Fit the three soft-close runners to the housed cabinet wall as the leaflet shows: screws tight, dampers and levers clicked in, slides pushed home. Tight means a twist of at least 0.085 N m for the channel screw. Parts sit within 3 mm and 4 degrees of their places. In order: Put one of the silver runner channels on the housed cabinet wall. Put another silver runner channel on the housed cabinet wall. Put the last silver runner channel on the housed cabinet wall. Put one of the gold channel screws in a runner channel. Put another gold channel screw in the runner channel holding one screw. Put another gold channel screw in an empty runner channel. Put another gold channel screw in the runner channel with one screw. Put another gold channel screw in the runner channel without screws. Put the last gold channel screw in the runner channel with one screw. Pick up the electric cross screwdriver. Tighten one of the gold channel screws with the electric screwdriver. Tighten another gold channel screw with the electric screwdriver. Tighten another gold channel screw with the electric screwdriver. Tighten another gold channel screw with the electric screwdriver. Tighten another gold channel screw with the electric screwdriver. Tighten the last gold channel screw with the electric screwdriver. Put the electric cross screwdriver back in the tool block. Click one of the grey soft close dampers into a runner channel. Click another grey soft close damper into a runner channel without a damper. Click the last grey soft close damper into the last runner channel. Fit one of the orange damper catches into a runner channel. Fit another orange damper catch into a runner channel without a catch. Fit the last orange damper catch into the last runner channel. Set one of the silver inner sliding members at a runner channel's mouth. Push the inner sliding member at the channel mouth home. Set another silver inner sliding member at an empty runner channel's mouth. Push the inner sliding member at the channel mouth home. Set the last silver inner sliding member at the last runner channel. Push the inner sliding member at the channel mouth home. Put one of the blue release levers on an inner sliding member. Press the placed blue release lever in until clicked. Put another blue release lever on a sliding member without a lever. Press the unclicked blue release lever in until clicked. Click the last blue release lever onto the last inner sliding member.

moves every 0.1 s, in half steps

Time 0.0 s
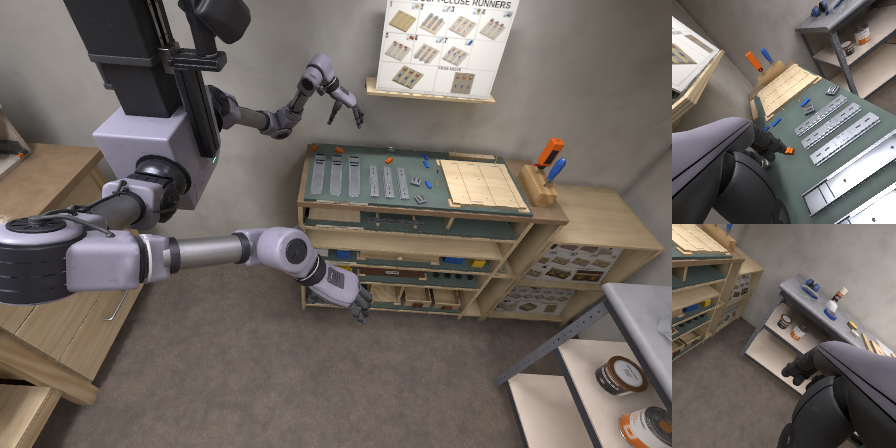C547 R513660338500600500600500497096t515488623i526605624m505606625r484606622l460602603e414587309 L520660531500600500400500504096t515512623i526395624m505394625r484394622l460398603e452678550

hold
B500495500
B500483500
B500468499
B500455499
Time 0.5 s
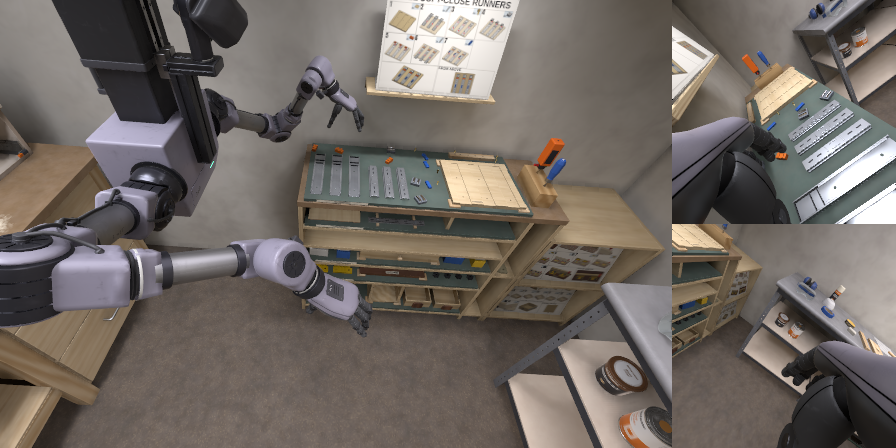C547 R512660329500600500600500496096t515488623i526605624m505606625r484606622l460602603e414587302 L519660522500600500400500504096t515512623i526395624m505394625r484394622l460398603e452678543

B500447499
B500446500
B500450500
B500459499
B500472499
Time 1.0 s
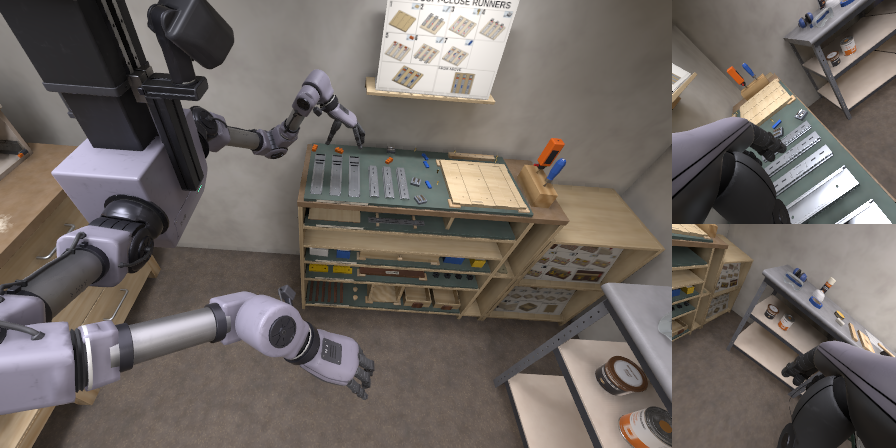C547 R511659303500600500600500496096t515488623i526605624m505606625r484606622l460602603e413587275 L519660496500600500400500504096t515512623i526395624m505394625r484394622l460398603e451678516

B500488500
B500498503
B501500509
B501498516
B502496523
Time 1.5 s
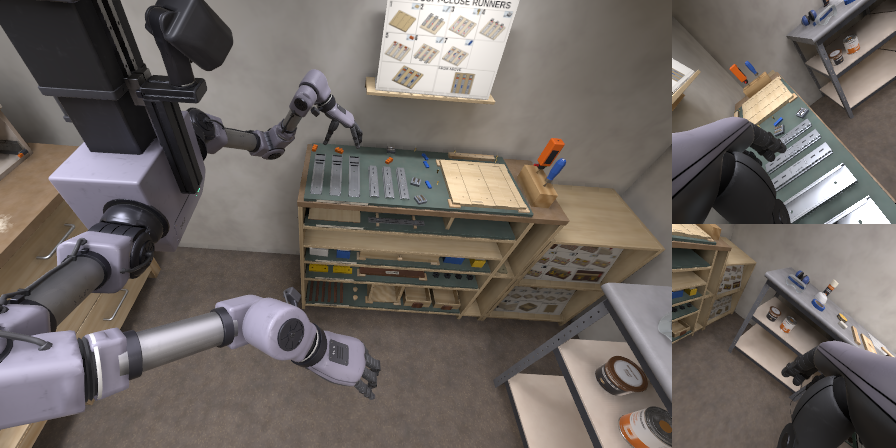C547 R515660304500600500600500500096t515488623i526605624m505606625r484606622l460602603e416587271 L516660497500600500400500501096t515512623i526395624m505394625r484394622l460398603e448678513

B502494530
B503492537
B504491542
B504491548
B504490554
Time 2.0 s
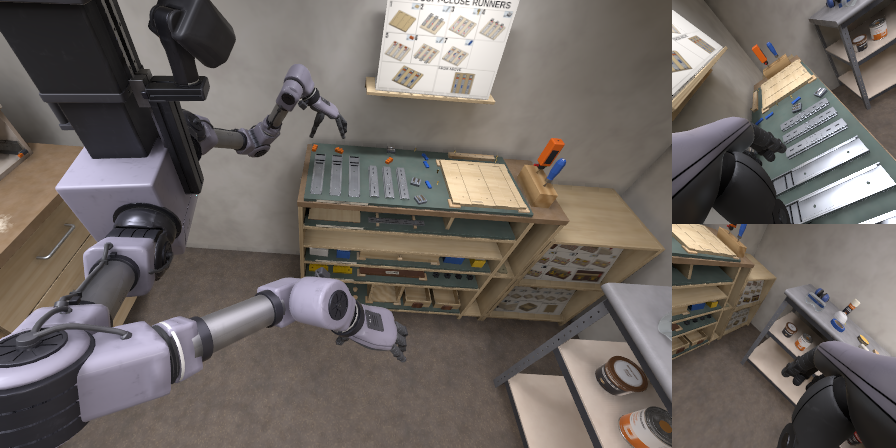C547 R531660320500600500599500515096t515488623i526605624m505606625r484606622l460602603e436587272 L501660510500600500401500485096t515512623i526395624m505394625r484394622l460398603e433678516

B505488560
B506487564
B506487568
B506487572
B506486575
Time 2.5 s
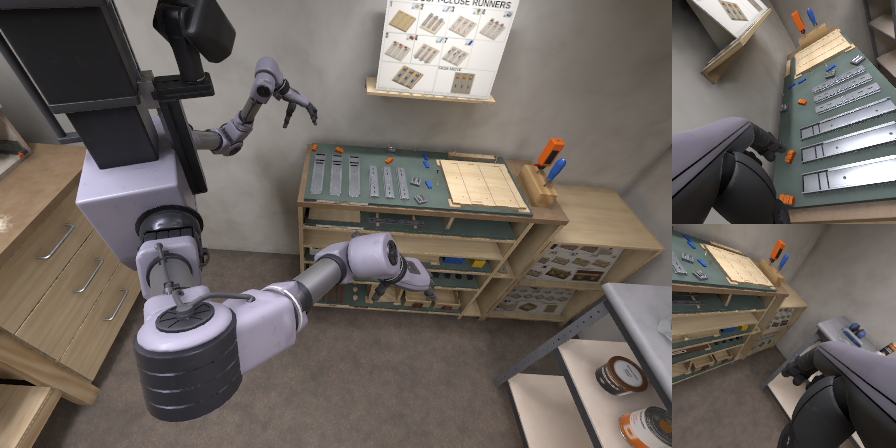C547 R550660351500600500592500540096t515488623i526605624m505606625r484606622l460602603e470587280 L473660528500600500408500460096t515512623i526395624m505394625r484394622l460398603e407678516

B507485579
B507485581
B507485581
B507484583
B508484583
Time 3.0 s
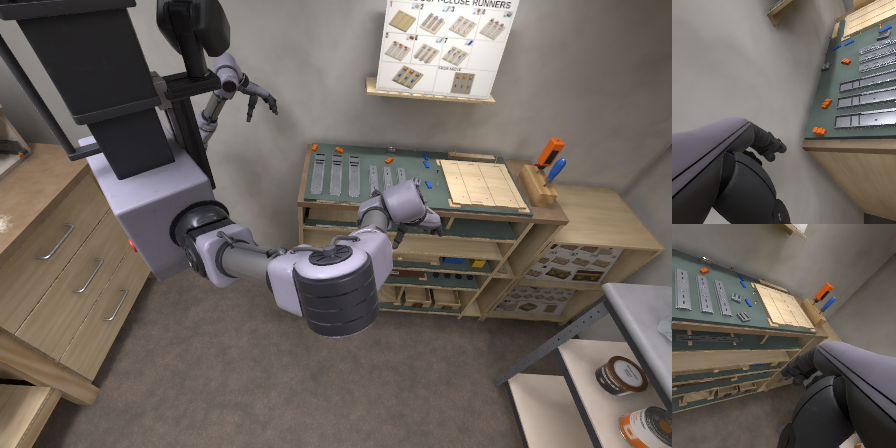C547 R563660393500600500575500566096t515488623i526605624m505606625r484606622l460602603e508587302 L434660538500600500425500434096t515512623i526395624m505394625r484394622l460398603e375678506

B508485582
B507485583
B507485581
B507485579
B507485577
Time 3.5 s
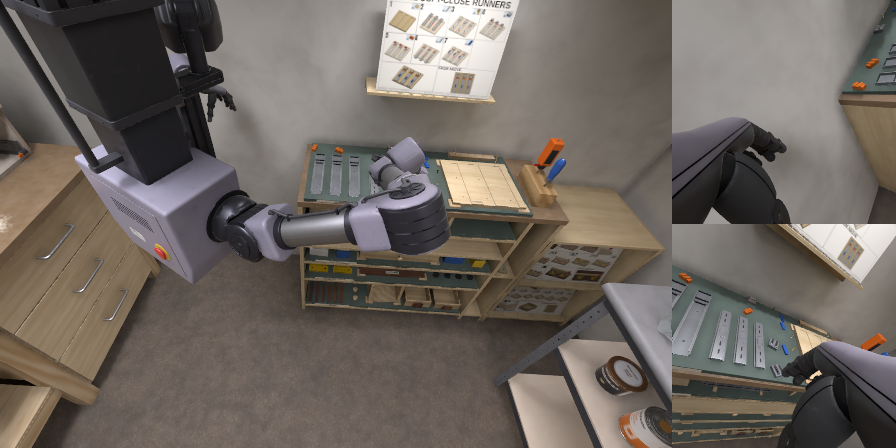C547 R562660433500600500554500584096t515488623i526605624m505606625r484606622l460602603e537587334 L399660536500600500446500416096t515512623i526395624m505394625r484394622l460398603e348678488

B506486575
B506487569
B506487567
B505488561
B505490556
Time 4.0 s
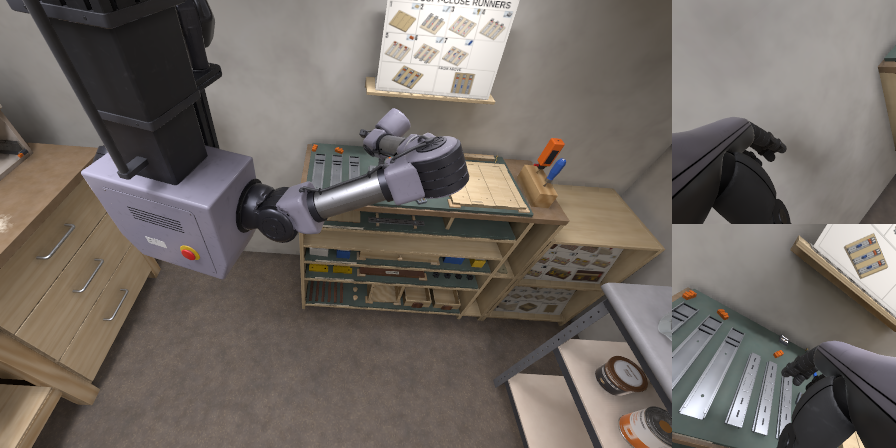C547 R550660472500600500527500596096t515488623i526605624m505606625r484606622l460602603e554587367 L365660525500600500473500404096t515512623i526395624m505394625r484394622l460398603e331678465

B504491551
B503491545
B503492539
B503494532
B502495526
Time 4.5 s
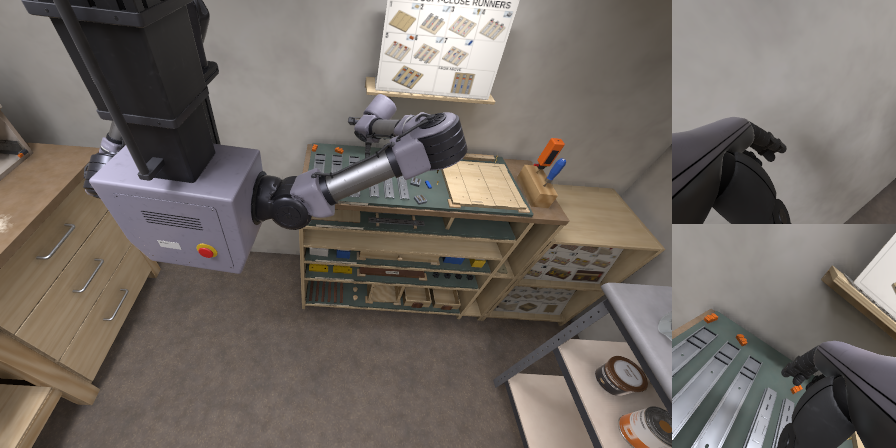C547 R539660491500600500512500599096t515488623i526605624m505606625r484606622l460602603e559587389 L348660515500600500488500401096t515512623i526395624m505394625r484394622l460398603e323678450

B502496520
B501497513
B500499505
hold
hold
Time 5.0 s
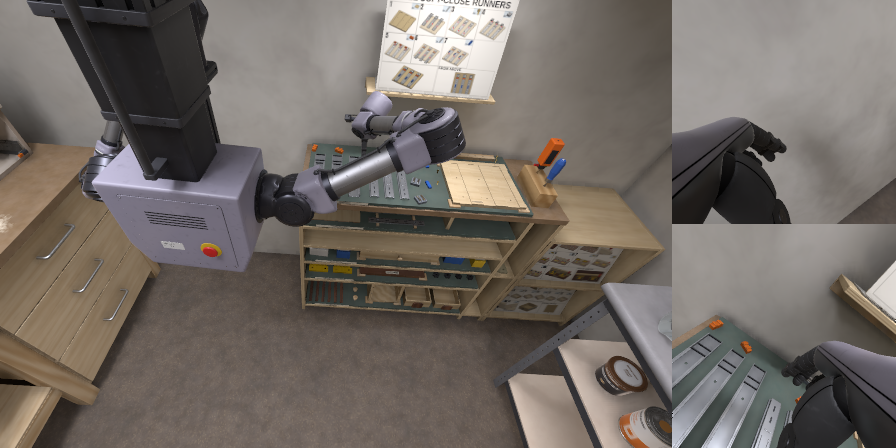C547 R537660495500600500509500600096t515488623i526605624m505606625r484606622l460602603e560587395 L344660512500600500491500400096t515512623i526395624m505394625r484394622l460398603e322678446

hold
hold
hold
R500496500 L500496500
R500488500e500488500 L500488500e500488500
R500478500e501478502 L500480500e499478498
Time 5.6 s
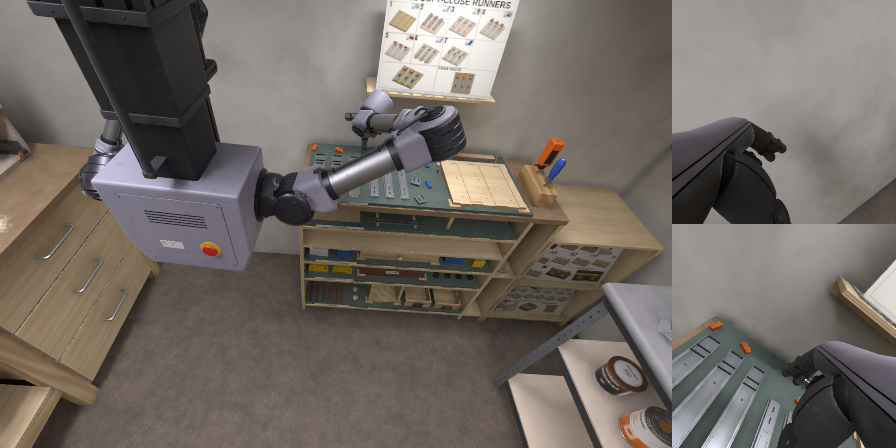C547 R537658495500600500509500600096t515488623i526605624m505606625r484606622l460602603e560586395 L344658512500600500491500400096t515512623i526395624m505394625r484394622l460398603e322677446

R500470500e501470502 L500472500e500470497
R500464500e500464500 L500462500e500462500
R500456500e497456500 L500454500e501458504
R500450500e494450499 L500450500e504456507
R500452500e496452498 L500454500e502458506
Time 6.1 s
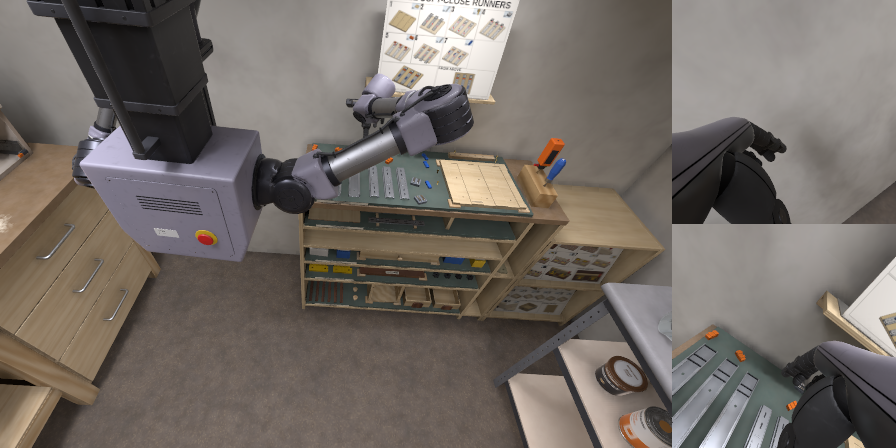C547 R537646495500600500509500600096t515488623i526605624m505606625r484606622l460602603e560575394 L344646512500600500491500400096t515512623i526395624m505394625r484394622l460398603e322667447

R500456500e499458498 L500458500e501458502
R500460500e500460500 L500460500e500460500
R500460500e500460500 L500460500e500460500
R500460500e501460502 L500460500e500460500
R501460502e500460500 L500458500e500458500
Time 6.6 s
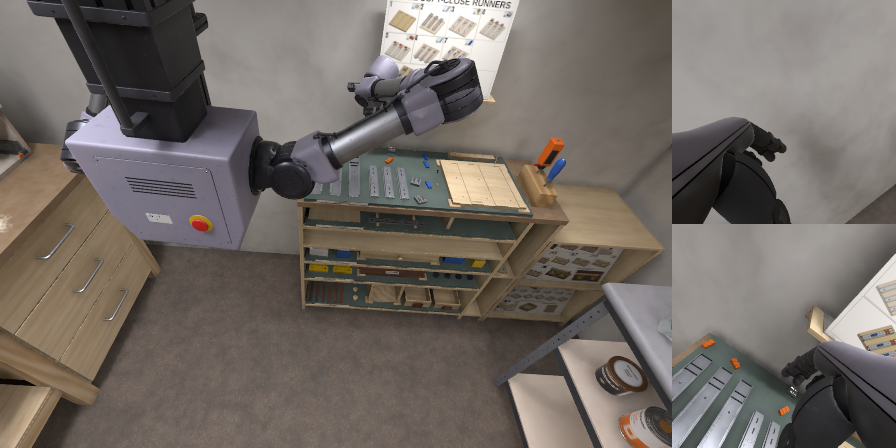C547 R537635495500600500509500600096t515488623i526605624m505606625r484606622l460602603e559564394 L344635512500600500491500400096t515512623i526395624m505394625r484394622l460398603e322655447

R500458500e500458500 L500458500e500458500
R500458500e500458500 L500458500e500458500
R500458500e500458500 L500458500e500458500
R500462500e501460502 L500462500e499460498
R500458500e500458500 L500458500e500458500
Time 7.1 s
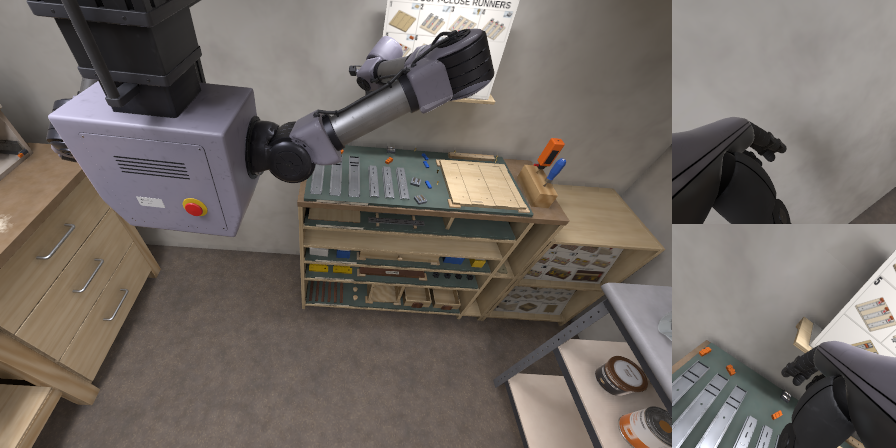C547 R537623495500600500509500600096t515488623i526605624m505606625r484606622l460602603e560552394 L344623512500600500491500400096t515512623i526395624m505394625r484394622l460398603e322644447

R500458500e500458500 L500458500e500458500
R500458500e500458500 L500458500e500458500
R500456500e500456500 L500456500e500456500
R500458500e500458500 L500458500e500458500
R500458500e500458500 L500458500e500458500
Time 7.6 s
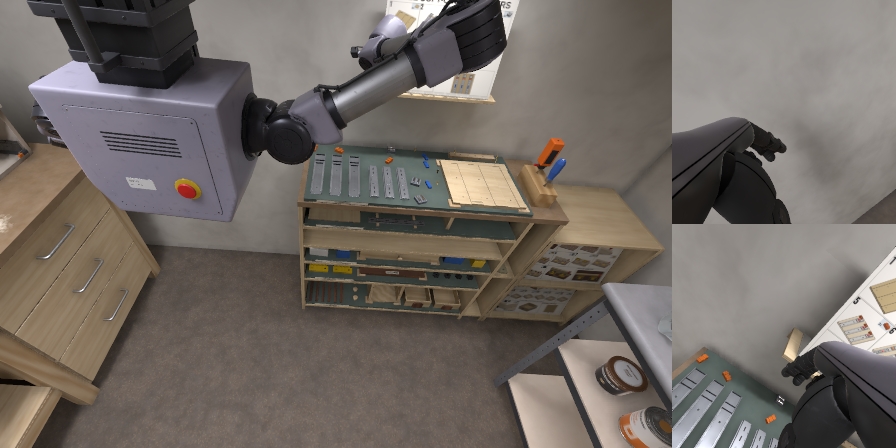C547 R537613495500600500509500600096t515488623i526605624m505606625r484606622l460602603e560541394 L344613512500600500491500400096t515512623i526395624m505394625r484394622l460398603e322632447

R500458500e500458500 L500460500e500460500
R500460500e500460500 L500460500e500460500
R500462500e500460500 L500460500e500460500
R500460500e500460500 L500460500e500460500
R500460500e501460502 L500462500e499460498
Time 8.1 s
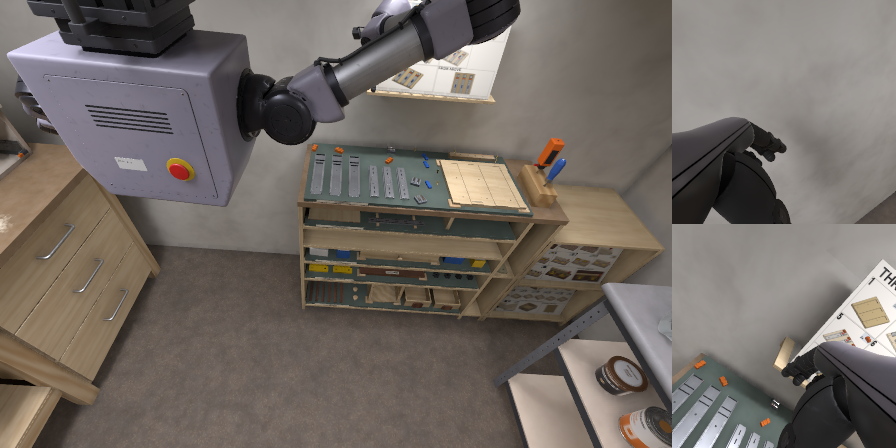C547 R537600495500600500509500600096t515488623i526605624m505606625r484606622l460602603e560529394 L344601512500600500491500400096t515512623i526395624m505394625r484394622l460398603e322621447

R500468500e504468502 L500468500e496464493
R500480500e507478502 L500478500e495472491
R500490500e504488502 L500488500e498486494
hold
hold
hold
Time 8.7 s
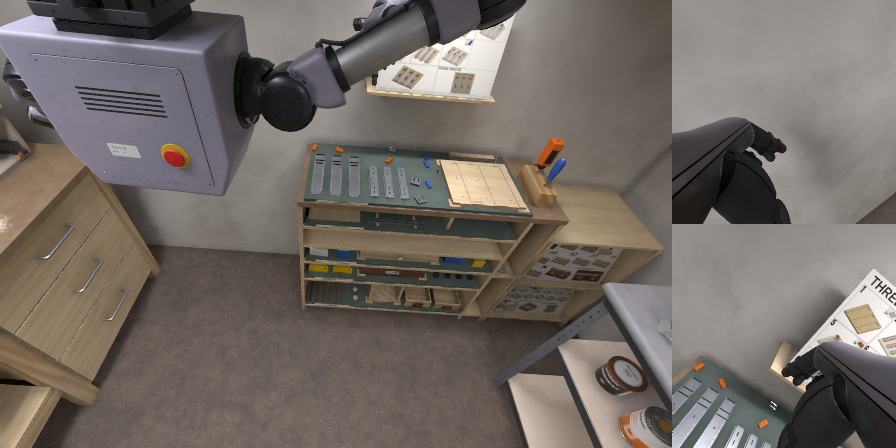C547 R537597495500600500509500600096t515488623i526605624m505606625r484606622l460602603e561524395 L344597512500600500491500400096t515512623i526395624m505394625r484394622l460398603e322615446

hold
R500498500
L500500500
Rr501494501l500499500
Rr503467498l504482506
Rr505439474l510452499
Rr504445453l512439474
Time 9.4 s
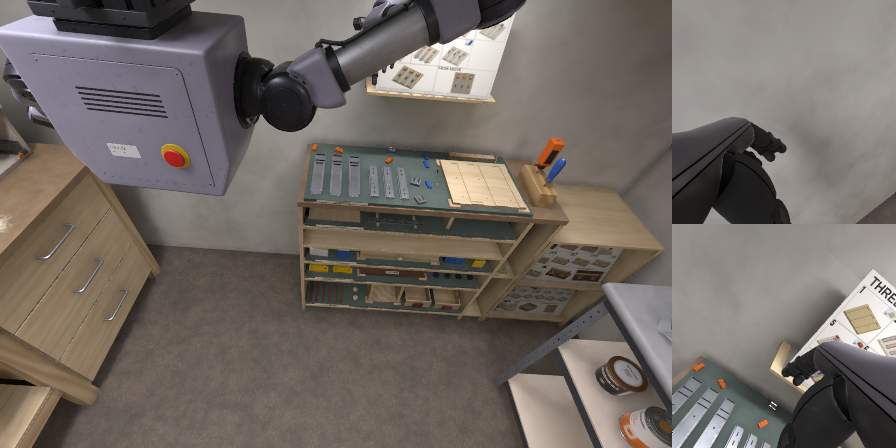C547 R537597495500600500509500600096t515488623i526605624m505606625r488557609l468568608e560524395 L344597512500600500491500400096t515512623i526395624m505394625r484394622l460398603e322615446

Rr502469450l508457454
Rr500492469l503483459
Rr500499488l500499479
Rr500500496l500500493
R518498506503504500500t500503501i500497501m500497500 L494496499501498502500
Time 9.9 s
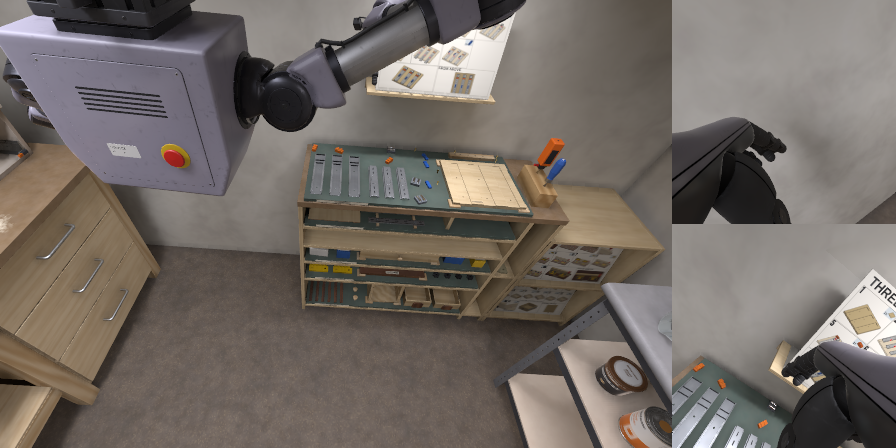C547 R537596495500600500509500600096t515488623i526605624m505606625r489540567l473537560e560524395 L344597512500600500491500400096t515512623i526395624m505394625r484394622l460398603e322615446

R552496519510512500500t500506501i499494501m500493500r500500499 L482492497502496506500
R584494527514520499500t500509501i499491501m500490500 L471490493503496510500
R607498529517526499500t500511501i499490500m500489500 L464490488503496513500
R619506522517530496500t500511500i499490500m500489500 L462492485503494516500
R628518508517536496500t500511500i499490500m500489500 L460496483501492517500
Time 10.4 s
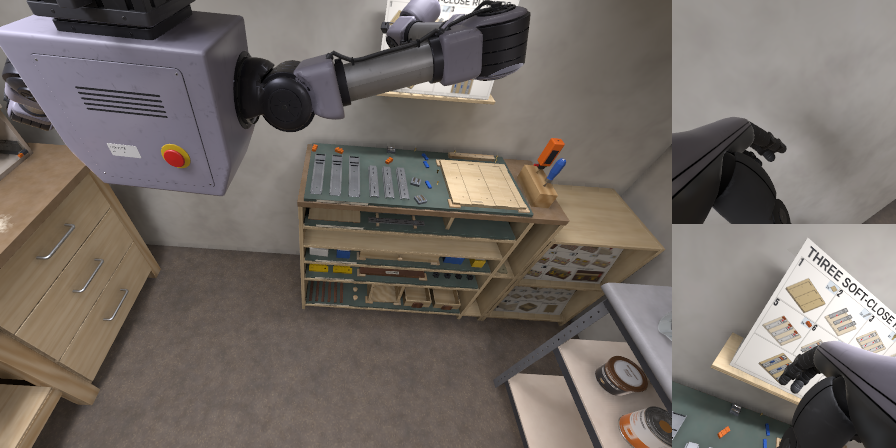C547 R564597502503599514531486594073t515502625i524591626m505591625r489540566l473537560e568542391 L335594510488599503496502400096t515512623i526395624m505394625r484394622l460398603e315611441

R642536497516540497500t500511500i499490500m500489500 L458498480498492520500
R646558486513542497500t500506500i500495500m500494500 L454502478497494521500
R638574480509544498500t500510500i500497500m500496500r500500499l500500499 L451506475495494522500
R584558483504530499500t500499500m500499500l500501500e493592495 L452512472492494525500
R531520493t500501500i500496500m500496500e494548499 L465512479492494519500
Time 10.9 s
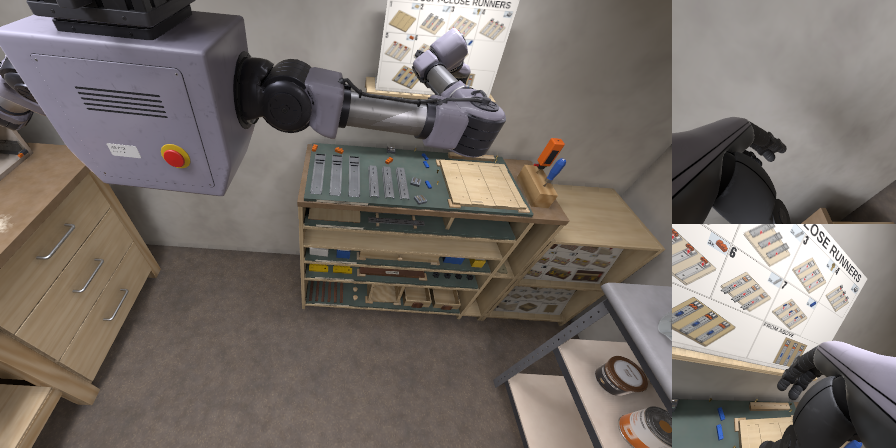C547 R594610499508597521559478578055t515512625i524583626m505582625r489540566l473538559e572577387 L322596503468595497502497400096t515512623i526395624m505394625r484394622l460398603e306606432

R504502499t500503500i500498500m500498500 L481506490495498509500
Rt501521497i499491499m500490498r500500498l500500498
Rt500501500i500499500m500499500r500500501l500499500 L499500498500500500500
Rt500497500i500499500r500500501 L500500500
hold
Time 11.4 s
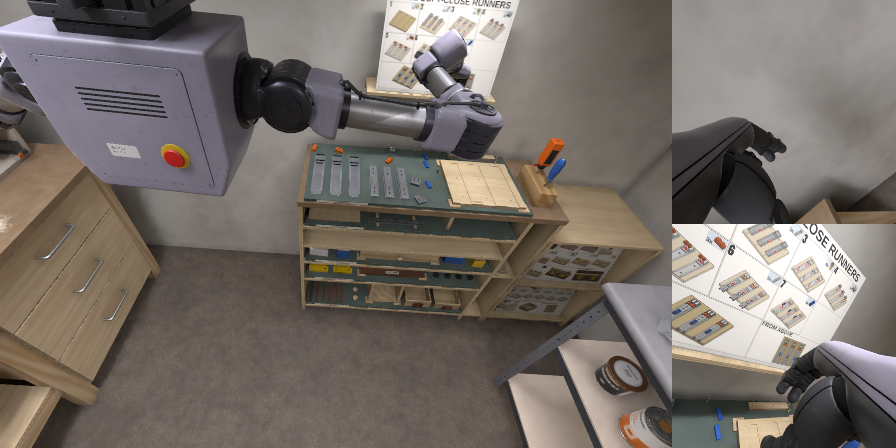C547 R595610499509597521559478578045t515518624i523579626m505578625r489540566l473537559e572578387 L320596502466594495503496400096t515512623i526395624m505394625r484394622l460398603e304604430

Ri500501500
L499500498
L496506495497500503500
L491516492494498505500
L485528484489498509500
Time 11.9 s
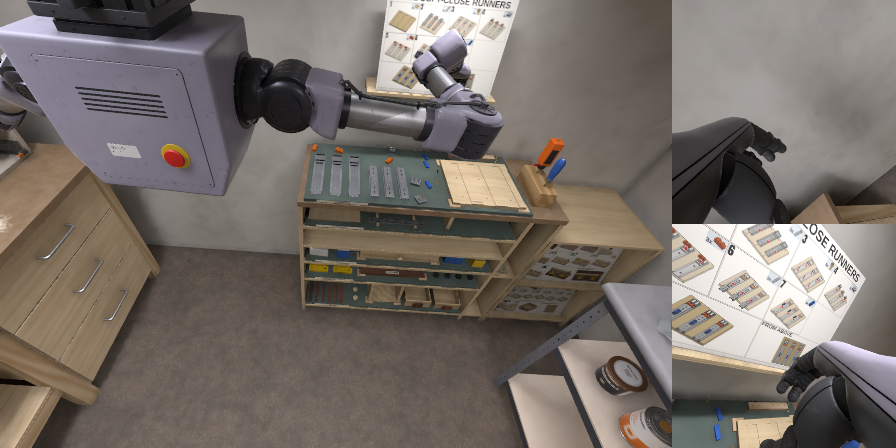C547 R595610499510597521559478578049t515515624i523579626m505579625r489540566l473537559e572578387 L319598501464593492504493400096t515512623i526395624m505394625r484394622l460398603e304604429

L475538476485498513500
L470546470481498515500
L467552463478498521500
L463556455475498523500e473470452
L462556451471500524500e469458450
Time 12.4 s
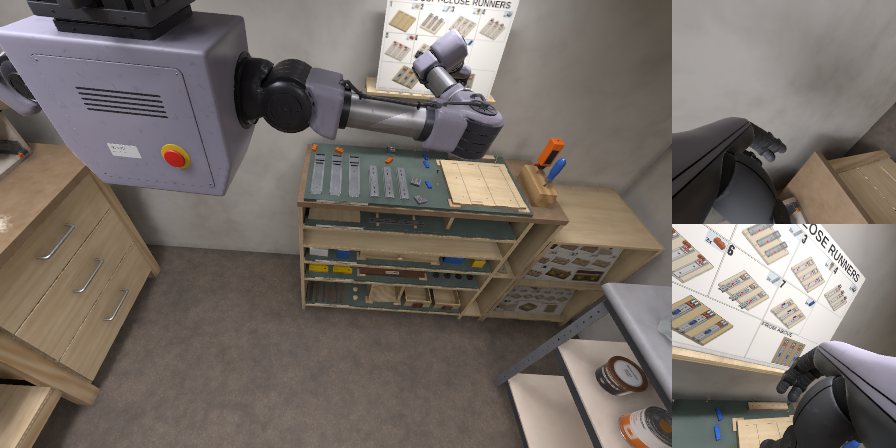C547 R595610499509597521559478578049t515515624i523579626m505579625r489540566l473537559e572578387 L309612490448581473509474404096t515512623i526395624m505394625r484394622l460398603e297599417

L463552448469504525500e473450460
L463552445466506528500e474444465
L466548445466508528500e480440475
L471542449466508525500e485438484
L475538451468510524500
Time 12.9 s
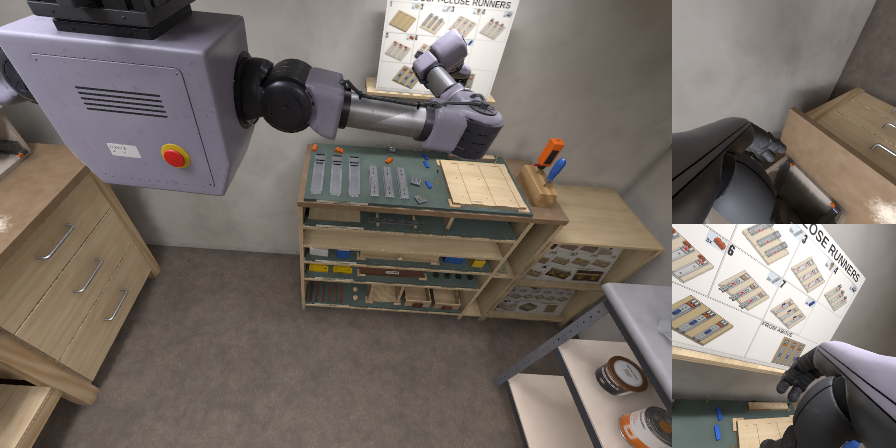C547 R595610499509597521559478578049t515515624i523579626m505579625r489540566l473537559e572578387 L300623476430556457512450414096t515512623i526395624m505394625r484394622l460398603e291583409

L480534454468512524500
L485530460470512520500
L486526467473512517500
L492524471476512512500
L495516478482510510500
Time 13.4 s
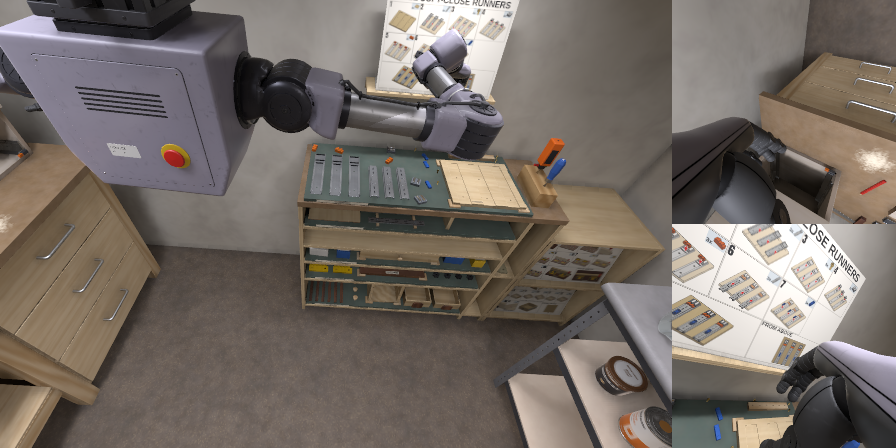C547 R595610499510597521559478578049t515515624i523579626m505579625r489540566l473537559e572578387 L295630465415528455514430430096t515512623i526395624m505394625r484394622l460398603e290570412

L498514481485508507500
L498510488489506506500
hold
L500500500
hold
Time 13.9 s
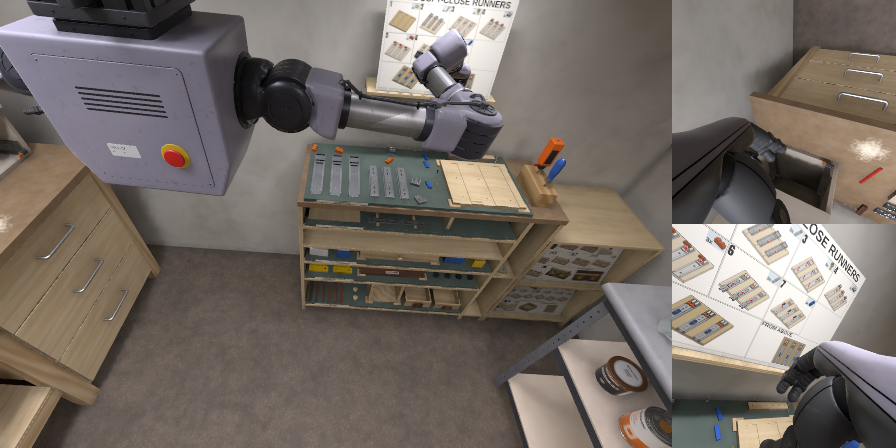C547 R595610499510597521559478578049t515515624i523579626m505579625r489540566l473537559e572578387 L295632463413522456514426434096t515512623i526395624m505394625r484394622l460398603e290567415

hold
hold
R503502500500502500500
R506508498501504502500e498512501
R513516497503508500500e496532501
R517526496504512502500e491546502
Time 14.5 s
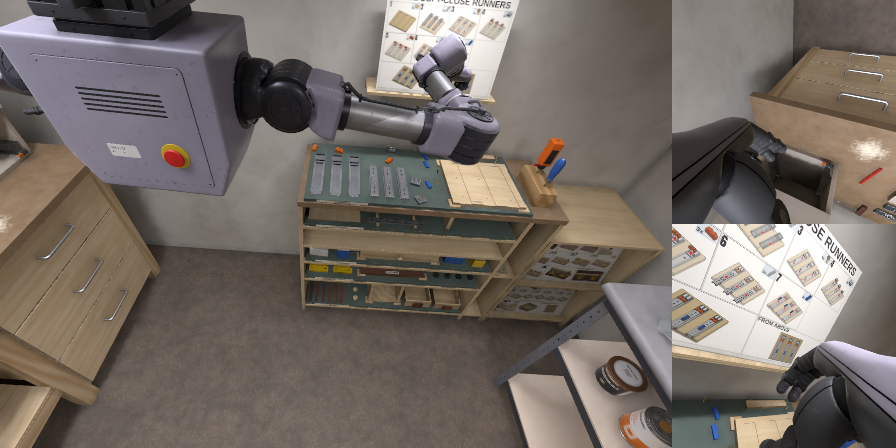C547 R597613498510597522562477575049t515515624i523579626m505579625r489540566l473537559e571581387 L295632463413522456514426434096t515512623i526395624m505394625r484394622l460398603e290568414

R521536494504514502500
R522546492503518503500
R522560489504524505500
R518572490504526505500
R512584490502528506500
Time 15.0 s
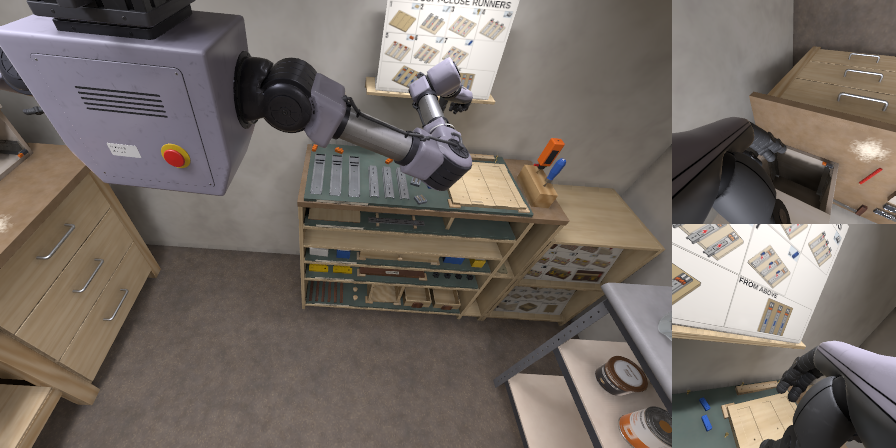C547 R602628496510597523577478560049t515515624i523579626m505579625r489540566l473537559e566600389 L295632463413522456514426434096t515512623i526395624m505394625r484394622l460398603e290567415

R501592492501530507500
R488598492499532508500
R472604494496532508500
R456606497494530508500
R439604501494528508500
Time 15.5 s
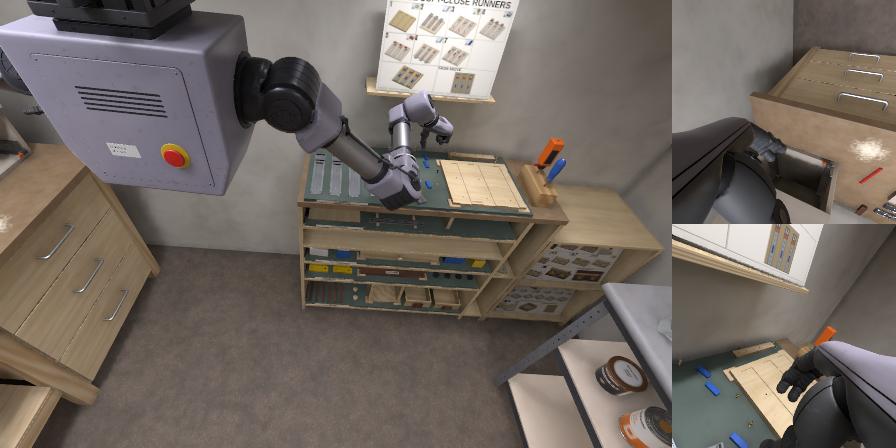C547 R595656494508598517592486536049t515515624i523579626m505579625r489540566l473537559e548626398 L295632463413522456514426434096t515512623i526395624m505394625r484394622l460398603e290567415

R427596506492526509500
R414590509489526509500
R406576512489522506500
R401568514489518506500
R403554515489514506500
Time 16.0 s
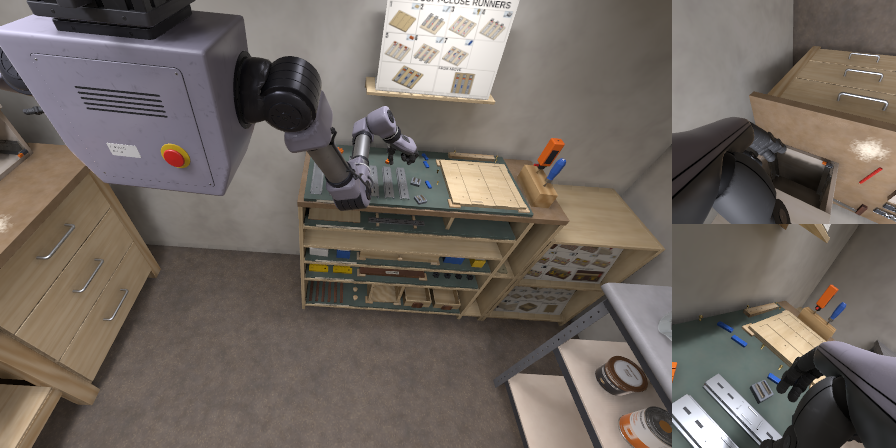C547 R570677496503600507599496516049t515515624i523579626m505579625r489540566l473537559e521643410 L295632463413522456515426434096t515512623i526395624m505394625r484394622l460398603e290567415

R408540514491512505500
R418530513491510505500
R426524511493508504500
R441514510494506502500
R458510506
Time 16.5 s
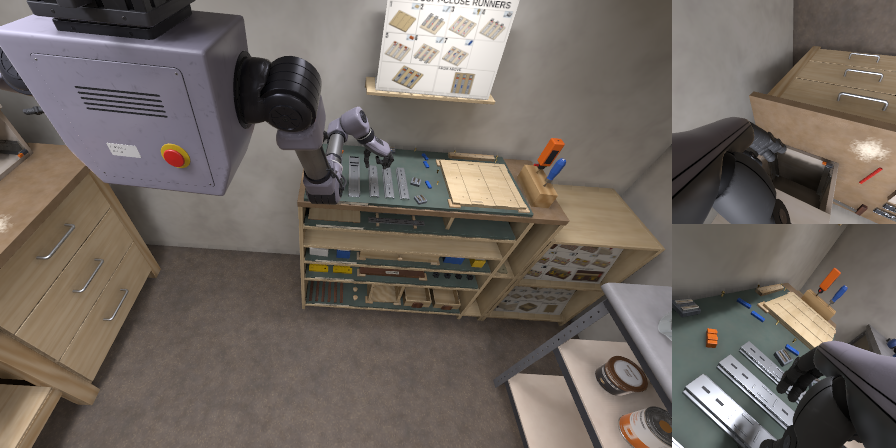C547 R550684499501600500600499509049t515515624i523579626m505579625r489540566l473537559e503646418 L295632463413522456514426434096t515512623i526395624m505394625r484394622l460398603e290567415

R477504503498502501500
hold
hold
hold
hold
R481514515500504500500
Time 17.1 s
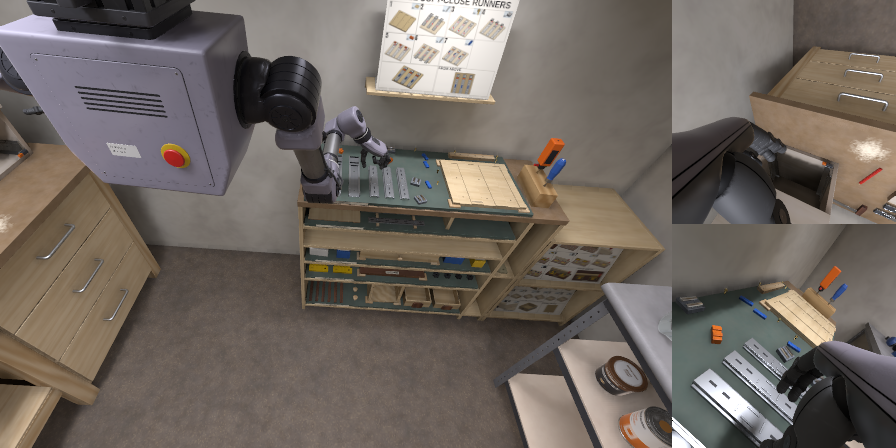C547 R549684499500600500600500508049t515515624i523579626m505579625r489540566l473537559e500646419 L295632463413522456514426434096t515512623i526395624m505394625r484394622l460398603e290567415

R462528529500508500500
R448540540498510501500
R446546542498512501500
R452542539501510502500
R462534529502508499500
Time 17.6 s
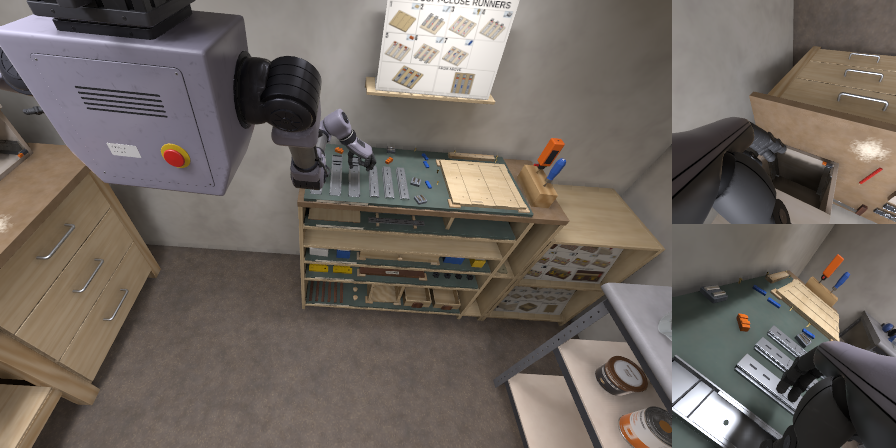C547 R537693508500600499600500500049t515515624i523579626m505579625r489540566l473537559e490642430 L295632463413522456514426434096t515512623i526395624m505394625r484394622l460398603e290567415

R481520515
R491508505
R500500500501500502500
hold
hold
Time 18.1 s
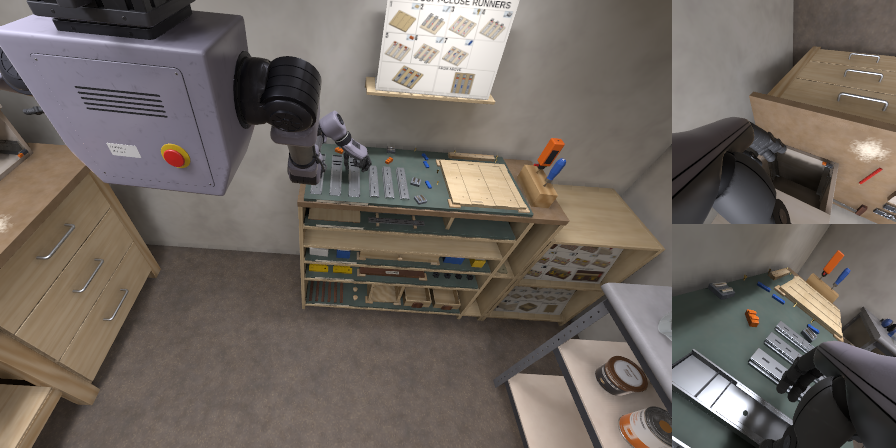C547 R533697511500600500600500497049t515515624i523579626m505579625r489540566l473537559e489641432 L295632463413522456514426434096t515512623i526395624m505394625r484394622l460398603e290567415

R501516502
R500532503
R498534501
R499530498
R499518498
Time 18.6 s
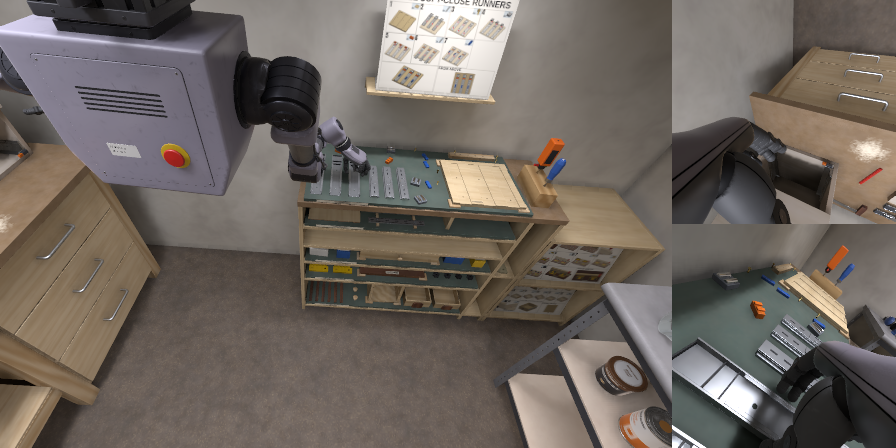C547 R533703511500600500600500497049t515515624i523579626m505579625r489540566l473537559e489640434 L295632463413522456514426434096t515512623i526395624m505394625r484394622l460398603e290567415

hold
hold
Rt500502500i500498500m500498500
Rt500506500i499495500m500495500
Rt500509500i499491500m500491500
Rt500510500i499490500m500490500
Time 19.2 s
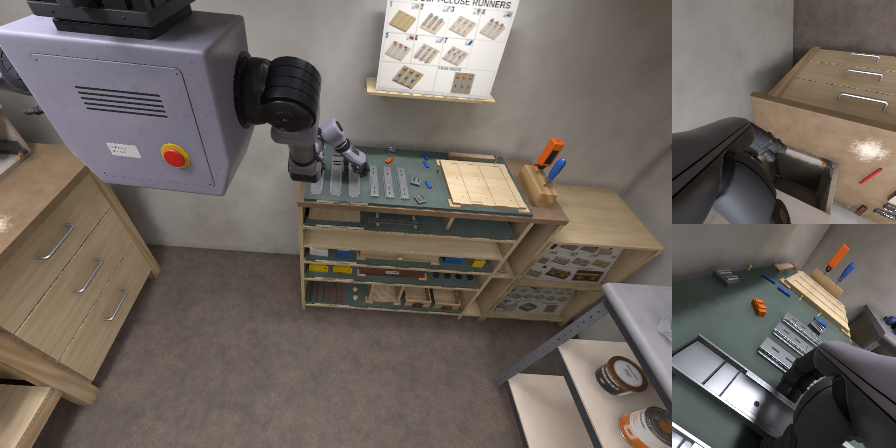C547 R533704511500600500600500497043t515518624i523576626m505576625r489540566l473537559e489640434 L295632463413522456514426434096t515512623i526395624m505394625r484394622l460398603e290567415

Rt500507499i500497499m500497499
Rt502524494i499490497m500491496r500500497l500501498
Rt504539486i499483495m500484493l500500497
Rt504540485i498480495m500481493r500500497
Rt504541484i498477494m500478492r500500497l500500498
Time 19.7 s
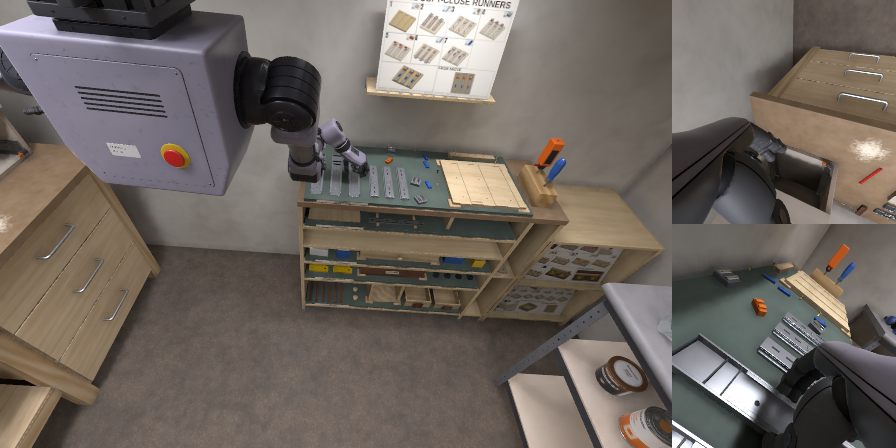C547 R533705511499600500600501497038t515521624i523575625m505575625r489540563l473537557e489640434 L295632463413522456514426434096t515512623i526395624m505394625r484394622l460398603e290567415

Rr500500497l500500498
Rr500500497l500500498
Rr500500497l500500498
hold
R502496499r500501497l500501498
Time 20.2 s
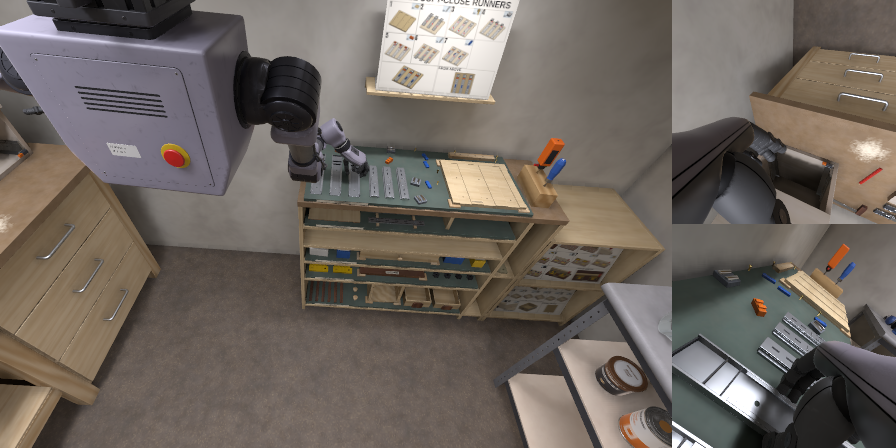C547 R533704511499600500600501497038t515521624i523574625m505575625r489540559l473538554e489640434 L295632463413522456514426434096t515512623i526395624m505394625r484394622l460398603e290567415

R502476499
R505454496
R522452489499502498500t506541483r500501499l500501498
R545466479
R571480470500504500500
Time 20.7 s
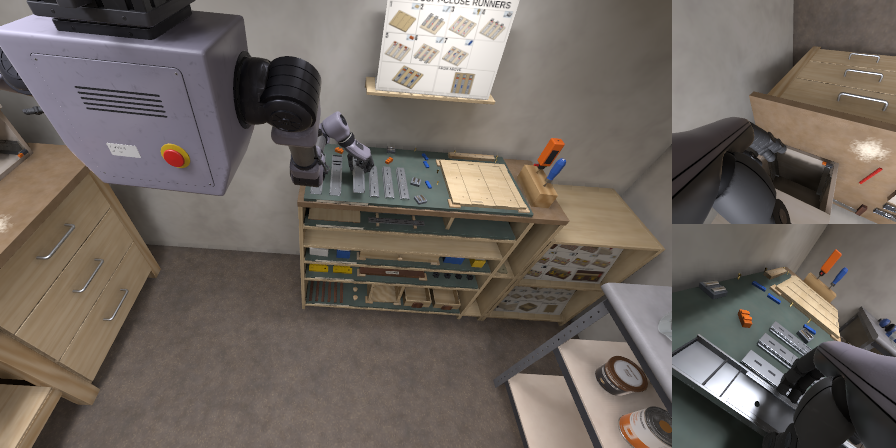C547 R536697509500600500600500496038t514521624i523574625m505575625r488541556l473539552e492642431 L295632463413522456514426434096t515512623i526395624m505394625r484394622l460398603e290567415

R592492461500504500500r500501499l500501499
R603498455499504498500
R600500454
R595500458500504500500
R589498463
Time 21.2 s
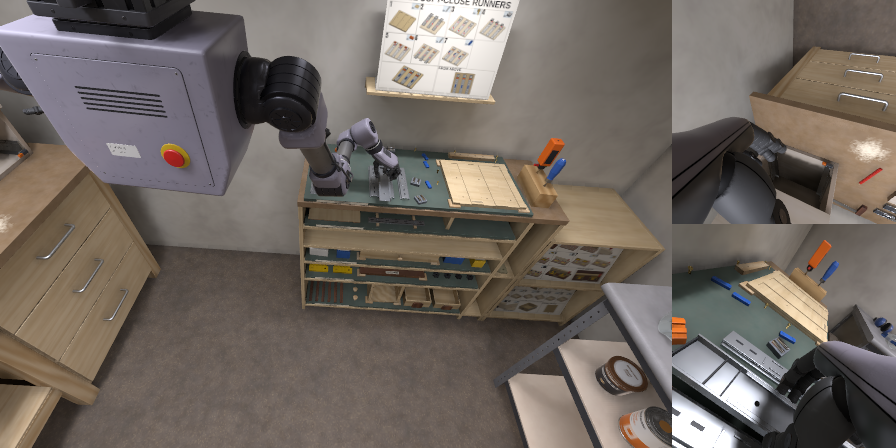C547 R564696497500600499600500493038t515521624i523574625m505575625r488543555l472540550e509643422 L295632463413522456514426434096t515512623i526395624m505394625r484394622l460398603e290567414

R571496473502502499500
R554496481500502497500
R529498492
hold
hold
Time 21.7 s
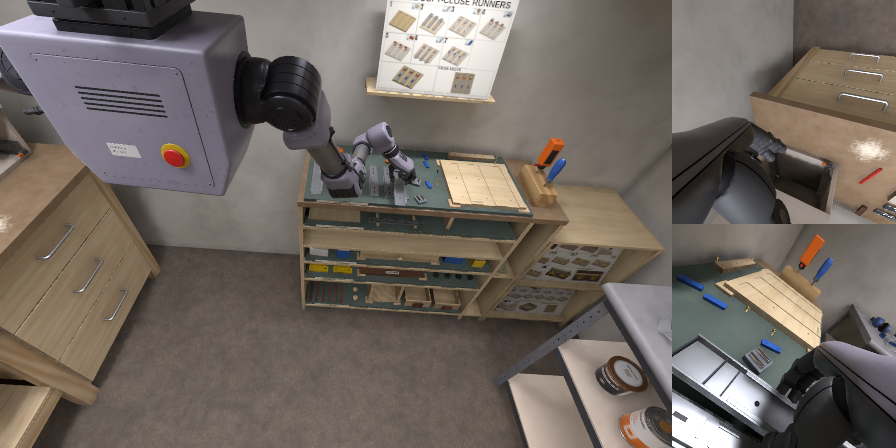C547 R576696493501600500600499491038t515521624i523574625m505575625r488543555l472540550e517641420 L295632463413522456514426434096t515512623i526395624m505394625r484394622l460398603e290567415

hold
hold
B500496500
B501488501
R504496499 B502478501
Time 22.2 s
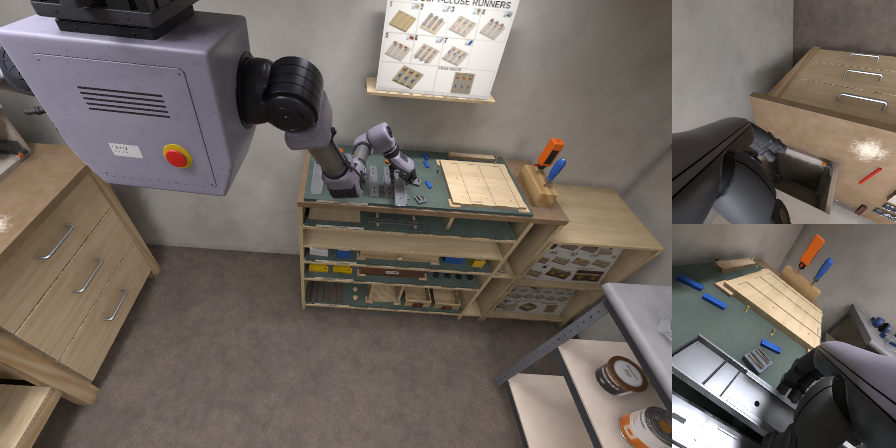C547 R577696493501600500600499491038t515521624i523574625m505575625r488543555l472540550e518641420 L296632463413522456515426434096t515512623i526395624m505394625r484394622l460398603e292567414

B503469502
B503462502
B504455503
B505448503
B505443503
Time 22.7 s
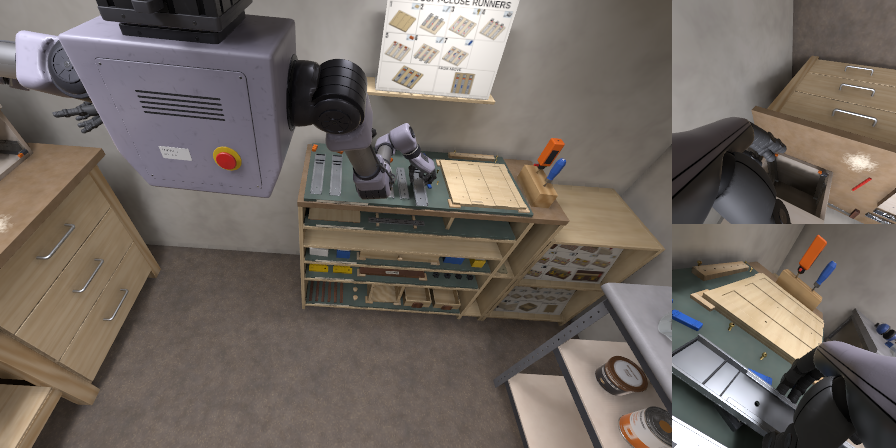C547 R596696494501600500600499492038t515521624i523574625m505575625r488543555l472540550e540641421 L315632461413522455515426434096t515512623i526395624m505394625r484394622l460398603e314567413

B506438504
B506434504
B506433504
B506431504
B506431504
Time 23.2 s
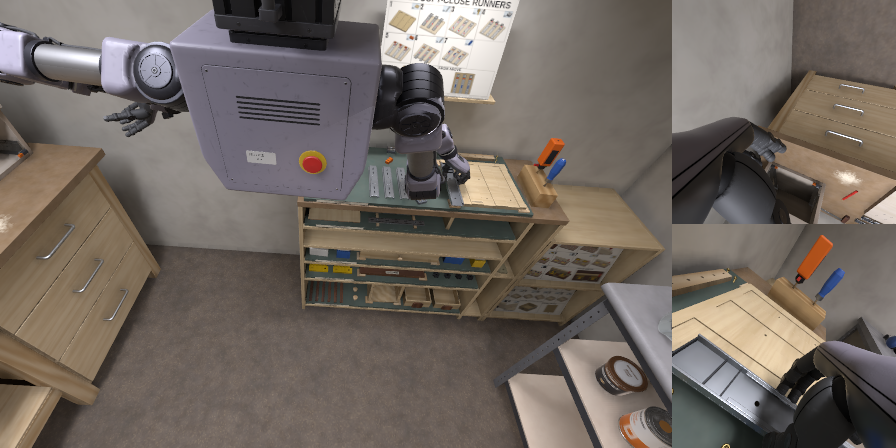C547 R630696496501600500600499493038t515521624i523574625m505575625r488543555l472540550e576641422 L349632460414522454516426434096t515512623i526395624m505394625r484394622l460398603e349567411

B506432504
B506434504
B506436504
B506442504
B505447504
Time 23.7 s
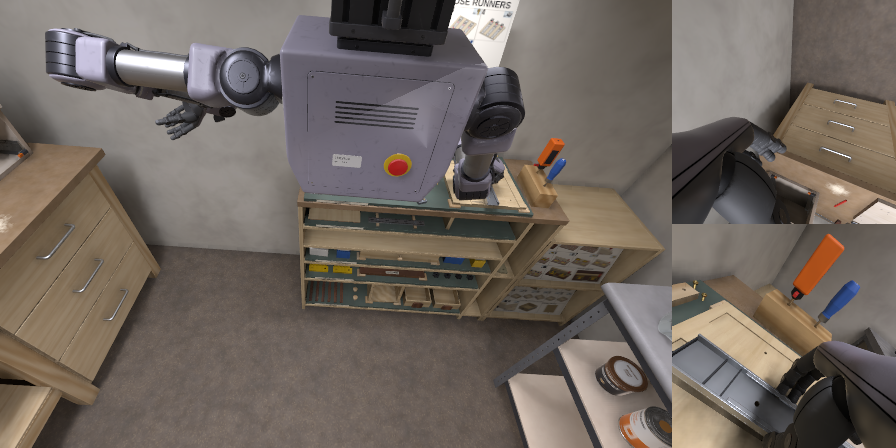C547 R667696500501600500600499495038t515521624i523574625m505575625r488543555l472540550e610641425 L387632459415522453517426435096t515512623i526395624m505394625r484394622l460398603e385567410

B504453503
Rt507541483 B503461502
B503468502
B502476502
B501485501
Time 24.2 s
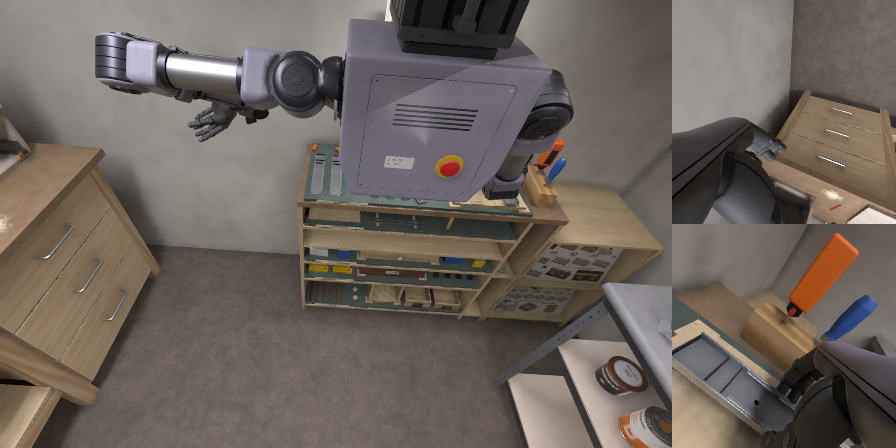C547 R687695502501600500600499496038t517521624i523575625m505574625r488543555l472540550e630641426 L407632458415522452518426435096t515512623i526395624m505394625r484394622l460398603e405567410

hold
hold
hold
Rt503541483
hold
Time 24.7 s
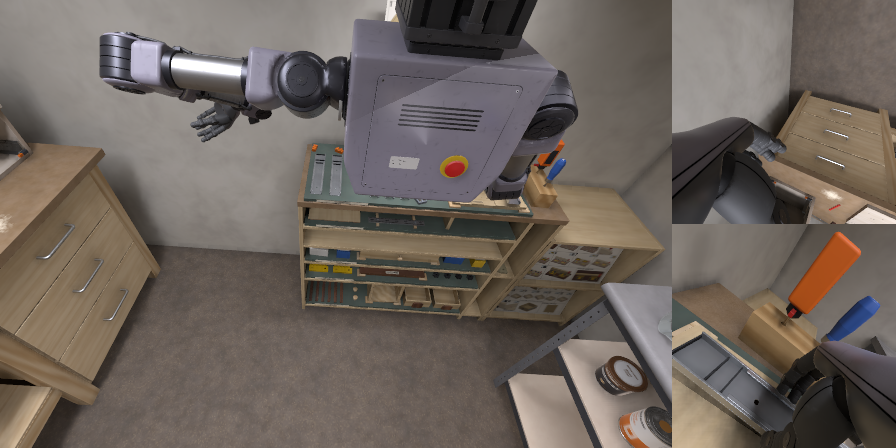C547 R687696502501600500600499496038t517521624i523575625m505574625r488543555l472540550e632641426 L408632458415522452518426435096t515512623i526395624m505394625r484394622l460398603e406567410

hold
R507506505494494502500
R511512507491490505500
R508508506
R501504502498498501500
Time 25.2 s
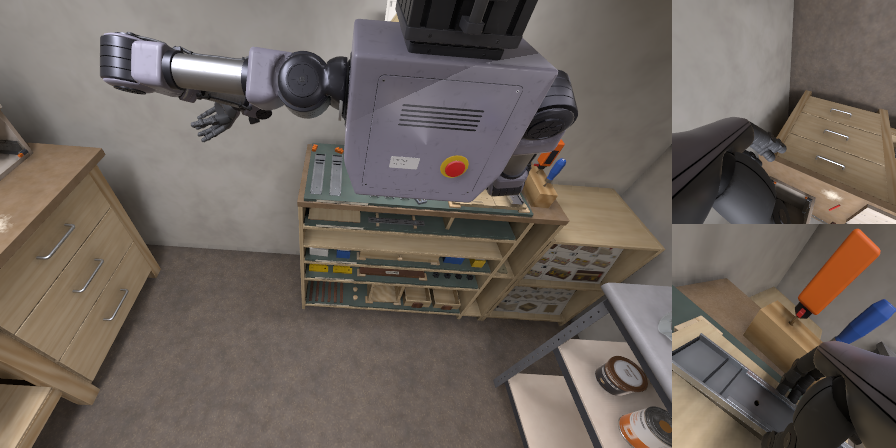C547 R689697503499600496600501500038t516521624i523575625m505574625r488543555l472540550e632640429 L408632458415522452518426435096t515512623i526395624m505394625r484394622l460398603e406567410

R503504500
R506502501
R504502502
R498504504
R497504505502500499500
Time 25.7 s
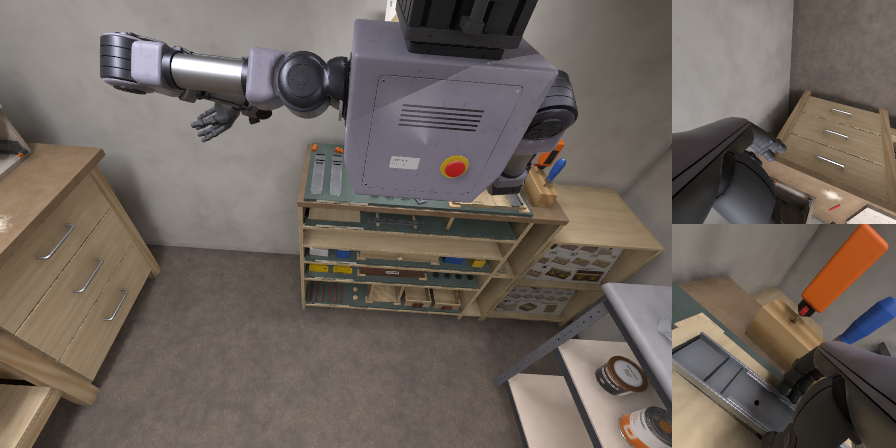C547 R689699503499600495600501501038t516521624i523575625m505574625r488543555l472540550e632639430 L408632458415522452518426435096t515512623i526395624m505394625r484394622l460398603e406567410

R498502504503500500500
R500502500503500500500
R500502500504500499500
R502500499
R503502497503500500500
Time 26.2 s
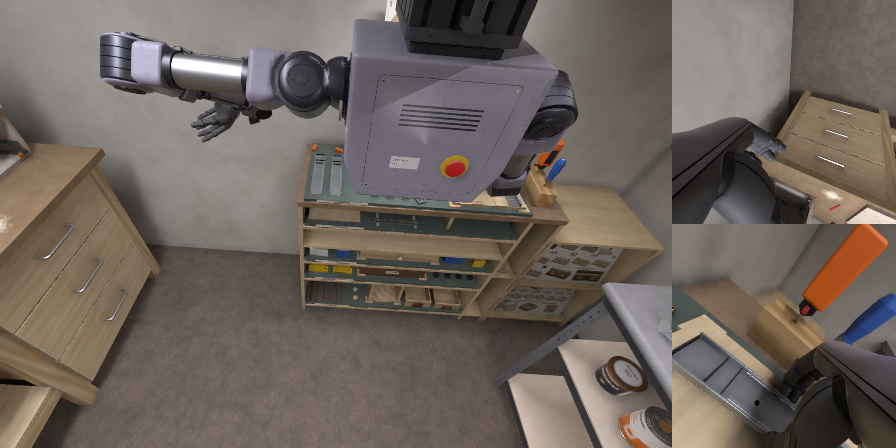C547 R689700503499600499600501501038t516521624i523574625m505574625r488543555l472540550e632640429 L408632458415522452518426435096t515512623i526395624m505394625r484394622l460398603e406567410

hold
R500504497t503532489i499483496m500484495
R499504498500500500500t501511498i500494499m500494499
Rt500499500i500501500m500501500
hold
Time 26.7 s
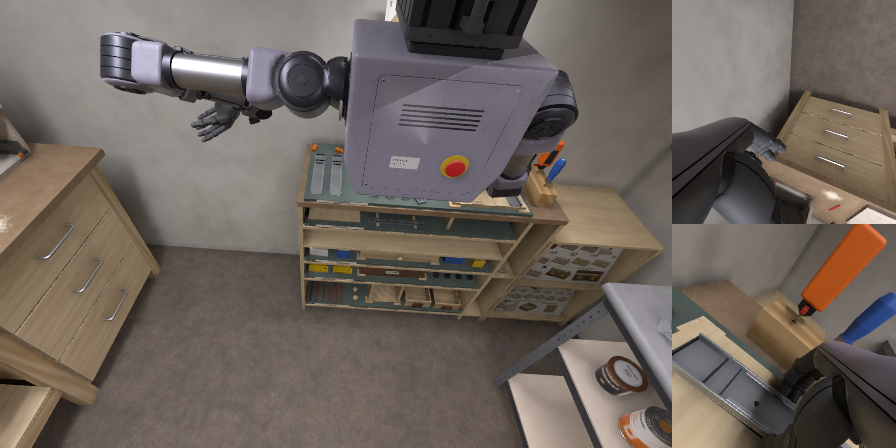C547 R690700503499600500600501501042t516519624i523576625m505575625r488543555l472540550e632640428 L408632458415522452518426435096t515512623i526395624m505394625r484394622l460398603e406567410

R499504498i500501500m500501500
Rt500500499i500501500m500501500
Rt500498500i500503500m500503500
Rt500493500i501507500m500507500r500499503l500499503
Rt500490500i501512500m500512500r500499505l500499504
Rt500493500i501513500m500512500r500500506l500499505
Rt500498500i501510500m500509500r500499506l500499505
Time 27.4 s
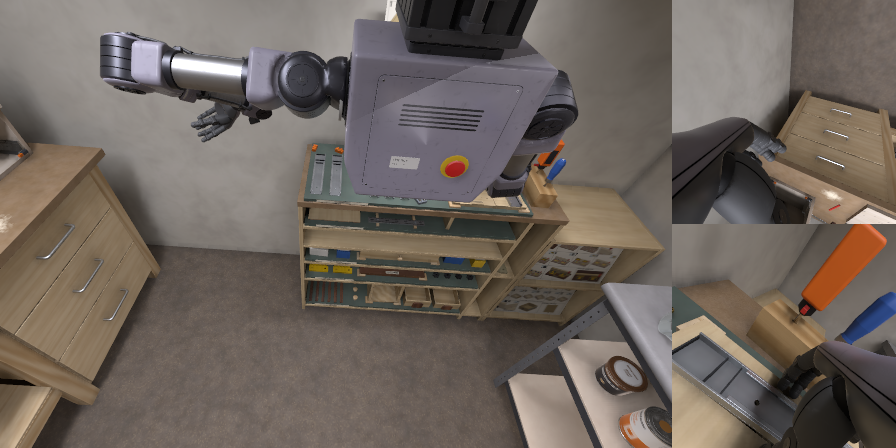C547 R689700503500600500600501501058t516511624i524584625m505584625r488542559l473539554e632640428 L408632458415522452518426435096t515512623i526395624m505394625r484394622l460398603e406567410

Rm500506500r500499505l500499504
Ri500499500r500498504l500499503
Ri500495500m500502500l500499502
Rt499501500i500499500m500501501
Ri500496500m500496501r500500501
Ri499494500m500495501
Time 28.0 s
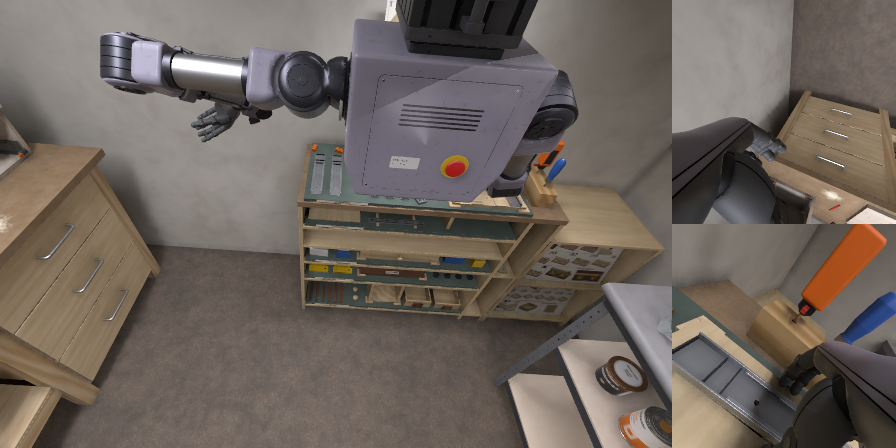C547 R690700503500600500600500501062t515511624i524588625m505589625r489540566l473537559e632640428 L408632458415522452518426435096t515512623i526395624m505394625r484394622l460398603e406567410

R500504500501500502500
Rm500495500
R497504500t501511499i500495500m500495499r500500499
Rt502525496i499489499m500488498r500500497l500500498
Rt500498500i500501500m500497500r500501500l500500501
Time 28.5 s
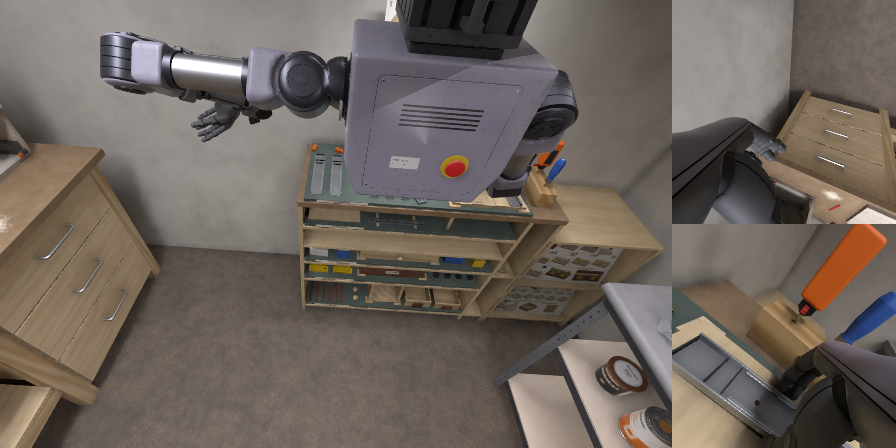C547 R690700503499600500600501501041t516523623i523579625m505580624r489540564l473537558e632640428 L408632458415522452518426435096t515512623i526395624m505394625r484394622l460398603e406567410

R497500500500502500500t500491501m500501501r500500501l500500501
R498496501499504498500t499485501m500504501
R500496503t500494500i500503500
R500498503500502500500t500499500i500501500m500501500
R500500500
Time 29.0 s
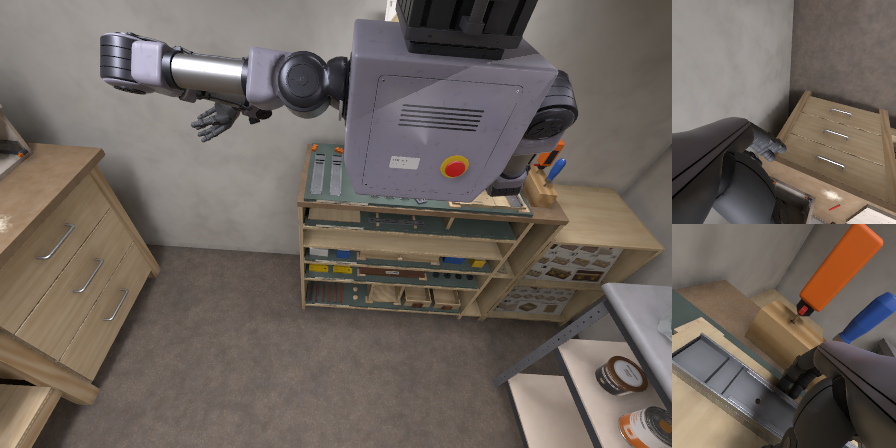C547 R689700504500600500600500499058t515510624i524584625m505583625r489540566l473537560e632640429 L408632458415522452518426435096t515512623i526395624m505394625r484394622l460398603e406567410

Rt500501500i500499500
Rt500502500i500498500m500498500
R500498500t500506500i499495500m500495500
R498498501t500509500i499492500m500492500
Rt500511500i499490500m500490500
Rt500511500i500501500m500501500
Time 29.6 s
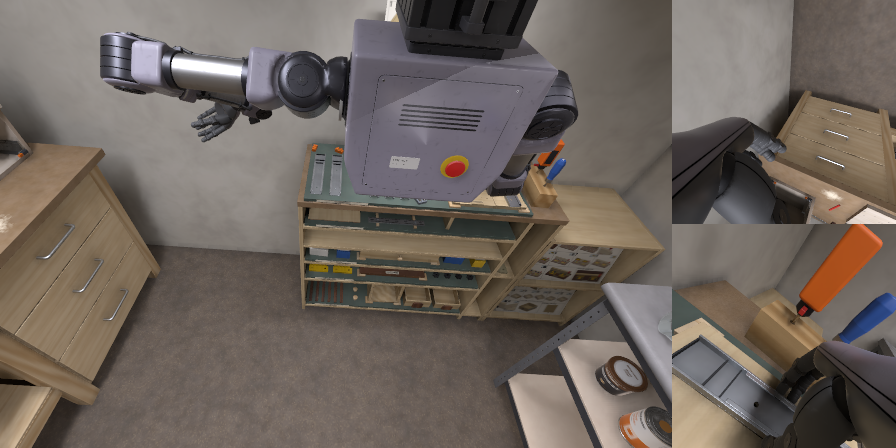C547 R689700504500600500600500499042t515519625i523576625m505575625r489540566l473537560e632640429 L408632458415522452518426435096t515512623i526395624m505394625r484394622l460398603e406567410

Rt500501500i500499500m500499500
Rt501516496i499492498m500492497r500500498l500501498
Rt503530490i499482497m500483495r500500497l500500497
Rt504538485i498479495m500480493
Rr500500497l500500498
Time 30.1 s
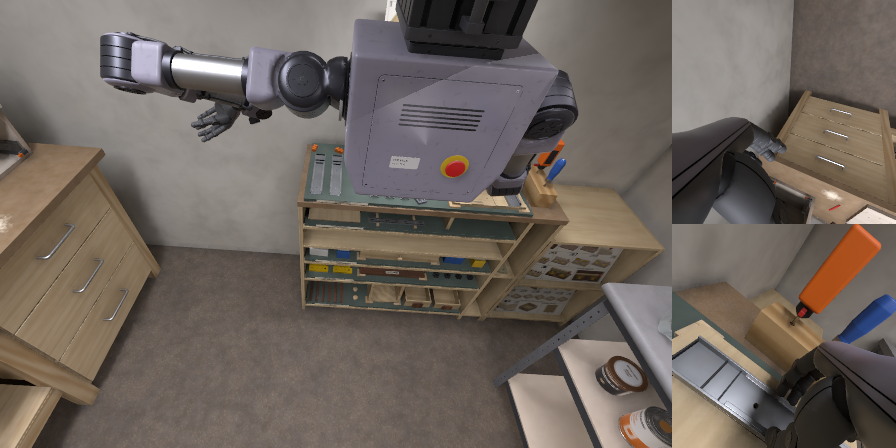C547 R689699504500600500600500499031t515526623i523573625m505573624r489540563l473537557e632640429 L408632458415522452518426435096t515512623i526395624m505394625r484394622l460398603e406567410

Rt504536485i498478494m500480493r500500497l500500498
Rm500480493l500500498
Rr500500497l500500498
Rt505537484i498480495m500481494l500500498
R493508495500502500500t505535485i499482495m500483494r500501497l500501498
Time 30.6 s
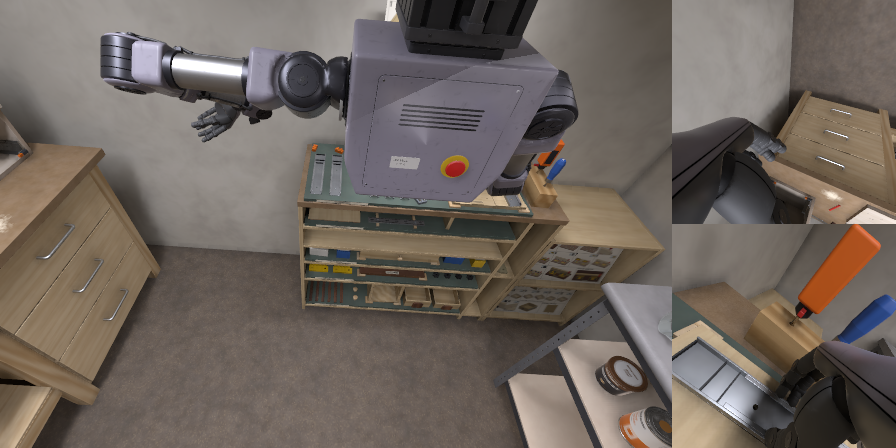C547 R690699504500600500600500498030t515525624i523571625m505571624r489540559l473538554e632640429 L409632458415522452518426435096t515512623i526395624m505394625r484394622l460398603e406567410

R492510494500504500500t504533487i499483496m500484495l500501498
R491512495t504531488i499484496m500485495r500501498l500501498
R490514498t504529489i499485496r500501499
R492512496t504527490i499485496m500486495r500501499l500501499
R493512498t504526491i499486497r500501499
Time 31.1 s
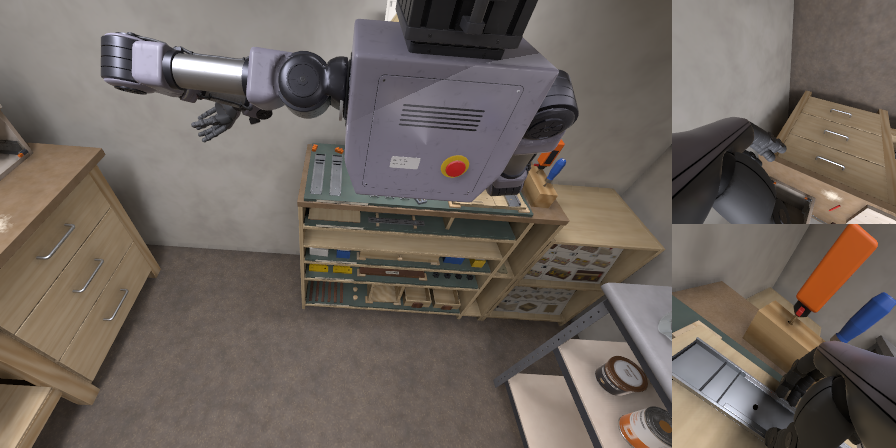C547 R689699504500600501600500496031t514526624i523572625m505572625r488542556l473539552e632640429 L409632458415522452518426435096t515512623i526395624m505394625r484394622l460398603e406567410

Rm500486496r500501499l500501499
Rt504528490i499485496m500485495l500501499
Ri499484496
R495512497
Rt504529490
hold
R494512499
hold
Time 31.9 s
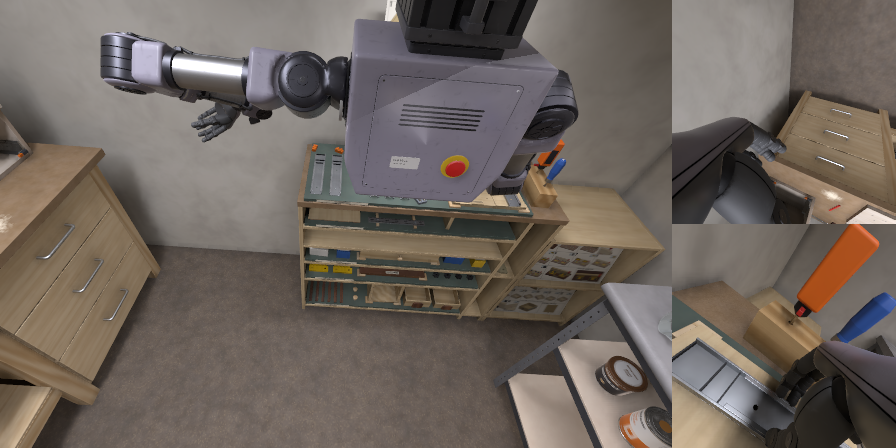C547 R689699504500600500600500496031t514526624i523572625m505572625r488543556l472540551e632639430 L409632458415522452518426435096t515512623i526395624m505394625r484394622l460398603e406567410

R494512502
hold
hold
R497500500500500500500
hold
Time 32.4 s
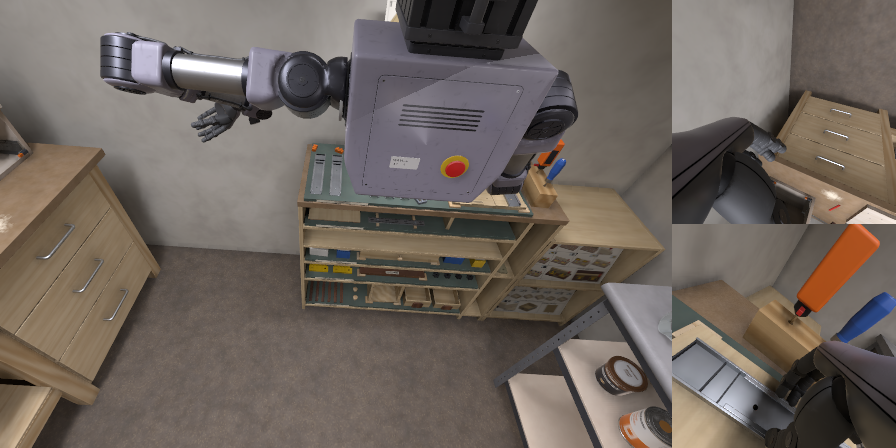C547 R689699504499600500600501496031t514525624i523572625m505572625r488543556l472540551e632639430 L408632458415522452518426435096t515512623i526395624m505394625r484394622l460398603e406567410

R498502501
hold
R500500500500500500500t505529489
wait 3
Rt505528490i499486496m500486495
Rt502514497i499493499m500493498
Rt499500500i500500501m500500501
Rt500499500i500501500m500501500
hold
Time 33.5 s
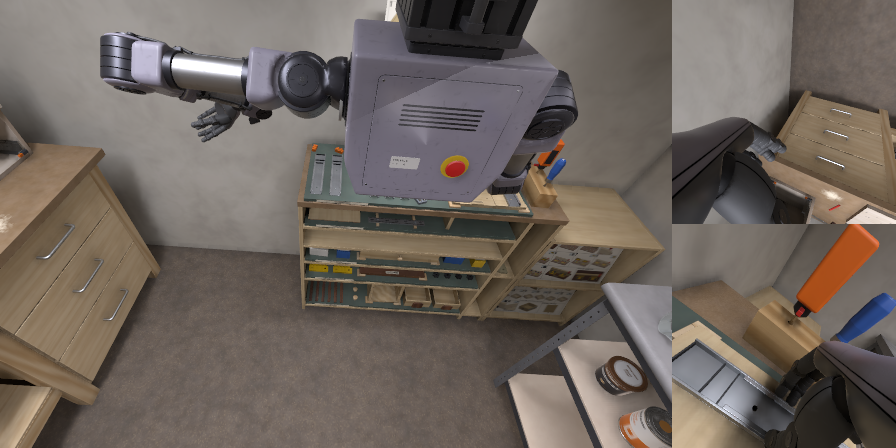C547 R690699504499600500600501496033t514524624i523573626m505573626r488543556l472540551e632639430 L408632458415522452518426435096t515512623i526395624m505394625r484394622l460398603e406567410

Rt500499500i500501499m500501499
Rt500497500i500502500m500502500
Rt500492500i501505500m500505500r500500501l500500501
Rt501486500i501508500m500508500r500499505l500499504
Rt501482500i501510500m500510500r500497506
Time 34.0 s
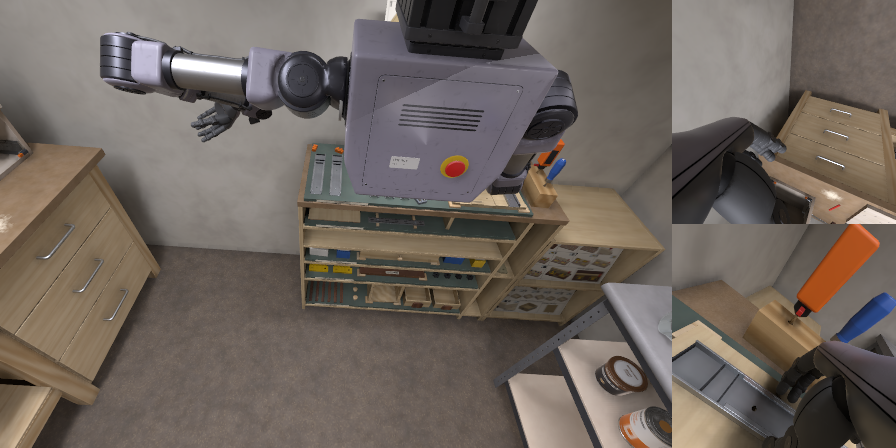C547 R689699504499600500600501496049t514515624i523579625m505579625r488542559l472539553e632639430 L408632458415522452518426435096t515512623i526395624m505394625r484394622l460398603e406567410

Rt501490500i501507500m500507500r500497507l500499504
R500500500t500498500i500502500m500503500r500499505l500499504
Rm500499500r500500504l500499504
Rl500499504
Rt500502500
hold
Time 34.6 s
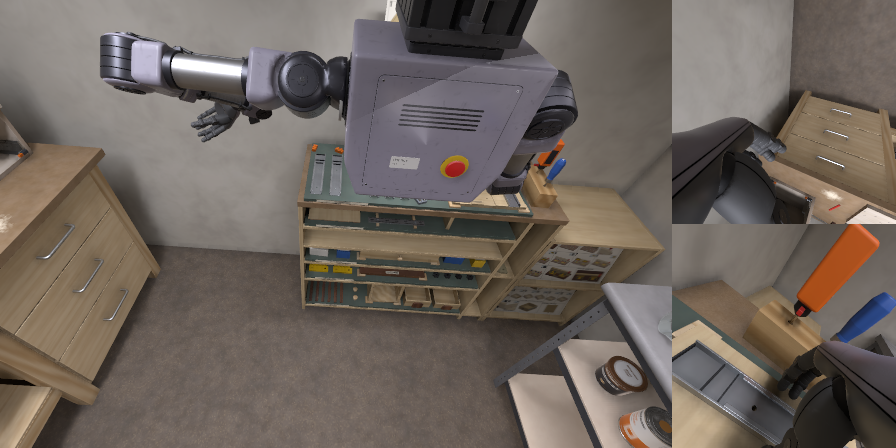C547 R689699504499600500600501496058t515510624i524583625m505583625r489540566l473538559e632639430 L408632458415522452518426435096t515512623i526395624m505394625r484394622l460398603e406567410

hold
R494484499499498498500
R483470498
R458480493
R433498488t500502500i500498500m500498500
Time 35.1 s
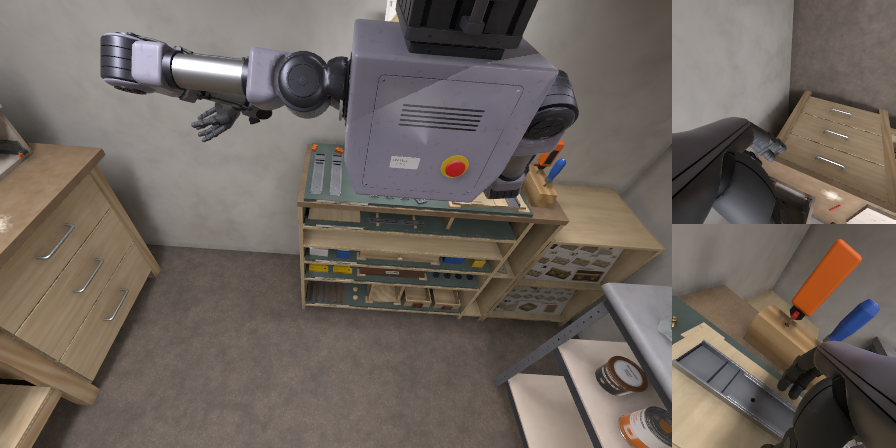C547 R683695503500600500600500497057t515511624i524583625m505583625r489540566l473538560e630641427 L408632458415522452518426435096t515512623i526395624m505394625r484394622l460398603e406567410

R408512482t500504500
R397518478t501517499i499492500m500493499r500500498l500500498
R403518476500502500500t500502500i500498500m500498500r500500501l500499500
R413516479t501510499i500494499m500494499r500500499l500500499
R428512484t500493501i500502500m500502501r500500501l500500501
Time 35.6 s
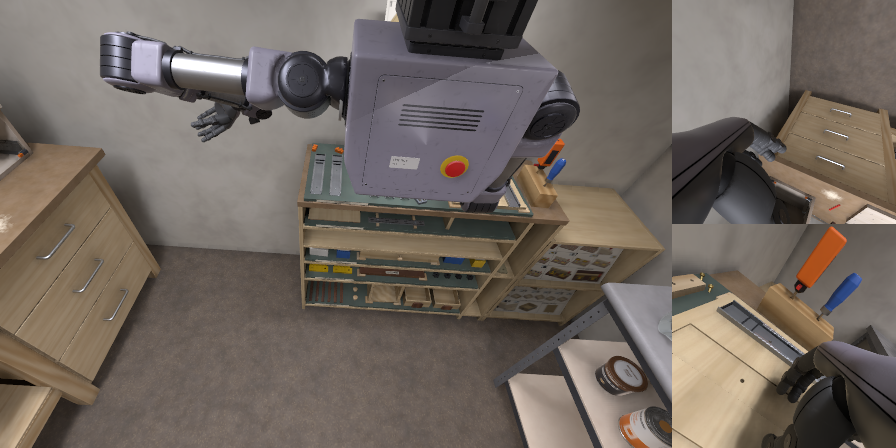C547 R658699497501600500600499496040t515521624i523577625m505577625r489540565l473537559e614648419 L408632458415522452518426435096t515512623i526395624m505394625r484394622l460398603e406567410

R443508490500500500500
R468504495r500500501
Rm500501500
hold
hold
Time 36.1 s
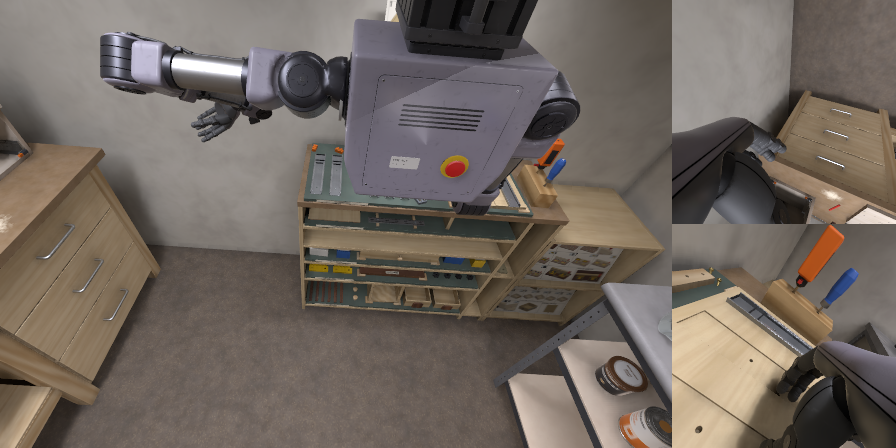C547 R652699496501600500600499496050t515515625i523579625m505580625r489540566l473538560e608650417 L408632458415522452518426435096t515512623i526395624m505394625r484394622l460398603e406567410

hold
B500504500
B501511500
B501519500
B502527500
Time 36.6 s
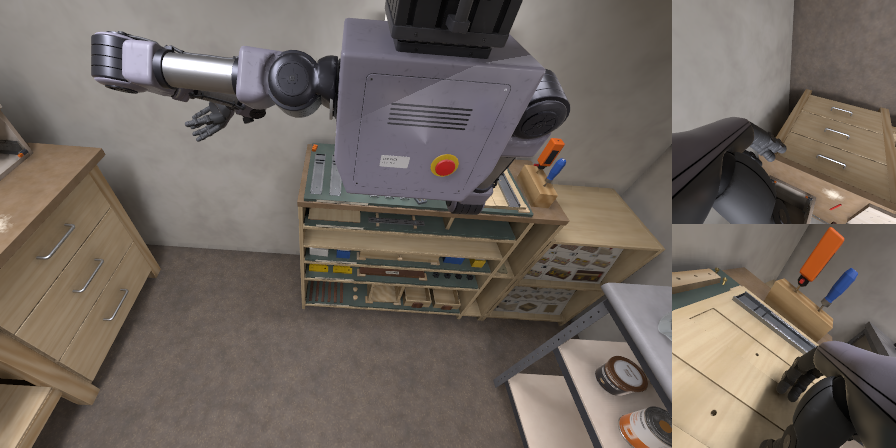C547 R648699497501600500600499496050t515514625i523579625m505580625r489540566l473538560e604650418 L404632459415522452518426435096t515512623i526395624m505394625r484394622l460398603e402567410

B502533500
B503540500
B503547500
B503553500
B504556500
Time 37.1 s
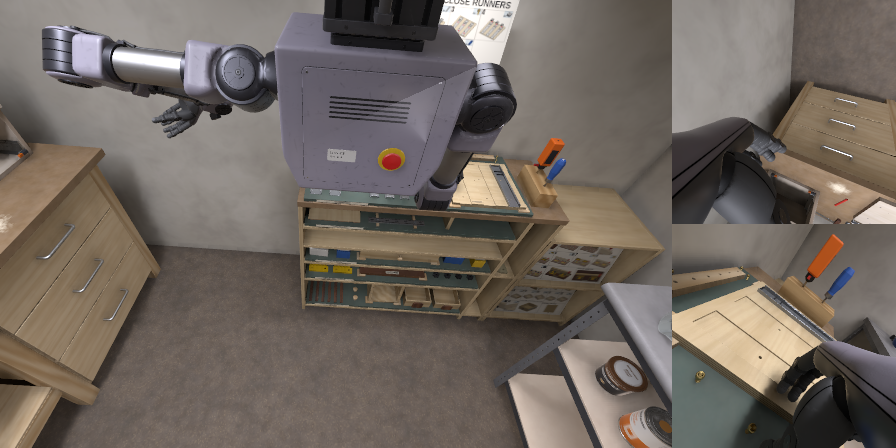C547 R625699499501600500600499496050t515514625i523579625m505580625r489540566l473538560e581650420 L381632461415522452518426435096t515512623i526395624m505394625r484394622l460398603e379567413

B504560500
B504565501
B504569501
B505571500
B505570500
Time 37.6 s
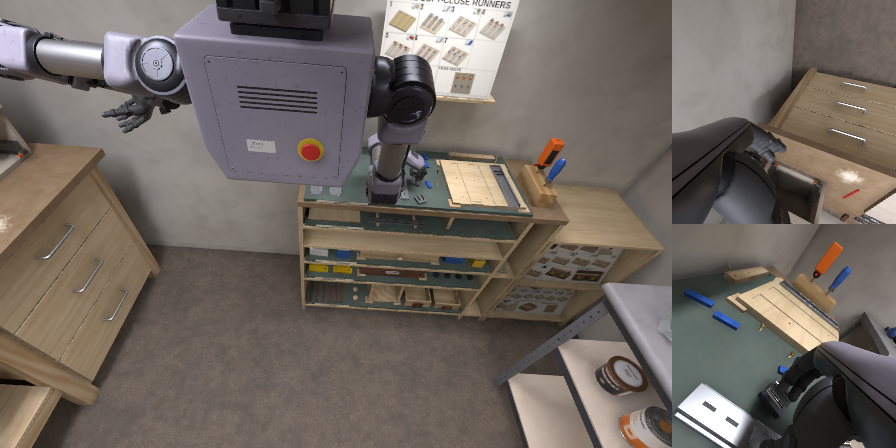C547 R589699503501600500600499496050t515514625i523579625m505580625r489540566l473538560e545650424 L345632465415522452518426435096t515512623i526395624m505394625r484394622l460398603e343567416

B505571500
B504569500
B504568500
B504566500
B504564500
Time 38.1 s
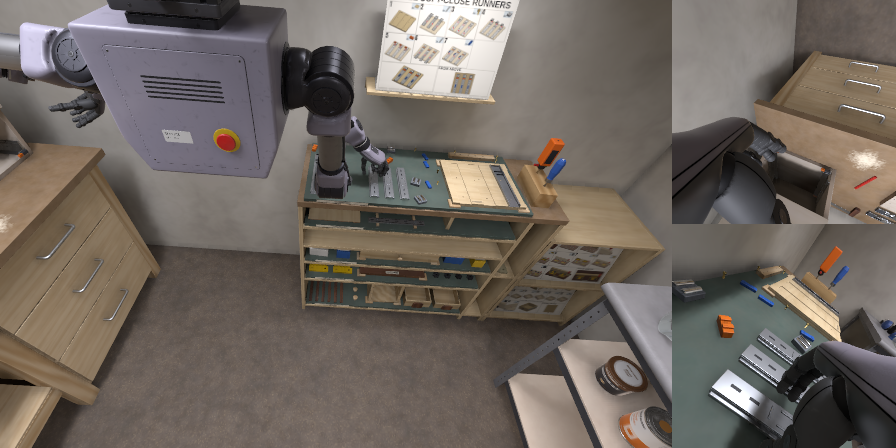C547 R551699507501600500600499496050t515514625i523579625m505580625r489540566l473538560e508650428 L307632469415522452518426435096t515512623i526395624m505394625r484394622l460398603e306567420

B504561500
B504556500
B504550500
B503544500
B502538501
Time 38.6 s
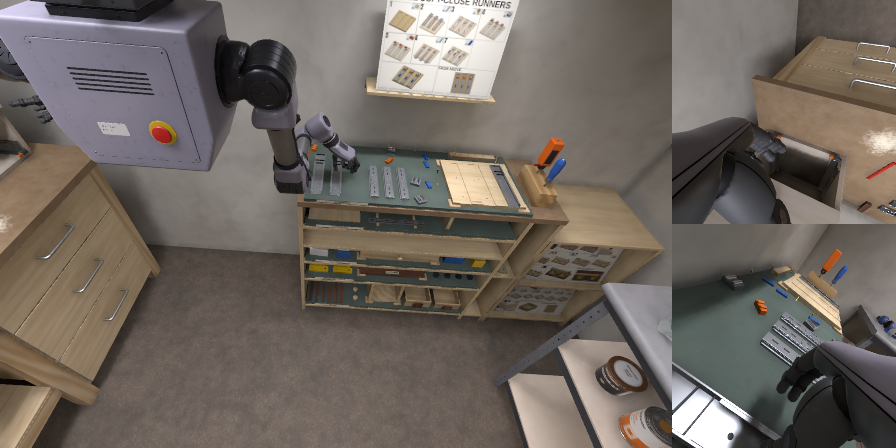C547 R520699511501600500600499496050t515514625i523579625m505580625r489540566l473538560e479650431 L276632472415522452518426435096t515512623i526395624m505394625r484394622l460398603e276567423

B502531501
B502523500
B501515500
B500508500
hold
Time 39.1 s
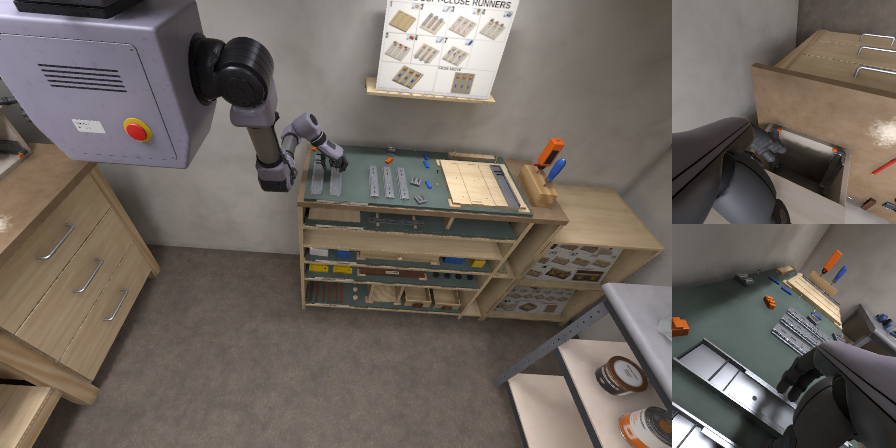C547 R510699512501600500600499496050t515514625i523579625m505580625r489540566l473538560e467650433 L267632473415522452518426435096t515512623i526395624m505394625r484394622l460398603e265567424

hold
hold
hold
hold
R503502500
R514508501
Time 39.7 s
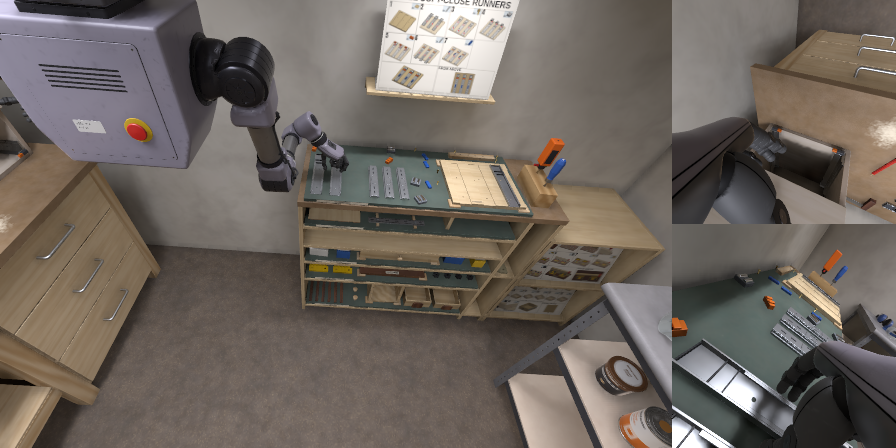C547 R511699512501600500600499496050t515514625i523579625m505580625r489540566l473538560e468650433 L267632473415522452518426435096t515512623i526395624m505394625r484394622l460398603e265567424

R524516501
R521522501
R508524501
R500518500
hold
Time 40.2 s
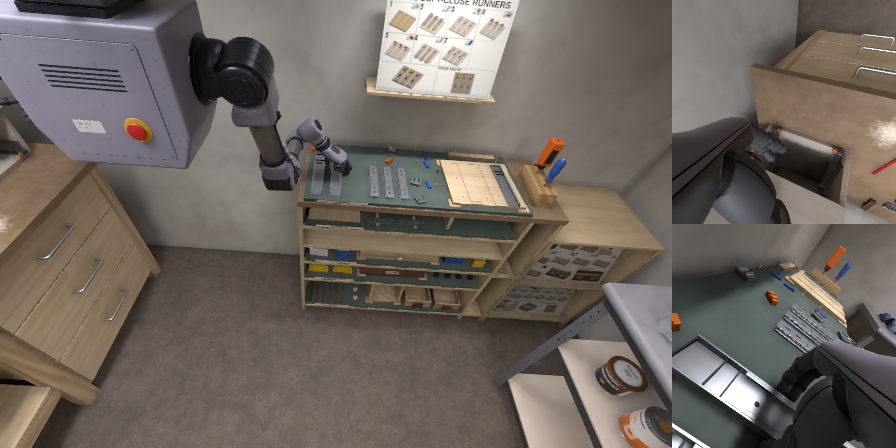C547 R514705512501600500600499496050t515514625i523579625m505580625r489540566l473538560e470649433 L267632473415522452518426435096t515512623i526395624m505394625r484394622l460398603e265567424

hold
Rt500502500i500498500m500498500
Rt500506500i500495500m500495500
Rt500509500i499492500m500491500
Rt500511500i499490500m500490500
Rt500504499i500498500m500498499
Rt501520495i499492498m500492497r500500498l500500498
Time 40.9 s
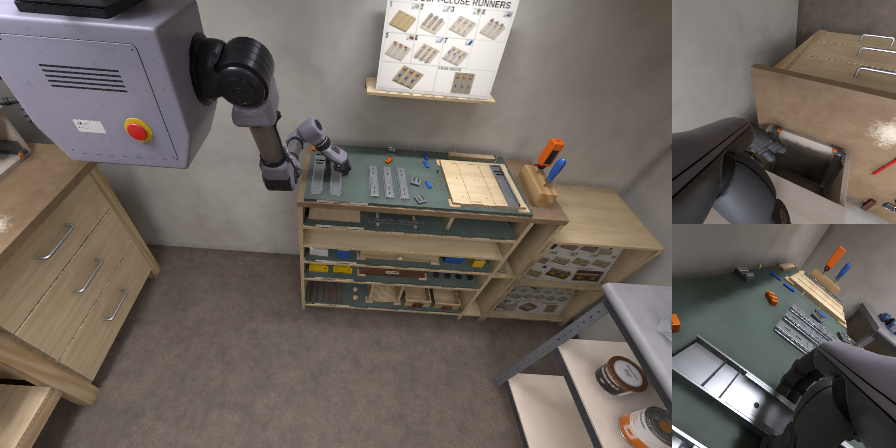C547 R515704512501600500600499496041t515518625i523574626m505574626r489540566l473538560e470649433 L267632473415522452518426435096t515512623i526395624m505394625r484394622l460398603e265567424

Rt503535488i499485496m500485494r500500497
Rt504541484i498480494m500481492l500500497
Rt504539485r500500497
Rt505541484i498477494m500478492r500500497l500500498
Rl500500498
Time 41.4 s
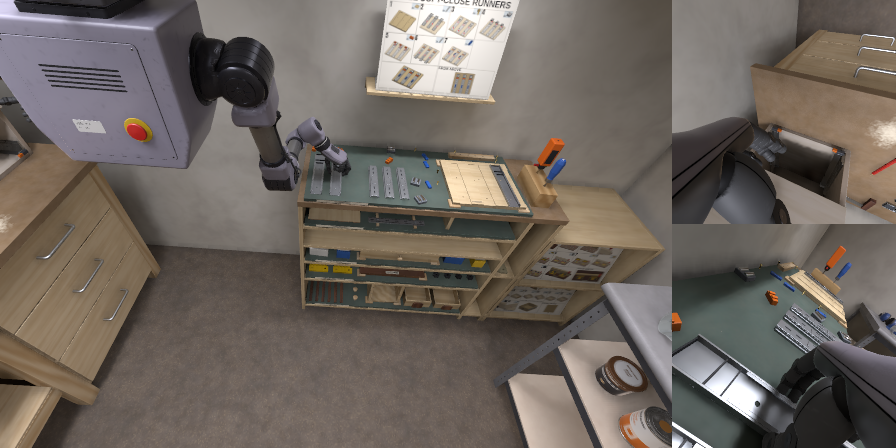C547 R514705512501600500600499496038t515521624i523574625m505574625r489540561l473538556e470649433 L267632473415522452518426435096t515512623i526395624m505394625r484394622l460398603e265567424

Rr500500497l500500498
hold
R502496499r500501497l500501498
R503474500
R510452502
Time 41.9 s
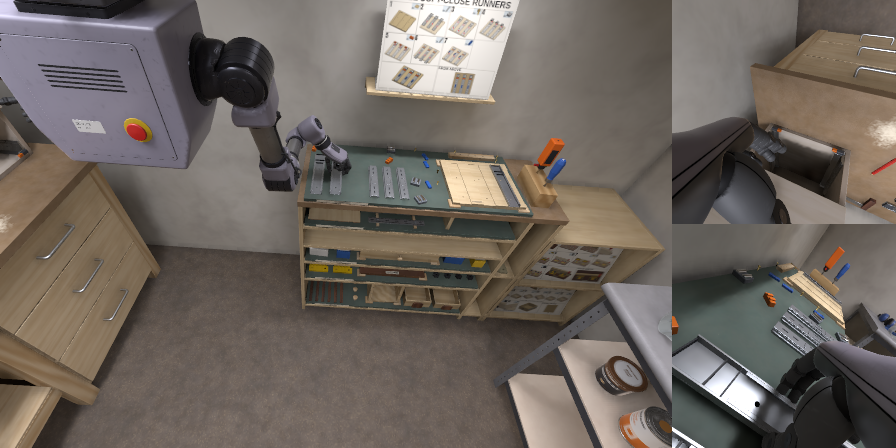C547 R514703512501600500600499496038t515521624i523574625m505574625r488541558l473538553e470649433 L267632473415522452518426435096t515512623i526395624m505394625r484394622l460398603e265567424

R530452502r500501499l500501498
R553466495
R582480490
R602488489r500501499l500501499
R618490489
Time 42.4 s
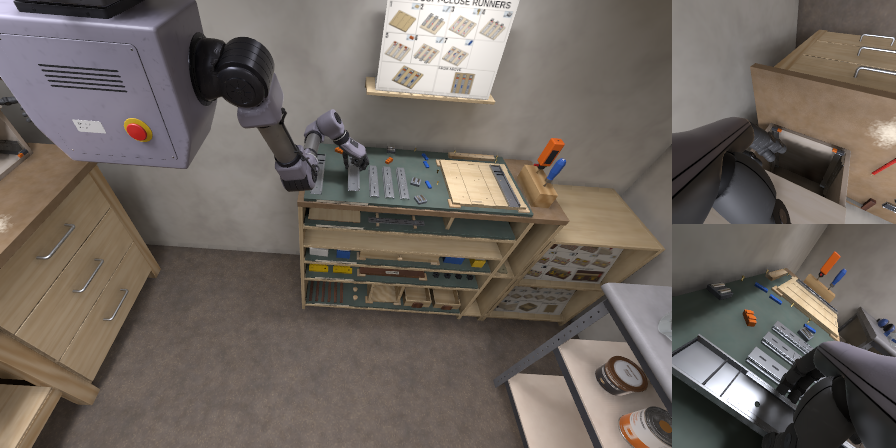C547 R535695510500600500600500496038t515521624i523574625m505574625r488542556l472540551e484647432 L267632473415522452518426435096t515512623i526395624m505394625r484394622l460398603e265567424

R619490490
R608494486
R591498485
R575500485
R561496489
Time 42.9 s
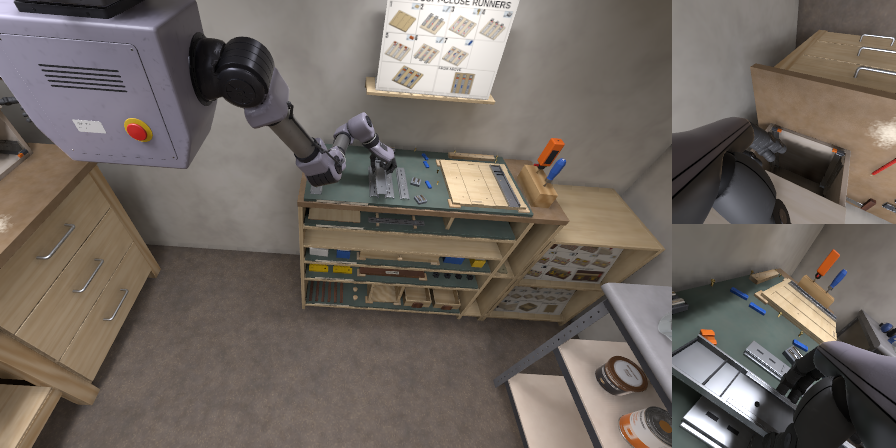C547 R559695506500600500600500496038t515521624i523574625m505574625r488543556l472540551e501640432 L267632473415522452518426435096t515512623i526395624m505394625r484394622l460398603e265567424

R535496495
hold
hold
hold
B500499500
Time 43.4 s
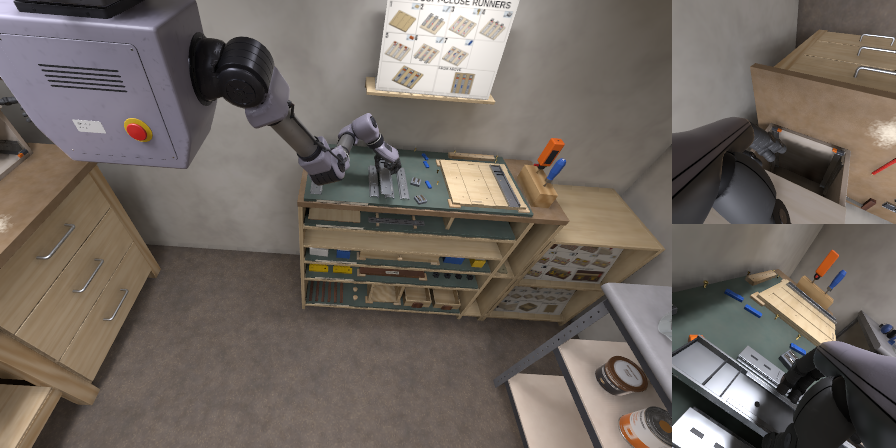C547 R563694506501600500600499496038t515521624i523574625m505574625r488543556l472540551e503639432 L267632473415522452518426435096t515512623i526395624m505394625r484394622l460398603e265567424

B500495500
B500486500
B500476500
B500466500
B500458500
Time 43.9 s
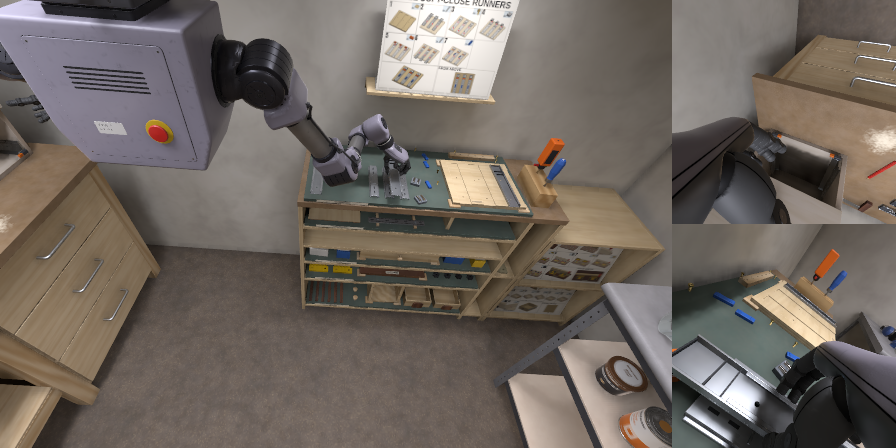C547 R575695505501600500600499496038t515521624i523574625m505574625r488543556l472540551e513639432 L279632472415522452518426435096t515512623i526395624m505394625r484394622l460398603e275567424

B500451500
B500443500
B500438500
B500436500
B500433500
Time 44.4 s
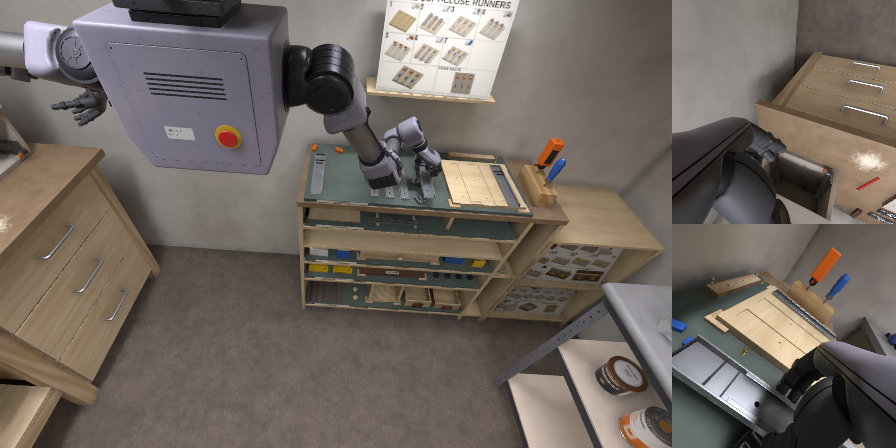C547 R607695504501600500600499496038t515521624i523574625m505574625r488543556l472540551e544639430 L311632471415522452518426435096t515512623i526395624m505394625r484394622l460398603e306567423

B501432499
B501433499
B500435500
B500438500
B500443500
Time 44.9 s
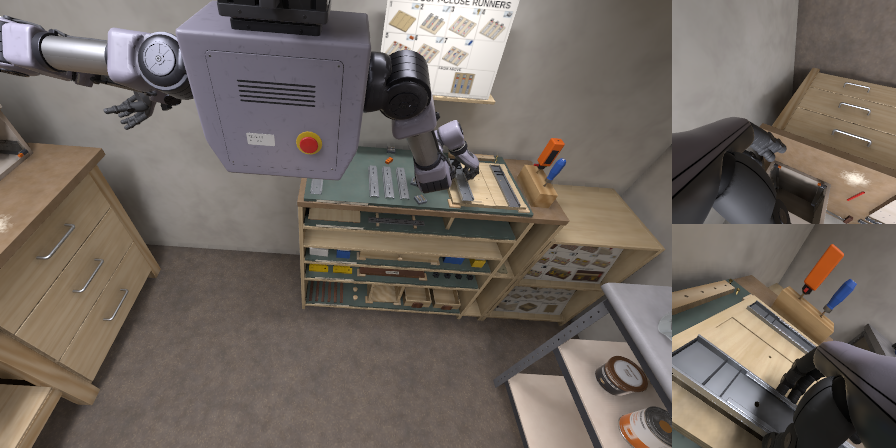C547 R644694503501600500600499496038t515521624i523574625m505574625r488543556l472540551e580639429 L347632470415522452518426435096t515512623i526395624m505394625r484394622l460398603e342567422

B500451500
B500458500
B500467500
B500476500
B500485500
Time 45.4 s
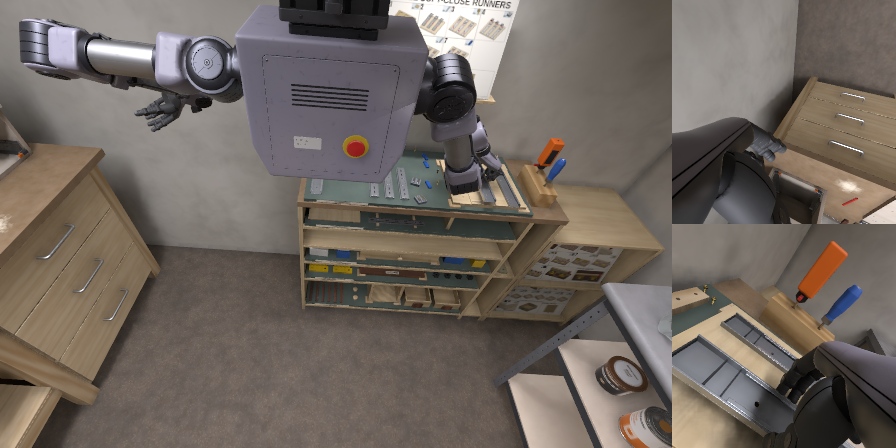C547 R662694502501600500600499496038t515521624i523574625m505574625r488543556l472540551e601639428 L366632469415522452518426435096t515512623i526395624m505394625r484394622l460398603e363567421

hold
hold
R498500501 B500500500
R505502506497500500500
R510508510494500502500
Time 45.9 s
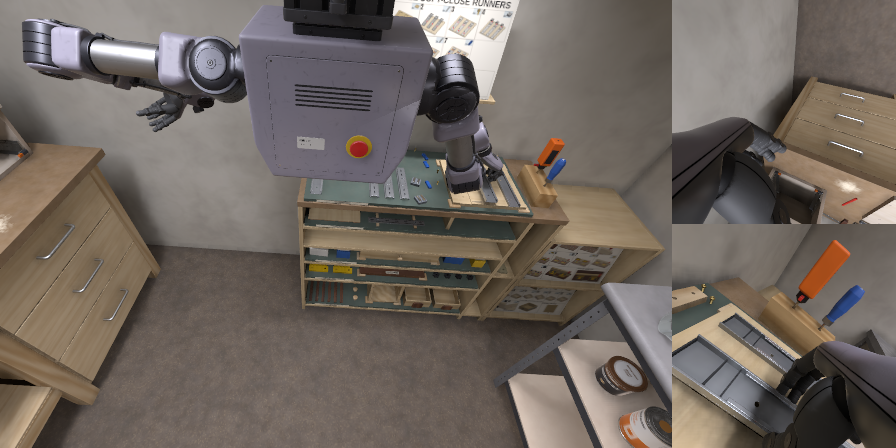C547 R664695503500600499600500496038t515521624i523574625m505574625r488543556l472540551e603639429 L367632469415522452518426435096t515512623i526395624m505394625r484394622l460398603e365567421

R507510512494498502500
R506510511496498501500
R504506507
R501504502
R503502500
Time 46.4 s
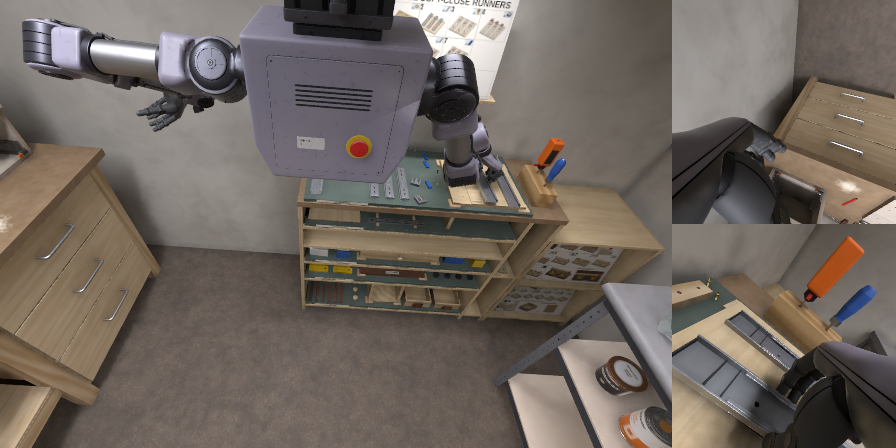C547 R665698504499600496600501497038t515521624i523574625m505574625r488543556l472540551e602637435 L367632469415522452518426435096t515512623i526395624m505394625r484394622l460398603e365567421

R506504501
R504502502
R501502502
R498502501501500502500
R498502501503500500500
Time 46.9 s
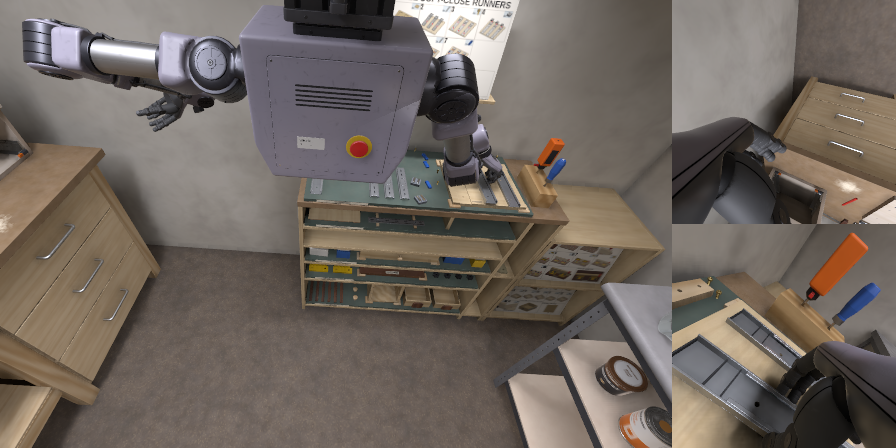C547 R665699505499600497600501497038t515521624i523574625m505574625r488543556l472540551e601637435 L367632469415522452518426435096t515512623i526395624m505394625r484394622l460398603e365567421

R501502502
R500504503503500500500
R501502502506500501500
R502502499
R502502499
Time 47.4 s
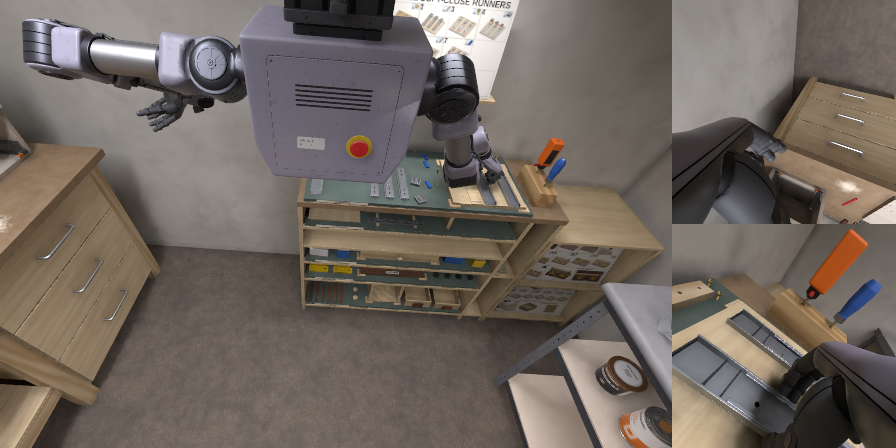C547 R665700505499600500600501497038t515521624i523574625m505574625r488543556l472540551e602637434 L367632469415522452518426435096t515512623i526395624m505394625r484394622l460398603e365567421

R499504498502500499500t505533489i499483496m500484495
Rt501512498i500494499m500494499
Rt500499500i500501500m500501500
hold
Ri500501500m500501500
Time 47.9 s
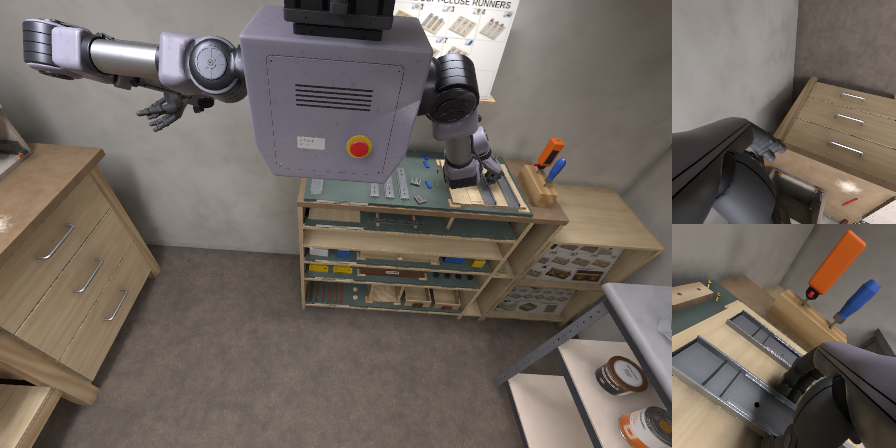C547 R665700505500600501600500497042t515518625i523576625m505576625r488543556l472540551e602638433 L367632469415522452518426435096t515512623i526395624m505394625r484394622l460398603e365567421

Rt500499500i500501500m500501500
Rt500498500i500503500m500503500
Rt500493500i501507500m500507500r500499503l500499502
Rt500489500i501511500m500512500r500498506l500499504
Rt501489500i501511500m500512500r500497507l500499505
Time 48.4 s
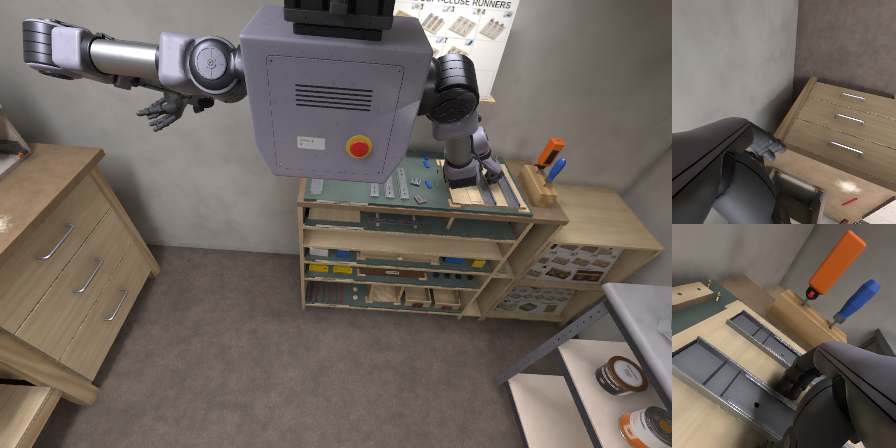C547 R665700505500600501600500497058t515510625i524584625m505584625r489541560l473539553e602638433 L367632469415522452518426435096t515512623i526395624m505394625r484394622l460398603e365567421

Rt501494500i501508500m500509500r500499506l500499505
Rt500501500m500506500r500500504l500499504
Rt500503500i500498500l500499503
Rt500502500i500499500m500502501r500500502l500499502
Rt500503500i500495500m500496501
Ri500495500m500495501
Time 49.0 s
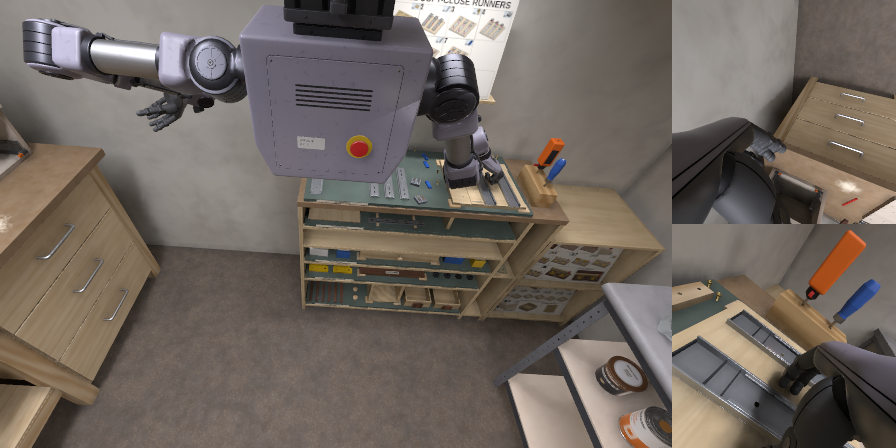C547 R665700505500600500600500497065t515509625i524588625m505590625r489540566l473538559e601638433 L367632469415522452518426435096t515512623i526395624m505394625r484394622l460398603e365567421

Rm500495500
Ri500497500m500495500
Rt500511499i500495500m500495499r500500499
Rt501525496i499488499m500488498r500500497l500500498
R500502500t502530493i499485498m500486497
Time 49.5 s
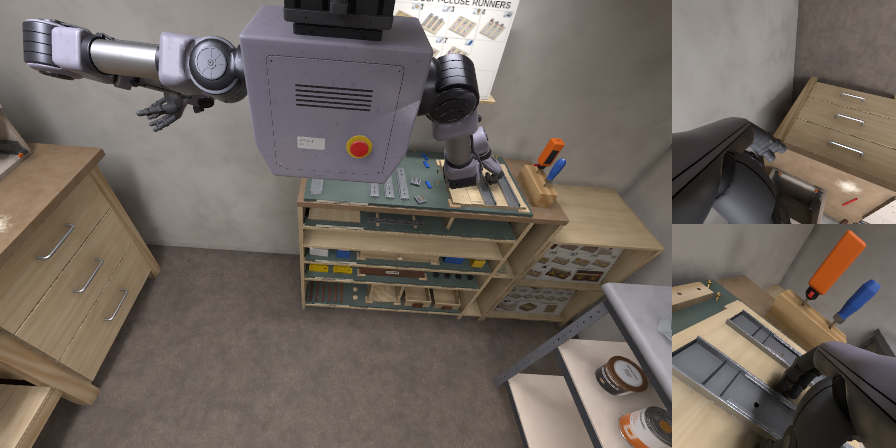C547 R665700505500600500600500497052t515515624i524581625m505583625r489540566l473537559e601638433 L367632469415522452518426435096t515512623i526395624m505394625r484394622l460398603e365567421

R500500500498500501500t501518497i499489499m500491499r500500497l500500497
R502498499t500488501i500504500m500504501r500500502l500500502
R500500500500500500500t500484501i501506500m500506502r500500503
Rt500483500i501507500m500507501
Rt500493500i500504500m500503500
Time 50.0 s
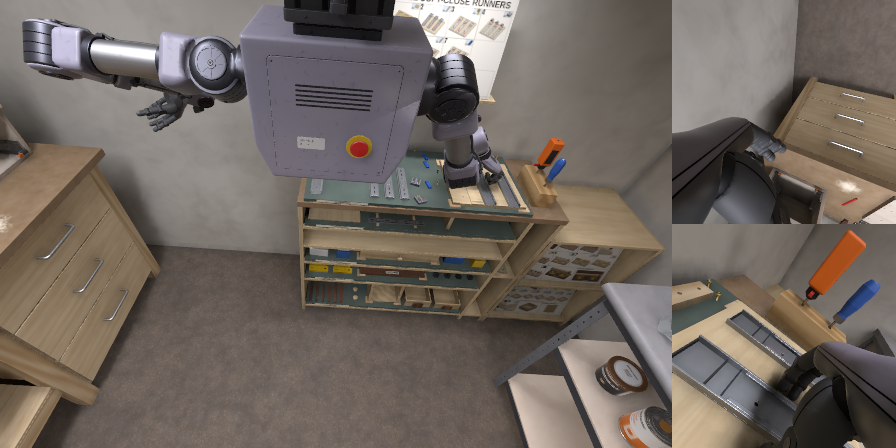C547 R665700505500600500600500497055t515512624i524582625m505581625r489540566l473537559e601638434 L367632469415522452518426435096t515512623i526395624m505394625r484394622l460398603e365567421

Rt500501500i500500501m500502500
Rt500504500i500499500
R500500500m500500501
R497484500i500499500m500499500
R490464500
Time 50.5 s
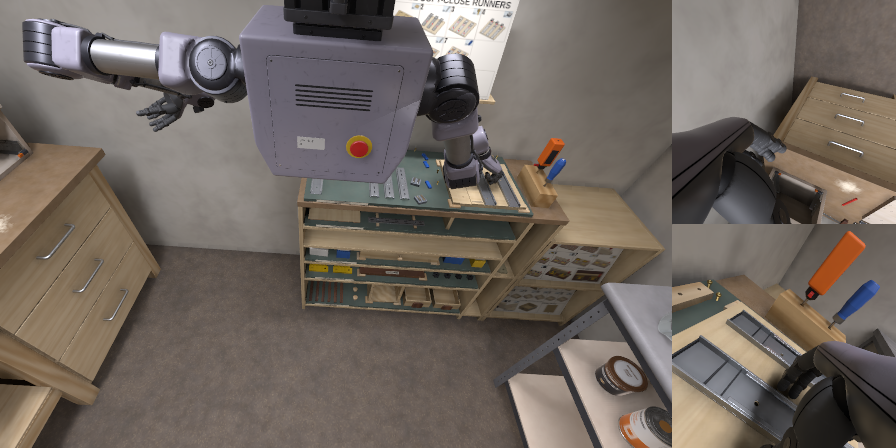C547 R665700505500600500600500497058t515510624i524583625m505584626r489540566l473537560e602638433 L367632469415522452518426435096t515512623i526395624m505394625r484394622l460398603e365567421

R465466495
R431484492t500501500
R405502488t500504500i500496500m500496500
R392506485t500508500r500500499l500500499
R387506482t499500500i500500499m500499500r500499500l500501500
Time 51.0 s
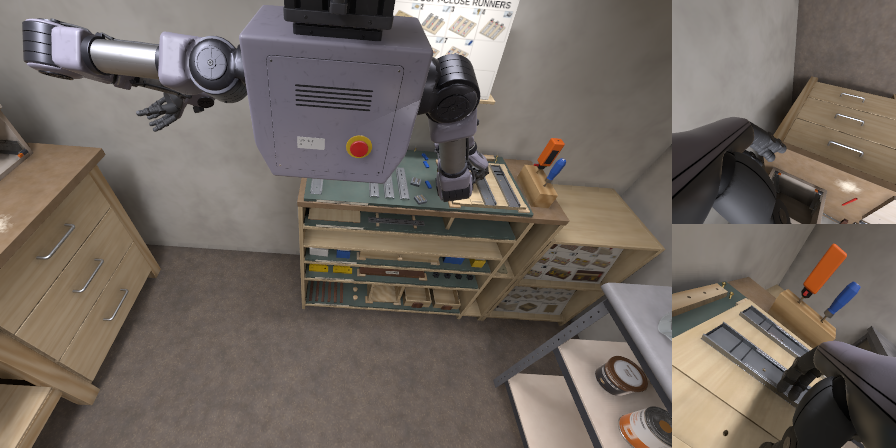C547 R649694503500600500600500497053t515512624i524581626m505581625r489540566l473537560e594644424 L367632469415522452518426435096t515512623i526395624m505394625r484394622l460398603e365567421

R384508479t499500500i500500499m500499500r500500501l500500501
R391512484498502501500t500499500i500499500r500500501l500500501
R399514490
R417510493
R434508492
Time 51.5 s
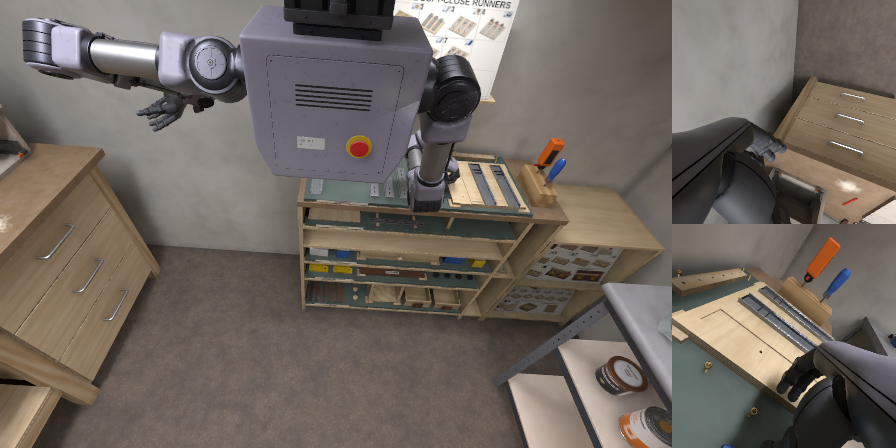C547 R618697498500600500600500496050t515514624i523579625m505579625r489540567l473538560e574651419 L367632469415522452518426435096t515512623i526395624m505394625r484394622l460398603e365567421

R458504493
hold
hold
hold
hold
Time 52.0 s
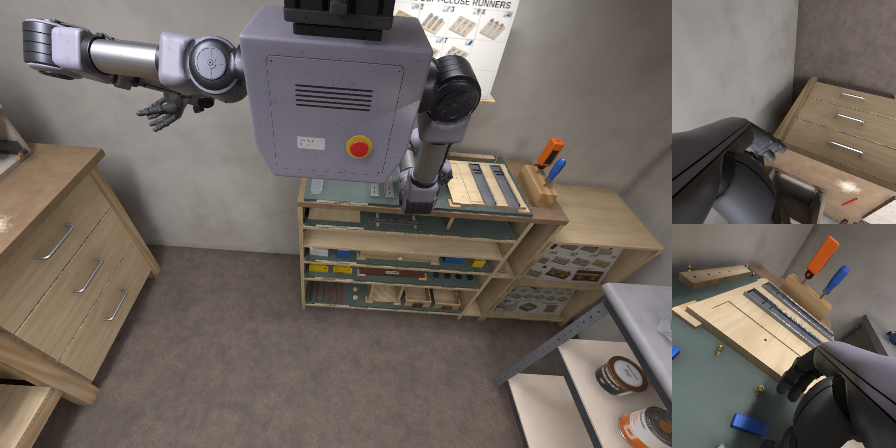C547 R613698497500600500600500496049t515514624i523579625m505579625r489540567l473538560e570652418 L367632469415522452518426435096t515512623i526395624m505394625r484394622l460398603e365567421

B500503500
B501509500
B502518500
B502527500
R497502500 B503536500
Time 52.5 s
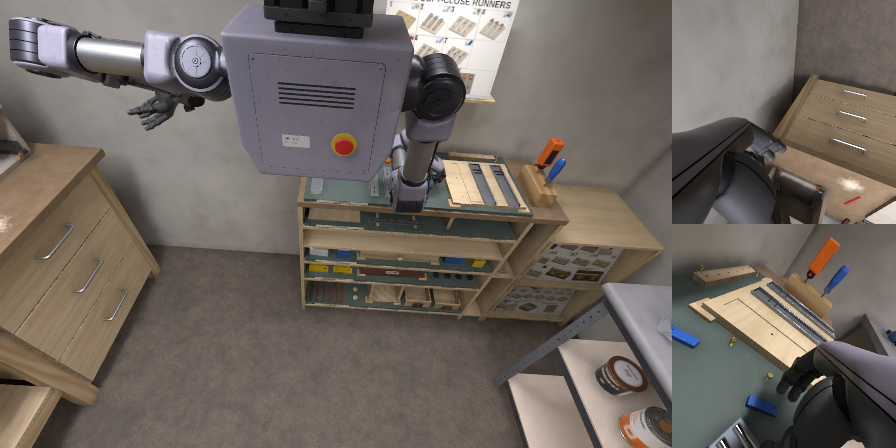C547 R604697498500600500600500496049t515514624i523579625m505579625r489540567l473538560e563652419 L358632470415522452518426435096t515512623i526395624m505394625r484394622l460398603e358567422

B504543501
B504549501
B504556500
B505561500
B506564500
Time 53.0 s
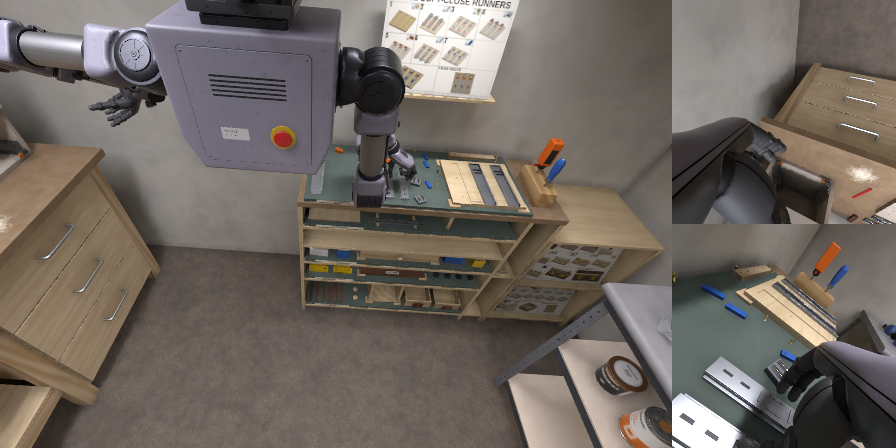C547 R578698502500600500600500496049t515514624i523579625m505579625r489540567l473538560e535652423 L332632473415522452518426435096t515512623i526395624m505394625r484394622l460398603e330567425

B506566501
B506568501
B506569501
B506569500
B505567500
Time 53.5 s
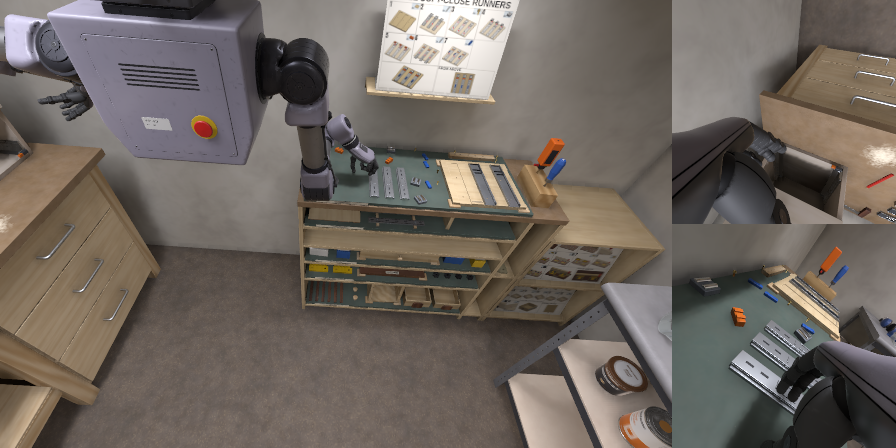C547 R540698507500600500600500497049t515514624i523579625m505579625r489540567l473538560e498652427 L294632478415522451518426435096t515512623i526395624m505394625r484394622l460398603e293567429

B505565500
B505561501
B505555501
B505550500
B504544500
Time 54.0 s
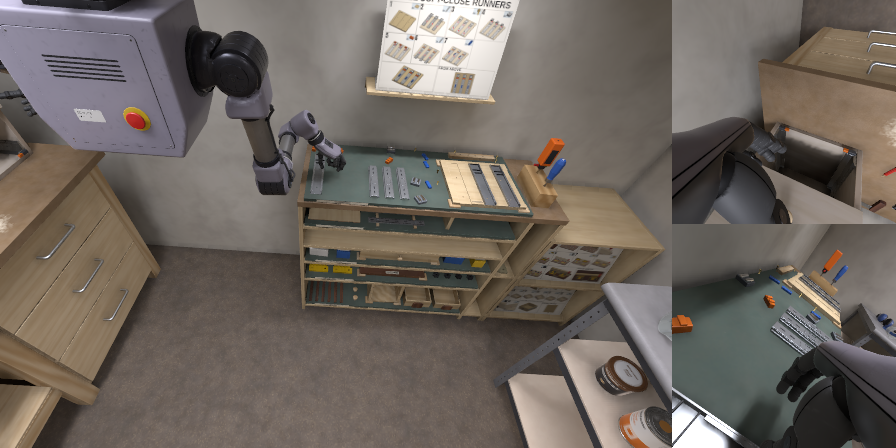C547 R505698511500600500600500497049t515514624i523579625m505579625r489540567l473538560e465652431 L260632482416522451518426435096t515512623i526395624m505394625r484394622l460398603e260567433

B503537500
B502529500
B502521500
B501513500
hold
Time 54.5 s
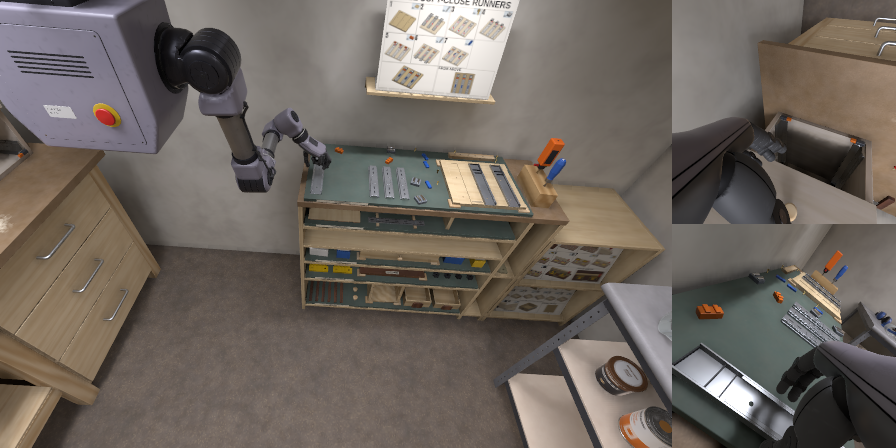C547 R493698513500600500600500497049t515514624i523579625m505579625r489540567l473538560e451652433 L247632483416522451518426435096t515512623i526395624m505394625r484394622l460398603e246567435

hold
hold
hold
hold
hold
R508514501
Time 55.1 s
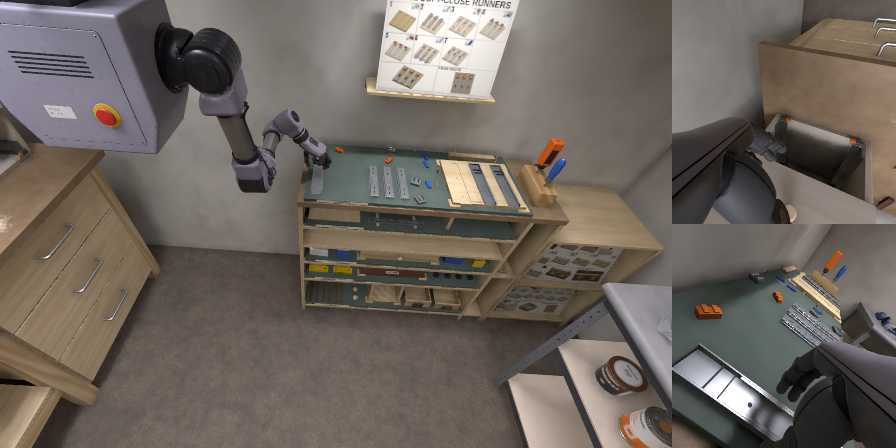C547 R493698512500600500600500497049t515514624i523579625m505579625r489540567l473538560e451652433 L248632483416522451518426435096t515512623i526395624m505394625r484394622l460398603e246567435

R515528503
R513532503
R504528502
R500518500
hold
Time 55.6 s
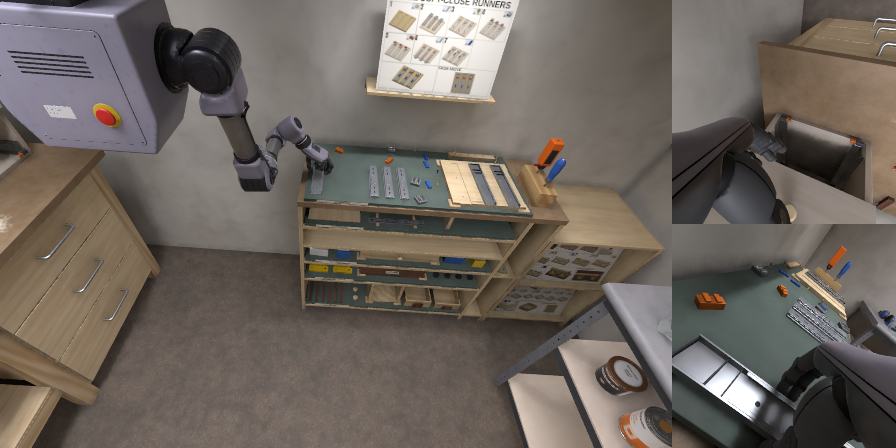C547 R496704513500600500600500497049t515514624i523579625m505579625r489540567l473538560e452652434 L248632483416522451518426435096t515512623i526395624m505394625r484394622l460398603e246567435

hold
Rt500502500i500498500m500498500
Rt500505500i500495500m500495500
Rt500508500i499492500m500492500
Rt500510500m500490500
R499500498t500506499i500497499m500497499r500500499l500500499
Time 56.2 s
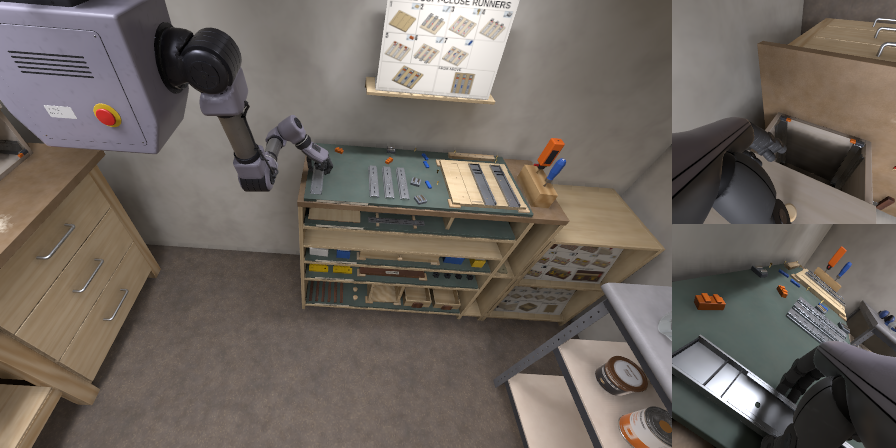C547 R496704513500600500600500497041t515519625i523575626m505575626r489540567l473538560e452652434 L248632483416522451518426435096t515512623i526395624m505394625r484394622l460398603e246567435

Rt502522494i499489497m500490496r500500497l500500497
Rt504537487i499482495m500483493
Rt504539486i498480495m500481493r500500497
Rt504540484i498477494m500479492r500500497l500500498
Rm500478492r500500497l500500498
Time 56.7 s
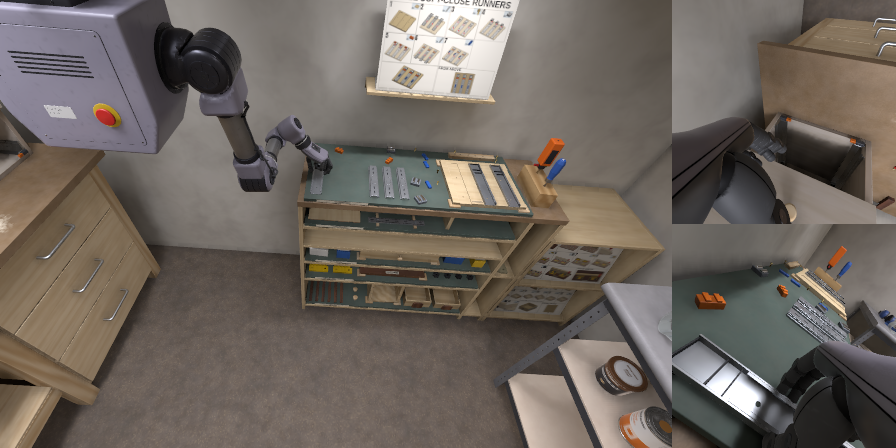C547 R495705513500600500600500497038t515521624i523575625m505575625r489540563l473538557e452652434 L248632483416522451518426435096t515512623i526395624m505394625r484394622l460398603e246567435

Rr500500497l500500498
Rr500500497l500500498
hold
Rr500501497l500501498
hold
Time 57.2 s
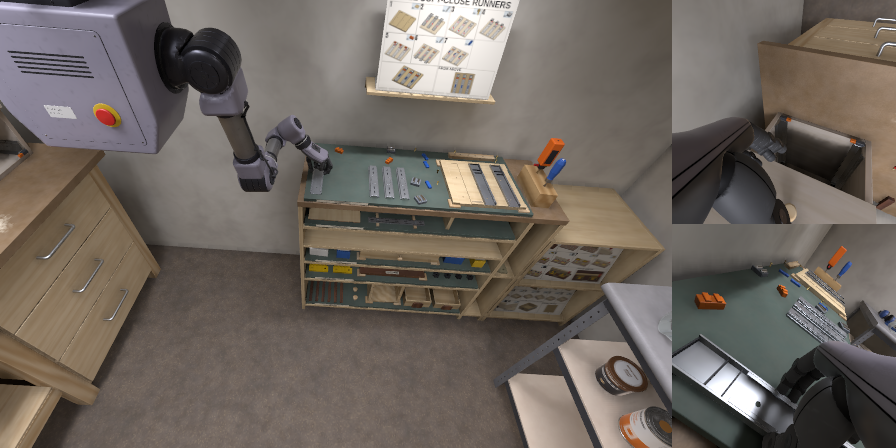C547 R495705513500600500600500497038t515521624i523574625m505575625r489540558l473538554e452652434 L248632483416522451518426435096t515512623i526395624m505394625r484394622l460398603e246567435

R502500499
Rr500501499l500501498
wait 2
R503474500r500501499l500501499
R509450498
R531452500
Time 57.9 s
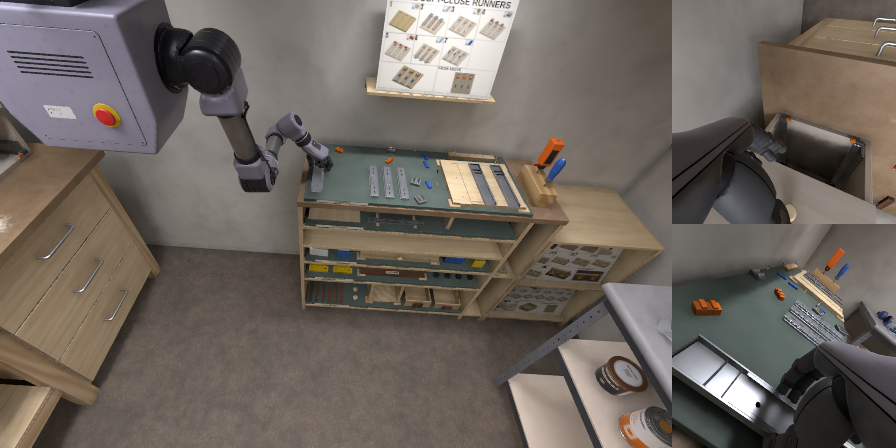C547 R496701513500600500600500497038t514521624i523574625m505574625r488542556l472540551e453652433 L248632483416522451518426435096t515512623i526395624m505394625r484394622l460398603e246567435

R559468496
R589482492
R609494488
R618500486500500497500
R621498486
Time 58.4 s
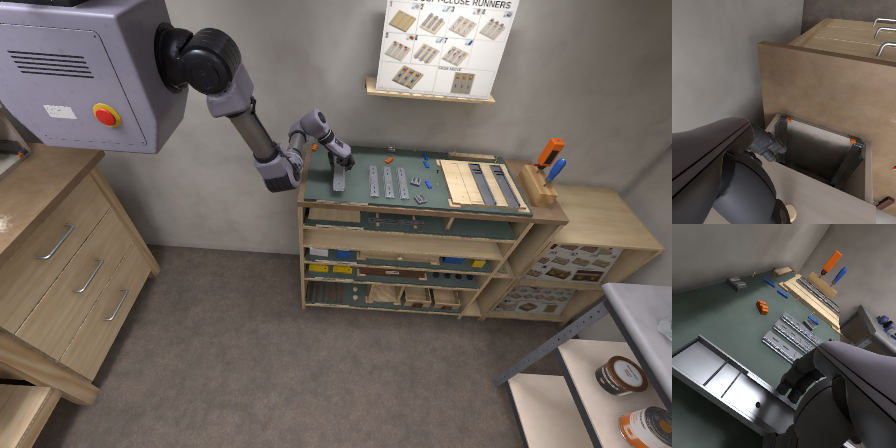C547 R517696510500600500600500497038t514521624i523574625m505574625r488543556l472540551e473647431 L248632483416522451518426435096t515512623i526395624m505394625r484394622l460398603e246567435

R619496488
R620494489
R612496491t506540484
R600496493
R582496492
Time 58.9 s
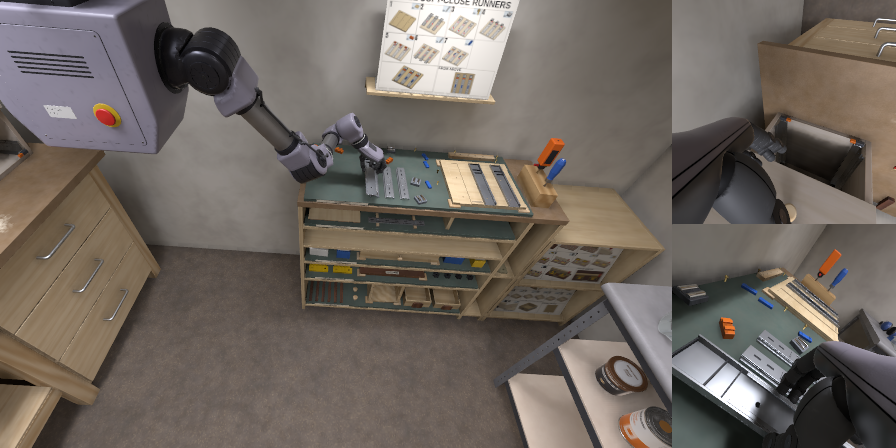C547 R551696507500600500600500497038t515521624i523574625m505574625r488543556l472540551e491637434 L248632483416522451518426435096t515512623i526395624m505394625r484394622l460398603e246567435

R560496495
R532498497
hold
R500500500
hold
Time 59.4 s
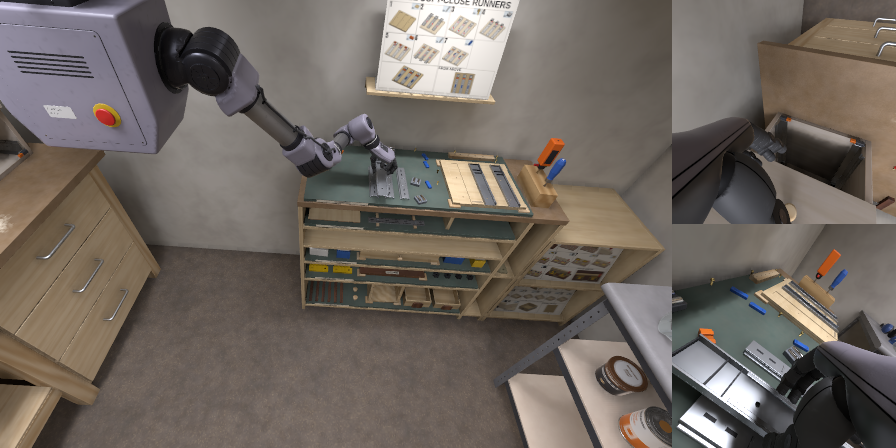C547 R560696506501600500600499497038t515521624i523574625m505574625r488543556l472540551e494634436 L248632483416522451518426435096t515512623i526395624m505394625r484394622l460398603e246567435

B500499500
B500494500
B500484500
B500473500
B500462500
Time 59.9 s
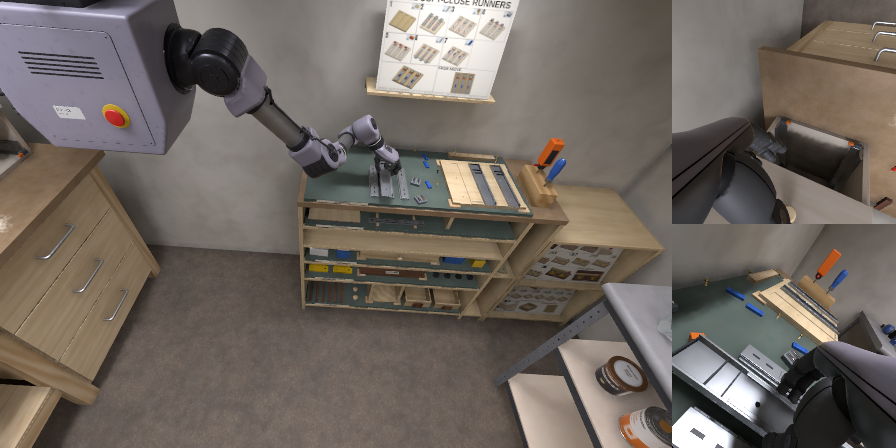C547 R565696506501600500600499497038t515521624i523574625m505574625r488543556l472540551e500635436 L254632483416522451518426435096t515512623i526395624m505394625r484394622l460398603e252567434

B500454500
B500446499
B500440499
B501436500
B501435500
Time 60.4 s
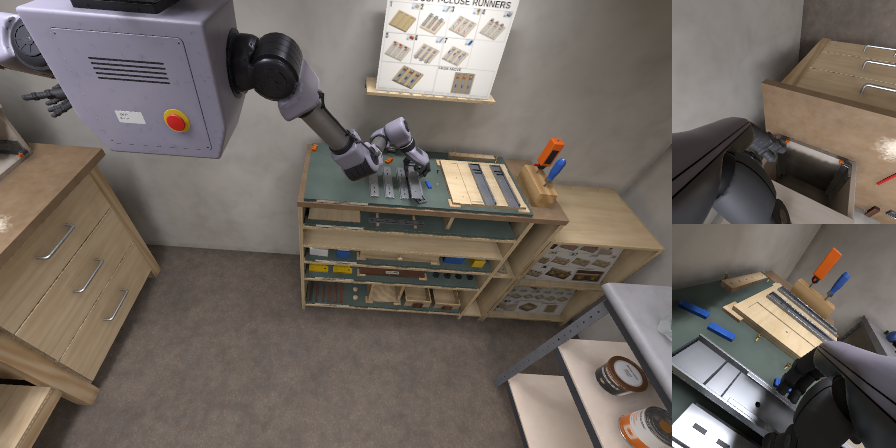C547 R596696505501600500600499496038t515521624i523574625m505574625r488543556l472540551e530635435 L284632482416522451518426435096t515512623i526395624m505394625r484394622l460398603e282567434

B500435500
B500436499
B500439499
B500445500
B500453500
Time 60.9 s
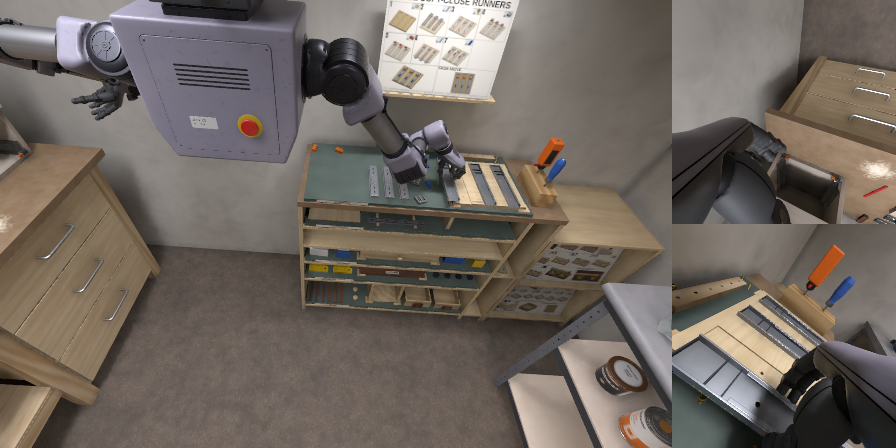C547 R630696503501600500600499496038t515521624i523574625m505574625r488543556l472540551e564635433 L318632481415522452518426435096t515512623i526395624m505394625r484394622l460398603e316567433

B500461500
B500472500
B500482500
hold
hold
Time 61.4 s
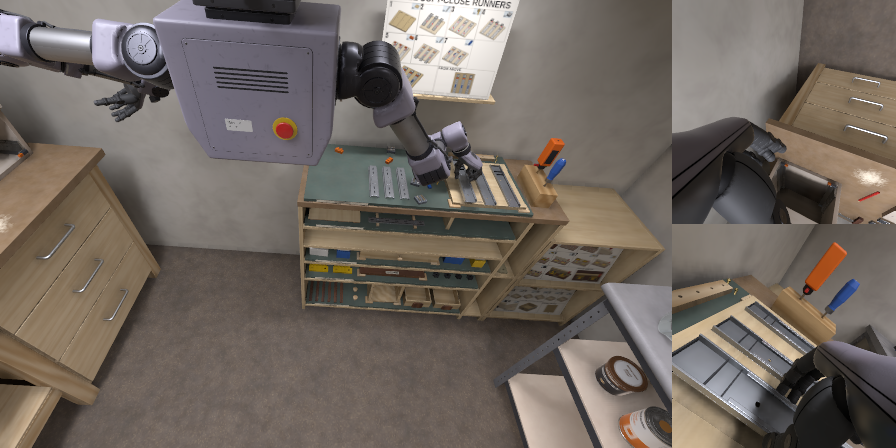C547 R644696503501600500600499496038t515521624i523574625m505574625r488543556l472540551e578635433 L332632481415522452518426435096t515512623i526395624m505394625r484394622l460398603e330567432

hold
hold
hold
hold
R496506511493500501500
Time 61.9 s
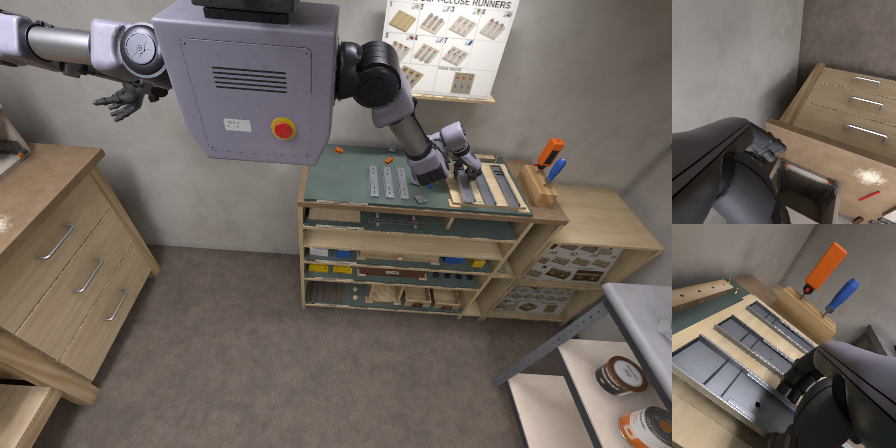C547 R643696503501600500600499496038t515521624i523574625m505574625r488543556l472540551e577635433 L331632481415522452518426435096t515512623i526395624m505394625r484394622l460398603e329567432

R491512518487498503500
R490510516
R498506504
R503504500
R504502502
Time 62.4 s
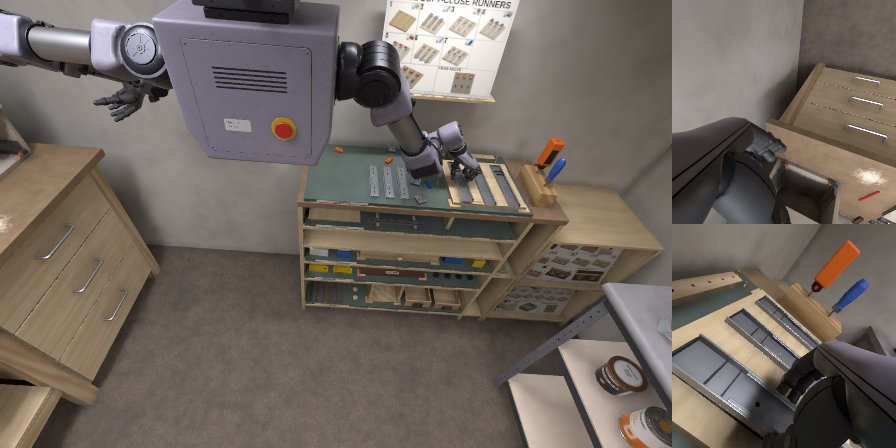C547 R642699505499600494600500497038t515521624i523574625m505574625r488543556l472540551e574635440 L331632481415522452518426435096t515512623i526395624m505394625r484394622l460398603e329567432

R501502502
R498502504
R498502504
R500502503503500500500
R500502500
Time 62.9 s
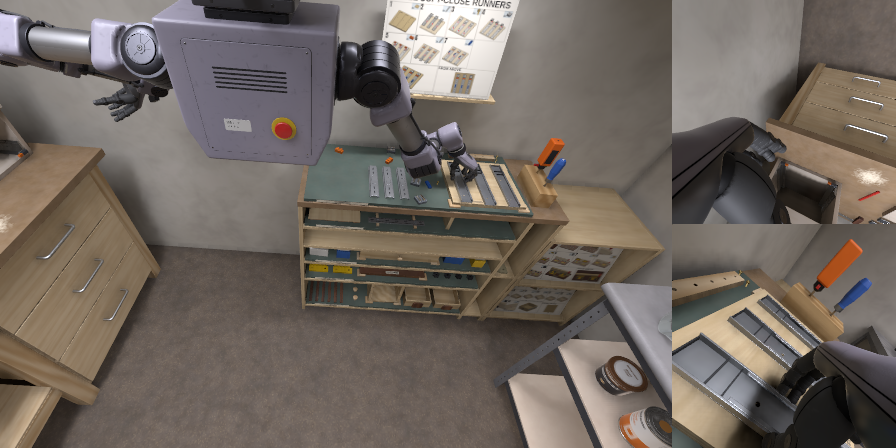C547 R642700506499600495600501497038t515521624i523574625m505574625r488543556l472540551e574635440 L331632481415522452518426435096t515512623i526395624m505394625r484394622l460398603e329567432

R499502498504500499500
R499502498
R502504499503500500500
hold
R499506498501500502500t504532490i499484497m500485495
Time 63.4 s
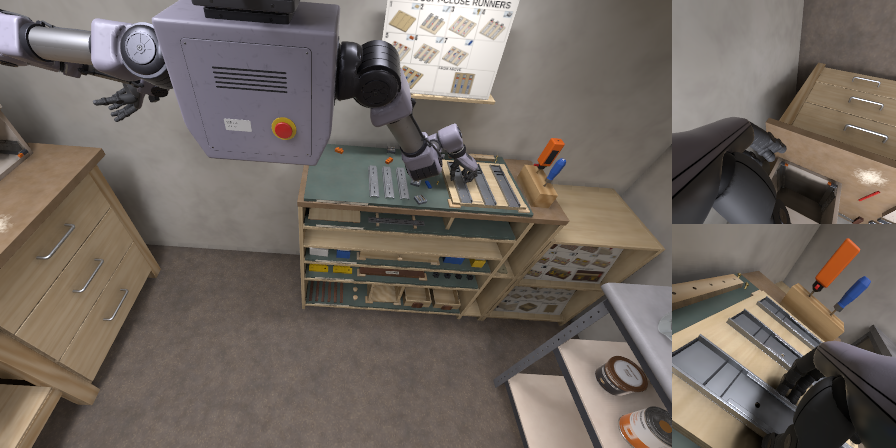C547 R642700506500600498600500497038t515520624i523573625m505574625r488543556l472540551e574635439 L331632481415522452518426435096t515512623i526395624m505394625r484394622l460398603e329567432

R499506498501500502500t501512498i500495499m500495499
Rt500501500i500501500m500501500
Rt500500499i500501500
Rt500500499i500501500m500501500
Ri500502500m500501500
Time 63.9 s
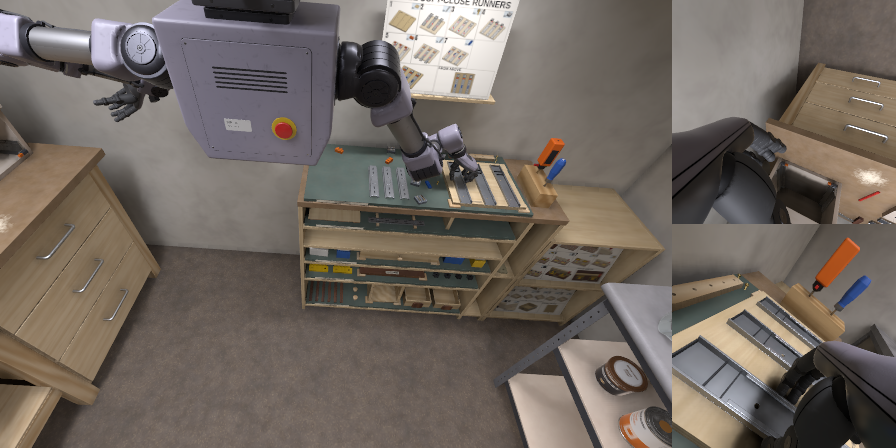C547 R642700506500600499600500497042t515517624i523575625m505575625r488543556l472540551e574635438 L331632481415522452518426435096t515512623i526395624m505394625r484394622l460398603e329567432

Rt500499500i500504500m500504500
Rt501494500i501509500m500508500r500499503l500499502
Rt501490500i501513500m500513500r500498506l500499504
Rt501490500i501514500m500512500r500498508l500499505
Rt500495500i501511500m500510500l500499505
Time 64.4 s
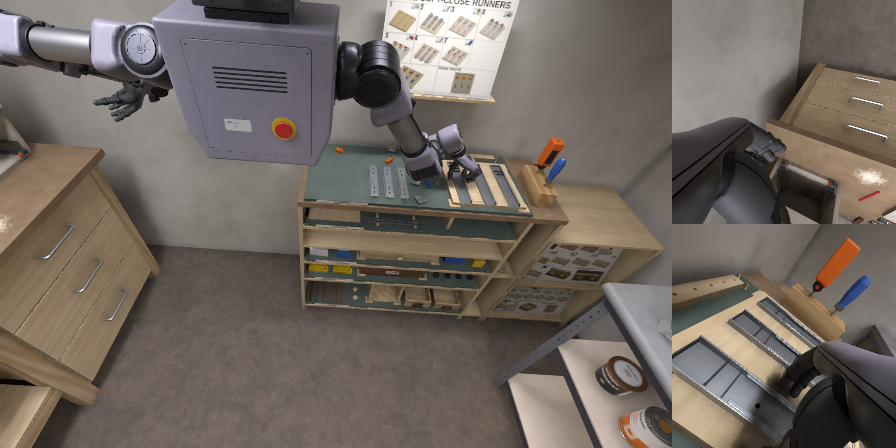C547 R642700506500600499600500497064t516508624i524587625m505587624r489540562l473539555e574635438 L331632481415522452518426435096t515512623i526395624m505394625r484394622l460398603e329567432

Rt500501501r500499504l500499504
Rt500503501i500503501m500504501r500500503l500499503
Ri500495501m500498501l500499502
Rm500495501
Ri500495500
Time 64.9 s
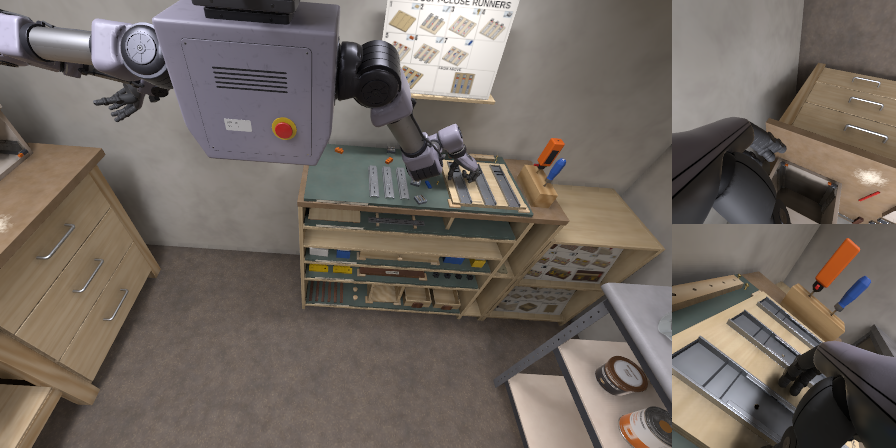C547 R642700506500600499600500497063t515509625i524588626m505588625r489540566l473537559e574635438 L331632481415522452518426435096t515512623i526395624m505394625r484394622l460398603e329567432

Ri500496500m500495500
R496502498i500496500m500496500
R496484498t500509499i500496500m500495499r500500499
R499466498t501525496i499488499m500489498r500500497l500500498
R503470500t502536491i499483498m500483496
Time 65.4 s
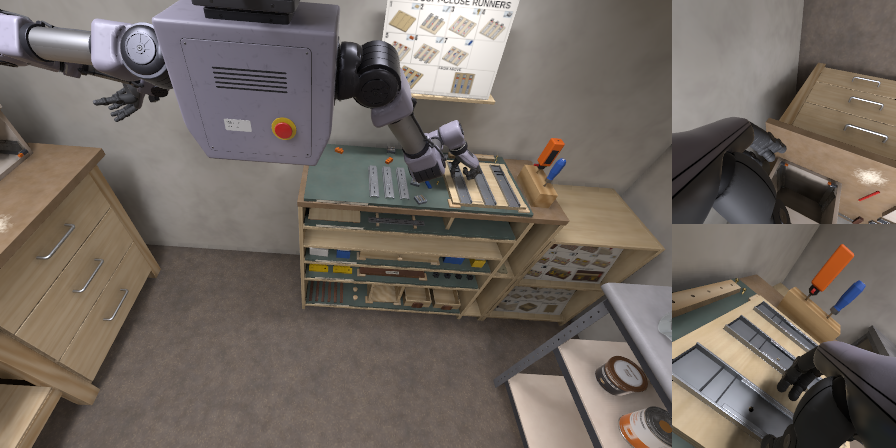C547 R642697506500600499600500497047t516519624i524581625m505580624r489540565l473537559e575635436 L331632481415522452518426435096t515512623i526395624m505394625r484394622l460398603e329567432

Rt499492501i500501500m500502501r500500501l500500501
hold
hold
hold
hold
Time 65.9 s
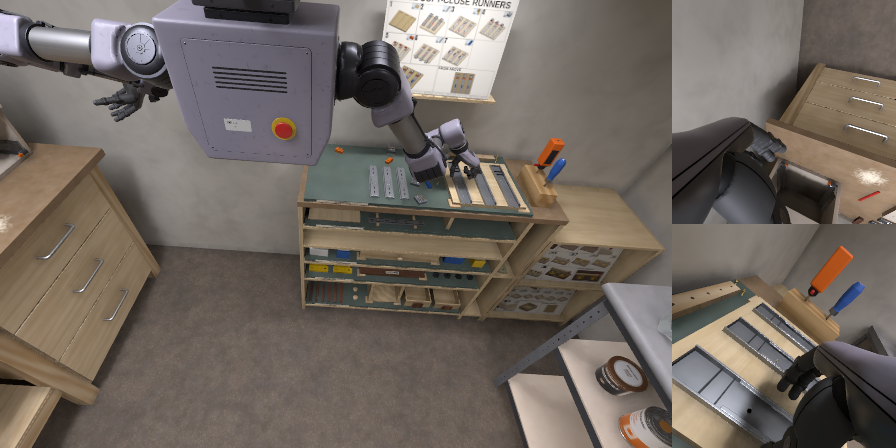C547 R642695506499600498600501497056t515511625i524582625m505582625r489540566l473537560e576635436 L331632481415522452518426435096t515512623i526395624m505394625r484394622l460398603e329567432

hold
R498500501
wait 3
Ri500502501
Rt501495500i501507501m500490497
Rt500486500i501515501m500470480
Rt501480499i502518499m500464461
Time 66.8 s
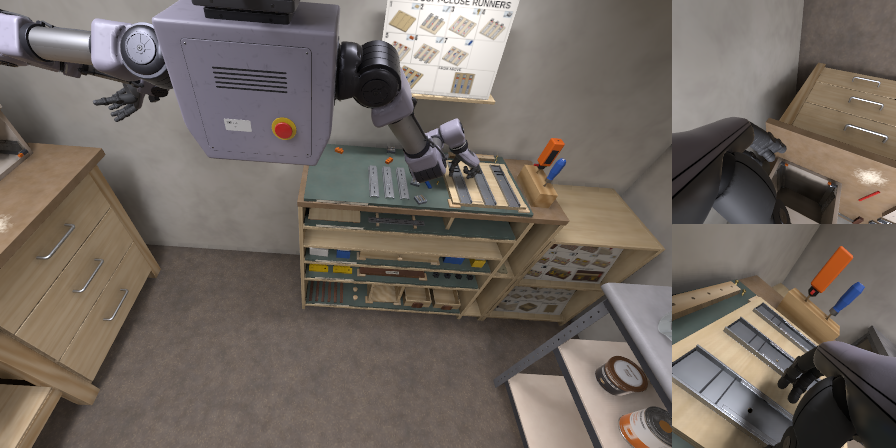C547 R641695506499600498600501497058t515508625i524587626m505577623r489540566l473537560e576635436 L331632481415522452518426435096t515512623i526395624m505394625r484394622l460398603e329567432

Rt500482498i501515498m500473458
hold
hold
Rm500500494
hold
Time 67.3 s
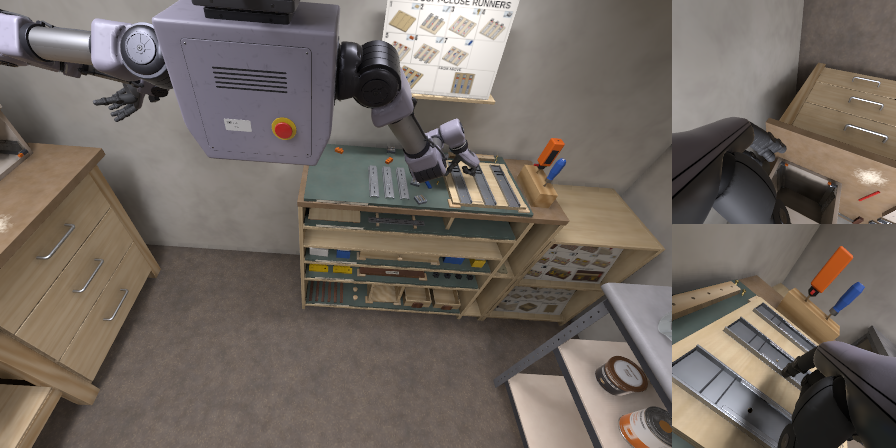C547 R641695506499600498600501497070t515488623i526605625m505543577r489540566l473537560e576635436 L331632481415522452518426435096t515512623i526395624m505394625r484394622l460398603e329567432

R496500498500492500500t500503501i500497501
R490500498502480499500t500506501i499493501
R483502496502466499500t500509501i499490501
R476504496503456500500t500511500i499490500
R473504496504448499500t500511500i499490500
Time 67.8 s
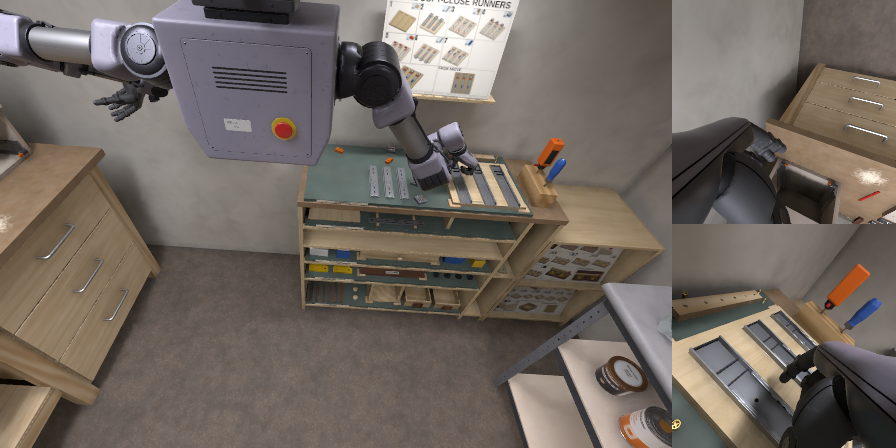C547 R638696505500600499598500521056t515497624i525594626m505543575r489540566l473537560e578635426 L331632481415522452518426435096t515512623i526395624m505394625r484394622l460398603e329567432

R472506494504442499500t500511500i499490500
R469508494504440499500t500511500i499489500
R469508494504438499500t500511500i499489500
R469506494504440499500t500511500i499489500
R472504494504440499500t500510500i499489500
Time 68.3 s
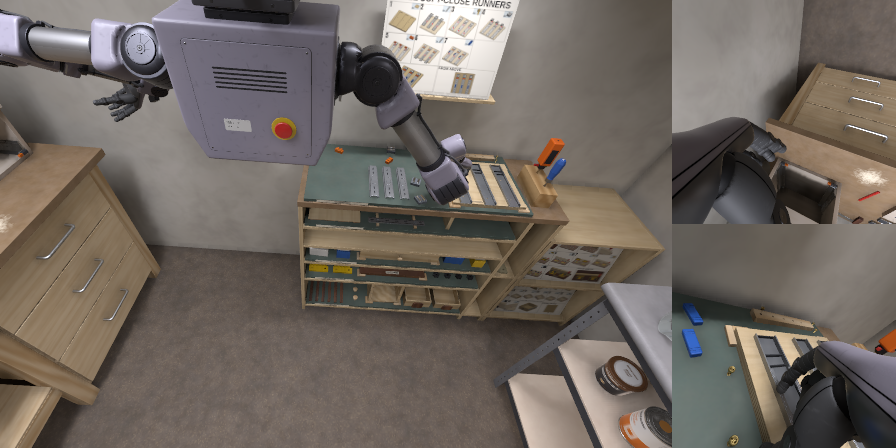C547 R631697504502600503576497565034t515512624i523579626m505543575r489540566l473537560e584631410 L331632481415522452518426435096t515512623i526395624m505394625r484394622l460398603e329567432

R473504496504442499500t500508500i499489500
R475504497504446499500t500507500i499489500
R477502498503454500500t500508500i500494500
R485502497501466502500t500510500i500494500
R490500498503476500500t500502500i500495499
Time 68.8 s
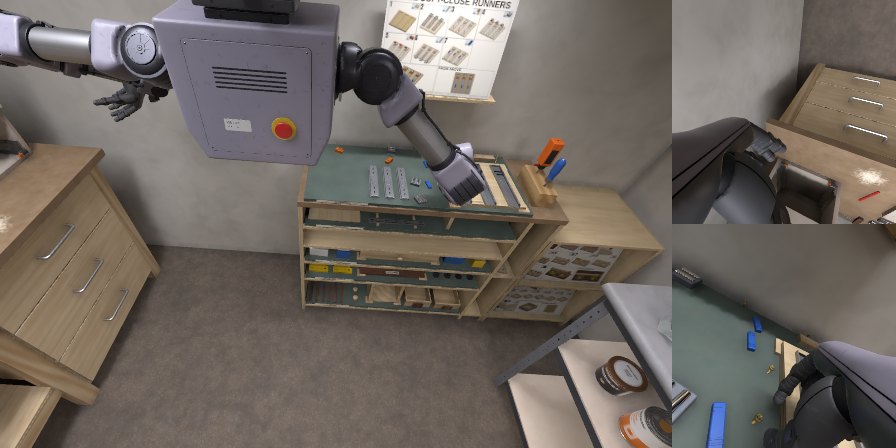C547 R624698503501600506534494594012t515527624i522564626m505543575r489540566l473537560e589625405 L331632481415522452518426435096t515512623i526395624m505394625r484394622l460398603e329567432

Rt501514496i498481494m500500497r500500498l500500498
Rt500501500i500498500m500500499r500499500l500500499
Rt500503500r500500501l500500501
Rt499496501i500505502m500500501r500500501l500500501
R496506501t501513496i499488495m500500499r500501499l500500499
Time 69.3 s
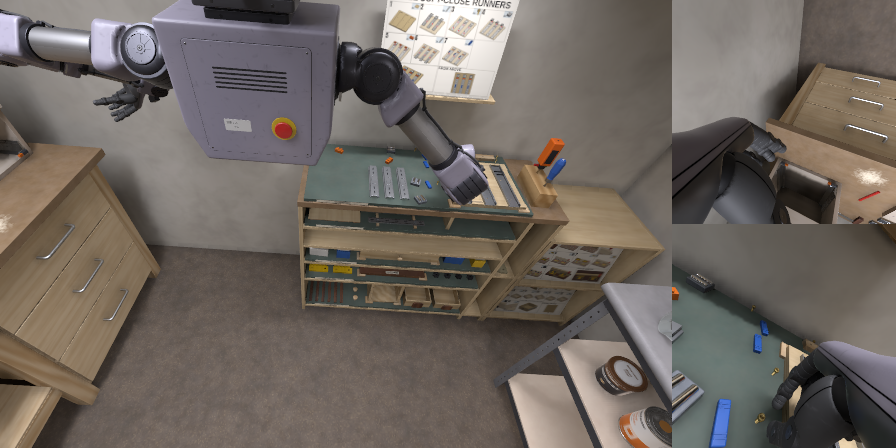C547 R623698503501600507530493595004t515532624i521559625m505543574r489540566l473537560e590624404 L331632481415522452518426435096t515512623i526395624m505394625r484394622l460398603e329567432

R488512505498500501500t500501500i500501500m500500501r500499500l500500499
R484518506t500499501r500500501l500500501
R490522503r500500501l500500501
R497518500
R500508500
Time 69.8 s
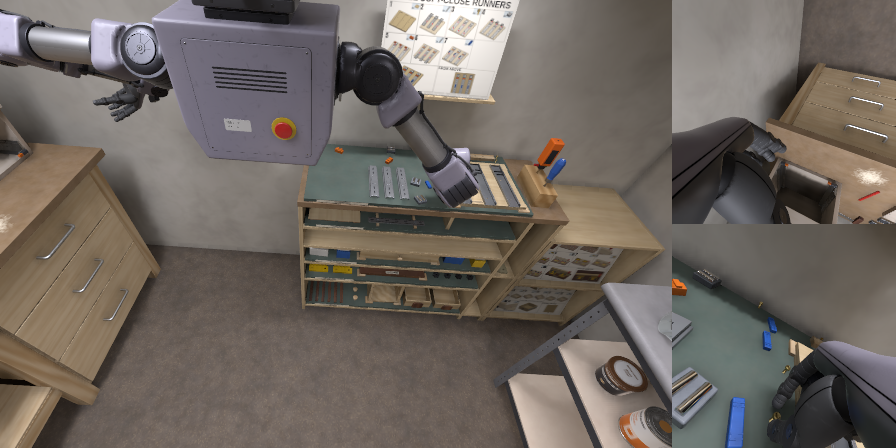C547 R620703504500600507530494595003t515533624i522560625m505543574r489540566l473537560e586628406 L331632481415522452518426435096t515512623i526395624m505394625r484394622l460398603e329567432

R500502500
hold
hold
R502500499
R504500499
hold
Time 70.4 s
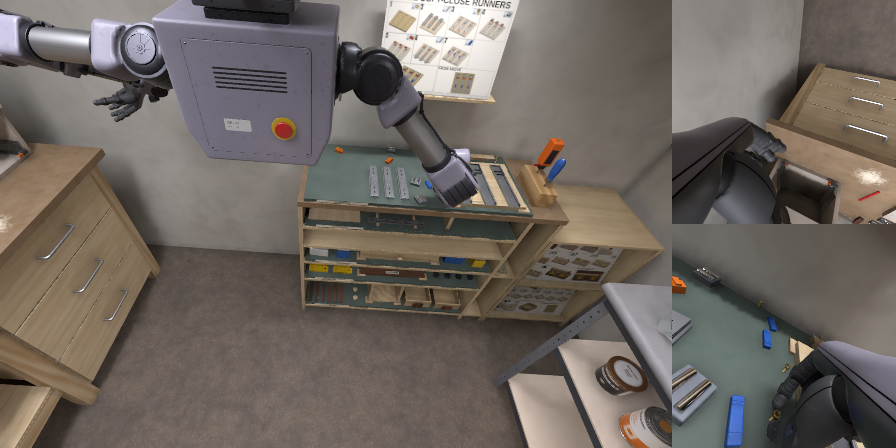C547 R621703504500600507530494595003t515533624i522560625m505543574r489540566l473537560e586628406 L331632481415522452518426435096t515512623i526395624m505394625r484394622l460398603e329567432

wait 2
Rt500503500i500497500
Rt500505500i500496500
Ri500495500
Rt500504500i500495500
Rt500502499i500497499m500500499
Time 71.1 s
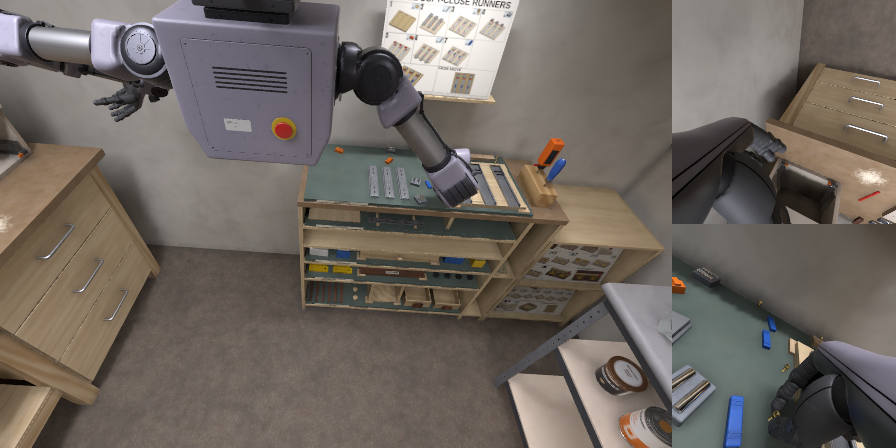C547 R621703504500600507530494595000t515536625i521556626m505543574r489540566l473537560e586628406 L331632481415522452518426435096t515512623i526395624m505394625r484394622l460398603e329567432

Rm500500498r500500498l500500498
Rm500500497r500500497
hold
Rm500500498r500500498l500501499
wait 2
R503474497
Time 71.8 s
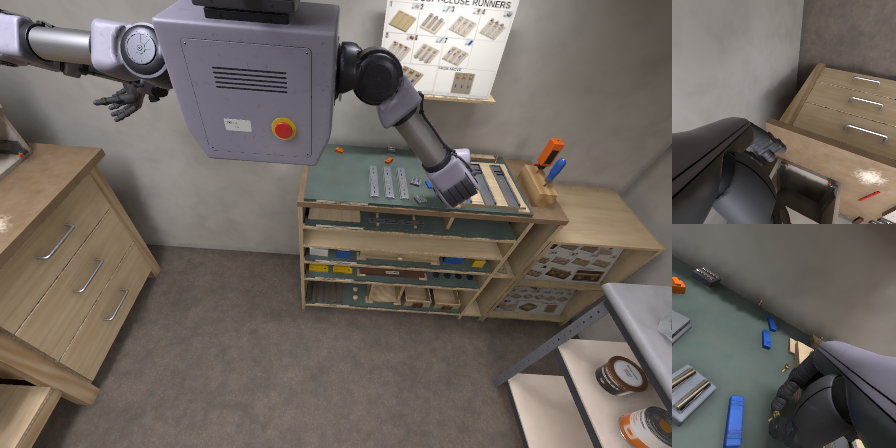C547 R621703504500600507530494595000t515536624i521556625m505543571r489540563l473538557e586628406 L331632481415522452518426435096t515512623i526395624m505394625r484394622l460398603e329567432

R511450494
R535440486
R559448477
R589468466
R611490458
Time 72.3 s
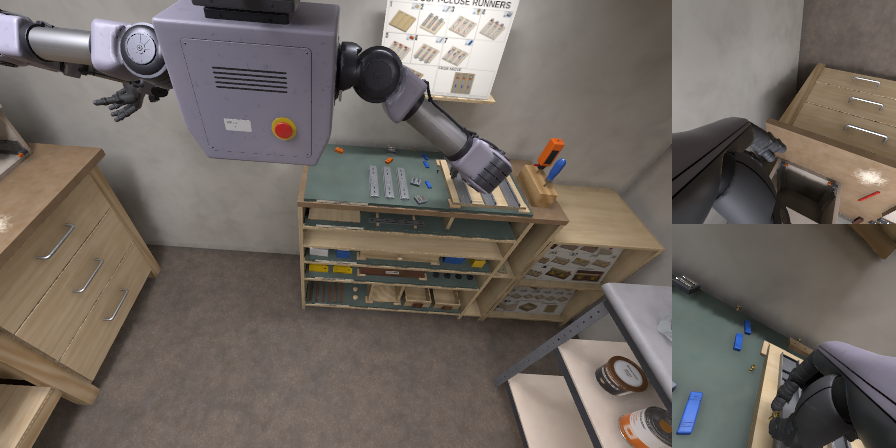C547 R634691498500600506530494595000t515536624i521556625m505543571r489540563l473538557e599611402 L331632481415522452518426435096t515512623i526395624m505394625r484394622l460398603e329567432

R614502459
R606506465
R587516470500502500500
R559526480
R527524488
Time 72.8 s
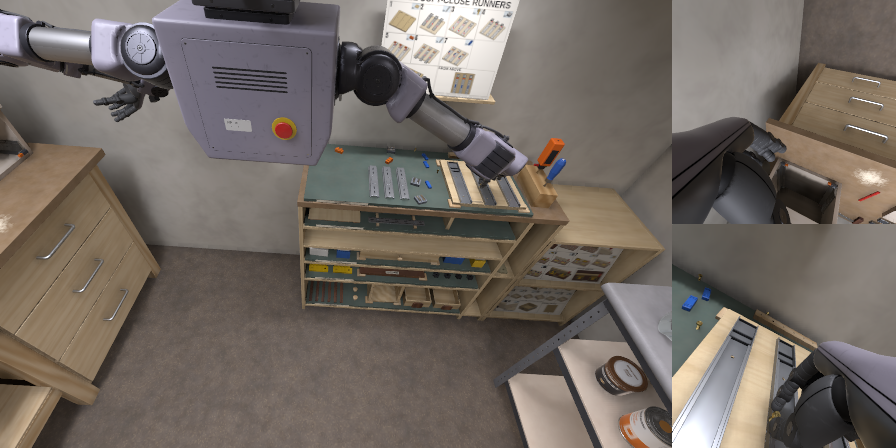C547 R659694490500600507531493595000t515536624i521556625m505543571r489540563l473538557e601610413 L331632481415522452518426435096t515512623i526395624m505394625r484394622l460398603e329567432

hold
Rt502503499l500500499
hold
hold
B497492500
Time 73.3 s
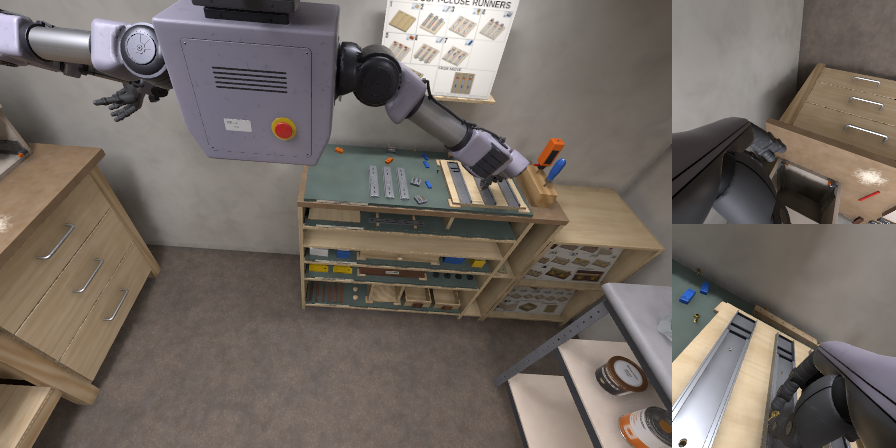C547 R660695489500600507531494595000t516536624i521556626m505543571r489540563l473538556e601611414 L331632481415522452518426435096t515512623i526395624m505394625r484394622l460398603e329567432

Rt500502500 B492478500
B487463500
B484454501
B484451501
B485455501
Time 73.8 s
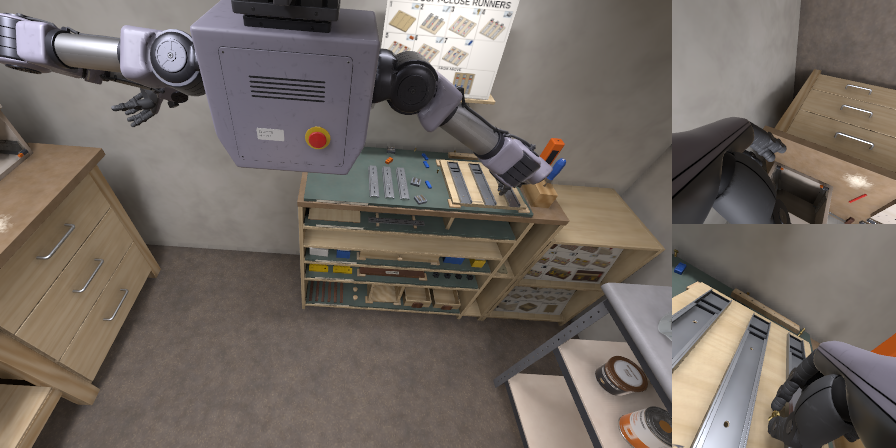C547 R679695482500600507530494595000t515536624i521556626m505543571r489540563l473538556e620611407 L350632473416522451518426435096t515512623i526395624m505394625r484394622l460398603e348567425

B489466500
B494482500
hold
hold
hold
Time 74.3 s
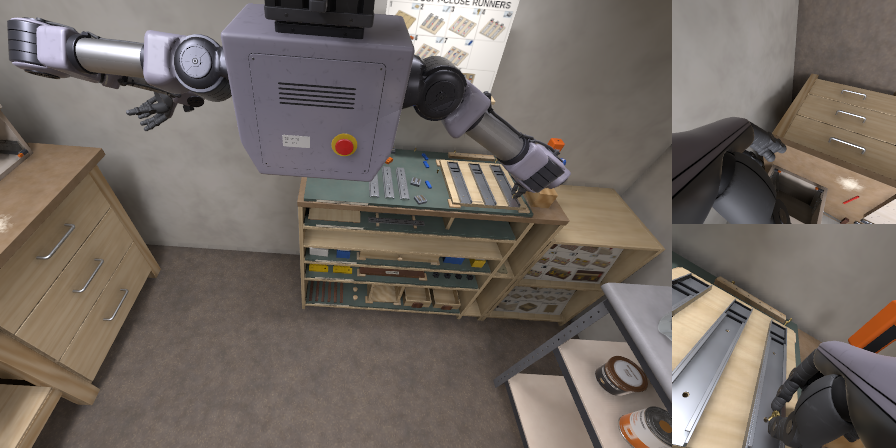C547 R688695479500600507530494595000t515536624i521556626m505543571r489540563l473538556e629611404 L359632470415522451518426435096t515512623i526395624m505394625r484394622l460398603e358567421

hold
hold
R504506502
R507510505
R504514505
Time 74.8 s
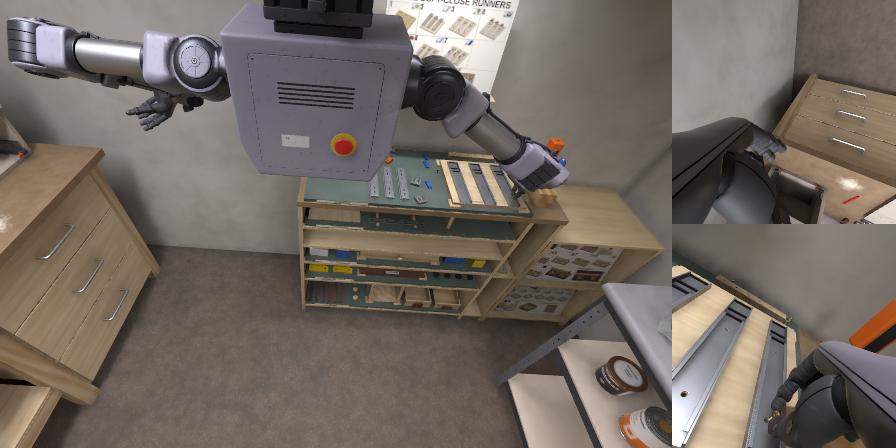C547 R689696479500600507530494595000t515536624i521556626m505543571r489540563l473538556e628612406 L359632470415522451518426435096t515512623i526395624m505394625r484394622l460398603e358567421

R501514502
hold
hold
hold
R501502502
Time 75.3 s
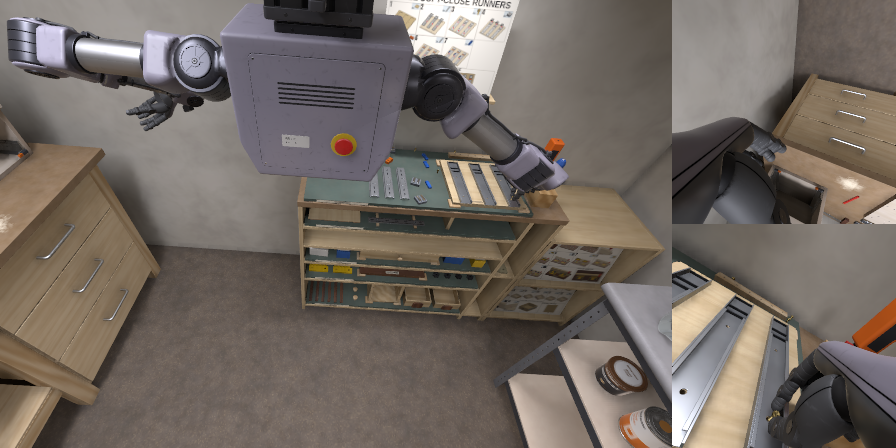C547 R689698479500600507530494595000t515536624i521556626m505543571r489540563l473538556e627614408 L359632470415522451518426435096t515512623i526395624m505394625r484394622l460398603e358567421

R503504503
R501504502
R502504499
hold
R501502502
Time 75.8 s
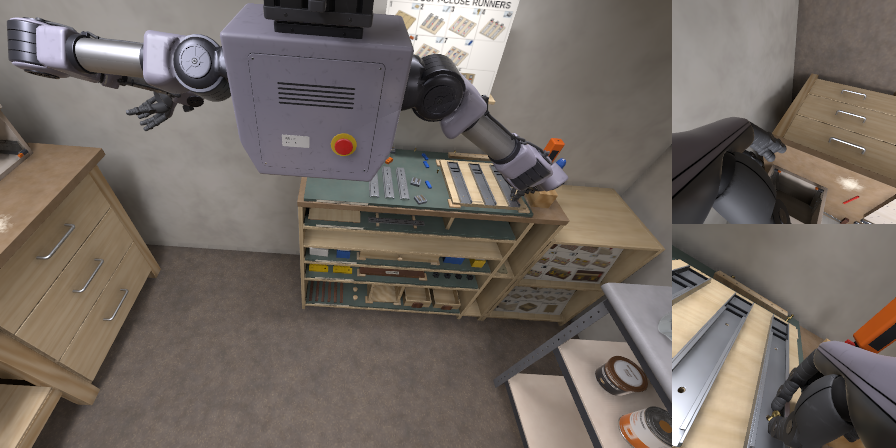C547 R689699480500600507530494595000t515536624i521556626m505543571r489540563l473538556e627614410 L359632470415522451518426435096t515512623i526395624m505394625r484394622l460398603e358567421

hold
hold
hold
R497500500
R496498501
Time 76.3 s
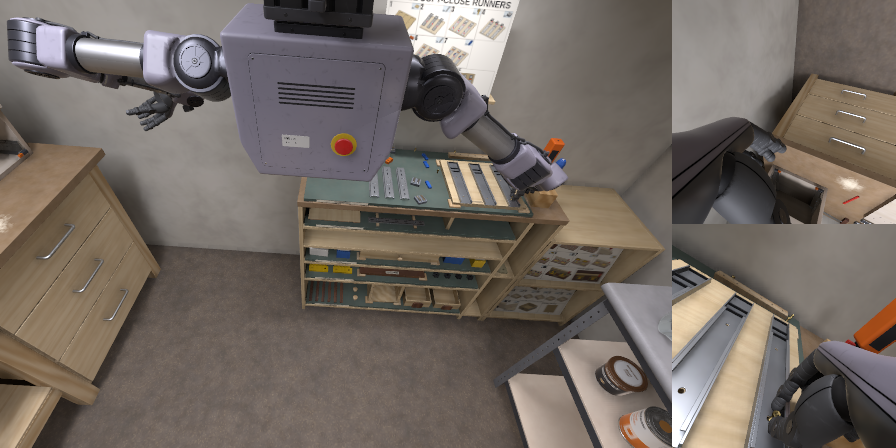C547 R689699480500600507530494595000t515536624i521556625m505543571r489540563l473538556e627615410 L359632470415522451518426435096t515512623i526395624m505394625r484394622l460398603e358567421

R496500501
R500502503
R501504502
R501504502
hold
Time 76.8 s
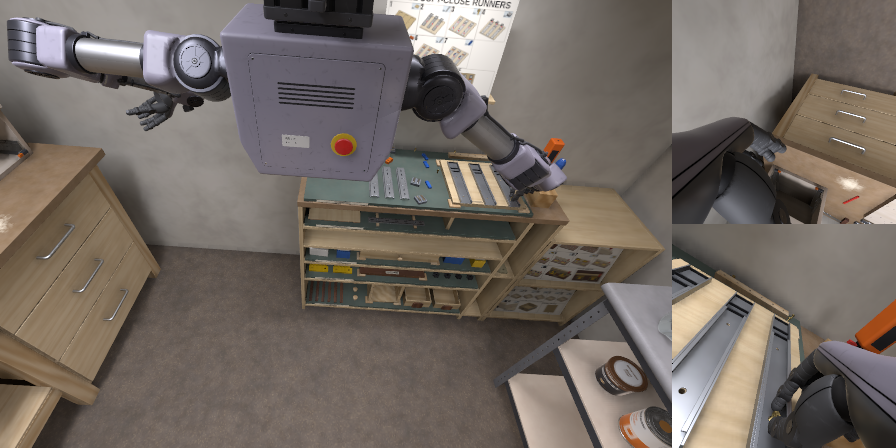C547 R689700480500600507530494595000t515536624i521556625m505543571r489540563l473538556e626615410 L359632470415522451518426435096t515512623i526395624m505394625r484394622l460398603e358567421

hold
Rt500503499
hold
Rt500502499
Rt500501500i500499500
Rt501500500i500501500
Rt500499500
Ri500502500
Rt500499500
Rt500498500i500502500
hold
Ri500502500m500500501r500500501l500500501
Rm500500502r500500502l500499502
Rm500500503
Rr500500502l500500502
hold
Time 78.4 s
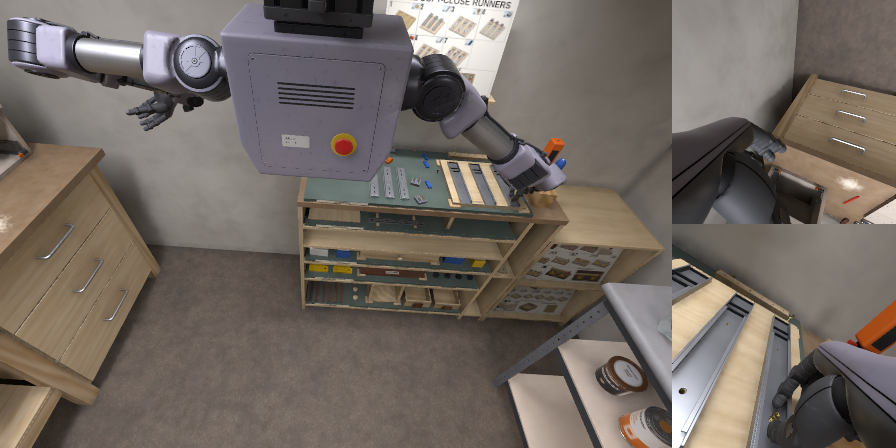C547 R689700480500600507530494595004t515533624i522560626m505543574r489540565l473538559e626615410 L359632470415522451518426435096t515512623i526395624m505394625r484394622l460398603e358567421

R500496500r500500501l500500501
R494478502500506500500
R485464504499512498500
R474472509500518500500
R463488515501522502500
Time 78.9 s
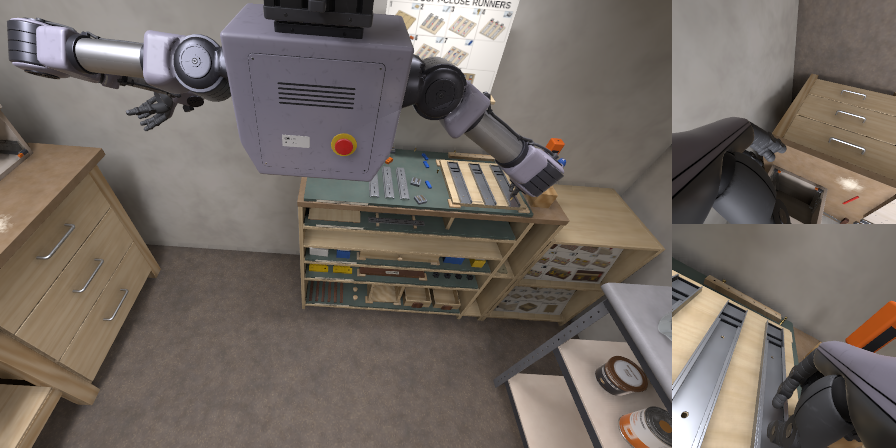C547 R686694481501600506538494592004t515533624i522560626m505543574r489540566l473538559e628612401 L360632470416522451518426435096t515512623i526395624m505394625r484394622l460398603e358567421

R459498516501526502500
R461498516500528500500
R458498519502530499500
R457496520502532499500
R457496517500532500500
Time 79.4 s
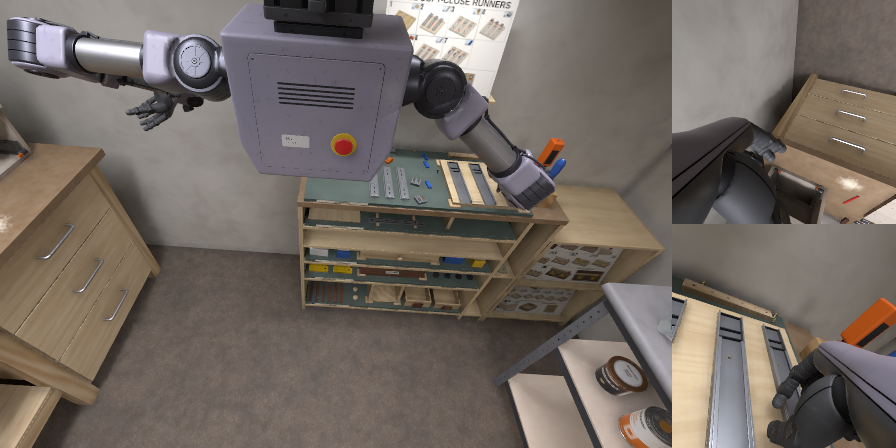C547 R675693486503600506561494579004t515533624i522560626m505543574r489540566l473538559e624618395 L359632470415522451518426435096t515512623i526395624m505394625r484394622l460398603e358567421

R454492520500534500500
R441492523500542500500
R433492526500550500500
R441494525502546499500
R454496520500536500500
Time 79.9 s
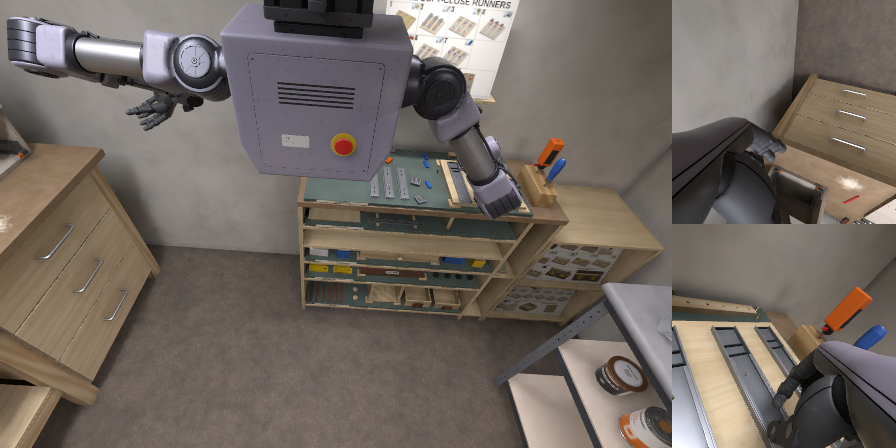C547 R658691492505600505588493546004t515533624i522560626m505543574r489540566l473538559e613631399 L359632470415522451518426435096t515512623i526395624m505394625r484394622l460398603e358567421

R474500509500520500500
hold
hold
hold
hold
B505494500
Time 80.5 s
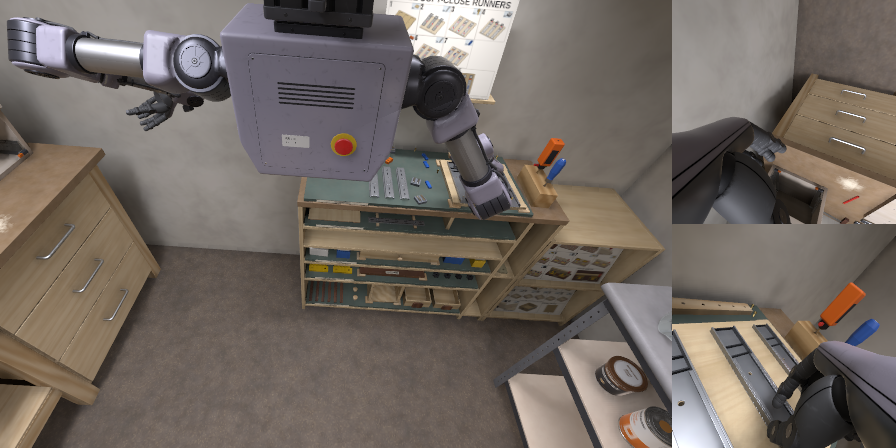C547 R656691493506600505591493541004t515533624i522560626m505543574r489540566l473538559e609634401 L359632470415522451518426435096t515512623i526395624m505394625r484394622l460398603e358567421

B512484500
R504496505 B520471501
B527462501
B532455501
B535451501
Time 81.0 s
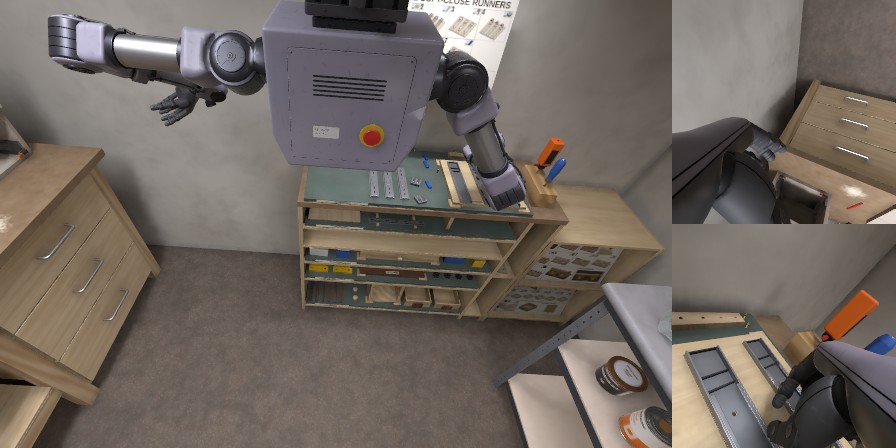C547 R672691504506600505591493542004t515533624i522560626m505543574r489540566l473538559e625634413 L375632480416522451518426435096t515512623i526395624m505394625r484394622l460398603e374567432

B535451501
B532455501
B529460501
B522469501
B514480500
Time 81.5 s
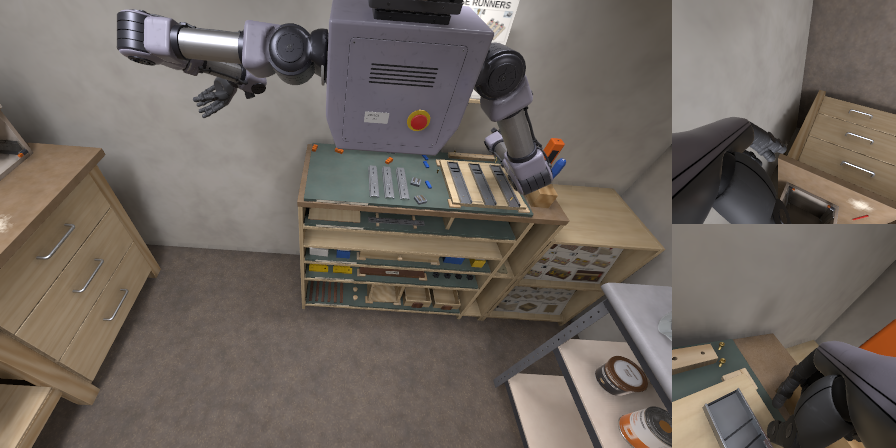C547 R696690521506600505591493542004t515533624i522560626m505543574r489540566l473538559e649634429 L400632496416522451518426435096t515512623i526395624m505394625r484394622l460398603e398567447

hold
hold
hold
hold
hold
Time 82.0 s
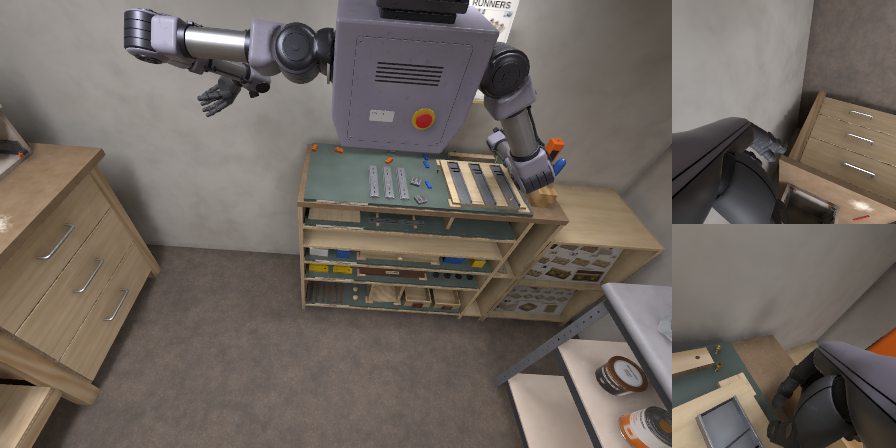C547 R698691522506600505591493542004t515533624i522560626m505543574r489540566l473538559e651634430 L401632497416522451518426435096t515512623i526395624m505394625r484394622l460398603e400567448

hold
R503510529
R505520560
R505524581
R507526587
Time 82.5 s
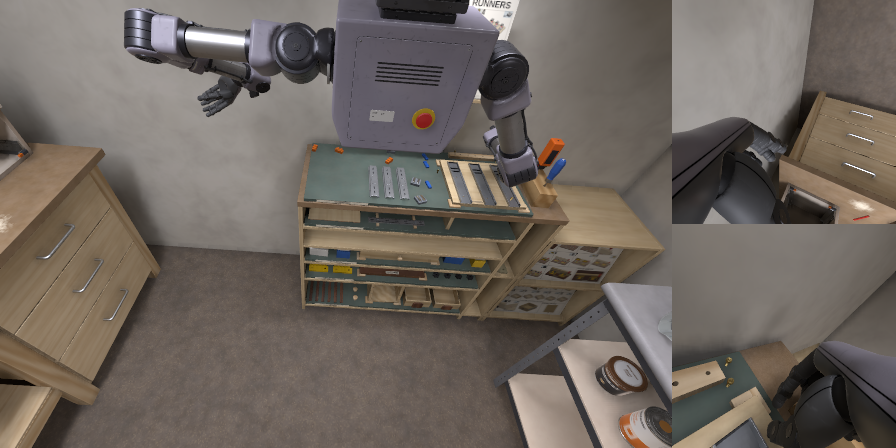C547 R699694530505600505591493542004t515533624i522560626m505543574r489540566l473538559e645638444 L401632497416522451518426435096t515512623i526395624m505394625r484394622l460398603e400567449

R505524581
R502520566
R501512536
hold
R500500500
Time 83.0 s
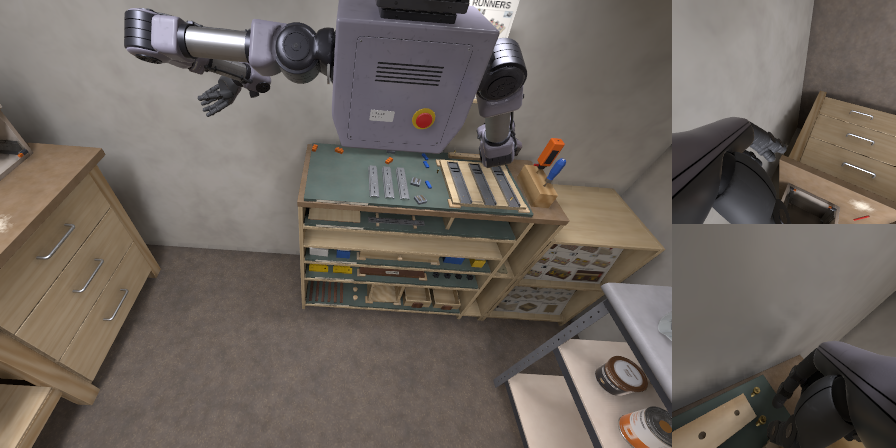C547 R700699546505600504591493542004t515533624i522560626m505543574r489540566l473538559e638638462 L401632497416522451518426435096t515512623i526395624m505394625r484394622l460398603e400567449

hold
hold
hold
R495510504500502500500
R492520509
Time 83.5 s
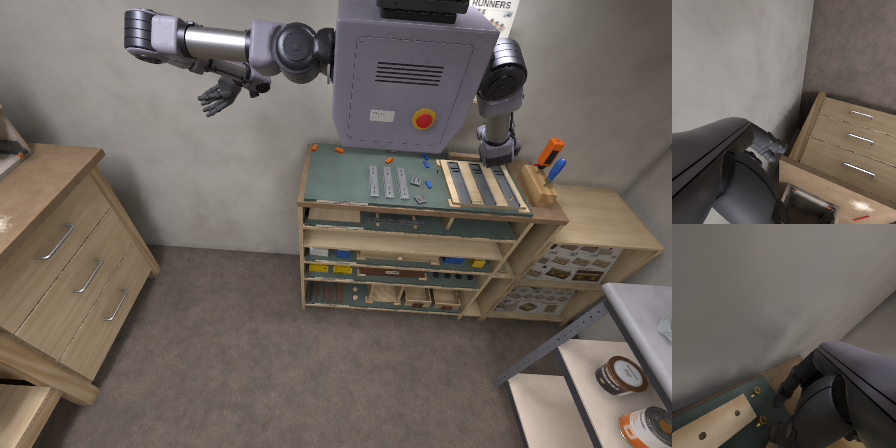C547 R699699547506600505591493541004t515533624i522560626m505543574r489540566l473538559e637638463 L401632497416522451518426435096t515512623i526395624m505394625r484394622l460398603e400567448

R491524508
R494522499
R497512497
hold
hold
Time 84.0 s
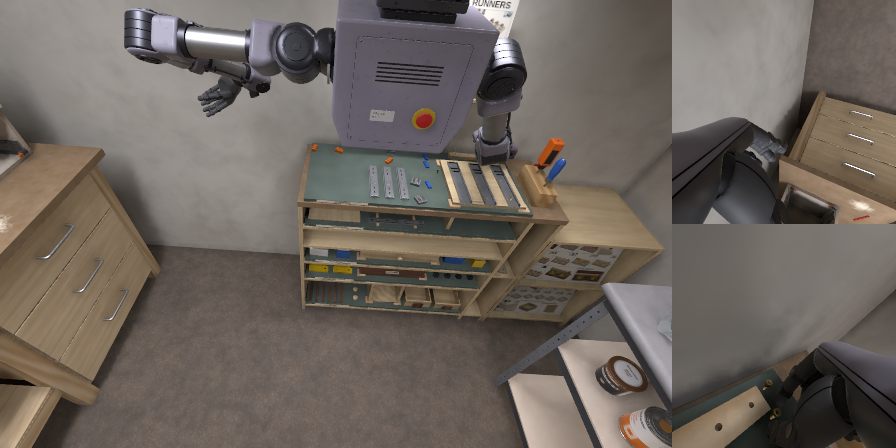C547 R698703547506600505591493541004t515533624i522560626m505543574r489540566l473538559e635638465 L401632497416522451518426435096t515512623i526395624m505394625r484394622l460398603e400567448

R501498502
R503498503
R503498503
hold
hold
Rt500502500i500498500
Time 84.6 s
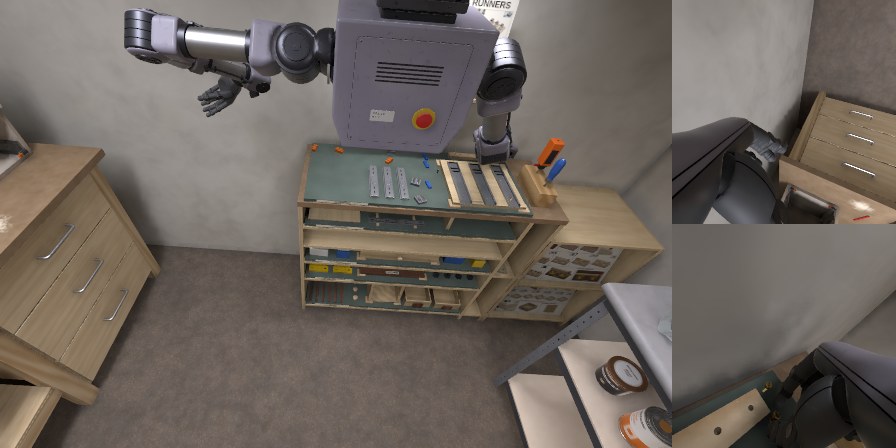C547 R698703548506600505591493541004t515533624i522560626m505543574r489540566l473538559e635638465 L401632497416522451518426435096t515512623i526395624m505394625r484394622l460398603e400567448

Rt500505500i499495500
hold
Rt500505500i499495500
Rt501501499i500498499
Rt501503499i500496499m500500499r500500499l500500499
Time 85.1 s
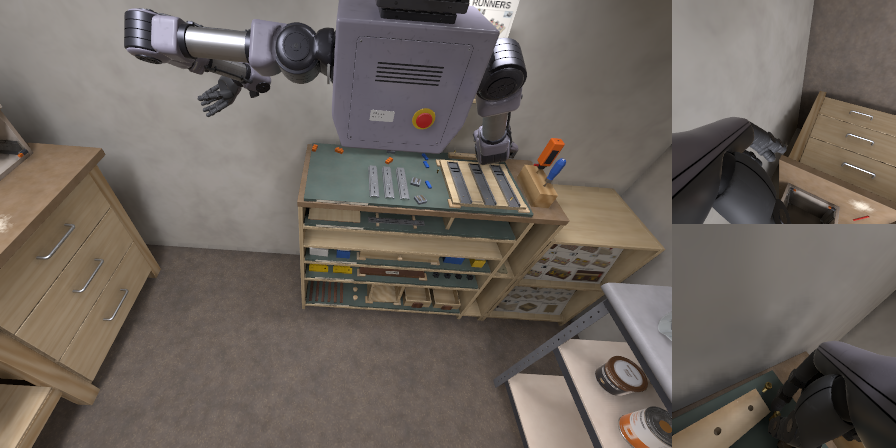C547 R698703548506600505591493541000t515536624i521556626m505543574r489540566l473538559e635638465 L401632497416522451518426435096t515512623i526395624m505394625r484394622l460398603e400567448

Rm500500498r500500498l500500498
Rt501504499m500500497
Rt500504499r500500498
hold
hold
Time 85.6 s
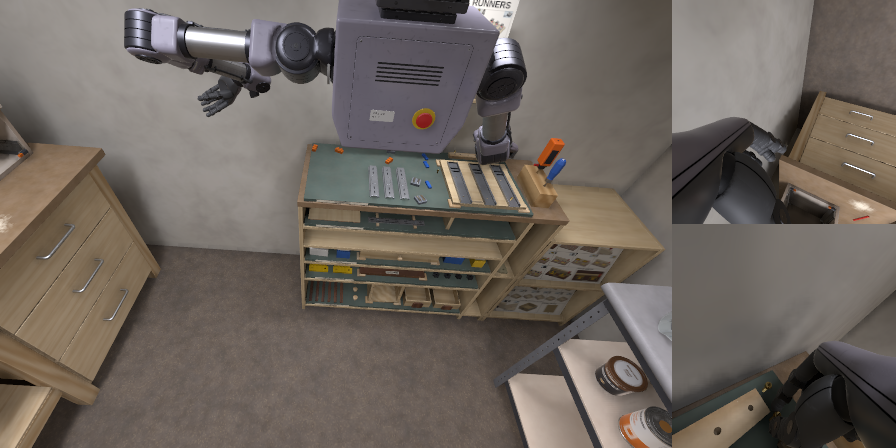C547 R698703548506600505591493541000t514537624i521556626m505543571r489540563l473538557e635638465 L401632497416522451518426435096t515512623i526395624m505394625r484394622l460398603e400567448

R499476498500498500500
R498450491500494500500
R497438471500484500500
R492446447500470500500
R489468424498454501500
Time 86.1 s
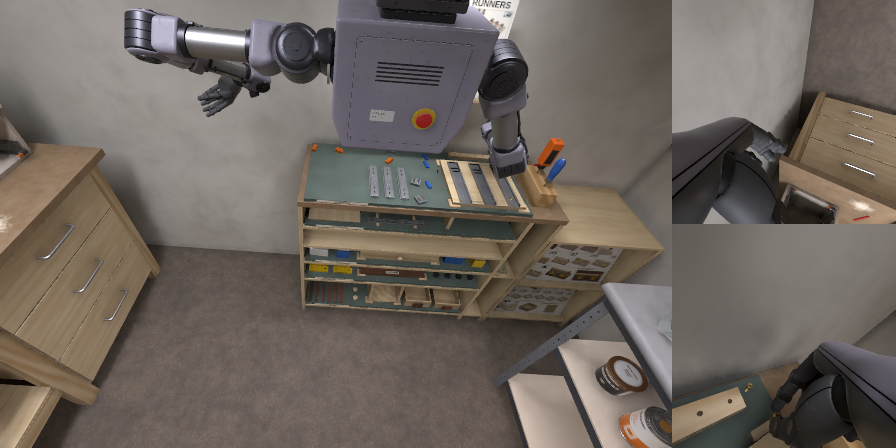C547 R697691540506600506583492555000t514537624i521556626m505543571r489540563l473538557e643638450 L401632497416522451518426435096t515512623i526395624m505394625r484394622l460398603e400567448

R486488411498442501500
R482498406501438502500
R478502410500440503500
R478508420500446503500
R481514430500454503500
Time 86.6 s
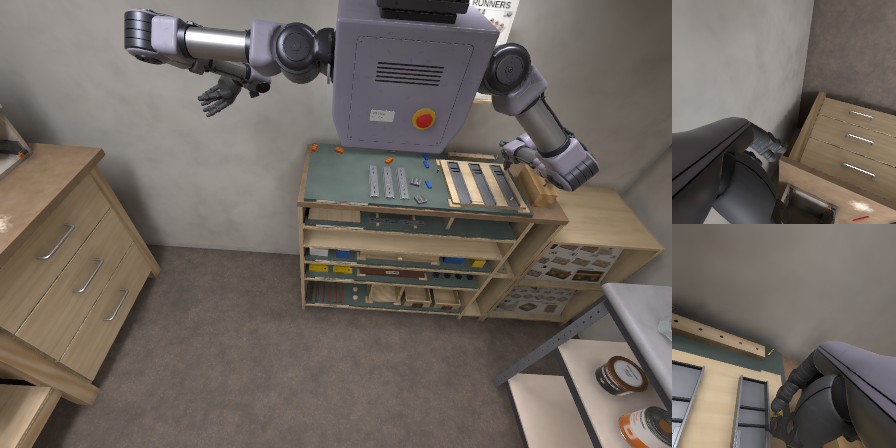C547 R692691517503600507543493590000t514537624i521556626m505543571r489540563l473538557e663619417 L401632497416522451518426435096t515512623i526395624m505394625r484394622l460398603e400567448

R485522447500466503500
R491526466501476502500
R494526484501488502500
R498522494
R498512501
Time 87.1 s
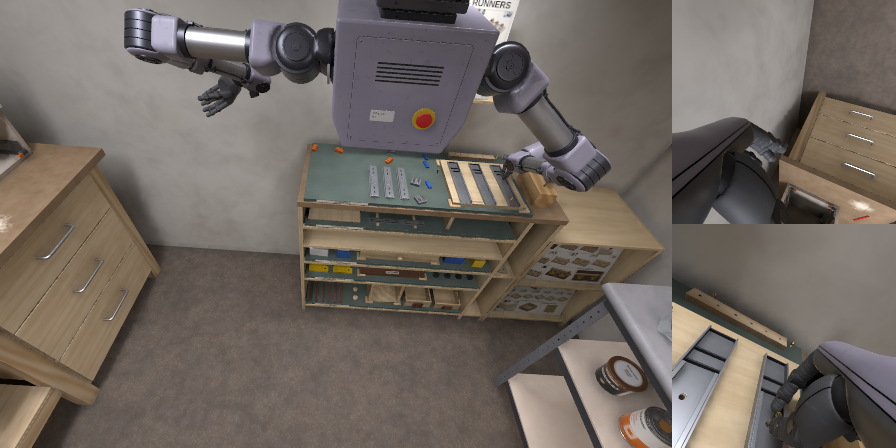C547 R689697510501600507530493595000t514537624i521556626m505543571r489540563l473538557e665615412 L401632497416522451518426435096t515512623i526395624m505394625r484394622l460398603e400567448

Rt502503499i500496498l500501499
hold
hold
R499504498
R500506497
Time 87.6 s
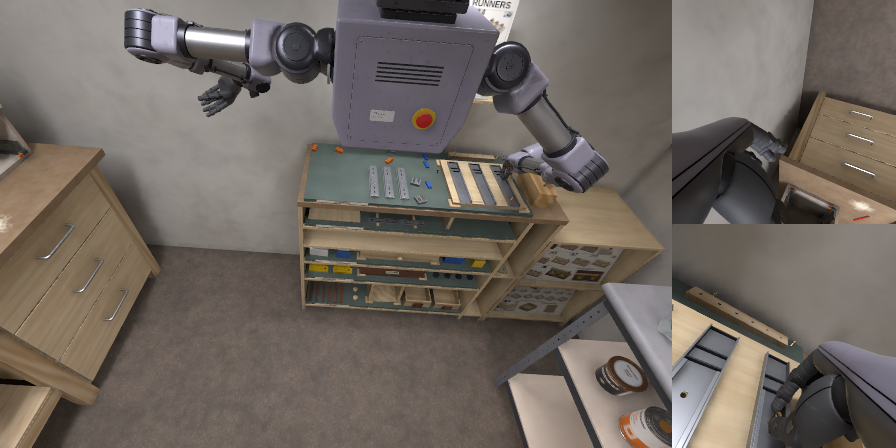C547 R689698510501600507530493595000t515536624i521555625m505543571r489540563l473539556e664616412 L401632497416522451518426435096t515512623i526395624m505394625r484394622l460398603e400567448

R499506498
R498504501
R500504500
R500504500
hold
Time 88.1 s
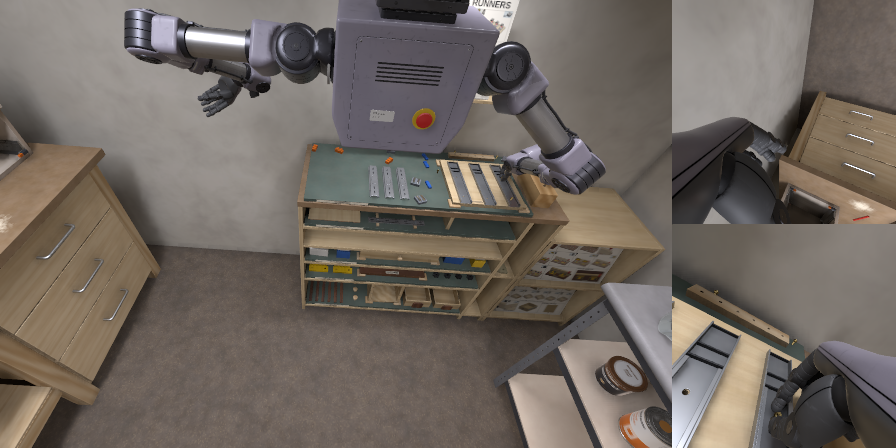C547 R689699510500600507530493595000t515536624i521555625m505543571r489540563l473539556e663618412 L401632497416522451518426435096t515512623i526395624m505394625r484394622l460398603e400567448

hold
hold
R503500500
R504500499
Rt499503500i500498500
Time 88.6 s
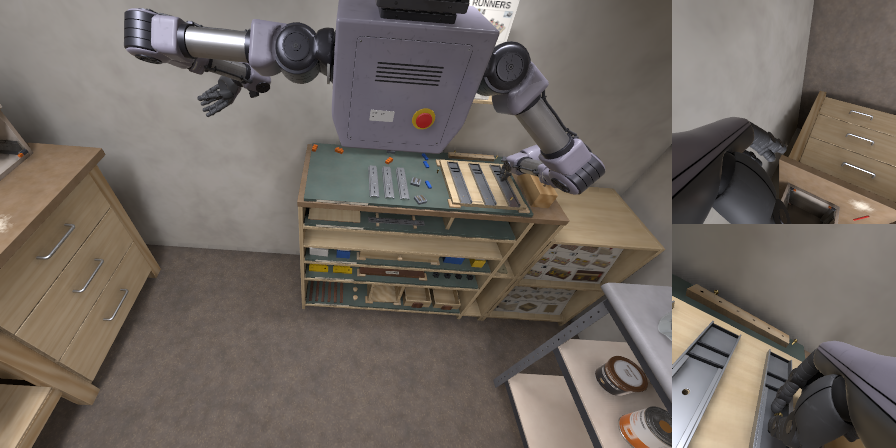C547 R689699510500600507530493595000t516537624i521554625m505543571r489540563l473539556e663618412 L401632497416522451518426435096t515512623i526395624m505394625r484394622l460398603e400567448

hold
R503502497
hold
hold
hold
R504498499
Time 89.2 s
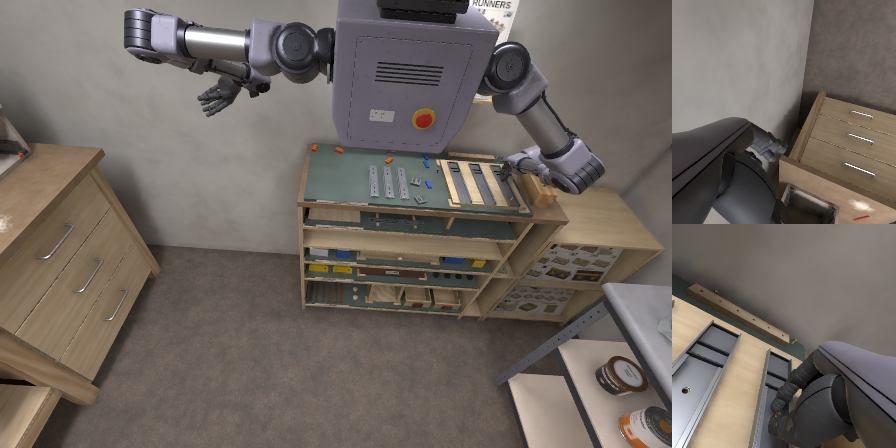C547 R690700510500600507530493595000t515537625i521555626m505543571r489540563l473539556e663618412 L401632497416522451518426435096t515512623i526395624m505394625r484394622l460398603e400567448

hold
R504498499
R503498500
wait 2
Rt500503499i500497499
Rt500501500i500499500
Rt500499500i500501500
hold
Rt500499500i500501500
Rt500499500i500501500
Rt500497500i500503500
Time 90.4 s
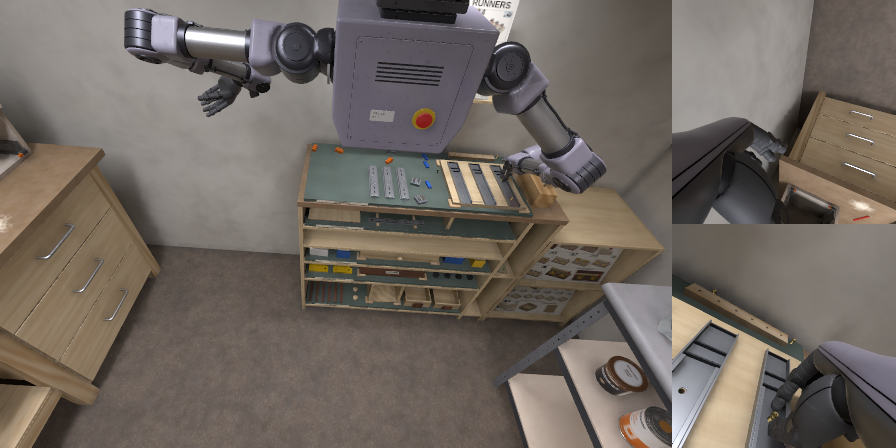C547 R690699510501600507530493595001t515535625i521557626m505543571r489540563l473539556e664617412 L401632497416522451518426435096t515512623i526395624m505394625r484394622l460398603e400567448

Rt500496500i500504500
Rt500497500m500500501r500500501l500500501
Rt500500499m500500502r500500502l500499502
Ri500500499m500500503
Rr500500502l500499502
hold
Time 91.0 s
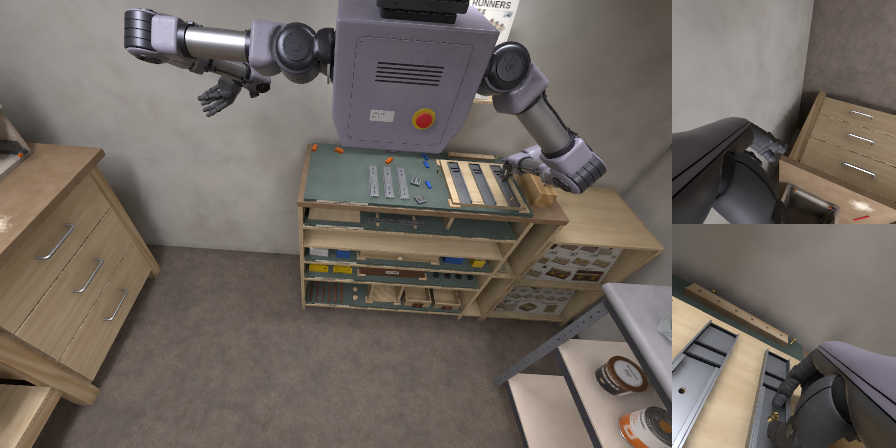C547 R690699510501600507530493595004t515533624i522560625m505543574r489540566l473537559e664617412 L401632497416522451518426435096t515512623i526395624m505394625r484394622l460398603e400567448

hold
hold
R505480506
R510460515498504501500
R515458537496512501500
R515466560496518501500
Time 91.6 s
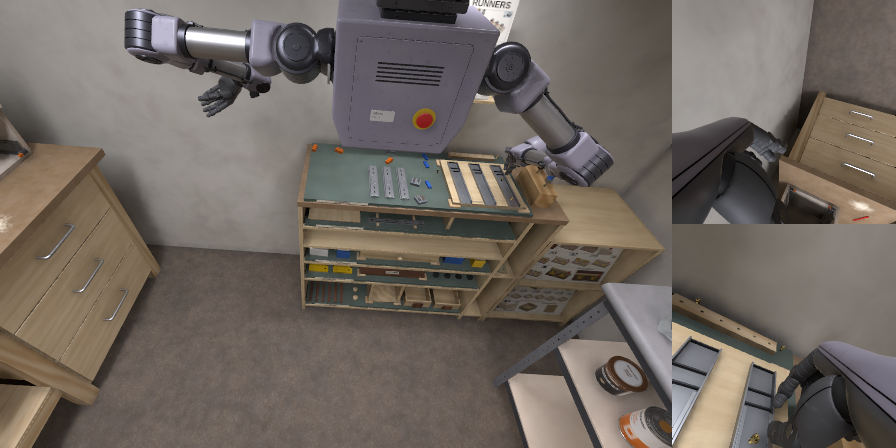C547 R693692516500600505536495593004t515533624i522560625m505543574r489540566l473537559e667614415 L401632497416522451518426435096t515512623i526395624m505394625r484394622l460398603e400567448

R516470573494522502500
R522466575493524501500
R519470567494520499500
R511478551494514499500
R504488530497508500500
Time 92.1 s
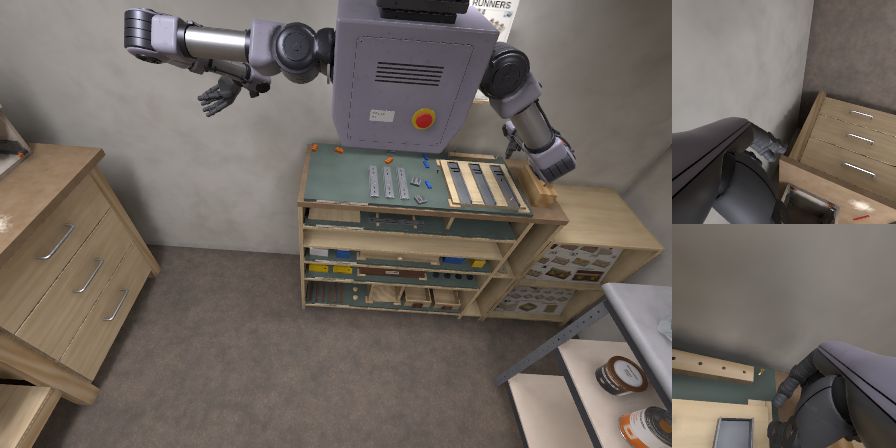C547 R696685532499600500551500586004t515533624i522560625m505543574r489540566l473537559e661625432 L401632497416522451518426435096t515512623i526395624m505394625r484394622l460398603e400567449

R502496512499504498500
hold
hold
hold
B507494500
B517484499
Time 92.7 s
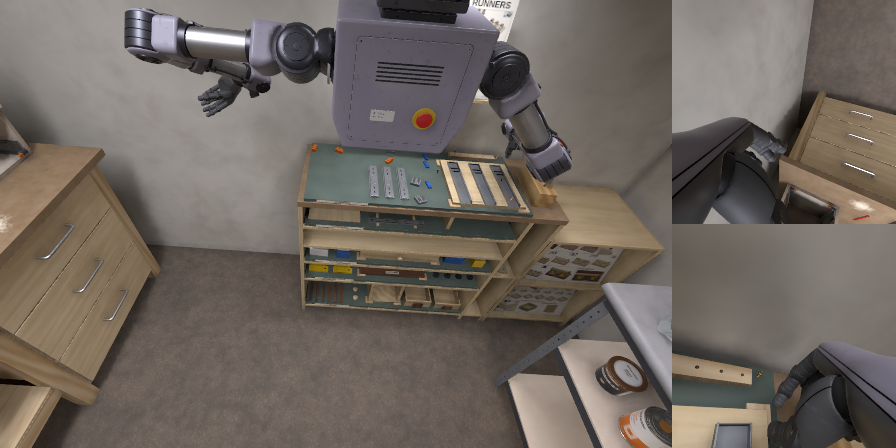C547 R697685533500600500552500585004t515533624i522560625m505543574r489540566l473537559e661626435 L402632497416522451519426435096t515512623i526395624m505394625r484394622l460398603e400567449

B525477498
B524477498
B516485499
hold
hold
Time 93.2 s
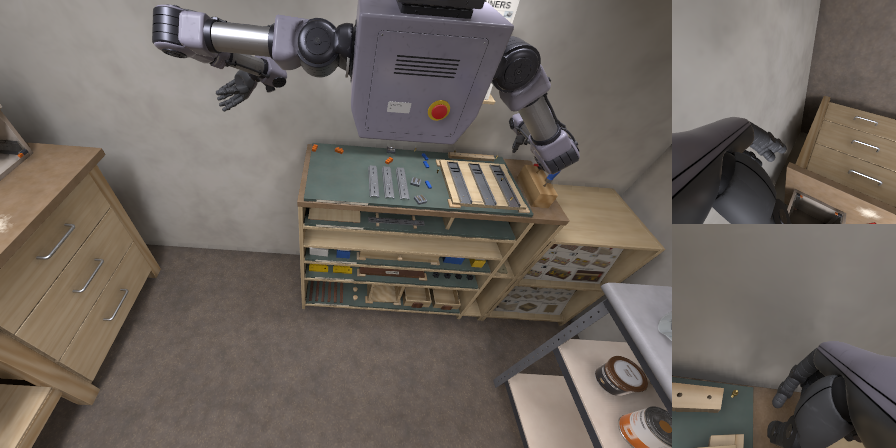C547 R708684543500600500552500585004t515533624i522560625m505543574r489540566l473537559e670626444 L412632508416522451518426435096t515512623i526395624m505394625r484394622l460398603e410567460

hold
hold
hold
hold
R499512508506506511500
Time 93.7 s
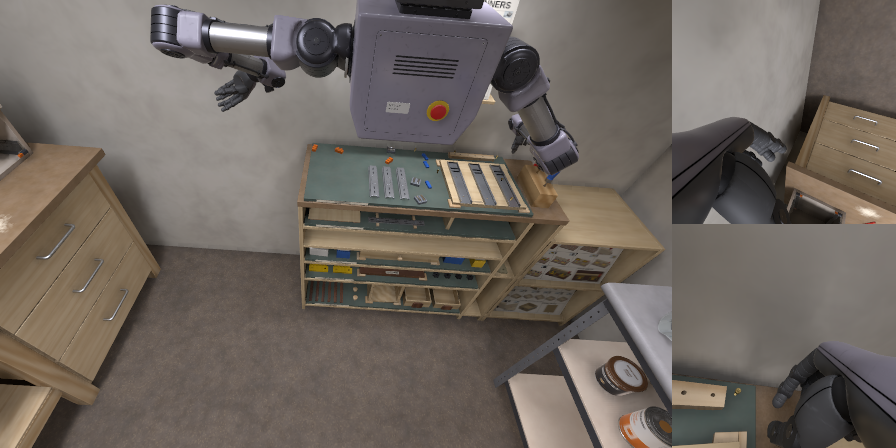C547 R707685542500600500552500585004t515533624i522560625m505543574r489540566l473537559e670626443 L411632508416522451518426435096t515512623i526395624m505394625r484394622l460398603e410567459

R498524517513512523500
R495534525519516533500
R491540530522520539500
R492540535525522539500
R494538536523520538500
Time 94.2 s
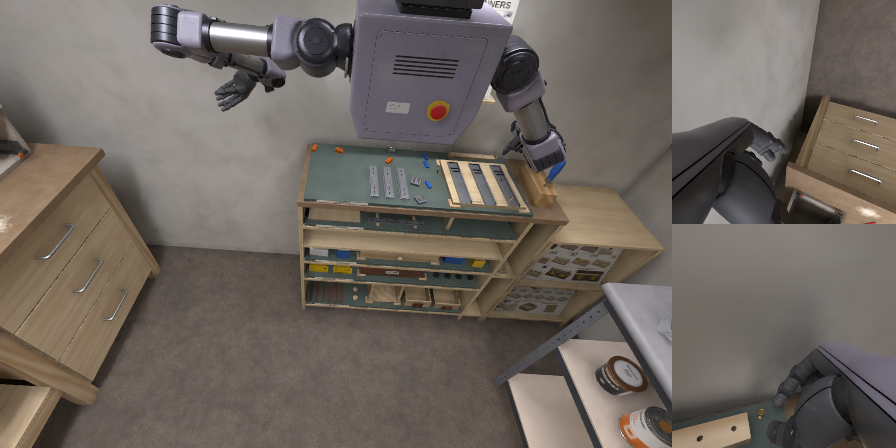C547 R704695551469592522566505575004t515533624i522560625m505543574r489540566l473537559e666629450 L411632508416522451518426435096t515512623i526395624m505394625r484394622l460398603e410567459

R498532530518516532500
R499524521513514523500
R499512508506508511500
R500504503503502503500
hold
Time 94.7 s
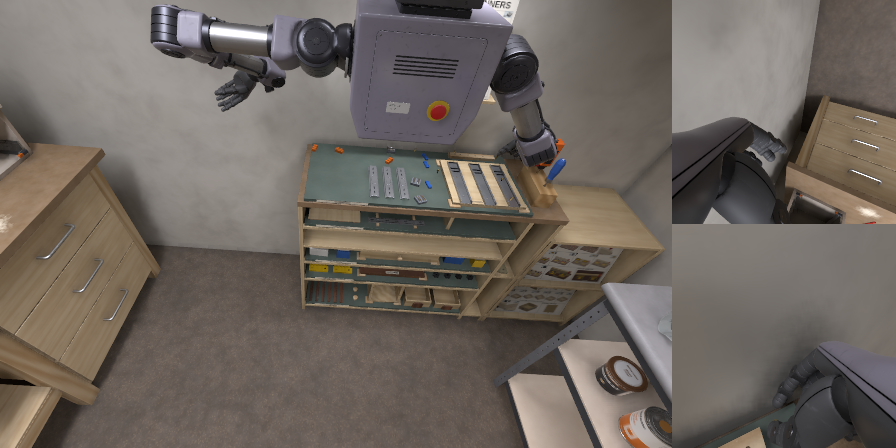C547 R703699555458584533571508570004t515533624i522560625m505543574r489540566l473537559e664630457 L411632508416522451518426435096t515512623i526395624m505394625r484394622l460398603e410567459

hold
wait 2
R499512498497508497500
R496522498495514494500
R493524498496510495500
R496518501
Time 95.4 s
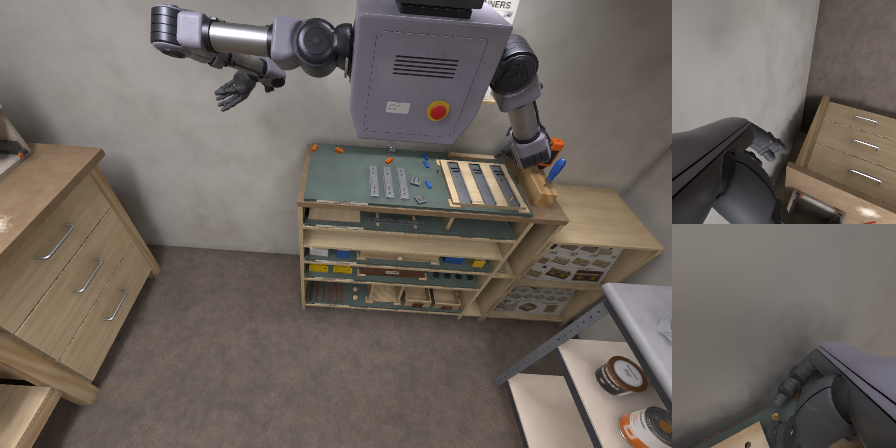C547 R703702555462586533575508565004t515533624i522560625m505543574r489540566l473537559e660633457 L411632508416522451518426435096t515512623i526395624m505394625r484394622l460398603e410567459

R500510500
hold
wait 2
Rt501503500i500498500
Rt501504500i500496500
Rt500504500
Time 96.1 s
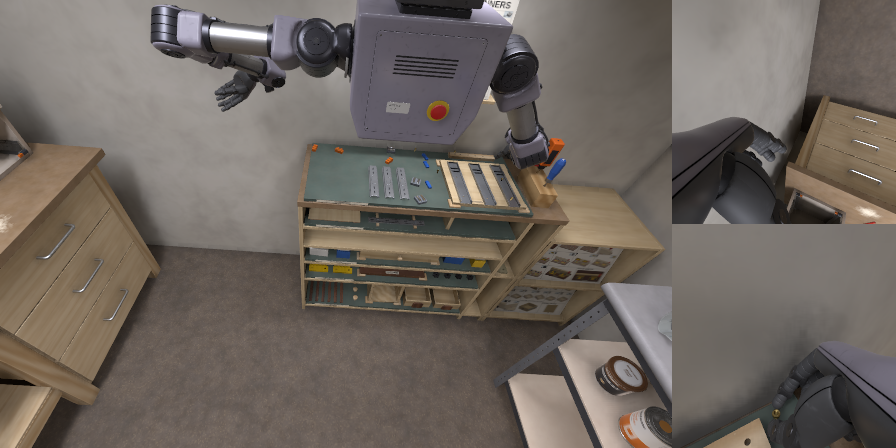C547 R703704555462587533575508565002t515534624i522560625m505543574r489540566l473537559e660633458 L411632508416522451518426435096t515512623i526395624m505394625r484394622l460398603e410567459

Rt500504500i500496500
Rt500504500i500496500
Rt501502499i500498499
Rm500500498r500500498l500500499
R500502500l500501498
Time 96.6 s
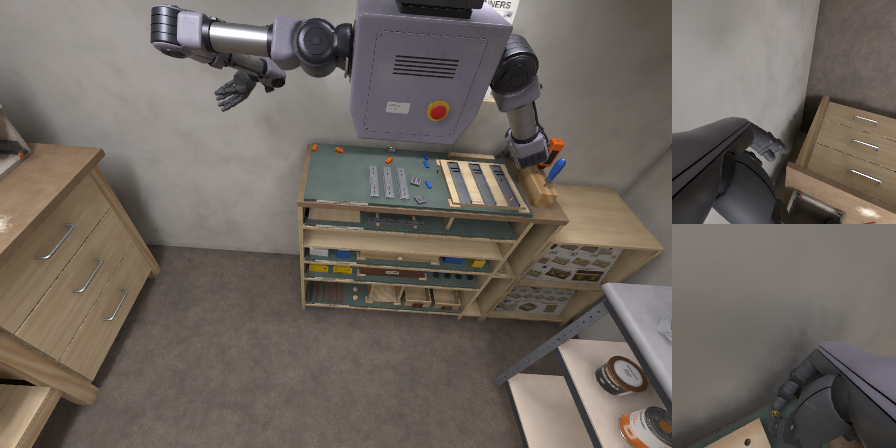C547 R703704555462587533575508565000t515536624i521557625m505543573r489540565l473537559e660633458 L411632508416522451518426435096t515512623i526395624m505394625r484394622l460398603e410567459

Rt500503499i500497499m500500497r500500498
hold
hold
R496478493500496500500
R490460482500490500500
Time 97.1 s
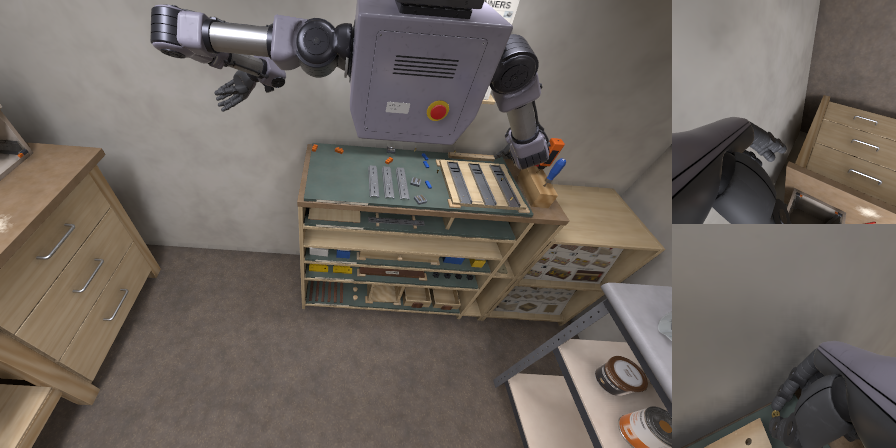C547 R702702555462586533575508566000t515537624i521557625m505543571r489540563l473538557e661633456 L411632508416522451518426435096t515512623i526395624m505394625r484394622l460398603e410567459

R480466457500474500500
R465482438501458502500
R456490425501448502500
R451490424501446502500
R457492435501452502500
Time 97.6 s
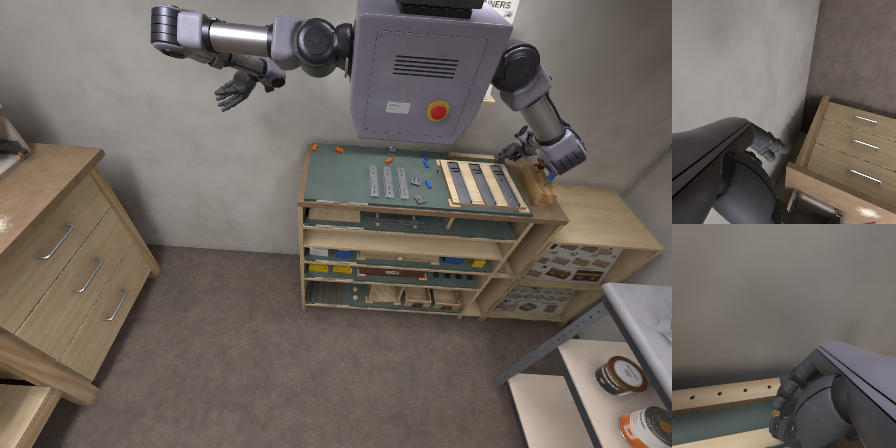C547 R693696538453587517546507588000t515537624i521557625m505543570r489540563l473538557e673622439 L412632508416522451518426435096t515512623i526395624m505394625r484394622l460398603e410567459

R467494447498462501500
R483496470498480501500
R494498489
hold
hold
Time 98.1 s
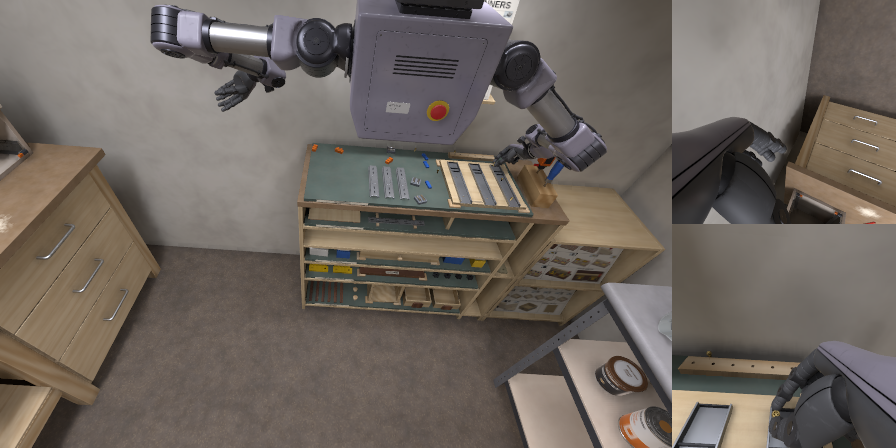C547 R688696530451587509530508595000t515537624i521557625m505543570r489540563l473538557e677616435 L411632508416522451518426435096t515512623i526395624m505394625r484394622l460398603e410567459

hold
hold
B497501500
B488505500
B475510500
B463515501
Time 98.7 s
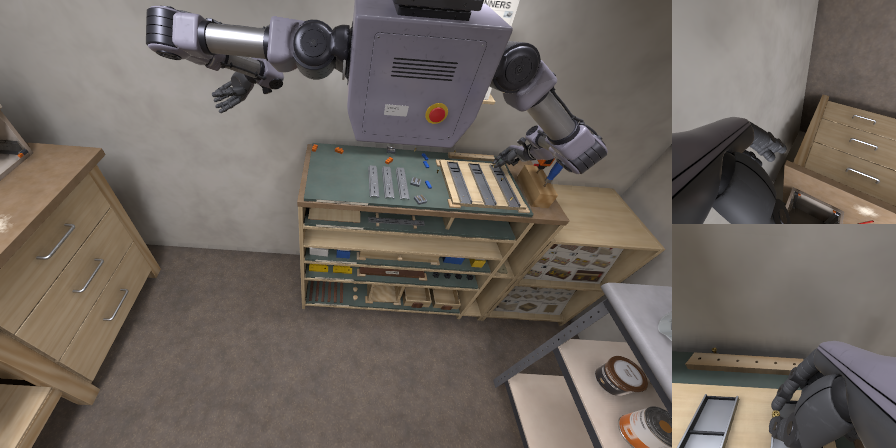C547 R686695526451586509530508595000t515537624i521557625m505543570r489540563l473538557e675616430 L409632503416522451518426435096t515512623i526395624m505394625r484394622l460398603e407567454

B453519501
Rt502502500r500500499l500500499 B447522501
B444523501
B444523501
B449521501
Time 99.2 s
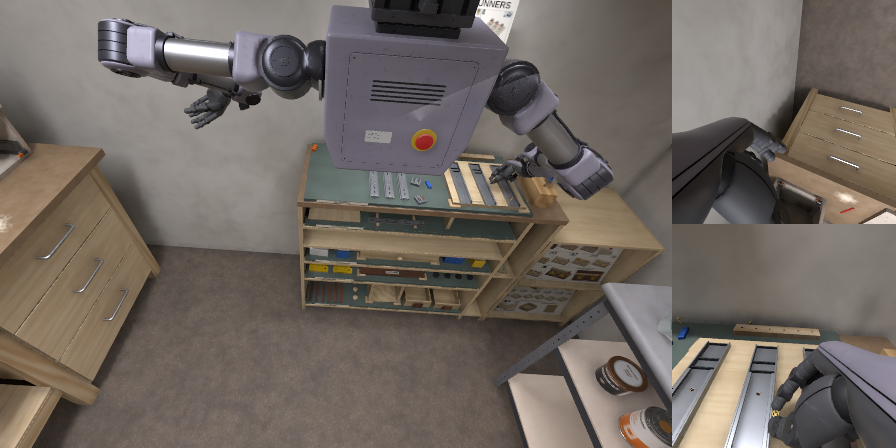C547 R673696497450586508530508595000t516536624i521556625m505543570r489540563l473538556e662616402 L396632474416522451518426435096t515512623i526395624m505394625r484394622l460398603e395567425

B456518501
B465514500
B477509500
B490504500
hold
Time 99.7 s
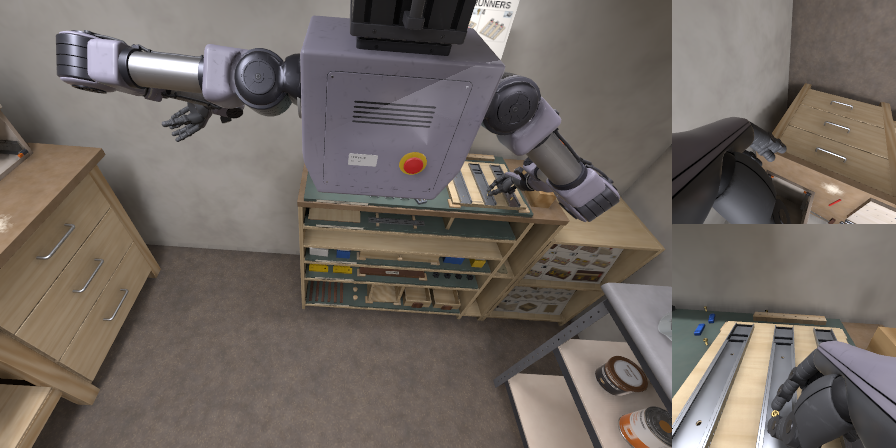C547 R665696481450586508530508595000t516536624i521556625m505543570r489540562l473538556e655616386 L389632457416522451518426435096t515512623i526395624m505394625r484394622l460398603e387567409

Rt500503499
hold
hold
hold
R502504496
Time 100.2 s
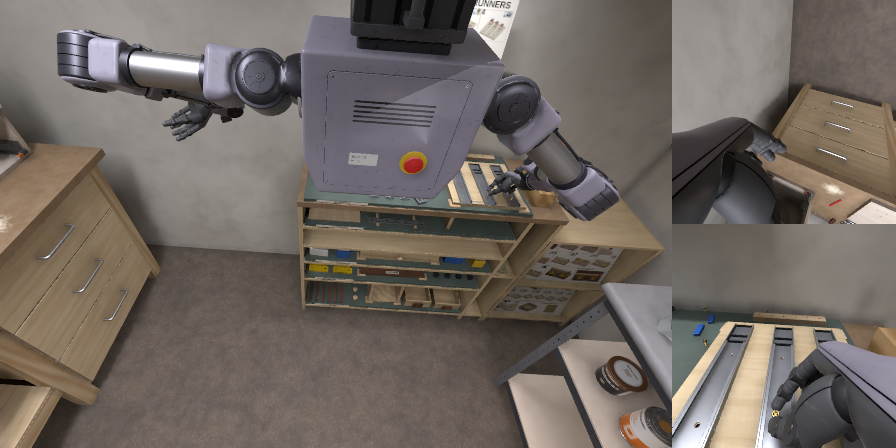C547 R666696482450586508530508595000t515536624i521556625m505543570r489540562l473538556e655616387 L389632458416522451518426435096t515512623i526395624m505394625r484394622l460398603e388567409

R505508493
R503510495
R502510499
R500508500
hold
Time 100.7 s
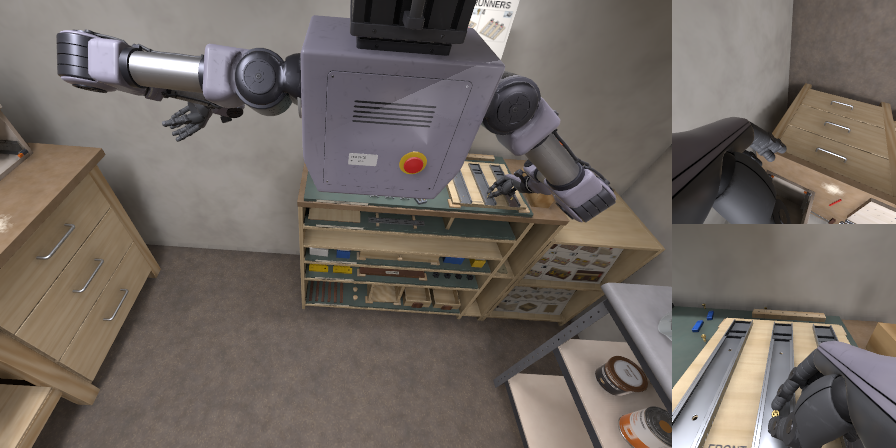C547 R666698481450586508530508595000t515536624i521556625m505543570r489540562l473538556e654618387 L389632457416522451518426435096t515512623i526395624m505394625r484394622l460398603e388567409

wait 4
R503500500
hold
hold
hold
R500502500
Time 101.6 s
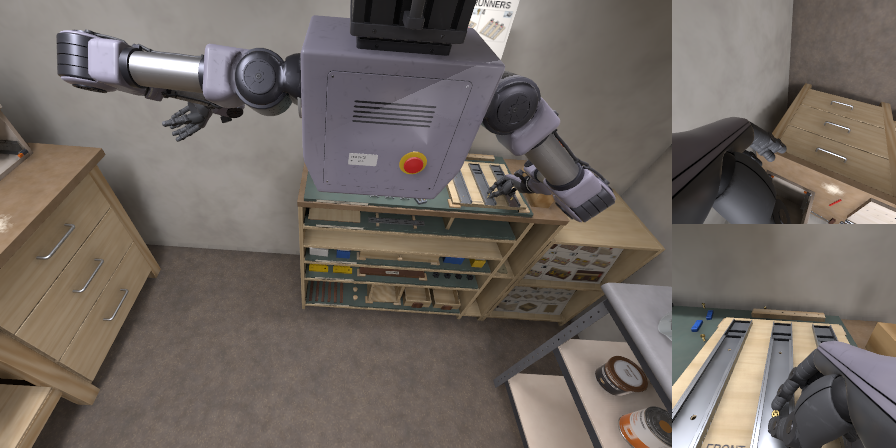C547 R666698481450586508530508595000t515536624i521556625m505543570r489540562l473538556e654618387 L389632457416522451518426435096t515512623i526395624m505394625r484394622l460398603e388567409

R499506498
R497506500
R498506501
R500504500
R502504499
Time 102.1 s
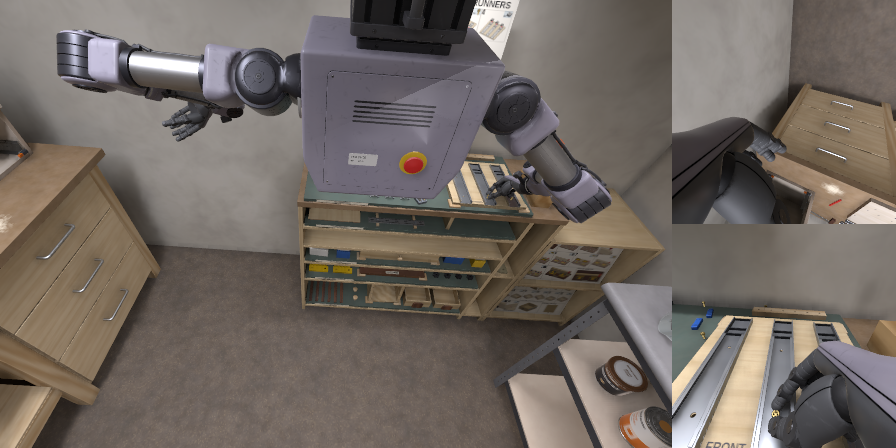C547 R666700481450586508530508595000t515536624i521556625m505543570r489540562l473538556e653619388 L389632457416522451518426435096t515512623i526395624m505394625r484394622l460398603e388567409

R502502499t499503499
hold
hold
hold
R500498500
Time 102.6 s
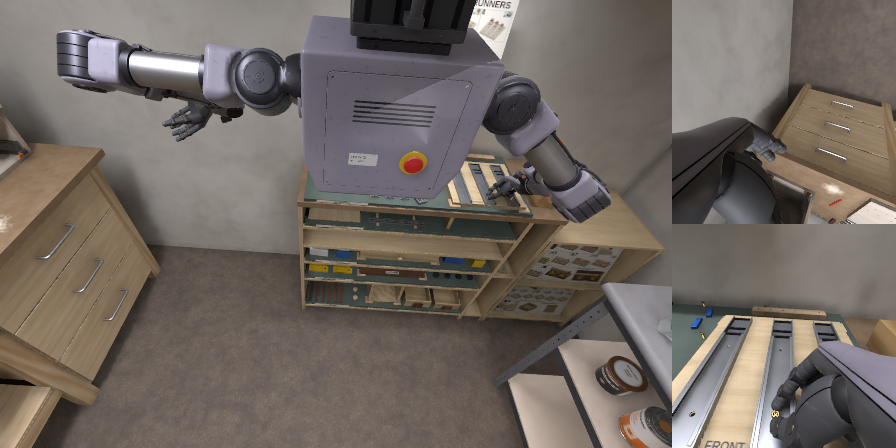C547 R666700481450586508530508595000t514537624i521556625m505543570r489540562l473538556e653619388 L389632457416522451518426435096t515512623i526395624m505394625r484394622l460398603e388567409

R500496500
hold
Rt502502500
hold
hold
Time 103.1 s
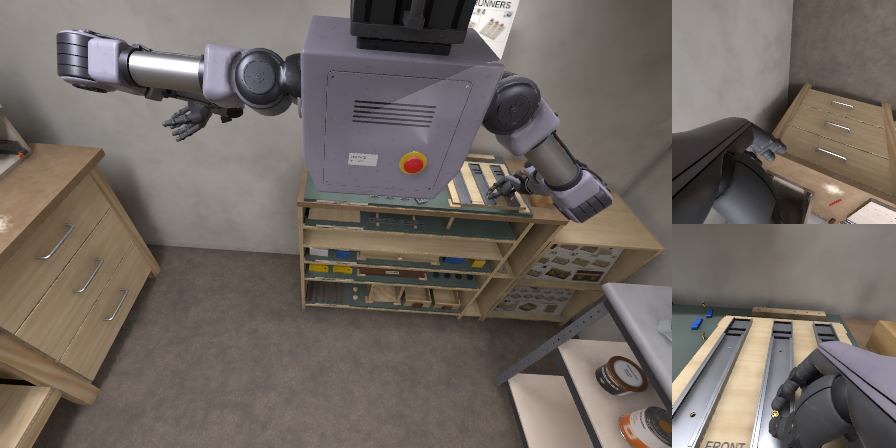C547 R666699481451586508530508595000t515537624i521556625m505543570r489540562l473538556e654619387 L389632457416522451518426435096t515512623i526395624m505394625r484394622l460398603e388567409

R497500500
R497498500
R497500500
R500502500
hold
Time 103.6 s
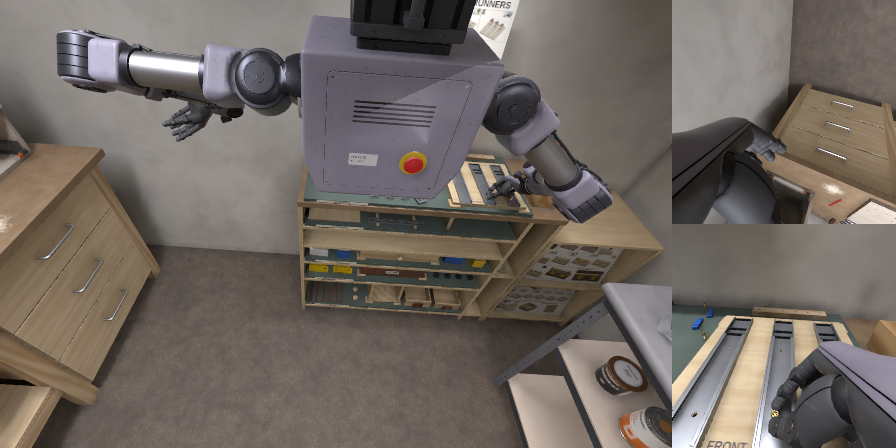C547 R666699481450586508530508595000t515537624i521556625m505543570r489540562l473538556e653619387 L389632457416522451518426435096t515512623i526395624m505394625r484394622l460398603e388567409

R498502501
hold
hold
hold
R499498498
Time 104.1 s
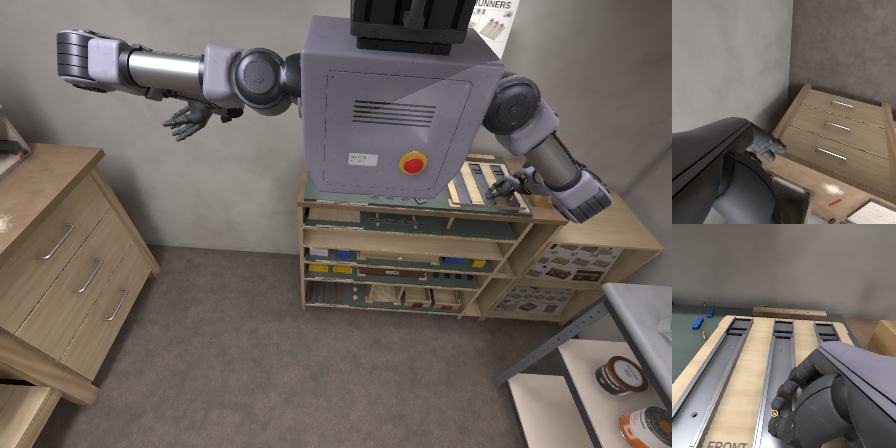C547 R666699481450586508530508595000t515537624i521556625m505543570r489540562l473538556e653619387 L389632457416522451518426435096t515512623i526395624m505394625r484394622l460398603e388567409

hold
R500498500
hold
hold
hold
R503498500
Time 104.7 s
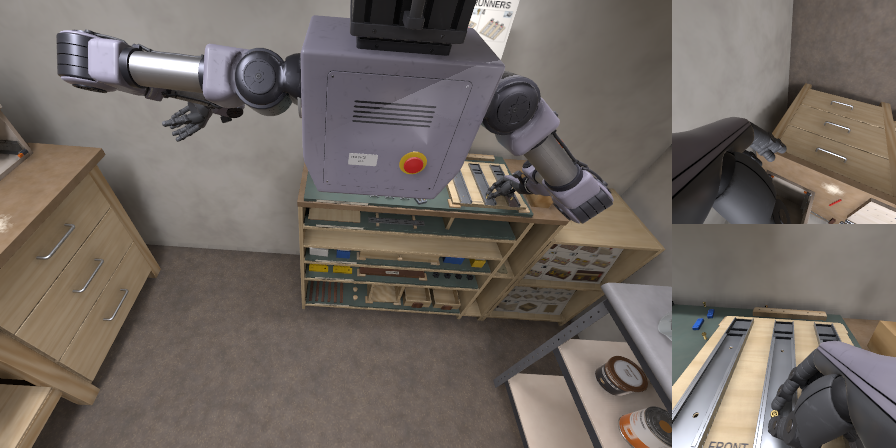C547 R666699481450586508530508595000t515537624i521556625m505543570r489540562l473538556e654619387 L389632457416522451518426435096t515512623i526395624m505394625r484394622l460398603e388567409

R507498499
R506500501
R503504500
R500504500
R500502500
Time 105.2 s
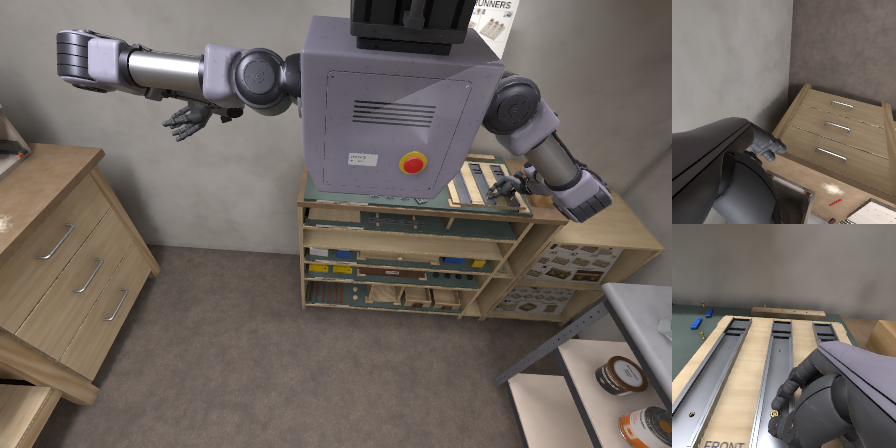C547 R667699481450586508530508595000t515537624i521556625m505543570r489540562l473538556e654619388 L389632457416522451518426435096t515512623i526395624m505394625r484394622l460398603e388567409

R500502500
hold
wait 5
R501500502
hold
R500502500
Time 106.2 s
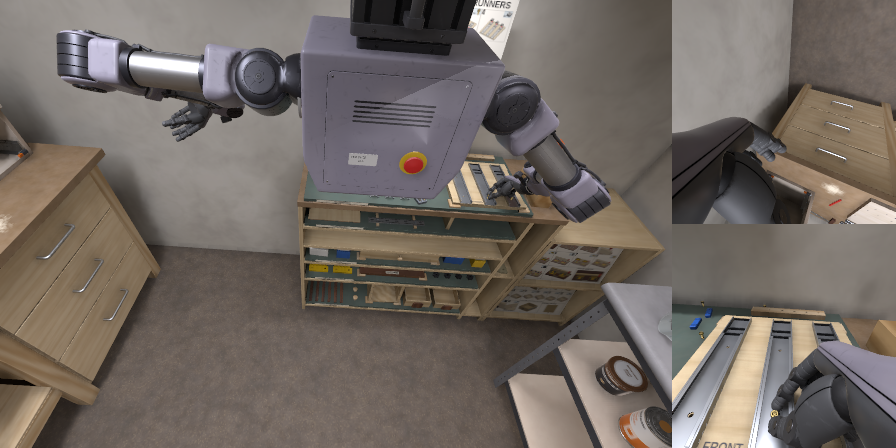C547 R667700481450586508530508595000t515537624i521556625m505543570r489540562l473538556e653619388 L389632457416522451518426435096t515512623i526395624m505394625r484394622l460398603e388567409

hold
hold
hold
hold
R500502497
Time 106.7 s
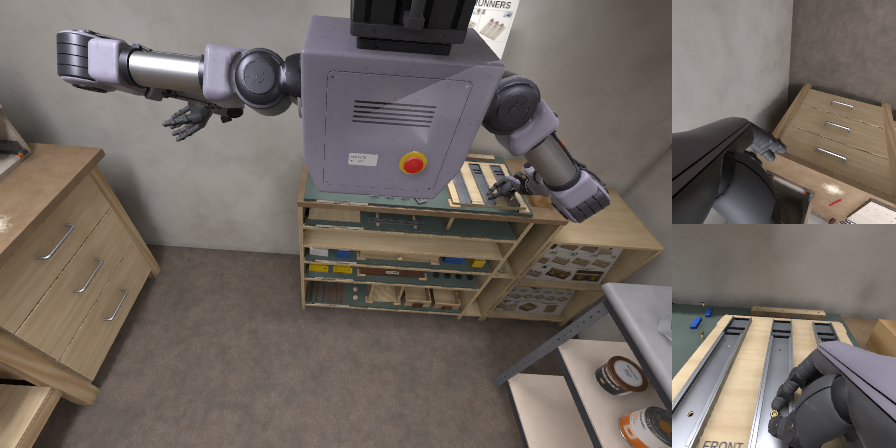C547 R667700481450586508530508595000t515537624i521556625m505543570r489540562l473538556e653619388 L389632457416522451518426435096t515512623i526395624m505394625r484394622l460398603e388567409

hold
R500500500
Rt500502499i500498500
R499500498
hold
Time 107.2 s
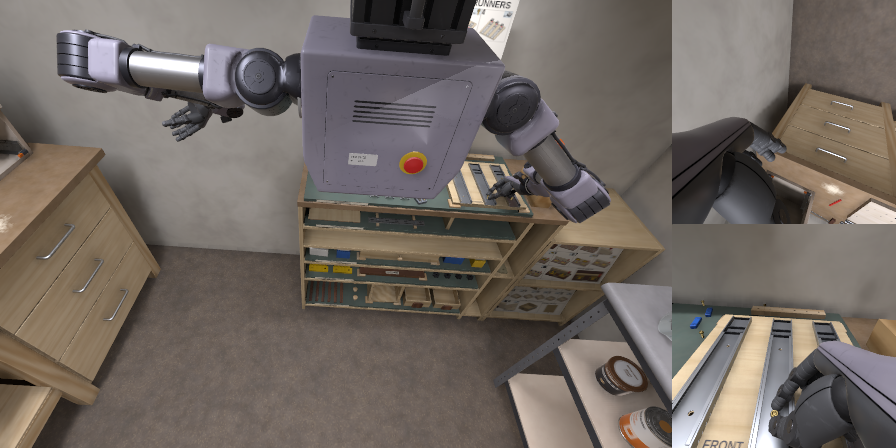C547 R667700480450586508530508595000t515538624i521557626m505543570r489540562l473538556e653619388 L389632458416522451518426435096t515512623i526395624m505394625r484394622l460398603e388567409

Ri500496499
Rt500501500
hold
hold
R499498498
R499496498
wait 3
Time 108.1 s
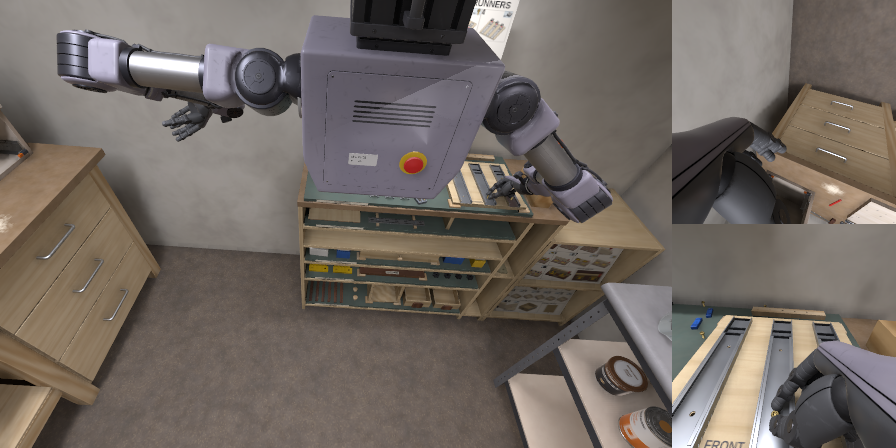C547 R666699480451586508530508595000t515538624i521557626m505543570r489540562l473538556e654619387 L389632458416522451518426435096t515512623i526395624m505394625r484394622l460398603e388567409

R498502501
R498502504
hold
R498502501
Ri500498499
R497504500
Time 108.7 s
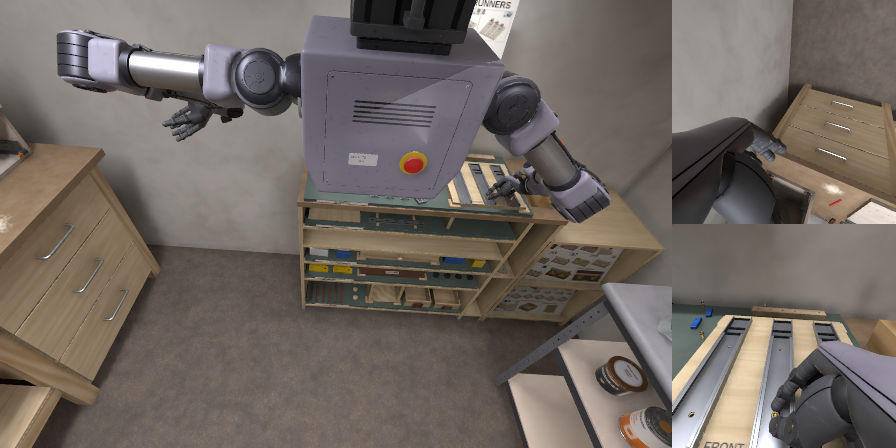C547 R666700481451586508530508595000t514537624i521556626m505543570r489540562l473538556e653619388 L389632457416522451518426435096t515512623i526395624m505394625r484394622l460398603e388567409

hold
hold
hold
R496500501
hold
R496500501
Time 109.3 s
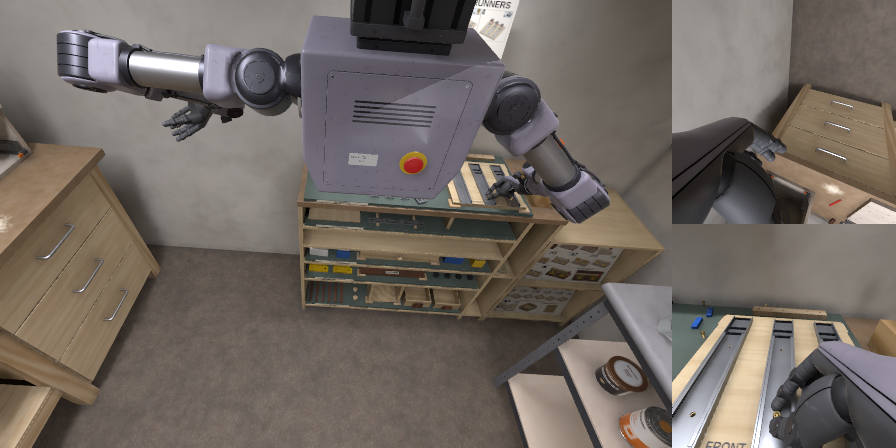C547 R666700481451587508530508595000t514537624i521556625m505543570r489540562l473538556e653619388 L389632457416522451518426435096t515512623i526395624m505394625r484394622l460398603e388567409

hold
R498500501
hold
Ri500499500
Rt501501500
Rt500499500i500501500
hold
Rt500499500i500502500
Rt500499500
Rt500498500i500502500
Ri500502500
Rm500500501r500500501l500500501
Rt501499500m500500502r500500502l500500502
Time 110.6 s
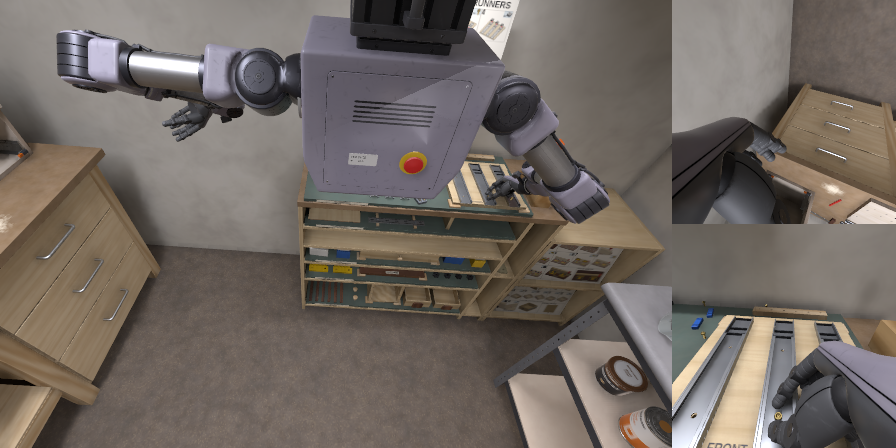C547 R666700481450586508530508595003t514533625i522560626m505543571r489540563l473538557e653620388 L389632457416522451518426435096t515512623i526395624m505394625r484394622l460398603e388567409

Rm500500503r500500503l500499502
Rt501500500l500499502
Rm500500502
Rr500500501
hold
R500496500
R500480500
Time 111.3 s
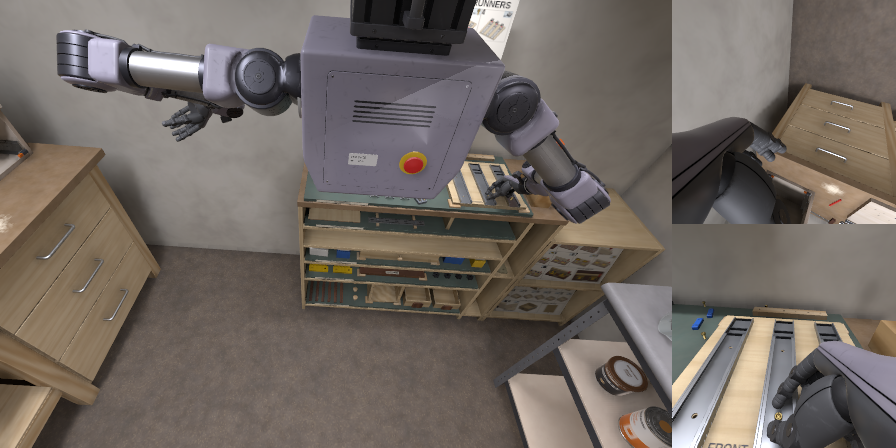C547 R665699481450586508530508595003t515533625i522560626m505543574r489540566l473537559e653619387 L389632457416522451518426435096t515512623i526395624m505394625r484394622l460398603e388567409

R500464500
R500472500
hold
hold
hold
B501500500
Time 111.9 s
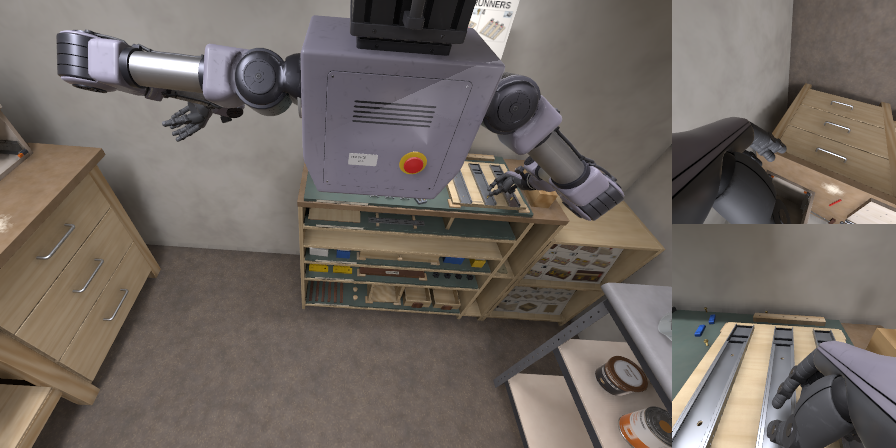C547 R665695481451586508530508595003t515533625i522560626m505543574r489540566l473537559e656615386 L389632457416522451518426435096t515512623i526395624m505394625r484394622l460398603e388567409

B508502500
B522505499
B536508499
B547511499
B553513498
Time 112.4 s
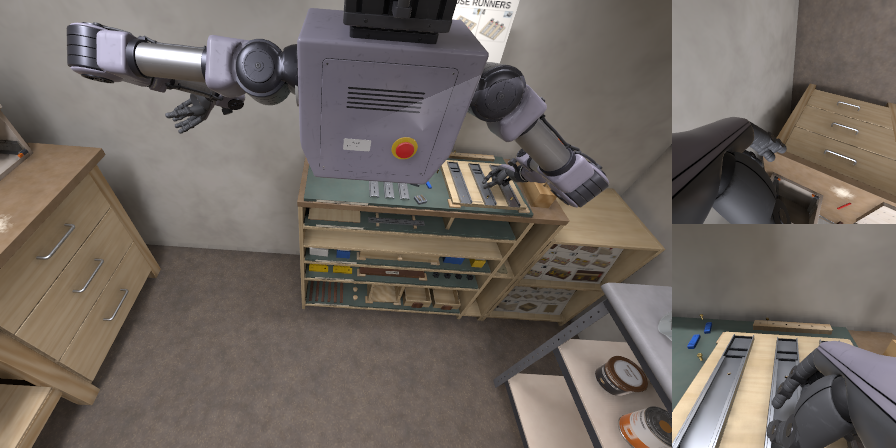C547 R663695494450586509530508595003t515533625i522560626m505543574r489540566l473537559e653615399 L387632472416522451518426435096t515512623i526395624m505394625r484394622l460398603e385567423

B556513498
R500498500 B552512498
B544510499
B532507499
B517504499
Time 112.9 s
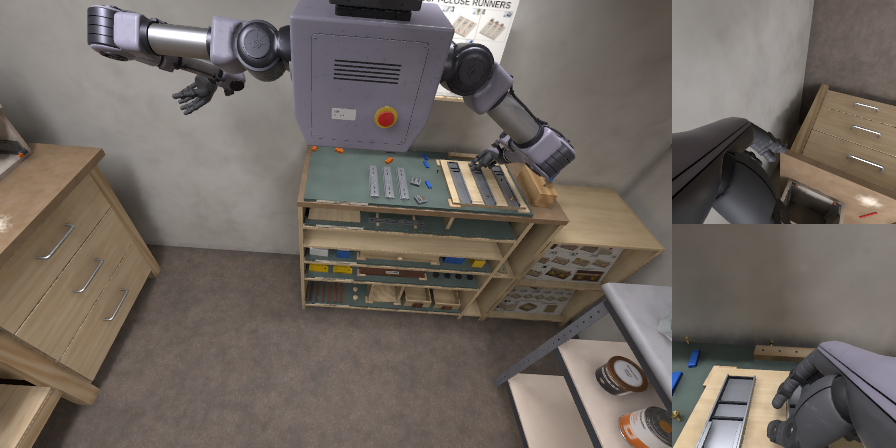C547 R658694520450586509530508595003t515533625i522560626m505543574r489540566l473537559e648614424 L382631499415522452518426435096t515512623i526395624m505394625r484394622l460398603e380567450

hold
R500502497
hold
hold
hold
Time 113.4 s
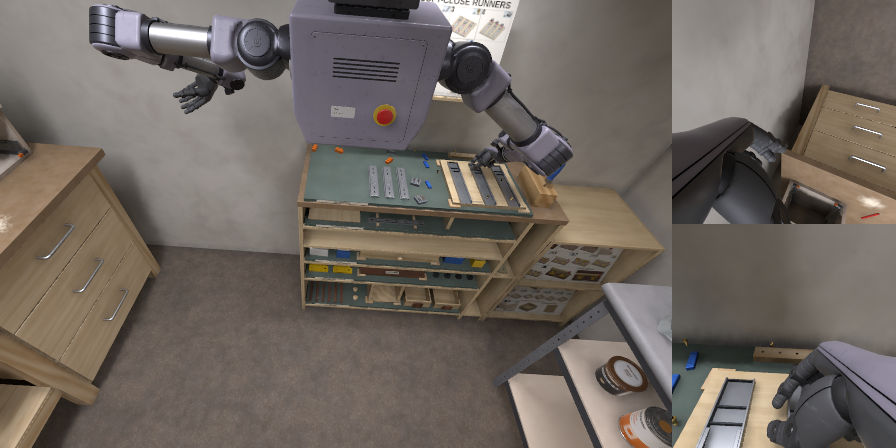C547 R658695520451586509531508595003t515533625i522560626m505543574r489540566l473537559e648615425 L382632500415522452518426435096t515512623i526395624m505394625r484394622l460398603e380567451

R499502511500516500500
R496504524500530500500
R493506526501534502500
R495504525501532502500
R495504525502532499500
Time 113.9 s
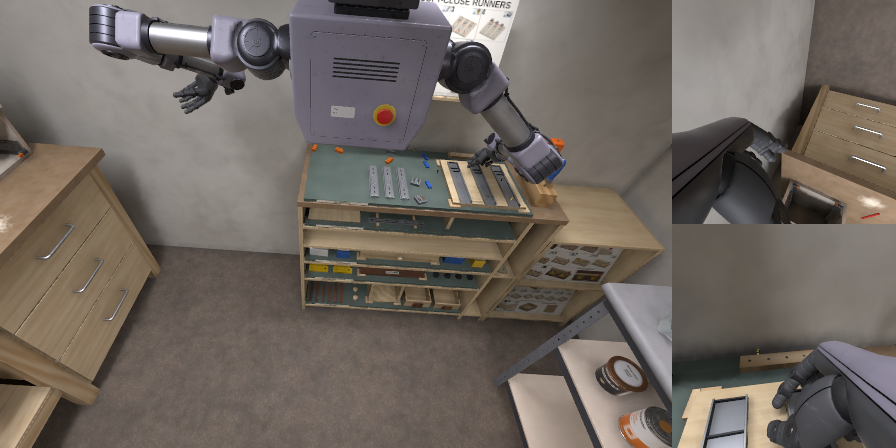C547 R658696526453586520551508585003t515533625i522560626m505543574r489540566l473537559e643621424 L382632500415522452518426435096t515512623i526395624m505394625r484394622l460398603e380567451

R493504526502534499500
R492506535501546502500
R488508546501558502500
R485508554503566500500
R486506555502568499500
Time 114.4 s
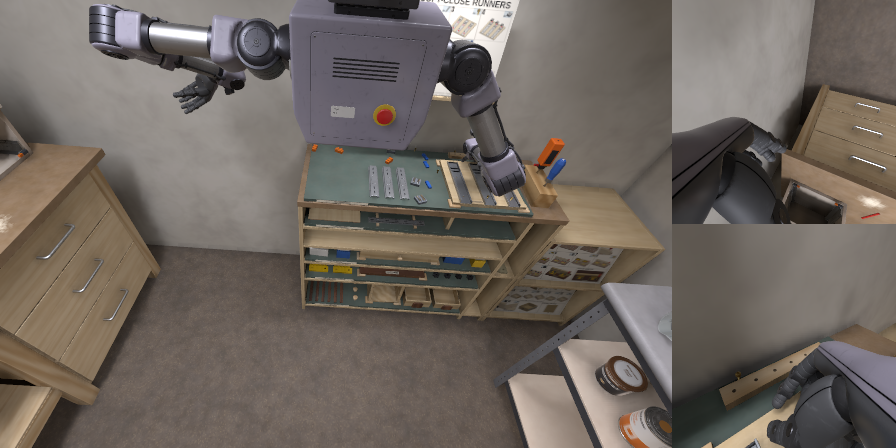C547 R656697537467585540584508553003t515533625i522560626m505543574r489540566l473537559e627637428 L382632500415522452518426435096t515512623i526395624m505394625r484394622l460398603e380567451

R488506554502566499500
R486508555502566499500
R488508554501564502500
R488506551501558502500
R489506543500548500500
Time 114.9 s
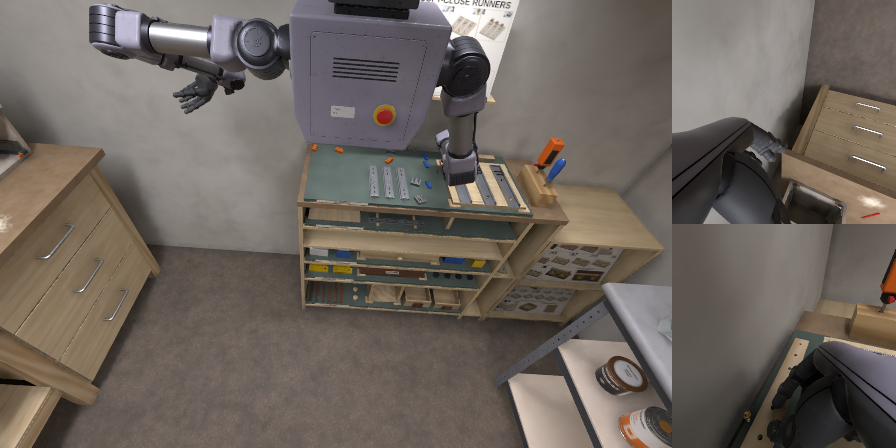C547 R654698551491585553600509502003t515533625i522560626m505543574r489540566l473537559e605647450 L382632500415522452518426435096t515512623i526395624m505394625r484394622l460398603e380567452

R487504529499534498500
R491502515499520498500
R498502504
hold
hold
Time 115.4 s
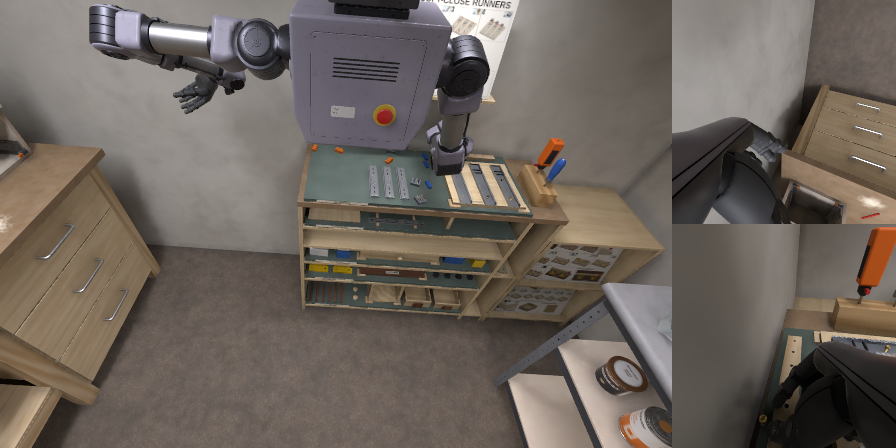C547 R653699556503585553598508481003t515533625i522560626m505543574r489540566l473537559e600647459 L382632500415522452518426435096t515512623i526395624m505394625r484394622l460398603e380567451

hold
R500500500
hold
R499500498
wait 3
R502504509
R504508517
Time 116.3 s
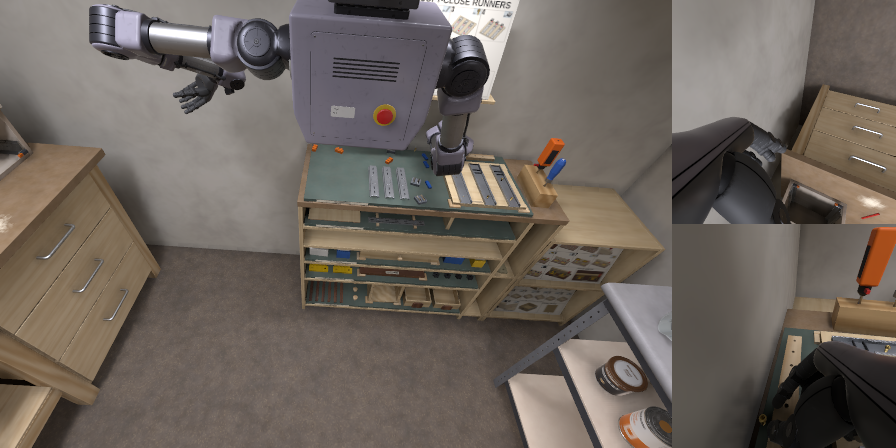C547 R652699556503585553598508481003t515533625i522560626m505543574r489540566l473537559e600646459 L382632500415522452518426435096t515512623i526395624m505394625r484394622l460398603e380567451

R505512519
R503516516
R502518509
R499516506
R500512500
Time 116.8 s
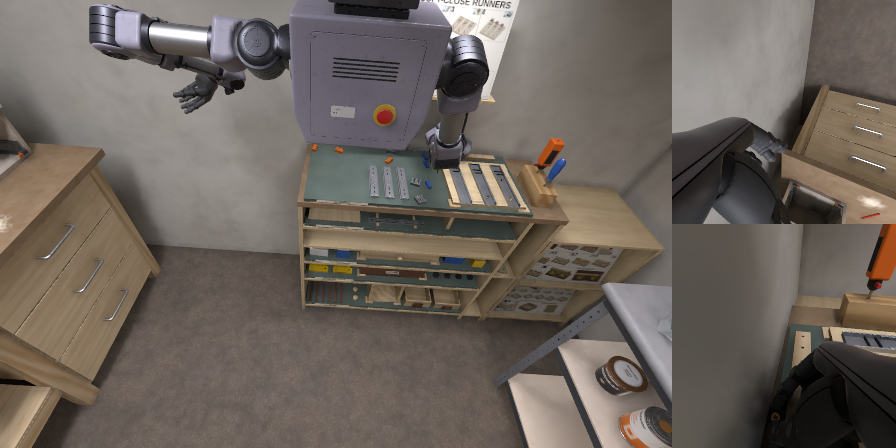C547 R653703560503585553598508481003t515533625i522560626m505543574r489540566l473537559e599645465 L382632500415522452518426435096t515512623i526395624m505394625r484394622l460398603e380567451

hold
hold
hold
Rt500504500i500497500
Rt500506500i499495500
hold
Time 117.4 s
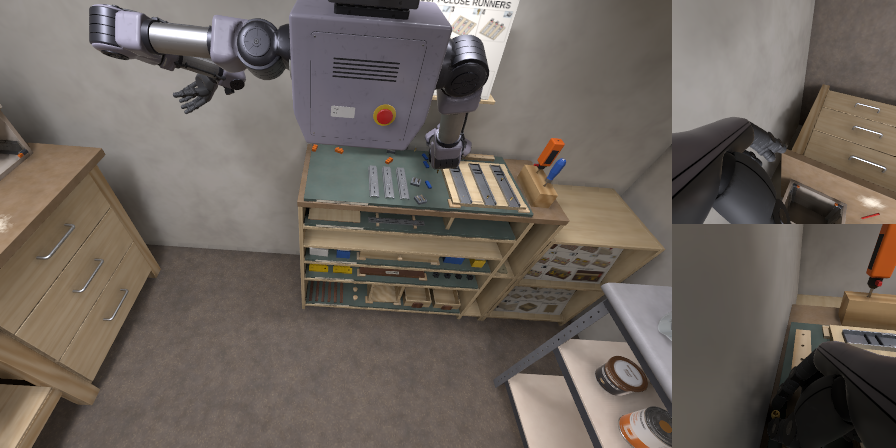C547 R653704560503585553598508481000t515536625i521558626m505543574r489540566l473537559e599645465 L382632500415522452518426435096t515512623i526395624m505394625r484394622l460398603e380567451

Rt500505500i499494500
Rt501503499i500496499m500500499r500500499
Rm500500498r500500498l500501499
Rm500500497r500500497l500501498
hold
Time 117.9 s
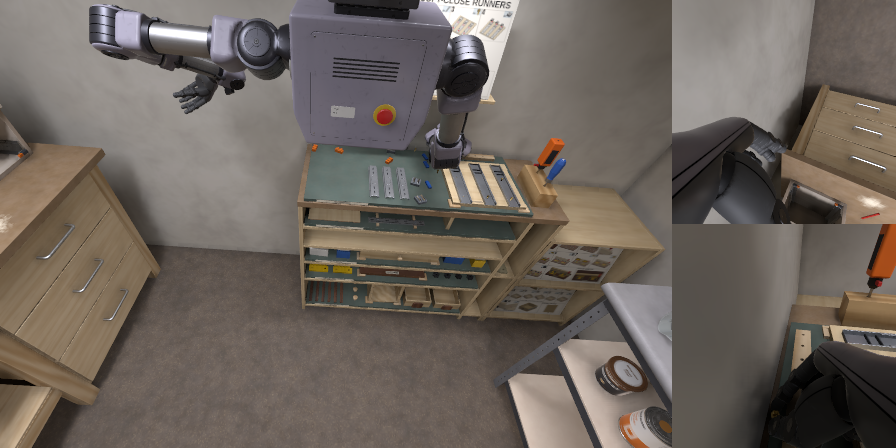C547 R653704560503585553598508481000t515536625i521556626m505543572r489540564l473538558e599645465 L382632500415522452518426435096t515512623i526395624m505394625r484394622l460398603e380567451

hold
R500474497500498500500
R505450491501492502500
R514440470500476500500
R519442451500458500500
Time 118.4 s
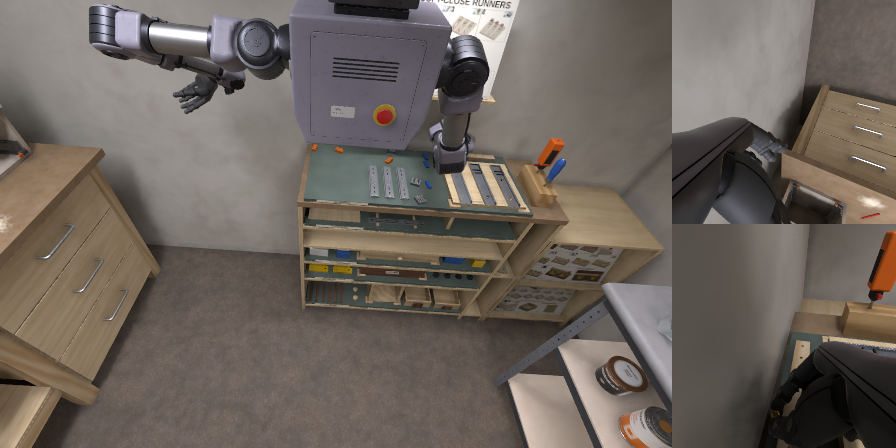C547 R654697559500585553599509485000t515536625i521556626m505543571r489540563l473538557e603646457 L382632500415522452518426435096t515512623i526395624m505394625r484394622l460398603e380567451

R522464433500444500500
R526486427500436500500
R526496424501434502500
R526498427501434502500
R524498428501434502500
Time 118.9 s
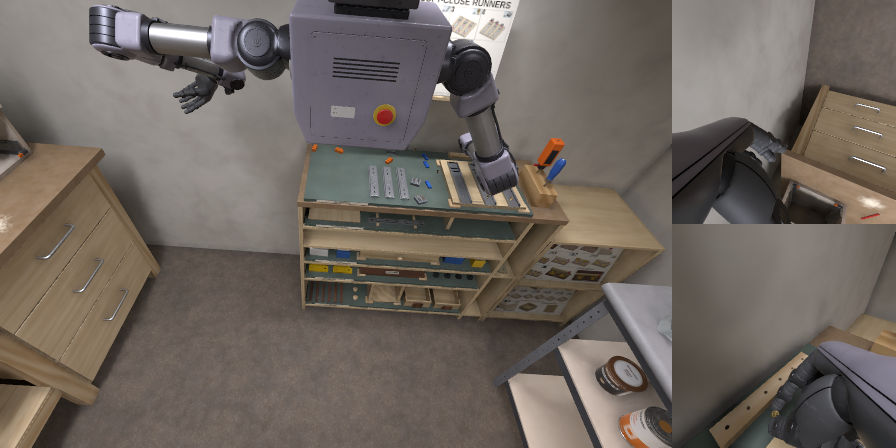C547 R659691538471585544590508543000t515536625i521556626m505543571r489540563l473538557e629635427 L382632500415522452518426435096t515512623i526395624m505394625r484394622l460398603e380567451

R522496433501436502500
R521494444500448500500
R519496456500460500500
R516500463500466503500
R515500465498468501500
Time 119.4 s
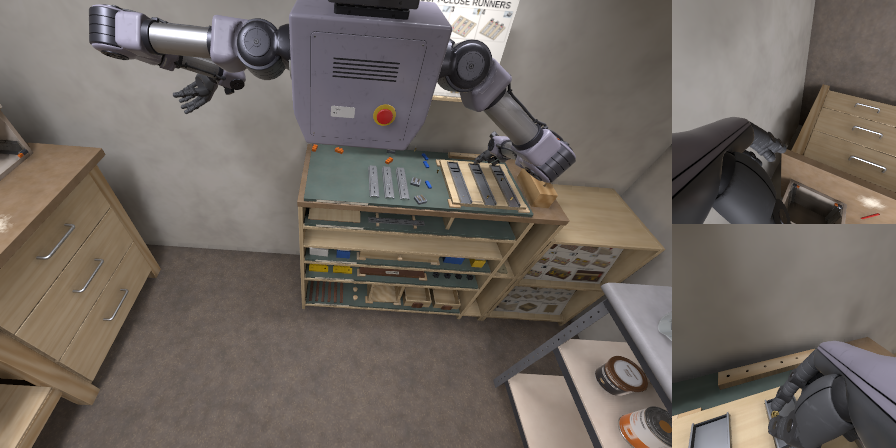C547 R663690523454584527561509579000t515536625i521556626m505543571r489540563l473538557e648613420 L382632500415522452518426435096t515512623i526395624m505394625r484394622l460398603e380567451

R513504469500472500500
R512510470500476500500
R510510471500474500500
R510510474500474500500
R511516476498476501500
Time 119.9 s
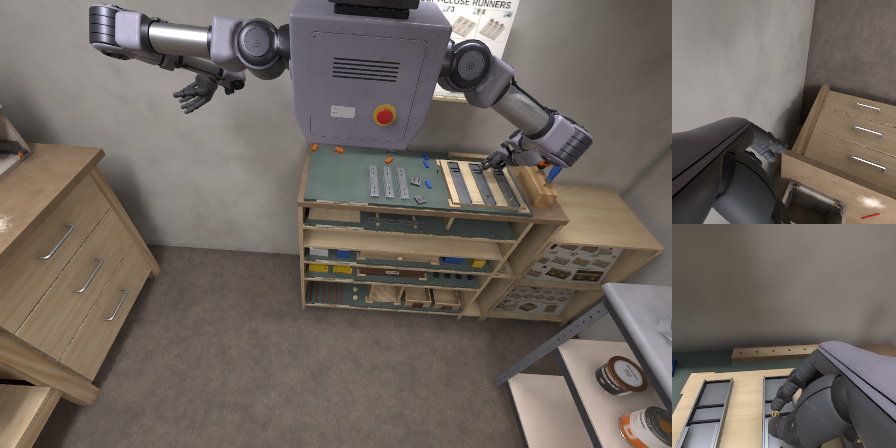C547 R666693515449585515540508591000t515536625i521556626m505543571r489540563l473538557e653606423 L382632500415522452518426435096t515512623i526395624m505394625r484394622l460398603e380567451

R509522477498478501500
R504524486500486500500
R499522496
R499514498
R500506500
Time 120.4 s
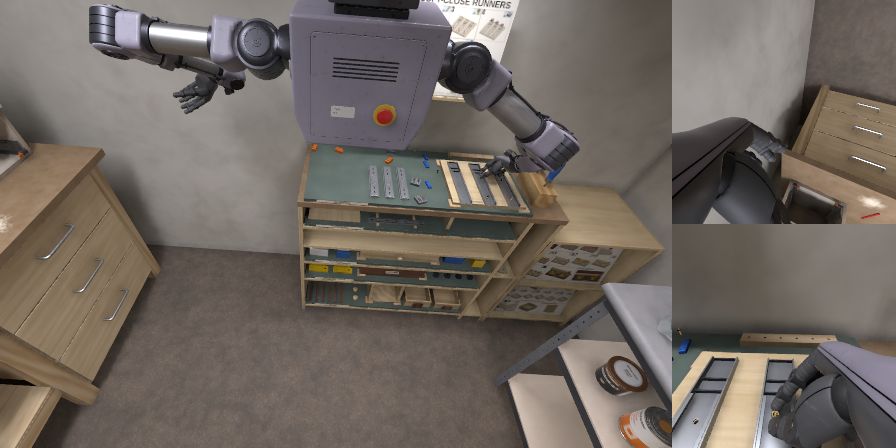C547 R667698511447584509530508595000t515536625i521556626m505543571r489540563l473538557e650611426 L382632500415522452518426435096t515512623i526395624m505394625r484394622l460398603e380567451

hold
hold
R502502499
R502506499
R500506500500498500500
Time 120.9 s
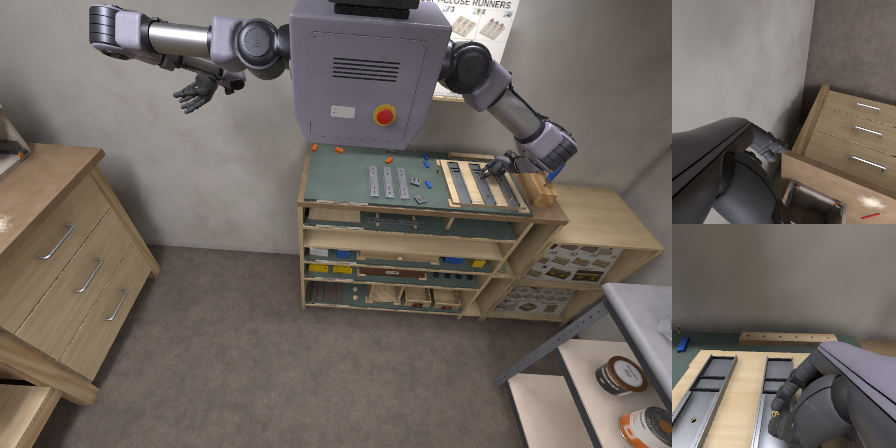C547 R667699511447584509530508595000t515536625i521556626m505543571r489540563l473538557e650612426 L382632500415522452518426435096t515512623i526395624m505394625r484394622l460398603e380567451

R500506500
R500504497
R500504497
hold
hold
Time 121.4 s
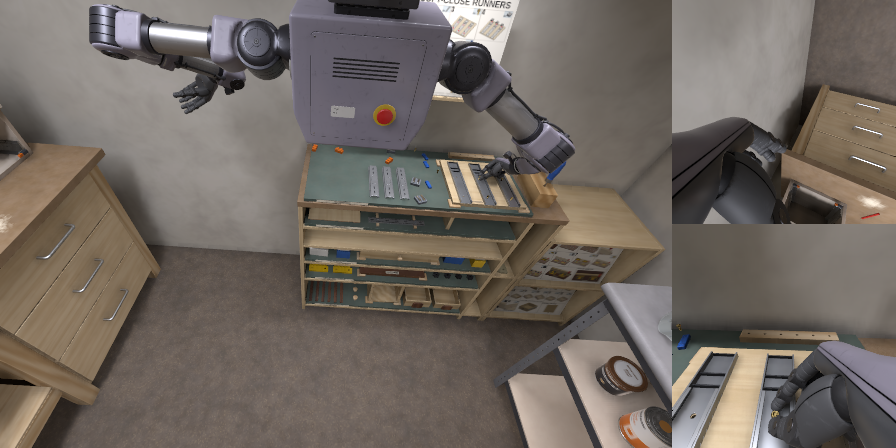C547 R667700511447584509529508595000t515536625i521556626m505543571r489540563l473538557e649613427 L382632500415522452518426435096t515512623i526395624m505394625r484394622l460398603e380567451

hold
hold
R499500498
hold
hold
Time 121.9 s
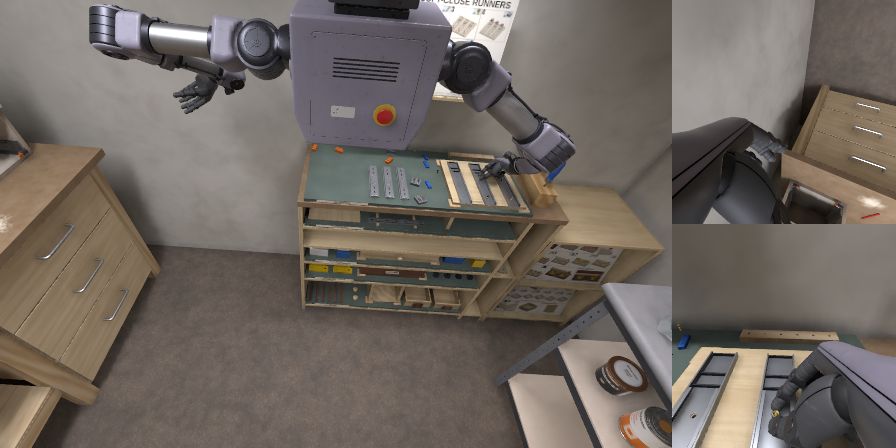C547 R667700511447585509529508595000t515537625i521556626m505543571r489540563l473538557e649613427 L382632500415522452518426435096t515512623i526395624m505394625r484394622l460398603e380567451

hold
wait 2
R497500500
R497498500
R497498500
hold
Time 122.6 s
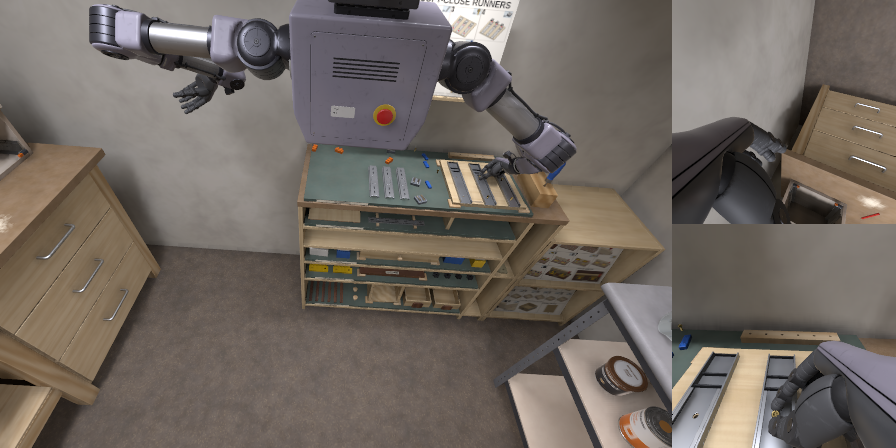C547 R667700511447585509529508595000t515537625i521556626m505543571r489540563l473538557e649613426 L382632500415522452518426435096t515512623i526395624m505394625r484394622l460398603e380567451

hold
hold
R503498500
R504496502
hold
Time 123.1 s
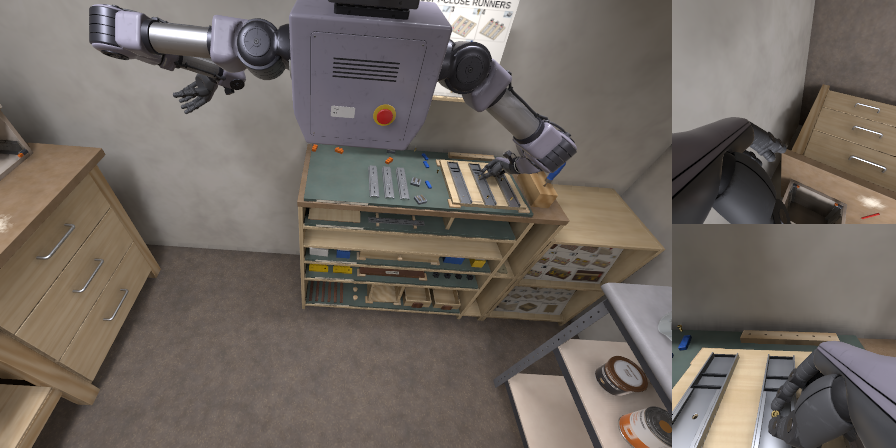C547 R667699511447585509529508595000t515537625i521556626m505543571r489540563l473538557e650612426 L382632500415522452518426435096t515512623i526395624m505394625r484394622l460398603e380567451

R502502499
hold
R500502500
hold
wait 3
R500502500
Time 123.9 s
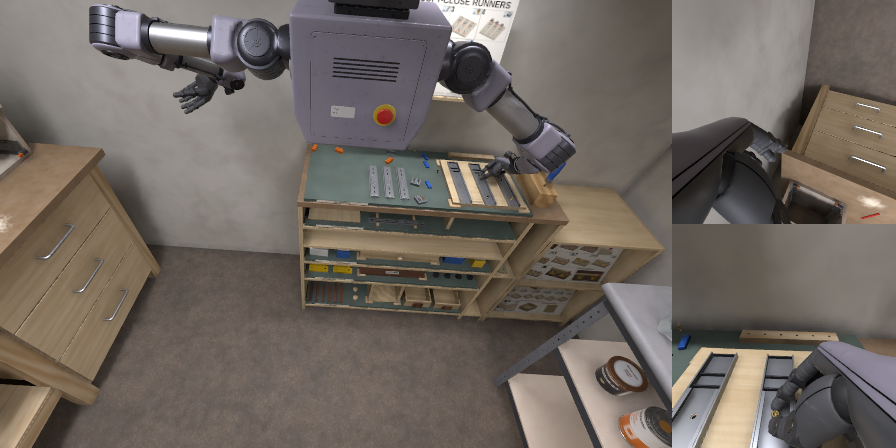C547 R667700511447585509529508595000t515537625i521556626m505543571r489540563l473538557e649613427 L382632500415522452518426435096t515512623i526395624m505394625r484394622l460398603e380567451

hold
R500502500
R500502500
hold
hold
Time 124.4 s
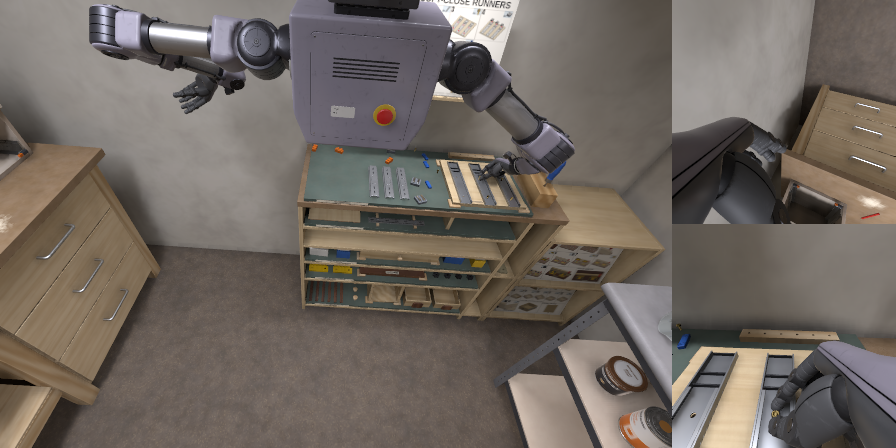C547 R667700511447585509529508595000t515537625i521556626m505543571r489540563l473538557e649613427 L382632500415522452518426435096t515512623i526395624m505394625r484394622l460398603e380567451

hold
Rt500501499i500498499
Rt500501500i500500501
Rt500499500i500501500
hold
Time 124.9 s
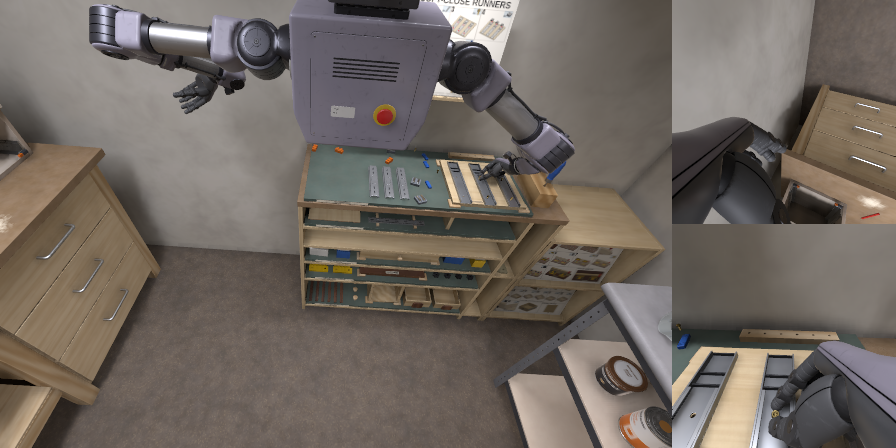C547 R667700511447585509529508595000t515536624i521557627m505543571r489540563l473538557e649613427 L382632500415522452518426435096t515512623i526395624m505394625r484394622l460398603e380567451

Rt500498500i500501499
Ri500502500
Rt500497500i500504500
Rm500500501r500500501
Ri500502500m500500502r500500502l500500501
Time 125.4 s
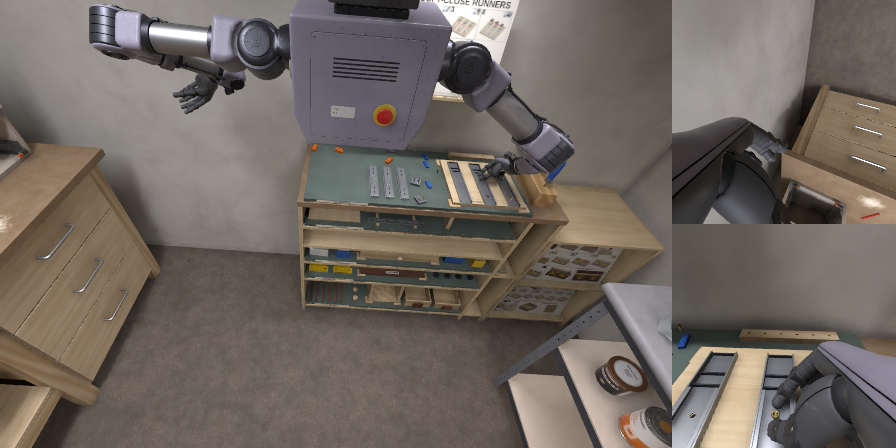C547 R667700511447585509529508595004t515533625i522561626m505543571r489540563l473538557e649613427 L382632500415522452518426435096t515512623i526395624m505394625r484394622l460398603e380567451

Ri500500499l500499502
Rm500500502r500500502
hold
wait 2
R491480505500506500500
R482464512500510500500
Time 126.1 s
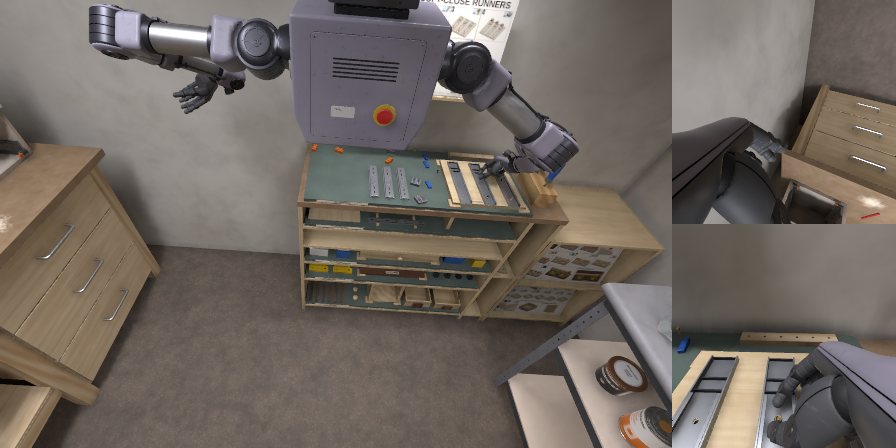C547 R666697511448585510532508594004t515533625i522561625m505543574r489540566l473537559e650611426 L382632500415522452518426435096t515512623i526395624m505394625r484394622l460398603e380567451

R471474518501516502500
R461494525500520503500
R453504528500522503500i500499500
R454504532503522503500
R453506534504524502500
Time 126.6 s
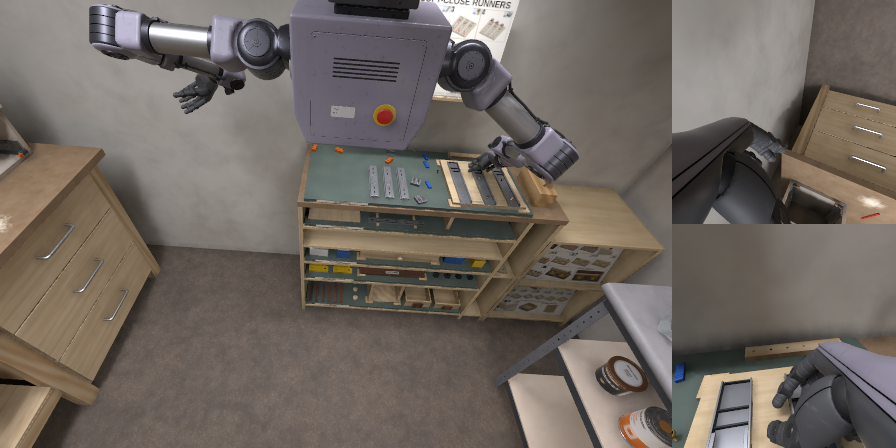C547 R655696519449583520549509587004t515533625i522560625m505543574r489540566l473537559e648614420 L382632500415522452518426435096t515512623i526395624m505394625r484394622l460398603e380567451

R450504536504524502500
R447504536503526503500
R445504537501528502500
R427506550503538503500
R410508564503548503500
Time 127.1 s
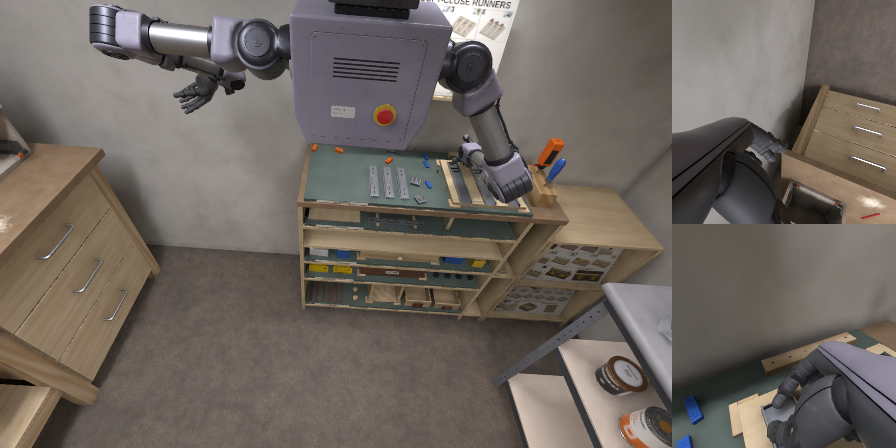C547 R639697531455582536572509569004t515533625i522560625m505543574r489540566l473537559e629634418 L382632500415522452518426435096t515512623i526395624m505394625r484394622l460398603e380567452

R399510570503552503500
R398510571504552505500
R400510567504548505500
R407506560503544503500
R423502551501536502500
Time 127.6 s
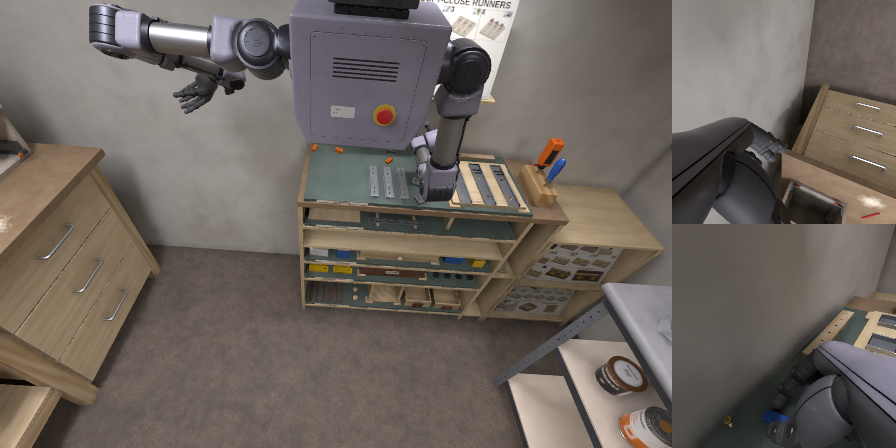C547 R615699548471579554593511534004t515533625i522560625m505543574r489540566l473537559e588653434 L382632500415522452518426435096t515512623i526395624m505394625r484394622l460398603e380567452

R444500538501526502500
R471500521500514500500
hold
hold
hold
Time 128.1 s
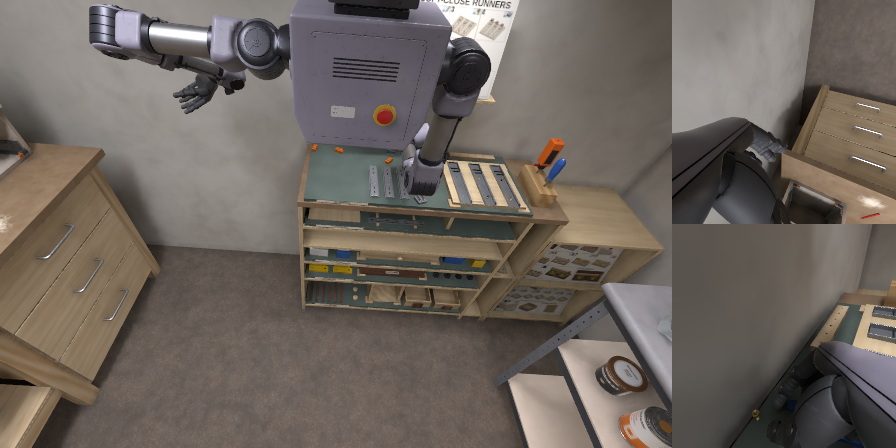C547 R608699554477579557597511523004t515533625i522560625m505543574r489540566l473537559e577653441 L382632500415522452518426435096t515512623i526395624m505394625r484394622l460398603e380567451

R499504514
R498508530
R496510537
R495514532
R497520521
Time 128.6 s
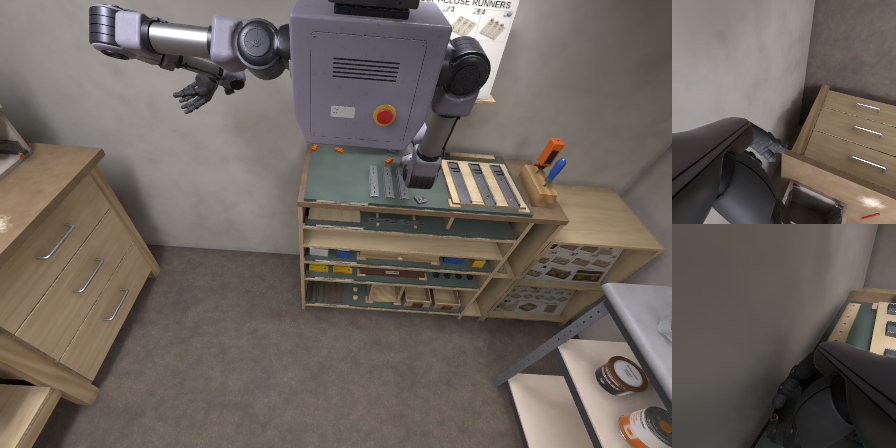C547 R607701560477579557597511523004t515533625i522560625m505543574r489540566l473537559e577652448 L382632500415522452518426435096t515512623i526395624m505394625r484394622l460398603e380567451

R499522511
R500516503
hold
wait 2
R502498499
R503498497
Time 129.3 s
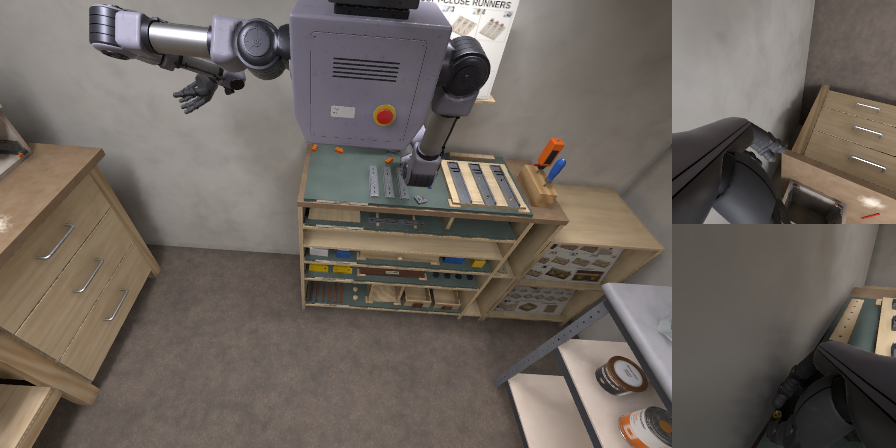C547 R607704562477579557597511523004t515533625i522560625m505543574r489540566l473537559e577652449 L382632500415522452518426435096t515512623i526395624m505394625r484394622l460398603e380567451

hold
hold
hold
Rt501504500i500498501
Rt501506500i500496501
Ri499495500
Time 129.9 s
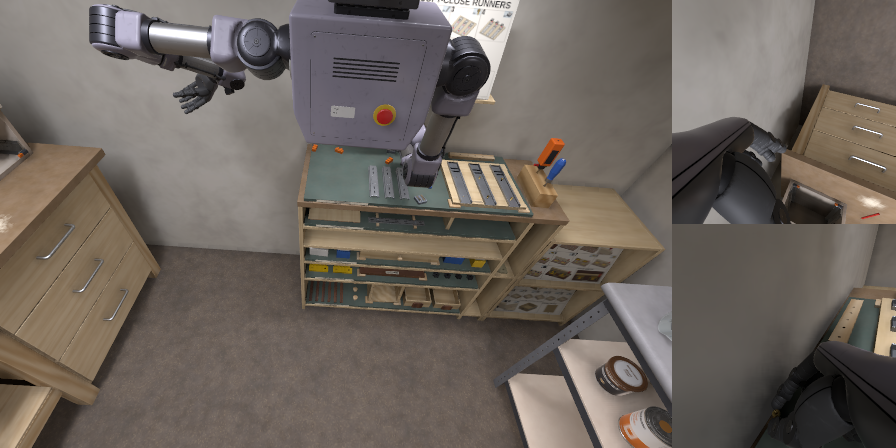C547 R607704561477579557597511523000t515536625i521558626m505543574r489540566l473537559e577652449 L382632500415522452518426435096t515512623i526395624m505394625r484394622l460398603e380567451

Rt500505500i500493500
Rt500503499i500495498
Rm500500498r500500498l500500499
R500500500l500501498
Rm500500497r500500497
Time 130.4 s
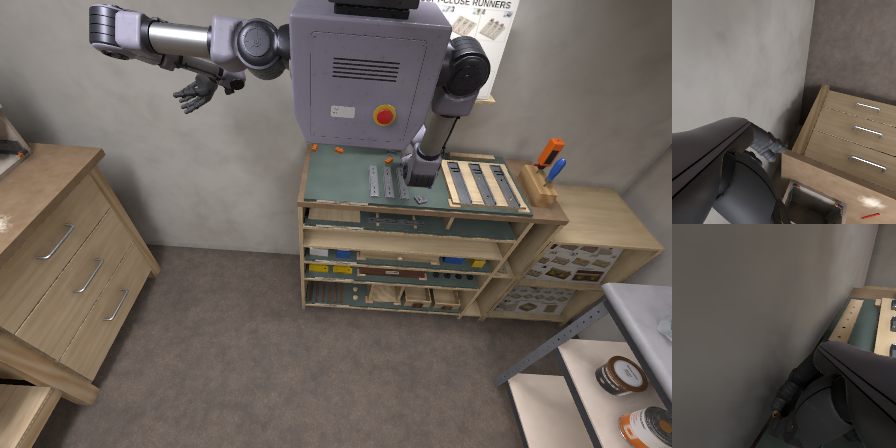C547 R607704561477579557597511523000t515536625i521556625m505543572r489540564l473538558e577652449 L382632500415522452518426435096t515512623i526395624m505394625r484394622l460398603e380567451

hold
hold
R506478492500496500500
R515462480500490500500
R539472453500472500500
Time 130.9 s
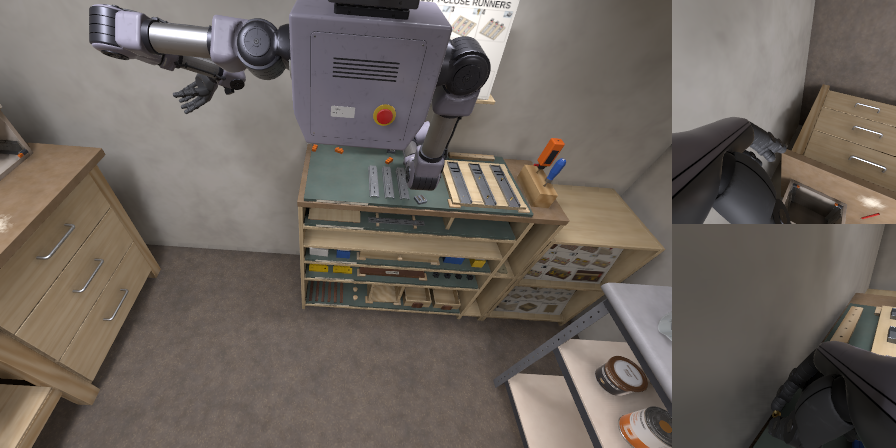C547 R610699558474579556595511529000t515536625i521556625m505543571r489540563l473538557e579653446 L382632500415522452518426435096t515512623i526395624m505394625r484394622l460398603e380567451

R561490426500454500500
R574492408500444500500
R573490406501440502500
R558492426501448502500
R548494442500460500500
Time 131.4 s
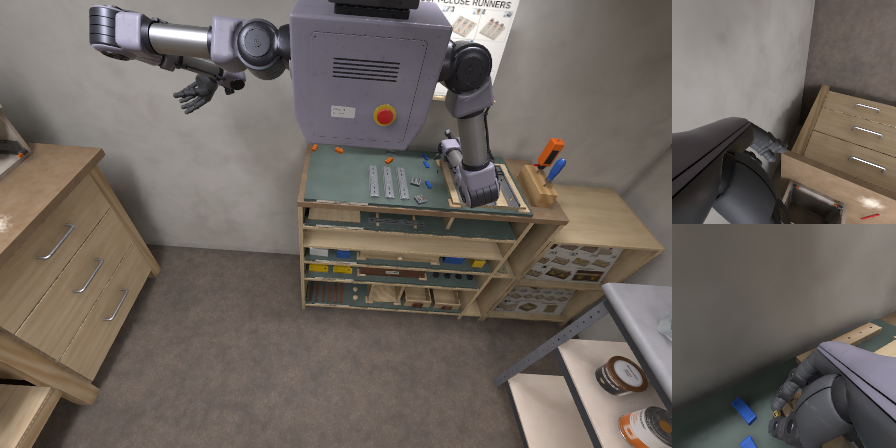C547 R626697536451579537571511570000t515536625i521556625m505543571r489540563l473538557e613644422 L382632500415522452518426435096t515512623i526395624m505394625r484394622l460398603e380568451

R542494450500466500500
R540496451500468500500
R540496451500470500500
R539496453498472501500
R536496455498472501500
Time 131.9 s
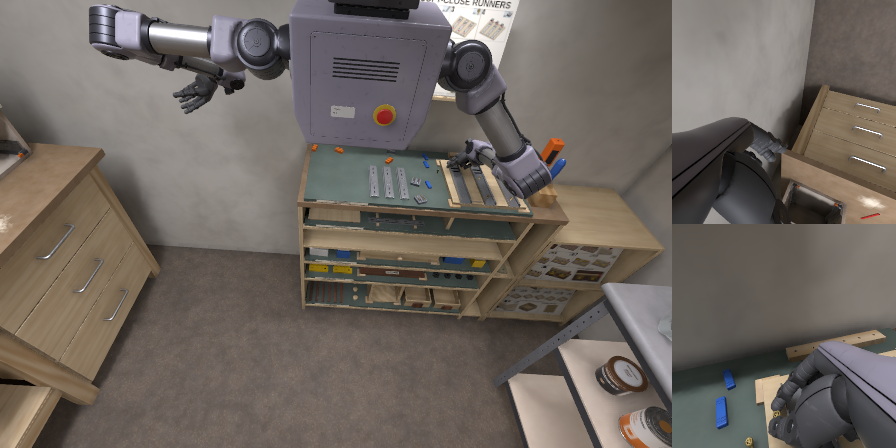C547 R635696524443579524551511585000t515536625i521556625m505543571r489540563l473538557e636627415 L382632500415522452518426435096t515512623i526395624m505394625r484394622l460398603e380567451

R536496455500472500500
R534496456500472500500
R534498456498472501500
R526506471500482500500
R510518487500494500500
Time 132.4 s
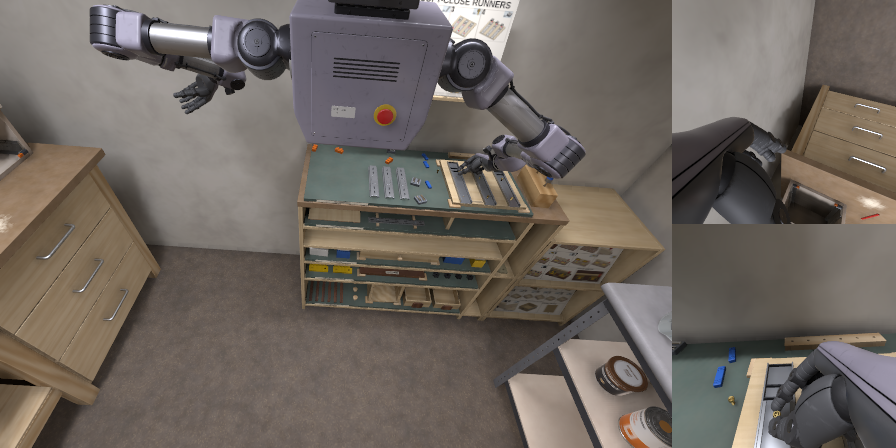C547 R644696512440579510530510595000t515536625i521556625m505543571r489540563l473538557e649611418 L382632500415522452518426435096t515512623i526395624m505394625r484394622l460398603e380567451

R499518496498498501500
hold
hold
hold
R497506500
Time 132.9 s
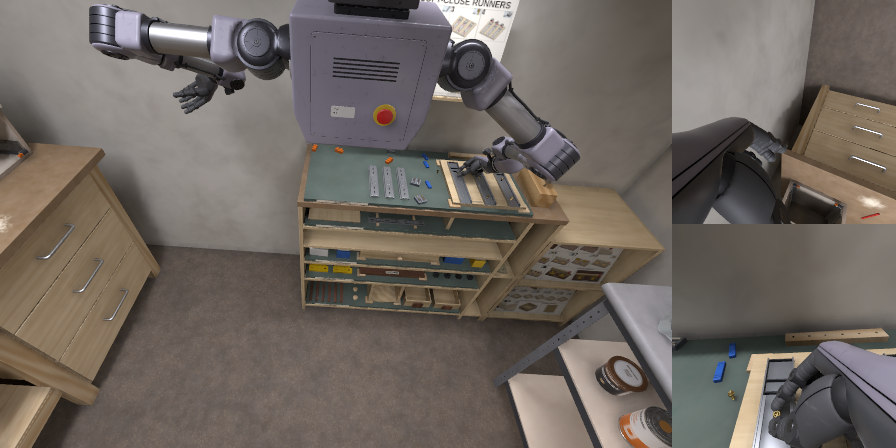C547 R644698512439579509529511595000t515536625i521556625m505543571r489540563l473538557e648613419 L382632500415522452518426435096t515512623i526395624m505394625r484394622l460398603e380567451

R494510499
R497510500
R500506500
R501504502
R500504500
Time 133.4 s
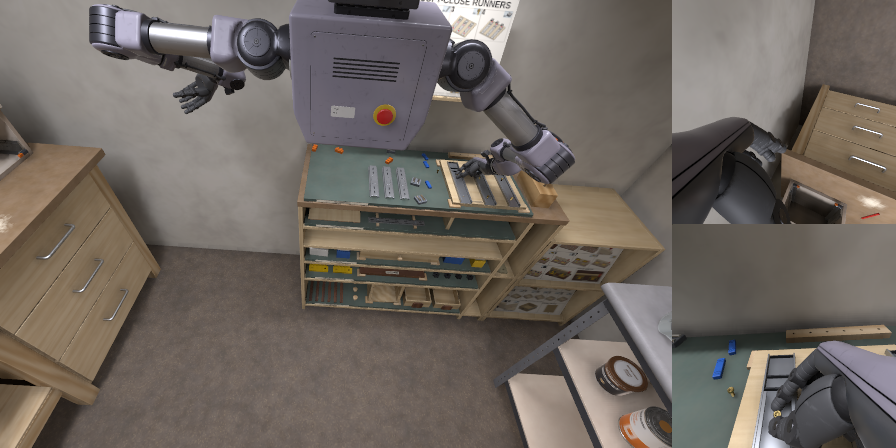C547 R643700512439579509529511595000t515536625i521556625m505543571r489540563l473538557e646616419 L382632500415522452518426435096t515512623i526395624m505394625r484394622l460398603e380567451

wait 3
Rt501502500i500499500
Rt499500500i500499500
Rt500499500i500501500
hold
Rt500498500i500501500
Ri500501500
Rt500496500i500503500
Rt500497500
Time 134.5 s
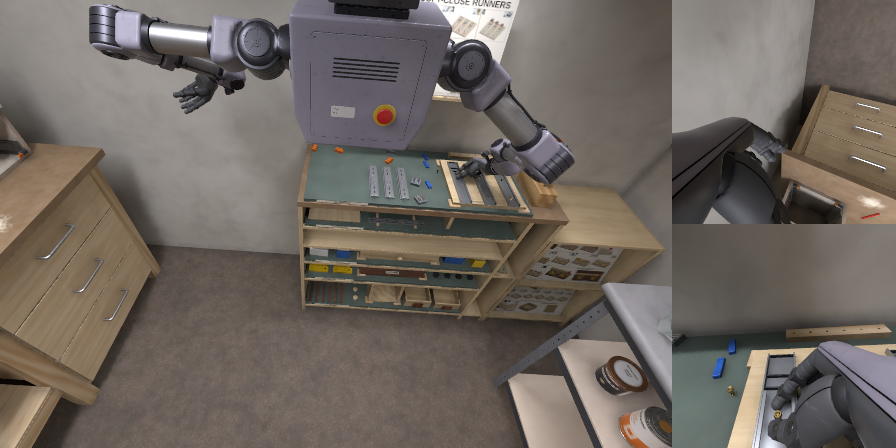C547 R643701512439579509529511595002t514534625i521558626m505543571r489540563l473538557e646616419 L382632500415522452518426435096t515512623i526395624m505394625r484394622l460398603e380567451

Rt500498500
Rm500500502r500500502l500500501
Rt501501500m500500503r500500503l500499502
hold
hold
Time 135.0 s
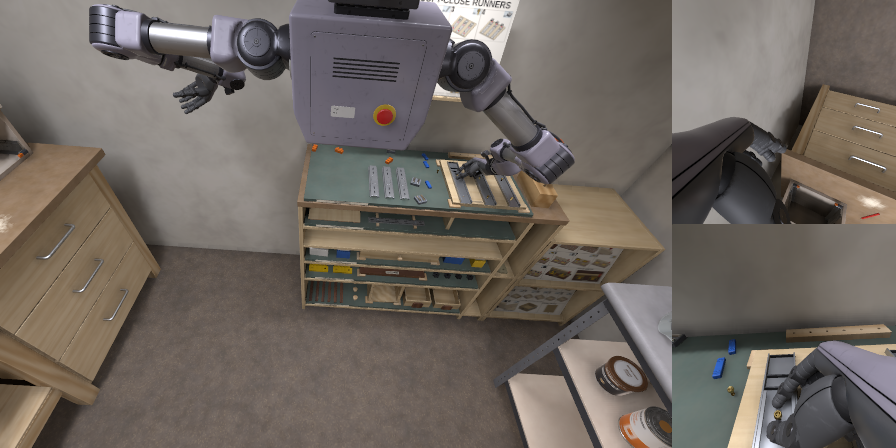C547 R643701512439579509529511595004t515532625i522560626m505543574r489540565l473537559e646616419 L382632500415522452518426435096t515512623i526395624m505394625r484394622l460398603e380567451

R497484503500500497500
R494470505499500493500
R486476509500500487500
R478492511499500483500
R476500512499500480500
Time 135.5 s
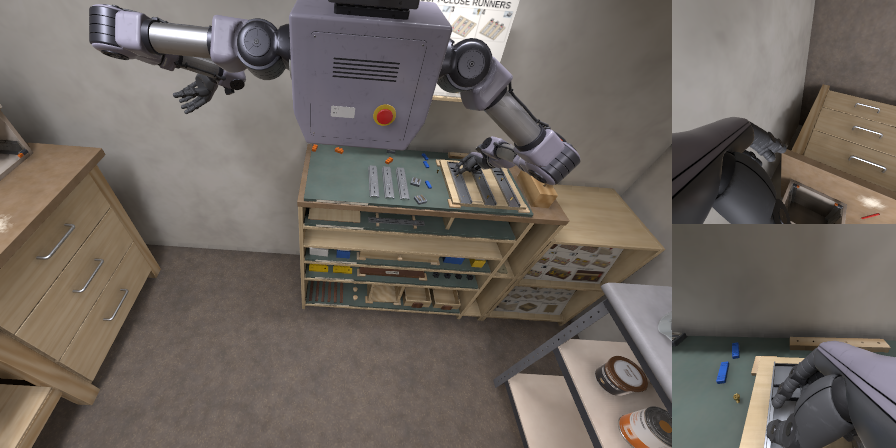C547 R640697513448585508530509595004t515533625i522560626m505543574r489540565l473537559e647614416 L382632500415522452518426435096t515512623i526395624m505394625r484394622l460398603e380567451

R479500512501500479500
R478500511501500476500
R473502512500500474500
R471504516500500472500m500500501
R471504518500500472500
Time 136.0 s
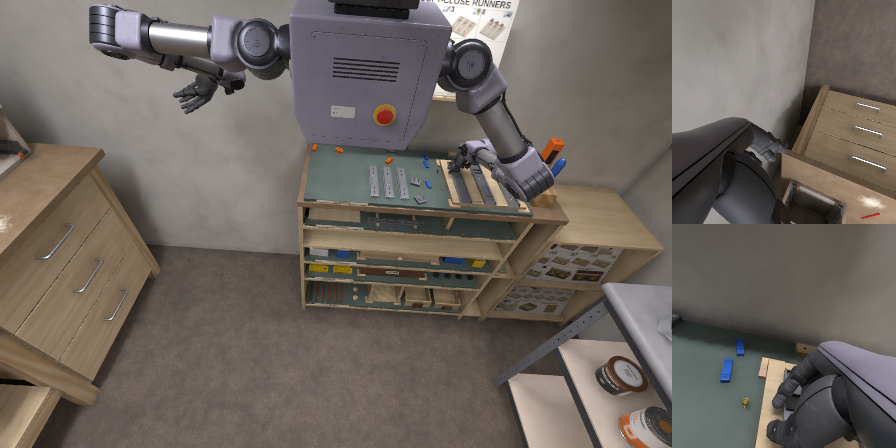C547 R634697517470595508531502595004t515533625i522560626m505543574r489540565l473537559e636626412 L382632500415522452518426435096t515512623i526395624m505394625r484394622l460398603e380567451

R465504521499500464500
R462504523498500460500
R465504521499500464500
R473504517500500472500
R485504510499500483500
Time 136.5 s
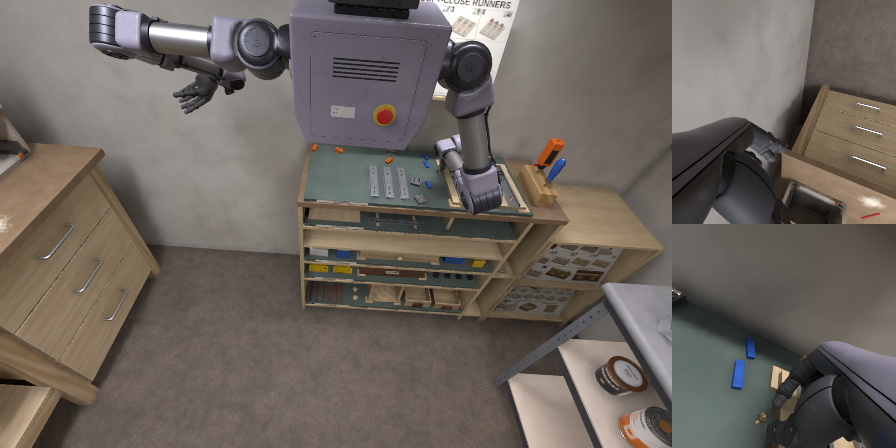C547 R627698522499600507531493595004t515533625i522560626m505543575r489540565l473537559e612643414 L382632500415522452518426435096t515512623i526395624m505394625r484394622l460398603e380567451

R495502504
hold
hold
R494510502
R490520503
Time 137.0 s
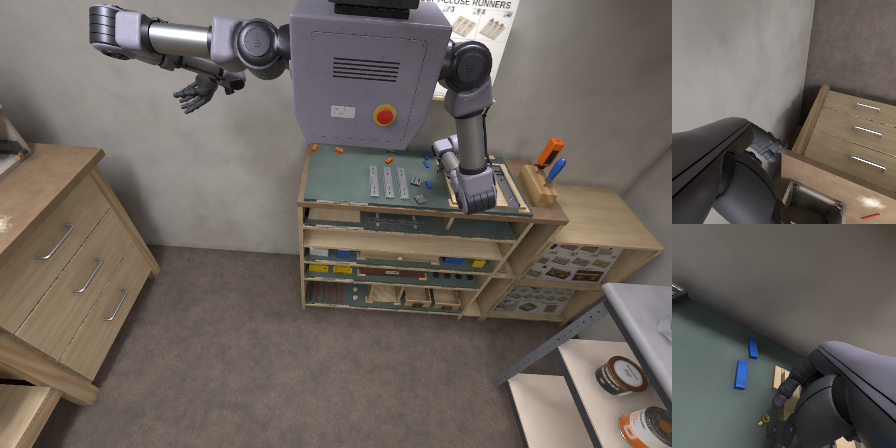C547 R626700523500600507530493595004t515533625i522560626m505543575r489540565l473537559e609645415 L382632500415522452518426435096t515512623i526395624m505394625r484394622l460398603e380567451

R490524503
R496520501
R498512501
R500504500
hold
hold
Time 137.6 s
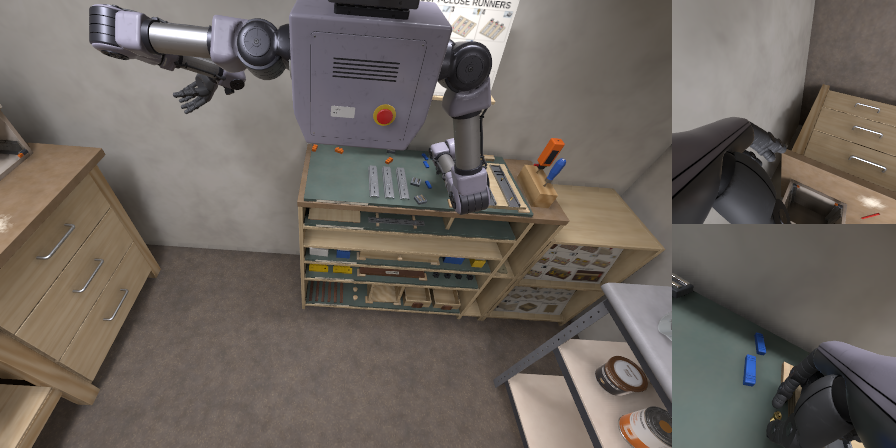C547 R625703523500600507530493595004t515533625i522560626m505543575r489540565l473537559e606646417 L382632500415522452518426435096t515512623i526395624m505394625r484394622l460398603e380567451

hold
hold
R502498499
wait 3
Rt500505500i500496500
Rt500506500i500494500
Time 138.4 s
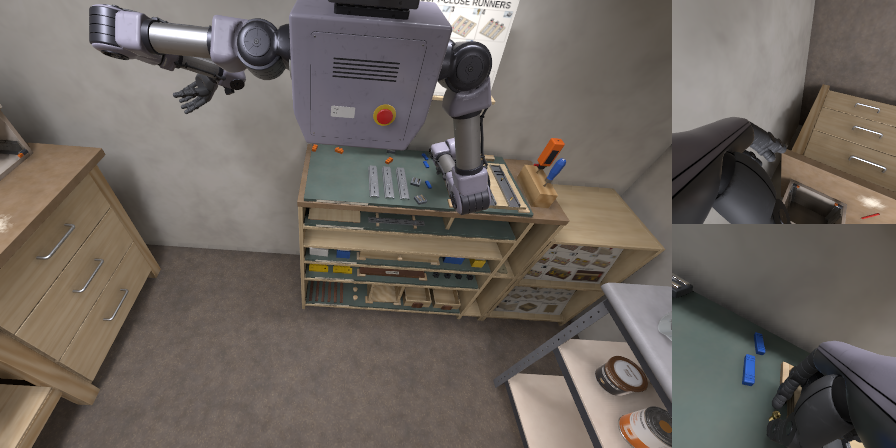C547 R625703523500600507530493595001t515535625i521558626m505543575r489540565l473537559e606646416 L382632500415522452518426435096t515512623i526395624m505394625r484394622l460398603e380567451

Rt500506500
Rt500504500i500495500
Rt501504498i500496498m500500499
Rm500500497r500500498l500501499
Rt501504498l500501498
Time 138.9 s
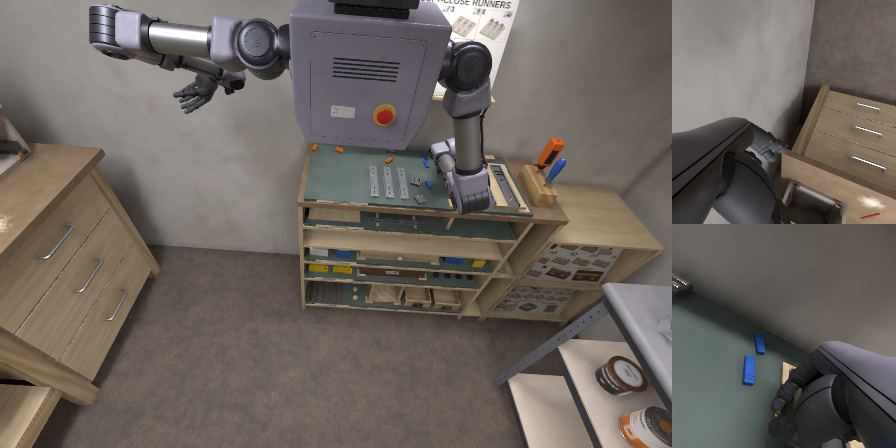C547 R625703523500600507530493595000t515537624i521556626m505543573r489540565l473538559e606646416 L382632500415522452518426435096t515512623i526395624m505394625r484394622l460398603e380567451

Rm500500497r500500498
hold
R502488496
R505466488
R516460466
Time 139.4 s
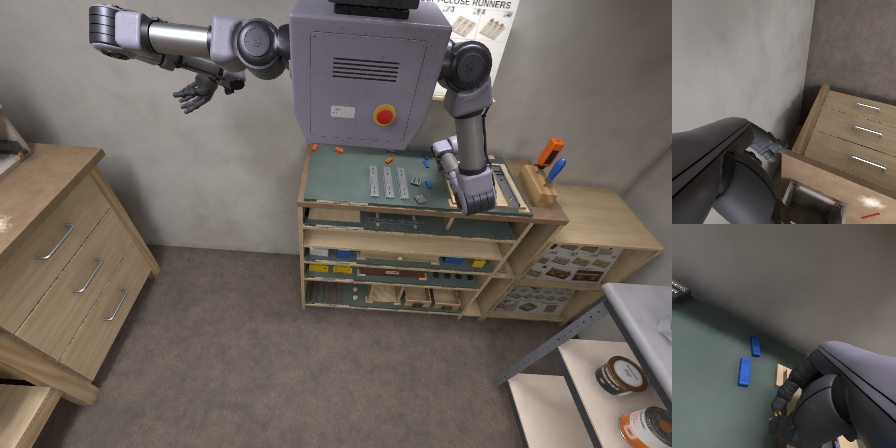C547 R626699521500600507530493595000t515537624i521556626m505543571r489540563l473538557e609645414 L382632500415522452518426435096t515512623i526395624m505394625r484394622l460398603e380567451

R529474435
R539486403
R545488385502500499500
R541490392
R532492407
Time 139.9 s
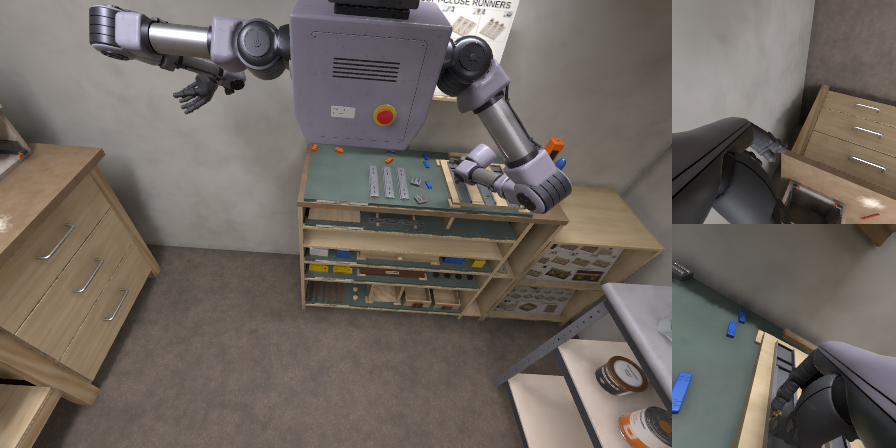C547 R636694495501600508531492595000t515537624i521556625m505543571r489540563l473538557e633619394 L382632500415522452518426435096t515512623i526395624m505394625r484394622l460398603e380567451

R526496424
R526502437
R520508455498498501500
R511516476
R504520492
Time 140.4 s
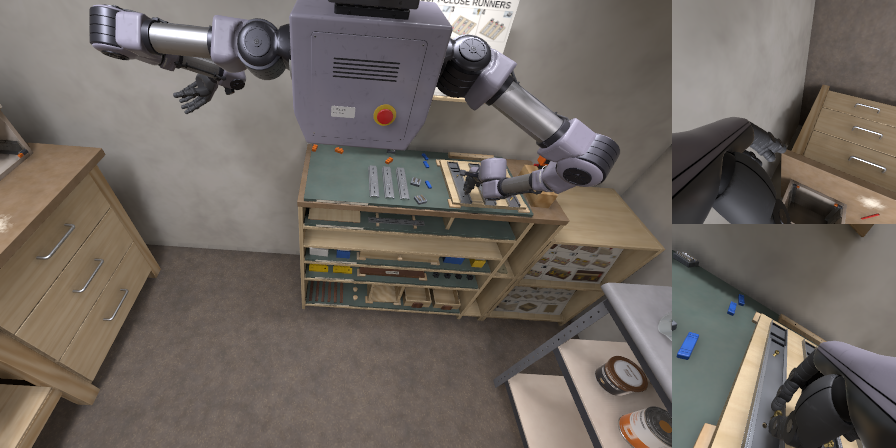C547 R641696482501600507529493595000t515537624i521556625m505543571r489540563l473538557e647597395 L382632500415522452518426435096t515512623i526395624m505394625r484394622l460398603e380567451

R499512498
hold
hold
hold
R499506498
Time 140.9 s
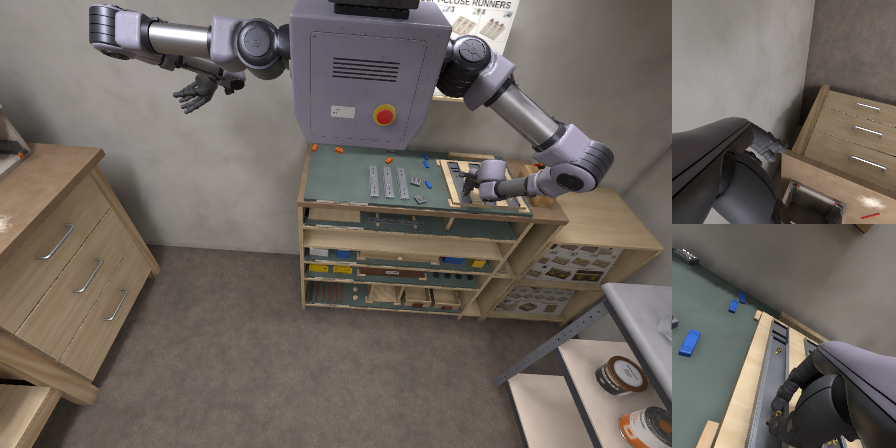C547 R641697482501600507530493595000t515537624i521556625m505543571r489540563l473538557e645600393 L382632500415522452518426435096t515512623i526395624m505394625r484394622l460398603e380567451

R497510497
R497508497
R500504500
R500504500
R500504500
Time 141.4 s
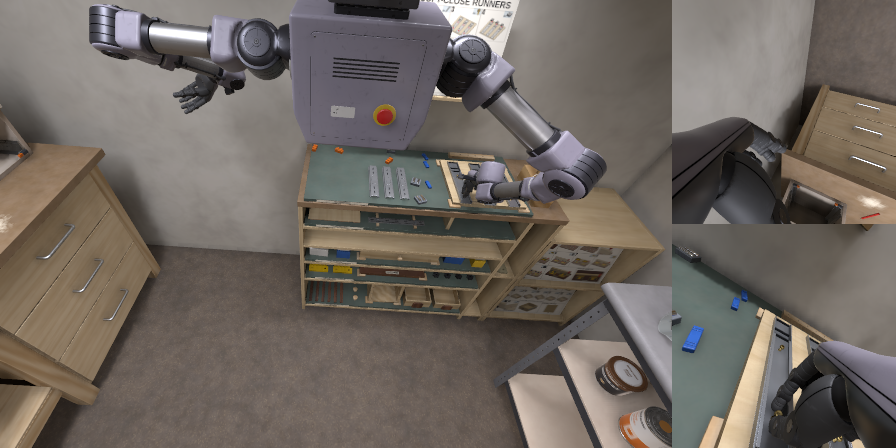C547 R641699482500600507530493595000t515537624i521556625m505543571r489540563l473538557e641604391 L382632500415522452518426435096t515512623i526395624m505394625r484394622l460398603e380567451

hold
hold
hold
Rt501502500i500498500
Rt500499500i500499500
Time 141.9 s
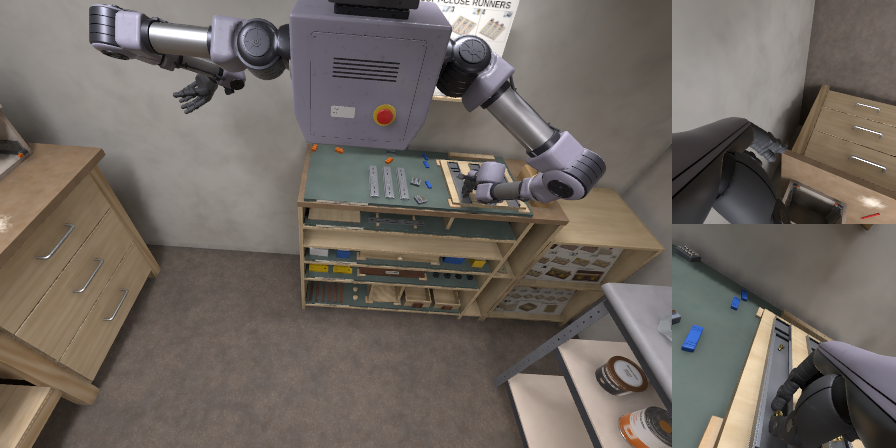C547 R641699482501600507530493595000t515537625i521557626m505543571r489540563l473538557e641604391 L382632500415522452518426435096t515512623i526395624m505394625r484394622l460398603e380567451

Ri500501500
hold
Rt500499500i500502500
hold
Rt500498500i500502500
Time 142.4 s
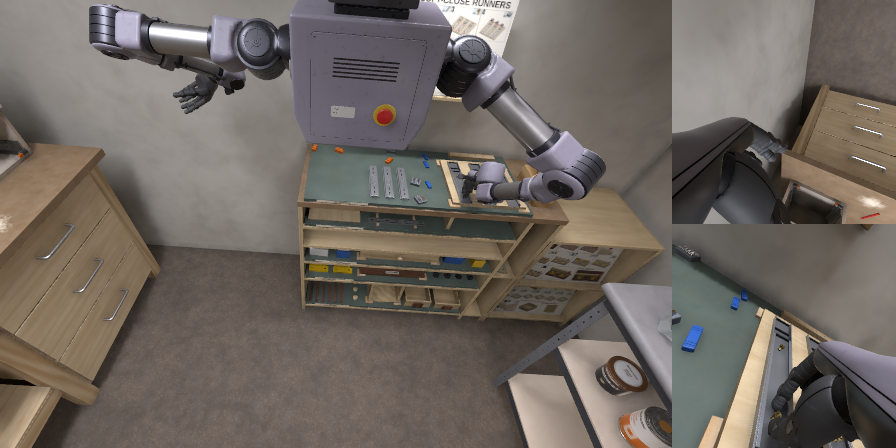C547 R641699482501600507530493595001t515535624i521558626m505543571r489540563l473538557e641604391 L382632500415522452518426435096t515512623i526395624m505394625r484394622l460398603e380567451

Rt500498500m500500502r500500501l500500501
Rr500500502
Ri500501500m500500503l500499502
Rr500500502
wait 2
R502482499
R500466497
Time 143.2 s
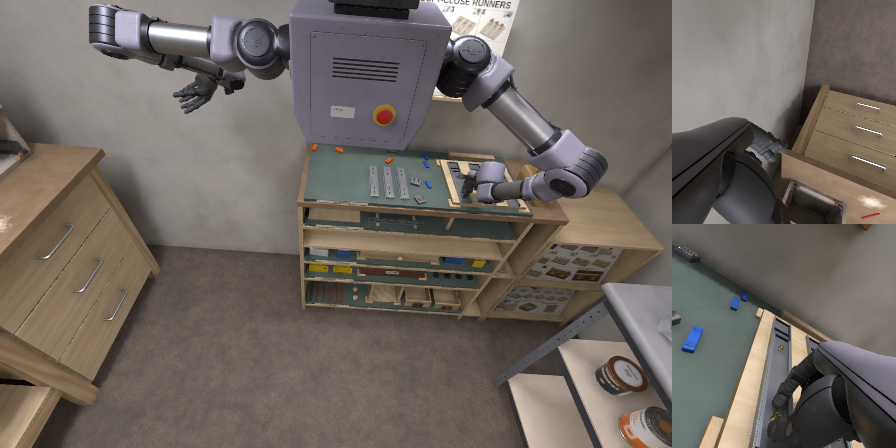C547 R641698481501600507530493595003t515533624i522560626m505543574r489540566l473537559e644601392 L381632500415522452518426435096t515512623i526395624m505394625r484394622l460398603e380567451

R500474500
hold
hold
hold
hold
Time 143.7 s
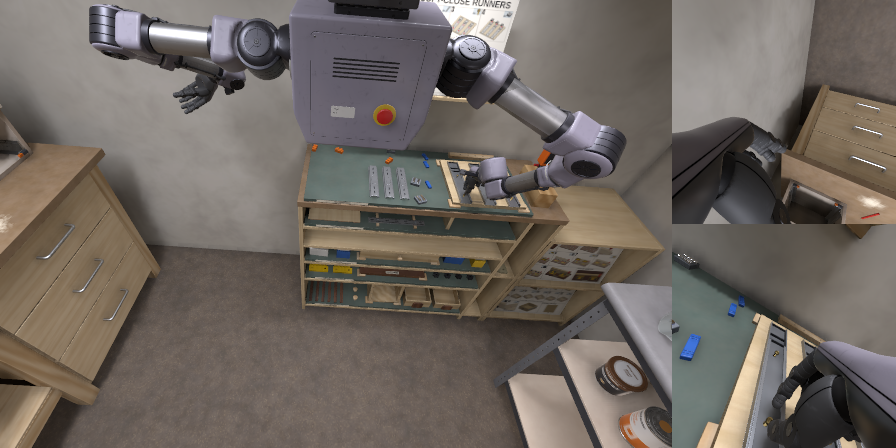C547 R641695481501600507530493595003t515533624i522560626m505543574r489540566l473537559e650594397 L382632500415522452518426435096t515512623i526395624m505394625r484394622l460398603e380567451

Rt500495501i501507502m500500505r500500501
Rt500481503i502522503m500503521r500498513l500499506
Rt500466501i503535501m500524542r500507537l500501527
Rt500462498i504536497m500555545r497544553l496525546
Rt500471496i502525495m500553529r495561542l489555540
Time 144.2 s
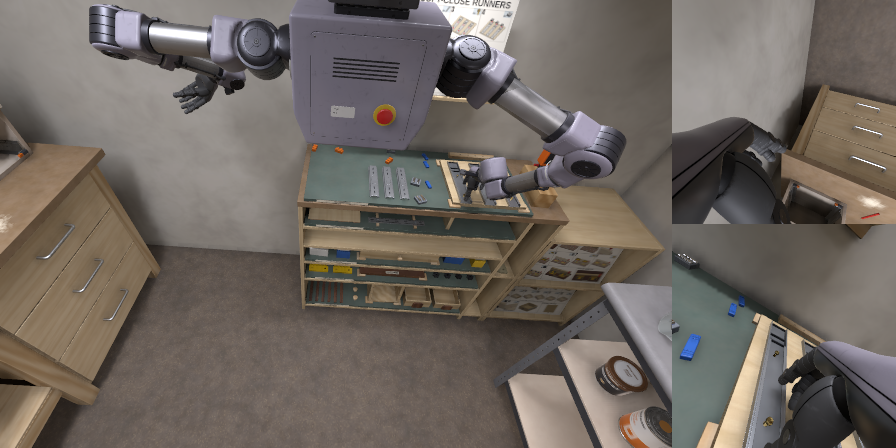C547 R641695481501600507530493595076t515497626i525599627m505578623r488561615l472547598e650594397 L382632500415522452518426435096t515512623i526395624m505394625r484394622l460398603e380567451

Rm500540509r496552518l488559518
Rm500518500r497530501
Rr499513498l497515495
Rl498507497
hold
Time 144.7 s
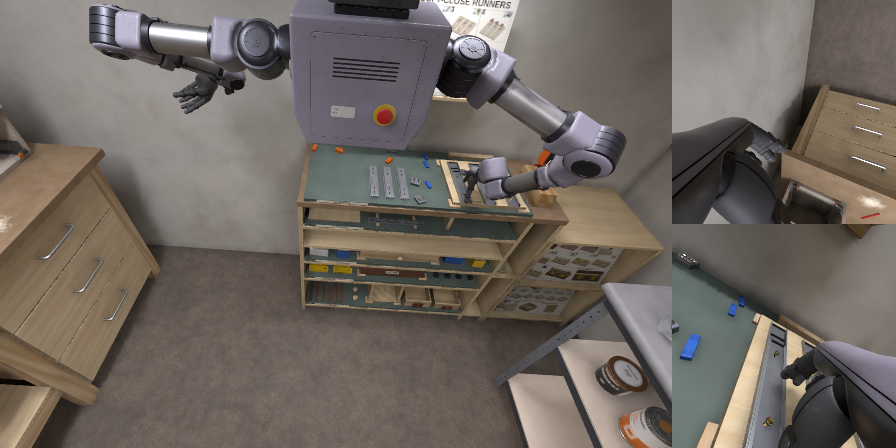C547 R641695481501600507530493595096t515488623i526602625m505606625r484606622l461600604e650594397 L382632500415522452518426435096t515512623i526395624m505394625r484394622l460398603e380567451

hold
Rl500501499
hold
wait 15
B499499500
B496496500
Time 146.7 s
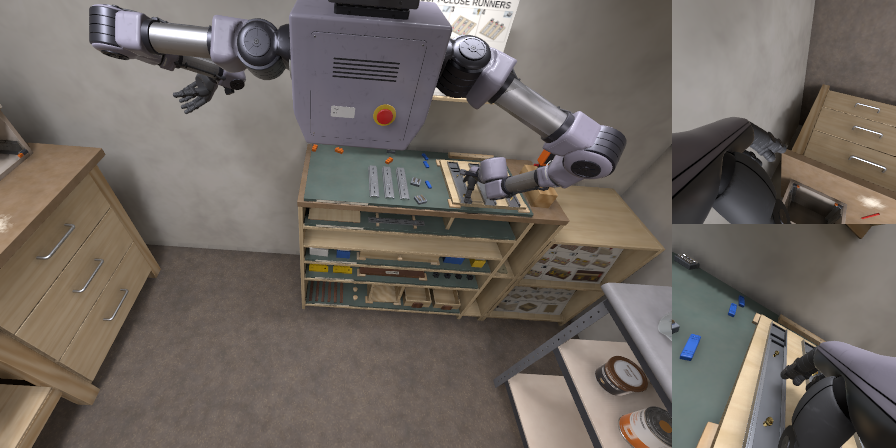C547 R641695481501600507530493595096t515488623i526602625m505606625r484606622l460602603e650594397 L382632500415522452518426435096t515512623i526395624m505394625r484394622l460398603e380567451

B491489500
B484481500
B477473500
B471466501
B466460501
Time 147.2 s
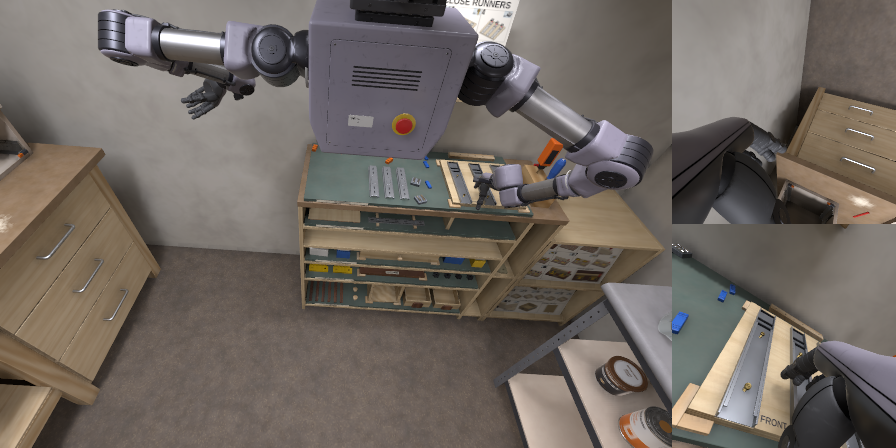C547 R652695471501600507529493595096t515488623i526602625m505606625r484606622l460602603e661594387 L392632490415522452518426435096t515512623i526395624m505394625r484394622l460398603e391567441

B461456501
B459453500
B457450500
B458450501
B457450501
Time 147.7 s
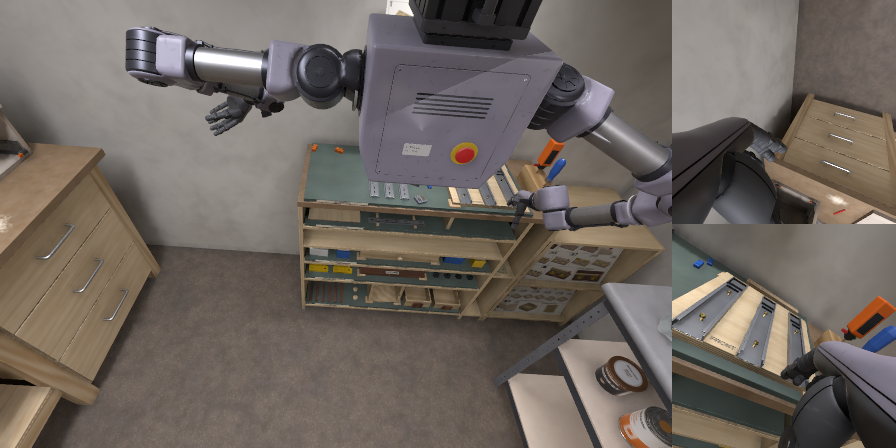C547 R677695448501600507529493595096t515488623i526602625m505606625r484606622l460602603e686594364 L418632466416522451518426435096t515512623i526395624m505394625r484394622l460398603e416567417

B458452501
B461454500
B465458500
B468463501
B473470501
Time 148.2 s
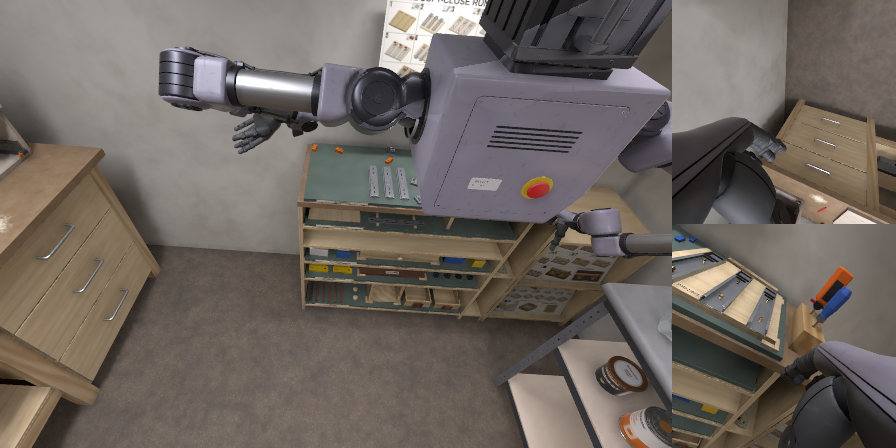C547 R701695427501600507529493595096t515488623i526602625m505606625r484606622l460602603e710594343 L441632444416522451518426435096t515512623i526395624m505394625r484394622l460398603e439567395

B479476500
B486483500
B493491500
hold
hold
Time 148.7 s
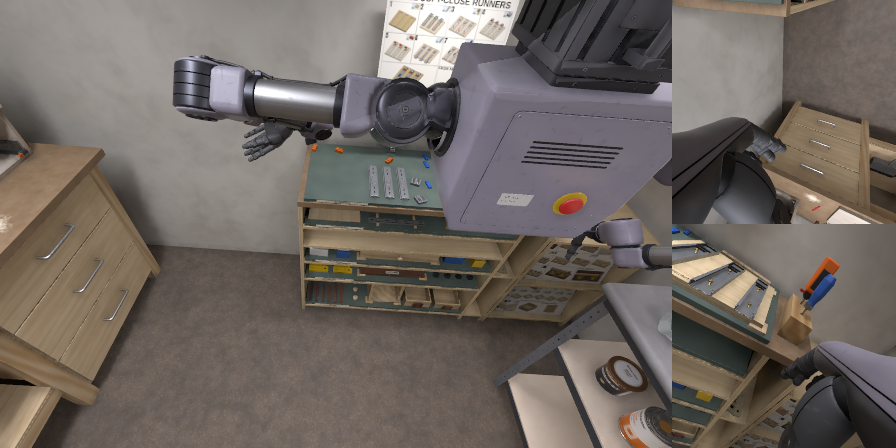C547 R708695419501600507529493595096t515488623i526602625m505606625r484606622l460602603e718594336 L449632436416522451518426435096t515512623i526395624m505394625r484394622l460398603e447567388

hold
hold
hold
hold
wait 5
R506488529500498500500t500507502i500499500m500498500r500498500l500499501
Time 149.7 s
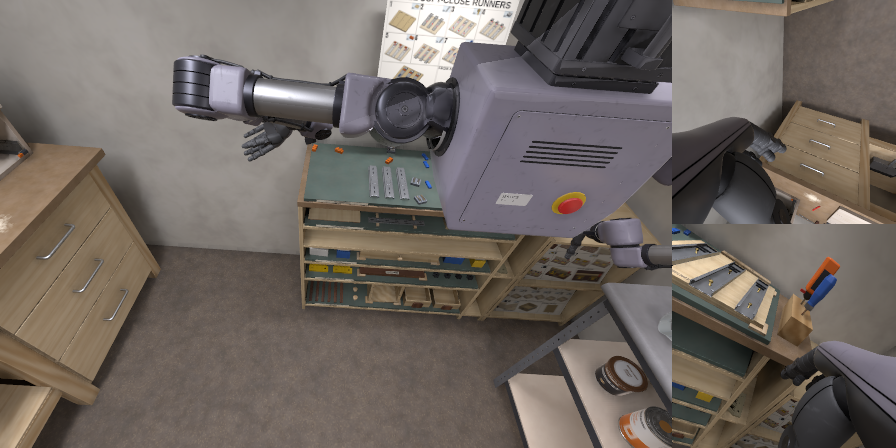C547 R708695420501600507529493595096t515488623i526602625m505606625r484606622l460602603e717594336 L449632437416522451518426435096t515512623i526395624m505394625r484394622l460398603e447567388

R510474559500496500500t500510502i500496500m500495500r500495500l501496502
R513458585497496500500t500513501i499494500m500491500r501491500l501494504
R515450594497494500500t500512500i499494499m500490500r501490500l502493504
R517442603499494498500t500510500m500489500r501489500l501494503e532472577
R520440600499494498500t500509500i500495499m500489500r501490500l501495502e519488562
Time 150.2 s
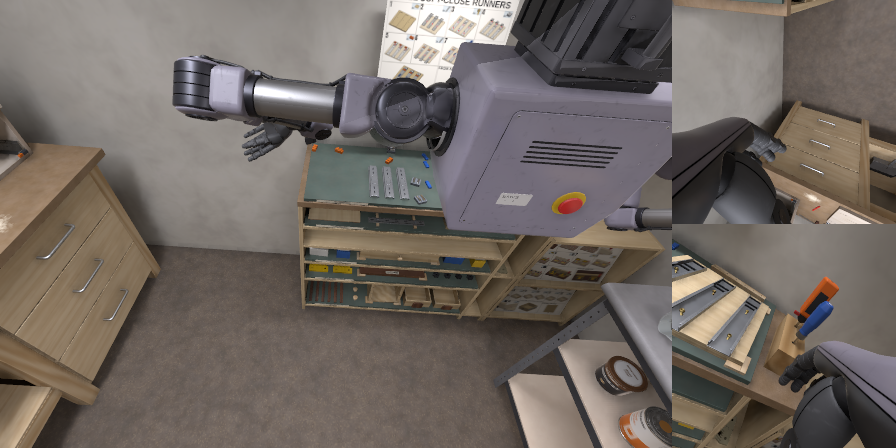C547 R712682445500600505524495597072t515505625i525592626m505593625r485592622l462593608e725589352 L449632437416522451518426435096t515512623i526395624m505394625r484394622l460398603e447567388

R519442596499494498500i499493500m500489500r501489500l501495502e496534529
R516444593499496498500t500505500i499491500m500495500r500495500l501495501e476578512
R512448594497494500500i500497500m500495500r500495500l501496501
R513444598499494498500i500497500r500498500l501495500
R515440604499492498500t500501500i500501500m500499500l501496500
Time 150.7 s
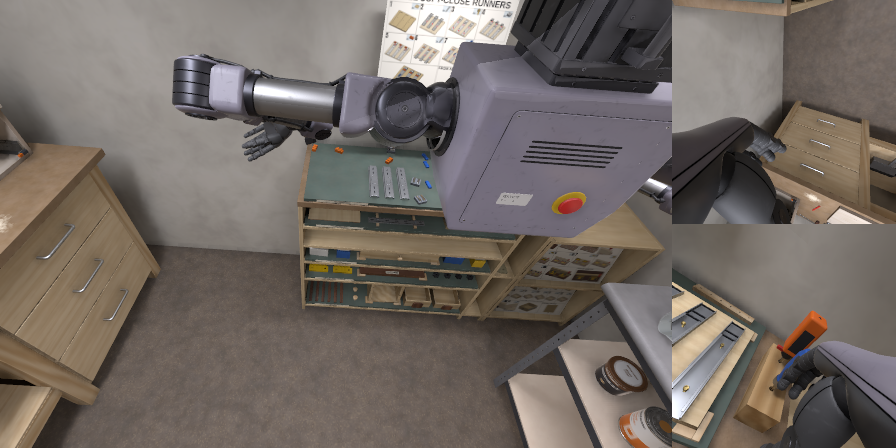C547 R717666471500600503519497598057t515511625i524584626m505583625r486583622l464584610e719608361 L449632437416522451518426435096t515512623i526395624m505394625r484394622l460398603e447567388

R517438605499492498500t500501500i500499500m500499500
R515436609499492498500t500500499i500499500
R515438604499494498500t500502500i500499500m500499500
R517444605499494498500t500499500
R517456603499494498500i500499500
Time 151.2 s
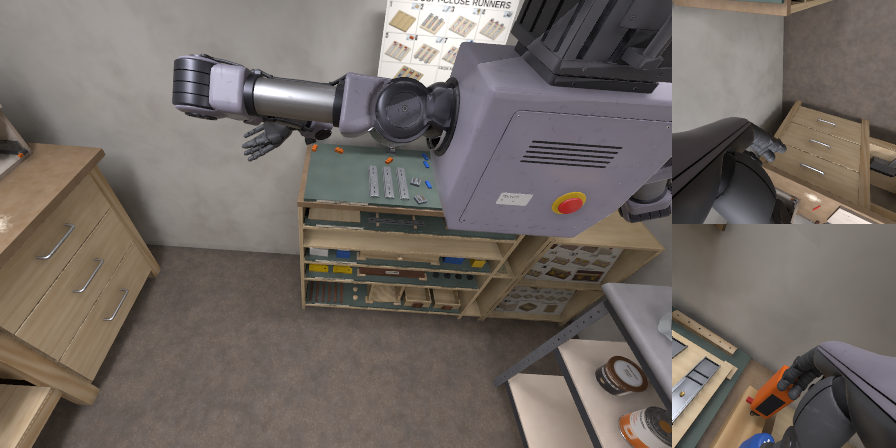C547 R721650500499600501511499599056t515512624i524583626m505582625r486583622l464583609e703625395 L449632437416522451518426435096t515512623i526395624m505394625r484394622l460398603e447567388

R516474593499496498500t500499500
R515488581499496498500
R512498552
R506502523500500497500
hold
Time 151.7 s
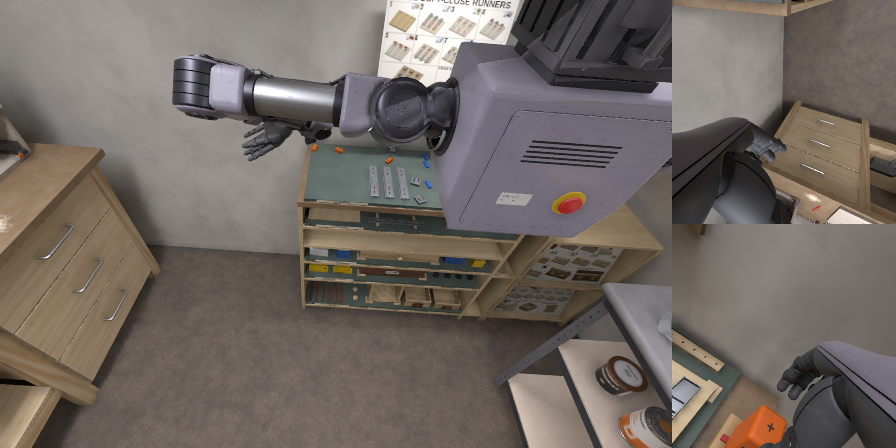C547 R723648514499600500508500600056t515511624i524582626m505582625r486583622l464583609e693621419 L449632437416522451518426435096t515512623i526395624m505394625r484394622l460398603e447567388

hold
R503500500
R502514499
R497538497499502498500
R496556495499504498500
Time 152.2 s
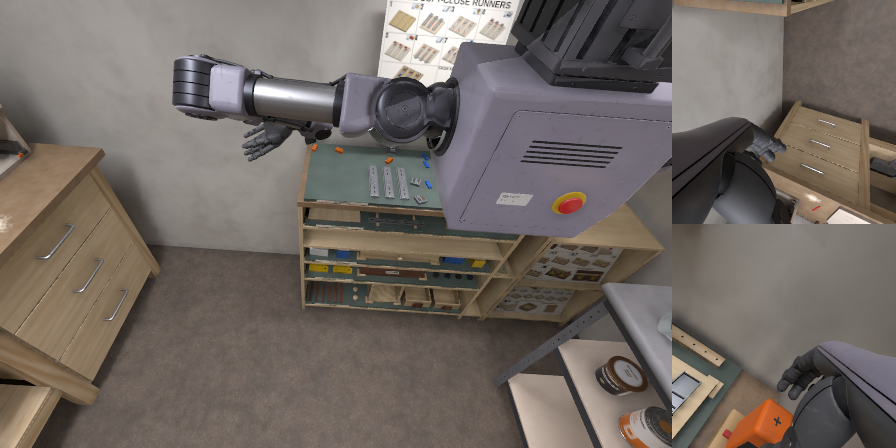C547 R724651514500600500509500600056t515511624i524582626m505582625r486583622l464583609e692623418 L449632437416522451518426435096t515512623i526395624m505394625r484394622l460398603e447567388

R495558497
R497560497
R500562497
R500556500
R500546503
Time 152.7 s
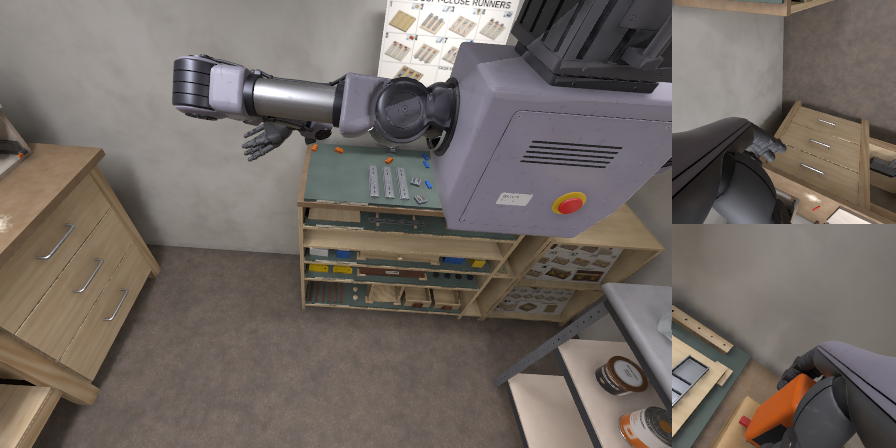C547 R723669514500600500510500599056t515511624i524582626m505582625r486583622l464583609e688627416 L449632437416522451518426435096t515512623i526395624m505394625r484394622l460398603e447567388

R501532504
hold
hold
R500500500
hold
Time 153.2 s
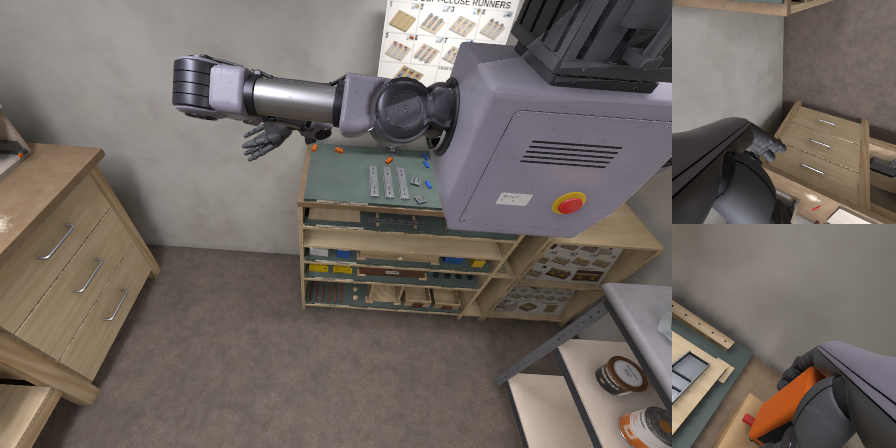C547 R723672514500600500510500599056t515511624i524582626m505582625r486583622l464583609e687627417 L449632437416522451518426435096t515512623i526395624m505394625r484394622l460398603e447567388

hold
hold
R498500501
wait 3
R500502500
R500506500
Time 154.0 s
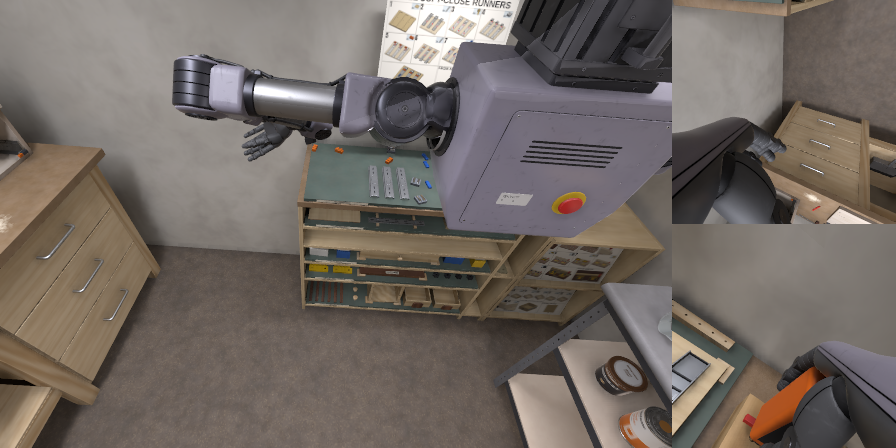C547 R723672514500600500510500599056t515511624i524582626m505582625r486583622l464583609e687627417 L449632437416522451518426435096t515512623i526395624m505394625r484394622l460398603e447567388

R502510499
R502510499
R500508500
hold
R499500498
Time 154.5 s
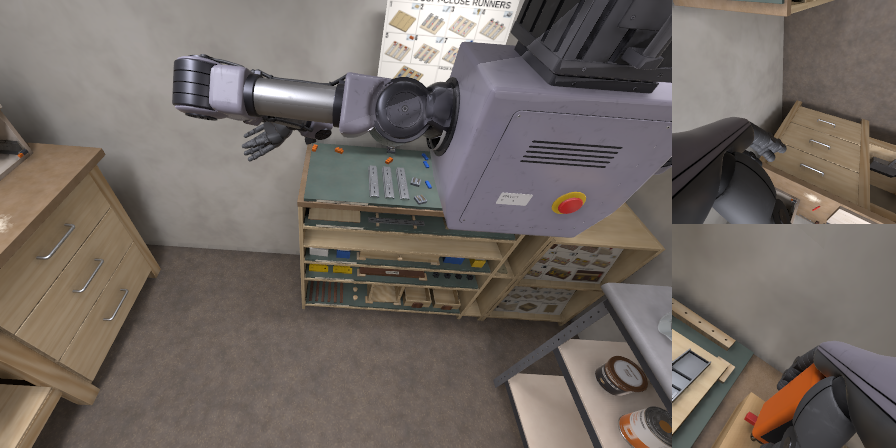C547 R723673514500600500510500599056t515511624i524582626m505582625r486583622l464583609e687627417 L449632437416522451518426435096t515512623i526395624m505394625r484394622l460398603e447567388

hold
hold
hold
hold
hold
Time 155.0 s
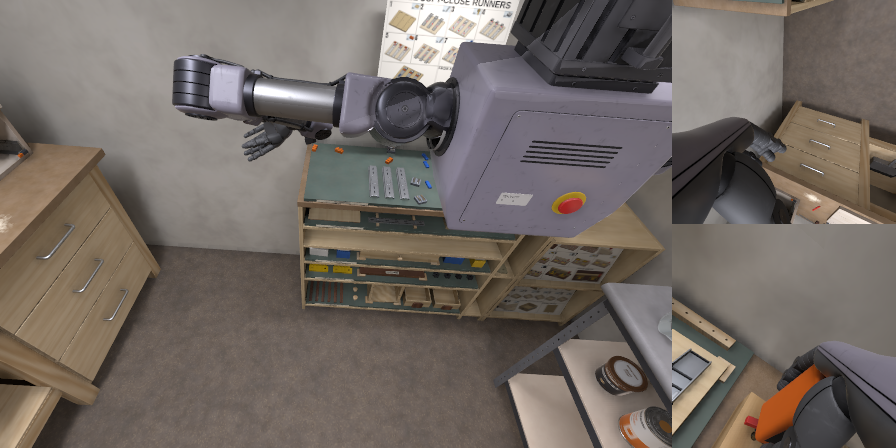C547 R723673514500600500510500599056t515511624i524582626m505582625r486583622l464583609e687627417 L449632437416522451518426435096t515512623i526395624m505394625r484394622l460398603e447567388

Rt500502500i500498500m500497500r500498500l500498500
R500500500t500505500i500496500m500495500r500495500l501496500
Rm500495500l501496500
Rt500505500i500495500m500495500r500495500l501496500
Rt500499500i499494500m500495500r500501500l501496500
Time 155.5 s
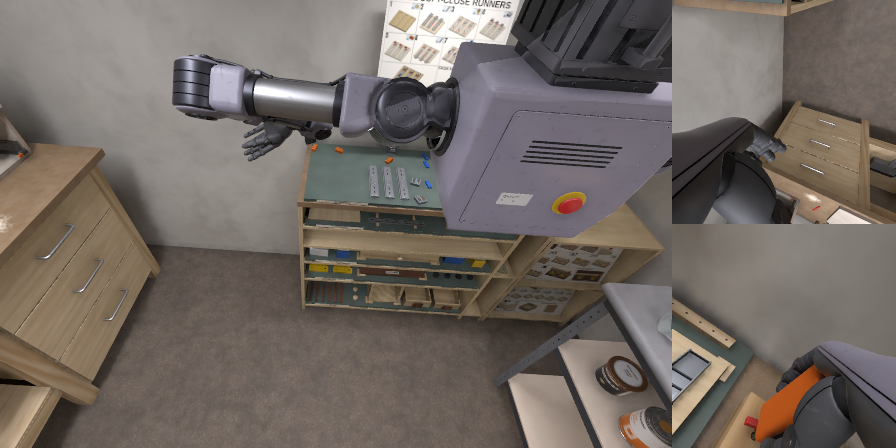C547 R723673514500600500510500599046t515516624i523577626m505577626r486578622l466578609e687627417 L449632437416522451518426435096t515512623i526395624m505394625r484394622l460398603e447567388

Ri499494500m500499500l501496500
Ri499493500l501496500
Ri499493499l501496500
Rt500504500i500497499m500498499r500499500l501495500
Rt501521496i499490497m500493498r500497500l501495500
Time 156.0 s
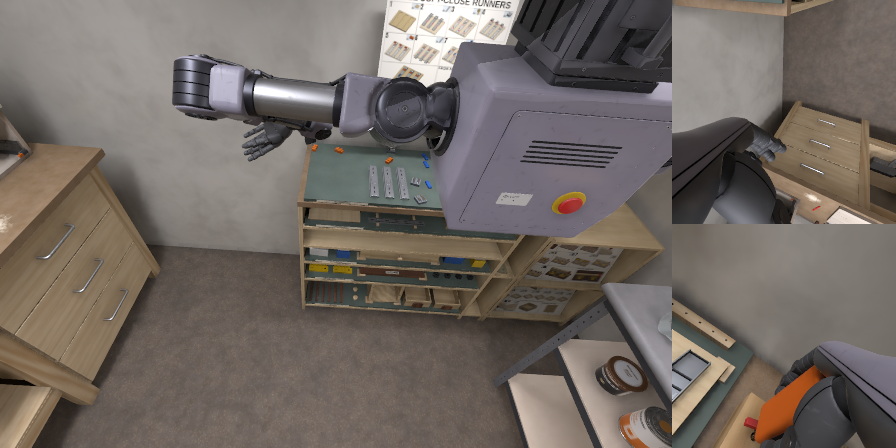C547 R723673514500600500510500599043t515516624i523572626m505577625r486579622l467571609e687627417 L449632437416522451518426435096t515512623i526395624m505394625r484394622l460398603e447567388

Rt503536490i499482495m500489497r500495499
Rt504539486i498477492m500487496r500494499
Rt504536487m500487496r500495499
Rt503529491i498479494m500487497r500496500l500498500
R502500499t503526493i498481495m500488497r500497500
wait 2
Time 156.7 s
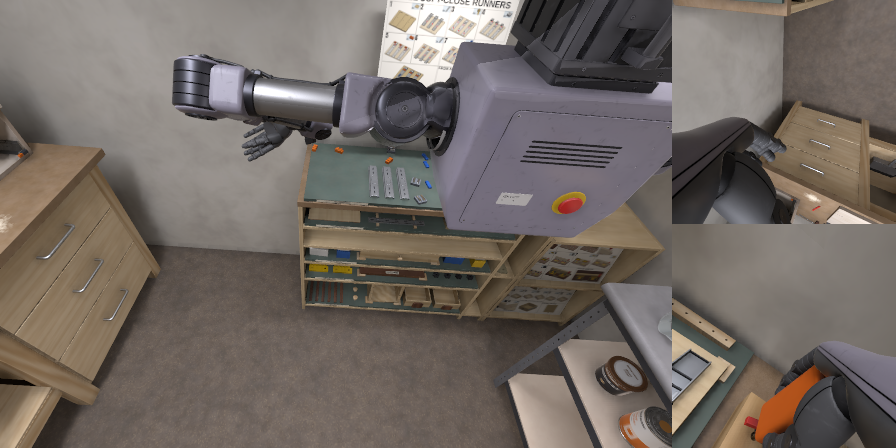C547 R723673514500600500510500599037t514521624i523571625m505575625r487576622l468567609e687627417 L449632437416522451518426435096t515512623i526395624m505394625r484394622l460398603e447567388

R502476499
R503450497
R503434500t504531491i498478494m500487497r500496499
R502430499t504535488i498476493m500486496
R500432500t505538486i498474492m500485496r500495499
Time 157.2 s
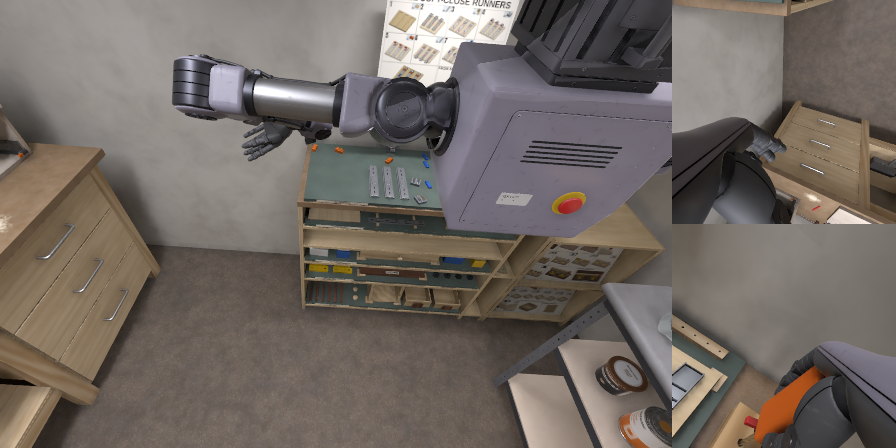C547 R723661514501600501510499599037t515521624i523571626m505575625r487576621l468567609e690626416 L449632437416522451518426435096t515512623i526395624m505394625r484394622l460398603e447567388

R500440500
R500462500
R500486500t505539485
hold
hold
hold
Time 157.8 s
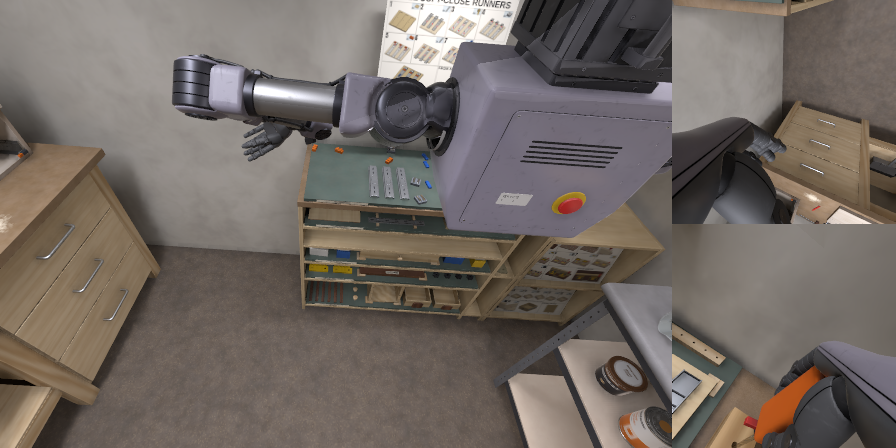C547 R723653514500600500510500599036t515521624i523571626m505575626r487575621l468567609e691624417 L449632437416522451518426435096t515512623i526395624m505394625r484394622l460398603e447567388

hold
R473502499500498500500
R442506496500496500500
R415512494500496500500
R402512495502496499500
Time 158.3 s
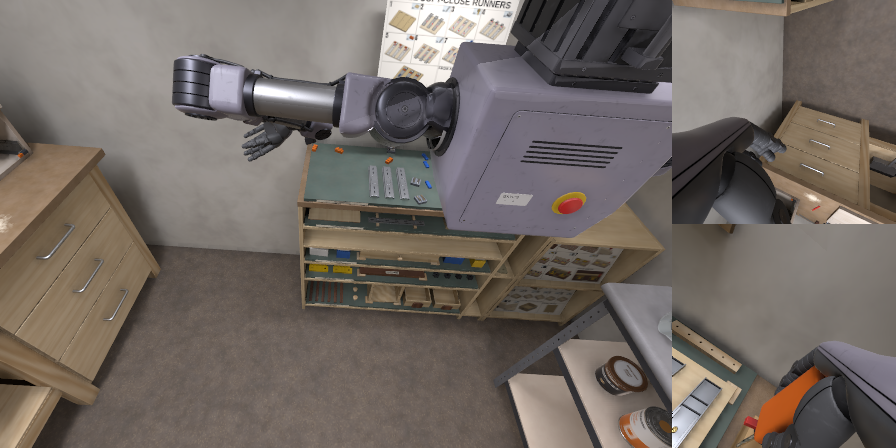C547 R712655513500600500508500600036t515521624i523571626m505575626r487575621l468567609e687629415 L449632437416522451518426435096t515512623i526395624m505394625r484394622l460398603e447567388

R397512491500494500500
R402514487500494500500
R423512491500496500500
R441512494500496500500
R466516499
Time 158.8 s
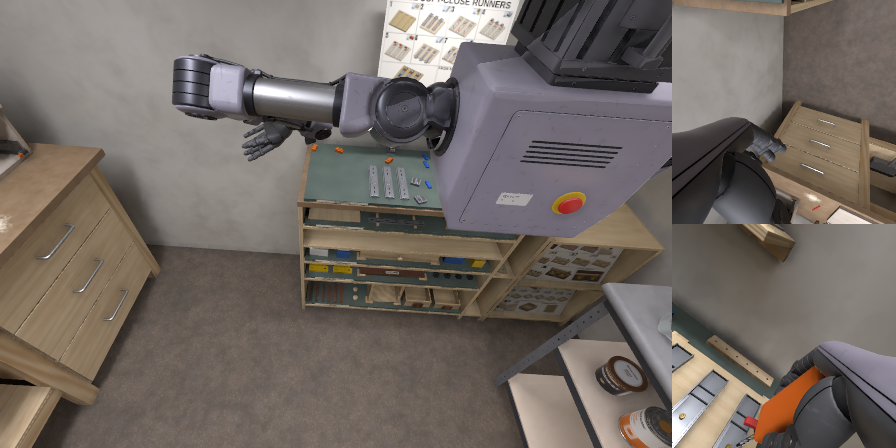C547 R688659510501600501503499600036t515521624i523571626m505574626r487575621l468567609e672638412 L449632437416522451518426435096t515512623i526395624m505394625r484394622l460398603e447567388

R486520501
R498514501
hold
hold
hold
R502504499
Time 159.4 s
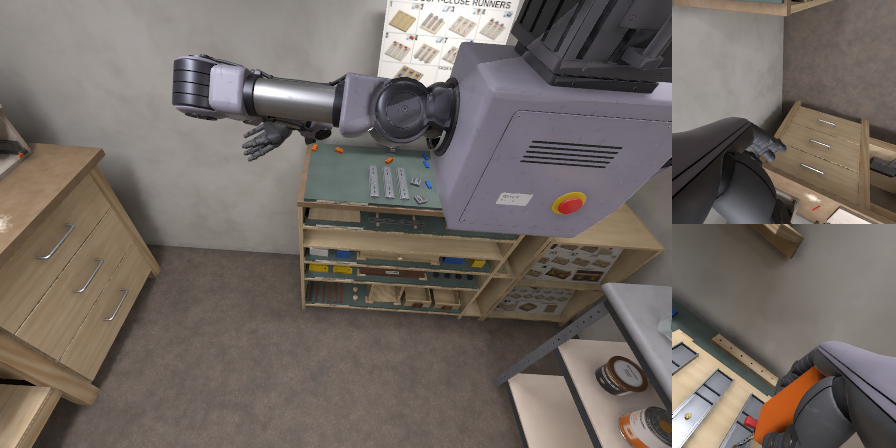C547 R687662510501600501503499600036t515521624i523571626m505574626r487575621l468567609e670640411 L449632437416522451518426435096t515512623i526395624m505394625r484394622l460398603e447567388

R500510500
R500512500
R500510500
hold
R499502498
hold
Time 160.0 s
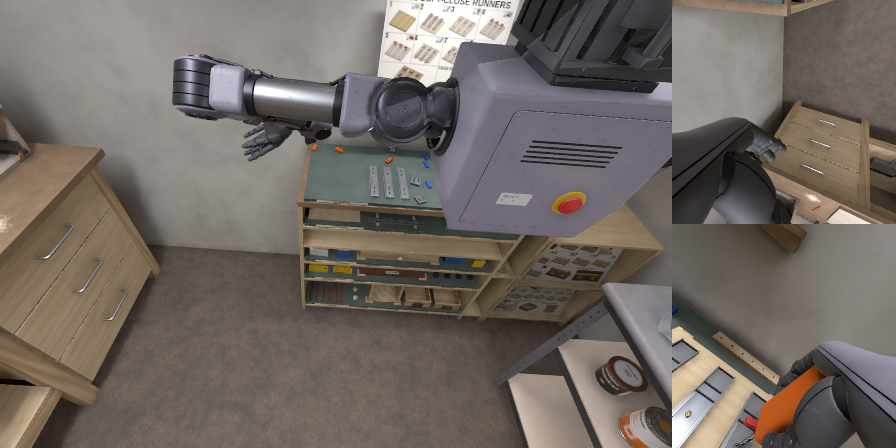C547 R687664510501600501503499600036t515521624i523571626m505575626r487575621l468567609e670640411 L449632437416522451518426435096t515512623i526395624m505394625r484394622l460398603e447567388

hold
R500504500
R500508500
R499510498
R499512498
hold
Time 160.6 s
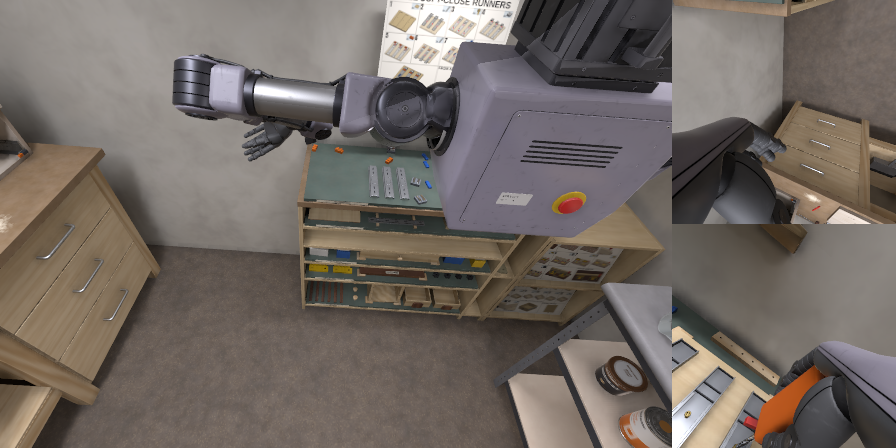C547 R687664511501600501503499600036t515521624i523570626m505574626r487575621l468567609e669640411 L449632437416522451518426435096t515512623i526395624m505394625r484394622l460398603e447567388

R497514497
hold
hold
hold
hold
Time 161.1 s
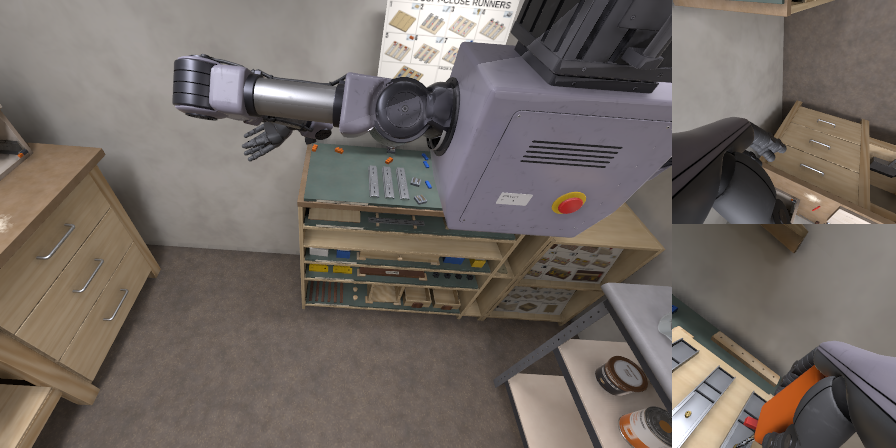C547 R687665511501600501503499600036t515521624i523570626m505574626r487575621l468567609e669640411 L449632437416522451518426435096t515512623i526395624m505394625r484394622l460398603e447567388

R500512497
R500514497
hold
hold
hold
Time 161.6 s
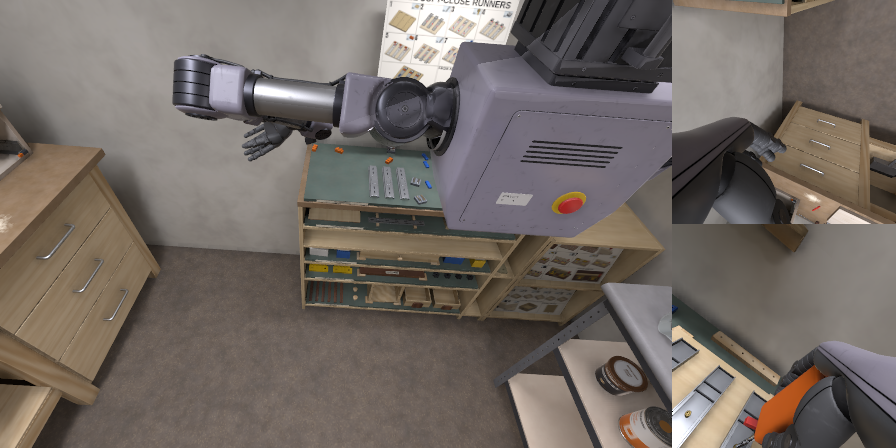C547 R687665511501600501503499600036t515521624i523570626m505574626r487575621l468567609e669640411 L449632437416522451518426435096t515512623i526395624m505394625r484394622l460398603e447567388

hold
R497514497
hold
hold
hold
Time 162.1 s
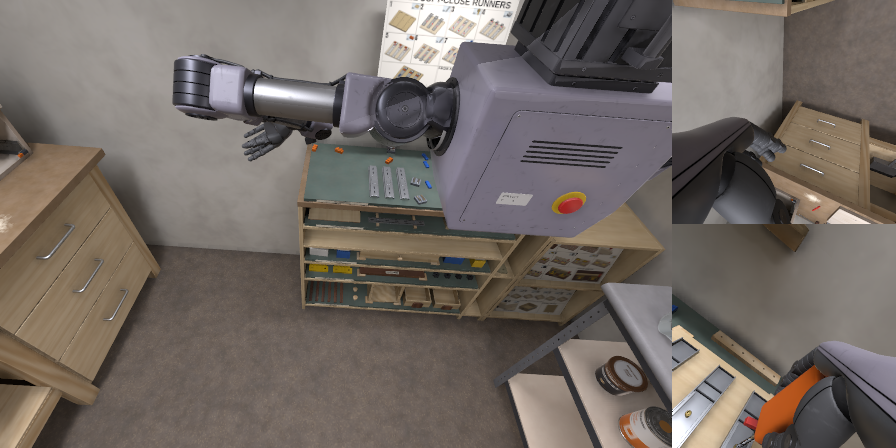C547 R687665511501600501503499600036t515521624i523570626m505574626r487575621l468567609e669640411 L449632437416522451518426435096t515512623i526395624m505394625r484394622l460398603e447567388

R499514496
hold
hold
hold
R500514497
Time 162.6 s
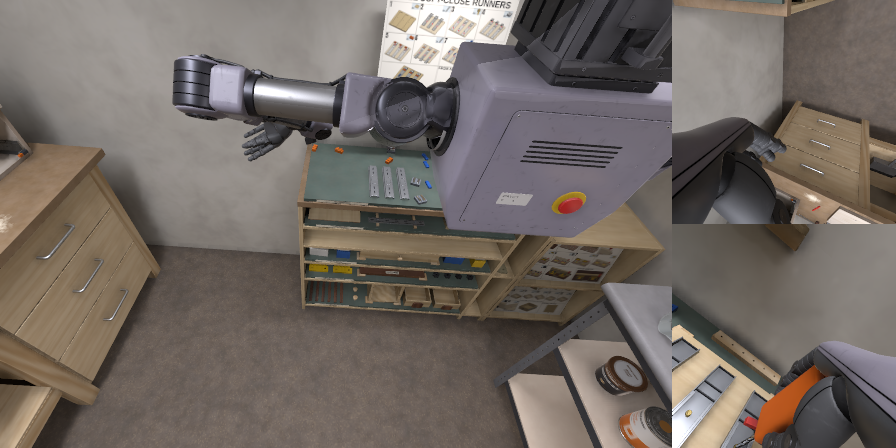C547 R687666511501600501503499600036t515521624i523570626m505574626r487575621l468567609e669640410 L449632437416522451518426435096t515512623i526395624m505394625r484394622l460398603e447567388

hold
hold
R497514497
hold
hold
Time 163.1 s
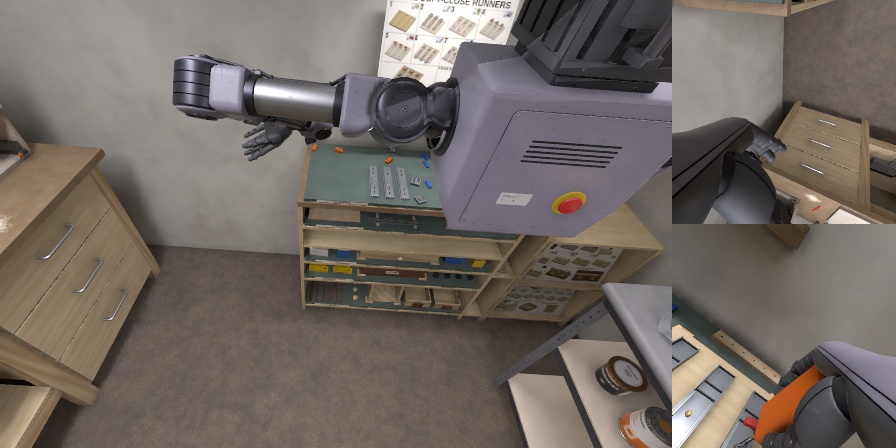C547 R687666511501600501503499600036t515521624i523570626m505574626r487575621l468567609e669640410 L449632437416522451518426435096t515512623i526395624m505394625r484394622l460398603e447567388

R499514496
hold
hold
hold
R500514497
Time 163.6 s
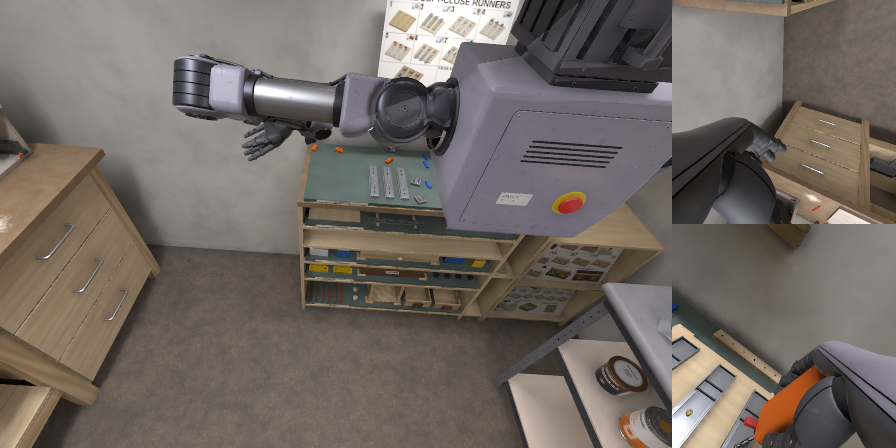C547 R687666511501600501503499600036t515521624i523570626m505574626r487575621l468567609e669641410 L449632437416522451518426435096t515512623i526395624m505394625r484394622l460398603e447567388

hold
R499514496m500486495r499497500
hold
hold
hold
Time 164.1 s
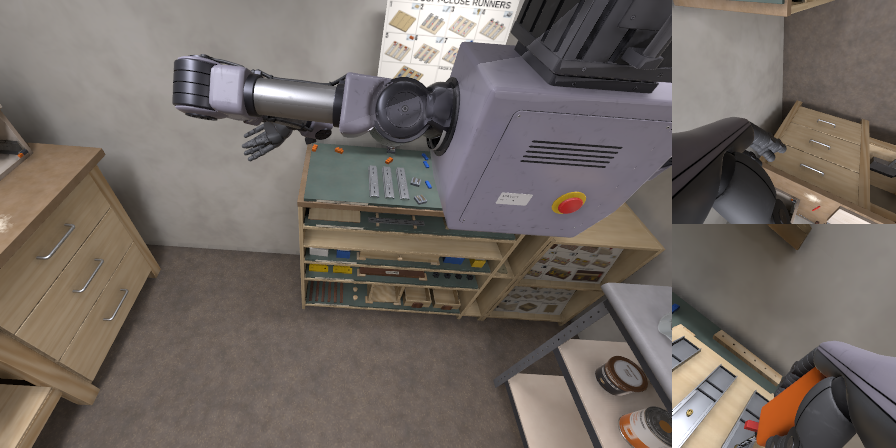C547 R687667511501600501502499600037t510519624i522568626m505574625r487576622l468567609e669640410 L449632437416522451518426435096t515512623i526395624m505394625r484394622l460398603e447567388

R500514497t510540485i498478492r499495499
Rt513541485r499495499
Rt517542485i499482493m500487496r499496499
Rt518543485i499483494r499496500
Rt519543485r499496500
Rr499496500
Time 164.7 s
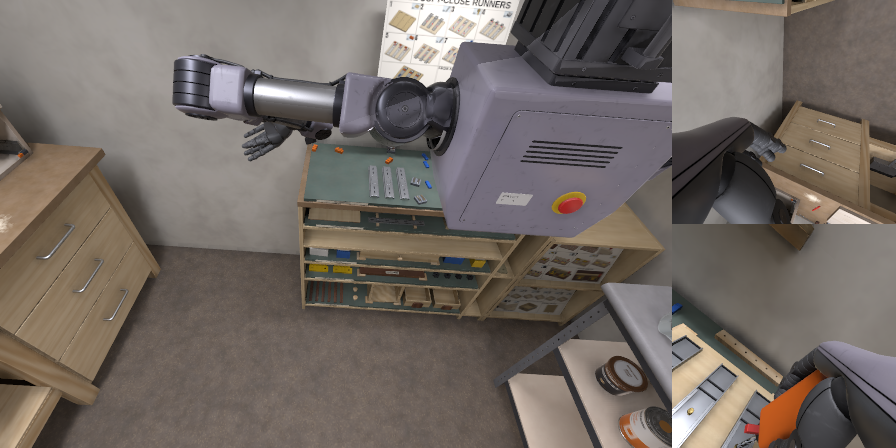C547 R687667511501600501501499600037t507518623i522566625m505574625r487576622l468567609e669640410 L449632437416522451518426435096t515512623i526395624m505394625r484394622l460398603e447567388

Rt519543484r499496499
Rt519543484r499496499
Rt520543484r499496499
R499512496500498500500r498496500
R499508496500486500500t520544484r498497500
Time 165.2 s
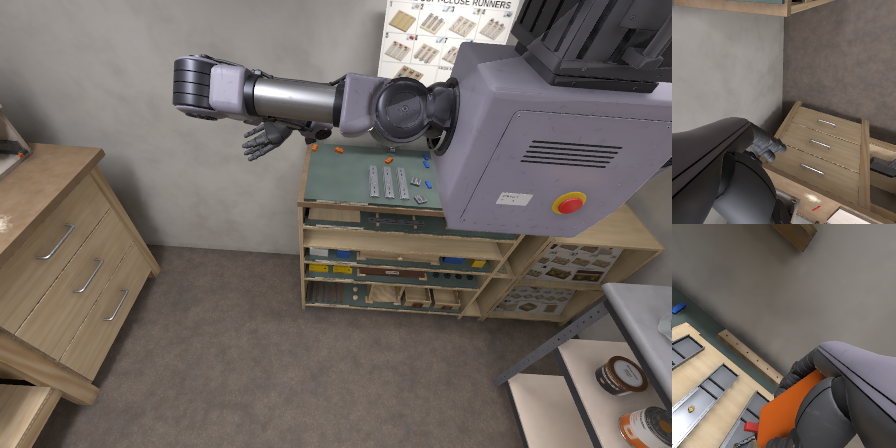C547 R687667510502600501496499600037t511518624i522567625m505574625r487575622l468567609e670640410 L449632437416522451518426435096t515512623i526395624m505394625r484394622l460398603e447567388

R499506493500476503500i499481494r498497500
R499506493500472503500t517543484i498480493r498496499
R498504494498470501500i498477492r498496499
R496504495498470501500t511540484r498497500
R496504495500476503500i498474491r498498500
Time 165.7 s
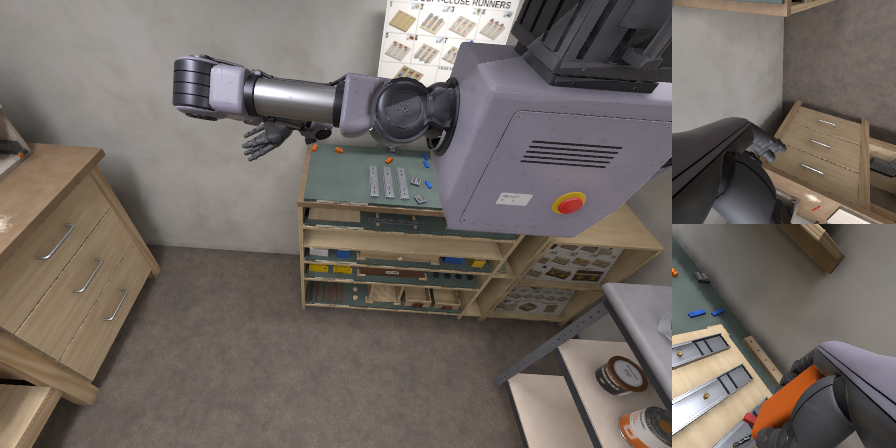C547 R687667510502600501468500595036t522522624i523572626m505574625r487573621l468567609e676637411 L449632437416522451518426435096t515512623i526395624m505394625r484394622l460398603e447567388

Rt505538485r498498500
Rt502537486r498498500
Rr499498500
Rt501538486r499498500
R499502498r499498500
R499498498t500538486r499498500
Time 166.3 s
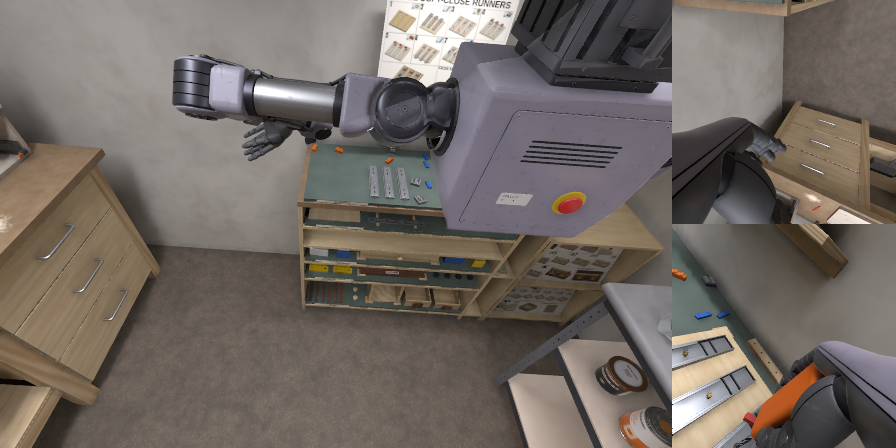C547 R687667509501600502466499594036t522521624i523572626m505573625r487572622l468567609e677637411 L449632437416522451518426435096t515512623i526395624m505394625r484394622l460398603e447567388

R500484500r499497500
R502464499r499497499
R506456501500508500500t501538485r499497499
R511470507500520500500t500538485r499497499
R515488509499532498500r499497500
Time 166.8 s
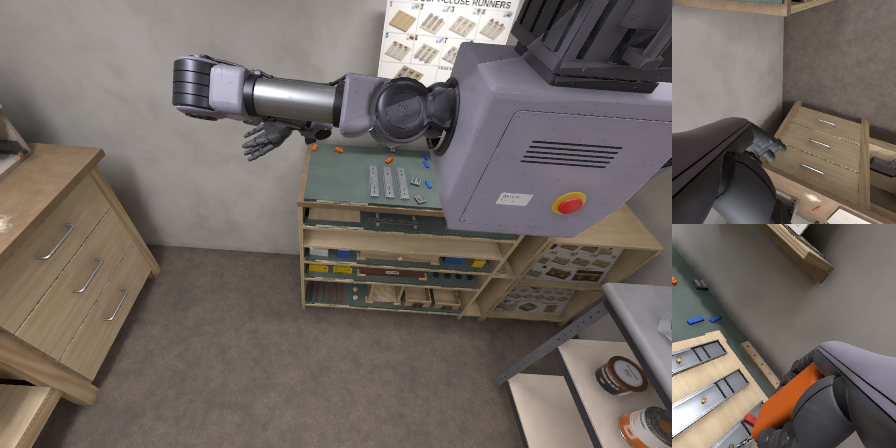C547 R688660509501600501472499596036t520521624i523572626m505573625r487572621l468567609e678636412 L449632437416522451518426435096t515512623i526395624m505394625r484394622l460398603e447567388

R518498509500538497500t500538485r499497500
R516500507502536496500r499497499
R515502506502532496500t500538485r499496499
R509498505502522499500r499496499
R504498502t500538486r499497500
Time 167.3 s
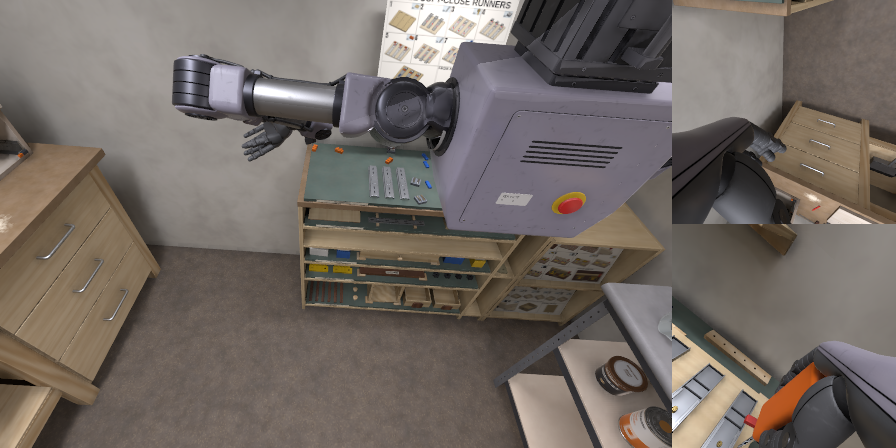C547 R692660511503600501502499600036t518521624i523571626m505574625r487573622l468567609e673638412 L449632437416522451518426435096t515512623i526395624m505394625r484394622l460398603e447567388

Rt500538486r499497499
Rr499496499
Rt500538486r499496499
Rr499497499 B500504500
Ri498474491r499497499 B500516500
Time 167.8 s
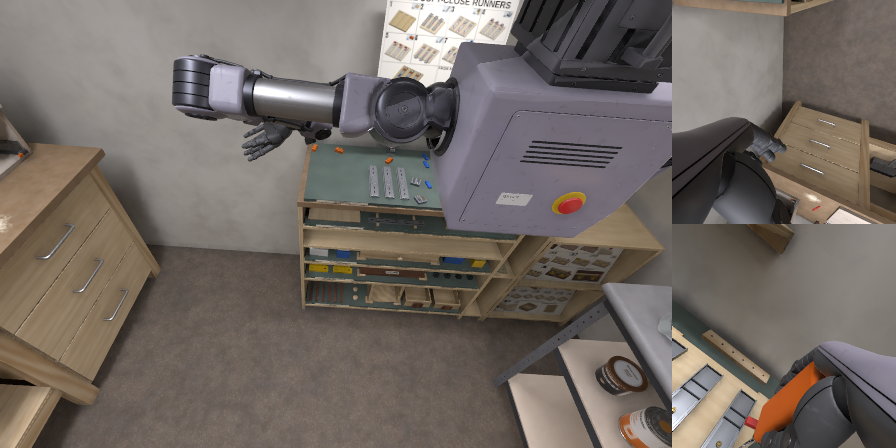C547 R692660511503600501503499600036t516521624i523571626m505574625r487574621l468567609e673638412 L449632437416522451518426435096t515512623i526395624m505394625r484394622l460398603e446567388

Rr499496499 B499532499
Rr499497500 B499545499
Rr499497500 B499552499
Rr499497500 B499549499
Rr499496499 B500539499
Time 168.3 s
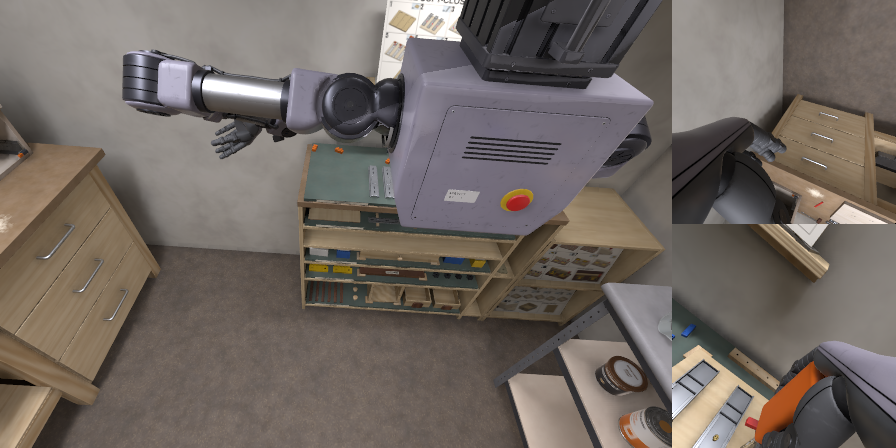C547 R669660511503600501503499600036t515521624i523571626m505574625r487575622l468567609e650638412 L425631437415522451518426435096t515512623i526395624m505394625r484394622l460398603e424567389

Rr499496499 B500525500
Rr499496499
Rr499496500
Rr499497500
Rr499496500
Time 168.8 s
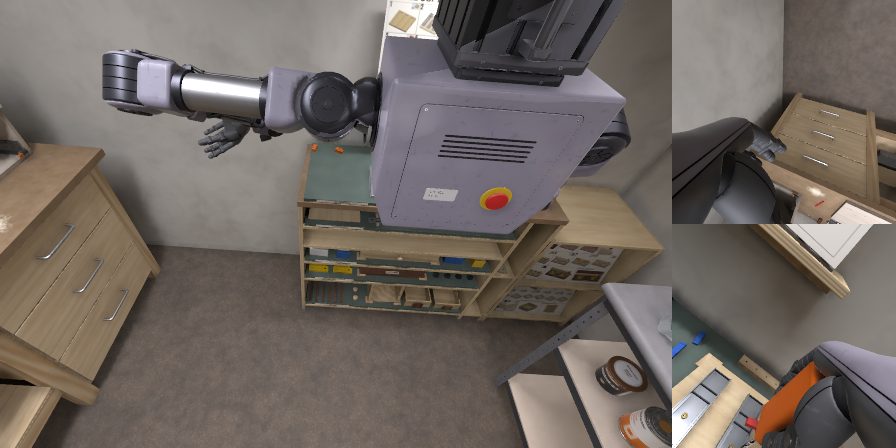C547 R664660511503600501503499600036t515521624i523571626m505574625r487575622l468567609e644638412 L419632438415522451518426435096t515512623i526395624m505394625r484394622l460398603e417567389

Rr499496499
Rr499496499
Rr499496499
Rt502538486r499496500
Rr499496500
Rr499496500
R500500500r499496499
R498504501r499496499
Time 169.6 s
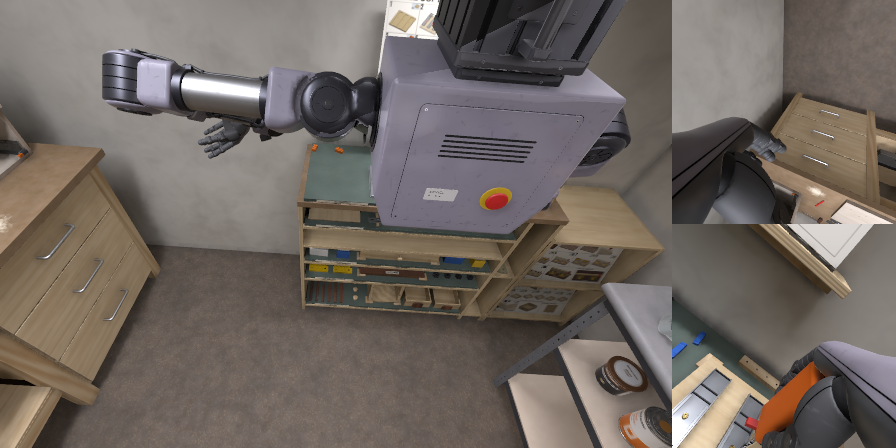C547 R663660511503600501503499600036t515521624i523571626m505574625r487575622l468567609e644638412 L419632438415522451518426435096t515512623i526395624m505394625r484394622l460398603e417567389

R498508501r499496499
Rr499496499
Rr499496499
Rr499496500
Rr499496500
R500500500501500502500r499496500
R503504497507500505500r499496499
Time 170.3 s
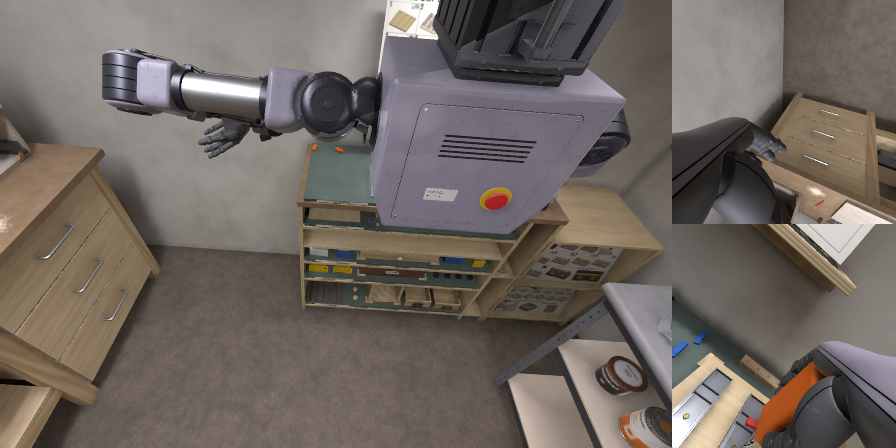C547 R663662512503600501503499600036t515521624i523571626m505574625r487575622l468567609e644638412 L419632438415522451518426435096t515512623i526395624m505394625r484394622l460398603e417567389

R505508493510500510500r499496499
R503510495r499496499
R502508499r499496499
Rr499496499
Rr499496500
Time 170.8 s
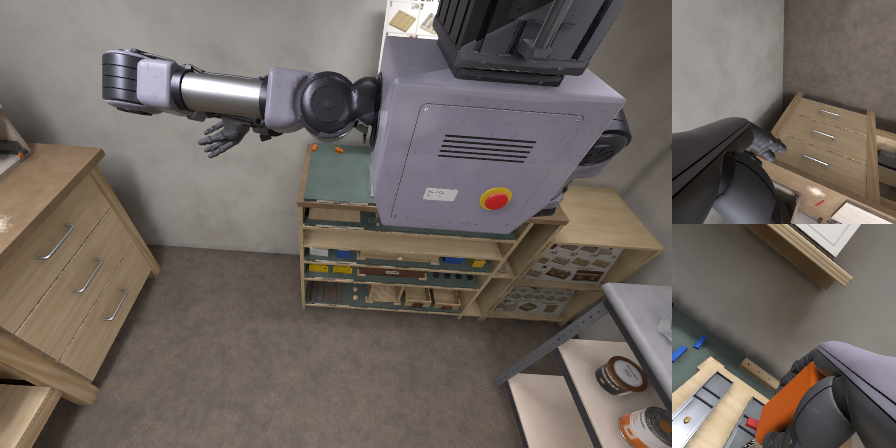C547 R664664511498600506503494600036t514521624i523571626m505574625r487575621l468567609e646639408 L419632438415522451518426435096t515512623i526395624m505394625r484394622l460398603e417567389

Rm500486496r499496500
R500500500500500500500r499496500
Rr499496499
Rr499496499
R500500500r499496499
R500504500r499496499
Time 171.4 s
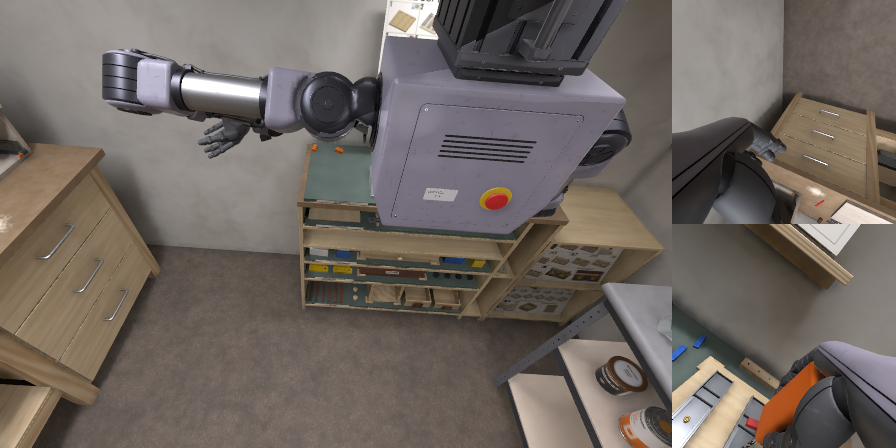C547 R664665511498600506503494600036t514521624i523571626m505575625r487575621l468567609e646639408 L419632438415522451518426435096t515512623i526395624m505394625r484394622l460398603e417567389

R500510500r499496500
R500512500r499496500
R500512500r499496500
R500512500r499496499
R499514498i498475492r499496499
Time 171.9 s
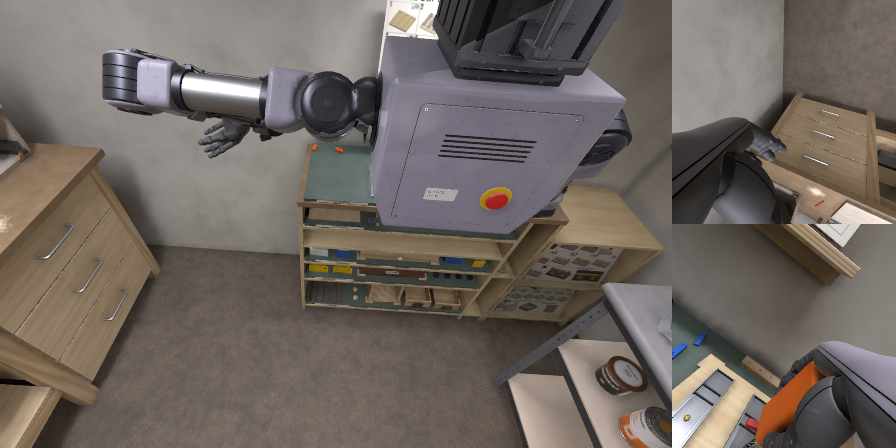C547 R664667511499600507503493600036t514521624i523571626m505574625r487575622l468567609e646640407 L419632438415522451518426435096t515512623i526395624m505394625r484394622l460398603e417567389

R499516498r499496499
Rr499496500
Rr499496500
Rr499496500
R496514495r499496499
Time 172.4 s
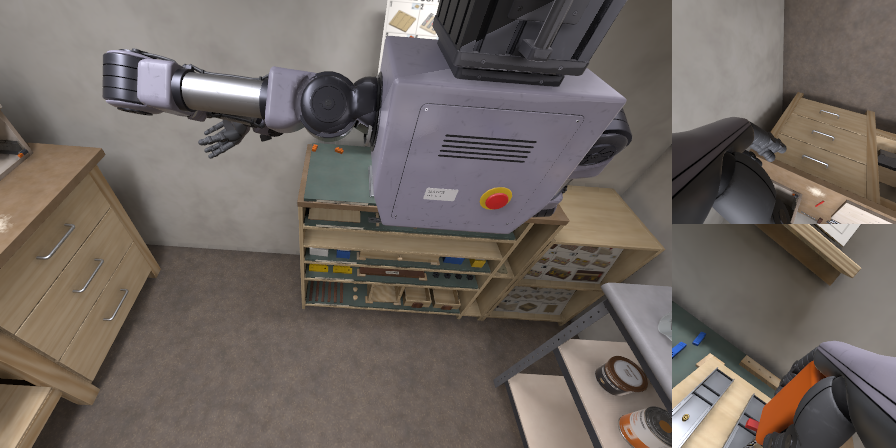C547 R664667511499600506503494600036t514521624i523570626m505574625r487575622l468567609e645639408 L419632438415522451518426435096t515512623i526395624m505394625r484394622l460398603e417567389

Rt504538485r499496499
Rr499496499
R497514497t505538486r498496500
Rr498497500
R497516497r498497500
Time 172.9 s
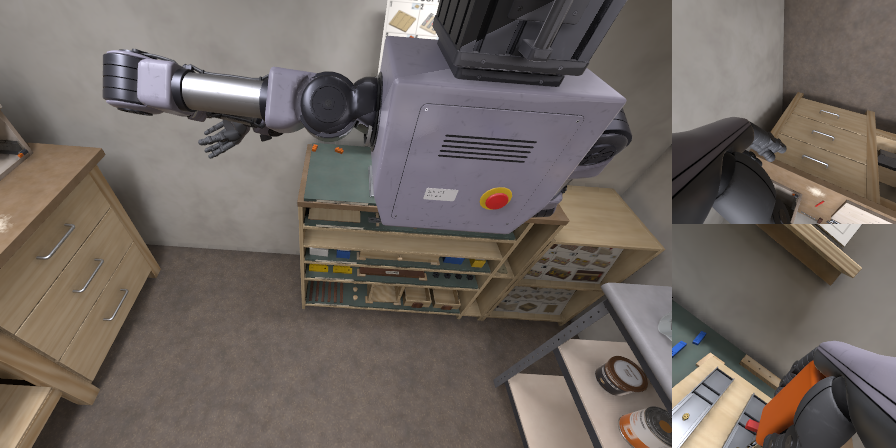C547 R664667511500600506503494600036t514520624i523570626m505574625r487575621l468567609e645640408 L419632438415522451518426435096t515512623i526395624m505394625r484394622l460398603e417567389

Rr498496499
Rm500488497r498496499
Rr498497500
R497514497r498497500
Rr498497500
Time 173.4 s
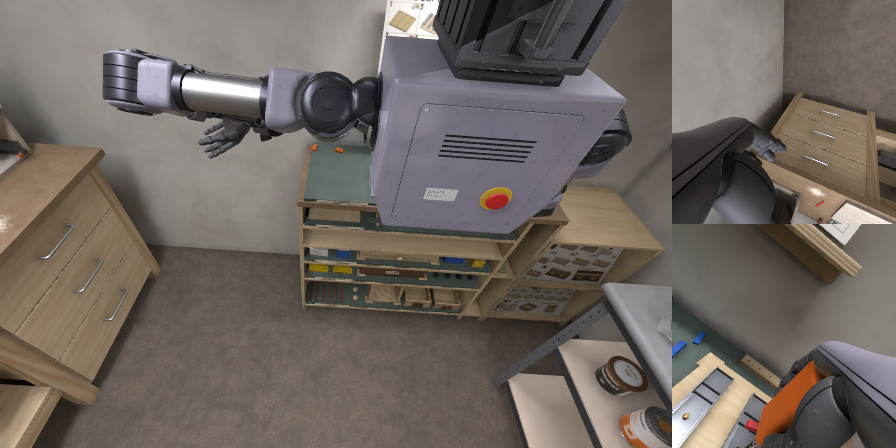C547 R664667511499600506503494600036t514520624i523570626m505574625r487574621l468567609e645640408 L419632438415522451518426435096t515512623i526395624m505394625r484394622l460398603e417567389

Rt505539486r498496499
Rr498496499
Rr498497500
Rt506539486r498497500
Rr498497500
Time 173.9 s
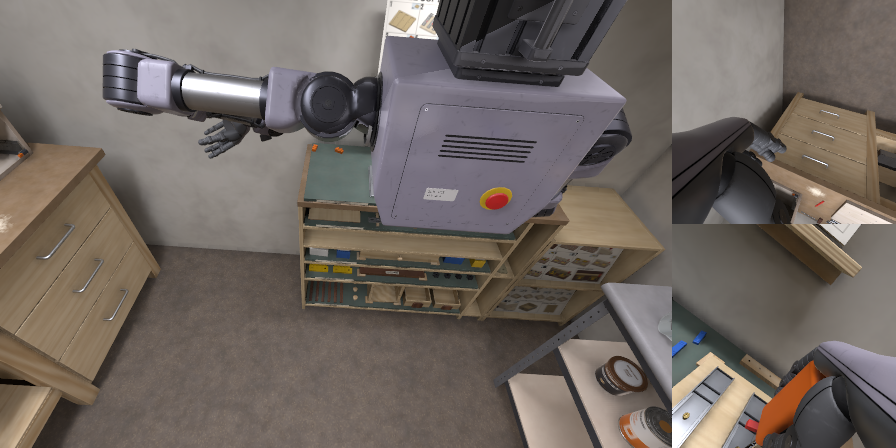C547 R664667511499600506503494600036t514520624i523570626m505574625r487574622l468567609e645639408 L419632438415522451518426435096t515512623i526395624m505394625r484394622l460398603e417567389

Rr498497499
Rr498497499
Rr498497500
R496516498r498497500
Rr498497500
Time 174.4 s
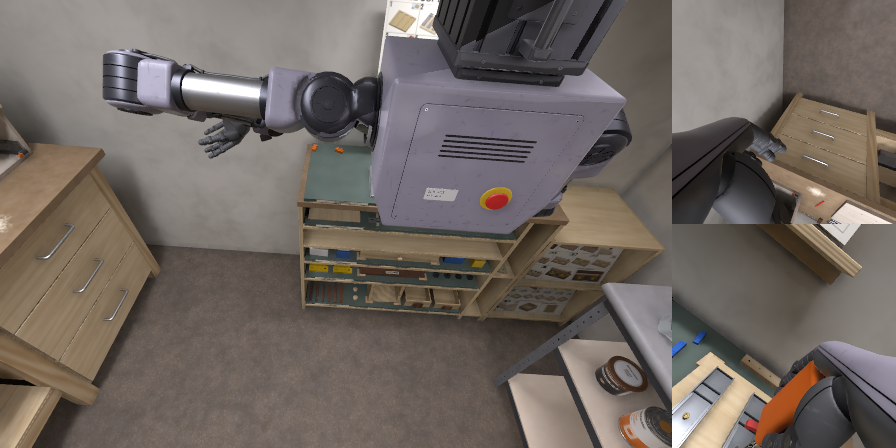C547 R664667511500600506503494600036t515520624i523570626m505573625r487574621l468567609e645639408 L420632438415522451518426435096t515512623i526395624m505394625r484394622l460398603e417567389

Rr498497500
R496514495r498497500
Rr498497500
Rr498496499
R497516497r498496499
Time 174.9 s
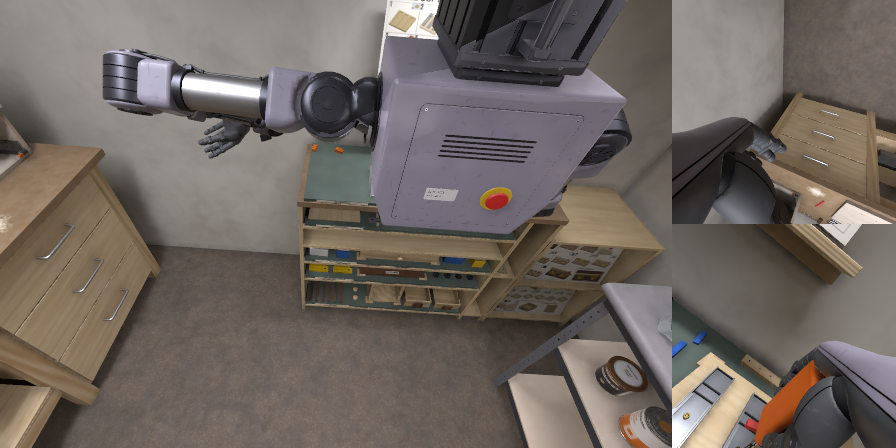C547 R664667511499600506503494600036t515520624i523570626m505573625r487574622l468567609e645640408 L419632438415522451518426435096t515512623i526395624m505394625r484394622l460398603e417567389

Rt505539485r498497499
Rr498497500
Rr498497500
R497514497r498497500
Rr498497499
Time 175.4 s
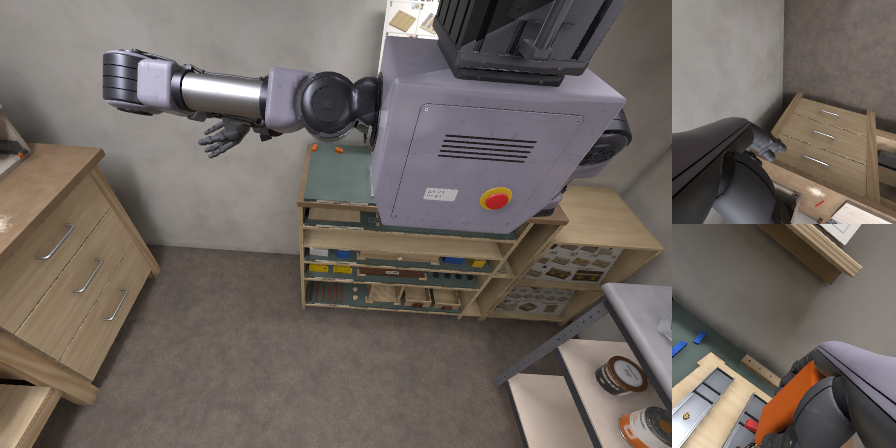C547 R664667511499600506503494600036t515520624i523570626m505573625r487574622l468567609e645640408 L419632438415522451518426435096t515512623i526395624m505394625r484394622l460398603e417567389

Rr498497499
Rr498497499
Rr498498500
Rr498498500
Rt504539486r498498500
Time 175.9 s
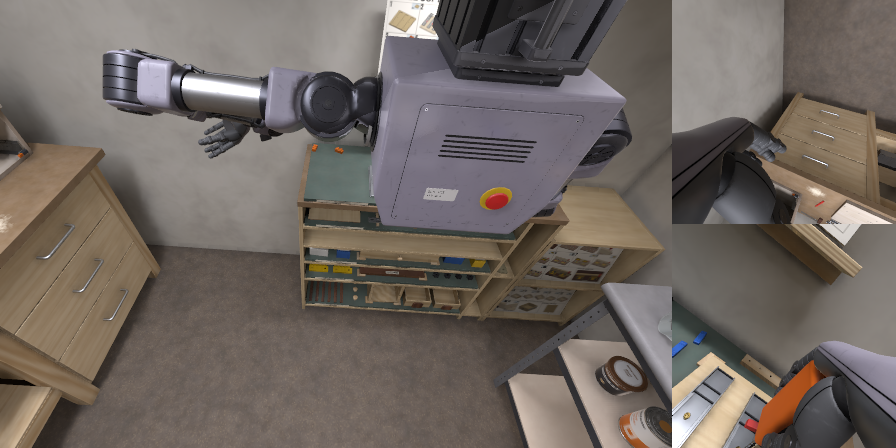C547 R664667511499600506503494600036t515520624i523570626m505573625r487574621l468567609e645640408 L419632438415522451518426435096t515512623i526395624m505394625r484394622l460398603e417567389

Rr498497500
Rr498497500
Rr498497500
Rr498497499
Rr498497499
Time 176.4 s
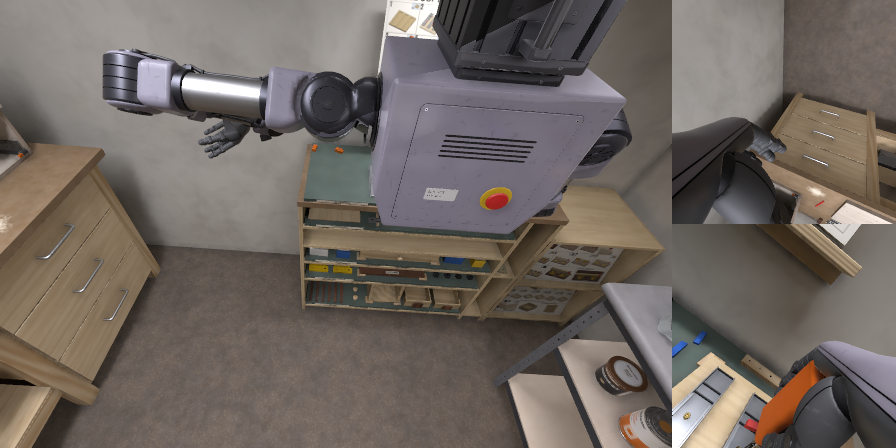C547 R664667511499600506503494600036t515520624i523570626m505573625r487574622l468567609e645640408 L419632438415522451518426435096t515512623i526395624m505394625r484394622l460398603e417567389

Rr498497499
Rr498497500
Rr498498500
Rr498498500
R497516497r498497500
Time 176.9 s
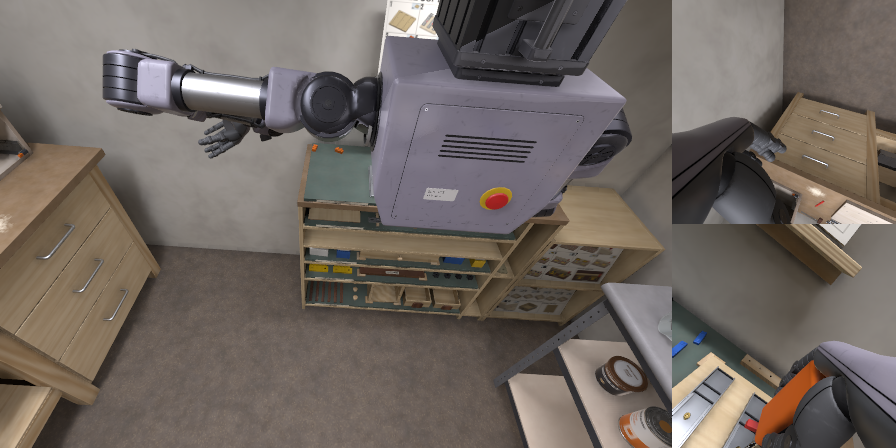C547 R664667511499600506503494600036t515520624i523570626m505573625r487574621l468567609e645640408 L419632438415522451518426435096t515512623i526395624m505394625r484394622l460398603e417567389

Rr498497500
Ri499477492r498497500
R497514497r498497499
Rr498497499
Rr498497499
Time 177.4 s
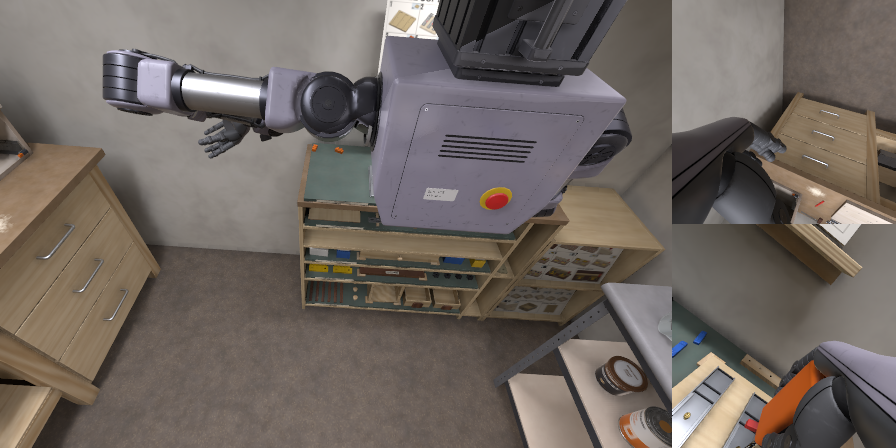C547 R664667511499600506503494600036t515520624i523570626m505573625r487574621l468567609e645640408 L419632438415522451518426435096t515512623i526395624m505394625r484394622l460398603e417567389

Rr498497500
Rr498498500
Rr498497500
R496516498r498497500
Rr498497499
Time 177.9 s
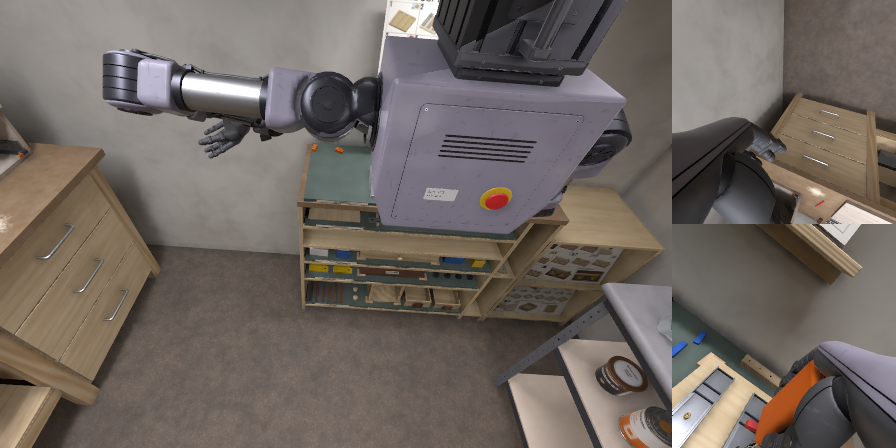C547 R664667511499600506503494600036t515520624i523570626m505573625r487574622l468567609e645640408 L419632438415522451518426435096t515512623i526395624m505394625r484394622l460398603e417567389

Ri499477492r498497499
R497514497i499477492r498497499
Ri499477492r498498500
Rr498498500
Ri499477492r498498500
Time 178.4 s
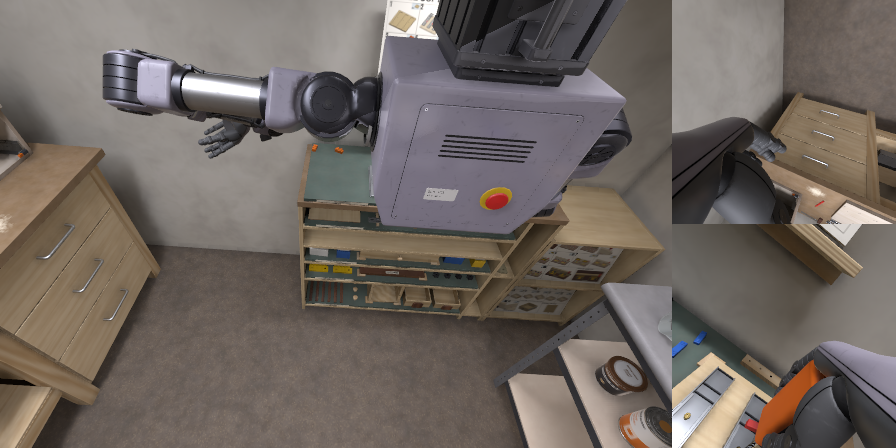C547 R664667511499600506503495600036t515520624i523570626m505573625r487574621l468567609e645640408 L419632438415522451518426435096t515512623i526395624m505394625r484394622l460398603e417567389

Ri499477492r498497500
Ri499477492r498497500
Ri499477492r498497500
Ri499477492r498497499
R497510497i499477492r498497499
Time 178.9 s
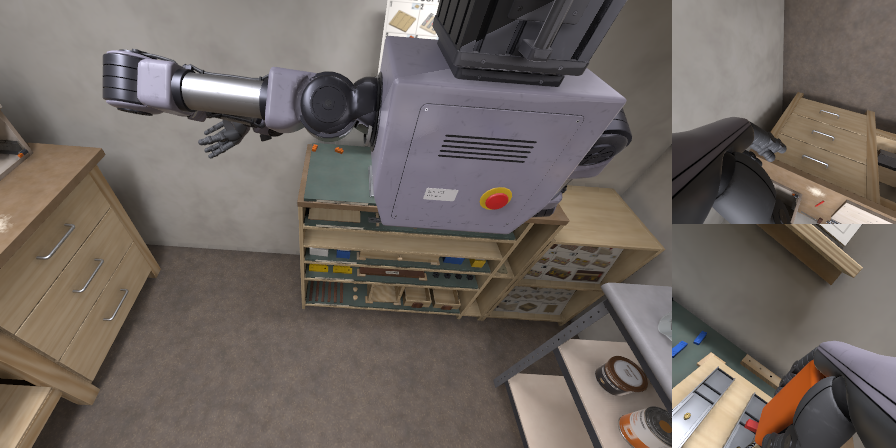C547 R664667511499600506503495600036t515520624i523570626m505573625r487574622l468567609e645640408 L419632438415522451518426435096t515512623i526395624m505394625r484394622l460398603e417567389

R497498497i499477492r498497499
R496488498r497497500
R496480501i499476492r497497500
R495478504i499476492r497497500
R497486503i499476492r497497499
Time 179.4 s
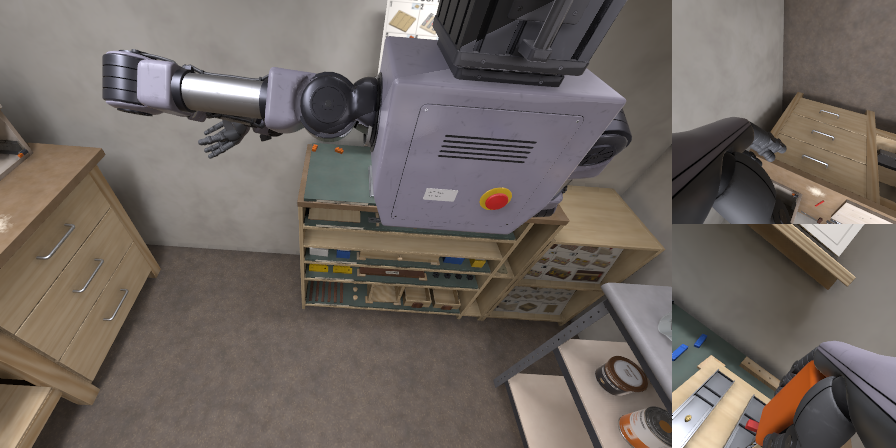C547 R663664511499600506503494600036t514520624i523570626m505574626r487575622l468567609e646639408 L419632438415522451518426435096t515512623i526395624m505394625r484394622l460398603e417567389

Ri499476492m500487496r497496499
Ri499476492r497497499
Rt505539486i499476492r497497500
Ri499476492r497497500
Ri499476492r497497500
R500502497501500502500i499476492r497497499
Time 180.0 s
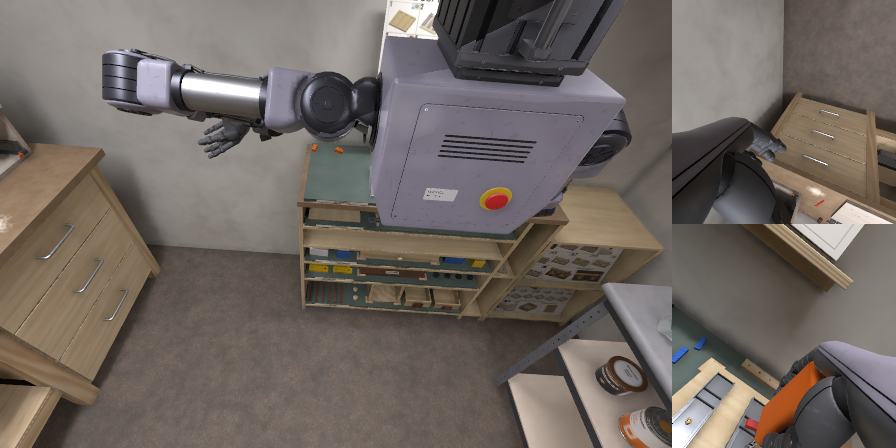C547 R663664511498600506503494600036t515520624i523570626m505574626r487574622l468567609e646639408 L419632438415522451518426435096t515512623i526395624m505394625r484394622l460398603e417567389

R502506496503500503500i499476492r497497499
R500506497503500503500i499476492r497497499
Rt505539486i499476492r497497500
Ri499476492r497497500
R500502500i499476492r497497500
Ri499476492r497497500
R500506500i499476492r497497500
R500510500i499476492r497497499
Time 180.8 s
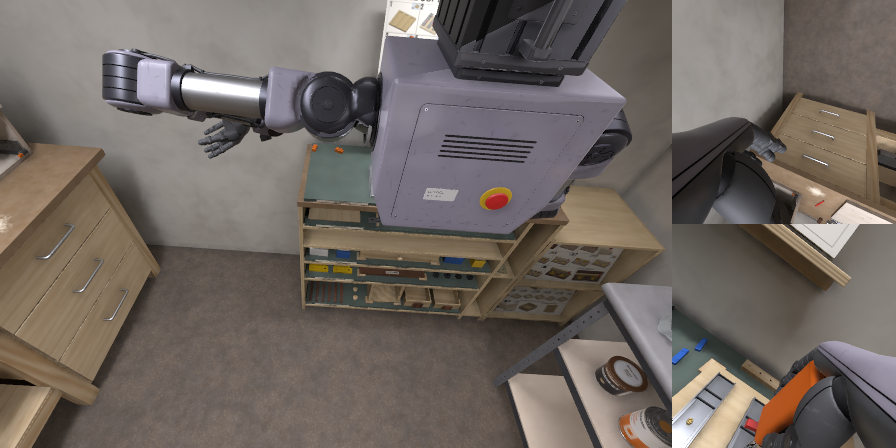C547 R663664510497600507503493600036t515520624i523570626m505573625r487574622l468567609e647639407 L419632438415522451518426435096t515512623i526395624m505394625r484394622l460398603e417567389

R499512498i499476492r497497499
Ri499476492m500488496r497497499
R499514498i499476492r497498500
Ri499476492r497498500
Ri499476492r497498500
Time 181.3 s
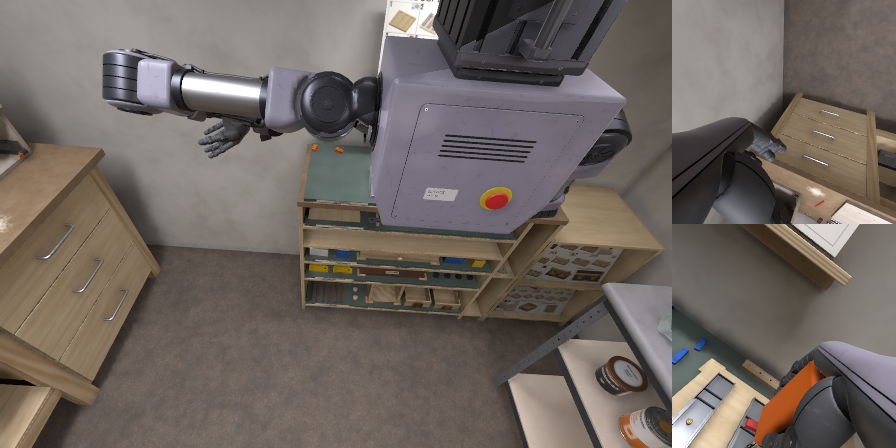C547 R663665511497600507503493600036t515520624i523570626m505573625r487574621l468567609e647639407 L419632438415522451518426435096t515512623i526395624m505394625r484394622l460398603e417567389

Ri499476492r497497500
Ri499476492r497497500
R499514498i499476492r497497500
Ri499476492r497497499
Ri499477492r497497499
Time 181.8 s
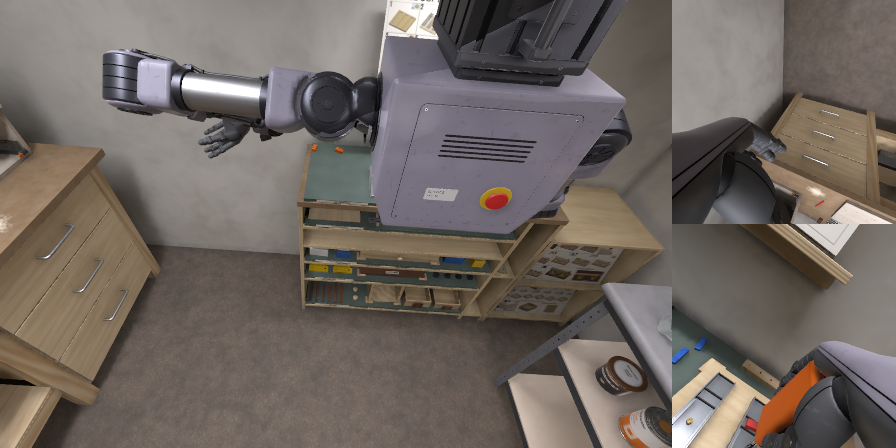C547 R663665511497600507503493600036t515520624i523570626m505573625r487574621l468567609e647639407 L419632438415522451518426435096t515512623i526395624m505394625r484394622l460398603e417567389

Rr497497500
Ri499476492r497498500
R497514497i499476492r497498500
Ri499476492r497497499
Ri499477492r497497499
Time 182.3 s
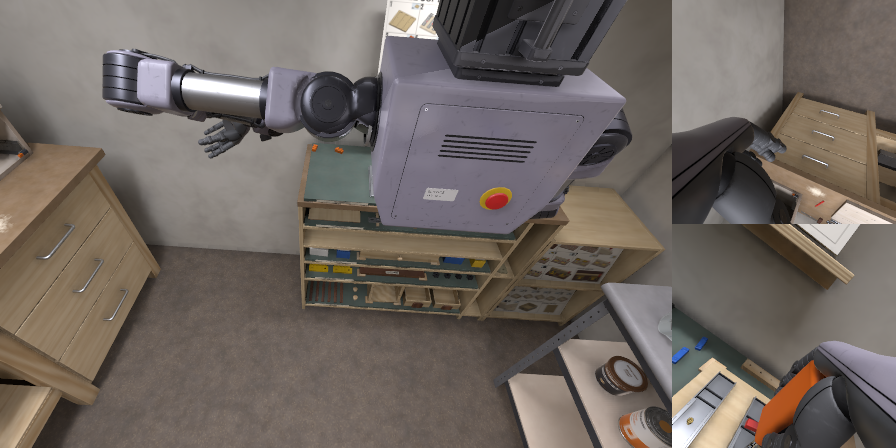C547 R663665511497600507503493600036t515520624i523570626m505573625r487574621l468567609e647640407 L419632438415522451518426435096t515512623i526395624m505394625r484394622l460398603e417567389

Ri499477492r497497500
R499514498i499477492r497498500
Ri499476492r497498500
Ri499477492r497497500
Ri499477492r497497500
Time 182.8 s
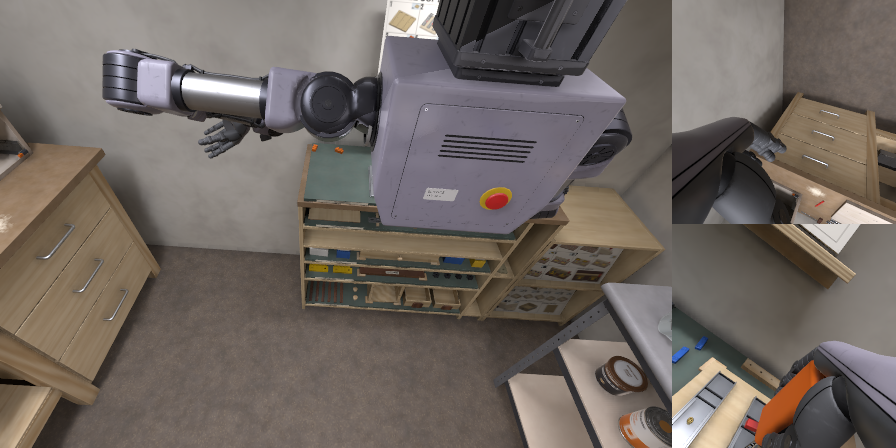C547 R663666511497600507503493600036t515520624i523570626m505573625r487574622l468567609e646640407 L419632438415522451518426435096t515512623i526395624m505394625r484394622l460398603e417567389

Ri499477492r497497500
R500514497i499477492r497497499
Ri499477492r497497499
Ri499477492r497497499
Ri499477492r497498500
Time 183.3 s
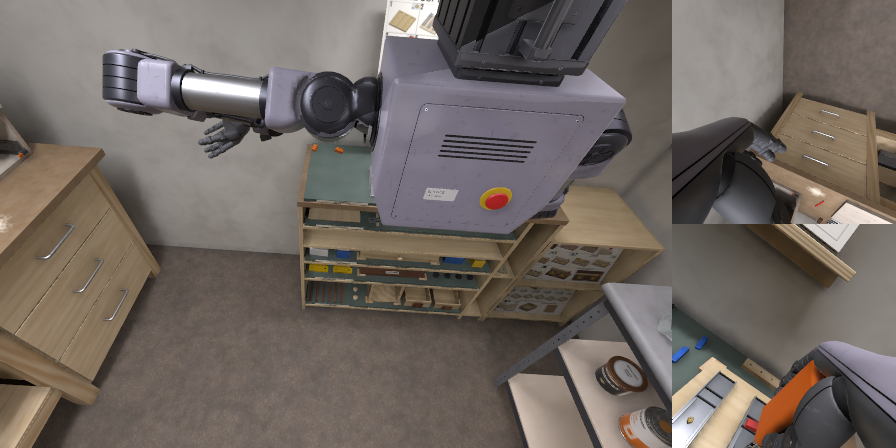C547 R663666511497600507503493600036t515520624i523570626m505573625r487574621l468567609e646640407 L419632438415522451518426435096t515512623i526395624m505394625r484394622l460398603e417567389

R497514497i499477492r497498500
Ri499477492r497498500
Ri499477492r497497500
Ri499477492r497497500
R499514498i499477492r497497500
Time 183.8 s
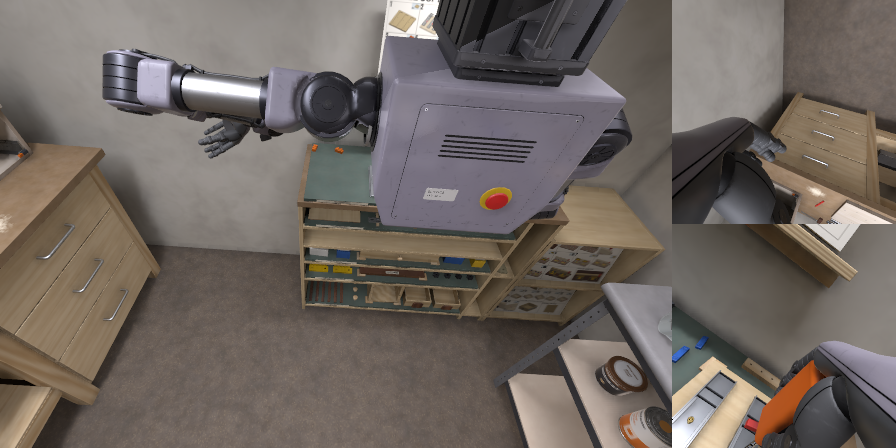C547 R663666511497600507503493600036t515520624i523570626m505573625r487574622l468567609e646640406 L419632438415522451518426435096t515512623i526395624m505394625r484394622l460398603e417567389

Ri499477492r497497499
Ri499477492r497497499
Ri499477492r497497499
R499512498i499477492r497498500
R500514497i499477492r497498500
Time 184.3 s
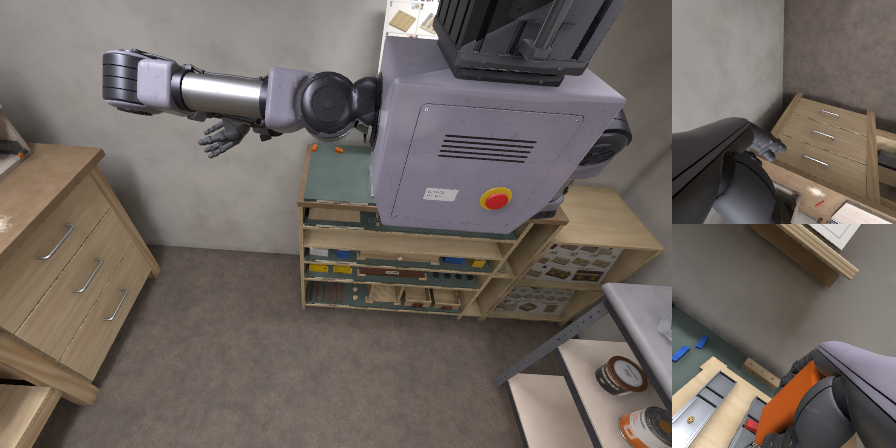C547 R663667511497600507503493600036t514520624i523570625m505573625r487574621l468567609e646640407 L419632438415522451518426435096t515512623i526395624m505394625r484394622l460398603e417567389

Ri499477492r497498500
Ri499477492r497497500
Ri499477492r497497500
Rt508539486i499478492r497497499
Ri499479493r497496499
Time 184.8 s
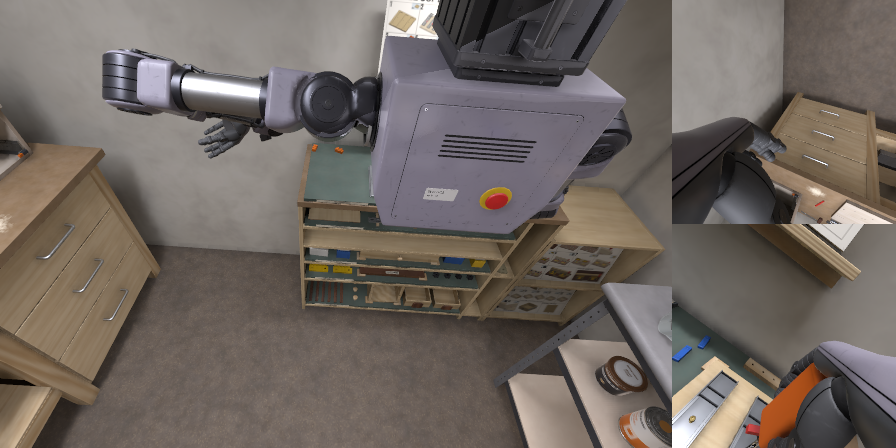C547 R663667511497600507502493600036t509519623i522568625m505574625r487576622l468567609e646640407 L419632438415522451518426435096t515512623i526395624m505394625r484394622l460398603e417567389

Rt514541486i499480493r497496499
Rt516541486i499481494r497496499
Ri499481493r497496499
Rt516541485i499481493r497496499
Rt517541485i499481493r497496500
Ri499481493r497496500
R500512497501504502500t517541485i499481493r497496500
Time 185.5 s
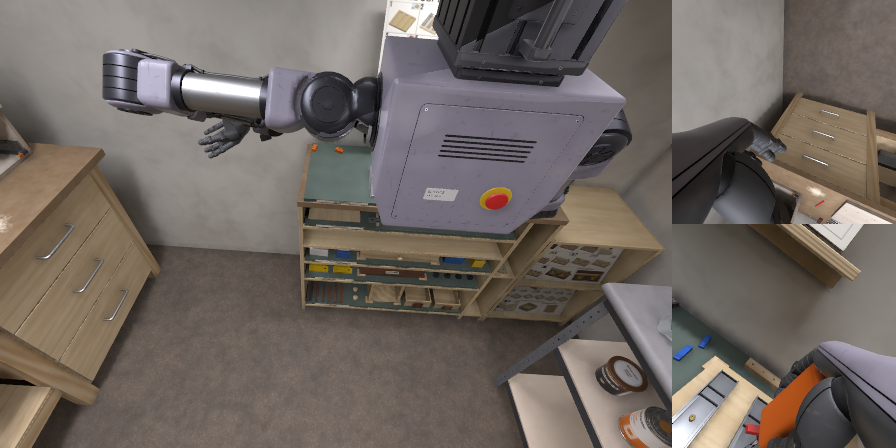C547 R663667511497600507501493600037t509519623i522568625m505574625r487576622l468567609e647640407 L419632438415522451518426435096t515512623i526395624m505394625r484394622l460398603e417567389

R500510497501494502500t517542485i499480493r497496499
R502506496501480502500t518542485i499480493r497496499
R502504496501474502500i499480493r497496499
R502504496501472502500t514541485i499478493r497497500
R499502496501472502500t511540485i499477492m500487496r497497500
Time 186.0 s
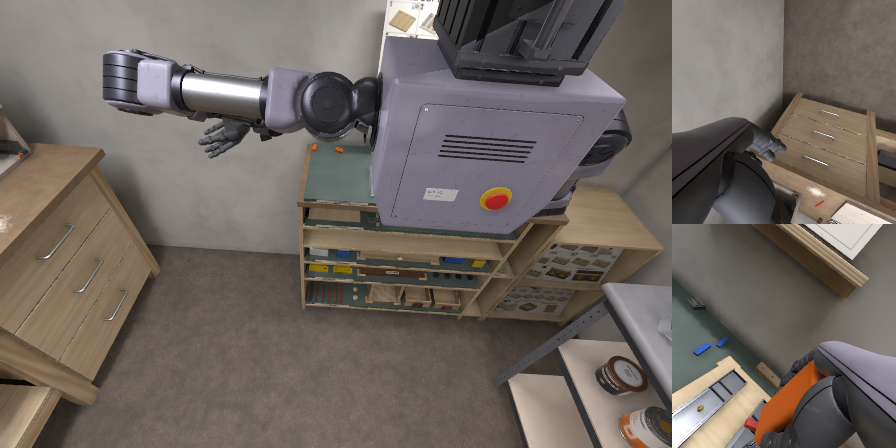C547 R664667510495600506480493598036t517521624i523571625m505574625r487574621l468567609e652637407 L419632438415522451518426435096t515512623i526395624m505394625r484394622l460398603e417567389

R500502497501472502500t508539485i499476492r497498500
R500502497501482502500i499475491r497498500
Rt500538486m499490497r500496499
R499502498500500503500
hold
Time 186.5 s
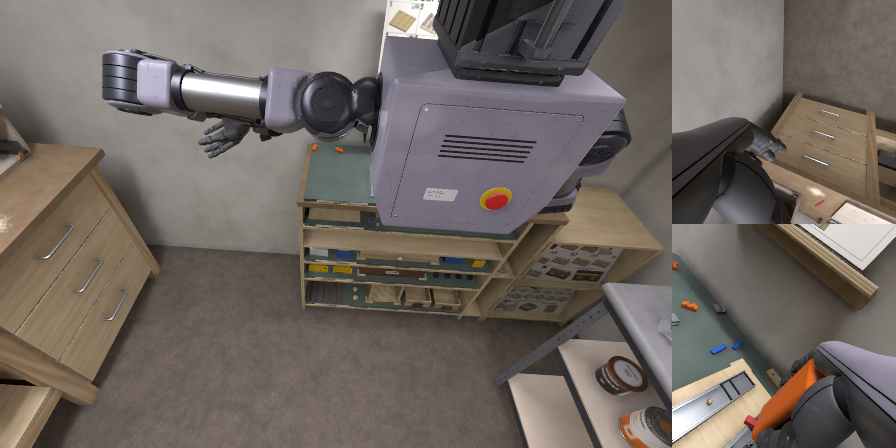C547 R664667509495600506467493594036t521521624i523571625m505572625r487571621l468567609e655635408 L419632438415522451518426435096t515512623i526395624m505394625r484394622l460398603e417567389

hold
R500496500
R497488500t500539486i499475492
R494470502
R487454503500502500500
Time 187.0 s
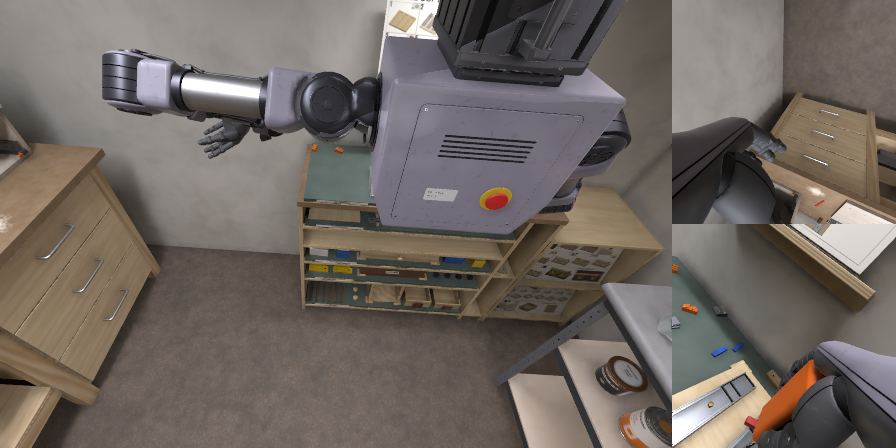C547 R663664509494600506467493594036t518520624i523571626m505573625r487572621l468567609e655634408 L419632438415522451518426435096t515512623i526395624m505394625r484394622l460398603e417567389

R464462506500514500500t500539486i499476492
R437480508498528501500
R417496509498536501500
R414500511499538498500
R427502508499532498500
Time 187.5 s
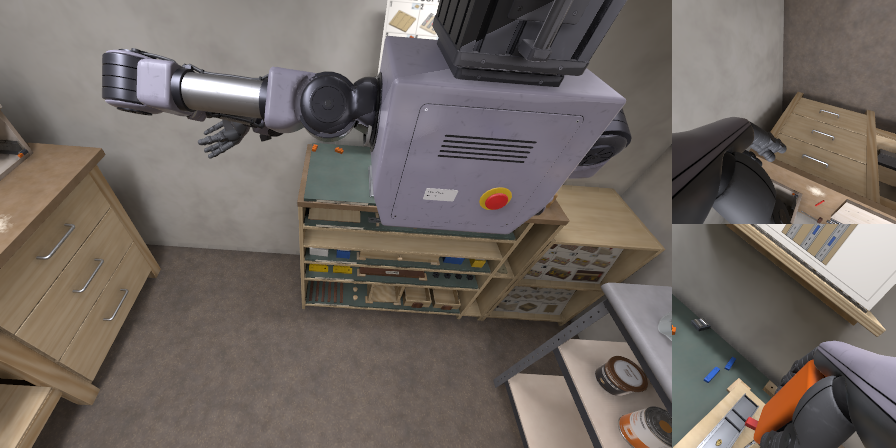C547 R649659511495600506488493599036t517520624i523571625m505573625r487573621l468567609e637641411 L419632438415522451518426435096t515512623i526395624m505394625r484394622l460398603e417567389

R443502506499524498500
R466512502499514498500
R484520503t501538486i499476492
R496516501
hold
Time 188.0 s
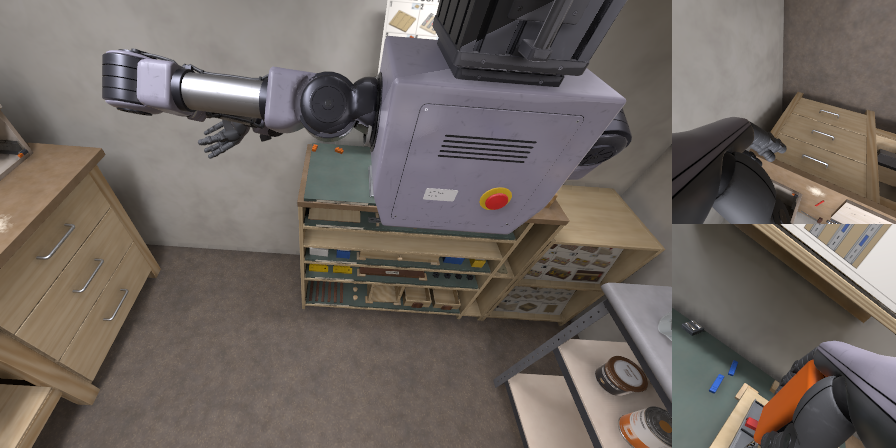C547 R638663512496600506503494600036t516520624i523571625m505573625r487573621l468567609e624644411 L419632438415522451518426435096t515512623i526395624m505394625r484394622l460398603e417567389

hold
hold
R508498501500500503500
R516500500
R514504501500500503500
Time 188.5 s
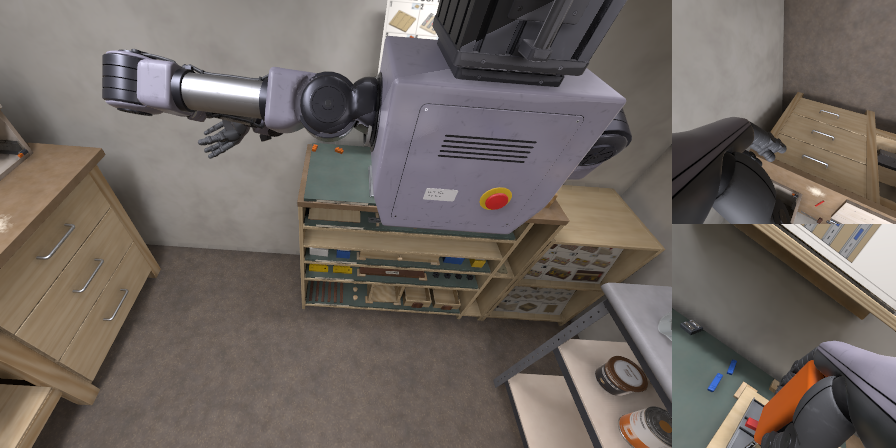C547 R640663512495600506503494600036t516520624i523571625m505573625r487573621l468567609e626644411 L419632438415522451518426435096t515512623i526395624m505394625r484394622l460398603e417567389

R506510501t501538486i499476492
hold
hold
hold
hold
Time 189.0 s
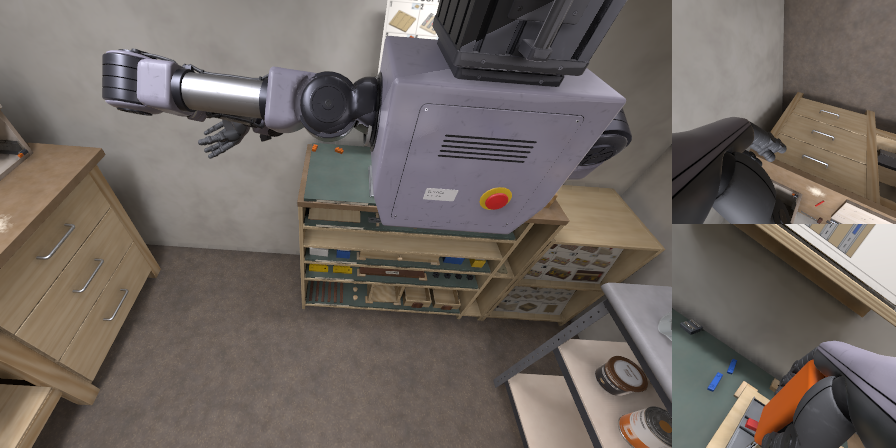C547 R640664512494600505503495600036t515520624i523570625m505573625r487573621l468567609e628643411 L419632438415522451518426435096t515512623i526395624m505394625r484394622l460398603e417567389

hold
hold
hold
R499506498
R500508500
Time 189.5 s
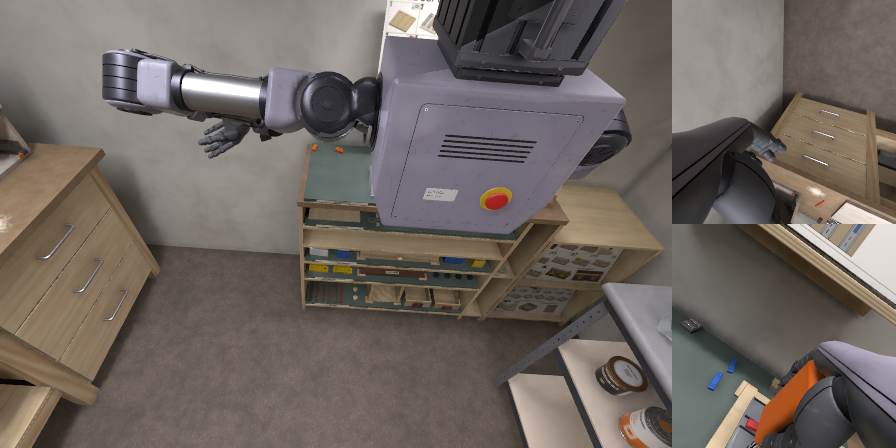C547 R640664512494600505503495600036t515520624i523570625m505573625r487573621l468567609e628643411 L419632438415522451518426435096t515512623i526395624m505394625r484394622l460398603e417567389

R500512500
hold
R499512498
hold
hold
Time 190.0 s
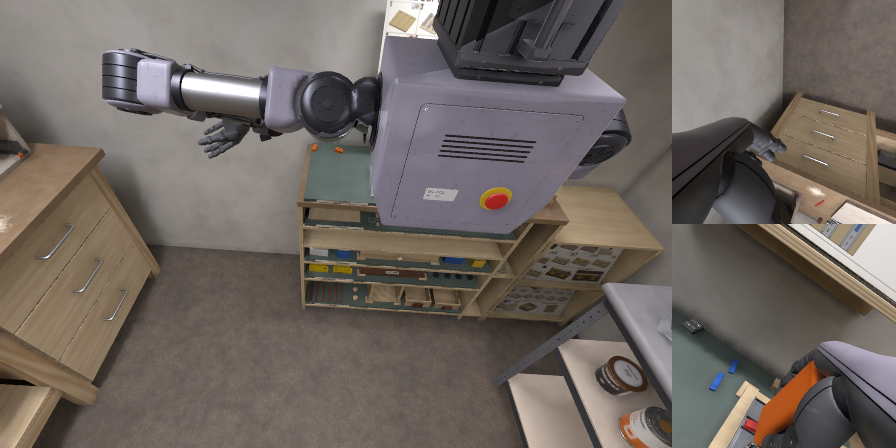C547 R640664512493600505503495600036t514520624i522570625m505573625r487573621l468567609e628643411 L419632438415522451518426435096t515512623i526395624m505394625r484394622l460398603e417567389

R503514497503500497500
hold
hold
R499514496
R497514497
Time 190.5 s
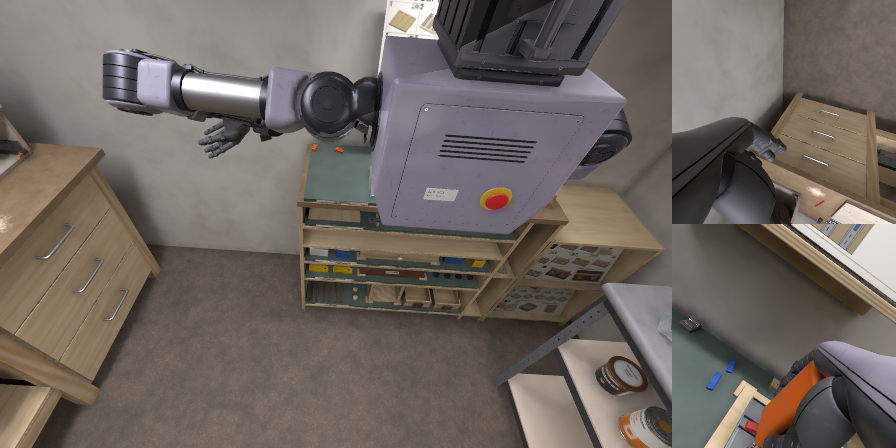C547 R641665512494600506503494600036t513519624i522569625m505573625r487573621l468567609e628644410 L419632438415522451518426435096t515512623i526395624m505394625r484394622l460398603e417567389

Rt504540486i499479493r500495499
hold
hold
R501514494
hold
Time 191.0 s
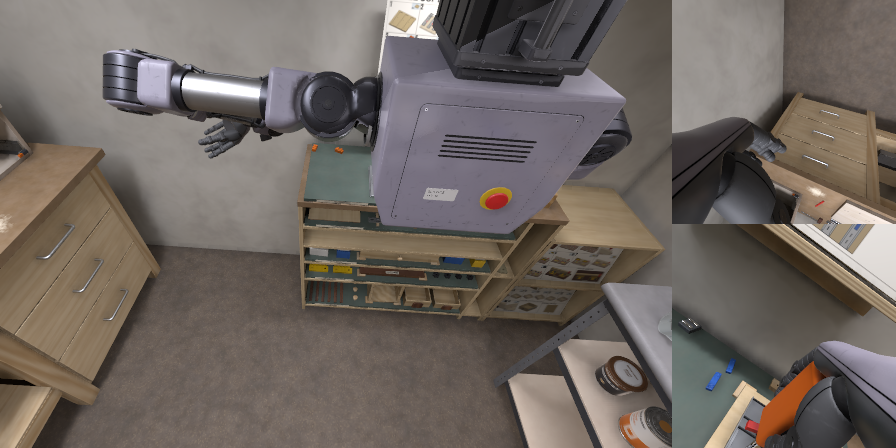C547 R641665512495600506503494600036t512520624i522569625m505573625r487574621l468567609e628644410 L420632438415522451518426435096t515512623i526395624m505394625r484394622l460398603e417567389

R497514497t506539486i499478493
hold
R499514498
hold
hold
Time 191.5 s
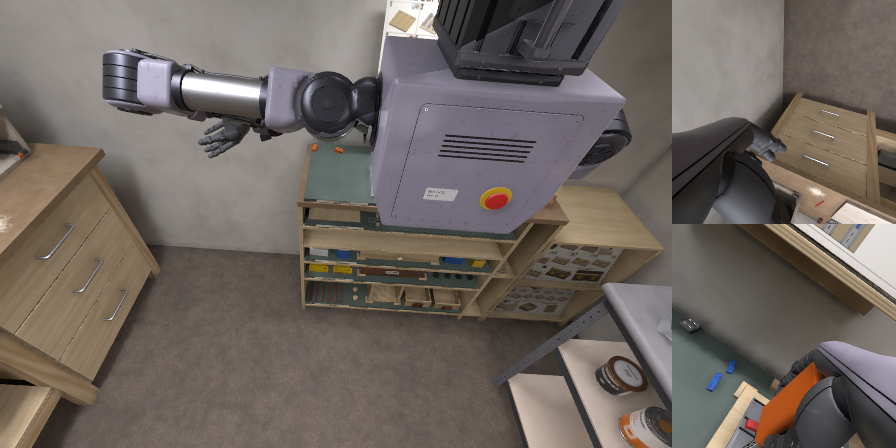C547 R641665513494600507503494600036t513520624i522570625m505573625r487574621l468567609e627644410 L419632438415522451518426435096t515512623i526395624m505394625r484394622l460398603e417567389

Rt506539486i499478493
R497514497
R496514498
hold
R499514498
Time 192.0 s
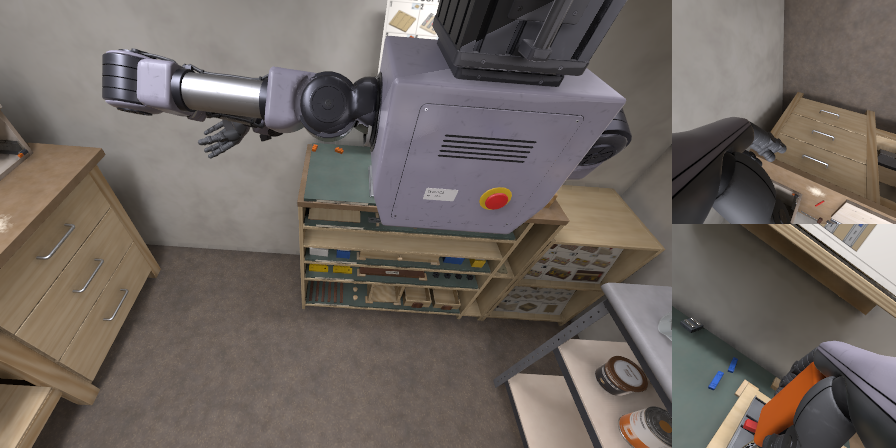C547 R640665512494600506503495600036t514520624i522569625m505573625r487573621l468567609e627644410 L419632438415522451518426435096t515512623i526395624m505394625r484394622l460398603e417567389

hold
hold
hold
R498514494t507539486r500495499
R496516495
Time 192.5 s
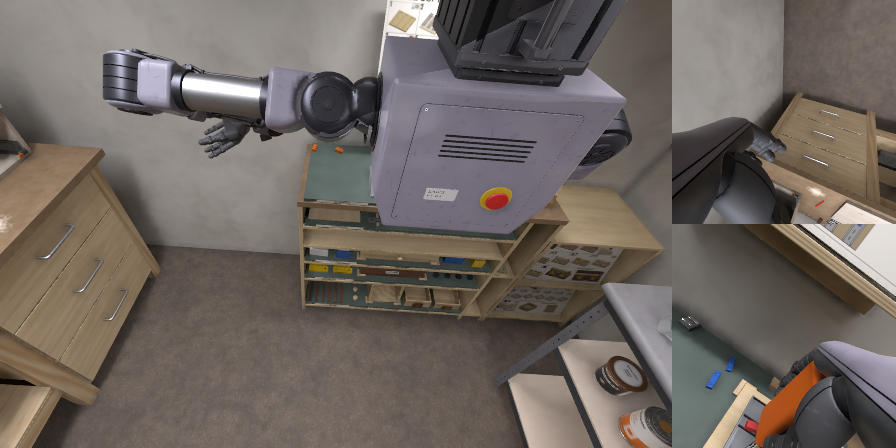C547 R641666512495600506503494600036t514520624i522569625m505573625r487573621l468567609e627644410 L420632438415522451518426435096t515512623i526395624m505394625r484394622l460398603e417567389

hold
hold
hold
hold
hold
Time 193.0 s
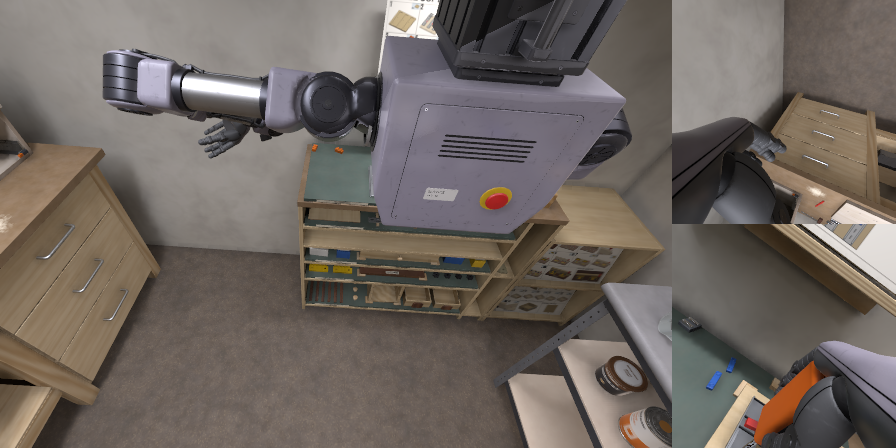C547 R641666513495600507503493600036t515520624i523570626m505573625r487573621l468567609e627644410 L419632438415522451518426435096t515512623i526395624m505394625r484394622l460398603e417567389

hold
R497512497
hold
R497514497
R497516497
hold
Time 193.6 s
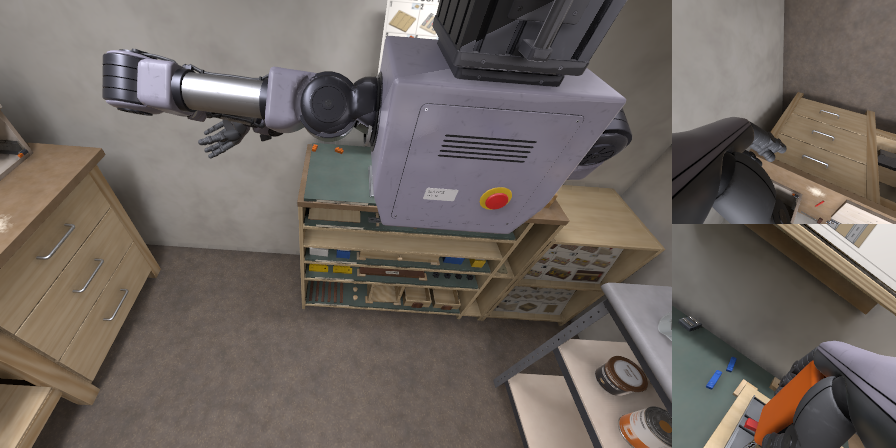C547 R641667513495600507503493600036t515520624i523570626m505573625r487573621l468567609e627644410 L419632438415522451518426435096t515512623i526395624m505394625r484394622l460398603e417567389

hold
hold
hold
hold
hold
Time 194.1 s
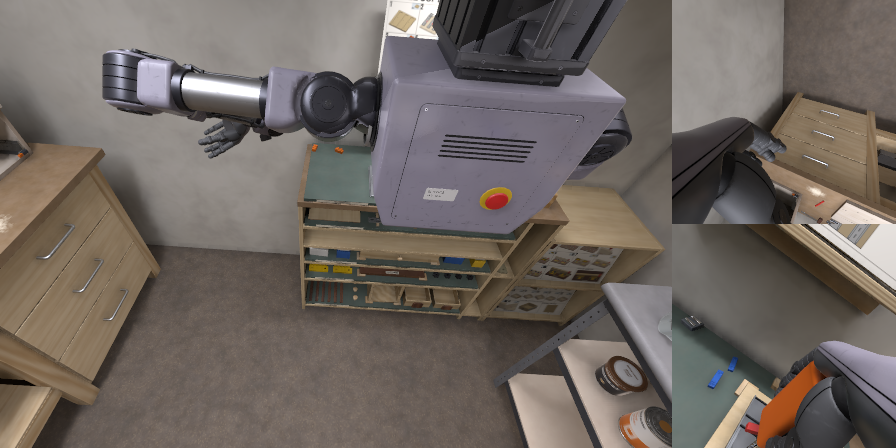C547 R640667512495600506502494600036t510519624i522568625m505573625r487574621l468567609e627644410 L419632438415522451518426435096t515512623i526395624m505394625r484394622l460398603e417567389

Rt512541486i499480493m499489497r500494499
hold
R500514497498500501500
R499510496498488501500
R501508494500478503500t513541486i499480493m499489497r500494499
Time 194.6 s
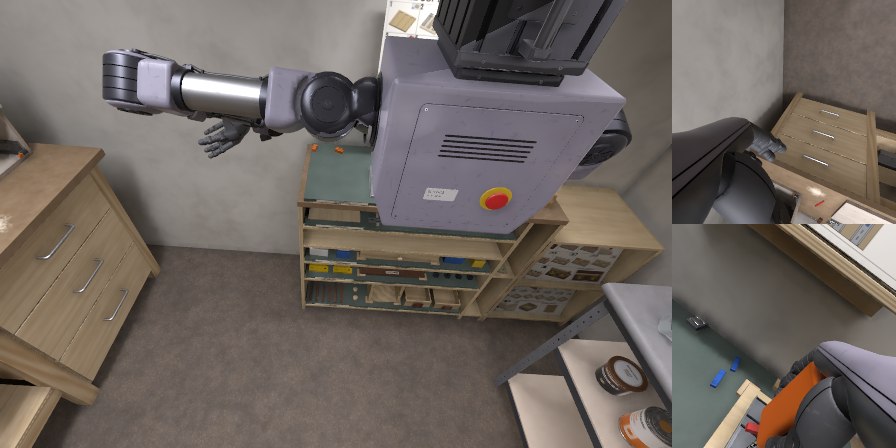C547 R640667512495600506499494600036t511519624i522568625m505573625r487574621l468567609e629644410 L419632438415522451518426435096t515512623i526395624m505394625r484394622l460398603e417567389

R499506496500474503500
R497506497498472501500
R497506497500472503500t507539485i499477492m499489497r500495499
R499504498500476503500
R499504498500486503500
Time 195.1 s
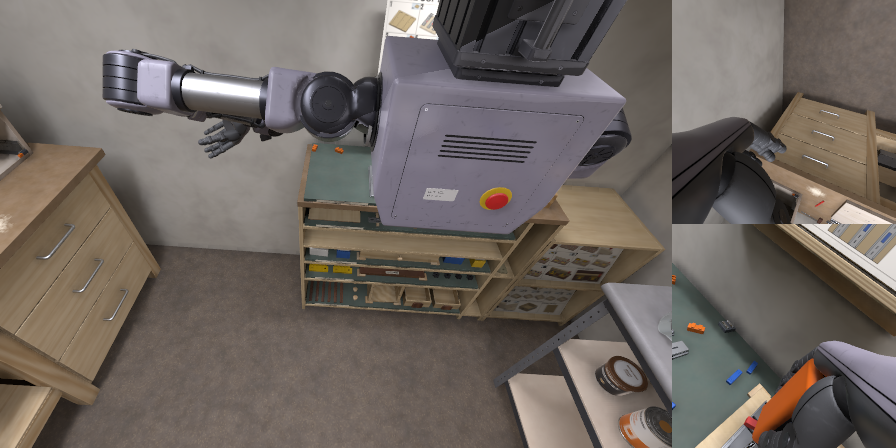C547 R641667512494600504472494596036t519520624i523571625m505572625r487571621l468567609e636641411 L419632438415522451518426435096t515512623i526395624m505394625r484394622l460398603e417567389

hold
Rt503539485i499476492m499490497r500496499
hold
R496502498
R496498498t502539486i499476492m499490497
R497486497
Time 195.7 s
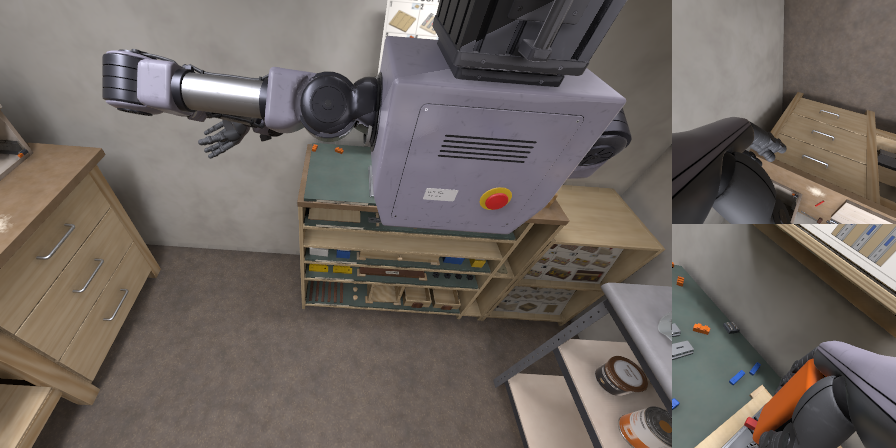C547 R641667511493600504470494595036t518520624i523570626m505572625r487571621l468567609e636641411 L419632438415522451518426435096t515512623i526395624m505394625r484394622l460398603e417567389

R498466494
R496456480498506501500
R497472449499518498500
R495494419500528497500
R495504403500532497500t502539485i499477492
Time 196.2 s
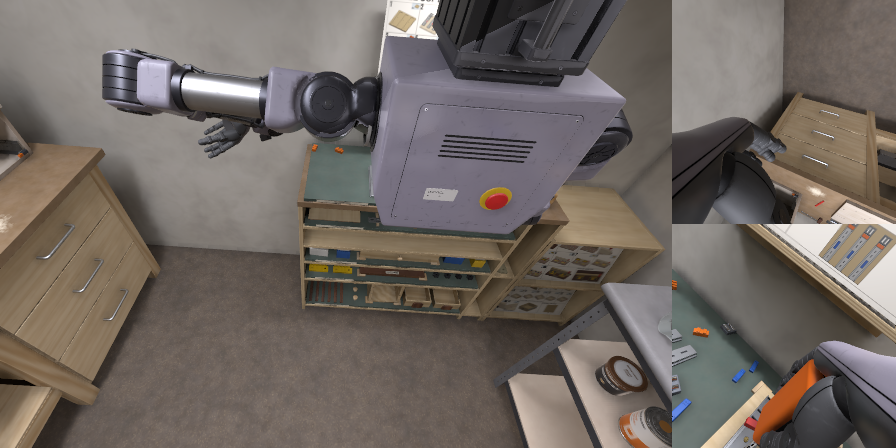C547 R640660501495600505482494598036t517520624i523570625m505572625r487572621l468567609e636645402 L419632438416522451518426435096t515512623i526395624m505394625r484394622l460398603e417567389

R498504406499532496500
R497504420499528496500
R496506441500520497500
R496516470499510498500
R498520491
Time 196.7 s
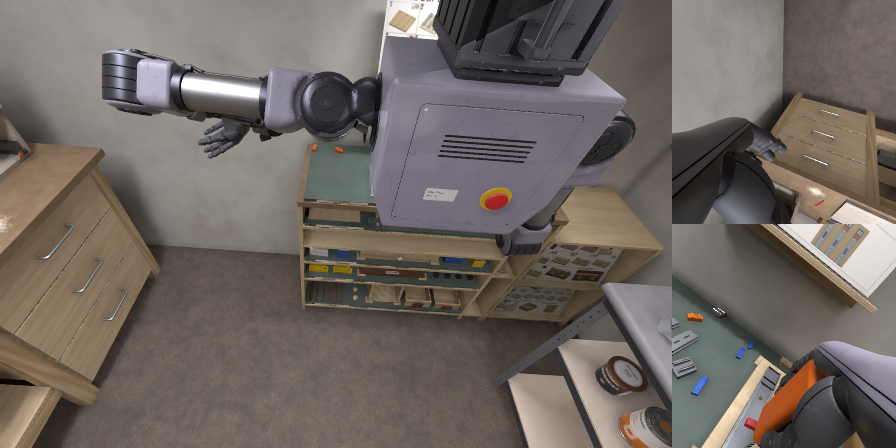C547 R639663482498600506503494600036t516520624i523570625m505572625r487572621l468567609e630651383 L419632438416522451518426435096t515512623i526395624m505394625r484394622l460398603e417567389

R499512498
hold
Rt502539486i499477492
hold
R500498500501500502500
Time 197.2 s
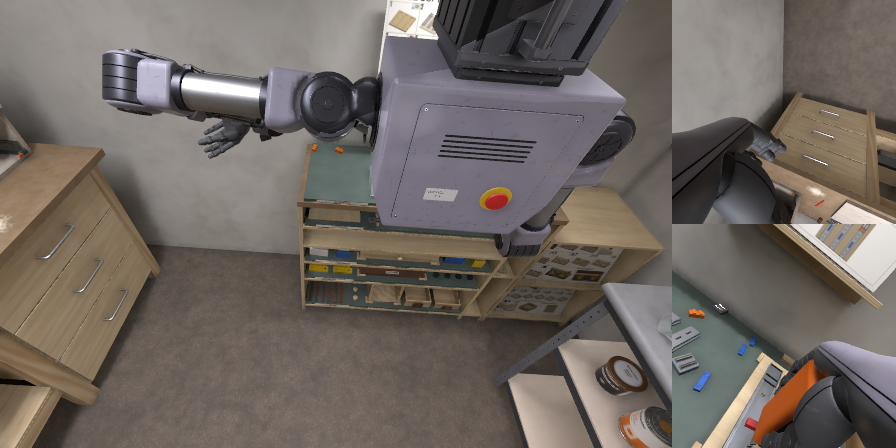C547 R639664482499600505503495600036t516520624i523570625m505573625r487572621l468567609e630651383 L419632438415522451518426435096t515512623i526395624m505394625r484394622l460398603e417567389

R500492500502500506500
R500490500504500507500
R498498501
hold
hold
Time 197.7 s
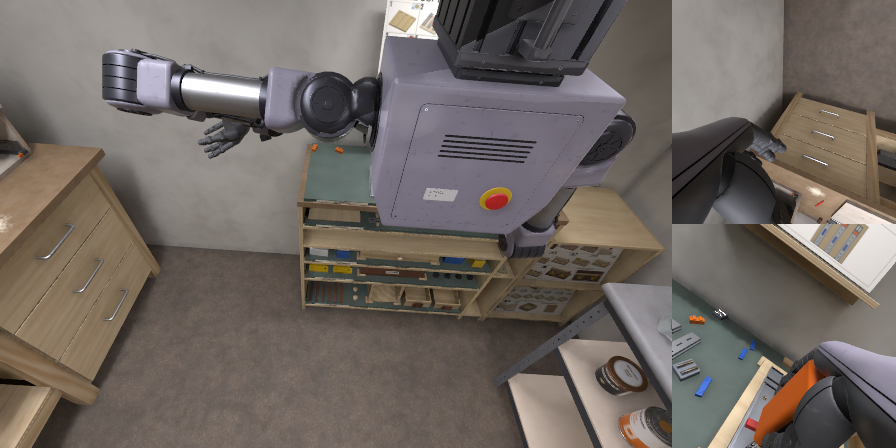C547 R638664482495600507503493600036t515520624i523570625m505573625r487572621l468567609e632651381 L419632438415522451518426435096t515512623i526395624m505394625r484394622l460398603e417567389

R501500502
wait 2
R500502500
R500506500
R500510500
hold
R500512497
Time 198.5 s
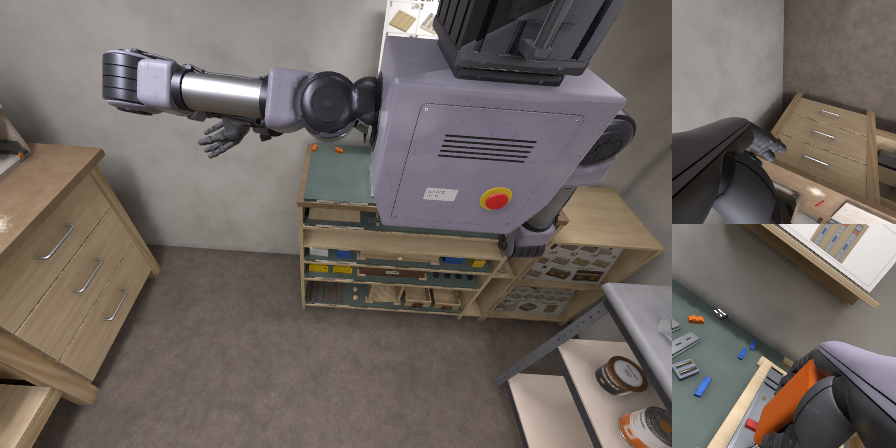C547 R639664482495600507503493600036t515520624i523570625m505572625r487572621l468567609e632651382 L419632438415522451518426435096t515512623i526395624m505394625r484394622l460398603e417567389

R499512498
hold
R498512501
R499512498
hold
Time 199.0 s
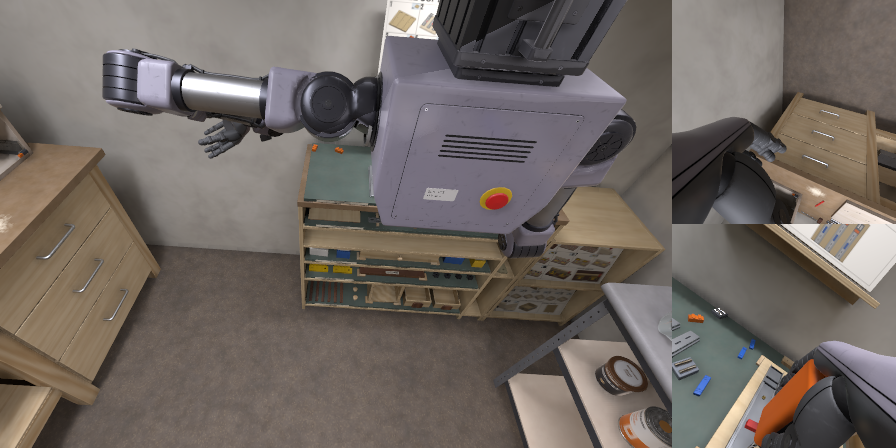C547 R639664482496600507503493600036t515520624i523570625m505572625r487572621l468567609e632651382 L419632438415522451518426435096t515512623i526395624m505394625r484394622l460398603e417567389

hold
hold
R499514498
hold
R497508500
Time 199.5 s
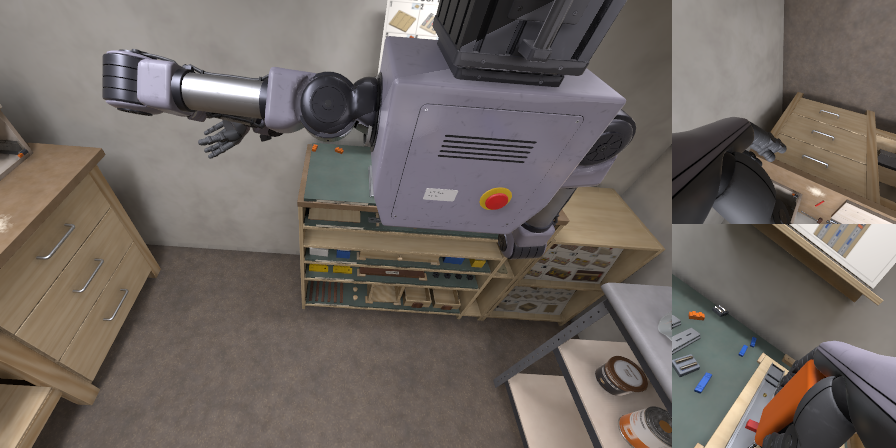C547 R639666482496600506503494600036t514520624i523570625m505573625r487573621l468567609e632651381 L419632438415522451518426435096t515512623i526395624m505394625r484394622l460398603e417567389

R496500501
R496504501
R497510500
R498512501
R497516500
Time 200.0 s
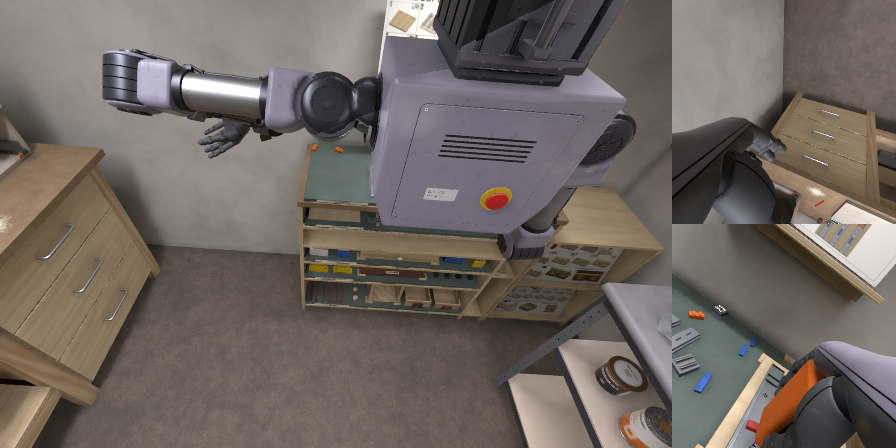C547 R639667482496600507503493600036t514520624i523570625m505573625r487573621l468567609e631651380 L419632438415522451518426435096t515512623i526395624m505394625r484394622l460398603e417567389

hold
hold
R497514497
hold
hold
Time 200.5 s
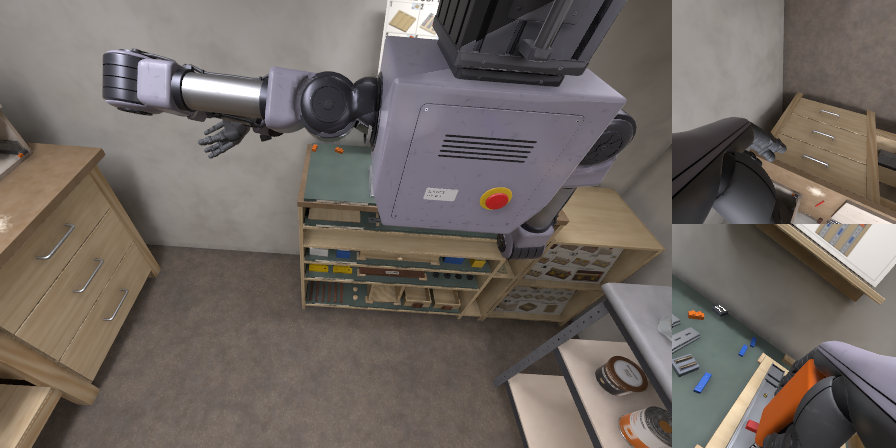C547 R639667482496600507503493600036t514520624i523570625m505572625r487572621l468567609e631651381 L419632438415522451518426435096t515512623i526395624m505394625r484394622l460398603e417567389

hold
R497512497
hold
hold
hold
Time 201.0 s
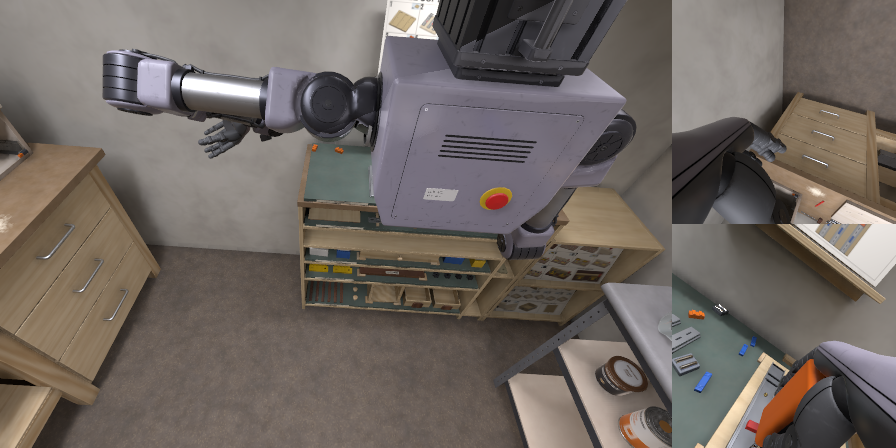C547 R639667482496600507503493600036t514520624i522569625m505572625r487572621l468567609e631651381 L419632438415522451518426435096t515512623i526395624m505394625r484394622l460398603e417567389

R497514500
Rt505540485i499478493m499490497r500496499
hold
R497512497
hold
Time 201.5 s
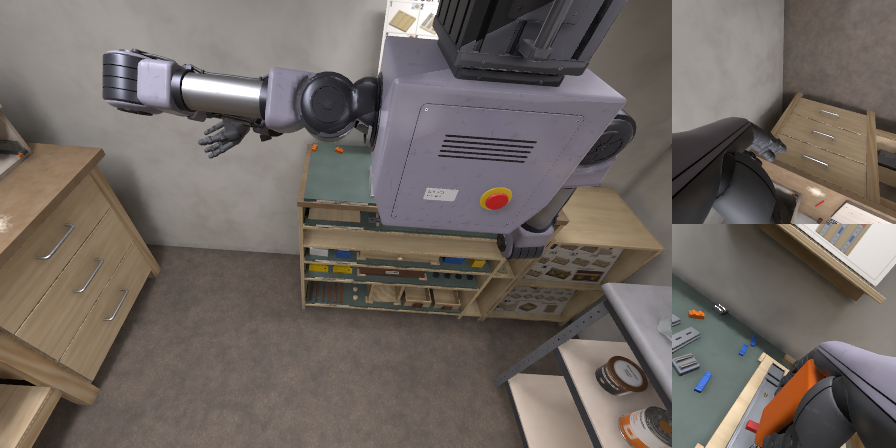C547 R639667482496600507503493600036t514520624i522570625m505572625r487572620l468567609e631651381 L419632438415522451518426435096t515512623i526395624m505394625r484394622l460398603e417567389

hold
hold
R497514500
hold
hold
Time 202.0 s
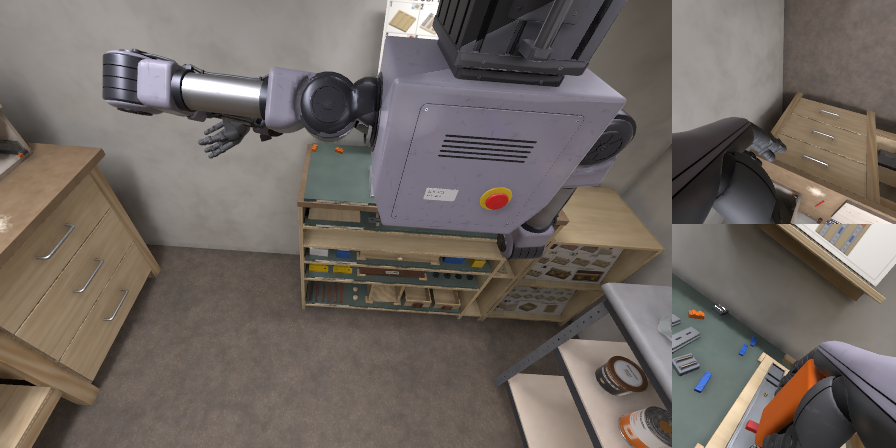C547 R639667482496600507503493600036t514520624i522569625m505572625r487572620l468567609e631651381 L419632438415522451518426435096t515512623i526395624m505394625r484394622l460398603e417567389

R496512498
Rt506540485i499478493m499490497r500496500
hold
hold
hold
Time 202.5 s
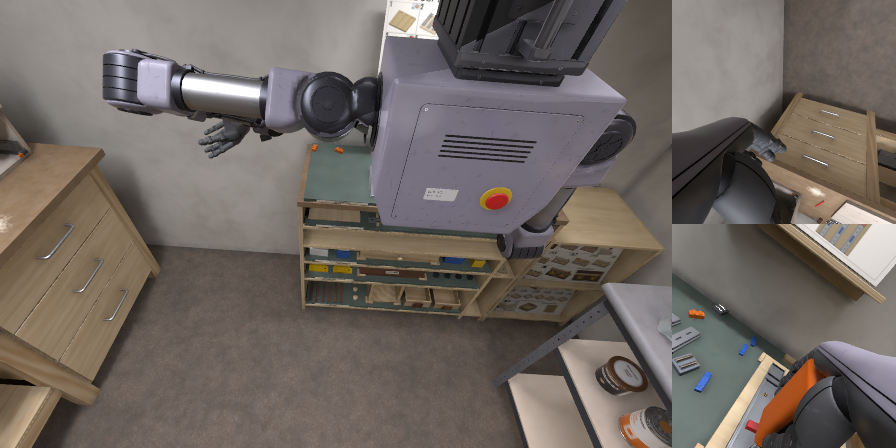C547 R639667482496600507503493600036t514520624i522569625m505572625r487572621l468567609e631651381 L419632438415522451518426435096t515512623i526395624m505394625r484394622l460398603e417567389

hold
hold
hold
hold
hold
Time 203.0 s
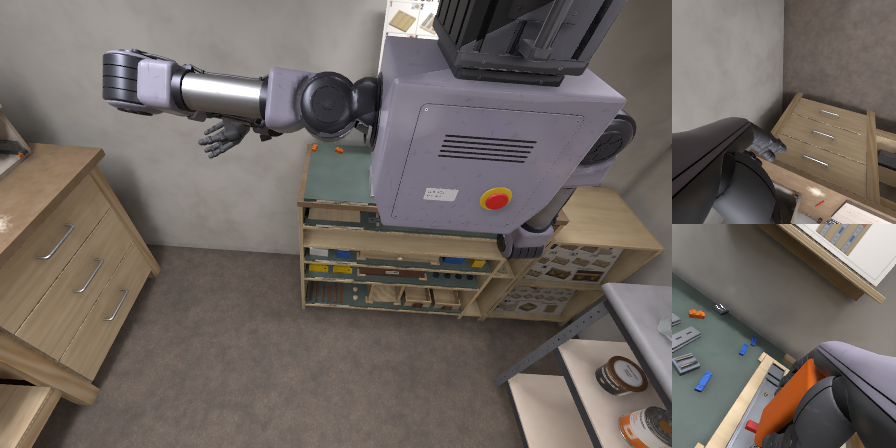C547 R639667482496600506503494600036t515519624i522569625m505572625r487572621l468567609e631651381 L419632438415522451518426435096t515512623i526395624m505394625r484394622l460398603e417567389

R497514500
hold
R499512498i499479493m499491497r500495499
hold
R496512498503500503500
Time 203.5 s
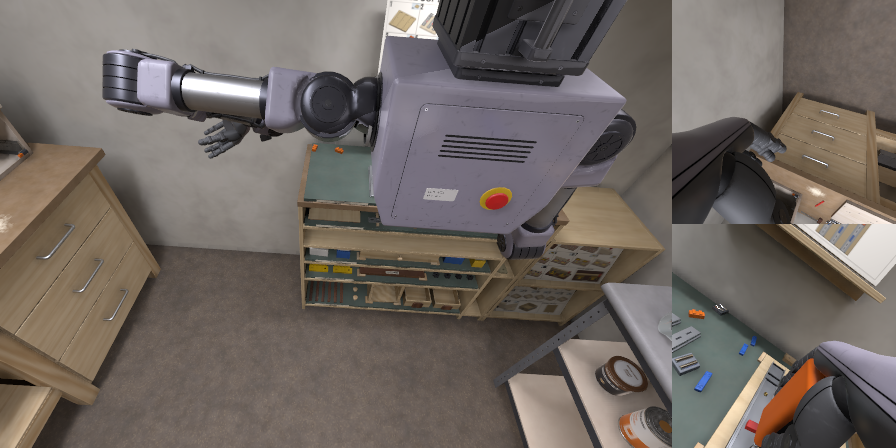C547 R639667482496600506503494600036t515519624i522569625m505572625r487572621l468567609e631651381 L419632438415522451518426435096t515512623i526395624m505394625r484394622l460398603e417567389

hold
R497514500
hold
R497512500
hold
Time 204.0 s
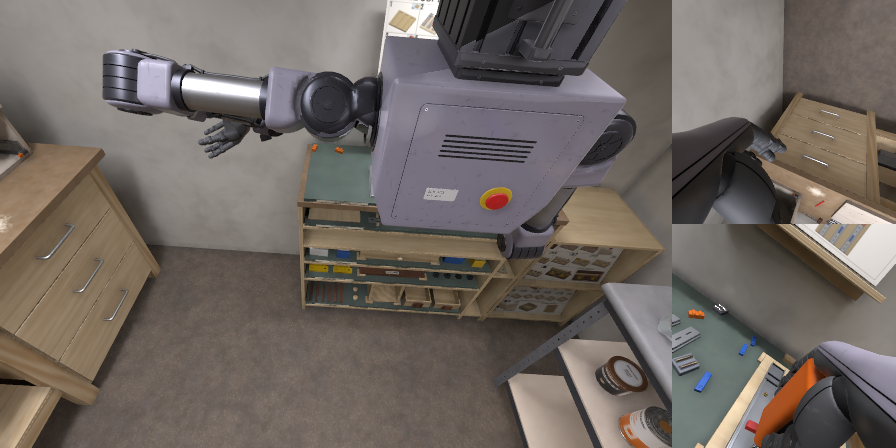C547 R639667482496600507504494600036t515519624i522569625m505572625r487571621l468567609e631651381 L419632438415522451518426435096t515512623i526395624m505394625r484394622l460398603e417567389

hold
hold
hold
hold
hold
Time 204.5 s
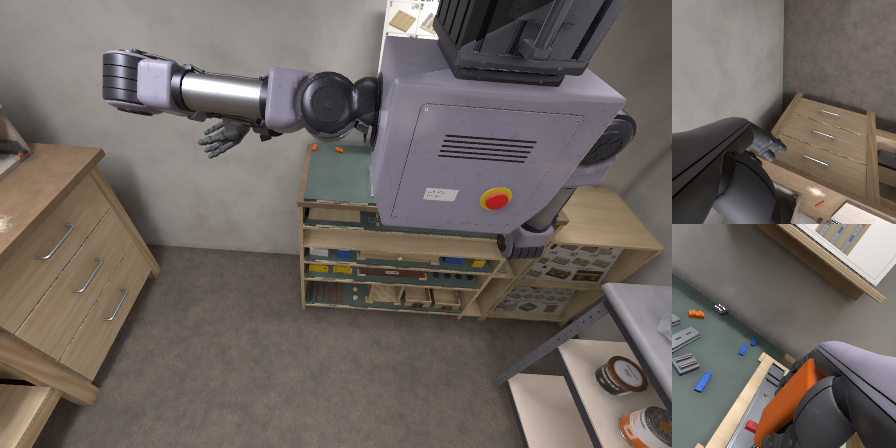C547 R639667482496600507504494600036t515519624i522569625m505572625r487571621l468567609e631651381 L419632438415522451518426435096t515512623i526395624m505394625r484394622l460398603e417567389

hold
hold
hold
hold
hold
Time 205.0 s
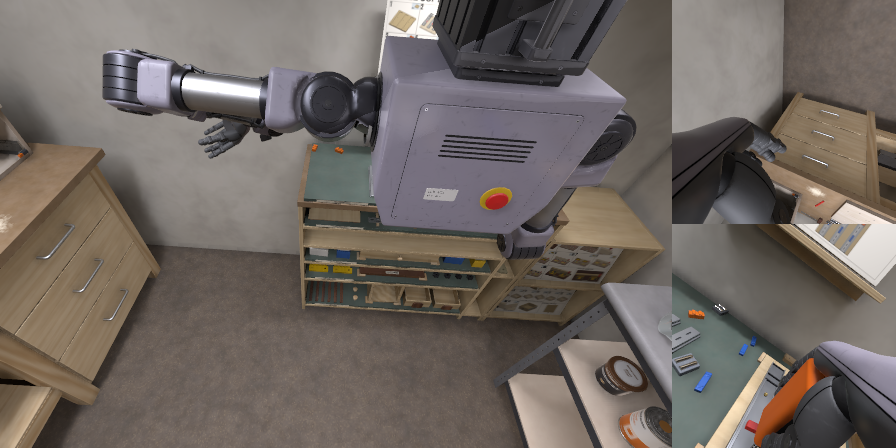C547 R639667482496600507504494600036t515519624i522569625m505572625r487571621l468567609e631651381 L419632438415522451518426435096t515512623i526395624m505394625r484394622l460398603e417567389

R497502500
R497492500
R497482503
R495474504
R497474505
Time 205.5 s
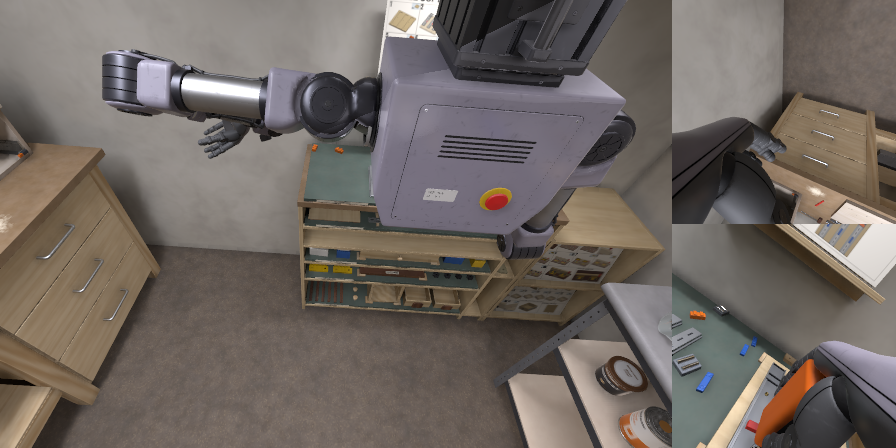C547 R638666482496600506503494600036t514520624i523570625m505572625r487572621l468567609e631651381 L419632438415522451518426435096t515512623i526395624m505394625r484394622l460398603e417567389

hold
hold
hold
hold
hold
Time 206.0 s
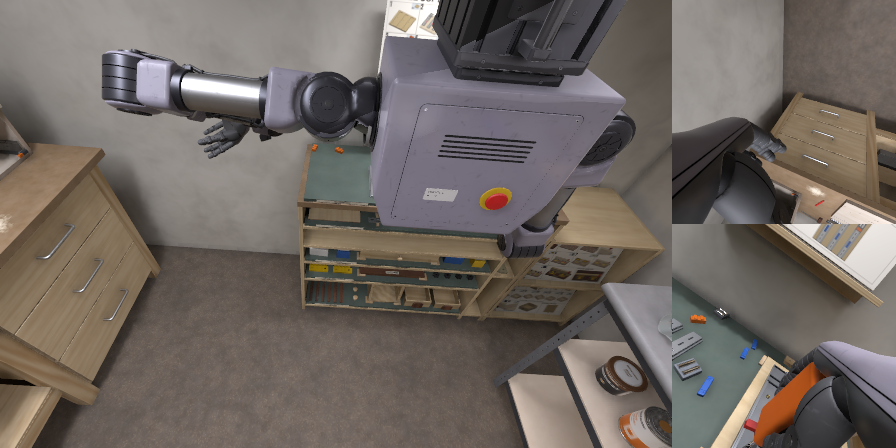C547 R638665482494600507503494600036t512520624i522569625m505574626r487574621l468567609e632651382 L419632438415522451518426435096t515512623i526395624m505394625r484394622l460398603e417567389

hold
Rt513540485i499480494m499488497r500493498
Rt517541485i499482495m499488497r500492498
Rt512540485i499480494m499489497r500493498
R500500500i499478493m499489497r500495499
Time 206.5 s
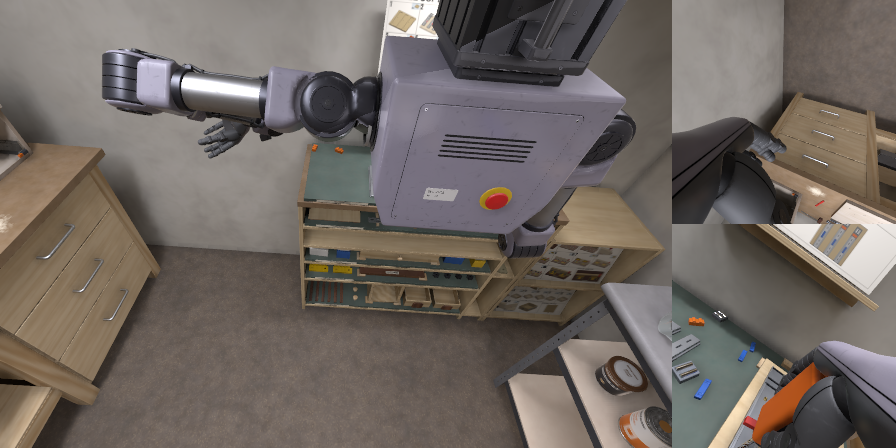C547 R638663483495600508503492600036t517521624i523571626m505573626r487572621l468567609e632651382 L419632438415522451518426435096t515512623i526395624m505394625r484394622l460398603e417567389

R500500503499502498500i499477492m499490497r500495499
hold
R498500501
Rt503539485i499477493m499490497r500496499
hold
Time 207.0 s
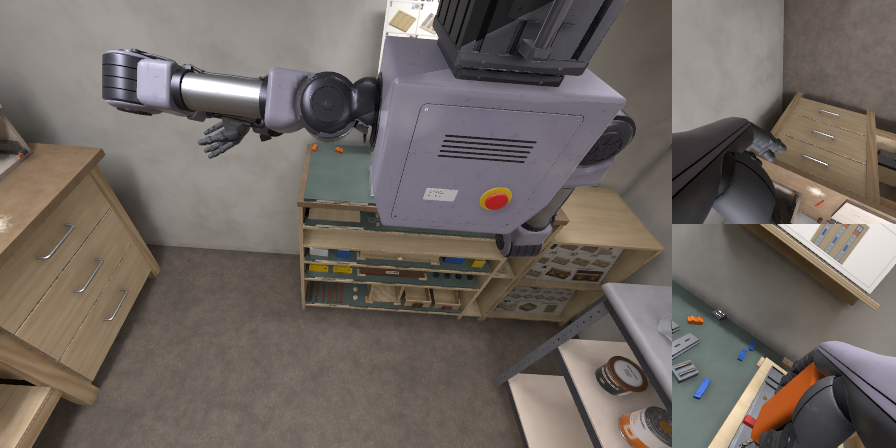C547 R638664483495600507504493600036t518520624i523571626m505572626r487571621l468567609e631651383 L419632438415522451518426435096t515512623i526395624m505394625r484394622l460398603e417567389

hold
R500500500
R500506500
R500510500t502539485i499477493m499490497
R500512500
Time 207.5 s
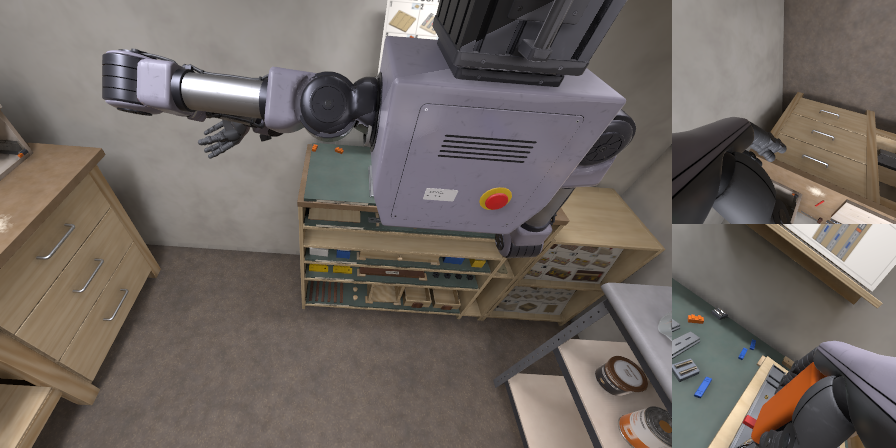C547 R638665483495600507504493600036t517520624i523571626m505572626r487571621l468567609e630651382 L419632438415522451518426435096t515512623i526395624m505394625r484394622l460398603e417567389

R500512500
R502514499
hold
hold
hold
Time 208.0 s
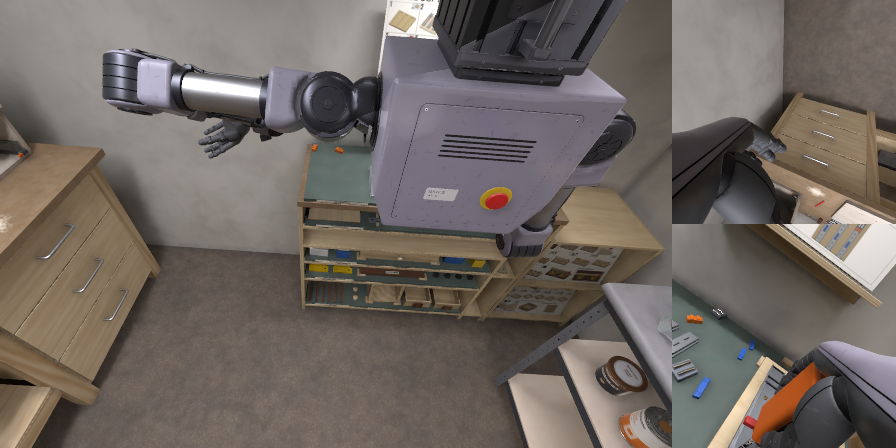C547 R638665483495600508504492600036t516521624i523571626m505573626r487572621l468567609e631651382 L419632438415522451518426435096t515512623i526395624m505394625r484394622l460398603e417567389

hold
hold
Rt502539486i499477493m499490497r500495499
hold
hold
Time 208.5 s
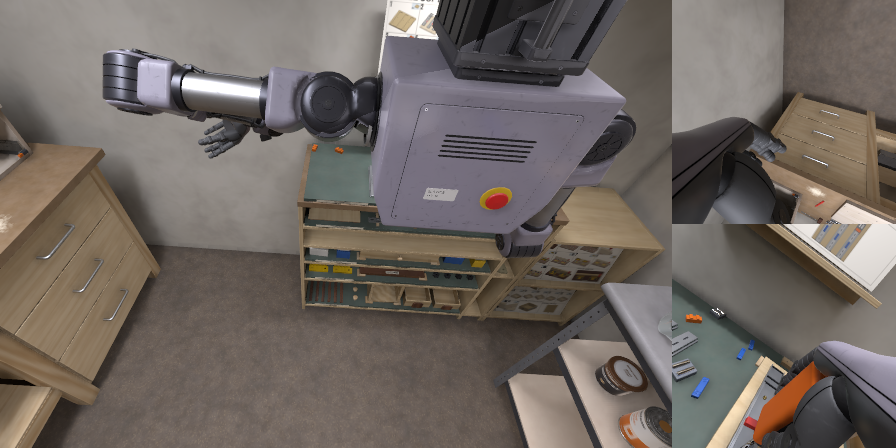C547 R638665483496600508504492600036t515521624i523571626m505573626r487572621l468567609e630651382 L419632438415522451518426435096t515512623i526395624m505394625r484394622l460398603e417567389

R497514497
hold
hold
hold
hold
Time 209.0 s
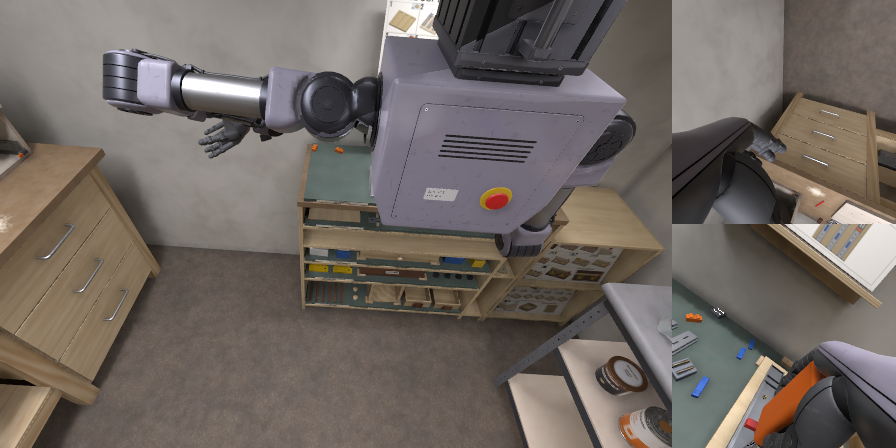C547 R638665483496600508504493600036t514520624i523570625m505573626r487573621l468567609e630651382 L419632438415522451518426435096t515512623i526395624m505394625r484394622l460398603e417567389

hold
hold
hold
hold
hold
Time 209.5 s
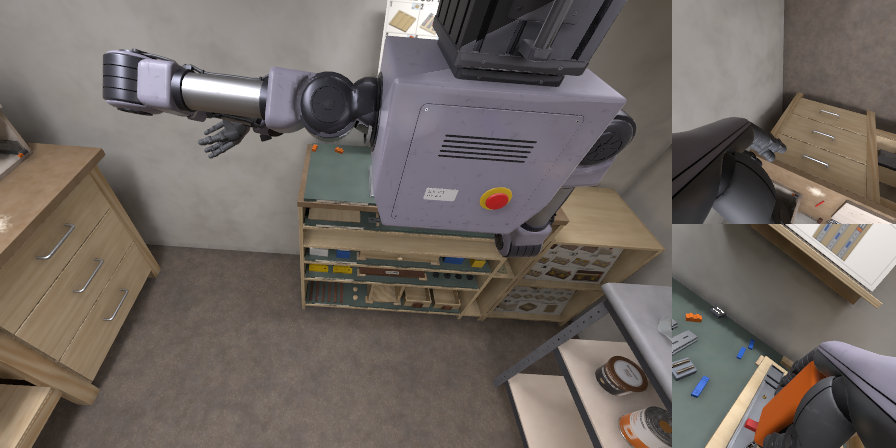C547 R638665483497600508504493600036t514520624i523570625m505573626r487573621l468567609e630651382 L419632438415522451518426435096t515512623i526395624m505394625r484394622l460398603e417567389

hold
Rt506539485i499478493m499490497r500495499
hold
R496514495
hold
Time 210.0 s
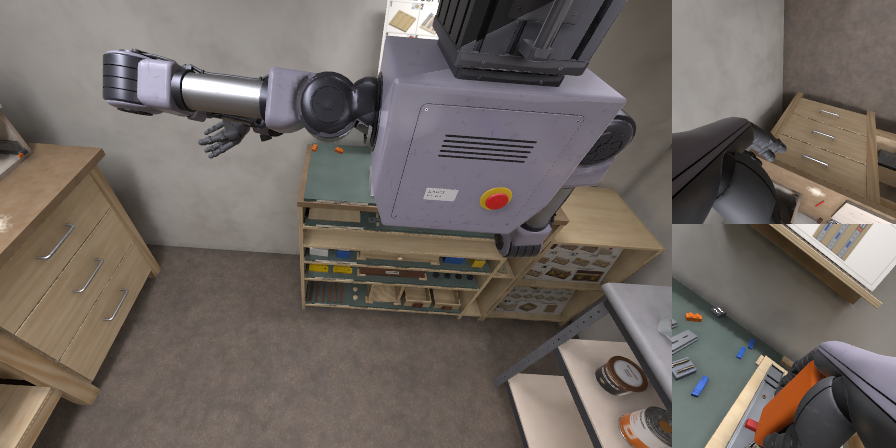C547 R638665483497600508504493600036t514520624i523570625m505573626r487573621l468567609e630652382 L420632438415522451518426435096t515512623i526395624m505394625r484394622l460398603e417567389

hold
R496514498
hold
hold
hold
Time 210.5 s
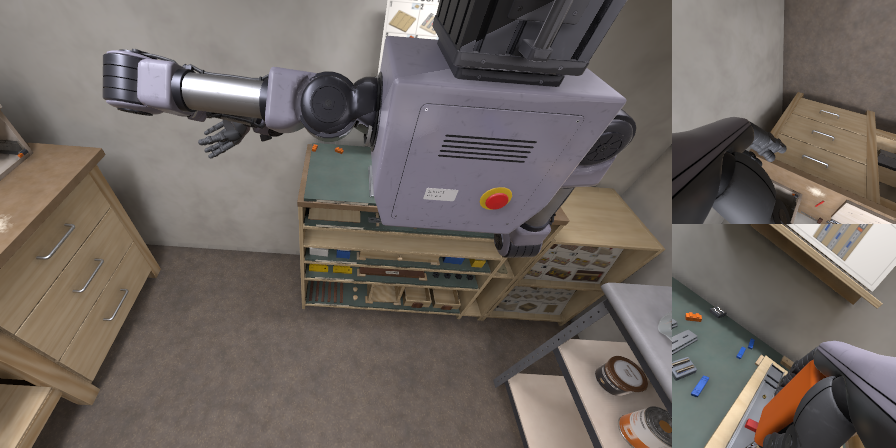C547 R638665483497600507504493600036t514520624i523570625m505573625r487573621l468567609e630652382 L420632438415522451518426435096t515512623i526395624m505394625r484394622l460398603e417567389

hold
hold
hold
hold
hold
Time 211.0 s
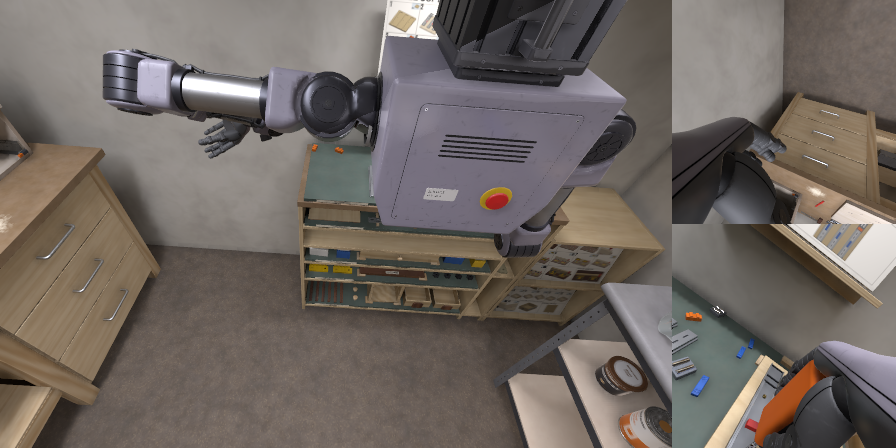C547 R638665483497600507504493600036t514520624i523570625m505573625r487573621l468567609e629652382 L420632438415522451518426435096t515512623i526395624m505394625r484394622l460398603e417567389

hold
hold
Rt507539485i499478493m499490497r500495499
hold
hold
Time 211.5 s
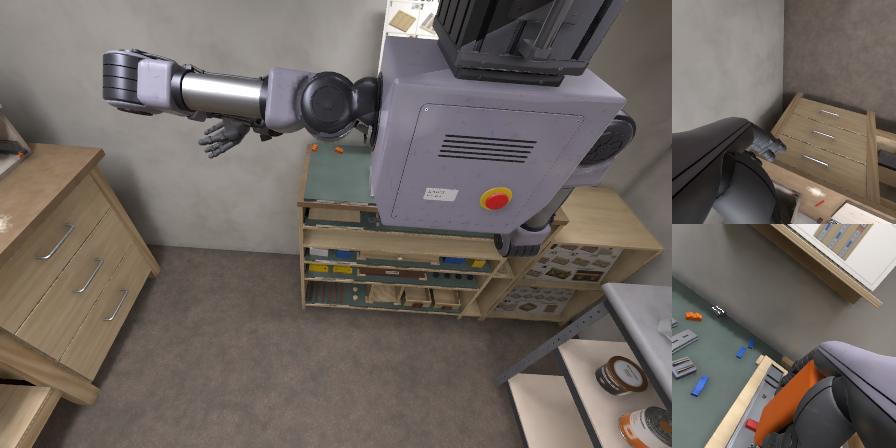C547 R638665483497600507504493600036t515520624i523570625m505573625r487572621l468567609e629652382 L420632438415522451518426435096t515512623i526395624m505394625r484394622l460398603e417567389

hold
hold
hold
hold
hold
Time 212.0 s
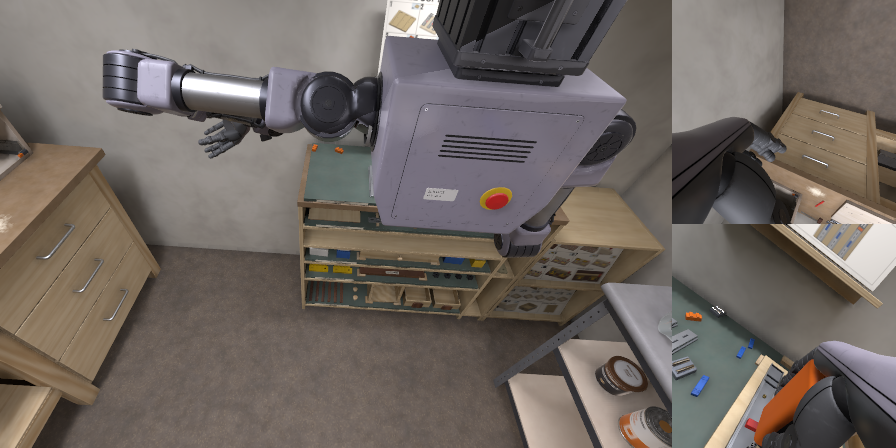C547 R638665483497600507504493600036t515520624i523570625m505573625r487572621l468567609e629652382 L420632438415522451518426435096t515512623i526395624m505394625r484394622l460398603e417567389

hold
R495508497
R495500497
R495494497
R496490498
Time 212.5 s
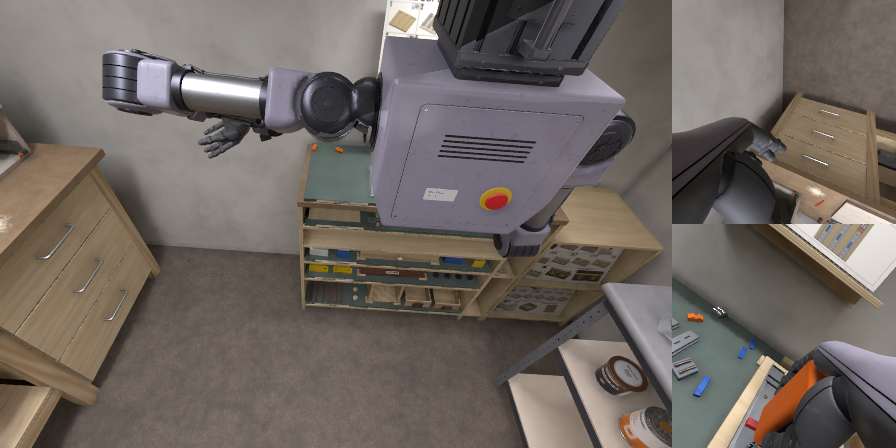C547 R638665483497600507504493600036t515520624i523570626m505573625r487572621l468567609e629652382 L419632438415522451518426435096t515512623i526395624m505394625r484394622l460398603e417567389

R497490500
R501494502498500501500
hold
hold
R506494501
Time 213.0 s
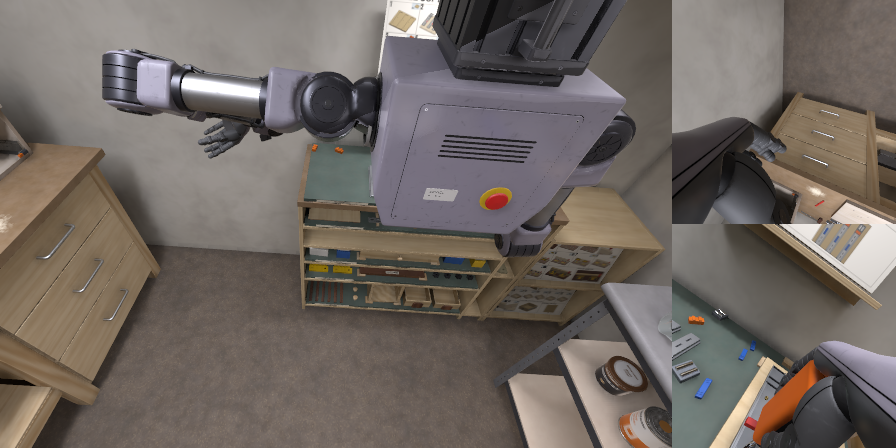C547 R637664483495600507504493600036t516520624i523570626m505573625r487572621l468567609e630651383 L419632438415522451518426435096t515512623i526395624m505394625r484394622l460398603e417567389

R513490500
R513496500
R507504499
R503506500
hold
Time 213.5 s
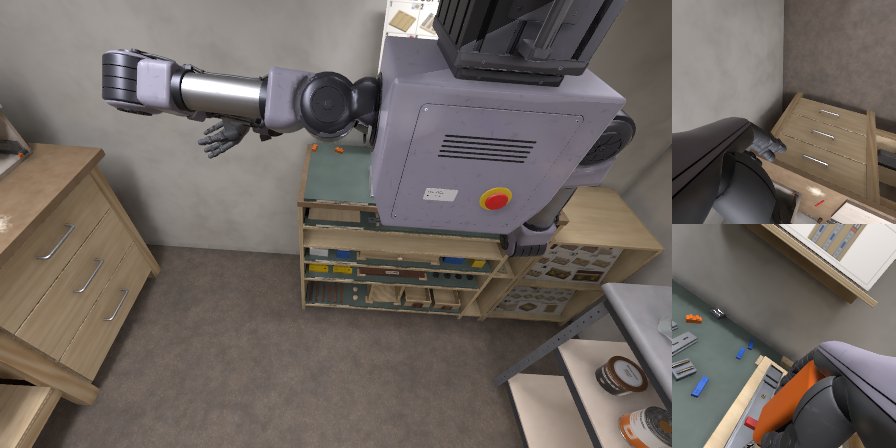C547 R640664483495600507504493600036t516520624i523571626m505573625r487572621l468567609e633651382 L419632438415522451518426435096t515512623i526395624m505394625r484394622l460398603e417567389

R500498500
Rt503539486i499477493m499490497
hold
R500504500
R500510500
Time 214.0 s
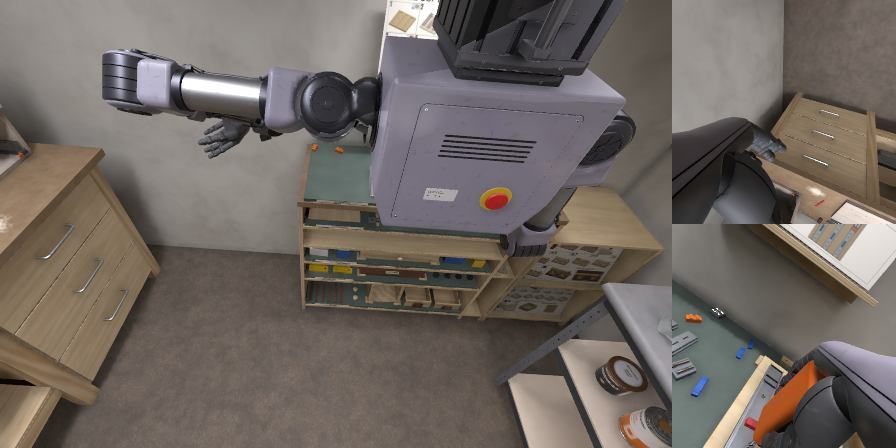C547 R640664483495600507504493600036t515520624i523570626m505573625r487572621l468567609e633651382 L419632438415522451518426435096t515512623i526395624m505394625r484394622l460398603e417567389

R500512500
R500512500
R502514499
R500514497
R499514496497500500500
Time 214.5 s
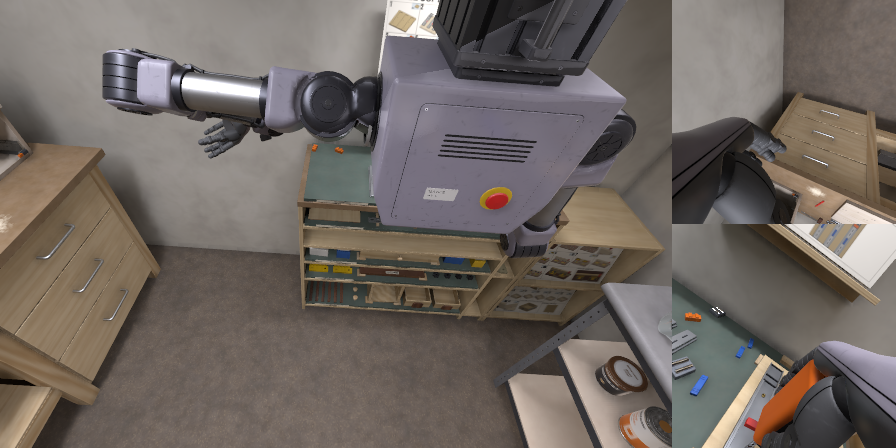C547 R640665483495600507504493600036t515520624i523570626m505573625r487572621l468567609e633651382 L419632438415522451518426435096t515512623i526395624m505394625r484394622l460398603e417567389

hold
hold
hold
R499514498
hold
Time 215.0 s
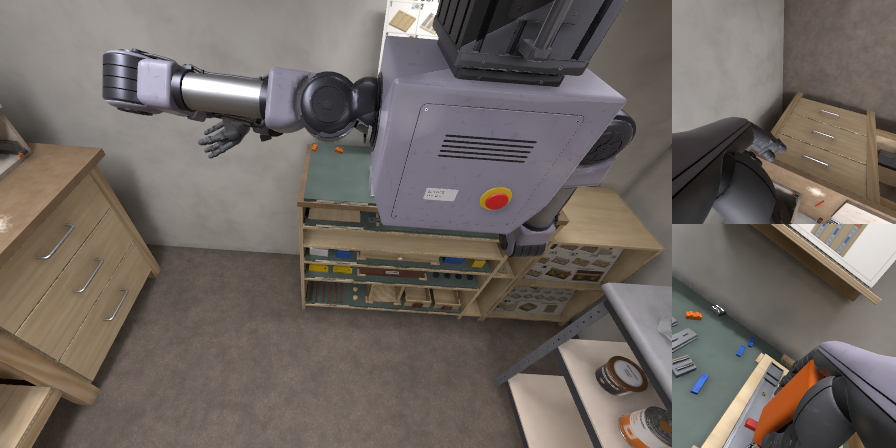C547 R640665483496600506504494600036t515520624i523570626m505572625r487572621l468567609e633651382 L419632438415522451518426435096t515512623i526395624m505394625r484394622l460398603e417567389

hold
R499512498
hold
hold
hold
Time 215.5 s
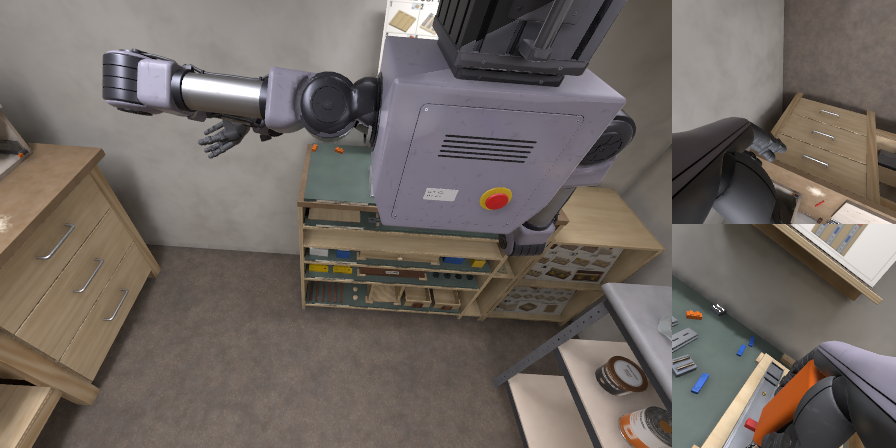C547 R640665483496600505504495600036t515520624i523570626m505572625r487572621l468567609e633651383 L419632438415522451518426435096t515512623i526395624m505394625r484394622l460398603e417567389

R499514498
hold
hold
hold
R497512497
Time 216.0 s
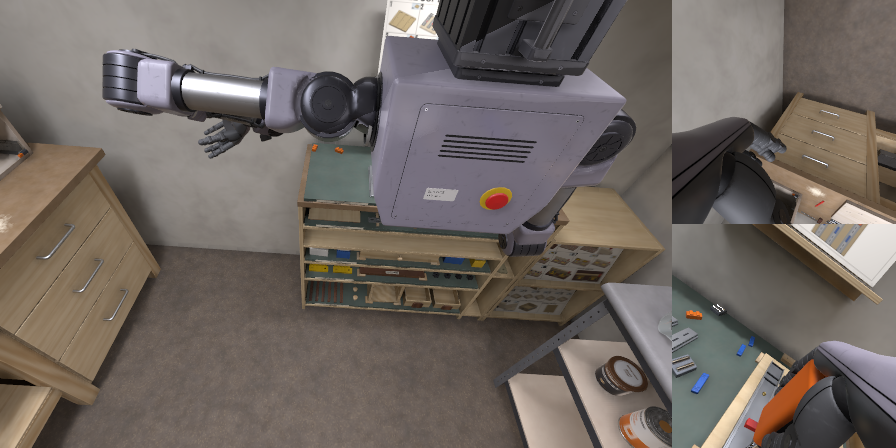C547 R640665483496600505504495600036t515520624i523570626m505572625r487572621l468567609e632651383 L419632438415522451518426435096t515512623i526395624m505394625r484394622l460398603e417567389

hold
hold
R499514498
hold
hold
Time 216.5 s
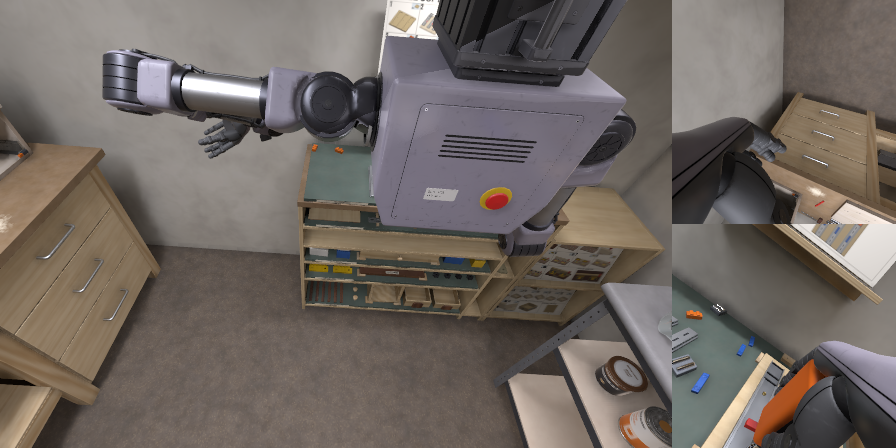C547 R640665483496600505504495600036t515520624i523570626m505572625r487572621l468567609e632651383 L419632438415522451518426435096t515512623i526395624m505394625r484394622l460398603e417567389

R499512498
hold
hold
R499514498
hold
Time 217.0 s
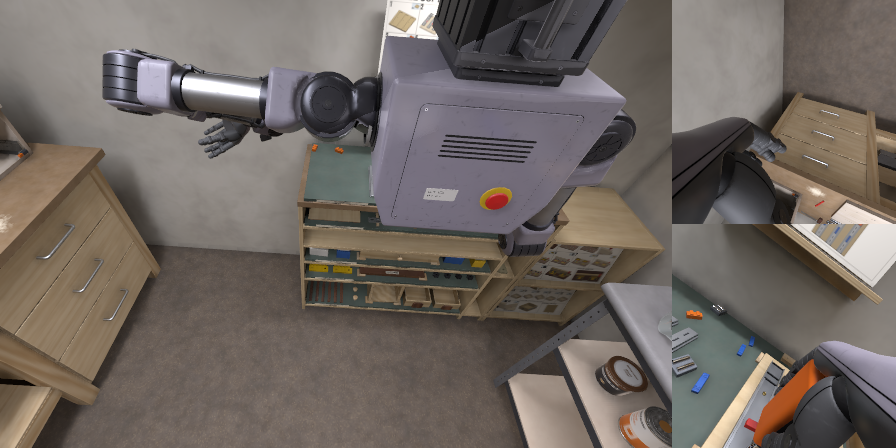C547 R640665483496600505504495600036t515520624i523570626m505572625r487572621l468567609e632651383 L419632438415522451518426435096t515512623i526395624m505394625r484394622l460398603e417567389

hold
hold
R499512498
hold
hold
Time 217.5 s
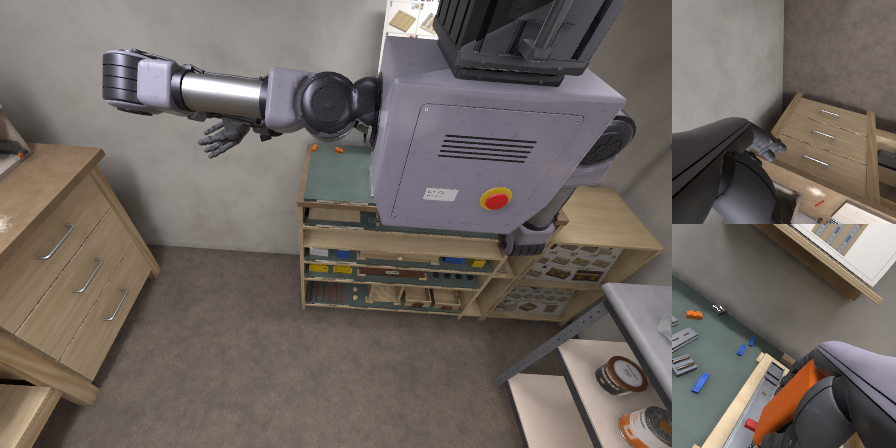C547 R640665483496600505504495600036t515520624i523570626m505572625r487572621l468567609e632651383 L419632438415522451518426435096t515512623i526395624m505394625r484394622l460398603e417567389

R499514498
hold
hold
hold
R499512498
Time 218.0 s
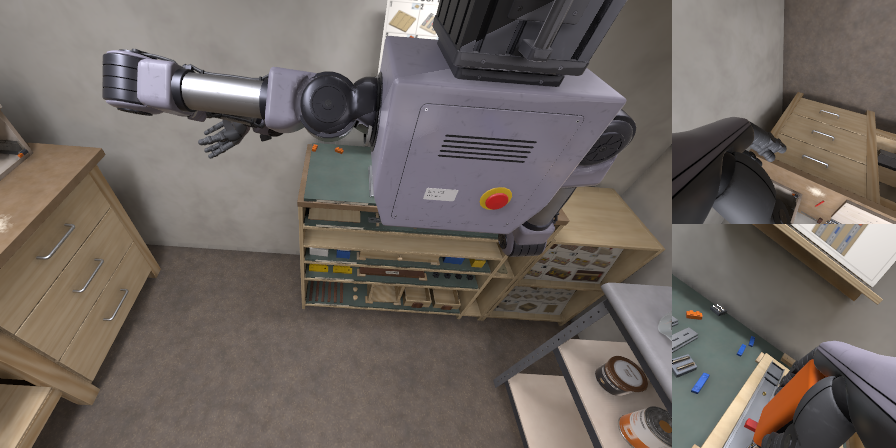C547 R640665483496600505504495600036t515520624i523570626m505572625r487572621l468567609e632651383 L419632438415522451518426435096t515512623i526395624m505394625r484394622l460398603e417567389

hold
hold
hold
hold
hold
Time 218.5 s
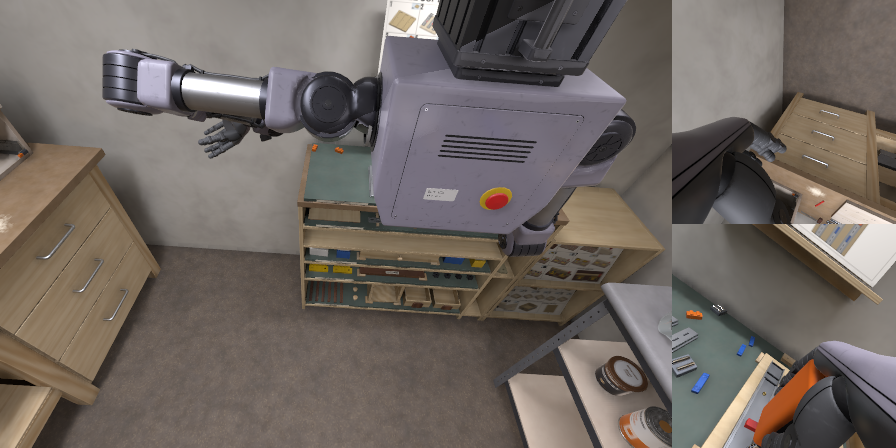C547 R640665483496600505504495600036t515520624i523570626m505572625r487572621l468567609e632651383 L419632438415522451518426435096t515512623i526395624m505394625r484394622l460398603e417567389

hold
hold
R499514498
hold
hold
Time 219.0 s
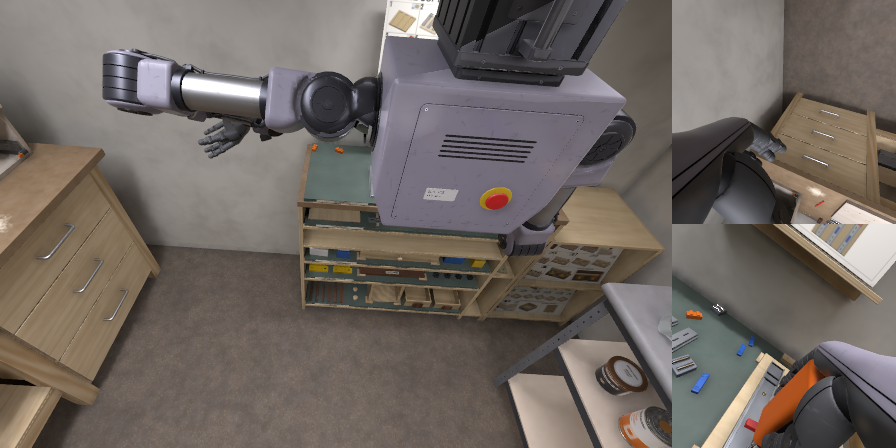C547 R640665483496600505504495600036t515520624i523570626m505572625r487572621l468567609e632651383 L419632438415522451518426435096t515512623i526395624m505394625r484394622l460398603e417567389

hold
Rt503540485i499478493m499491497
R500512497
hold
R499514498
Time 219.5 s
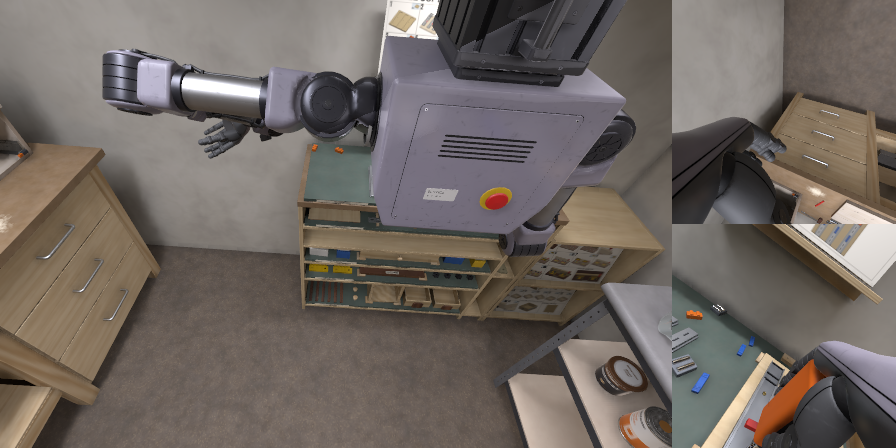C547 R640665483496600505504495600036t514520624i523570626m505572625r487572621l468567609e633651383 L419632438415522451518426435096t515512623i526395624m505394625r484394622l460398603e417567389

hold
hold
hold
R499512498
hold
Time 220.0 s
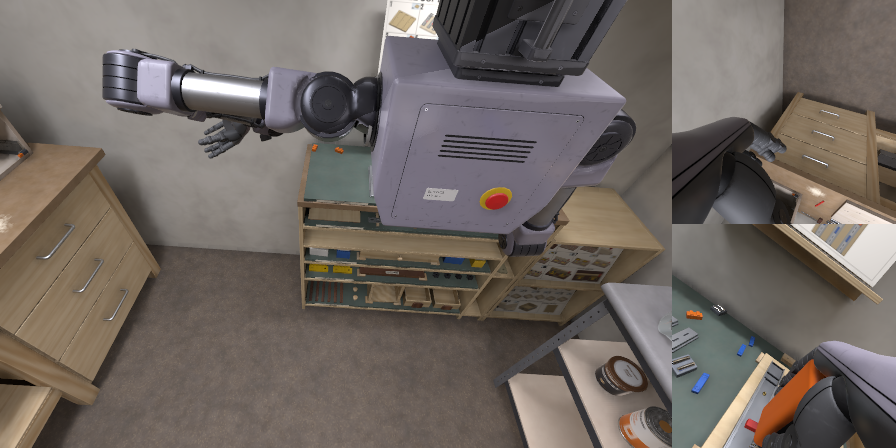C547 R640665483496600505504495600036t514520624i523570626m505572625r487572621l468567609e632651383 L419632438415522451518426435096t515512623i526395624m505394625r484394622l460398603e417567389

hold
hold
hold
hold
hold
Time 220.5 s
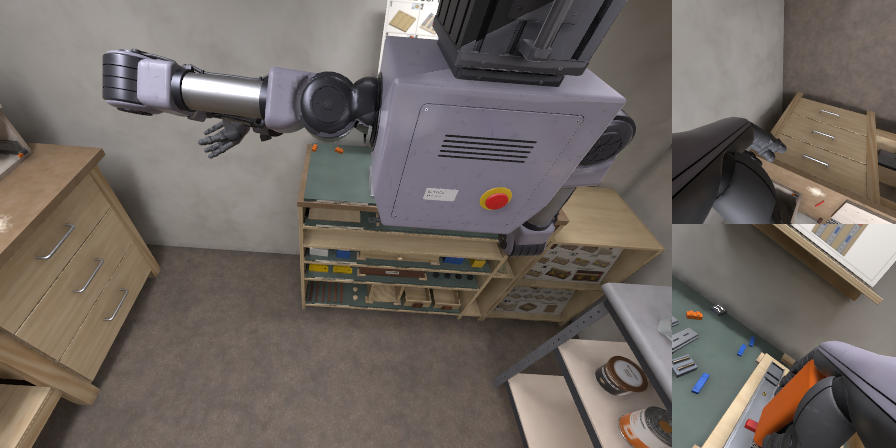C547 R640665483496600505504495600036t514520624i523570626m505572625r487572621l468567609e632651383 L419632438415522451518426435096t515512623i526395624m505394625r484394622l460398603e417567389

hold
hold
R500514497
hold
hold
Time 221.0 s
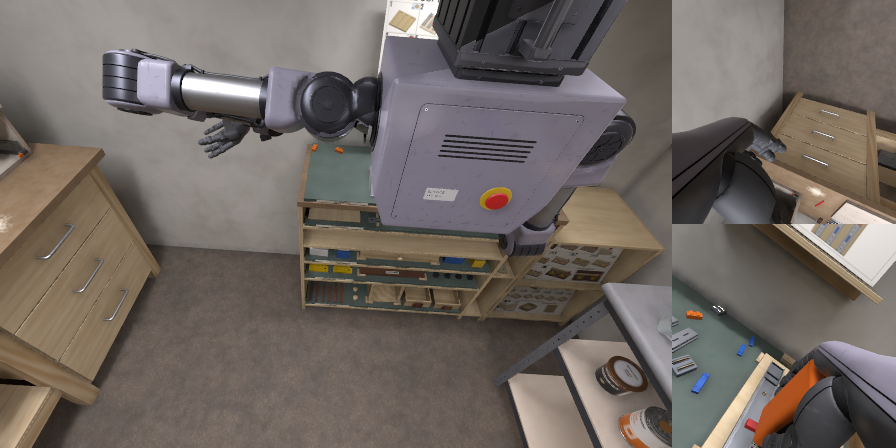C547 R640665483496600505504495600036t514520624i523570626m505572625r487572621l468567609e633651383 L419632438415522451518426435096t515512623i526395624m505394625r484394622l460398603e417567389

hold
R499512498
hold
R499514498
hold
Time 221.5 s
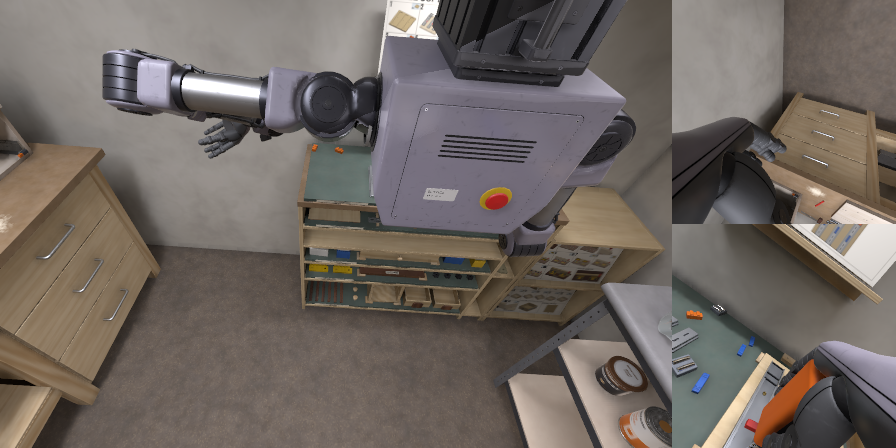C547 R640665483496600505504495600036t514520624i523570626m505572625r487572621l468567609e633651383 L419632438415522451518426435096t515512623i526395624m505394625r484394622l460398603e417567389

Rt505540485i499478493m499491498r500496499
hold
R499512498
hold
hold
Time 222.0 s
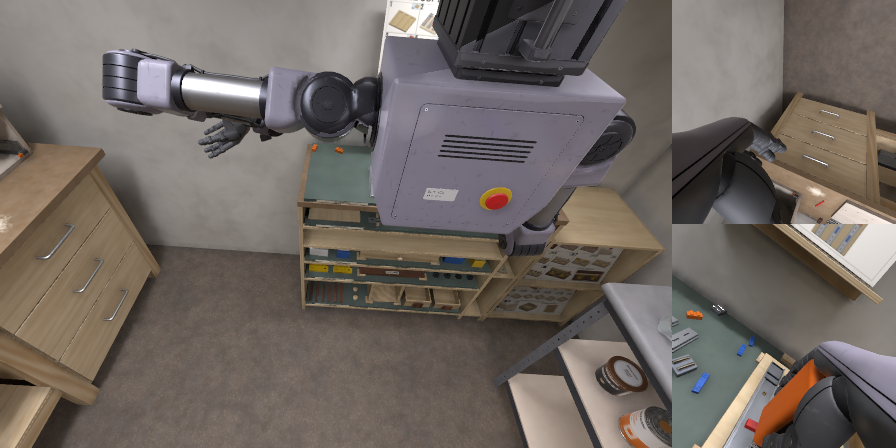C547 R640665483496600505504495600036t514520624i523570626m505572625r487572621l468567609e632651383 L419632438415522451518426435096t515512623i526395624m505394625r484394622l460398603e417567389

hold
R499514498
hold
hold
hold
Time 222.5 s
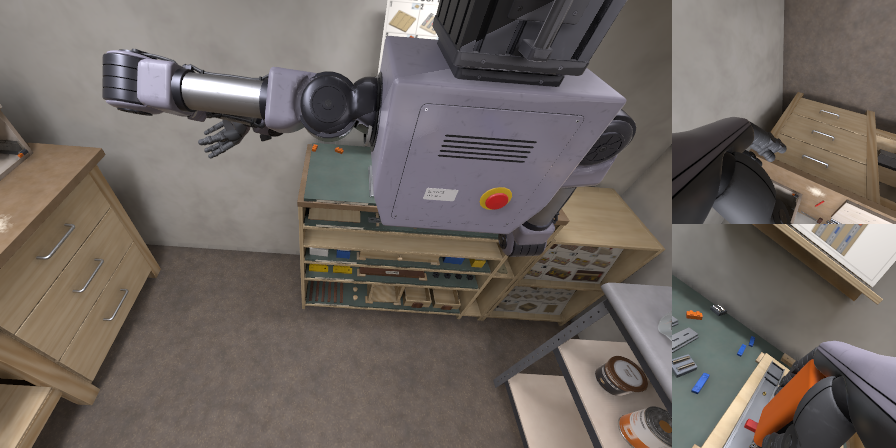C547 R640665483496600505504495600036t514520624i522570626m505572625r487572621l468567609e632651383 L419632438415522451518426435096t515512623i526395624m505394625r484394622l460398603e417567389

hold
hold
hold
R500502500
R500494500
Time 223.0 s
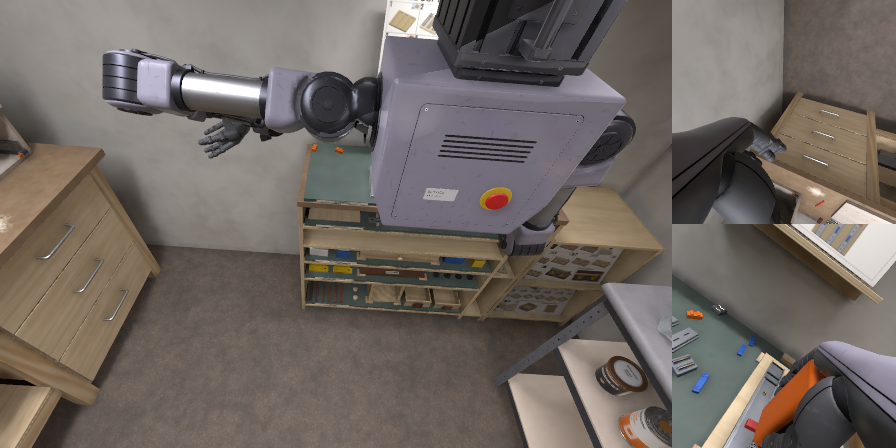C547 R640665483496600505504495600036t514520624i523570626m505572626r487572621l468567609e633651383 L419632438415522451518426435096t515512623i526395624m505394625r484394622l460398603e417567389

R495488497
R492486494
R493490495
hold
hold
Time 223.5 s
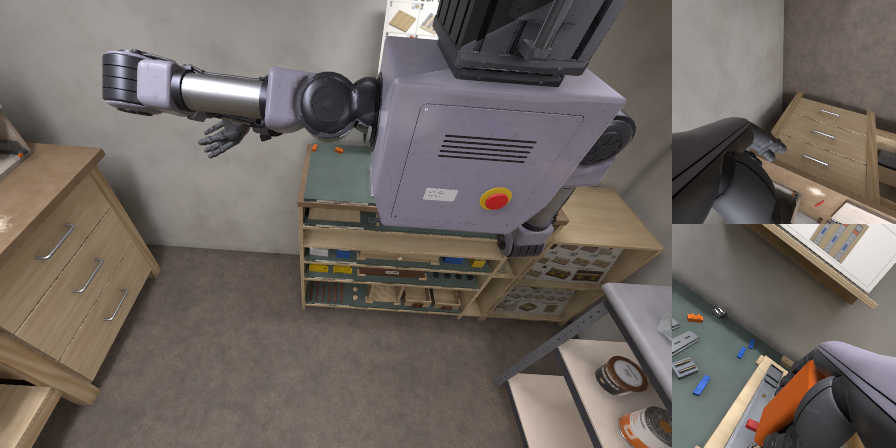C547 R639663482496600506504494600036t513520624i523570626m505573626r487573621l468567609e632651382 L419632438415522451518426435096t515512623i526395624m505394625r484394622l460398603e417567389

Rt507539485i499478493m499490497r499496499
R497500500500500503500
R493498495501500504500
R491498492504500505500
R491502492
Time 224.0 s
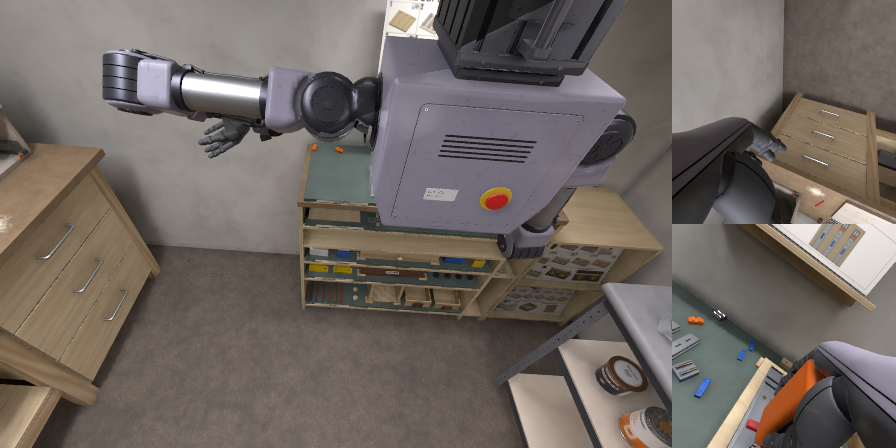C547 R638663481496600508504492600036t514520624i523570626m505573626r487573620l468567609e631651381 L419632438415522451518426435096t515512623i526395624m505394625r484394622l460398603e417567389

R491508495
R493510498
hold
hold
hold
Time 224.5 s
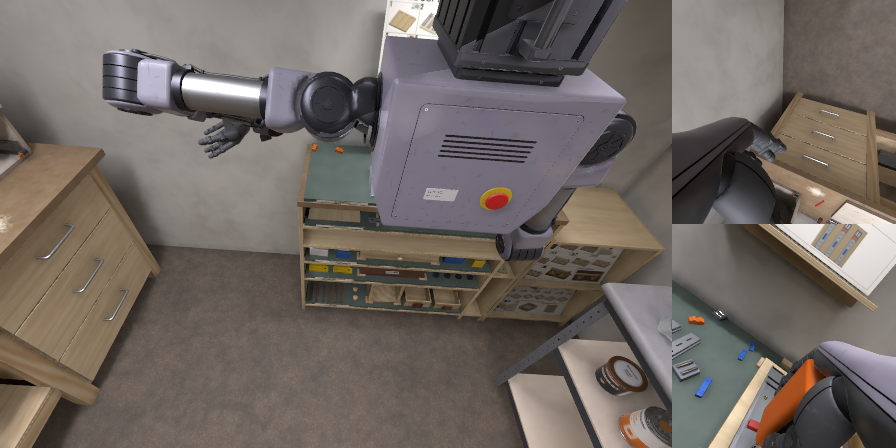C547 R637664481496599510504491599036t513520624i523570626m505573626r487573620l468567609e630652380 L419632438415522451518426435096t515512623i526395624m505394625r484394622l460398603e417567389

hold
R496506498497500505500
R496510498t508539486i499478493m499489497r499496500
R497512497
R497514497
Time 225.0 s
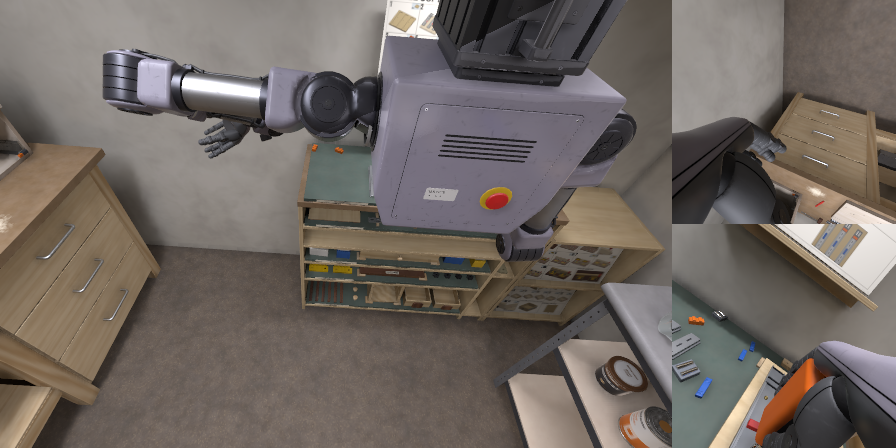C547 R637664481496599510504490599036t514520624i523570626m505573626r487573620l468567609e630652379 L420632438415522451518426435096t515512623i526395624m505394625r484394622l460398603e417567389

hold
R496516495
R496514498t507540485i499478493m499491497r499496500
hold
Rt502540484i498477492m500490496r500497500
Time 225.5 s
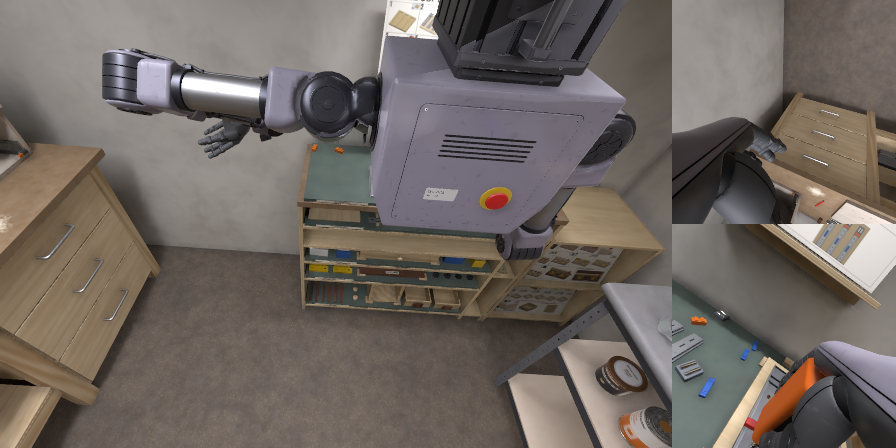C547 R637664481494599508504492600036t518520624i523571626m505572625r487571621l468567609e630652380 L419632438415522451518426435096t515512623i526395624m505394625r484394622l460398603e417567389

R500512497
hold
R499512493t505538486i498475492m500488496r500495499
R498514494
R496514498
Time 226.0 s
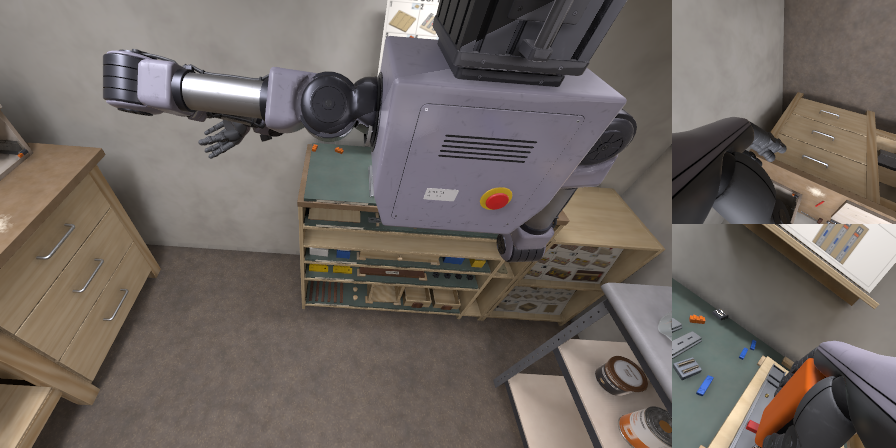C547 R637665481496600509504492600036t514519624i522569625m505571625r487571621l468567609e630652379 L420632438415522451518426435096t515512623i526395624m505394625r484394622l460398603e417567389

Rt506540485i498478492m500490497
hold
hold
hold
hold
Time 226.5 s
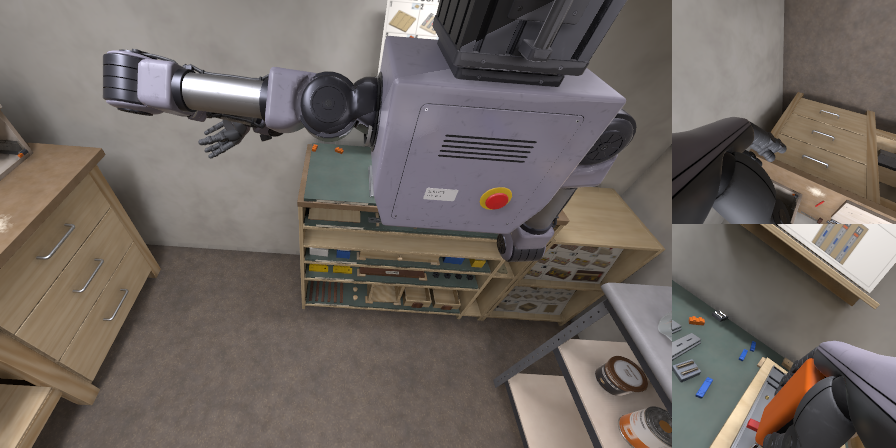C547 R638665481495599509504491600036t514520624i523570625m505573625r487573621l468567609e630652379 L420632438415522451518426435096t515512623i526395624m505394625r484394622l460398603e417567389

R496514495
hold
hold
hold
hold
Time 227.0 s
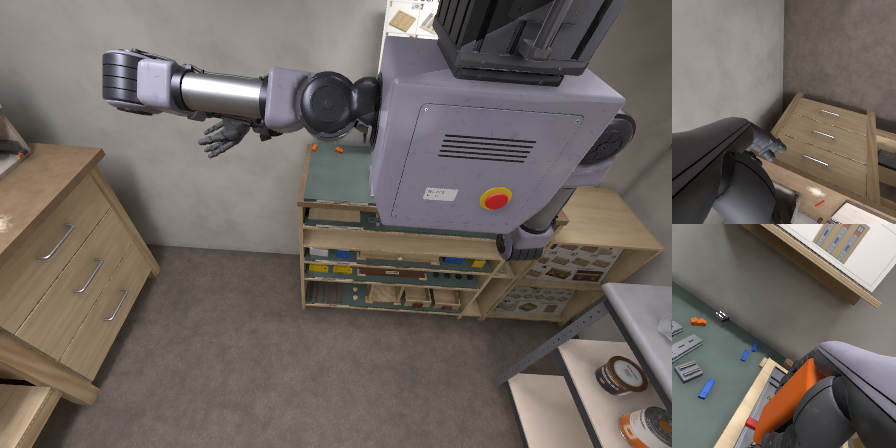C547 R637665482494599509504491600036t516520624i523570625m505572625r487571621l468567609e630652379 L419632438415522451518426435096t515512623i526395624m505394625r484394622l460398603e417567389

hold
R501514494
hold
hold
R501516494t506539485i498476492r500495499
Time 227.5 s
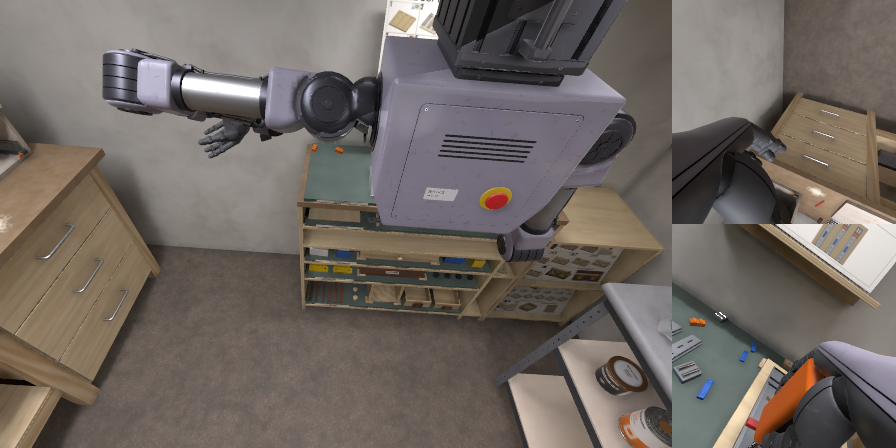C547 R637665482494599510504490599036t515520624i523570625m505573625r487572621l468567609e630652379 L419632438415522451518426435096t515512623i526395624m505394625r484394622l460398603e417567389

hold
hold
hold
hold
hold
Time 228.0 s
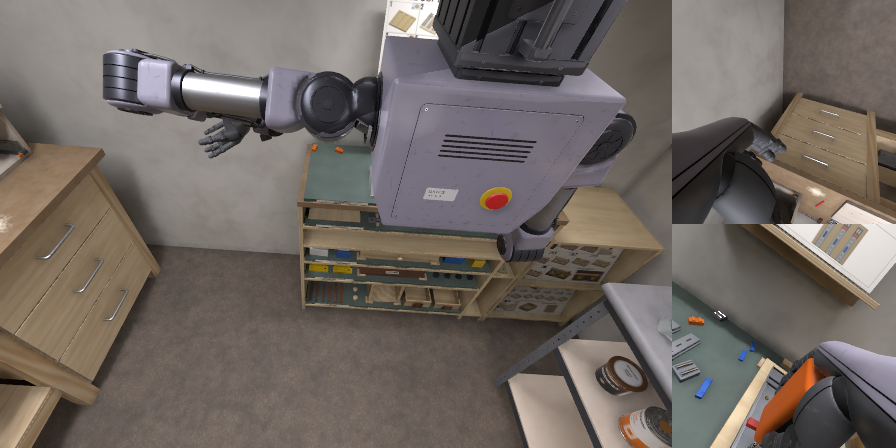C547 R637665482495599511504490599036t515520624i523570625m505573625r487572621l468567609e630652378 L420632438415522451518426435096t515512623i526395624m505394625r484394622l460398603e417567389

hold
R495516494
hold
R496516495
R496516495
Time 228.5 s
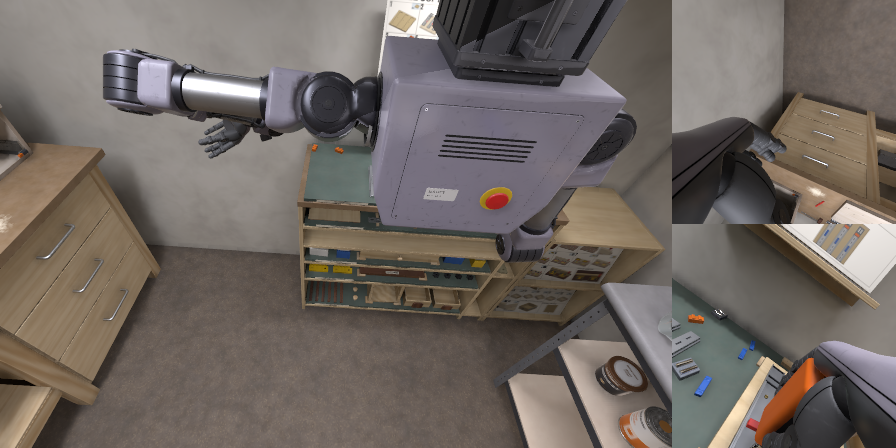C547 R638666481496599510504490599036t515520624i523570625m505572625r487572621l468567609e629652379 L420632438415522451518426435096t515512623i526395624m505394625r484394622l460398603e417567389

hold
hold
hold
hold
R493514498
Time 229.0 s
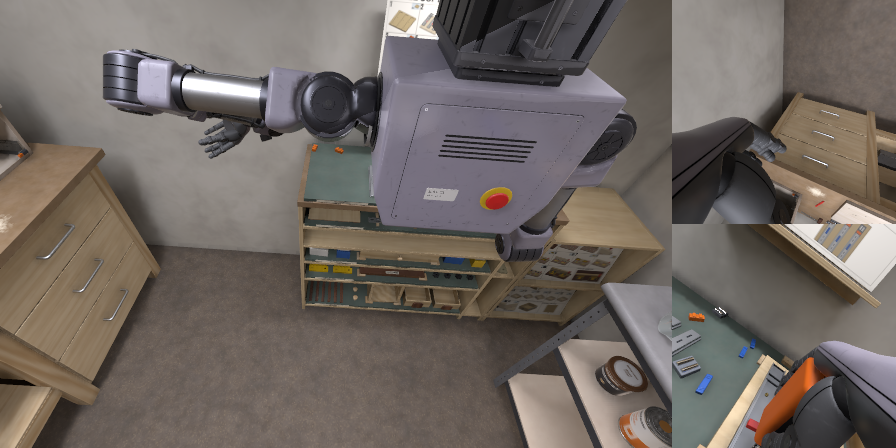C547 R638666481497600509504492600036t516520624i523570625m505572625r487571621l468567609e629652379 L420632438415522451518426435096t515512623i526395624m505394625r484394622l460398603e417567389

hold
hold
R496514498
hold
hold
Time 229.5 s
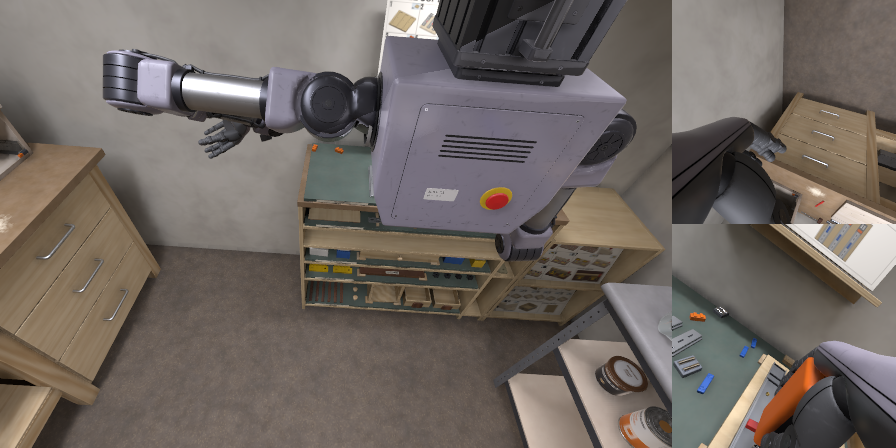C547 R638666481496600508504492600036t516520624i523570625m505571625r487571621l468567609e629652380 L420632438415522451518426435096t515512623i526395624m505394625r484394622l460398603e417567389

hold
hold
hold
hold
hold
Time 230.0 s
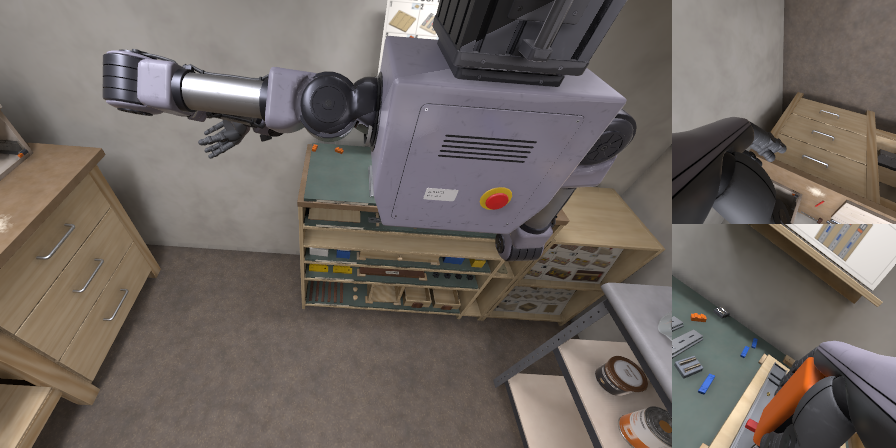C547 R637665481496600507504493600036t517519624i523570625m505571625r487570621l468567609e630652380 L420632438415522451518426435096t515512623i526395624m505394625r484394622l460398603e417567389

R497512500
hold
hold
hold
hold
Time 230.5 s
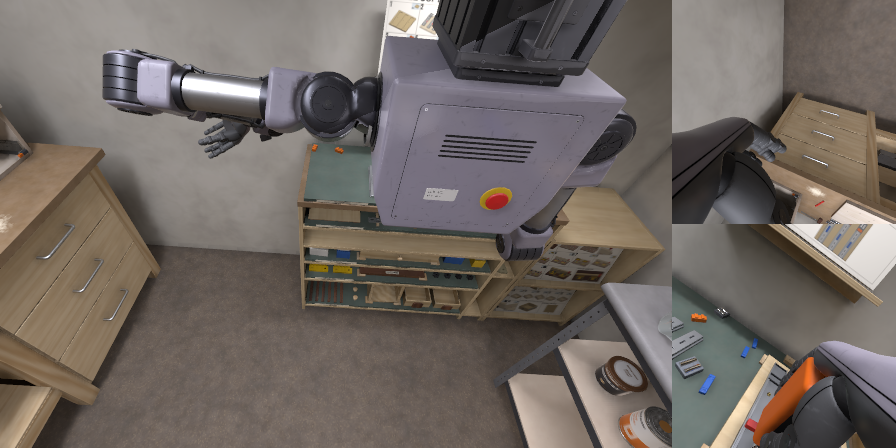C547 R637665481495600507504493600036t517519624i523570625m505571625r487570621l468567609e630652380 L419632438415522451518426435096t515512623i526395624m505394625r484394622l460398603e417567389

hold
hold
hold
hold
hold
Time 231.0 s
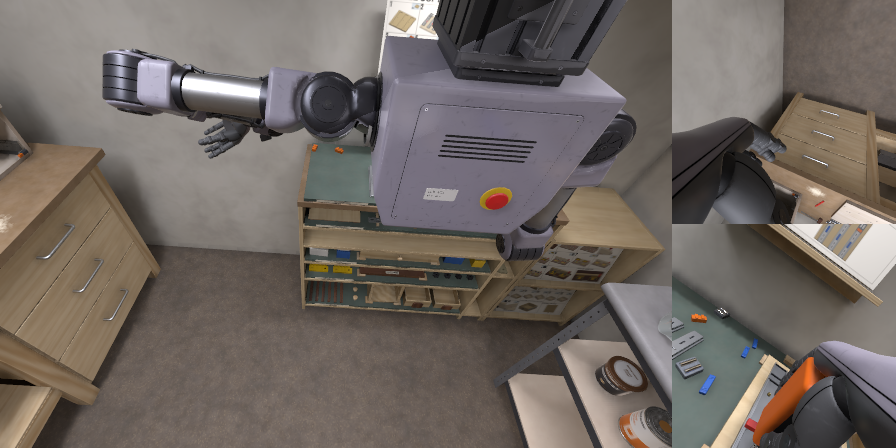C547 R637665481495600507504493600036t517519624i523570625m505571625r487570621l468567609e630652380 L419632438415522451518426435096t515512623i526395624m505394625r484394622l460398603e417567389

hold
hold
hold
hold
hold
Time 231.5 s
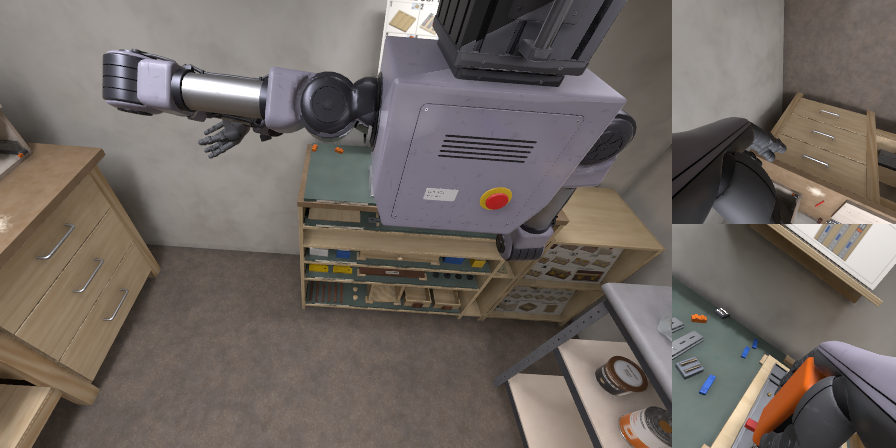C547 R637665481495600507504493600036t517519624i523570625m505571625r487570621l468567609e630652380 L419632438415522451518426435096t515512623i526395624m505394625r484394622l460398603e417567389

hold
Ri498477493m500492498r500496499
hold
hold
hold
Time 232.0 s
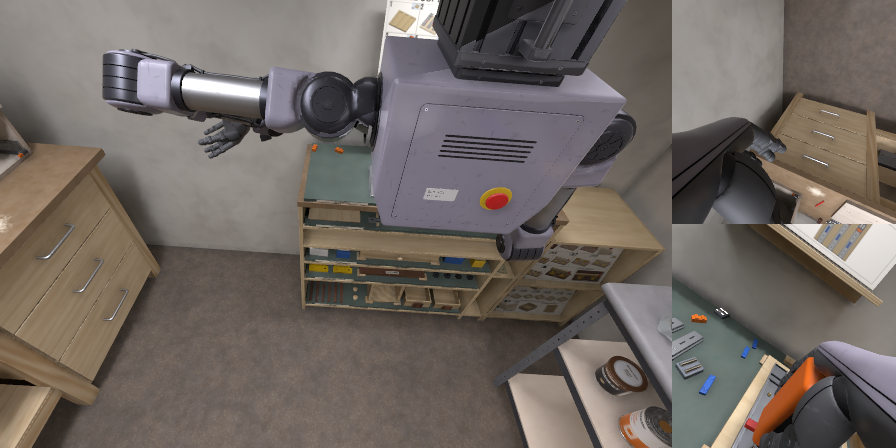C547 R637665481495600507504493600036t517519624i522570625m505571625r487570621l468567609e630652380 L419632438415522451518426435096t515512623i526395624m505394625r484394622l460398603e417567389

hold
hold
hold
Rt503540485
hold
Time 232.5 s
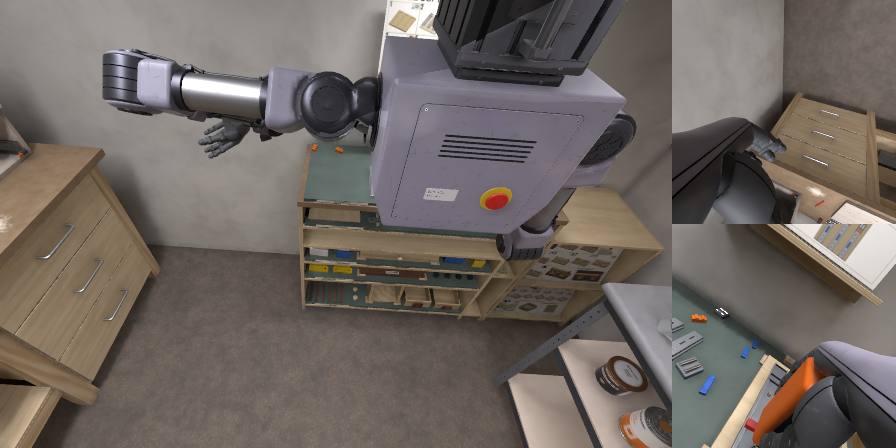C547 R637665481495600507504493600036t517519624i522570625m505571625r487570621l468567609e630652380 L419632438415522451518426435096t515512623i526395624m505394625r484394622l460398603e417567389

hold
hold
hold
hold
hold
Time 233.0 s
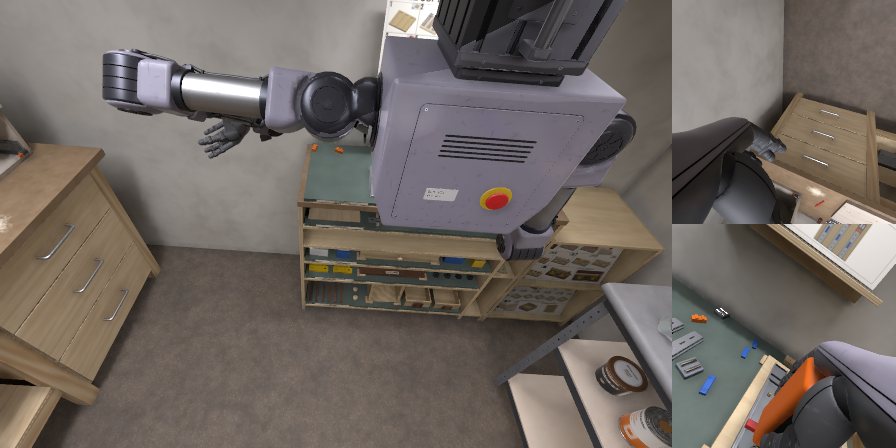C547 R637665481495600507504493600036t517519624i522569625m505571625r487570621l468567609e630652380 L419632438415522451518426435096t515512623i526395624m505394625r484394622l460398603e417567389

hold
hold
hold
hold
hold
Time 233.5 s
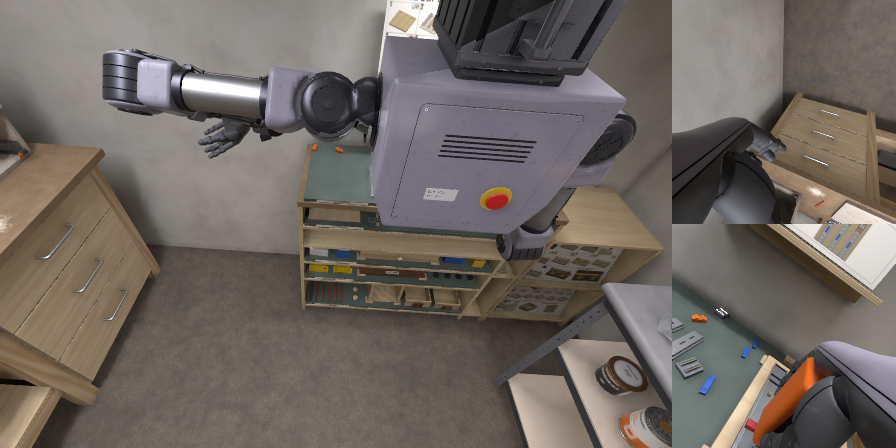C547 R637665481495600507504493600036t517519624i522569625m505571625r487570621l468567609e630652380 L419632438415522451518426435096t515512623i526395624m505394625r484394622l460398603e417567389

hold
hold
hold
R497504500
R497496500
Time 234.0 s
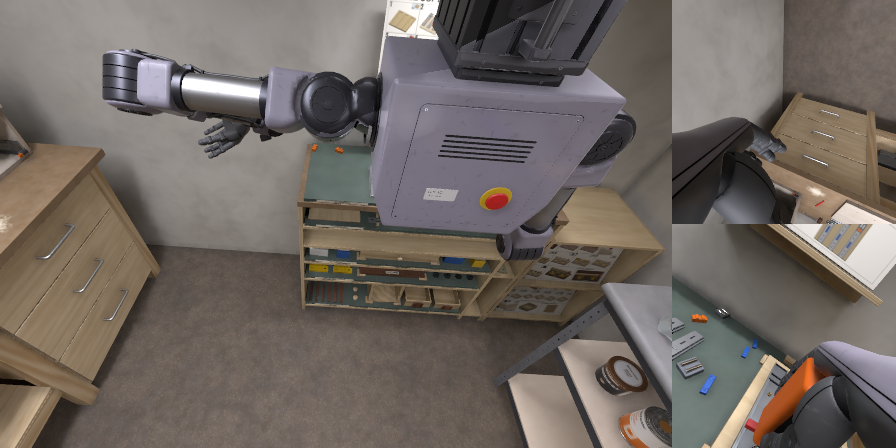C547 R637665481495600507504493600036t516519624i522570626m505571625r487570621l468567609e630652380 L419632438415522451518426435096t515512623i526395624m505394625r484394622l460398603e417567389

R500488503
R502482506
R505486506
R503494503
hold
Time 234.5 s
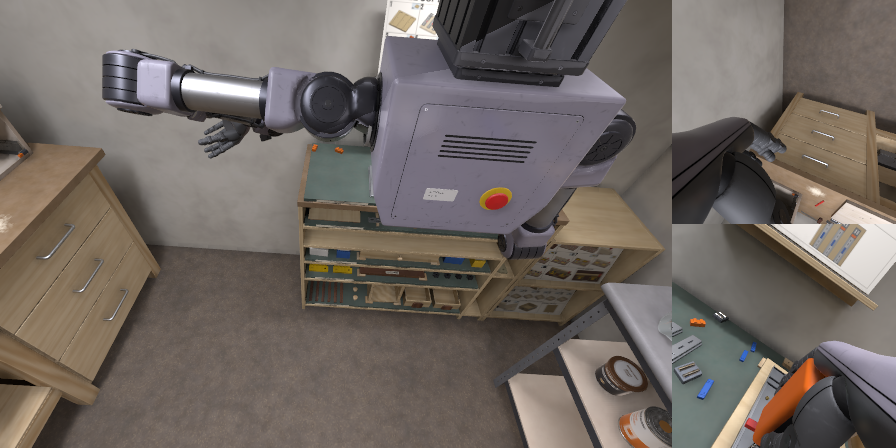C547 R637663481494599508504492600036t516520624i523570626m505572625r487571621l468567609e632651381 L419632438415522451518426435096t515512623i526395624m505394625r484394622l460398603e417567389

Rt503540485i498477492r500495499
R501498502
R508498506501500502500
R516498513
R515500511501500502500
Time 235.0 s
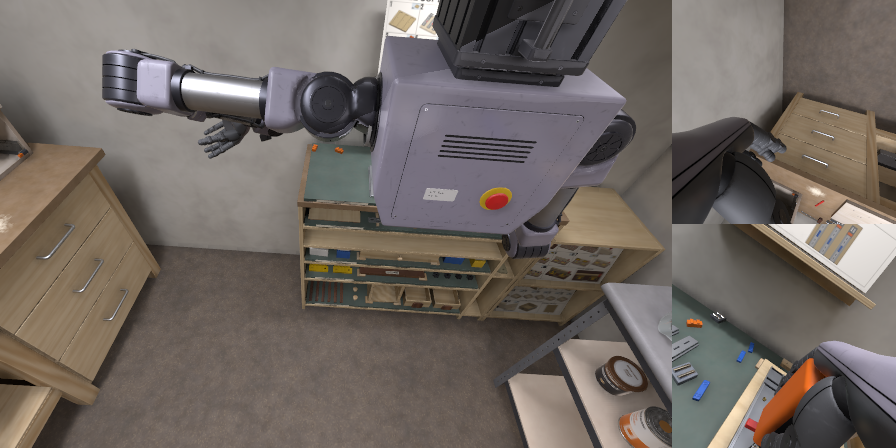C547 R639663483493599509504492600036t516520624i523570626m505572625r487571621l468567609e634651381 L419632438415522451518426435096t515512623i526395624m505394625r484394622l460398603e417567389

R509506508
hold
R501502502
hold
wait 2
R500504500
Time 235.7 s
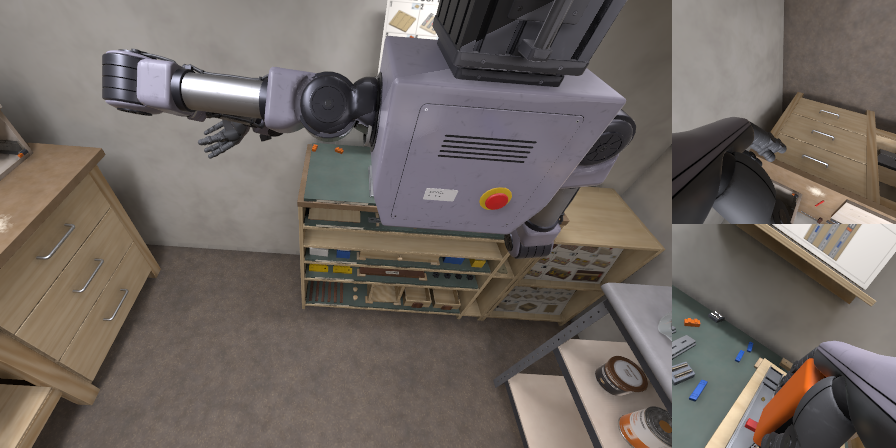C547 R640664484493599509504491600036t516520624i523570626m505572625r487571621l468567609e636650381 L419632438415522451518426435096t515512623i526395624m505394625r484394622l460398603e417567389

R500510500
R500512500
R500514500498500501500
hold
R500514497
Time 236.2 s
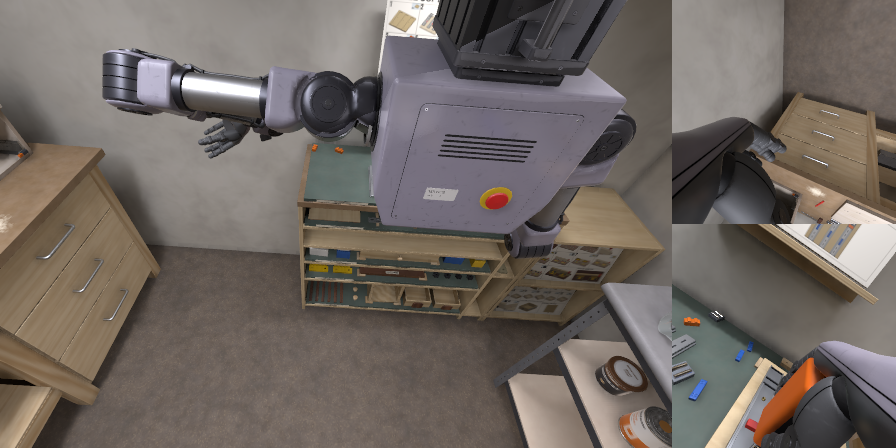C547 R640665484492599509504491600036t516519624i522570625m505571625r487571621l468567609e636650381 L419632438415522451518426435096t515512623i526395624m505394625r484394622l460398603e417567389

hold
hold
hold
hold
hold
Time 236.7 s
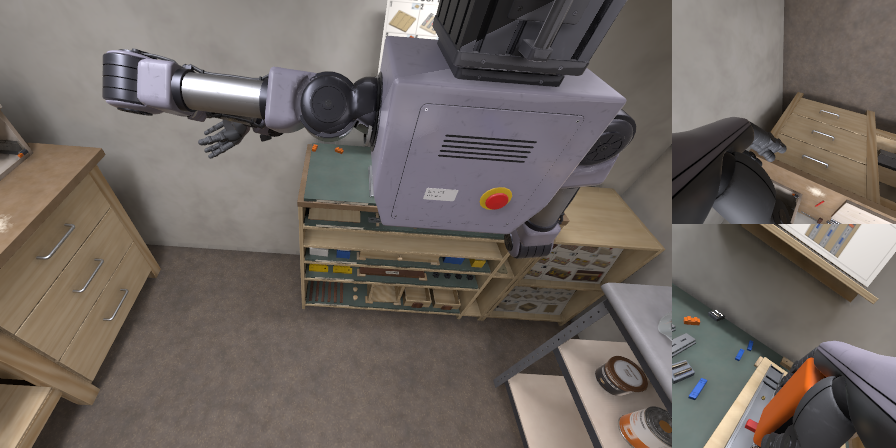C547 R640665484493599508504492600036t516519624i522569625m505571625r487571621l468567609e636650381 L419632438415522451518426435096t515512623i526395624m505394625r484394622l460398603e417567389

hold
hold
hold
hold
hold
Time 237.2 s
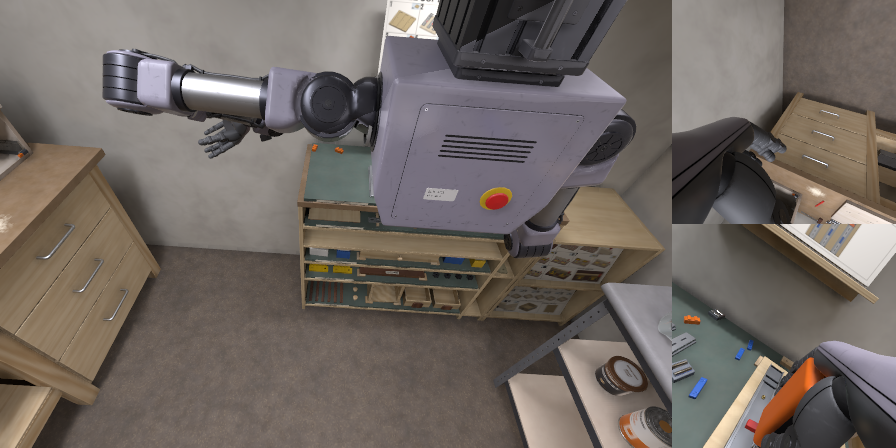C547 R640665484493599508504492600036t516519624i522569625m505571625r487571621l468567609e635650382 L419632438415522451518426435096t515512623i526395624m505394625r484394622l460398603e417567389

hold
hold
hold
Rt505540486r500494498
hold
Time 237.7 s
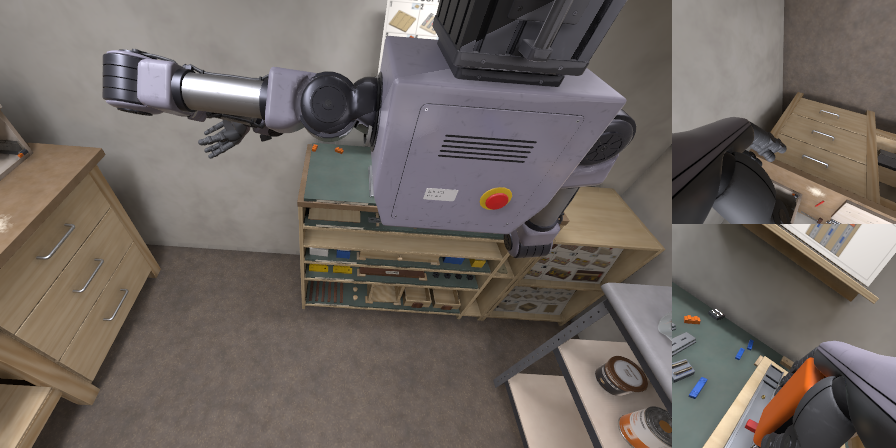C547 R640665484493599508504493600036t516519624i522569625m505571625r487570621l468567609e635650382 L419632438415522451518426435096t515512623i526395624m505394625r484394622l460398603e417567389

hold
hold
hold
hold
hold
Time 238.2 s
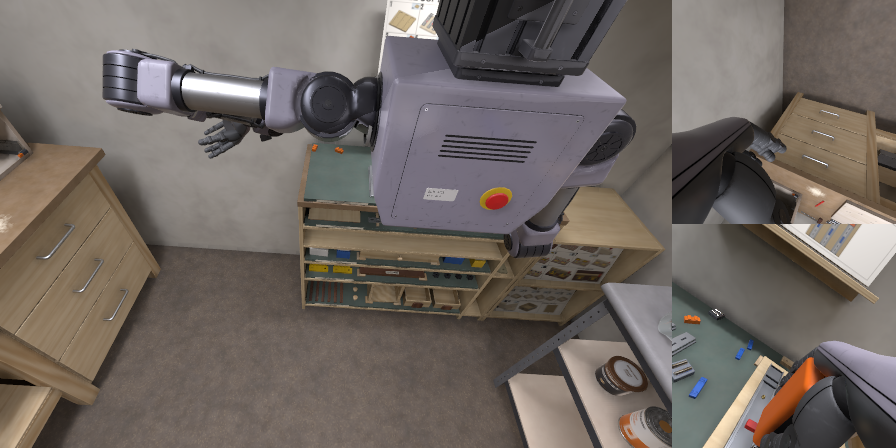C547 R640665484493599508504493600036t516519624i522569625m505571625r487570620l468567609e635650382 L419632438415522451518426435096t515512623i526395624m505394625r484394622l460398603e417567389

hold
hold
hold
hold
hold
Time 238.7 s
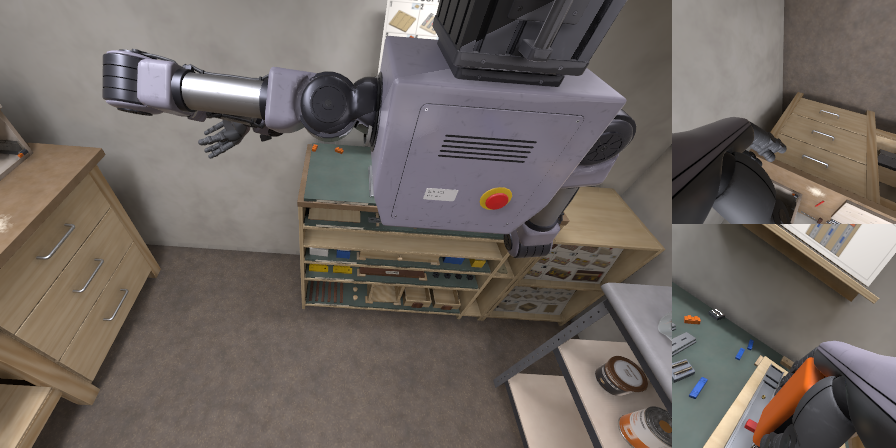C547 R640665484493599508504493600036t516519624i522569625m505571625r487570620l468567609e635650382 L419632438415522451518426435096t515512623i526395624m505394625r484394622l460398603e417567389

hold
hold
hold
hold
hold
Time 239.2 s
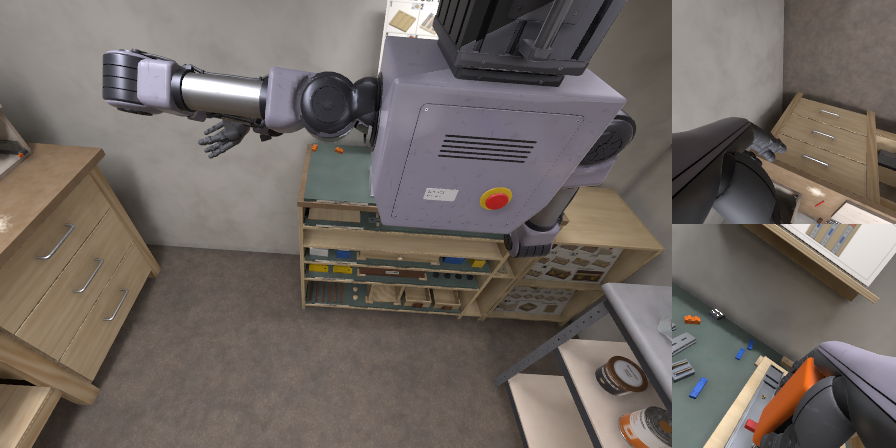C547 R640665484493599508504493600036t516519624i522569625m505571625r487570620l468567609e635650382 L419632438415522451518426435096t515512623i526395624m505394625r484394622l460398603e417567389

hold
hold
hold
hold
hold
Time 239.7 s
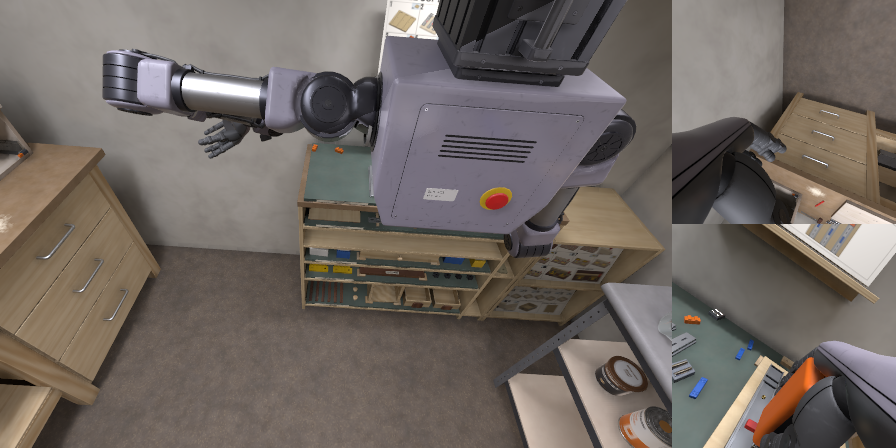C547 R640665484493599508504493600036t516519624i522569625m505571625r487570620l468567609e635650382 L419632438415522451518426435096t515512623i526395624m505394625r484394622l460398603e417567389

hold
hold
hold
hold
hold
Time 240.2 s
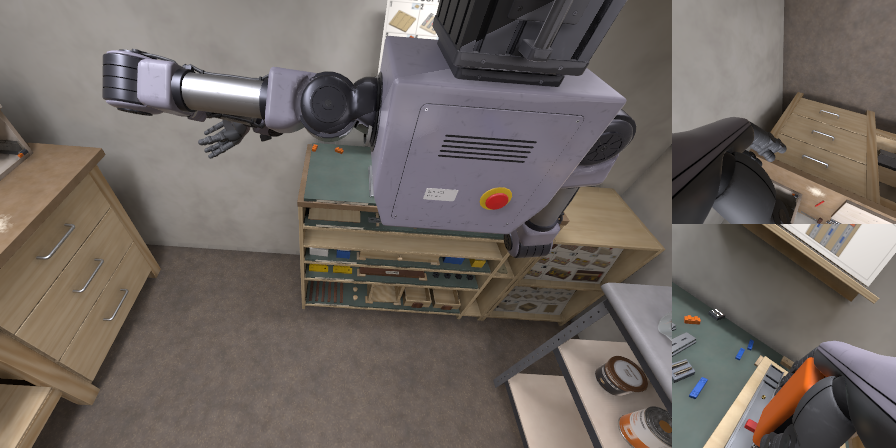C547 R640665484493599508504493600036t516519624i522569625m505571625r487570620l468567609e635650382 L419632438415522451518426435096t515512623i526395624m505394625r484394622l460398603e417567389

hold
hold
hold
R499502498
R497490497
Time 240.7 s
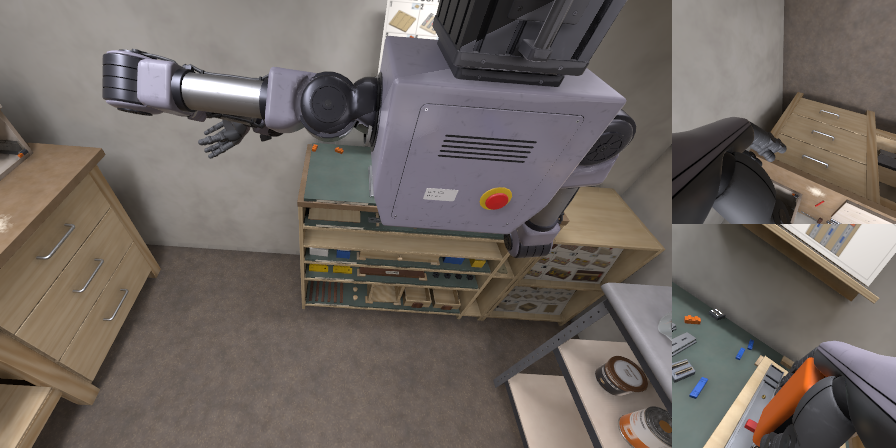C547 R640665484493599507504493600036t516519624i522569625m505571625r487570620l468567609e636650382 L419632438415522451518426435096t515512623i526395624m505394625r484394622l460398603e417567389

R491484492
R487484487
R490492490
hold
hold
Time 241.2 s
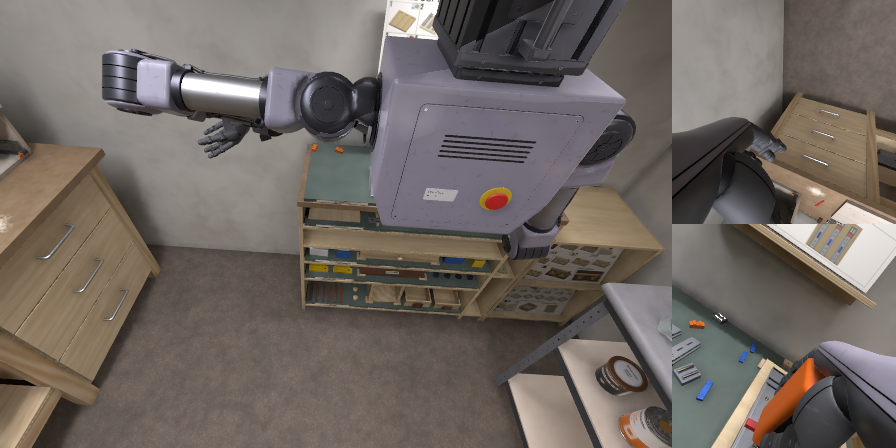C547 R638663482492599508504492600036t516519624i522570625m505571625r487570620l468567609e634651380 L419632438415522451518426435096t515512623i526395624m505394625r484394622l460398603e417567389

hold
R500492500500496500500
R500486500500490500500
R502486499500482500500
R502492499500476500500
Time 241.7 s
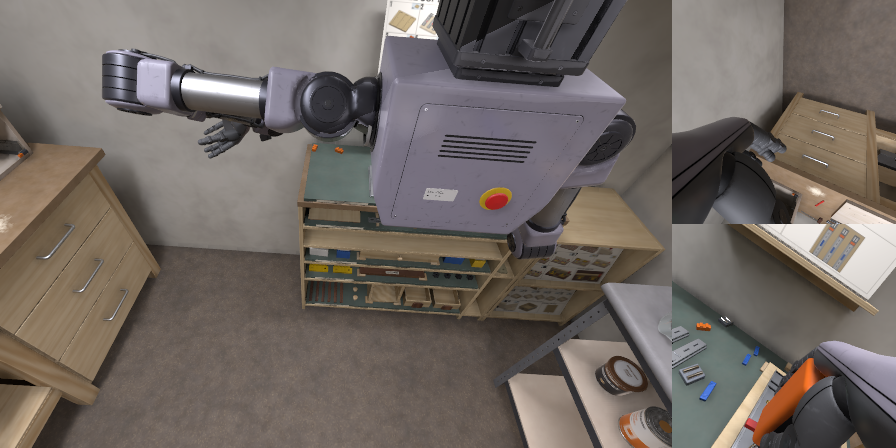C547 R638661482491599508496492600036t516519624i522570625m505571625r487570620l468567609e639650381 L419632438415522451518426435096t515512623i526395624m505394625r484394622l460398603e417567389

R503496500498472501500
R503498500498468501500
R504498502500466500500
R504500502501468502500
R506498501500466503500t503540485r500495499
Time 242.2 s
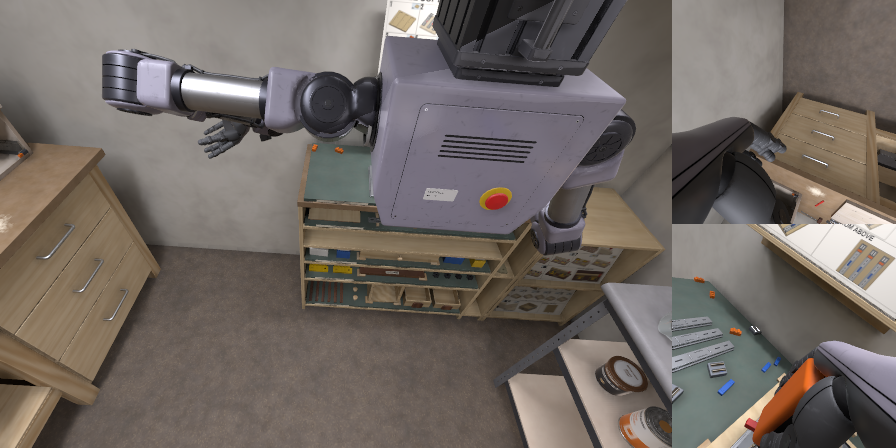C547 R639661482489599504468492594036t516519624i523570625m505571625r487570620l468567609e652644382 L419632438415522451518426435096t515512623i526395624m505394625r484394622l460398603e417567389

R504498499498466501500
R503498500500470500500
R503498500498472501500
R503498500498474501500
R501498502500482500500
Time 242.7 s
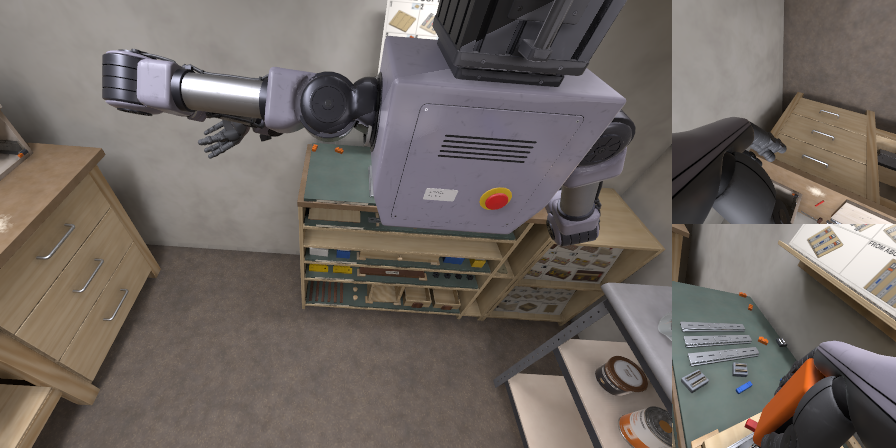C547 R639661481488599500444493583036t516519624i522570625m505571625r487570621l468567609e660639386 L419632438415522451518426435096t515512623i526395624m505394625r484394622l460398603e417567389

R500498500500490500500
hold
hold
hold
R498506501
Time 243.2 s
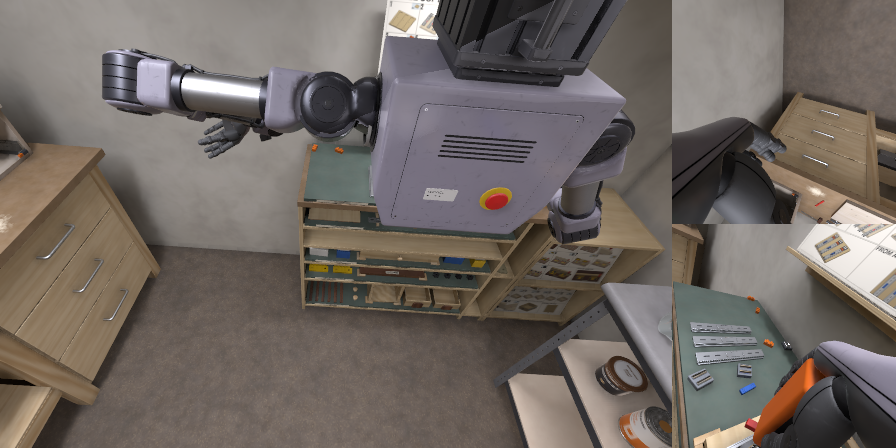C547 R639661481488599499439493579036t516519624i522570625m505571625r487570621l468567609e661638386 L419632438415522451518426435096t515512623i526395624m505394625r484394622l460398603e417567389

R498514501497500500500
R498518501
R501514502499500498500
R503508500
hold
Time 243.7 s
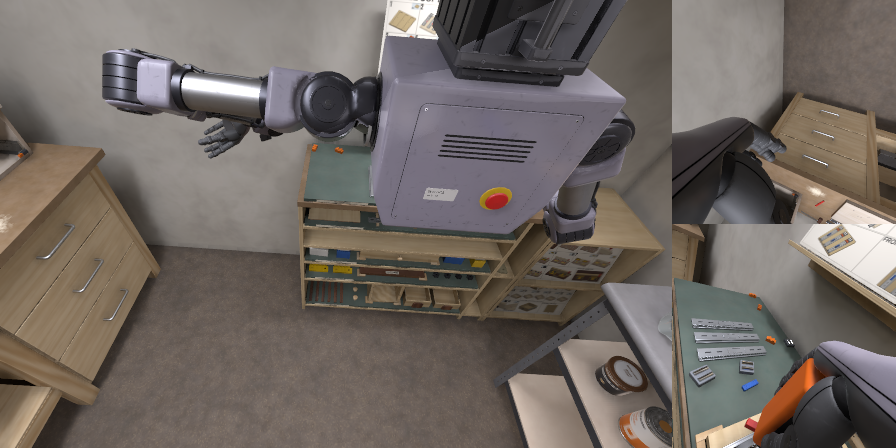C547 R639664482488599498438494579036t516520624i522570625m505571625r487570621l468567609e659640387 L419632438415522451518426435096t515512623i526395624m505394625r484394622l460398603e417567389

hold
hold
hold
hold
hold
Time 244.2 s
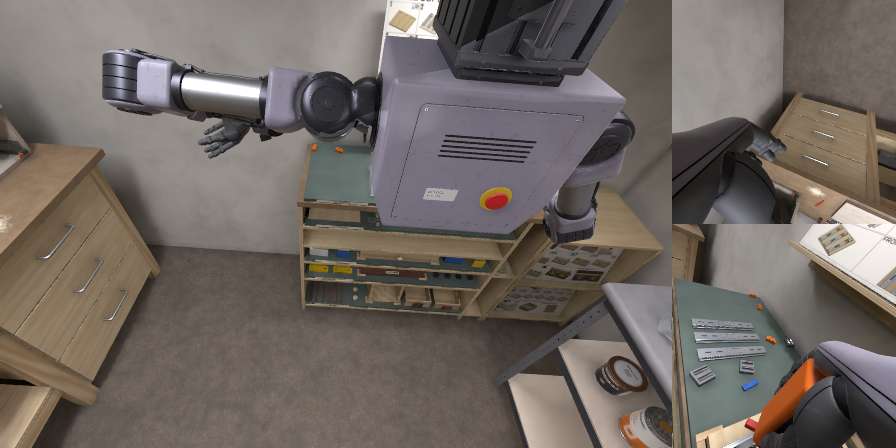C547 R639664481488599498438494579036t516520624i522570625m505571625r487570621l468567609e659640387 L419632438415522451518426435096t515512623i526395624m505394625r484394622l460398603e417567389

hold
R499508498
R499510498
R500510497
R500512497
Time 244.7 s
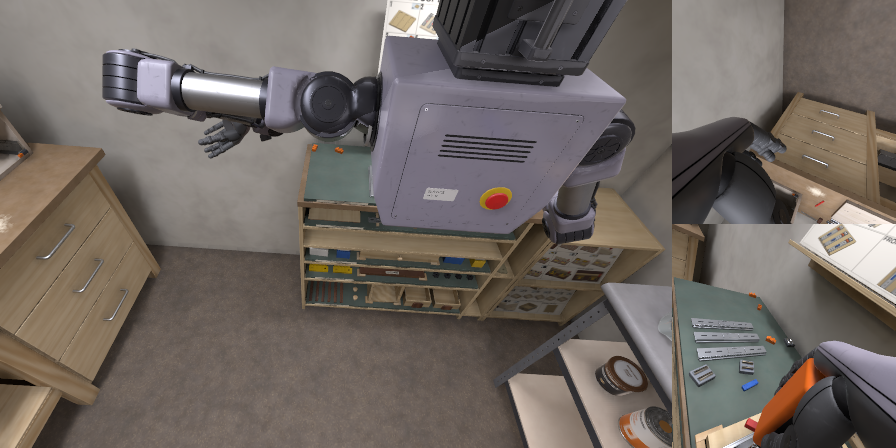C547 R639665482488599498438494579036t516519624i522570625m505571625r487570621l468567609e658640387 L419632438415522451518426435096t515512623i526395624m505394625r484394622l460398603e417567389

hold
hold
hold
R500512497
Rt505540486r500494498
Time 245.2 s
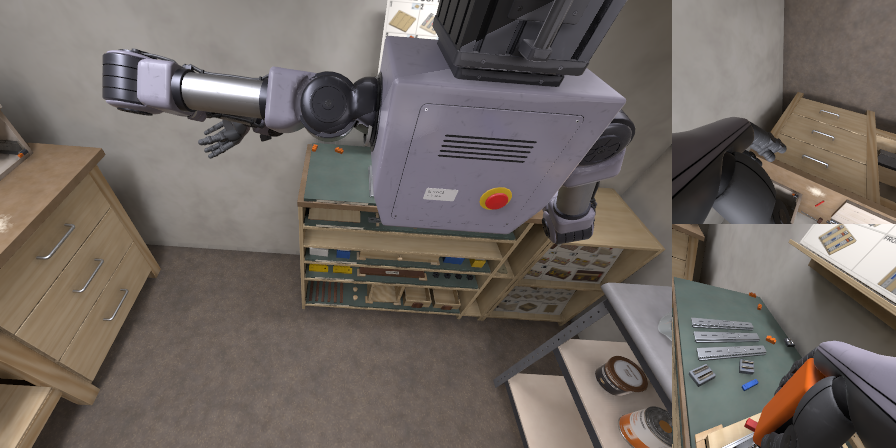C547 R639665482488599498438494579036t516519624i522570625m505571625r487570621l468567609e658640387 L419632438415522451518426435096t515512623i526395624m505394625r484394622l460398603e417567389

hold
R500512497
hold
hold
hold
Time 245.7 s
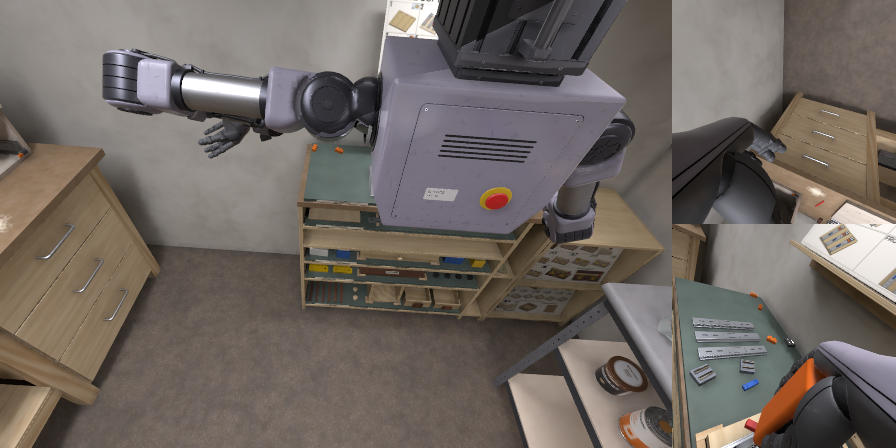C547 R639665482489599498438494578036t515519624i522569625m505572625r487571620l468567609e658640387 L419632438415522451518426435096t515512623i526395624m505394625r484394622l460398603e417567389

hold
hold
Rt509541485i498479493r500494498
hold
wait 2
R499514498
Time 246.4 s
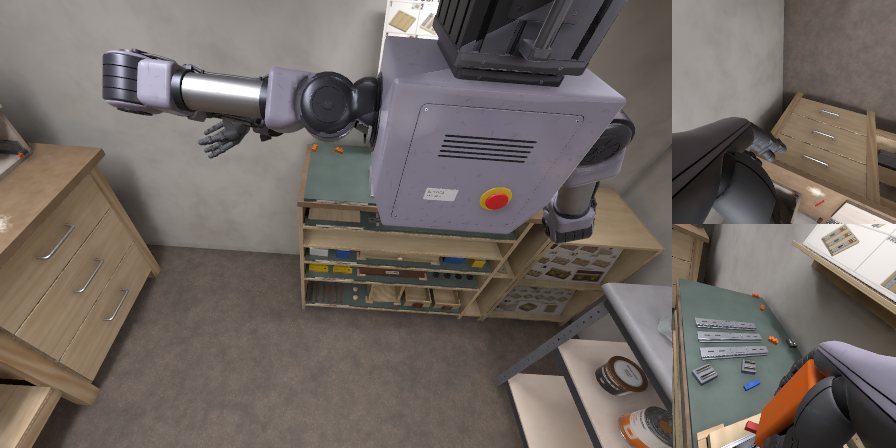C547 R639665482488599497437495577036t513519624i522569625m505572625r487572620l468567609e659640388 L419632438415522451518426435096t515512623i526395624m505394625r484394622l460398603e417567389

Rt511541485r500494498
R500512497
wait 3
Rt512541485r500495499
hold
R499514498
hold
hold
R500508497500494500500
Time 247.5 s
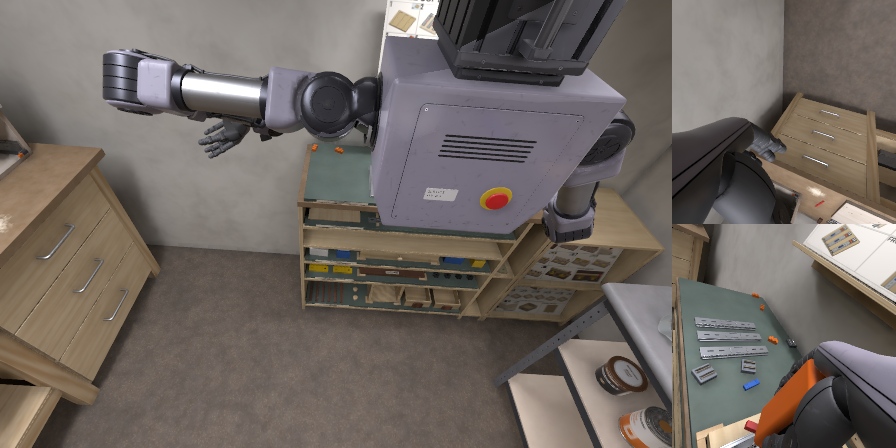C547 R639665482489599498437495577036t514519624i522569625m505572625r487572620l468567609e658640388 L419632438415522451518426435096t515512623i526395624m505394625r484394622l460398603e417567389

R502504496498482501500
R500502497498478501500
R500502497500476500500
R500502497501474502500i498476492m500490497r500495499
R502502499498474501500
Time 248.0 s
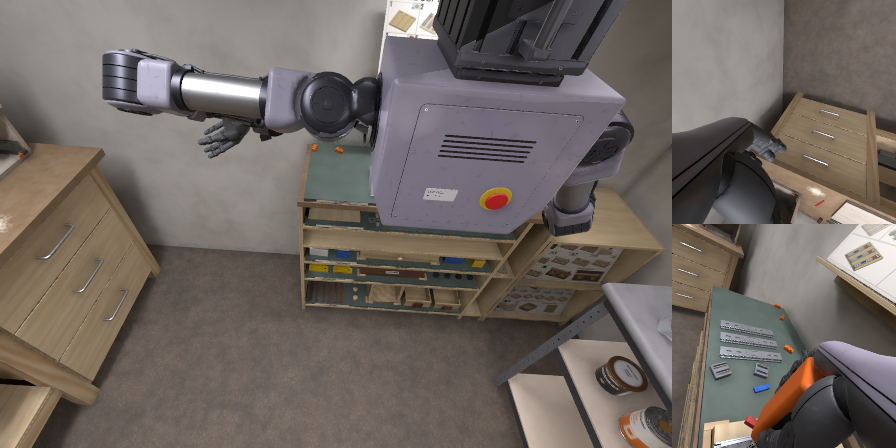C547 R640665481490599496423495563036t520520624i523571626m505572625r487570620l468567609e660638392 L419632438415522451518426435096t515512623i526395624m505394625r484394622l460398603e417567389

R502500499498484501500
Rt503539485i498475492m500491497r500496499
hold
hold
R499498498497500500500t501539485
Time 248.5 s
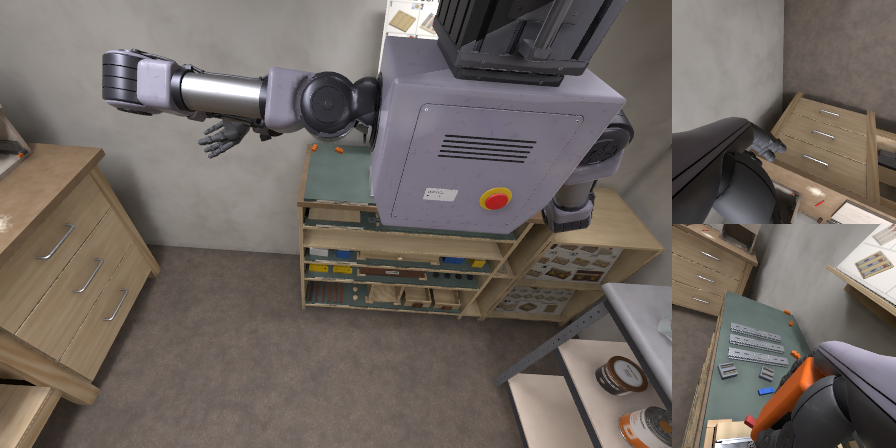C547 R640665481490599495417494555035t521520624i523571626m505571625r487569620l468567609e660637394 L419632438415522451518426435096t515512623i526395624m505394625r484394622l460398603e417567389

R500490500
R501470502
R511454504500502500500
R535462502500514500500
R558482499501526502500
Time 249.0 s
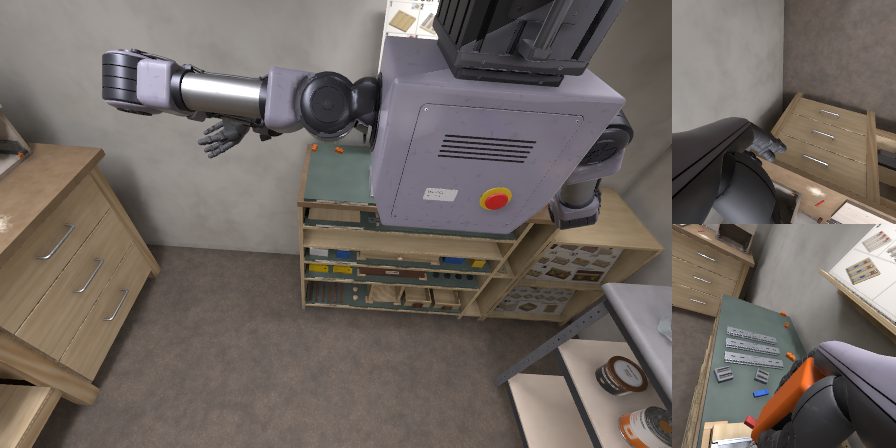C547 R643658481490599495419494559035t519520624i523571626m505571625r487569620l468567609e665634394 L419632438415522451518426435096t515512623i526395624m505394625r484394622l460398603e417567389

R574494496504532502500t501539485r500496499
R580498497506532501500
R570498497504528499500
R557502497503522500500
R533512499
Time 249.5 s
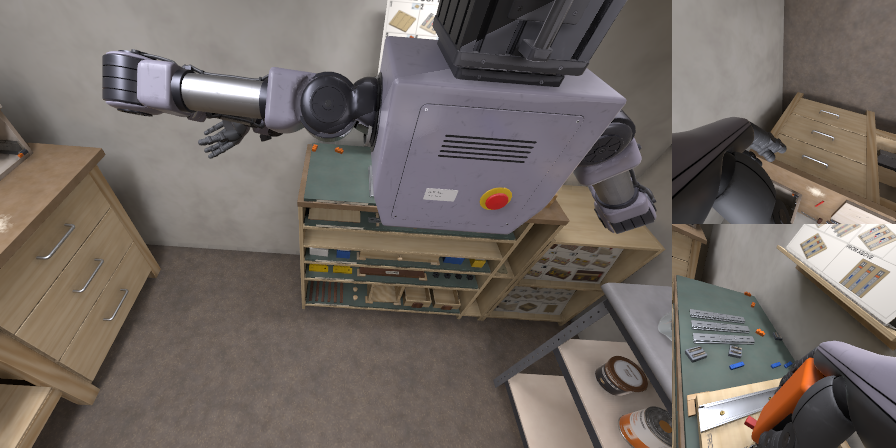C547 R662658481488599501438492578035t518520624i523571626m505571625r487569620l468567609e681621383 L419632438416522451518426435096t515512623i526395624m505394625r484394622l460398603e417567389

R516520500500504500500
R504514502
Rt501539485
hold
hold
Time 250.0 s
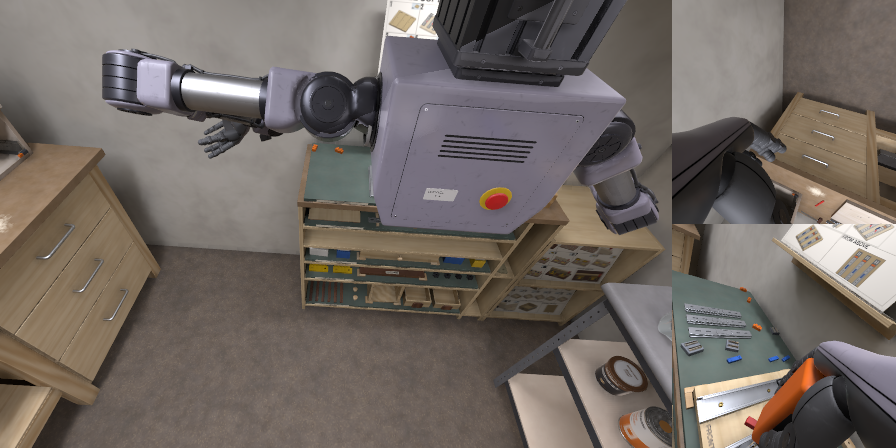C547 R664661481488599501439492579036t517520624i523571626m505572625r487570620l468567609e680622382 L419632438415522451518426435096t515512623i526395624m505394625r484394622l460398603e417567389

hold
hold
R501498502
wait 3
R498500501496500498500
R496502501492500496500t501539485i498476492
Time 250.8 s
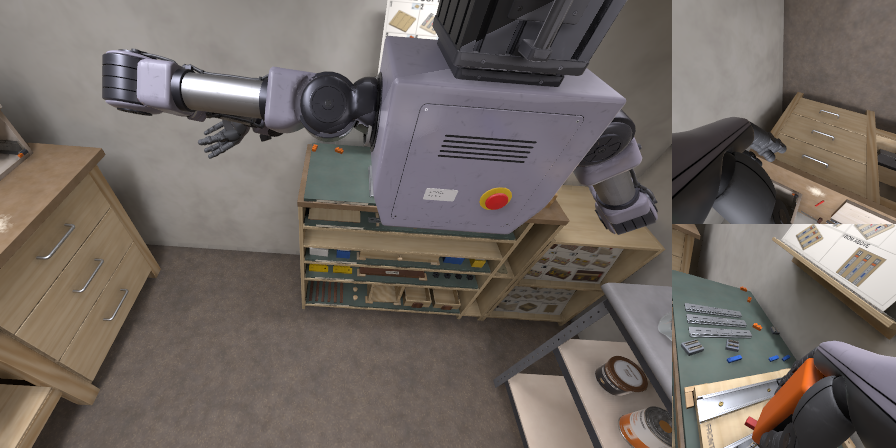C547 R664661481489599500439493579036t517520624i523571626m505572625r487570620l468567609e680623383 L419632438415522451518426435096t515512623i526395624m505394625r484394622l460398603e417567389

R496500501493500498500
hold
hold
hold
R502506499
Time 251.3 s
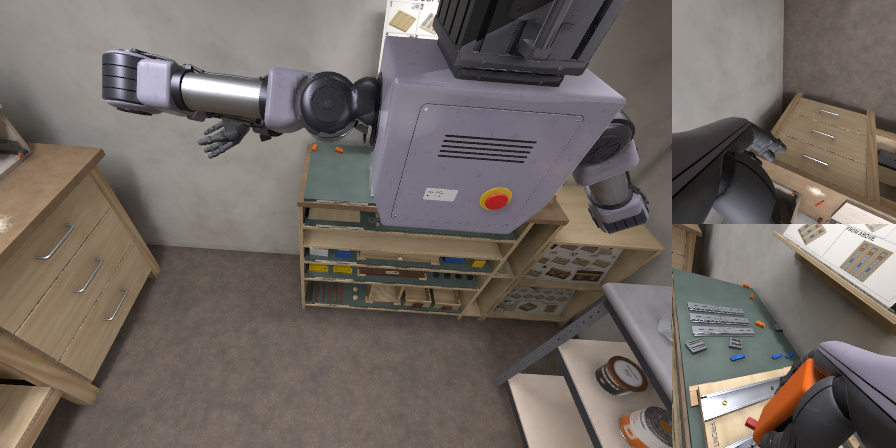C547 R663661481489599497439496579036t516520624i523571626m505572625r487570620l468567609e678624384 L419632438415522451518426435096t515512623i526395624m505394625r484394622l460398603e417567389

R502512496
hold
hold
hold
R500502500
R500508500
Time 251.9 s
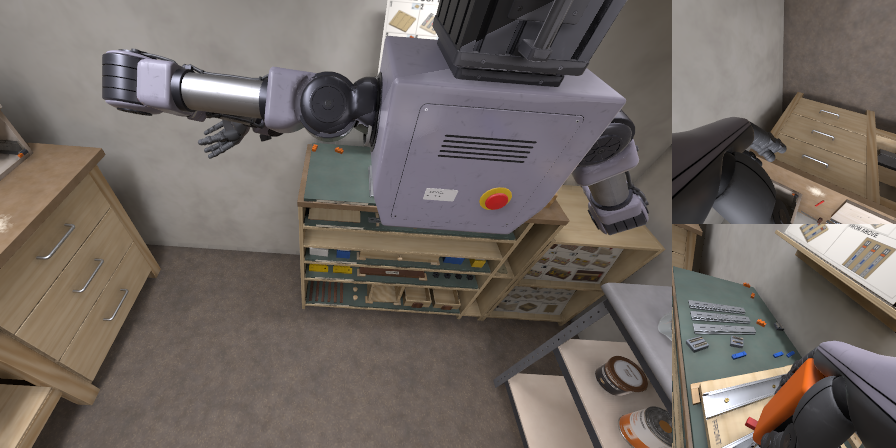C547 R663663480489599497439496579036t516520624i523571626m505572625r487571620l468567609e678625384 L419632438415522451518426435096t515512623i526395624m505394625r484394622l460398603e417567389

R500512500
R502514499497500500500
hold
hold
hold
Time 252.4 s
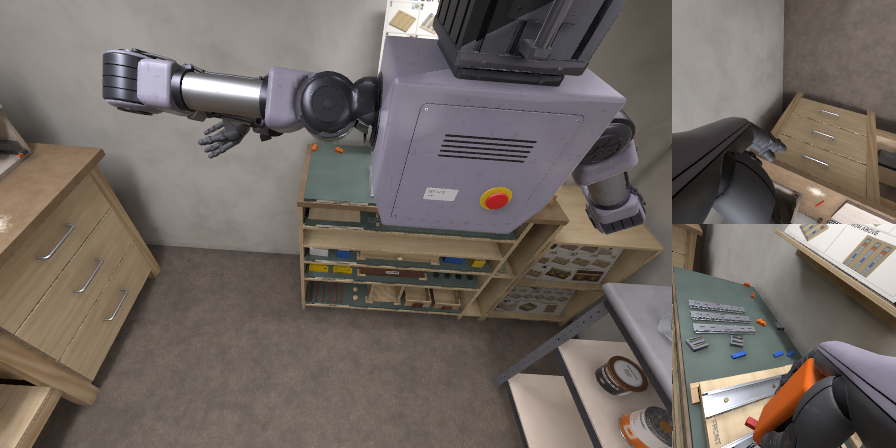C547 R663664481489599497439496579036t516520624i523570625m505572625r487571620l468567609e677625385 L419632438415522451518426435096t515512623i526395624m505394625r484394622l460398603e417567389

hold
hold
hold
hold
R499512496
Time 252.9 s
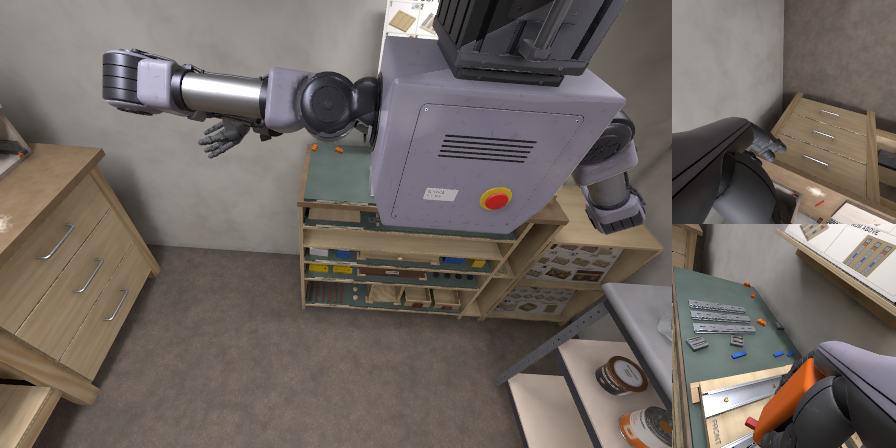C547 R663664481489599497439496579036t516520624i523570625m505572625r487571620l468567609e677625385 L419632438415522451518426435096t515512623i526395624m505394625r484394622l460398603e417567389

hold
hold
R500512497
hold
hold
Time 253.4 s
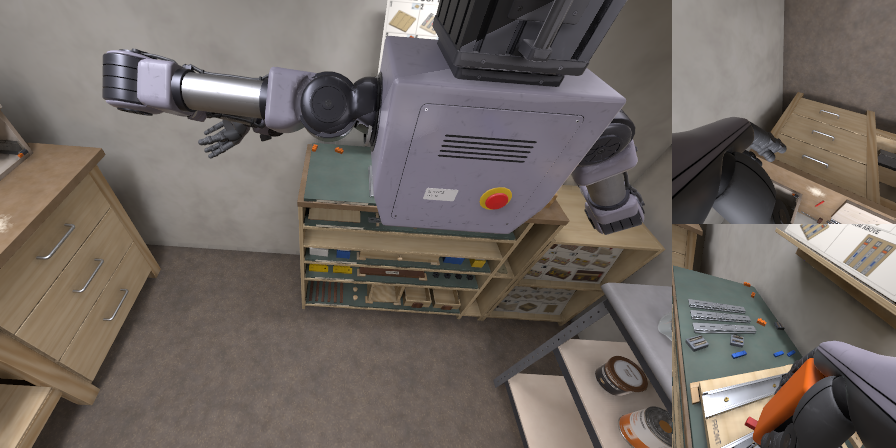C547 R663664481489599497439496579036t516520624i523570625m505572625r487571620l468567609e677625385 L419632438415522451518426435096t515512623i526395624m505394625r484394622l460398603e417567389

R501512494
hold
R500512497
R500512497
hold
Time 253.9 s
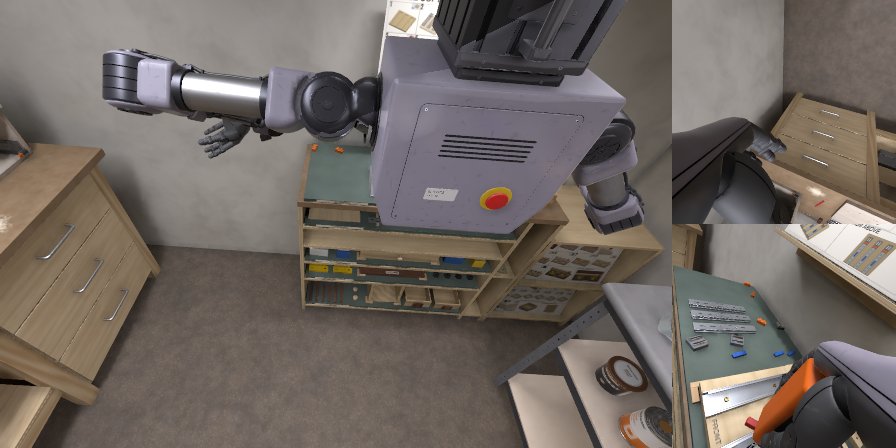C547 R663664481489599497439496579036t516520624i523570625m505572625r487571620l468567609e677626385 L419632438415522451518426435096t515512623i526395624m505394625r484394622l460398603e417567389

hold
R499512496
hold
R500512497
hold
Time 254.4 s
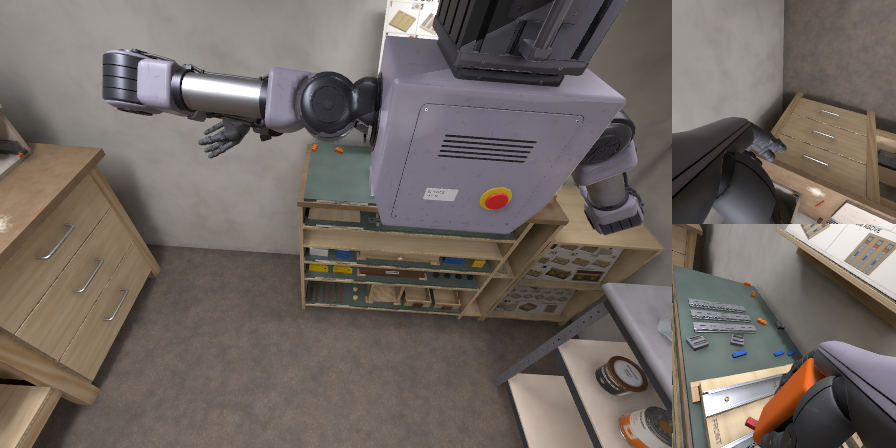C547 R663665481489599497439496579036t516520624i523570625m505572625r487571620l468567609e676626385 L419632438415522451518426435096t515512623i526395624m505394625r484394622l460398603e417567389

R501512494
R501512494
hold
R500512497
hold
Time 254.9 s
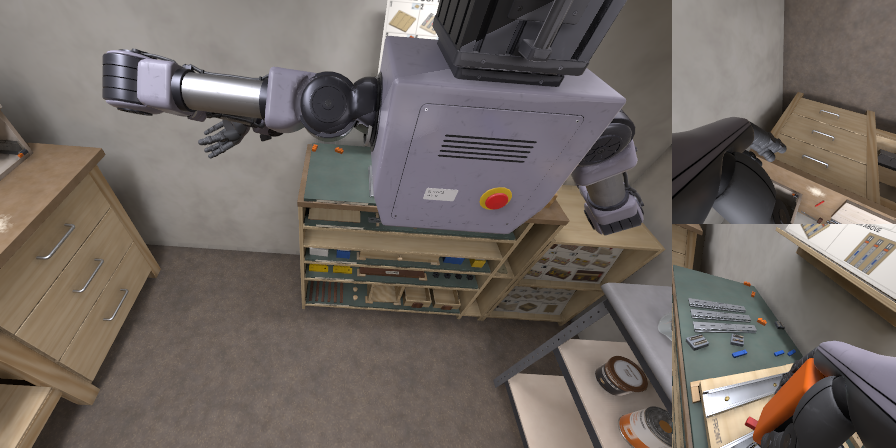C547 R663665481489599497439496579036t516520624i523570625m505572625r487571620l468567609e676626384 L419632438415522451518426435096t515512623i526395624m505394625r484394622l460398603e417567389

R499512496
R499512496
hold
R500512497
hold
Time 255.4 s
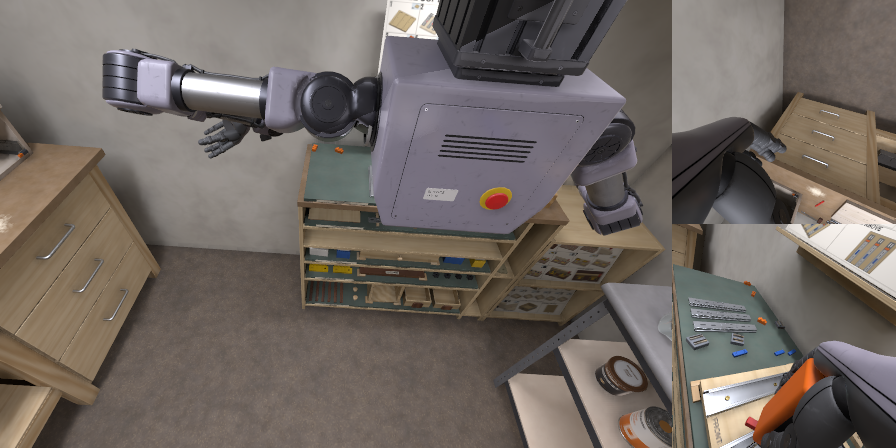C547 R663666481489599497439496579036t516520624i523570625m505572625r487571620l468567609e676626385 L419632438415522451518426435096t515512623i526395624m505394625r484394622l460398603e417567389

R499512496
hold
hold
hold
hold
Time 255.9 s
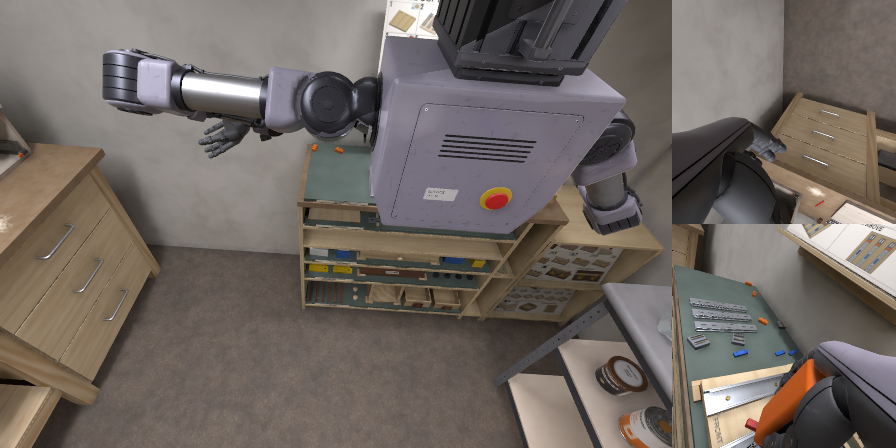C547 R663666481489599496438496579036t514520624i523570625m505572625r487571620l468567609e676626385 L419632438415522451518426435096t515512623i526395624m505394625r484394622l460398603e417567389

Rt506540485r500495499
hold
Rt509540485i498479493
hold
Rt510540485r500494499
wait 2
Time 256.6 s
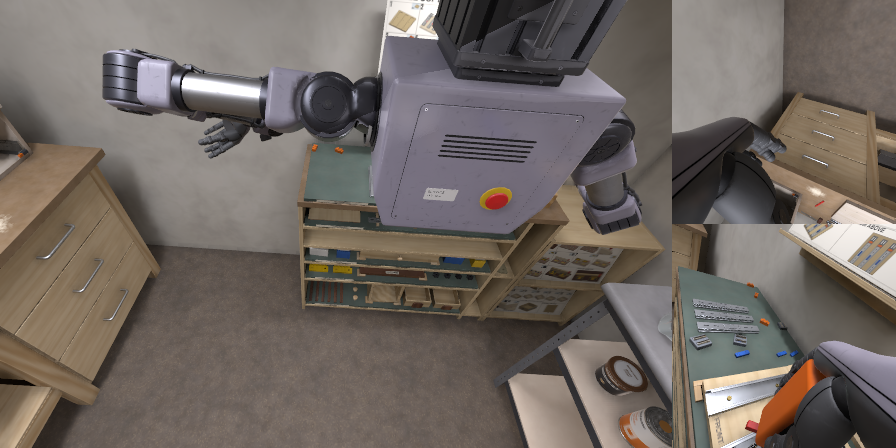C547 R663666480489599496437496578036t512520624i522569625m505573625r487573620l468567609e676626385 L419632438415522451518426435096t515512623i526395624m505394625r484394622l460398603e417567389

R503510497502492499500t511540485r500494499
R503506497500480500500
R502504496499476498500
R501504494499476498500i498477492
R501504494497474500500
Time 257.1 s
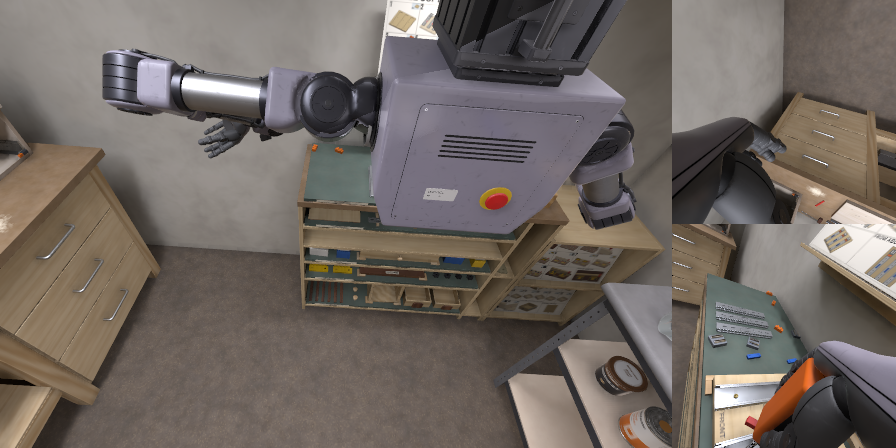C547 R663666480490599495426496567036t517521624i523571625m505572625r487571620l468567609e675626390 L419632438415522451518426435096t515512623i526395624m505394625r484394622l460398603e417567389

R501504494497474500500
R499504496497484500500
R500504497497494500500t504538486i498475492r500495499
hold
hold
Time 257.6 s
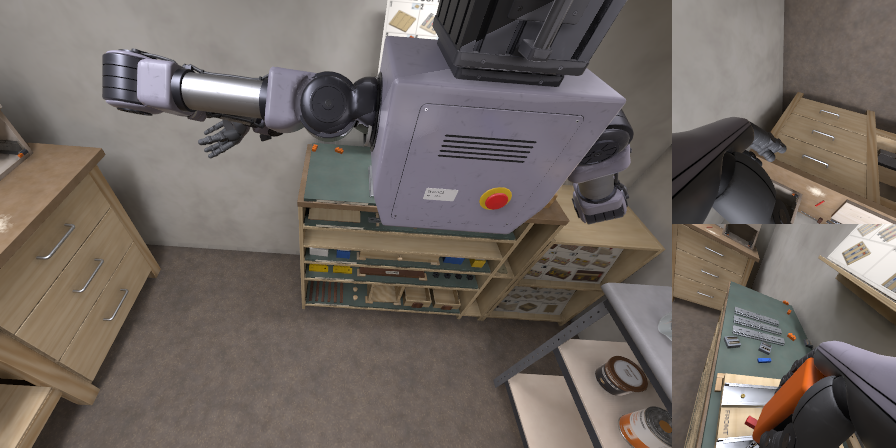C547 R664666480491599494416496555036t517521624i523571625m505572625r487571620l468567609e674626393 L419632438415522451518426435096t515512623i526395624m505394625r484394622l460398603e417567389

R500498497
R500490497
R500470497497502500500
R503452497497506500500
R508460501500522500500
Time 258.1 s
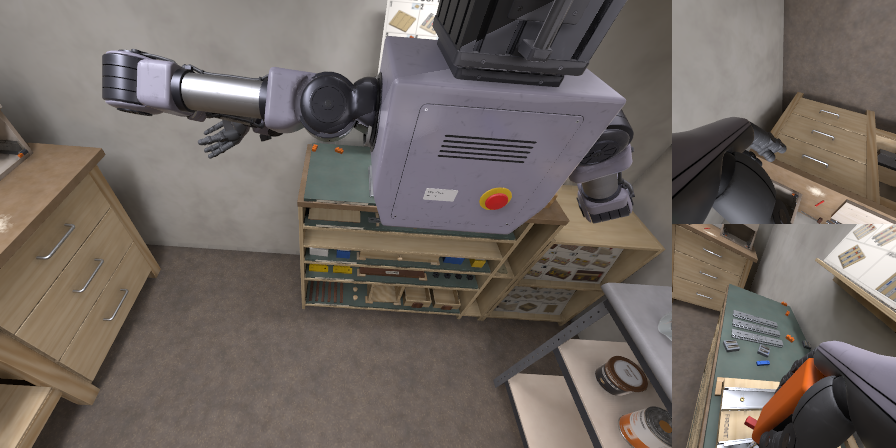C547 R664660479491599493418496556036t518520624i523571625m505572625r487570620l468567609e676624393 L419632438415522451518426435096t515512623i526395624m505394625r484394622l460398603e417567389

R513480500500538500500
R514494499500542500500
R514496501502536499500
R508498501503520500500
Rt503539485r500495499
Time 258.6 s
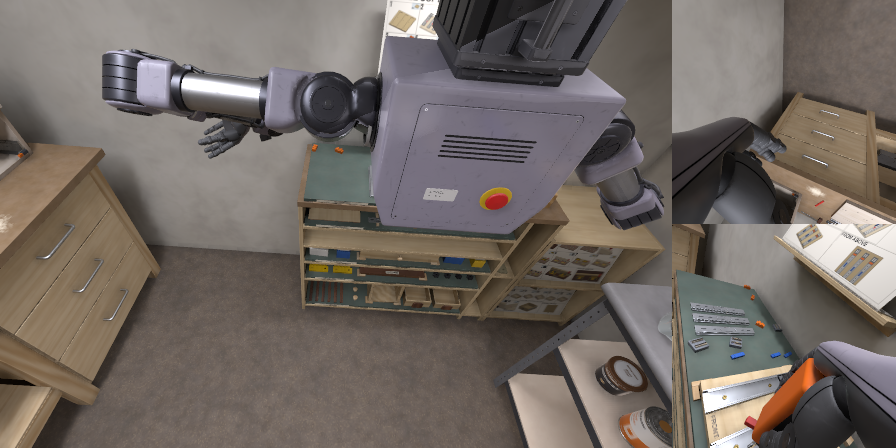C547 R667658479490599496438497578036t518520624i523571625m505572625r487570620l468567609e683619383 L419632438416522451518426435096t515512623i526395624m505394625r484394622l460398603e417567389

hold
hold
hold
hold
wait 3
Rt502539486 B500495500
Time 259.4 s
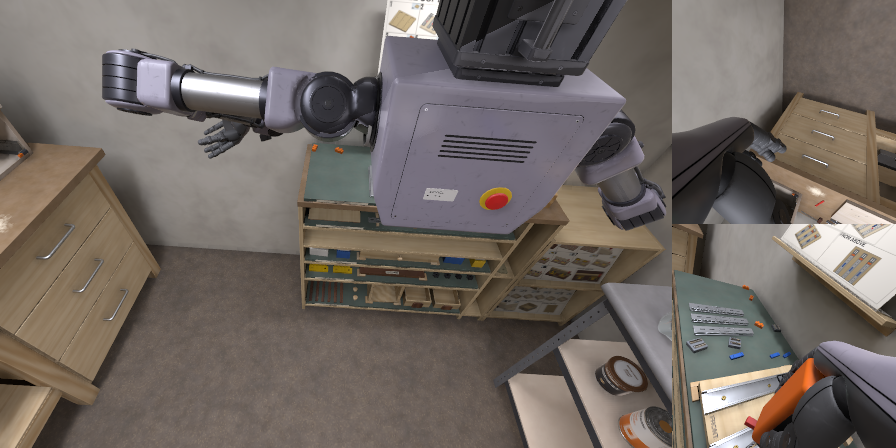C547 R667658479489599497438496579036t517521624i523571625m505572625r487570620l468567609e683619383 L419632438415522451518426435096t515512623i526395624m505394625r484394622l460398603e417567389

B500483500
R504498499 B500468501
B500459501
B500459501
B500468501
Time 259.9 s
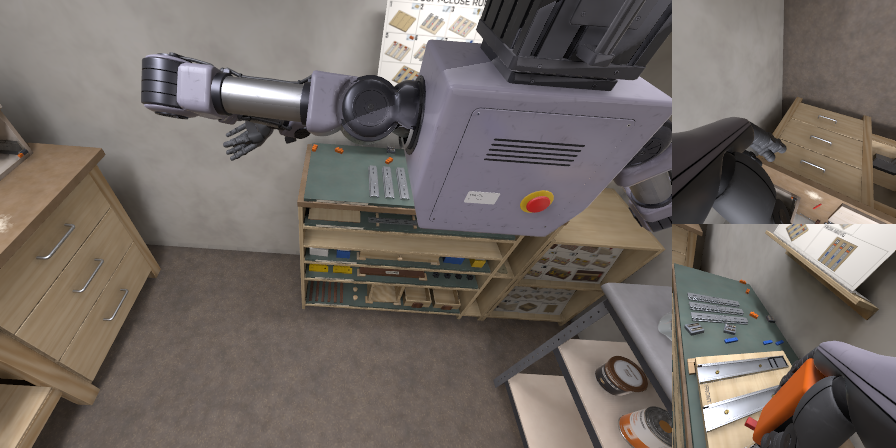C547 R685658479490599497438496578036t516520624i523570625m505572625r487571621l468567609e699619382 L438632437416522451518426435096t515512623i526395624m505394625r484394622l460398603e434567388

B500485500
hold
hold
hold
hold
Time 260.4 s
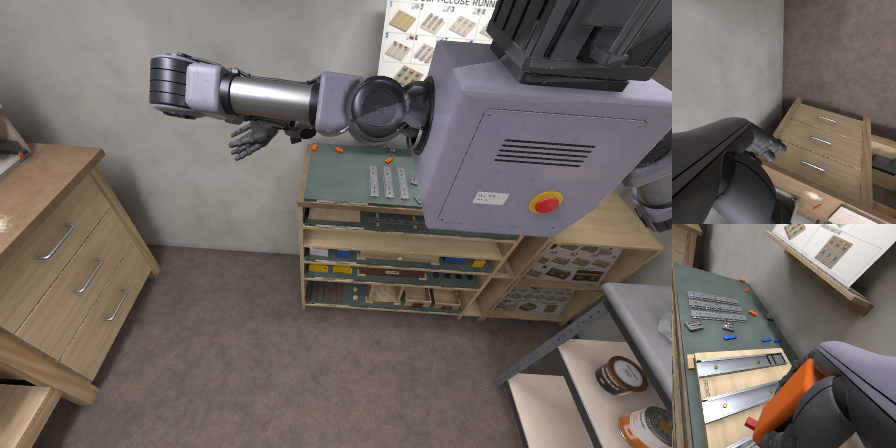C547 R687658479489599497438496578036t516520624i523570625m505572625r487571621l468567609e703619382 L439632437416522451518426435096t515512623i526395624m505394625r484394622l460398603e437567388

hold
R500510503
R500520503
R498514501
hold
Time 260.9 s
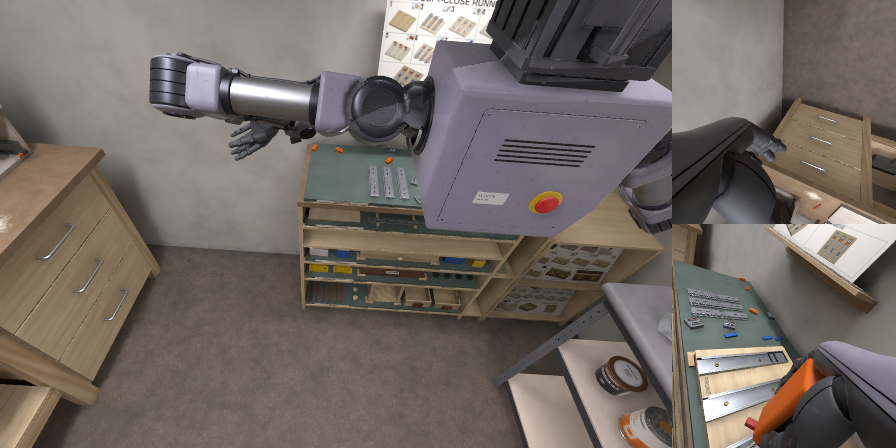C547 R686661479489599497438496578036t516520624i523570625m505572625r487571621l468567609e701621383 L439632437416522451518426435096t515512623i526395624m505394625r484394622l460398603e437567388

R501498502
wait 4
R501496502
hold
hold
R500498500
hold
R500502500
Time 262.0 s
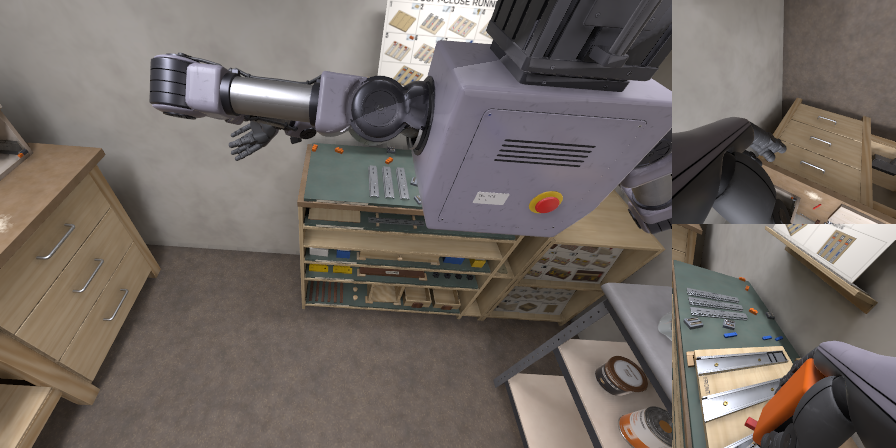C547 R687661479489599497438496578036t516520624i523570625m505572625r487571621l468567609e701621383 L439632437416522451518426435096t515512623i526395624m505394625r484394622l460398603e437567388

R500508497502500499500
R502510496
R502510499
R501506502
hold
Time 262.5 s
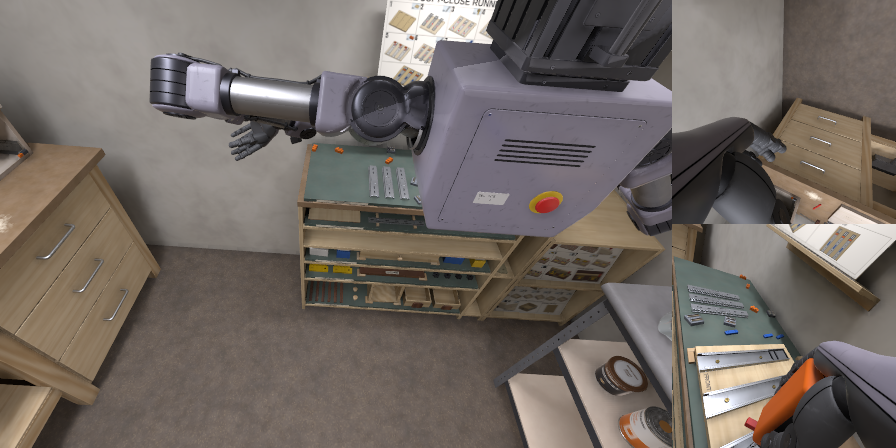C547 R687663479490599498438496578036t516520624i523570625m505572625r487571621l468567609e700622382 L439632437416522451518426435096t515512623i526395624m505394625r484394622l460398603e437567388

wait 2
R500502500
R500506500
R500508500
R499510498
hold
R500512497
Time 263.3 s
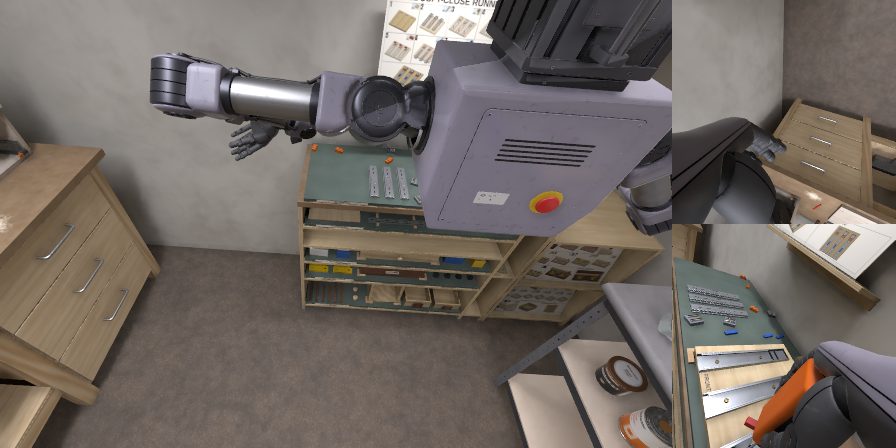C547 R687664479490599498438495578036t516520624i523570625m505572625r487571620l468567609e700622382 L439632437416522451518426435096t515512623i526395624m505394625r484394622l460398603e437567388

hold
hold
hold
hold
R497512497500502500500t505539485
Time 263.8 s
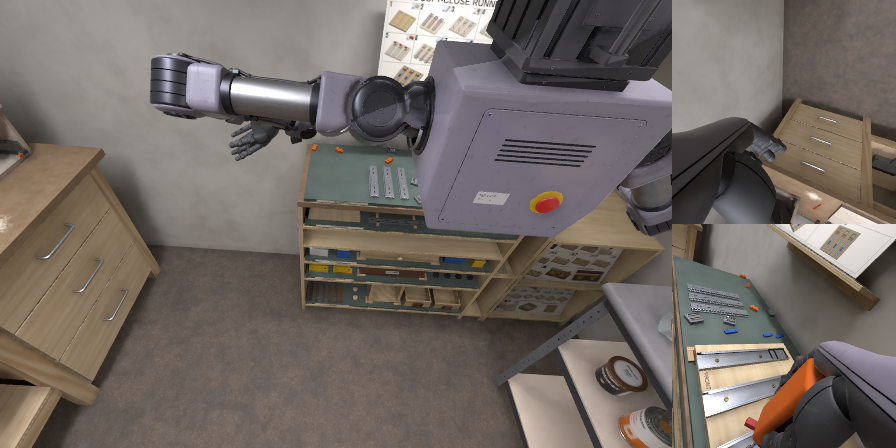C547 R687664479490599498438495578036t516520624i523570625m505572625r487571620l468567609e700622382 L439632437416522451518426435096t515512623i526395624m505394625r484394622l460398603e437567388

hold
hold
hold
hold
R499510496
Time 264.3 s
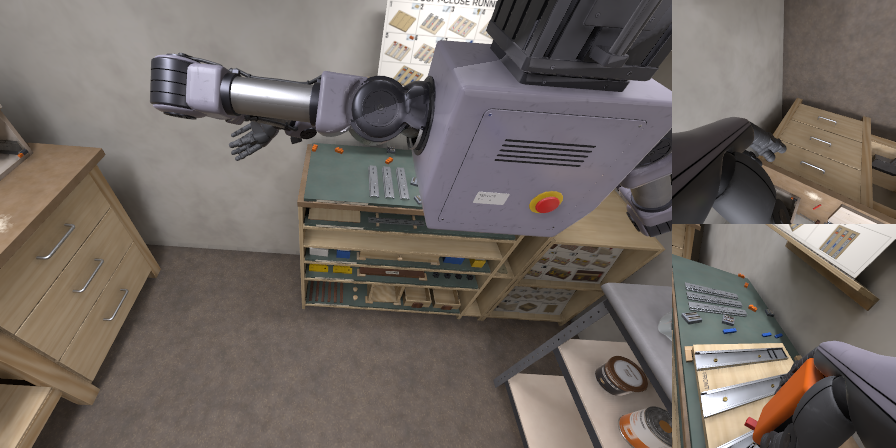C547 R687664479490600499439495579036t517520624i523570625m505572625r487570620l468567609e700622382 L439632437416522451518426435096t515512623i526395624m505394625r484394622l460398603e437567388

R499512498
hold
hold
hold
R501512494
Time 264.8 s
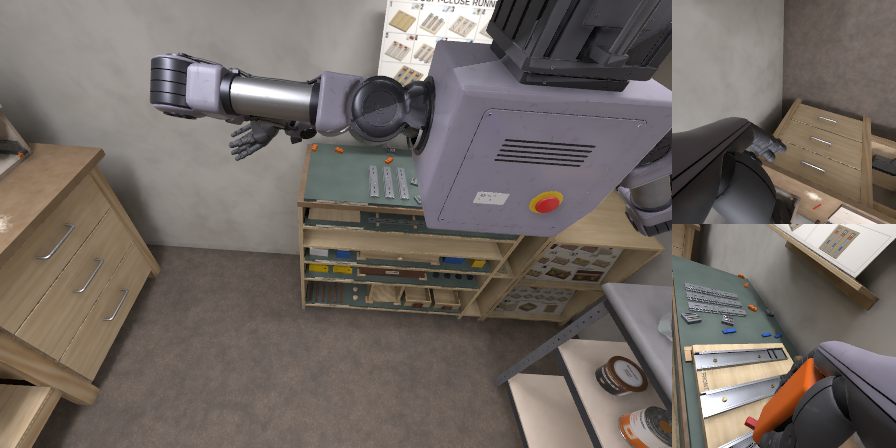C547 R687665480490600499439495579036t517520624i523570625m505572625r487570620l468567609e700623382 L439632437416522451518426435096t515512623i526395624m505394625r484394622l460398603e437567388

hold
hold
R499512498
Rt502539485
hold
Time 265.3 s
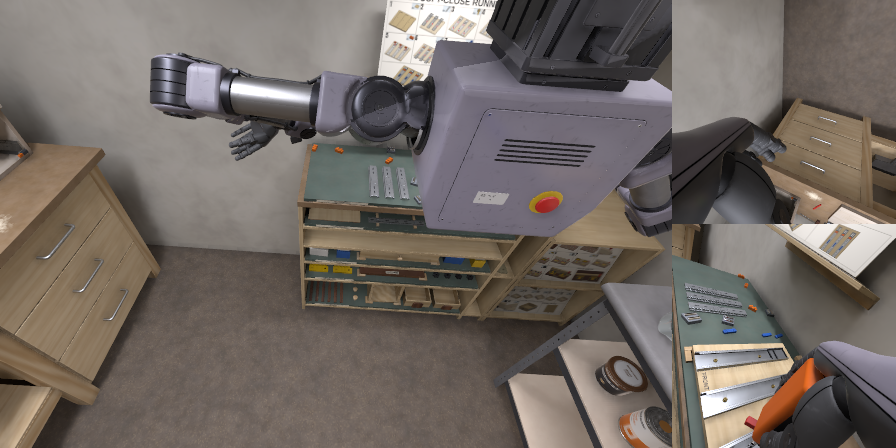C547 R687665480490599499439494579036t517520624i523570625m505572625r487570620l468567609e700623382 L439632437416522451518426435096t515512623i526395624m505394625r484394622l460398603e437567388

hold
R499512496
R497512497
hold
hold
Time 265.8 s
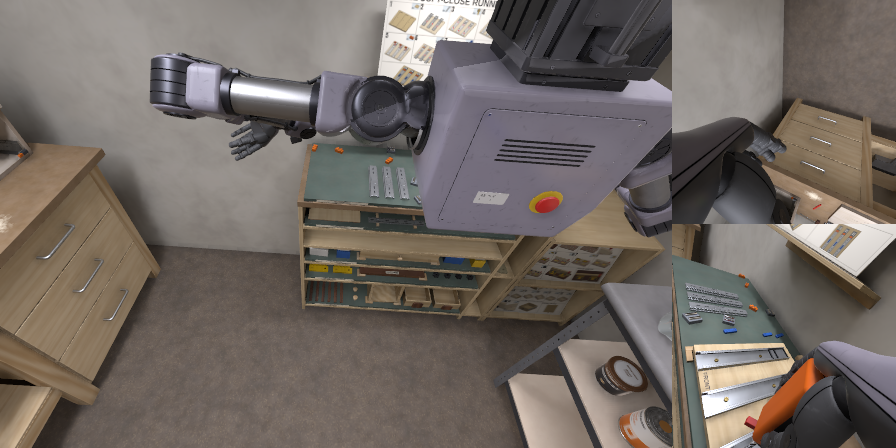C547 R687665479490599499439495579036t516520624i523570625m505572625r487571620l468567609e699623382 L439632437416522451518426435096t515512623i526395624m505394625r484394622l460398603e437567388

hold
R499512496
hold
R497512497
hold
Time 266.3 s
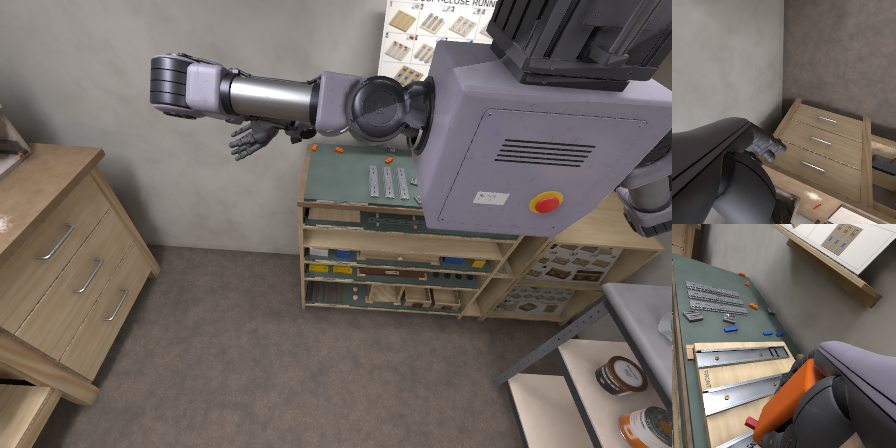C547 R687666479490600499439495579036t516520624i523570625m505572625r487571621l468567609e699623382 L439632437416522451518426435096t515512623i526395624m505394625r484394622l460398603e437567388

hold
R500510497
R500512497
hold
hold
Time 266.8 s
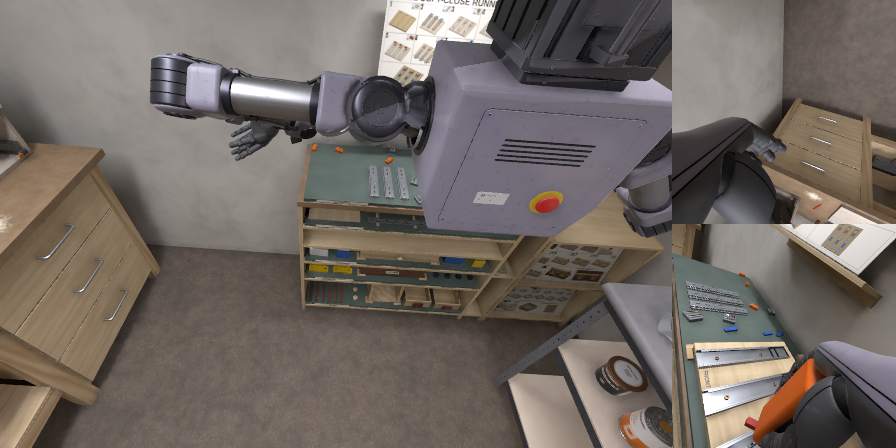C547 R687666479490600499439495579036t515520624i523570625m505572625r487571621l468567609e699623382 L439632437416522451518426435096t515512623i526395624m505394625r484394622l460398603e437567388

R500512497
hold
hold
Rt507539486i498477493r500494498
R500512497500502500500
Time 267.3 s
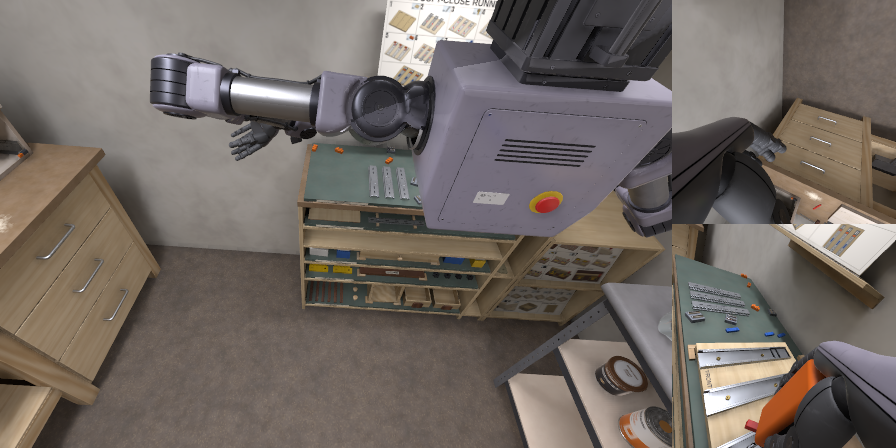C547 R687666479490599498437495578036t512520624i522569625m505573625r487572621l468567609e699624382 L439632437416522451518426435096t515512623i526395624m505394625r484394622l460398603e437567388

hold
Rt510540486i498478493r500494498
hold
R502510499500498500500
R502506499500488500500t511540485r500494499
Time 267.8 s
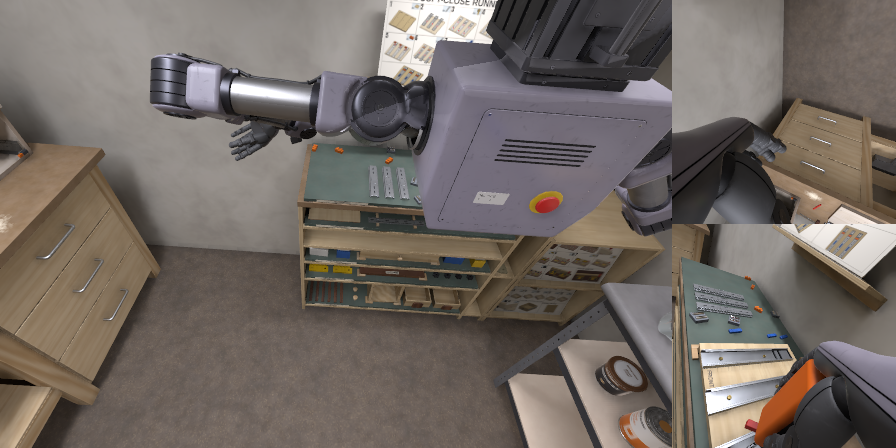C547 R687666479490599498434495575036t514520624i522569626m505573625r487572620l468567609e699623383 L439632437416522451518426435096t515512623i526395624m505394625r484394622l460398603e437567388

R500504497500480500500
R502502496500474500500
R503502497499474498500
R503502497497472500500t505539485i498475491r500495499
R502502499497478500500
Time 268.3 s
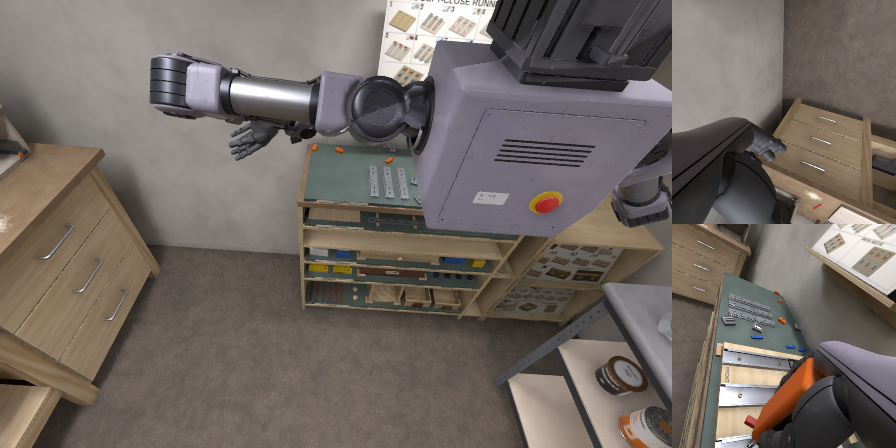C547 R688666479491599496418495557036t518521624i523571626m505572625r487570620l468567609e697624390 L439632437416522451518426435096t515512623i526395624m505394625r484394622l460398603e437567388

hold
R500502497
hold
Rt503538486r500495499
R502500499
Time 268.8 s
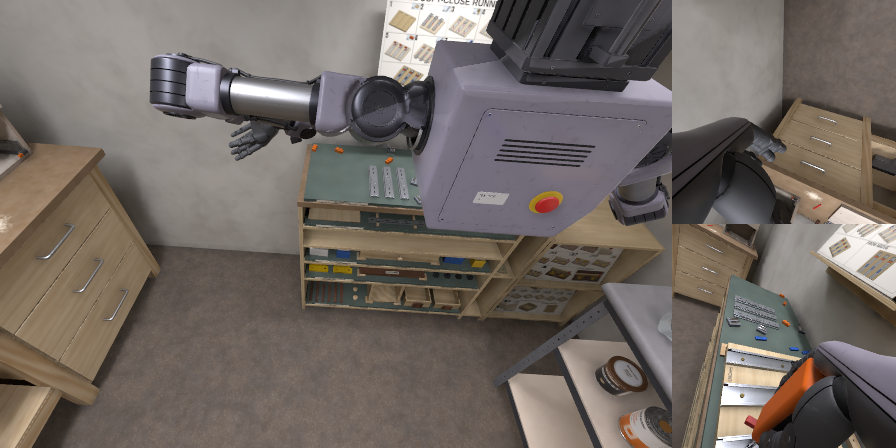C547 R688666479491599496417495555036t518521624i523571626m505572625r487570620l468567609e696624392 L439632437416522451518426435096t515512623i526395624m505394625r484394622l460398603e437567388

R500496497
R502478499
R503450500
R508436509500506500500
R515444521500518500500
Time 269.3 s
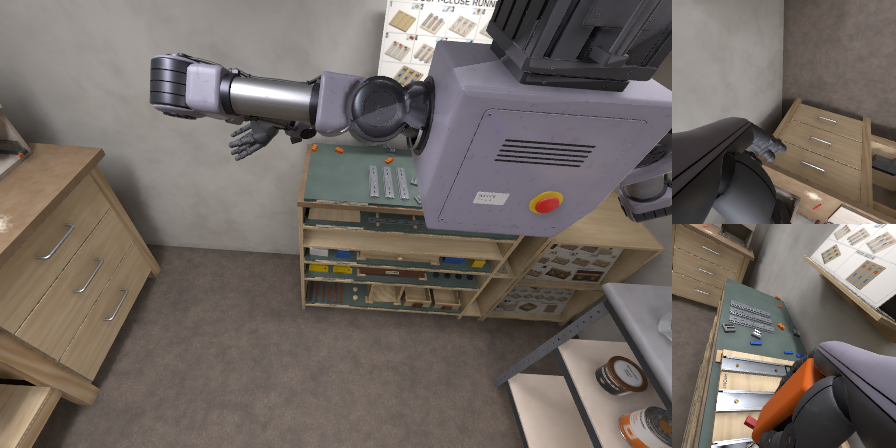C547 R689657480491599496419495558036t518520624i523571626m505572625r487570620l468567609e699621391 L439632437416522451518426435096t515512623i526395624m505394625r484394622l460398603e437567388

R526460538500534500500
R538480556500550500500
R545492567500558500500
R547496573502562499500
R546496571502562499500t502539486
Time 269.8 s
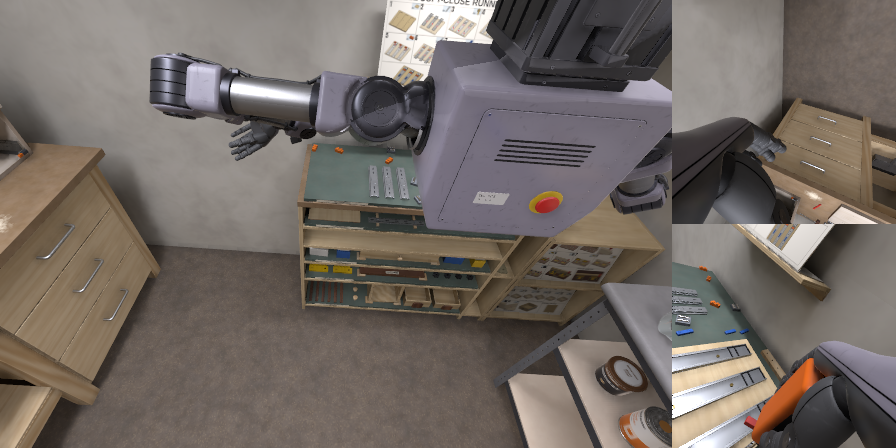C547 R700652496489599500456495590036t518520624i523571626m505572625r487570620l468567609e697621398 L439632437416522451518426435096t515512623i526395624m505394625r484394622l460398603e437567388

R547496570502564499500
R547496567500560497500
R544496563502556496500
R536496556503550497500
R528498544502538499500
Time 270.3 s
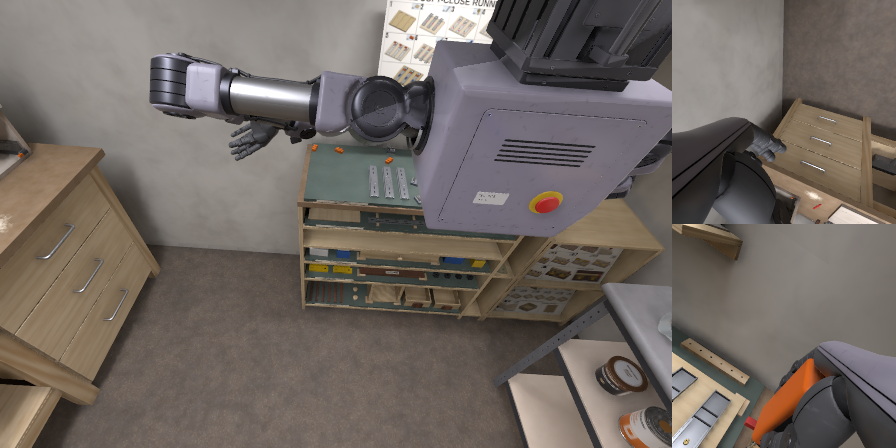C547 R711652513490599505506495600036t516520624i523570626m505572625r487570620l468567609e687623412 L439632437416522451518426435096t515512623i526395624m505394625r484394622l460398603e437567388

R518498529500524497500
R509498514500512497500
hold
hold
hold
B500496500
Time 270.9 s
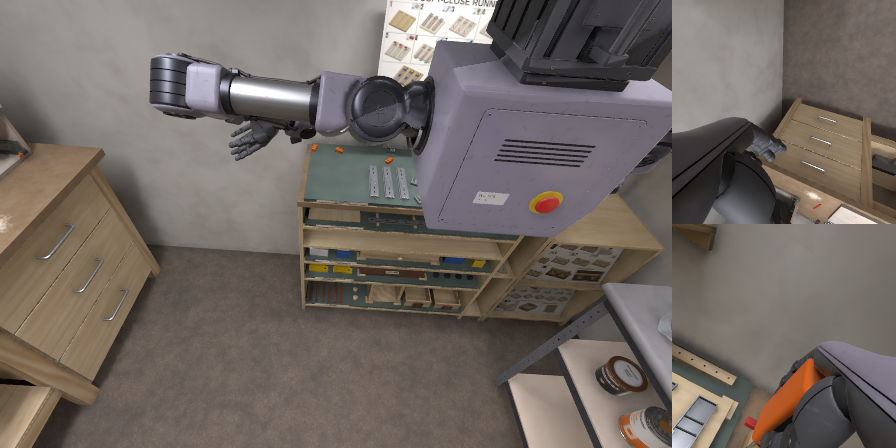C547 R713652515492599506514495599036t516520624i523570626m505572625r487570620l468567609e684623415 L439632437416522451518426435096t515512623i526395624m505394625r484394622l460398603e437567388

B500486500
B500475500
B500474500
B500484500
hold
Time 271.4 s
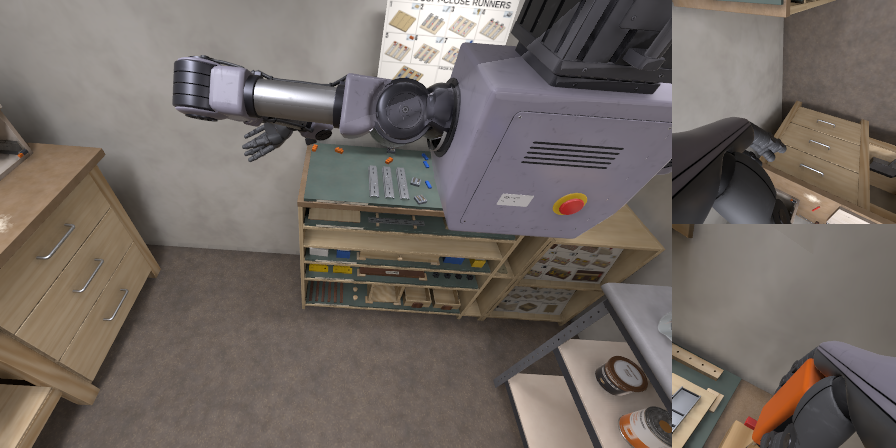C547 R723652515492600506514495599036t516520624i523570626m505572625r487570620l468567609e694623415 L450632436416522451518426435096t515512623i526395624m505394625r484394622l460398603e447567388

hold
hold
hold
hold
R503508497
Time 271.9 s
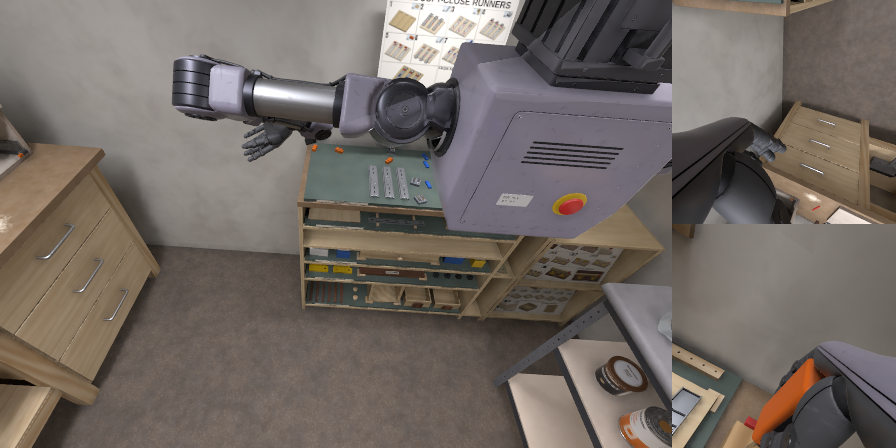C547 R722652515492599506514495599036t516520624i523570626m505572625r487570620l468567609e693623415 L449632436416522451518426435096t515512623i526395624m505394625r484394622l460398603e447567388

R508514494
R506512495
hold
hold
R500496500
hold
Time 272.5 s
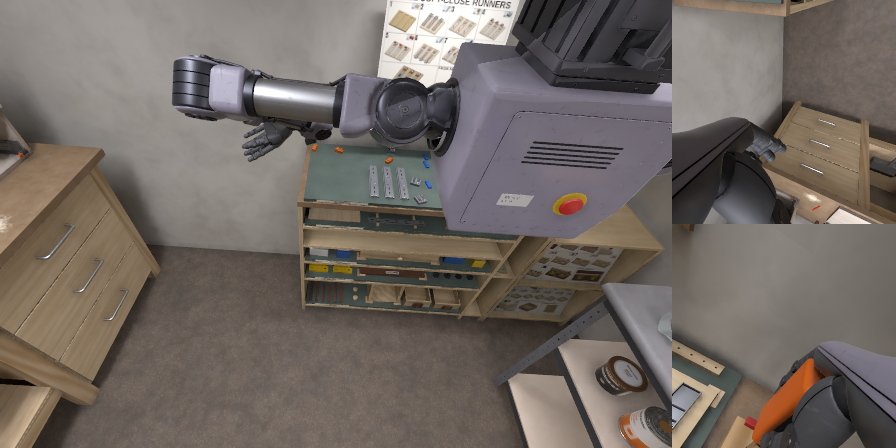C547 R723654514492599506514495599036t516520624i523570626m505572625r487570620l468567609e694624414 L449632436416522451518426435096t515512623i526395624m505394625r484394622l460398603e447567388

R503502503499502498500
R502506506
R501508504
R501508502
R502508499
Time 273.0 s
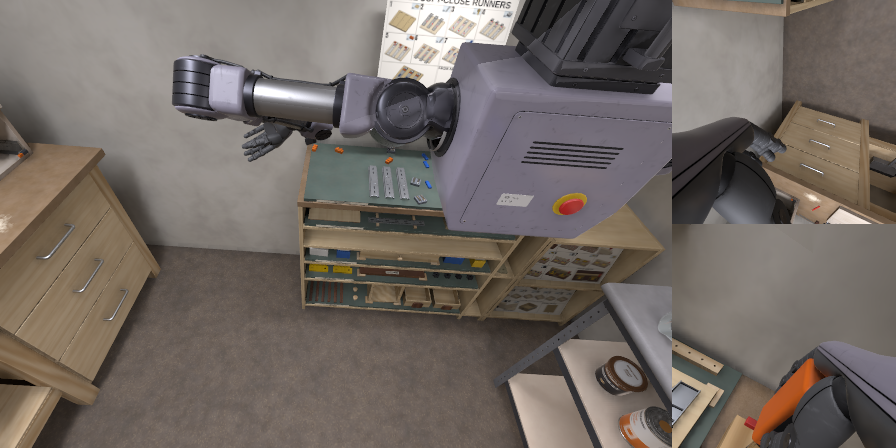C547 R723656515493600506514495599036t516520624i523570626m505572625r487570620l468567609e692624415 L449632436416522451518426435096t515512623i526395624m505394625r484394622l460398603e447567388

R500506500498500501500
R500506500
R501504502
R500504500
hold
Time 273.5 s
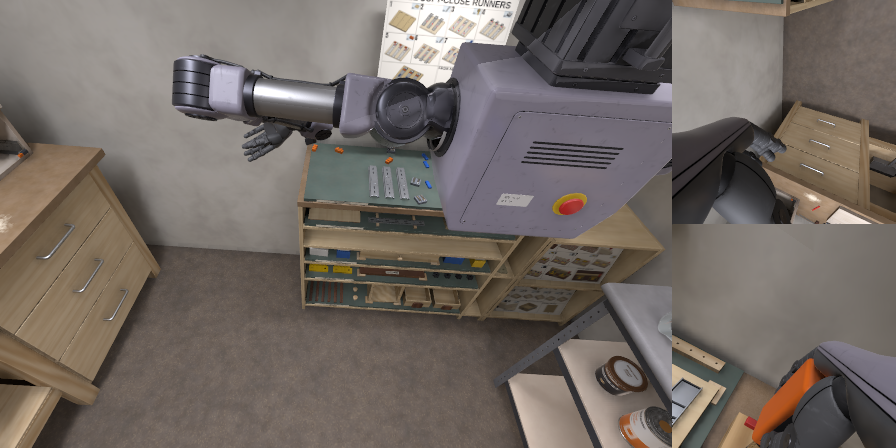C547 R723658515492600505514496599036t516520624i523570626m505572625r487570620l468567609e692624415 L449632436416522451518426435096t515512623i526395624m505394625r484394622l460398603e447567388

hold
hold
R501520502
R503540503
R502550499
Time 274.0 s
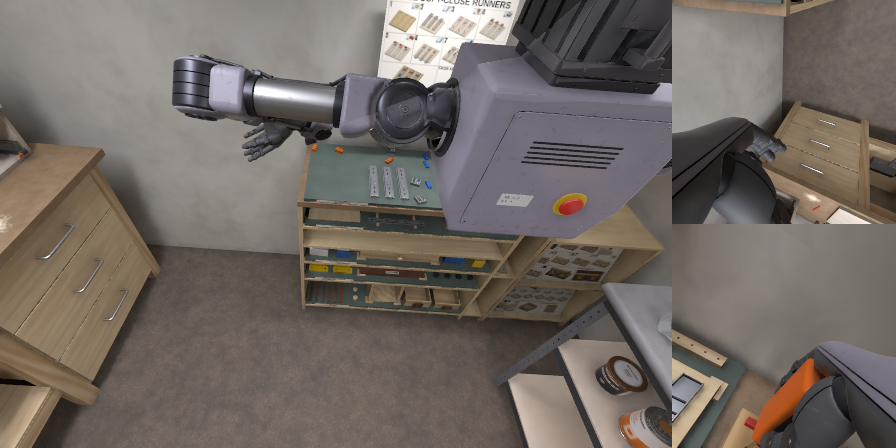C547 R723664515492600505514496599036t516520624i523570626m505572625r487570620l468567609e691625416 L449632436416522451518426435096t515512623i526395624m505394625r484394622l460398603e447567388

R502544496
R502540496
R502532499t501530491i498481494m500493498r500496499
R500518500t500511498i499494498m500498499r500499500
R500504500t500499500i500501500m500501500r500501500
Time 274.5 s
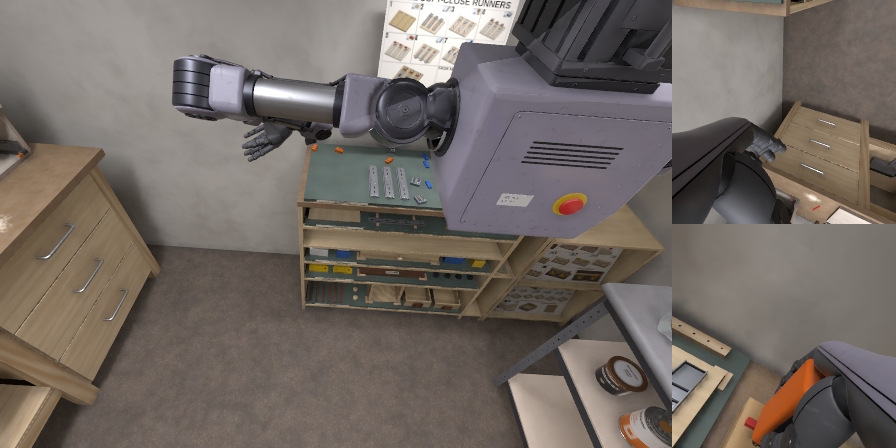C547 R724673514492600505514496599037t516519624i523571625m505573625r487571621l468567609e689626416 L449632436416522451518426435096t515512623i526395624m505394625r484394622l460398603e447567388

Rl500501500
Rt500499500l500502500
Ri500501500m500501500r500501500
Rt500498500i500502500m500503500r500503500l499504500
Rt500494500i501506500m500507500r499508500l498508500
Rt499492500i501508500m500509500r499511501l497513500
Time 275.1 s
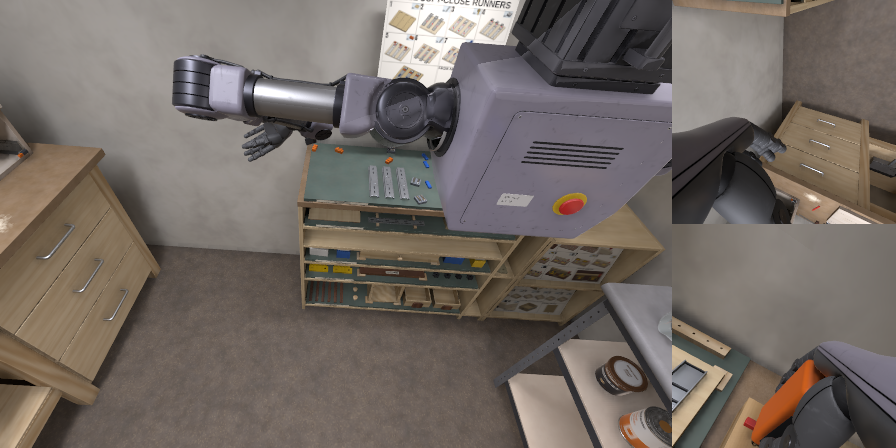C547 R724673514492600505514496599048t516514624i523577626m505579626r487577621l466574610e689626415 L449632436416522451518426435096t515512623i526395624m505394625r484394622l460398603e447567388

Rt499494500i501508500r499509501l498511500
Rt499498500i500504500m500503500
Rm500499500r500501500
Rm500499500r500499500
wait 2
R501476502
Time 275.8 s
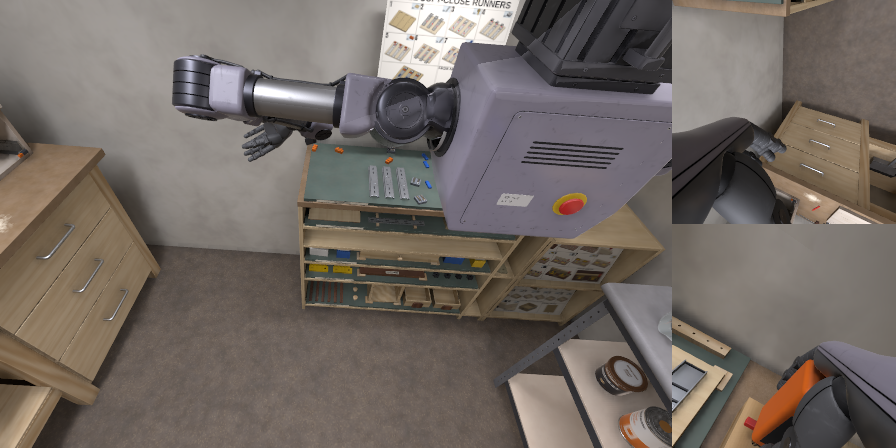C547 R724672514492600505514496599056t515511624i524582626m505582626r486583622l465582610e689626416 L449632436416522451518426435096t515512623i526395624m505394625r484394622l460398603e447567388

R501450502
R501434502
R497432500
R497428500
R498438501
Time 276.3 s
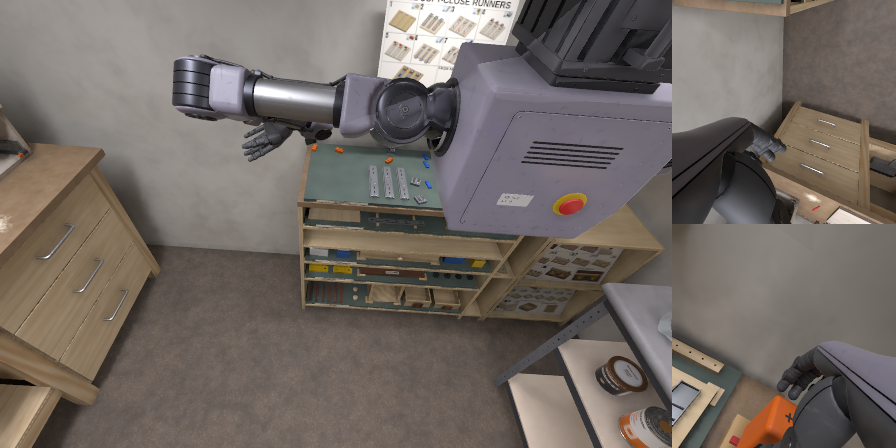C547 R724656515492600505515496599056t515511624i524582626m505582626r486583622l465582610e693624415 L449632436416522451518426435096t515512623i526395624m505394625r484394622l460398603e447567388

R501460502
R500488500
R499500498500500500500
R500500500
hold
Rt500498500i500504500m500501500r500498500
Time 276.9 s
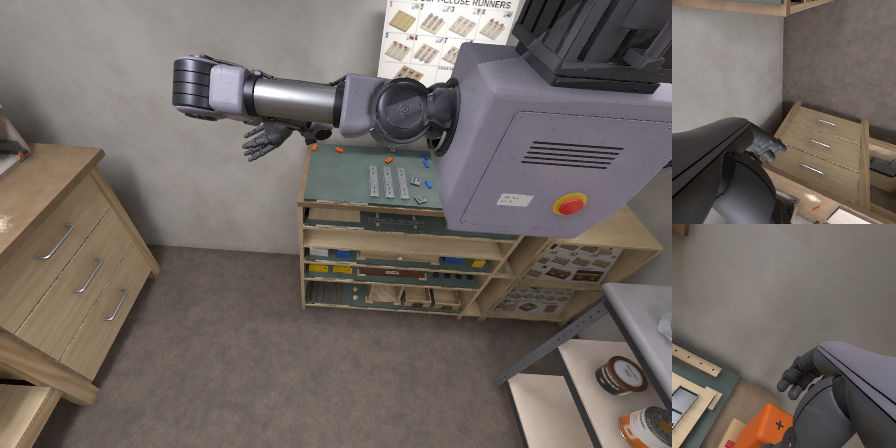C547 R724651515492600505515496599056t515511624i524582626m505582626r486583622l465582610e694622416 L449632436416522451518426435096t515512623i526395624m505394625r484394622l460398603e447567388

Rt500491501i501511501m500507501r501484495l501493500
Rt500483500i501515500m500516500r503463476l505474493
Rt500480498i502519498m500521499r503461457l509456471
Rm500517499r501475455l507464454
hold
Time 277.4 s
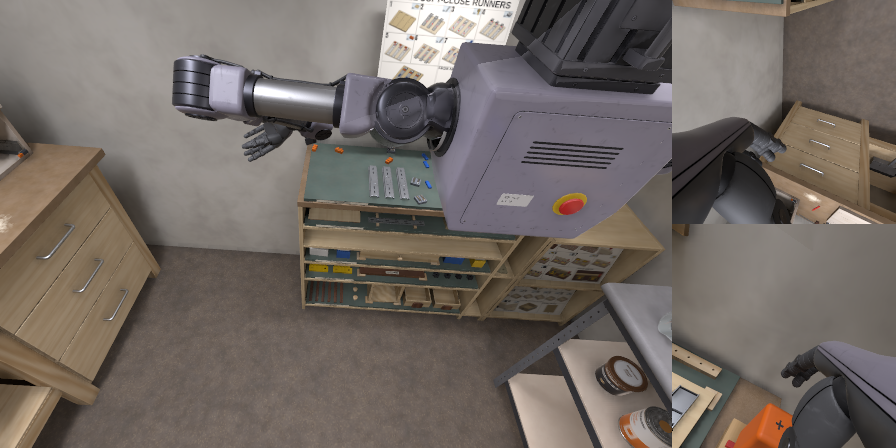C547 R724651515492600505515496599096t515490623i526605625m505605625r489540575l474536573e694622416 L449632436416522451518426435096t515512623i526395624m505394625r484394622l460398603e447567388

hold
Rr500500494l500500494
Rr500501496l500501496
hold
hold
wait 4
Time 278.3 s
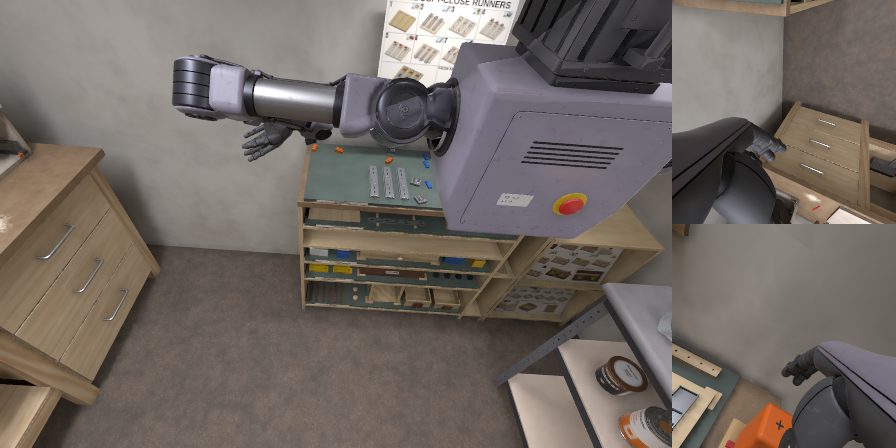C547 R724651515492600505515496599096t515488623i526605624m505606625r489540566l473537560e694622416 L449632436416522451518426435096t515512623i526395624m505394625r484394622l460398603e447567388

R497500490500514497500
R494498479502528493500
R489500468504540492500
R488498460505550491500
R487500456505556488500
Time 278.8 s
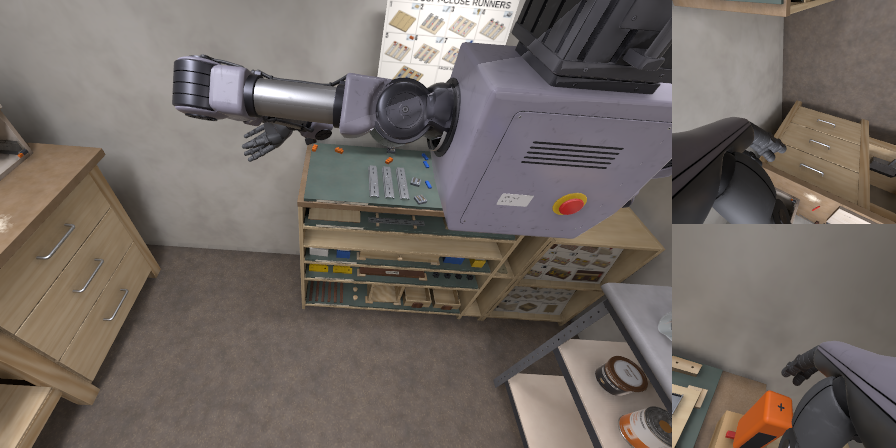C547 R722650508500600509542492590096t515488623i526605624m505606625r489540566l473537560e691630407 L449632436416522451518426435096t515512623i526395624m505394625r484394622l460398603e447567388

R486500457505558488500
R487498456505560488500
R490498456505560488500
R491502458505558488500
R490504456504558486500
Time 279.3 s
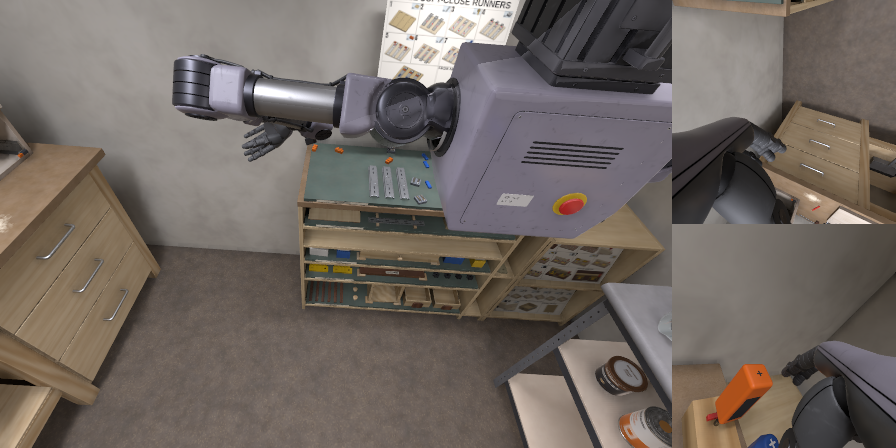C547 R720650497517598511582480554096t515488623i526605624m505606625r489540566l473537560e677640404 L449632436416522451518426435096t515512623i526395624m505394625r484394622l460398603e447567388

R489504458503556487500
R488504463502552490500
R491502474501540492500
R495502481501530494500
R498502488500516497500
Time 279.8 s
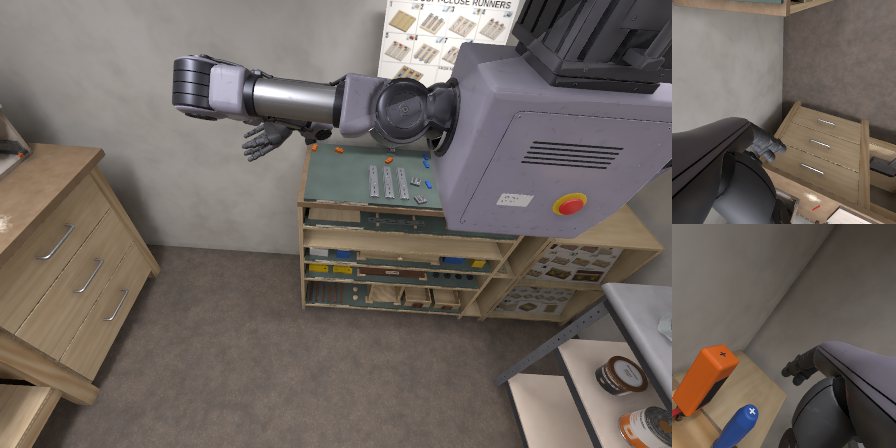C547 R718650487529596505594471516096t515488623i526605624m505606625r489540566l473537560e666643407 L449632436416522451518426435096t515512623i526395624m505394625r484394622l460398603e447567388

R499500496499506498500
hold
hold
hold
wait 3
B501502500
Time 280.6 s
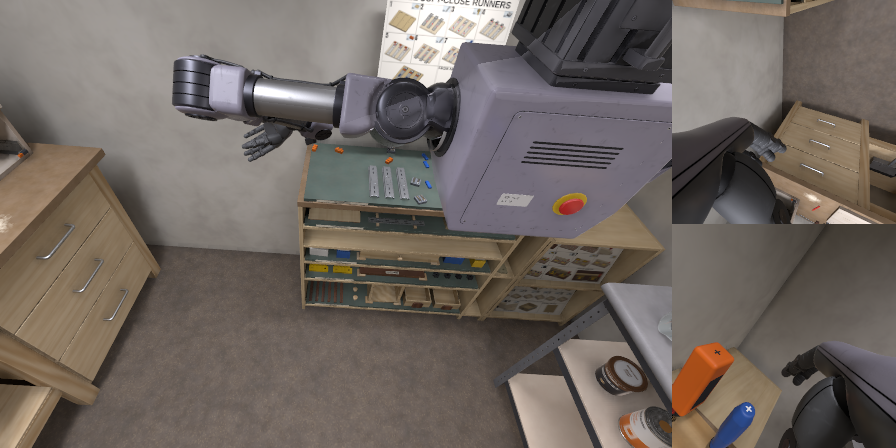C547 R718650487529596503595470513096t515488623i526605624m505606625r489540566l473537560e665643408 L449632436416522451518426435096t515512623i526395624m505394625r484394622l460398603e447567388

B502509500
B505520500
B508532500
B510541500
B512549500
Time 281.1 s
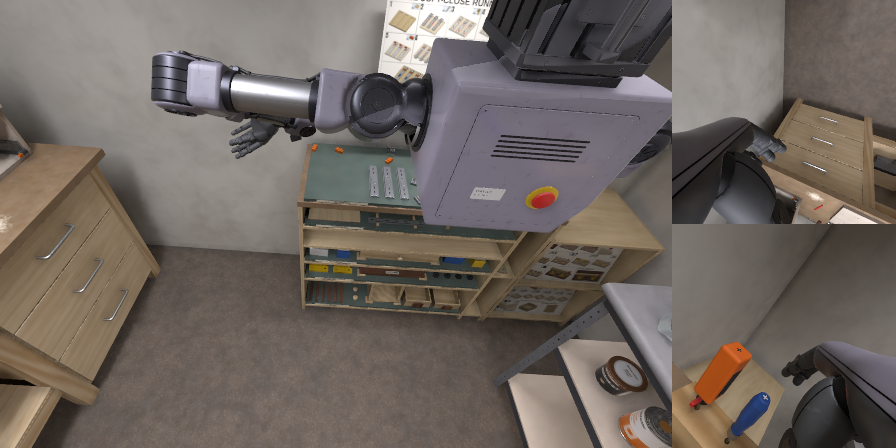C547 R708650490529596504595470513096t515488623i526605624m505606625r489540566l473537560e653643411 L439632439416522451518426435096t515512623i526395624m505394625r484394622l460398603e434567392

B514555500
B515560500
B515563500
B516564500
B515562500
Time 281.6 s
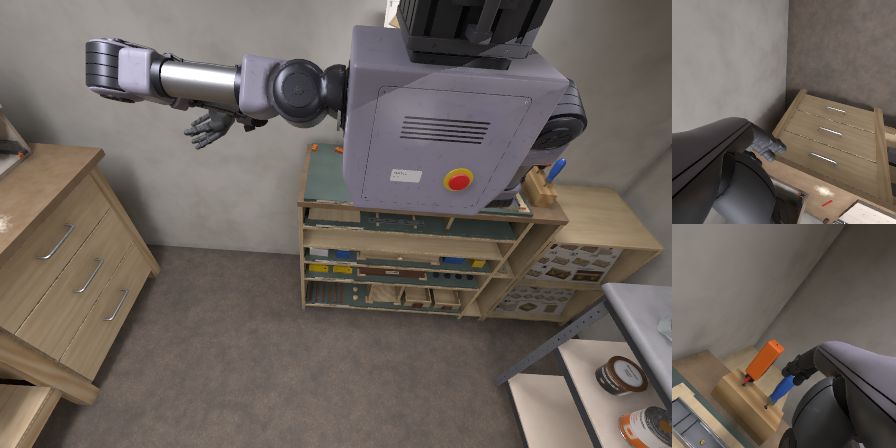C547 R676650499529596504595471513096t515488623i526605624m505606625r489540566l473537560e620643420 L407632448416522451518426435096t515512623i526395624m505394625r484394622l460398603e402567401

B514558500
B513553500
B512545500
B510538499
B507529499
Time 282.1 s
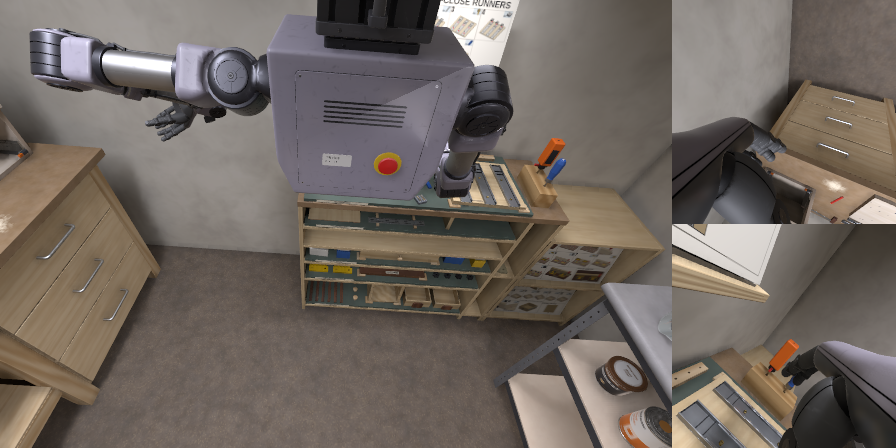C547 R647650507529595503595470513096t515488623i526605624m505606625r489540566l473537560e593643428 L378632457416522451518426435096t515512623i526395624m505394625r484394622l460398603e374567409

B504517500
B502507500
hold
hold
hold
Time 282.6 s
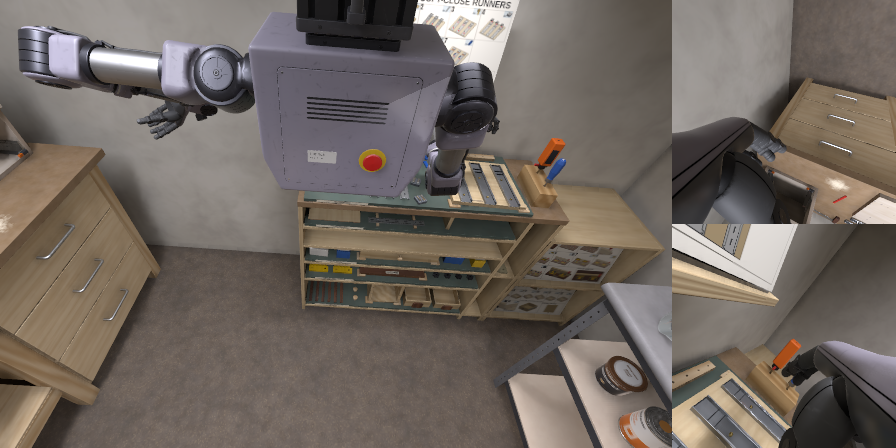C547 R641650509529595503595470513096t515488623i526605624m505606625r489540566l473537560e588643429 L372632459416522451518426435096t515512623i526395624m505394625r484394622l460398603e370567410

hold
hold
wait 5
R498532501
R496568501
R493600498
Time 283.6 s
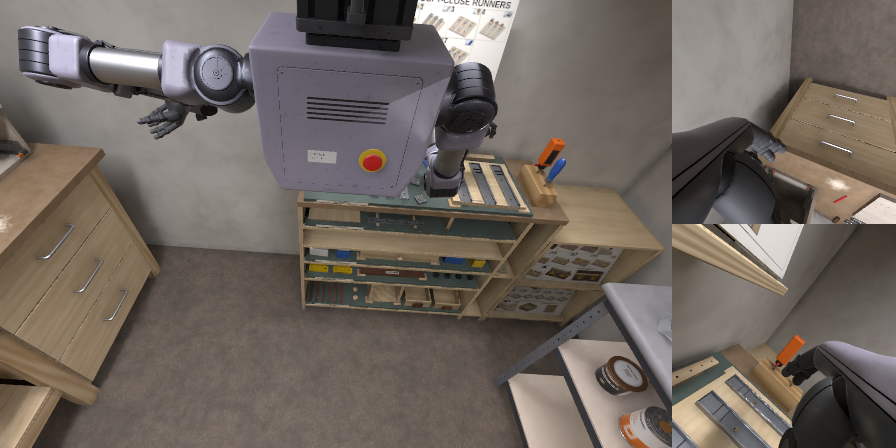C547 R640657509529596503595471513096t515488623i526606624m505606625r489540566l473537560e587644428 L372632459415522451518426435096t515512623i526395624m505394625r484394622l460398603e370567410

R493614498
R493622501
R495614504
R495596504
R497572503
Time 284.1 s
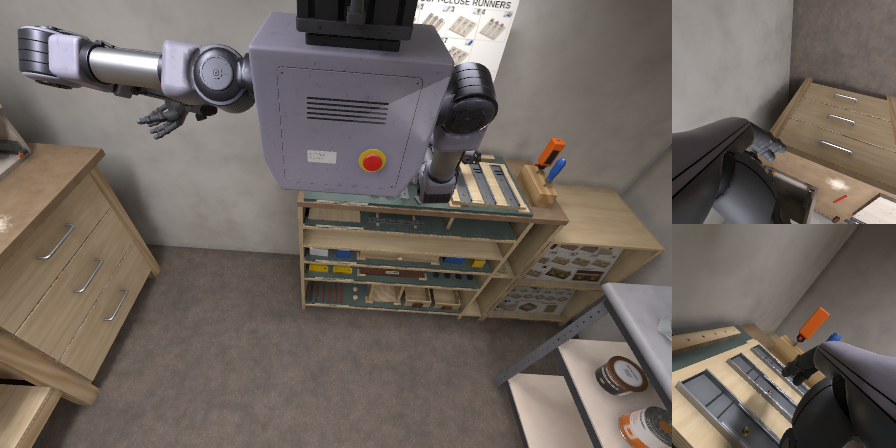C547 R639687509530595503595470513096t515488623i526606624m505606625r489540566l473537560e582646425 L372632459415522451518426435096t515512623i526395624m505394625r484394622l460398603e370567410

R498540501
hold
hold
hold
hold
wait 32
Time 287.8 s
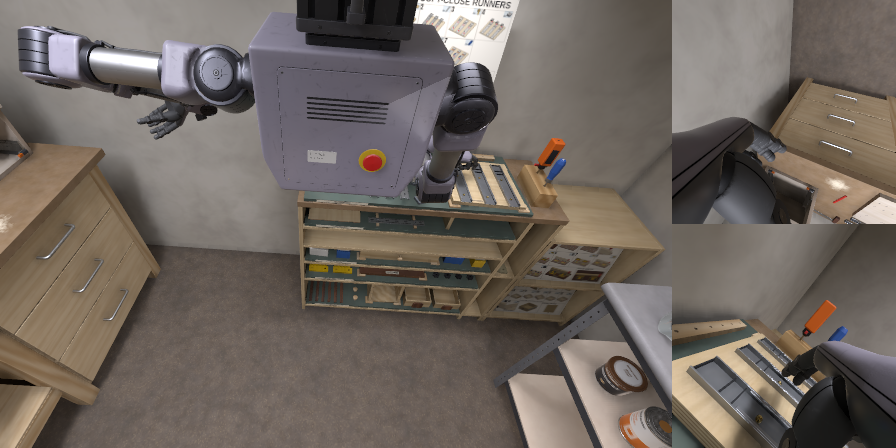C547 R639692509529596503595470513096t515488623i526606624m505606625r489540566l473537560e582646425 L372632459415522451518426435096t515512623i526395624m505394625r484394622l460398603e370567410

R498502473
R495504447
R497506433
R498504437
R499510436
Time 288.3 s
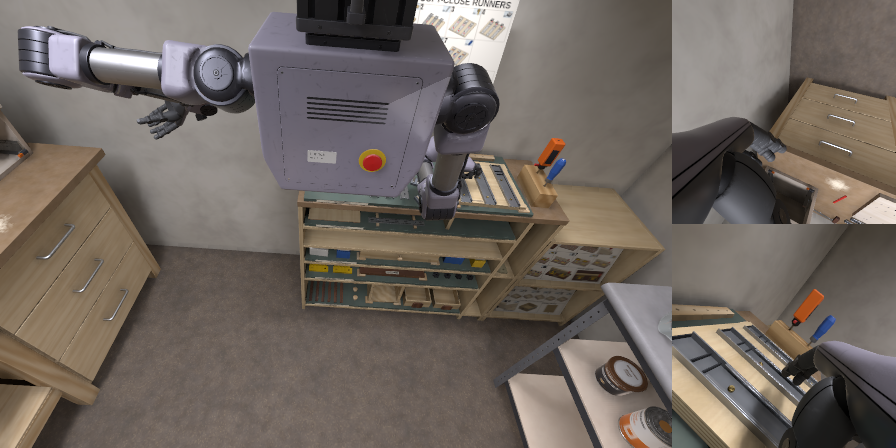C547 R638693495529596504595470513096t515488623i526606624m505606625r489540566l473537560e583650412 L372632459416522451518426435096t515512623i526395624m505394625r484394622l460398603e370567410

R500516440
R504524463
R504528483
R503520495
hold
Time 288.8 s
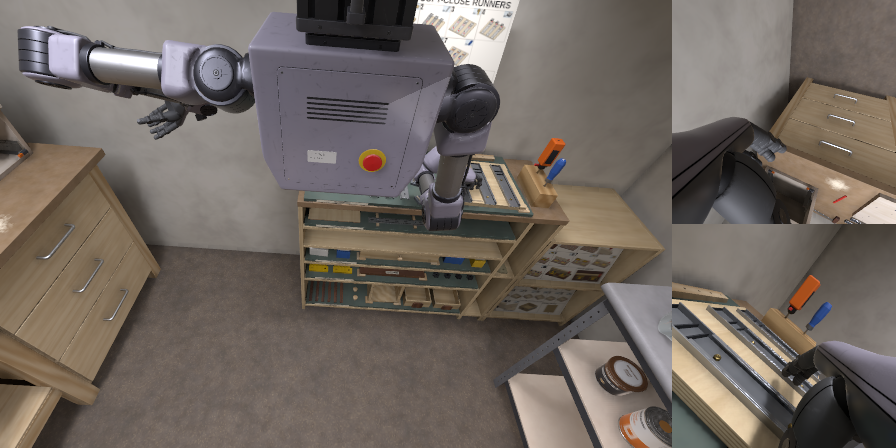C547 R639699487529596503595470513096t515488623i526606624m505606625r489540566l473537560e584651403 L372632459416522451518426435096t515512623i526395624m505394625r484394622l460398603e370567410

hold
hold
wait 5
R504502502
R507502502
R508500501
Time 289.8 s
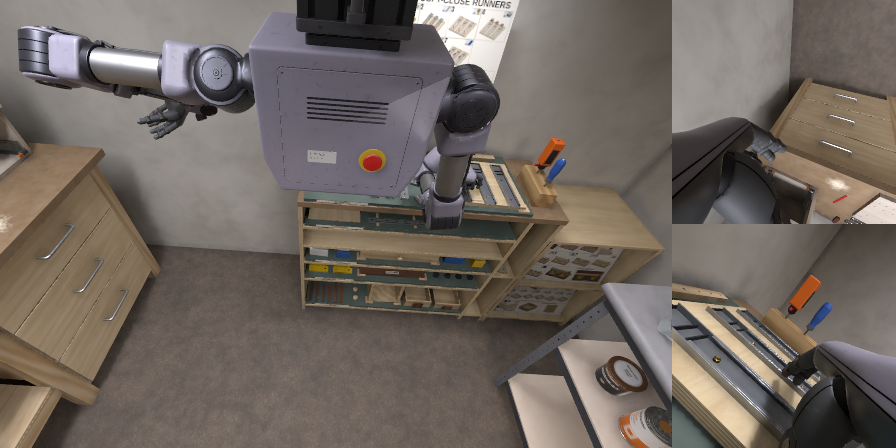C547 R640699488529596504595470513096t515488623i526606624m505606625r489540566l473537560e584651403 L372632459415522451518426435096t515512623i526395624m505394625r484394622l460398603e370567410

R507500499
R507500499
R508500501
R510500500
R509498498
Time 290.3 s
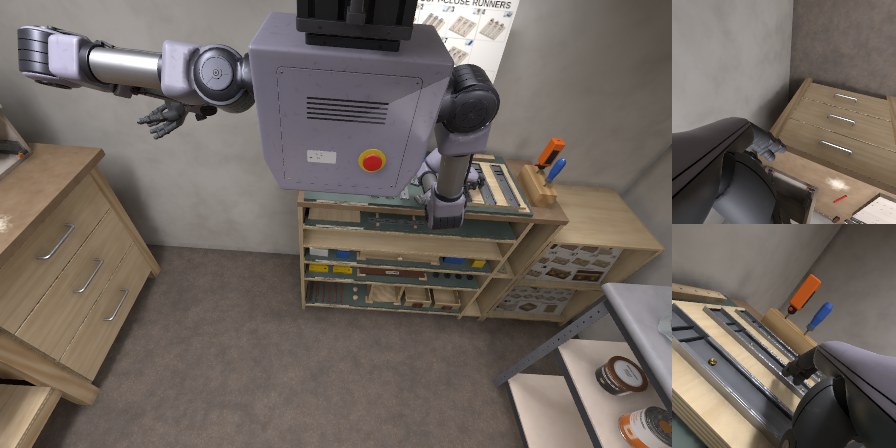C547 R641699488529596504595471513096t515485622i526606624m505606625r489540566l473537560e586651404 L372632459415522451518426435096t515512623i526395624m505394625r484394622l460398603e370567410

R509500498
R508500501t500504502
Rt500506502
R506500501t500508502
Rt500510503
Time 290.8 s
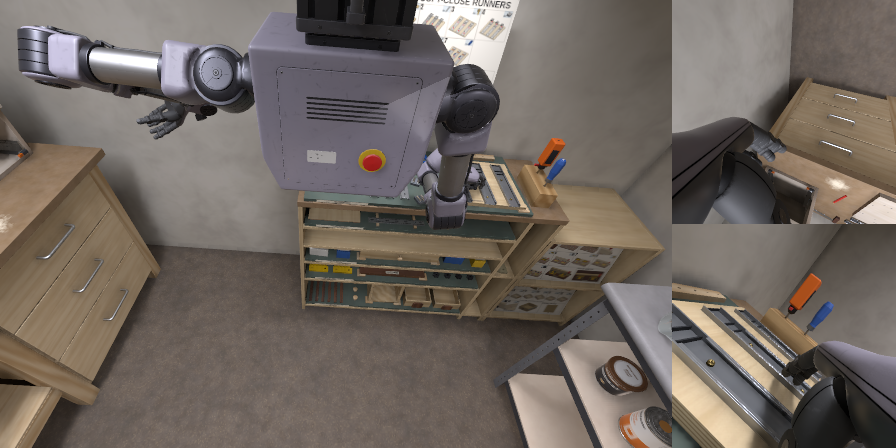C547 R642699488529596503595471513096t515483621i526606624m505606625r489540566l473537560e586651404 L372632459415522451518426435096t515512623i526395624m505394625r484394622l460398603e370567410

Rt500510503
Rt500510503
Rt500511503
hold
Rt500510502
Rt500509502
Rt499508501
Rt499506501
hold
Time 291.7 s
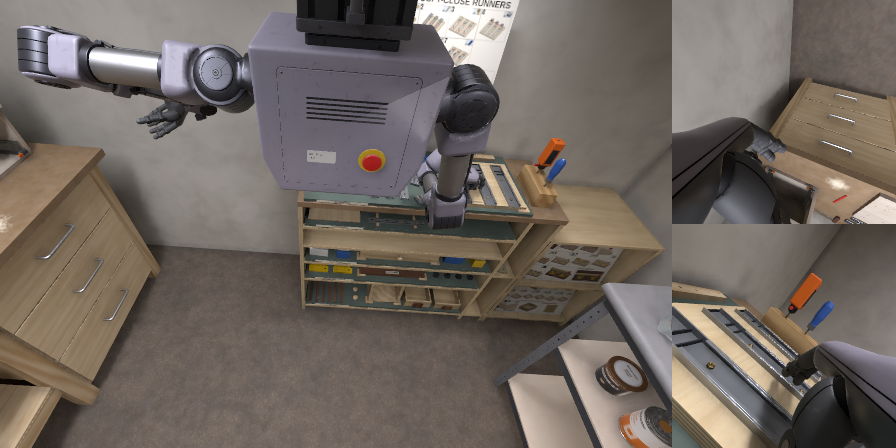C547 R642699488529596503595471513096t515486622i526606624m505606625r489540566l473537560e586651404 L372632459415522451518426435096t515512623i526395624m505394625r484394622l460398603e370567410

hold
Rt499507502
hold
hold
Rt498507502
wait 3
R507498499
R510498497
R513498497
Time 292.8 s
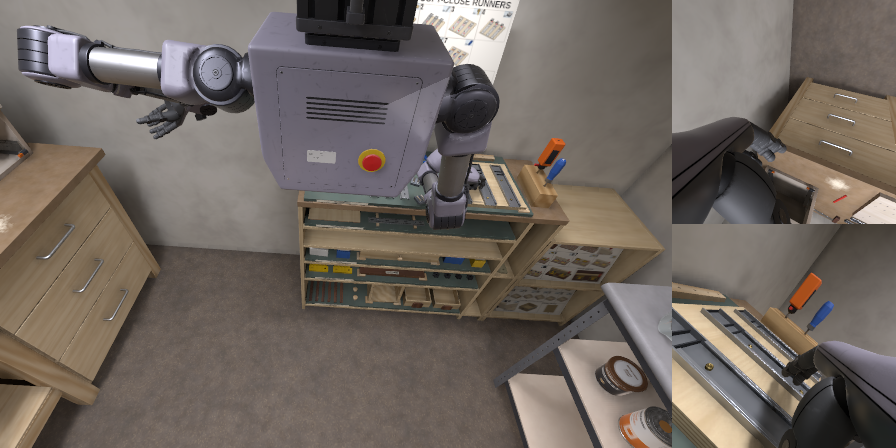C547 R642699488529596504595471513096t515484622i526606624m505606625r489540566l473537560e587651404 L371632459415522451518426435096t515512623i526395624m505394625r484394622l460398603e370567410

R513498497
R514496499
R517498499
hold
R514496499
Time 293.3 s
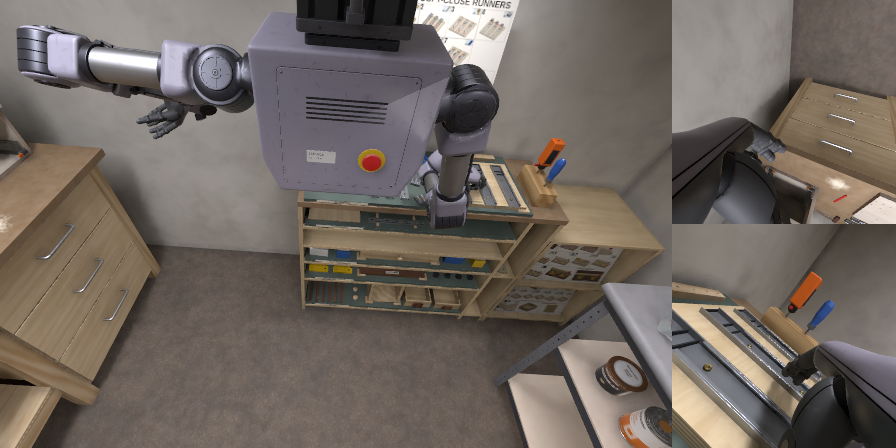C547 R643699488528596504595472513096t516482621i526606624m505606625r489540566l473537560e588650404 L371631459415522451518426435096t515512623i526395624m505394625r484394622l460398603e370567410

Rt497510502
hold
hold
hold
Rt496510502
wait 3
R514496499500498497500t496511502
hold
hold
Rt495511503
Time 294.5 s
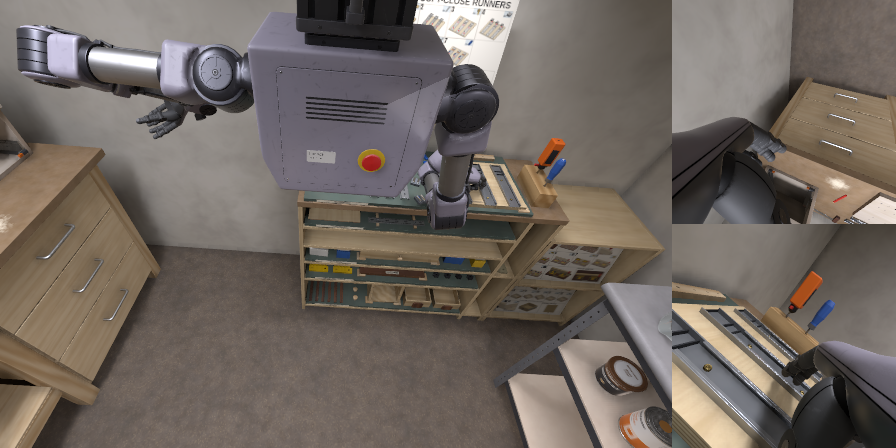C547 R643699488528596504595472513096t515482621i526606624m505606625r489540566l473537560e588650403 L371631459415522451518426435096t515512623i526395624m505394625r484394622l460398603e370567410

hold
Rt495512503
hold
Rt496515504
hold
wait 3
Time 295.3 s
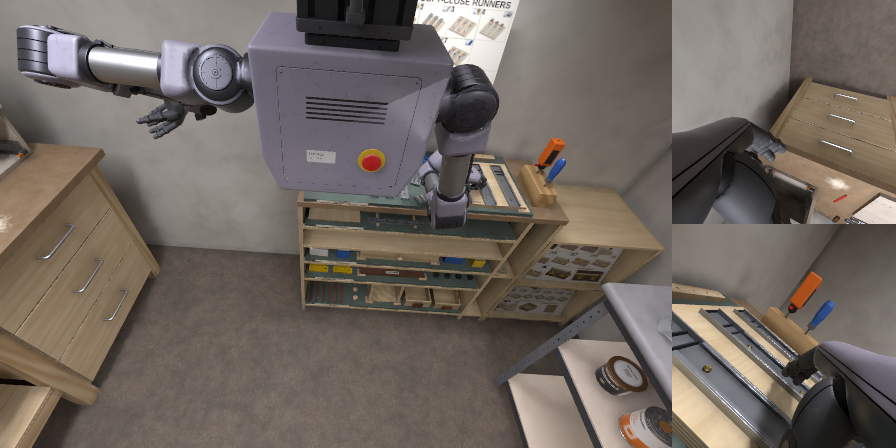C547 R643699488528596504595472513096t514481620i526606624m505606625r489540566l473537560e588650404 L371631459415522451518426435096t515512623i526395624m505394625r484394622l460398603e370567410

R499496498
R483492498t496513503
R477482498
R476472499t498506501
R476466499498492501500t501499500
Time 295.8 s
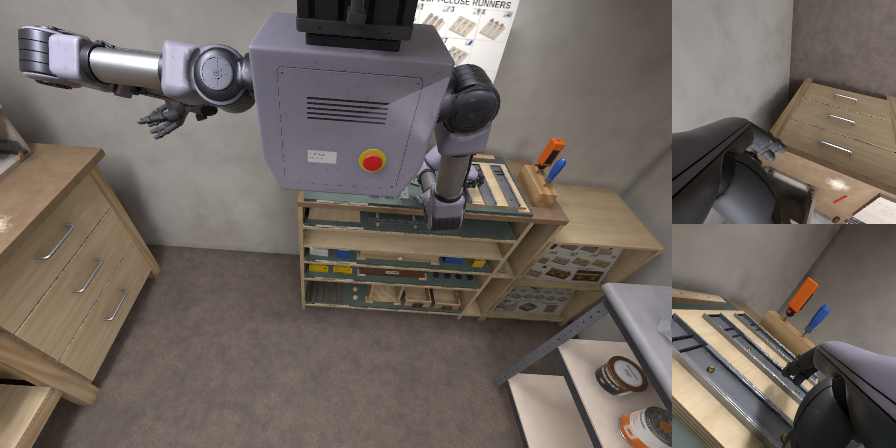C547 R639696488529596504595471513096t511493623i526606624m505606625r489540566l473537560e584651403 L372632459415522451518426435096t515512623i526395624m505394625r484394622l460398603e370567410

R472466497497484503500t503495500
R470480491494468502500t504495500
R464496488491450505500t503506501i499495501m500498500
R459506485489440506500t502511501i499492501m500495500
R452508485491438505500t501512501i499489501m500492500
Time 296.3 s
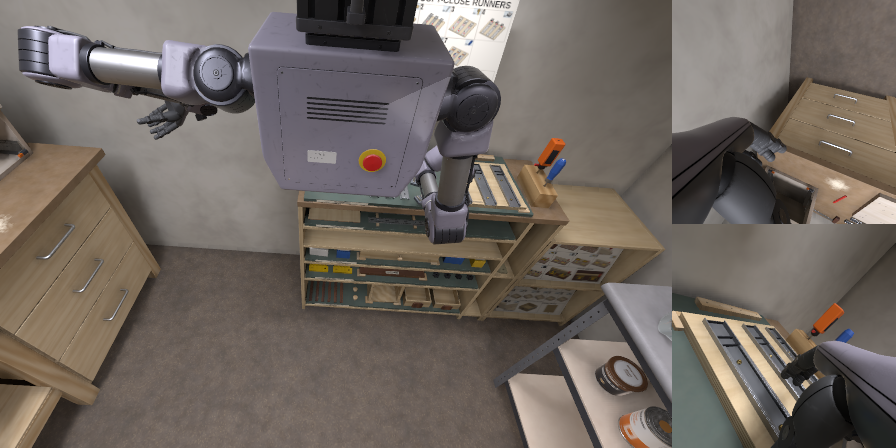C547 R629691486524597507585476548094t515494624i525601625m505604625r489540566l473537560e584652390 L372632459416522451518426435096t515512623i526395624m505394625r484394622l460398603e370567410

R450510484491436508500t500510501i499490500m500490500
R452510485491434508500i499490500m500489500
R456506487491436508500i499489500m500489500
R452506485489434509500t500500498i499489500m500489500
R452508485489434509500t500504499i499495500m500489500
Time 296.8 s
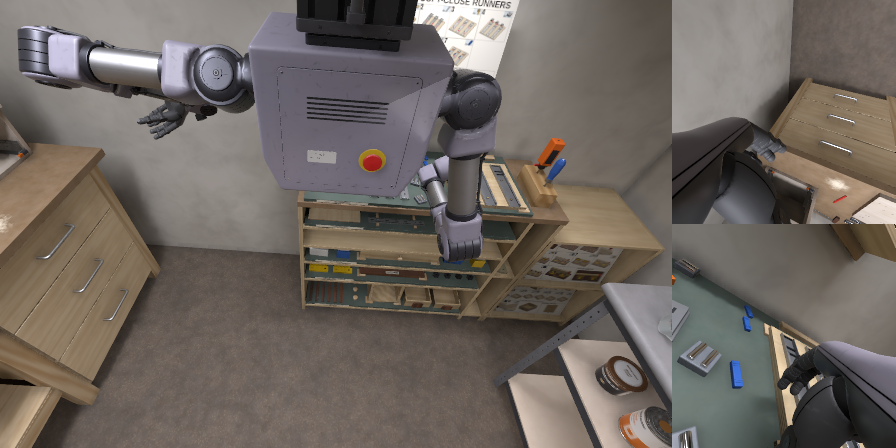C547 R617693482514599509549485586068t515504625i524585626m505590625r489540566l473537560e589648375 L372632459416522451518426435096t515512623i526395624m505394625r484394622l460398603e370567410

R450508487491434508500t500508499i500496500m500490500
R453506490491436508500t500510500i500496500m500495500
R456504490489436509500t500503500i500497500
R458504493489440509500t501516499i499489499m500491498r500500498l500500498
R460506492491444508500t500501500i500499500m500499500r500499500l500500499
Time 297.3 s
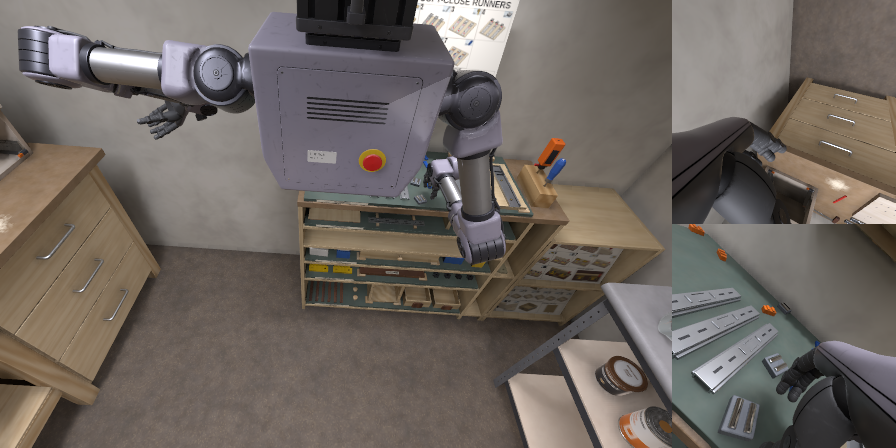C547 R604695479504600504491496600051t515513625i523578625m505579625r489540566l473537560e600644372 L372632459416522451518426435096t515512623i526395624m505394625r484394622l460398603e370567410

R467504494492454506500t500503500i500499500m500498500
R475502495494466505500t499496500i500505500m500504501r500500501l500500501
R486500496497482503500
hold
R500502500
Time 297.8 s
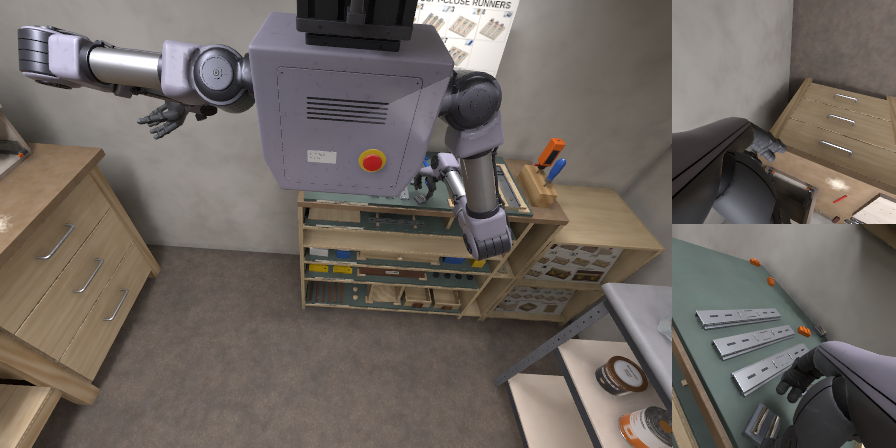C547 R597696477501600500461500592046t515516624i523578625m505578625r489540566l473537560e603643375 L372632459415522451518426435096t515512623i526395624m505394625r484394622l460398603e370567410

hold
R500504500
R502518499498504501500
R502534499498508501500
R500538500
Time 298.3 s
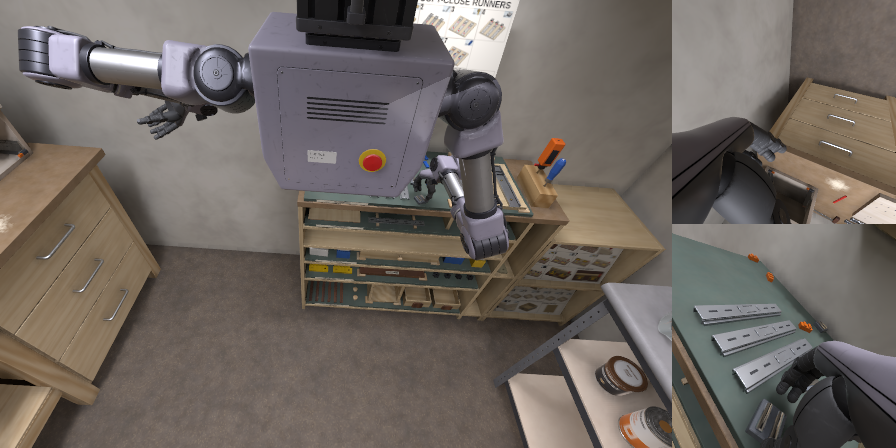C547 R597700477500600499464500593047t515516624i523578625m505578625r489540566l473537560e601644375 L372632459415522451518426435096t515512623i526395624m505394625r484394622l460398603e370567410

R502532499502502499500
R502518499
hold
hold
Rt500503500i500499500m500498500
Rt500506500i500495500m500495500
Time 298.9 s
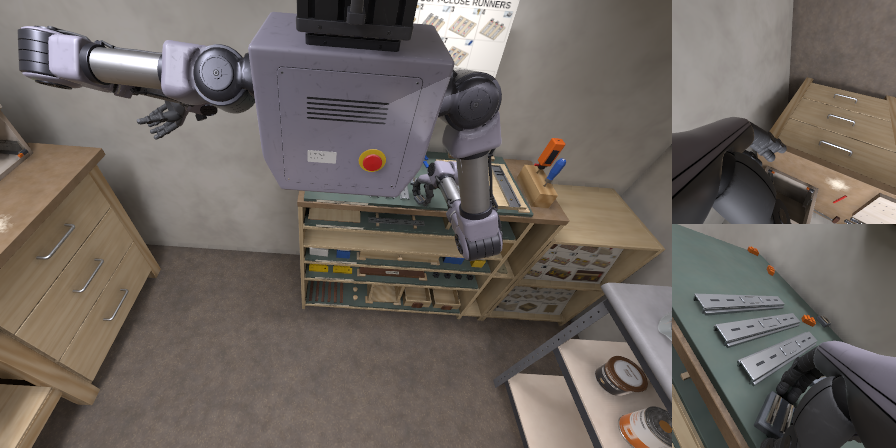C547 R597704477500600500465500594046t515516624i523578625m505578625r489540566l473537560e599645375 L372632459415522451518426435096t515512623i526395624m505394625r484394622l460398603e370567410

Rt500509500i499492500m500491500
Rt500511500i499490500m500490500
Rt500507500i499492500
Rt501514497i500495499m500494498r500500498l500500499
Rt503530490i499488496m500487494r500500497l500500497
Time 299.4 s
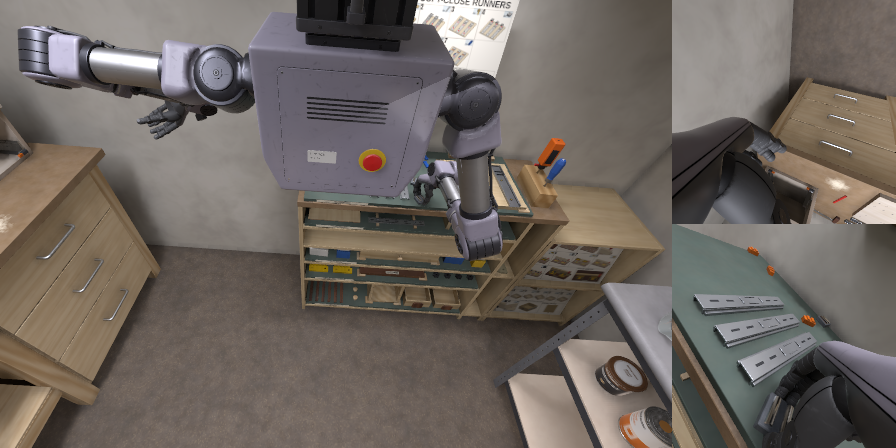C547 R597704477500600500465500594034t514521625i523571626m505571626r489540566l473537559e599645375 L372632459416522451518426435096t515512623i526395624m505394625r484394622l460398603e370567410

Rt505541482i499482494m500482491
Rt505539483r500500497
Rt505540482i498477493m500477491r500500497l500500498
Rt505540483l500500498
Rr500500497l500500498
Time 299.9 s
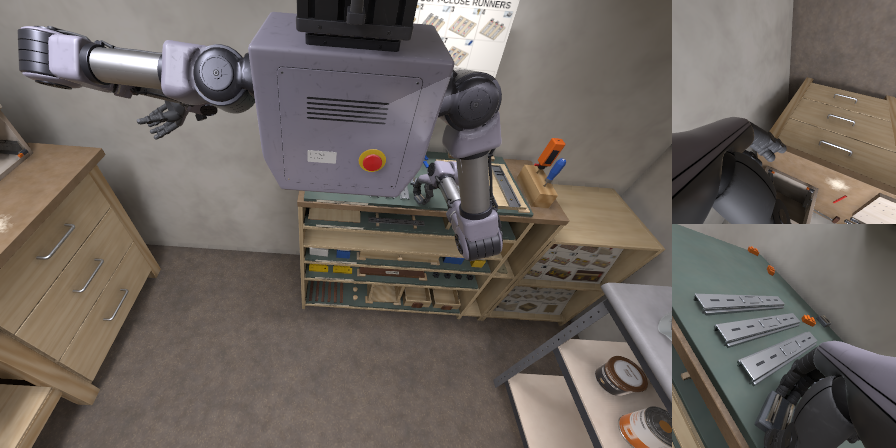C547 R597704477500600500465500594032t515524624i523572625m505572625r489540561l473537556e599645375 L372632459415522451518426435096t515512623i526395624m505394625r484394622l460398603e370567410

Rl500500498
R500496500
R503472503m500478491r500501497l500501498
R511450507500502500500
R541458521498508501500
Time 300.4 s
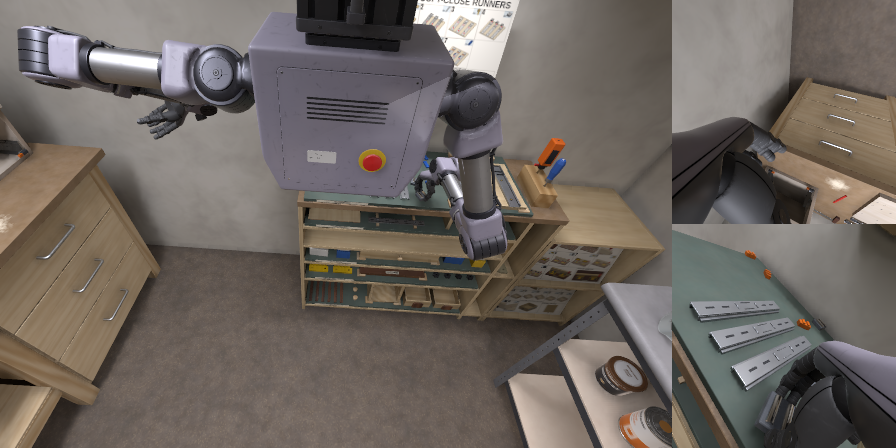C547 R598699478500600500465500594032t514524624i523571625m505571625r488541557l473538553e602644375 L372632459416522451518426435096t515512623i526395624m505394625r484394622l460398603e370567410

R572476534498512501500r500501499l500501499
R599484548500516500500
R611486554502520499500
R613490555502520499500r500501499l500501499
R611492554500520500500
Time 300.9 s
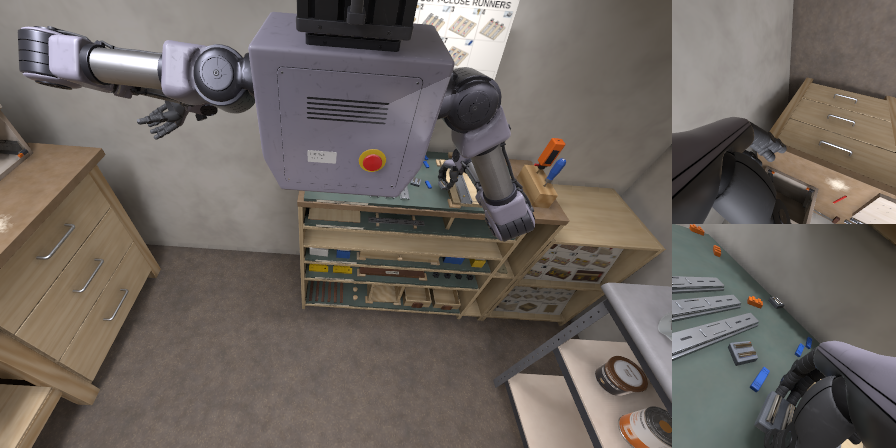C547 R624694490500600500480500598032t514524624i523571625m505571625r488542556l472539552e619636387 L372632459416522451518426435096t515512623i526395624m505394625r484394622l460398603e370567410

R614492557500520500500
R615492558500520497500
R608490553500520497500
R601488547500518497500
R580490538500514497500
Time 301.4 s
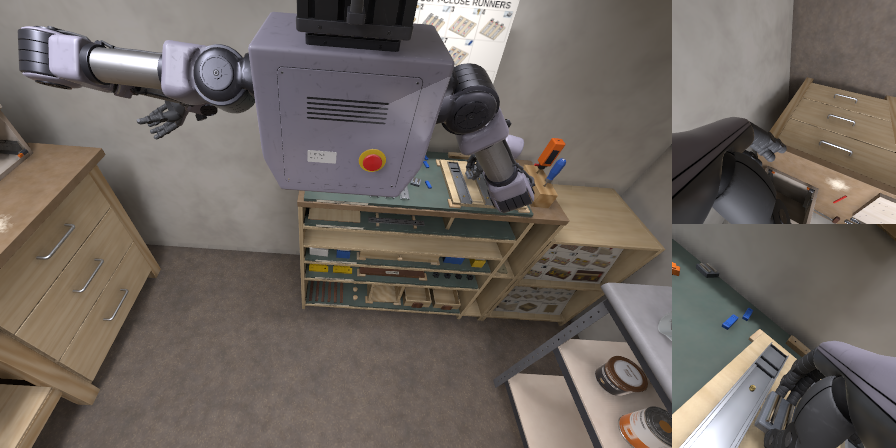C547 R654691504499600499498501600032t514524624i523571625m505571625r488543555l472540551e624630407 L372632459415522451518426435096t515512623i526395624m505394625r484394622l460398603e370567410

R558494530502510499500
R528498516
R509502505499502498500
hold
hold
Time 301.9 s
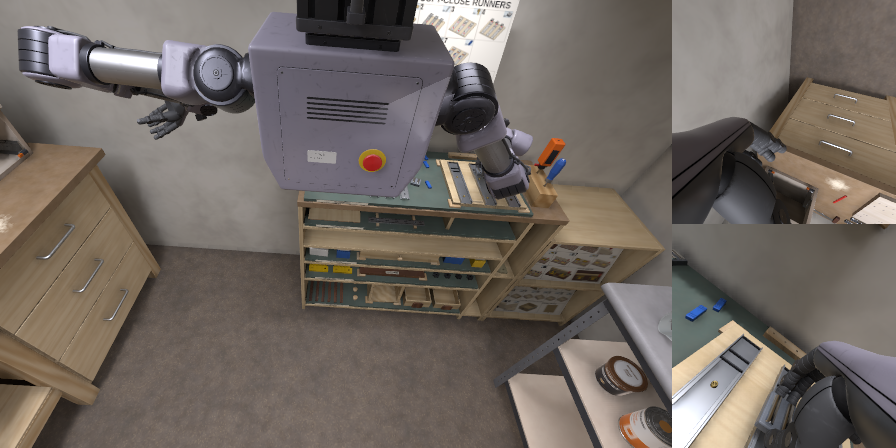C547 R662691509500600499503501600032t514524624i523571625m505571625r488543555l472540551e624628415 L372632459415522451518426435096t515512623i526395624m505394625r484394622l460398603e370567410

B501499500
B505492500
B513481500
R504496502 B523469500
B530460500
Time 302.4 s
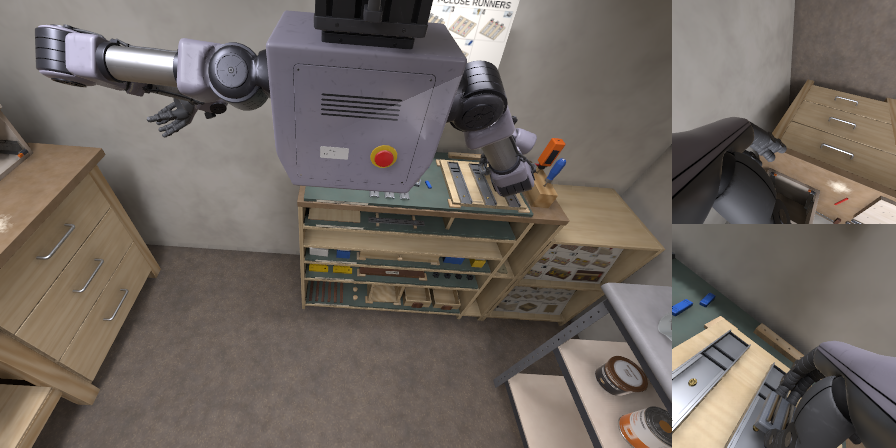C547 R669691513500600499503501600032t514524624i523571625m505571625r488543555l472540551e631629420 L379632464415522451518426435096t515512623i526395624m505394625r484394622l460398603e378567415

B532457500
B530458500
B527463500
B519474500
B510487501
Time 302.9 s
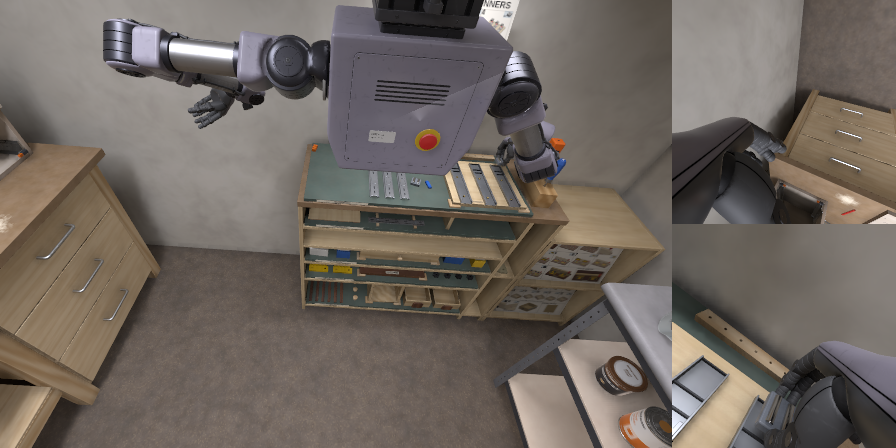C547 R691690528500600500503500600032t514524624i523571625m505571625r488543555l472540551e653628434 L401632478416522451518426435096t515512623i526395624m505394625r484394622l460398603e399567430

hold
hold
hold
hold
hold
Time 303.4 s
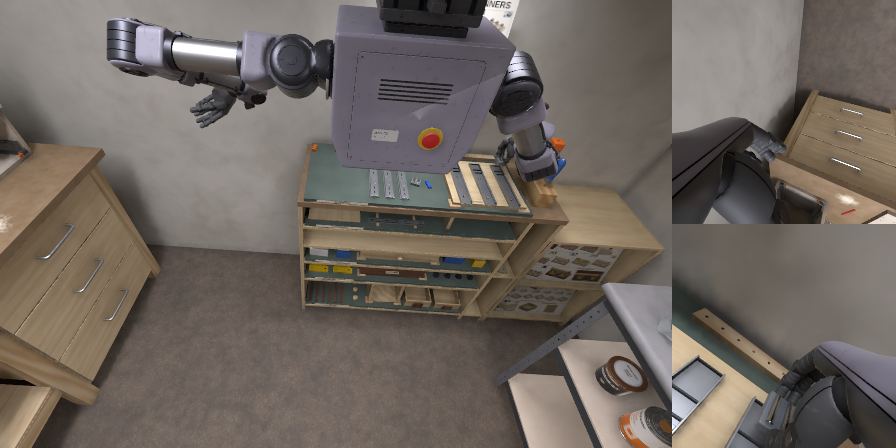C547 R691691529500600499503501600032t514524624i523571625m505571625r488543555l472540551e653628435 L401632478416522451518426435096t515512623i526395624m505394625r484394622l460398603e399567430

R498502501
R494510502
R491520505
R493524504502500499500
R498522501
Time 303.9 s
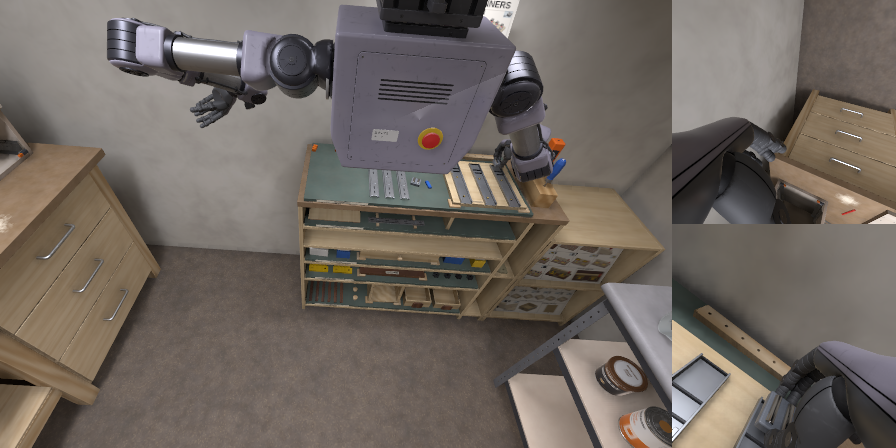C547 R690695530500600500503500600032t514524624i523571625m505571625r488543555l472540551e651630437 L401632479416522451518426435096t515512623i526395624m505394625r484394622l460398603e400567430

R500514497
R500504500
hold
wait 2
R503502500500502500500
R503506500
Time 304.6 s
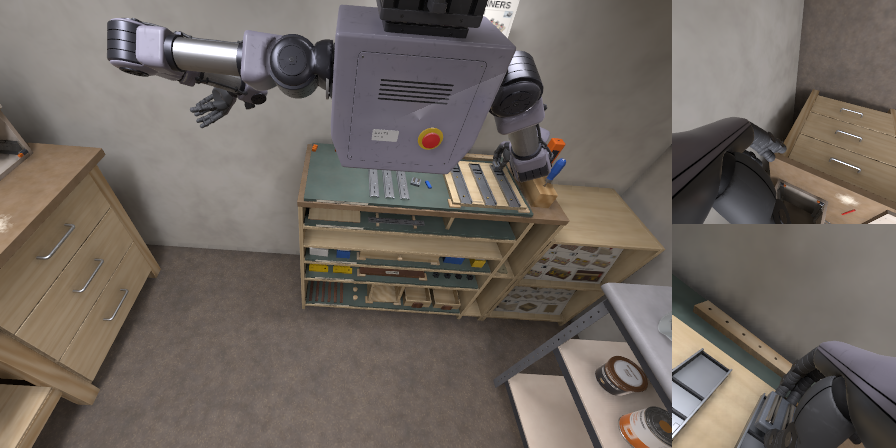C547 R690696530500600500504500600032t514524624i523571625m505571625r488543555l472540551e650630437 L401632479416522451518426435096t515512623i526395624m505394625r484394622l460398603e400567430

R502508499
R500508500t507541482
R498510501
R498510501
R500506500
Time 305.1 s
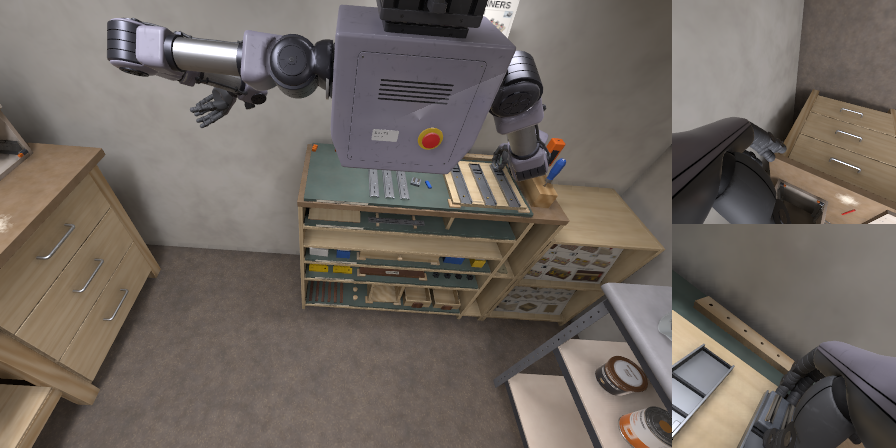C547 R690699530500600500504500600032t516524624i523571625m505571625r488543555l472540551e649631439 L401632479416522451518426435096t515512623i526395624m505394625r484394622l460398603e400567430

Rt504532489i499483496m500483494
Rt501511498i500494499m500494499
Rt500499500i500501500m500501500
hold
Ri500501500m500501500
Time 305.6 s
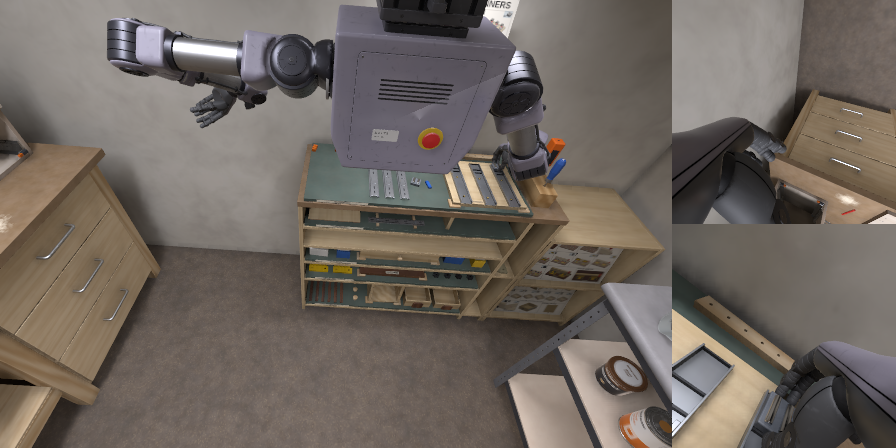C547 R690699530500600500504500600036t515521624i523573625m505573626r488543555l472540551e649631439 L401632479416522451518426435096t515512623i526395624m505394625r484394622l460398603e400567430

Rt500500499i500501500m500501500
Rt500498500i500503500m500503500
Rt500494500i501506500m500506500r500499503l500499502
Rt500495500m500504499r500499505l500499504
Rt500497500i500502500m500501500r500499505l500499505
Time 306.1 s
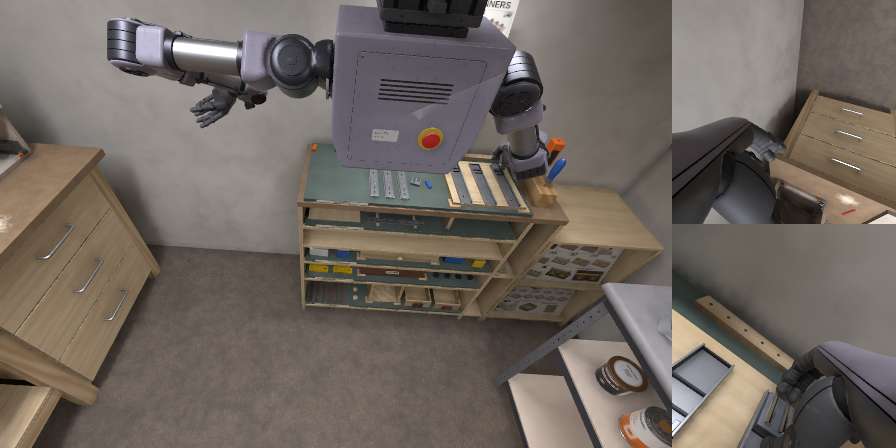C547 R690699530500600500504500600047t515516624i523579625m505578625r488542559l473539554e649631439 L401632479416522451518426435096t515512623i526395624m505394625r484394622l460398603e400567430

Rt500501500i500499500m500498500r500499505l500499505
Ri500497500m500498500r500499505l500499504
Rr500499505l500499503
hold
Rl500500501
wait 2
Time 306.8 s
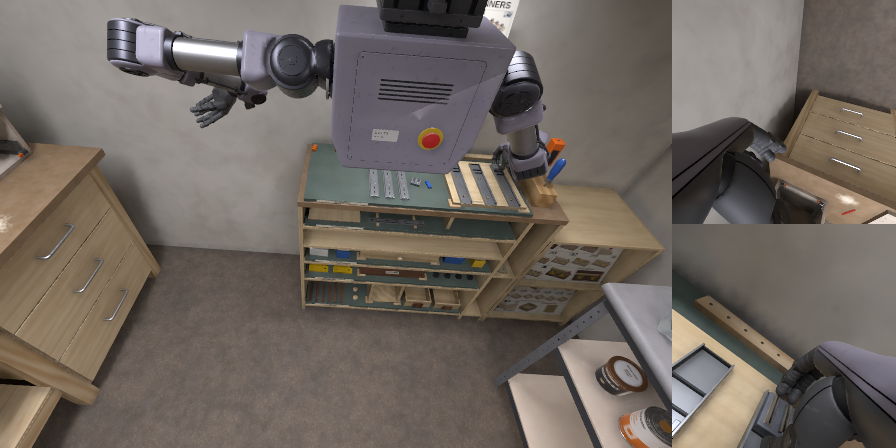C547 R690699530500600500504500600043t515518624i523576625m505576625r489540566l473538559e649631439 L401632479416522451518426435096t515512623i526395624m505394625r484394622l460398603e400567430

R499502498
hold
hold
hold
R498480501
R499464498
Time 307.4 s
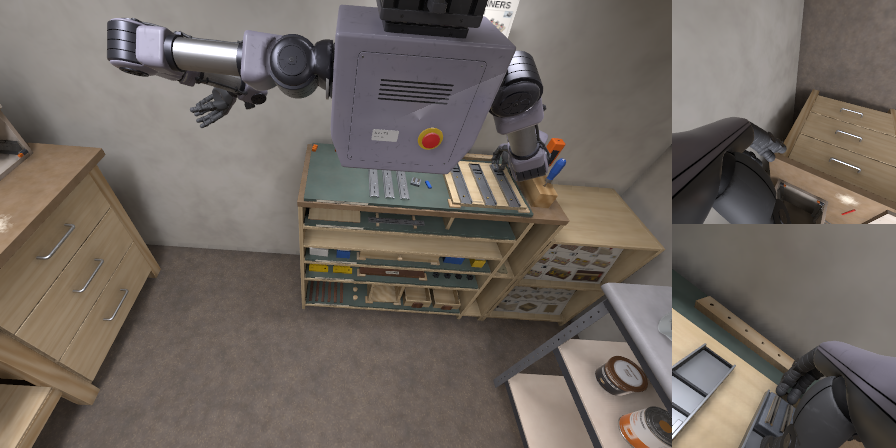C547 R690698529500600500504500600043t515518624i523576625m505576625r489540566l473538559e650631438 L401632479416522451518426435096t515512623i526395624m505394625r484394622l460398603e400567430

R500472482
R499494464
R498506466
R501508479
R501508492501500502500
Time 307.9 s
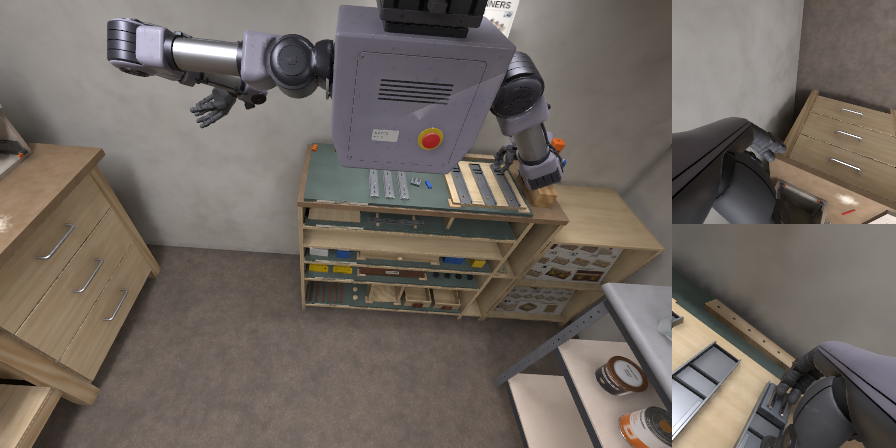C547 R690695523501600500504500600043t515518624i523576625m505576625r489540566l473538559e654630428 L401632479416522451518426435096t515512623i526395624m505394625r484394622l460398603e400567430

R500508500
R500506503
R500506500
hold
hold
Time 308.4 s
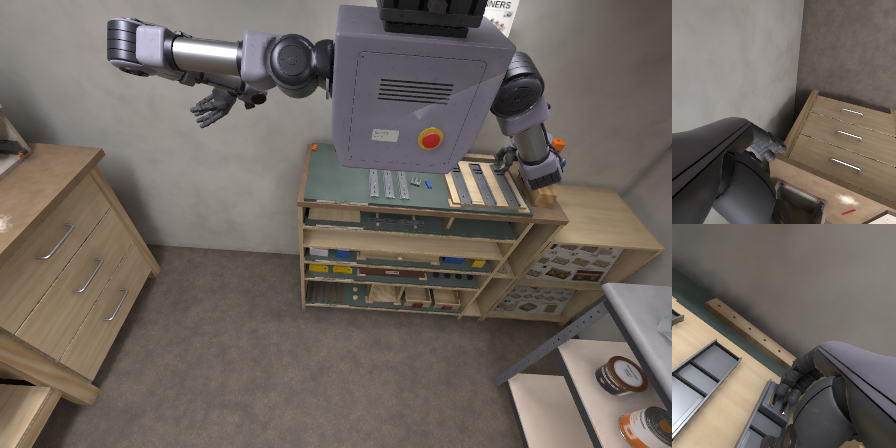C547 R690696523500600501504499600042t515518624i523575625m505575625r489540566l473538559e654630428 L401632479416522451518426435096t515512623i526395624m505394625r484394622l460398603e400567430

R489484496499502498500t500498500i500503500m500503500
R471468490499506498500i500504500m500504500
R438476481498510501500i500502500m500502500
R406498471498514501500
R380512464500518500500
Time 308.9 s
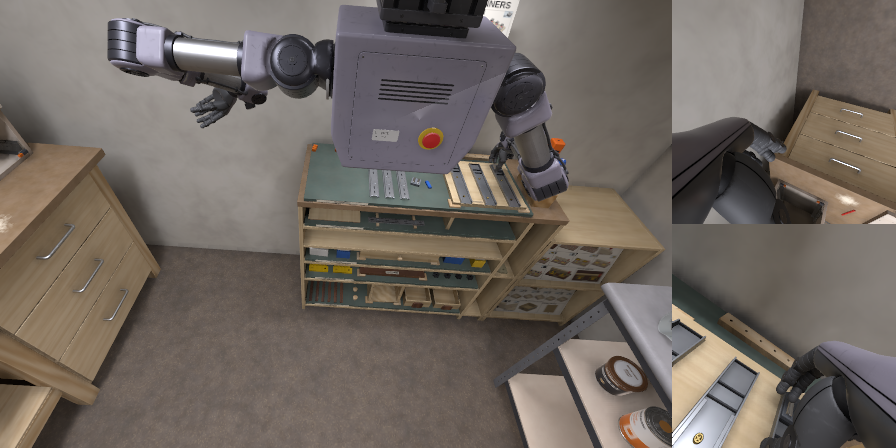C547 R677692519500600500511500599047t515516624i523578625m505578625r489540566l473538559e652633417 L401632479416522451518426435096t515512623i526395624m505394625r484394622l460398603e400567430

R372516460500518500500
R366516460500518503500
R368514459500520503500
R373512459500518500500
R384510463500516500500
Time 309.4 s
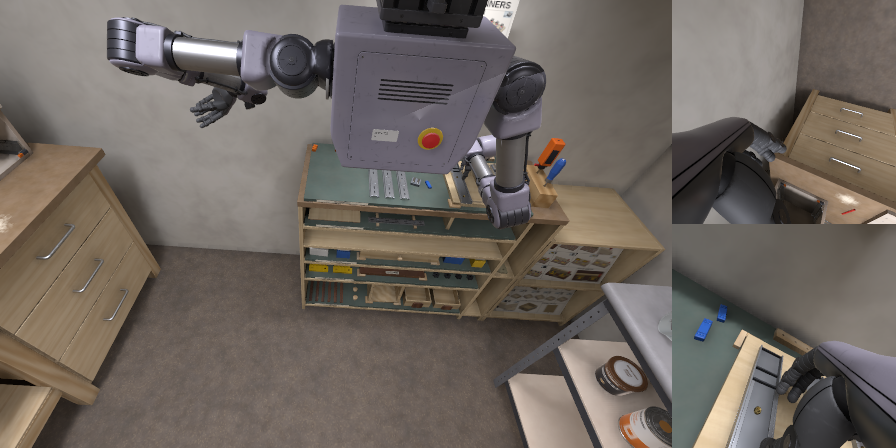C547 R643695508500600501529499596047t515516624i523578625m505578625r489540566l473538559e626648403 L401632479416522451518426435096t515512623i526395624m505394625r484394622l460398603e400567430

R403506471498514501500
R428504479498510501500
R463500489
hold
hold
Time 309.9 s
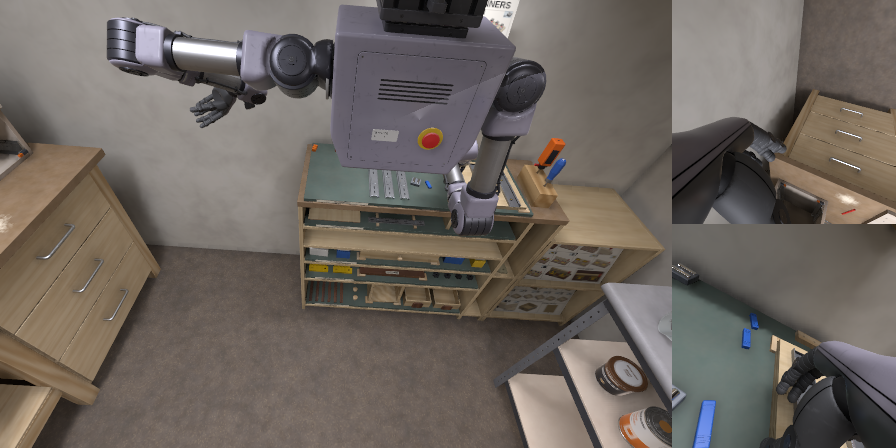C547 R627696503500600500536500593047t515516624i523578625m505578625r489540566l473538559e605652400 L401632478416522451518426435096t515512623i526395624m505394625r484394622l460398603e400567430

hold
B500502500
B500510500
B499524500
B499538501
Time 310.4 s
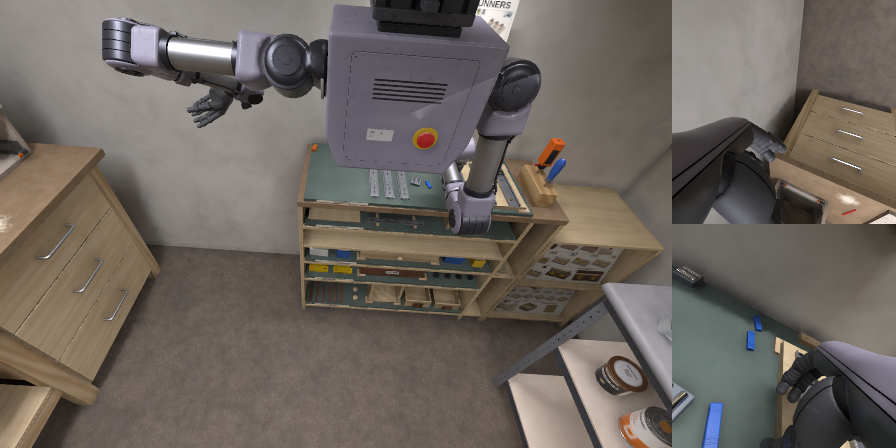C547 R623696503500600500536500593047t515516624i523578625m505578625r489540566l473538559e601652400 L397632479416522451518426435096t515512623i526395624m505394625r484394622l460398603e395567430

B499549501
B500552500
B500547500
B499536501
B499521501
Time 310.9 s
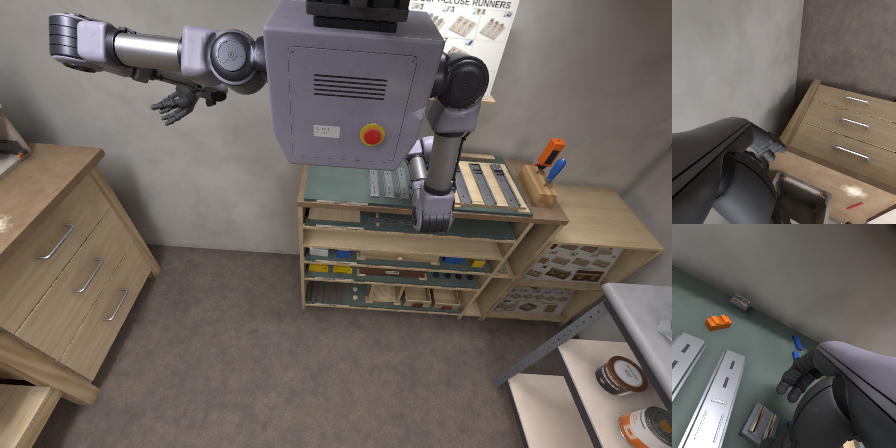C547 R598696504500600500536500593047t515516624i523578625m505578625r489540566l473538559e576652401 L373632479416522451518426435096t515512623i526395624m505394625r484394622l460398603e370567430

hold
hold
hold
hold
hold
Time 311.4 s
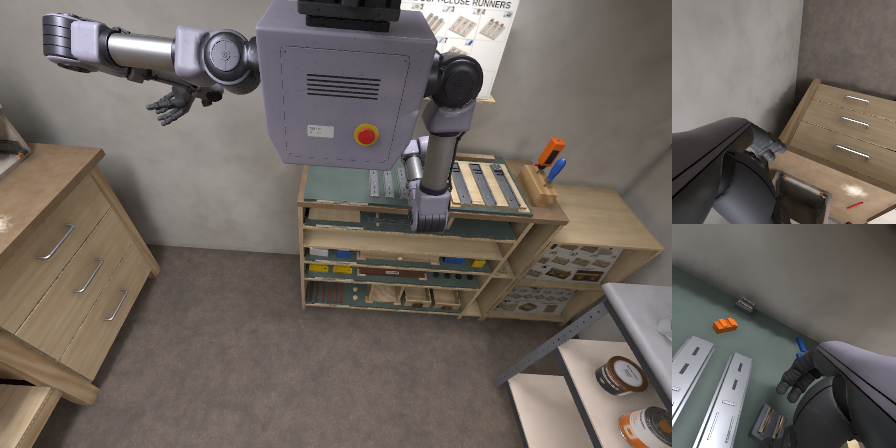C547 R595696504500600500536500593047t515516624i523578625m505578625r489540566l473538559e574652401 L370632479416522451518426435096t515512623i526395624m505394625r484394622l460398603e368567430

hold
R506516501
R512534498500502500500
R512540498
R504534499
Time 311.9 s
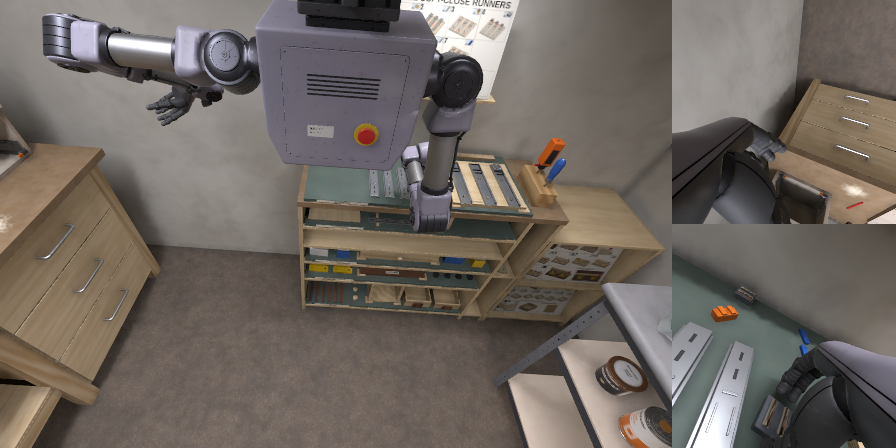C547 R597703504500600500536500593047t515516624i523578625m505578625r489540566l473538559e575652401 L370632479416522451518426435096t515512623i526395624m505394625r484394622l460398603e368567430

R500520500
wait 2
Rt500502500i500499500m500499500
Rt500506500i500495500m500495500
Rt500509500i499492500m500492500
Rt500511500i499489500m500490500
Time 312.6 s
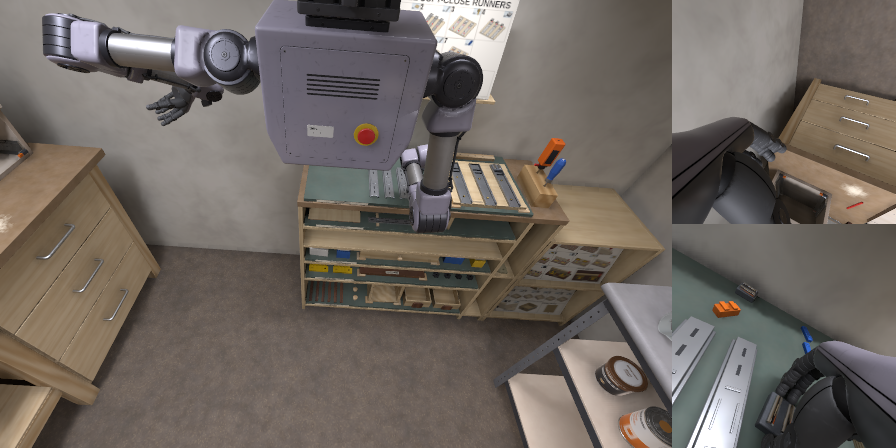C547 R597704504500600500536500593041t515519624i523575625m505575625r489540566l473538559e575652401 L370632479416522451518426435096t515512623i526395624m505394625r484394622l460398603e368567430

Rt500507500
Rt501514497i500494499m500495498r500500499l500500499
Rt503530490i499488496m500488495r500500497l500500497
Rt504541482i499482494m500483492
Rt504539483i498481494m500482492r500500497
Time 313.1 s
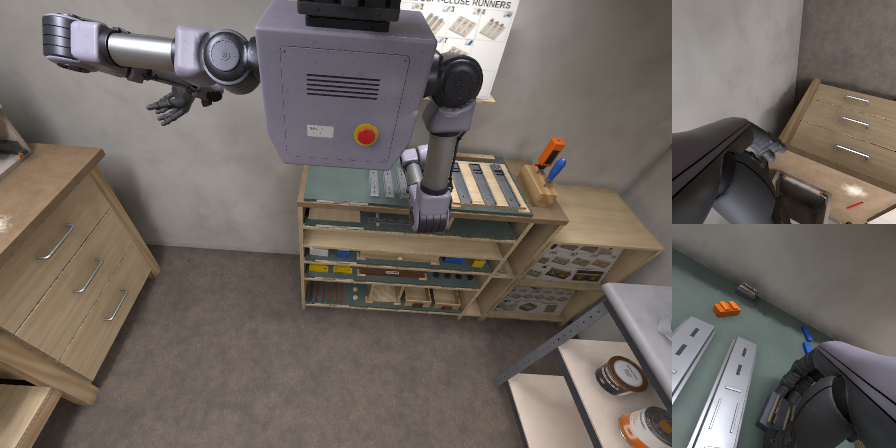C547 R597704504500600500536500593032t515525624i523572625m505572625r489540563l473538557e575652401 L370632479416522451518426435096t515512623i526395624m505394625r484394622l460398603e368567430

Rt504540483i498477493m500478491r500500497l500500498
Ri498476493m500477491l500500498
Rt505540483r500500497l500500498
Ri498477493r500501497l500501498
hold
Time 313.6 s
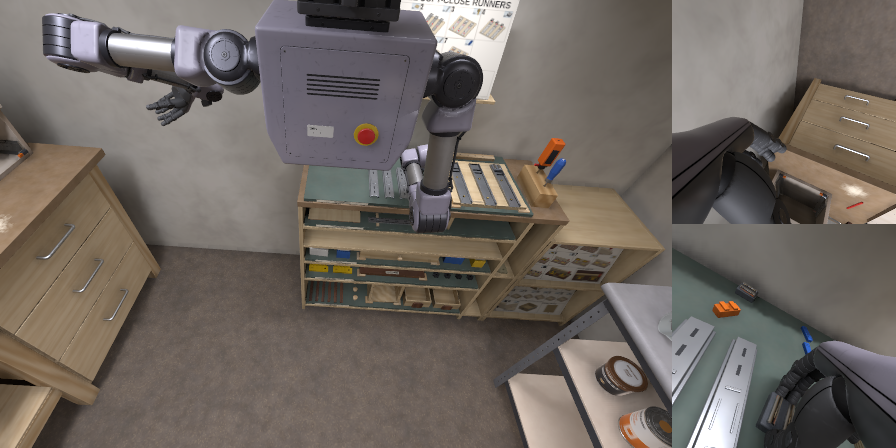C547 R597704504500600500536500593032t514524624i523571625m505572625r488541559l473538554e575652401 L370632479416522451518426435096t515512623i526395624m505394625r484394622l460398603e368567430

Rt506541482r500501497l500501498
hold
R503500500
Rr500501499l500501499
hold
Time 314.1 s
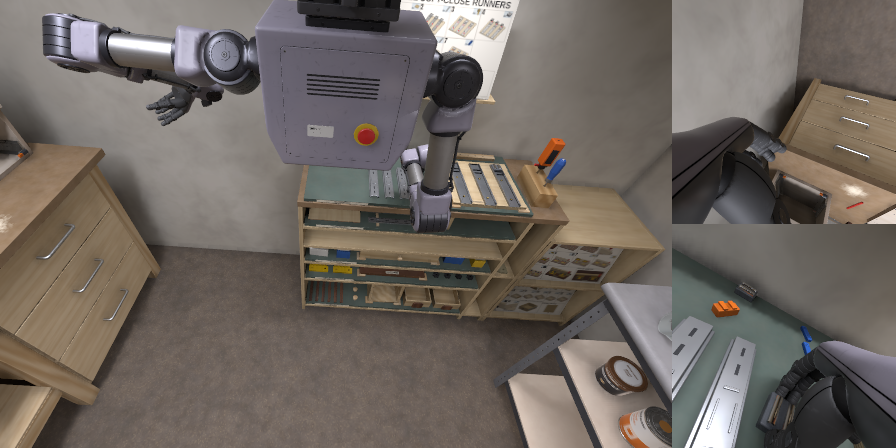C547 R597704504500600500536500593032t514524624i523571625m505572625r488542556l473539552e575652401 L370632479416522451518426435096t515512623i526395624m505394625r484394622l460398603e368567430

hold
R503476503
R511454507
R541458518500494500500
R573476526500490500500
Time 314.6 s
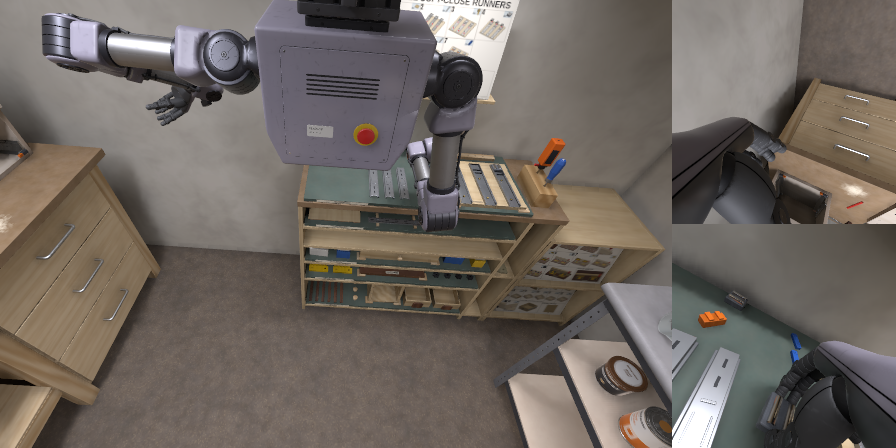C547 R603697506500600500534500594032t514524624i523571625m505572625r488543556l472540552e581651402 L370632478416522451518426435096t515512623i526395624m505394625r484394622l460398603e368567430

R600484534500486500500
R613488540500484500500
R625488545500484500500
R625488548500484500500t507541483l500501499
R620490549500484500500
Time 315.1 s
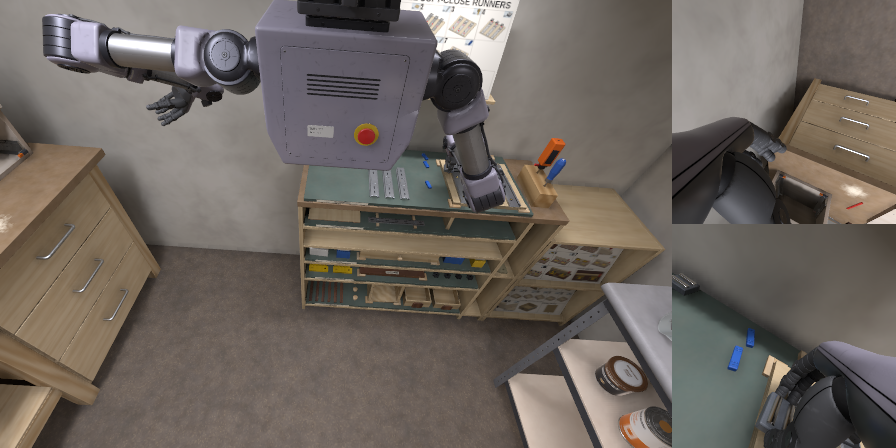C547 R635694518500600499519501598032t515524624i523571625m505571625r488543556l472540551e612640413 L370632479416522451518426435096t515512623i526395624m505394625r484394622l460398603e368567430

R624492551502484499500
R619490547502486499500
R610490542500486500500
R589492536500488500500
R568498529502492499500
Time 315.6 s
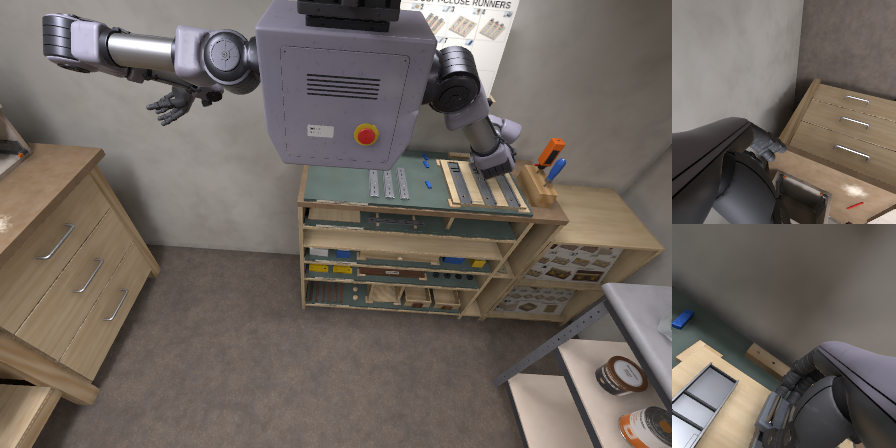C547 R664692530499600500507500600032t516524624i523571625m505571625r488543556l472541551e622628436 L370632479416522451518426435096t515512623i526395624m505394625r484394622l460398603e368567430

R534516513
R508528504
R499524498
hold
hold
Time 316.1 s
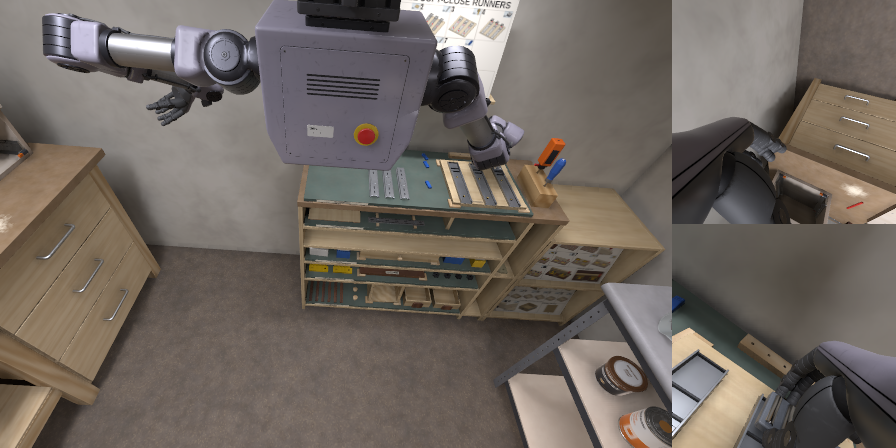C547 R667696531500600500506500600032t516524624i523571625m505571625r488543556l472541551e621626444 L370632479416522451518426435096t515512623i526395624m505394625r484394622l460398603e368567430

R498500501500498500500
hold
Rt505541482m500479492
hold
R500502497
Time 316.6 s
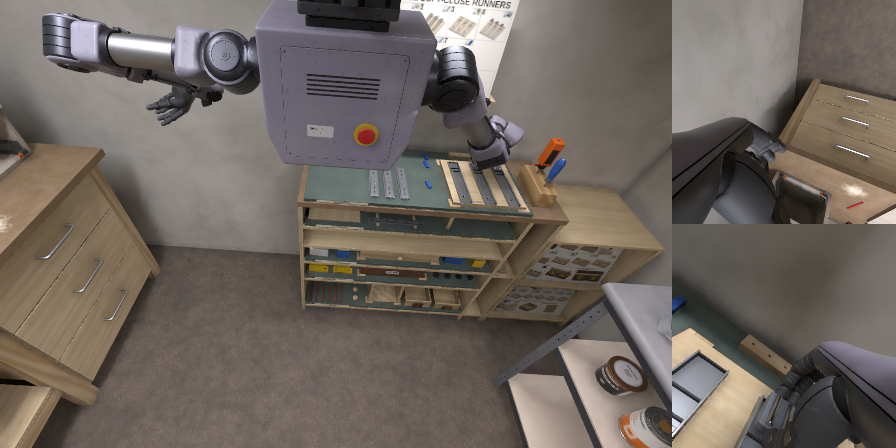C547 R667696531500600500505500600032t516524624i523571625m505571625r488543556l472541551e621626444 L370632479416522451518426435096t515512623i526395624m505394625r484394622l460398603e368567430

R499504496500498500500
R499506496
R499510498
R497512500
R497510500
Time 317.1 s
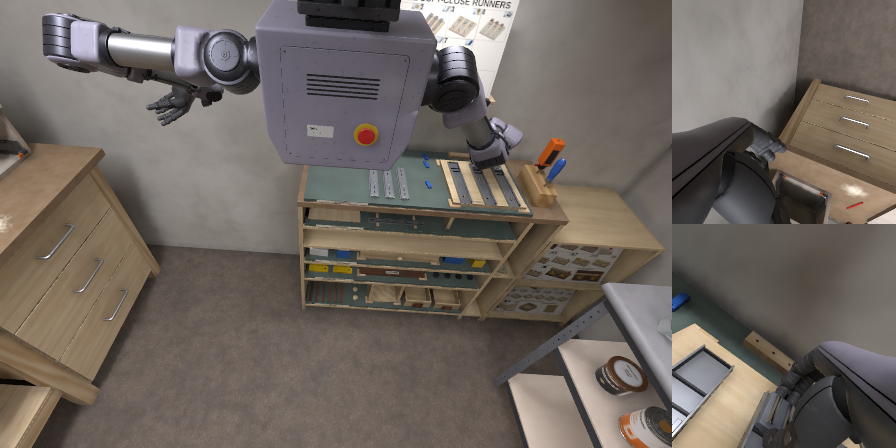C547 R666698530500600500504500600032t516524624i523571625m505571625r488543556l472541551e620627444 L370632479416522451518426435096t515512623i526395624m505394625r484394622l460398603e368567430

R497506500
R497504500t503532488i499483495m500484494
Rt501511498i500494499m500494499
Rt501500500i500501500m500499500
Rt501499500m500501500
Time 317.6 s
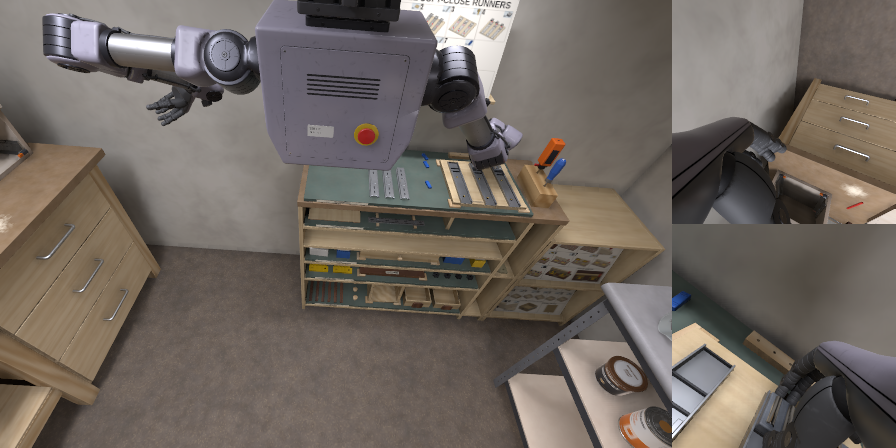C547 R666699530500600500504500600034t515522625i523572626m505572626r488543556l472541551e620627444 L370632479416522451518426435096t515512623i526395624m505394625r484394622l460398603e368567430

Ri500501500
Rt501500500i500501500m500501500
Rt501498500i500503500m500502500
Rt500493500i501506500m500506500r500499503l500499502
Rt500495500m500506499r500498506l500499504
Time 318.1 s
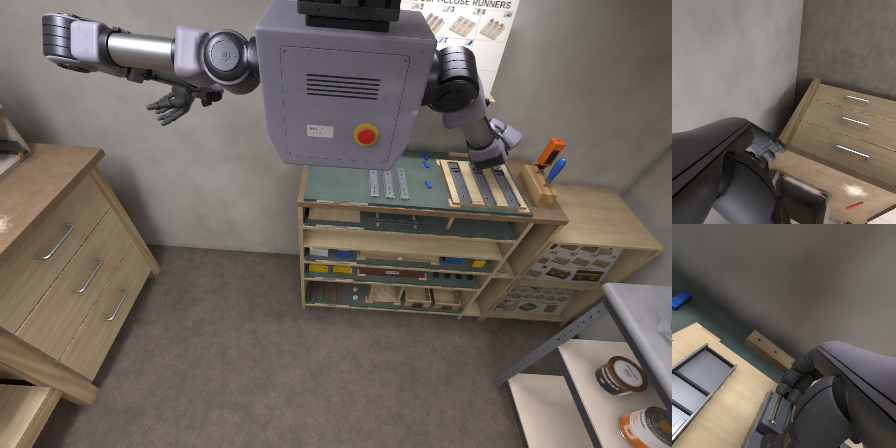C547 R666699530499600500504500600044t516518624i523577626m505577626r488542557l472540552e620627444 L370632479416522451518426435096t515512623i526395624m505394625r484394622l460398603e368567430

Rt499497500i500502500m500503500r500498508l500499504
Rt500501500i500498500m500499500l500499505
Ri500497500m500497500r500499504l500499504
Rt500501500m500497500l500499504
Rr500500502l500499503
Rm500499500
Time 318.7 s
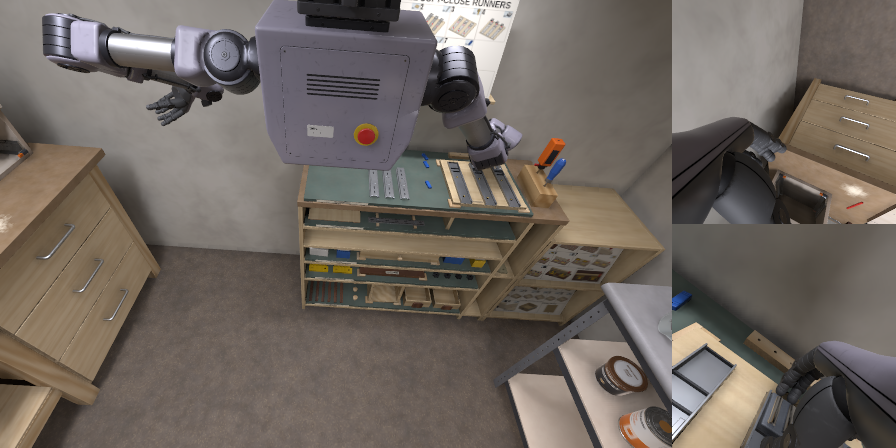C547 R666699530500600500504500600044t515517624i523576626m505576626r489540565l473538559e620627444 L370632479416522451518426435096t515512623i526395624m505394625r484394622l460398603e368567430

R500496500
R500480500
R499468496
R502476480
R501492466
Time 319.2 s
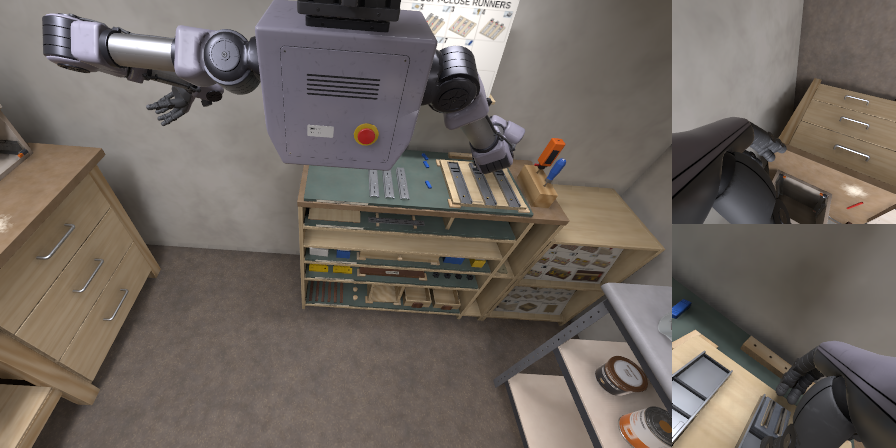C547 R666694528500600500504500600043t515517624i523576626m505576625r489540566l473538560e623627439 L370632479416522451518426435096t515512623i526395624m505394625r484394622l460398603e368567430

R499504467
R498508476
R498508488
R499508498
R500506503
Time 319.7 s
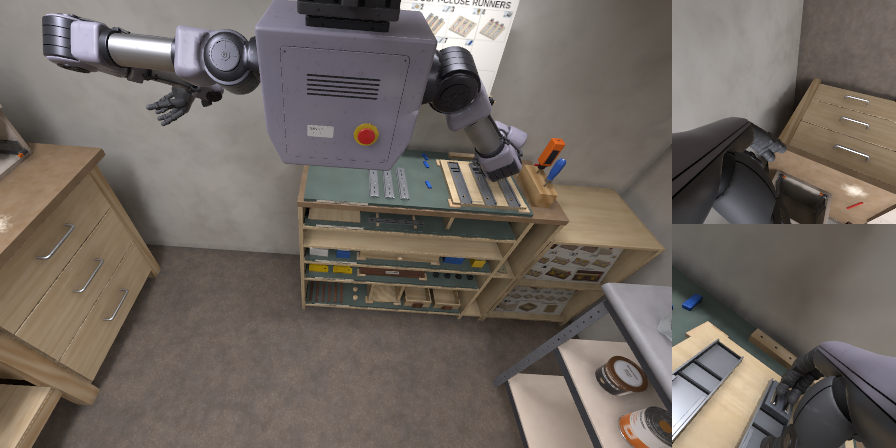C547 R666696523500600500504500600043t515517624i523576626m505576625r489540566l473538560e625627432 L370632479416522451518426435096t515512623i526395624m505394625r484394622l460398603e368567430

R500504500
R500504500
hold
hold
Rm500501500
R500498500
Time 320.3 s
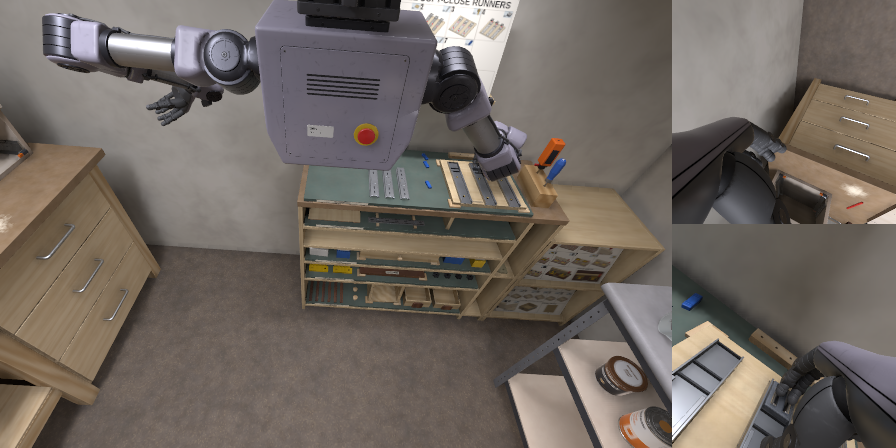C547 R666696523499600501504499600043t515517624i523576625m505575625r489540566l473538560e625627433 L370632479416522451518426435096t515512623i526395624m505394625r484394622l460398603e368567430

R499480498
R497464500
R500472500
hold
hold
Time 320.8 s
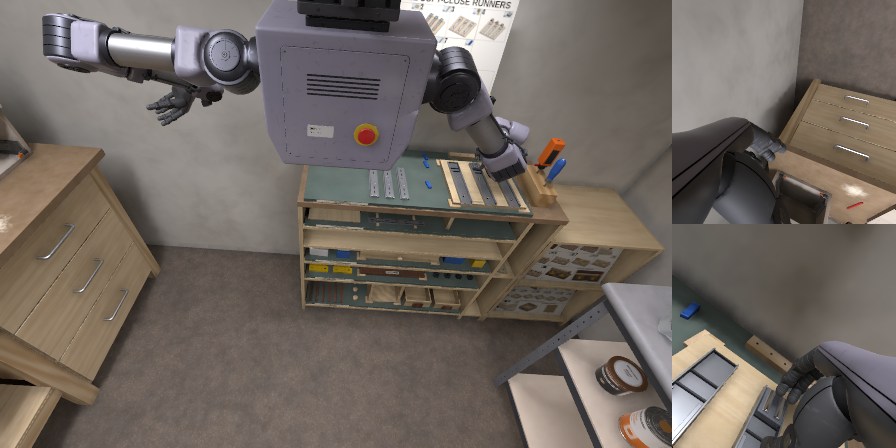C547 R666691523500600500504500600043t515517624i523576626m505576625r489540566l473538560e627626430 L370632479416522451518426435096t515512623i526395624m505394625r484394622l460398603e368567430

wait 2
Rt499497501i500504501m500495498
Rt499488502i501514502m500480487
Rt500478500i502521500m500472471
Rt500475498i502522498m500474456
Rt501482497i502516497m500486467
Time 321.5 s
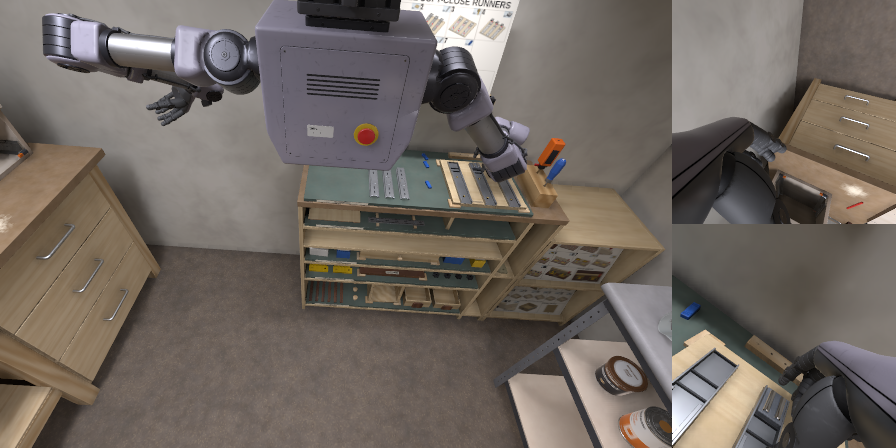C547 R666691523500600500504500600059t515498625i525596626m505547596r489540566l473538560e627626430 L370632479416522451518426435096t515512623i526395624m505394625r484394622l460398603e368567430

hold
Rm500499494
Rm500500495
R497500500501502502500t500501500i500494501m500501496
R485502491503514503500t500504501i499491501
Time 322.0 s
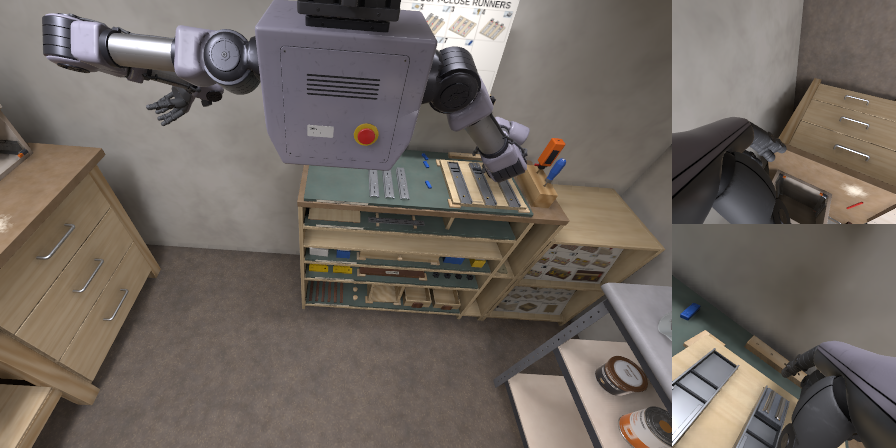C547 R666691523499600500504500600070t515488623i526605624m505543575r489540566l473538560e627626430 L370632479416522451518426435096t515512623i526395624m505394625r484394622l460398603e368567430

R468506483505526506500t500508501i499489501
R451510475510540510500t500510501i499489500
R442510473513548513500t500511500i499489500
R447508476513542513500t500511500i499489500
R459506482510534510500t500511500i499490500
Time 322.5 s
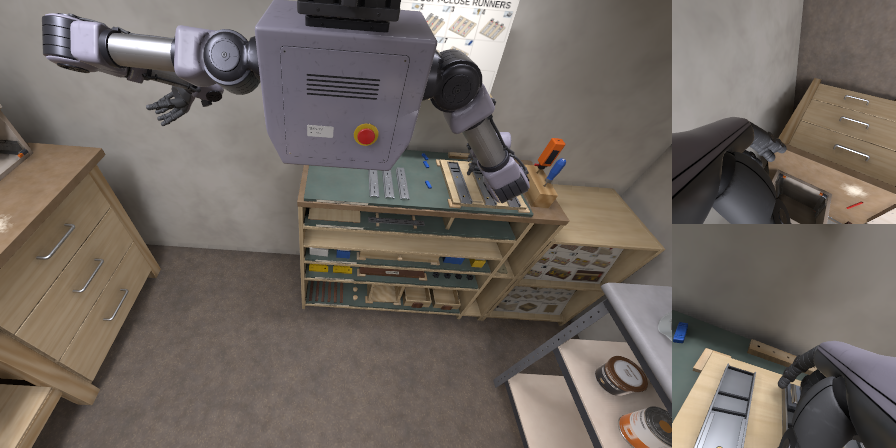C547 R653692518492599511539493592046t515503624i524585626m505544574r489540566l473538560e623631413 L370632478416522451518426435096t515512623i526395624m505394625r484394622l460398603e368567430

R465504482509532508500t500511500i500495500
R462504479509532508500t500510500i500495500
R448506475512542511500t500503500i500496500l500500499
R433506469514554514500t500498500i500499500l500499500
R427508464515560516500t499500500i500499500
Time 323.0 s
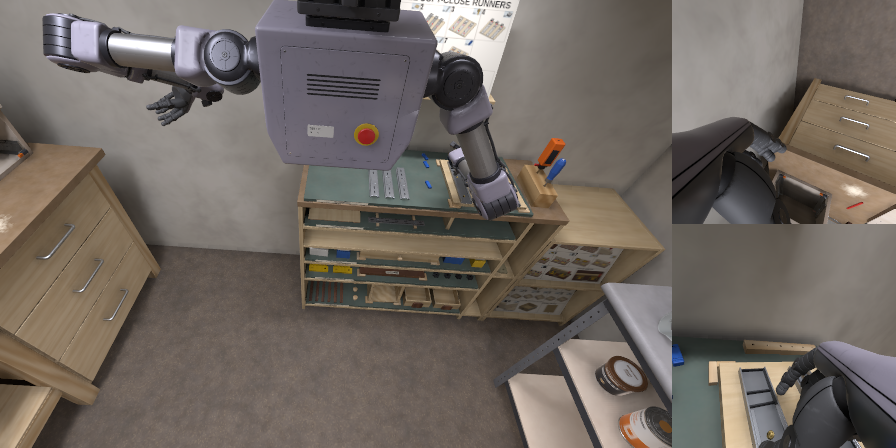C547 R640693512490596524571490570032t515513624i523577626m505544574r489540566l473538559e613638402 L370632479416522451518426435096t515512623i526395624m505394625r484394622l460398603e368567430

R427506464515560516500t500501500i500497500
R428506466515560516500t500508500i499490499m500500498r500500498l500501498
R428510466515560516500t500502500i500501500m500499500r500499500l500501500
R426512463515562516500t500501500i500503500m500500501r500500501
R424512461513560515500m500500501r500500501l500500501
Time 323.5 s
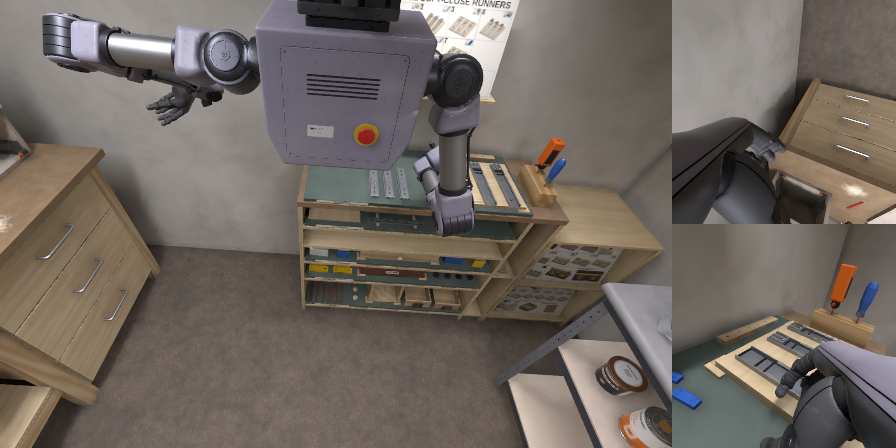C547 R620695502496590544598496518028t515516624i523575625m505543574r489540566l473538559e586649396 L370632479416522451518426435096t515512623i526395624m505394625r484394622l460398603e368567430

R429510467513556515500
R436506472513550513500
R448506478509540511500
R463508486506528508500
R482506494504516505500
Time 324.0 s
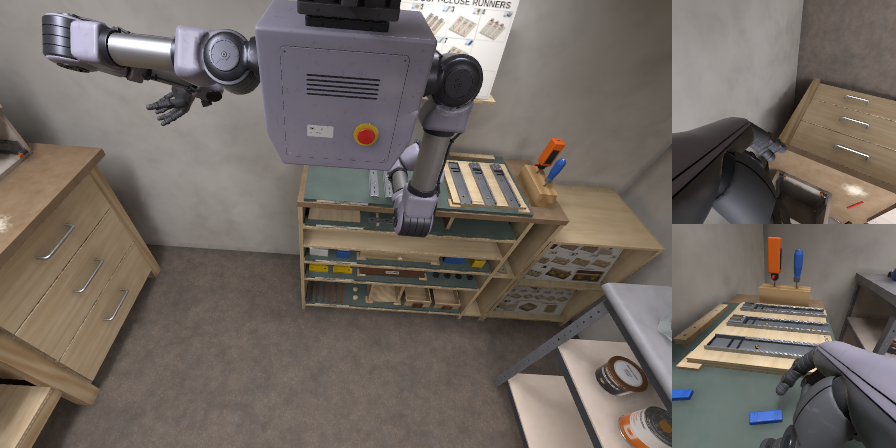C547 R606696496507585552597506477029t515516624i523577625m505544574r489540566l473538560e562651397 L370632479416522451518426435096t515512623i526395624m505394625r484394622l460398603e368567430

hold
R500500500
hold
hold
B506503500
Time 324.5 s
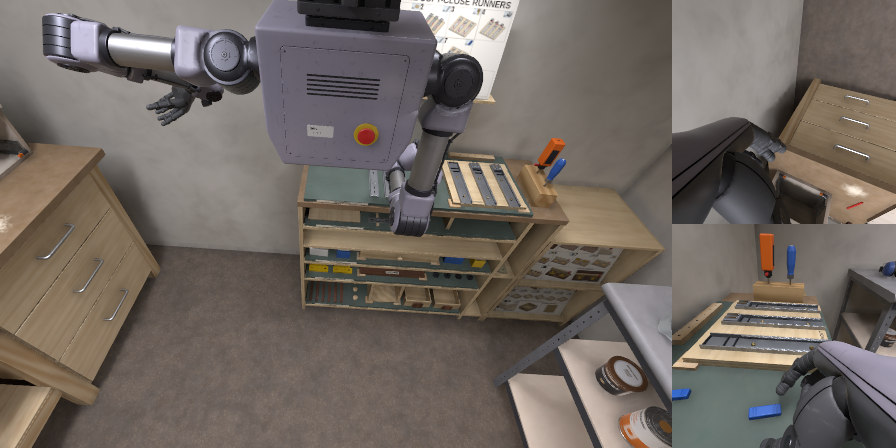C547 R605697495507585552596508474029t515516624i523577625m505544574r489540566l473538560e560651397 L370632479416522451518426435096t515512623i526395624m505394625r484394622l460398603e368567430

B516509499
B528516499
B538523499
B546527499
B551530499
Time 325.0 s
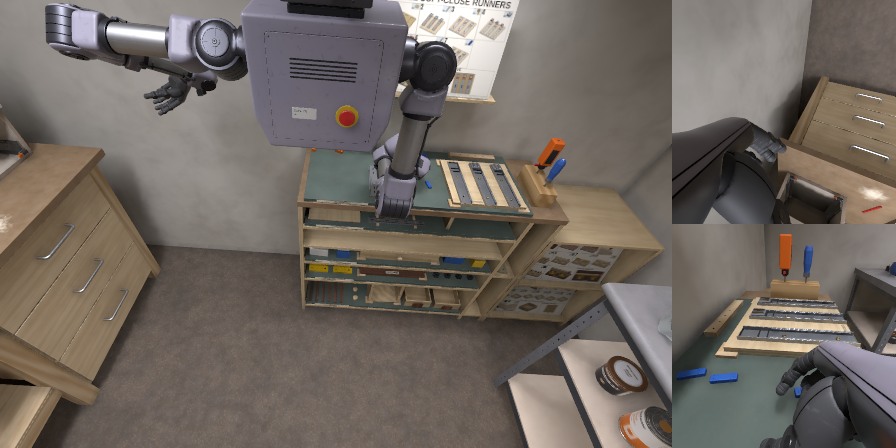C547 R595697514507585552596508474029t515516624i523577625m505544574r489540566l473538560e552651413 L360632498415522451518426435096t515512623i526395624m505394625r484394622l460398603e360567447

B554532498
B552531498
B548528498
B543525499
B535521499
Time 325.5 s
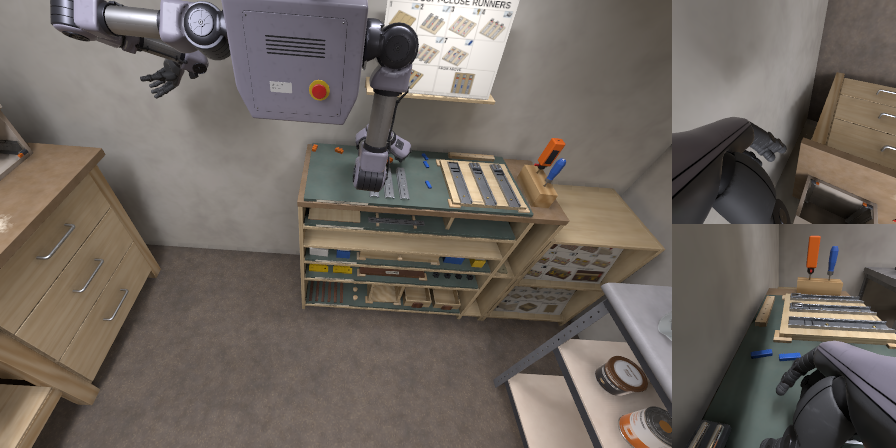C547 R580697541508585552596508473029t515516624i523577625m505544574r489540566l473538560e536651441 L345632526415522452518426435096t515512623i526395624m505394625r484394622l460398603e345567476

B526515499
B514508500
hold
hold
hold
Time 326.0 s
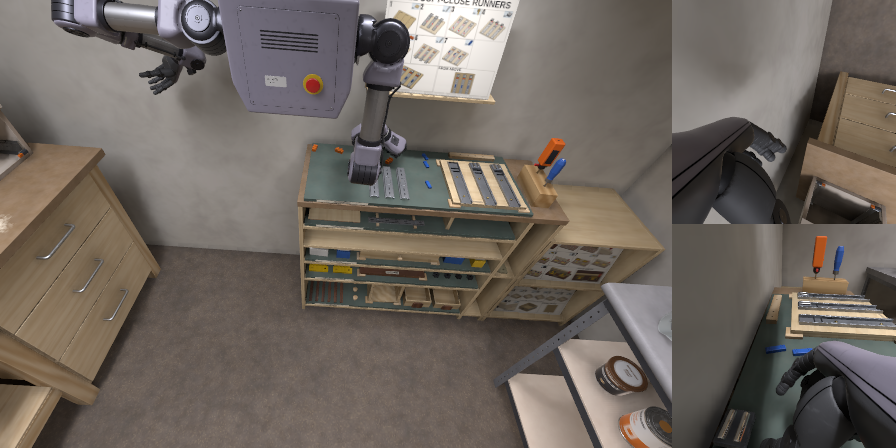C547 R578697546508585552596508473029t515516624i523577625m505544574r489540566l473538560e532651448 L343632531415522452518426435096t515512623i526395624m505394625r484394622l460398603e341567483

hold
hold
R502500527
R502498553
R502496563500498500500
R498500551
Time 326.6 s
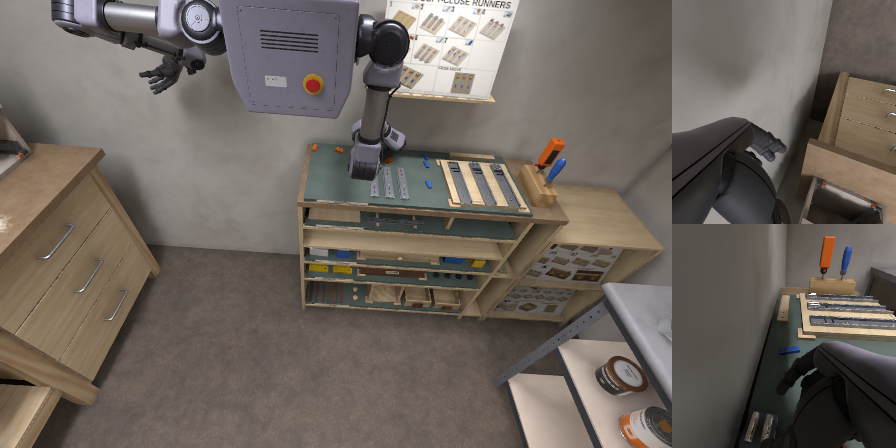C547 R578696555507585552596508474029t515516624i523577625m505544574r489540566l473538560e533653456 L343632532415522452518426435096t515512623i526395624m505394625r484394622l460398603e341567483

R498500530
hold
hold
R500500500
R500502503
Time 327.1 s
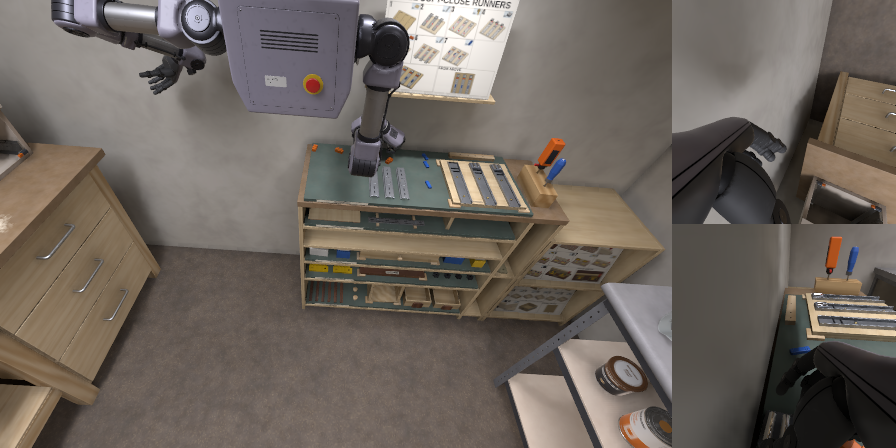C547 R578696559507585552596508474029t515516624i523577625m505544574r489540566l473538560e533653460 L343632532415522452518426435096t515512623i526395624m505394625r484394622l460398603e341567483

R499518508500498500500
R499536511500496500500
R499540508500496500500
R500534503
R500520500
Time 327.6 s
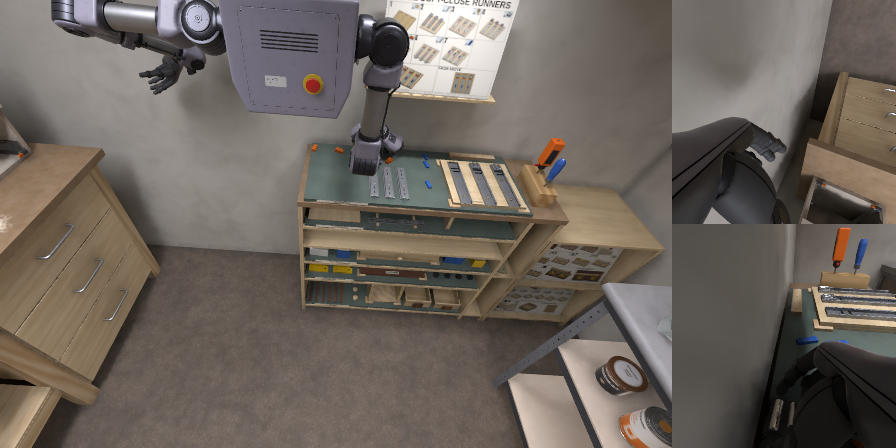C547 R577704561506585552597507476029t515516624i523577625m505544574r489540566l473538560e534653462 L343632532415522452518426435096t515512623i526395624m505394625r484394622l460398603e341567483

hold
hold
Rt500503500i500499500
Rt500506500i500495500
Rt500509500i499492500
Rt500511500i499490500
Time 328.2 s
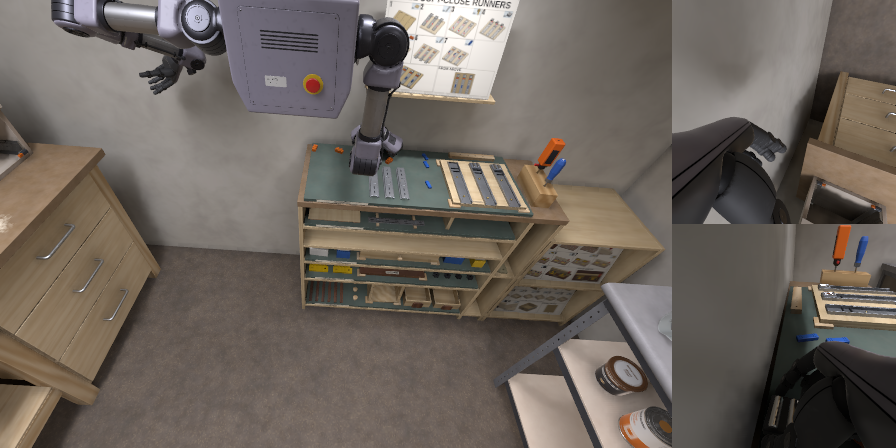C547 R577705561506585552597508477024t515519625i523574625m505544574r489540566l473538560e534653462 L343632532415522452518426435096t515512623i526395624m505394625r484394622l460398603e341567483

Rt500502500i500497500
Rt501506498i500494498m500500499r500500499l500500499
Rt501513496i499488496m500500497r500500497l500500497
Rt502517496i499484496
Rt501516496i499485496m500500497r500500497
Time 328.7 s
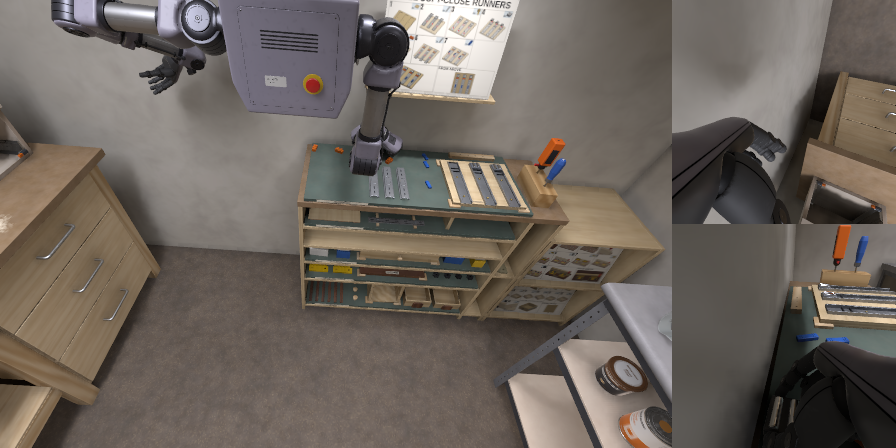C547 R577705561506585552597508477020t515522624i523570625m505544572r489540564l473538558e534653462 L343632532415522452518426435096t515512623i526395624m505394625r484394622l460398603e341567483

Rt502517496i499484496m500500497r500500497l500500498
Rm500500497l500500498
Rm500500497r500500497l500500498
Rm500500497r500500497l500500498
Rt502513497i499488497r500500498
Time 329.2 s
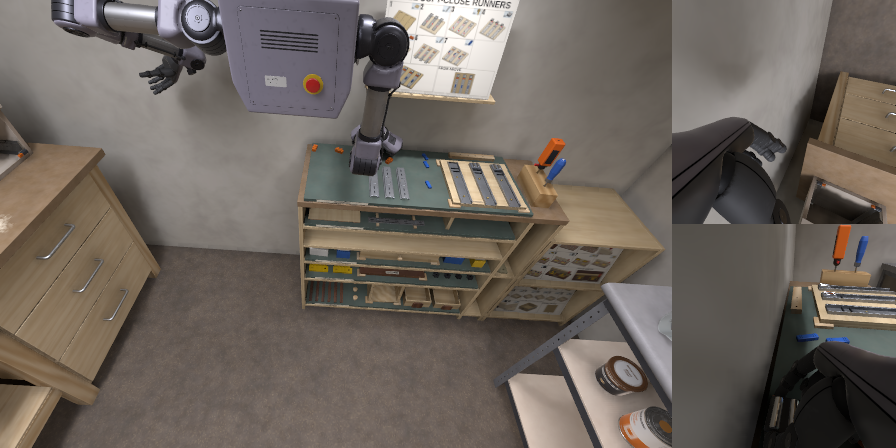C547 R577705561506585552597508476019t514523624i523570625m505544567r489540559l473538554e534653462 L343632532415522452518426435096t515512623i526395624m505394625r484394622l460398603e341567483

Rt501504499i500496499m500500501r500500501l500500501
Rt500499500i500501500r500500502
hold
Rt500499500
Rt500499500i500501500
Rt500497500i500503500
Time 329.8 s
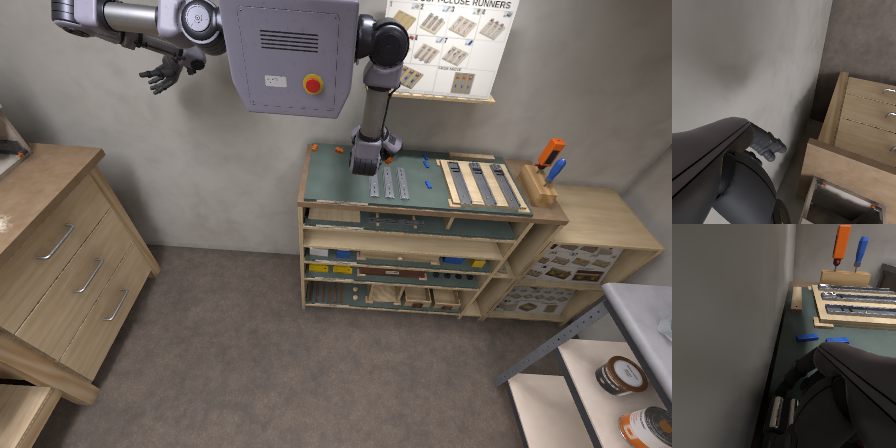C547 R578705560506585552597508477022t514521624i523573625m505544568r489540561l473538555e534653462 L343632532415522452518426435096t515512623i526395624m505394625r484394622l460398603e341567483

Rt500496500i500504500
Rt500496500i500502500
Rt500498500
Rm500500503r500500503l500500502
hold
Rr500500502
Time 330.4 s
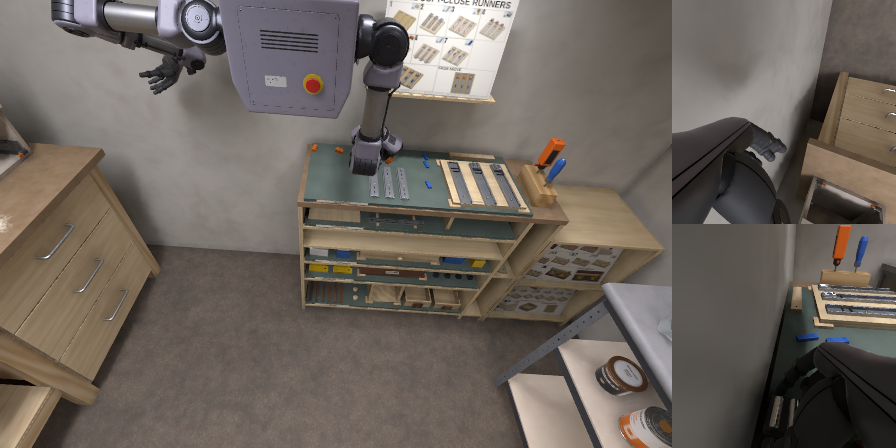C547 R577705561506585552597508477027t514517624i523576625m505544571r489540563l473538557e534653462 L343632532415522452518426435096t515512623i526395624m505394625r484394622l460398603e341567483

hold
hold
R501498494m500500501r500500501l500500501
R502498490500498500500i500501500m500500502r500500502
R501500489500496500500t501499500m500500502l500500502
R501498492502496499500m500500502r500500502
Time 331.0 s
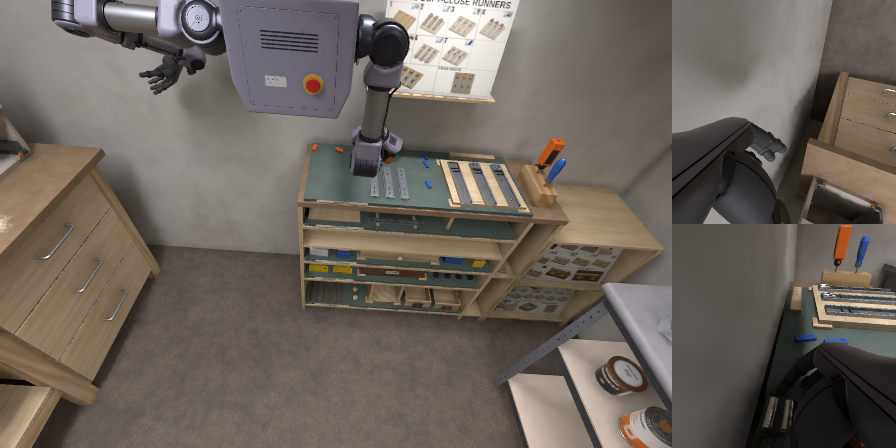C547 R578705559505585553597508478028t515517624i523576625m505544573r489540565l473538559e535653460 L343632532415522452518426435096t515512623i526395624m505394625r484394622l460398603e341567483

hold
R499500498
hold
Rt500503500i500497500
Rt500507500i500493500
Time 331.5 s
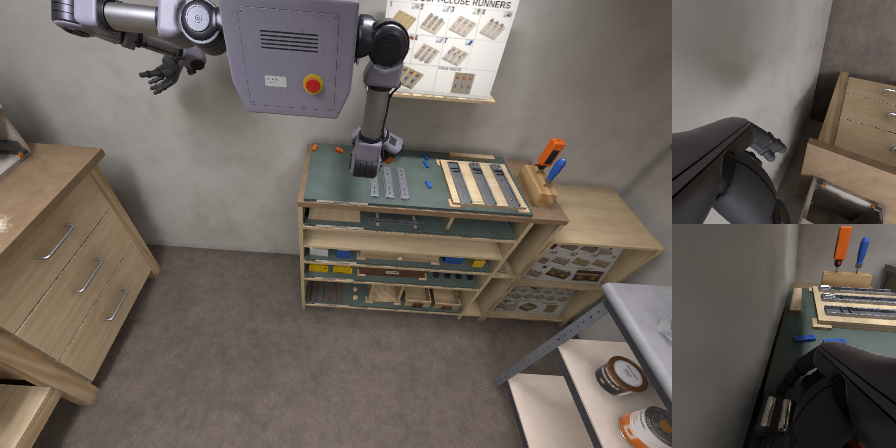C547 R577705558505585553597507479027t515517624i523575625m505544574r489540566l473538559e534653459 L343632532415522452518426435096t515512623i526395624m505394625r484394622l460398603e341567483

Rt500510500i499490500
Rt500511500i499489500
Rt500501500i500498499
Rt501507498i499492497m500500498r500500498l500500499
Rt502514496i499486495m500500497r500500497l500500497
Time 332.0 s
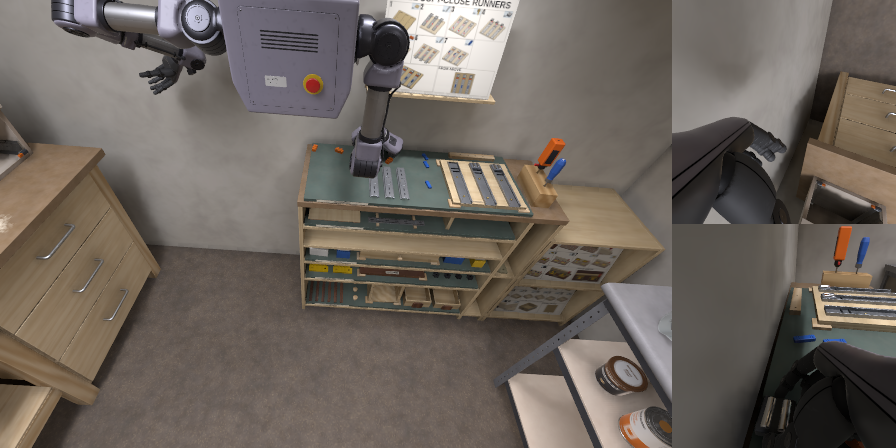C547 R577705558505585553597507479021t515521624i523571625m505544574r489540566l473538559e534653459 L343632532415522452518426435096t515512623i526395624m505394625r484394622l460398603e341567483

Rt502516496i499484495m500500497
Rt502517497i499484496m500500497r500500497
Rm500500497r500500497l500500498
Rm500500497l500500498
Rm500500497r500500497l500500498
Rt503516496m500500497l500501498
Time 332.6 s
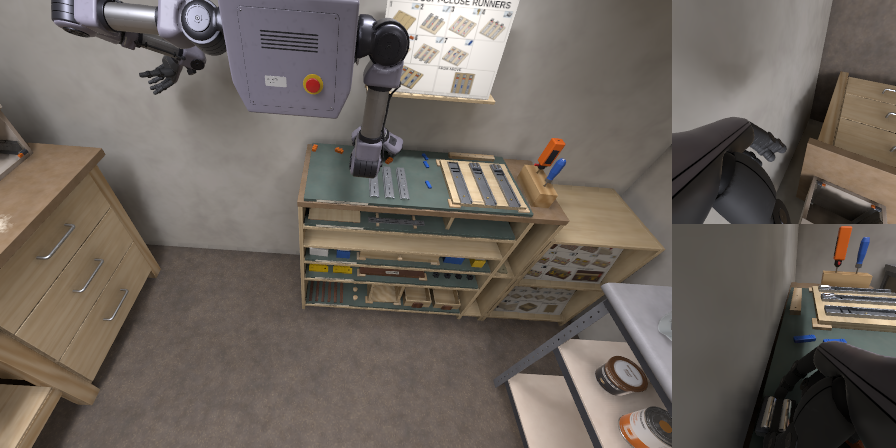C547 R577705558505585553597507479019t514522624i523570625m505544568r489540561l473538555e534653459 L343632532415522452518426435096t515512623i526395624m505394625r484394622l460398603e341567483

R502488499
R502462496m500500497r500501498l500501498
R503454495500490500500
R506468495500474500500
R512486495500460500500m500501498r500501499l500501498
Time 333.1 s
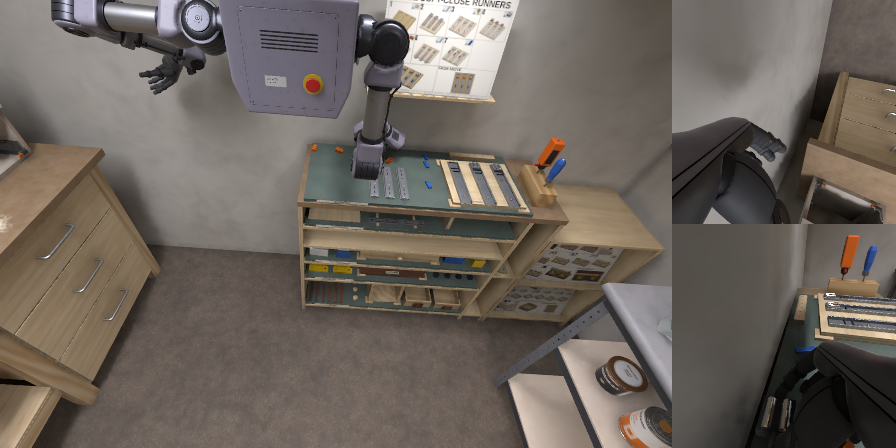C547 R578698558502585553598507484019t514522624i523570625m505544564r488541557l472539552e536653455 L343632532415522452518426435096t515512623i526395624m505394625r484394622l460398603e341567483

R513490497500448500500
R515490496500442500500
R515490496500438500500r500501499
R515490496500438500500
R513490494501438502500
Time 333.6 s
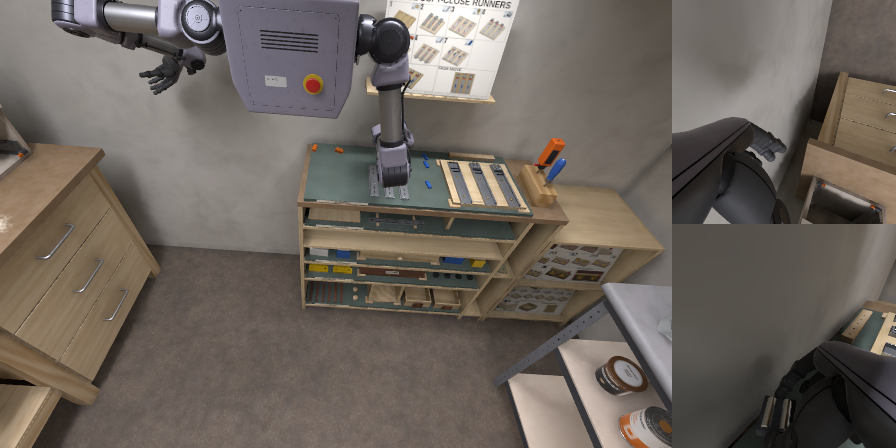C547 R581695556474585546591507540020t514522624i523570625m505545562r488543556l472540551e557648443 L343632532415522452518426435096t515512623i526395624m505394625r484394622l460398603e341567483

R516492494501436502500
R517492496500438500500
R517490499500438500500
R514492499501438502500
R514494499498440501500
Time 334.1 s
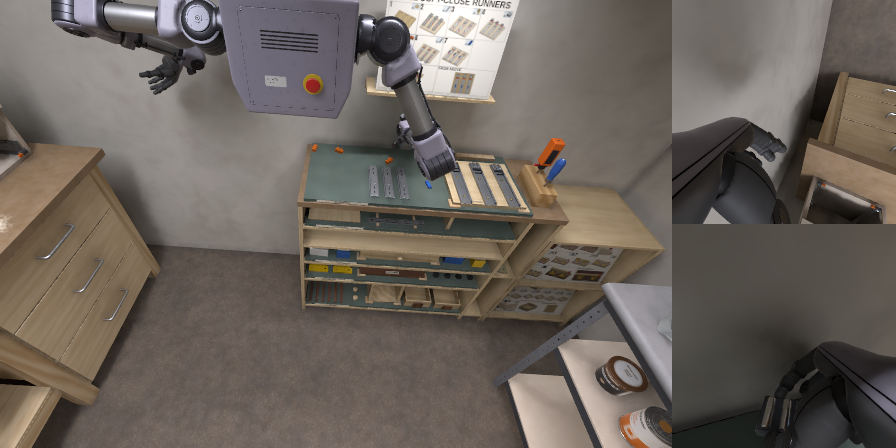C547 R583693554452585523553507584020t514522624i523570625m505545562r488543556l472540551e586634442 L343632532415522452518426435096t515512623i526395624m505394625r484394622l460398603e341567483

R512494498498446501500
R510492500500454500500
R509494498500464500500
R507496499498476501500
hold
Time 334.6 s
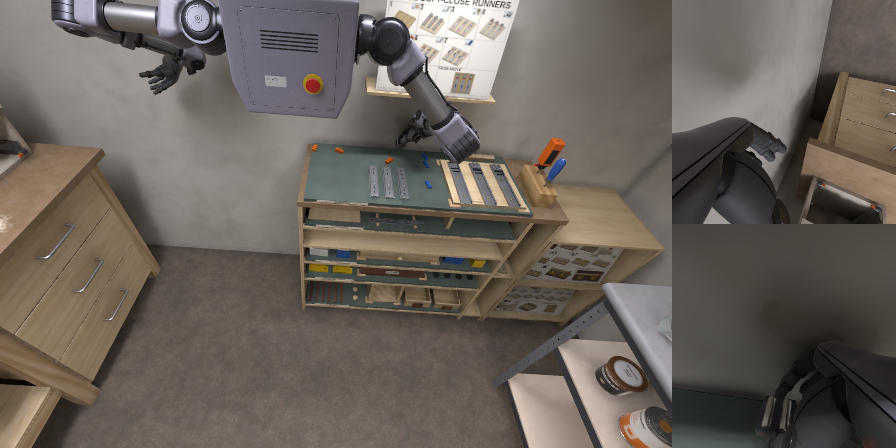C547 R585692553447585503518507598020t514522624i523570625m505545562r488543556l472540551e600625450 L343632532415522452518426435096t515512623i526395624m505394625r484394622l460398603e341567483

hold
hold
B499497500
Rt504516496i498483495 B496488500
B491476500
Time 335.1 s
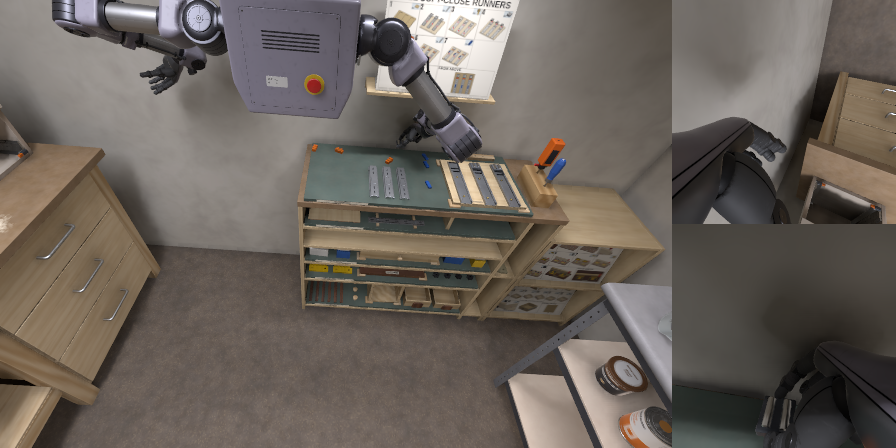C547 R587692553447585503517508598020t514522624i523570625m505545562r488543556l472540551e602624449 L344631531415522452518426435096t515512623i526395624m505394625r484394622l460398603e342567482

B487464500
B485455501
B482447501
B480442501
B479440501
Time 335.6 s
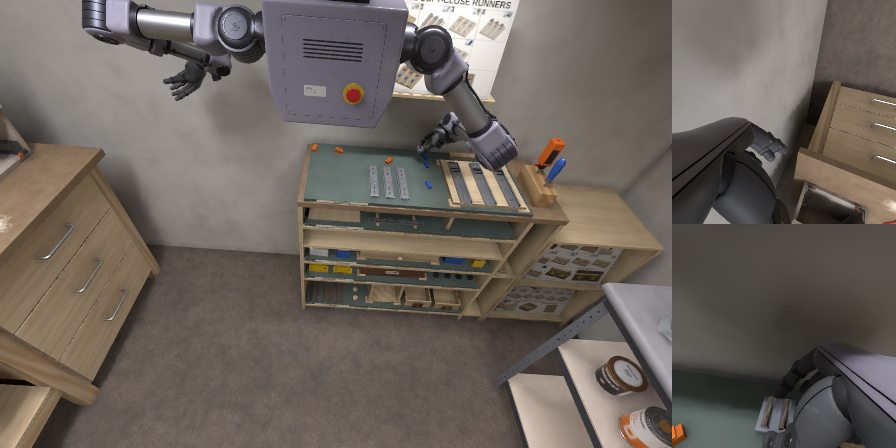C547 R609692544447585503517508598020t515522624i523570625m505545562r488543556l472540551e627624440 L366632522415522452518426435096t515512623i526395624m505394625r484394622l460398603e367567472

B480442501
B481445500
B483452500
B486460500
B490472501
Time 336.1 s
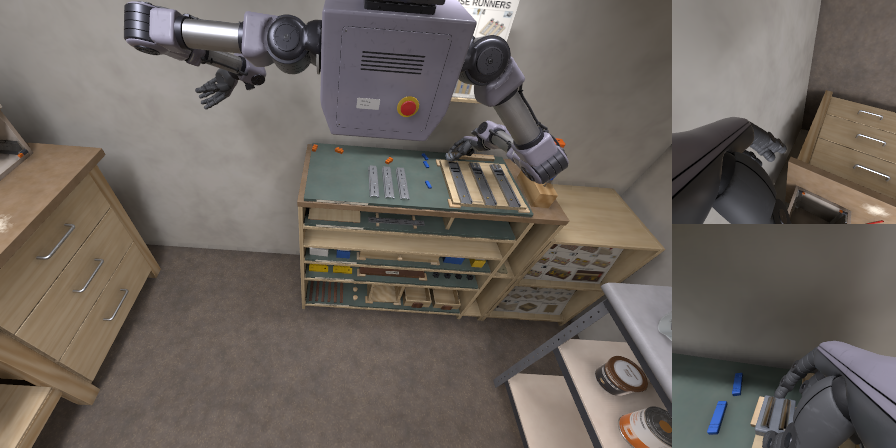C547 R638692533447585502517508598020t515522624i523570625m505545562r488543556l472540551e655624429 L396632510415522452518426435096t515512623i526395624m505394625r484394622l460398603e395567461

B494483501
hold
hold
hold
R500500500
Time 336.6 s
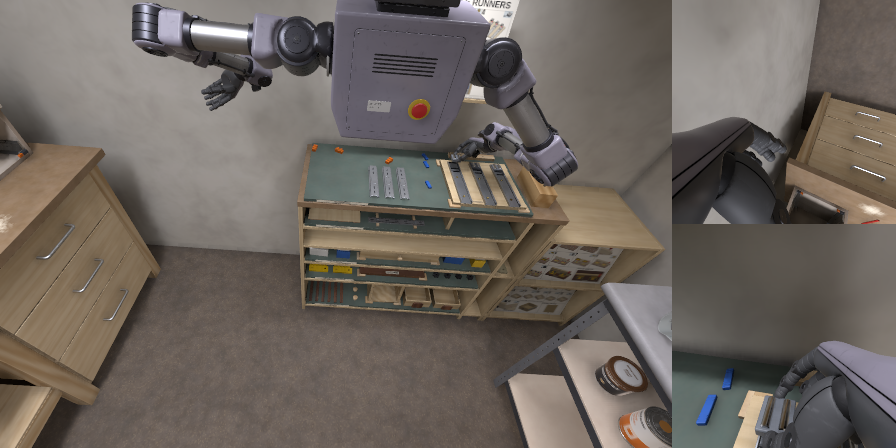C547 R644692531447585502516508598020t515522624i523570625m505545562r488543556l472540551e659624428 L401632508415522451518426435096t515512623i526395624m505394625r484394622l460398603e399567459

hold
hold
R503510503
R504518505
R500522503
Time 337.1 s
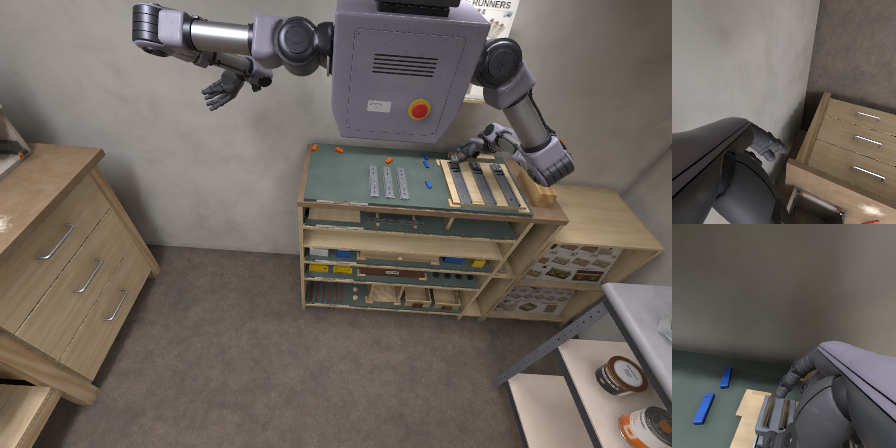C547 R644694531447585502516508598020t515522624i523570625m505545562r488543556l472540551e658626429 L401632508416522451518426435096t515512623i526395624m505394625r484394622l460398603e399567459

R498522501
hold
R500504500
R502500499
hold
hold
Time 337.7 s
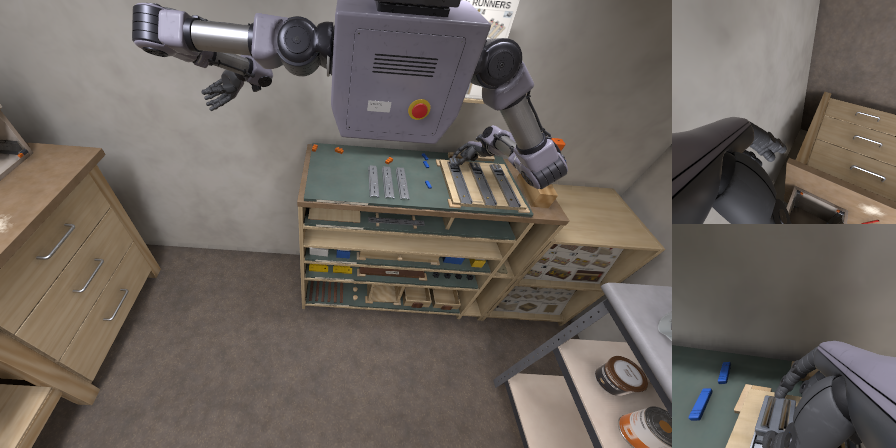C547 R644697531447585502516508598020t515522624i523570625m505545562r488543556l472540551e655628429 L401632508416522451518426435096t515512623i526395624m505394625r484394622l460398603e399567459

hold
R500502500
R503506503501498502500
R504508502
R503508500500498500500
R502508499
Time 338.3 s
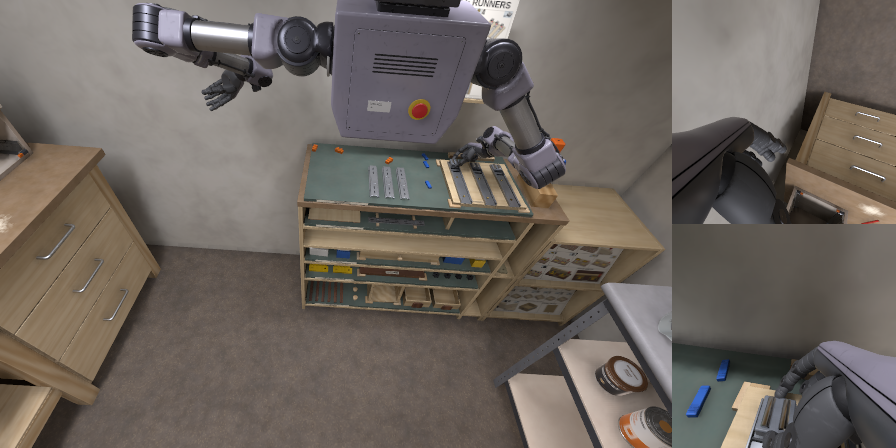C547 R645698531446584502515507599020t515522624i523570625m505545562r488543556l472540551e655629430 L401632508416522451518426435096t515512623i526395624m505394625r484394622l460398603e399567459

R500508500
R502508499
hold
R500500500t500508498i499492498
Rt499500500i500500501
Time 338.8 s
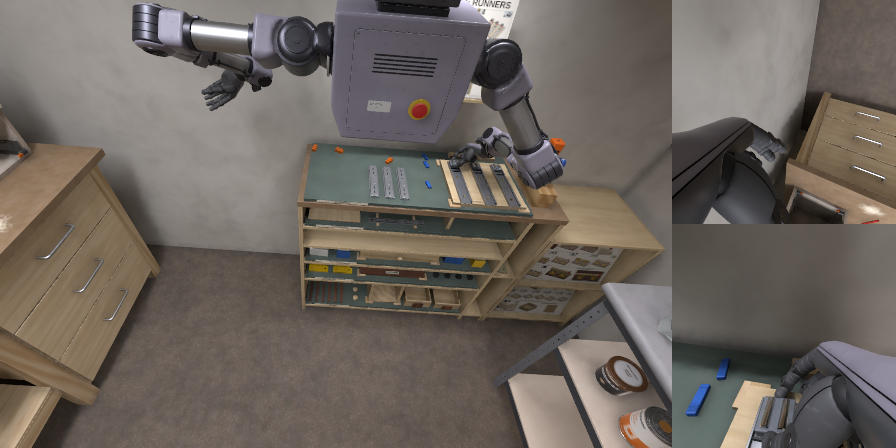C547 R644699532446584502515507599021t516521624i523570625m505545562r488543556l472540551e654630431 L401632508416522451518426435096t515512623i526395624m505394625r484394622l460398603e399567459

Ri500501500
Rt500499500
Ri500500499
Rt500499500i500501500
Rt500497500i500503500
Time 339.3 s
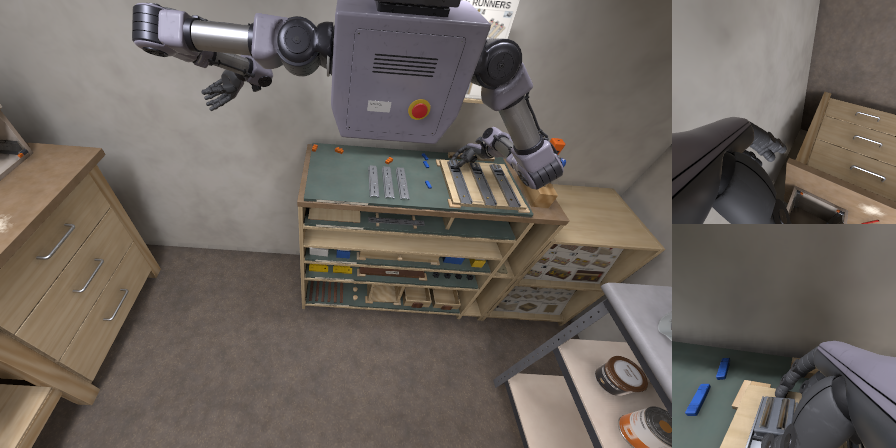C547 R644699532446584502515507599024t515520624i523572625m505545562r488543556l472540551e654630430 L401632508416522451518426435096t515512623i526395624m505394625r484394622l460398603e399567459

hold
Rt500498500m500499502r500499502l500499502
Rt500501500m500499509r500498508l501498507
Rt500504500i500496500m500499512r500498510l501498509
R500498500t499508500i499493500m500500509
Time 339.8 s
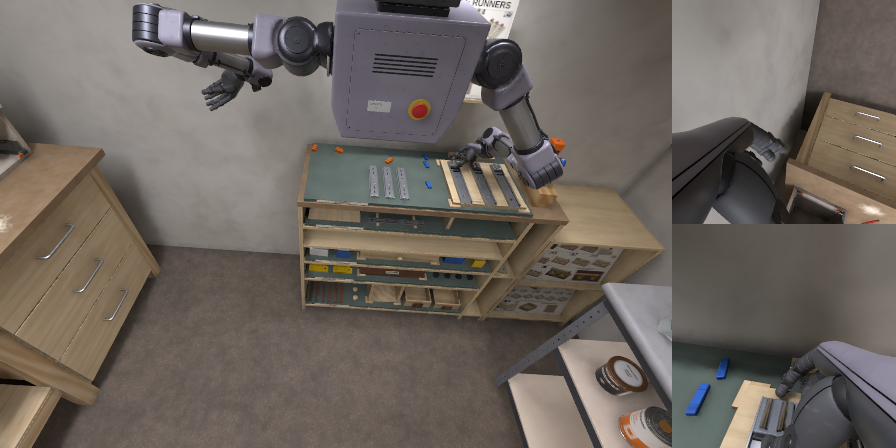C547 R645699532446584502515507599023t515520624i523573625m505543572r489540564l473538558e654630430 L401632508416522451518426435096t515512623i526395624m505394625r484394622l460398603e399567459

Rt500510500i499490500
Rt500502500i500498500
Rt501508499i499493498m500500498r500500498l500500498
Rt502513497i499488496m500500497r500500497
Rt501506499i500494499m500500499r500500499l500500499
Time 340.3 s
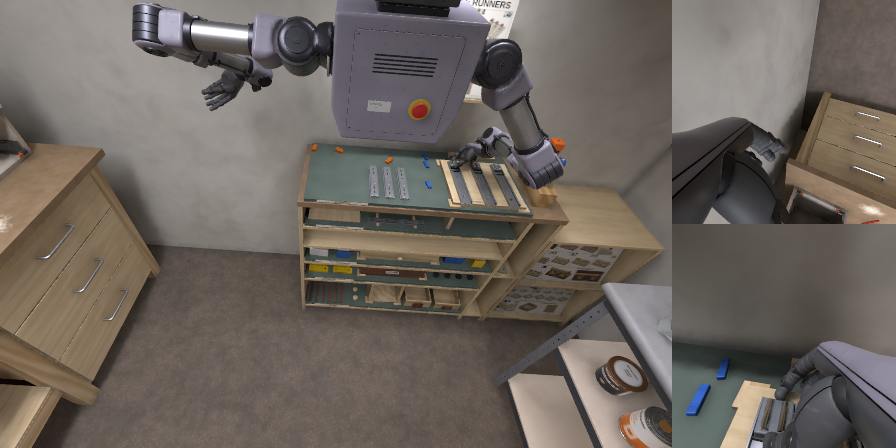C547 R645699531446584502515507599020t514522624i523570625m505544572r489541564l473538558e654630430 L401632508416522451518426435096t515512623i526395624m505394625r484394622l460398603e399567459

Rt500499500i500501501m500500502r500500502l500500502
Rl500500502
Rt500499500i500501500
Rt500499500i500501500
Rt500498500i500502500
Rt500495500i500505500
Rt500496500
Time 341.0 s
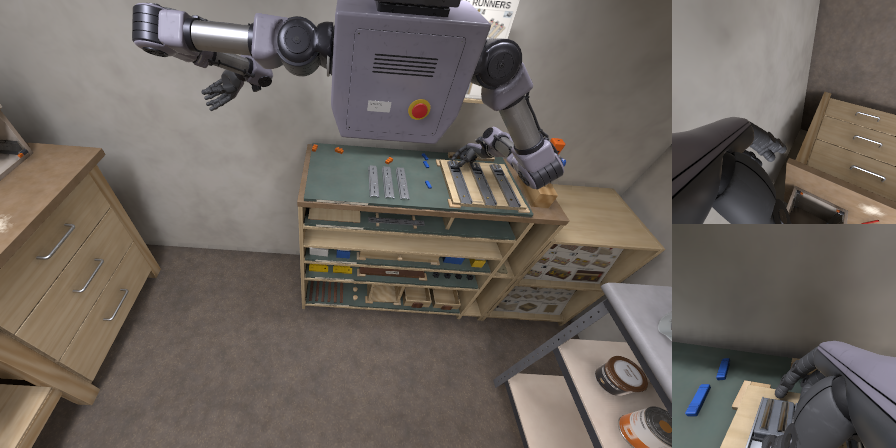C547 R645699532446584502515507599025t514518625i523574626m505544574r489541566l473538560e654630430 L401632508416522451518426435096t515512623i526395624m505394625r484394622l460398603e399567459

Rt500499500i500502499
Rt501501500
hold
hold
R502484496499500496500
R501470492500500490500
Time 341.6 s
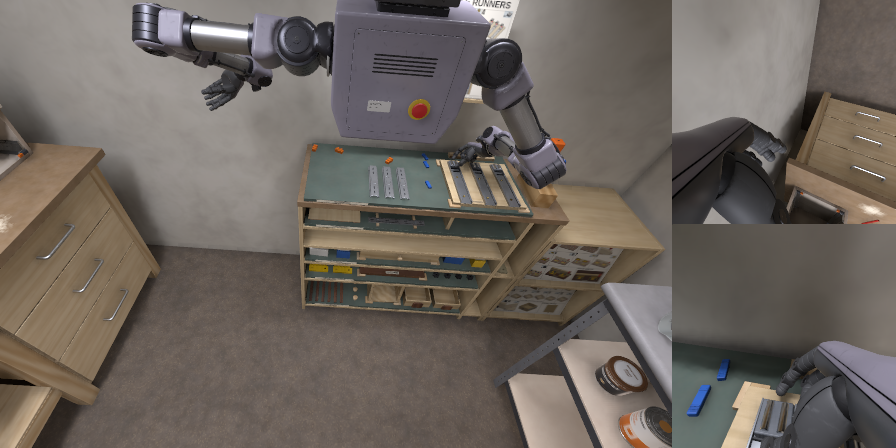C547 R645698531447585502515507599027t515517625i523576625m505544574r489541566l473538560e655629430 L401632508416522451518426435096t515512623i526395624m505394625r484394622l460398603e399567459

R498476488501500479500
R493488485499500470500
R490494482499500467500
R493496482499500467500
R493496482499500467500
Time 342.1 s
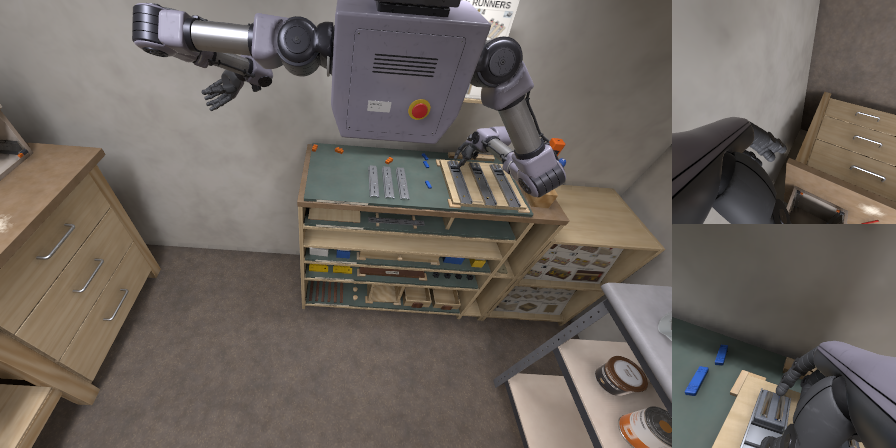C547 R644694527474597501517504599027t515517625i523576625m505544574r489541566l473538560e651630422 L401632508416522451518426435096t515512623i526395624m505394625r484394622l460398603e399567459

R493498482499500470500
R494504484498500476500
R497512490499500486500
R500514497499500493500
R501512502
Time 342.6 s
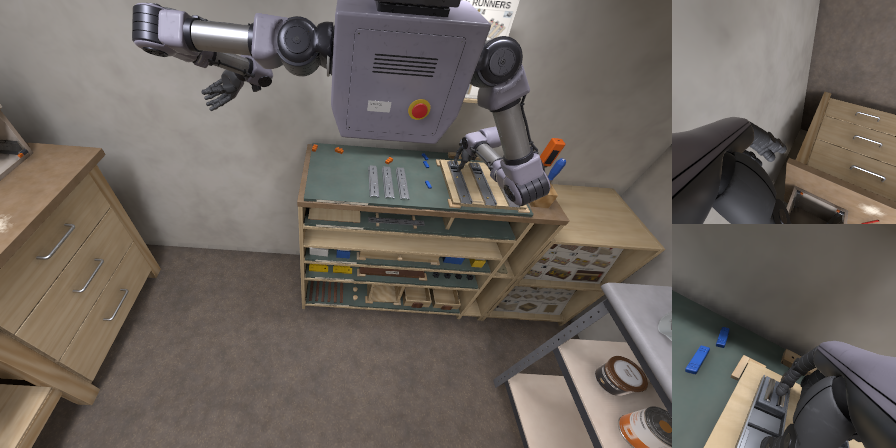C547 R644696524490599500517502598027t515517625i523575625m505544574r489541566l473538560e643636419 L401632508416522451518426435096t515512623i526395624m505394625r484394622l460398603e399567459

R501508504
R500508503i500501501
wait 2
Ri501505501
R500508497498500501500
Ri501506501
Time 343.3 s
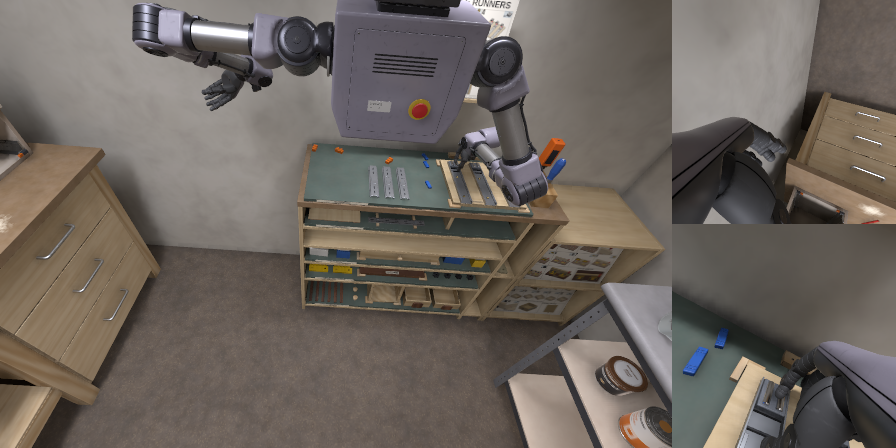C547 R644696525490599501517501599025t515517625i523572625m505544574r489541566l473538560e642637419 L401632508416522451518426435096t515512623i526395624m505394625r484394622l460398603e399567459

Ri501507501
R499504498i501508501
R497488497497504500500t500499500i501510501
R492472496497508500500i501510501
R486476493497522497500i500501500
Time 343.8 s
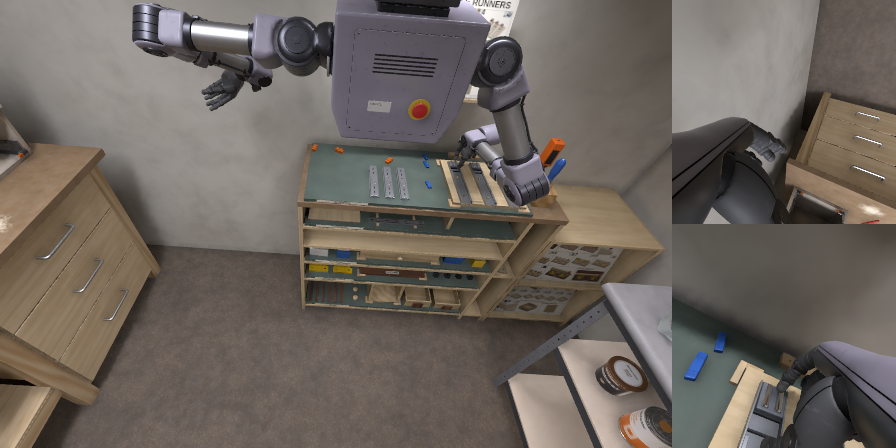C547 R643692524490600500522502598031t515517625i524582626m505544574r489541566l473538560e642636418 L401632508416522451518426435096t515512623i526395624m505394625r484394622l460398603e399567459

R482492484498536494500i500496500
R471506477498546494500
R467508473496554493500
R468508474496552493500
R471508477496548493500
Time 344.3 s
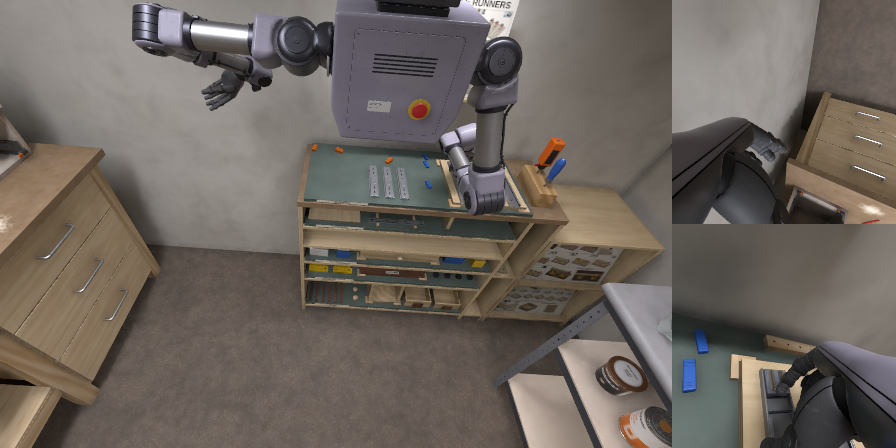C547 R636693517497600501562501578029t515516625i523577626m505544574r489541566l473538560e616647416 L401632508415522451518426435096t515512623i526395624m505394625r484394622l460398603e399567459

R476510481496538493500
R481508487498528494500
R489504493497516497500
hold
hold
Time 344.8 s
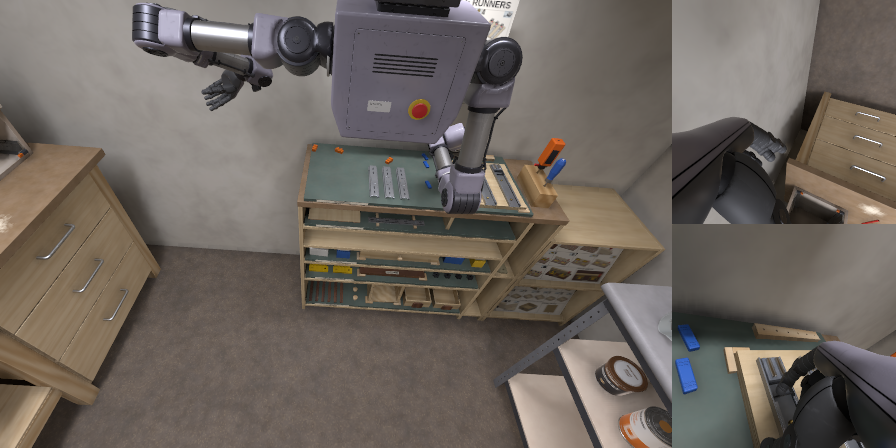C547 R633694515500600500575500566029t515516625i523577626m505544574r489541566l473538560e601650418 L401632508415522451518426435096t515512623i526395624m505394625r484394622l460398603e399567459

hold
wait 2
B501503500
B504511500
B508523500
B512536500
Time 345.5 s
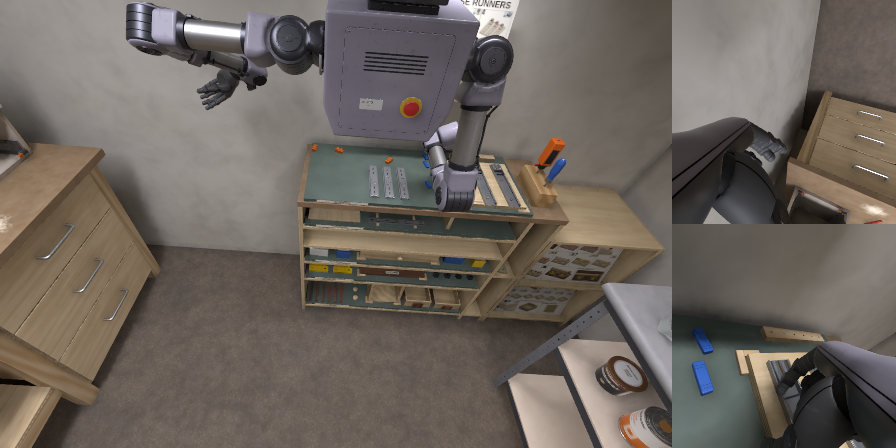C547 R627694517500600500575500566029t515516625i523577626m505544574r489541566l473538560e597650420 L395632510416522451518426435096t515512623i526395624m505394625r484394622l460398603e395567461

B516547501
B519553501
B520557501
B520559500
B520558500
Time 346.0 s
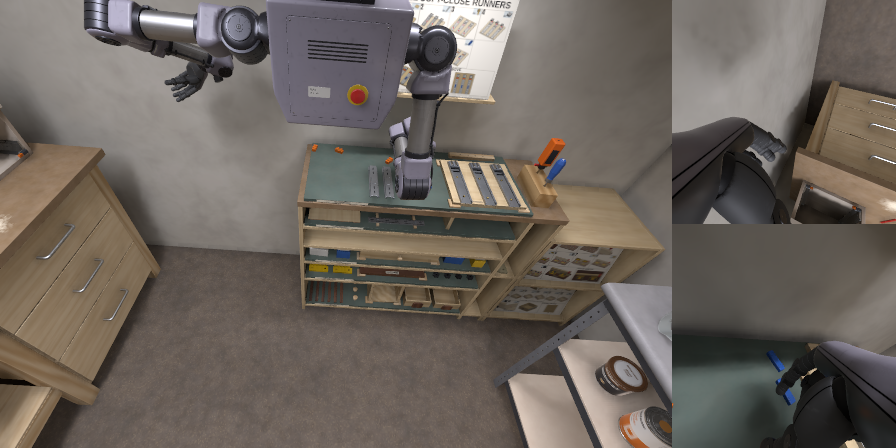C547 R596695529500600500575500566029t515516625i523577626m505544574r489541566l473538560e568650431 L365632521416522451518426435096t515512623i526395624m505394625r484394622l460398603e366567472

B519554500
B516546501
B513537501
B510527500
B505516500
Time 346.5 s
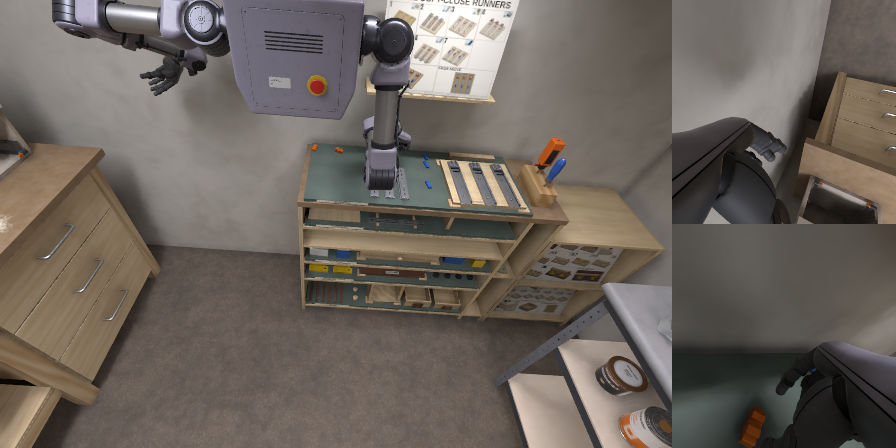C547 R575695538500600500575500566029t515516625i523577626m505544574r489541566l473538560e545650440 L343632530416522451518426435096t515512623i526395624m505394625r484394622l460398603e343567481

hold
hold
hold
hold
hold
hold
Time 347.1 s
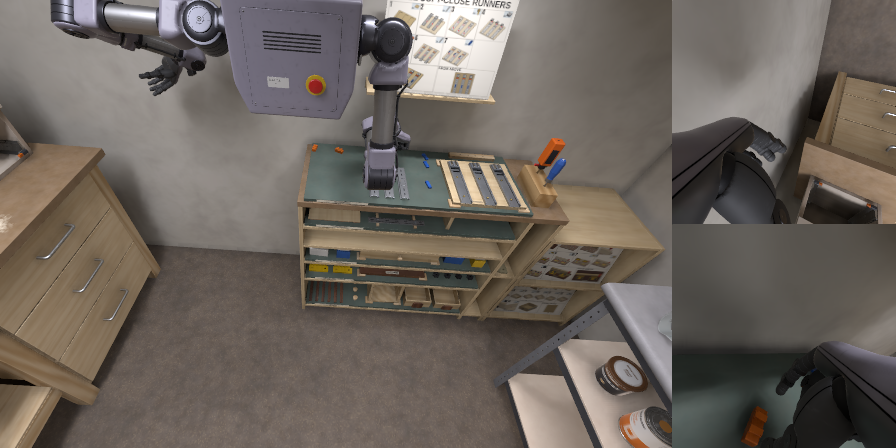C547 R575695537500600500575500566029t515516625i523577626m505544574r489541566l473538560e544650440 L343632529416522451518426435096t515512623i526395624m505394625r484394622l460398603e342567481

R496518501500506500500
R493536501500510500500
R493540501
R497534500
R500520500
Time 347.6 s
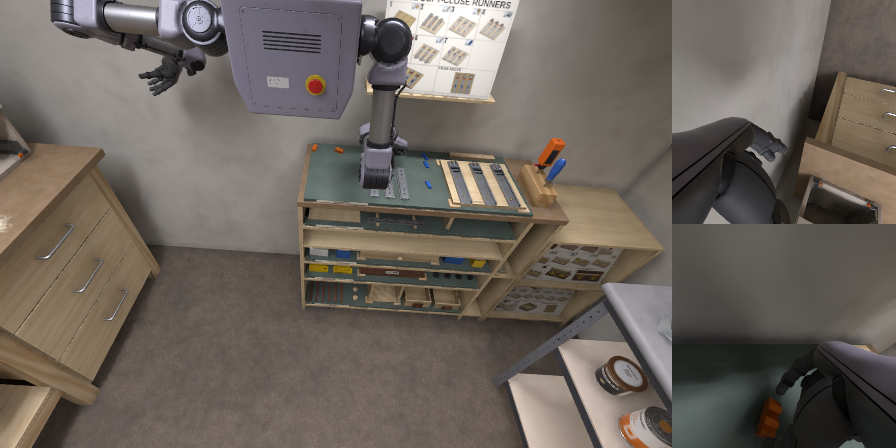C547 R574702537500600499578500563029t515516625i523577626m505544574r489541566l473538560e541650442 L343632529416522451518426435096t515512623i526395624m505394625r484394622l460398603e342567481

hold
R500500500
Rt500501500i500496500
Rt500505500i499493500
Rt500508500i499490499
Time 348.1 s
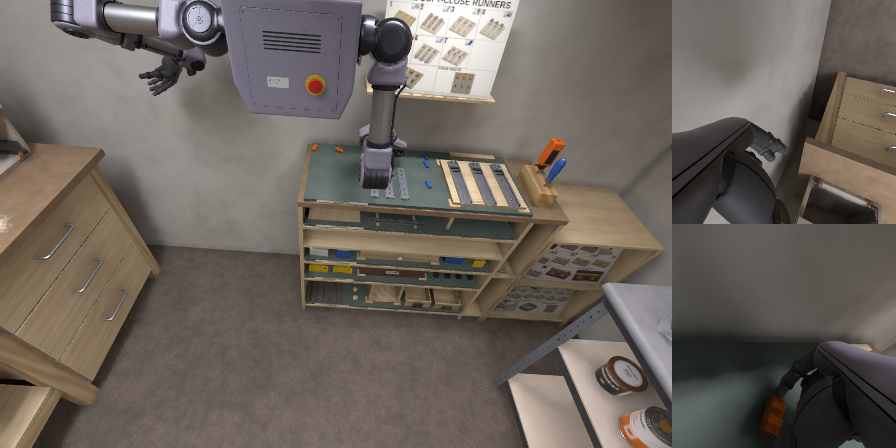C547 R574703538500600500578500563026t515518625i523574626m505544574r489541566l473538560e541650442 L343632529416522451518426435096t515512623i526395624m505394625r484394622l460398603e342567481

Rt500511500
Rt500507500
Rt501504499i500493499m500500499r500500499l500500499
Rt502508498i499487497m500500497r500500497l500500497
Rt502513496i499483495
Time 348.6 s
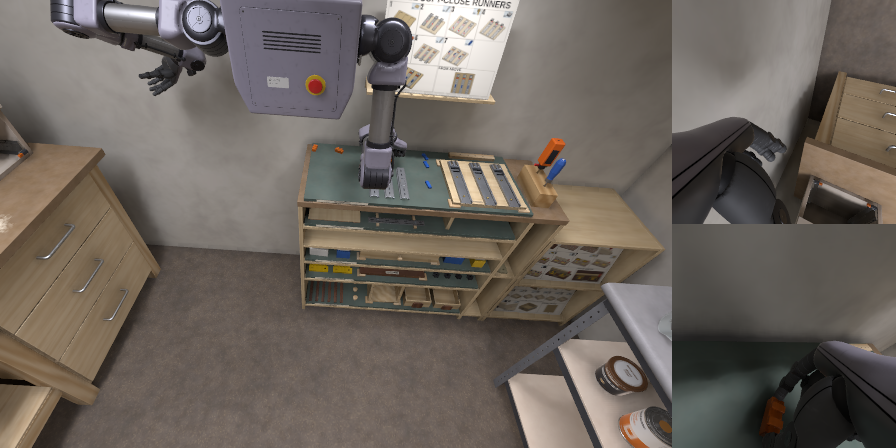C547 R574703538500600500578500563020t515521625i522569626m505544572r489541564l473538558e541650442 L343632529416522451518426435096t515512623i526395624m505394625r484394622l460398603e342567481

Ri499485496m500500497r500500497
Rt502517496i499485496m500500497r500500497l500500498
Rm500500497l500500498
Rm500500497r500500497l500500498
Rt503516497i499484496m500500497r500500497l500500498
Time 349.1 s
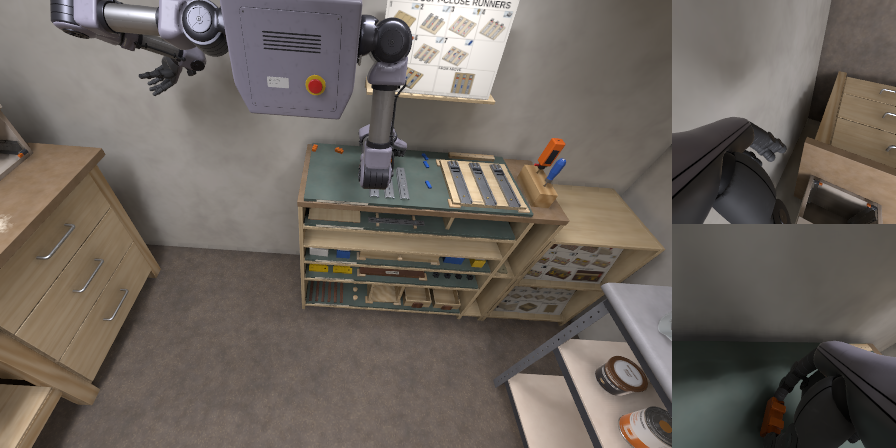C547 R574703538500600500578500563019t514522624i522568626m505544568r489541561l473538555e541650442 L343632529416522451518426435096t515512623i526395624m505394625r484394622l460398603e342567481

R500496500
R503472500m500500497r500501497l500501498
R513452503500502500500
R546458496503510500500
R584478486504520502500m500501498r500501499l500501498
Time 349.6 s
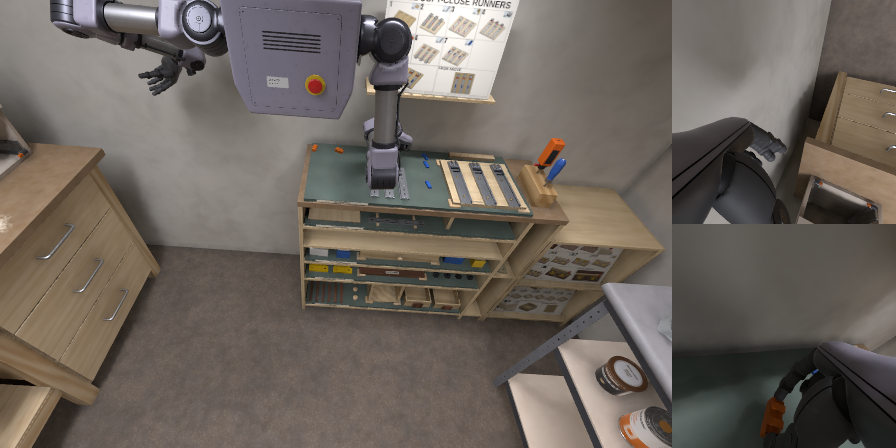C547 R580695537499600501581500559019t514522624i522568626m505544564r488542557l473539553e546650441 L343632529416522451518426435096t515512623i526395624m505394625r484394622l460398603e342567481

R612490478505524503500
R622492478507526502500
R624492478507528502500
R623494479507530502500
R624492481507530502500
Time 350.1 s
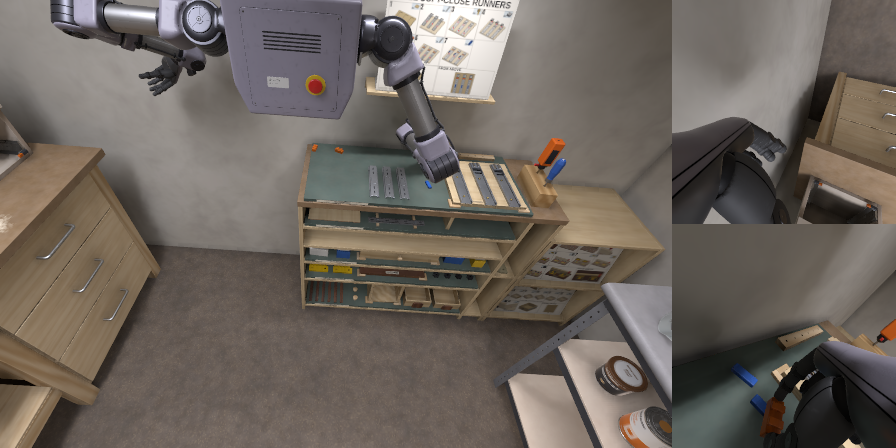C547 R610694532498600507592499539020t514522624i522568626m505545563r488542556l472539551e585634437 L343632529416522451518426435096t515512623i526395624m505394625r484394622l460398603e342567481

R628492480508528504500
R624490478507528502500
R627490476507530502500
R623490477507528502500
R626492477507528502500
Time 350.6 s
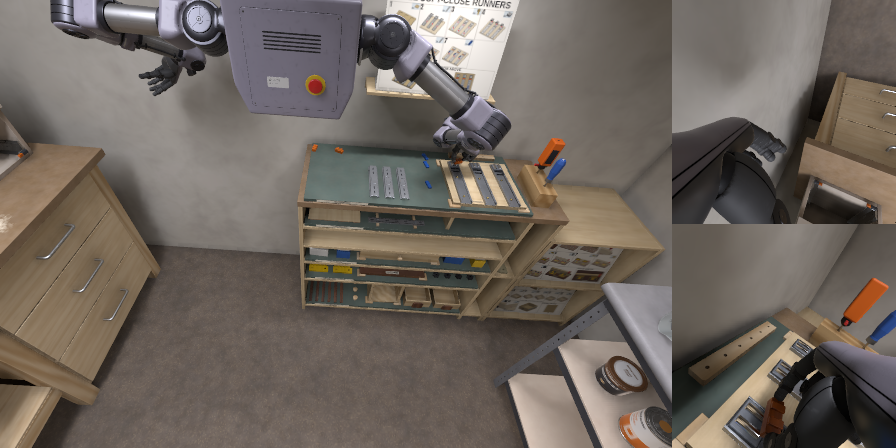C547 R645692526497599515599501512020t514522624i522568626m505545563r488542556l472539551e611608442 L343632529416522451518426435096t515512623i526395624m505394625r484394622l460398603e342567481

R629494477507528502500
R629494477507528502500
R626494480507528502500t504516497l500501500
R613498483507526502500
R592502486506522501500
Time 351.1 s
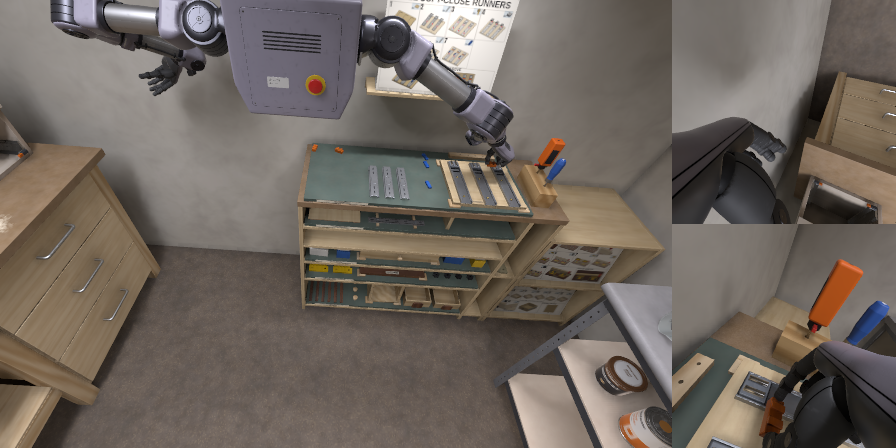C547 R681690521499597523599505485020t515522624i522568626m505545563r488542556l472540551e614606451 L343632529416522451518426435096t515512623i526395624m505394625r484394622l460398603e342567481

R572508490503518500500
R542520494
R512530498
R497524500499500498500
hold
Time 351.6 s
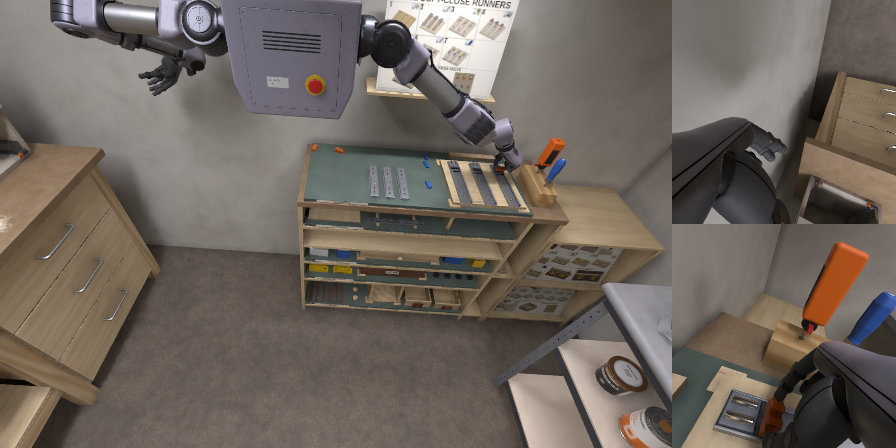C547 R689694519500597524598505479020t515521624i522568626m505545563r488542556l472540551e610615459 L343632529416522451518426435096t515512623i526395624m505394625r484394622l460398603e342567481

hold
hold
hold
hold
R503504500500500497500
R506508501502498496500
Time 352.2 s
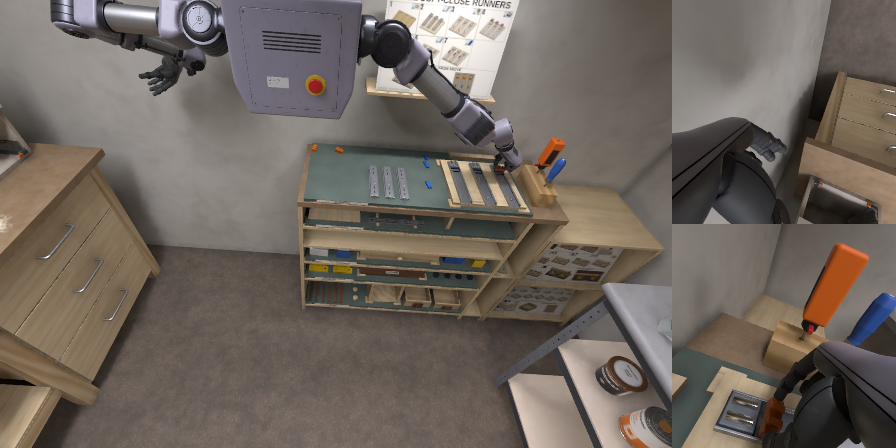C547 R690694520501597524598504479020t515521624i522568626m505545563r488542556l472540551e609616459 L343632529416522451518426435096t515512623i526395624m505394625r484394622l460398603e342567481

R507510502502496496500
R506510501
R500512503
R500512503499500498500
R501510504
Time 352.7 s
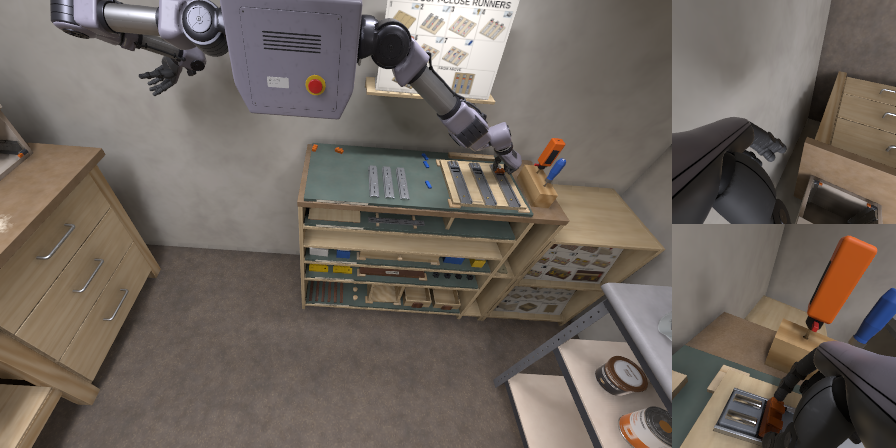C547 R690698520503597524598502480020t515521624i522568626m505545563r488542556l472540551e607620462 L343632529416522451518426435096t515512623i526395624m505394625r484394622l460398603e342567481

R503506503
R501504502
R500504497
R501504494
hold
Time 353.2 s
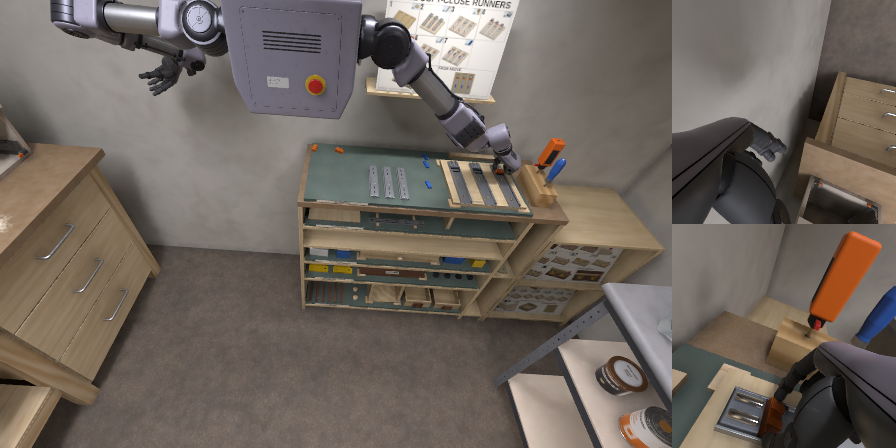C547 R691699520503597524598502481020t515521624i522568626m505545563r488542556l472540551e606621463 L343632529416522451518426435096t515512623i526395624m505394625r484394622l460398603e342567481

hold
R500502497t501508499i499492498
Rt499500500i500499500
Rt500499500i500501500
hold
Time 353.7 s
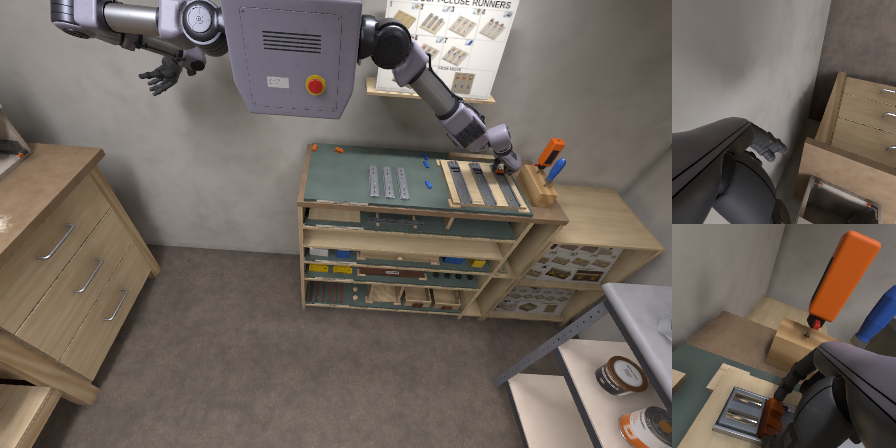C547 R691699520503597524598502481022t515519625i522568626m505545563r488542556l472540551e606620463 L343632529416522451518426435096t515512623i526395624m505394625r484394622l460398603e342567481

Rt501500500i500501500
Rt500499500i500501500
Rt500496500i501505500m500500501
Rt500495500i501507500m500499505r500498505l500498504
Rt499495500i500505500m500500506r500498506l501497505
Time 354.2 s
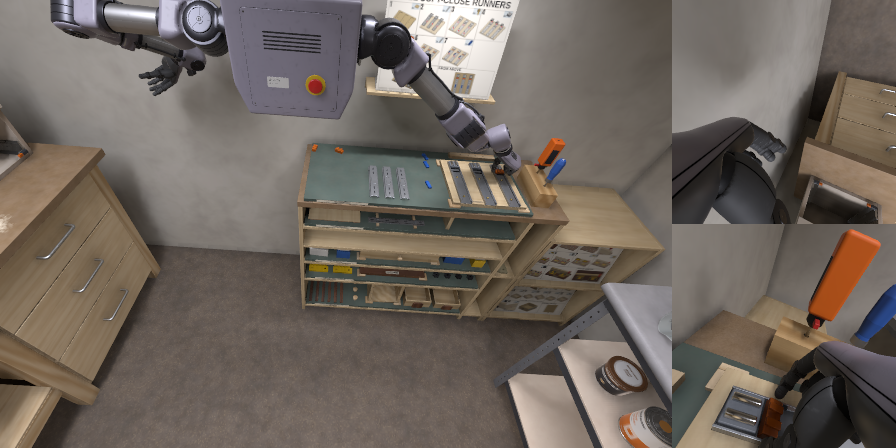C547 R691699520503597524598502480028t515516625i523574626m505544564r488542557l472540552e606621463 L343632529416522451518426435096t515512623i526395624m505394625r484394622l460398603e342567481

R500500500t499498500m500500506r500498507l501498506
Rt500502500m500500506r500500505l500499505
Rt500503500m500499505r500500504
Rt500503500
Rt500502500
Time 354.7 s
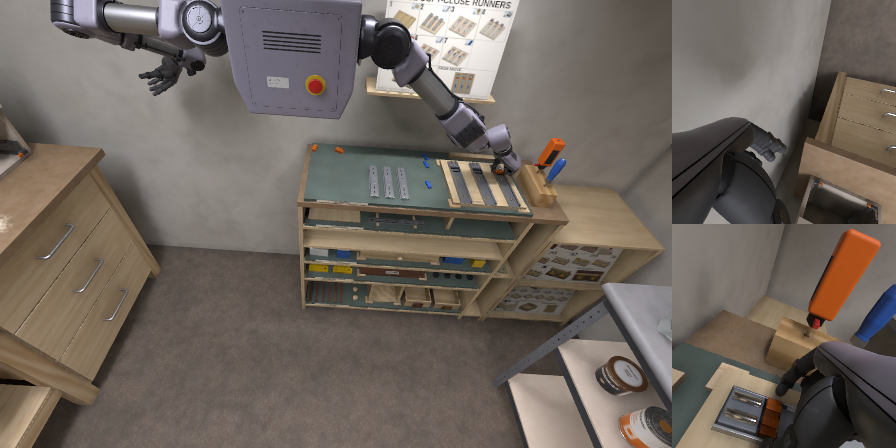C547 R691699520503597524598502480028t515516625i523576626m505543574r489540566l473537559e606621463 L343632529416522451518426435096t515512623i526395624m505394625r484394622l460398603e342567481

Rm500500501
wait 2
R502480499i500500499
R502462499t500502499
R502470499t500501500
hold
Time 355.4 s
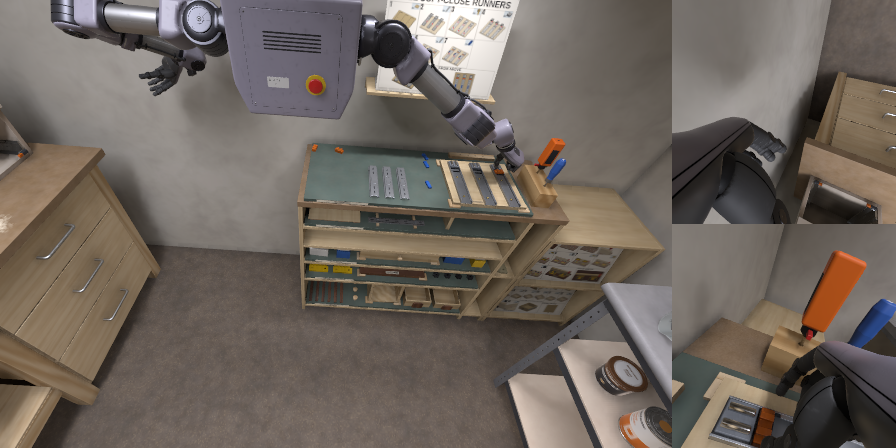C547 R691694519503597524598502480027t515518624i523576625m505543574r489540566l473537559e609616459 L343632529416522451518426435096t515512623i526395624m505394625r484394622l460398603e342567481

hold
hold
hold
B500506500
B500516499
B500529499
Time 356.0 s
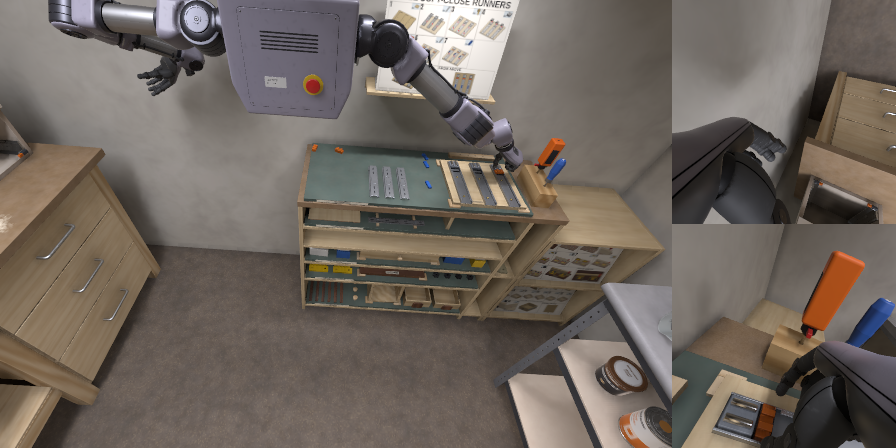C547 R688693519503597524598502480027t515518625i523576625m505543574r489540566l473537559e607616459 L341632529416522451518426435096t515512623i526395624m505394625r484394622l460398603e339567481

B500540499
B500550499
B501556498
B501561498
B501564498
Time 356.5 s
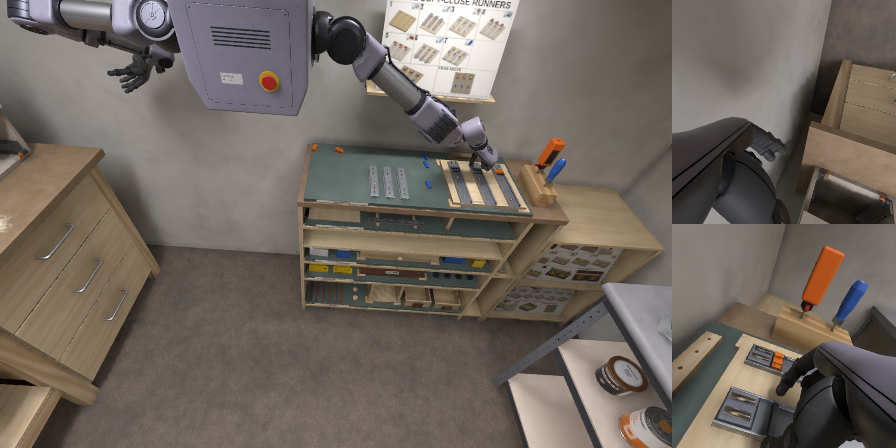C547 R664694519503597524598502480027t515518625i523576625m505543574r489540566l473537559e579616459 L317632531415522452518426435096t515512623i526395624m505394625r484394622l460398603e311567483

B500563498
B500561498
B500557498
B501551499
B501542499
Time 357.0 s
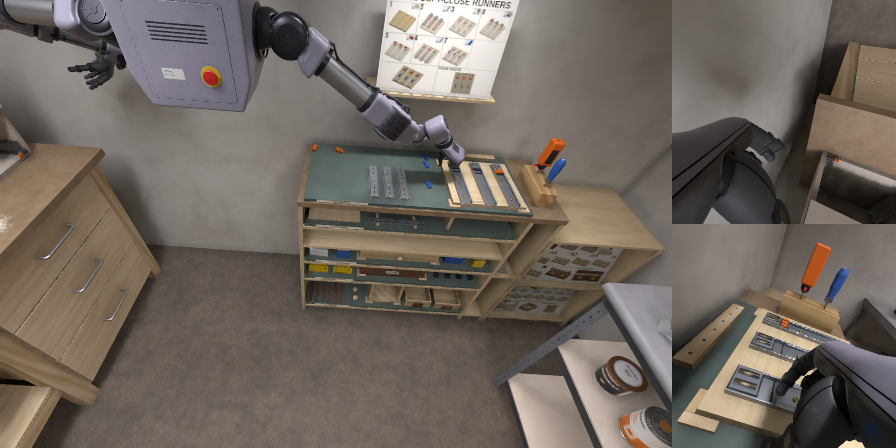C547 R628694519503597524598502479027t515518625i523576625m505543574r489540566l473537559e546616460 L281632534415522452518426435096t515512623i526395624m505394625r484394622l460398603e279567485

B500532499
B500522499
B500510500
hold
hold
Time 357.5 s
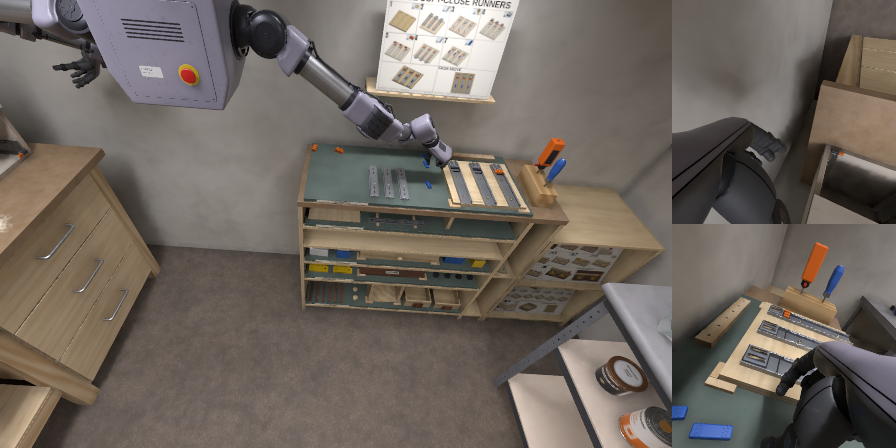C547 R619694520503597524598502479027t515518625i523576625m505543574r489540566l473537559e536616460 L271632535415522452517426435096t515512623i526395624m505394625r484394622l460398603e269567486

hold
hold
hold
R474500506502504499500t500499500i500501501
R445502514503508500500
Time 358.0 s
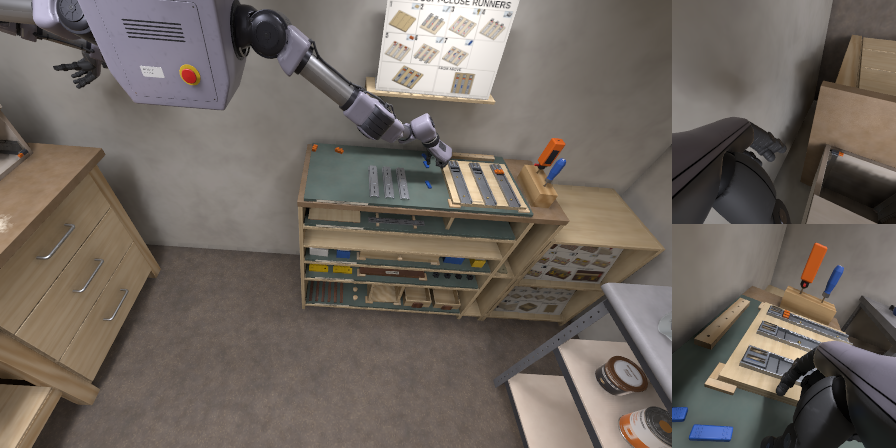C547 R617693520504597524597502478027t515518625i523576625m505543574r489540566l473537559e537616459 L271632535415522452517426435096t515512623i526395624m505394625r484394622l460398603e269567486

R417506522503510500500
R400506530504512499500
R386506534504514499500
R380504536506514501500
R375506540507514499500
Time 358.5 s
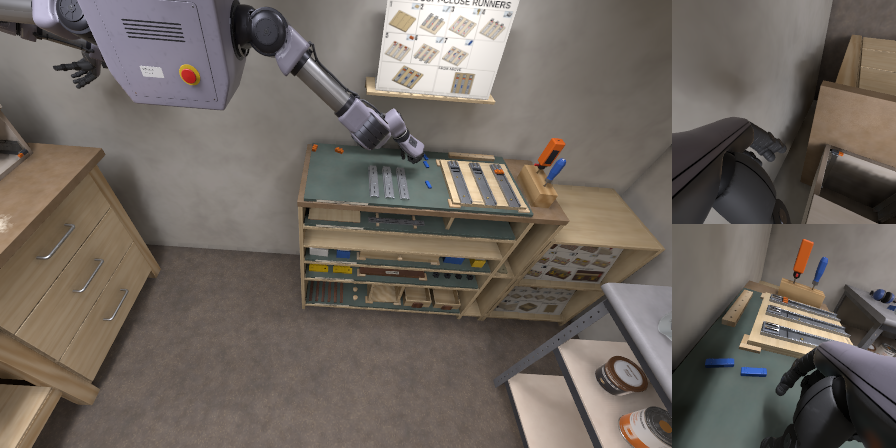C547 R590695528508596528594502467028t515517625i523577626m505543574r489540566l473537559e532620452 L271632535415522452517426435096t515512623i526395624m505394625r484394622l460398603e269567486

R374508542507514499500
R374504542506514501500
R374500539506516501500
R378500538504516499500
R378500541504514499500
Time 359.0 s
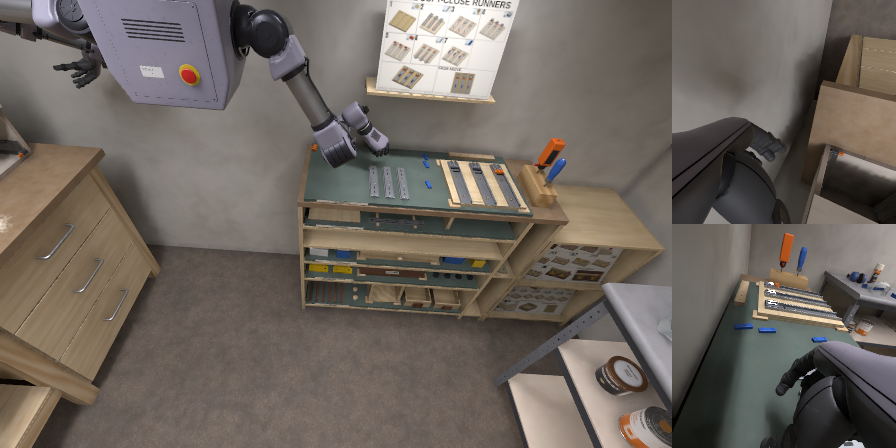C547 R556695539514594532588503453028t515517625i523577626m505543574r489540566l473537559e509641456 L271632534415522452517426435096t515512623i526395624m505394625r484394622l460398603e269567486

R372502543507514499500
R377504539507514499500
R384506535504514499500
R397508532504512499500
R421506526504510499500
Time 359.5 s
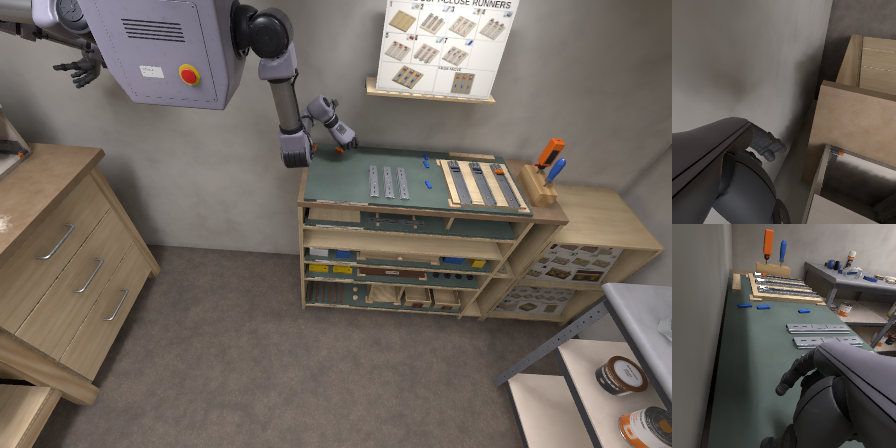C547 R525696549519592534582505443028t515517625i523577626m505543574r489540566l473537559e476653467 L271632535415522452518426435096t515512623i526395624m505394625r484394622l460398603e269567486

R440502521503508500500
R467500514
hold
hold
hold
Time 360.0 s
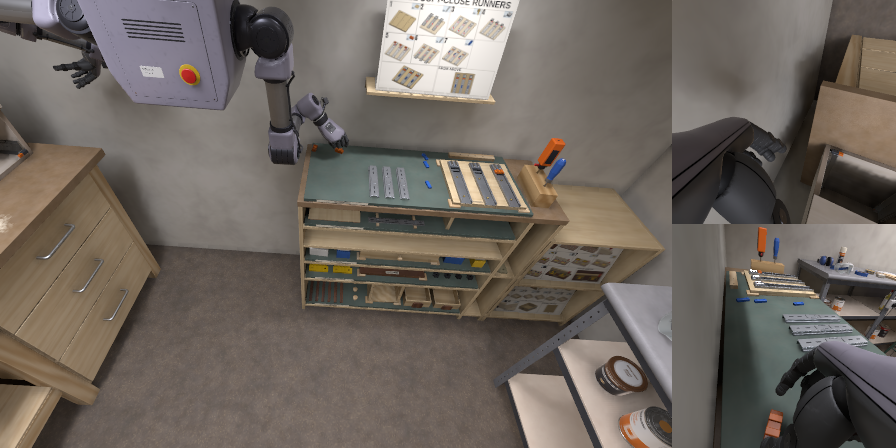C547 R517696552520592535580505440028t515517625i523577626m505543574r489540566l473537559e468653471 L271632535415522452517426435096t515512623i526395624m505394625r484394622l460398603e269567486

R500518497500502500500
R502534496
R502536496
R503530497
R502518499
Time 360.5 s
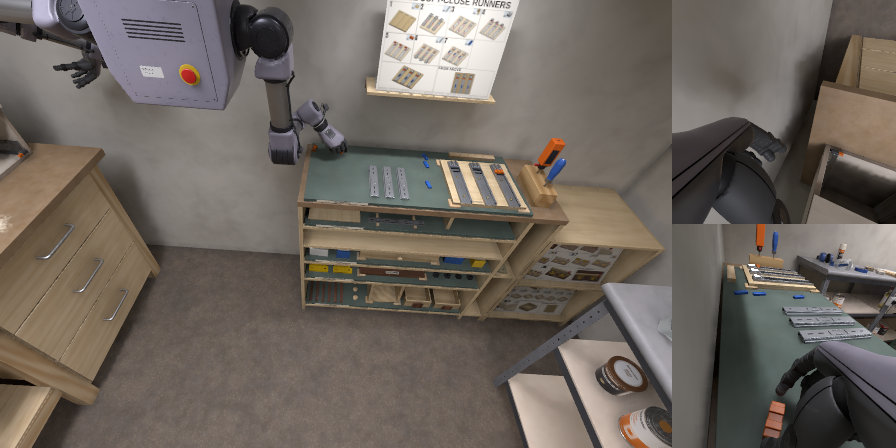C547 R517703551521592535579505439028t515517625i523577626m505543574r489540566l473537559e468653471 L271632535415522452517426435096t515512623i526395624m505394625r484394622l460398603e269567486

hold
hold
Rt500502500i500496500
Rt500506500i499493500
Rt500509500i499490500
Rt500511500
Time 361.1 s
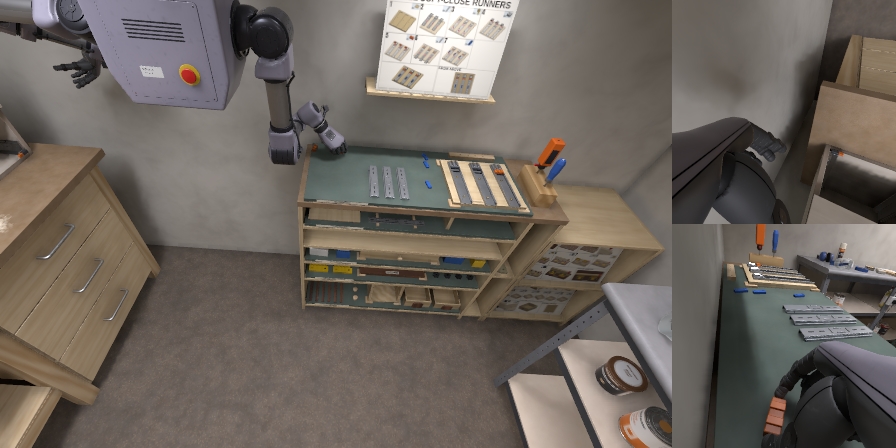C547 R517704551521592535579505439021t515521625i523571626m505543574r489540566l473537559e468653471 L271632535415522452517426435096t515512623i526395624m505394625r484394622l460398603e269567486

Rt500501500i500496499
Rt501506498i499491497m500500499r500500499
Rt502511497i499485496m500500497r500500497l500500498
Rt502516496i499484495
Ri499486496m500500497r500500497l500500497
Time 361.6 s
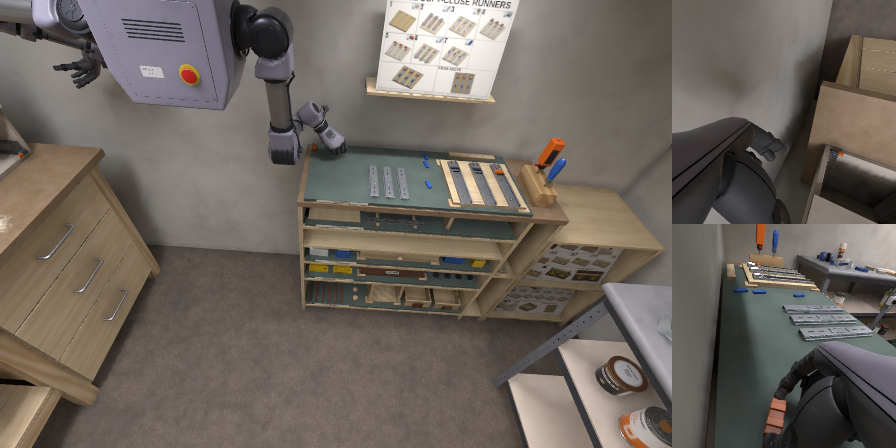C547 R517704551521592535579505439019t514521624i522568626m505544572r489540563l473538558e468653471 L271632535415522452517426435096t515512623i526395624m505394625r484394622l460398603e269567486

Rt502516497i499485496m500500497r500500497
Rm500500497l500500498
Rm500500497r500500497l500500498
hold
R500496500m500500497r500501497l500501498
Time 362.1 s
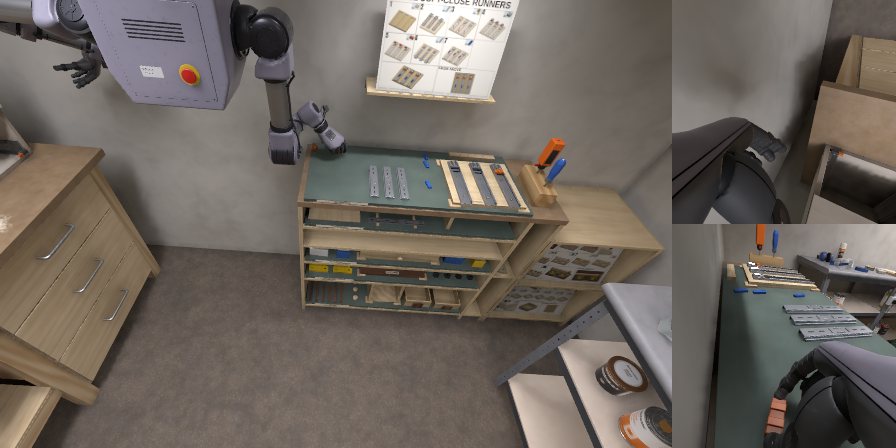C547 R517704551521592535579505439019t514522624i522569626m505544568r489540560l473538555e468653471 L271632535415522452517426435096t515512623i526395624m505394625r484394622l460398603e269567486

R504474499
R516454497503498500500t504516497m500500497r500501498l500501498
R546458493506490498500
R579474487509482498500m500501498r500501499l500501498
R610484482512476495500
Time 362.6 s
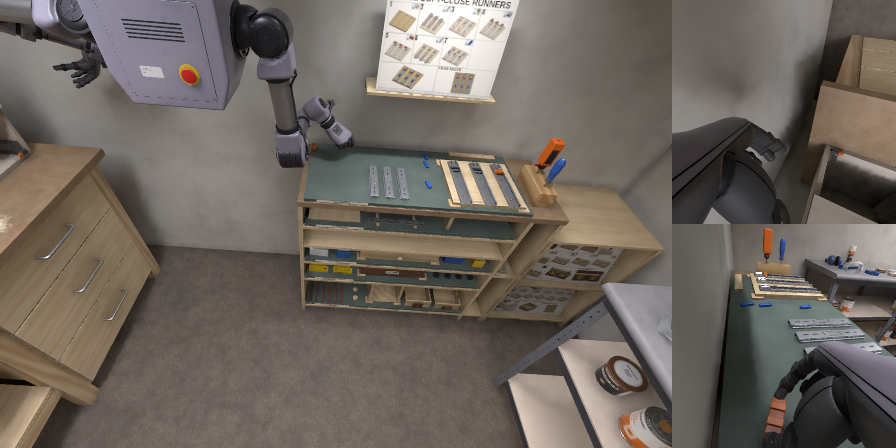C547 R526696550519590540583507445019t515522625i522569626m505544564r488542557l473539552e478652465 L271632535415522452517426435096t515512623i526395624m505394625r484394622l460398603e269567486

R628488480515472496500
R634490478515470496500
R639490474515470496500
R626488471515472496500
R615486470515476496500
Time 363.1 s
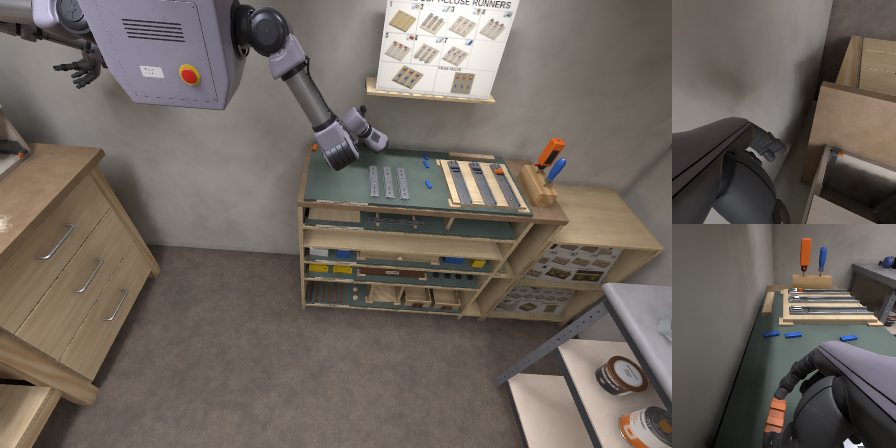C547 R558693545511584554594509468020t515522625i522569626m505545563r488542556l472539551e516634447 L271632535415523452517426435096t515512623i526395624m505394625r484394622l460398603e269567486

R595488477512480495500
R571492489509484498500
R539498494
R513498497502498499500
hold
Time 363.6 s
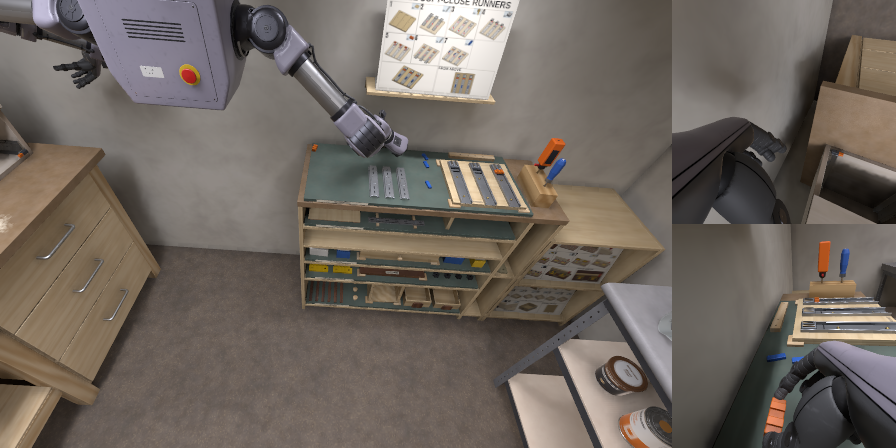C547 R577691541504579561598509482020t515522625i522569626m505545563r488542556l472539551e529620444 L271632535415522452517426435096t515512623i526395624m505394625r484394622l460398603e269567486

hold
B500499500
B499494500
B497486500
B495476500
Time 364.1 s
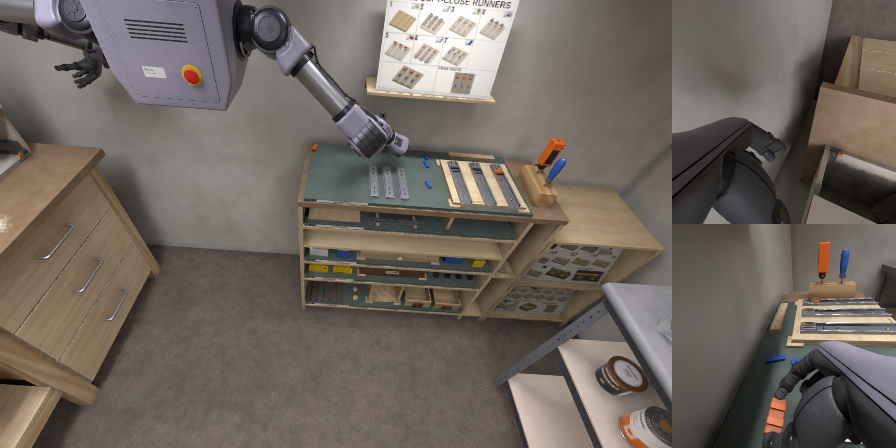C547 R579691541504579561598508482020t515522625i522569626m505545563r488542556l472539551e532620443 L274632534415522452517426435096t515512623i526395624m505394625r484394622l460398603e272567486

B492466500
B491457500
B489450500
B488443501
B487440501
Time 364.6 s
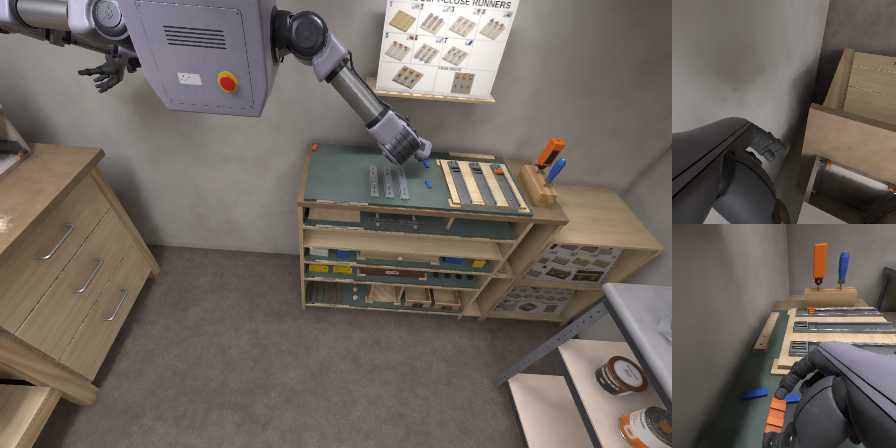C547 R600691535505579561598508482020t515522625i522569626m505545563r488542556l472539551e556620437 L295632528415522452517426435096t515512623i526395624m505394625r484394622l460398603e296567479

B486437500
B486434500
B486434500
B486436500
B487440500
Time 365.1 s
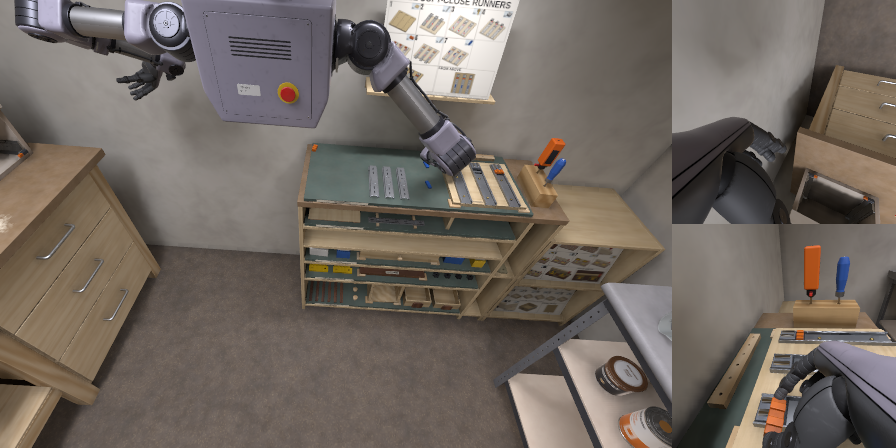C547 R639691525504579561598508482020t515522625i522569626m505545563r488542556l472539551e591620427 L333632518415522452517426435096t515512623i526395624m505394625r484394622l460398603e331567470

B488443501
B489449501
B490457500
B492464500
B494473500
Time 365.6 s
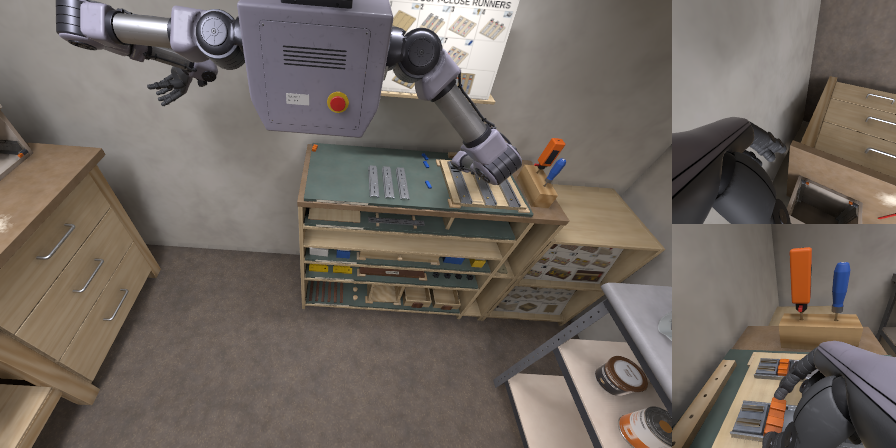C547 R665691518504579561598508482020t515522625i522569626m505545563r488542556l472539551e617620421 L359632511415522452517426435096t515512623i526395624m505394625r484394622l460398603e357567463

B496483500
B498492500
hold
hold
hold
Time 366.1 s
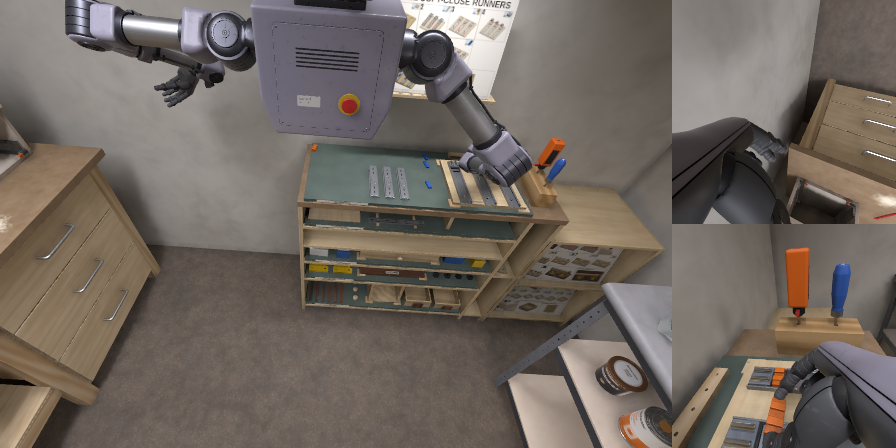C547 R669691517504579561598508482020t515522625i522569626m505545563r488542556l472539551e622620419 L364632510415522452518426435096t515512623i526395624m505394625r484394622l460398603e361567461

hold
R490506513
R483516524500498500500
R486524517
R495526504
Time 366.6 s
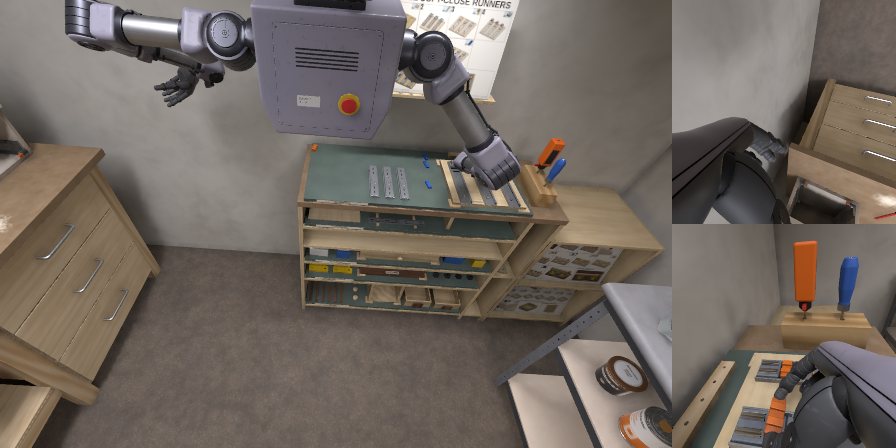C547 R667694521504579561598509483020t515522625i522569626m505545563r488542556l472539551e617626422 L363632510415522452518426435096t515512623i526395624m505394625r484394622l460398603e361567461

R499516498
hold
R500500500
hold
hold
hold
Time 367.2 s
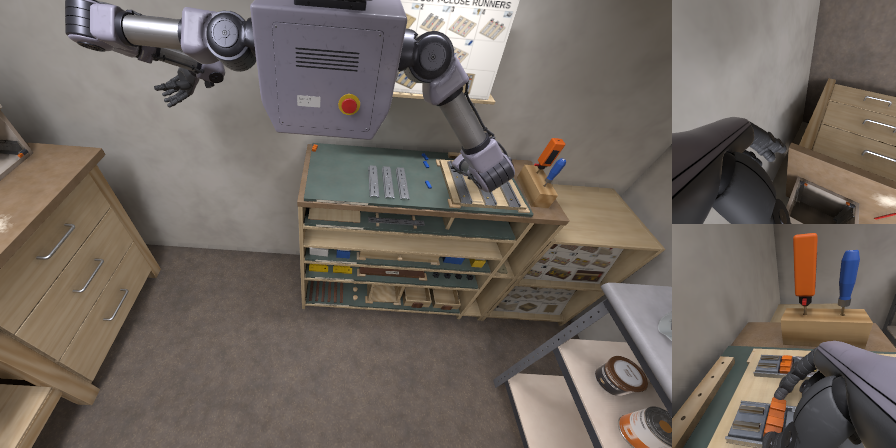C547 R666696520504579561598508483020t515522625i522569626m505545563r488542556l472539551e616628422 L364632510415522452518426435096t515512623i526395624m505394625r484394622l460398603e361567461

R501502502
R503506500502500499500
R503508500503500497500
R503508500
R501508502
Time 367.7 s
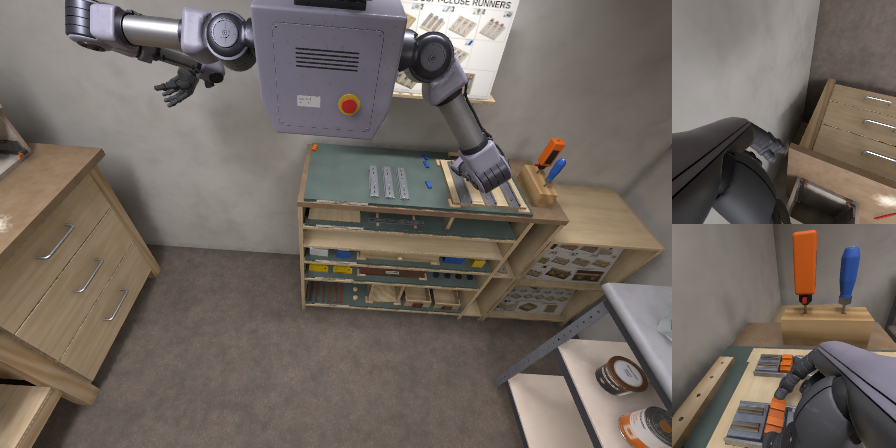C547 R667698521505578562598508483020t515522625i522569626m505545563r488542556l472539551e614629423 L364632510415522452518426435096t515512623i526395624m505394625r484394622l460398603e361567461

R498508501
R498508501
R500506503
R500504500
R499504496
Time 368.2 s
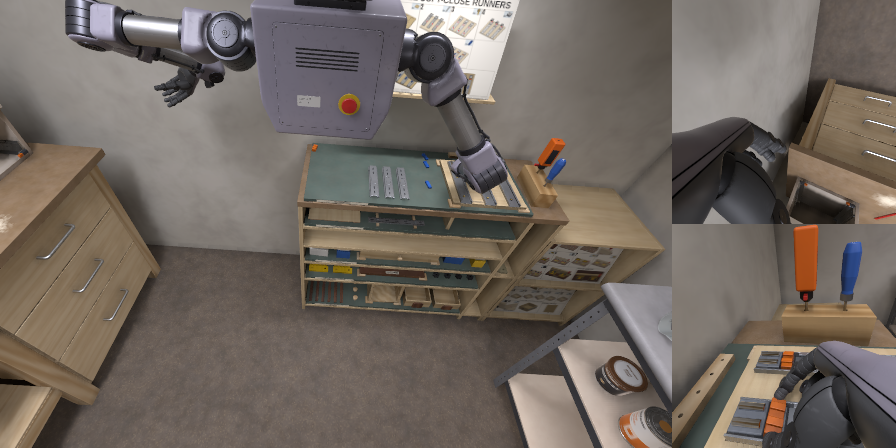C547 R667699521505578562598508483020t515522625i522569626m505545563r488542556l472539551e613631424 L364632510415522452518426435096t515512623i526395624m505394625r484394622l460398603e361567461

R501502494
hold
Rt501509498i499491498
Rt500502500i500498500
Rt500499500i500501500
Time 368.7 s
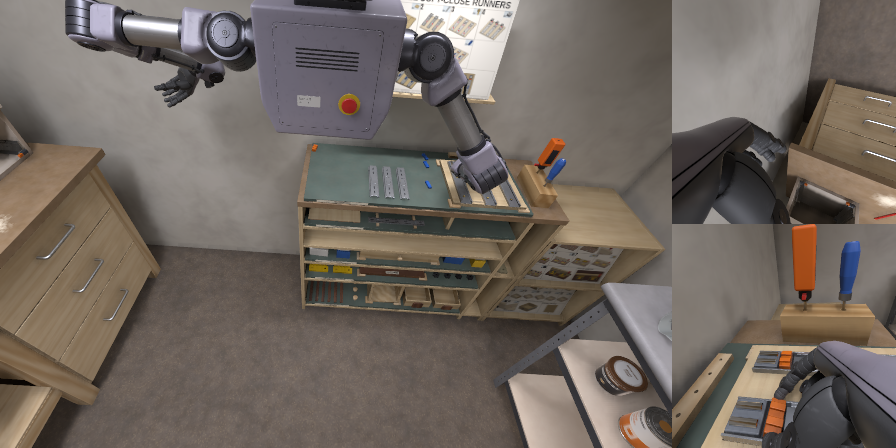C547 R667699520505578562598508483021t515521625i522570626m505545563r488542556l472539551e613631424 L364632510415522452518426435096t515512623i526395624m505394625r484394622l460398603e361567461

hold
Rt500499500i500501500
hold
Rt500496500i500504500
Rt500495500i501505500m500499504r500499504l500499503
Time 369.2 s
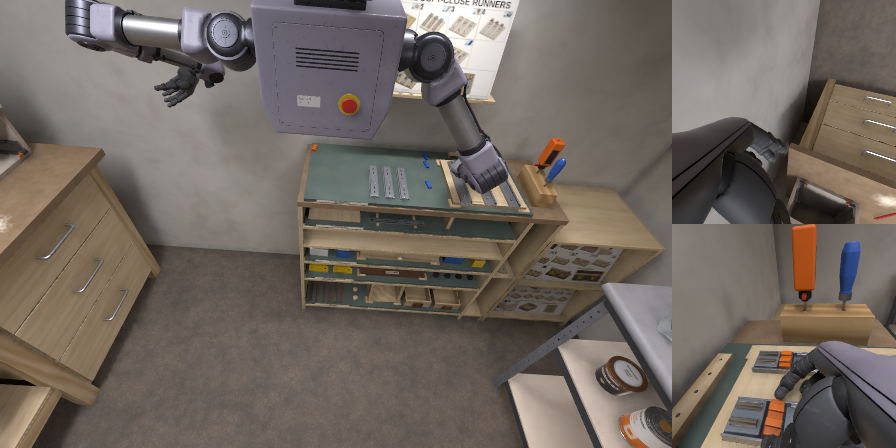C547 R667699520505578562598508483024t515519625i523572626m505545563r488542556l472539551e613631424 L364632510415522452518426435096t515512623i526395624m505394625r484394622l460398603e361567461

Rm500499507r500499505l500498505
Rt500500499m500499507r500499505l501498505
Rt500502500m500500506r500499505l500499505
Rt500502500m500500504r500499505
Ri500500499m500500503
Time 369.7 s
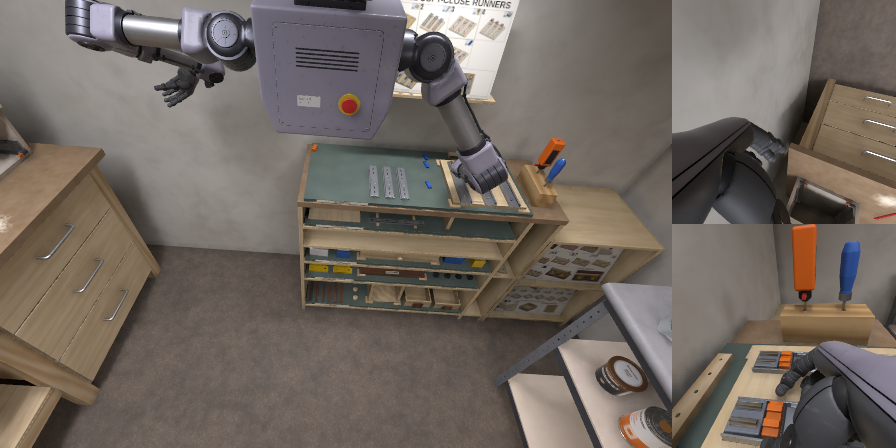C547 R667699520505578562598508483028t515517625i523576626m505543572r489540564l473537558e613631424 L364632510415522452518426435096t515512623i526395624m505394625r484394622l460398603e361567461

Rl500500501
Rl500500501
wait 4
R499500498
R497500500
hold
hold
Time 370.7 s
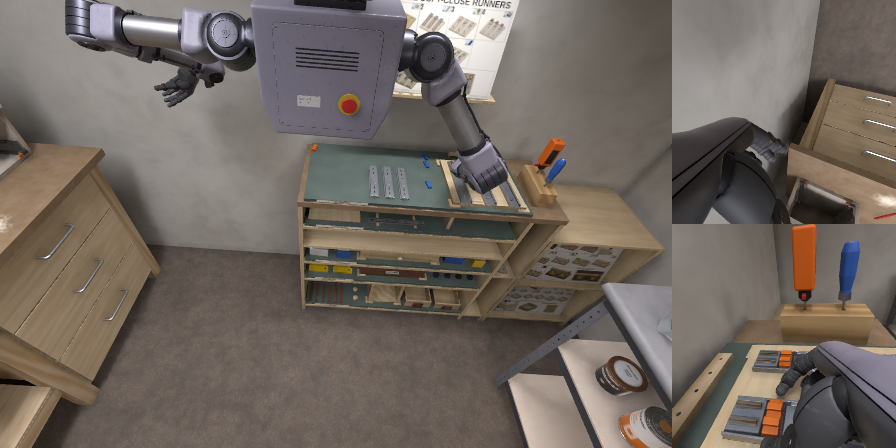C547 R666699520505578562598508483027t515517625i523576625m505543574r489540566l473537559e613631423 L364632510415522452518426435096t515512623i526395624m505394625r484394622l460398603e361567461

hold
R502480499
R502462499
R503472500
R500492500
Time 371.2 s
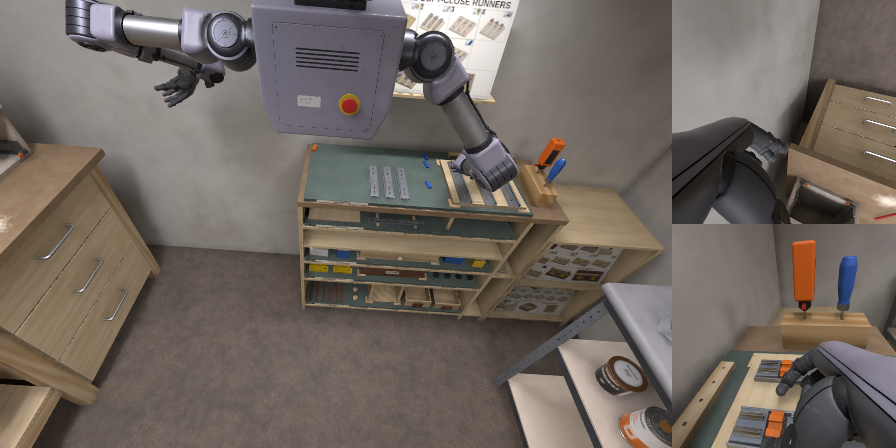C547 R667694520505578562598507483027t515517625i523576625m505543574r489540566l473537559e617627422 L364632510415522452518426435096t515512623i526395624m505394625r484394622l460398603e361567461

hold
hold
B500501500
B501505500
B503513500
B505523500
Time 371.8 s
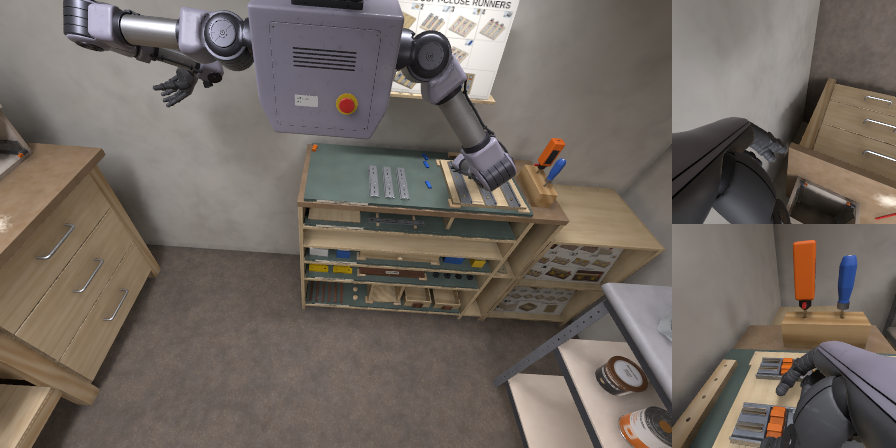C547 R665694521505578562598507483027t515517625i523576625m505543574r489540566l473537559e614627422 L362632510415522452517426435096t515512623i526395624m505394625r484394622l460398603e359567462

B506533500
B508541500
R498500501 B510548500
B511555500
B512560501
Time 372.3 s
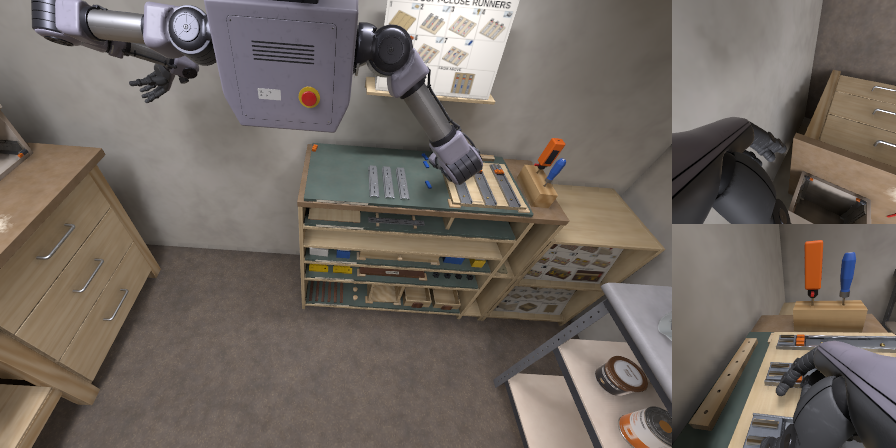C547 R645694526505578562598507483027t515517625i523576625m505543574r489540566l473537559e591627428 L342632515415522452518426435096t515512623i526395624m505394625r484394622l460398603e336567468

B512563501
B513565500
B514567500
B513566500
B513565500
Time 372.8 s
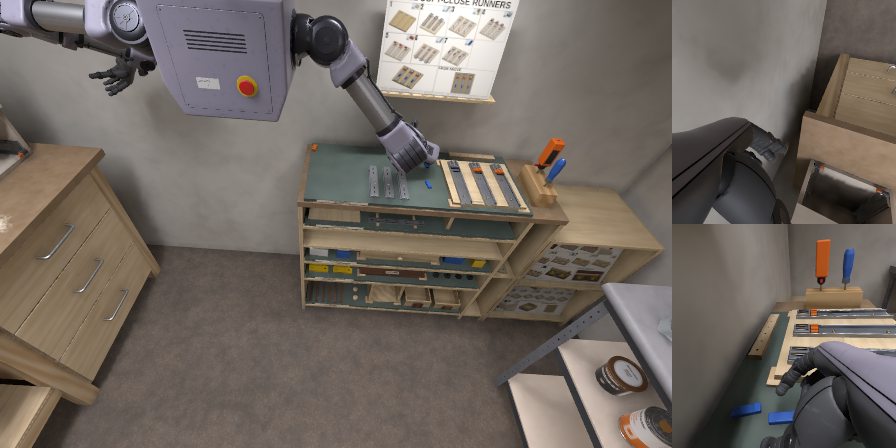C547 R605694536504578562598508484027t515517625i523576625m505543574r489540566l473537559e556627437 L302632524415522452518426435096t515512623i526395624m505394625r484394622l460398603e300567476

B512561500
B511557501
B510552501
B509546500
B508538500
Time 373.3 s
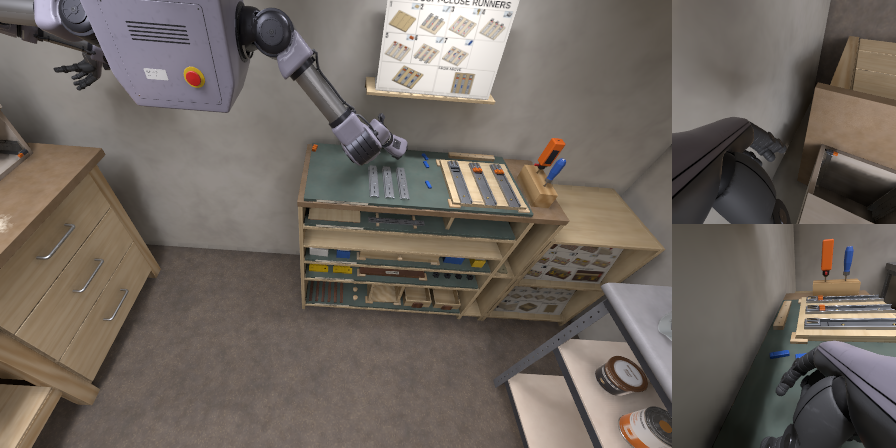C547 R575694543504578562598508484027t515517625i523576625m505543574r489540566l473537559e525627444 L272632531415522452518426435096t515512623i526395624m505394625r484394622l460398603e270567483

B506529500
B504520500
B503512500
hold
hold
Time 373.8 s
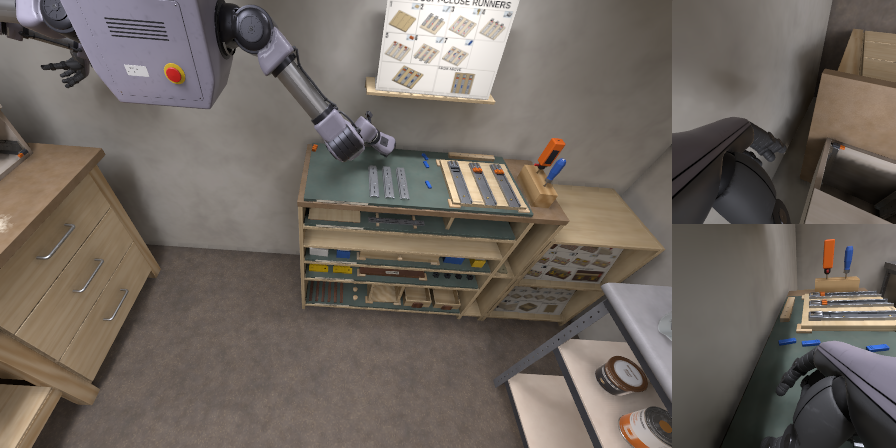C547 R565694546504578562598508484027t515517625i523576625m505543574r489540566l473537559e515627447 L262632534415522452518426435096t515512623i526395624m505394625r484394622l460398603e260567486

hold
hold
hold
hold
R473502504493486495500t500499500
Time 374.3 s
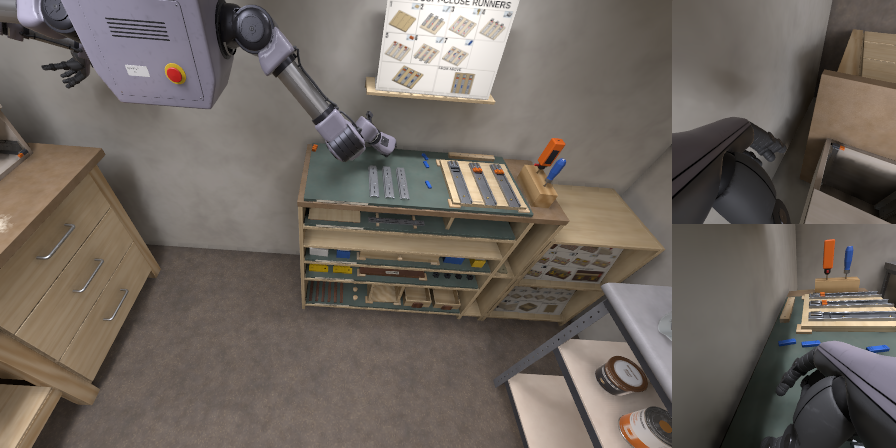C547 R565694546504578562598508484027t515517625i523576625m505543574r489540566l473537559e516627447 L262632534415522452518426435096t515512623i526395624m505394625r484394622l460398603e260567486

R441504507487470490500
R415506510481458487500
R403502515477450485500
R392500516473444483500
R383500515472440482500
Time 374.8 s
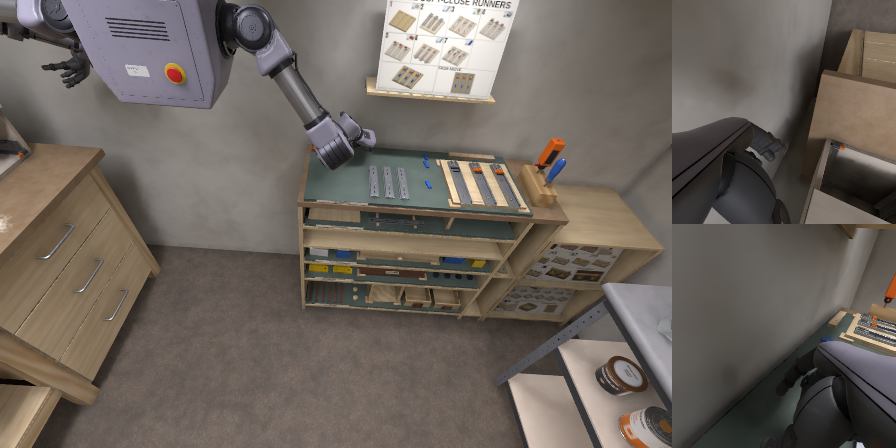C547 R539695548493590543596494529028t515516625i523576625m505543574r489540566l473537559e509631442 L262632534415522452518426435096t515512623i526395624m505394625r484394622l460398603e260567486

R382500517475442482500
R381498522475440482500
R383498521473440483500
R383498518473440483500
R386498516473442483500
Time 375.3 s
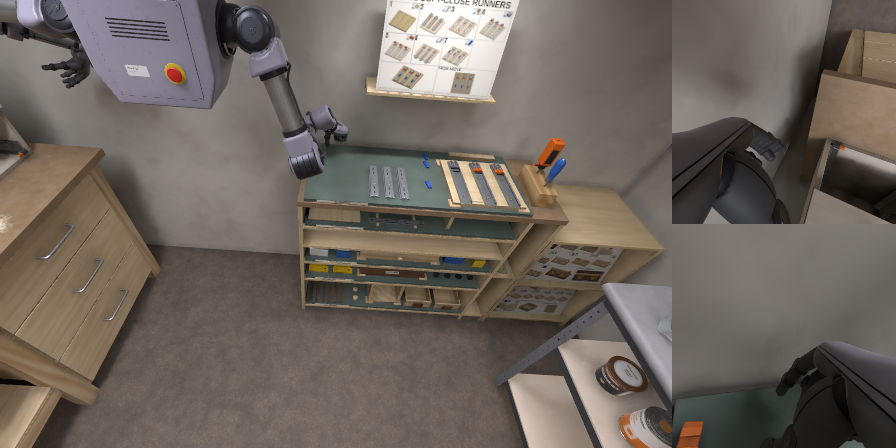C547 R507695552493599515564493576028t515516625i523576625m505543574r489540566l473537559e488644444 L262632534415522452518426435096t515512623i526395624m505394625r484394622l460398603e260567486

R395498517476448483500
R415498516480456488500
R439502514485468491500
R471500508491482495500
R488500502
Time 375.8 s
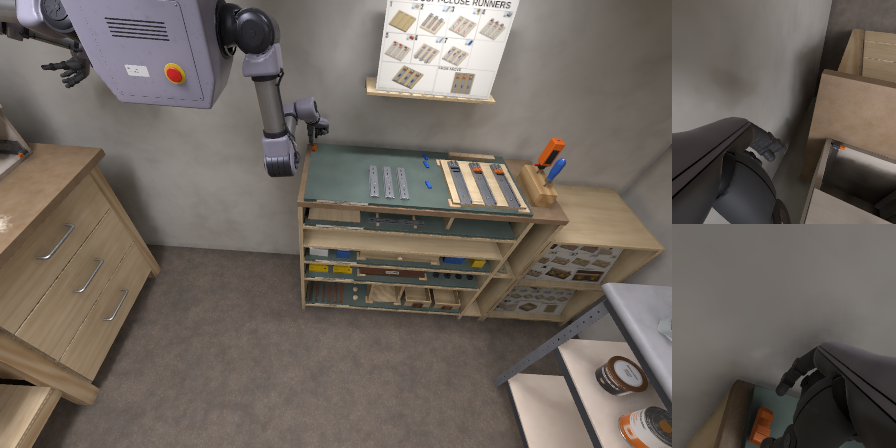C547 R490695555500600500538500592028t515516625i523576625m505543574r489540566l473537559e468651452 L262632534415522452518426435096t515512623i526395624m505394625r484394622l460398603e260567486

R502500499500500500500
hold
hold
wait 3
R502502499
hold
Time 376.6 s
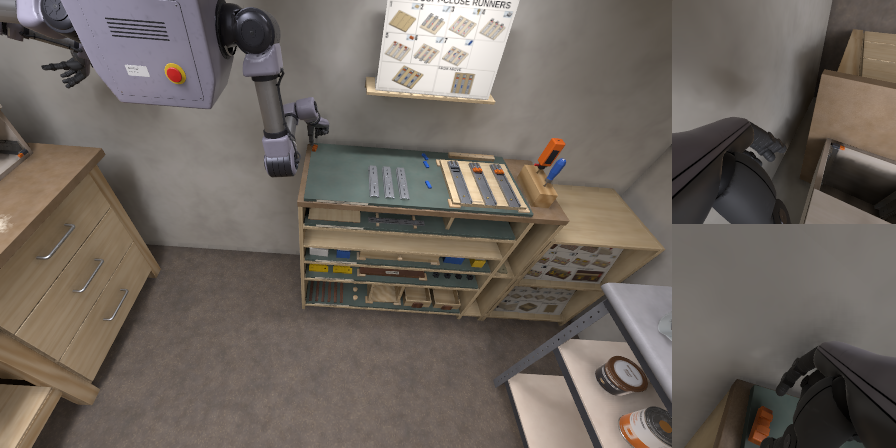C547 R490695555500600500538500592028t515516625i523576625m505543574r489540566l473537559e468651452 L262632534415522452518426435096t515512623i526395624m505394625r484394622l460398603e260567486

hold
hold
R506518501
R510534502500498500500
R507538502
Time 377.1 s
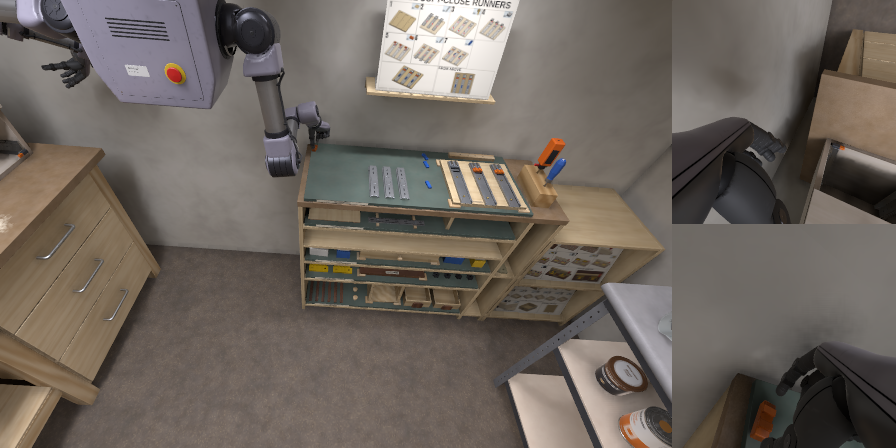C547 R491700555500600500538500593028t515516625i523576625m505543574r489540566l473537559e469651452 L262632534415522452518426435096t515512623i526395624m505394625r484394622l460398603e260567486

R501530502
R499518498
hold
R500502500
Rt500502500i500499501
Rt500506500i500496500
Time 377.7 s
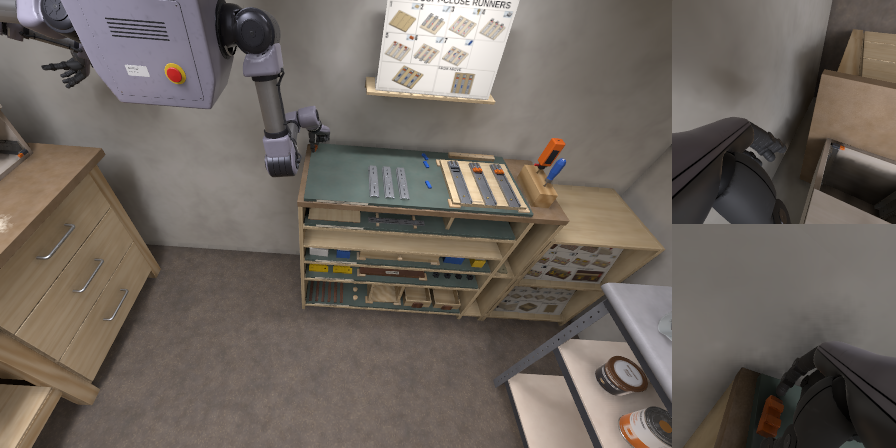C547 R491703555500600500538500593028t515516625i523576625m505543574r489540566l473537559e469651452 L262632534415522452518426435096t515512623i526395624m505394625r484394622l460398603e260567486

Rt500509500i499492500
Rt500511500i499490500
Rt500501500i500497500
Rt501505498i500495498m500500499r500500499l500500499
Rt501511497i499490497m500500497r500500497l500500497
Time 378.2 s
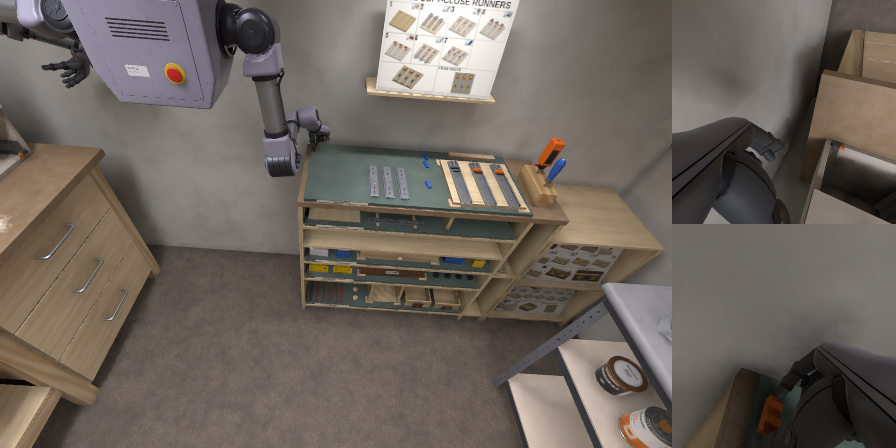C547 R491703555500600500538500593020t515521625i523571626m505543574r489540566l473537559e469651452 L262632534415522452518426435096t515512623i526395624m505394625r484394622l460398603e260567486

Rt502515496i499487496
Rm500500497r500500497
Rt502514497i499486496m500500497r500500497l500500498
Rm500500497l500500498
Ri499486497m500500497r500500497l500500498
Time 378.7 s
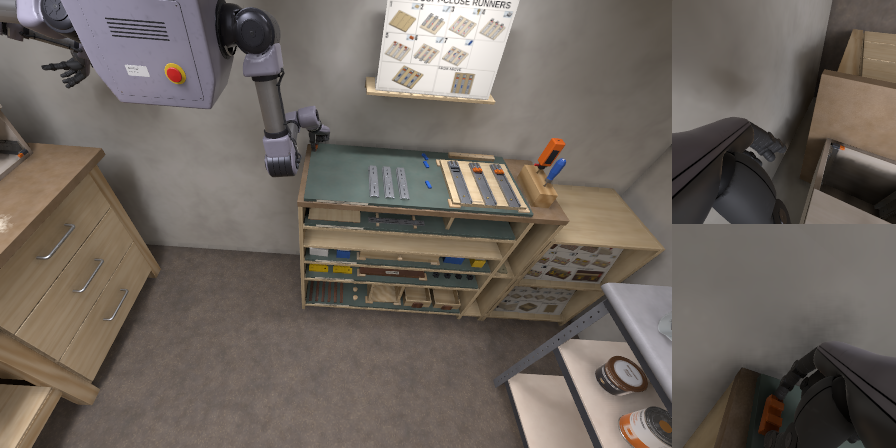C547 R491703555500600500538500593018t514523624i523570625m505543569r489540561l473537555e469651452 L262632534415522452518426435096t515512623i526395624m505394625r484394622l460398603e260567486

Rt503514497m500500497r500501497l500500498
R500494500
R504472499m500500497r500501497l500501498
R515454496500502500500
R546462490501516502500
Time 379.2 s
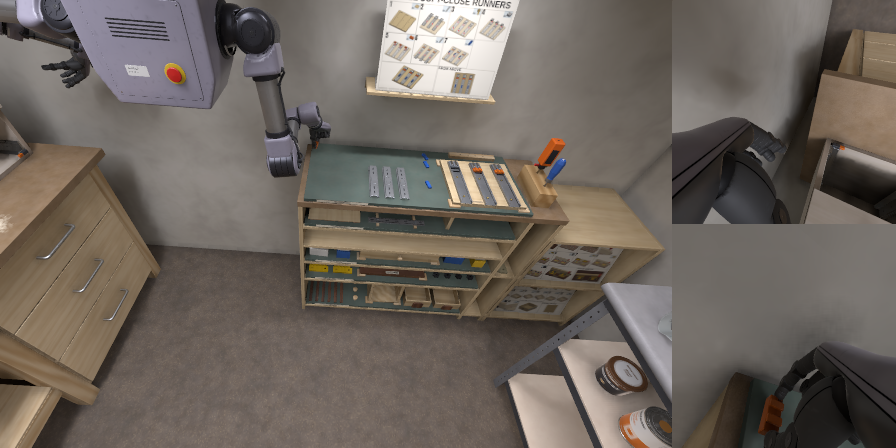C547 R493698555500600500538500592018t514523624i523570626m505543565r488541557l473538553e471651451 L262632534415522452518426435096t515512623i526395624m505394625r484394622l460398603e260567486

R580482484504530505500m500501498r500501499l500501499
R607494479507538505500
R620498476507544505500
R629494474507546505500
R631490473507546505500i499486496m500501500r500501500l500501499
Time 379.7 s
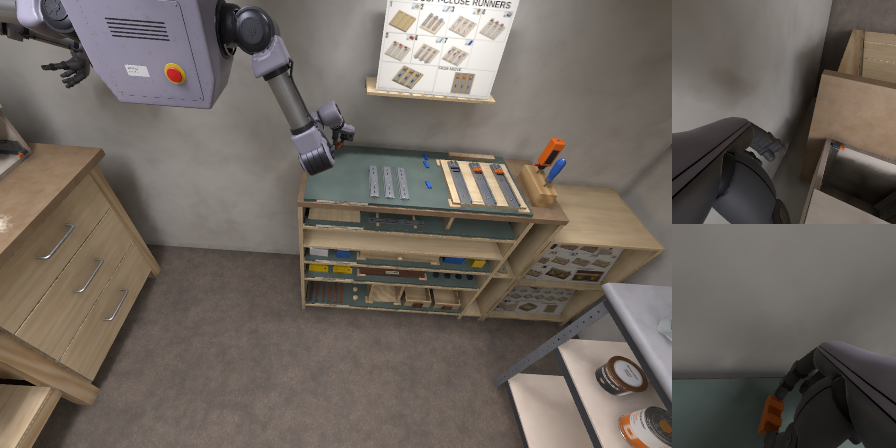C547 R521695549496600506568498573019t514523624i523570626m505544563r488542556l473539552e499639447 L262632534415522452518426435096t515512623i526395624m505394625r484394622l460398603e260567485

R628488473507546505500
R629490472507548505500
R631490473507548505500
R626492474507546502500
R626492474507548502500
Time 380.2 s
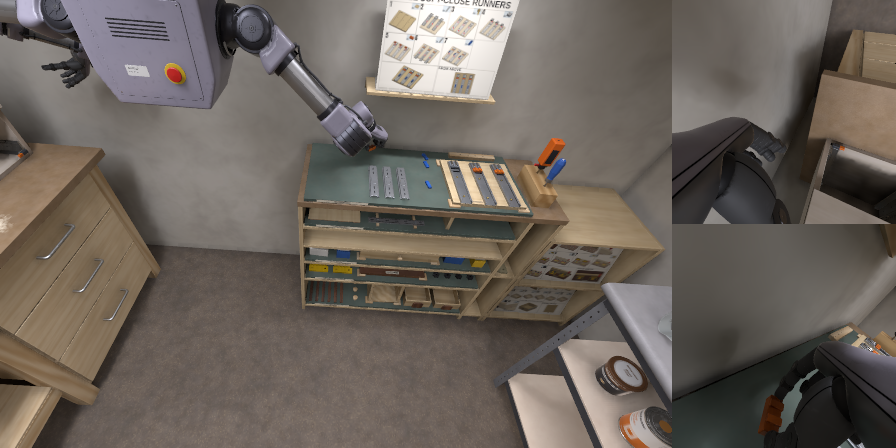C547 R556692542496599514593499537019t514523624i523570625m505545563r488543556l472540551e521621448 L262632534415522452518426435096t515512623i526395624m505394625r484394622l460398603e260567485

R623492477507548505500
R618494480507546505500
R617496479505546503500
R610498477505544503500
R603498477505538503500
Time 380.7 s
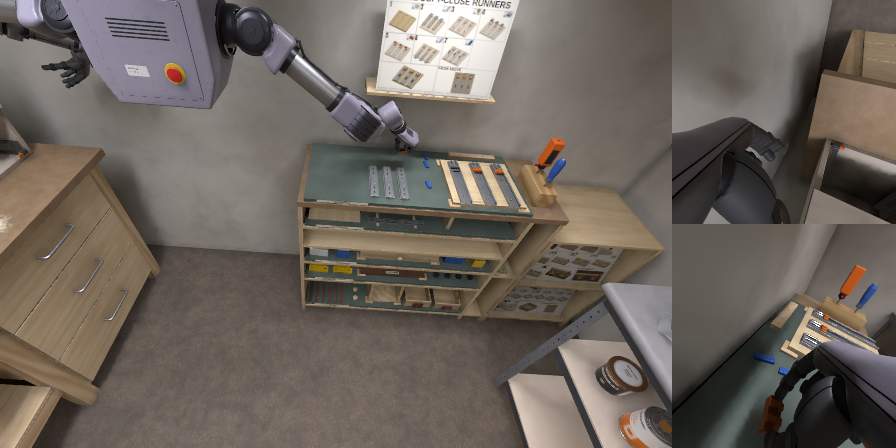C547 R589691536499598522600503495019t514523624i523570625m505545563r488543556l472540551e527617458 L262632534415522452518426435096t515512623i526395624m505394625r484394622l460398603e260567485

R583498478504530502500
R561500483501524502500
R531502490500512500500
hold
Rt504514497
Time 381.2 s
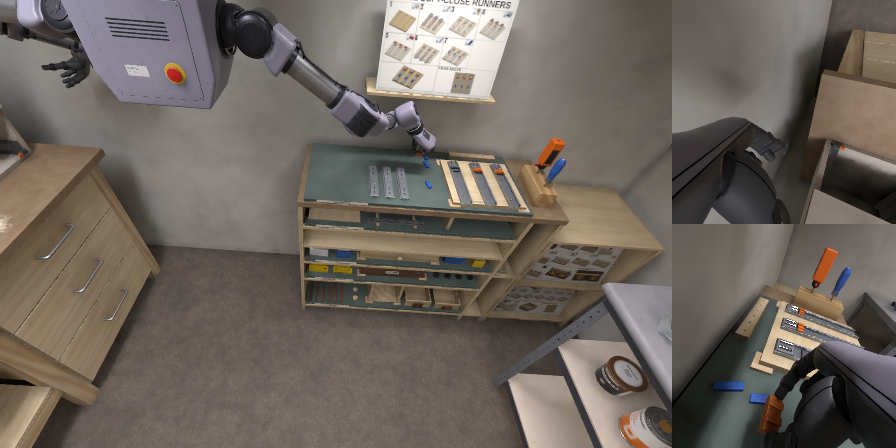C547 R603690533501597524597505478019t514523624i523570625m505545563r488543556l472540551e527618466 L262632534415522452518426435096t515512623i526395624m505394625r484394622l460398603e260567486

hold
hold
hold
R500500503
hold
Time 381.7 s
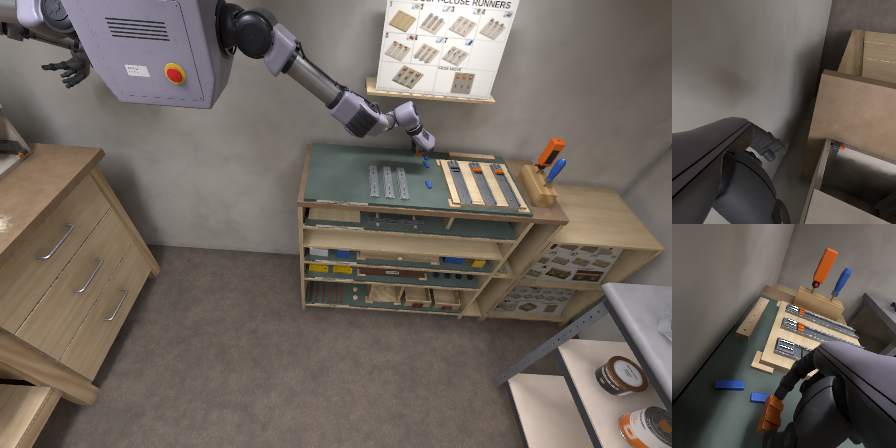C547 R603690533501597524597504478019t516523624i523570625m505545563r488543556l472540551e527618466 L262632534415522452518426435096t515512623i526395624m505394625r484394622l460398603e260567486

hold
hold
B499496500
B496485500
B493471501
B490458501
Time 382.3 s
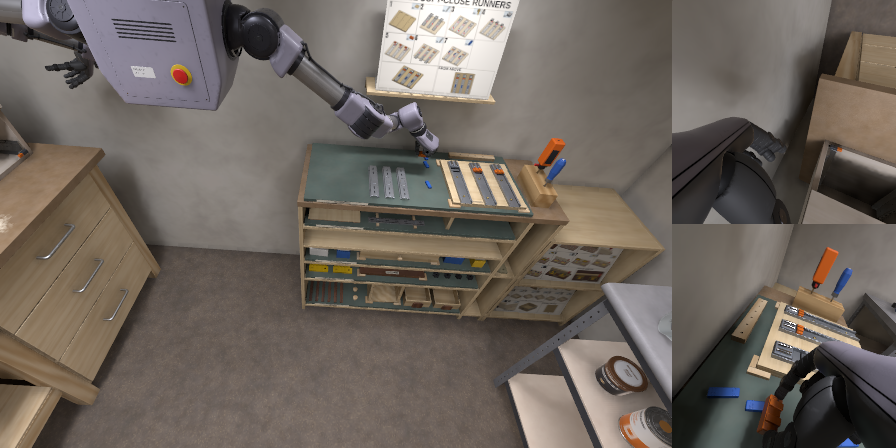C547 R609691532501597524597504478019t516523624i523570625m505545563r488543556l472540551e533618465 L268632532415522452518426435096t515512623i526395624m505394625r484394622l460398603e266567484

B487449501
B485444501
B486447501
B488452501
B490461501
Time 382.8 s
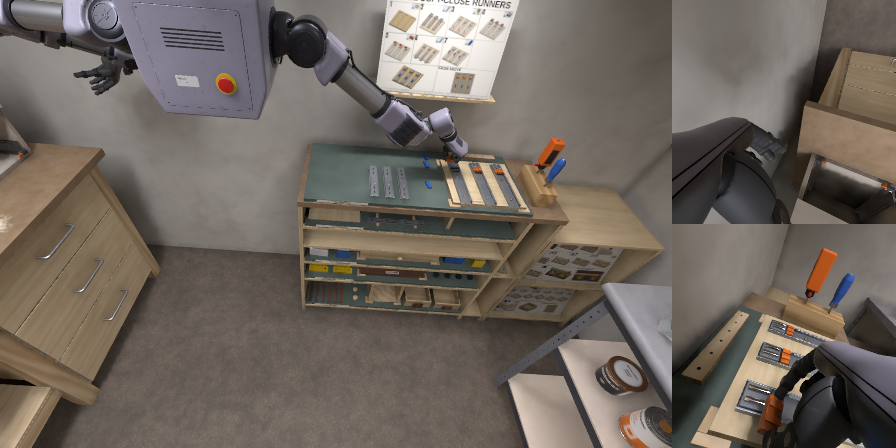C547 R634690525501597524597504478019t516523624i523570625m505545563r488543556l472540551e560618457 L294632524416522451518426435096t515512623i526395624m505394625r484394622l460398603e294567475

Rt501514497 B494475501
B497490500
hold
R496502501500502500500
hold
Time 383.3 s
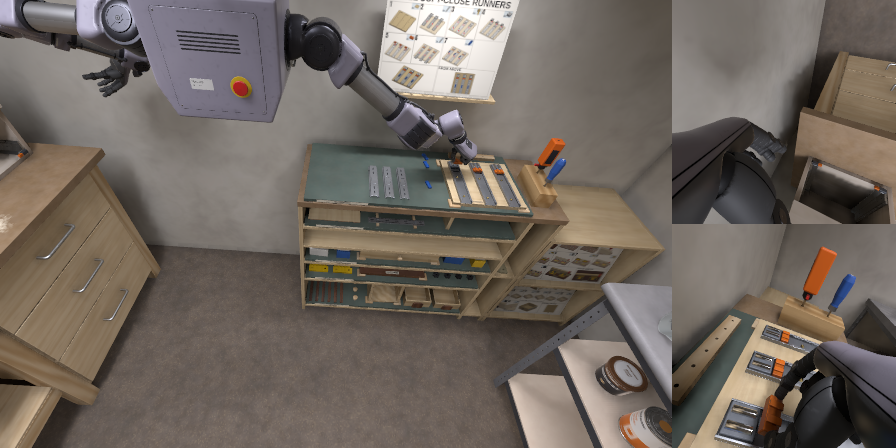C547 R643690522501597524597505478019t514523624i523570625m505545563r488543556l472540551e567618455 L302632521416522451518426435096t515512623i526395624m505394625r484394622l460398603e300567473

hold
hold
R497508497
R496516495
R497520497
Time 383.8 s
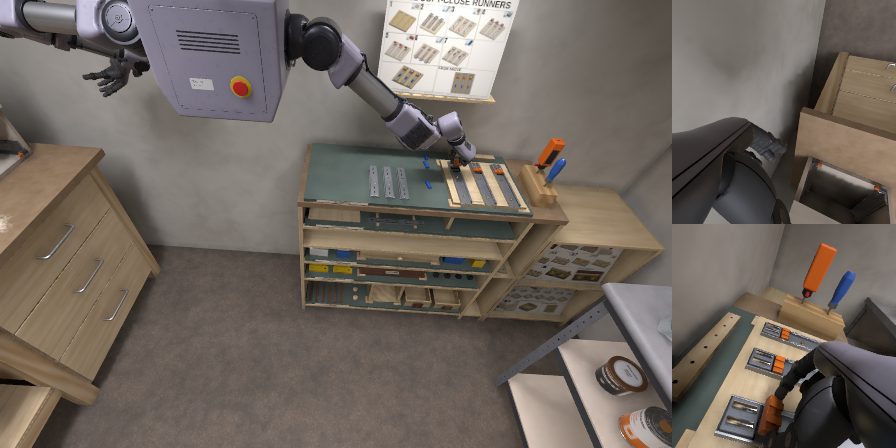C547 R642693522501597524597504478019t514523624i523570625m505545563r488543556l472540551e566619455 L302632521416522451518426435096t515512623i526395624m505394625r484394622l460398603e300567473

R501518502
R501512502
R498504501
hold
Rt504514497
hold
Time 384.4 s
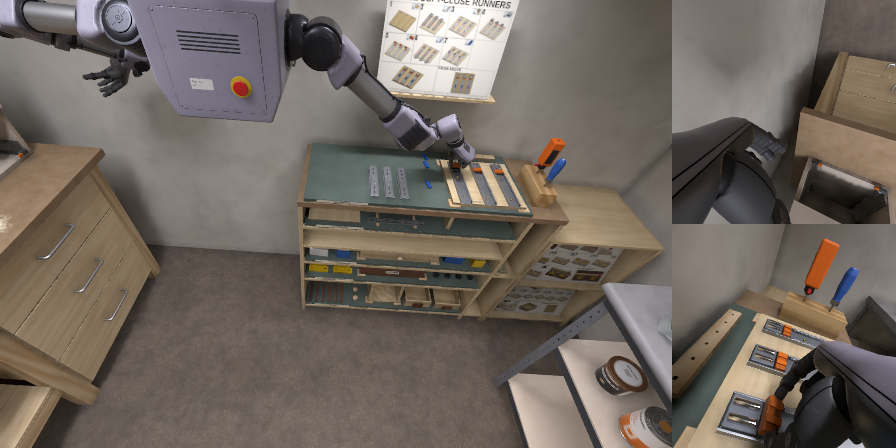C547 R642695522501597524597504478019t514523624i523570625m505545563r488543556l472540551e564621457 L302632521416522451518426435096t515512623i526395624m505394625r484394622l460398603e300567473

hold
hold
R499498498
hold
hold
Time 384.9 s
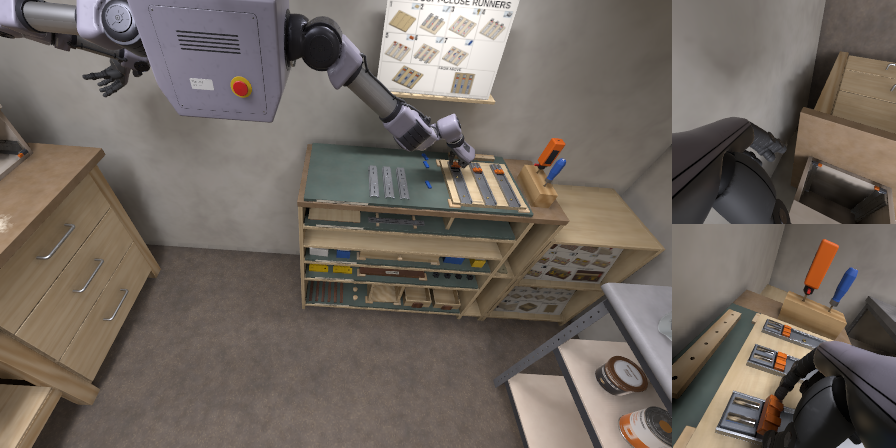C547 R642694522501597524597504477019t516523624i523570625m505545563r488543556l472540551e565621457 L302632521416522451518426435096t515512623i526395624m505394625r484394622l460398603e300567473

hold
R500502500
R500506497503498497500
R501510494503494495500
R502510493503494495500
R500510497
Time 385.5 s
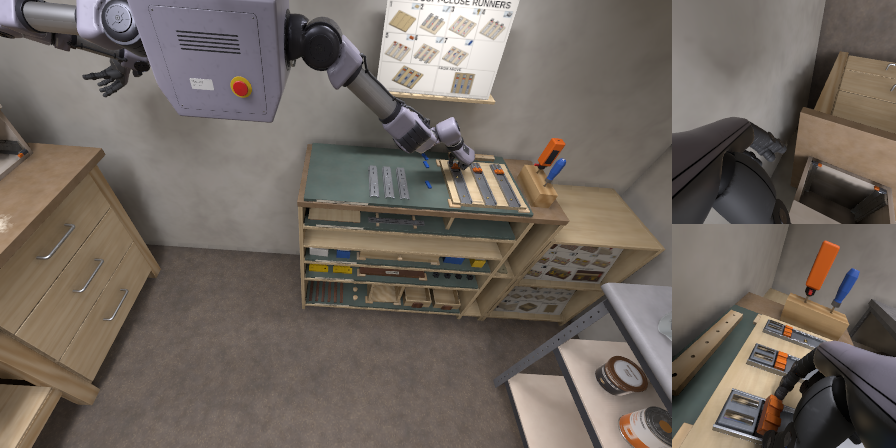C547 R642696521503597526598502481019t516523624i523570625m505545563r488543556l472540551e564622455 L302632521416522451518426435096t515512623i526395624m505394625r484394622l460398603e300567473

R499512498t502514497
R498510501
R500508500
R500506500
R500504500
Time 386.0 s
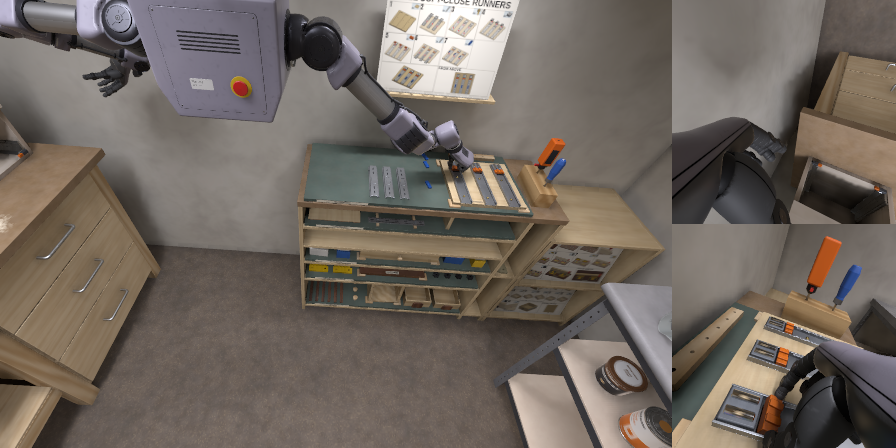C547 R642698521503596526598502481019t515523624i523570625m505545563r488543556l472540551e563624456 L302632521416522451518426435096t515512623i526395624m505394625r484394622l460398603e300567473

R502502499
R502502496
hold
Rt501511498i499489497
Rt500504499i499496499
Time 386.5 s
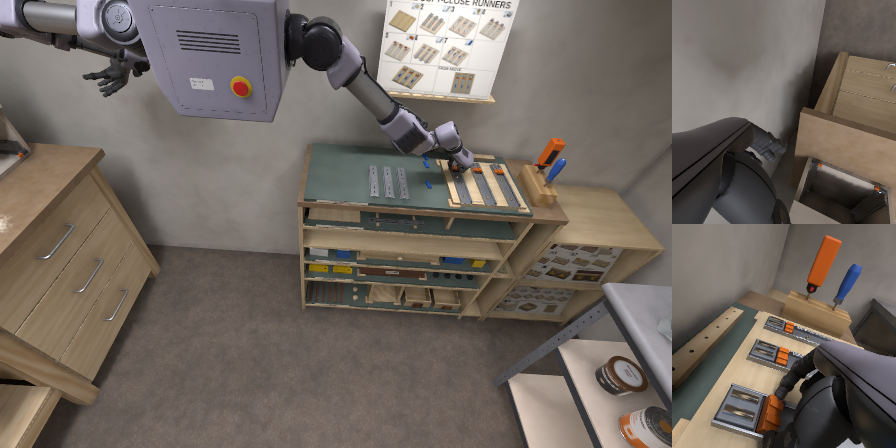C547 R642699521503596526598502481020t515523624i523570625m505545563r488543556l472540551e563624456 L302632521416522451518426435096t515512623i526395624m505394625r484394622l460398603e300567473

Rt500499500i500501500
hold
Ri500501500
Rt500499500i500501500
R500500500500498500500t500498500i500502500
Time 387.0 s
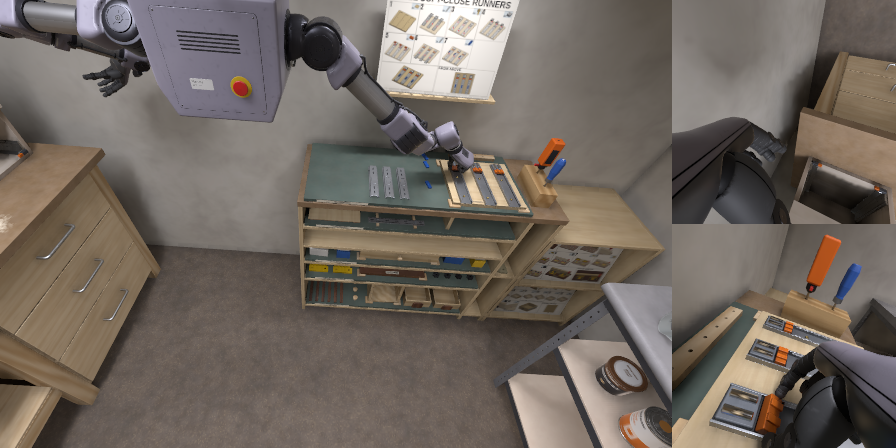C547 R642699520503596526598502481023t515521624i523572625m505545563r488543556l472540551e563624456 L302632521416522451518426435096t515512623i526395624m505394625r484394622l460398603e300567473

Rt500496500i500503500
hold
Rt500498500m500499502r500499502l500499501
Rm500499505r500499505l500499504
Rm500500506r500499505l500499505
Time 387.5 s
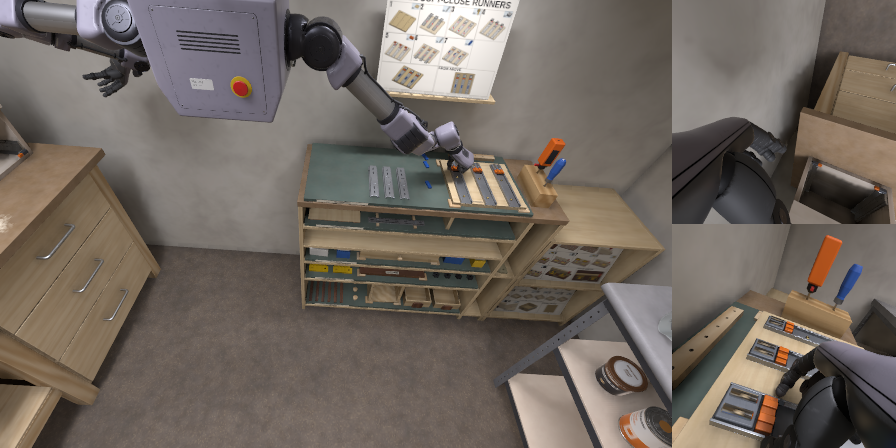C547 R642699520503596526598502482027t515517624i523575625m505544565r488542558l473539552e563623456 L302632521416522451518426435096t515512623i526395624m505394625r484394622l460398603e300567473

Rm500500506r500499505l500499505
Rm500500506r500499505l500499504
Rm500499505r500499504l500499504
R500498500r500499503
R500482500
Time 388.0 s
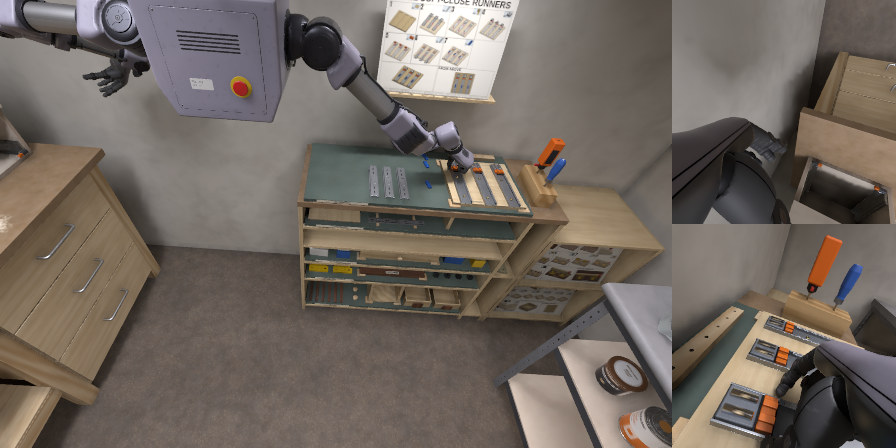C547 R642699520503596526598502482027t515517624i523575625m505544574r489541565l473538559e563623456 L302632521416522451518426435096t515512623i526395624m505394625r484394622l460398603e300567473

R502464499
R502472499
R500492500
hold
hold
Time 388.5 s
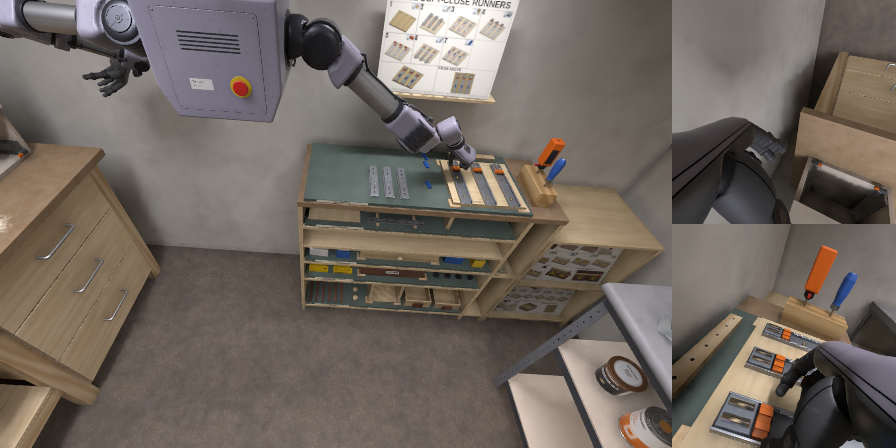C547 R642694520503596526598502482027t515517624i523575625m505544574r489540566l473538560e566620452 L302632521416522451518426435096t515512623i526395624m505394625r484394622l460398603e300567473

hold
Rt500498501i501504501
Rt499489502i501513502
Rt500479501i502523501
Rt500475498i502524498
Rt501481497i502516497
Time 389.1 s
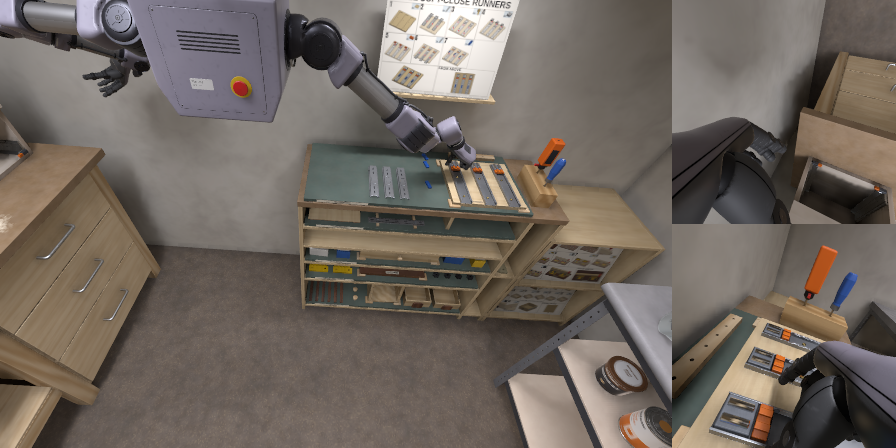C547 R643694520503596526598502482052t515502626i525594627m505544574r489540566l473538560e566620452 L302632521416522451518426435096t515512623i526395624m505394625r484394622l460398603e300567473

hold
Rt500496499
hold
R497500500t500501500i500499500
R475502495497502500500t500505501i500496500
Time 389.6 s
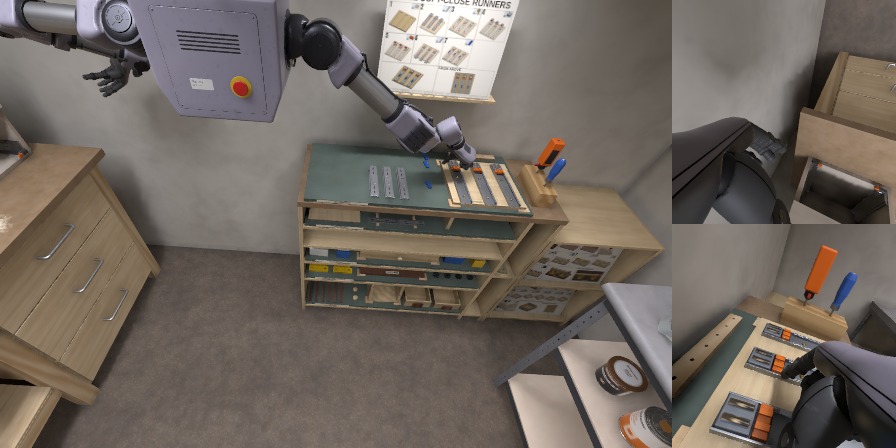C547 R642694520503596526598502482070t515488623i526602626m505544574r489540566l473538560e566620452 L302632521416522451518426435096t515512623i526395624m505394625r484394622l460398603e300567473

R447504489494502499500t500508501i499493500
R418508482493500501500t500510501i500493499
R401508480491500502500t500511501
R385510480491502502500t500509500i500495497
R380512482490502500500t500505499i500493493
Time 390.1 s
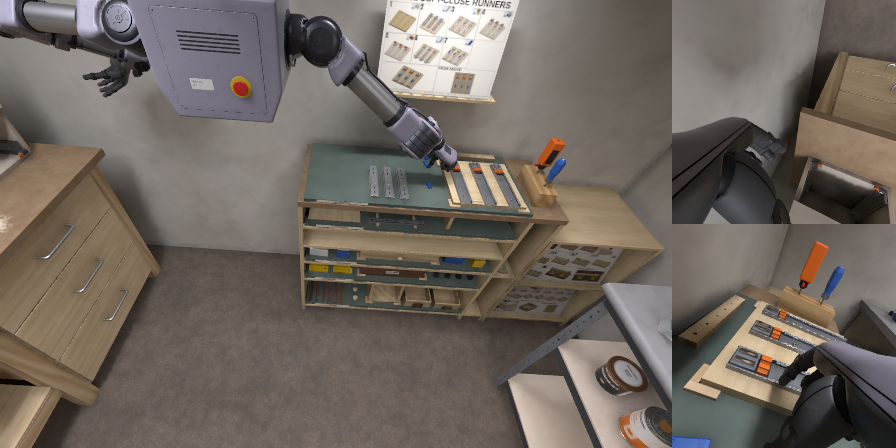C547 R620695516504598520598500480049t515503626i524590625m505544574r489540566l473538560e565618439 L302632521416522451518426435096t515512623i526395624m505394625r484394622l460398603e300567473

R379514478488502502500t500502496i500491489
R378514474490502503500t500505492i500490486
R379512472488500502500t500508489i499490491
R380512474488500502500t500510486i499490495
R376512475488502502500t500510491i500496499
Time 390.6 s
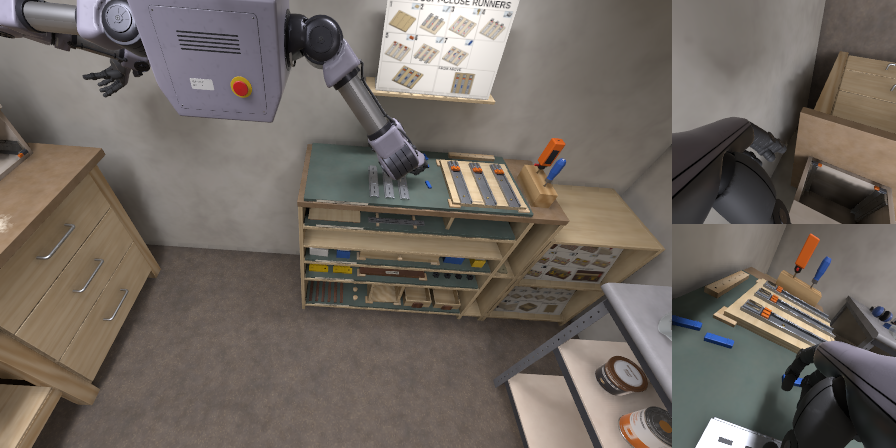C547 R587699508504599510598498479031t516512614i523574610m505544574r489540566l473538560e550630430 L302632521416522451518426435096t515512623i526395624m505394625r484394622l460398603e300567473

R376512475488502502500t500510495i500497500
R383510480490502503500t500500501i500498499
R396510484491502502500t500502498i499493498m500500499r500500499l500500499
R416508486491502502500t500502499i500498500m500500501r500500501l500499500
R435504486t500500498i500498500l500499500
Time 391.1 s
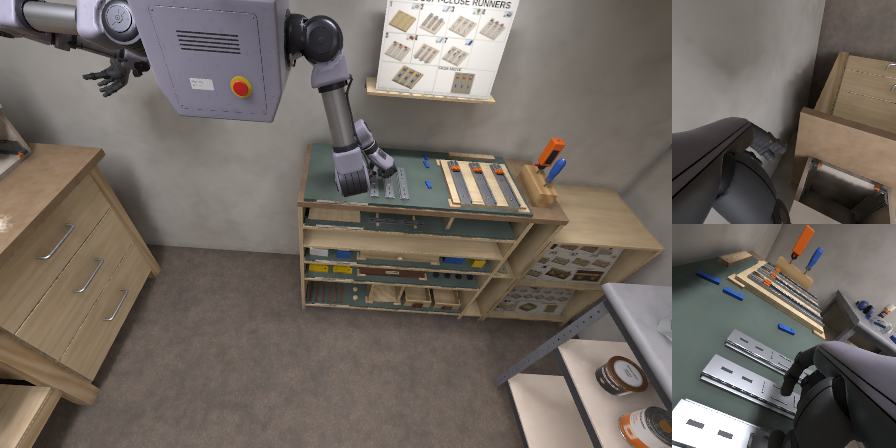C547 R558701502503600501597497477020t516520608i523567609m505544573r489540565l473537559e520645427 L302632521416522451518426435096t515512623i526395624m505394625r484394622l460398603e300567473

R467500494497500500500t500503499i500498499m500500499r500500499l500500499
R487502497t500502500i500501500m500499500r500499500l500501500
Ri500499500m500500499
Ri500503501m500500501r500500501l500500501
R500502500i500502501
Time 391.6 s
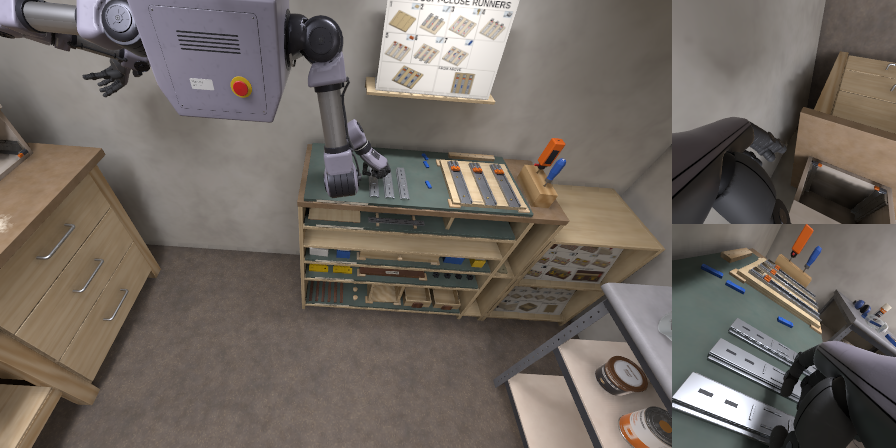C547 R554701501503600499597497477018t516523608i523567609m505543574r489540566l473538559e515646427 L302632521416522451518426435096t515512623i526395624m505394625r484394622l460398603e300567473

R497510500t500501500
R494520499
R494526499
R497524500498498501500
R499514498
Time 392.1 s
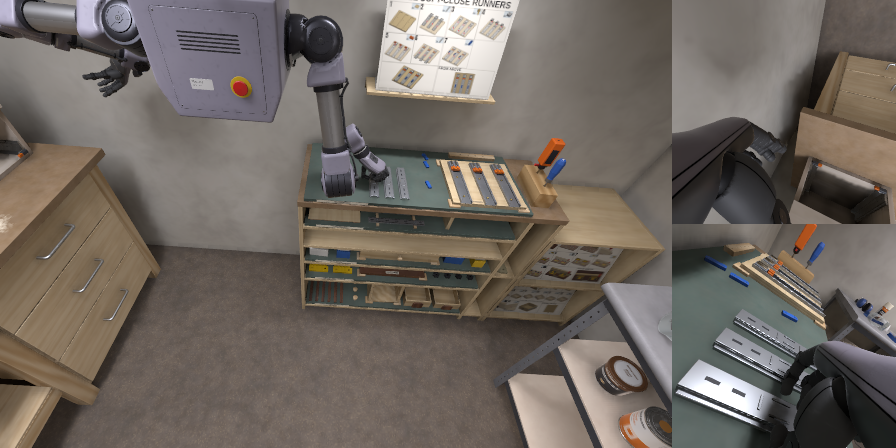C547 R553705501503600499597497477018t516524608i523570610m505543574r489540566l473537560e512647427 L302632521416522451518426435096t515512623i526395624m505394625r484394622l460398603e300567473

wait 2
R500500500
hold
R500502500
R498504501
R498506501
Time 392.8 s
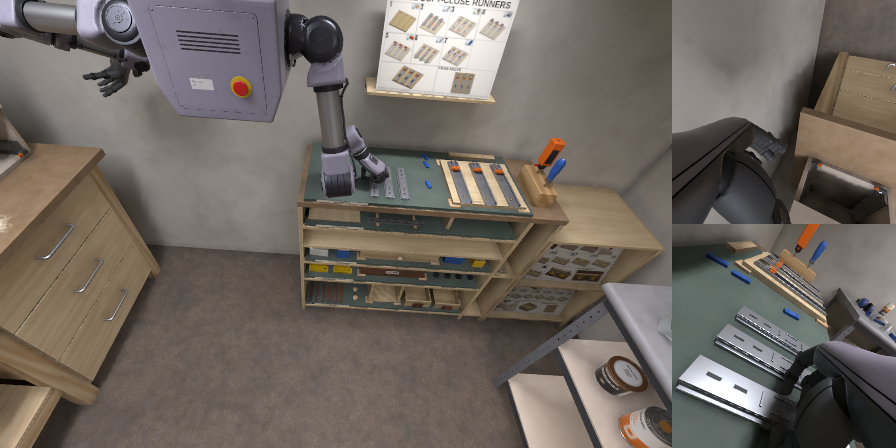C547 R553707501503600499597497478018t516524608i523570610m505543574r489540566l473537560e512647427 L302632521416522451518426435096t515512623i526395624m505394625r484394622l460398603e300567473

hold
R500504500
Rt500501500i500499500
R500500500t500505500i500495500
Rt499508500i499492500
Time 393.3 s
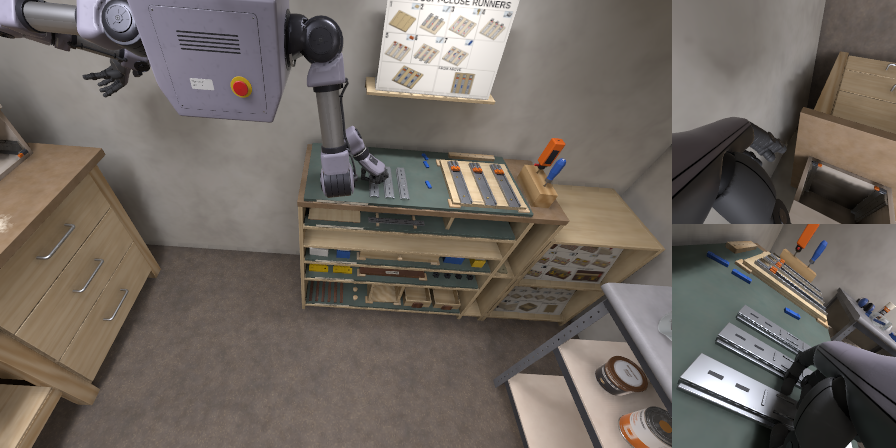C547 R552708501503600499597497478016t516524608i523569609m505543574r489540566l473537560e512647428 L302632521416522451518426435096t515512623i526395624m505394625r484394622l460398603e300567473

Rt499500500i500499500
Rt500502499i500499499m500500498r500500498l500500498
R499502498t501502498m500500497r500500497
Rt501503499i500498499m500500497r500500497l500500497
R498500501t501508497i499493497m500500497r500500497
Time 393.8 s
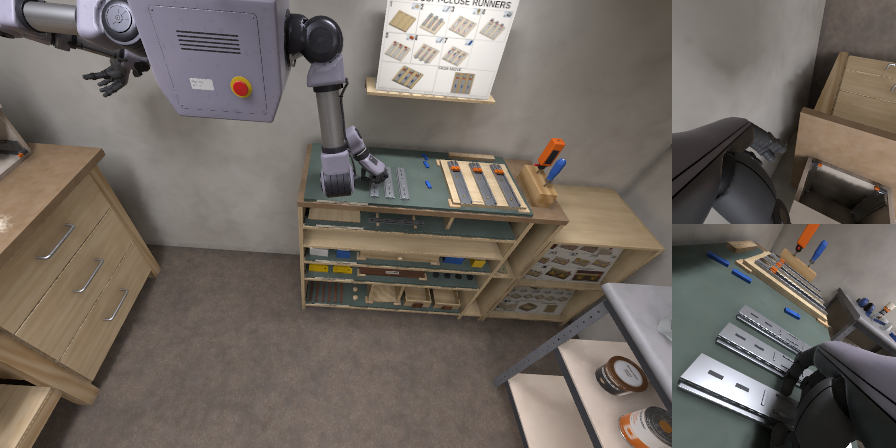C547 R552708501503600499597497478016t515525608i523568609m505544571r489540563l473537557e512647428 L302632521416522451518426435096t515512623i526395624m505394625r484394622l460398603e300567473

Rt502517494i499484493m500500497l500501498
Rt503525489i498477488m500500497r500500497l500500498
Rm500500497r500500497l500500498
Rt504525488i498477487m500500497l500500498
Rm500500497r500501497l500501498
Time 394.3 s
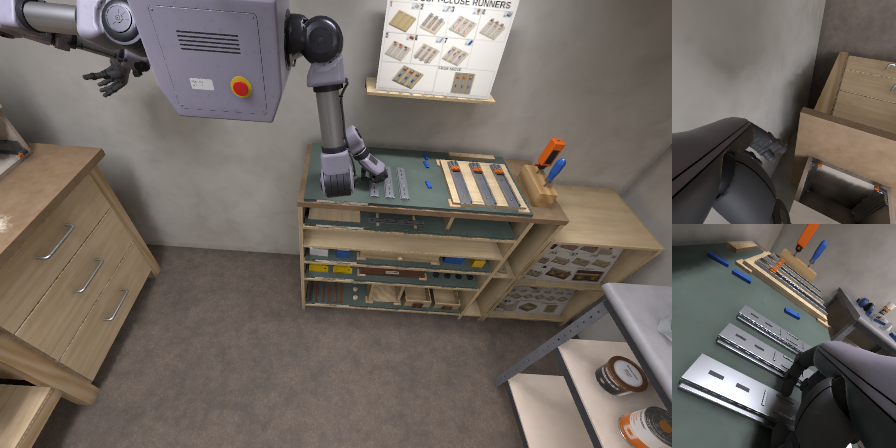C547 R552707501502600499597497478015t515525609i523568610m505544567r489540559l473538554e512647428 L302632521416522451518426435096t515512623i526395624m505394625r484394622l460398603e300567473

Rm500500497l500501498
hold
Rm500501498r500501498l500501498
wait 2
R502476499
R509454498
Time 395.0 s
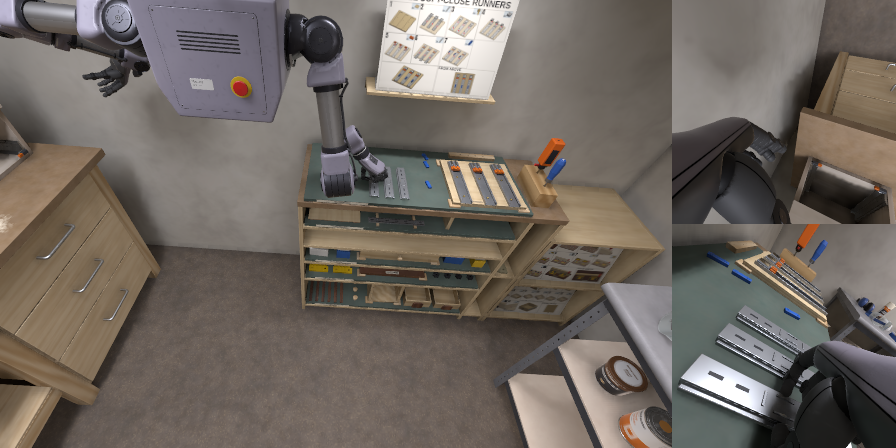C547 R552706501502600499597498478015t515525609i523567610m505545563r488542556l472539551e512647427 L302632521416522451518426435096t515512623i526395624m505394625r484394622l460398603e300567473

R535456495
R559470490501500502500t504526486m500500499r500501500l500501500
R587478486
R603484483498500501500
R607488482498500501500
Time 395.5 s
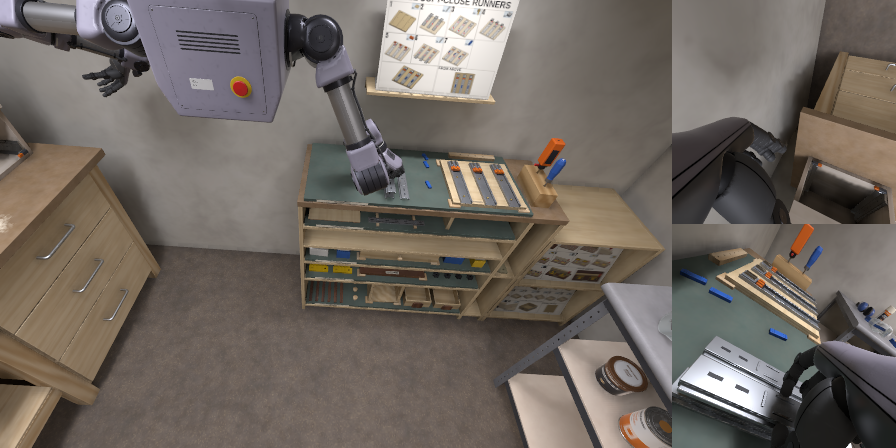C547 R570698498501600499597498478015t515525610i523567610m505545562r488543556l472540551e538636423 L302632521416522451518426435096t515512623i526395624m505394625r484394622l460398603e300567473

R597488483500502503500
R577490483
R555492486
R528496490
R510496497
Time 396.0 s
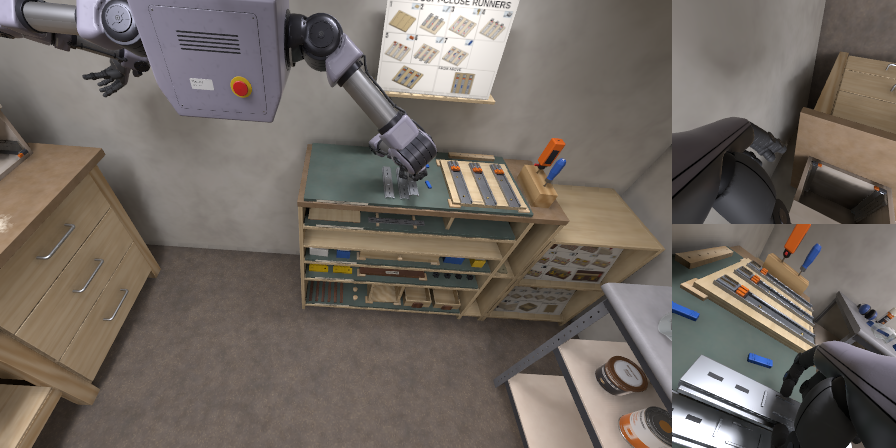C547 R588696494500600499597500477015t515525610i523567610m505545562r488543556l472540551e560617424 L302632521416522451518426435096t515512623i526395624m505394625r484394622l460398603e300567473

hold
hold
hold
hold
B499498500
Rt505526485i498478487 B496493500
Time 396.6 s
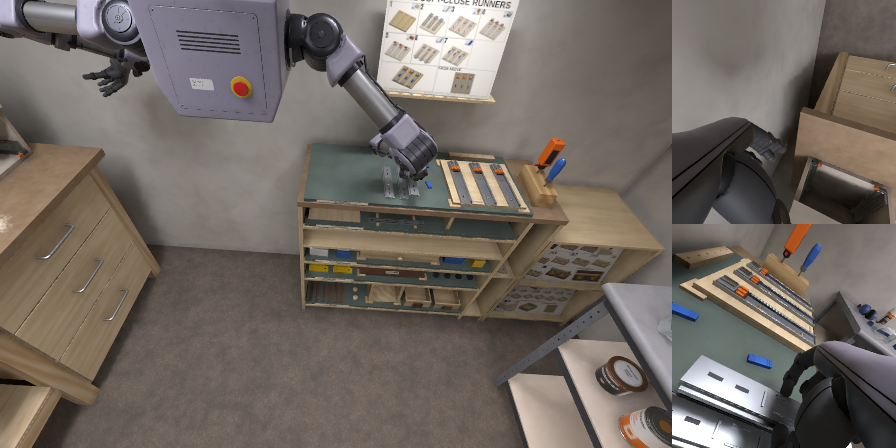C547 R589697494500600499597500477015t515525610i523567610m505545562r488543556l472540551e560617424 L303632521416522451518426435096t515512623i526395624m505394625r484394622l460398603e301567473

B492484500
B488475500
B485467500
B481461500
B478455500
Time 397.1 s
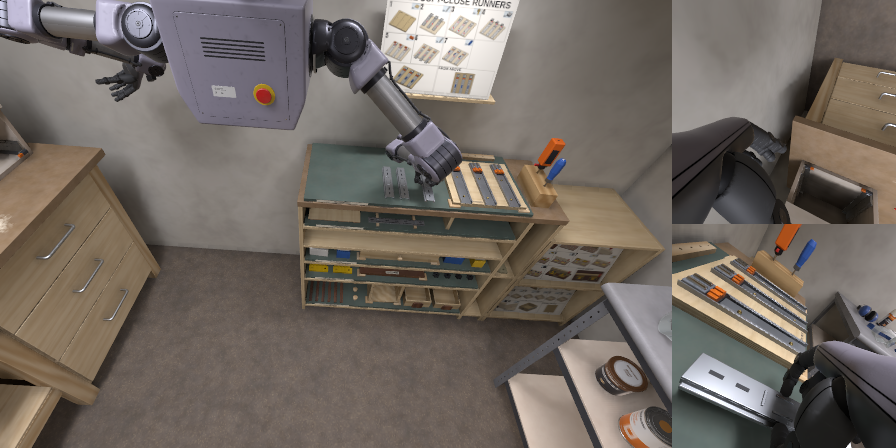C547 R602697487500600499597500477015t515525610i523567610m505545562r488543556l472540551e574617417 L316632514416522451518426435096t515512623i526395624m505394625r484394622l460398603e315567465

B475449500
B473446501
B472443501
B470439500
B470438500
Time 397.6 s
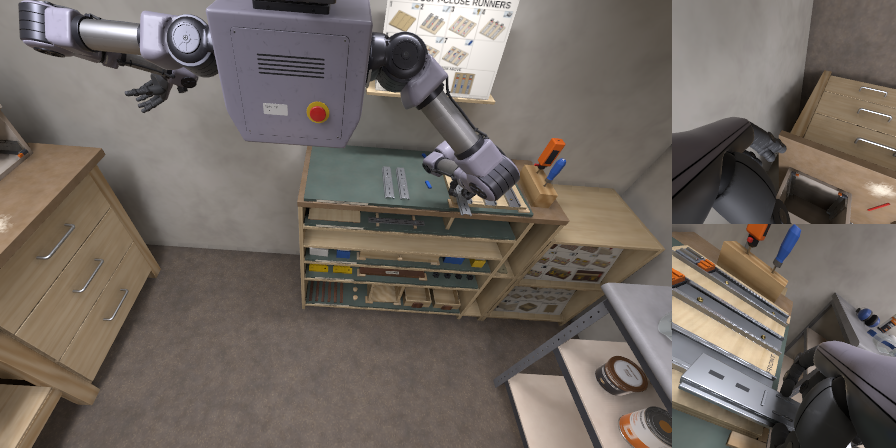C547 R636696469500600499597500477015t515526610i523567610m505545562r488543556l472540551e604617401 L350632496416522451518426435096t515512623i526395624m505394625r484394622l460398603e344567449

B470438500
B470439500
B471442500
B473445501
B476450501
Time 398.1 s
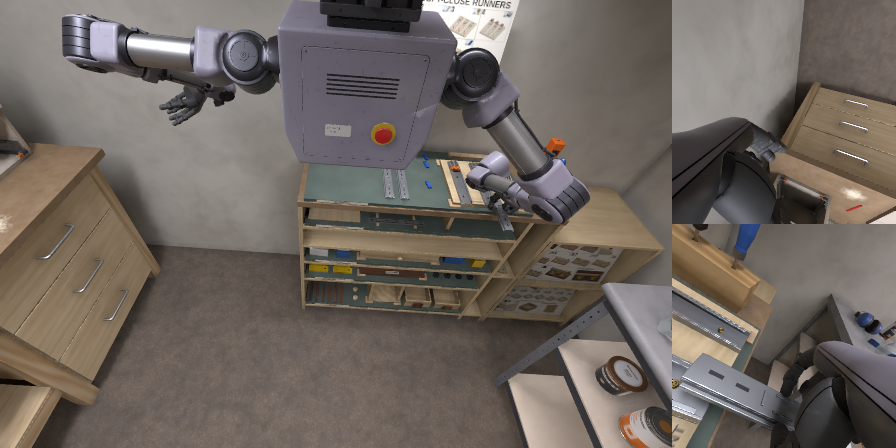C547 R667696453500600499597500477015t515526610i523567610m505545562r488543556l472540551e636617384 L381632479416522451518426435096t515512623i526395624m505394625r484394622l460398603e377567432

B478455500
B481461500
B484468500
B488475500
B492483500
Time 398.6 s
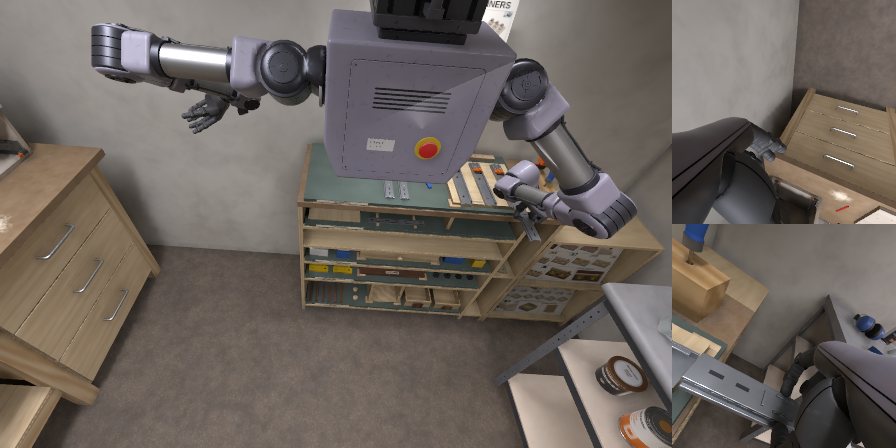C547 R685696443500600499597500477015t515526610i523567610m505545562r488543556l472540551e656617374 L399632469416522451518426435096t515512623i526395624m505394625r484394622l460398603e396567421

B496492500
hold
hold
hold
hold
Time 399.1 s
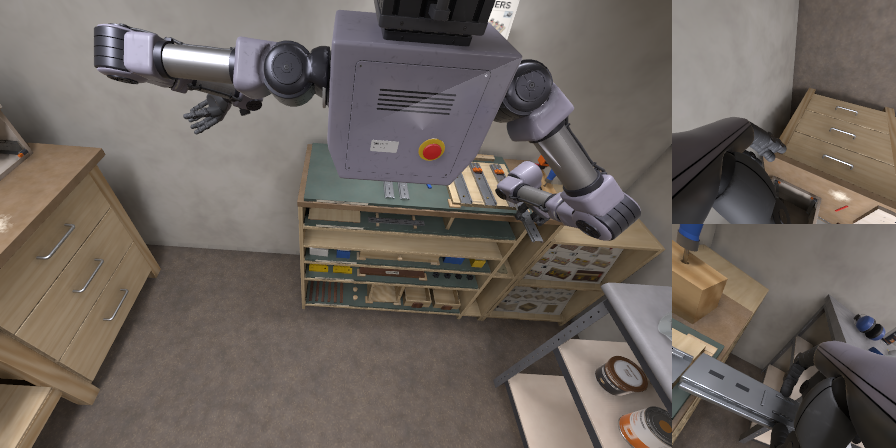C547 R686696443500600499597500477015t515526610i523567610m505545562r488543556l472540551e658617373 L400632469416522451518426435096t515512623i526395624m505394625r484394622l460398603e398567420

R502506496
R503516495
R504520499
R502518509
R501510507
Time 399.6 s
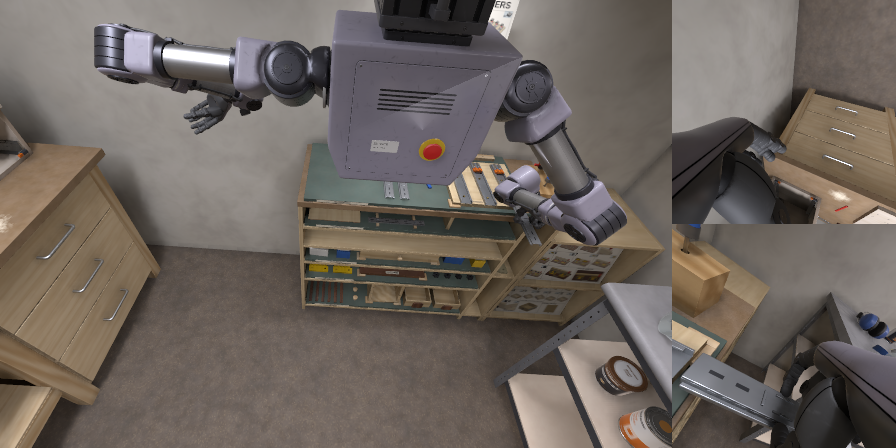C547 R686701443500600499597500477015t515526610i523567610m505545562r488543556l472540551e654621373 L400632469416522451518426435096t515512623i526395624m505394625r484394622l460398603e398567420

hold
hold
hold
R500500500t505526484i498478488
R501502504
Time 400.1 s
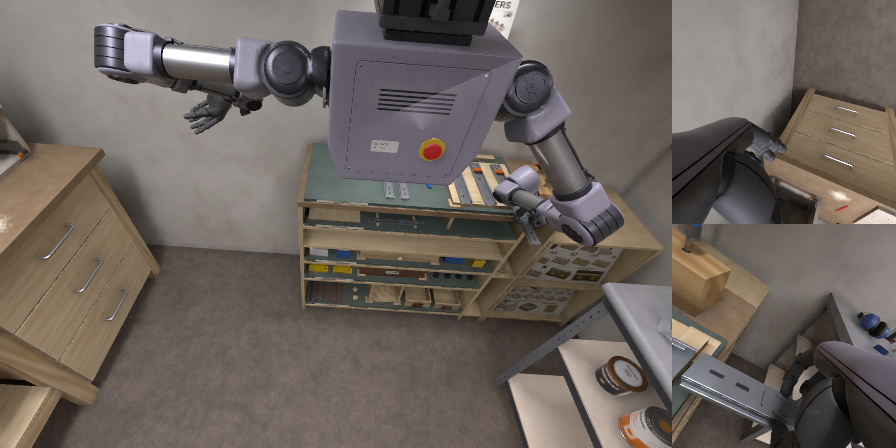C547 R687701443500600499597500477015t516526609i523568610m505545562r488543556l472540551e653622373 L400632469416522451518426435096t515512623i526395624m505394625r484394622l460398603e398567420

R500504510500498500500
R499504511500496500500
R500502510
R502500509
R502498509502500499500
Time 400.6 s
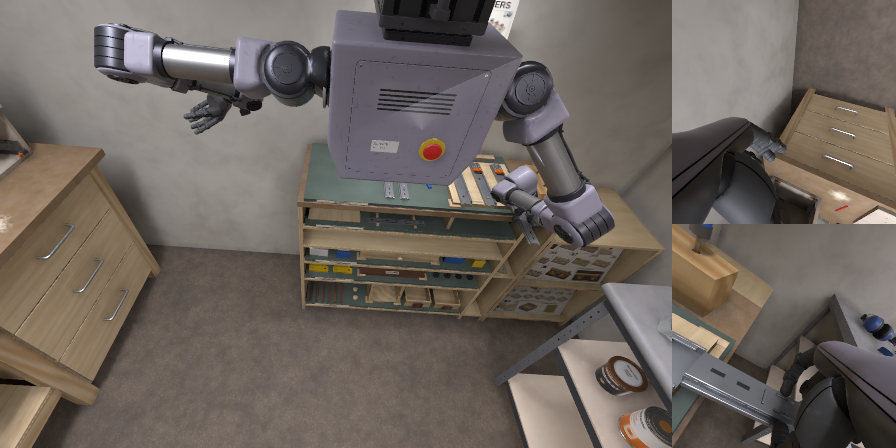C547 R687702445500600499598500479014t515527609i523568611m505545562r488543556l472540551e651625374 L400632469416522451518426435096t515512623i526395624m505394625r484394622l460398603e398567420

R500500510
R500502510
R500498500t506525486i498476486
hold
hold
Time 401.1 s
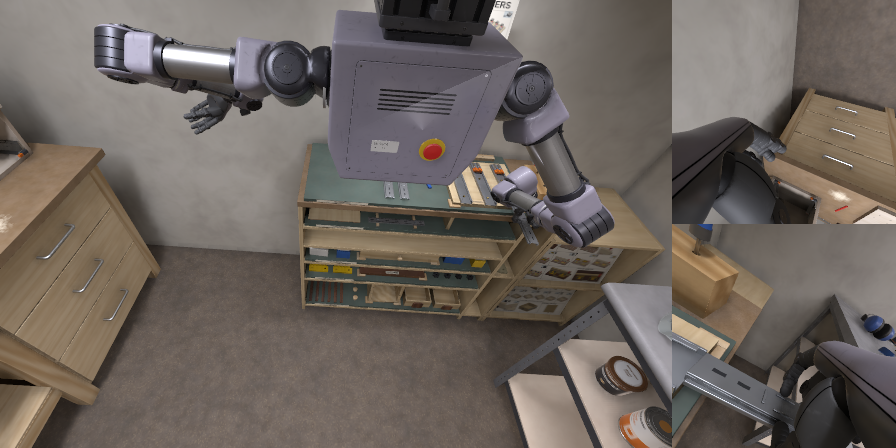C547 R687703445501600500598499479014t516527609i523568611m505545562r488543556l472540551e651625374 L400632469416522451518426435096t515512623i526395624m505394625r484394622l460398603e398567420

hold
hold
hold
R500498500501494502500
R500496497501490502500
hold
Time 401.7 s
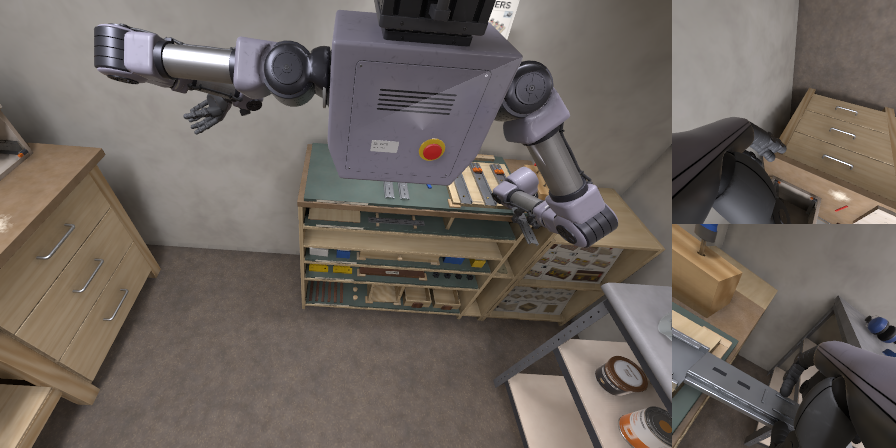C547 R687703445500600500598500482014t516527609i523568611m505545562r488543556l472540551e652624373 L400632469416522451518426435096t515512623i526395624m505394625r484394622l460398603e398567420

hold
hold
R500498500503498500500
R500496500504496499500
R501496502506496498500
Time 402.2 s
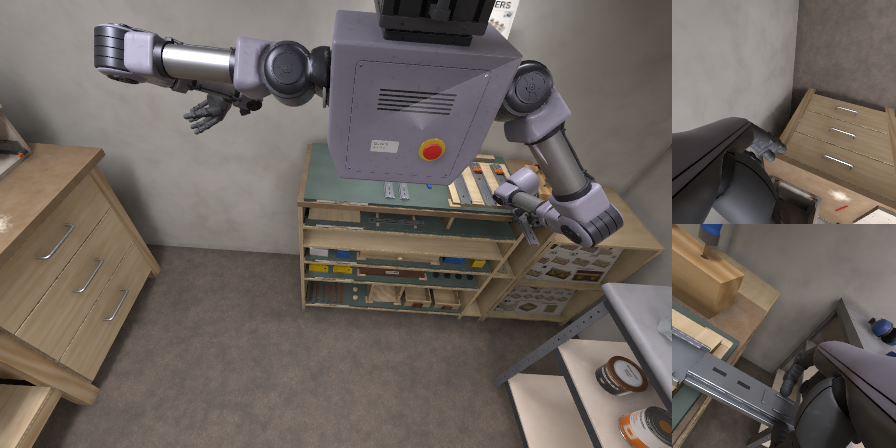C547 R687702445500600502599500485014t516527609i523568611m505545562r488543556l472540551e653622372 L400632469416522451518426435096t515512623i526395624m505394625r484394622l460398603e398567420

R501498507
R502498512
R502500509
R501504504
R499504506
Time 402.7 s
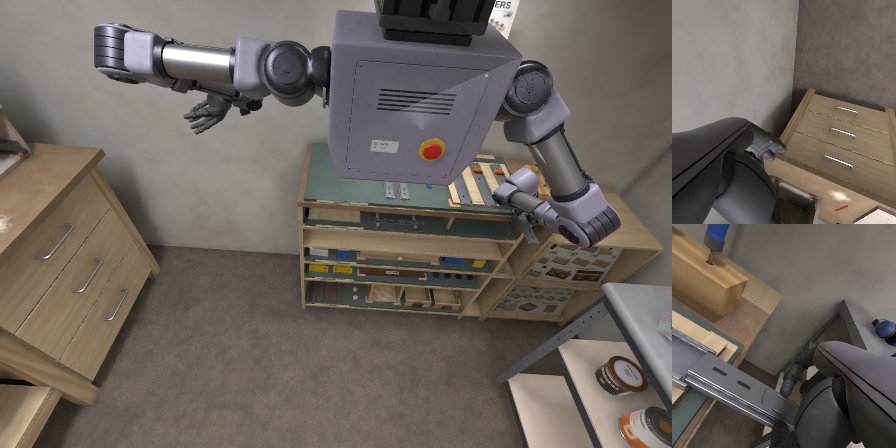C547 R687702447500600503599500486014t516527609i523568611m505545562r488543556l472540551e652624373 L400632469416522451518426435096t515512623i526395624m505394625r484394622l460398603e398567420

R499500508
R500498510
R500498500
Ri498476485
hold
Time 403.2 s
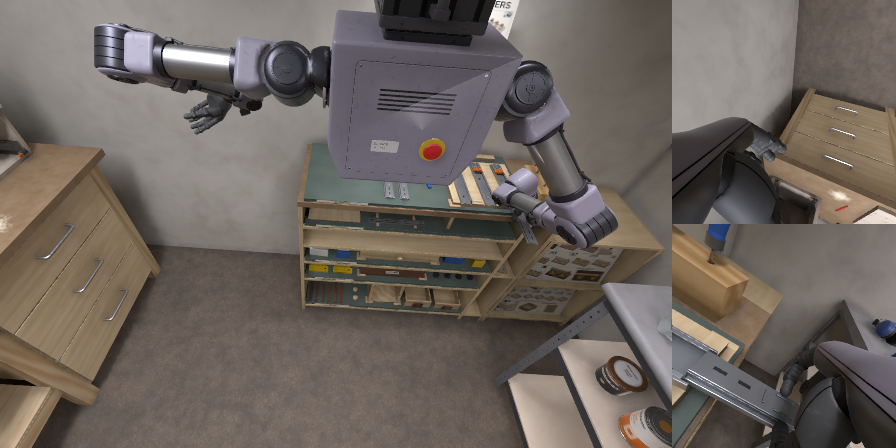C547 R687703447501600504599500486014t516527609i523568611m505545562r488543556l472540551e652624373 L400632469416522451518426435096t515512623i526395624m505394625r484394622l460398603e398567420

hold
hold
hold
R499494493499498498500
R499492486497498497500
R500494487
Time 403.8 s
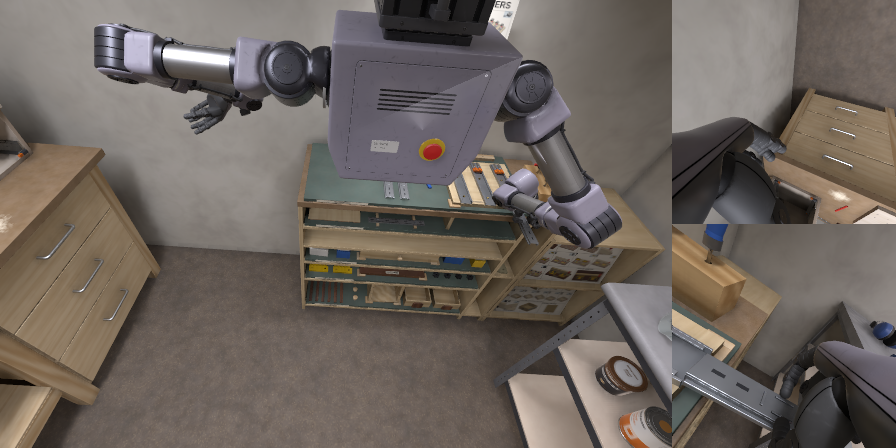C547 R687702445502600502599499486010t516530607i523566610m505545562r488543556l472540551e652623372 L400632469416522451518426435096t515512623i526395624m505394625r484394622l460398603e398567420

Rt504520490
hold
Rt504517492i499482489m500500501
Rt504514494i499485491r500500501
Rt503510495i499488493m500500502r500499502l500499501
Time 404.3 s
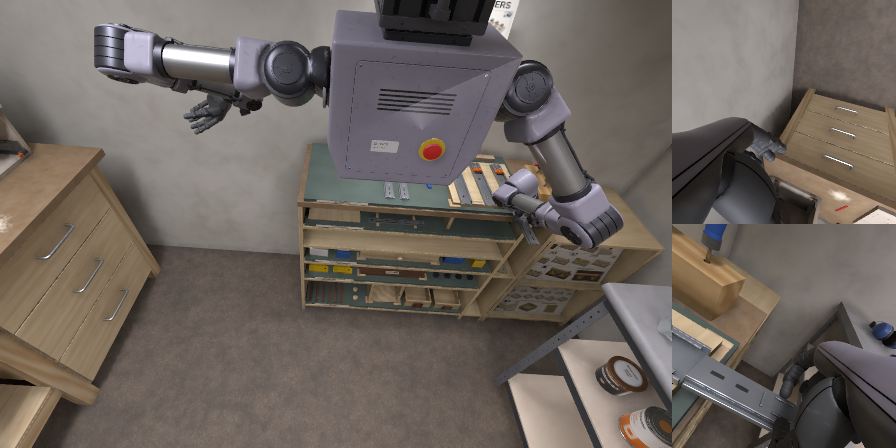C547 R687702445502600502599499486010t516530608i523566610m505545563r488543556l472540551e652623371 L400632469416522451518426435096t515512623i526395624m505394625r484394622l460398603e398567420

Rt502507497i499491495m500500503l500499502
R503498500t502504498i499494496r500499503
Rt501500499i499497498m500499503r500499503l500499503
Rm500499503r500499503
Ri500498499m500499504r500499503l500499503
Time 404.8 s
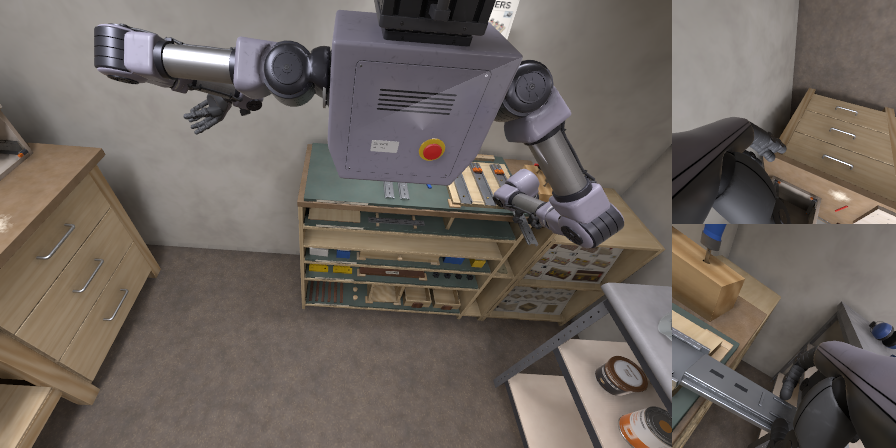C547 R687702445502600502599499486010t517528608i522563608m505544568r488541561l473539555e653622372 L400632469416522451518426435096t515512623i526395624m505394625r484394622l460398603e398567420

R500500500t499504499i500497499
hold
R500500500t499504499r500500501
Rt499503500i500498500
Rt499499501i500501502m500500504r500499504l500499503
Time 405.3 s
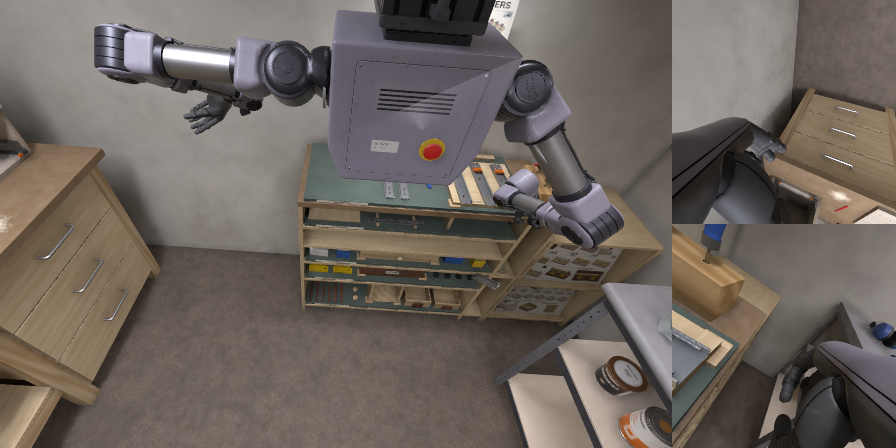C547 R687702445502600502599498486003t516533607i522560608m505543570r489541563l473538556e653622371 L400632469416522451518426435096t515512623i526395624m505394625r484394622l460398603e398567420

Rt499501501i500498502
Rt500503499i500497499r500500502
Rt502513494i499488493m500500498r500501498l500501499
Rt500501501i500499501m500500501r500501500l500500501
Rt500503500i500498500m500501500l500501500
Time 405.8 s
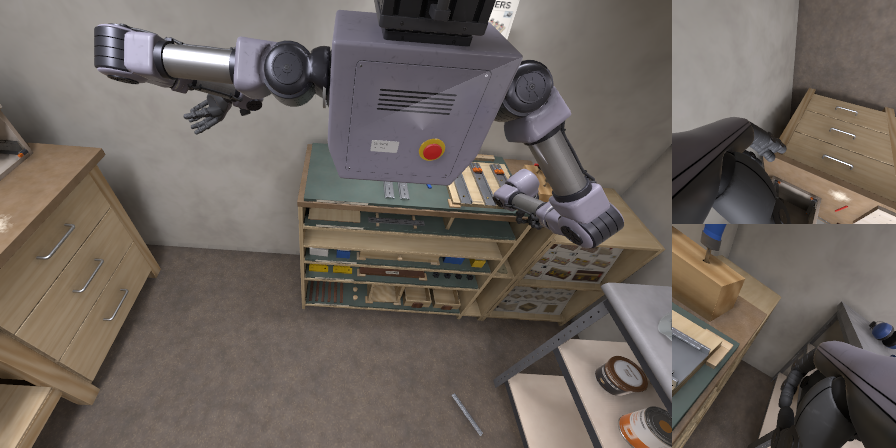C547 R687702445502600502599499486000t516539606i522554607m505543573r489541565l473538559e653622371 L400632469416522451518426435096t515512623i526395624m505394625r484394622l460398603e398567420

Rt499495503i500505504m500500502r500499502l500500501
hold
hold
Rt500499501
R498500501500498500500t500499500i500501500
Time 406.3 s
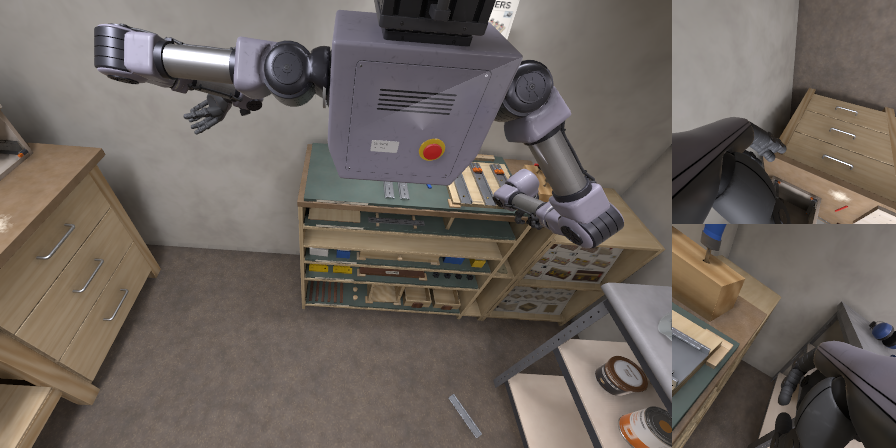C547 R687702445502600502599499487000t516535608i522558609m505543574r489540566l473538559e653622371 L400632469416522451518426435096t515512623i526395624m505394625r484394622l460398603e398567420

R484500500500492500500t500496500i501504500
R463500499500484500500t500492500i501508500
R445502499500476500500t500490501i501510500
R435502496498470501500t500489500i501511500
R429500496498468501500t500489500i501511500
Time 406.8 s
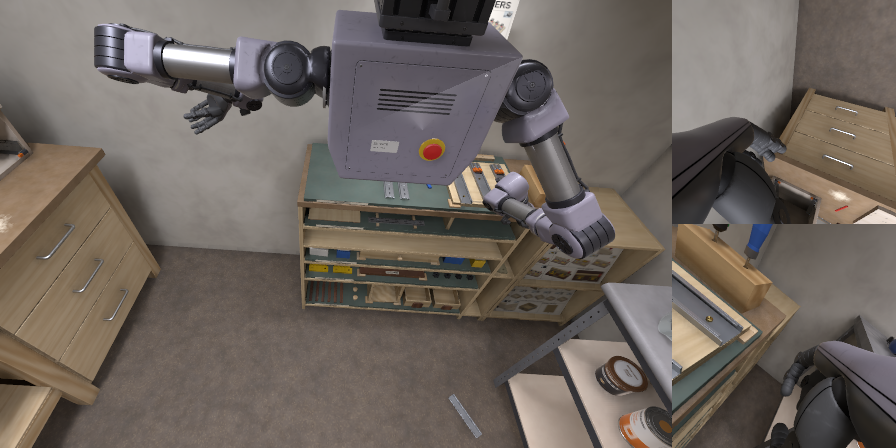C547 R674702445501600502600499507018t516523608i523570609m505543574r489540566l473538559e646625366 L400632469416522451518426435096t515512623i526395624m505394625r484394622l460398603e398567420

R429500496500468500500t500488503i501511503
R429500499498468501500t500489506i501511507
R430500500498468501500t500492507i501508508
R431500497500468503500
R431500495500468503500t500498503
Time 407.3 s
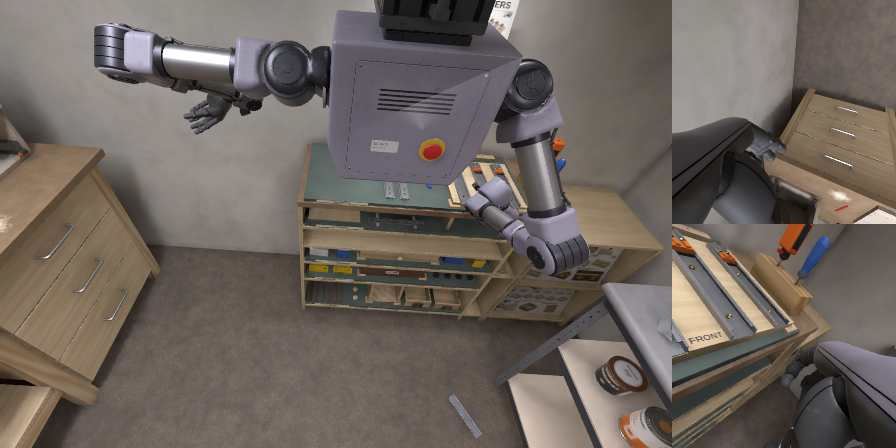C547 R655702444500600501593500537038t515510616i524583618m505543574r489540566l473538559e630630356 L400632469416522451518426435096t515512623i526395624m505394625r484394622l460398603e398567420

R440498500500472500500
R450498502500478500500
R470498501501486502500
R490500500
hold
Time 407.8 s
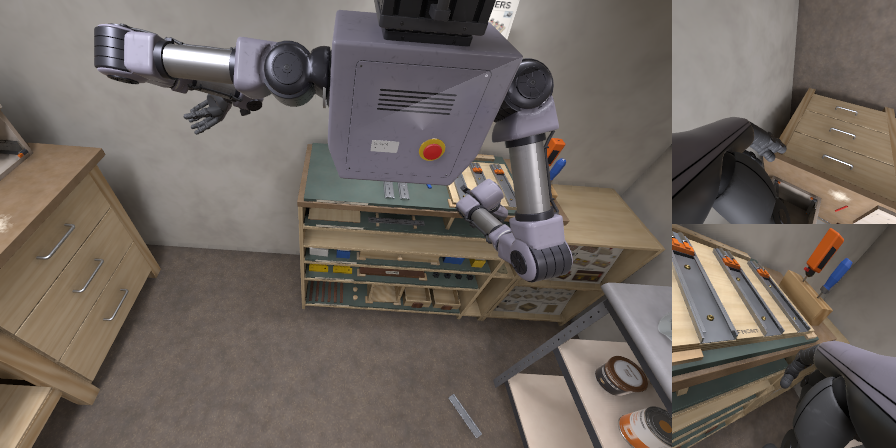C547 R646702444500600501587500550038t515510617i524583618m505543574r489540566l473538559e620631352 L400632469416522451518426435096t515512623i526395624m505394625r484394622l460398603e398567420

hold
hold
Rt500498501i500502502m500500502
Rt500493505i501509506m500503518
Rt500485507i501516507m500520539
Rt500483505i502517504m500552546
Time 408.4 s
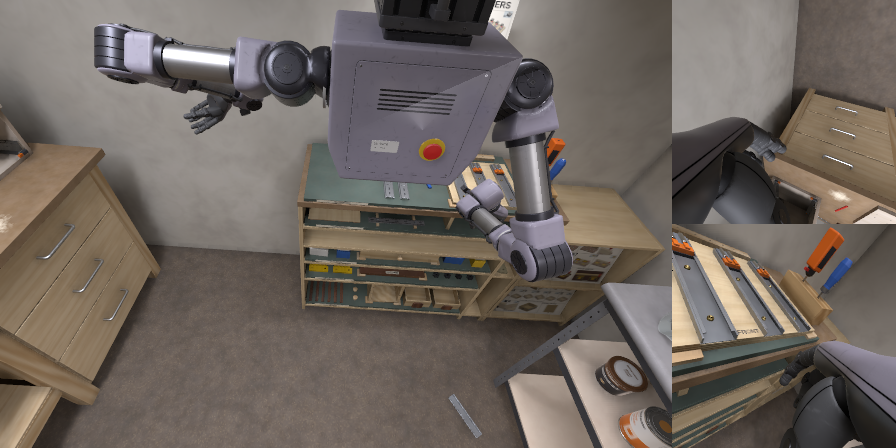C547 R646702444500600501587500550052t515502622i525593624m505546594r489540566l473538559e620631352 L400632469416522451518426435096t515512623i526395624m505394625r484394622l460398603e398567420

Rt500486501i501509501m500554532
Ri501506499m500541512
Rm500520500
Rt500498500m500509499
hold
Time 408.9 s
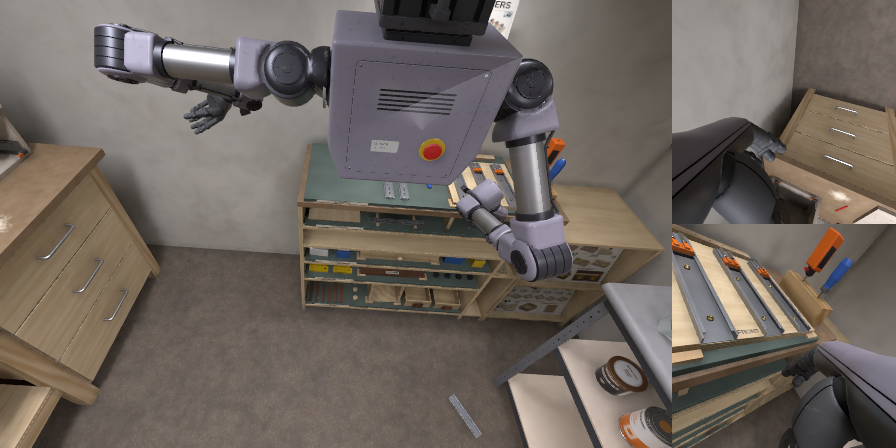C547 R646702444500600501587500549096t515489623i526606624m505604625r489540566l473538559e620631352 L400632469416522451518426435096t515512623i526395624m505394625r484394622l460398603e398567420

hold
hold
B497499500
B490496500
B482493500
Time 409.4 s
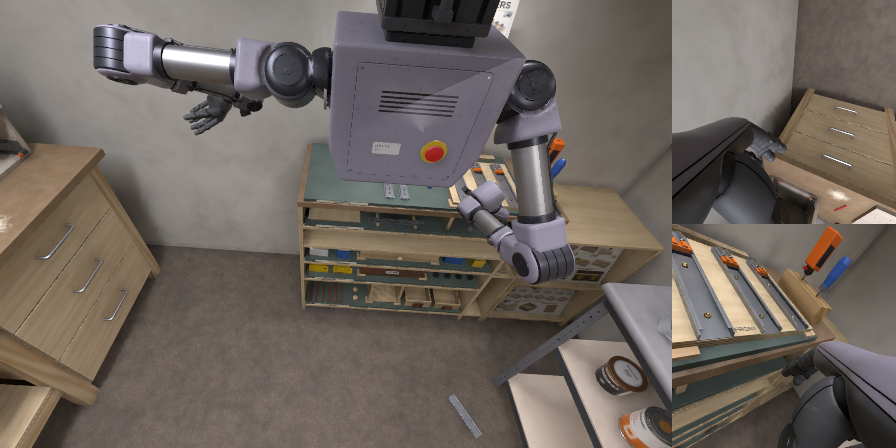C547 R647702442500600501587500549096t515488623i526606624m505606625r489540566l473538559e620631351 L401632466416522451518426435096t515512623i526395624m505394625r484394622l460398603e399567419

B474490500
B467488500
B459485500
B453482500
B449480500
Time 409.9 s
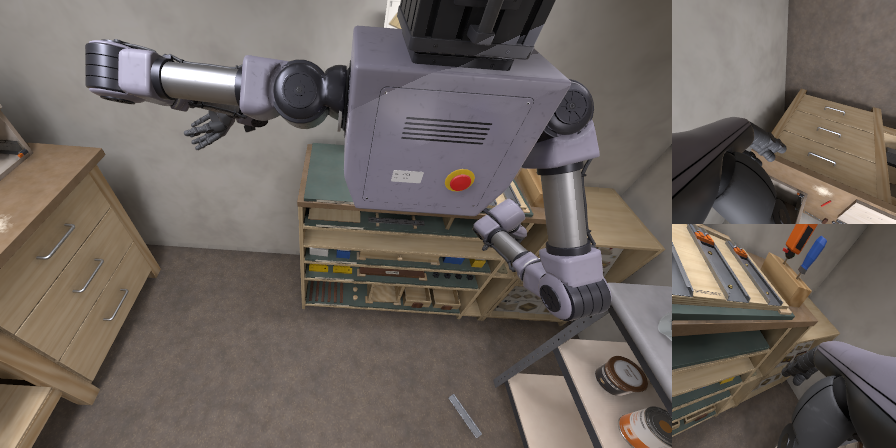C547 R653702423500600501587500549096t515488623i526606624m505606625r489540566l473538559e627631331 L407632447416522451518426435096t515512623i526395624m505394625r484394622l460398603e406567399

B445479500
B440478500
B436476500
B435475500
B434475500
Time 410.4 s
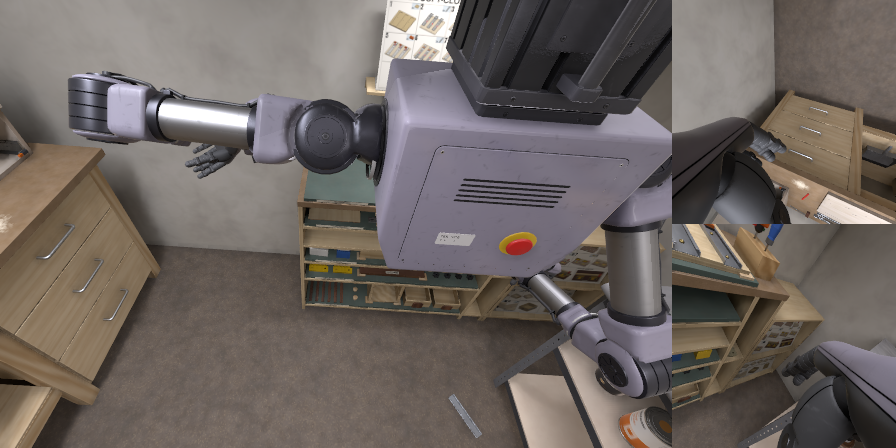C547 R666702386500600501587500549096t515488623i526606624m505606625r489540566l473538559e639631298 L420632410416522451518426435096t515512623i526395624m505394625r484394622l460398603e417567366

B435476500
B435476500
B439477500
B442477500
B446479500
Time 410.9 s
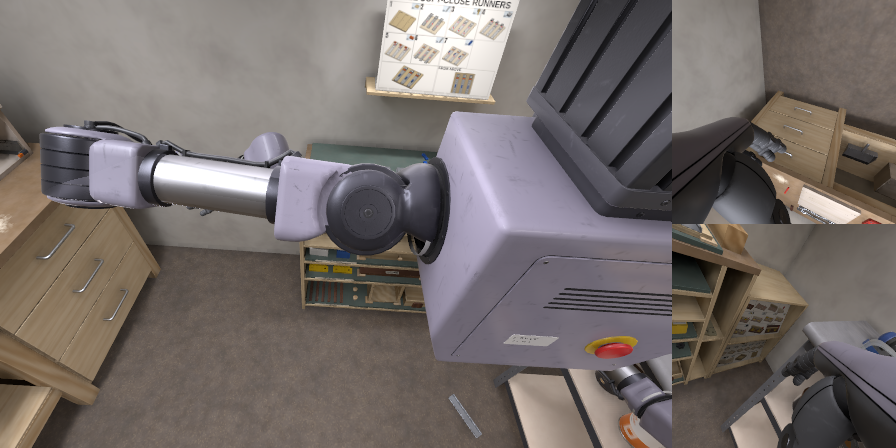C547 R678702352500600501587500549096t515488623i526606624m505606625r489540566l473538559e651631263 L432632376416522451518426435096t515512623i526395624m505394625r484394622l460398603e429567331

B451482500
B456484500
B463486500
B470488500
B478492500
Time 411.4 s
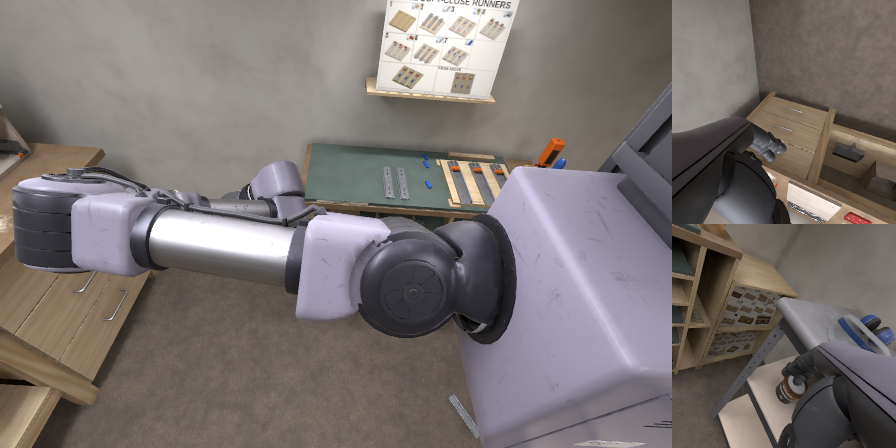C547 R685702330500600501587500549096t515488623i526606624m505606625r489540566l473538559e659631240 L439632355416522451518426435096t515512623i526395624m505394625r484394622l460398603e437567308

B486495500
B493497500
hold
hold
hold
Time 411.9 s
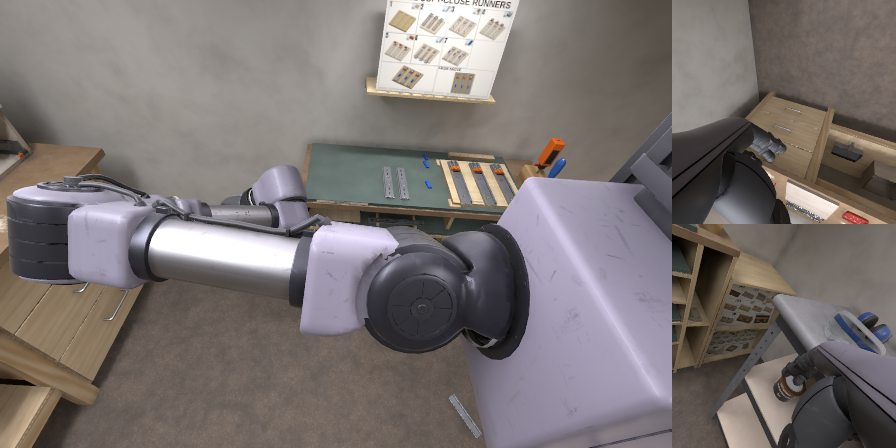C547 R686702328500600501587500549096t515488623i526606624m505606625r489540566l473538559e660631236 L440632353416522451518426435096t515512623i526395624m505394625r484394622l460398603e438567304

hold
hold
R500502500 L500502500
R500508500e500508500 L500508500e500508500
R500516500e500518500 L500516500e499520498
R500524500e502526499 L500524500e499528498
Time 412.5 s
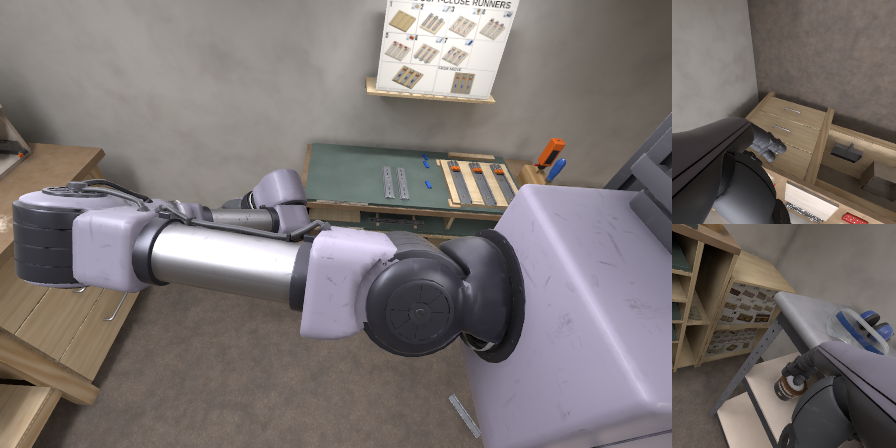C547 R686704328500600501587500549096t515488623i526606624m505606625r489540566l473538559e660633236 L440634352416522451518426435096t515512623i526395624m505394625r484394622l460398603e438569304

R500530500e502530499 L500530500e500532500
R500536500e500536500 L500536500e500536500
R500542500e498540501 L500542500e501536504
R500550500e497544503 L500550500e502530512
R500550500e497544503 L500550500e502530512
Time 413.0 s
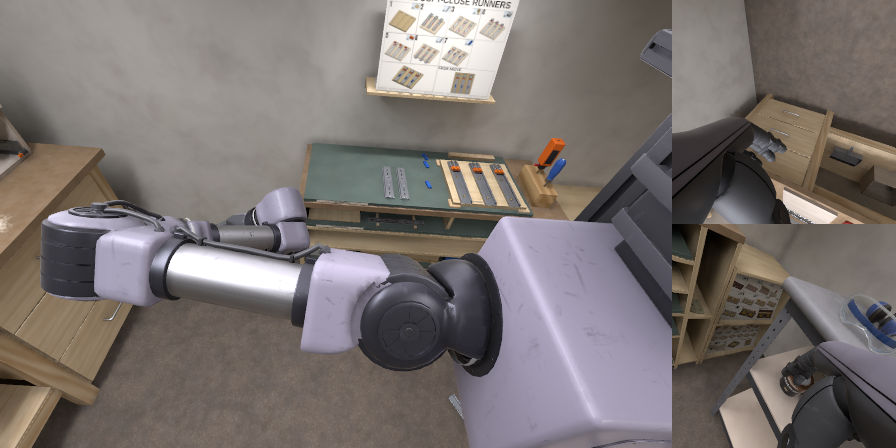C547 R686715328500600501587500549096t515488623i526606624m505606625r489540566l473538559e659643236 L440645352416522451518426435096t515512623i526395624m505394625r484394622l460398603e438578305

R500544500e498542501 L500544500e501536504
R500538500e500540500 L500540500e500540500
R500538500e502540499 L500538500e500540500
R500540500e500540500 L500540500e500540500
R500538500e502538499 L500538500e499542498
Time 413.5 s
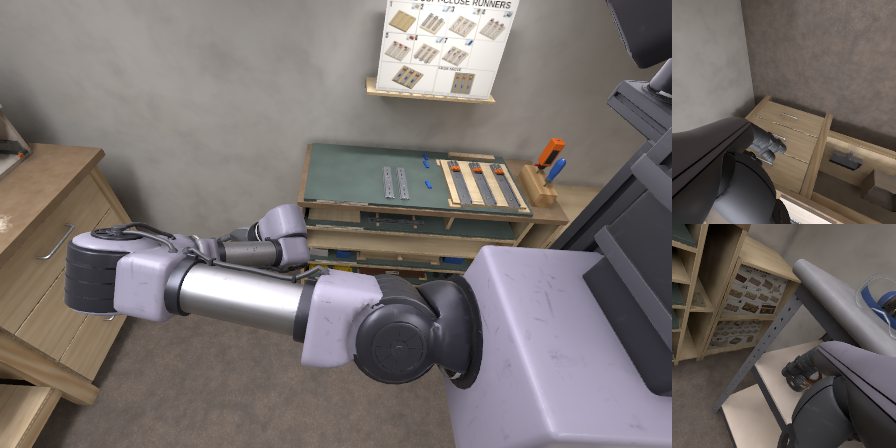C547 R686727328500600501587500549096t515488623i526606624m505606625r489540566l473538559e659654237 L440657352416522451518426435096t515512623i526395624m505394625r484394622l460398603e439588306

R500540500e500540500 L500540500e500540500
R500538500e502538499 L501538502e500538500
R500542500e500542500 L500542500e501540502
R500538500e502540499 L500540500e500542500
R500542500e500542500 L500542500e500540500
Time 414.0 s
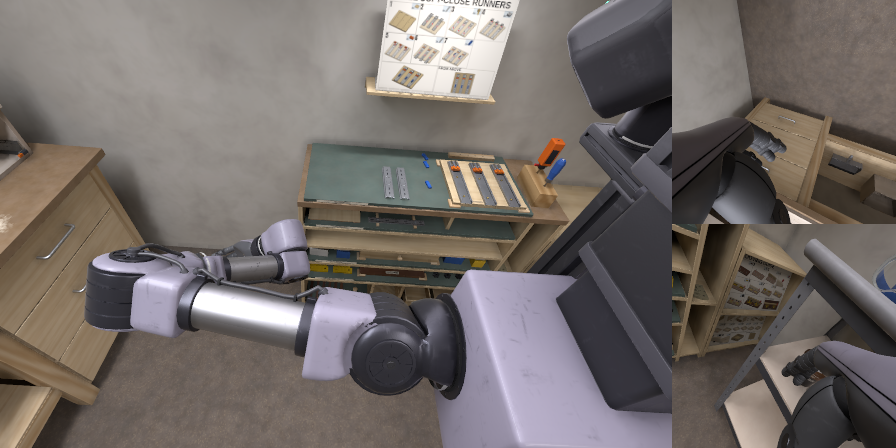C547 R686738328500600501587500549096t515488623i526606624m505606625r489540566l473538559e659666236 L440669352416522451518426435096t515512623i526395624m505394625r484394622l460398603e439599306

R500542500e500542500 L500542500e500542500
R500538500e502540499 L500538500e500542497
R500538500e502540499 L500538500e500544497
R500542500e500542500 L500542500e501540502
R500542500e500542500 L500542500e501540502
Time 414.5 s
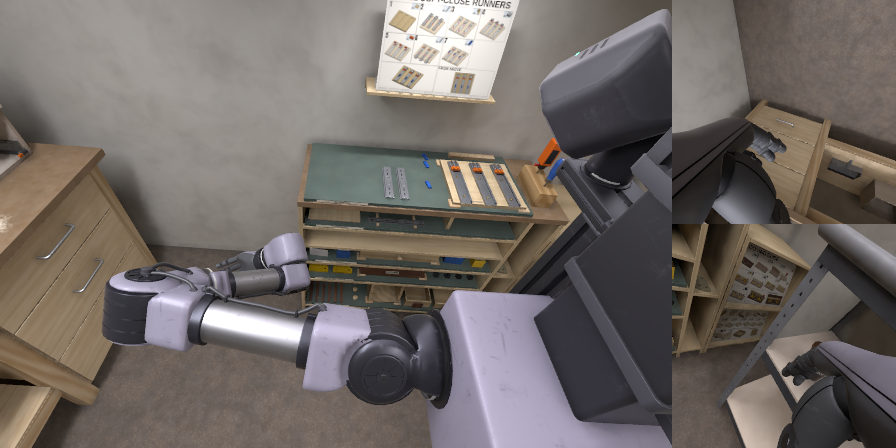C547 R686750328500600501587500549096t515488623i526606624m505606625r489540566l473538559e659677236 L440680352416522451518426435096t515512623i526395624m505394625r484394622l460398603e439610306

R500538500e502540499 L500538500e499542498
R500542500e500540500 L500542500e500540500
R500540500e500540500 L500540500e501538502
R500538500e500540500 L500538500e499542498
R500540500e502540499 L500540500e500542500
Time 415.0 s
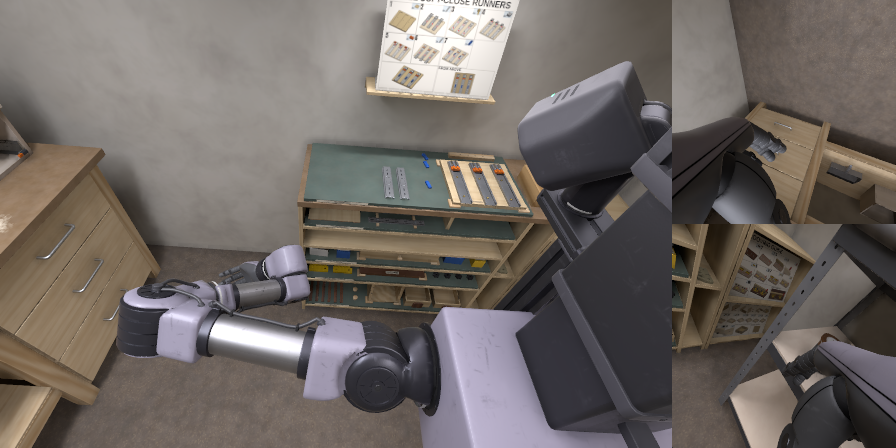C547 R686760328500600501587500549096t515488623i526606624m505606625r489540566l473538559e659688236 L440690353416522451518426435096t515512623i526395624m505394625r484394622l460398603e439621306

R500542500e500540500 L500542500e501538502
R500538500e500540500 L500538500e499542498
R500540500e500540500 L500540500e500540500
R500540500e500540500 L500542500e500540500
R500538500e500540500 L500538500e499542498
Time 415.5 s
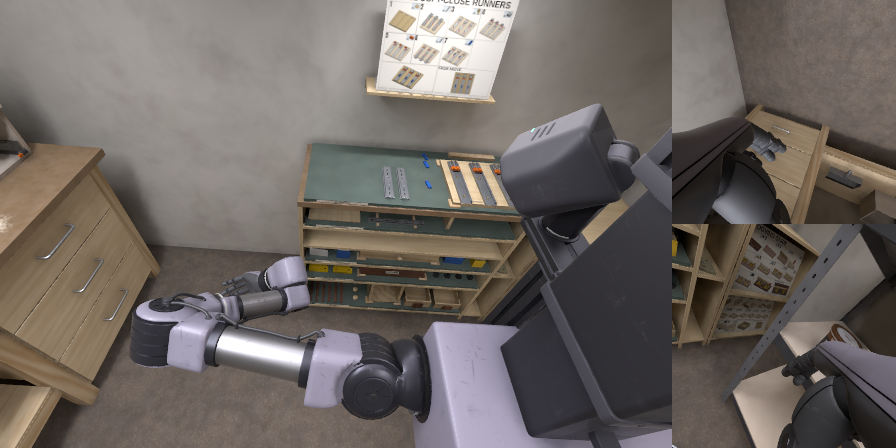C547 R686772328500600501587500549096t515488623i526606624m505606625r489540566l473538559e659699236 L440702352416522451518426435096t515512623i526395624m505394625r484394622l460398603e439632306

R500538500e502540499 L500538500e499542498
R500540500e500540500 L500542500e501540502
R500542500e500542500 L500542500e500540500
R500540500e500540500 L500538500e499542498
R500538500e500540500 L500538500e499540498
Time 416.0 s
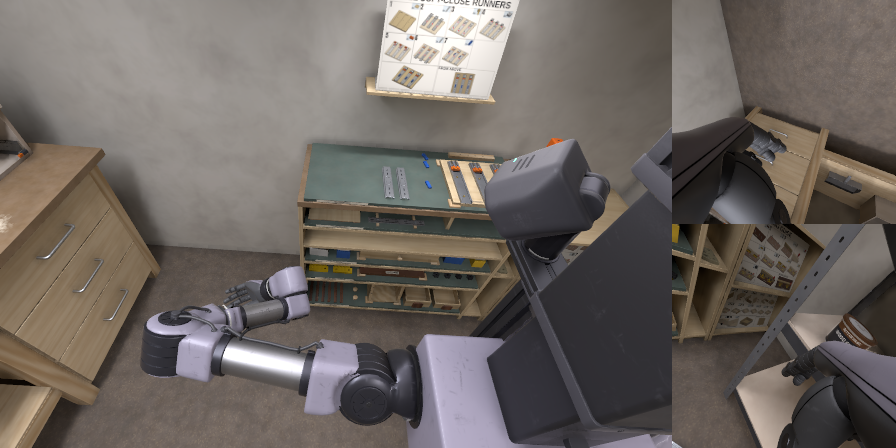C547 R686782328500600501587500549096t515488623i526606624m505606625r489540566l473538559e659710236 L440712352416522451518426435096t515512623i526395624m505394625r484394622l460398603e438644306

R500534500e503538500 L500536500e499544496
R500530500e506536498 L500530500e497554487
R500522500e506528498 L500522500e498544488
R500514500e502518499 L500514500e499522496
R500508500 L500506500e500506500
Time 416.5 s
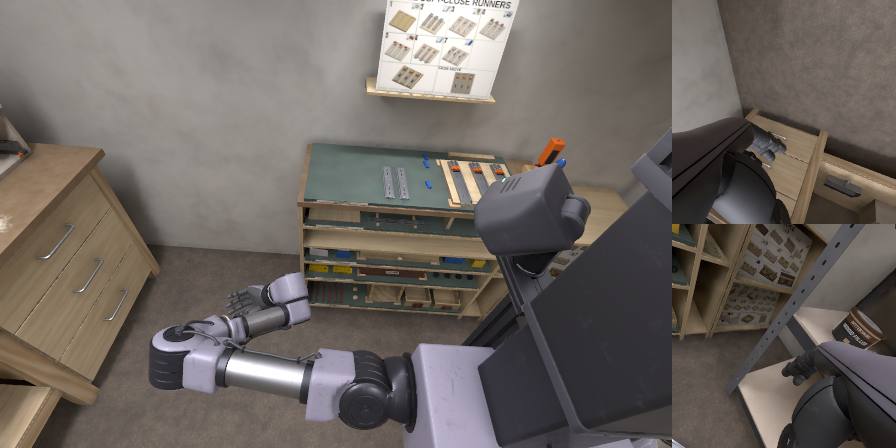C547 R686789328500600501587500549096t515488623i526606624m505606625r489540566l473538559e660718236 L440719353416522451518426435096t515512623i526395624m505394625r484394622l460398603e438655304

R500504500
hold
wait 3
R500506500 L500506500e501504502
R500512500e500514500 L500512500e501510502
R500520500e500520500 L500520500e500520500
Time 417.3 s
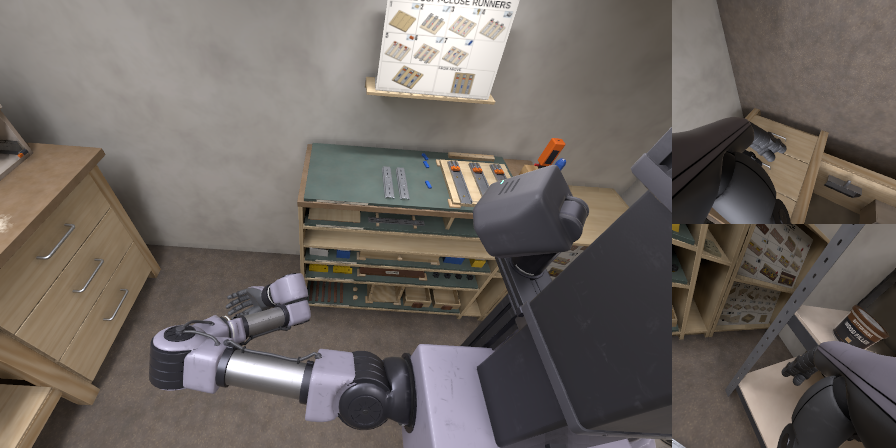C547 R686790328500600501587500549096t515488623i526606624m505606625r489540566l473538559e660720236 L440720352416522451518426435096t515512623i526395624m505394625r484394622l460398603e438656304

R500526500e500526500 L500526500e500528500
R500534500e500534500 L500534500e500534500
R500538500e500540500 L500540500e500538500
R500544500e498542501 L500544500e501536504
R500550500e494544502 L500550500e503526513
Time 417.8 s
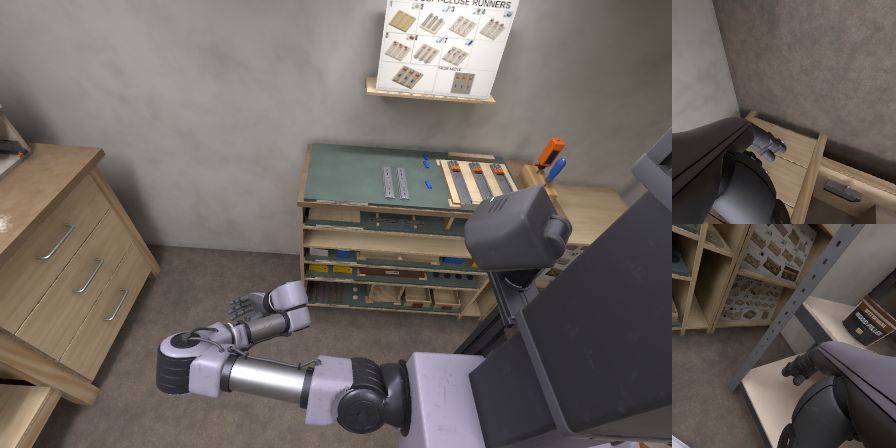C547 R686799328500600501587500549096t515488623i526606624m505606625r489540566l473538559e660729236 L440729352416522451518426435096t515512623i526395624m505394625r484394622l460398603e438665305

R500550500e496544501 L500550500e502528512
R500544500e498542501 L500542500e501534504
R500538500e500540500 L500538500e500542497
R500536500e502540499 L500538500e500542497
R500540500e502540499 L500540500e500542500
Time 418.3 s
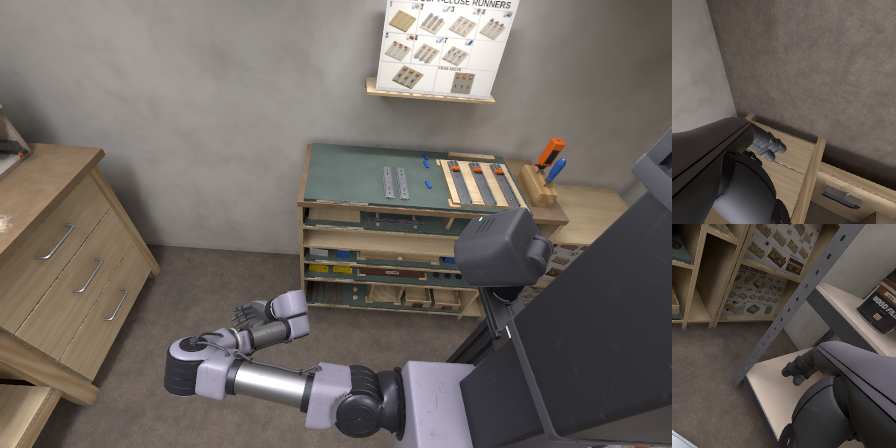C547 R686812328500600501587500549096t515488623i526606624m505606625r489540566l473538559e659741236 L440742352416522451518426435096t515512623i526395624m505394625r484394622l460398603e439674306

R500542500e500540500 L500542500e500538503
R500540500e500540500 L500540500e500540500
R500538500e502540499 L500538500e499542498
R500540500e500540500 L500540500e500540500
R500542500e500542500 L500542500e501540502
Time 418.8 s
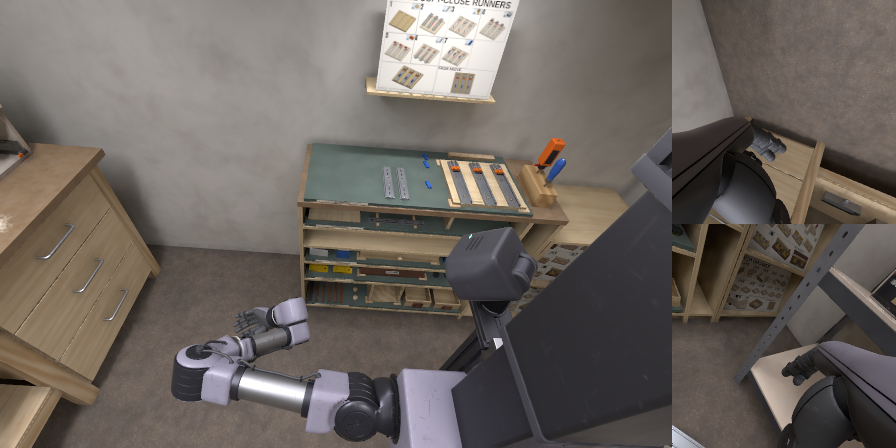C547 R686823328500600501587500549096t515488623i526606624m505606625r489540566l473538559e659752236 L440753352416522451518426435096t515512623i526395624m505394625r484394622l460398603e439685306

R500538500e500540500 L500540500e500542500
R500536500e503538500 L500538500e499542498
R500542500e500540500 L500542500e500538503
R500542500e498540501 L500540500e500538503
R500540500e500542500 L500540500e500540500
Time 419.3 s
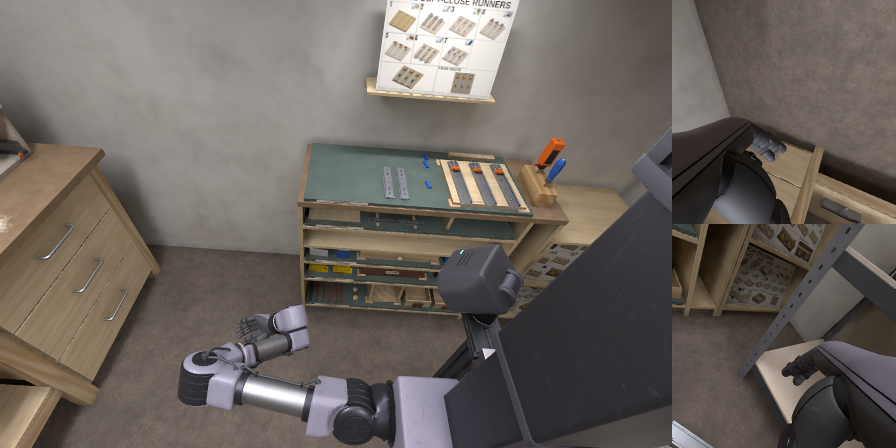C547 R686835328500600501587500549096t515488623i526606624m505606625r489540566l473538559e659763236 L440765352416522451518426435096t515512623i526395624m505394625r484394622l460398603e439696306

R500538500e502540499 L500538500e499542498
R500538500e500540500 L500538500e499542498
R500538500e500540500 L500538500e499542498
R500540500e500540500 L500542500e500538503
R500540500e500540500 L500540500e501538502
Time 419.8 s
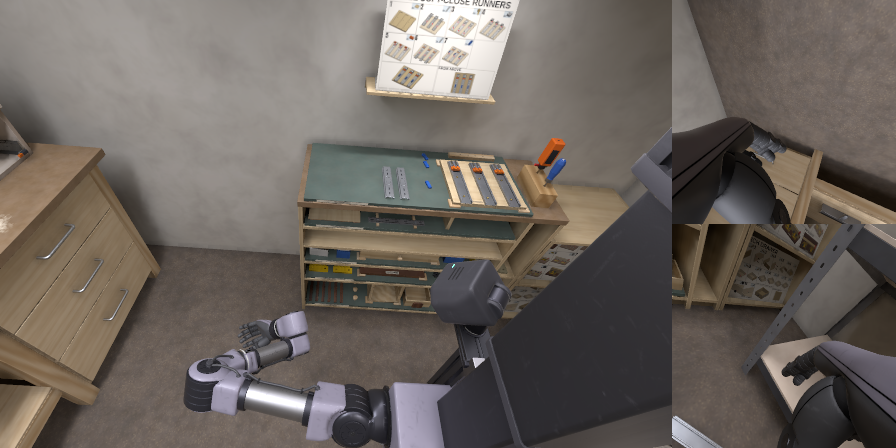C547 R686844328500600501587500549096t515488623i526606624m505606625r489540566l473538559e659773236 L440774352416522451518426435096t515512623i526395624m505394625r484394622l460398603e439707306

R501542502e500540500 L500540500e501538502
R500538500e500540500 L500538500e499540498
R500538500e500540500 L500538500e500540500
R500540500e500540500 L500540500e500540500
R500540500e500540500 L500540500e500540500
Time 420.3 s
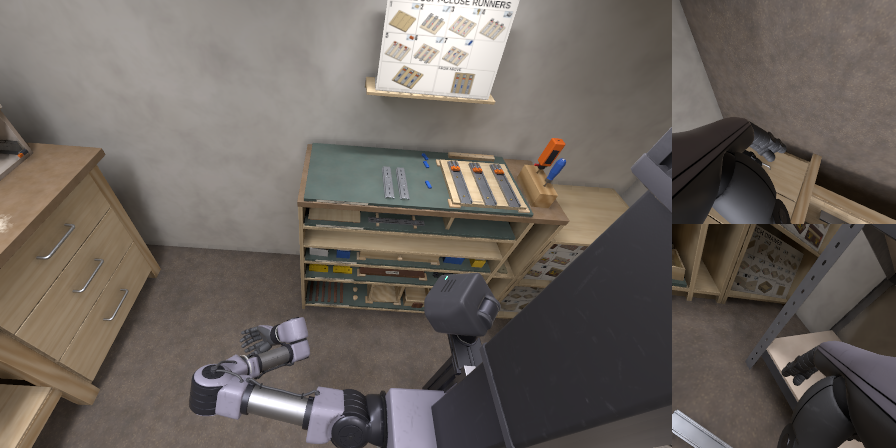C547 R686856328500600501587500549096t515488623i526606624m505606625r489540566l473538559e659784237 L440786352416522451518426435096t515512623i526395624m505394625r484394622l460398603e439718306

R500540500e500540500 L500542500e500540500
R500538500e502540499 L500538500e500542497
R500540500e500540500 L500538500e500542500
R500540500e500540500 L500540500e500540500
R500540500e500540500 L500542500e501540502
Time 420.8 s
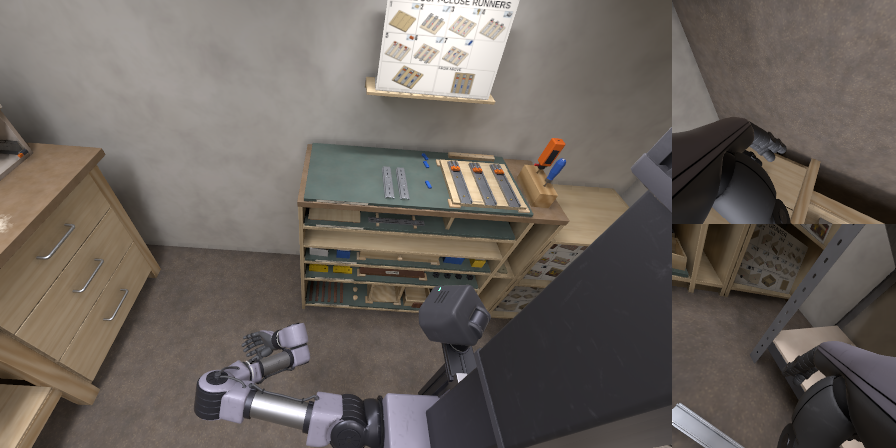C547 R686866328500600501587500549096t515488623i526606624m505606625r489540566l473538559e659795237 L440796352416522451518426435096t515512623i526395624m505394625r484394622l460398603e439729306

R500540500e500540500 L500540500e500542500
R500536500e502538499 L500536500e499546496
R500528500e506536498 L500528500e497552487
R500522500e506528498 L500522500e498546488
R500514500e502518499 L500514500e499524496
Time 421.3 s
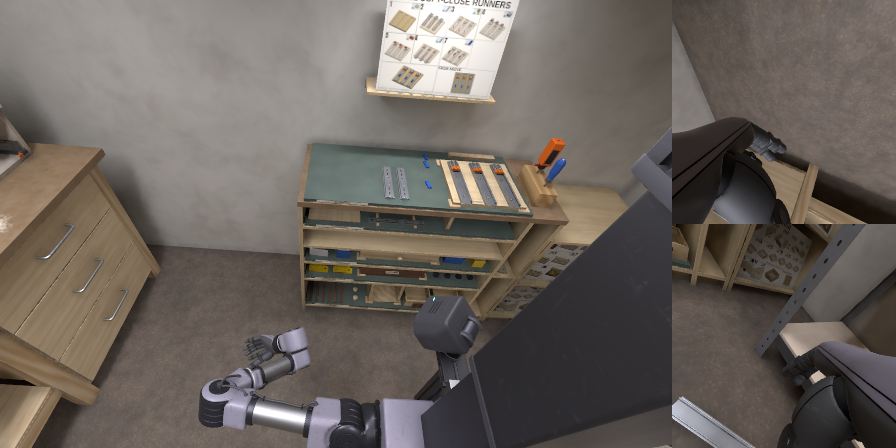C547 R686876328500600501587500549096t515488623i526606624m505606625r489540566l473538559e660805236 L440806353416522451518426435096t515512623i526395624m505394625r484394622l460398603e438741304

R500508500 L500508500e500506500
L500502500
hold
hold
R497528513t500501500i500499500m500499500
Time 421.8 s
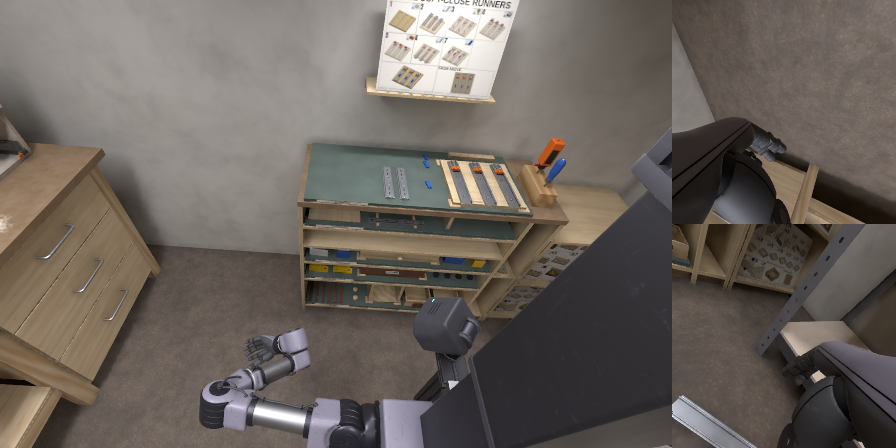C547 R686877328500600501587500550096t515488623i526606624m505606625r489540566l473538559e660806236 L440807352416522451518426435096t515512623i526395624m505394625r484394622l460398603e438742304

R496558527500498500500t500504501i500496501m500495500
R495574535499498498500t500507501i499493501m500492500
R498580535t500509501i499491501m500490500
R501586530500498500500t500511500i499490500m500489500
R502590522500498500500t500511500i499490500m500489500
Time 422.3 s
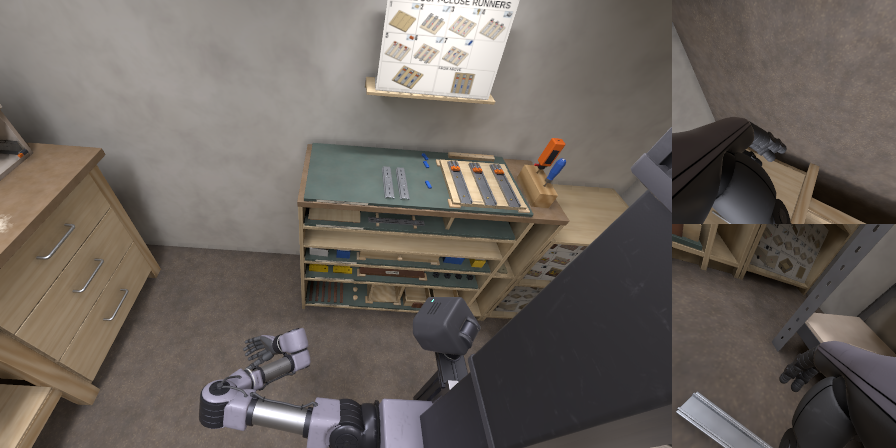C547 R685899337500600500586500551078t515500624i525593625m505593625r489540566l473538559e652817249 L440807353416522451518426435096t515512623i526395624m505394625r484394622l460398603e438742304

R501586507t500511500i499489500m500489500
R497582497t500507500i500495500m500495500
R496570495t500506500i500495500m500495500
R499550498t500504500i500499500m500498500
R502528499t500517499i499492500m500491499r500501498l500500499
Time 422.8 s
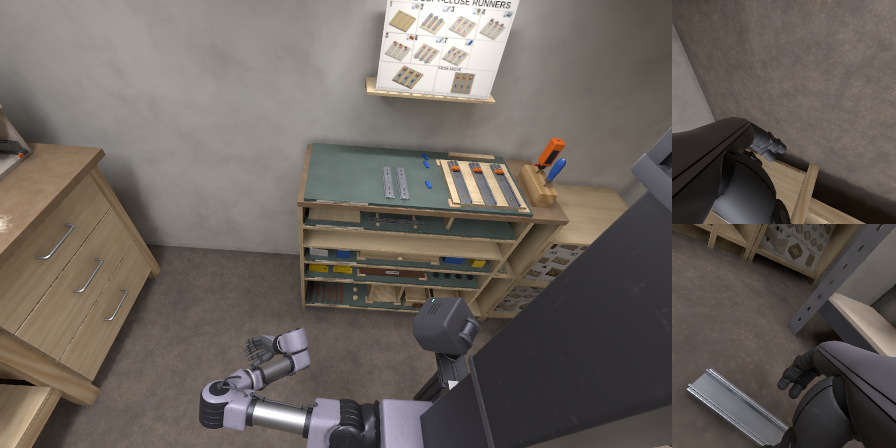C547 R685917337500600500586500551058t515511624i524585625m505584625r489540566l473538559e648822259 L440807352416522451518426435096t515512623i526395624m505394625r484394622l460398603e438742304

Rt500501500i500498500m500498500r500501500l500499500
Rt500510499i500494499m500495499r500500499l500500499
R499500498t500493501i500501500m500503501r500500501l500500501
R499504498t500495500
R500518500
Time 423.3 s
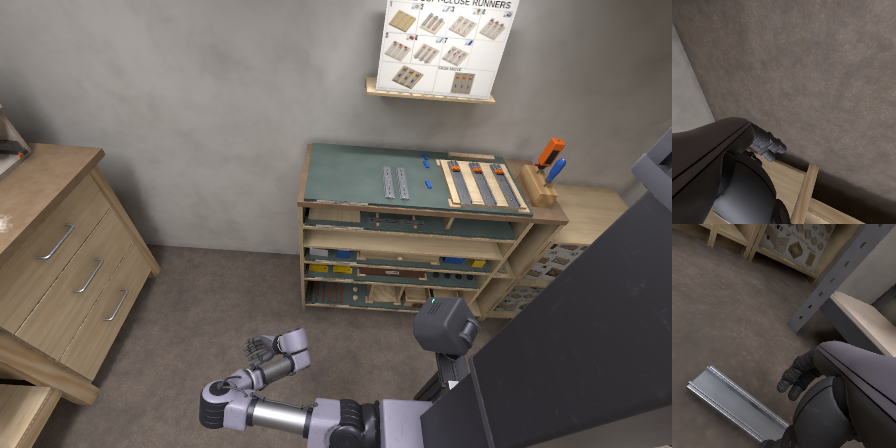C547 R685918337500600500586500551052t515514625i524581625m505581625r489540566l473538559e648822260 L440807352416522451518426435096t515512623i526395624m505394625r484394622l460398603e438742304

R503534503i500501500m500501500
R501540504
R500538503
R500522500
hold
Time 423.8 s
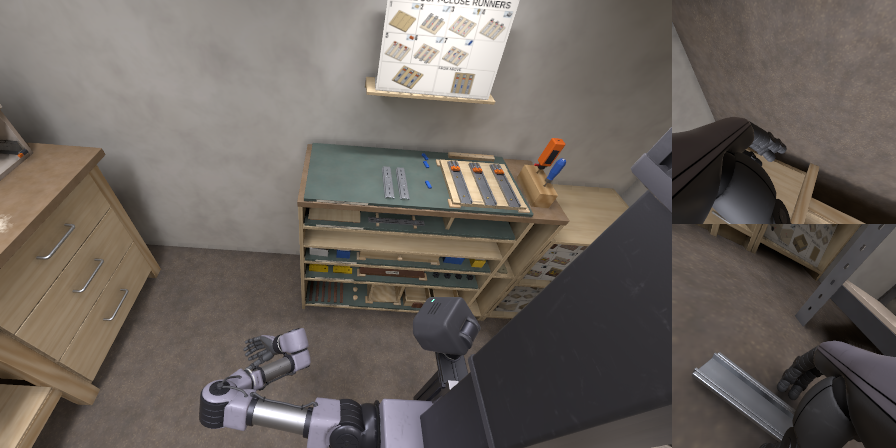C547 R685927337500600500586500551055t515512624i524582625m505582625r489540566l473538560e648825266 L440807353416522451518426435096t515512623i526395624m505394625r484394622l460398603e438742304

hold
hold
hold
R500504503
R500508503
R500508503
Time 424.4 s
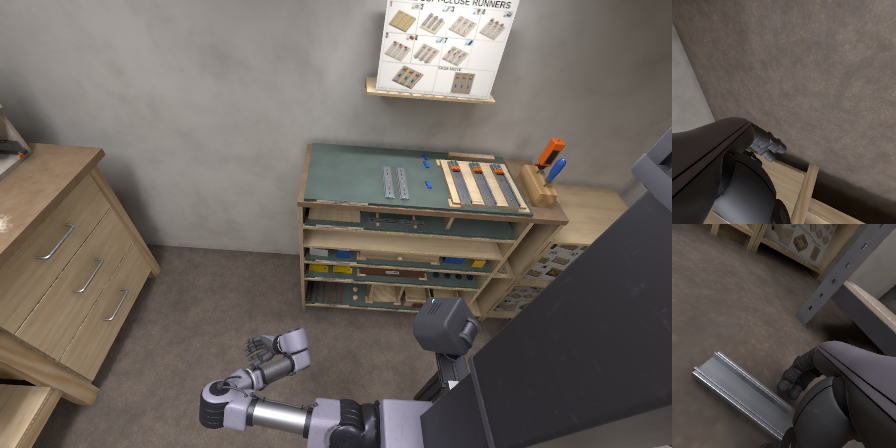C547 R685928337500600500586500551055t515512624i524582625m505582625r489540566l473538560e648825267 L440807352416522451518426435096t515512623i526395624m505394625r484394622l460398603e438742304

R500506503
R498506501
R500506500
R500500500
Ri500501500
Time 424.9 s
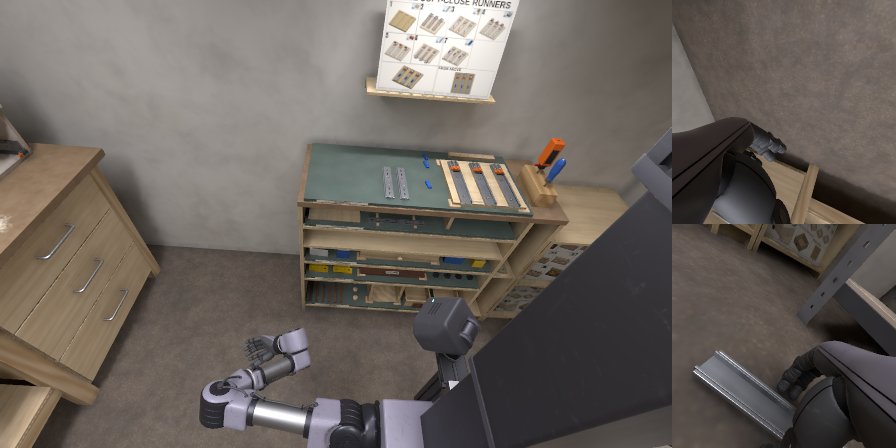C547 R685928338500600500586500551055t515511624i524582625m505582625r489540566l473538560e648825268 L440807352416522451518426435096t515512623i526395624m505394625r484394622l460398603e438742304

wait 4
R498500501t500502500i500498500m500498500
Rt500506500i500495500m500495500
R500498500t500509500i499491500m500491500
Rt500511500i499490500m500490500
Rt500511500i499489500m500489500
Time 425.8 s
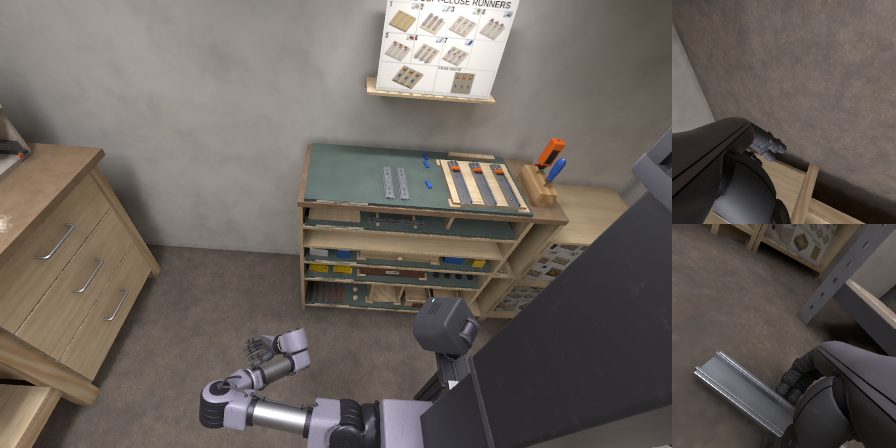C547 R685928338500600500586500551039t515519624i523574625m505574625r489540566l473538560e648825268 L440807352416522451518426435096t515512623i526395624m505394625r484394622l460398603e438742304

Rt500509500i500495500m500495500
Rt500499500i500499500m500499500
Rt501511497i500494498m500495497r500500498l500500499
Rt502524493i499488497m500489496r500500497l500500497
Rt503533489i499483495m500484494
Rr500500497
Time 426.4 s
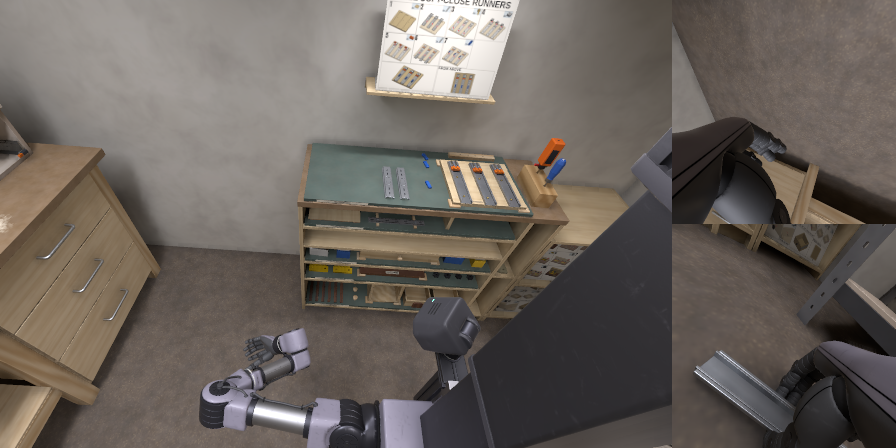C547 R685928338500600500586500551032t515523624i523570625m505570625r489540563l473538557e648825268 L440807352416522451518426435096t515512623i526395624m505394625r484394622l460398603e438742304

Rt503533489i499482495m500483494r500500497l500500498
Rm500484494l500500498
R500500500r500500497l500500498
Rl500500498
hold
Rt504533488r500501497l500501498
hold
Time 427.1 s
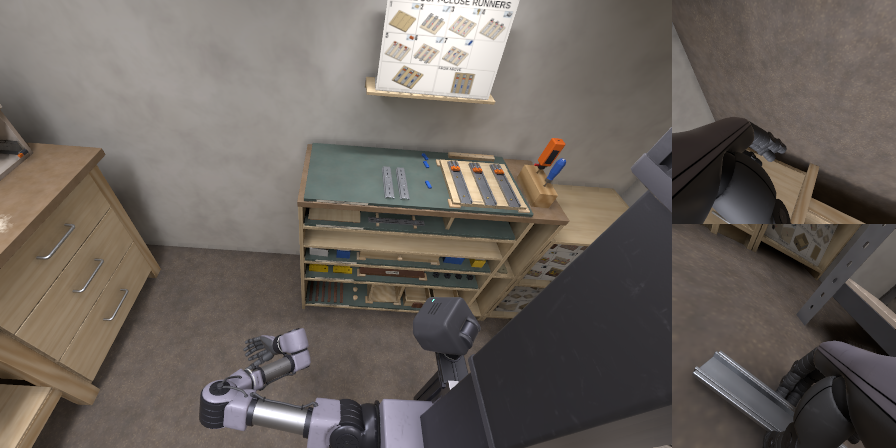C547 R685928338500600500586500551032t515523624i523570625m505569625r488541558l473538554e648825268 L440807352416522451518426435096t515512623i526395624m505394625r484394622l460398603e438742304

hold
R500484500r500501499l500501498
R502468499
R502460499
R500454500
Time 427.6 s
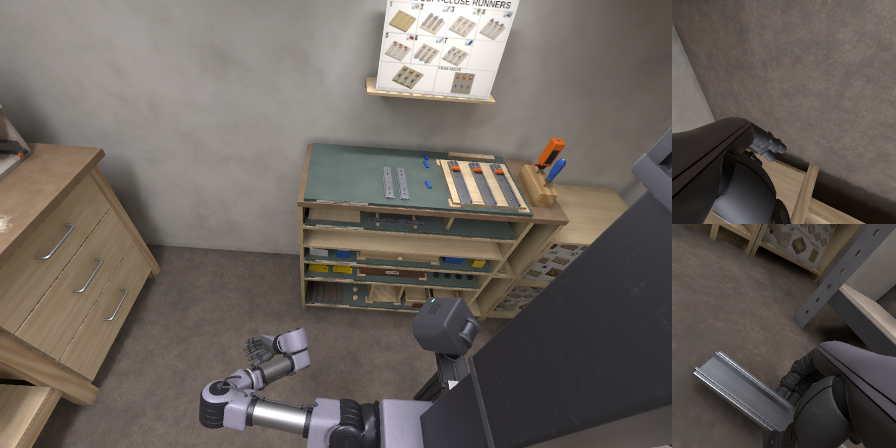C547 R685923337500600500586500551032t515523624i523570625m505569625r488542556l472539551e648824264 L440807352416522451518426435096t515512623i526395624m505394625r484394622l460398603e438742304

R497444500
R496432501
R494422499
R495416497
R495410497
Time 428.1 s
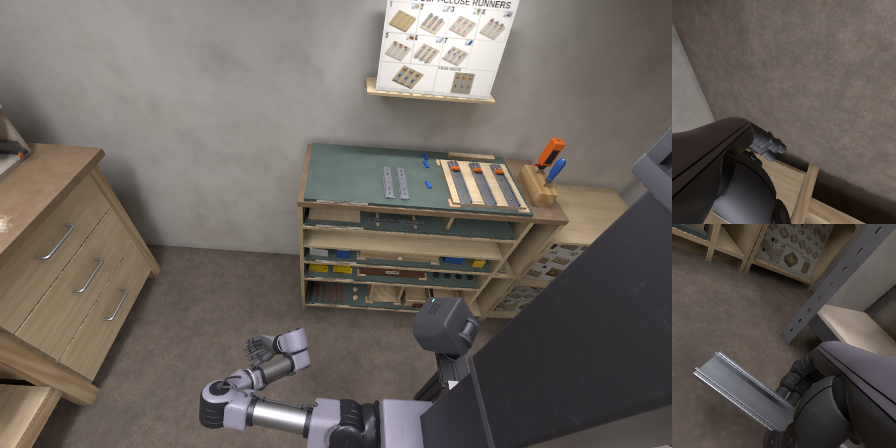C547 R684904337500600500586500551032t515523624i523570625m505569625r488542556l472539551e649819252 L440807352416522451518426435096t515512623i526395624m505394625r484394622l460398603e438742304

R495410497
R495408497
R495410494
R494406492
R492406494
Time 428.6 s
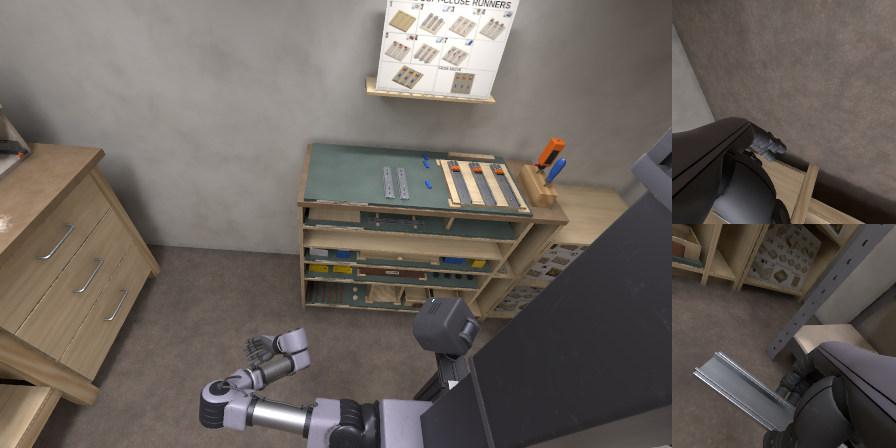C547 R682879335500600500586500551032t515523624i523570625m505569625r488542556l472539551e652813243 L440807352416522451518426435096t515512623i526395624m505394625r484394622l460398603e438742304

R491410492
R492416491
R494428492
R495444494
R497466497
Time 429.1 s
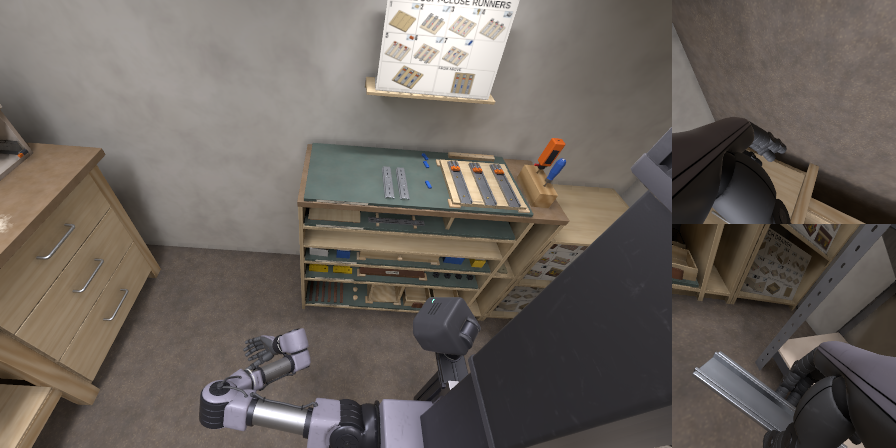C547 R680858333500600500586500551032t515523624i523570625m505569625r488542556l472539551e656809238 L440807352416522451518426435096t515512623i526395624m505394625r484394622l460398603e438742304

hold
hold
hold
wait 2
R501496502 L500498500
R501492502e503494500 L500494500e500494500
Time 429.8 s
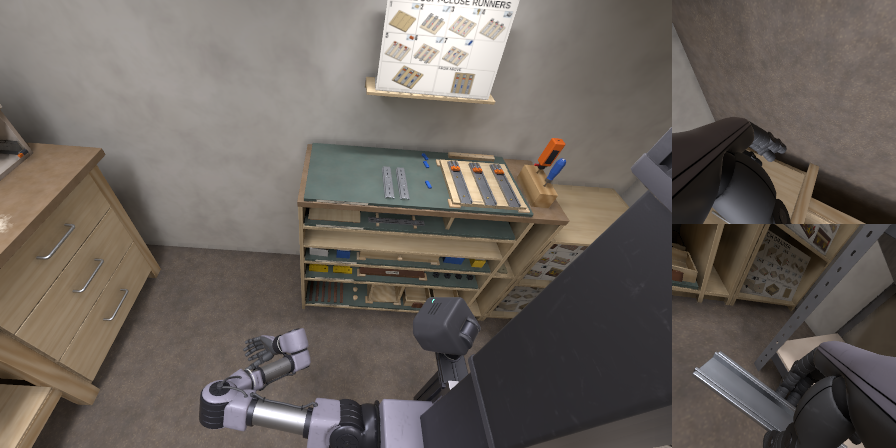C547 R680857333500600500586500551032t515523624i523570625m505569625r488542556l472539551e657808238 L440807352416522451518426435096t515512623i526395624m505394625r484394622l460398603e438743304

R500484500e501486502 L500486500e500482503
R500478500e500478500 L500478500e500474503
R500470500e501472502 L500472500e500470500
R500464500e501464502 L500466500e500464500
R500458500e501460502 L500460500e499462498
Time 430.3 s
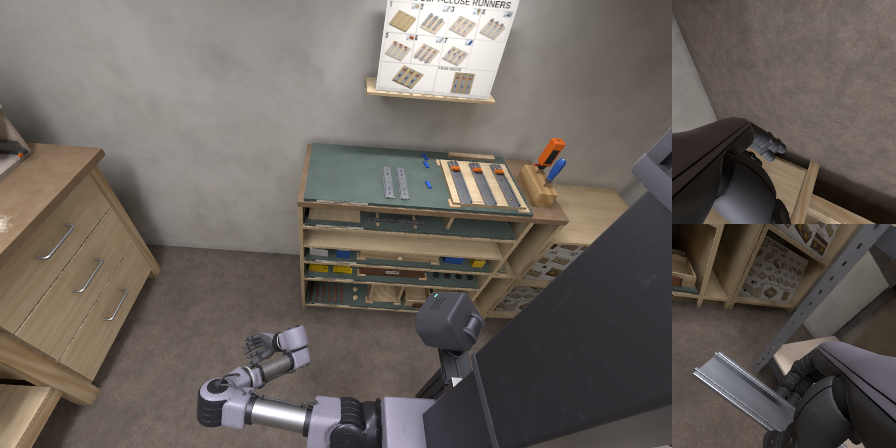C547 R680850333500600500586500551032t515523624i523570625m505569625r488542556l472539551e657802238 L440800352416522451518426435096t515512623i526395624m505394625r484394622l460398603e438736304

R500452500e503458500 L500452500e499466493
R500446500e508456501 L500446500e498474488
R500448500e506456501 L500450500e500470490
R500454500e501458502 L502458499e500458500
R500458500e501460502 L500458500e501456502
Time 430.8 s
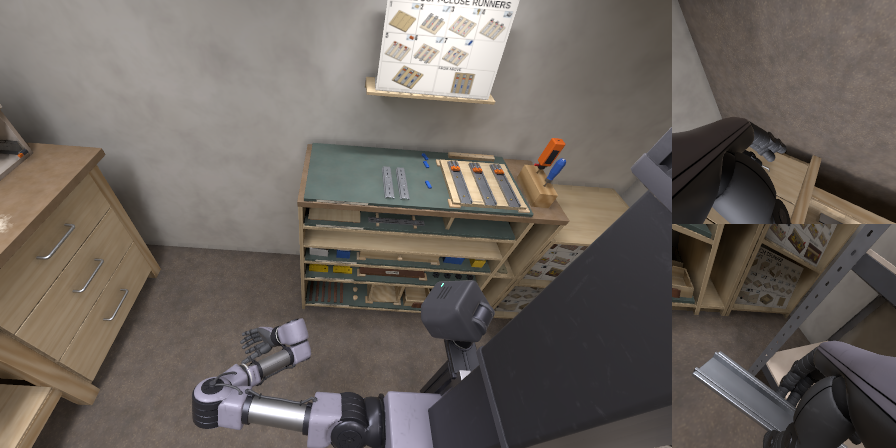C547 R680838333500600500586500551032t515523624i523570625m505569625r488542556l472539551e658790238 L440788352416522451518426435096t515512623i526395624m505394625r484394622l460398603e438727302

R501456502e503458500 L498456501e500458500
R501454502e503458500 L500458500e500458500
R500458500e500460500 L502462499e500456503
R500458500e500460500 L500458500e500458500
R500460500t505533488r500501500l500501500e500460500 L500460500e500458500
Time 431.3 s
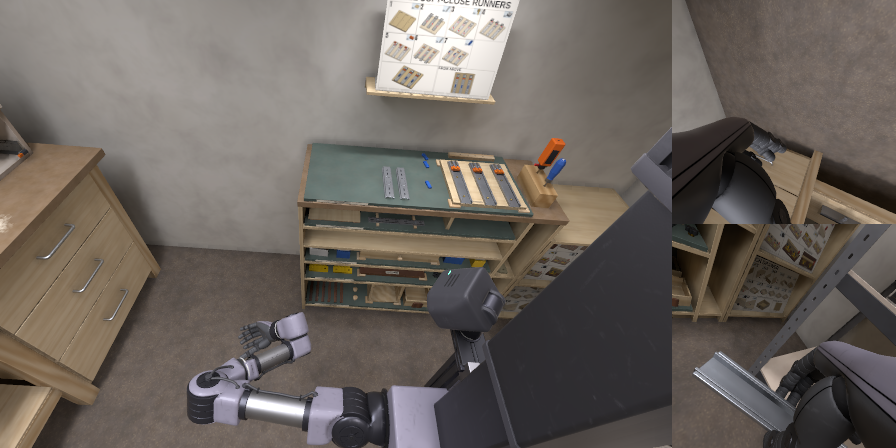C547 R680826333500600500586500551032t515523624i523570625m505569625r488542556l472539551e658779238 L440775352416522451518426435096t515512623i526395624m505394625r484394622l460398603e438715302

R500458500e501458502 L500460500e500454503
R500458500e501460502 L500460500e500458500
R500458500e501460502 L500460500e500460500
R500458500e501460502 L500460500e501458502
R500456500e503458500 L500458500e500460500
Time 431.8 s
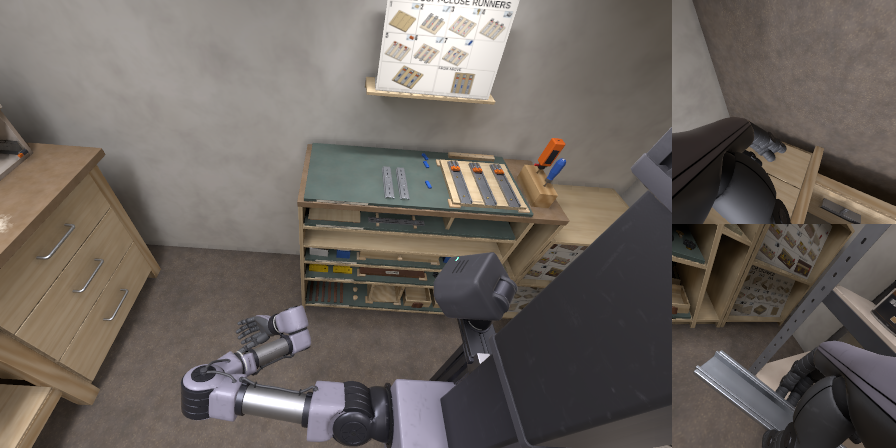C547 R680814333500600500586500551031t516523624i523570625m505569625r488543556l472540551e658767238 L440764352416522451518426435096t515512623i526395624m505394625r484394622l460398603e438704302

R500458500e501460502 L500460500e500460500
R500458500e501460502 L501460502e501456502
R500460500e501460502 L500462500e501458502
R501456502e503460500 L500458500e500462497
R500458500e501460502 L500460500e500460500
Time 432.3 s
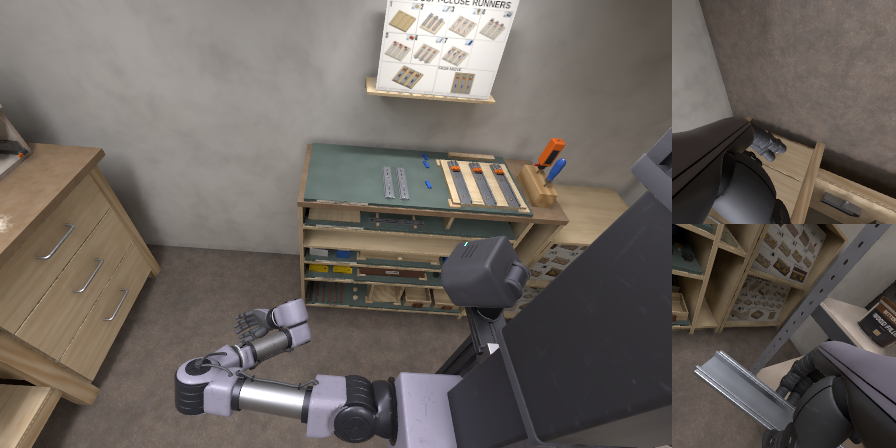C547 R680803333500600500586500551031t516523624i523570625m505569625r488543556l472540551e658756238 L440753352416522451518426435096t515512623i526395624m505394625r484394622l460398603e438693302

R500460500e500460500 L502462499e500456503
R500458500e501458502 L500460500e500458500
R500458500e503460500 L500458500e500462497
R500458500e503460500 L500458500e499462498
R500458500e501458502 L500458500e500458500
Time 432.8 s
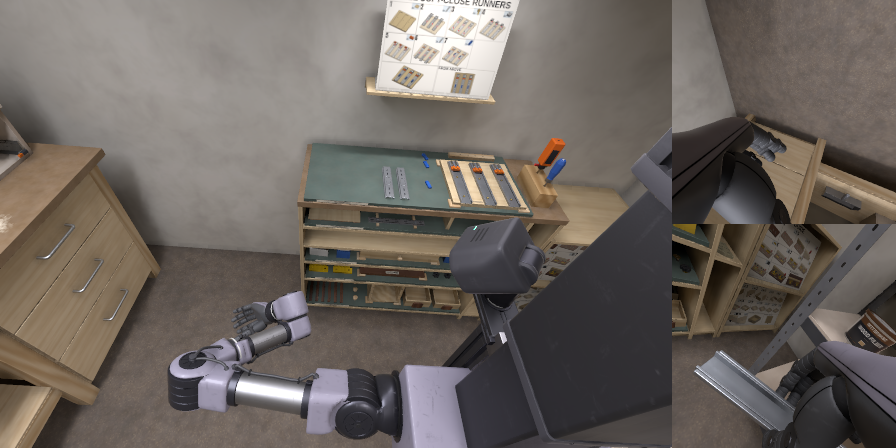C547 R680792333500600500586500551031t516523624i523570625m505569625r488543556l472540551e658745238 L440742352416522451518426435096t515512623i526395624m505394625r484394622l460398603e438682302

R500456500e501458502 L500458500e500456500
R500458500e501460502 L500460500e500456503
R500456500e501458502 L500460500e500456503
R500458500e501460502 L500460500e500458500
R500458500e501460502 L500460500e500460500
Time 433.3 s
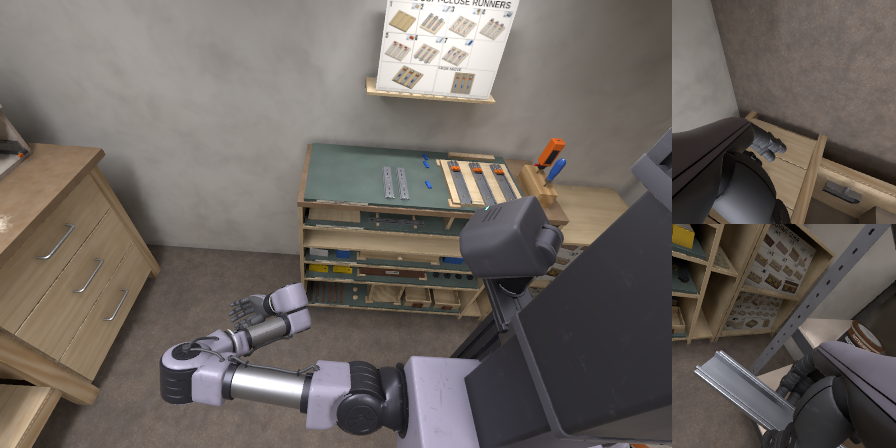C547 R680781333500600500586500551031t516523624i523570625m505569625r488543556l472540551e658734238 L440731352416522451518426435096t515512623i526395624m505394625r484394622l460398603e438670302

R500458500t503533488m500485495e503460500 L500458500e500460500
R501458502e501458502 L500460500e501456502
R501464502e498460501 L500466500e501448507
R500470500e496462501 L501472502e501442514
R500478500e497474500 L500480500e500460510
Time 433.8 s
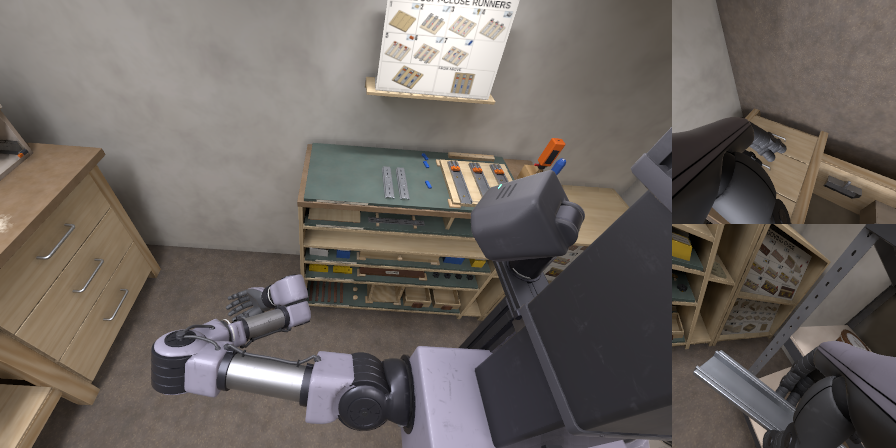C547 R680772333500600500586500551032t515523624i523570625m505570625r488543556l472540551e657723238 L440721352416522451518426435096t515512623i526395624m505394625r484394622l460398603e438657304

R500486500e500486500 L500488500e501484502
L502494499e499498498
Le499500498
hold
hold
R500496500
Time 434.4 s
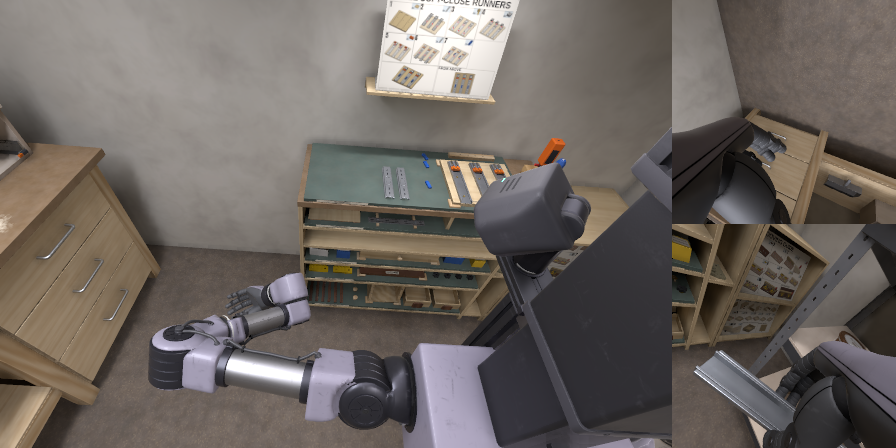C547 R680770333500600500586500551032t515523624i523570625m505570625r488543556l472540551e657721238 L440719352416522451518426435096t515512623i526395624m505394625r484394622l460398603e438655304

R500494500 L501496502
R500488500e503492500 L501490502e500492500
R500480500e503482500 L500482500e500482500
R500474500e503474500 L500476500e500474500
R500468500e501468502 L500470500e500468500
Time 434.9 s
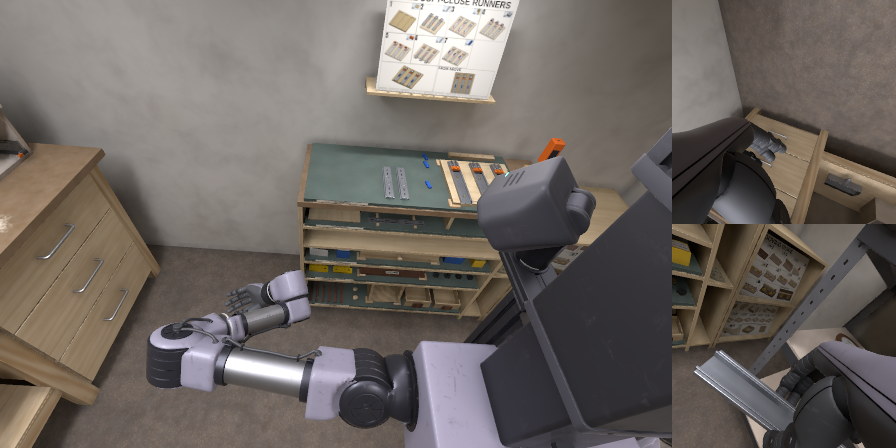C547 R680766333500600500586500551032t515523624i523570625m505570625r488543556l472540551e657718238 L440716352416522451518426435096t515512623i526395624m505394625r484394622l460398603e438651304

R500460500e503462500 L500462500e500464500
R500454500e504458502 L500456500e499466496
R500448500e506458501 L500450500e498474488
R500452500e506458501 L500452500e498470491
R500454500e504458502 L500456500e499464496
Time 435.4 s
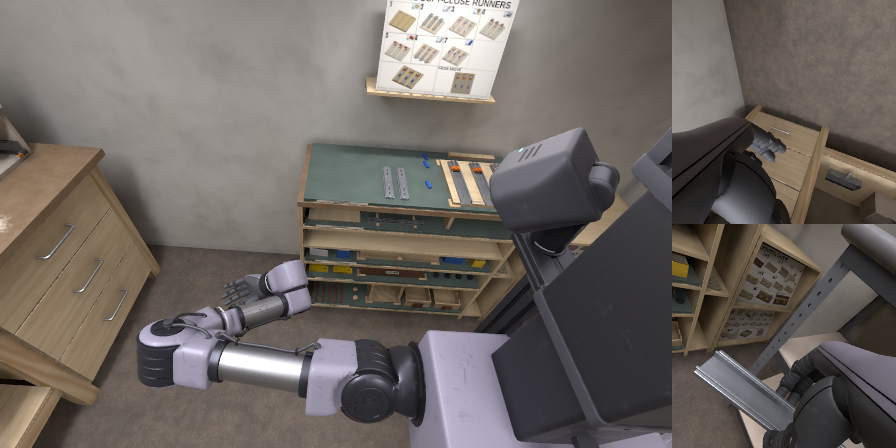C547 R680754333500600500586500551032t515523624i523570625m505570625r488543556l472540551e658707238 L440704352416522451518426435096t515512623i526395624m505394625r484394622l460398603e438643302

R500458500e501460502 L500460500e500460500
R500458500e501460502 L500460500e500458500
R500460500e501460502 L500460500e500460500
R500458500e503460500 L500458500e499462498
R501456502e503458500 L500460500e500458500
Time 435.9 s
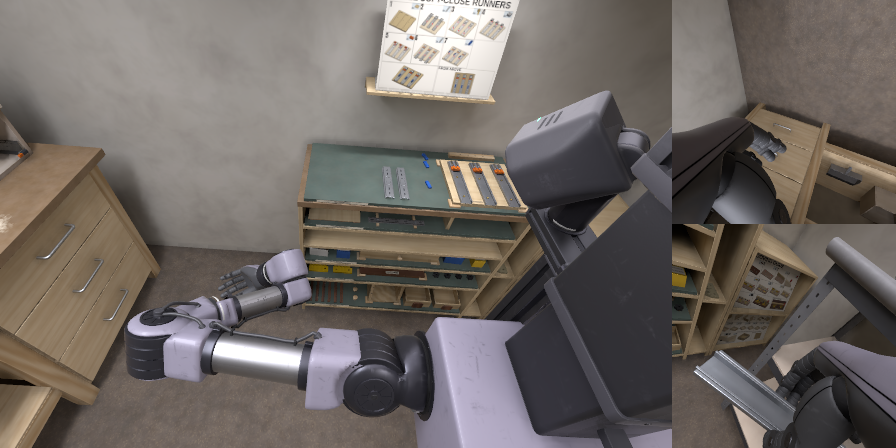C547 R680744333500600500586500551032t515523624i523570625m505570625r488543556l472540551e658696238 L440694352416522451518426435096t515512623i526395624m505394625r484394622l460398603e438632302

R501456502e501460502 L500460500e500458500
R500458500e501460502 L500460500e501456502
R500460500e500460500 L500462500e500456503
R500458500e501460502 L500460500e499462498
R500456500e501460502 L500458500e500462497
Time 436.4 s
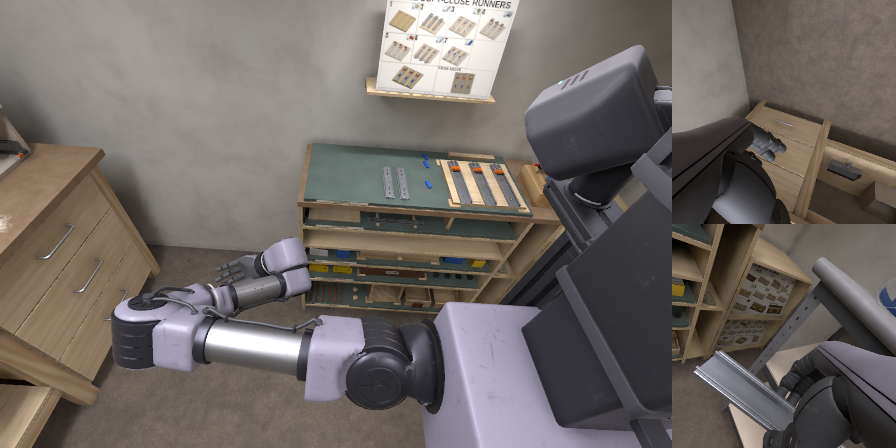C547 R680732333500600500586500551032t515523624i523570625m505570625r488543556l472540551e658685238 L440681352416522451518426435096t515512623i526395624m505394625r484394622l460398603e438621302

R500458500e501460502 L500460500e500458500
R500460500e500460500 L500460500e500456503
R500456500e503458500 L500456500e499460498
R500456500e501458502 L500458500e500458500
R500456500e501458502 L502458499e500460500
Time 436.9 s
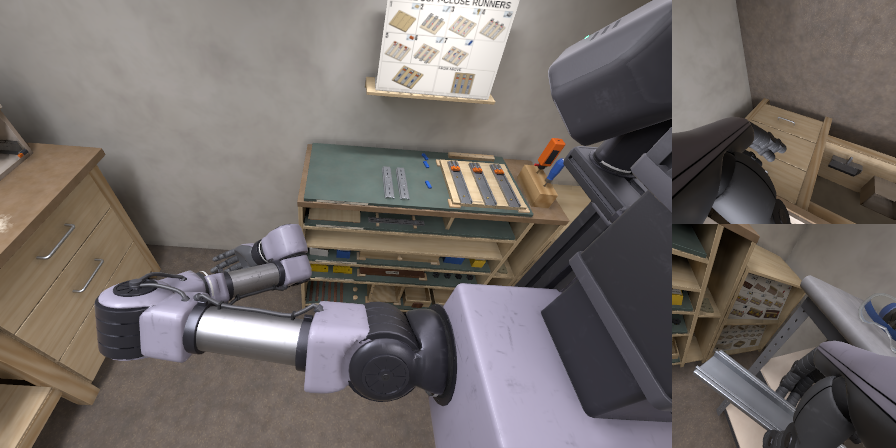C547 R680720333500600500586500551032t515523624i523570625m505570625r488543556l472540551e658673238 L440670352416522451518426435096t515512623i526395624m505394625r484394622l460398603e438610302

R500458500e501458502 L500458500e500456500
R500456500e503458500 L500458500e500458500
R500458500t503533488m500484494e501460502 L500460500e500456503
R500456500e501460502 L500458500e500458500
R500458500e501460502 L500460500e500460500
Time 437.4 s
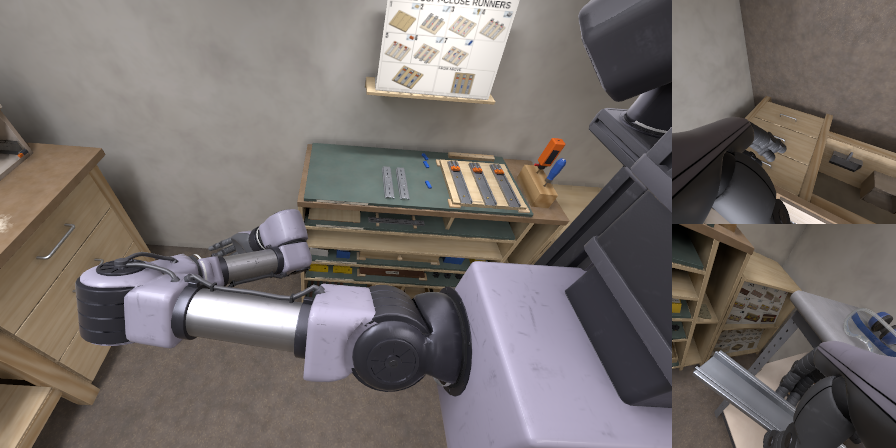C547 R680709333500600500586500551032t515523624i523570625m505570625r488543556l472540551e658662238 L440659352416522451518426435096t515512623i526395624m505394625r484394622l460398603e438598302

R500456500e503460500 L500460500e500460500
R500458500e503460500 L500460500e500460500
R500460500e501460502 L500460500e500458500
R500458500e501460502 L500460500e500458500
R500458500e501460502 L500460500e500458500
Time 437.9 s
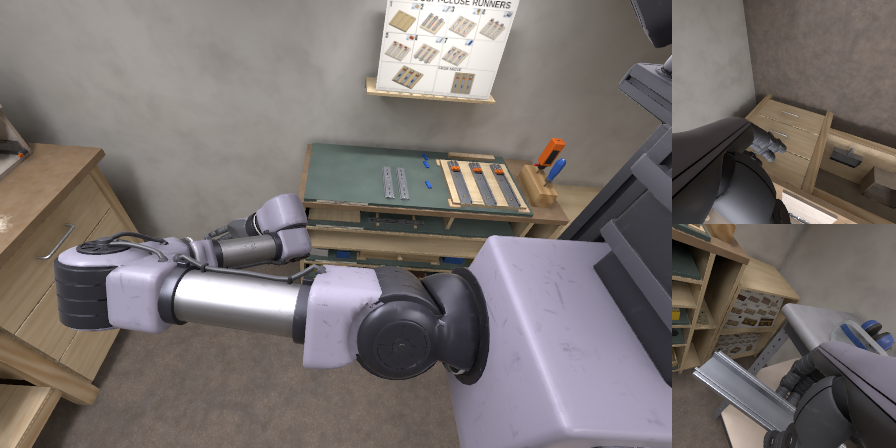C547 R680699333500600500586500551032t514523624i523570625m505570625r488543556l472540551e658651238 L440649352416522451518426435096t515512623i526395624m505394625r484394622l460398603e438587302

R501460502e501460502 L500460500e500456503
R500458500e501458502 L500458500e501456502
R500454500e501458502 L500456500e500458500
R500458500e500460500 L500460500e500456503
R500464500e498460501 L500466500e502448509
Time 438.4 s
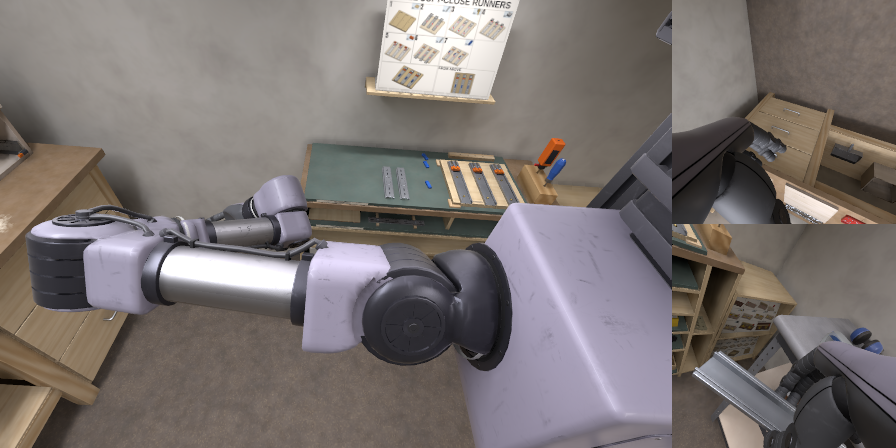C547 R680687333500600500586500551032t514523624i523570625m505570625r488543556l472540551e658639238 L440636352416522451518426435096t515512623i526395624m505394625r484394622l460398603e438576302

R500472500e496462501 L500474500e501444514
R500480500e498476501 L500482500e502464509
R500486500e500488500 L501488502e501486502
Rt505533488e501496502 Le500498497
hold
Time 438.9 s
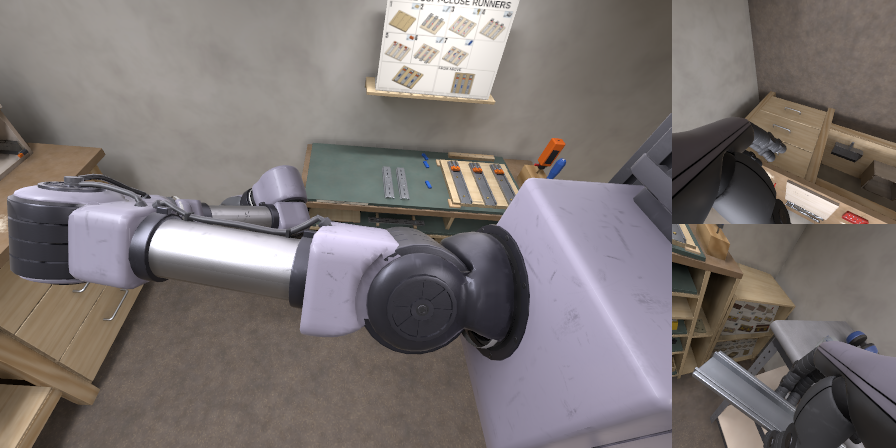C547 R680682333500600500586500551032t514523624i523570625m505570625r488543556l472540551e657634238 L440632353416522451518426435096t515512623i526395624m505394625r484394622l460398603e438567304

L500498500
hold
hold
hold
B504502500
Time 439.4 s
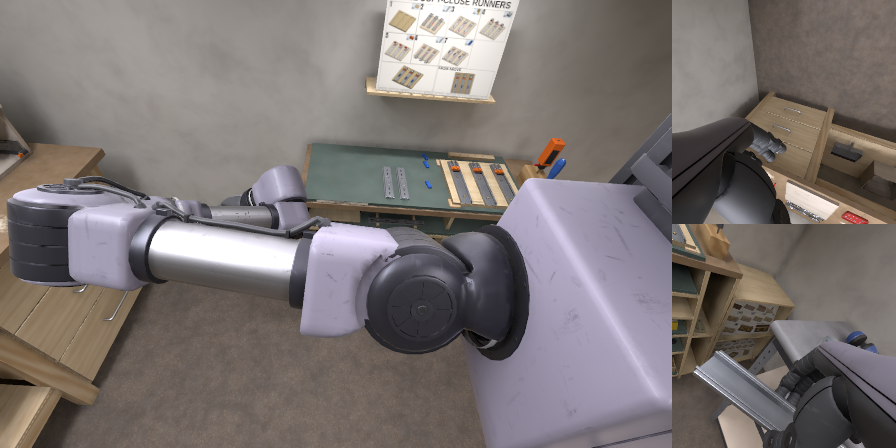C547 R680682333500600500586500551032t515523624i523570625m505570625r488543556l472540551e657634238 L440632353416522451518426435096t515512623i526395624m505394625r484394622l460398603e438568304

B512506500
B521511500
B530515500
B538518500
B543521501
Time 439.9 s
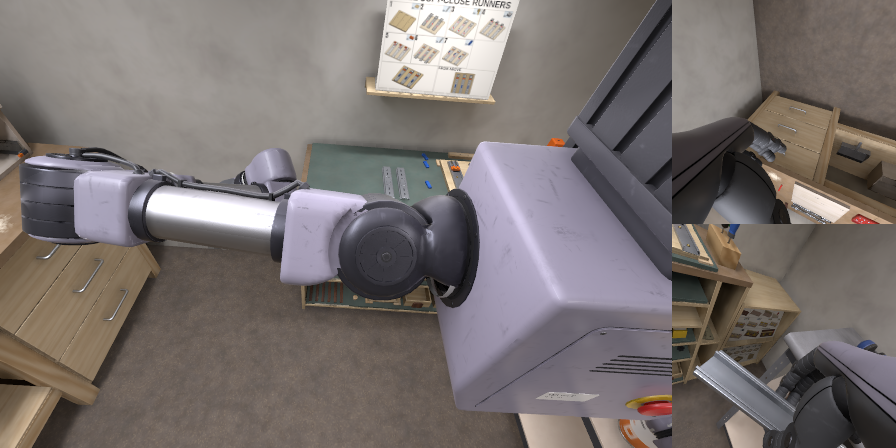C547 R673682348500600500586500551032t515523624i523570625m505570625r488543556l472540551e651634251 L433632368416522451518426435096t515512623i526395624m505394625r484394622l460398603e432568317

B549524501
B555527500
B558528500
B559529501
B560530501
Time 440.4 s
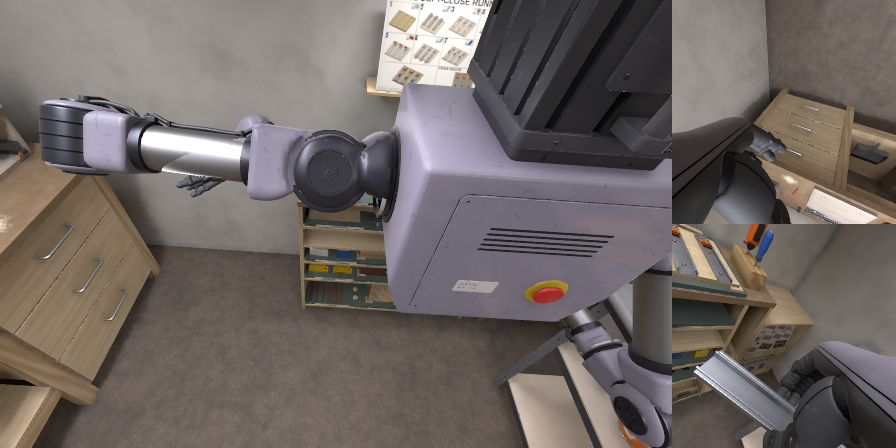C547 R659682379500600500586500551032t515523624i523570625m505570625r488543556l472540551e637634281 L419632398416522451519426435096t515512623i526395624m505394625r484394622l460398603e419568347

B562531500
B560529500
B556527501
B553526501
B548524500
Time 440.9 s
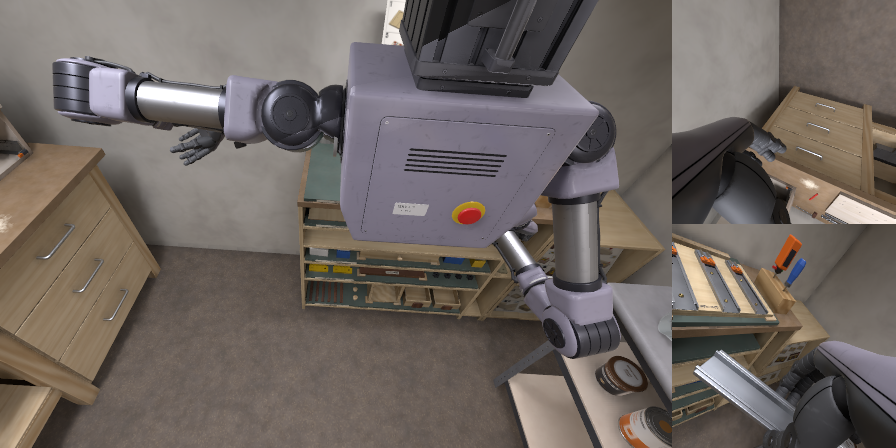C547 R644682412500600500586500551032t515523624i523570625m505570625r488543556l472540551e623634314 L404632430416522451519426435096t515512623i526395624m505394625r484394622l460398603e404568379

B543521500
B536518500
B527513500
B519509500
B510505500
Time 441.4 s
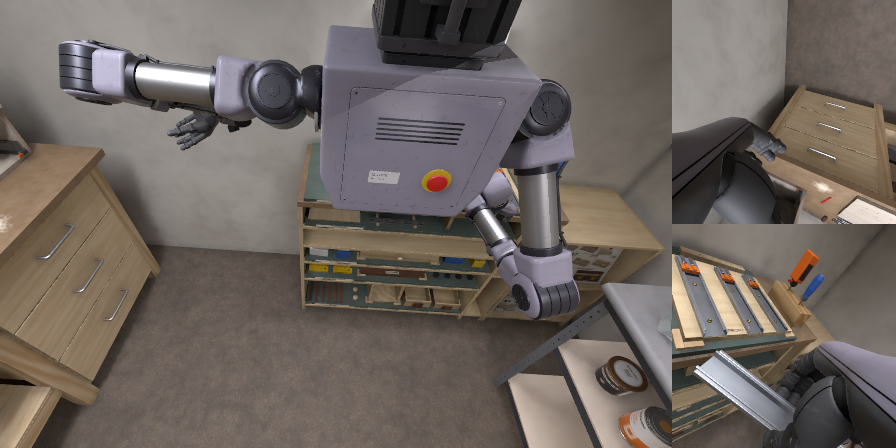C547 R637682428500600500586500551032t515523624i523570625m505570625r488543556l472540551e614634332 L396632446416522451519426435096t515512623i526395624m505394625r484394622l460398603e395568397

hold
hold
hold
hold
hold
R507500518500490500500
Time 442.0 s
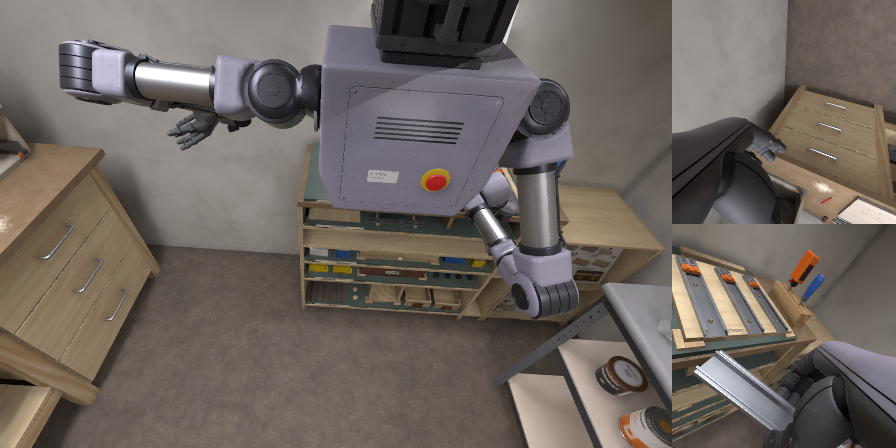C547 R637682428500600500586500551032t515523624i523570625m505570625r488543556l472540551e614634332 L396632446416522451519426435096t515512623i526395624m505394625r484394622l460398603e395568398

R513502538500480500500
R520500556500472500500
R521498560500468500500
R523500566502466499500
R522502568502466499500
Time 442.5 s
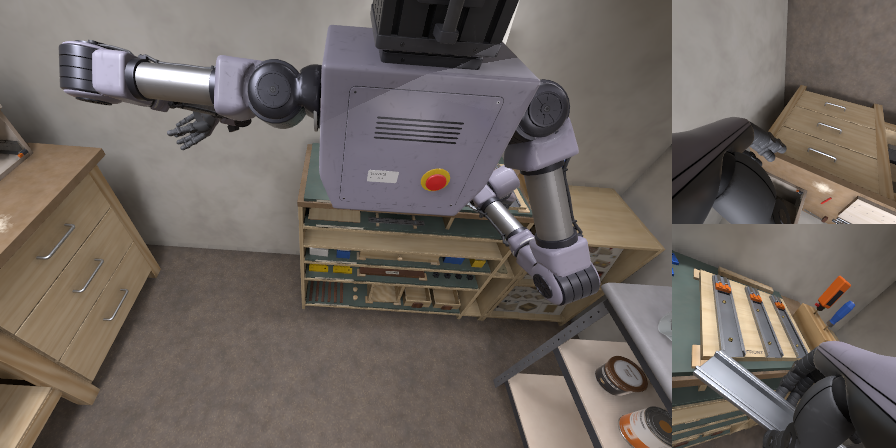C547 R642683442501600500570500572032t515523624i523570625m505570625r488543556l472540551e630633342 L396632446416522451519426435096t515512623i526395624m505394625r484394622l460398603e395568398

R522500568501466502500
R525496565501464502500
R525496565500466500500
R520498569502466499500
R519500570503466500500
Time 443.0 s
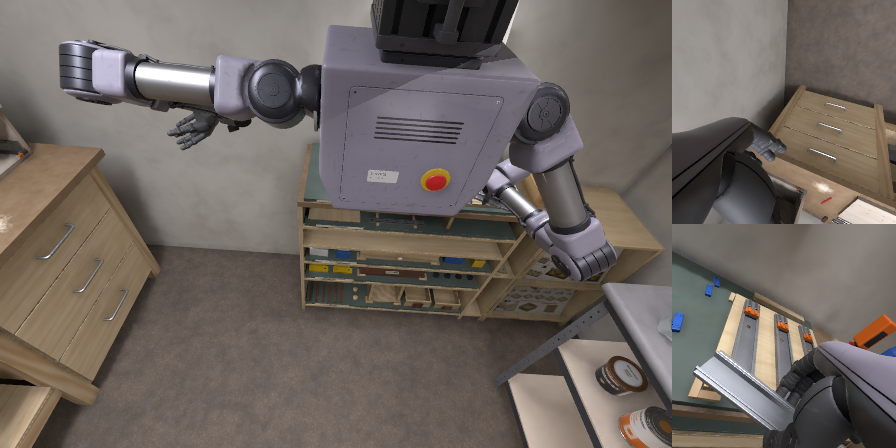C547 R647683460500600500543500590032t515523624i523570625m505570625r488543556l472540551e644630356 L396632446416522451519426435096t515512623i526395624m505394625r484394622l460398603e395568398

R523500569500464500500
R525500568500466500500
R522500568503466500500
R518506566503468500500
R514516561502472499500
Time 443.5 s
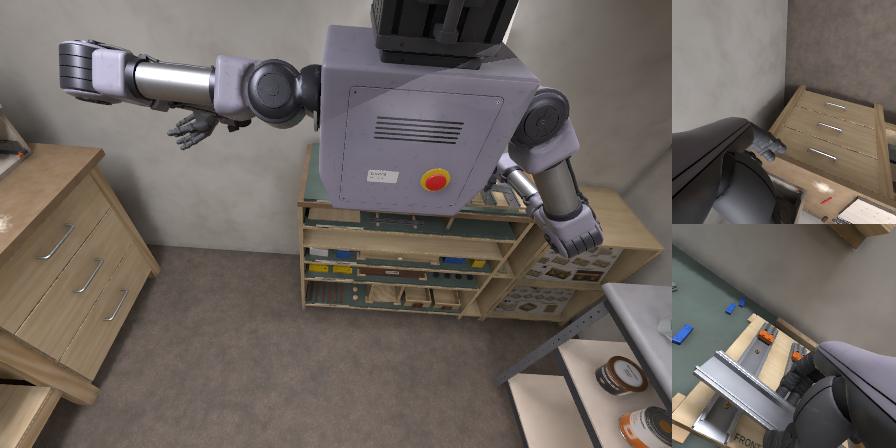C547 R653685479500600501511499599032t515523624i523570625m505570625r488543556l472540551e648632373 L396632446416522451519426435096t515512623i526395624m505394625r484394622l460398603e395568398

R508532563500484500500
R506542565
R502540556
R500530538
R501514517500500497500
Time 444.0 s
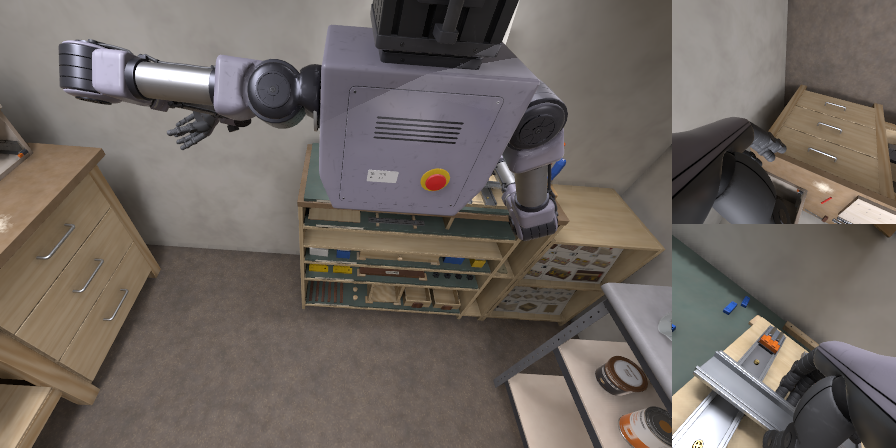C547 R655694494499600501504499600032t515523624i523570625m505570625r488543556l472540551e637641391 L396632446416522451519426435096t515512623i526395624m505394625r484394622l460398603e395568398

hold
R500498500
hold
R497500500
R493508501
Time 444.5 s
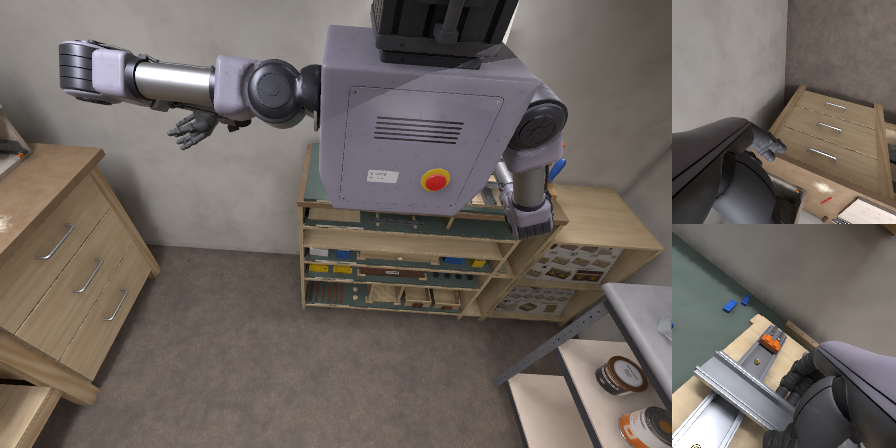C547 R654695495500600501504499600032t515523624i523570625m505570625r488543556l472540551e635641391 L396632446416522451519426435096t515512623i526395624m505394625r484394622l460398603e395568398

R487514503
R490508503
hold
Rm500483493
hold
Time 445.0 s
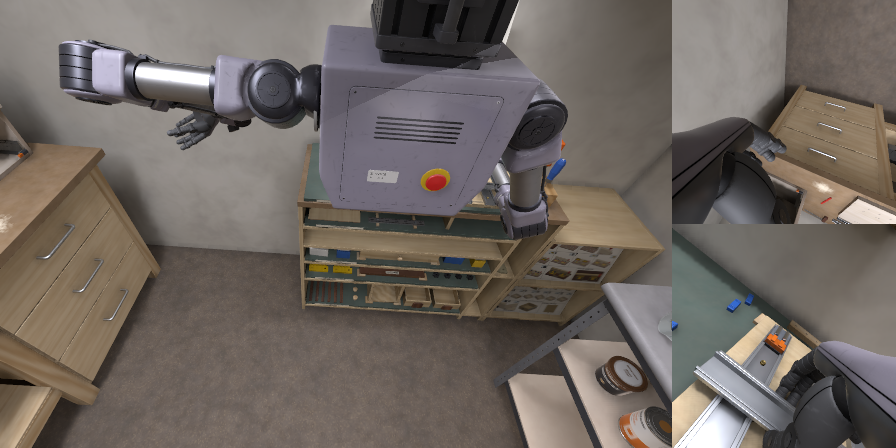C547 R653697495500600501504499600032t515523624i523570625m505570625r488543556l472540551e633643392 L396632446416522451519426435096t515512623i526395624m505394625r484394622l460398603e395568398

hold
R503500500
R504502502
R501502502
R498502501
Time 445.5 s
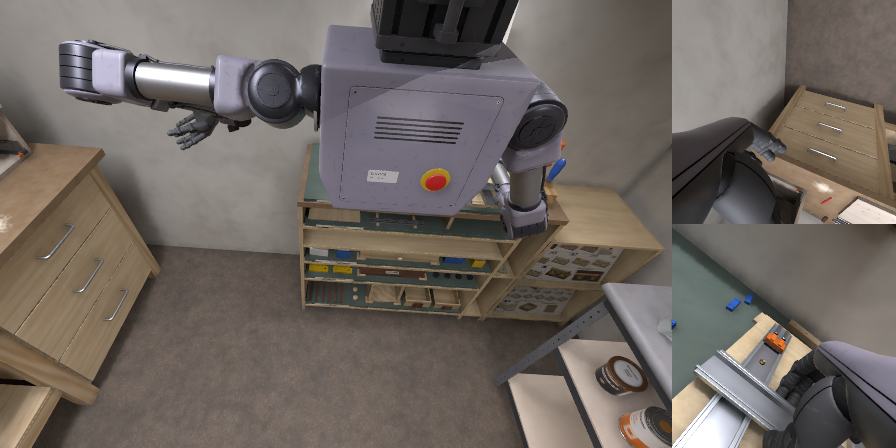C547 R653698495500600501504499600031t515523624i523570625m505569625r488543556l472540551e633643392 L396632446416522451519426435096t515512623i526395624m505394625r484394622l460398603e395568398

R498504501
R500500500t503525493i499487497m500487496
Rt501509498i500496499m500496499
Rt500499500i500501500m500501500
hold
Ri500501500m500501500
Rt500500499
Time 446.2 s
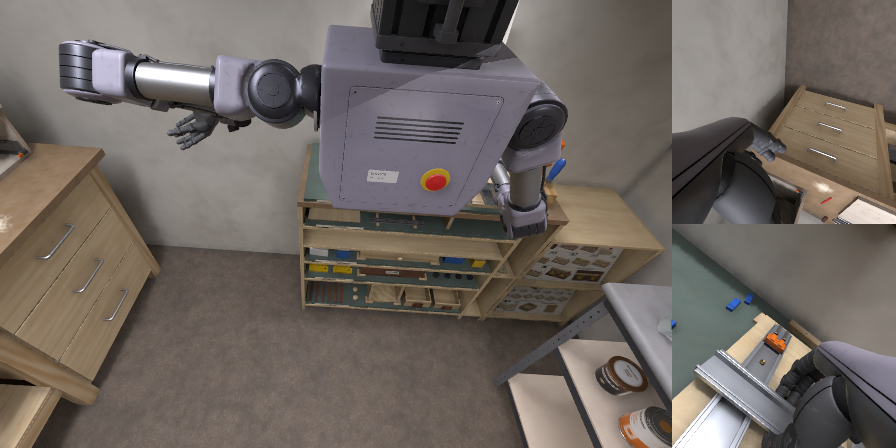C547 R653698495500600501504499600036t515520624i523572625m505572626r488543556l472540551e633643392 L396632446416522451519426435096t515512623i526395624m505394625r484394622l460398603e395568398

Rt500498500i500503500m500503500
Rt500493500i501507500m500507500r500499503l500499502
Rt500491501i501510500m500510500r500499505l500499504
Rt500492500r500499505l500499504
Rt500496500r500499505l500499505
Ri500501500r500499504l500499504
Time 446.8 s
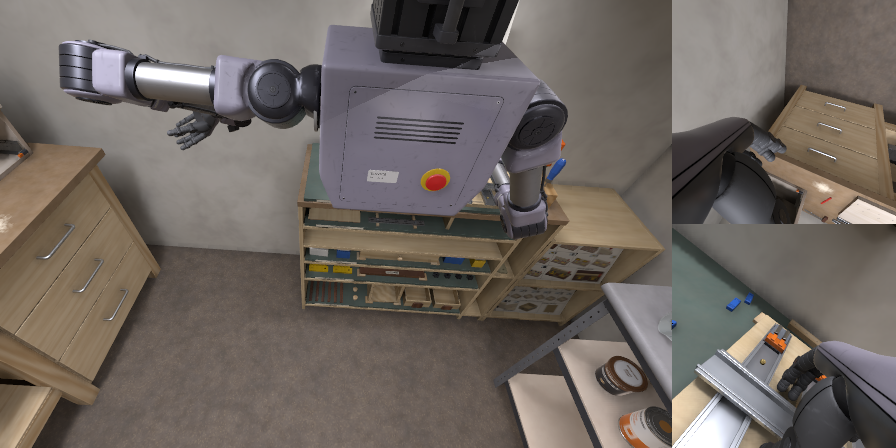C547 R653698495500600501504499600056t515511624i524582625m505582626r488542562l473539556e633643392 L396632446416522451519426435096t515512623i526395624m505394625r484394622l460398603e395568398

Rr500498504l500499504
Rl500499502
hold
R500498500
R506480501500500503500
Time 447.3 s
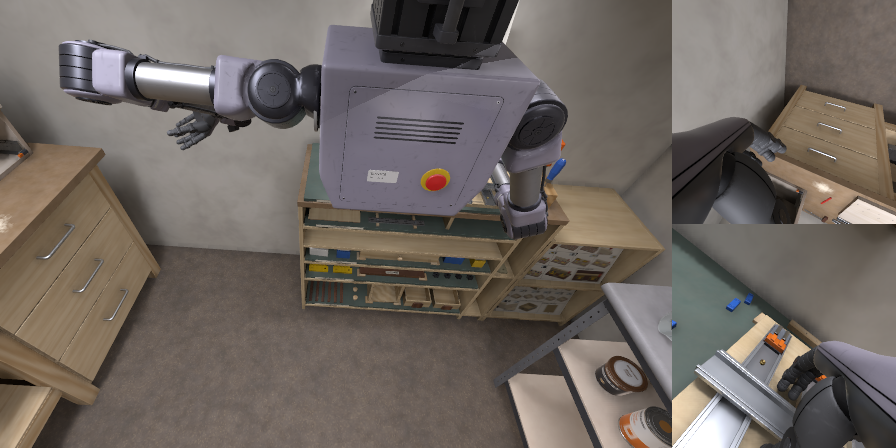C547 R653697495500600501504499600056t515511624i524582625m505582626r489540566l473538559e633643392 L396632446416522451519426435096t515512623i526395624m505394625r484394622l460398603e395568398

R514464501498502507500
R538470500498506517500
R561488499499510527500
R576498498498512530500
R577500499498512530500
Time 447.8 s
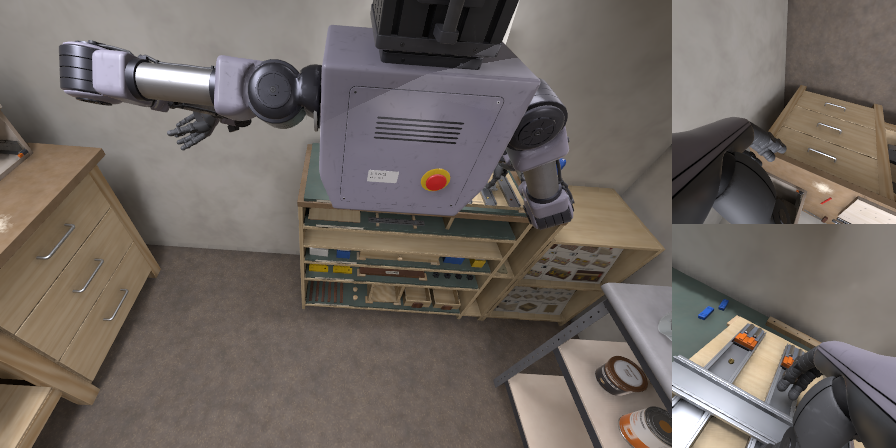C547 R664692495483598500510502599056t515511624i524582625m505582626r489540566l473538559e646634394 L396632446416522451519426435096t515512623i526395624m505394625r484394622l460398603e395568398

R567500497499512527500
R553498498499510524500
R530500499500506516500
hold
hold
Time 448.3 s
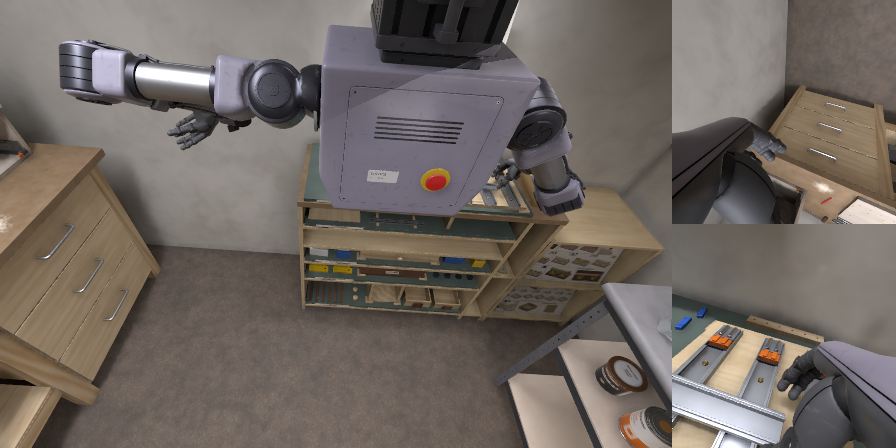C547 R675692495465594501517505599056t515511624i524582625m505582626r489540566l473538559e652627400 L396632446416522451519426435096t515512623i526395624m505394625r484394622l460398603e395568398

hold
hold
R500500500t500498501i500503501m500497498
Rt500492501i501510501m500480489
Rt500484500i502517500m500465470
Rt500481498i502517499m500468461
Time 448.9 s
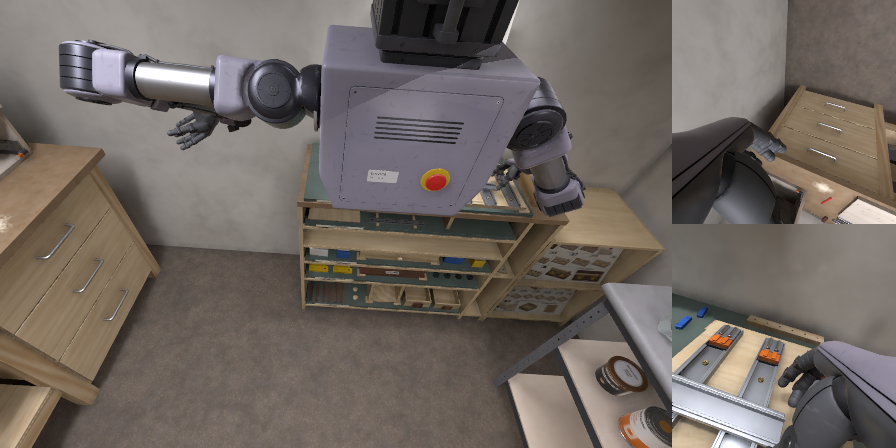C547 R675692495466594501516505599058t515503625i525593627m505561613r489540566l473538559e652628400 L396632446416522451519426435096t515512623i526395624m505394625r484394622l460398603e395568398

Rt500485498i501512498m500482462
Rt500491498m500494481
Rm500498493
Ri500501500m500500496
hold
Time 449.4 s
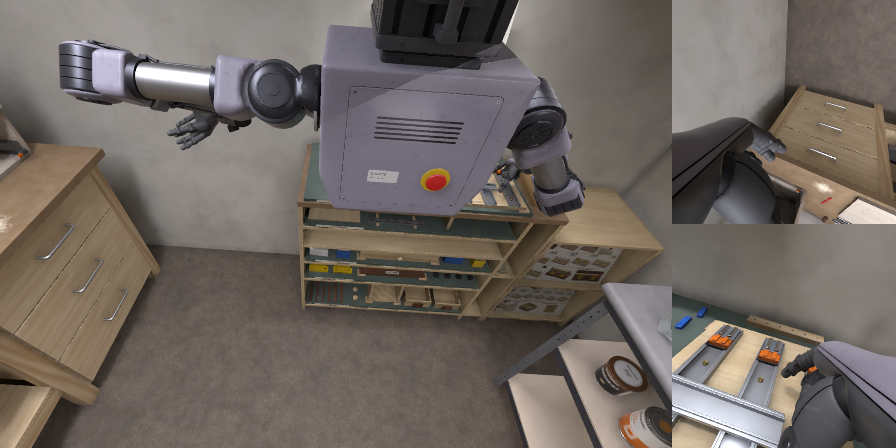C547 R675692495466594501516505599071t515488623i526605625m505543577r489540566l473538559e652628400 L396632446416522451519426435096t515512623i526395624m505394625r484394622l460398603e395568398

hold
hold
R499508496500504500500t500507502i500499501
R496516493500508500500t500510502i499496501
R496520493500508500500t500513501i499493501
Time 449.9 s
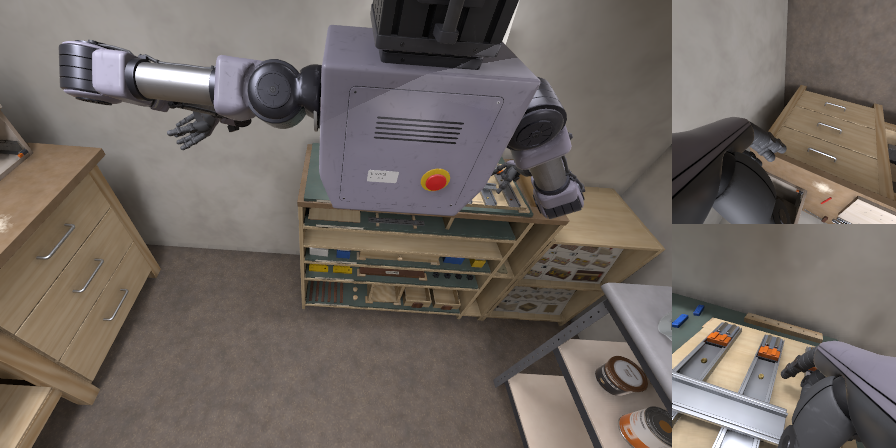C547 R675694494466594502519505598065t515493624i526603625m505543574r489540566l473538559e651628399 L396632446416522451519426435096t515512623i526395624m505394625r484394622l460398603e395568398

R498520494t500512500i499491500
R500520497500502500500t500510500i499489500
R502518499t500510500i499490500
R500510500i499490500
Rt500506500i499489500
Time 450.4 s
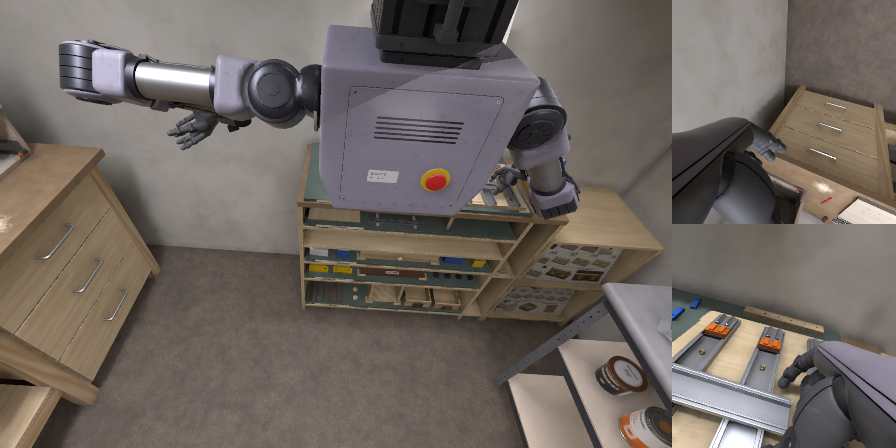C547 R674699493466594503521505598039t515510624i524585626m505543574r489540566l473538559e649630399 L396632446416522451519426435096t515512623i526395624m505394625r484394622l460398603e395568398

Rt500504500i500495500
Rt500505500i500495500
Rt500507500i500494500
Rt500508500i499491500
Rt500509500i499490500
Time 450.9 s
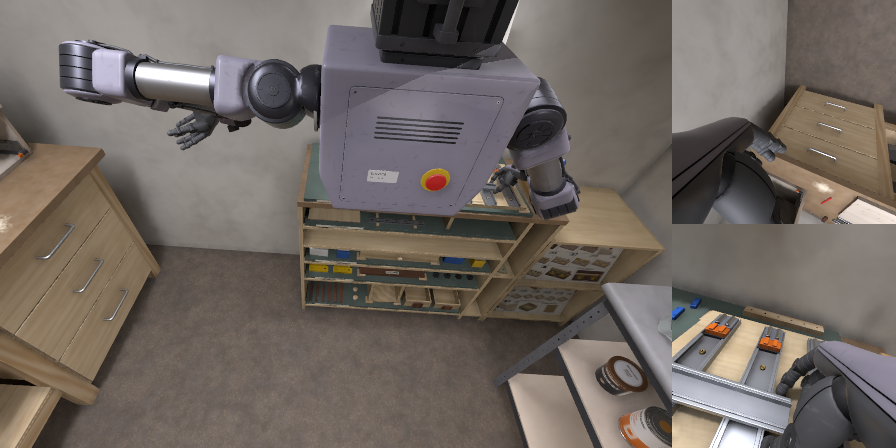C547 R674699493466594503521505598024t515519625i523574626m505543574r489540566l473538559e649630399 L396632446416522451519426435096t515512623i526395624m505394625r484394622l460398603e395568398

Rt500509500i499489500
Rt500510500
Rt500504498i499494498m500500499
Rt501512497i499487496m500500497r500500497l500500498
Rt502518494i499481493
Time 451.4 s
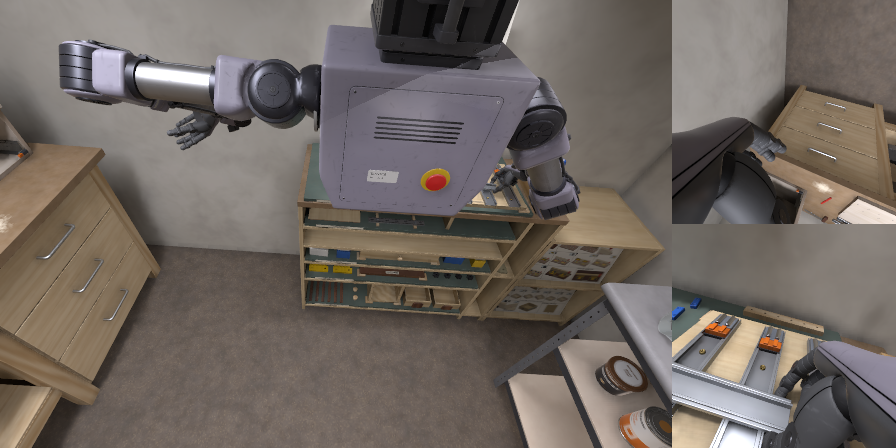C547 R674699493466594503521505598019t515522624i523570625m505544573r489540564l473538558e649630399 L396632446416522451519426435096t515512623i526395624m505394625r484394622l460398603e395568398

Rm500500497r500500497l500500497
Rt502521495i498480494m500500497r500500497
Rm500500497l500500498
Rm500500497r500500497l500500498
R500496500t503520495m500500497r500501497l500500498
R498480501
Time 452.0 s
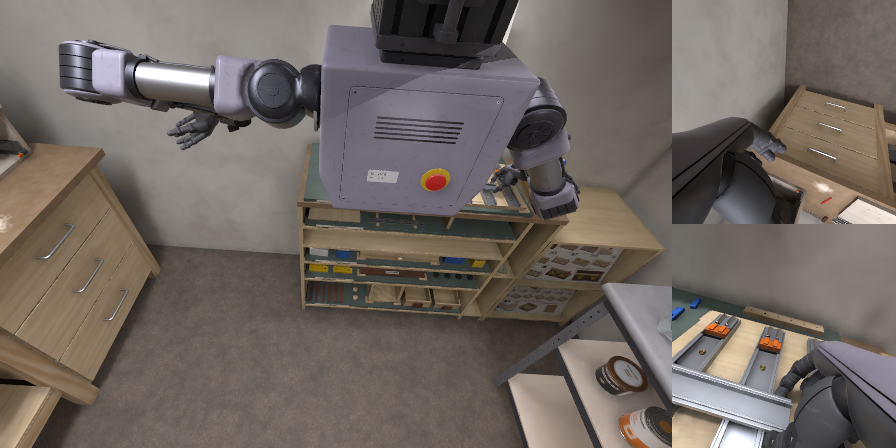C547 R674698493466594503522505598018t514524624i523570625m505544568r489540559l473538555e649630399 L396632446416522451519426435096t515512623i526395624m505394625r484394622l460398603e395568398

R496462501m500500497r500501498l500501498
R493452501
R488452502m500500497r500501498l500501498
R486454501
R484454500
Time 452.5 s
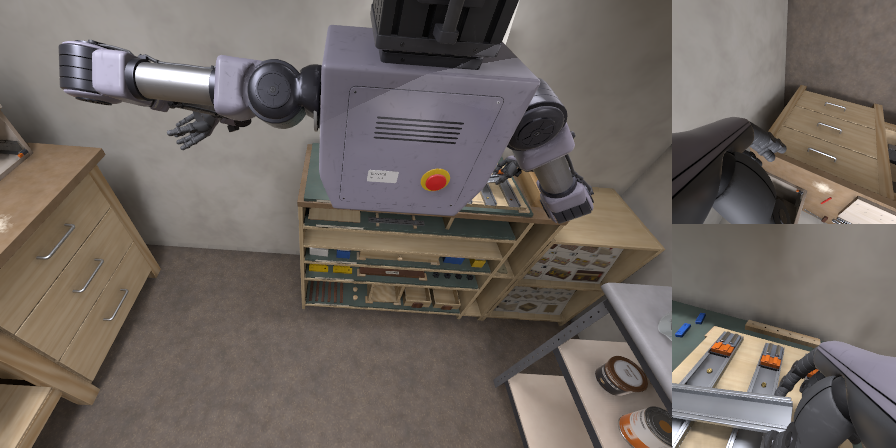C547 R672687493466594503522505597018t514523624i523570625m505544564r488542556l473539552e654627394 L396632446416522451519426435096t515512623i526395624m505394625r484394622l460398603e395568398

R483452501t504519495m500501499r500501499l500501499
R483454504
R479454506
R475458505
R471460503
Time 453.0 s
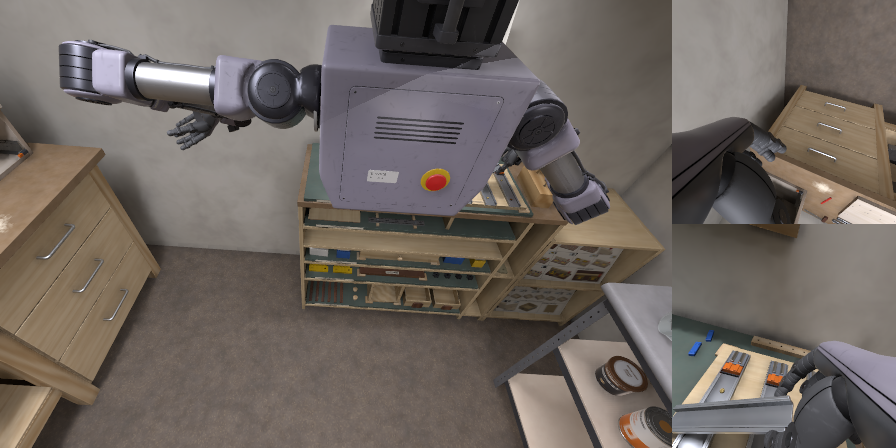C547 R666675494466594503522505598019t514523624i523570625m505545563r488543555l472540551e658623390 L396632446416522451519426435096t515512623i526395624m505394625r484394622l460398603e395568398

R471464503
R471466506
R473470504
R484480503
hold
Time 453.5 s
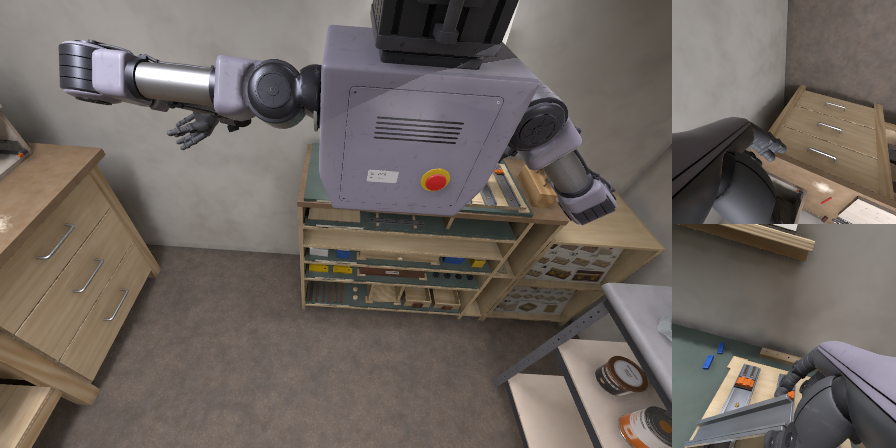C547 R659667495466594503522505598019t514523624i523570625m505545563r488543555l472540551e659621388 L396632446416522451519426435096t515512623i526395624m505394625r484394622l460398603e395568398

hold
R482486500
R462472500
R453470502
R453474505
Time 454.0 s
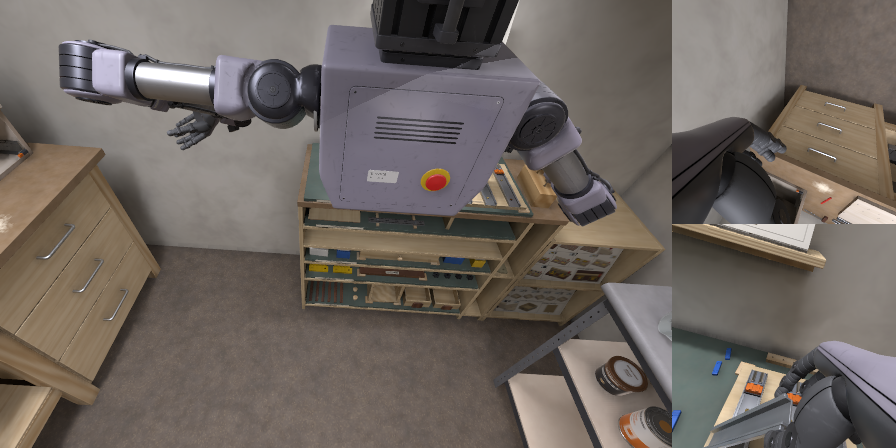C547 R652662495466594503522505598019t514523624i523570625m505545563r488543555l472540551e659622388 L396632446416522451519426435096t515512623i526395624m505394625r484394622l460398603e395568398

R454474504500500500500
R458470503500500497500
R478464502498500491500
R501462502497500484500
R528472500498500478500
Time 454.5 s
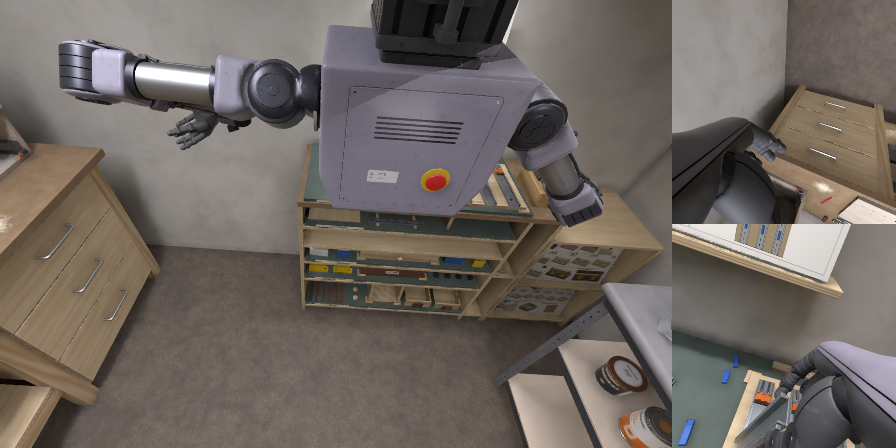C547 R645654496473596502522504597019t514523624i523570625m505545563r488543555l472540551e656625390 L396632446416522451519426435096t515512623i526395624m505394625r484394622l460398603e395568398

R544486500499498477500
R550494498498500476500t505520495l500501500
R549498496497500474500
R549500496497500471500
R549498496497500471500
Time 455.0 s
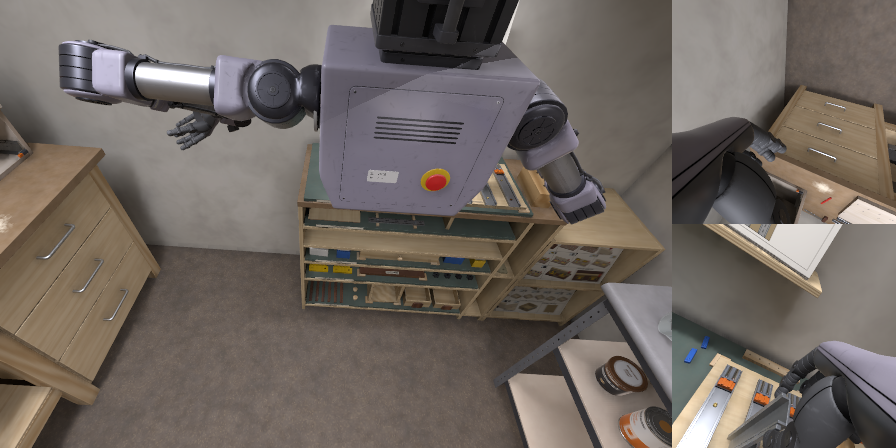C547 R658653495494600500522501597019t515523624i523570625m505545563r488543555l472540551e657624391 L396632446416522451519426435096t515512623i526395624m505394625r484394622l460398603e395568398

R547496498498500473500
R551496497498500473500
R551502497498500478500
R549504496497500484500
R539504494498500488500
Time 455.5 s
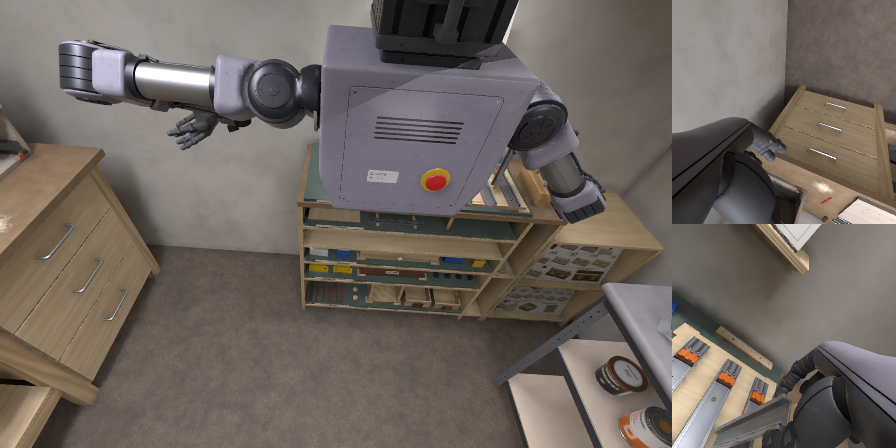C547 R673653494518598498522498597019t516523624i523570625m505545563r488543555l472541551e657624391 L396632446416522451519426435096t515512623i526395624m505394625r484394622l460398603e395568398

R529504494500500490500
R517502496
R506498501
hold
hold
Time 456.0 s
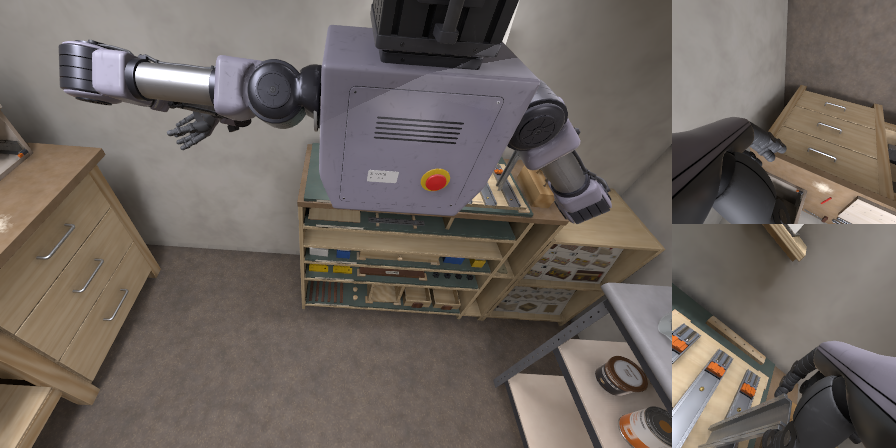C547 R678654493522597498522497597019t516523624i523570625m505545563r488543555l472541551e658622390 L396632446416522451519426435096t515512623i526395624m505394625r484394622l460398603e395568398

hold
hold
hold
Rt502520495
hold
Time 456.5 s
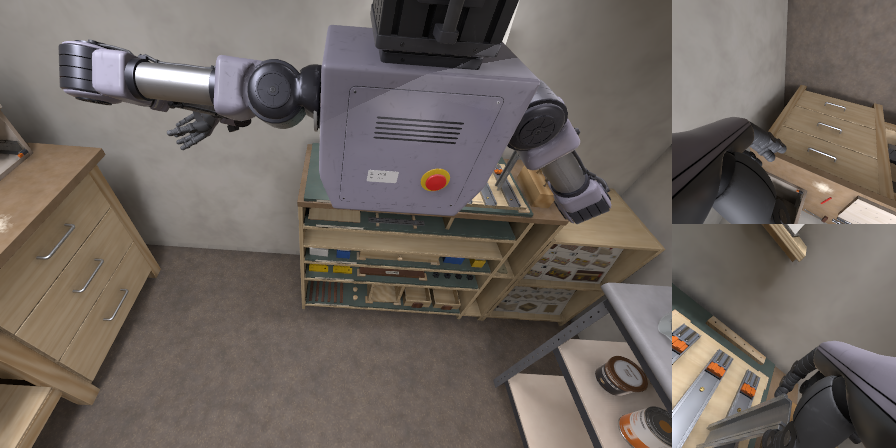C547 R678654493522598498522497597019t516523624i523570625m505545563r488543555l472541551e658622390 L396632446416522451519426435096t515512623i526395624m505394625r484394622l460398603e395568398

hold
R485508504
R471518506
R461516503
R460506502
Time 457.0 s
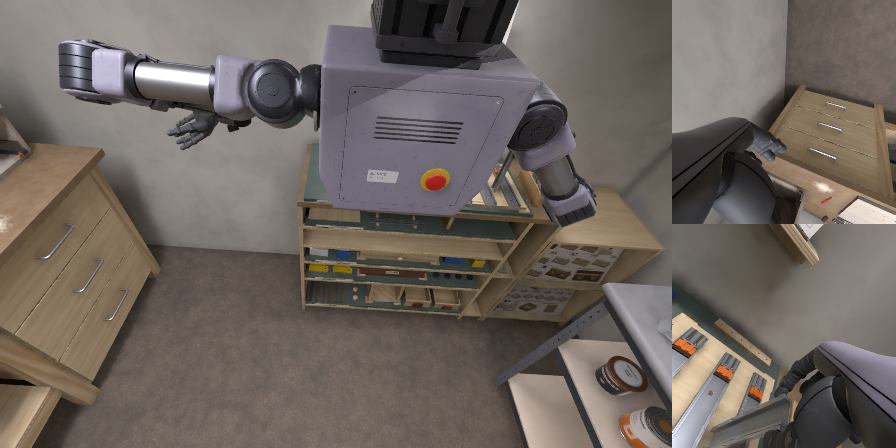C547 R672657494522598498522497597019t515523624i523570625m505545563r488543555l472541551e653628392 L396632446416522451519426435096t515512623i526395624m505394625r484394622l460398603e395568398

R458502503
R457502504
R457504504
R457508504
R457512504
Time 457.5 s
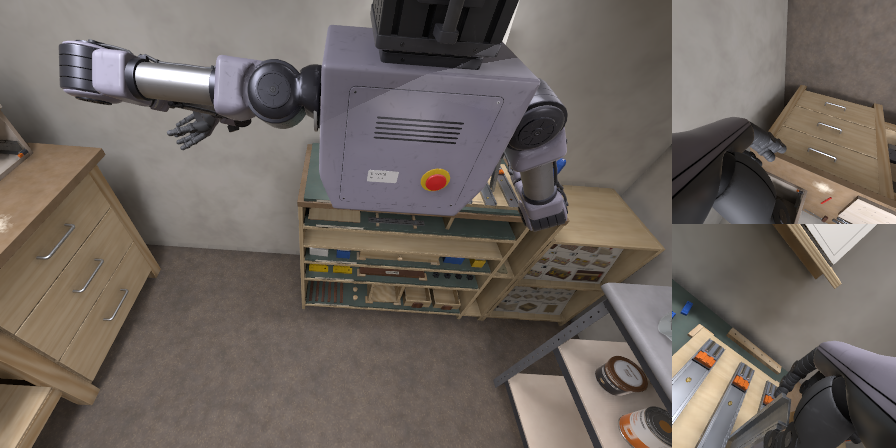C547 R662658495522597498522497597019t514523624i523570625m505545563r488543555l472541551e642637395 L396632446416522451519426435096t515512623i526395624m505394625r484394622l460398603e395568398

R458512503
R460514505
R461516506
R463520505
R464520504
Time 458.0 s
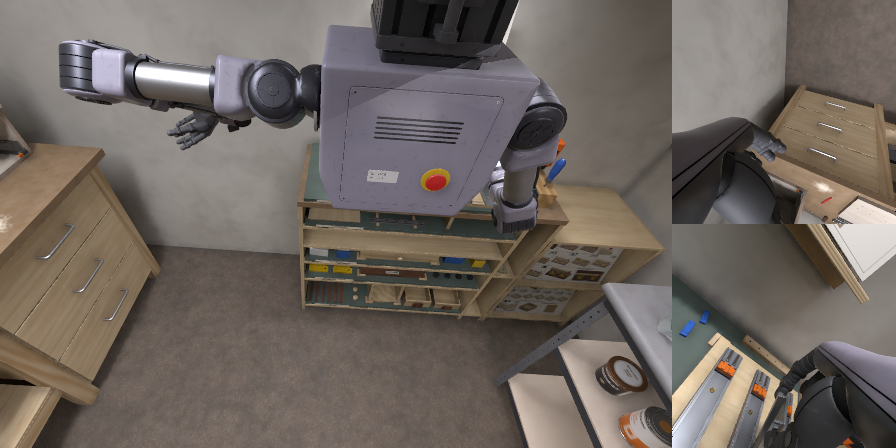C547 R651662496522597498522497597019t514523624i523570625m505545563r488543555l472541551e628645398 L396632446416522451519426435096t515512623i526395624m505394625r484394622l460398603e395568398

R466522502
R466526502
R468528503
R470530504
R473532504
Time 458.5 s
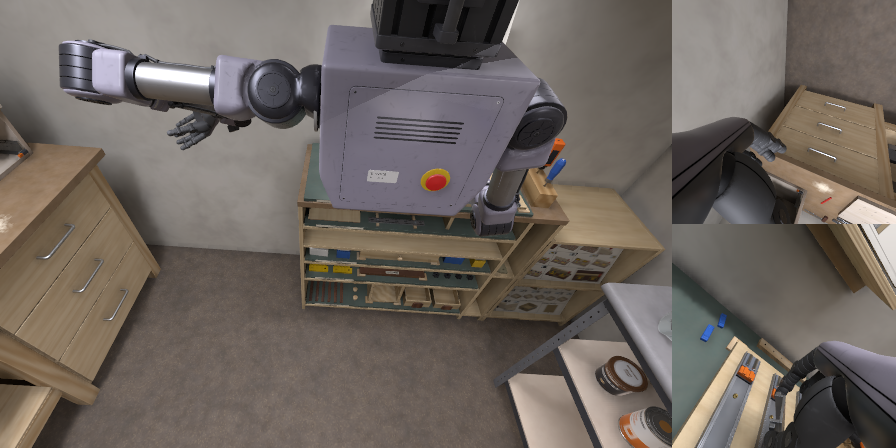C547 R641670497522597498522497597019t514523624i523570625m505545563r488543555l472541551e615649398 L396632446416522451519426435096t515512623i526395624m505394625r484394622l460398603e395568398

R473532502
R476534499
R479536499
R484538503
R487540503
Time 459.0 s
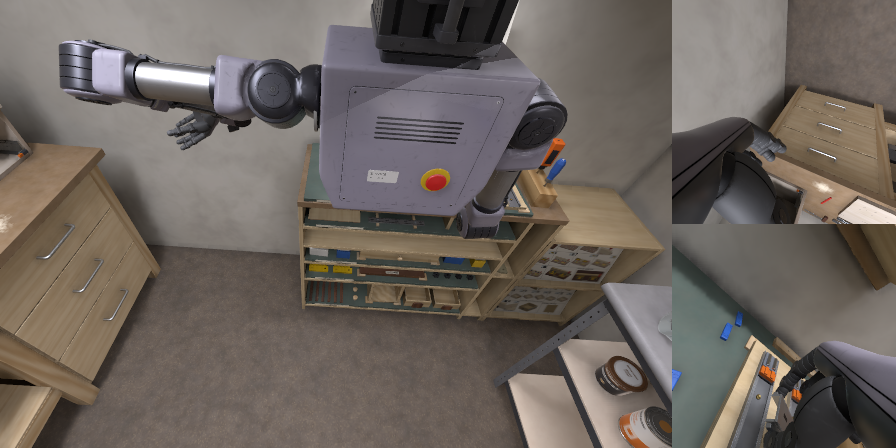C547 R635680497522597498522497597019t515523624i523570625m505545563r488543555l472541551e607651397 L396632446416522451519426435096t515512623i526395624m505394625r484394622l460398603e395568398

R494542502
R496540501
R496538501
R494538499t505520495
R494532499
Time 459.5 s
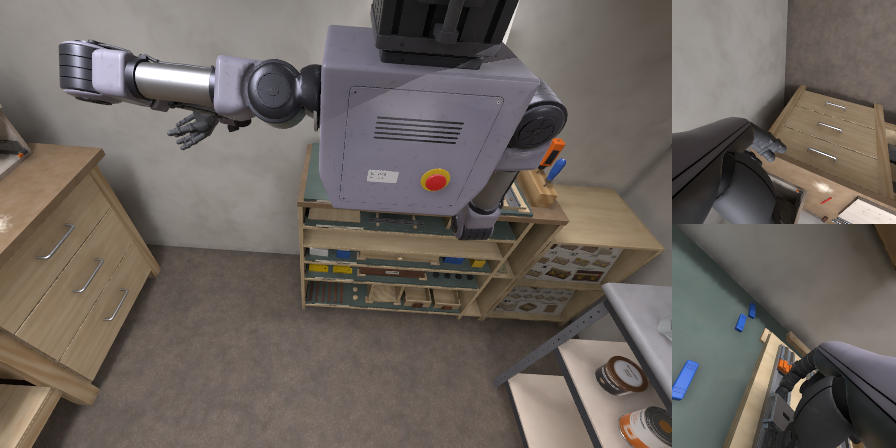C547 R634691497522597498522497597019t515523624i523570625m505545563r488543555l472541551e603652396 L396632446416522451519426435096t515512623i526395624m505394625r484394622l460398603e395568398

R497524500
R498520501
R497520500
R500516500
R502512499
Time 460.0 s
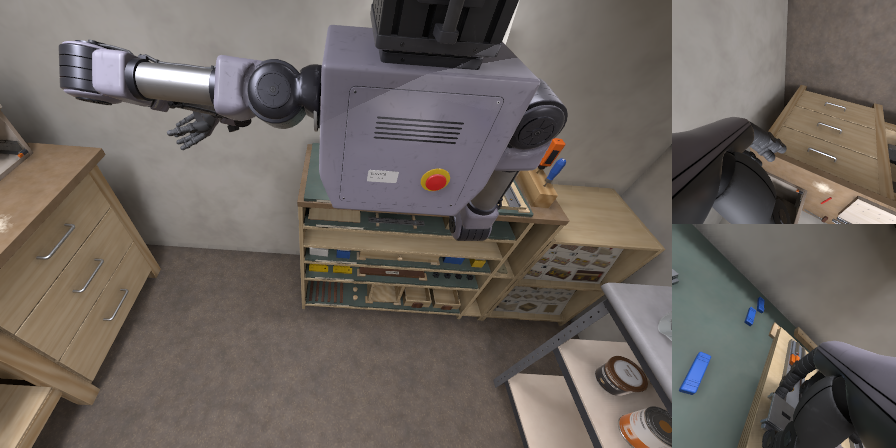C547 R633698497522597498522497597019t516523624i523570625m505545563r488543555l472541551e602652395 L396632446416522451519426435096t515512623i526395624m505394625r484394622l460398603e395568398

R502506499
hold
R500500500
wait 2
R502500499t502520495
R503502500t502515497i499484496
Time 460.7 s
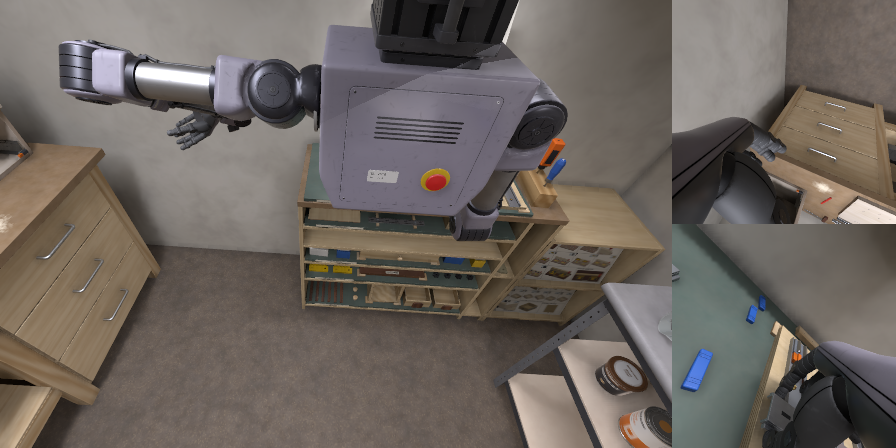C547 R633699497522597498522497598019t515523624i523570625m505545563r488543555l472541551e602652395 L396632446416522451519426435096t515512623i526395624m505394625r484394622l460398603e395568398

Rt501505499i500495499
Rt501500500i500501500
R500500500t501500500
Rt500499500i500501500
hold
Rt500497500i500503500
Rt500493500i501507500m500499503r500499503l500499502
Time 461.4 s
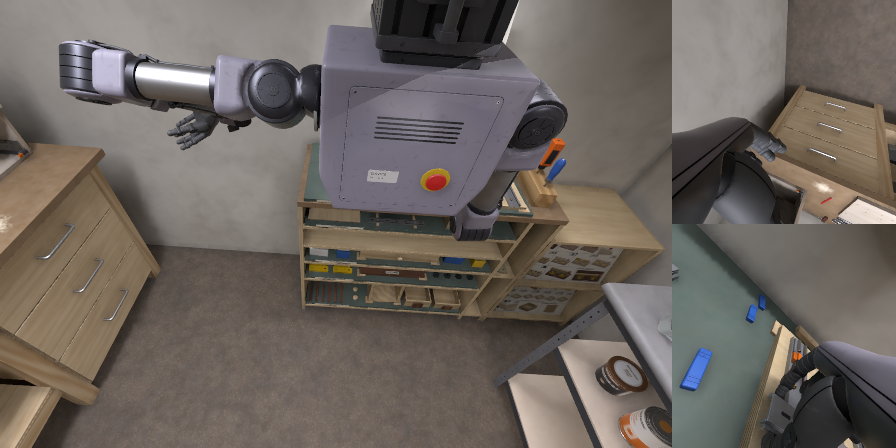C547 R633699497522597498522497597024t516520625i523573626m505545563r488543555l472541551e603652395 L396632446416522451519426435096t515512623i526395624m505394625r484394622l460398603e395568398

Rt500492500i501508500m500499507r500499505l501498505
Rt500495500i501505500m500498507r500499505l501498506
Rm500500506r500499506l500498505
Rm500500505r500499505l500499504
Rr500499505
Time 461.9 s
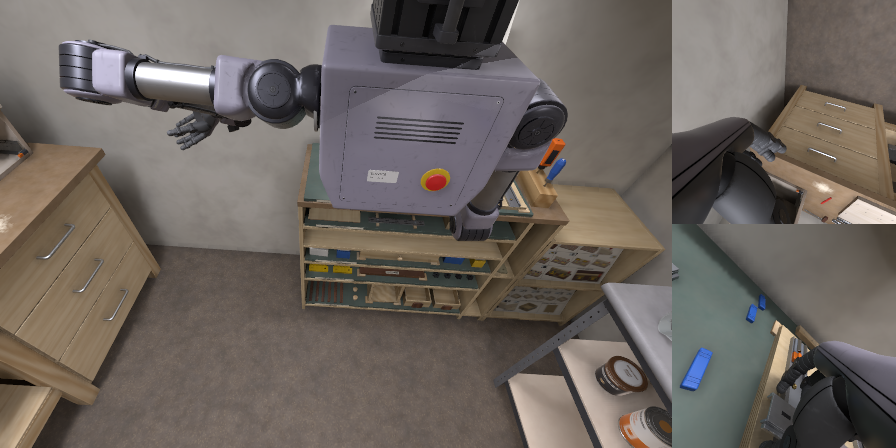C547 R633699497522598498522497597033t515513625i523580626m505543572r489541564l473538559e603652395 L396632446416522451519426435096t515512623i526395624m505394625r484394622l460398603e395568398

hold
Rm500500501
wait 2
R510476497500498503500
R528456493501494507500
R559466493501490517500
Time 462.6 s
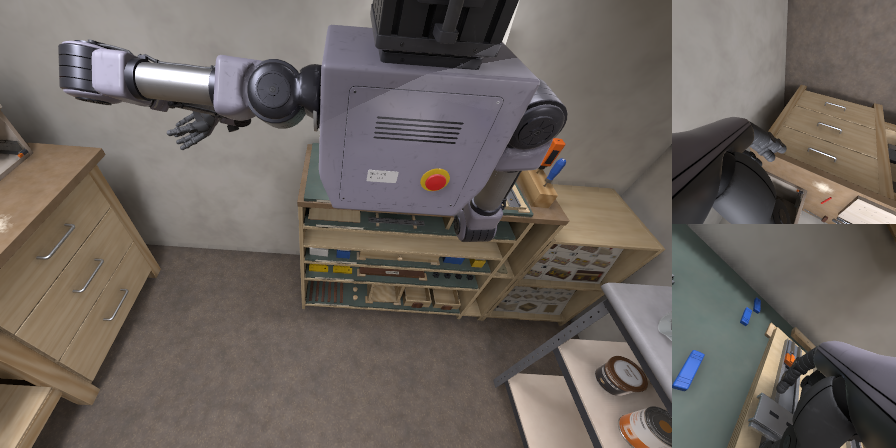C547 R636694497520598499520497598033t515513625i523580626m505543574r489540566l473538559e607652394 L396632446416522451519426435096t515512623i526395624m505394625r484394622l460398603e395568398

R580486494499484524500
R585490493500484526500
R569492493501486523500
R541496493500492516500
R514498499
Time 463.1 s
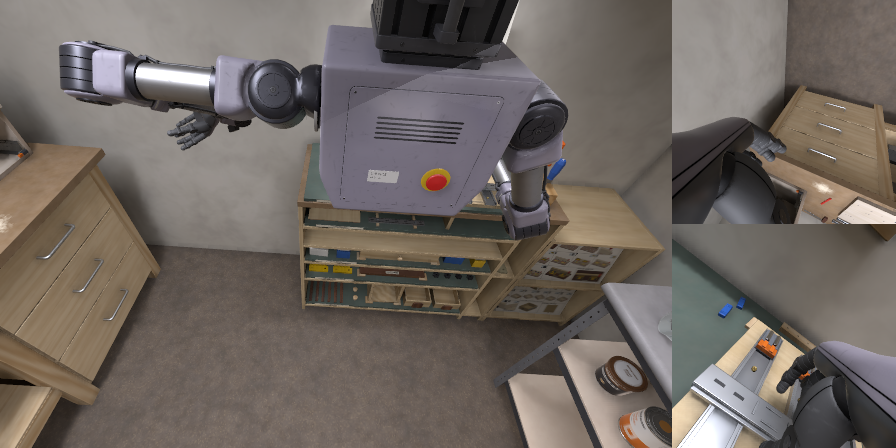C547 R653691495501600500508500600033t516513625i523580626m505543574r489540566l473538559e635642391 L397632446416523451518426435096t515512623i526395624m505394625r484394622l460398603e395568398

hold
hold
hold
Rt499497501i500504501m500500505
Rt499490501i501512501m500505522
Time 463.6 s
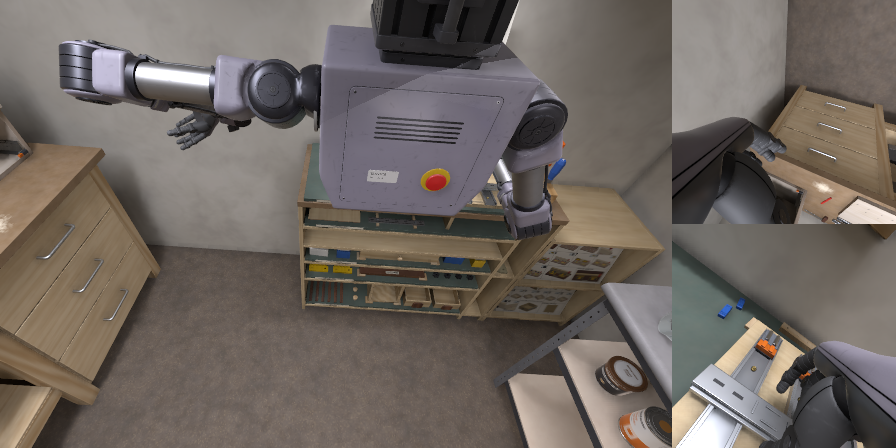C547 R653691495500600500508500600034t515513625i524581626m505543575r489540566l473538559e635642391 L396632446416522451519426435096t515512623i526395624m505394625r484394622l460398603e395568398

Rt500481500i502519500m500527543
Rt500479498i502518499m500552545
Rt500484497i501512498m500556528
Rt500492498i501507498m500539508
Rm500518500
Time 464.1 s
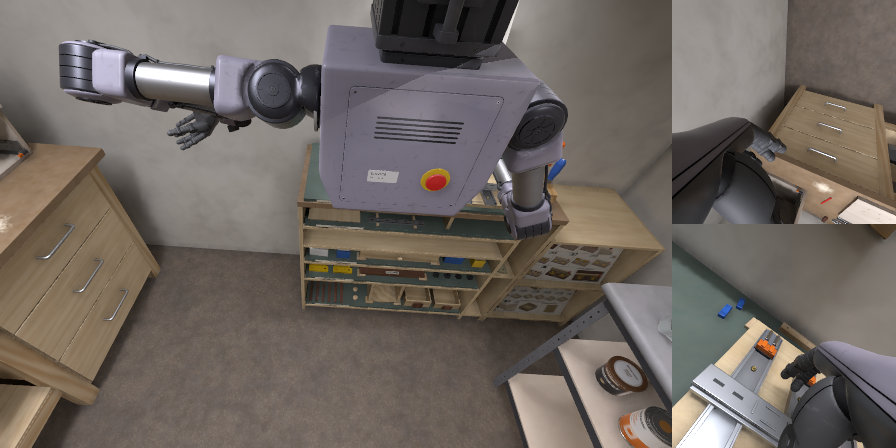C547 R653691495500600500508500600096t515489623i526603625m505600626r489540566l473538559e635642391 L396632446416522451519426435096t515512623i526395624m505394625r484394622l460398603e395568398

hold
R500502500t500502501i500495501m500498500
R500510503t500505502i499492501m500493500
R498520504500498500500t500508502i499489501m500490500
R499526506t500510501i499490500m500489500
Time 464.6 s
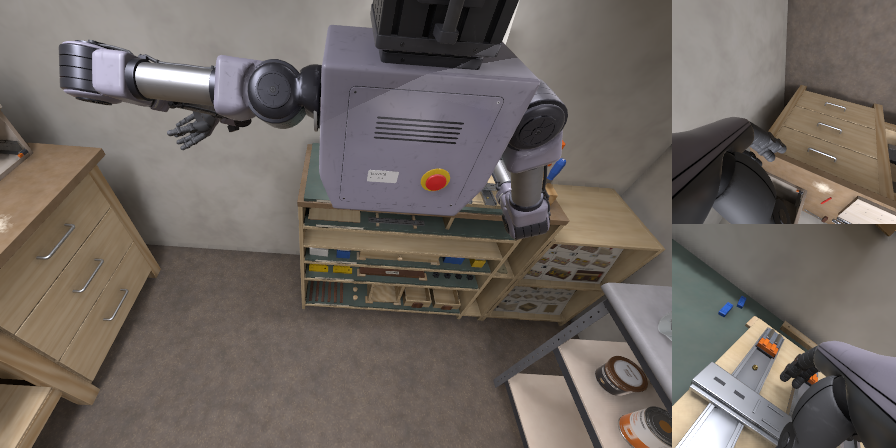C547 R653694495500600500508500600090t515492624i525597626m505599626r489540566l473538559e634642392 L396632446416522451519426435096t515512623i526395624m505394625r484394622l460398603e395568398

R500528503t500511500i499490500m500489500
R500522503t500510500i499489500m500489500
R500518503t500509500i499490500m500489500
Rt500509500i500496500m500495500
Rt500508500i500497500m500495500
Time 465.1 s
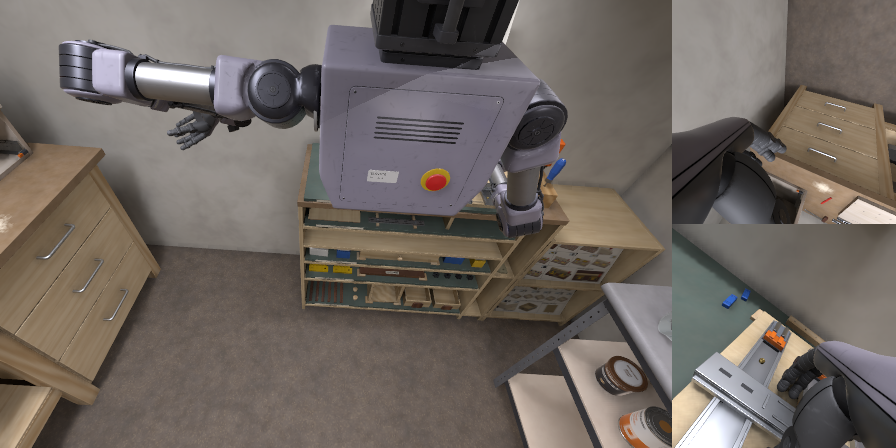C547 R653699496500600500508500600062t515506625i524582626m505584626r489540566l473538559e631643394 L396632446416522451519426435096t515512623i526395624m505394625r484394622l460398603e395568398

Ri500496500m500496499r500500499
Rt500498500i500499500m500498500r500499500
Rt500500499i500497500m500497500r500499500
Rt500504500i499494500m500494500r500500501
Rt500508500i499491500m500491500
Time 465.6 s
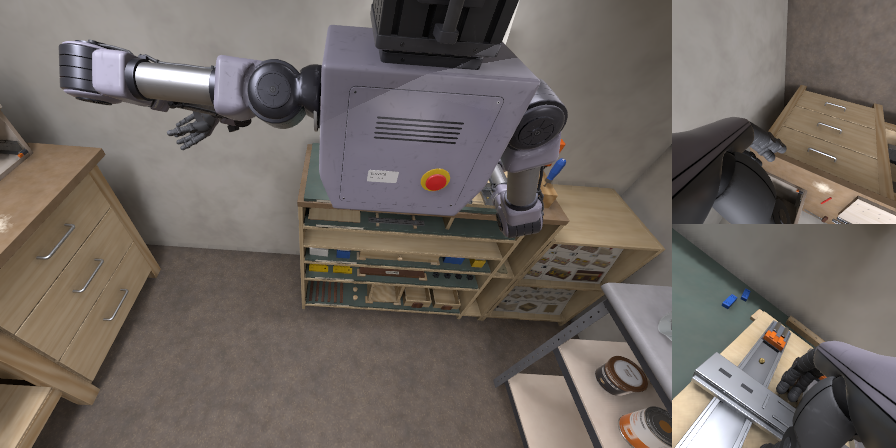C547 R653699496500600500508500600051t515512624i523578626m505578625r489539566l473538559e631643394 L396632446416522451519426435096t515512623i526395624m505394625r484394622l460398603e395568398

Rt500510500i499489500m500489500
Rt500511500i499494500m500495500
Rt500511500i500499500
Rt501510498i500494498m500495498r500500498l500500499
Rt502521494i499487496m500488496r500500497l500500497
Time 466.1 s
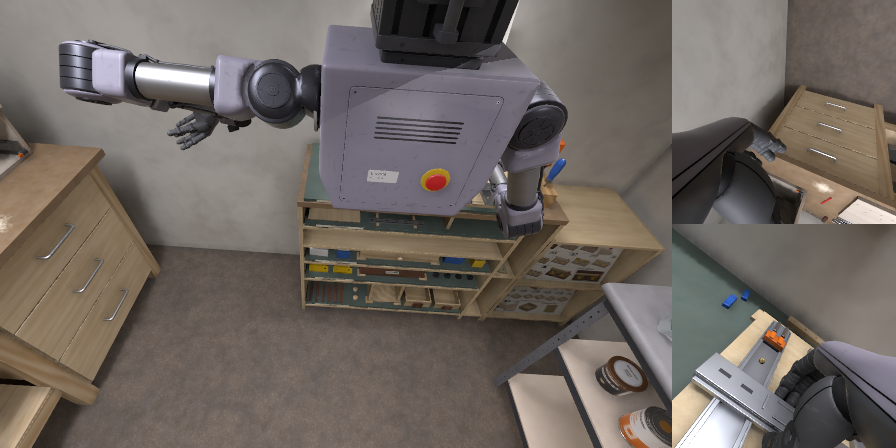C547 R653699496500600500508500600034t515522625i523570626m505571625r489540566l473538559e631643394 L396632446416522451519426435096t515512623i526395624m505394625r484394622l460398603e395568398

R500502500t503530489i498481494m500483493
Rr500500497
Rt503533489i498480495m500482494r500500497l500500498
Rl500500498
Rr500500497l500500498
Rm500483493l500501498
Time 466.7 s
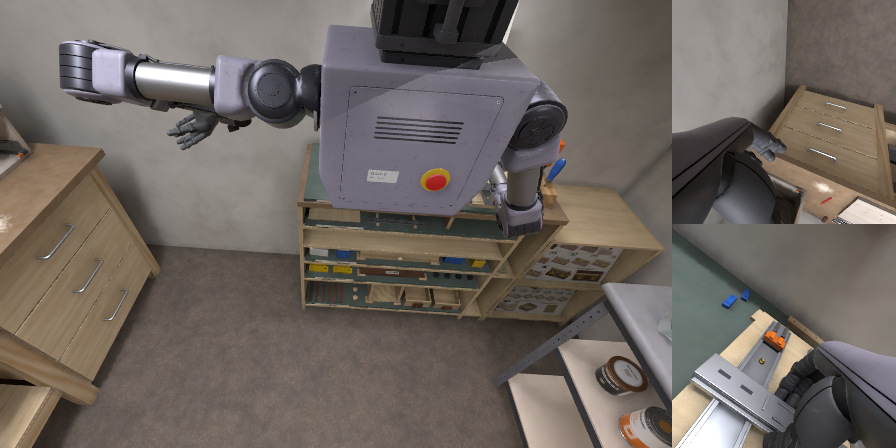C547 R653699496500600500508500600032t514521624i522568626m505568625r489540561l473538555e631643394 L396632446416522451519426435096t515512623i526395624m505394625r484394622l460398603e395568398

R502488496t504533489r500501497l500501498
R505466493500504500500
R516460482500518500500t504531490i499483495m500485494r500501498l500501498
R530478460500536500500r500501498
R540496439500552500500t504530490
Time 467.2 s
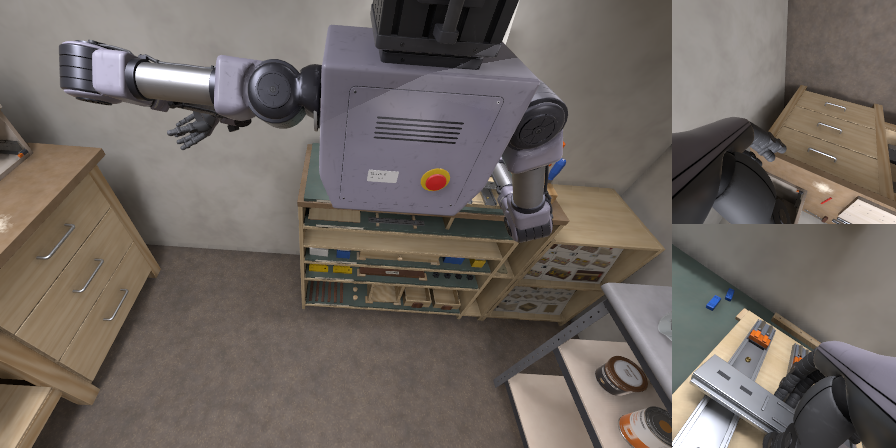C547 R656693491500600500522500598032t514521624i522568626m505568625r488541557l472539552e635642388 L396632446416522451519426435096t515512623i526395624m505394625r484394622l460398603e395568398

R548502427502560499500t504530491i499484495r500501499l500501499
R553502423502564499500t504529491r500501499
R556500417500566500500
R556500420499566498500
R556500423499568498500
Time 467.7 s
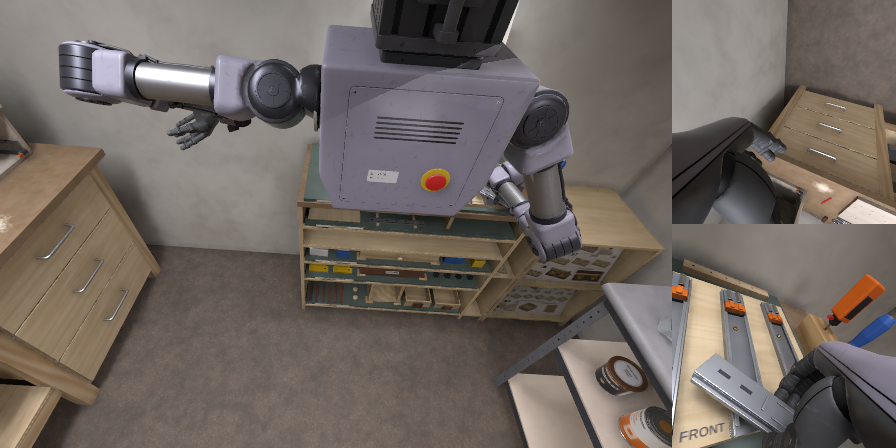C547 R671694470500600500573500568032t515521624i522568626m505568625r488543556l472540551e641637371 L396632446416522451519426435096t515512623i526395624m505394625r484394622l460398603e395568398

R553504423500568500500
R553504420500568500500
R552504421499564498500
R544502430499558498500
R534504444499548498500
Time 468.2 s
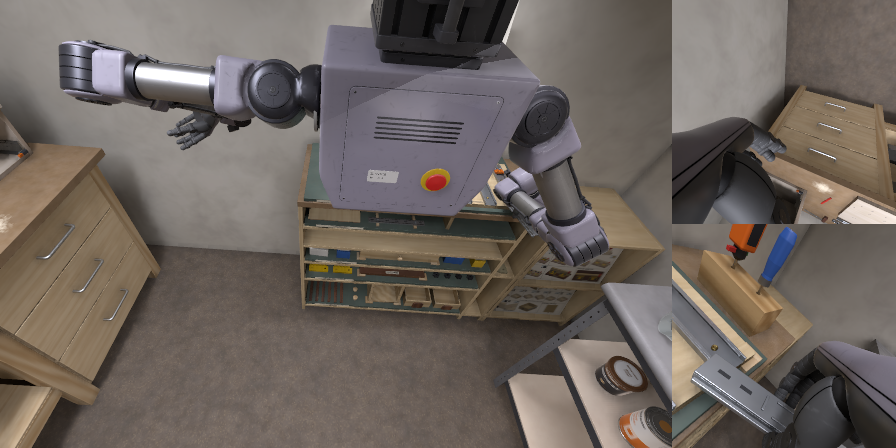C547 R684695449501600501599499514032t515521624i522568626m505568625r488543556l472540551e648631365 L396632446416522451519426435096t515512623i526395624m505394625r484394622l460398603e395568398

R524510463497534500500
R514518486497522500500
R508522504
R503518510498502501500
R502508506
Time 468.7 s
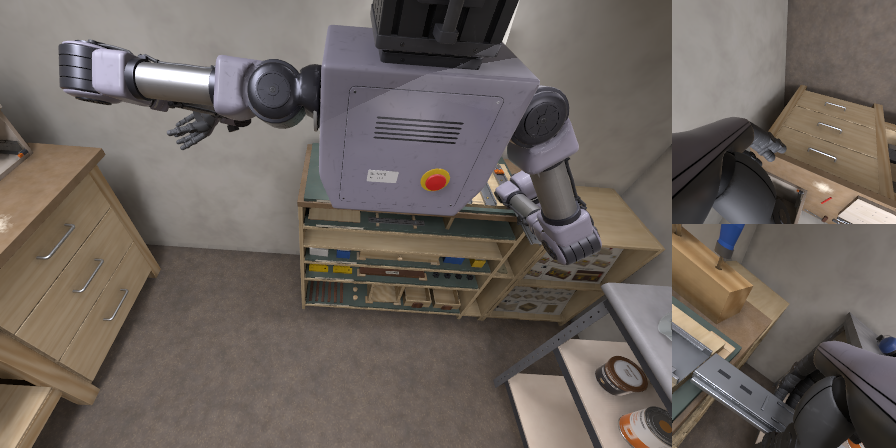C547 R688700445501600499600499496032t515521624i522568626m505568625r488543556l472540551e645633367 L396632446416522451519426435096t515512623i526395624m505394625r484394622l460398603e395568398

hold
hold
hold
R498500504
R498504507
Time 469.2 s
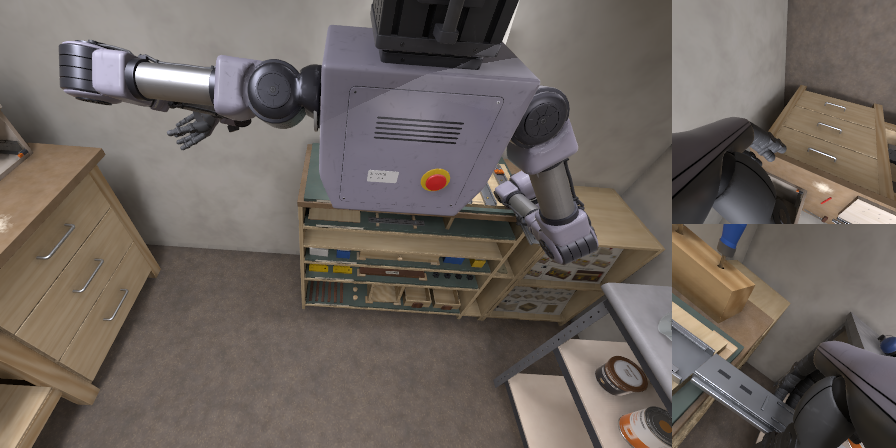C547 R688700446501600499600499496032t515521624i522568626m505568625r488543556l472540551e645634368 L396632446416522451519426435096t515512623i526395624m505394625r484394622l460398603e395568398

R499504508
hold
hold
R501498502
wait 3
R500498503
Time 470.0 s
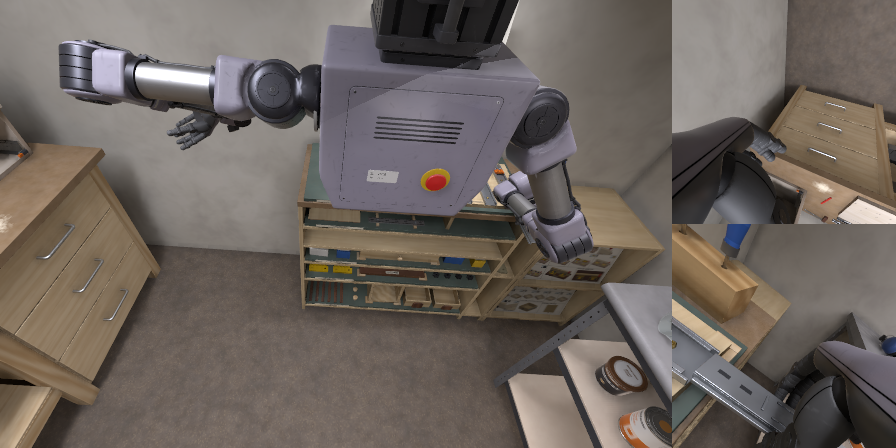C547 R688701447501600499600499496032t515521624i522568626m505568625r488543556l472540551e644635369 L396632446416522451519426435096t515512623i526395624m505394625r484394622l460398603e395568398

R501498507498500501500
R499498508
R499500506
R501502504
R501502504
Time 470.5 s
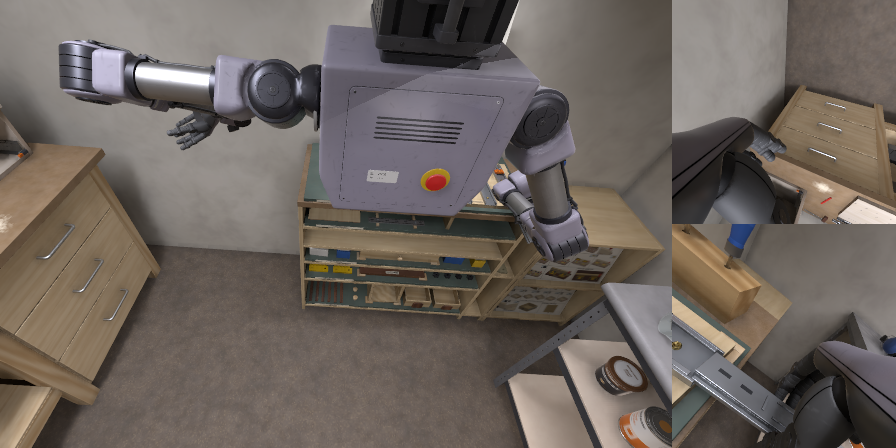C547 R688701448500600498600500496032t515521624i522568626m505568625r488543556l472540551e643636371 L396632446416522451519426435096t515512623i526395624m505394625r484394622l460398603e395568398

R499500506
R499500506
R500498510
R500496510
hold
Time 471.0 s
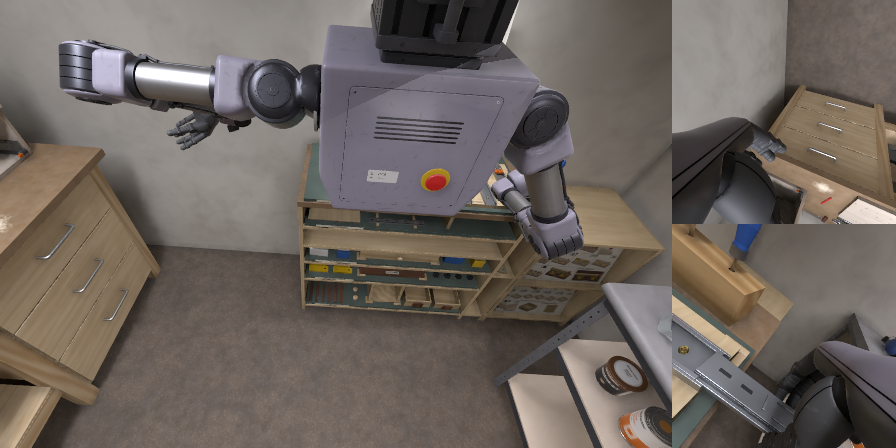C547 R688701450500600498600500496032t515521624i522568626m505568625r488543556l472540551e642637373 L396632446416522451519426435096t515512623i526395624m505394625r484394622l460398603e395568398

hold
hold
R501498523501498502500
R503498544501496502500
R503498551t502530491m500486495
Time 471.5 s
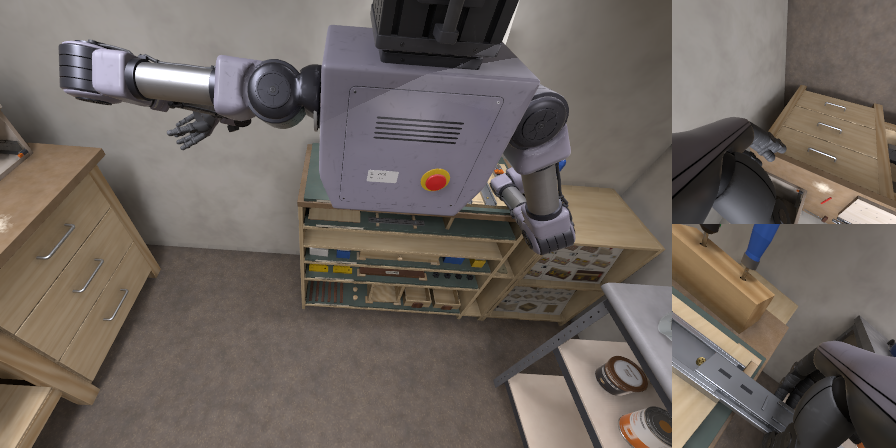C547 R688701455499600499600501497032t515521624i522568626m505568625r488543556l472540551e640639378 L396632446416522451519426435096t515512623i526395624m505394625r484394622l460398603e395568398

R504500549
R504500546
R503500542503500500500
R502500524
R499502508t503522494i499488496m500489496
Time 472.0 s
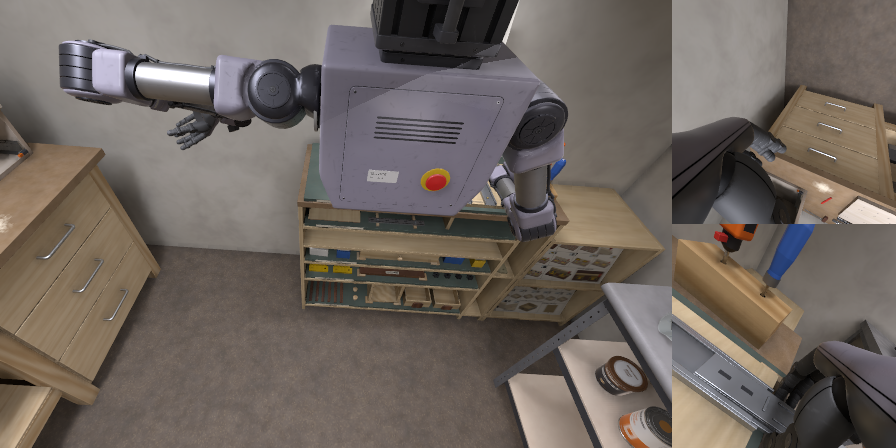C547 R689702466499600500600501498032t514521624i522568626m505568626r488543556l472540551e636641389 L396632446416522451519426435096t515512623i526395624m505394625r484394622l460398603e395568398

Rt501508499i500496499m500496499
R498502501500500500500t500499500i500501500m500501500
hold
Ri500501500m500501500
Rt501500500i500501500m500501500
Rt500497500i500503500m500503500
Rt501494500i501508500m500507500r500499503l500499502
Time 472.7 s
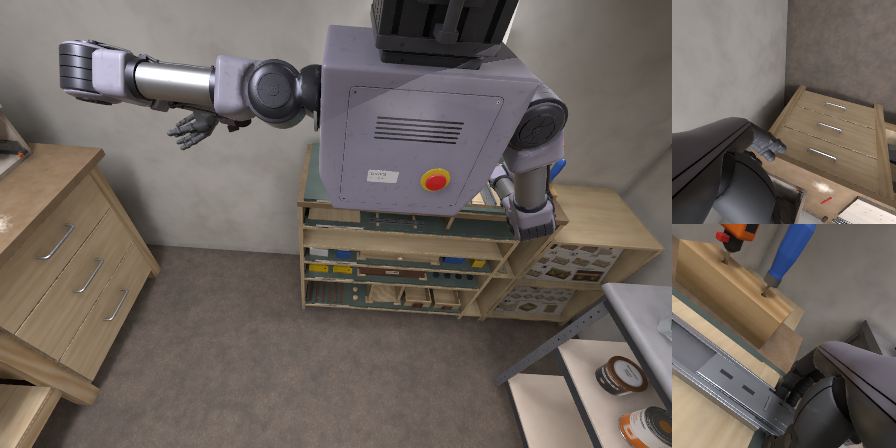C547 R689702466499600500600501498038t514518625i523571626m505572626r488543556l472540551e636641390 L396632446416522451519426435096t515512623i526395624m505394625r484394622l460398603e395568398

Rt501493499i501510499m500509499r500499505l500499504
Rt501495500r500499505l500499504
Rt500499500i500503500r500499506l500499505
Rm500501500r500499505l500499504
Rt500501500r500499504l500499504
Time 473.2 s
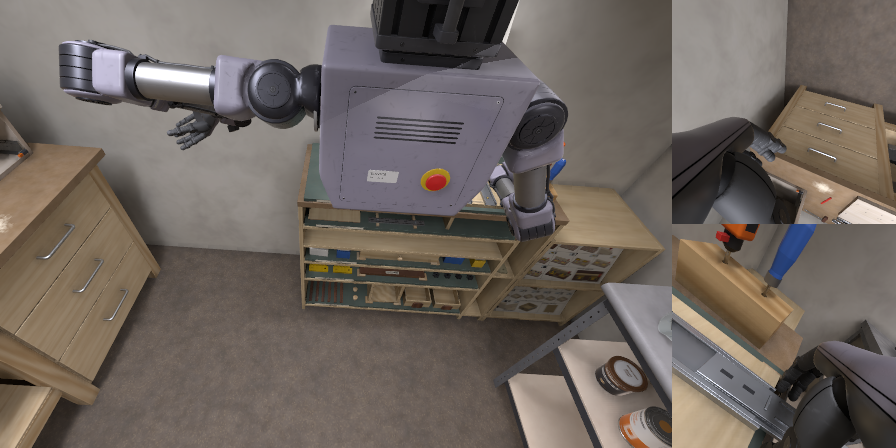C547 R689702466499600500600501498053t515512624i524581625m505580625r489541562l473539556e636641390 L396632446416522451519426435096t515512623i526395624m505394625r484394622l460398603e395568398

hold
Rr500500501
Rr500500501
hold
R501500494
R498500466
R497498433
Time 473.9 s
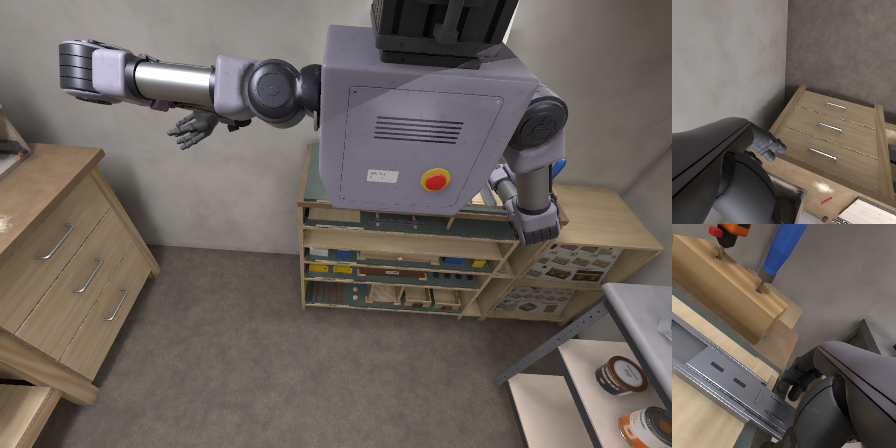C547 R688702461500600500600500498052t515513624i523580626m505580625r489540566l473538559e637641386 L396632446416522451519426435096t515512623i526395624m505394625r484394622l460398603e395568398

R498496406
R500494396
R503496399
R499496413
R480494444
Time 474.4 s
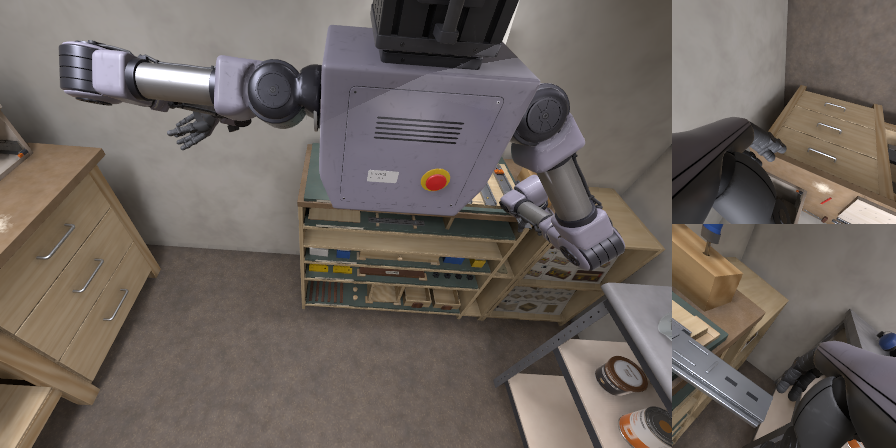C547 R688701435500600500600500498052t515513624i523580626m505580625r489540566l473538559e650627360 L397632446416522451519426435096t515512623i526395624m505394625r484394622l460398603e395568398

R461496478
R455498498
R465498505
R480496516
R492498525
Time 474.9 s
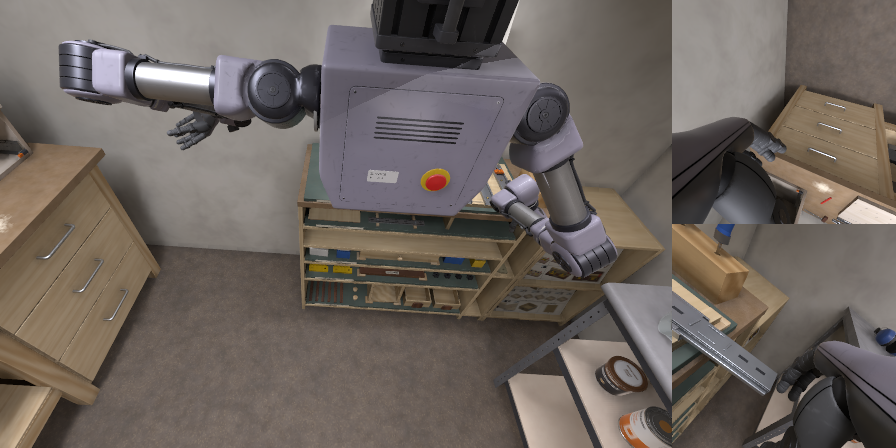C547 R679700436500600500600500498052t515513624i523580626m505580625r489540566l473538559e645630357 L396632446416522451519426435096t515512623i526395624m505394625r484394622l460398603e395568398

R497498531
R498498535
R500500547
R503502557
R505502560
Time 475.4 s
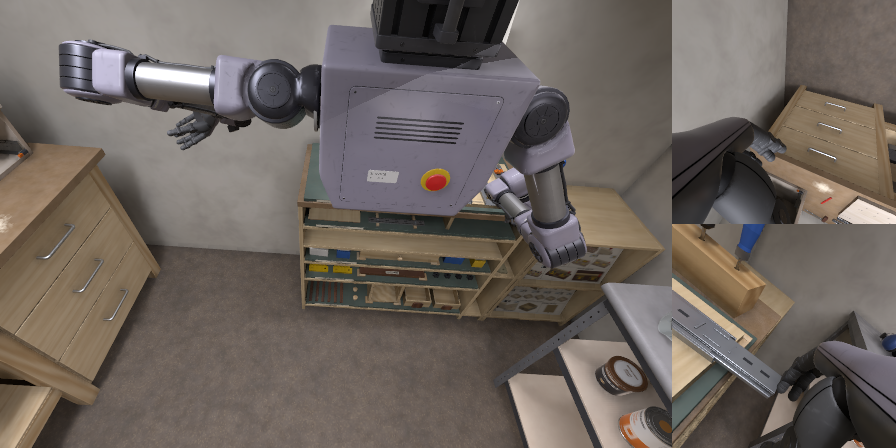C547 R679700449499600500600501497052t515513624i523580626m505580625r489540566l473538559e640637367 L396632446416522451519426435096t515512623i526395624m505394625r484394622l460398603e395568398

R505502560
R504500556
R500500554i500501499
R501500551i500502499
R501500543
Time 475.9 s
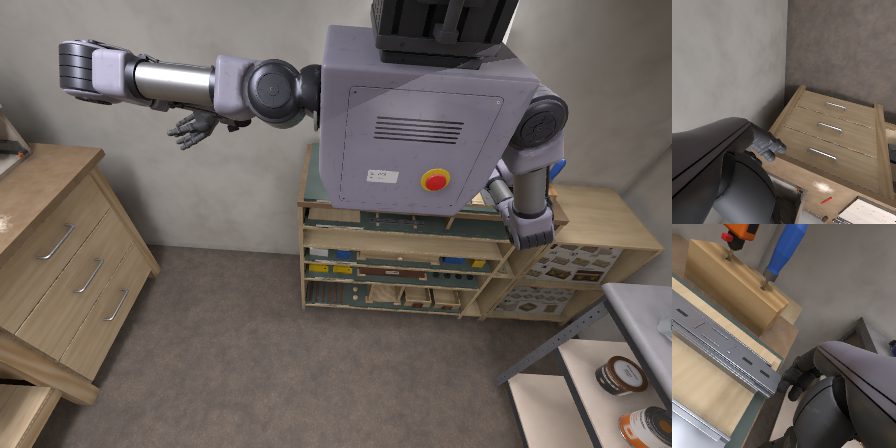C547 R680700463499600500600501498052t515513624i524580625m505580625r489540566l473538559e634643384 L396632446416522451519426435096t515512623i526395624m505394625r484394622l460398603e395568398

R500498526
hold
Ri500501501
hold
Ri500499500
Ri500499500
R502502499i500499500
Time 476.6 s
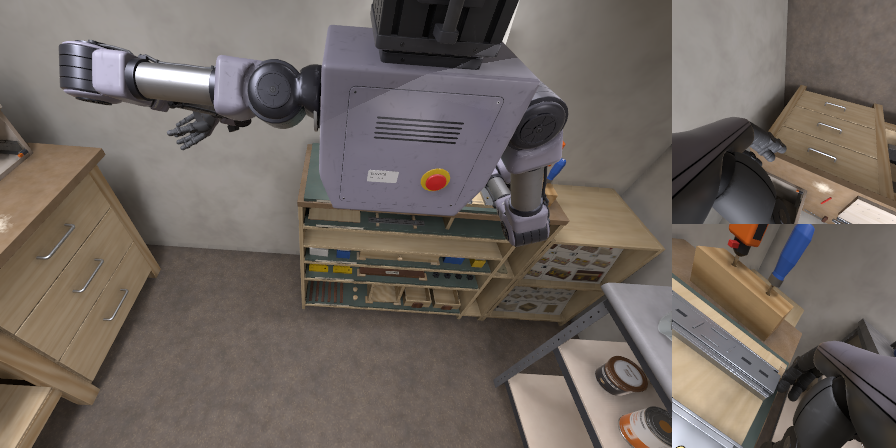C547 R680700466499600500600501498052t515513624i524581625m505580625r489540566l473538559e632644387 L396632446416522451519426435096t515512623i526395624m505394625r484394622l460398603e395568398

hold
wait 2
R500500503
R499500508
R499500511
R499500511
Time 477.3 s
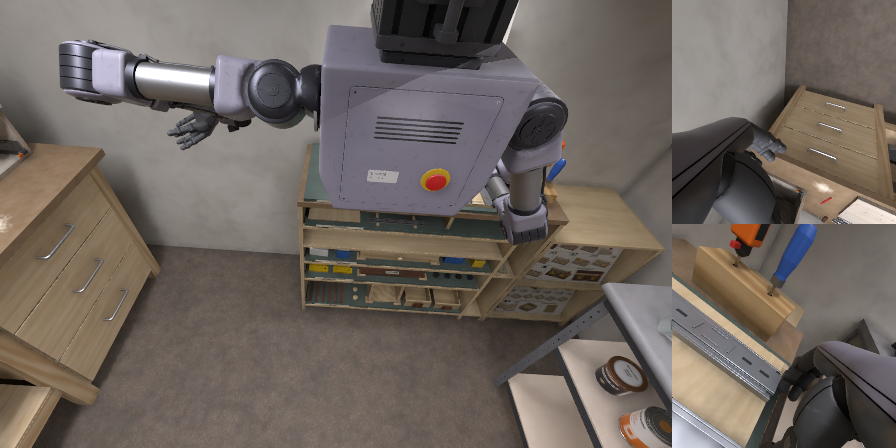C547 R680700467499600500600501498052t515513624i524580625m505580625r489540566l473538559e632644388 L396632446416522451519426435096t515512623i526395624m505394625r484394622l460398603e395568398

R499500508
R498500507
R499500508
R499498511
R500498500
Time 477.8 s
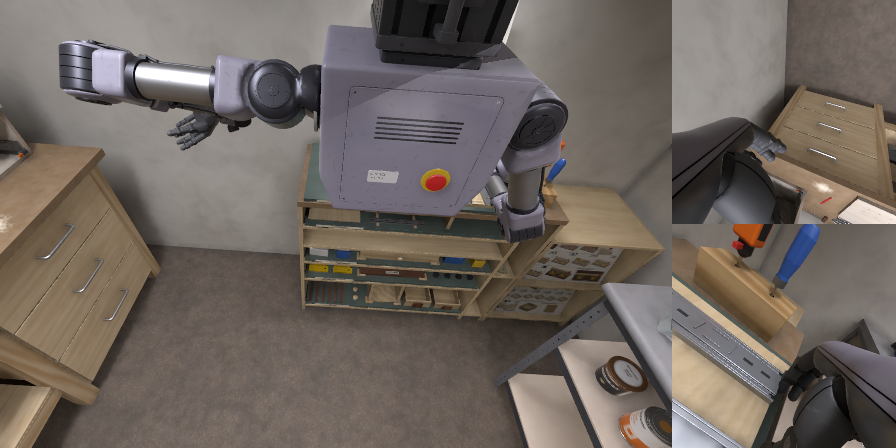C547 R680700468499600499600501497052t515513624i523579625m505580625r489540566l473538559e631644390 L396632446416522451519426435096t515512623i526395624m505394625r484394622l460398603e395568398

hold
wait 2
Ri500501500
hold
R497490500
R496468493i500501500
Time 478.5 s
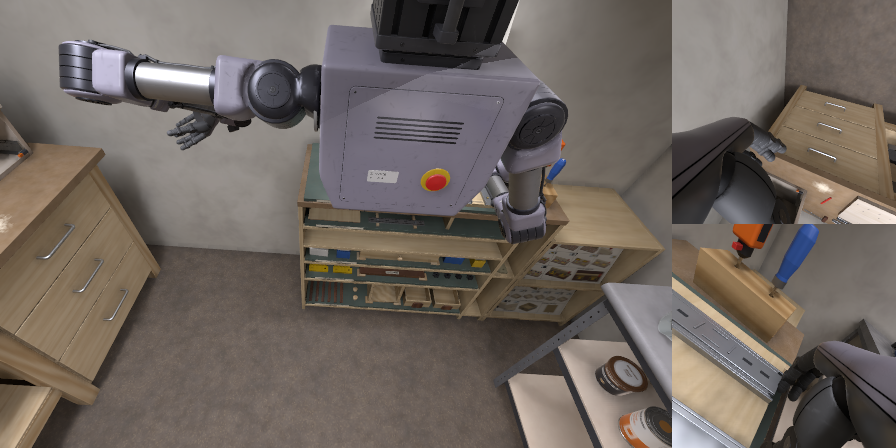C547 R680699467499600500600501497052t515513624i524580625m505580625r489540566l473538559e632644389 L396632446416522451519426435096t515512623i526395624m505394625r484394622l460398603e395568398

R498458488
R500472490
hold
hold
hold
hold
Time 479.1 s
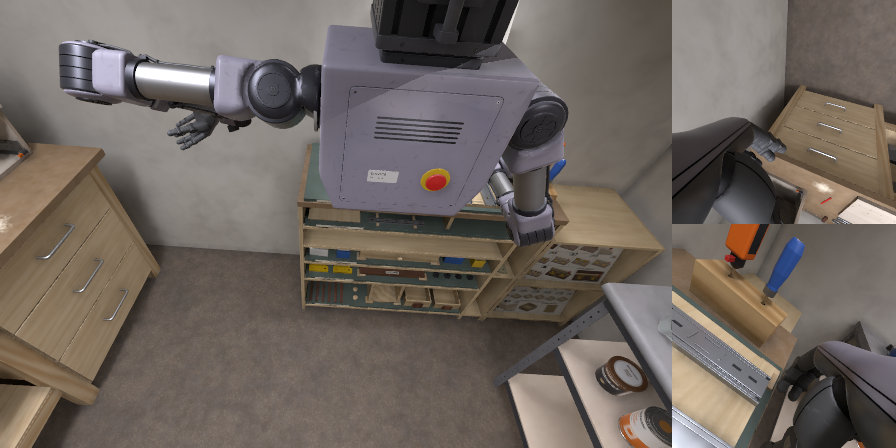C547 R679693466499600500600501498052t515513624i524581625m505580625r489540566l473538559e635642386 L396632446416522451519426435096t515512623i526395624m505394625r484394622l460398603e395568398

Rt500496501i500505501m500492497
Rt500487501i501514501m500478485
Rt500479500i502520500m500468466
Rt501480498i502518498m500473455
Rm500486470
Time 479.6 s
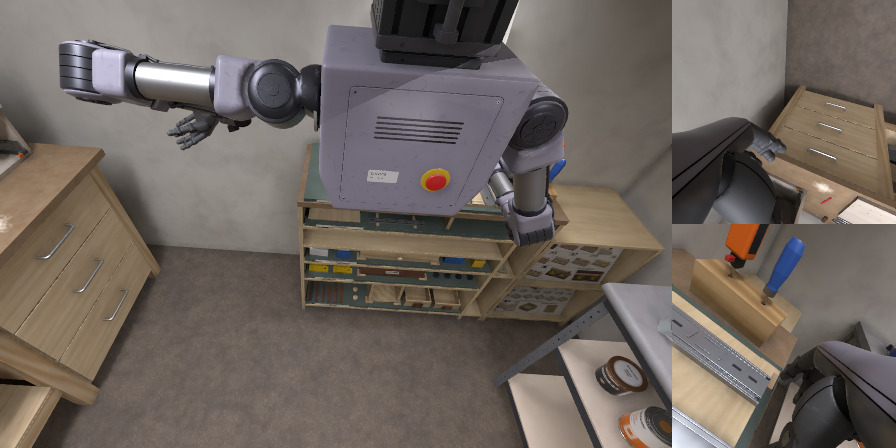C547 R679693466499600500600501498067t515491624i526602625m505545584r489540566l473538559e635642386 L396632446416522451519426435096t515512623i526395624m505394625r484394622l460398603e395568398

Rt500494498
Rm500499494
hold
hold
hold
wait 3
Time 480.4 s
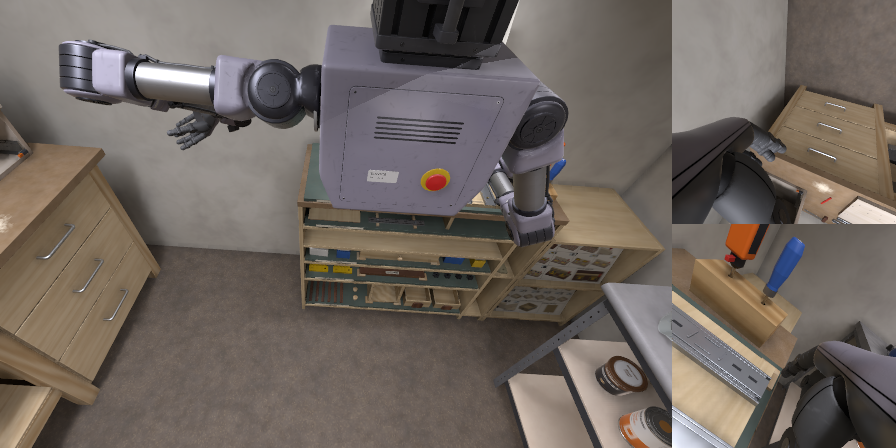C547 R679693466499600500600501498071t515487623i526604624m505543574r489540566l473538559e635642386 L396632446416522451519426435096t515512623i526395624m505394625r484394622l460398603e395568398

R472506500500504500500t500507502i500496501
R442512501499510498500t500510502i499491501
R415520507500514497500t500513501i499489501
R405520513500514497500t500512499i499489500
R398522511499516498500t500511494i499490495
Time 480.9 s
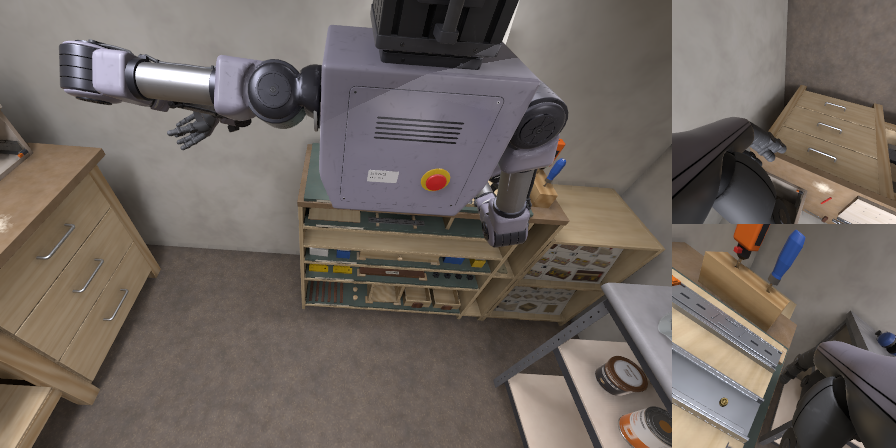C547 R663697467501600500599499489052t515501624i525593626m505543574r489540566l473538559e619649390 L396632446416522451519426435096t515512623i526395624m505394625r484394622l460398603e395567398

R403520507499516498500t500510489i499489490
R417516506500512497500t500510486i499490486
R440512505500508497500t500510489i499491489
R470508504500506500500t500510494i499491494
R491502502t500504499i500500499
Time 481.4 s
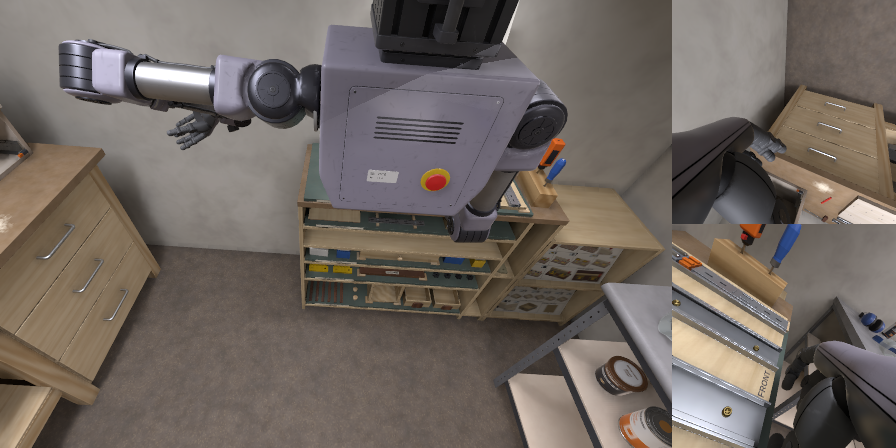C547 R644701469503600500598497478026t515518609i524576610m505543574r489540566l473538559e601652394 L396632446416522451519426435096t515512623i526395624m505394625r484394622l460398603e395568398

Rt501507498i500493497m500500499r500500499l500500499
Rt500501500i500498500m500500499r500499500l500499500
Rt500502499i500498499m500500499
Rt500507498i499493498m500500499r500500499l500500499
Rt500499500i500498500m500500501r500501500l500501500
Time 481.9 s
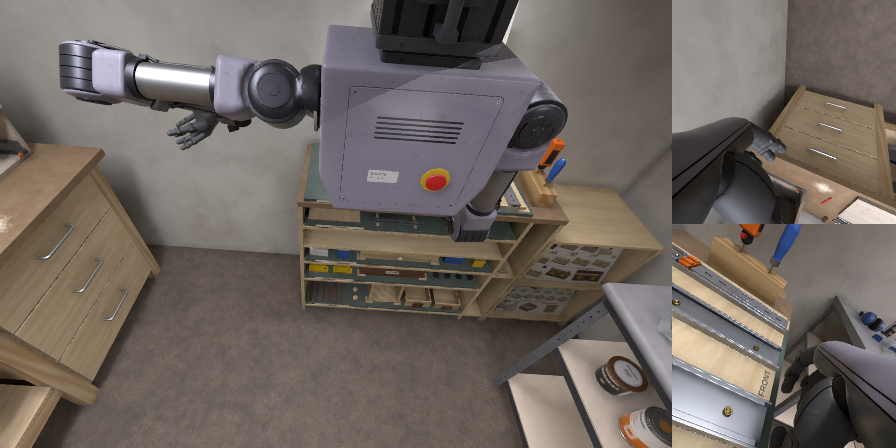C547 R644700469502600500598498478019t515523608i523571609m505544573r489540566l473537559e601652394 L396632446416522451519426435096t515512623i526395624m505394625r484394622l460398603e395568398

Rt500499500i500499500m500500501
Rt501506499i500494498m500500499r500500499l500500499 B500501500
Rt500500501i500501501m500500501r500500501l500500501 B503507500
B506516500
Rm500500501r500500501l500500501 B510527499
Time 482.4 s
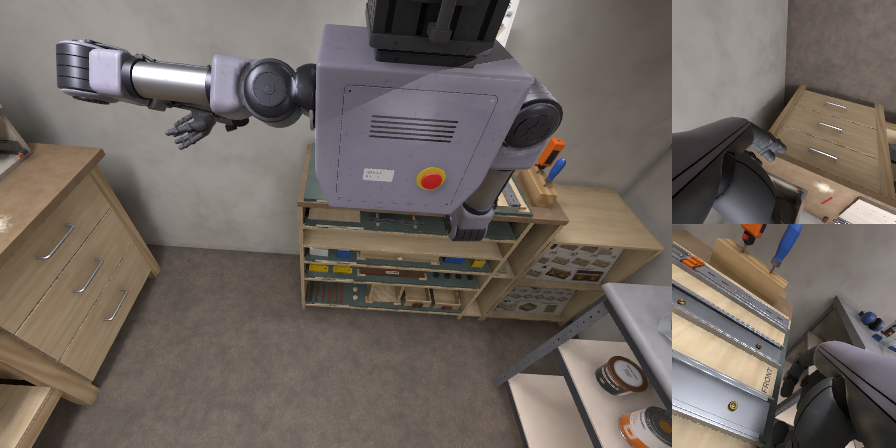C547 R641700470502600500598498478015t516525608i523568609m505543574r489540566l473538559e598652396 L394632448416522451519426435096t515512623i526395624m505394625r484394622l460398603e392568399

B514537499
B518545499
B520551499
B522556499
B524560499
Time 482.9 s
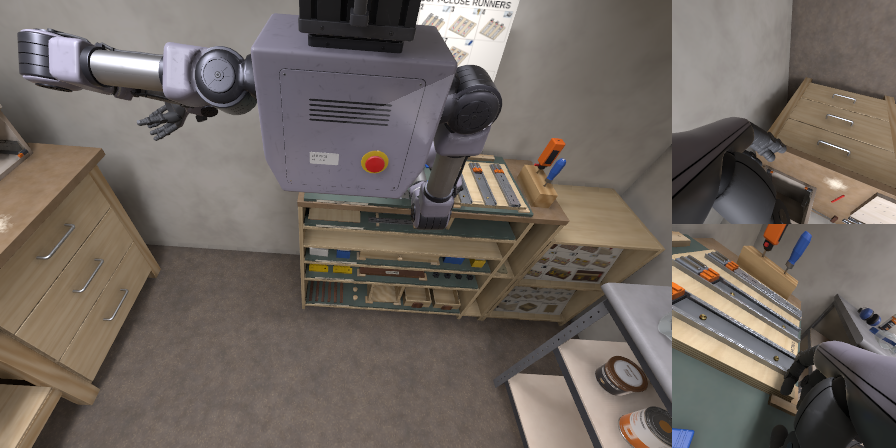C547 R617700480502600500597498478018t515523609i523570610m505544574r489540566l473538559e573652406 L369632458416522451518426435096t515512623i526395624m505394625r484394622l460398603e367568410

B524561499
B524562499
B523560499
B522556499
B520551499
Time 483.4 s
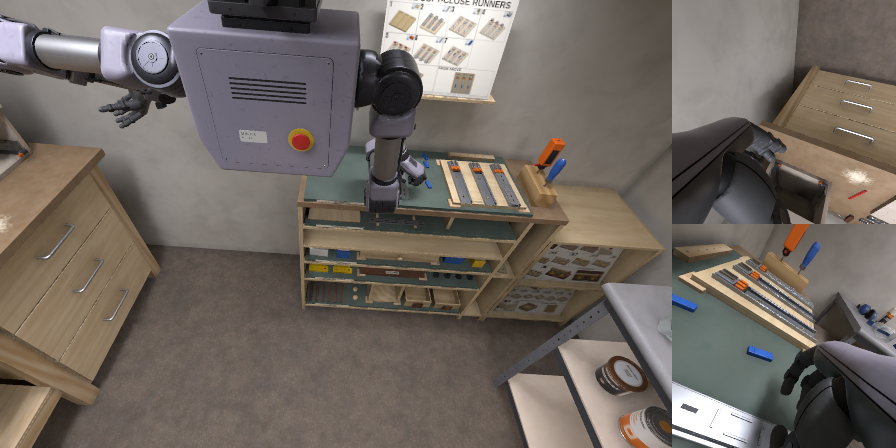C547 R584701494502600500597498477018t515523609i523570610m505544574r489540566l473538559e541652419 L337632473416522451518426435096t515512623i526395624m505394625r484394622l460398603e335568424

B517543499
B514535499
B510526499
B506516500
B502506500
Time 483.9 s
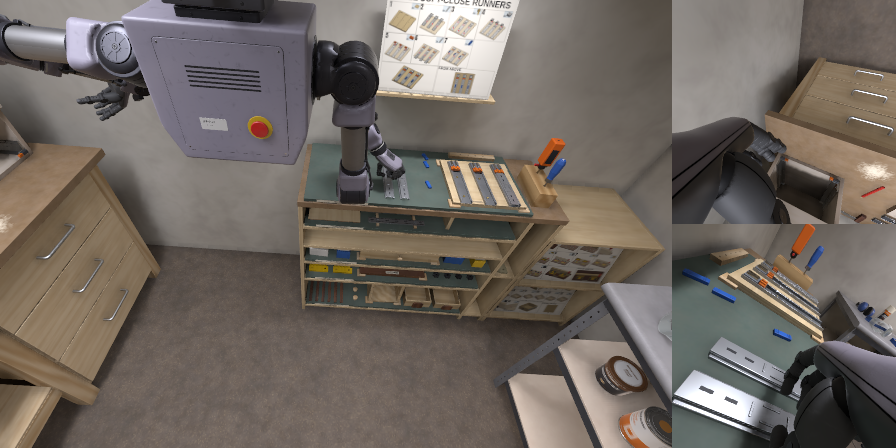C547 R568701501502600500597498477018t515523609i523570610m505544574r489540566l473538559e523652427 L320632481415522451518426435096t515512623i526395624m505394625r484394622l460398603e318568432

hold
hold
hold
hold
hold
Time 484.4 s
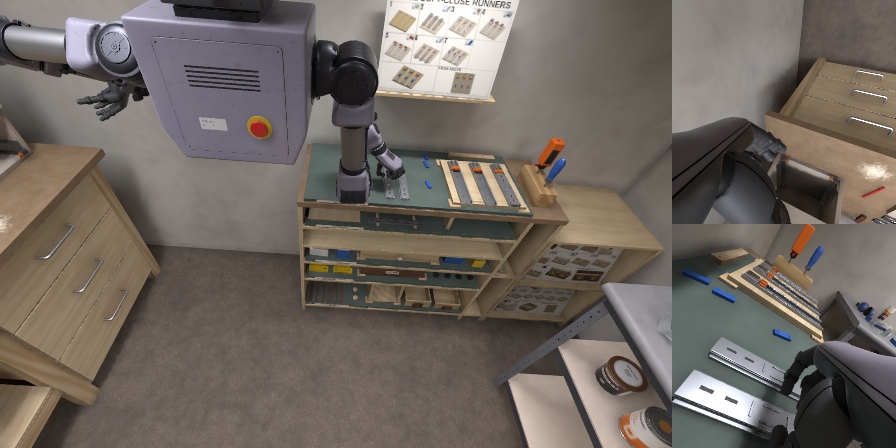C547 R567700501502600500597498477018t515523609i523570610m505544574r489540566l473538559e524652427 L320632481415522452518426435096t515512623i526395624m505394625r484394622l460398603e318568432

R502514499
R504526499
R502528499
R500522500
R500512500
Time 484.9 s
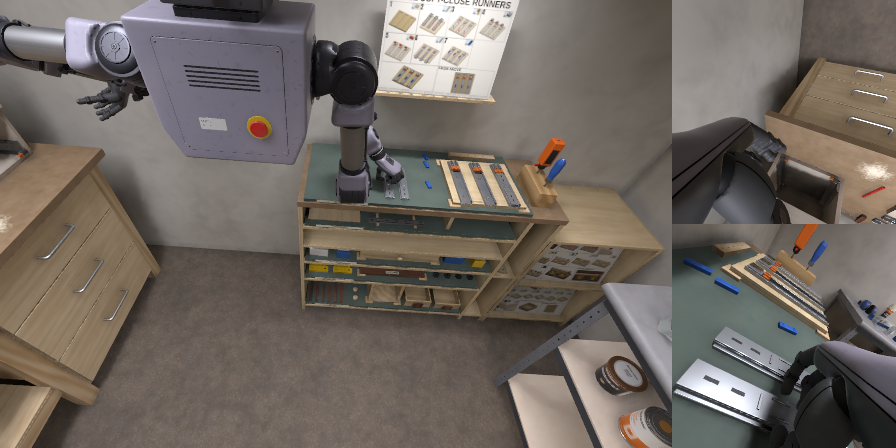C547 R568706500502600499597498477018t515523609i523570610m505544574r489540566l473538559e523652427 L319632481415522452518426435096t515512623i526395624m505394625r484394622l460398603e318568432

R500504500
hold
hold
R500502500
R498504501
R498506501
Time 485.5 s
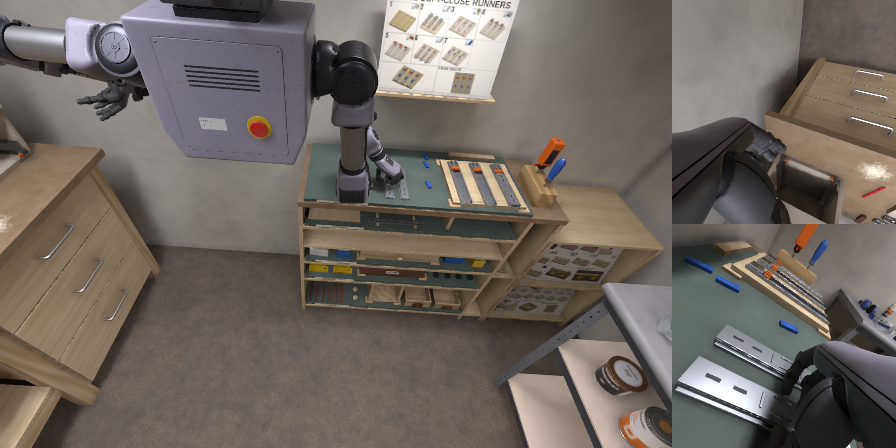C547 R568707501502600500597498477018t515523609i523570610m505544574r489540566l473538559e523652427 L320632481415522452518426435096t515512623i526395624m505394625r484394622l460398603e318568432

R500506500
R502506499
hold
R500500500
hold
Rt500500499
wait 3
Ri500498500
Ri499494500
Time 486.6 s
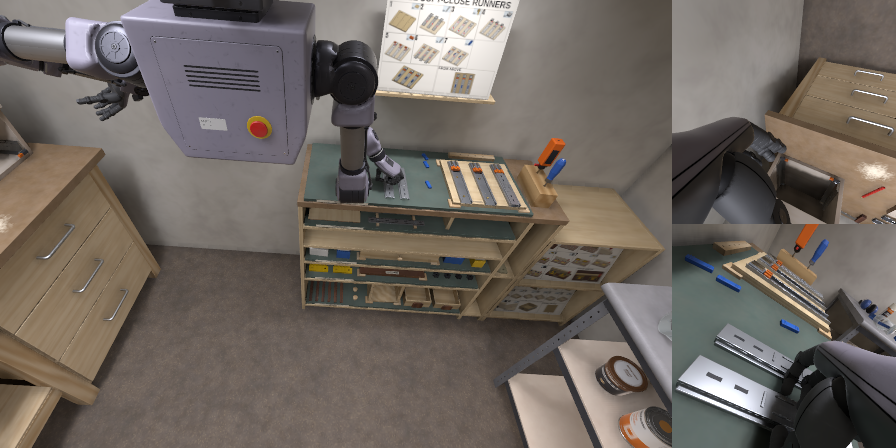C547 R568708501502600500597498477018t515523608i523569609m505544574r489540566l473538559e523652427 L320632481415522452518426435096t515512623i526395624m505394625r484394622l460398603e318568432

Ri499491500
Rt500501500i499494500
Rt501512497i499492496m500500498r500500498l500500499
Rt503522492i499485490m500500497r500500497l500500497
Rt503527488i498480486m500500497
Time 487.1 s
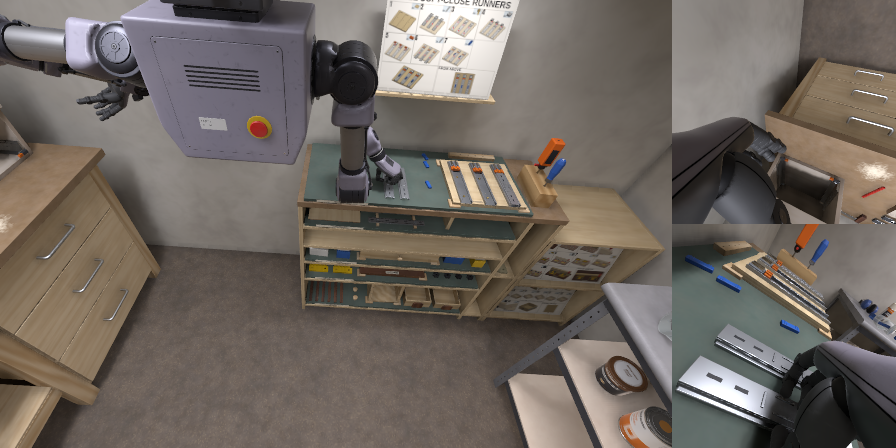C547 R568707501502600500597498477016t515524609i523566610m505544572r489540564l473538558e523652427 L319632481415522452518426435096t515512623i526395624m505394625r484394622l460398603e318568432

Rm500500497r500500497
Rt503527488i498478486m500500497r500500497l500500498
Rt504527488m500500497l500500498
Rm500500497r500500497l500500498
Rm500500497l500500498
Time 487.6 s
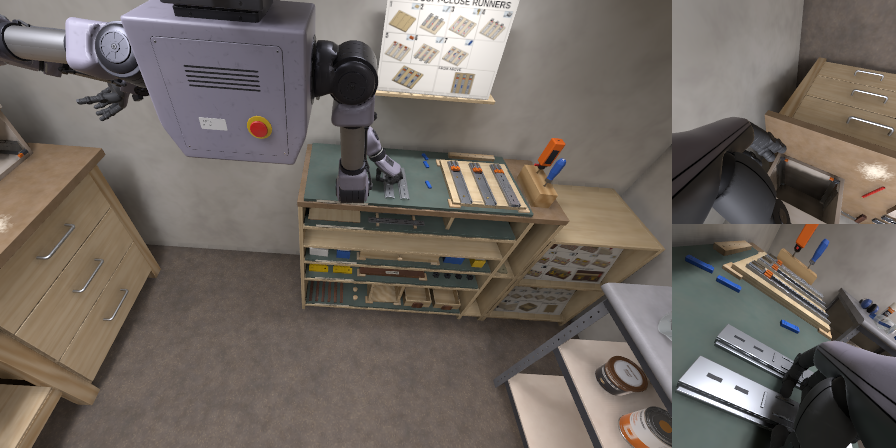C547 R568707501502600500597498477016t515524609i523566610m505544568r489540560l473538555e523652427 L320632481415522452518426435096t515512623i526395624m505394625r484394622l460398603e318568432

hold
R502494499499498498500m500500497r500501497l500501498
R506470498
R514450499500492500500
R528458506500474500500t504527485m500501498r500501499l500501499
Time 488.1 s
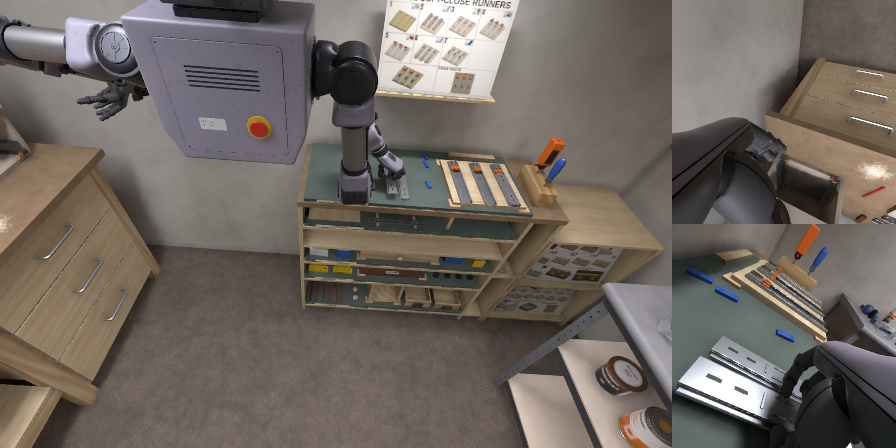C547 R569702501502600500598498480015t515524610i523566610m505544564r488541557l473539552e525652426 L319632481415522452518426435096t515512623i526395624m505394625r484394622l460398603e318568432

R542476507500456500500
R556488506500442500500
R566490505500434500500
R570492507498432501500
R572492508498432501500
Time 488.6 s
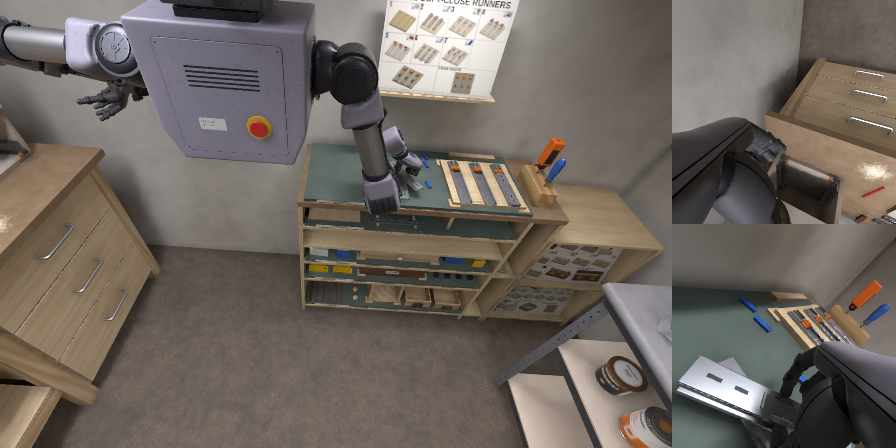C547 R584699502502600499595499533016t515524610i523566610m505545563r488542556l472539552e543649414 L319632481415522451518426435096t515512623i526395624m505394625r484394622l460398603e318568432

R570488507501432502500
R569486505501432502500
R569490505501434502500t503523488i498479487r500501500l500501499
R570490507500434503500
R568490504500438503500
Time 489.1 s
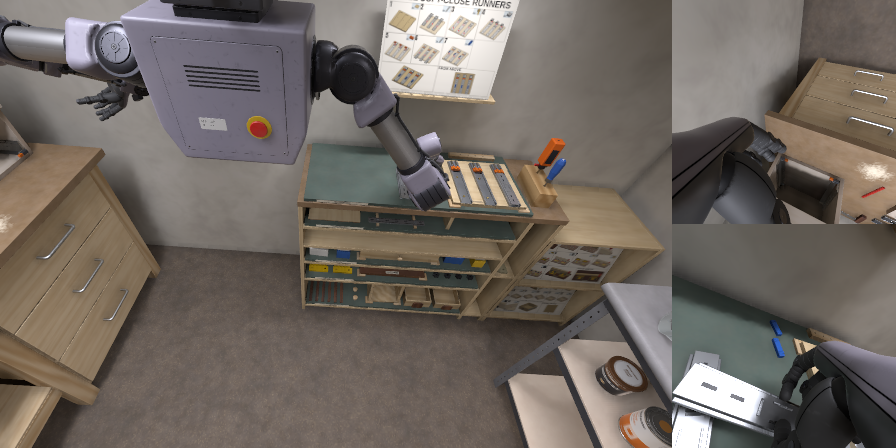C547 R604696504501600498552501585008t514530609i522562609m505545563r488543556l472540551e570633406 L319632481415522451518426435096t515512623i526395624m505394625r484394622l460398603e318568432

R562488503501444502500t505523487
R549490503501454502500
R535494505501468502500
R518496503
R506496501
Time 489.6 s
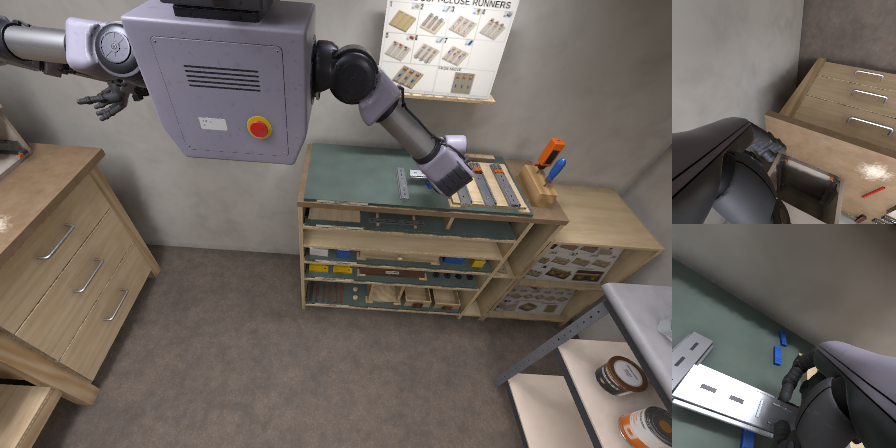C547 R614695505500600499524501597008t514529610i522561609m505545563r488543556l472540551e581622409 L319632481415522452518426435096t515512623i526395624m505394625r484394622l460398603e318568432

R500498500500500500500t505524484
hold
hold
B500498500
B498490500
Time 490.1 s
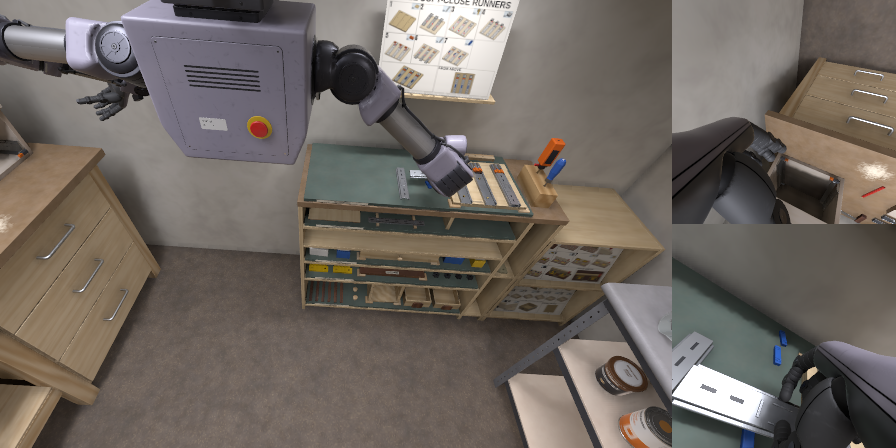C547 R614695505500600499524501597008t514529610i522561609m505545563r488543556l472540551e581622409 L320632481415522452518426435096t515512623i526395624m505394625r484394622l460398603e318568432

B494476501
B491461501
R506496498 B489450501
B488444501
B487444502
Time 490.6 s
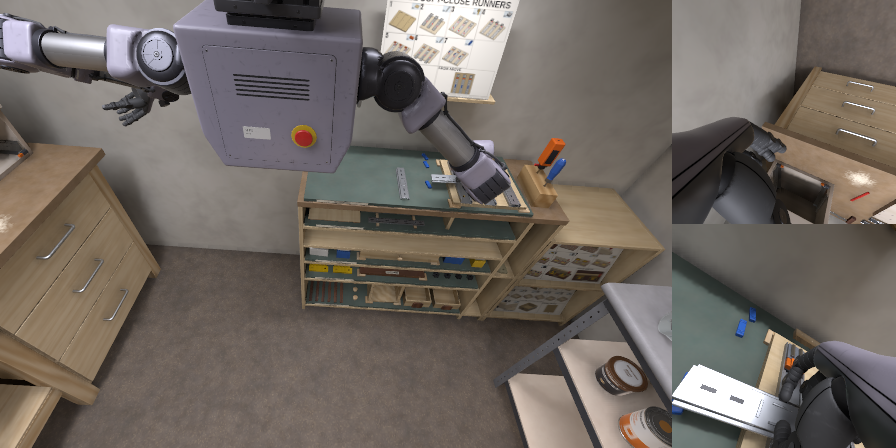C547 R638695499500600499524501597008t513529610i522561609m505545563r488543556l472540551e603622403 L344632474416522451518426435096t515512623i526395624m505394625r484394622l460398603e339568426

B488449502
B490458501
B493470500
B497485500
hold
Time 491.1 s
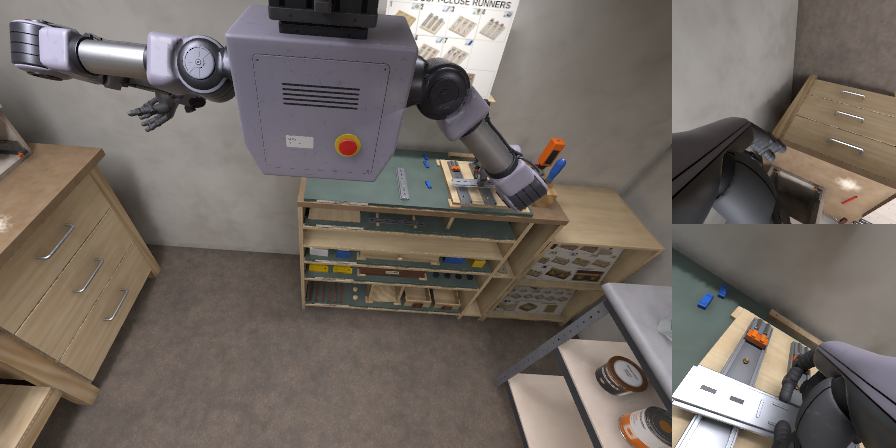C547 R655695495500600499523501597009t513529610i522561609m505545563r488543556l472540551e623622398 L361632469416522451518426435096t515512623i526395624m505394625r484394622l460398603e359568420

hold
hold
Rt507524484i499480488
hold
hold
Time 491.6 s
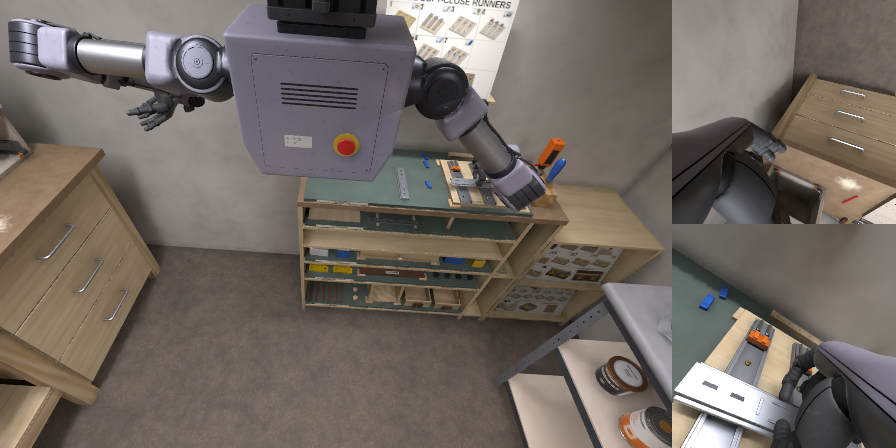C547 R654695495500600499523501597008t514530609i522562610m505545563r488543556l472540551e622622399 L360632469416522451518426435096t515512623i526395624m505394625r484394622l460398603e359568420

hold
Rt505521487
R502504499t505520488i499480486
R502512499t505519489i499481486
R499516498t505518489
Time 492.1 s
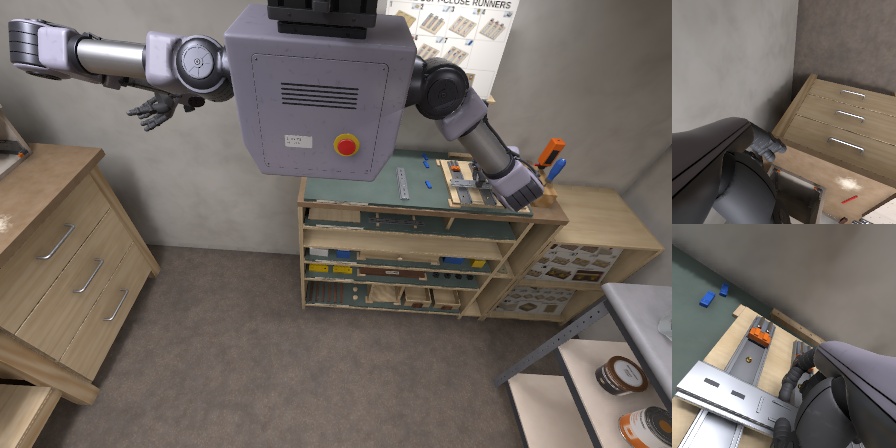C547 R654697495500600499523501597008t515531609i522563611m505545563r488543556l472540551e622623399 L360632469416522451518426435096t515512623i526395624m505394625r484394622l460398603e359568420

R497514500i499481487
R500506500
Rt505521489i499480486
R501498502t505522488i499479485
hold
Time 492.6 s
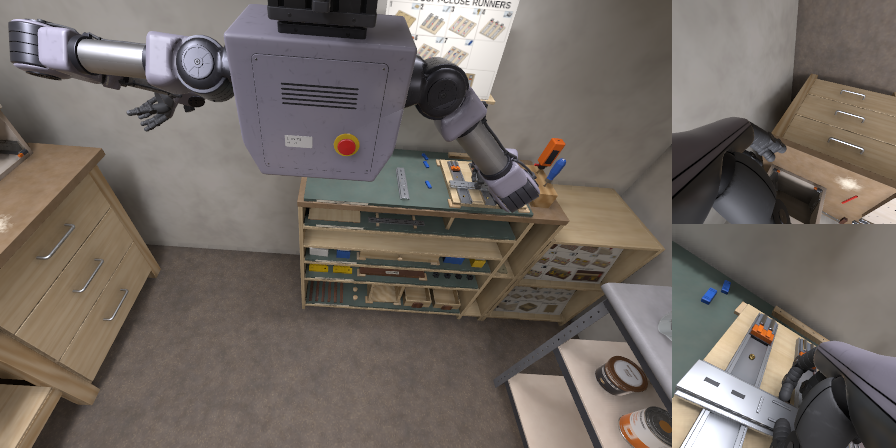C547 R654699495500600499523501597008t515530609i522562611m505545563r488543556l472540551e620624399 L360632469416522451518426435096t515512623i526395624m505394625r484394622l460398603e359568420

R501500502497500500500
R501500504490496503500i499479484
R502500509484492508500
R502500509488492507500t505523487
R500502503i498479484
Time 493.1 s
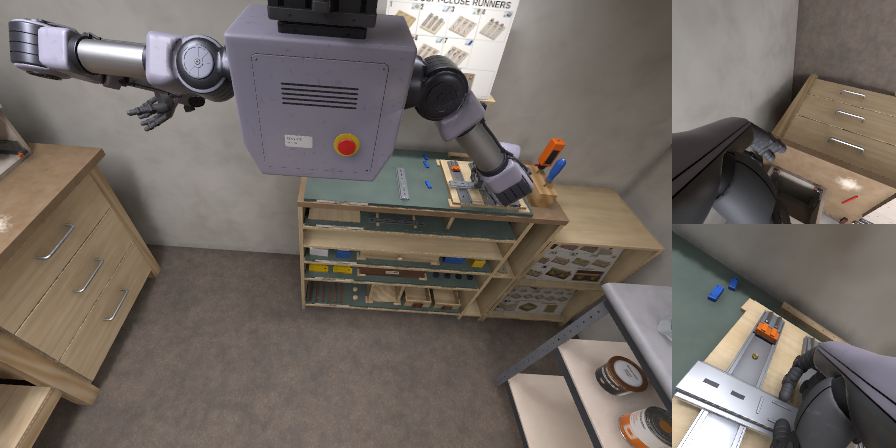C547 R654699496496600491519510598009t515530609i522562610m505545563r488543556l472540551e620625405 L360632469416522451518426435096t515512623i526395624m505394625r484394622l460398603e359568420

R500504497
R500500500t504518491i499483489
Rt501507498i499494497
Rt500499500i500501500
hold
Rt500499500i500502500
Rt500498500i500502500
Rt500496500i500504500m500499505r500498504l500498504
Rt501493500i501507500m500498507r500499505l501497505
Rm500499509r500499505l501498506
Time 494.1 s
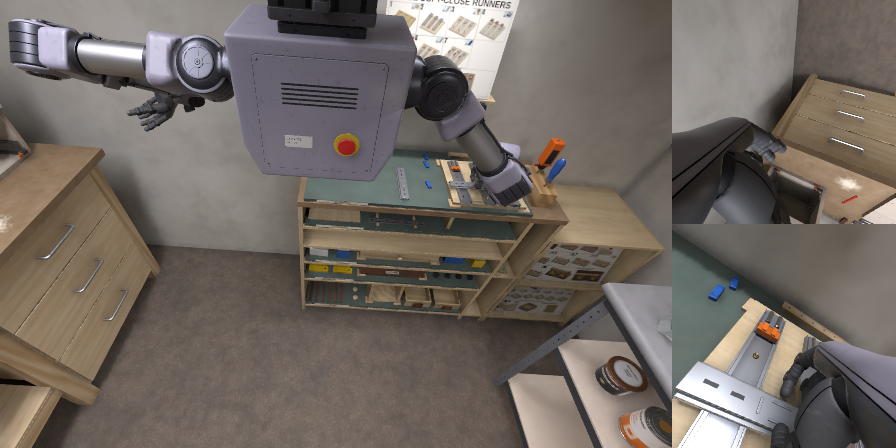C547 R654699496496599491519510598015t515525609i523567610m505543567r488541559l473538554e620625406 L360632469416522451518426435096t515512623i526395624m505394625r484394622l460398603e359568420

Rt500497500m500500506r500499505l500499505
Rm500501504r500499505
Rr500499504l500500502
hold
R499498498m500500501
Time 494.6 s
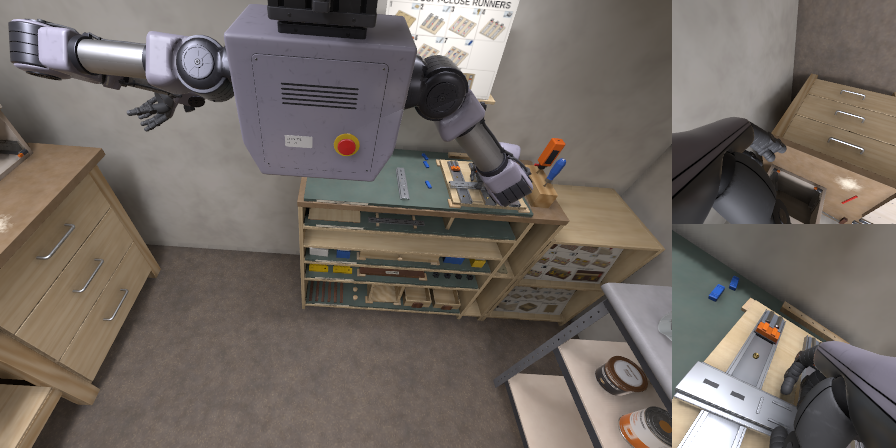C547 R654699496496599491519510598020t515522609i523571610m505544573r489540566l473538559e620625406 L360632469416522451518426435096t515512623i526395624m505394625r484394622l460398603e359568420

R499482498504496499500
R500466497507488496500
R499464496510482497500
R495476497513478497500
R495488497509484498500
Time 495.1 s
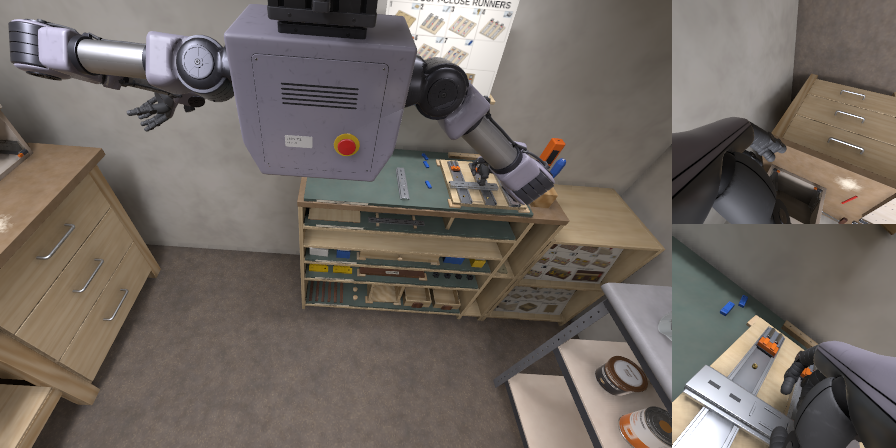C547 R654692495500600499505501600020t515522609i523571610m505544574r489540566l473538559e626618400 L360632469416522451518426435096t515512623i526395624m505394625r484394622l460398603e359568420

R499496498
hold
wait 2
Rt500498503i500503504m500500503
Rt500491511i501513513m500503520
Rt500477515i502526515m500524542
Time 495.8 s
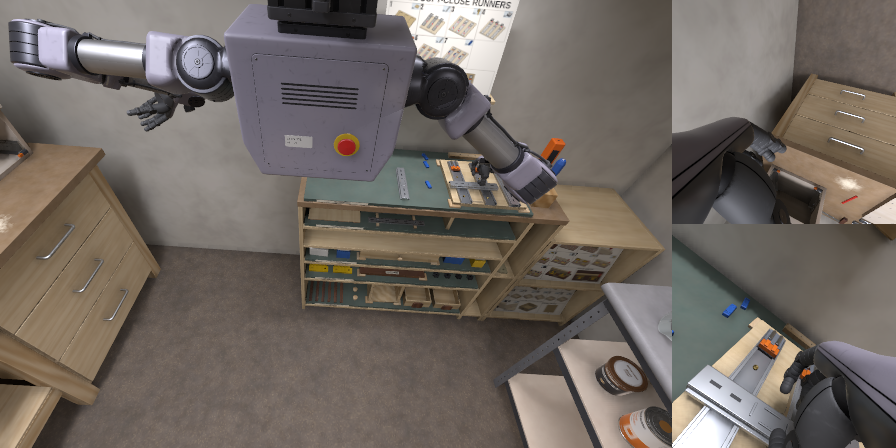C547 R654692495500600499504501600025t515519613i523576616m505543580r489540566l473538559e626617400 L360632469416522451518426435096t515512623i526395624m505394625r484394622l460398603e359568420

Rt500472511i503529508m500547544
Rt500476504i502518502m500558530
Rm500536510
Rt500494499i500503500m500521501
hold
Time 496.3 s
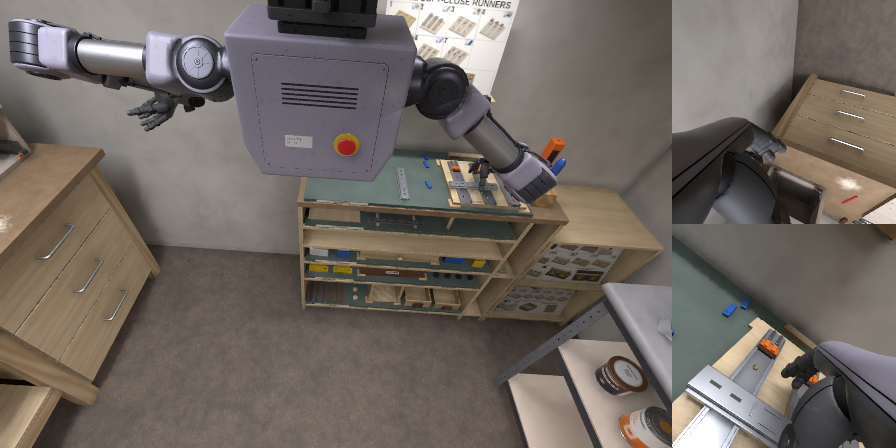C547 R654692495500600499504501600096t515489623i526604625m505601625r489540566l473538559e626617400 L360632469416522451518426435096t515512623i526395624m505394625r484394622l460398603e359568420

hold
R499510498500498500500t500501500i500499500m500498500
R497518500500496500500t500504501i500495500m500493500
R497522500t500507501i499493500m500490500
R497522500t500510501i499491499m500489500
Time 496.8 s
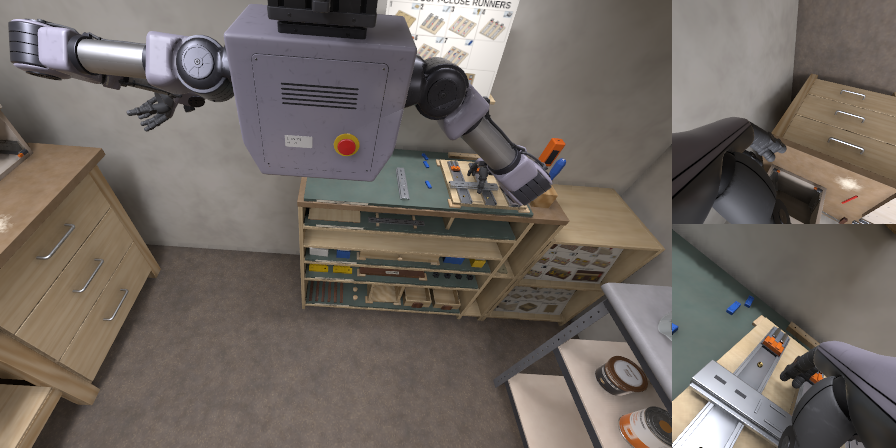C547 R653695495500600499502501600092t515492624i525598626m505600625r489540566l473538559e624619401 L360632469416522451518426435096t515512623i526395624m505394625r484394622l460398603e359568420

R497522500t500511500i499491499m500489500
R497520500t500511500i499490500m500489500
Rt500511500i499490500m500489500
R500502500t500506500i499494500m500495500
Rt500505500i499495500m500495500
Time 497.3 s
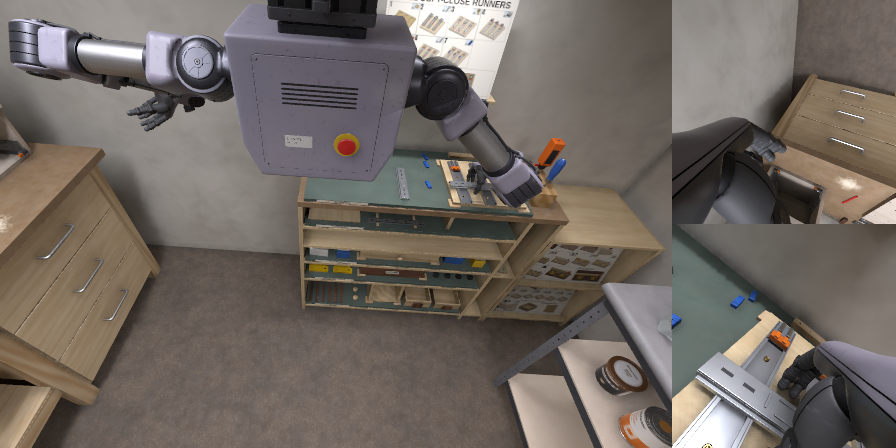C547 R653699495500600499502501600060t515508624i524583625m505583625r489540566l473538559e622622402 L360632469416522451518426435096t515512623i526395624m505394625r484394622l460398603e359568420

Rt500506500i499494500m500494500
Rt500509500i499491500m500491500
Rt500511500i499489500m500489500
Rt500511500i499489500m500489500
Rt500510500i500495500m500495500
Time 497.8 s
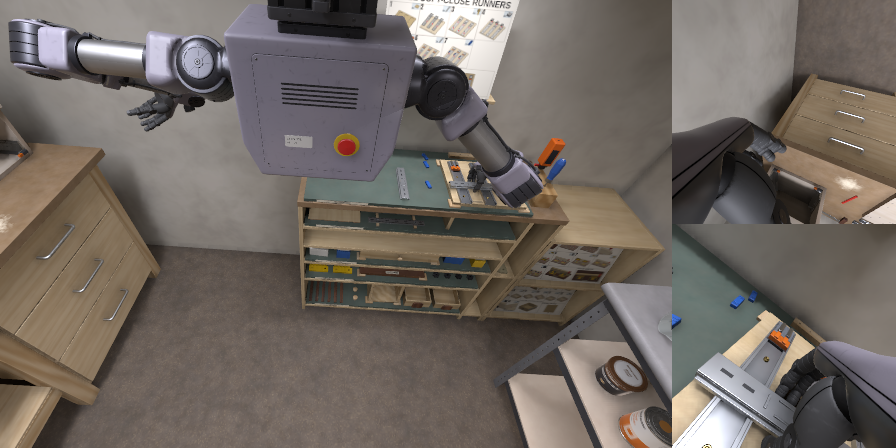C547 R653699495500600499502501600036t515520624i523571625m505572626r489540566l473538559e622622402 L360632469416522451518426435096t515512623i526395624m505394625r484394622l460398603e359568420

Rt500500499i500499500m500499500
Rt501512497i500494498m500494497r500500498l500500499
Rt502524493i499487497m500487495r500500497l500500497
Rt503531490i499484495m500484493
Rm500485495r500500497
Rt504532489i499482495m500483494r500500497l500500498
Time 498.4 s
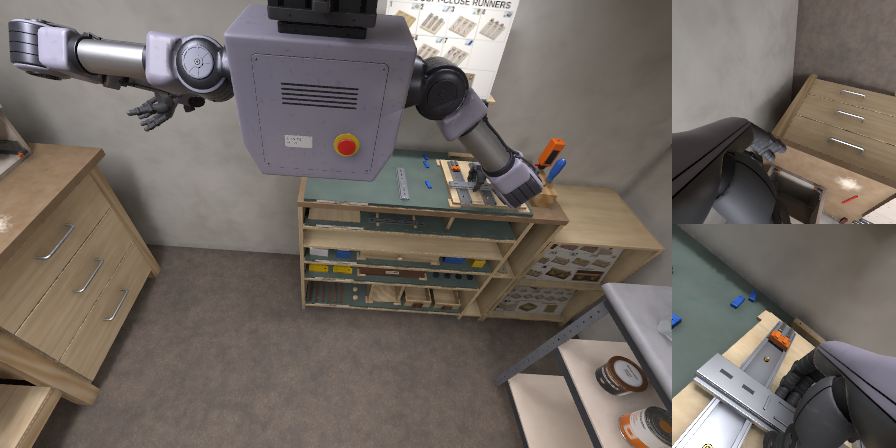C547 R653699495500600499502501600032t515522624i522569625m505570625r489540563l473538556e622622402 L360632469416522451518426435096t515512623i526395624m505394625r484394622l460398603e359568420

Rl500500498
Rr500500497l500500498
R500500500l500501498
hold
R500488497500502500500r500501498l500501498
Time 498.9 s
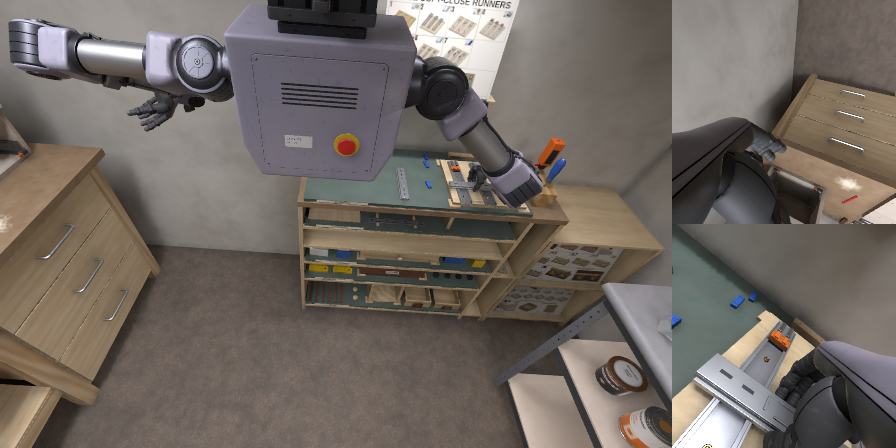C547 R653699495500600499502501600032t515522624i522569625m505569625r489540559l473538554e622622402 L360632469416522451518426435096t515512623i526395624m505394625r484394622l460398603e359568420

R501466492500504500500
R504460483502512499500
R508476478500520500500r500501499l500501499
R506494472500526500500
R507498471500528500500
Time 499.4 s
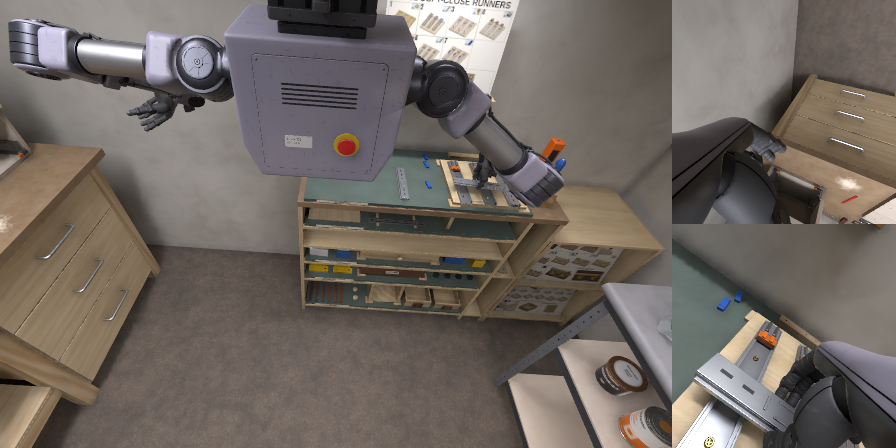C547 R654693490500600499516501599032t515522624i522569625m505569625r488542557l472539551e627615394 L360632469416522451518426435096t515512623i526395624m505394625r484394622l460398603e359568420

R506500467500530500500
R508500465500532500500
R508502462500532500500
R507500461500534500500
R509498451501542502500
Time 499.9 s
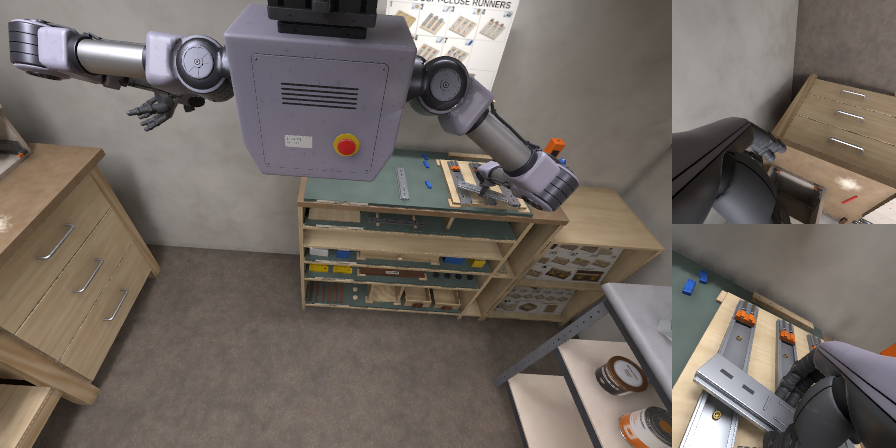C547 R656694480500600499545501589032t515522624i522569625m505569625r488542556l472540551e628610386 L360632469416522451518426435096t515512623i526395624m505394625r484394622l460398603e359568420

R513500437503556500500
R517502429500566500500
R515504430500568500500
R519504432500568500500
R517504426500570500500
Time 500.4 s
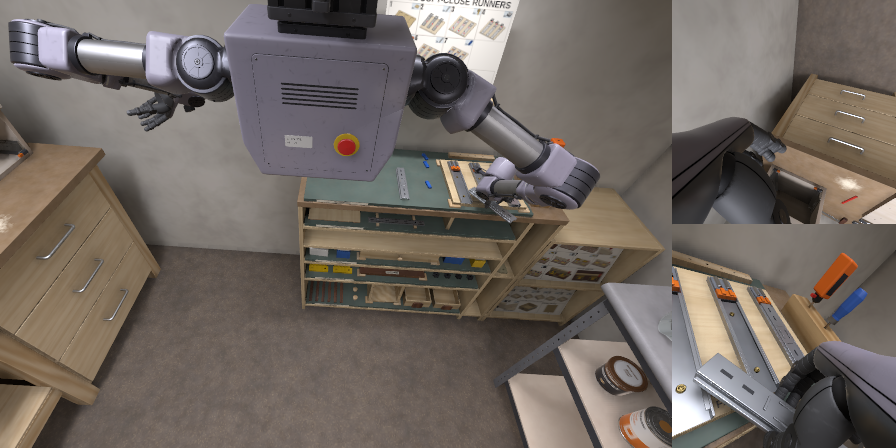C547 R659694464500600500583500555032t515522624i522569625m505569625r488542556l472540551e631602380 L360632469416522451518426435096t515512623i526395624m505394625r484394622l460398603e359568420

R517504429500566500500
R518504431500562500500
R514506445497552500500
R511508463497540500500
R504514483498524501500
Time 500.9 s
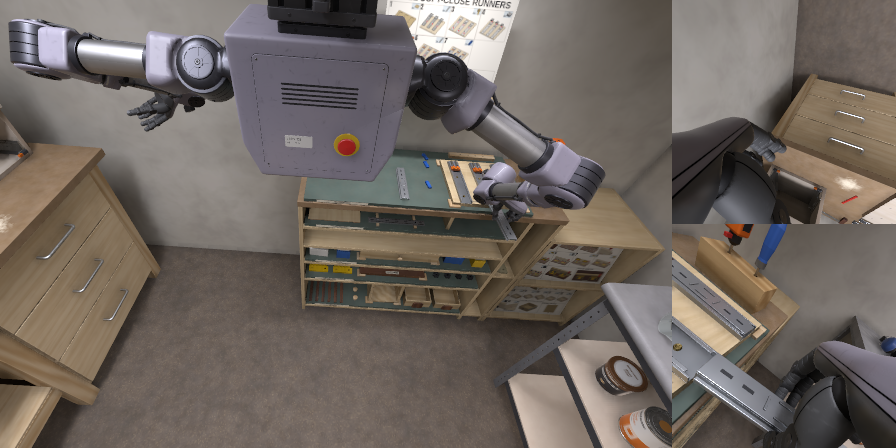C547 R664696446501600500600499500032t515522624i522569625m505569625r488542556l472540551e630601378 L360632469416522451518426435096t515512623i526395624m505394625r484394622l460398603e359568420

R503520500
R502520509497502500500
R499512506
hold
hold
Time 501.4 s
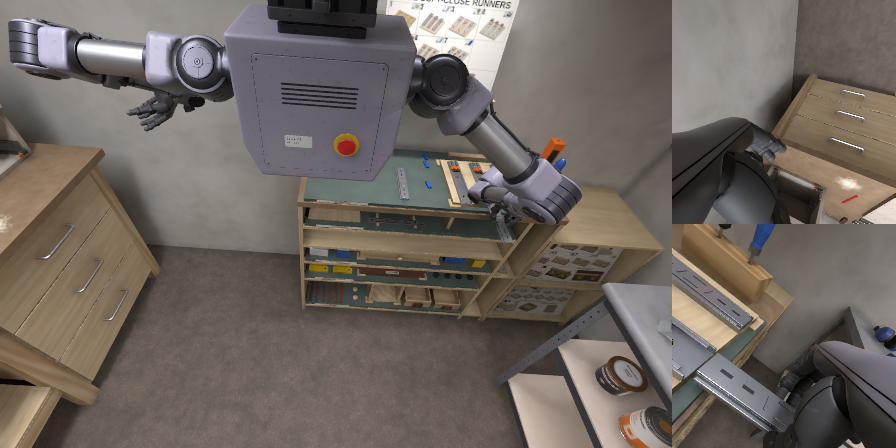C547 R664700446500600499600500496032t515522624i522569625m505569625r488542556l472540551e625611377 L360632469416522451518426435096t515512623i526395624m505394625r484394622l460398603e359568420

hold
R503500503501498502500
R504500505500498503500
R502500506
R501500507
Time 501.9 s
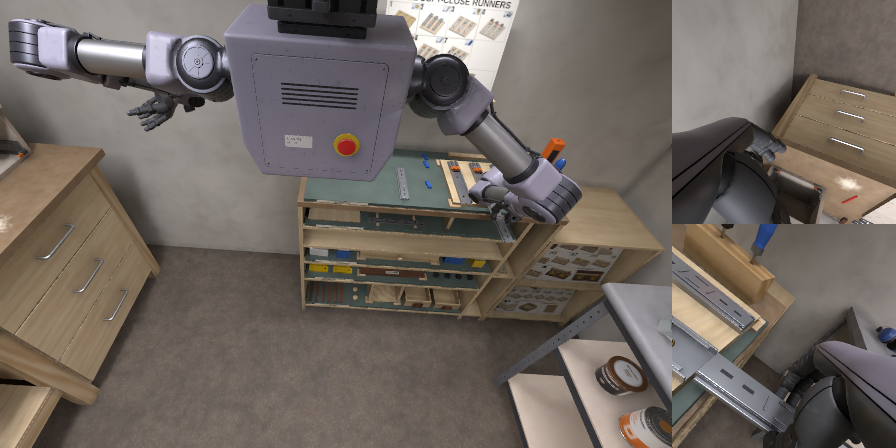C547 R664700447499600499600501497032t515522624i522569625m505569625r488542556l472540551e625611378 L360632469416522451518426435096t515512623i526395624m505394625r484394622l460398603e359568420

hold
hold
hold
R501500502
R502500506
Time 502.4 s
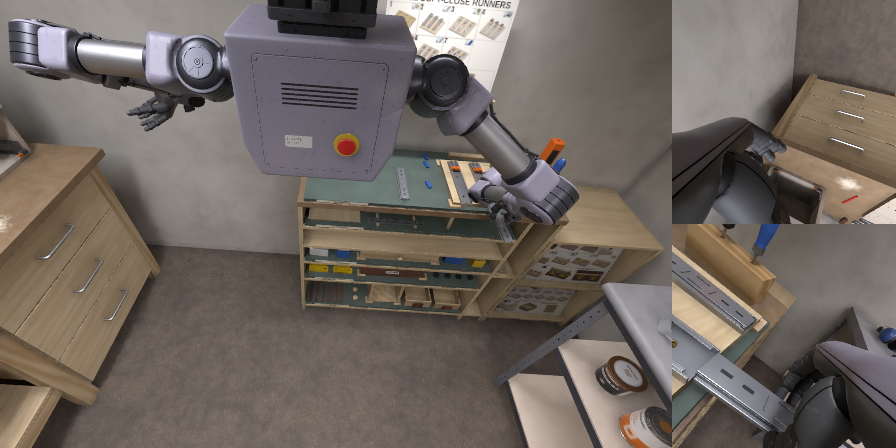C547 R664701447499600499600501497032t515522624i522569625m505569625r488542556l472540551e624612378 L360632469416522451518426435096t515512623i526395624m505394625r484394622l460398603e359568420

R502500509
R502500509
R501502507
R501502507
R499502506
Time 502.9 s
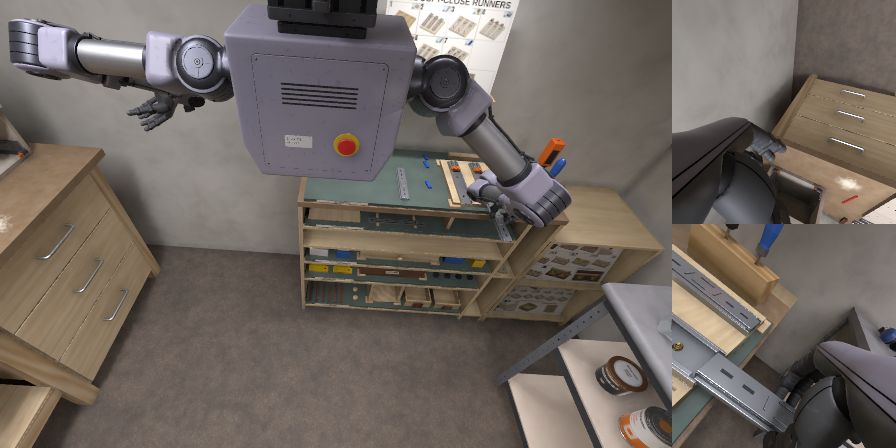C547 R665702449499600499600501497032t515522624i522569625m505569625r488542556l472540551e623615379 L360632469416522451518426435096t515512623i526395624m505394625r484394622l460398603e359568420

R501502507
R502500509
R500498510
R499496508
hold
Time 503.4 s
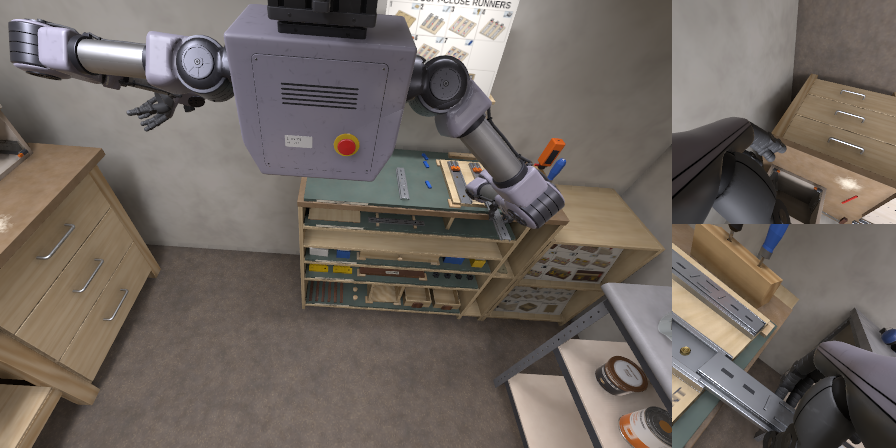C547 R665702452499600499600501497032t515522624i522569625m505569625r488542556l472540551e621618380 L360632469416522451518426435096t515512623i526395624m505394625r484394622l460398603e359568420

R501498502
hold
hold
hold
R501498520500498503500
R500496541
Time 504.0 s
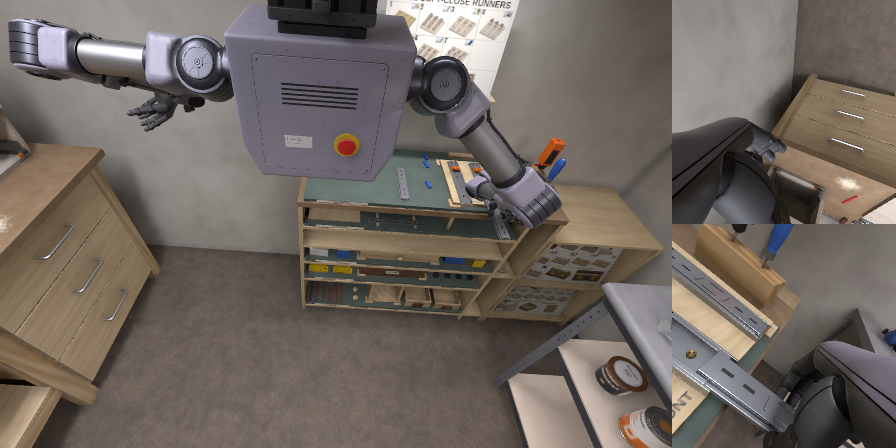C547 R665702455498600499600502498032t515522624i522569625m505569625r488542556l472540551e621619381 L360632469416522451518426435096t515512623i526395624m505394625r484394622l460398603e359568420

R501496551
R501500548
R501500543
R502500537
R501500523
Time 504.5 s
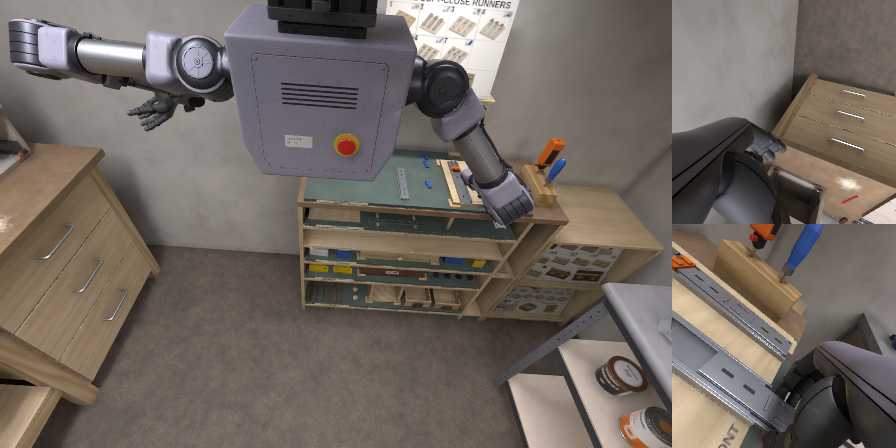C547 R665702466498600499600502497032t515522624i522569625m505569625r488542556l472540551e615628391 L360632469416522451518426435096t515512623i526395624m505394625r484394622l460398603e359568421

R499502508t503525493i499487497m500488496r500501499
R500502500t501509499i500495499m500496499r500501500
Rt500499500i500501500m500501500r500499500
Rr500499501
Ri500501500m500501500
Rt500500499i500501500m500501500
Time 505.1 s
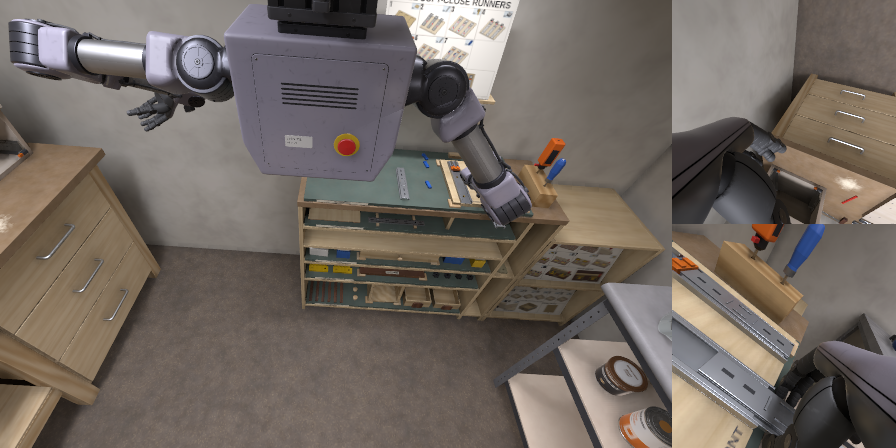C547 R665702466498600499600502498036t515520624i523571625m505571625r488542557l472540551e615629392 L360632469416522451518426435096t515512623i526395624m505394625r484394622l460398603e359568420

Rt500498500i500503500m500503500
Rt500494500i501507500m500507500r500499502l500499502
Rt500492500i501509500m500509500r500499505l500499504
Rt500495500i501506500r500498506l501498505
Rm500503500r500499506l500499505
Rl500499504
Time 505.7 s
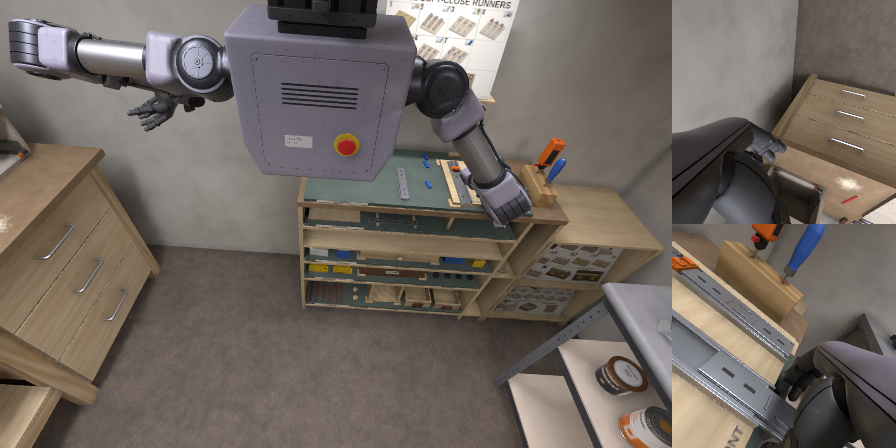C547 R665702466498600499600502498052t515513624i523580625m505580625r489540562l473538556e615629392 L360632469416522451518426435096t515512623i526395624m505394625r484394622l460398603e359568420

Rr500500503
hold
Rl500500501
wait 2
R502498467
R503496431
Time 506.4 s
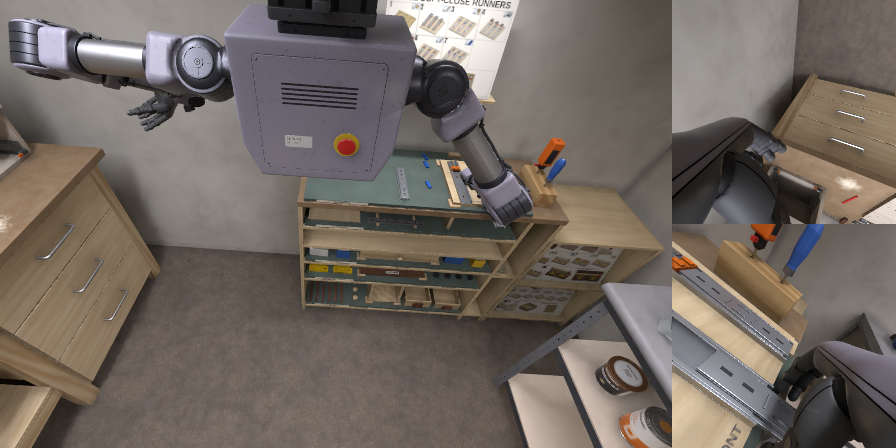C547 R665702464498600499600502498052t515513624i523580625m505580625r489540566l473537560e616627390 L360632469416522451518426435096t515512623i526395624m505394625r484394622l460398603e359568420

R501496403
R497494396
R494496399501500502500
R488496409
R475496441
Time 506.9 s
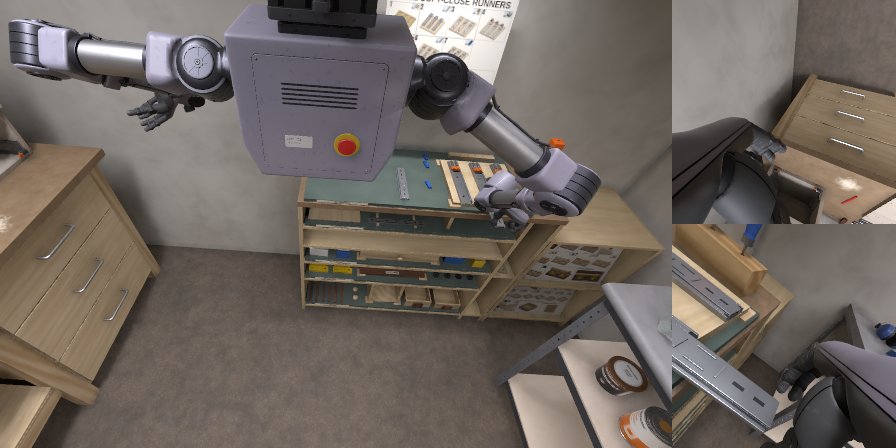C547 R664701440499600499600501498052t514513624i523580625m505580625r489540566l473537560e630600375 L360632469416522451518426435096t515512623i526395624m505394625r484394622l460398603e359568420

R463496474
R459496497
R465496508
R481496518
R496496524
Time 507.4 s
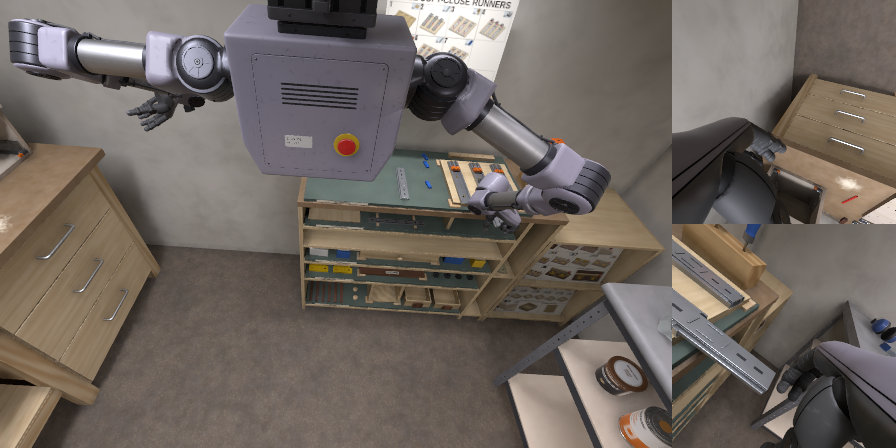C547 R655699436498600499600502497052t515513624i523580625m505580625r489540566l473537560e629599373 L360632469416522451518426435096t515512623i526395624m505394625r484394622l460398603e359568420

R501498530
R501502536
R501504548i500501500
R502504563
R502504566
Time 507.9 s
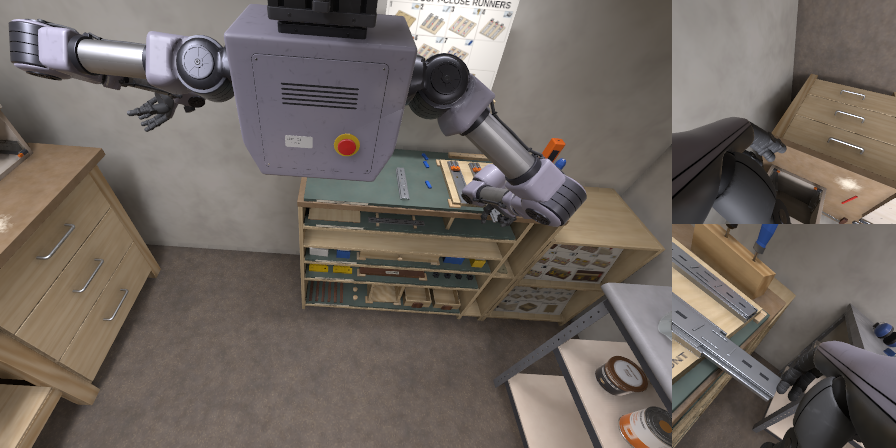C547 R656699446498600499600502497052t515513624i523579625m505580625r489540566l473537560e624611375 L360632469416522451518426435096t515512623i526395624m505394625r484394622l460398603e359568421

R502504566i500503501
R502502563
R501502561
R502500553i500502500
R501500543
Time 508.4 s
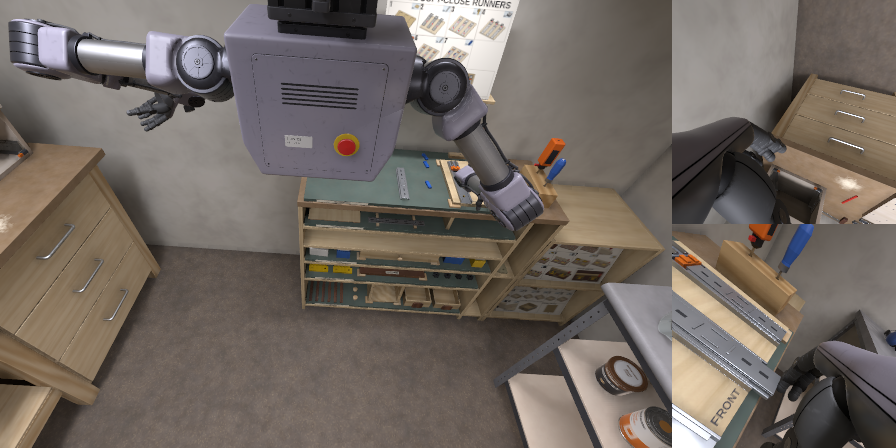C547 R657699463498600499600502497053t515513624i524581626m505580625r489540566l473537560e616626386 L360632469416522451518426435096t515512623i526395624m505394625r484394622l460398603e359568420

R502500524
hold
R500500500i500500499
Ri500499500
hold
Ri500499500
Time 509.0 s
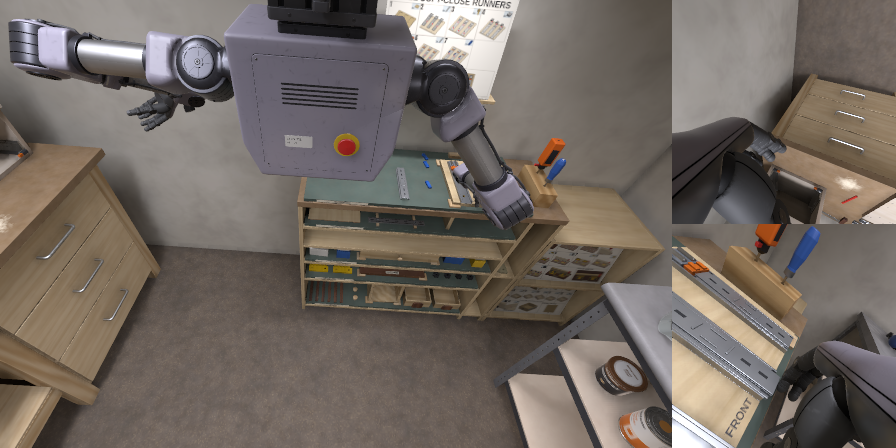C547 R657699466498600499600502498053t514513624i524581626m505580625r489540566l473537560e614629389 L360632469416522451518426435096t515512623i526395624m505394625r484394622l460398603e359568420

R500500503
R499500508
R499500511
R499502511
R500502510
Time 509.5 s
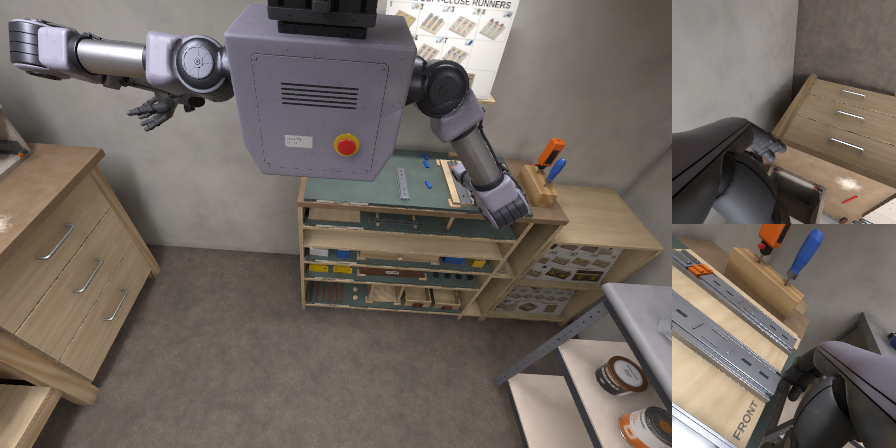C547 R657699468498600499600502497052t514513624i524580625m505580625r489540566l473537560e613630390 L360632469416522451518426435096t515512623i526395624m505394625r484394622l460398603e359568420

R500500510
R501500507
R499500508
R499500511
R500500500
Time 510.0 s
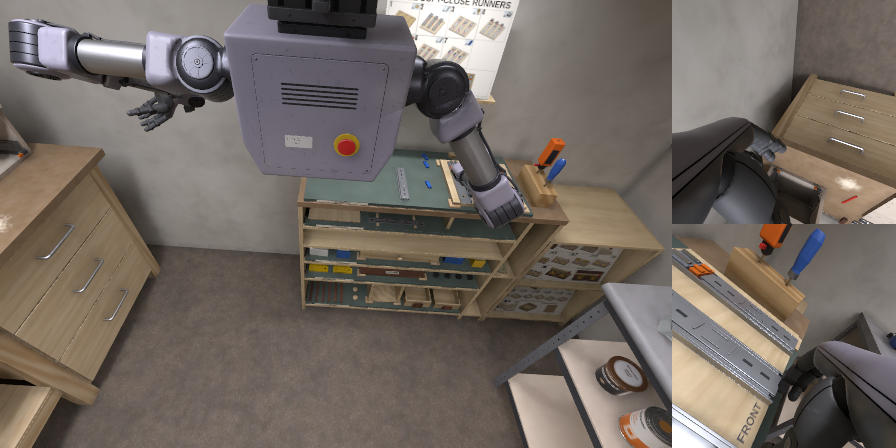C547 R657700469498600499600502497052t514513624i523580625m505580625r489540566l473537560e612632392 L360632469416522451518426435096t515512623i526395624m505394625r484394622l460398603e359568421

hold
hold
Ri500501501
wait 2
R498472494i500501500
R497452490
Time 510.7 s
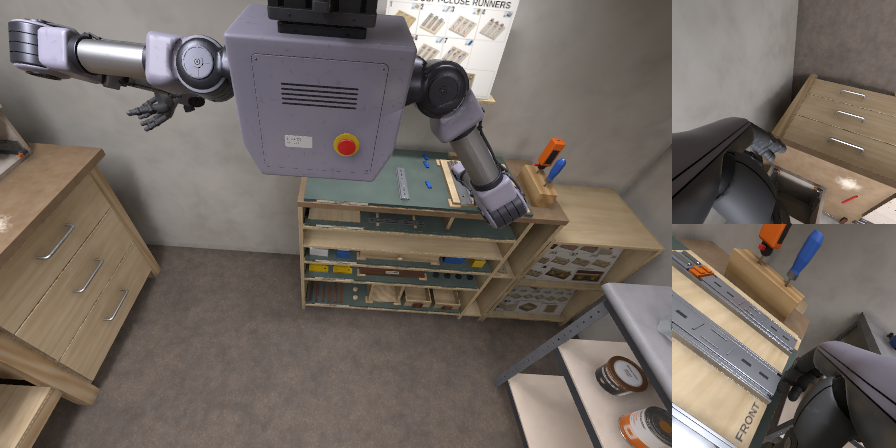C547 R657699468498600499600502497052t514513624i523580626m505580625r489540566l473537560e614629390 L360632469416522451518426435096t515512623i526395624m505394625r484394622l460398603e359568420

R500462490
hold
R499500498
hold
hold
Rt500498501i500503500m500495498
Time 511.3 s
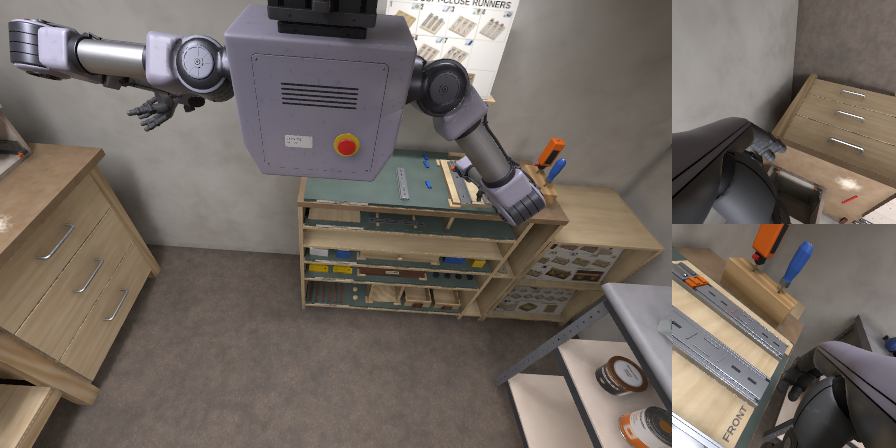C547 R656693467498600499600502497053t514513624i524581626m505580625r489540566l473537560e618624388 L360632469416522451518426435096t515512623i526395624m505394625r484394622l460398603e359568420

Rt500490502i501511501m500482489
Rt501482500i502518500m500469471
Rt501479498i502518499m500470458
Rt500484498i501513498m500484464
Rm500494478
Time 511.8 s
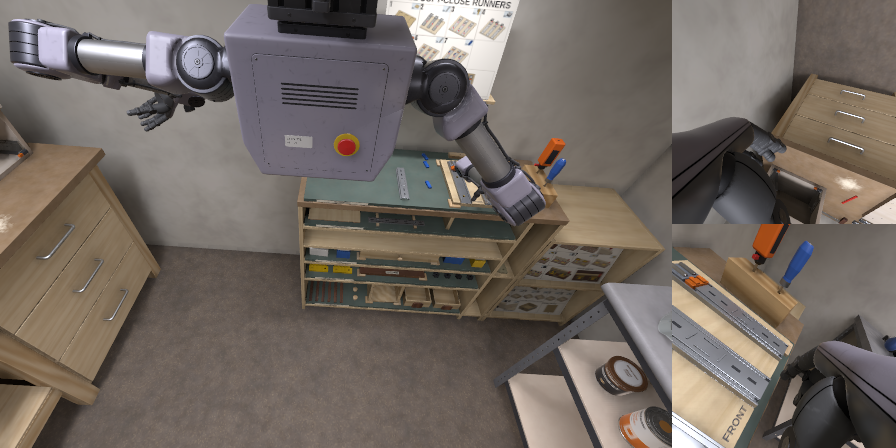C547 R656693467498600499600502497067t515491624i526603625m505545584r489540566l473537560e618624388 L360632469416522451518426435096t515512623i526395624m505394625r484394622l460398603e359568420

hold
Rt500499500m500499496
hold
hold
R475504513499504498500t500507502i500498501
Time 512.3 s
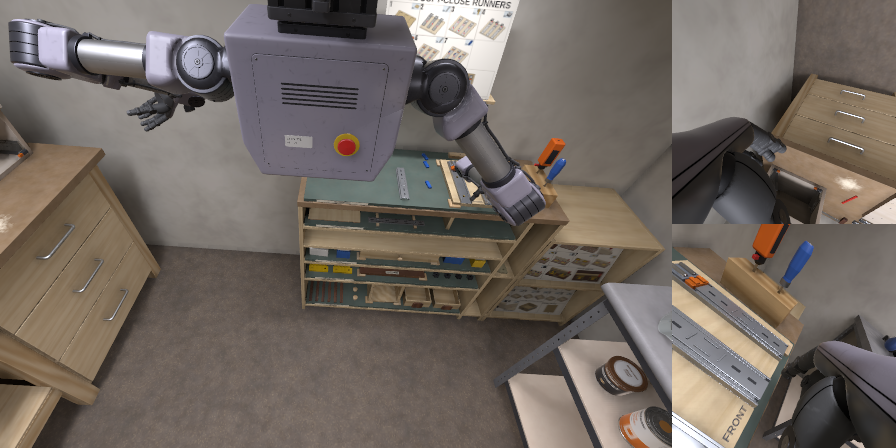C547 R656693467498600499600502498071t515488623i526605625m505544574r489540566l473537560e618624388 L360632469416522451518426435096t515512623i526395624m505394625r484394622l460398603e359568420

R448510528500506497500t500510502i499495501
R422520541500510497500t500513501i499492501
R413522548500512497500t500512498i499491500
R402520557500512497500t500510495i499490500
R399516560500512497500t500509491i499490495
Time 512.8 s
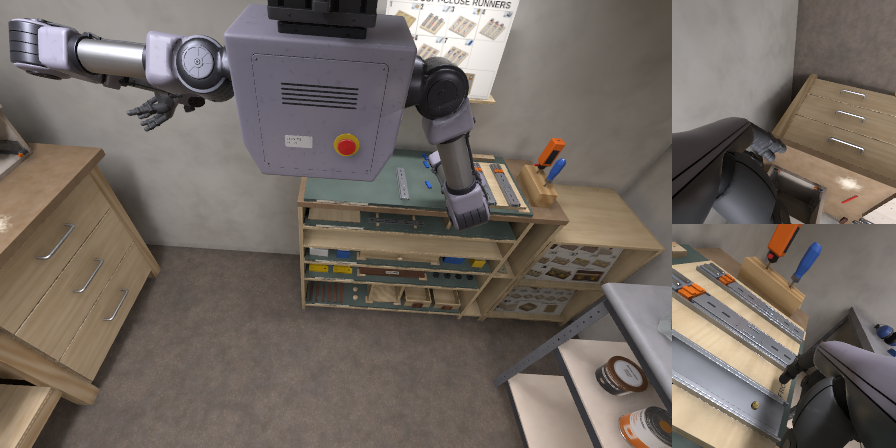C547 R636697478500600500599500488048t515505623i525593626m505544574r489540566l473537560e594644400 L360632469416522451518426435096t515512623i526395624m505394625r484394622l460398603e359567421

R402514554500514497500t500509488i499490491
R407514548500512497500t500509488i499490486
R424512537499508498500t500510492i499491488
R440512528499506498500t500509497i499491493
R470506514t500503499
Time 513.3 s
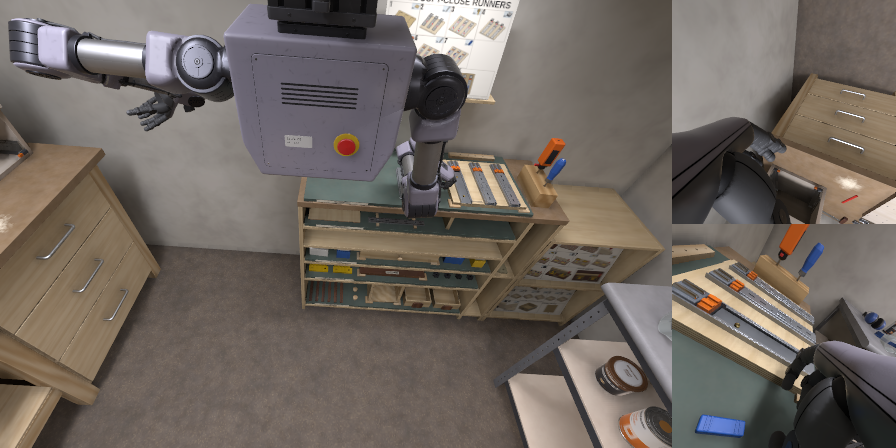C547 R614700490502600499598498479025t515520609i524576610m505544574r489540566l473537560e570652415 L360632469416522451518426435096t515512623i526395624m505394625r484394622l460398603e359567421

R490502503500502500500t501503500
Rt500501500i500498500
Rt501504499i500495498m500500499r500500499l500500499
Rt500499500i500498500m500499500r500500501l500501500
Rt500500499i500498500r500500501l500501500 B500501500
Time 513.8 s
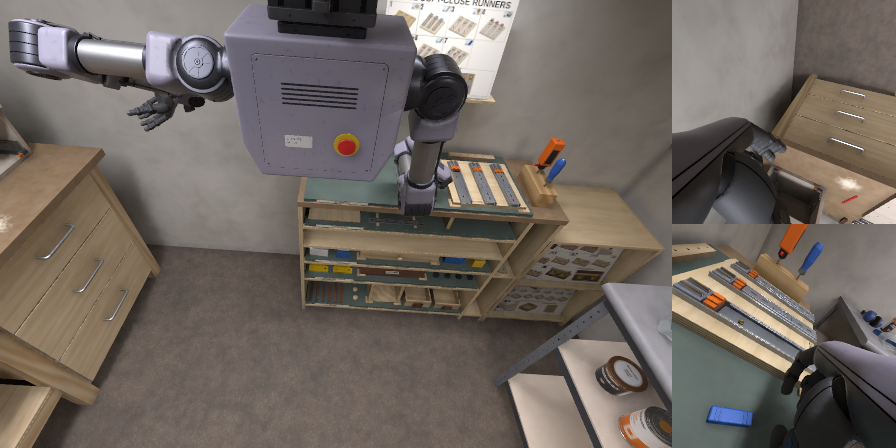C547 R613701490502600499598498478018t516523608i523569609m505544574r489540566l473538559e568652416 L360632469416522451518426435096t515512623i526395624m505394625r484394622l460398603e359568420

Rt500507498i499493498m500500498r500500498l500500499 B503509500
Rt500500501i500499500m500501500r500500499l500499500 B507522499
Rt500499501i500501501 B512537499
Rt500497501r500500501l500500501 B515547499
Rm500500501r500500501 B516551499
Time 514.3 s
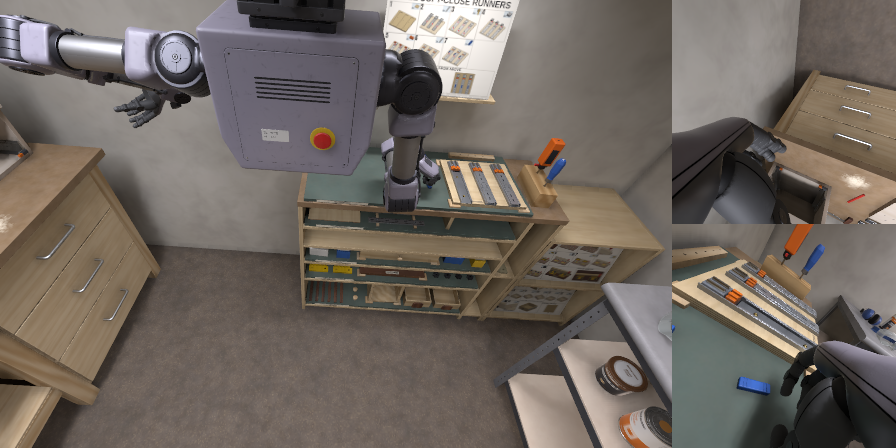C547 R599701495502600499598498478018t516523608i523569610m505544574r489540565l473537559e555652421 L346632474416522451518426435096t515512623i526395624m505394625r484394622l460398603e345568426

Ri500501500 B515547499
B512538500
B508524500
hold
hold
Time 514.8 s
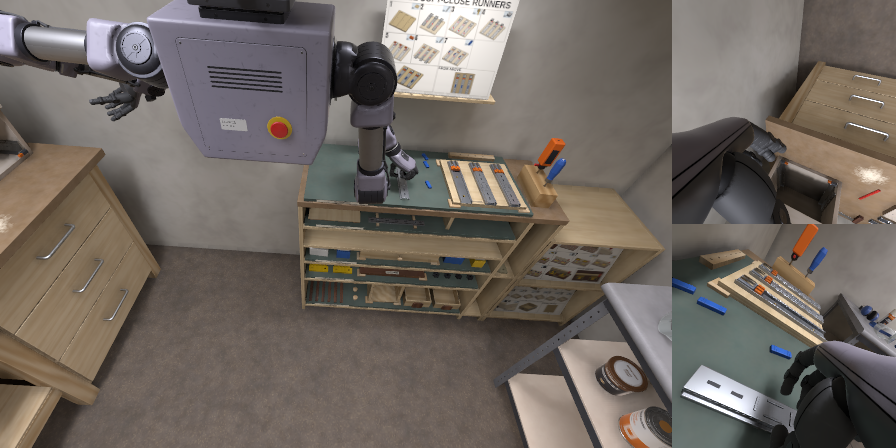C547 R581701501502600499597498478018t516524608i523570610m505544574r489540566l473538560e537652427 L329631481416522451518426435096t515512623i526395624m505394625r484394622l460398603e327568432

hold
hold
hold
hold
R502512499
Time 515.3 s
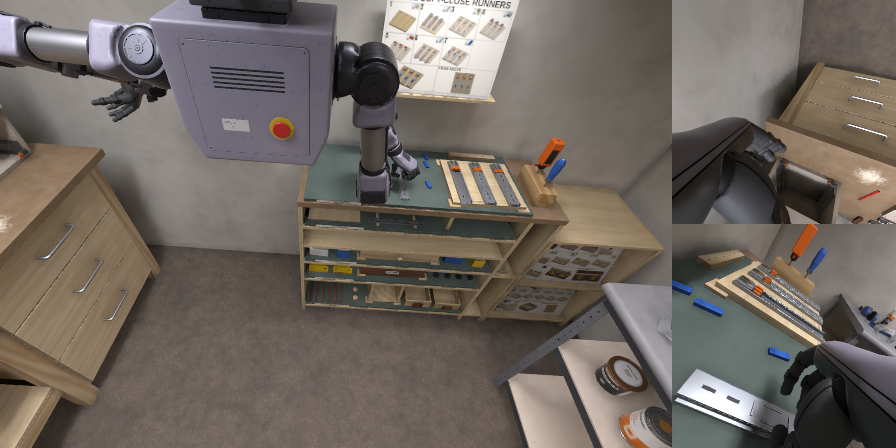C547 R582701501502600499597498478018t516524608i523570610m505544574r489540566l473538560e538652427 L330632481416522451518426435096t515512623i526395624m505394625r484394622l460398603e328568432

R503524497
R502528496
R500524497
R500512500
R500504500
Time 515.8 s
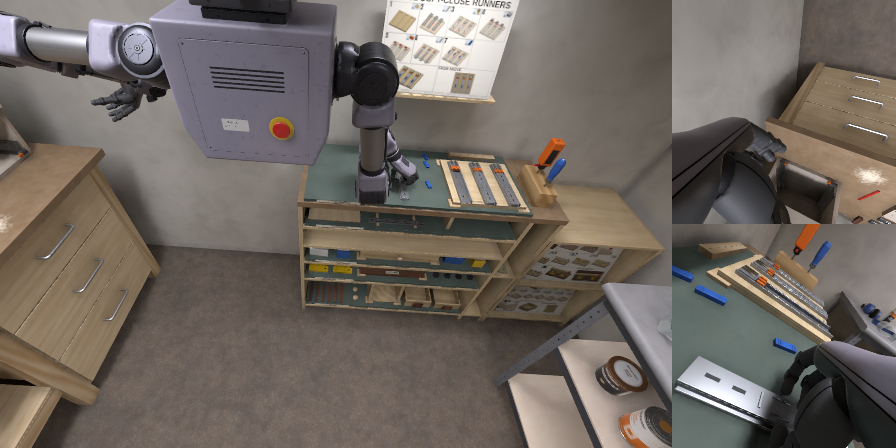C547 R583706500502600499597498478018t516524608i523570610m505544574r489540566l473538560e538652427 L330632481416522451518426435096t515512623i526395624m505394625r484394622l460398603e328568432

hold
hold
R501500502
R501502502
R501504502
R500506500
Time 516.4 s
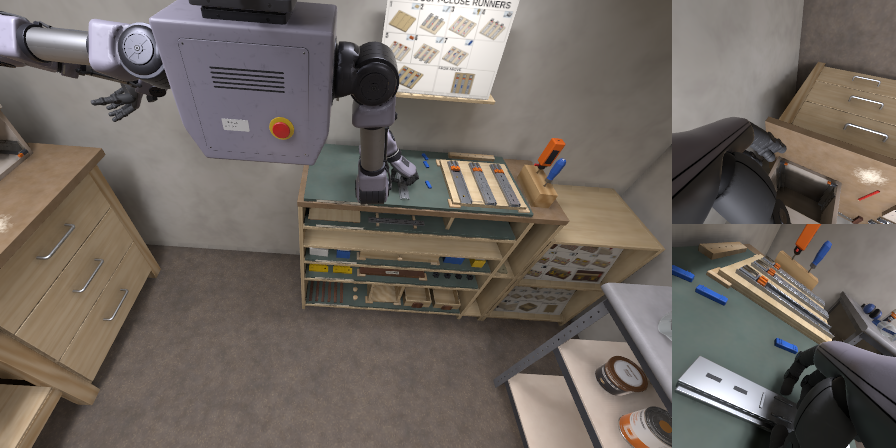C547 R583707500502600499597498478018t516524608i523570610m505544574r489540566l473538560e538652427 L330632481416522451518426435096t515512623i526395624m505394625r484394622l460398603e328568432

R500506500
R500504500
R500500500
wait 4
Rt500499501
Rt500502501i500498500
Rt500505500i500494500
Rt500509500i499491500
Rt500508500i499492500
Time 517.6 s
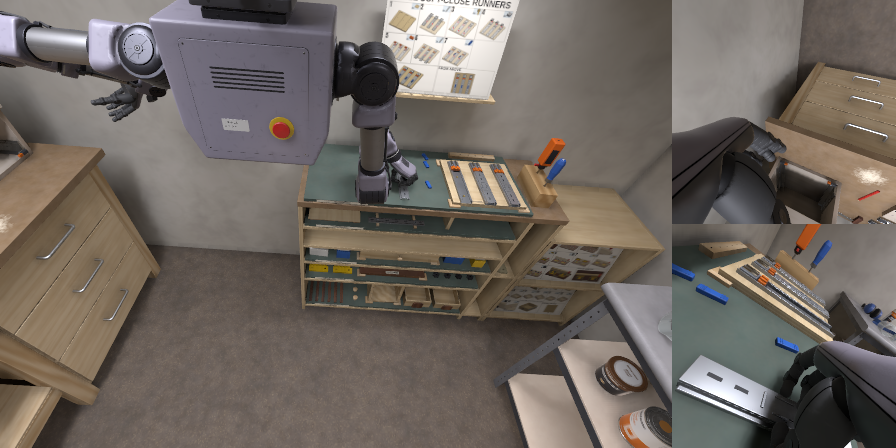C547 R583707500502600499597498478013t515527608i523566610m505544574r489540566l473538560e537652427 L330632481416522451518426435096t515512623i526395624m505394625r484394622l460398603e328568432

Rt501507497i500492495m500500498r500500499l500500499
Rt503516492i499484489m500500497r500500497l500500497
Rt503522488i498479485m500500497
Rm500500497r500500497
Rt504524488i498477486m500500497r500500497l500500498
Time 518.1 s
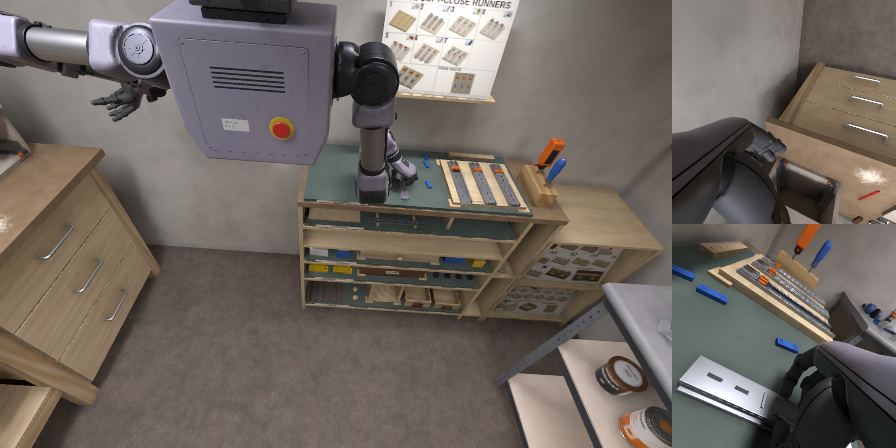C547 R583707500502600499597498478012t515527608i523565610m505544571r489540563l473538557e538652427 L330632481416522451518426435096t515512623i526395624m505394625r484394622l460398603e328568432

Rm500500497l500500498
Rm500500497r500500497l500500498
Rm500500497r500501497l500500498
hold
Rm500500497r500501498l500501498
hold
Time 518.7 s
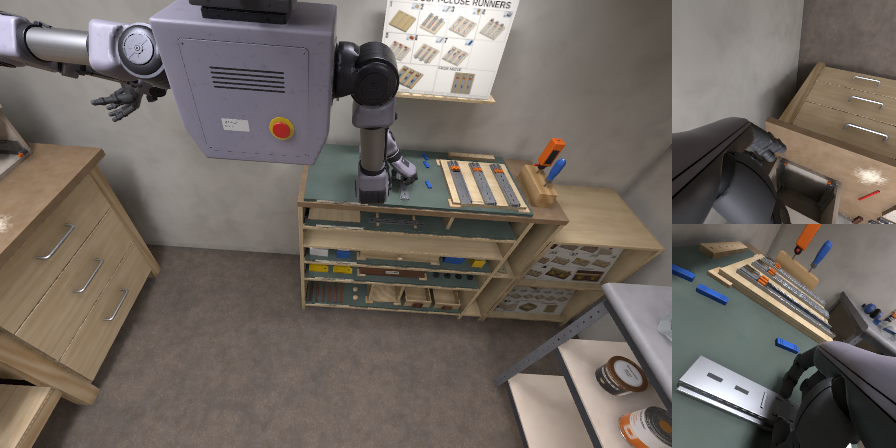C547 R583707500502600499597498478012t515528608i523565610m505544566r488541558l473538553e537652427 L330632481416522451518426435096t515512623i526395624m505394625r484394622l460398603e328568432

Rm500500497r500501498l500501498
hold
R500496497
R503472497m500501499r500501499l500501499
R507450499500496500500
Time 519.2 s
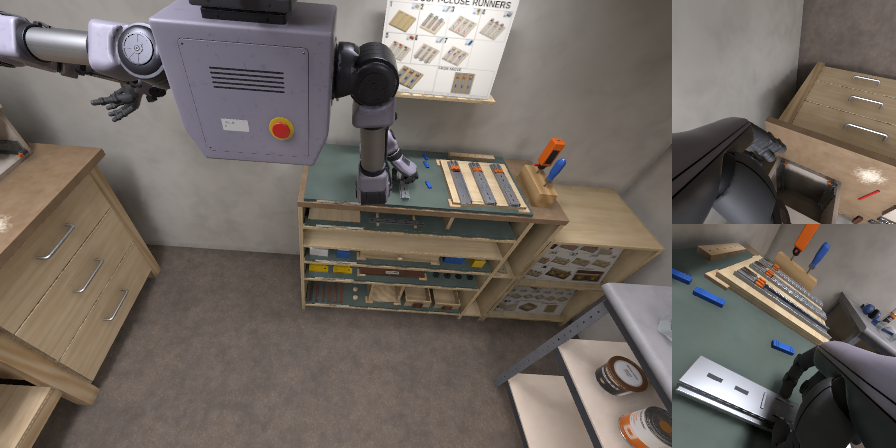C547 R583705500502600499597498478012t515528609i523565610m505544563r488542556l473539551e538652426 L330632481416522451518426435096t515512623i526395624m505394625r484394622l460398603e328568432

R511458501500476500500
R507478496500456500500
R509488492499444498500
R513488494499436498500
R518488493498432501500
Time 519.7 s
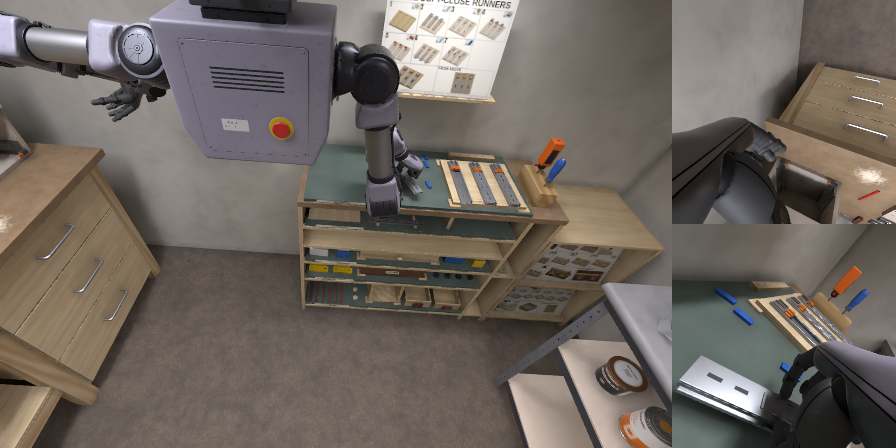C547 R586698499503600499597498525012t515528609i523565610m505545562r488543555l472540551e544651414 L330632481416522451518426435096t515512623i526395624m505394625r484394622l460398603e328568432

R519488492498432501500
R518488493500432500500
R518490493501430502500
R518490493500432503500
R518486493498432501500
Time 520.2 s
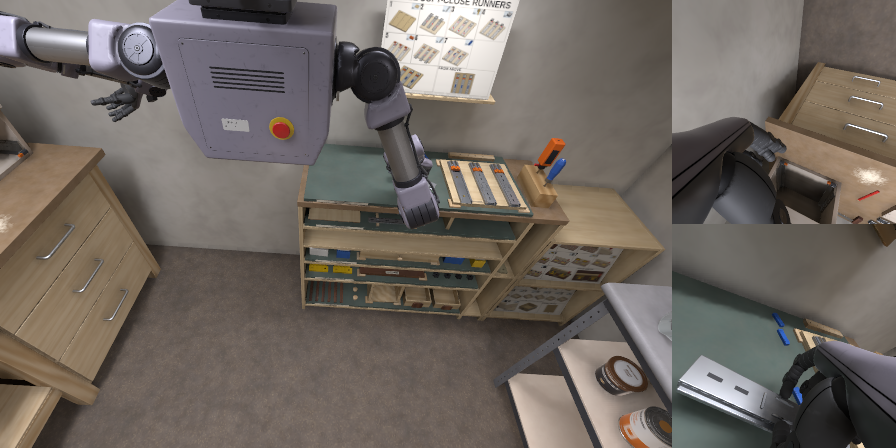C547 R591696496503600499562499578012t515528609i523565610m505545562r488543555l472540551e564642397 L330632481416522451518426435096t515512623i526395624m505394625r484394622l460398603e328568432

R515488493498436501500
R515490493500442503500
R513490497501454502500
R510492500501468502500
R504496499500482503500
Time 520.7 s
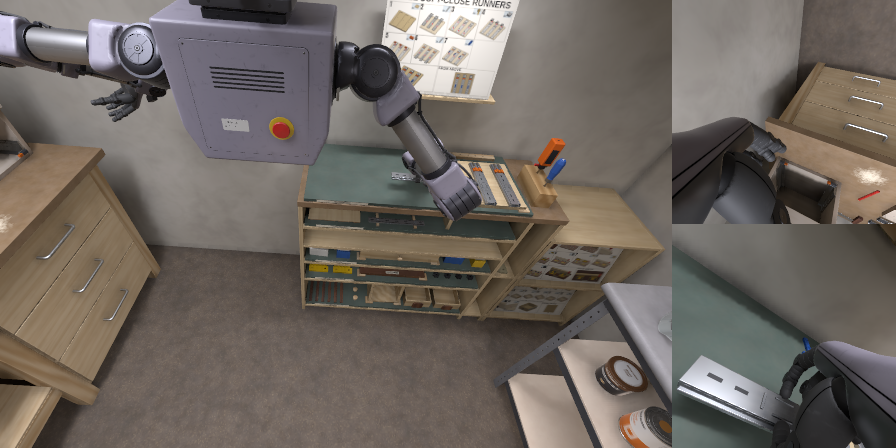C547 R594694495503600500523500597012t515528609i523565610m505545562r488543555l472540551e583627392 L330632481416522451518426435096t515512623i526395624m505394625r484394622l460398603e328568432

R504498499500494500500
hold
hold
hold
hold
B499496500
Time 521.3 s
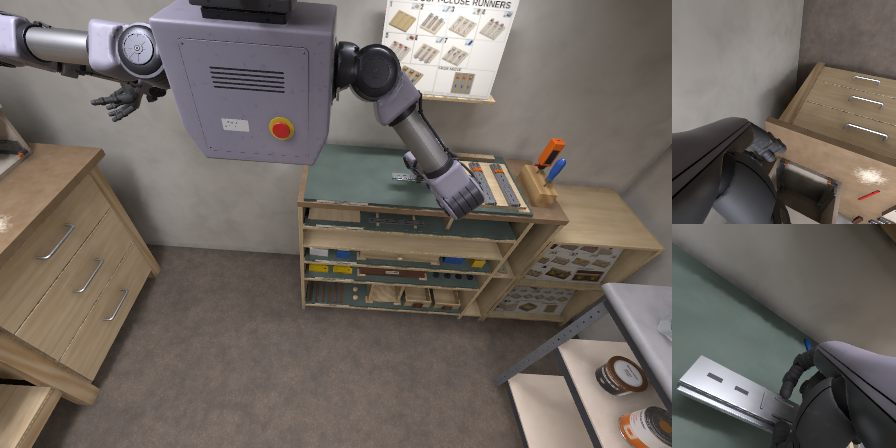C547 R594694495503600500522500598012t515528609i523565610m505545562r488543555l472540551e584625392 L330632481416522451518426435096t515512623i526395624m505394625r484394622l460398603e328568432

B498487500
B496474500
R503496500 B494461499
B492451499
B491445499
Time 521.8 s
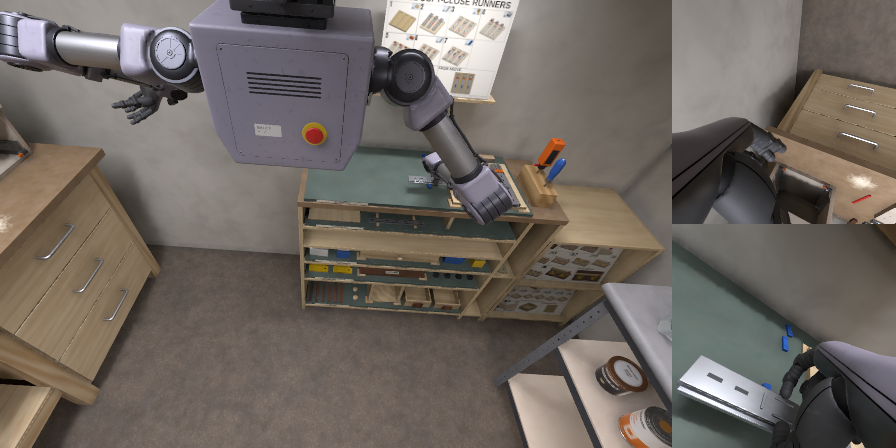C547 R613694491503600500522500597012t515528609i523565610m505545562r488543555l472540551e600625389 L349632477416522451518426435096t515512623i526395624m505394625r484394622l460398603e344568429

B490441499
B490438499
B490440500
B491444500
B492453499
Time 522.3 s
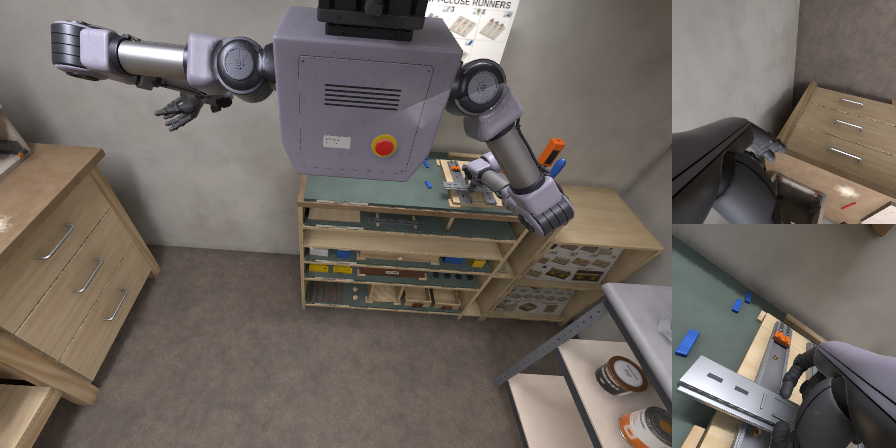C547 R643694485503600500523500597012t515528609i523565610m505545562r488543555l472540551e632625382 L379632471415522452518426435096t515512623i526395624m505394625r484394622l460398603e376568423

Rt505524486l500501500 B494462499
B496472500
B498485500
hold
hold
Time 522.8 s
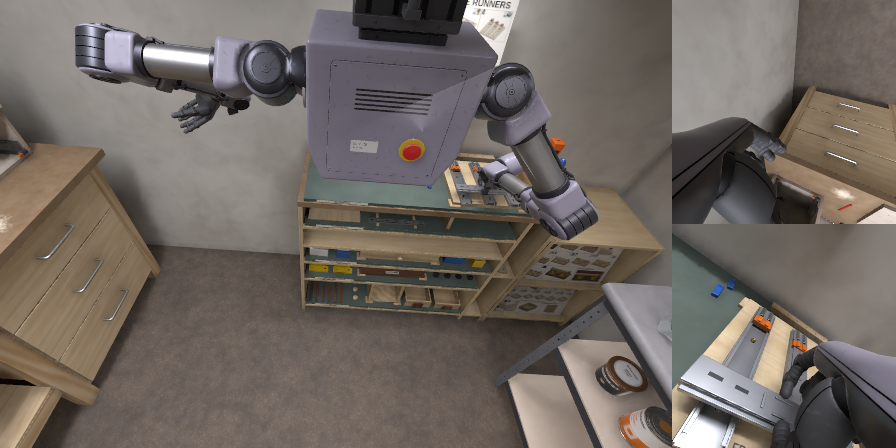C547 R655694482503600500523500597012t515528609i523565610m505545562r488543555l472541551e645625379 L391632469415522452518426435096t515512623i526395624m505394625r484394622l460398603e389568421

hold
hold
hold
R497506503
R492516506
R493520504
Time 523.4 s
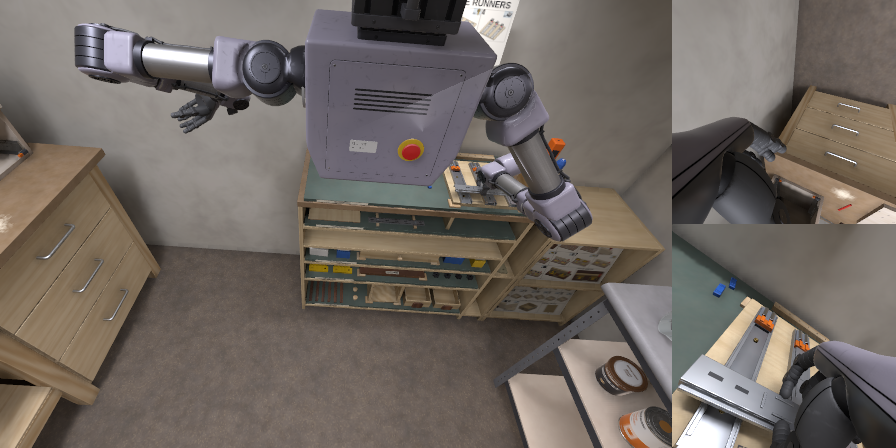C547 R655695483503600500523500597012t515528609i523565610m505545562r488543555l472541551e642628380 L391632469415522452518426435096t515512623i526395624m505394625r484394622l460398603e389568421

R496520501
R500510500
hold
hold
R500500500
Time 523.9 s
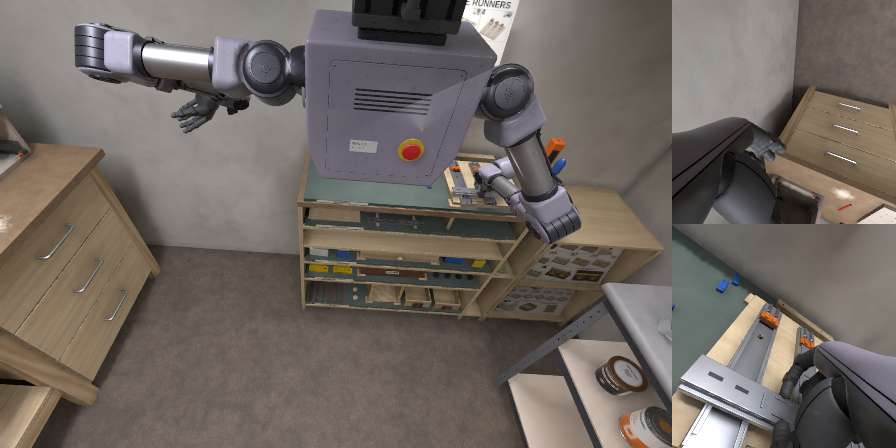C547 R654699483503600500523500597012t515528609i523565610m505545562r488543555l472541551e640631380 L391632469415522452518426435096t515512623i526395624m505394625r484394622l460398603e389568421

R500500500498498501500
R500502500496496501500
R503504500494494499500
R500504500
R500502500
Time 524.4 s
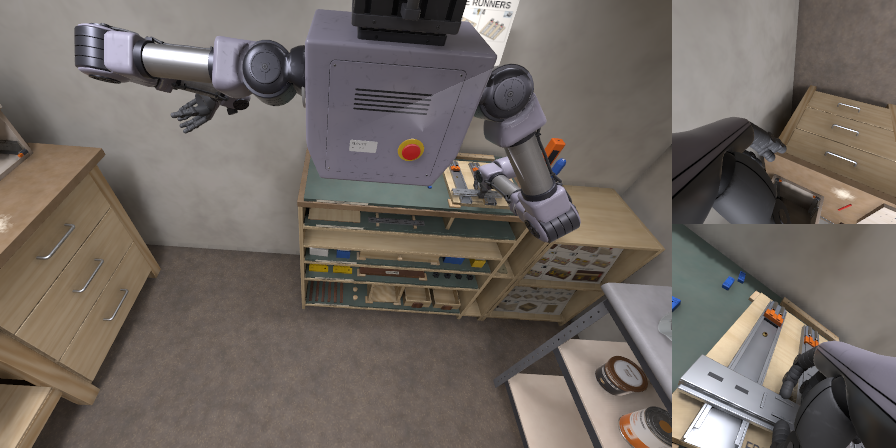C547 R654700483503600497520502598012t515528609i523565610m505545562r488543555l472541551e640631382 L391632469415522452518426435096t515512623i526395624m505394625r484394622l460398603e389568421

R500498500
hold
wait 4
R500500500t503515493i499485492
Rt501503499i500497499
Rt500499500i500501500
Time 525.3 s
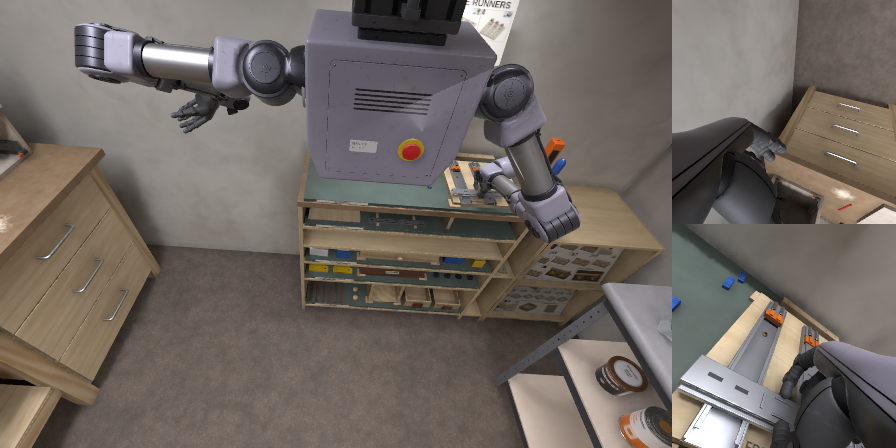C547 R654700483503600497520502598012t515528609i523565610m505545562r488543555l472541551e640631381 L391632469415522452518426435096t515512623i526395624m505394625r484394622l460398603e389568421

hold
Rt500499500i500502500
Rt500498500
R500500500t500495500i500504500
Rt500495500i500504500m500499505r500498504l500498503
Rm500499506r500497506l500499504
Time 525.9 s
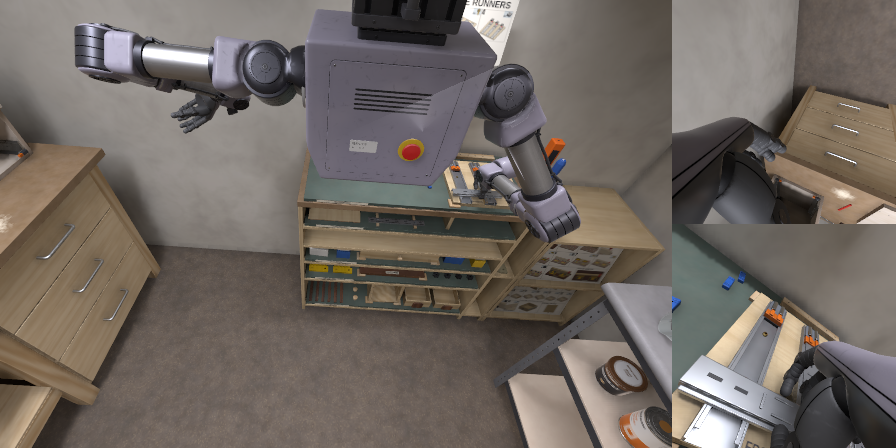C547 R654700483503600497520502598019t515523609i523570610m505545563r488542556l472540551e640631382 L391632469415522452518426435096t515512623i526395624m505394625r484394622l460398603e389568421

Ri500501499m500500506r500497507l500499504
Rt501500500m500500506r500499506l500499505
Rm500500505r500500504
Rm500499505r500501503l500499504
Rl500499502
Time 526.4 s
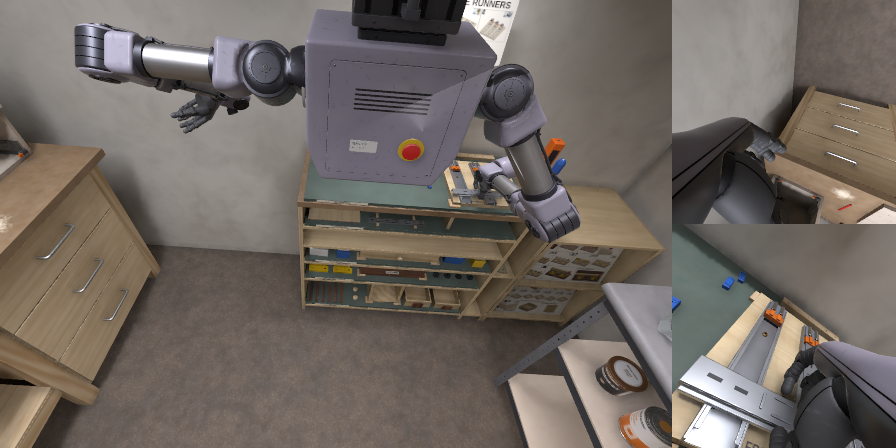C547 R654700483503600497520502598020t516522609i523571610m505544573r489540565l473538558e640631382 L391632469415522452518426435096t515512623i526395624m505394625r484394622l460398603e389568421

Rr500500501
hold
hold
R499478498501494502500
R496458498503488503500
R497460500503480503500
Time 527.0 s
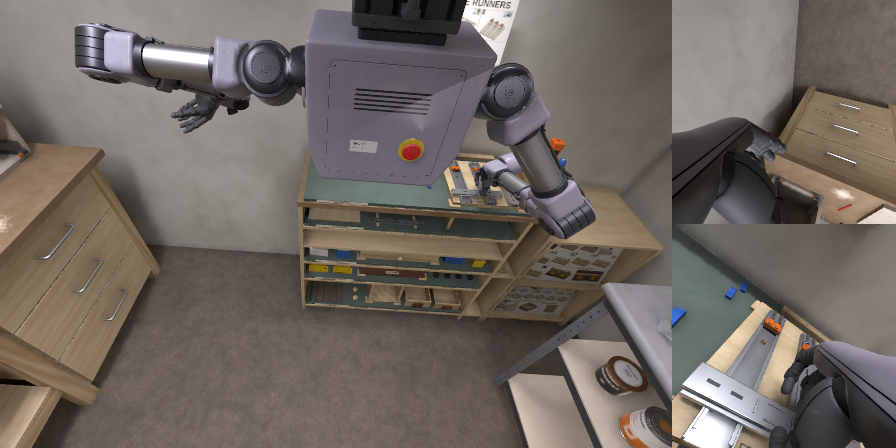C547 R653694483502600498514501599020t516522609i523571610m505543574r489540566l473537559e645626380 L391632469415522452518426435096t515512623i526395624m505394625r484394622l460398603e389568421

R496474501504476505500
R498486501504484505500
hold
hold
hold
hold
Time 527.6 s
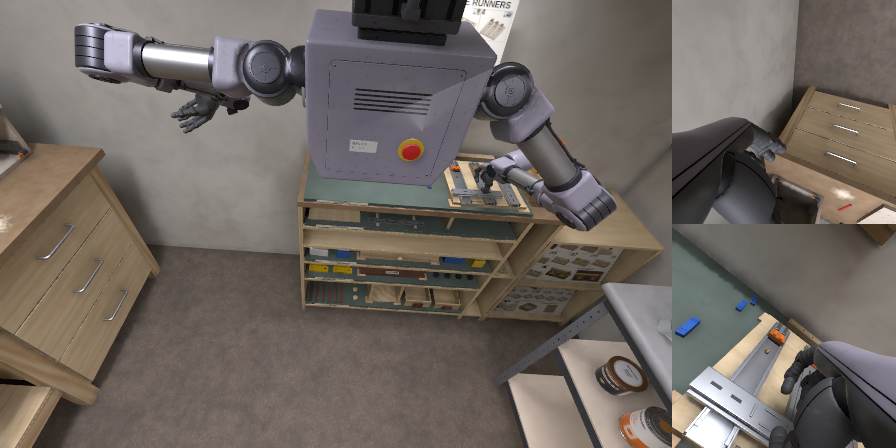C547 R653691483500600500504500600020t516522609i523571610m505543574r489540566l473537559e651618381 L391632469415522452518426435096t515512623i526395624m505394625r484394622l460398603e389568421

Rt500498503i500504505m500500504
Rt499490512i501514514m500505523
Rt499476515i502527515m500528544
Rt500471511i502526509m500552544
Rt500476503i502519501m500553527
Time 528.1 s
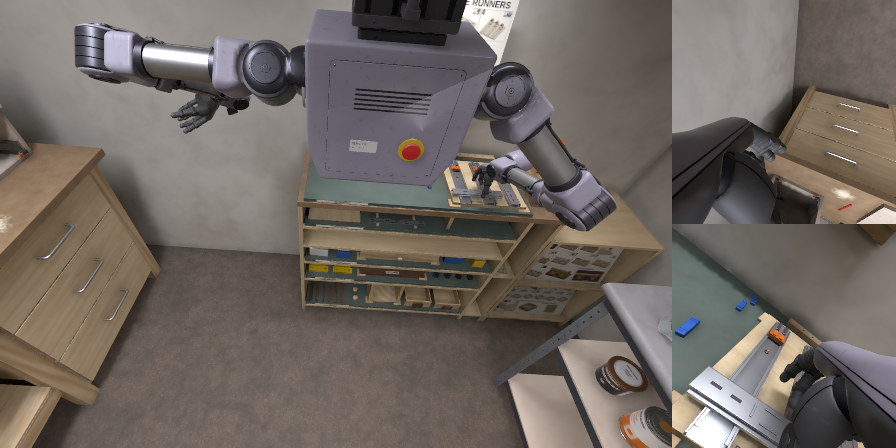C547 R653692483500600500504500600066t515500624i525597626m505567618r489540566l473537559e651619381 L391632469415522452518426435096t515512623i526395624m505394625r484394622l460398603e389568421

Rm500538508
Rm500518500
Ri500501500
R500502500t500502501i500495501m500498500
R502510499t500505501i499492501m500493500
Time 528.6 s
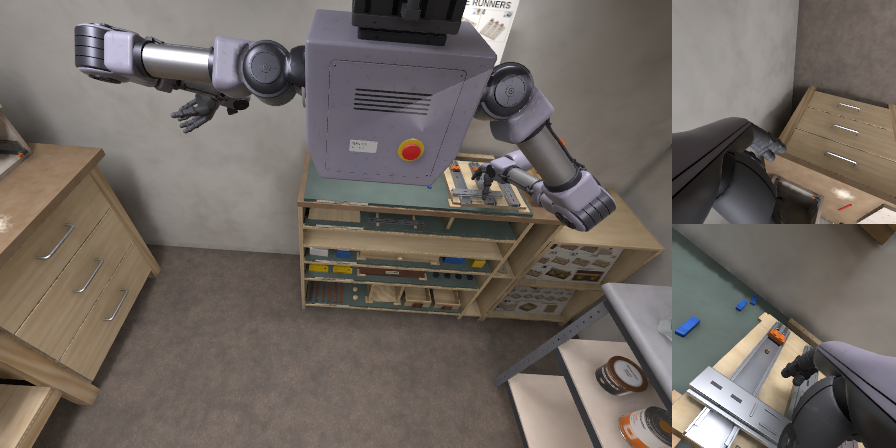C547 R653692483500600500504500600096t515489623i526602625m505604625r489540566l473537559e651619381 L391632469415522452518426435096t515512623i526395624m505394625r484394622l460398603e389568421

R500518497500498500500t500508501i499489501m500490500
R499522498t500511501i499490500m500489500
R500524500t500511501i499490500m500489500
R500522500i499489500m500489500
R498520501t500505499i499490500m500489500
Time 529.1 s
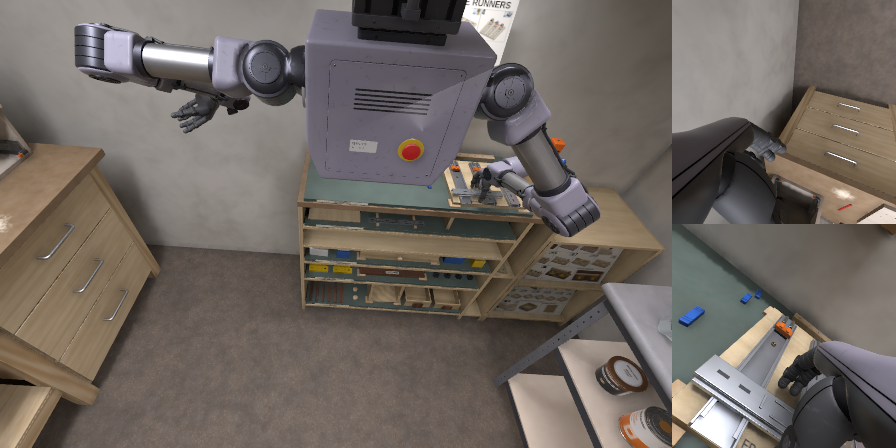C547 R653698483500600500503500600068t515503625i524585626m505587625r489540566l473537559e646624381 L391632469415522452518426435096t515512623i526395624m505394625r484394622l460398603e389568421

R498512501t500506499i500496500m500495500
R500504500t500509500i500497500m500495500
Rt500500499m500498500
Rt500509500i499492499m500492499r500500498l500500498
Rt500501500i500498500m500498500r500500501l500500501
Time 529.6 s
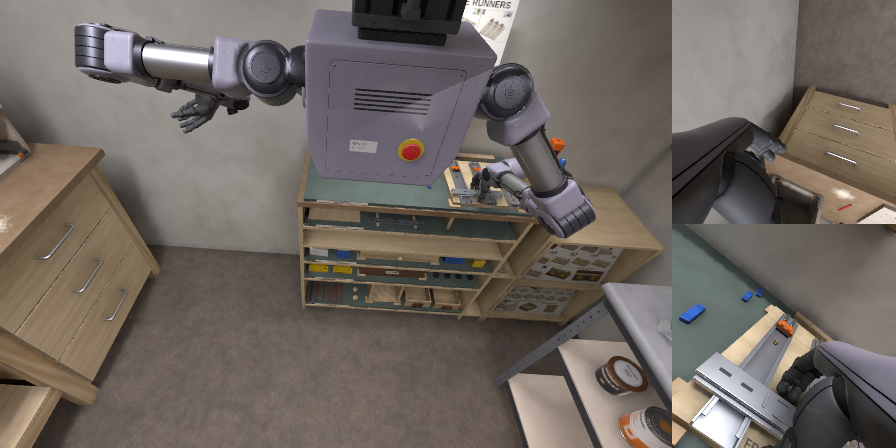C547 R653699483500600500503500600051t515511624i523578625m505578625r489540565l473537559e645626381 L391632469415522452518426435096t515512623i526395624m505394625r484394622l460398603e389568421

Rt500504500i500496500m500496500r500500501l500500501
Rt500504500i500495500m500495500r500500501l500500501
Rt500508500i499491500m500491500
Rt500511500i499490500m500490500
Rt500512500i500499500m500501500
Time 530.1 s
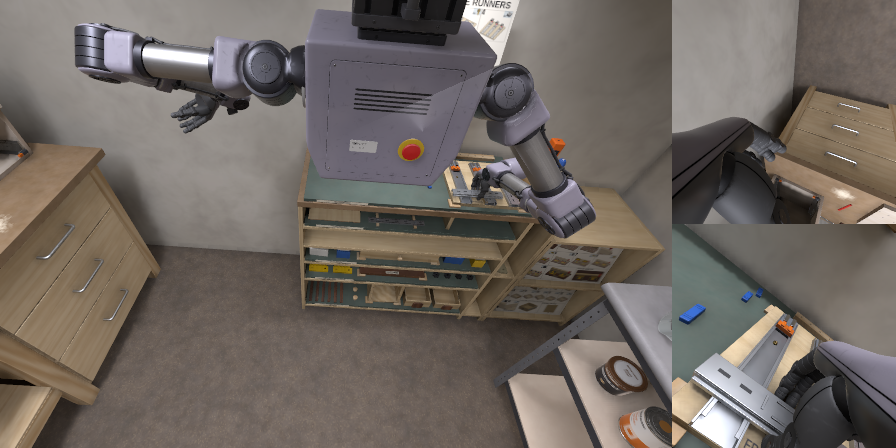C547 R653699483500600500503500600035t515520625i522570626m505570626r489540566l473537560e645626381 L391632469415522452518426435096t515512623i526395624m505394625r484394622l460398603e389568421

Rt500506499i500497499m500498499r500500499l500500499
Rt502518495i499491497m500492496r500500497l500500498
Rt503527491i499483495m500483494l500500497
Rt503530490i499483495m500484494r500500497
Rt503532489i498481495m500482494r500500497l500500498
Rl500500498
Rr500500497l500500498
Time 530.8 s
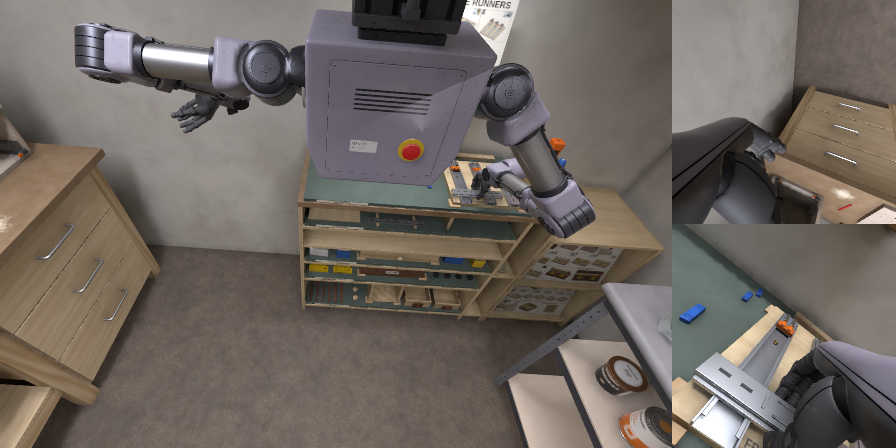C547 R653699483500600500503500600032t515522624i522569625m505569625r489540561l473537556e645626381 L391632469415522452518426435096t515512623i526395624m505394625r484394622l460398603e389568421

Rr500500497l500500498
R500496500
R501478494497504500500r500501498l500501498
R499460486500510500500
R494466474500526500500
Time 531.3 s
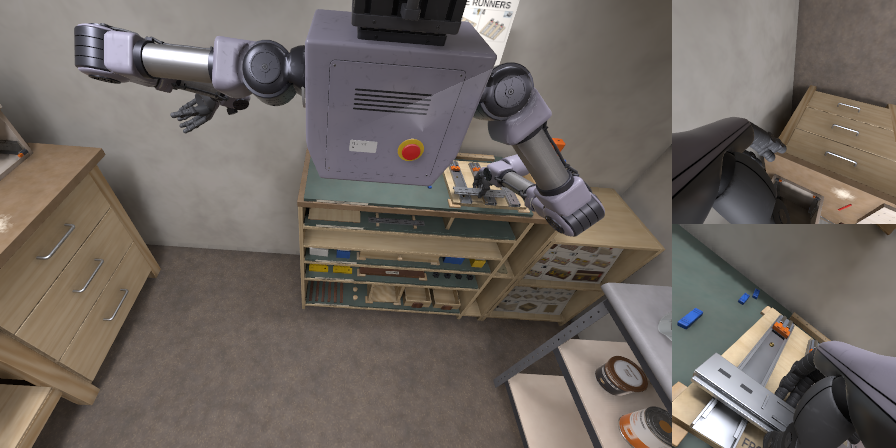C547 R653694481500600500507500600032t514522624i522569625m505569625r488541558l473538553e649621379 L391632469415522452518426435096t515512623i526395624m505394625r484394622l460398603e389568421

R488484463500546500500r500501498l500501498
R482498453501558502500
R481504446503564500500
R480506441502566499500
R479506442500568500500
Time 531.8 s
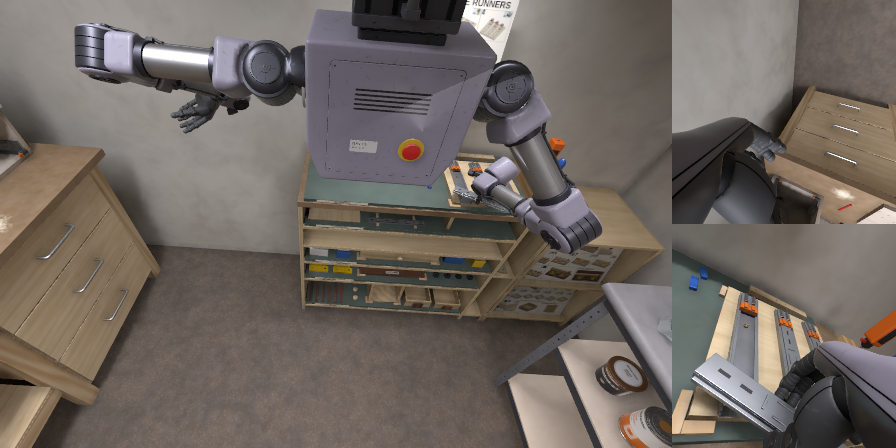C547 R648693468500600501556499583032t514522624i522569625m505569625r488542556l472539551e638625367 L391632469415522452518426435096t515512623i526395624m505394625r484394622l460398603e389568421

R481506443500568500500
R480504444500568500500
R477504444500568500500
R477504447500566500500
R479506450500562500500
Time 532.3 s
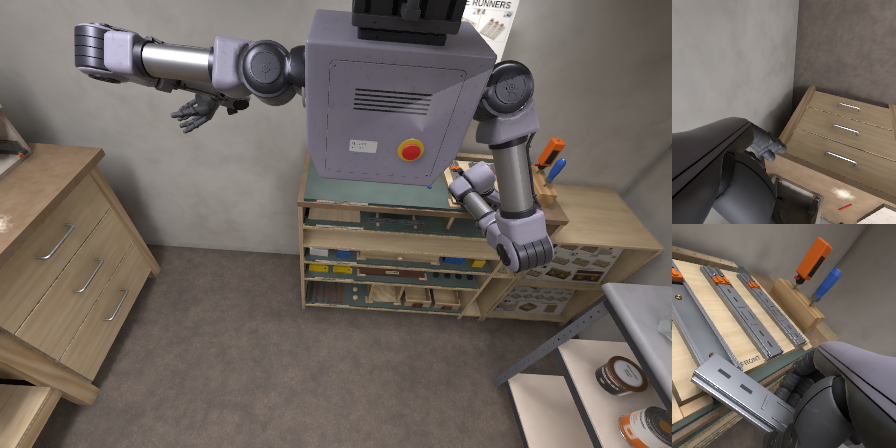C547 R643695453501600502595499533032t514522624i522569625m505569625r488542556l472539551e615637362 L391632469415522452518426435096t515512623i526395624m505394625r484394622l460398603e389568421

R483506454500556500500
R487508469498542501500
R492514484498530501500
R497522500497516500500t505533489r500501500l500501500
R500526510497504500500
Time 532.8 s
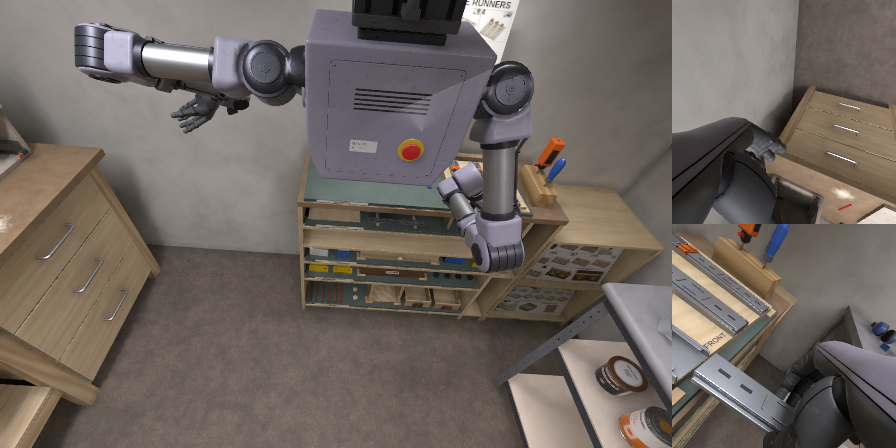C547 R640698445501600502600499498032t514522624i522569625m505569625r488542556l472539551e604642364 L391632469415522452518426435096t515512623i526395624m505394625r484394622l460398603e389568421

R500518510
hold
hold
hold
hold
R504498505498500501500
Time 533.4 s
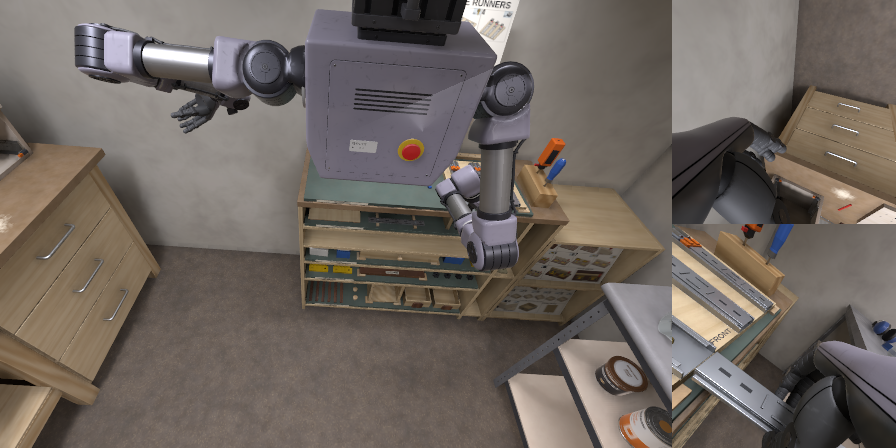C547 R640701447501600501600499498032t515522624i522569625m505568625r488543556l472540551e603643366 L391632469415522452518426435096t515512623i526395624m505394625r484394622l460398603e389568421

R505498509497498503500
R505496509
R502498506
hold
hold
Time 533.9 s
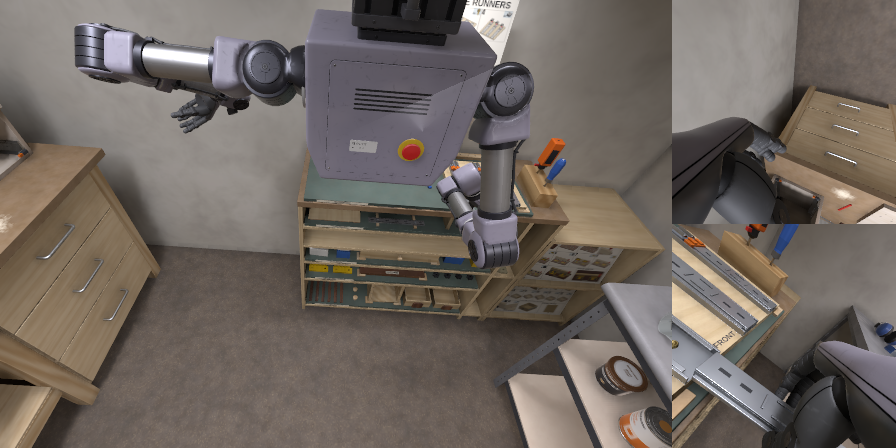C547 R641701448500600500600500499032t515522624i522569625m505568625r488543556l472540551e605643368 L391632469415522452518426435096t515512623i526395624m505394625r484394622l460398603e389568421

hold
hold
R500502503
R499502506498502501500
R499502506
R501500507500500500500
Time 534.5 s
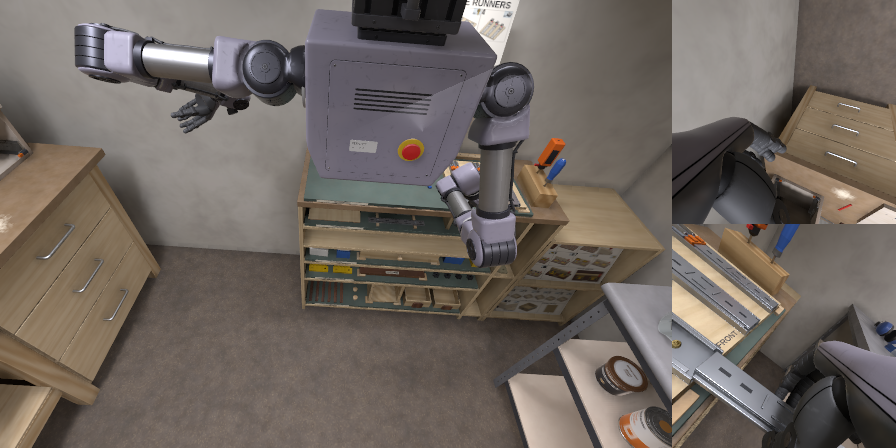C547 R641701449500600499600500498032t515522624i522569625m505568625r488543556l472540551e604644369 L391632469415522452518426435096t515512623i526395624m505394625r484394622l460398603e389568421

R501500507
R501500507
R501500507
R501500507
R500498510
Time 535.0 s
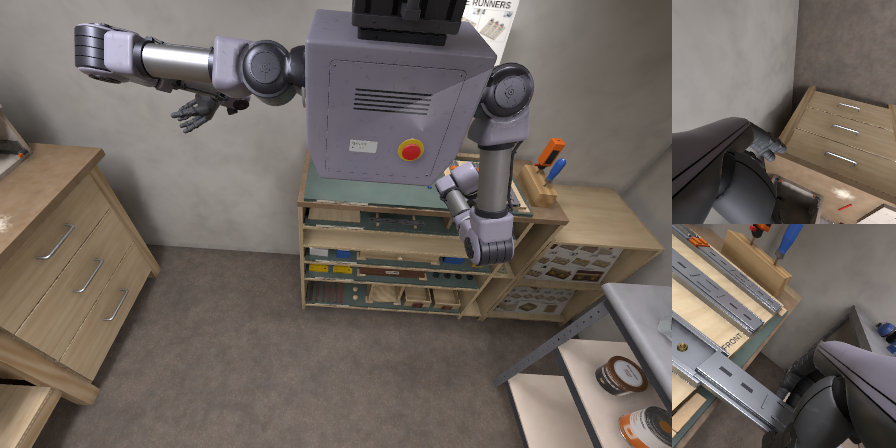C547 R641702451500600499600500498032t515522624i522569625m505568625r488543556l472540551e604645371 L391632469415522452518426435096t515512623i526395624m505394625r484394622l460398603e389568421

R501496507t503533489m500484494
R501496504
hold
hold
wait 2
R501500520
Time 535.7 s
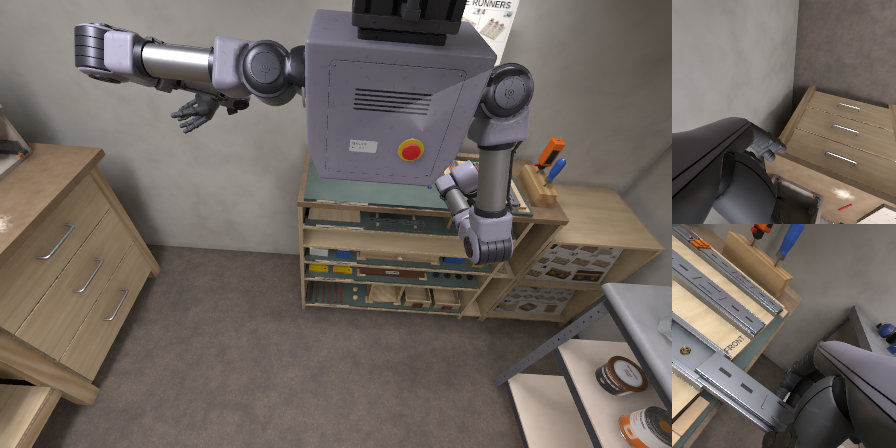C547 R641701452500600499600500498032t515522624i522569625m505569625r488543556l472540551e604646372 L391632469415522452518426435096t515512623i526395624m505394625r484394622l460398603e389568421

R500500538
R502498550501500502500
R503500544
R504500543
R503500539502500499500
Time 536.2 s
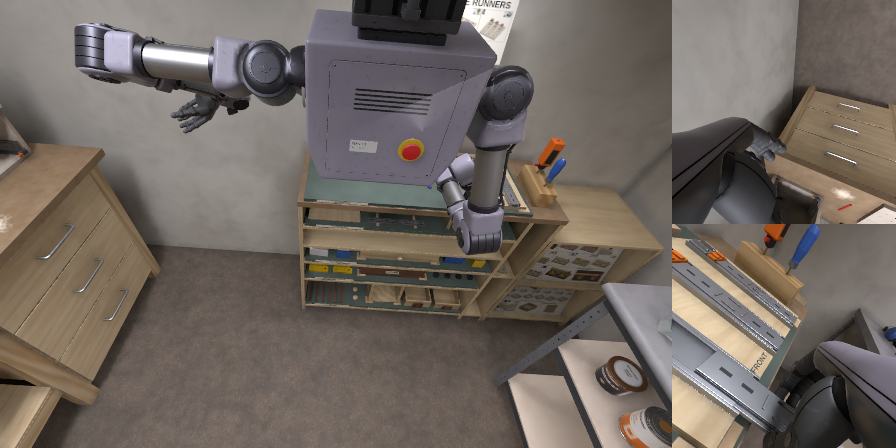C547 R641702463499600499600501498032t515522624i522569625m505569625r488543556l472540551e603649383 L391632469415522452518426435096t515512623i526395624m505394625r484394622l460398603e389568421

R502500524
Rt503525492i499487496m500487495
Rt501509499i500496499m500496499
Rt501500500i500501500m500501500
Rt501500500
Rt501500500i500501500m500501500
Ri500501500m500501500
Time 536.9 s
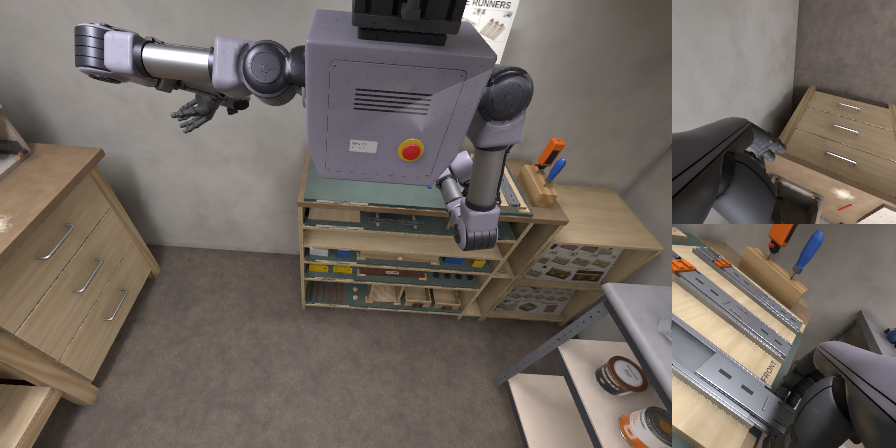C547 R642702467500600500600500498036t514519625i523570625m505571626r488543556l472540551e602650386 L391632469415522452518426435096t515512623i526395624m505394625r484394622l460398603e389568421

Rt500498500i500503500m500503500
Rt500495500i501507500m500506500r500499503l500499502
Rt501492500i501509500m500509500r500498506l501498505
Rt501495500r500497507l501498506
Rr500499506l500499505
Rr500500504l500500504
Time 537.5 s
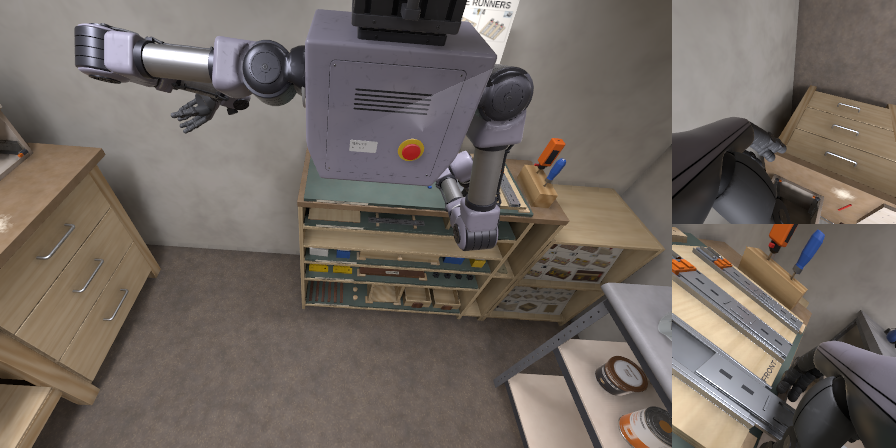C547 R642702467500600500600500498052t515512625i523580625m505580626r489540563l473538557e602650386 L391632469415522452518426435096t515512623i526395624m505394625r484394622l460398603e389568421

Rt500501500r500500503
hold
hold
R500500469
R501498432
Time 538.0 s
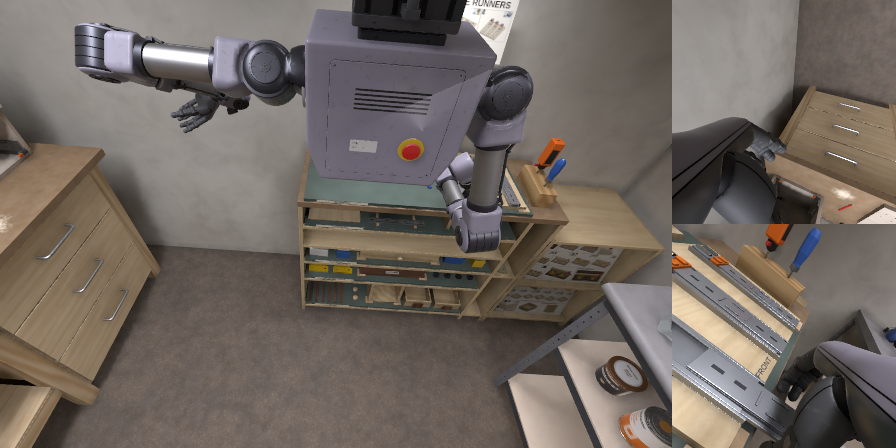C547 R642702462500600500600500498052t515513625i523580625m505580626r489540566l473538559e603649383 L391632469415522452518426435096t515512623i526395624m505394625r484394622l460398603e389568421

R499498405
R493498397
R491498401
R490496412
R477496444
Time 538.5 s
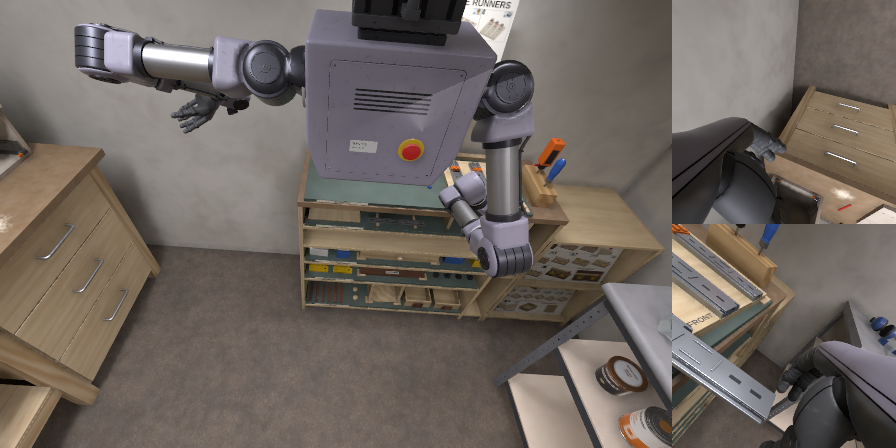C547 R640701438500600500600500498052t515513625i523580625m505580626r489540566l473538559e606638358 L391632469415522452518426435096t515512623i526395624m505394625r484394622l460398603e389568421

R461496475
R458496499
R467494507
R481494515
R493498524
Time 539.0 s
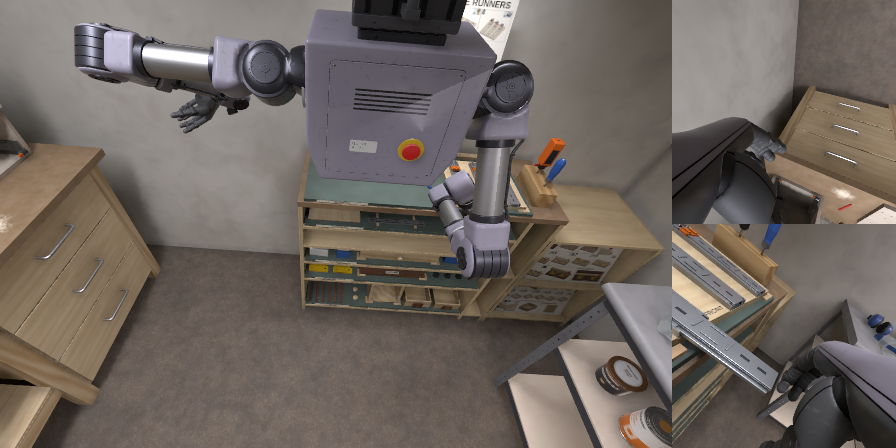C547 R631699438500600500600500498052t515513625i523580625m505580626r489540566l473538559e593640357 L391632469415522452518426435096t515512623i526395624m505394625r484394622l460398603e389568421

R501498530
R502498537
R503498551i500501500
R504502559501498502500
R502502563
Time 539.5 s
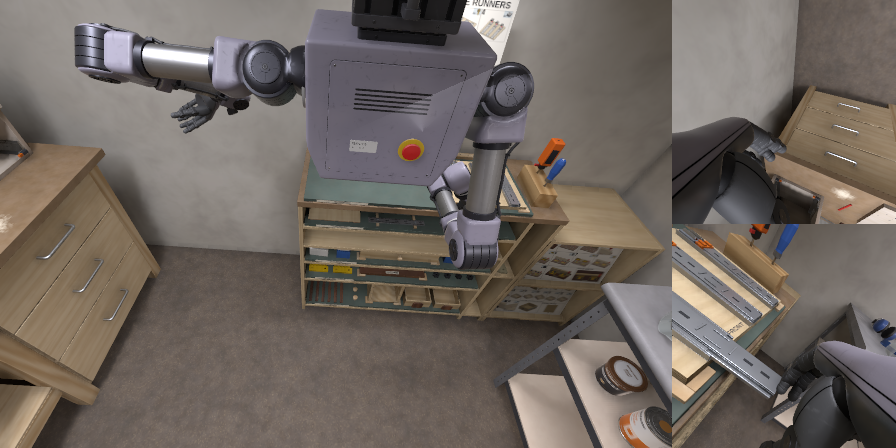C547 R632699448500600500600500498051t515513625i523578625m505580626r489540566l473538559e593645367 L391632469415522452518426435096t515512623i526395624m505394625r484394622l460398603e389568421

R502502566i500503501
R499504565i500504501
R500504560i500504501
R501502551i500503500
R502500540
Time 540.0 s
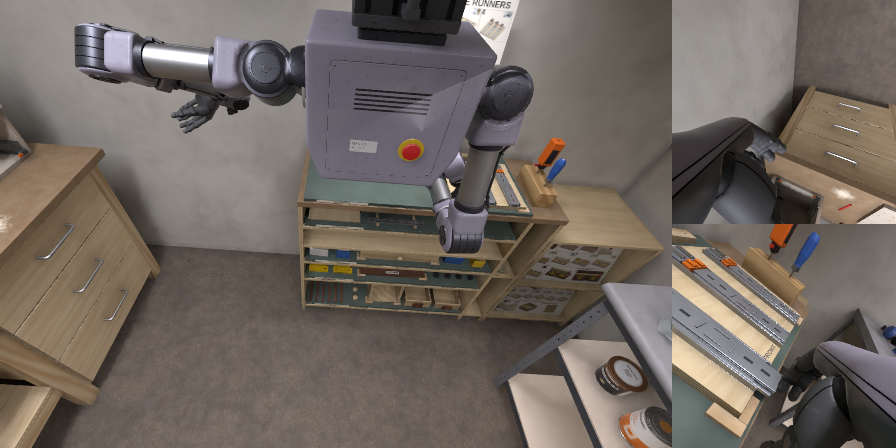C547 R632700465499600500600501498052t515513625i524581626m505580626r489540566l473538559e592651383 L391632469415522452518426435096t515512623i526395624m505394625r484394622l460398603e389568421

R501500523
hold
hold
Ri500500499
R501500502
R502500506i500499500
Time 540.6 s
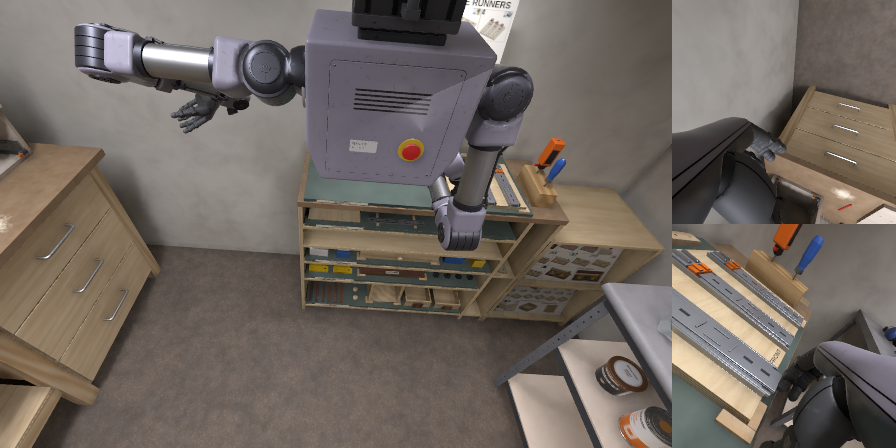C547 R632700467499600500600501499052t515513625i524581625m505580626r489540566l473538559e592652386 L391632469415522452518426435096t515512623i526395624m505394625r484394622l460398603e389568421

R503500510
R502500512
R500500510
R499500508
R501498507
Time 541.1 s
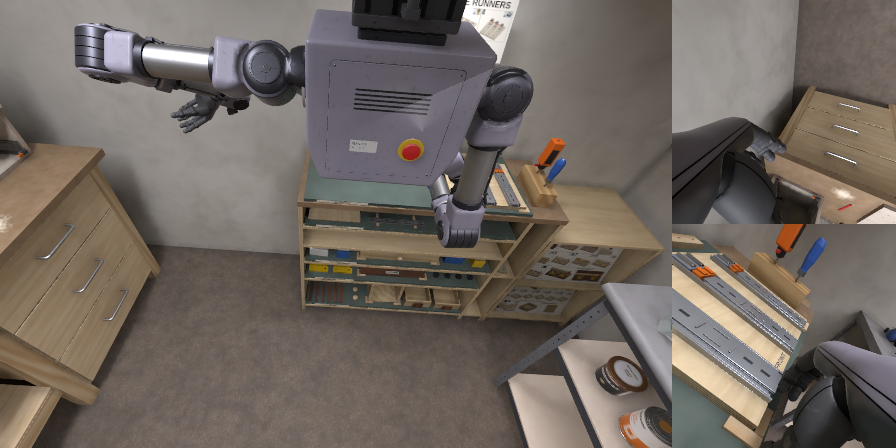C547 R633700469499600500600501499052t515513625i524580625m505580626r489540566l473538559e592652389 L391632469415522452518426435096t515512623i526395624m505394625r484394622l460398603e389568421

R502498509
R502498512
R500500500500500500500
R500498500
hold
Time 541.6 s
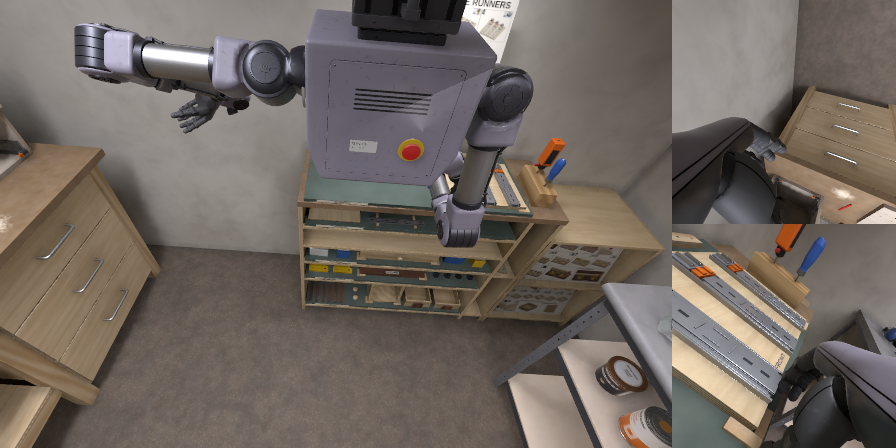C547 R633700469499600500600501498052t515513625i523580625m505580626r489540566l473538559e592652389 L391632469415522452518426435096t515512623i526395624m505394625r484394622l460398603e389568421

hold
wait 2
R499474493
R497454484
R499466486
hold
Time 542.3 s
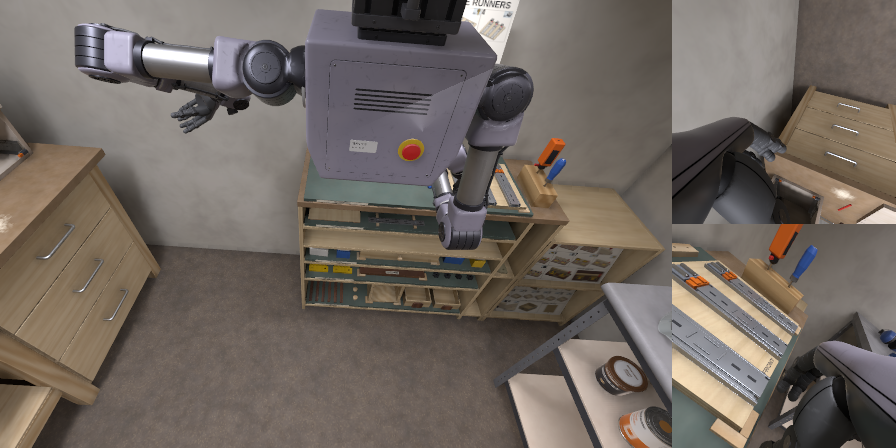C547 R632693467499600500600501498052t515513625i524581626m505580626r489540566l473538559e593652387 L391632469415522452518426435096t515512623i526395624m505394625r484394622l460398603e389568421

hold
hold
Rt500499500i500501500m500499499
Rt500494500i501507501m500489495
Rt500485501i502516501m500474481
Rt500479499i502520500m500467463
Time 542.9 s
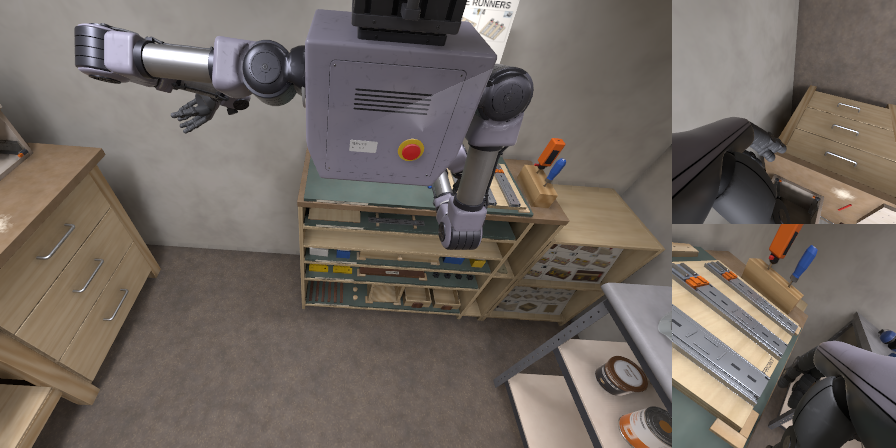C547 R632693467499600500600501498058t515503626i525592627m505561613r489540566l473538559e593652387 L391632469415522452518426435096t515512623i526395624m505394625r484394622l460398603e389568421

Rt500481498i501516498m500476458
Ri501509498m500489470
hold
Rm500499495
hold
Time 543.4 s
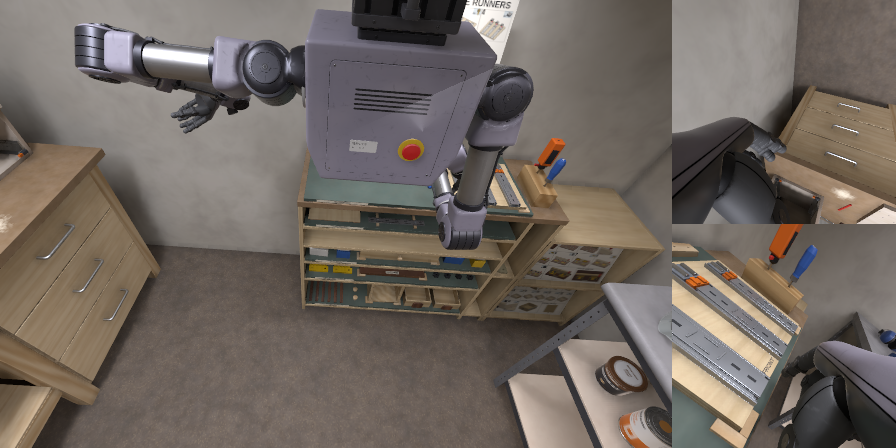C547 R632693467499600500600501498071t515488623i526605625m505543575r489540566l473538559e593652387 L391632469415522452518426435096t515512623i526395624m505394625r484394622l460398603e389568421

R495506491502500499500t500507501i499497501
R490520475500500497500t500511501i499493501
R485530463499498496500t500511501i499490501
R486532465499498496500t500510499i499490500
R490526472t500510494i499490498
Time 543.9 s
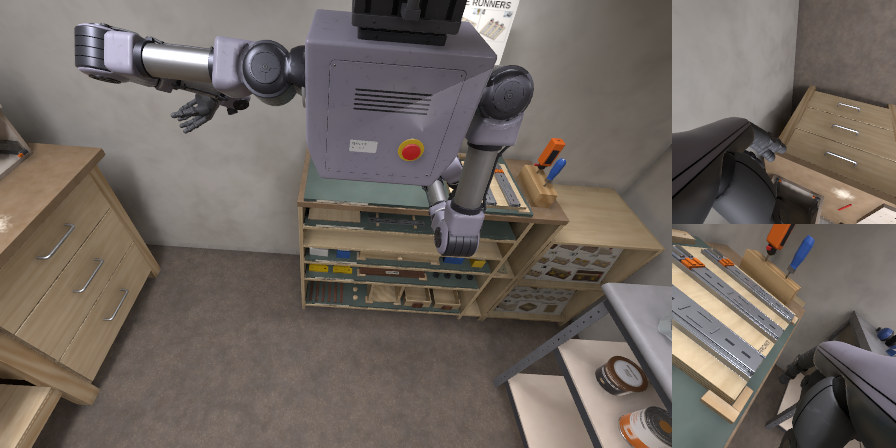C547 R630699460502600500600498499050t515503624i525593626m505543575r489540566l473538559e588650380 L391632469415522452518426435096t515512623i526395624m505394625r484394622l460398603e389568421

Rt500511489i499490493
Rt500510486i499490489
Rt500510489i499490486
R500500500t500510494i499491490
Rt500511498i499491495
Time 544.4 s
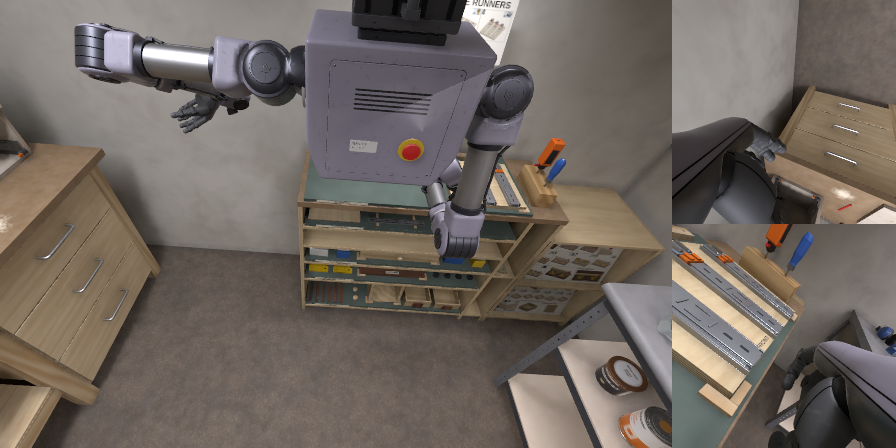C547 R629700459502600500600498499025t515520609i524576610m505543575r489540566l473538559e588650379 L391632469415522452518426435096t515512623i526395624m505394625r484394622l460398603e389568421

Rt500507499i499490499
Ri499495500
Ri499495500
Ri500497500 B503502500
B512506500
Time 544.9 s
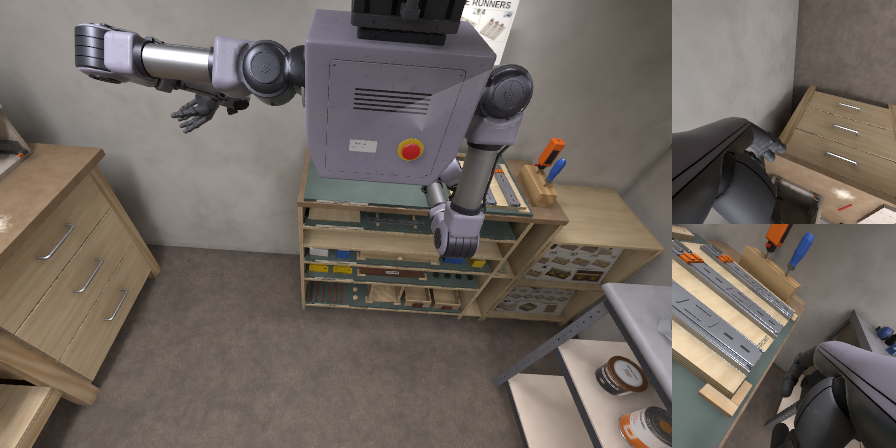C547 R629700459502600500600498499015t515525608i523567610m505543575r489540566l473538559e587650379 L391632469415522452518426435096t515512623i526395624m505394625r484394622l460398603e388568421

Rt500502500 B526512501
Rt501500500i500498499m500500499 B538518502
R498500504t501503499i500496498m500500497r500500497l500500498 B547523502
Rt500501500i500500501m500501500r500500501l500499500 B552525502
Rt500502500i500499500m500501500r500501500 B552525502
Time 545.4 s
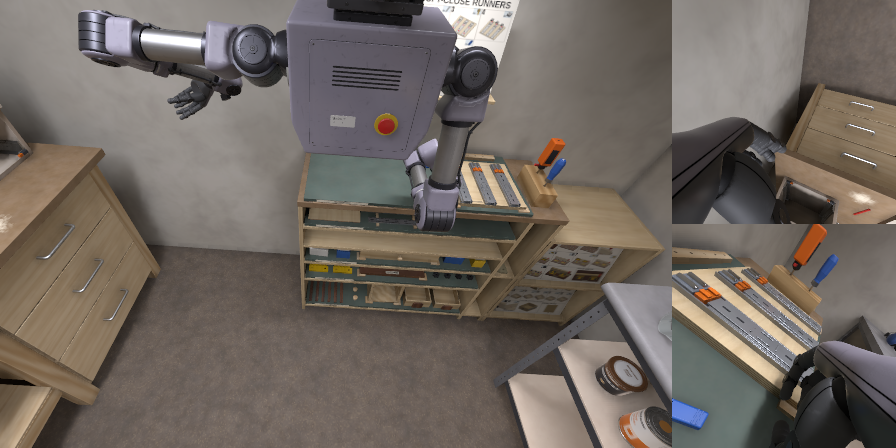C547 R620700481502600500600498500011t516527608i522563609m505543573r489540564l473538558e578650400 L381632490415522451518426435096t515512623i526395624m505394625r484394622l460398603e379568441

Rt499500501i500502501m500500501r500500502l500500501 B549524502
B542521502
B531515502
B520509501
hold
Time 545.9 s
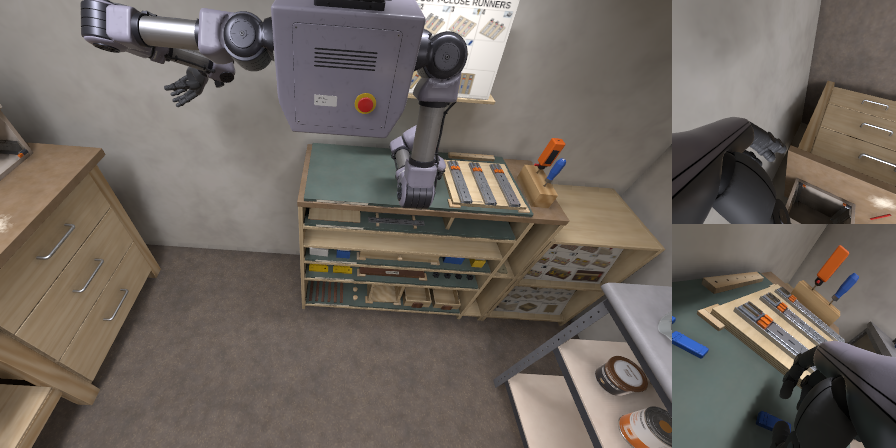C547 R610700503502600500600498500012t515527609i523565610m505543574r489540566l473538559e569650422 L371631510416522451519426435096t515512623i526395624m505394625r484394622l460398603e370568461

hold
hold
hold
hold
hold
R501514494
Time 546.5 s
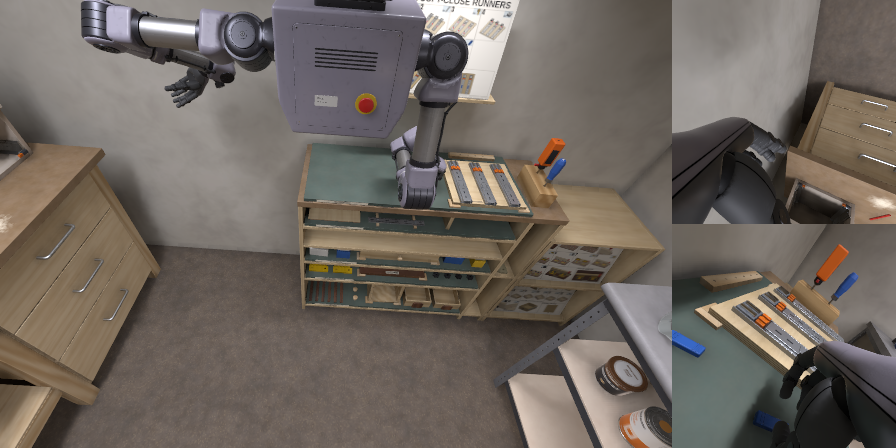C547 R610700502502600500600498500012t515527609i523565610m505543574r489540566l473538559e569650421 L371632510416522451519426435096t515512623i526395624m505394625r484394622l460398603e370568461

R501528486500502500500
R503532487
R501530494
R500526500
R500520500
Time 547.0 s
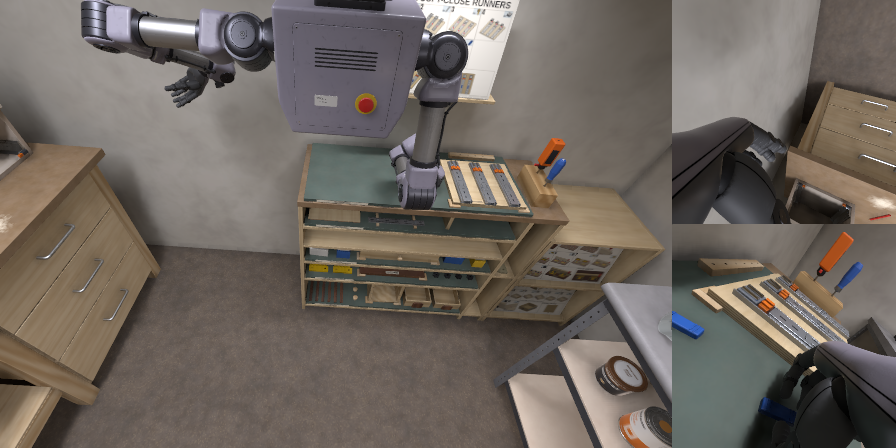C547 R610708500502600500600498500012t515527609i523565610m505543574r489540566l473538559e569650420 L371632510416522451519426435096t515512623i526395624m505394625r484394622l460398603e370568461

R501510502
R500504500
Rt501502500i500498500
Rt501505500i500495500
hold
Ri500495500
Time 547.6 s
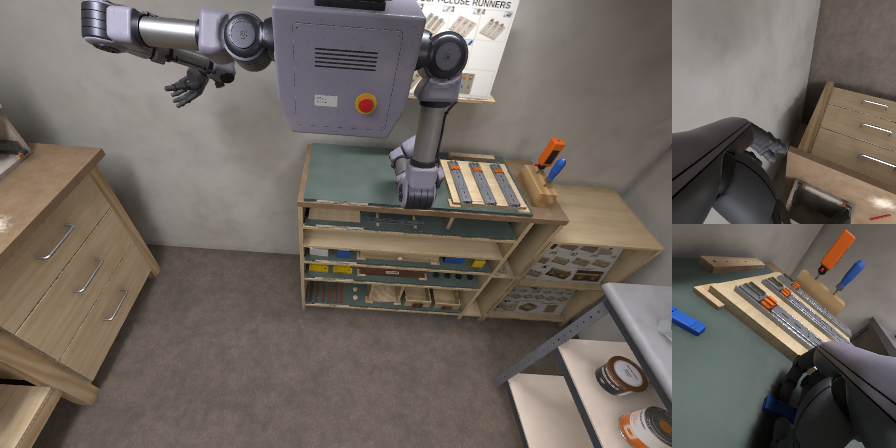C547 R611709500502600500600498499006t515531608i522561609m505543574r489540566l473538559e569650421 L371632510416522451519426435096t515512623i526395624m505394625r484394622l460398603e370568461

Ri499495500
hold
Rt500502500i500495500
R499498498t500503501i500495500
R502478499t500501500i500499499r500500499
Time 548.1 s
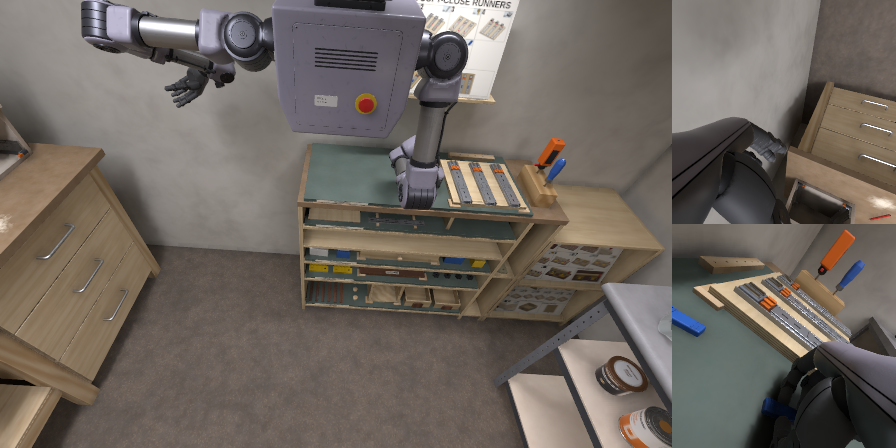C547 R610708500502600500600498499003t515532609i522557610m505543574r489540566l473538559e569650421 L371632510416522451519426435096t515512623i526395624m505394625r484394622l460398603e370568461

R510456500t501503498i500497497m500500497r500500497l500500498
R538458500500502500500
R569474495500506500500t501505498i500495498m500500497r500500497l500500497
R597482493500508500500m500500497r500500497
R615482491500508500500i500496499m500500497l500500498
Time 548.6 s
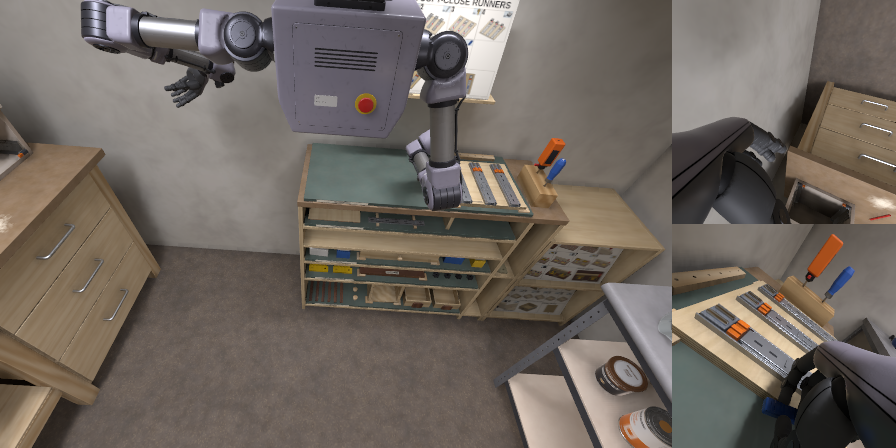C547 R628700499502600500600498495002t515532608i522556609m505543570r489540562l473538556e587647419 L371632510416522451519426435096t515512623i526395624m505394625r484394622l460398603e370568461

R622482491500508500500m500500497r500500497l500500498
R620484489498510501500
R618488486497510500500m500500497r500501498l500501498
R619488485499510498500
R621488486500510500500
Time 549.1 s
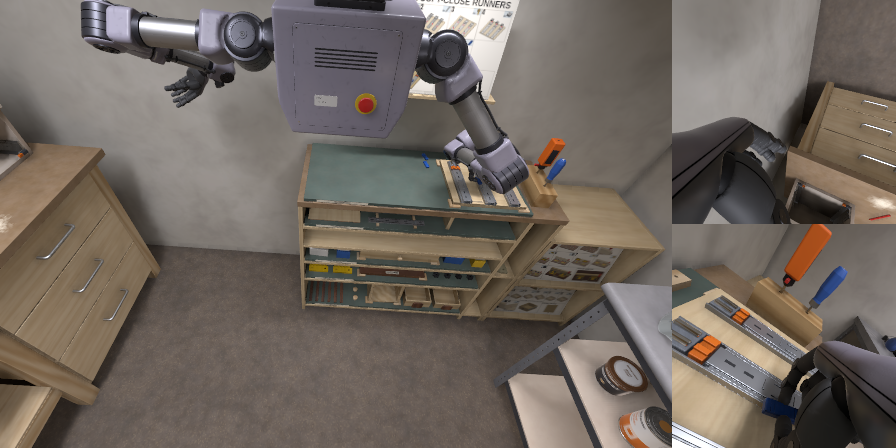C547 R661697496501600499599499486002t515533608i522556609m505544565r488541559l473539553e624627420 L371632510416522451518426435096t515512623i526395624m505394625r484394622l460398603e370568461

R620486489500508500500m500501499r500501498l500501499
R609486491500508500500
R600490490500508500500
R577500493502506499500
R556510498502504499500
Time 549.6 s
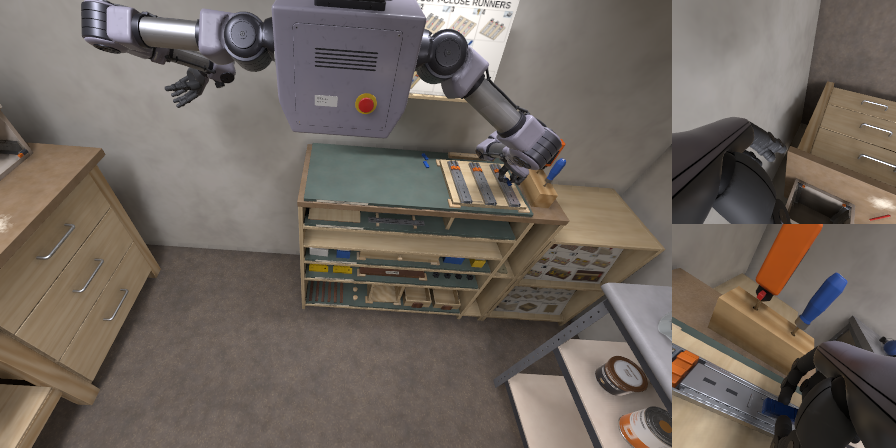C547 R686694494501600500598499479003t515533608i522557610m505544565r488542557l472540553e639611427 L372632510416522451518426435096t515512623i526395624m505394625r484394622l460398603e370568461

R528522503
R507528505499500498500
R496520501
hold
hold
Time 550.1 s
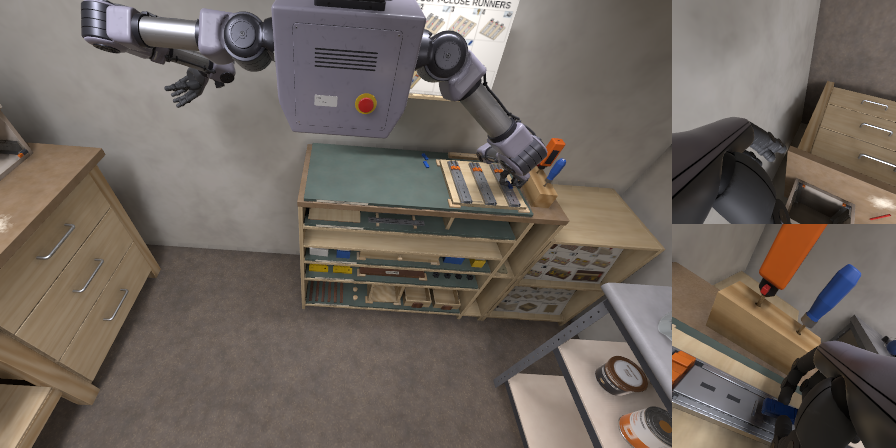C547 R689699494501600499598499479003t515533608i522557610m505544565r488542557l472540553e635618429 L371632510416522451519426435096t515512623i526395624m505394625r484394622l460398603e370568461

hold
hold
hold
R498502501502504499500
R497506503504508499500
R497510503503508500500
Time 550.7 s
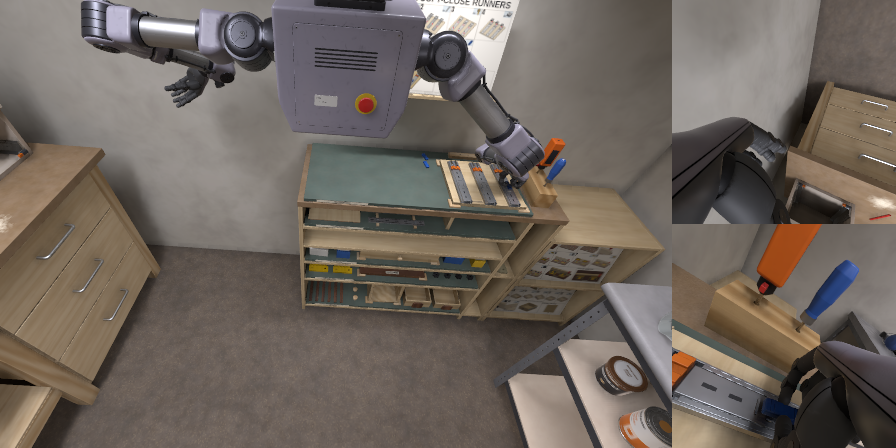C547 R689700494502600501597498476003t515533608i522557610m505544565r488542557l472540553e634619430 L371632510416522451519426435096t515512623i526395624m505394625r484394622l460398603e370568461

R500508500
R500506500
hold
Rt501502499i500498499
Rt500499500i500499500
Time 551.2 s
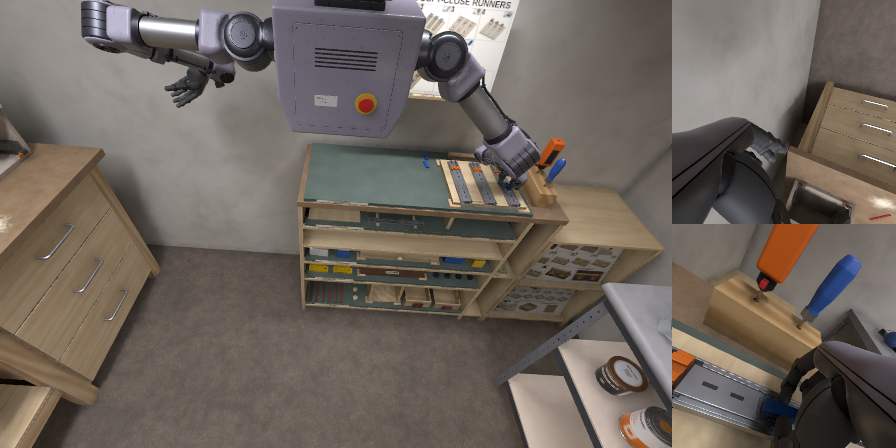C547 R689701494502600501597499474003t515532608i522557610m505544565r488542557l472540553e633621430 L371632510416522451519426435096t515512623i526395624m505394625r484394622l460398603e370568461

Ri500501500
Rt500499500
Rt500499500i500501500
Rt500498500i500501500
Rt500496500i500504500
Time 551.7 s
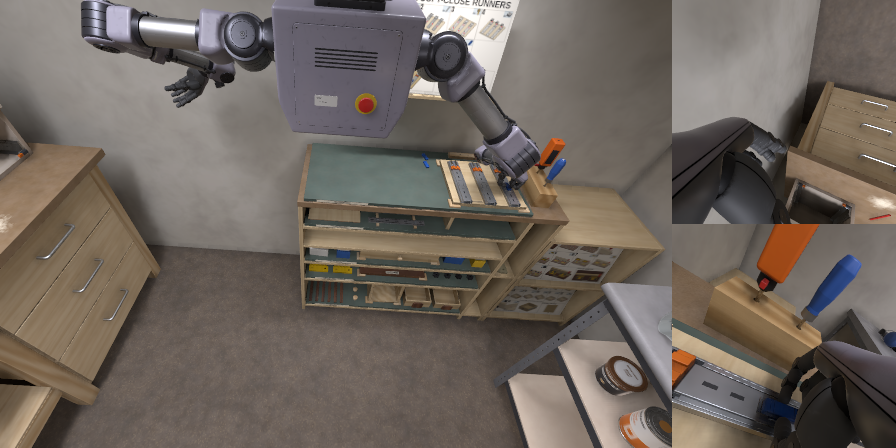C547 R689701494502600501597499474006t515530608i522559610m505544565r488542557l472540553e633621430 L371632510416522451519426435096t515512623i526395624m505394625r484394622l460398603e370568461

Rt500497500i500504499
Rt500499500m500500501r500500501l500500501
Rt500501500i500502500m500499505r500499505l500499503
Rm500499507l500499504
Rm500500506r500499506l500499504
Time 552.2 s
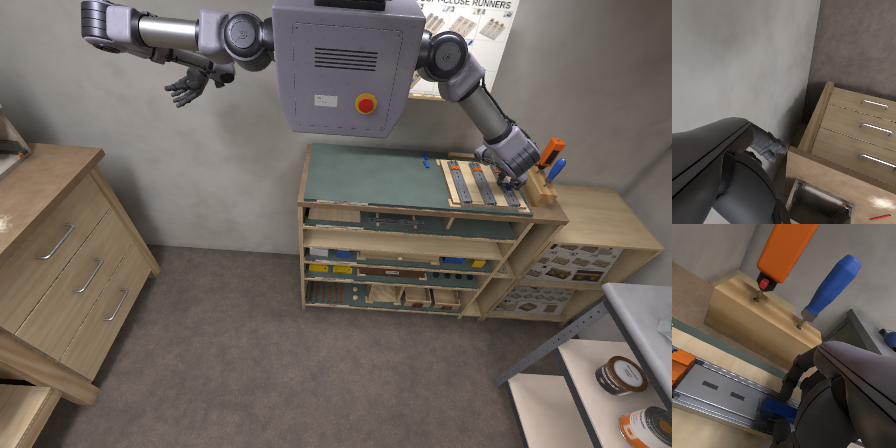C547 R689701494502600501597499474009t515529608i522563610m505543570r489541562l473539556e633621430 L371632510416522451519426435096t515512623i526395624m505394625r484394622l460398603e370568461

Rm500500504r500499504l500499504
Rm500500503r500500503
Rr500500502
R500490500
R500476497
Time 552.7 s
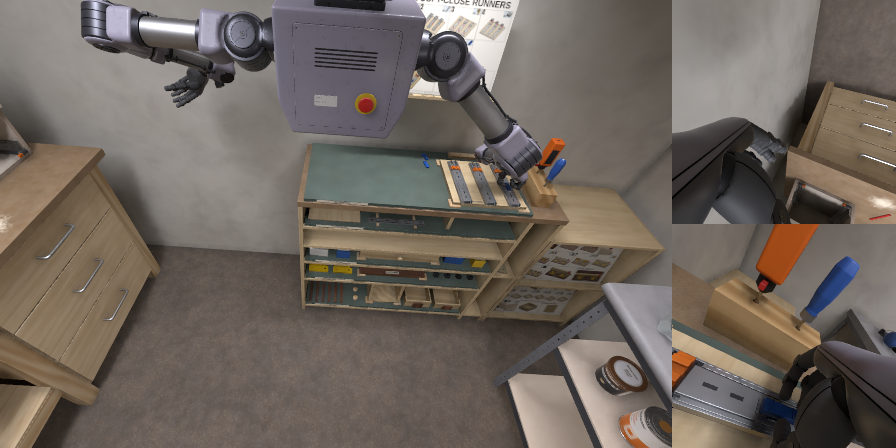C547 R689700494502600501597499474009t515529608i522563610m505543574r489540566l473538559e633620430 L371632510416522451519426435096t515512623i526395624m505394625r484394622l460398603e370568461

R493472498
R479484499500502500500
R473500502
R482510500500500500500
R491508502
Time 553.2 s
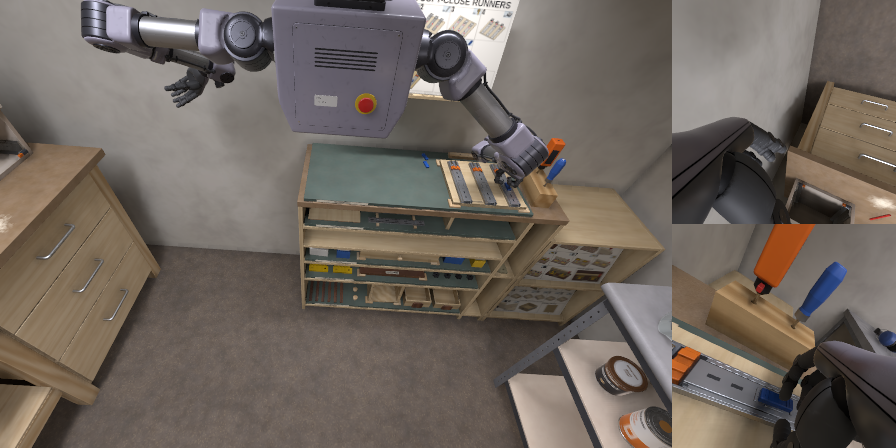C547 R685697494502600501596498474009t515529608i522563610m505543574r489540566l473538559e635617428 L371632510416522451519426435096t515512623i526395624m505394625r484394622l460398603e370568461

hold
hold
hold
R502504499
R503508500
R501510502
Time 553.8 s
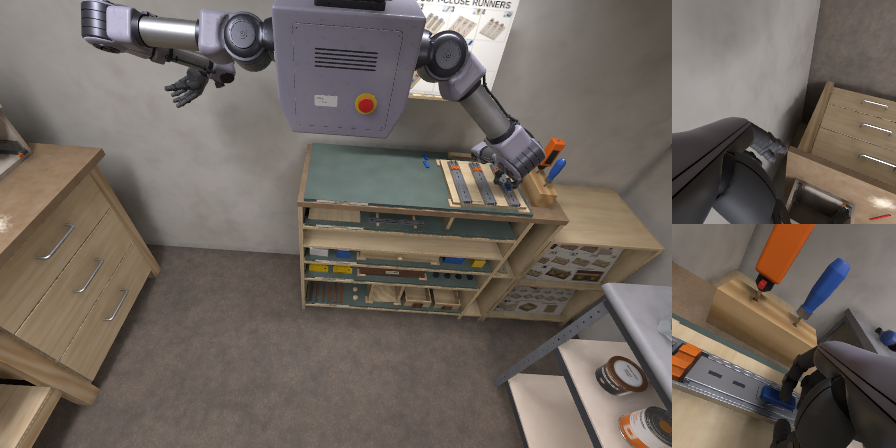C547 R684699494502600501596498474009t515529608i522563609m505543574r489540566l473538559e633619428 L371632510416522451519426435096t515512623i526395624m505394625r484394622l460398603e370568461

R500510500
R499508498
Ri500502501
R497506500
hold
R496502501t500498500i500504502
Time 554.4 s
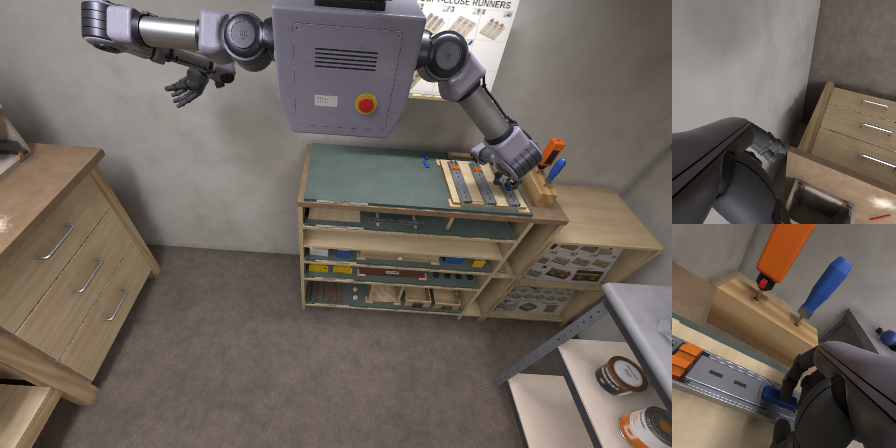C547 R685700494503600501596498474009t515529608i522563608m505543574r489540566l473538559e632620428 L372632510416522451518426435096t515512623i526395624m505394625r484394622l460398603e370568461

R487484506i500505503
R470468514498498501500
R441478533498494501500i500501500
R411498550500490500500i500499499
R390508562500490500500
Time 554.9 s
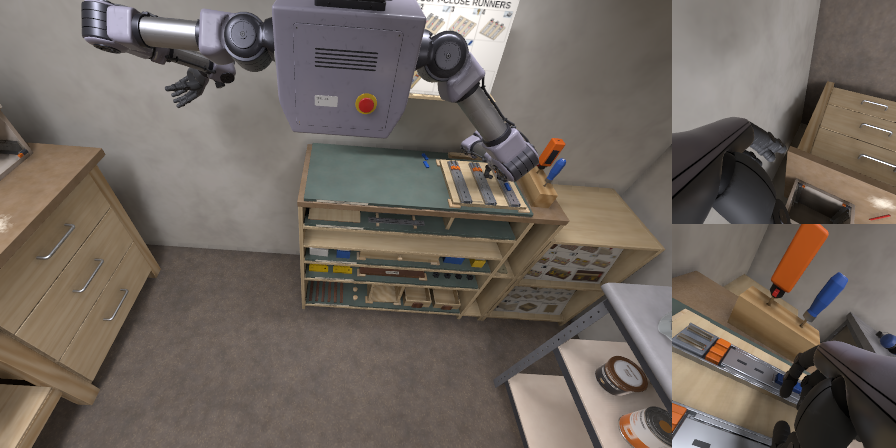C547 R672696501502600501597498478013t515527608i523567610m505543574r489540566l473538559e629625428 L371632510416522451519426435096t515512623i526395624m505394625r484394622l460398603e370568461

R385508568500490500500i500499499
R382508571498488501500
R376508573498488501500
R378508572499488498500
R382512568499488498500
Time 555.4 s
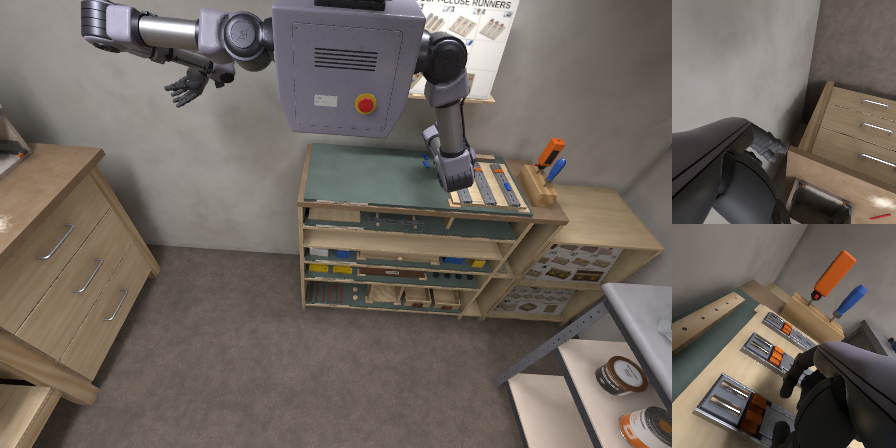C547 R643697518502600500599498487012t515527608i523566609m505543574r489540566l473538559e598648441 L371632510416522451519426435096t515512623i526395624m505394625r484394622l460398603e370567461

R387514567500490500500
R399514562500490500500
R419512553500492500500
R442508537500494500500
R468504521
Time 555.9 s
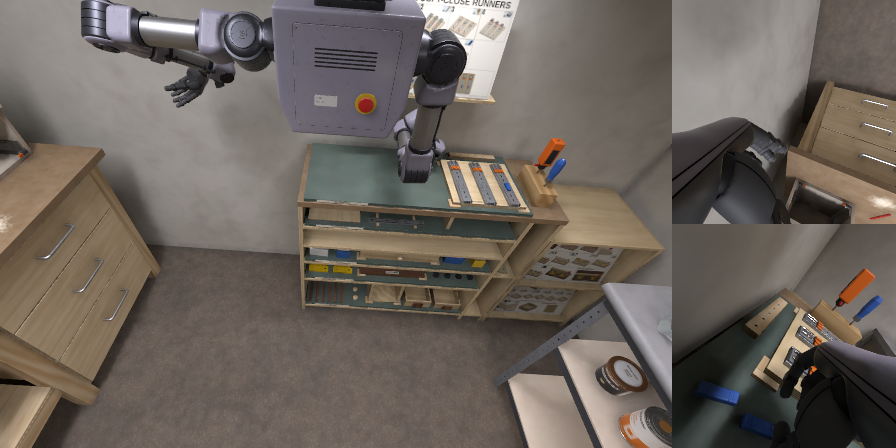C547 R616700535503600500600497496012t515527608i523566609m505543574r489540566l473538559e573653455 L371632510416522451519426435096t515512623i526395624m505394625r484394622l460398603e370567461

R489502506
hold
hold
R505518496501498502500
R506534495
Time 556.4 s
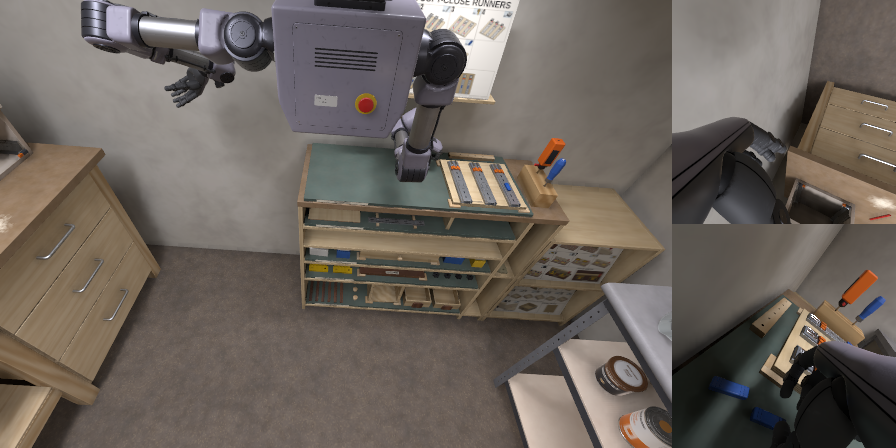C547 R615702535503600500600497497012t515527608i523566609m505543574r489540566l473538559e572653455 L371632510416522451519426435096t515512623i526395624m505394625r484394622l460398603e370568461

R505538496500498500500
R501534502
R500520500
hold
R500500500
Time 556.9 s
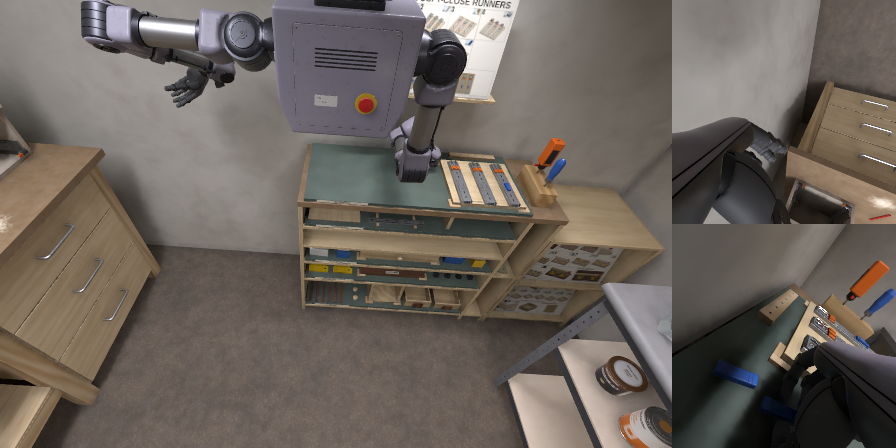C547 R615709535503600500600497498012t515527608i523566609m505543574r489540566l473538559e572653455 L371632510416522451519426435096t515512623i526395624m505394625r484394622l460398603e370568461

Rt501501500i500499500
Rt501504500i500495500
hold
Ri500495500
Rt500502500i500495500
Ri500495500
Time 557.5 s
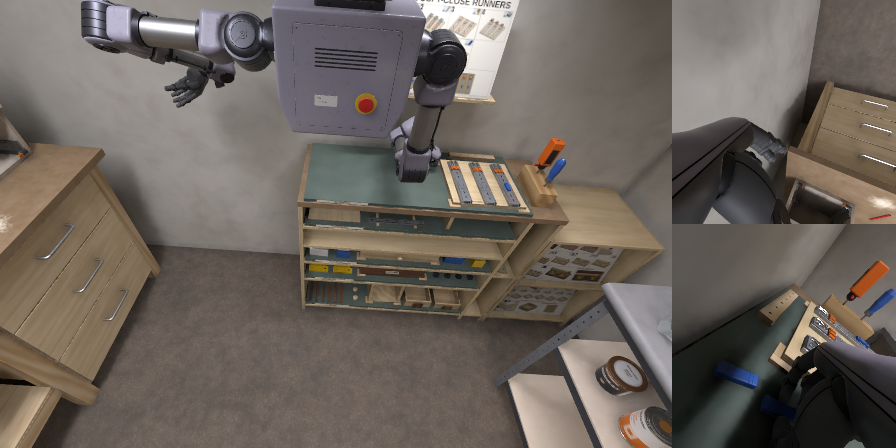C547 R615709535503600500600497498004t516531608i522559609m505543574r489540566l473538559e572653455 L371632510416522451519426435096t515512623i526395624m505394625r484394622l460398603e370568461

Rt499502500i499495500
Rt500499500i500499500
Rt500502499i500498498m500500499r500500499l500500499
Rt501503499i500497498m500500497r500500497l500500497
hold
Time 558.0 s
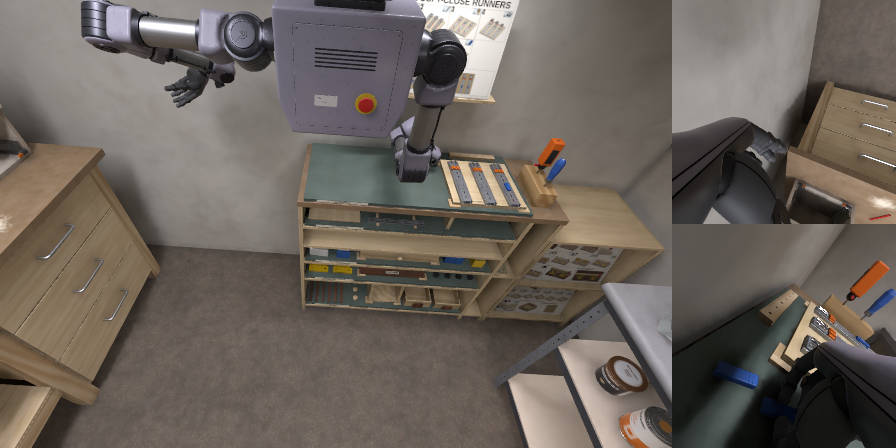C547 R615709535503600500600497498003t516532608i522557609m505544572r489540564l473538557e572653455 L371632510416522451519426435096t515512623i526395624m505394625r484394622l460398603e370568461

Rt501505499i500496499m500500497r500500497
Rm500500497r500500497l500500498
Rm500500497l500500498
Ri500496498m500500497r500500497l500500498
R500496500
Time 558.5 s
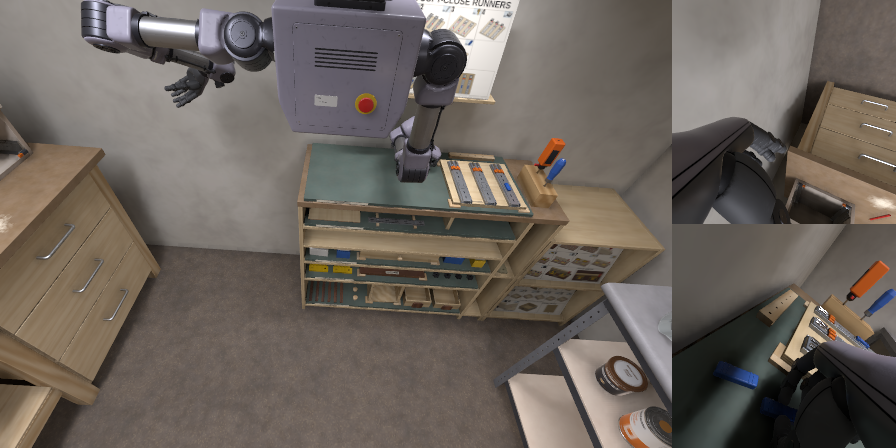C547 R615709535503600500600497498002t516532608i522557610m505544568r489540560l473538554e572653455 L371632510416522451519426435096t515512623i526395624m505394625r484394622l460398603e370568461

R503476497m500500497r500501498l500501498
R508456491
R527456476500504500500
R550468457498508501500m500501499r500501499l500501499
R575476441500510500500
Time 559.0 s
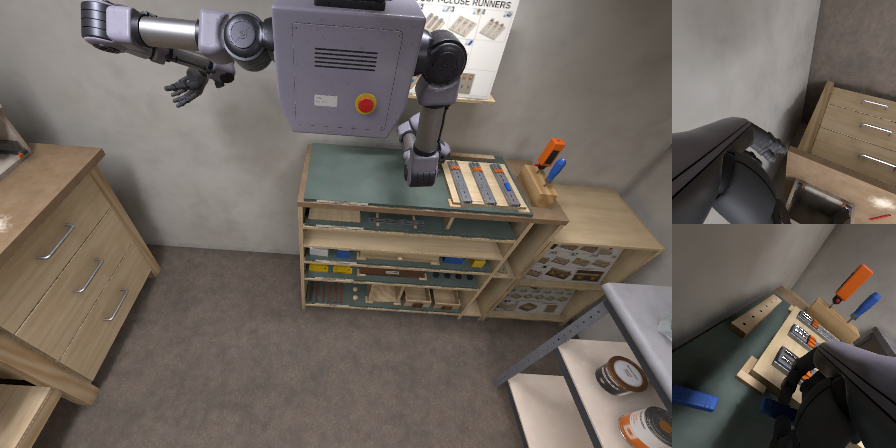C547 R623699528502600500600498494003t516532608i522557610m505544565r488542558l472539552e579653450 L371632510416522451518426435096t515512623i526395624m505394625r484394622l460398603e370568461

R591482431500510500500
R597484426497512500500
R595484430500512500500
R595484427500512500500
R597484426500512500500
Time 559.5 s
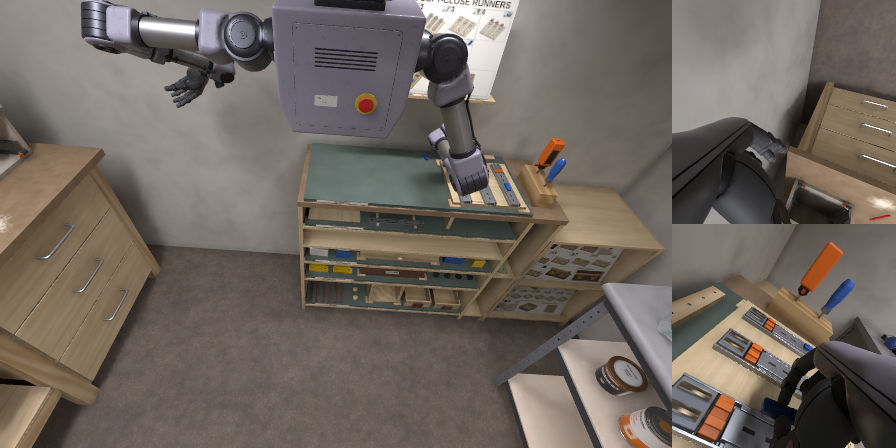C547 R650695508502600500599498483003t516532608i522557610m505545565r488542558l472539552e608642432 L371632510416522451518426435096t515512623i526395624m505394625r484394622l460398603e370568461

R588486433500510500500
R572488443498508501500
R557496453498508501500
R545506466499506498500
R523522481
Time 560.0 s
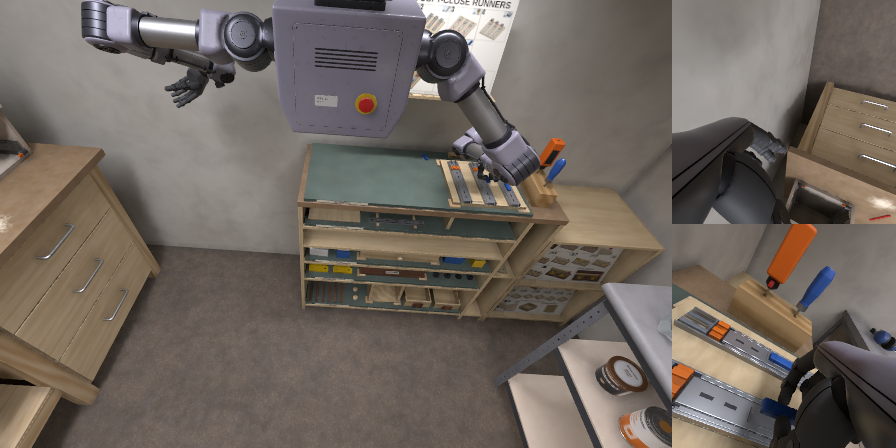C547 R666695495503600499597497477003t516532608i522557610m505545565r488542558l472539552e630622423 L371632510416522451518426435096t515512623i526395624m505394625r484394622l460398603e370568461

R508528494
R500518500
R498506501500500500500
hold
hold
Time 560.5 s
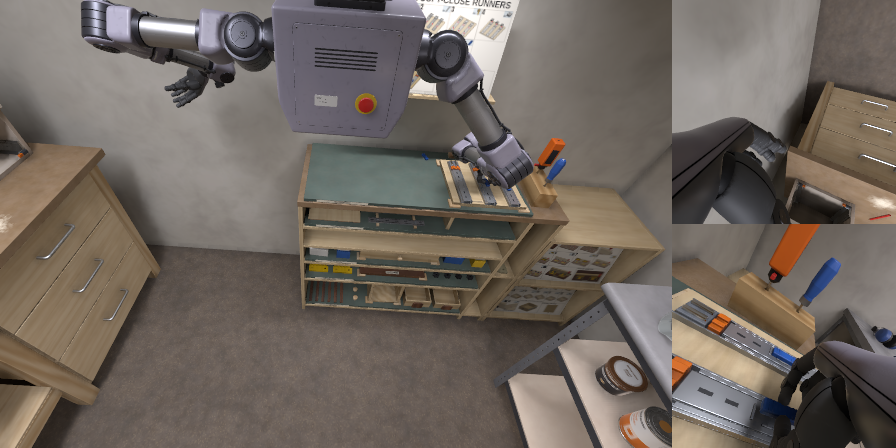C547 R666698495502600499597498477003t516532608i522557610m505545565r488542558l472539552e627625423 L371632510416522451519426435096t515512623i526395624m505394625r484394622l460398603e370568461

hold
R499504498502502499500
R496508498502504499500
R496512498502504499500
R497510500
R497510500
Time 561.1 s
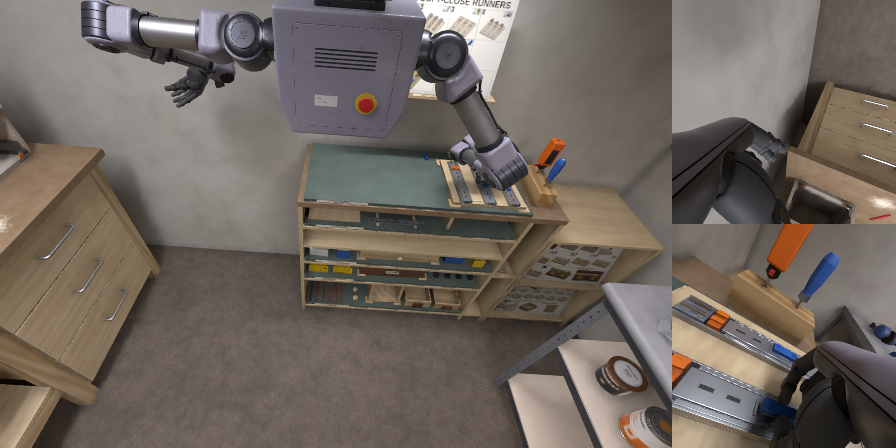C547 R666700495503600500597497474003t516532608i522557610m505545565r488542558l472539552e625627424 L371632510416522451519426435096t515512623i526395624m505394625r484394622l460398603e370568461

hold
Rt501503499i500497499
Rt500501500i500499500
R500500500t500499500i500501500
hold
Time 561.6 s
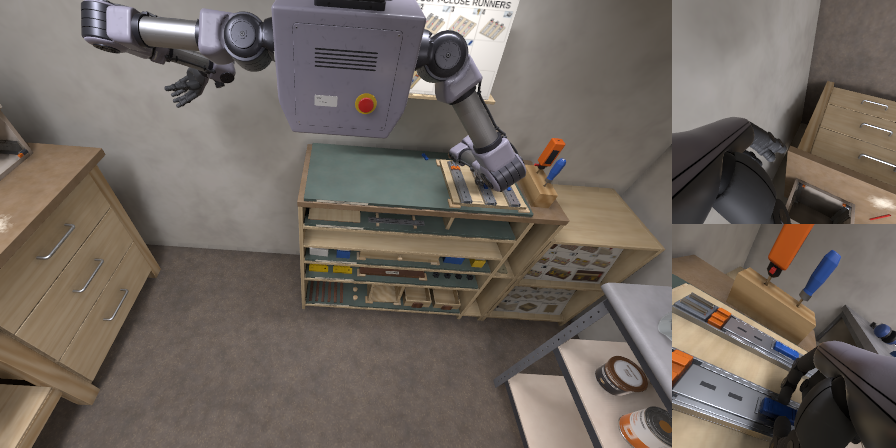C547 R666701495503600500597497474004t516531609i522558610m505545565r488542558l472539552e624628424 L371632510416522451519426435096t515512623i526395624m505394625r484394622l460398603e370568461

Rt500499500
Rt500499500i500501500
Rt500495500i500504500
Ri500505500
Rt500498500i500505500m500499502r500499502l500499502
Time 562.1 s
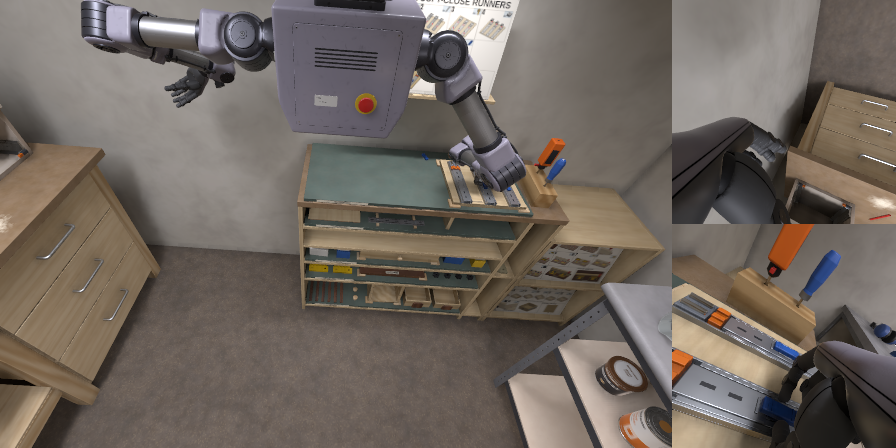C547 R666701495503600500597497474011t515527608i522562610m505545565r488542558l472539552e624628424 L371632510416522451519426435096t515512623i526395624m505394625r484394622l460398603e370568461

Rt500501500m500499505r500499505l500499504
Rt500502500m500499507r500499506l500498505
Rm500500506r500499505l500499505
Rt500501500m500500504r500499504
Rm500500503l500500502
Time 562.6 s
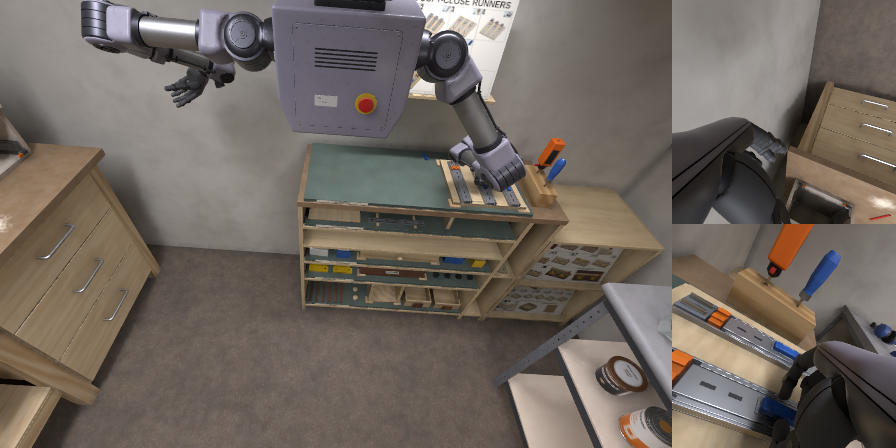C547 R666701495503600500597497474010t516529608i522564610m505543573r489540565l473538559e624628424 L371632510416522451519426435096t515512623i526395624m505394625r484394622l460398603e370568461

hold
R500496500
R500482500
R496472501
R483480501
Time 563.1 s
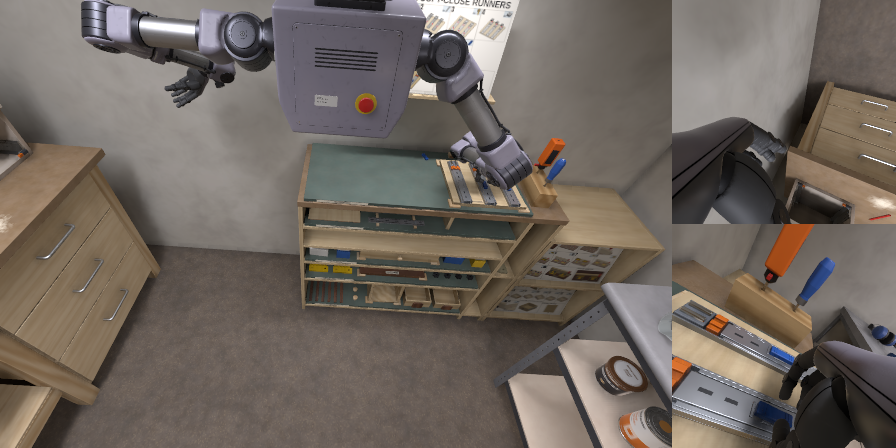C547 R665697495503600500597497474009t516529608i522564610m505543574r489540566l473538559e626625423 L371632510416522451519426435096t515512623i526395624m505394625r484394622l460398603e370568461

R472496500
R476508499500500500500
R488510502
R496506501
hold
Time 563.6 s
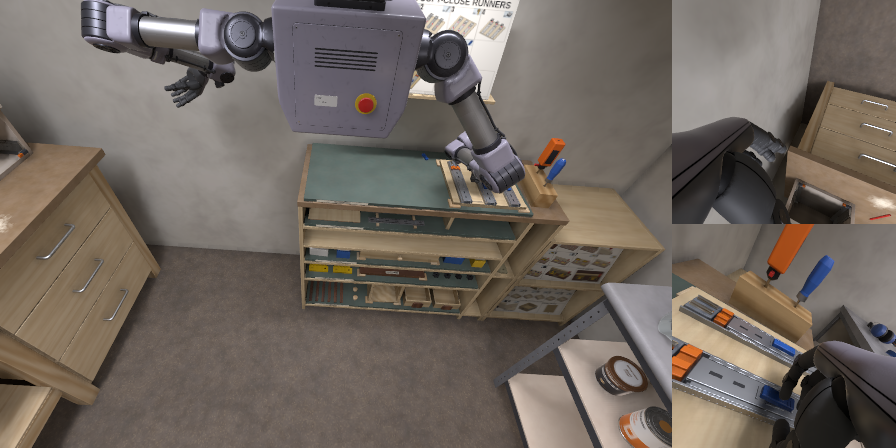C547 R661698495504600500597497474009t516529608i522564610m505543574r489540566l473538559e623629422 L371632510416522451519426435096t515512623i526395624m505394625r484394622l460398603e370568461

hold
hold
R510498497
R520498496
R524502498
R518508500
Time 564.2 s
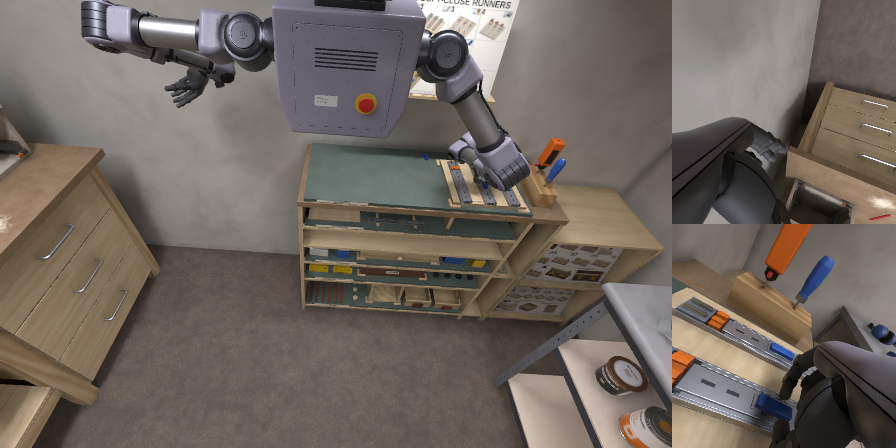C547 R664698494503600500597497474009t516529608i522564610m505543574r489540566l473538559e625626423 L371632510416522451519426435096t515512623i526395624m505394625r484394622l460398603e370568461

R511516501
R506520501
R500514500
hold
hold
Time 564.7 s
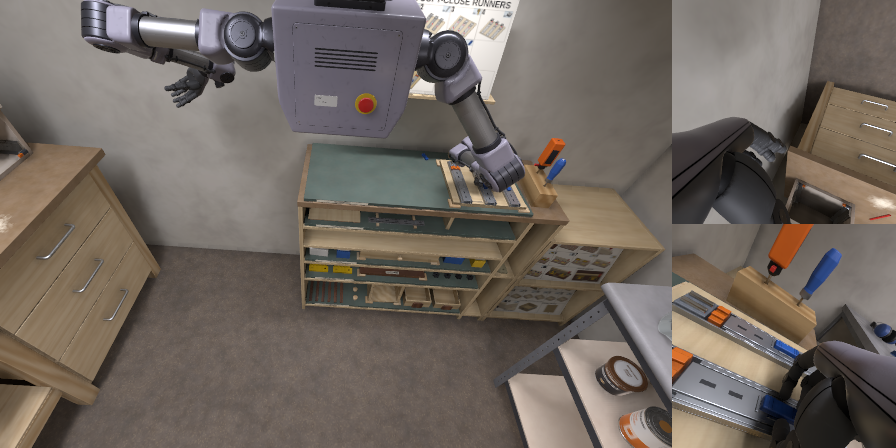C547 R666701495503600500597497474009t516529608i522564610m505543574r489540566l473538559e623629424 L371632510416522451519426435096t515512623i526395624m505394625r484394622l460398603e370568461

Rt500501500i500498500
Rt500505500i500494500
hold
Ri500494500
Rt500499499i500498499
Rt501502498i500496497m500500499r500500499l500500499
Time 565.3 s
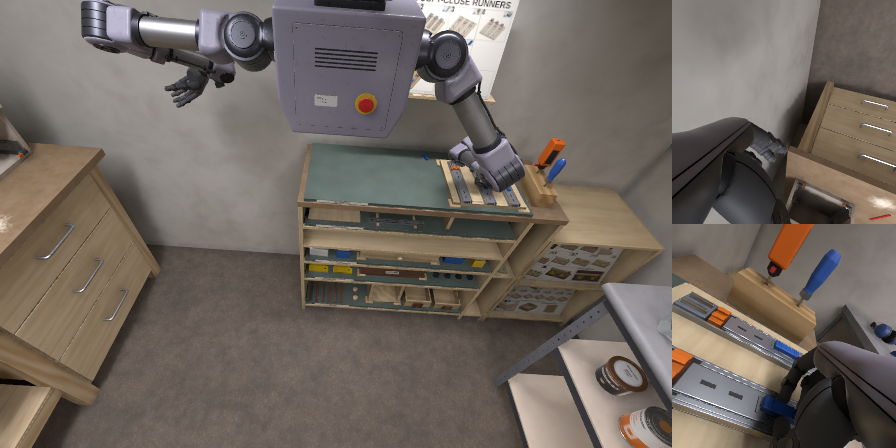C547 R666701495504600500597497474005t515531609i522560611m505543574r489540566l473538559e623629424 L371632510416522451519426435096t515512623i526395624m505394625r484394622l460398603e370568461

Rt501503497i500495496m500500497r500500497l500500497
R500500500500496500500t501505498i500495497
R500500500500492500500m500500497r500500497
R500498500500494500500m500500497r500500497l500500498
Rt500504499i500496498r500500498
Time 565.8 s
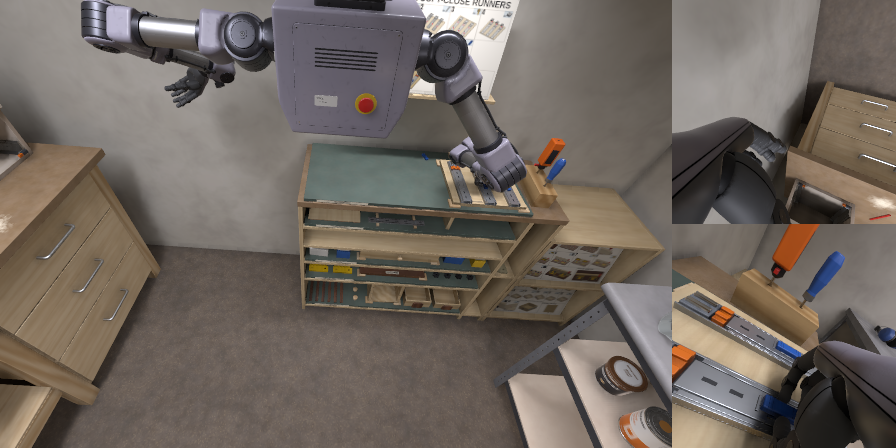C547 R666701494503600500598497478005t516531608i522559610m505543570r489540562l473538556e624628423 L371632510416522451519426435096t515512623i526395624m505394625r484394622l460398603e370568461

Rt500501499i500499499m500500501r500500501l500500499
Rt500499500i500501500l500500501
hold
R500500500t500498500i500501500
Rt500497500i500504500m500500501r500500502l500500502
Rt500499500m500500502l500500502
Rm500500502r500500502l500500503
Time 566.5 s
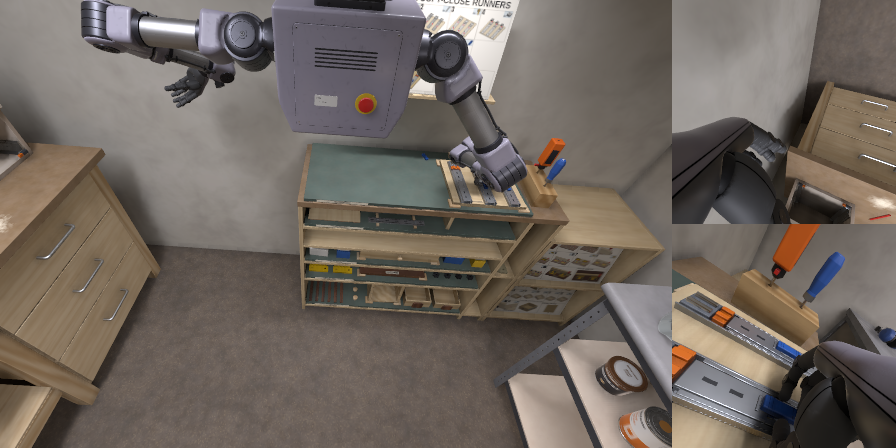C547 R666701495503600500598497478009t516529608i522563610m505543572r489540564l473538557e624628423 L371632510416522451519426435096t515512623i526395624m505394625r484394622l460398603e370568461

Rm500500502r500500502
hold
hold
R501482502
R497468503
R486474501
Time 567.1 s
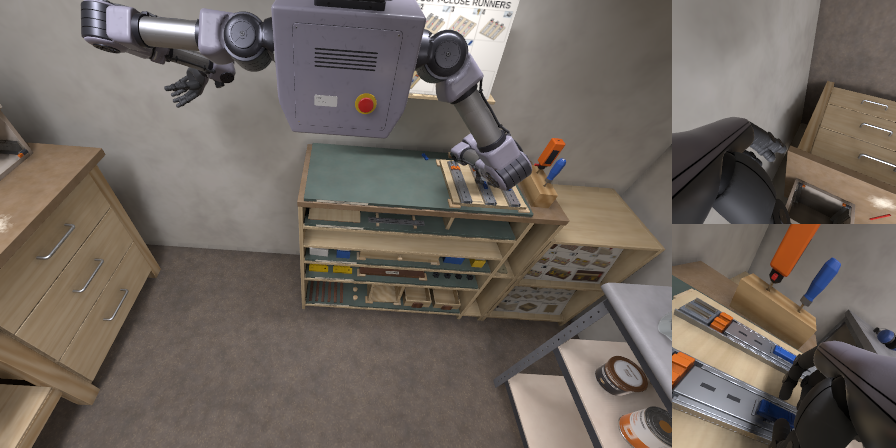C547 R665698495504600501598497478009t516529608i522564610m505543574r489540566l473538559e626625422 L371632510416522451518426435096t515512623i526395624m505394625r484394622l460398603e370568461

R473494499
R477506498
R487508500
R494506499
hold
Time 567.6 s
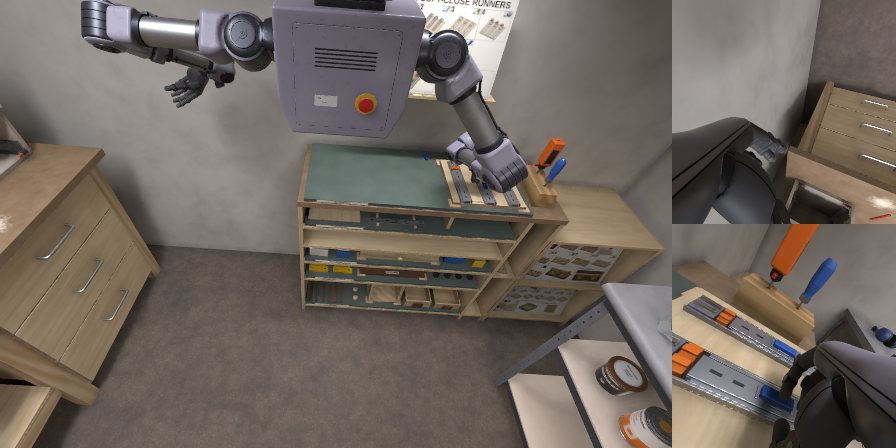C547 R661698495503600501598497478009t516529608i522564610m505543574r489540566l473538559e624627421 L371632510416522451519426435096t515512623i526395624m505394625r484394622l460398603e370568461

hold
R500504500
R500510500
R500512500
R500510500
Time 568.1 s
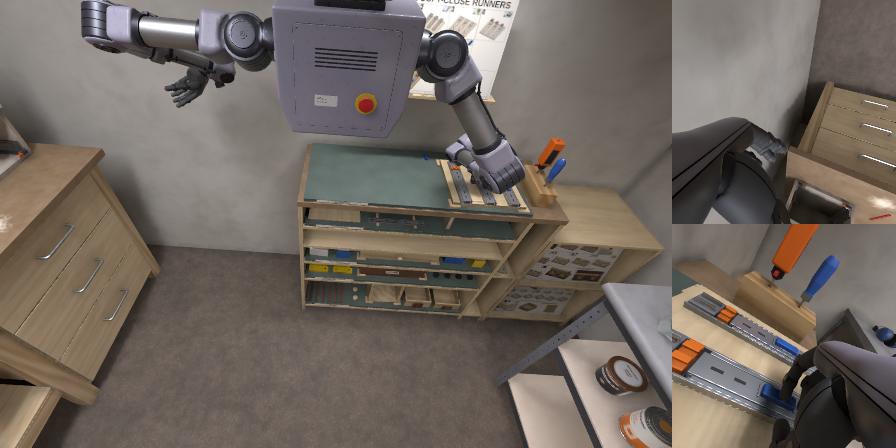C547 R661700495504600500598497478009t516529608i522563609m505543574r489540566l473538559e622628421 L371632510416522451519426435096t515512623i526395624m505394625r484394622l460398603e370568461

R500508500
hold
hold
R492486506501498502500t500498500i500504502
R486470517501496502500
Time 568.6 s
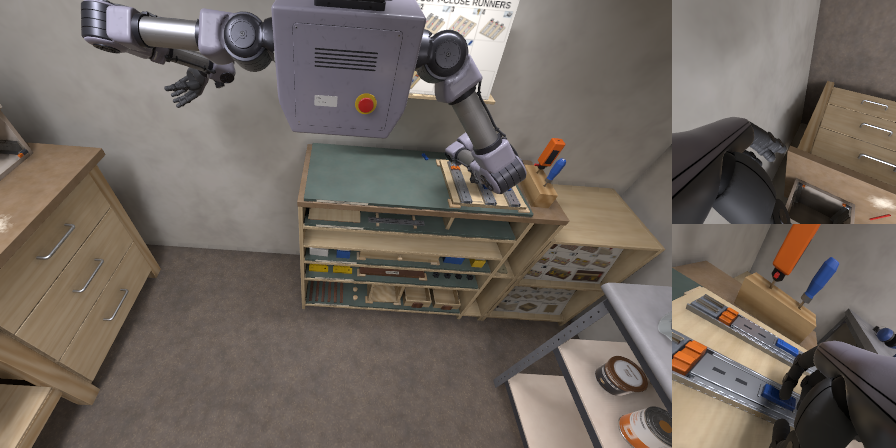C547 R660699495503600501598497479009t516529608i522564610m505543574r489540566l473538559e623628421 L371632510416522451519426435096t515512623i526395624m505394625r484394622l460398603e370568461

R468478539504494502500
R445500563507490502500i500500499
R431512583508486501500
R428510592508486501500i500499500
R425510598511486501500
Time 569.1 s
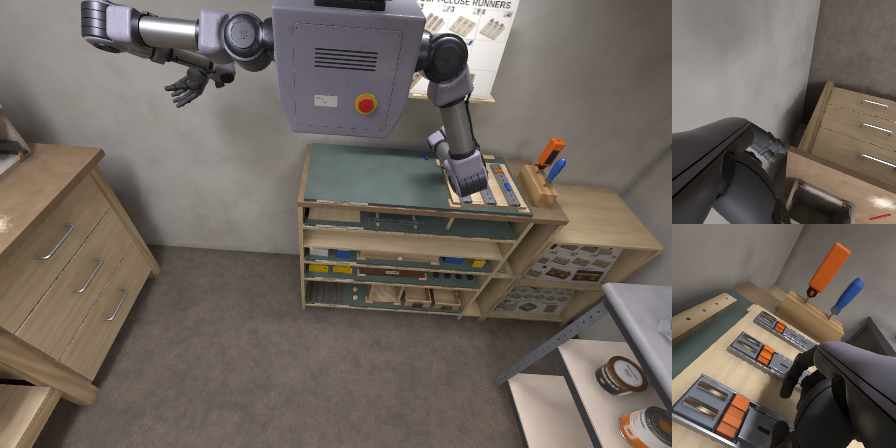C547 R644698516501600508599499490012t516527608i523566609m505543574r489540566l473538559e607642431 L371632510416522451519426435096t515512623i526395624m505394625r484394622l460398603e370568461

R426510599511486501500
R427510596511486501500
R430508594511486501500
R429506587510486502500
R434504580508486501500
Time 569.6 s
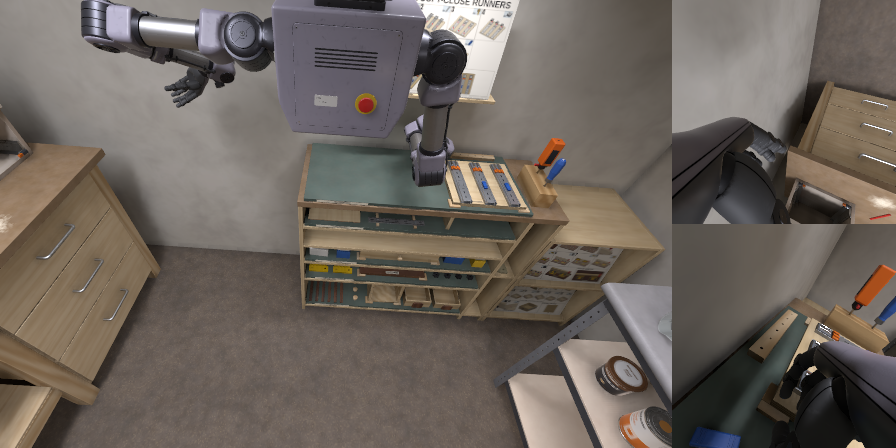C547 R624700542498599517600501503012t516527608i523565610m505543574r489540566l473538559e585652450 L371632510416522451519426435096t515512623i526395624m505394625r484394622l460398603e370567461

R447506564508490501500
R461508545506492501500
R481506524
hold
R500500500
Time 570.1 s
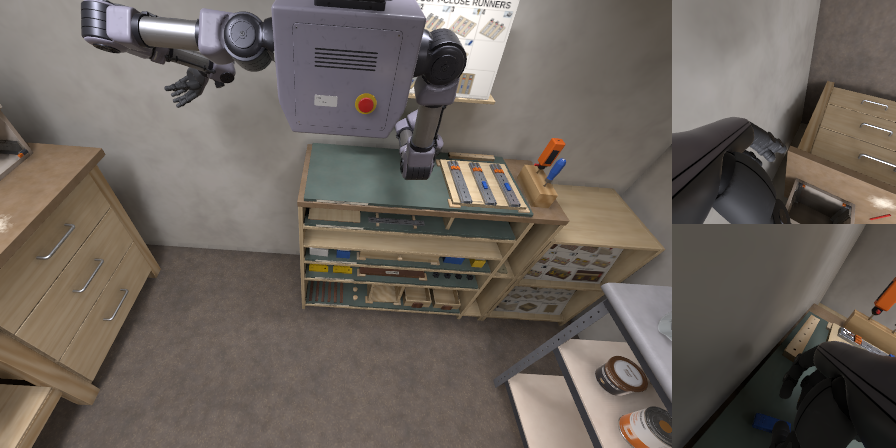C547 R617701550497598520600501508012t516527608i523565610m505543574r489540566l473538559e576652458 L371632510416522451519426435096t515512623i526395624m505394625r484394622l460398603e370568461

hold
R500502500
R499518498
R495536497501498502500
R493542495
R497534497
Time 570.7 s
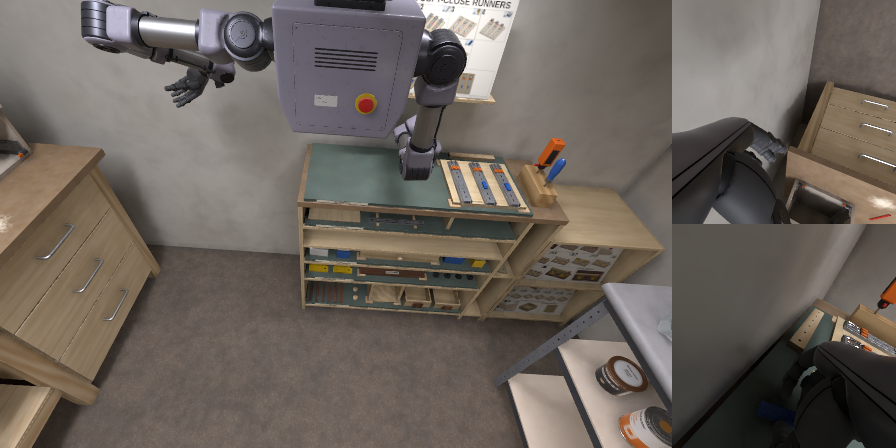C547 R616707550496598520600502509012t516527608i523565610m505543574r489540566l473538559e575653458 L371632510416522451519426435096t515512623i526395624m505394625r484394622l460398603e370568461

R500518500
hold
R499504498t500501500i500499500
Rt500505500i500495500
hold
hold
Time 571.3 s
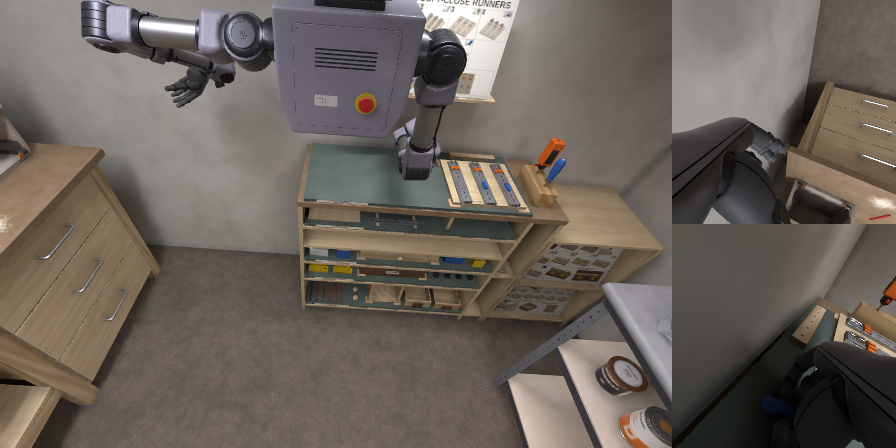C547 R616709550497598521600502509008t516529608i522562609m505543574r489540566l473538559e575653458 L371632510416522451519426435096t515512623i526395624m505394625r484394622l460398603e370568461

Ri500495501
Rt500502501
Ri500495500
R497500497t500503501i500495500
R499480493t500501499i500498498
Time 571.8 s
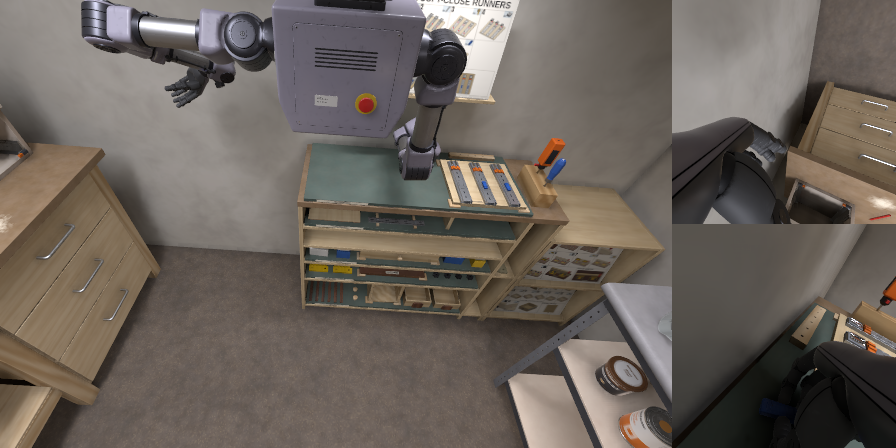C547 R616709550497598521600502509003t516532609i522557610m505543574r489540566l473538559e575653458 L371632510416522451519426435096t515512623i526395624m505394625r484394622l460398603e370568461

R504458486t500503498i500497497m500500497r500500497l500500498
R521456459500506500500t501502498i500498498
R536468427500514500500t501503499i500497499m500500497r500500497l500500497
R545478401500516500500t501503499m500500497r500500497
R551478386500518500500t501504499i500496499m500500497l500500498
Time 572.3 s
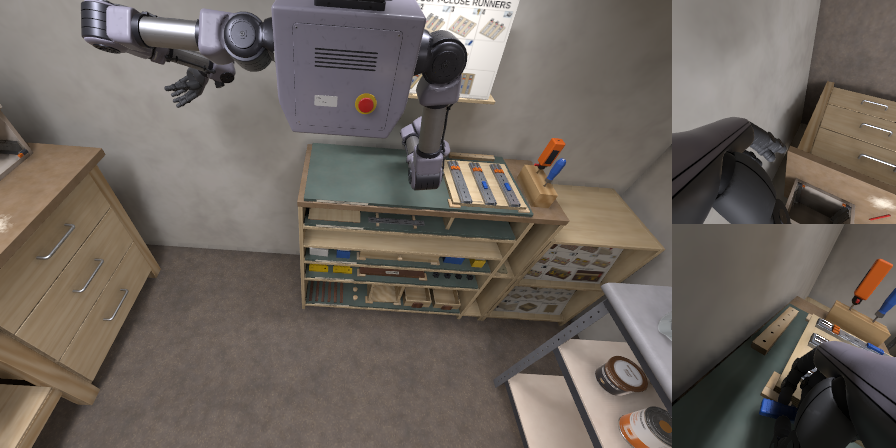C547 R623700535498598521600502501003t516532608i522556609m505543570r489540562l473538556e583652444 L371632510416522451519426435096t515512623i526395624m505394625r484394622l460398603e370568461

R555480378500520500500m500500497r500501498l500501498
R554480383500520500500t501505499i500496498m500500497r500501498
R554480386498518501500r500501498l500501498
R553482392498518501500i500495498m500501498r500501498l500501498
R544492412500514500500m500501498r500501498
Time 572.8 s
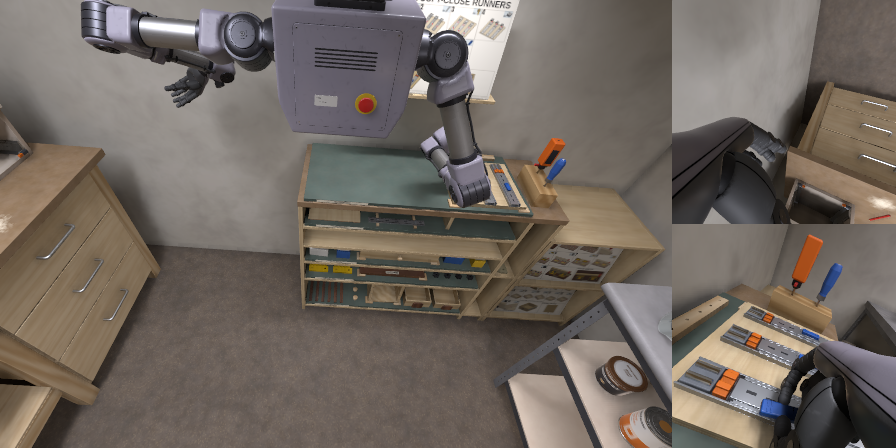C547 R637694503502598522599502483002t516532608i522556610m505544566r488541559l473539553e606638415 L371632510416522451518426435096t515512623i526395624m505394625r484394622l460398603e370568461

R530504439500510500500
R514520470t501504499i500496498
R505532491497502500500t500503499i500497498m500500501r500500501
R502524499m500500502l500500501
Rr500499502
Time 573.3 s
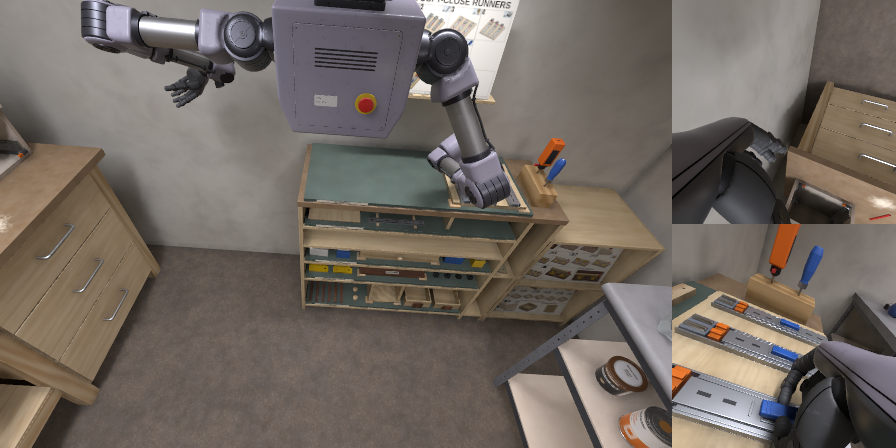C547 R642699495503598521598502478003t515532609i522556610m505544565r488542558l472539553e610633410 L371632510416522451519426435096t515512623i526395624m505394625r484394622l460398603e370568461

Rm500499502l500499502
hold
R498500501
R499502506
R499504508
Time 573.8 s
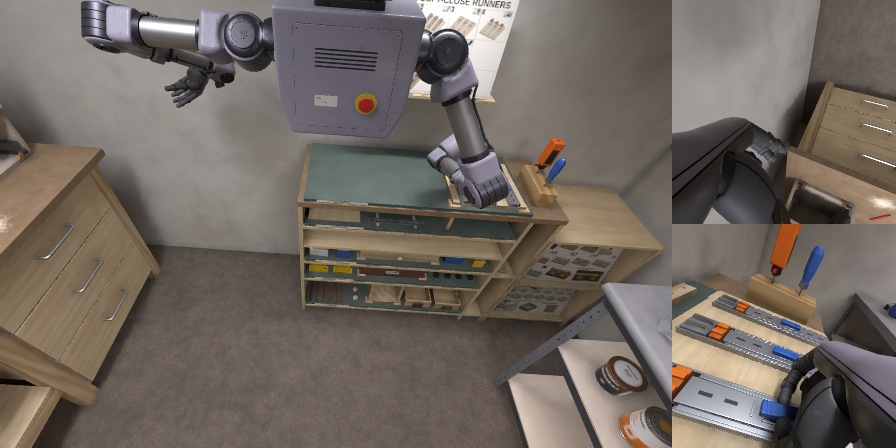C547 R642699495503598521598502478002t515532608i522556610m505543567r488541560l473538555e610633411 L371632510416522451519426435096t515512623i526395624m505394625r484394622l460398603e370568461

R498506510
R498508507
R500508503
hold
R500502500i500498499r500500501
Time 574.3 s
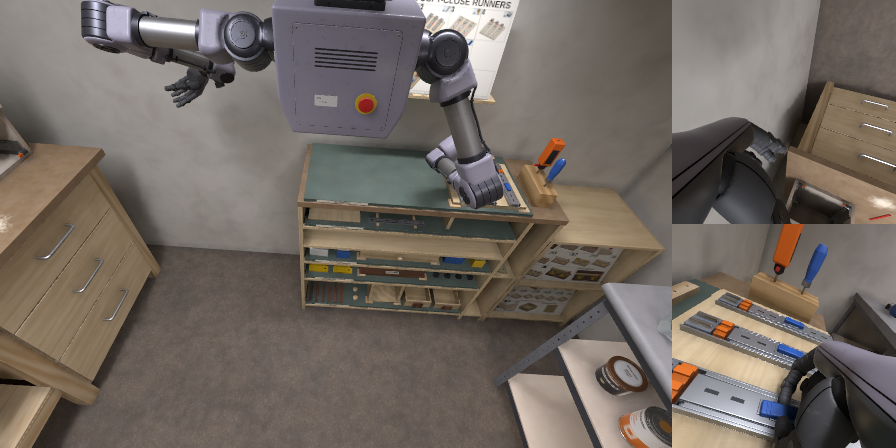C547 R642701497503598521598502478002t515532608i522556610m505543567r488541560l473538555e608635412 L371632510416522451519426435096t515512623i526395624m505394625r484394622l460398603e370568461

Rt501501500i500499500
Rt500499500i500500499r500500499
Ri500501500r500500499
Rt500499500
Rt500499500i500501500
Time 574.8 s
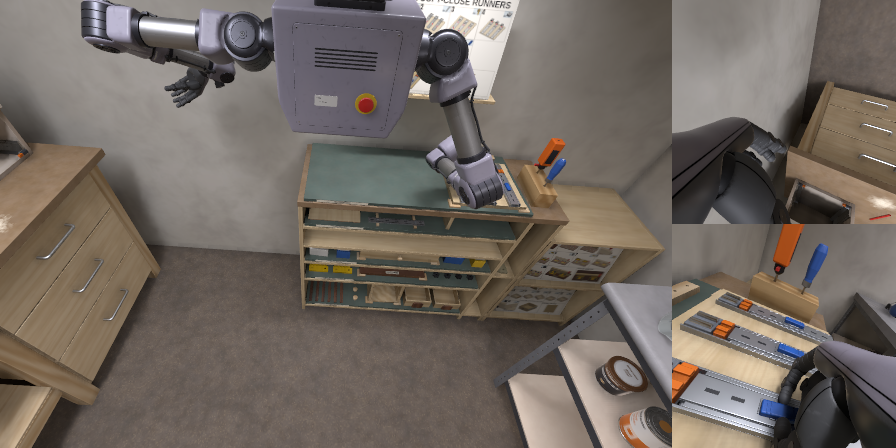C547 R642701497503598521598502478004t515531609i522558610m505543567r488541559l473538555e608635412 L371632510416522451519426435096t515512623i526395624m505394625r484394622l460398603e370568461

Rt500497500i500502500
Rt500495500i500504500
Rt500497500i500505500m500500501r500500502l500500501
Rt501500500m500500504r500499504l500499503
Rm500500505r500499505l500499504
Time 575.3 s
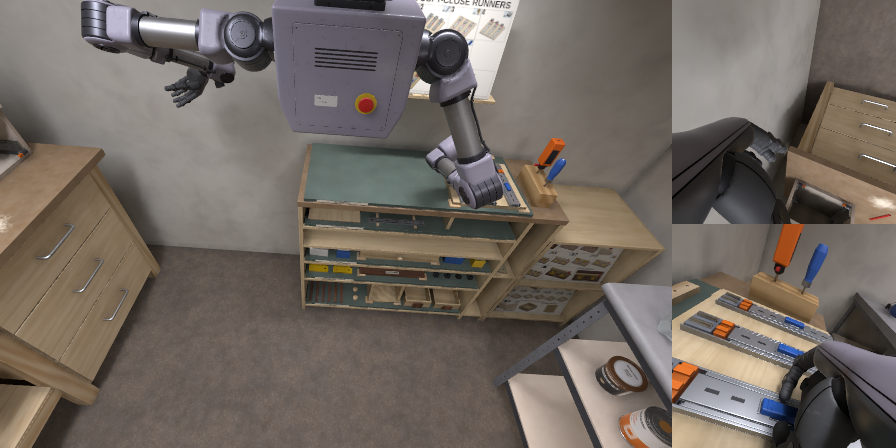C547 R642701497503598521598502478010t515528609i522563610m505543570r489540562l473538557e608635412 L371632510416522451519426435096t515512623i526395624m505394625r484394622l460398603e370568461

Rt500502500m500500505
Rt500501500r500500503l500500502
hold
hold
R500484500
R498472501
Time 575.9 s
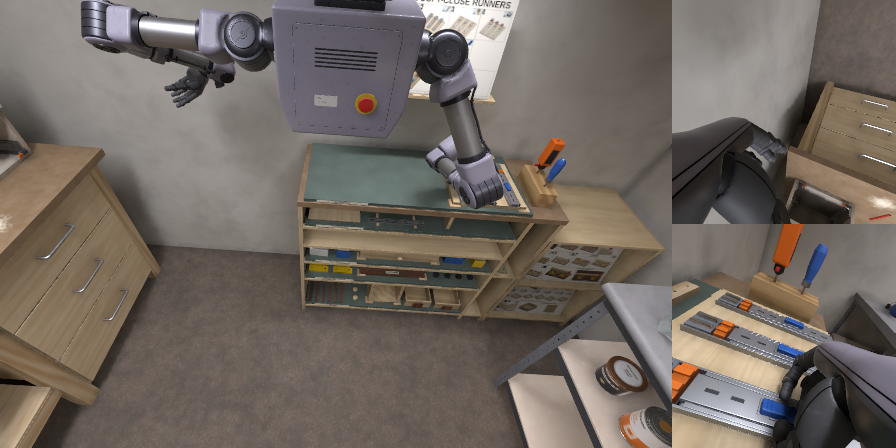C547 R641700497503598521598502478009t515529609i522563610m505543574r489540566l473538559e609635412 L371632510416522451519426435096t515512623i526395624m505394625r484394622l460398603e370568461

R488478502
R476494499m500500501
R476506499
R487508500
R496506501
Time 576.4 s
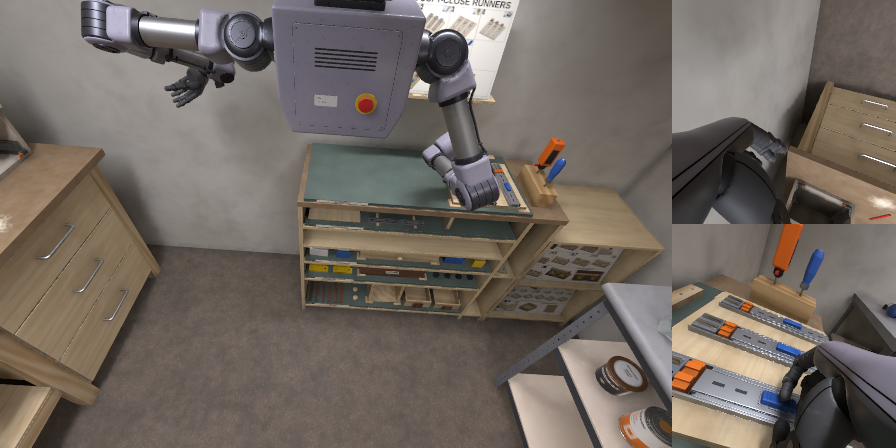C547 R637698497503598521598502478009t515529609i522563610m505543574r489540566l473538559e605636411 L371632510416522451519426435096t515512623i526395624m505394625r484394622l460398603e370568461

hold
hold
hold
R500502500
R502506499
R502510499
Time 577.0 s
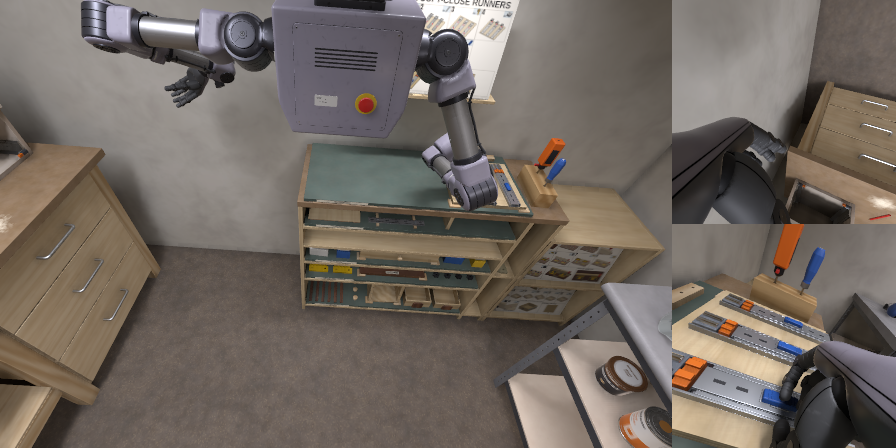C547 R637699497503598521598502478009t515529609i522563609m505543575r489540566l473538559e605637411 L371632510416522451519426435096t515512623i526395624m505394625r484394622l460398603e370568461

R500512497i500501500
R499510498
hold
Ri500504503
Ri500504504
hold
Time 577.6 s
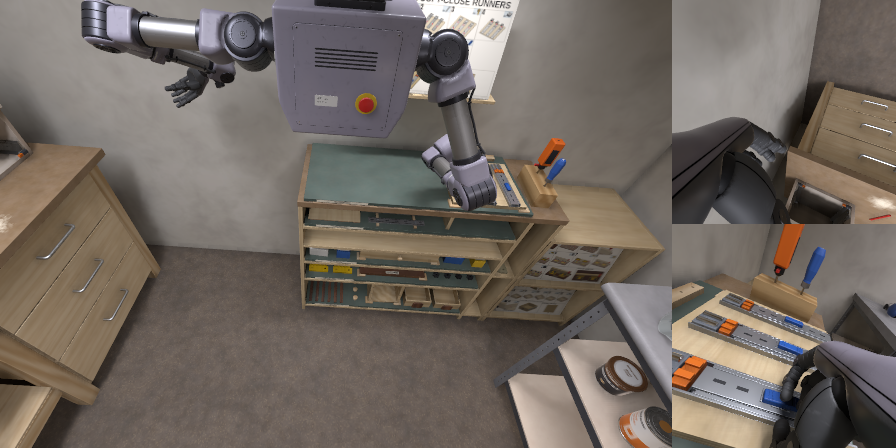C547 R638699497503598521598501478008t515529609i522562607m505543575r489540566l473538559e604637412 L372632510416522451518426435096t515512623i526395624m505394625r484394622l460398603e370568461

R499508498i500505505
R500510497
Ri500506506
R500508497i500507506
hold
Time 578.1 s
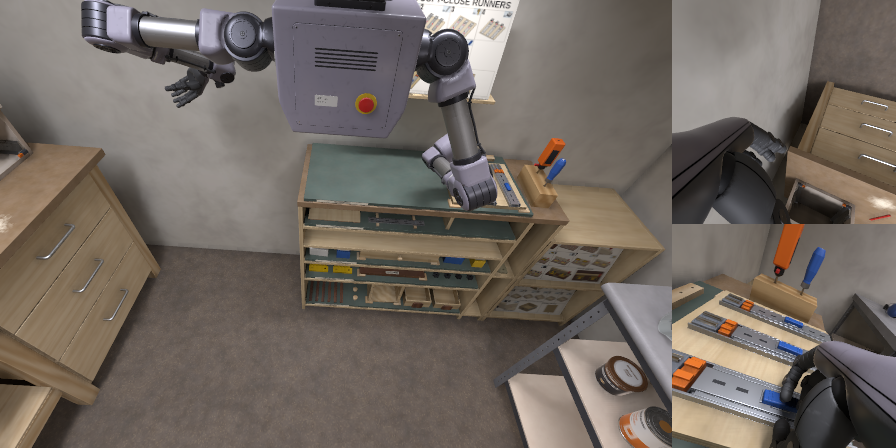C547 R638699497503598521598501478008t515529609i522561608m505543575r489540566l473538559e604637412 L371632510416522451518426435096t515512623i526395624m505394625r484394622l460398603e370568461

Ri501509506
hold
Ri501510506
hold
R500500497i501510507
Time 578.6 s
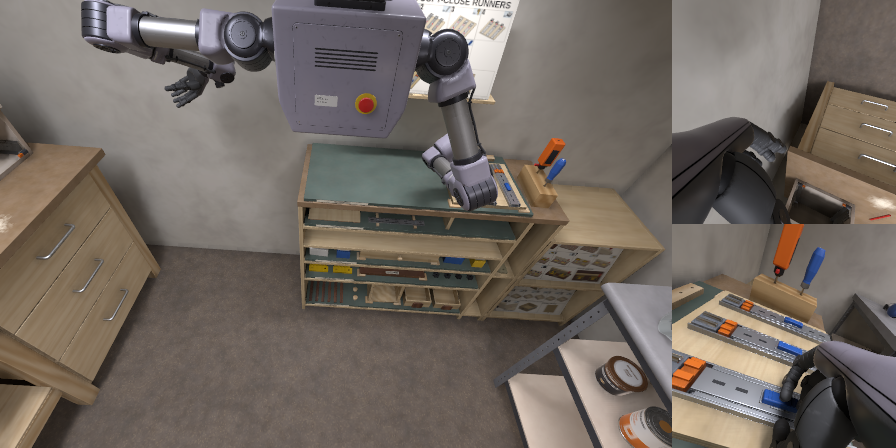C547 R638699497503598521598501478008t515529609i522562608m505543575r489540566l473538559e604637411 L371632510416522451519426435096t515512623i526395624m505394625r484394622l460398603e370568461

R502492499497502503500i501511507
R501492502487504500500
R497498505479504499500
R494498508474504500500i500496498
R497498505476504502500i499492496
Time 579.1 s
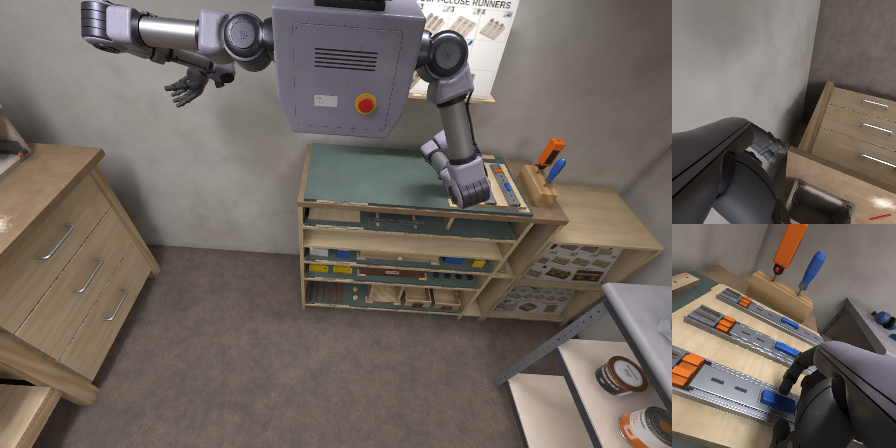C547 R637698497504600507597498476013t515529609i523571615m505543575r489540566l473538559e603641418 L371632510416522451519426435096t515512623i526395624m505394625r484394622l460398603e370568461

R497500503484502500500i499492495
R498500501
hold
hold
R514500499498498501500t500499500i500501500
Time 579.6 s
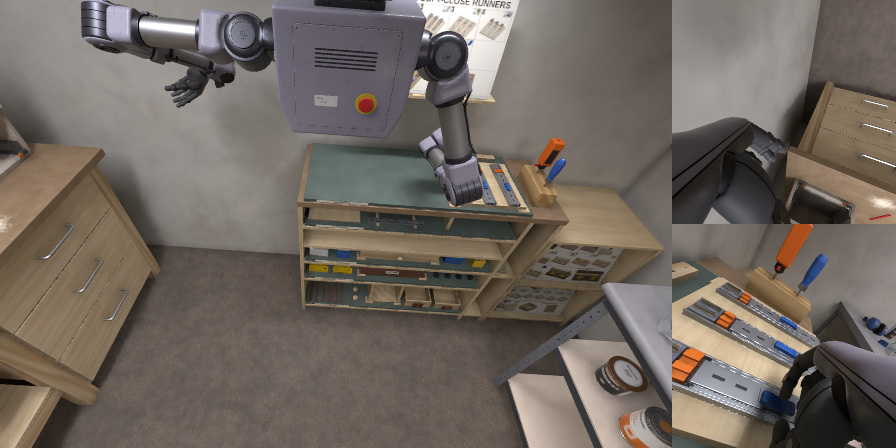C547 R637698497504600501597497475009t515529609i522564610m505543575r489540566l473538559e601643422 L371632510416522451519426435096t515512623i526395624m505394625r484394622l460398603e370568461

R526502497497496503500
R522512498
R506522501
R498516501
hold
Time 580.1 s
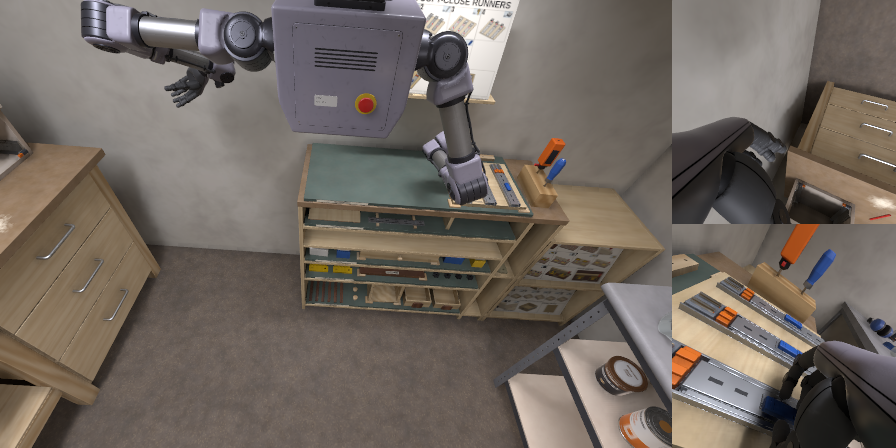C547 R641701497502600499597497477011t515528609i522565610m505543575r489540566l473538559e604641422 L371632510416522451519426435096t515512623i526395624m505394625r484394622l460398603e370568461

hold
Rt500502500i500498500
Rt500506500i499495500
hold
Ri499495500
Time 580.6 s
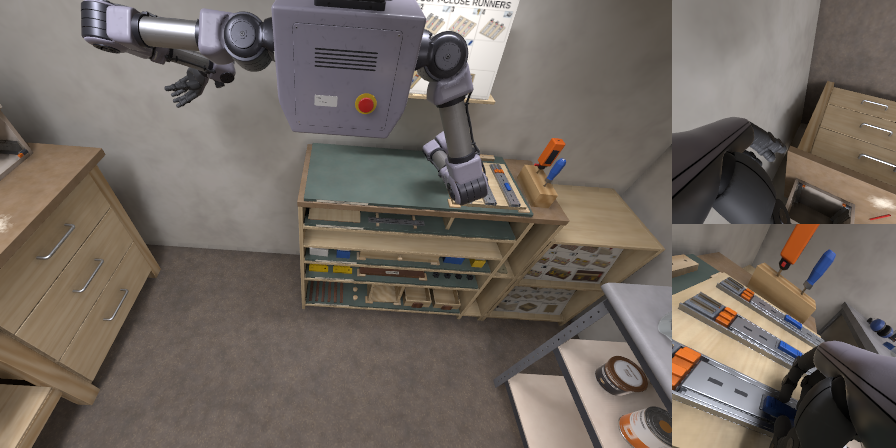C547 R641701497503600499597497477004t515533609i522560610m505543575r489540566l473538559e604641422 L371632510416522451519426435096t515512623i526395624m505394625r484394622l460398603e370568461

Ri499495500
Rt500498499i500499499
Rt501500498i500498498m500500498r500500499l500500499
Rt501503498i500498498m500500497r500500497l500500497
Rt501505499i500496499m500500497
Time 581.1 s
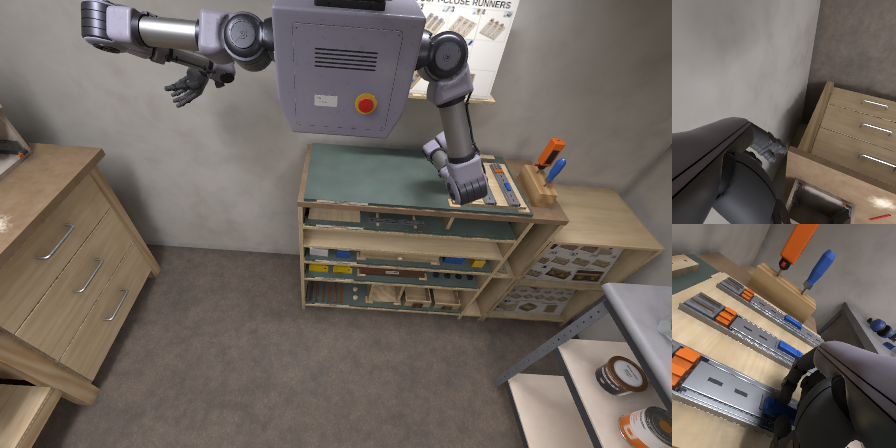C547 R641701497503600499597497477003t516532608i522558609m505543572r489540564l473538557e604641422 L371632510416522451519426435096t515512623i526395624m505394625r484394622l460398603e370568461

Rm500500497r500500497
Rm500500497r500500497l500500498
Ri500496498m500500497l500500498
Rt501504498m500500497r500500497l500500498
Rm500500497l500501498
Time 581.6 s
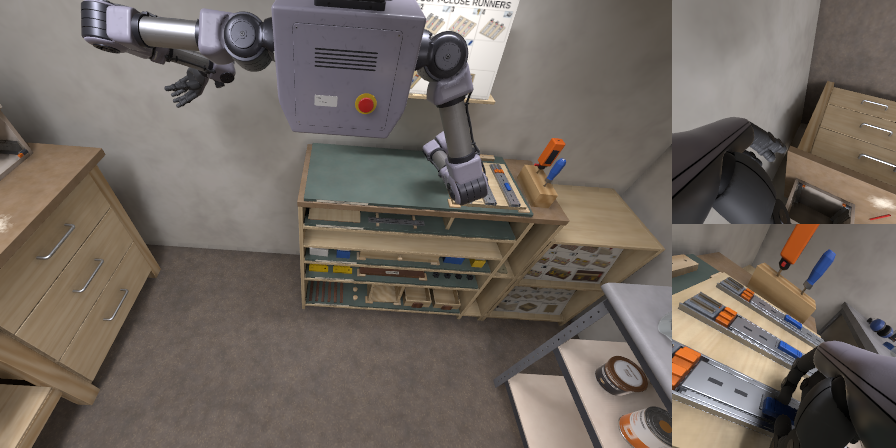C547 R641701497503600499597497477002t515533608i522557609m505543568r489540560l473538554e604641422 L371632510416522451519426435096t515512623i526395624m505394625r484394622l460398603e370568461

R503494497500498500500
R507490496m500501498r500501498
Rt500504499m500501498l500501499
hold
hold
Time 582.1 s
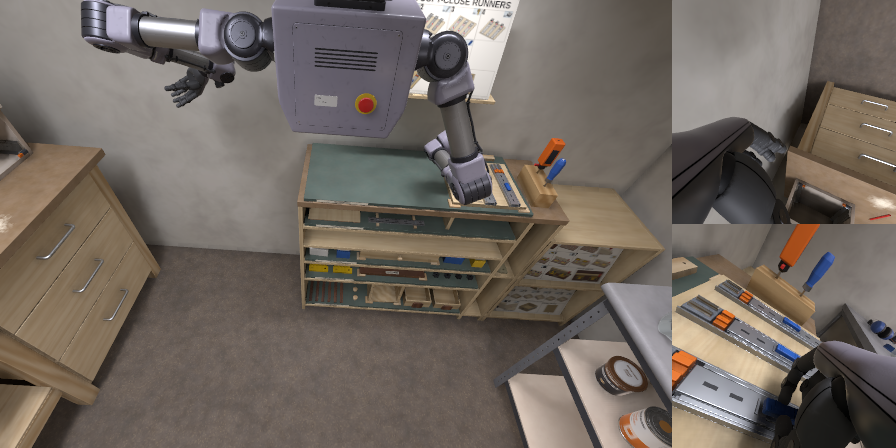C547 R642699496503600499597497477002t515533608i522557609m505544565r488541558l472539553e606640421 L371632510416522451519426435096t515512623i526395624m505394625r484394622l460398603e370568461

hold
R499502498499502498500
R497504500
R498506501500500497500
R500506500
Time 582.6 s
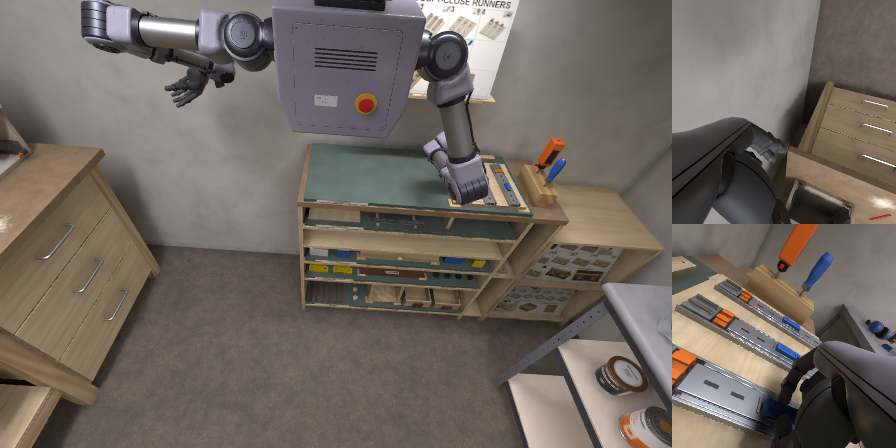C547 R642700496504600499597496477002t515533608i522557609m505544565r488541558l472539553e604641422 L371632510416522451519426435096t515512623i526395624m505394625r484394622l460398603e370568461

hold
R502502499
hold
Rt501502499i500498499r500501500
Rt500499500i500499500r500500499
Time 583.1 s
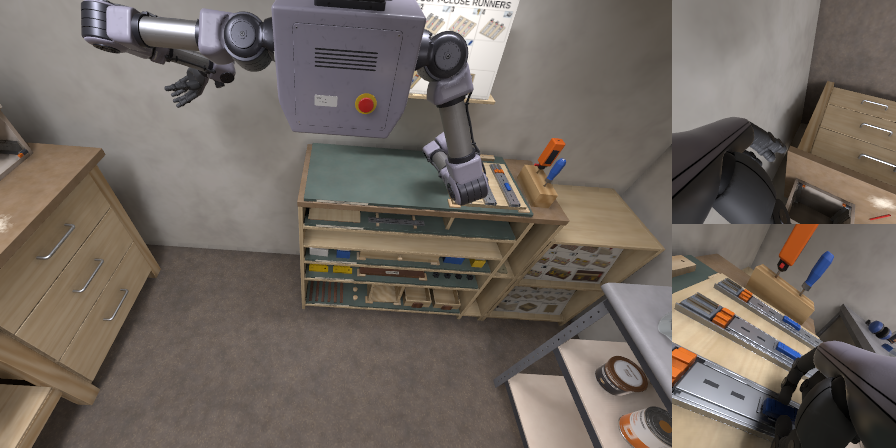C547 R642701496504600499597496477002t515533608i522557609m505544565r488542557l472539553e604641421 L371632510416522451519426435096t515512623i526395624m505394625r484394622l460398603e370568461

Ri500501500r500499500
Rt500499500r500499500
Rt500499500i500501500
Rt500498500i500502500
Rt500496500i500504500
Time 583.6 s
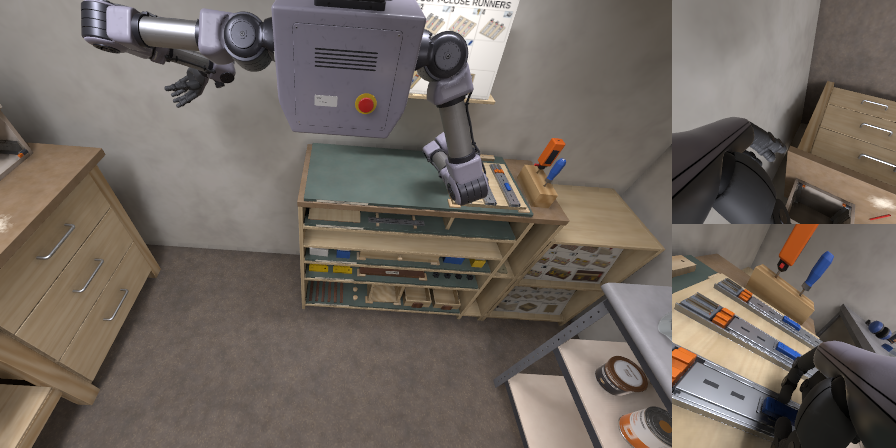C547 R642701496504600499597496477006t514531608i522560610m505544565r488541557l472539553e604641421 L371632510416522451519426435096t515512623i526395624m505394625r484394622l460398603e370568461

Rt500496500
Rt500499500i500503500m500499504r500500504l500499503
Rt501500500m500500506r500499506l500499504
Rt501501500m500500506r500499506l500499505
Rm500500505r500500505l500499504
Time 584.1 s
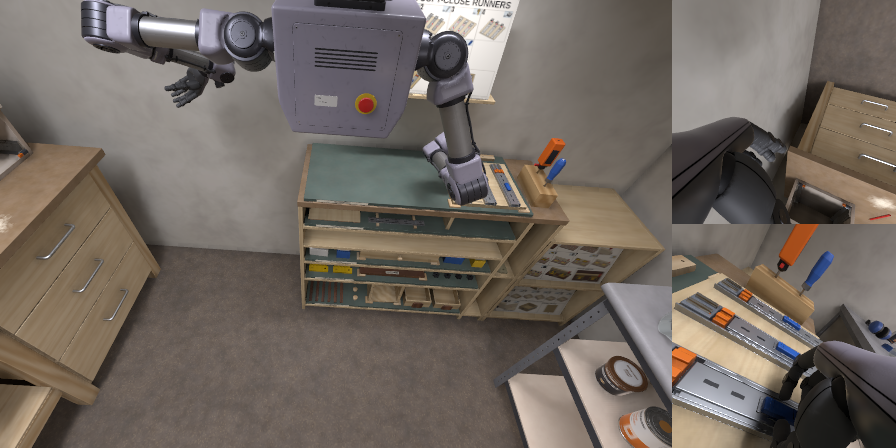C547 R642701496504600499597496477009t515529608i522563610m505544570r489540563l473538556e604641421 L371632510416522451519426435096t515512623i526395624m505394625r484394622l460398603e370568461

Rm500500504
hold
Rr500500501l500500501
R500492500
R500476500
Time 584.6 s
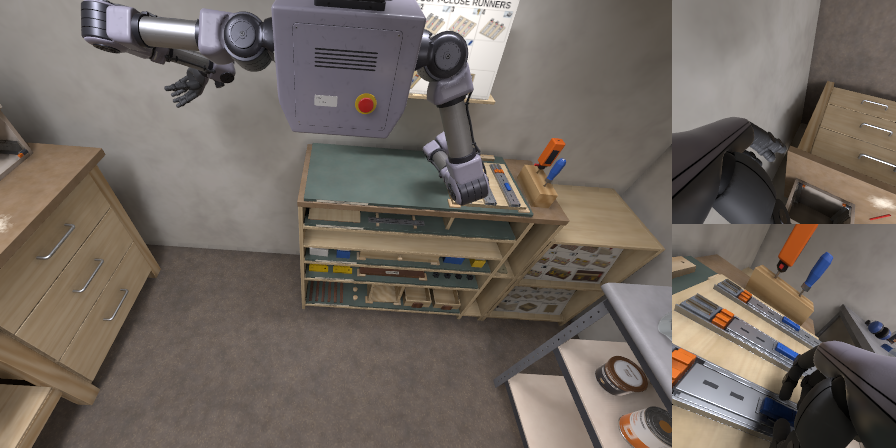C547 R642700496504600499597496477009t515529608i522563610m505544574r489540566l473538559e604641421 L371632510416522451519426435096t515512623i526395624m505394625r484394622l460398603e370568461

R493474501
R480486501
R474500500
R483508498
R493508498
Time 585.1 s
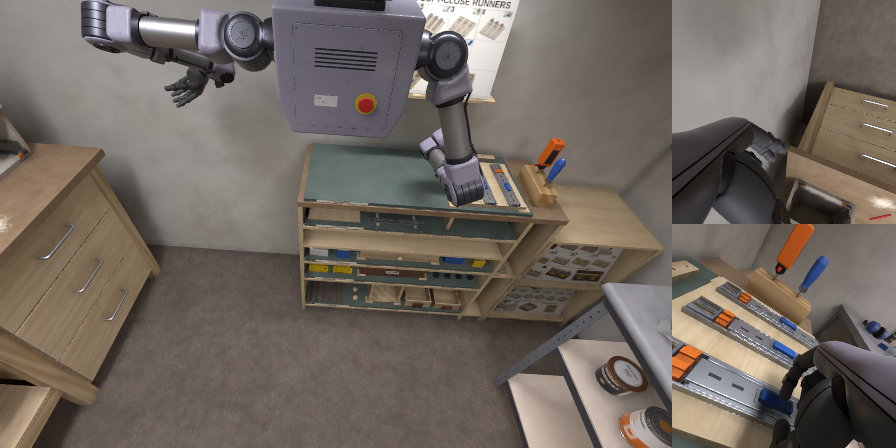C547 R638697496504600499597496477009t515529608i522563610m505544574r489540566l473538560e601642421 L371632510416522451519426435096t515512623i526395624m505394625r484394622l460398603e370568461

R497504500
hold
hold
hold
R500504500
R500508500
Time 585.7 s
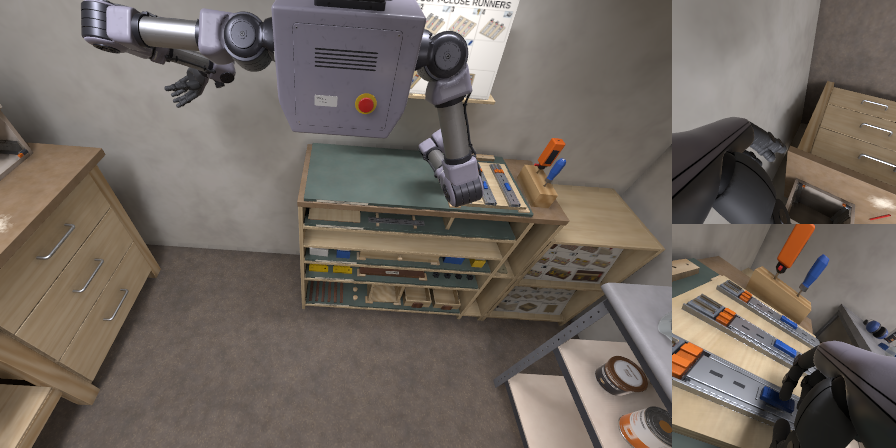C547 R637699496504600499597496477009t515529608i522563610m505544574r489540566l473538560e601643421 L371632510416522451519426435096t515512623i526395624m505394625r484394622l460398603e370568461

R500510500
R500510500
hold
R498506501i500501501
hold
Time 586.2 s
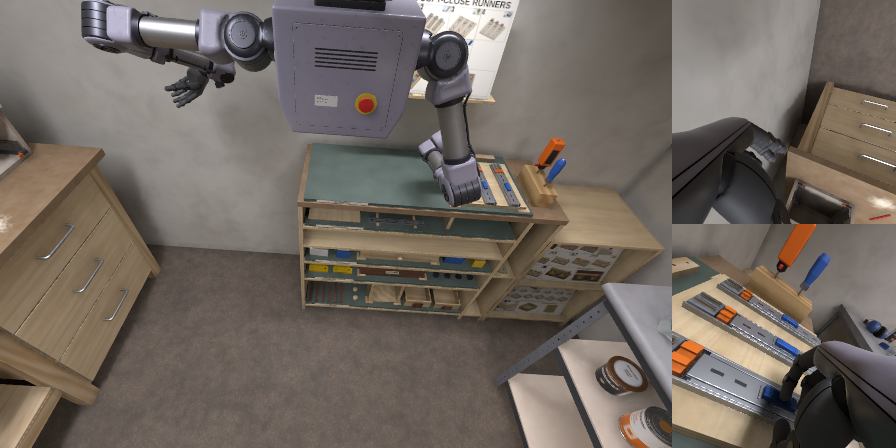C547 R638700496505600499597495477009t515529608i522563608m505544574r489540566l473538560e600643421 L372632510416522451518426435096t515512623i526395624m505394625r484394622l460398603e370568461

hold
R496476501i500502502
R493448501498498501500t500498500i500504502
R493444504498486501500t500494500i500506500
R489452506500470503500t500491500i501508500
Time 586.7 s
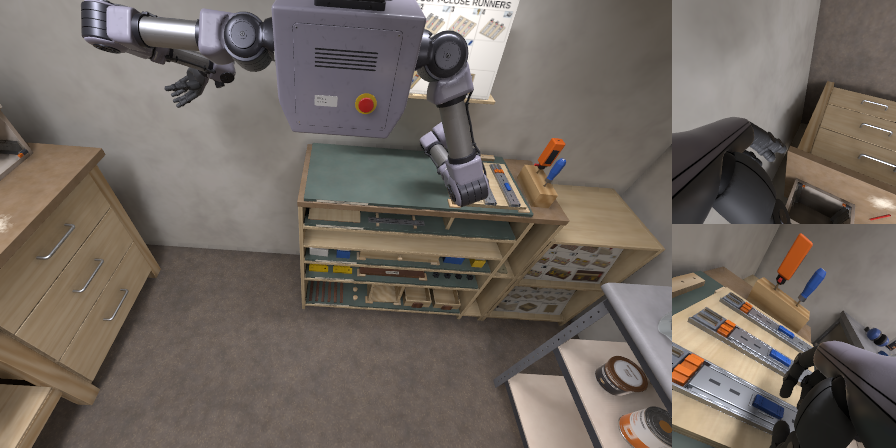C547 R636690497504600499599496484015t515526608i523568610m505544574r489540566l473538560e603641420 L371632510416522451519426435096t515512623i526395624m505394625r484394622l460398603e370568461

R482452507500452503500t500490500i501510500
R482448510500442503500t500489503i501510503
R482448510501440504500t500489507i501511507
R484450508501442504500t500488512i501511511
R488456507500450503500t500490513i501510512
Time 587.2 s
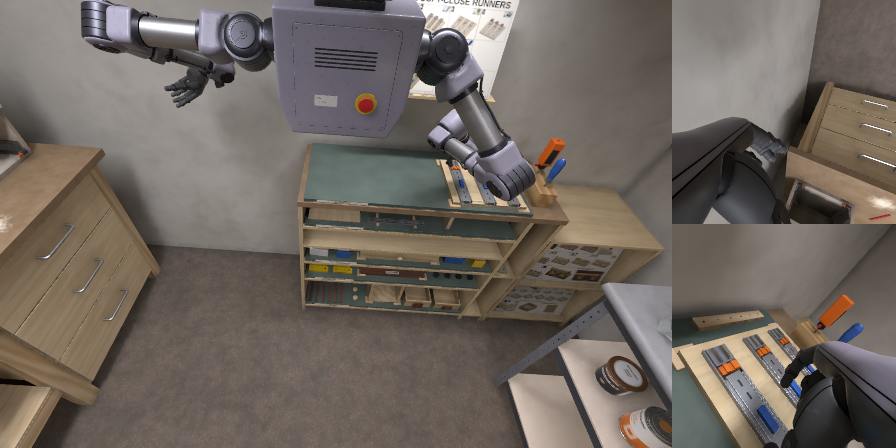C547 R631676499502600500593498536041t515508618i524586620m505544574r489540566l473538560e621623409 L371632510416522451519426435096t515512623i526395624m505394625r484394622l460398603e370568461

R491468508498462504500t500489509i501509508
R491484505499480506500t500490504i501510504
Rt500490501i501510501
Rt500489499i501510499
Rt500491499i501507499
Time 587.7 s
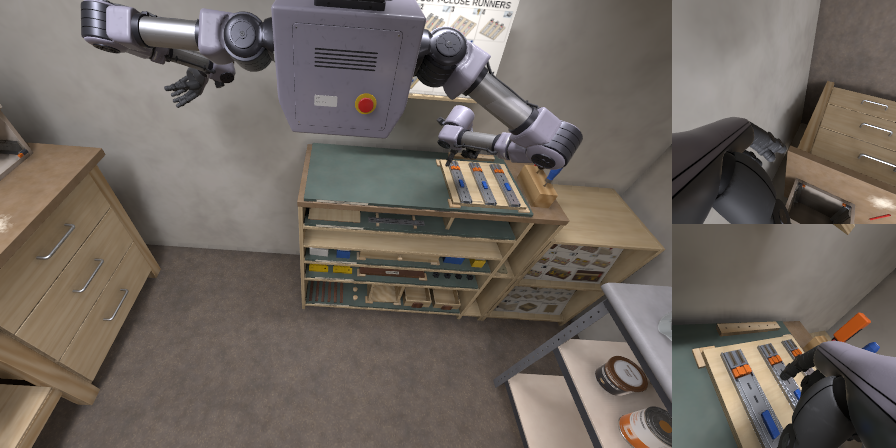C547 R630673499500600500588500548065t515492624i526601625m505544574r489540566l473538560e640601415 L371632510416522451519426435096t515512623i526395624m505394625r484394622l460398603e370568461

R501500502
Rt500497499i500502500
hold
B496498500
B484493499
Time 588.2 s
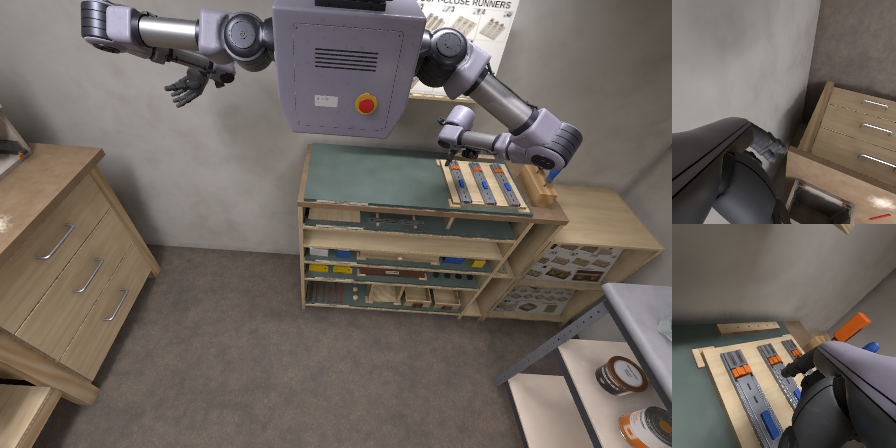C547 R630673499499600500588500548071t515488623i526605625m505544574r489540566l473538560e640601414 L372632510416522451519426435096t515512623i526395624m505394625r484394622l460398603e370568461

B470487499
B461482499
B459481498
B463483498
B476489499
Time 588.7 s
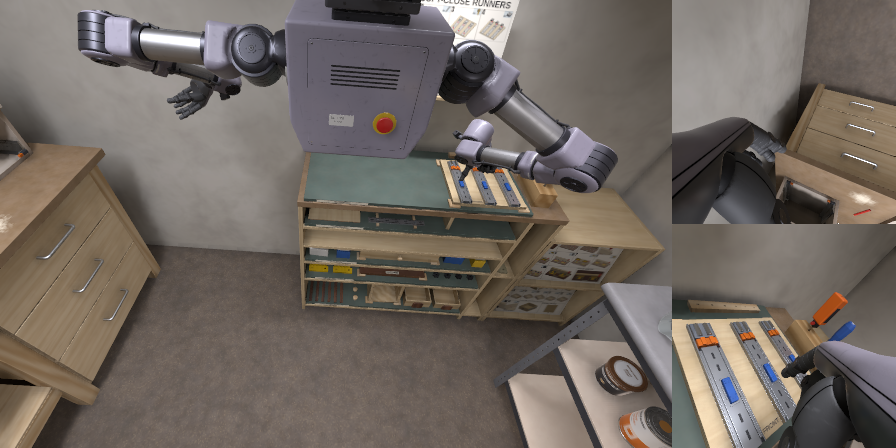C547 R639673477500600500588501547071t515487623i526604625m505544574r489540566l473538560e648601394 L381632489416522451518426435096t515512623i526395624m505394625r484394622l460398603e378568442

hold
hold
hold
hold
hold
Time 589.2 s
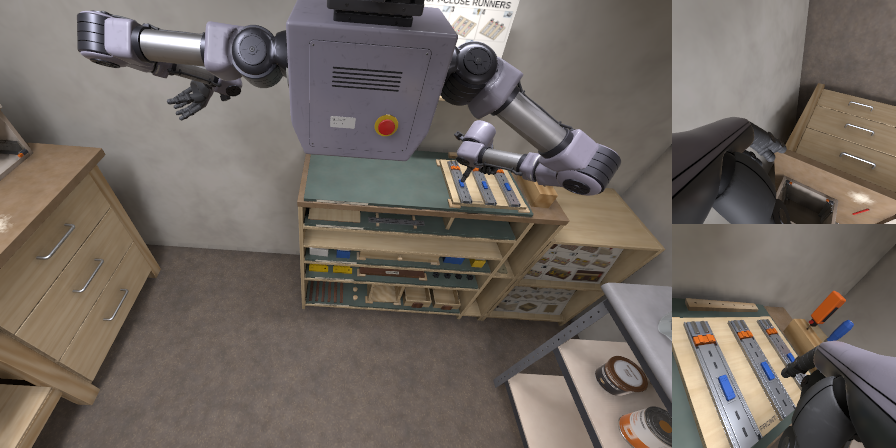C547 R639673477500600500588500547071t515487623i526604625m505544574r489540566l473538560e649601392 L381632489416522451518426435096t515512623i526395624m505394625r484394622l460398603e379568440

hold
hold
hold
hold
hold
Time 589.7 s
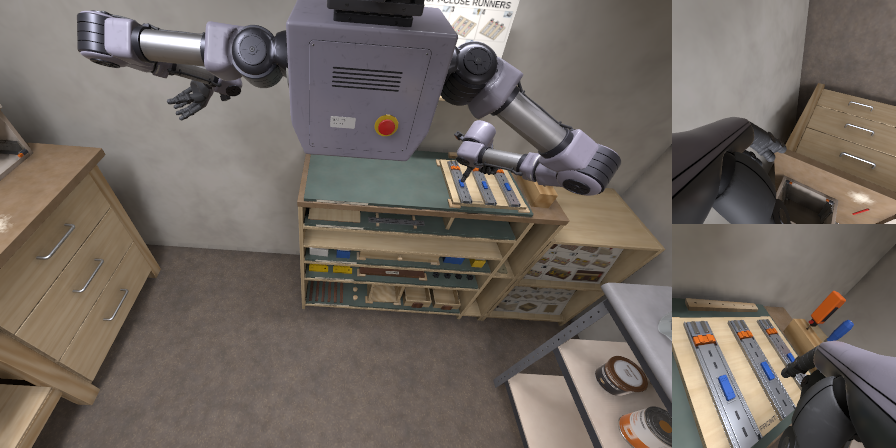C547 R639673477500600500588500547071t515487623i526604625m505544574r489540566l473538560e649601392 L381632489416522451518426435096t515512623i526395624m505394625r484394622l460398603e379568440

hold
hold
hold
hold
hold
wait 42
done
